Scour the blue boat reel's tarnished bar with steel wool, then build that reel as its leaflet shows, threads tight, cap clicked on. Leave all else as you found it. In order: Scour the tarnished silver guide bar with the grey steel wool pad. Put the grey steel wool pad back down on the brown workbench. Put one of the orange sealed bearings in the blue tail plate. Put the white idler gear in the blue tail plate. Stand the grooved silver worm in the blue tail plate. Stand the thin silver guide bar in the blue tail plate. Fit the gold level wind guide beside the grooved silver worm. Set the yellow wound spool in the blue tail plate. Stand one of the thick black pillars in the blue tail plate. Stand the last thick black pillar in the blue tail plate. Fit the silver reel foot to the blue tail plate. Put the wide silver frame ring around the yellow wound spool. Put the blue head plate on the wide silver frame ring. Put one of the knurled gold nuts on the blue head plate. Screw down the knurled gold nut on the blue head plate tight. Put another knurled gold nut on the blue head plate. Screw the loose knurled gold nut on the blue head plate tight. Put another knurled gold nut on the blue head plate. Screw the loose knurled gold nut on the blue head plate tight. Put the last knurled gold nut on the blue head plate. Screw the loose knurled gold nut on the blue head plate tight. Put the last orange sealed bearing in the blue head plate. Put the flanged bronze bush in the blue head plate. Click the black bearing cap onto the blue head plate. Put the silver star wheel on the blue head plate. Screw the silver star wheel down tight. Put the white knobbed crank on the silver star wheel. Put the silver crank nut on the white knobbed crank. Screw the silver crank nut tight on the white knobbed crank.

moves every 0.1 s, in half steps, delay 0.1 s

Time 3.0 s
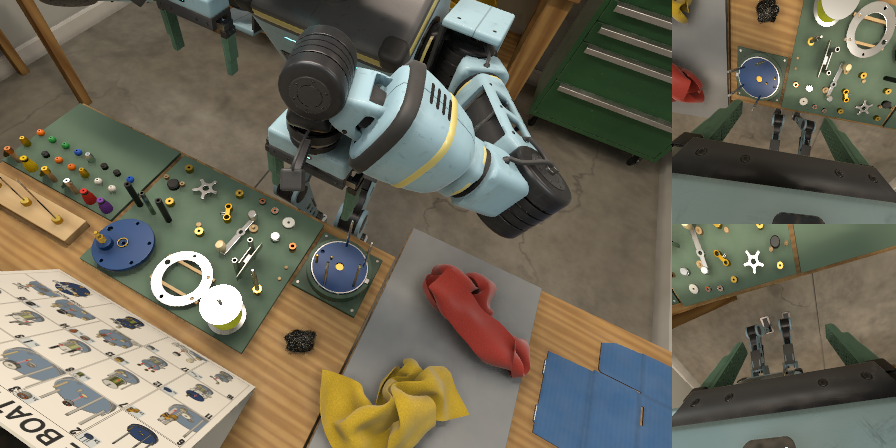C559 R452612399501600500412501548110e389594426 L503618330500600500412500548110e571598322

hold
R500496500 L500494500
R500482500e502486499 L500482500e501482502
R501466502e504470502 L501466502e502464503
R501454502498500501500e503458505 L501454502498500501500e501456506
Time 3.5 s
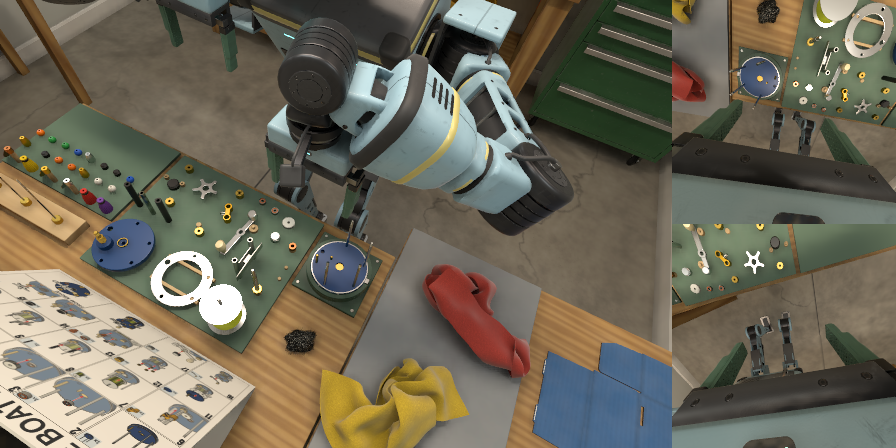C559 R453608399501600499412501548110e390590426 L503614331500600500413500548110e571594323

R501446502e506450506 L501446502e499452505
R500452500e504454507 L500452500e499456505
R500464500e503464505 L500462500e499464505
R499470498e501470506 L499470498e499468503
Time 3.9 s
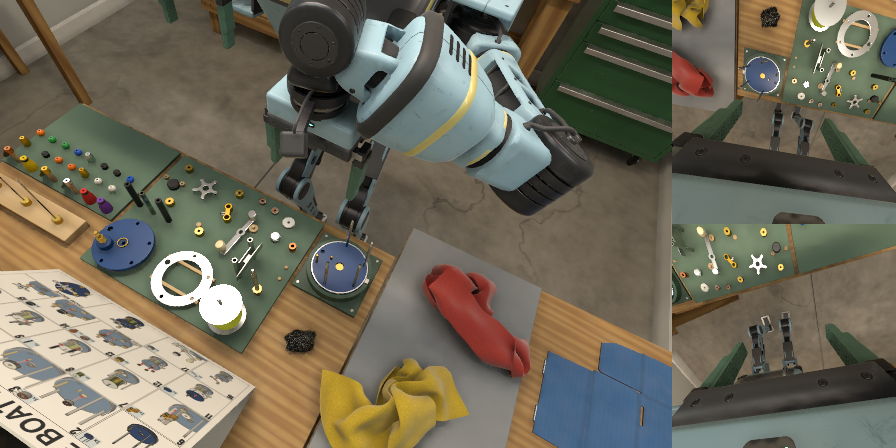C559 R453597400500600499412501548110e391581427 L503604331499600499412500548110e571584324

R500468500e501468506 L500468500e500466504
R500468500e501468506 L500468500e500468504
R500468500e501468506 L500468500e500468504
R500468500e501468506 L500468500e501468506
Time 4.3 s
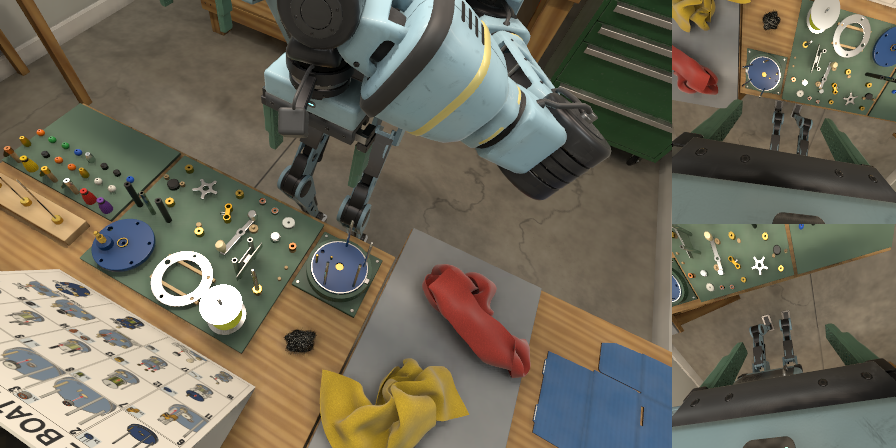C559 R453590399500600499412501548110e391573428 L503596331499600499412500548110e571577325

R500468500e501466506 L500468500e501466506
R500474500e500468512 L499474498e502464508
R499490498502500499500e498484508 L499492498502500499500
hold
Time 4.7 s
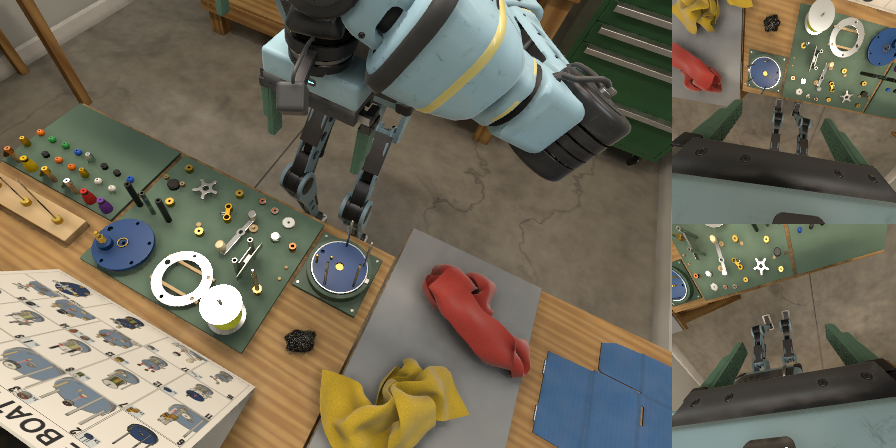C559 R453585399501600499412501548110e391567430 L503591331500600499413500548110e572570326

hold
hold
hold
hold
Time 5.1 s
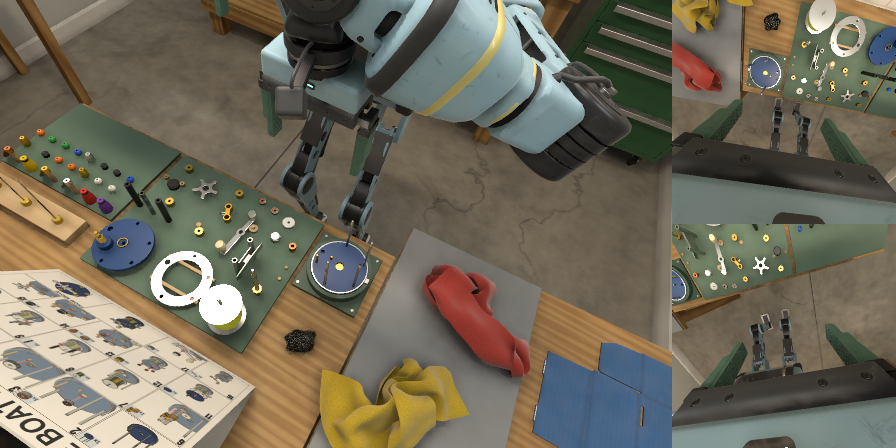C559 R452585399501600500412501548110e391568430 L503592331500600500413500548110e572571326

B500502500
B501506500
L502500499 B501511501
B502516501
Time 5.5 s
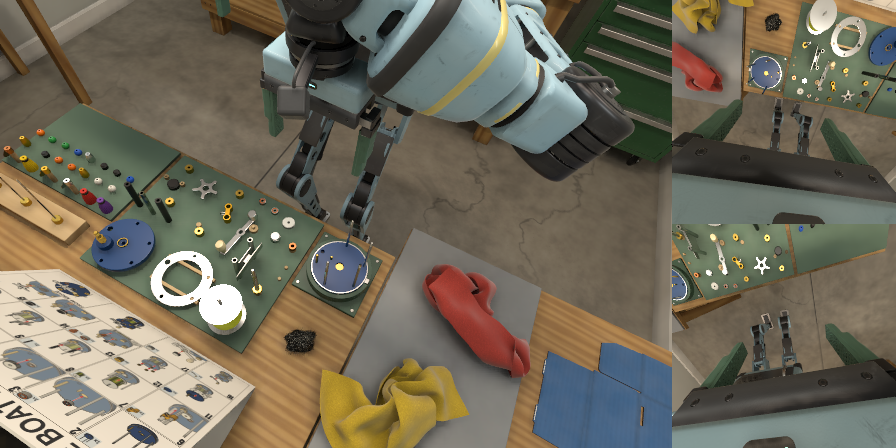C559 R454585398501600500412501548110e393568429 L504592329500600500412500548110e574571325

B502521501
B502525501
B503529502
B503532502
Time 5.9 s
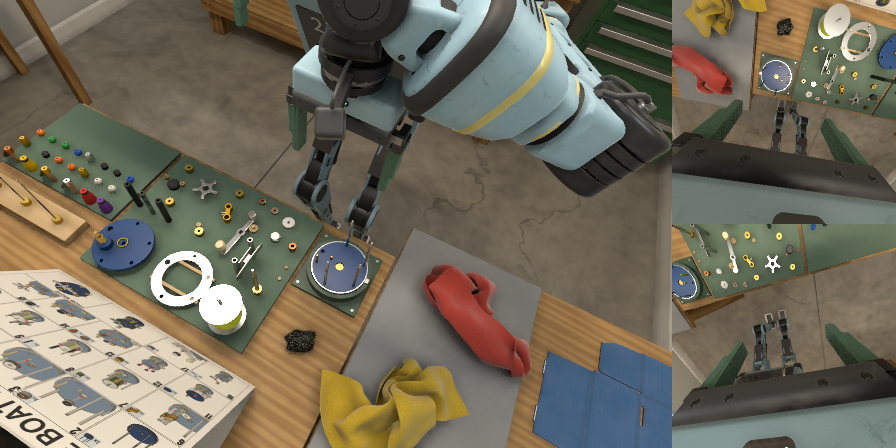C559 R463585392501600500412501548110e402568422 L514592323500600500412500548110e583571319

B503534502
B504536502
B504537503
B504536502
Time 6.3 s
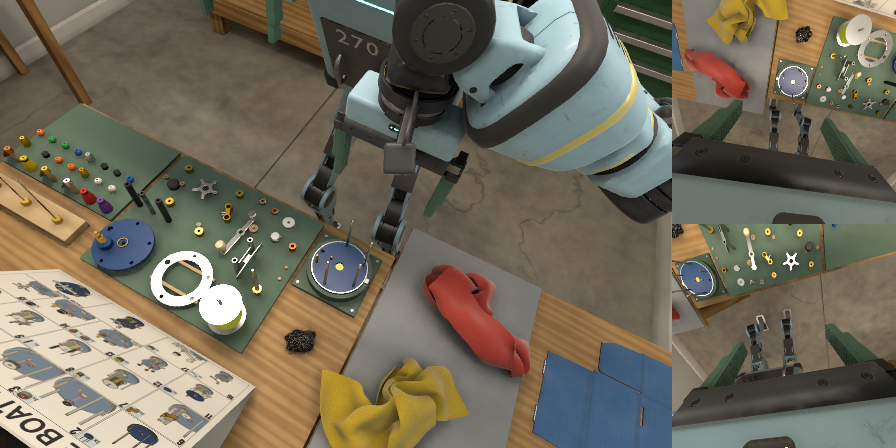C559 R477585382501600500412501547110e415568412 L528592314500600500412500547110e597571310

B503535502
B503533502
B503531502
B503528502
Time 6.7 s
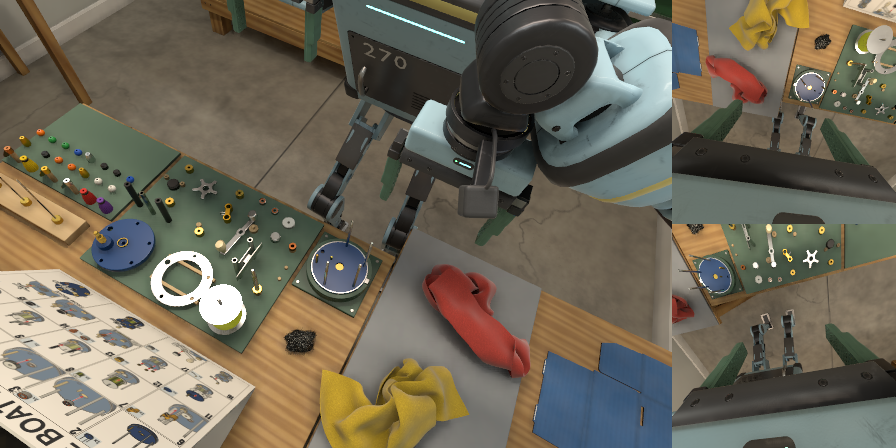C559 R490585373501600500411501546110e428568403 L541592306500600500412500547110e610571303

B503524502
B502520501
B501516500
B501511500
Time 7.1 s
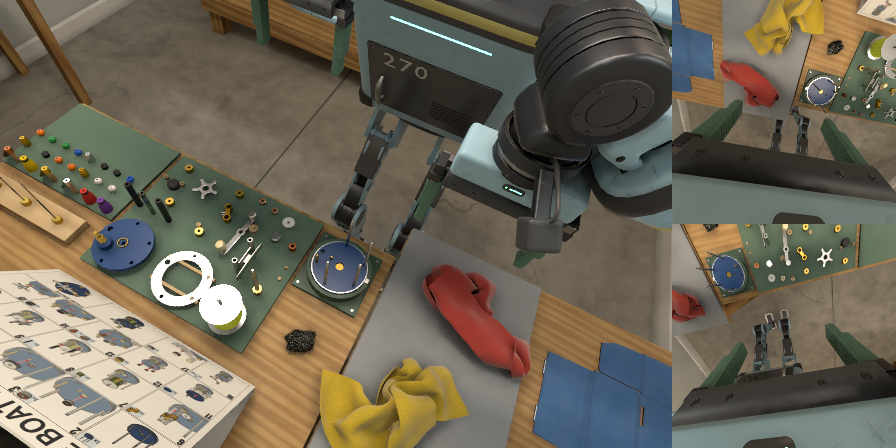C559 R498585368501600500411501546110e436568398 L549592300500600500411500547110e618571298

hold
hold
hold
hold
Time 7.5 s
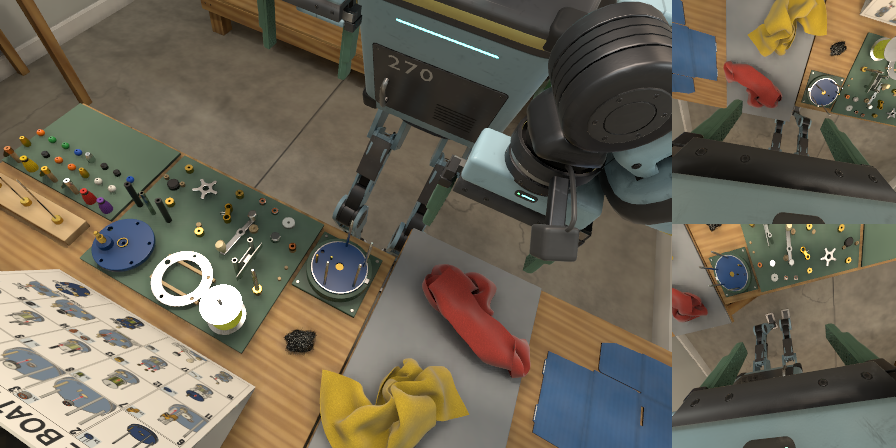C559 R498585367501600500411501546110e436568397 L550592300500600500411500547110e619571297

hold
hold
hold
hold
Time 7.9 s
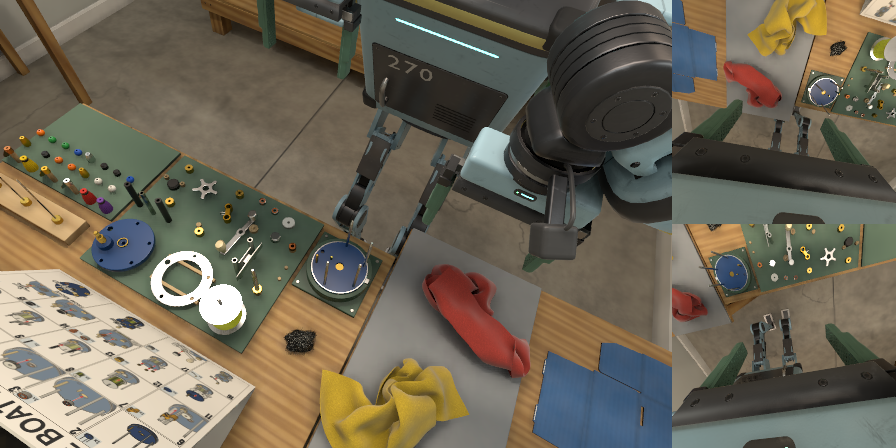C559 R498585367501600500411501546110e437568397 L550592300500600500411500547110e619571297

hold
R503500501502500499500
R504502500502502496500
R510504501504504491500
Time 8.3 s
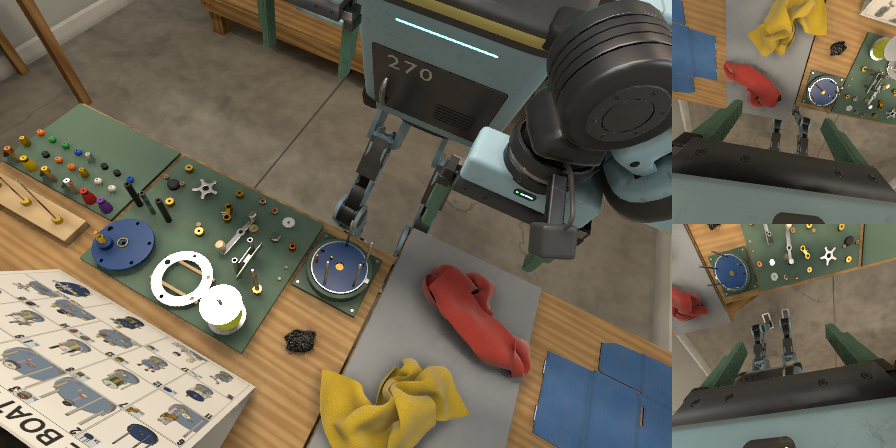C559 R499585367502600501412501547110e437568397 L550592300500600500411500547110e619571297

R516504500506506487500
R521504499510510482500
R528506499513512478500e498510501
R533506501515514475500e494510506
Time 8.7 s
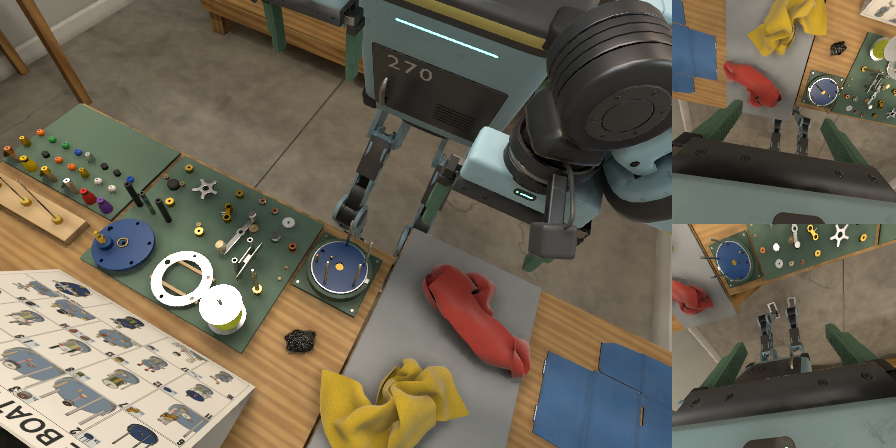C559 R504586367515599507416509553110e436570397 L550592300500600500411500547110e619571297

R537502499519516470500e497516502
R540498497521520466500e497524499
R544492495525522464500e495522503
R546488491530526461500e493528504
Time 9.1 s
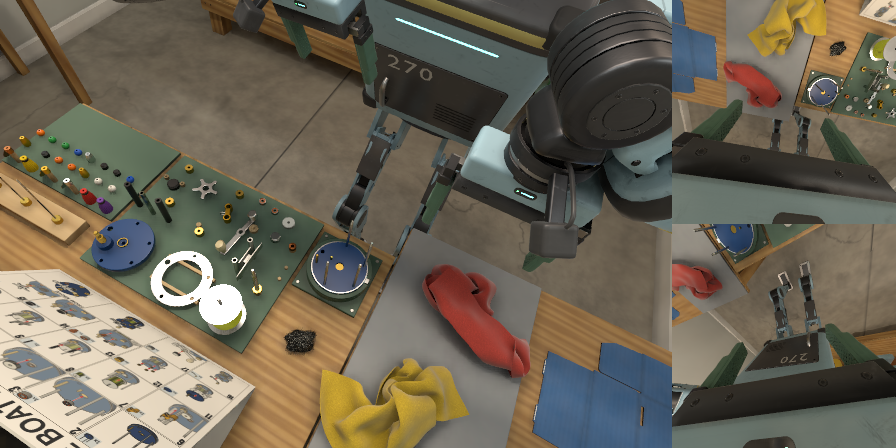C559 R512586367541590518428519567110e435574397 L550592300500600500411500547110e619571297

R546480484532530457500e495530503
R544474476537534454500e492536507
R540466466544538452500e494534506
R534460456547542450500e495534508
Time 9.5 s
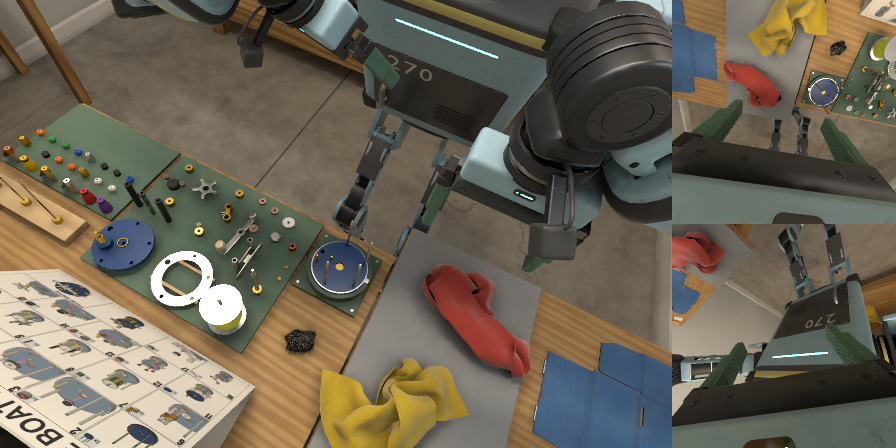C559 R522580361573564525454518587110e434581398 L550592300500600500411500547110e619571297

R527456444551544450500e497538507
R518450433556544450500e499532505
R513444429561540451500e497522507
R513438433565534453500e500508500
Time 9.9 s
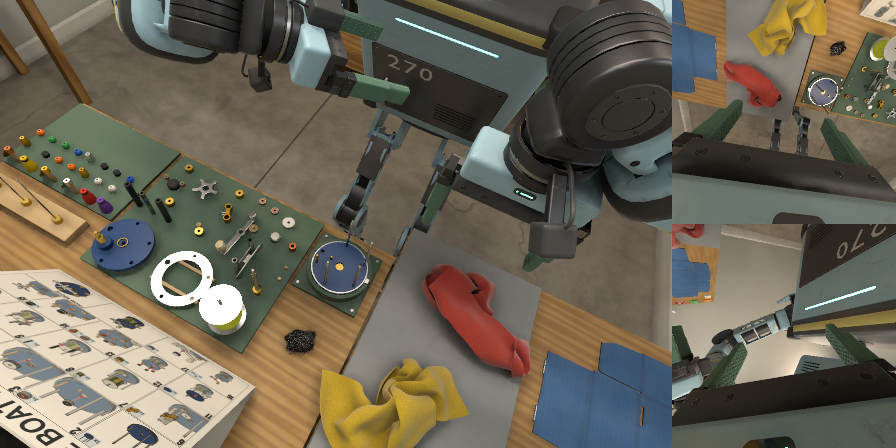C559 R526569347596521515487488598110e434587399 L550592300500600500411500547110e619571297

R515434440567528457500e501494497
R515436440568524461500e501484497
R509444434570522465500e503482493
R501454425572522465500e505482492
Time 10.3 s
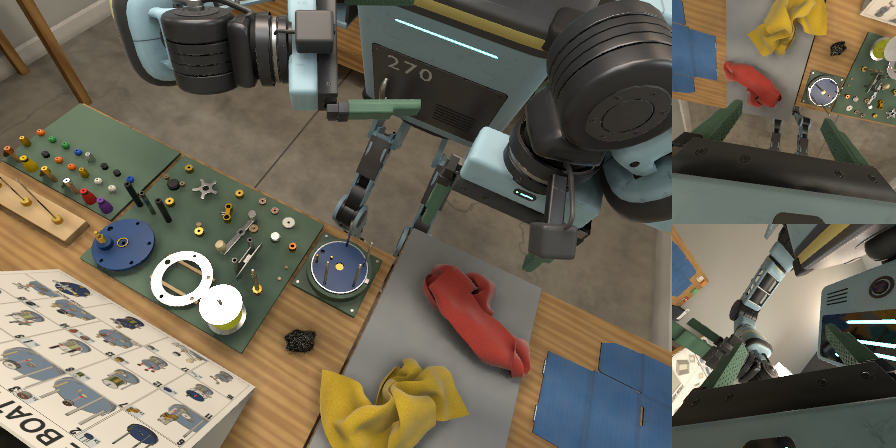C559 R528556333599487498494443582110e435584397 L550591300500600500411500547110e619571297

R492466414577524465500e502480496
R485480406578526467500e502478496
R478496399580526466500e502482496
R470512397584526465500e504478495
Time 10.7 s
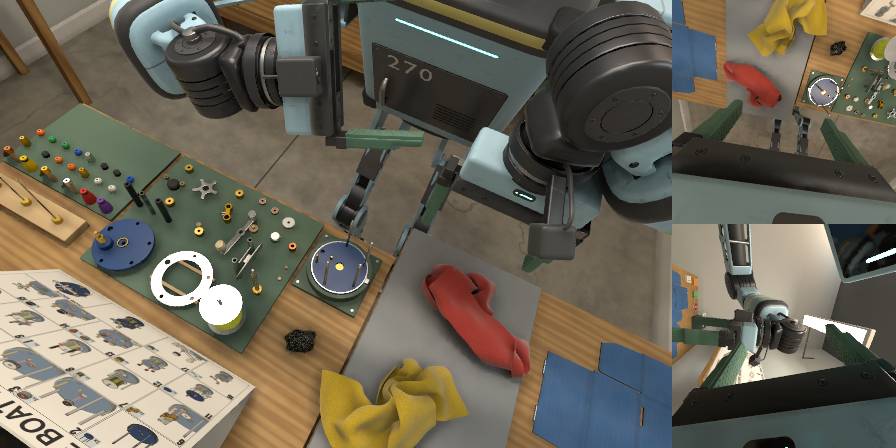C559 R525551312590471467484409537110e435580396 L550592300500600500411500547110e619571297

R464532398585528467500e506474494
R456550400585530467500e506476494
R453566407585532467500e506478494
R457576421585534470500
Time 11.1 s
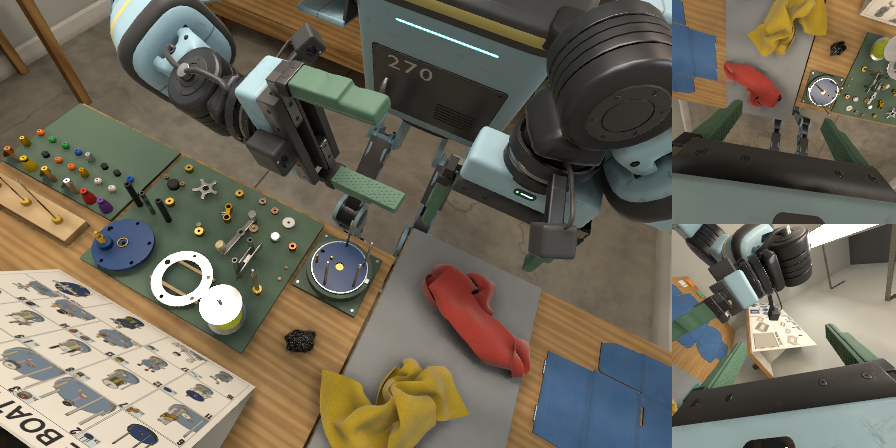C559 R515561291572482433460410482110e437575395 L550592300500600500411500547110e619571297

R472574442577532477500
R490568464566528485500
R499564479560526491500
R502562492556524496500e516478483
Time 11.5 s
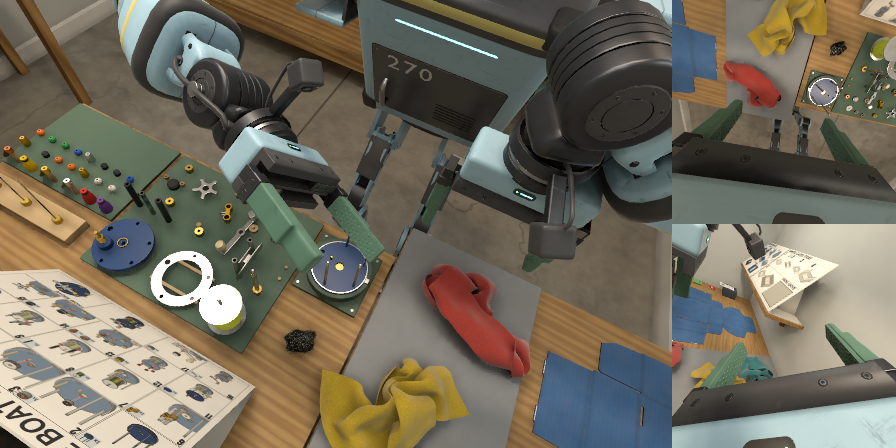C559 R511577282554513417441435452110e439571392 L550592300500600500411500547110e619571297

R502566503555522497500e516480483
R501568513555522497500e516484483
R500570519557526498500e516484483
R493568519560532494500
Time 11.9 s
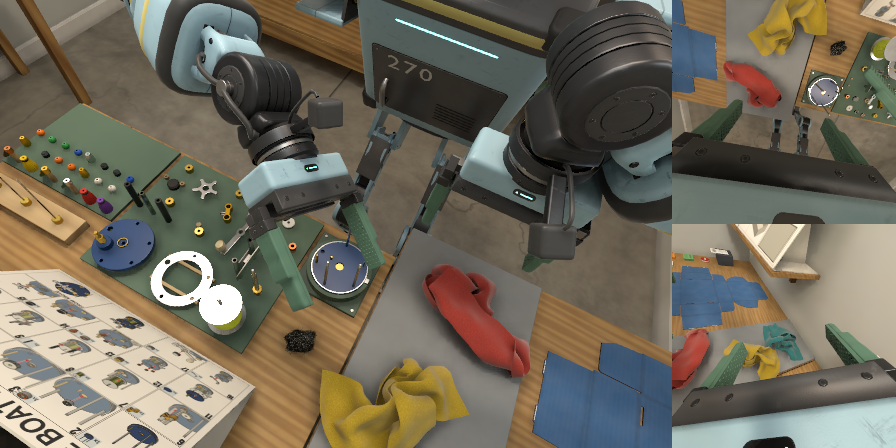C559 R511591284541545421430460441110e442567389 L550591300500600500411500547110e619571297

R483574515563540488500
R476568510562548483500e527484472
R477564512561552484500e533482470 Le503496501
R479554520557552486500e533484470
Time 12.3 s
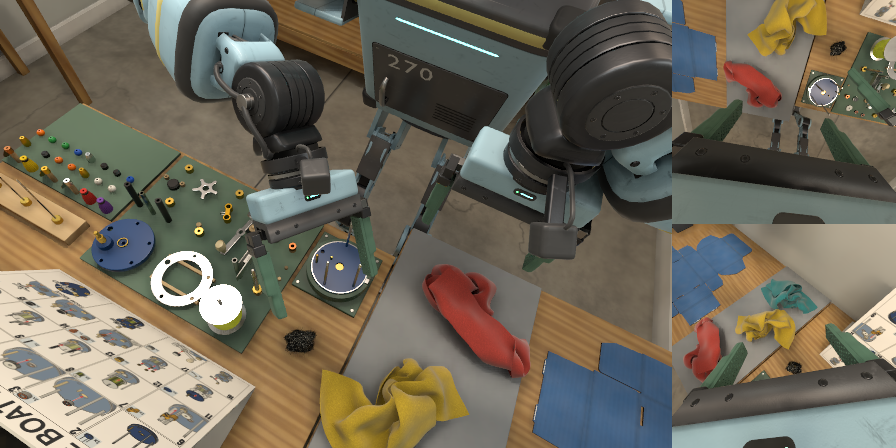C559 R507606287524575438409495459110e448564383 L550591300500600500412500547110e619570297

R483548527552550489500e531486474
R487532529546550491500 Le500502500
R488530531544548495500
R489526532540542497500
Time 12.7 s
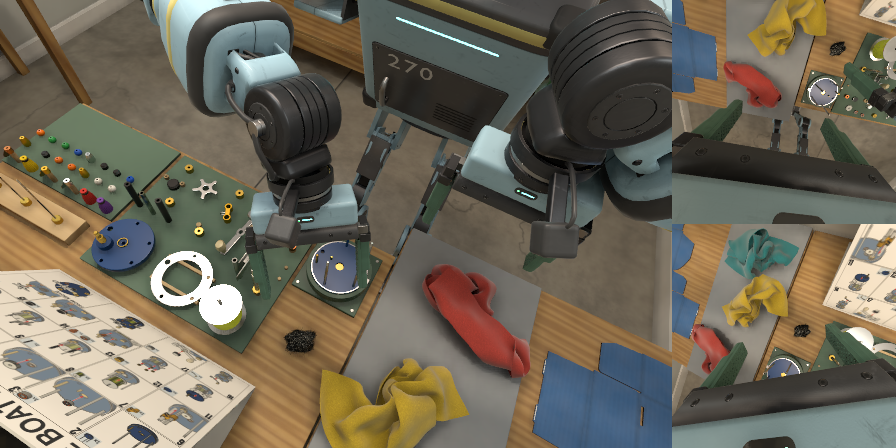C559 R504615294511592463401511497110e454562378 L550592300500600500411500547110e619571297

R494514532535538500500
R496512533532536502500
R497506530527532502500
R498504524524528502500e522488489
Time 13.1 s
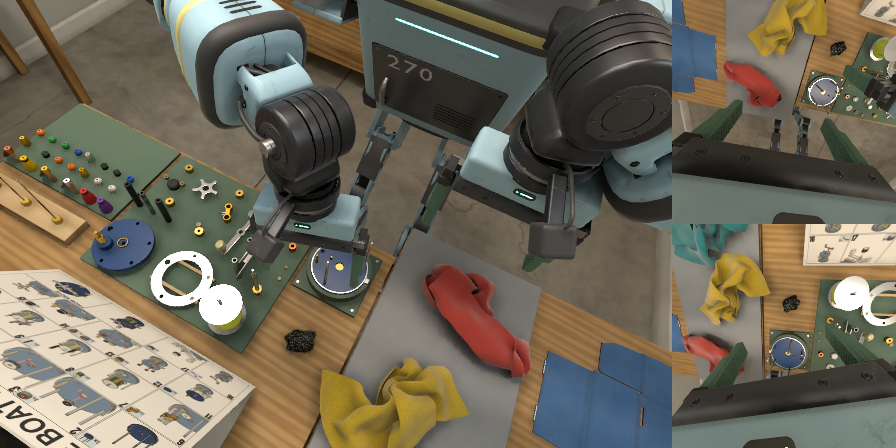C559 R503618301504599484404508527110e459560374 L550592300500600500411500547110e619571297

R499502522520524502500
R501500521516520504500
R500498516514516503500
R500500512511512503500
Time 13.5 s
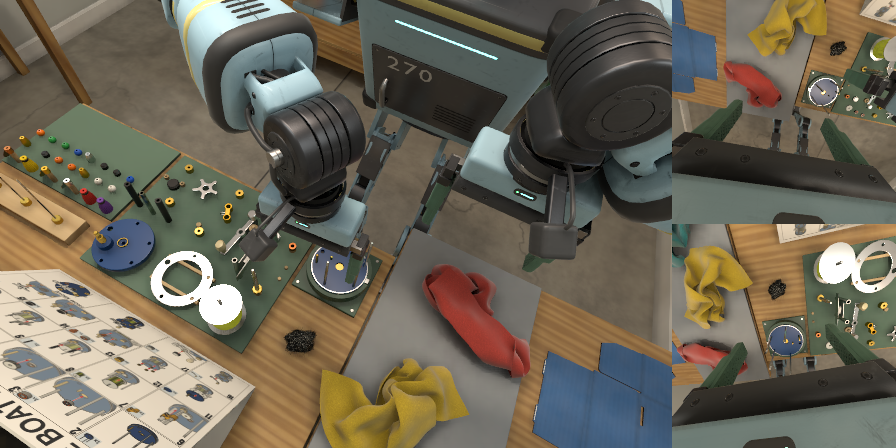C559 R503618305500600497410502543110e462558372 L550591300500600500411500547110e619571297

R500500507507508500500
R500500504
hold
hold
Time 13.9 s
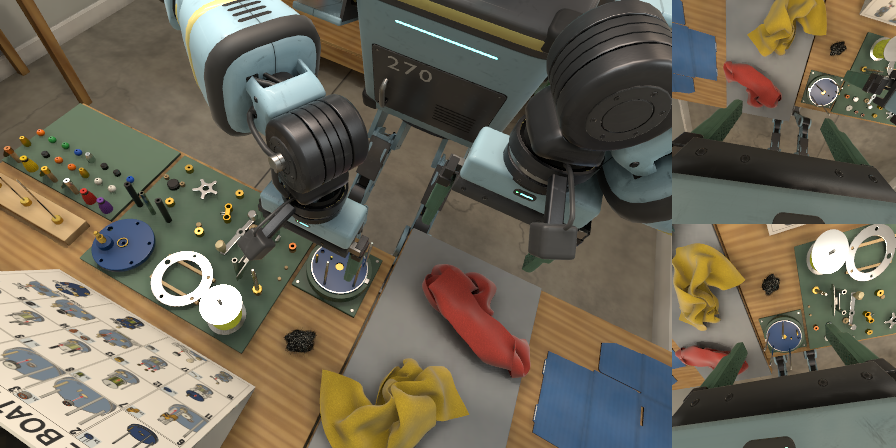C559 R503618306500600500411500546110e463558372 L550592300500600500411500547110e619571297

R498516492500500500495 L520504502e527492502
R498536485501500502483 L543506505e555480506
R499562475 L571508508e584476512
R496582467500500500483 L593514511e606470524
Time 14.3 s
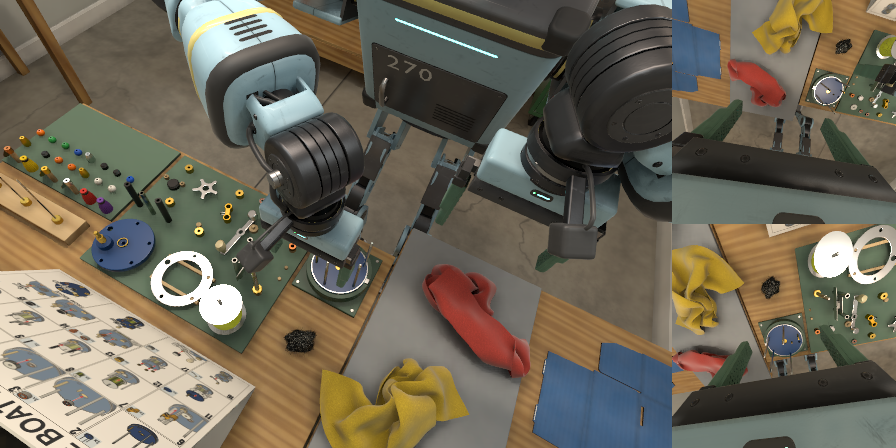C559 R503625303500600500411500546093e465562369 L559593301500600499412500547110e630568298

R492596460 L602514513e617472534
R494602459500500500488 L597512513e607478540
R495594461498500501500 L575510511e579490534
R493588465498500501495 L551508507
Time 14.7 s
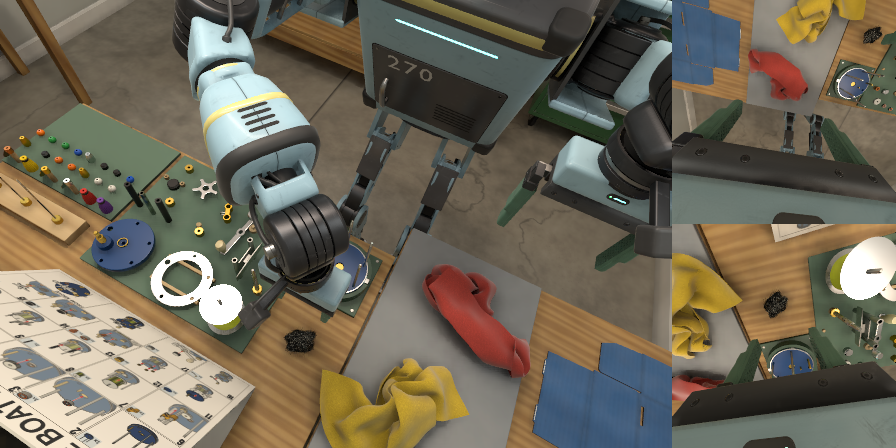C559 R501646294500600501411500546067e471576363 L579596303500600499411500547110e653564306

R492564472 L524504502
R497546483 L507502500
R498520489
hold
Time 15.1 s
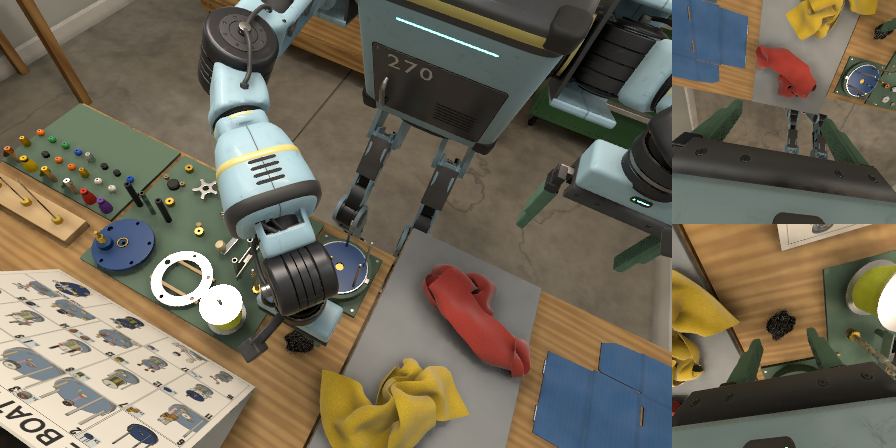C559 R500657290500600500411500546062e475584361 L582596303500600500412500547110e656564307

hold
hold
hold
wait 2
R502512499
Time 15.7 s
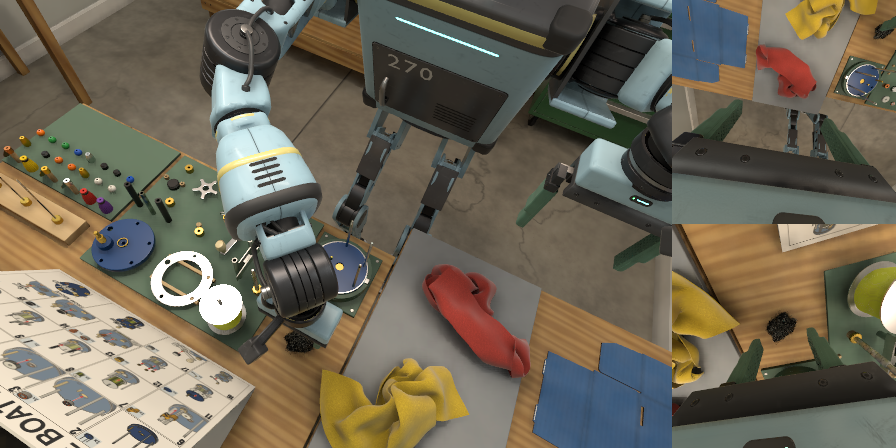C559 R500657290500600500411500546062e475584361 L582596303500600500411500547110e656564307

R502524496
R502536496
R501538497
R502536499
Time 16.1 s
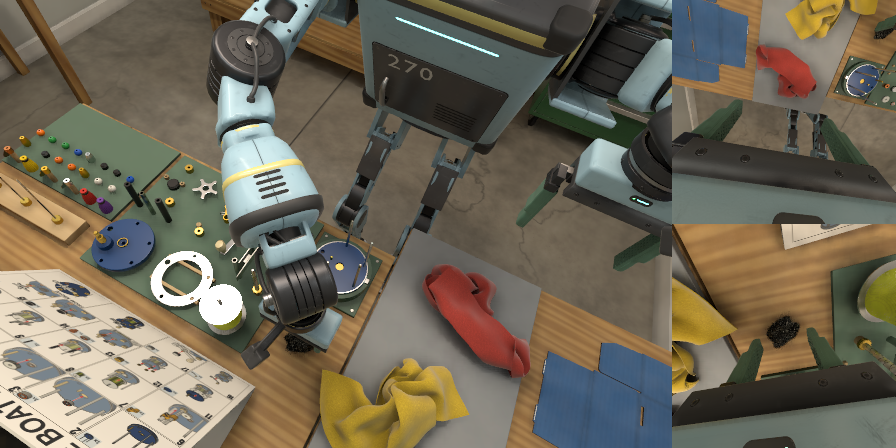C559 R500664289500600500411500546062e478589360 L582596303500600500411500547110e656564307

R500526500
R500514500
R500504500
hold
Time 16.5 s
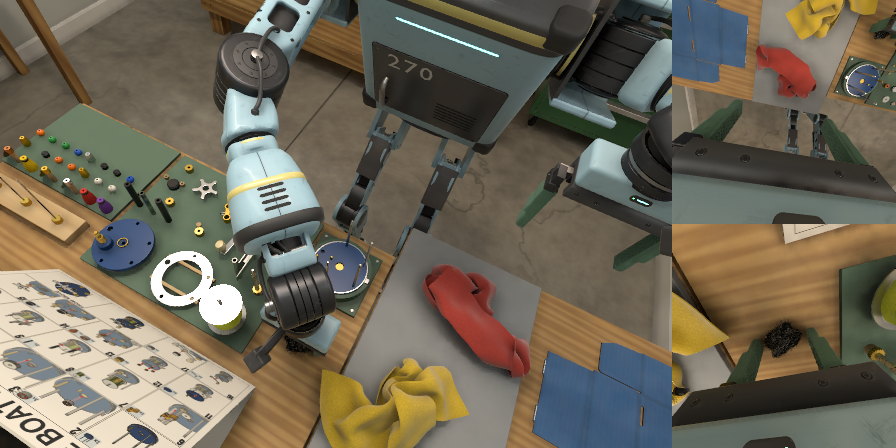C559 R501667289500600500411500546062e479591360 L582596303500600500411500547110e656564307

R500500500500500500460
R499500498500500500460
R500500500500500500460
R501500502500500500490
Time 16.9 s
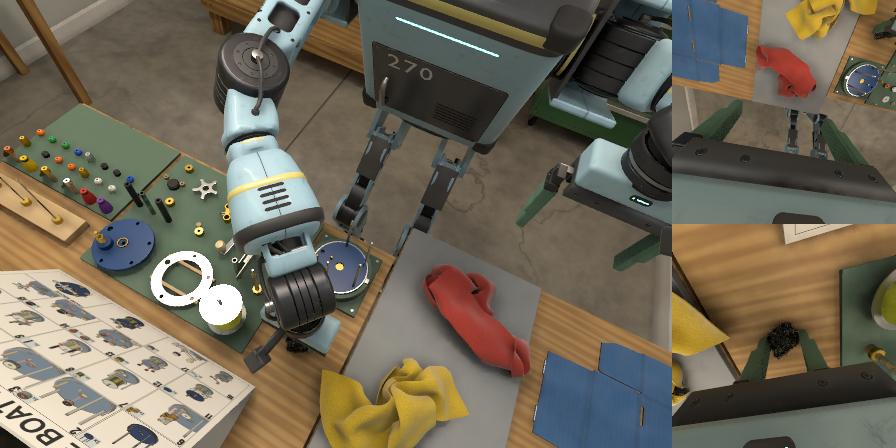C559 R501667289500600500411500546026e479591360 L582596303500600500411500547110e656564307

R500500500500500500490
R499500498500500500492
R500500500500500500490
R501500502500500500495
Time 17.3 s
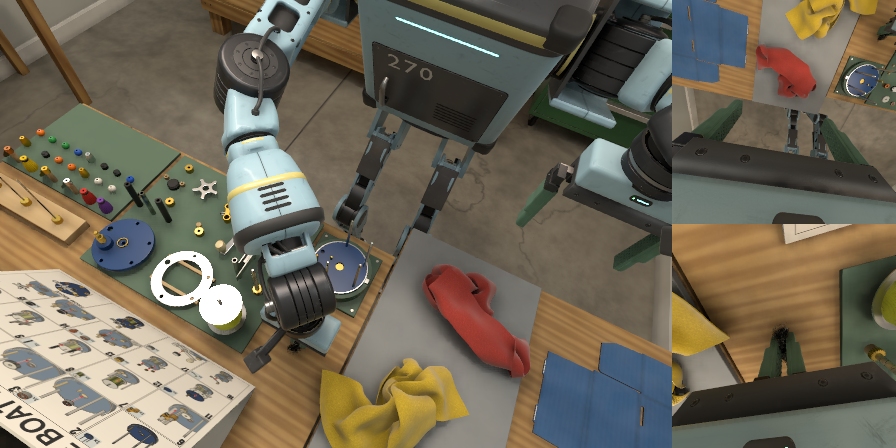C559 R501667289500600500411500546012e479591360 L582596303500600500411500547110e656564307

R500500500500500500494
R499500498500500500495
R500500500
hold
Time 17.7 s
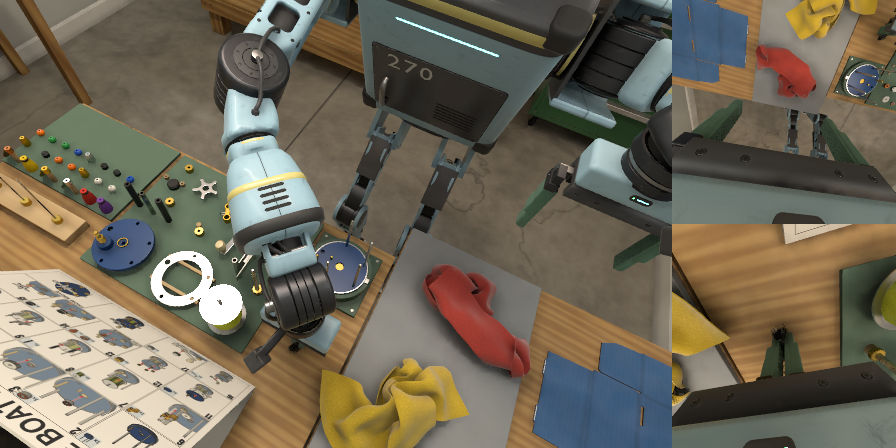C559 R501667289500600500411500546004e479591360 L582596303500600500411500547110e656564307

hold
hold
R500500500500500500490
hold
hold
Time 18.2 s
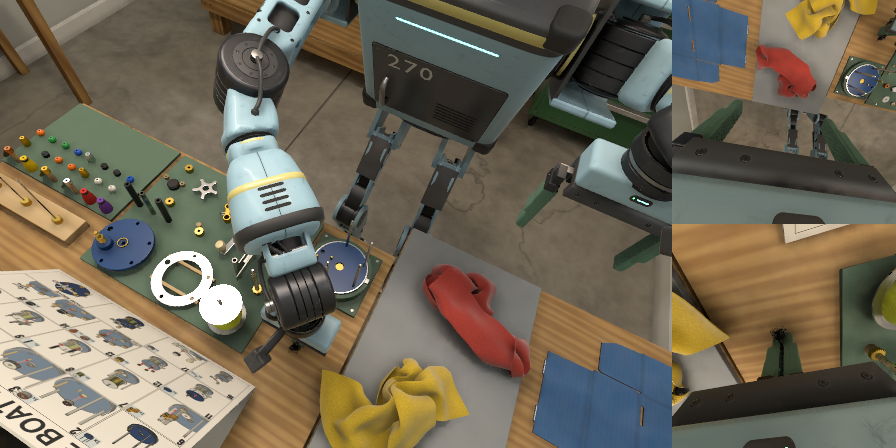C559 R501667289500600500411500546003e478591360 L582596303500600500411500547110e656564307

hold
R500480500
R497456502e487464501
R481428511
R467412523
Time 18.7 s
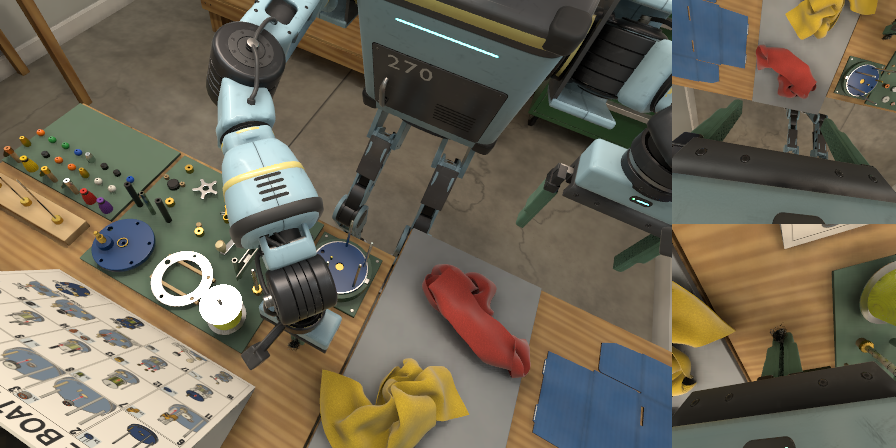C559 R499659290499600500411500546003e475584361 L582596303500600500411500547110e655565307

R446406535500500500500
R430416547
R417428555e420444558
R409442562
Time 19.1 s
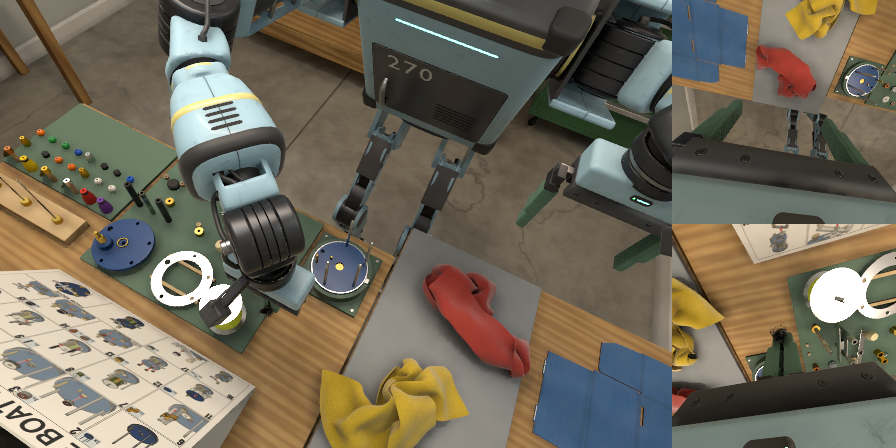C559 R485640300499600499411500546003e458571372 L582596303500600500411500547110e656565307

R406460564
R402476567
R397488570e433488578
R397494570e440490579
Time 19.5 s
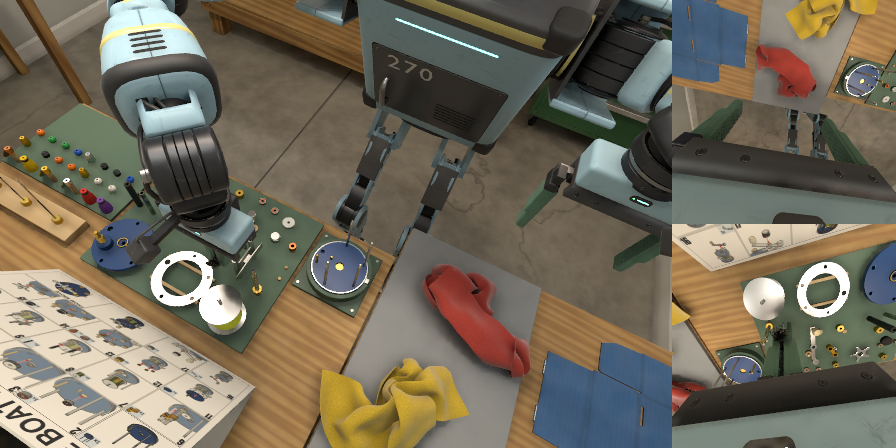C559 R464634315500600499411500546003e442567388 L582596303500600500411500547110e656565307

R399498569e447500579
R399500569e454506577
R397500570e459506579
R399502569e467506576
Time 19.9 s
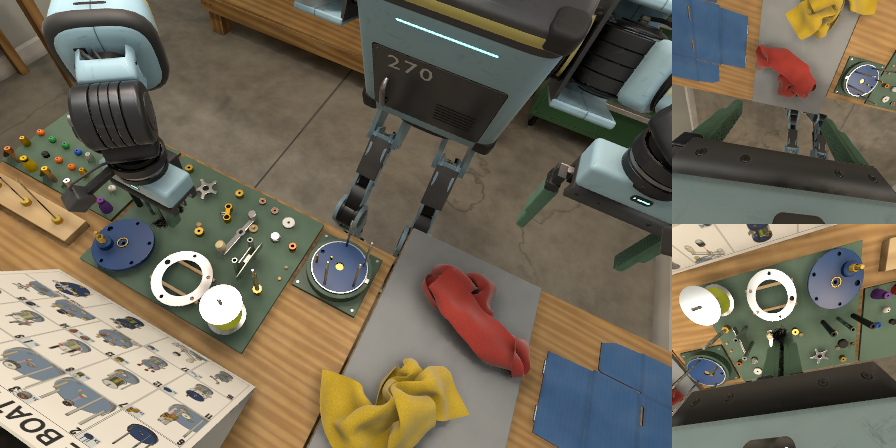C559 R442633330500600500411500546003e432568406 L582596303500600500411500547110e656564307

R404508565
R414518559
R435542544
R462564526
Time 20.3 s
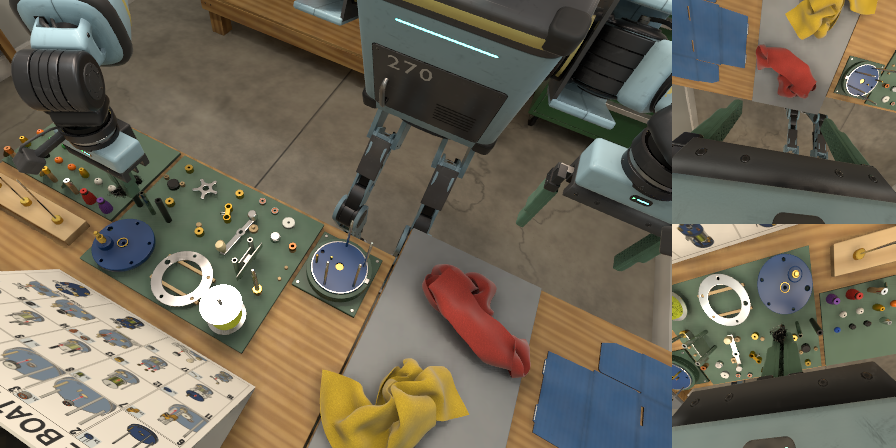C559 R424638343500600500411500546003e427572419 L582596304500600500411500547110e655565307

R481564511501500502500
R495546503e500512496
R500524500
R502508499
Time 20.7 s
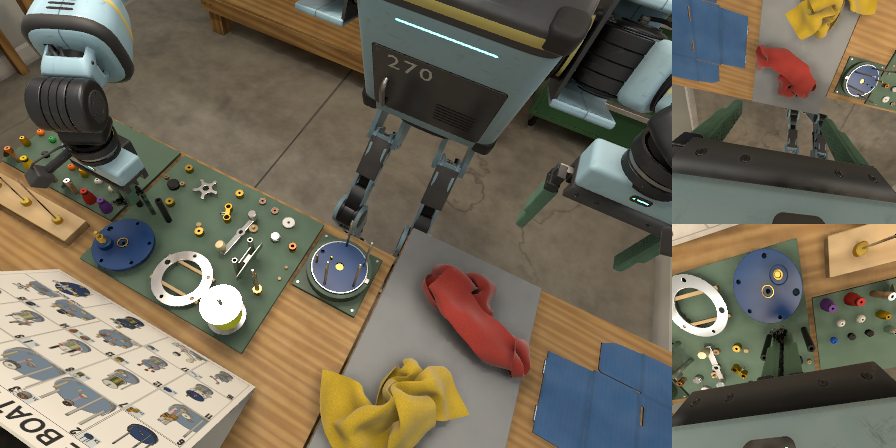C559 R421648344499600500411499546003e427575419 L582596303500600500411500547110e656564307

hold
hold
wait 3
R500512500
R500526500
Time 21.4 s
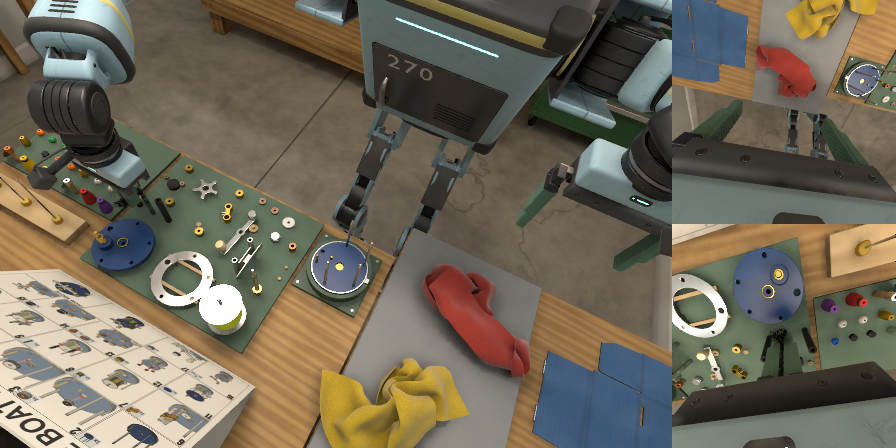C559 R421649344499600500411499546003e426576419 L582596303500600500411500547110e656564307

R500540500
R501544502
R504538507
R505524509
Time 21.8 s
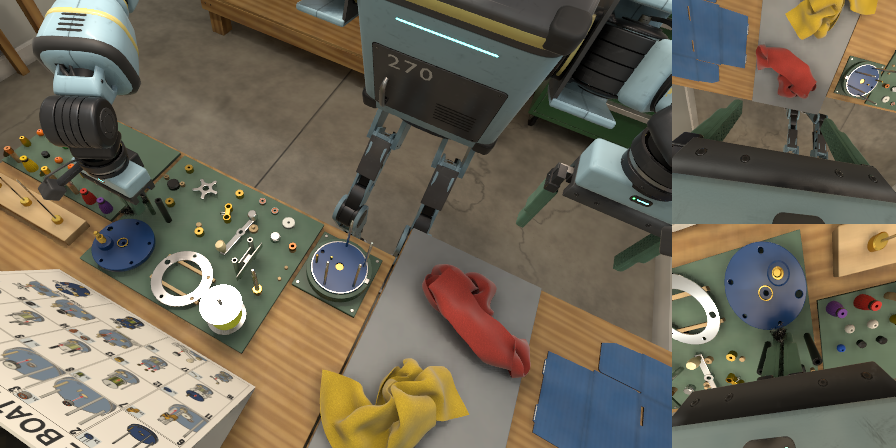C559 R421657345499600500411499546003e426580418 L582596303500600500411500547110e656565307

R502488508
R500464504
R501492502e500492500
R501532502e501506495
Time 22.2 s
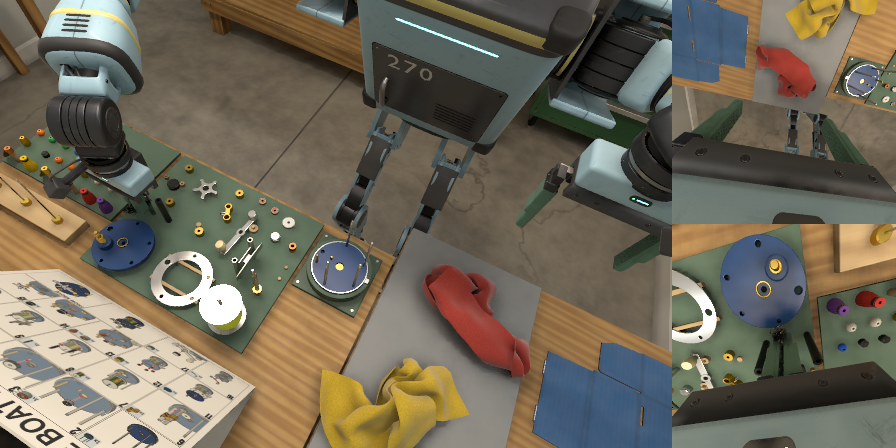C559 R422655346499600500411499546003e426578420 L582596303500600500411500547110e656565307

R500510500500500500500e501498497
R499470498e500486507
R500490500
R501534502
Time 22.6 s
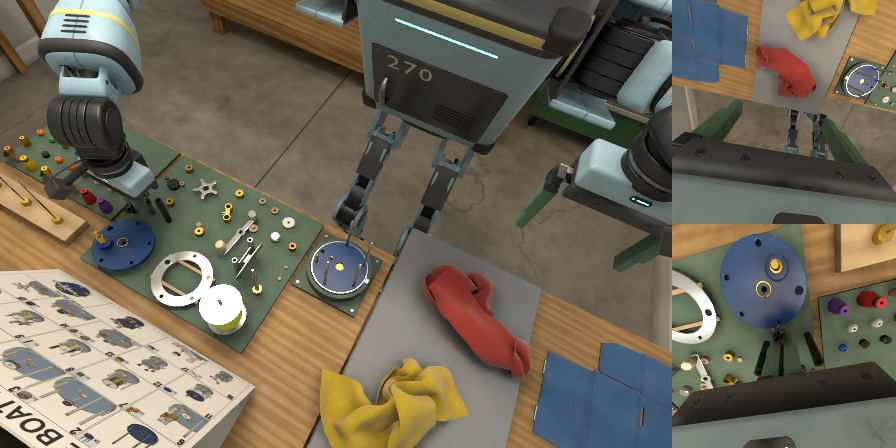C559 R422655346499600499411500546003e426578420 L582596303500600500411500547110e655564307

R500538500
hold
hold
hold
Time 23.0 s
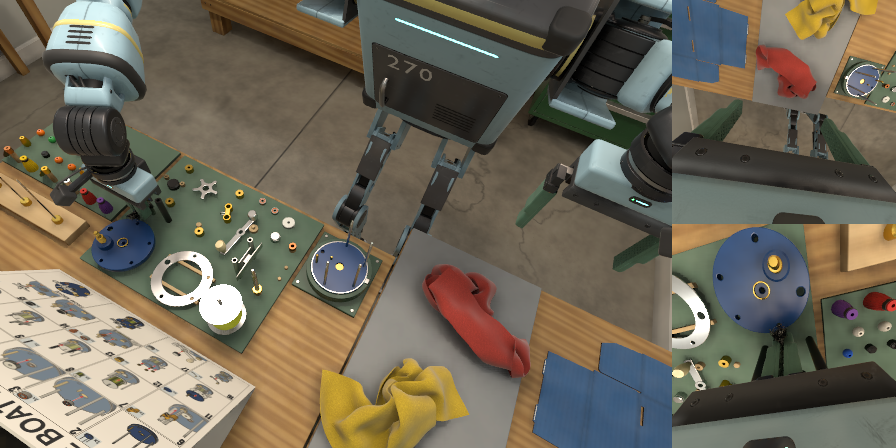C559 R422661346499600500411499546003e426580419 L582596303500600500411500547110e655565307

hold
R500472500
R501454502
R501488502
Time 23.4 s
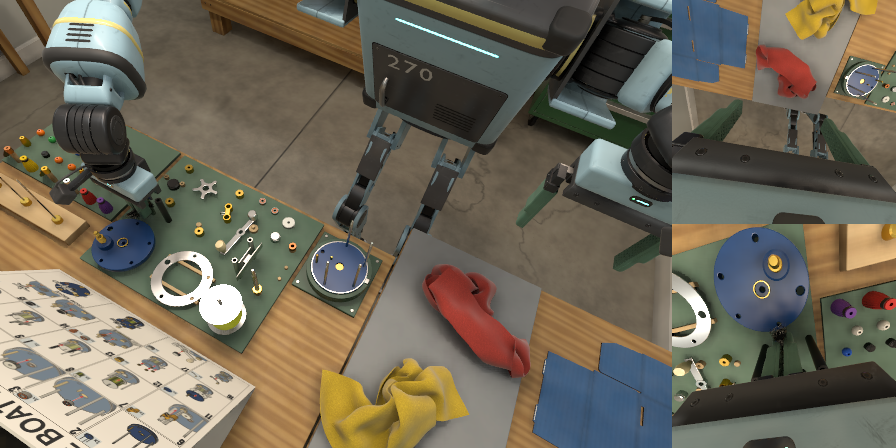C559 R422657346499600500411500546003e426578420 L582596303500600500411500547110e655565307

R499532503
R498510501
R500470500e500482507
R501490502e500492500
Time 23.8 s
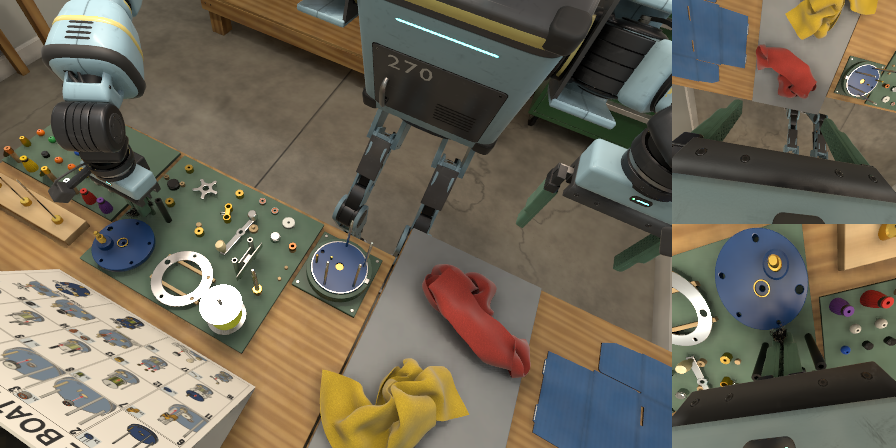C559 R422657346499600500411500546003e426578420 L582596303500600500411500547110e655565307

R501530502e501508495
R500510500
R499470498
R500492500
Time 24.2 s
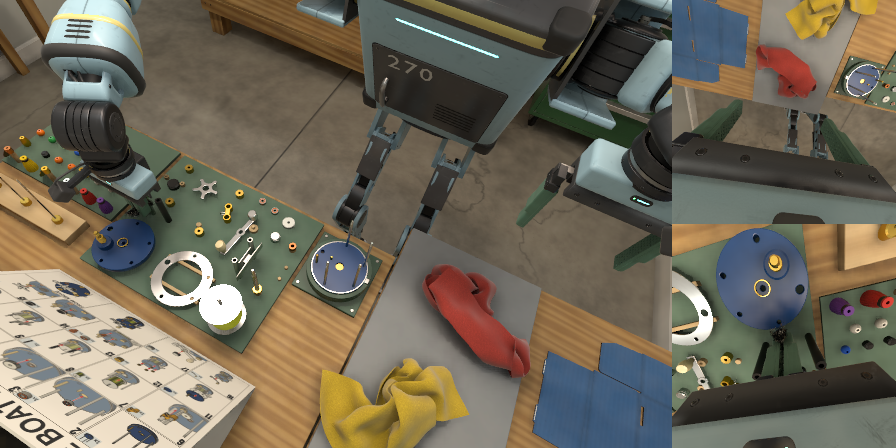C559 R422657346499600500411499546003e426578420 L582596303500600500411500547110e655565307

R501530502
R500510500
R500470500
R500490500
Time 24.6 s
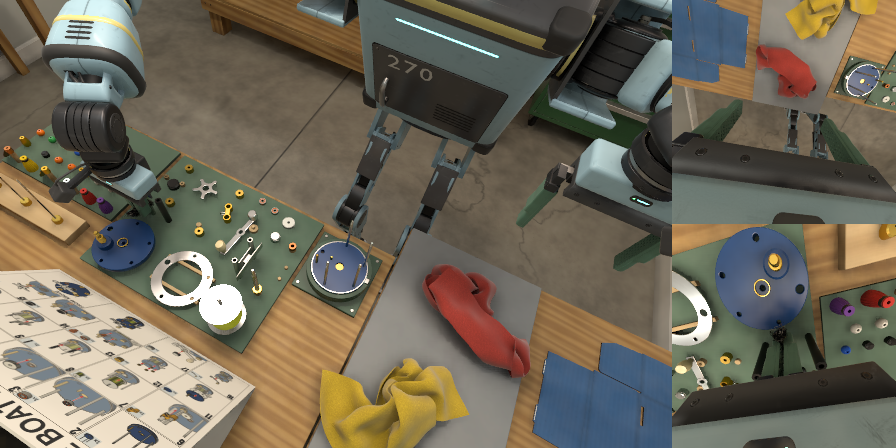C559 R422657346499600500411499546003e426578420 L582596303500600500411500547110e655565307

R499530503e501510490
R498510501e501498497
R500470500e500482507
R503490501
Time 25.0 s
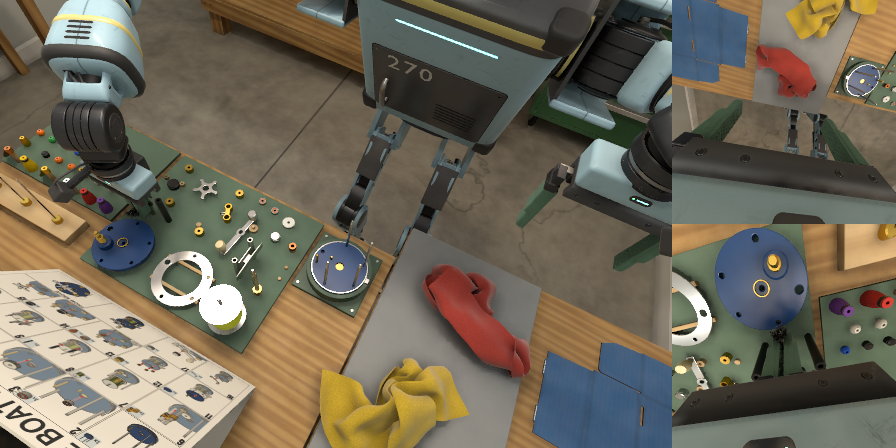C559 R422657346499600500411500546003e426578420 L582596303500600500411500547110e655565307

R501530502
R498510501
R497472499
R500492500
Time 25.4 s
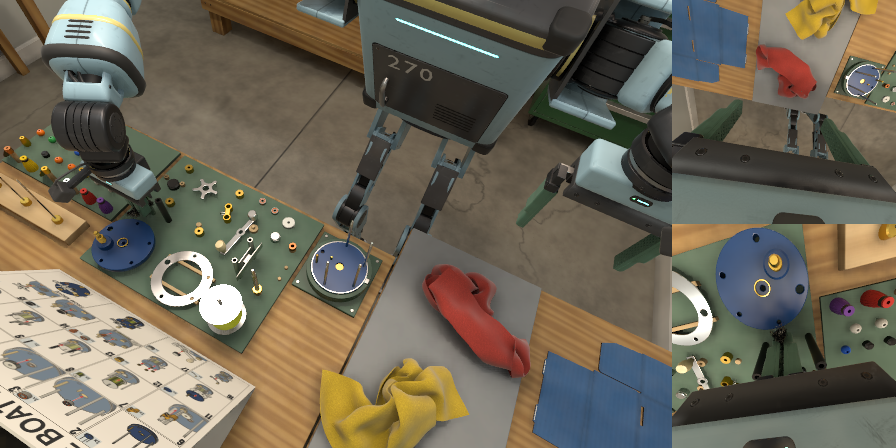C559 R422657346499600500411499546003e426578420 L582596303500600500411500547110e655565307

R501534502
R500536500
hold
hold
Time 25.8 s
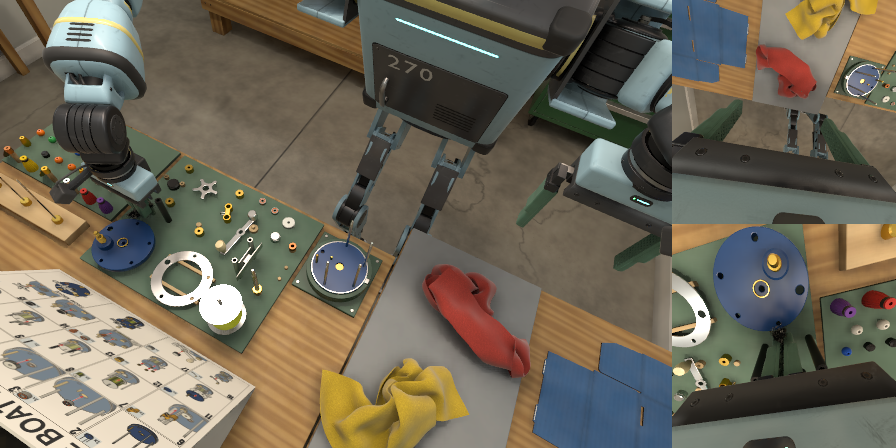C559 R422661346499600500411499546003e426580419 L582596303500600500411500547110e655565307

R501500502
R501496502
R501474502
R501456502
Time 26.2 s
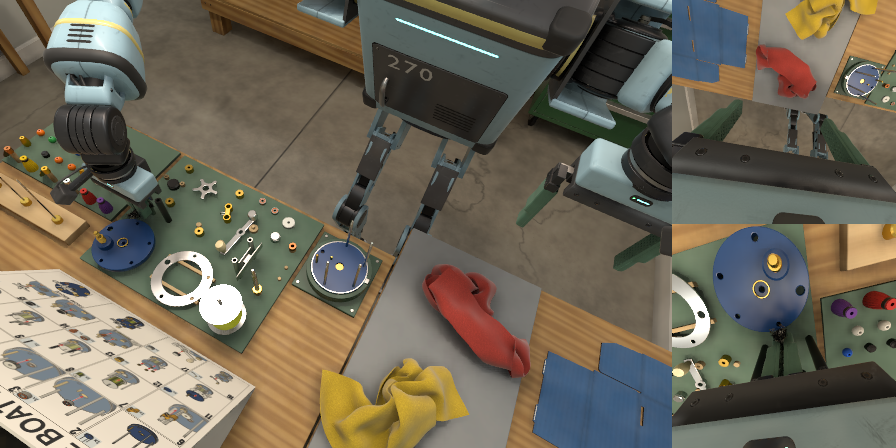C559 R422660346499600500411499546003e426580420 L582596303500600500411500547110e655565307

R501488502e500492500
R501530502e502506492
R498510501e501500497
R498472501
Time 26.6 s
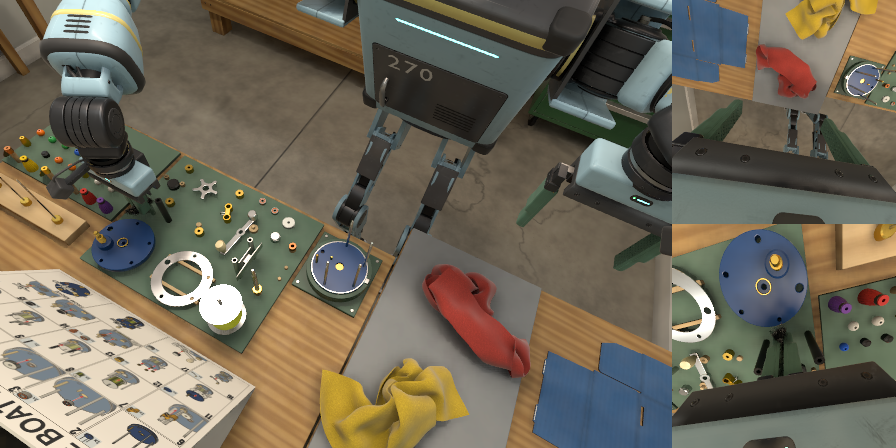C559 R422659346499600500411499546003e426579420 L582596303500600500411500547110e656564307

R501492502
R500528500
R498510501
R498472501
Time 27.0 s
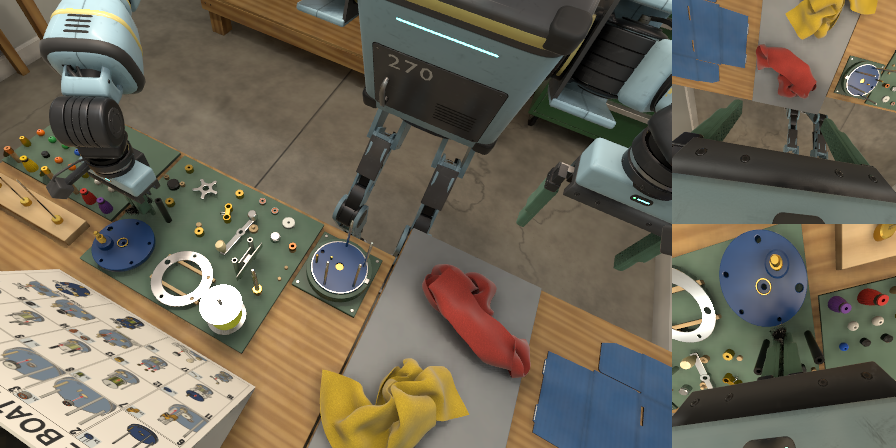C559 R422659346499600500411499546003e426579420 L582596303500600500411500547110e656565307

R501492502
R501530502
R500510500
R500472500e500484507
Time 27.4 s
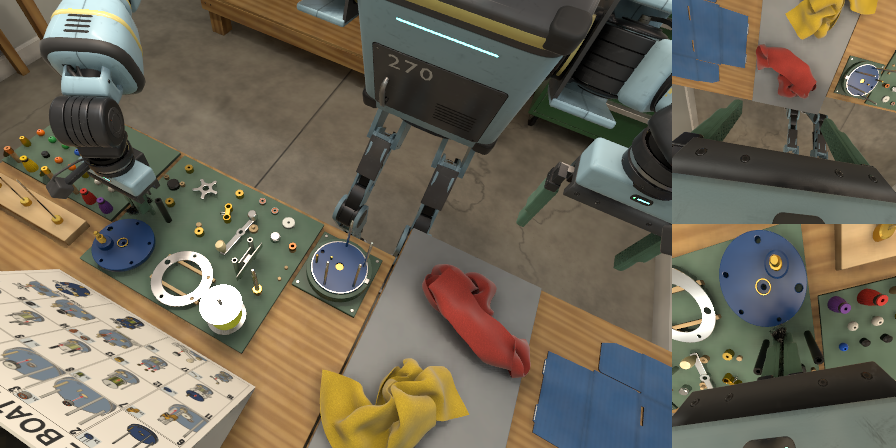C559 R422659346499600500411499546003e426580420 L582596303500600500411500547110e656565307

R501492502e501490497
R501530502
R500510500
R498472501
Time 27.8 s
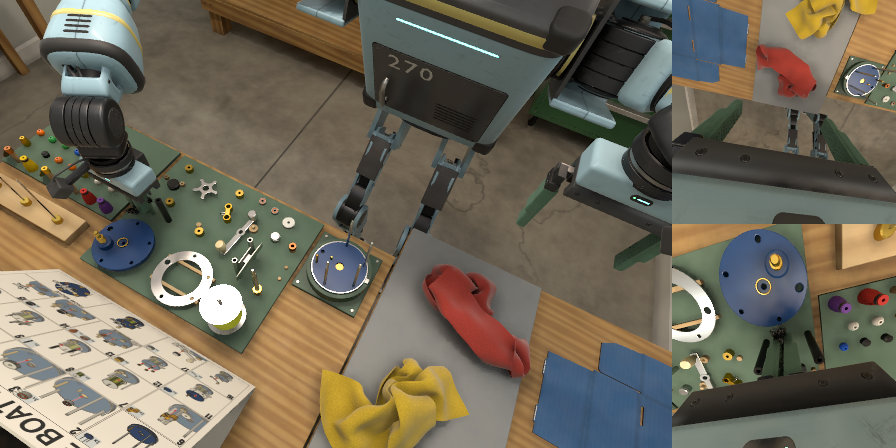C559 R422659346499600500411500546003e426579420 L582596303500600500411500547110e656565307

R498492501
R500530500
R500510500
R500472500
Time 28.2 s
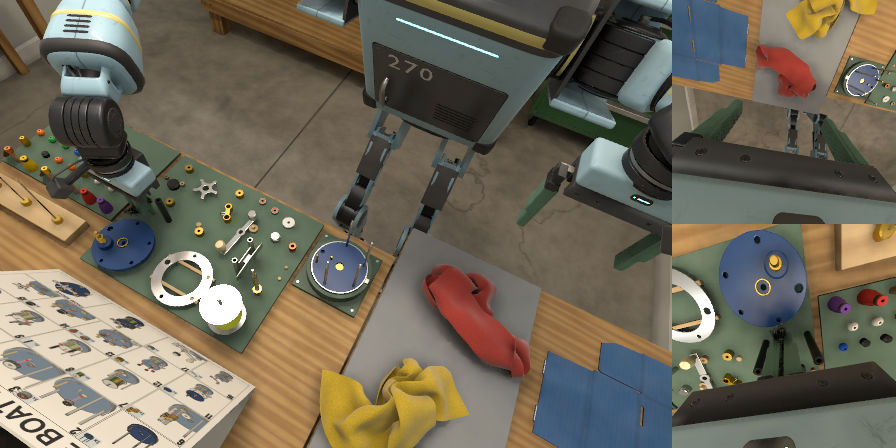C559 R422659346499600500411499546003e426579420 L582596303500600500411500547110e656565307

R501492502
R501534502e502506492
R500538500
hold
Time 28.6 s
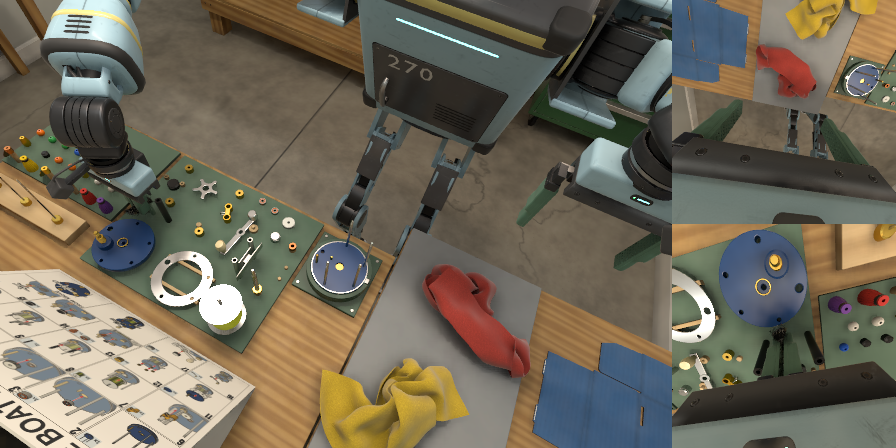C559 R422660346499600500411500546003e426579419 L582596303500600500411500547110e656565307

hold
hold
R499472503
R498454501
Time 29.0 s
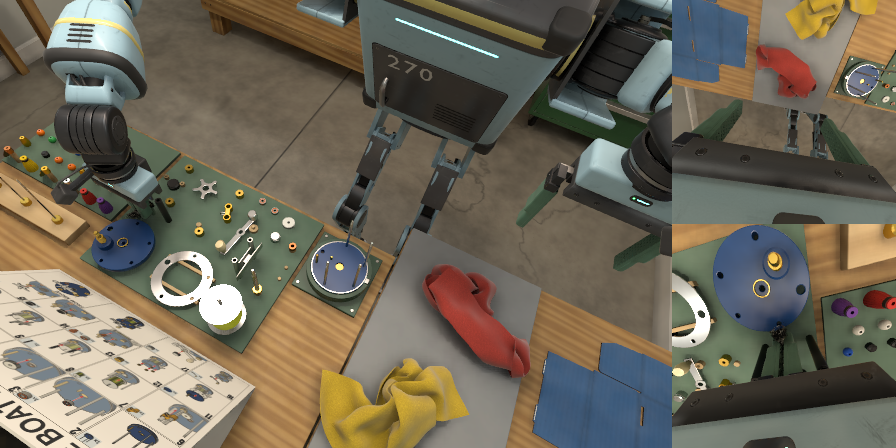C559 R422660346499600500411499546003e426579420 L582596303500600500411500547110e656565307

R501488502
R501530502
R500510500
R500472500
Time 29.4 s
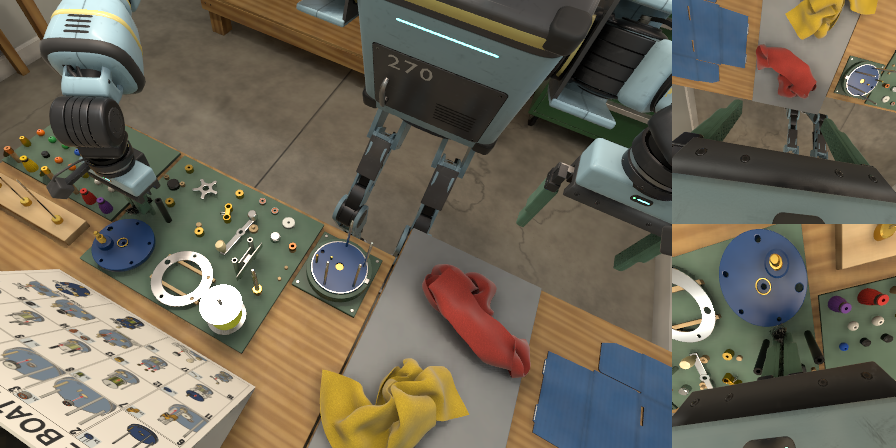C559 R422659346499600500411499546003e426579420 L582596303500600500411500547110e655565307

R500492500
R499530503
R498510501e501498497
R500470500e500482507
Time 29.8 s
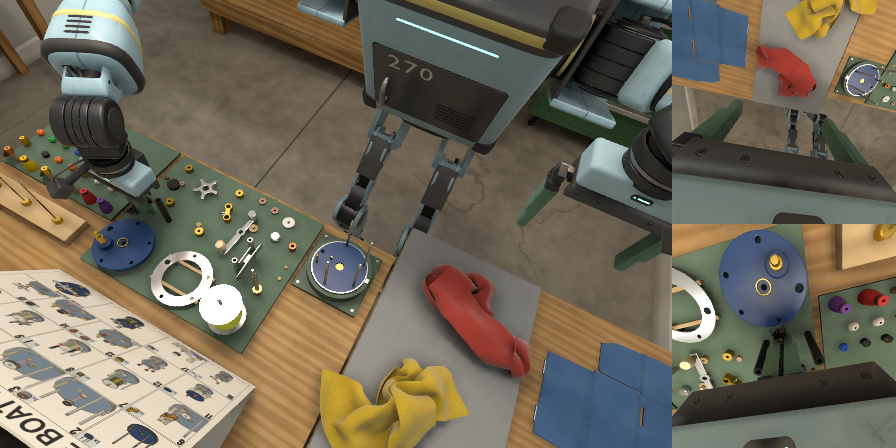C559 R422659346499600500411500546003e426579420 L582596303500600500411500547110e655565307

R501490502e500496500
R501530502e501508495
R500510500
R498472501
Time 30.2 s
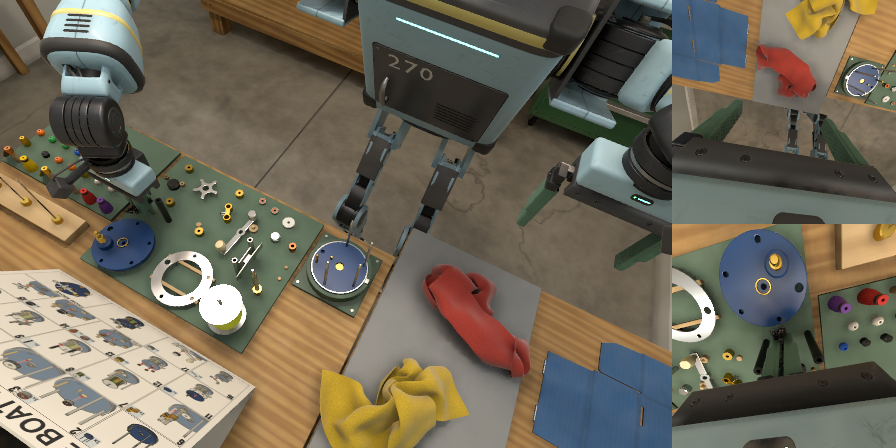C559 R422659346499600500411500546003e426579419 L582596303500600500411500547110e655565307

R498492501
R501530502
R500510500
R500470500
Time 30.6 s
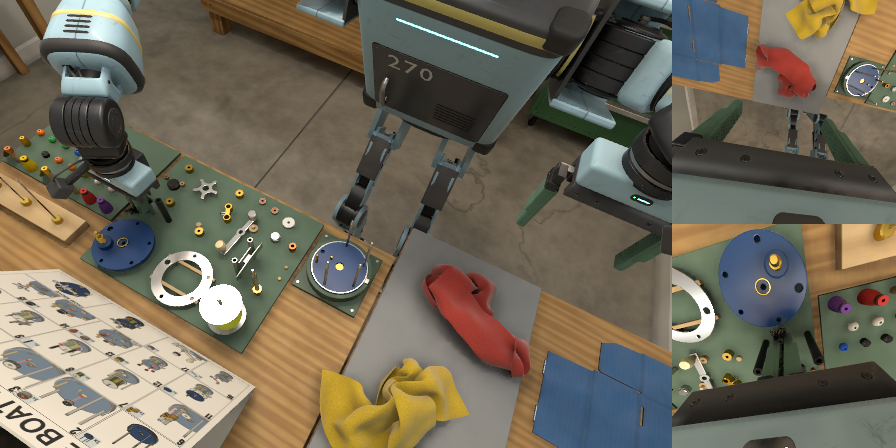C559 R422659346499600500411500546003e426579420 L582596303500600500411500547110e655565307

R501492502
R501530502
R498510501
R498472501e500484507
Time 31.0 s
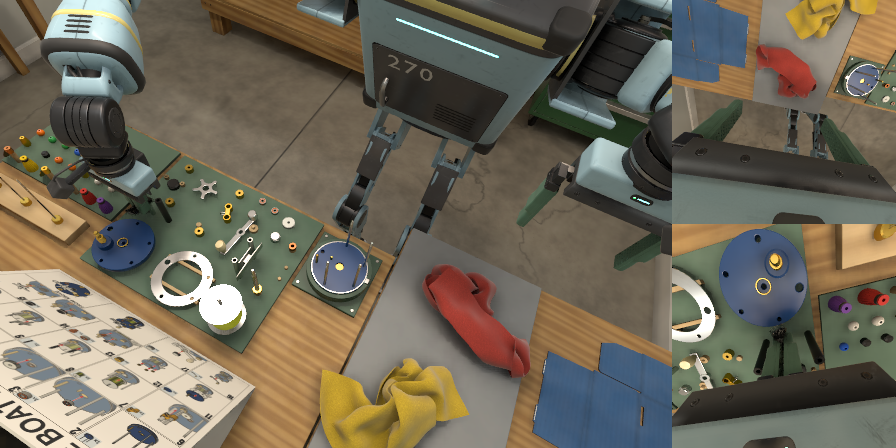C559 R422659346499600500411499546003e426579420 L582596303500600500411500547110e655565307

R500492500e501488502
R501534502
R500536500
R498514501
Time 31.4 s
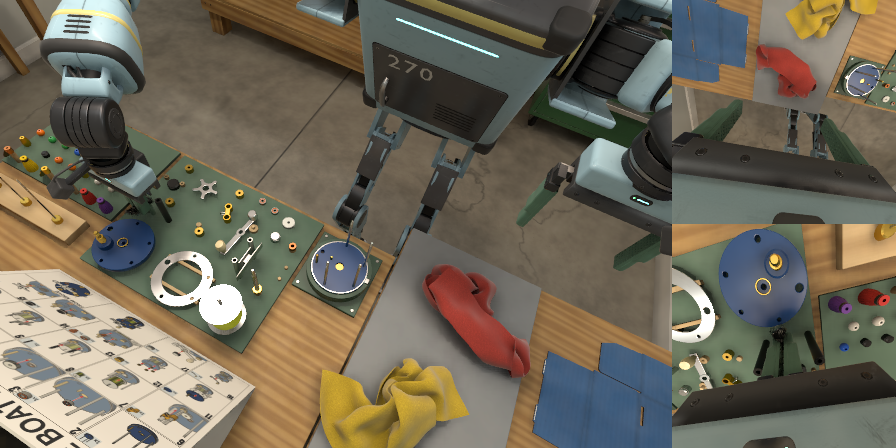C559 R422660346499600500411500546003e426580419 L582596303500600500411500547110e656565307

hold
hold
R496498493
R493492488
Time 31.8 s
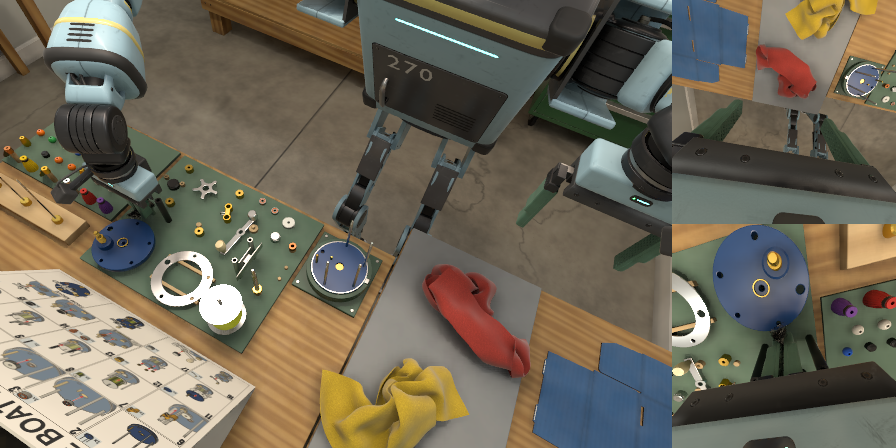C559 R422660346499600500411500546003e426580419 L582596303500600500411500547110e655565307

R495474489
R497452495
R501422497
R505402497e501462509
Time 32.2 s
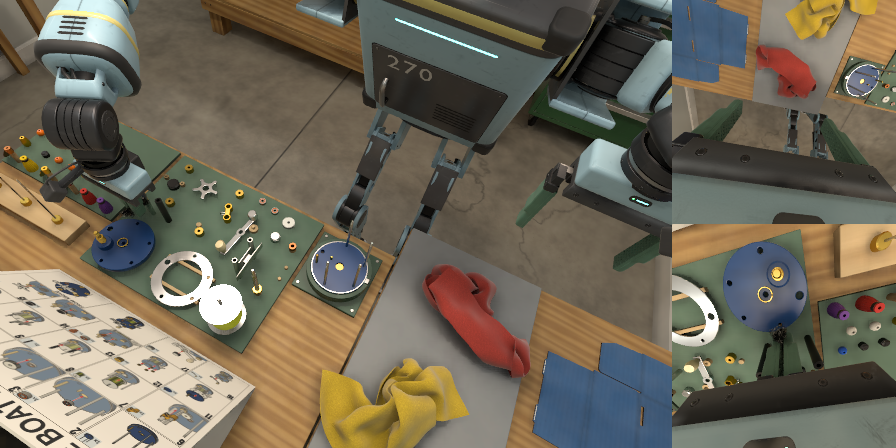C559 R421653344499600500411499546003e426576419 L582596303500600500411500547110e655565307

R519406486e505458497
R541428471e511466479
R570458453e518476452
R589482439e523486437
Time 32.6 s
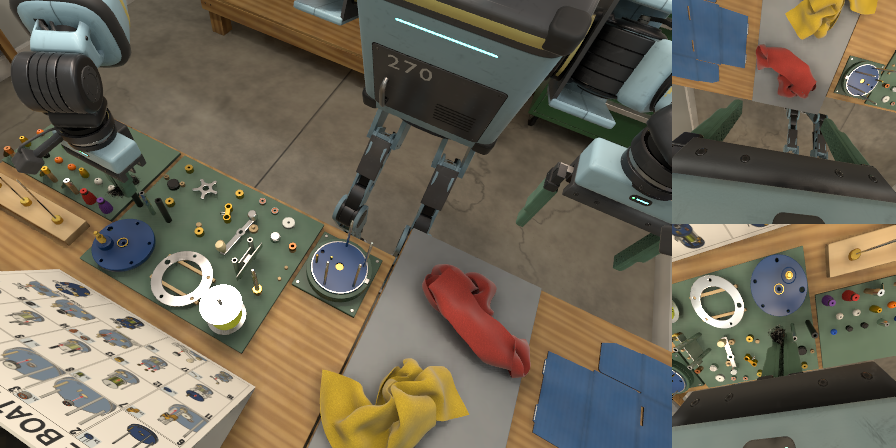C559 R428634340499600500411500546003e429569415 L582596304500600500411500547110e655565307

R601498431e530492426
R605500427e537492419
R604500429e543492417
R604500429e551494418
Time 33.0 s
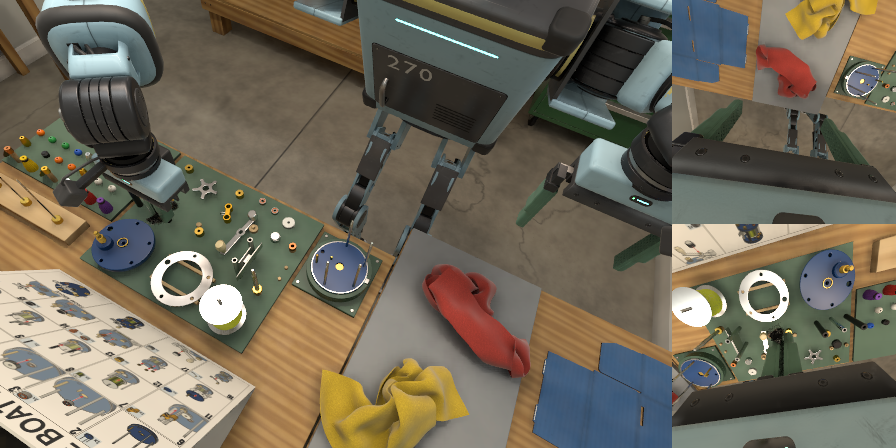C559 R449633325499600500411499546003e436567397 L582596303500600500411500547110e655565307

R604504429e558502418
R604508429e565504418
R603518430e570512422
R601532431e575524426
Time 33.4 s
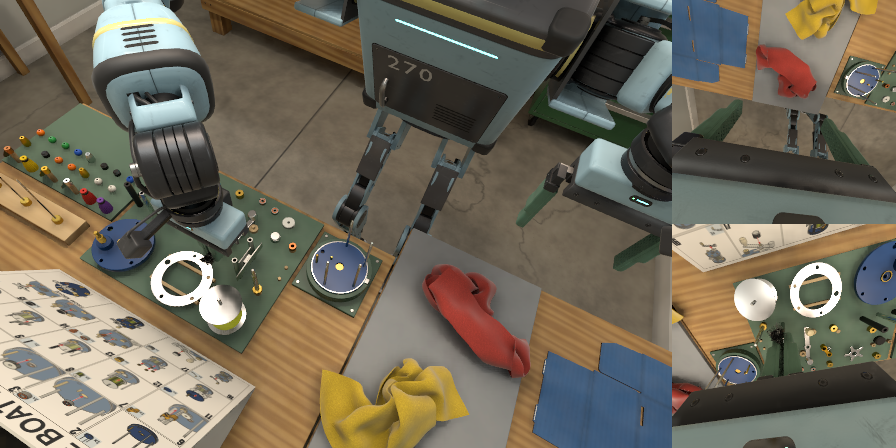C559 R472634309499600500411499546003e451568379 L582596303500600500411500547110e655565307

R593552437e578536432
R586564441e581544437
R575578450e576554449
R561580458
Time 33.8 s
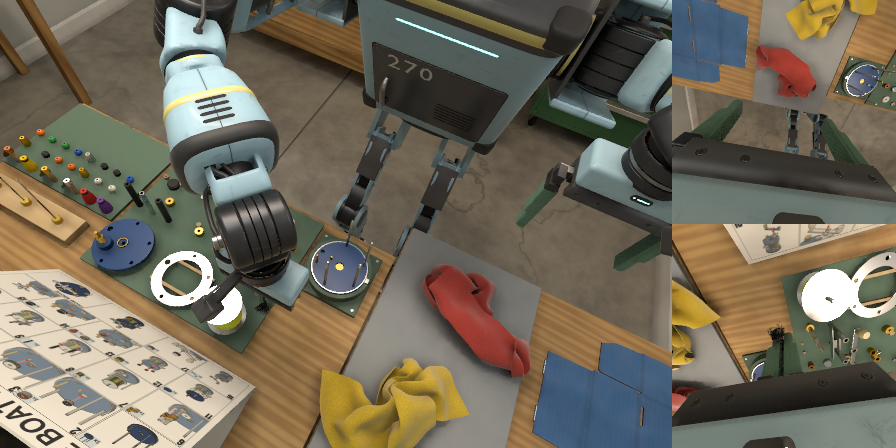C559 R492647295499600501411499546003e468578365 L582597303500600500411500547110e655565307

R541574471
R523568484
R509558492
R504544495
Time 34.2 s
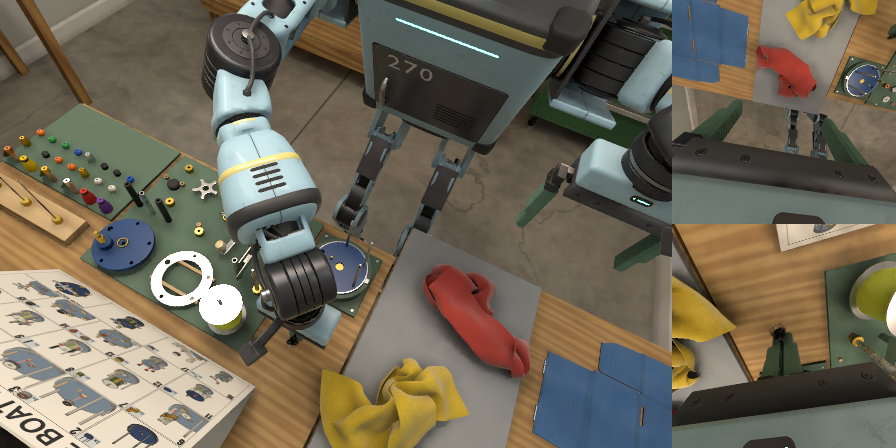C559 R500662290499600500411499546003e478589360 L582596303500600500411500547110e655565307

R499526498
R500508500
hold
hold
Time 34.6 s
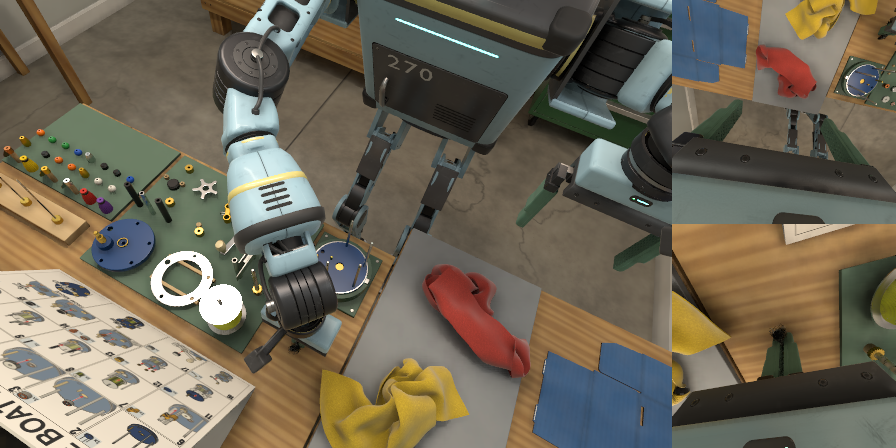C559 R501667289499600500411499546003e479591360 L582596303500600500411500547110e655565307

R500500500500500500540
R500500500500500500540
R500500500500500500540
R500500500500500500535
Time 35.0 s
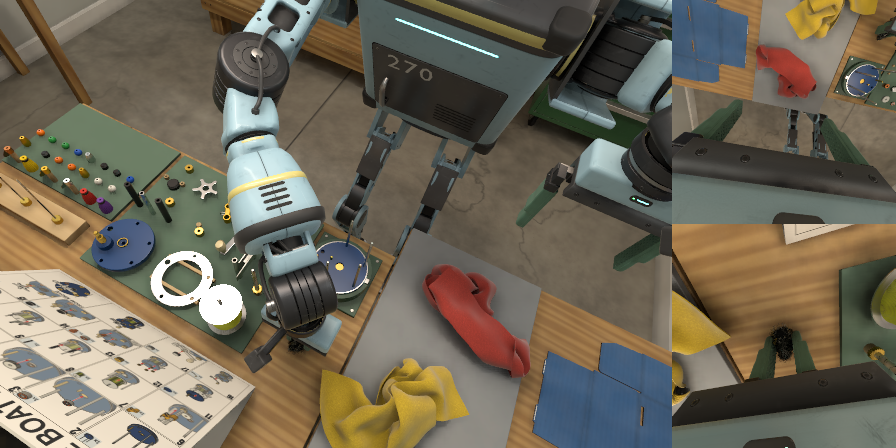C559 R501667289499600500411499546037e478591360 L582596303500600500411500547110e656565307

hold
hold
hold
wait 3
R500480500
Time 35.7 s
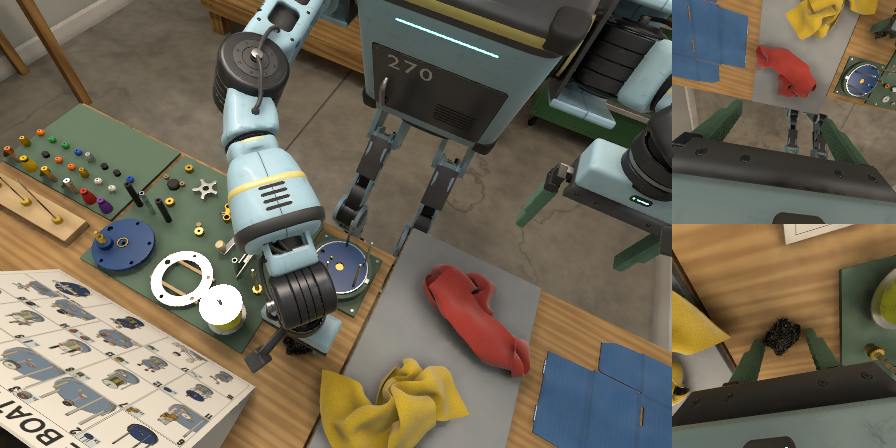C559 R501667289499600500411499546058e478591360 L582596303500600500411500547110e656565307

R498456501e489468502
R496434512e473446509
R493428527500496500493
R486444551497486499500
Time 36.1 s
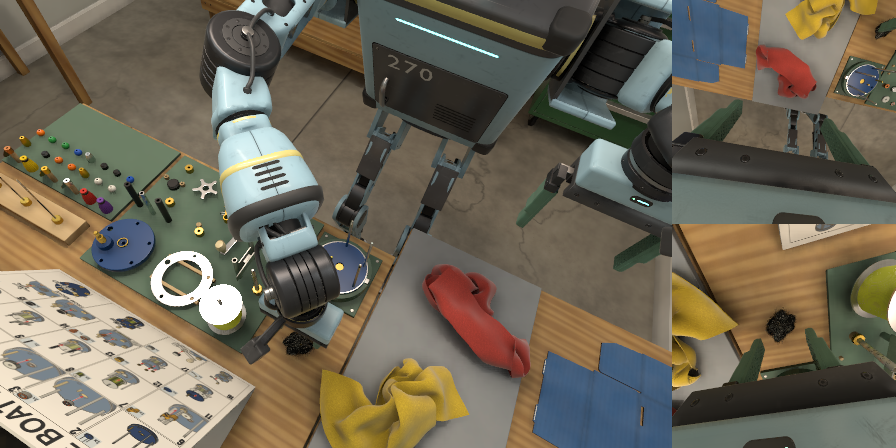C559 R500654292499600499411499545051e473581362 L582596303500600500411500547110e655565307

R482466570495476499494
R477480589493468500500
R474488603493466500500e408464572
R472498611492466498494e414472578
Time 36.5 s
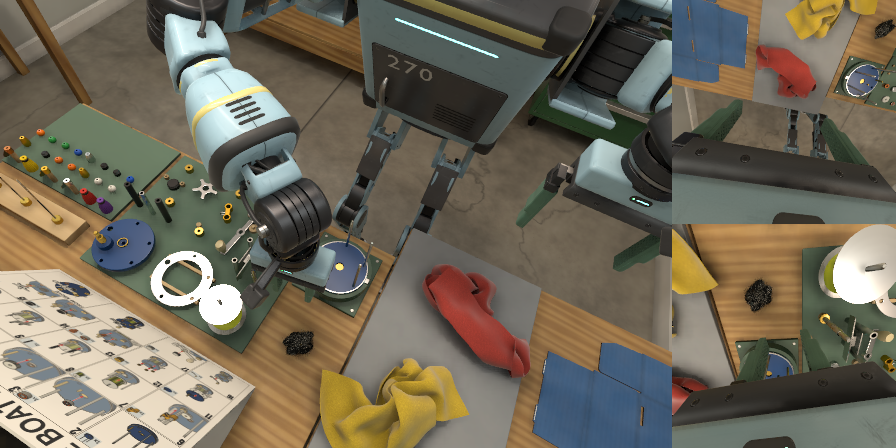C559 R495649310499600494403501525045e454572375 L582596303500600500412500547110e655565307

R471506614492464498500
R470514616493462500494
R470526616492464502500
R474534607492468502495e447508582
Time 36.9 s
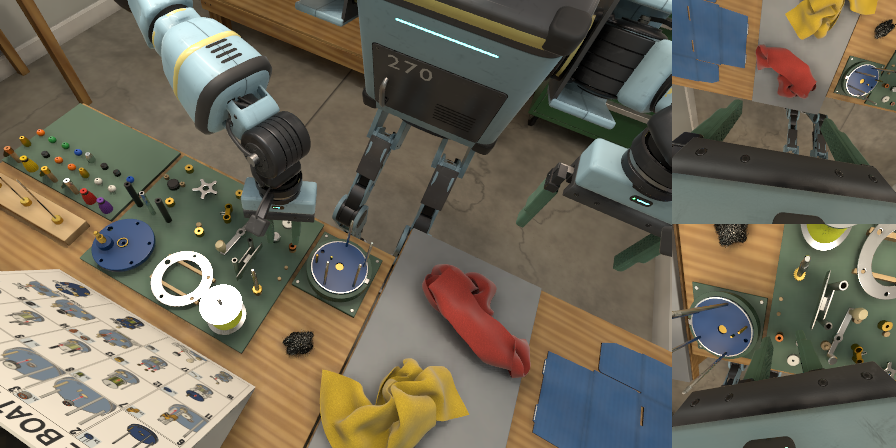C559 R489652335501599487400501498033e437571394 L582596303500600500411500547110e656565307

R476542599494470501500e455516576
R481538577496476500500e467520562
R487530555496484500500e479518546
R494518532
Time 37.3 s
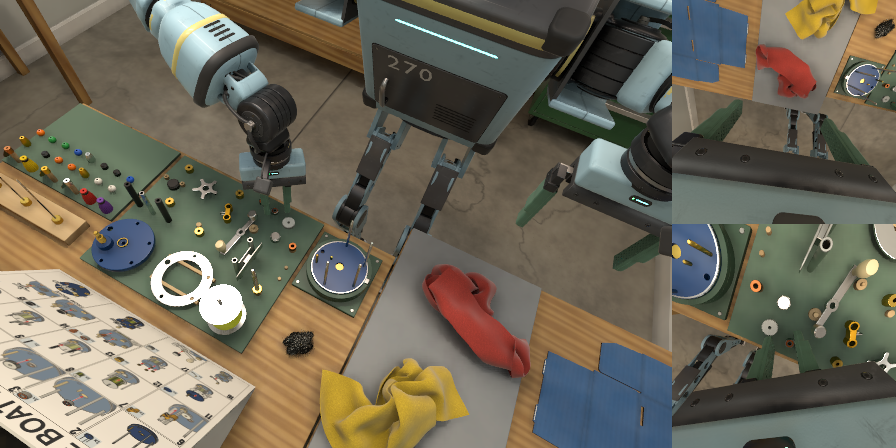C559 R485660352503598482402500480028e430574409 L582596303500600500411500547110e656565307

R497510514500496500500
R499502503500498500503
hold
R500500500501500502495
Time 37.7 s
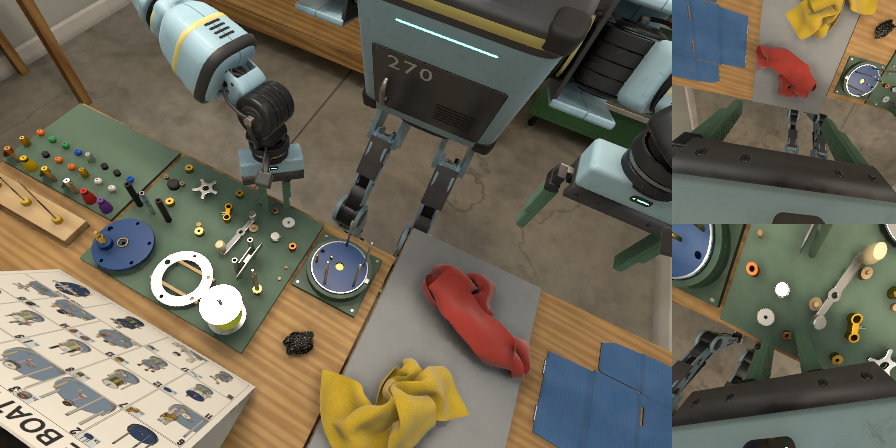C559 R484661354504598482402500478031e429575410 L582596303500600500411500547110e655565307

hold
hold
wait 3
R497508499
R495518499
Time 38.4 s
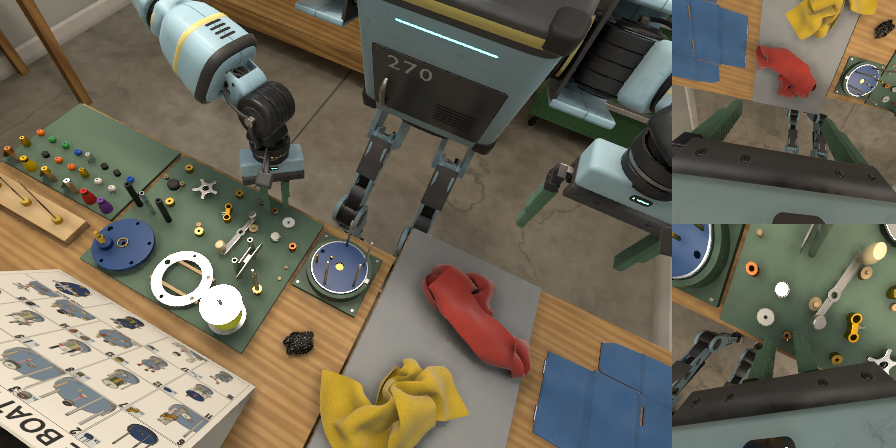C559 R484661354503598482402499478026e429575410 L582596303500600500411500547110e655565307

R496520500
R497516499
R500510500
R500504500
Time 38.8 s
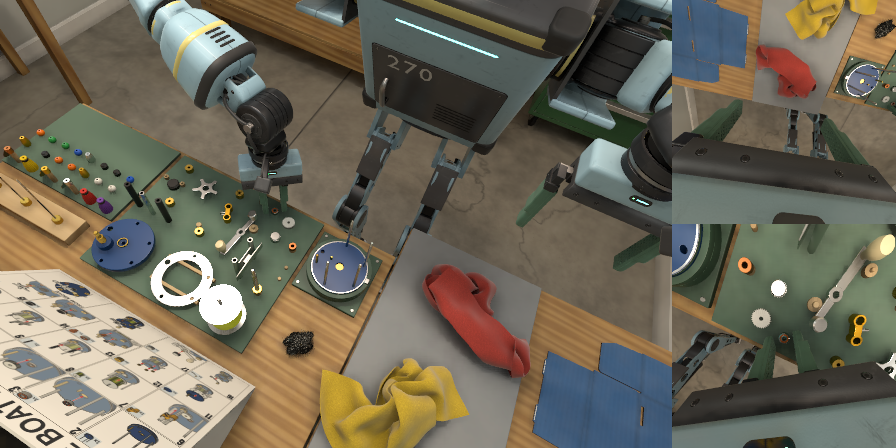C559 R483665354503598482402499478026e429577409 L582596303500600500411500547110e655565307

hold
R500500500500500500474
hold
hold
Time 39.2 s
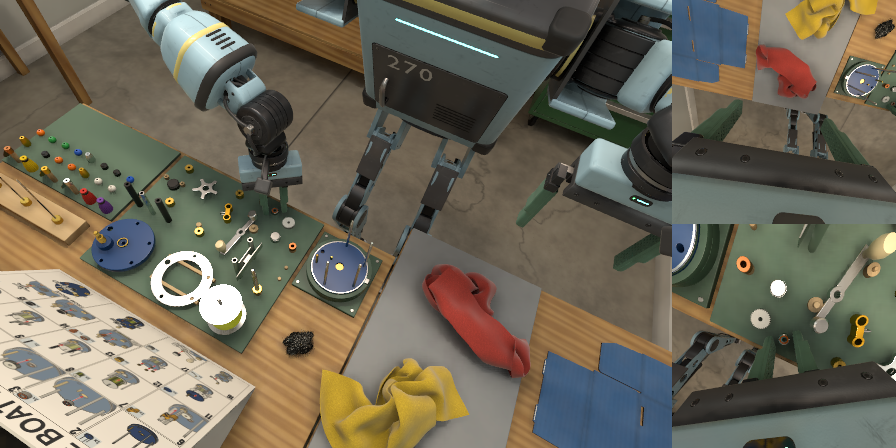C559 R483665354503598482402499478015e429578409 L582596303500600500411500547110e655565307

hold
hold
hold
R501480497
R506458494502502499500
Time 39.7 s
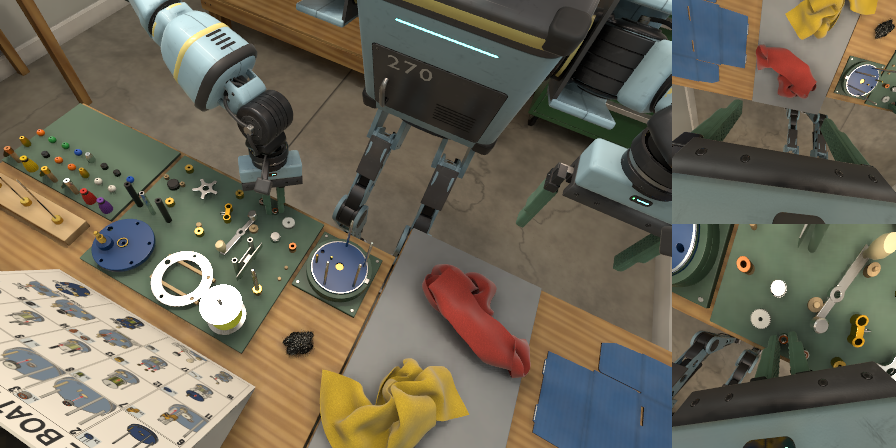C559 R484664354503598482402499478013e429577409 L582596303500600500411500547110e655565307

R524446478503504498500
R543444460508506498500e529462445
R561450439511508495500e546464418
R576464425514510496500e558476404
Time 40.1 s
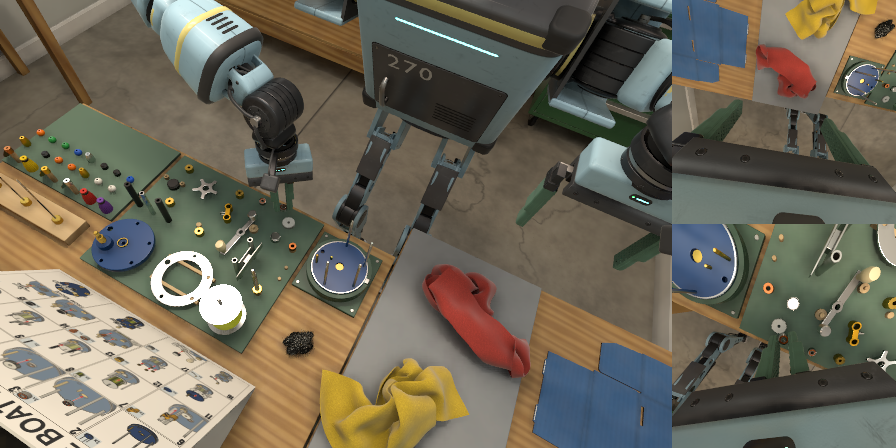C559 R492652346504599487402502483013e435569399 L582596303500600500411500547110e655564307

R585480420514514496500e572496395
R585490420513514494500e576506405 Le501496502
R578512429511512495500e574520418
R565526437508508498500e567526433
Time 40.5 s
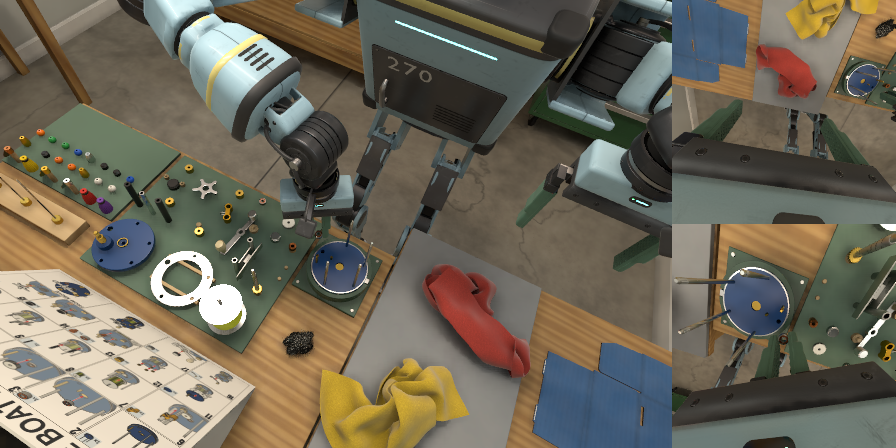C559 R510650328507600497400507493013e451570378 L582596303500600500411500547110e656564307

R547538458506504499500
R527532474503502498500
R509520488
R501508497
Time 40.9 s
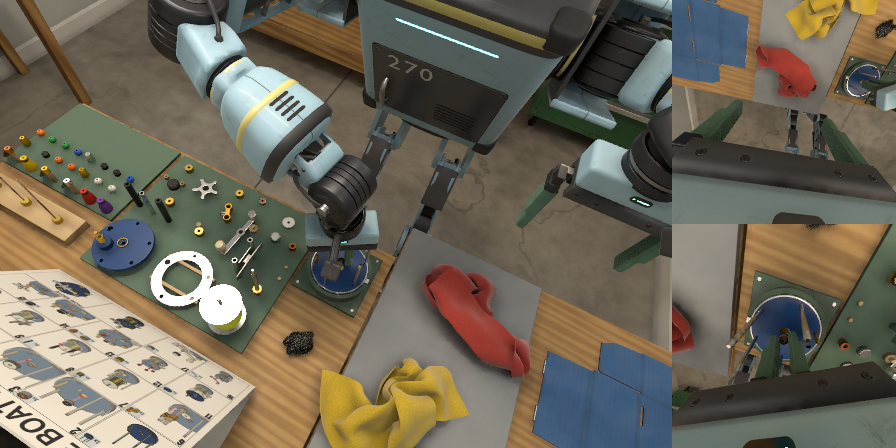C559 R517656322508600501400508495013e459576371 L582596303500600500411500547110e656564307

hold
hold
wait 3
R500508500
R498516501
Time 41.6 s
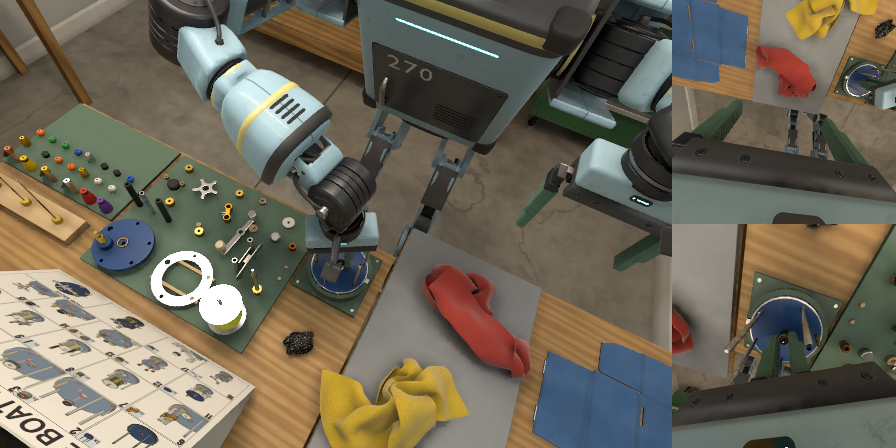C559 R517656322508600500400508495013e459576371 L582596303500600500411500547110e656564307

R498516501
R500510500500502500500
R499504498
R498502497
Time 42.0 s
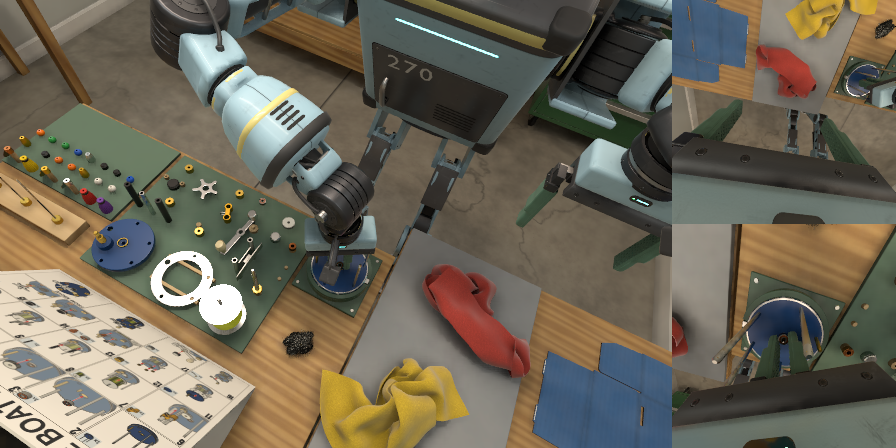C559 R517659322508600500400508496013e459578370 L582596303500600500411500547110e656564307

hold
R499502498
hold
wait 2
R499490498
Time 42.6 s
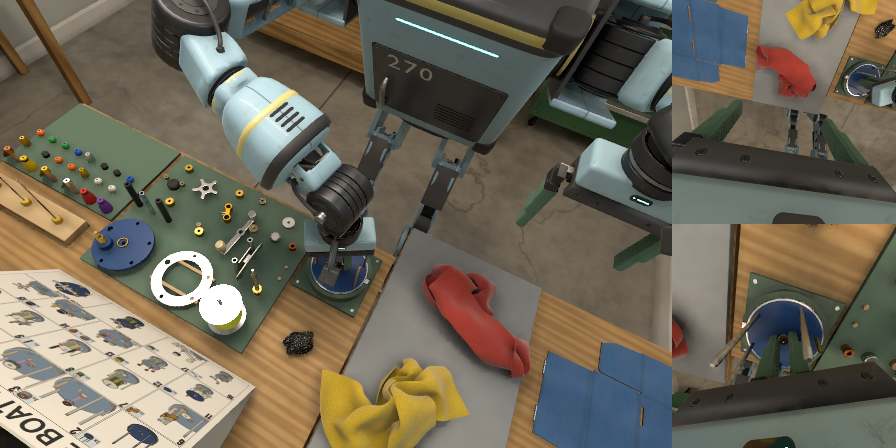C559 R517659322508600501400508496013e459578370 L582596304500600500411500547110e656564307

R499480498
R500484500
hold
hold
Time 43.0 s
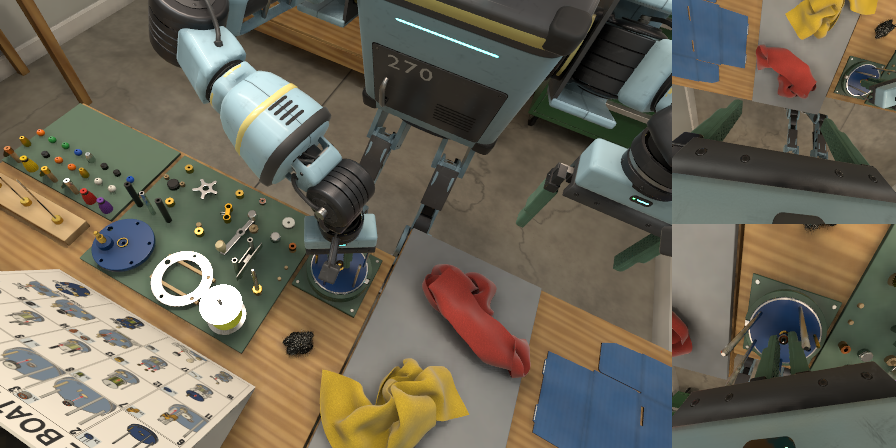C559 R517657322508600500400508496013e458577371 L582596303500600500411500547110e656564307

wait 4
R501506502
R502512503
R501512502
R500508500
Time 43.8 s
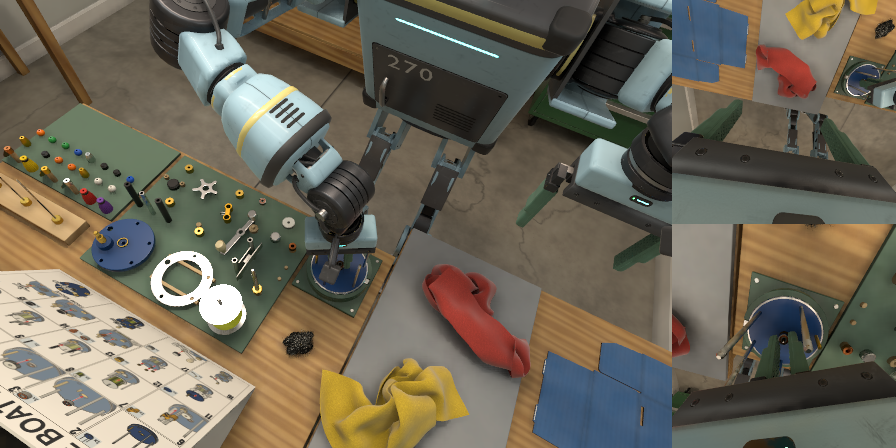C559 R517659322508600501400508496013e458578371 L582596303500600500411500547110e656564307

R499504498
R498502497
hold
R500502500
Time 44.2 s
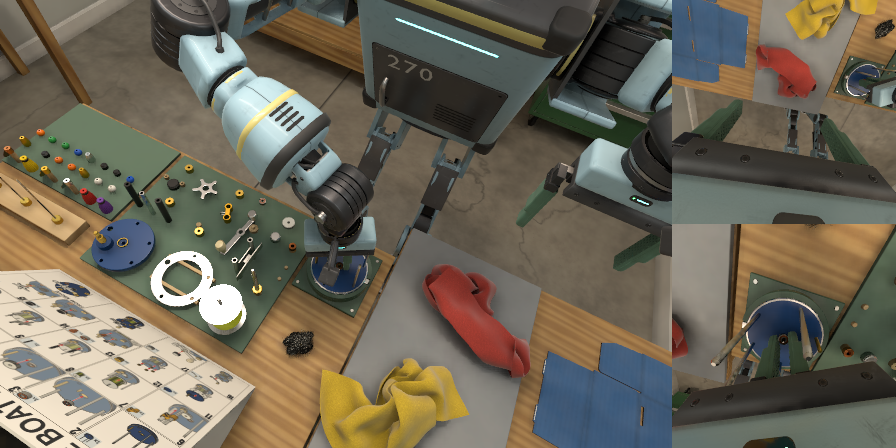C559 R517659322508600501400508496013e459578370 L582596303500600500411500547110e656564307

hold
hold
hold
R499500498500500500515
R499500498500500500507
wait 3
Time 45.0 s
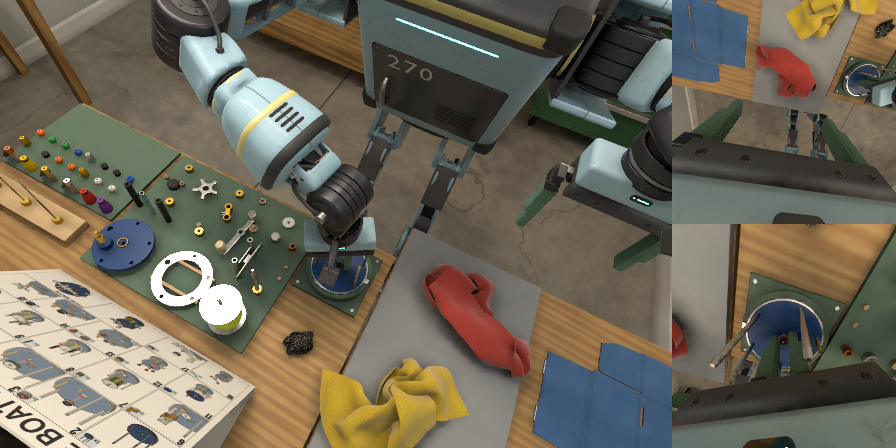C559 R517659322508600501400508496013e459579370 L582596303500600500411500547110e656564307

hold
hold
hold
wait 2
R500480500e499480503
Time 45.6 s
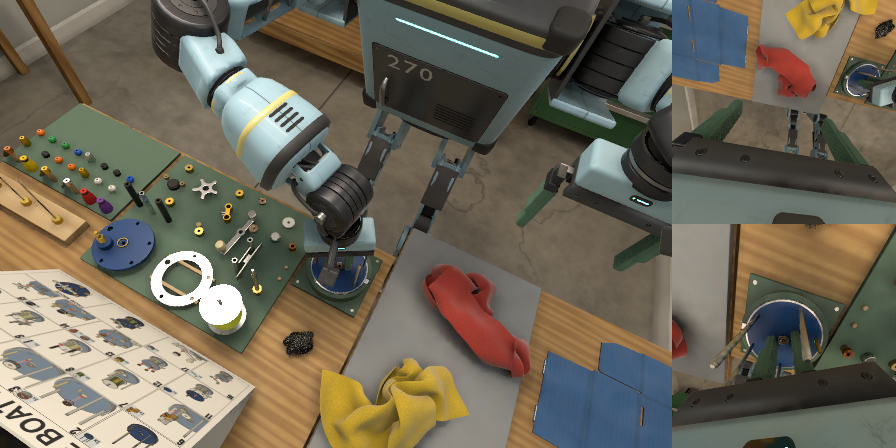C559 R517659321508600501400508496020e459579370 L582596303500600500411500547110e656564307

R499456503500500500504
R491436508501506502500
R483434518501512502500
R471458529501518502500
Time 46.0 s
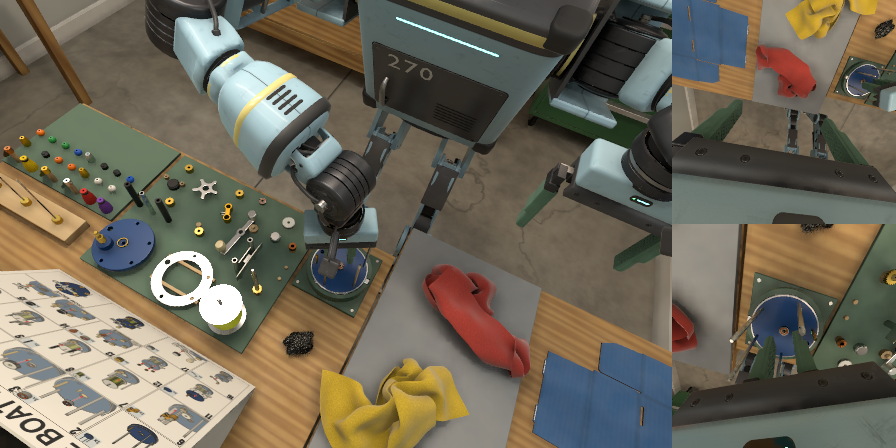C559 R515649323508600500400508499024e456571373 L582596303500600500411500547110e656564307

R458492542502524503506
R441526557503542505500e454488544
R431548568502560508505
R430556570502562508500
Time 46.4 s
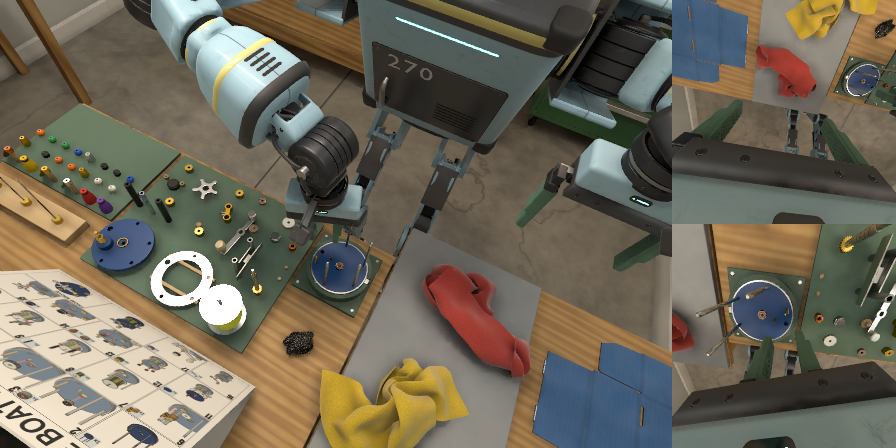C559 R505650333504600500403504525035e447568383 L582596303500600500412500547110e656564307

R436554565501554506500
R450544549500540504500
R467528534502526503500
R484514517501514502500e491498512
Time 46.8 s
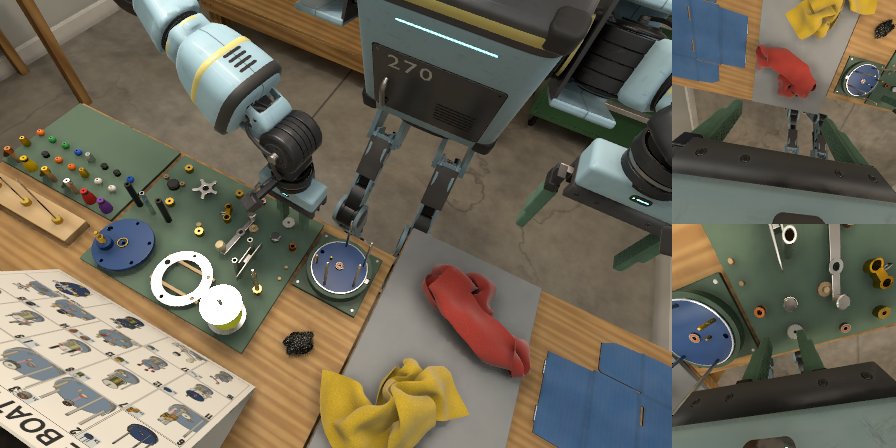C559 R492660346500600499419500558035e439572392 L582596303500600500411500547110e656564307

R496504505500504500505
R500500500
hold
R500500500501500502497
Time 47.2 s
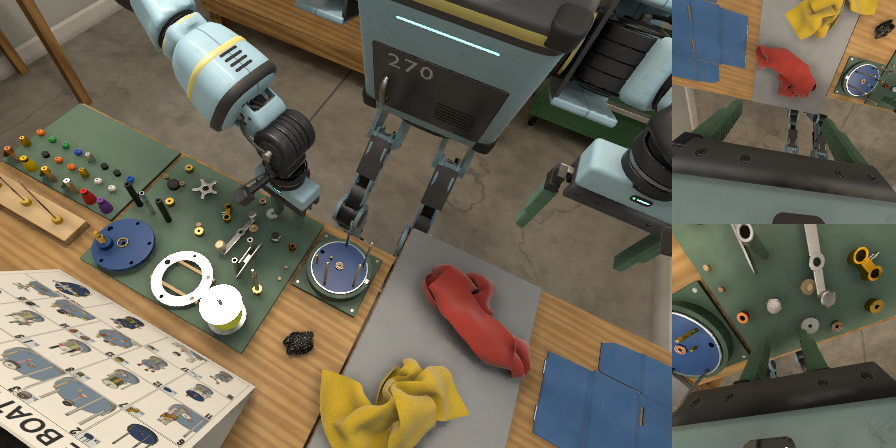C559 R491661347500600500421500561040e439571392 L582596303500600500411500547110e656564307

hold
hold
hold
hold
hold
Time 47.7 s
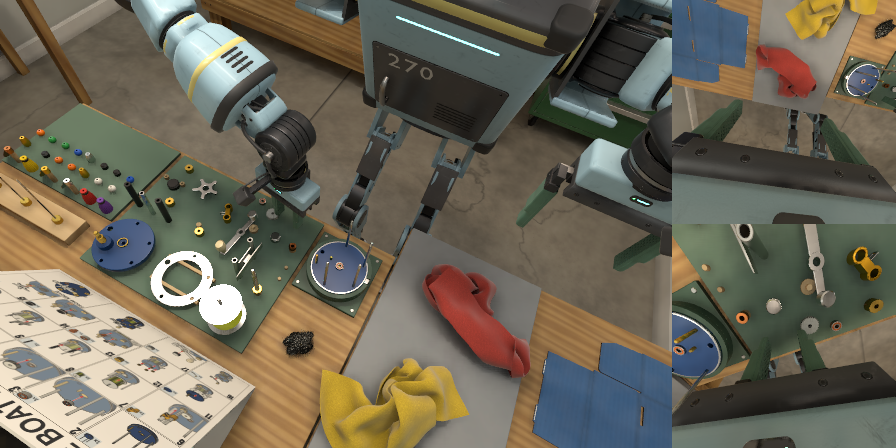C559 R491661347499600500421499561037e439571392 L582596303500600500411500547110e656564307

R489488505500486500500
R477478512500472500500
R468470517500464500500
R467470518500462500500
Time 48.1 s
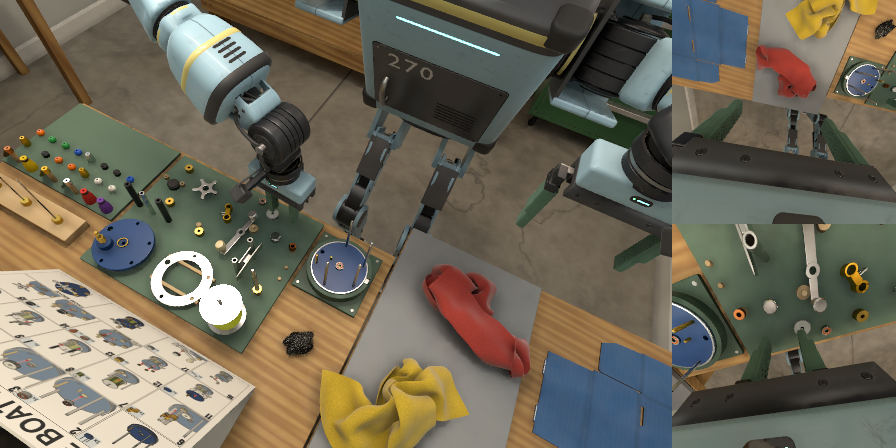C559 R487657350499600500411499546037e436569397 L582596303500600500411500547110e656564307

R473490514500468500500
R483514510500478500500
R490532506500490500500
R497534502
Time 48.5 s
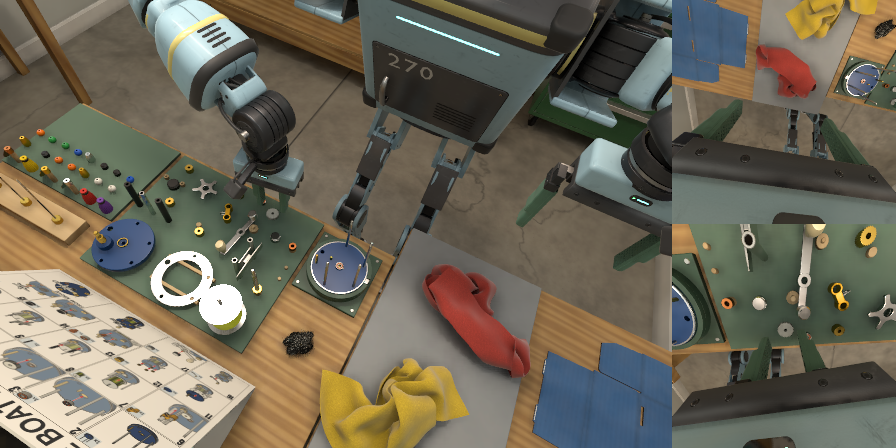C559 R483659352499600500405499530037e434570401 L582596303500600500411500547110e656564307

R500522500
hold
hold
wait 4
R500508500e505496492
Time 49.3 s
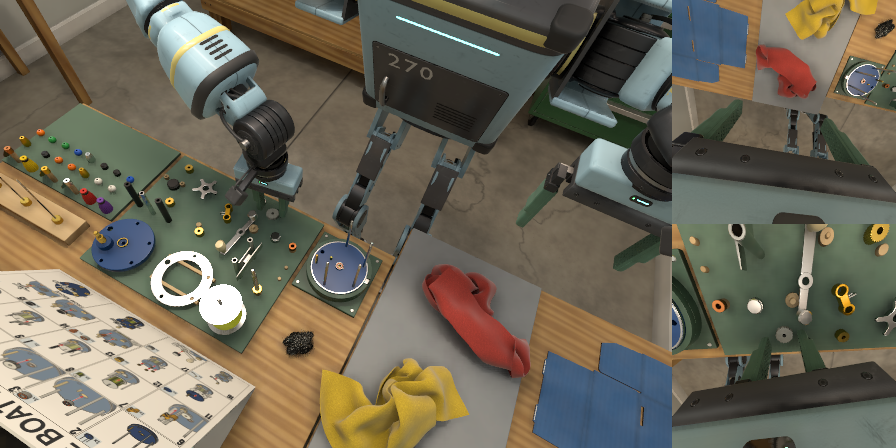C559 R483661352499600500405499531037e434572400 L582596303500600500411500547110e656564307

R500516500e501502495
R498518501e503510493
R500514500
R501512502
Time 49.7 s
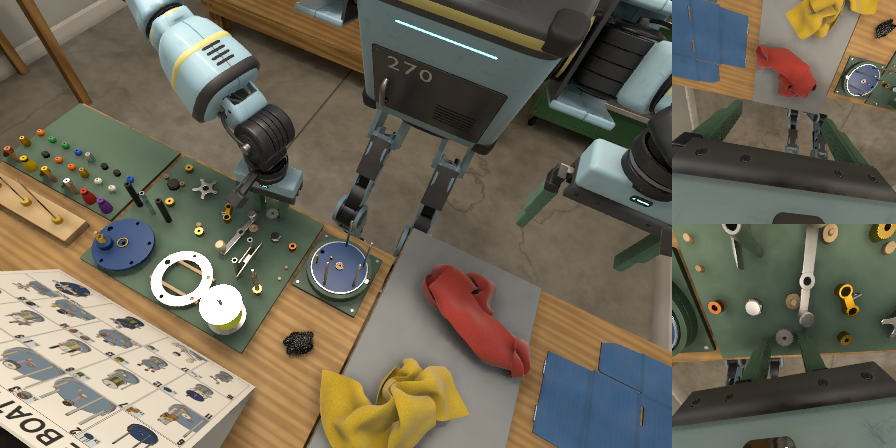C559 R483664352499600500405499531037e434573399 L582596303500600500411500547110e656564307

hold
hold
R500500500500500500462
hold
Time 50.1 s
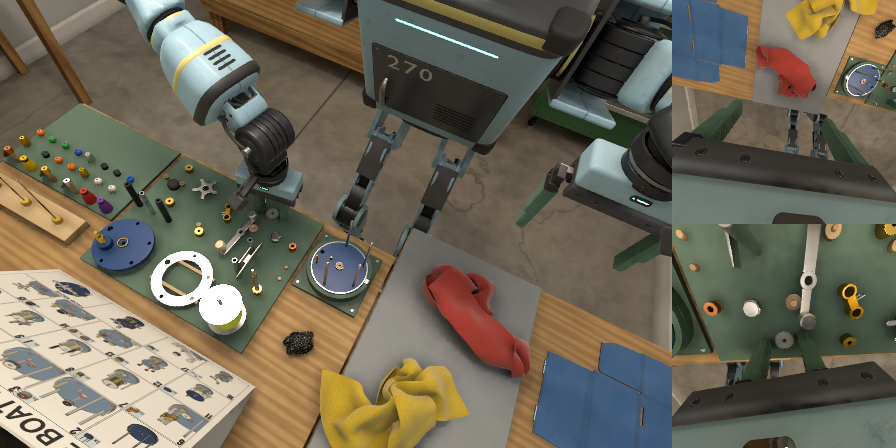C559 R483665352499600500405499531037e434573399 L582596303500600500411500547110e656564307

hold
hold
hold
hold
R508480493500502500500
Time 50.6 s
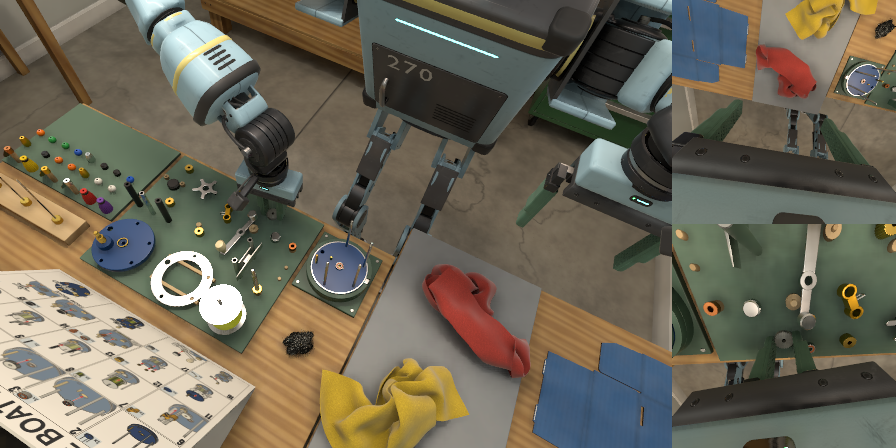C559 R483665352499600500405499531024e434573399 L582596303500600500411500547110e656564307

R521464480500510500500
R548460456500528500500
R574464436500544500500e555484425
R589468423500554500500e569486413
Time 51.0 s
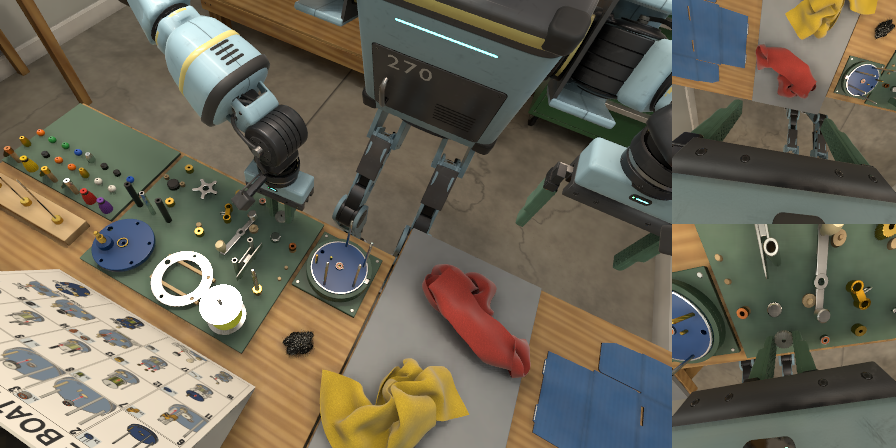C559 R493657343499600500413499549024e441570390 L582596304500600500411500547110e656564307

R592470420500558500500e577494415
R584478430499548498500e571496431
R566490443499534498500
R541510463499520498500
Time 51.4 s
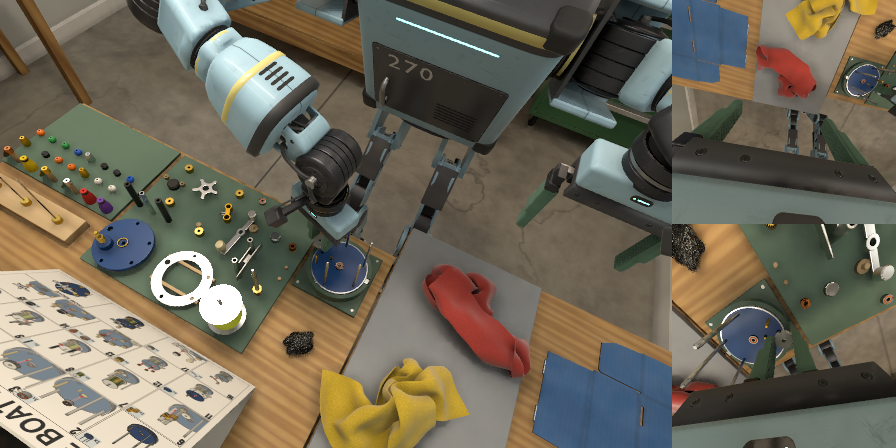C559 R510653328499600500435499576024e456569374 L582596303500600500411500547110e656564307

R520524483500510500500
R506520494
hold
hold
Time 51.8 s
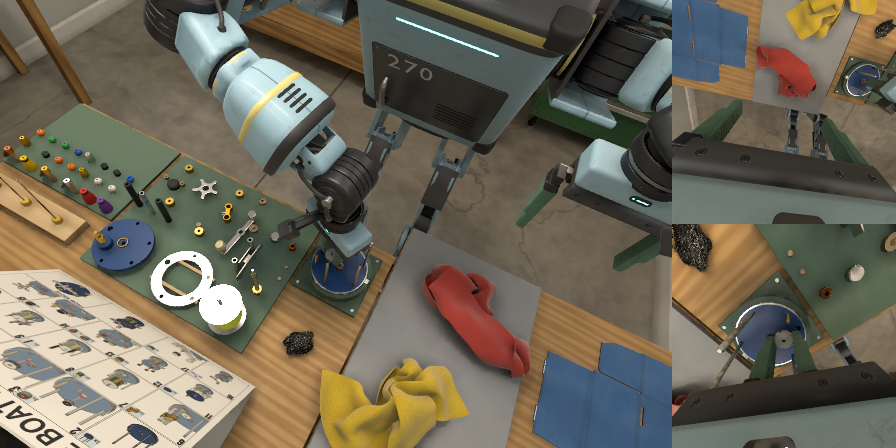C559 R513656325499600500439499579024e459571371 L582596303500600500412500547110e656564307

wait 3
R500500500
hold
hold
R500502500
R500504500
R500508500
R500510500
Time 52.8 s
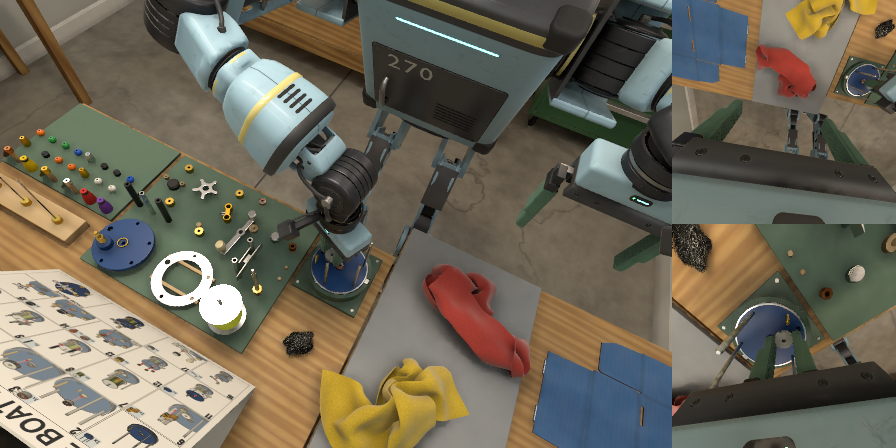C559 R513657325499600500439499579024e459572371 L582596303500600500411500547110e656564307

R500510500
R500510500
R500510500
hold
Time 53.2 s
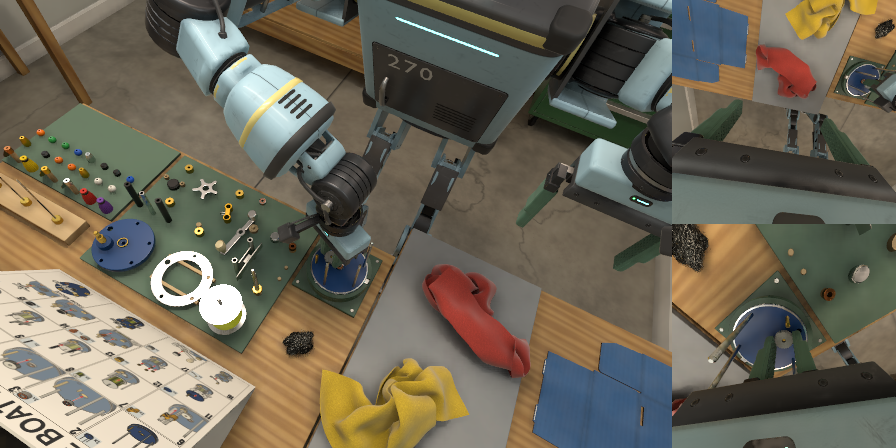C559 R513659325499600500439499579024e459574371 L582596303500600500411500547110e656564307

hold
R500500500500500500515
R500500500500500500508
hold
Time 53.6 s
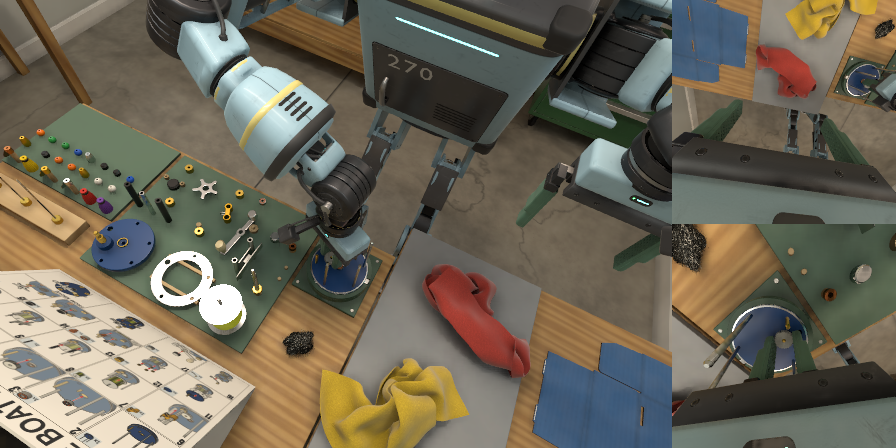C559 R513659325499600500439499579035e459574371 L582596303500600500411500547110e656564307

hold
hold
hold
R500480500
R499454498
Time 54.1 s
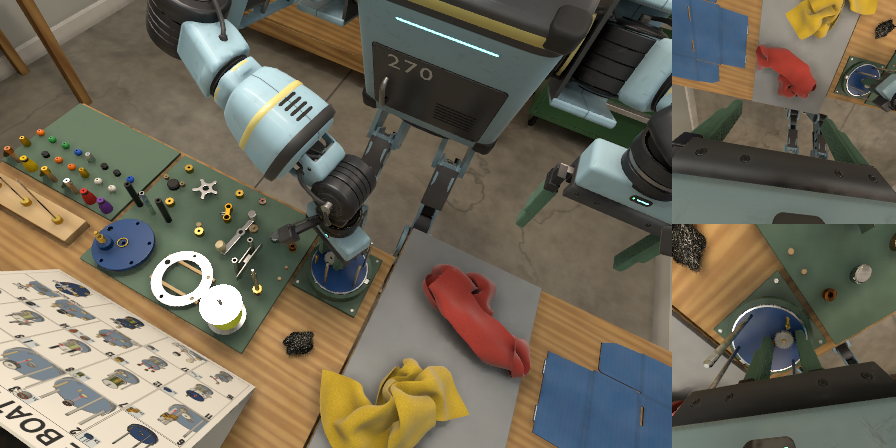C559 R513658325499600500439499579032e459573371 L582596303500600500411500547110e656564307

R492428495e492456514
R487416494500498500503e490450518
R474426488500496500500e486464520
R458450481500492500493e480482521
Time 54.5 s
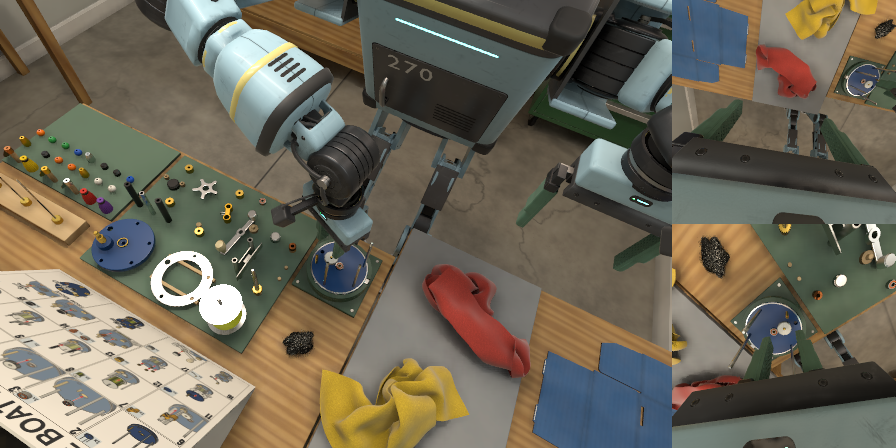C559 R510642324499600500438500578035e457564375 L582596304500600500411500547110e656564307

R430470465500486500500e474496523
R407488456500480500496e474510518
R400500451500476500500e477516516
R406508457501476502500
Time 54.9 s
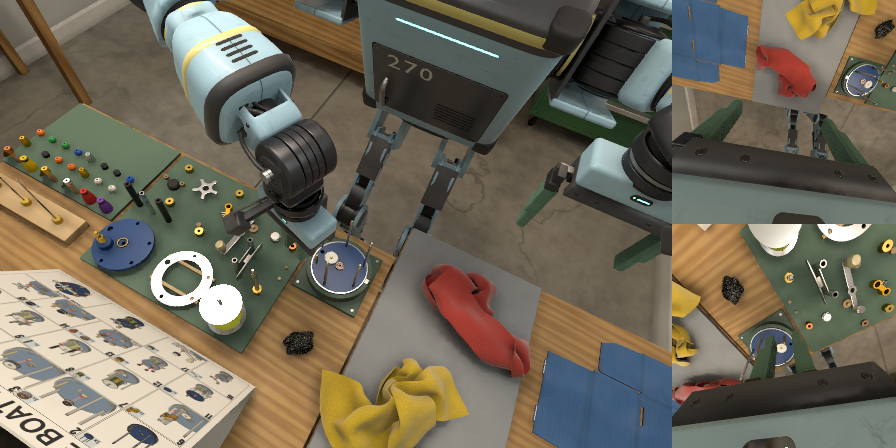C559 R492638315500600500427500569022e451565379 L582596303500600500411500547110e656564307

R428508467501482502500
R450504476498488501500
R477504488498494501500
R493502497499498503503
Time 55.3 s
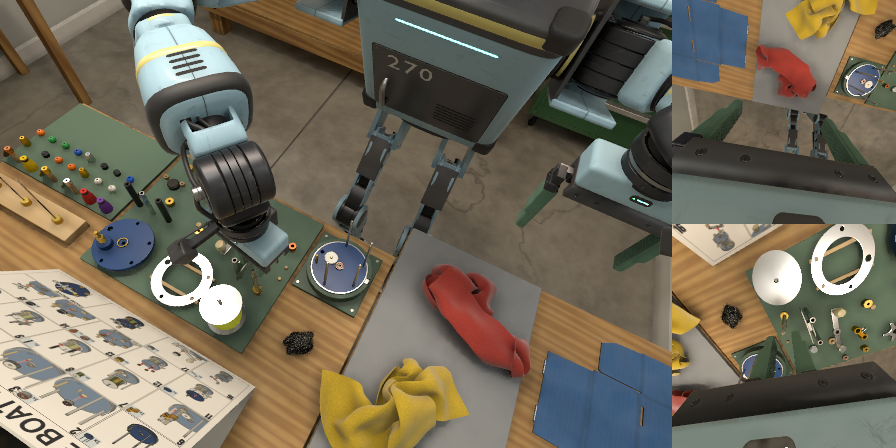C559 R480639310500600500421500561022e450568380 L582596303500600500411500547110e656564307

R500500500501500502500
R500498500500500500495
hold
R500500500
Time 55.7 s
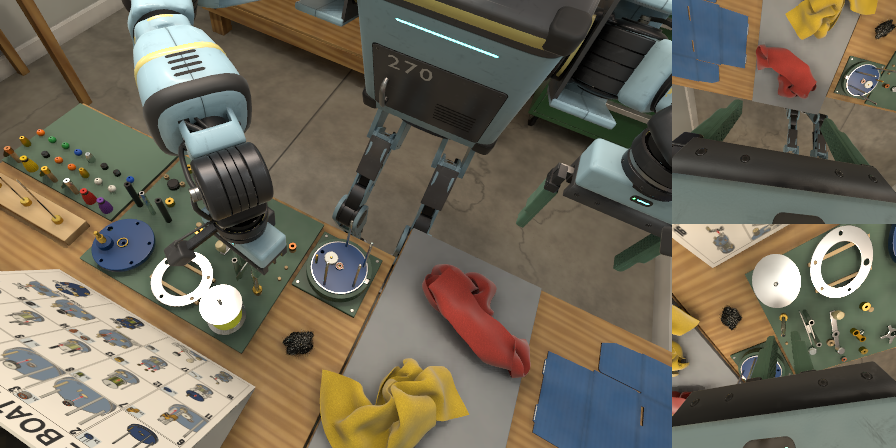C559 R480639310499600500421499561020e450568380 L582596303500600500411500547110e656564307

hold
hold
R500516500
R500530500
R499536498
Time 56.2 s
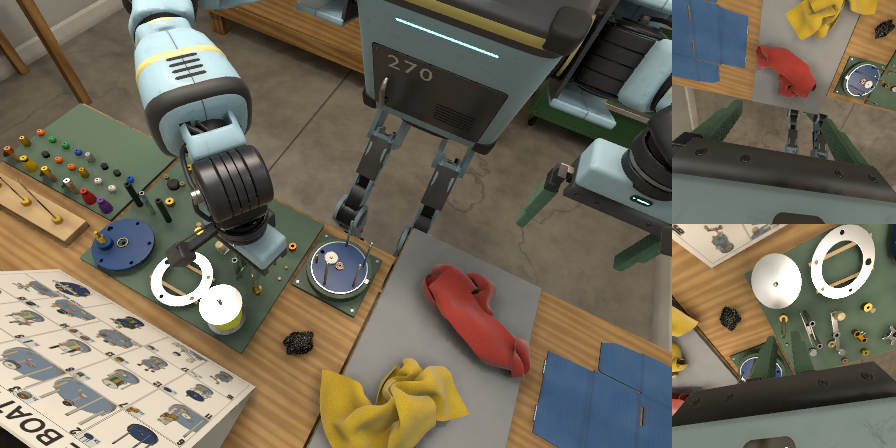C559 R480642310499600500421499561020e450570379 L582596303500600500411500547110e656564307

R499530498
R500518500
hold
hold
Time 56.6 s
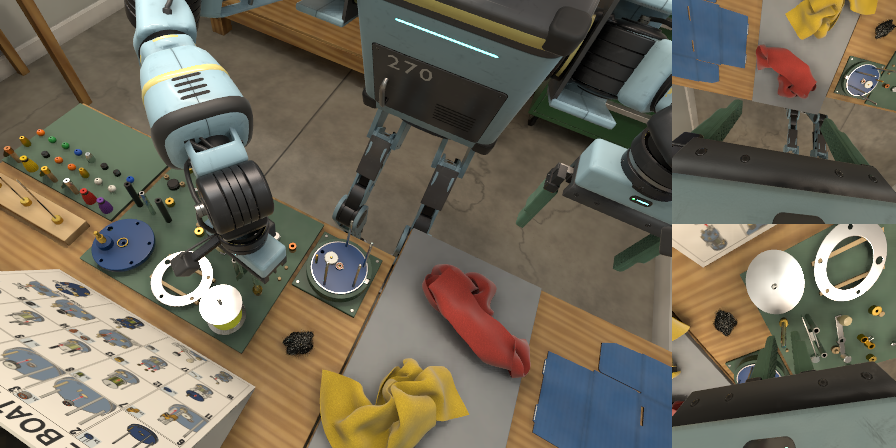C559 R480646310499600500421499561020e450573379 L582596303500600500411500547110e656564307

R500500500500500500479
hold
hold
hold
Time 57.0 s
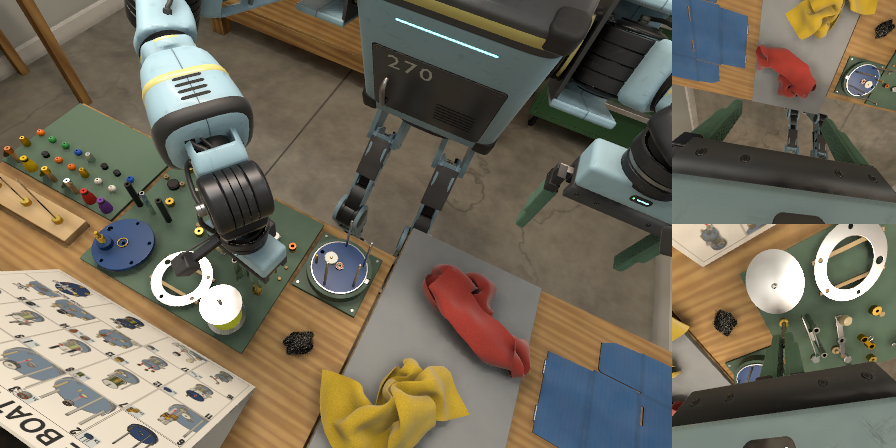C559 R480646310499600500421499561004e450573379 L582596303500600500411500547110e656564307

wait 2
R503480501
R509458506e500474504
R531442521500496500500e501458509
R555436537500490500500e499456510
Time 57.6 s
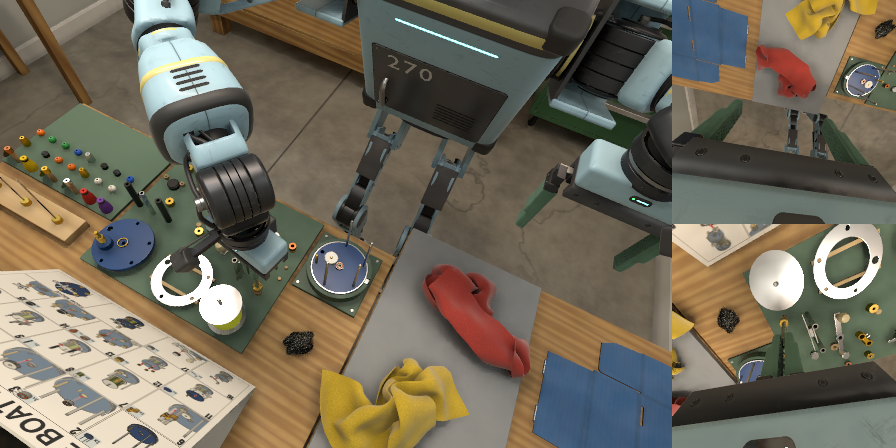C559 R481640311499600500421499561004e450567380 L582596303500600500411500547110e656564307

R576440552500484500500e505458509
R585450558502484499500e507460508
R582470558502486499500e513470499
R573484547500488500500
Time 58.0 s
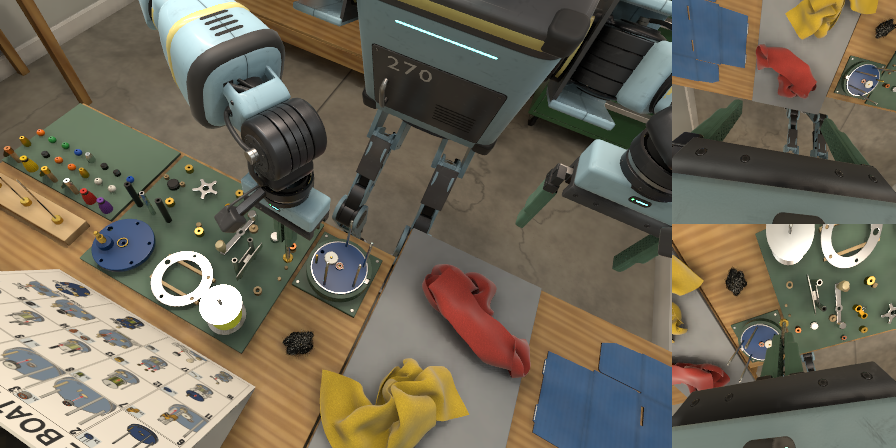C559 R498628322499600499414499552004e451559381 L582596303500600500411500547110e656564307

R553522538502490499500
R535542523502494499500
R517552513
R508542505
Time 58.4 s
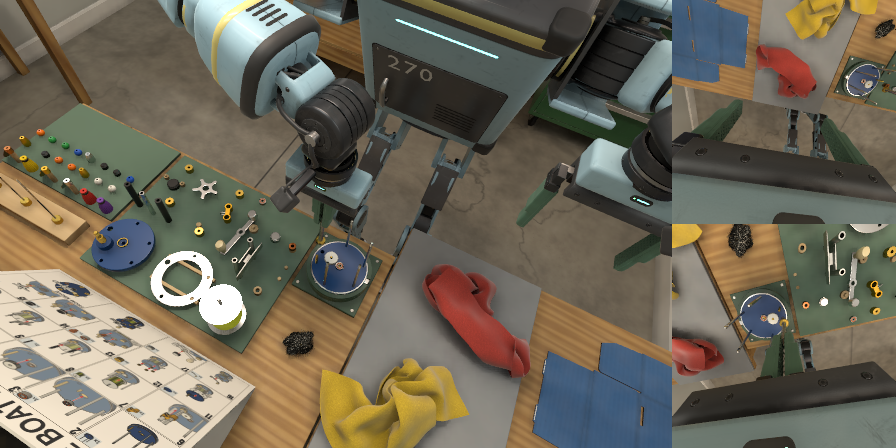C559 R508634329499600500411499547004e453562378 L582596303500600500411500547110e656564307

R503524501
R500508500
hold
hold
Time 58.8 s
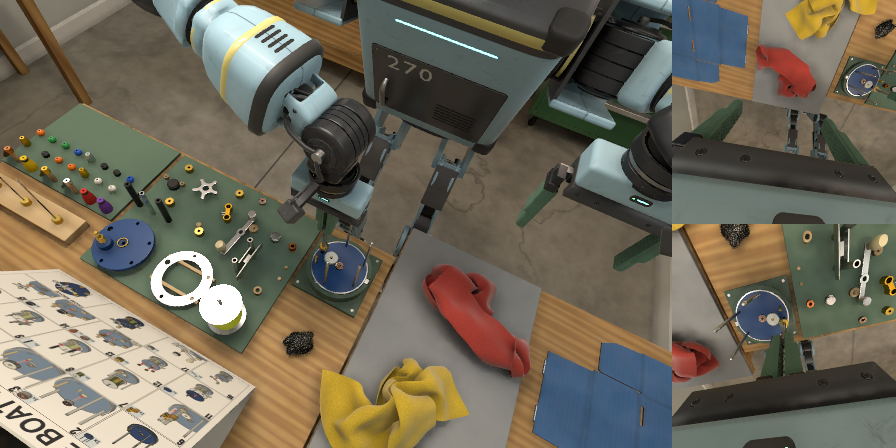C559 R509639329499600500412499547004e453563378 L582596303500600500411500547110e656564307

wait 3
R500502500
R499506498
R499510498
R499512498
R500512500
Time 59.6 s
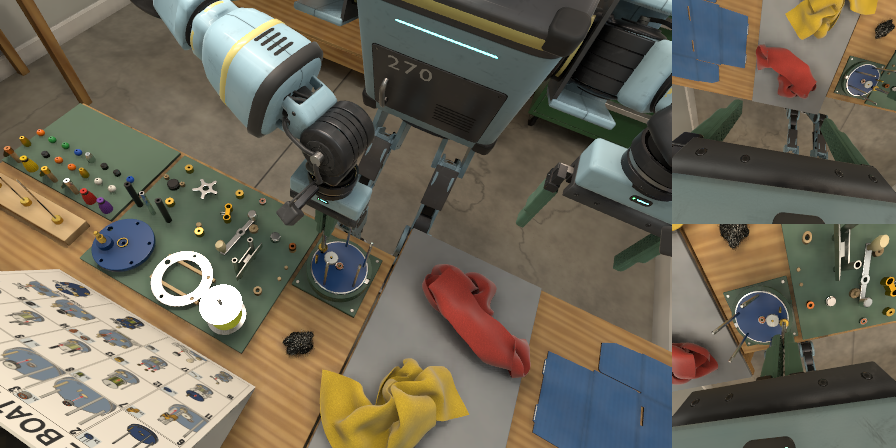C559 R509640329499600500412499547004e453565377 L582596303500600500411500547110e656564307

R500512500
R500510500e502498499
R500508500
hold
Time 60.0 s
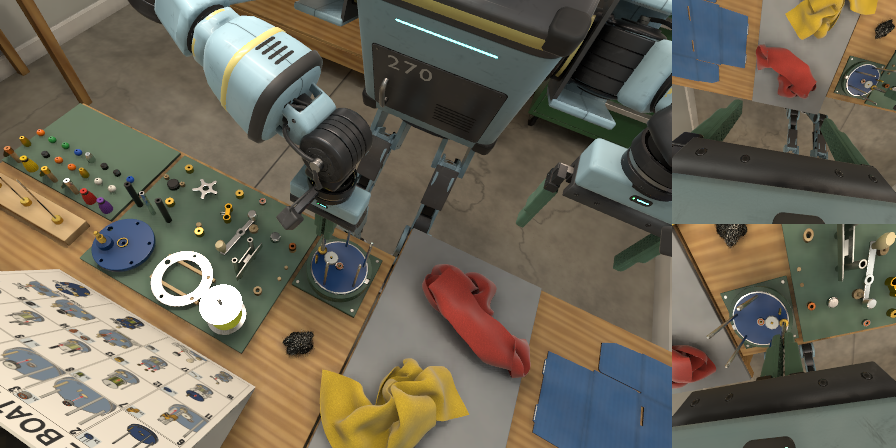C559 R509642329499600500412499547004e453565377 L582596303500600500411500547110e656564307

hold
hold
R500500500500498500515
R500500500500498500514
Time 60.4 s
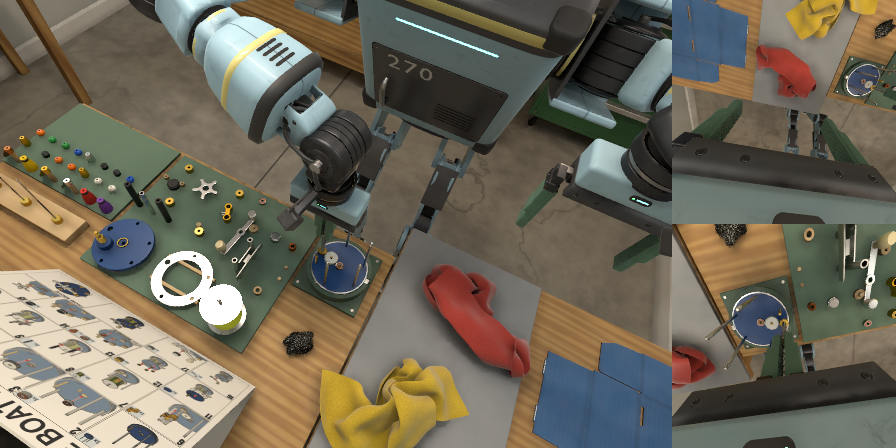C559 R509643329499600500411499546008e453565377 L582596303500600500411500547110e656564307

hold
hold
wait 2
R500478500
R497454499
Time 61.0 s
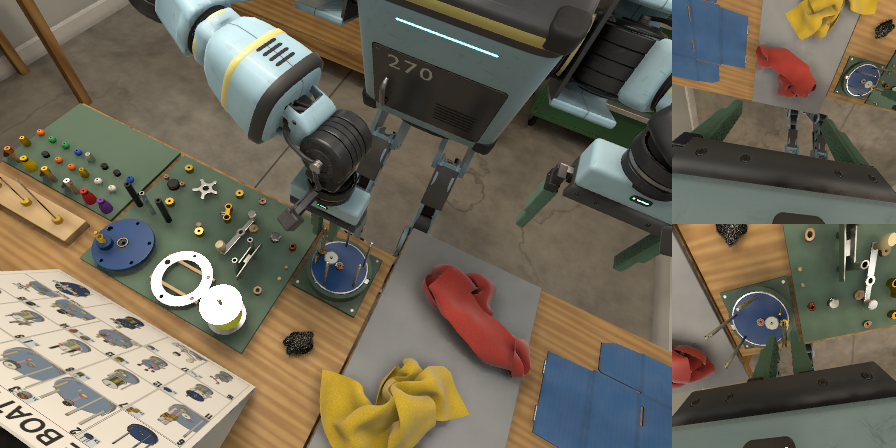C559 R509641329499600500411499546018e453564377 L582596303500600500411500547110e656564307

R488442503500498500500
R471448506500492500500
R440472513500480500500e464490541
R412500521500468500505e445502559
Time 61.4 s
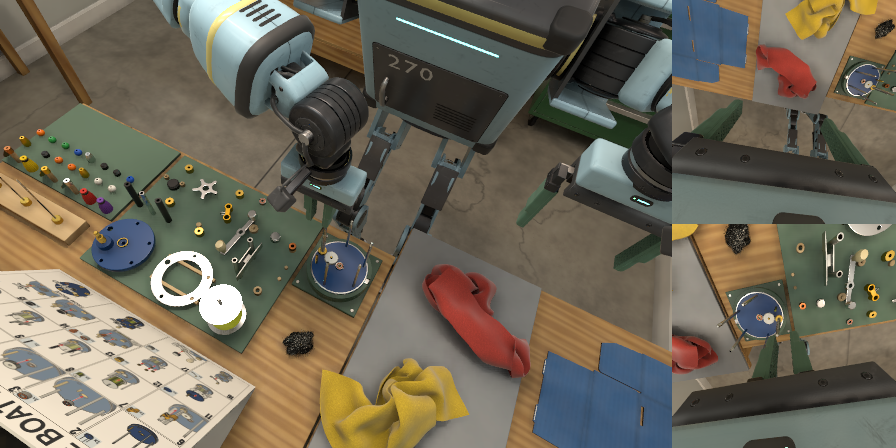C559 R502631331499600500408499539018e448560384 L582596303500600500412500547110e656564307

R392516526500460500500
R381522528500456500500
R376526531500456500500
R377524528500456500500e451524581
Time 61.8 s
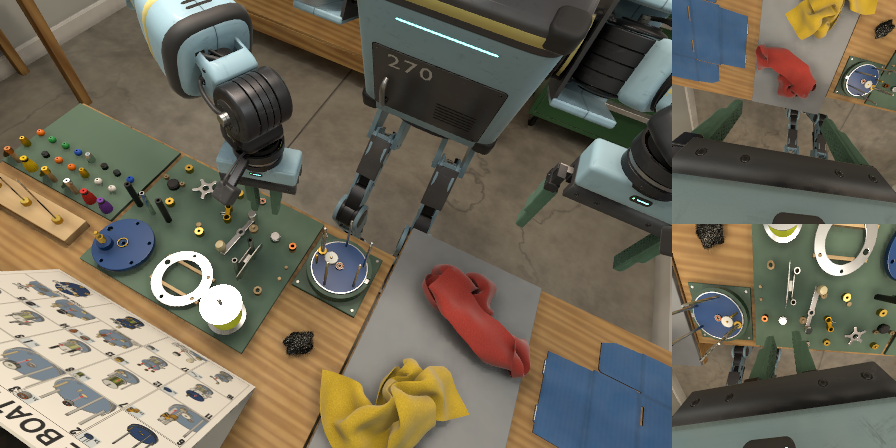C559 R477635337500600499400500509023e435566400 L582596303500600500411500547110e656564307

R377524528501456502500e462522572
R378522527501456502500e469522568
R377524528499456503500e475520567
R378524527498458501500
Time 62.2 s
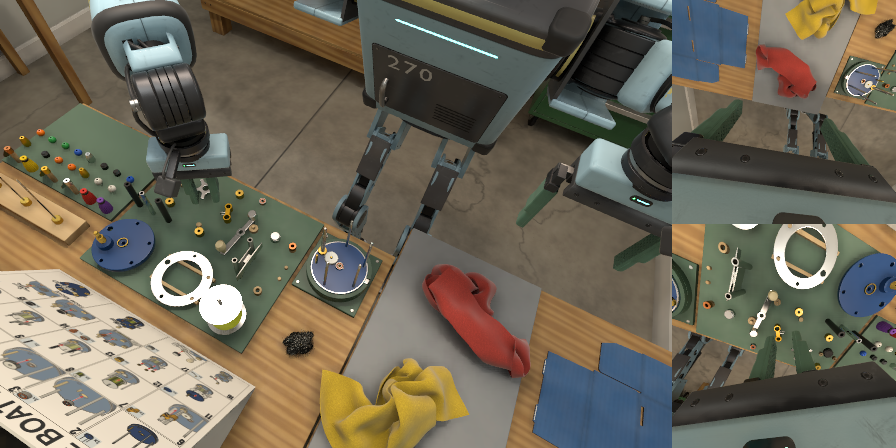C559 R450640343499600500403499476023e428570416 L582596303500600500411500547110e656564307

R385522526500458500500
R393520525501462502500
R418516519501470502500
R447510513500480500500e497502511
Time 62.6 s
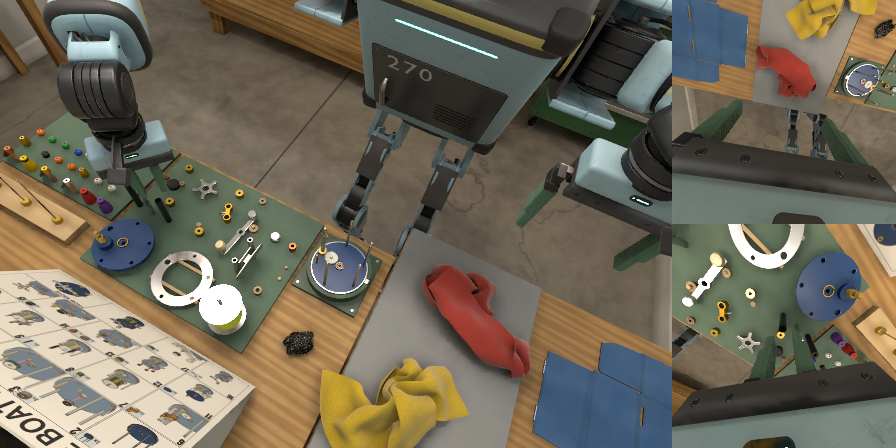C559 R427645349500600500413500450023e425575425 L582596303500600500411500547110e656564307

R473504505498490501500
hold
hold
hold
hold
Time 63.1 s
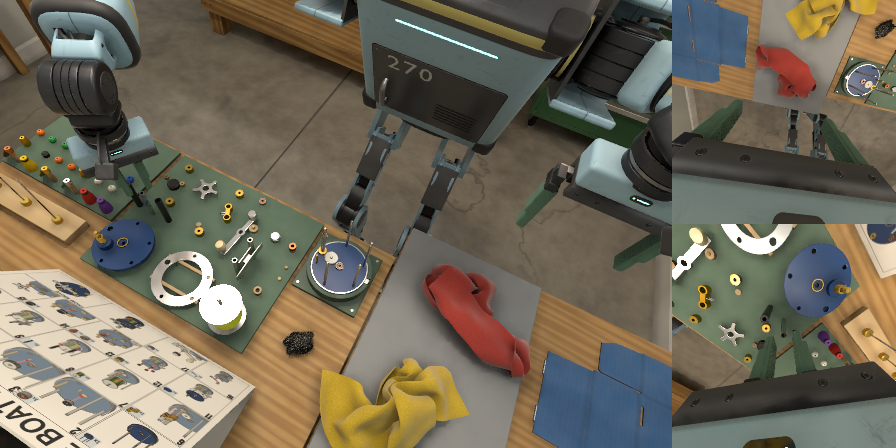C559 R424645350500600499415499447023e425575426 L582596303500600500411500547110e656564307

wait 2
R500516500
R500532500
R500538500
R500532500
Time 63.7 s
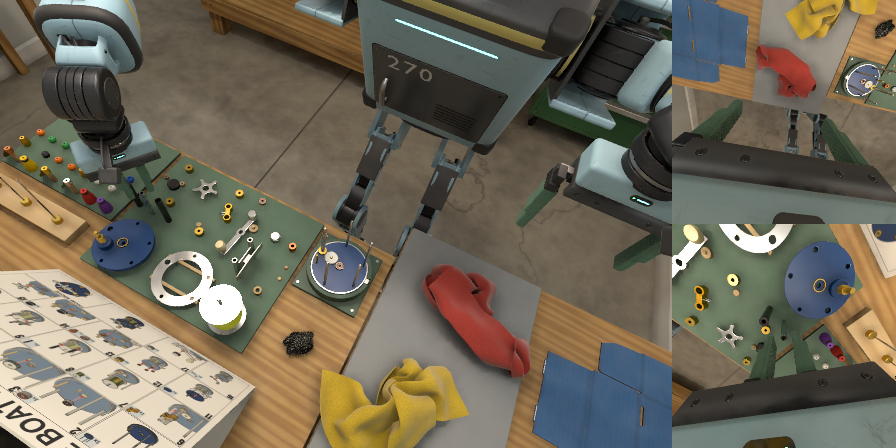C559 R424650350500600499415499447023e425577425 L582596303500600500411500547110e656564307

R502520499
hold
hold
R501500502500500500477
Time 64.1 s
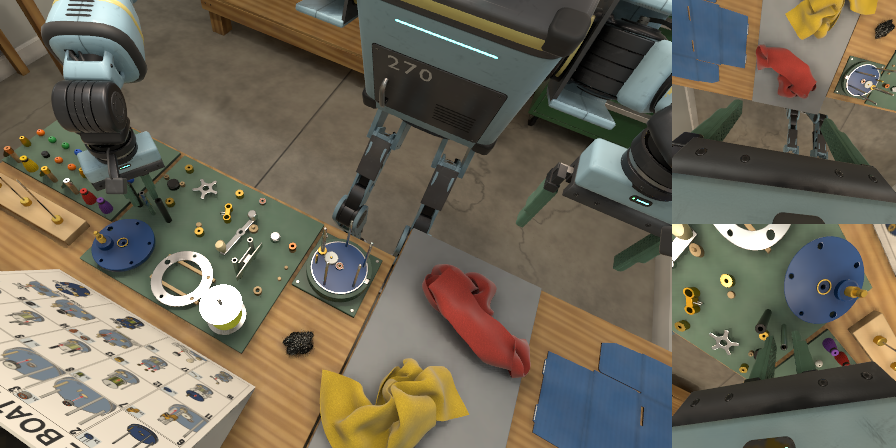C559 R424653349500600499415499447023e425578425 L582596303500600500411500547110e656564307

hold
hold
hold
hold
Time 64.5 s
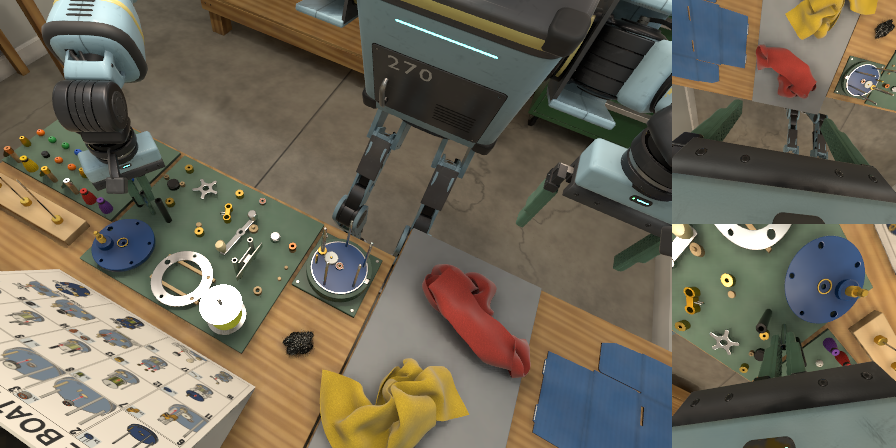C559 R424653350500600499415499447007e425578425 L582596303500600500411500547110e656564307

hold
R500480500
R499456498
R501428497
R506412499e501464506
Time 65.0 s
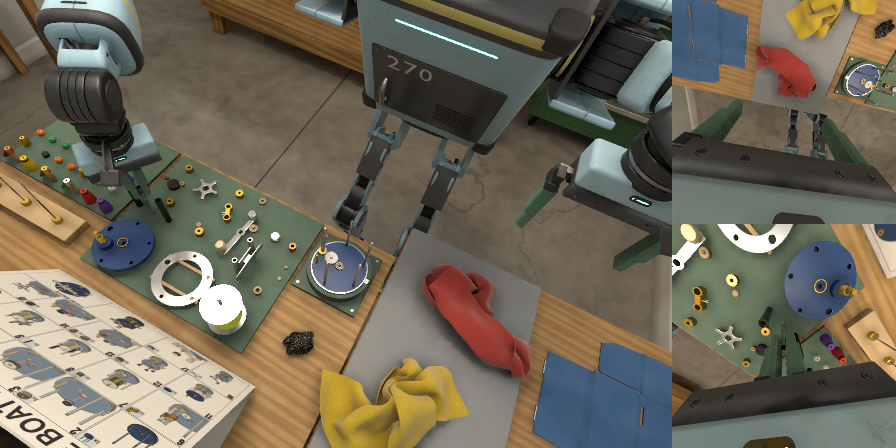C559 R424644349500600499415499447007e425575426 L582596303500600500411500547110e656564307

R528418492502510499500
R555436483502520499500
R582462473500530500500
R602480468500536500500e514478454
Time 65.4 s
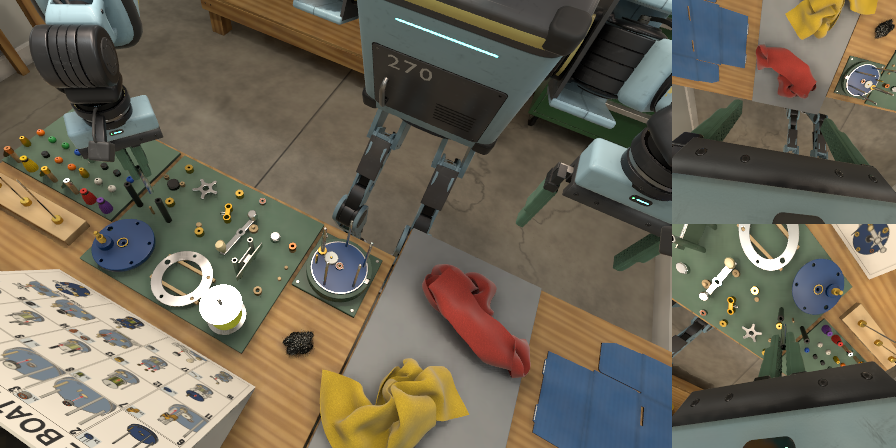C559 R435630346500600499409499459007e427569423 L582596303500600500411500547110e656564307

R614496464500540500500e518478442
R616504464500544500500e524482432
R615508465499544498500e527484432
R615512465499542498500e532490426
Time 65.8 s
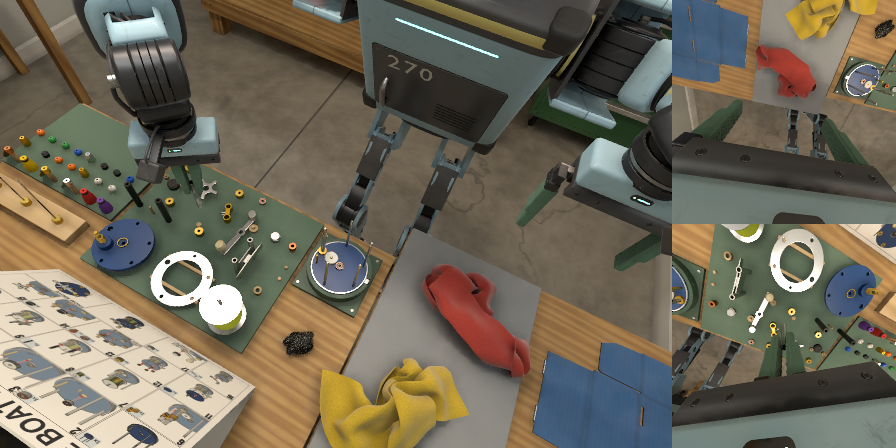C559 R460630338499600499401499489007e431564409 L582596303500600500411500547110e656564307

R615510465499542498500e539488425
R616512467500542500500e546486423
R613508466500542500500e554490420
R612510465499542498500e560494421
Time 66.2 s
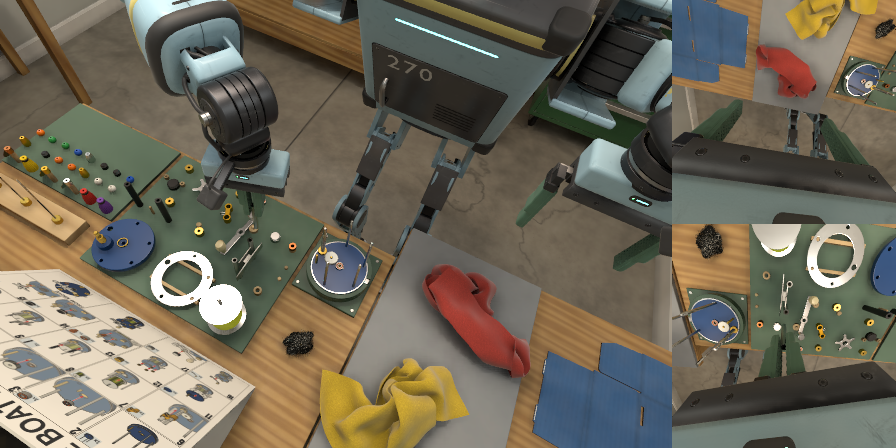C559 R485633330498600500402498521007e442562391 L582596303500600500411500547110e656564307

R604512467499540498500e561494430
R591514473499536498500
R562524483500524500500
R533524489500510500500
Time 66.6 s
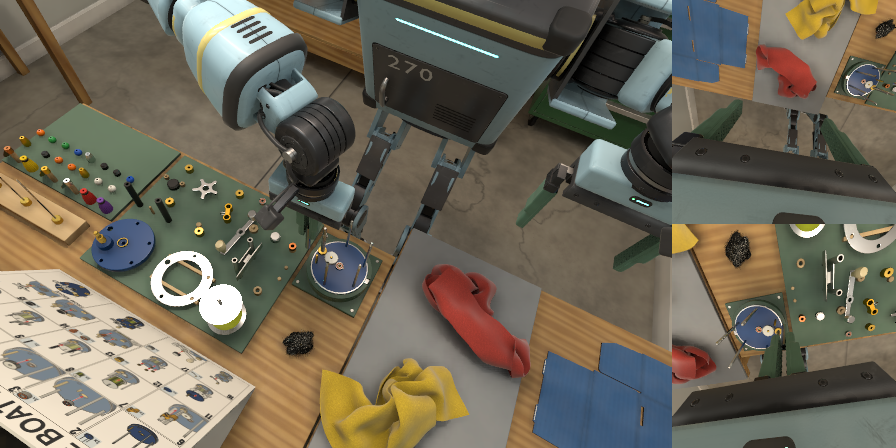C559 R505636324498600500411498545007e454562378 L582596303500600500411500547110e656564307

R512518497
hold
hold
hold
hold
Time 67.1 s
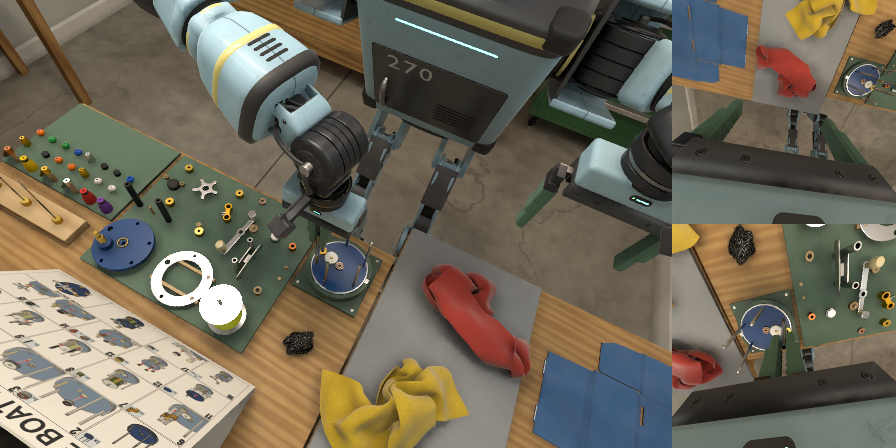C559 R506639324498600500411498546007e455563377 L582596303500600500411500547110e656564307

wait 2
R499502498
R501504497
R501508497
R500510500
R500512500
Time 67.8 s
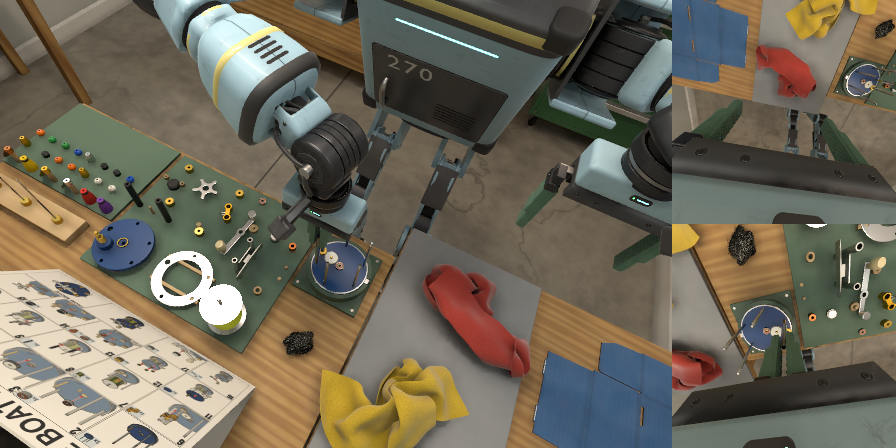C559 R506640323498600500411498546007e455564376 L582596303500600500411500547110e656564307

R500508500
hold
hold
R500512500
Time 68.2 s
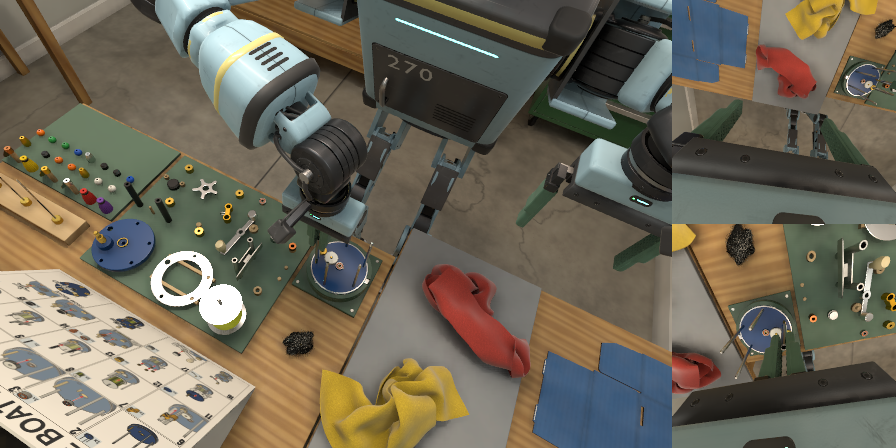C559 R506641323498600500411498546007e455565376 L582596303500600500411500547110e656564307

R498524501
R500530500
R500524500
R501514502
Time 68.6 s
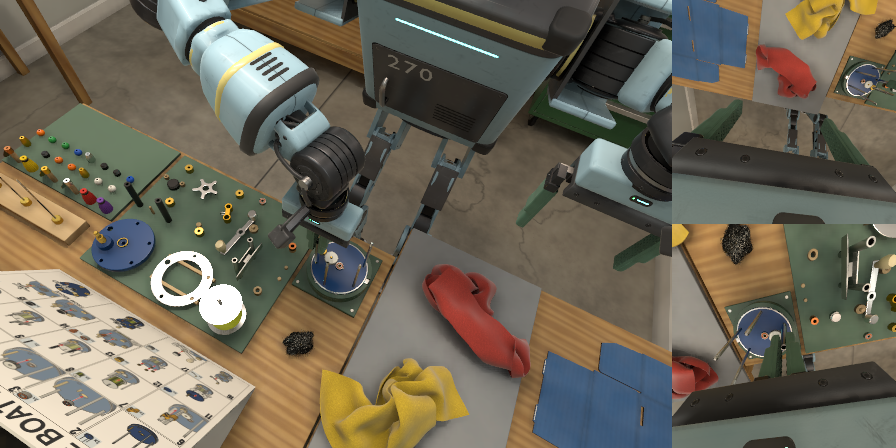C559 R506646323498600500411498546007e455568375 L582596303500600500411500547110e656564307

hold
hold
R500500500
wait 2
R500500500500502500514
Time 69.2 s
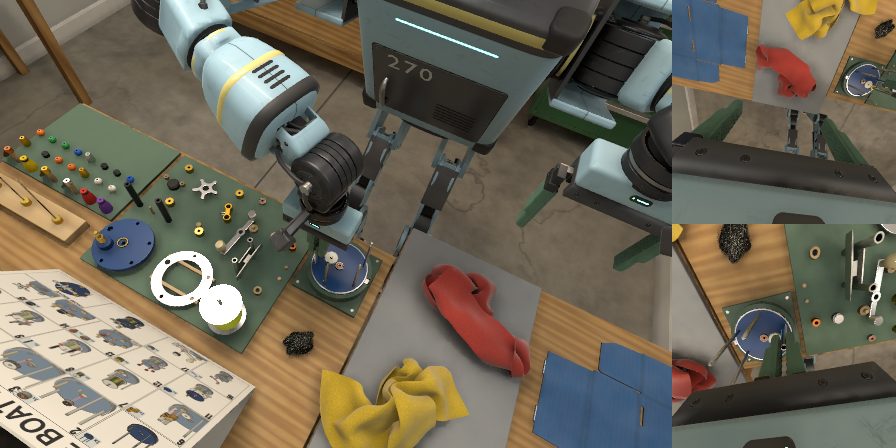C559 R506647323498600500411498546007e455568375 L582596303500600500411500547110e656564307

R500500500500502500512
hold
hold
hold
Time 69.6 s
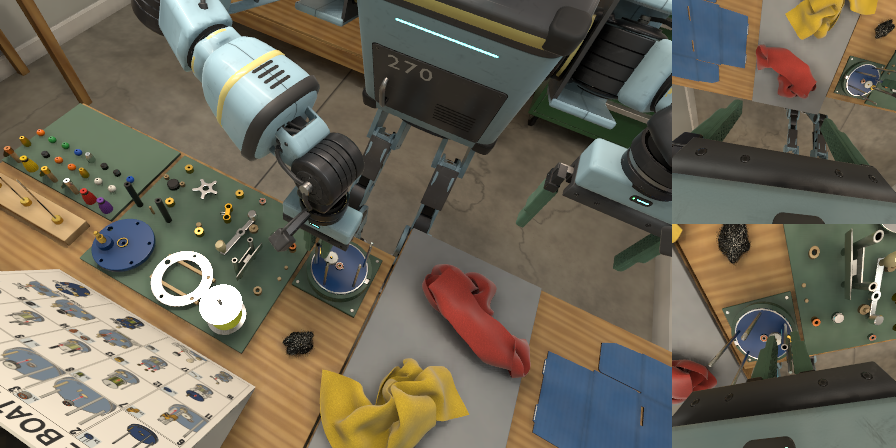C559 R506647323498600500412498547019e455568375 L582596303500600500411500547110e656564307

hold
R498480501e499482505
R497460502500498500500e498472508
R490446503500488500505e490470518
R480446510500476500500
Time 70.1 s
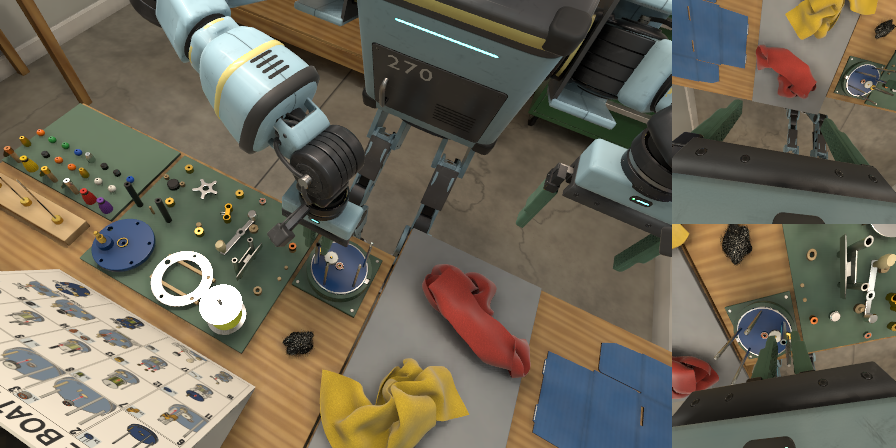C559 R506642324498600500411498545019e454564377 L582596303500600500411500547110e656564307

R465470519500464500500
R452500529500456500504
R450518530500446500500
R451524527500436500505e464516536
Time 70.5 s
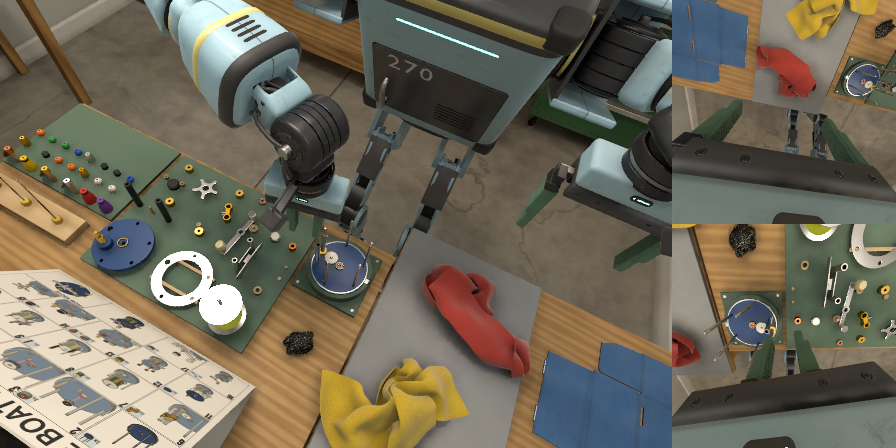C559 R497637328499600499402499517028e446564385 L582596303500600500411500547110e656564307

R448528530501424502500e463516539
R445532533501414502506e462520545
R440538536500410500500e460524550
R434540538500410500505
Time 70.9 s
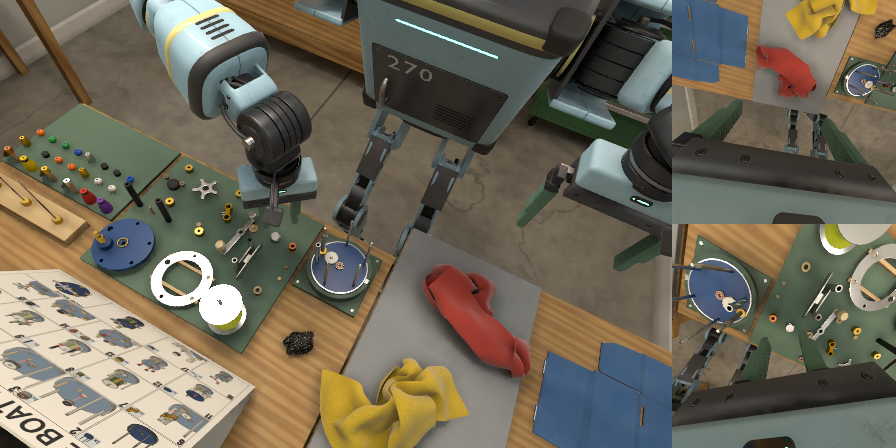C559 R486643335499600499409498459039e438569395 L582596303500600500411500547110e656564307

R432542539501408502500
R432544542501408502505
R432544542500408500500e469524561
R434542538500414500503e477514554
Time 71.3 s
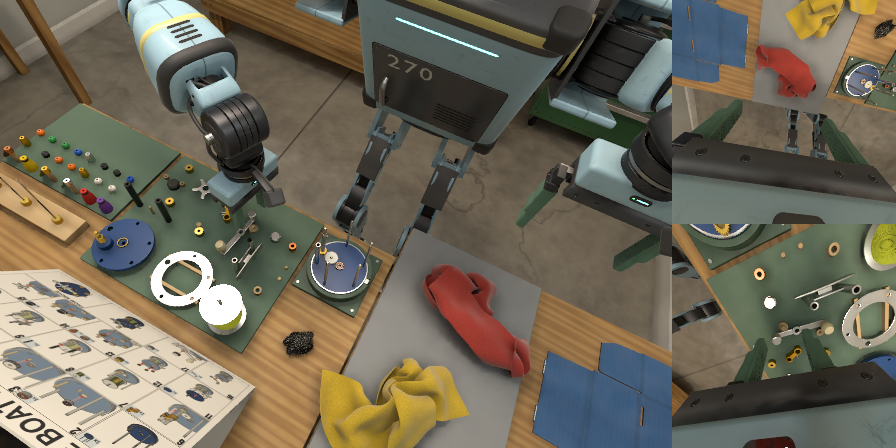C559 R471653344499600499456499410049e430575408 L582596303500600500411500547110e656564307

R448532530500432500500e484512543
R463520520501452502500
R481512511501474502500
hold
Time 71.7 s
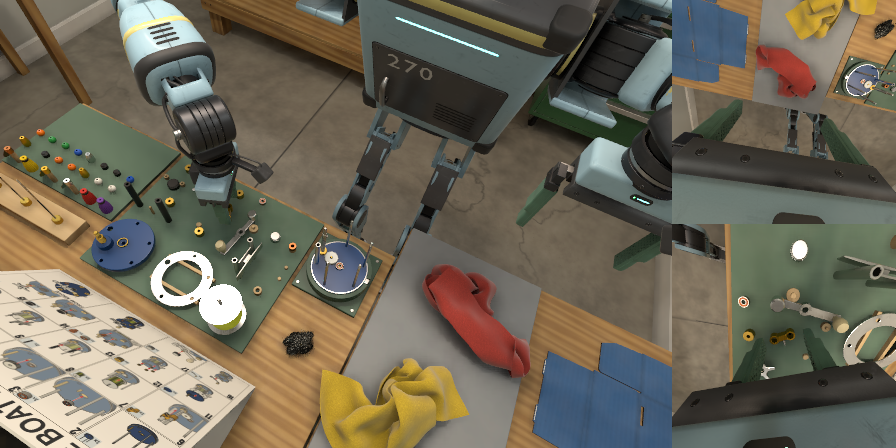C559 R461659350500600500500500400052e428577415 L582596303500600500411500547110e656564307

R500500500
R500500500500500500500
hold
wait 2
R500512500
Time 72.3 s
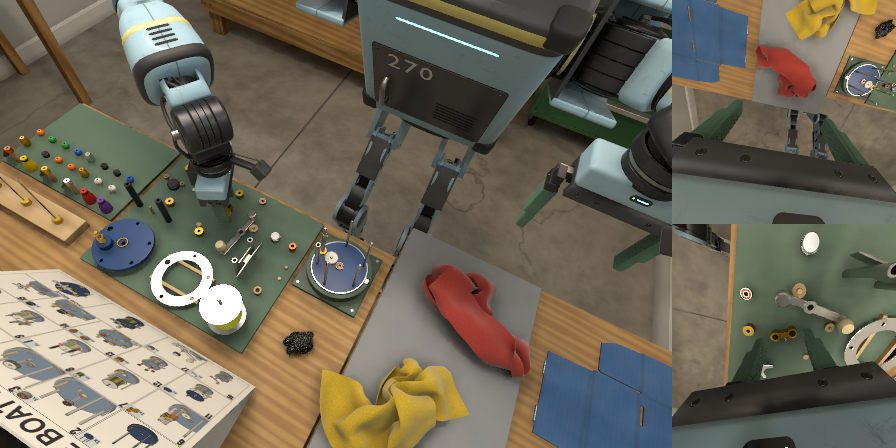C559 R460659351500600500502500400052e428577415 L582596303500600500411500547110e656564307

R500524500
R501528502
R501524502502498499500
R500514500
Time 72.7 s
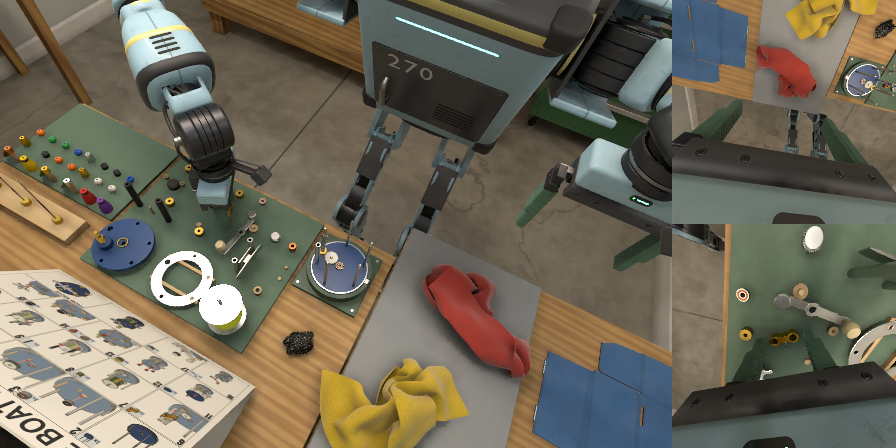C559 R461664351500600500502500400052e428580414 L582596303500600500411500547110e656564307

hold
hold
R500500500500500500460
R500500500500500500460
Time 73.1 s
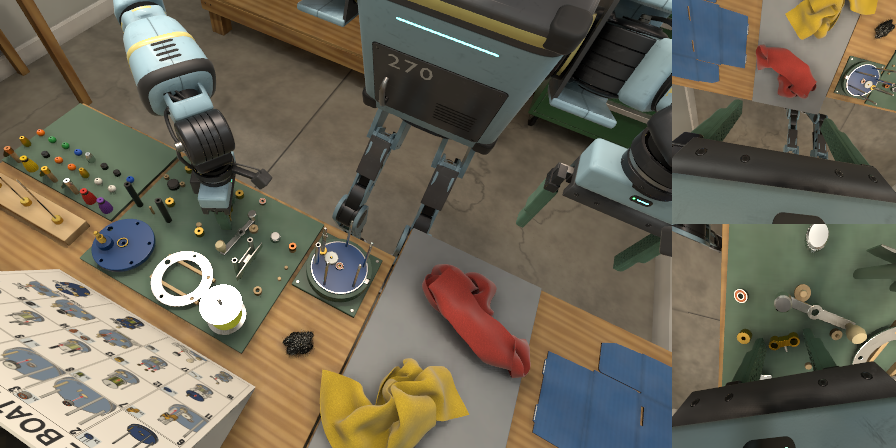C559 R460665351500600500503500400050e428580414 L582596303500600500411500547110e656564307

R500500500500500500460
R500500500500500500490
R500500500500500500490
R500500500500500500490
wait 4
R500480500
R502458499
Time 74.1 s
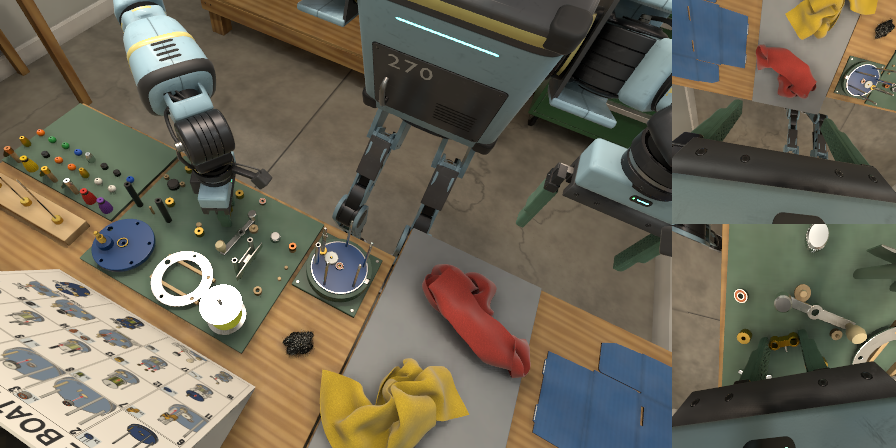C559 R460665351500600501503501400039e428579414 L582596303500600500411500547110e656564307

R509432495
R522416489500504500500e506458494
R548418475500514500500
R574434464500524500500
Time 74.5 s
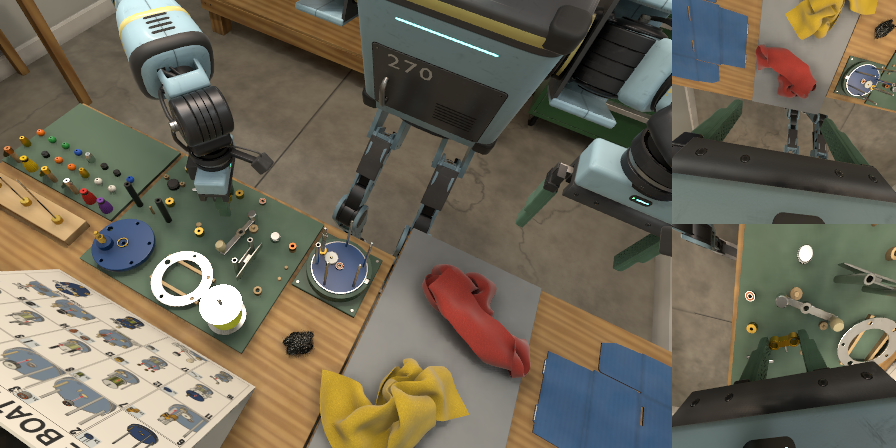C559 R464650349500600500500500400039e429572412 L582597304500600500411500547110e656565307

R590444455500528500500
R596452451502528499500e546466418
R600458449502530499500e557462414
R600464449500530500500
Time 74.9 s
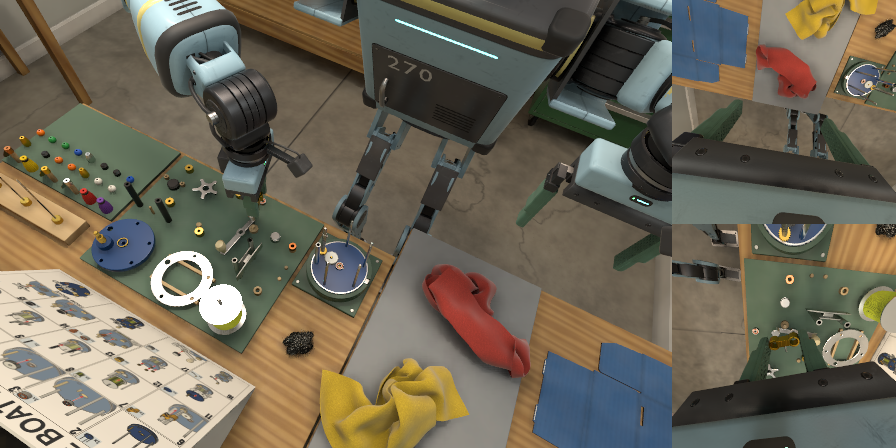C559 R484638339500600500479500402039e438564395 L582596303500600500411500547110e656564307

R597478452500528500500
R589490458500524500500
R566504469499516498500
R543512478499510498500e532500469
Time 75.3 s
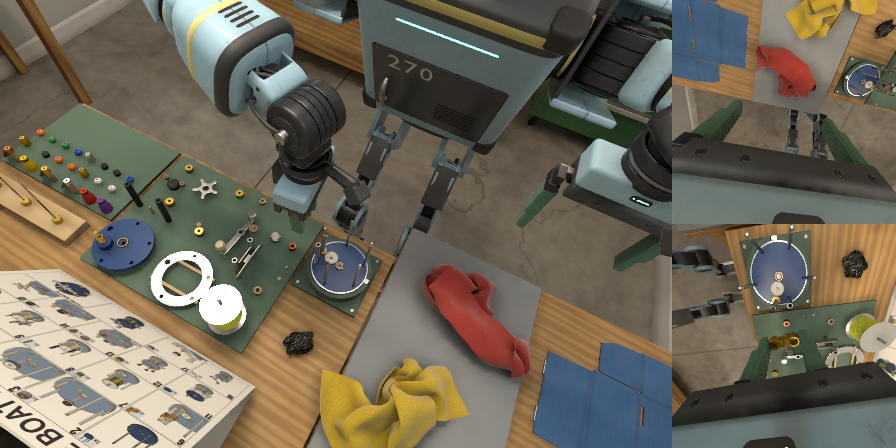C559 R504634329499600501460500408039e451563380 L582596303500600500411500547110e656564307

R519510489
hold
hold
hold
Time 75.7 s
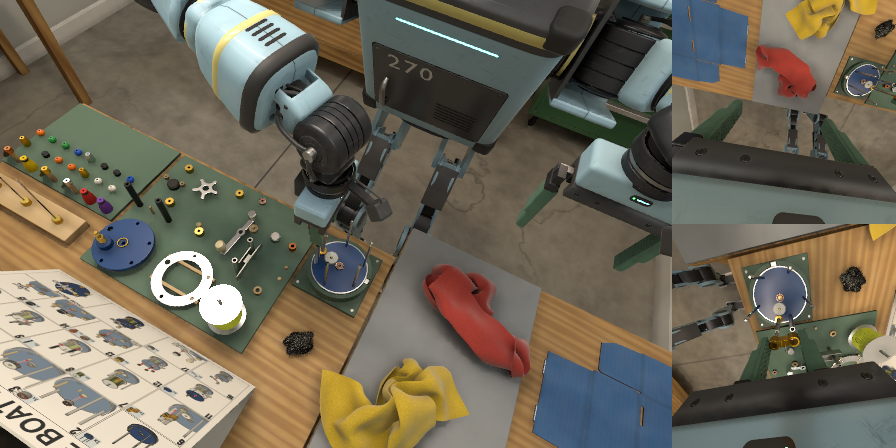C559 R507635327500600500457500410039e453563378 L582596303500600500412500547110e656564307

hold
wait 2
R500502500
R500506500
R500510500
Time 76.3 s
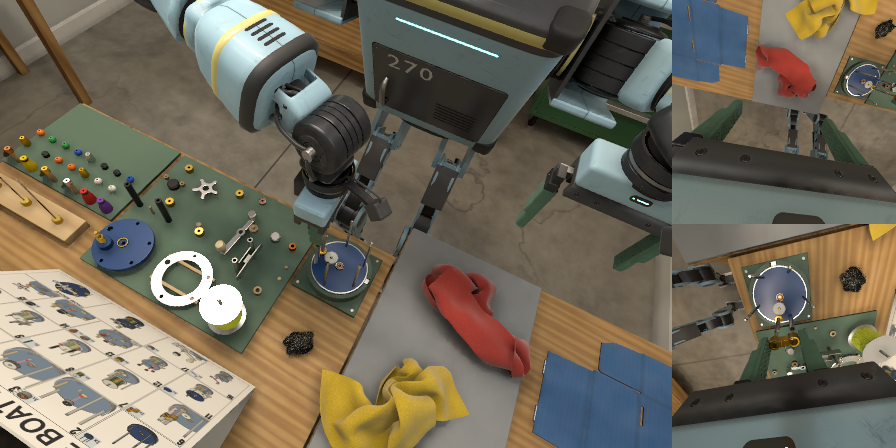C559 R507636327500600500458500409039e453563378 L582596303500600500411500547110e656564307

R500512500
R500512500
R500512500
R500510500
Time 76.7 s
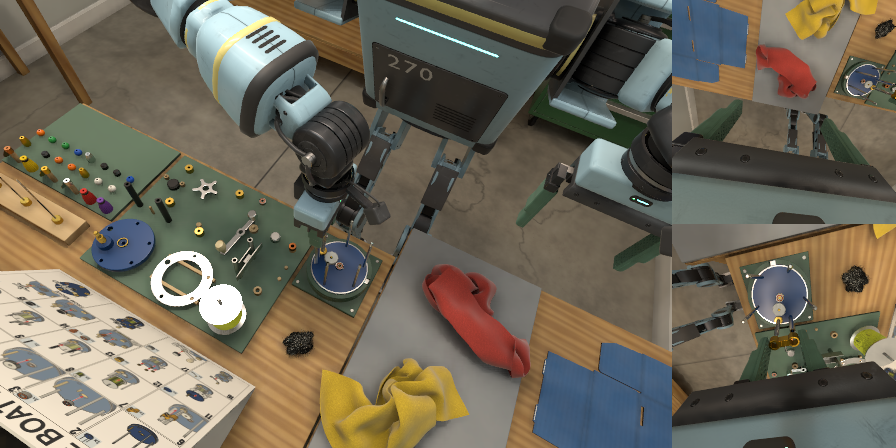C559 R507638327500600500458500409039e453565378 L582596303500600500411500547110e656564307

R500510500
R500512500
R500510500
hold
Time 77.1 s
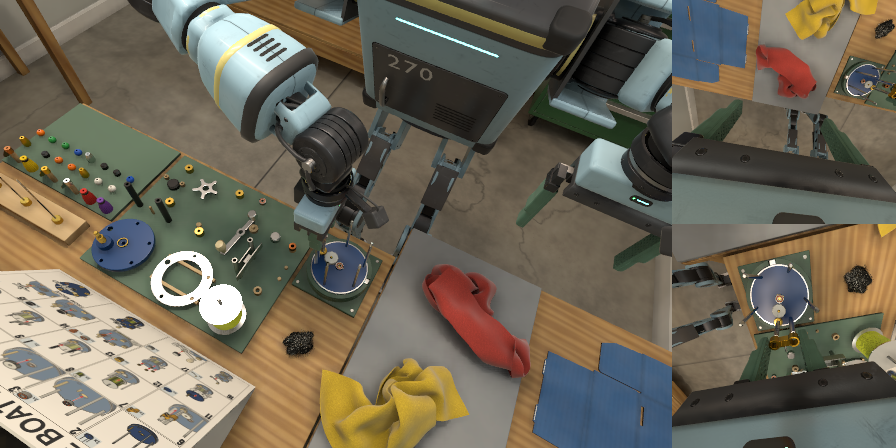C559 R507641327500600500458500409039e453566377 L582596303500600500411500547110e656564307

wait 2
R500500500
hold
R500504500
R500508500
R500510500
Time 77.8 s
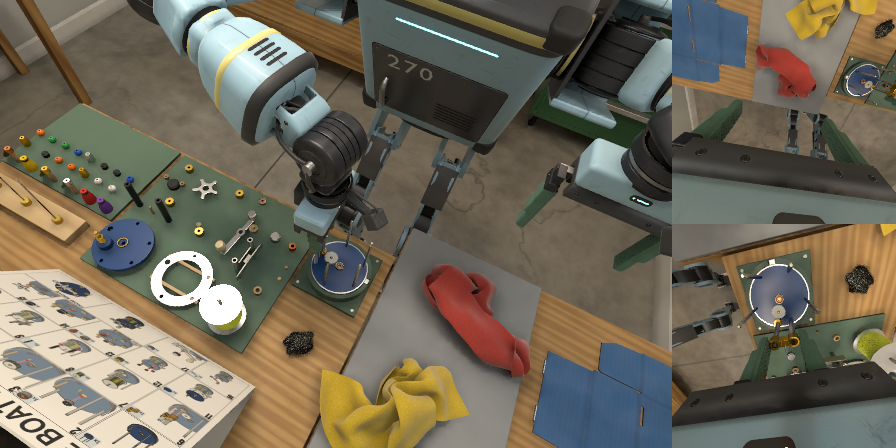C559 R507642327500600500458500409039e453566377 L582596303500600500411500547110e656564307

R500510500
R500500500
hold
hold
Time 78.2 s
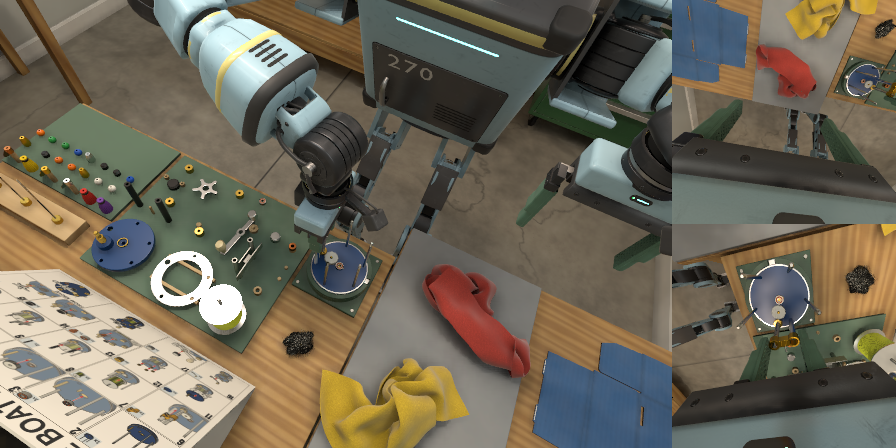C559 R507642326500600500458500409039e453567377 L582596303500600500411500547110e656564307

hold
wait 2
R500494500
R500490500
hold
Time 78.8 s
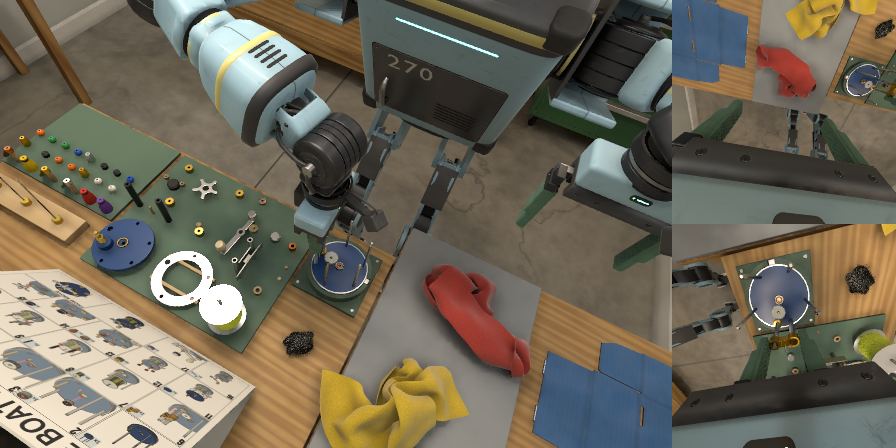C559 R507641326500600500458500409039e453566377 L582596303500600500411500547110e656564307

hold
hold
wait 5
R498502501
R498504501
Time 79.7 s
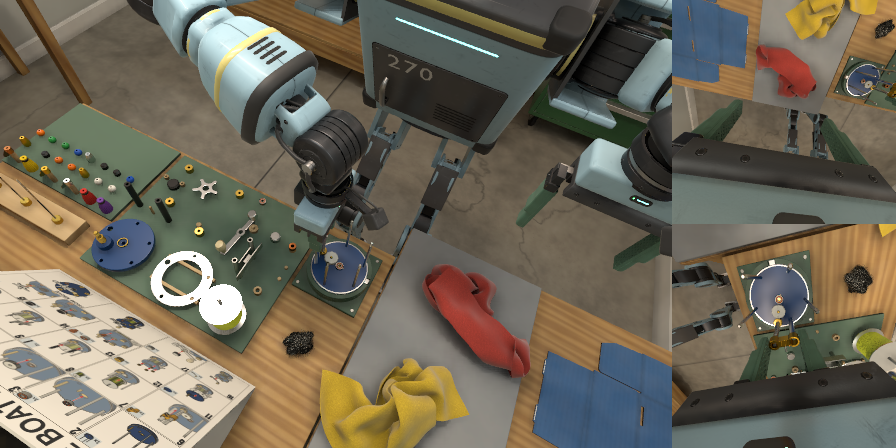C559 R507641326500600500458500409039e453566377 L582596303500600500411500547110e656564307

R500508500
R500512500
R500512500
R500500500
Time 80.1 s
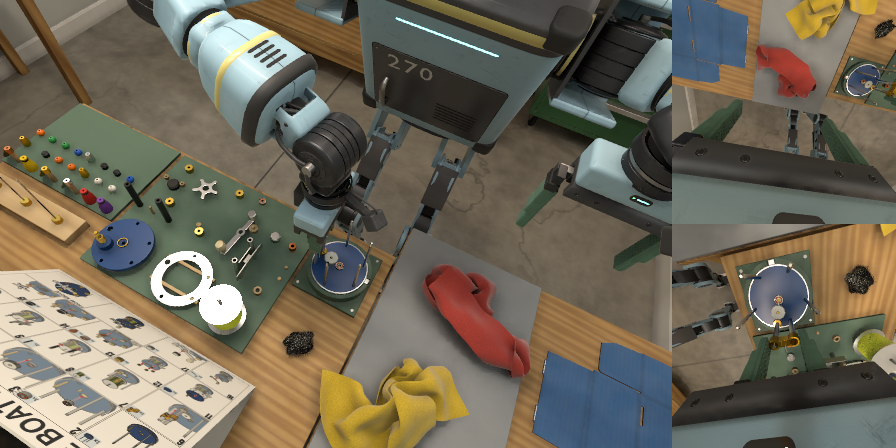C559 R507642326500600500458500409039e453567377 L582596304500600500411500547110e656564307

hold
R500500500
hold
hold
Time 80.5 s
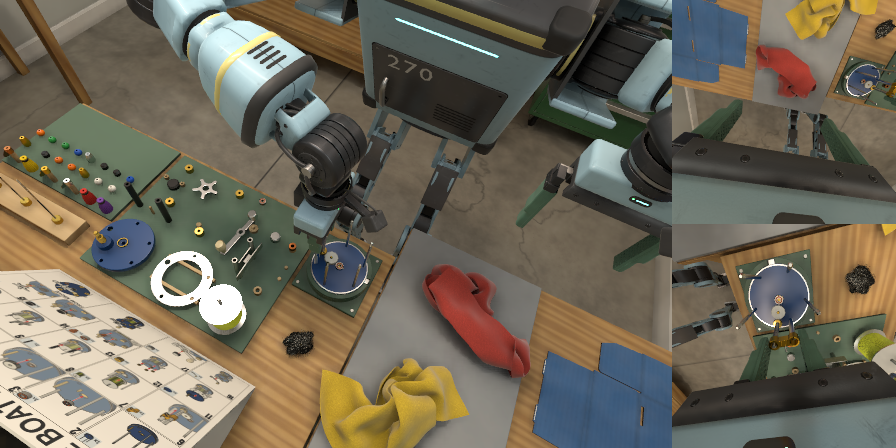C559 R507642326500600500458500409039e453567377 L582596303500600500411500547110e656564307

hold
R498494501
R500490500
hold
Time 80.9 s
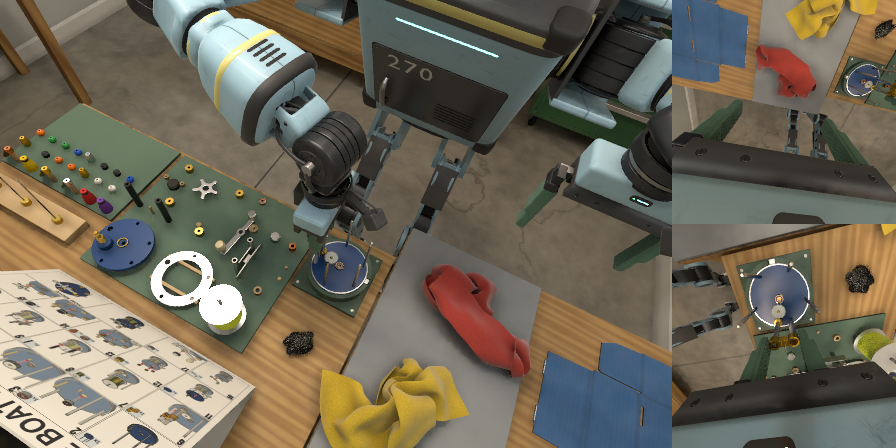C559 R507641327500600500458500409039e452566377 L582596303500600500411500547110e656564307

hold
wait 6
R499502498
R497504499
R498508501
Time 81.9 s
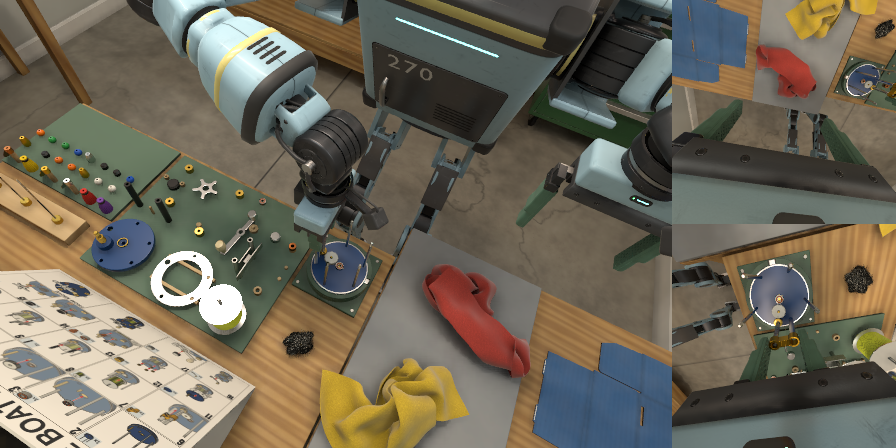C559 R507641326500600500458500409039e453567377 L582596303500600500411500547110e656564307

R500512500
R500512500
R500500500
hold
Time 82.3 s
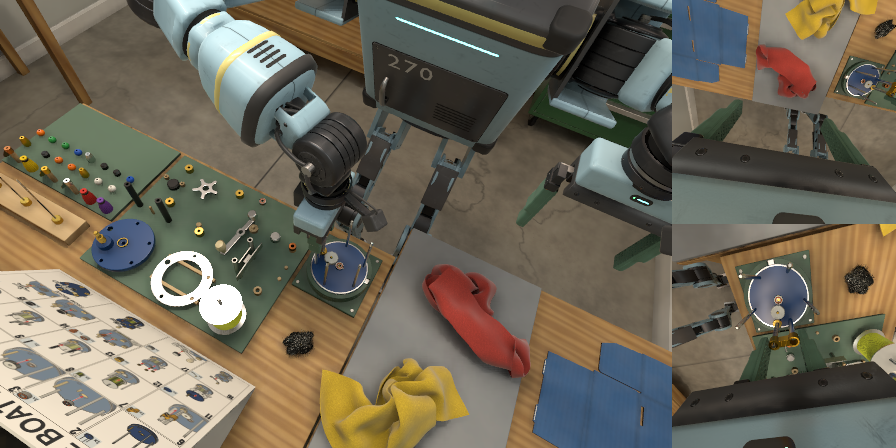C559 R507642326500600500458500409039e452567377 L582596304500600500411500547110e656564307

R500500500
hold
hold
hold
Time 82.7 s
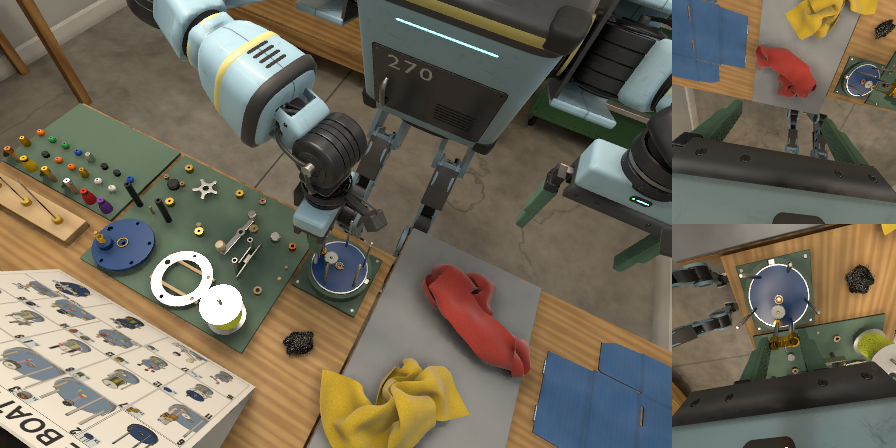C559 R507642326500600500458500409039e452567377 L582596303500600500411500547110e656564307

R500496500
R500492500
hold
hold
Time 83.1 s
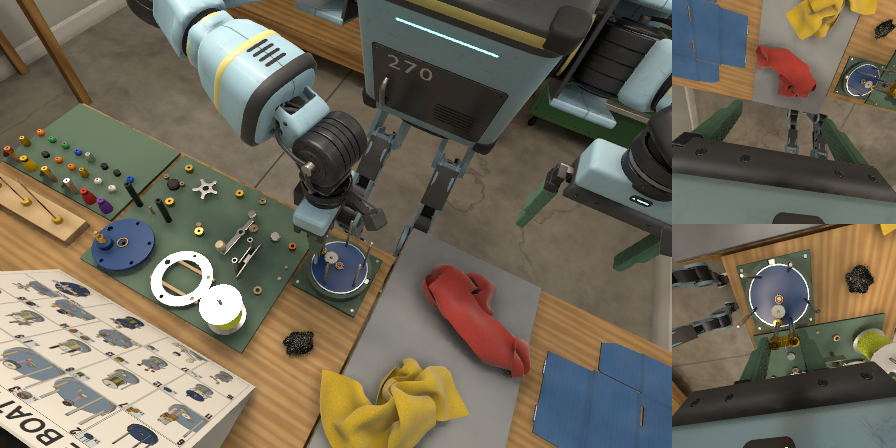C559 R507641326500600500458500409039e452567377 L582596303500600500411500547110e656564307

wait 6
R502502499
R503506498
R502508499
R500510500
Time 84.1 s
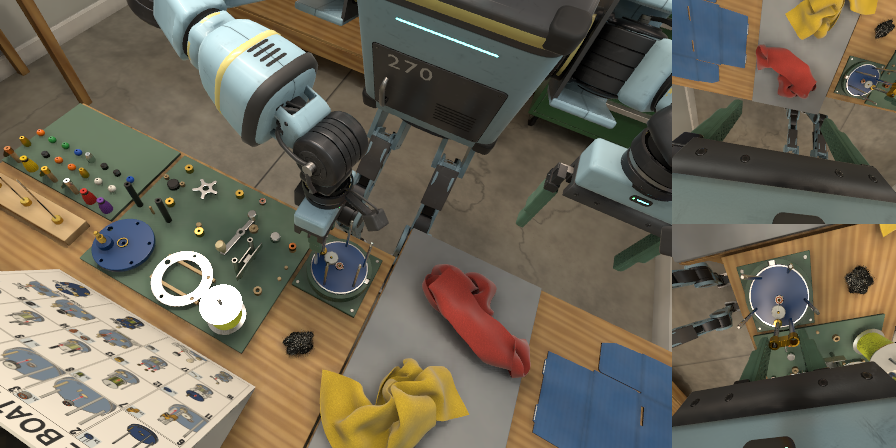C559 R508642326500600500458500409039e453567377 L582596303500600500411500547110e656564307

R498512501
R500500500
hold
R500500500
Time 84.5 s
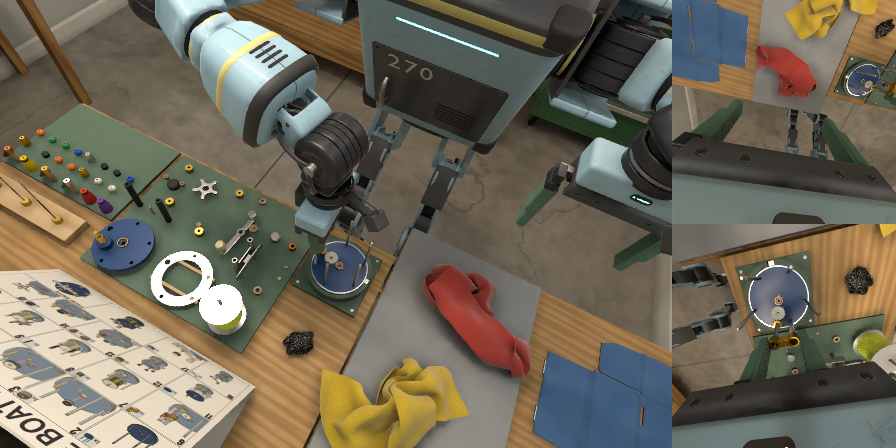C559 R508642326500600500458500409039e453568377 L582596304500600500411500547110e656564307

hold
hold
hold
R500496500
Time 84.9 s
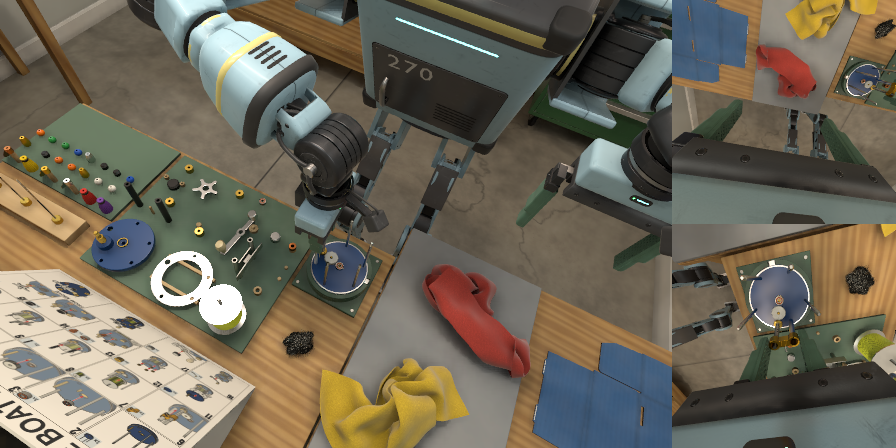C559 R508642326500600500458500409039e453568377 L582596303500600500411500547110e656564307

R500492500
hold
hold
hold
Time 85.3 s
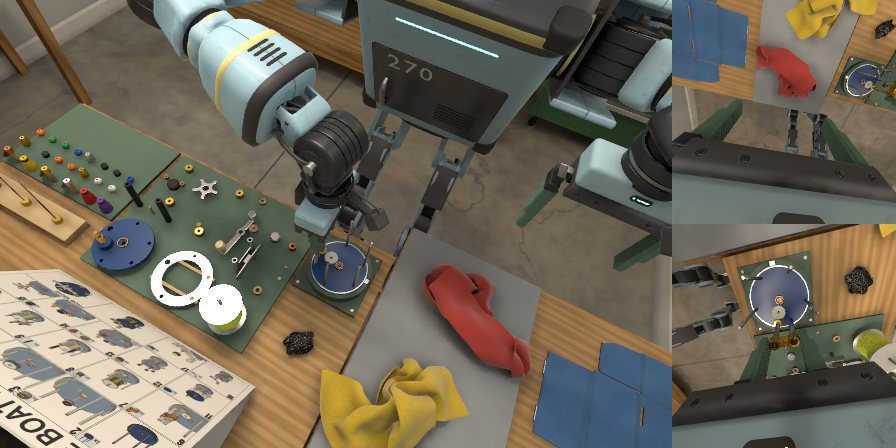C559 R508641326500600500458500409039e453567377 L582596303500600500411500547110e656564307

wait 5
R498502501
R498506501
R498510501
R501510502
R501510502
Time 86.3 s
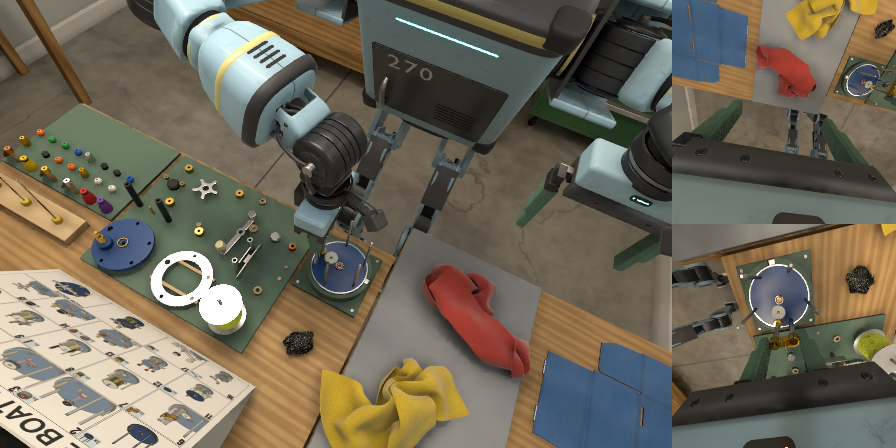C559 R507642326500600500458500409039e452568377 L582596303500600500411500547110e656564307

hold
R500502500
hold
hold
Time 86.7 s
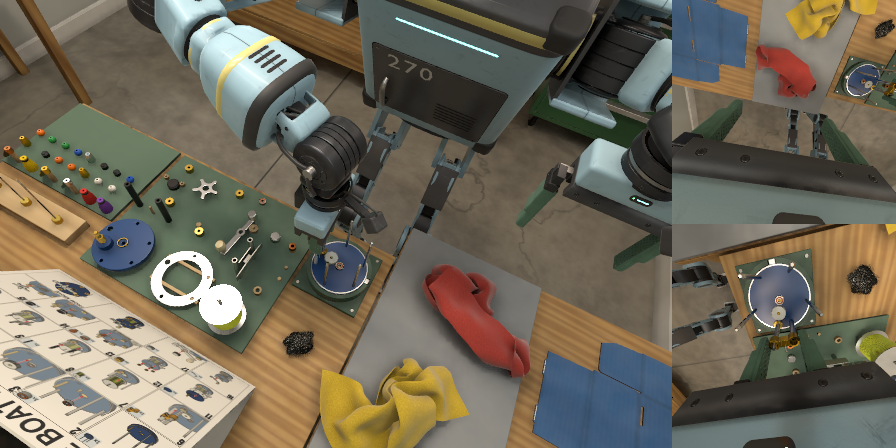C559 R508643327500600500458500409039e452569377 L582596303500600500411500547110e656564307

R500516500
R500534500
R500548500
R499554498e503522493
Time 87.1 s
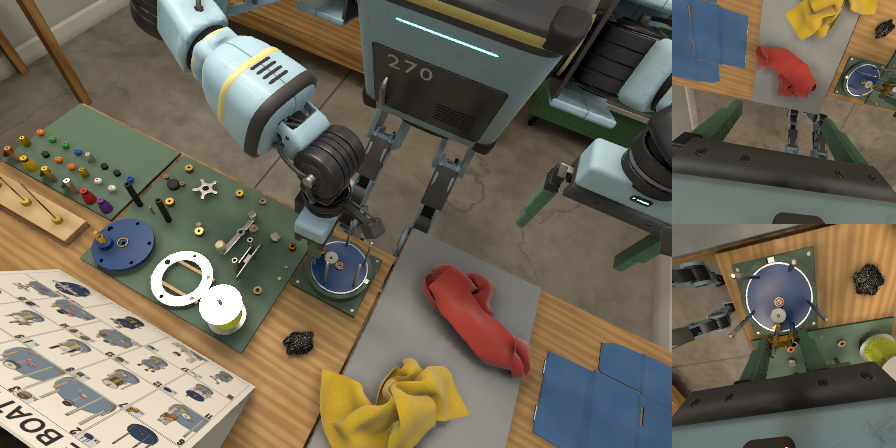C559 R508650326500600500458500409039e453572376 L582596303500600500411500547110e656564307

R500550500
R500536500
R500518500
hold
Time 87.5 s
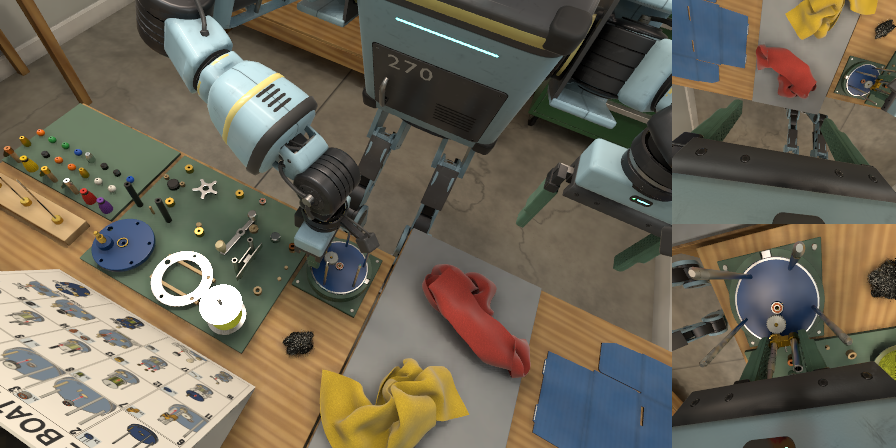C559 R507658326500600500458500409039e454576375 L582596303500600500411500547110e656564307

hold
R500500500500500500515
R500500500500500500508
hold
hold
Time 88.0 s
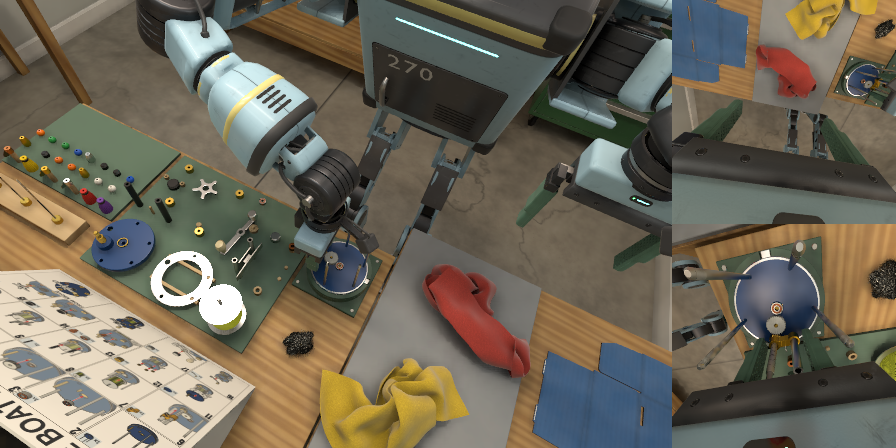C559 R507658326500600500458500409047e454576375 L582596303500600500411500547110e656564307

hold
hold
R500480500
R500458500
R500430500
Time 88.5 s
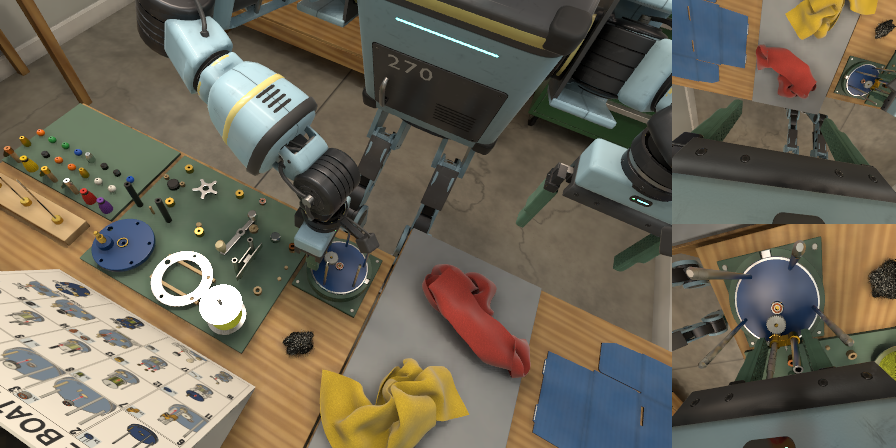C559 R507655326500600500458500409047e453574375 L582596303500600500411500547110e656564307

R499410498e495448515
R495406496
R490416492500500500495
R473448479
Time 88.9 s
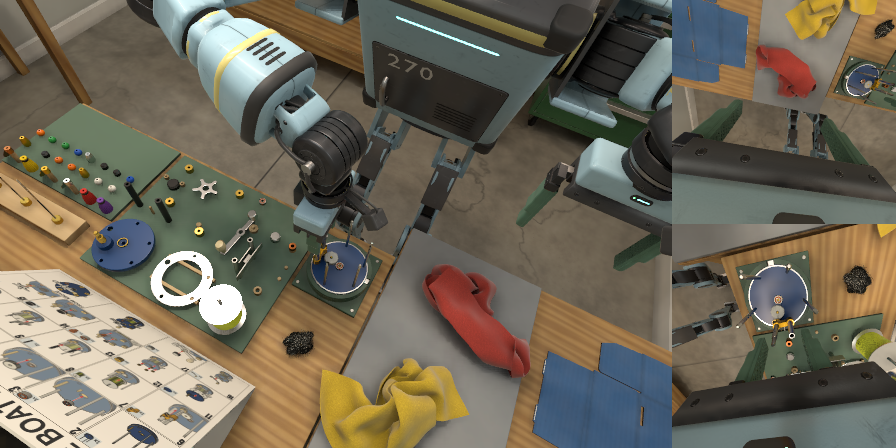C559 R507636326500600500458500409047e452564378 L582596303500600500411500547110e656564307

R453476465500502500489
R432504450
R417518436500504500482e498516497
R410524433
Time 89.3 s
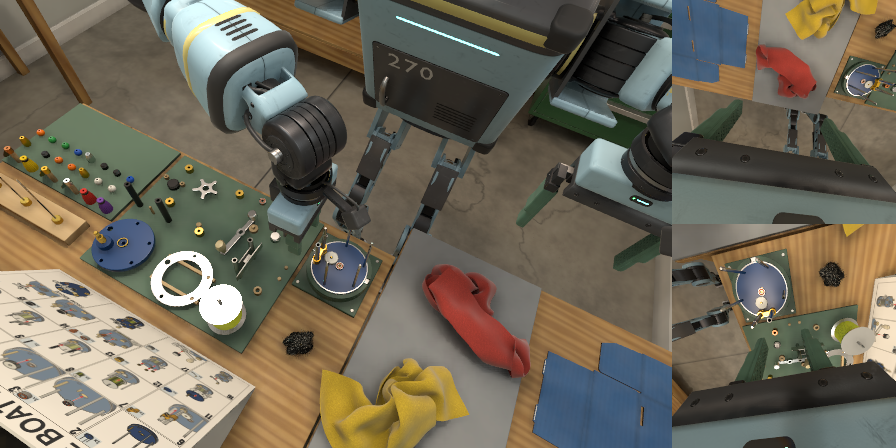C559 R495632317501600500456500410035e451566379 L582596303500600500411500547110e656564307

R409524431499502503494
R414524435499502503500
R422522442498502501500
R441516456498502501500
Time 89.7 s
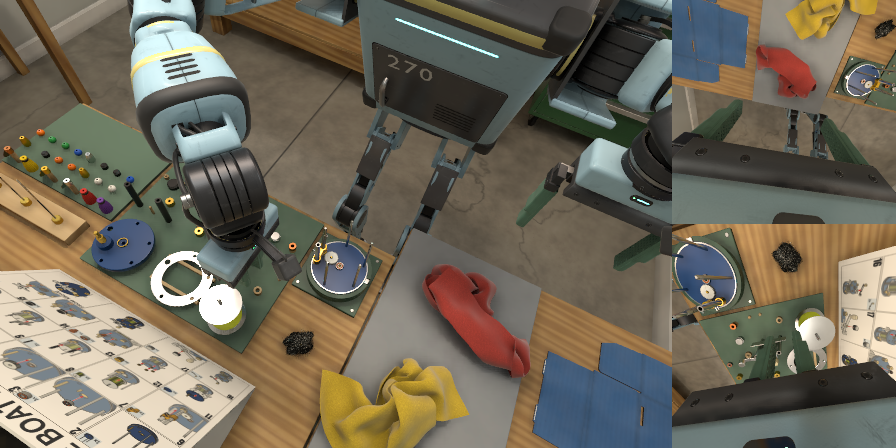C559 R476637303500600501455501411023e453573375 L582596303500600500411500547110e656564307

R461510470
R483504484
R495500496498502501503
R500500500
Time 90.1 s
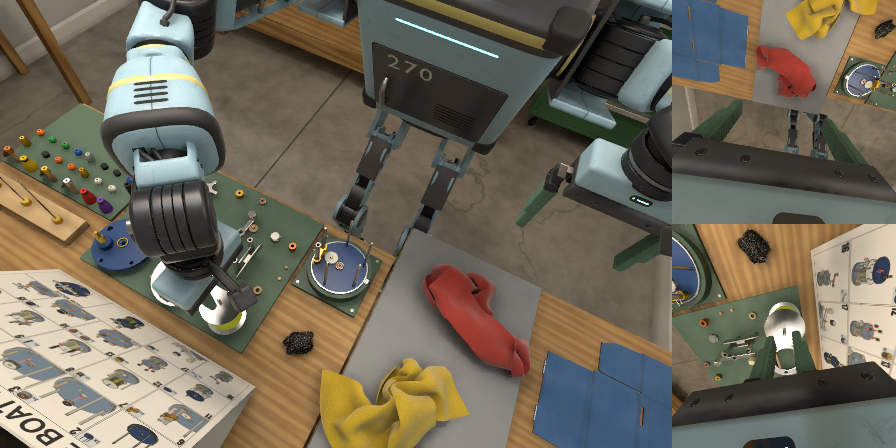C559 R469639298500600500454500411023e455575374 L582596303500600500411500547110e656564307

R500500500500500500497
hold
hold
hold
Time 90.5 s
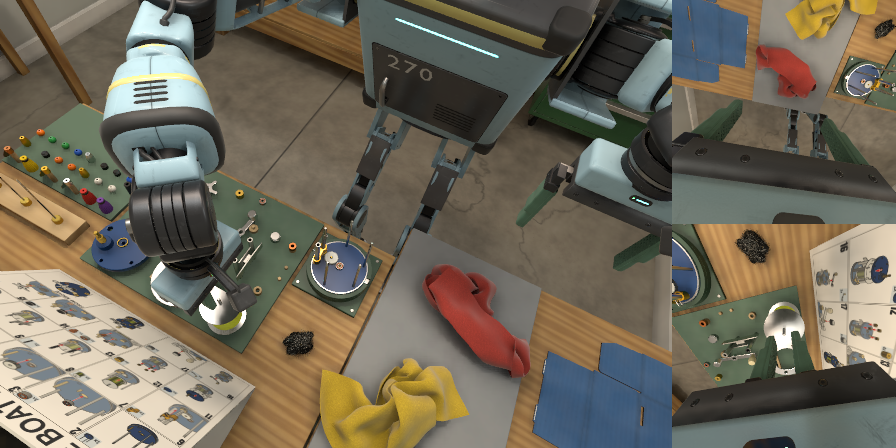C559 R469639298500600500454500411021e455575374 L582596303500600500411500547110e656564307

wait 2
R502516499e503500498
R502532499
R500538500
R500534500
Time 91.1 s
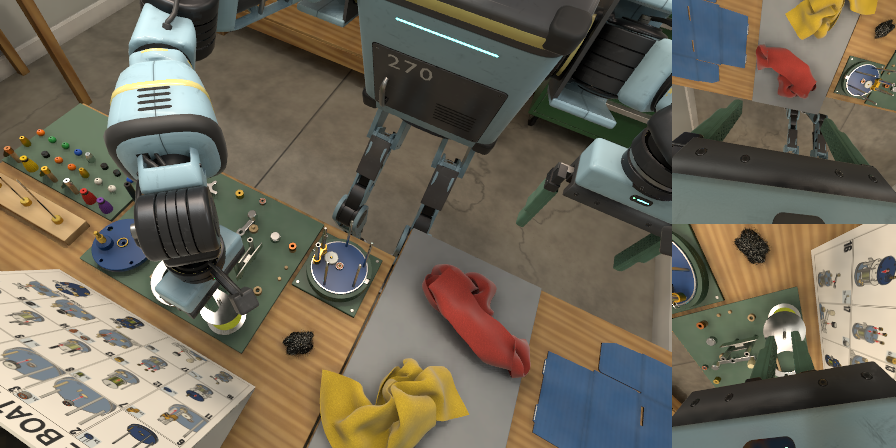C559 R469643298500600500454500411021e455577373 L582596303500600500411500547110e656564307

R500518500
hold
R500500500
R500500500500500500479
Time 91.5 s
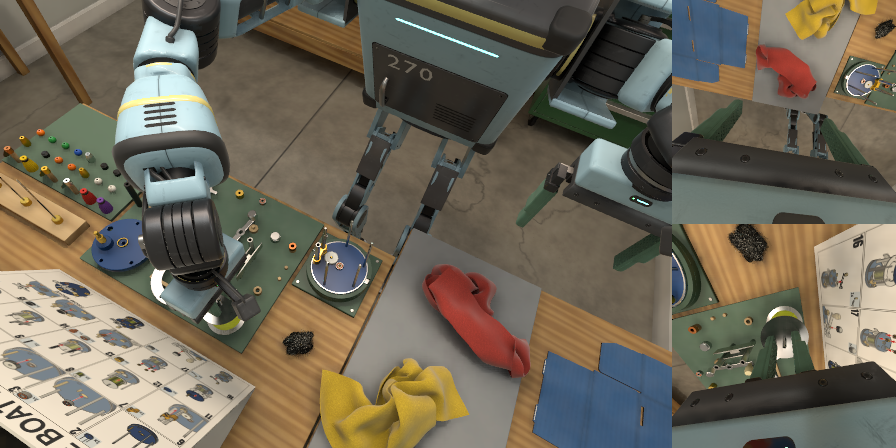C559 R469647298500600500454500411021e456579373 L582596303500600500411500547110e656564307

hold
hold
hold
hold
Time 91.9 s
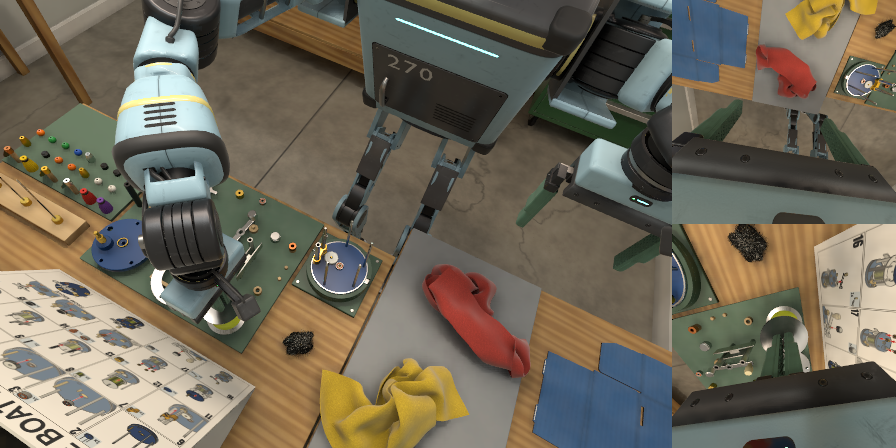C559 R469647298500600500454500411004e456579373 L582596303500600500411500547110e656564307

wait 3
R500482500
R503464501
R517456508
R536458518
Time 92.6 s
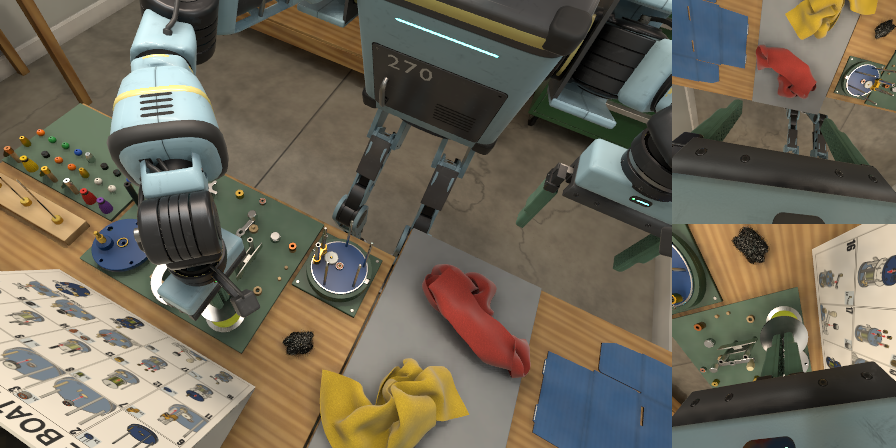C559 R470641298500600500454500411004e455576374 L582596303500600500411500547110e656564307

R561450531e492458514
R579438541e495448515
R589432546e500448512
R593432549e507454508
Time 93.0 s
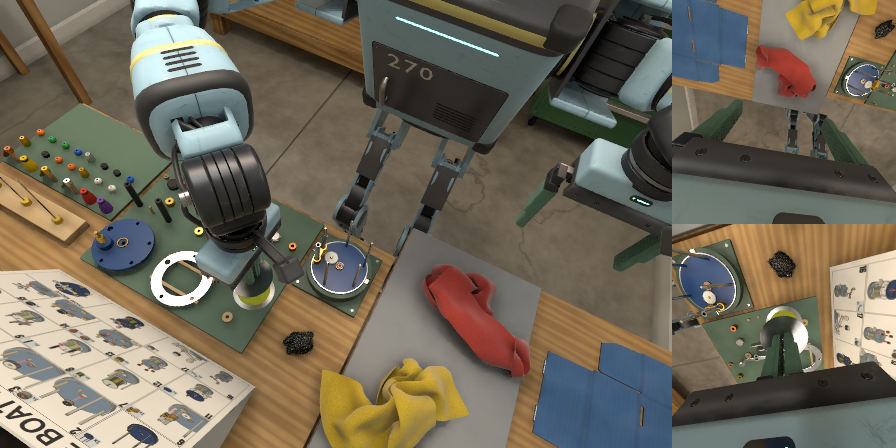C559 R486629306500600500454499411004e454566376 L582596303500600500412500547110e656564307

R585440544e512456504
R575450539
R578470539
R580492543
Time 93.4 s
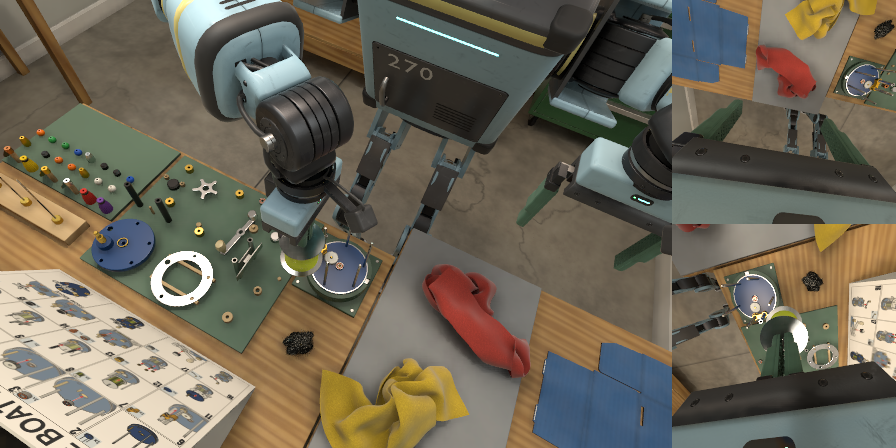C559 R504618316500600500454500411004e457558377 L582596303500600500411500547110e656564307

R571498536
R560502529e520488490
R535518519e514496492
R514538508
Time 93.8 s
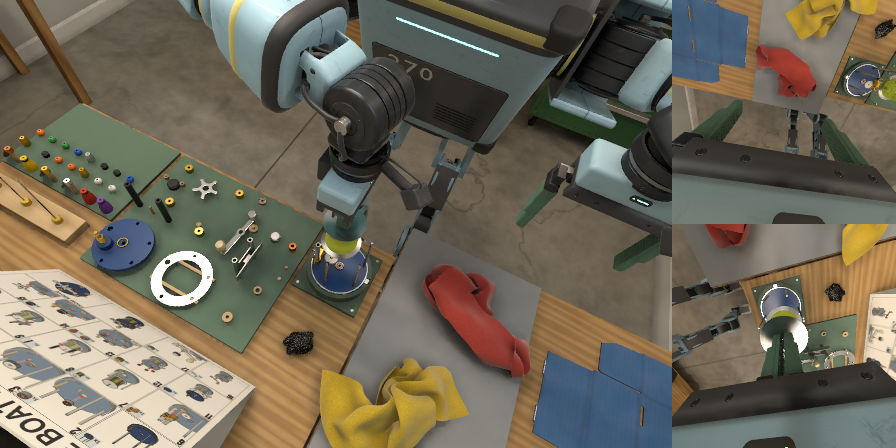C559 R517620322499600500454500411004e461556374 L582596303500600500411500547110e656564307

R503564501
R500584500
R498574501e498534489
R501552502e501518495
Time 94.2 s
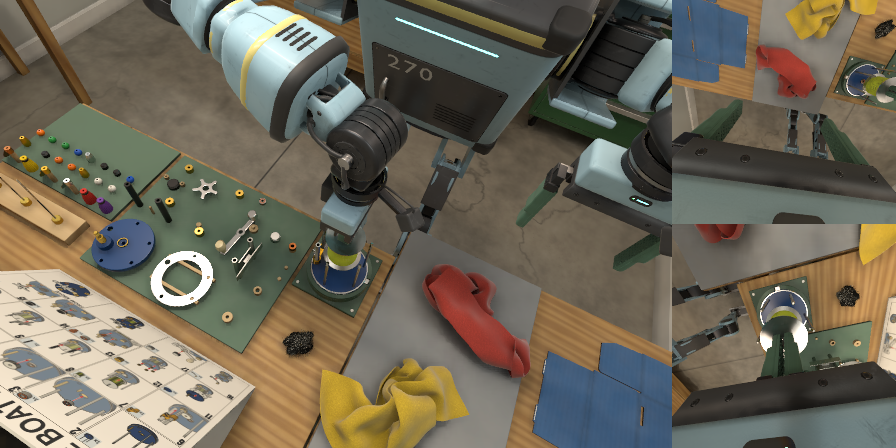C559 R517636322500600500454500411004e460564372 L582596303500600500411500547110e656564307

R501524502e501508497
R500508500e499508498
Re498502501
hold
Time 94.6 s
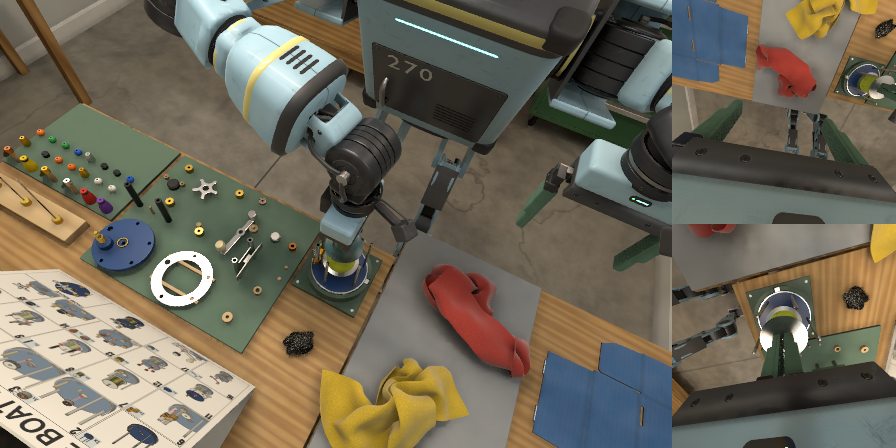C559 R517639322500600500454500411004e460566371 L582596303500600500411500547110e656564307

hold
hold
hold
hold
hold
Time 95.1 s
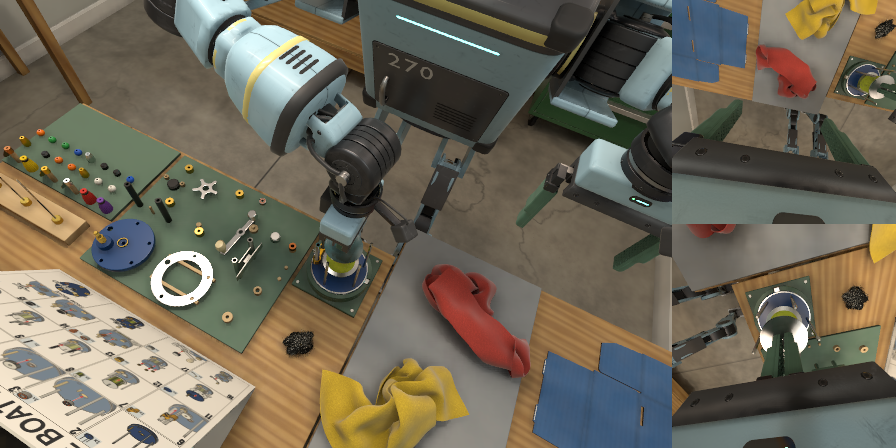C559 R517639322500600500454500411004e460565371 L582596303500600500411500547110e656564307

R500502500
R500506500
R502510499
R502510499
R500510500
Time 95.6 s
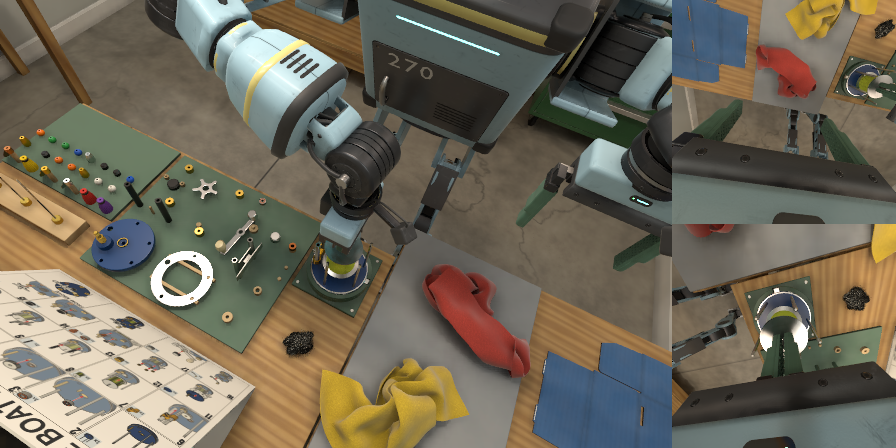C559 R517641322500600500454500411004e461567371 L582596303500600500411500547110e656564307

R500510500
R500508500
hold
hold
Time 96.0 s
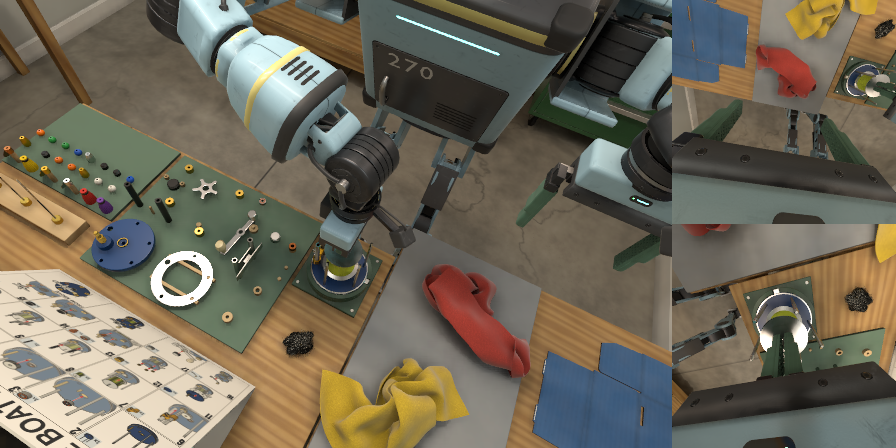C559 R517643322500600500454500411004e461568371 L582596303500600500411500547110e656564307

hold
R499500503500500500515
R498500501500500500514
R500500500
hold
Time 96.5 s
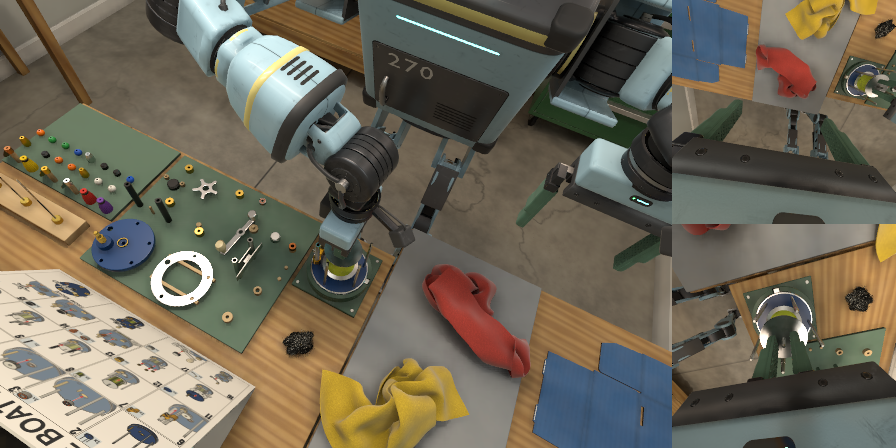C559 R517643322500600500454500411018e461568371 L582596303500600500411500547110e656564307

hold
hold
R500478500
R497454499
R485438502500504500500
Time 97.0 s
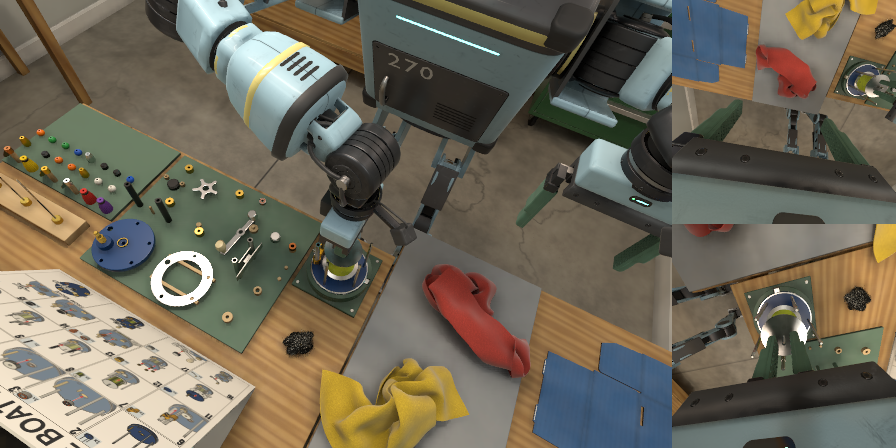C559 R517638322500600500454500411018e460565371 L582596303500600500411500547110e656564307

R467440508500510500505e477464528 Le500502500
R436462518500520500500e456474543
R406490527500530500500e440492555
R389508530500540500500e431500568
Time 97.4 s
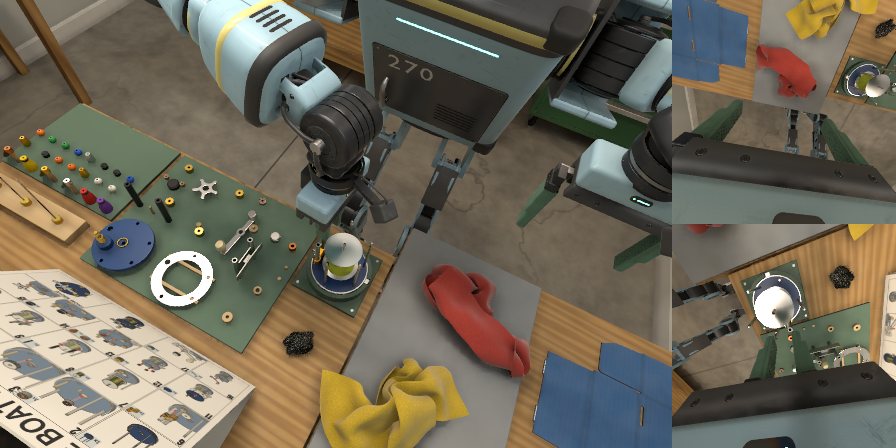C559 R504629325500600499441499419023e451560381 L582596303500600500412500547110e656564307

R380522533502546499500e432512572
R377524533500546500500e436512576
R380528533500544500500e444514577
R380530533501542502500e450520575
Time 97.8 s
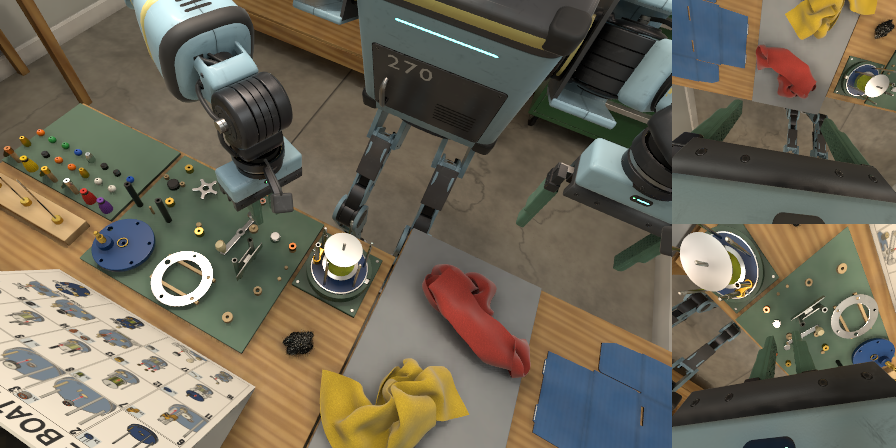C559 R478634333500600499418500443023e437563397 L582596303500600500411500547110e656564307

R378530534501542502505e458520573
R377530533500544500500e464520571
R380528533500544500500e469522568
R388526531501540502500e477524554
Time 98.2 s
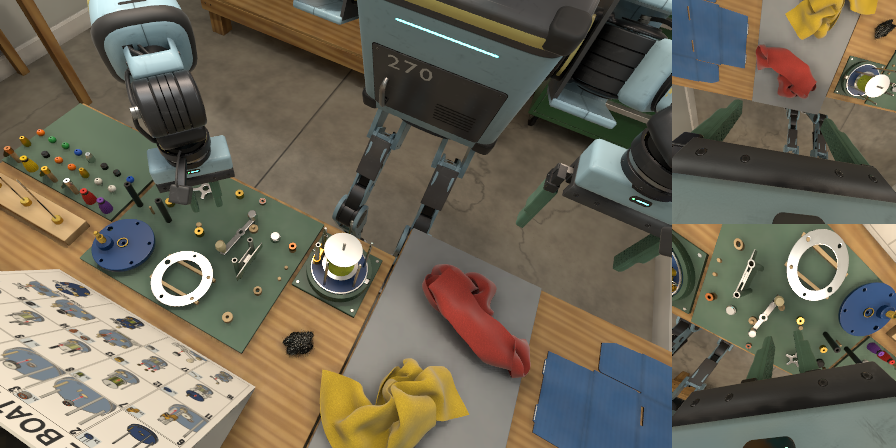C559 R451641341500600499404500473028e429568413 L582596303500600500411500547110e656564307

R396524528501536502500e483518545
R422520522500528500500e489512532
R446512514500518500503
R474506507501508502500
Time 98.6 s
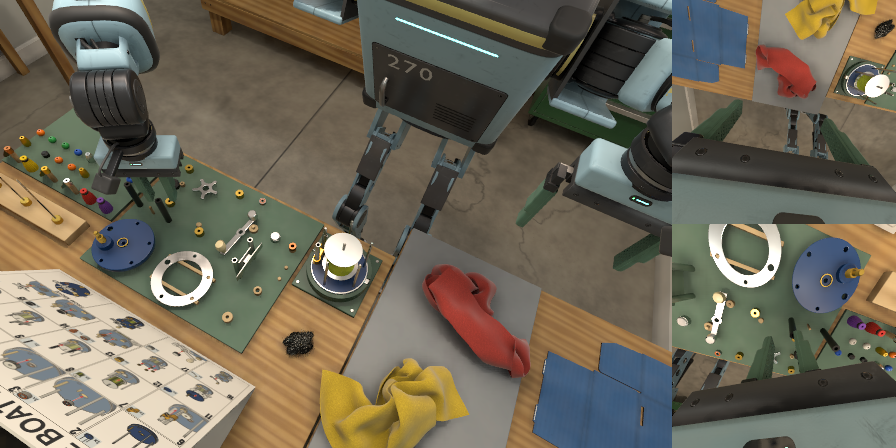C559 R433645346500600500400500495031e427571421 L582596303500600500411500547110e656564307

R494502501501502502495
hold
hold
R500500500
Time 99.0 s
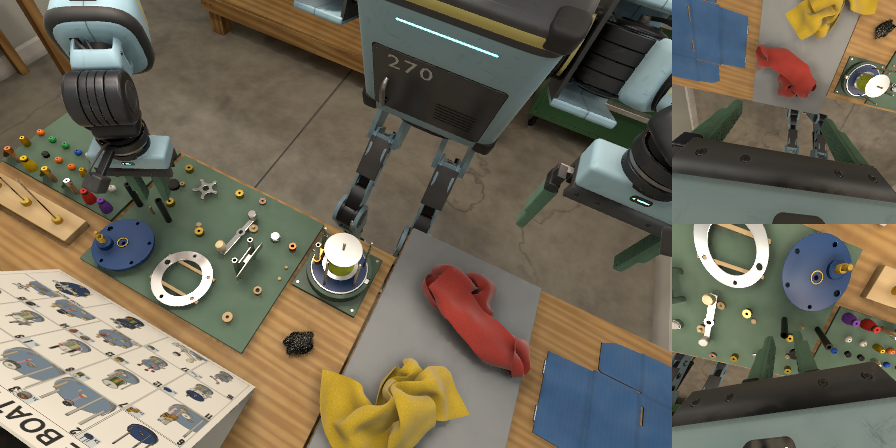C559 R432645346500600500400500496026e427571421 L582596303500600500411500547110e656564307

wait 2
R500516500
R500532500
R498536501
R500532500
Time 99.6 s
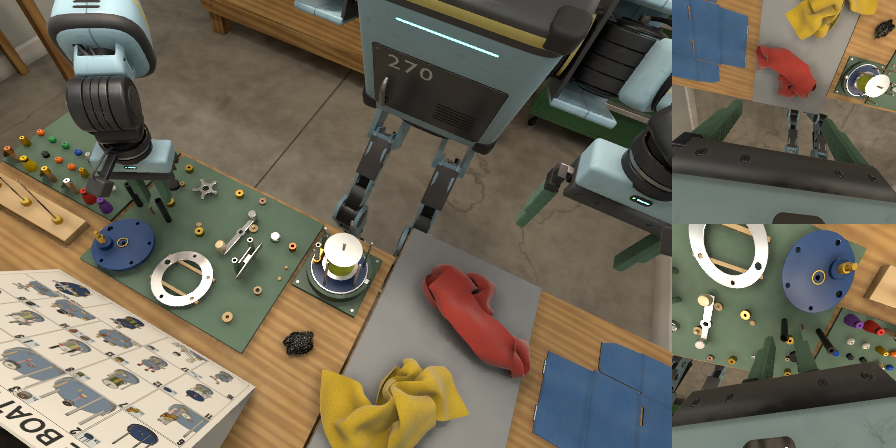C559 R432650346500600500400500495026e427574420 L582596303500600500411500547110e656564307

R500518500
hold
hold
R500500500498500501474
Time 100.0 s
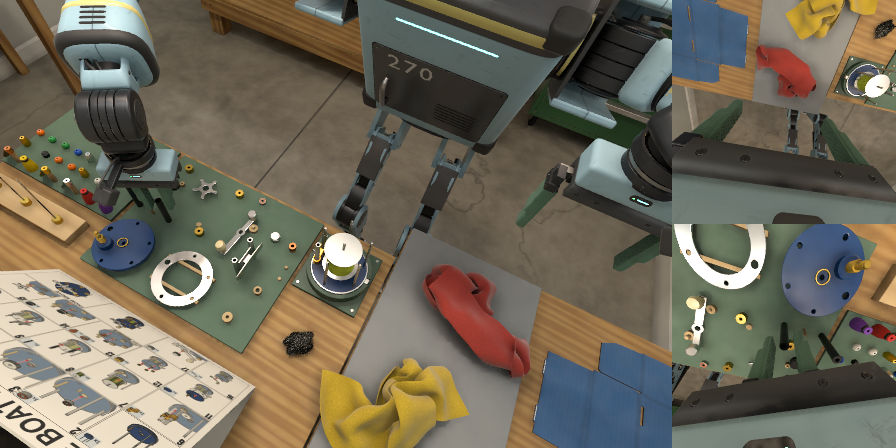C559 R432653346500600500400500496026e427575420 L582596303500600500411500547110e656564307

hold
hold
hold
hold
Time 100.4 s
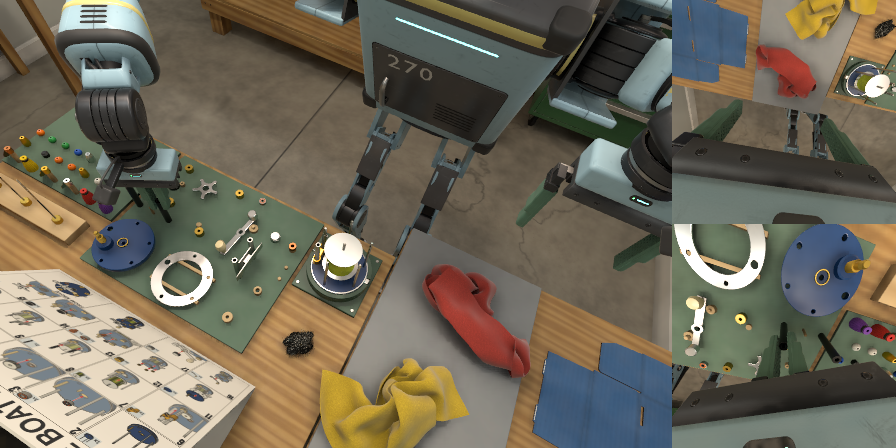C559 R432653346499600500400499495011e426575420 L582596303500600500411500547110e656564307

hold
R500480500
R500456500
R500428500e501470509
R503410498500502500500e505460509
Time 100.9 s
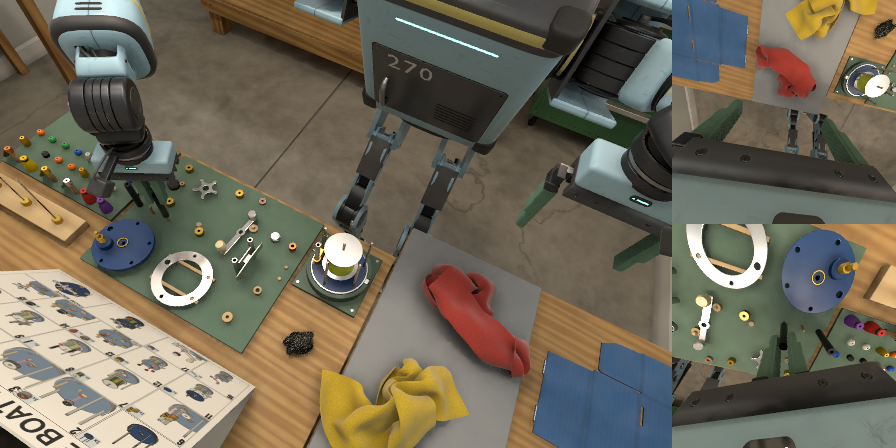C559 R432644346499600499400499495011e427571422 L582596303500600500411500547110e656564307

R520416490502506499500
R542438481502510499500
R570458469500518500500
R595476461500524500500e522472447
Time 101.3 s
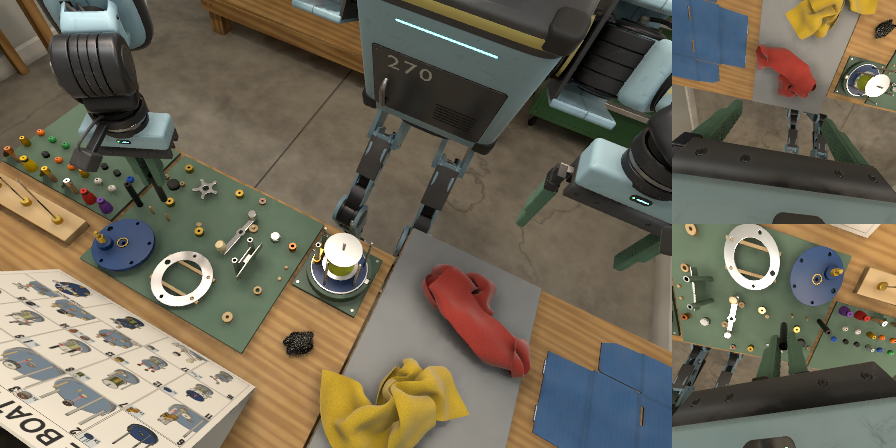C559 R441629342499600500400499504011e429565418 L582596304500600500411500547110e656564307

R609484457500528500500e529472433
R611484456500528500500e535474430
R612484453499528498500e541476426
R612482453499528498500e549474423
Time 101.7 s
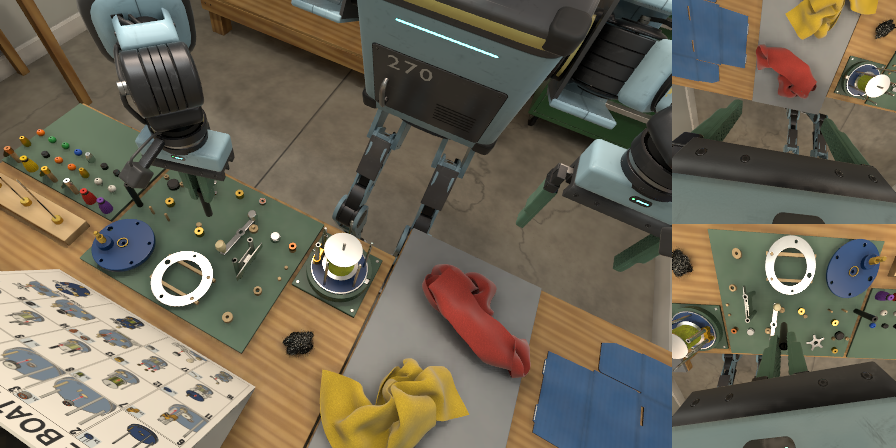C559 R465626332499600500403499525011e436558403 L582596303500600500411500547110e656564307

R613484455500530500500e555476425
R610484454500530500500e560482426
R612484453499528498500e567482429
R608484455499528498500e572484433
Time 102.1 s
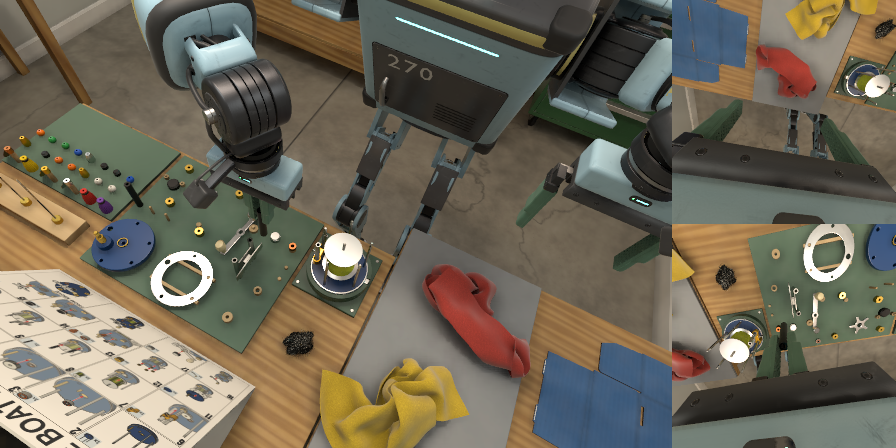C559 R490622322499600500411499546011e449554386 L582597303500600500412500547110e656564307

R603486458500528500500e575486438
R590492464500524500500
R562504474498516501500
R534518486
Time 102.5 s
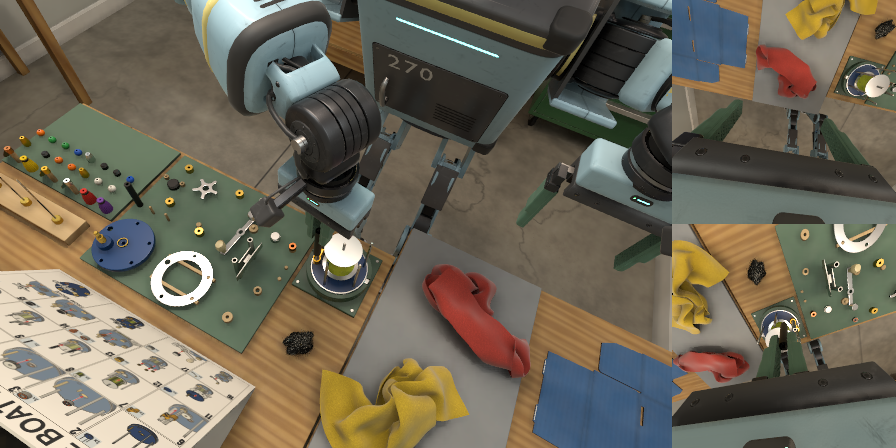C559 R509621314498600500420498560011e464552374 L582596303500600500411500547110e656564307

R513514494499502498500
hold
hold
hold
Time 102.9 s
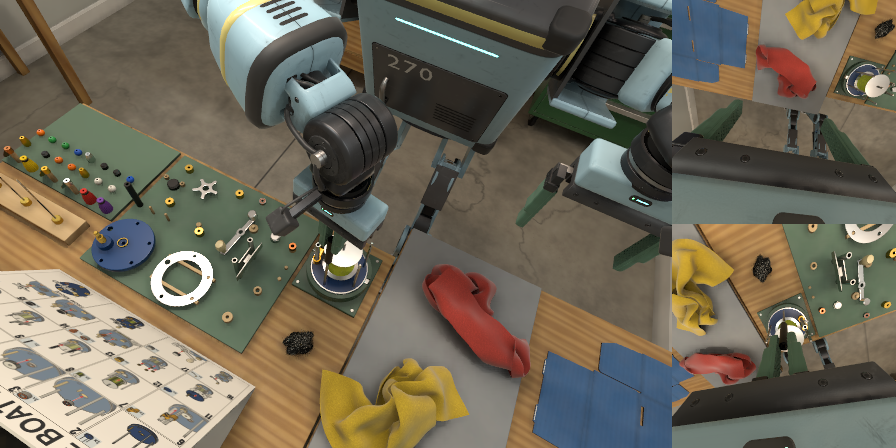C559 R510623313499600500421499561011e464553373 L582596303500600500411500547110e656564307

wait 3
R500502500
R500508500
R500512500
R500512500
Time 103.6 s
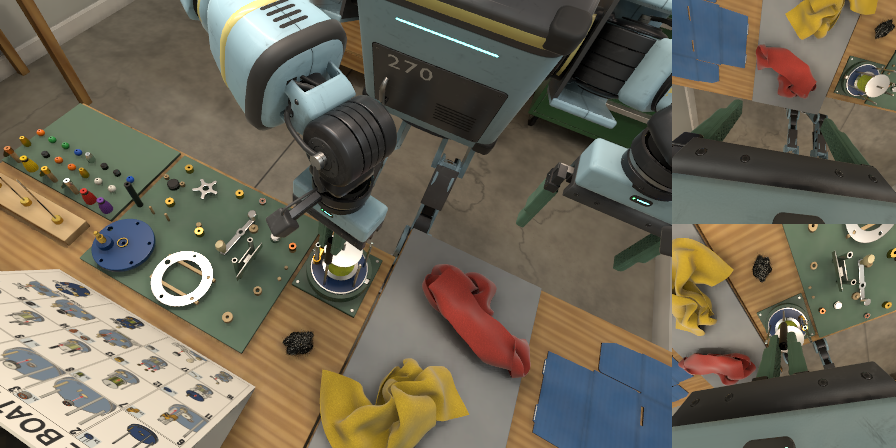C559 R510624313499600500421499561011e464554373 L582596303500600500411500547110e656564307

R500510500
R500508500
hold
hold
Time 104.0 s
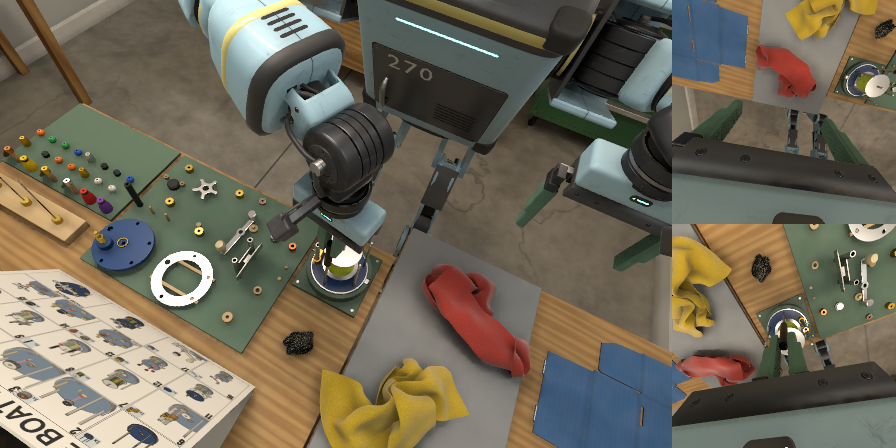C559 R510626313499600500421499561011e464555372 L582596303500600500411500547110e656564307

R500514500
R500532500
R500550500e502518492
R500558500
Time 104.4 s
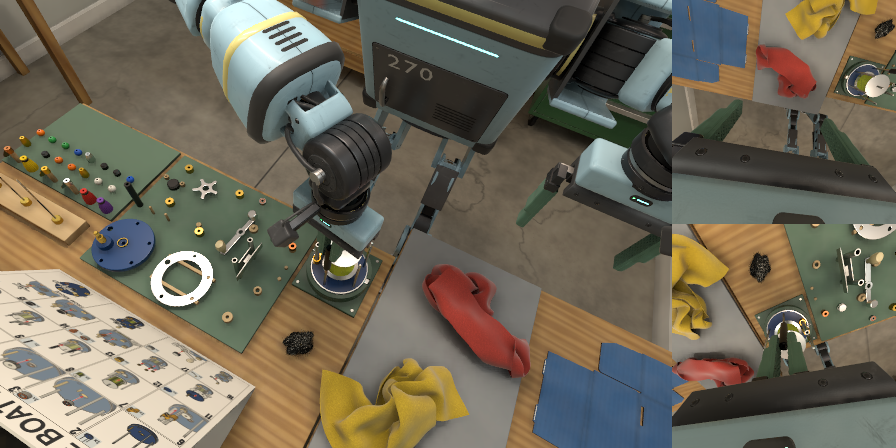C559 R510632313499600500421499561011e464558371 L582596303500600500411500547110e656564307

R498562501
R501562502
R500550500
R500536500
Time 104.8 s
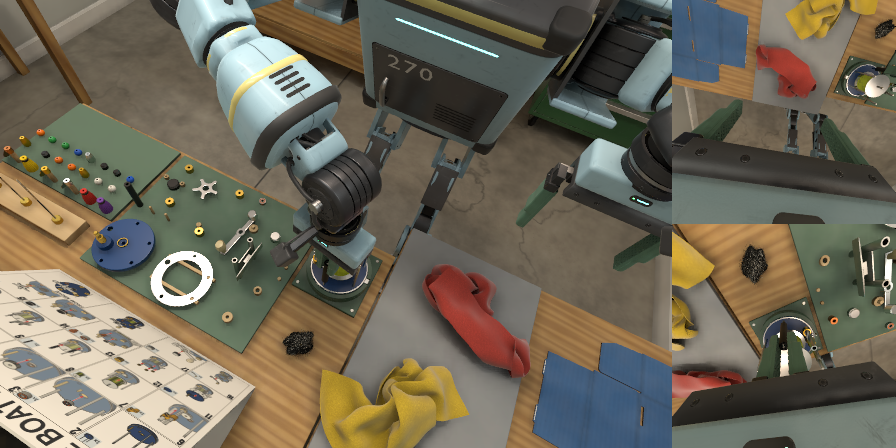C559 R510645313498600500421499561011e464564369 L582596303500600500411500547110e656564307

R500518500
hold
hold
R500500500500500500514
R500500500500500500511
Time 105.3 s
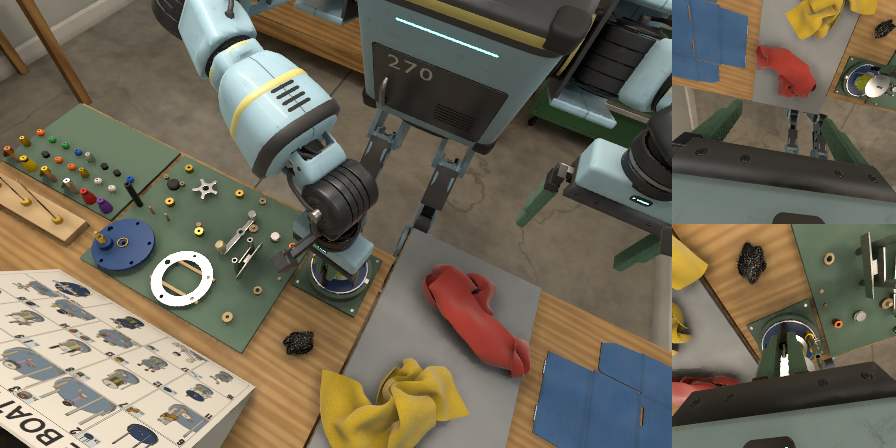C559 R510647313499600500421499561011e464566369 L582596303500600500411500547110e656564307

hold
hold
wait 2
R500480500
R500456500e499474505
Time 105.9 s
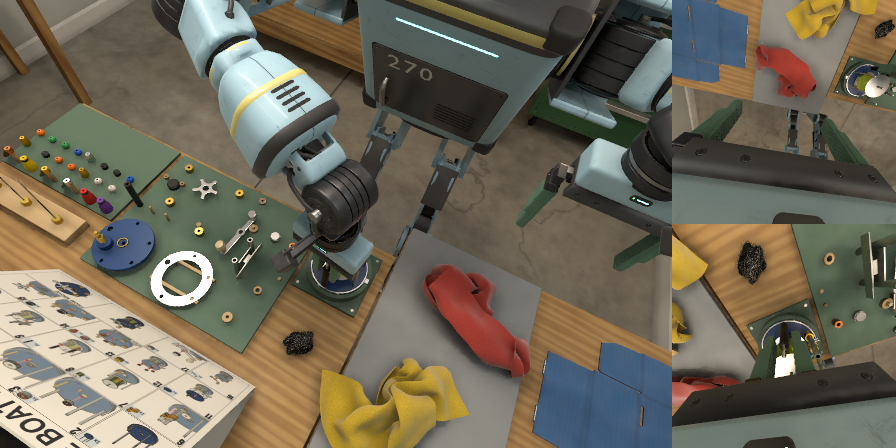C559 R510647313499600500421499561022e464565369 L582596303500600500411500547110e656564307

R498432501e500460512
R490422503e496456516
R471436513500498500500
R445458522500494500500
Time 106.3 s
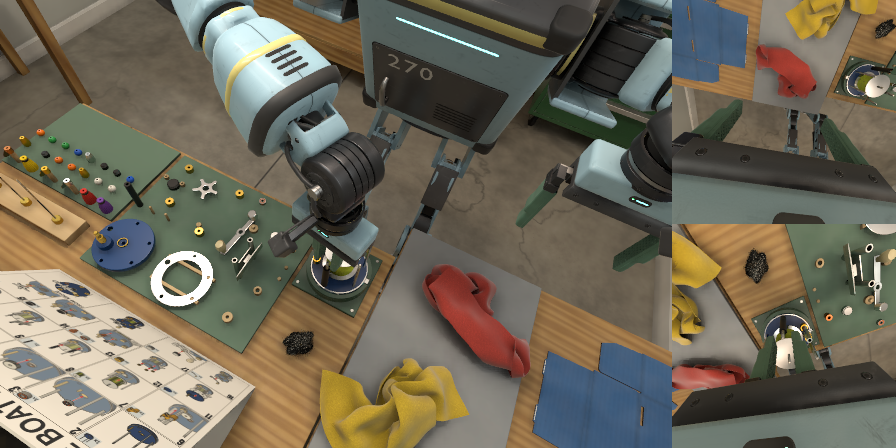C559 R509632314498600500421499561022e462556373 L582596303500600500411500547110e656564307

R418486534502490499500
R399504543500490500504e428502563
R393516547500490500500e429506569
R391520548500488500500e433512571
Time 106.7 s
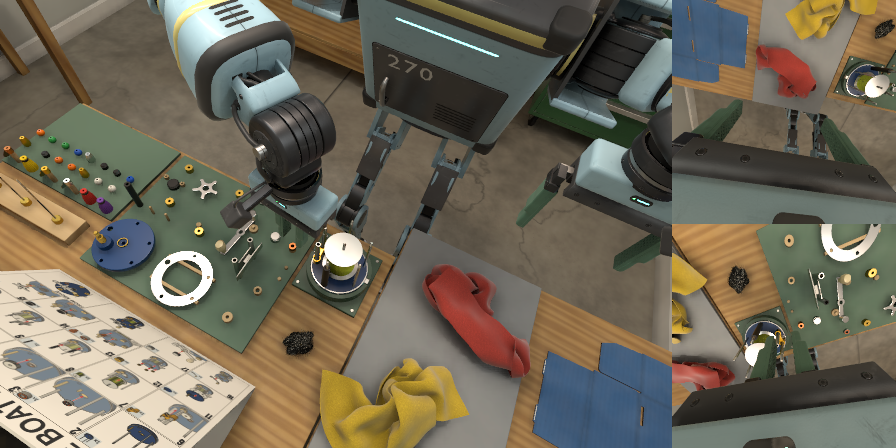C559 R490630322499600499417499555026e447556387 L582596303500600500411500547110e656564307

R391524548502488499500e439516572
R390524546500488500500
R390524546501488502500
R389524549501488502503
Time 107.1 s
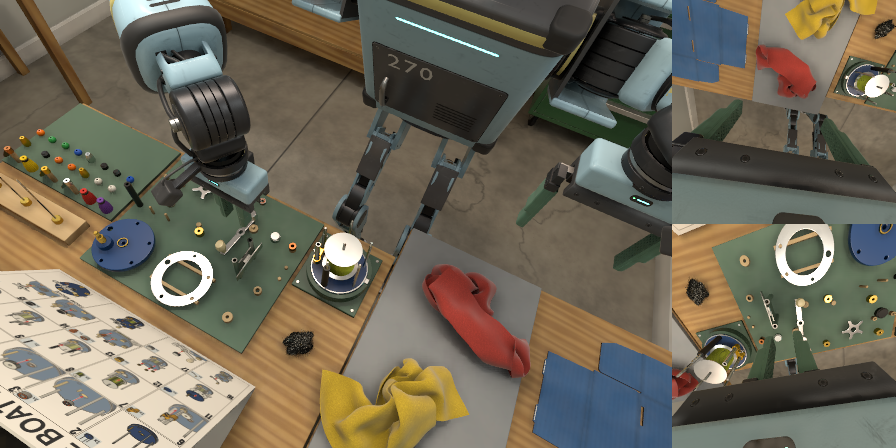C559 R466635332499600499412500547026e435561403 L582596303500600500411500547110e656564307

R391524548500488500500e463522574
R390524546500488500496e472516566
R390522546501488502500
R392522545501490502500
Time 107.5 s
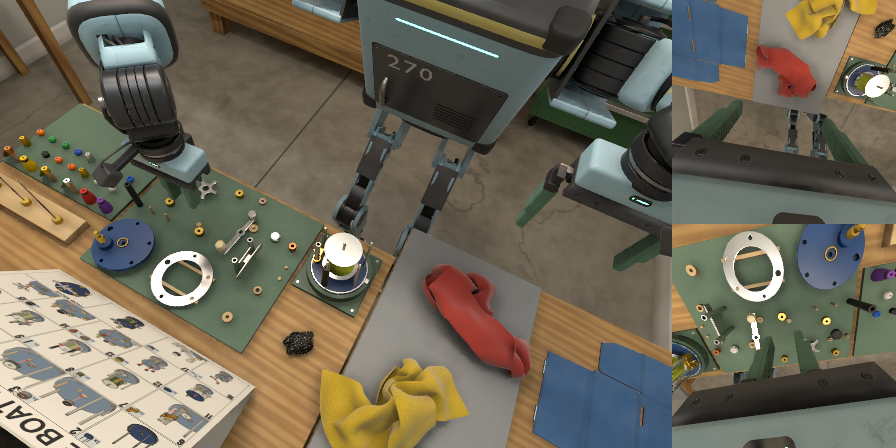C559 R442640343500600500408500539025e428566418 L582596303500600500412500547110e656564307

R398522544500490500500
R406520541500490500500
R430514531501492502500e494512525
R453510519e498502513
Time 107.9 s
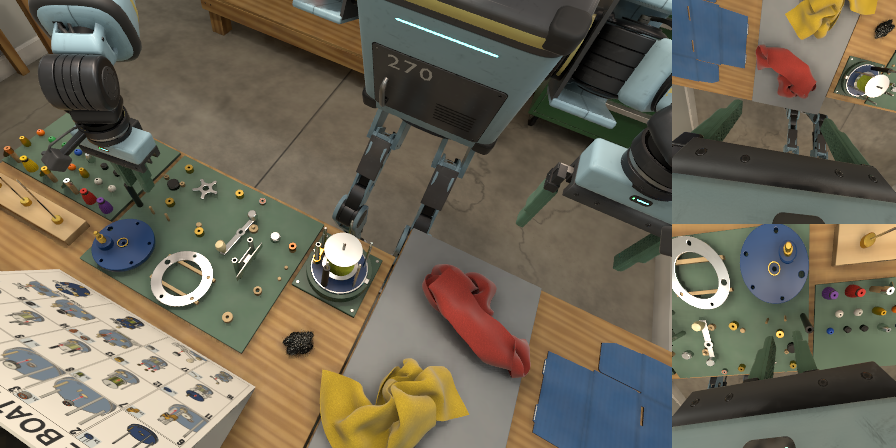C559 R421644353500600500405500532025e426571428 L582596304500600500411500547110e656564307

R476504507498498501500
hold
hold
hold
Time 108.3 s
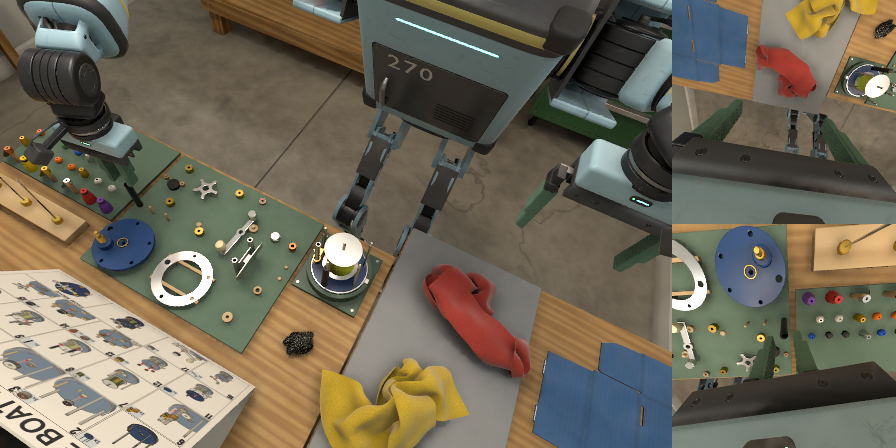C559 R416645354500600499405500530025e425571429 L582596303500600500411500547110e656564307

hold
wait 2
R500516500
R500532500
R498538501
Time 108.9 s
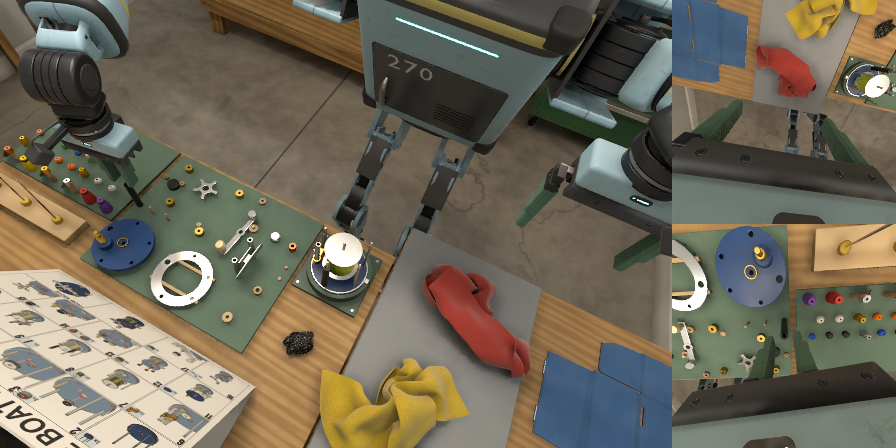C559 R416648354500600499405500530025e425573428 L582596303500600500411500547110e656564307

R500532500
R500518500
R500506500
hold
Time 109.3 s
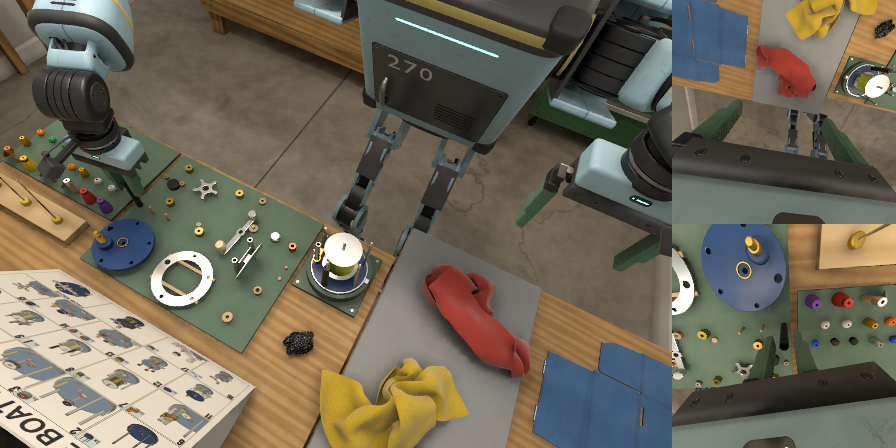C559 R416653354500600499405500530025e425574428 L582596303500600500411500547110e656564307

R500500500500500500475
R500500500
hold
hold
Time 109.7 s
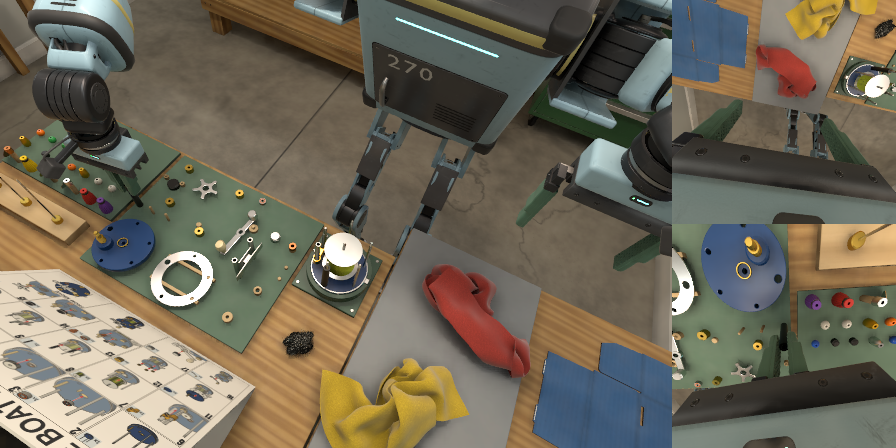C559 R416653354500600499405500530011e425574428 L582596303500600500411500547110e656564307

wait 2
R500478500
R500452500
R502422499e503470510
R506408499e505460509
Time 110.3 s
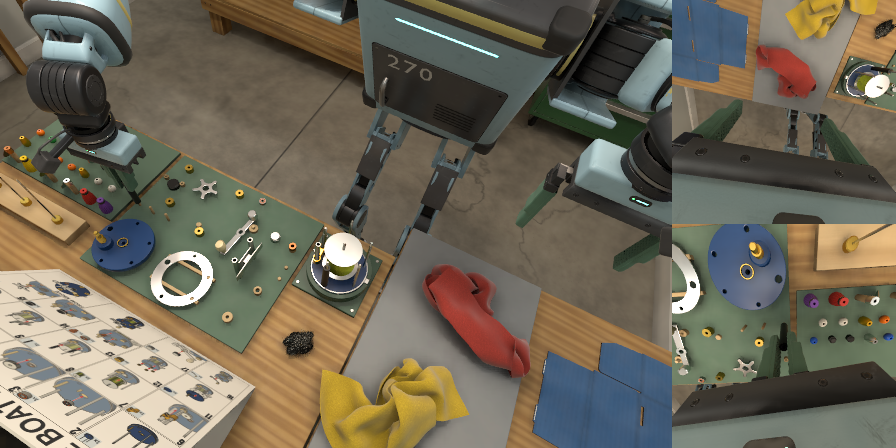C559 R416646354500600499405500530011e425571430 L582596303500600500411500547110e656564307

R526418493e506464506
R555444490e505478497
R587464482e507478484
R613480478
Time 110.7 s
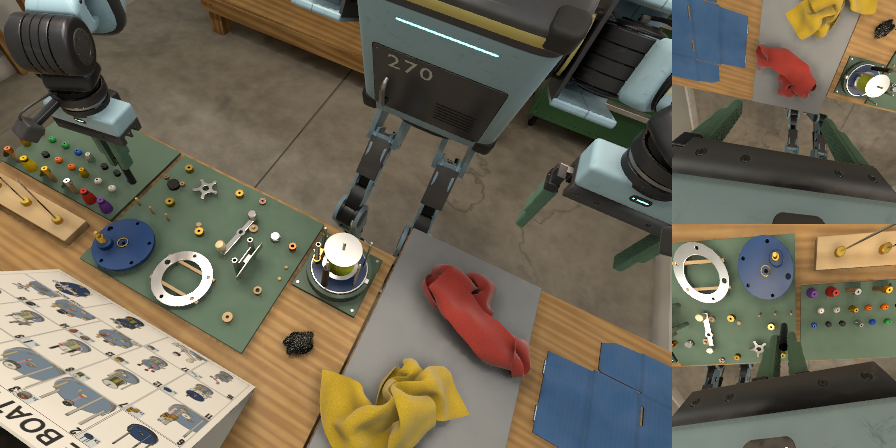C559 R425630353499600499405500530011e427565429 L582596303500600500411500547110e656564307

R625484475
R625486475e516474450
R625486475e523468442
R625486475
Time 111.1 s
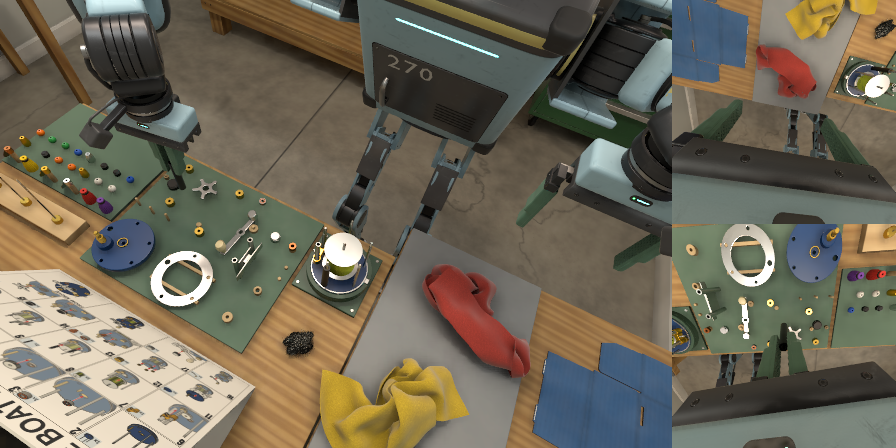C559 R451627347499600499405499530011e430559418 L582596303500600500411500547110e656564307

R628488476
R628486476e540472424
R625486475e548472421
R625486475e555472422
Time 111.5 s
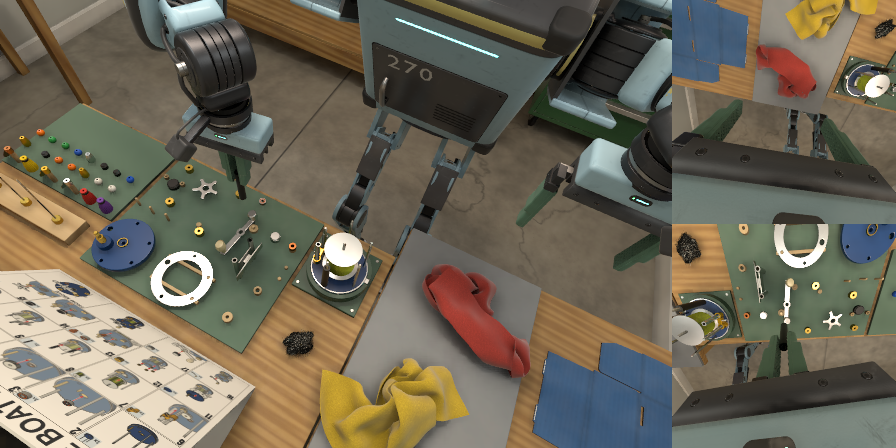C559 R479624341498600499405499530011e439553402 L582596303500600500411500547110e656563307

R624488476e564472424
R622486477
R618488478
R604492479
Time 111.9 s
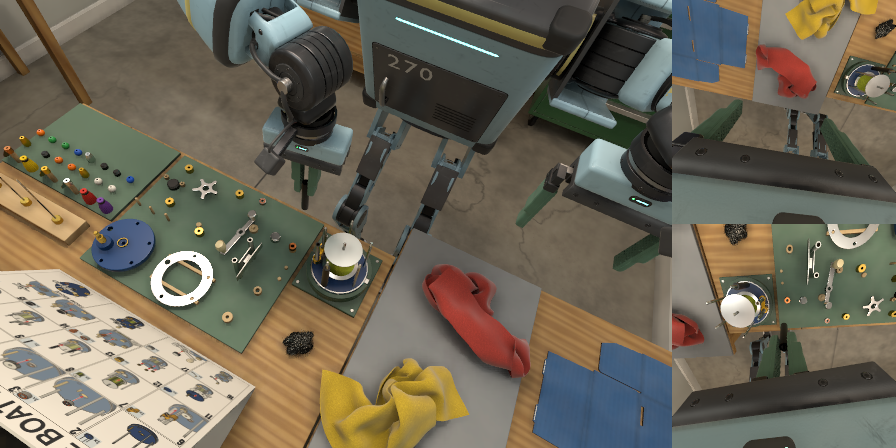C559 R506621336498600499405499530011e454548385 L582596303500600500412500547110e656564307

R573506486e551496457
R542516493e531500474
R517512497e513500490
Re502504496
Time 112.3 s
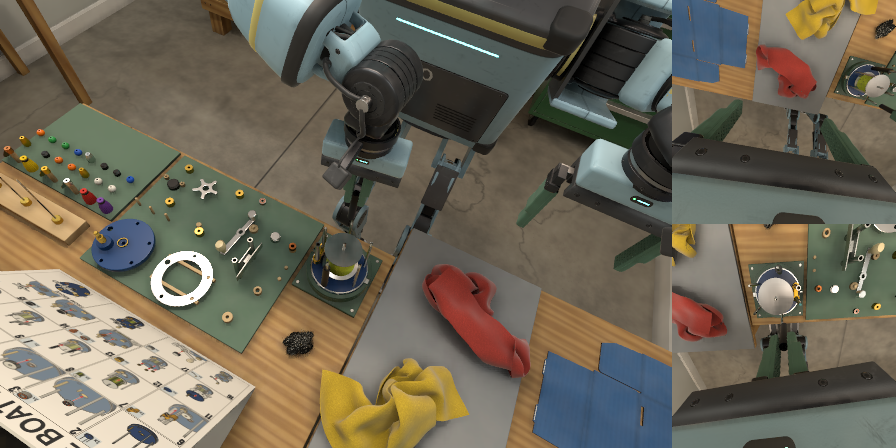C559 R520623333499600499405499530011e462547378 L582596303500600500411500547110e656564307

hold
R497500499
hold
hold
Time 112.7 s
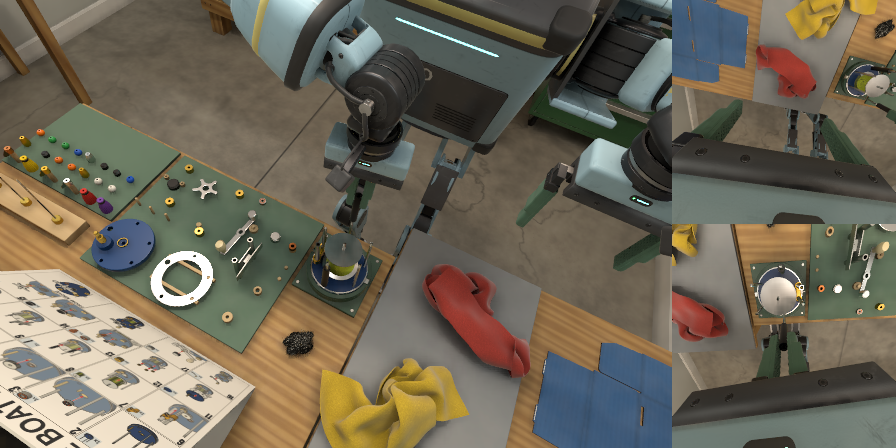C559 R520623333499600499405499530011e461548378 L582596303500600500411500547110e656564307

hold
R500502500
R501506502
R499510503
R498512501
R500512500
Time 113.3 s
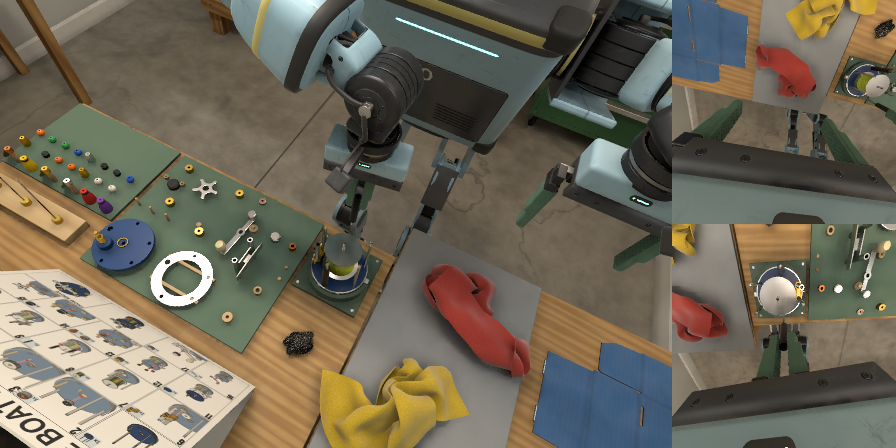C559 R520625333499600499405499530011e461549378 L582596303500600500411500547110e656564307

R500508500
hold
hold
R500516500
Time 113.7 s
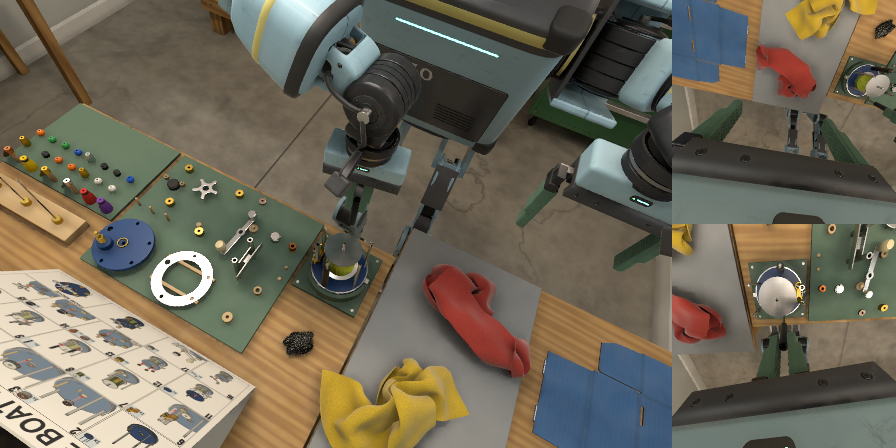C559 R520626333499600499405499530011e461549377 L582596303500600500411500547110e656564307

R500532500
R500548500e504518488
R500558500e503522486
R500564500e506530482
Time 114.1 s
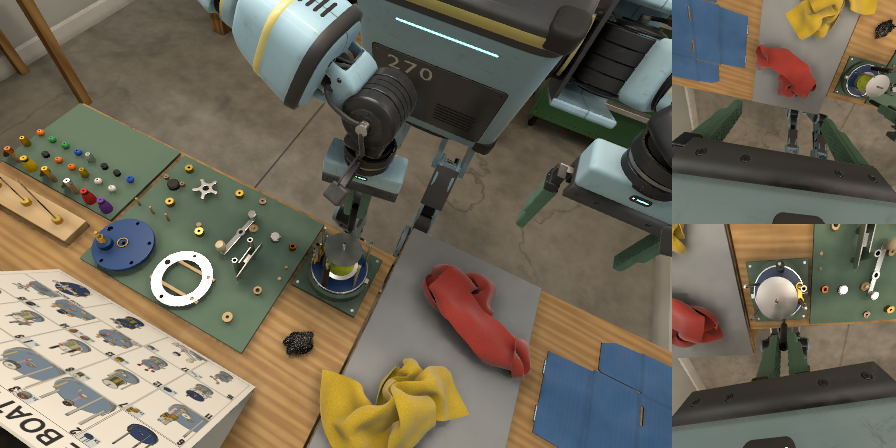C559 R520634333499600499405499530011e461554375 L582596303500600500411500547110e656564307

R500560500e504532484
R498550501e504524488
R500534500
R500518500
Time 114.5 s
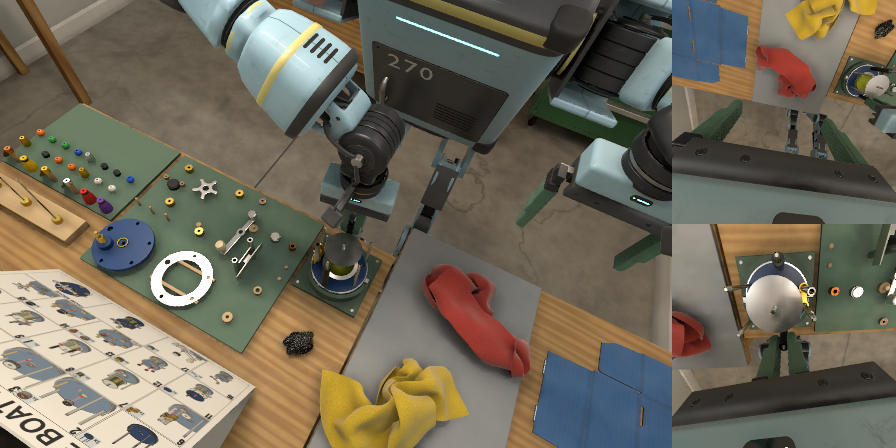C559 R520646333499600499405499530011e462559372 L582597303500600500411500547110e656564307

R500504500
hold
hold
hold
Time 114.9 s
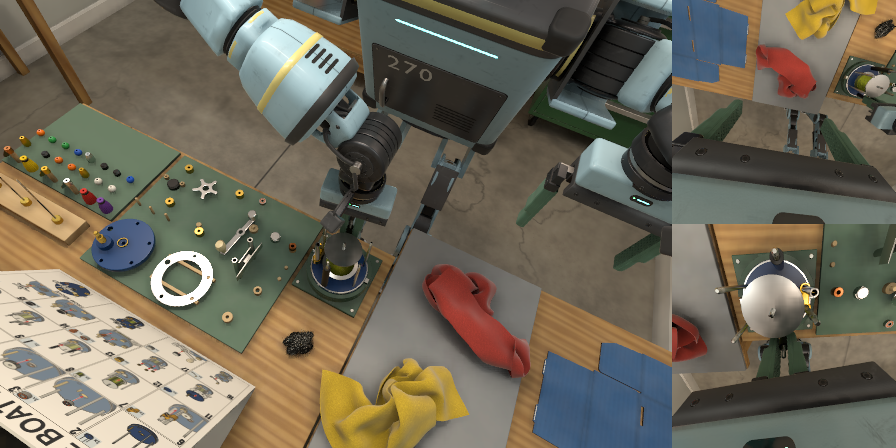C559 R520647333499600499405499530011e462559372 L582596303500600500411500547110e656564307

R500500500500500500514
R500500500500500500511
hold
hold
hold
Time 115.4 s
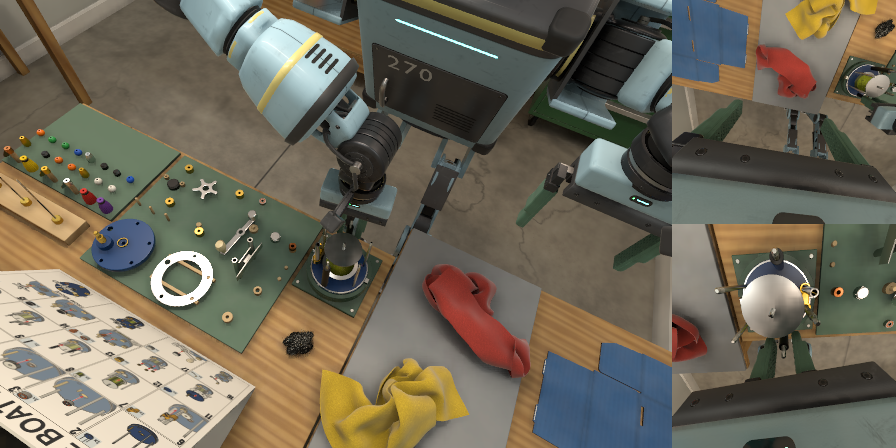C559 R520647333499600499405499530022e462560372 L582596303500600500411500547110e656564307

hold
R500478500
R500454500
R496430498
R486420497500496500509
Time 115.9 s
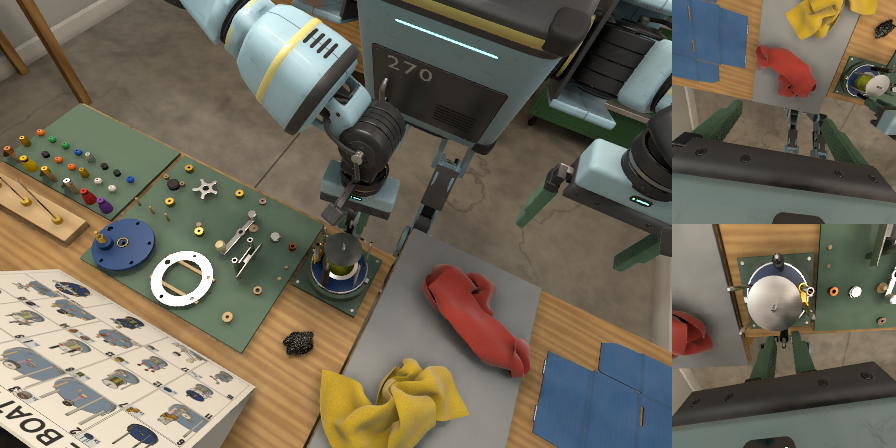C559 R520638333499600499405499530022e461555374 L582596303500600500411500547110e656564307

R464436491500470500500e474478530
R440464485502442499513e459506529
R415490479502424499500e434560531
R398512475501414502512e424598532
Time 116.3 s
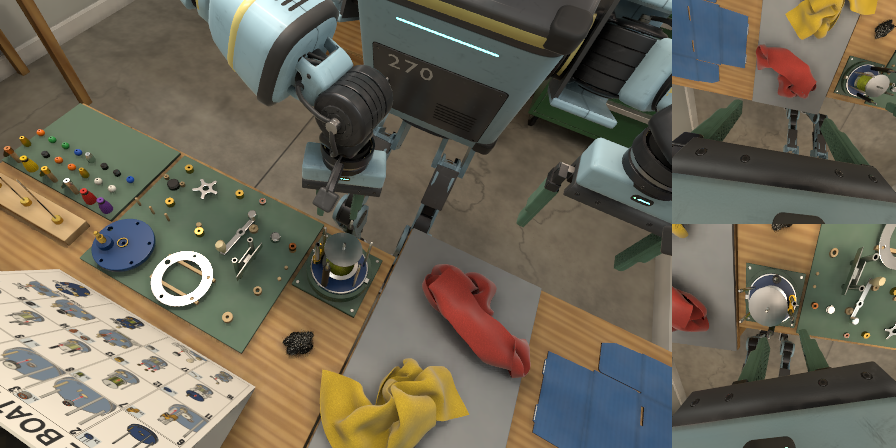C559 R508629330500600499400500493042e452558381 L582596303500600500411500547110e656564307

R394532476499412503500e440590532 Le499504498
R400544479498414501510e457556533
R408550479500416500500
R410558480501422502504
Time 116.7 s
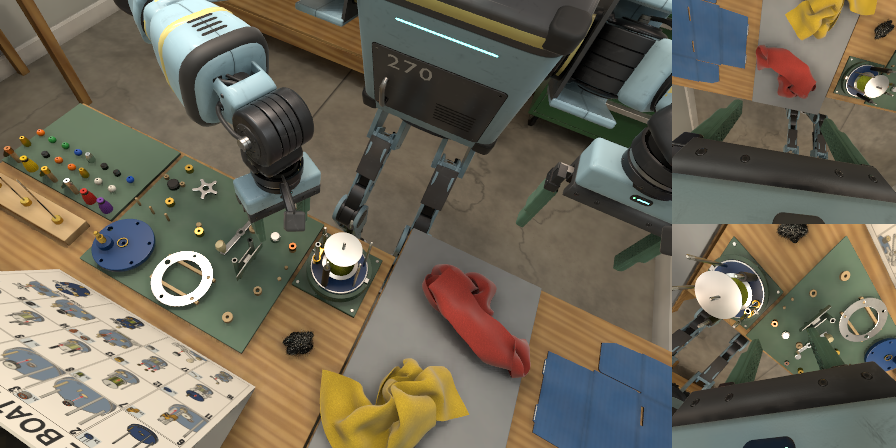C559 R486637326500600500425500434064e441573388 L582596303500600500411500547110e656564307

R426548482498436501500
R446536488498454501500
R471518494499474503500
R492506498501490502500
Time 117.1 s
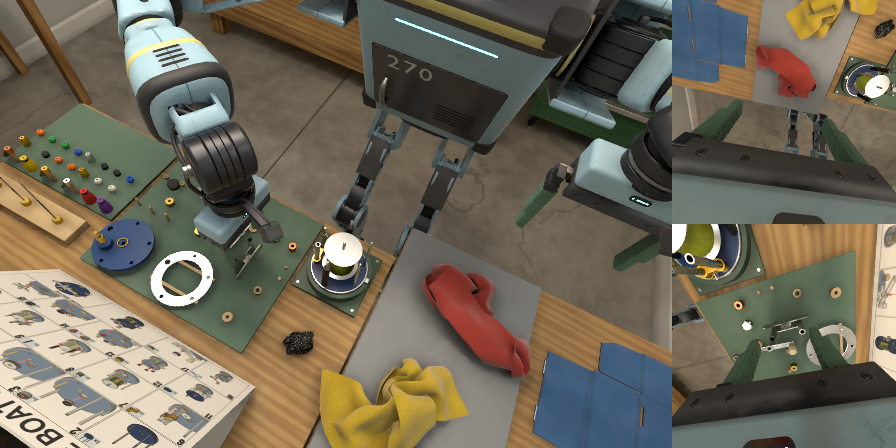C559 R473645323500600500453500412068e439579391 L582596303500600500411500547110e656564307

R500500500500498500500
R502500499
hold
hold
R500500500
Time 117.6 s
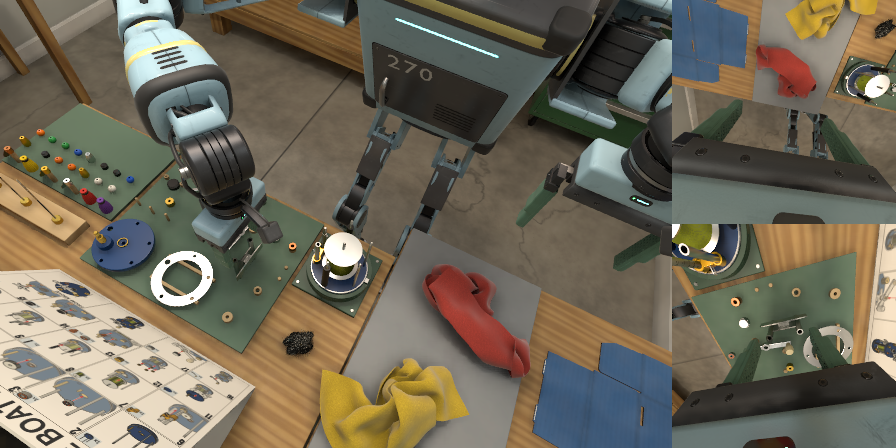C559 R473645323500600500453500412068e439579391 L582596303500600500411500547110e656564307

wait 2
R500514500
R500530500
R502534499
R502530499500498500500e502508496
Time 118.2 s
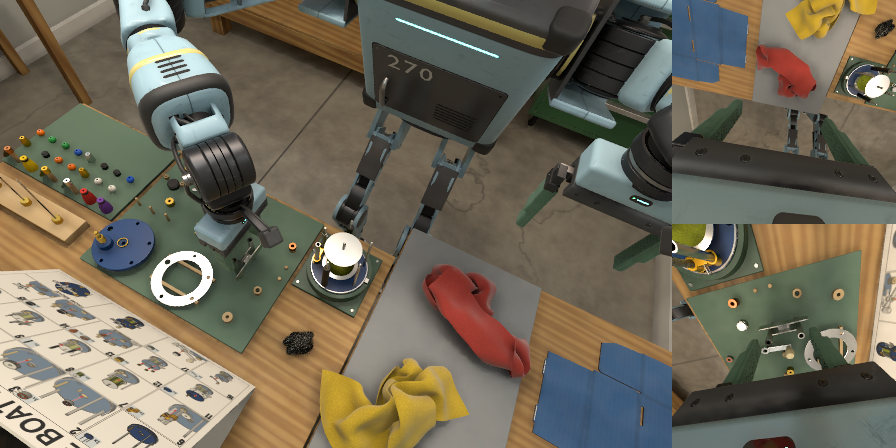C559 R473650323500600500453500412068e439581390 L582596303500600500411500547110e656564307

R500518500
hold
hold
R500500500500500500460
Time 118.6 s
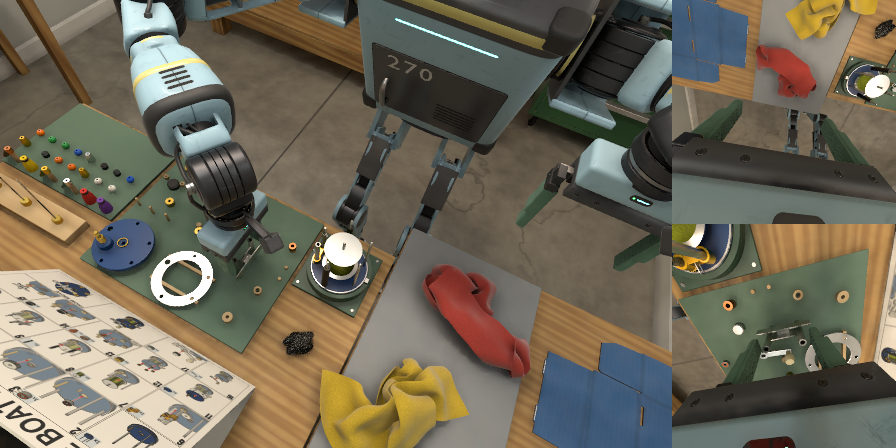C559 R473653323500600500454500411068e439581390 L582596303500600500411500547110e656564307

R500500500500500500460
R500500500500500500460
R500500500500500500490
R500500500500500500490
R500500500500500500490
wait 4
R500478500
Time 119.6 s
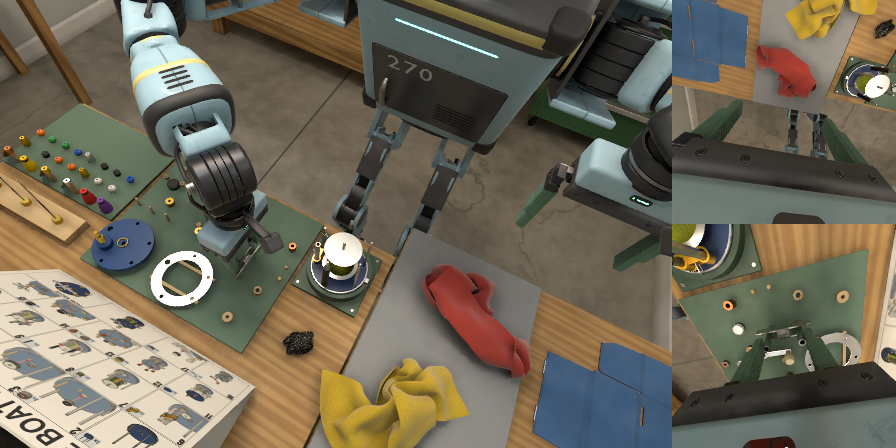C559 R473653323500600500454500411055e439582390 L582596303500600500411500547110e656564307

R500450500
R502418499
R507400500e501450506
R533406496e512452493
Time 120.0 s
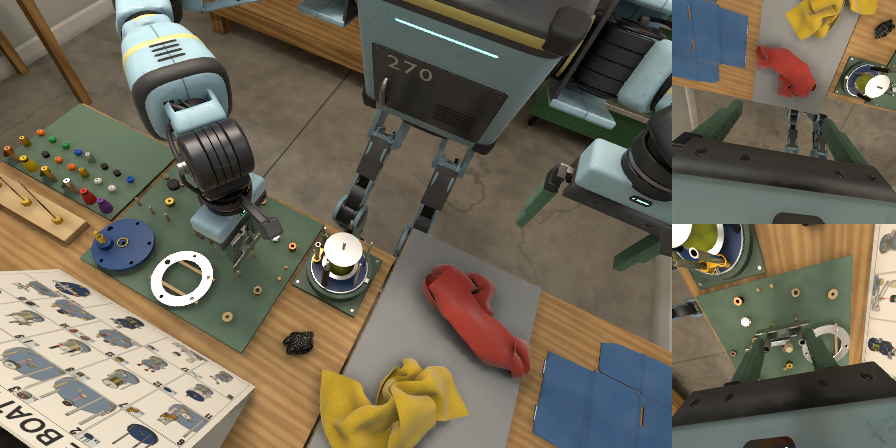C559 R474636323500600500454500411055e439574391 L582596303500600500411500547110e656564307

R564430494e525462475
R595448491e541468456
R615458489e552472447
R626466489e562474441
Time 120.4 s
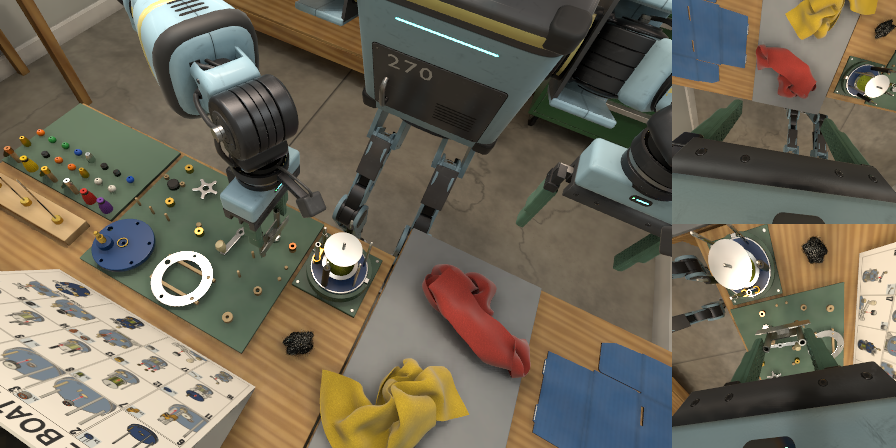C559 R493624321500600500454500411055e447567383 L582596303500600500411500547110e656564307

R628470490e570478441
R625478490e574482445
R613492490e573488451
R580510493
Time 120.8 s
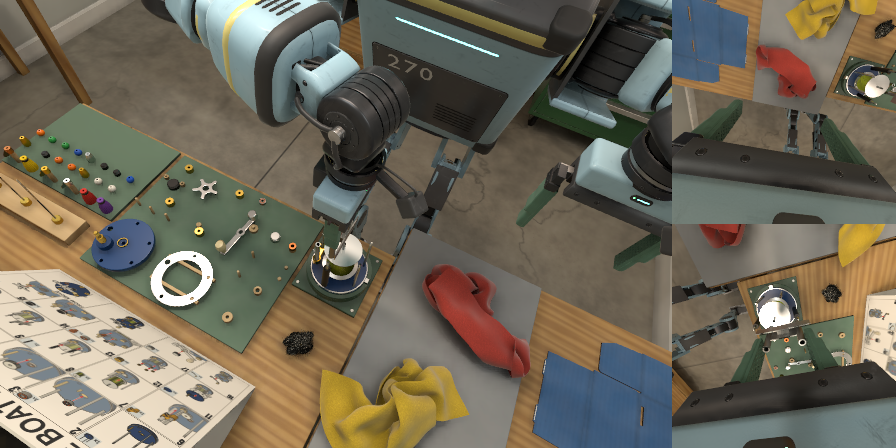C559 R520620318499600500454500411055e463563370 L582596303500600500411500547110e656564307

R546518495
R519518500
R503506501
hold
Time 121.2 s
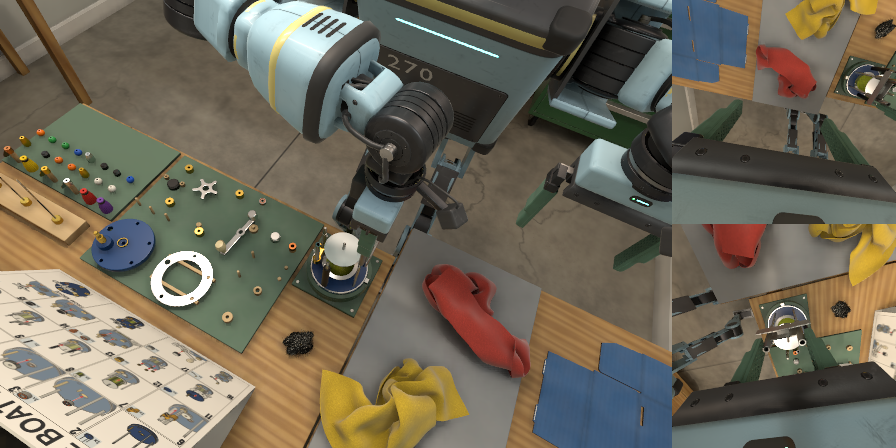C559 R526623318500600500454500411055e467564368 L582596303500600500412500547110e656564307

hold
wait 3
R500502500
R500506500
R500510500500498500500
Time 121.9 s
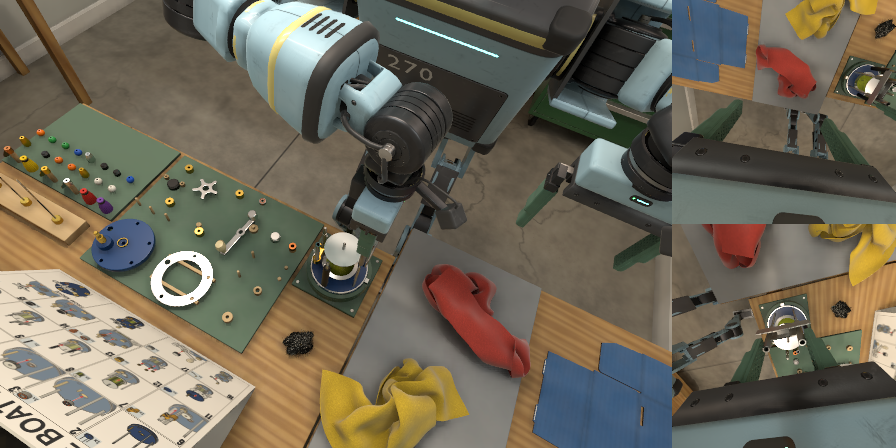C559 R526623318500600500454500411055e467564367 L582596303500600500411500547110e656564307

R500510500
R501510502
R501508502
hold
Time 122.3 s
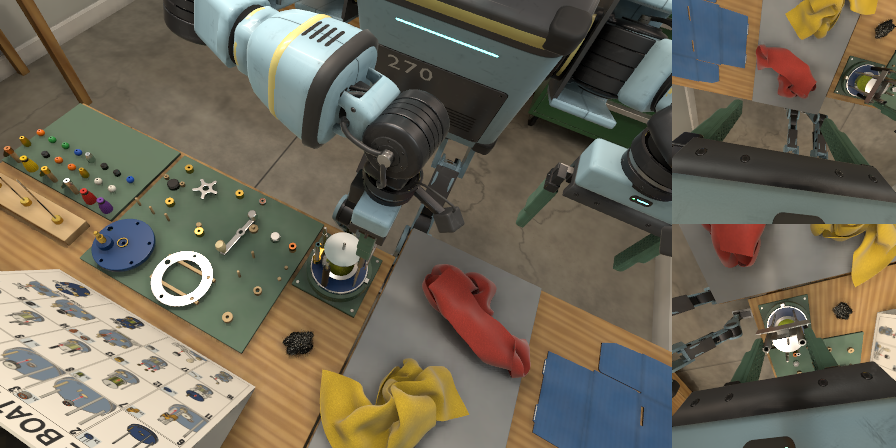C559 R526625318500600500455500411055e467566367 L582596303500600500411500547110e656564307

hold
R500514500
R500530500
R500548500
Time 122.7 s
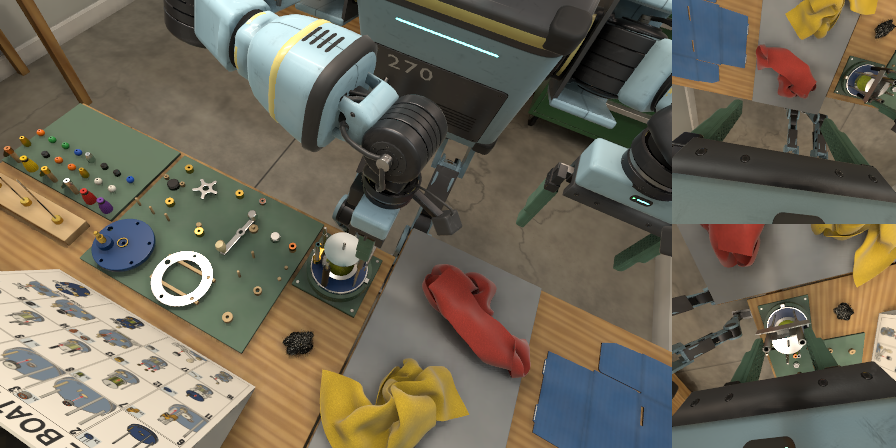C559 R526629318500600500455500411055e466568367 L582596303500600500411500547110e656564307

R500560500
R500564500e501528495
R501560502
R501548502
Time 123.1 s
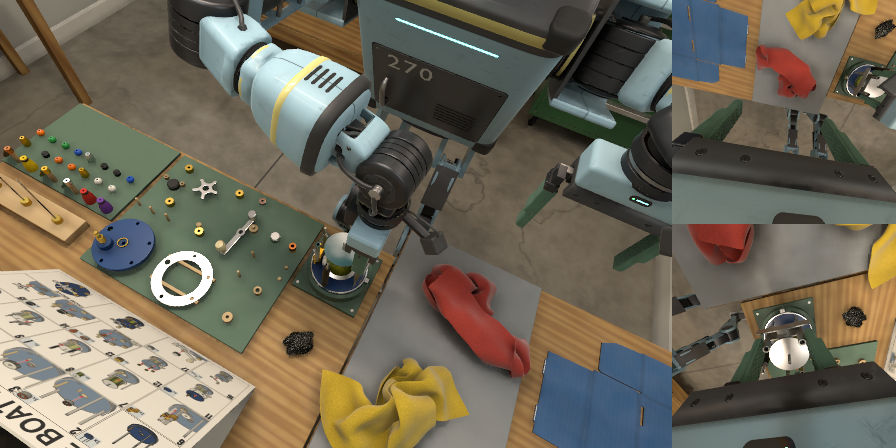C559 R526642318500600500455500411055e467574366 L582596303500600500411500547110e656564307

R500536500
R500518500
hold
hold
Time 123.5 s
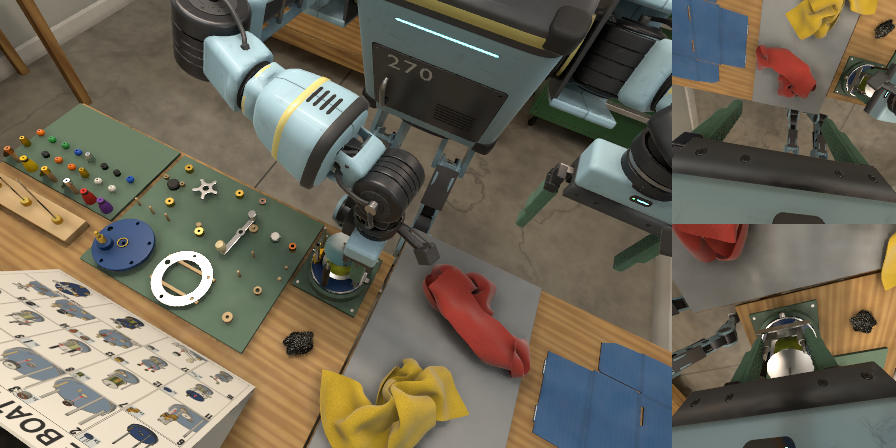C559 R526647318500600500455500411055e467577365 L582596303500600500411500547110e656564307

R500500500500500500514
R500500500500500500511
hold
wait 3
R500480500
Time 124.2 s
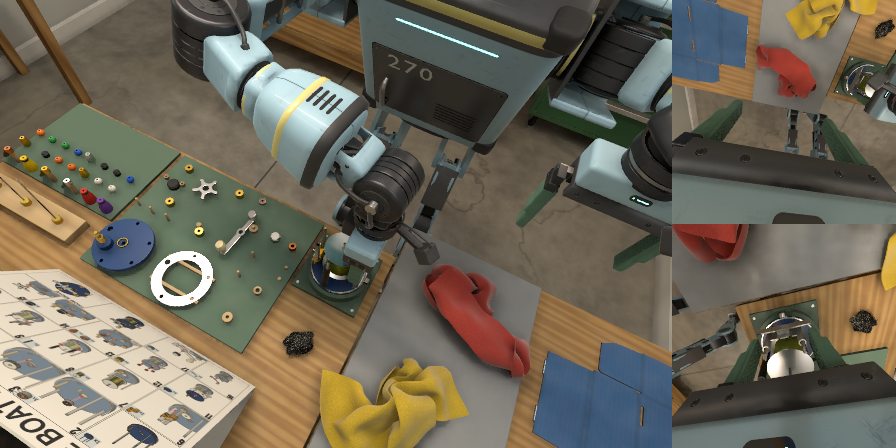C559 R526647318500600500455500411066e467577365 L582596303500600500411500547110e656564307

R500456500
R497432499
R487424498500504500496e493454511
R464438494500522500500
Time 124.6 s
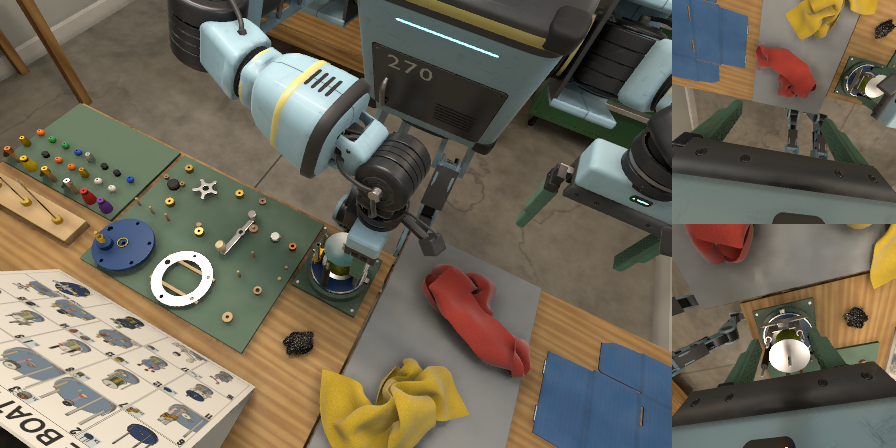C559 R525636318500600500455500411066e466570367 L582596303500600500411500547110e656564307

R438464491500542500491
R411496489502558499500
R393518486500568500494
R387540487500572500500e451514535
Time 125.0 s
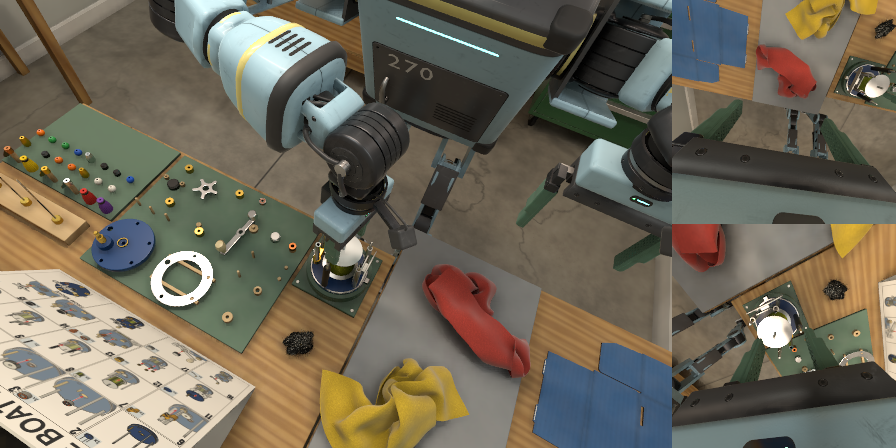C559 R510630316500600500427500432050e456569374 L582596303500600500411500547110e656564307

R391552487500572500494e457516533
R393558486501572502500
R394562487501570502494
R395562489500568500500
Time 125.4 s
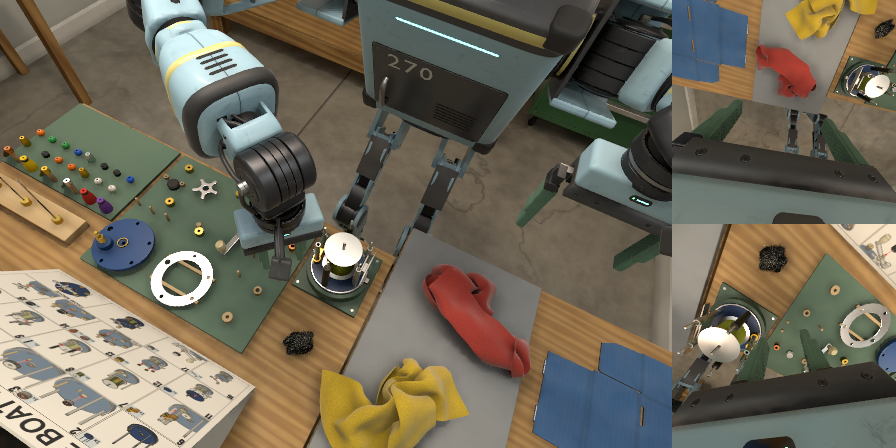C559 R486641313500600500402500480038e448574380 L582596303500600500411500547110e656564307

R397560488500566500495
R401558488498564501500e486530511
R414552489498556501500e491524508
R432538492498544501500
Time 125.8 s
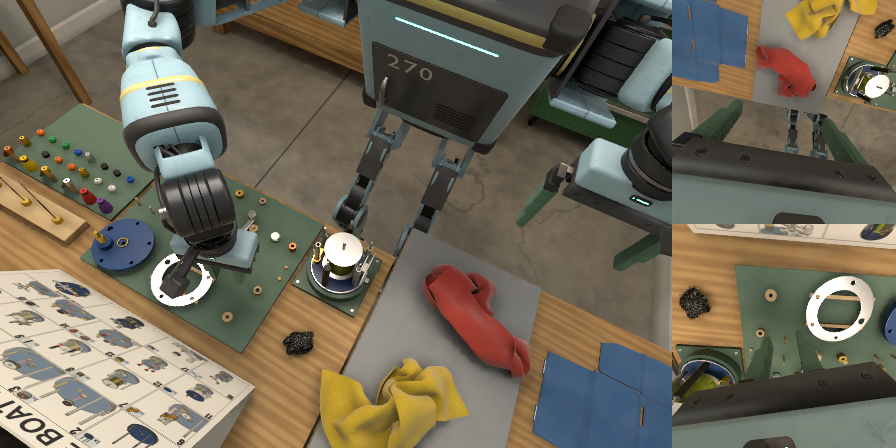C559 R464654311500600500404500529033e444581383 L582596303500600500411500547110e656564307

R455524495500528500500
R477512497501514502500
R495504499499504503503
hold
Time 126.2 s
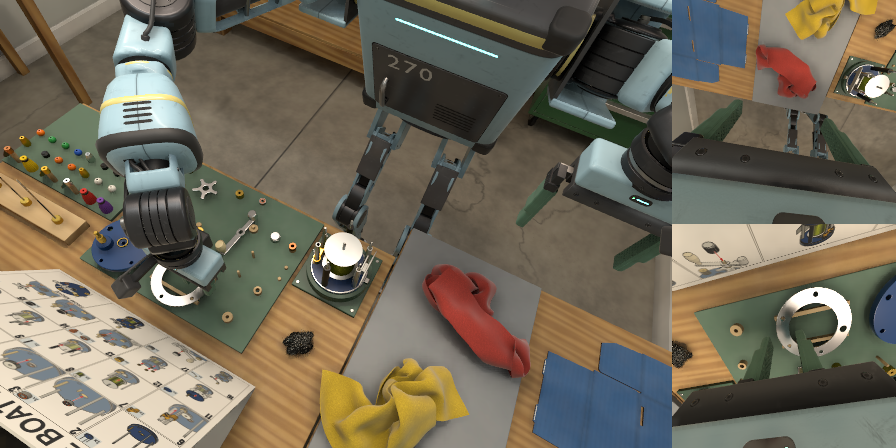C559 R456659310499600500411499547033e444584383 L582596303500600500411500547110e656564307

R500500500500500500495
hold
R502500499
hold
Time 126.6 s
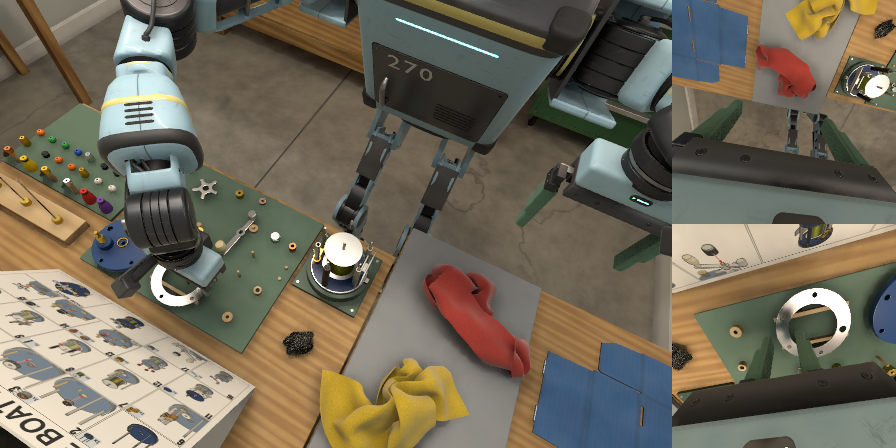C559 R456659310499600500412499547031e444584383 L582596303500600500411500547110e656564307

hold
hold
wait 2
R500510500
R500520500
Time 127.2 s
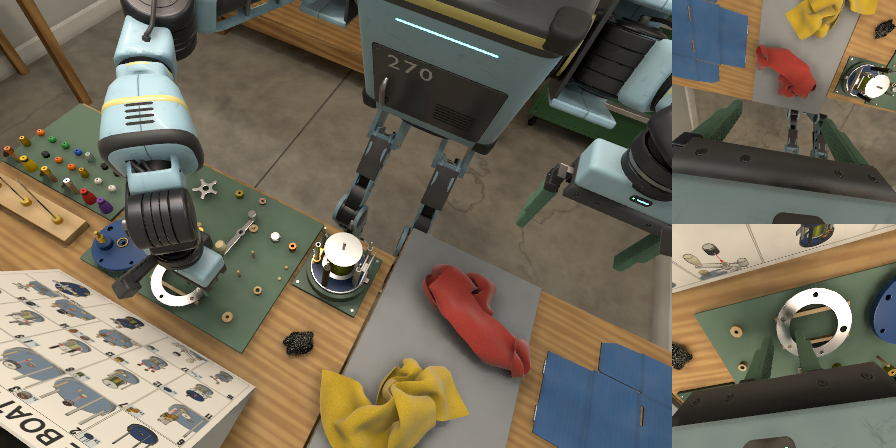C559 R456660310499600500412499547031e444584383 L582596303500600500411500547110e656564307

R500526500
R500522500
R500514500
hold
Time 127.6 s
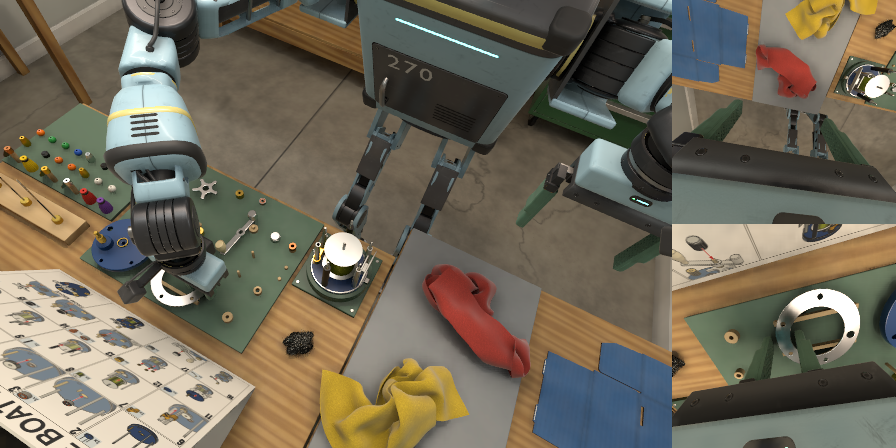C559 R456664310499600500412499547031e445587383 L582596303500600500411500547110e656564307

hold
R500500500500500500469
hold
hold
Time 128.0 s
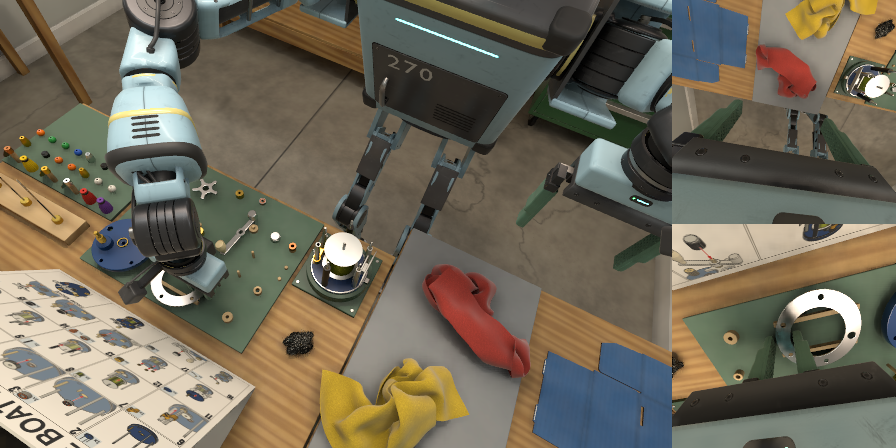C559 R456665310499600500412499547019e445587383 L582596303500600500411500547110e656564307

hold
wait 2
R500478500
R503452501
R514430501e496458505
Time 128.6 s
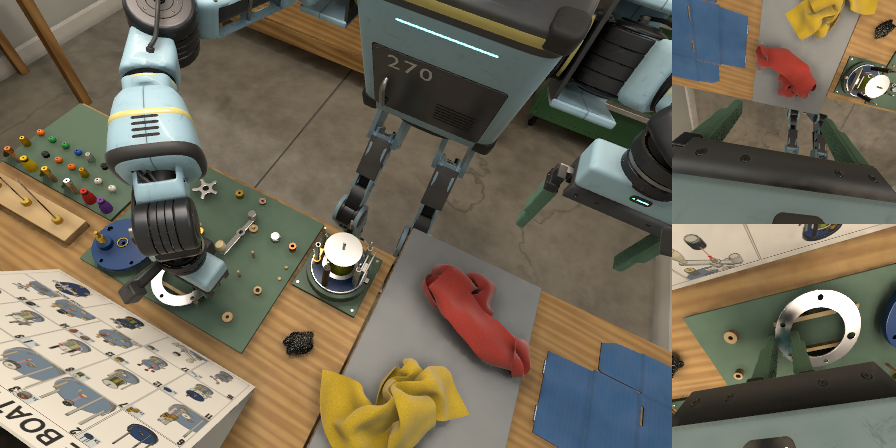C559 R456661310499600500412499547019e444584383 L582596303500600500411500547110e656564307

R533424504e499452503
R565434507e505458497
R596448512e513466490
R615454512e522468482
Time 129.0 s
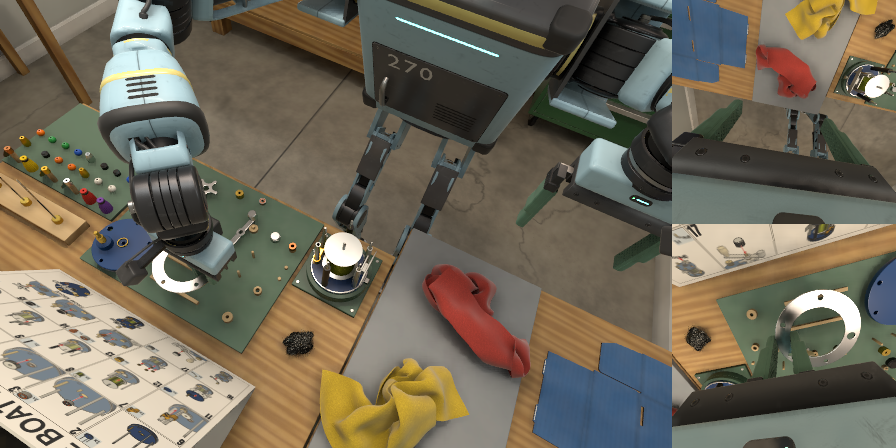C559 R466647311499600500412499547019e445575383 L582597303500600500412500547110e656564307

R619454512e531466474
R623458514e536470471
R620460513e541474468
R622466515500498500500e550478463
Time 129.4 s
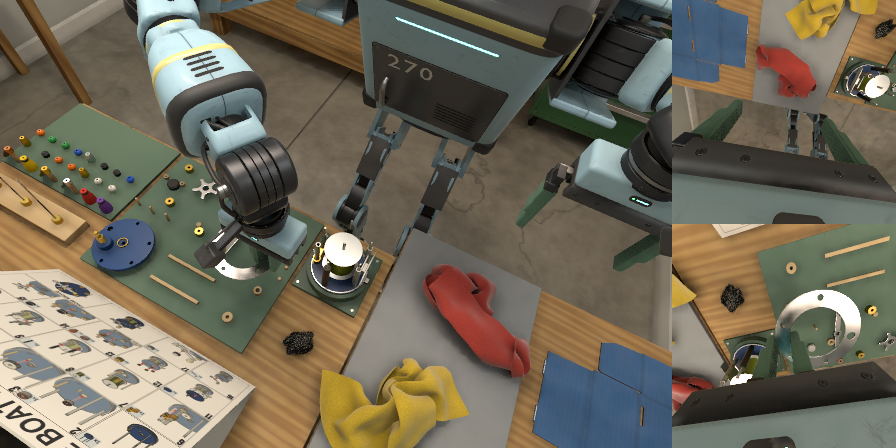C559 R493637313498600500412499547019e453568376 L582596303500600500411500547110e656564307

R622476515e556480461
R618486513e560486461
R606502513e558494465
R576514510
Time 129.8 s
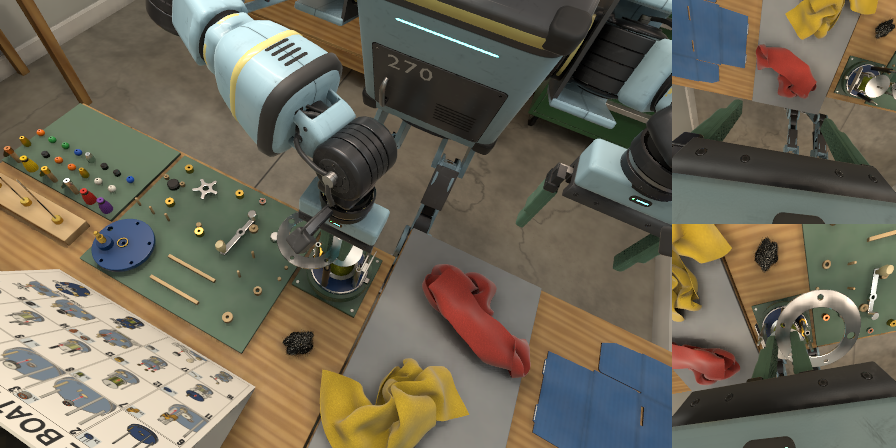C559 R519633316498600500411498546019e466565368 L582596303500600500411500547110e656564307

R543524505
R515518502
hold
R500500500
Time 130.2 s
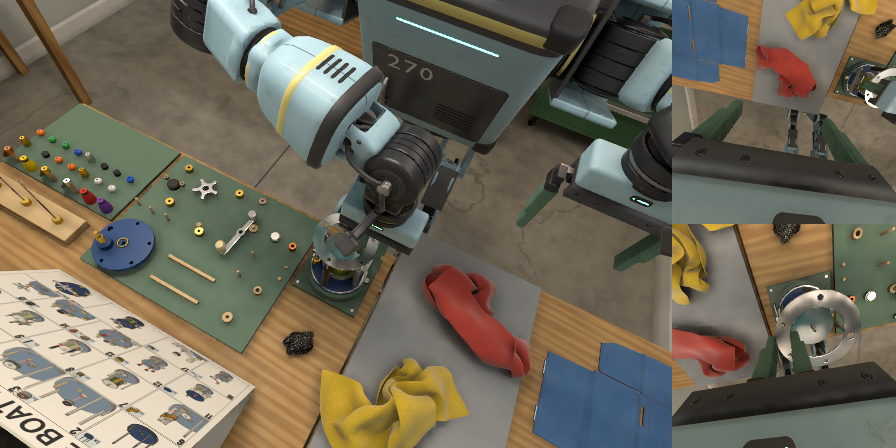C559 R527636317498600500411498546019e469567366 L582596303500600500411500547110e656564307

hold
hold
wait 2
R500502500
R500506500
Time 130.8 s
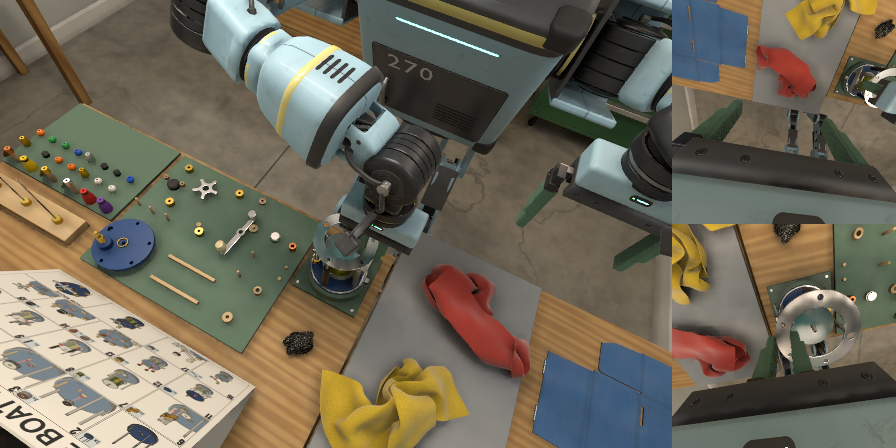C559 R527637317498600500411499546019e469567366 L582596303500600500411500547110e656564307

R500510500500498500500
R500512500
R500512500
R500508500
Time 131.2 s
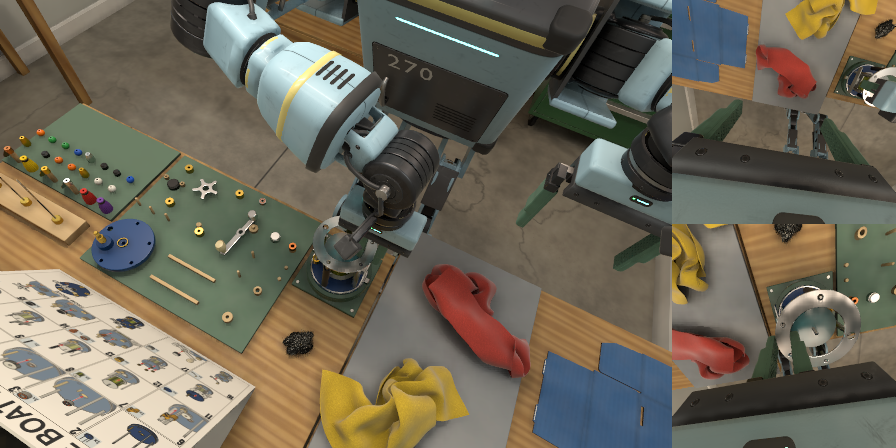C559 R527639317498600500411499545019e469568365 L582596303500600500411500547110e656564307

R500504500
hold
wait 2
R500506500
R500514500
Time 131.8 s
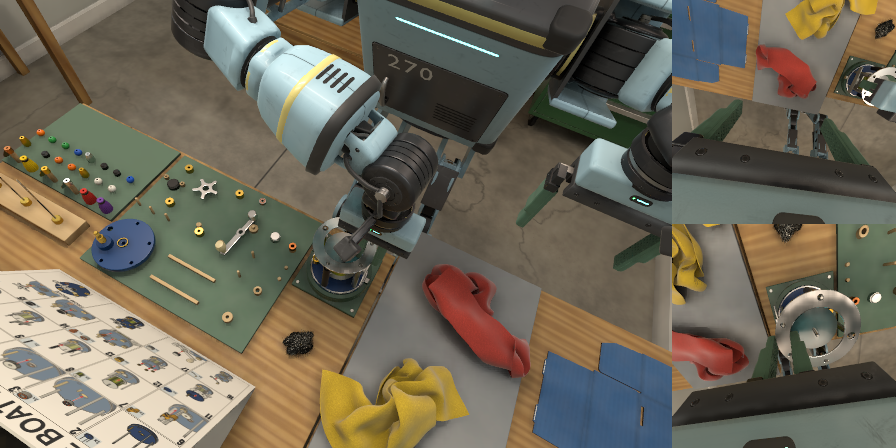C559 R527640317498600500411499545019e469569365 L582596303500600500411500547110e656564307

R500518500
R500516500
hold
hold
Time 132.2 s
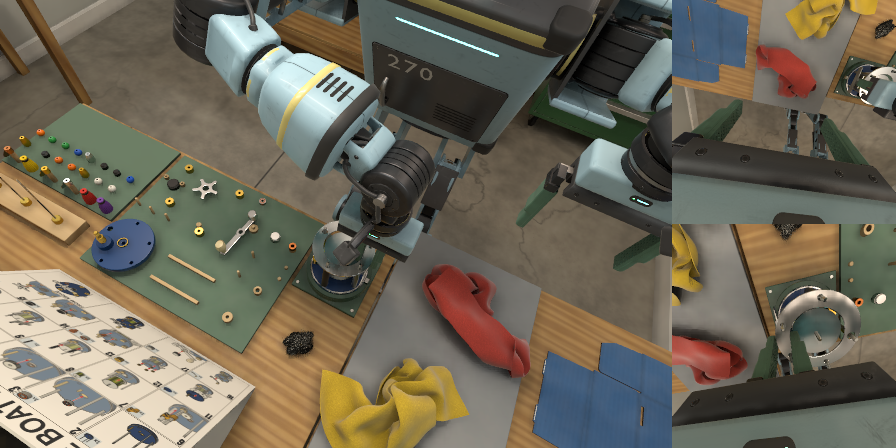C559 R527643317498600500411499545019e469571365 L582596303500600500411500547110e656564307

hold
R500500500500500500515
R500500500500500500508
hold
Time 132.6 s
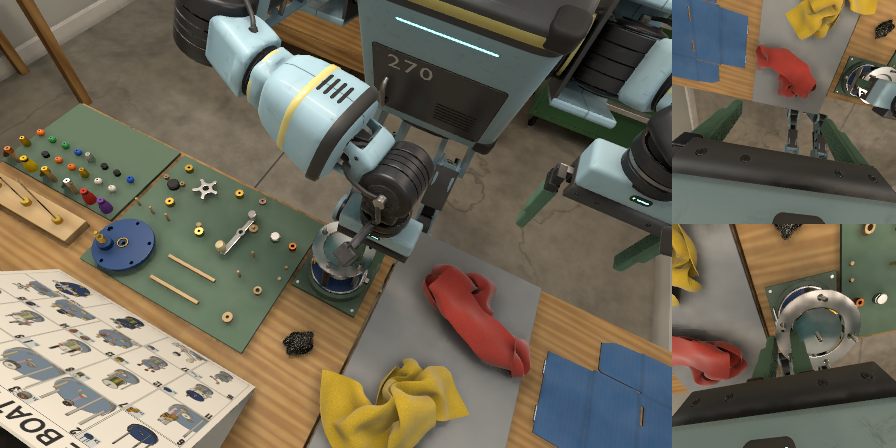C559 R527643317498600500411499545027e469571365 L582596303500600500411500547110e656564307

hold
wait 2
R498478501
R494456501
R475442501500498500500e483468515
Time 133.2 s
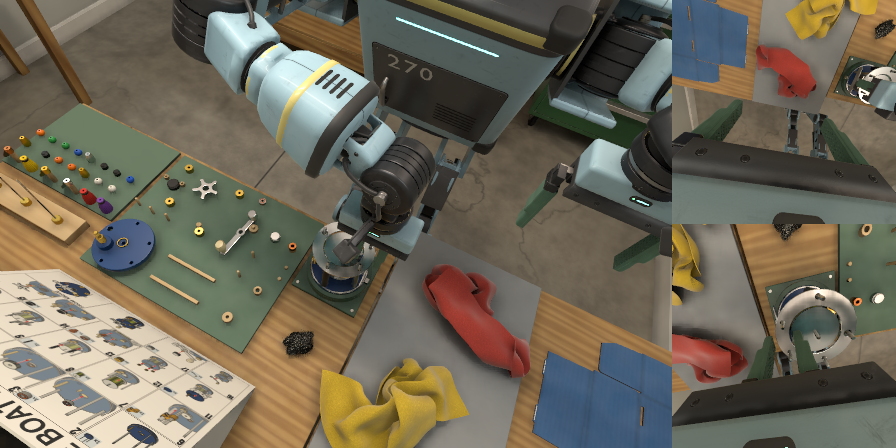C559 R526638317498600500411499545027e468568366 L582596303500600500411500547110e656564307

R453444503500494500505e466464528
R420464507500488500500
R393488509502484499500
R380508510502482499500
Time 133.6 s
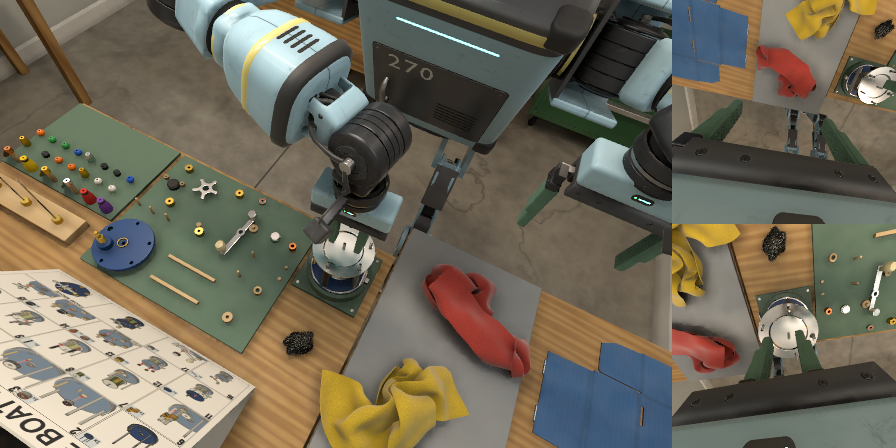C559 R510630319499600500407499538032e457565374 L582596303500600500411500547110e656564307

R375514510500480500500e429510560
R376520512500480500500
R377520509501480502500
R375522510501480502500
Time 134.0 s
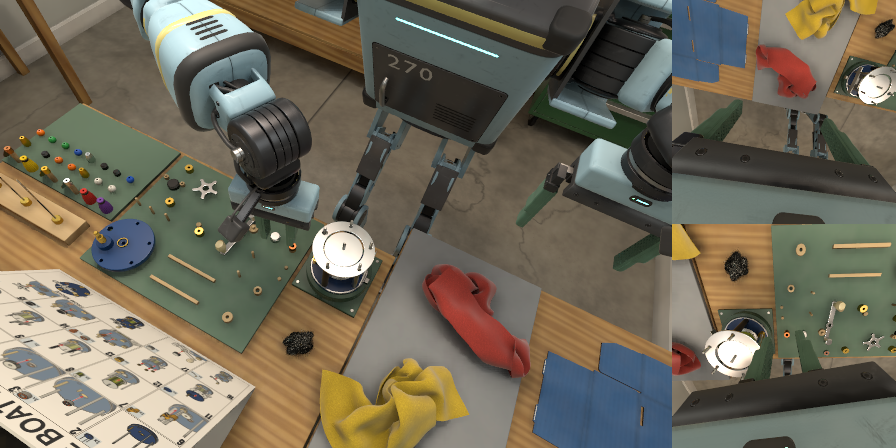C559 R483634321499600500403499523032e443569387 L582596304500600500411500547110e656564307

R375522510500480500505e458514554
R376524512500482500500
R378522511498482501500
R378524511501480502500
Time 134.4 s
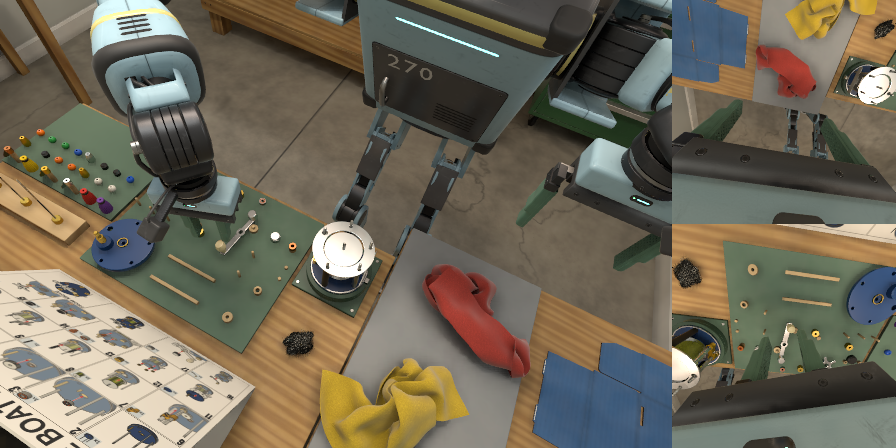C559 R456639324500600499400500509037e435573398 L582596303500600500411500547110e656564307

R377522509501480502500
R375522510500480500500e486518523
R378522511498482501500e490510515
R382520511499482503500
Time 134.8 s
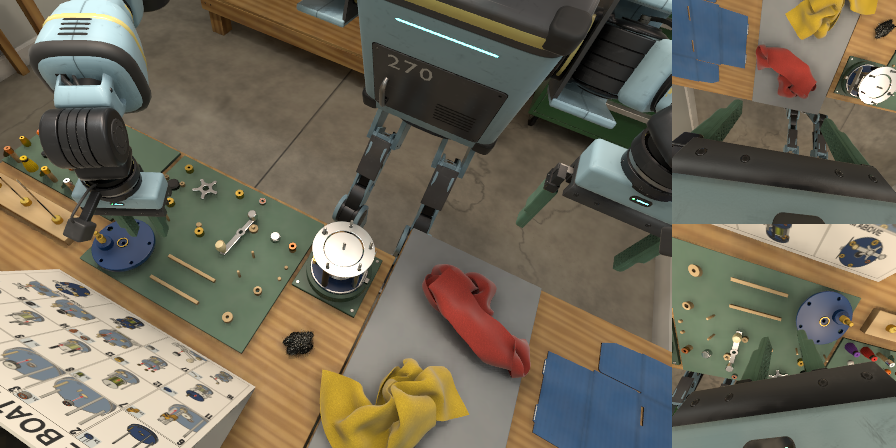C559 R429644327500600500400500494037e432577403 L582596303500600500411500547110e656564307

R393518509499482503500
R420516507500488500500
R448510503500492500500
R475504501
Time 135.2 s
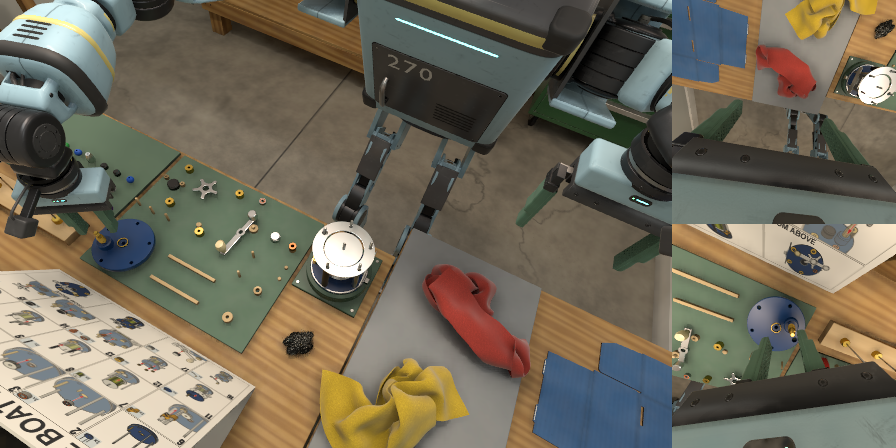C559 R411647329501600500401501484037e432581402 L582596303500600500411500547110e656564307

R493500500
hold
hold
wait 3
R499514498
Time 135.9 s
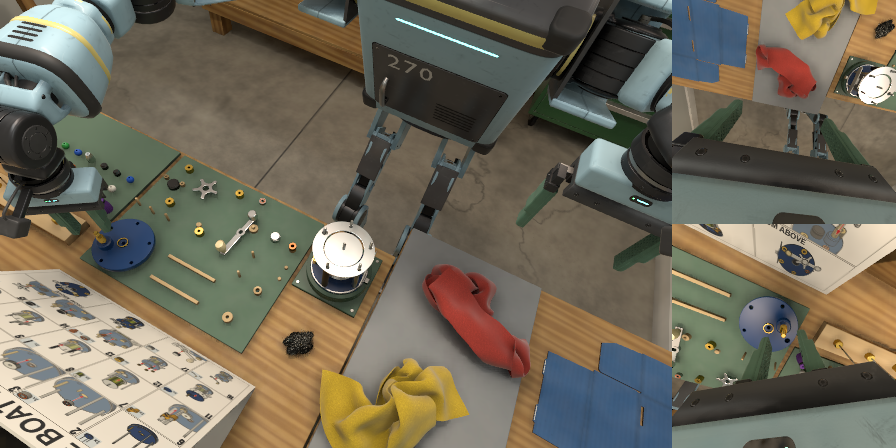C559 R410647329500600500401500484037e432581402 L582596303500600500411500547110e656564307

R501528497
R502542499
R500546500
R500542500
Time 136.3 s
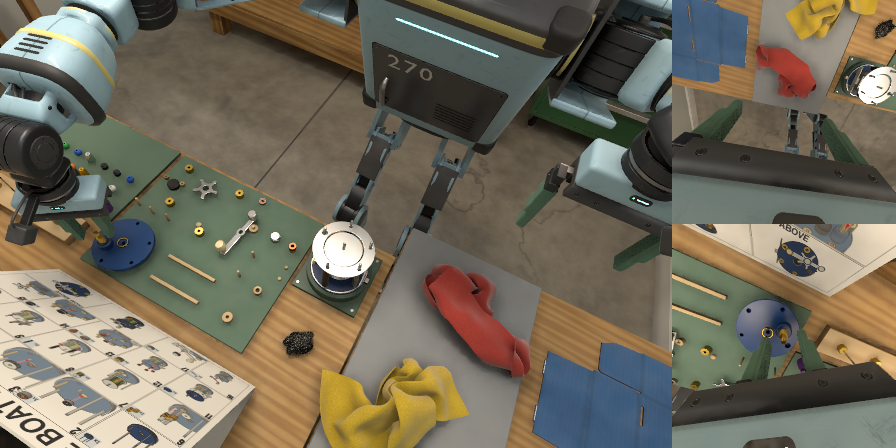C559 R410654329500600500401500484037e433585401 L582596303500600500411500547110e656564307

R502532499
R500516500
R500504500
hold
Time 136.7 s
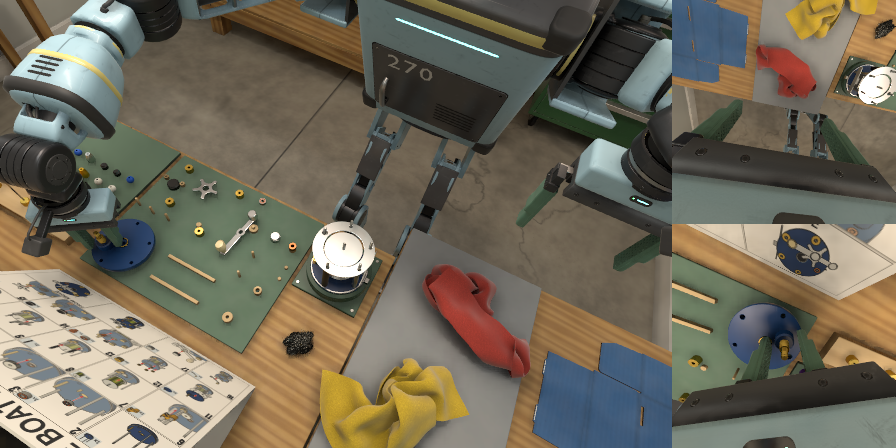C559 R410660328500600500401500484037e433588400 L582596303500600500411500547110e656564307

R500500500500498500463
hold
R500500500500500500500
hold
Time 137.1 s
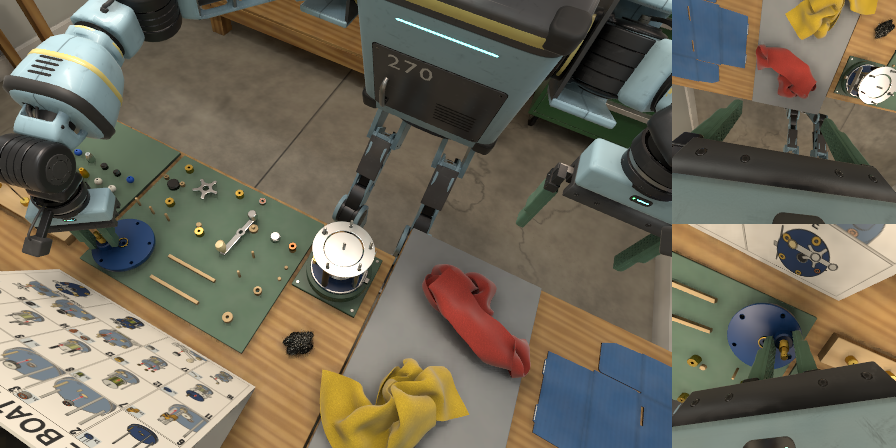C559 R410660328500600500401500483025e433588400 L582596303500600500411500547110e656564307

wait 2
R504478500e499478505
R516456500
R551438495
R587438494
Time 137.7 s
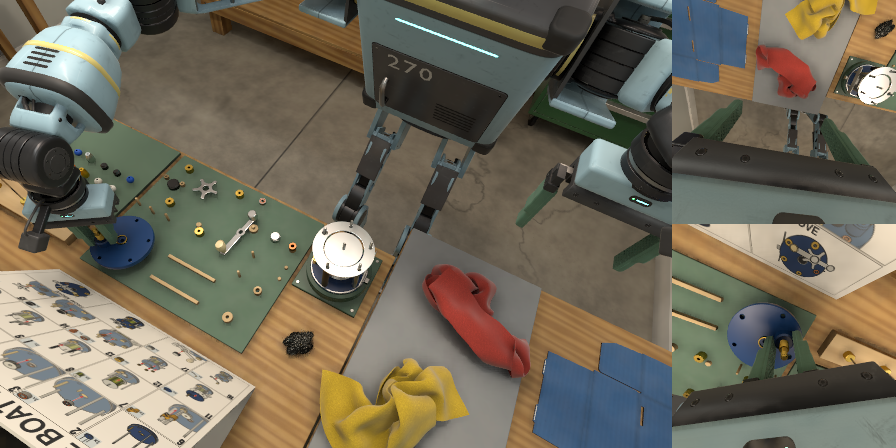C559 R413654328500600500401500484025e432582402 L582596303500600500411500547110e656564307

R611442491
R623452491e503468498
R626458491e509470488
R629458492e514472477
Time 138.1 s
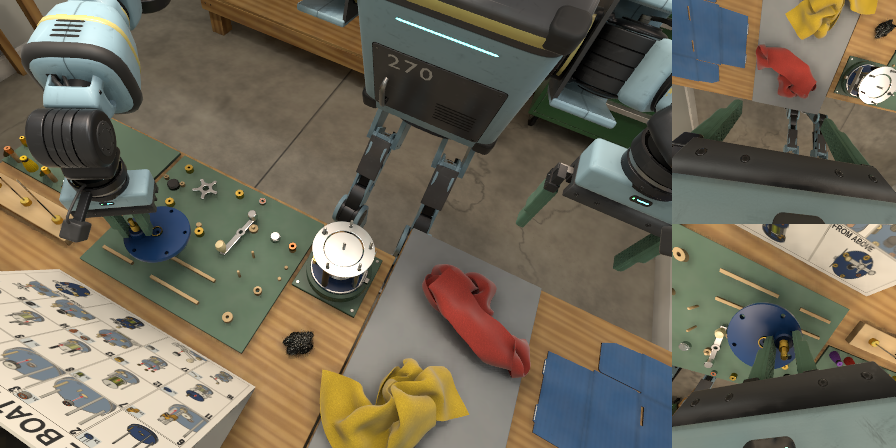C559 R437642326499600499401499483025e432575402 L582596303500600500411500547110e656564307

R629458492e519474470
R629458492e525472464
R630460491e531470458
R628464490e536476452
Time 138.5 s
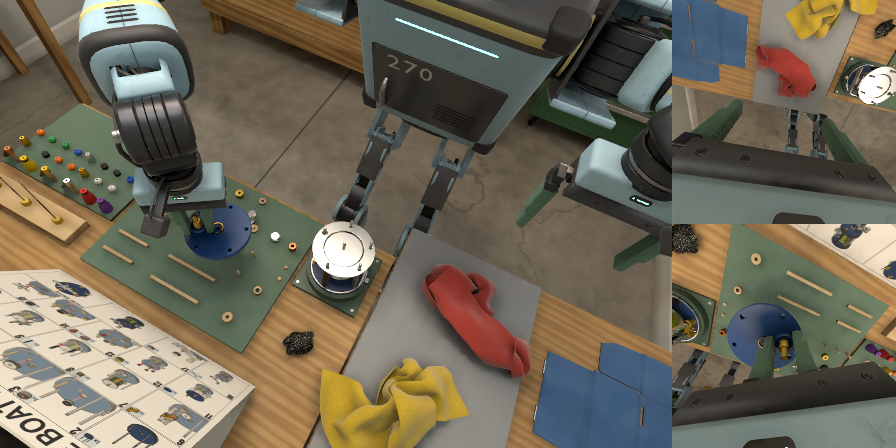C559 R465633324499600499401499483025e438569394 L582596303500600500411500547110e656564307

R629476492502498499500e544480445
R630484491e552482440
R624500492e553494442
R615506493e556496445
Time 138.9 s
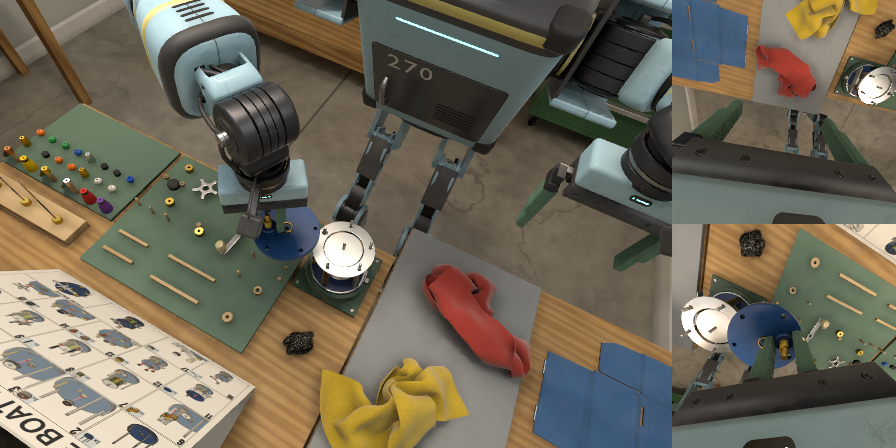C559 R493629322499600500402499483025e449565381 L582596303500600500411500547110e656564307

R588510495e545500459
R559508497e533504470
R527506498e515504486
R508502498e505498497
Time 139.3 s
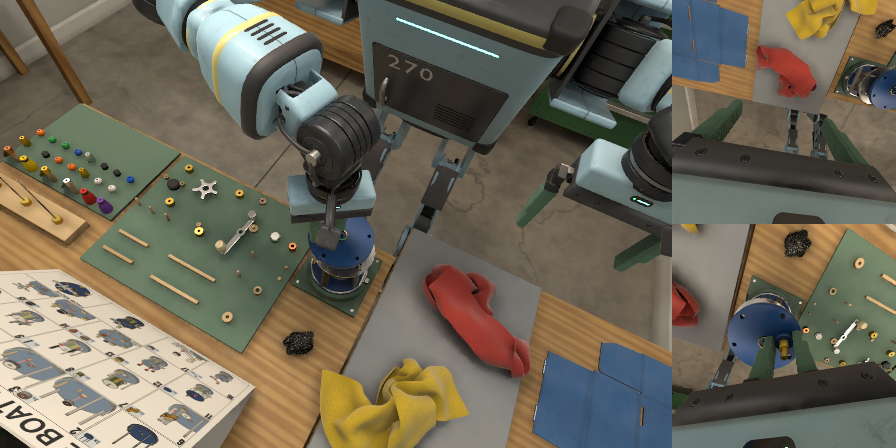C559 R510631321499600500402499482025e456566374 L582596303500600500411500547110e656564307

hold
R500498500
hold
hold
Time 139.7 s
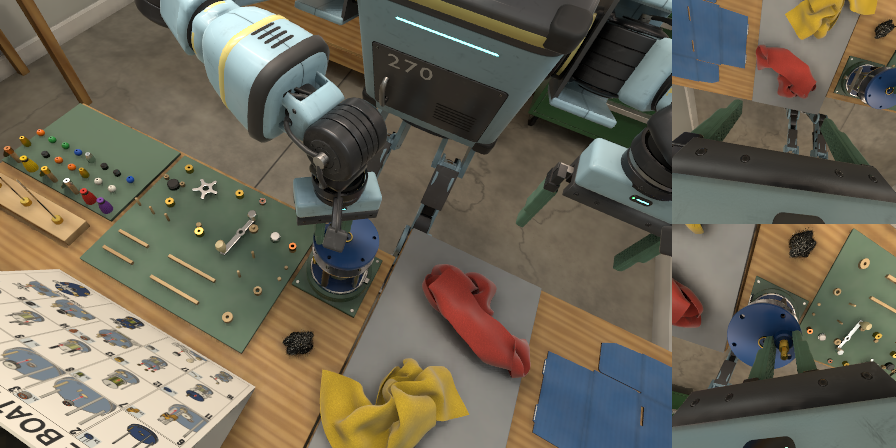C559 R510631321499600500402499483025e456565374 L582596303500600500411500547110e656564307

hold
R498500501
R498506501
R498510501
R500510500
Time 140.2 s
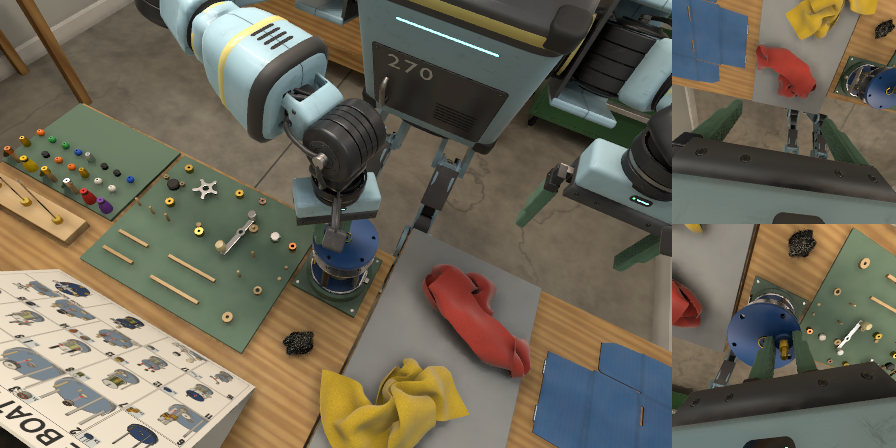C559 R510632321499600500402499483025e456566374 L582596303500600500411500547110e656564307

R500510500
R500510500
hold
hold
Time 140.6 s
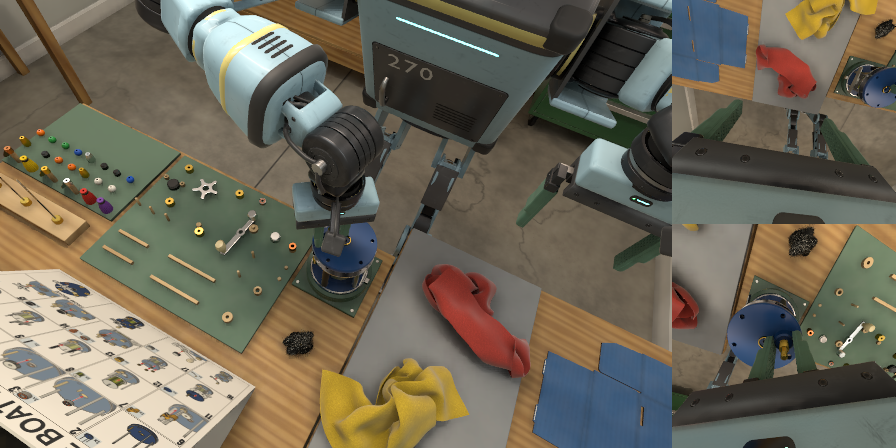C559 R510634321499600500402499483025e456567374 L582596303500600500411500547110e656564307

R500502500
R500512500
R501520502
R500516500
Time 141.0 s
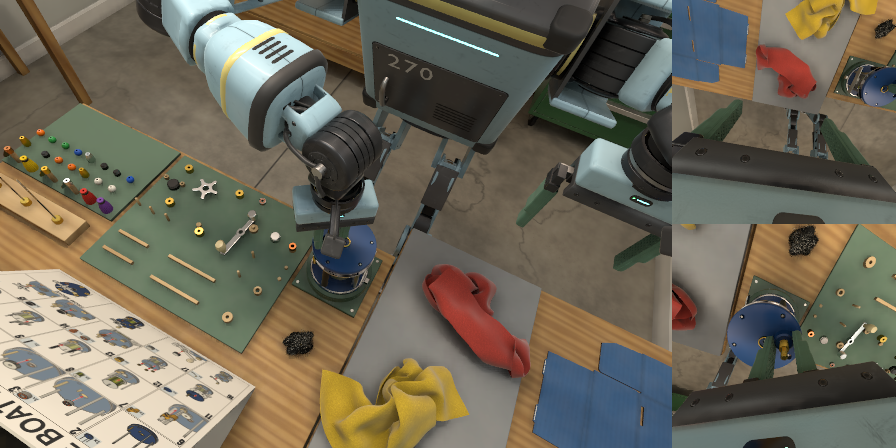C559 R510637321499600500402499483025e456569374 L582596303500600500411500547110e656564307

hold
hold
hold
R500500500500500500514
R500500500500500500506
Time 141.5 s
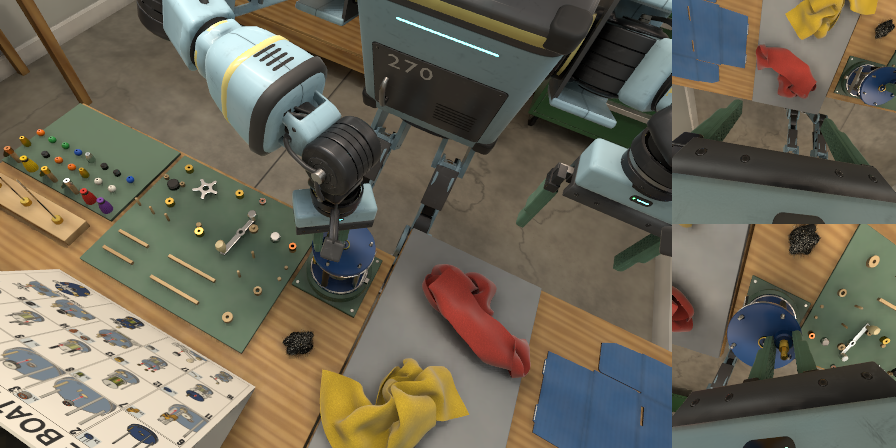C559 R510638321499600500402499483026e456569374 L582596303500600500411500547110e656564307

hold
hold
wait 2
R500478500
R498456501
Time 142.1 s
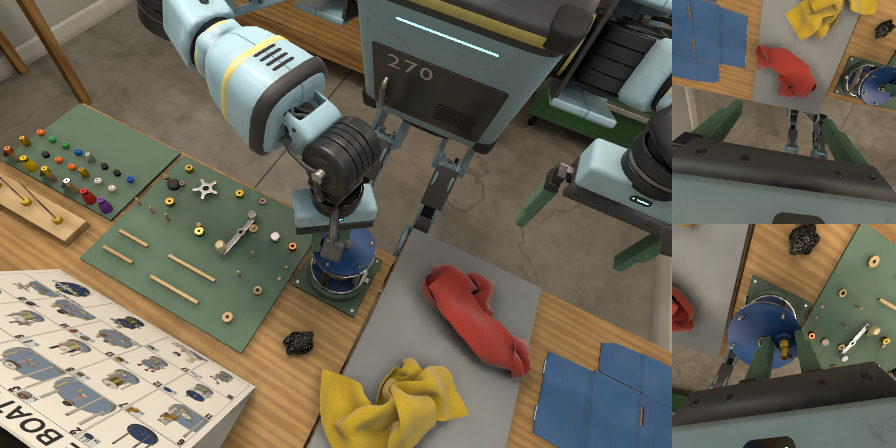C559 R510637321499600500402499483031e456568374 L582596303500600500411500547110e656564307

R496434505500498500500
R492424510500492500500e493458519 Le500500500
R478440518500472500500
R467472530500452500500
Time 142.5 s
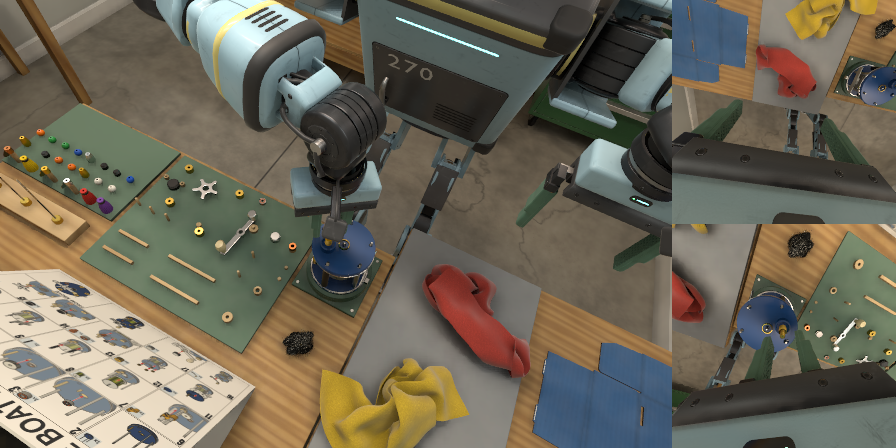C559 R509623322499600500403499477031e454561378 L582596303500600500411500547110e656564307

R457506538500446500500
R452526544500444500500
R451540546500432500500e453526545
R451544546500418500500e457528545
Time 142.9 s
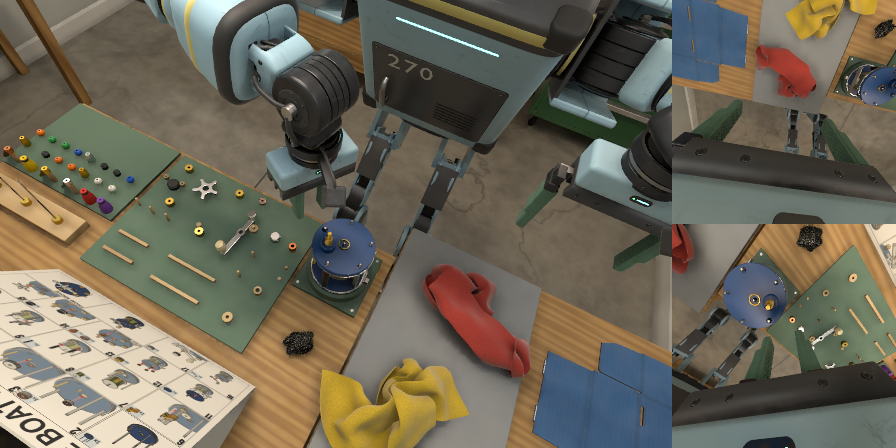C559 R499625331500600499421499439031e444566387 L582596303500600500411500547110e656564307

R446552549500408500500e452536555
R442558554500408500503e453536561
R438562556500408500500
R438566559501408502495
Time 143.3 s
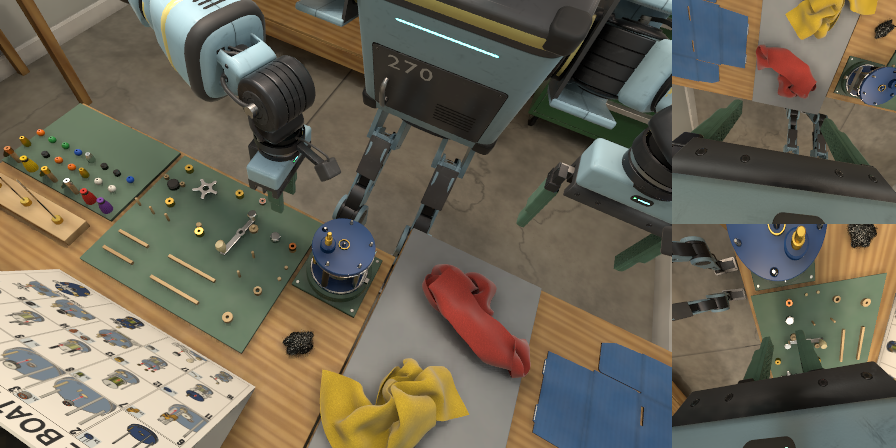C559 R487637342500600499477499403034e433574401 L582596303500600500411500547110e656564307

R438564559501406502500
R438562559500408500500e470528577
R438562556500410500500e474522577
R442558551500418500500e480524571
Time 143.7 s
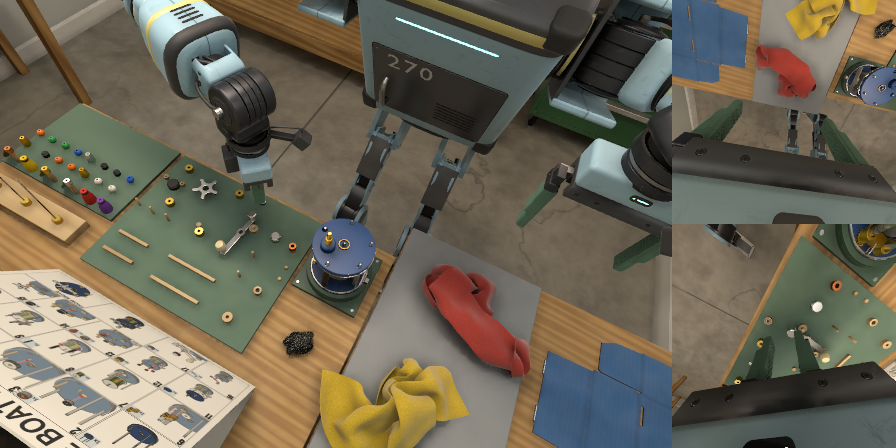C559 R473651355500600500545500411029e427580417 L582596303500600500411500547110e656564307

R456546543500434500500e486518558
R470528528498456501500
R485514514501476502500
hold
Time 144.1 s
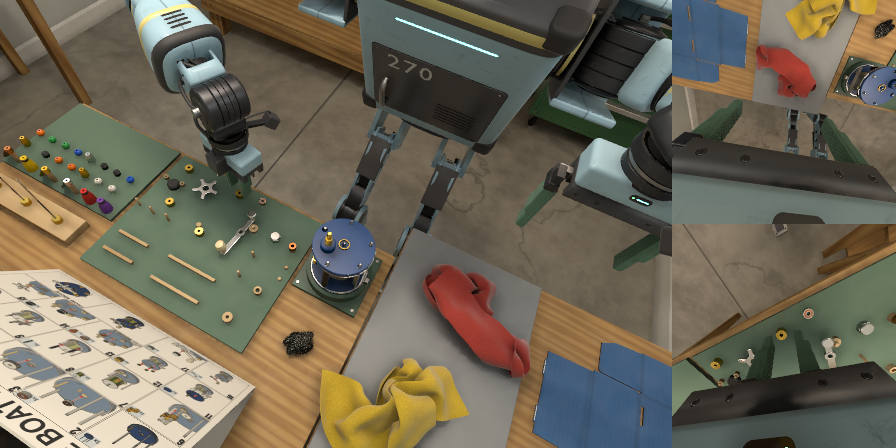C559 R465660364500600500578500438029e425583426 L582596304500600500411500547110e656564307

R500500500500500500500
hold
R500500500
hold
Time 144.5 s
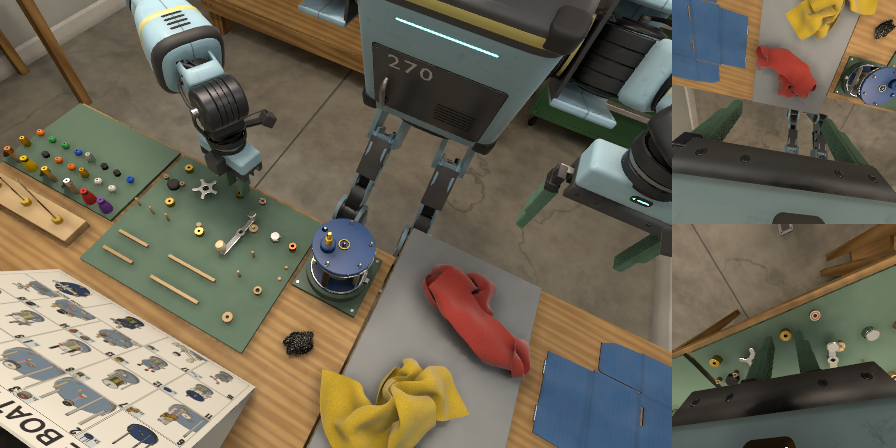C559 R464660364500600500579500439029e425583426 L582596303500600500411500547110e656564307

hold
R501512497
R501522497
R501524497
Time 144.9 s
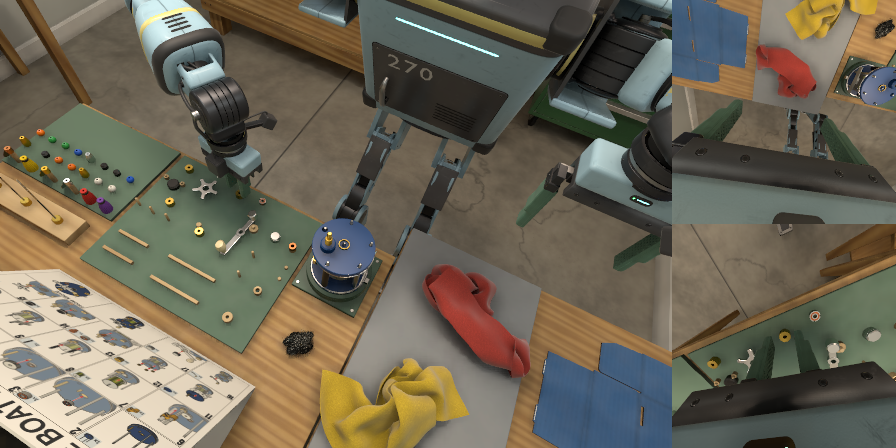C559 R465662363500600500579500439029e425585425 L582596303500600500411500547110e656564307

R499520498
R500514500
hold
hold
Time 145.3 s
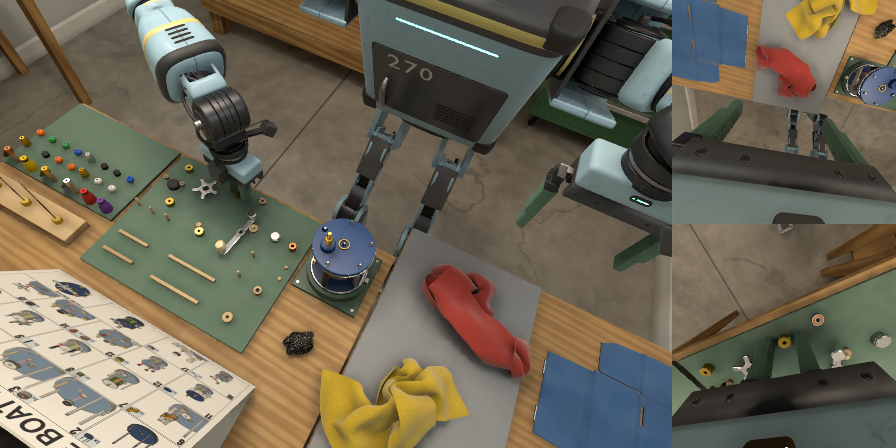C559 R465665363500600500579500439029e425586425 L582596303500600500411500547110e656564307

R500500500500500500471
hold
hold
hold
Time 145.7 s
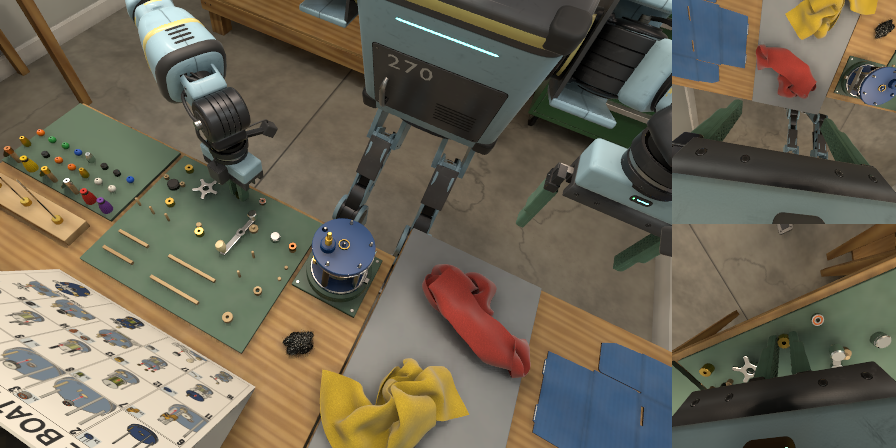C559 R465665363500600500579500439015e425586425 L582596303500600500411500547110e656564307

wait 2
R507480496500496500500
R520458490500488500500
R549446473500466500500
R576444459500442500500e520468422
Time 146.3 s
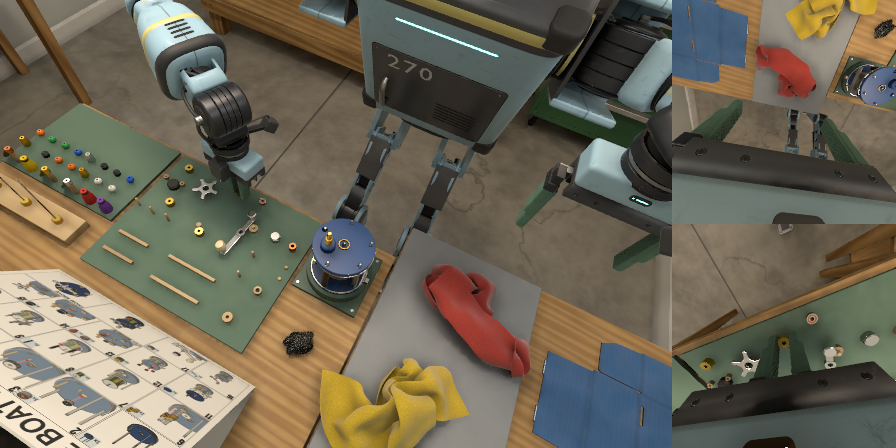C559 R468659361500600500583500445015e426583420 L582596304500600500411500547110e656564307

R592440451500428500500
R597438448500426500500
R599438447500426500500
R599440447500424500500e557466405
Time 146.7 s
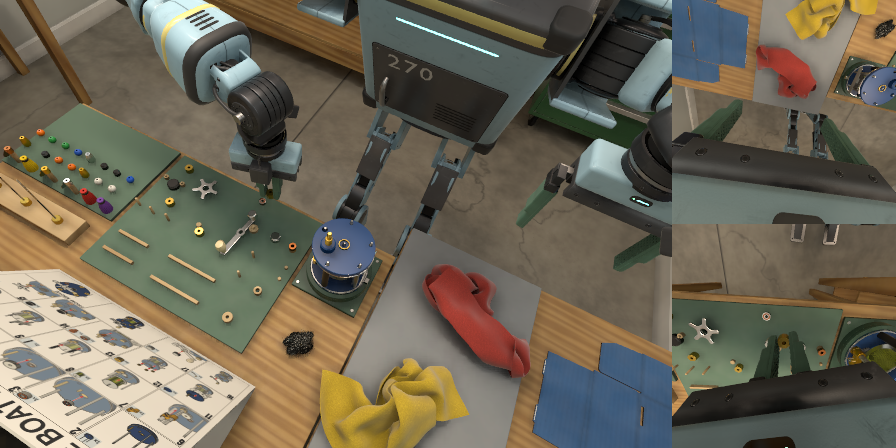C559 R488646350499600500600501495015e434576399 L582596303500600500411500547110e656564307

R599442447500422500500e564466409
R597446448500420500500e569468418
R592458451500428500500
R583476456499442498500
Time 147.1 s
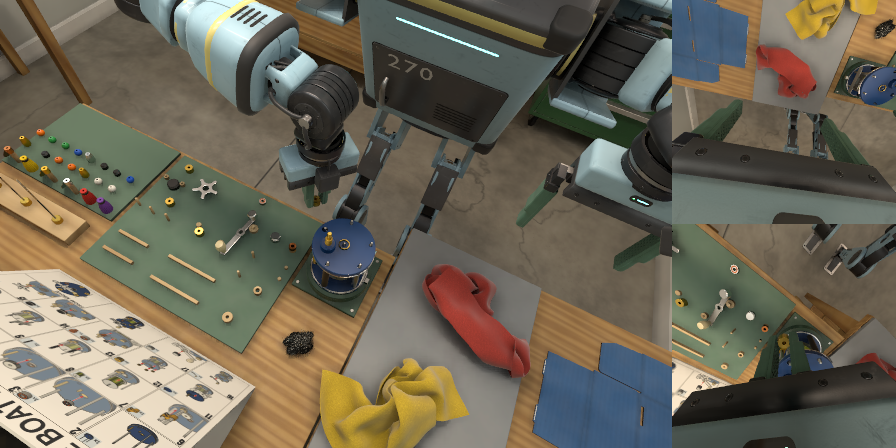C559 R509633339499600500585501552015e449569380 L582596303500600500411500547110e656563307

R557504470499462498500
R530518484498480501500
R512518493
R503508498499498498500
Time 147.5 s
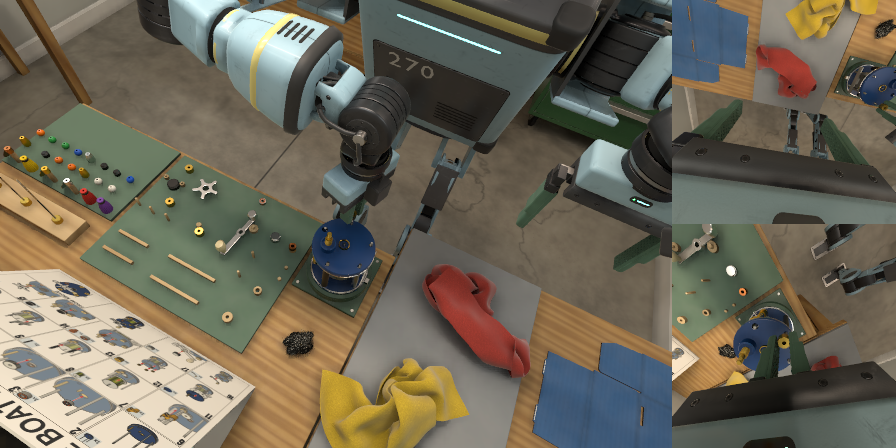C559 R520635333498600500570501572015e456571373 L582596303500600500411500547110e656563307

hold
hold
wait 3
R498502501
R498506504
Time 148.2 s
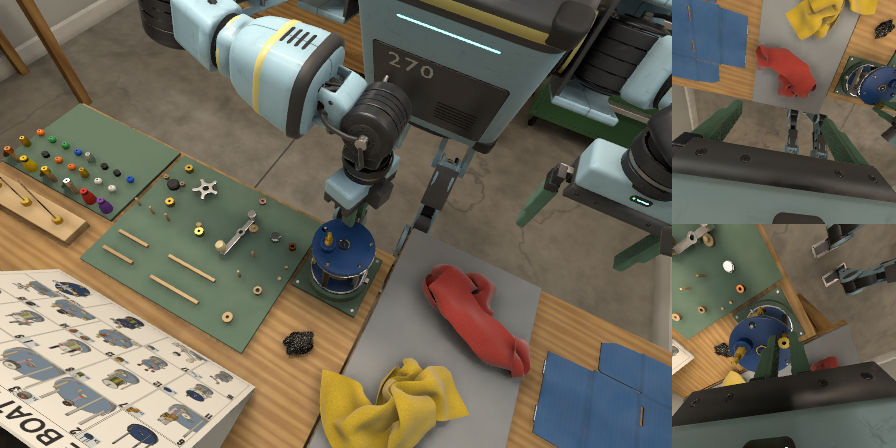C559 R520635333499600500570501572015e455572374 L582596303500600500411500547110e656563307

R499508503
R500510500
R500512500
R500510500
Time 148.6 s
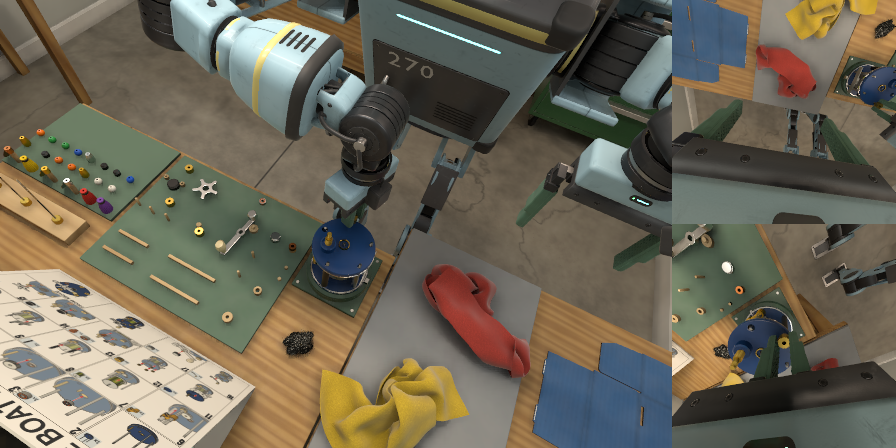C559 R520637333499600500570501572015e455573374 L582596303500600500411500547110e656563307

hold
hold
hold
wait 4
R498500501500546500500
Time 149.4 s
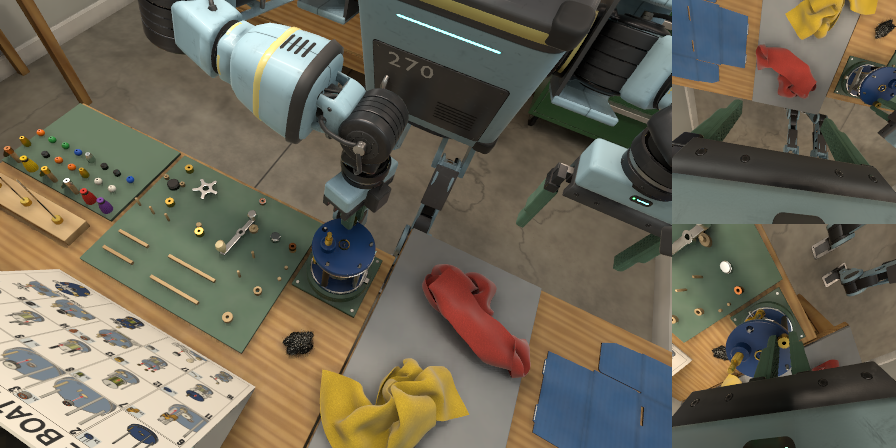C559 R520638333499600500570501572015e455573374 L582596303500600500411500547110e656563307

R498500501500592500500
R498502501500608500500e502494499
R500502500500606500500
R498502501500608500500e504488500
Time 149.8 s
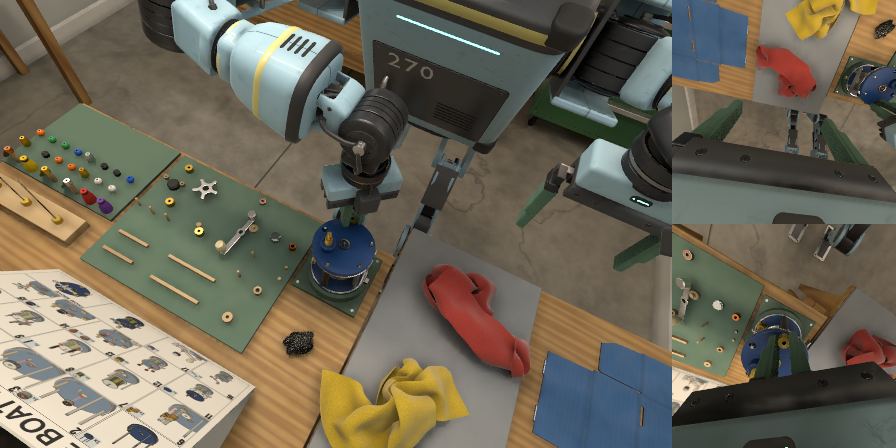C559 R520638333499600500600501506015e455573374 L582597303500600500411500547110e656564307

R498502501500610500500
R497502499501608502500
R497502499501608502500e503492498
R497502499500610500500
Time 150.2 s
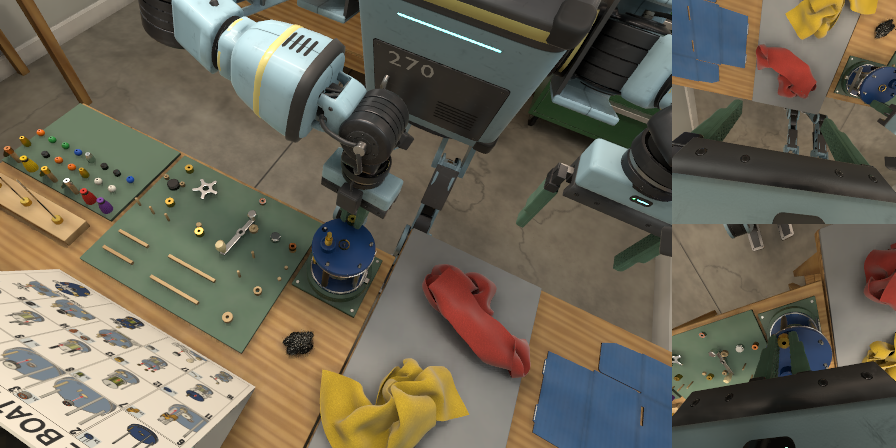C559 R520638333499600500572501431015e456571374 L582596303500600500412500547110e656563307

R498502501500610500500
R498502501501610502500e504486500
R498502501501608502500
R498500501500608500500
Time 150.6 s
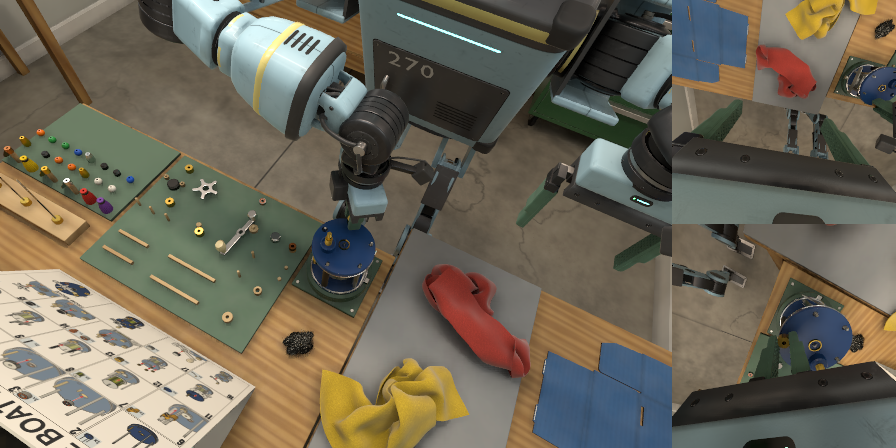C559 R520638333499600500498500400015e456569374 L582596303500600500411500547110e656563307

R497500502500610500500e503488501
R498500501501610502500
R498500501501608502500
R497500502500608500500e503488501
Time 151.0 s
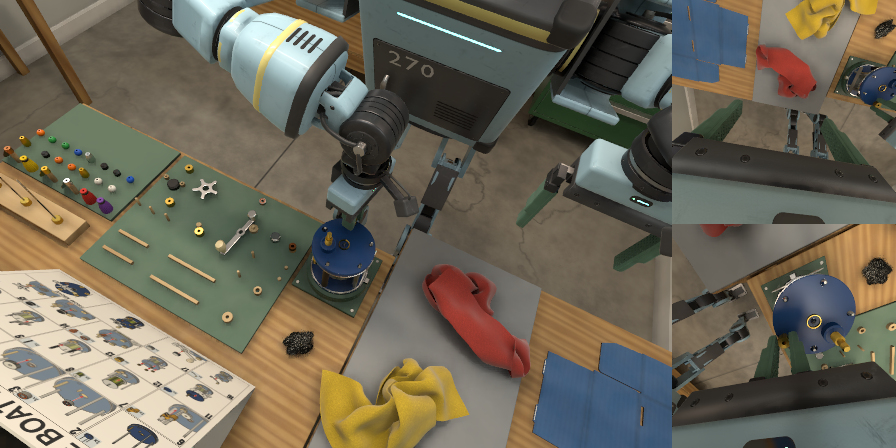C559 R520638333499600500425499434015e457567374 L582596303500600500411500547110e656563307

R497500502500608500500
R498500501501608502500
R498500501501608502500e506486499
R499500503500610500500
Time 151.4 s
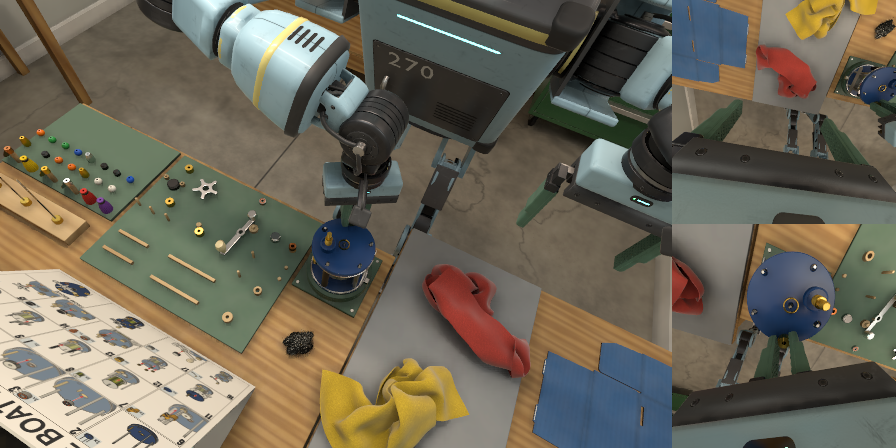C559 R520638333499600500400499510015e458564374 L582596303500600500411500547110e656564307

R499500503500608500500e505482501
R499500503500608500500
R499500503501608502500e507484500
R499500503501610502500
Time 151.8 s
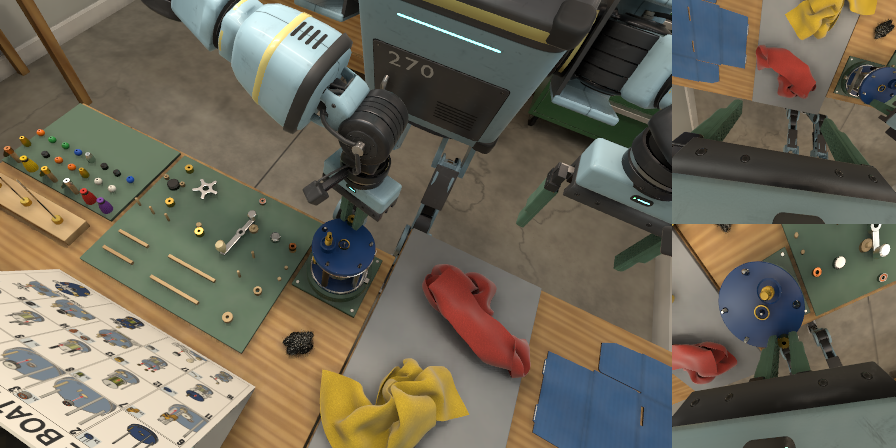C559 R520638333499600500439499579015e459561374 L582596303500600500412500547110e656563307

R499500503500610500500e508478502
R499500503500608500500
R499500503501602502500
R498500501501562502500
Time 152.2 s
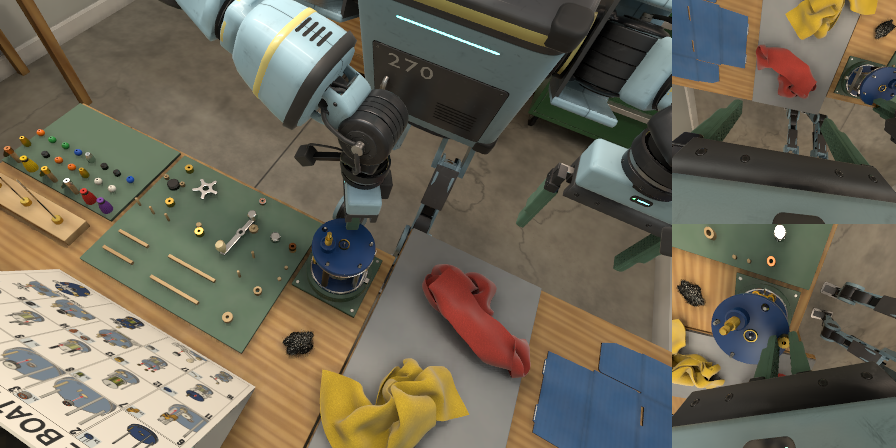C559 R520638333499600500515500599015e460557374 L582596303500600500411500547110e656564307

R498500501500522500500
hold
hold
R500500500501452502514e497504499
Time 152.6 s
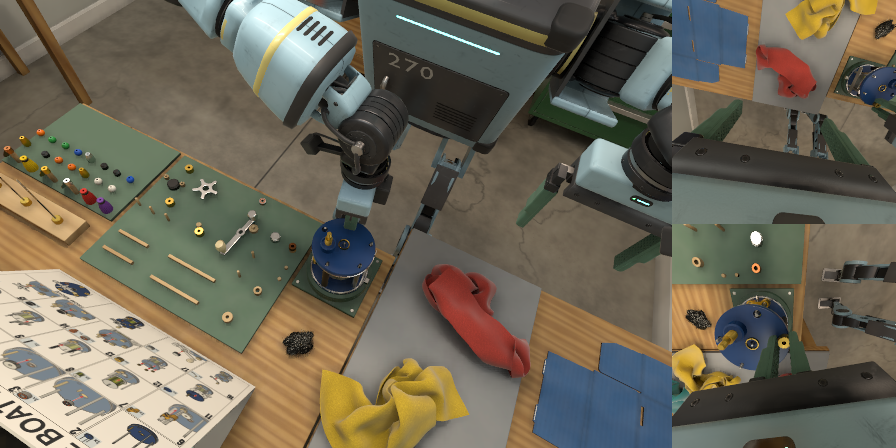C559 R520638333499600500525500597015e460557374 L582596303500600500411500547110e656564307

R500500500501406502506
R498500501500390500500e493516500
R498500501500390500500
R500500500500390500500e495516499
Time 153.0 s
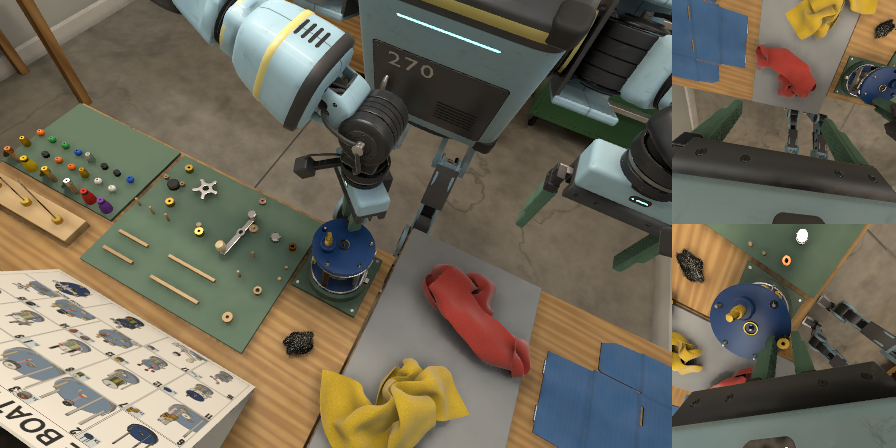C559 R520638333499600500451500587021e459560374 L582597303500600500412500547110e656563307

R502500499502390499500
R502500499502392499500e496510498
R500500500500390500500
R500500500498390501500
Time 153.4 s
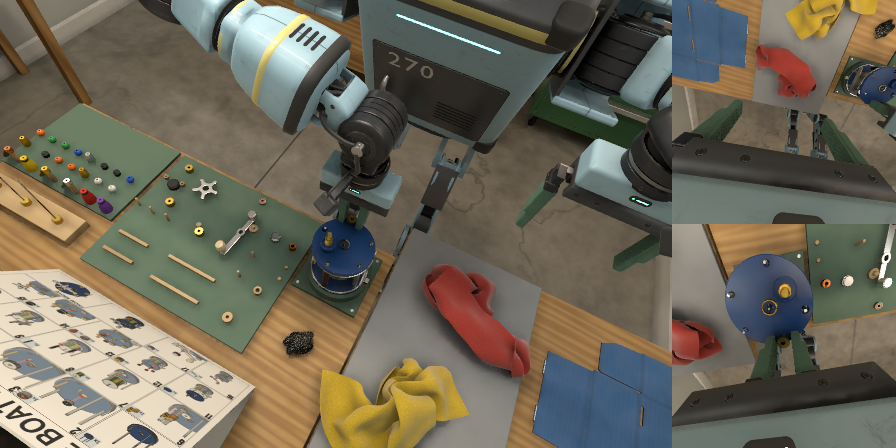C559 R520638333499600500403499523021e458563374 L582596303500600500411500547110e656564307

R500500500500390500500e497510499
R500500500501392502500
R500500500501390502500
R500500500500390500500e496512500
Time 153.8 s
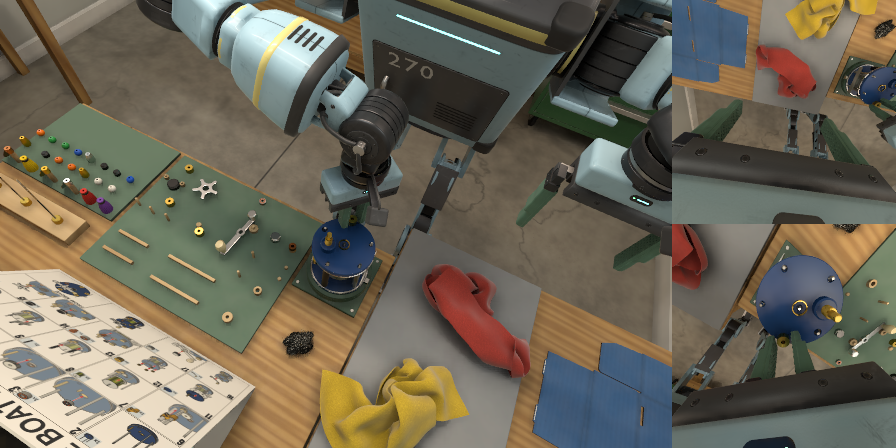C559 R520638333498600500418499443021e457566374 L582596303500600500411500547110e656563307

R500500500500390500500
R500500500500390500500
R500500500502390499500e498506501
R500500500500390500500
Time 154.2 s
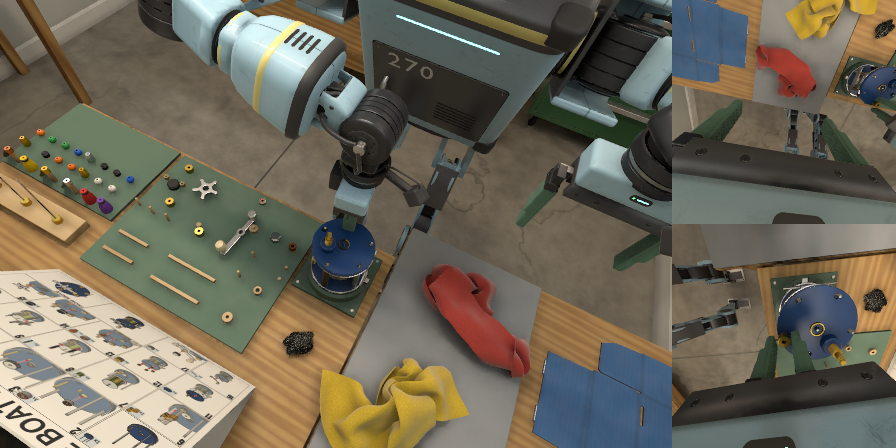C559 R520638333499600500486500401021e456569374 L582596303500600500411500547110e656563307

R500500500500388500500
R501504502501390502500
R500500500500392500500e499506498
R500500500500390500500
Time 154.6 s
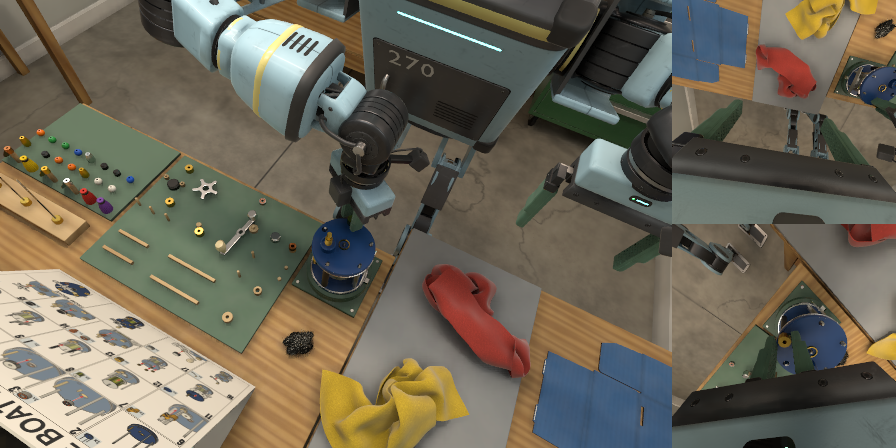C559 R520638333499600500564501423021e456571374 L582596303500600500411500547110e656563307

R500498500500388500500e498502501
R500496500500390500500
R500502500500390500500
R500504500500390500500
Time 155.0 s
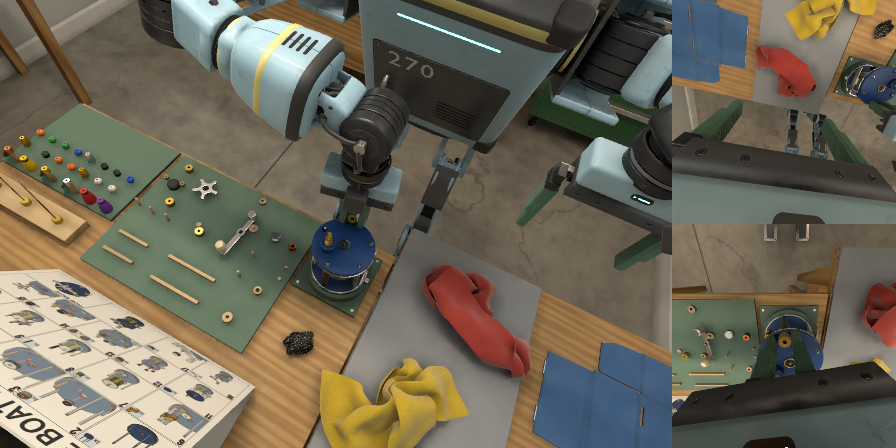C559 R520638333499600500600501496021e455573374 L582596303500600500411500547110e656563307

R499500498500406500479e500500500
R500500500500482500500
R500500500500566500500
R500498500500604500500
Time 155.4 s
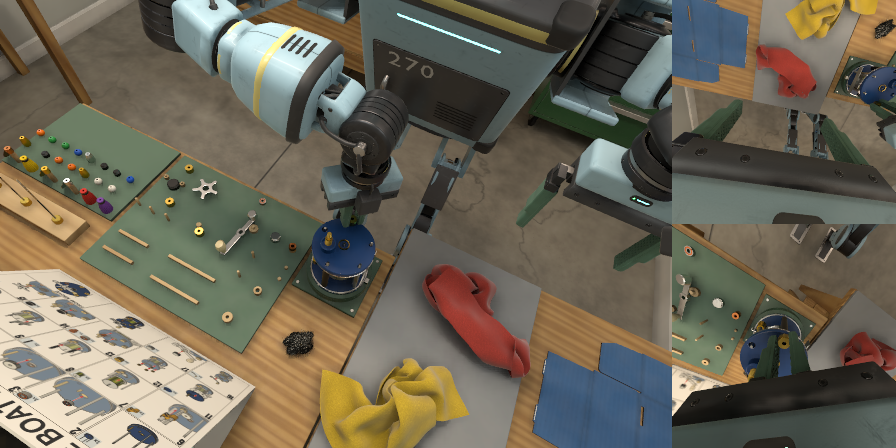C559 R520638333499600500599501511015e455573374 L582596303500600500411500547110e656563307

R500498500500610500500e502492499
R500498500500610500500
R498498501500610500500e503486501
R497498499500612500500
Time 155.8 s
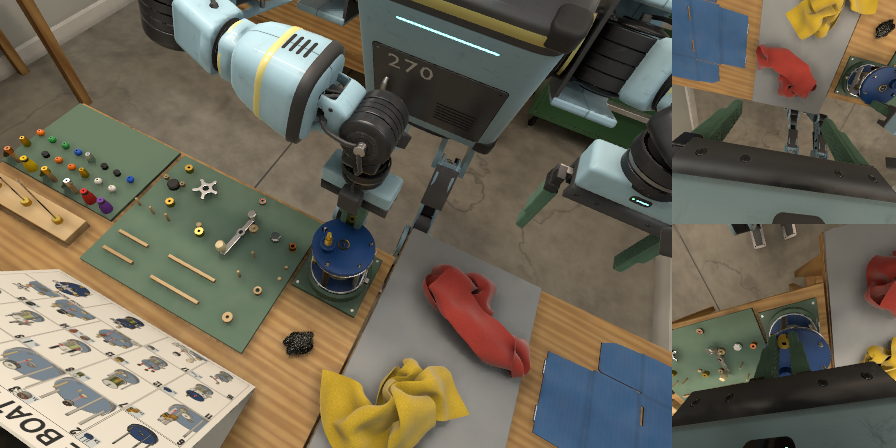C559 R520638333499600500575501434015e456571374 L582596303500600500411500546110e656563307

R498500501498610501500
R498500501499612503500e504486500
R498500501501610502500
R498500501500608500500
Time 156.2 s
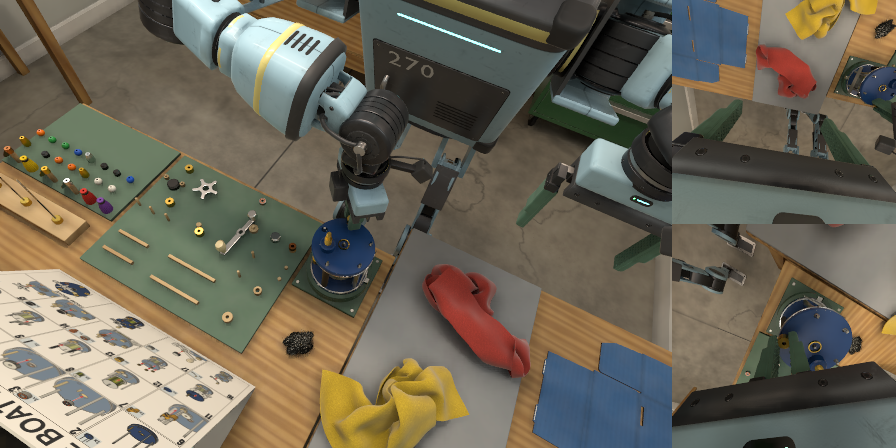C559 R520638333499600500501500400015e456569374 L582596303500600500411500547110e656563307

R498500501500610500500e502492499
R498500501500612500500
R498500501500610500500e503488501
R498498501500608500500
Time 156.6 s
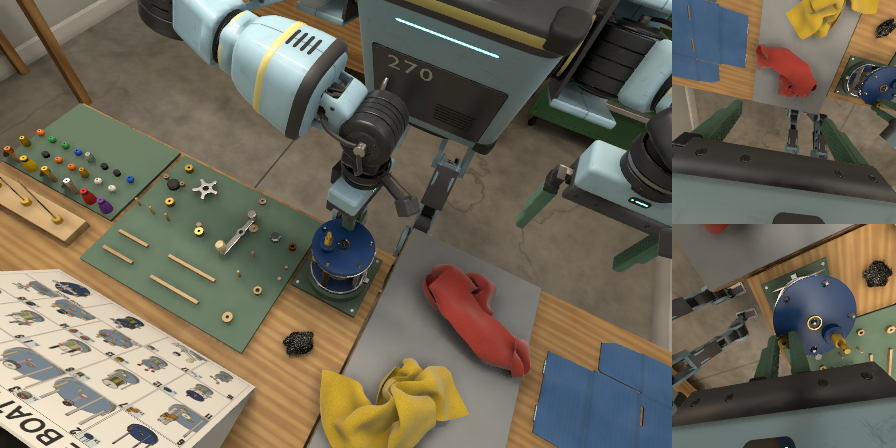C559 R520638333499600500427499431015e457567374 L582596303500600500411500547110e656564307

R499500503500610500500e505482501
R499500503501610502500
R499498503501610502500
R499498503500610500500e504486500
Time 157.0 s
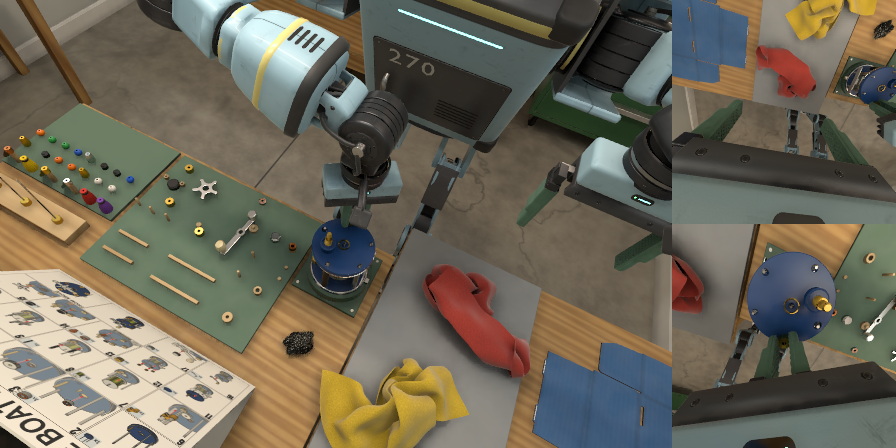C559 R520638333499600500400499507015e458565374 L582597303500600500412500547110e656562307

R499498503500610500500
R499498503501610502500
R499498503500610500500e506484499
R499498503500610500500
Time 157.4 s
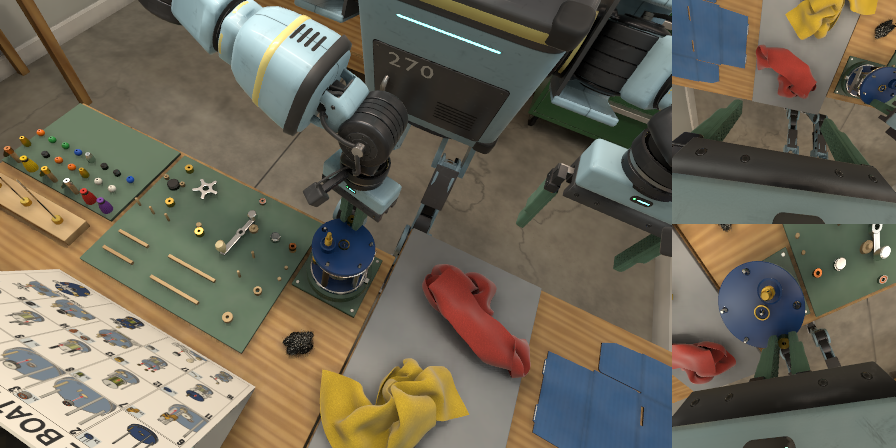C559 R520638333499600500439500579015e458562374 L582596303500600500411500547110e656563307

R501498502501610502500e512476500
R501500502501610502500
R501498502500604500500
R501498502500564500500
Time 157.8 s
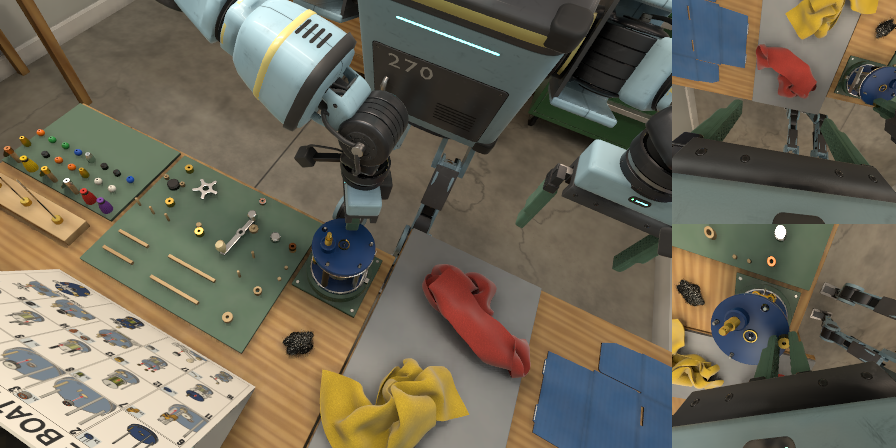C559 R520638333499600500515500599015e460558374 L582596303500600500411500547110e656564307

R501498502500522500500
hold
hold
R500498500500452500514e502500499
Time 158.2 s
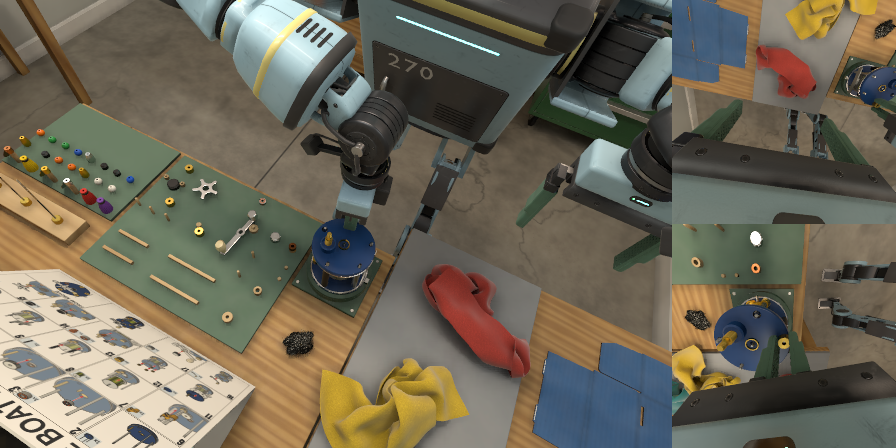C559 R520638333499600500525500597015e460558374 L582596303500600500411500547110e656564307

R500498500500406500506
R500500500500390500500
R498502501500390500500
R500500500500390500500e495514499
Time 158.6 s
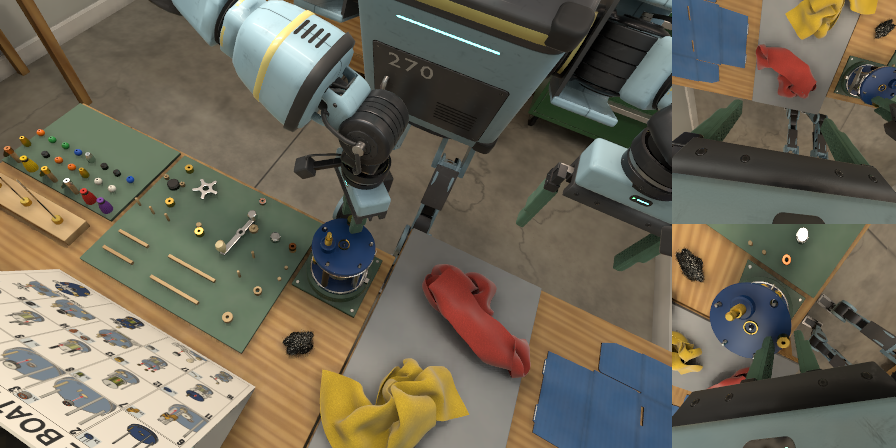C559 R520638333499600500452500588029e458561374 L582596303500600500411500547110e656564307

R500500500501390502500
R500500500500390500500
R500502500500390500500e497510499
R500500500500388500500
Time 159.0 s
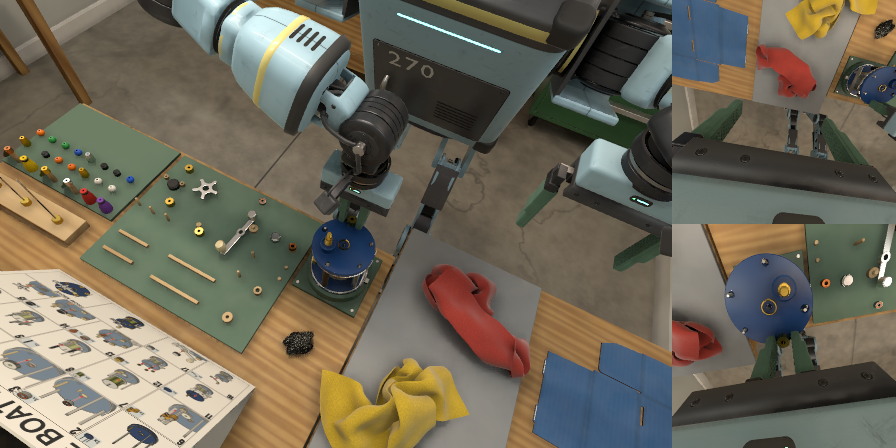C559 R520638333499600500403499523021e458564374 L582596303500600500411500547110e656563307

R500500500500390500500
R500500500501392502500
R500500500501390502500e499508498
R500500500502390499500
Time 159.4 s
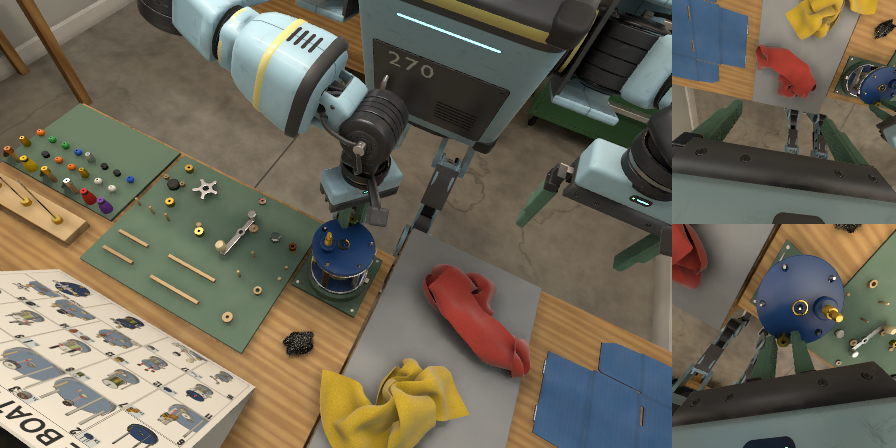C559 R520638333499600500418499443021e457567374 L582596303500600500411500547110e656563307

R500500500500390500500e497510499
R499500498500390500500
R500500500500392500500e500504500
R500498500500390500500
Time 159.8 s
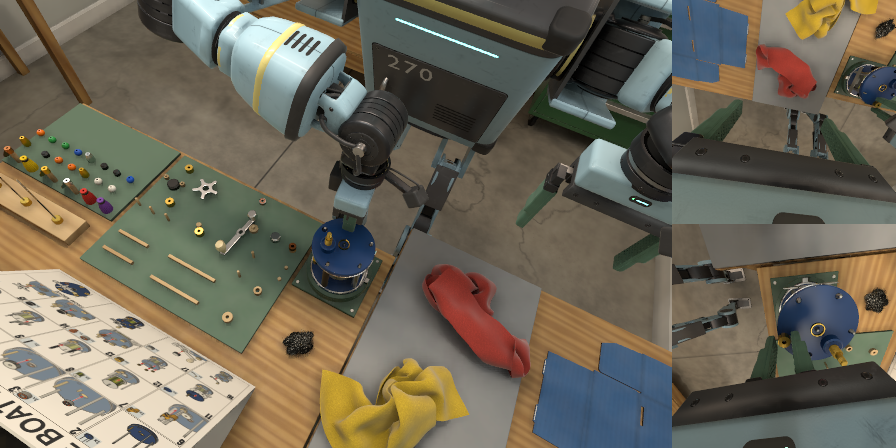C559 R520638333499600500486500401021e456569374 L582596303500600500411500547110e656564307

R500500500500388500500
R500504500500390500500
R500498500500390500500e500502500
R501500502500390500500
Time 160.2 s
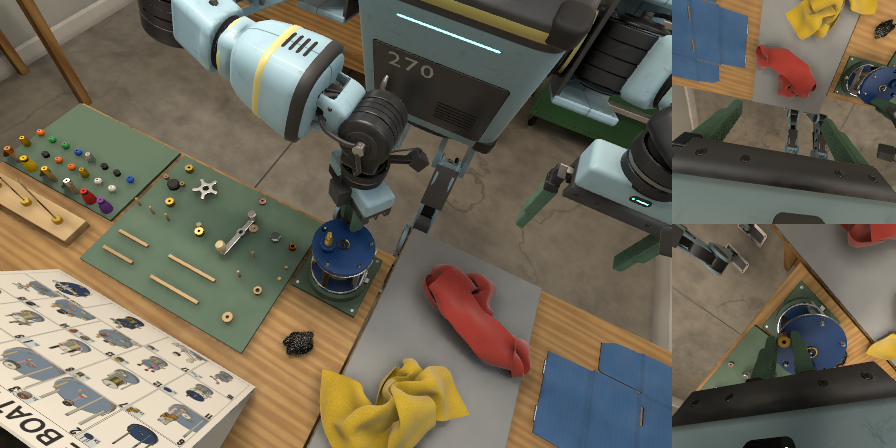C559 R520638333499600500564501423021e456571374 L582596303500600500411500547110e656563307

R500500500500392500500
R500502500500390500500
R499500498500390500500e500500500
R500500500500390500500
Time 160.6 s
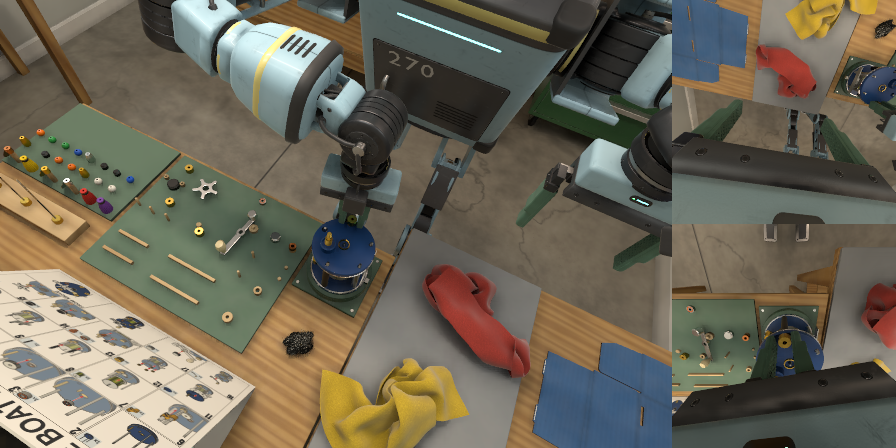C559 R520638333499600500600501496021e455572374 L582596303500600500411500547110e656563307

R500498500500406500479
R500500500500482500500
R500500500500566500500e502494499
R500500500500604500500
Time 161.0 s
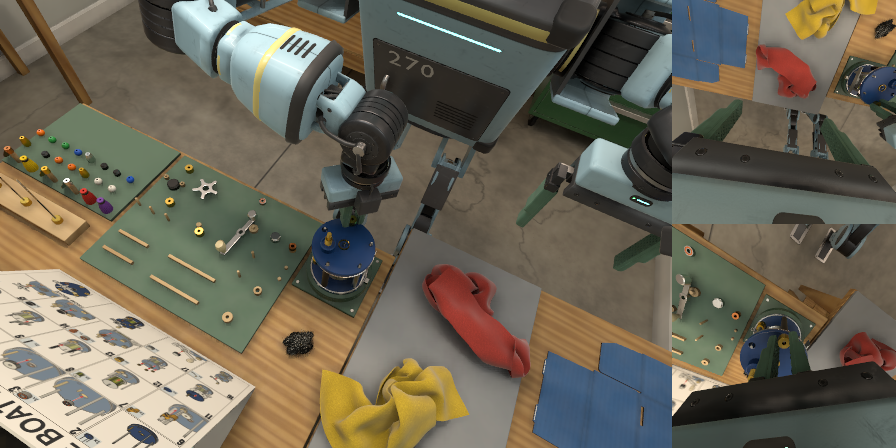C559 R520638333499600500599501511015e455573374 L582596303500600500411500547110e656563307

R500500500500610500500
R499500498500612500500e501488502
R497500499498612501500
R497500499498610501500
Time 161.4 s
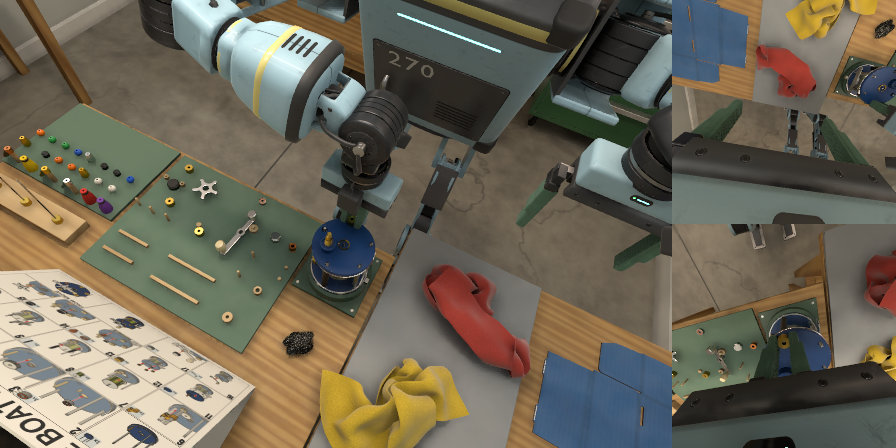C559 R520638333499600500575501434015e456571374 L582596303500600500411500547110e656563307

R498500501500610500500e502494499
R497500499500610500500
R498500501500610500500e504486500
R498500501500612500500
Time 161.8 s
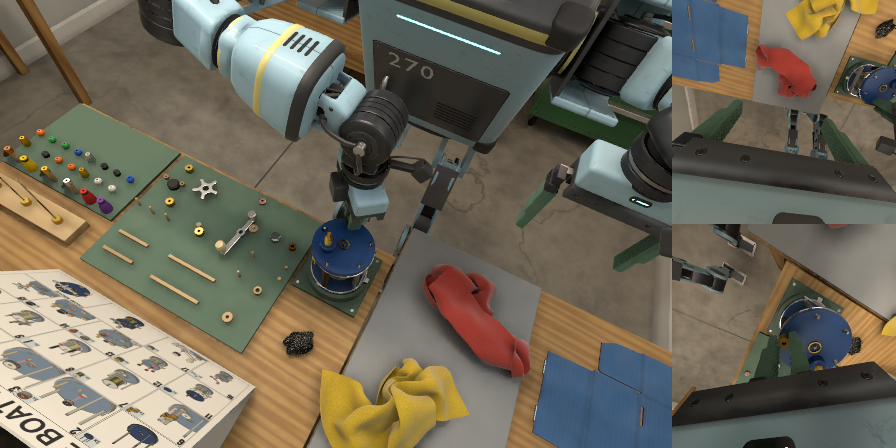C559 R520638333499600500502500400015e456569374 L582596303500600500411500547110e656563307

R498500501501610502500
R498500501501610502500e503492498
R498500501500610500500
R497500502500610500500e504482502
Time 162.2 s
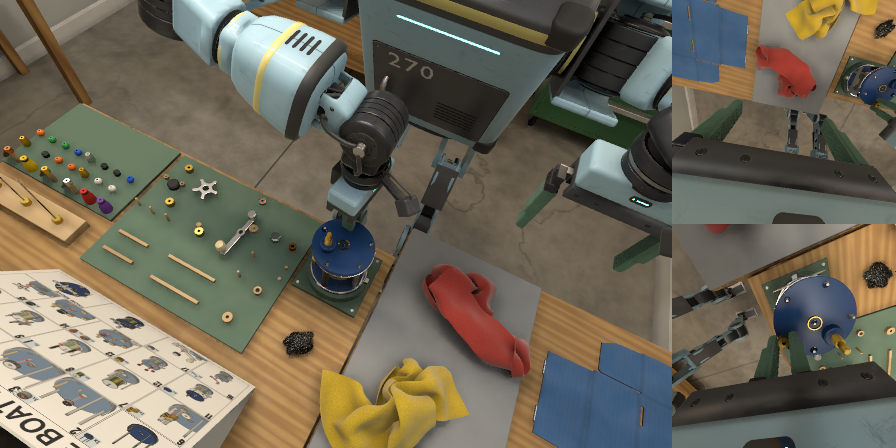C559 R520638333499600500427499432015e457568374 L582597303500600500411500547110e656564307

R497500502500610500500
R499500503501610502500
R499502503501610502500e505492497
R499500503500610500500
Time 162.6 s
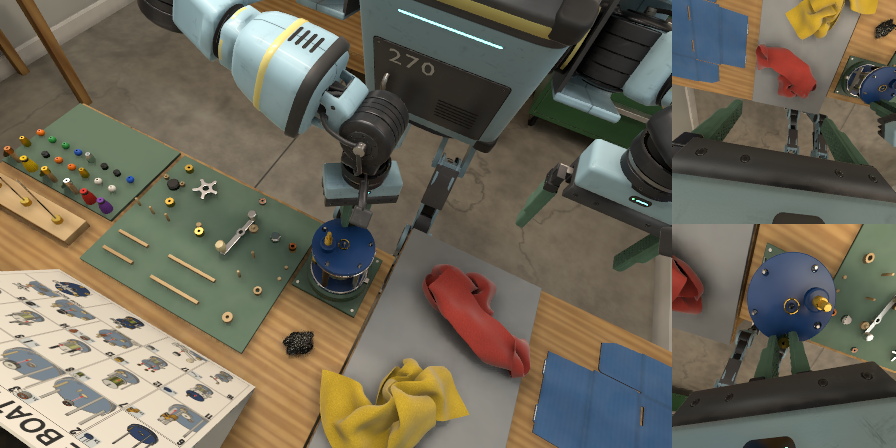C559 R520638333499600500400499508015e458565374 L582597303500600500411500547110e656563307

R499500503500610500500e504482500
R499500503500610500500
R499500503500610500500
R499500503500612500500e505484501
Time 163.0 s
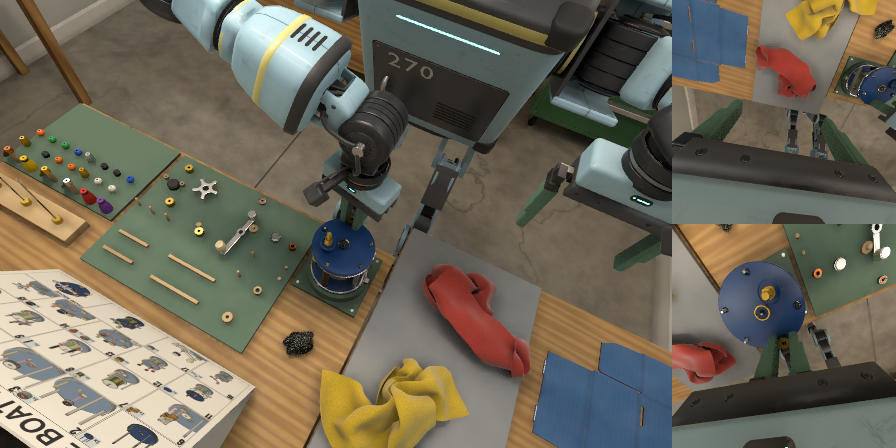C559 R520638333499600500439499579015e458562374 L582596303500600500411500547110e656563307

R501500502500610500500
R501500502500608500500
R501500502500602500500e505484501
R501500502500564500500
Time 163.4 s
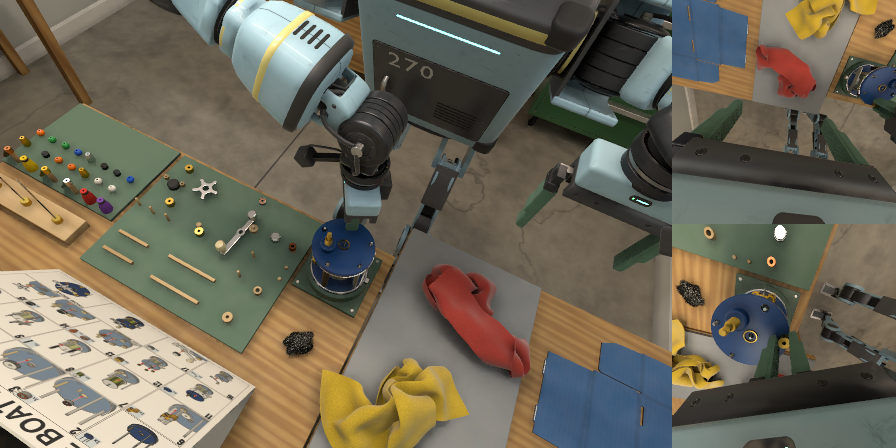C559 R520638333499600500515500599015e460559374 L582596303500600500411500547110e656563307

hold
hold
hold
R501500502500454500514
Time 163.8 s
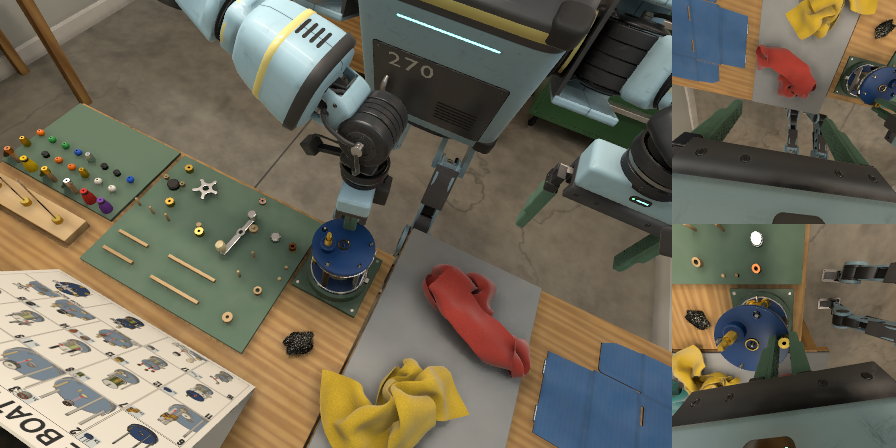C559 R520638333499600500524500597015e460558374 L582596303500600500411500547110e656563307

R501500502500408500506e493514500
R500500500500392500500
R499500498500390500500e496514498
R500502500500388500500
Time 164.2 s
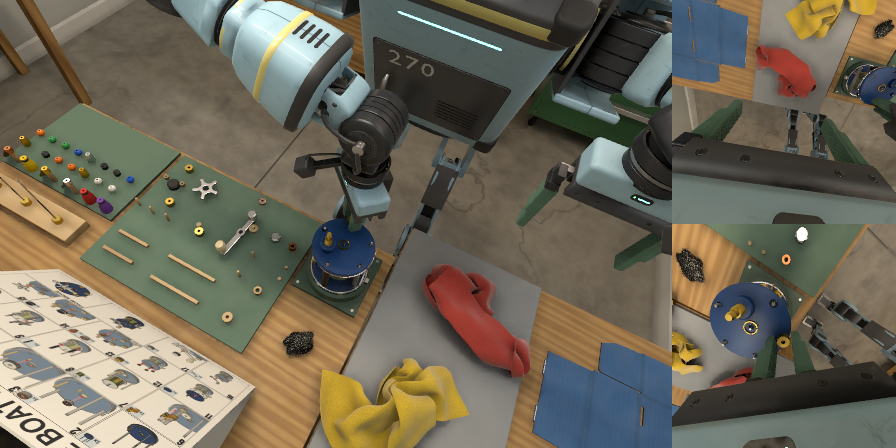C559 R520638333499600500452499587021e459561374 L582596303500600500412500547110e656563307

R500500500500390500500
R500500500500390500500e497508499
R499500498500390500500
R500500500500390500500
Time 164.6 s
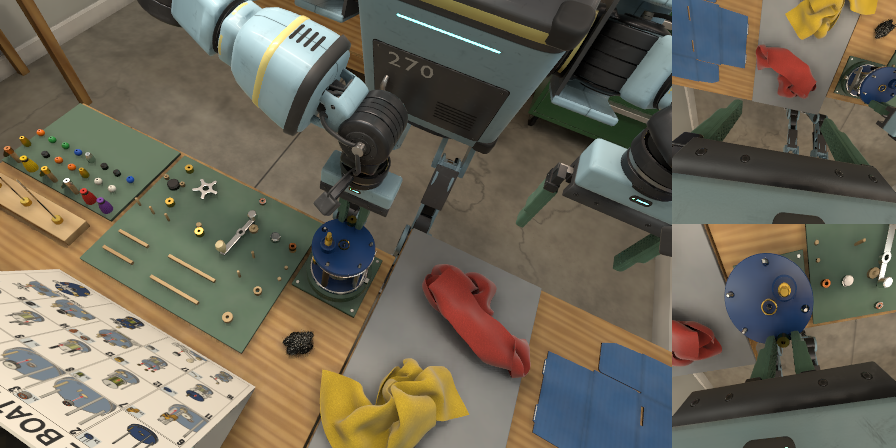C559 R520638333499600500403499523021e457564374 L582597303500600500411500547110e656564307

R500500500500390500500e497512499
R500502500501388502500
R499500498500390500500
R500502500500390500500e497512499
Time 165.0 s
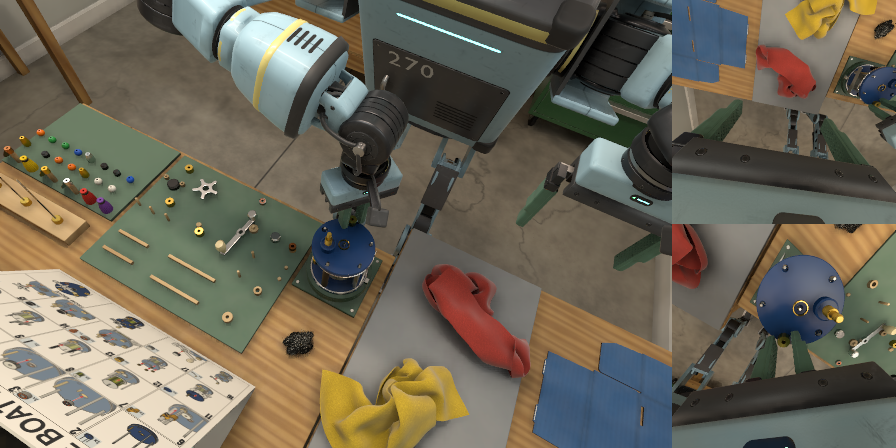C559 R520638333499600500418499443021e457568374 L582596303500600500411500547110e656563307

R500498500500390500500
R501500502500390500500e500504500
R500500500500390500500
R500500500500390500500
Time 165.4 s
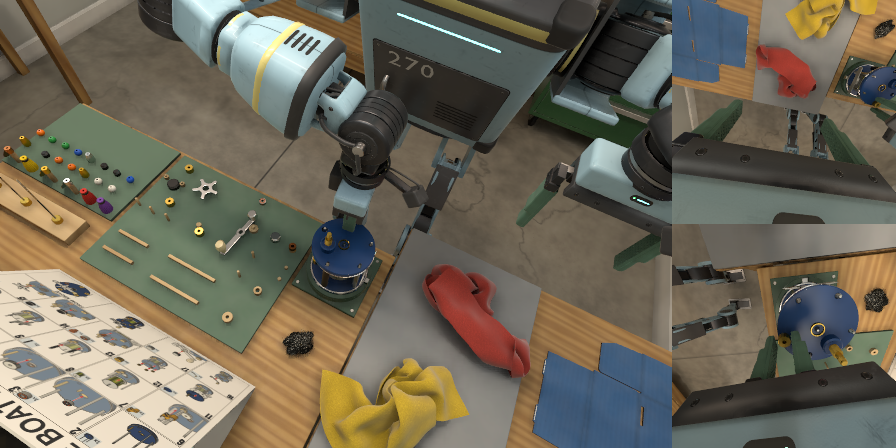C559 R520638333499600500486500401021e456569374 L582596303500600500411500547110e656563307

R500502500500390500500
R500500500500390500500e499506498
R500500500500388500500
R500498500500390500500e500502500
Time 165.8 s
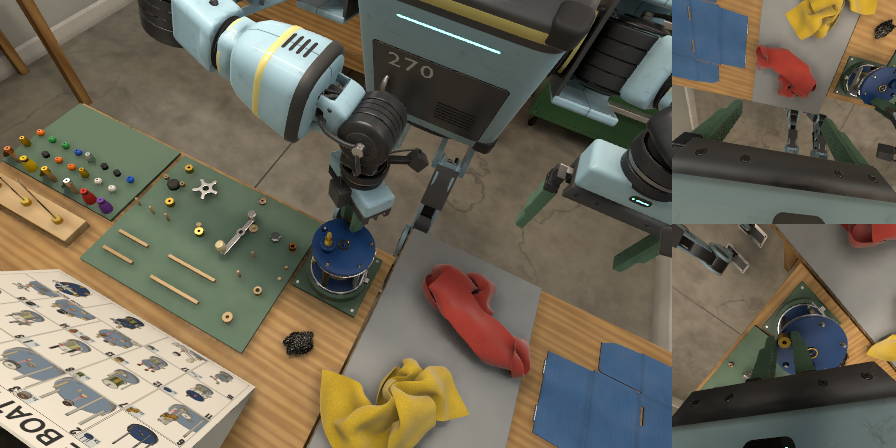C559 R520639333499600500564501423021e456572374 L582597303500600500411500547110e656564307

R500496500500390500500
R500502500500390500500
R500504500500390500500
R499500498500392500500e500500500
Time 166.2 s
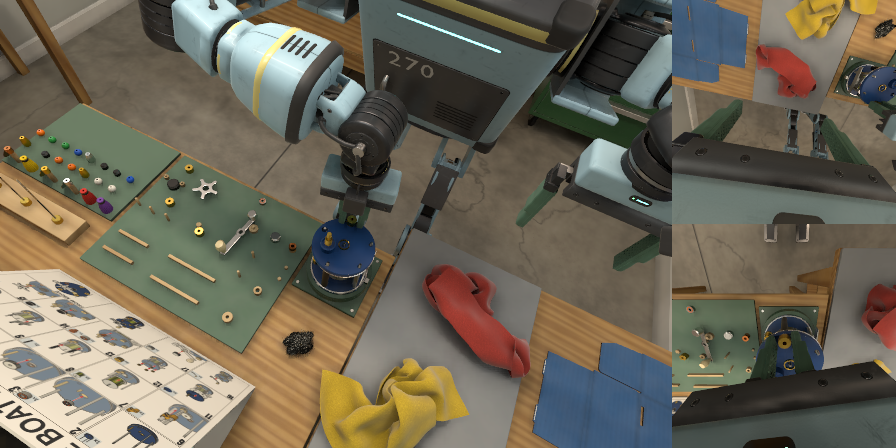C559 R520638333499600500600501496021e455573374 L582596303500600500411500547110e656563307

R500500500500406500479
R500500500500482500500
R498500501500564500500
R498500501500604500500e500494500
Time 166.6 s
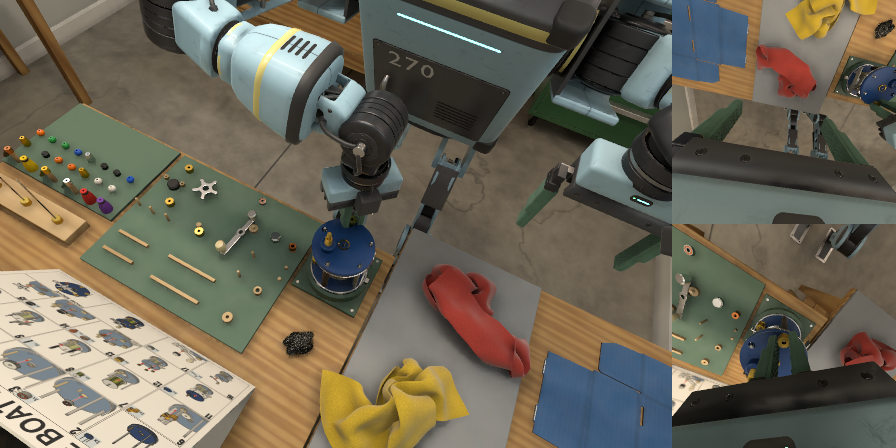C559 R520638333499600500599501512015e455573374 L582596303500600500411500547110e656563307

R500500500500612500500
R500500500500612500500e503488501
R498500501500610500500
R498500501500610500500
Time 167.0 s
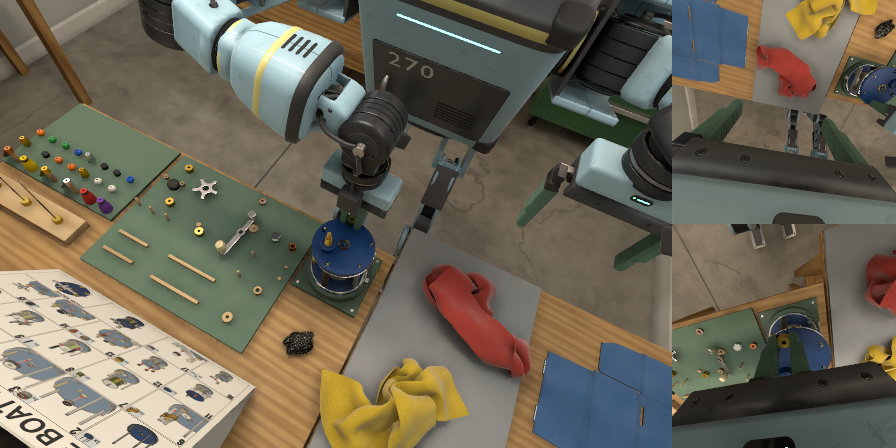C559 R520638333499600500575501434015e456571374 L582596303500600500411500547110e656563307

R498500501500610500500e502494499
R498500501500610500500
R498500501501612502500e503490498
R498500501501610502500
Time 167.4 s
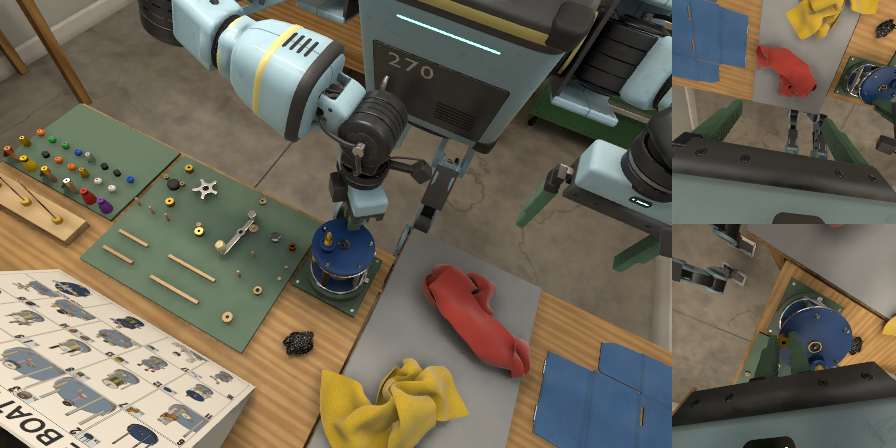C559 R520638333499600500501500400015e456570374 L582596303500600500411500547110e656564307

R498500501500610500500e504488500
R498500501500610500500
R498500501500610500500
R498500501501610502500e504486500
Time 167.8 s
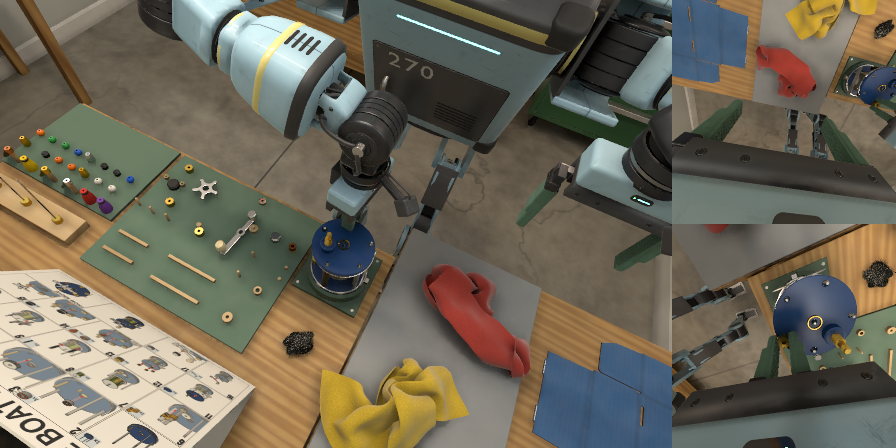C559 R520638333499600500427499431015e456568374 L582596303500600500411500547110e656563307

R498500501501610502500
R498500501500610500500
R499500503500610500500e504488500
R499500503500610500500
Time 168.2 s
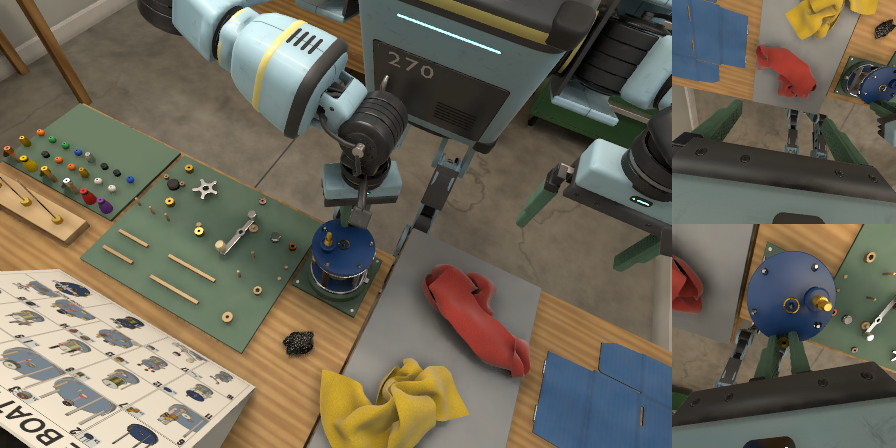C559 R520638333499600500400499507015e457565374 L582596303500600500411500547110e656564307

R499500503500610500500e507480500
R499500503500610500500
R499500503500610500500
R498500501501610502500e505488497
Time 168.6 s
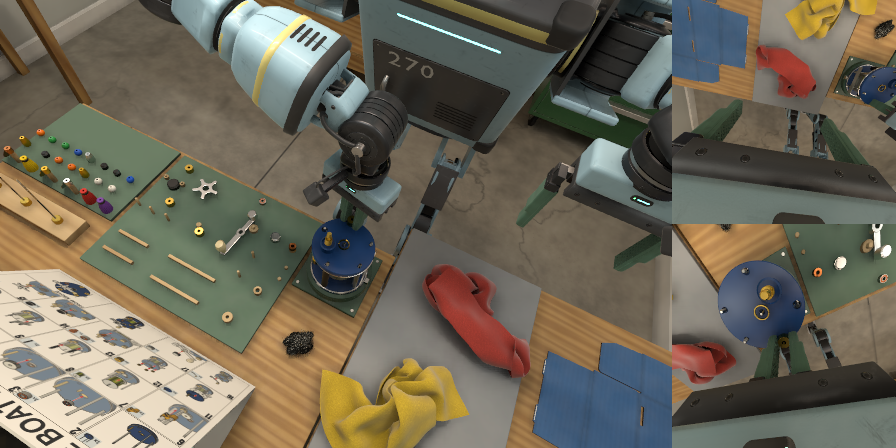C559 R520638333499600500438500579015e458562374 L582596303500600500411500547110e656563307

R499500503501610502500
R499500503500610500500e510478501
R499500503500602500500
R499500503500566500500
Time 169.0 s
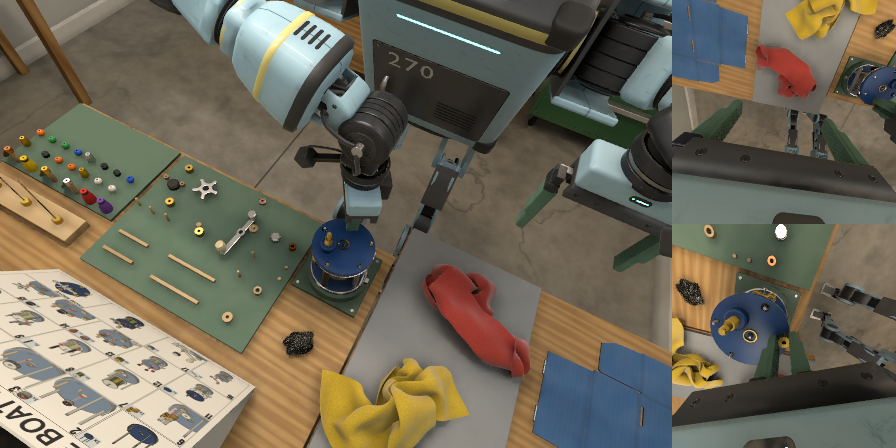C559 R520638333499600500514500599015e460559374 L582597303500600500411500547110e656564307

hold
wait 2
R500500500500500500500
hold
hold
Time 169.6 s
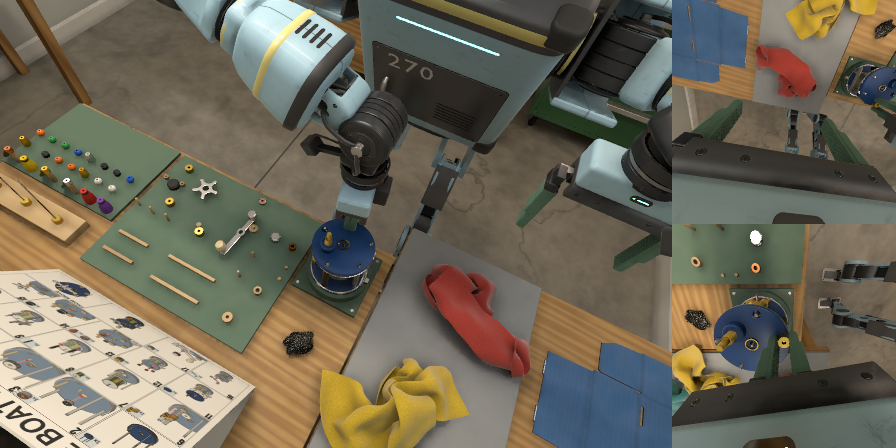C559 R520638333499600500525500597015e460558374 L582596303500600500411500547110e656564307

hold
R498500501500452500515
R499500503501406502506
R500500500500392500500e496516498
R502500499500390500500
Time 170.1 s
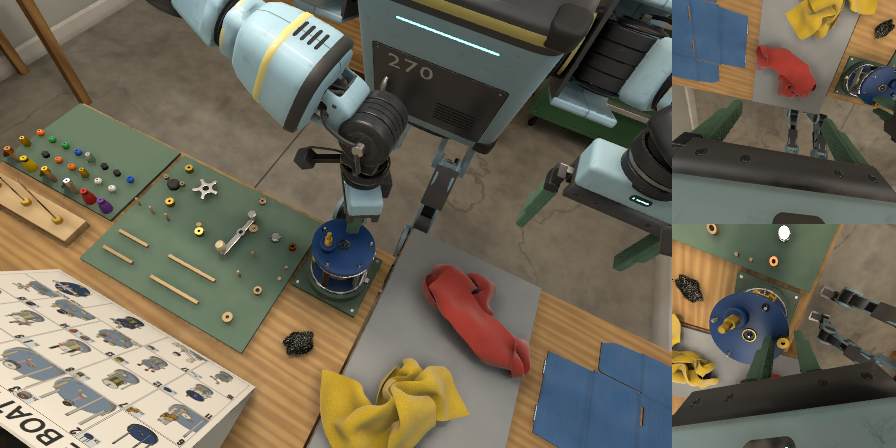C559 R520638333499600500471499596021e459561374 L582596303500600500411500547110e656564307

R500500500500388500500e495514499
R500502500500388500500
R500500500500390500500e496510500
R500500500500390500500
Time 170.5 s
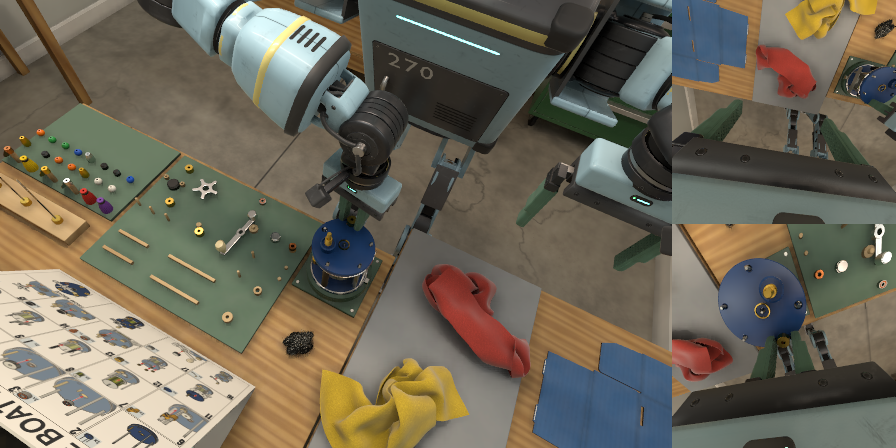C559 R520639333499600500409499542021e458564374 L582596303500600500411500547110e656564307

R500500500500390500500
R500502500500390500500e497510499
R499500498500390500500
R500500500501390502500
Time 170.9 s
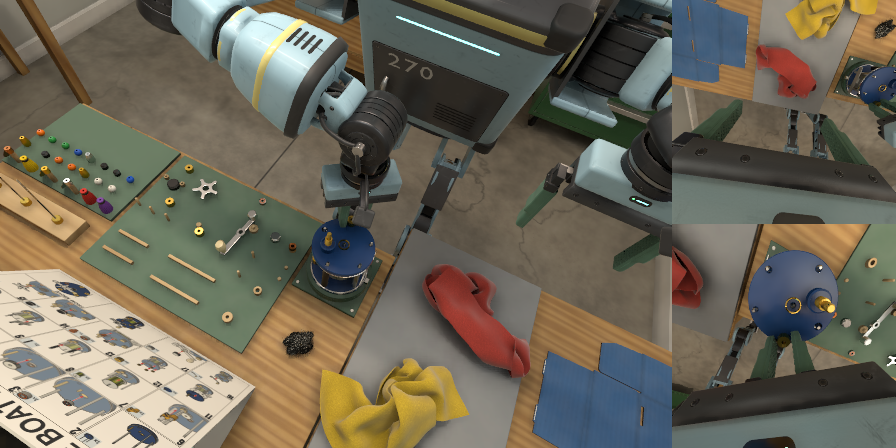C559 R520639333499600500408499461021e457567374 L582597303500600500411500547110e656564307

R500498500501390502500
R500500500500390500500e500506500
R500500500500392500500
R500500500500390500500
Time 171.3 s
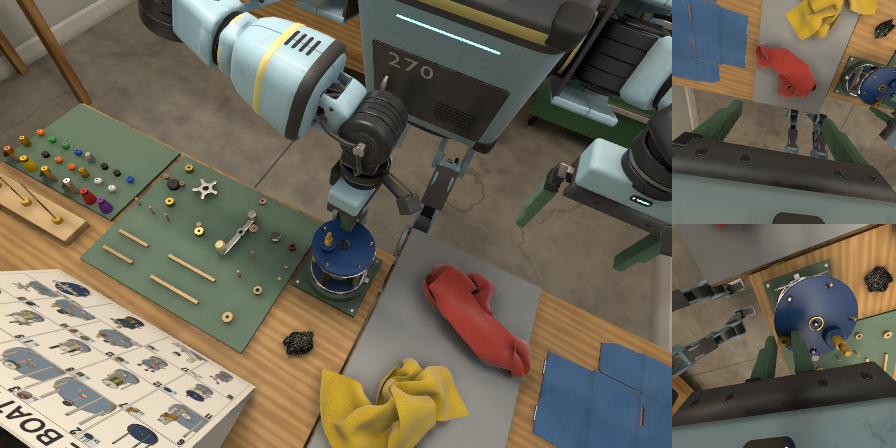C559 R520638333499600500466499406021e456569374 L582596303500600500412500547110e656563307

R501504502502390499500
R500500500500390500500e497508499
R500500500500390500500
R500498500500390500500e500502500
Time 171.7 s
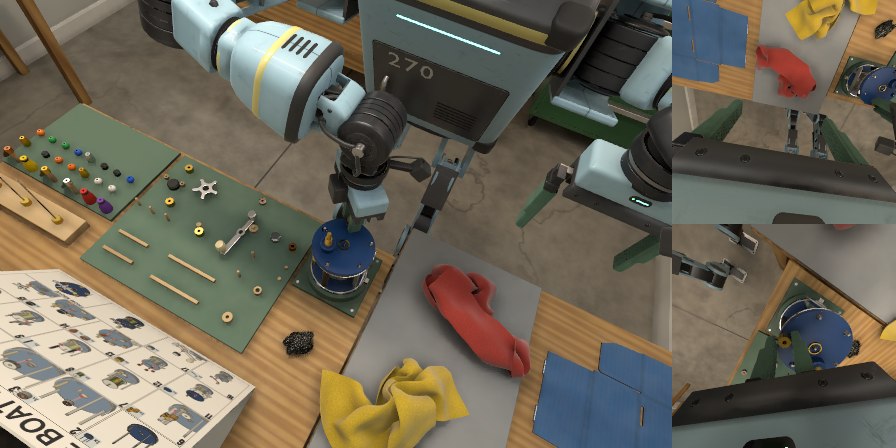C559 R520639333499600500546501411021e456572374 L582597303500600500411500547110e656564307

R499498498500388500500
R500502500500390500500
R500502500500390500500
R500500500500406500479e500500500
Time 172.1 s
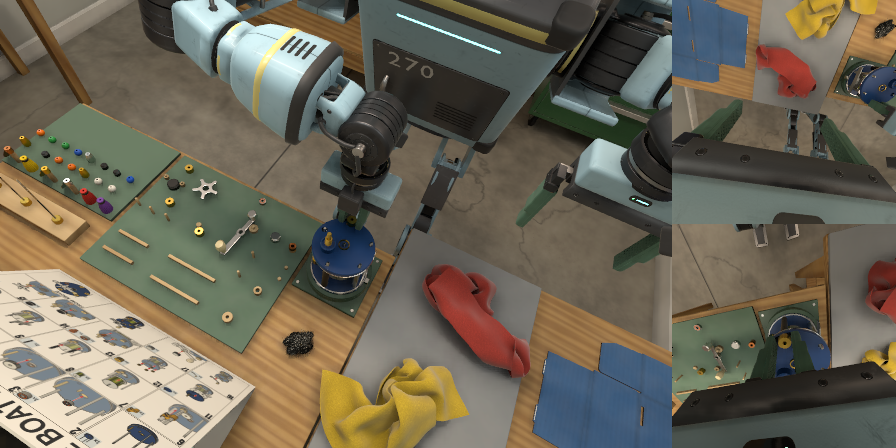C559 R520639333499600500597501475021e455574374 L582596303500600500411500547110e656563307

R500500500500482500500
R500498500500564500500
R500500500498602501500e500492500
R500500500498612501500
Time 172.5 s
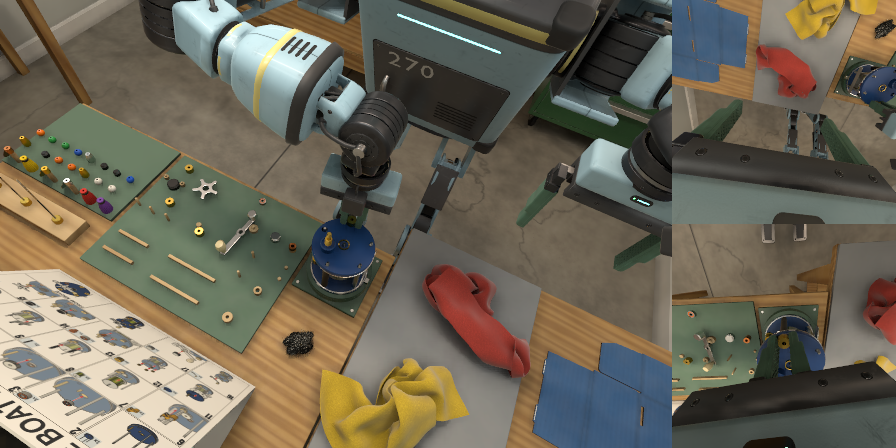C559 R520639333499600500587501451015e456573374 L582596303500600500411500547110e656564307

R498500501500610500500e500492500
R498500501500610500500
R498500501500610500500e503488501
R498500501500612500500
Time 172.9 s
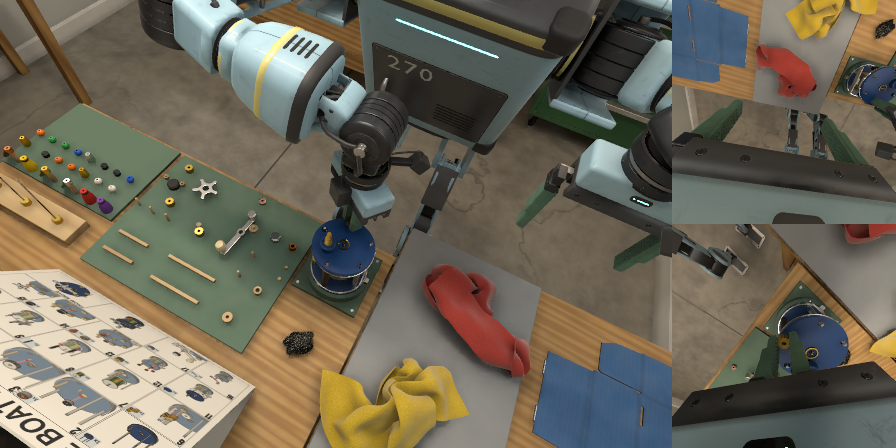C559 R520639333499600500522500403015e456571374 L582596303500600500411500547110e656564307

R498500501500610500500
R498500501500610500500e503488501
R498500501500610500500
R498500501500610500500
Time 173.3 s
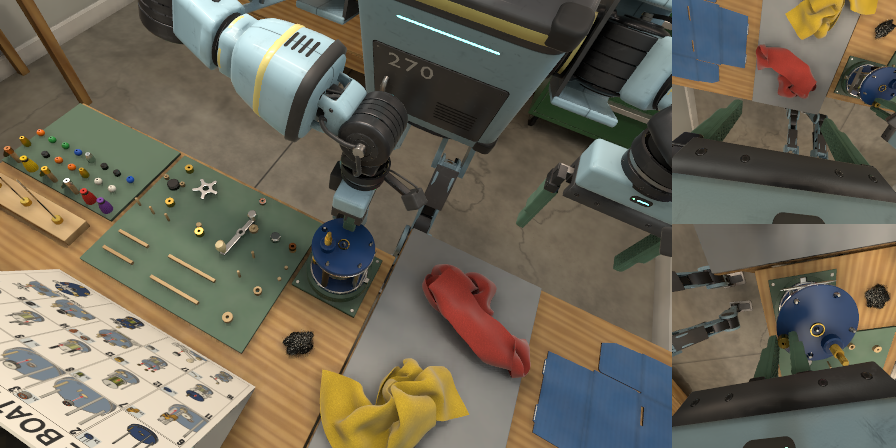C559 R520639333499600500443500418015e456569374 L582596303500600500411500547110e656563307

R498500501501610502500e504486500
R498500501501610502500
R499500503500612500500
R499500503498610501500e503486501
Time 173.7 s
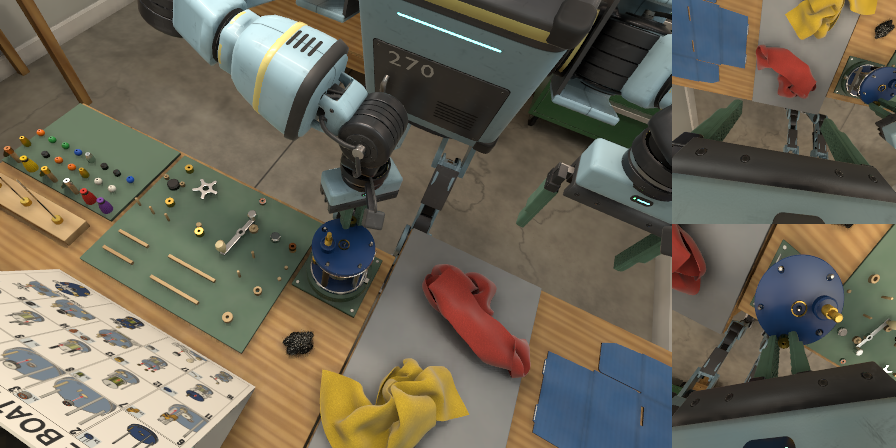C559 R520639333499600500401499487015e457567374 L582596303500600500411500547110e656563307

R499500503501608502500
R499498503501610502500e504484500
R499498503500610500500
R499498503500610500500e505484501
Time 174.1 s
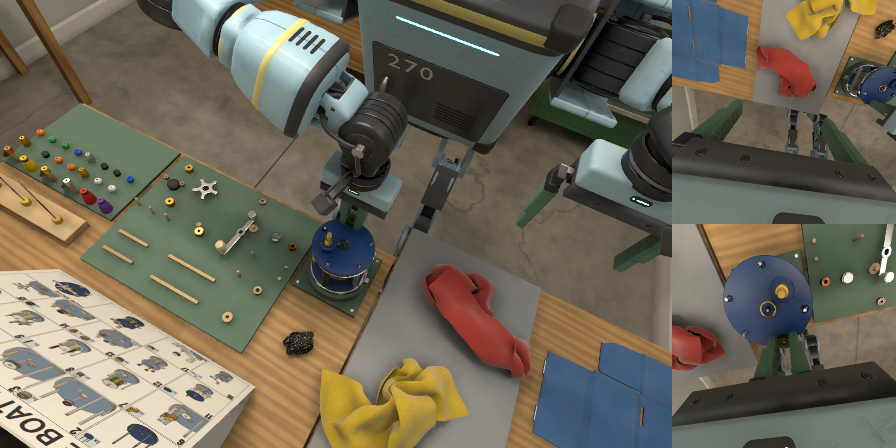C559 R520639333499600500423499564015e458564374 L582597303500600500411500547110e656564307

R499498503500610500500
R499500503500612500500e505482501
R501500502500612500500
R499498503501596502514
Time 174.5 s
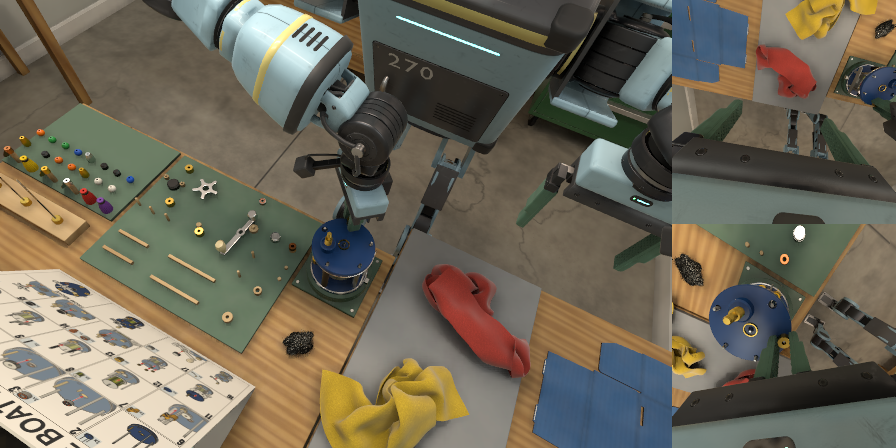C559 R520639333499600500496500600015e459561374 L582596303500600500411500547110e656563307

R499498503500518500506e501494502
R500500500500436500500
R500500500500398500500
R499500498500392500500e495514499
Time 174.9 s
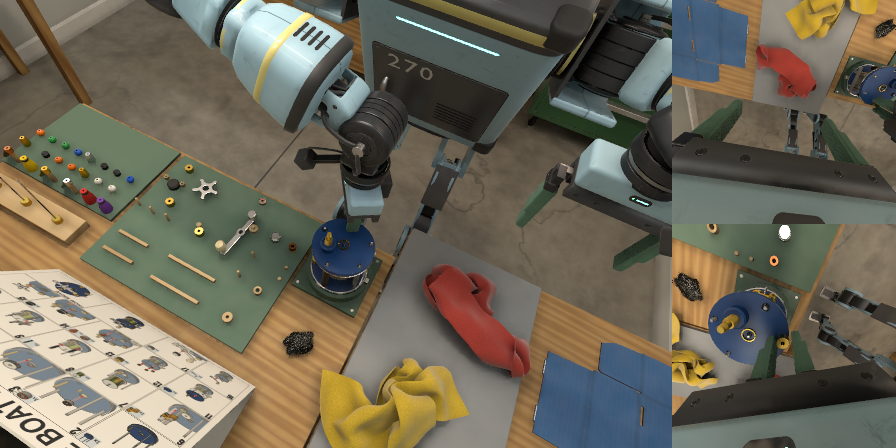C559 R520639333499600500471500596021e458562374 L582596303500600500411500547110e656564307

R500500500500390500500
R502500499500406500478
R500502500501478502500e501500497
R498500501501554502500
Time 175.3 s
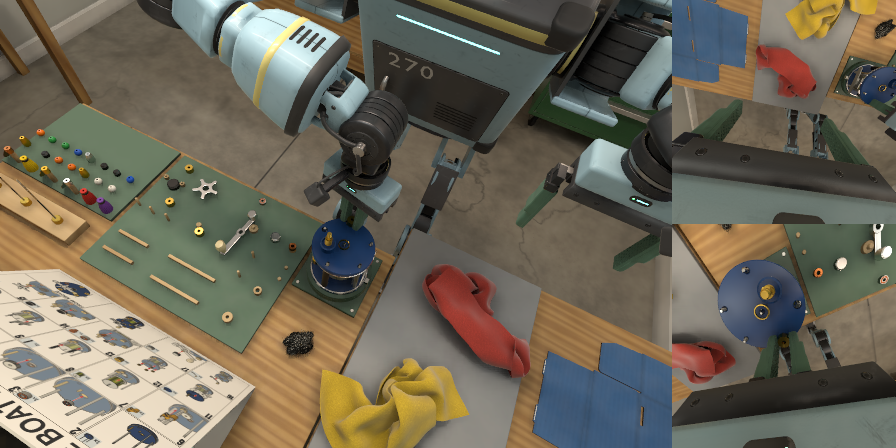C559 R520639333499600500424499566015e458564374 L582596303500600500411500547110e656564307

R498500501500592500500
R498500501500600500500e505484501
R498500501500600500500
R498500501500596500500
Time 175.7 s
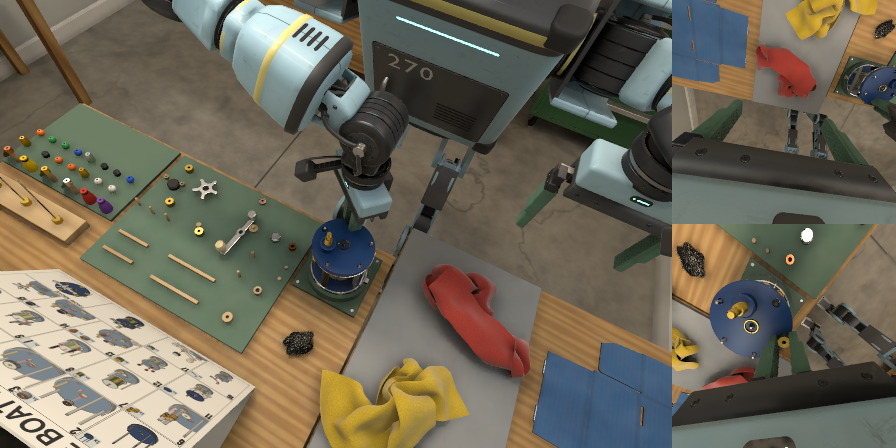C559 R520639333499600500484500599016e459561374 L582596303500600500411500547110e656564307

R498500501500568500500e505486501
R499500503500536500500
R501500502500520500500
R501500502500516500500
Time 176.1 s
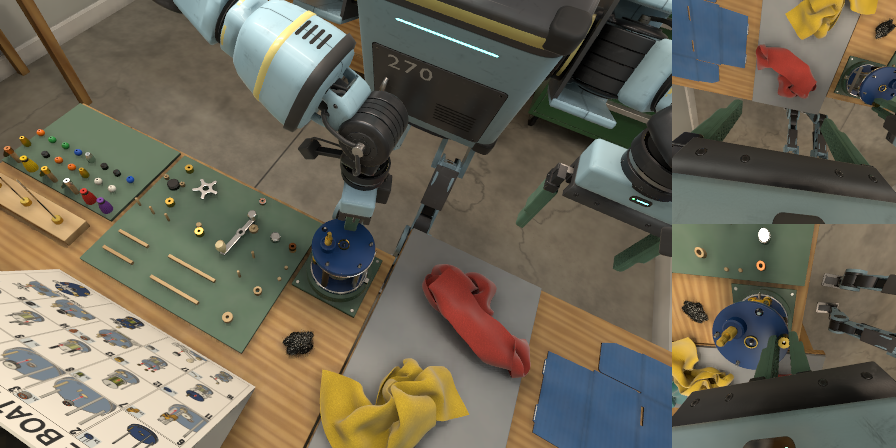C559 R520639333499600500518501598015e460559374 L582596303500600500411500547110e656564307

hold
hold
R498500501500502500515
R498500501500502500506
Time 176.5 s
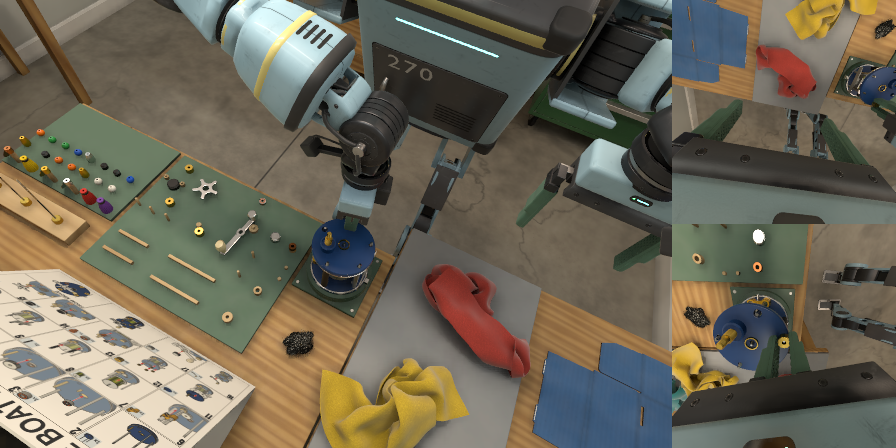C559 R520639333499600500522501597022e460559374 L582596303500600500411500547110e656564307

hold
R500500500
hold
hold
R500480500
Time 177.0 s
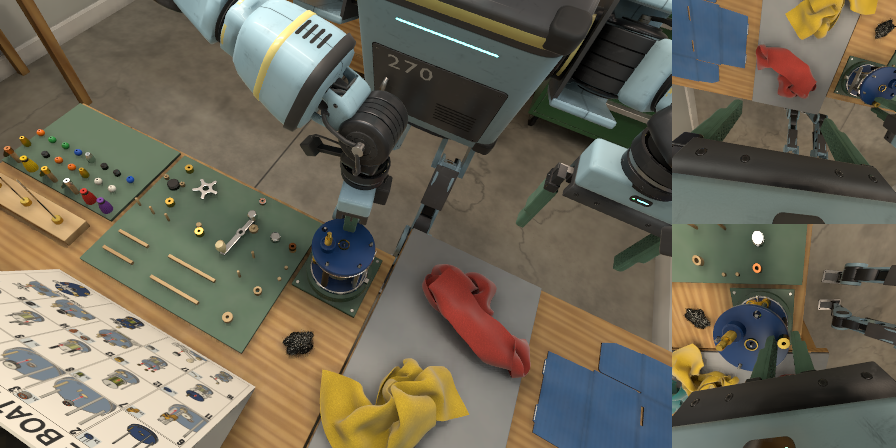C559 R520639333499600500523501597021e460559374 L582596303500600500411500547110e656564307

R497462499500498500500
R482452501500486500500
R462454502500468500504
R435476505500446500500
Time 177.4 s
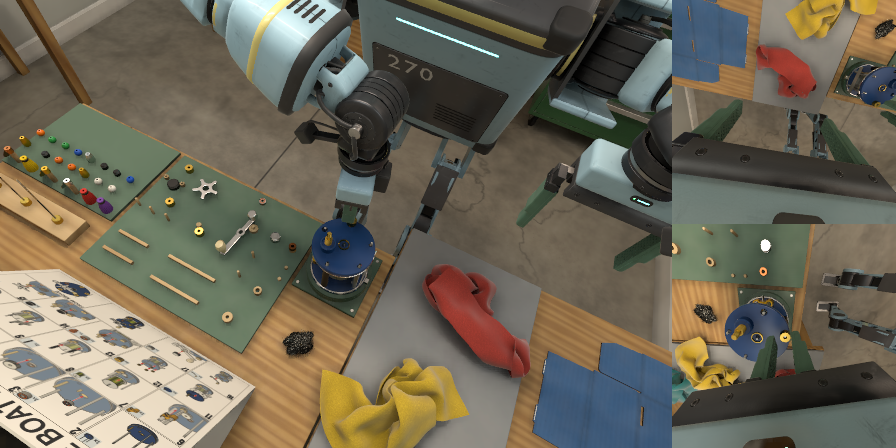C559 R516629334499600499511501599025e456556378 L582596303500600500411500547110e656564307

R413500506502426499500e440518548
R405522506503416501500e440530548
R408534507500416500500e446536547
R409546508498414501500e449538550
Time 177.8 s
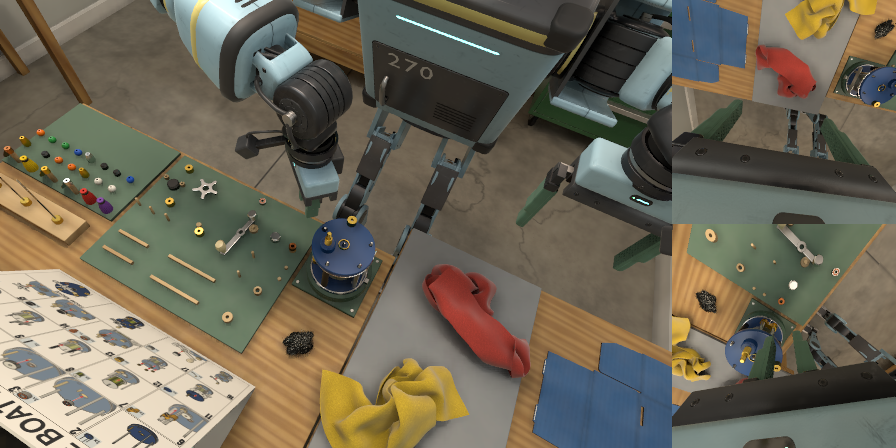C559 R496632335500600500454500589025e443562389 L582596303500600500411500547110e656564307

R402552508498410501500e453538550
R402556508500412500500
R404556507500414500505
R404556507499414503500
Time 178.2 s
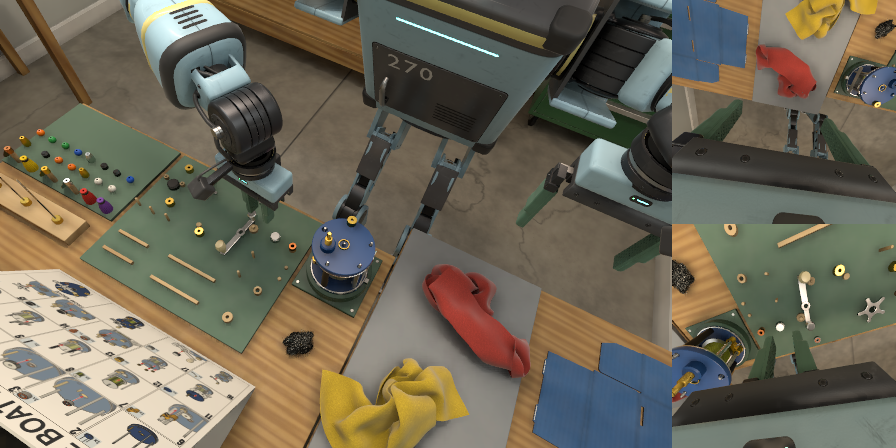C559 R475644337500600500409500542030e434571400 L582596303500600500411500547110e656564307

R404556507499414503500e475530543
R410552506500418500500e484524531
R415550507500424500500
R433540506498440501500
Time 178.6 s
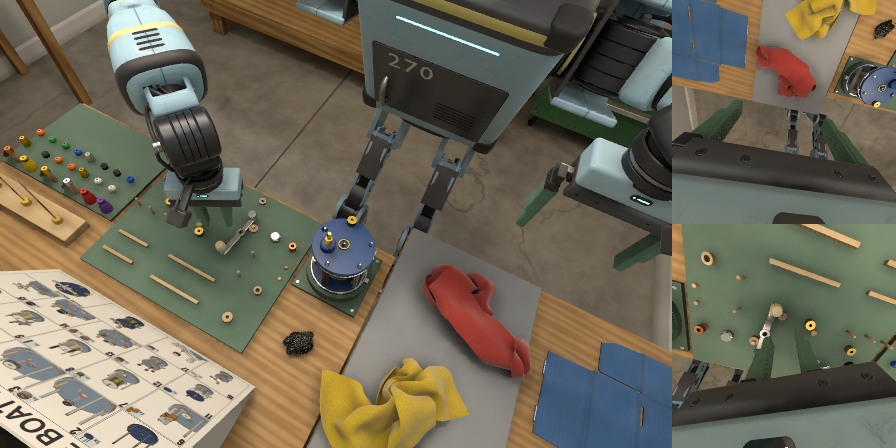C559 R455656339500600500402500482030e430577408 L582596303500600500411500547110e656564307

R453528503499458503503
R475514501501476502500
R491504501500492500497
hold
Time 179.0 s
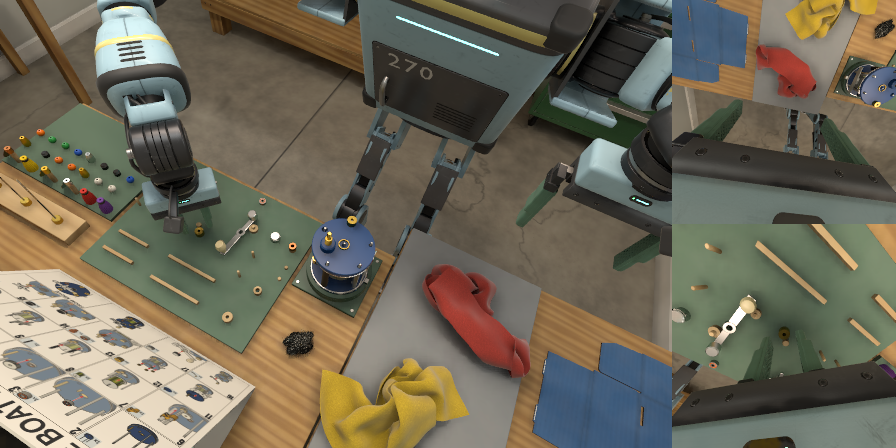C559 R448660339500600500408500462032e429580410 L582596303500600500411500547110e656564307

hold
hold
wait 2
R502510499
R502522499
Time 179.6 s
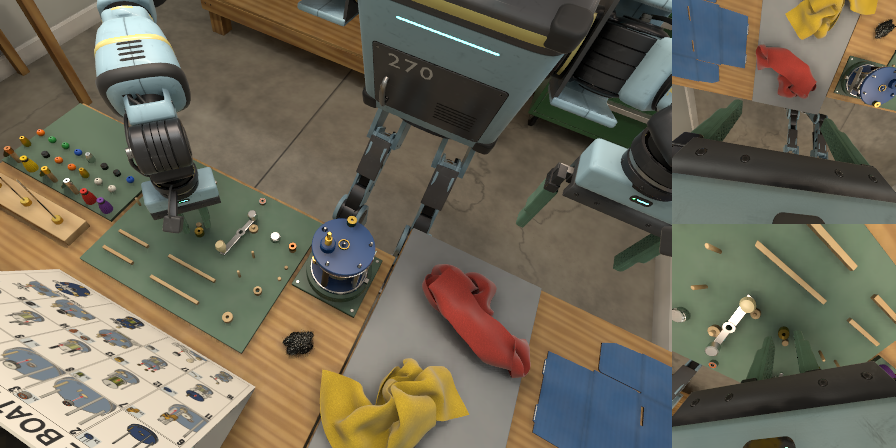C559 R449661339500600500407500462028e429580410 L582596303500600500411500547110e656564307

R500526500
R499522498
R499512498
hold
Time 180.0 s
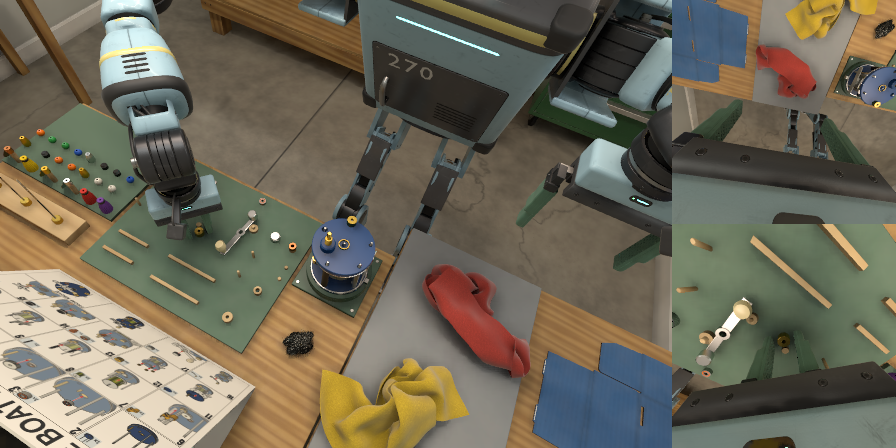C559 R448665339500600500407500462028e429583409 L582596303500600500411500547110e656564307

hold
R500500500500500500472
hold
hold
hold
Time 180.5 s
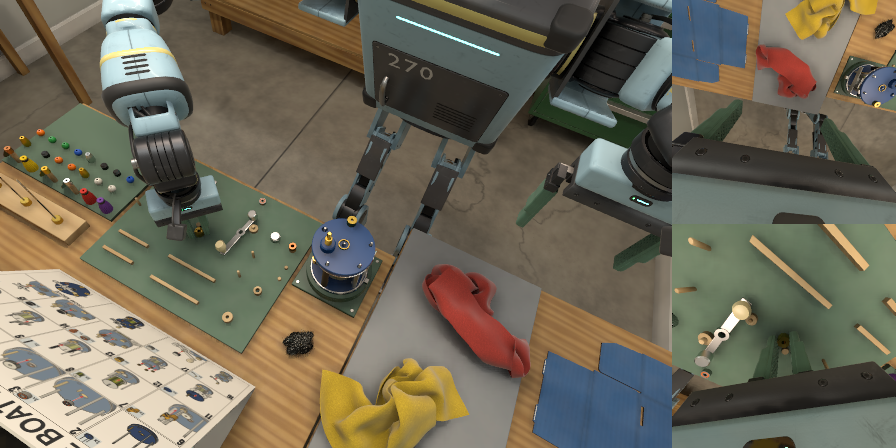C559 R448665339500600500407500462015e429583409 L582596303500600500411500547110e656564307

hold
hold
R506478499
R516456495500492500500e502472496
R534444486500460500500
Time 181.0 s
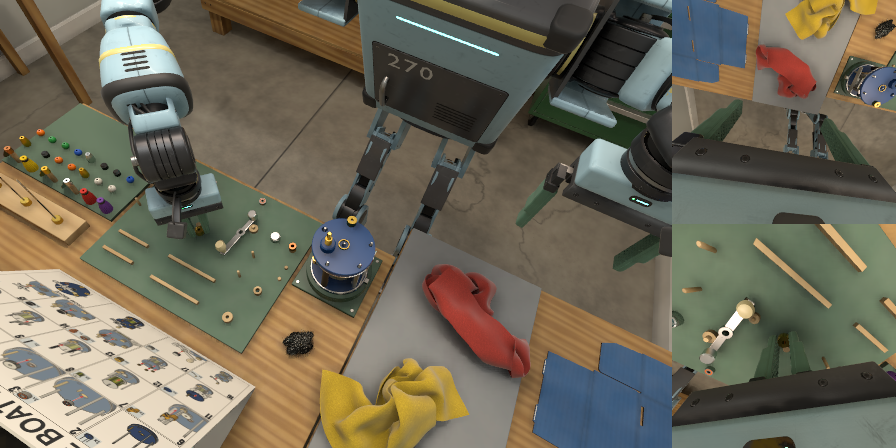C559 R450660339500600499408500460015e429580409 L582596303500600500411500547110e656564307

R554444481500424500500
R568444477500406500500
R575446473501400502500e522472459
R577446472501400502500e526472454
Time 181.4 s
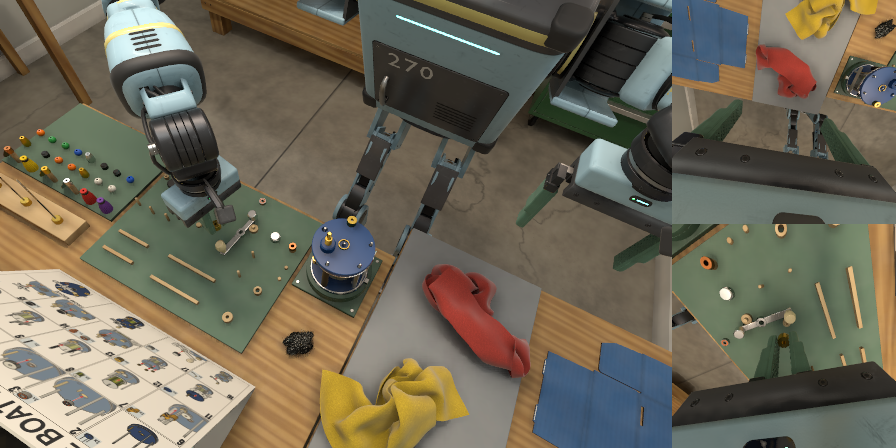C559 R464648334500600500452500412015e433574402 L582596303500600500411500547110e656564307

R579446473500400500500e529474455
R578446474500402500500e531474455
R577446472500402500500e535478453
R579448473502400499500e538484451
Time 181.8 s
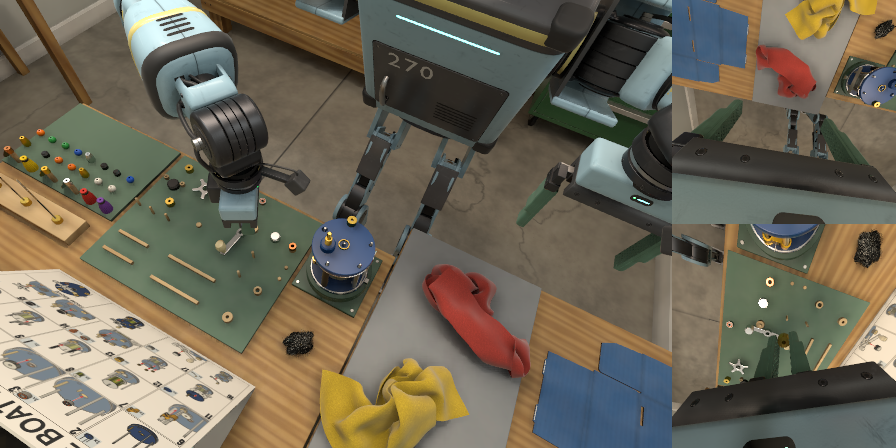C559 R481636328499600500525500403015e440569392 L582596303500600500411500547110e656564307

R578446471500400500500e543480451
R575448473500402500500e545478454
R574452476500402500500e546484456
R573462474499404498500e545490459
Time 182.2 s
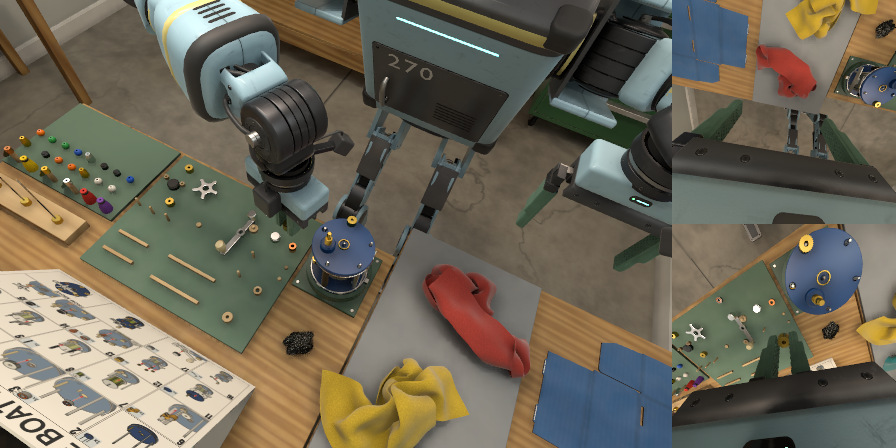C559 R498625322499600500584501446015e449565381 L582596303500600500411500547110e656564307

R573478474500404500500e550498455
R575496473500404500500e554510453
R579516473500402500500e559522450
R572534475499406498500e550526460
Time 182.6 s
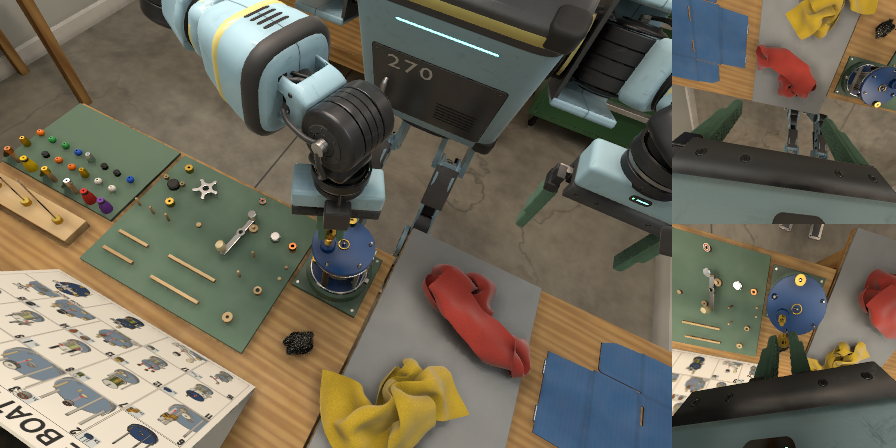C559 R514624316499600501599501517015e461567371 L582596303500600500411500547110e656564307

R560546480499416498500
R537550487500450500500
R517548494500482500500
R506526499
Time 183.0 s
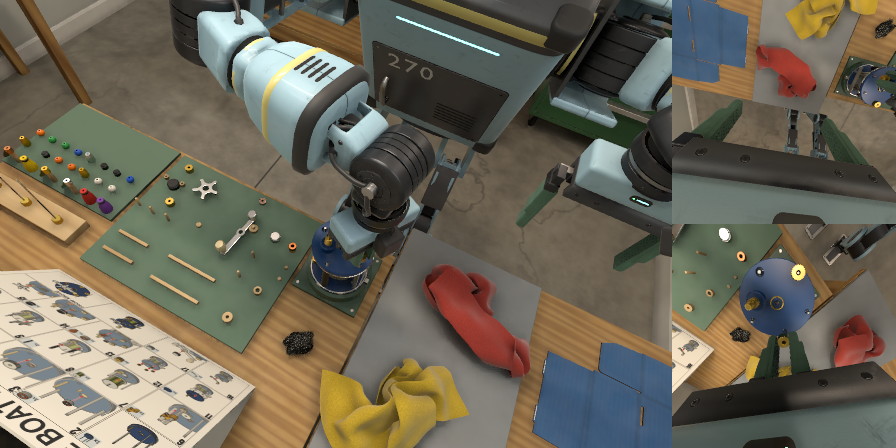C559 R523634312499600501584500554015e468573365 L582596303500600500411500547110e656564307

hold
hold
hold
hold
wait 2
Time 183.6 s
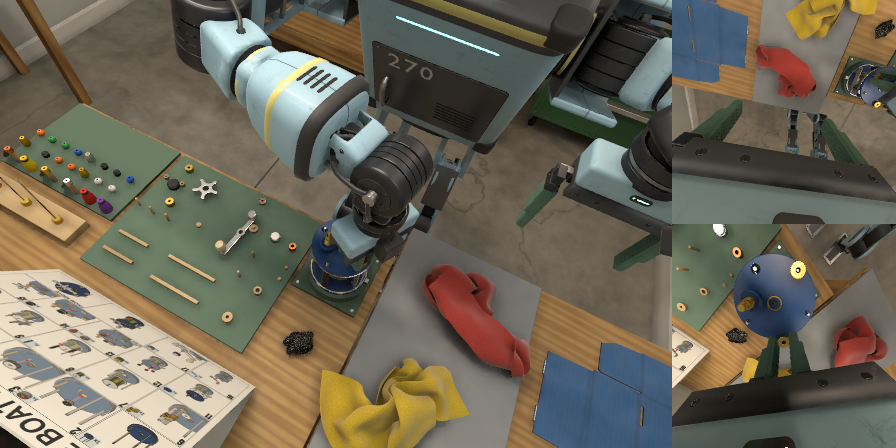C559 R523635313499600500584500554015e468574365 L582596303500600500411500547110e656564307

R500502500
R497508499
R497512499
R500510500
R500510500
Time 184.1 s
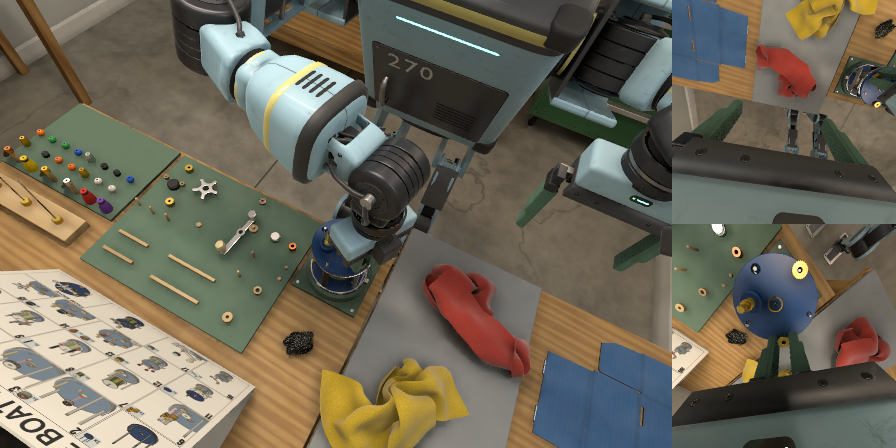C559 R523637312499600501584500554015e468575365 L582596303500600500411500547110e656564307

R500510500
hold
hold
R500504500500544500500e502496499
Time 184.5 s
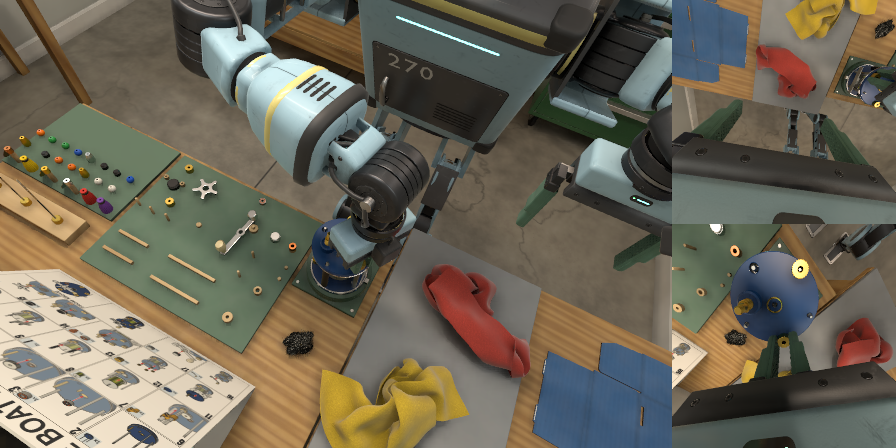C559 R523638312499600500584500554015e468576365 L582596303500600500411500547110e656564307

R500504500500590500500
R500504500500608500500e502494499
R500504500500610500500
R500504500500610500500e501488502
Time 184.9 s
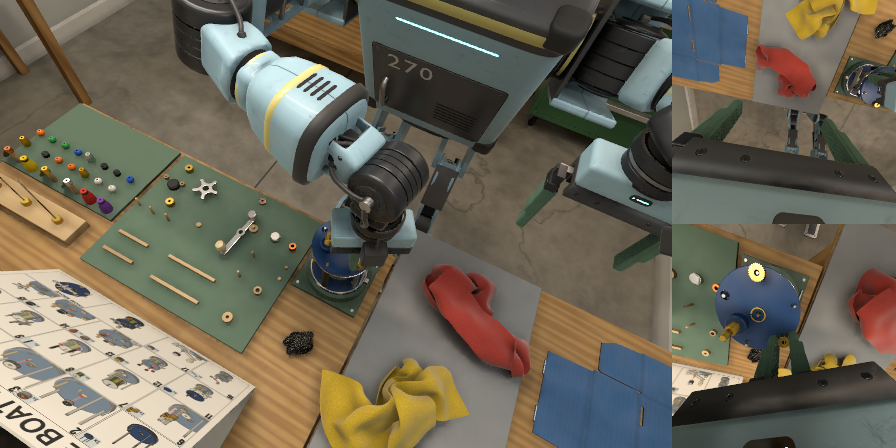C559 R523638312499600500599501484015e468574365 L582596304500600500411500547110e656564307

R500504500500610500500
R500504500501608502500
R500504500501608502500e503490501
R500504500500608500500
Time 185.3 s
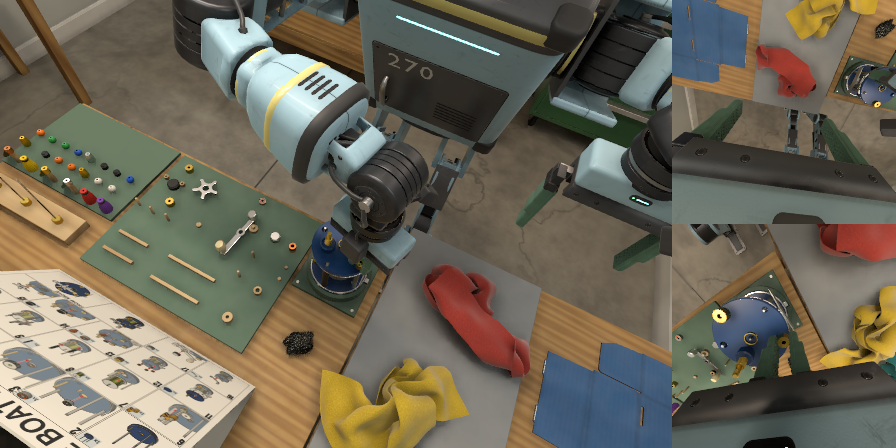C559 R523638312499600501555501416015e468572365 L582596304500600500411500547110e656564307

R500504500500608500500
R500504500501610502500e506488499
R500504500501608502500
R500504500500608500500
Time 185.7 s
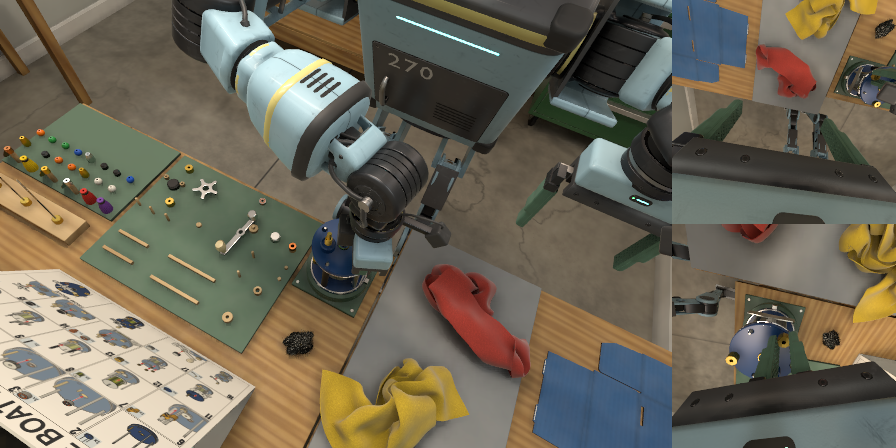C559 R523638313499600500477500403015e469570365 L582596304500600500411500547110e656564307

R500504500500608500500e508486498
R500504500501608502500
R500504500501610502500
R500504500500610500500e506488499
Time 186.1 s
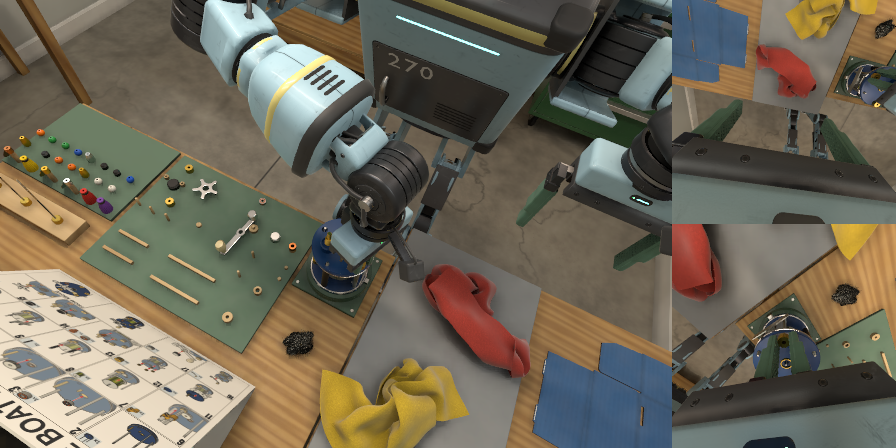C559 R523638313499600501413500451015e470567365 L582596304500600500411500547110e656564307

R500504500500608500500
R500504500501608502500e511484498
R499504498501608502500
R499504498498610501500e509484499
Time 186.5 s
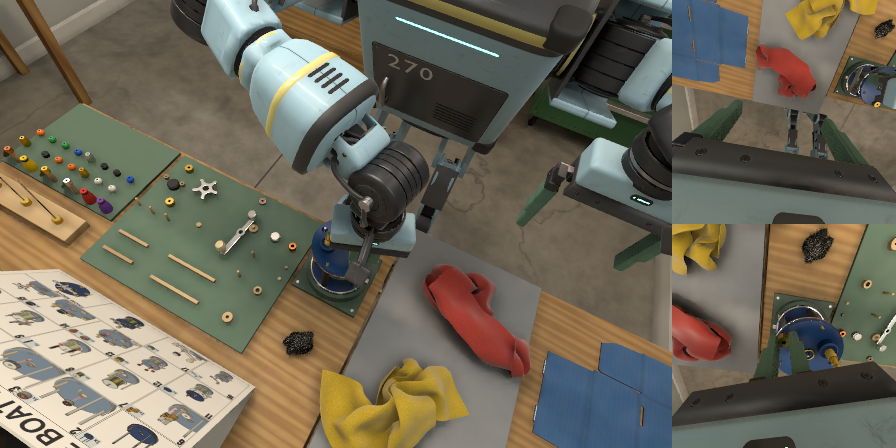C559 R523638313499600501405499530015e471564365 L582596304500600500411500547110e656564307

R499504498498606501500e510480501
R499504498500608500500
R499504498501608502500e511480503
R500504500501608502500
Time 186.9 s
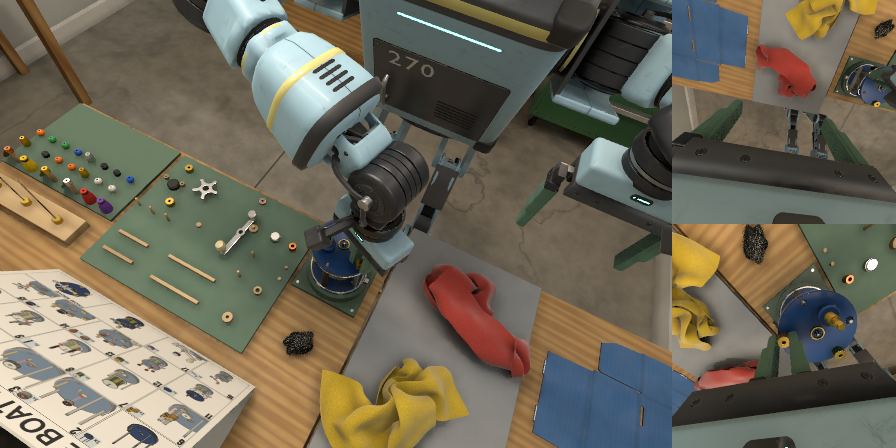C559 R523638312499600501457499590015e473559366 L582596304500600500411500547110e656564307

R498504501501608502500e511480503
R498504501501608502500
R498504501499600503500e517478501
R498504501501564502500
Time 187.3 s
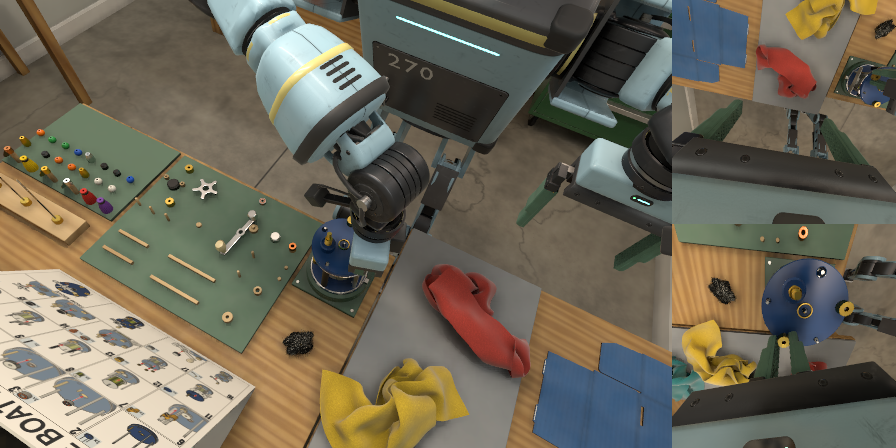C559 R523638312499600500534500594015e476555366 L582596303500600500411500547110e656564307

hold
hold
R498504501500500500500
hold
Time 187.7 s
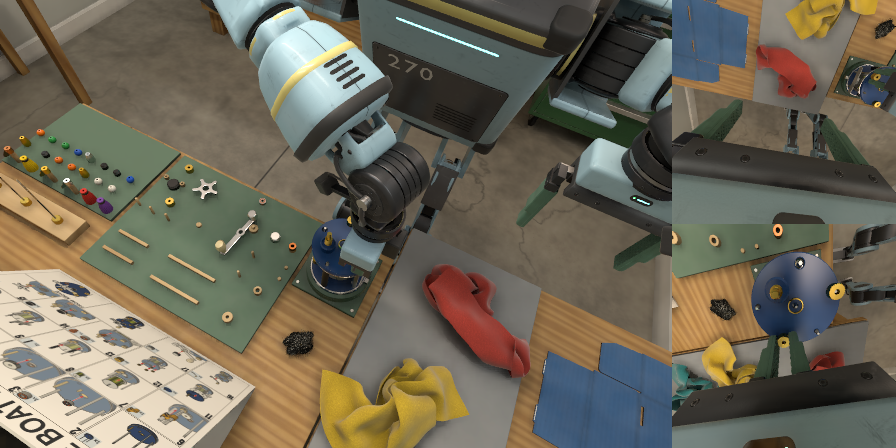C559 R523638312499600500544500590015e476554366 L582596303500600500411500547110e656564307

hold
R500500500500500500500
hold
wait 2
R498502501500452500514
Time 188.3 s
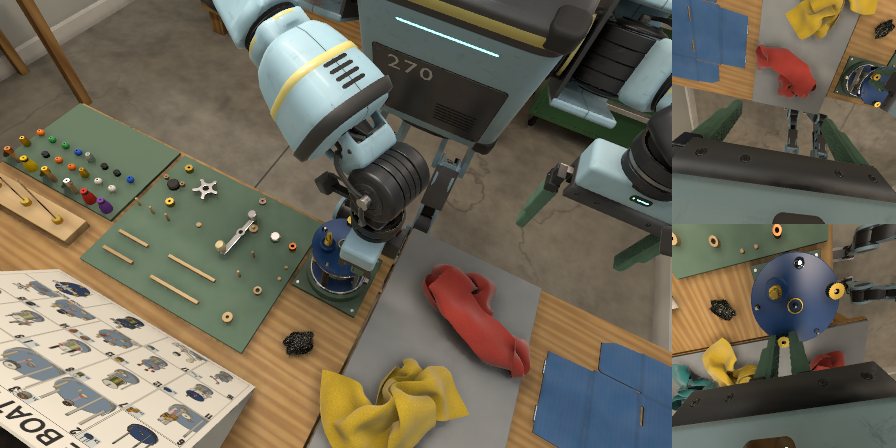C559 R523638312499600500544500590015e476554366 L582596303500600500411500547110e656564307

R498502501500406500506
R500502500500390500500e491520496
R502502499500390500500
R500500500500390500500
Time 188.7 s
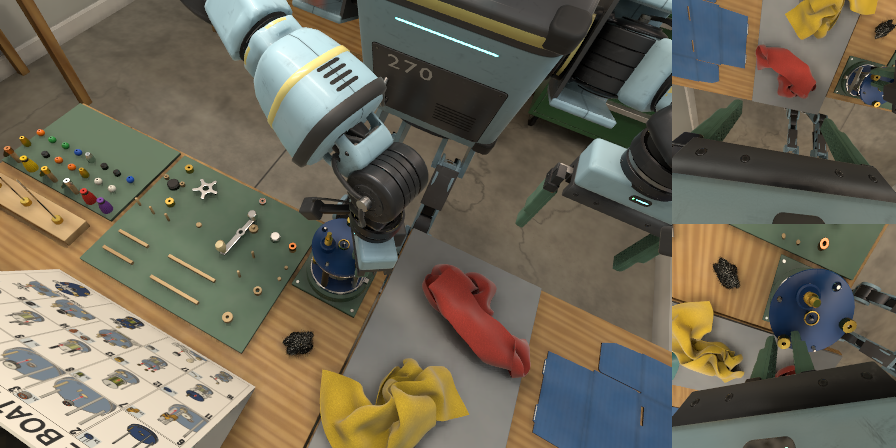C559 R523638312499600500470499595021e474559366 L582596303500600500411500547110e656564307

R500500500500390500500e490518499
R499500498500390500500
R500500500500392500500
R500500500500390500500e492516498
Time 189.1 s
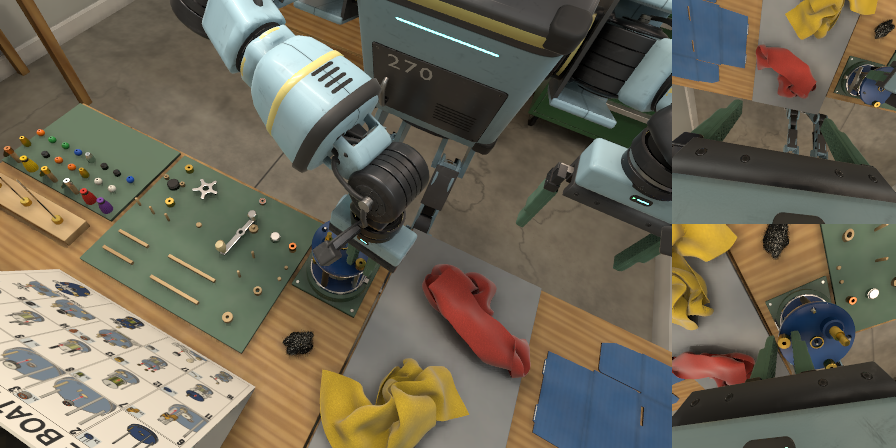C559 R523638312499600500409499542021e471564365 L582596303500600500411500547110e656564307

R500502500500388500500
R500500500500390500500
R500500500500392500500e496510500
R500500500501390502500
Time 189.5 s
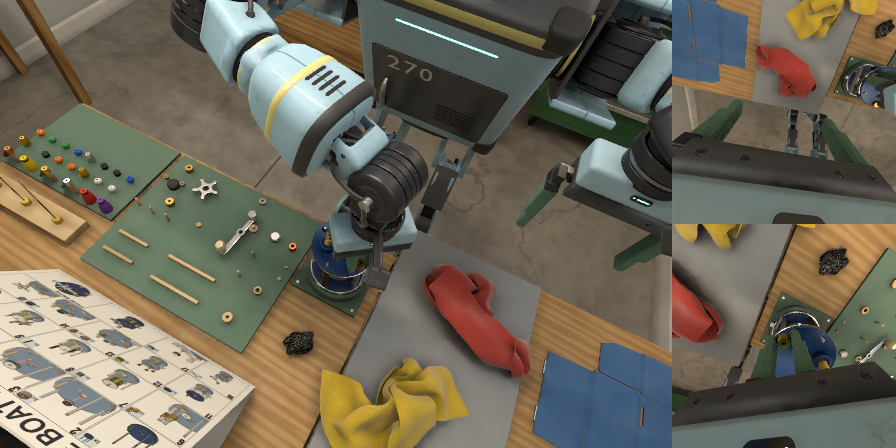C559 R523638313499600500408499461021e470567365 L582596303500600500411500547110e656564307

R500500500500390500500
R501504502502392499500e496518498
R499500498500390500500
R502498499500390500500e499512498
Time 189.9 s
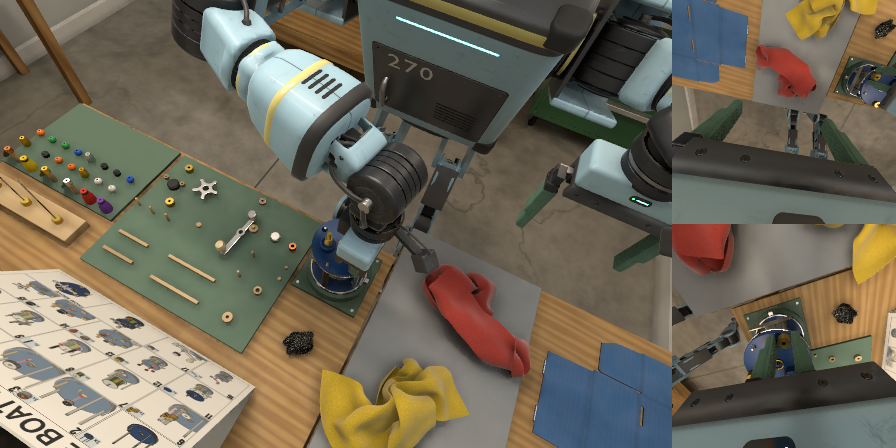C559 R523638312499600500466500406021e469570365 L582596303500600500411500547110e656564307

R500498500500390500500
R500502500500390500500e499510498
R500502500500388500500
R500500500500390500500e497504502
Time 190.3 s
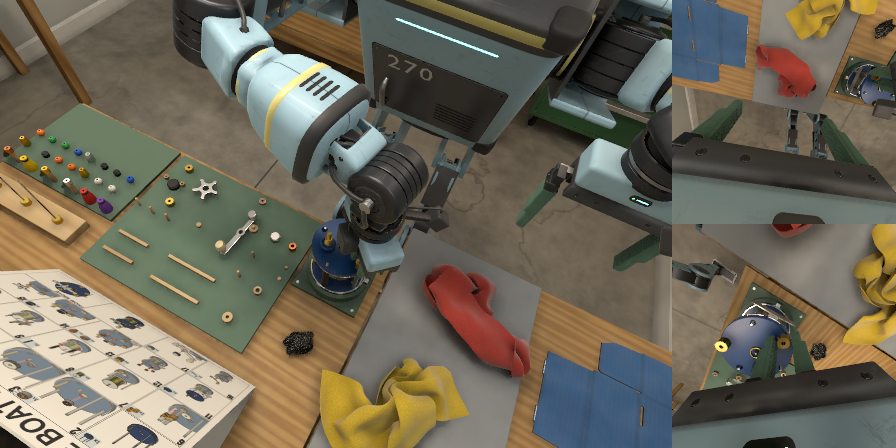C559 R523638312499600501547501412021e468573365 L582596303500600500411500547110e656564307

R500498500500390500500
R500500500500390500500
R500502500500390500500e499512498
R500500500500390500500
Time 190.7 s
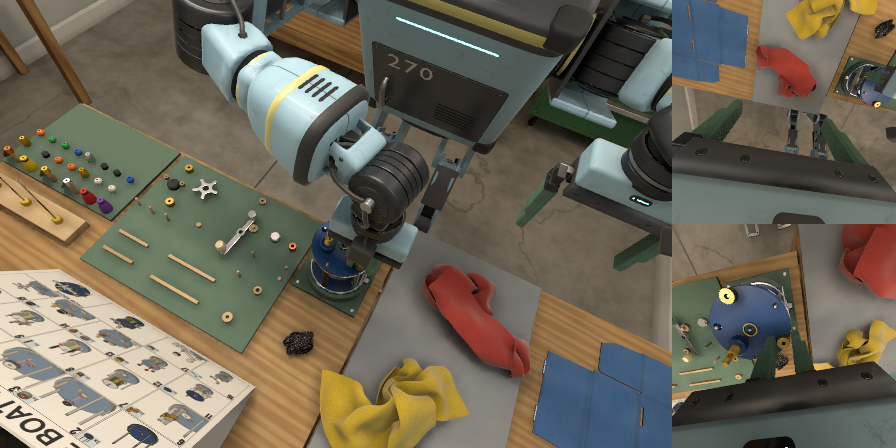C559 R523638312499600500597501476021e468575365 L582596303500600500412500547110e656564307

R500500500500406500479e498502501
R500500500500484500500
R500500500500564500500
R500500500500604500500e501490502
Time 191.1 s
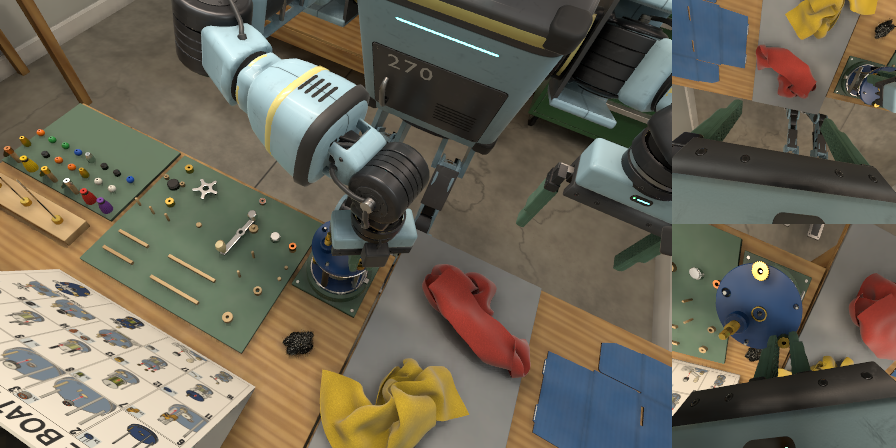C559 R523638312499600500600501491015e468575365 L582596303500600500411500547110e656564307

R500500500500610500500
R500500500500610500500
R500500500500610500500e503492498
R500500500500610500500
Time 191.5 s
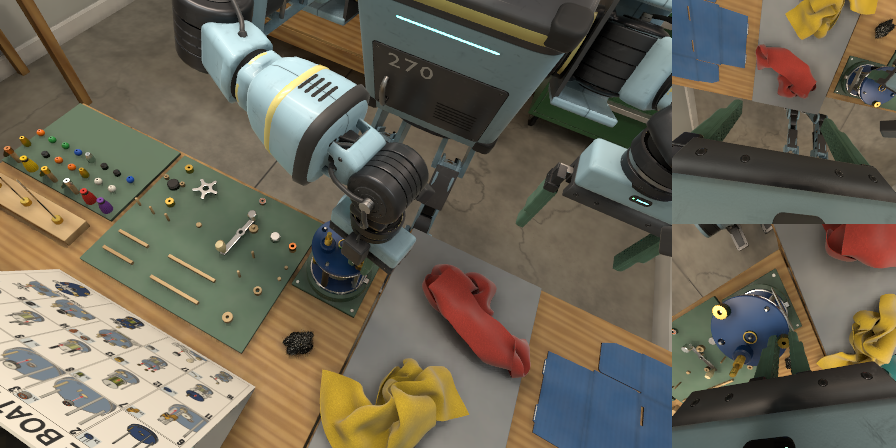C559 R523638312499600501560501420015e468573365 L582596303500600500411500547110e656564307

R500500500498610501500e503484501
R500500500500610500500
R500500500500610500500
R500500500500608500500e504486500
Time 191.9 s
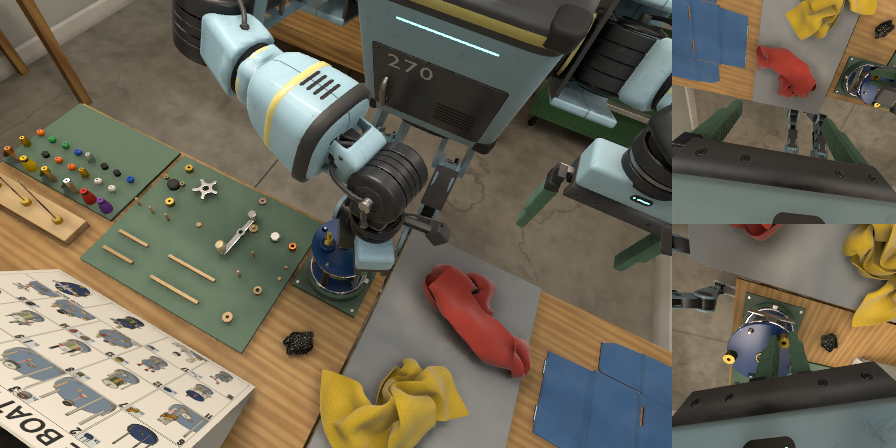C559 R523638313499600500482500402015e468571365 L582596303500600500411500547110e656564307

R500500500500610500500
R500500500501612502500
R500500500500612500500e505482501
R500500500500610500500
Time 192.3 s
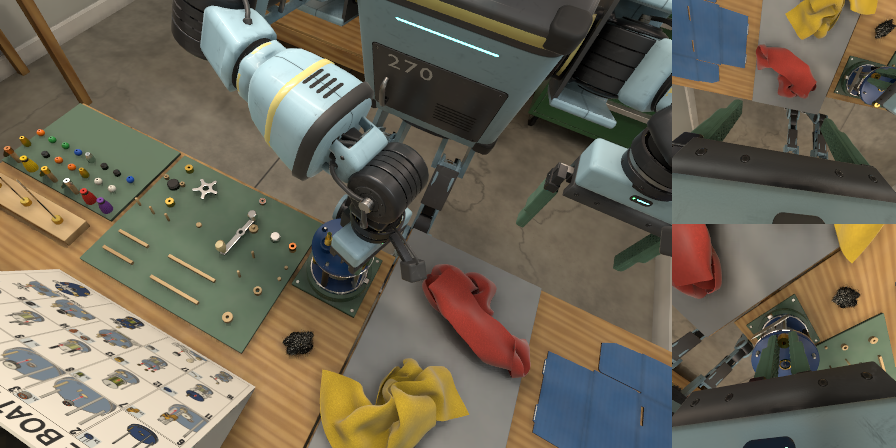C559 R523638313499600500415499447015e469568365 L582596303500600500411500547110e656564307

R500500500500610500500
R500500500500610500500e506488499
R500500500500610500500
R500500500500610500500e507480500
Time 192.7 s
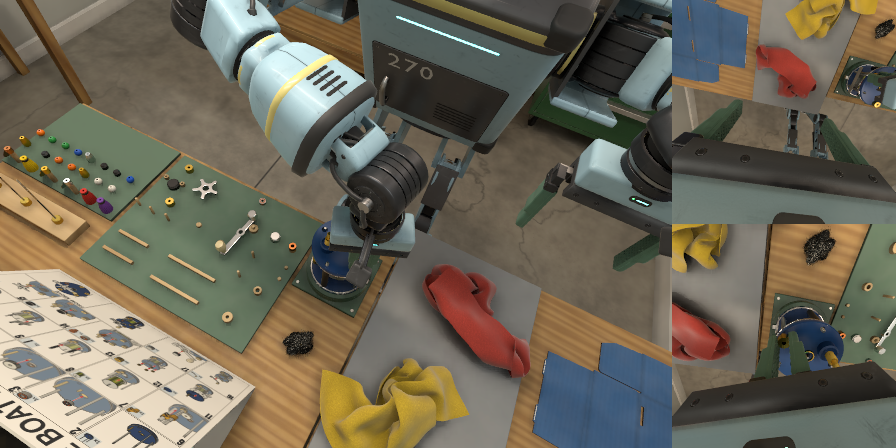C559 R523638313499600500404499527015e470565365 L582597303500600500411500547110e656564307

R500500500501610502500
R500500500501610502500e513476502
R500500500501608502500
R500500500501610502500
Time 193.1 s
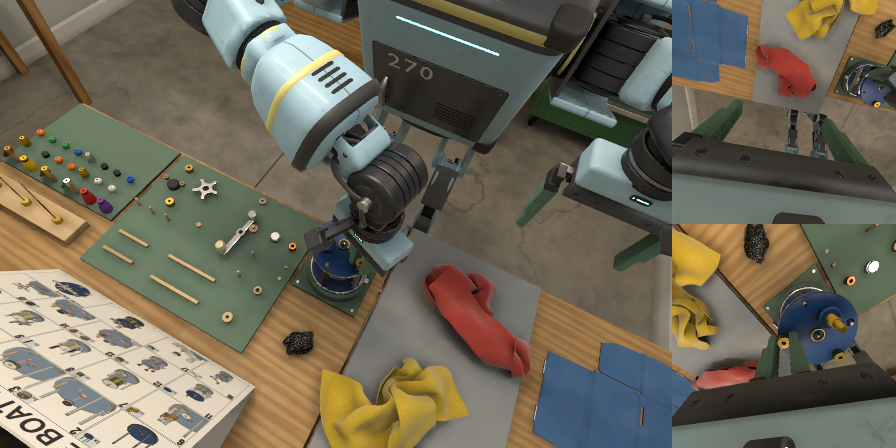C559 R523638312500600500455499589015e473560366 L582596303500600500411500547110e656564307

R500500500501610502500e511480503
R500500500501610502500
R500500500501602502500e517476501
R498500501501562502500
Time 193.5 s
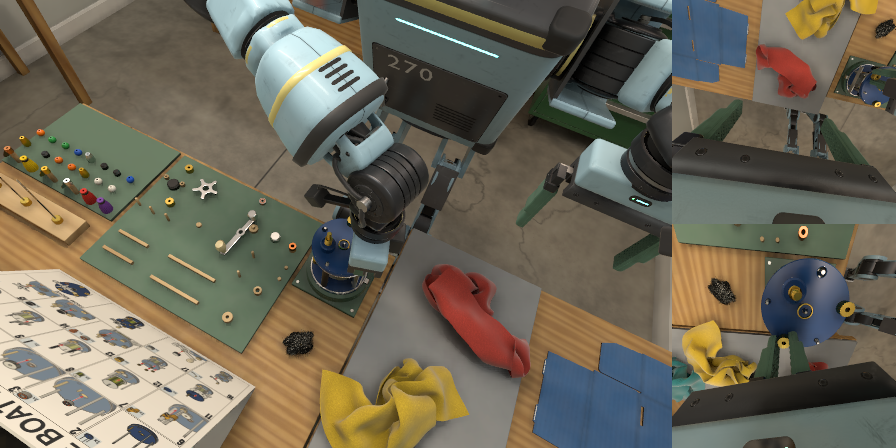C559 R523638312499600500534500594015e475556366 L582596303500600500411500547110e656564307

R498500501501522502500
hold
hold
R500500500500454500514
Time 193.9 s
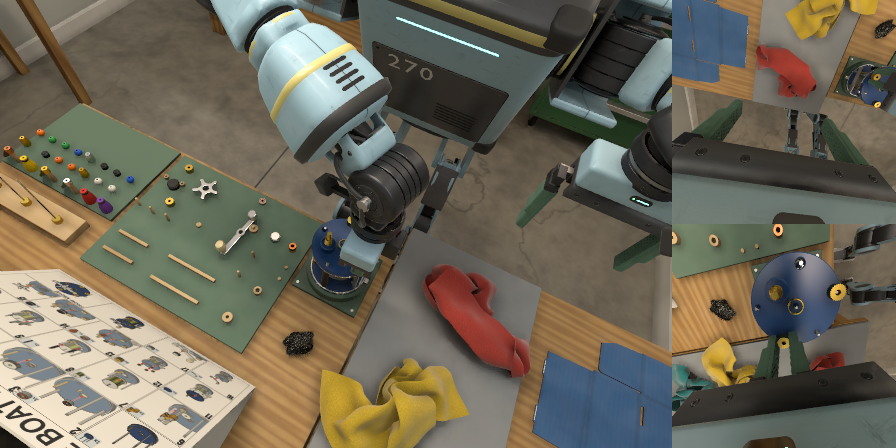C559 R523638312499600500543500590015e476555366 L582596303500600500411500547110e656564307

R500500500500408500506
R498500501502390499500e489520497
R500500500502388499500
R502500499500390500500
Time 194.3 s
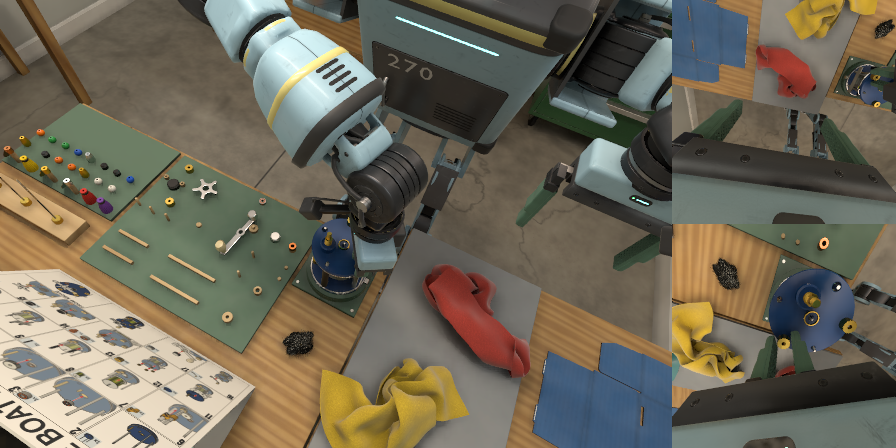C559 R523638312499600501469499595021e473559366 L582596303500600500411500547110e656564307

R500502500500390500500e490520499
R500500500500390500500
R500500500500390500500
R500500500500390500500e496514498
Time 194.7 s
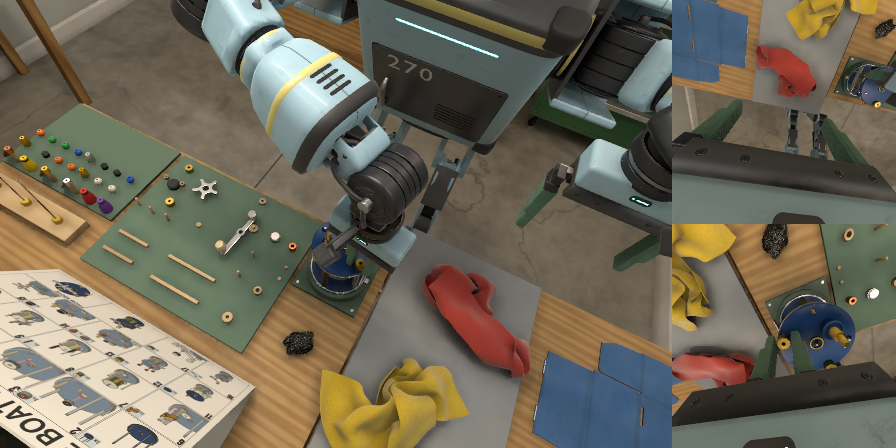C559 R523638312499600500409499541021e471564365 L582596303500600500411500547110e656564307

R500500500500392500500
R500500500500390500500
R500502500500390500500e493518500
R500500500500392500500
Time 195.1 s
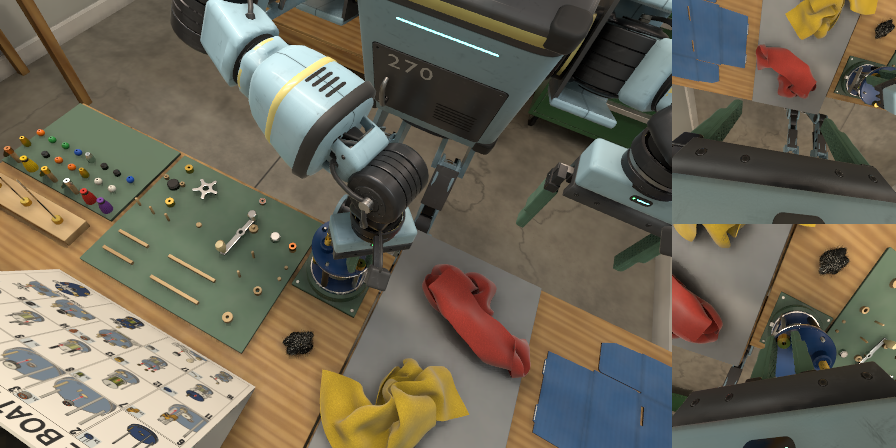C559 R523639312499600500408499461021e469568365 L582596303500600500412500547110e656564307

R501500502500390500500e499508498
R500500500500388500500
R499500498500390500500
R500500500500390500500e499510498
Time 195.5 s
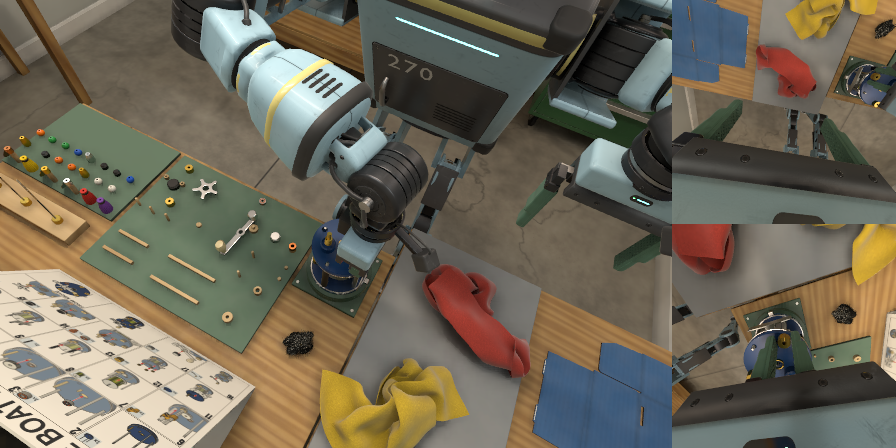C559 R523638312499600500467500406021e468571365 L582596303500600500411500547110e656564307

R500500500501390502500
R500500500500390500500
R500500500500390500500e497512499
R500500500500390500500
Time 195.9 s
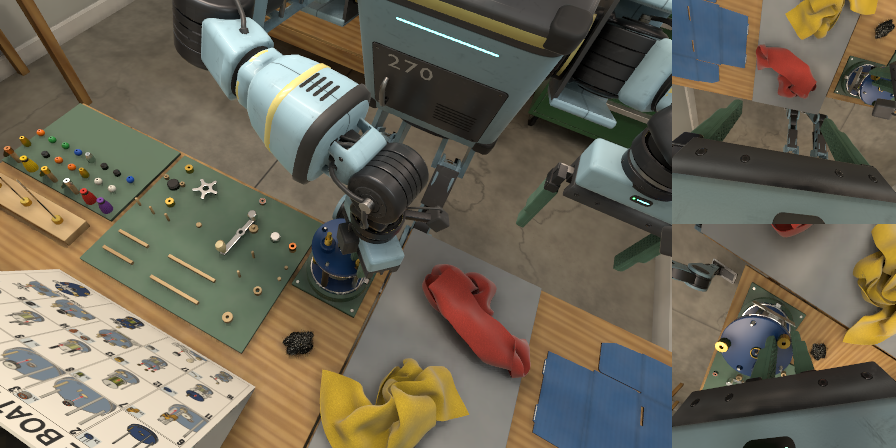C559 R523638313499600500548501412021e468573365 L582596303500600500411500547110e656564307

R502500499500390500500e498504501
R500500500500390500500
R500500500500390500500
R500502500502390499500e498506501
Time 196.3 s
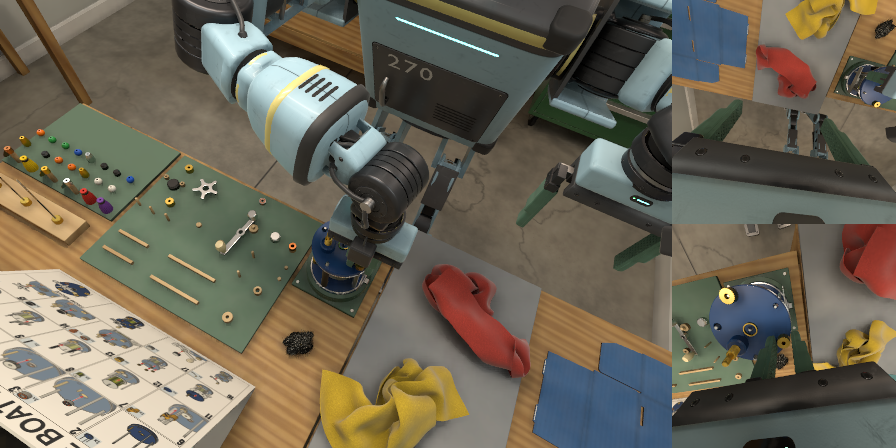C559 R523638312499600500597501476021e468575365 L582596303500600500411500547110e656564307

R500500500500406500479
R500498500500482500500
R500502500500564500500
R500502500500604500500e503494498
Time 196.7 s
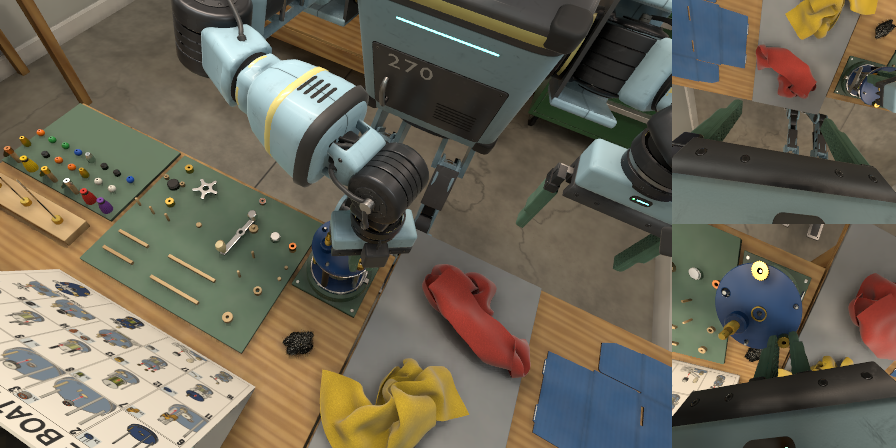C559 R523638312499600500600501492015e468575365 L582596303500600500411500547110e656564307

R500502500500612500500
R500502500500610500500e501486502
R500502500500610500500
R500502500500610500500
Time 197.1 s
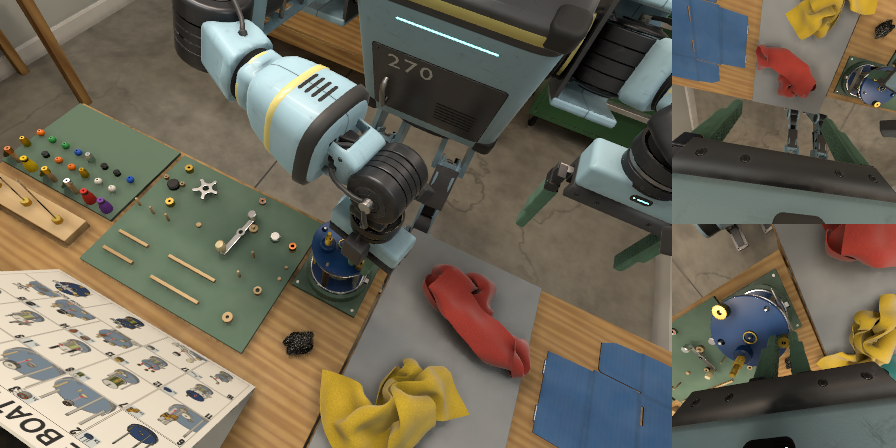C559 R523638312499600500560501420015e468573365 L582596303500600500411500547110e656564307

R500502500500610500500e501488502
R500502500500608500500
R500502500501610502500
R500502500501612502500e504488500
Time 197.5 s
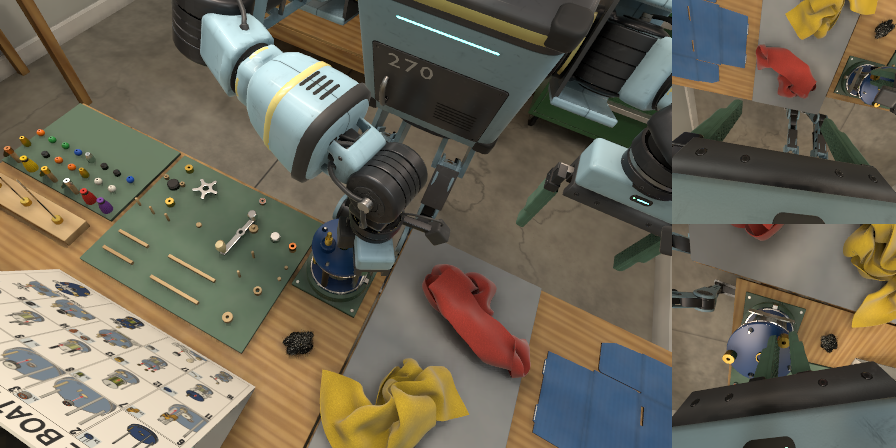C559 R523638313499600500482500402015e468571365 L582596304500600500411500547110e656564307

R500502500500610500500
R500502500500610500500
R500502500501610502500e505484501
R500502500501612502500
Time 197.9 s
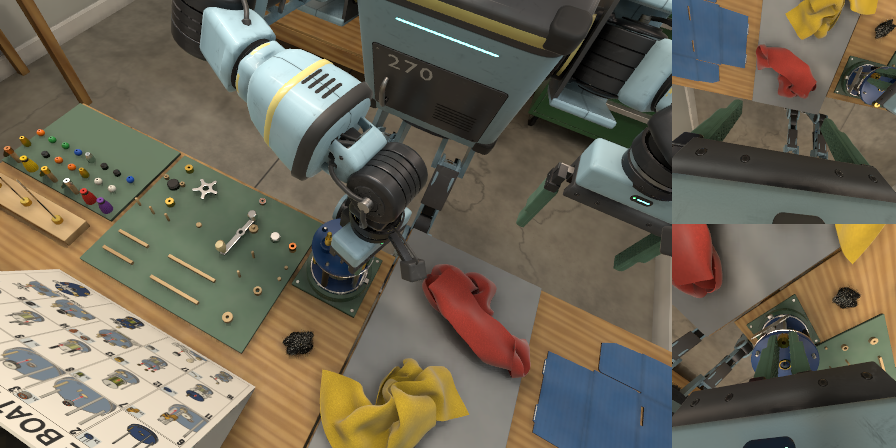C559 R523638313499600500415500447015e469568365 L582596303500600500411500547110e656564307

R500502500501610502500
R499502498500610500500e505482501
R499502498498610501500
R499502498499610503500
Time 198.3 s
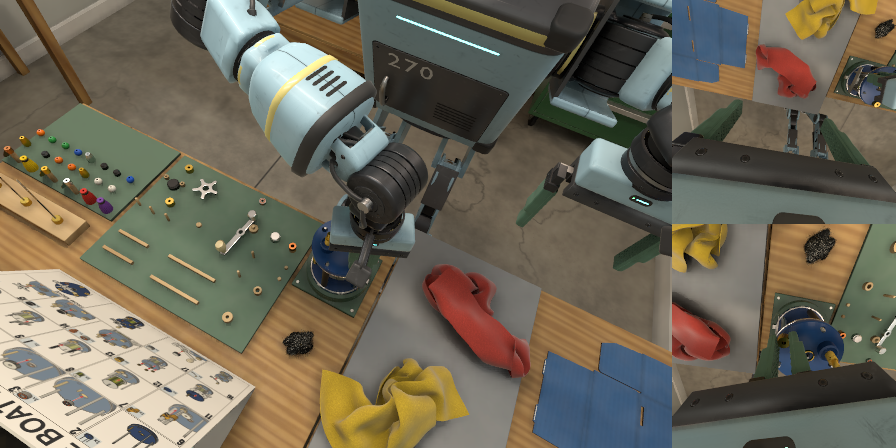C559 R523638313499600500404499528015e471565365 L582596304500600500411500547110e656564307

R500502500501610502500e507484500
R500502500500610500500
R500502500500610500500e511476503
R500502500501610502500
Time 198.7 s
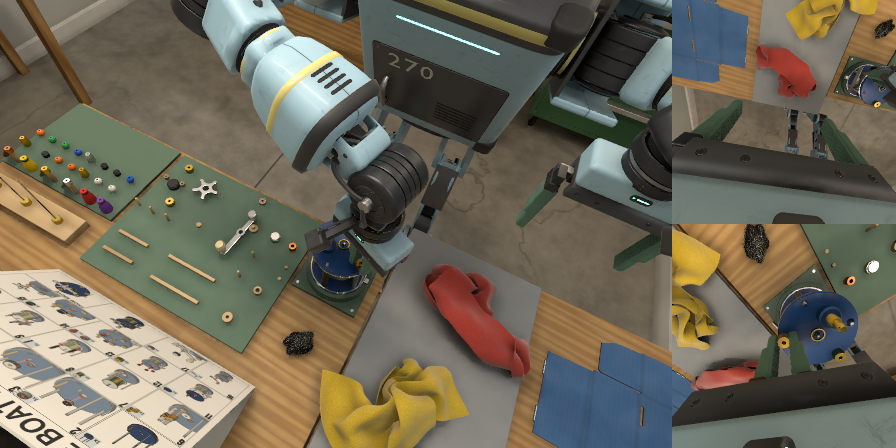C559 R523638312500600500456499590015e473561366 L582596303500600500411500547110e656564307

R500502500501608502500
R498502501501610502500
R498502501501602502500e513480502
R498502501501564502500
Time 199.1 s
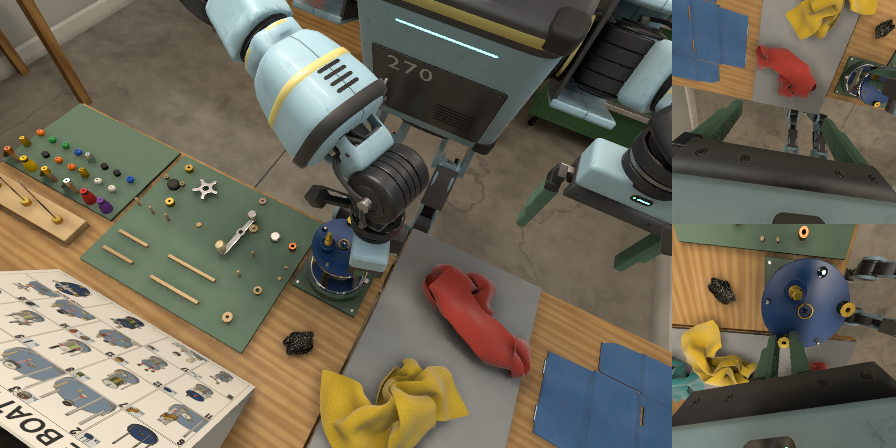C559 R523639312499600500534500594015e475557366 L582596303500600500411500547110e656564307

R498502501501524502500
hold
hold
R498502501500452500514
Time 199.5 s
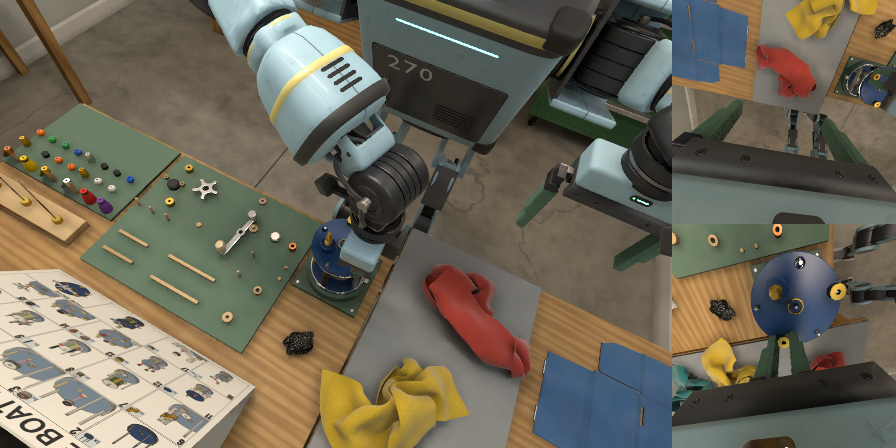C559 R523639312499600500544500590015e475556366 L582596303500600500411500547110e656564307

R498502501500406500506e492514498
R500500500500390500500
R502498499500390500500
R500500500500390500500e487524498
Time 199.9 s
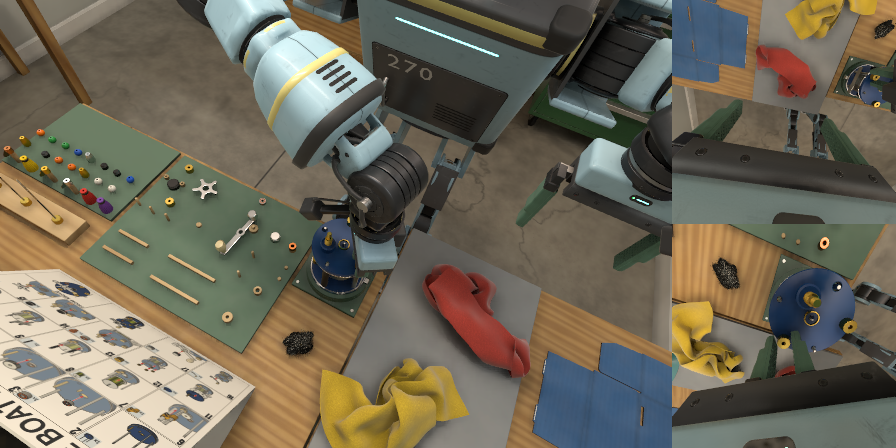C559 R523639313499600500469499595021e473561365 L582596303500600500411500547110e656564307

R499498498500390500500
R500500500500390500500e493516497
R500500500500390500500
R500500500500390500500e493516500
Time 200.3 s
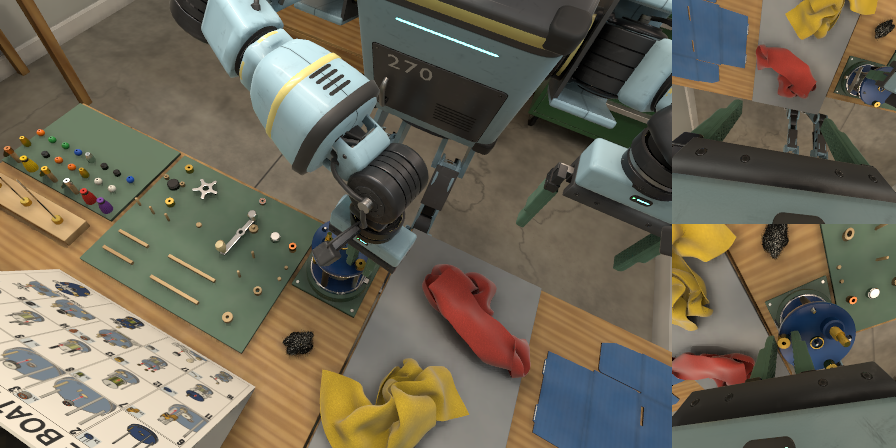C559 R523639312499600500409499542021e471564365 L582596303500600500411500547110e656564307

R500502500502388499500
R500500500500388500500e496516498
R500500500500390500500
R500500500500390500500e497510499
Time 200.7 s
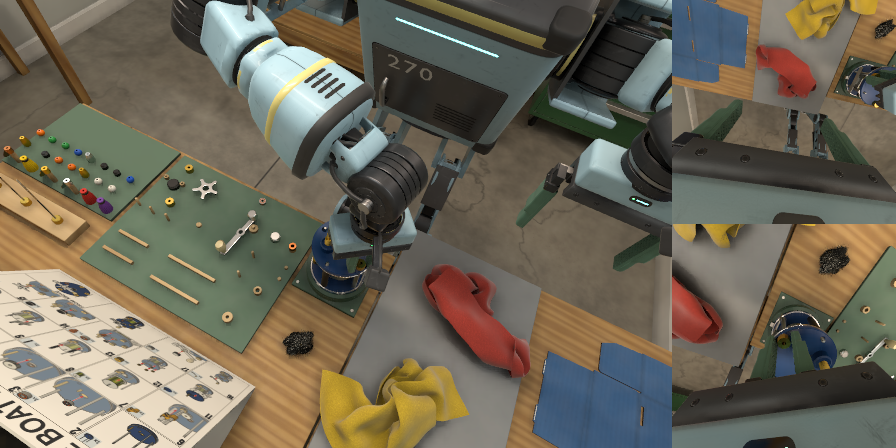C559 R523639312499600500408499461021e469568365 L582596303500600500411500547110e656564307

R500500500500390500500
R500500500500390500500e499510498
R500500500500388500500
R500500500500390500500
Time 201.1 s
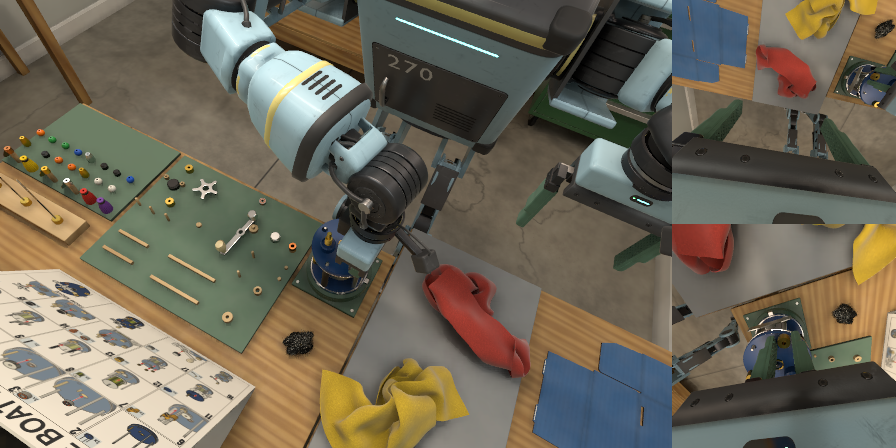C559 R523638312499600500467500405021e469571365 L582596303500600500411500547110e656564307

R500502500500392500500e499512498
R500500500500390500500
R500500500500390500500e498504501
R500502500500392500500
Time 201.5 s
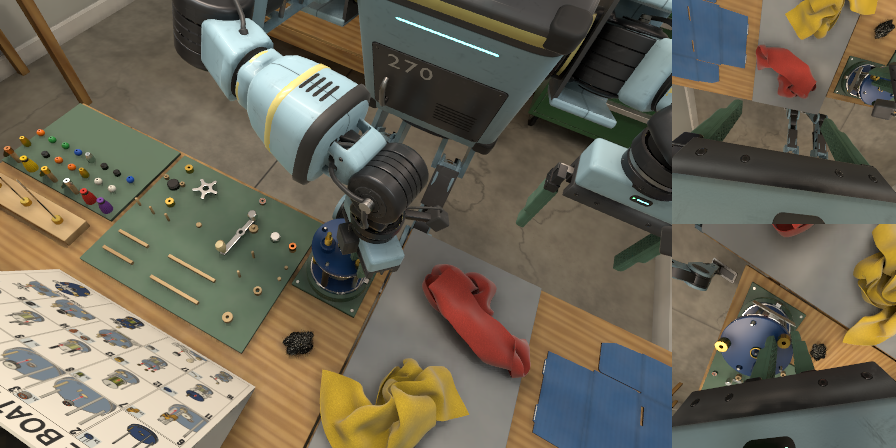C559 R523639313499600500548501412021e468573365 L582596303500600500411500547110e656564307

R500500500500390500500
R500500500500390500500e499510498
R500500500500390500500
R500500500500390500500e498502501
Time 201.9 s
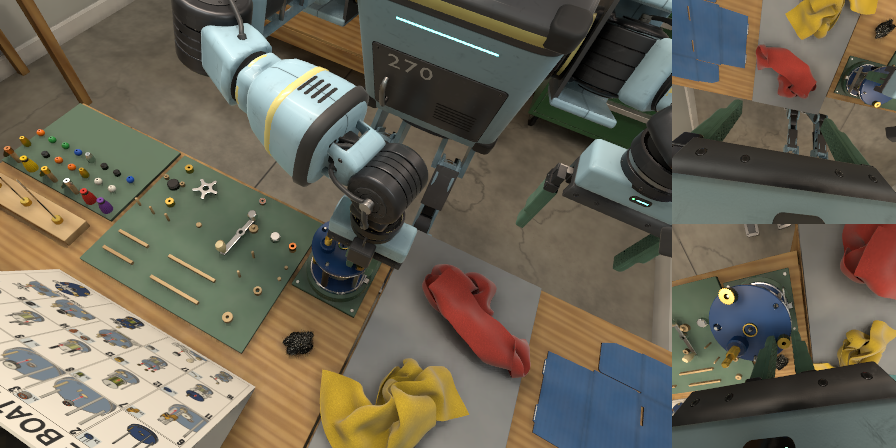C559 R523639313499600500597501476021e468575365 L582596303500600500411500547110e656564307

R500500500500406500479
R500500500500484500500
R500502500500566500500
R500500500500604500500e503492498
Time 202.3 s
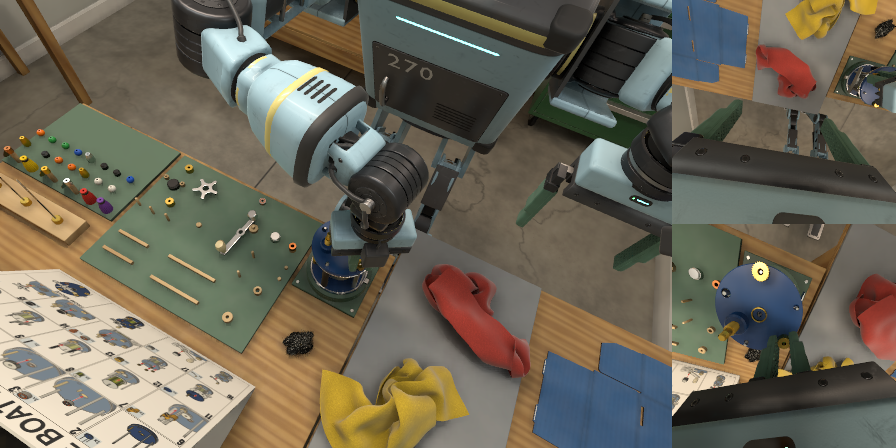C559 R523639313499600500600501491015e468576365 L582596303500600500411500547110e656564307

R500500500500610500500
R500500500500610500500e501486502
R500500500500608500500
R500500500500612500500
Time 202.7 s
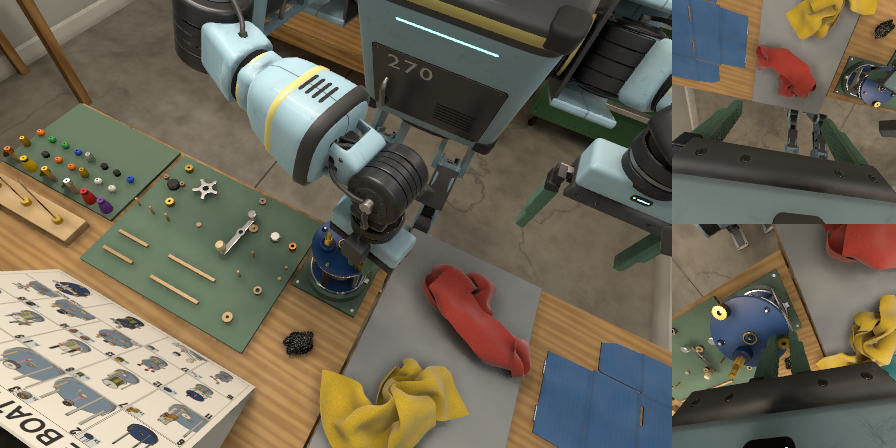C559 R523639313499600501561501421015e468573365 L582596303500600500411500547110e656564307

R500500500500610500500e501488502
R500500500500610500500
R500500500500612500500
R500500500499610503500e504488500
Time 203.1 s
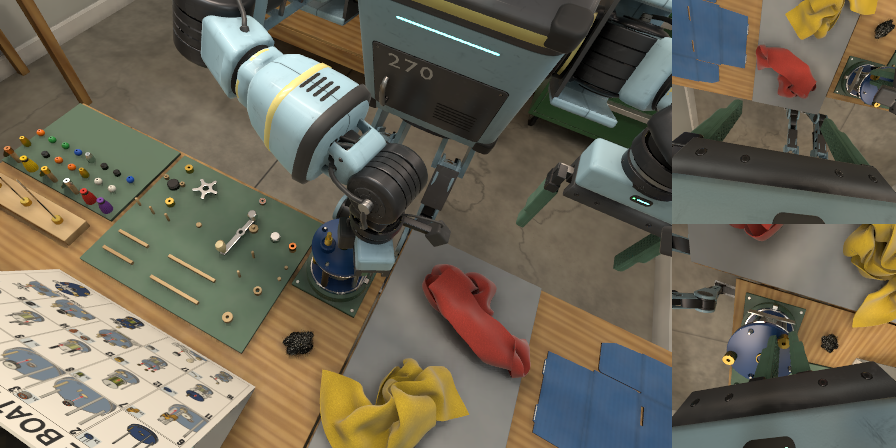C559 R523639312500600500482500402015e468572365 L582596303500600500411500547110e656564307

R500500500501610502500
R500500500500610500500e504486500
R500500500500608500500
R500500500500610500500e504482502
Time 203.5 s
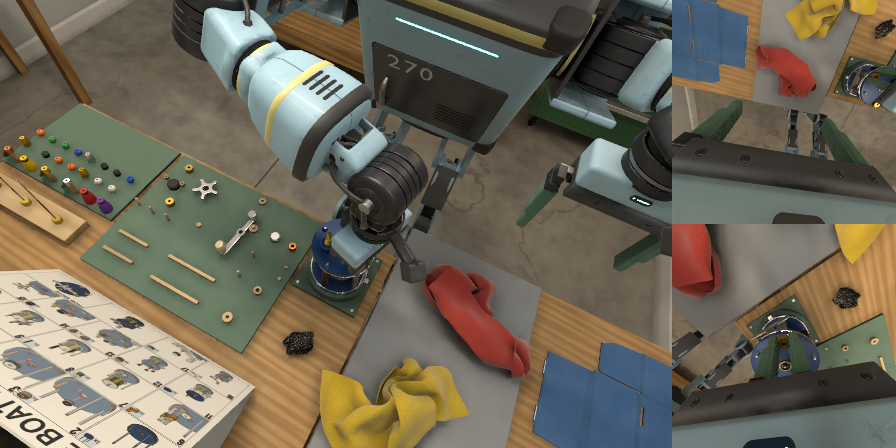C559 R523639312499600500415500447015e469569365 L582596303500600500411500547110e656564307

R500500500500610500500
R500500500500610500500
R500500500501610502500e507484500
R500500500501610502500
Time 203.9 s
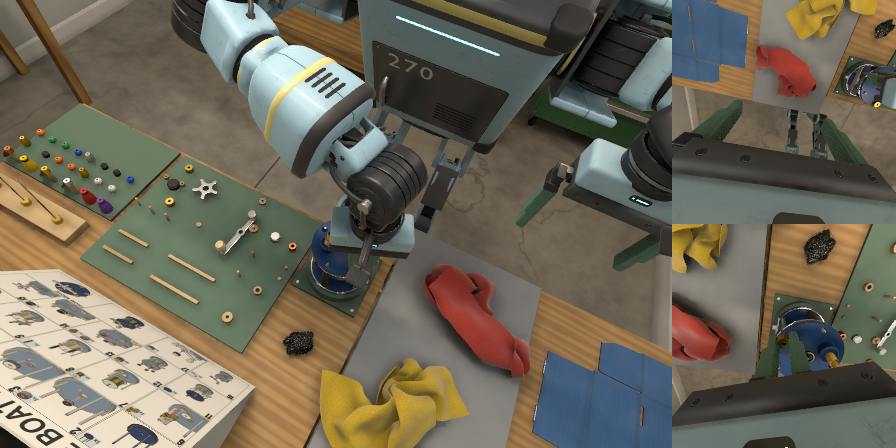C559 R523639312499600501404499527015e471566365 L582596303500600500411500547110e656564307

R500500500499610503500e507480500
R500500500498610501500
R500500500500608500500e512480500
R500500500500608500500
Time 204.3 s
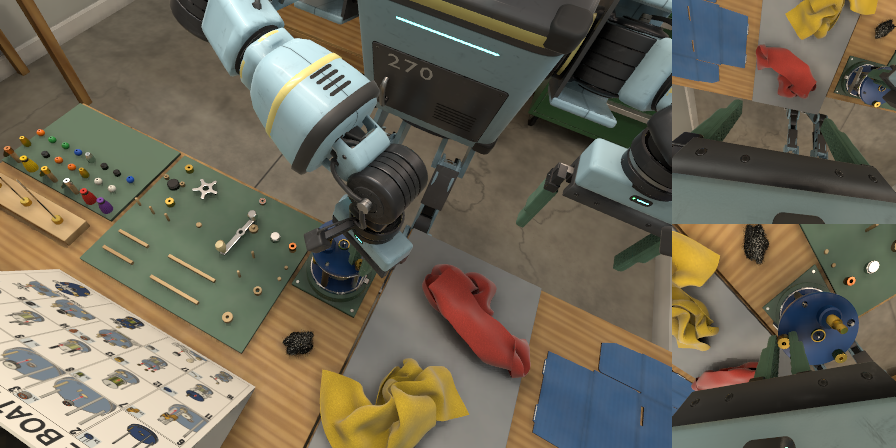C559 R523639312499600500455499589015e472562365 L582596303500600500411500547110e656564307

R501500502501610502500
R500500500501612502500e514478501
R500500500501604502500
R500500500501562502500
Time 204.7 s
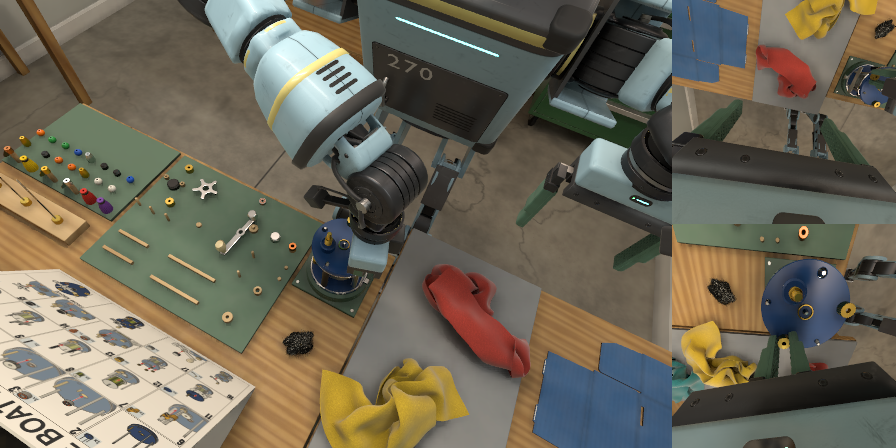C559 R523639312499600501534500594015e475557366 L582596303500600500411500547110e656564307

R500500500500522500500
hold
hold
R500500500500454500514
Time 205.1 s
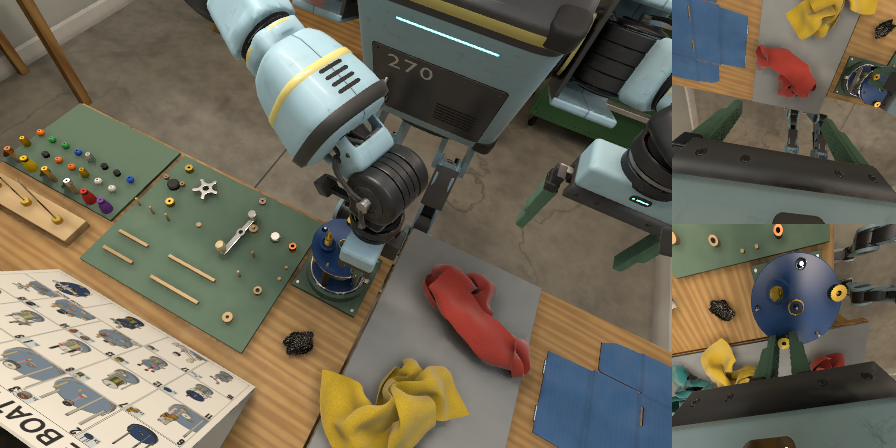C559 R523639312499600501543500590015e475557366 L582596303500600500411500547110e656564307

R500500500500408500506e493516497
R500500500500392500500
R500500500500390500500e488518500
R500500500500390500500
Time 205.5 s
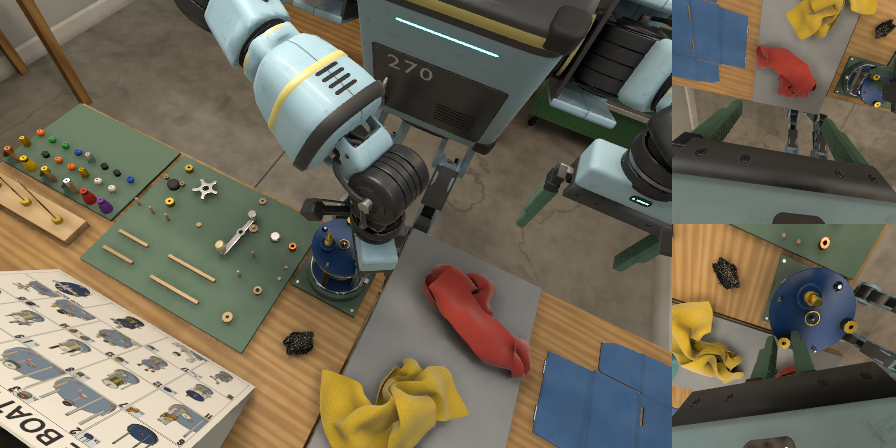C559 R523639312499600500470499595021e473561365 L582596303500600500411500547110e656564307

R500500500502390499500e492518498
R500502500502390499500
R500500500500390500500
R498502501500390500500e493516500
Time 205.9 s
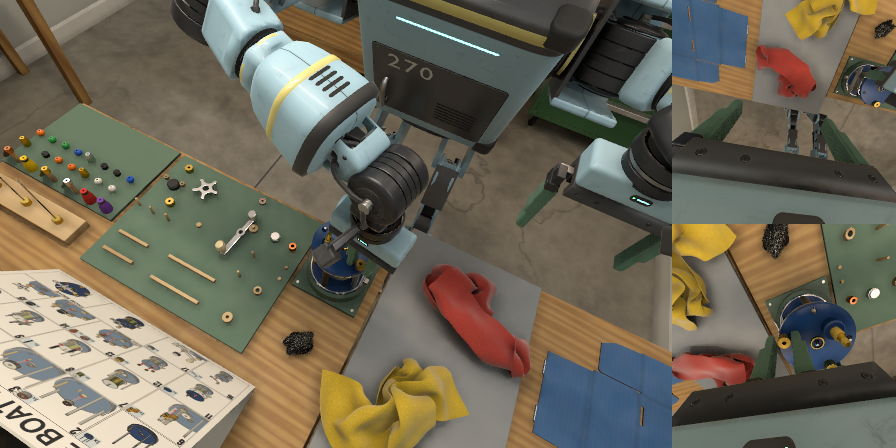C559 R523639312499600501409499542021e471566365 L582596303500600500411500547110e656564307

R500500500500390500500
R500500500500390500500e496510500
R500500500500392500500
R500500500500392500500
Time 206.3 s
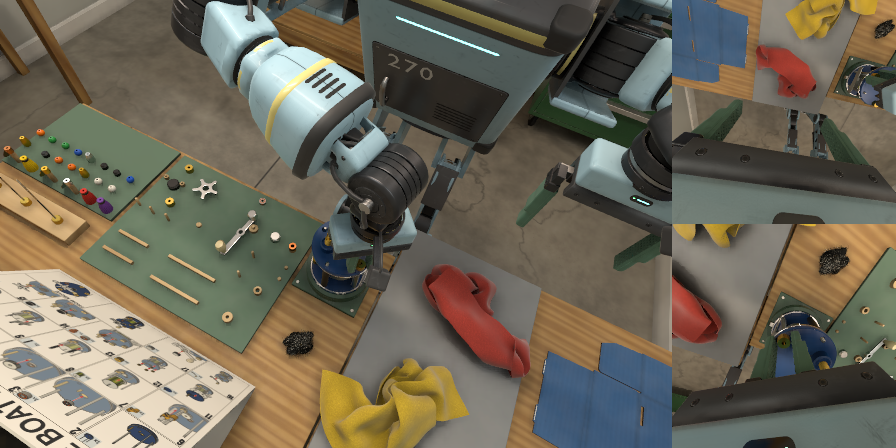C559 R523639312499600500408499461021e469568365 L582596303500600500411500547110e656564307

R500500500502390499500e497510499
R500500500500388500500
R502500499500390500500
R500500500500392500500e497512499
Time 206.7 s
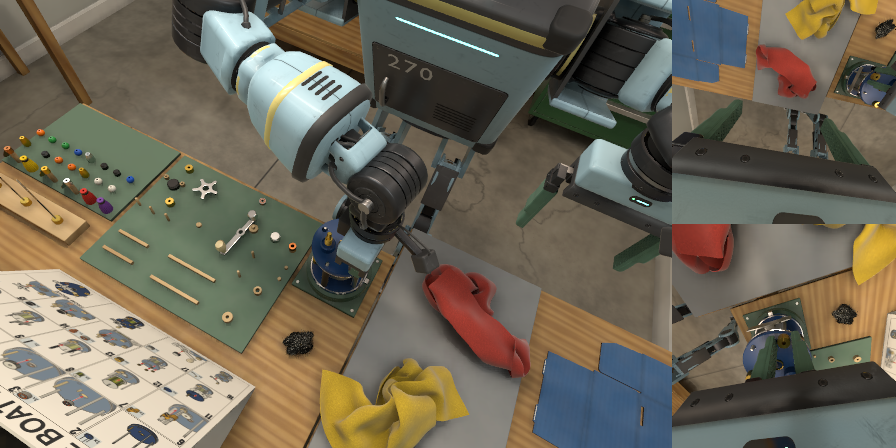C559 R523639313499600500467500405021e469571365 L582596303500600500411500547110e656564307

R500500500500392500500
R500500500500390500500e501510497
R500502500500388500500
R500500500500390500500e497504502
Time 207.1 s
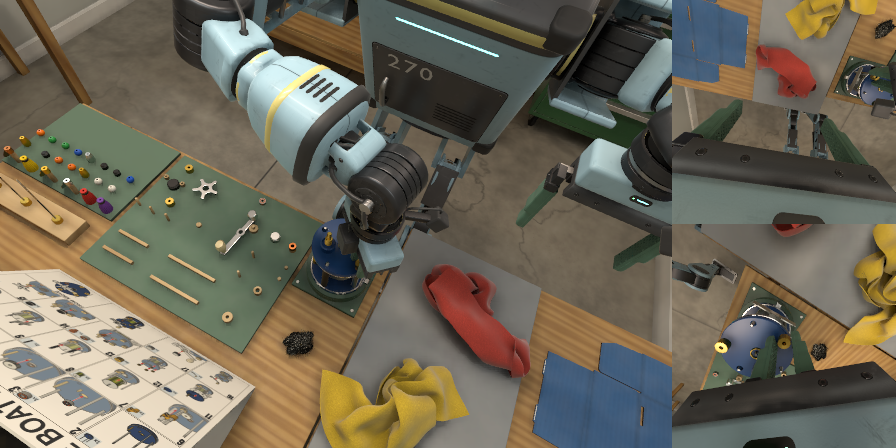C559 R523639313499600500548501412021e468574365 L582596303500600500411500547110e656564307

R500500500500390500500
R500500500500390500500
R500500500502404499479e498504501
R500500500500482500500
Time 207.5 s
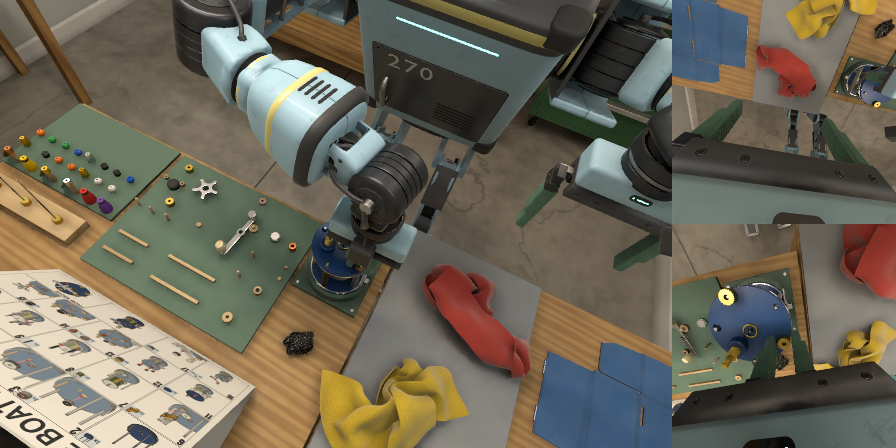C559 R523639313499600501596501472020e468575365 L582596303500600500411500547110e656564307

R500500500498566501500
R500500500500604500500e502494499
R500500500500610500500
R500500500500610500500e501488502
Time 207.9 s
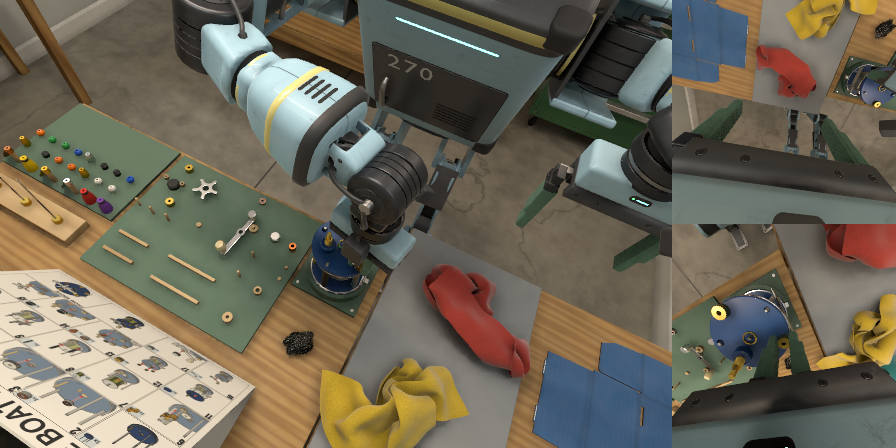C559 R523639312499600500561501421015e468574365 L582596303500600500411500547110e656564307

R500500500500610500500
R500500500500610500500
R500500500500610500500e503486501
R500500500500610500500
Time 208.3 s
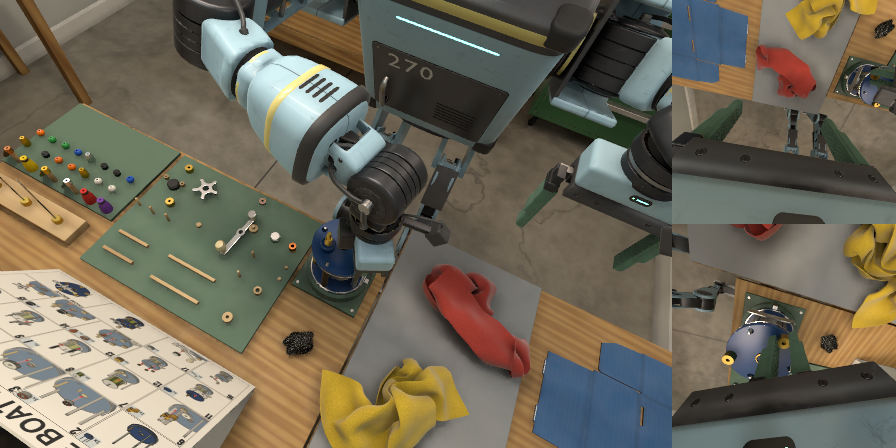C559 R523639312499600500482500402015e468572365 L582596303500600500411500547110e656564307

R500500500501610502500
R500500500501610502500e504490500
R500500500500612500500
R501500502500610500500e506486499
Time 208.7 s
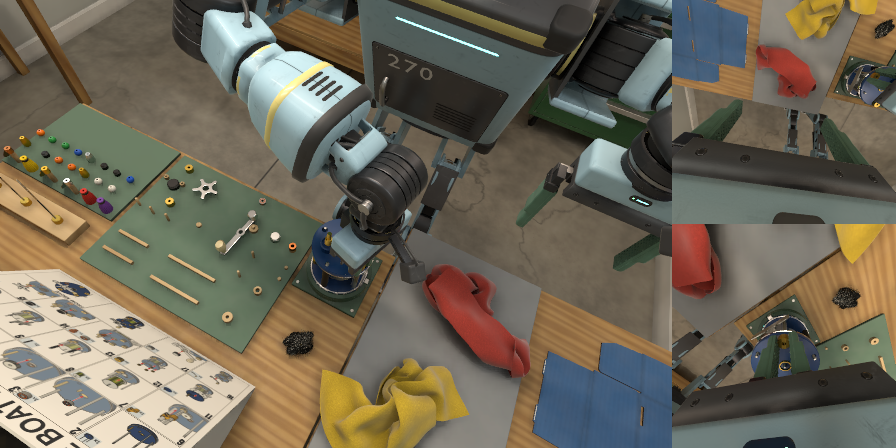C559 R523639312499600500415500448015e469570365 L582596303500600500411500547110e656564307

R500500500500608500500
R501500502500608500500e507480500
R501500502501610502500
R501500502501610502500
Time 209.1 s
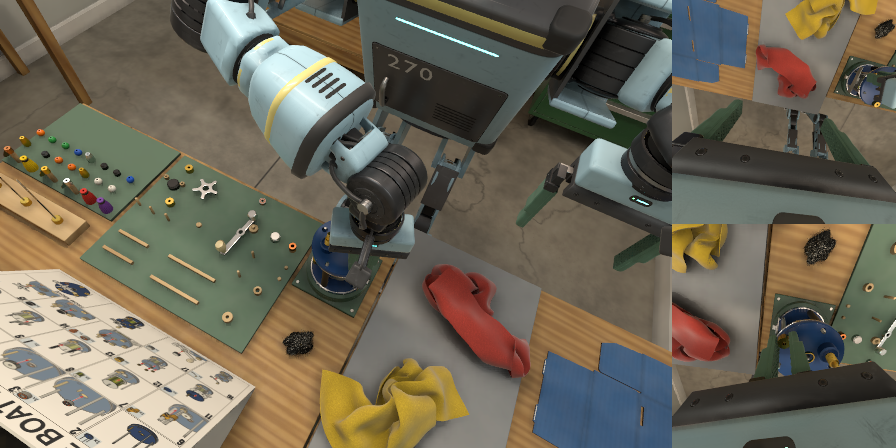C559 R523639312499600500404499527015e470566365 L582596303500600500411500547110e656564307

R500500500500610500500e506482499
R500500500500610500500
R500500500501610502500
R500500500501612502500e512482500
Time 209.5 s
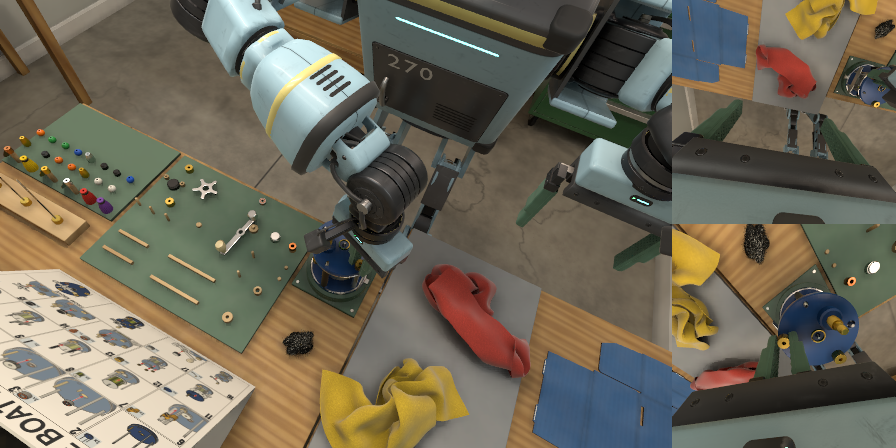C559 R523639312499600501455499589015e472563365 L582596303500600500411500547110e656564307

R500500500498610501500
R500500500498610501500e511476503
R498500501500596500515
R498500501500522500506
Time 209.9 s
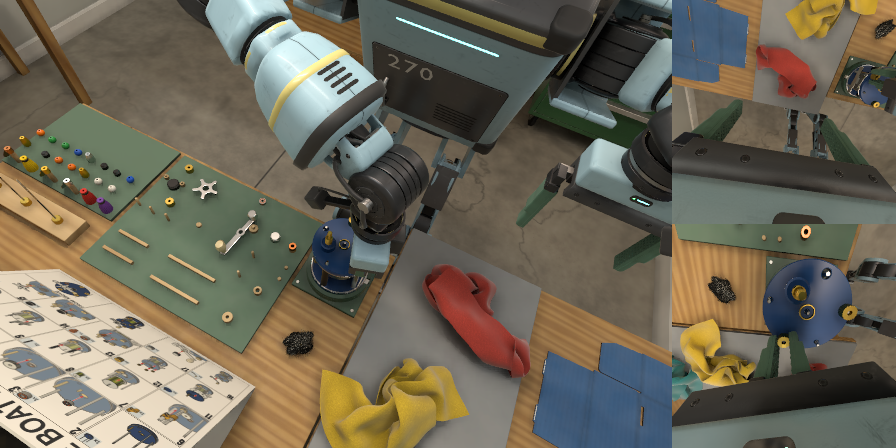C559 R523639312499600500531500595018e474558366 L582596303500600500411500547110e656564307

R498500501500436500500e496510498
R500500500500398500500
R500500500500390500500
R500500500500390500500e493518497
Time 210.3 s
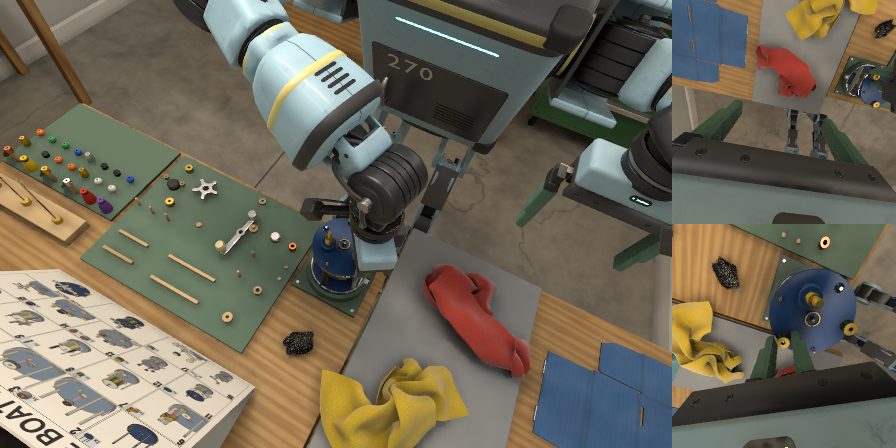C559 R523639313499600500469500595021e472562365 L582596303500600500411500547110e656564307

R500500500500406500479
R500500500500480500500
R500500500501558502500
R500500500501596502500e513482499
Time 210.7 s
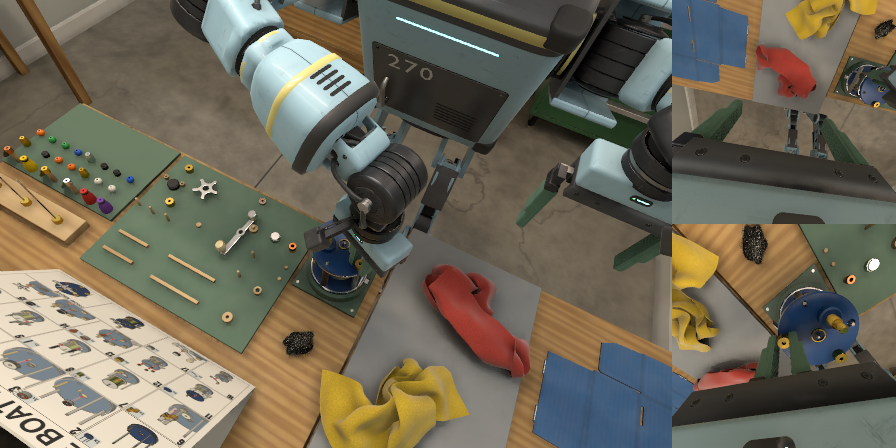C559 R523639312499600500453499588015e472563365 L582596303500600500411500547110e656564307

R500500500500604500500
R500500500500604500500
R500500500500598500500e513478502
R498500501500568500500
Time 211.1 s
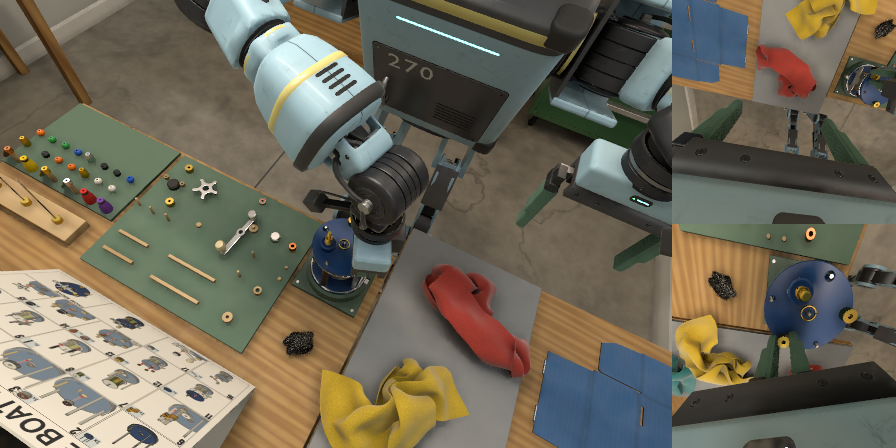C559 R523639312499600500526500597015e474559365 L582596303500600500411500547110e656564307

R499500503500536500500
R499500503500520500500
R501500502500516500500
R501500502501510502500
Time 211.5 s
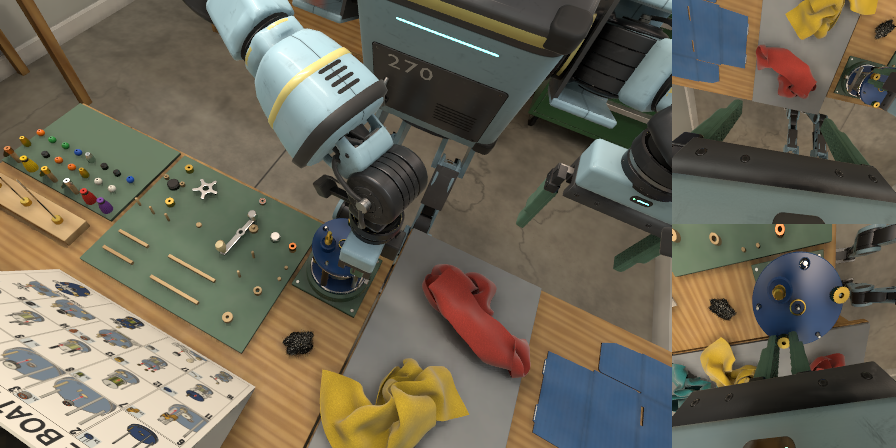C559 R523639312499600500544500590015e475557366 L582596303500600500411500547110e656564307

hold
hold
R501500502500500500515
R501500502500500500506
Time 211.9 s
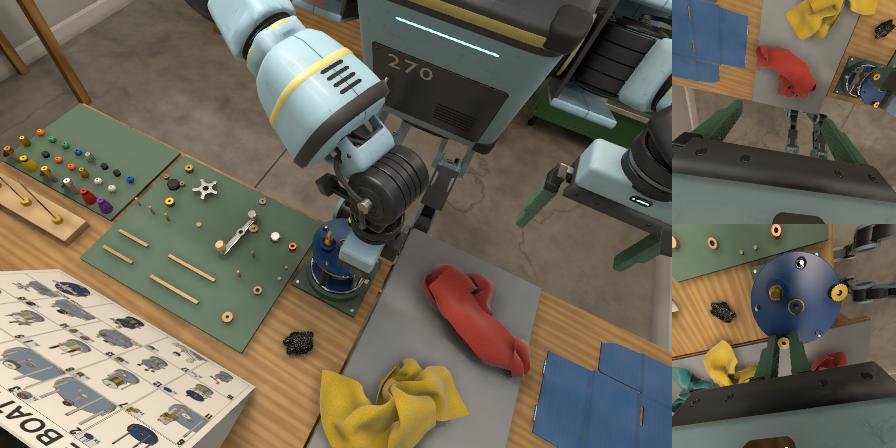C559 R523639312499600500546500589018e475557366 L582596303500600500411500547110e656564307

hold
hold
hold
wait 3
R500476500
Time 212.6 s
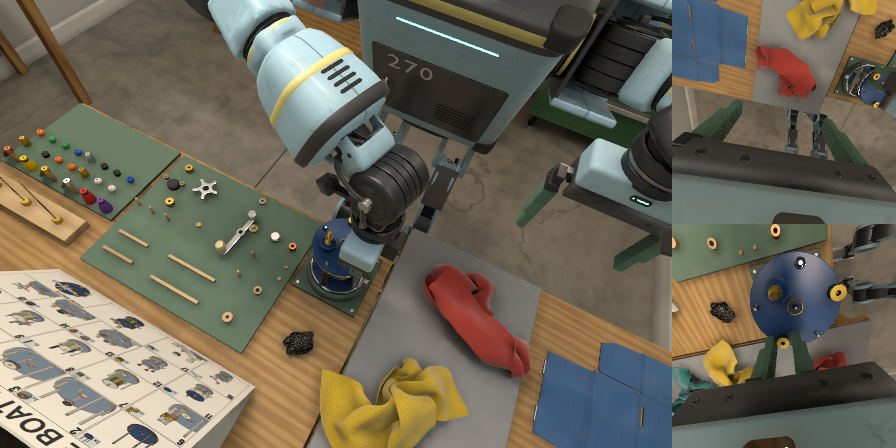C559 R523639313499600500546500589021e475557366 L582596303500600500411500547110e656564307

R498452501
R487432506500494500500
R474428511502482499500
R459440518502450499500e460478531
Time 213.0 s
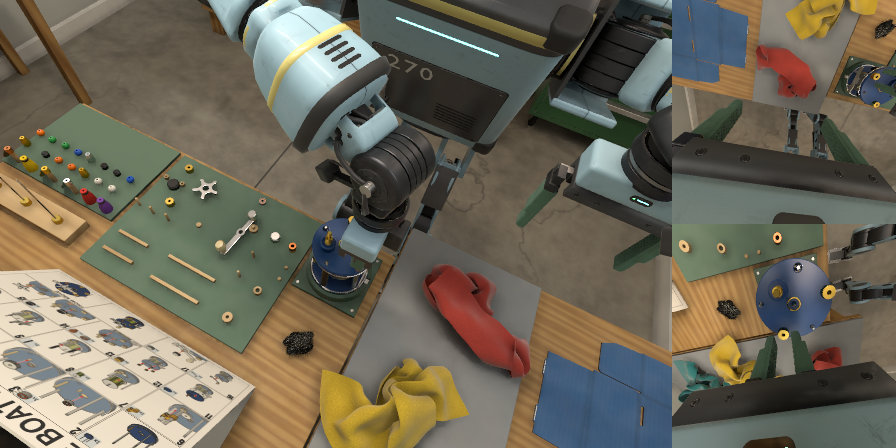C559 R521628313499600500542500591021e472551370 L582596303500600500411500547110e656564307

R446460523500418500504e448492534
R432480530500404500500e433506541
R423494535502404499497e428516544
R425508534502408499500e433522543
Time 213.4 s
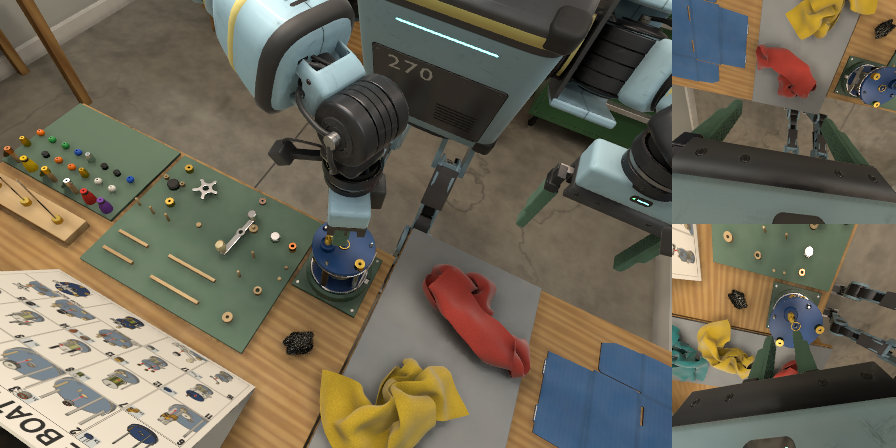C559 R509620319499600500484500599024e458552379 L582596303500600500411500547110e656564307

R434516531500410500500e442524540
R439524527500408500500e449530536
R438530529500404500500e451530539
R433534529500402500500
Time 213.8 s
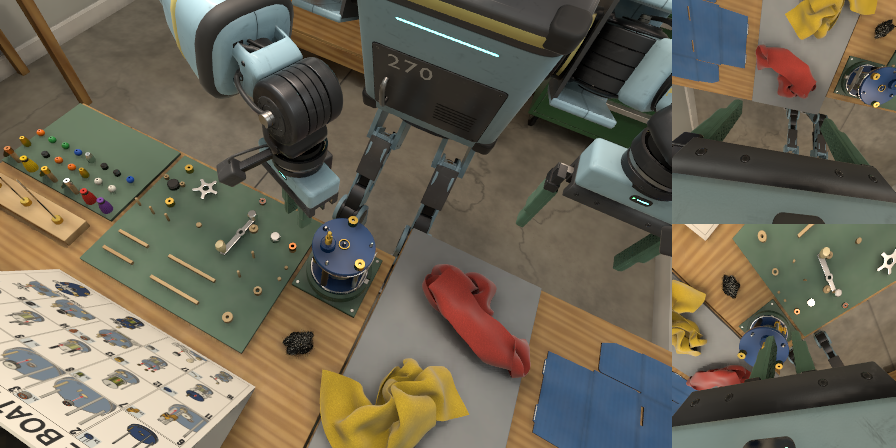C559 R494624326500600500424500565022e446558388 L582596303500600500411500547110e656564307

R430538531500400500505
R429540534500400500500e456534548
R428542535498400501500e460528553
R428540532498402501500
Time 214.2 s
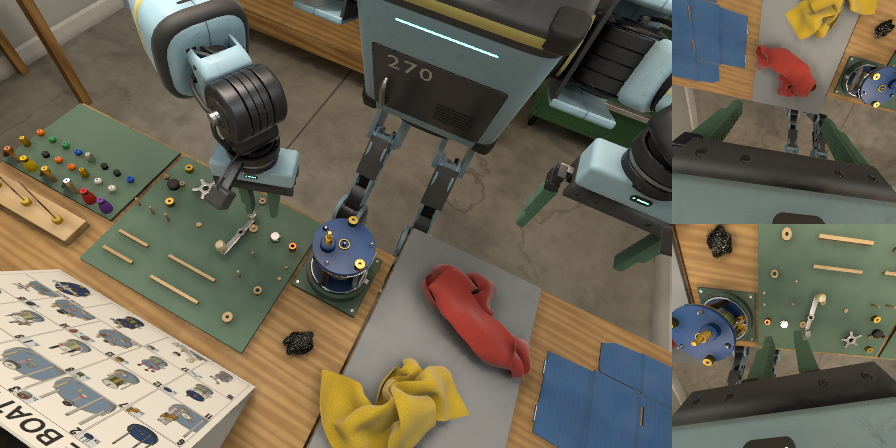C559 R479632333500600500400500495027e436565399 L582596303500600500411500547110e656564307

R431540533500404500500
R430540531500404500500
R430540531499404503503e476524550
R431540533499406503500e479520550
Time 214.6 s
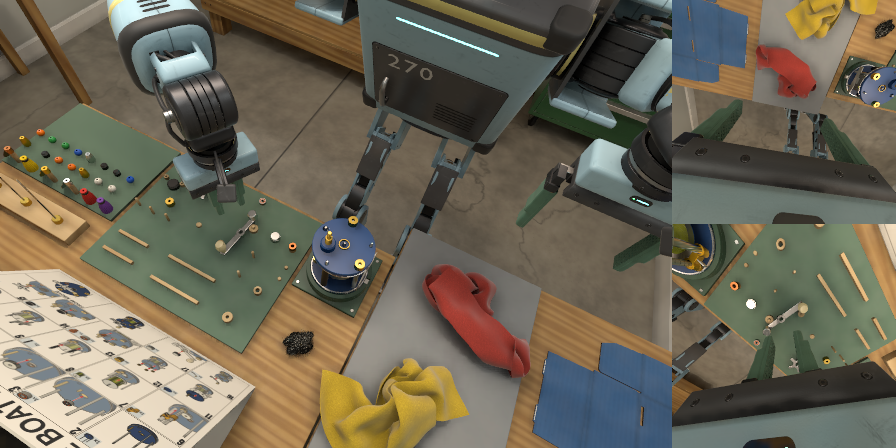C559 R463642341501600500429500430027e429573410 L582596303500600500411500547110e656564307

R431538533500404500500e482520548
R431540533500404500497e484524547
R432536530498408501500e488516542
R433542532500408500500
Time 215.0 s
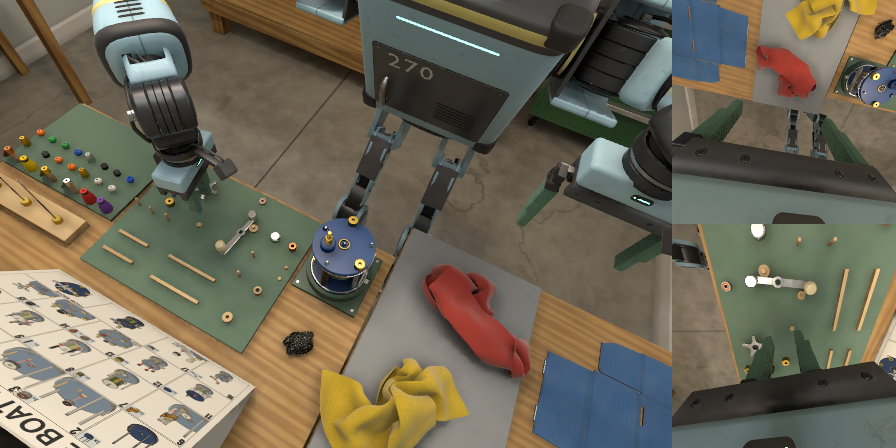C559 R448650348501600500492500400027e426577421 L582596303500600500411500547110e656564307

R433534529500410500500
R439536530500416500500
R449528524498428501500
R464522517499448503500
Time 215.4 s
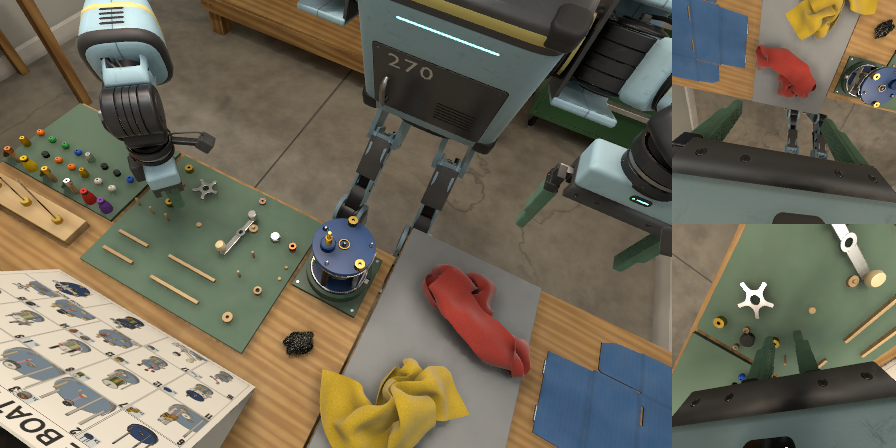C559 R434658354501600500553500415027e425581428 L582596303500600500411500547110e656564307

R484510508500474500500
R496502500
hold
hold
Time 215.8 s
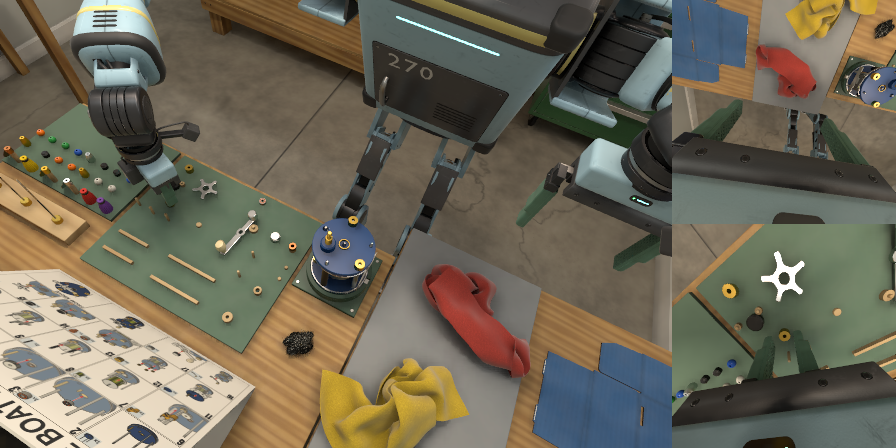C559 R431660356501600501567500426027e425582429 L582596303500600500411500547110e656564307

hold
R500500500
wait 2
R500510500
R500522500e501500490
R500526500
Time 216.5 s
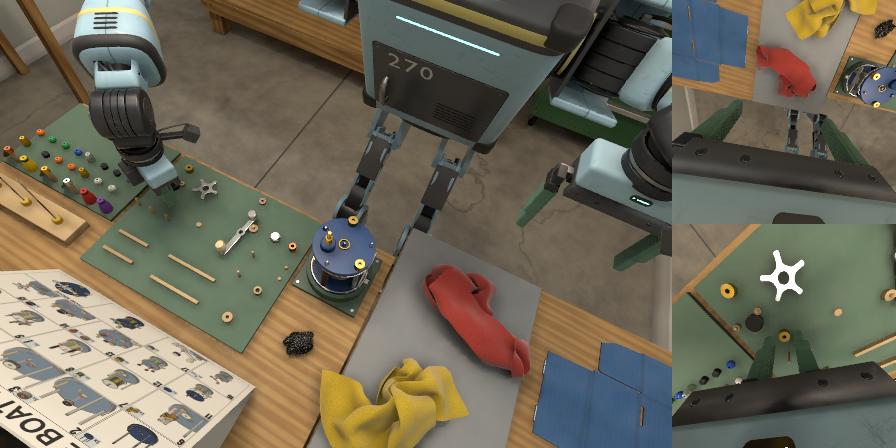C559 R431662356501600501567500426027e425582428 L582596303500600500411500547110e656564307

R501520497
R500512500
hold
hold
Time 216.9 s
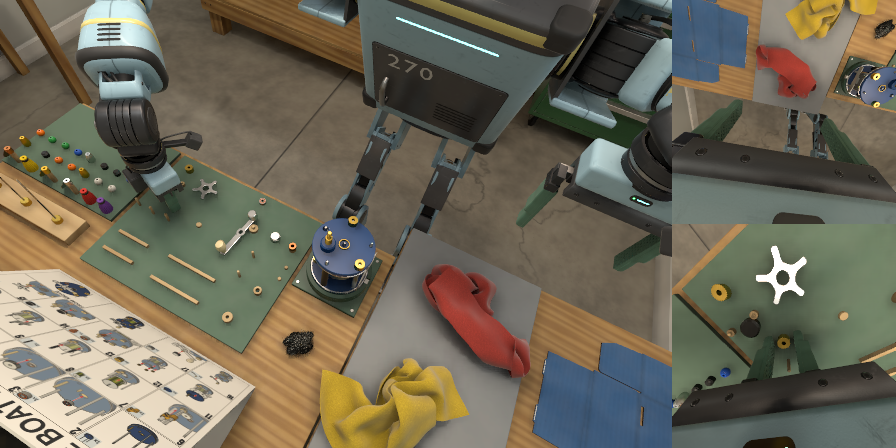C559 R431665356501600501567500426027e425583427 L582596303500600500411500547110e656564307

R500500500500500500473
hold
hold
hold
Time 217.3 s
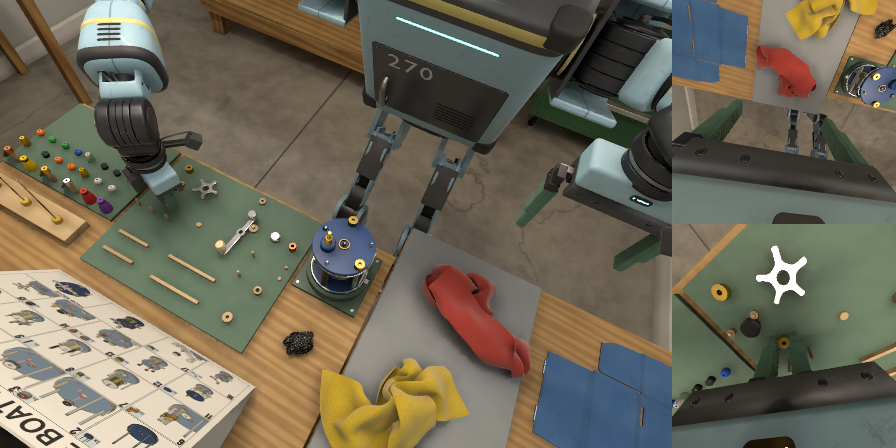C559 R431665356501600501567500426015e425583428 L582596303500600500411500547110e656564307

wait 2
R508482498498498501500
R522464494498494501500
R551456483500480500500
R580458474503462501500
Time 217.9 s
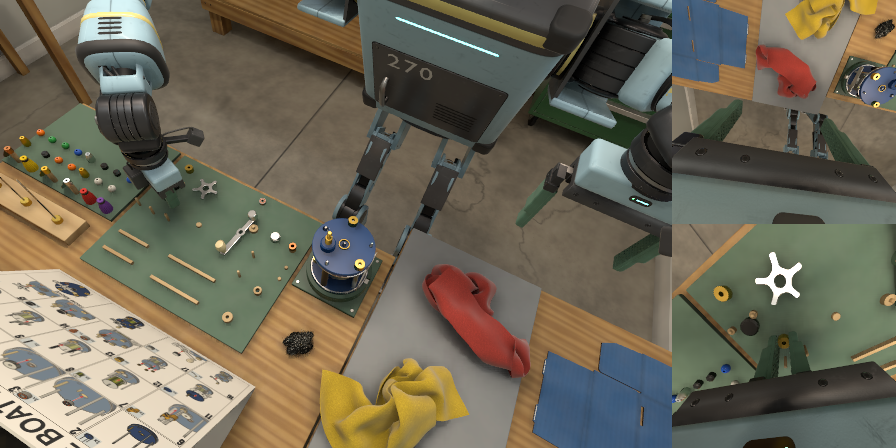C559 R434660355501600500570499429015e425581427 L582596303500600500411500547110e656564307

R597456467503454501500e512478446
R605458464500452500500e514474442
R609458464499452498500e518476437
R610458466502452499500e525480429
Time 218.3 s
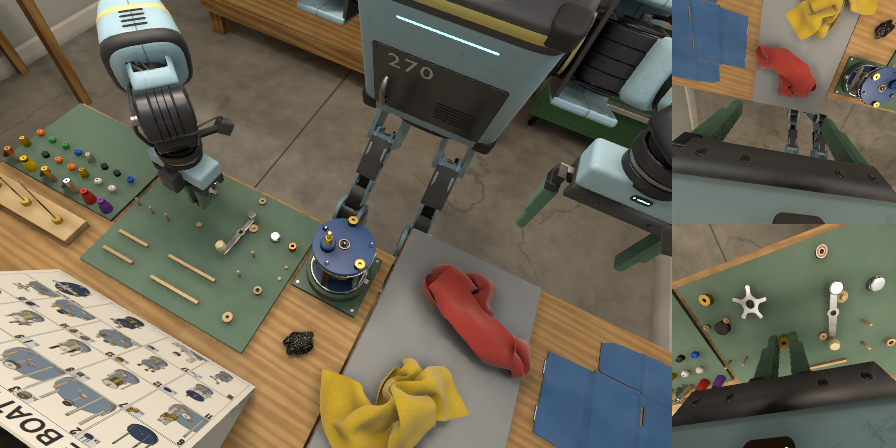C559 R456651347500600501590500457015e428576414 L582597303500600500411500547110e656564307

R607454465500454500500e531478425
R607460465500452500500e538476423
R607458465501452497500e541478426
R611454463501452497500e549476423
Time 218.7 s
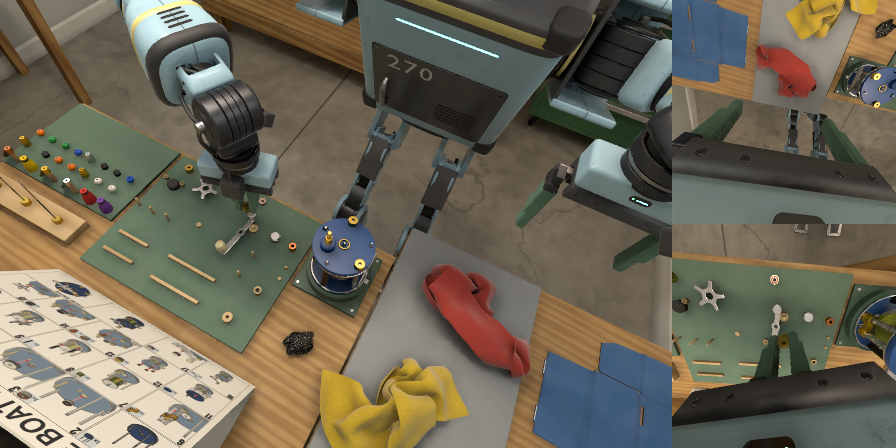C559 R480641339499600501600501492015e436571397 L582596303500600500411500547110e656564307

R607462465500452500500e556478423
R609464464500452500500e565482423
R611470463500452500500e570486427
R612482465499450498500e579496426
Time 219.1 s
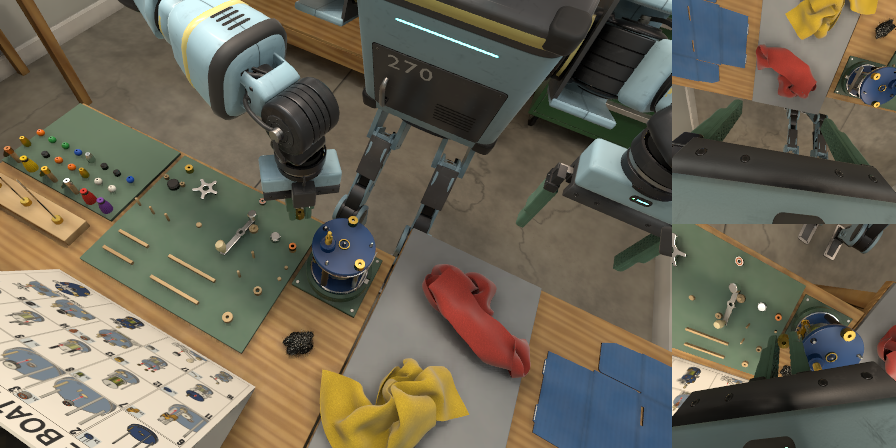C559 R504633331499600502596500529015e450567380 L582596303500600500411500547110e656564307

R605494464499452498500e579504433
R596506470500456500500e575512443
R566512478499470498500e556510461
R537522487499486498500
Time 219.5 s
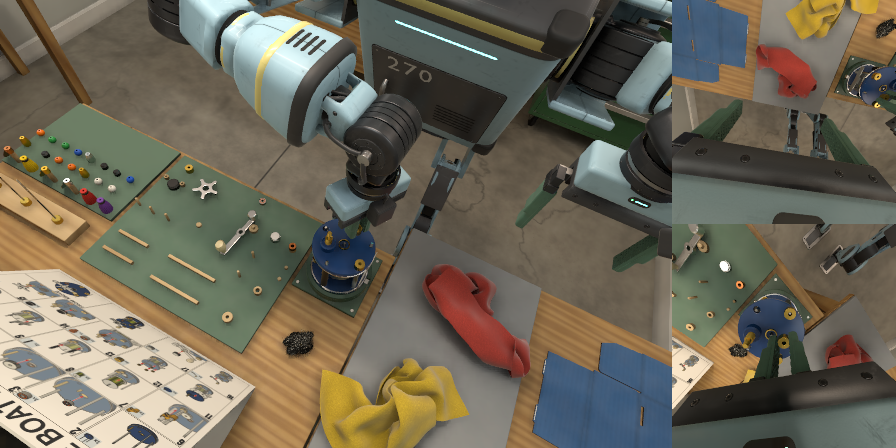C559 R526632324499600501580500560015e465568368 L582596303500600500411500547110e656564307

R512522497
hold
hold
R500500500
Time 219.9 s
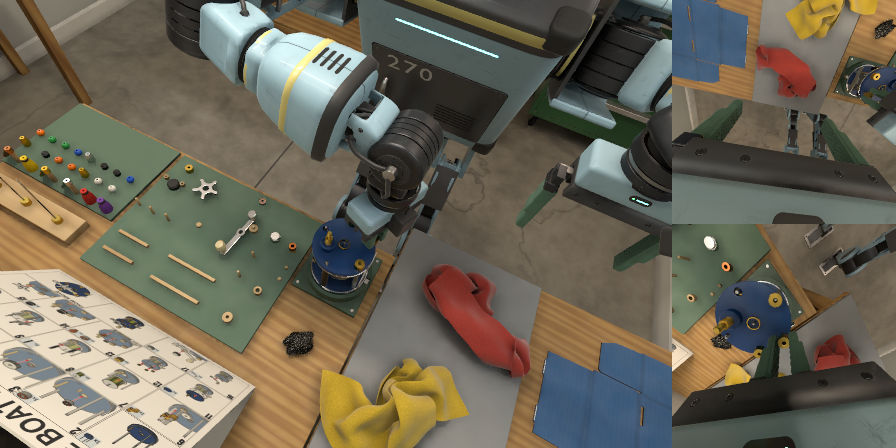C559 R528635323499600501578500562015e466570367 L582596303500600500411500547110e656564307

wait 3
R500502500
R499506498
R499510498
R499512498
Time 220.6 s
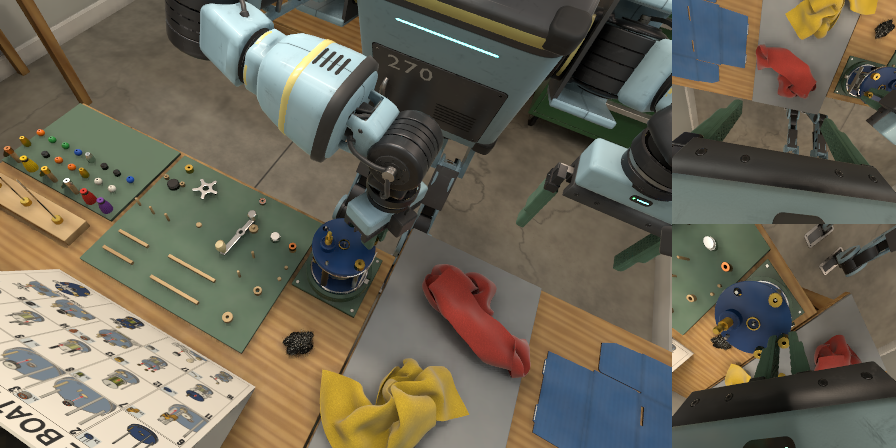C559 R528636323499600501578500562015e466570366 L582596303500600500411500547110e656564307

R500512500
R500510500
hold
R500500500
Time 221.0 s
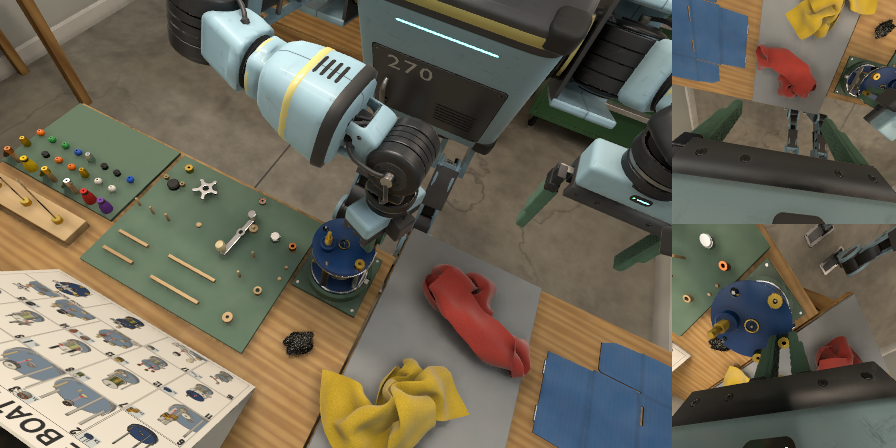C559 R528638323499600501578500562015e466571366 L582596304500600500411500547110e656564307

hold
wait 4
R500500500500544500500
R500502500501590502500e503490501
R500502500501606502500
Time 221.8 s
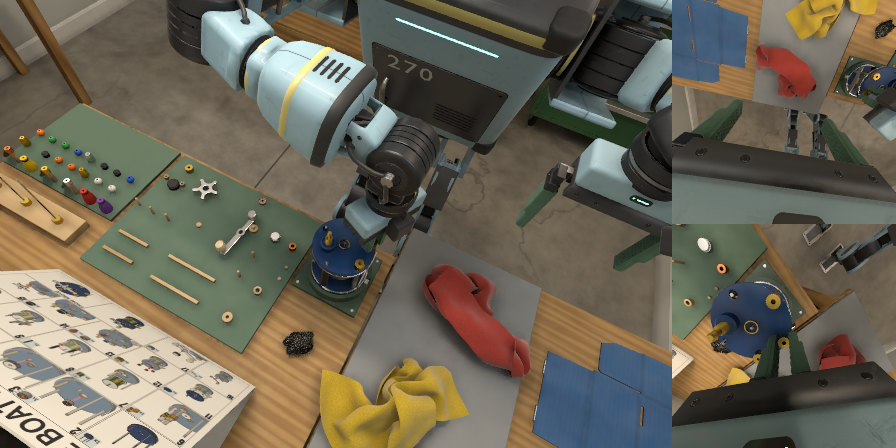C559 R528638323499600501590500543015e467570366 L582596303500600500411500547110e656564307

R500502500501606502500
R500502500501608502500e503488501
R500502500499610503500
R500502500499608503500e505480501
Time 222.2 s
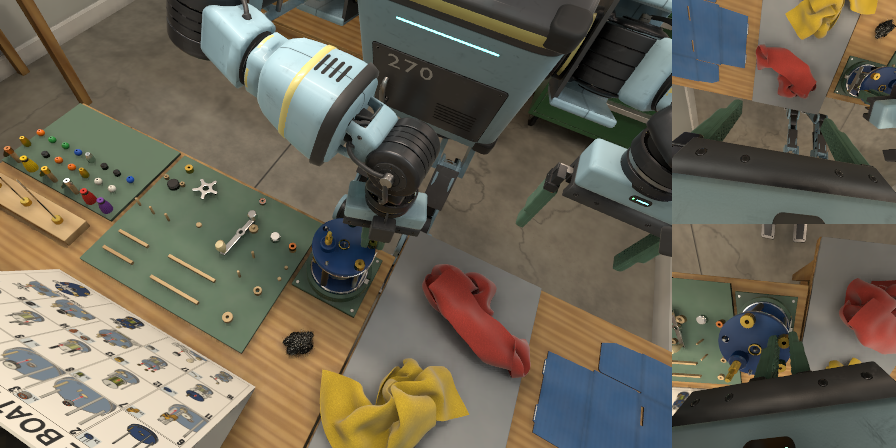C559 R529638323500600501593501464015e467568366 L582596303500600500411500547110e656564307

R499502498501606502500
R498502501501608502500
R498502501501608502500e509482499
R498502501502608503500
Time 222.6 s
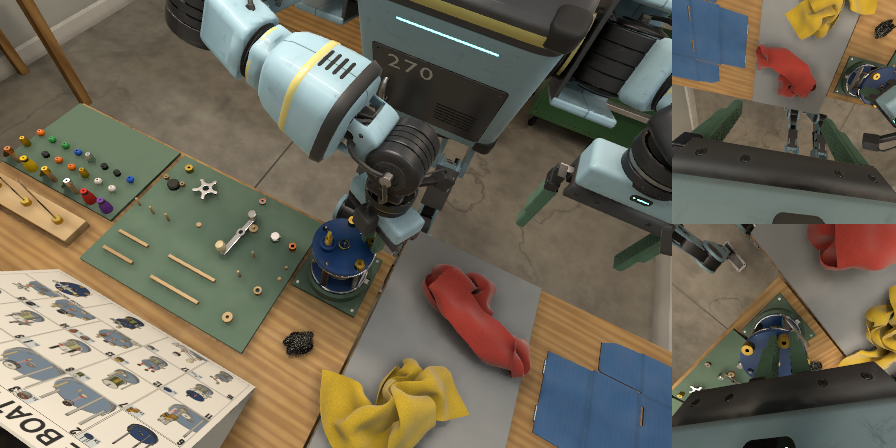C559 R529638322500600501538501407015e468564367 L582596303500600500411500547110e656564307

R498502501502608503500e512480500 Le500502500
R498502501501608502500
R498502501501606502500e508480502
R498502501502608503500
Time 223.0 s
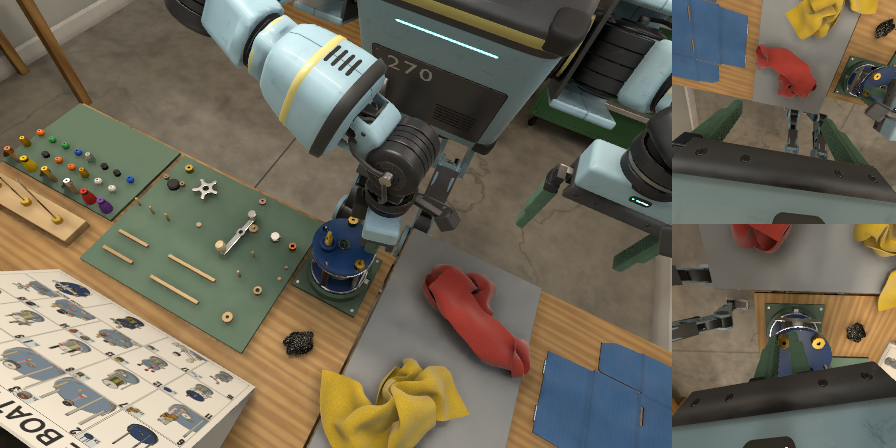C559 R529638322500600501458500409015e470560367 L582596304500600500412500547110e656564307

R498502501502608503500e516478500
R498502501501608502500
R498502501501608502500e514480501
R498502501501608502500
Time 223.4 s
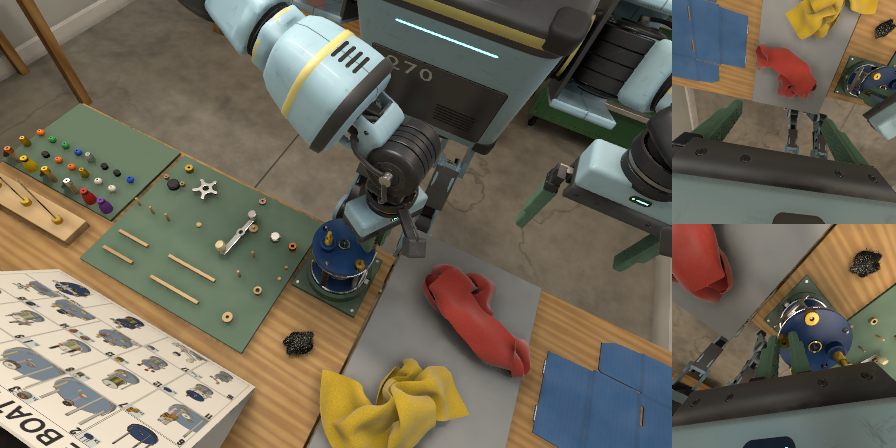C559 R528638322500600501405500467015e473556367 L582596303500600500411500547110e656564307

R498502501501608502500e515476502
R498500501501606502500
R498500501501606502500e523472503
R498500501502606503500
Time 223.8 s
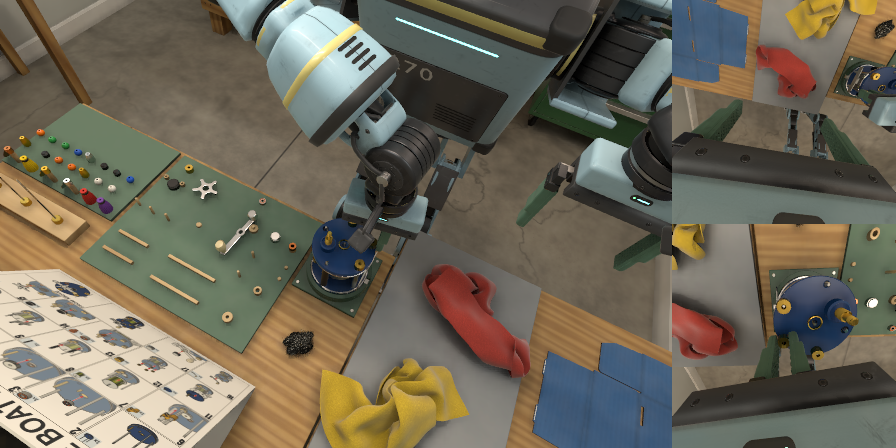C559 R528638322500600501411500546015e476550368 L582596303500600500411500547110e656564307

R498502501502608503500e528470504
R498500501501608502500
R498500501502606503500
R498500501502608503500e535470504
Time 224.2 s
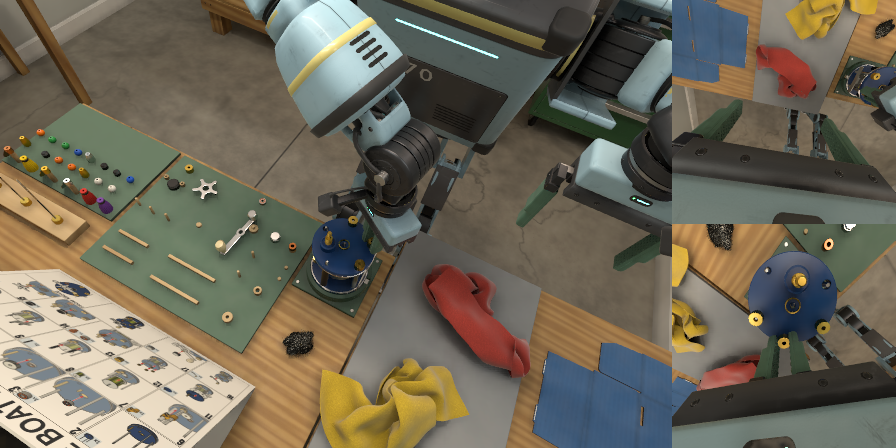C559 R528638322500600501473499596015e481544369 L582596303500600500411500547110e656564307

R498500501502600503500
R500500500501562502500
R500500500501522502500
hold
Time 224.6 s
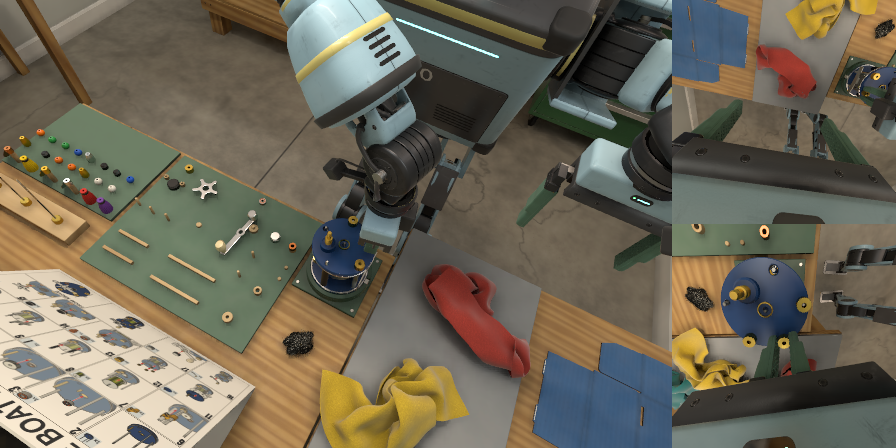C559 R528638322500600501530499595015e486541370 L582596303500600500411500547110e656564307

hold
R500500500500452500515
R500500500500406500506e474522495
R498500501500392500500
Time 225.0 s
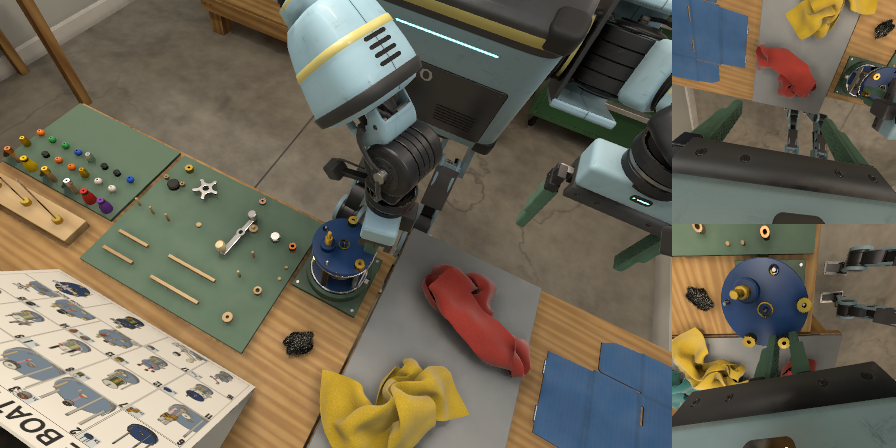C559 R528638322499600501507499600024e483543369 L582596303500600500411500547110e656564307

R500500500502392499500e473530493
R500502500501390497500
R500500500499390498500e476528496
R500500500499390498500
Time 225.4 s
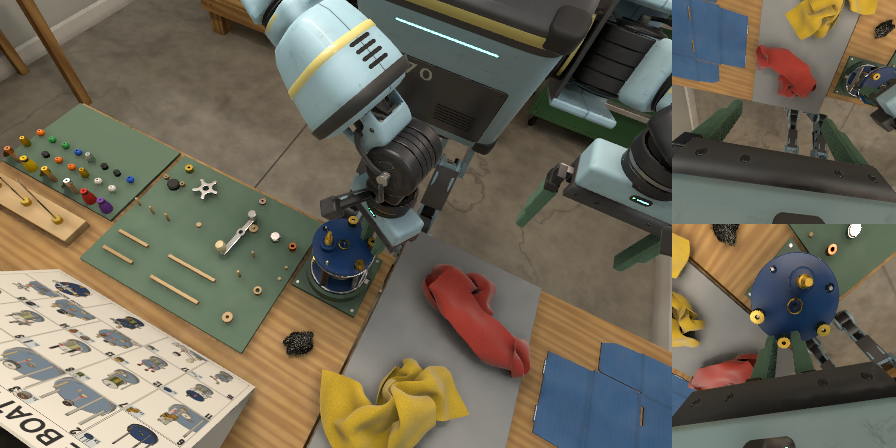C559 R528638322500600501431499573021e477550368 L582596303500600500411500547110e656564307

R500500500500390500500e482524497
R500500500500390500500
R500500500502392499500e486524497
R500502500502390499500
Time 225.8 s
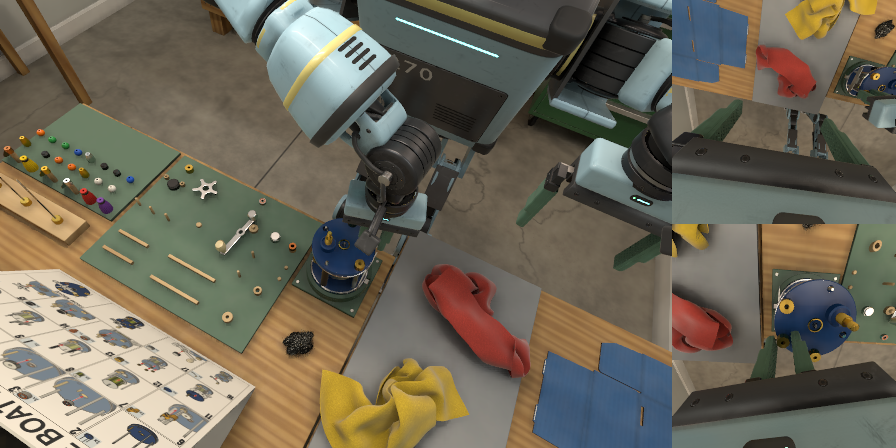C559 R528638323499600501400499498021e473555367 L582596303500600500411500547110e656564307

R502500499499390498500e491522496
R500500500499390498500
R500500500499390498500e490518499
R500500500502390499500
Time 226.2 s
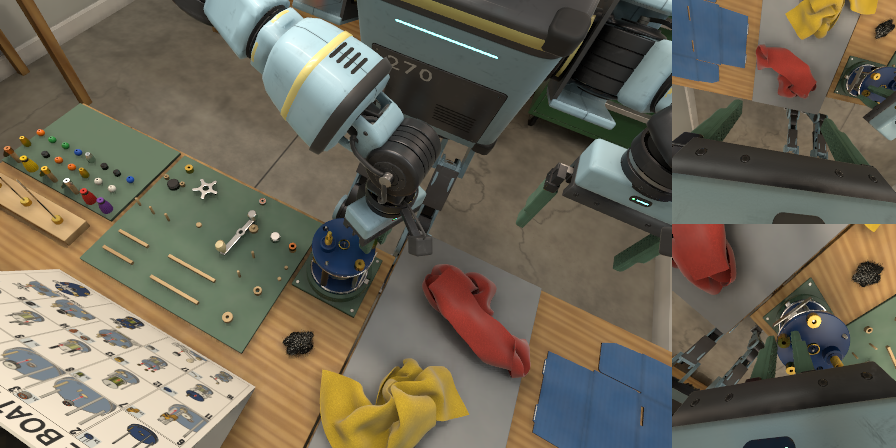C559 R528638322499600501434500425021e470560367 L582596303500600500411500547110e656564307

R500500500500392500500
R500500500499392498500e492518498
R500502500500390500500
R500500500500390500500e496516498
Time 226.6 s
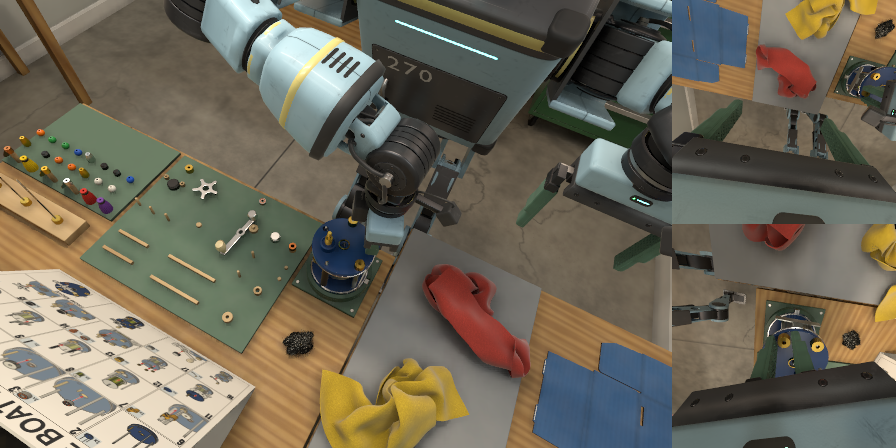C559 R528638322499600501511501401021e469565366 L582596303500600500411500547110e656564307

R500502500502390499500
R500498500501390497500e496510500
R500500500499390498500
R500500500499388498500
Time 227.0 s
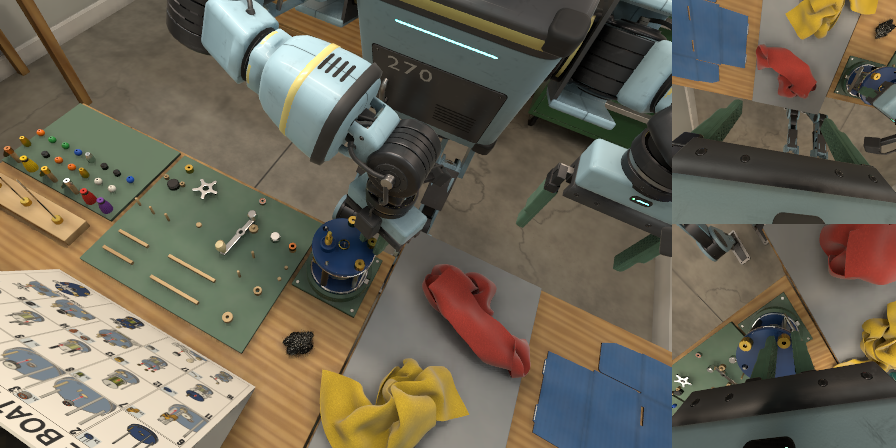C559 R528638322499600501581501441021e468567366 L582596303500600500411500547110e656563307

R501504502502390499500e495520499
R499500498499392498500e497508499
R500500500499406498479
R500498500500480500500
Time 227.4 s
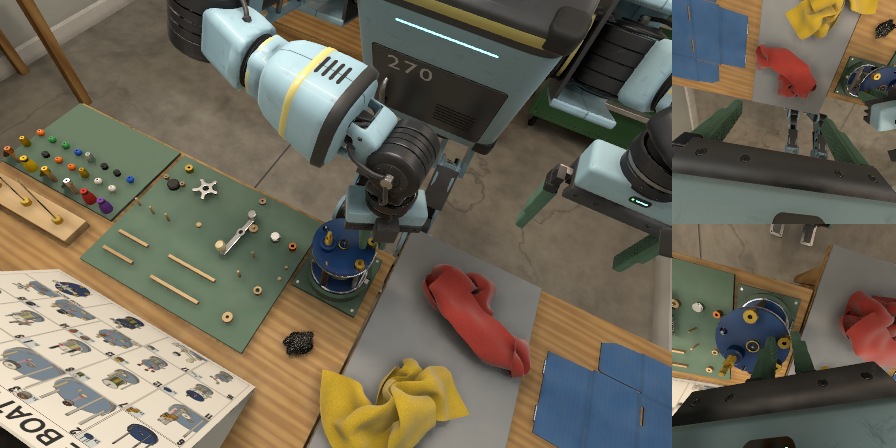C559 R528638322499600501598501518021e467571366 L582596303500600500411500547110e656564307

R500502500501564502500e504490500
R500502500501604502500
R500502500501610502500
R500502500499612503500e505482501
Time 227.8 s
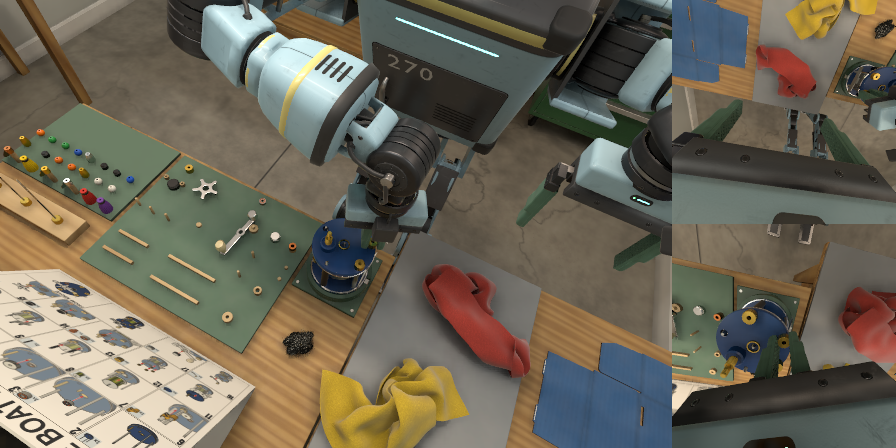C559 R528638322499600501597501474015e467569366 L582596303500600500411500547110e656564307

R500502500499612503500 Le499504498
R500502500501610502500
R500502500501610502500e504482500
R498502501501610502500
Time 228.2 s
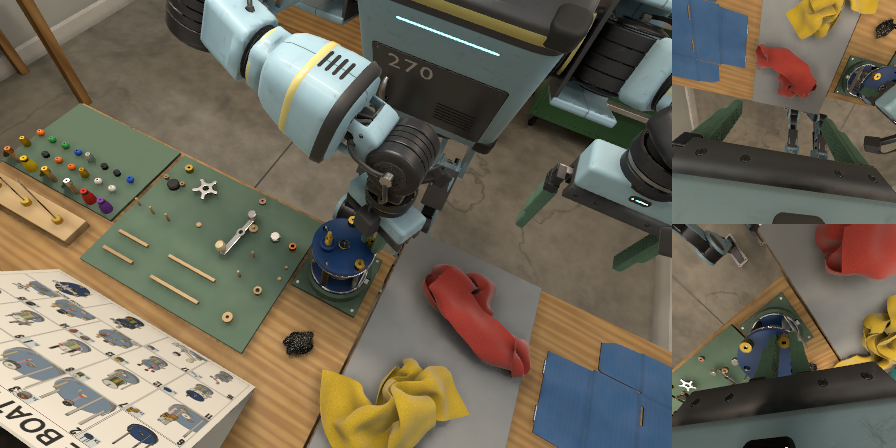C559 R528638322500600501546501411015e468565367 L582596303500600500411500547110e656565307

R500502500501610502500
R500502500502610503500e512480500
R500502500501610502500
R500502500501610502500e508480502
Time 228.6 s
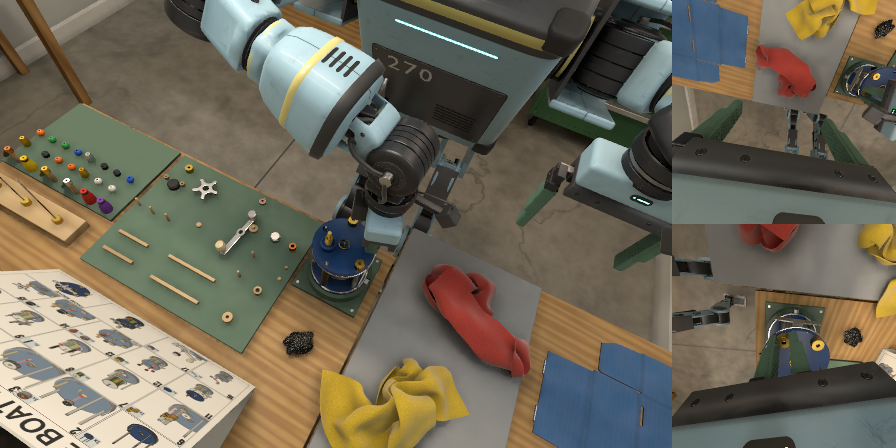C559 R528638322499600501465500406015e470561367 L582596303500600500411500547110e655565307

R498502501501610502500
R500502500501610502500e511476503
R500502500501610502500
R500502500501612502500e515474502
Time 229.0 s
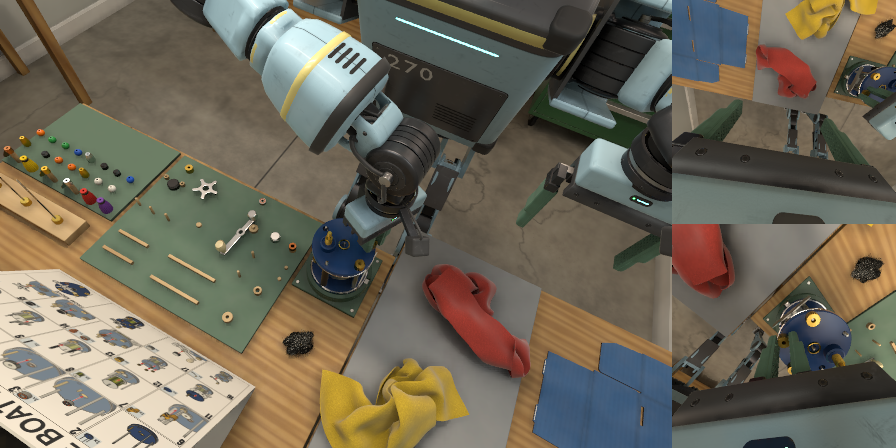C559 R528638322499600501407500463015e472557367 L582596303500600500411500547110e656564307

R498502501501610502500
R498502501501610502500e518474503
R498502501501610502500
R498502501502610503500e526474501
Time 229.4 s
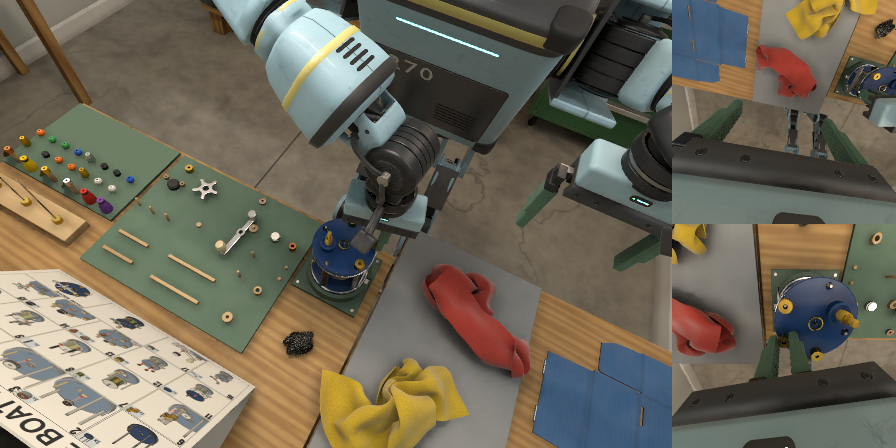C559 R528638322500600501410500544015e475551368 L582596303500600500411500547110e655565307

R498502501502608503500
R498502501502612503500e528470504
R498502501501610502500
R498502501502608503500e534472503
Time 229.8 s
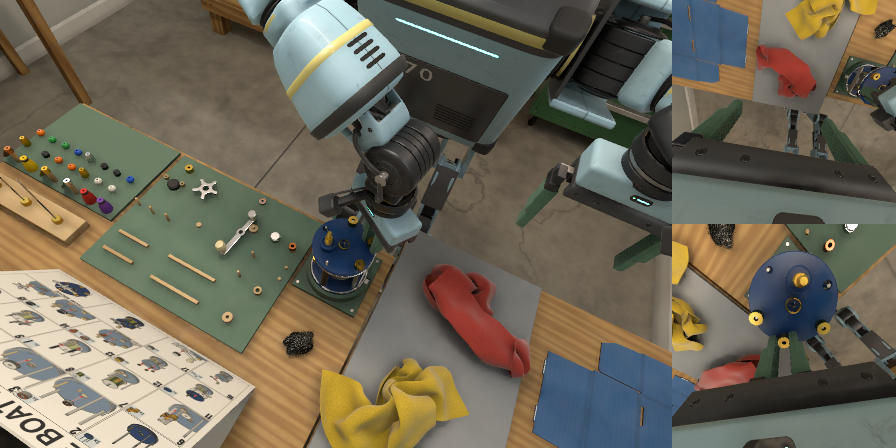C559 R528638322500600501472499596015e480545369 L582596303500600500411500547110e655565307

R498502501502602503500
R498502501501564502500
R498500501501524502500
hold
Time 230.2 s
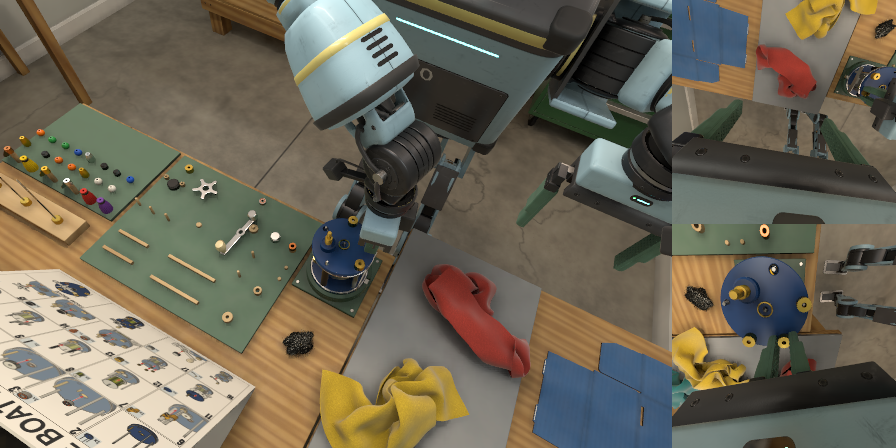C559 R529638322500600501530499595015e485541369 L582596303500600500411500547110e656565307

hold
R498500501500452500515
R498500501500406500506e475524494
R500500500500390500500
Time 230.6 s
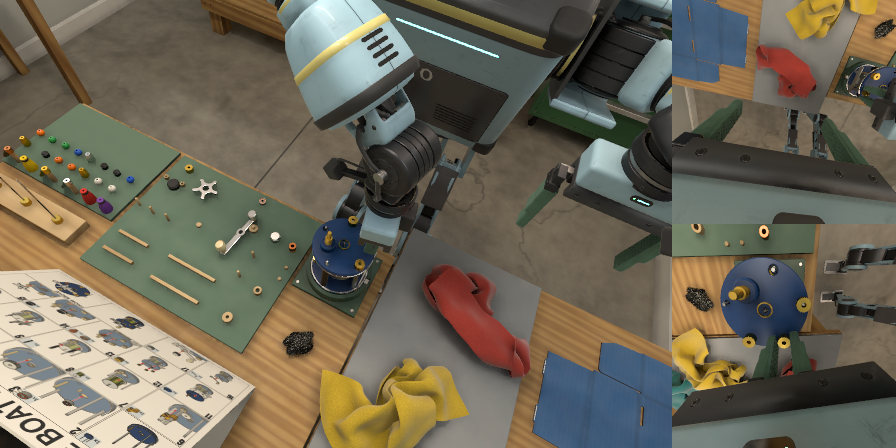C559 R528638323500600501507499600030e482544369 L582596303500600500411500547110e656564307

R502500499500390500500e475528494
R502500499502390499500
R500500500501390497500e478530495
R500502500499392498500
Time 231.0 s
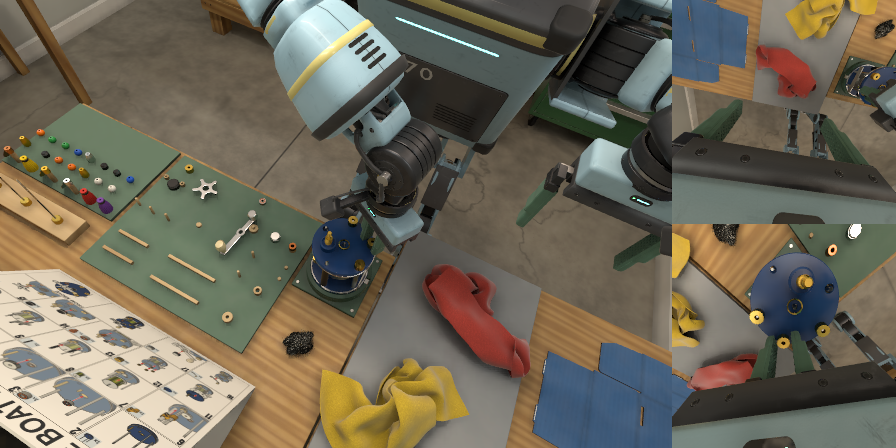C559 R528638322499600502431498572021e476550368 L582596303500600500411500547110e656564307

R500500500499392498500e484526496
R500500500500390500500
R500500500500390500500e486524497
R500500500502392499500
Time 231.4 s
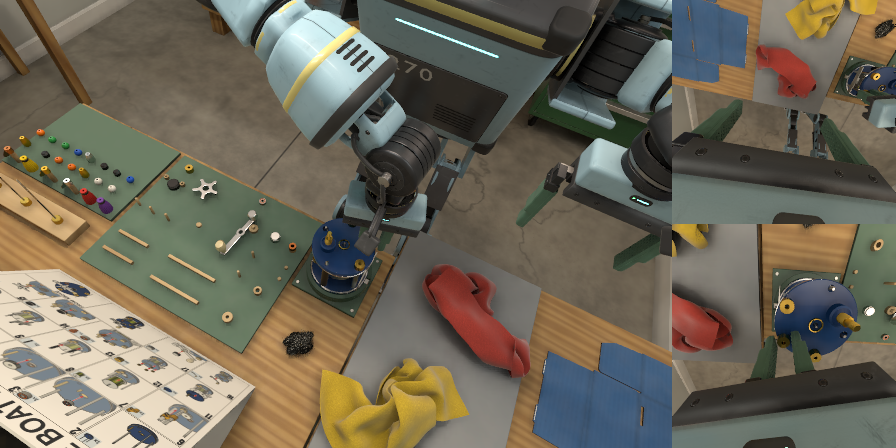C559 R528638323499600501400499497021e472556367 L582596303500600500411500547110e656564307

R500500500501392497500e489522497
R500502500501390497500
R500500500499390498500e490518499
R500500500499392498500
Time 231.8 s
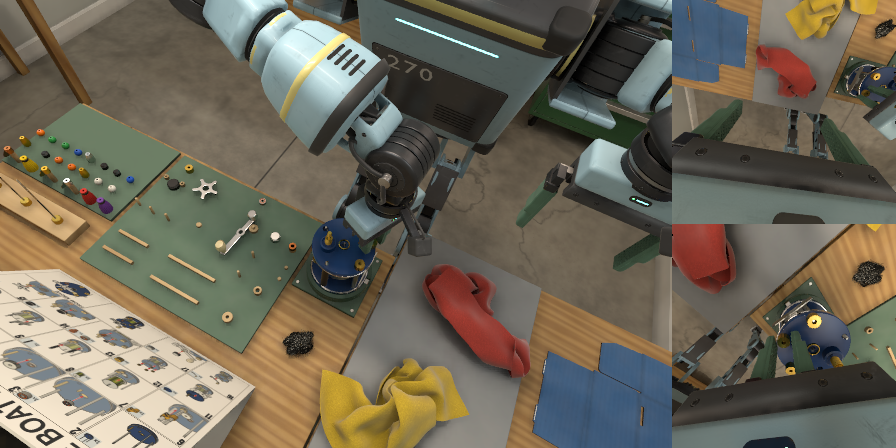C559 R528638323500600502434501425021e470561367 L582596303500600500411500547110e656565307

R500500500500390500500
R500500500500390500500e496516498
R500500500499392498500
R500500500499390498500e495516499
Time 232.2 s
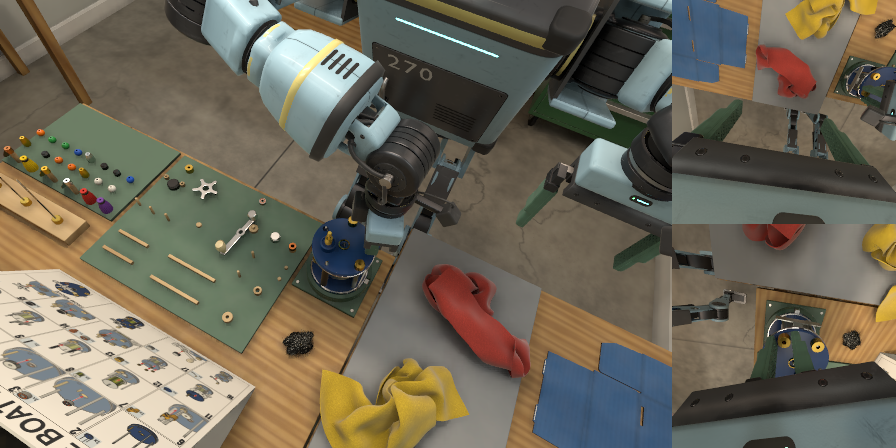C559 R528638322499600501511501401021e468565367 L582596303500600500411500547110e656564307

R500502500500390500500
R500500500500388500500e497510499
R499498498501390497500
R500500500501392497500
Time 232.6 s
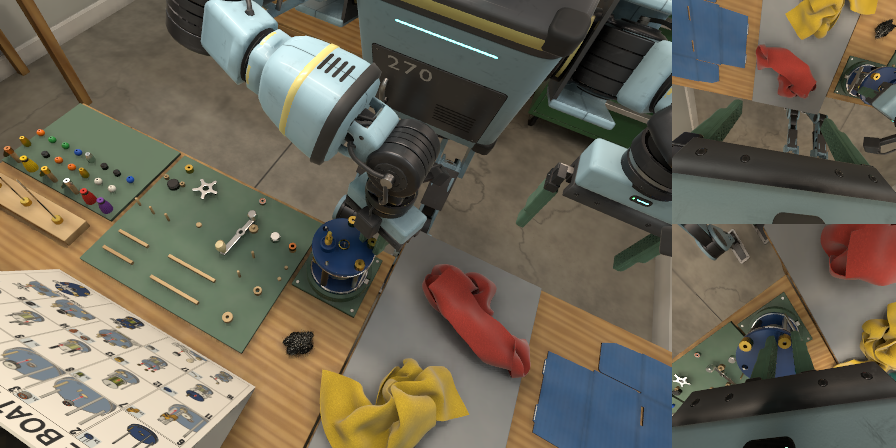C559 R528638322499600501581501442021e467568366 L582596303500600500411500547110e655564307

R500502500500392500500e497512499
R502500499499390498500
R502500499499404498479
R500502500500484500500e500500500
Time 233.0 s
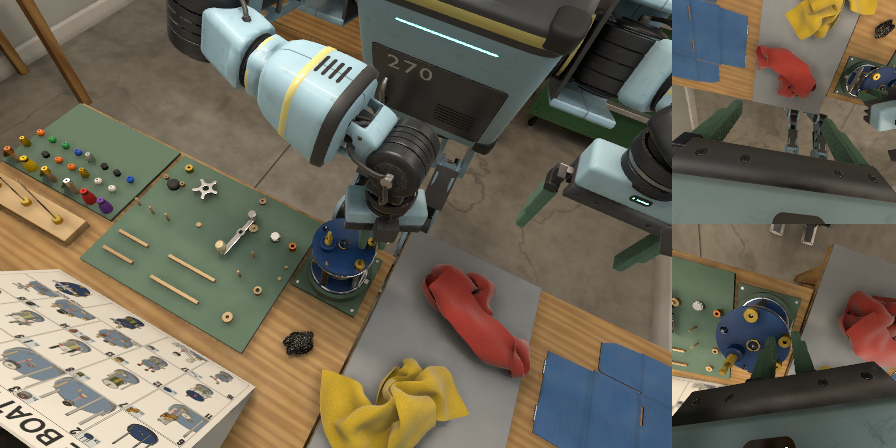C559 R528638322500600501598500519021e466572366 L582596303500600500411500547110e656564307

R500500500501566502500
R498500501501602502500e503486501
R498500501499610503500
R500500500499610503500e505480501
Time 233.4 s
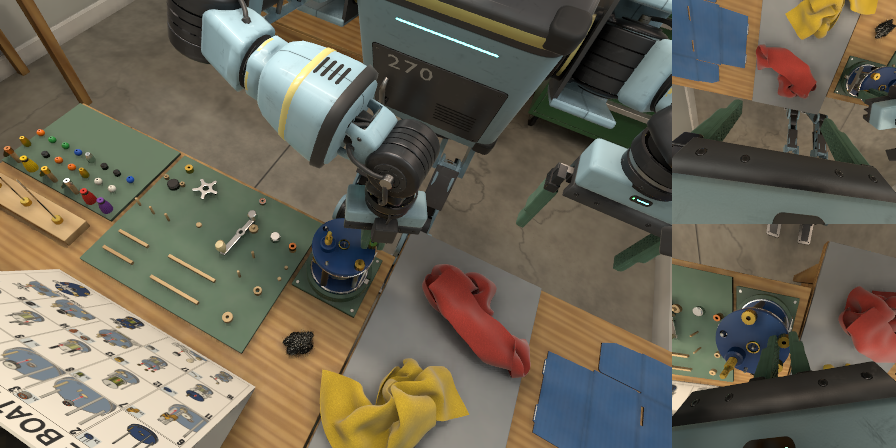C559 R528638322500600501597501475015e467570366 L582596303500600500411500547110e656565307

R500500500501612502500
R500500500501610502500e507482500
R500500500501610502500
R500500500501610502500e508482498
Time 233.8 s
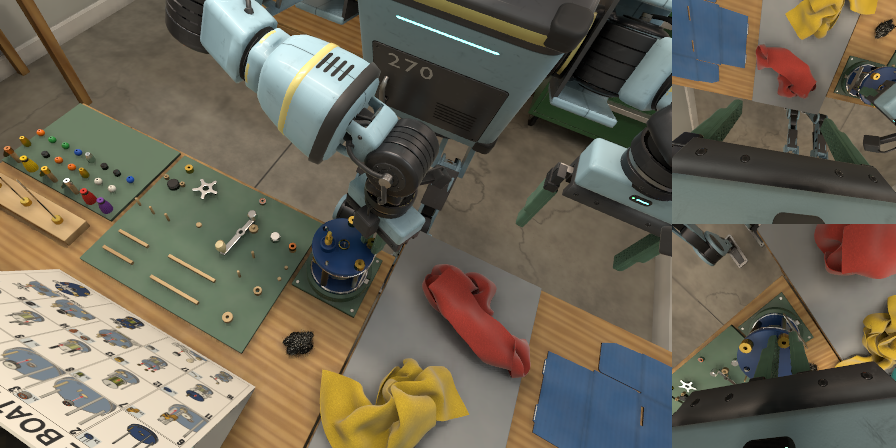C559 R528638322500600501546501411015e468566367 L582596303500600500411500547110e656564307

R500500500502610503500
R500500500502610503500e509484499
R500500500501610502500
R500500500501608502500e508480502
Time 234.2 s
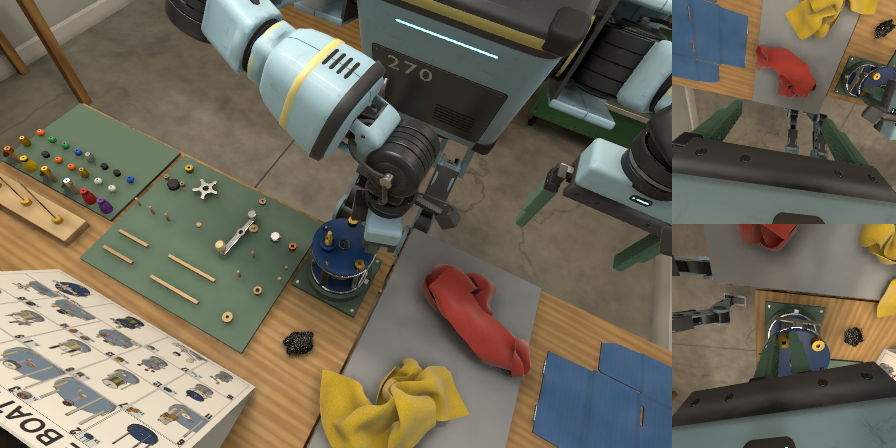C559 R528638322499600501465501406015e469562367 L582596303500600500411500547110e656564307

R500500500501610502500
R500500500501610502500e513476502
R500500500501610502500
R500500500499608503500e515474502
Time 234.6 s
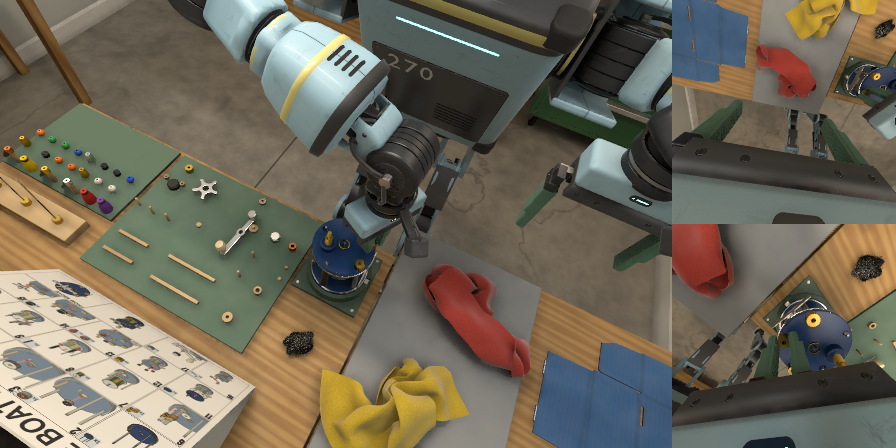C559 R528638322500600501407500463015e472558367 L582596303500600500411500547110e656565307

R500500500499610503500
R500500500499610503500e518472503
R500500500501610502500
R498500501501610502500e523472503
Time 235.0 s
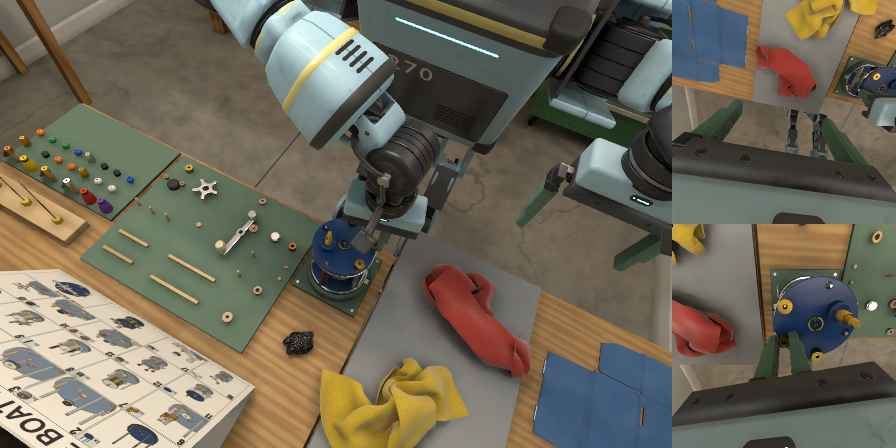C559 R528638322500600501410499543015e475552368 L582596303500600500411500547110e655565307

R498500501501610502500
R498500501502610503500
R498500501502610503500e530470503
R498500501502610503500
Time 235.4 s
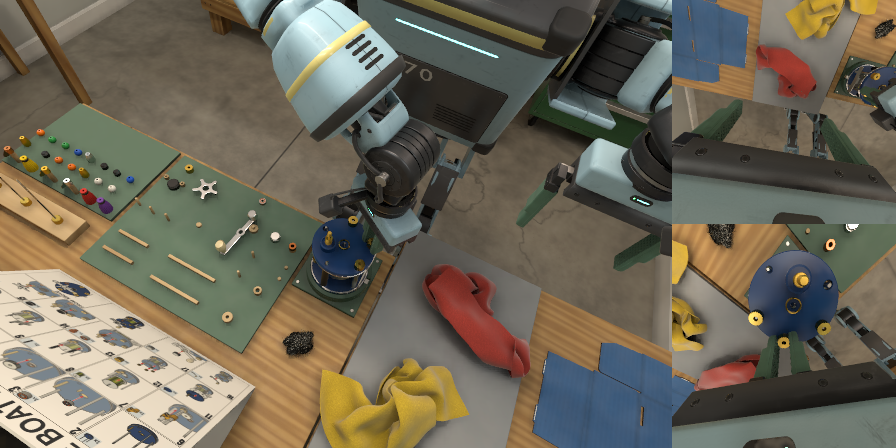C559 R529638322500600501471499596015e480546368 L582596303500600500411500547110e655564307

R498500501502604503500
R498500501501564502500
R498500501501524502500
Re508494502
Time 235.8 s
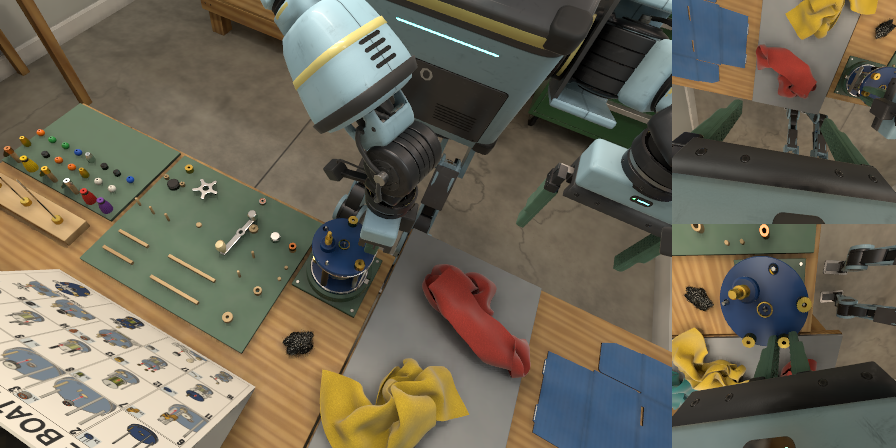C559 R529638322500600501530499595015e484543369 L582596303500600500411500547110e656564307

hold
hold
R498500501500452500515
R498500501500406500506e474524495
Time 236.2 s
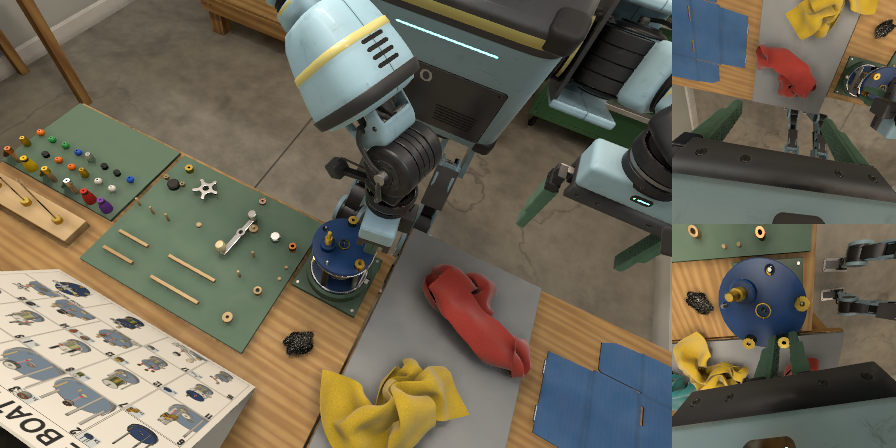C559 R529638322499600501527499596015e483543369 L582596303500600500411500547110e655565307

R498500501500390500500
R502500499501390497500e474528495
R502500499501390497500
R500500500499388498500
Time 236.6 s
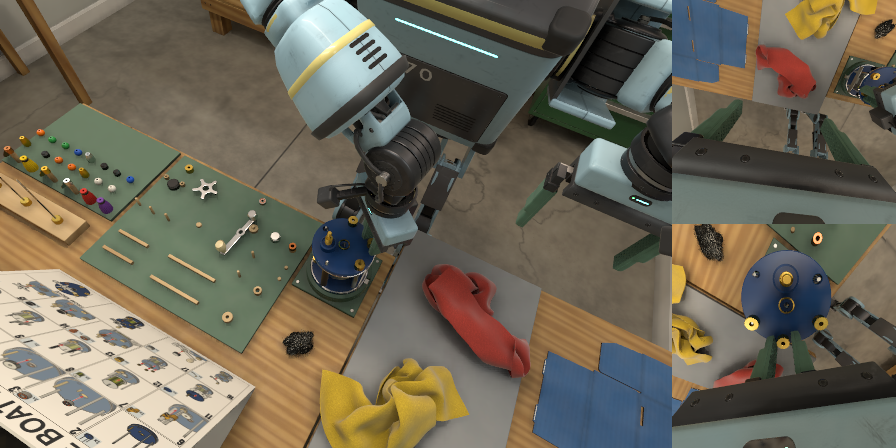C559 R528638322500600501448499586021e477549368 L582596303500600500411500547110e655564307

R500502500500388500500e482530494
R500500500500390500500
R500500500500390500500e486524497
R500500500501392497500
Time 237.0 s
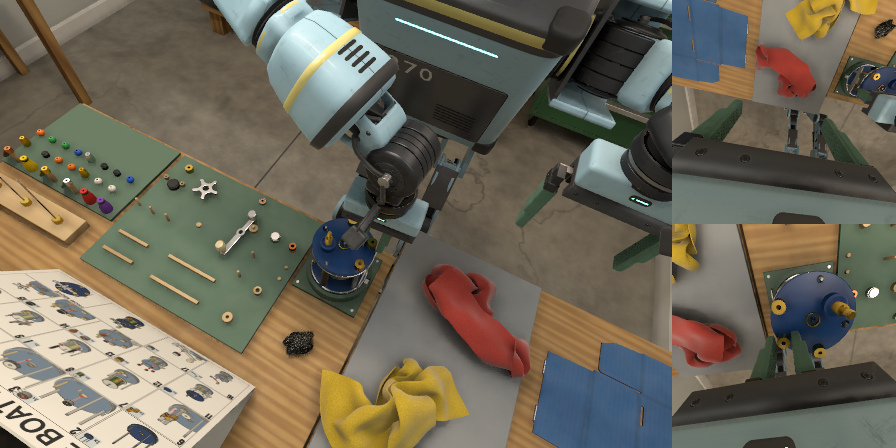C559 R528638323499600501402499519021e473556367 L582596303500600500411500547110e656565307

R500500500501390497500e491522496
R500500500500390500500
R500500500499390498500e493518497
R500500500501390497500
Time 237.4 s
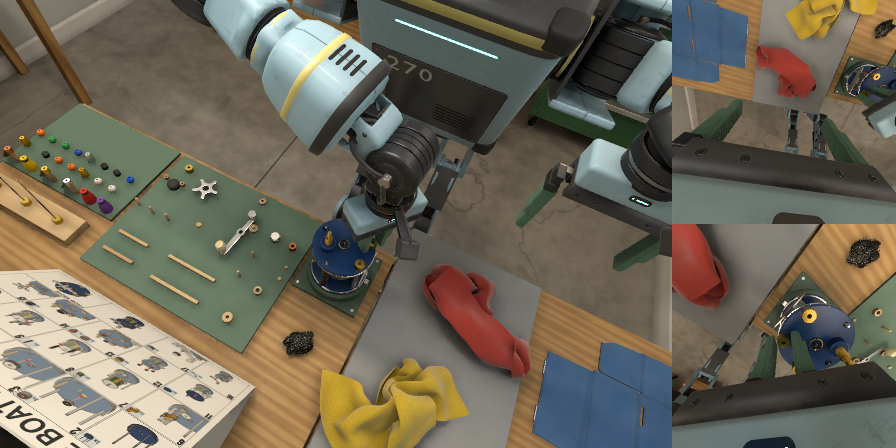C559 R528638323499600501420500440021e470560367 L582596303500600500411500547110e655565307

R499500498499390498500
R500502500500392500500e493518497
R500500500500390500500
R502500499499390498500e495516499
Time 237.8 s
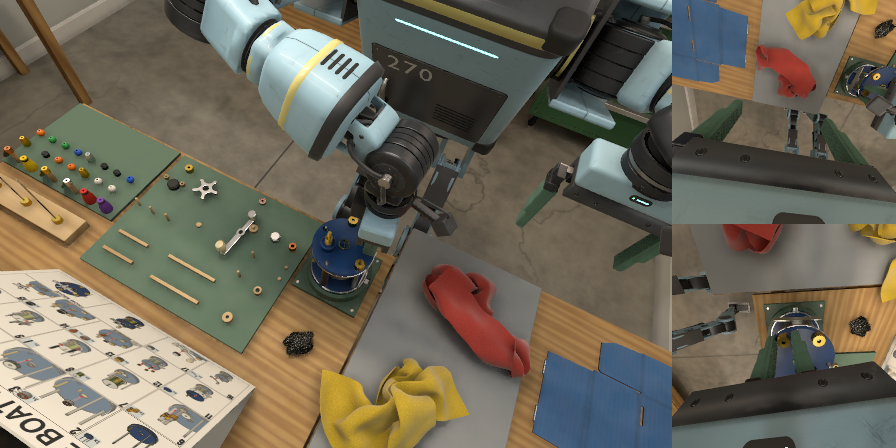C559 R528638322499600501490501400021e468565366 L582596303500600500411500547110e655564307

R500500500499390498500
R500500500500390500500e497510499
R500500500500390500500
R500500500499390498500
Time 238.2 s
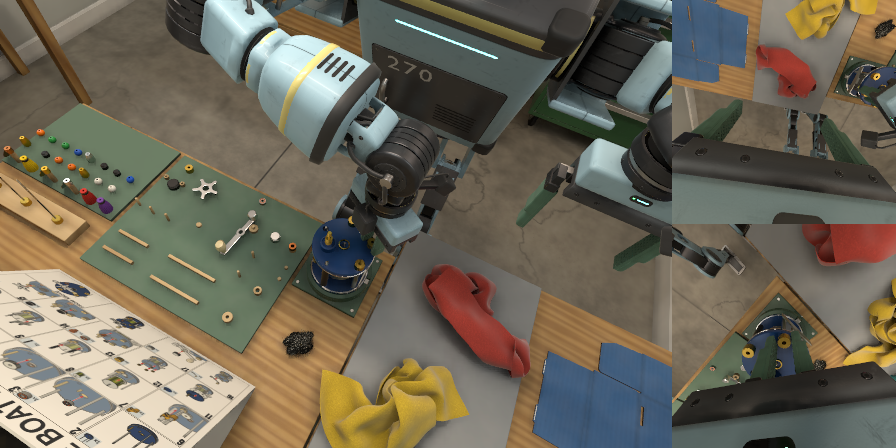C559 R528638322499600501567502426021e468568366 L582596303500600500411500547110e655564307

R500502500501390497500e496512500
R500500500500390500500
R500500500500392500500
R501502502502406499479e497512499
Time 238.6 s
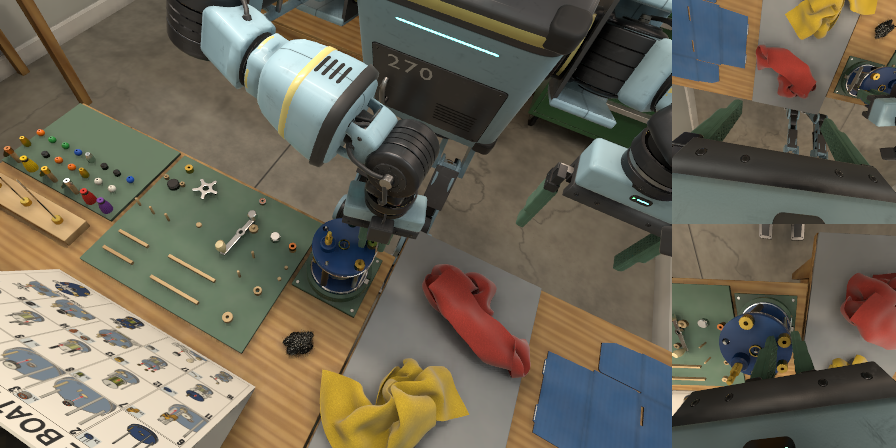C559 R528638322499600501600501499021e467571366 L582596303500600500411500547110e656564307

R500500500500482500500
R500498500500564500500
R500498500500602500500e501486502
R500500500498610501500
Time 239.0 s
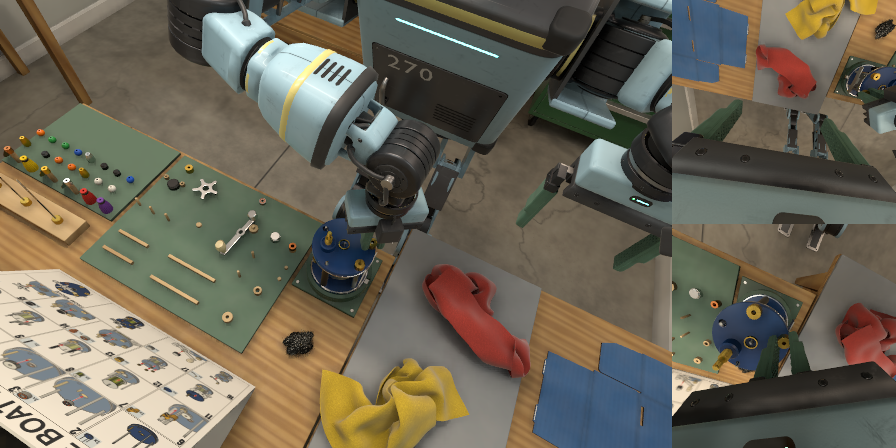C559 R528639323499600502600501495015e467571366 L582596303500600500411500547110e656564307

R500500500499612503500e505480501
R500498500501610502500
R500498500501608502500
R498498501501610502500e506486499
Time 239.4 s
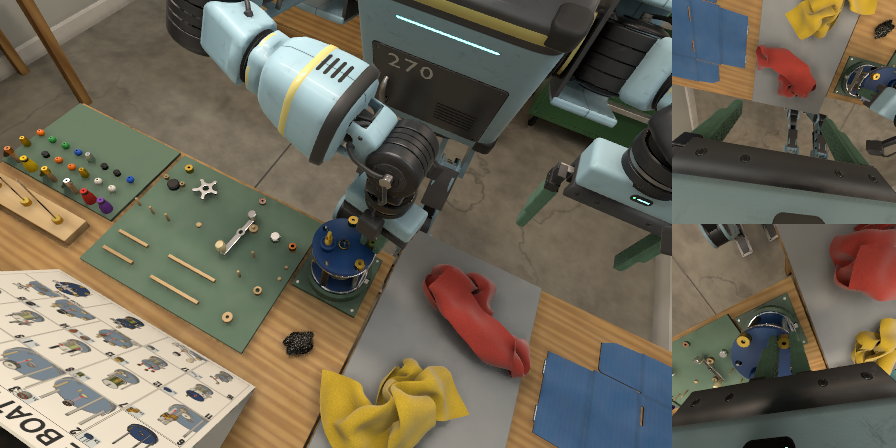C559 R528639322500600501563501422015e467568366 L582596303500600500411500547110e656564307

R498498501502610503500
R498498501502610503500e509478499
R498498501501612502500
R498500501501610502500e510478501
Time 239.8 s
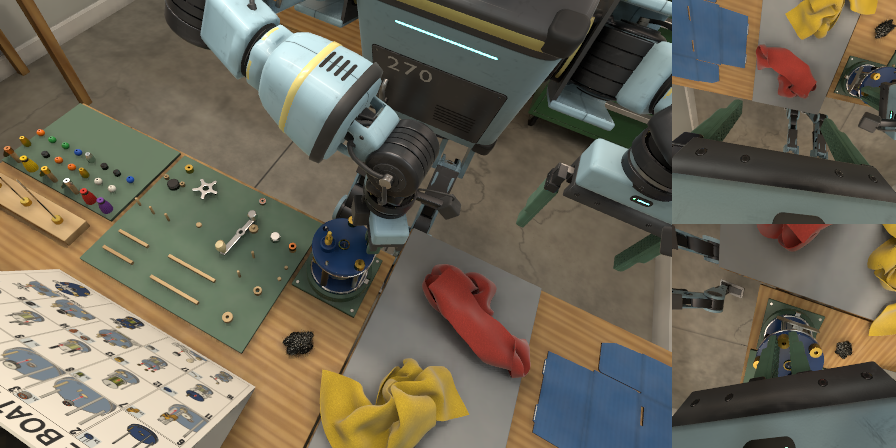C559 R528639322500600501485501401015e469564367 L582596303500600500411500547110e655564307

R500500500501610502500
R498500501501610502500e512480500
R498500501501610502500
R498500501502610503500e514478501
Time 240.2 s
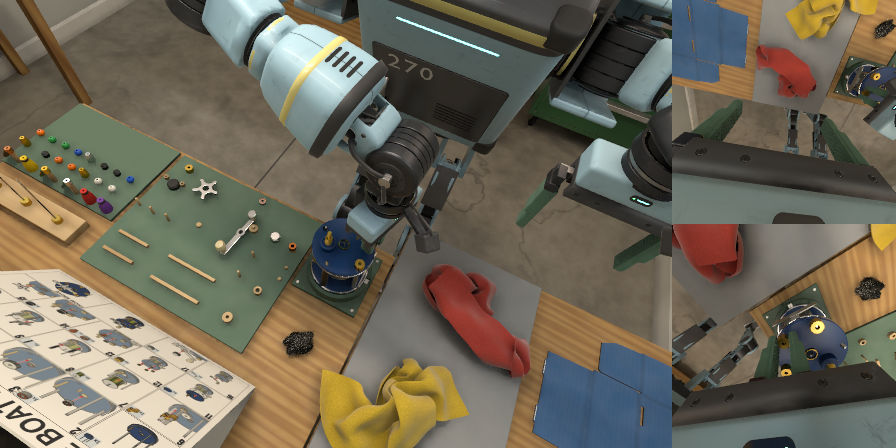C559 R528639322500600500417500444015e470560367 L582596303500600500411500547110e656564307

R498500501502610503500
R498498501501612502500e515474502
R498500501501610502500
R498500501501610502500e518472503
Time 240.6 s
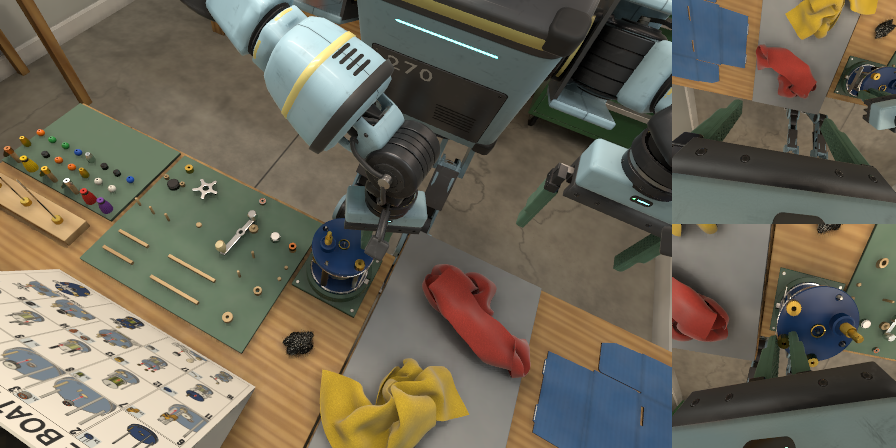C559 R528639322500600501403499524015e473555367 L582596303500600500411500547110e655565307

R498500501501610502500
R498500501502610503500e523472503
R498500501502610503500
R500500500500610504500e530470503
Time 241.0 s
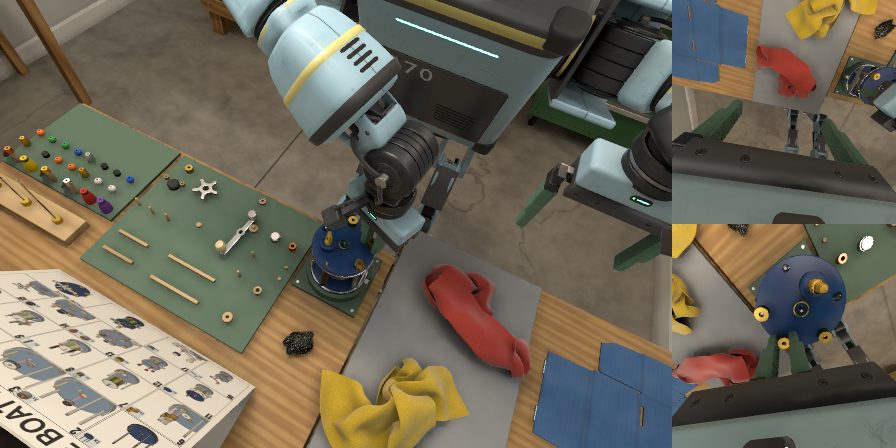C559 R528639322500600501452499588015e478549368 L582596303500600500411500547110e655564307

R498500501500610504500
R498500501501602502500e531470505
R500500500501564502500
hold
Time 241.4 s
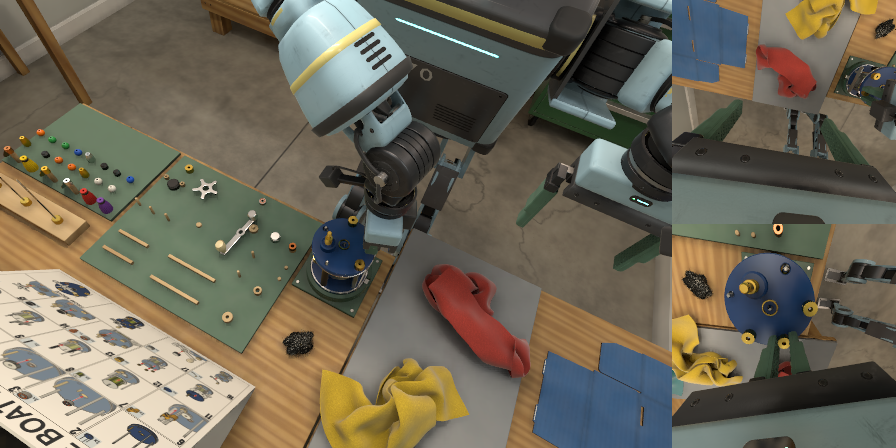C559 R528639322500600501526499596015e483543369 L582596303500600500411500547110e656564307

hold
R500498500500500500500
hold
R500498500500492500514
R500498500500454500506
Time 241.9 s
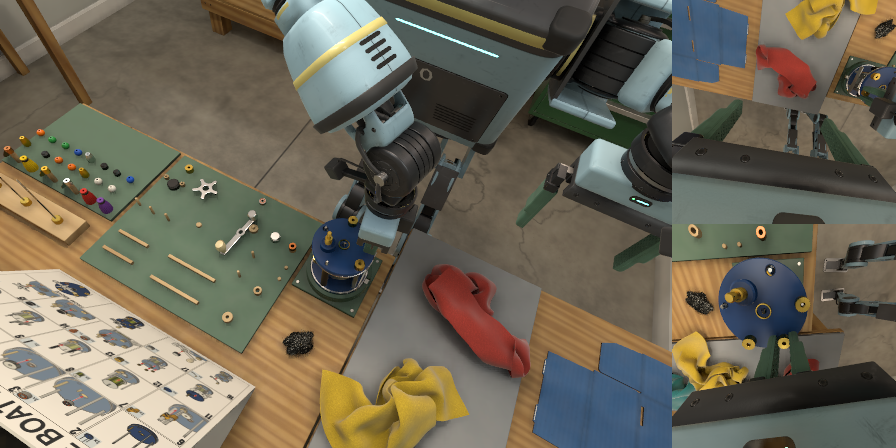C559 R528639322499600501530499595015e483543369 L582596303500600500411500547110e656564307

R500500500500414500500
R498502501502394499500e472528496
R500500500502390499500
R500500500499390498500
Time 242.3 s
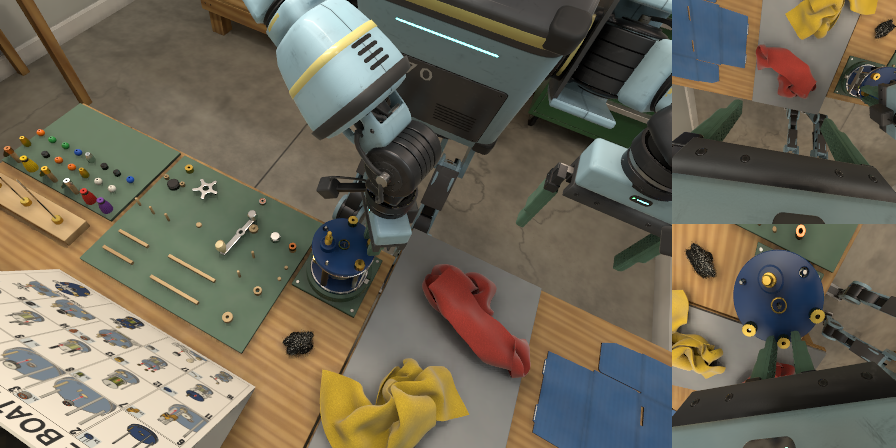C559 R528639322499600501467498594021e478549368 L582596303500600500411500547110e656565307

R500502500499390498500e481528495
R500500500502390499500
R500500500502390499500e488524496
R500500500499390498500
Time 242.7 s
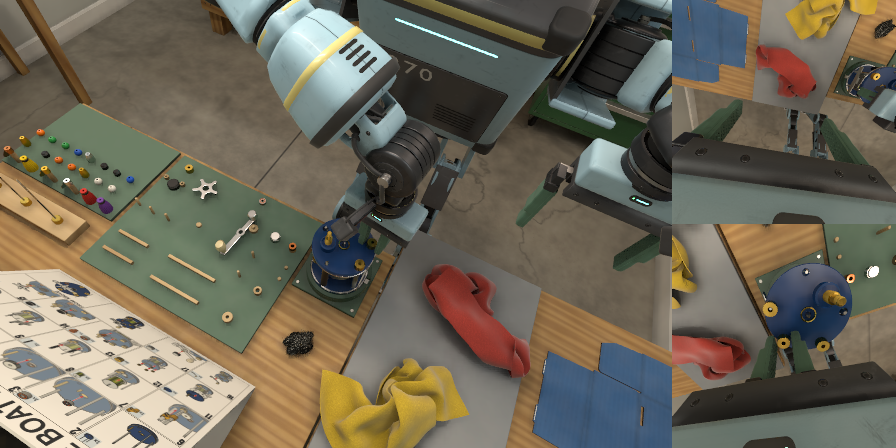C559 R528639322499600502408499539021e474555367 L582596303500600500411500547110e655565307

R500500500499390498500
R500500500499390498500e487520498
R500500500500392500500
R500500500500392500500
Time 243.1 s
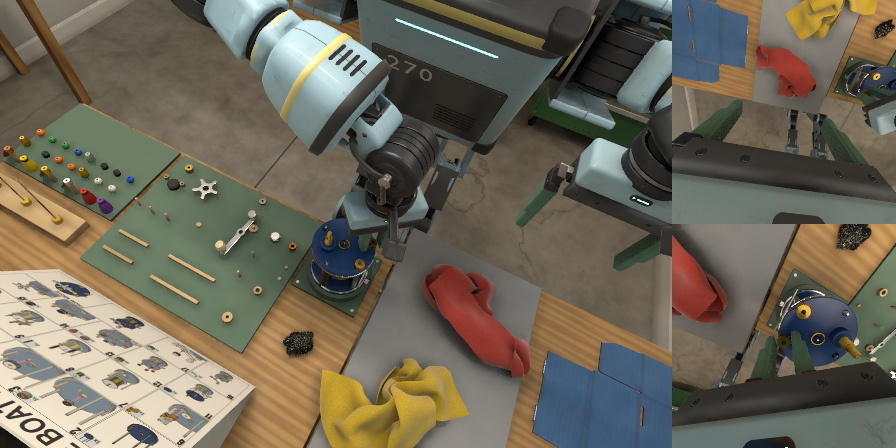C559 R528638322499600501409500458021e471560367 L582596303500600500411500547110e656564307

R500502500502390499500e492522498
R500500500502390499500
R502500499499388498500e495512499
R500500500499390498500
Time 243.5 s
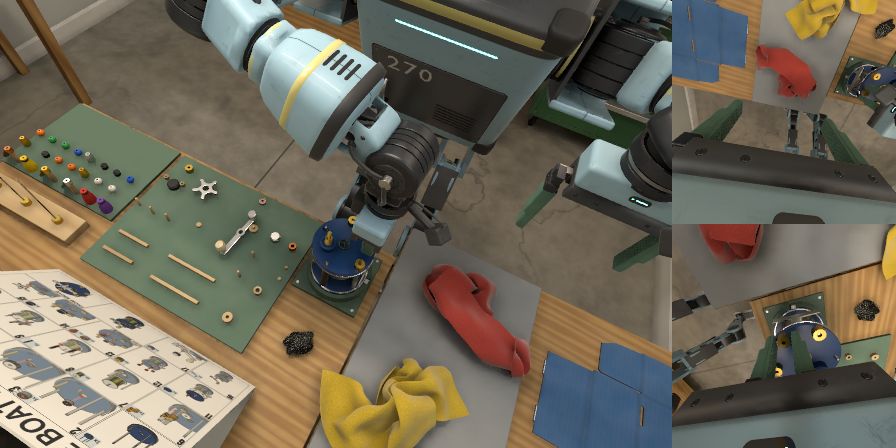C559 R528639322499600502470501405021e469564366 L582596303500600500411500547110e655565307

R500500500500390500500
R500500500500390500500e495518499
R500500500501390497500
R500500500501390497500e494510501
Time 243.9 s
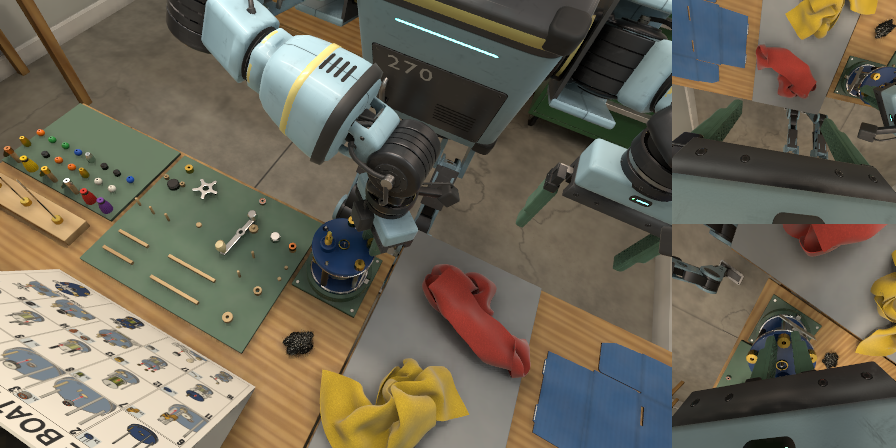C559 R528639322499600501550502414021e467568366 L582596303500600500411500547110e655565307

R500500500499390498500
R500500500499390498500
R500502500500404500479e497512499
R500500500500482500500
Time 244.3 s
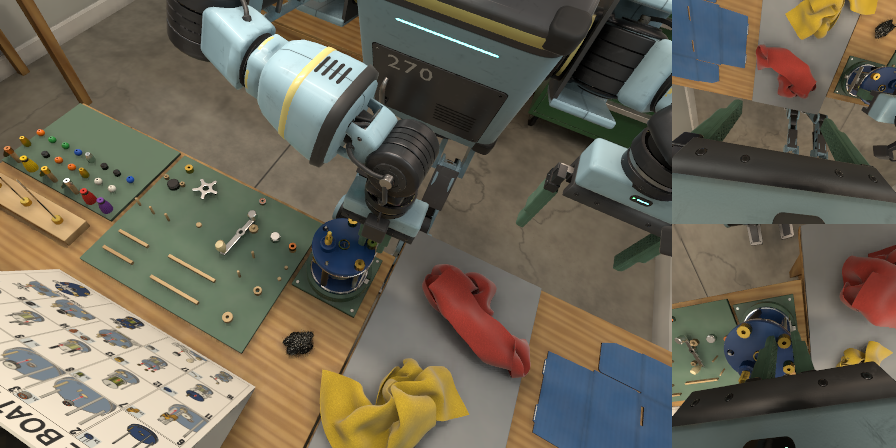C559 R528639322499600501597501478021e467571366 L582596303500600500411500547110e656565307

R500500500501566502500e503488501
R500500500501604502500
R500500500499610503500e505482501
R500500500499610503500
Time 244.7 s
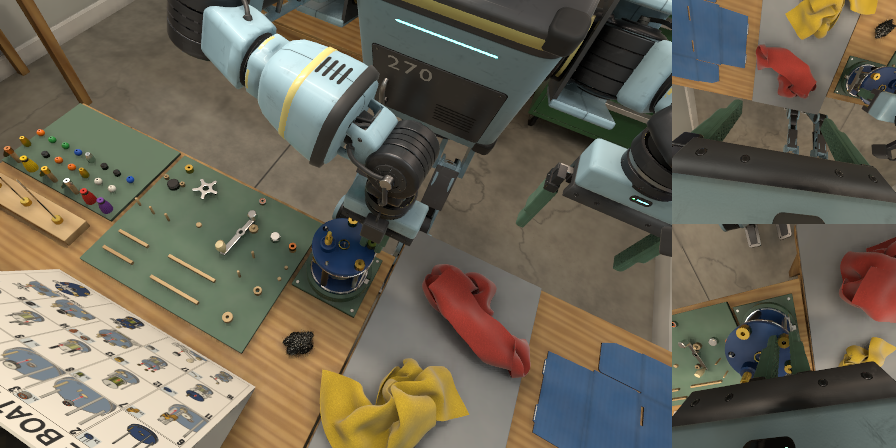C559 R528639322500600501577501437015e467569366 L582596303500600500411500547110e656564307

R500500500501608502500e505482501
R500500500501610502500
R500500500501612502500e506482499
R500500500501610502500
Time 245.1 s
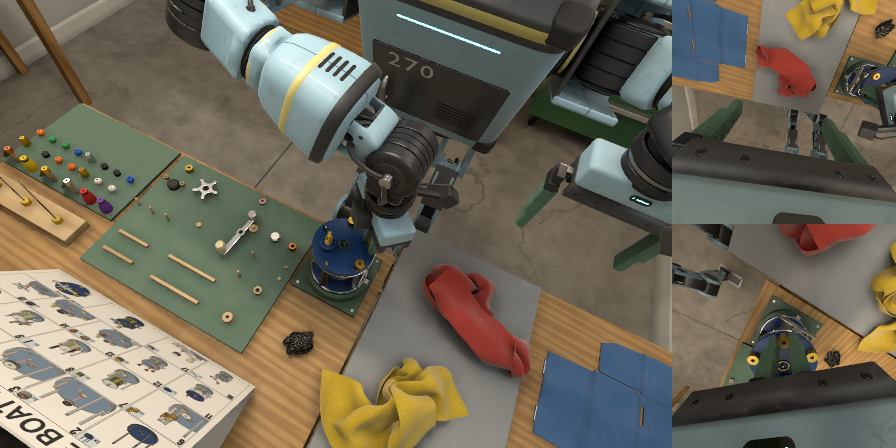C559 R528639322500600501506501400015e468565367 L582596303500600500411500547110e656564307

R500500500501610502500e507484500
R500500500501610502500
R500500500501612502500e512480500
R500500500501608502500
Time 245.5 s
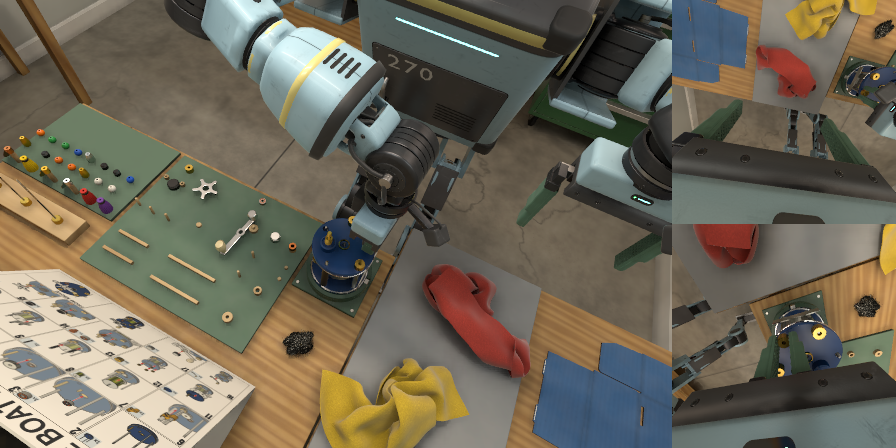C559 R528639322499600501430500428015e470561367 L582596303500600500411500547110e656564307

R500500500501610502500e513476502
R500500500501612502500
R500500500501610502500e511478503
R500500500501610502500e514474503
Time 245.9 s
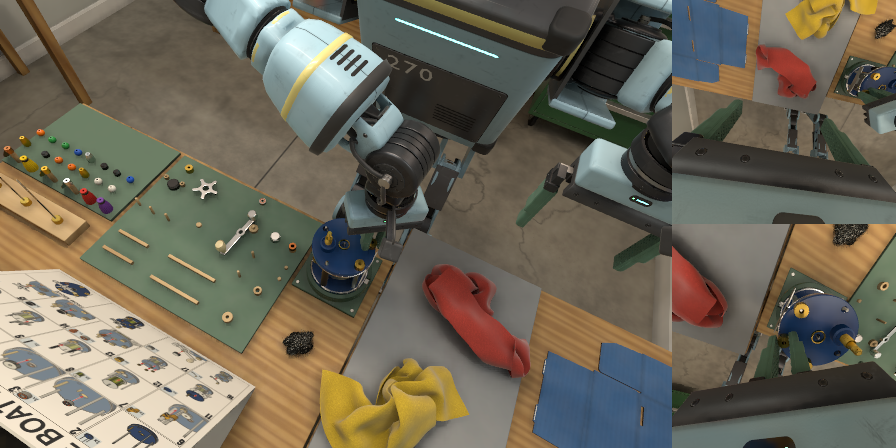C559 R528639322499600501400499503015e472557367 L582596303500600500411500547110e655565307

R500500500499610503500
R498500501499610503500e522474501
R498500501501610502500
R498500501501610502500e527470502
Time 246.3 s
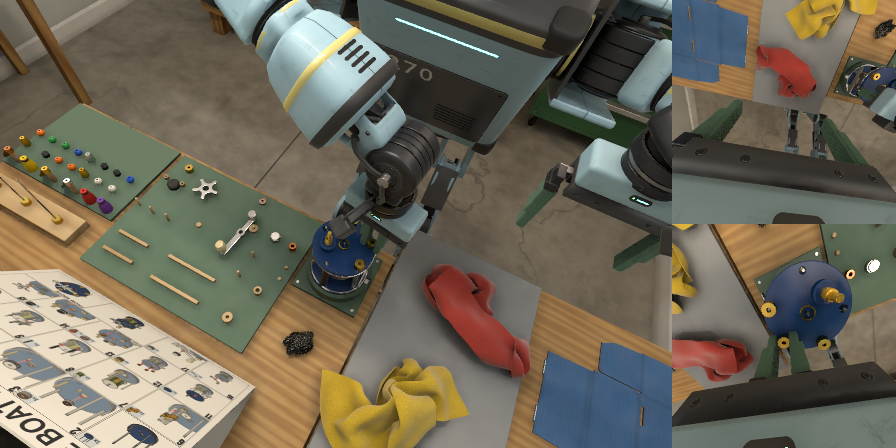C559 R528639322500600501435499576015e476551368 L582596303500600500411500547110e655565307

R498500501502610503500
R498500501501610502500
R498500501501596502514e525474503
R498500501501520502506
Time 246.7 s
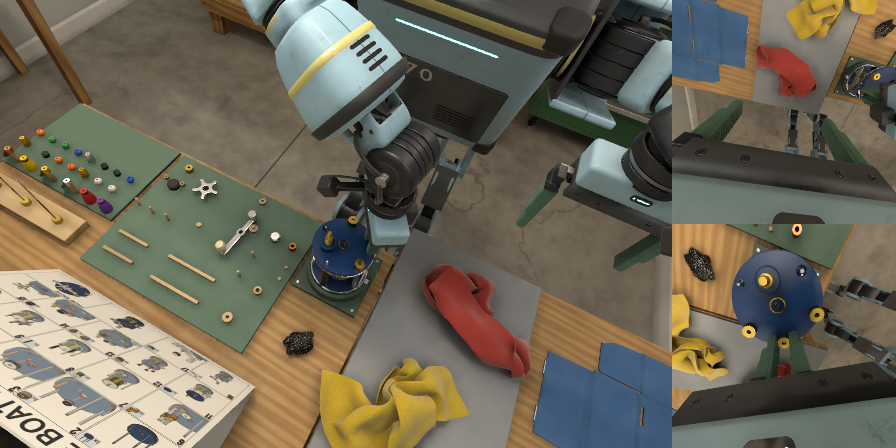C559 R528639322500600501510499599015e481545369 L582596303500600500411500547110e655564307

R500500500500438500500
R500500500499398498500e474530495
R500500500499390498500
R502500499502388499500e481528495
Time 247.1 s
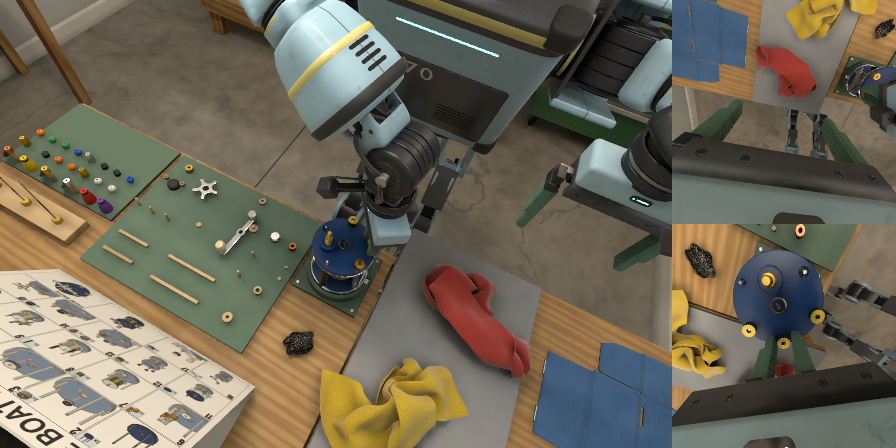C559 R528639323499600501467499594021e477550368 L582596303500600500412500547110e656565307

R500500500502406499479
R500500500500484500500
R500500500498562501500e514484501
R500500500501600502500
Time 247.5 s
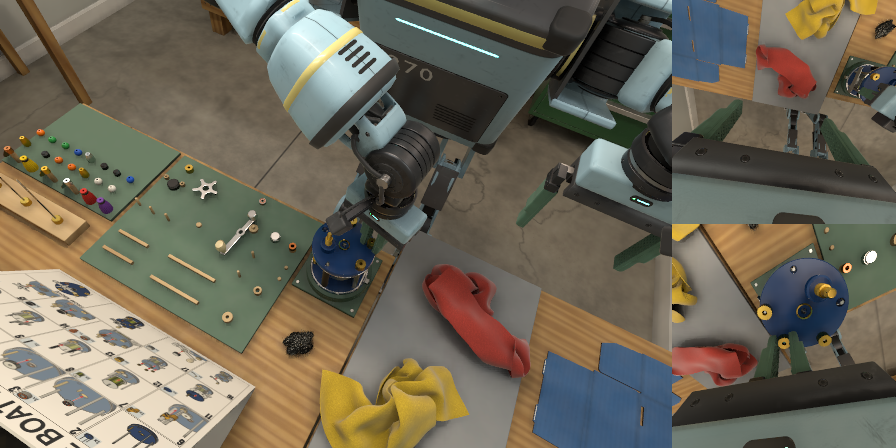C559 R528639322499600501435499576015e476551368 L582596303500600500411500547110e656565307

R501500502501610502500e527472502
R500500500501612502500
R498500501501604502500e527468507
R498500501501572502500
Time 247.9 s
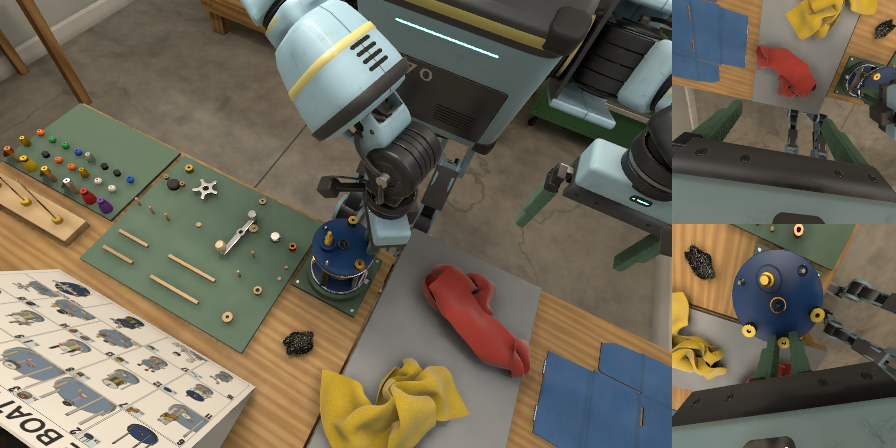C559 R529639322499600501510499599015e481545368 L582596303500600500411500547110e655565307

R500500500501536502500
R500500500500520500500
R498500501500516500500
hold
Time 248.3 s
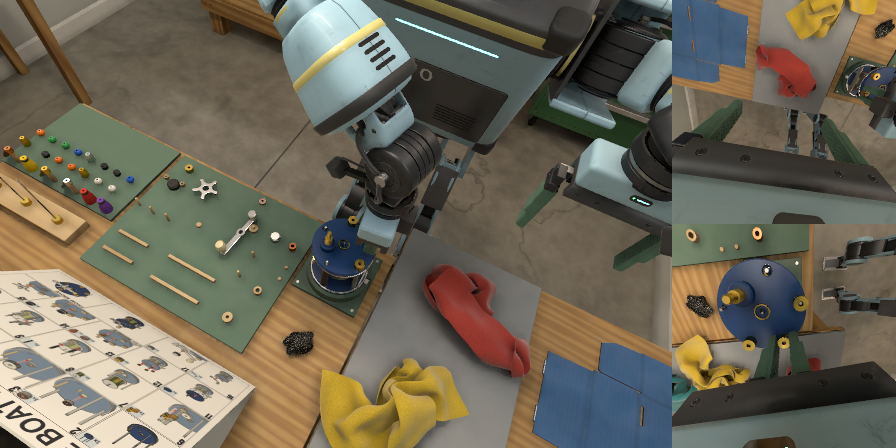C559 R528639322499600501537499593015e483543369 L582596303500600500411500547110e655565307

R500500500500504500500
hold
hold
R500500500501502502514
R500500500501502502506
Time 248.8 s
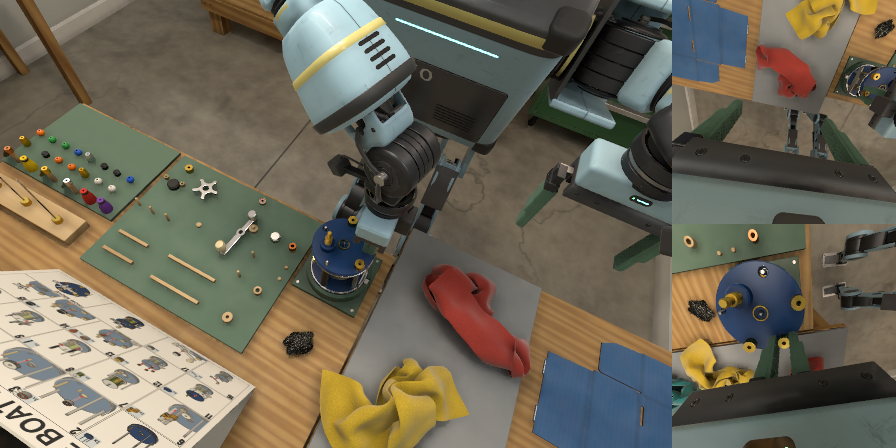C559 R528639322499600501539499592015e483543369 L582596303500600500411500547110e655565307

hold
hold
hold
hold
R500480500
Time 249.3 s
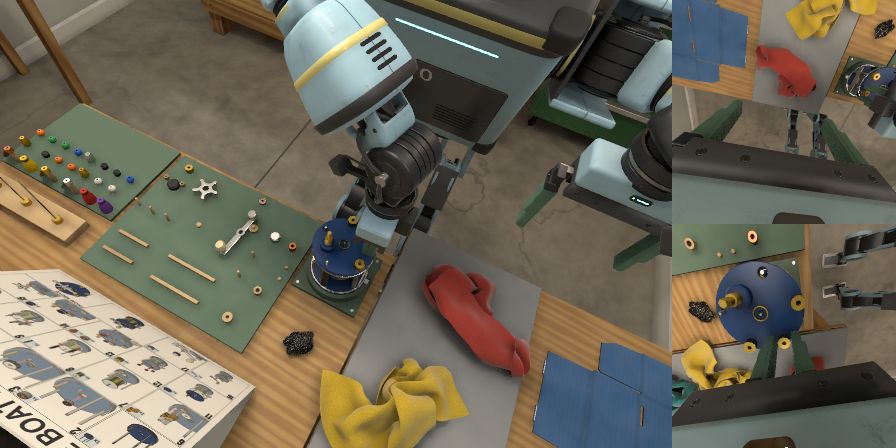C559 R528639322499600501540499592021e484543369 L582596303500600500411500547110e655565307

R497458502500498500500
R481448511499490498500
R464454522499482498500
R436470537500468500500
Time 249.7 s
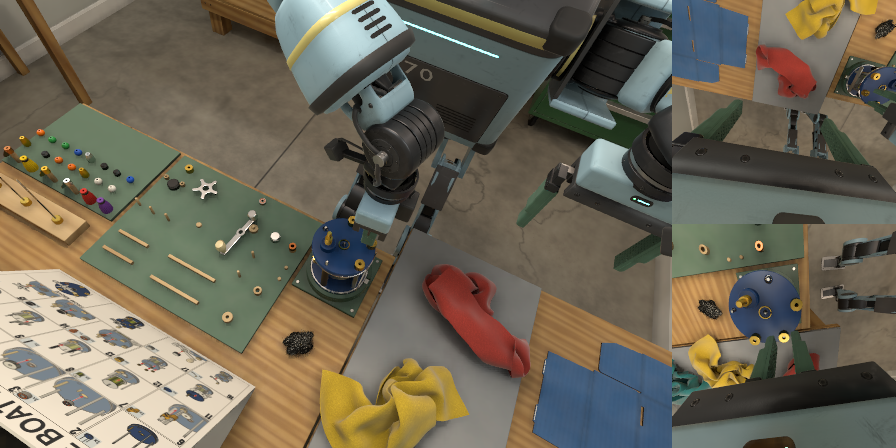C559 R524629325499600501533500594021e478538374 L582596303500600500411500547110e656565307

R414490550500456500505
R402506558500448500500e388524559
R398516560500446500497e384542564
R398528560502448499500e389560568
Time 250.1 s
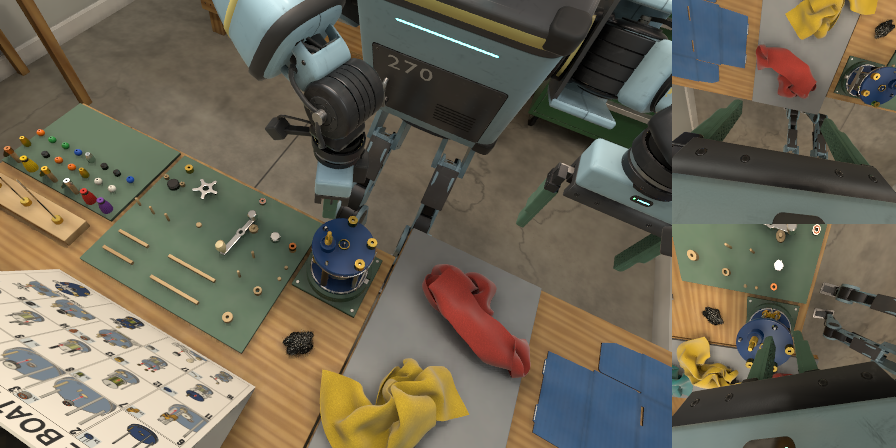C559 R504629337499600500497500600026e455542387 L582596303500600500411500547110e656565307

R400536559500450500500e404558573
R402542558501450502500e422546576
R404544558501450502503e431546582
R404546558500450500500e433564590
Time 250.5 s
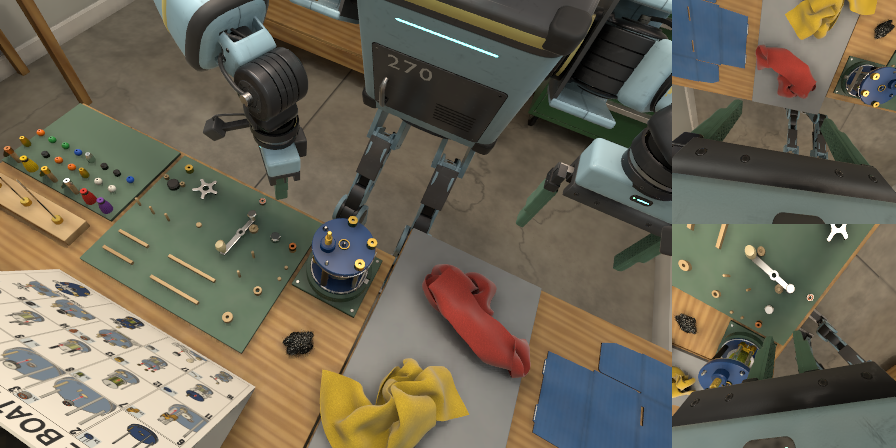C559 R483638350499600500460499592026e437554404 L582596303500600500411500547110e656565307

R402546558500448500500e440570597
R402546558500448500497e452566602
R403546557499450503500e464566602
R405544556499450503500e474560600
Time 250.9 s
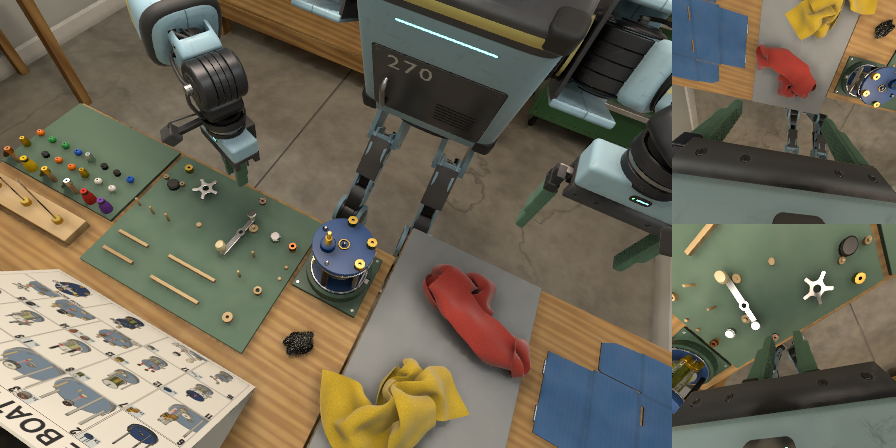C559 R461648363499600500428500569026e426569427 L582596303500600500412500547110e656565307

R405544556501450502500e488556596
R407542554501452502500e495542588
R417540548500456500500e501528574
R439528535498468501504
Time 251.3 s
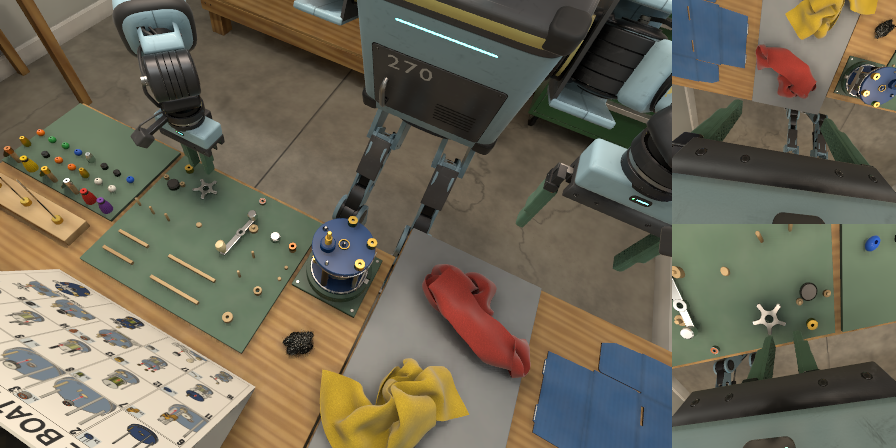C559 R442657375500600500408500540026e425579446 L582596304500600500411500547110e656565307

R458518523499478503500
R480510512501488502500
hold
hold
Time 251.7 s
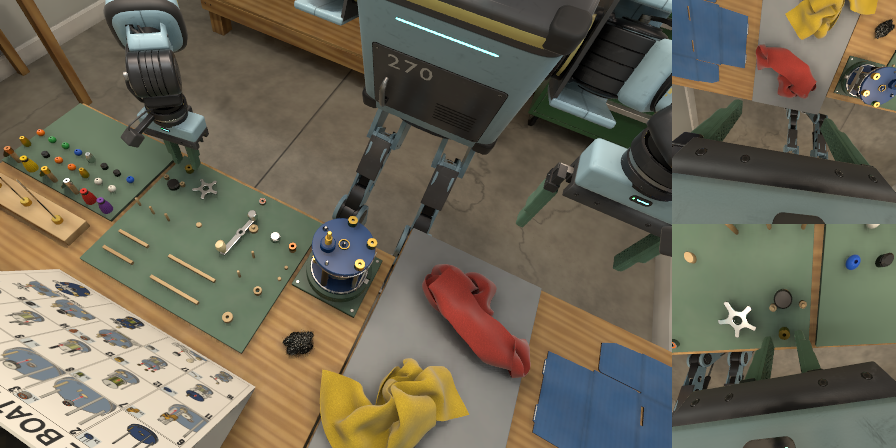C559 R436660378499600500405499530030e425580451 L582596303500600500411500547110e656564307

hold
R499498498500500500503
hold
R500500500
R500500500500500500494
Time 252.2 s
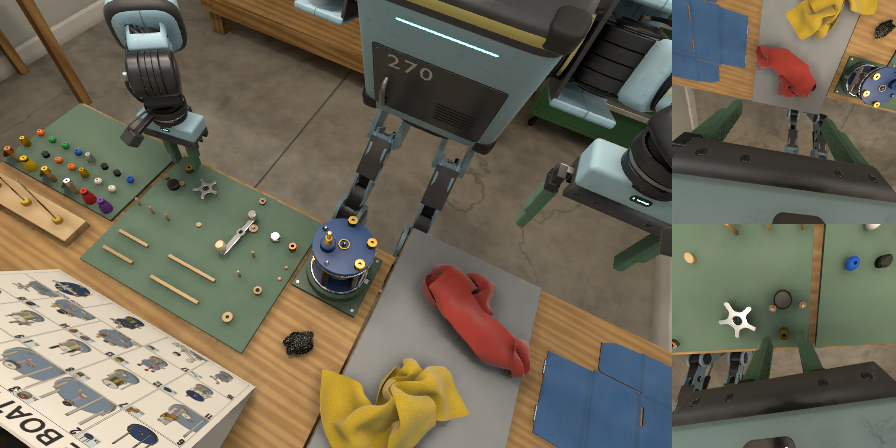C559 R436660378499600500405499530033e425580451 L582596303500600500411500547110e656564307

hold
R500500500
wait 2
R500512500
R500522500
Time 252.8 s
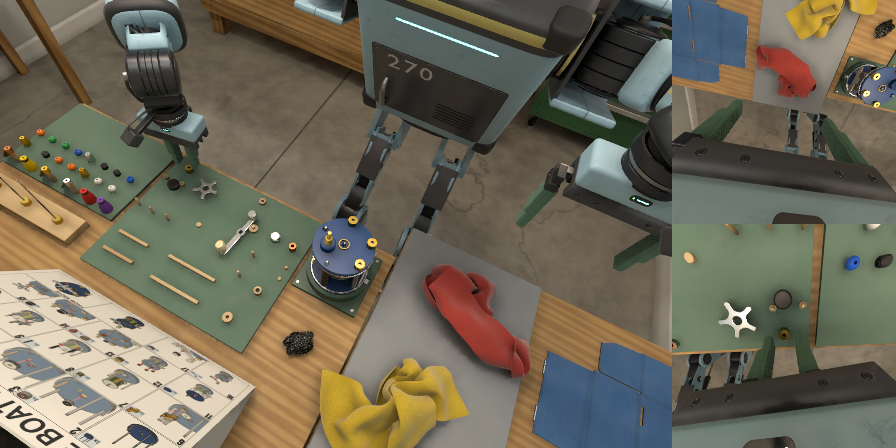C559 R436660378499600500405499530027e425581450 L582596303500600500411500547110e656564307

R500524500
R500522500
hold
R500504500
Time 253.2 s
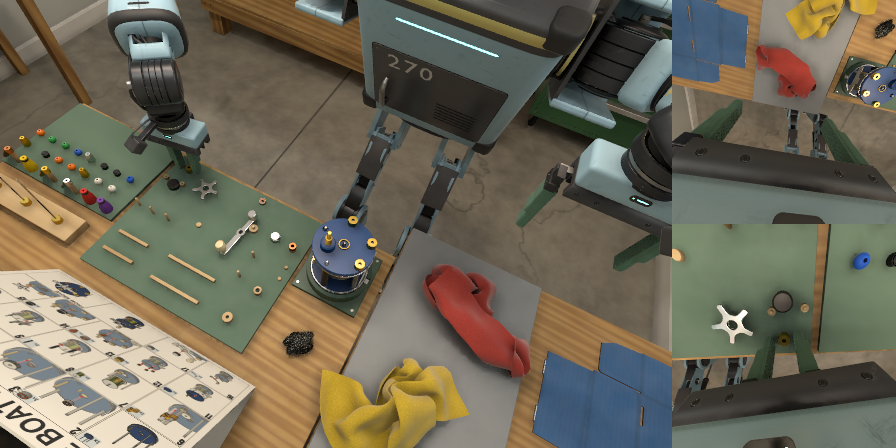C559 R436665378499600500405499530027e425581449 L582596303500600500411500547110e656564307

hold
R498500501500500500473
hold
R500500500
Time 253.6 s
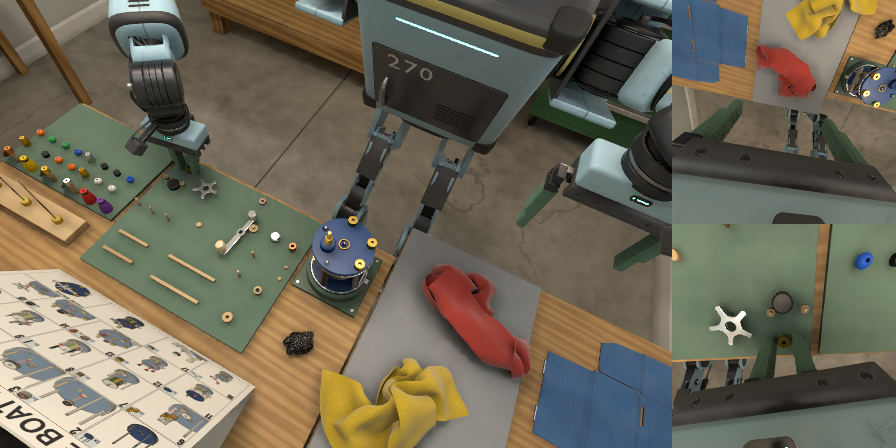C559 R436665378499600500405499530016e425582449 L582596303500600500411500547110e656564307

hold
hold
hold
R503482498
R509466492500498500500
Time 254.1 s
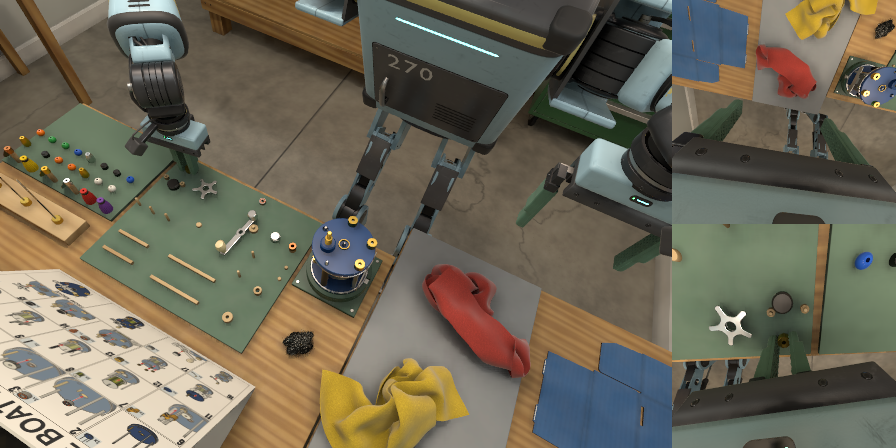C559 R436664378499600500405499530015e425581449 L582596303500600500411500547110e656564307

R528460476500488500500
R549462458500478500500
R569458440500472500500
R581454429502468499500e500466411
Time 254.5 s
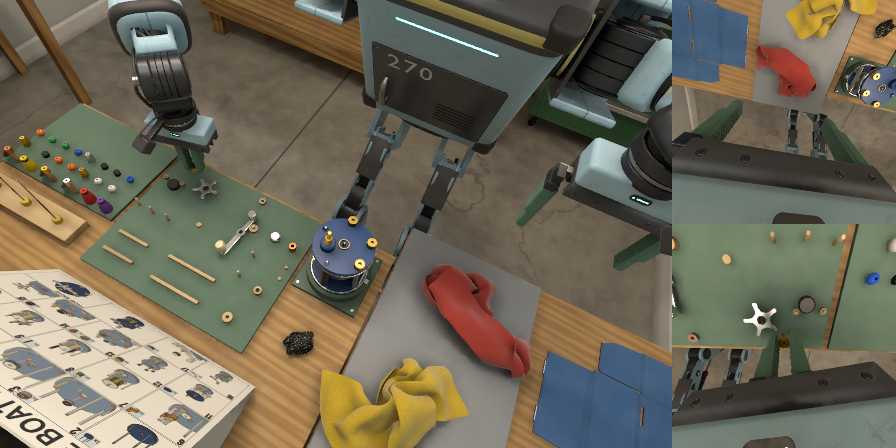C559 R446655369499600499401499516015e424578440 L582596303500600500411500547110e655564307

R585452427500466500500
R585450427500464500500
R586450426499464498500
R585452427499466498500e533468400
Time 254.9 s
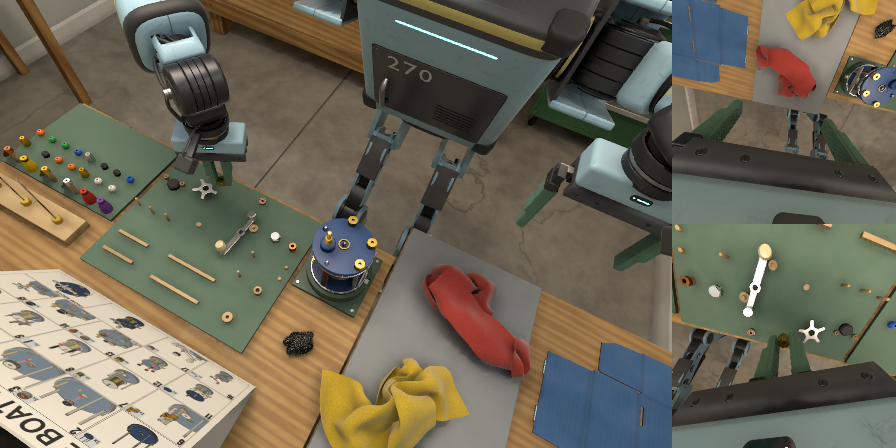C559 R464644353499600500401499489015e427571418 L582596303500600500411500547110e655565307

R584454430500466500500e539466403
R585452427500464500500e546468406
R586452426500464500500e553472409
R585450427500466500500e557480414
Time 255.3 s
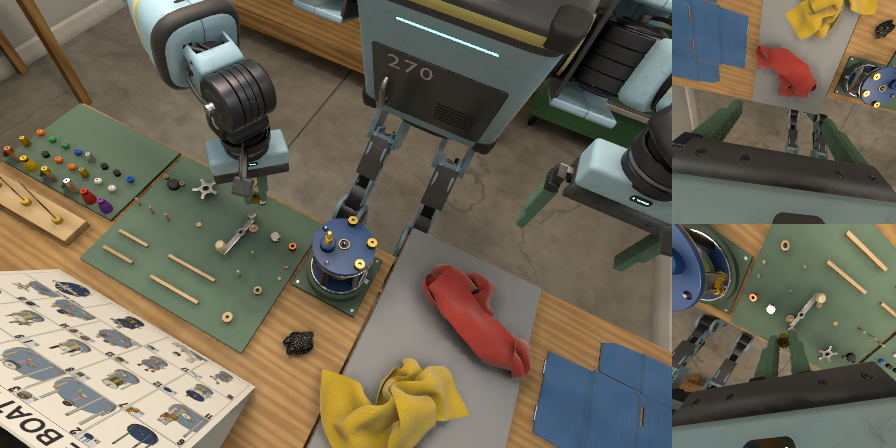C559 R483633337499600500407499463015e437564397 L582596303500600500411500547110e655564307

R585454427499466498500e562482420
R585460427499466498500e568484423
R581480429498466501500e570496427
R575506435498468501500e567510433
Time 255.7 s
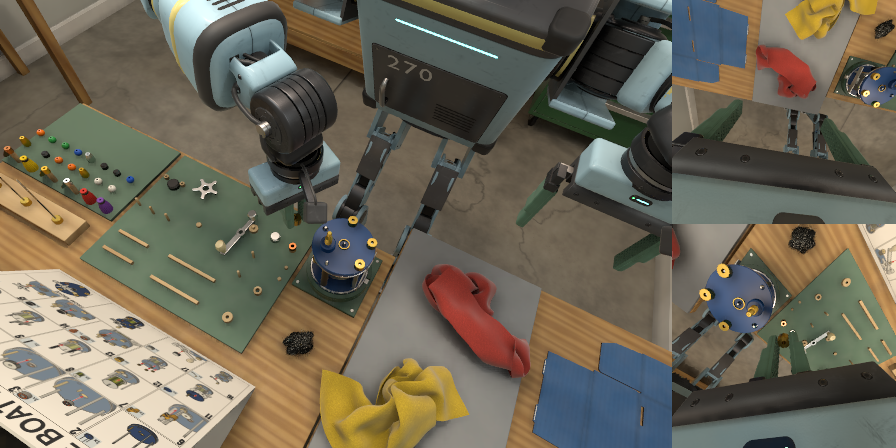C559 R501626322500600500419500441015e452561380 L582596303500600500411500547110e655565307

R558520449497476499500
R539530467499484498500
R518540484
R504538495
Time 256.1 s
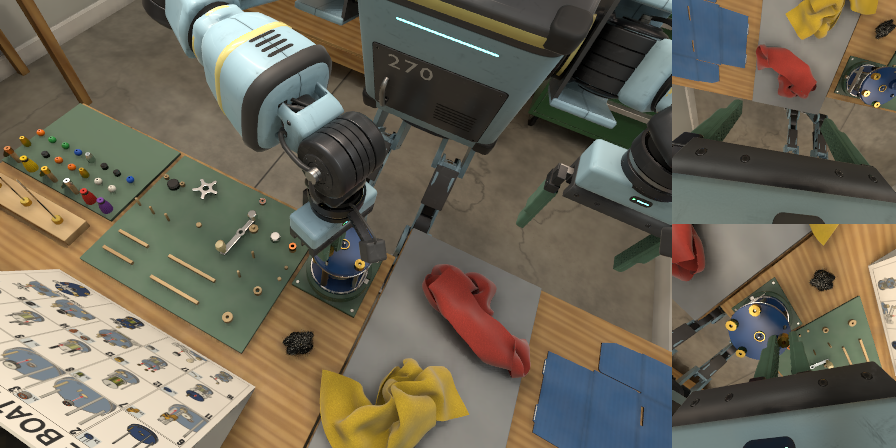C559 R510632313500600500428500431015e460566371 L582596303500600500411500547110e656564307

R498524501
hold
hold
R500500500
hold
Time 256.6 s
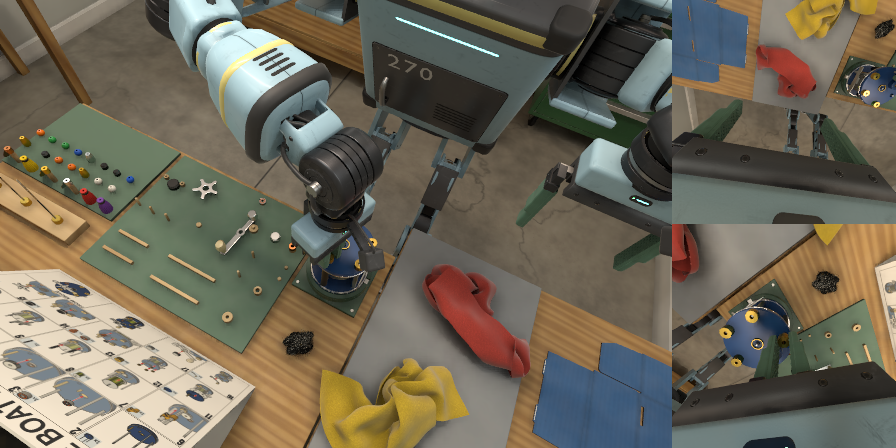C559 R510635313500600500428500431015e460568371 L582596303500600500411500547110e656564307

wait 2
R500502500
R497506499
R497510499
R497512499
R499512498
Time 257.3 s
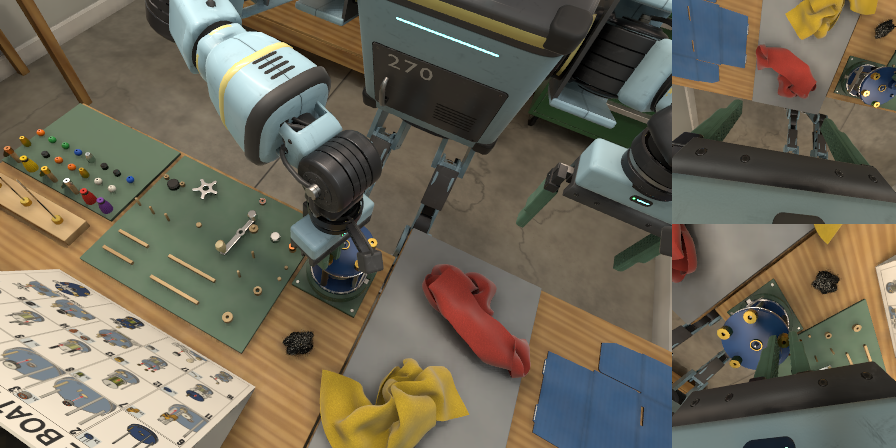C559 R510636313500600500428500431015e460569371 L582596303500600500411500547110e656564307

R500508500
R500504500
R500500500
hold
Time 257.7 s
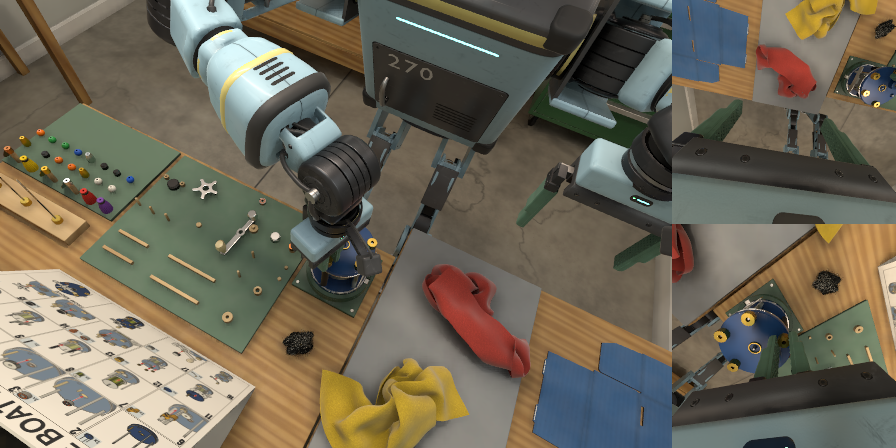C559 R510638313500600500428500431015e460569371 L582596303500600500411500547110e656564307

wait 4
R500500500500544500500
R500502500500590500500
R500502500500606500500e504486500
R500502500502606499500
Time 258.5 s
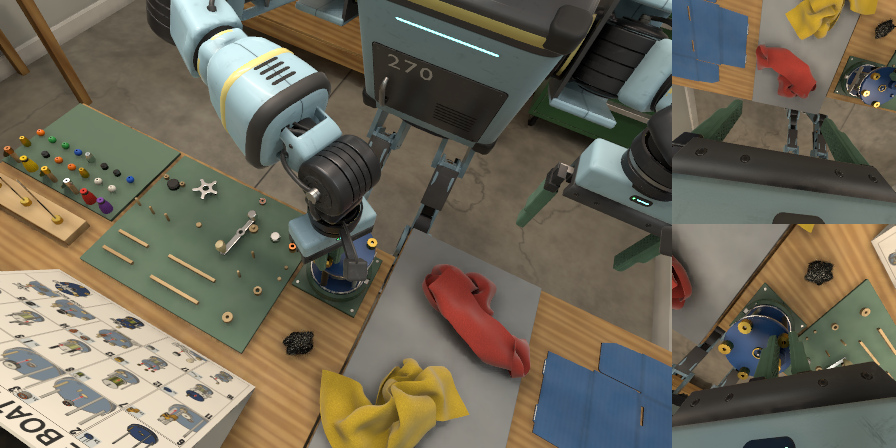C559 R510638313500600499406500467015e460568371 L582596303500600500411500547110e656564307

R500502500502608499500e504488500
R500500500500610500500
R500500500500608500500e504482502
R500500500502592499515
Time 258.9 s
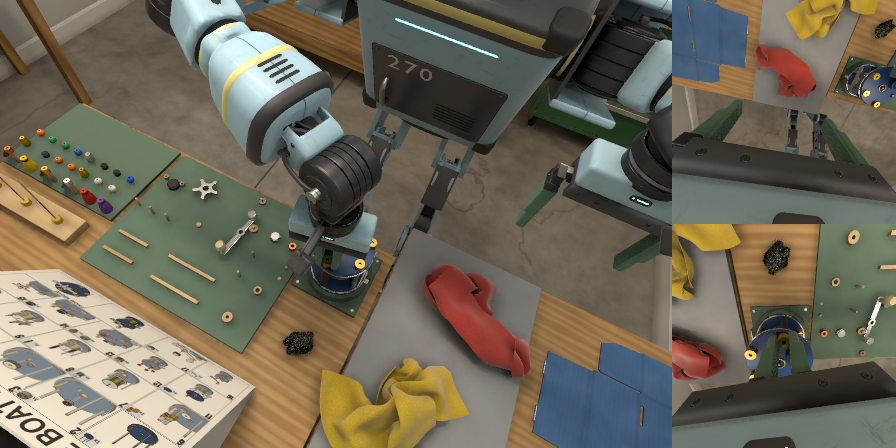C559 R510638313499600500412500547015e462565371 L582596303500600500411500547110e655565307

R500500500500516500505
R498500501500434500500e497508499
R497500499500396500500
R499500498500392500500
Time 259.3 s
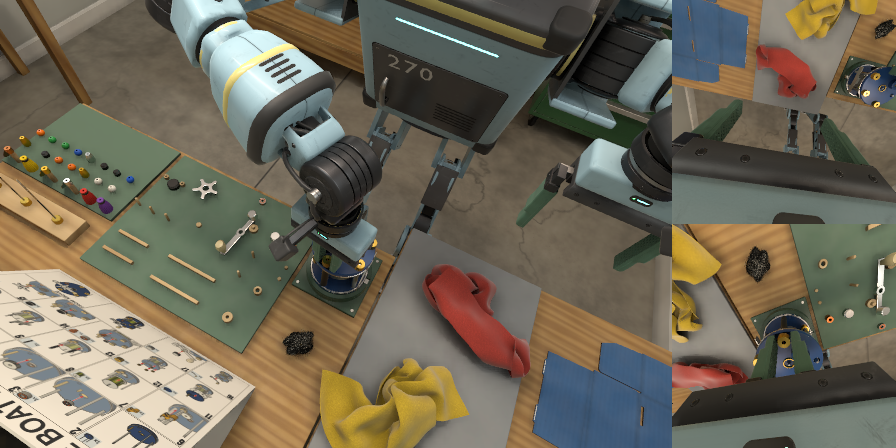C559 R510638313499600500409500541020e461566371 L582596303500600500411500547110e656564307

R500500500500390500500e496512500
R500498500498390501500
R501500502498390501500
R500502500500406500480e497510499
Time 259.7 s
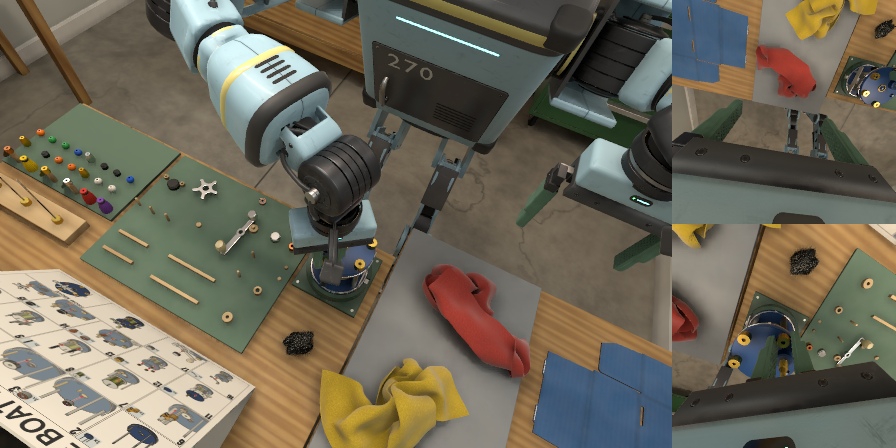C559 R510638313499600499408499460020e460569371 L582596303500600500411500547110e656564307

R499500498500482500500
R502500499500564500500
R500500500500604500500e506486499
R500500500502610499500
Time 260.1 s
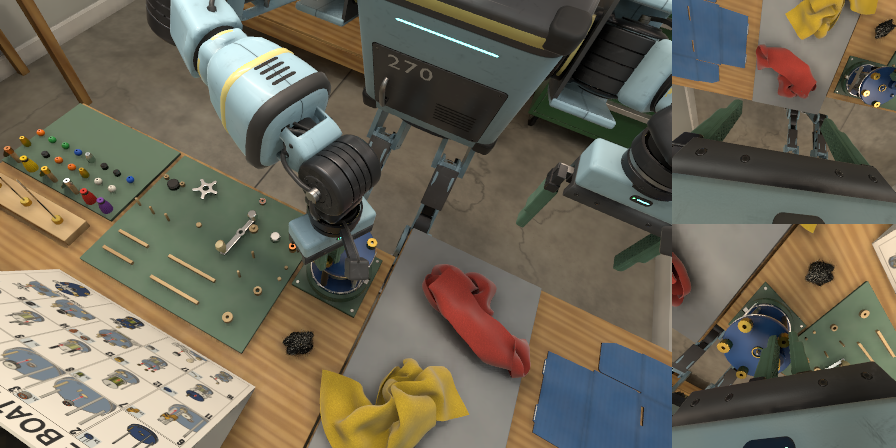C559 R510638313500600499406499465015e460568371 L582596303500600500411500547110e656564307

R500500500502610499500e506486499
R499500498500610500500
R499500498500610500500e504482502
R499500498499594498514
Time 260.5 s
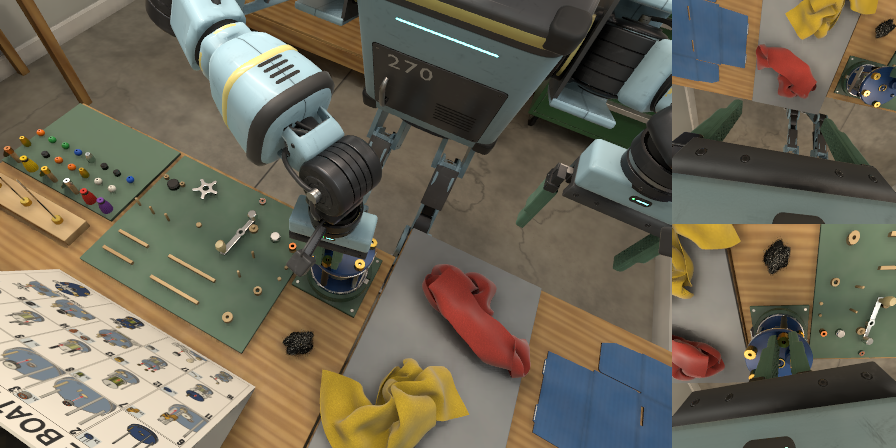C559 R510638313499600500411499546015e462565371 L582596303500600500411500547110e656564307

R499500498500516500505
R497500499500436500500
R500500500500398500500e494512501
R501500502500390500500
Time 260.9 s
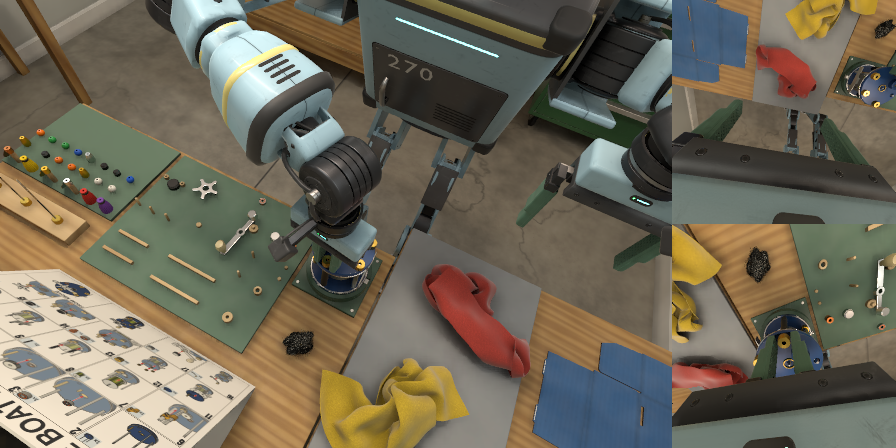C559 R510638313500600500409500542020e461566371 L582596303500600500411500547110e656564307

R503500501500388500500e497512499
R500502500500390500500
R499500498498392501500e497510499
R500500500498406501480
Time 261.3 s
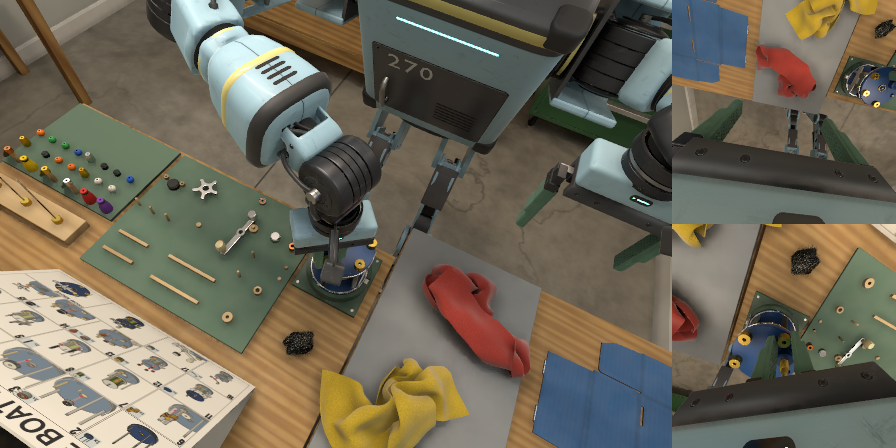C559 R510638313500600500408500461020e460569371 L582596303500600500411500547110e656564307

R500498500500480500500
R500500500502564499500e503490501
R500500500500602500500
R500500500500610500500
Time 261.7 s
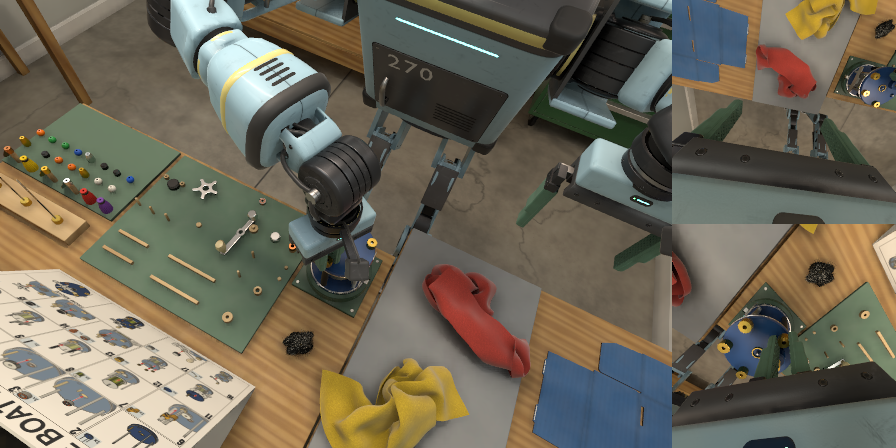C559 R510638313500600500406500465015e460568371 L582596303500600500411500547110e656564307

R500500500502612499500e504488500
R500500500502612499500
R500500500500610500500e504482502
R500500500500594500514
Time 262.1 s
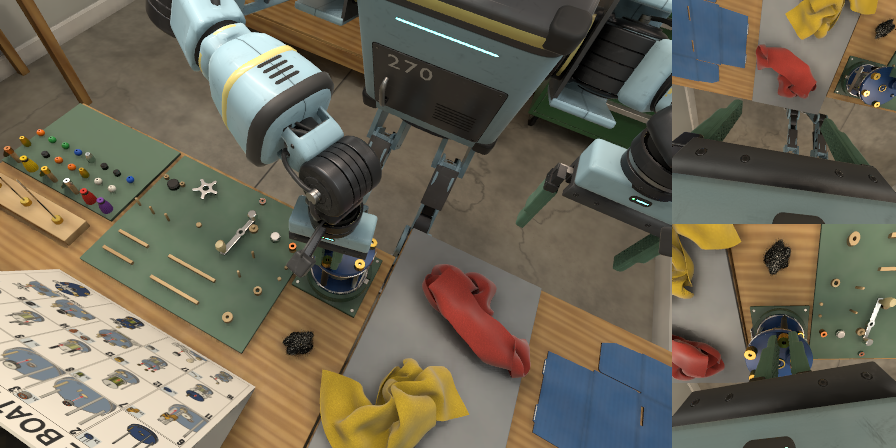C559 R510638313499600500411500546015e461565371 L582596303500600500411500547110e656564307

R500500500500516500505
R500500500499436498500e494510501
R498500501500398500500
R498500501500390500500e494512501
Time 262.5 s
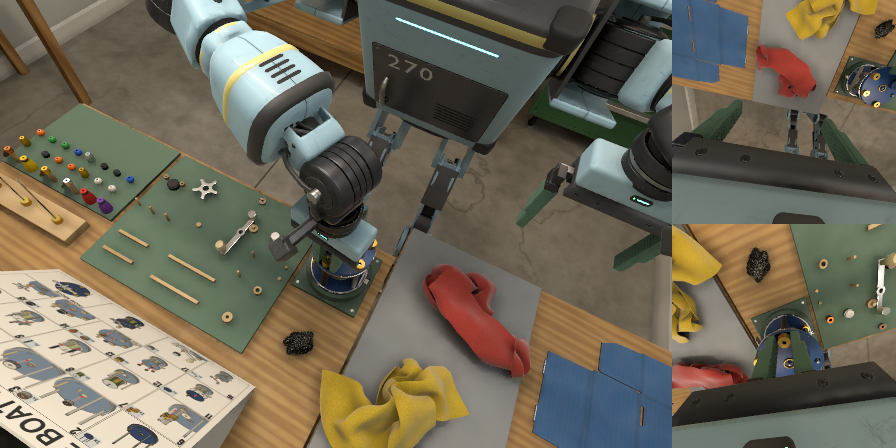C559 R510638313500600499409500541020e461566371 L582596303500600500411500547110e656564307

R500500500500390500500
R502500499500390500500e497512499
R500500500498390501500
R500500500498406501480
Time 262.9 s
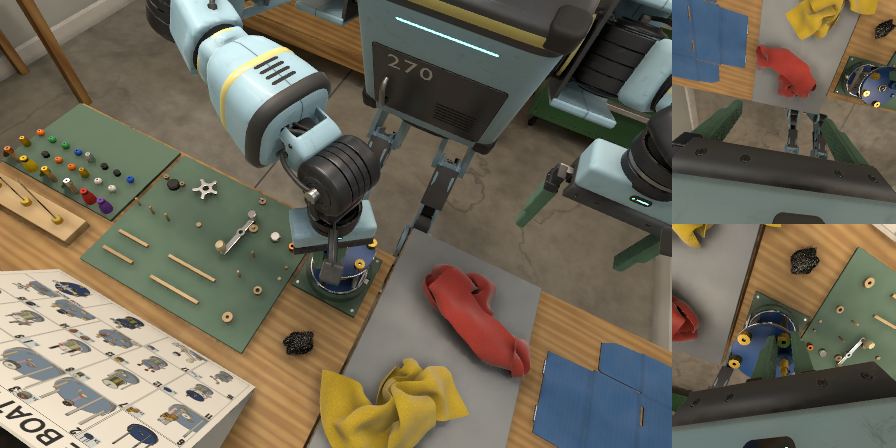C559 R510638313500600500408500461020e460569371 L582596303500600500411500547110e656564307

R500500500500482500500e502498499
R500500500500564500500
R500500500500604500500
R500500500502610499500e506486499
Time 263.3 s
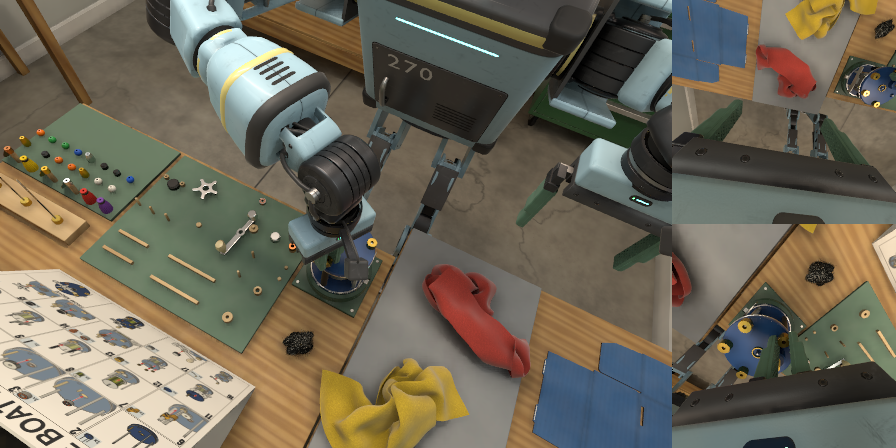C559 R510638313500600499406499465015e460569371 L582596303500600500411500547110e656564307

R500500500502610499500
R500500500500608500500e506486499
R500500500500610500500
R500500500502596499515e506488499
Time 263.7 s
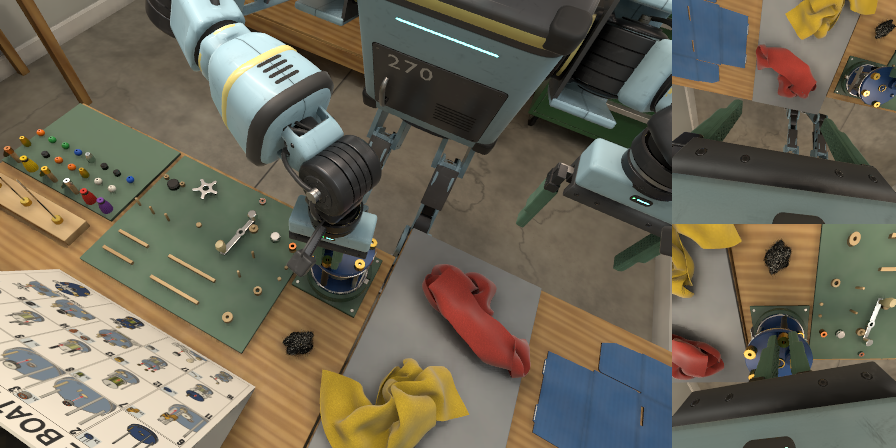C559 R510638313499600499411500545015e461566371 L582596303500600500411500547110e655565307

R500500500502520499505
R499500498500436500500e497504502
R497502499498396501500
R500500500498390501500
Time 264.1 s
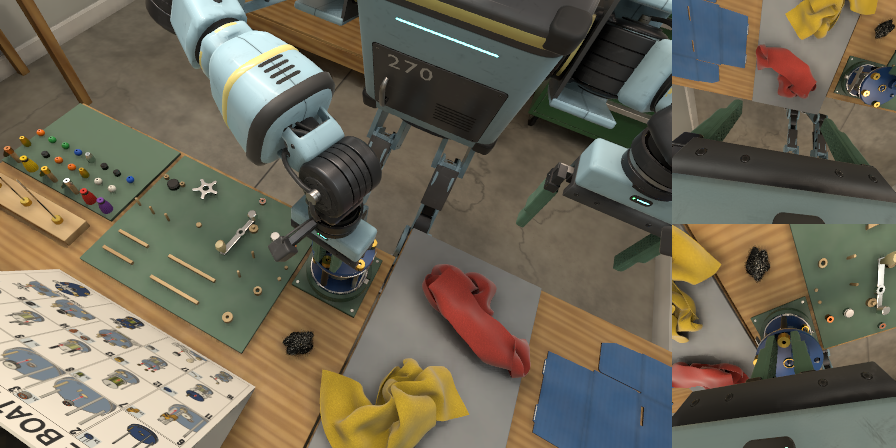C559 R510638313499600500409500541020e461566371 L582596303500600500411500547110e656564307

R501502502500390500500e496512500
R500498500500390500500
R500500500500390500500
R500502500500406500480
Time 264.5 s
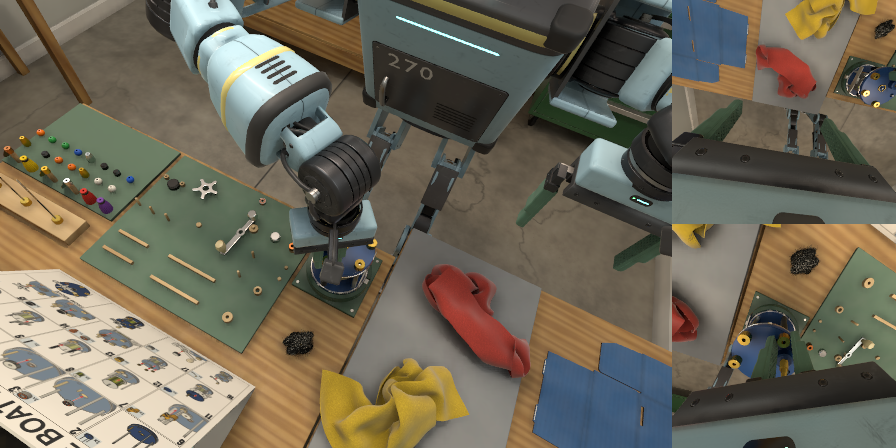C559 R510638313500600500408500461020e460570371 L582596303500600500411500547110e656564307

R500500500500482500500e502496499
R500500500500564500500
R500500500500602500500
R500500500500608500500e504488500
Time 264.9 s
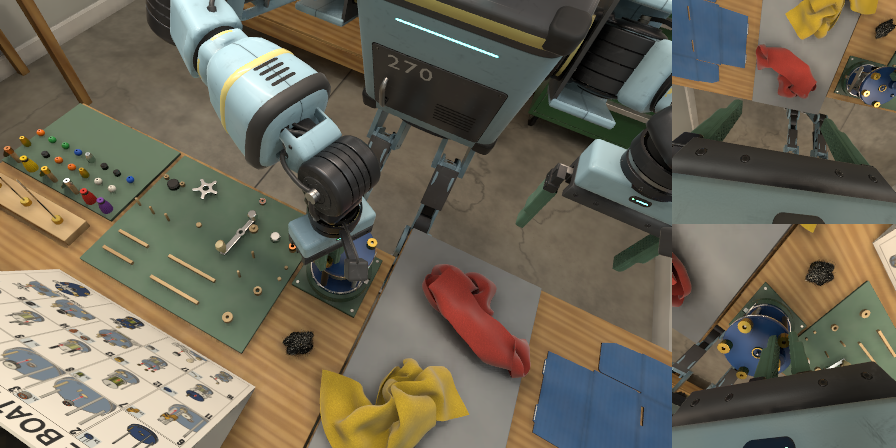C559 R510638313500600500406500465015e460569371 L582596303500600500411500547110e656565307

R500500500500610500500
R500500500502610499500e506486499
R499500498502610499500
R499500498500604500500e505482501
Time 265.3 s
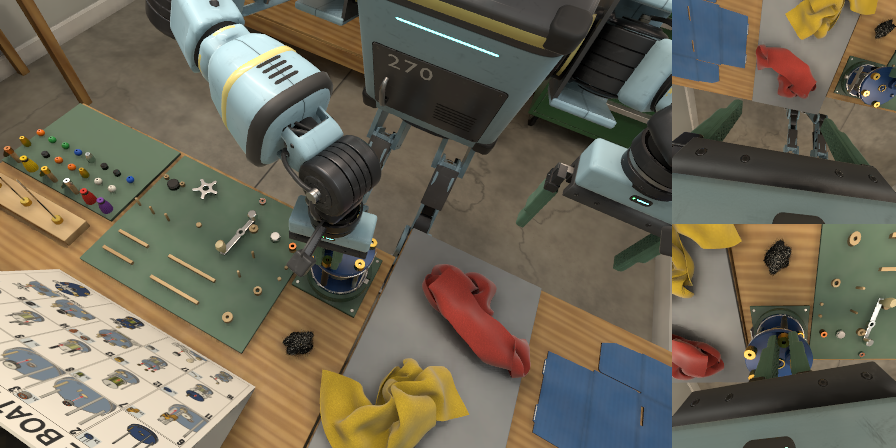C559 R510638313500600500411500545015e461566371 L582597303500600500411500547110e655565307

R497500499500566500500
hold
hold
hold
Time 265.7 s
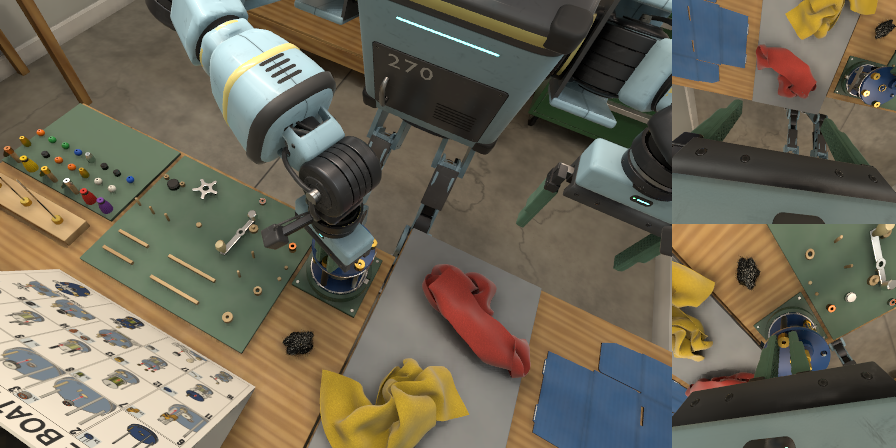C559 R510638313500600500435500576015e462564371 L582596303500600500411500547110e656564307

R498500501500500500500
R498500501500482500514
R500500500500440500505
R500500500500404500500e494512501
R500500500500392500500
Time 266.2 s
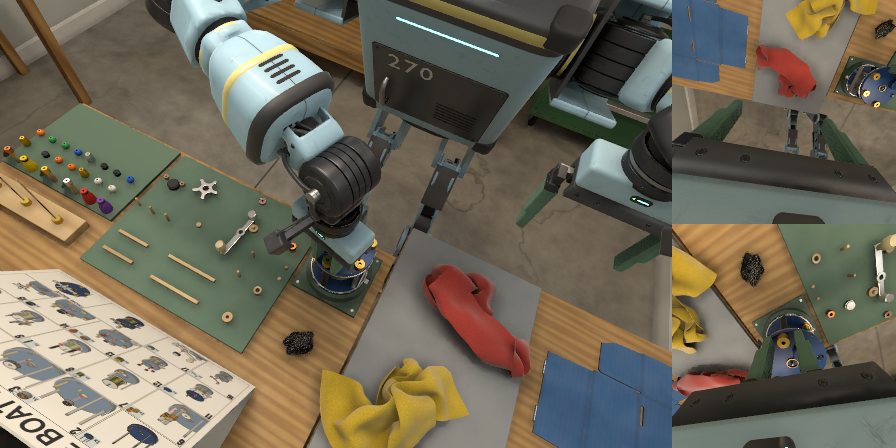C559 R510638313500600500415500553020e461566371 L582596303500600500411500547110e656564307

R500500500500392500500e496512500
R500500500500392500500
R500500500498390501500
R500502500498390501500e496512500
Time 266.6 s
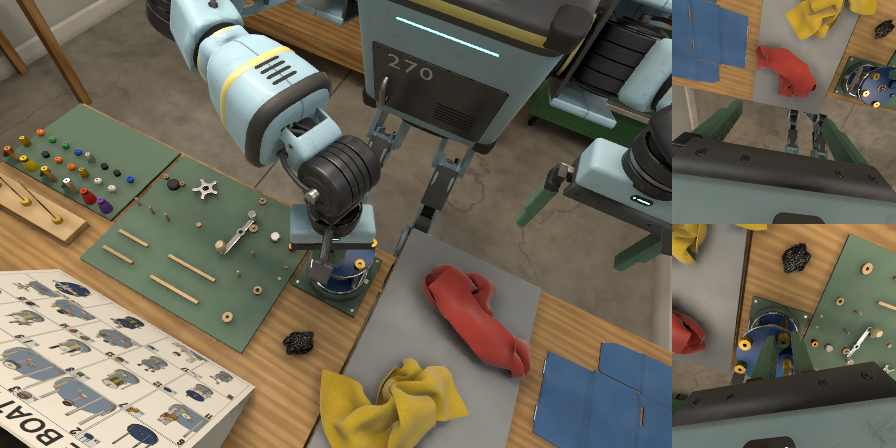C559 R510638313500600500403500475020e460569371 L582596303500600500411500547110e656564307

R500500500500422500480
R500500500500510500500
R500500500500580500500e503488501
R500500500500608500500
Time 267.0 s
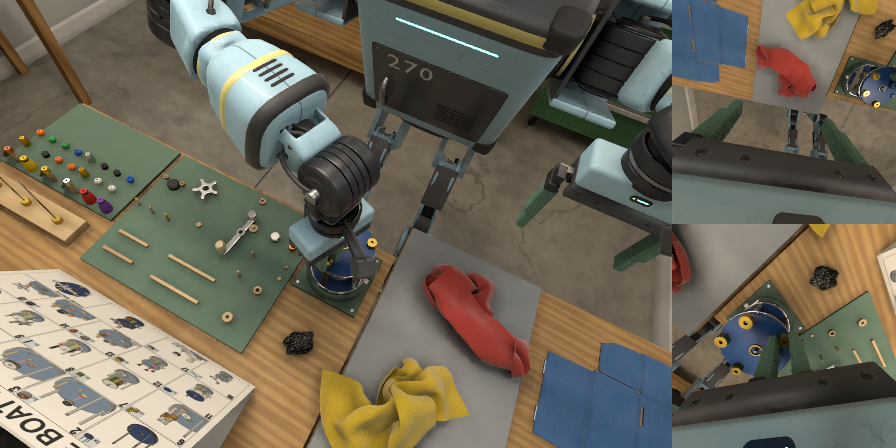C559 R510638313500600499412500452015e460569371 L582596303500600500411500547110e656564307

R500500500502612499500e506486499
R499500498502608499500
R499500498500610500500e508486498
R499500498500610500500
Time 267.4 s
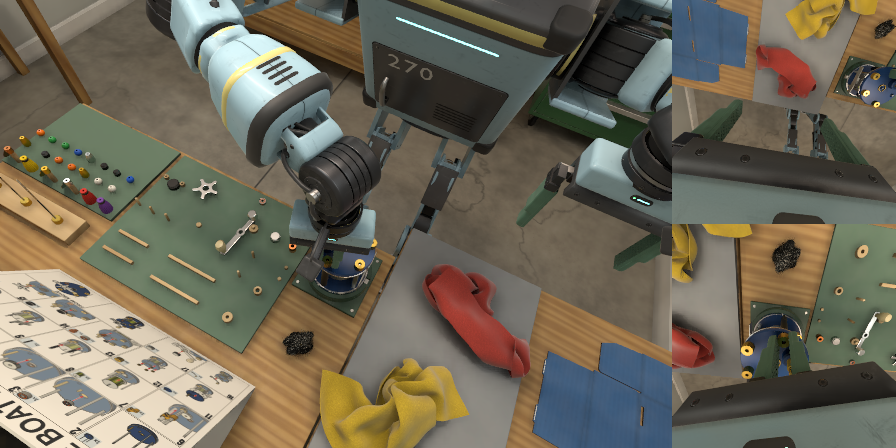C559 R510638313500600500405500532015e461566371 L582596303500600500411500547110e656564307

R499500498500576500514
R497500499500490500505e498500501
R500500500500420500500e497508499
R501498502500392500500
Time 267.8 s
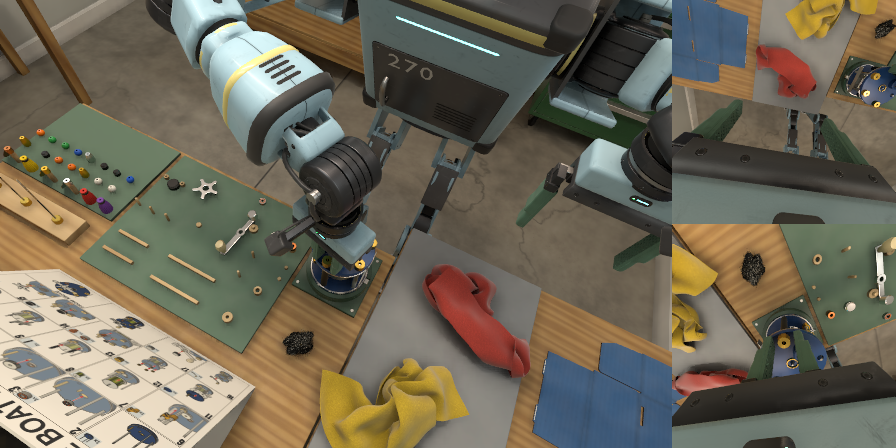C559 R510638313499600500416500554020e461566371 L582596303500600500411500547110e655565307

R500498500500390500500e494514501
R499500498500392500500
R500502500500390500500e499510498
R501504502500390500500
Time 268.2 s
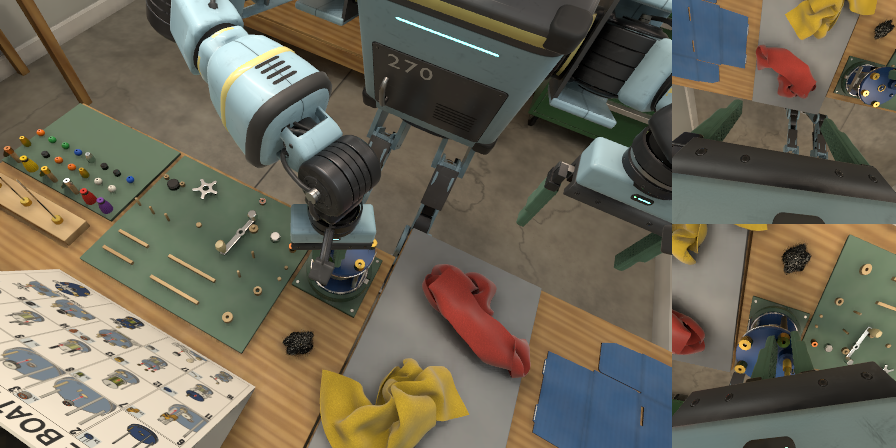C559 R510638313500600500403500474020e460569371 L582596303500600500411500547110e656564307

R500498500498424501480
R500498500500510500500e503496498
R500500500500580500500e504486500
R500500500500606500500
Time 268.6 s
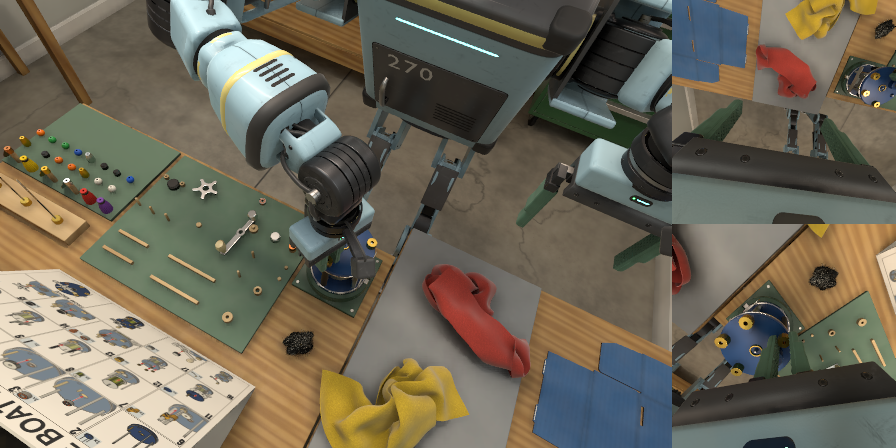C559 R510638313500600500412500452015e460569371 L582596303500600500411500547110e656564307

R500500500502610499500e506486499
R500500500502610499500
R500500500500612500500
R500500500500610500500e504488500
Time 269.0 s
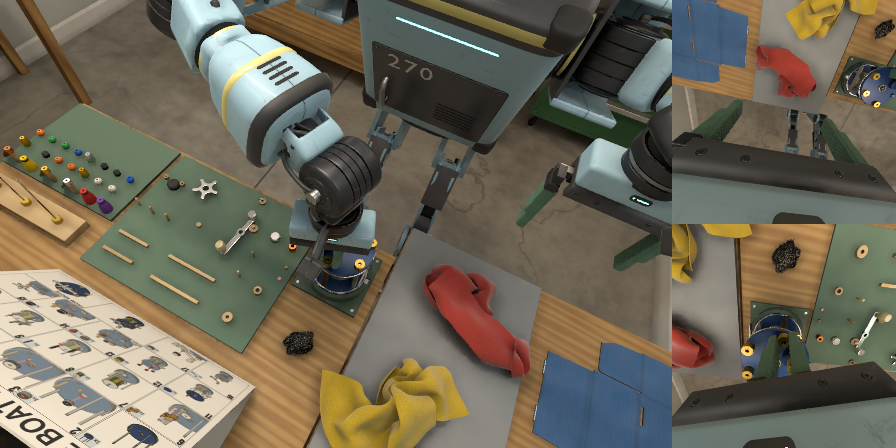C559 R510638313499600500405499532015e461567371 L582596303500600500411500547110e656564307

R500500500499574498514
R498500501499490498505
R497500499500420500500e496510500
R500500500500394500500
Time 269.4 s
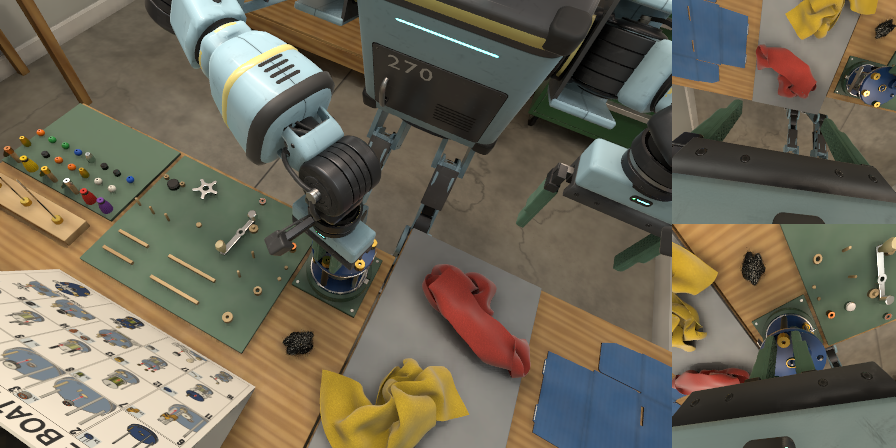C559 R510638313500600500415500553020e461566371 L582596303500600500411500547110e656565307

R502500499500392500500e497512499
R500500500498390501500
R500500500498390501500e499510498
R500502500500390500500
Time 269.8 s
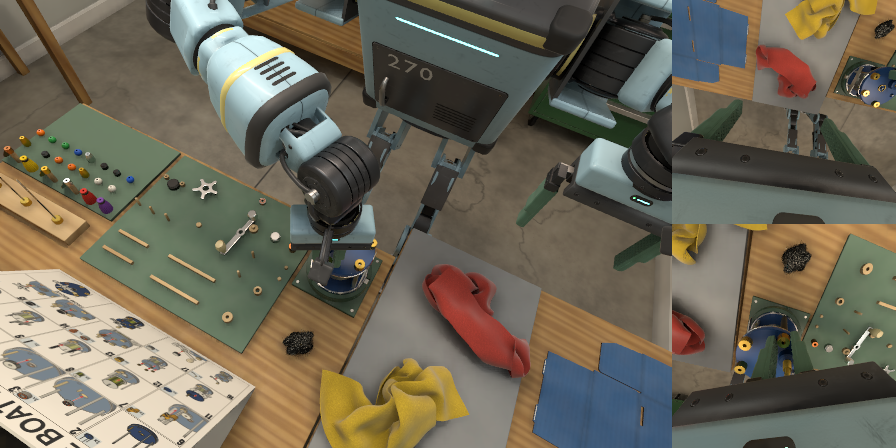C559 R510638313500600499403500474020e460569371 L582596303500600500411500547110e656564307

R500500500500424500480
R500502500500510500500e502496499
R500500500501580502500e504486500
R500500500500606500500
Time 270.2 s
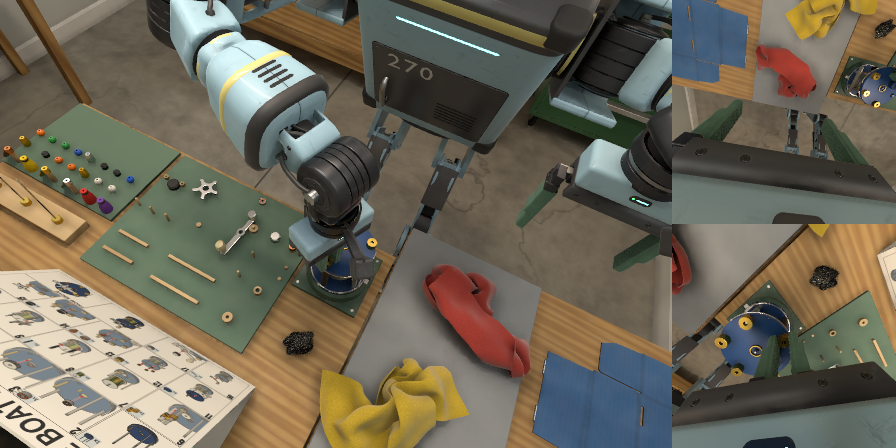C559 R510638313500600500412500452015e460569371 L582597303500600500411500547110e656565307

R500500500500610500500e506486499
R500500500500610500500
R500500500500612500500e506486499
R500500500502610499500
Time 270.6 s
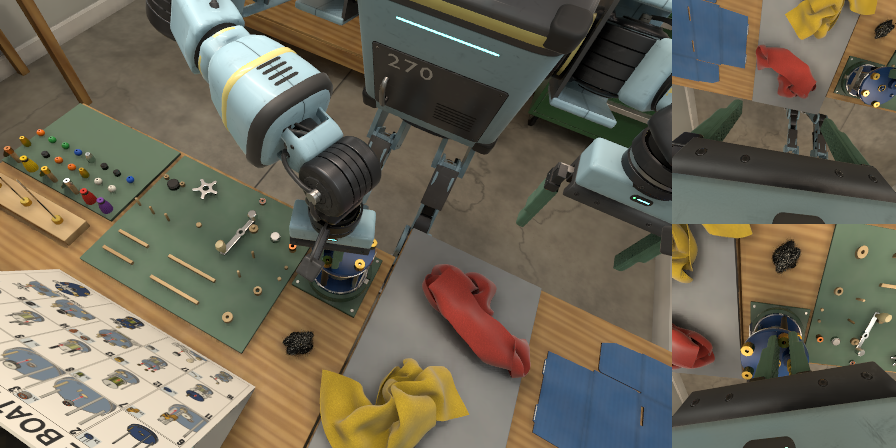C559 R510638313499600500405500532015e461566371 L582596303500600500411500547110e656564307

R500500500502576499514
R498500501500490500505e499494503
R498498501500420500500e497502502
R500500500500394500500
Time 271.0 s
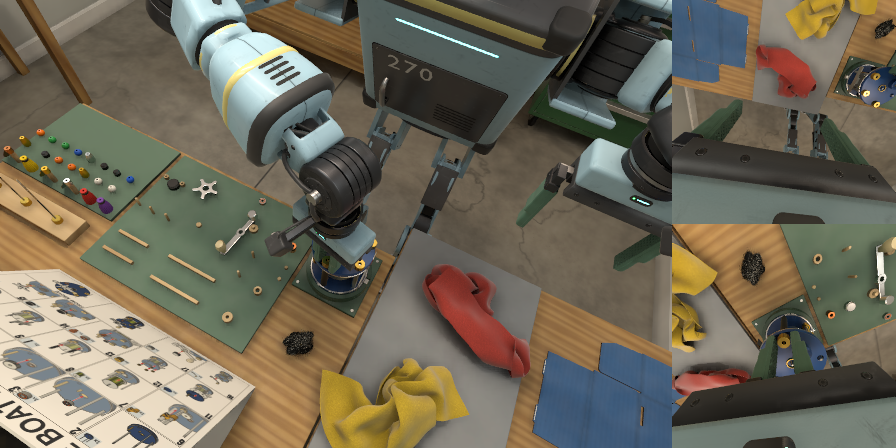C559 R510638313499600500416500554020e461566371 L582596303500600500411500547110e656564307

R500504500500390500500
R501496497499390498500e496512500
R500500500500388500500
R500500500498390501500e499510498
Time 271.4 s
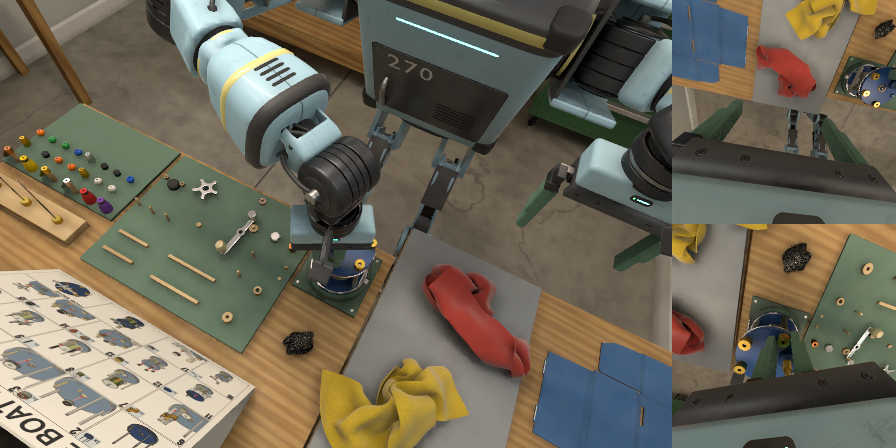C559 R510638313500600500403500474020e460570371 L582596303500600500411500547110e656564307

R500502500498426501480
R500500500500508500500
R500500500502580499500e503488501
R500500500502608499500
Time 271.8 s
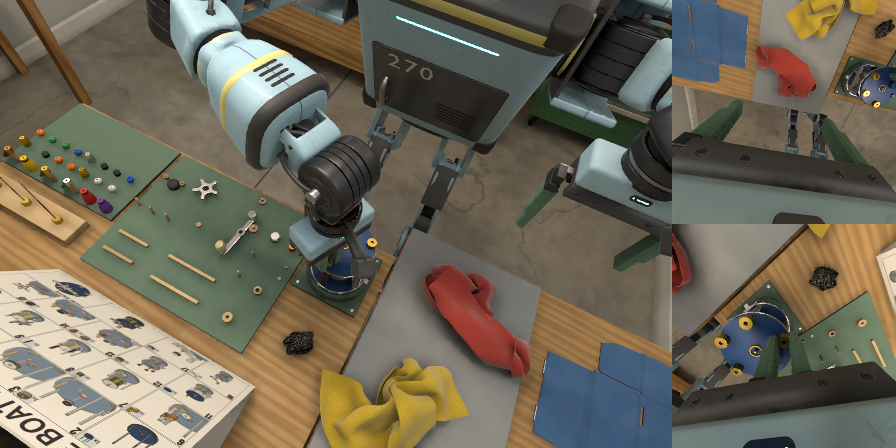C559 R510638313500600500412500452015e460569371 L582596303500600500411500547110e656564307

R500500500500610500500
R500500500500610500500e506486499
R500500500502610499500
R500500500502612499500e504482502
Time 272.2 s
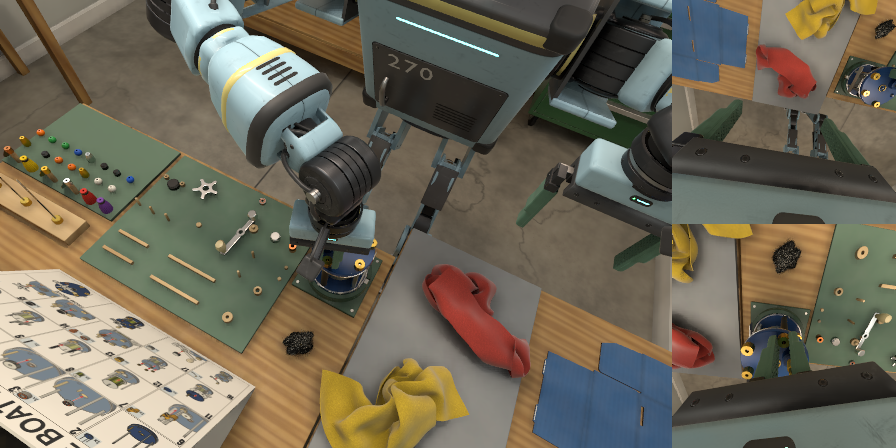C559 R510638313499600499405500531015e461567371 L582596303500600500411500547110e656564307

R500500500502594499500
R500500500500550500500
R498500501500514500500
hold
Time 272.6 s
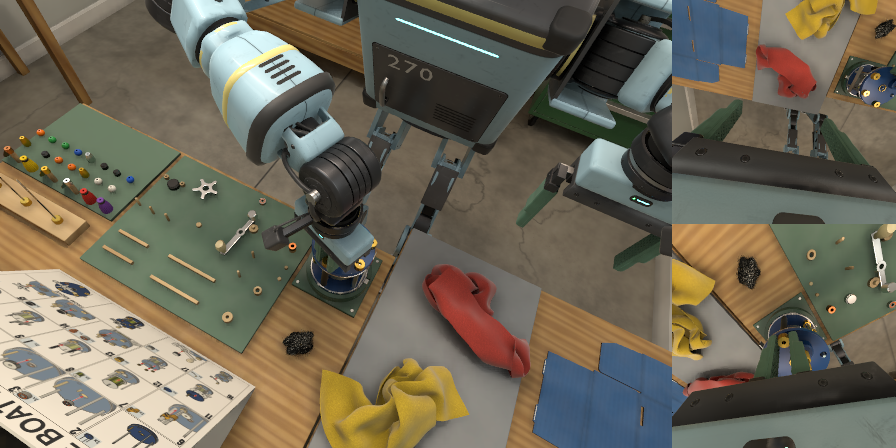C559 R510638313500600500435500576015e462565371 L582596303500600500411500547110e656564307

hold
R500500500500454500514
R500500500500408500505e497510499
R500500500500392500500
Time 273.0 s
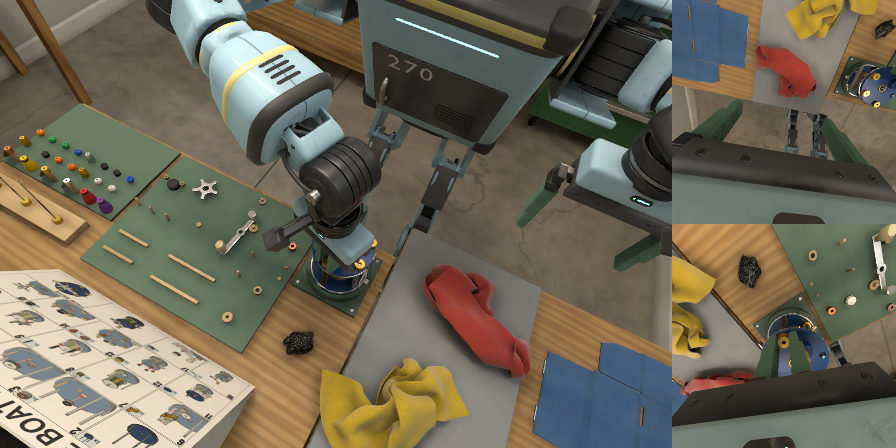C559 R510638313500600500419500559020e461566371 L582596303500600500411500547110e655564307

R500500500498390501500
R500500500498390501500e496512500
R500500500500390500500
R500500500500392500500e497512499
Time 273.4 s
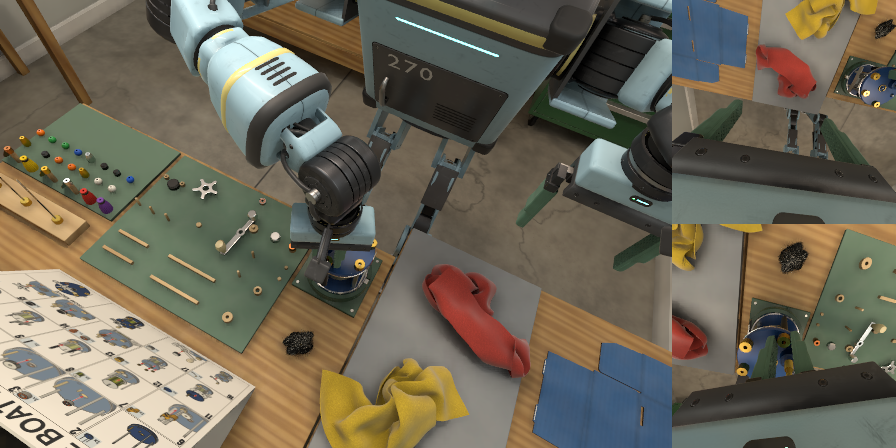C559 R510638313500600499402500480020e460569371 L582596303500600500411500547110e656564307

R500502500500406500480
R500500500500482500500
R500500500500564500500e503486501
R500500500500602500500
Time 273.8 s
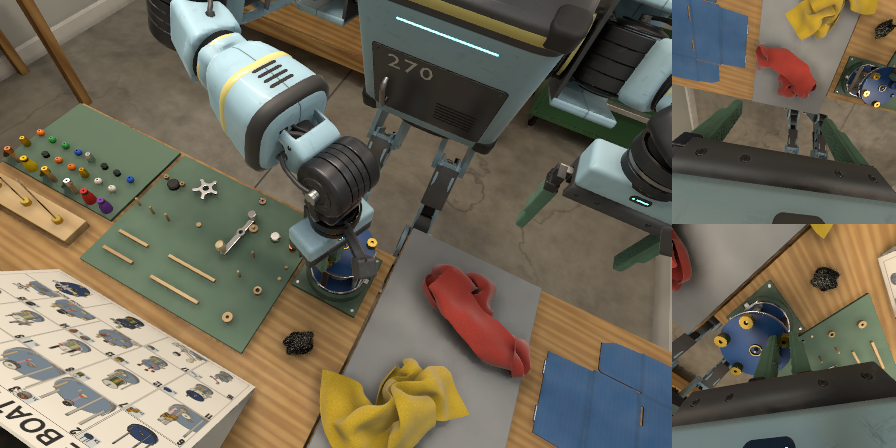C559 R510638313500600500415500448015e460569371 L582596303500600500411500547110e656564307

R500500500500608500500
R500500500500608500500e504488500
R500500500502610499500
R500500500502610499500e508486498
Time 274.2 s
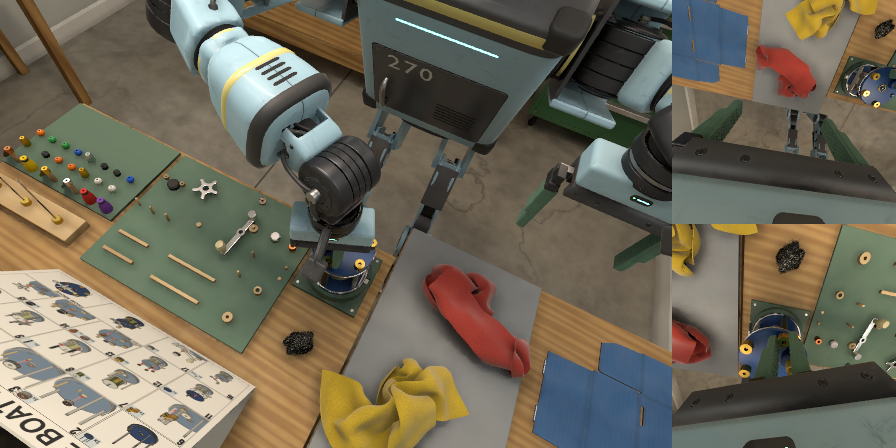C559 R510638313500600499403500526015e461567371 L582596303500600500411500547110e656564307

R500500500502594499515
R500500500500518500505
R498500501500436500500e497508499
R498500501500396500500
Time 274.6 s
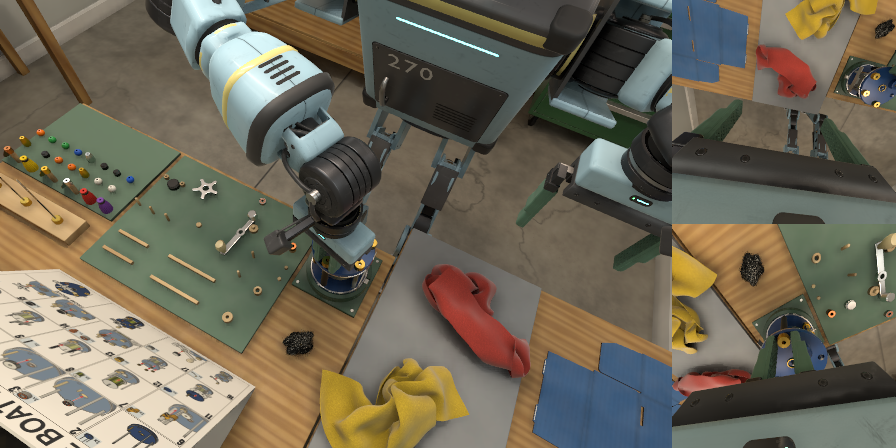C559 R510638313500600500419500558020e461566371 L582596303500600500411500547110e656564307

R500500500500390500500e496512500
R502500499500390500500
R500500500500390500500e497512499
R500500500498390501500
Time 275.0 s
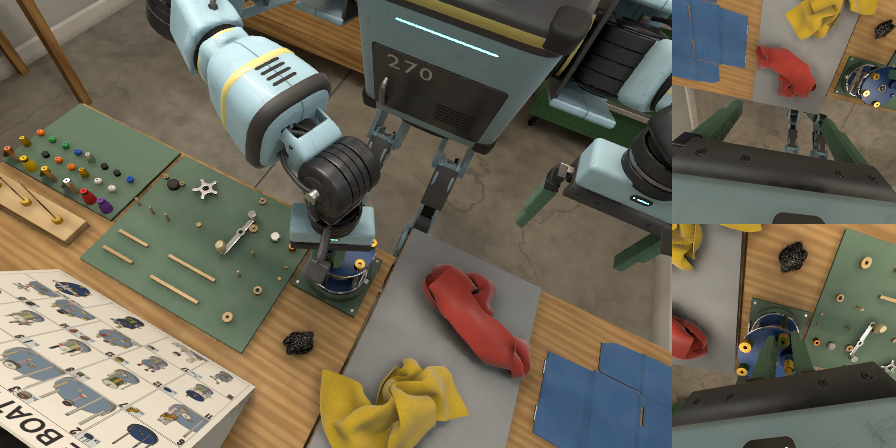C559 R510638313500600500402500480020e460569371 L582596303500600500411500547110e656564307

R500500500498404501480
R500502500500484500500e502498499
R500500500500566500500
R500500500500602500500
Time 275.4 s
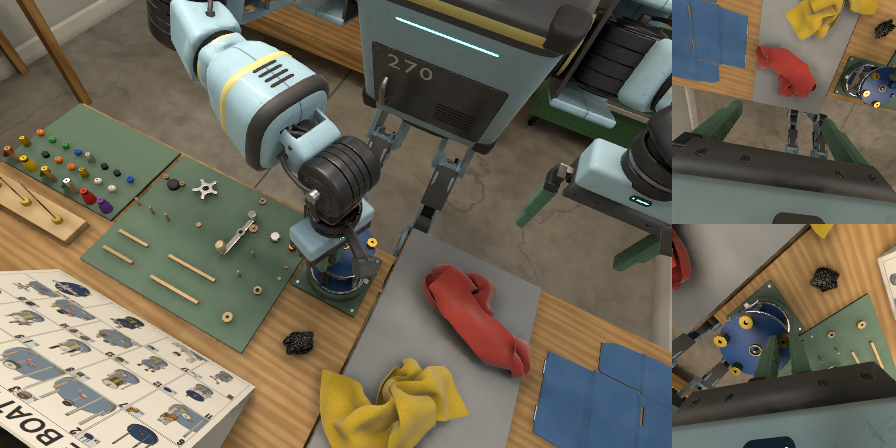C559 R510638313500600499415500447015e460570371 L582596303500600500411500547110e656564307

R500500500502610499500e506486499
R500500500502610499500
R499500498502610499500
R499500498500610500500e504488500
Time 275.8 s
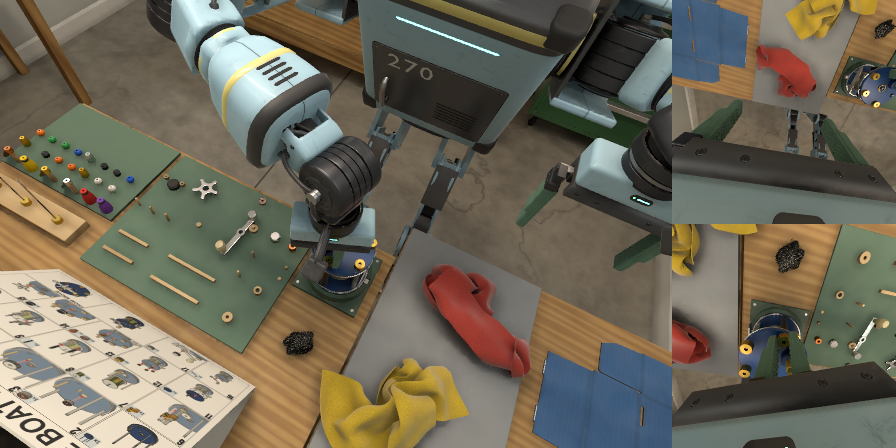C559 R510638313500600500403500526015e461567371 L582596303500600500411500547110e656564307

R500500500500596500515
R498500501500518500505e499492503
R497500499500436500500
R500500500500398500500
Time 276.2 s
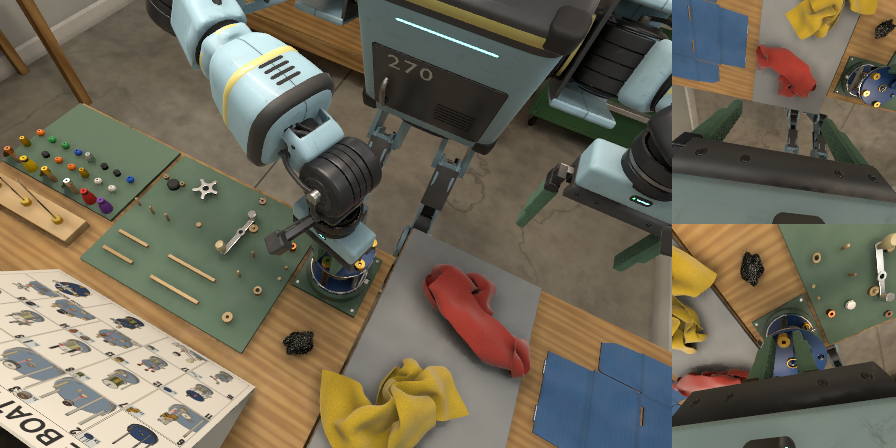C559 R510638313499600500419500558020e461566371 L582596303500600500411500547110e656564307

R500500500500390500500e494514501
R500500500500390500500
R500500500500390500500e497512499
R500500500498390501500
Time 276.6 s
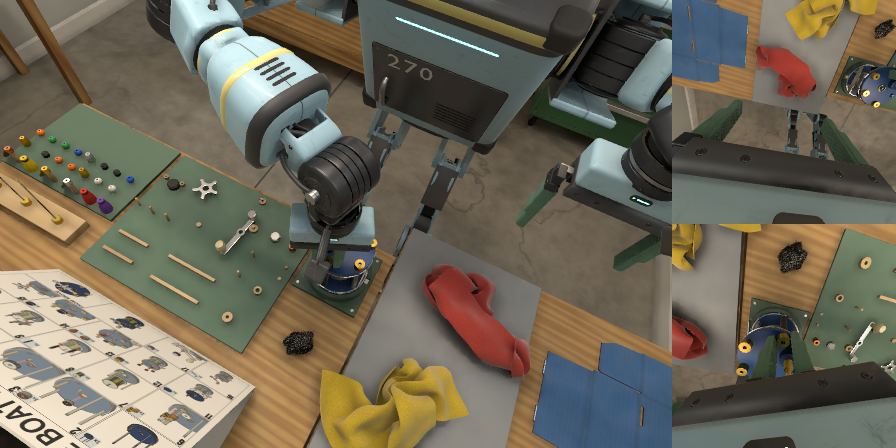C559 R510638313500600500402500480020e460570371 L582596303500600500411500547110e656564307

R500500500498404501480e497504502
R500502500500482500500
R500500500500564500500
R500500500500604500500e503488501
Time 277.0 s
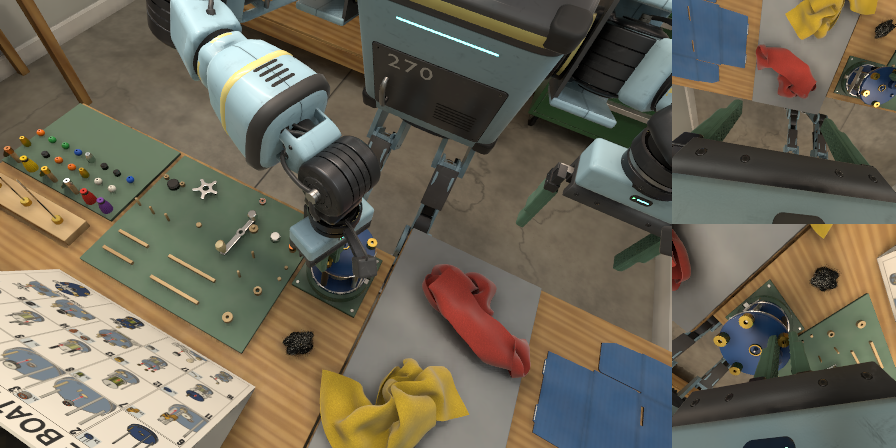C559 R510638313500600500415499447015e460570371 L582596303500600500411500547110e656564307

R500500500502610499500
R499500498502610499500e504488500
R499500498502610499500
R499500498500610500500e506486499
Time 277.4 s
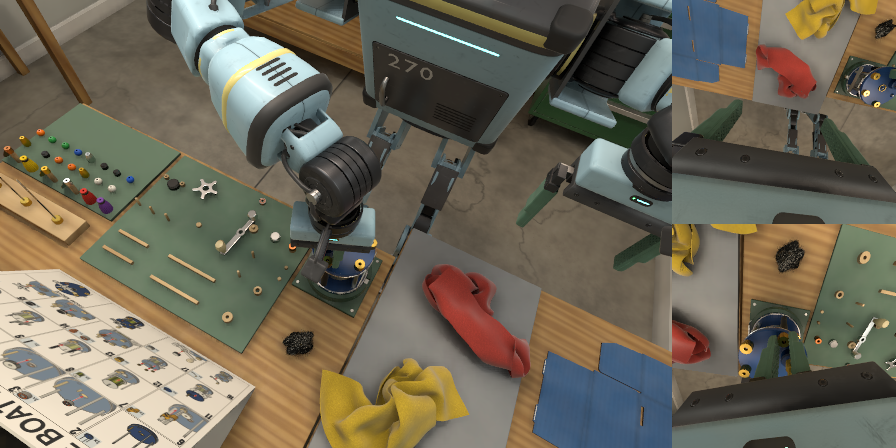C559 R510638313499600500403500526015e461568371 L582596303500600500411500547110e656564307

R499500498500596500514
R499500498500518500505
R498500501500436500500e497502502
R498502501500398500500
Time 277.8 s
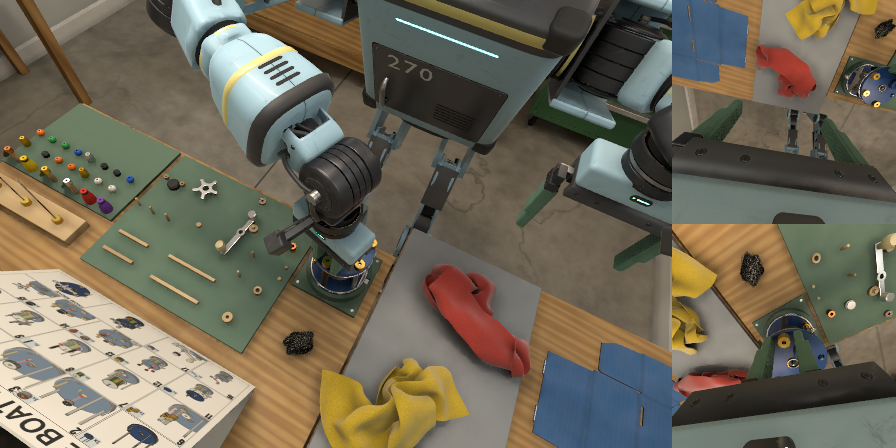C559 R510638313499600500419499558020e461567371 L582596303500600500411500547110e655564307

R500500500499390498500
R502500499500390500500e497512499
R500500500498390501500
R500500500498390501500
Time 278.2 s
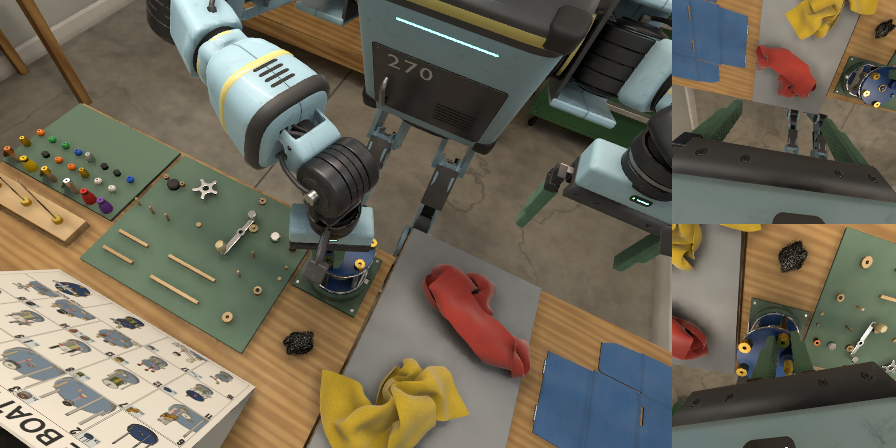C559 R510638313500600500402500480020e460570371 L582596303500600500411500547110e656564307

R500502500500406500480e499510498
R500500500500484500500
R500500500500564500500
R500500500500602500500e504486500
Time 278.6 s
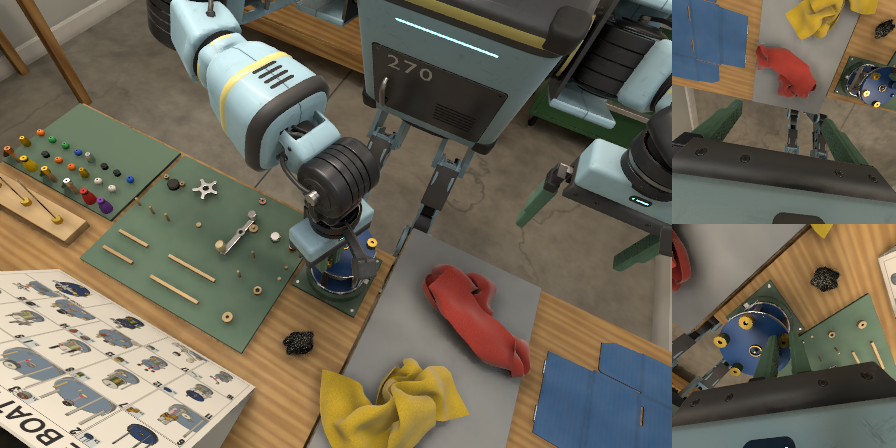C559 R510638313500600500415500447015e459571371 L582596303500600500411500547110e656565307

R500500500500610500500
R500500500502610499500e506486499
R500500500502610499500
R500500500500610500500e506486499
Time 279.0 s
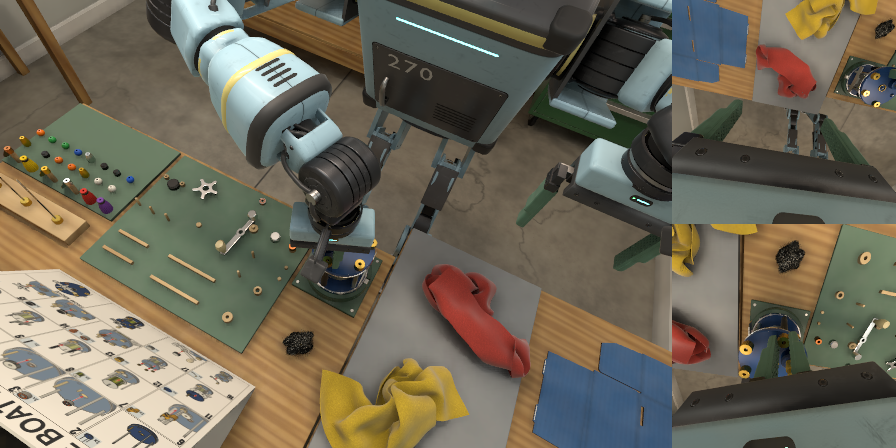C559 R510638313500600500403500526015e461568371 L582596303500600500411500547110e656564307

R500500500500604500500
R500500500500564500500
R498498501500522500500
hold
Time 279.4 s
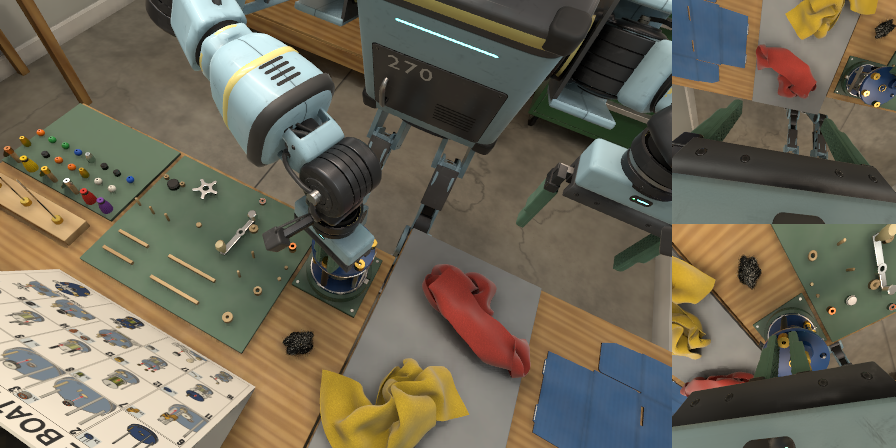C559 R510638313499600500434500576015e461566371 L582596303500600500411500547110e656565307

hold
R500498500500454500514e498502501
R500498500500408500505
R498500501500392500500e494512501
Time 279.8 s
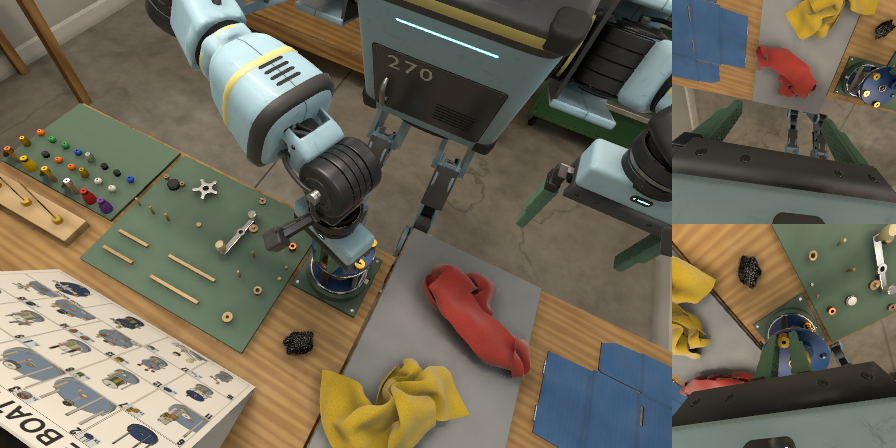C559 R510638313500600499419500559024e461567371 L582596303500600500411500547110e655564307

R500502500500390500500
R502500499500388500500e497512499
R500500500500390500500
R500500500498390501500e499510498
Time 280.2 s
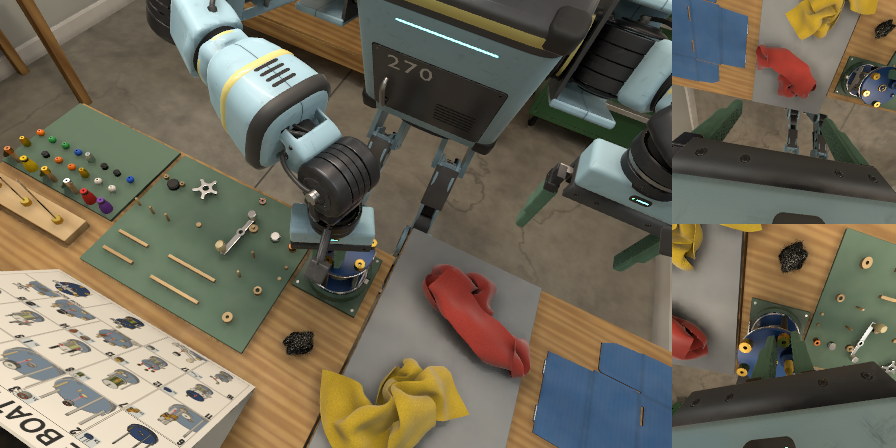C559 R510638313500600500402500479020e460570371 L582596303500600500411500547110e656565307

R500500500498408501480
R500500500500482500500
R500502500502564499500e503490501
R500502500500602500500
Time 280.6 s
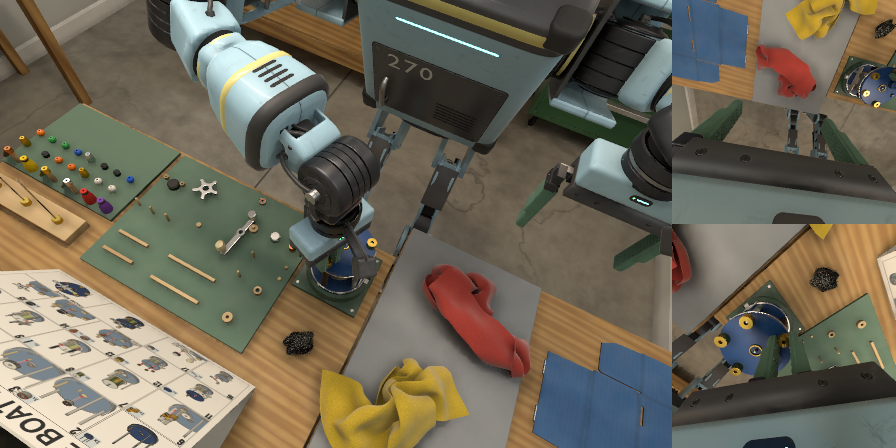C559 R510638313500600499415500447015e460570371 L582596303500600500411500547110e656564307

R500502500500610500500
R500502500502612499500e503488501
R500502500502612499500
R500502500502610499500
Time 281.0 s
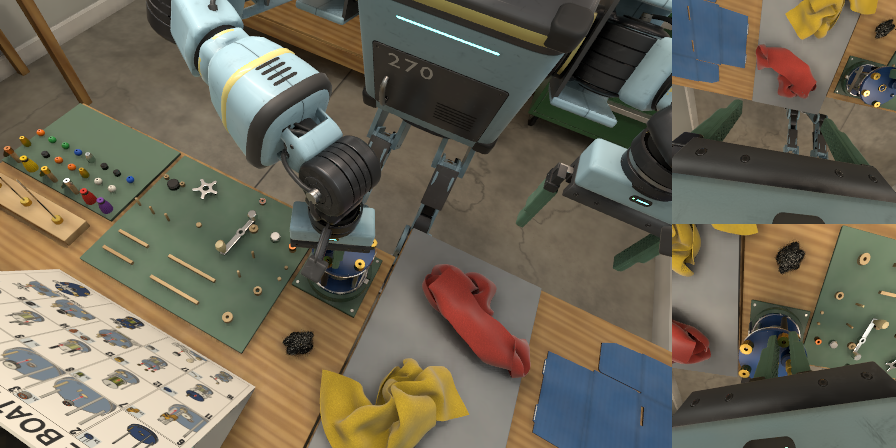C559 R510638313500600499403500526015e461567371 L582597303500600500411500547110e656565307

R500502500502594499514e506488499
R500502500500518500505
R498502501500436500500
R498500501500398500500e494512501
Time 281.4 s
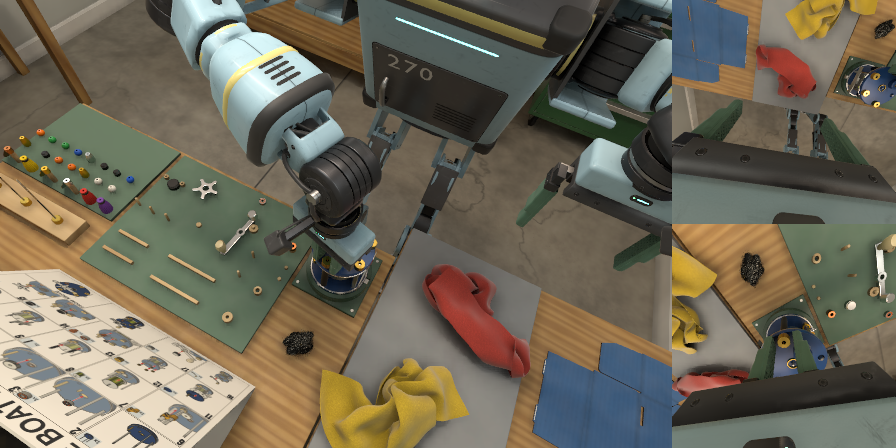C559 R510638313499600500419500558022e461567371 L582596303500600500411500547110e656564307

R500498500500390500500
R502498499500390500500
R500502500500390500500e497512499
R500500500500390500500
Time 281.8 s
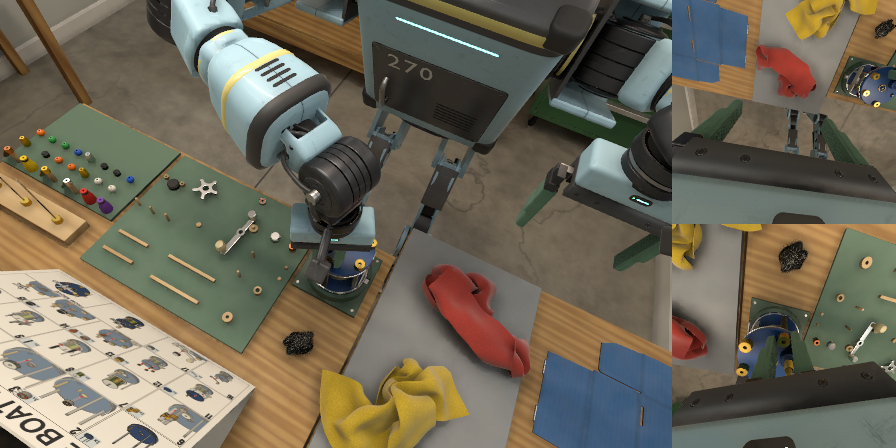C559 R510638313500600500402500480020e460570371 L582596303500600500411500547110e656564307

R500500500500404500480
R500500500500484500500e498502501
R499500498500566500500
R500500500500602500500e504484500
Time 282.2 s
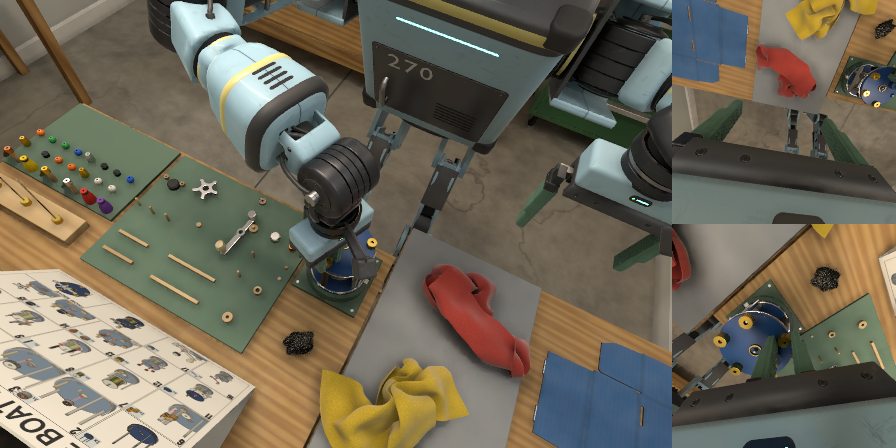C559 R510638313500600500415500447020e460571371 L582596303500600500411500547110e656564307

R500500500500610500500
R500500500500612500500
R500500500500610500500e506486499
R500500500500610500500
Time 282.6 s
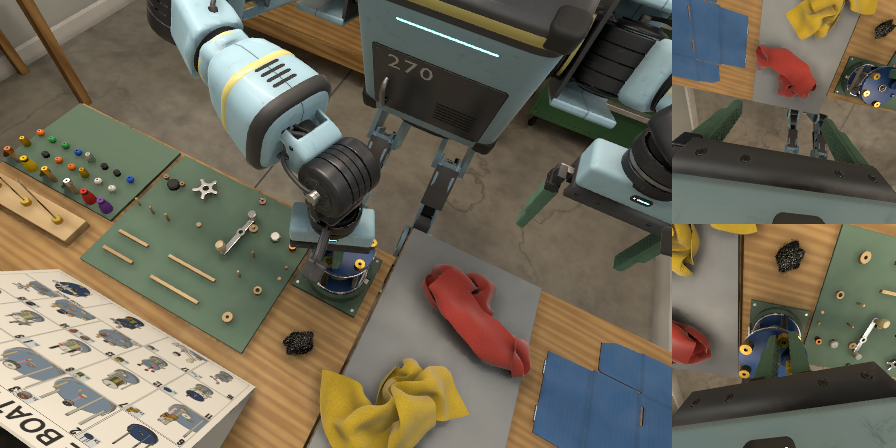C559 R510638313500600500404500527015e461568371 L582596303500600500411500547110e656564307

R500500500500594500514e504488500
R498500501500518500505
R498500501500436500500e497502502
R500500500500396500500
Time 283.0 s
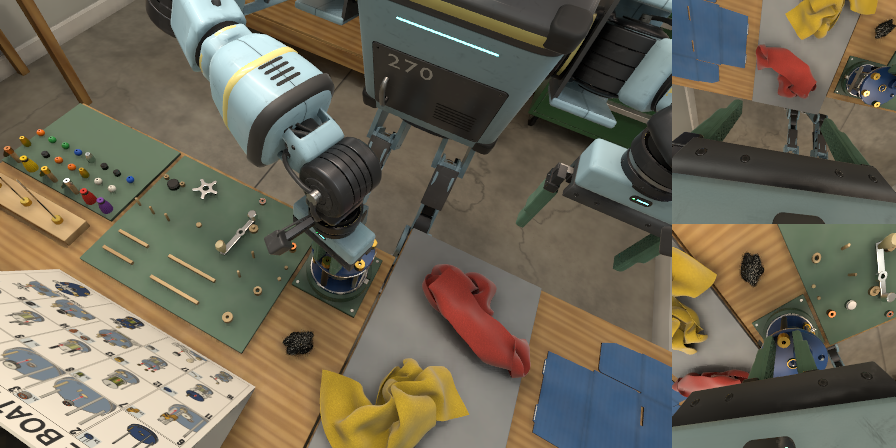C559 R510638313499600500419500558020e461567371 L582596303500600500411500547110e656564307

R502498499500390500500
R500500500500390500500e496512500
R499500498500390500500
R500500500498390501500
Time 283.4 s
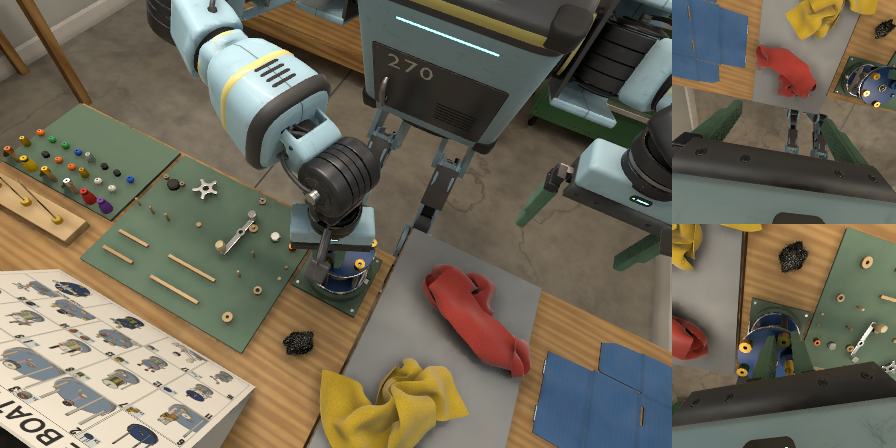C559 R510638313500600500402500480020e460570371 L582596303500600500411500547110e656564307

R500500500498406501480e497506502
R500502500500482500500
R500500500500564500500
R500500500500602500500e503486501
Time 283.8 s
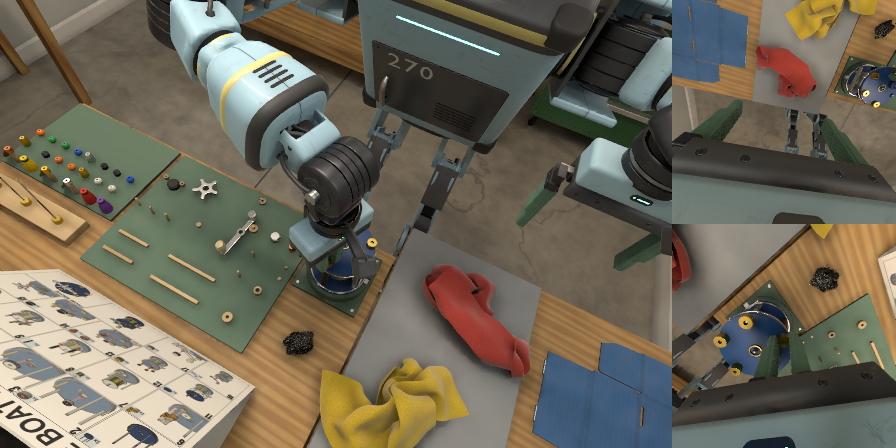C559 R510638313500600499415500448015e459571371 L582596303500600500411500547110e656564307

R500500500502608499500
R500500500502610499500
R500500500502612499500e506486499
R500500500502610499500
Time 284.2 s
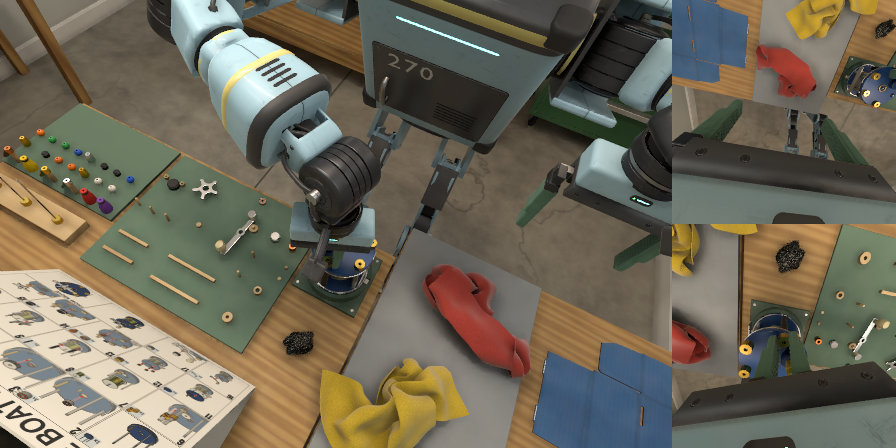C559 R510638313500600500404500526015e461568371 L582596303500600500411500547110e656564307

R500500500500594500515
R500500500500516500505e502498499
R500500500500436500500
R497500499500398500500e496510500
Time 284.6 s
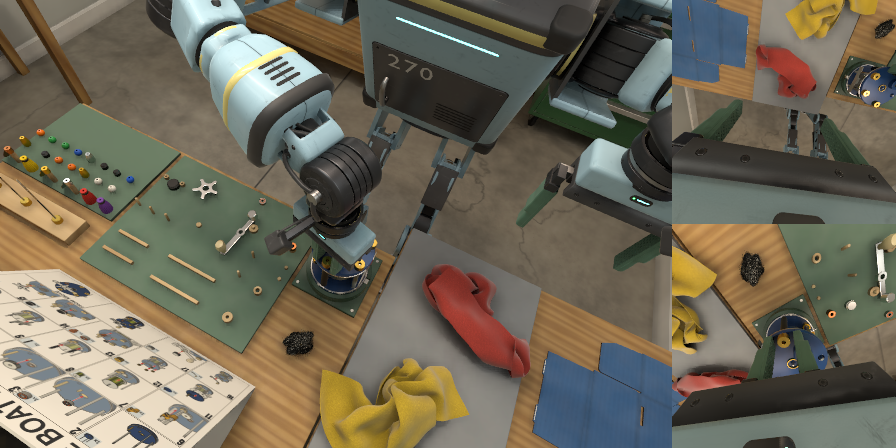C559 R510638313499600500419500558020e461567371 L582596303500600500411500547110e656565307

R500500500500390500500
R500500500500390500500
R500500500500390500500e499510498
R500500500500390500500
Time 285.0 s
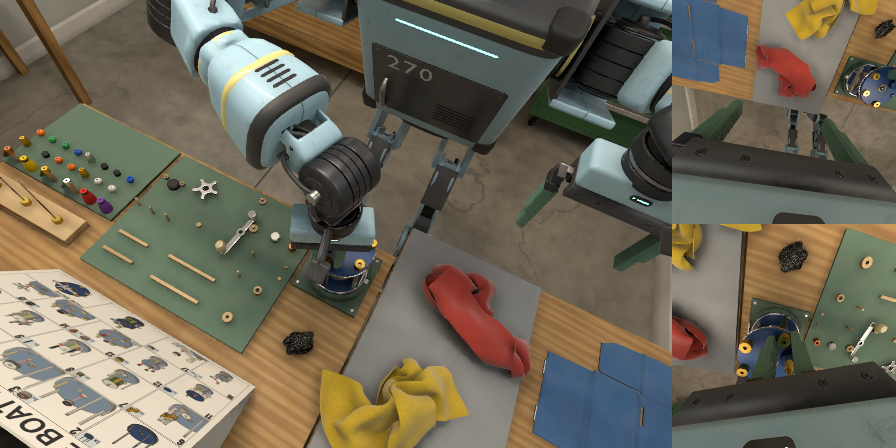C559 R510638313500600500402500480020e460570371 L582596303500600500411500547110e655565307

R500500500498406501480
R500502500500482500500e500500500
R500500500500564500500
R500500500500602500500
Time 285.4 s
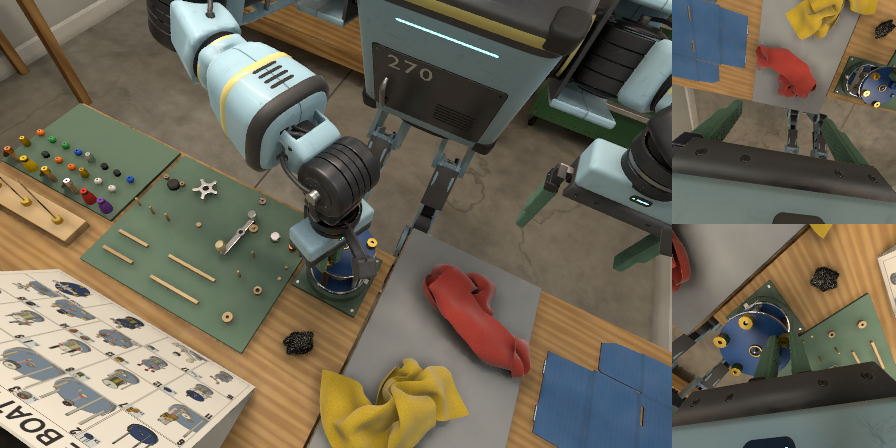C559 R510638313500600500415500447015e460570371 L582596303500600500411500547110e655565307

R500500500502610499500e504488500
R500500500502610499500
R500500500500612500500e506486499
R500500500500610500500
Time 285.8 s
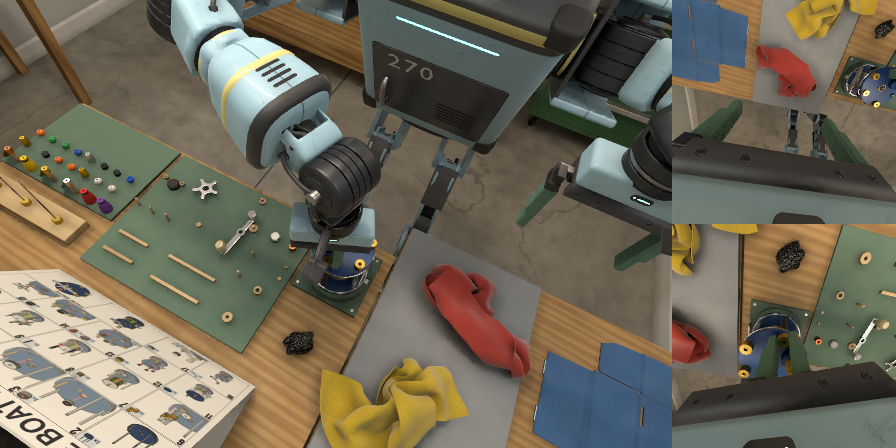C559 R510638313500600500403500526015e461568371 L582596303500600500411500547110e656564307

R500500500502602499500e504488500
R500500500500564500500
R498500501500522500500
hold
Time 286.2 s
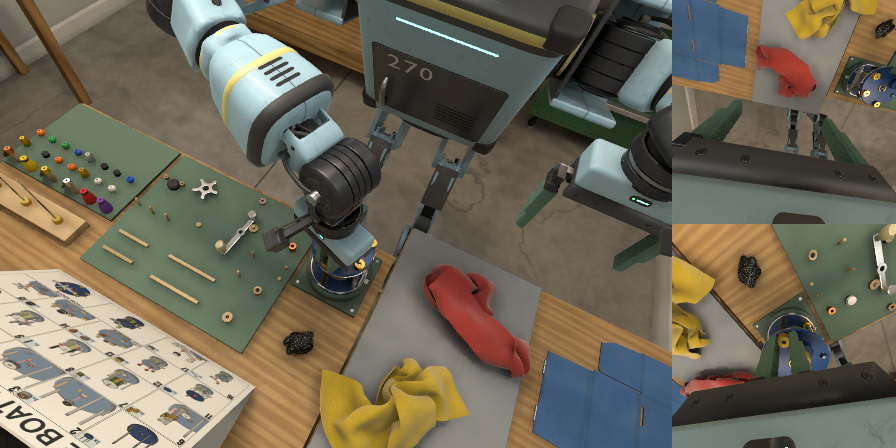C559 R510638313499600500434500575015e461566371 L582596303500600500411500547110e656564307

hold
R500500500500454500514
R500500500500408500505e496512500
R498500501500392500500
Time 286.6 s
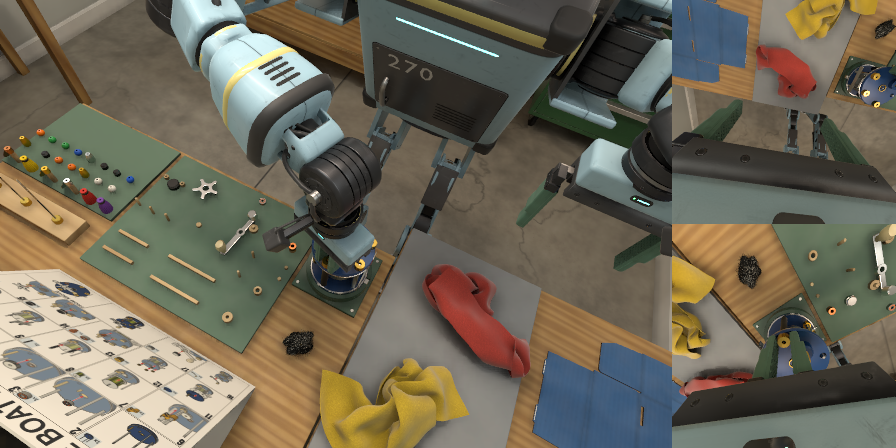C559 R510639313499600500419500559029e461568371 L582596303500600500411500547110e656564307

R500500500500390500500e496512500
R500502500500390500500
R502500499498390501500e499510498
R500500500498390501500
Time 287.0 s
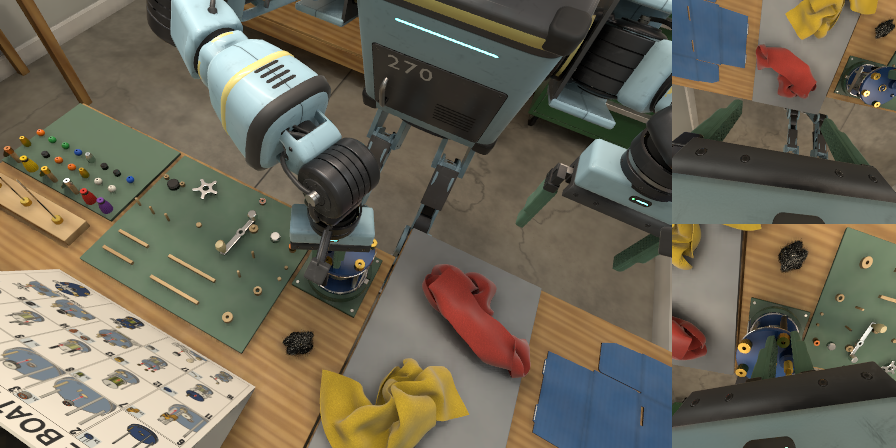C559 R510639313500600500402500480020e460570371 L582596303500600500411500547110e655565307

R500500500500406500480e498504501
R500500500500482500500
R502498499500566500500
R500500500500604500500e503488501
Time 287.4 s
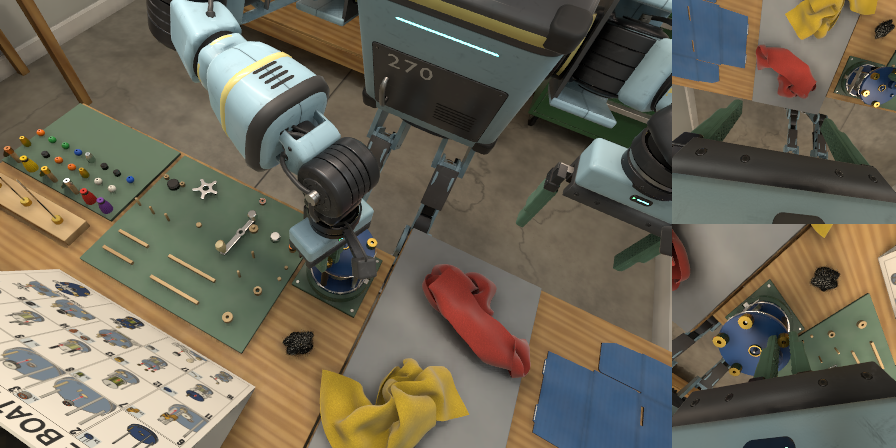C559 R510639313500600500415500447015e460571371 L582596303500600500411500547110e656564307

R500500500500610500500
R499500498502610499500
R499498498502610499500e506486499
R499498498500610500500
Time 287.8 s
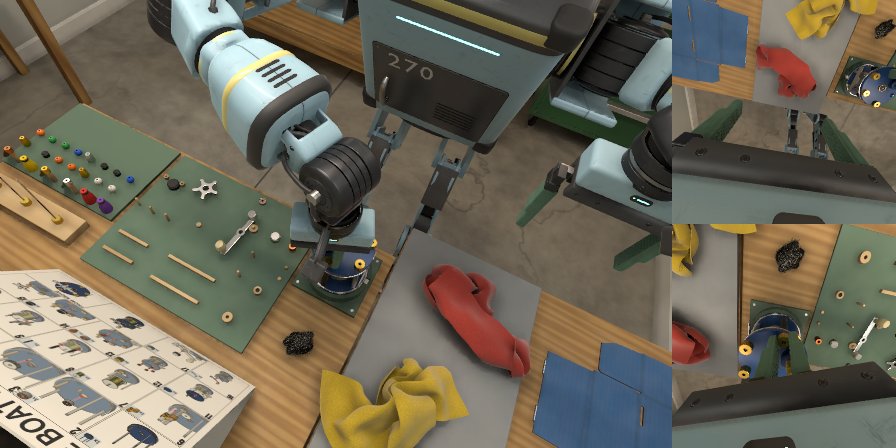C559 R510639313500600500404500526015e461568371 L582596304500600500411500547110e656564307

R499498498500596500514
R499498498500518500505e502498499
R497500499500436500500
R500500500500398500500e496512500
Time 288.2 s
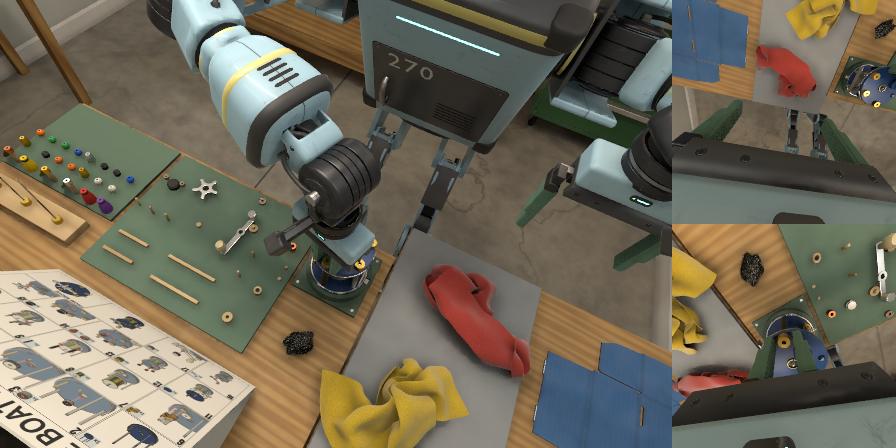C559 R510638313500600500419500558020e461568371 L582596303500600500411500547110e656564307

R501500502498390501500
R501500502498390501500e497510499
R500500500500404500480
R499500498500482500500
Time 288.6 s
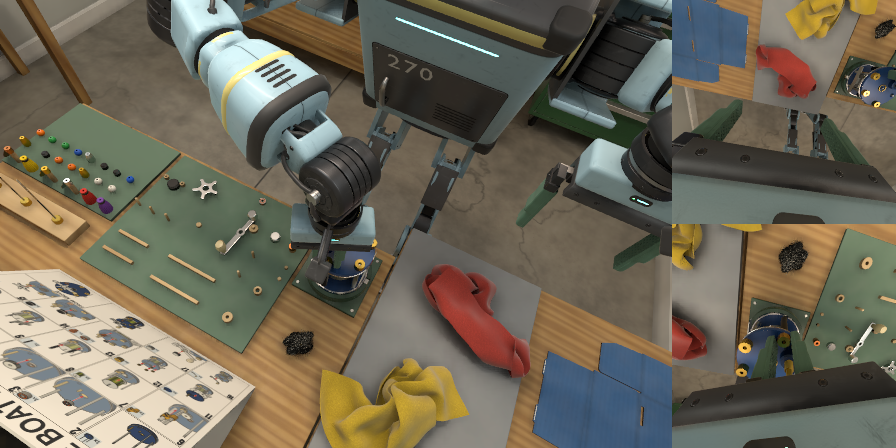C559 R510638313500600500402499482016e460570371 L582596303500600500411500547110e656564307

R500502500500564500500e501490502
R500502500500604500500
R500502500502612499500e506486499
R500502500502610499500
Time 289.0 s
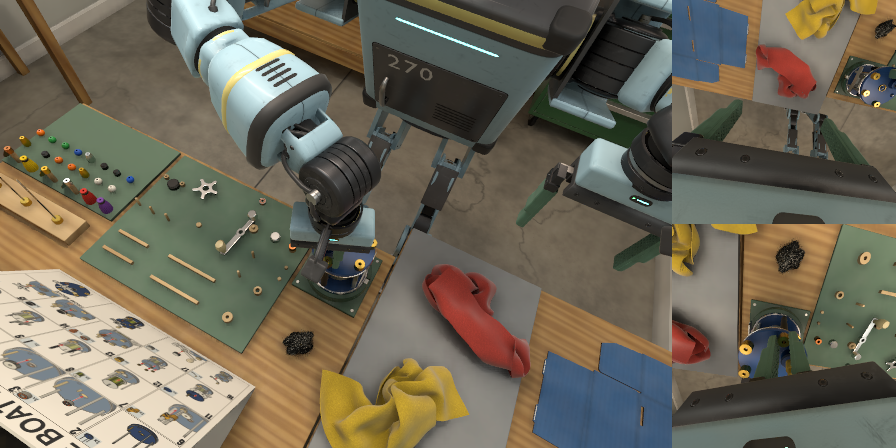C559 R510638313499600500403500526015e461568371 L582596303500600500411500547110e656564307

R499502498500596500514
R500500500500520500505e502498499
R500500500500436500500
R500500500500398500500e495506503
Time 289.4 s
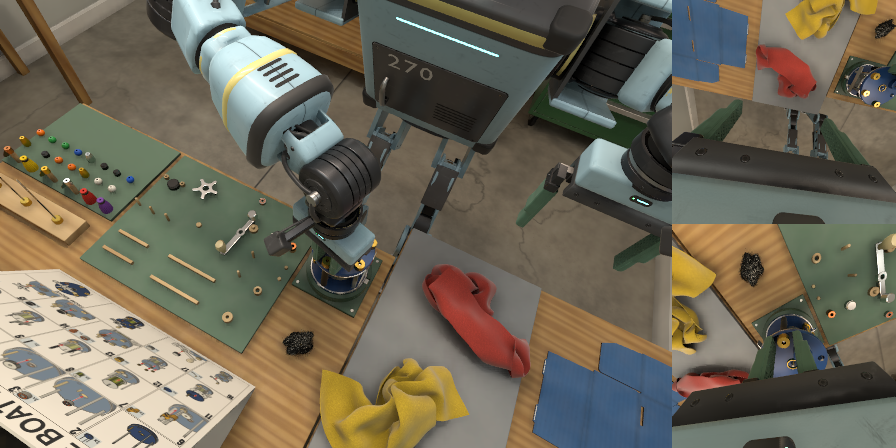C559 R510638313499600500419499558021e461568371 L582596303500600500412500547110e656565307

R498500501500392500500
R500500500498390501500
R500502500500404500480e497512499
R500500500500474500500
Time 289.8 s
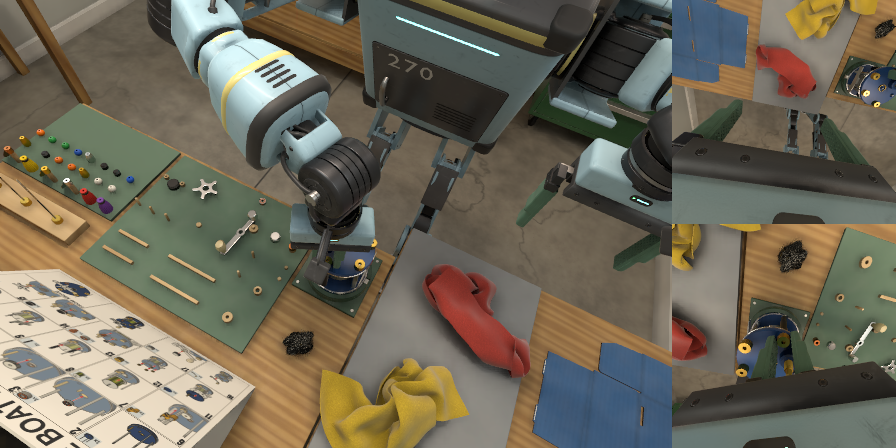C559 R510638313500600500402500481016e460570371 L582596303500600500411500547110e656564307

R500500500500552500500
R500500500500590500500e503488501
R500500500500598500500
R500500500500596500500
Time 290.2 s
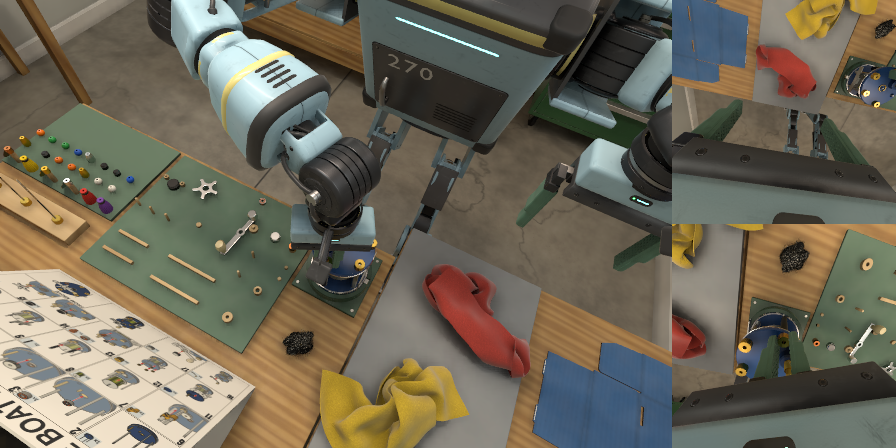C559 R510639313499600500402499517015e460568371 L582596303500600500411500547110e656564307

R499500498499590498500e503488501
R499500498499562498500
R500500500502534499500
R500500500502520499500
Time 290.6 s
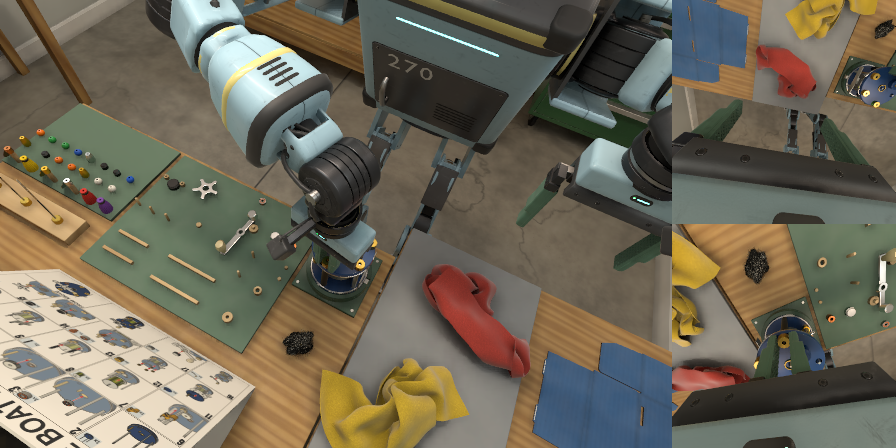C559 R510638313500600499425500566015e461567371 L582596303500600500411500547110e656564307

R500500500500516500500
R500500500500510500500
hold
hold
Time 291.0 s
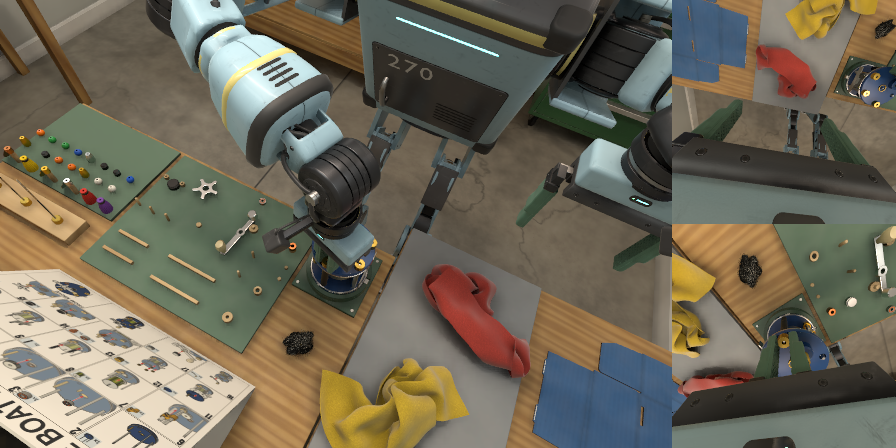C559 R510638313500600500431500572015e461567371 L582596303500600500411500547110e656564307

R500500500500502500515
R500500500500502500505
hold
hold
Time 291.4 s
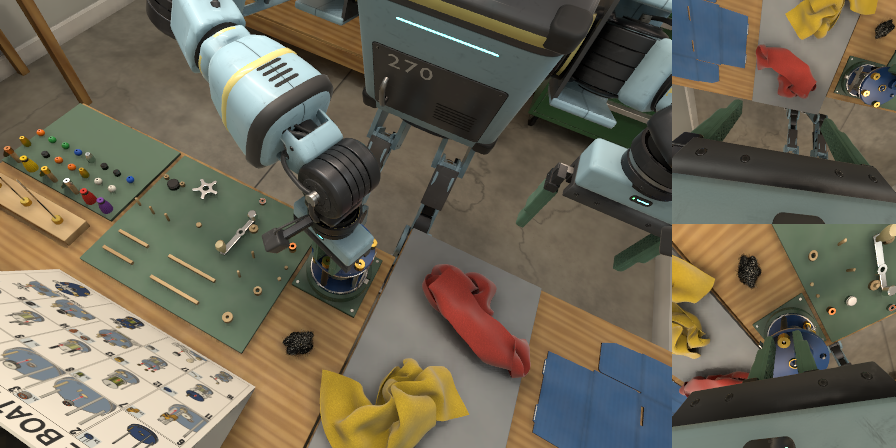C559 R510639313500600500431500573020e461567371 L582596303500600500411500547110e656564307

hold
hold
R500480500
R498458501
R494434506498496501500e495462515
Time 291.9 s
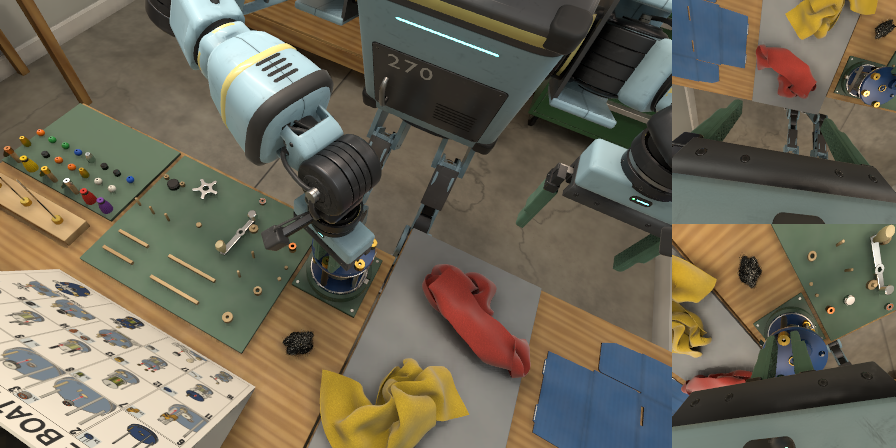C559 R510634313500600500432500573020e461565371 L582596303500600500411500547110e656564307

R489422513500490500500e487456524
R481436526496476498500e473464533
R470472544496460498505
R461500554495448499500
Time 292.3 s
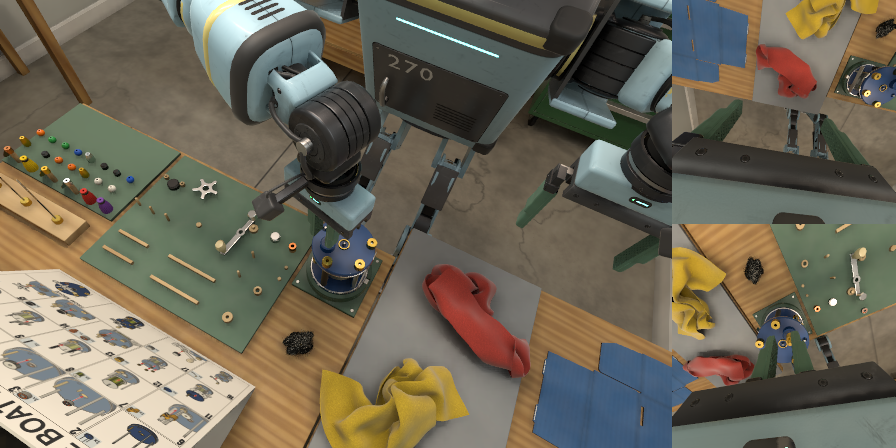C559 R506621319501600497419502559025e455558379 L582596303500600500411500547110e656565307

R454532563495442499500
R450556568493434500500
R448568572491428501500e434540568
R449576573489426502500e437540573
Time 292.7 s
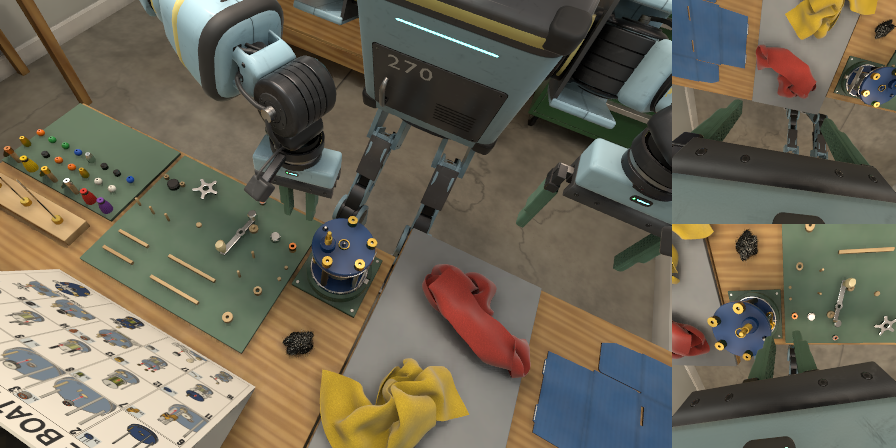C559 R495632334503600493401504514025e440565392 L582596303500600500411500547110e656564307

R450578572489430502500
R450580572491432501500
R450576568491434501500
R453574566491438501500
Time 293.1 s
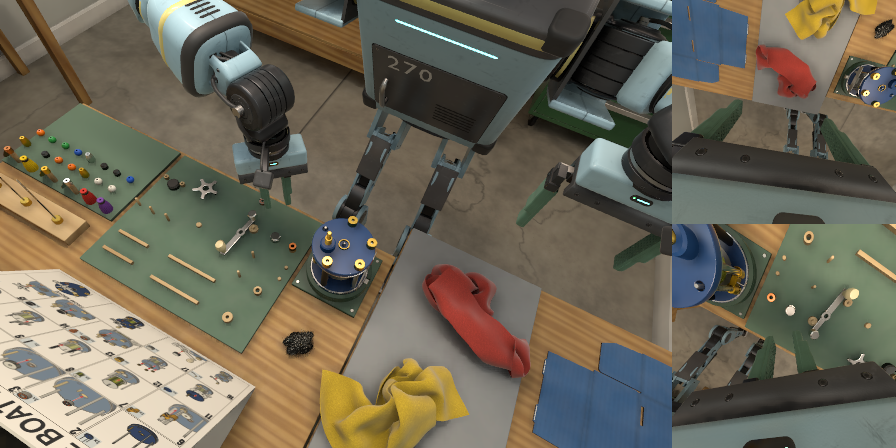C559 R484649349508599488407503462025e429576411 L582596303500600500411500547110e655565307

R459566560491444501500e478530575
R469550545494456501500
R480532529496472500500
R490518515498486501500
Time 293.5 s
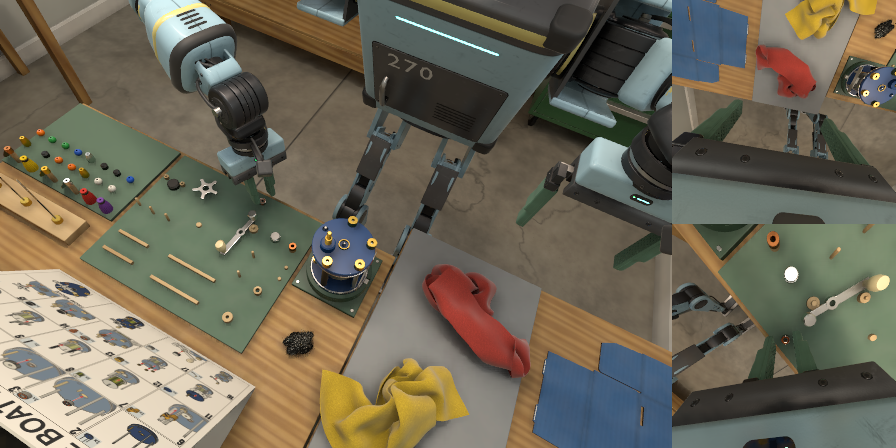C559 R477661359512598486425500434025e425581424 L582596303500600500411500547110e656564307

R498504504
R500500500
hold
hold
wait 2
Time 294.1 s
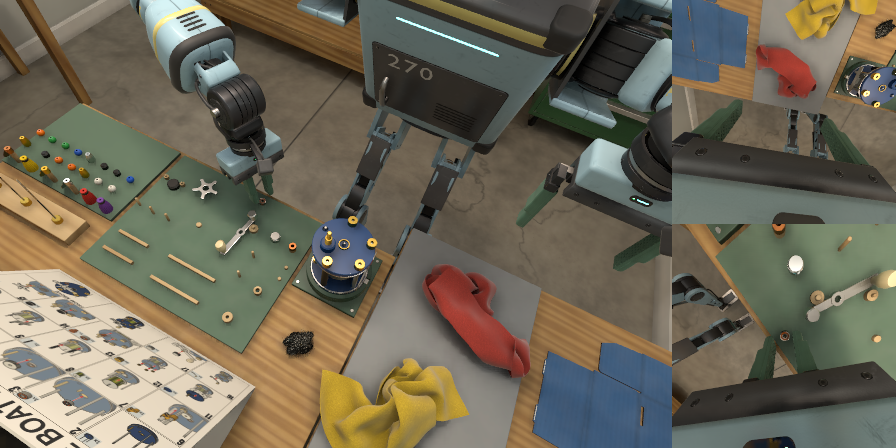C559 R477661360511598486426499433025e425581425 L582596303500600500411500547110e656564307

R500508500
R500516500
R500518500
R499516498
R500510500
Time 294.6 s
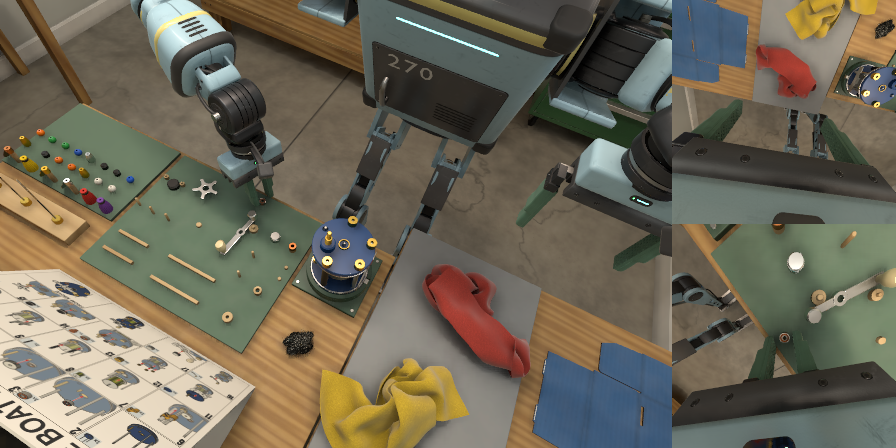C559 R477664360511598486426499433025e425583424 L582596303500600500411500547110e656564307

hold
hold
R500500500500500500475
hold
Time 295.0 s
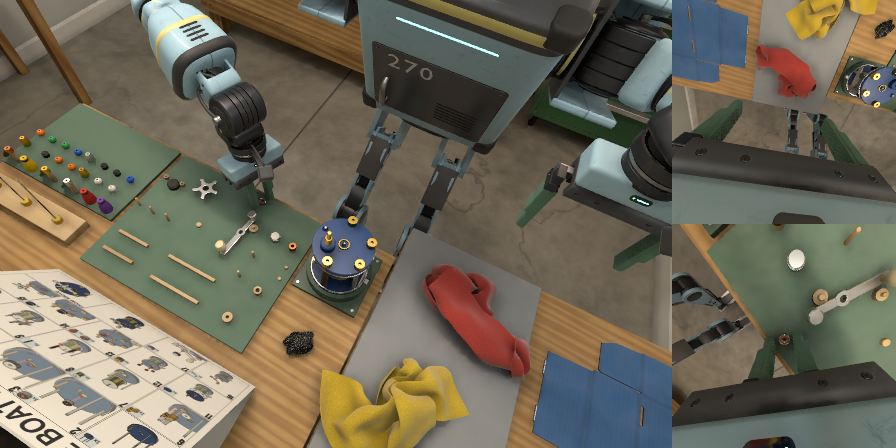C559 R477665360511598486426499433024e425583424 L582596303500600500411500547110e656564307

hold
hold
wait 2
R502480496
R506458491500496500500
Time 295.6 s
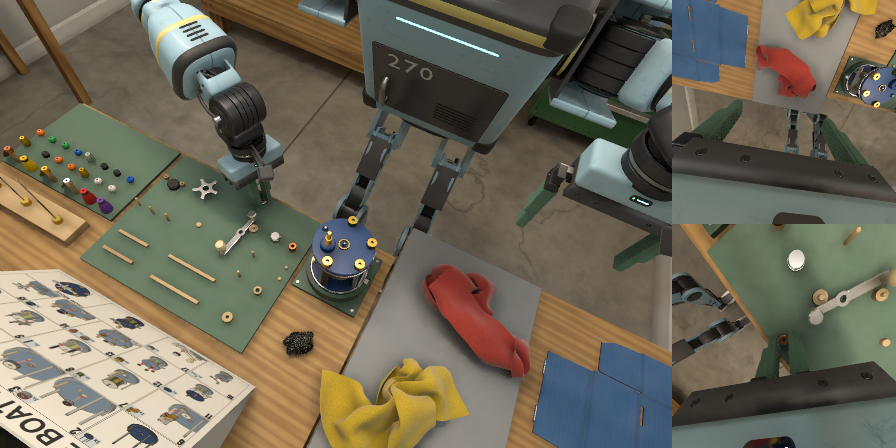C559 R477665360511598486426499433013e425583424 L582596303500600500411500547110e656564307

R524440478502484503500
R544430461503470505500e519458435
R558424446502460508500e528448415
R566424439502454508500e539452406
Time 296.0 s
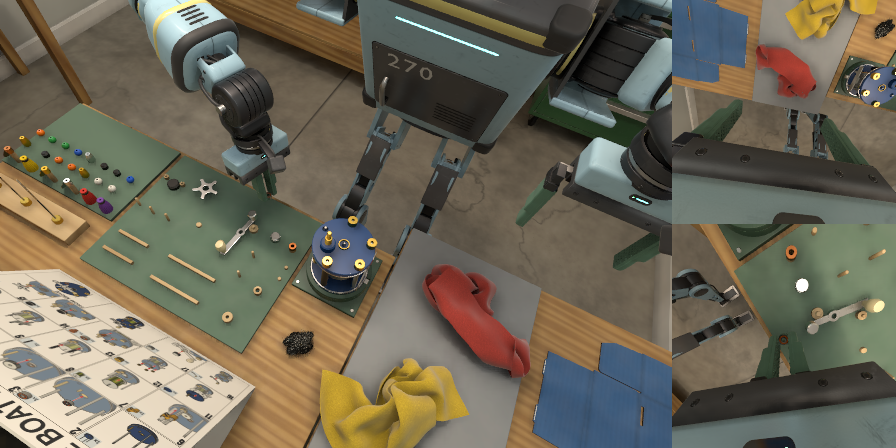C559 R483651353511599489437498422013e429574412 L582596304500600500411500547110e656564307

R569426440503452510500e548454405
R568424438503452510500e556456407
R569424437501452509500e565458414
R569430437501450509500e569462421
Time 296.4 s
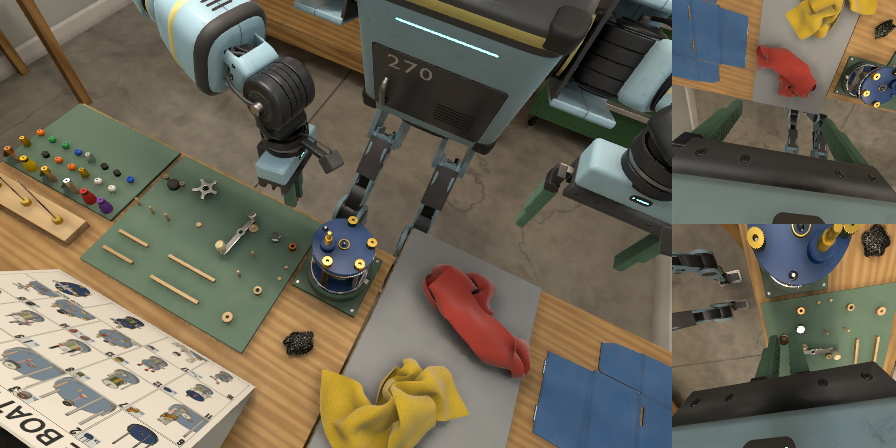C559 R498634340506600495470497405013e441564392 L582596303500600500411500547110e656564307

R566438439502452508500e573464427
R562446441502458508500e573474435
R553470452501466506500
R539500464502474503500
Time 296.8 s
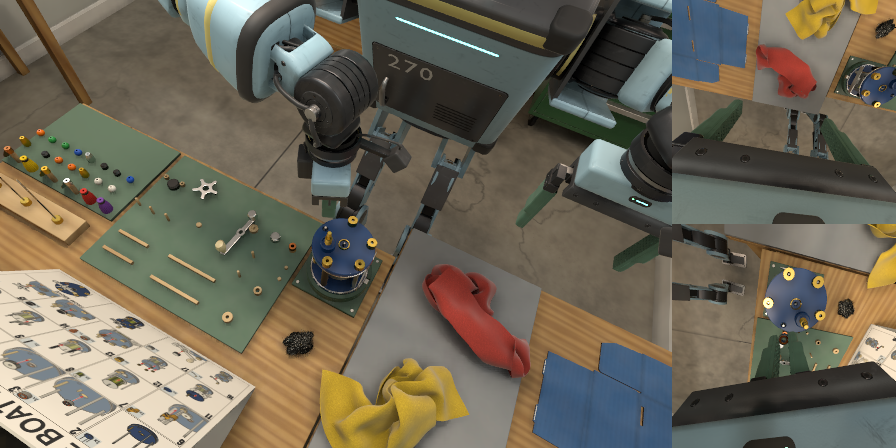C559 R512621327501600499503499400013e455559377 L582596303500600500411500547110e655565307

R525540475501484502500
R513566487500494500500
R506564494e504530488
R502548499e503516493
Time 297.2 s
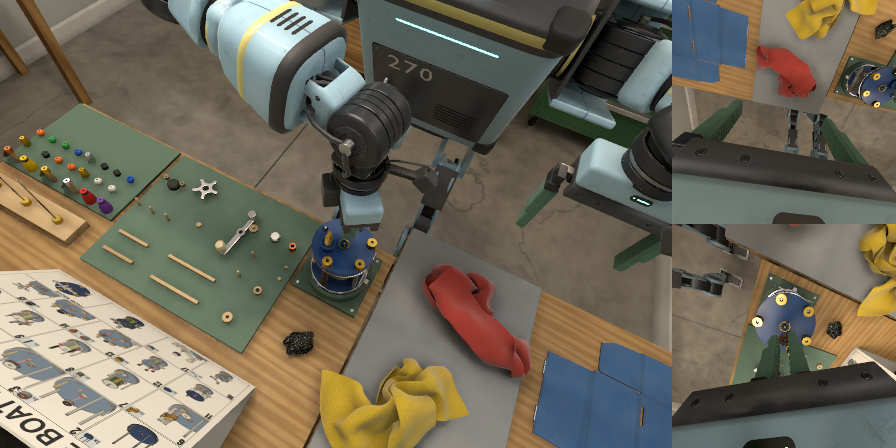C559 R517631322500600500514500401013e459565372 L582596303500600500411500547110e655565307

R500524500e499510498
R498508501
hold
hold
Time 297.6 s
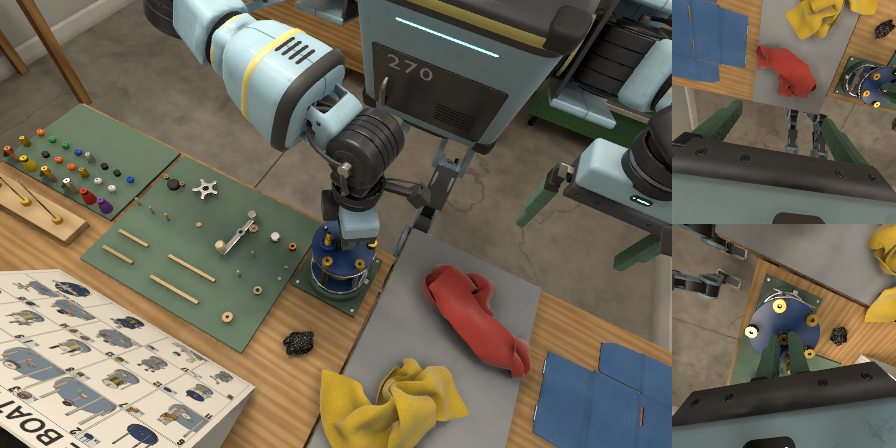C559 R517635322500600500513500401013e459567372 L582596303500600500411500547110e656564307

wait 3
R498504501
R497508499
R497510499
R497508499
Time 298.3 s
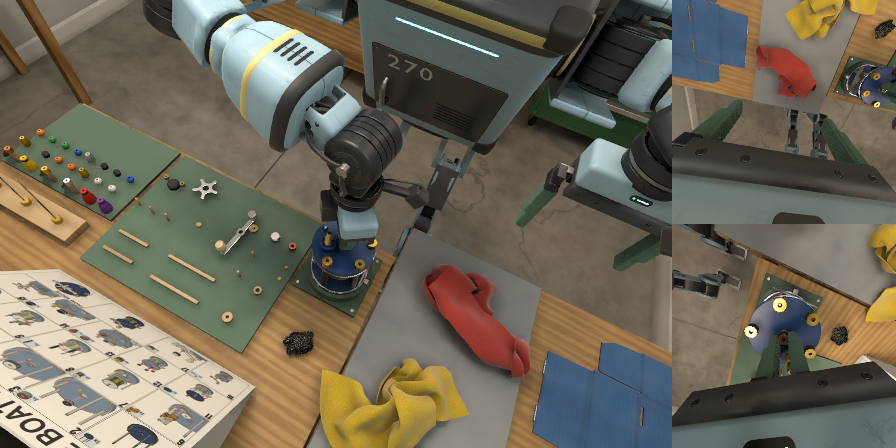C559 R517636322500600500513500401013e459568372 L582596303500600500411500547110e656564307

hold
R500504500
R503504501
hold
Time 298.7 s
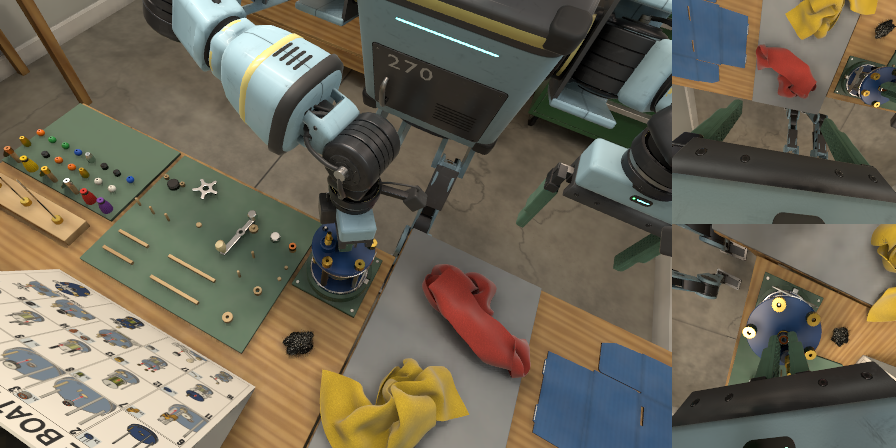C559 R517638322500600500513500401013e459568372 L582596303500600500411500547110e656564307

R503502501
R500502500
hold
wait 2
R500500500500498500514
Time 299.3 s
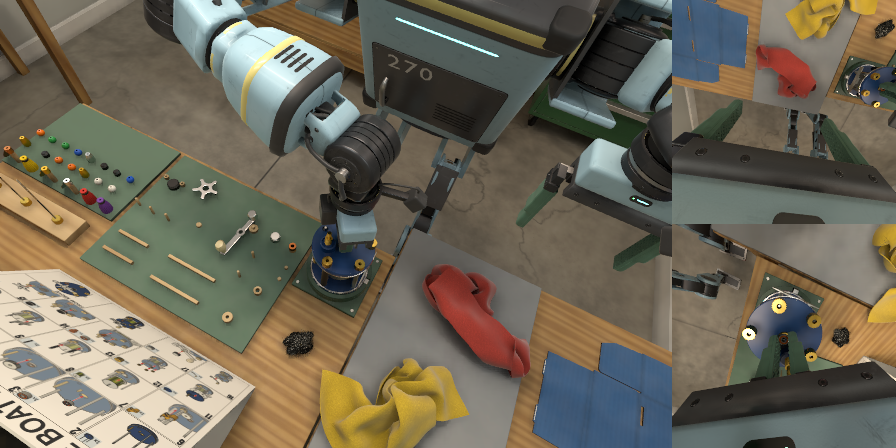C559 R517638322500600500513500401013e459568372 L582596303500600500411500547110e656564307

R500500500500498500507
hold
hold
hold
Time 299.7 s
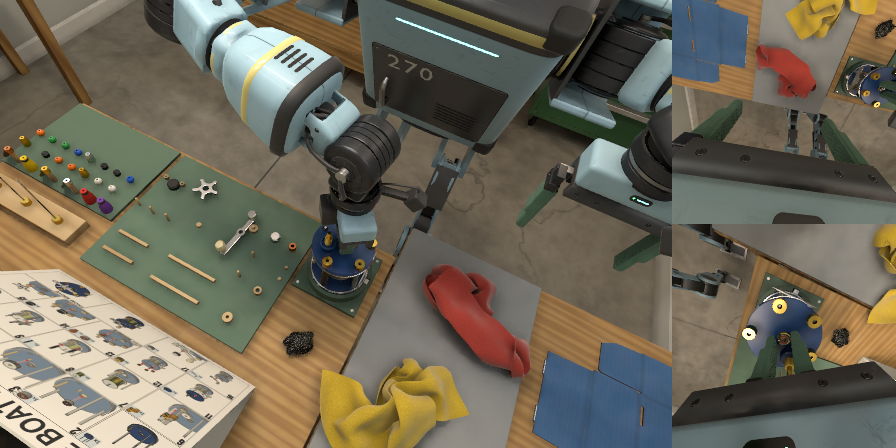C559 R517638322500600500514500401020e459568372 L582596303500600500411500547110e656564307

hold
R500480500
R500454500500502500500
R495430503500504500500e496462512
R485422507500512500505e490452522
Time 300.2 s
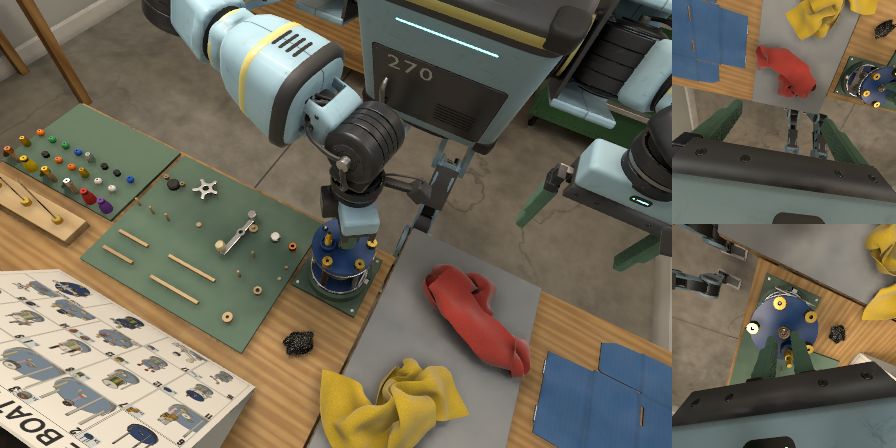C559 R516629322500600500513500401020e459564373 L582596303500600500411500547110e656564307

R466442514498538497500
R448480522496566493500
R437524527495582489500
R432564530497586488500e438522556
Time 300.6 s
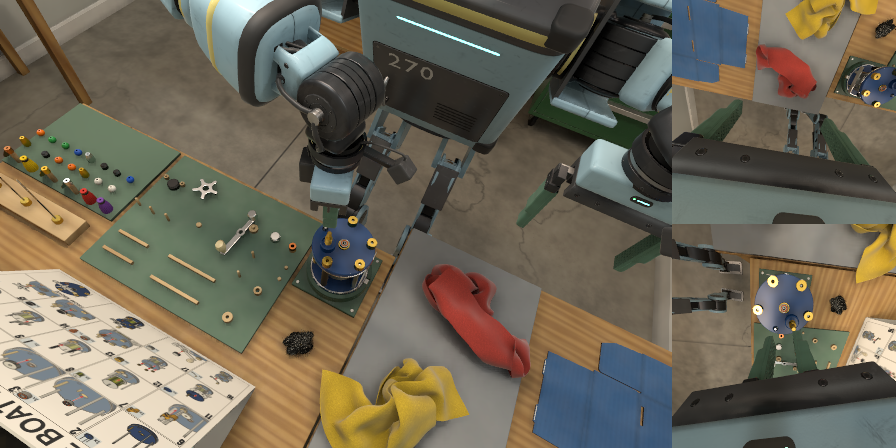C559 R506624327504600495470497405025e449560383 L582596303500600500411500547110e656564307

R438592529497582488500
R449604524498574489500
R467606518499546494500
R481606511e489550502
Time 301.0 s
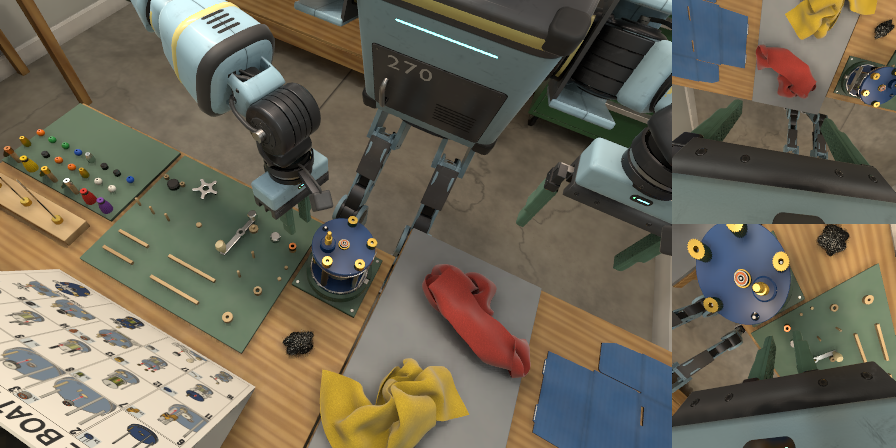C559 R495646332508599490427499432025e439570391 L582596304500600500411500547110e655565307

R493582504500502500500e499536494
R498554501e504526491
R500528500500500500500
hold
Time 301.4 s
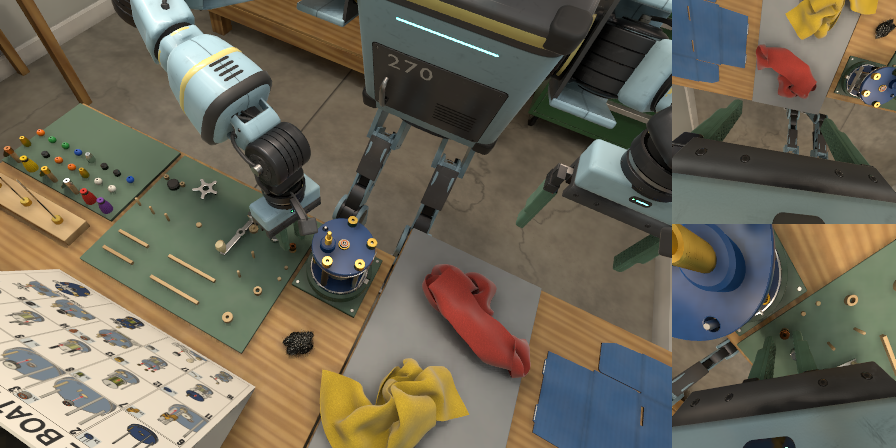C559 R494659332508599490426499433025e440577390 L582596303500600500411500547110e656564307

hold
hold
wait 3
R500510500
R500520500
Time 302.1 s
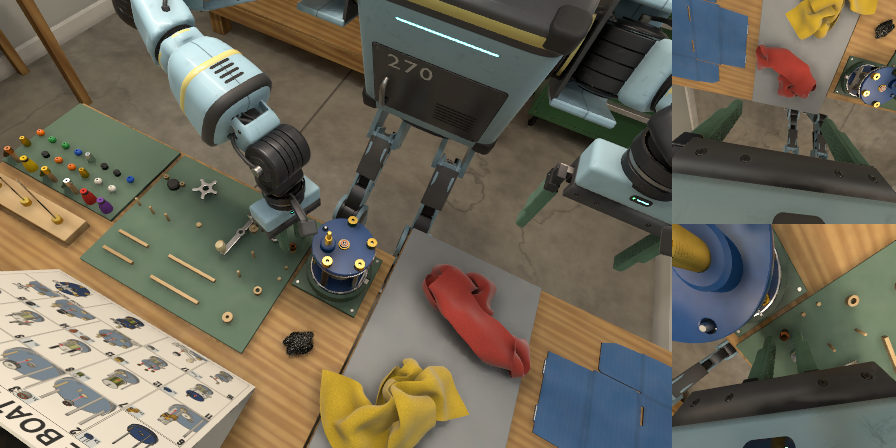C559 R494659332508599490426499433025e440577390 L582596303500600500411500547110e656564307

R500524500
R500520500
R500512500
hold
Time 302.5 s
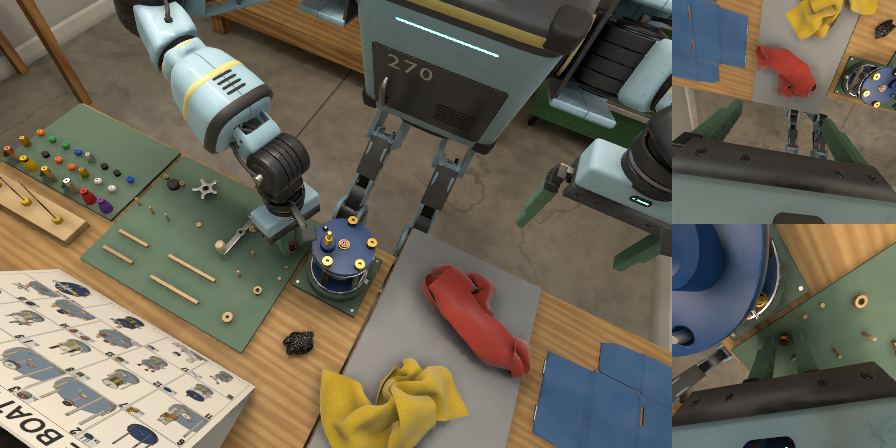C559 R494663332508599490426499433025e440580389 L582596303500600500411500547110e656564307

hold
R500500500500500500475
hold
hold
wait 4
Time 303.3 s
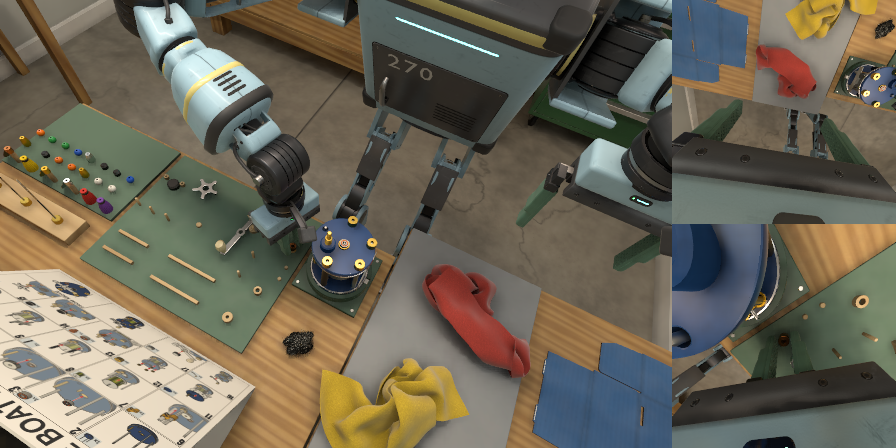C559 R494664332508599490426499433014e440580389 L582596303500600500411500547110e656564307

hold
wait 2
R500478500
R500452500
R506420499502506499500e500452507
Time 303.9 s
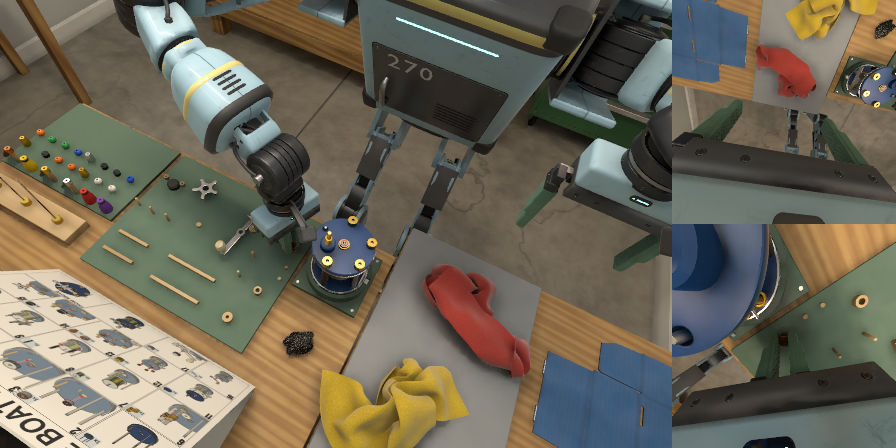C559 R494660332508599490426499433013e439577390 L582596303500600500411500547110e656564307

R515400498503516501500e507438503
R531392493509538504500e525434483
R548402490515560505500e543434467
R555430490513566506500
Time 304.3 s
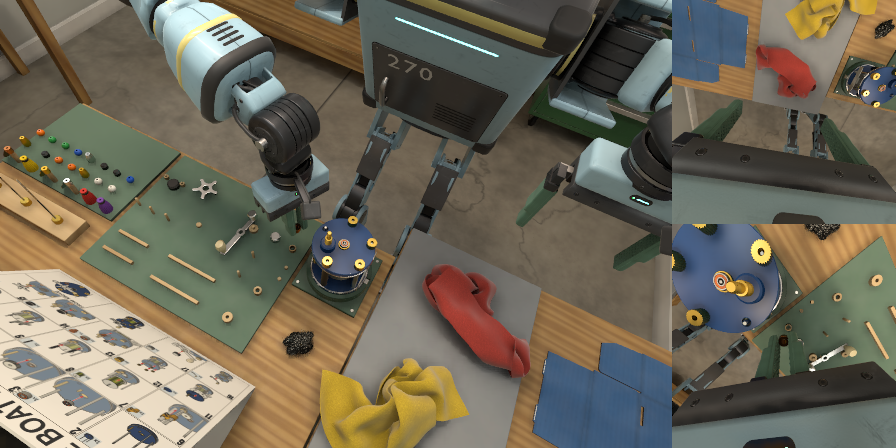C559 R499639331505600493414501450013e445563387 L582596304500600500411500547110e655565307

R550460490510560505500
R535498495507542503500
R520520497504526502500
R508518498
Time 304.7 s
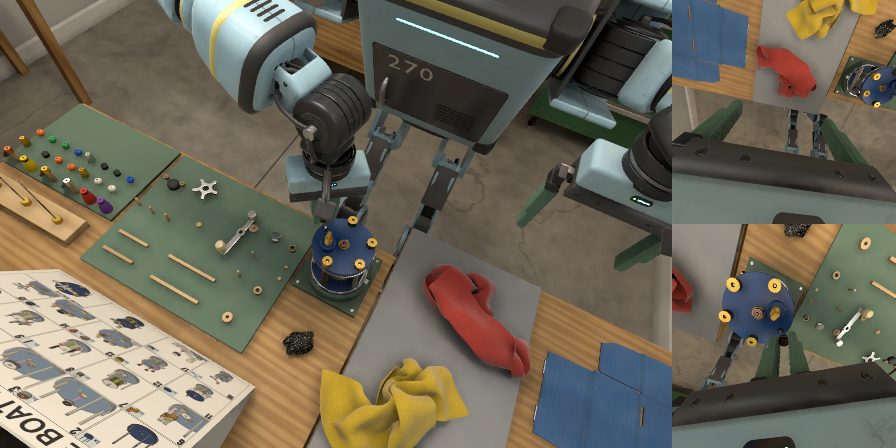C559 R508633330500600498401499486013e452560380 L582596303500600500411500547110e655565307

hold
R500500500
hold
hold
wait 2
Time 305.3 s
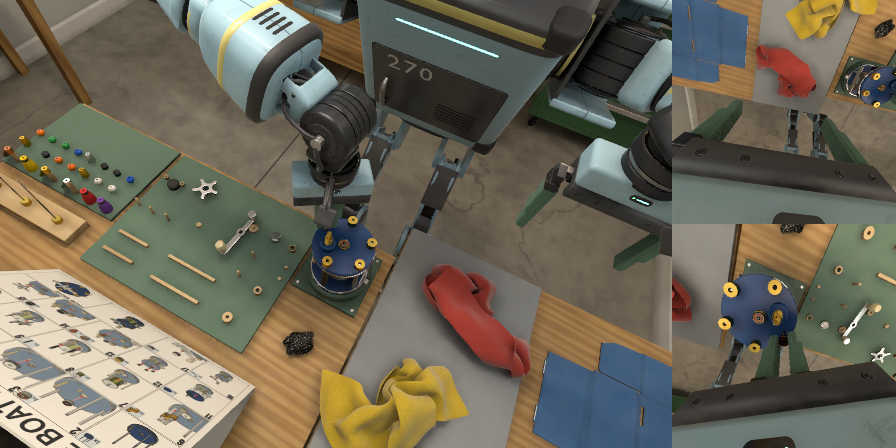C559 R509634330499600499401499489013e453560379 L582596303500600500411500547110e655565307

R500504500
R500510500
R500512500
R501510502
R501506502
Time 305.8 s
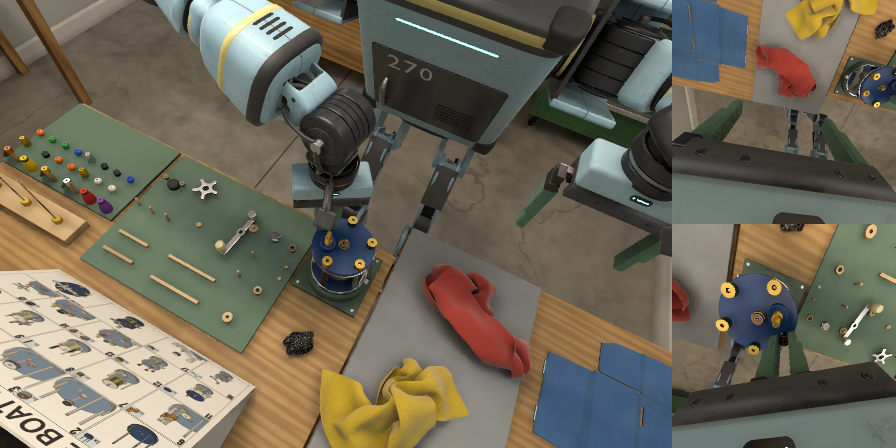C559 R509636330499600499401499489013e453561379 L582596303500600500411500547110e656565307

R500504500
R499504498
R501504497
hold
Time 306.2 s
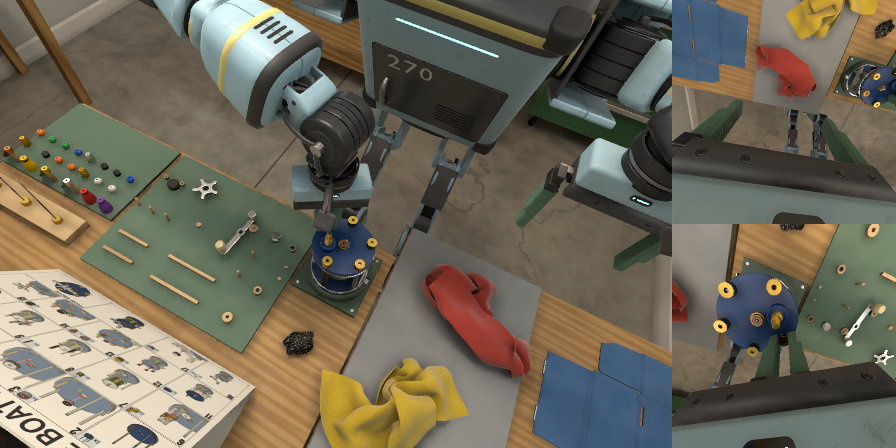C559 R509637330499600499401499489013e453562379 L582596303500600500411500547110e656565307

R500504500
hold
hold
hold
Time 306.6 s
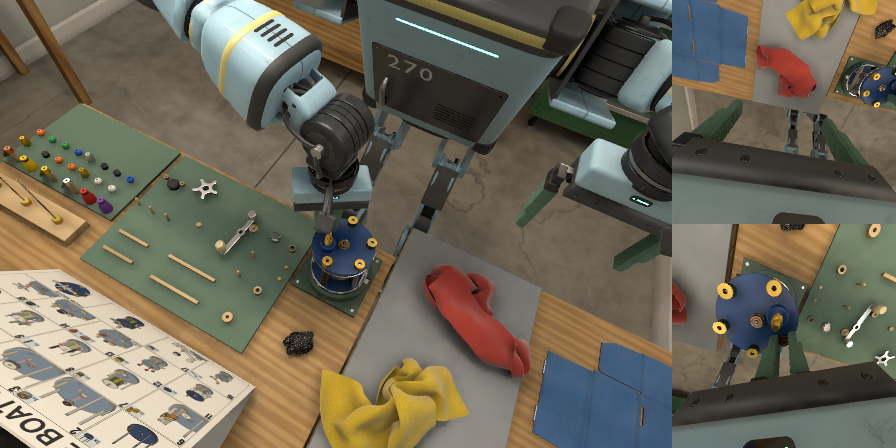C559 R509638329499600499401499489013e453562379 L582596303500600500411500547110e656565307

R500500500487500498500
R499502503477500497500e481486523
R499504503482500497500
R501506502
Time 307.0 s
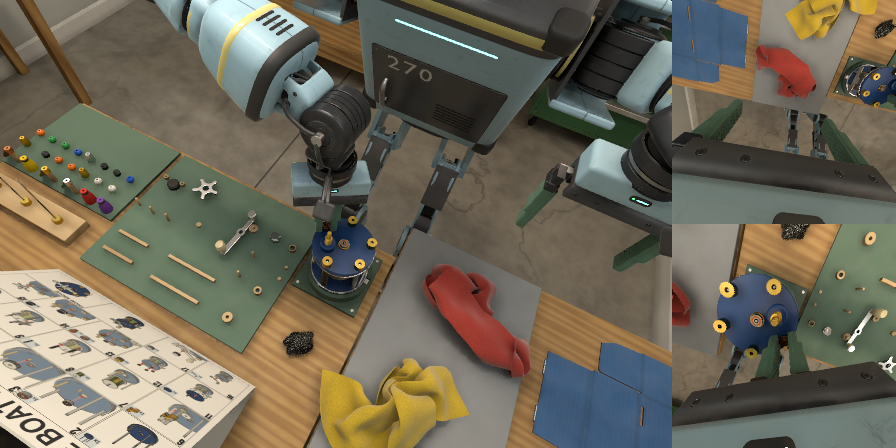C559 R509638330501599487401499489013e450561382 L582596304500600500412500547110e655565307

hold
hold
hold
hold
R500500500500500500514
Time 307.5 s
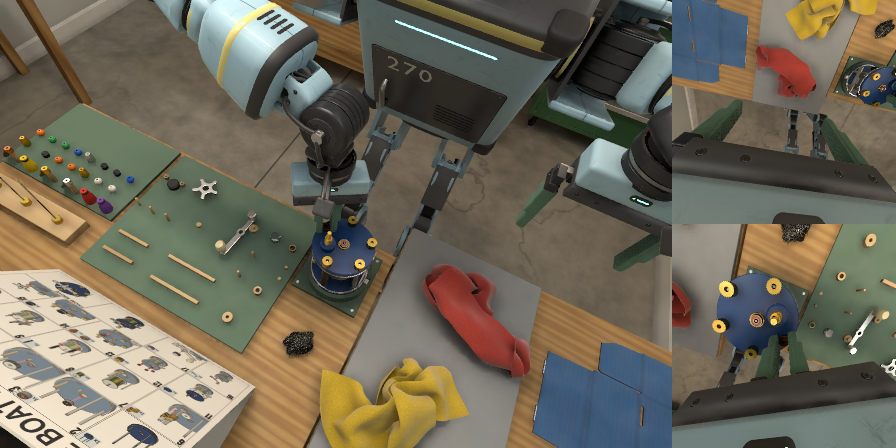C559 R509639330501599487401499489013e450561382 L582596303500600500411500547110e655565307

R500500500500500500508
hold
hold
hold
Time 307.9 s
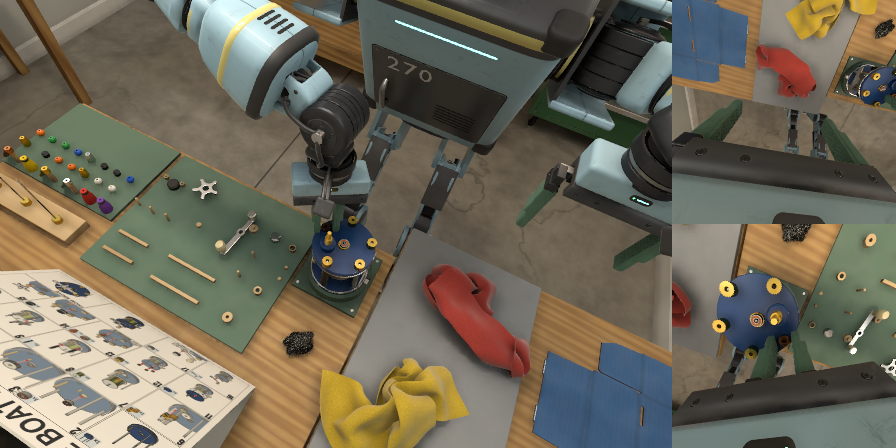C559 R509639330501599487401499489021e450561382 L582596303500600500411500547110e655565307

hold
R497480502
R490460503
R472456512501490502504
R451468523502478503500
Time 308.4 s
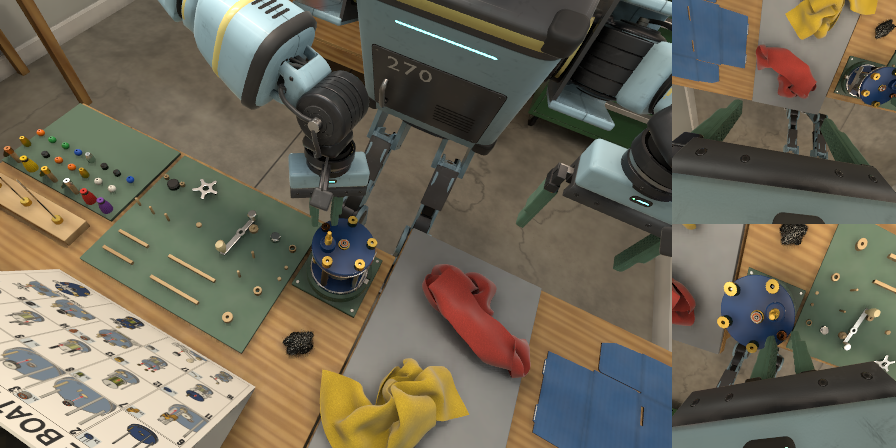C559 R506632331500599487401498486025e448558385 L582596303500600500411500547110e655565307

R423494535502470503500e449504562
R402518543505464504500e441516573
R395536547505458504500e441528580
R395546550505452504503e444536585
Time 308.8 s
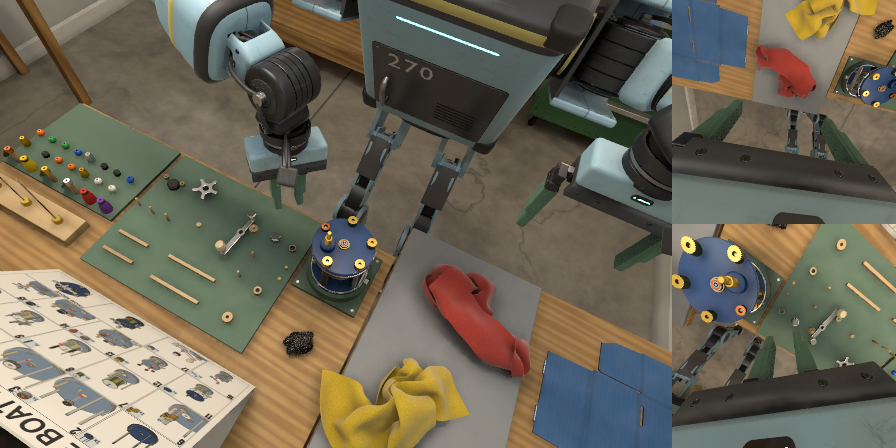C559 R487635340501600490408497460025e436561401 L582597303500600500411500547110e656565307

R395544550504450502500
R396544549505454504500
R394550548505456504500
R395548547505456504504e478528575
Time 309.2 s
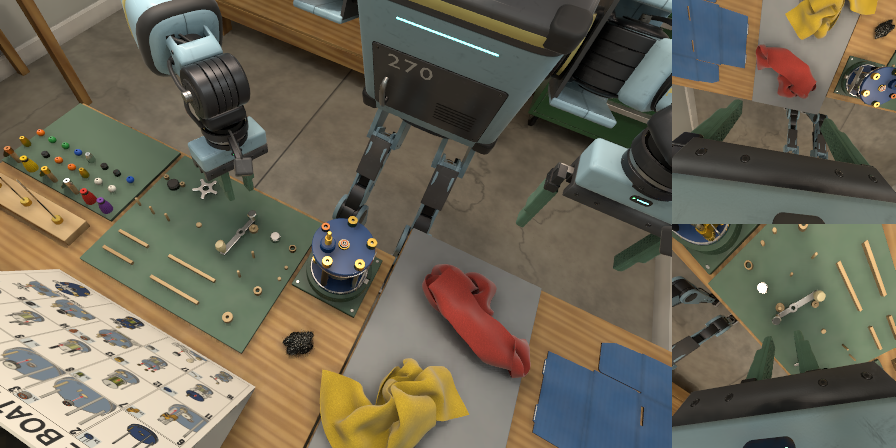C559 R464645351502600494428497431028e427570420 L582596303500600500411500547110e656564307

R394548548505454504500e483522571
R395544547504456502500e488522566
R402544546504458502500
R410538541503462505503
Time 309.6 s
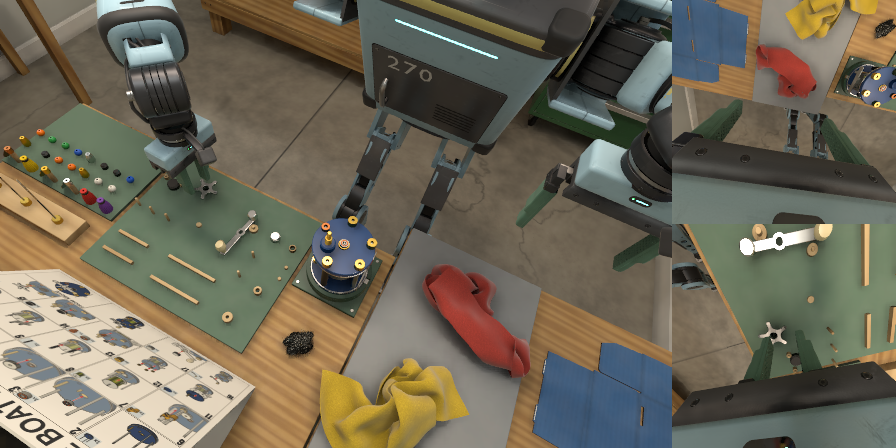C559 R441655362502600498455499411032e424576435 L582596303500600500412500547110e655565307

R431532533503470505500
R454520521501480502500
R477510509501490502500
hold
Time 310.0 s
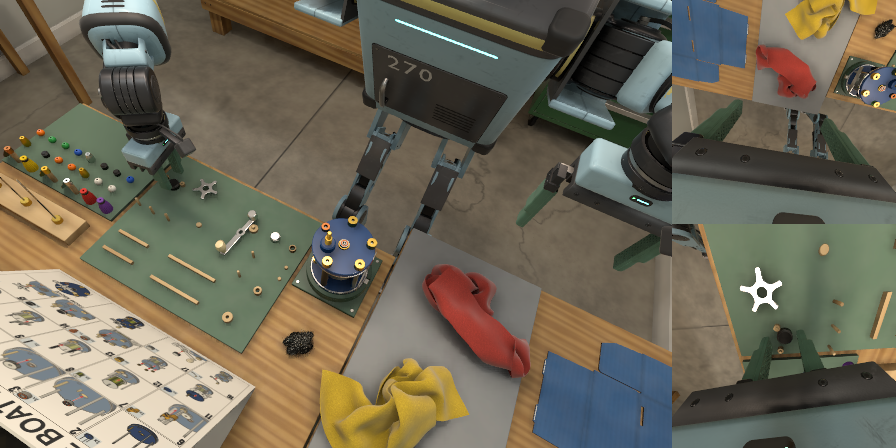C559 R430660367501600500470500405035e424579440 L582596303500600500411500547110e655565307

R500500500
hold
hold
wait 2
R499510498
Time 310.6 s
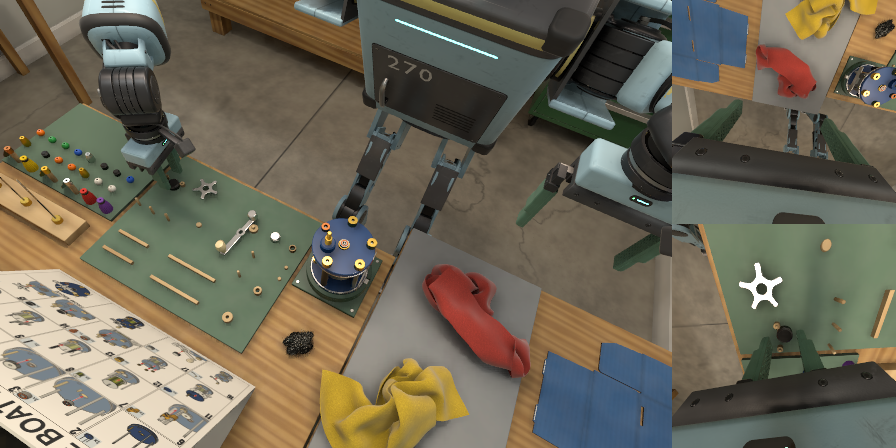C559 R430660367500600500470500405035e424579440 L582596303500600500411500547110e655565307

R499522498
R498526501
R499522503
R500512500
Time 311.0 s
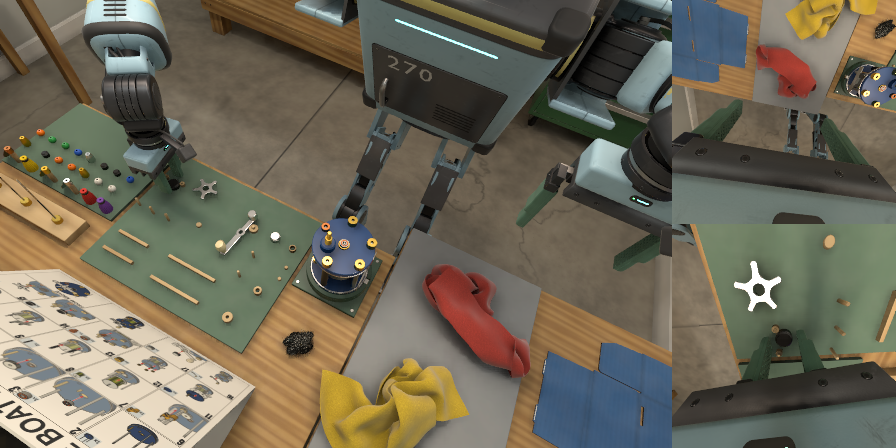C559 R430664367500600500470500405035e424580438 L582596303500600500411500547110e655565307

hold
hold
R501500502500500500465
hold
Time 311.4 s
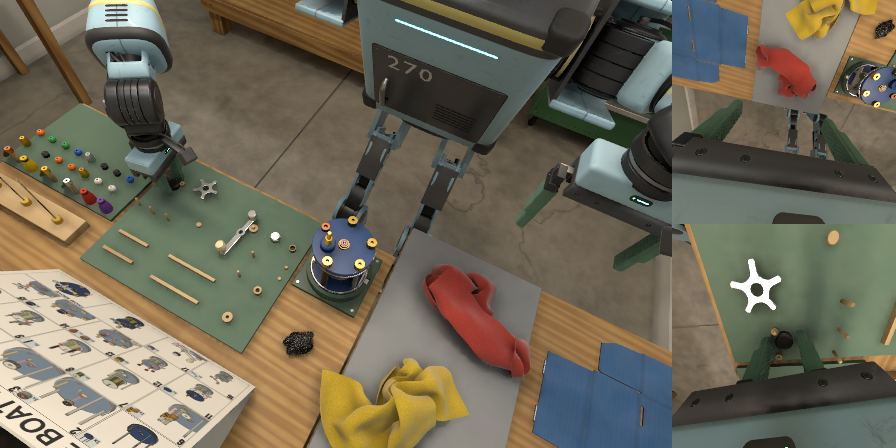C559 R430665367500600500470500405031e424580438 L582596303500600500411500547110e655565307

R500500500
hold
hold
hold
R500480500e501488502
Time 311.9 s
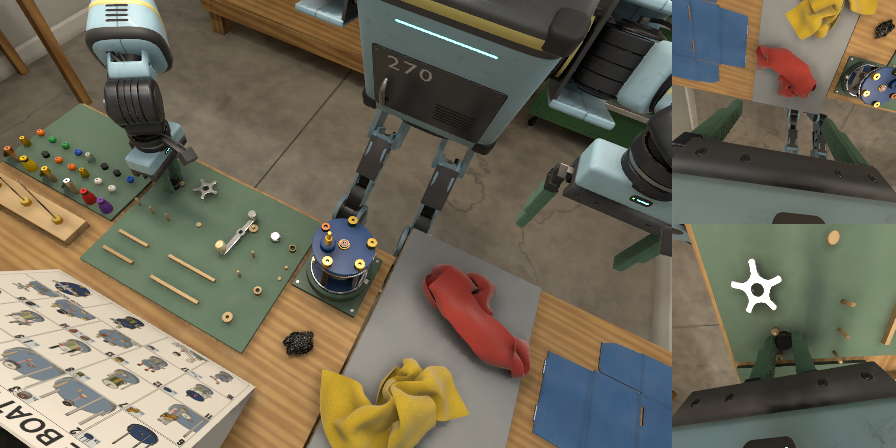C559 R430665367500600500470500405023e424580438 L582596303500600500411500547110e655565307

R502460499
R514452492500498500500
R533456485500496500500
R558456469501490502500
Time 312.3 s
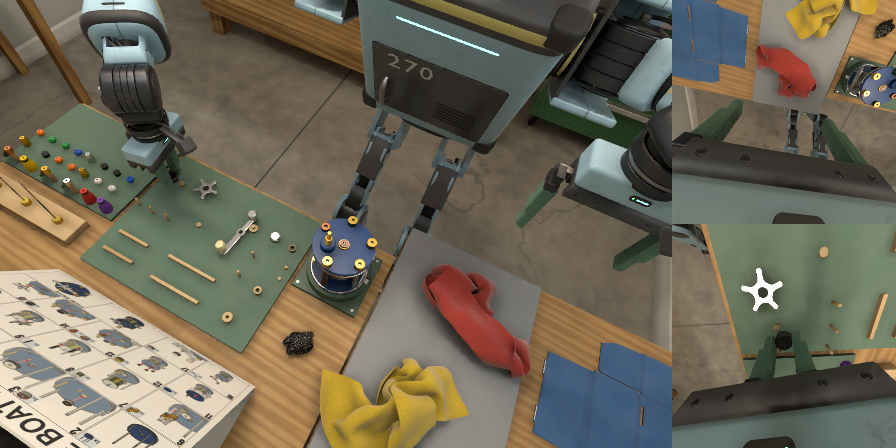C559 R433656366500600500471500404023e424577439 L582596303500600500411500547110e656564307

R582456457501488502500e505472443
R596454451499486503500e510466428
R601454450499484503500e516468422
R604452448499484503500e522466417
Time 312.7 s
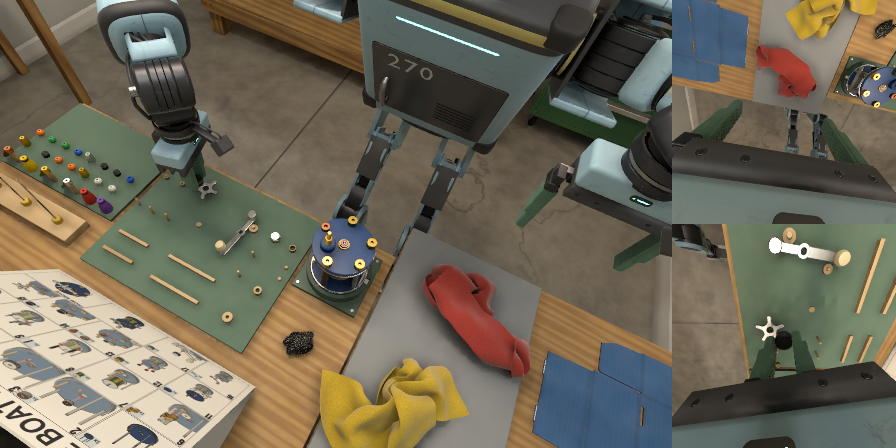C559 R453646355497600500481499402023e426570424 L582596303500600500411500547110e656564307

R604450448501486502500e531464409
R603452449501486502500e536464413
R600452449499484503500e543468413
R602452448500484504500e552466412
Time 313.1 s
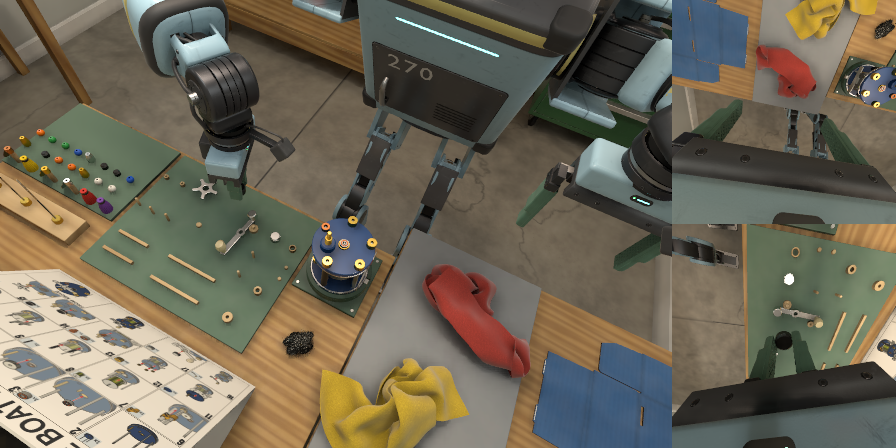C559 R475635344495600500493499400023e434562405 L582596303500600500411500547110e656564307

R603452446500484504500e562462413
R602454448499486503500e568466419
R602454448499486503500
R603466449499484503500
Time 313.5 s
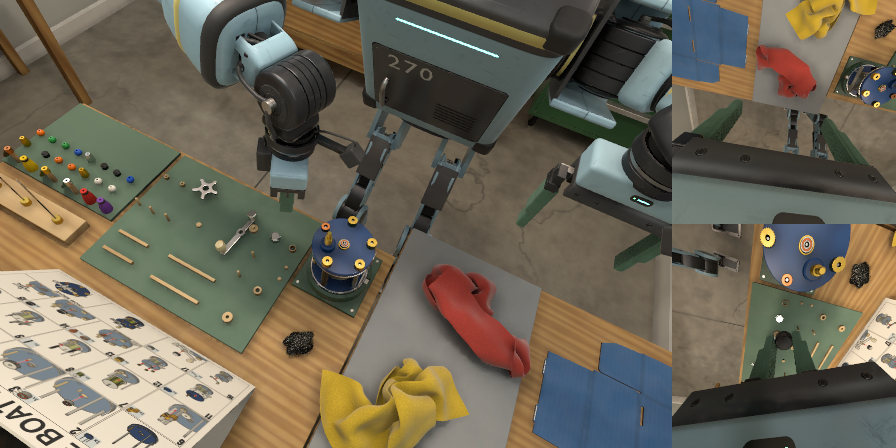C559 R498625332492600499504499400023e449555386 L582596303500600500411500547110e656564307

R598480450499484503500e581490429
R581494460501488502500e573492444
R559506471501492502500e552502462
R530534484
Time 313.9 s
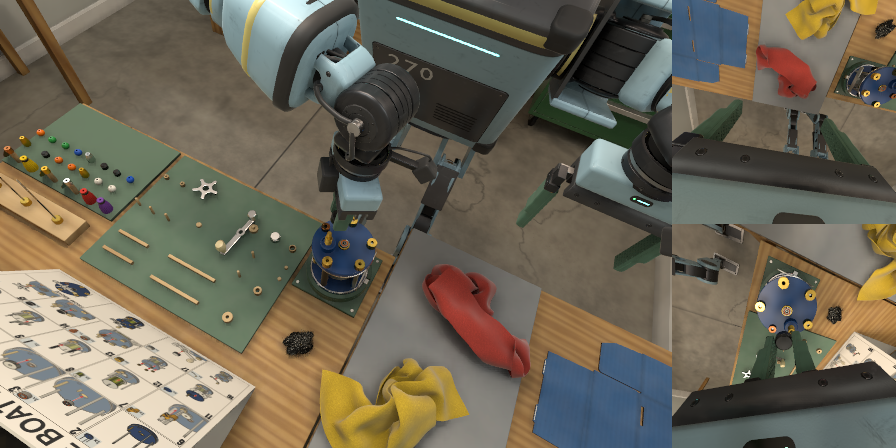C559 R516623323490599499513501401023e464554373 L582596303500600500411500547110e656564307

R510556494497498499500
R502560499
R500548500
R500528500
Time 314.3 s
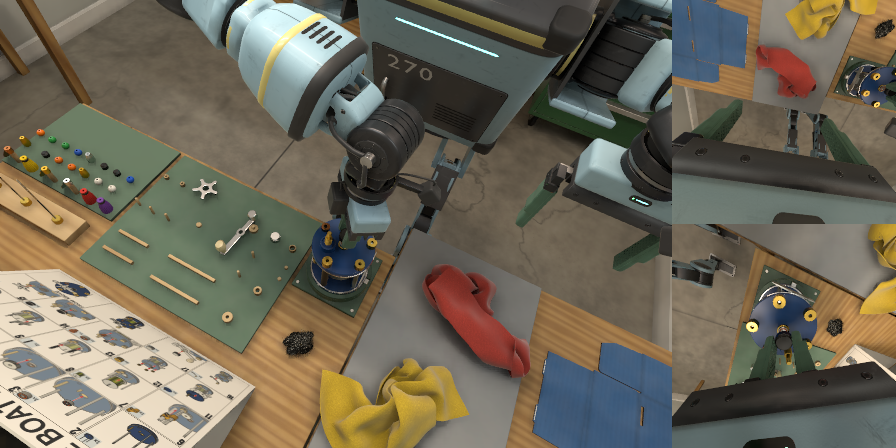C559 R517635322490599498514500401023e464561370 L582596303500600500411500547110e655564307

hold
hold
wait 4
R501506502
R501512502
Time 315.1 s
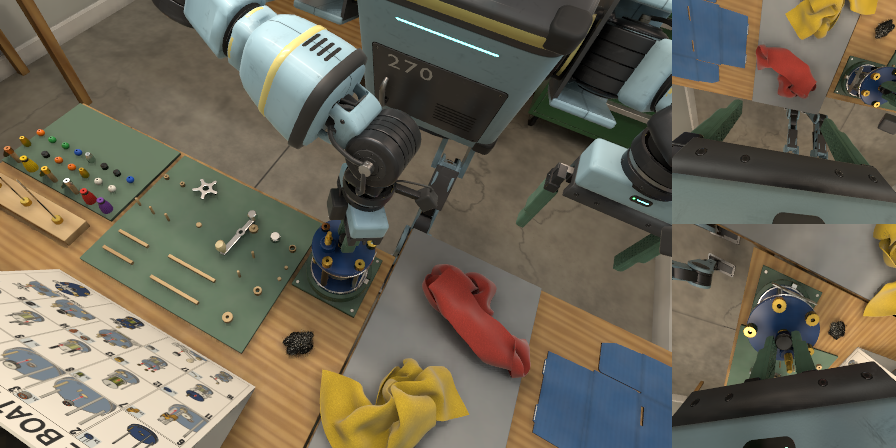C559 R517636322490599498514499401023e464562370 L582596303500600500411500547110e656564307

R500512500
R498508501
R497504499
R497502499
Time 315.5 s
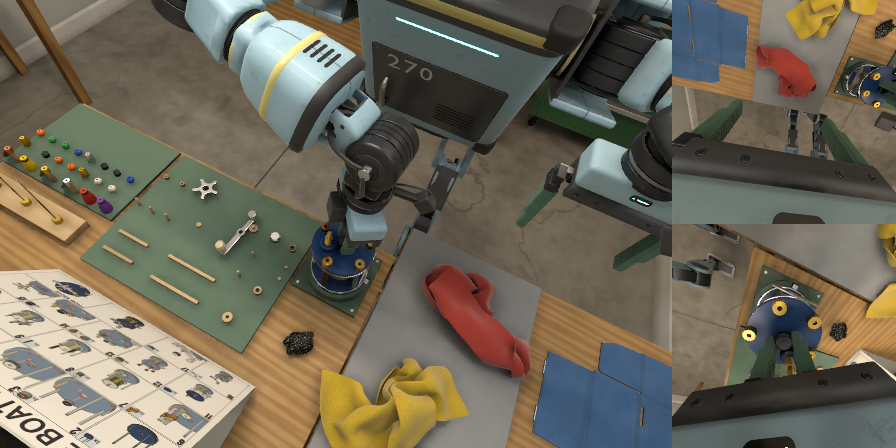C559 R517638322490599498514500401023e464563370 L582596303500600500411500547110e656564307

hold
hold
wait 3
R500500500503500493500e491502505
R500502500506500482500e477510512
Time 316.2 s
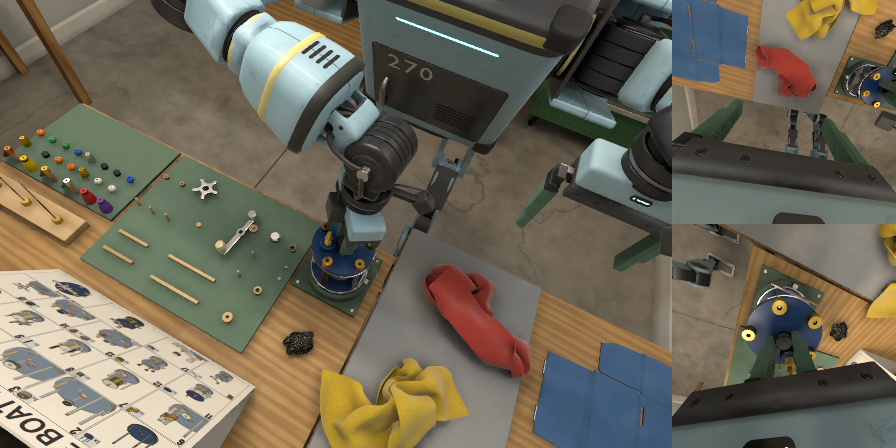C559 R517638322490600498514500401023e463563370 L582596303500600500411500547110e656564307

R500502500505500481500
R498502501
R500502500501500497500
hold
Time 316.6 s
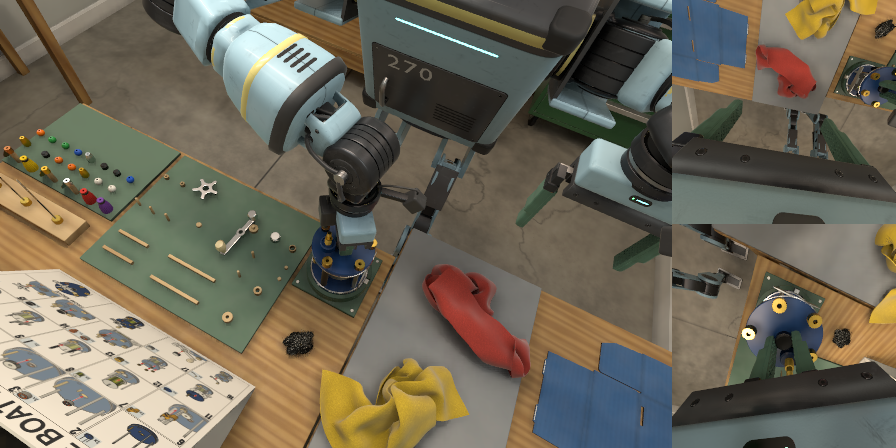C559 R517638322501600501514501401023e460565372 L582596303500600500411500547110e656564307

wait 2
R500506500
R500510500
R500512500
R500514500500500500500
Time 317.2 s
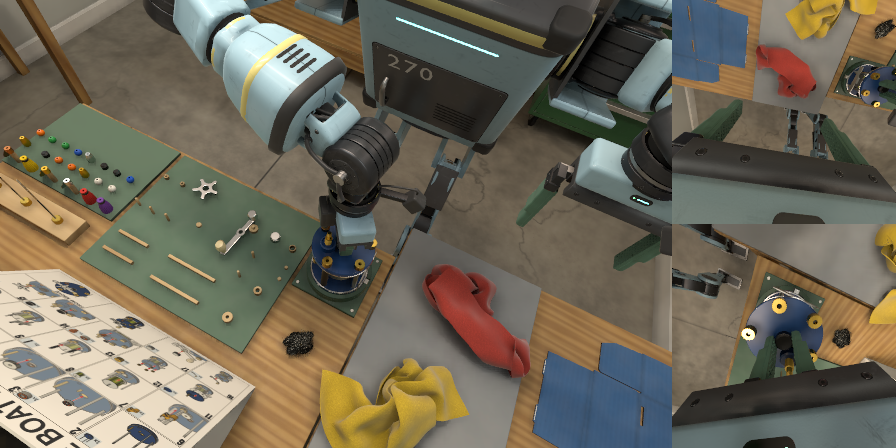C559 R517639322501600501514501401023e460565371 L582596304500600500411500547110e656564307

hold
hold
R498506501
R498500501
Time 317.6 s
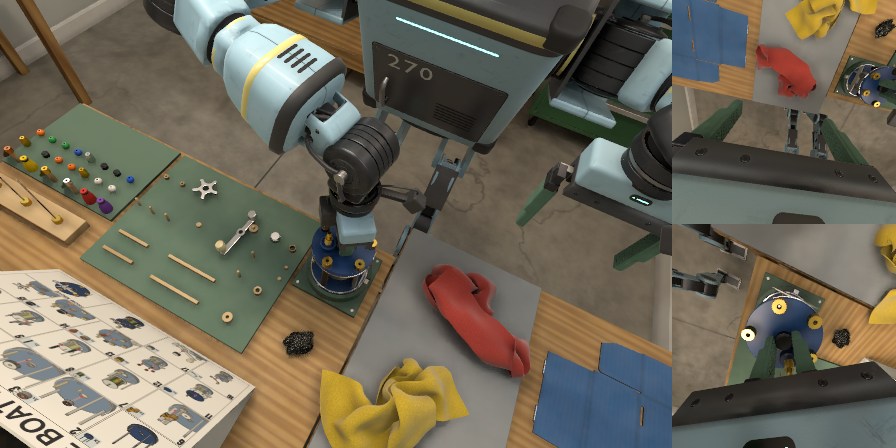C559 R517639322501600500514500401023e460565372 L582596304500600500411500547110e656565307

R498498501
hold
hold
hold
R498500501500500500515
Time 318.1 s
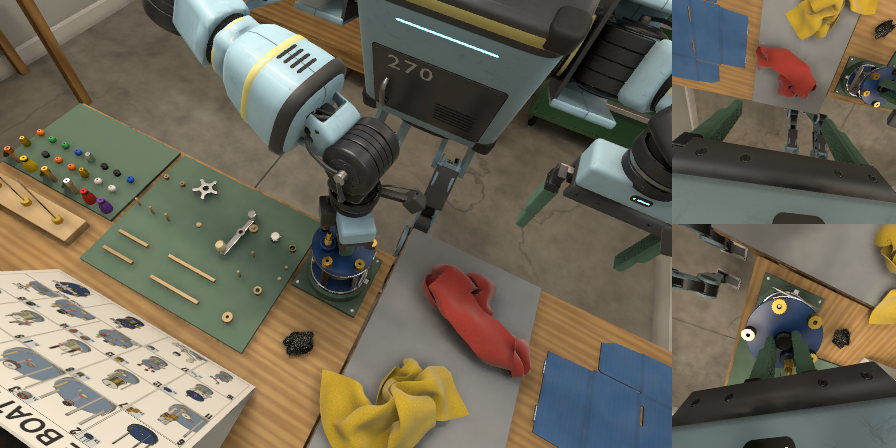C559 R517639322501600500514500401023e460565372 L582596303500600500411500547110e656564307

R498500501500500500507
R500500500
hold
hold
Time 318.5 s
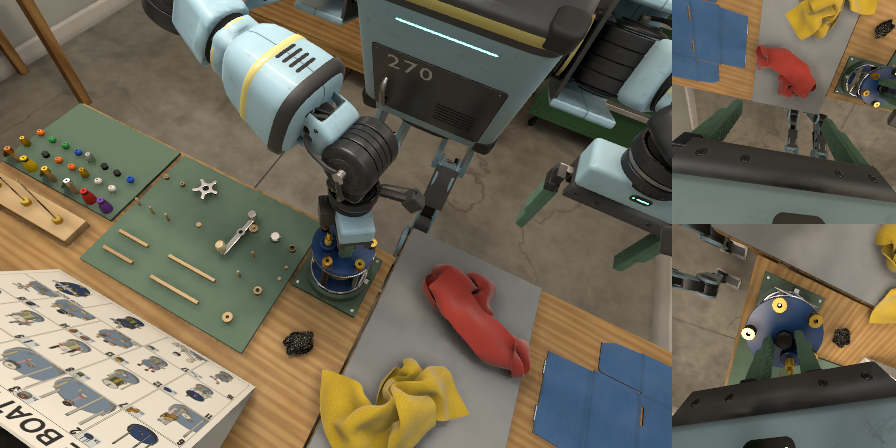C559 R516639322501600500514500401030e460565372 L582596303500600500411500547110e655564307

hold
hold
R500480500
R500456500
R495430503e497464514
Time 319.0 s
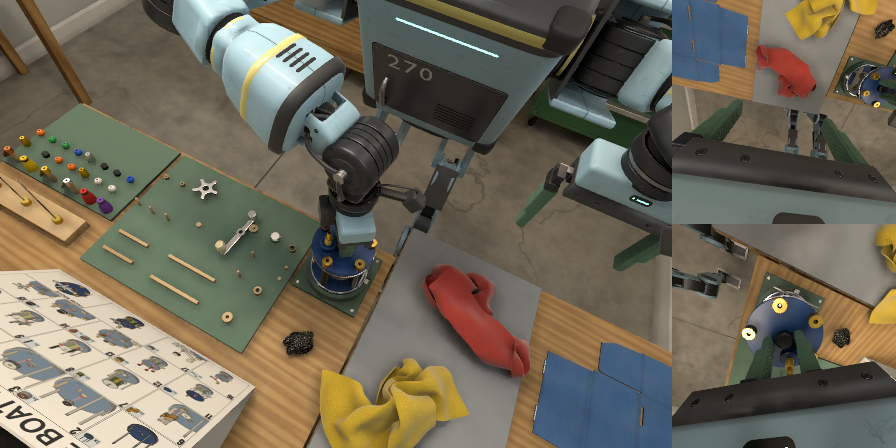C559 R517636322501600500514500401030e460563372 L582596303500600500411500547110e656564307

R485418507500500500503e494454520
R470436516500502500500
R454468528500506500504
R432506542502508499500
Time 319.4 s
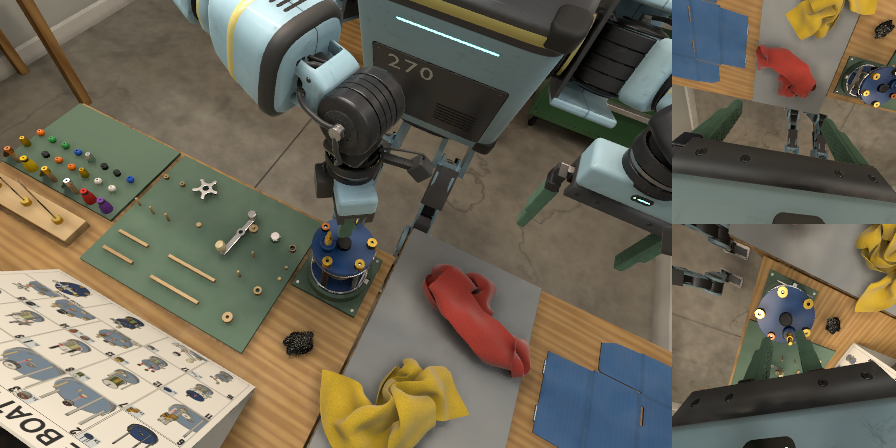C559 R512621325501600500513500401037e455556379 L582596303500600500411500547110e656564307

R415530549500508500505e432514562
R407548554501510502500e432518569
R407554554501512502505e436526572
R407560554500510500500e437534578
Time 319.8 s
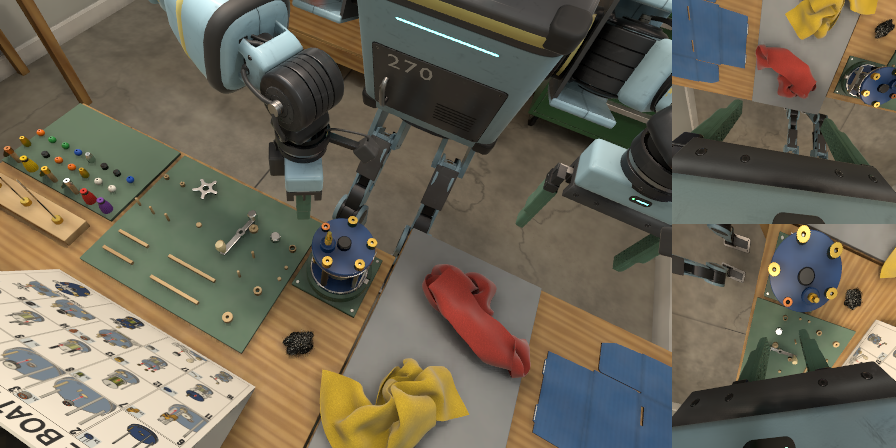C559 R494629336500600500506500400047e440561394 L582596303500600500412500547110e656564307

R409562555500510500504e446536577
R408562556500510500500e453534580
R409560555501510502505
R407560554501510502500
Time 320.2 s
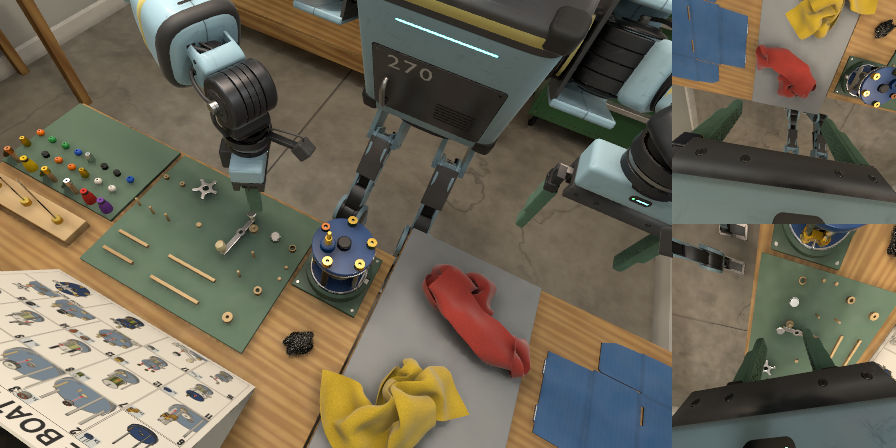C559 R473642348501600500498500400056e430568412 L582596303500600500411500547110e656564307

R409562555500510500504
R414556550500508500500e480530575
R422552545501508502500e486522565
R439540535501506502500e491518550
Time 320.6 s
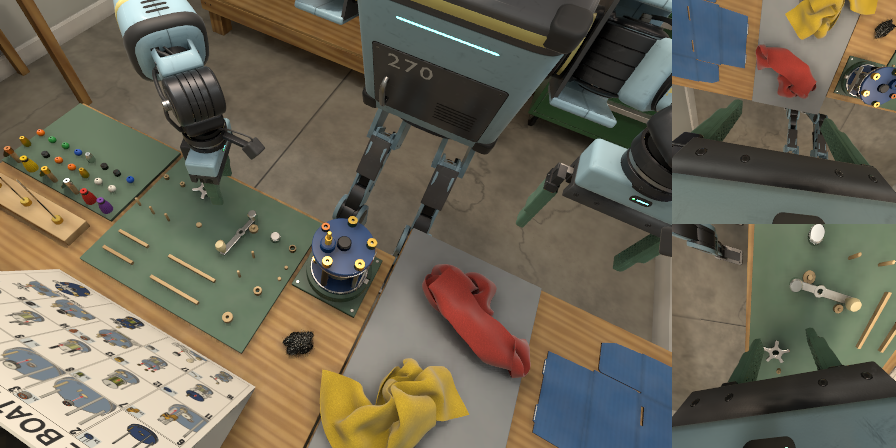C559 R454655360501600500491500400060e425576429 L582596303500600500411500547110e656564307

R461526524500504500500e496516533
R480508510e499502514
R493506504501502502504
hold
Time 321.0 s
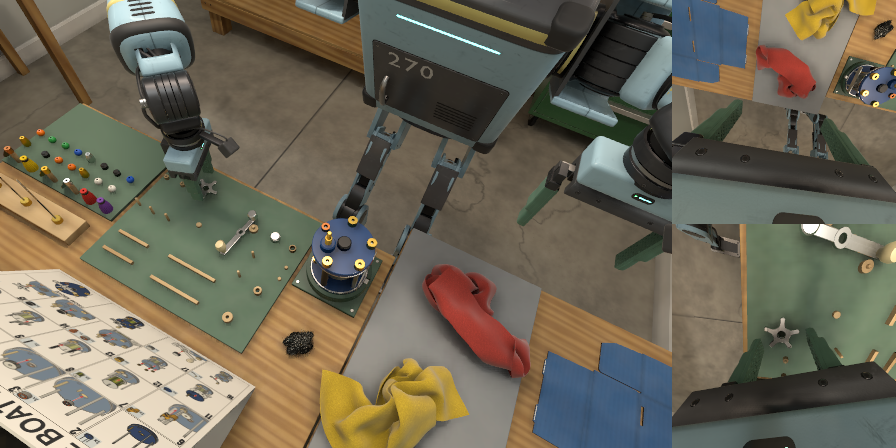C559 R447660364501600500489500401060e424577433 L582596304500600500411500547110e656564307

R501496497498500501500
R502498499500500500497
R500500500500500500500
hold
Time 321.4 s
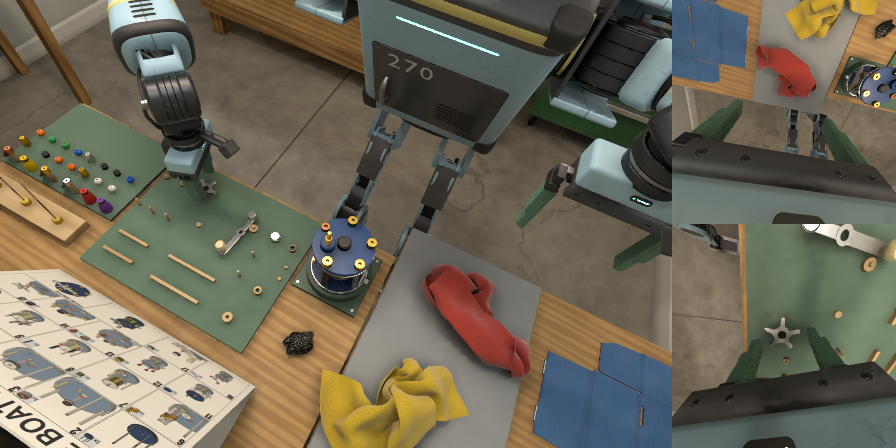C559 R447660364500600500488500401061e424577433 L582596303500600500411500547110e656564307

hold
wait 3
R502512499
R502524499
R500528500
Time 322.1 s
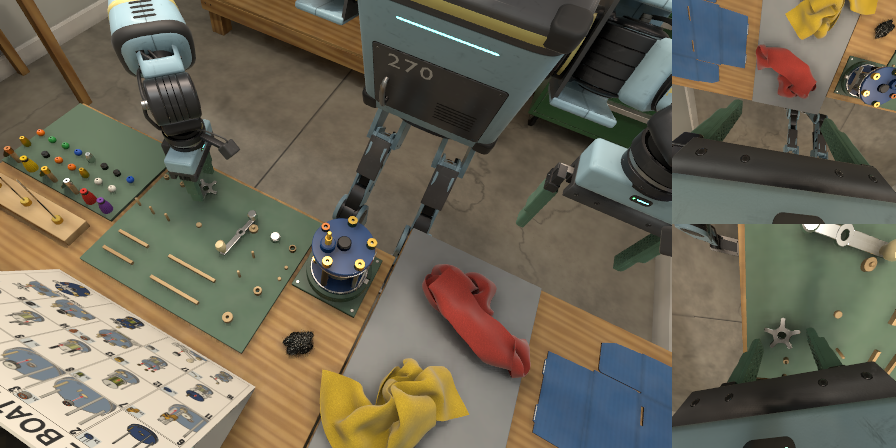C559 R447662364500600500488500401061e424578432 L582596303500600500411500547110e656564307

R500524500
R500514500
hold
R500500500
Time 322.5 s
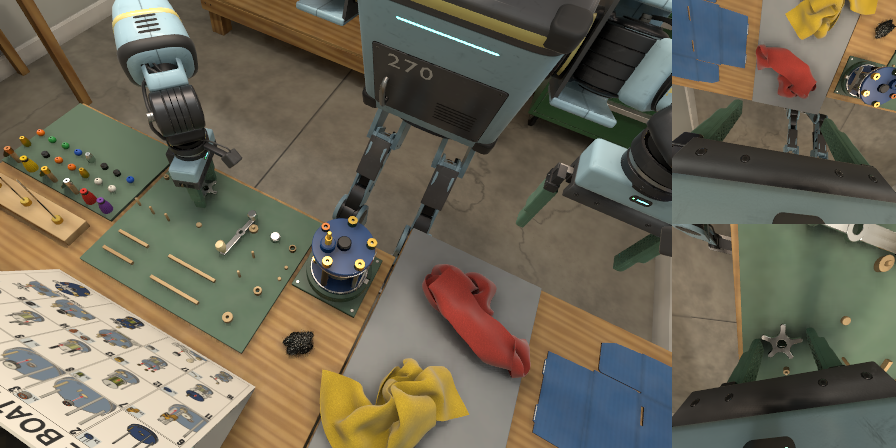C559 R447666364500600500488500401061e424580431 L582596303500600500411500547110e656564307

R500500500500500500460
R500500500500500500460
R500500500500500500460
R500500500500500500490
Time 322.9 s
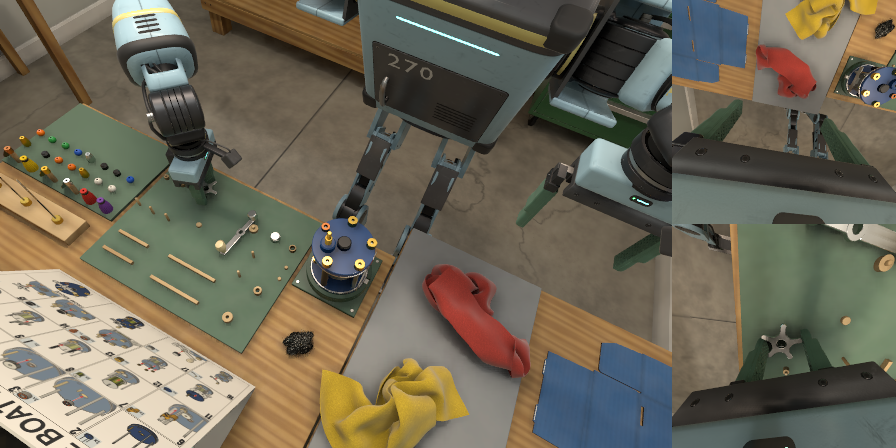C559 R447666364500600500488500401045e424580431 L582596303500600500411500547110e656564307

R500500500500500500490
R500500500500500500490
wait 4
R503480498
R513456490
R537438473
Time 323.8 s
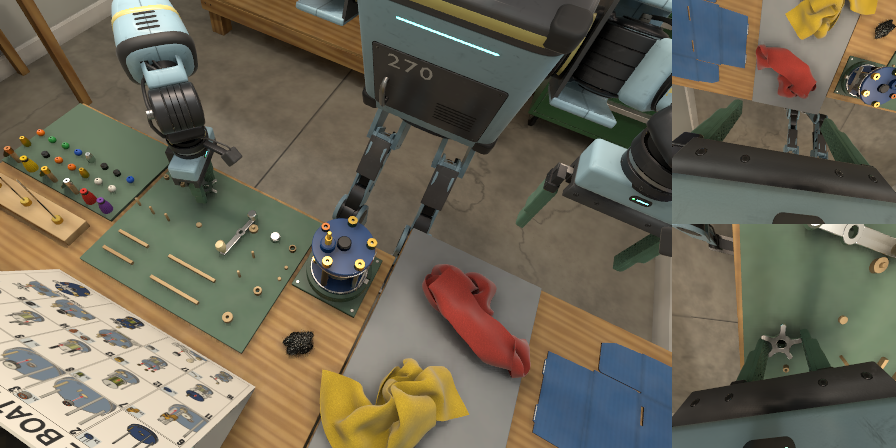C559 R448661363500600500488500401045e424578431 L582596303500600500411500547110e656564307

R561432458e510466447
R579432445e516460427
R587434440e523458415
R591434438
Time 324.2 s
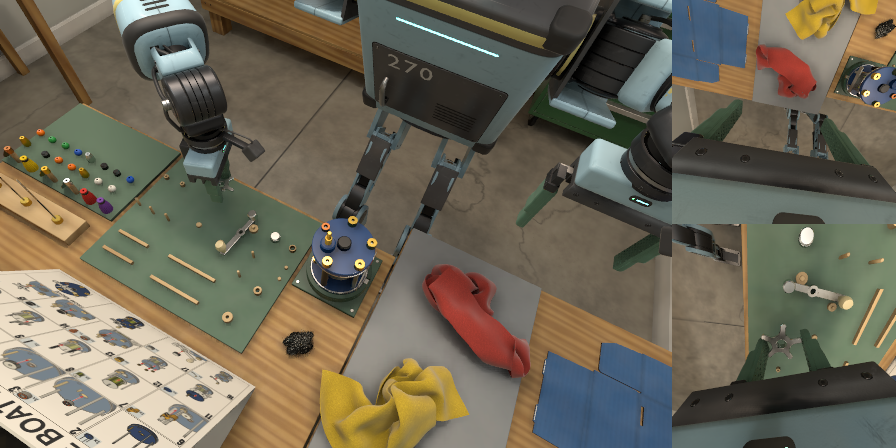C559 R464646352500600500488500401045e428570417 L582596303500600500411500547110e656564307

R589438439
R591438438
R591438438e552460419
R594440436e561460419
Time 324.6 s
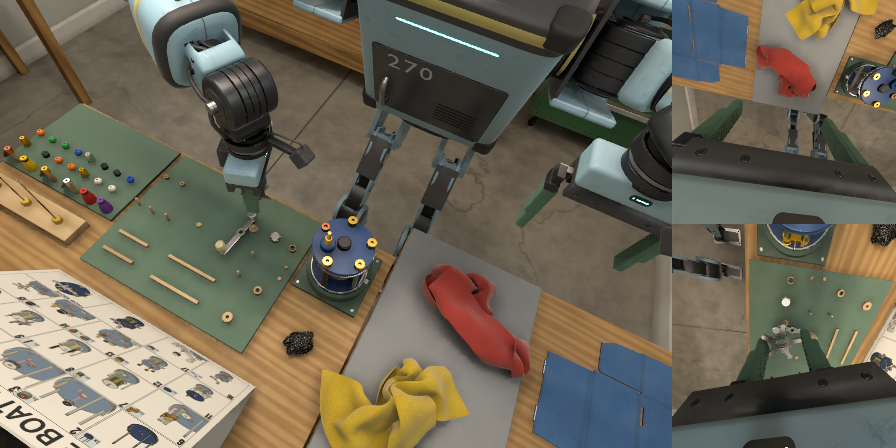C559 R484632338500600500488500401045e437562398 L582596303500600500412500547110e655564307

R594448436e568470419
R594464436e573480420
R587484440e571492429
R566500455
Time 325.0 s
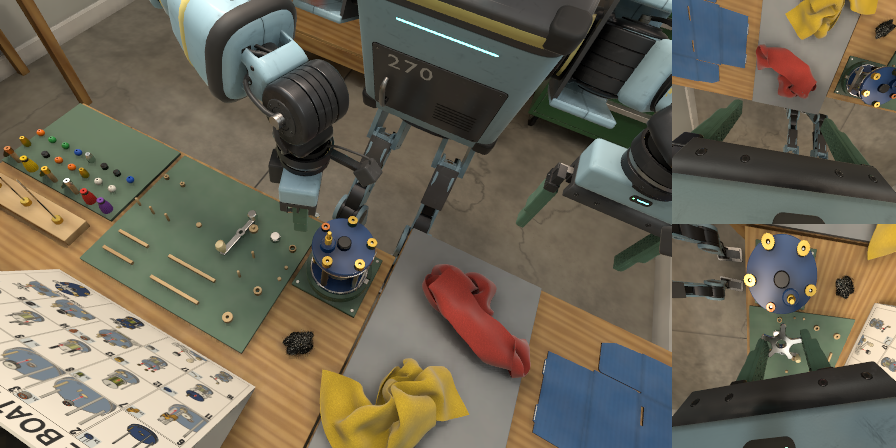C559 R504624324500600501488501401045e453558380 L582596303500600500411500547110e655565307

R543510471
R519510486
hold
hold
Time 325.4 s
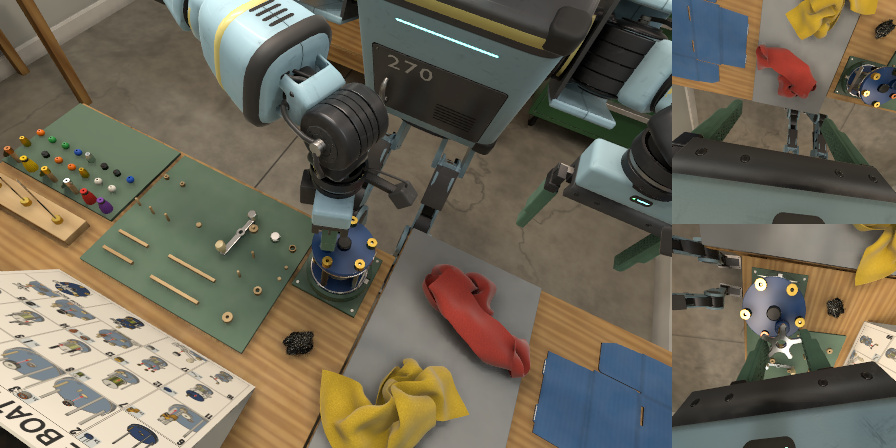C559 R510626320500600500488500401045e458559376 L582596303500600500411500547110e655565307

hold
R500500500
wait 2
R500502500
R500506500
R500510500
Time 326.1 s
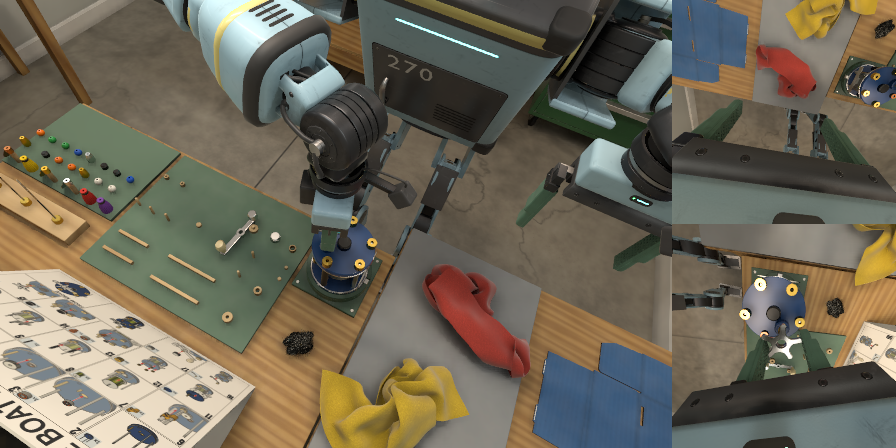C559 R510626320500600500488500401045e457559376 L582596303500600500411500547110e656565307

R500510500
R500510500
R500512500
R500512500
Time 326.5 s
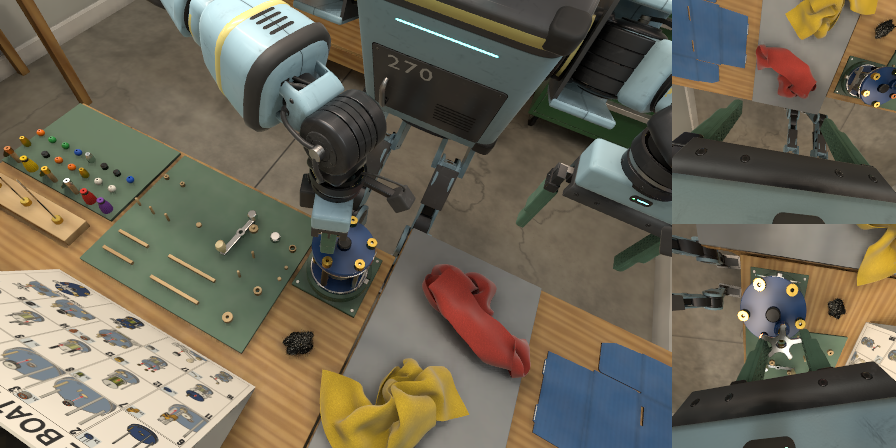C559 R510629320500600500488500401045e457561375 L582596303500600500411500547110e656565307

R500512500
R500512500
R500512500
R500510500
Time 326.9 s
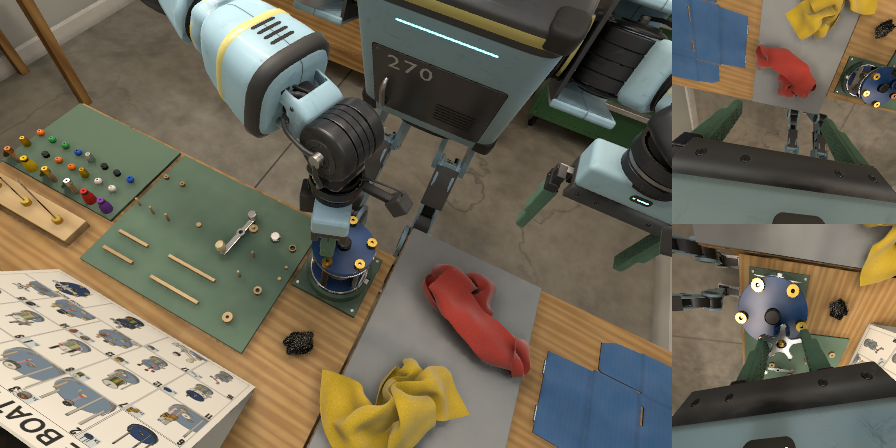C559 R510631320500600500488500401045e457562375 L582596303500600500411500547110e656565307

R500510500
R500512500
R500510500
R500506500e503498498
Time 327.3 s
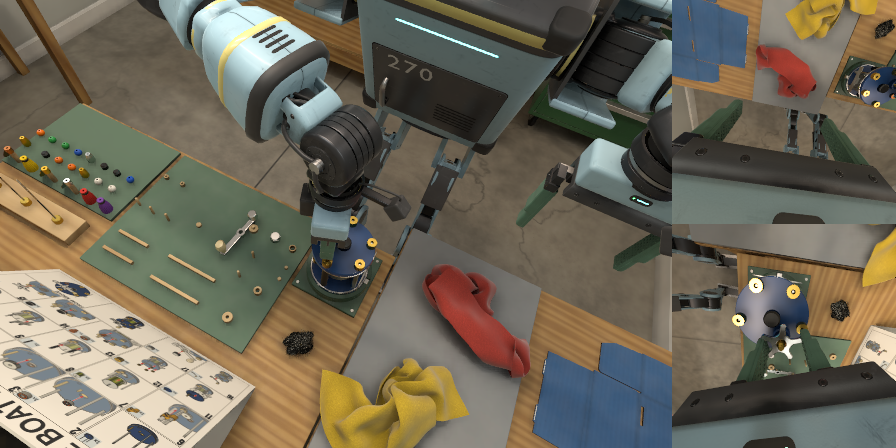C559 R510634320500600500488500401045e457563374 L582596303500600500411500547110e655565307

Re501492502
Re498502501
hold
hold
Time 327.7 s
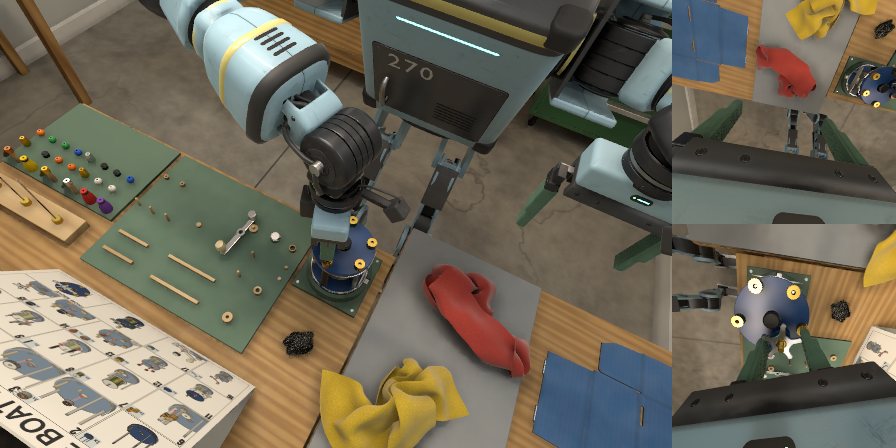C559 R510634320500600500488500401045e457563374 L582597303500600500411500547110e655565307

hold
hold
hold
R498500501500500500515
R498500501500500500509
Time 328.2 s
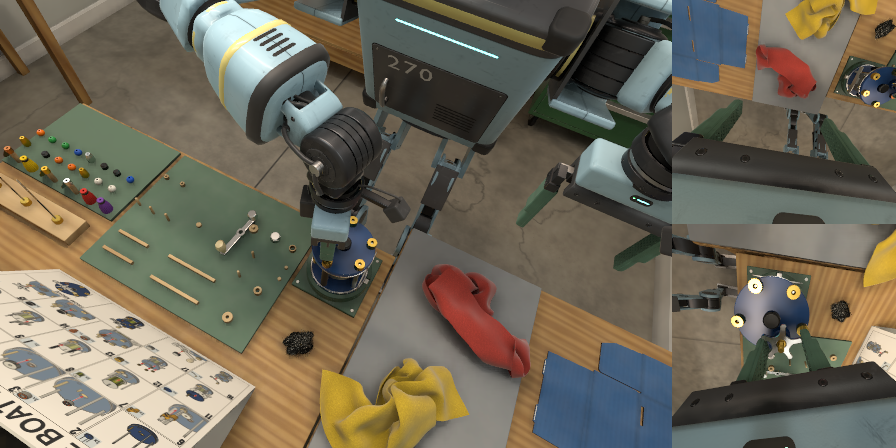C559 R510634320500600500488500401046e457563375 L582596303500600500411500547110e655565307

hold
hold
R503500498
R512498497500498500500
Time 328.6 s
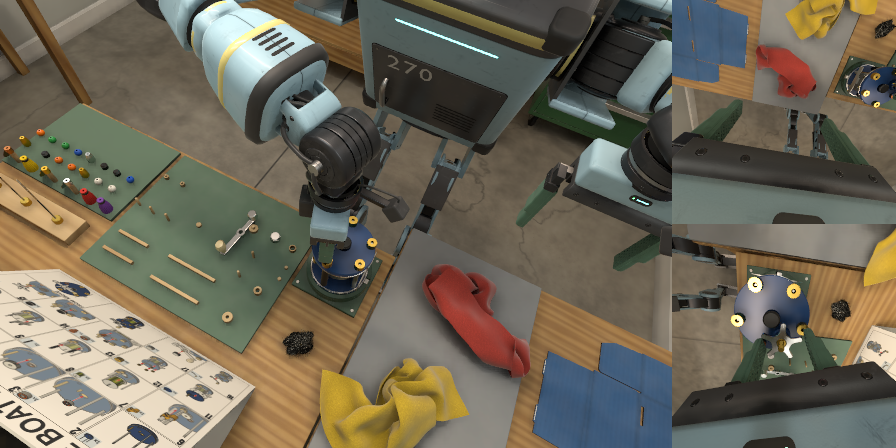C559 R510634320500600500488500401054e457563374 L582596303500600500411500547110e655565307

R519498493500496500500
R526498484500494500500
R529500475500494500500
R524500467500494500500
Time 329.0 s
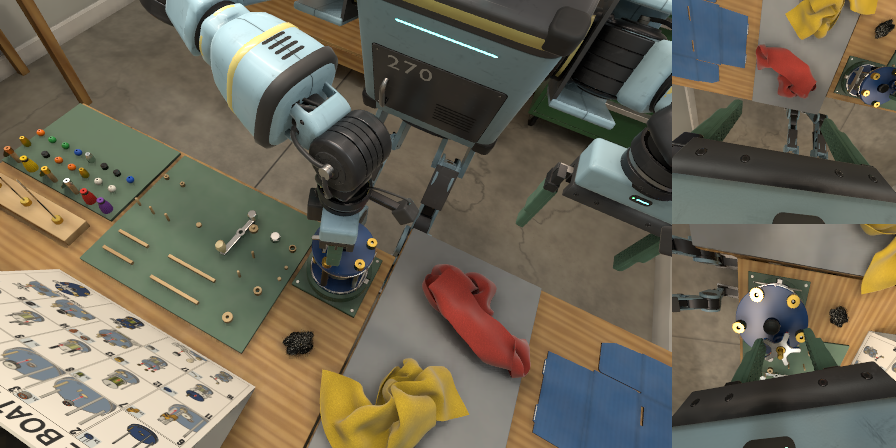C559 R514634318500600500492500400054e462564371 L582596304500600500411500547110e655565307

R512500462500494500500
R499500461500492500500
R487502463500492500500
R474502469500494500500
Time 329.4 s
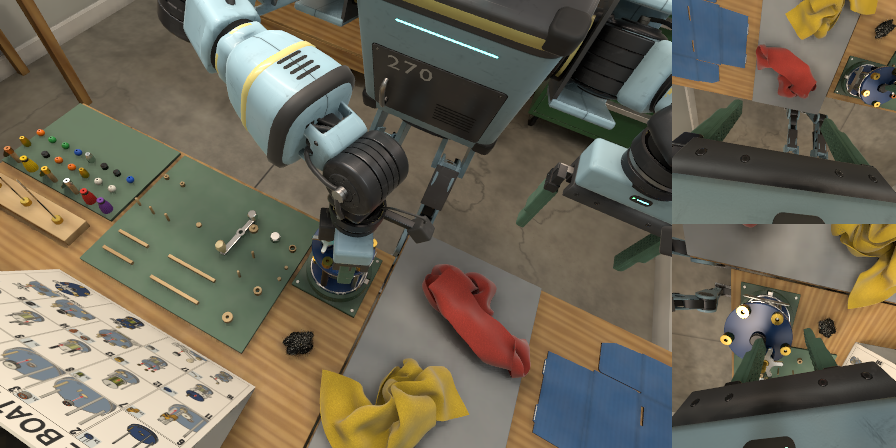C559 R516634310500600501497501400054e466567367 L582596304500600500411500547110e655565307

R468500478498494501500
R463500490498494501500e486498508
R462500502500492500500e477494516
R464500515500492500500
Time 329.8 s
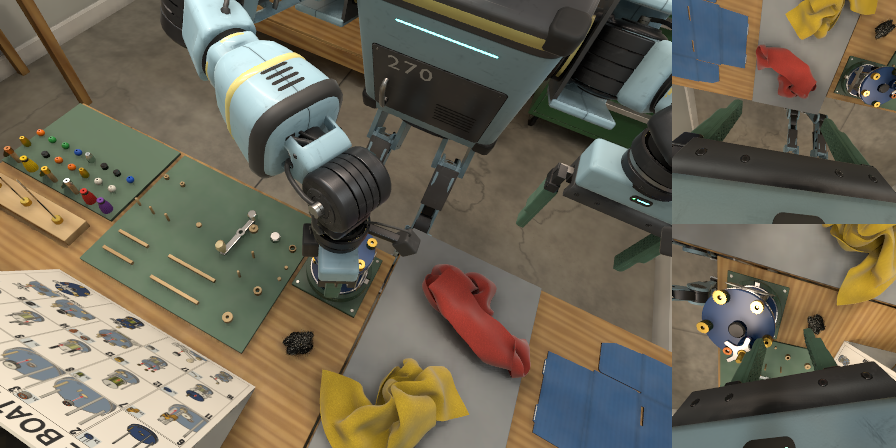C559 R509634306500600500502500400054e464567369 L582596303500600500411500547110e656564307

R473502526500494500500
R481500535500494500500
R491500538500492500500
R502500538500492500500
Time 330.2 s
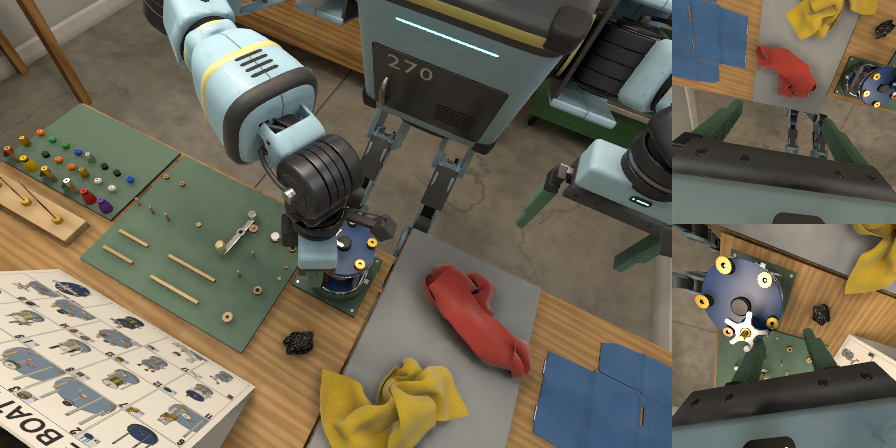C559 R504634312500600500507500400054e457567374 L582596303500600500411500547110e656564307

R514500538500492500500
R527498533500494500500e499488503
R535500523502494499500e510486494
R541500513502492499500e518496487
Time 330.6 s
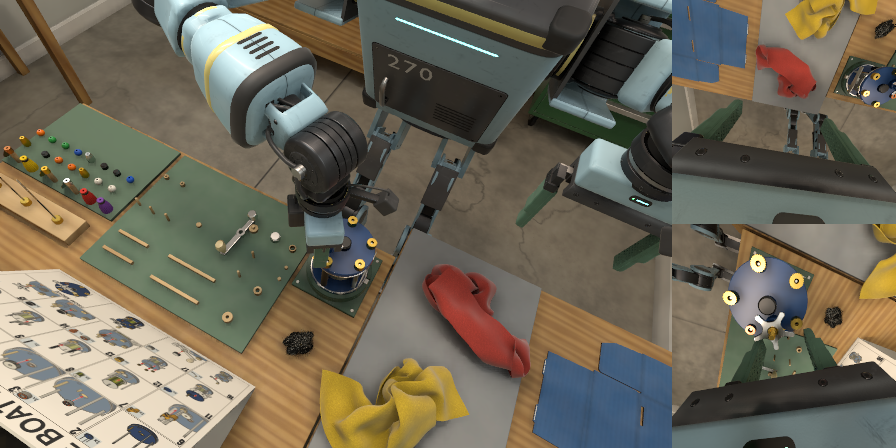C559 R507634319500600499512499401054e456565375 L582596303500600500411500547110e655565307

R542500500500492500500
R539500488500494500500
R535500476500494500500
R525500468500492500500
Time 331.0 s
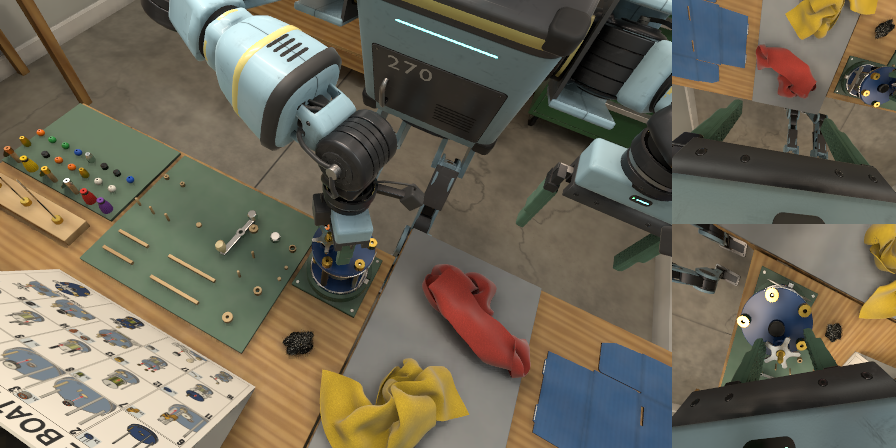C559 R516634318500600500518500402054e462565370 L582596304500600500411500547110e655565307

R515500463500492500500
R501500460500494500500
R490502461500494500500
R477502467497494499500e506506494
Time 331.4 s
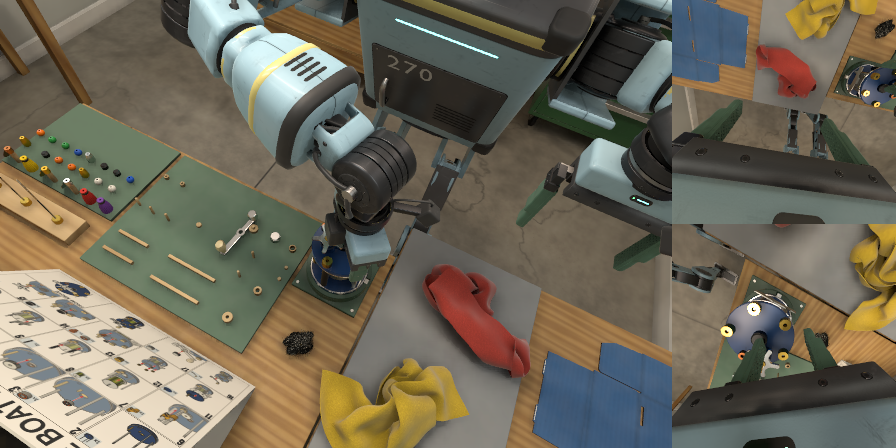C559 R518634311500600501523501403054e467568366 L582596303500600500411500547110e655565307

R469500477498492501500e497500502
R464500487500492500500e488500507
R461500498500492500500
R463502513500494500500
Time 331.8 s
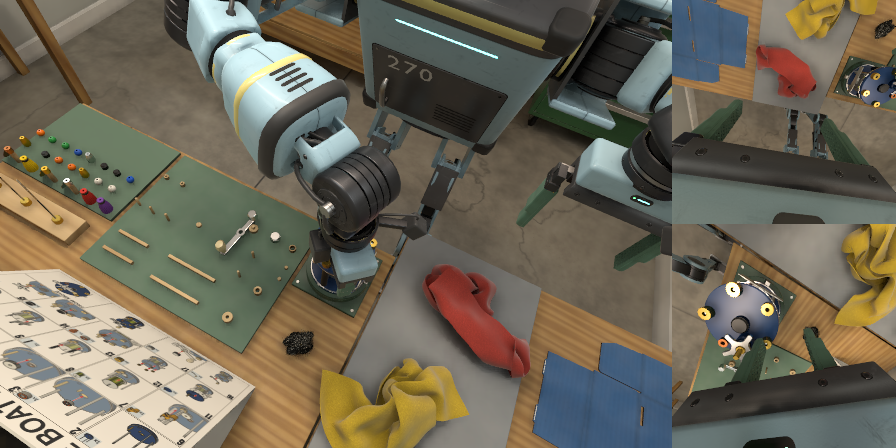C559 R512634306500600500529500404054e465568368 L582596303500600500411500547110e656564307

R470502523500494500500
R478500532500492500500
R488498538500492500500
R501498539500492500500
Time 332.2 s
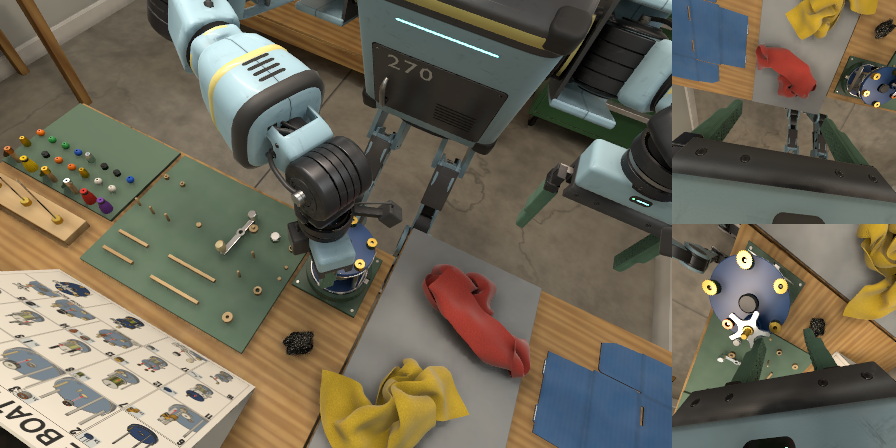C559 R506634312500600500534500406054e458568373 L582596303500600500411500547110e656565307

R512500539500494500500
R524500535500494500500e495486508
R533500527500492500500
R540500516500492500500
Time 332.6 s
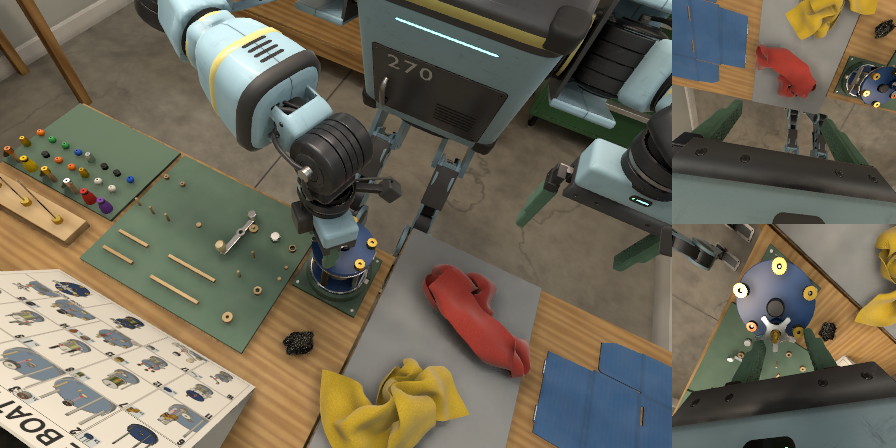C559 R509634320500600500539500408054e456565374 L582596303500600500411500547110e656564307

R543502505502494499500
R539500490500494500500
R537500480500492500500
R529500471500492500500
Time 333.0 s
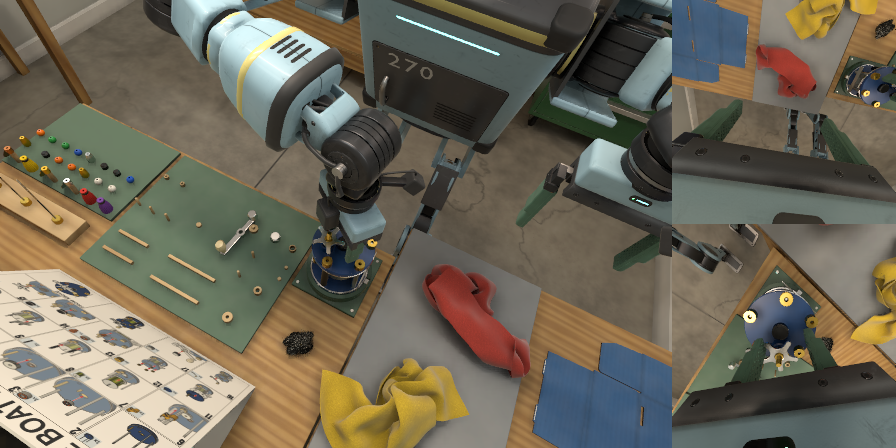C559 R518634319500600500544500410054e462566370 L582596303500600500411500547110e656564307

R518500464500494500500
R504500460500494500500
R493500462500492500500
R480500468500492500500
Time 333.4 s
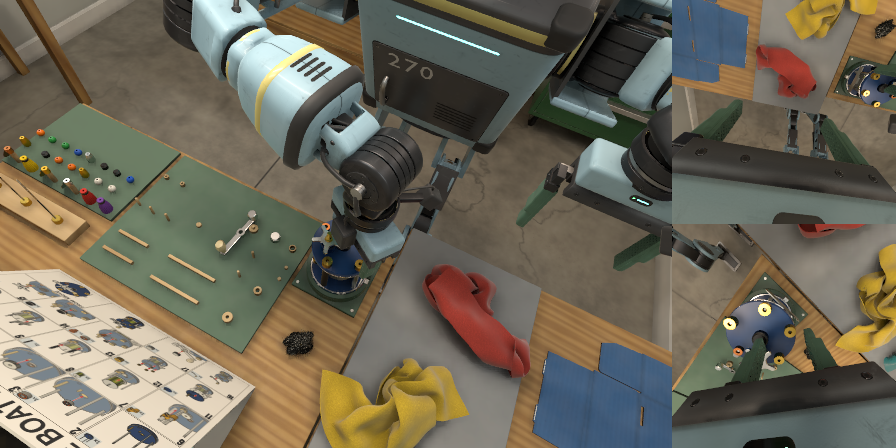C559 R520634312500600501548501412054e468569366 L582596303500600500411500547110e656564307

R470502474498494501500e498498501
R465502484497494499500
R462500495500494500500
R463498508500492500500
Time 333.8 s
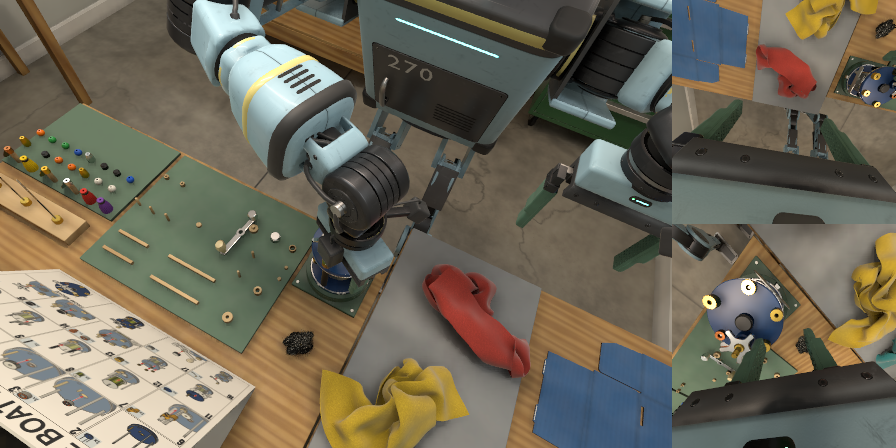C559 R514634307500600500553500415054e466569367 L582596303500600500411500547110e656565307

R466500521500492500500
R475500532500494500500
R485500537500494500500
R496500540500492500500
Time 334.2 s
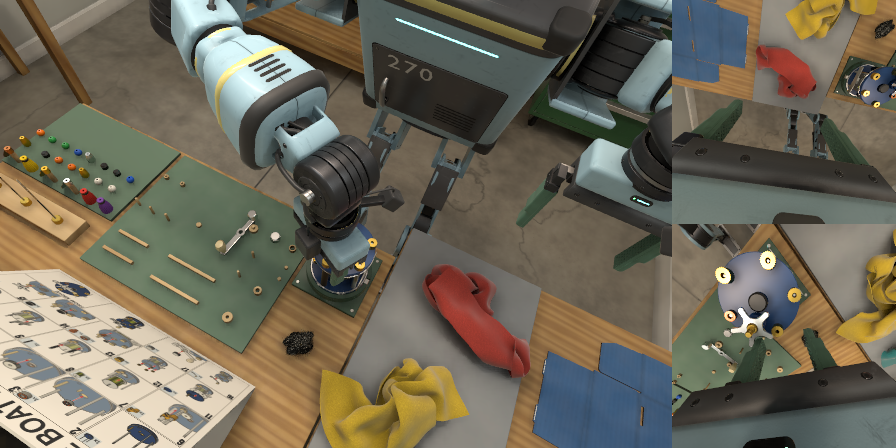C559 R508634312500600500557500418054e458569372 L582596303500600500411500547110e656565307

R508500540500492500500
R520500537500492500500e494486509
R530500531501494502500
R539500521503494501500
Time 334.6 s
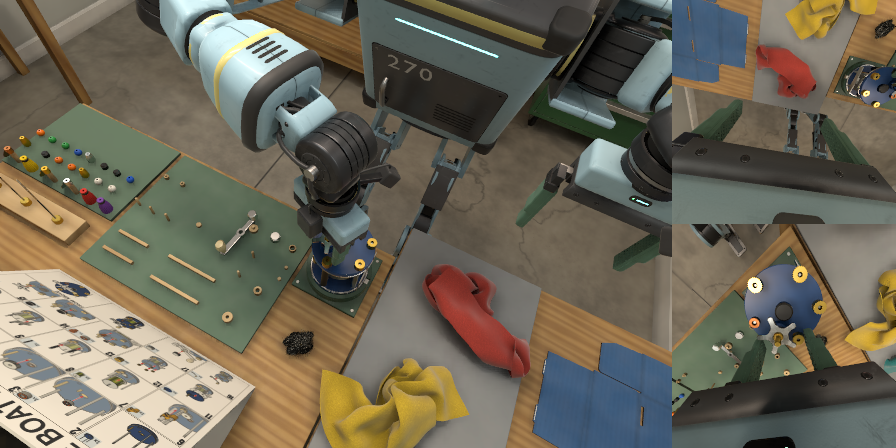C559 R510634320500600499562500421054e457566374 L582596303500600500411500547110e656564307

R542502507502492499500
R541500494500492500500
R536500483500494500500
R531500474500494500500
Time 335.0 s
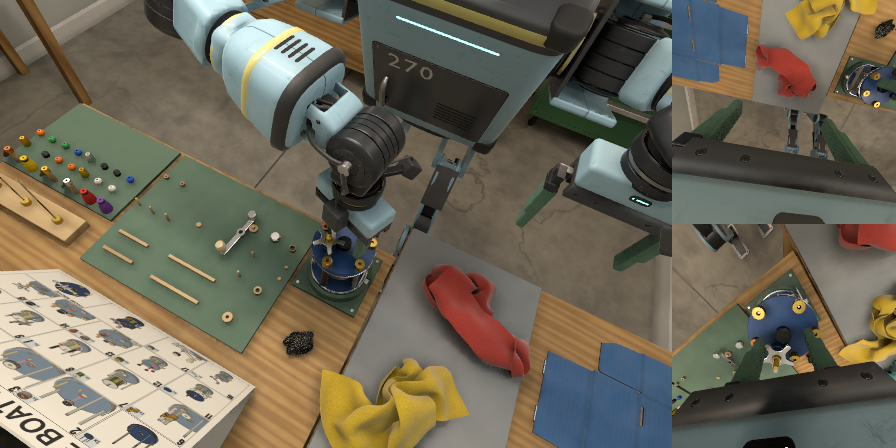C559 R519635321499600500566501425054e462567370 L582596303500600500411500547110e656564307

R521500466499494498500
R509500462499492498500
R495500461500492500500
R484500465500494500500
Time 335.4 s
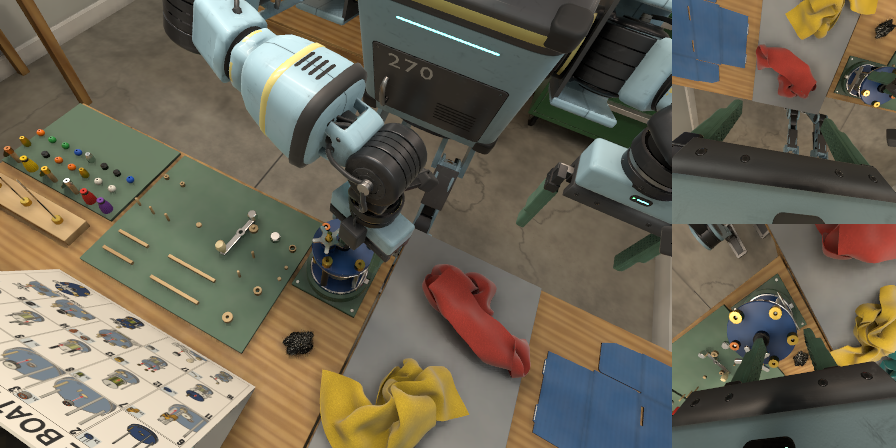C559 R522634314500600500570500429054e467569366 L582596303500600500411500547110e656564307

R479502473500494500500e503500498
R484502486
hold
hold
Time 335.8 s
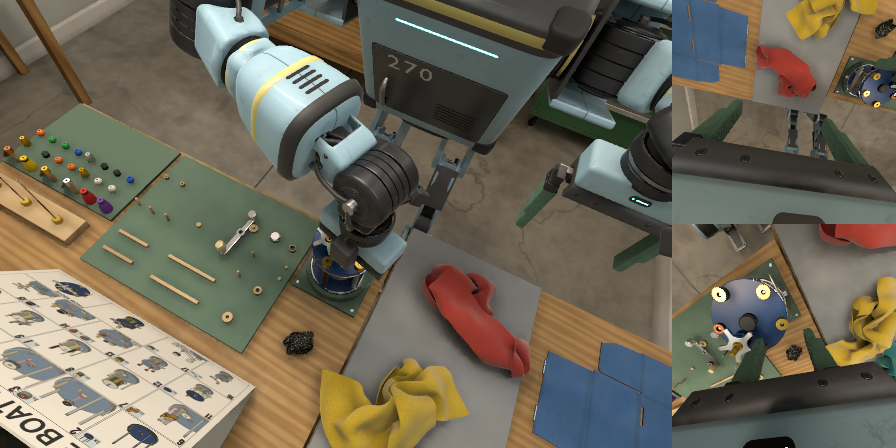C559 R519635309500600501572500431054e468569366 L582596303500600500411500547110e655565307

hold
R484500496500498500500
R467500496500494500500
R461500505500492500500
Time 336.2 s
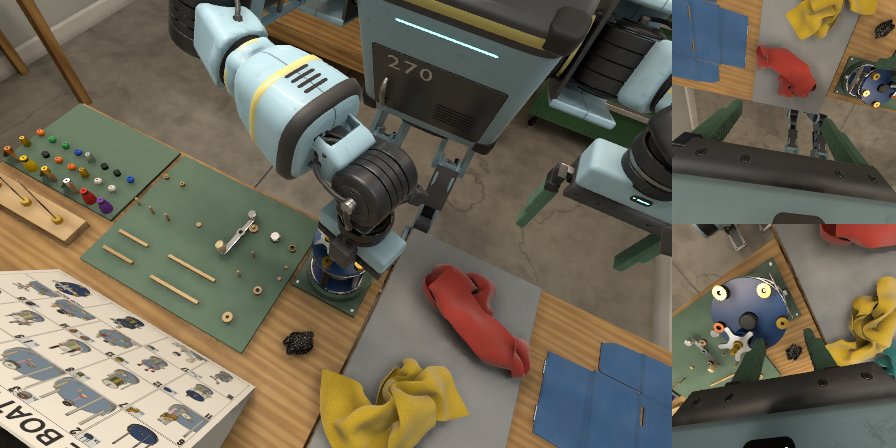C559 R517635309500600500573500432054e466570367 L582596303500600500411500547110e655565307

R463500516500492500500
R469500526498494501500
R479500534500494500500
R492500540500492500500
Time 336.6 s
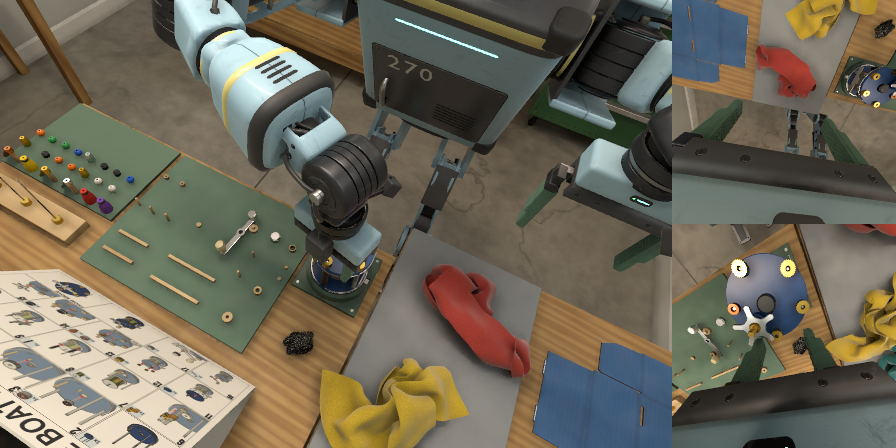C559 R510635313500600500577500436054e459570372 L582596303500600500411500547110e655565307

R503500540500492500500e483488515
R510500531501494502500
R510500520
R506500510502498499500
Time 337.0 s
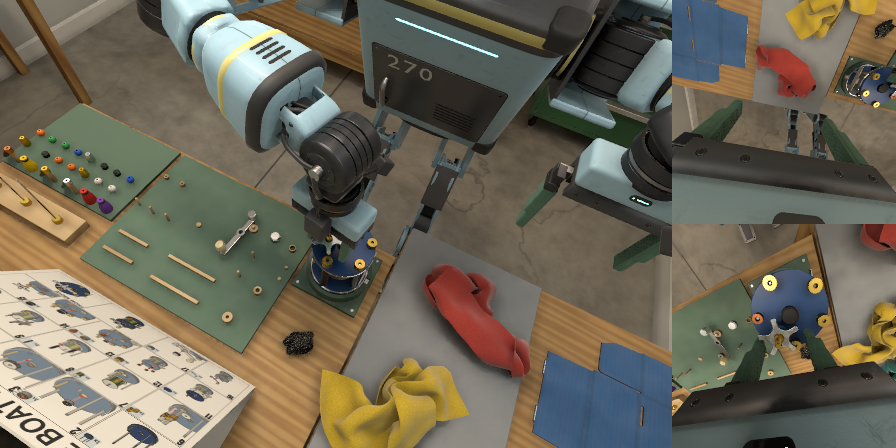C559 R510635320499600500580500440054e456568374 L582596303500600500411500547110e655565307

R500500500
hold
hold
hold
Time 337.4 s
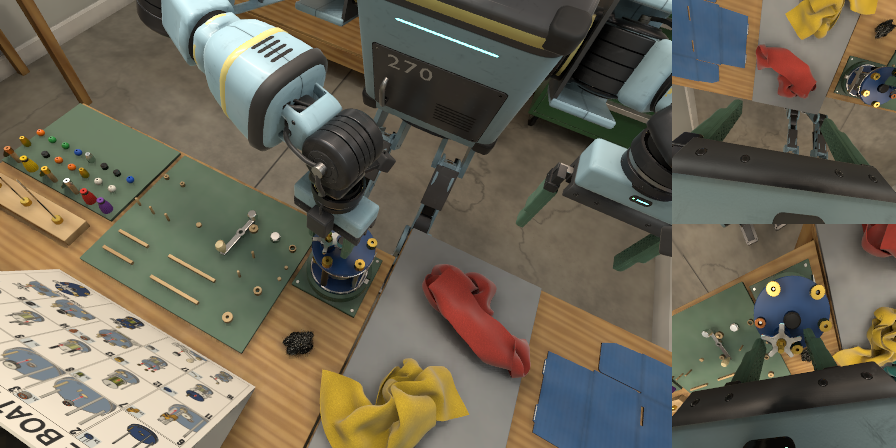C559 R511635320500600500580500440054e456568374 L582596303500600500411500547110e656565307

R500500500500500500486
hold
hold
hold
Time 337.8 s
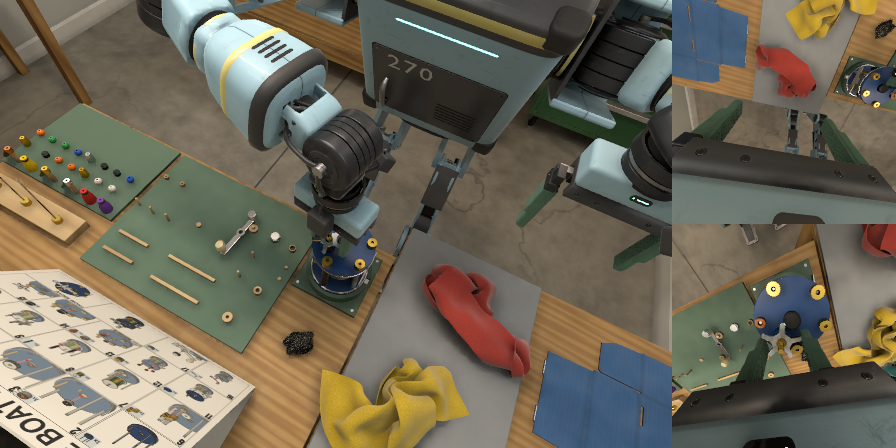C559 R511635320500600500580500440045e456568374 L582596303500600500411500547110e656565307

R500500500500518500494
R499500498500552500500
R499500498500580500500e503488501
R498500497500594500500
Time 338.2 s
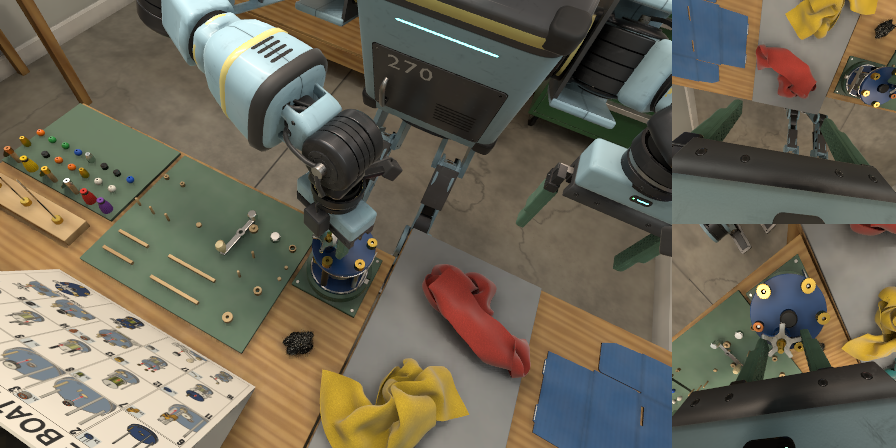C559 R510635320500600500555500416045e456567374 L582596303500600500411500547110e655565307

R496500498500592500500
R497500499500580500500e503488501
R497500499500562500500
R499500498500542500500
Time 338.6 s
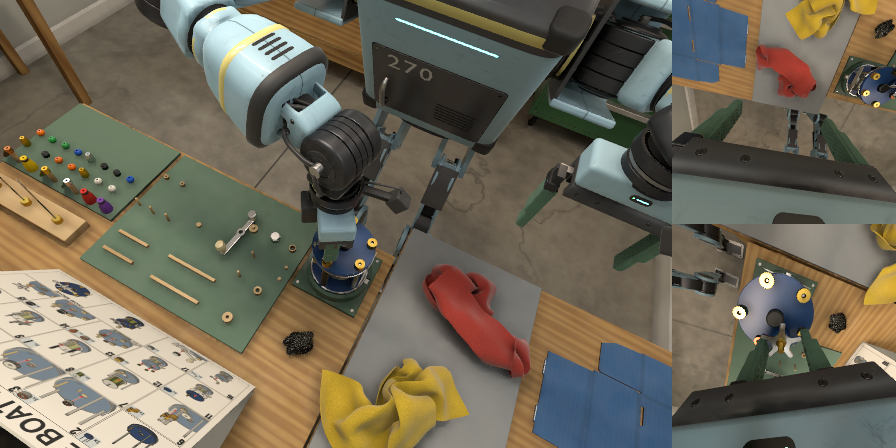C559 R510635320500600500498500400045e457565374 L582596303500600500411500547110e655565307

R499500498500522500500
R499500498500510500500
hold
hold
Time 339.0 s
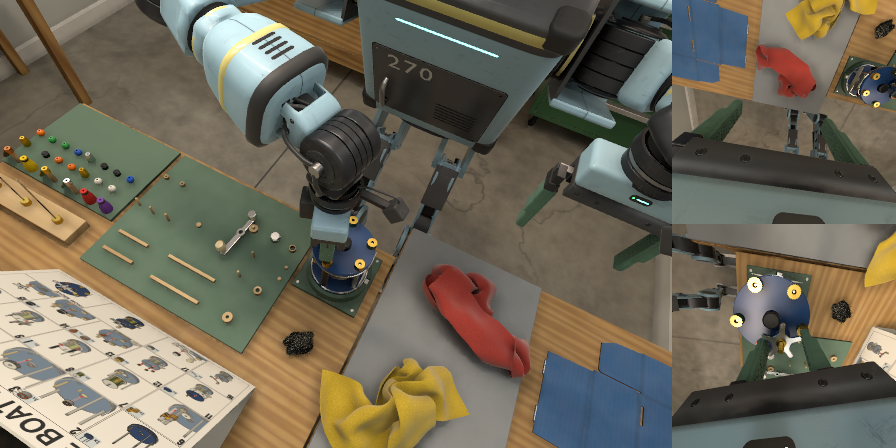C559 R510635320500600500489500401045e457565374 L582596304500600500411500547110e655565307

R499500498500506500500
R499500498500512500500
hold
hold
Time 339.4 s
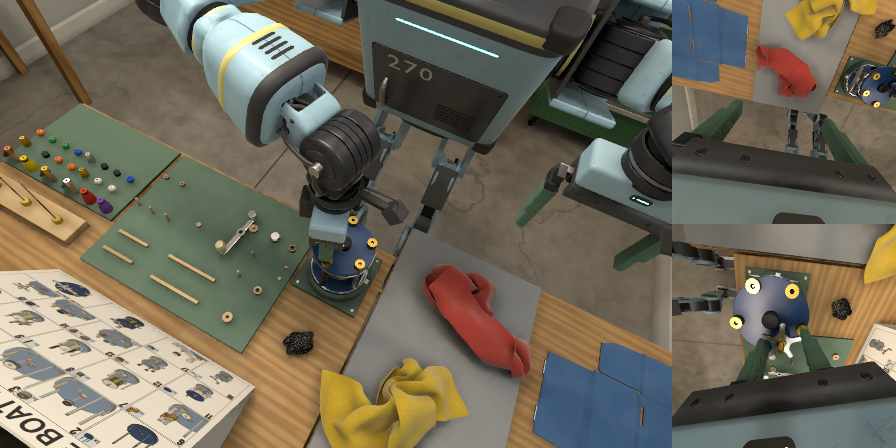C559 R510635320500600500484500401045e457565374 L582596304500600500411500547110e656565307

R499500498500508500500
R499500498500512500500
R499500498500510500500
R499500498500508500500
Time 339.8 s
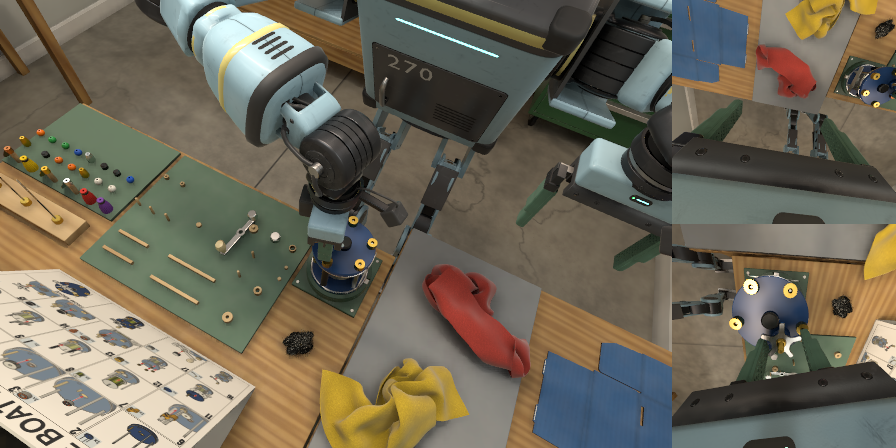C559 R510635320500600500480500402045e457565374 L582596304500600500411500547110e655565307

hold
hold
R501500497500504500514
R501500497500504500513
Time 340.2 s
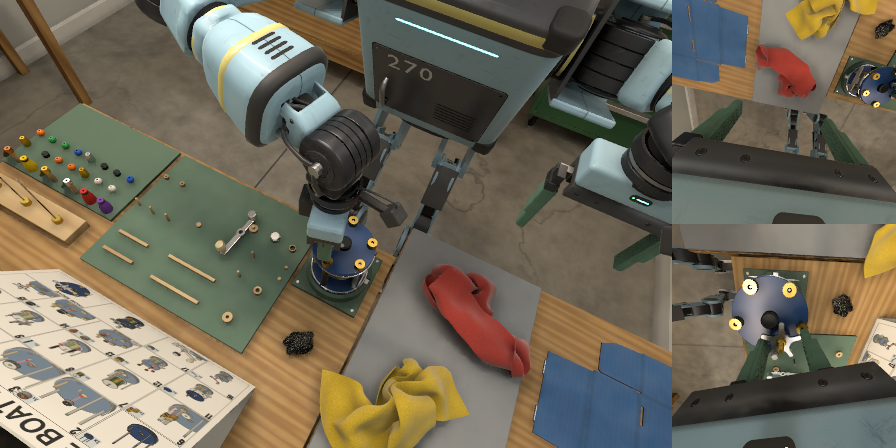C559 R510635320500600500479500402052e457565374 L582596304500600500411500547110e656565307

hold
hold
hold
hold
R498480501e500486504
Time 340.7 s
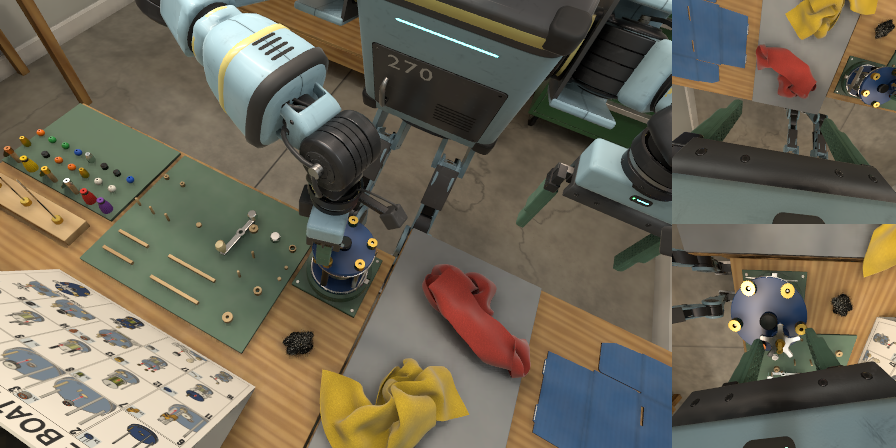C559 R510635320500600500478500402058e457565374 L582596303500600500411500547110e656565307

R494460501500504500495e497474511
R478454506499526498500e488472519
R460466515501550497495e472480531
R444490520501562497500e463486539
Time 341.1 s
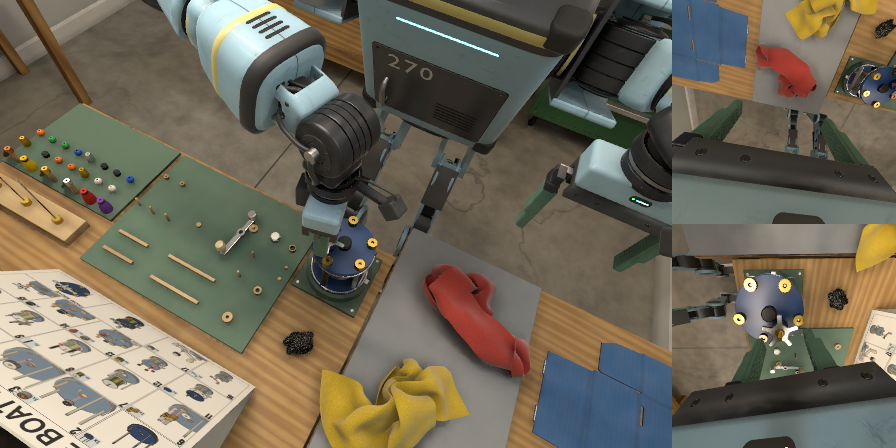C559 R506627321500600500465500406048e454559379 L582597303500600500411500547110e655565307

R437520524501564497494
R439538523502570496500
R444542520505580497493e469510530
R443554521505586497500
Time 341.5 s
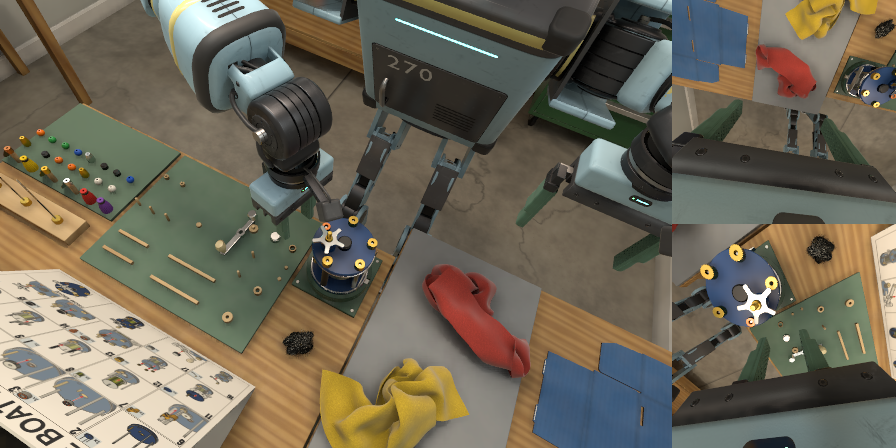C559 R493631326503600500423502436036e445561387 L582596303500600500411500547110e655565307

R438560521502588496494
R431568525504590495500e463528539
R430572527505592497494e468526536
R432570523503588498500e473528533
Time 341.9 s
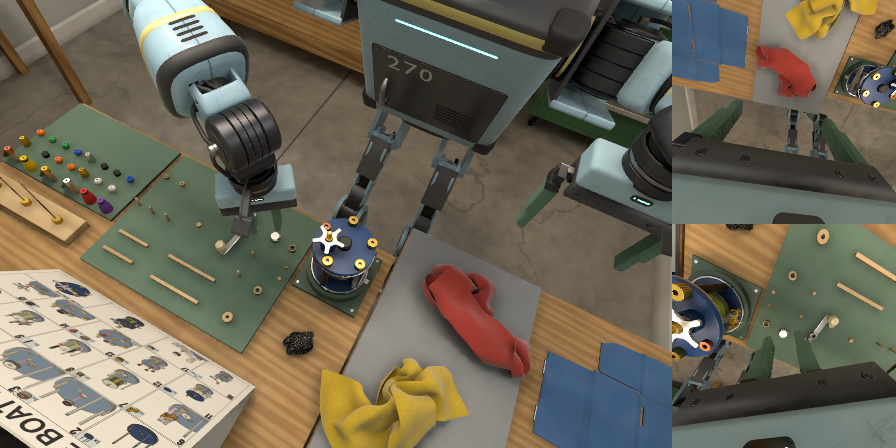C559 R479645331506600500400506499023e438566395 L582596303500600500411500547110e655565307

R436566522502582496497e475530532
R450550519502564496500
R466534514502542499500
R483516506500522500500
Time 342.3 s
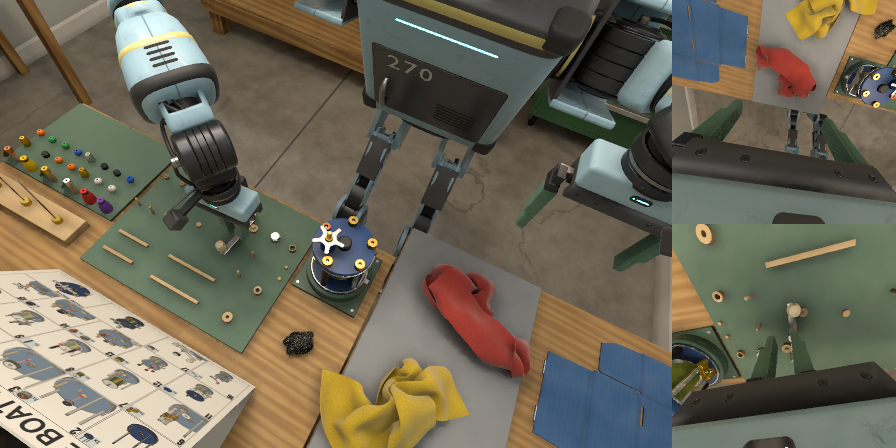C559 R467658336508600499414507551020e434571401 L582596303500600500411500547110e655565307

R496506500
hold
hold
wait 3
R500512500
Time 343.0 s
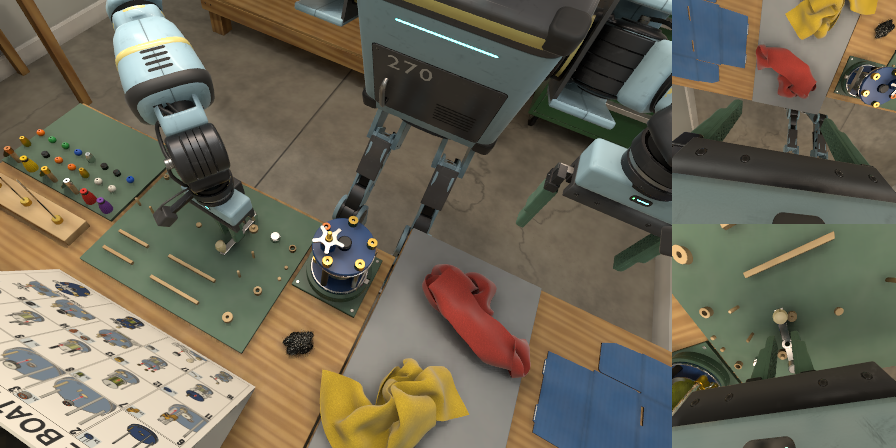C559 R466659336507600498418507556020e433572401 L582596303500600500411500547110e655565307

R500524500
R500528500
R502524499500498500500
R503516501
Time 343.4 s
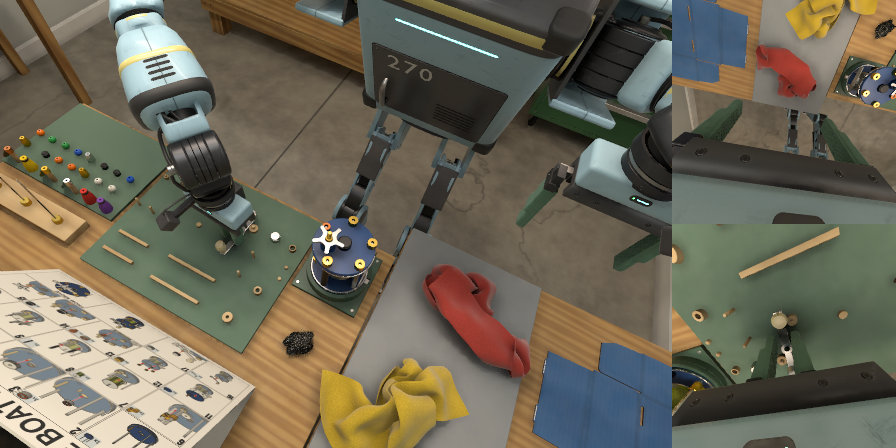C559 R466664336507600498418507556020e434575400 L582596303500600500411500547110e655565307

R500506500
hold
R500500500500500500480
hold
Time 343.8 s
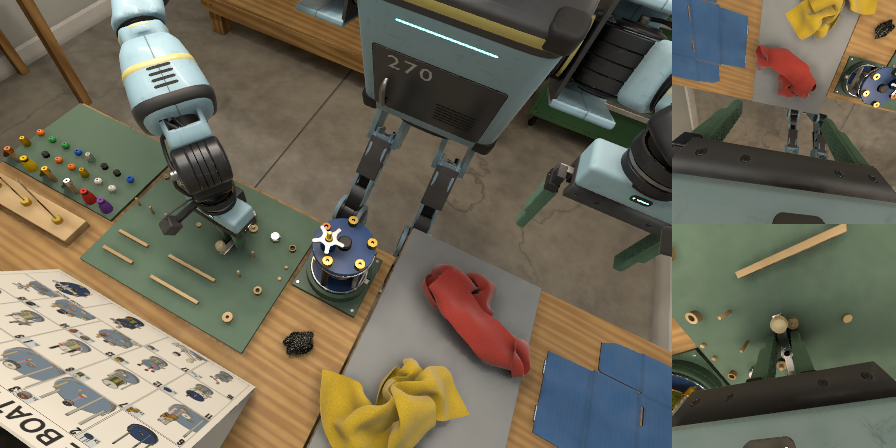C559 R466665336507600498417507555020e434575400 L582596303500600500411500547110e655565307

hold
hold
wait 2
R502478499
R506456499500498500500e502472503
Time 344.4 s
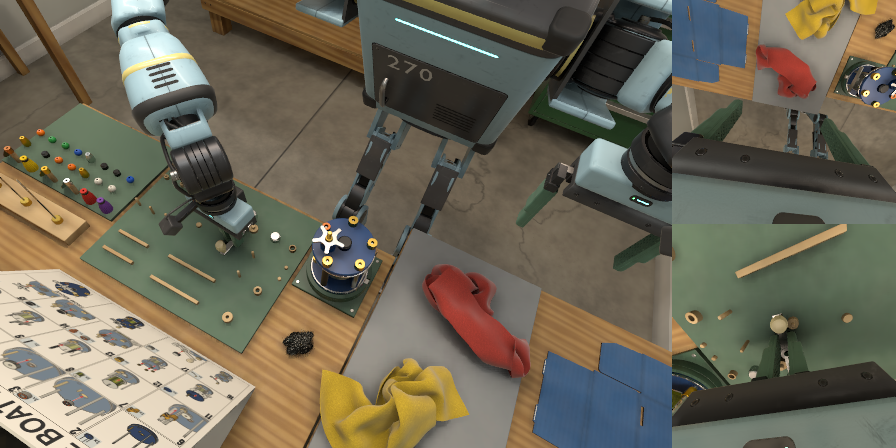C559 R466665336507600498417507555012e434575400 L582596303500600500411500547110e655565307

R521432492499480503500e508458498
R540416485498458504500e513456487
R562412479496438505500e523456477
R578416474494422506500e532460464
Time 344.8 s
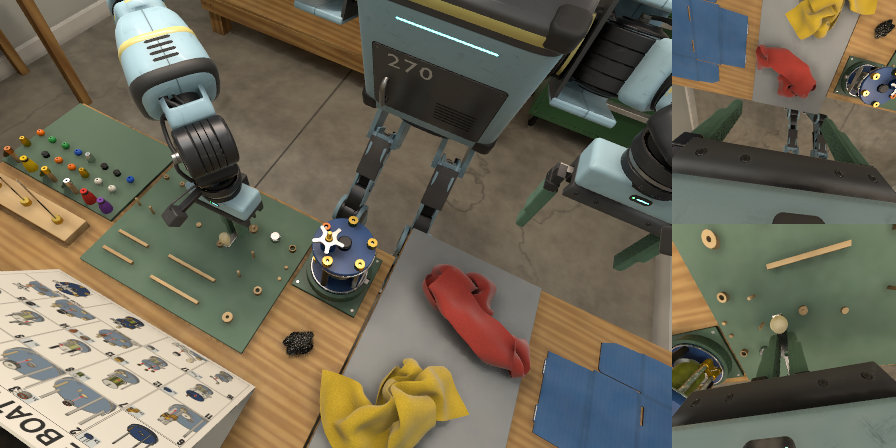C559 R472649334506600498407506536012e437566398 L582597303500600500411500547110e655565307

R586416469494414506500e538462458
R586422471494414506500e541470456
R583426471491412505500e542470461
R579434473493414504500e541474463
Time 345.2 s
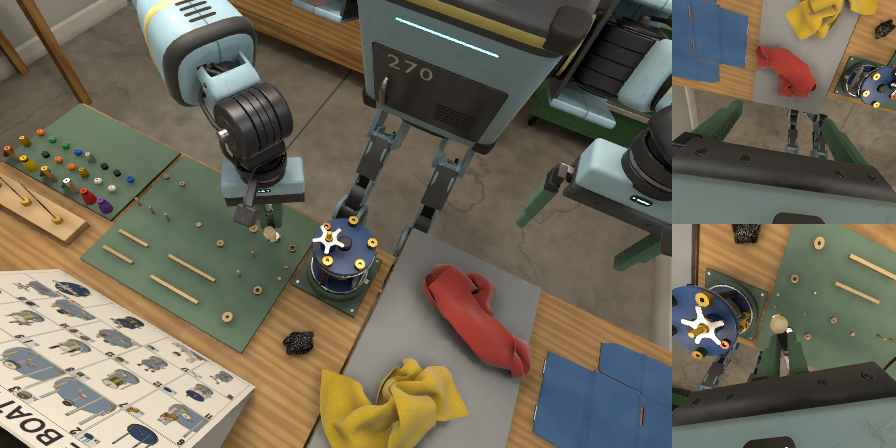C559 R491632327503600496404501472012e445558388 L582597303500600500411500547110e655565307

R575440473494422506500e544478461
R572456475495434508500e546484460
R567480476497436507500e545498459
R557504479496440505500e538508463
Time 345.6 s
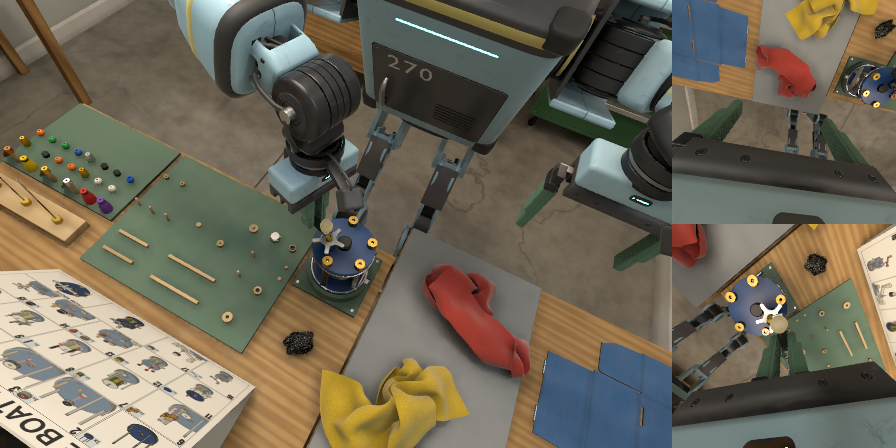C559 R507620321501600494434496425012e455555379 L582596303500600500411500547110e655564307

R537526487497464502500e526514473
R519532493498488501500
R506524499
hold
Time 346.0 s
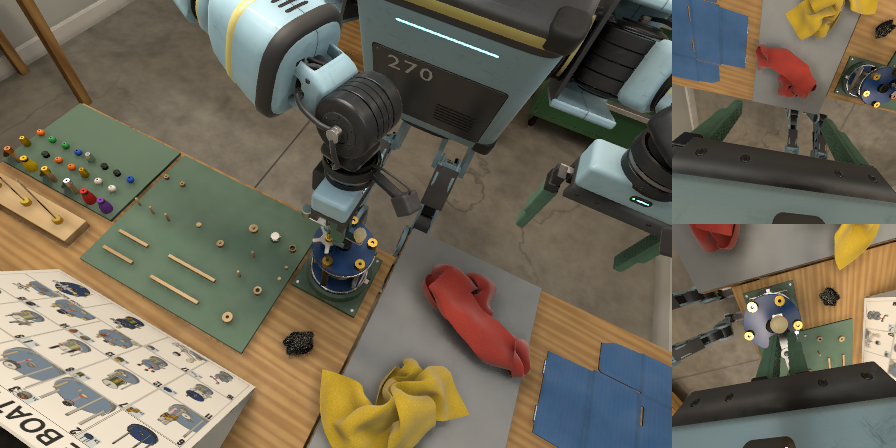C559 R514625319500600493453494412012e459558375 L582596303500600500411500547110e655565307

hold
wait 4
R500502500
R500506500499502503500
R500510500499502505500
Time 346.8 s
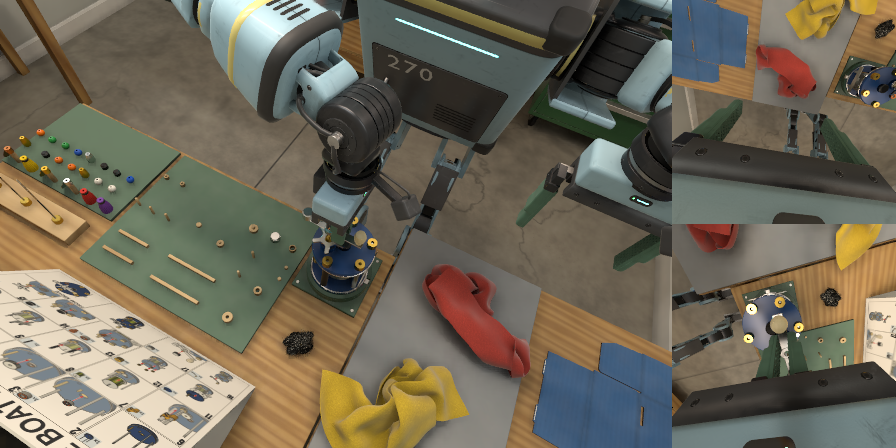C559 R514626319500600493452494412012e459558375 L582596303500600500411500547110e655565307

R500512500
R500512500
hold
R501502502
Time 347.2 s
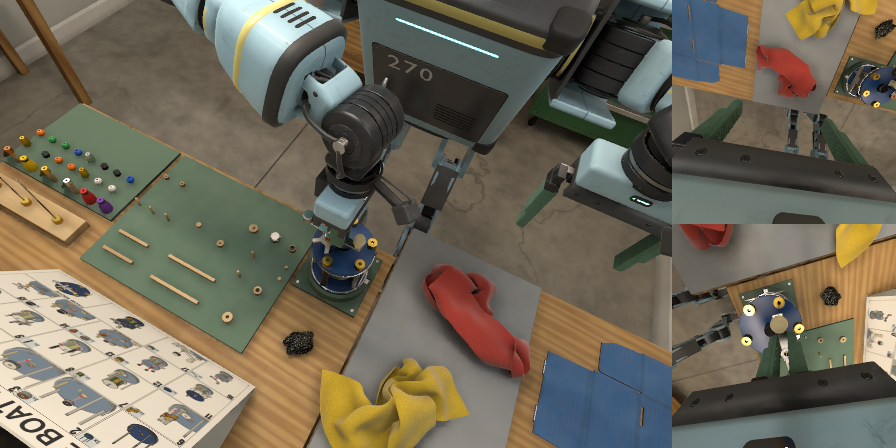C559 R514628319498600492452492413012e459558374 L582596303500600500411500547110e656565307

hold
R500500500
hold
R500508500
R500518500
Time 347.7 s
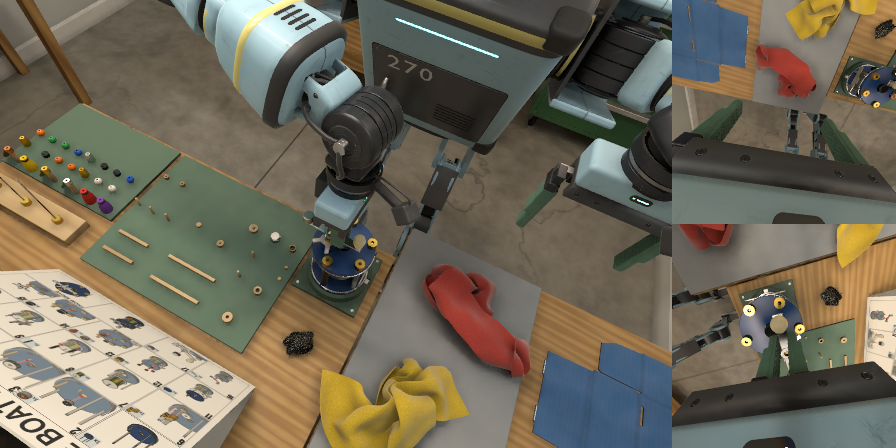C559 R514629319498600492452492413012e459559374 L582596303500600500411500547110e656565307

R500516500
hold
hold
R500500500500500500515
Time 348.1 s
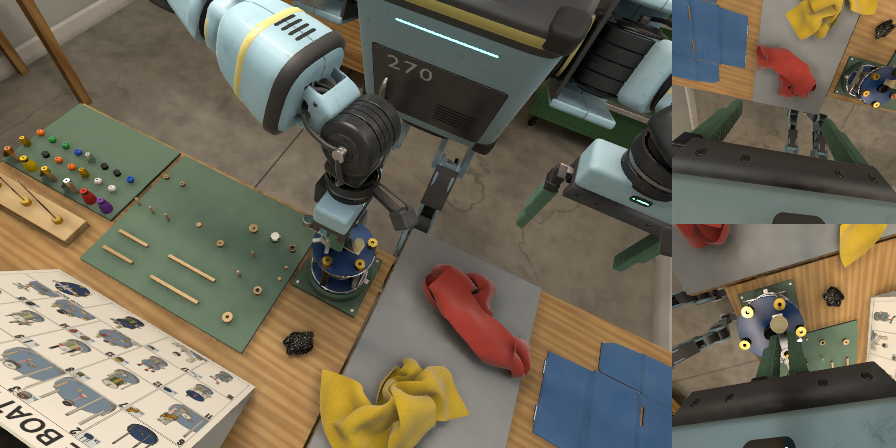C559 R514631319498600492452492413012e459560374 L582596303500600500411500547110e655565307

R500500500500500500505
hold
hold
hold
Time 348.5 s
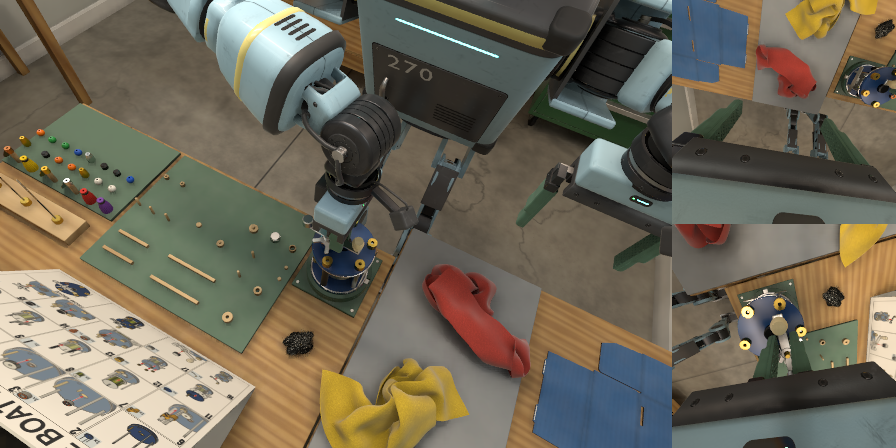C559 R514631319498600492452492413017e459560374 L582596303500600500411500547110e655565307

hold
hold
R500496500
R498480501
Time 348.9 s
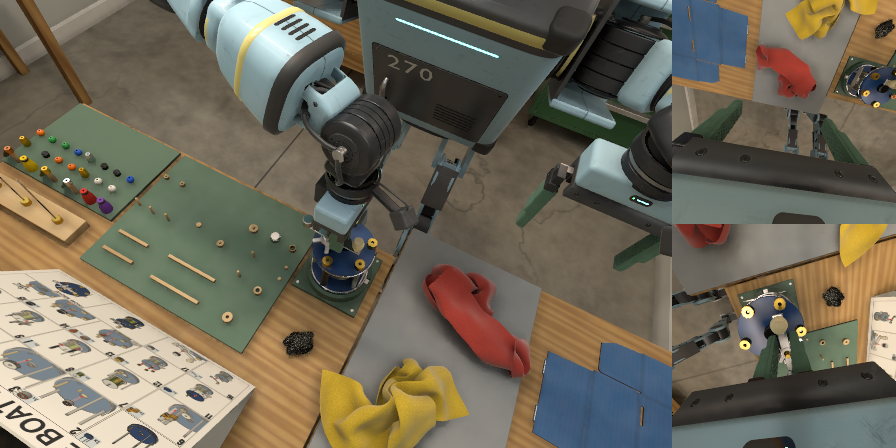C559 R514631319498600492452492413017e459560374 L582596303500600500411500547110e655565307

R495462503500498500504
R488454507500490500500
R478454514503476501500e483480522
R471464518504448502500e474486527
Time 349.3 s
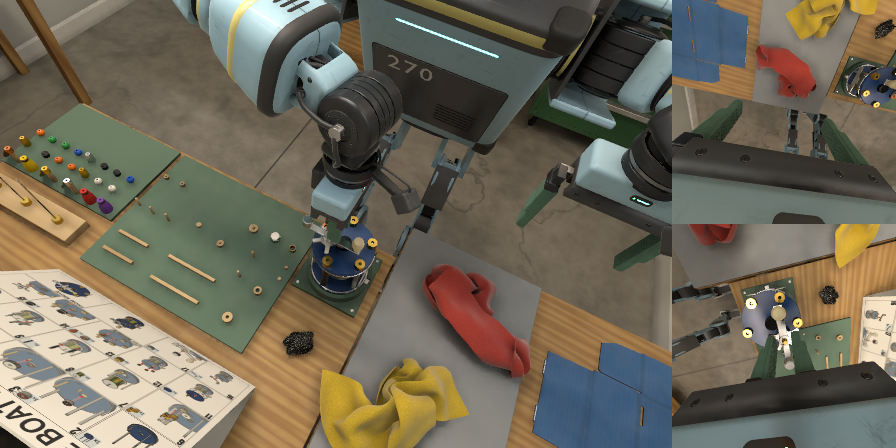C559 R511622321498600493460493409021e457556377 L582596303500600500411500547110e655565307

R469478521504422502500e469502526
R463490525502412503500e465514526
R457498529503410505504e462516530
R456504527505410504500e466518528
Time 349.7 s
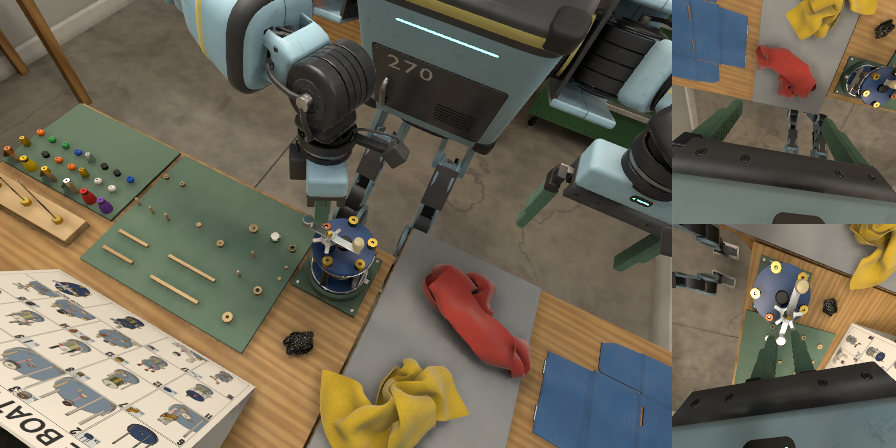C559 R504619326500600495521495402021e449558384 L582596303500600500411500547110e656565307

R456510527505410504506e469520526
R460518527505416504500e469524526
R463528525504422502500e471526525
R460548527503426501500e469536526
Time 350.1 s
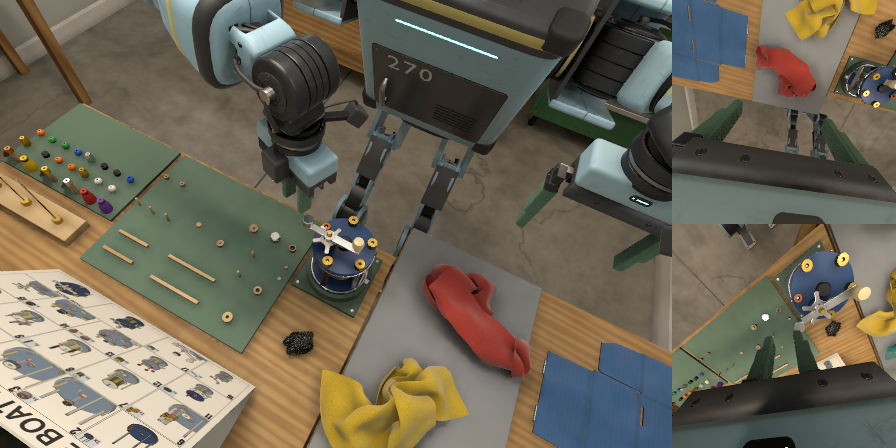C559 R495622332500600498576499434027e443563390 L582596303500600500411500547110e655565307

R457572529503428501504e470542528
R462594526503430501500
R470606520503436501500
R482608513502462499500
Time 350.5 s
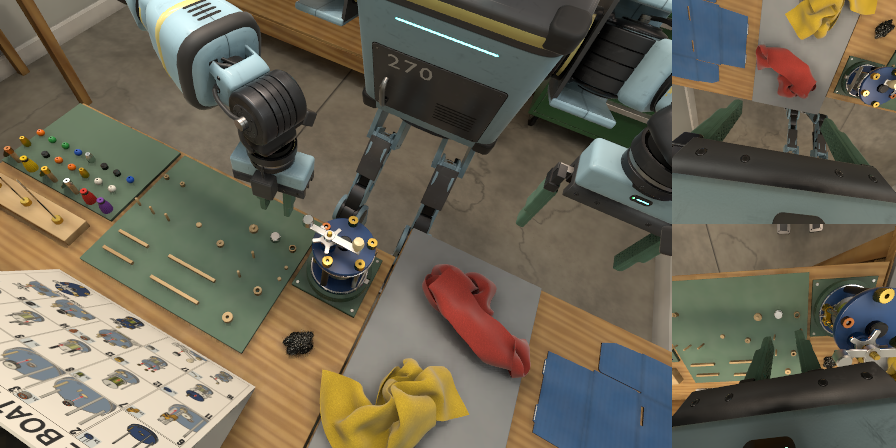C559 R487642337500600501598500481031e437574394 L582596303500600500411500547110e656564307

R490600506500486500500
R497576502e501532495
R501548502
R501522502
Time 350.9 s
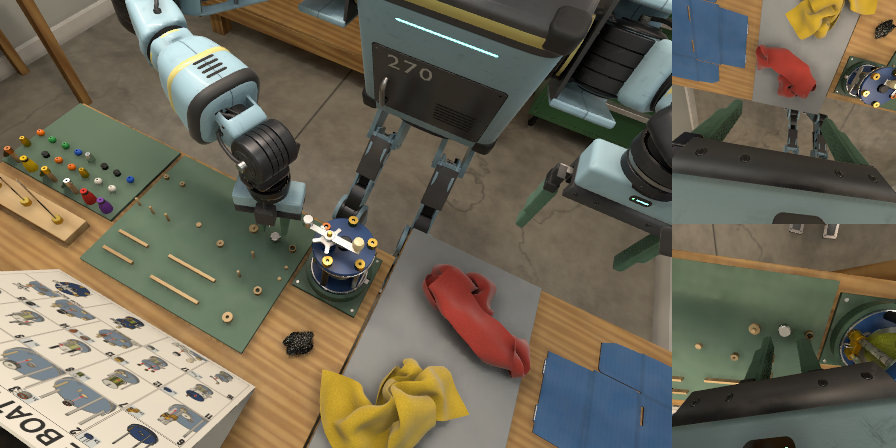C559 R485659338500600501599501487031e437582394 L582596303500600500411500547110e656565307

R500508500
hold
hold
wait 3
R500512500
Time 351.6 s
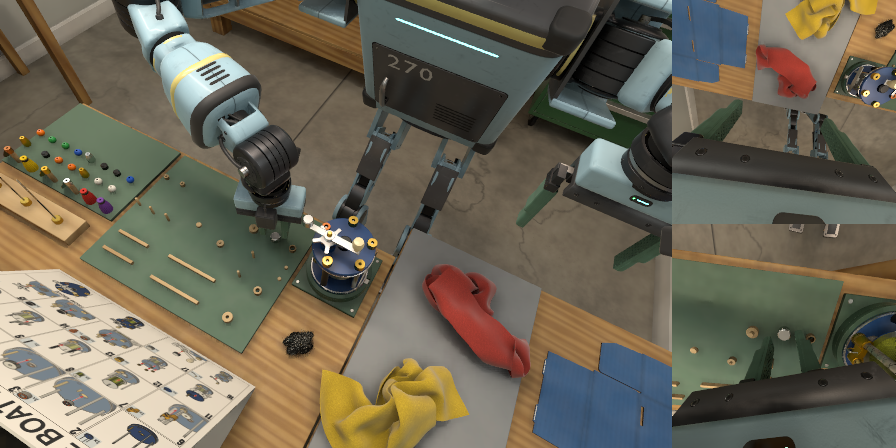C559 R485660338500600501599501487031e437583394 L582596303500600500411500547110e656565307

R500524500
R501528502
R500524500
R500514500
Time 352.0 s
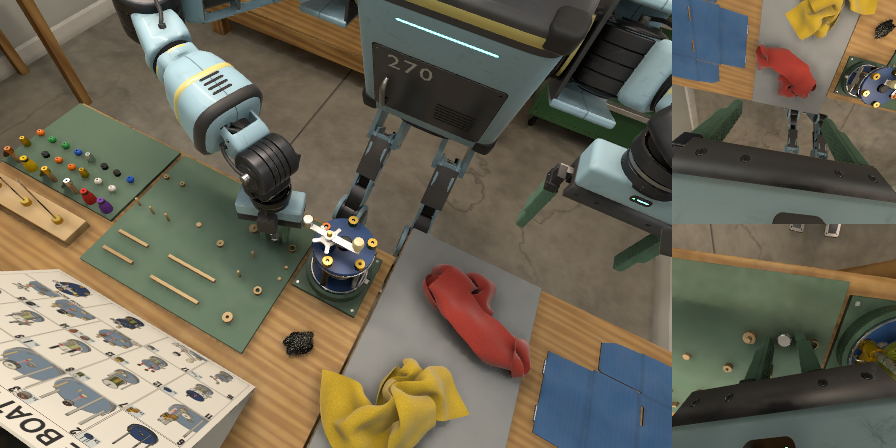C559 R485665338500600501599501487031e437586393 L582596303500600500411500547110e656565307

hold
hold
R500500500500500500469
hold
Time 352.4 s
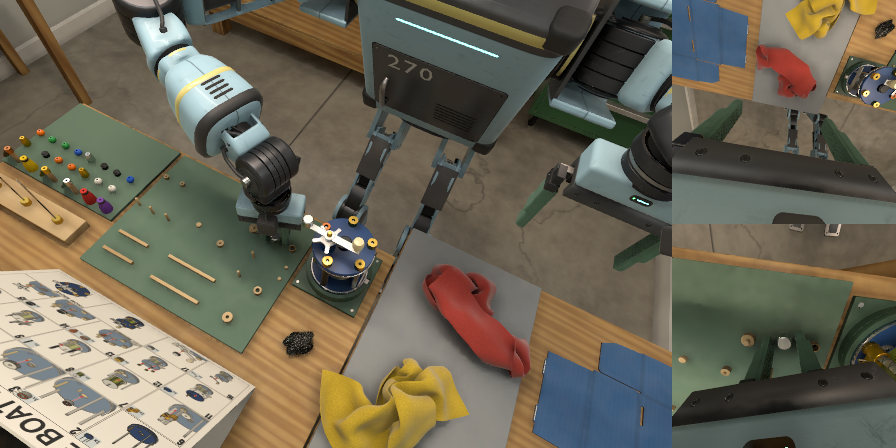C559 R485666338500600501599501487022e437586393 L582596303500600500411500547110e656565307

hold
hold
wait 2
R500480500
R500454500
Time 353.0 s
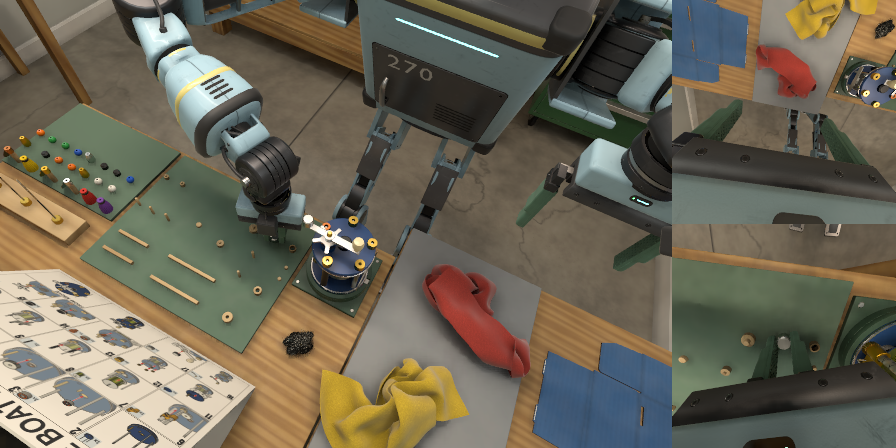C559 R485664338500600501599501487018e437586393 L582596303500600500411500547110e656565307

R502424499
R505404497500498500500e499446505
R514390489500488500500e509436495
R525386480500478500500
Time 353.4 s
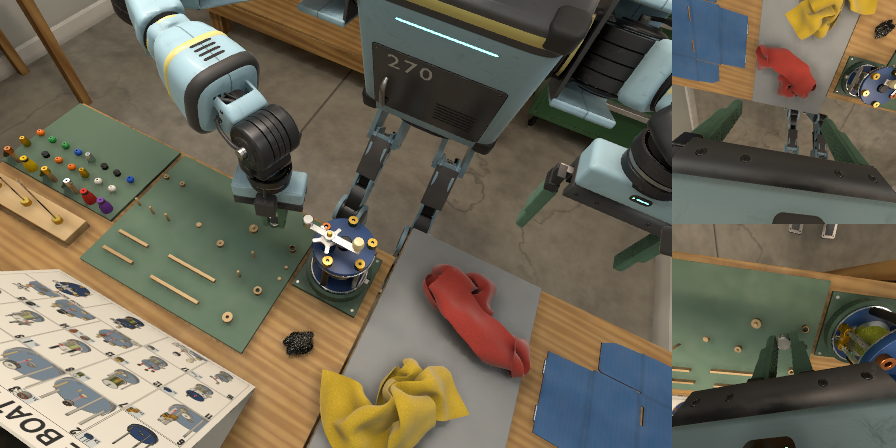C559 R487644337500600500600500490018e437575394 L582596303500600500411500547110e656564307

R539388472500468500500
R549396465500460500500
R562416460501452502500
R570442453501444502500e561472439
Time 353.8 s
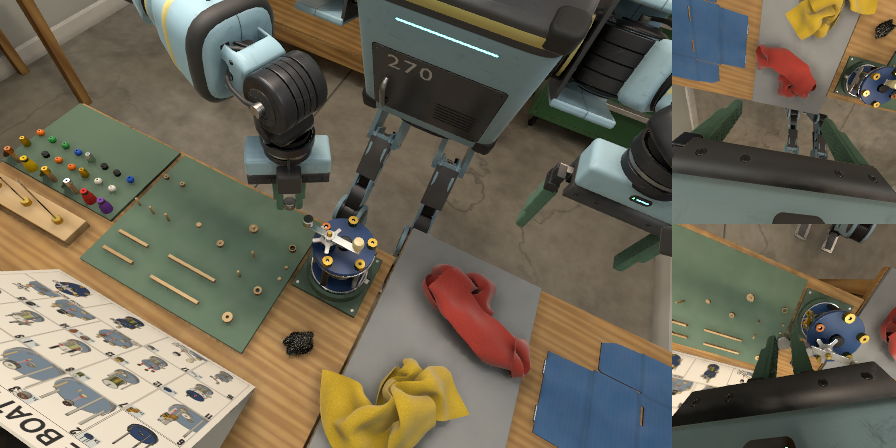C559 R497622330499600501598501520018e445565386 L582596304500600500411500547110e655564307

R568480454500442500500e557488444
R559514459500448500500e548506452
R538534474500468500500
R517538490
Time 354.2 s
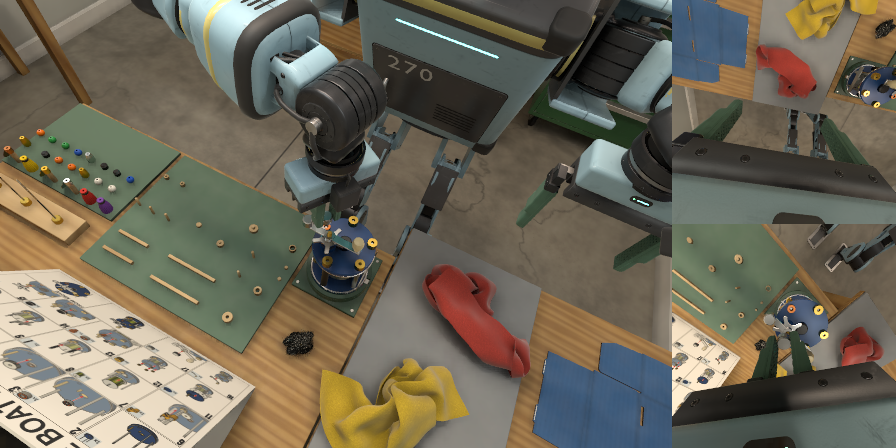C559 R510622322498600501585501553018e455566375 L582596303500600500411500547110e655565307

R503524498499500498500
R500508500
hold
R500500500
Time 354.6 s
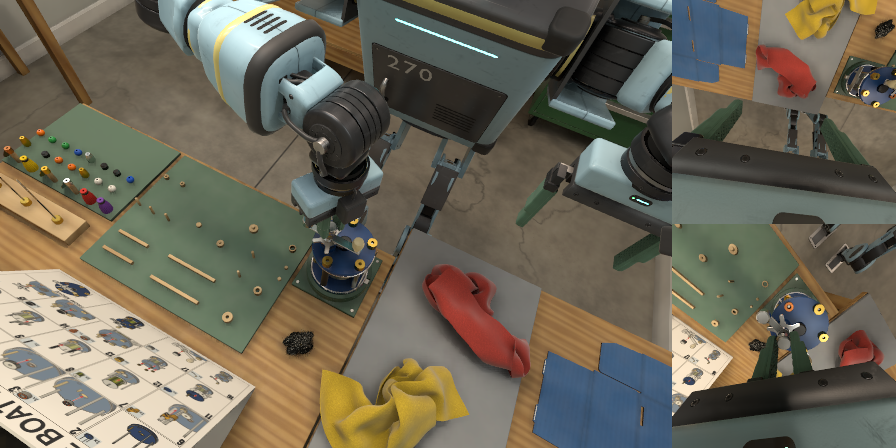C559 R510626321499600501584500554018e455567375 L582596303500600500411500547110e655565307

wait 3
R500502500
R499506498
R499510498
R500510500
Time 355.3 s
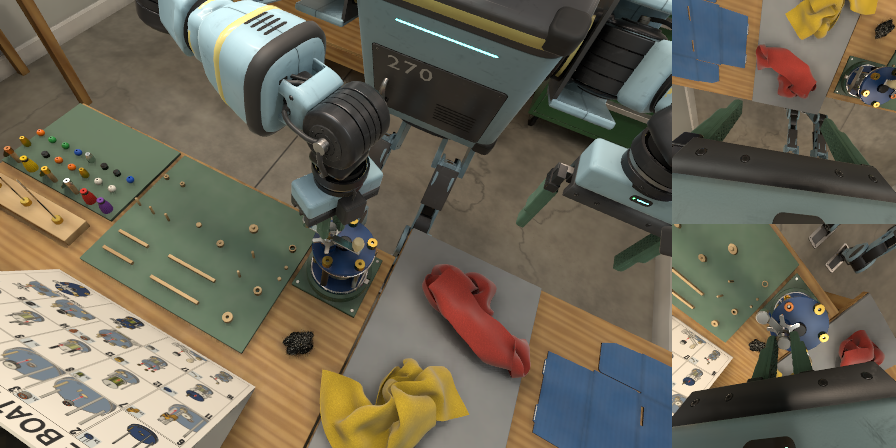C559 R510626321499600501585500553018e455568375 L582596303500600500411500547110e655565307

R500510500
R498508501
hold
R500500500
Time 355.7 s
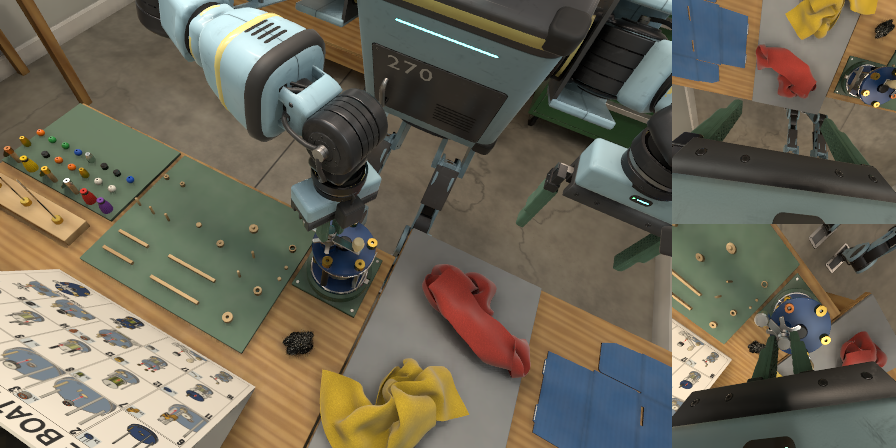C559 R510628321499600501585500553018e455569375 L582596303500600500411500547110e655565307

hold
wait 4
R500500500500544500500
R500502500500590500500e503488501
R500502500498608501500
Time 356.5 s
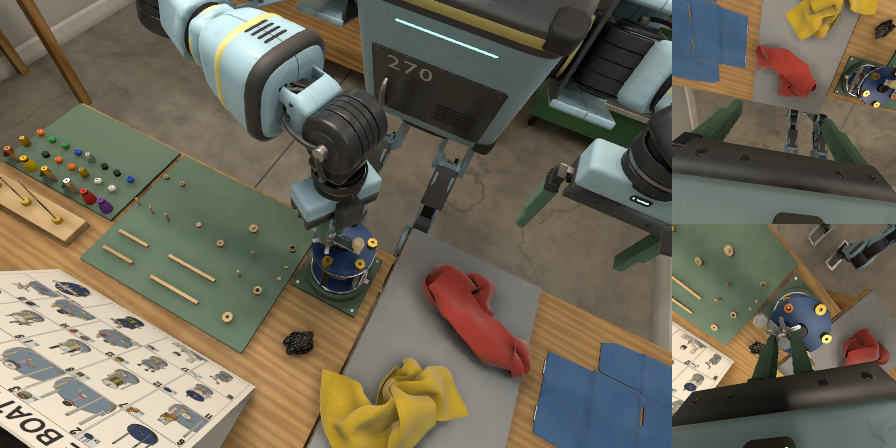C559 R510628321499600501595500533018e455568375 L582596303500600500411500547110e655565307

R500502500499608503500
R500502500501608502500e504486500
R500502500501608502500
R498502501501608502500
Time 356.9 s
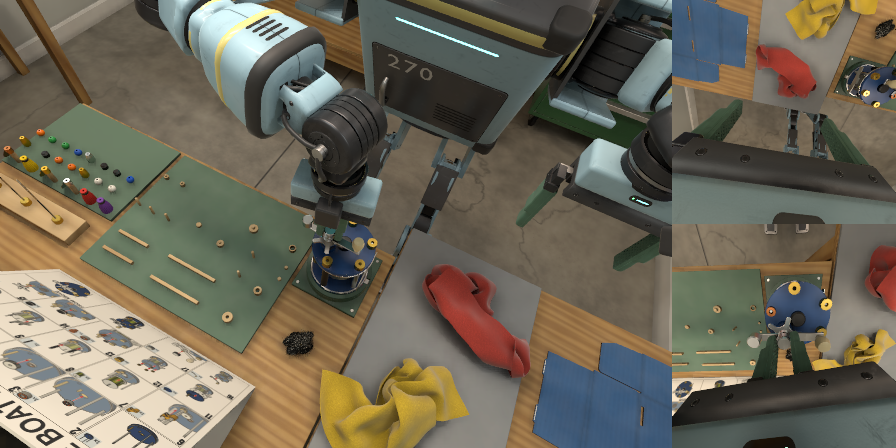C559 R510628321499600501588501453018e456565375 L582596303500600500411500547110e655565307

R498502501501608502500e504486500
R498502501501610502500
R498502501501608502500e507480500 Le501498502
R498502501501608502500
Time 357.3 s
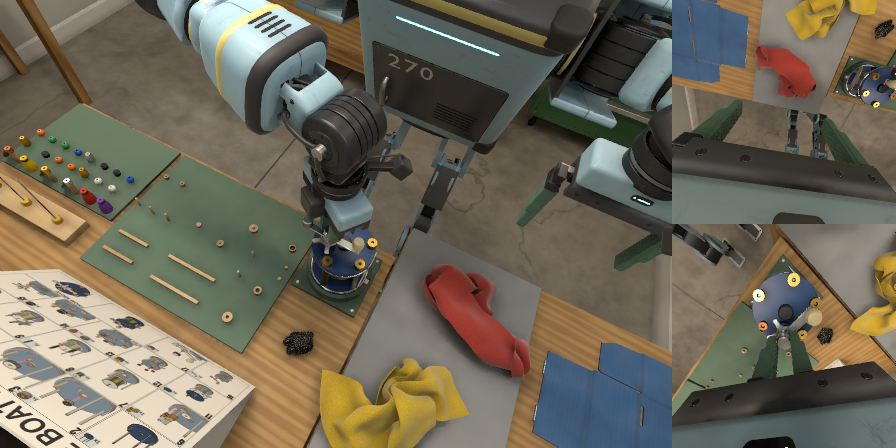C559 R510628321500600500526500404018e456562375 L582596303500600500411500547110e656564307

R498502501501608502500e509482499
R498502501501610502500
R498502501501610502500e513476499
R498502501501608502500
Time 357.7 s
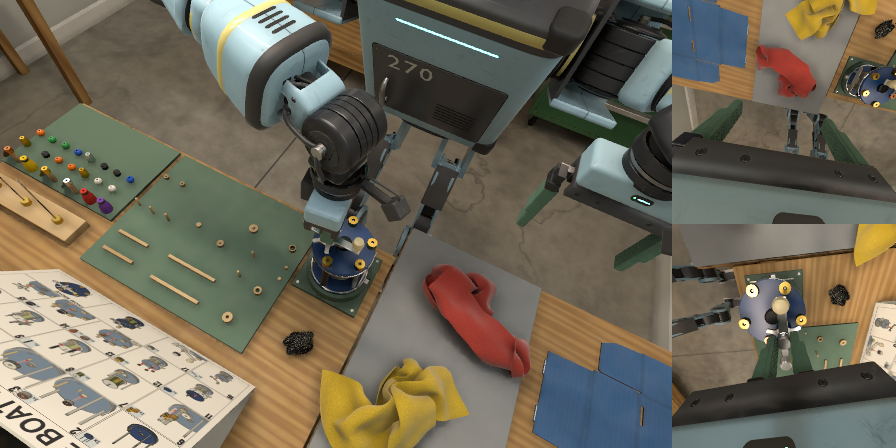C559 R510628321500600500447500415018e458558376 L582596303500600500411500547110e656564307

R498502501501608502500
R498502501501608502500e512480500
R498502501501608502500
R499502503501608502500e515472502
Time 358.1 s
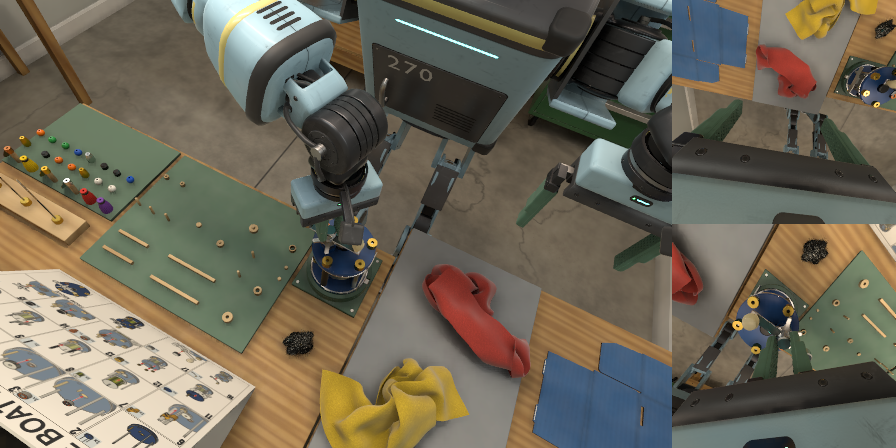C559 R510628321499600500402499480018e460554376 L582596303500600500411500547110e656564307

R499502503501608502500
R499502503501608502500e517474501
R499502503501608502500
R499502503501608502500e520472502
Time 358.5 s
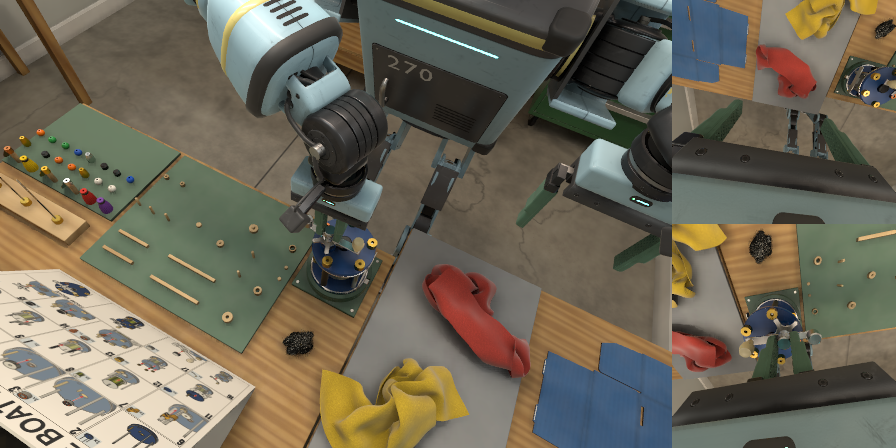C559 R510628321499600500419499559018e463548377 L582596303500600500411500547110e656564307

R499500503501608502500
R499502503501608502500e526472501
R501502502501608502500
R501502502501610502500e532470502
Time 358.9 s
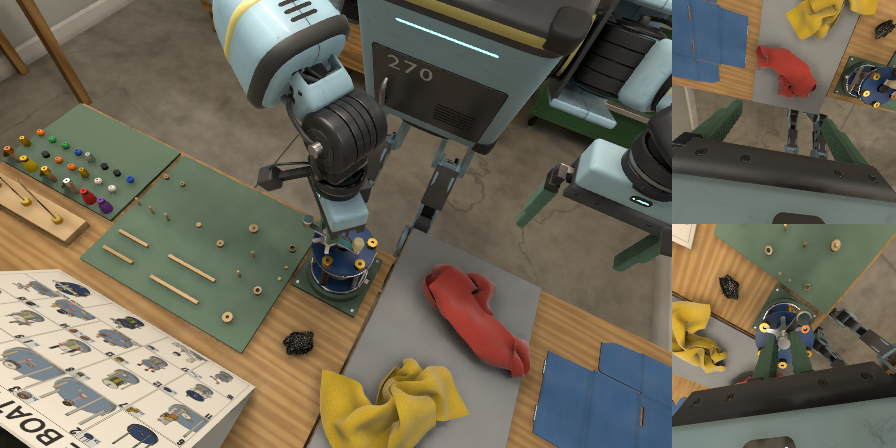C559 R510628321499600500487500599018e468542377 L582596303500600500412500547110e656564307

R500500500501602502500
R500500500501562502500
R500500500500522500500
hold
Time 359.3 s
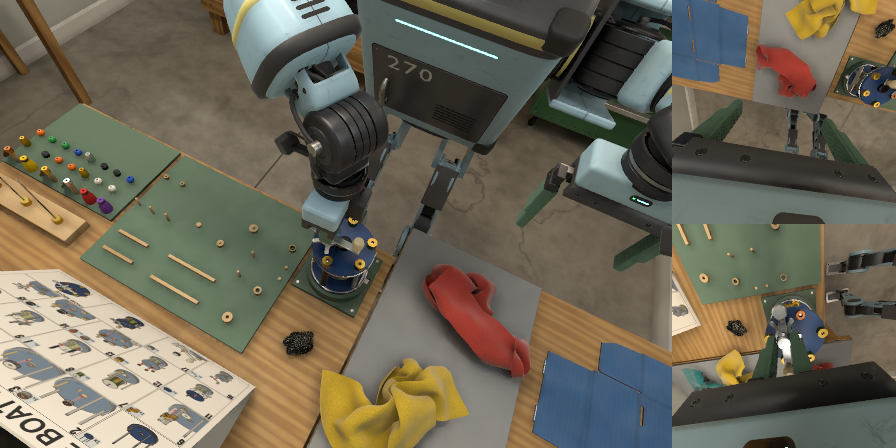C559 R510628321499600501544500590018e472538378 L582596303500600500411500547110e656564307

hold
R501500502502454499514e476524496
R500500500502408499505
R500500500502392499500
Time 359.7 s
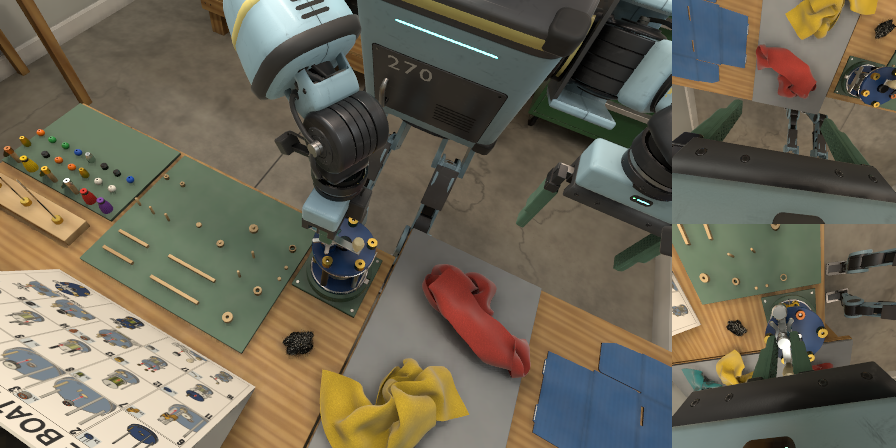C559 R510628321499600501523499597024e468542377 L582596303500600500411500547110e656564307

R500500500499390498500
R500500500499388498500e477530497
R500502500502390499500
R500500500502392499500e488524496
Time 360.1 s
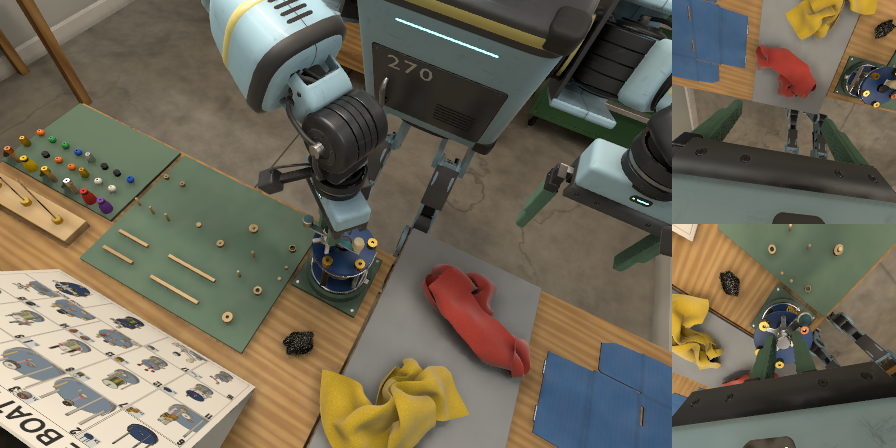C559 R510628321499600501443499582023e462550376 L582596303500600500411500547110e656564307

R500500500500390500500
R500500500500390500500
R500500500502390499500e489522497
R500500500502390499500
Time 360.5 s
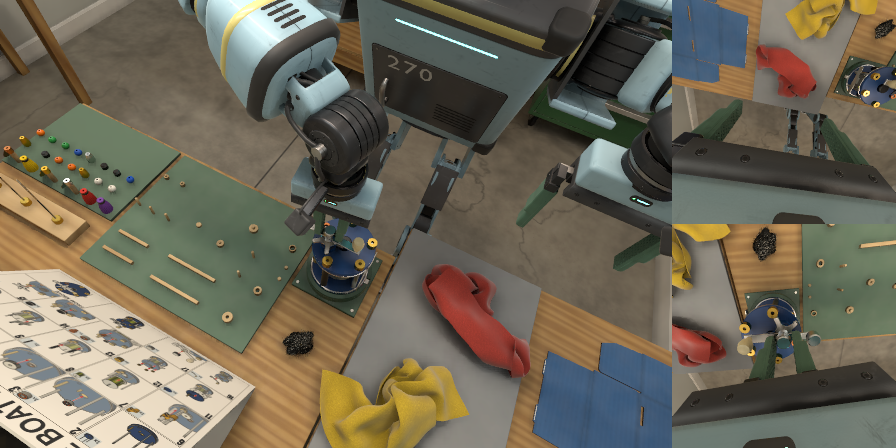C559 R510628321499600501401499513023e460555376 L582596303500600500411500547110e656564307

R502500499499392498500e490520499
R500502500499390498500
R500500500500390500500e493520497
R500500500500390500500
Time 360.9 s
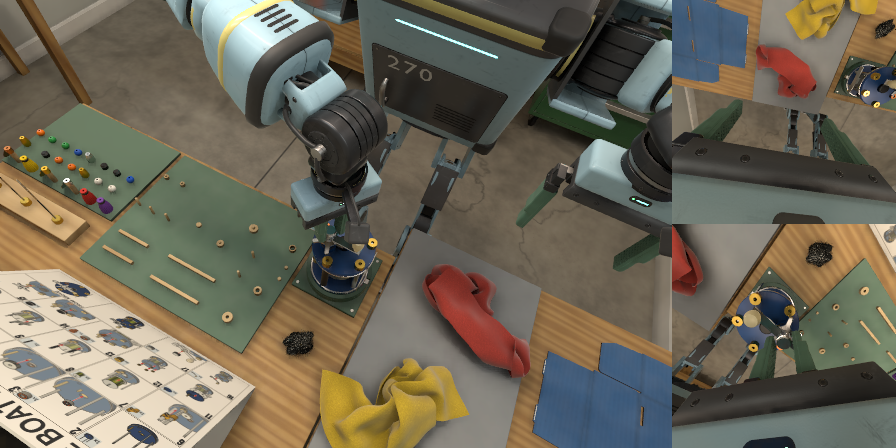C559 R510628321499600501424500436023e457559375 L582596303500600500411500547110e656564307

R500500500500390500500e495516499
R500502500502390499500
R500500500502390499500e496516498
R500500500500390500500
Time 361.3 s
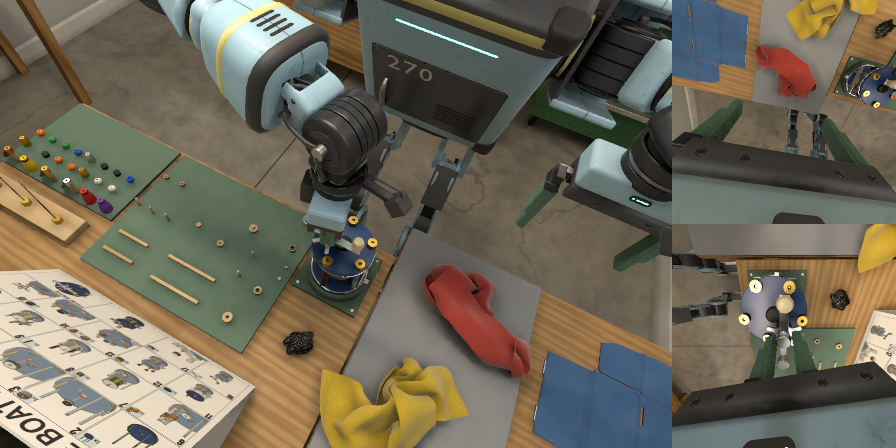C559 R510628321499600501496501400023e456563375 L582596303500600500411500547110e656564307

R500500500500390500500e496510500
R500500500500390500500
R500500500500390500500
R500500500501388497500e496512500
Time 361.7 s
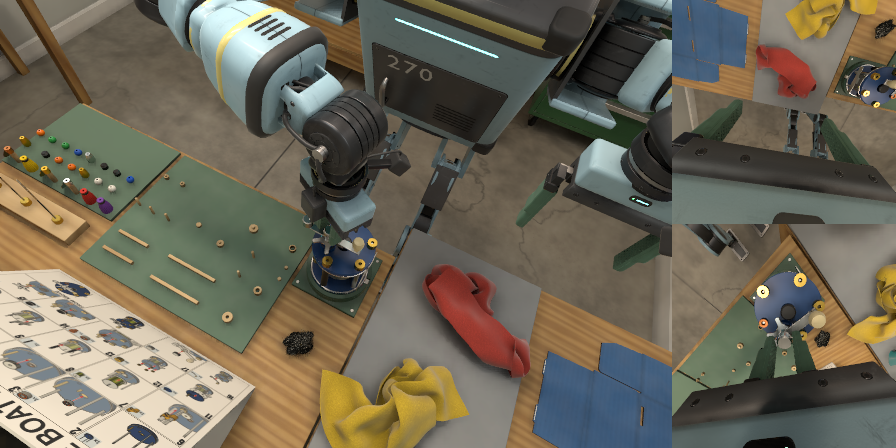C559 R510628321499600501571502429023e456567375 L582596303500600500411500547110e656564307

R500500500501390497500
R500500500500392500500
R500502500500404500477e499510498
R500500500500482500500
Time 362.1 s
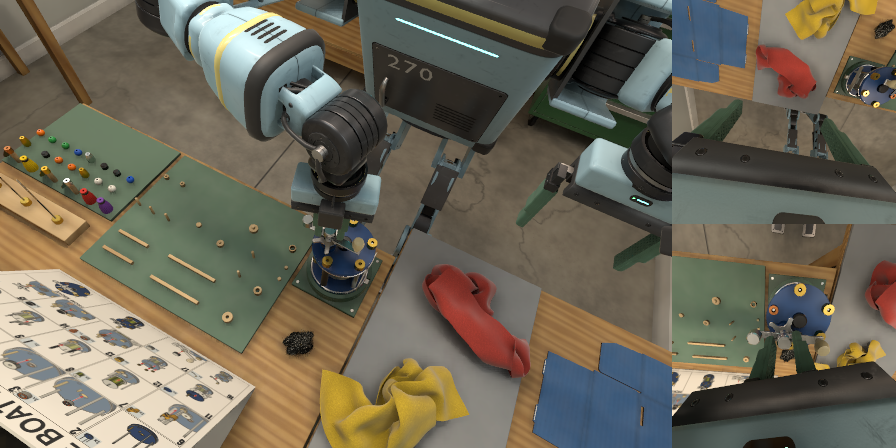C559 R510628321499600501600501504023e455569375 L582596303500600500411500547110e656564307

R500500500500564500500
R500500500500604500500e501488502
R500500500498610501500
R500500500499612503500e502480503
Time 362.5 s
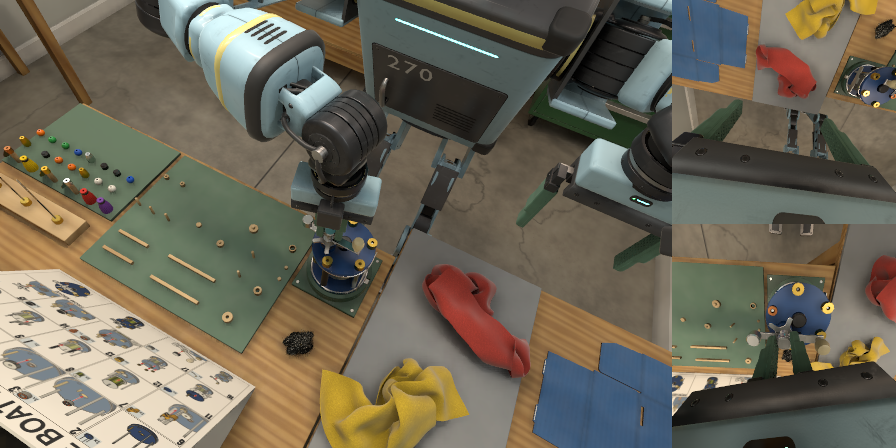C559 R510628321499600501592501460018e455567375 L582596303500600500411500547110e656564307

R498500501501612502500
R498500501501610502500e504486500
R498500501501608502500
R498500501501610502500e507482500
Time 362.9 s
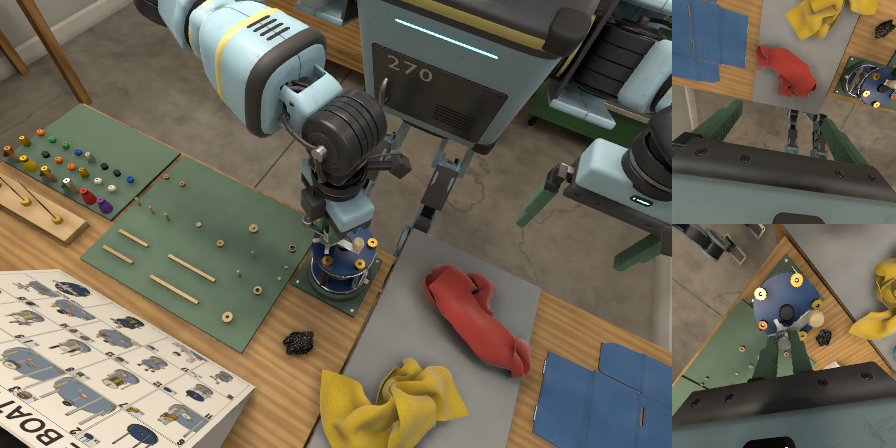C559 R510628321500600501532501405018e456565375 L582596303500600500411500547110e656564307

R498500501501610502500
R498500501501610502500e507482500
R498500501501610502500
R498500501501610502500e510476501
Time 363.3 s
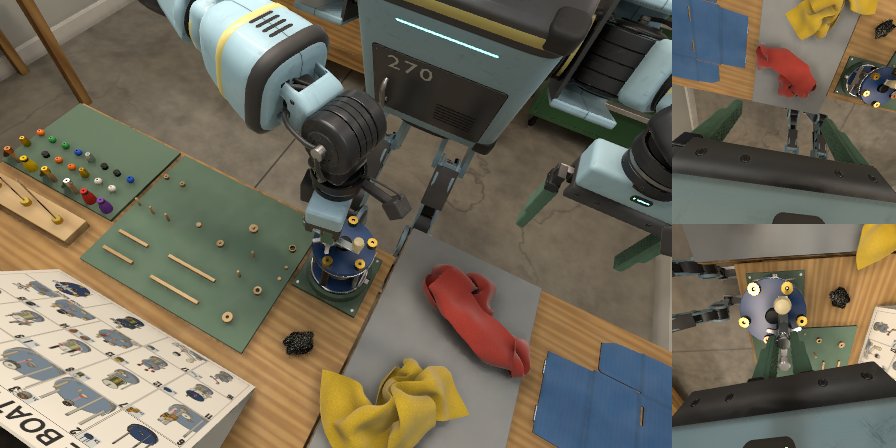C559 R510629321500600500451500413018e457561375 L582596303500600500411500547110e656564307

R498500501501608502500
R498500501501610502500e512478500
R498500501501610502500
R498500501501610502500e513476502
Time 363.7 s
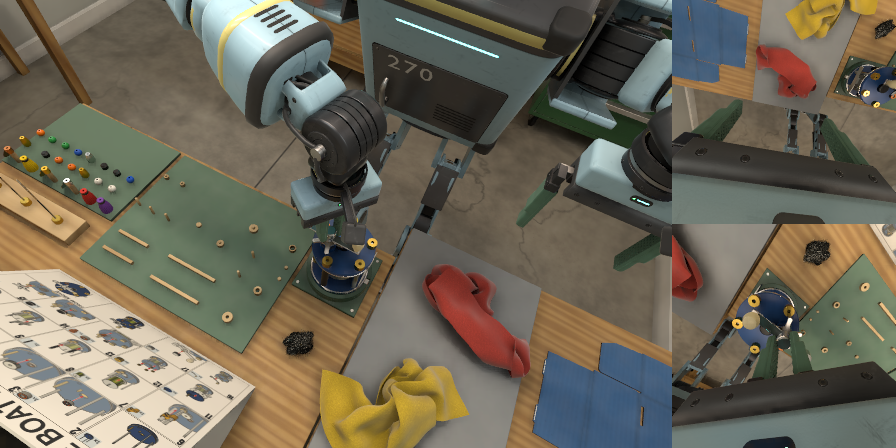C559 R510629321500600500403500478018e459556376 L582596303500600500411500547110e656564307

R498500501501608502500
R498500501501610502500e514476501
R498500501501610502500
R498500501501610502500e515474502
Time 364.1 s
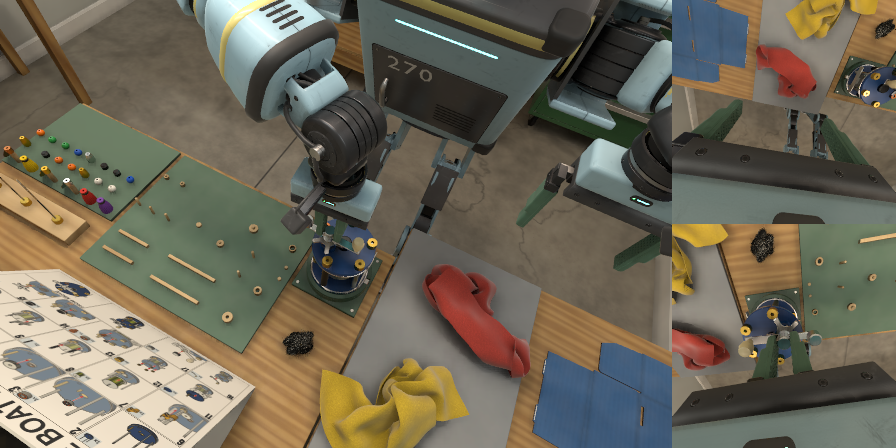C559 R510629321499600500418499557018e461551376 L582596303500600500411500547110e656564307

R498500501501610502500
R498500501501610502500e523468503
R498500501501610502500
R500500500501610502500
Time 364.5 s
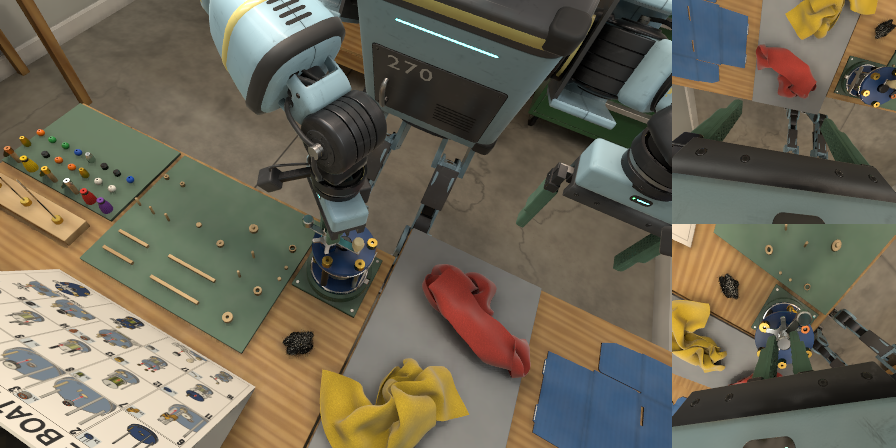C559 R510629321500600500486500599018e465545377 L582596303500600500411500547110e656564307

R498500501501602502500e527470502
R498500501501564502500
R500500500501524502500
hold
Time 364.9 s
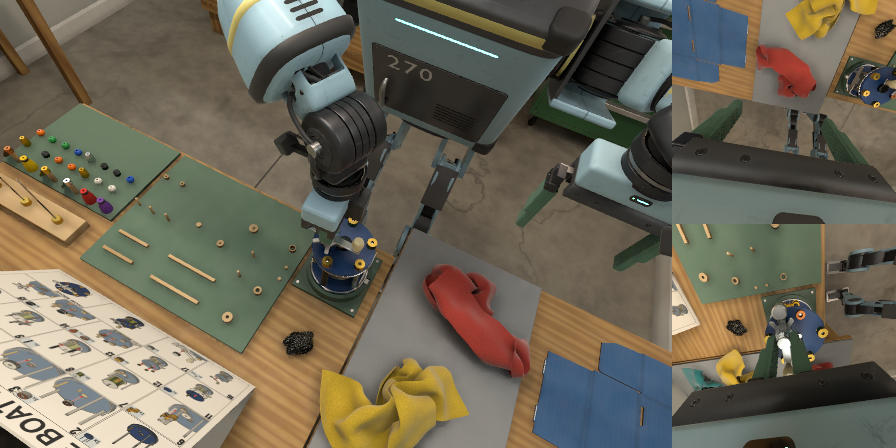C559 R510629321499600500544500590018e469541377 L582596303500600500411500547110e656564307

hold
R500500500502452499515
R500500500502406499505
R498500501500392500500e477528497
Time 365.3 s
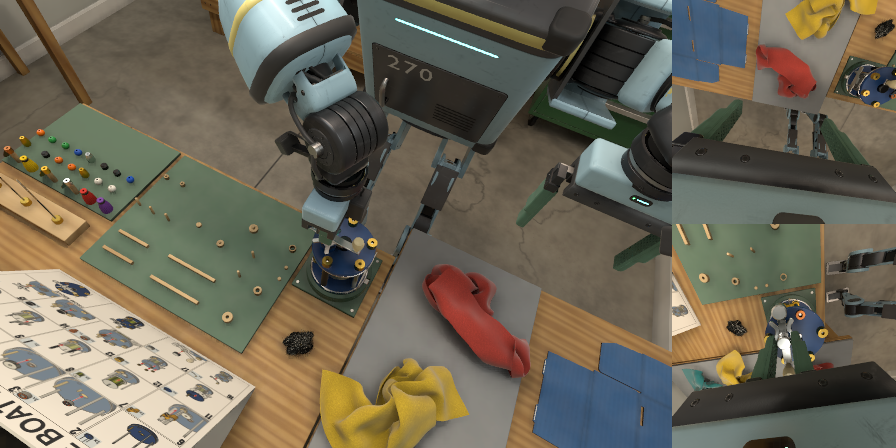C559 R510629321499600501522499598033e466544377 L582596303500600500411500547110e656564307

R498500501500392500500
R500500500500390500500e484526496
R500500500502390499500
R500500500502390499500e486524497
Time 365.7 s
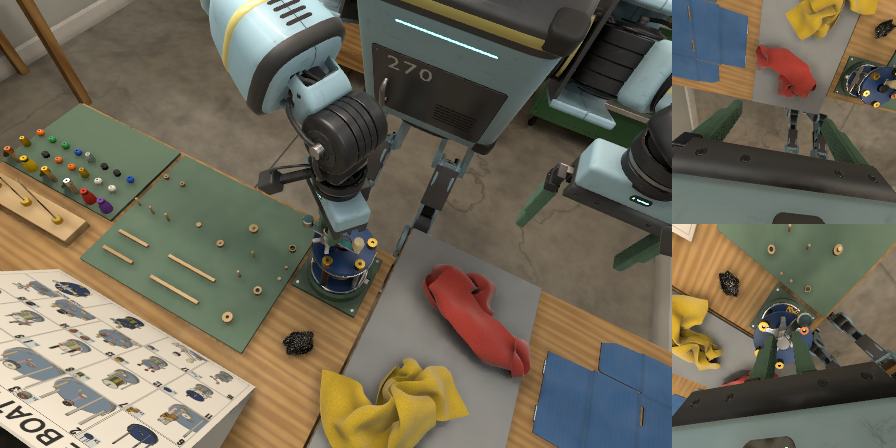C559 R510628321499600501443499582023e462550376 L582596303500600500411500547110e656564307

R500502500500390500500
R502500499499390498500
R500500500502390499500e487524498
R500500500500390500500
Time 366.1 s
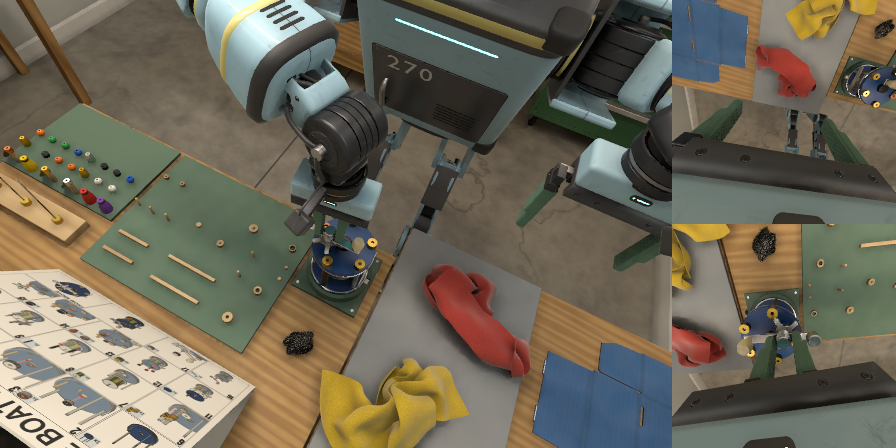C559 R510629321499600501401499513023e459556376 L582596303500600500411500547110e656564307

R500500500500390500500e493514500
R500502500502392499500
R500500500502390499500
R500500500500390500500e493516500
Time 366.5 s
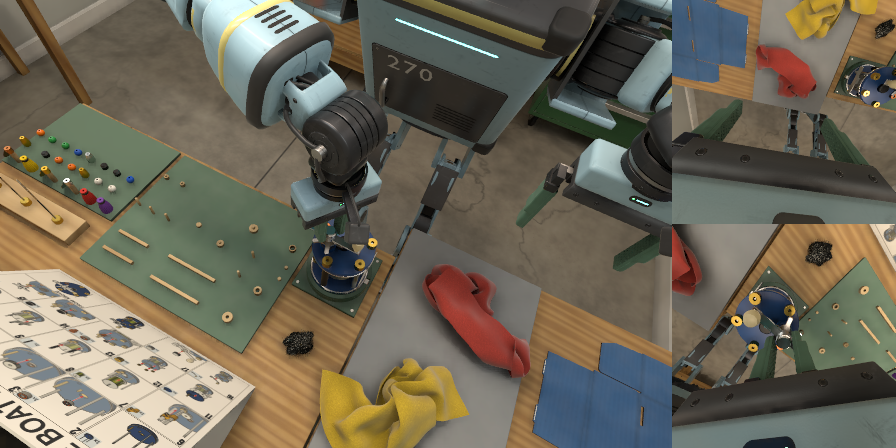C559 R510629321499600501423500436023e457560375 L582596303500600500411500547110e656564307

R500500500499390498500
R500500500500390500500e493518500
R500502500500390500500e496516498
R500500500502390499500
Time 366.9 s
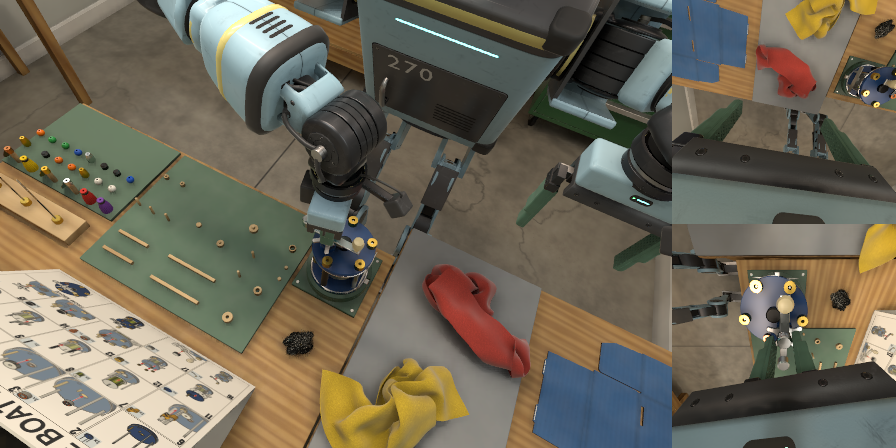C559 R510629321499600501496501400023e456564375 L582596303500600500411500547110e656564307

R500500500502390499500e496512500
R500500500500390500500
R502500499499390498500
R500502500501390497500e496512500
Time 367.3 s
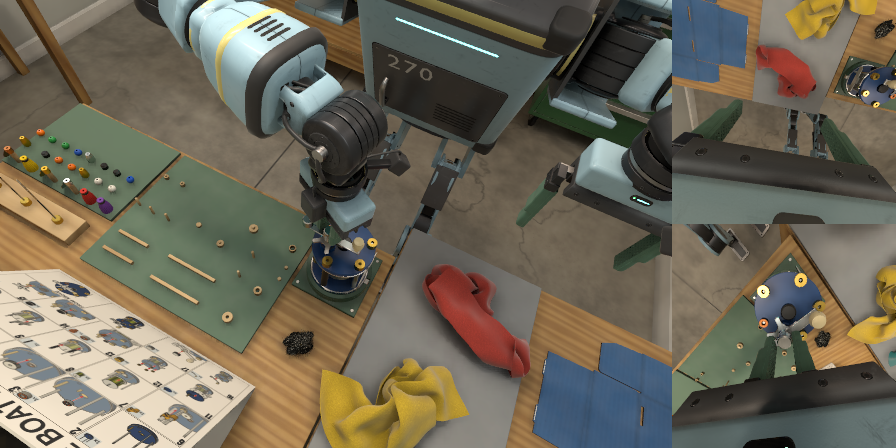C559 R510629321499600501571502430023e455568375 L582596303500600500411500547110e656564307

R498500501500392500500
R500498500500392500500
R502500499500406500477e499512498
R499500498500480500500
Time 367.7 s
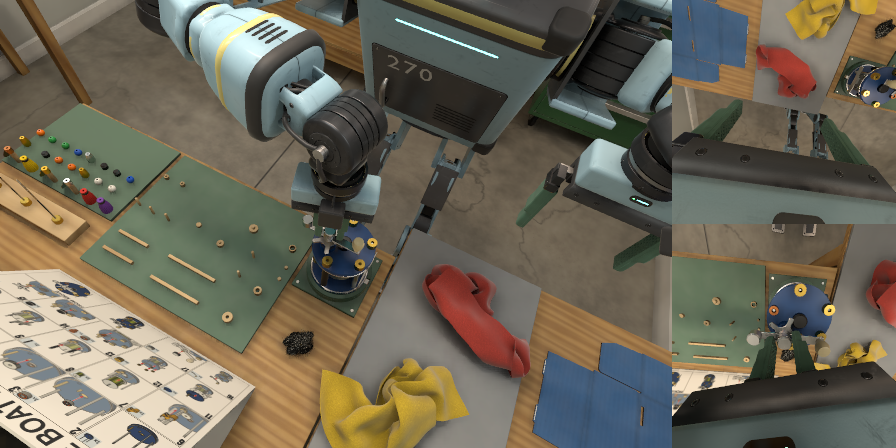C559 R510629321499600501600501503023e455570374 L582596303500600500411500547110e656564307

R500500500500564500500e499490503
R500500500500604500500
R500500500500610500500e504486500
R500500500500610500500
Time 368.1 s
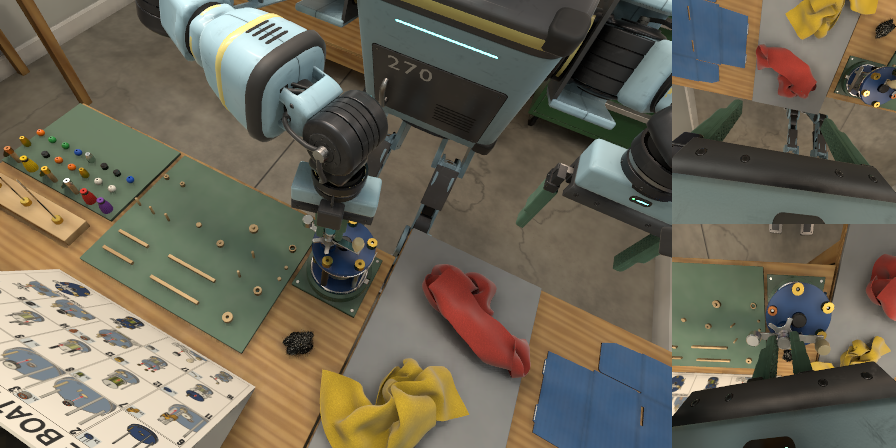C559 R510629321499600501592501460018e455568375 L582596303500600500411500547110e656564307

R500500500499610503500e503482501
R498500501499610503500
R498500501499612503500e502484503
R498500501501610502500
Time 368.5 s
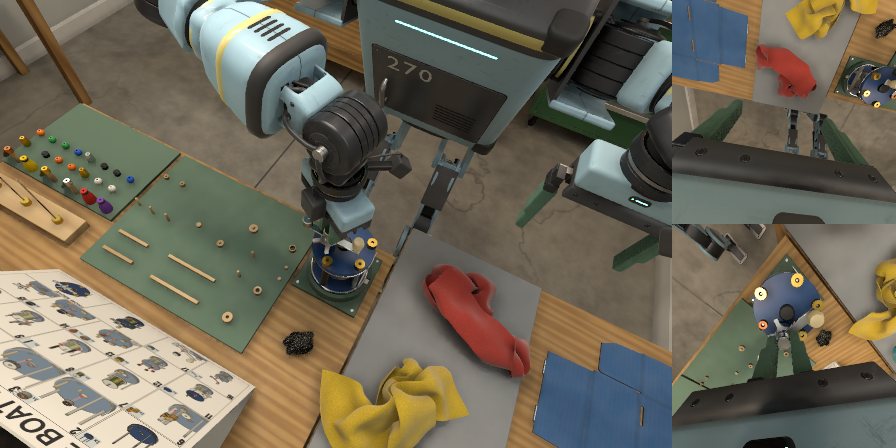C559 R510629321499600501532501405018e456565375 L582596303500600500411500547110e656564307

R498500501501610502500e509480499
R498500501501608502500
R498500501501610502500e507482500
R498500501501610502500 Le499504498
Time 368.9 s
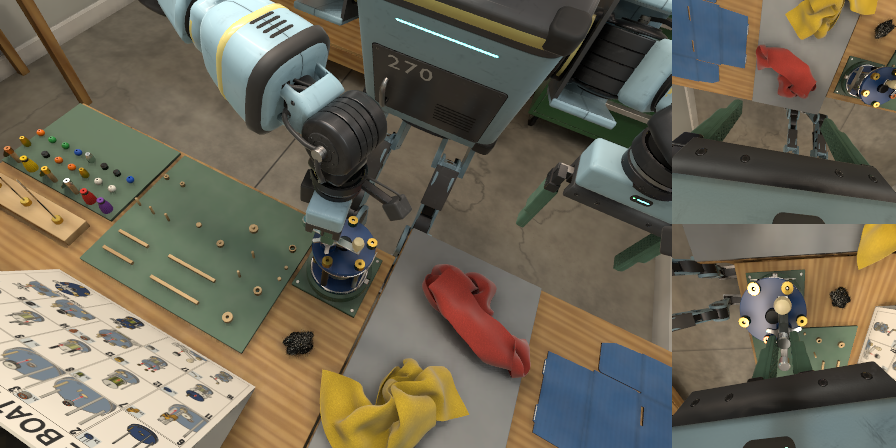C559 R510629321500600501451500413018e457561375 L582596303500600500411500547110e656564307

R498500501501610502500
R498500501501612502500e510478501
R498500501501610502500
R498500501501610502500e513474502
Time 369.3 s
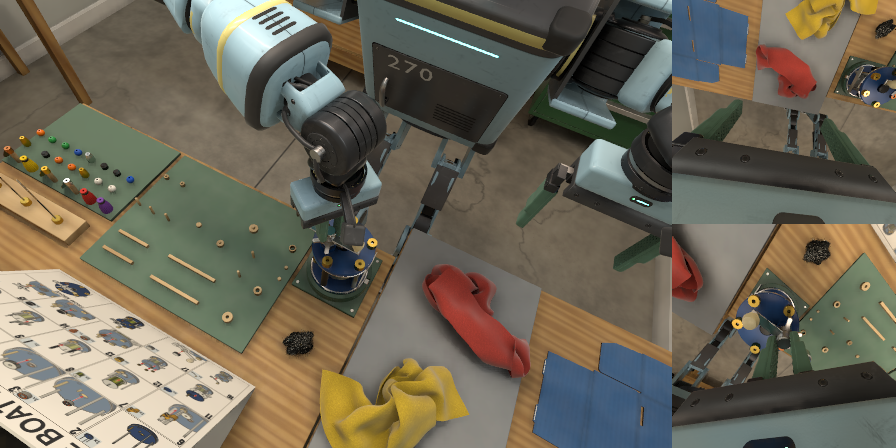C559 R510629321500600501403500477018e458557376 L582596303500600500411500547110e656564307

R498500501501610502500
R498500501501610502500
R498500501502610503500e517472501
R499500503502610503500
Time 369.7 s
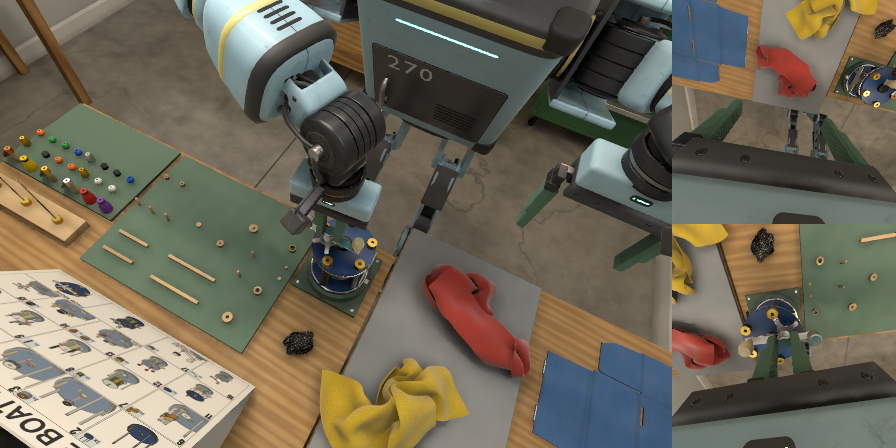C559 R510629321500600500418500557018e461552376 L582596303500600500411500547110e656564307

R498500501501610502500
R498500501501610502500e520472502
R500500500501612502500
R500500500502610503500
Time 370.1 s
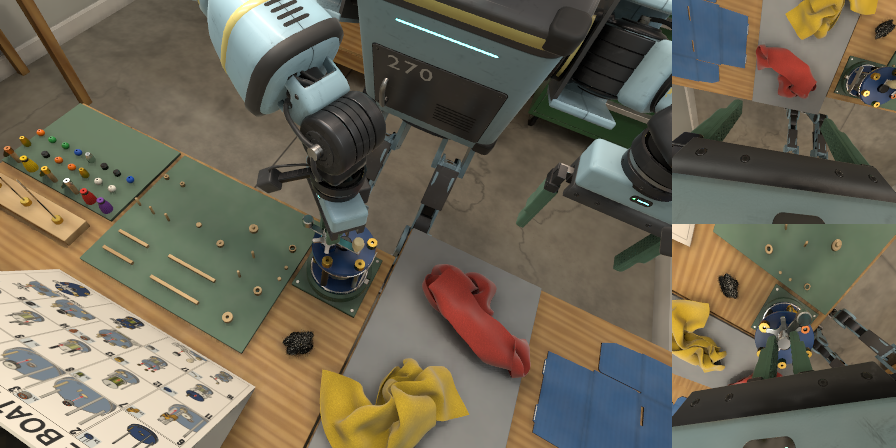C559 R510629321500600500486500599018e465546377 L582596303500600500411500547110e655565307

R498500501502602503500e526472501
R498500501501562502500
R498500501500524500500
hold
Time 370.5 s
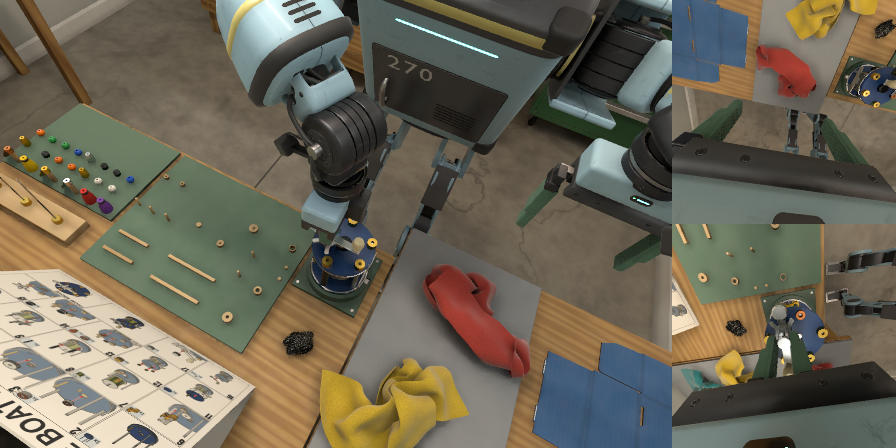C559 R510629321499600501544500590018e468542377 L582596303500600500411500547110e656564307

hold
R500500500500454500515
R500500500500406500505e482522497
R500500500500390500500
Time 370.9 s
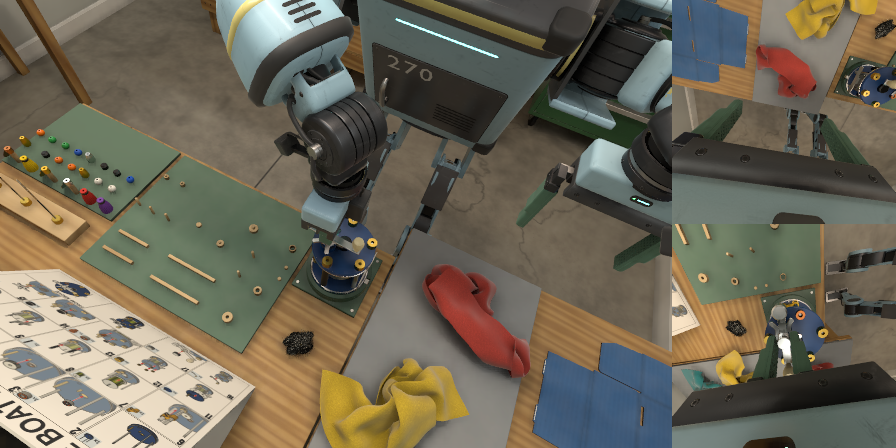C559 R510629321499600501522499597025e466545377 L582596303500600500411500547110e656564307

R500500500500390500500
R501502502502390499500e482528497
R500500500502390499500
R500500500502390499500e487522498
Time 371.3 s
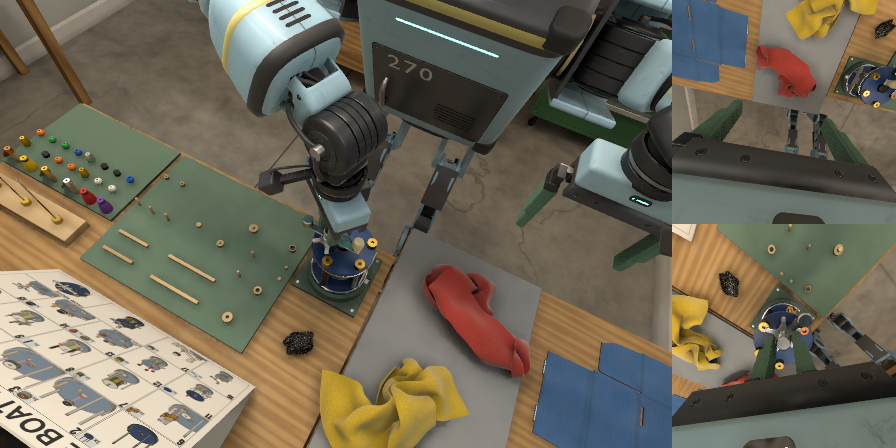C559 R510629321499600501443499582023e462551376 L582596303500600500411500547110e656564307

R500500500499390498500
R500500500499390498500
R500500500500392500500e492522495
R500502500502392499500
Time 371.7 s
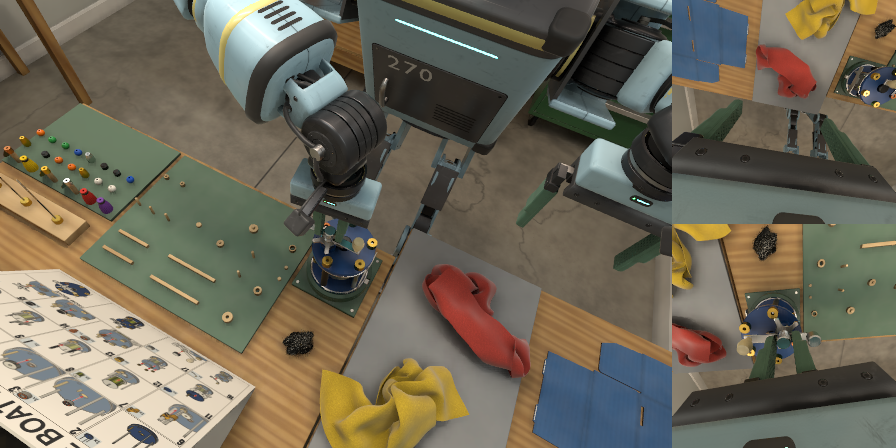C559 R510629321499600501401499514023e459556376 L582596303500600500411500547110e656565307

R502500499502388499500e493520497
R500500500500390500500
R500500500500392500500e493516500
R500500500500390500500
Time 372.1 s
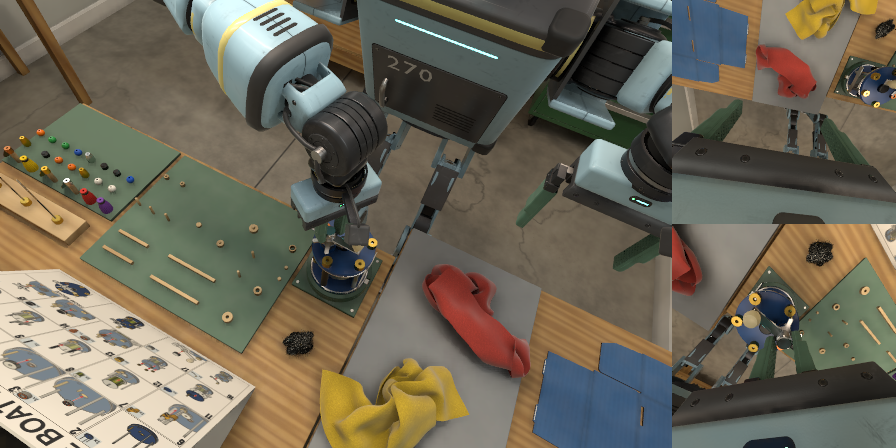C559 R510629321499600501423500436023e457561375 L582596303500600500411500547110e655565307

R500500500500390500500e495516499
R500502500502388499500
R500500500501388497500e496512500
R500500500499390498500
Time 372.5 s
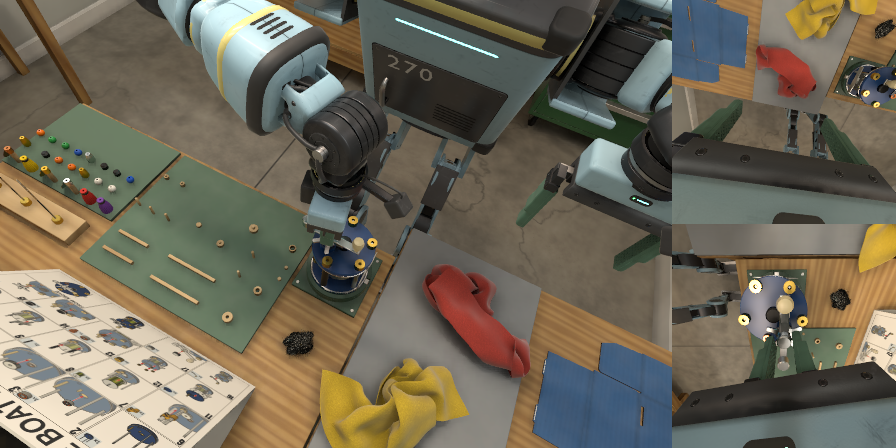C559 R510629321499600501496501400023e456564375 L582596303500600500411500547110e656564307

R500498500500390500500
R500500500500390500500e500514496
R502502499500390500500
R500500500500392500500e497512499
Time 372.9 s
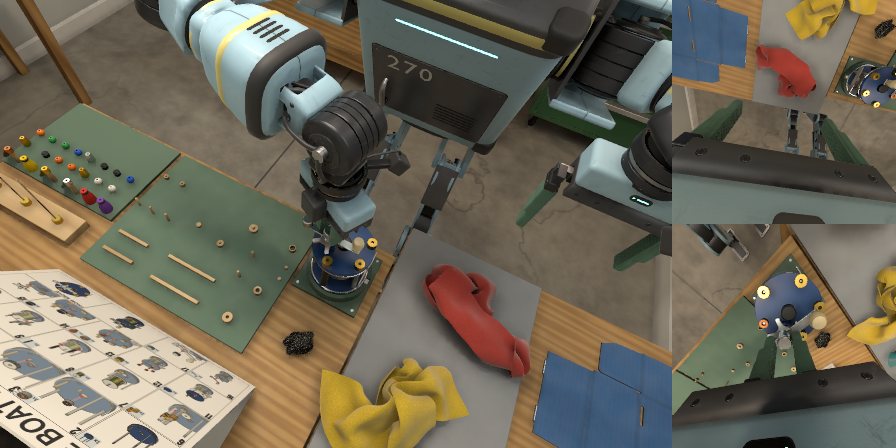C559 R510629321499600501571501430023e455568375 L582597303500600500411500547110e655565307

R500498500502390499500
R500500500501390497500e499512498
R500504500501404497477
R499500498498482501500
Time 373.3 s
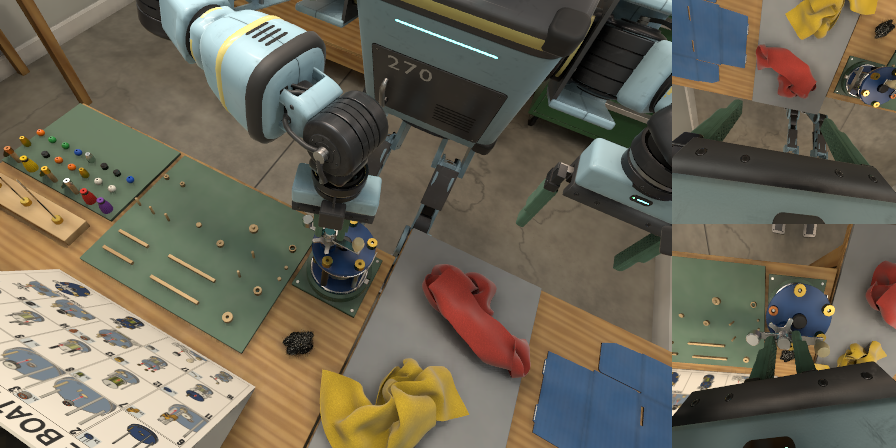C559 R510629321499600501600501504023e455570374 L582596303500600500411500547110e656564307

R498502501498566501500e499488503
R498502501500604500500
R500502500501610502500
R500502500501610502500e506486499
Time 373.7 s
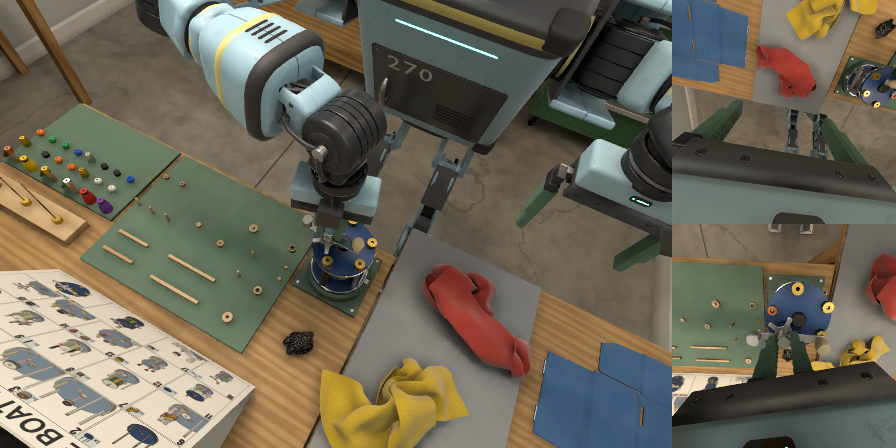C559 R510629321499600501592501460018e455568375 L582596303500600500411500547110e656565307

R500502500501612502500
R498502501501610502500e503482501
R498502501501610502500
R498502501501610502500e505482501
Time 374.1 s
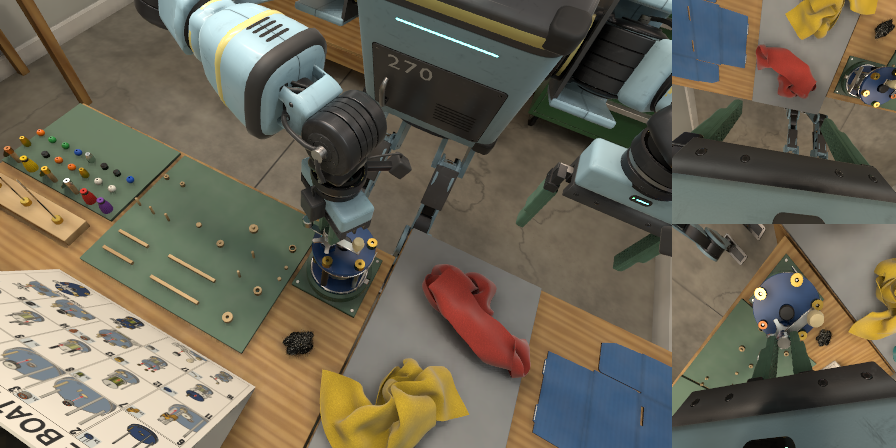C559 R510629321500600501532501405018e456565375 L582597303500600500411500547110e655565307

R498502501501610502500
R500502500501610502500
R500502500501610502500e509482499
R498502501501610502500
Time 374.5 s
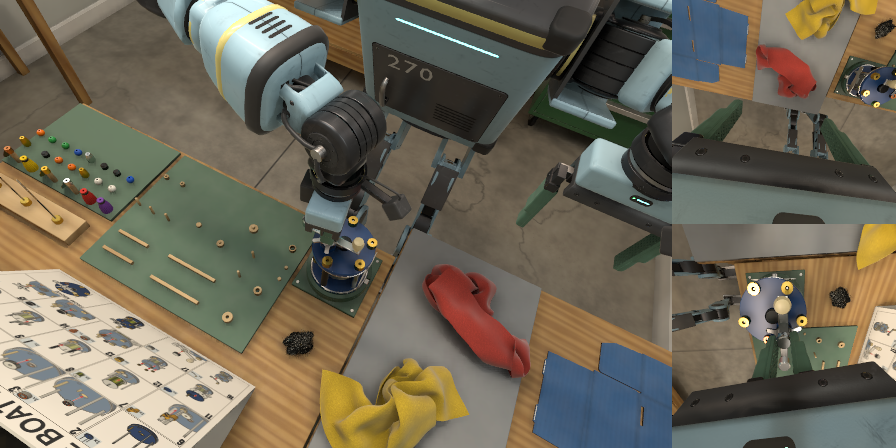C559 R510629321500600501451500413018e457561375 L582596303500600500411500547110e655565307

R498502501501610502500
R498502501501610502500e508478502
R500502500501610502500
R500502500501610502500e513478499
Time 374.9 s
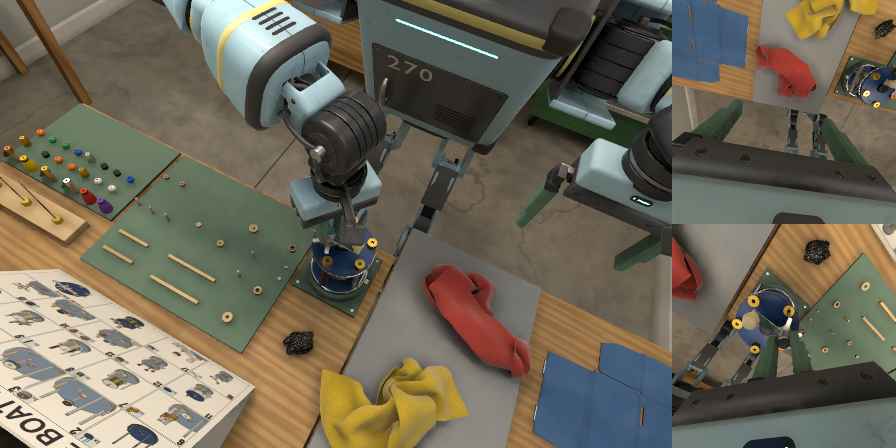C559 R510629321500600501403500477018e458557376 L582596303500600500411500547110e656564307

R498502501501610502500
R498502501501608502500e513476502
R498502501501610502500
R498502501501612502500
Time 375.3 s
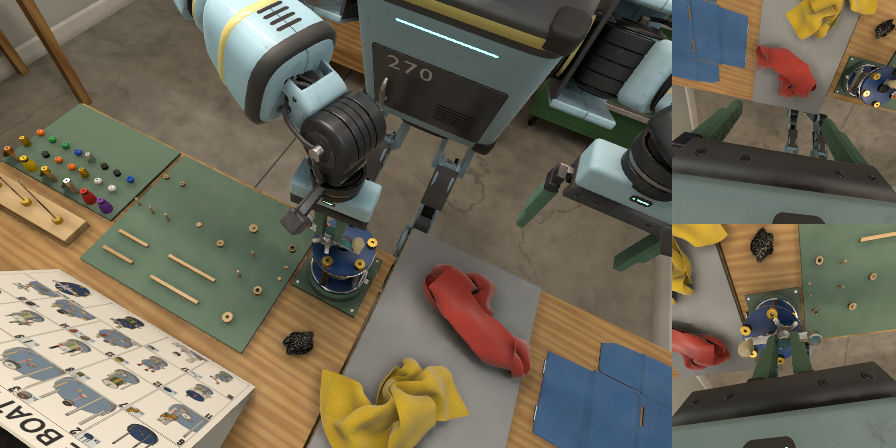C559 R510629321500600501418500557018e461552376 L582596303500600500411500547110e656564307

R498502501502610503500e519474500
R498502501502610503500
R498502501502610503500e523472500
R498502501501608502500
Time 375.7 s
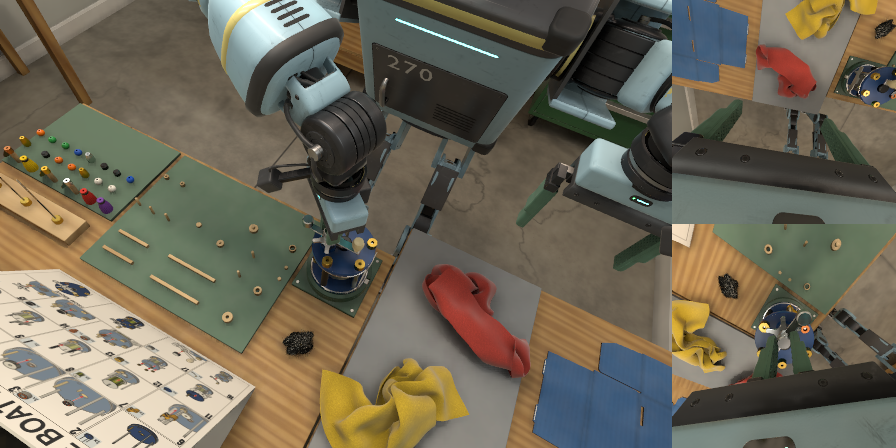C559 R510629321500600501487499599018e464547377 L582596303500600500411500547110e656565307

R498502501501602502500e524472502
R498502501501564502500
hold
R498502501501502502500
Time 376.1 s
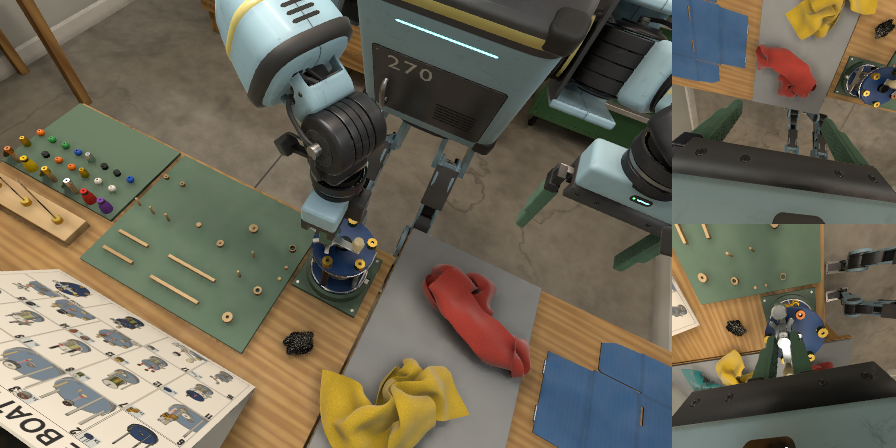C559 R510629321500600501544500590018e467543377 L582596303500600500411500547110e655565307

hold
R500500500500500500500
hold
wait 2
R498502501500452500515
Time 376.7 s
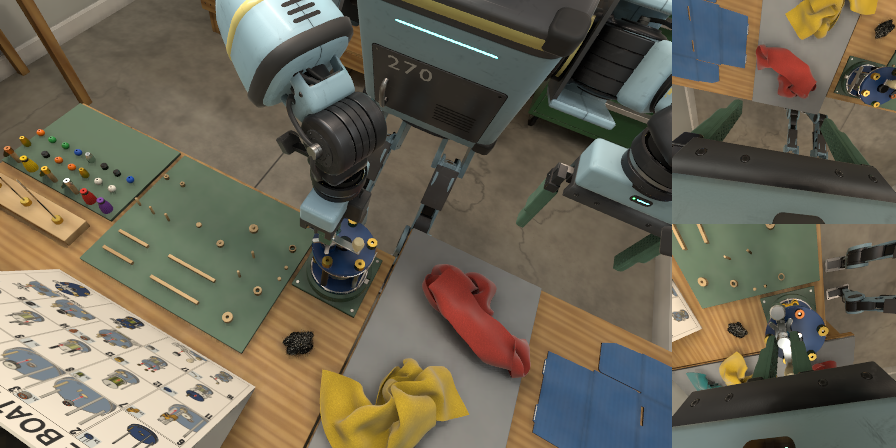C559 R510629321500600501545500589018e468543377 L582596303500600500411500547110e655565307

R498502501500406500505e482524497
R500502500500392500500
R502500499500390500500
R500500500502390499500e484526496
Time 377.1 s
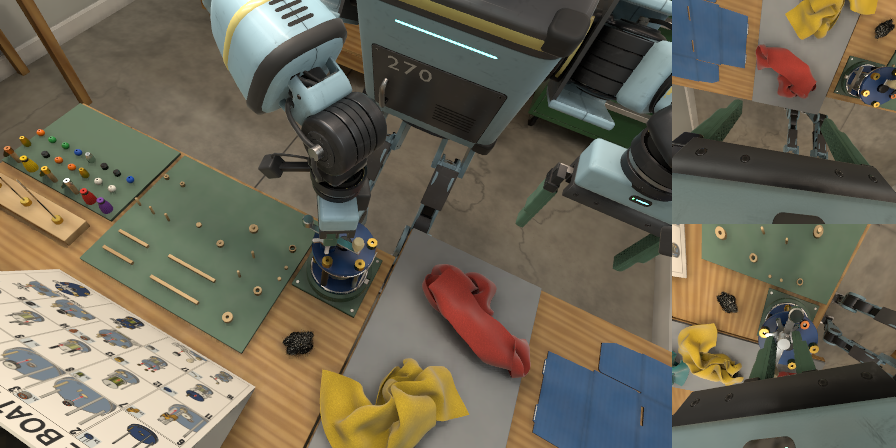C559 R510629321499600501471499596023e463549376 L582596303500600500411500547110e655565307

R500500500502392499500
R500500500499390498500
R500502500499390498500e489522497
R500500500500390500500
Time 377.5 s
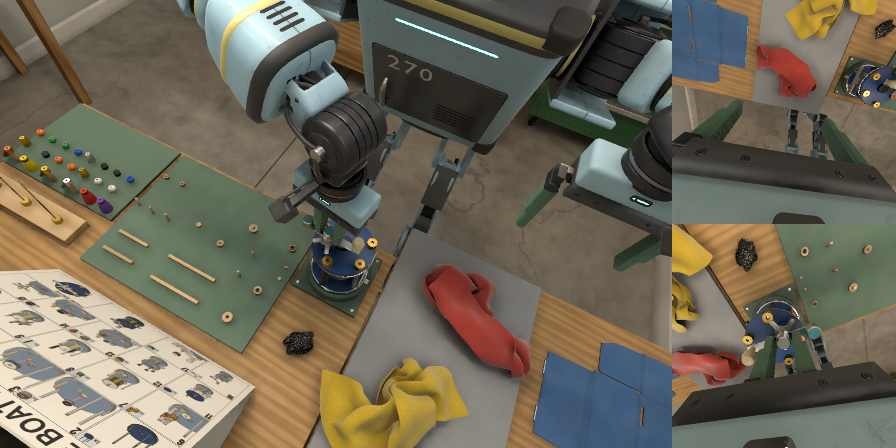C559 R510629321499600501410499543023e460554376 L582596303500600500411500547110e656565307

R502500499500390500500
R500500500502390499500e492520498
R498500501502390499500
R500500500500390500500
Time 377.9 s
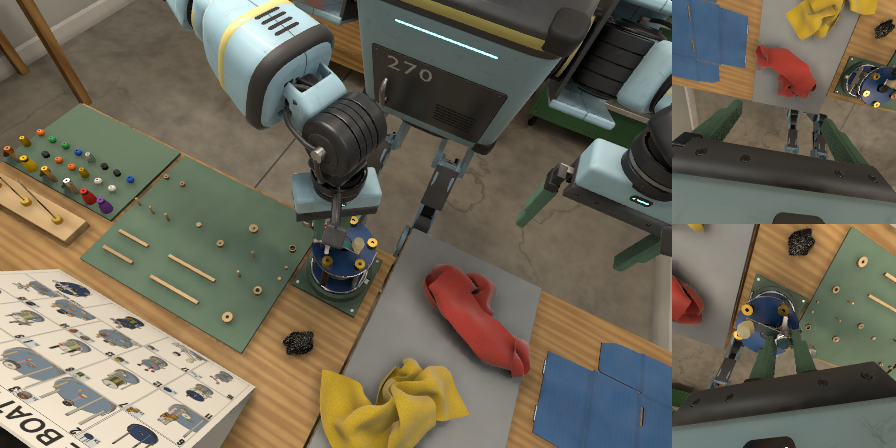C559 R510629321499600501408500462023e458559375 L582596303500600500411500547110e655565307

R500500500500392500500e493516500
R500500500500390500500
R500500500500390500500e495516499
R500502500502388499500
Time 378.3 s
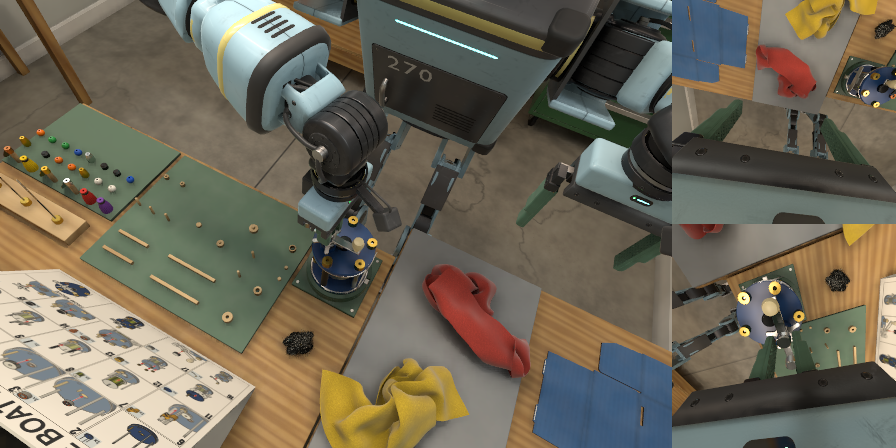C559 R510629321499600501465500406023e456563375 L582596303500600500411500547110e655565307

R500500500502390499500e497512499
R500502500499390498500
R500498500499390498500
R500500500500390500500e499510498
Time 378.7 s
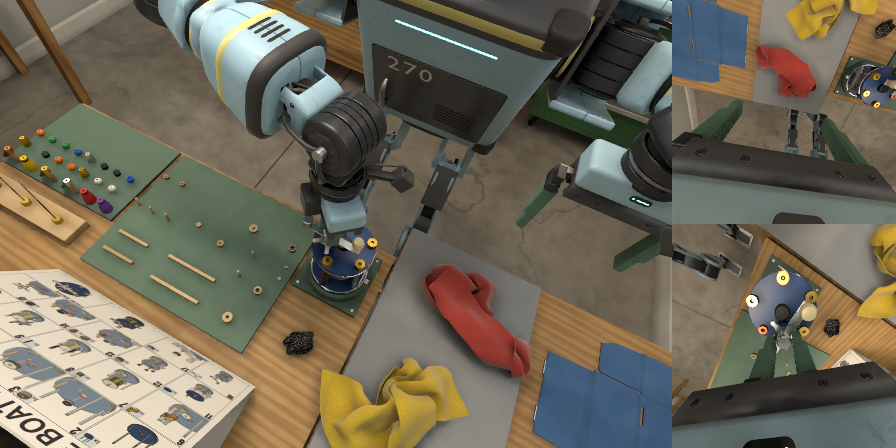C559 R510629321499600501546501411023e455567375 L582596303500600500411500547110e655565307

R499500498500390500500
R500500500500390500500
R501502502502406499477e497512499
R500500500500482500500
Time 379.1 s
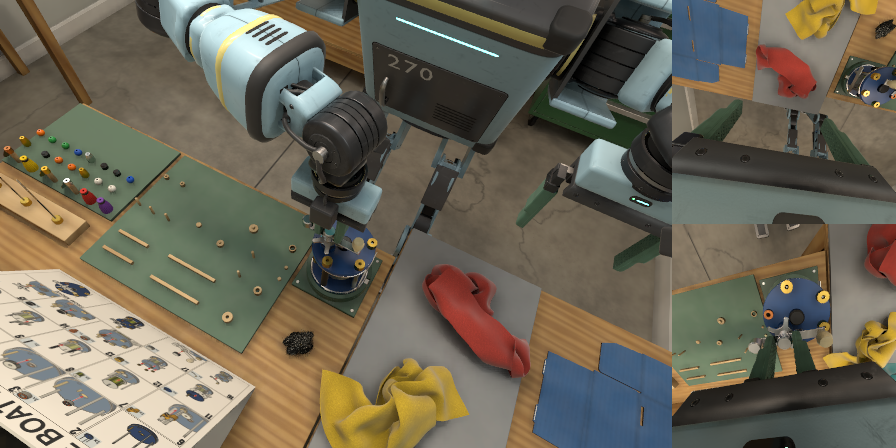C559 R510629321499600501595501470023e455569375 L582596303500600500411500547110e656564307

R500500500500566500500
R499500498500604500500e503486501
R499500498500610500500
R498500501499612503500e502480503
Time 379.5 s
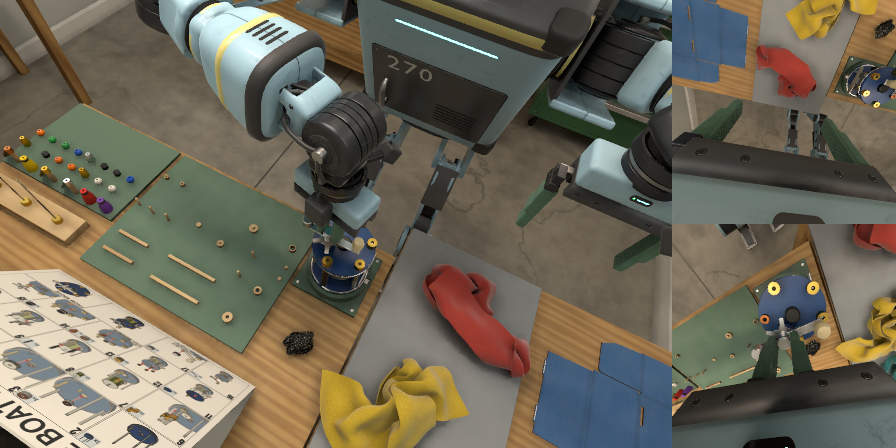C559 R510629321500600501559501419018e455567375 L582596304500600500412500547110e655565307

R498500501499610503500
R498500501501610502500
R498500501501610502500e504486502
R498500501501608502500e509480499
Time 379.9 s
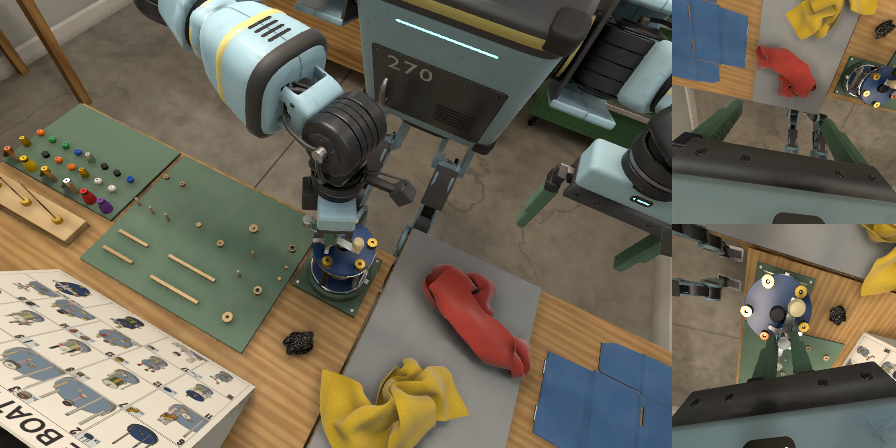C559 R510629321500600501481500402018e456564375 L582596303500600500411500547110e655565307

R498500501501610502500
R498500501501610502500e507482500
R498500501501610502500
R498500501501610502500e512476500
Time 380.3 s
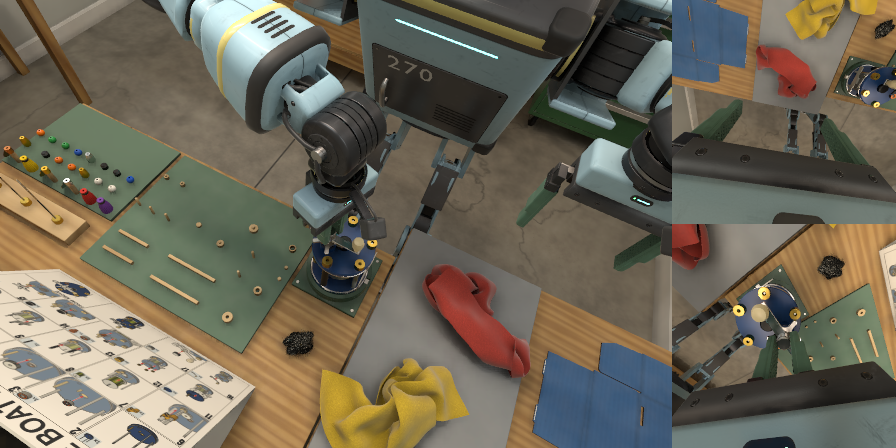C559 R510629321500600501414500448018e457560375 L582596303500600500411500547110e656564307

R498500501501610502500
R499500503501610502500e511474503
R499500503501610502500
R499500503501610502500
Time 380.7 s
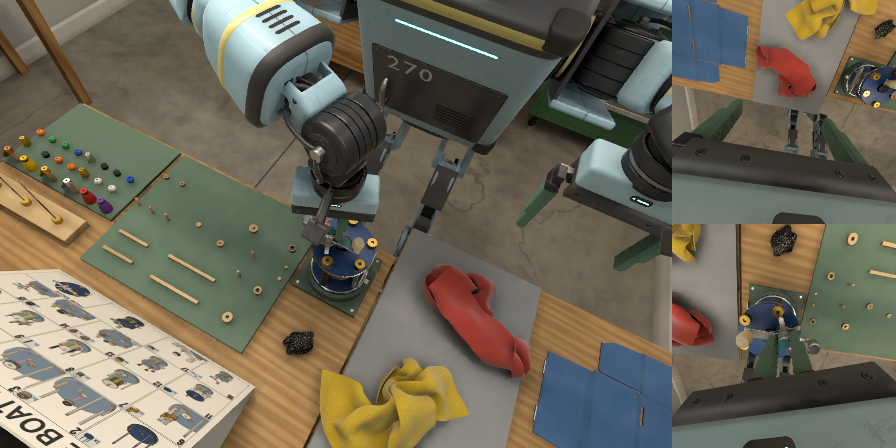C559 R510629321500600501404500529018e459555376 L582596303500600500411500547110e655565307

R499500503501610502500e514476501
R499500503501610502500
R499500503501608502500e519472500
R499500503501610502500
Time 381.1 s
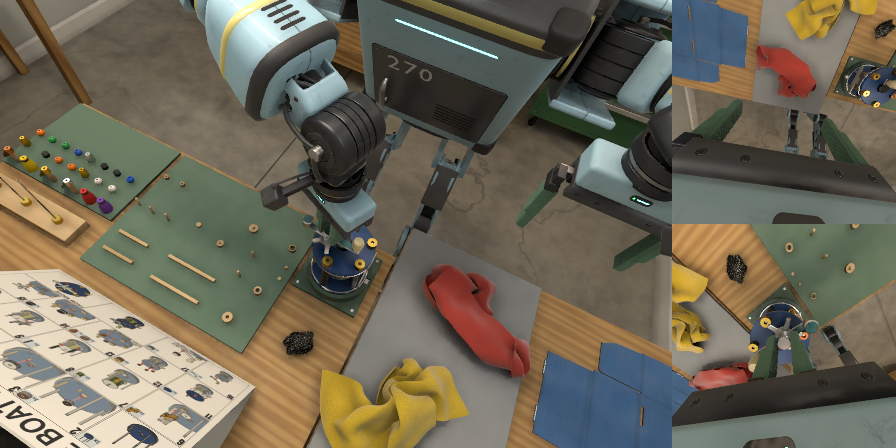C559 R510629321500600500457500590018e462550376 L582596303500600500411500547110e655564307

R501500502501610502500e522472501
R501500502501610502500
R500500500501596502514
R498500501500520500504e505492501
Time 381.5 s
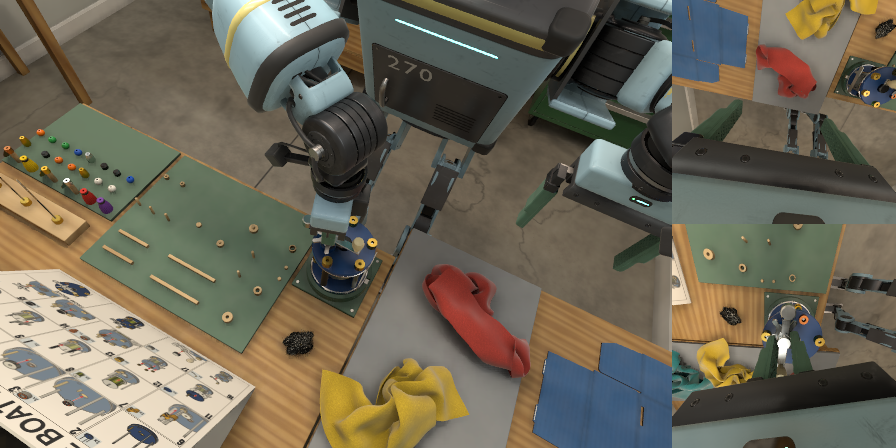C559 R510629321499600501532500595024e466545377 L582596303500600500411500547110e655565307

R500500500500438500500
R500500500502398499500
R500500500502390499500e484526496
R500500500499390498500
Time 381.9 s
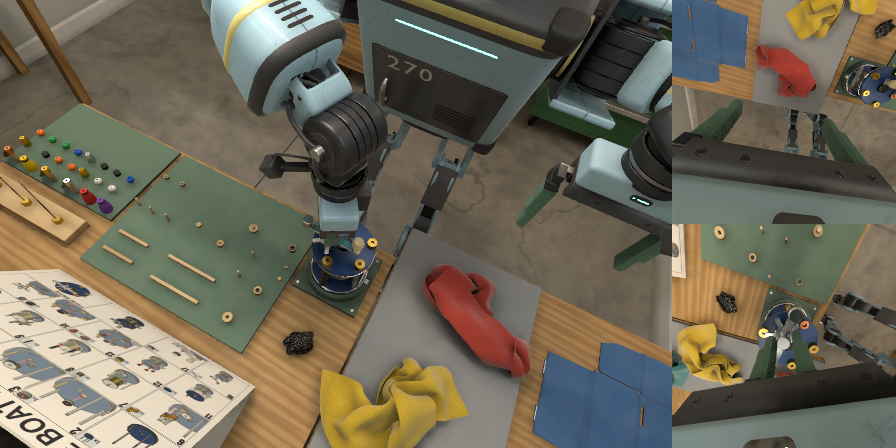C559 R510629321499600501472499596022e463549376 L582596303500600500411500547110e655565307

R500500500499404498477
R500502500500480500500
R498500501501562502500e512484500
R498500501501602502500
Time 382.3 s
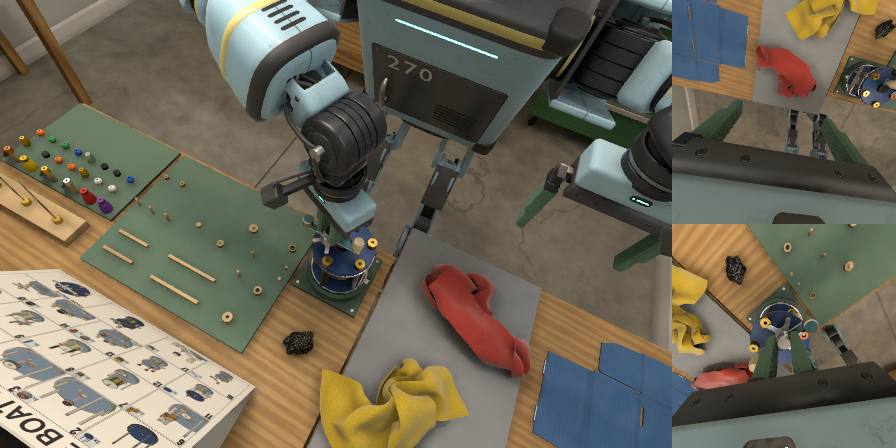C559 R510629321499600500455499589018e462551376 L582596303500600500411500547110e655565307

R500500500501610502500e520472502
R501500502500612500500
R500500500500604500500e523470503
R498500501500570500500
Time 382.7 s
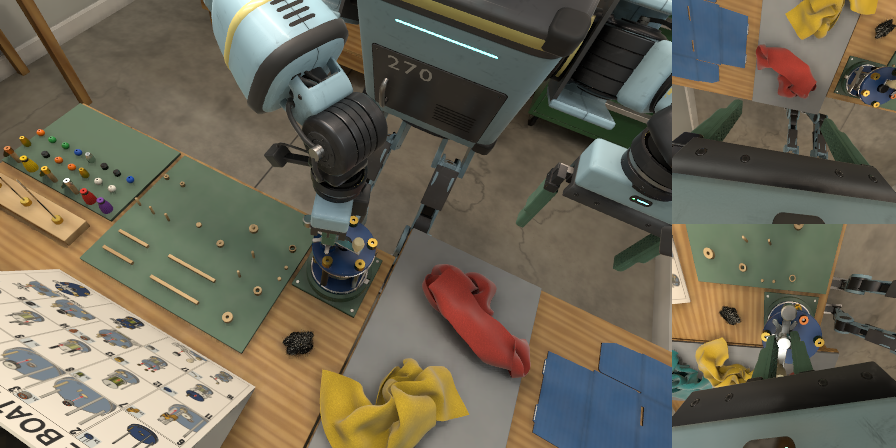C559 R510629321499600501533499594018e466545377 L582596303500600500411500547110e655565307

R500500500500536500500
R500500500500522500500
R500500500501518502500
hold
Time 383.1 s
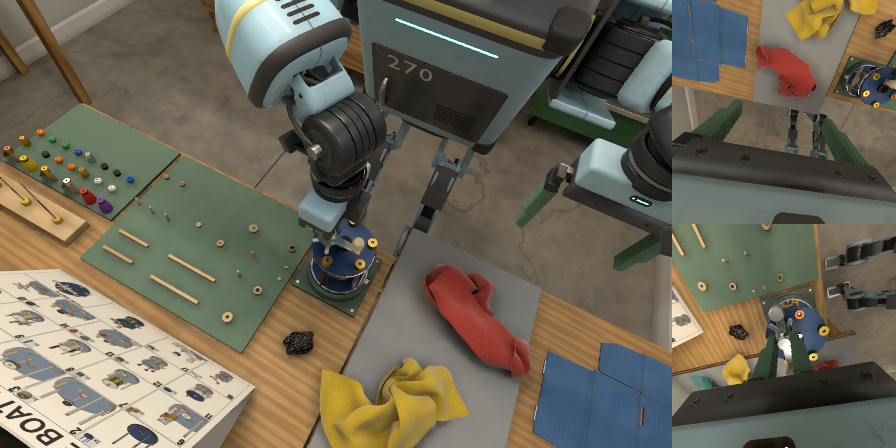C559 R510629321499600501551500586018e467543377 L582596303500600500411500547110e655564307

R500500500500506500500
hold
hold
R500500500500502500514
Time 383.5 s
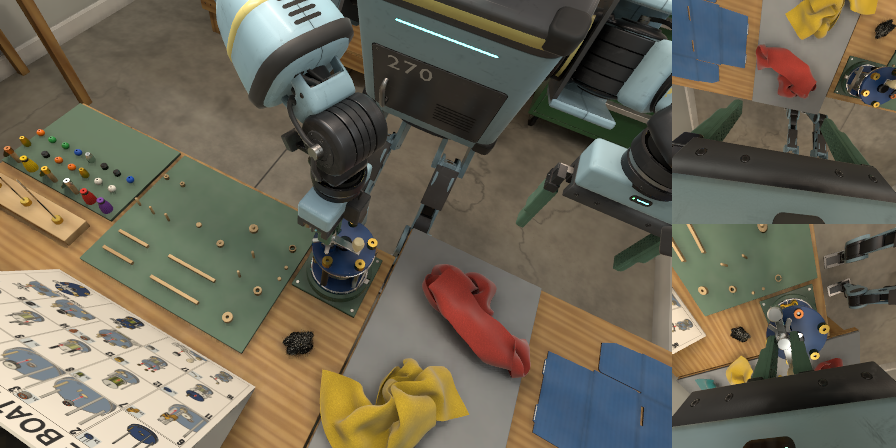C559 R510629321499600501553500585018e468543377 L582596303500600500411500547110e656564307

R500500500500500500508
hold
hold
hold
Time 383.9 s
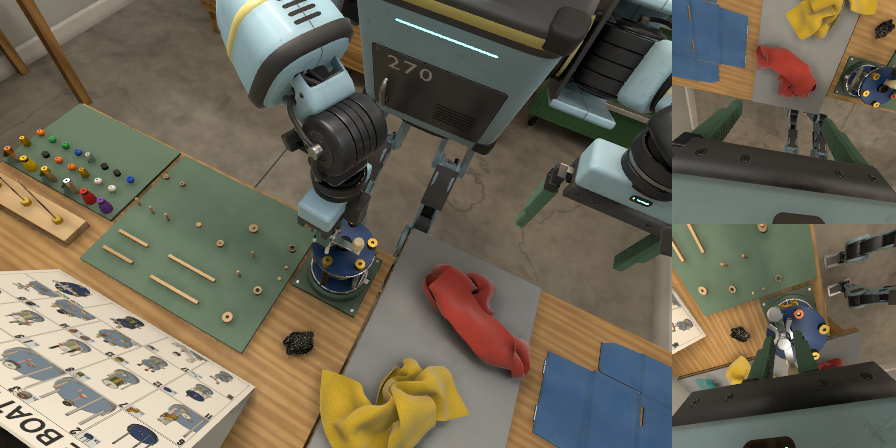C559 R510629321499600501553500585026e467543377 L582596303500600500411500547110e656564307

hold
R500482500
R498462501
R492440510500494500505
R483432522500484500511
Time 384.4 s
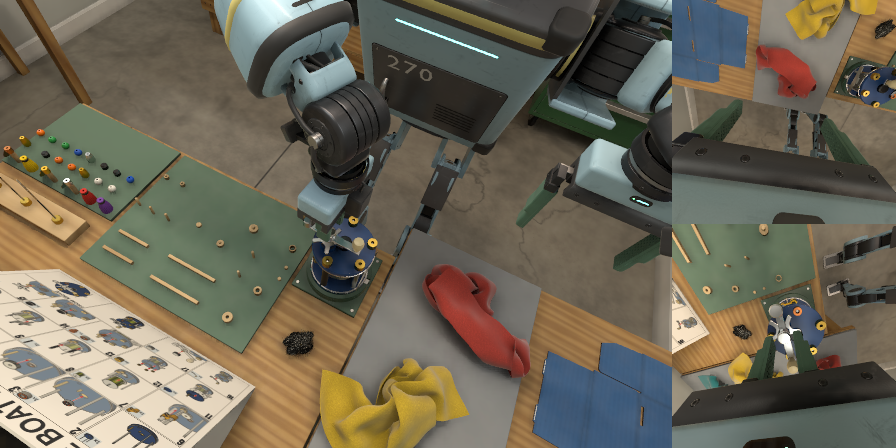C559 R509622322499600501552500586027e466540380 L582596303500600500411500547110e656564307

R470440539500456500500e462476549
R457458557500430500510e441494557
R450470568501416497500e418522562
R446476573501416497509e418530566
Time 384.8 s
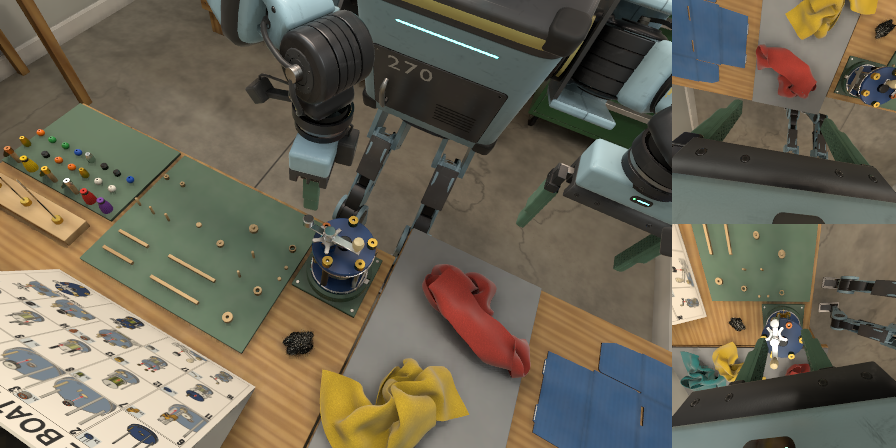C559 R501611334500600500508500600047e454539392 L582596303500600500411500547110e656565307

R445480571500418500500
R451480565500424500504
R462484553500440500500
R474490534500460500500
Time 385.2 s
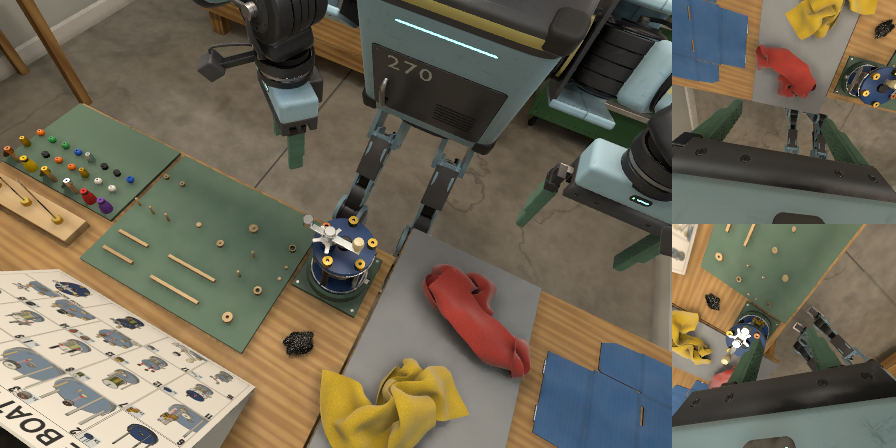C559 R491607348500600499455501589060e441544407 L582596304500600500411500547110e656565307

R487496517501480502500
hold
hold
R500500500502500499500
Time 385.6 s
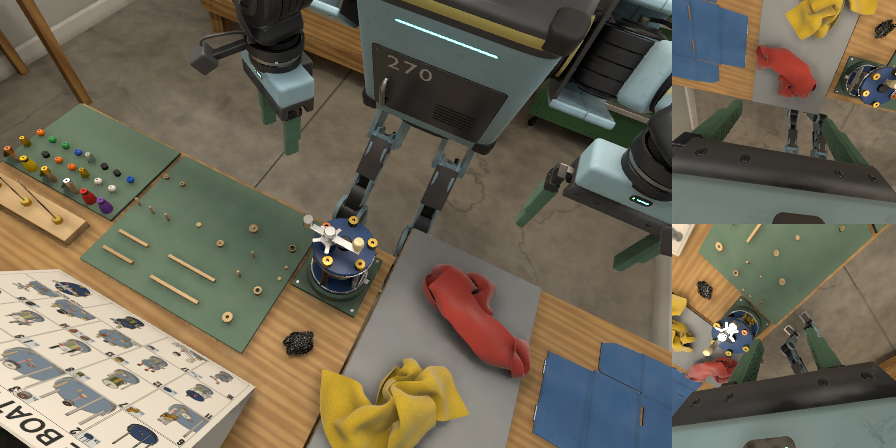C559 R489606350500600500447500585060e439545409 L582596303500600500411500547110e656565307

hold
hold
hold
hold
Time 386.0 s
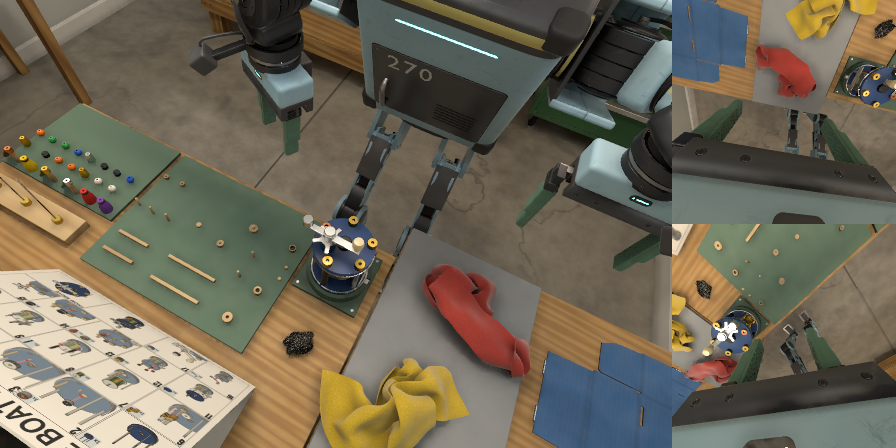C559 R489606350500600500447500584060e439545409 L582596303500600500411500547110e655565307

hold
hold
hold
hold
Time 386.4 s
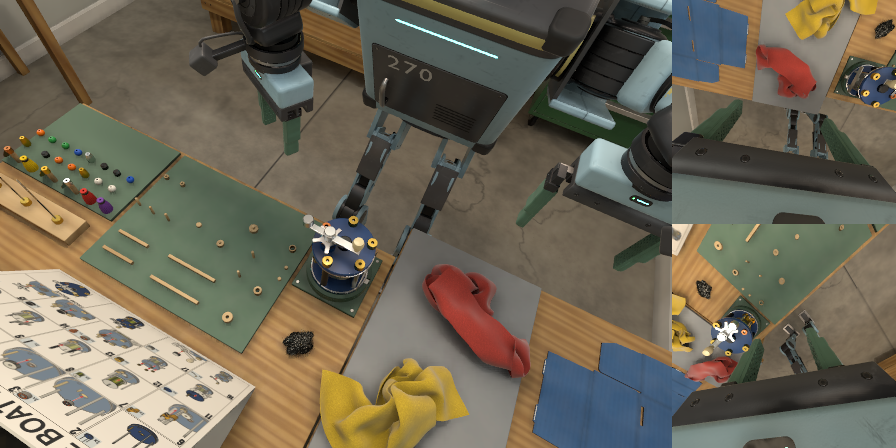C559 R489606350500600500447500585060e439545409 L582596303500600500411500547110e655565307

hold
hold
hold
hold
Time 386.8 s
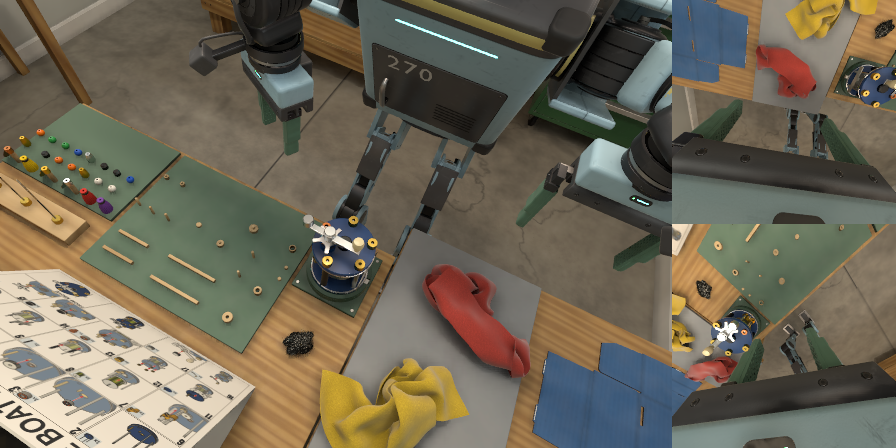C559 R489606350500600500447500585060e439545409 L582596303500600500411500547110e655565307

done
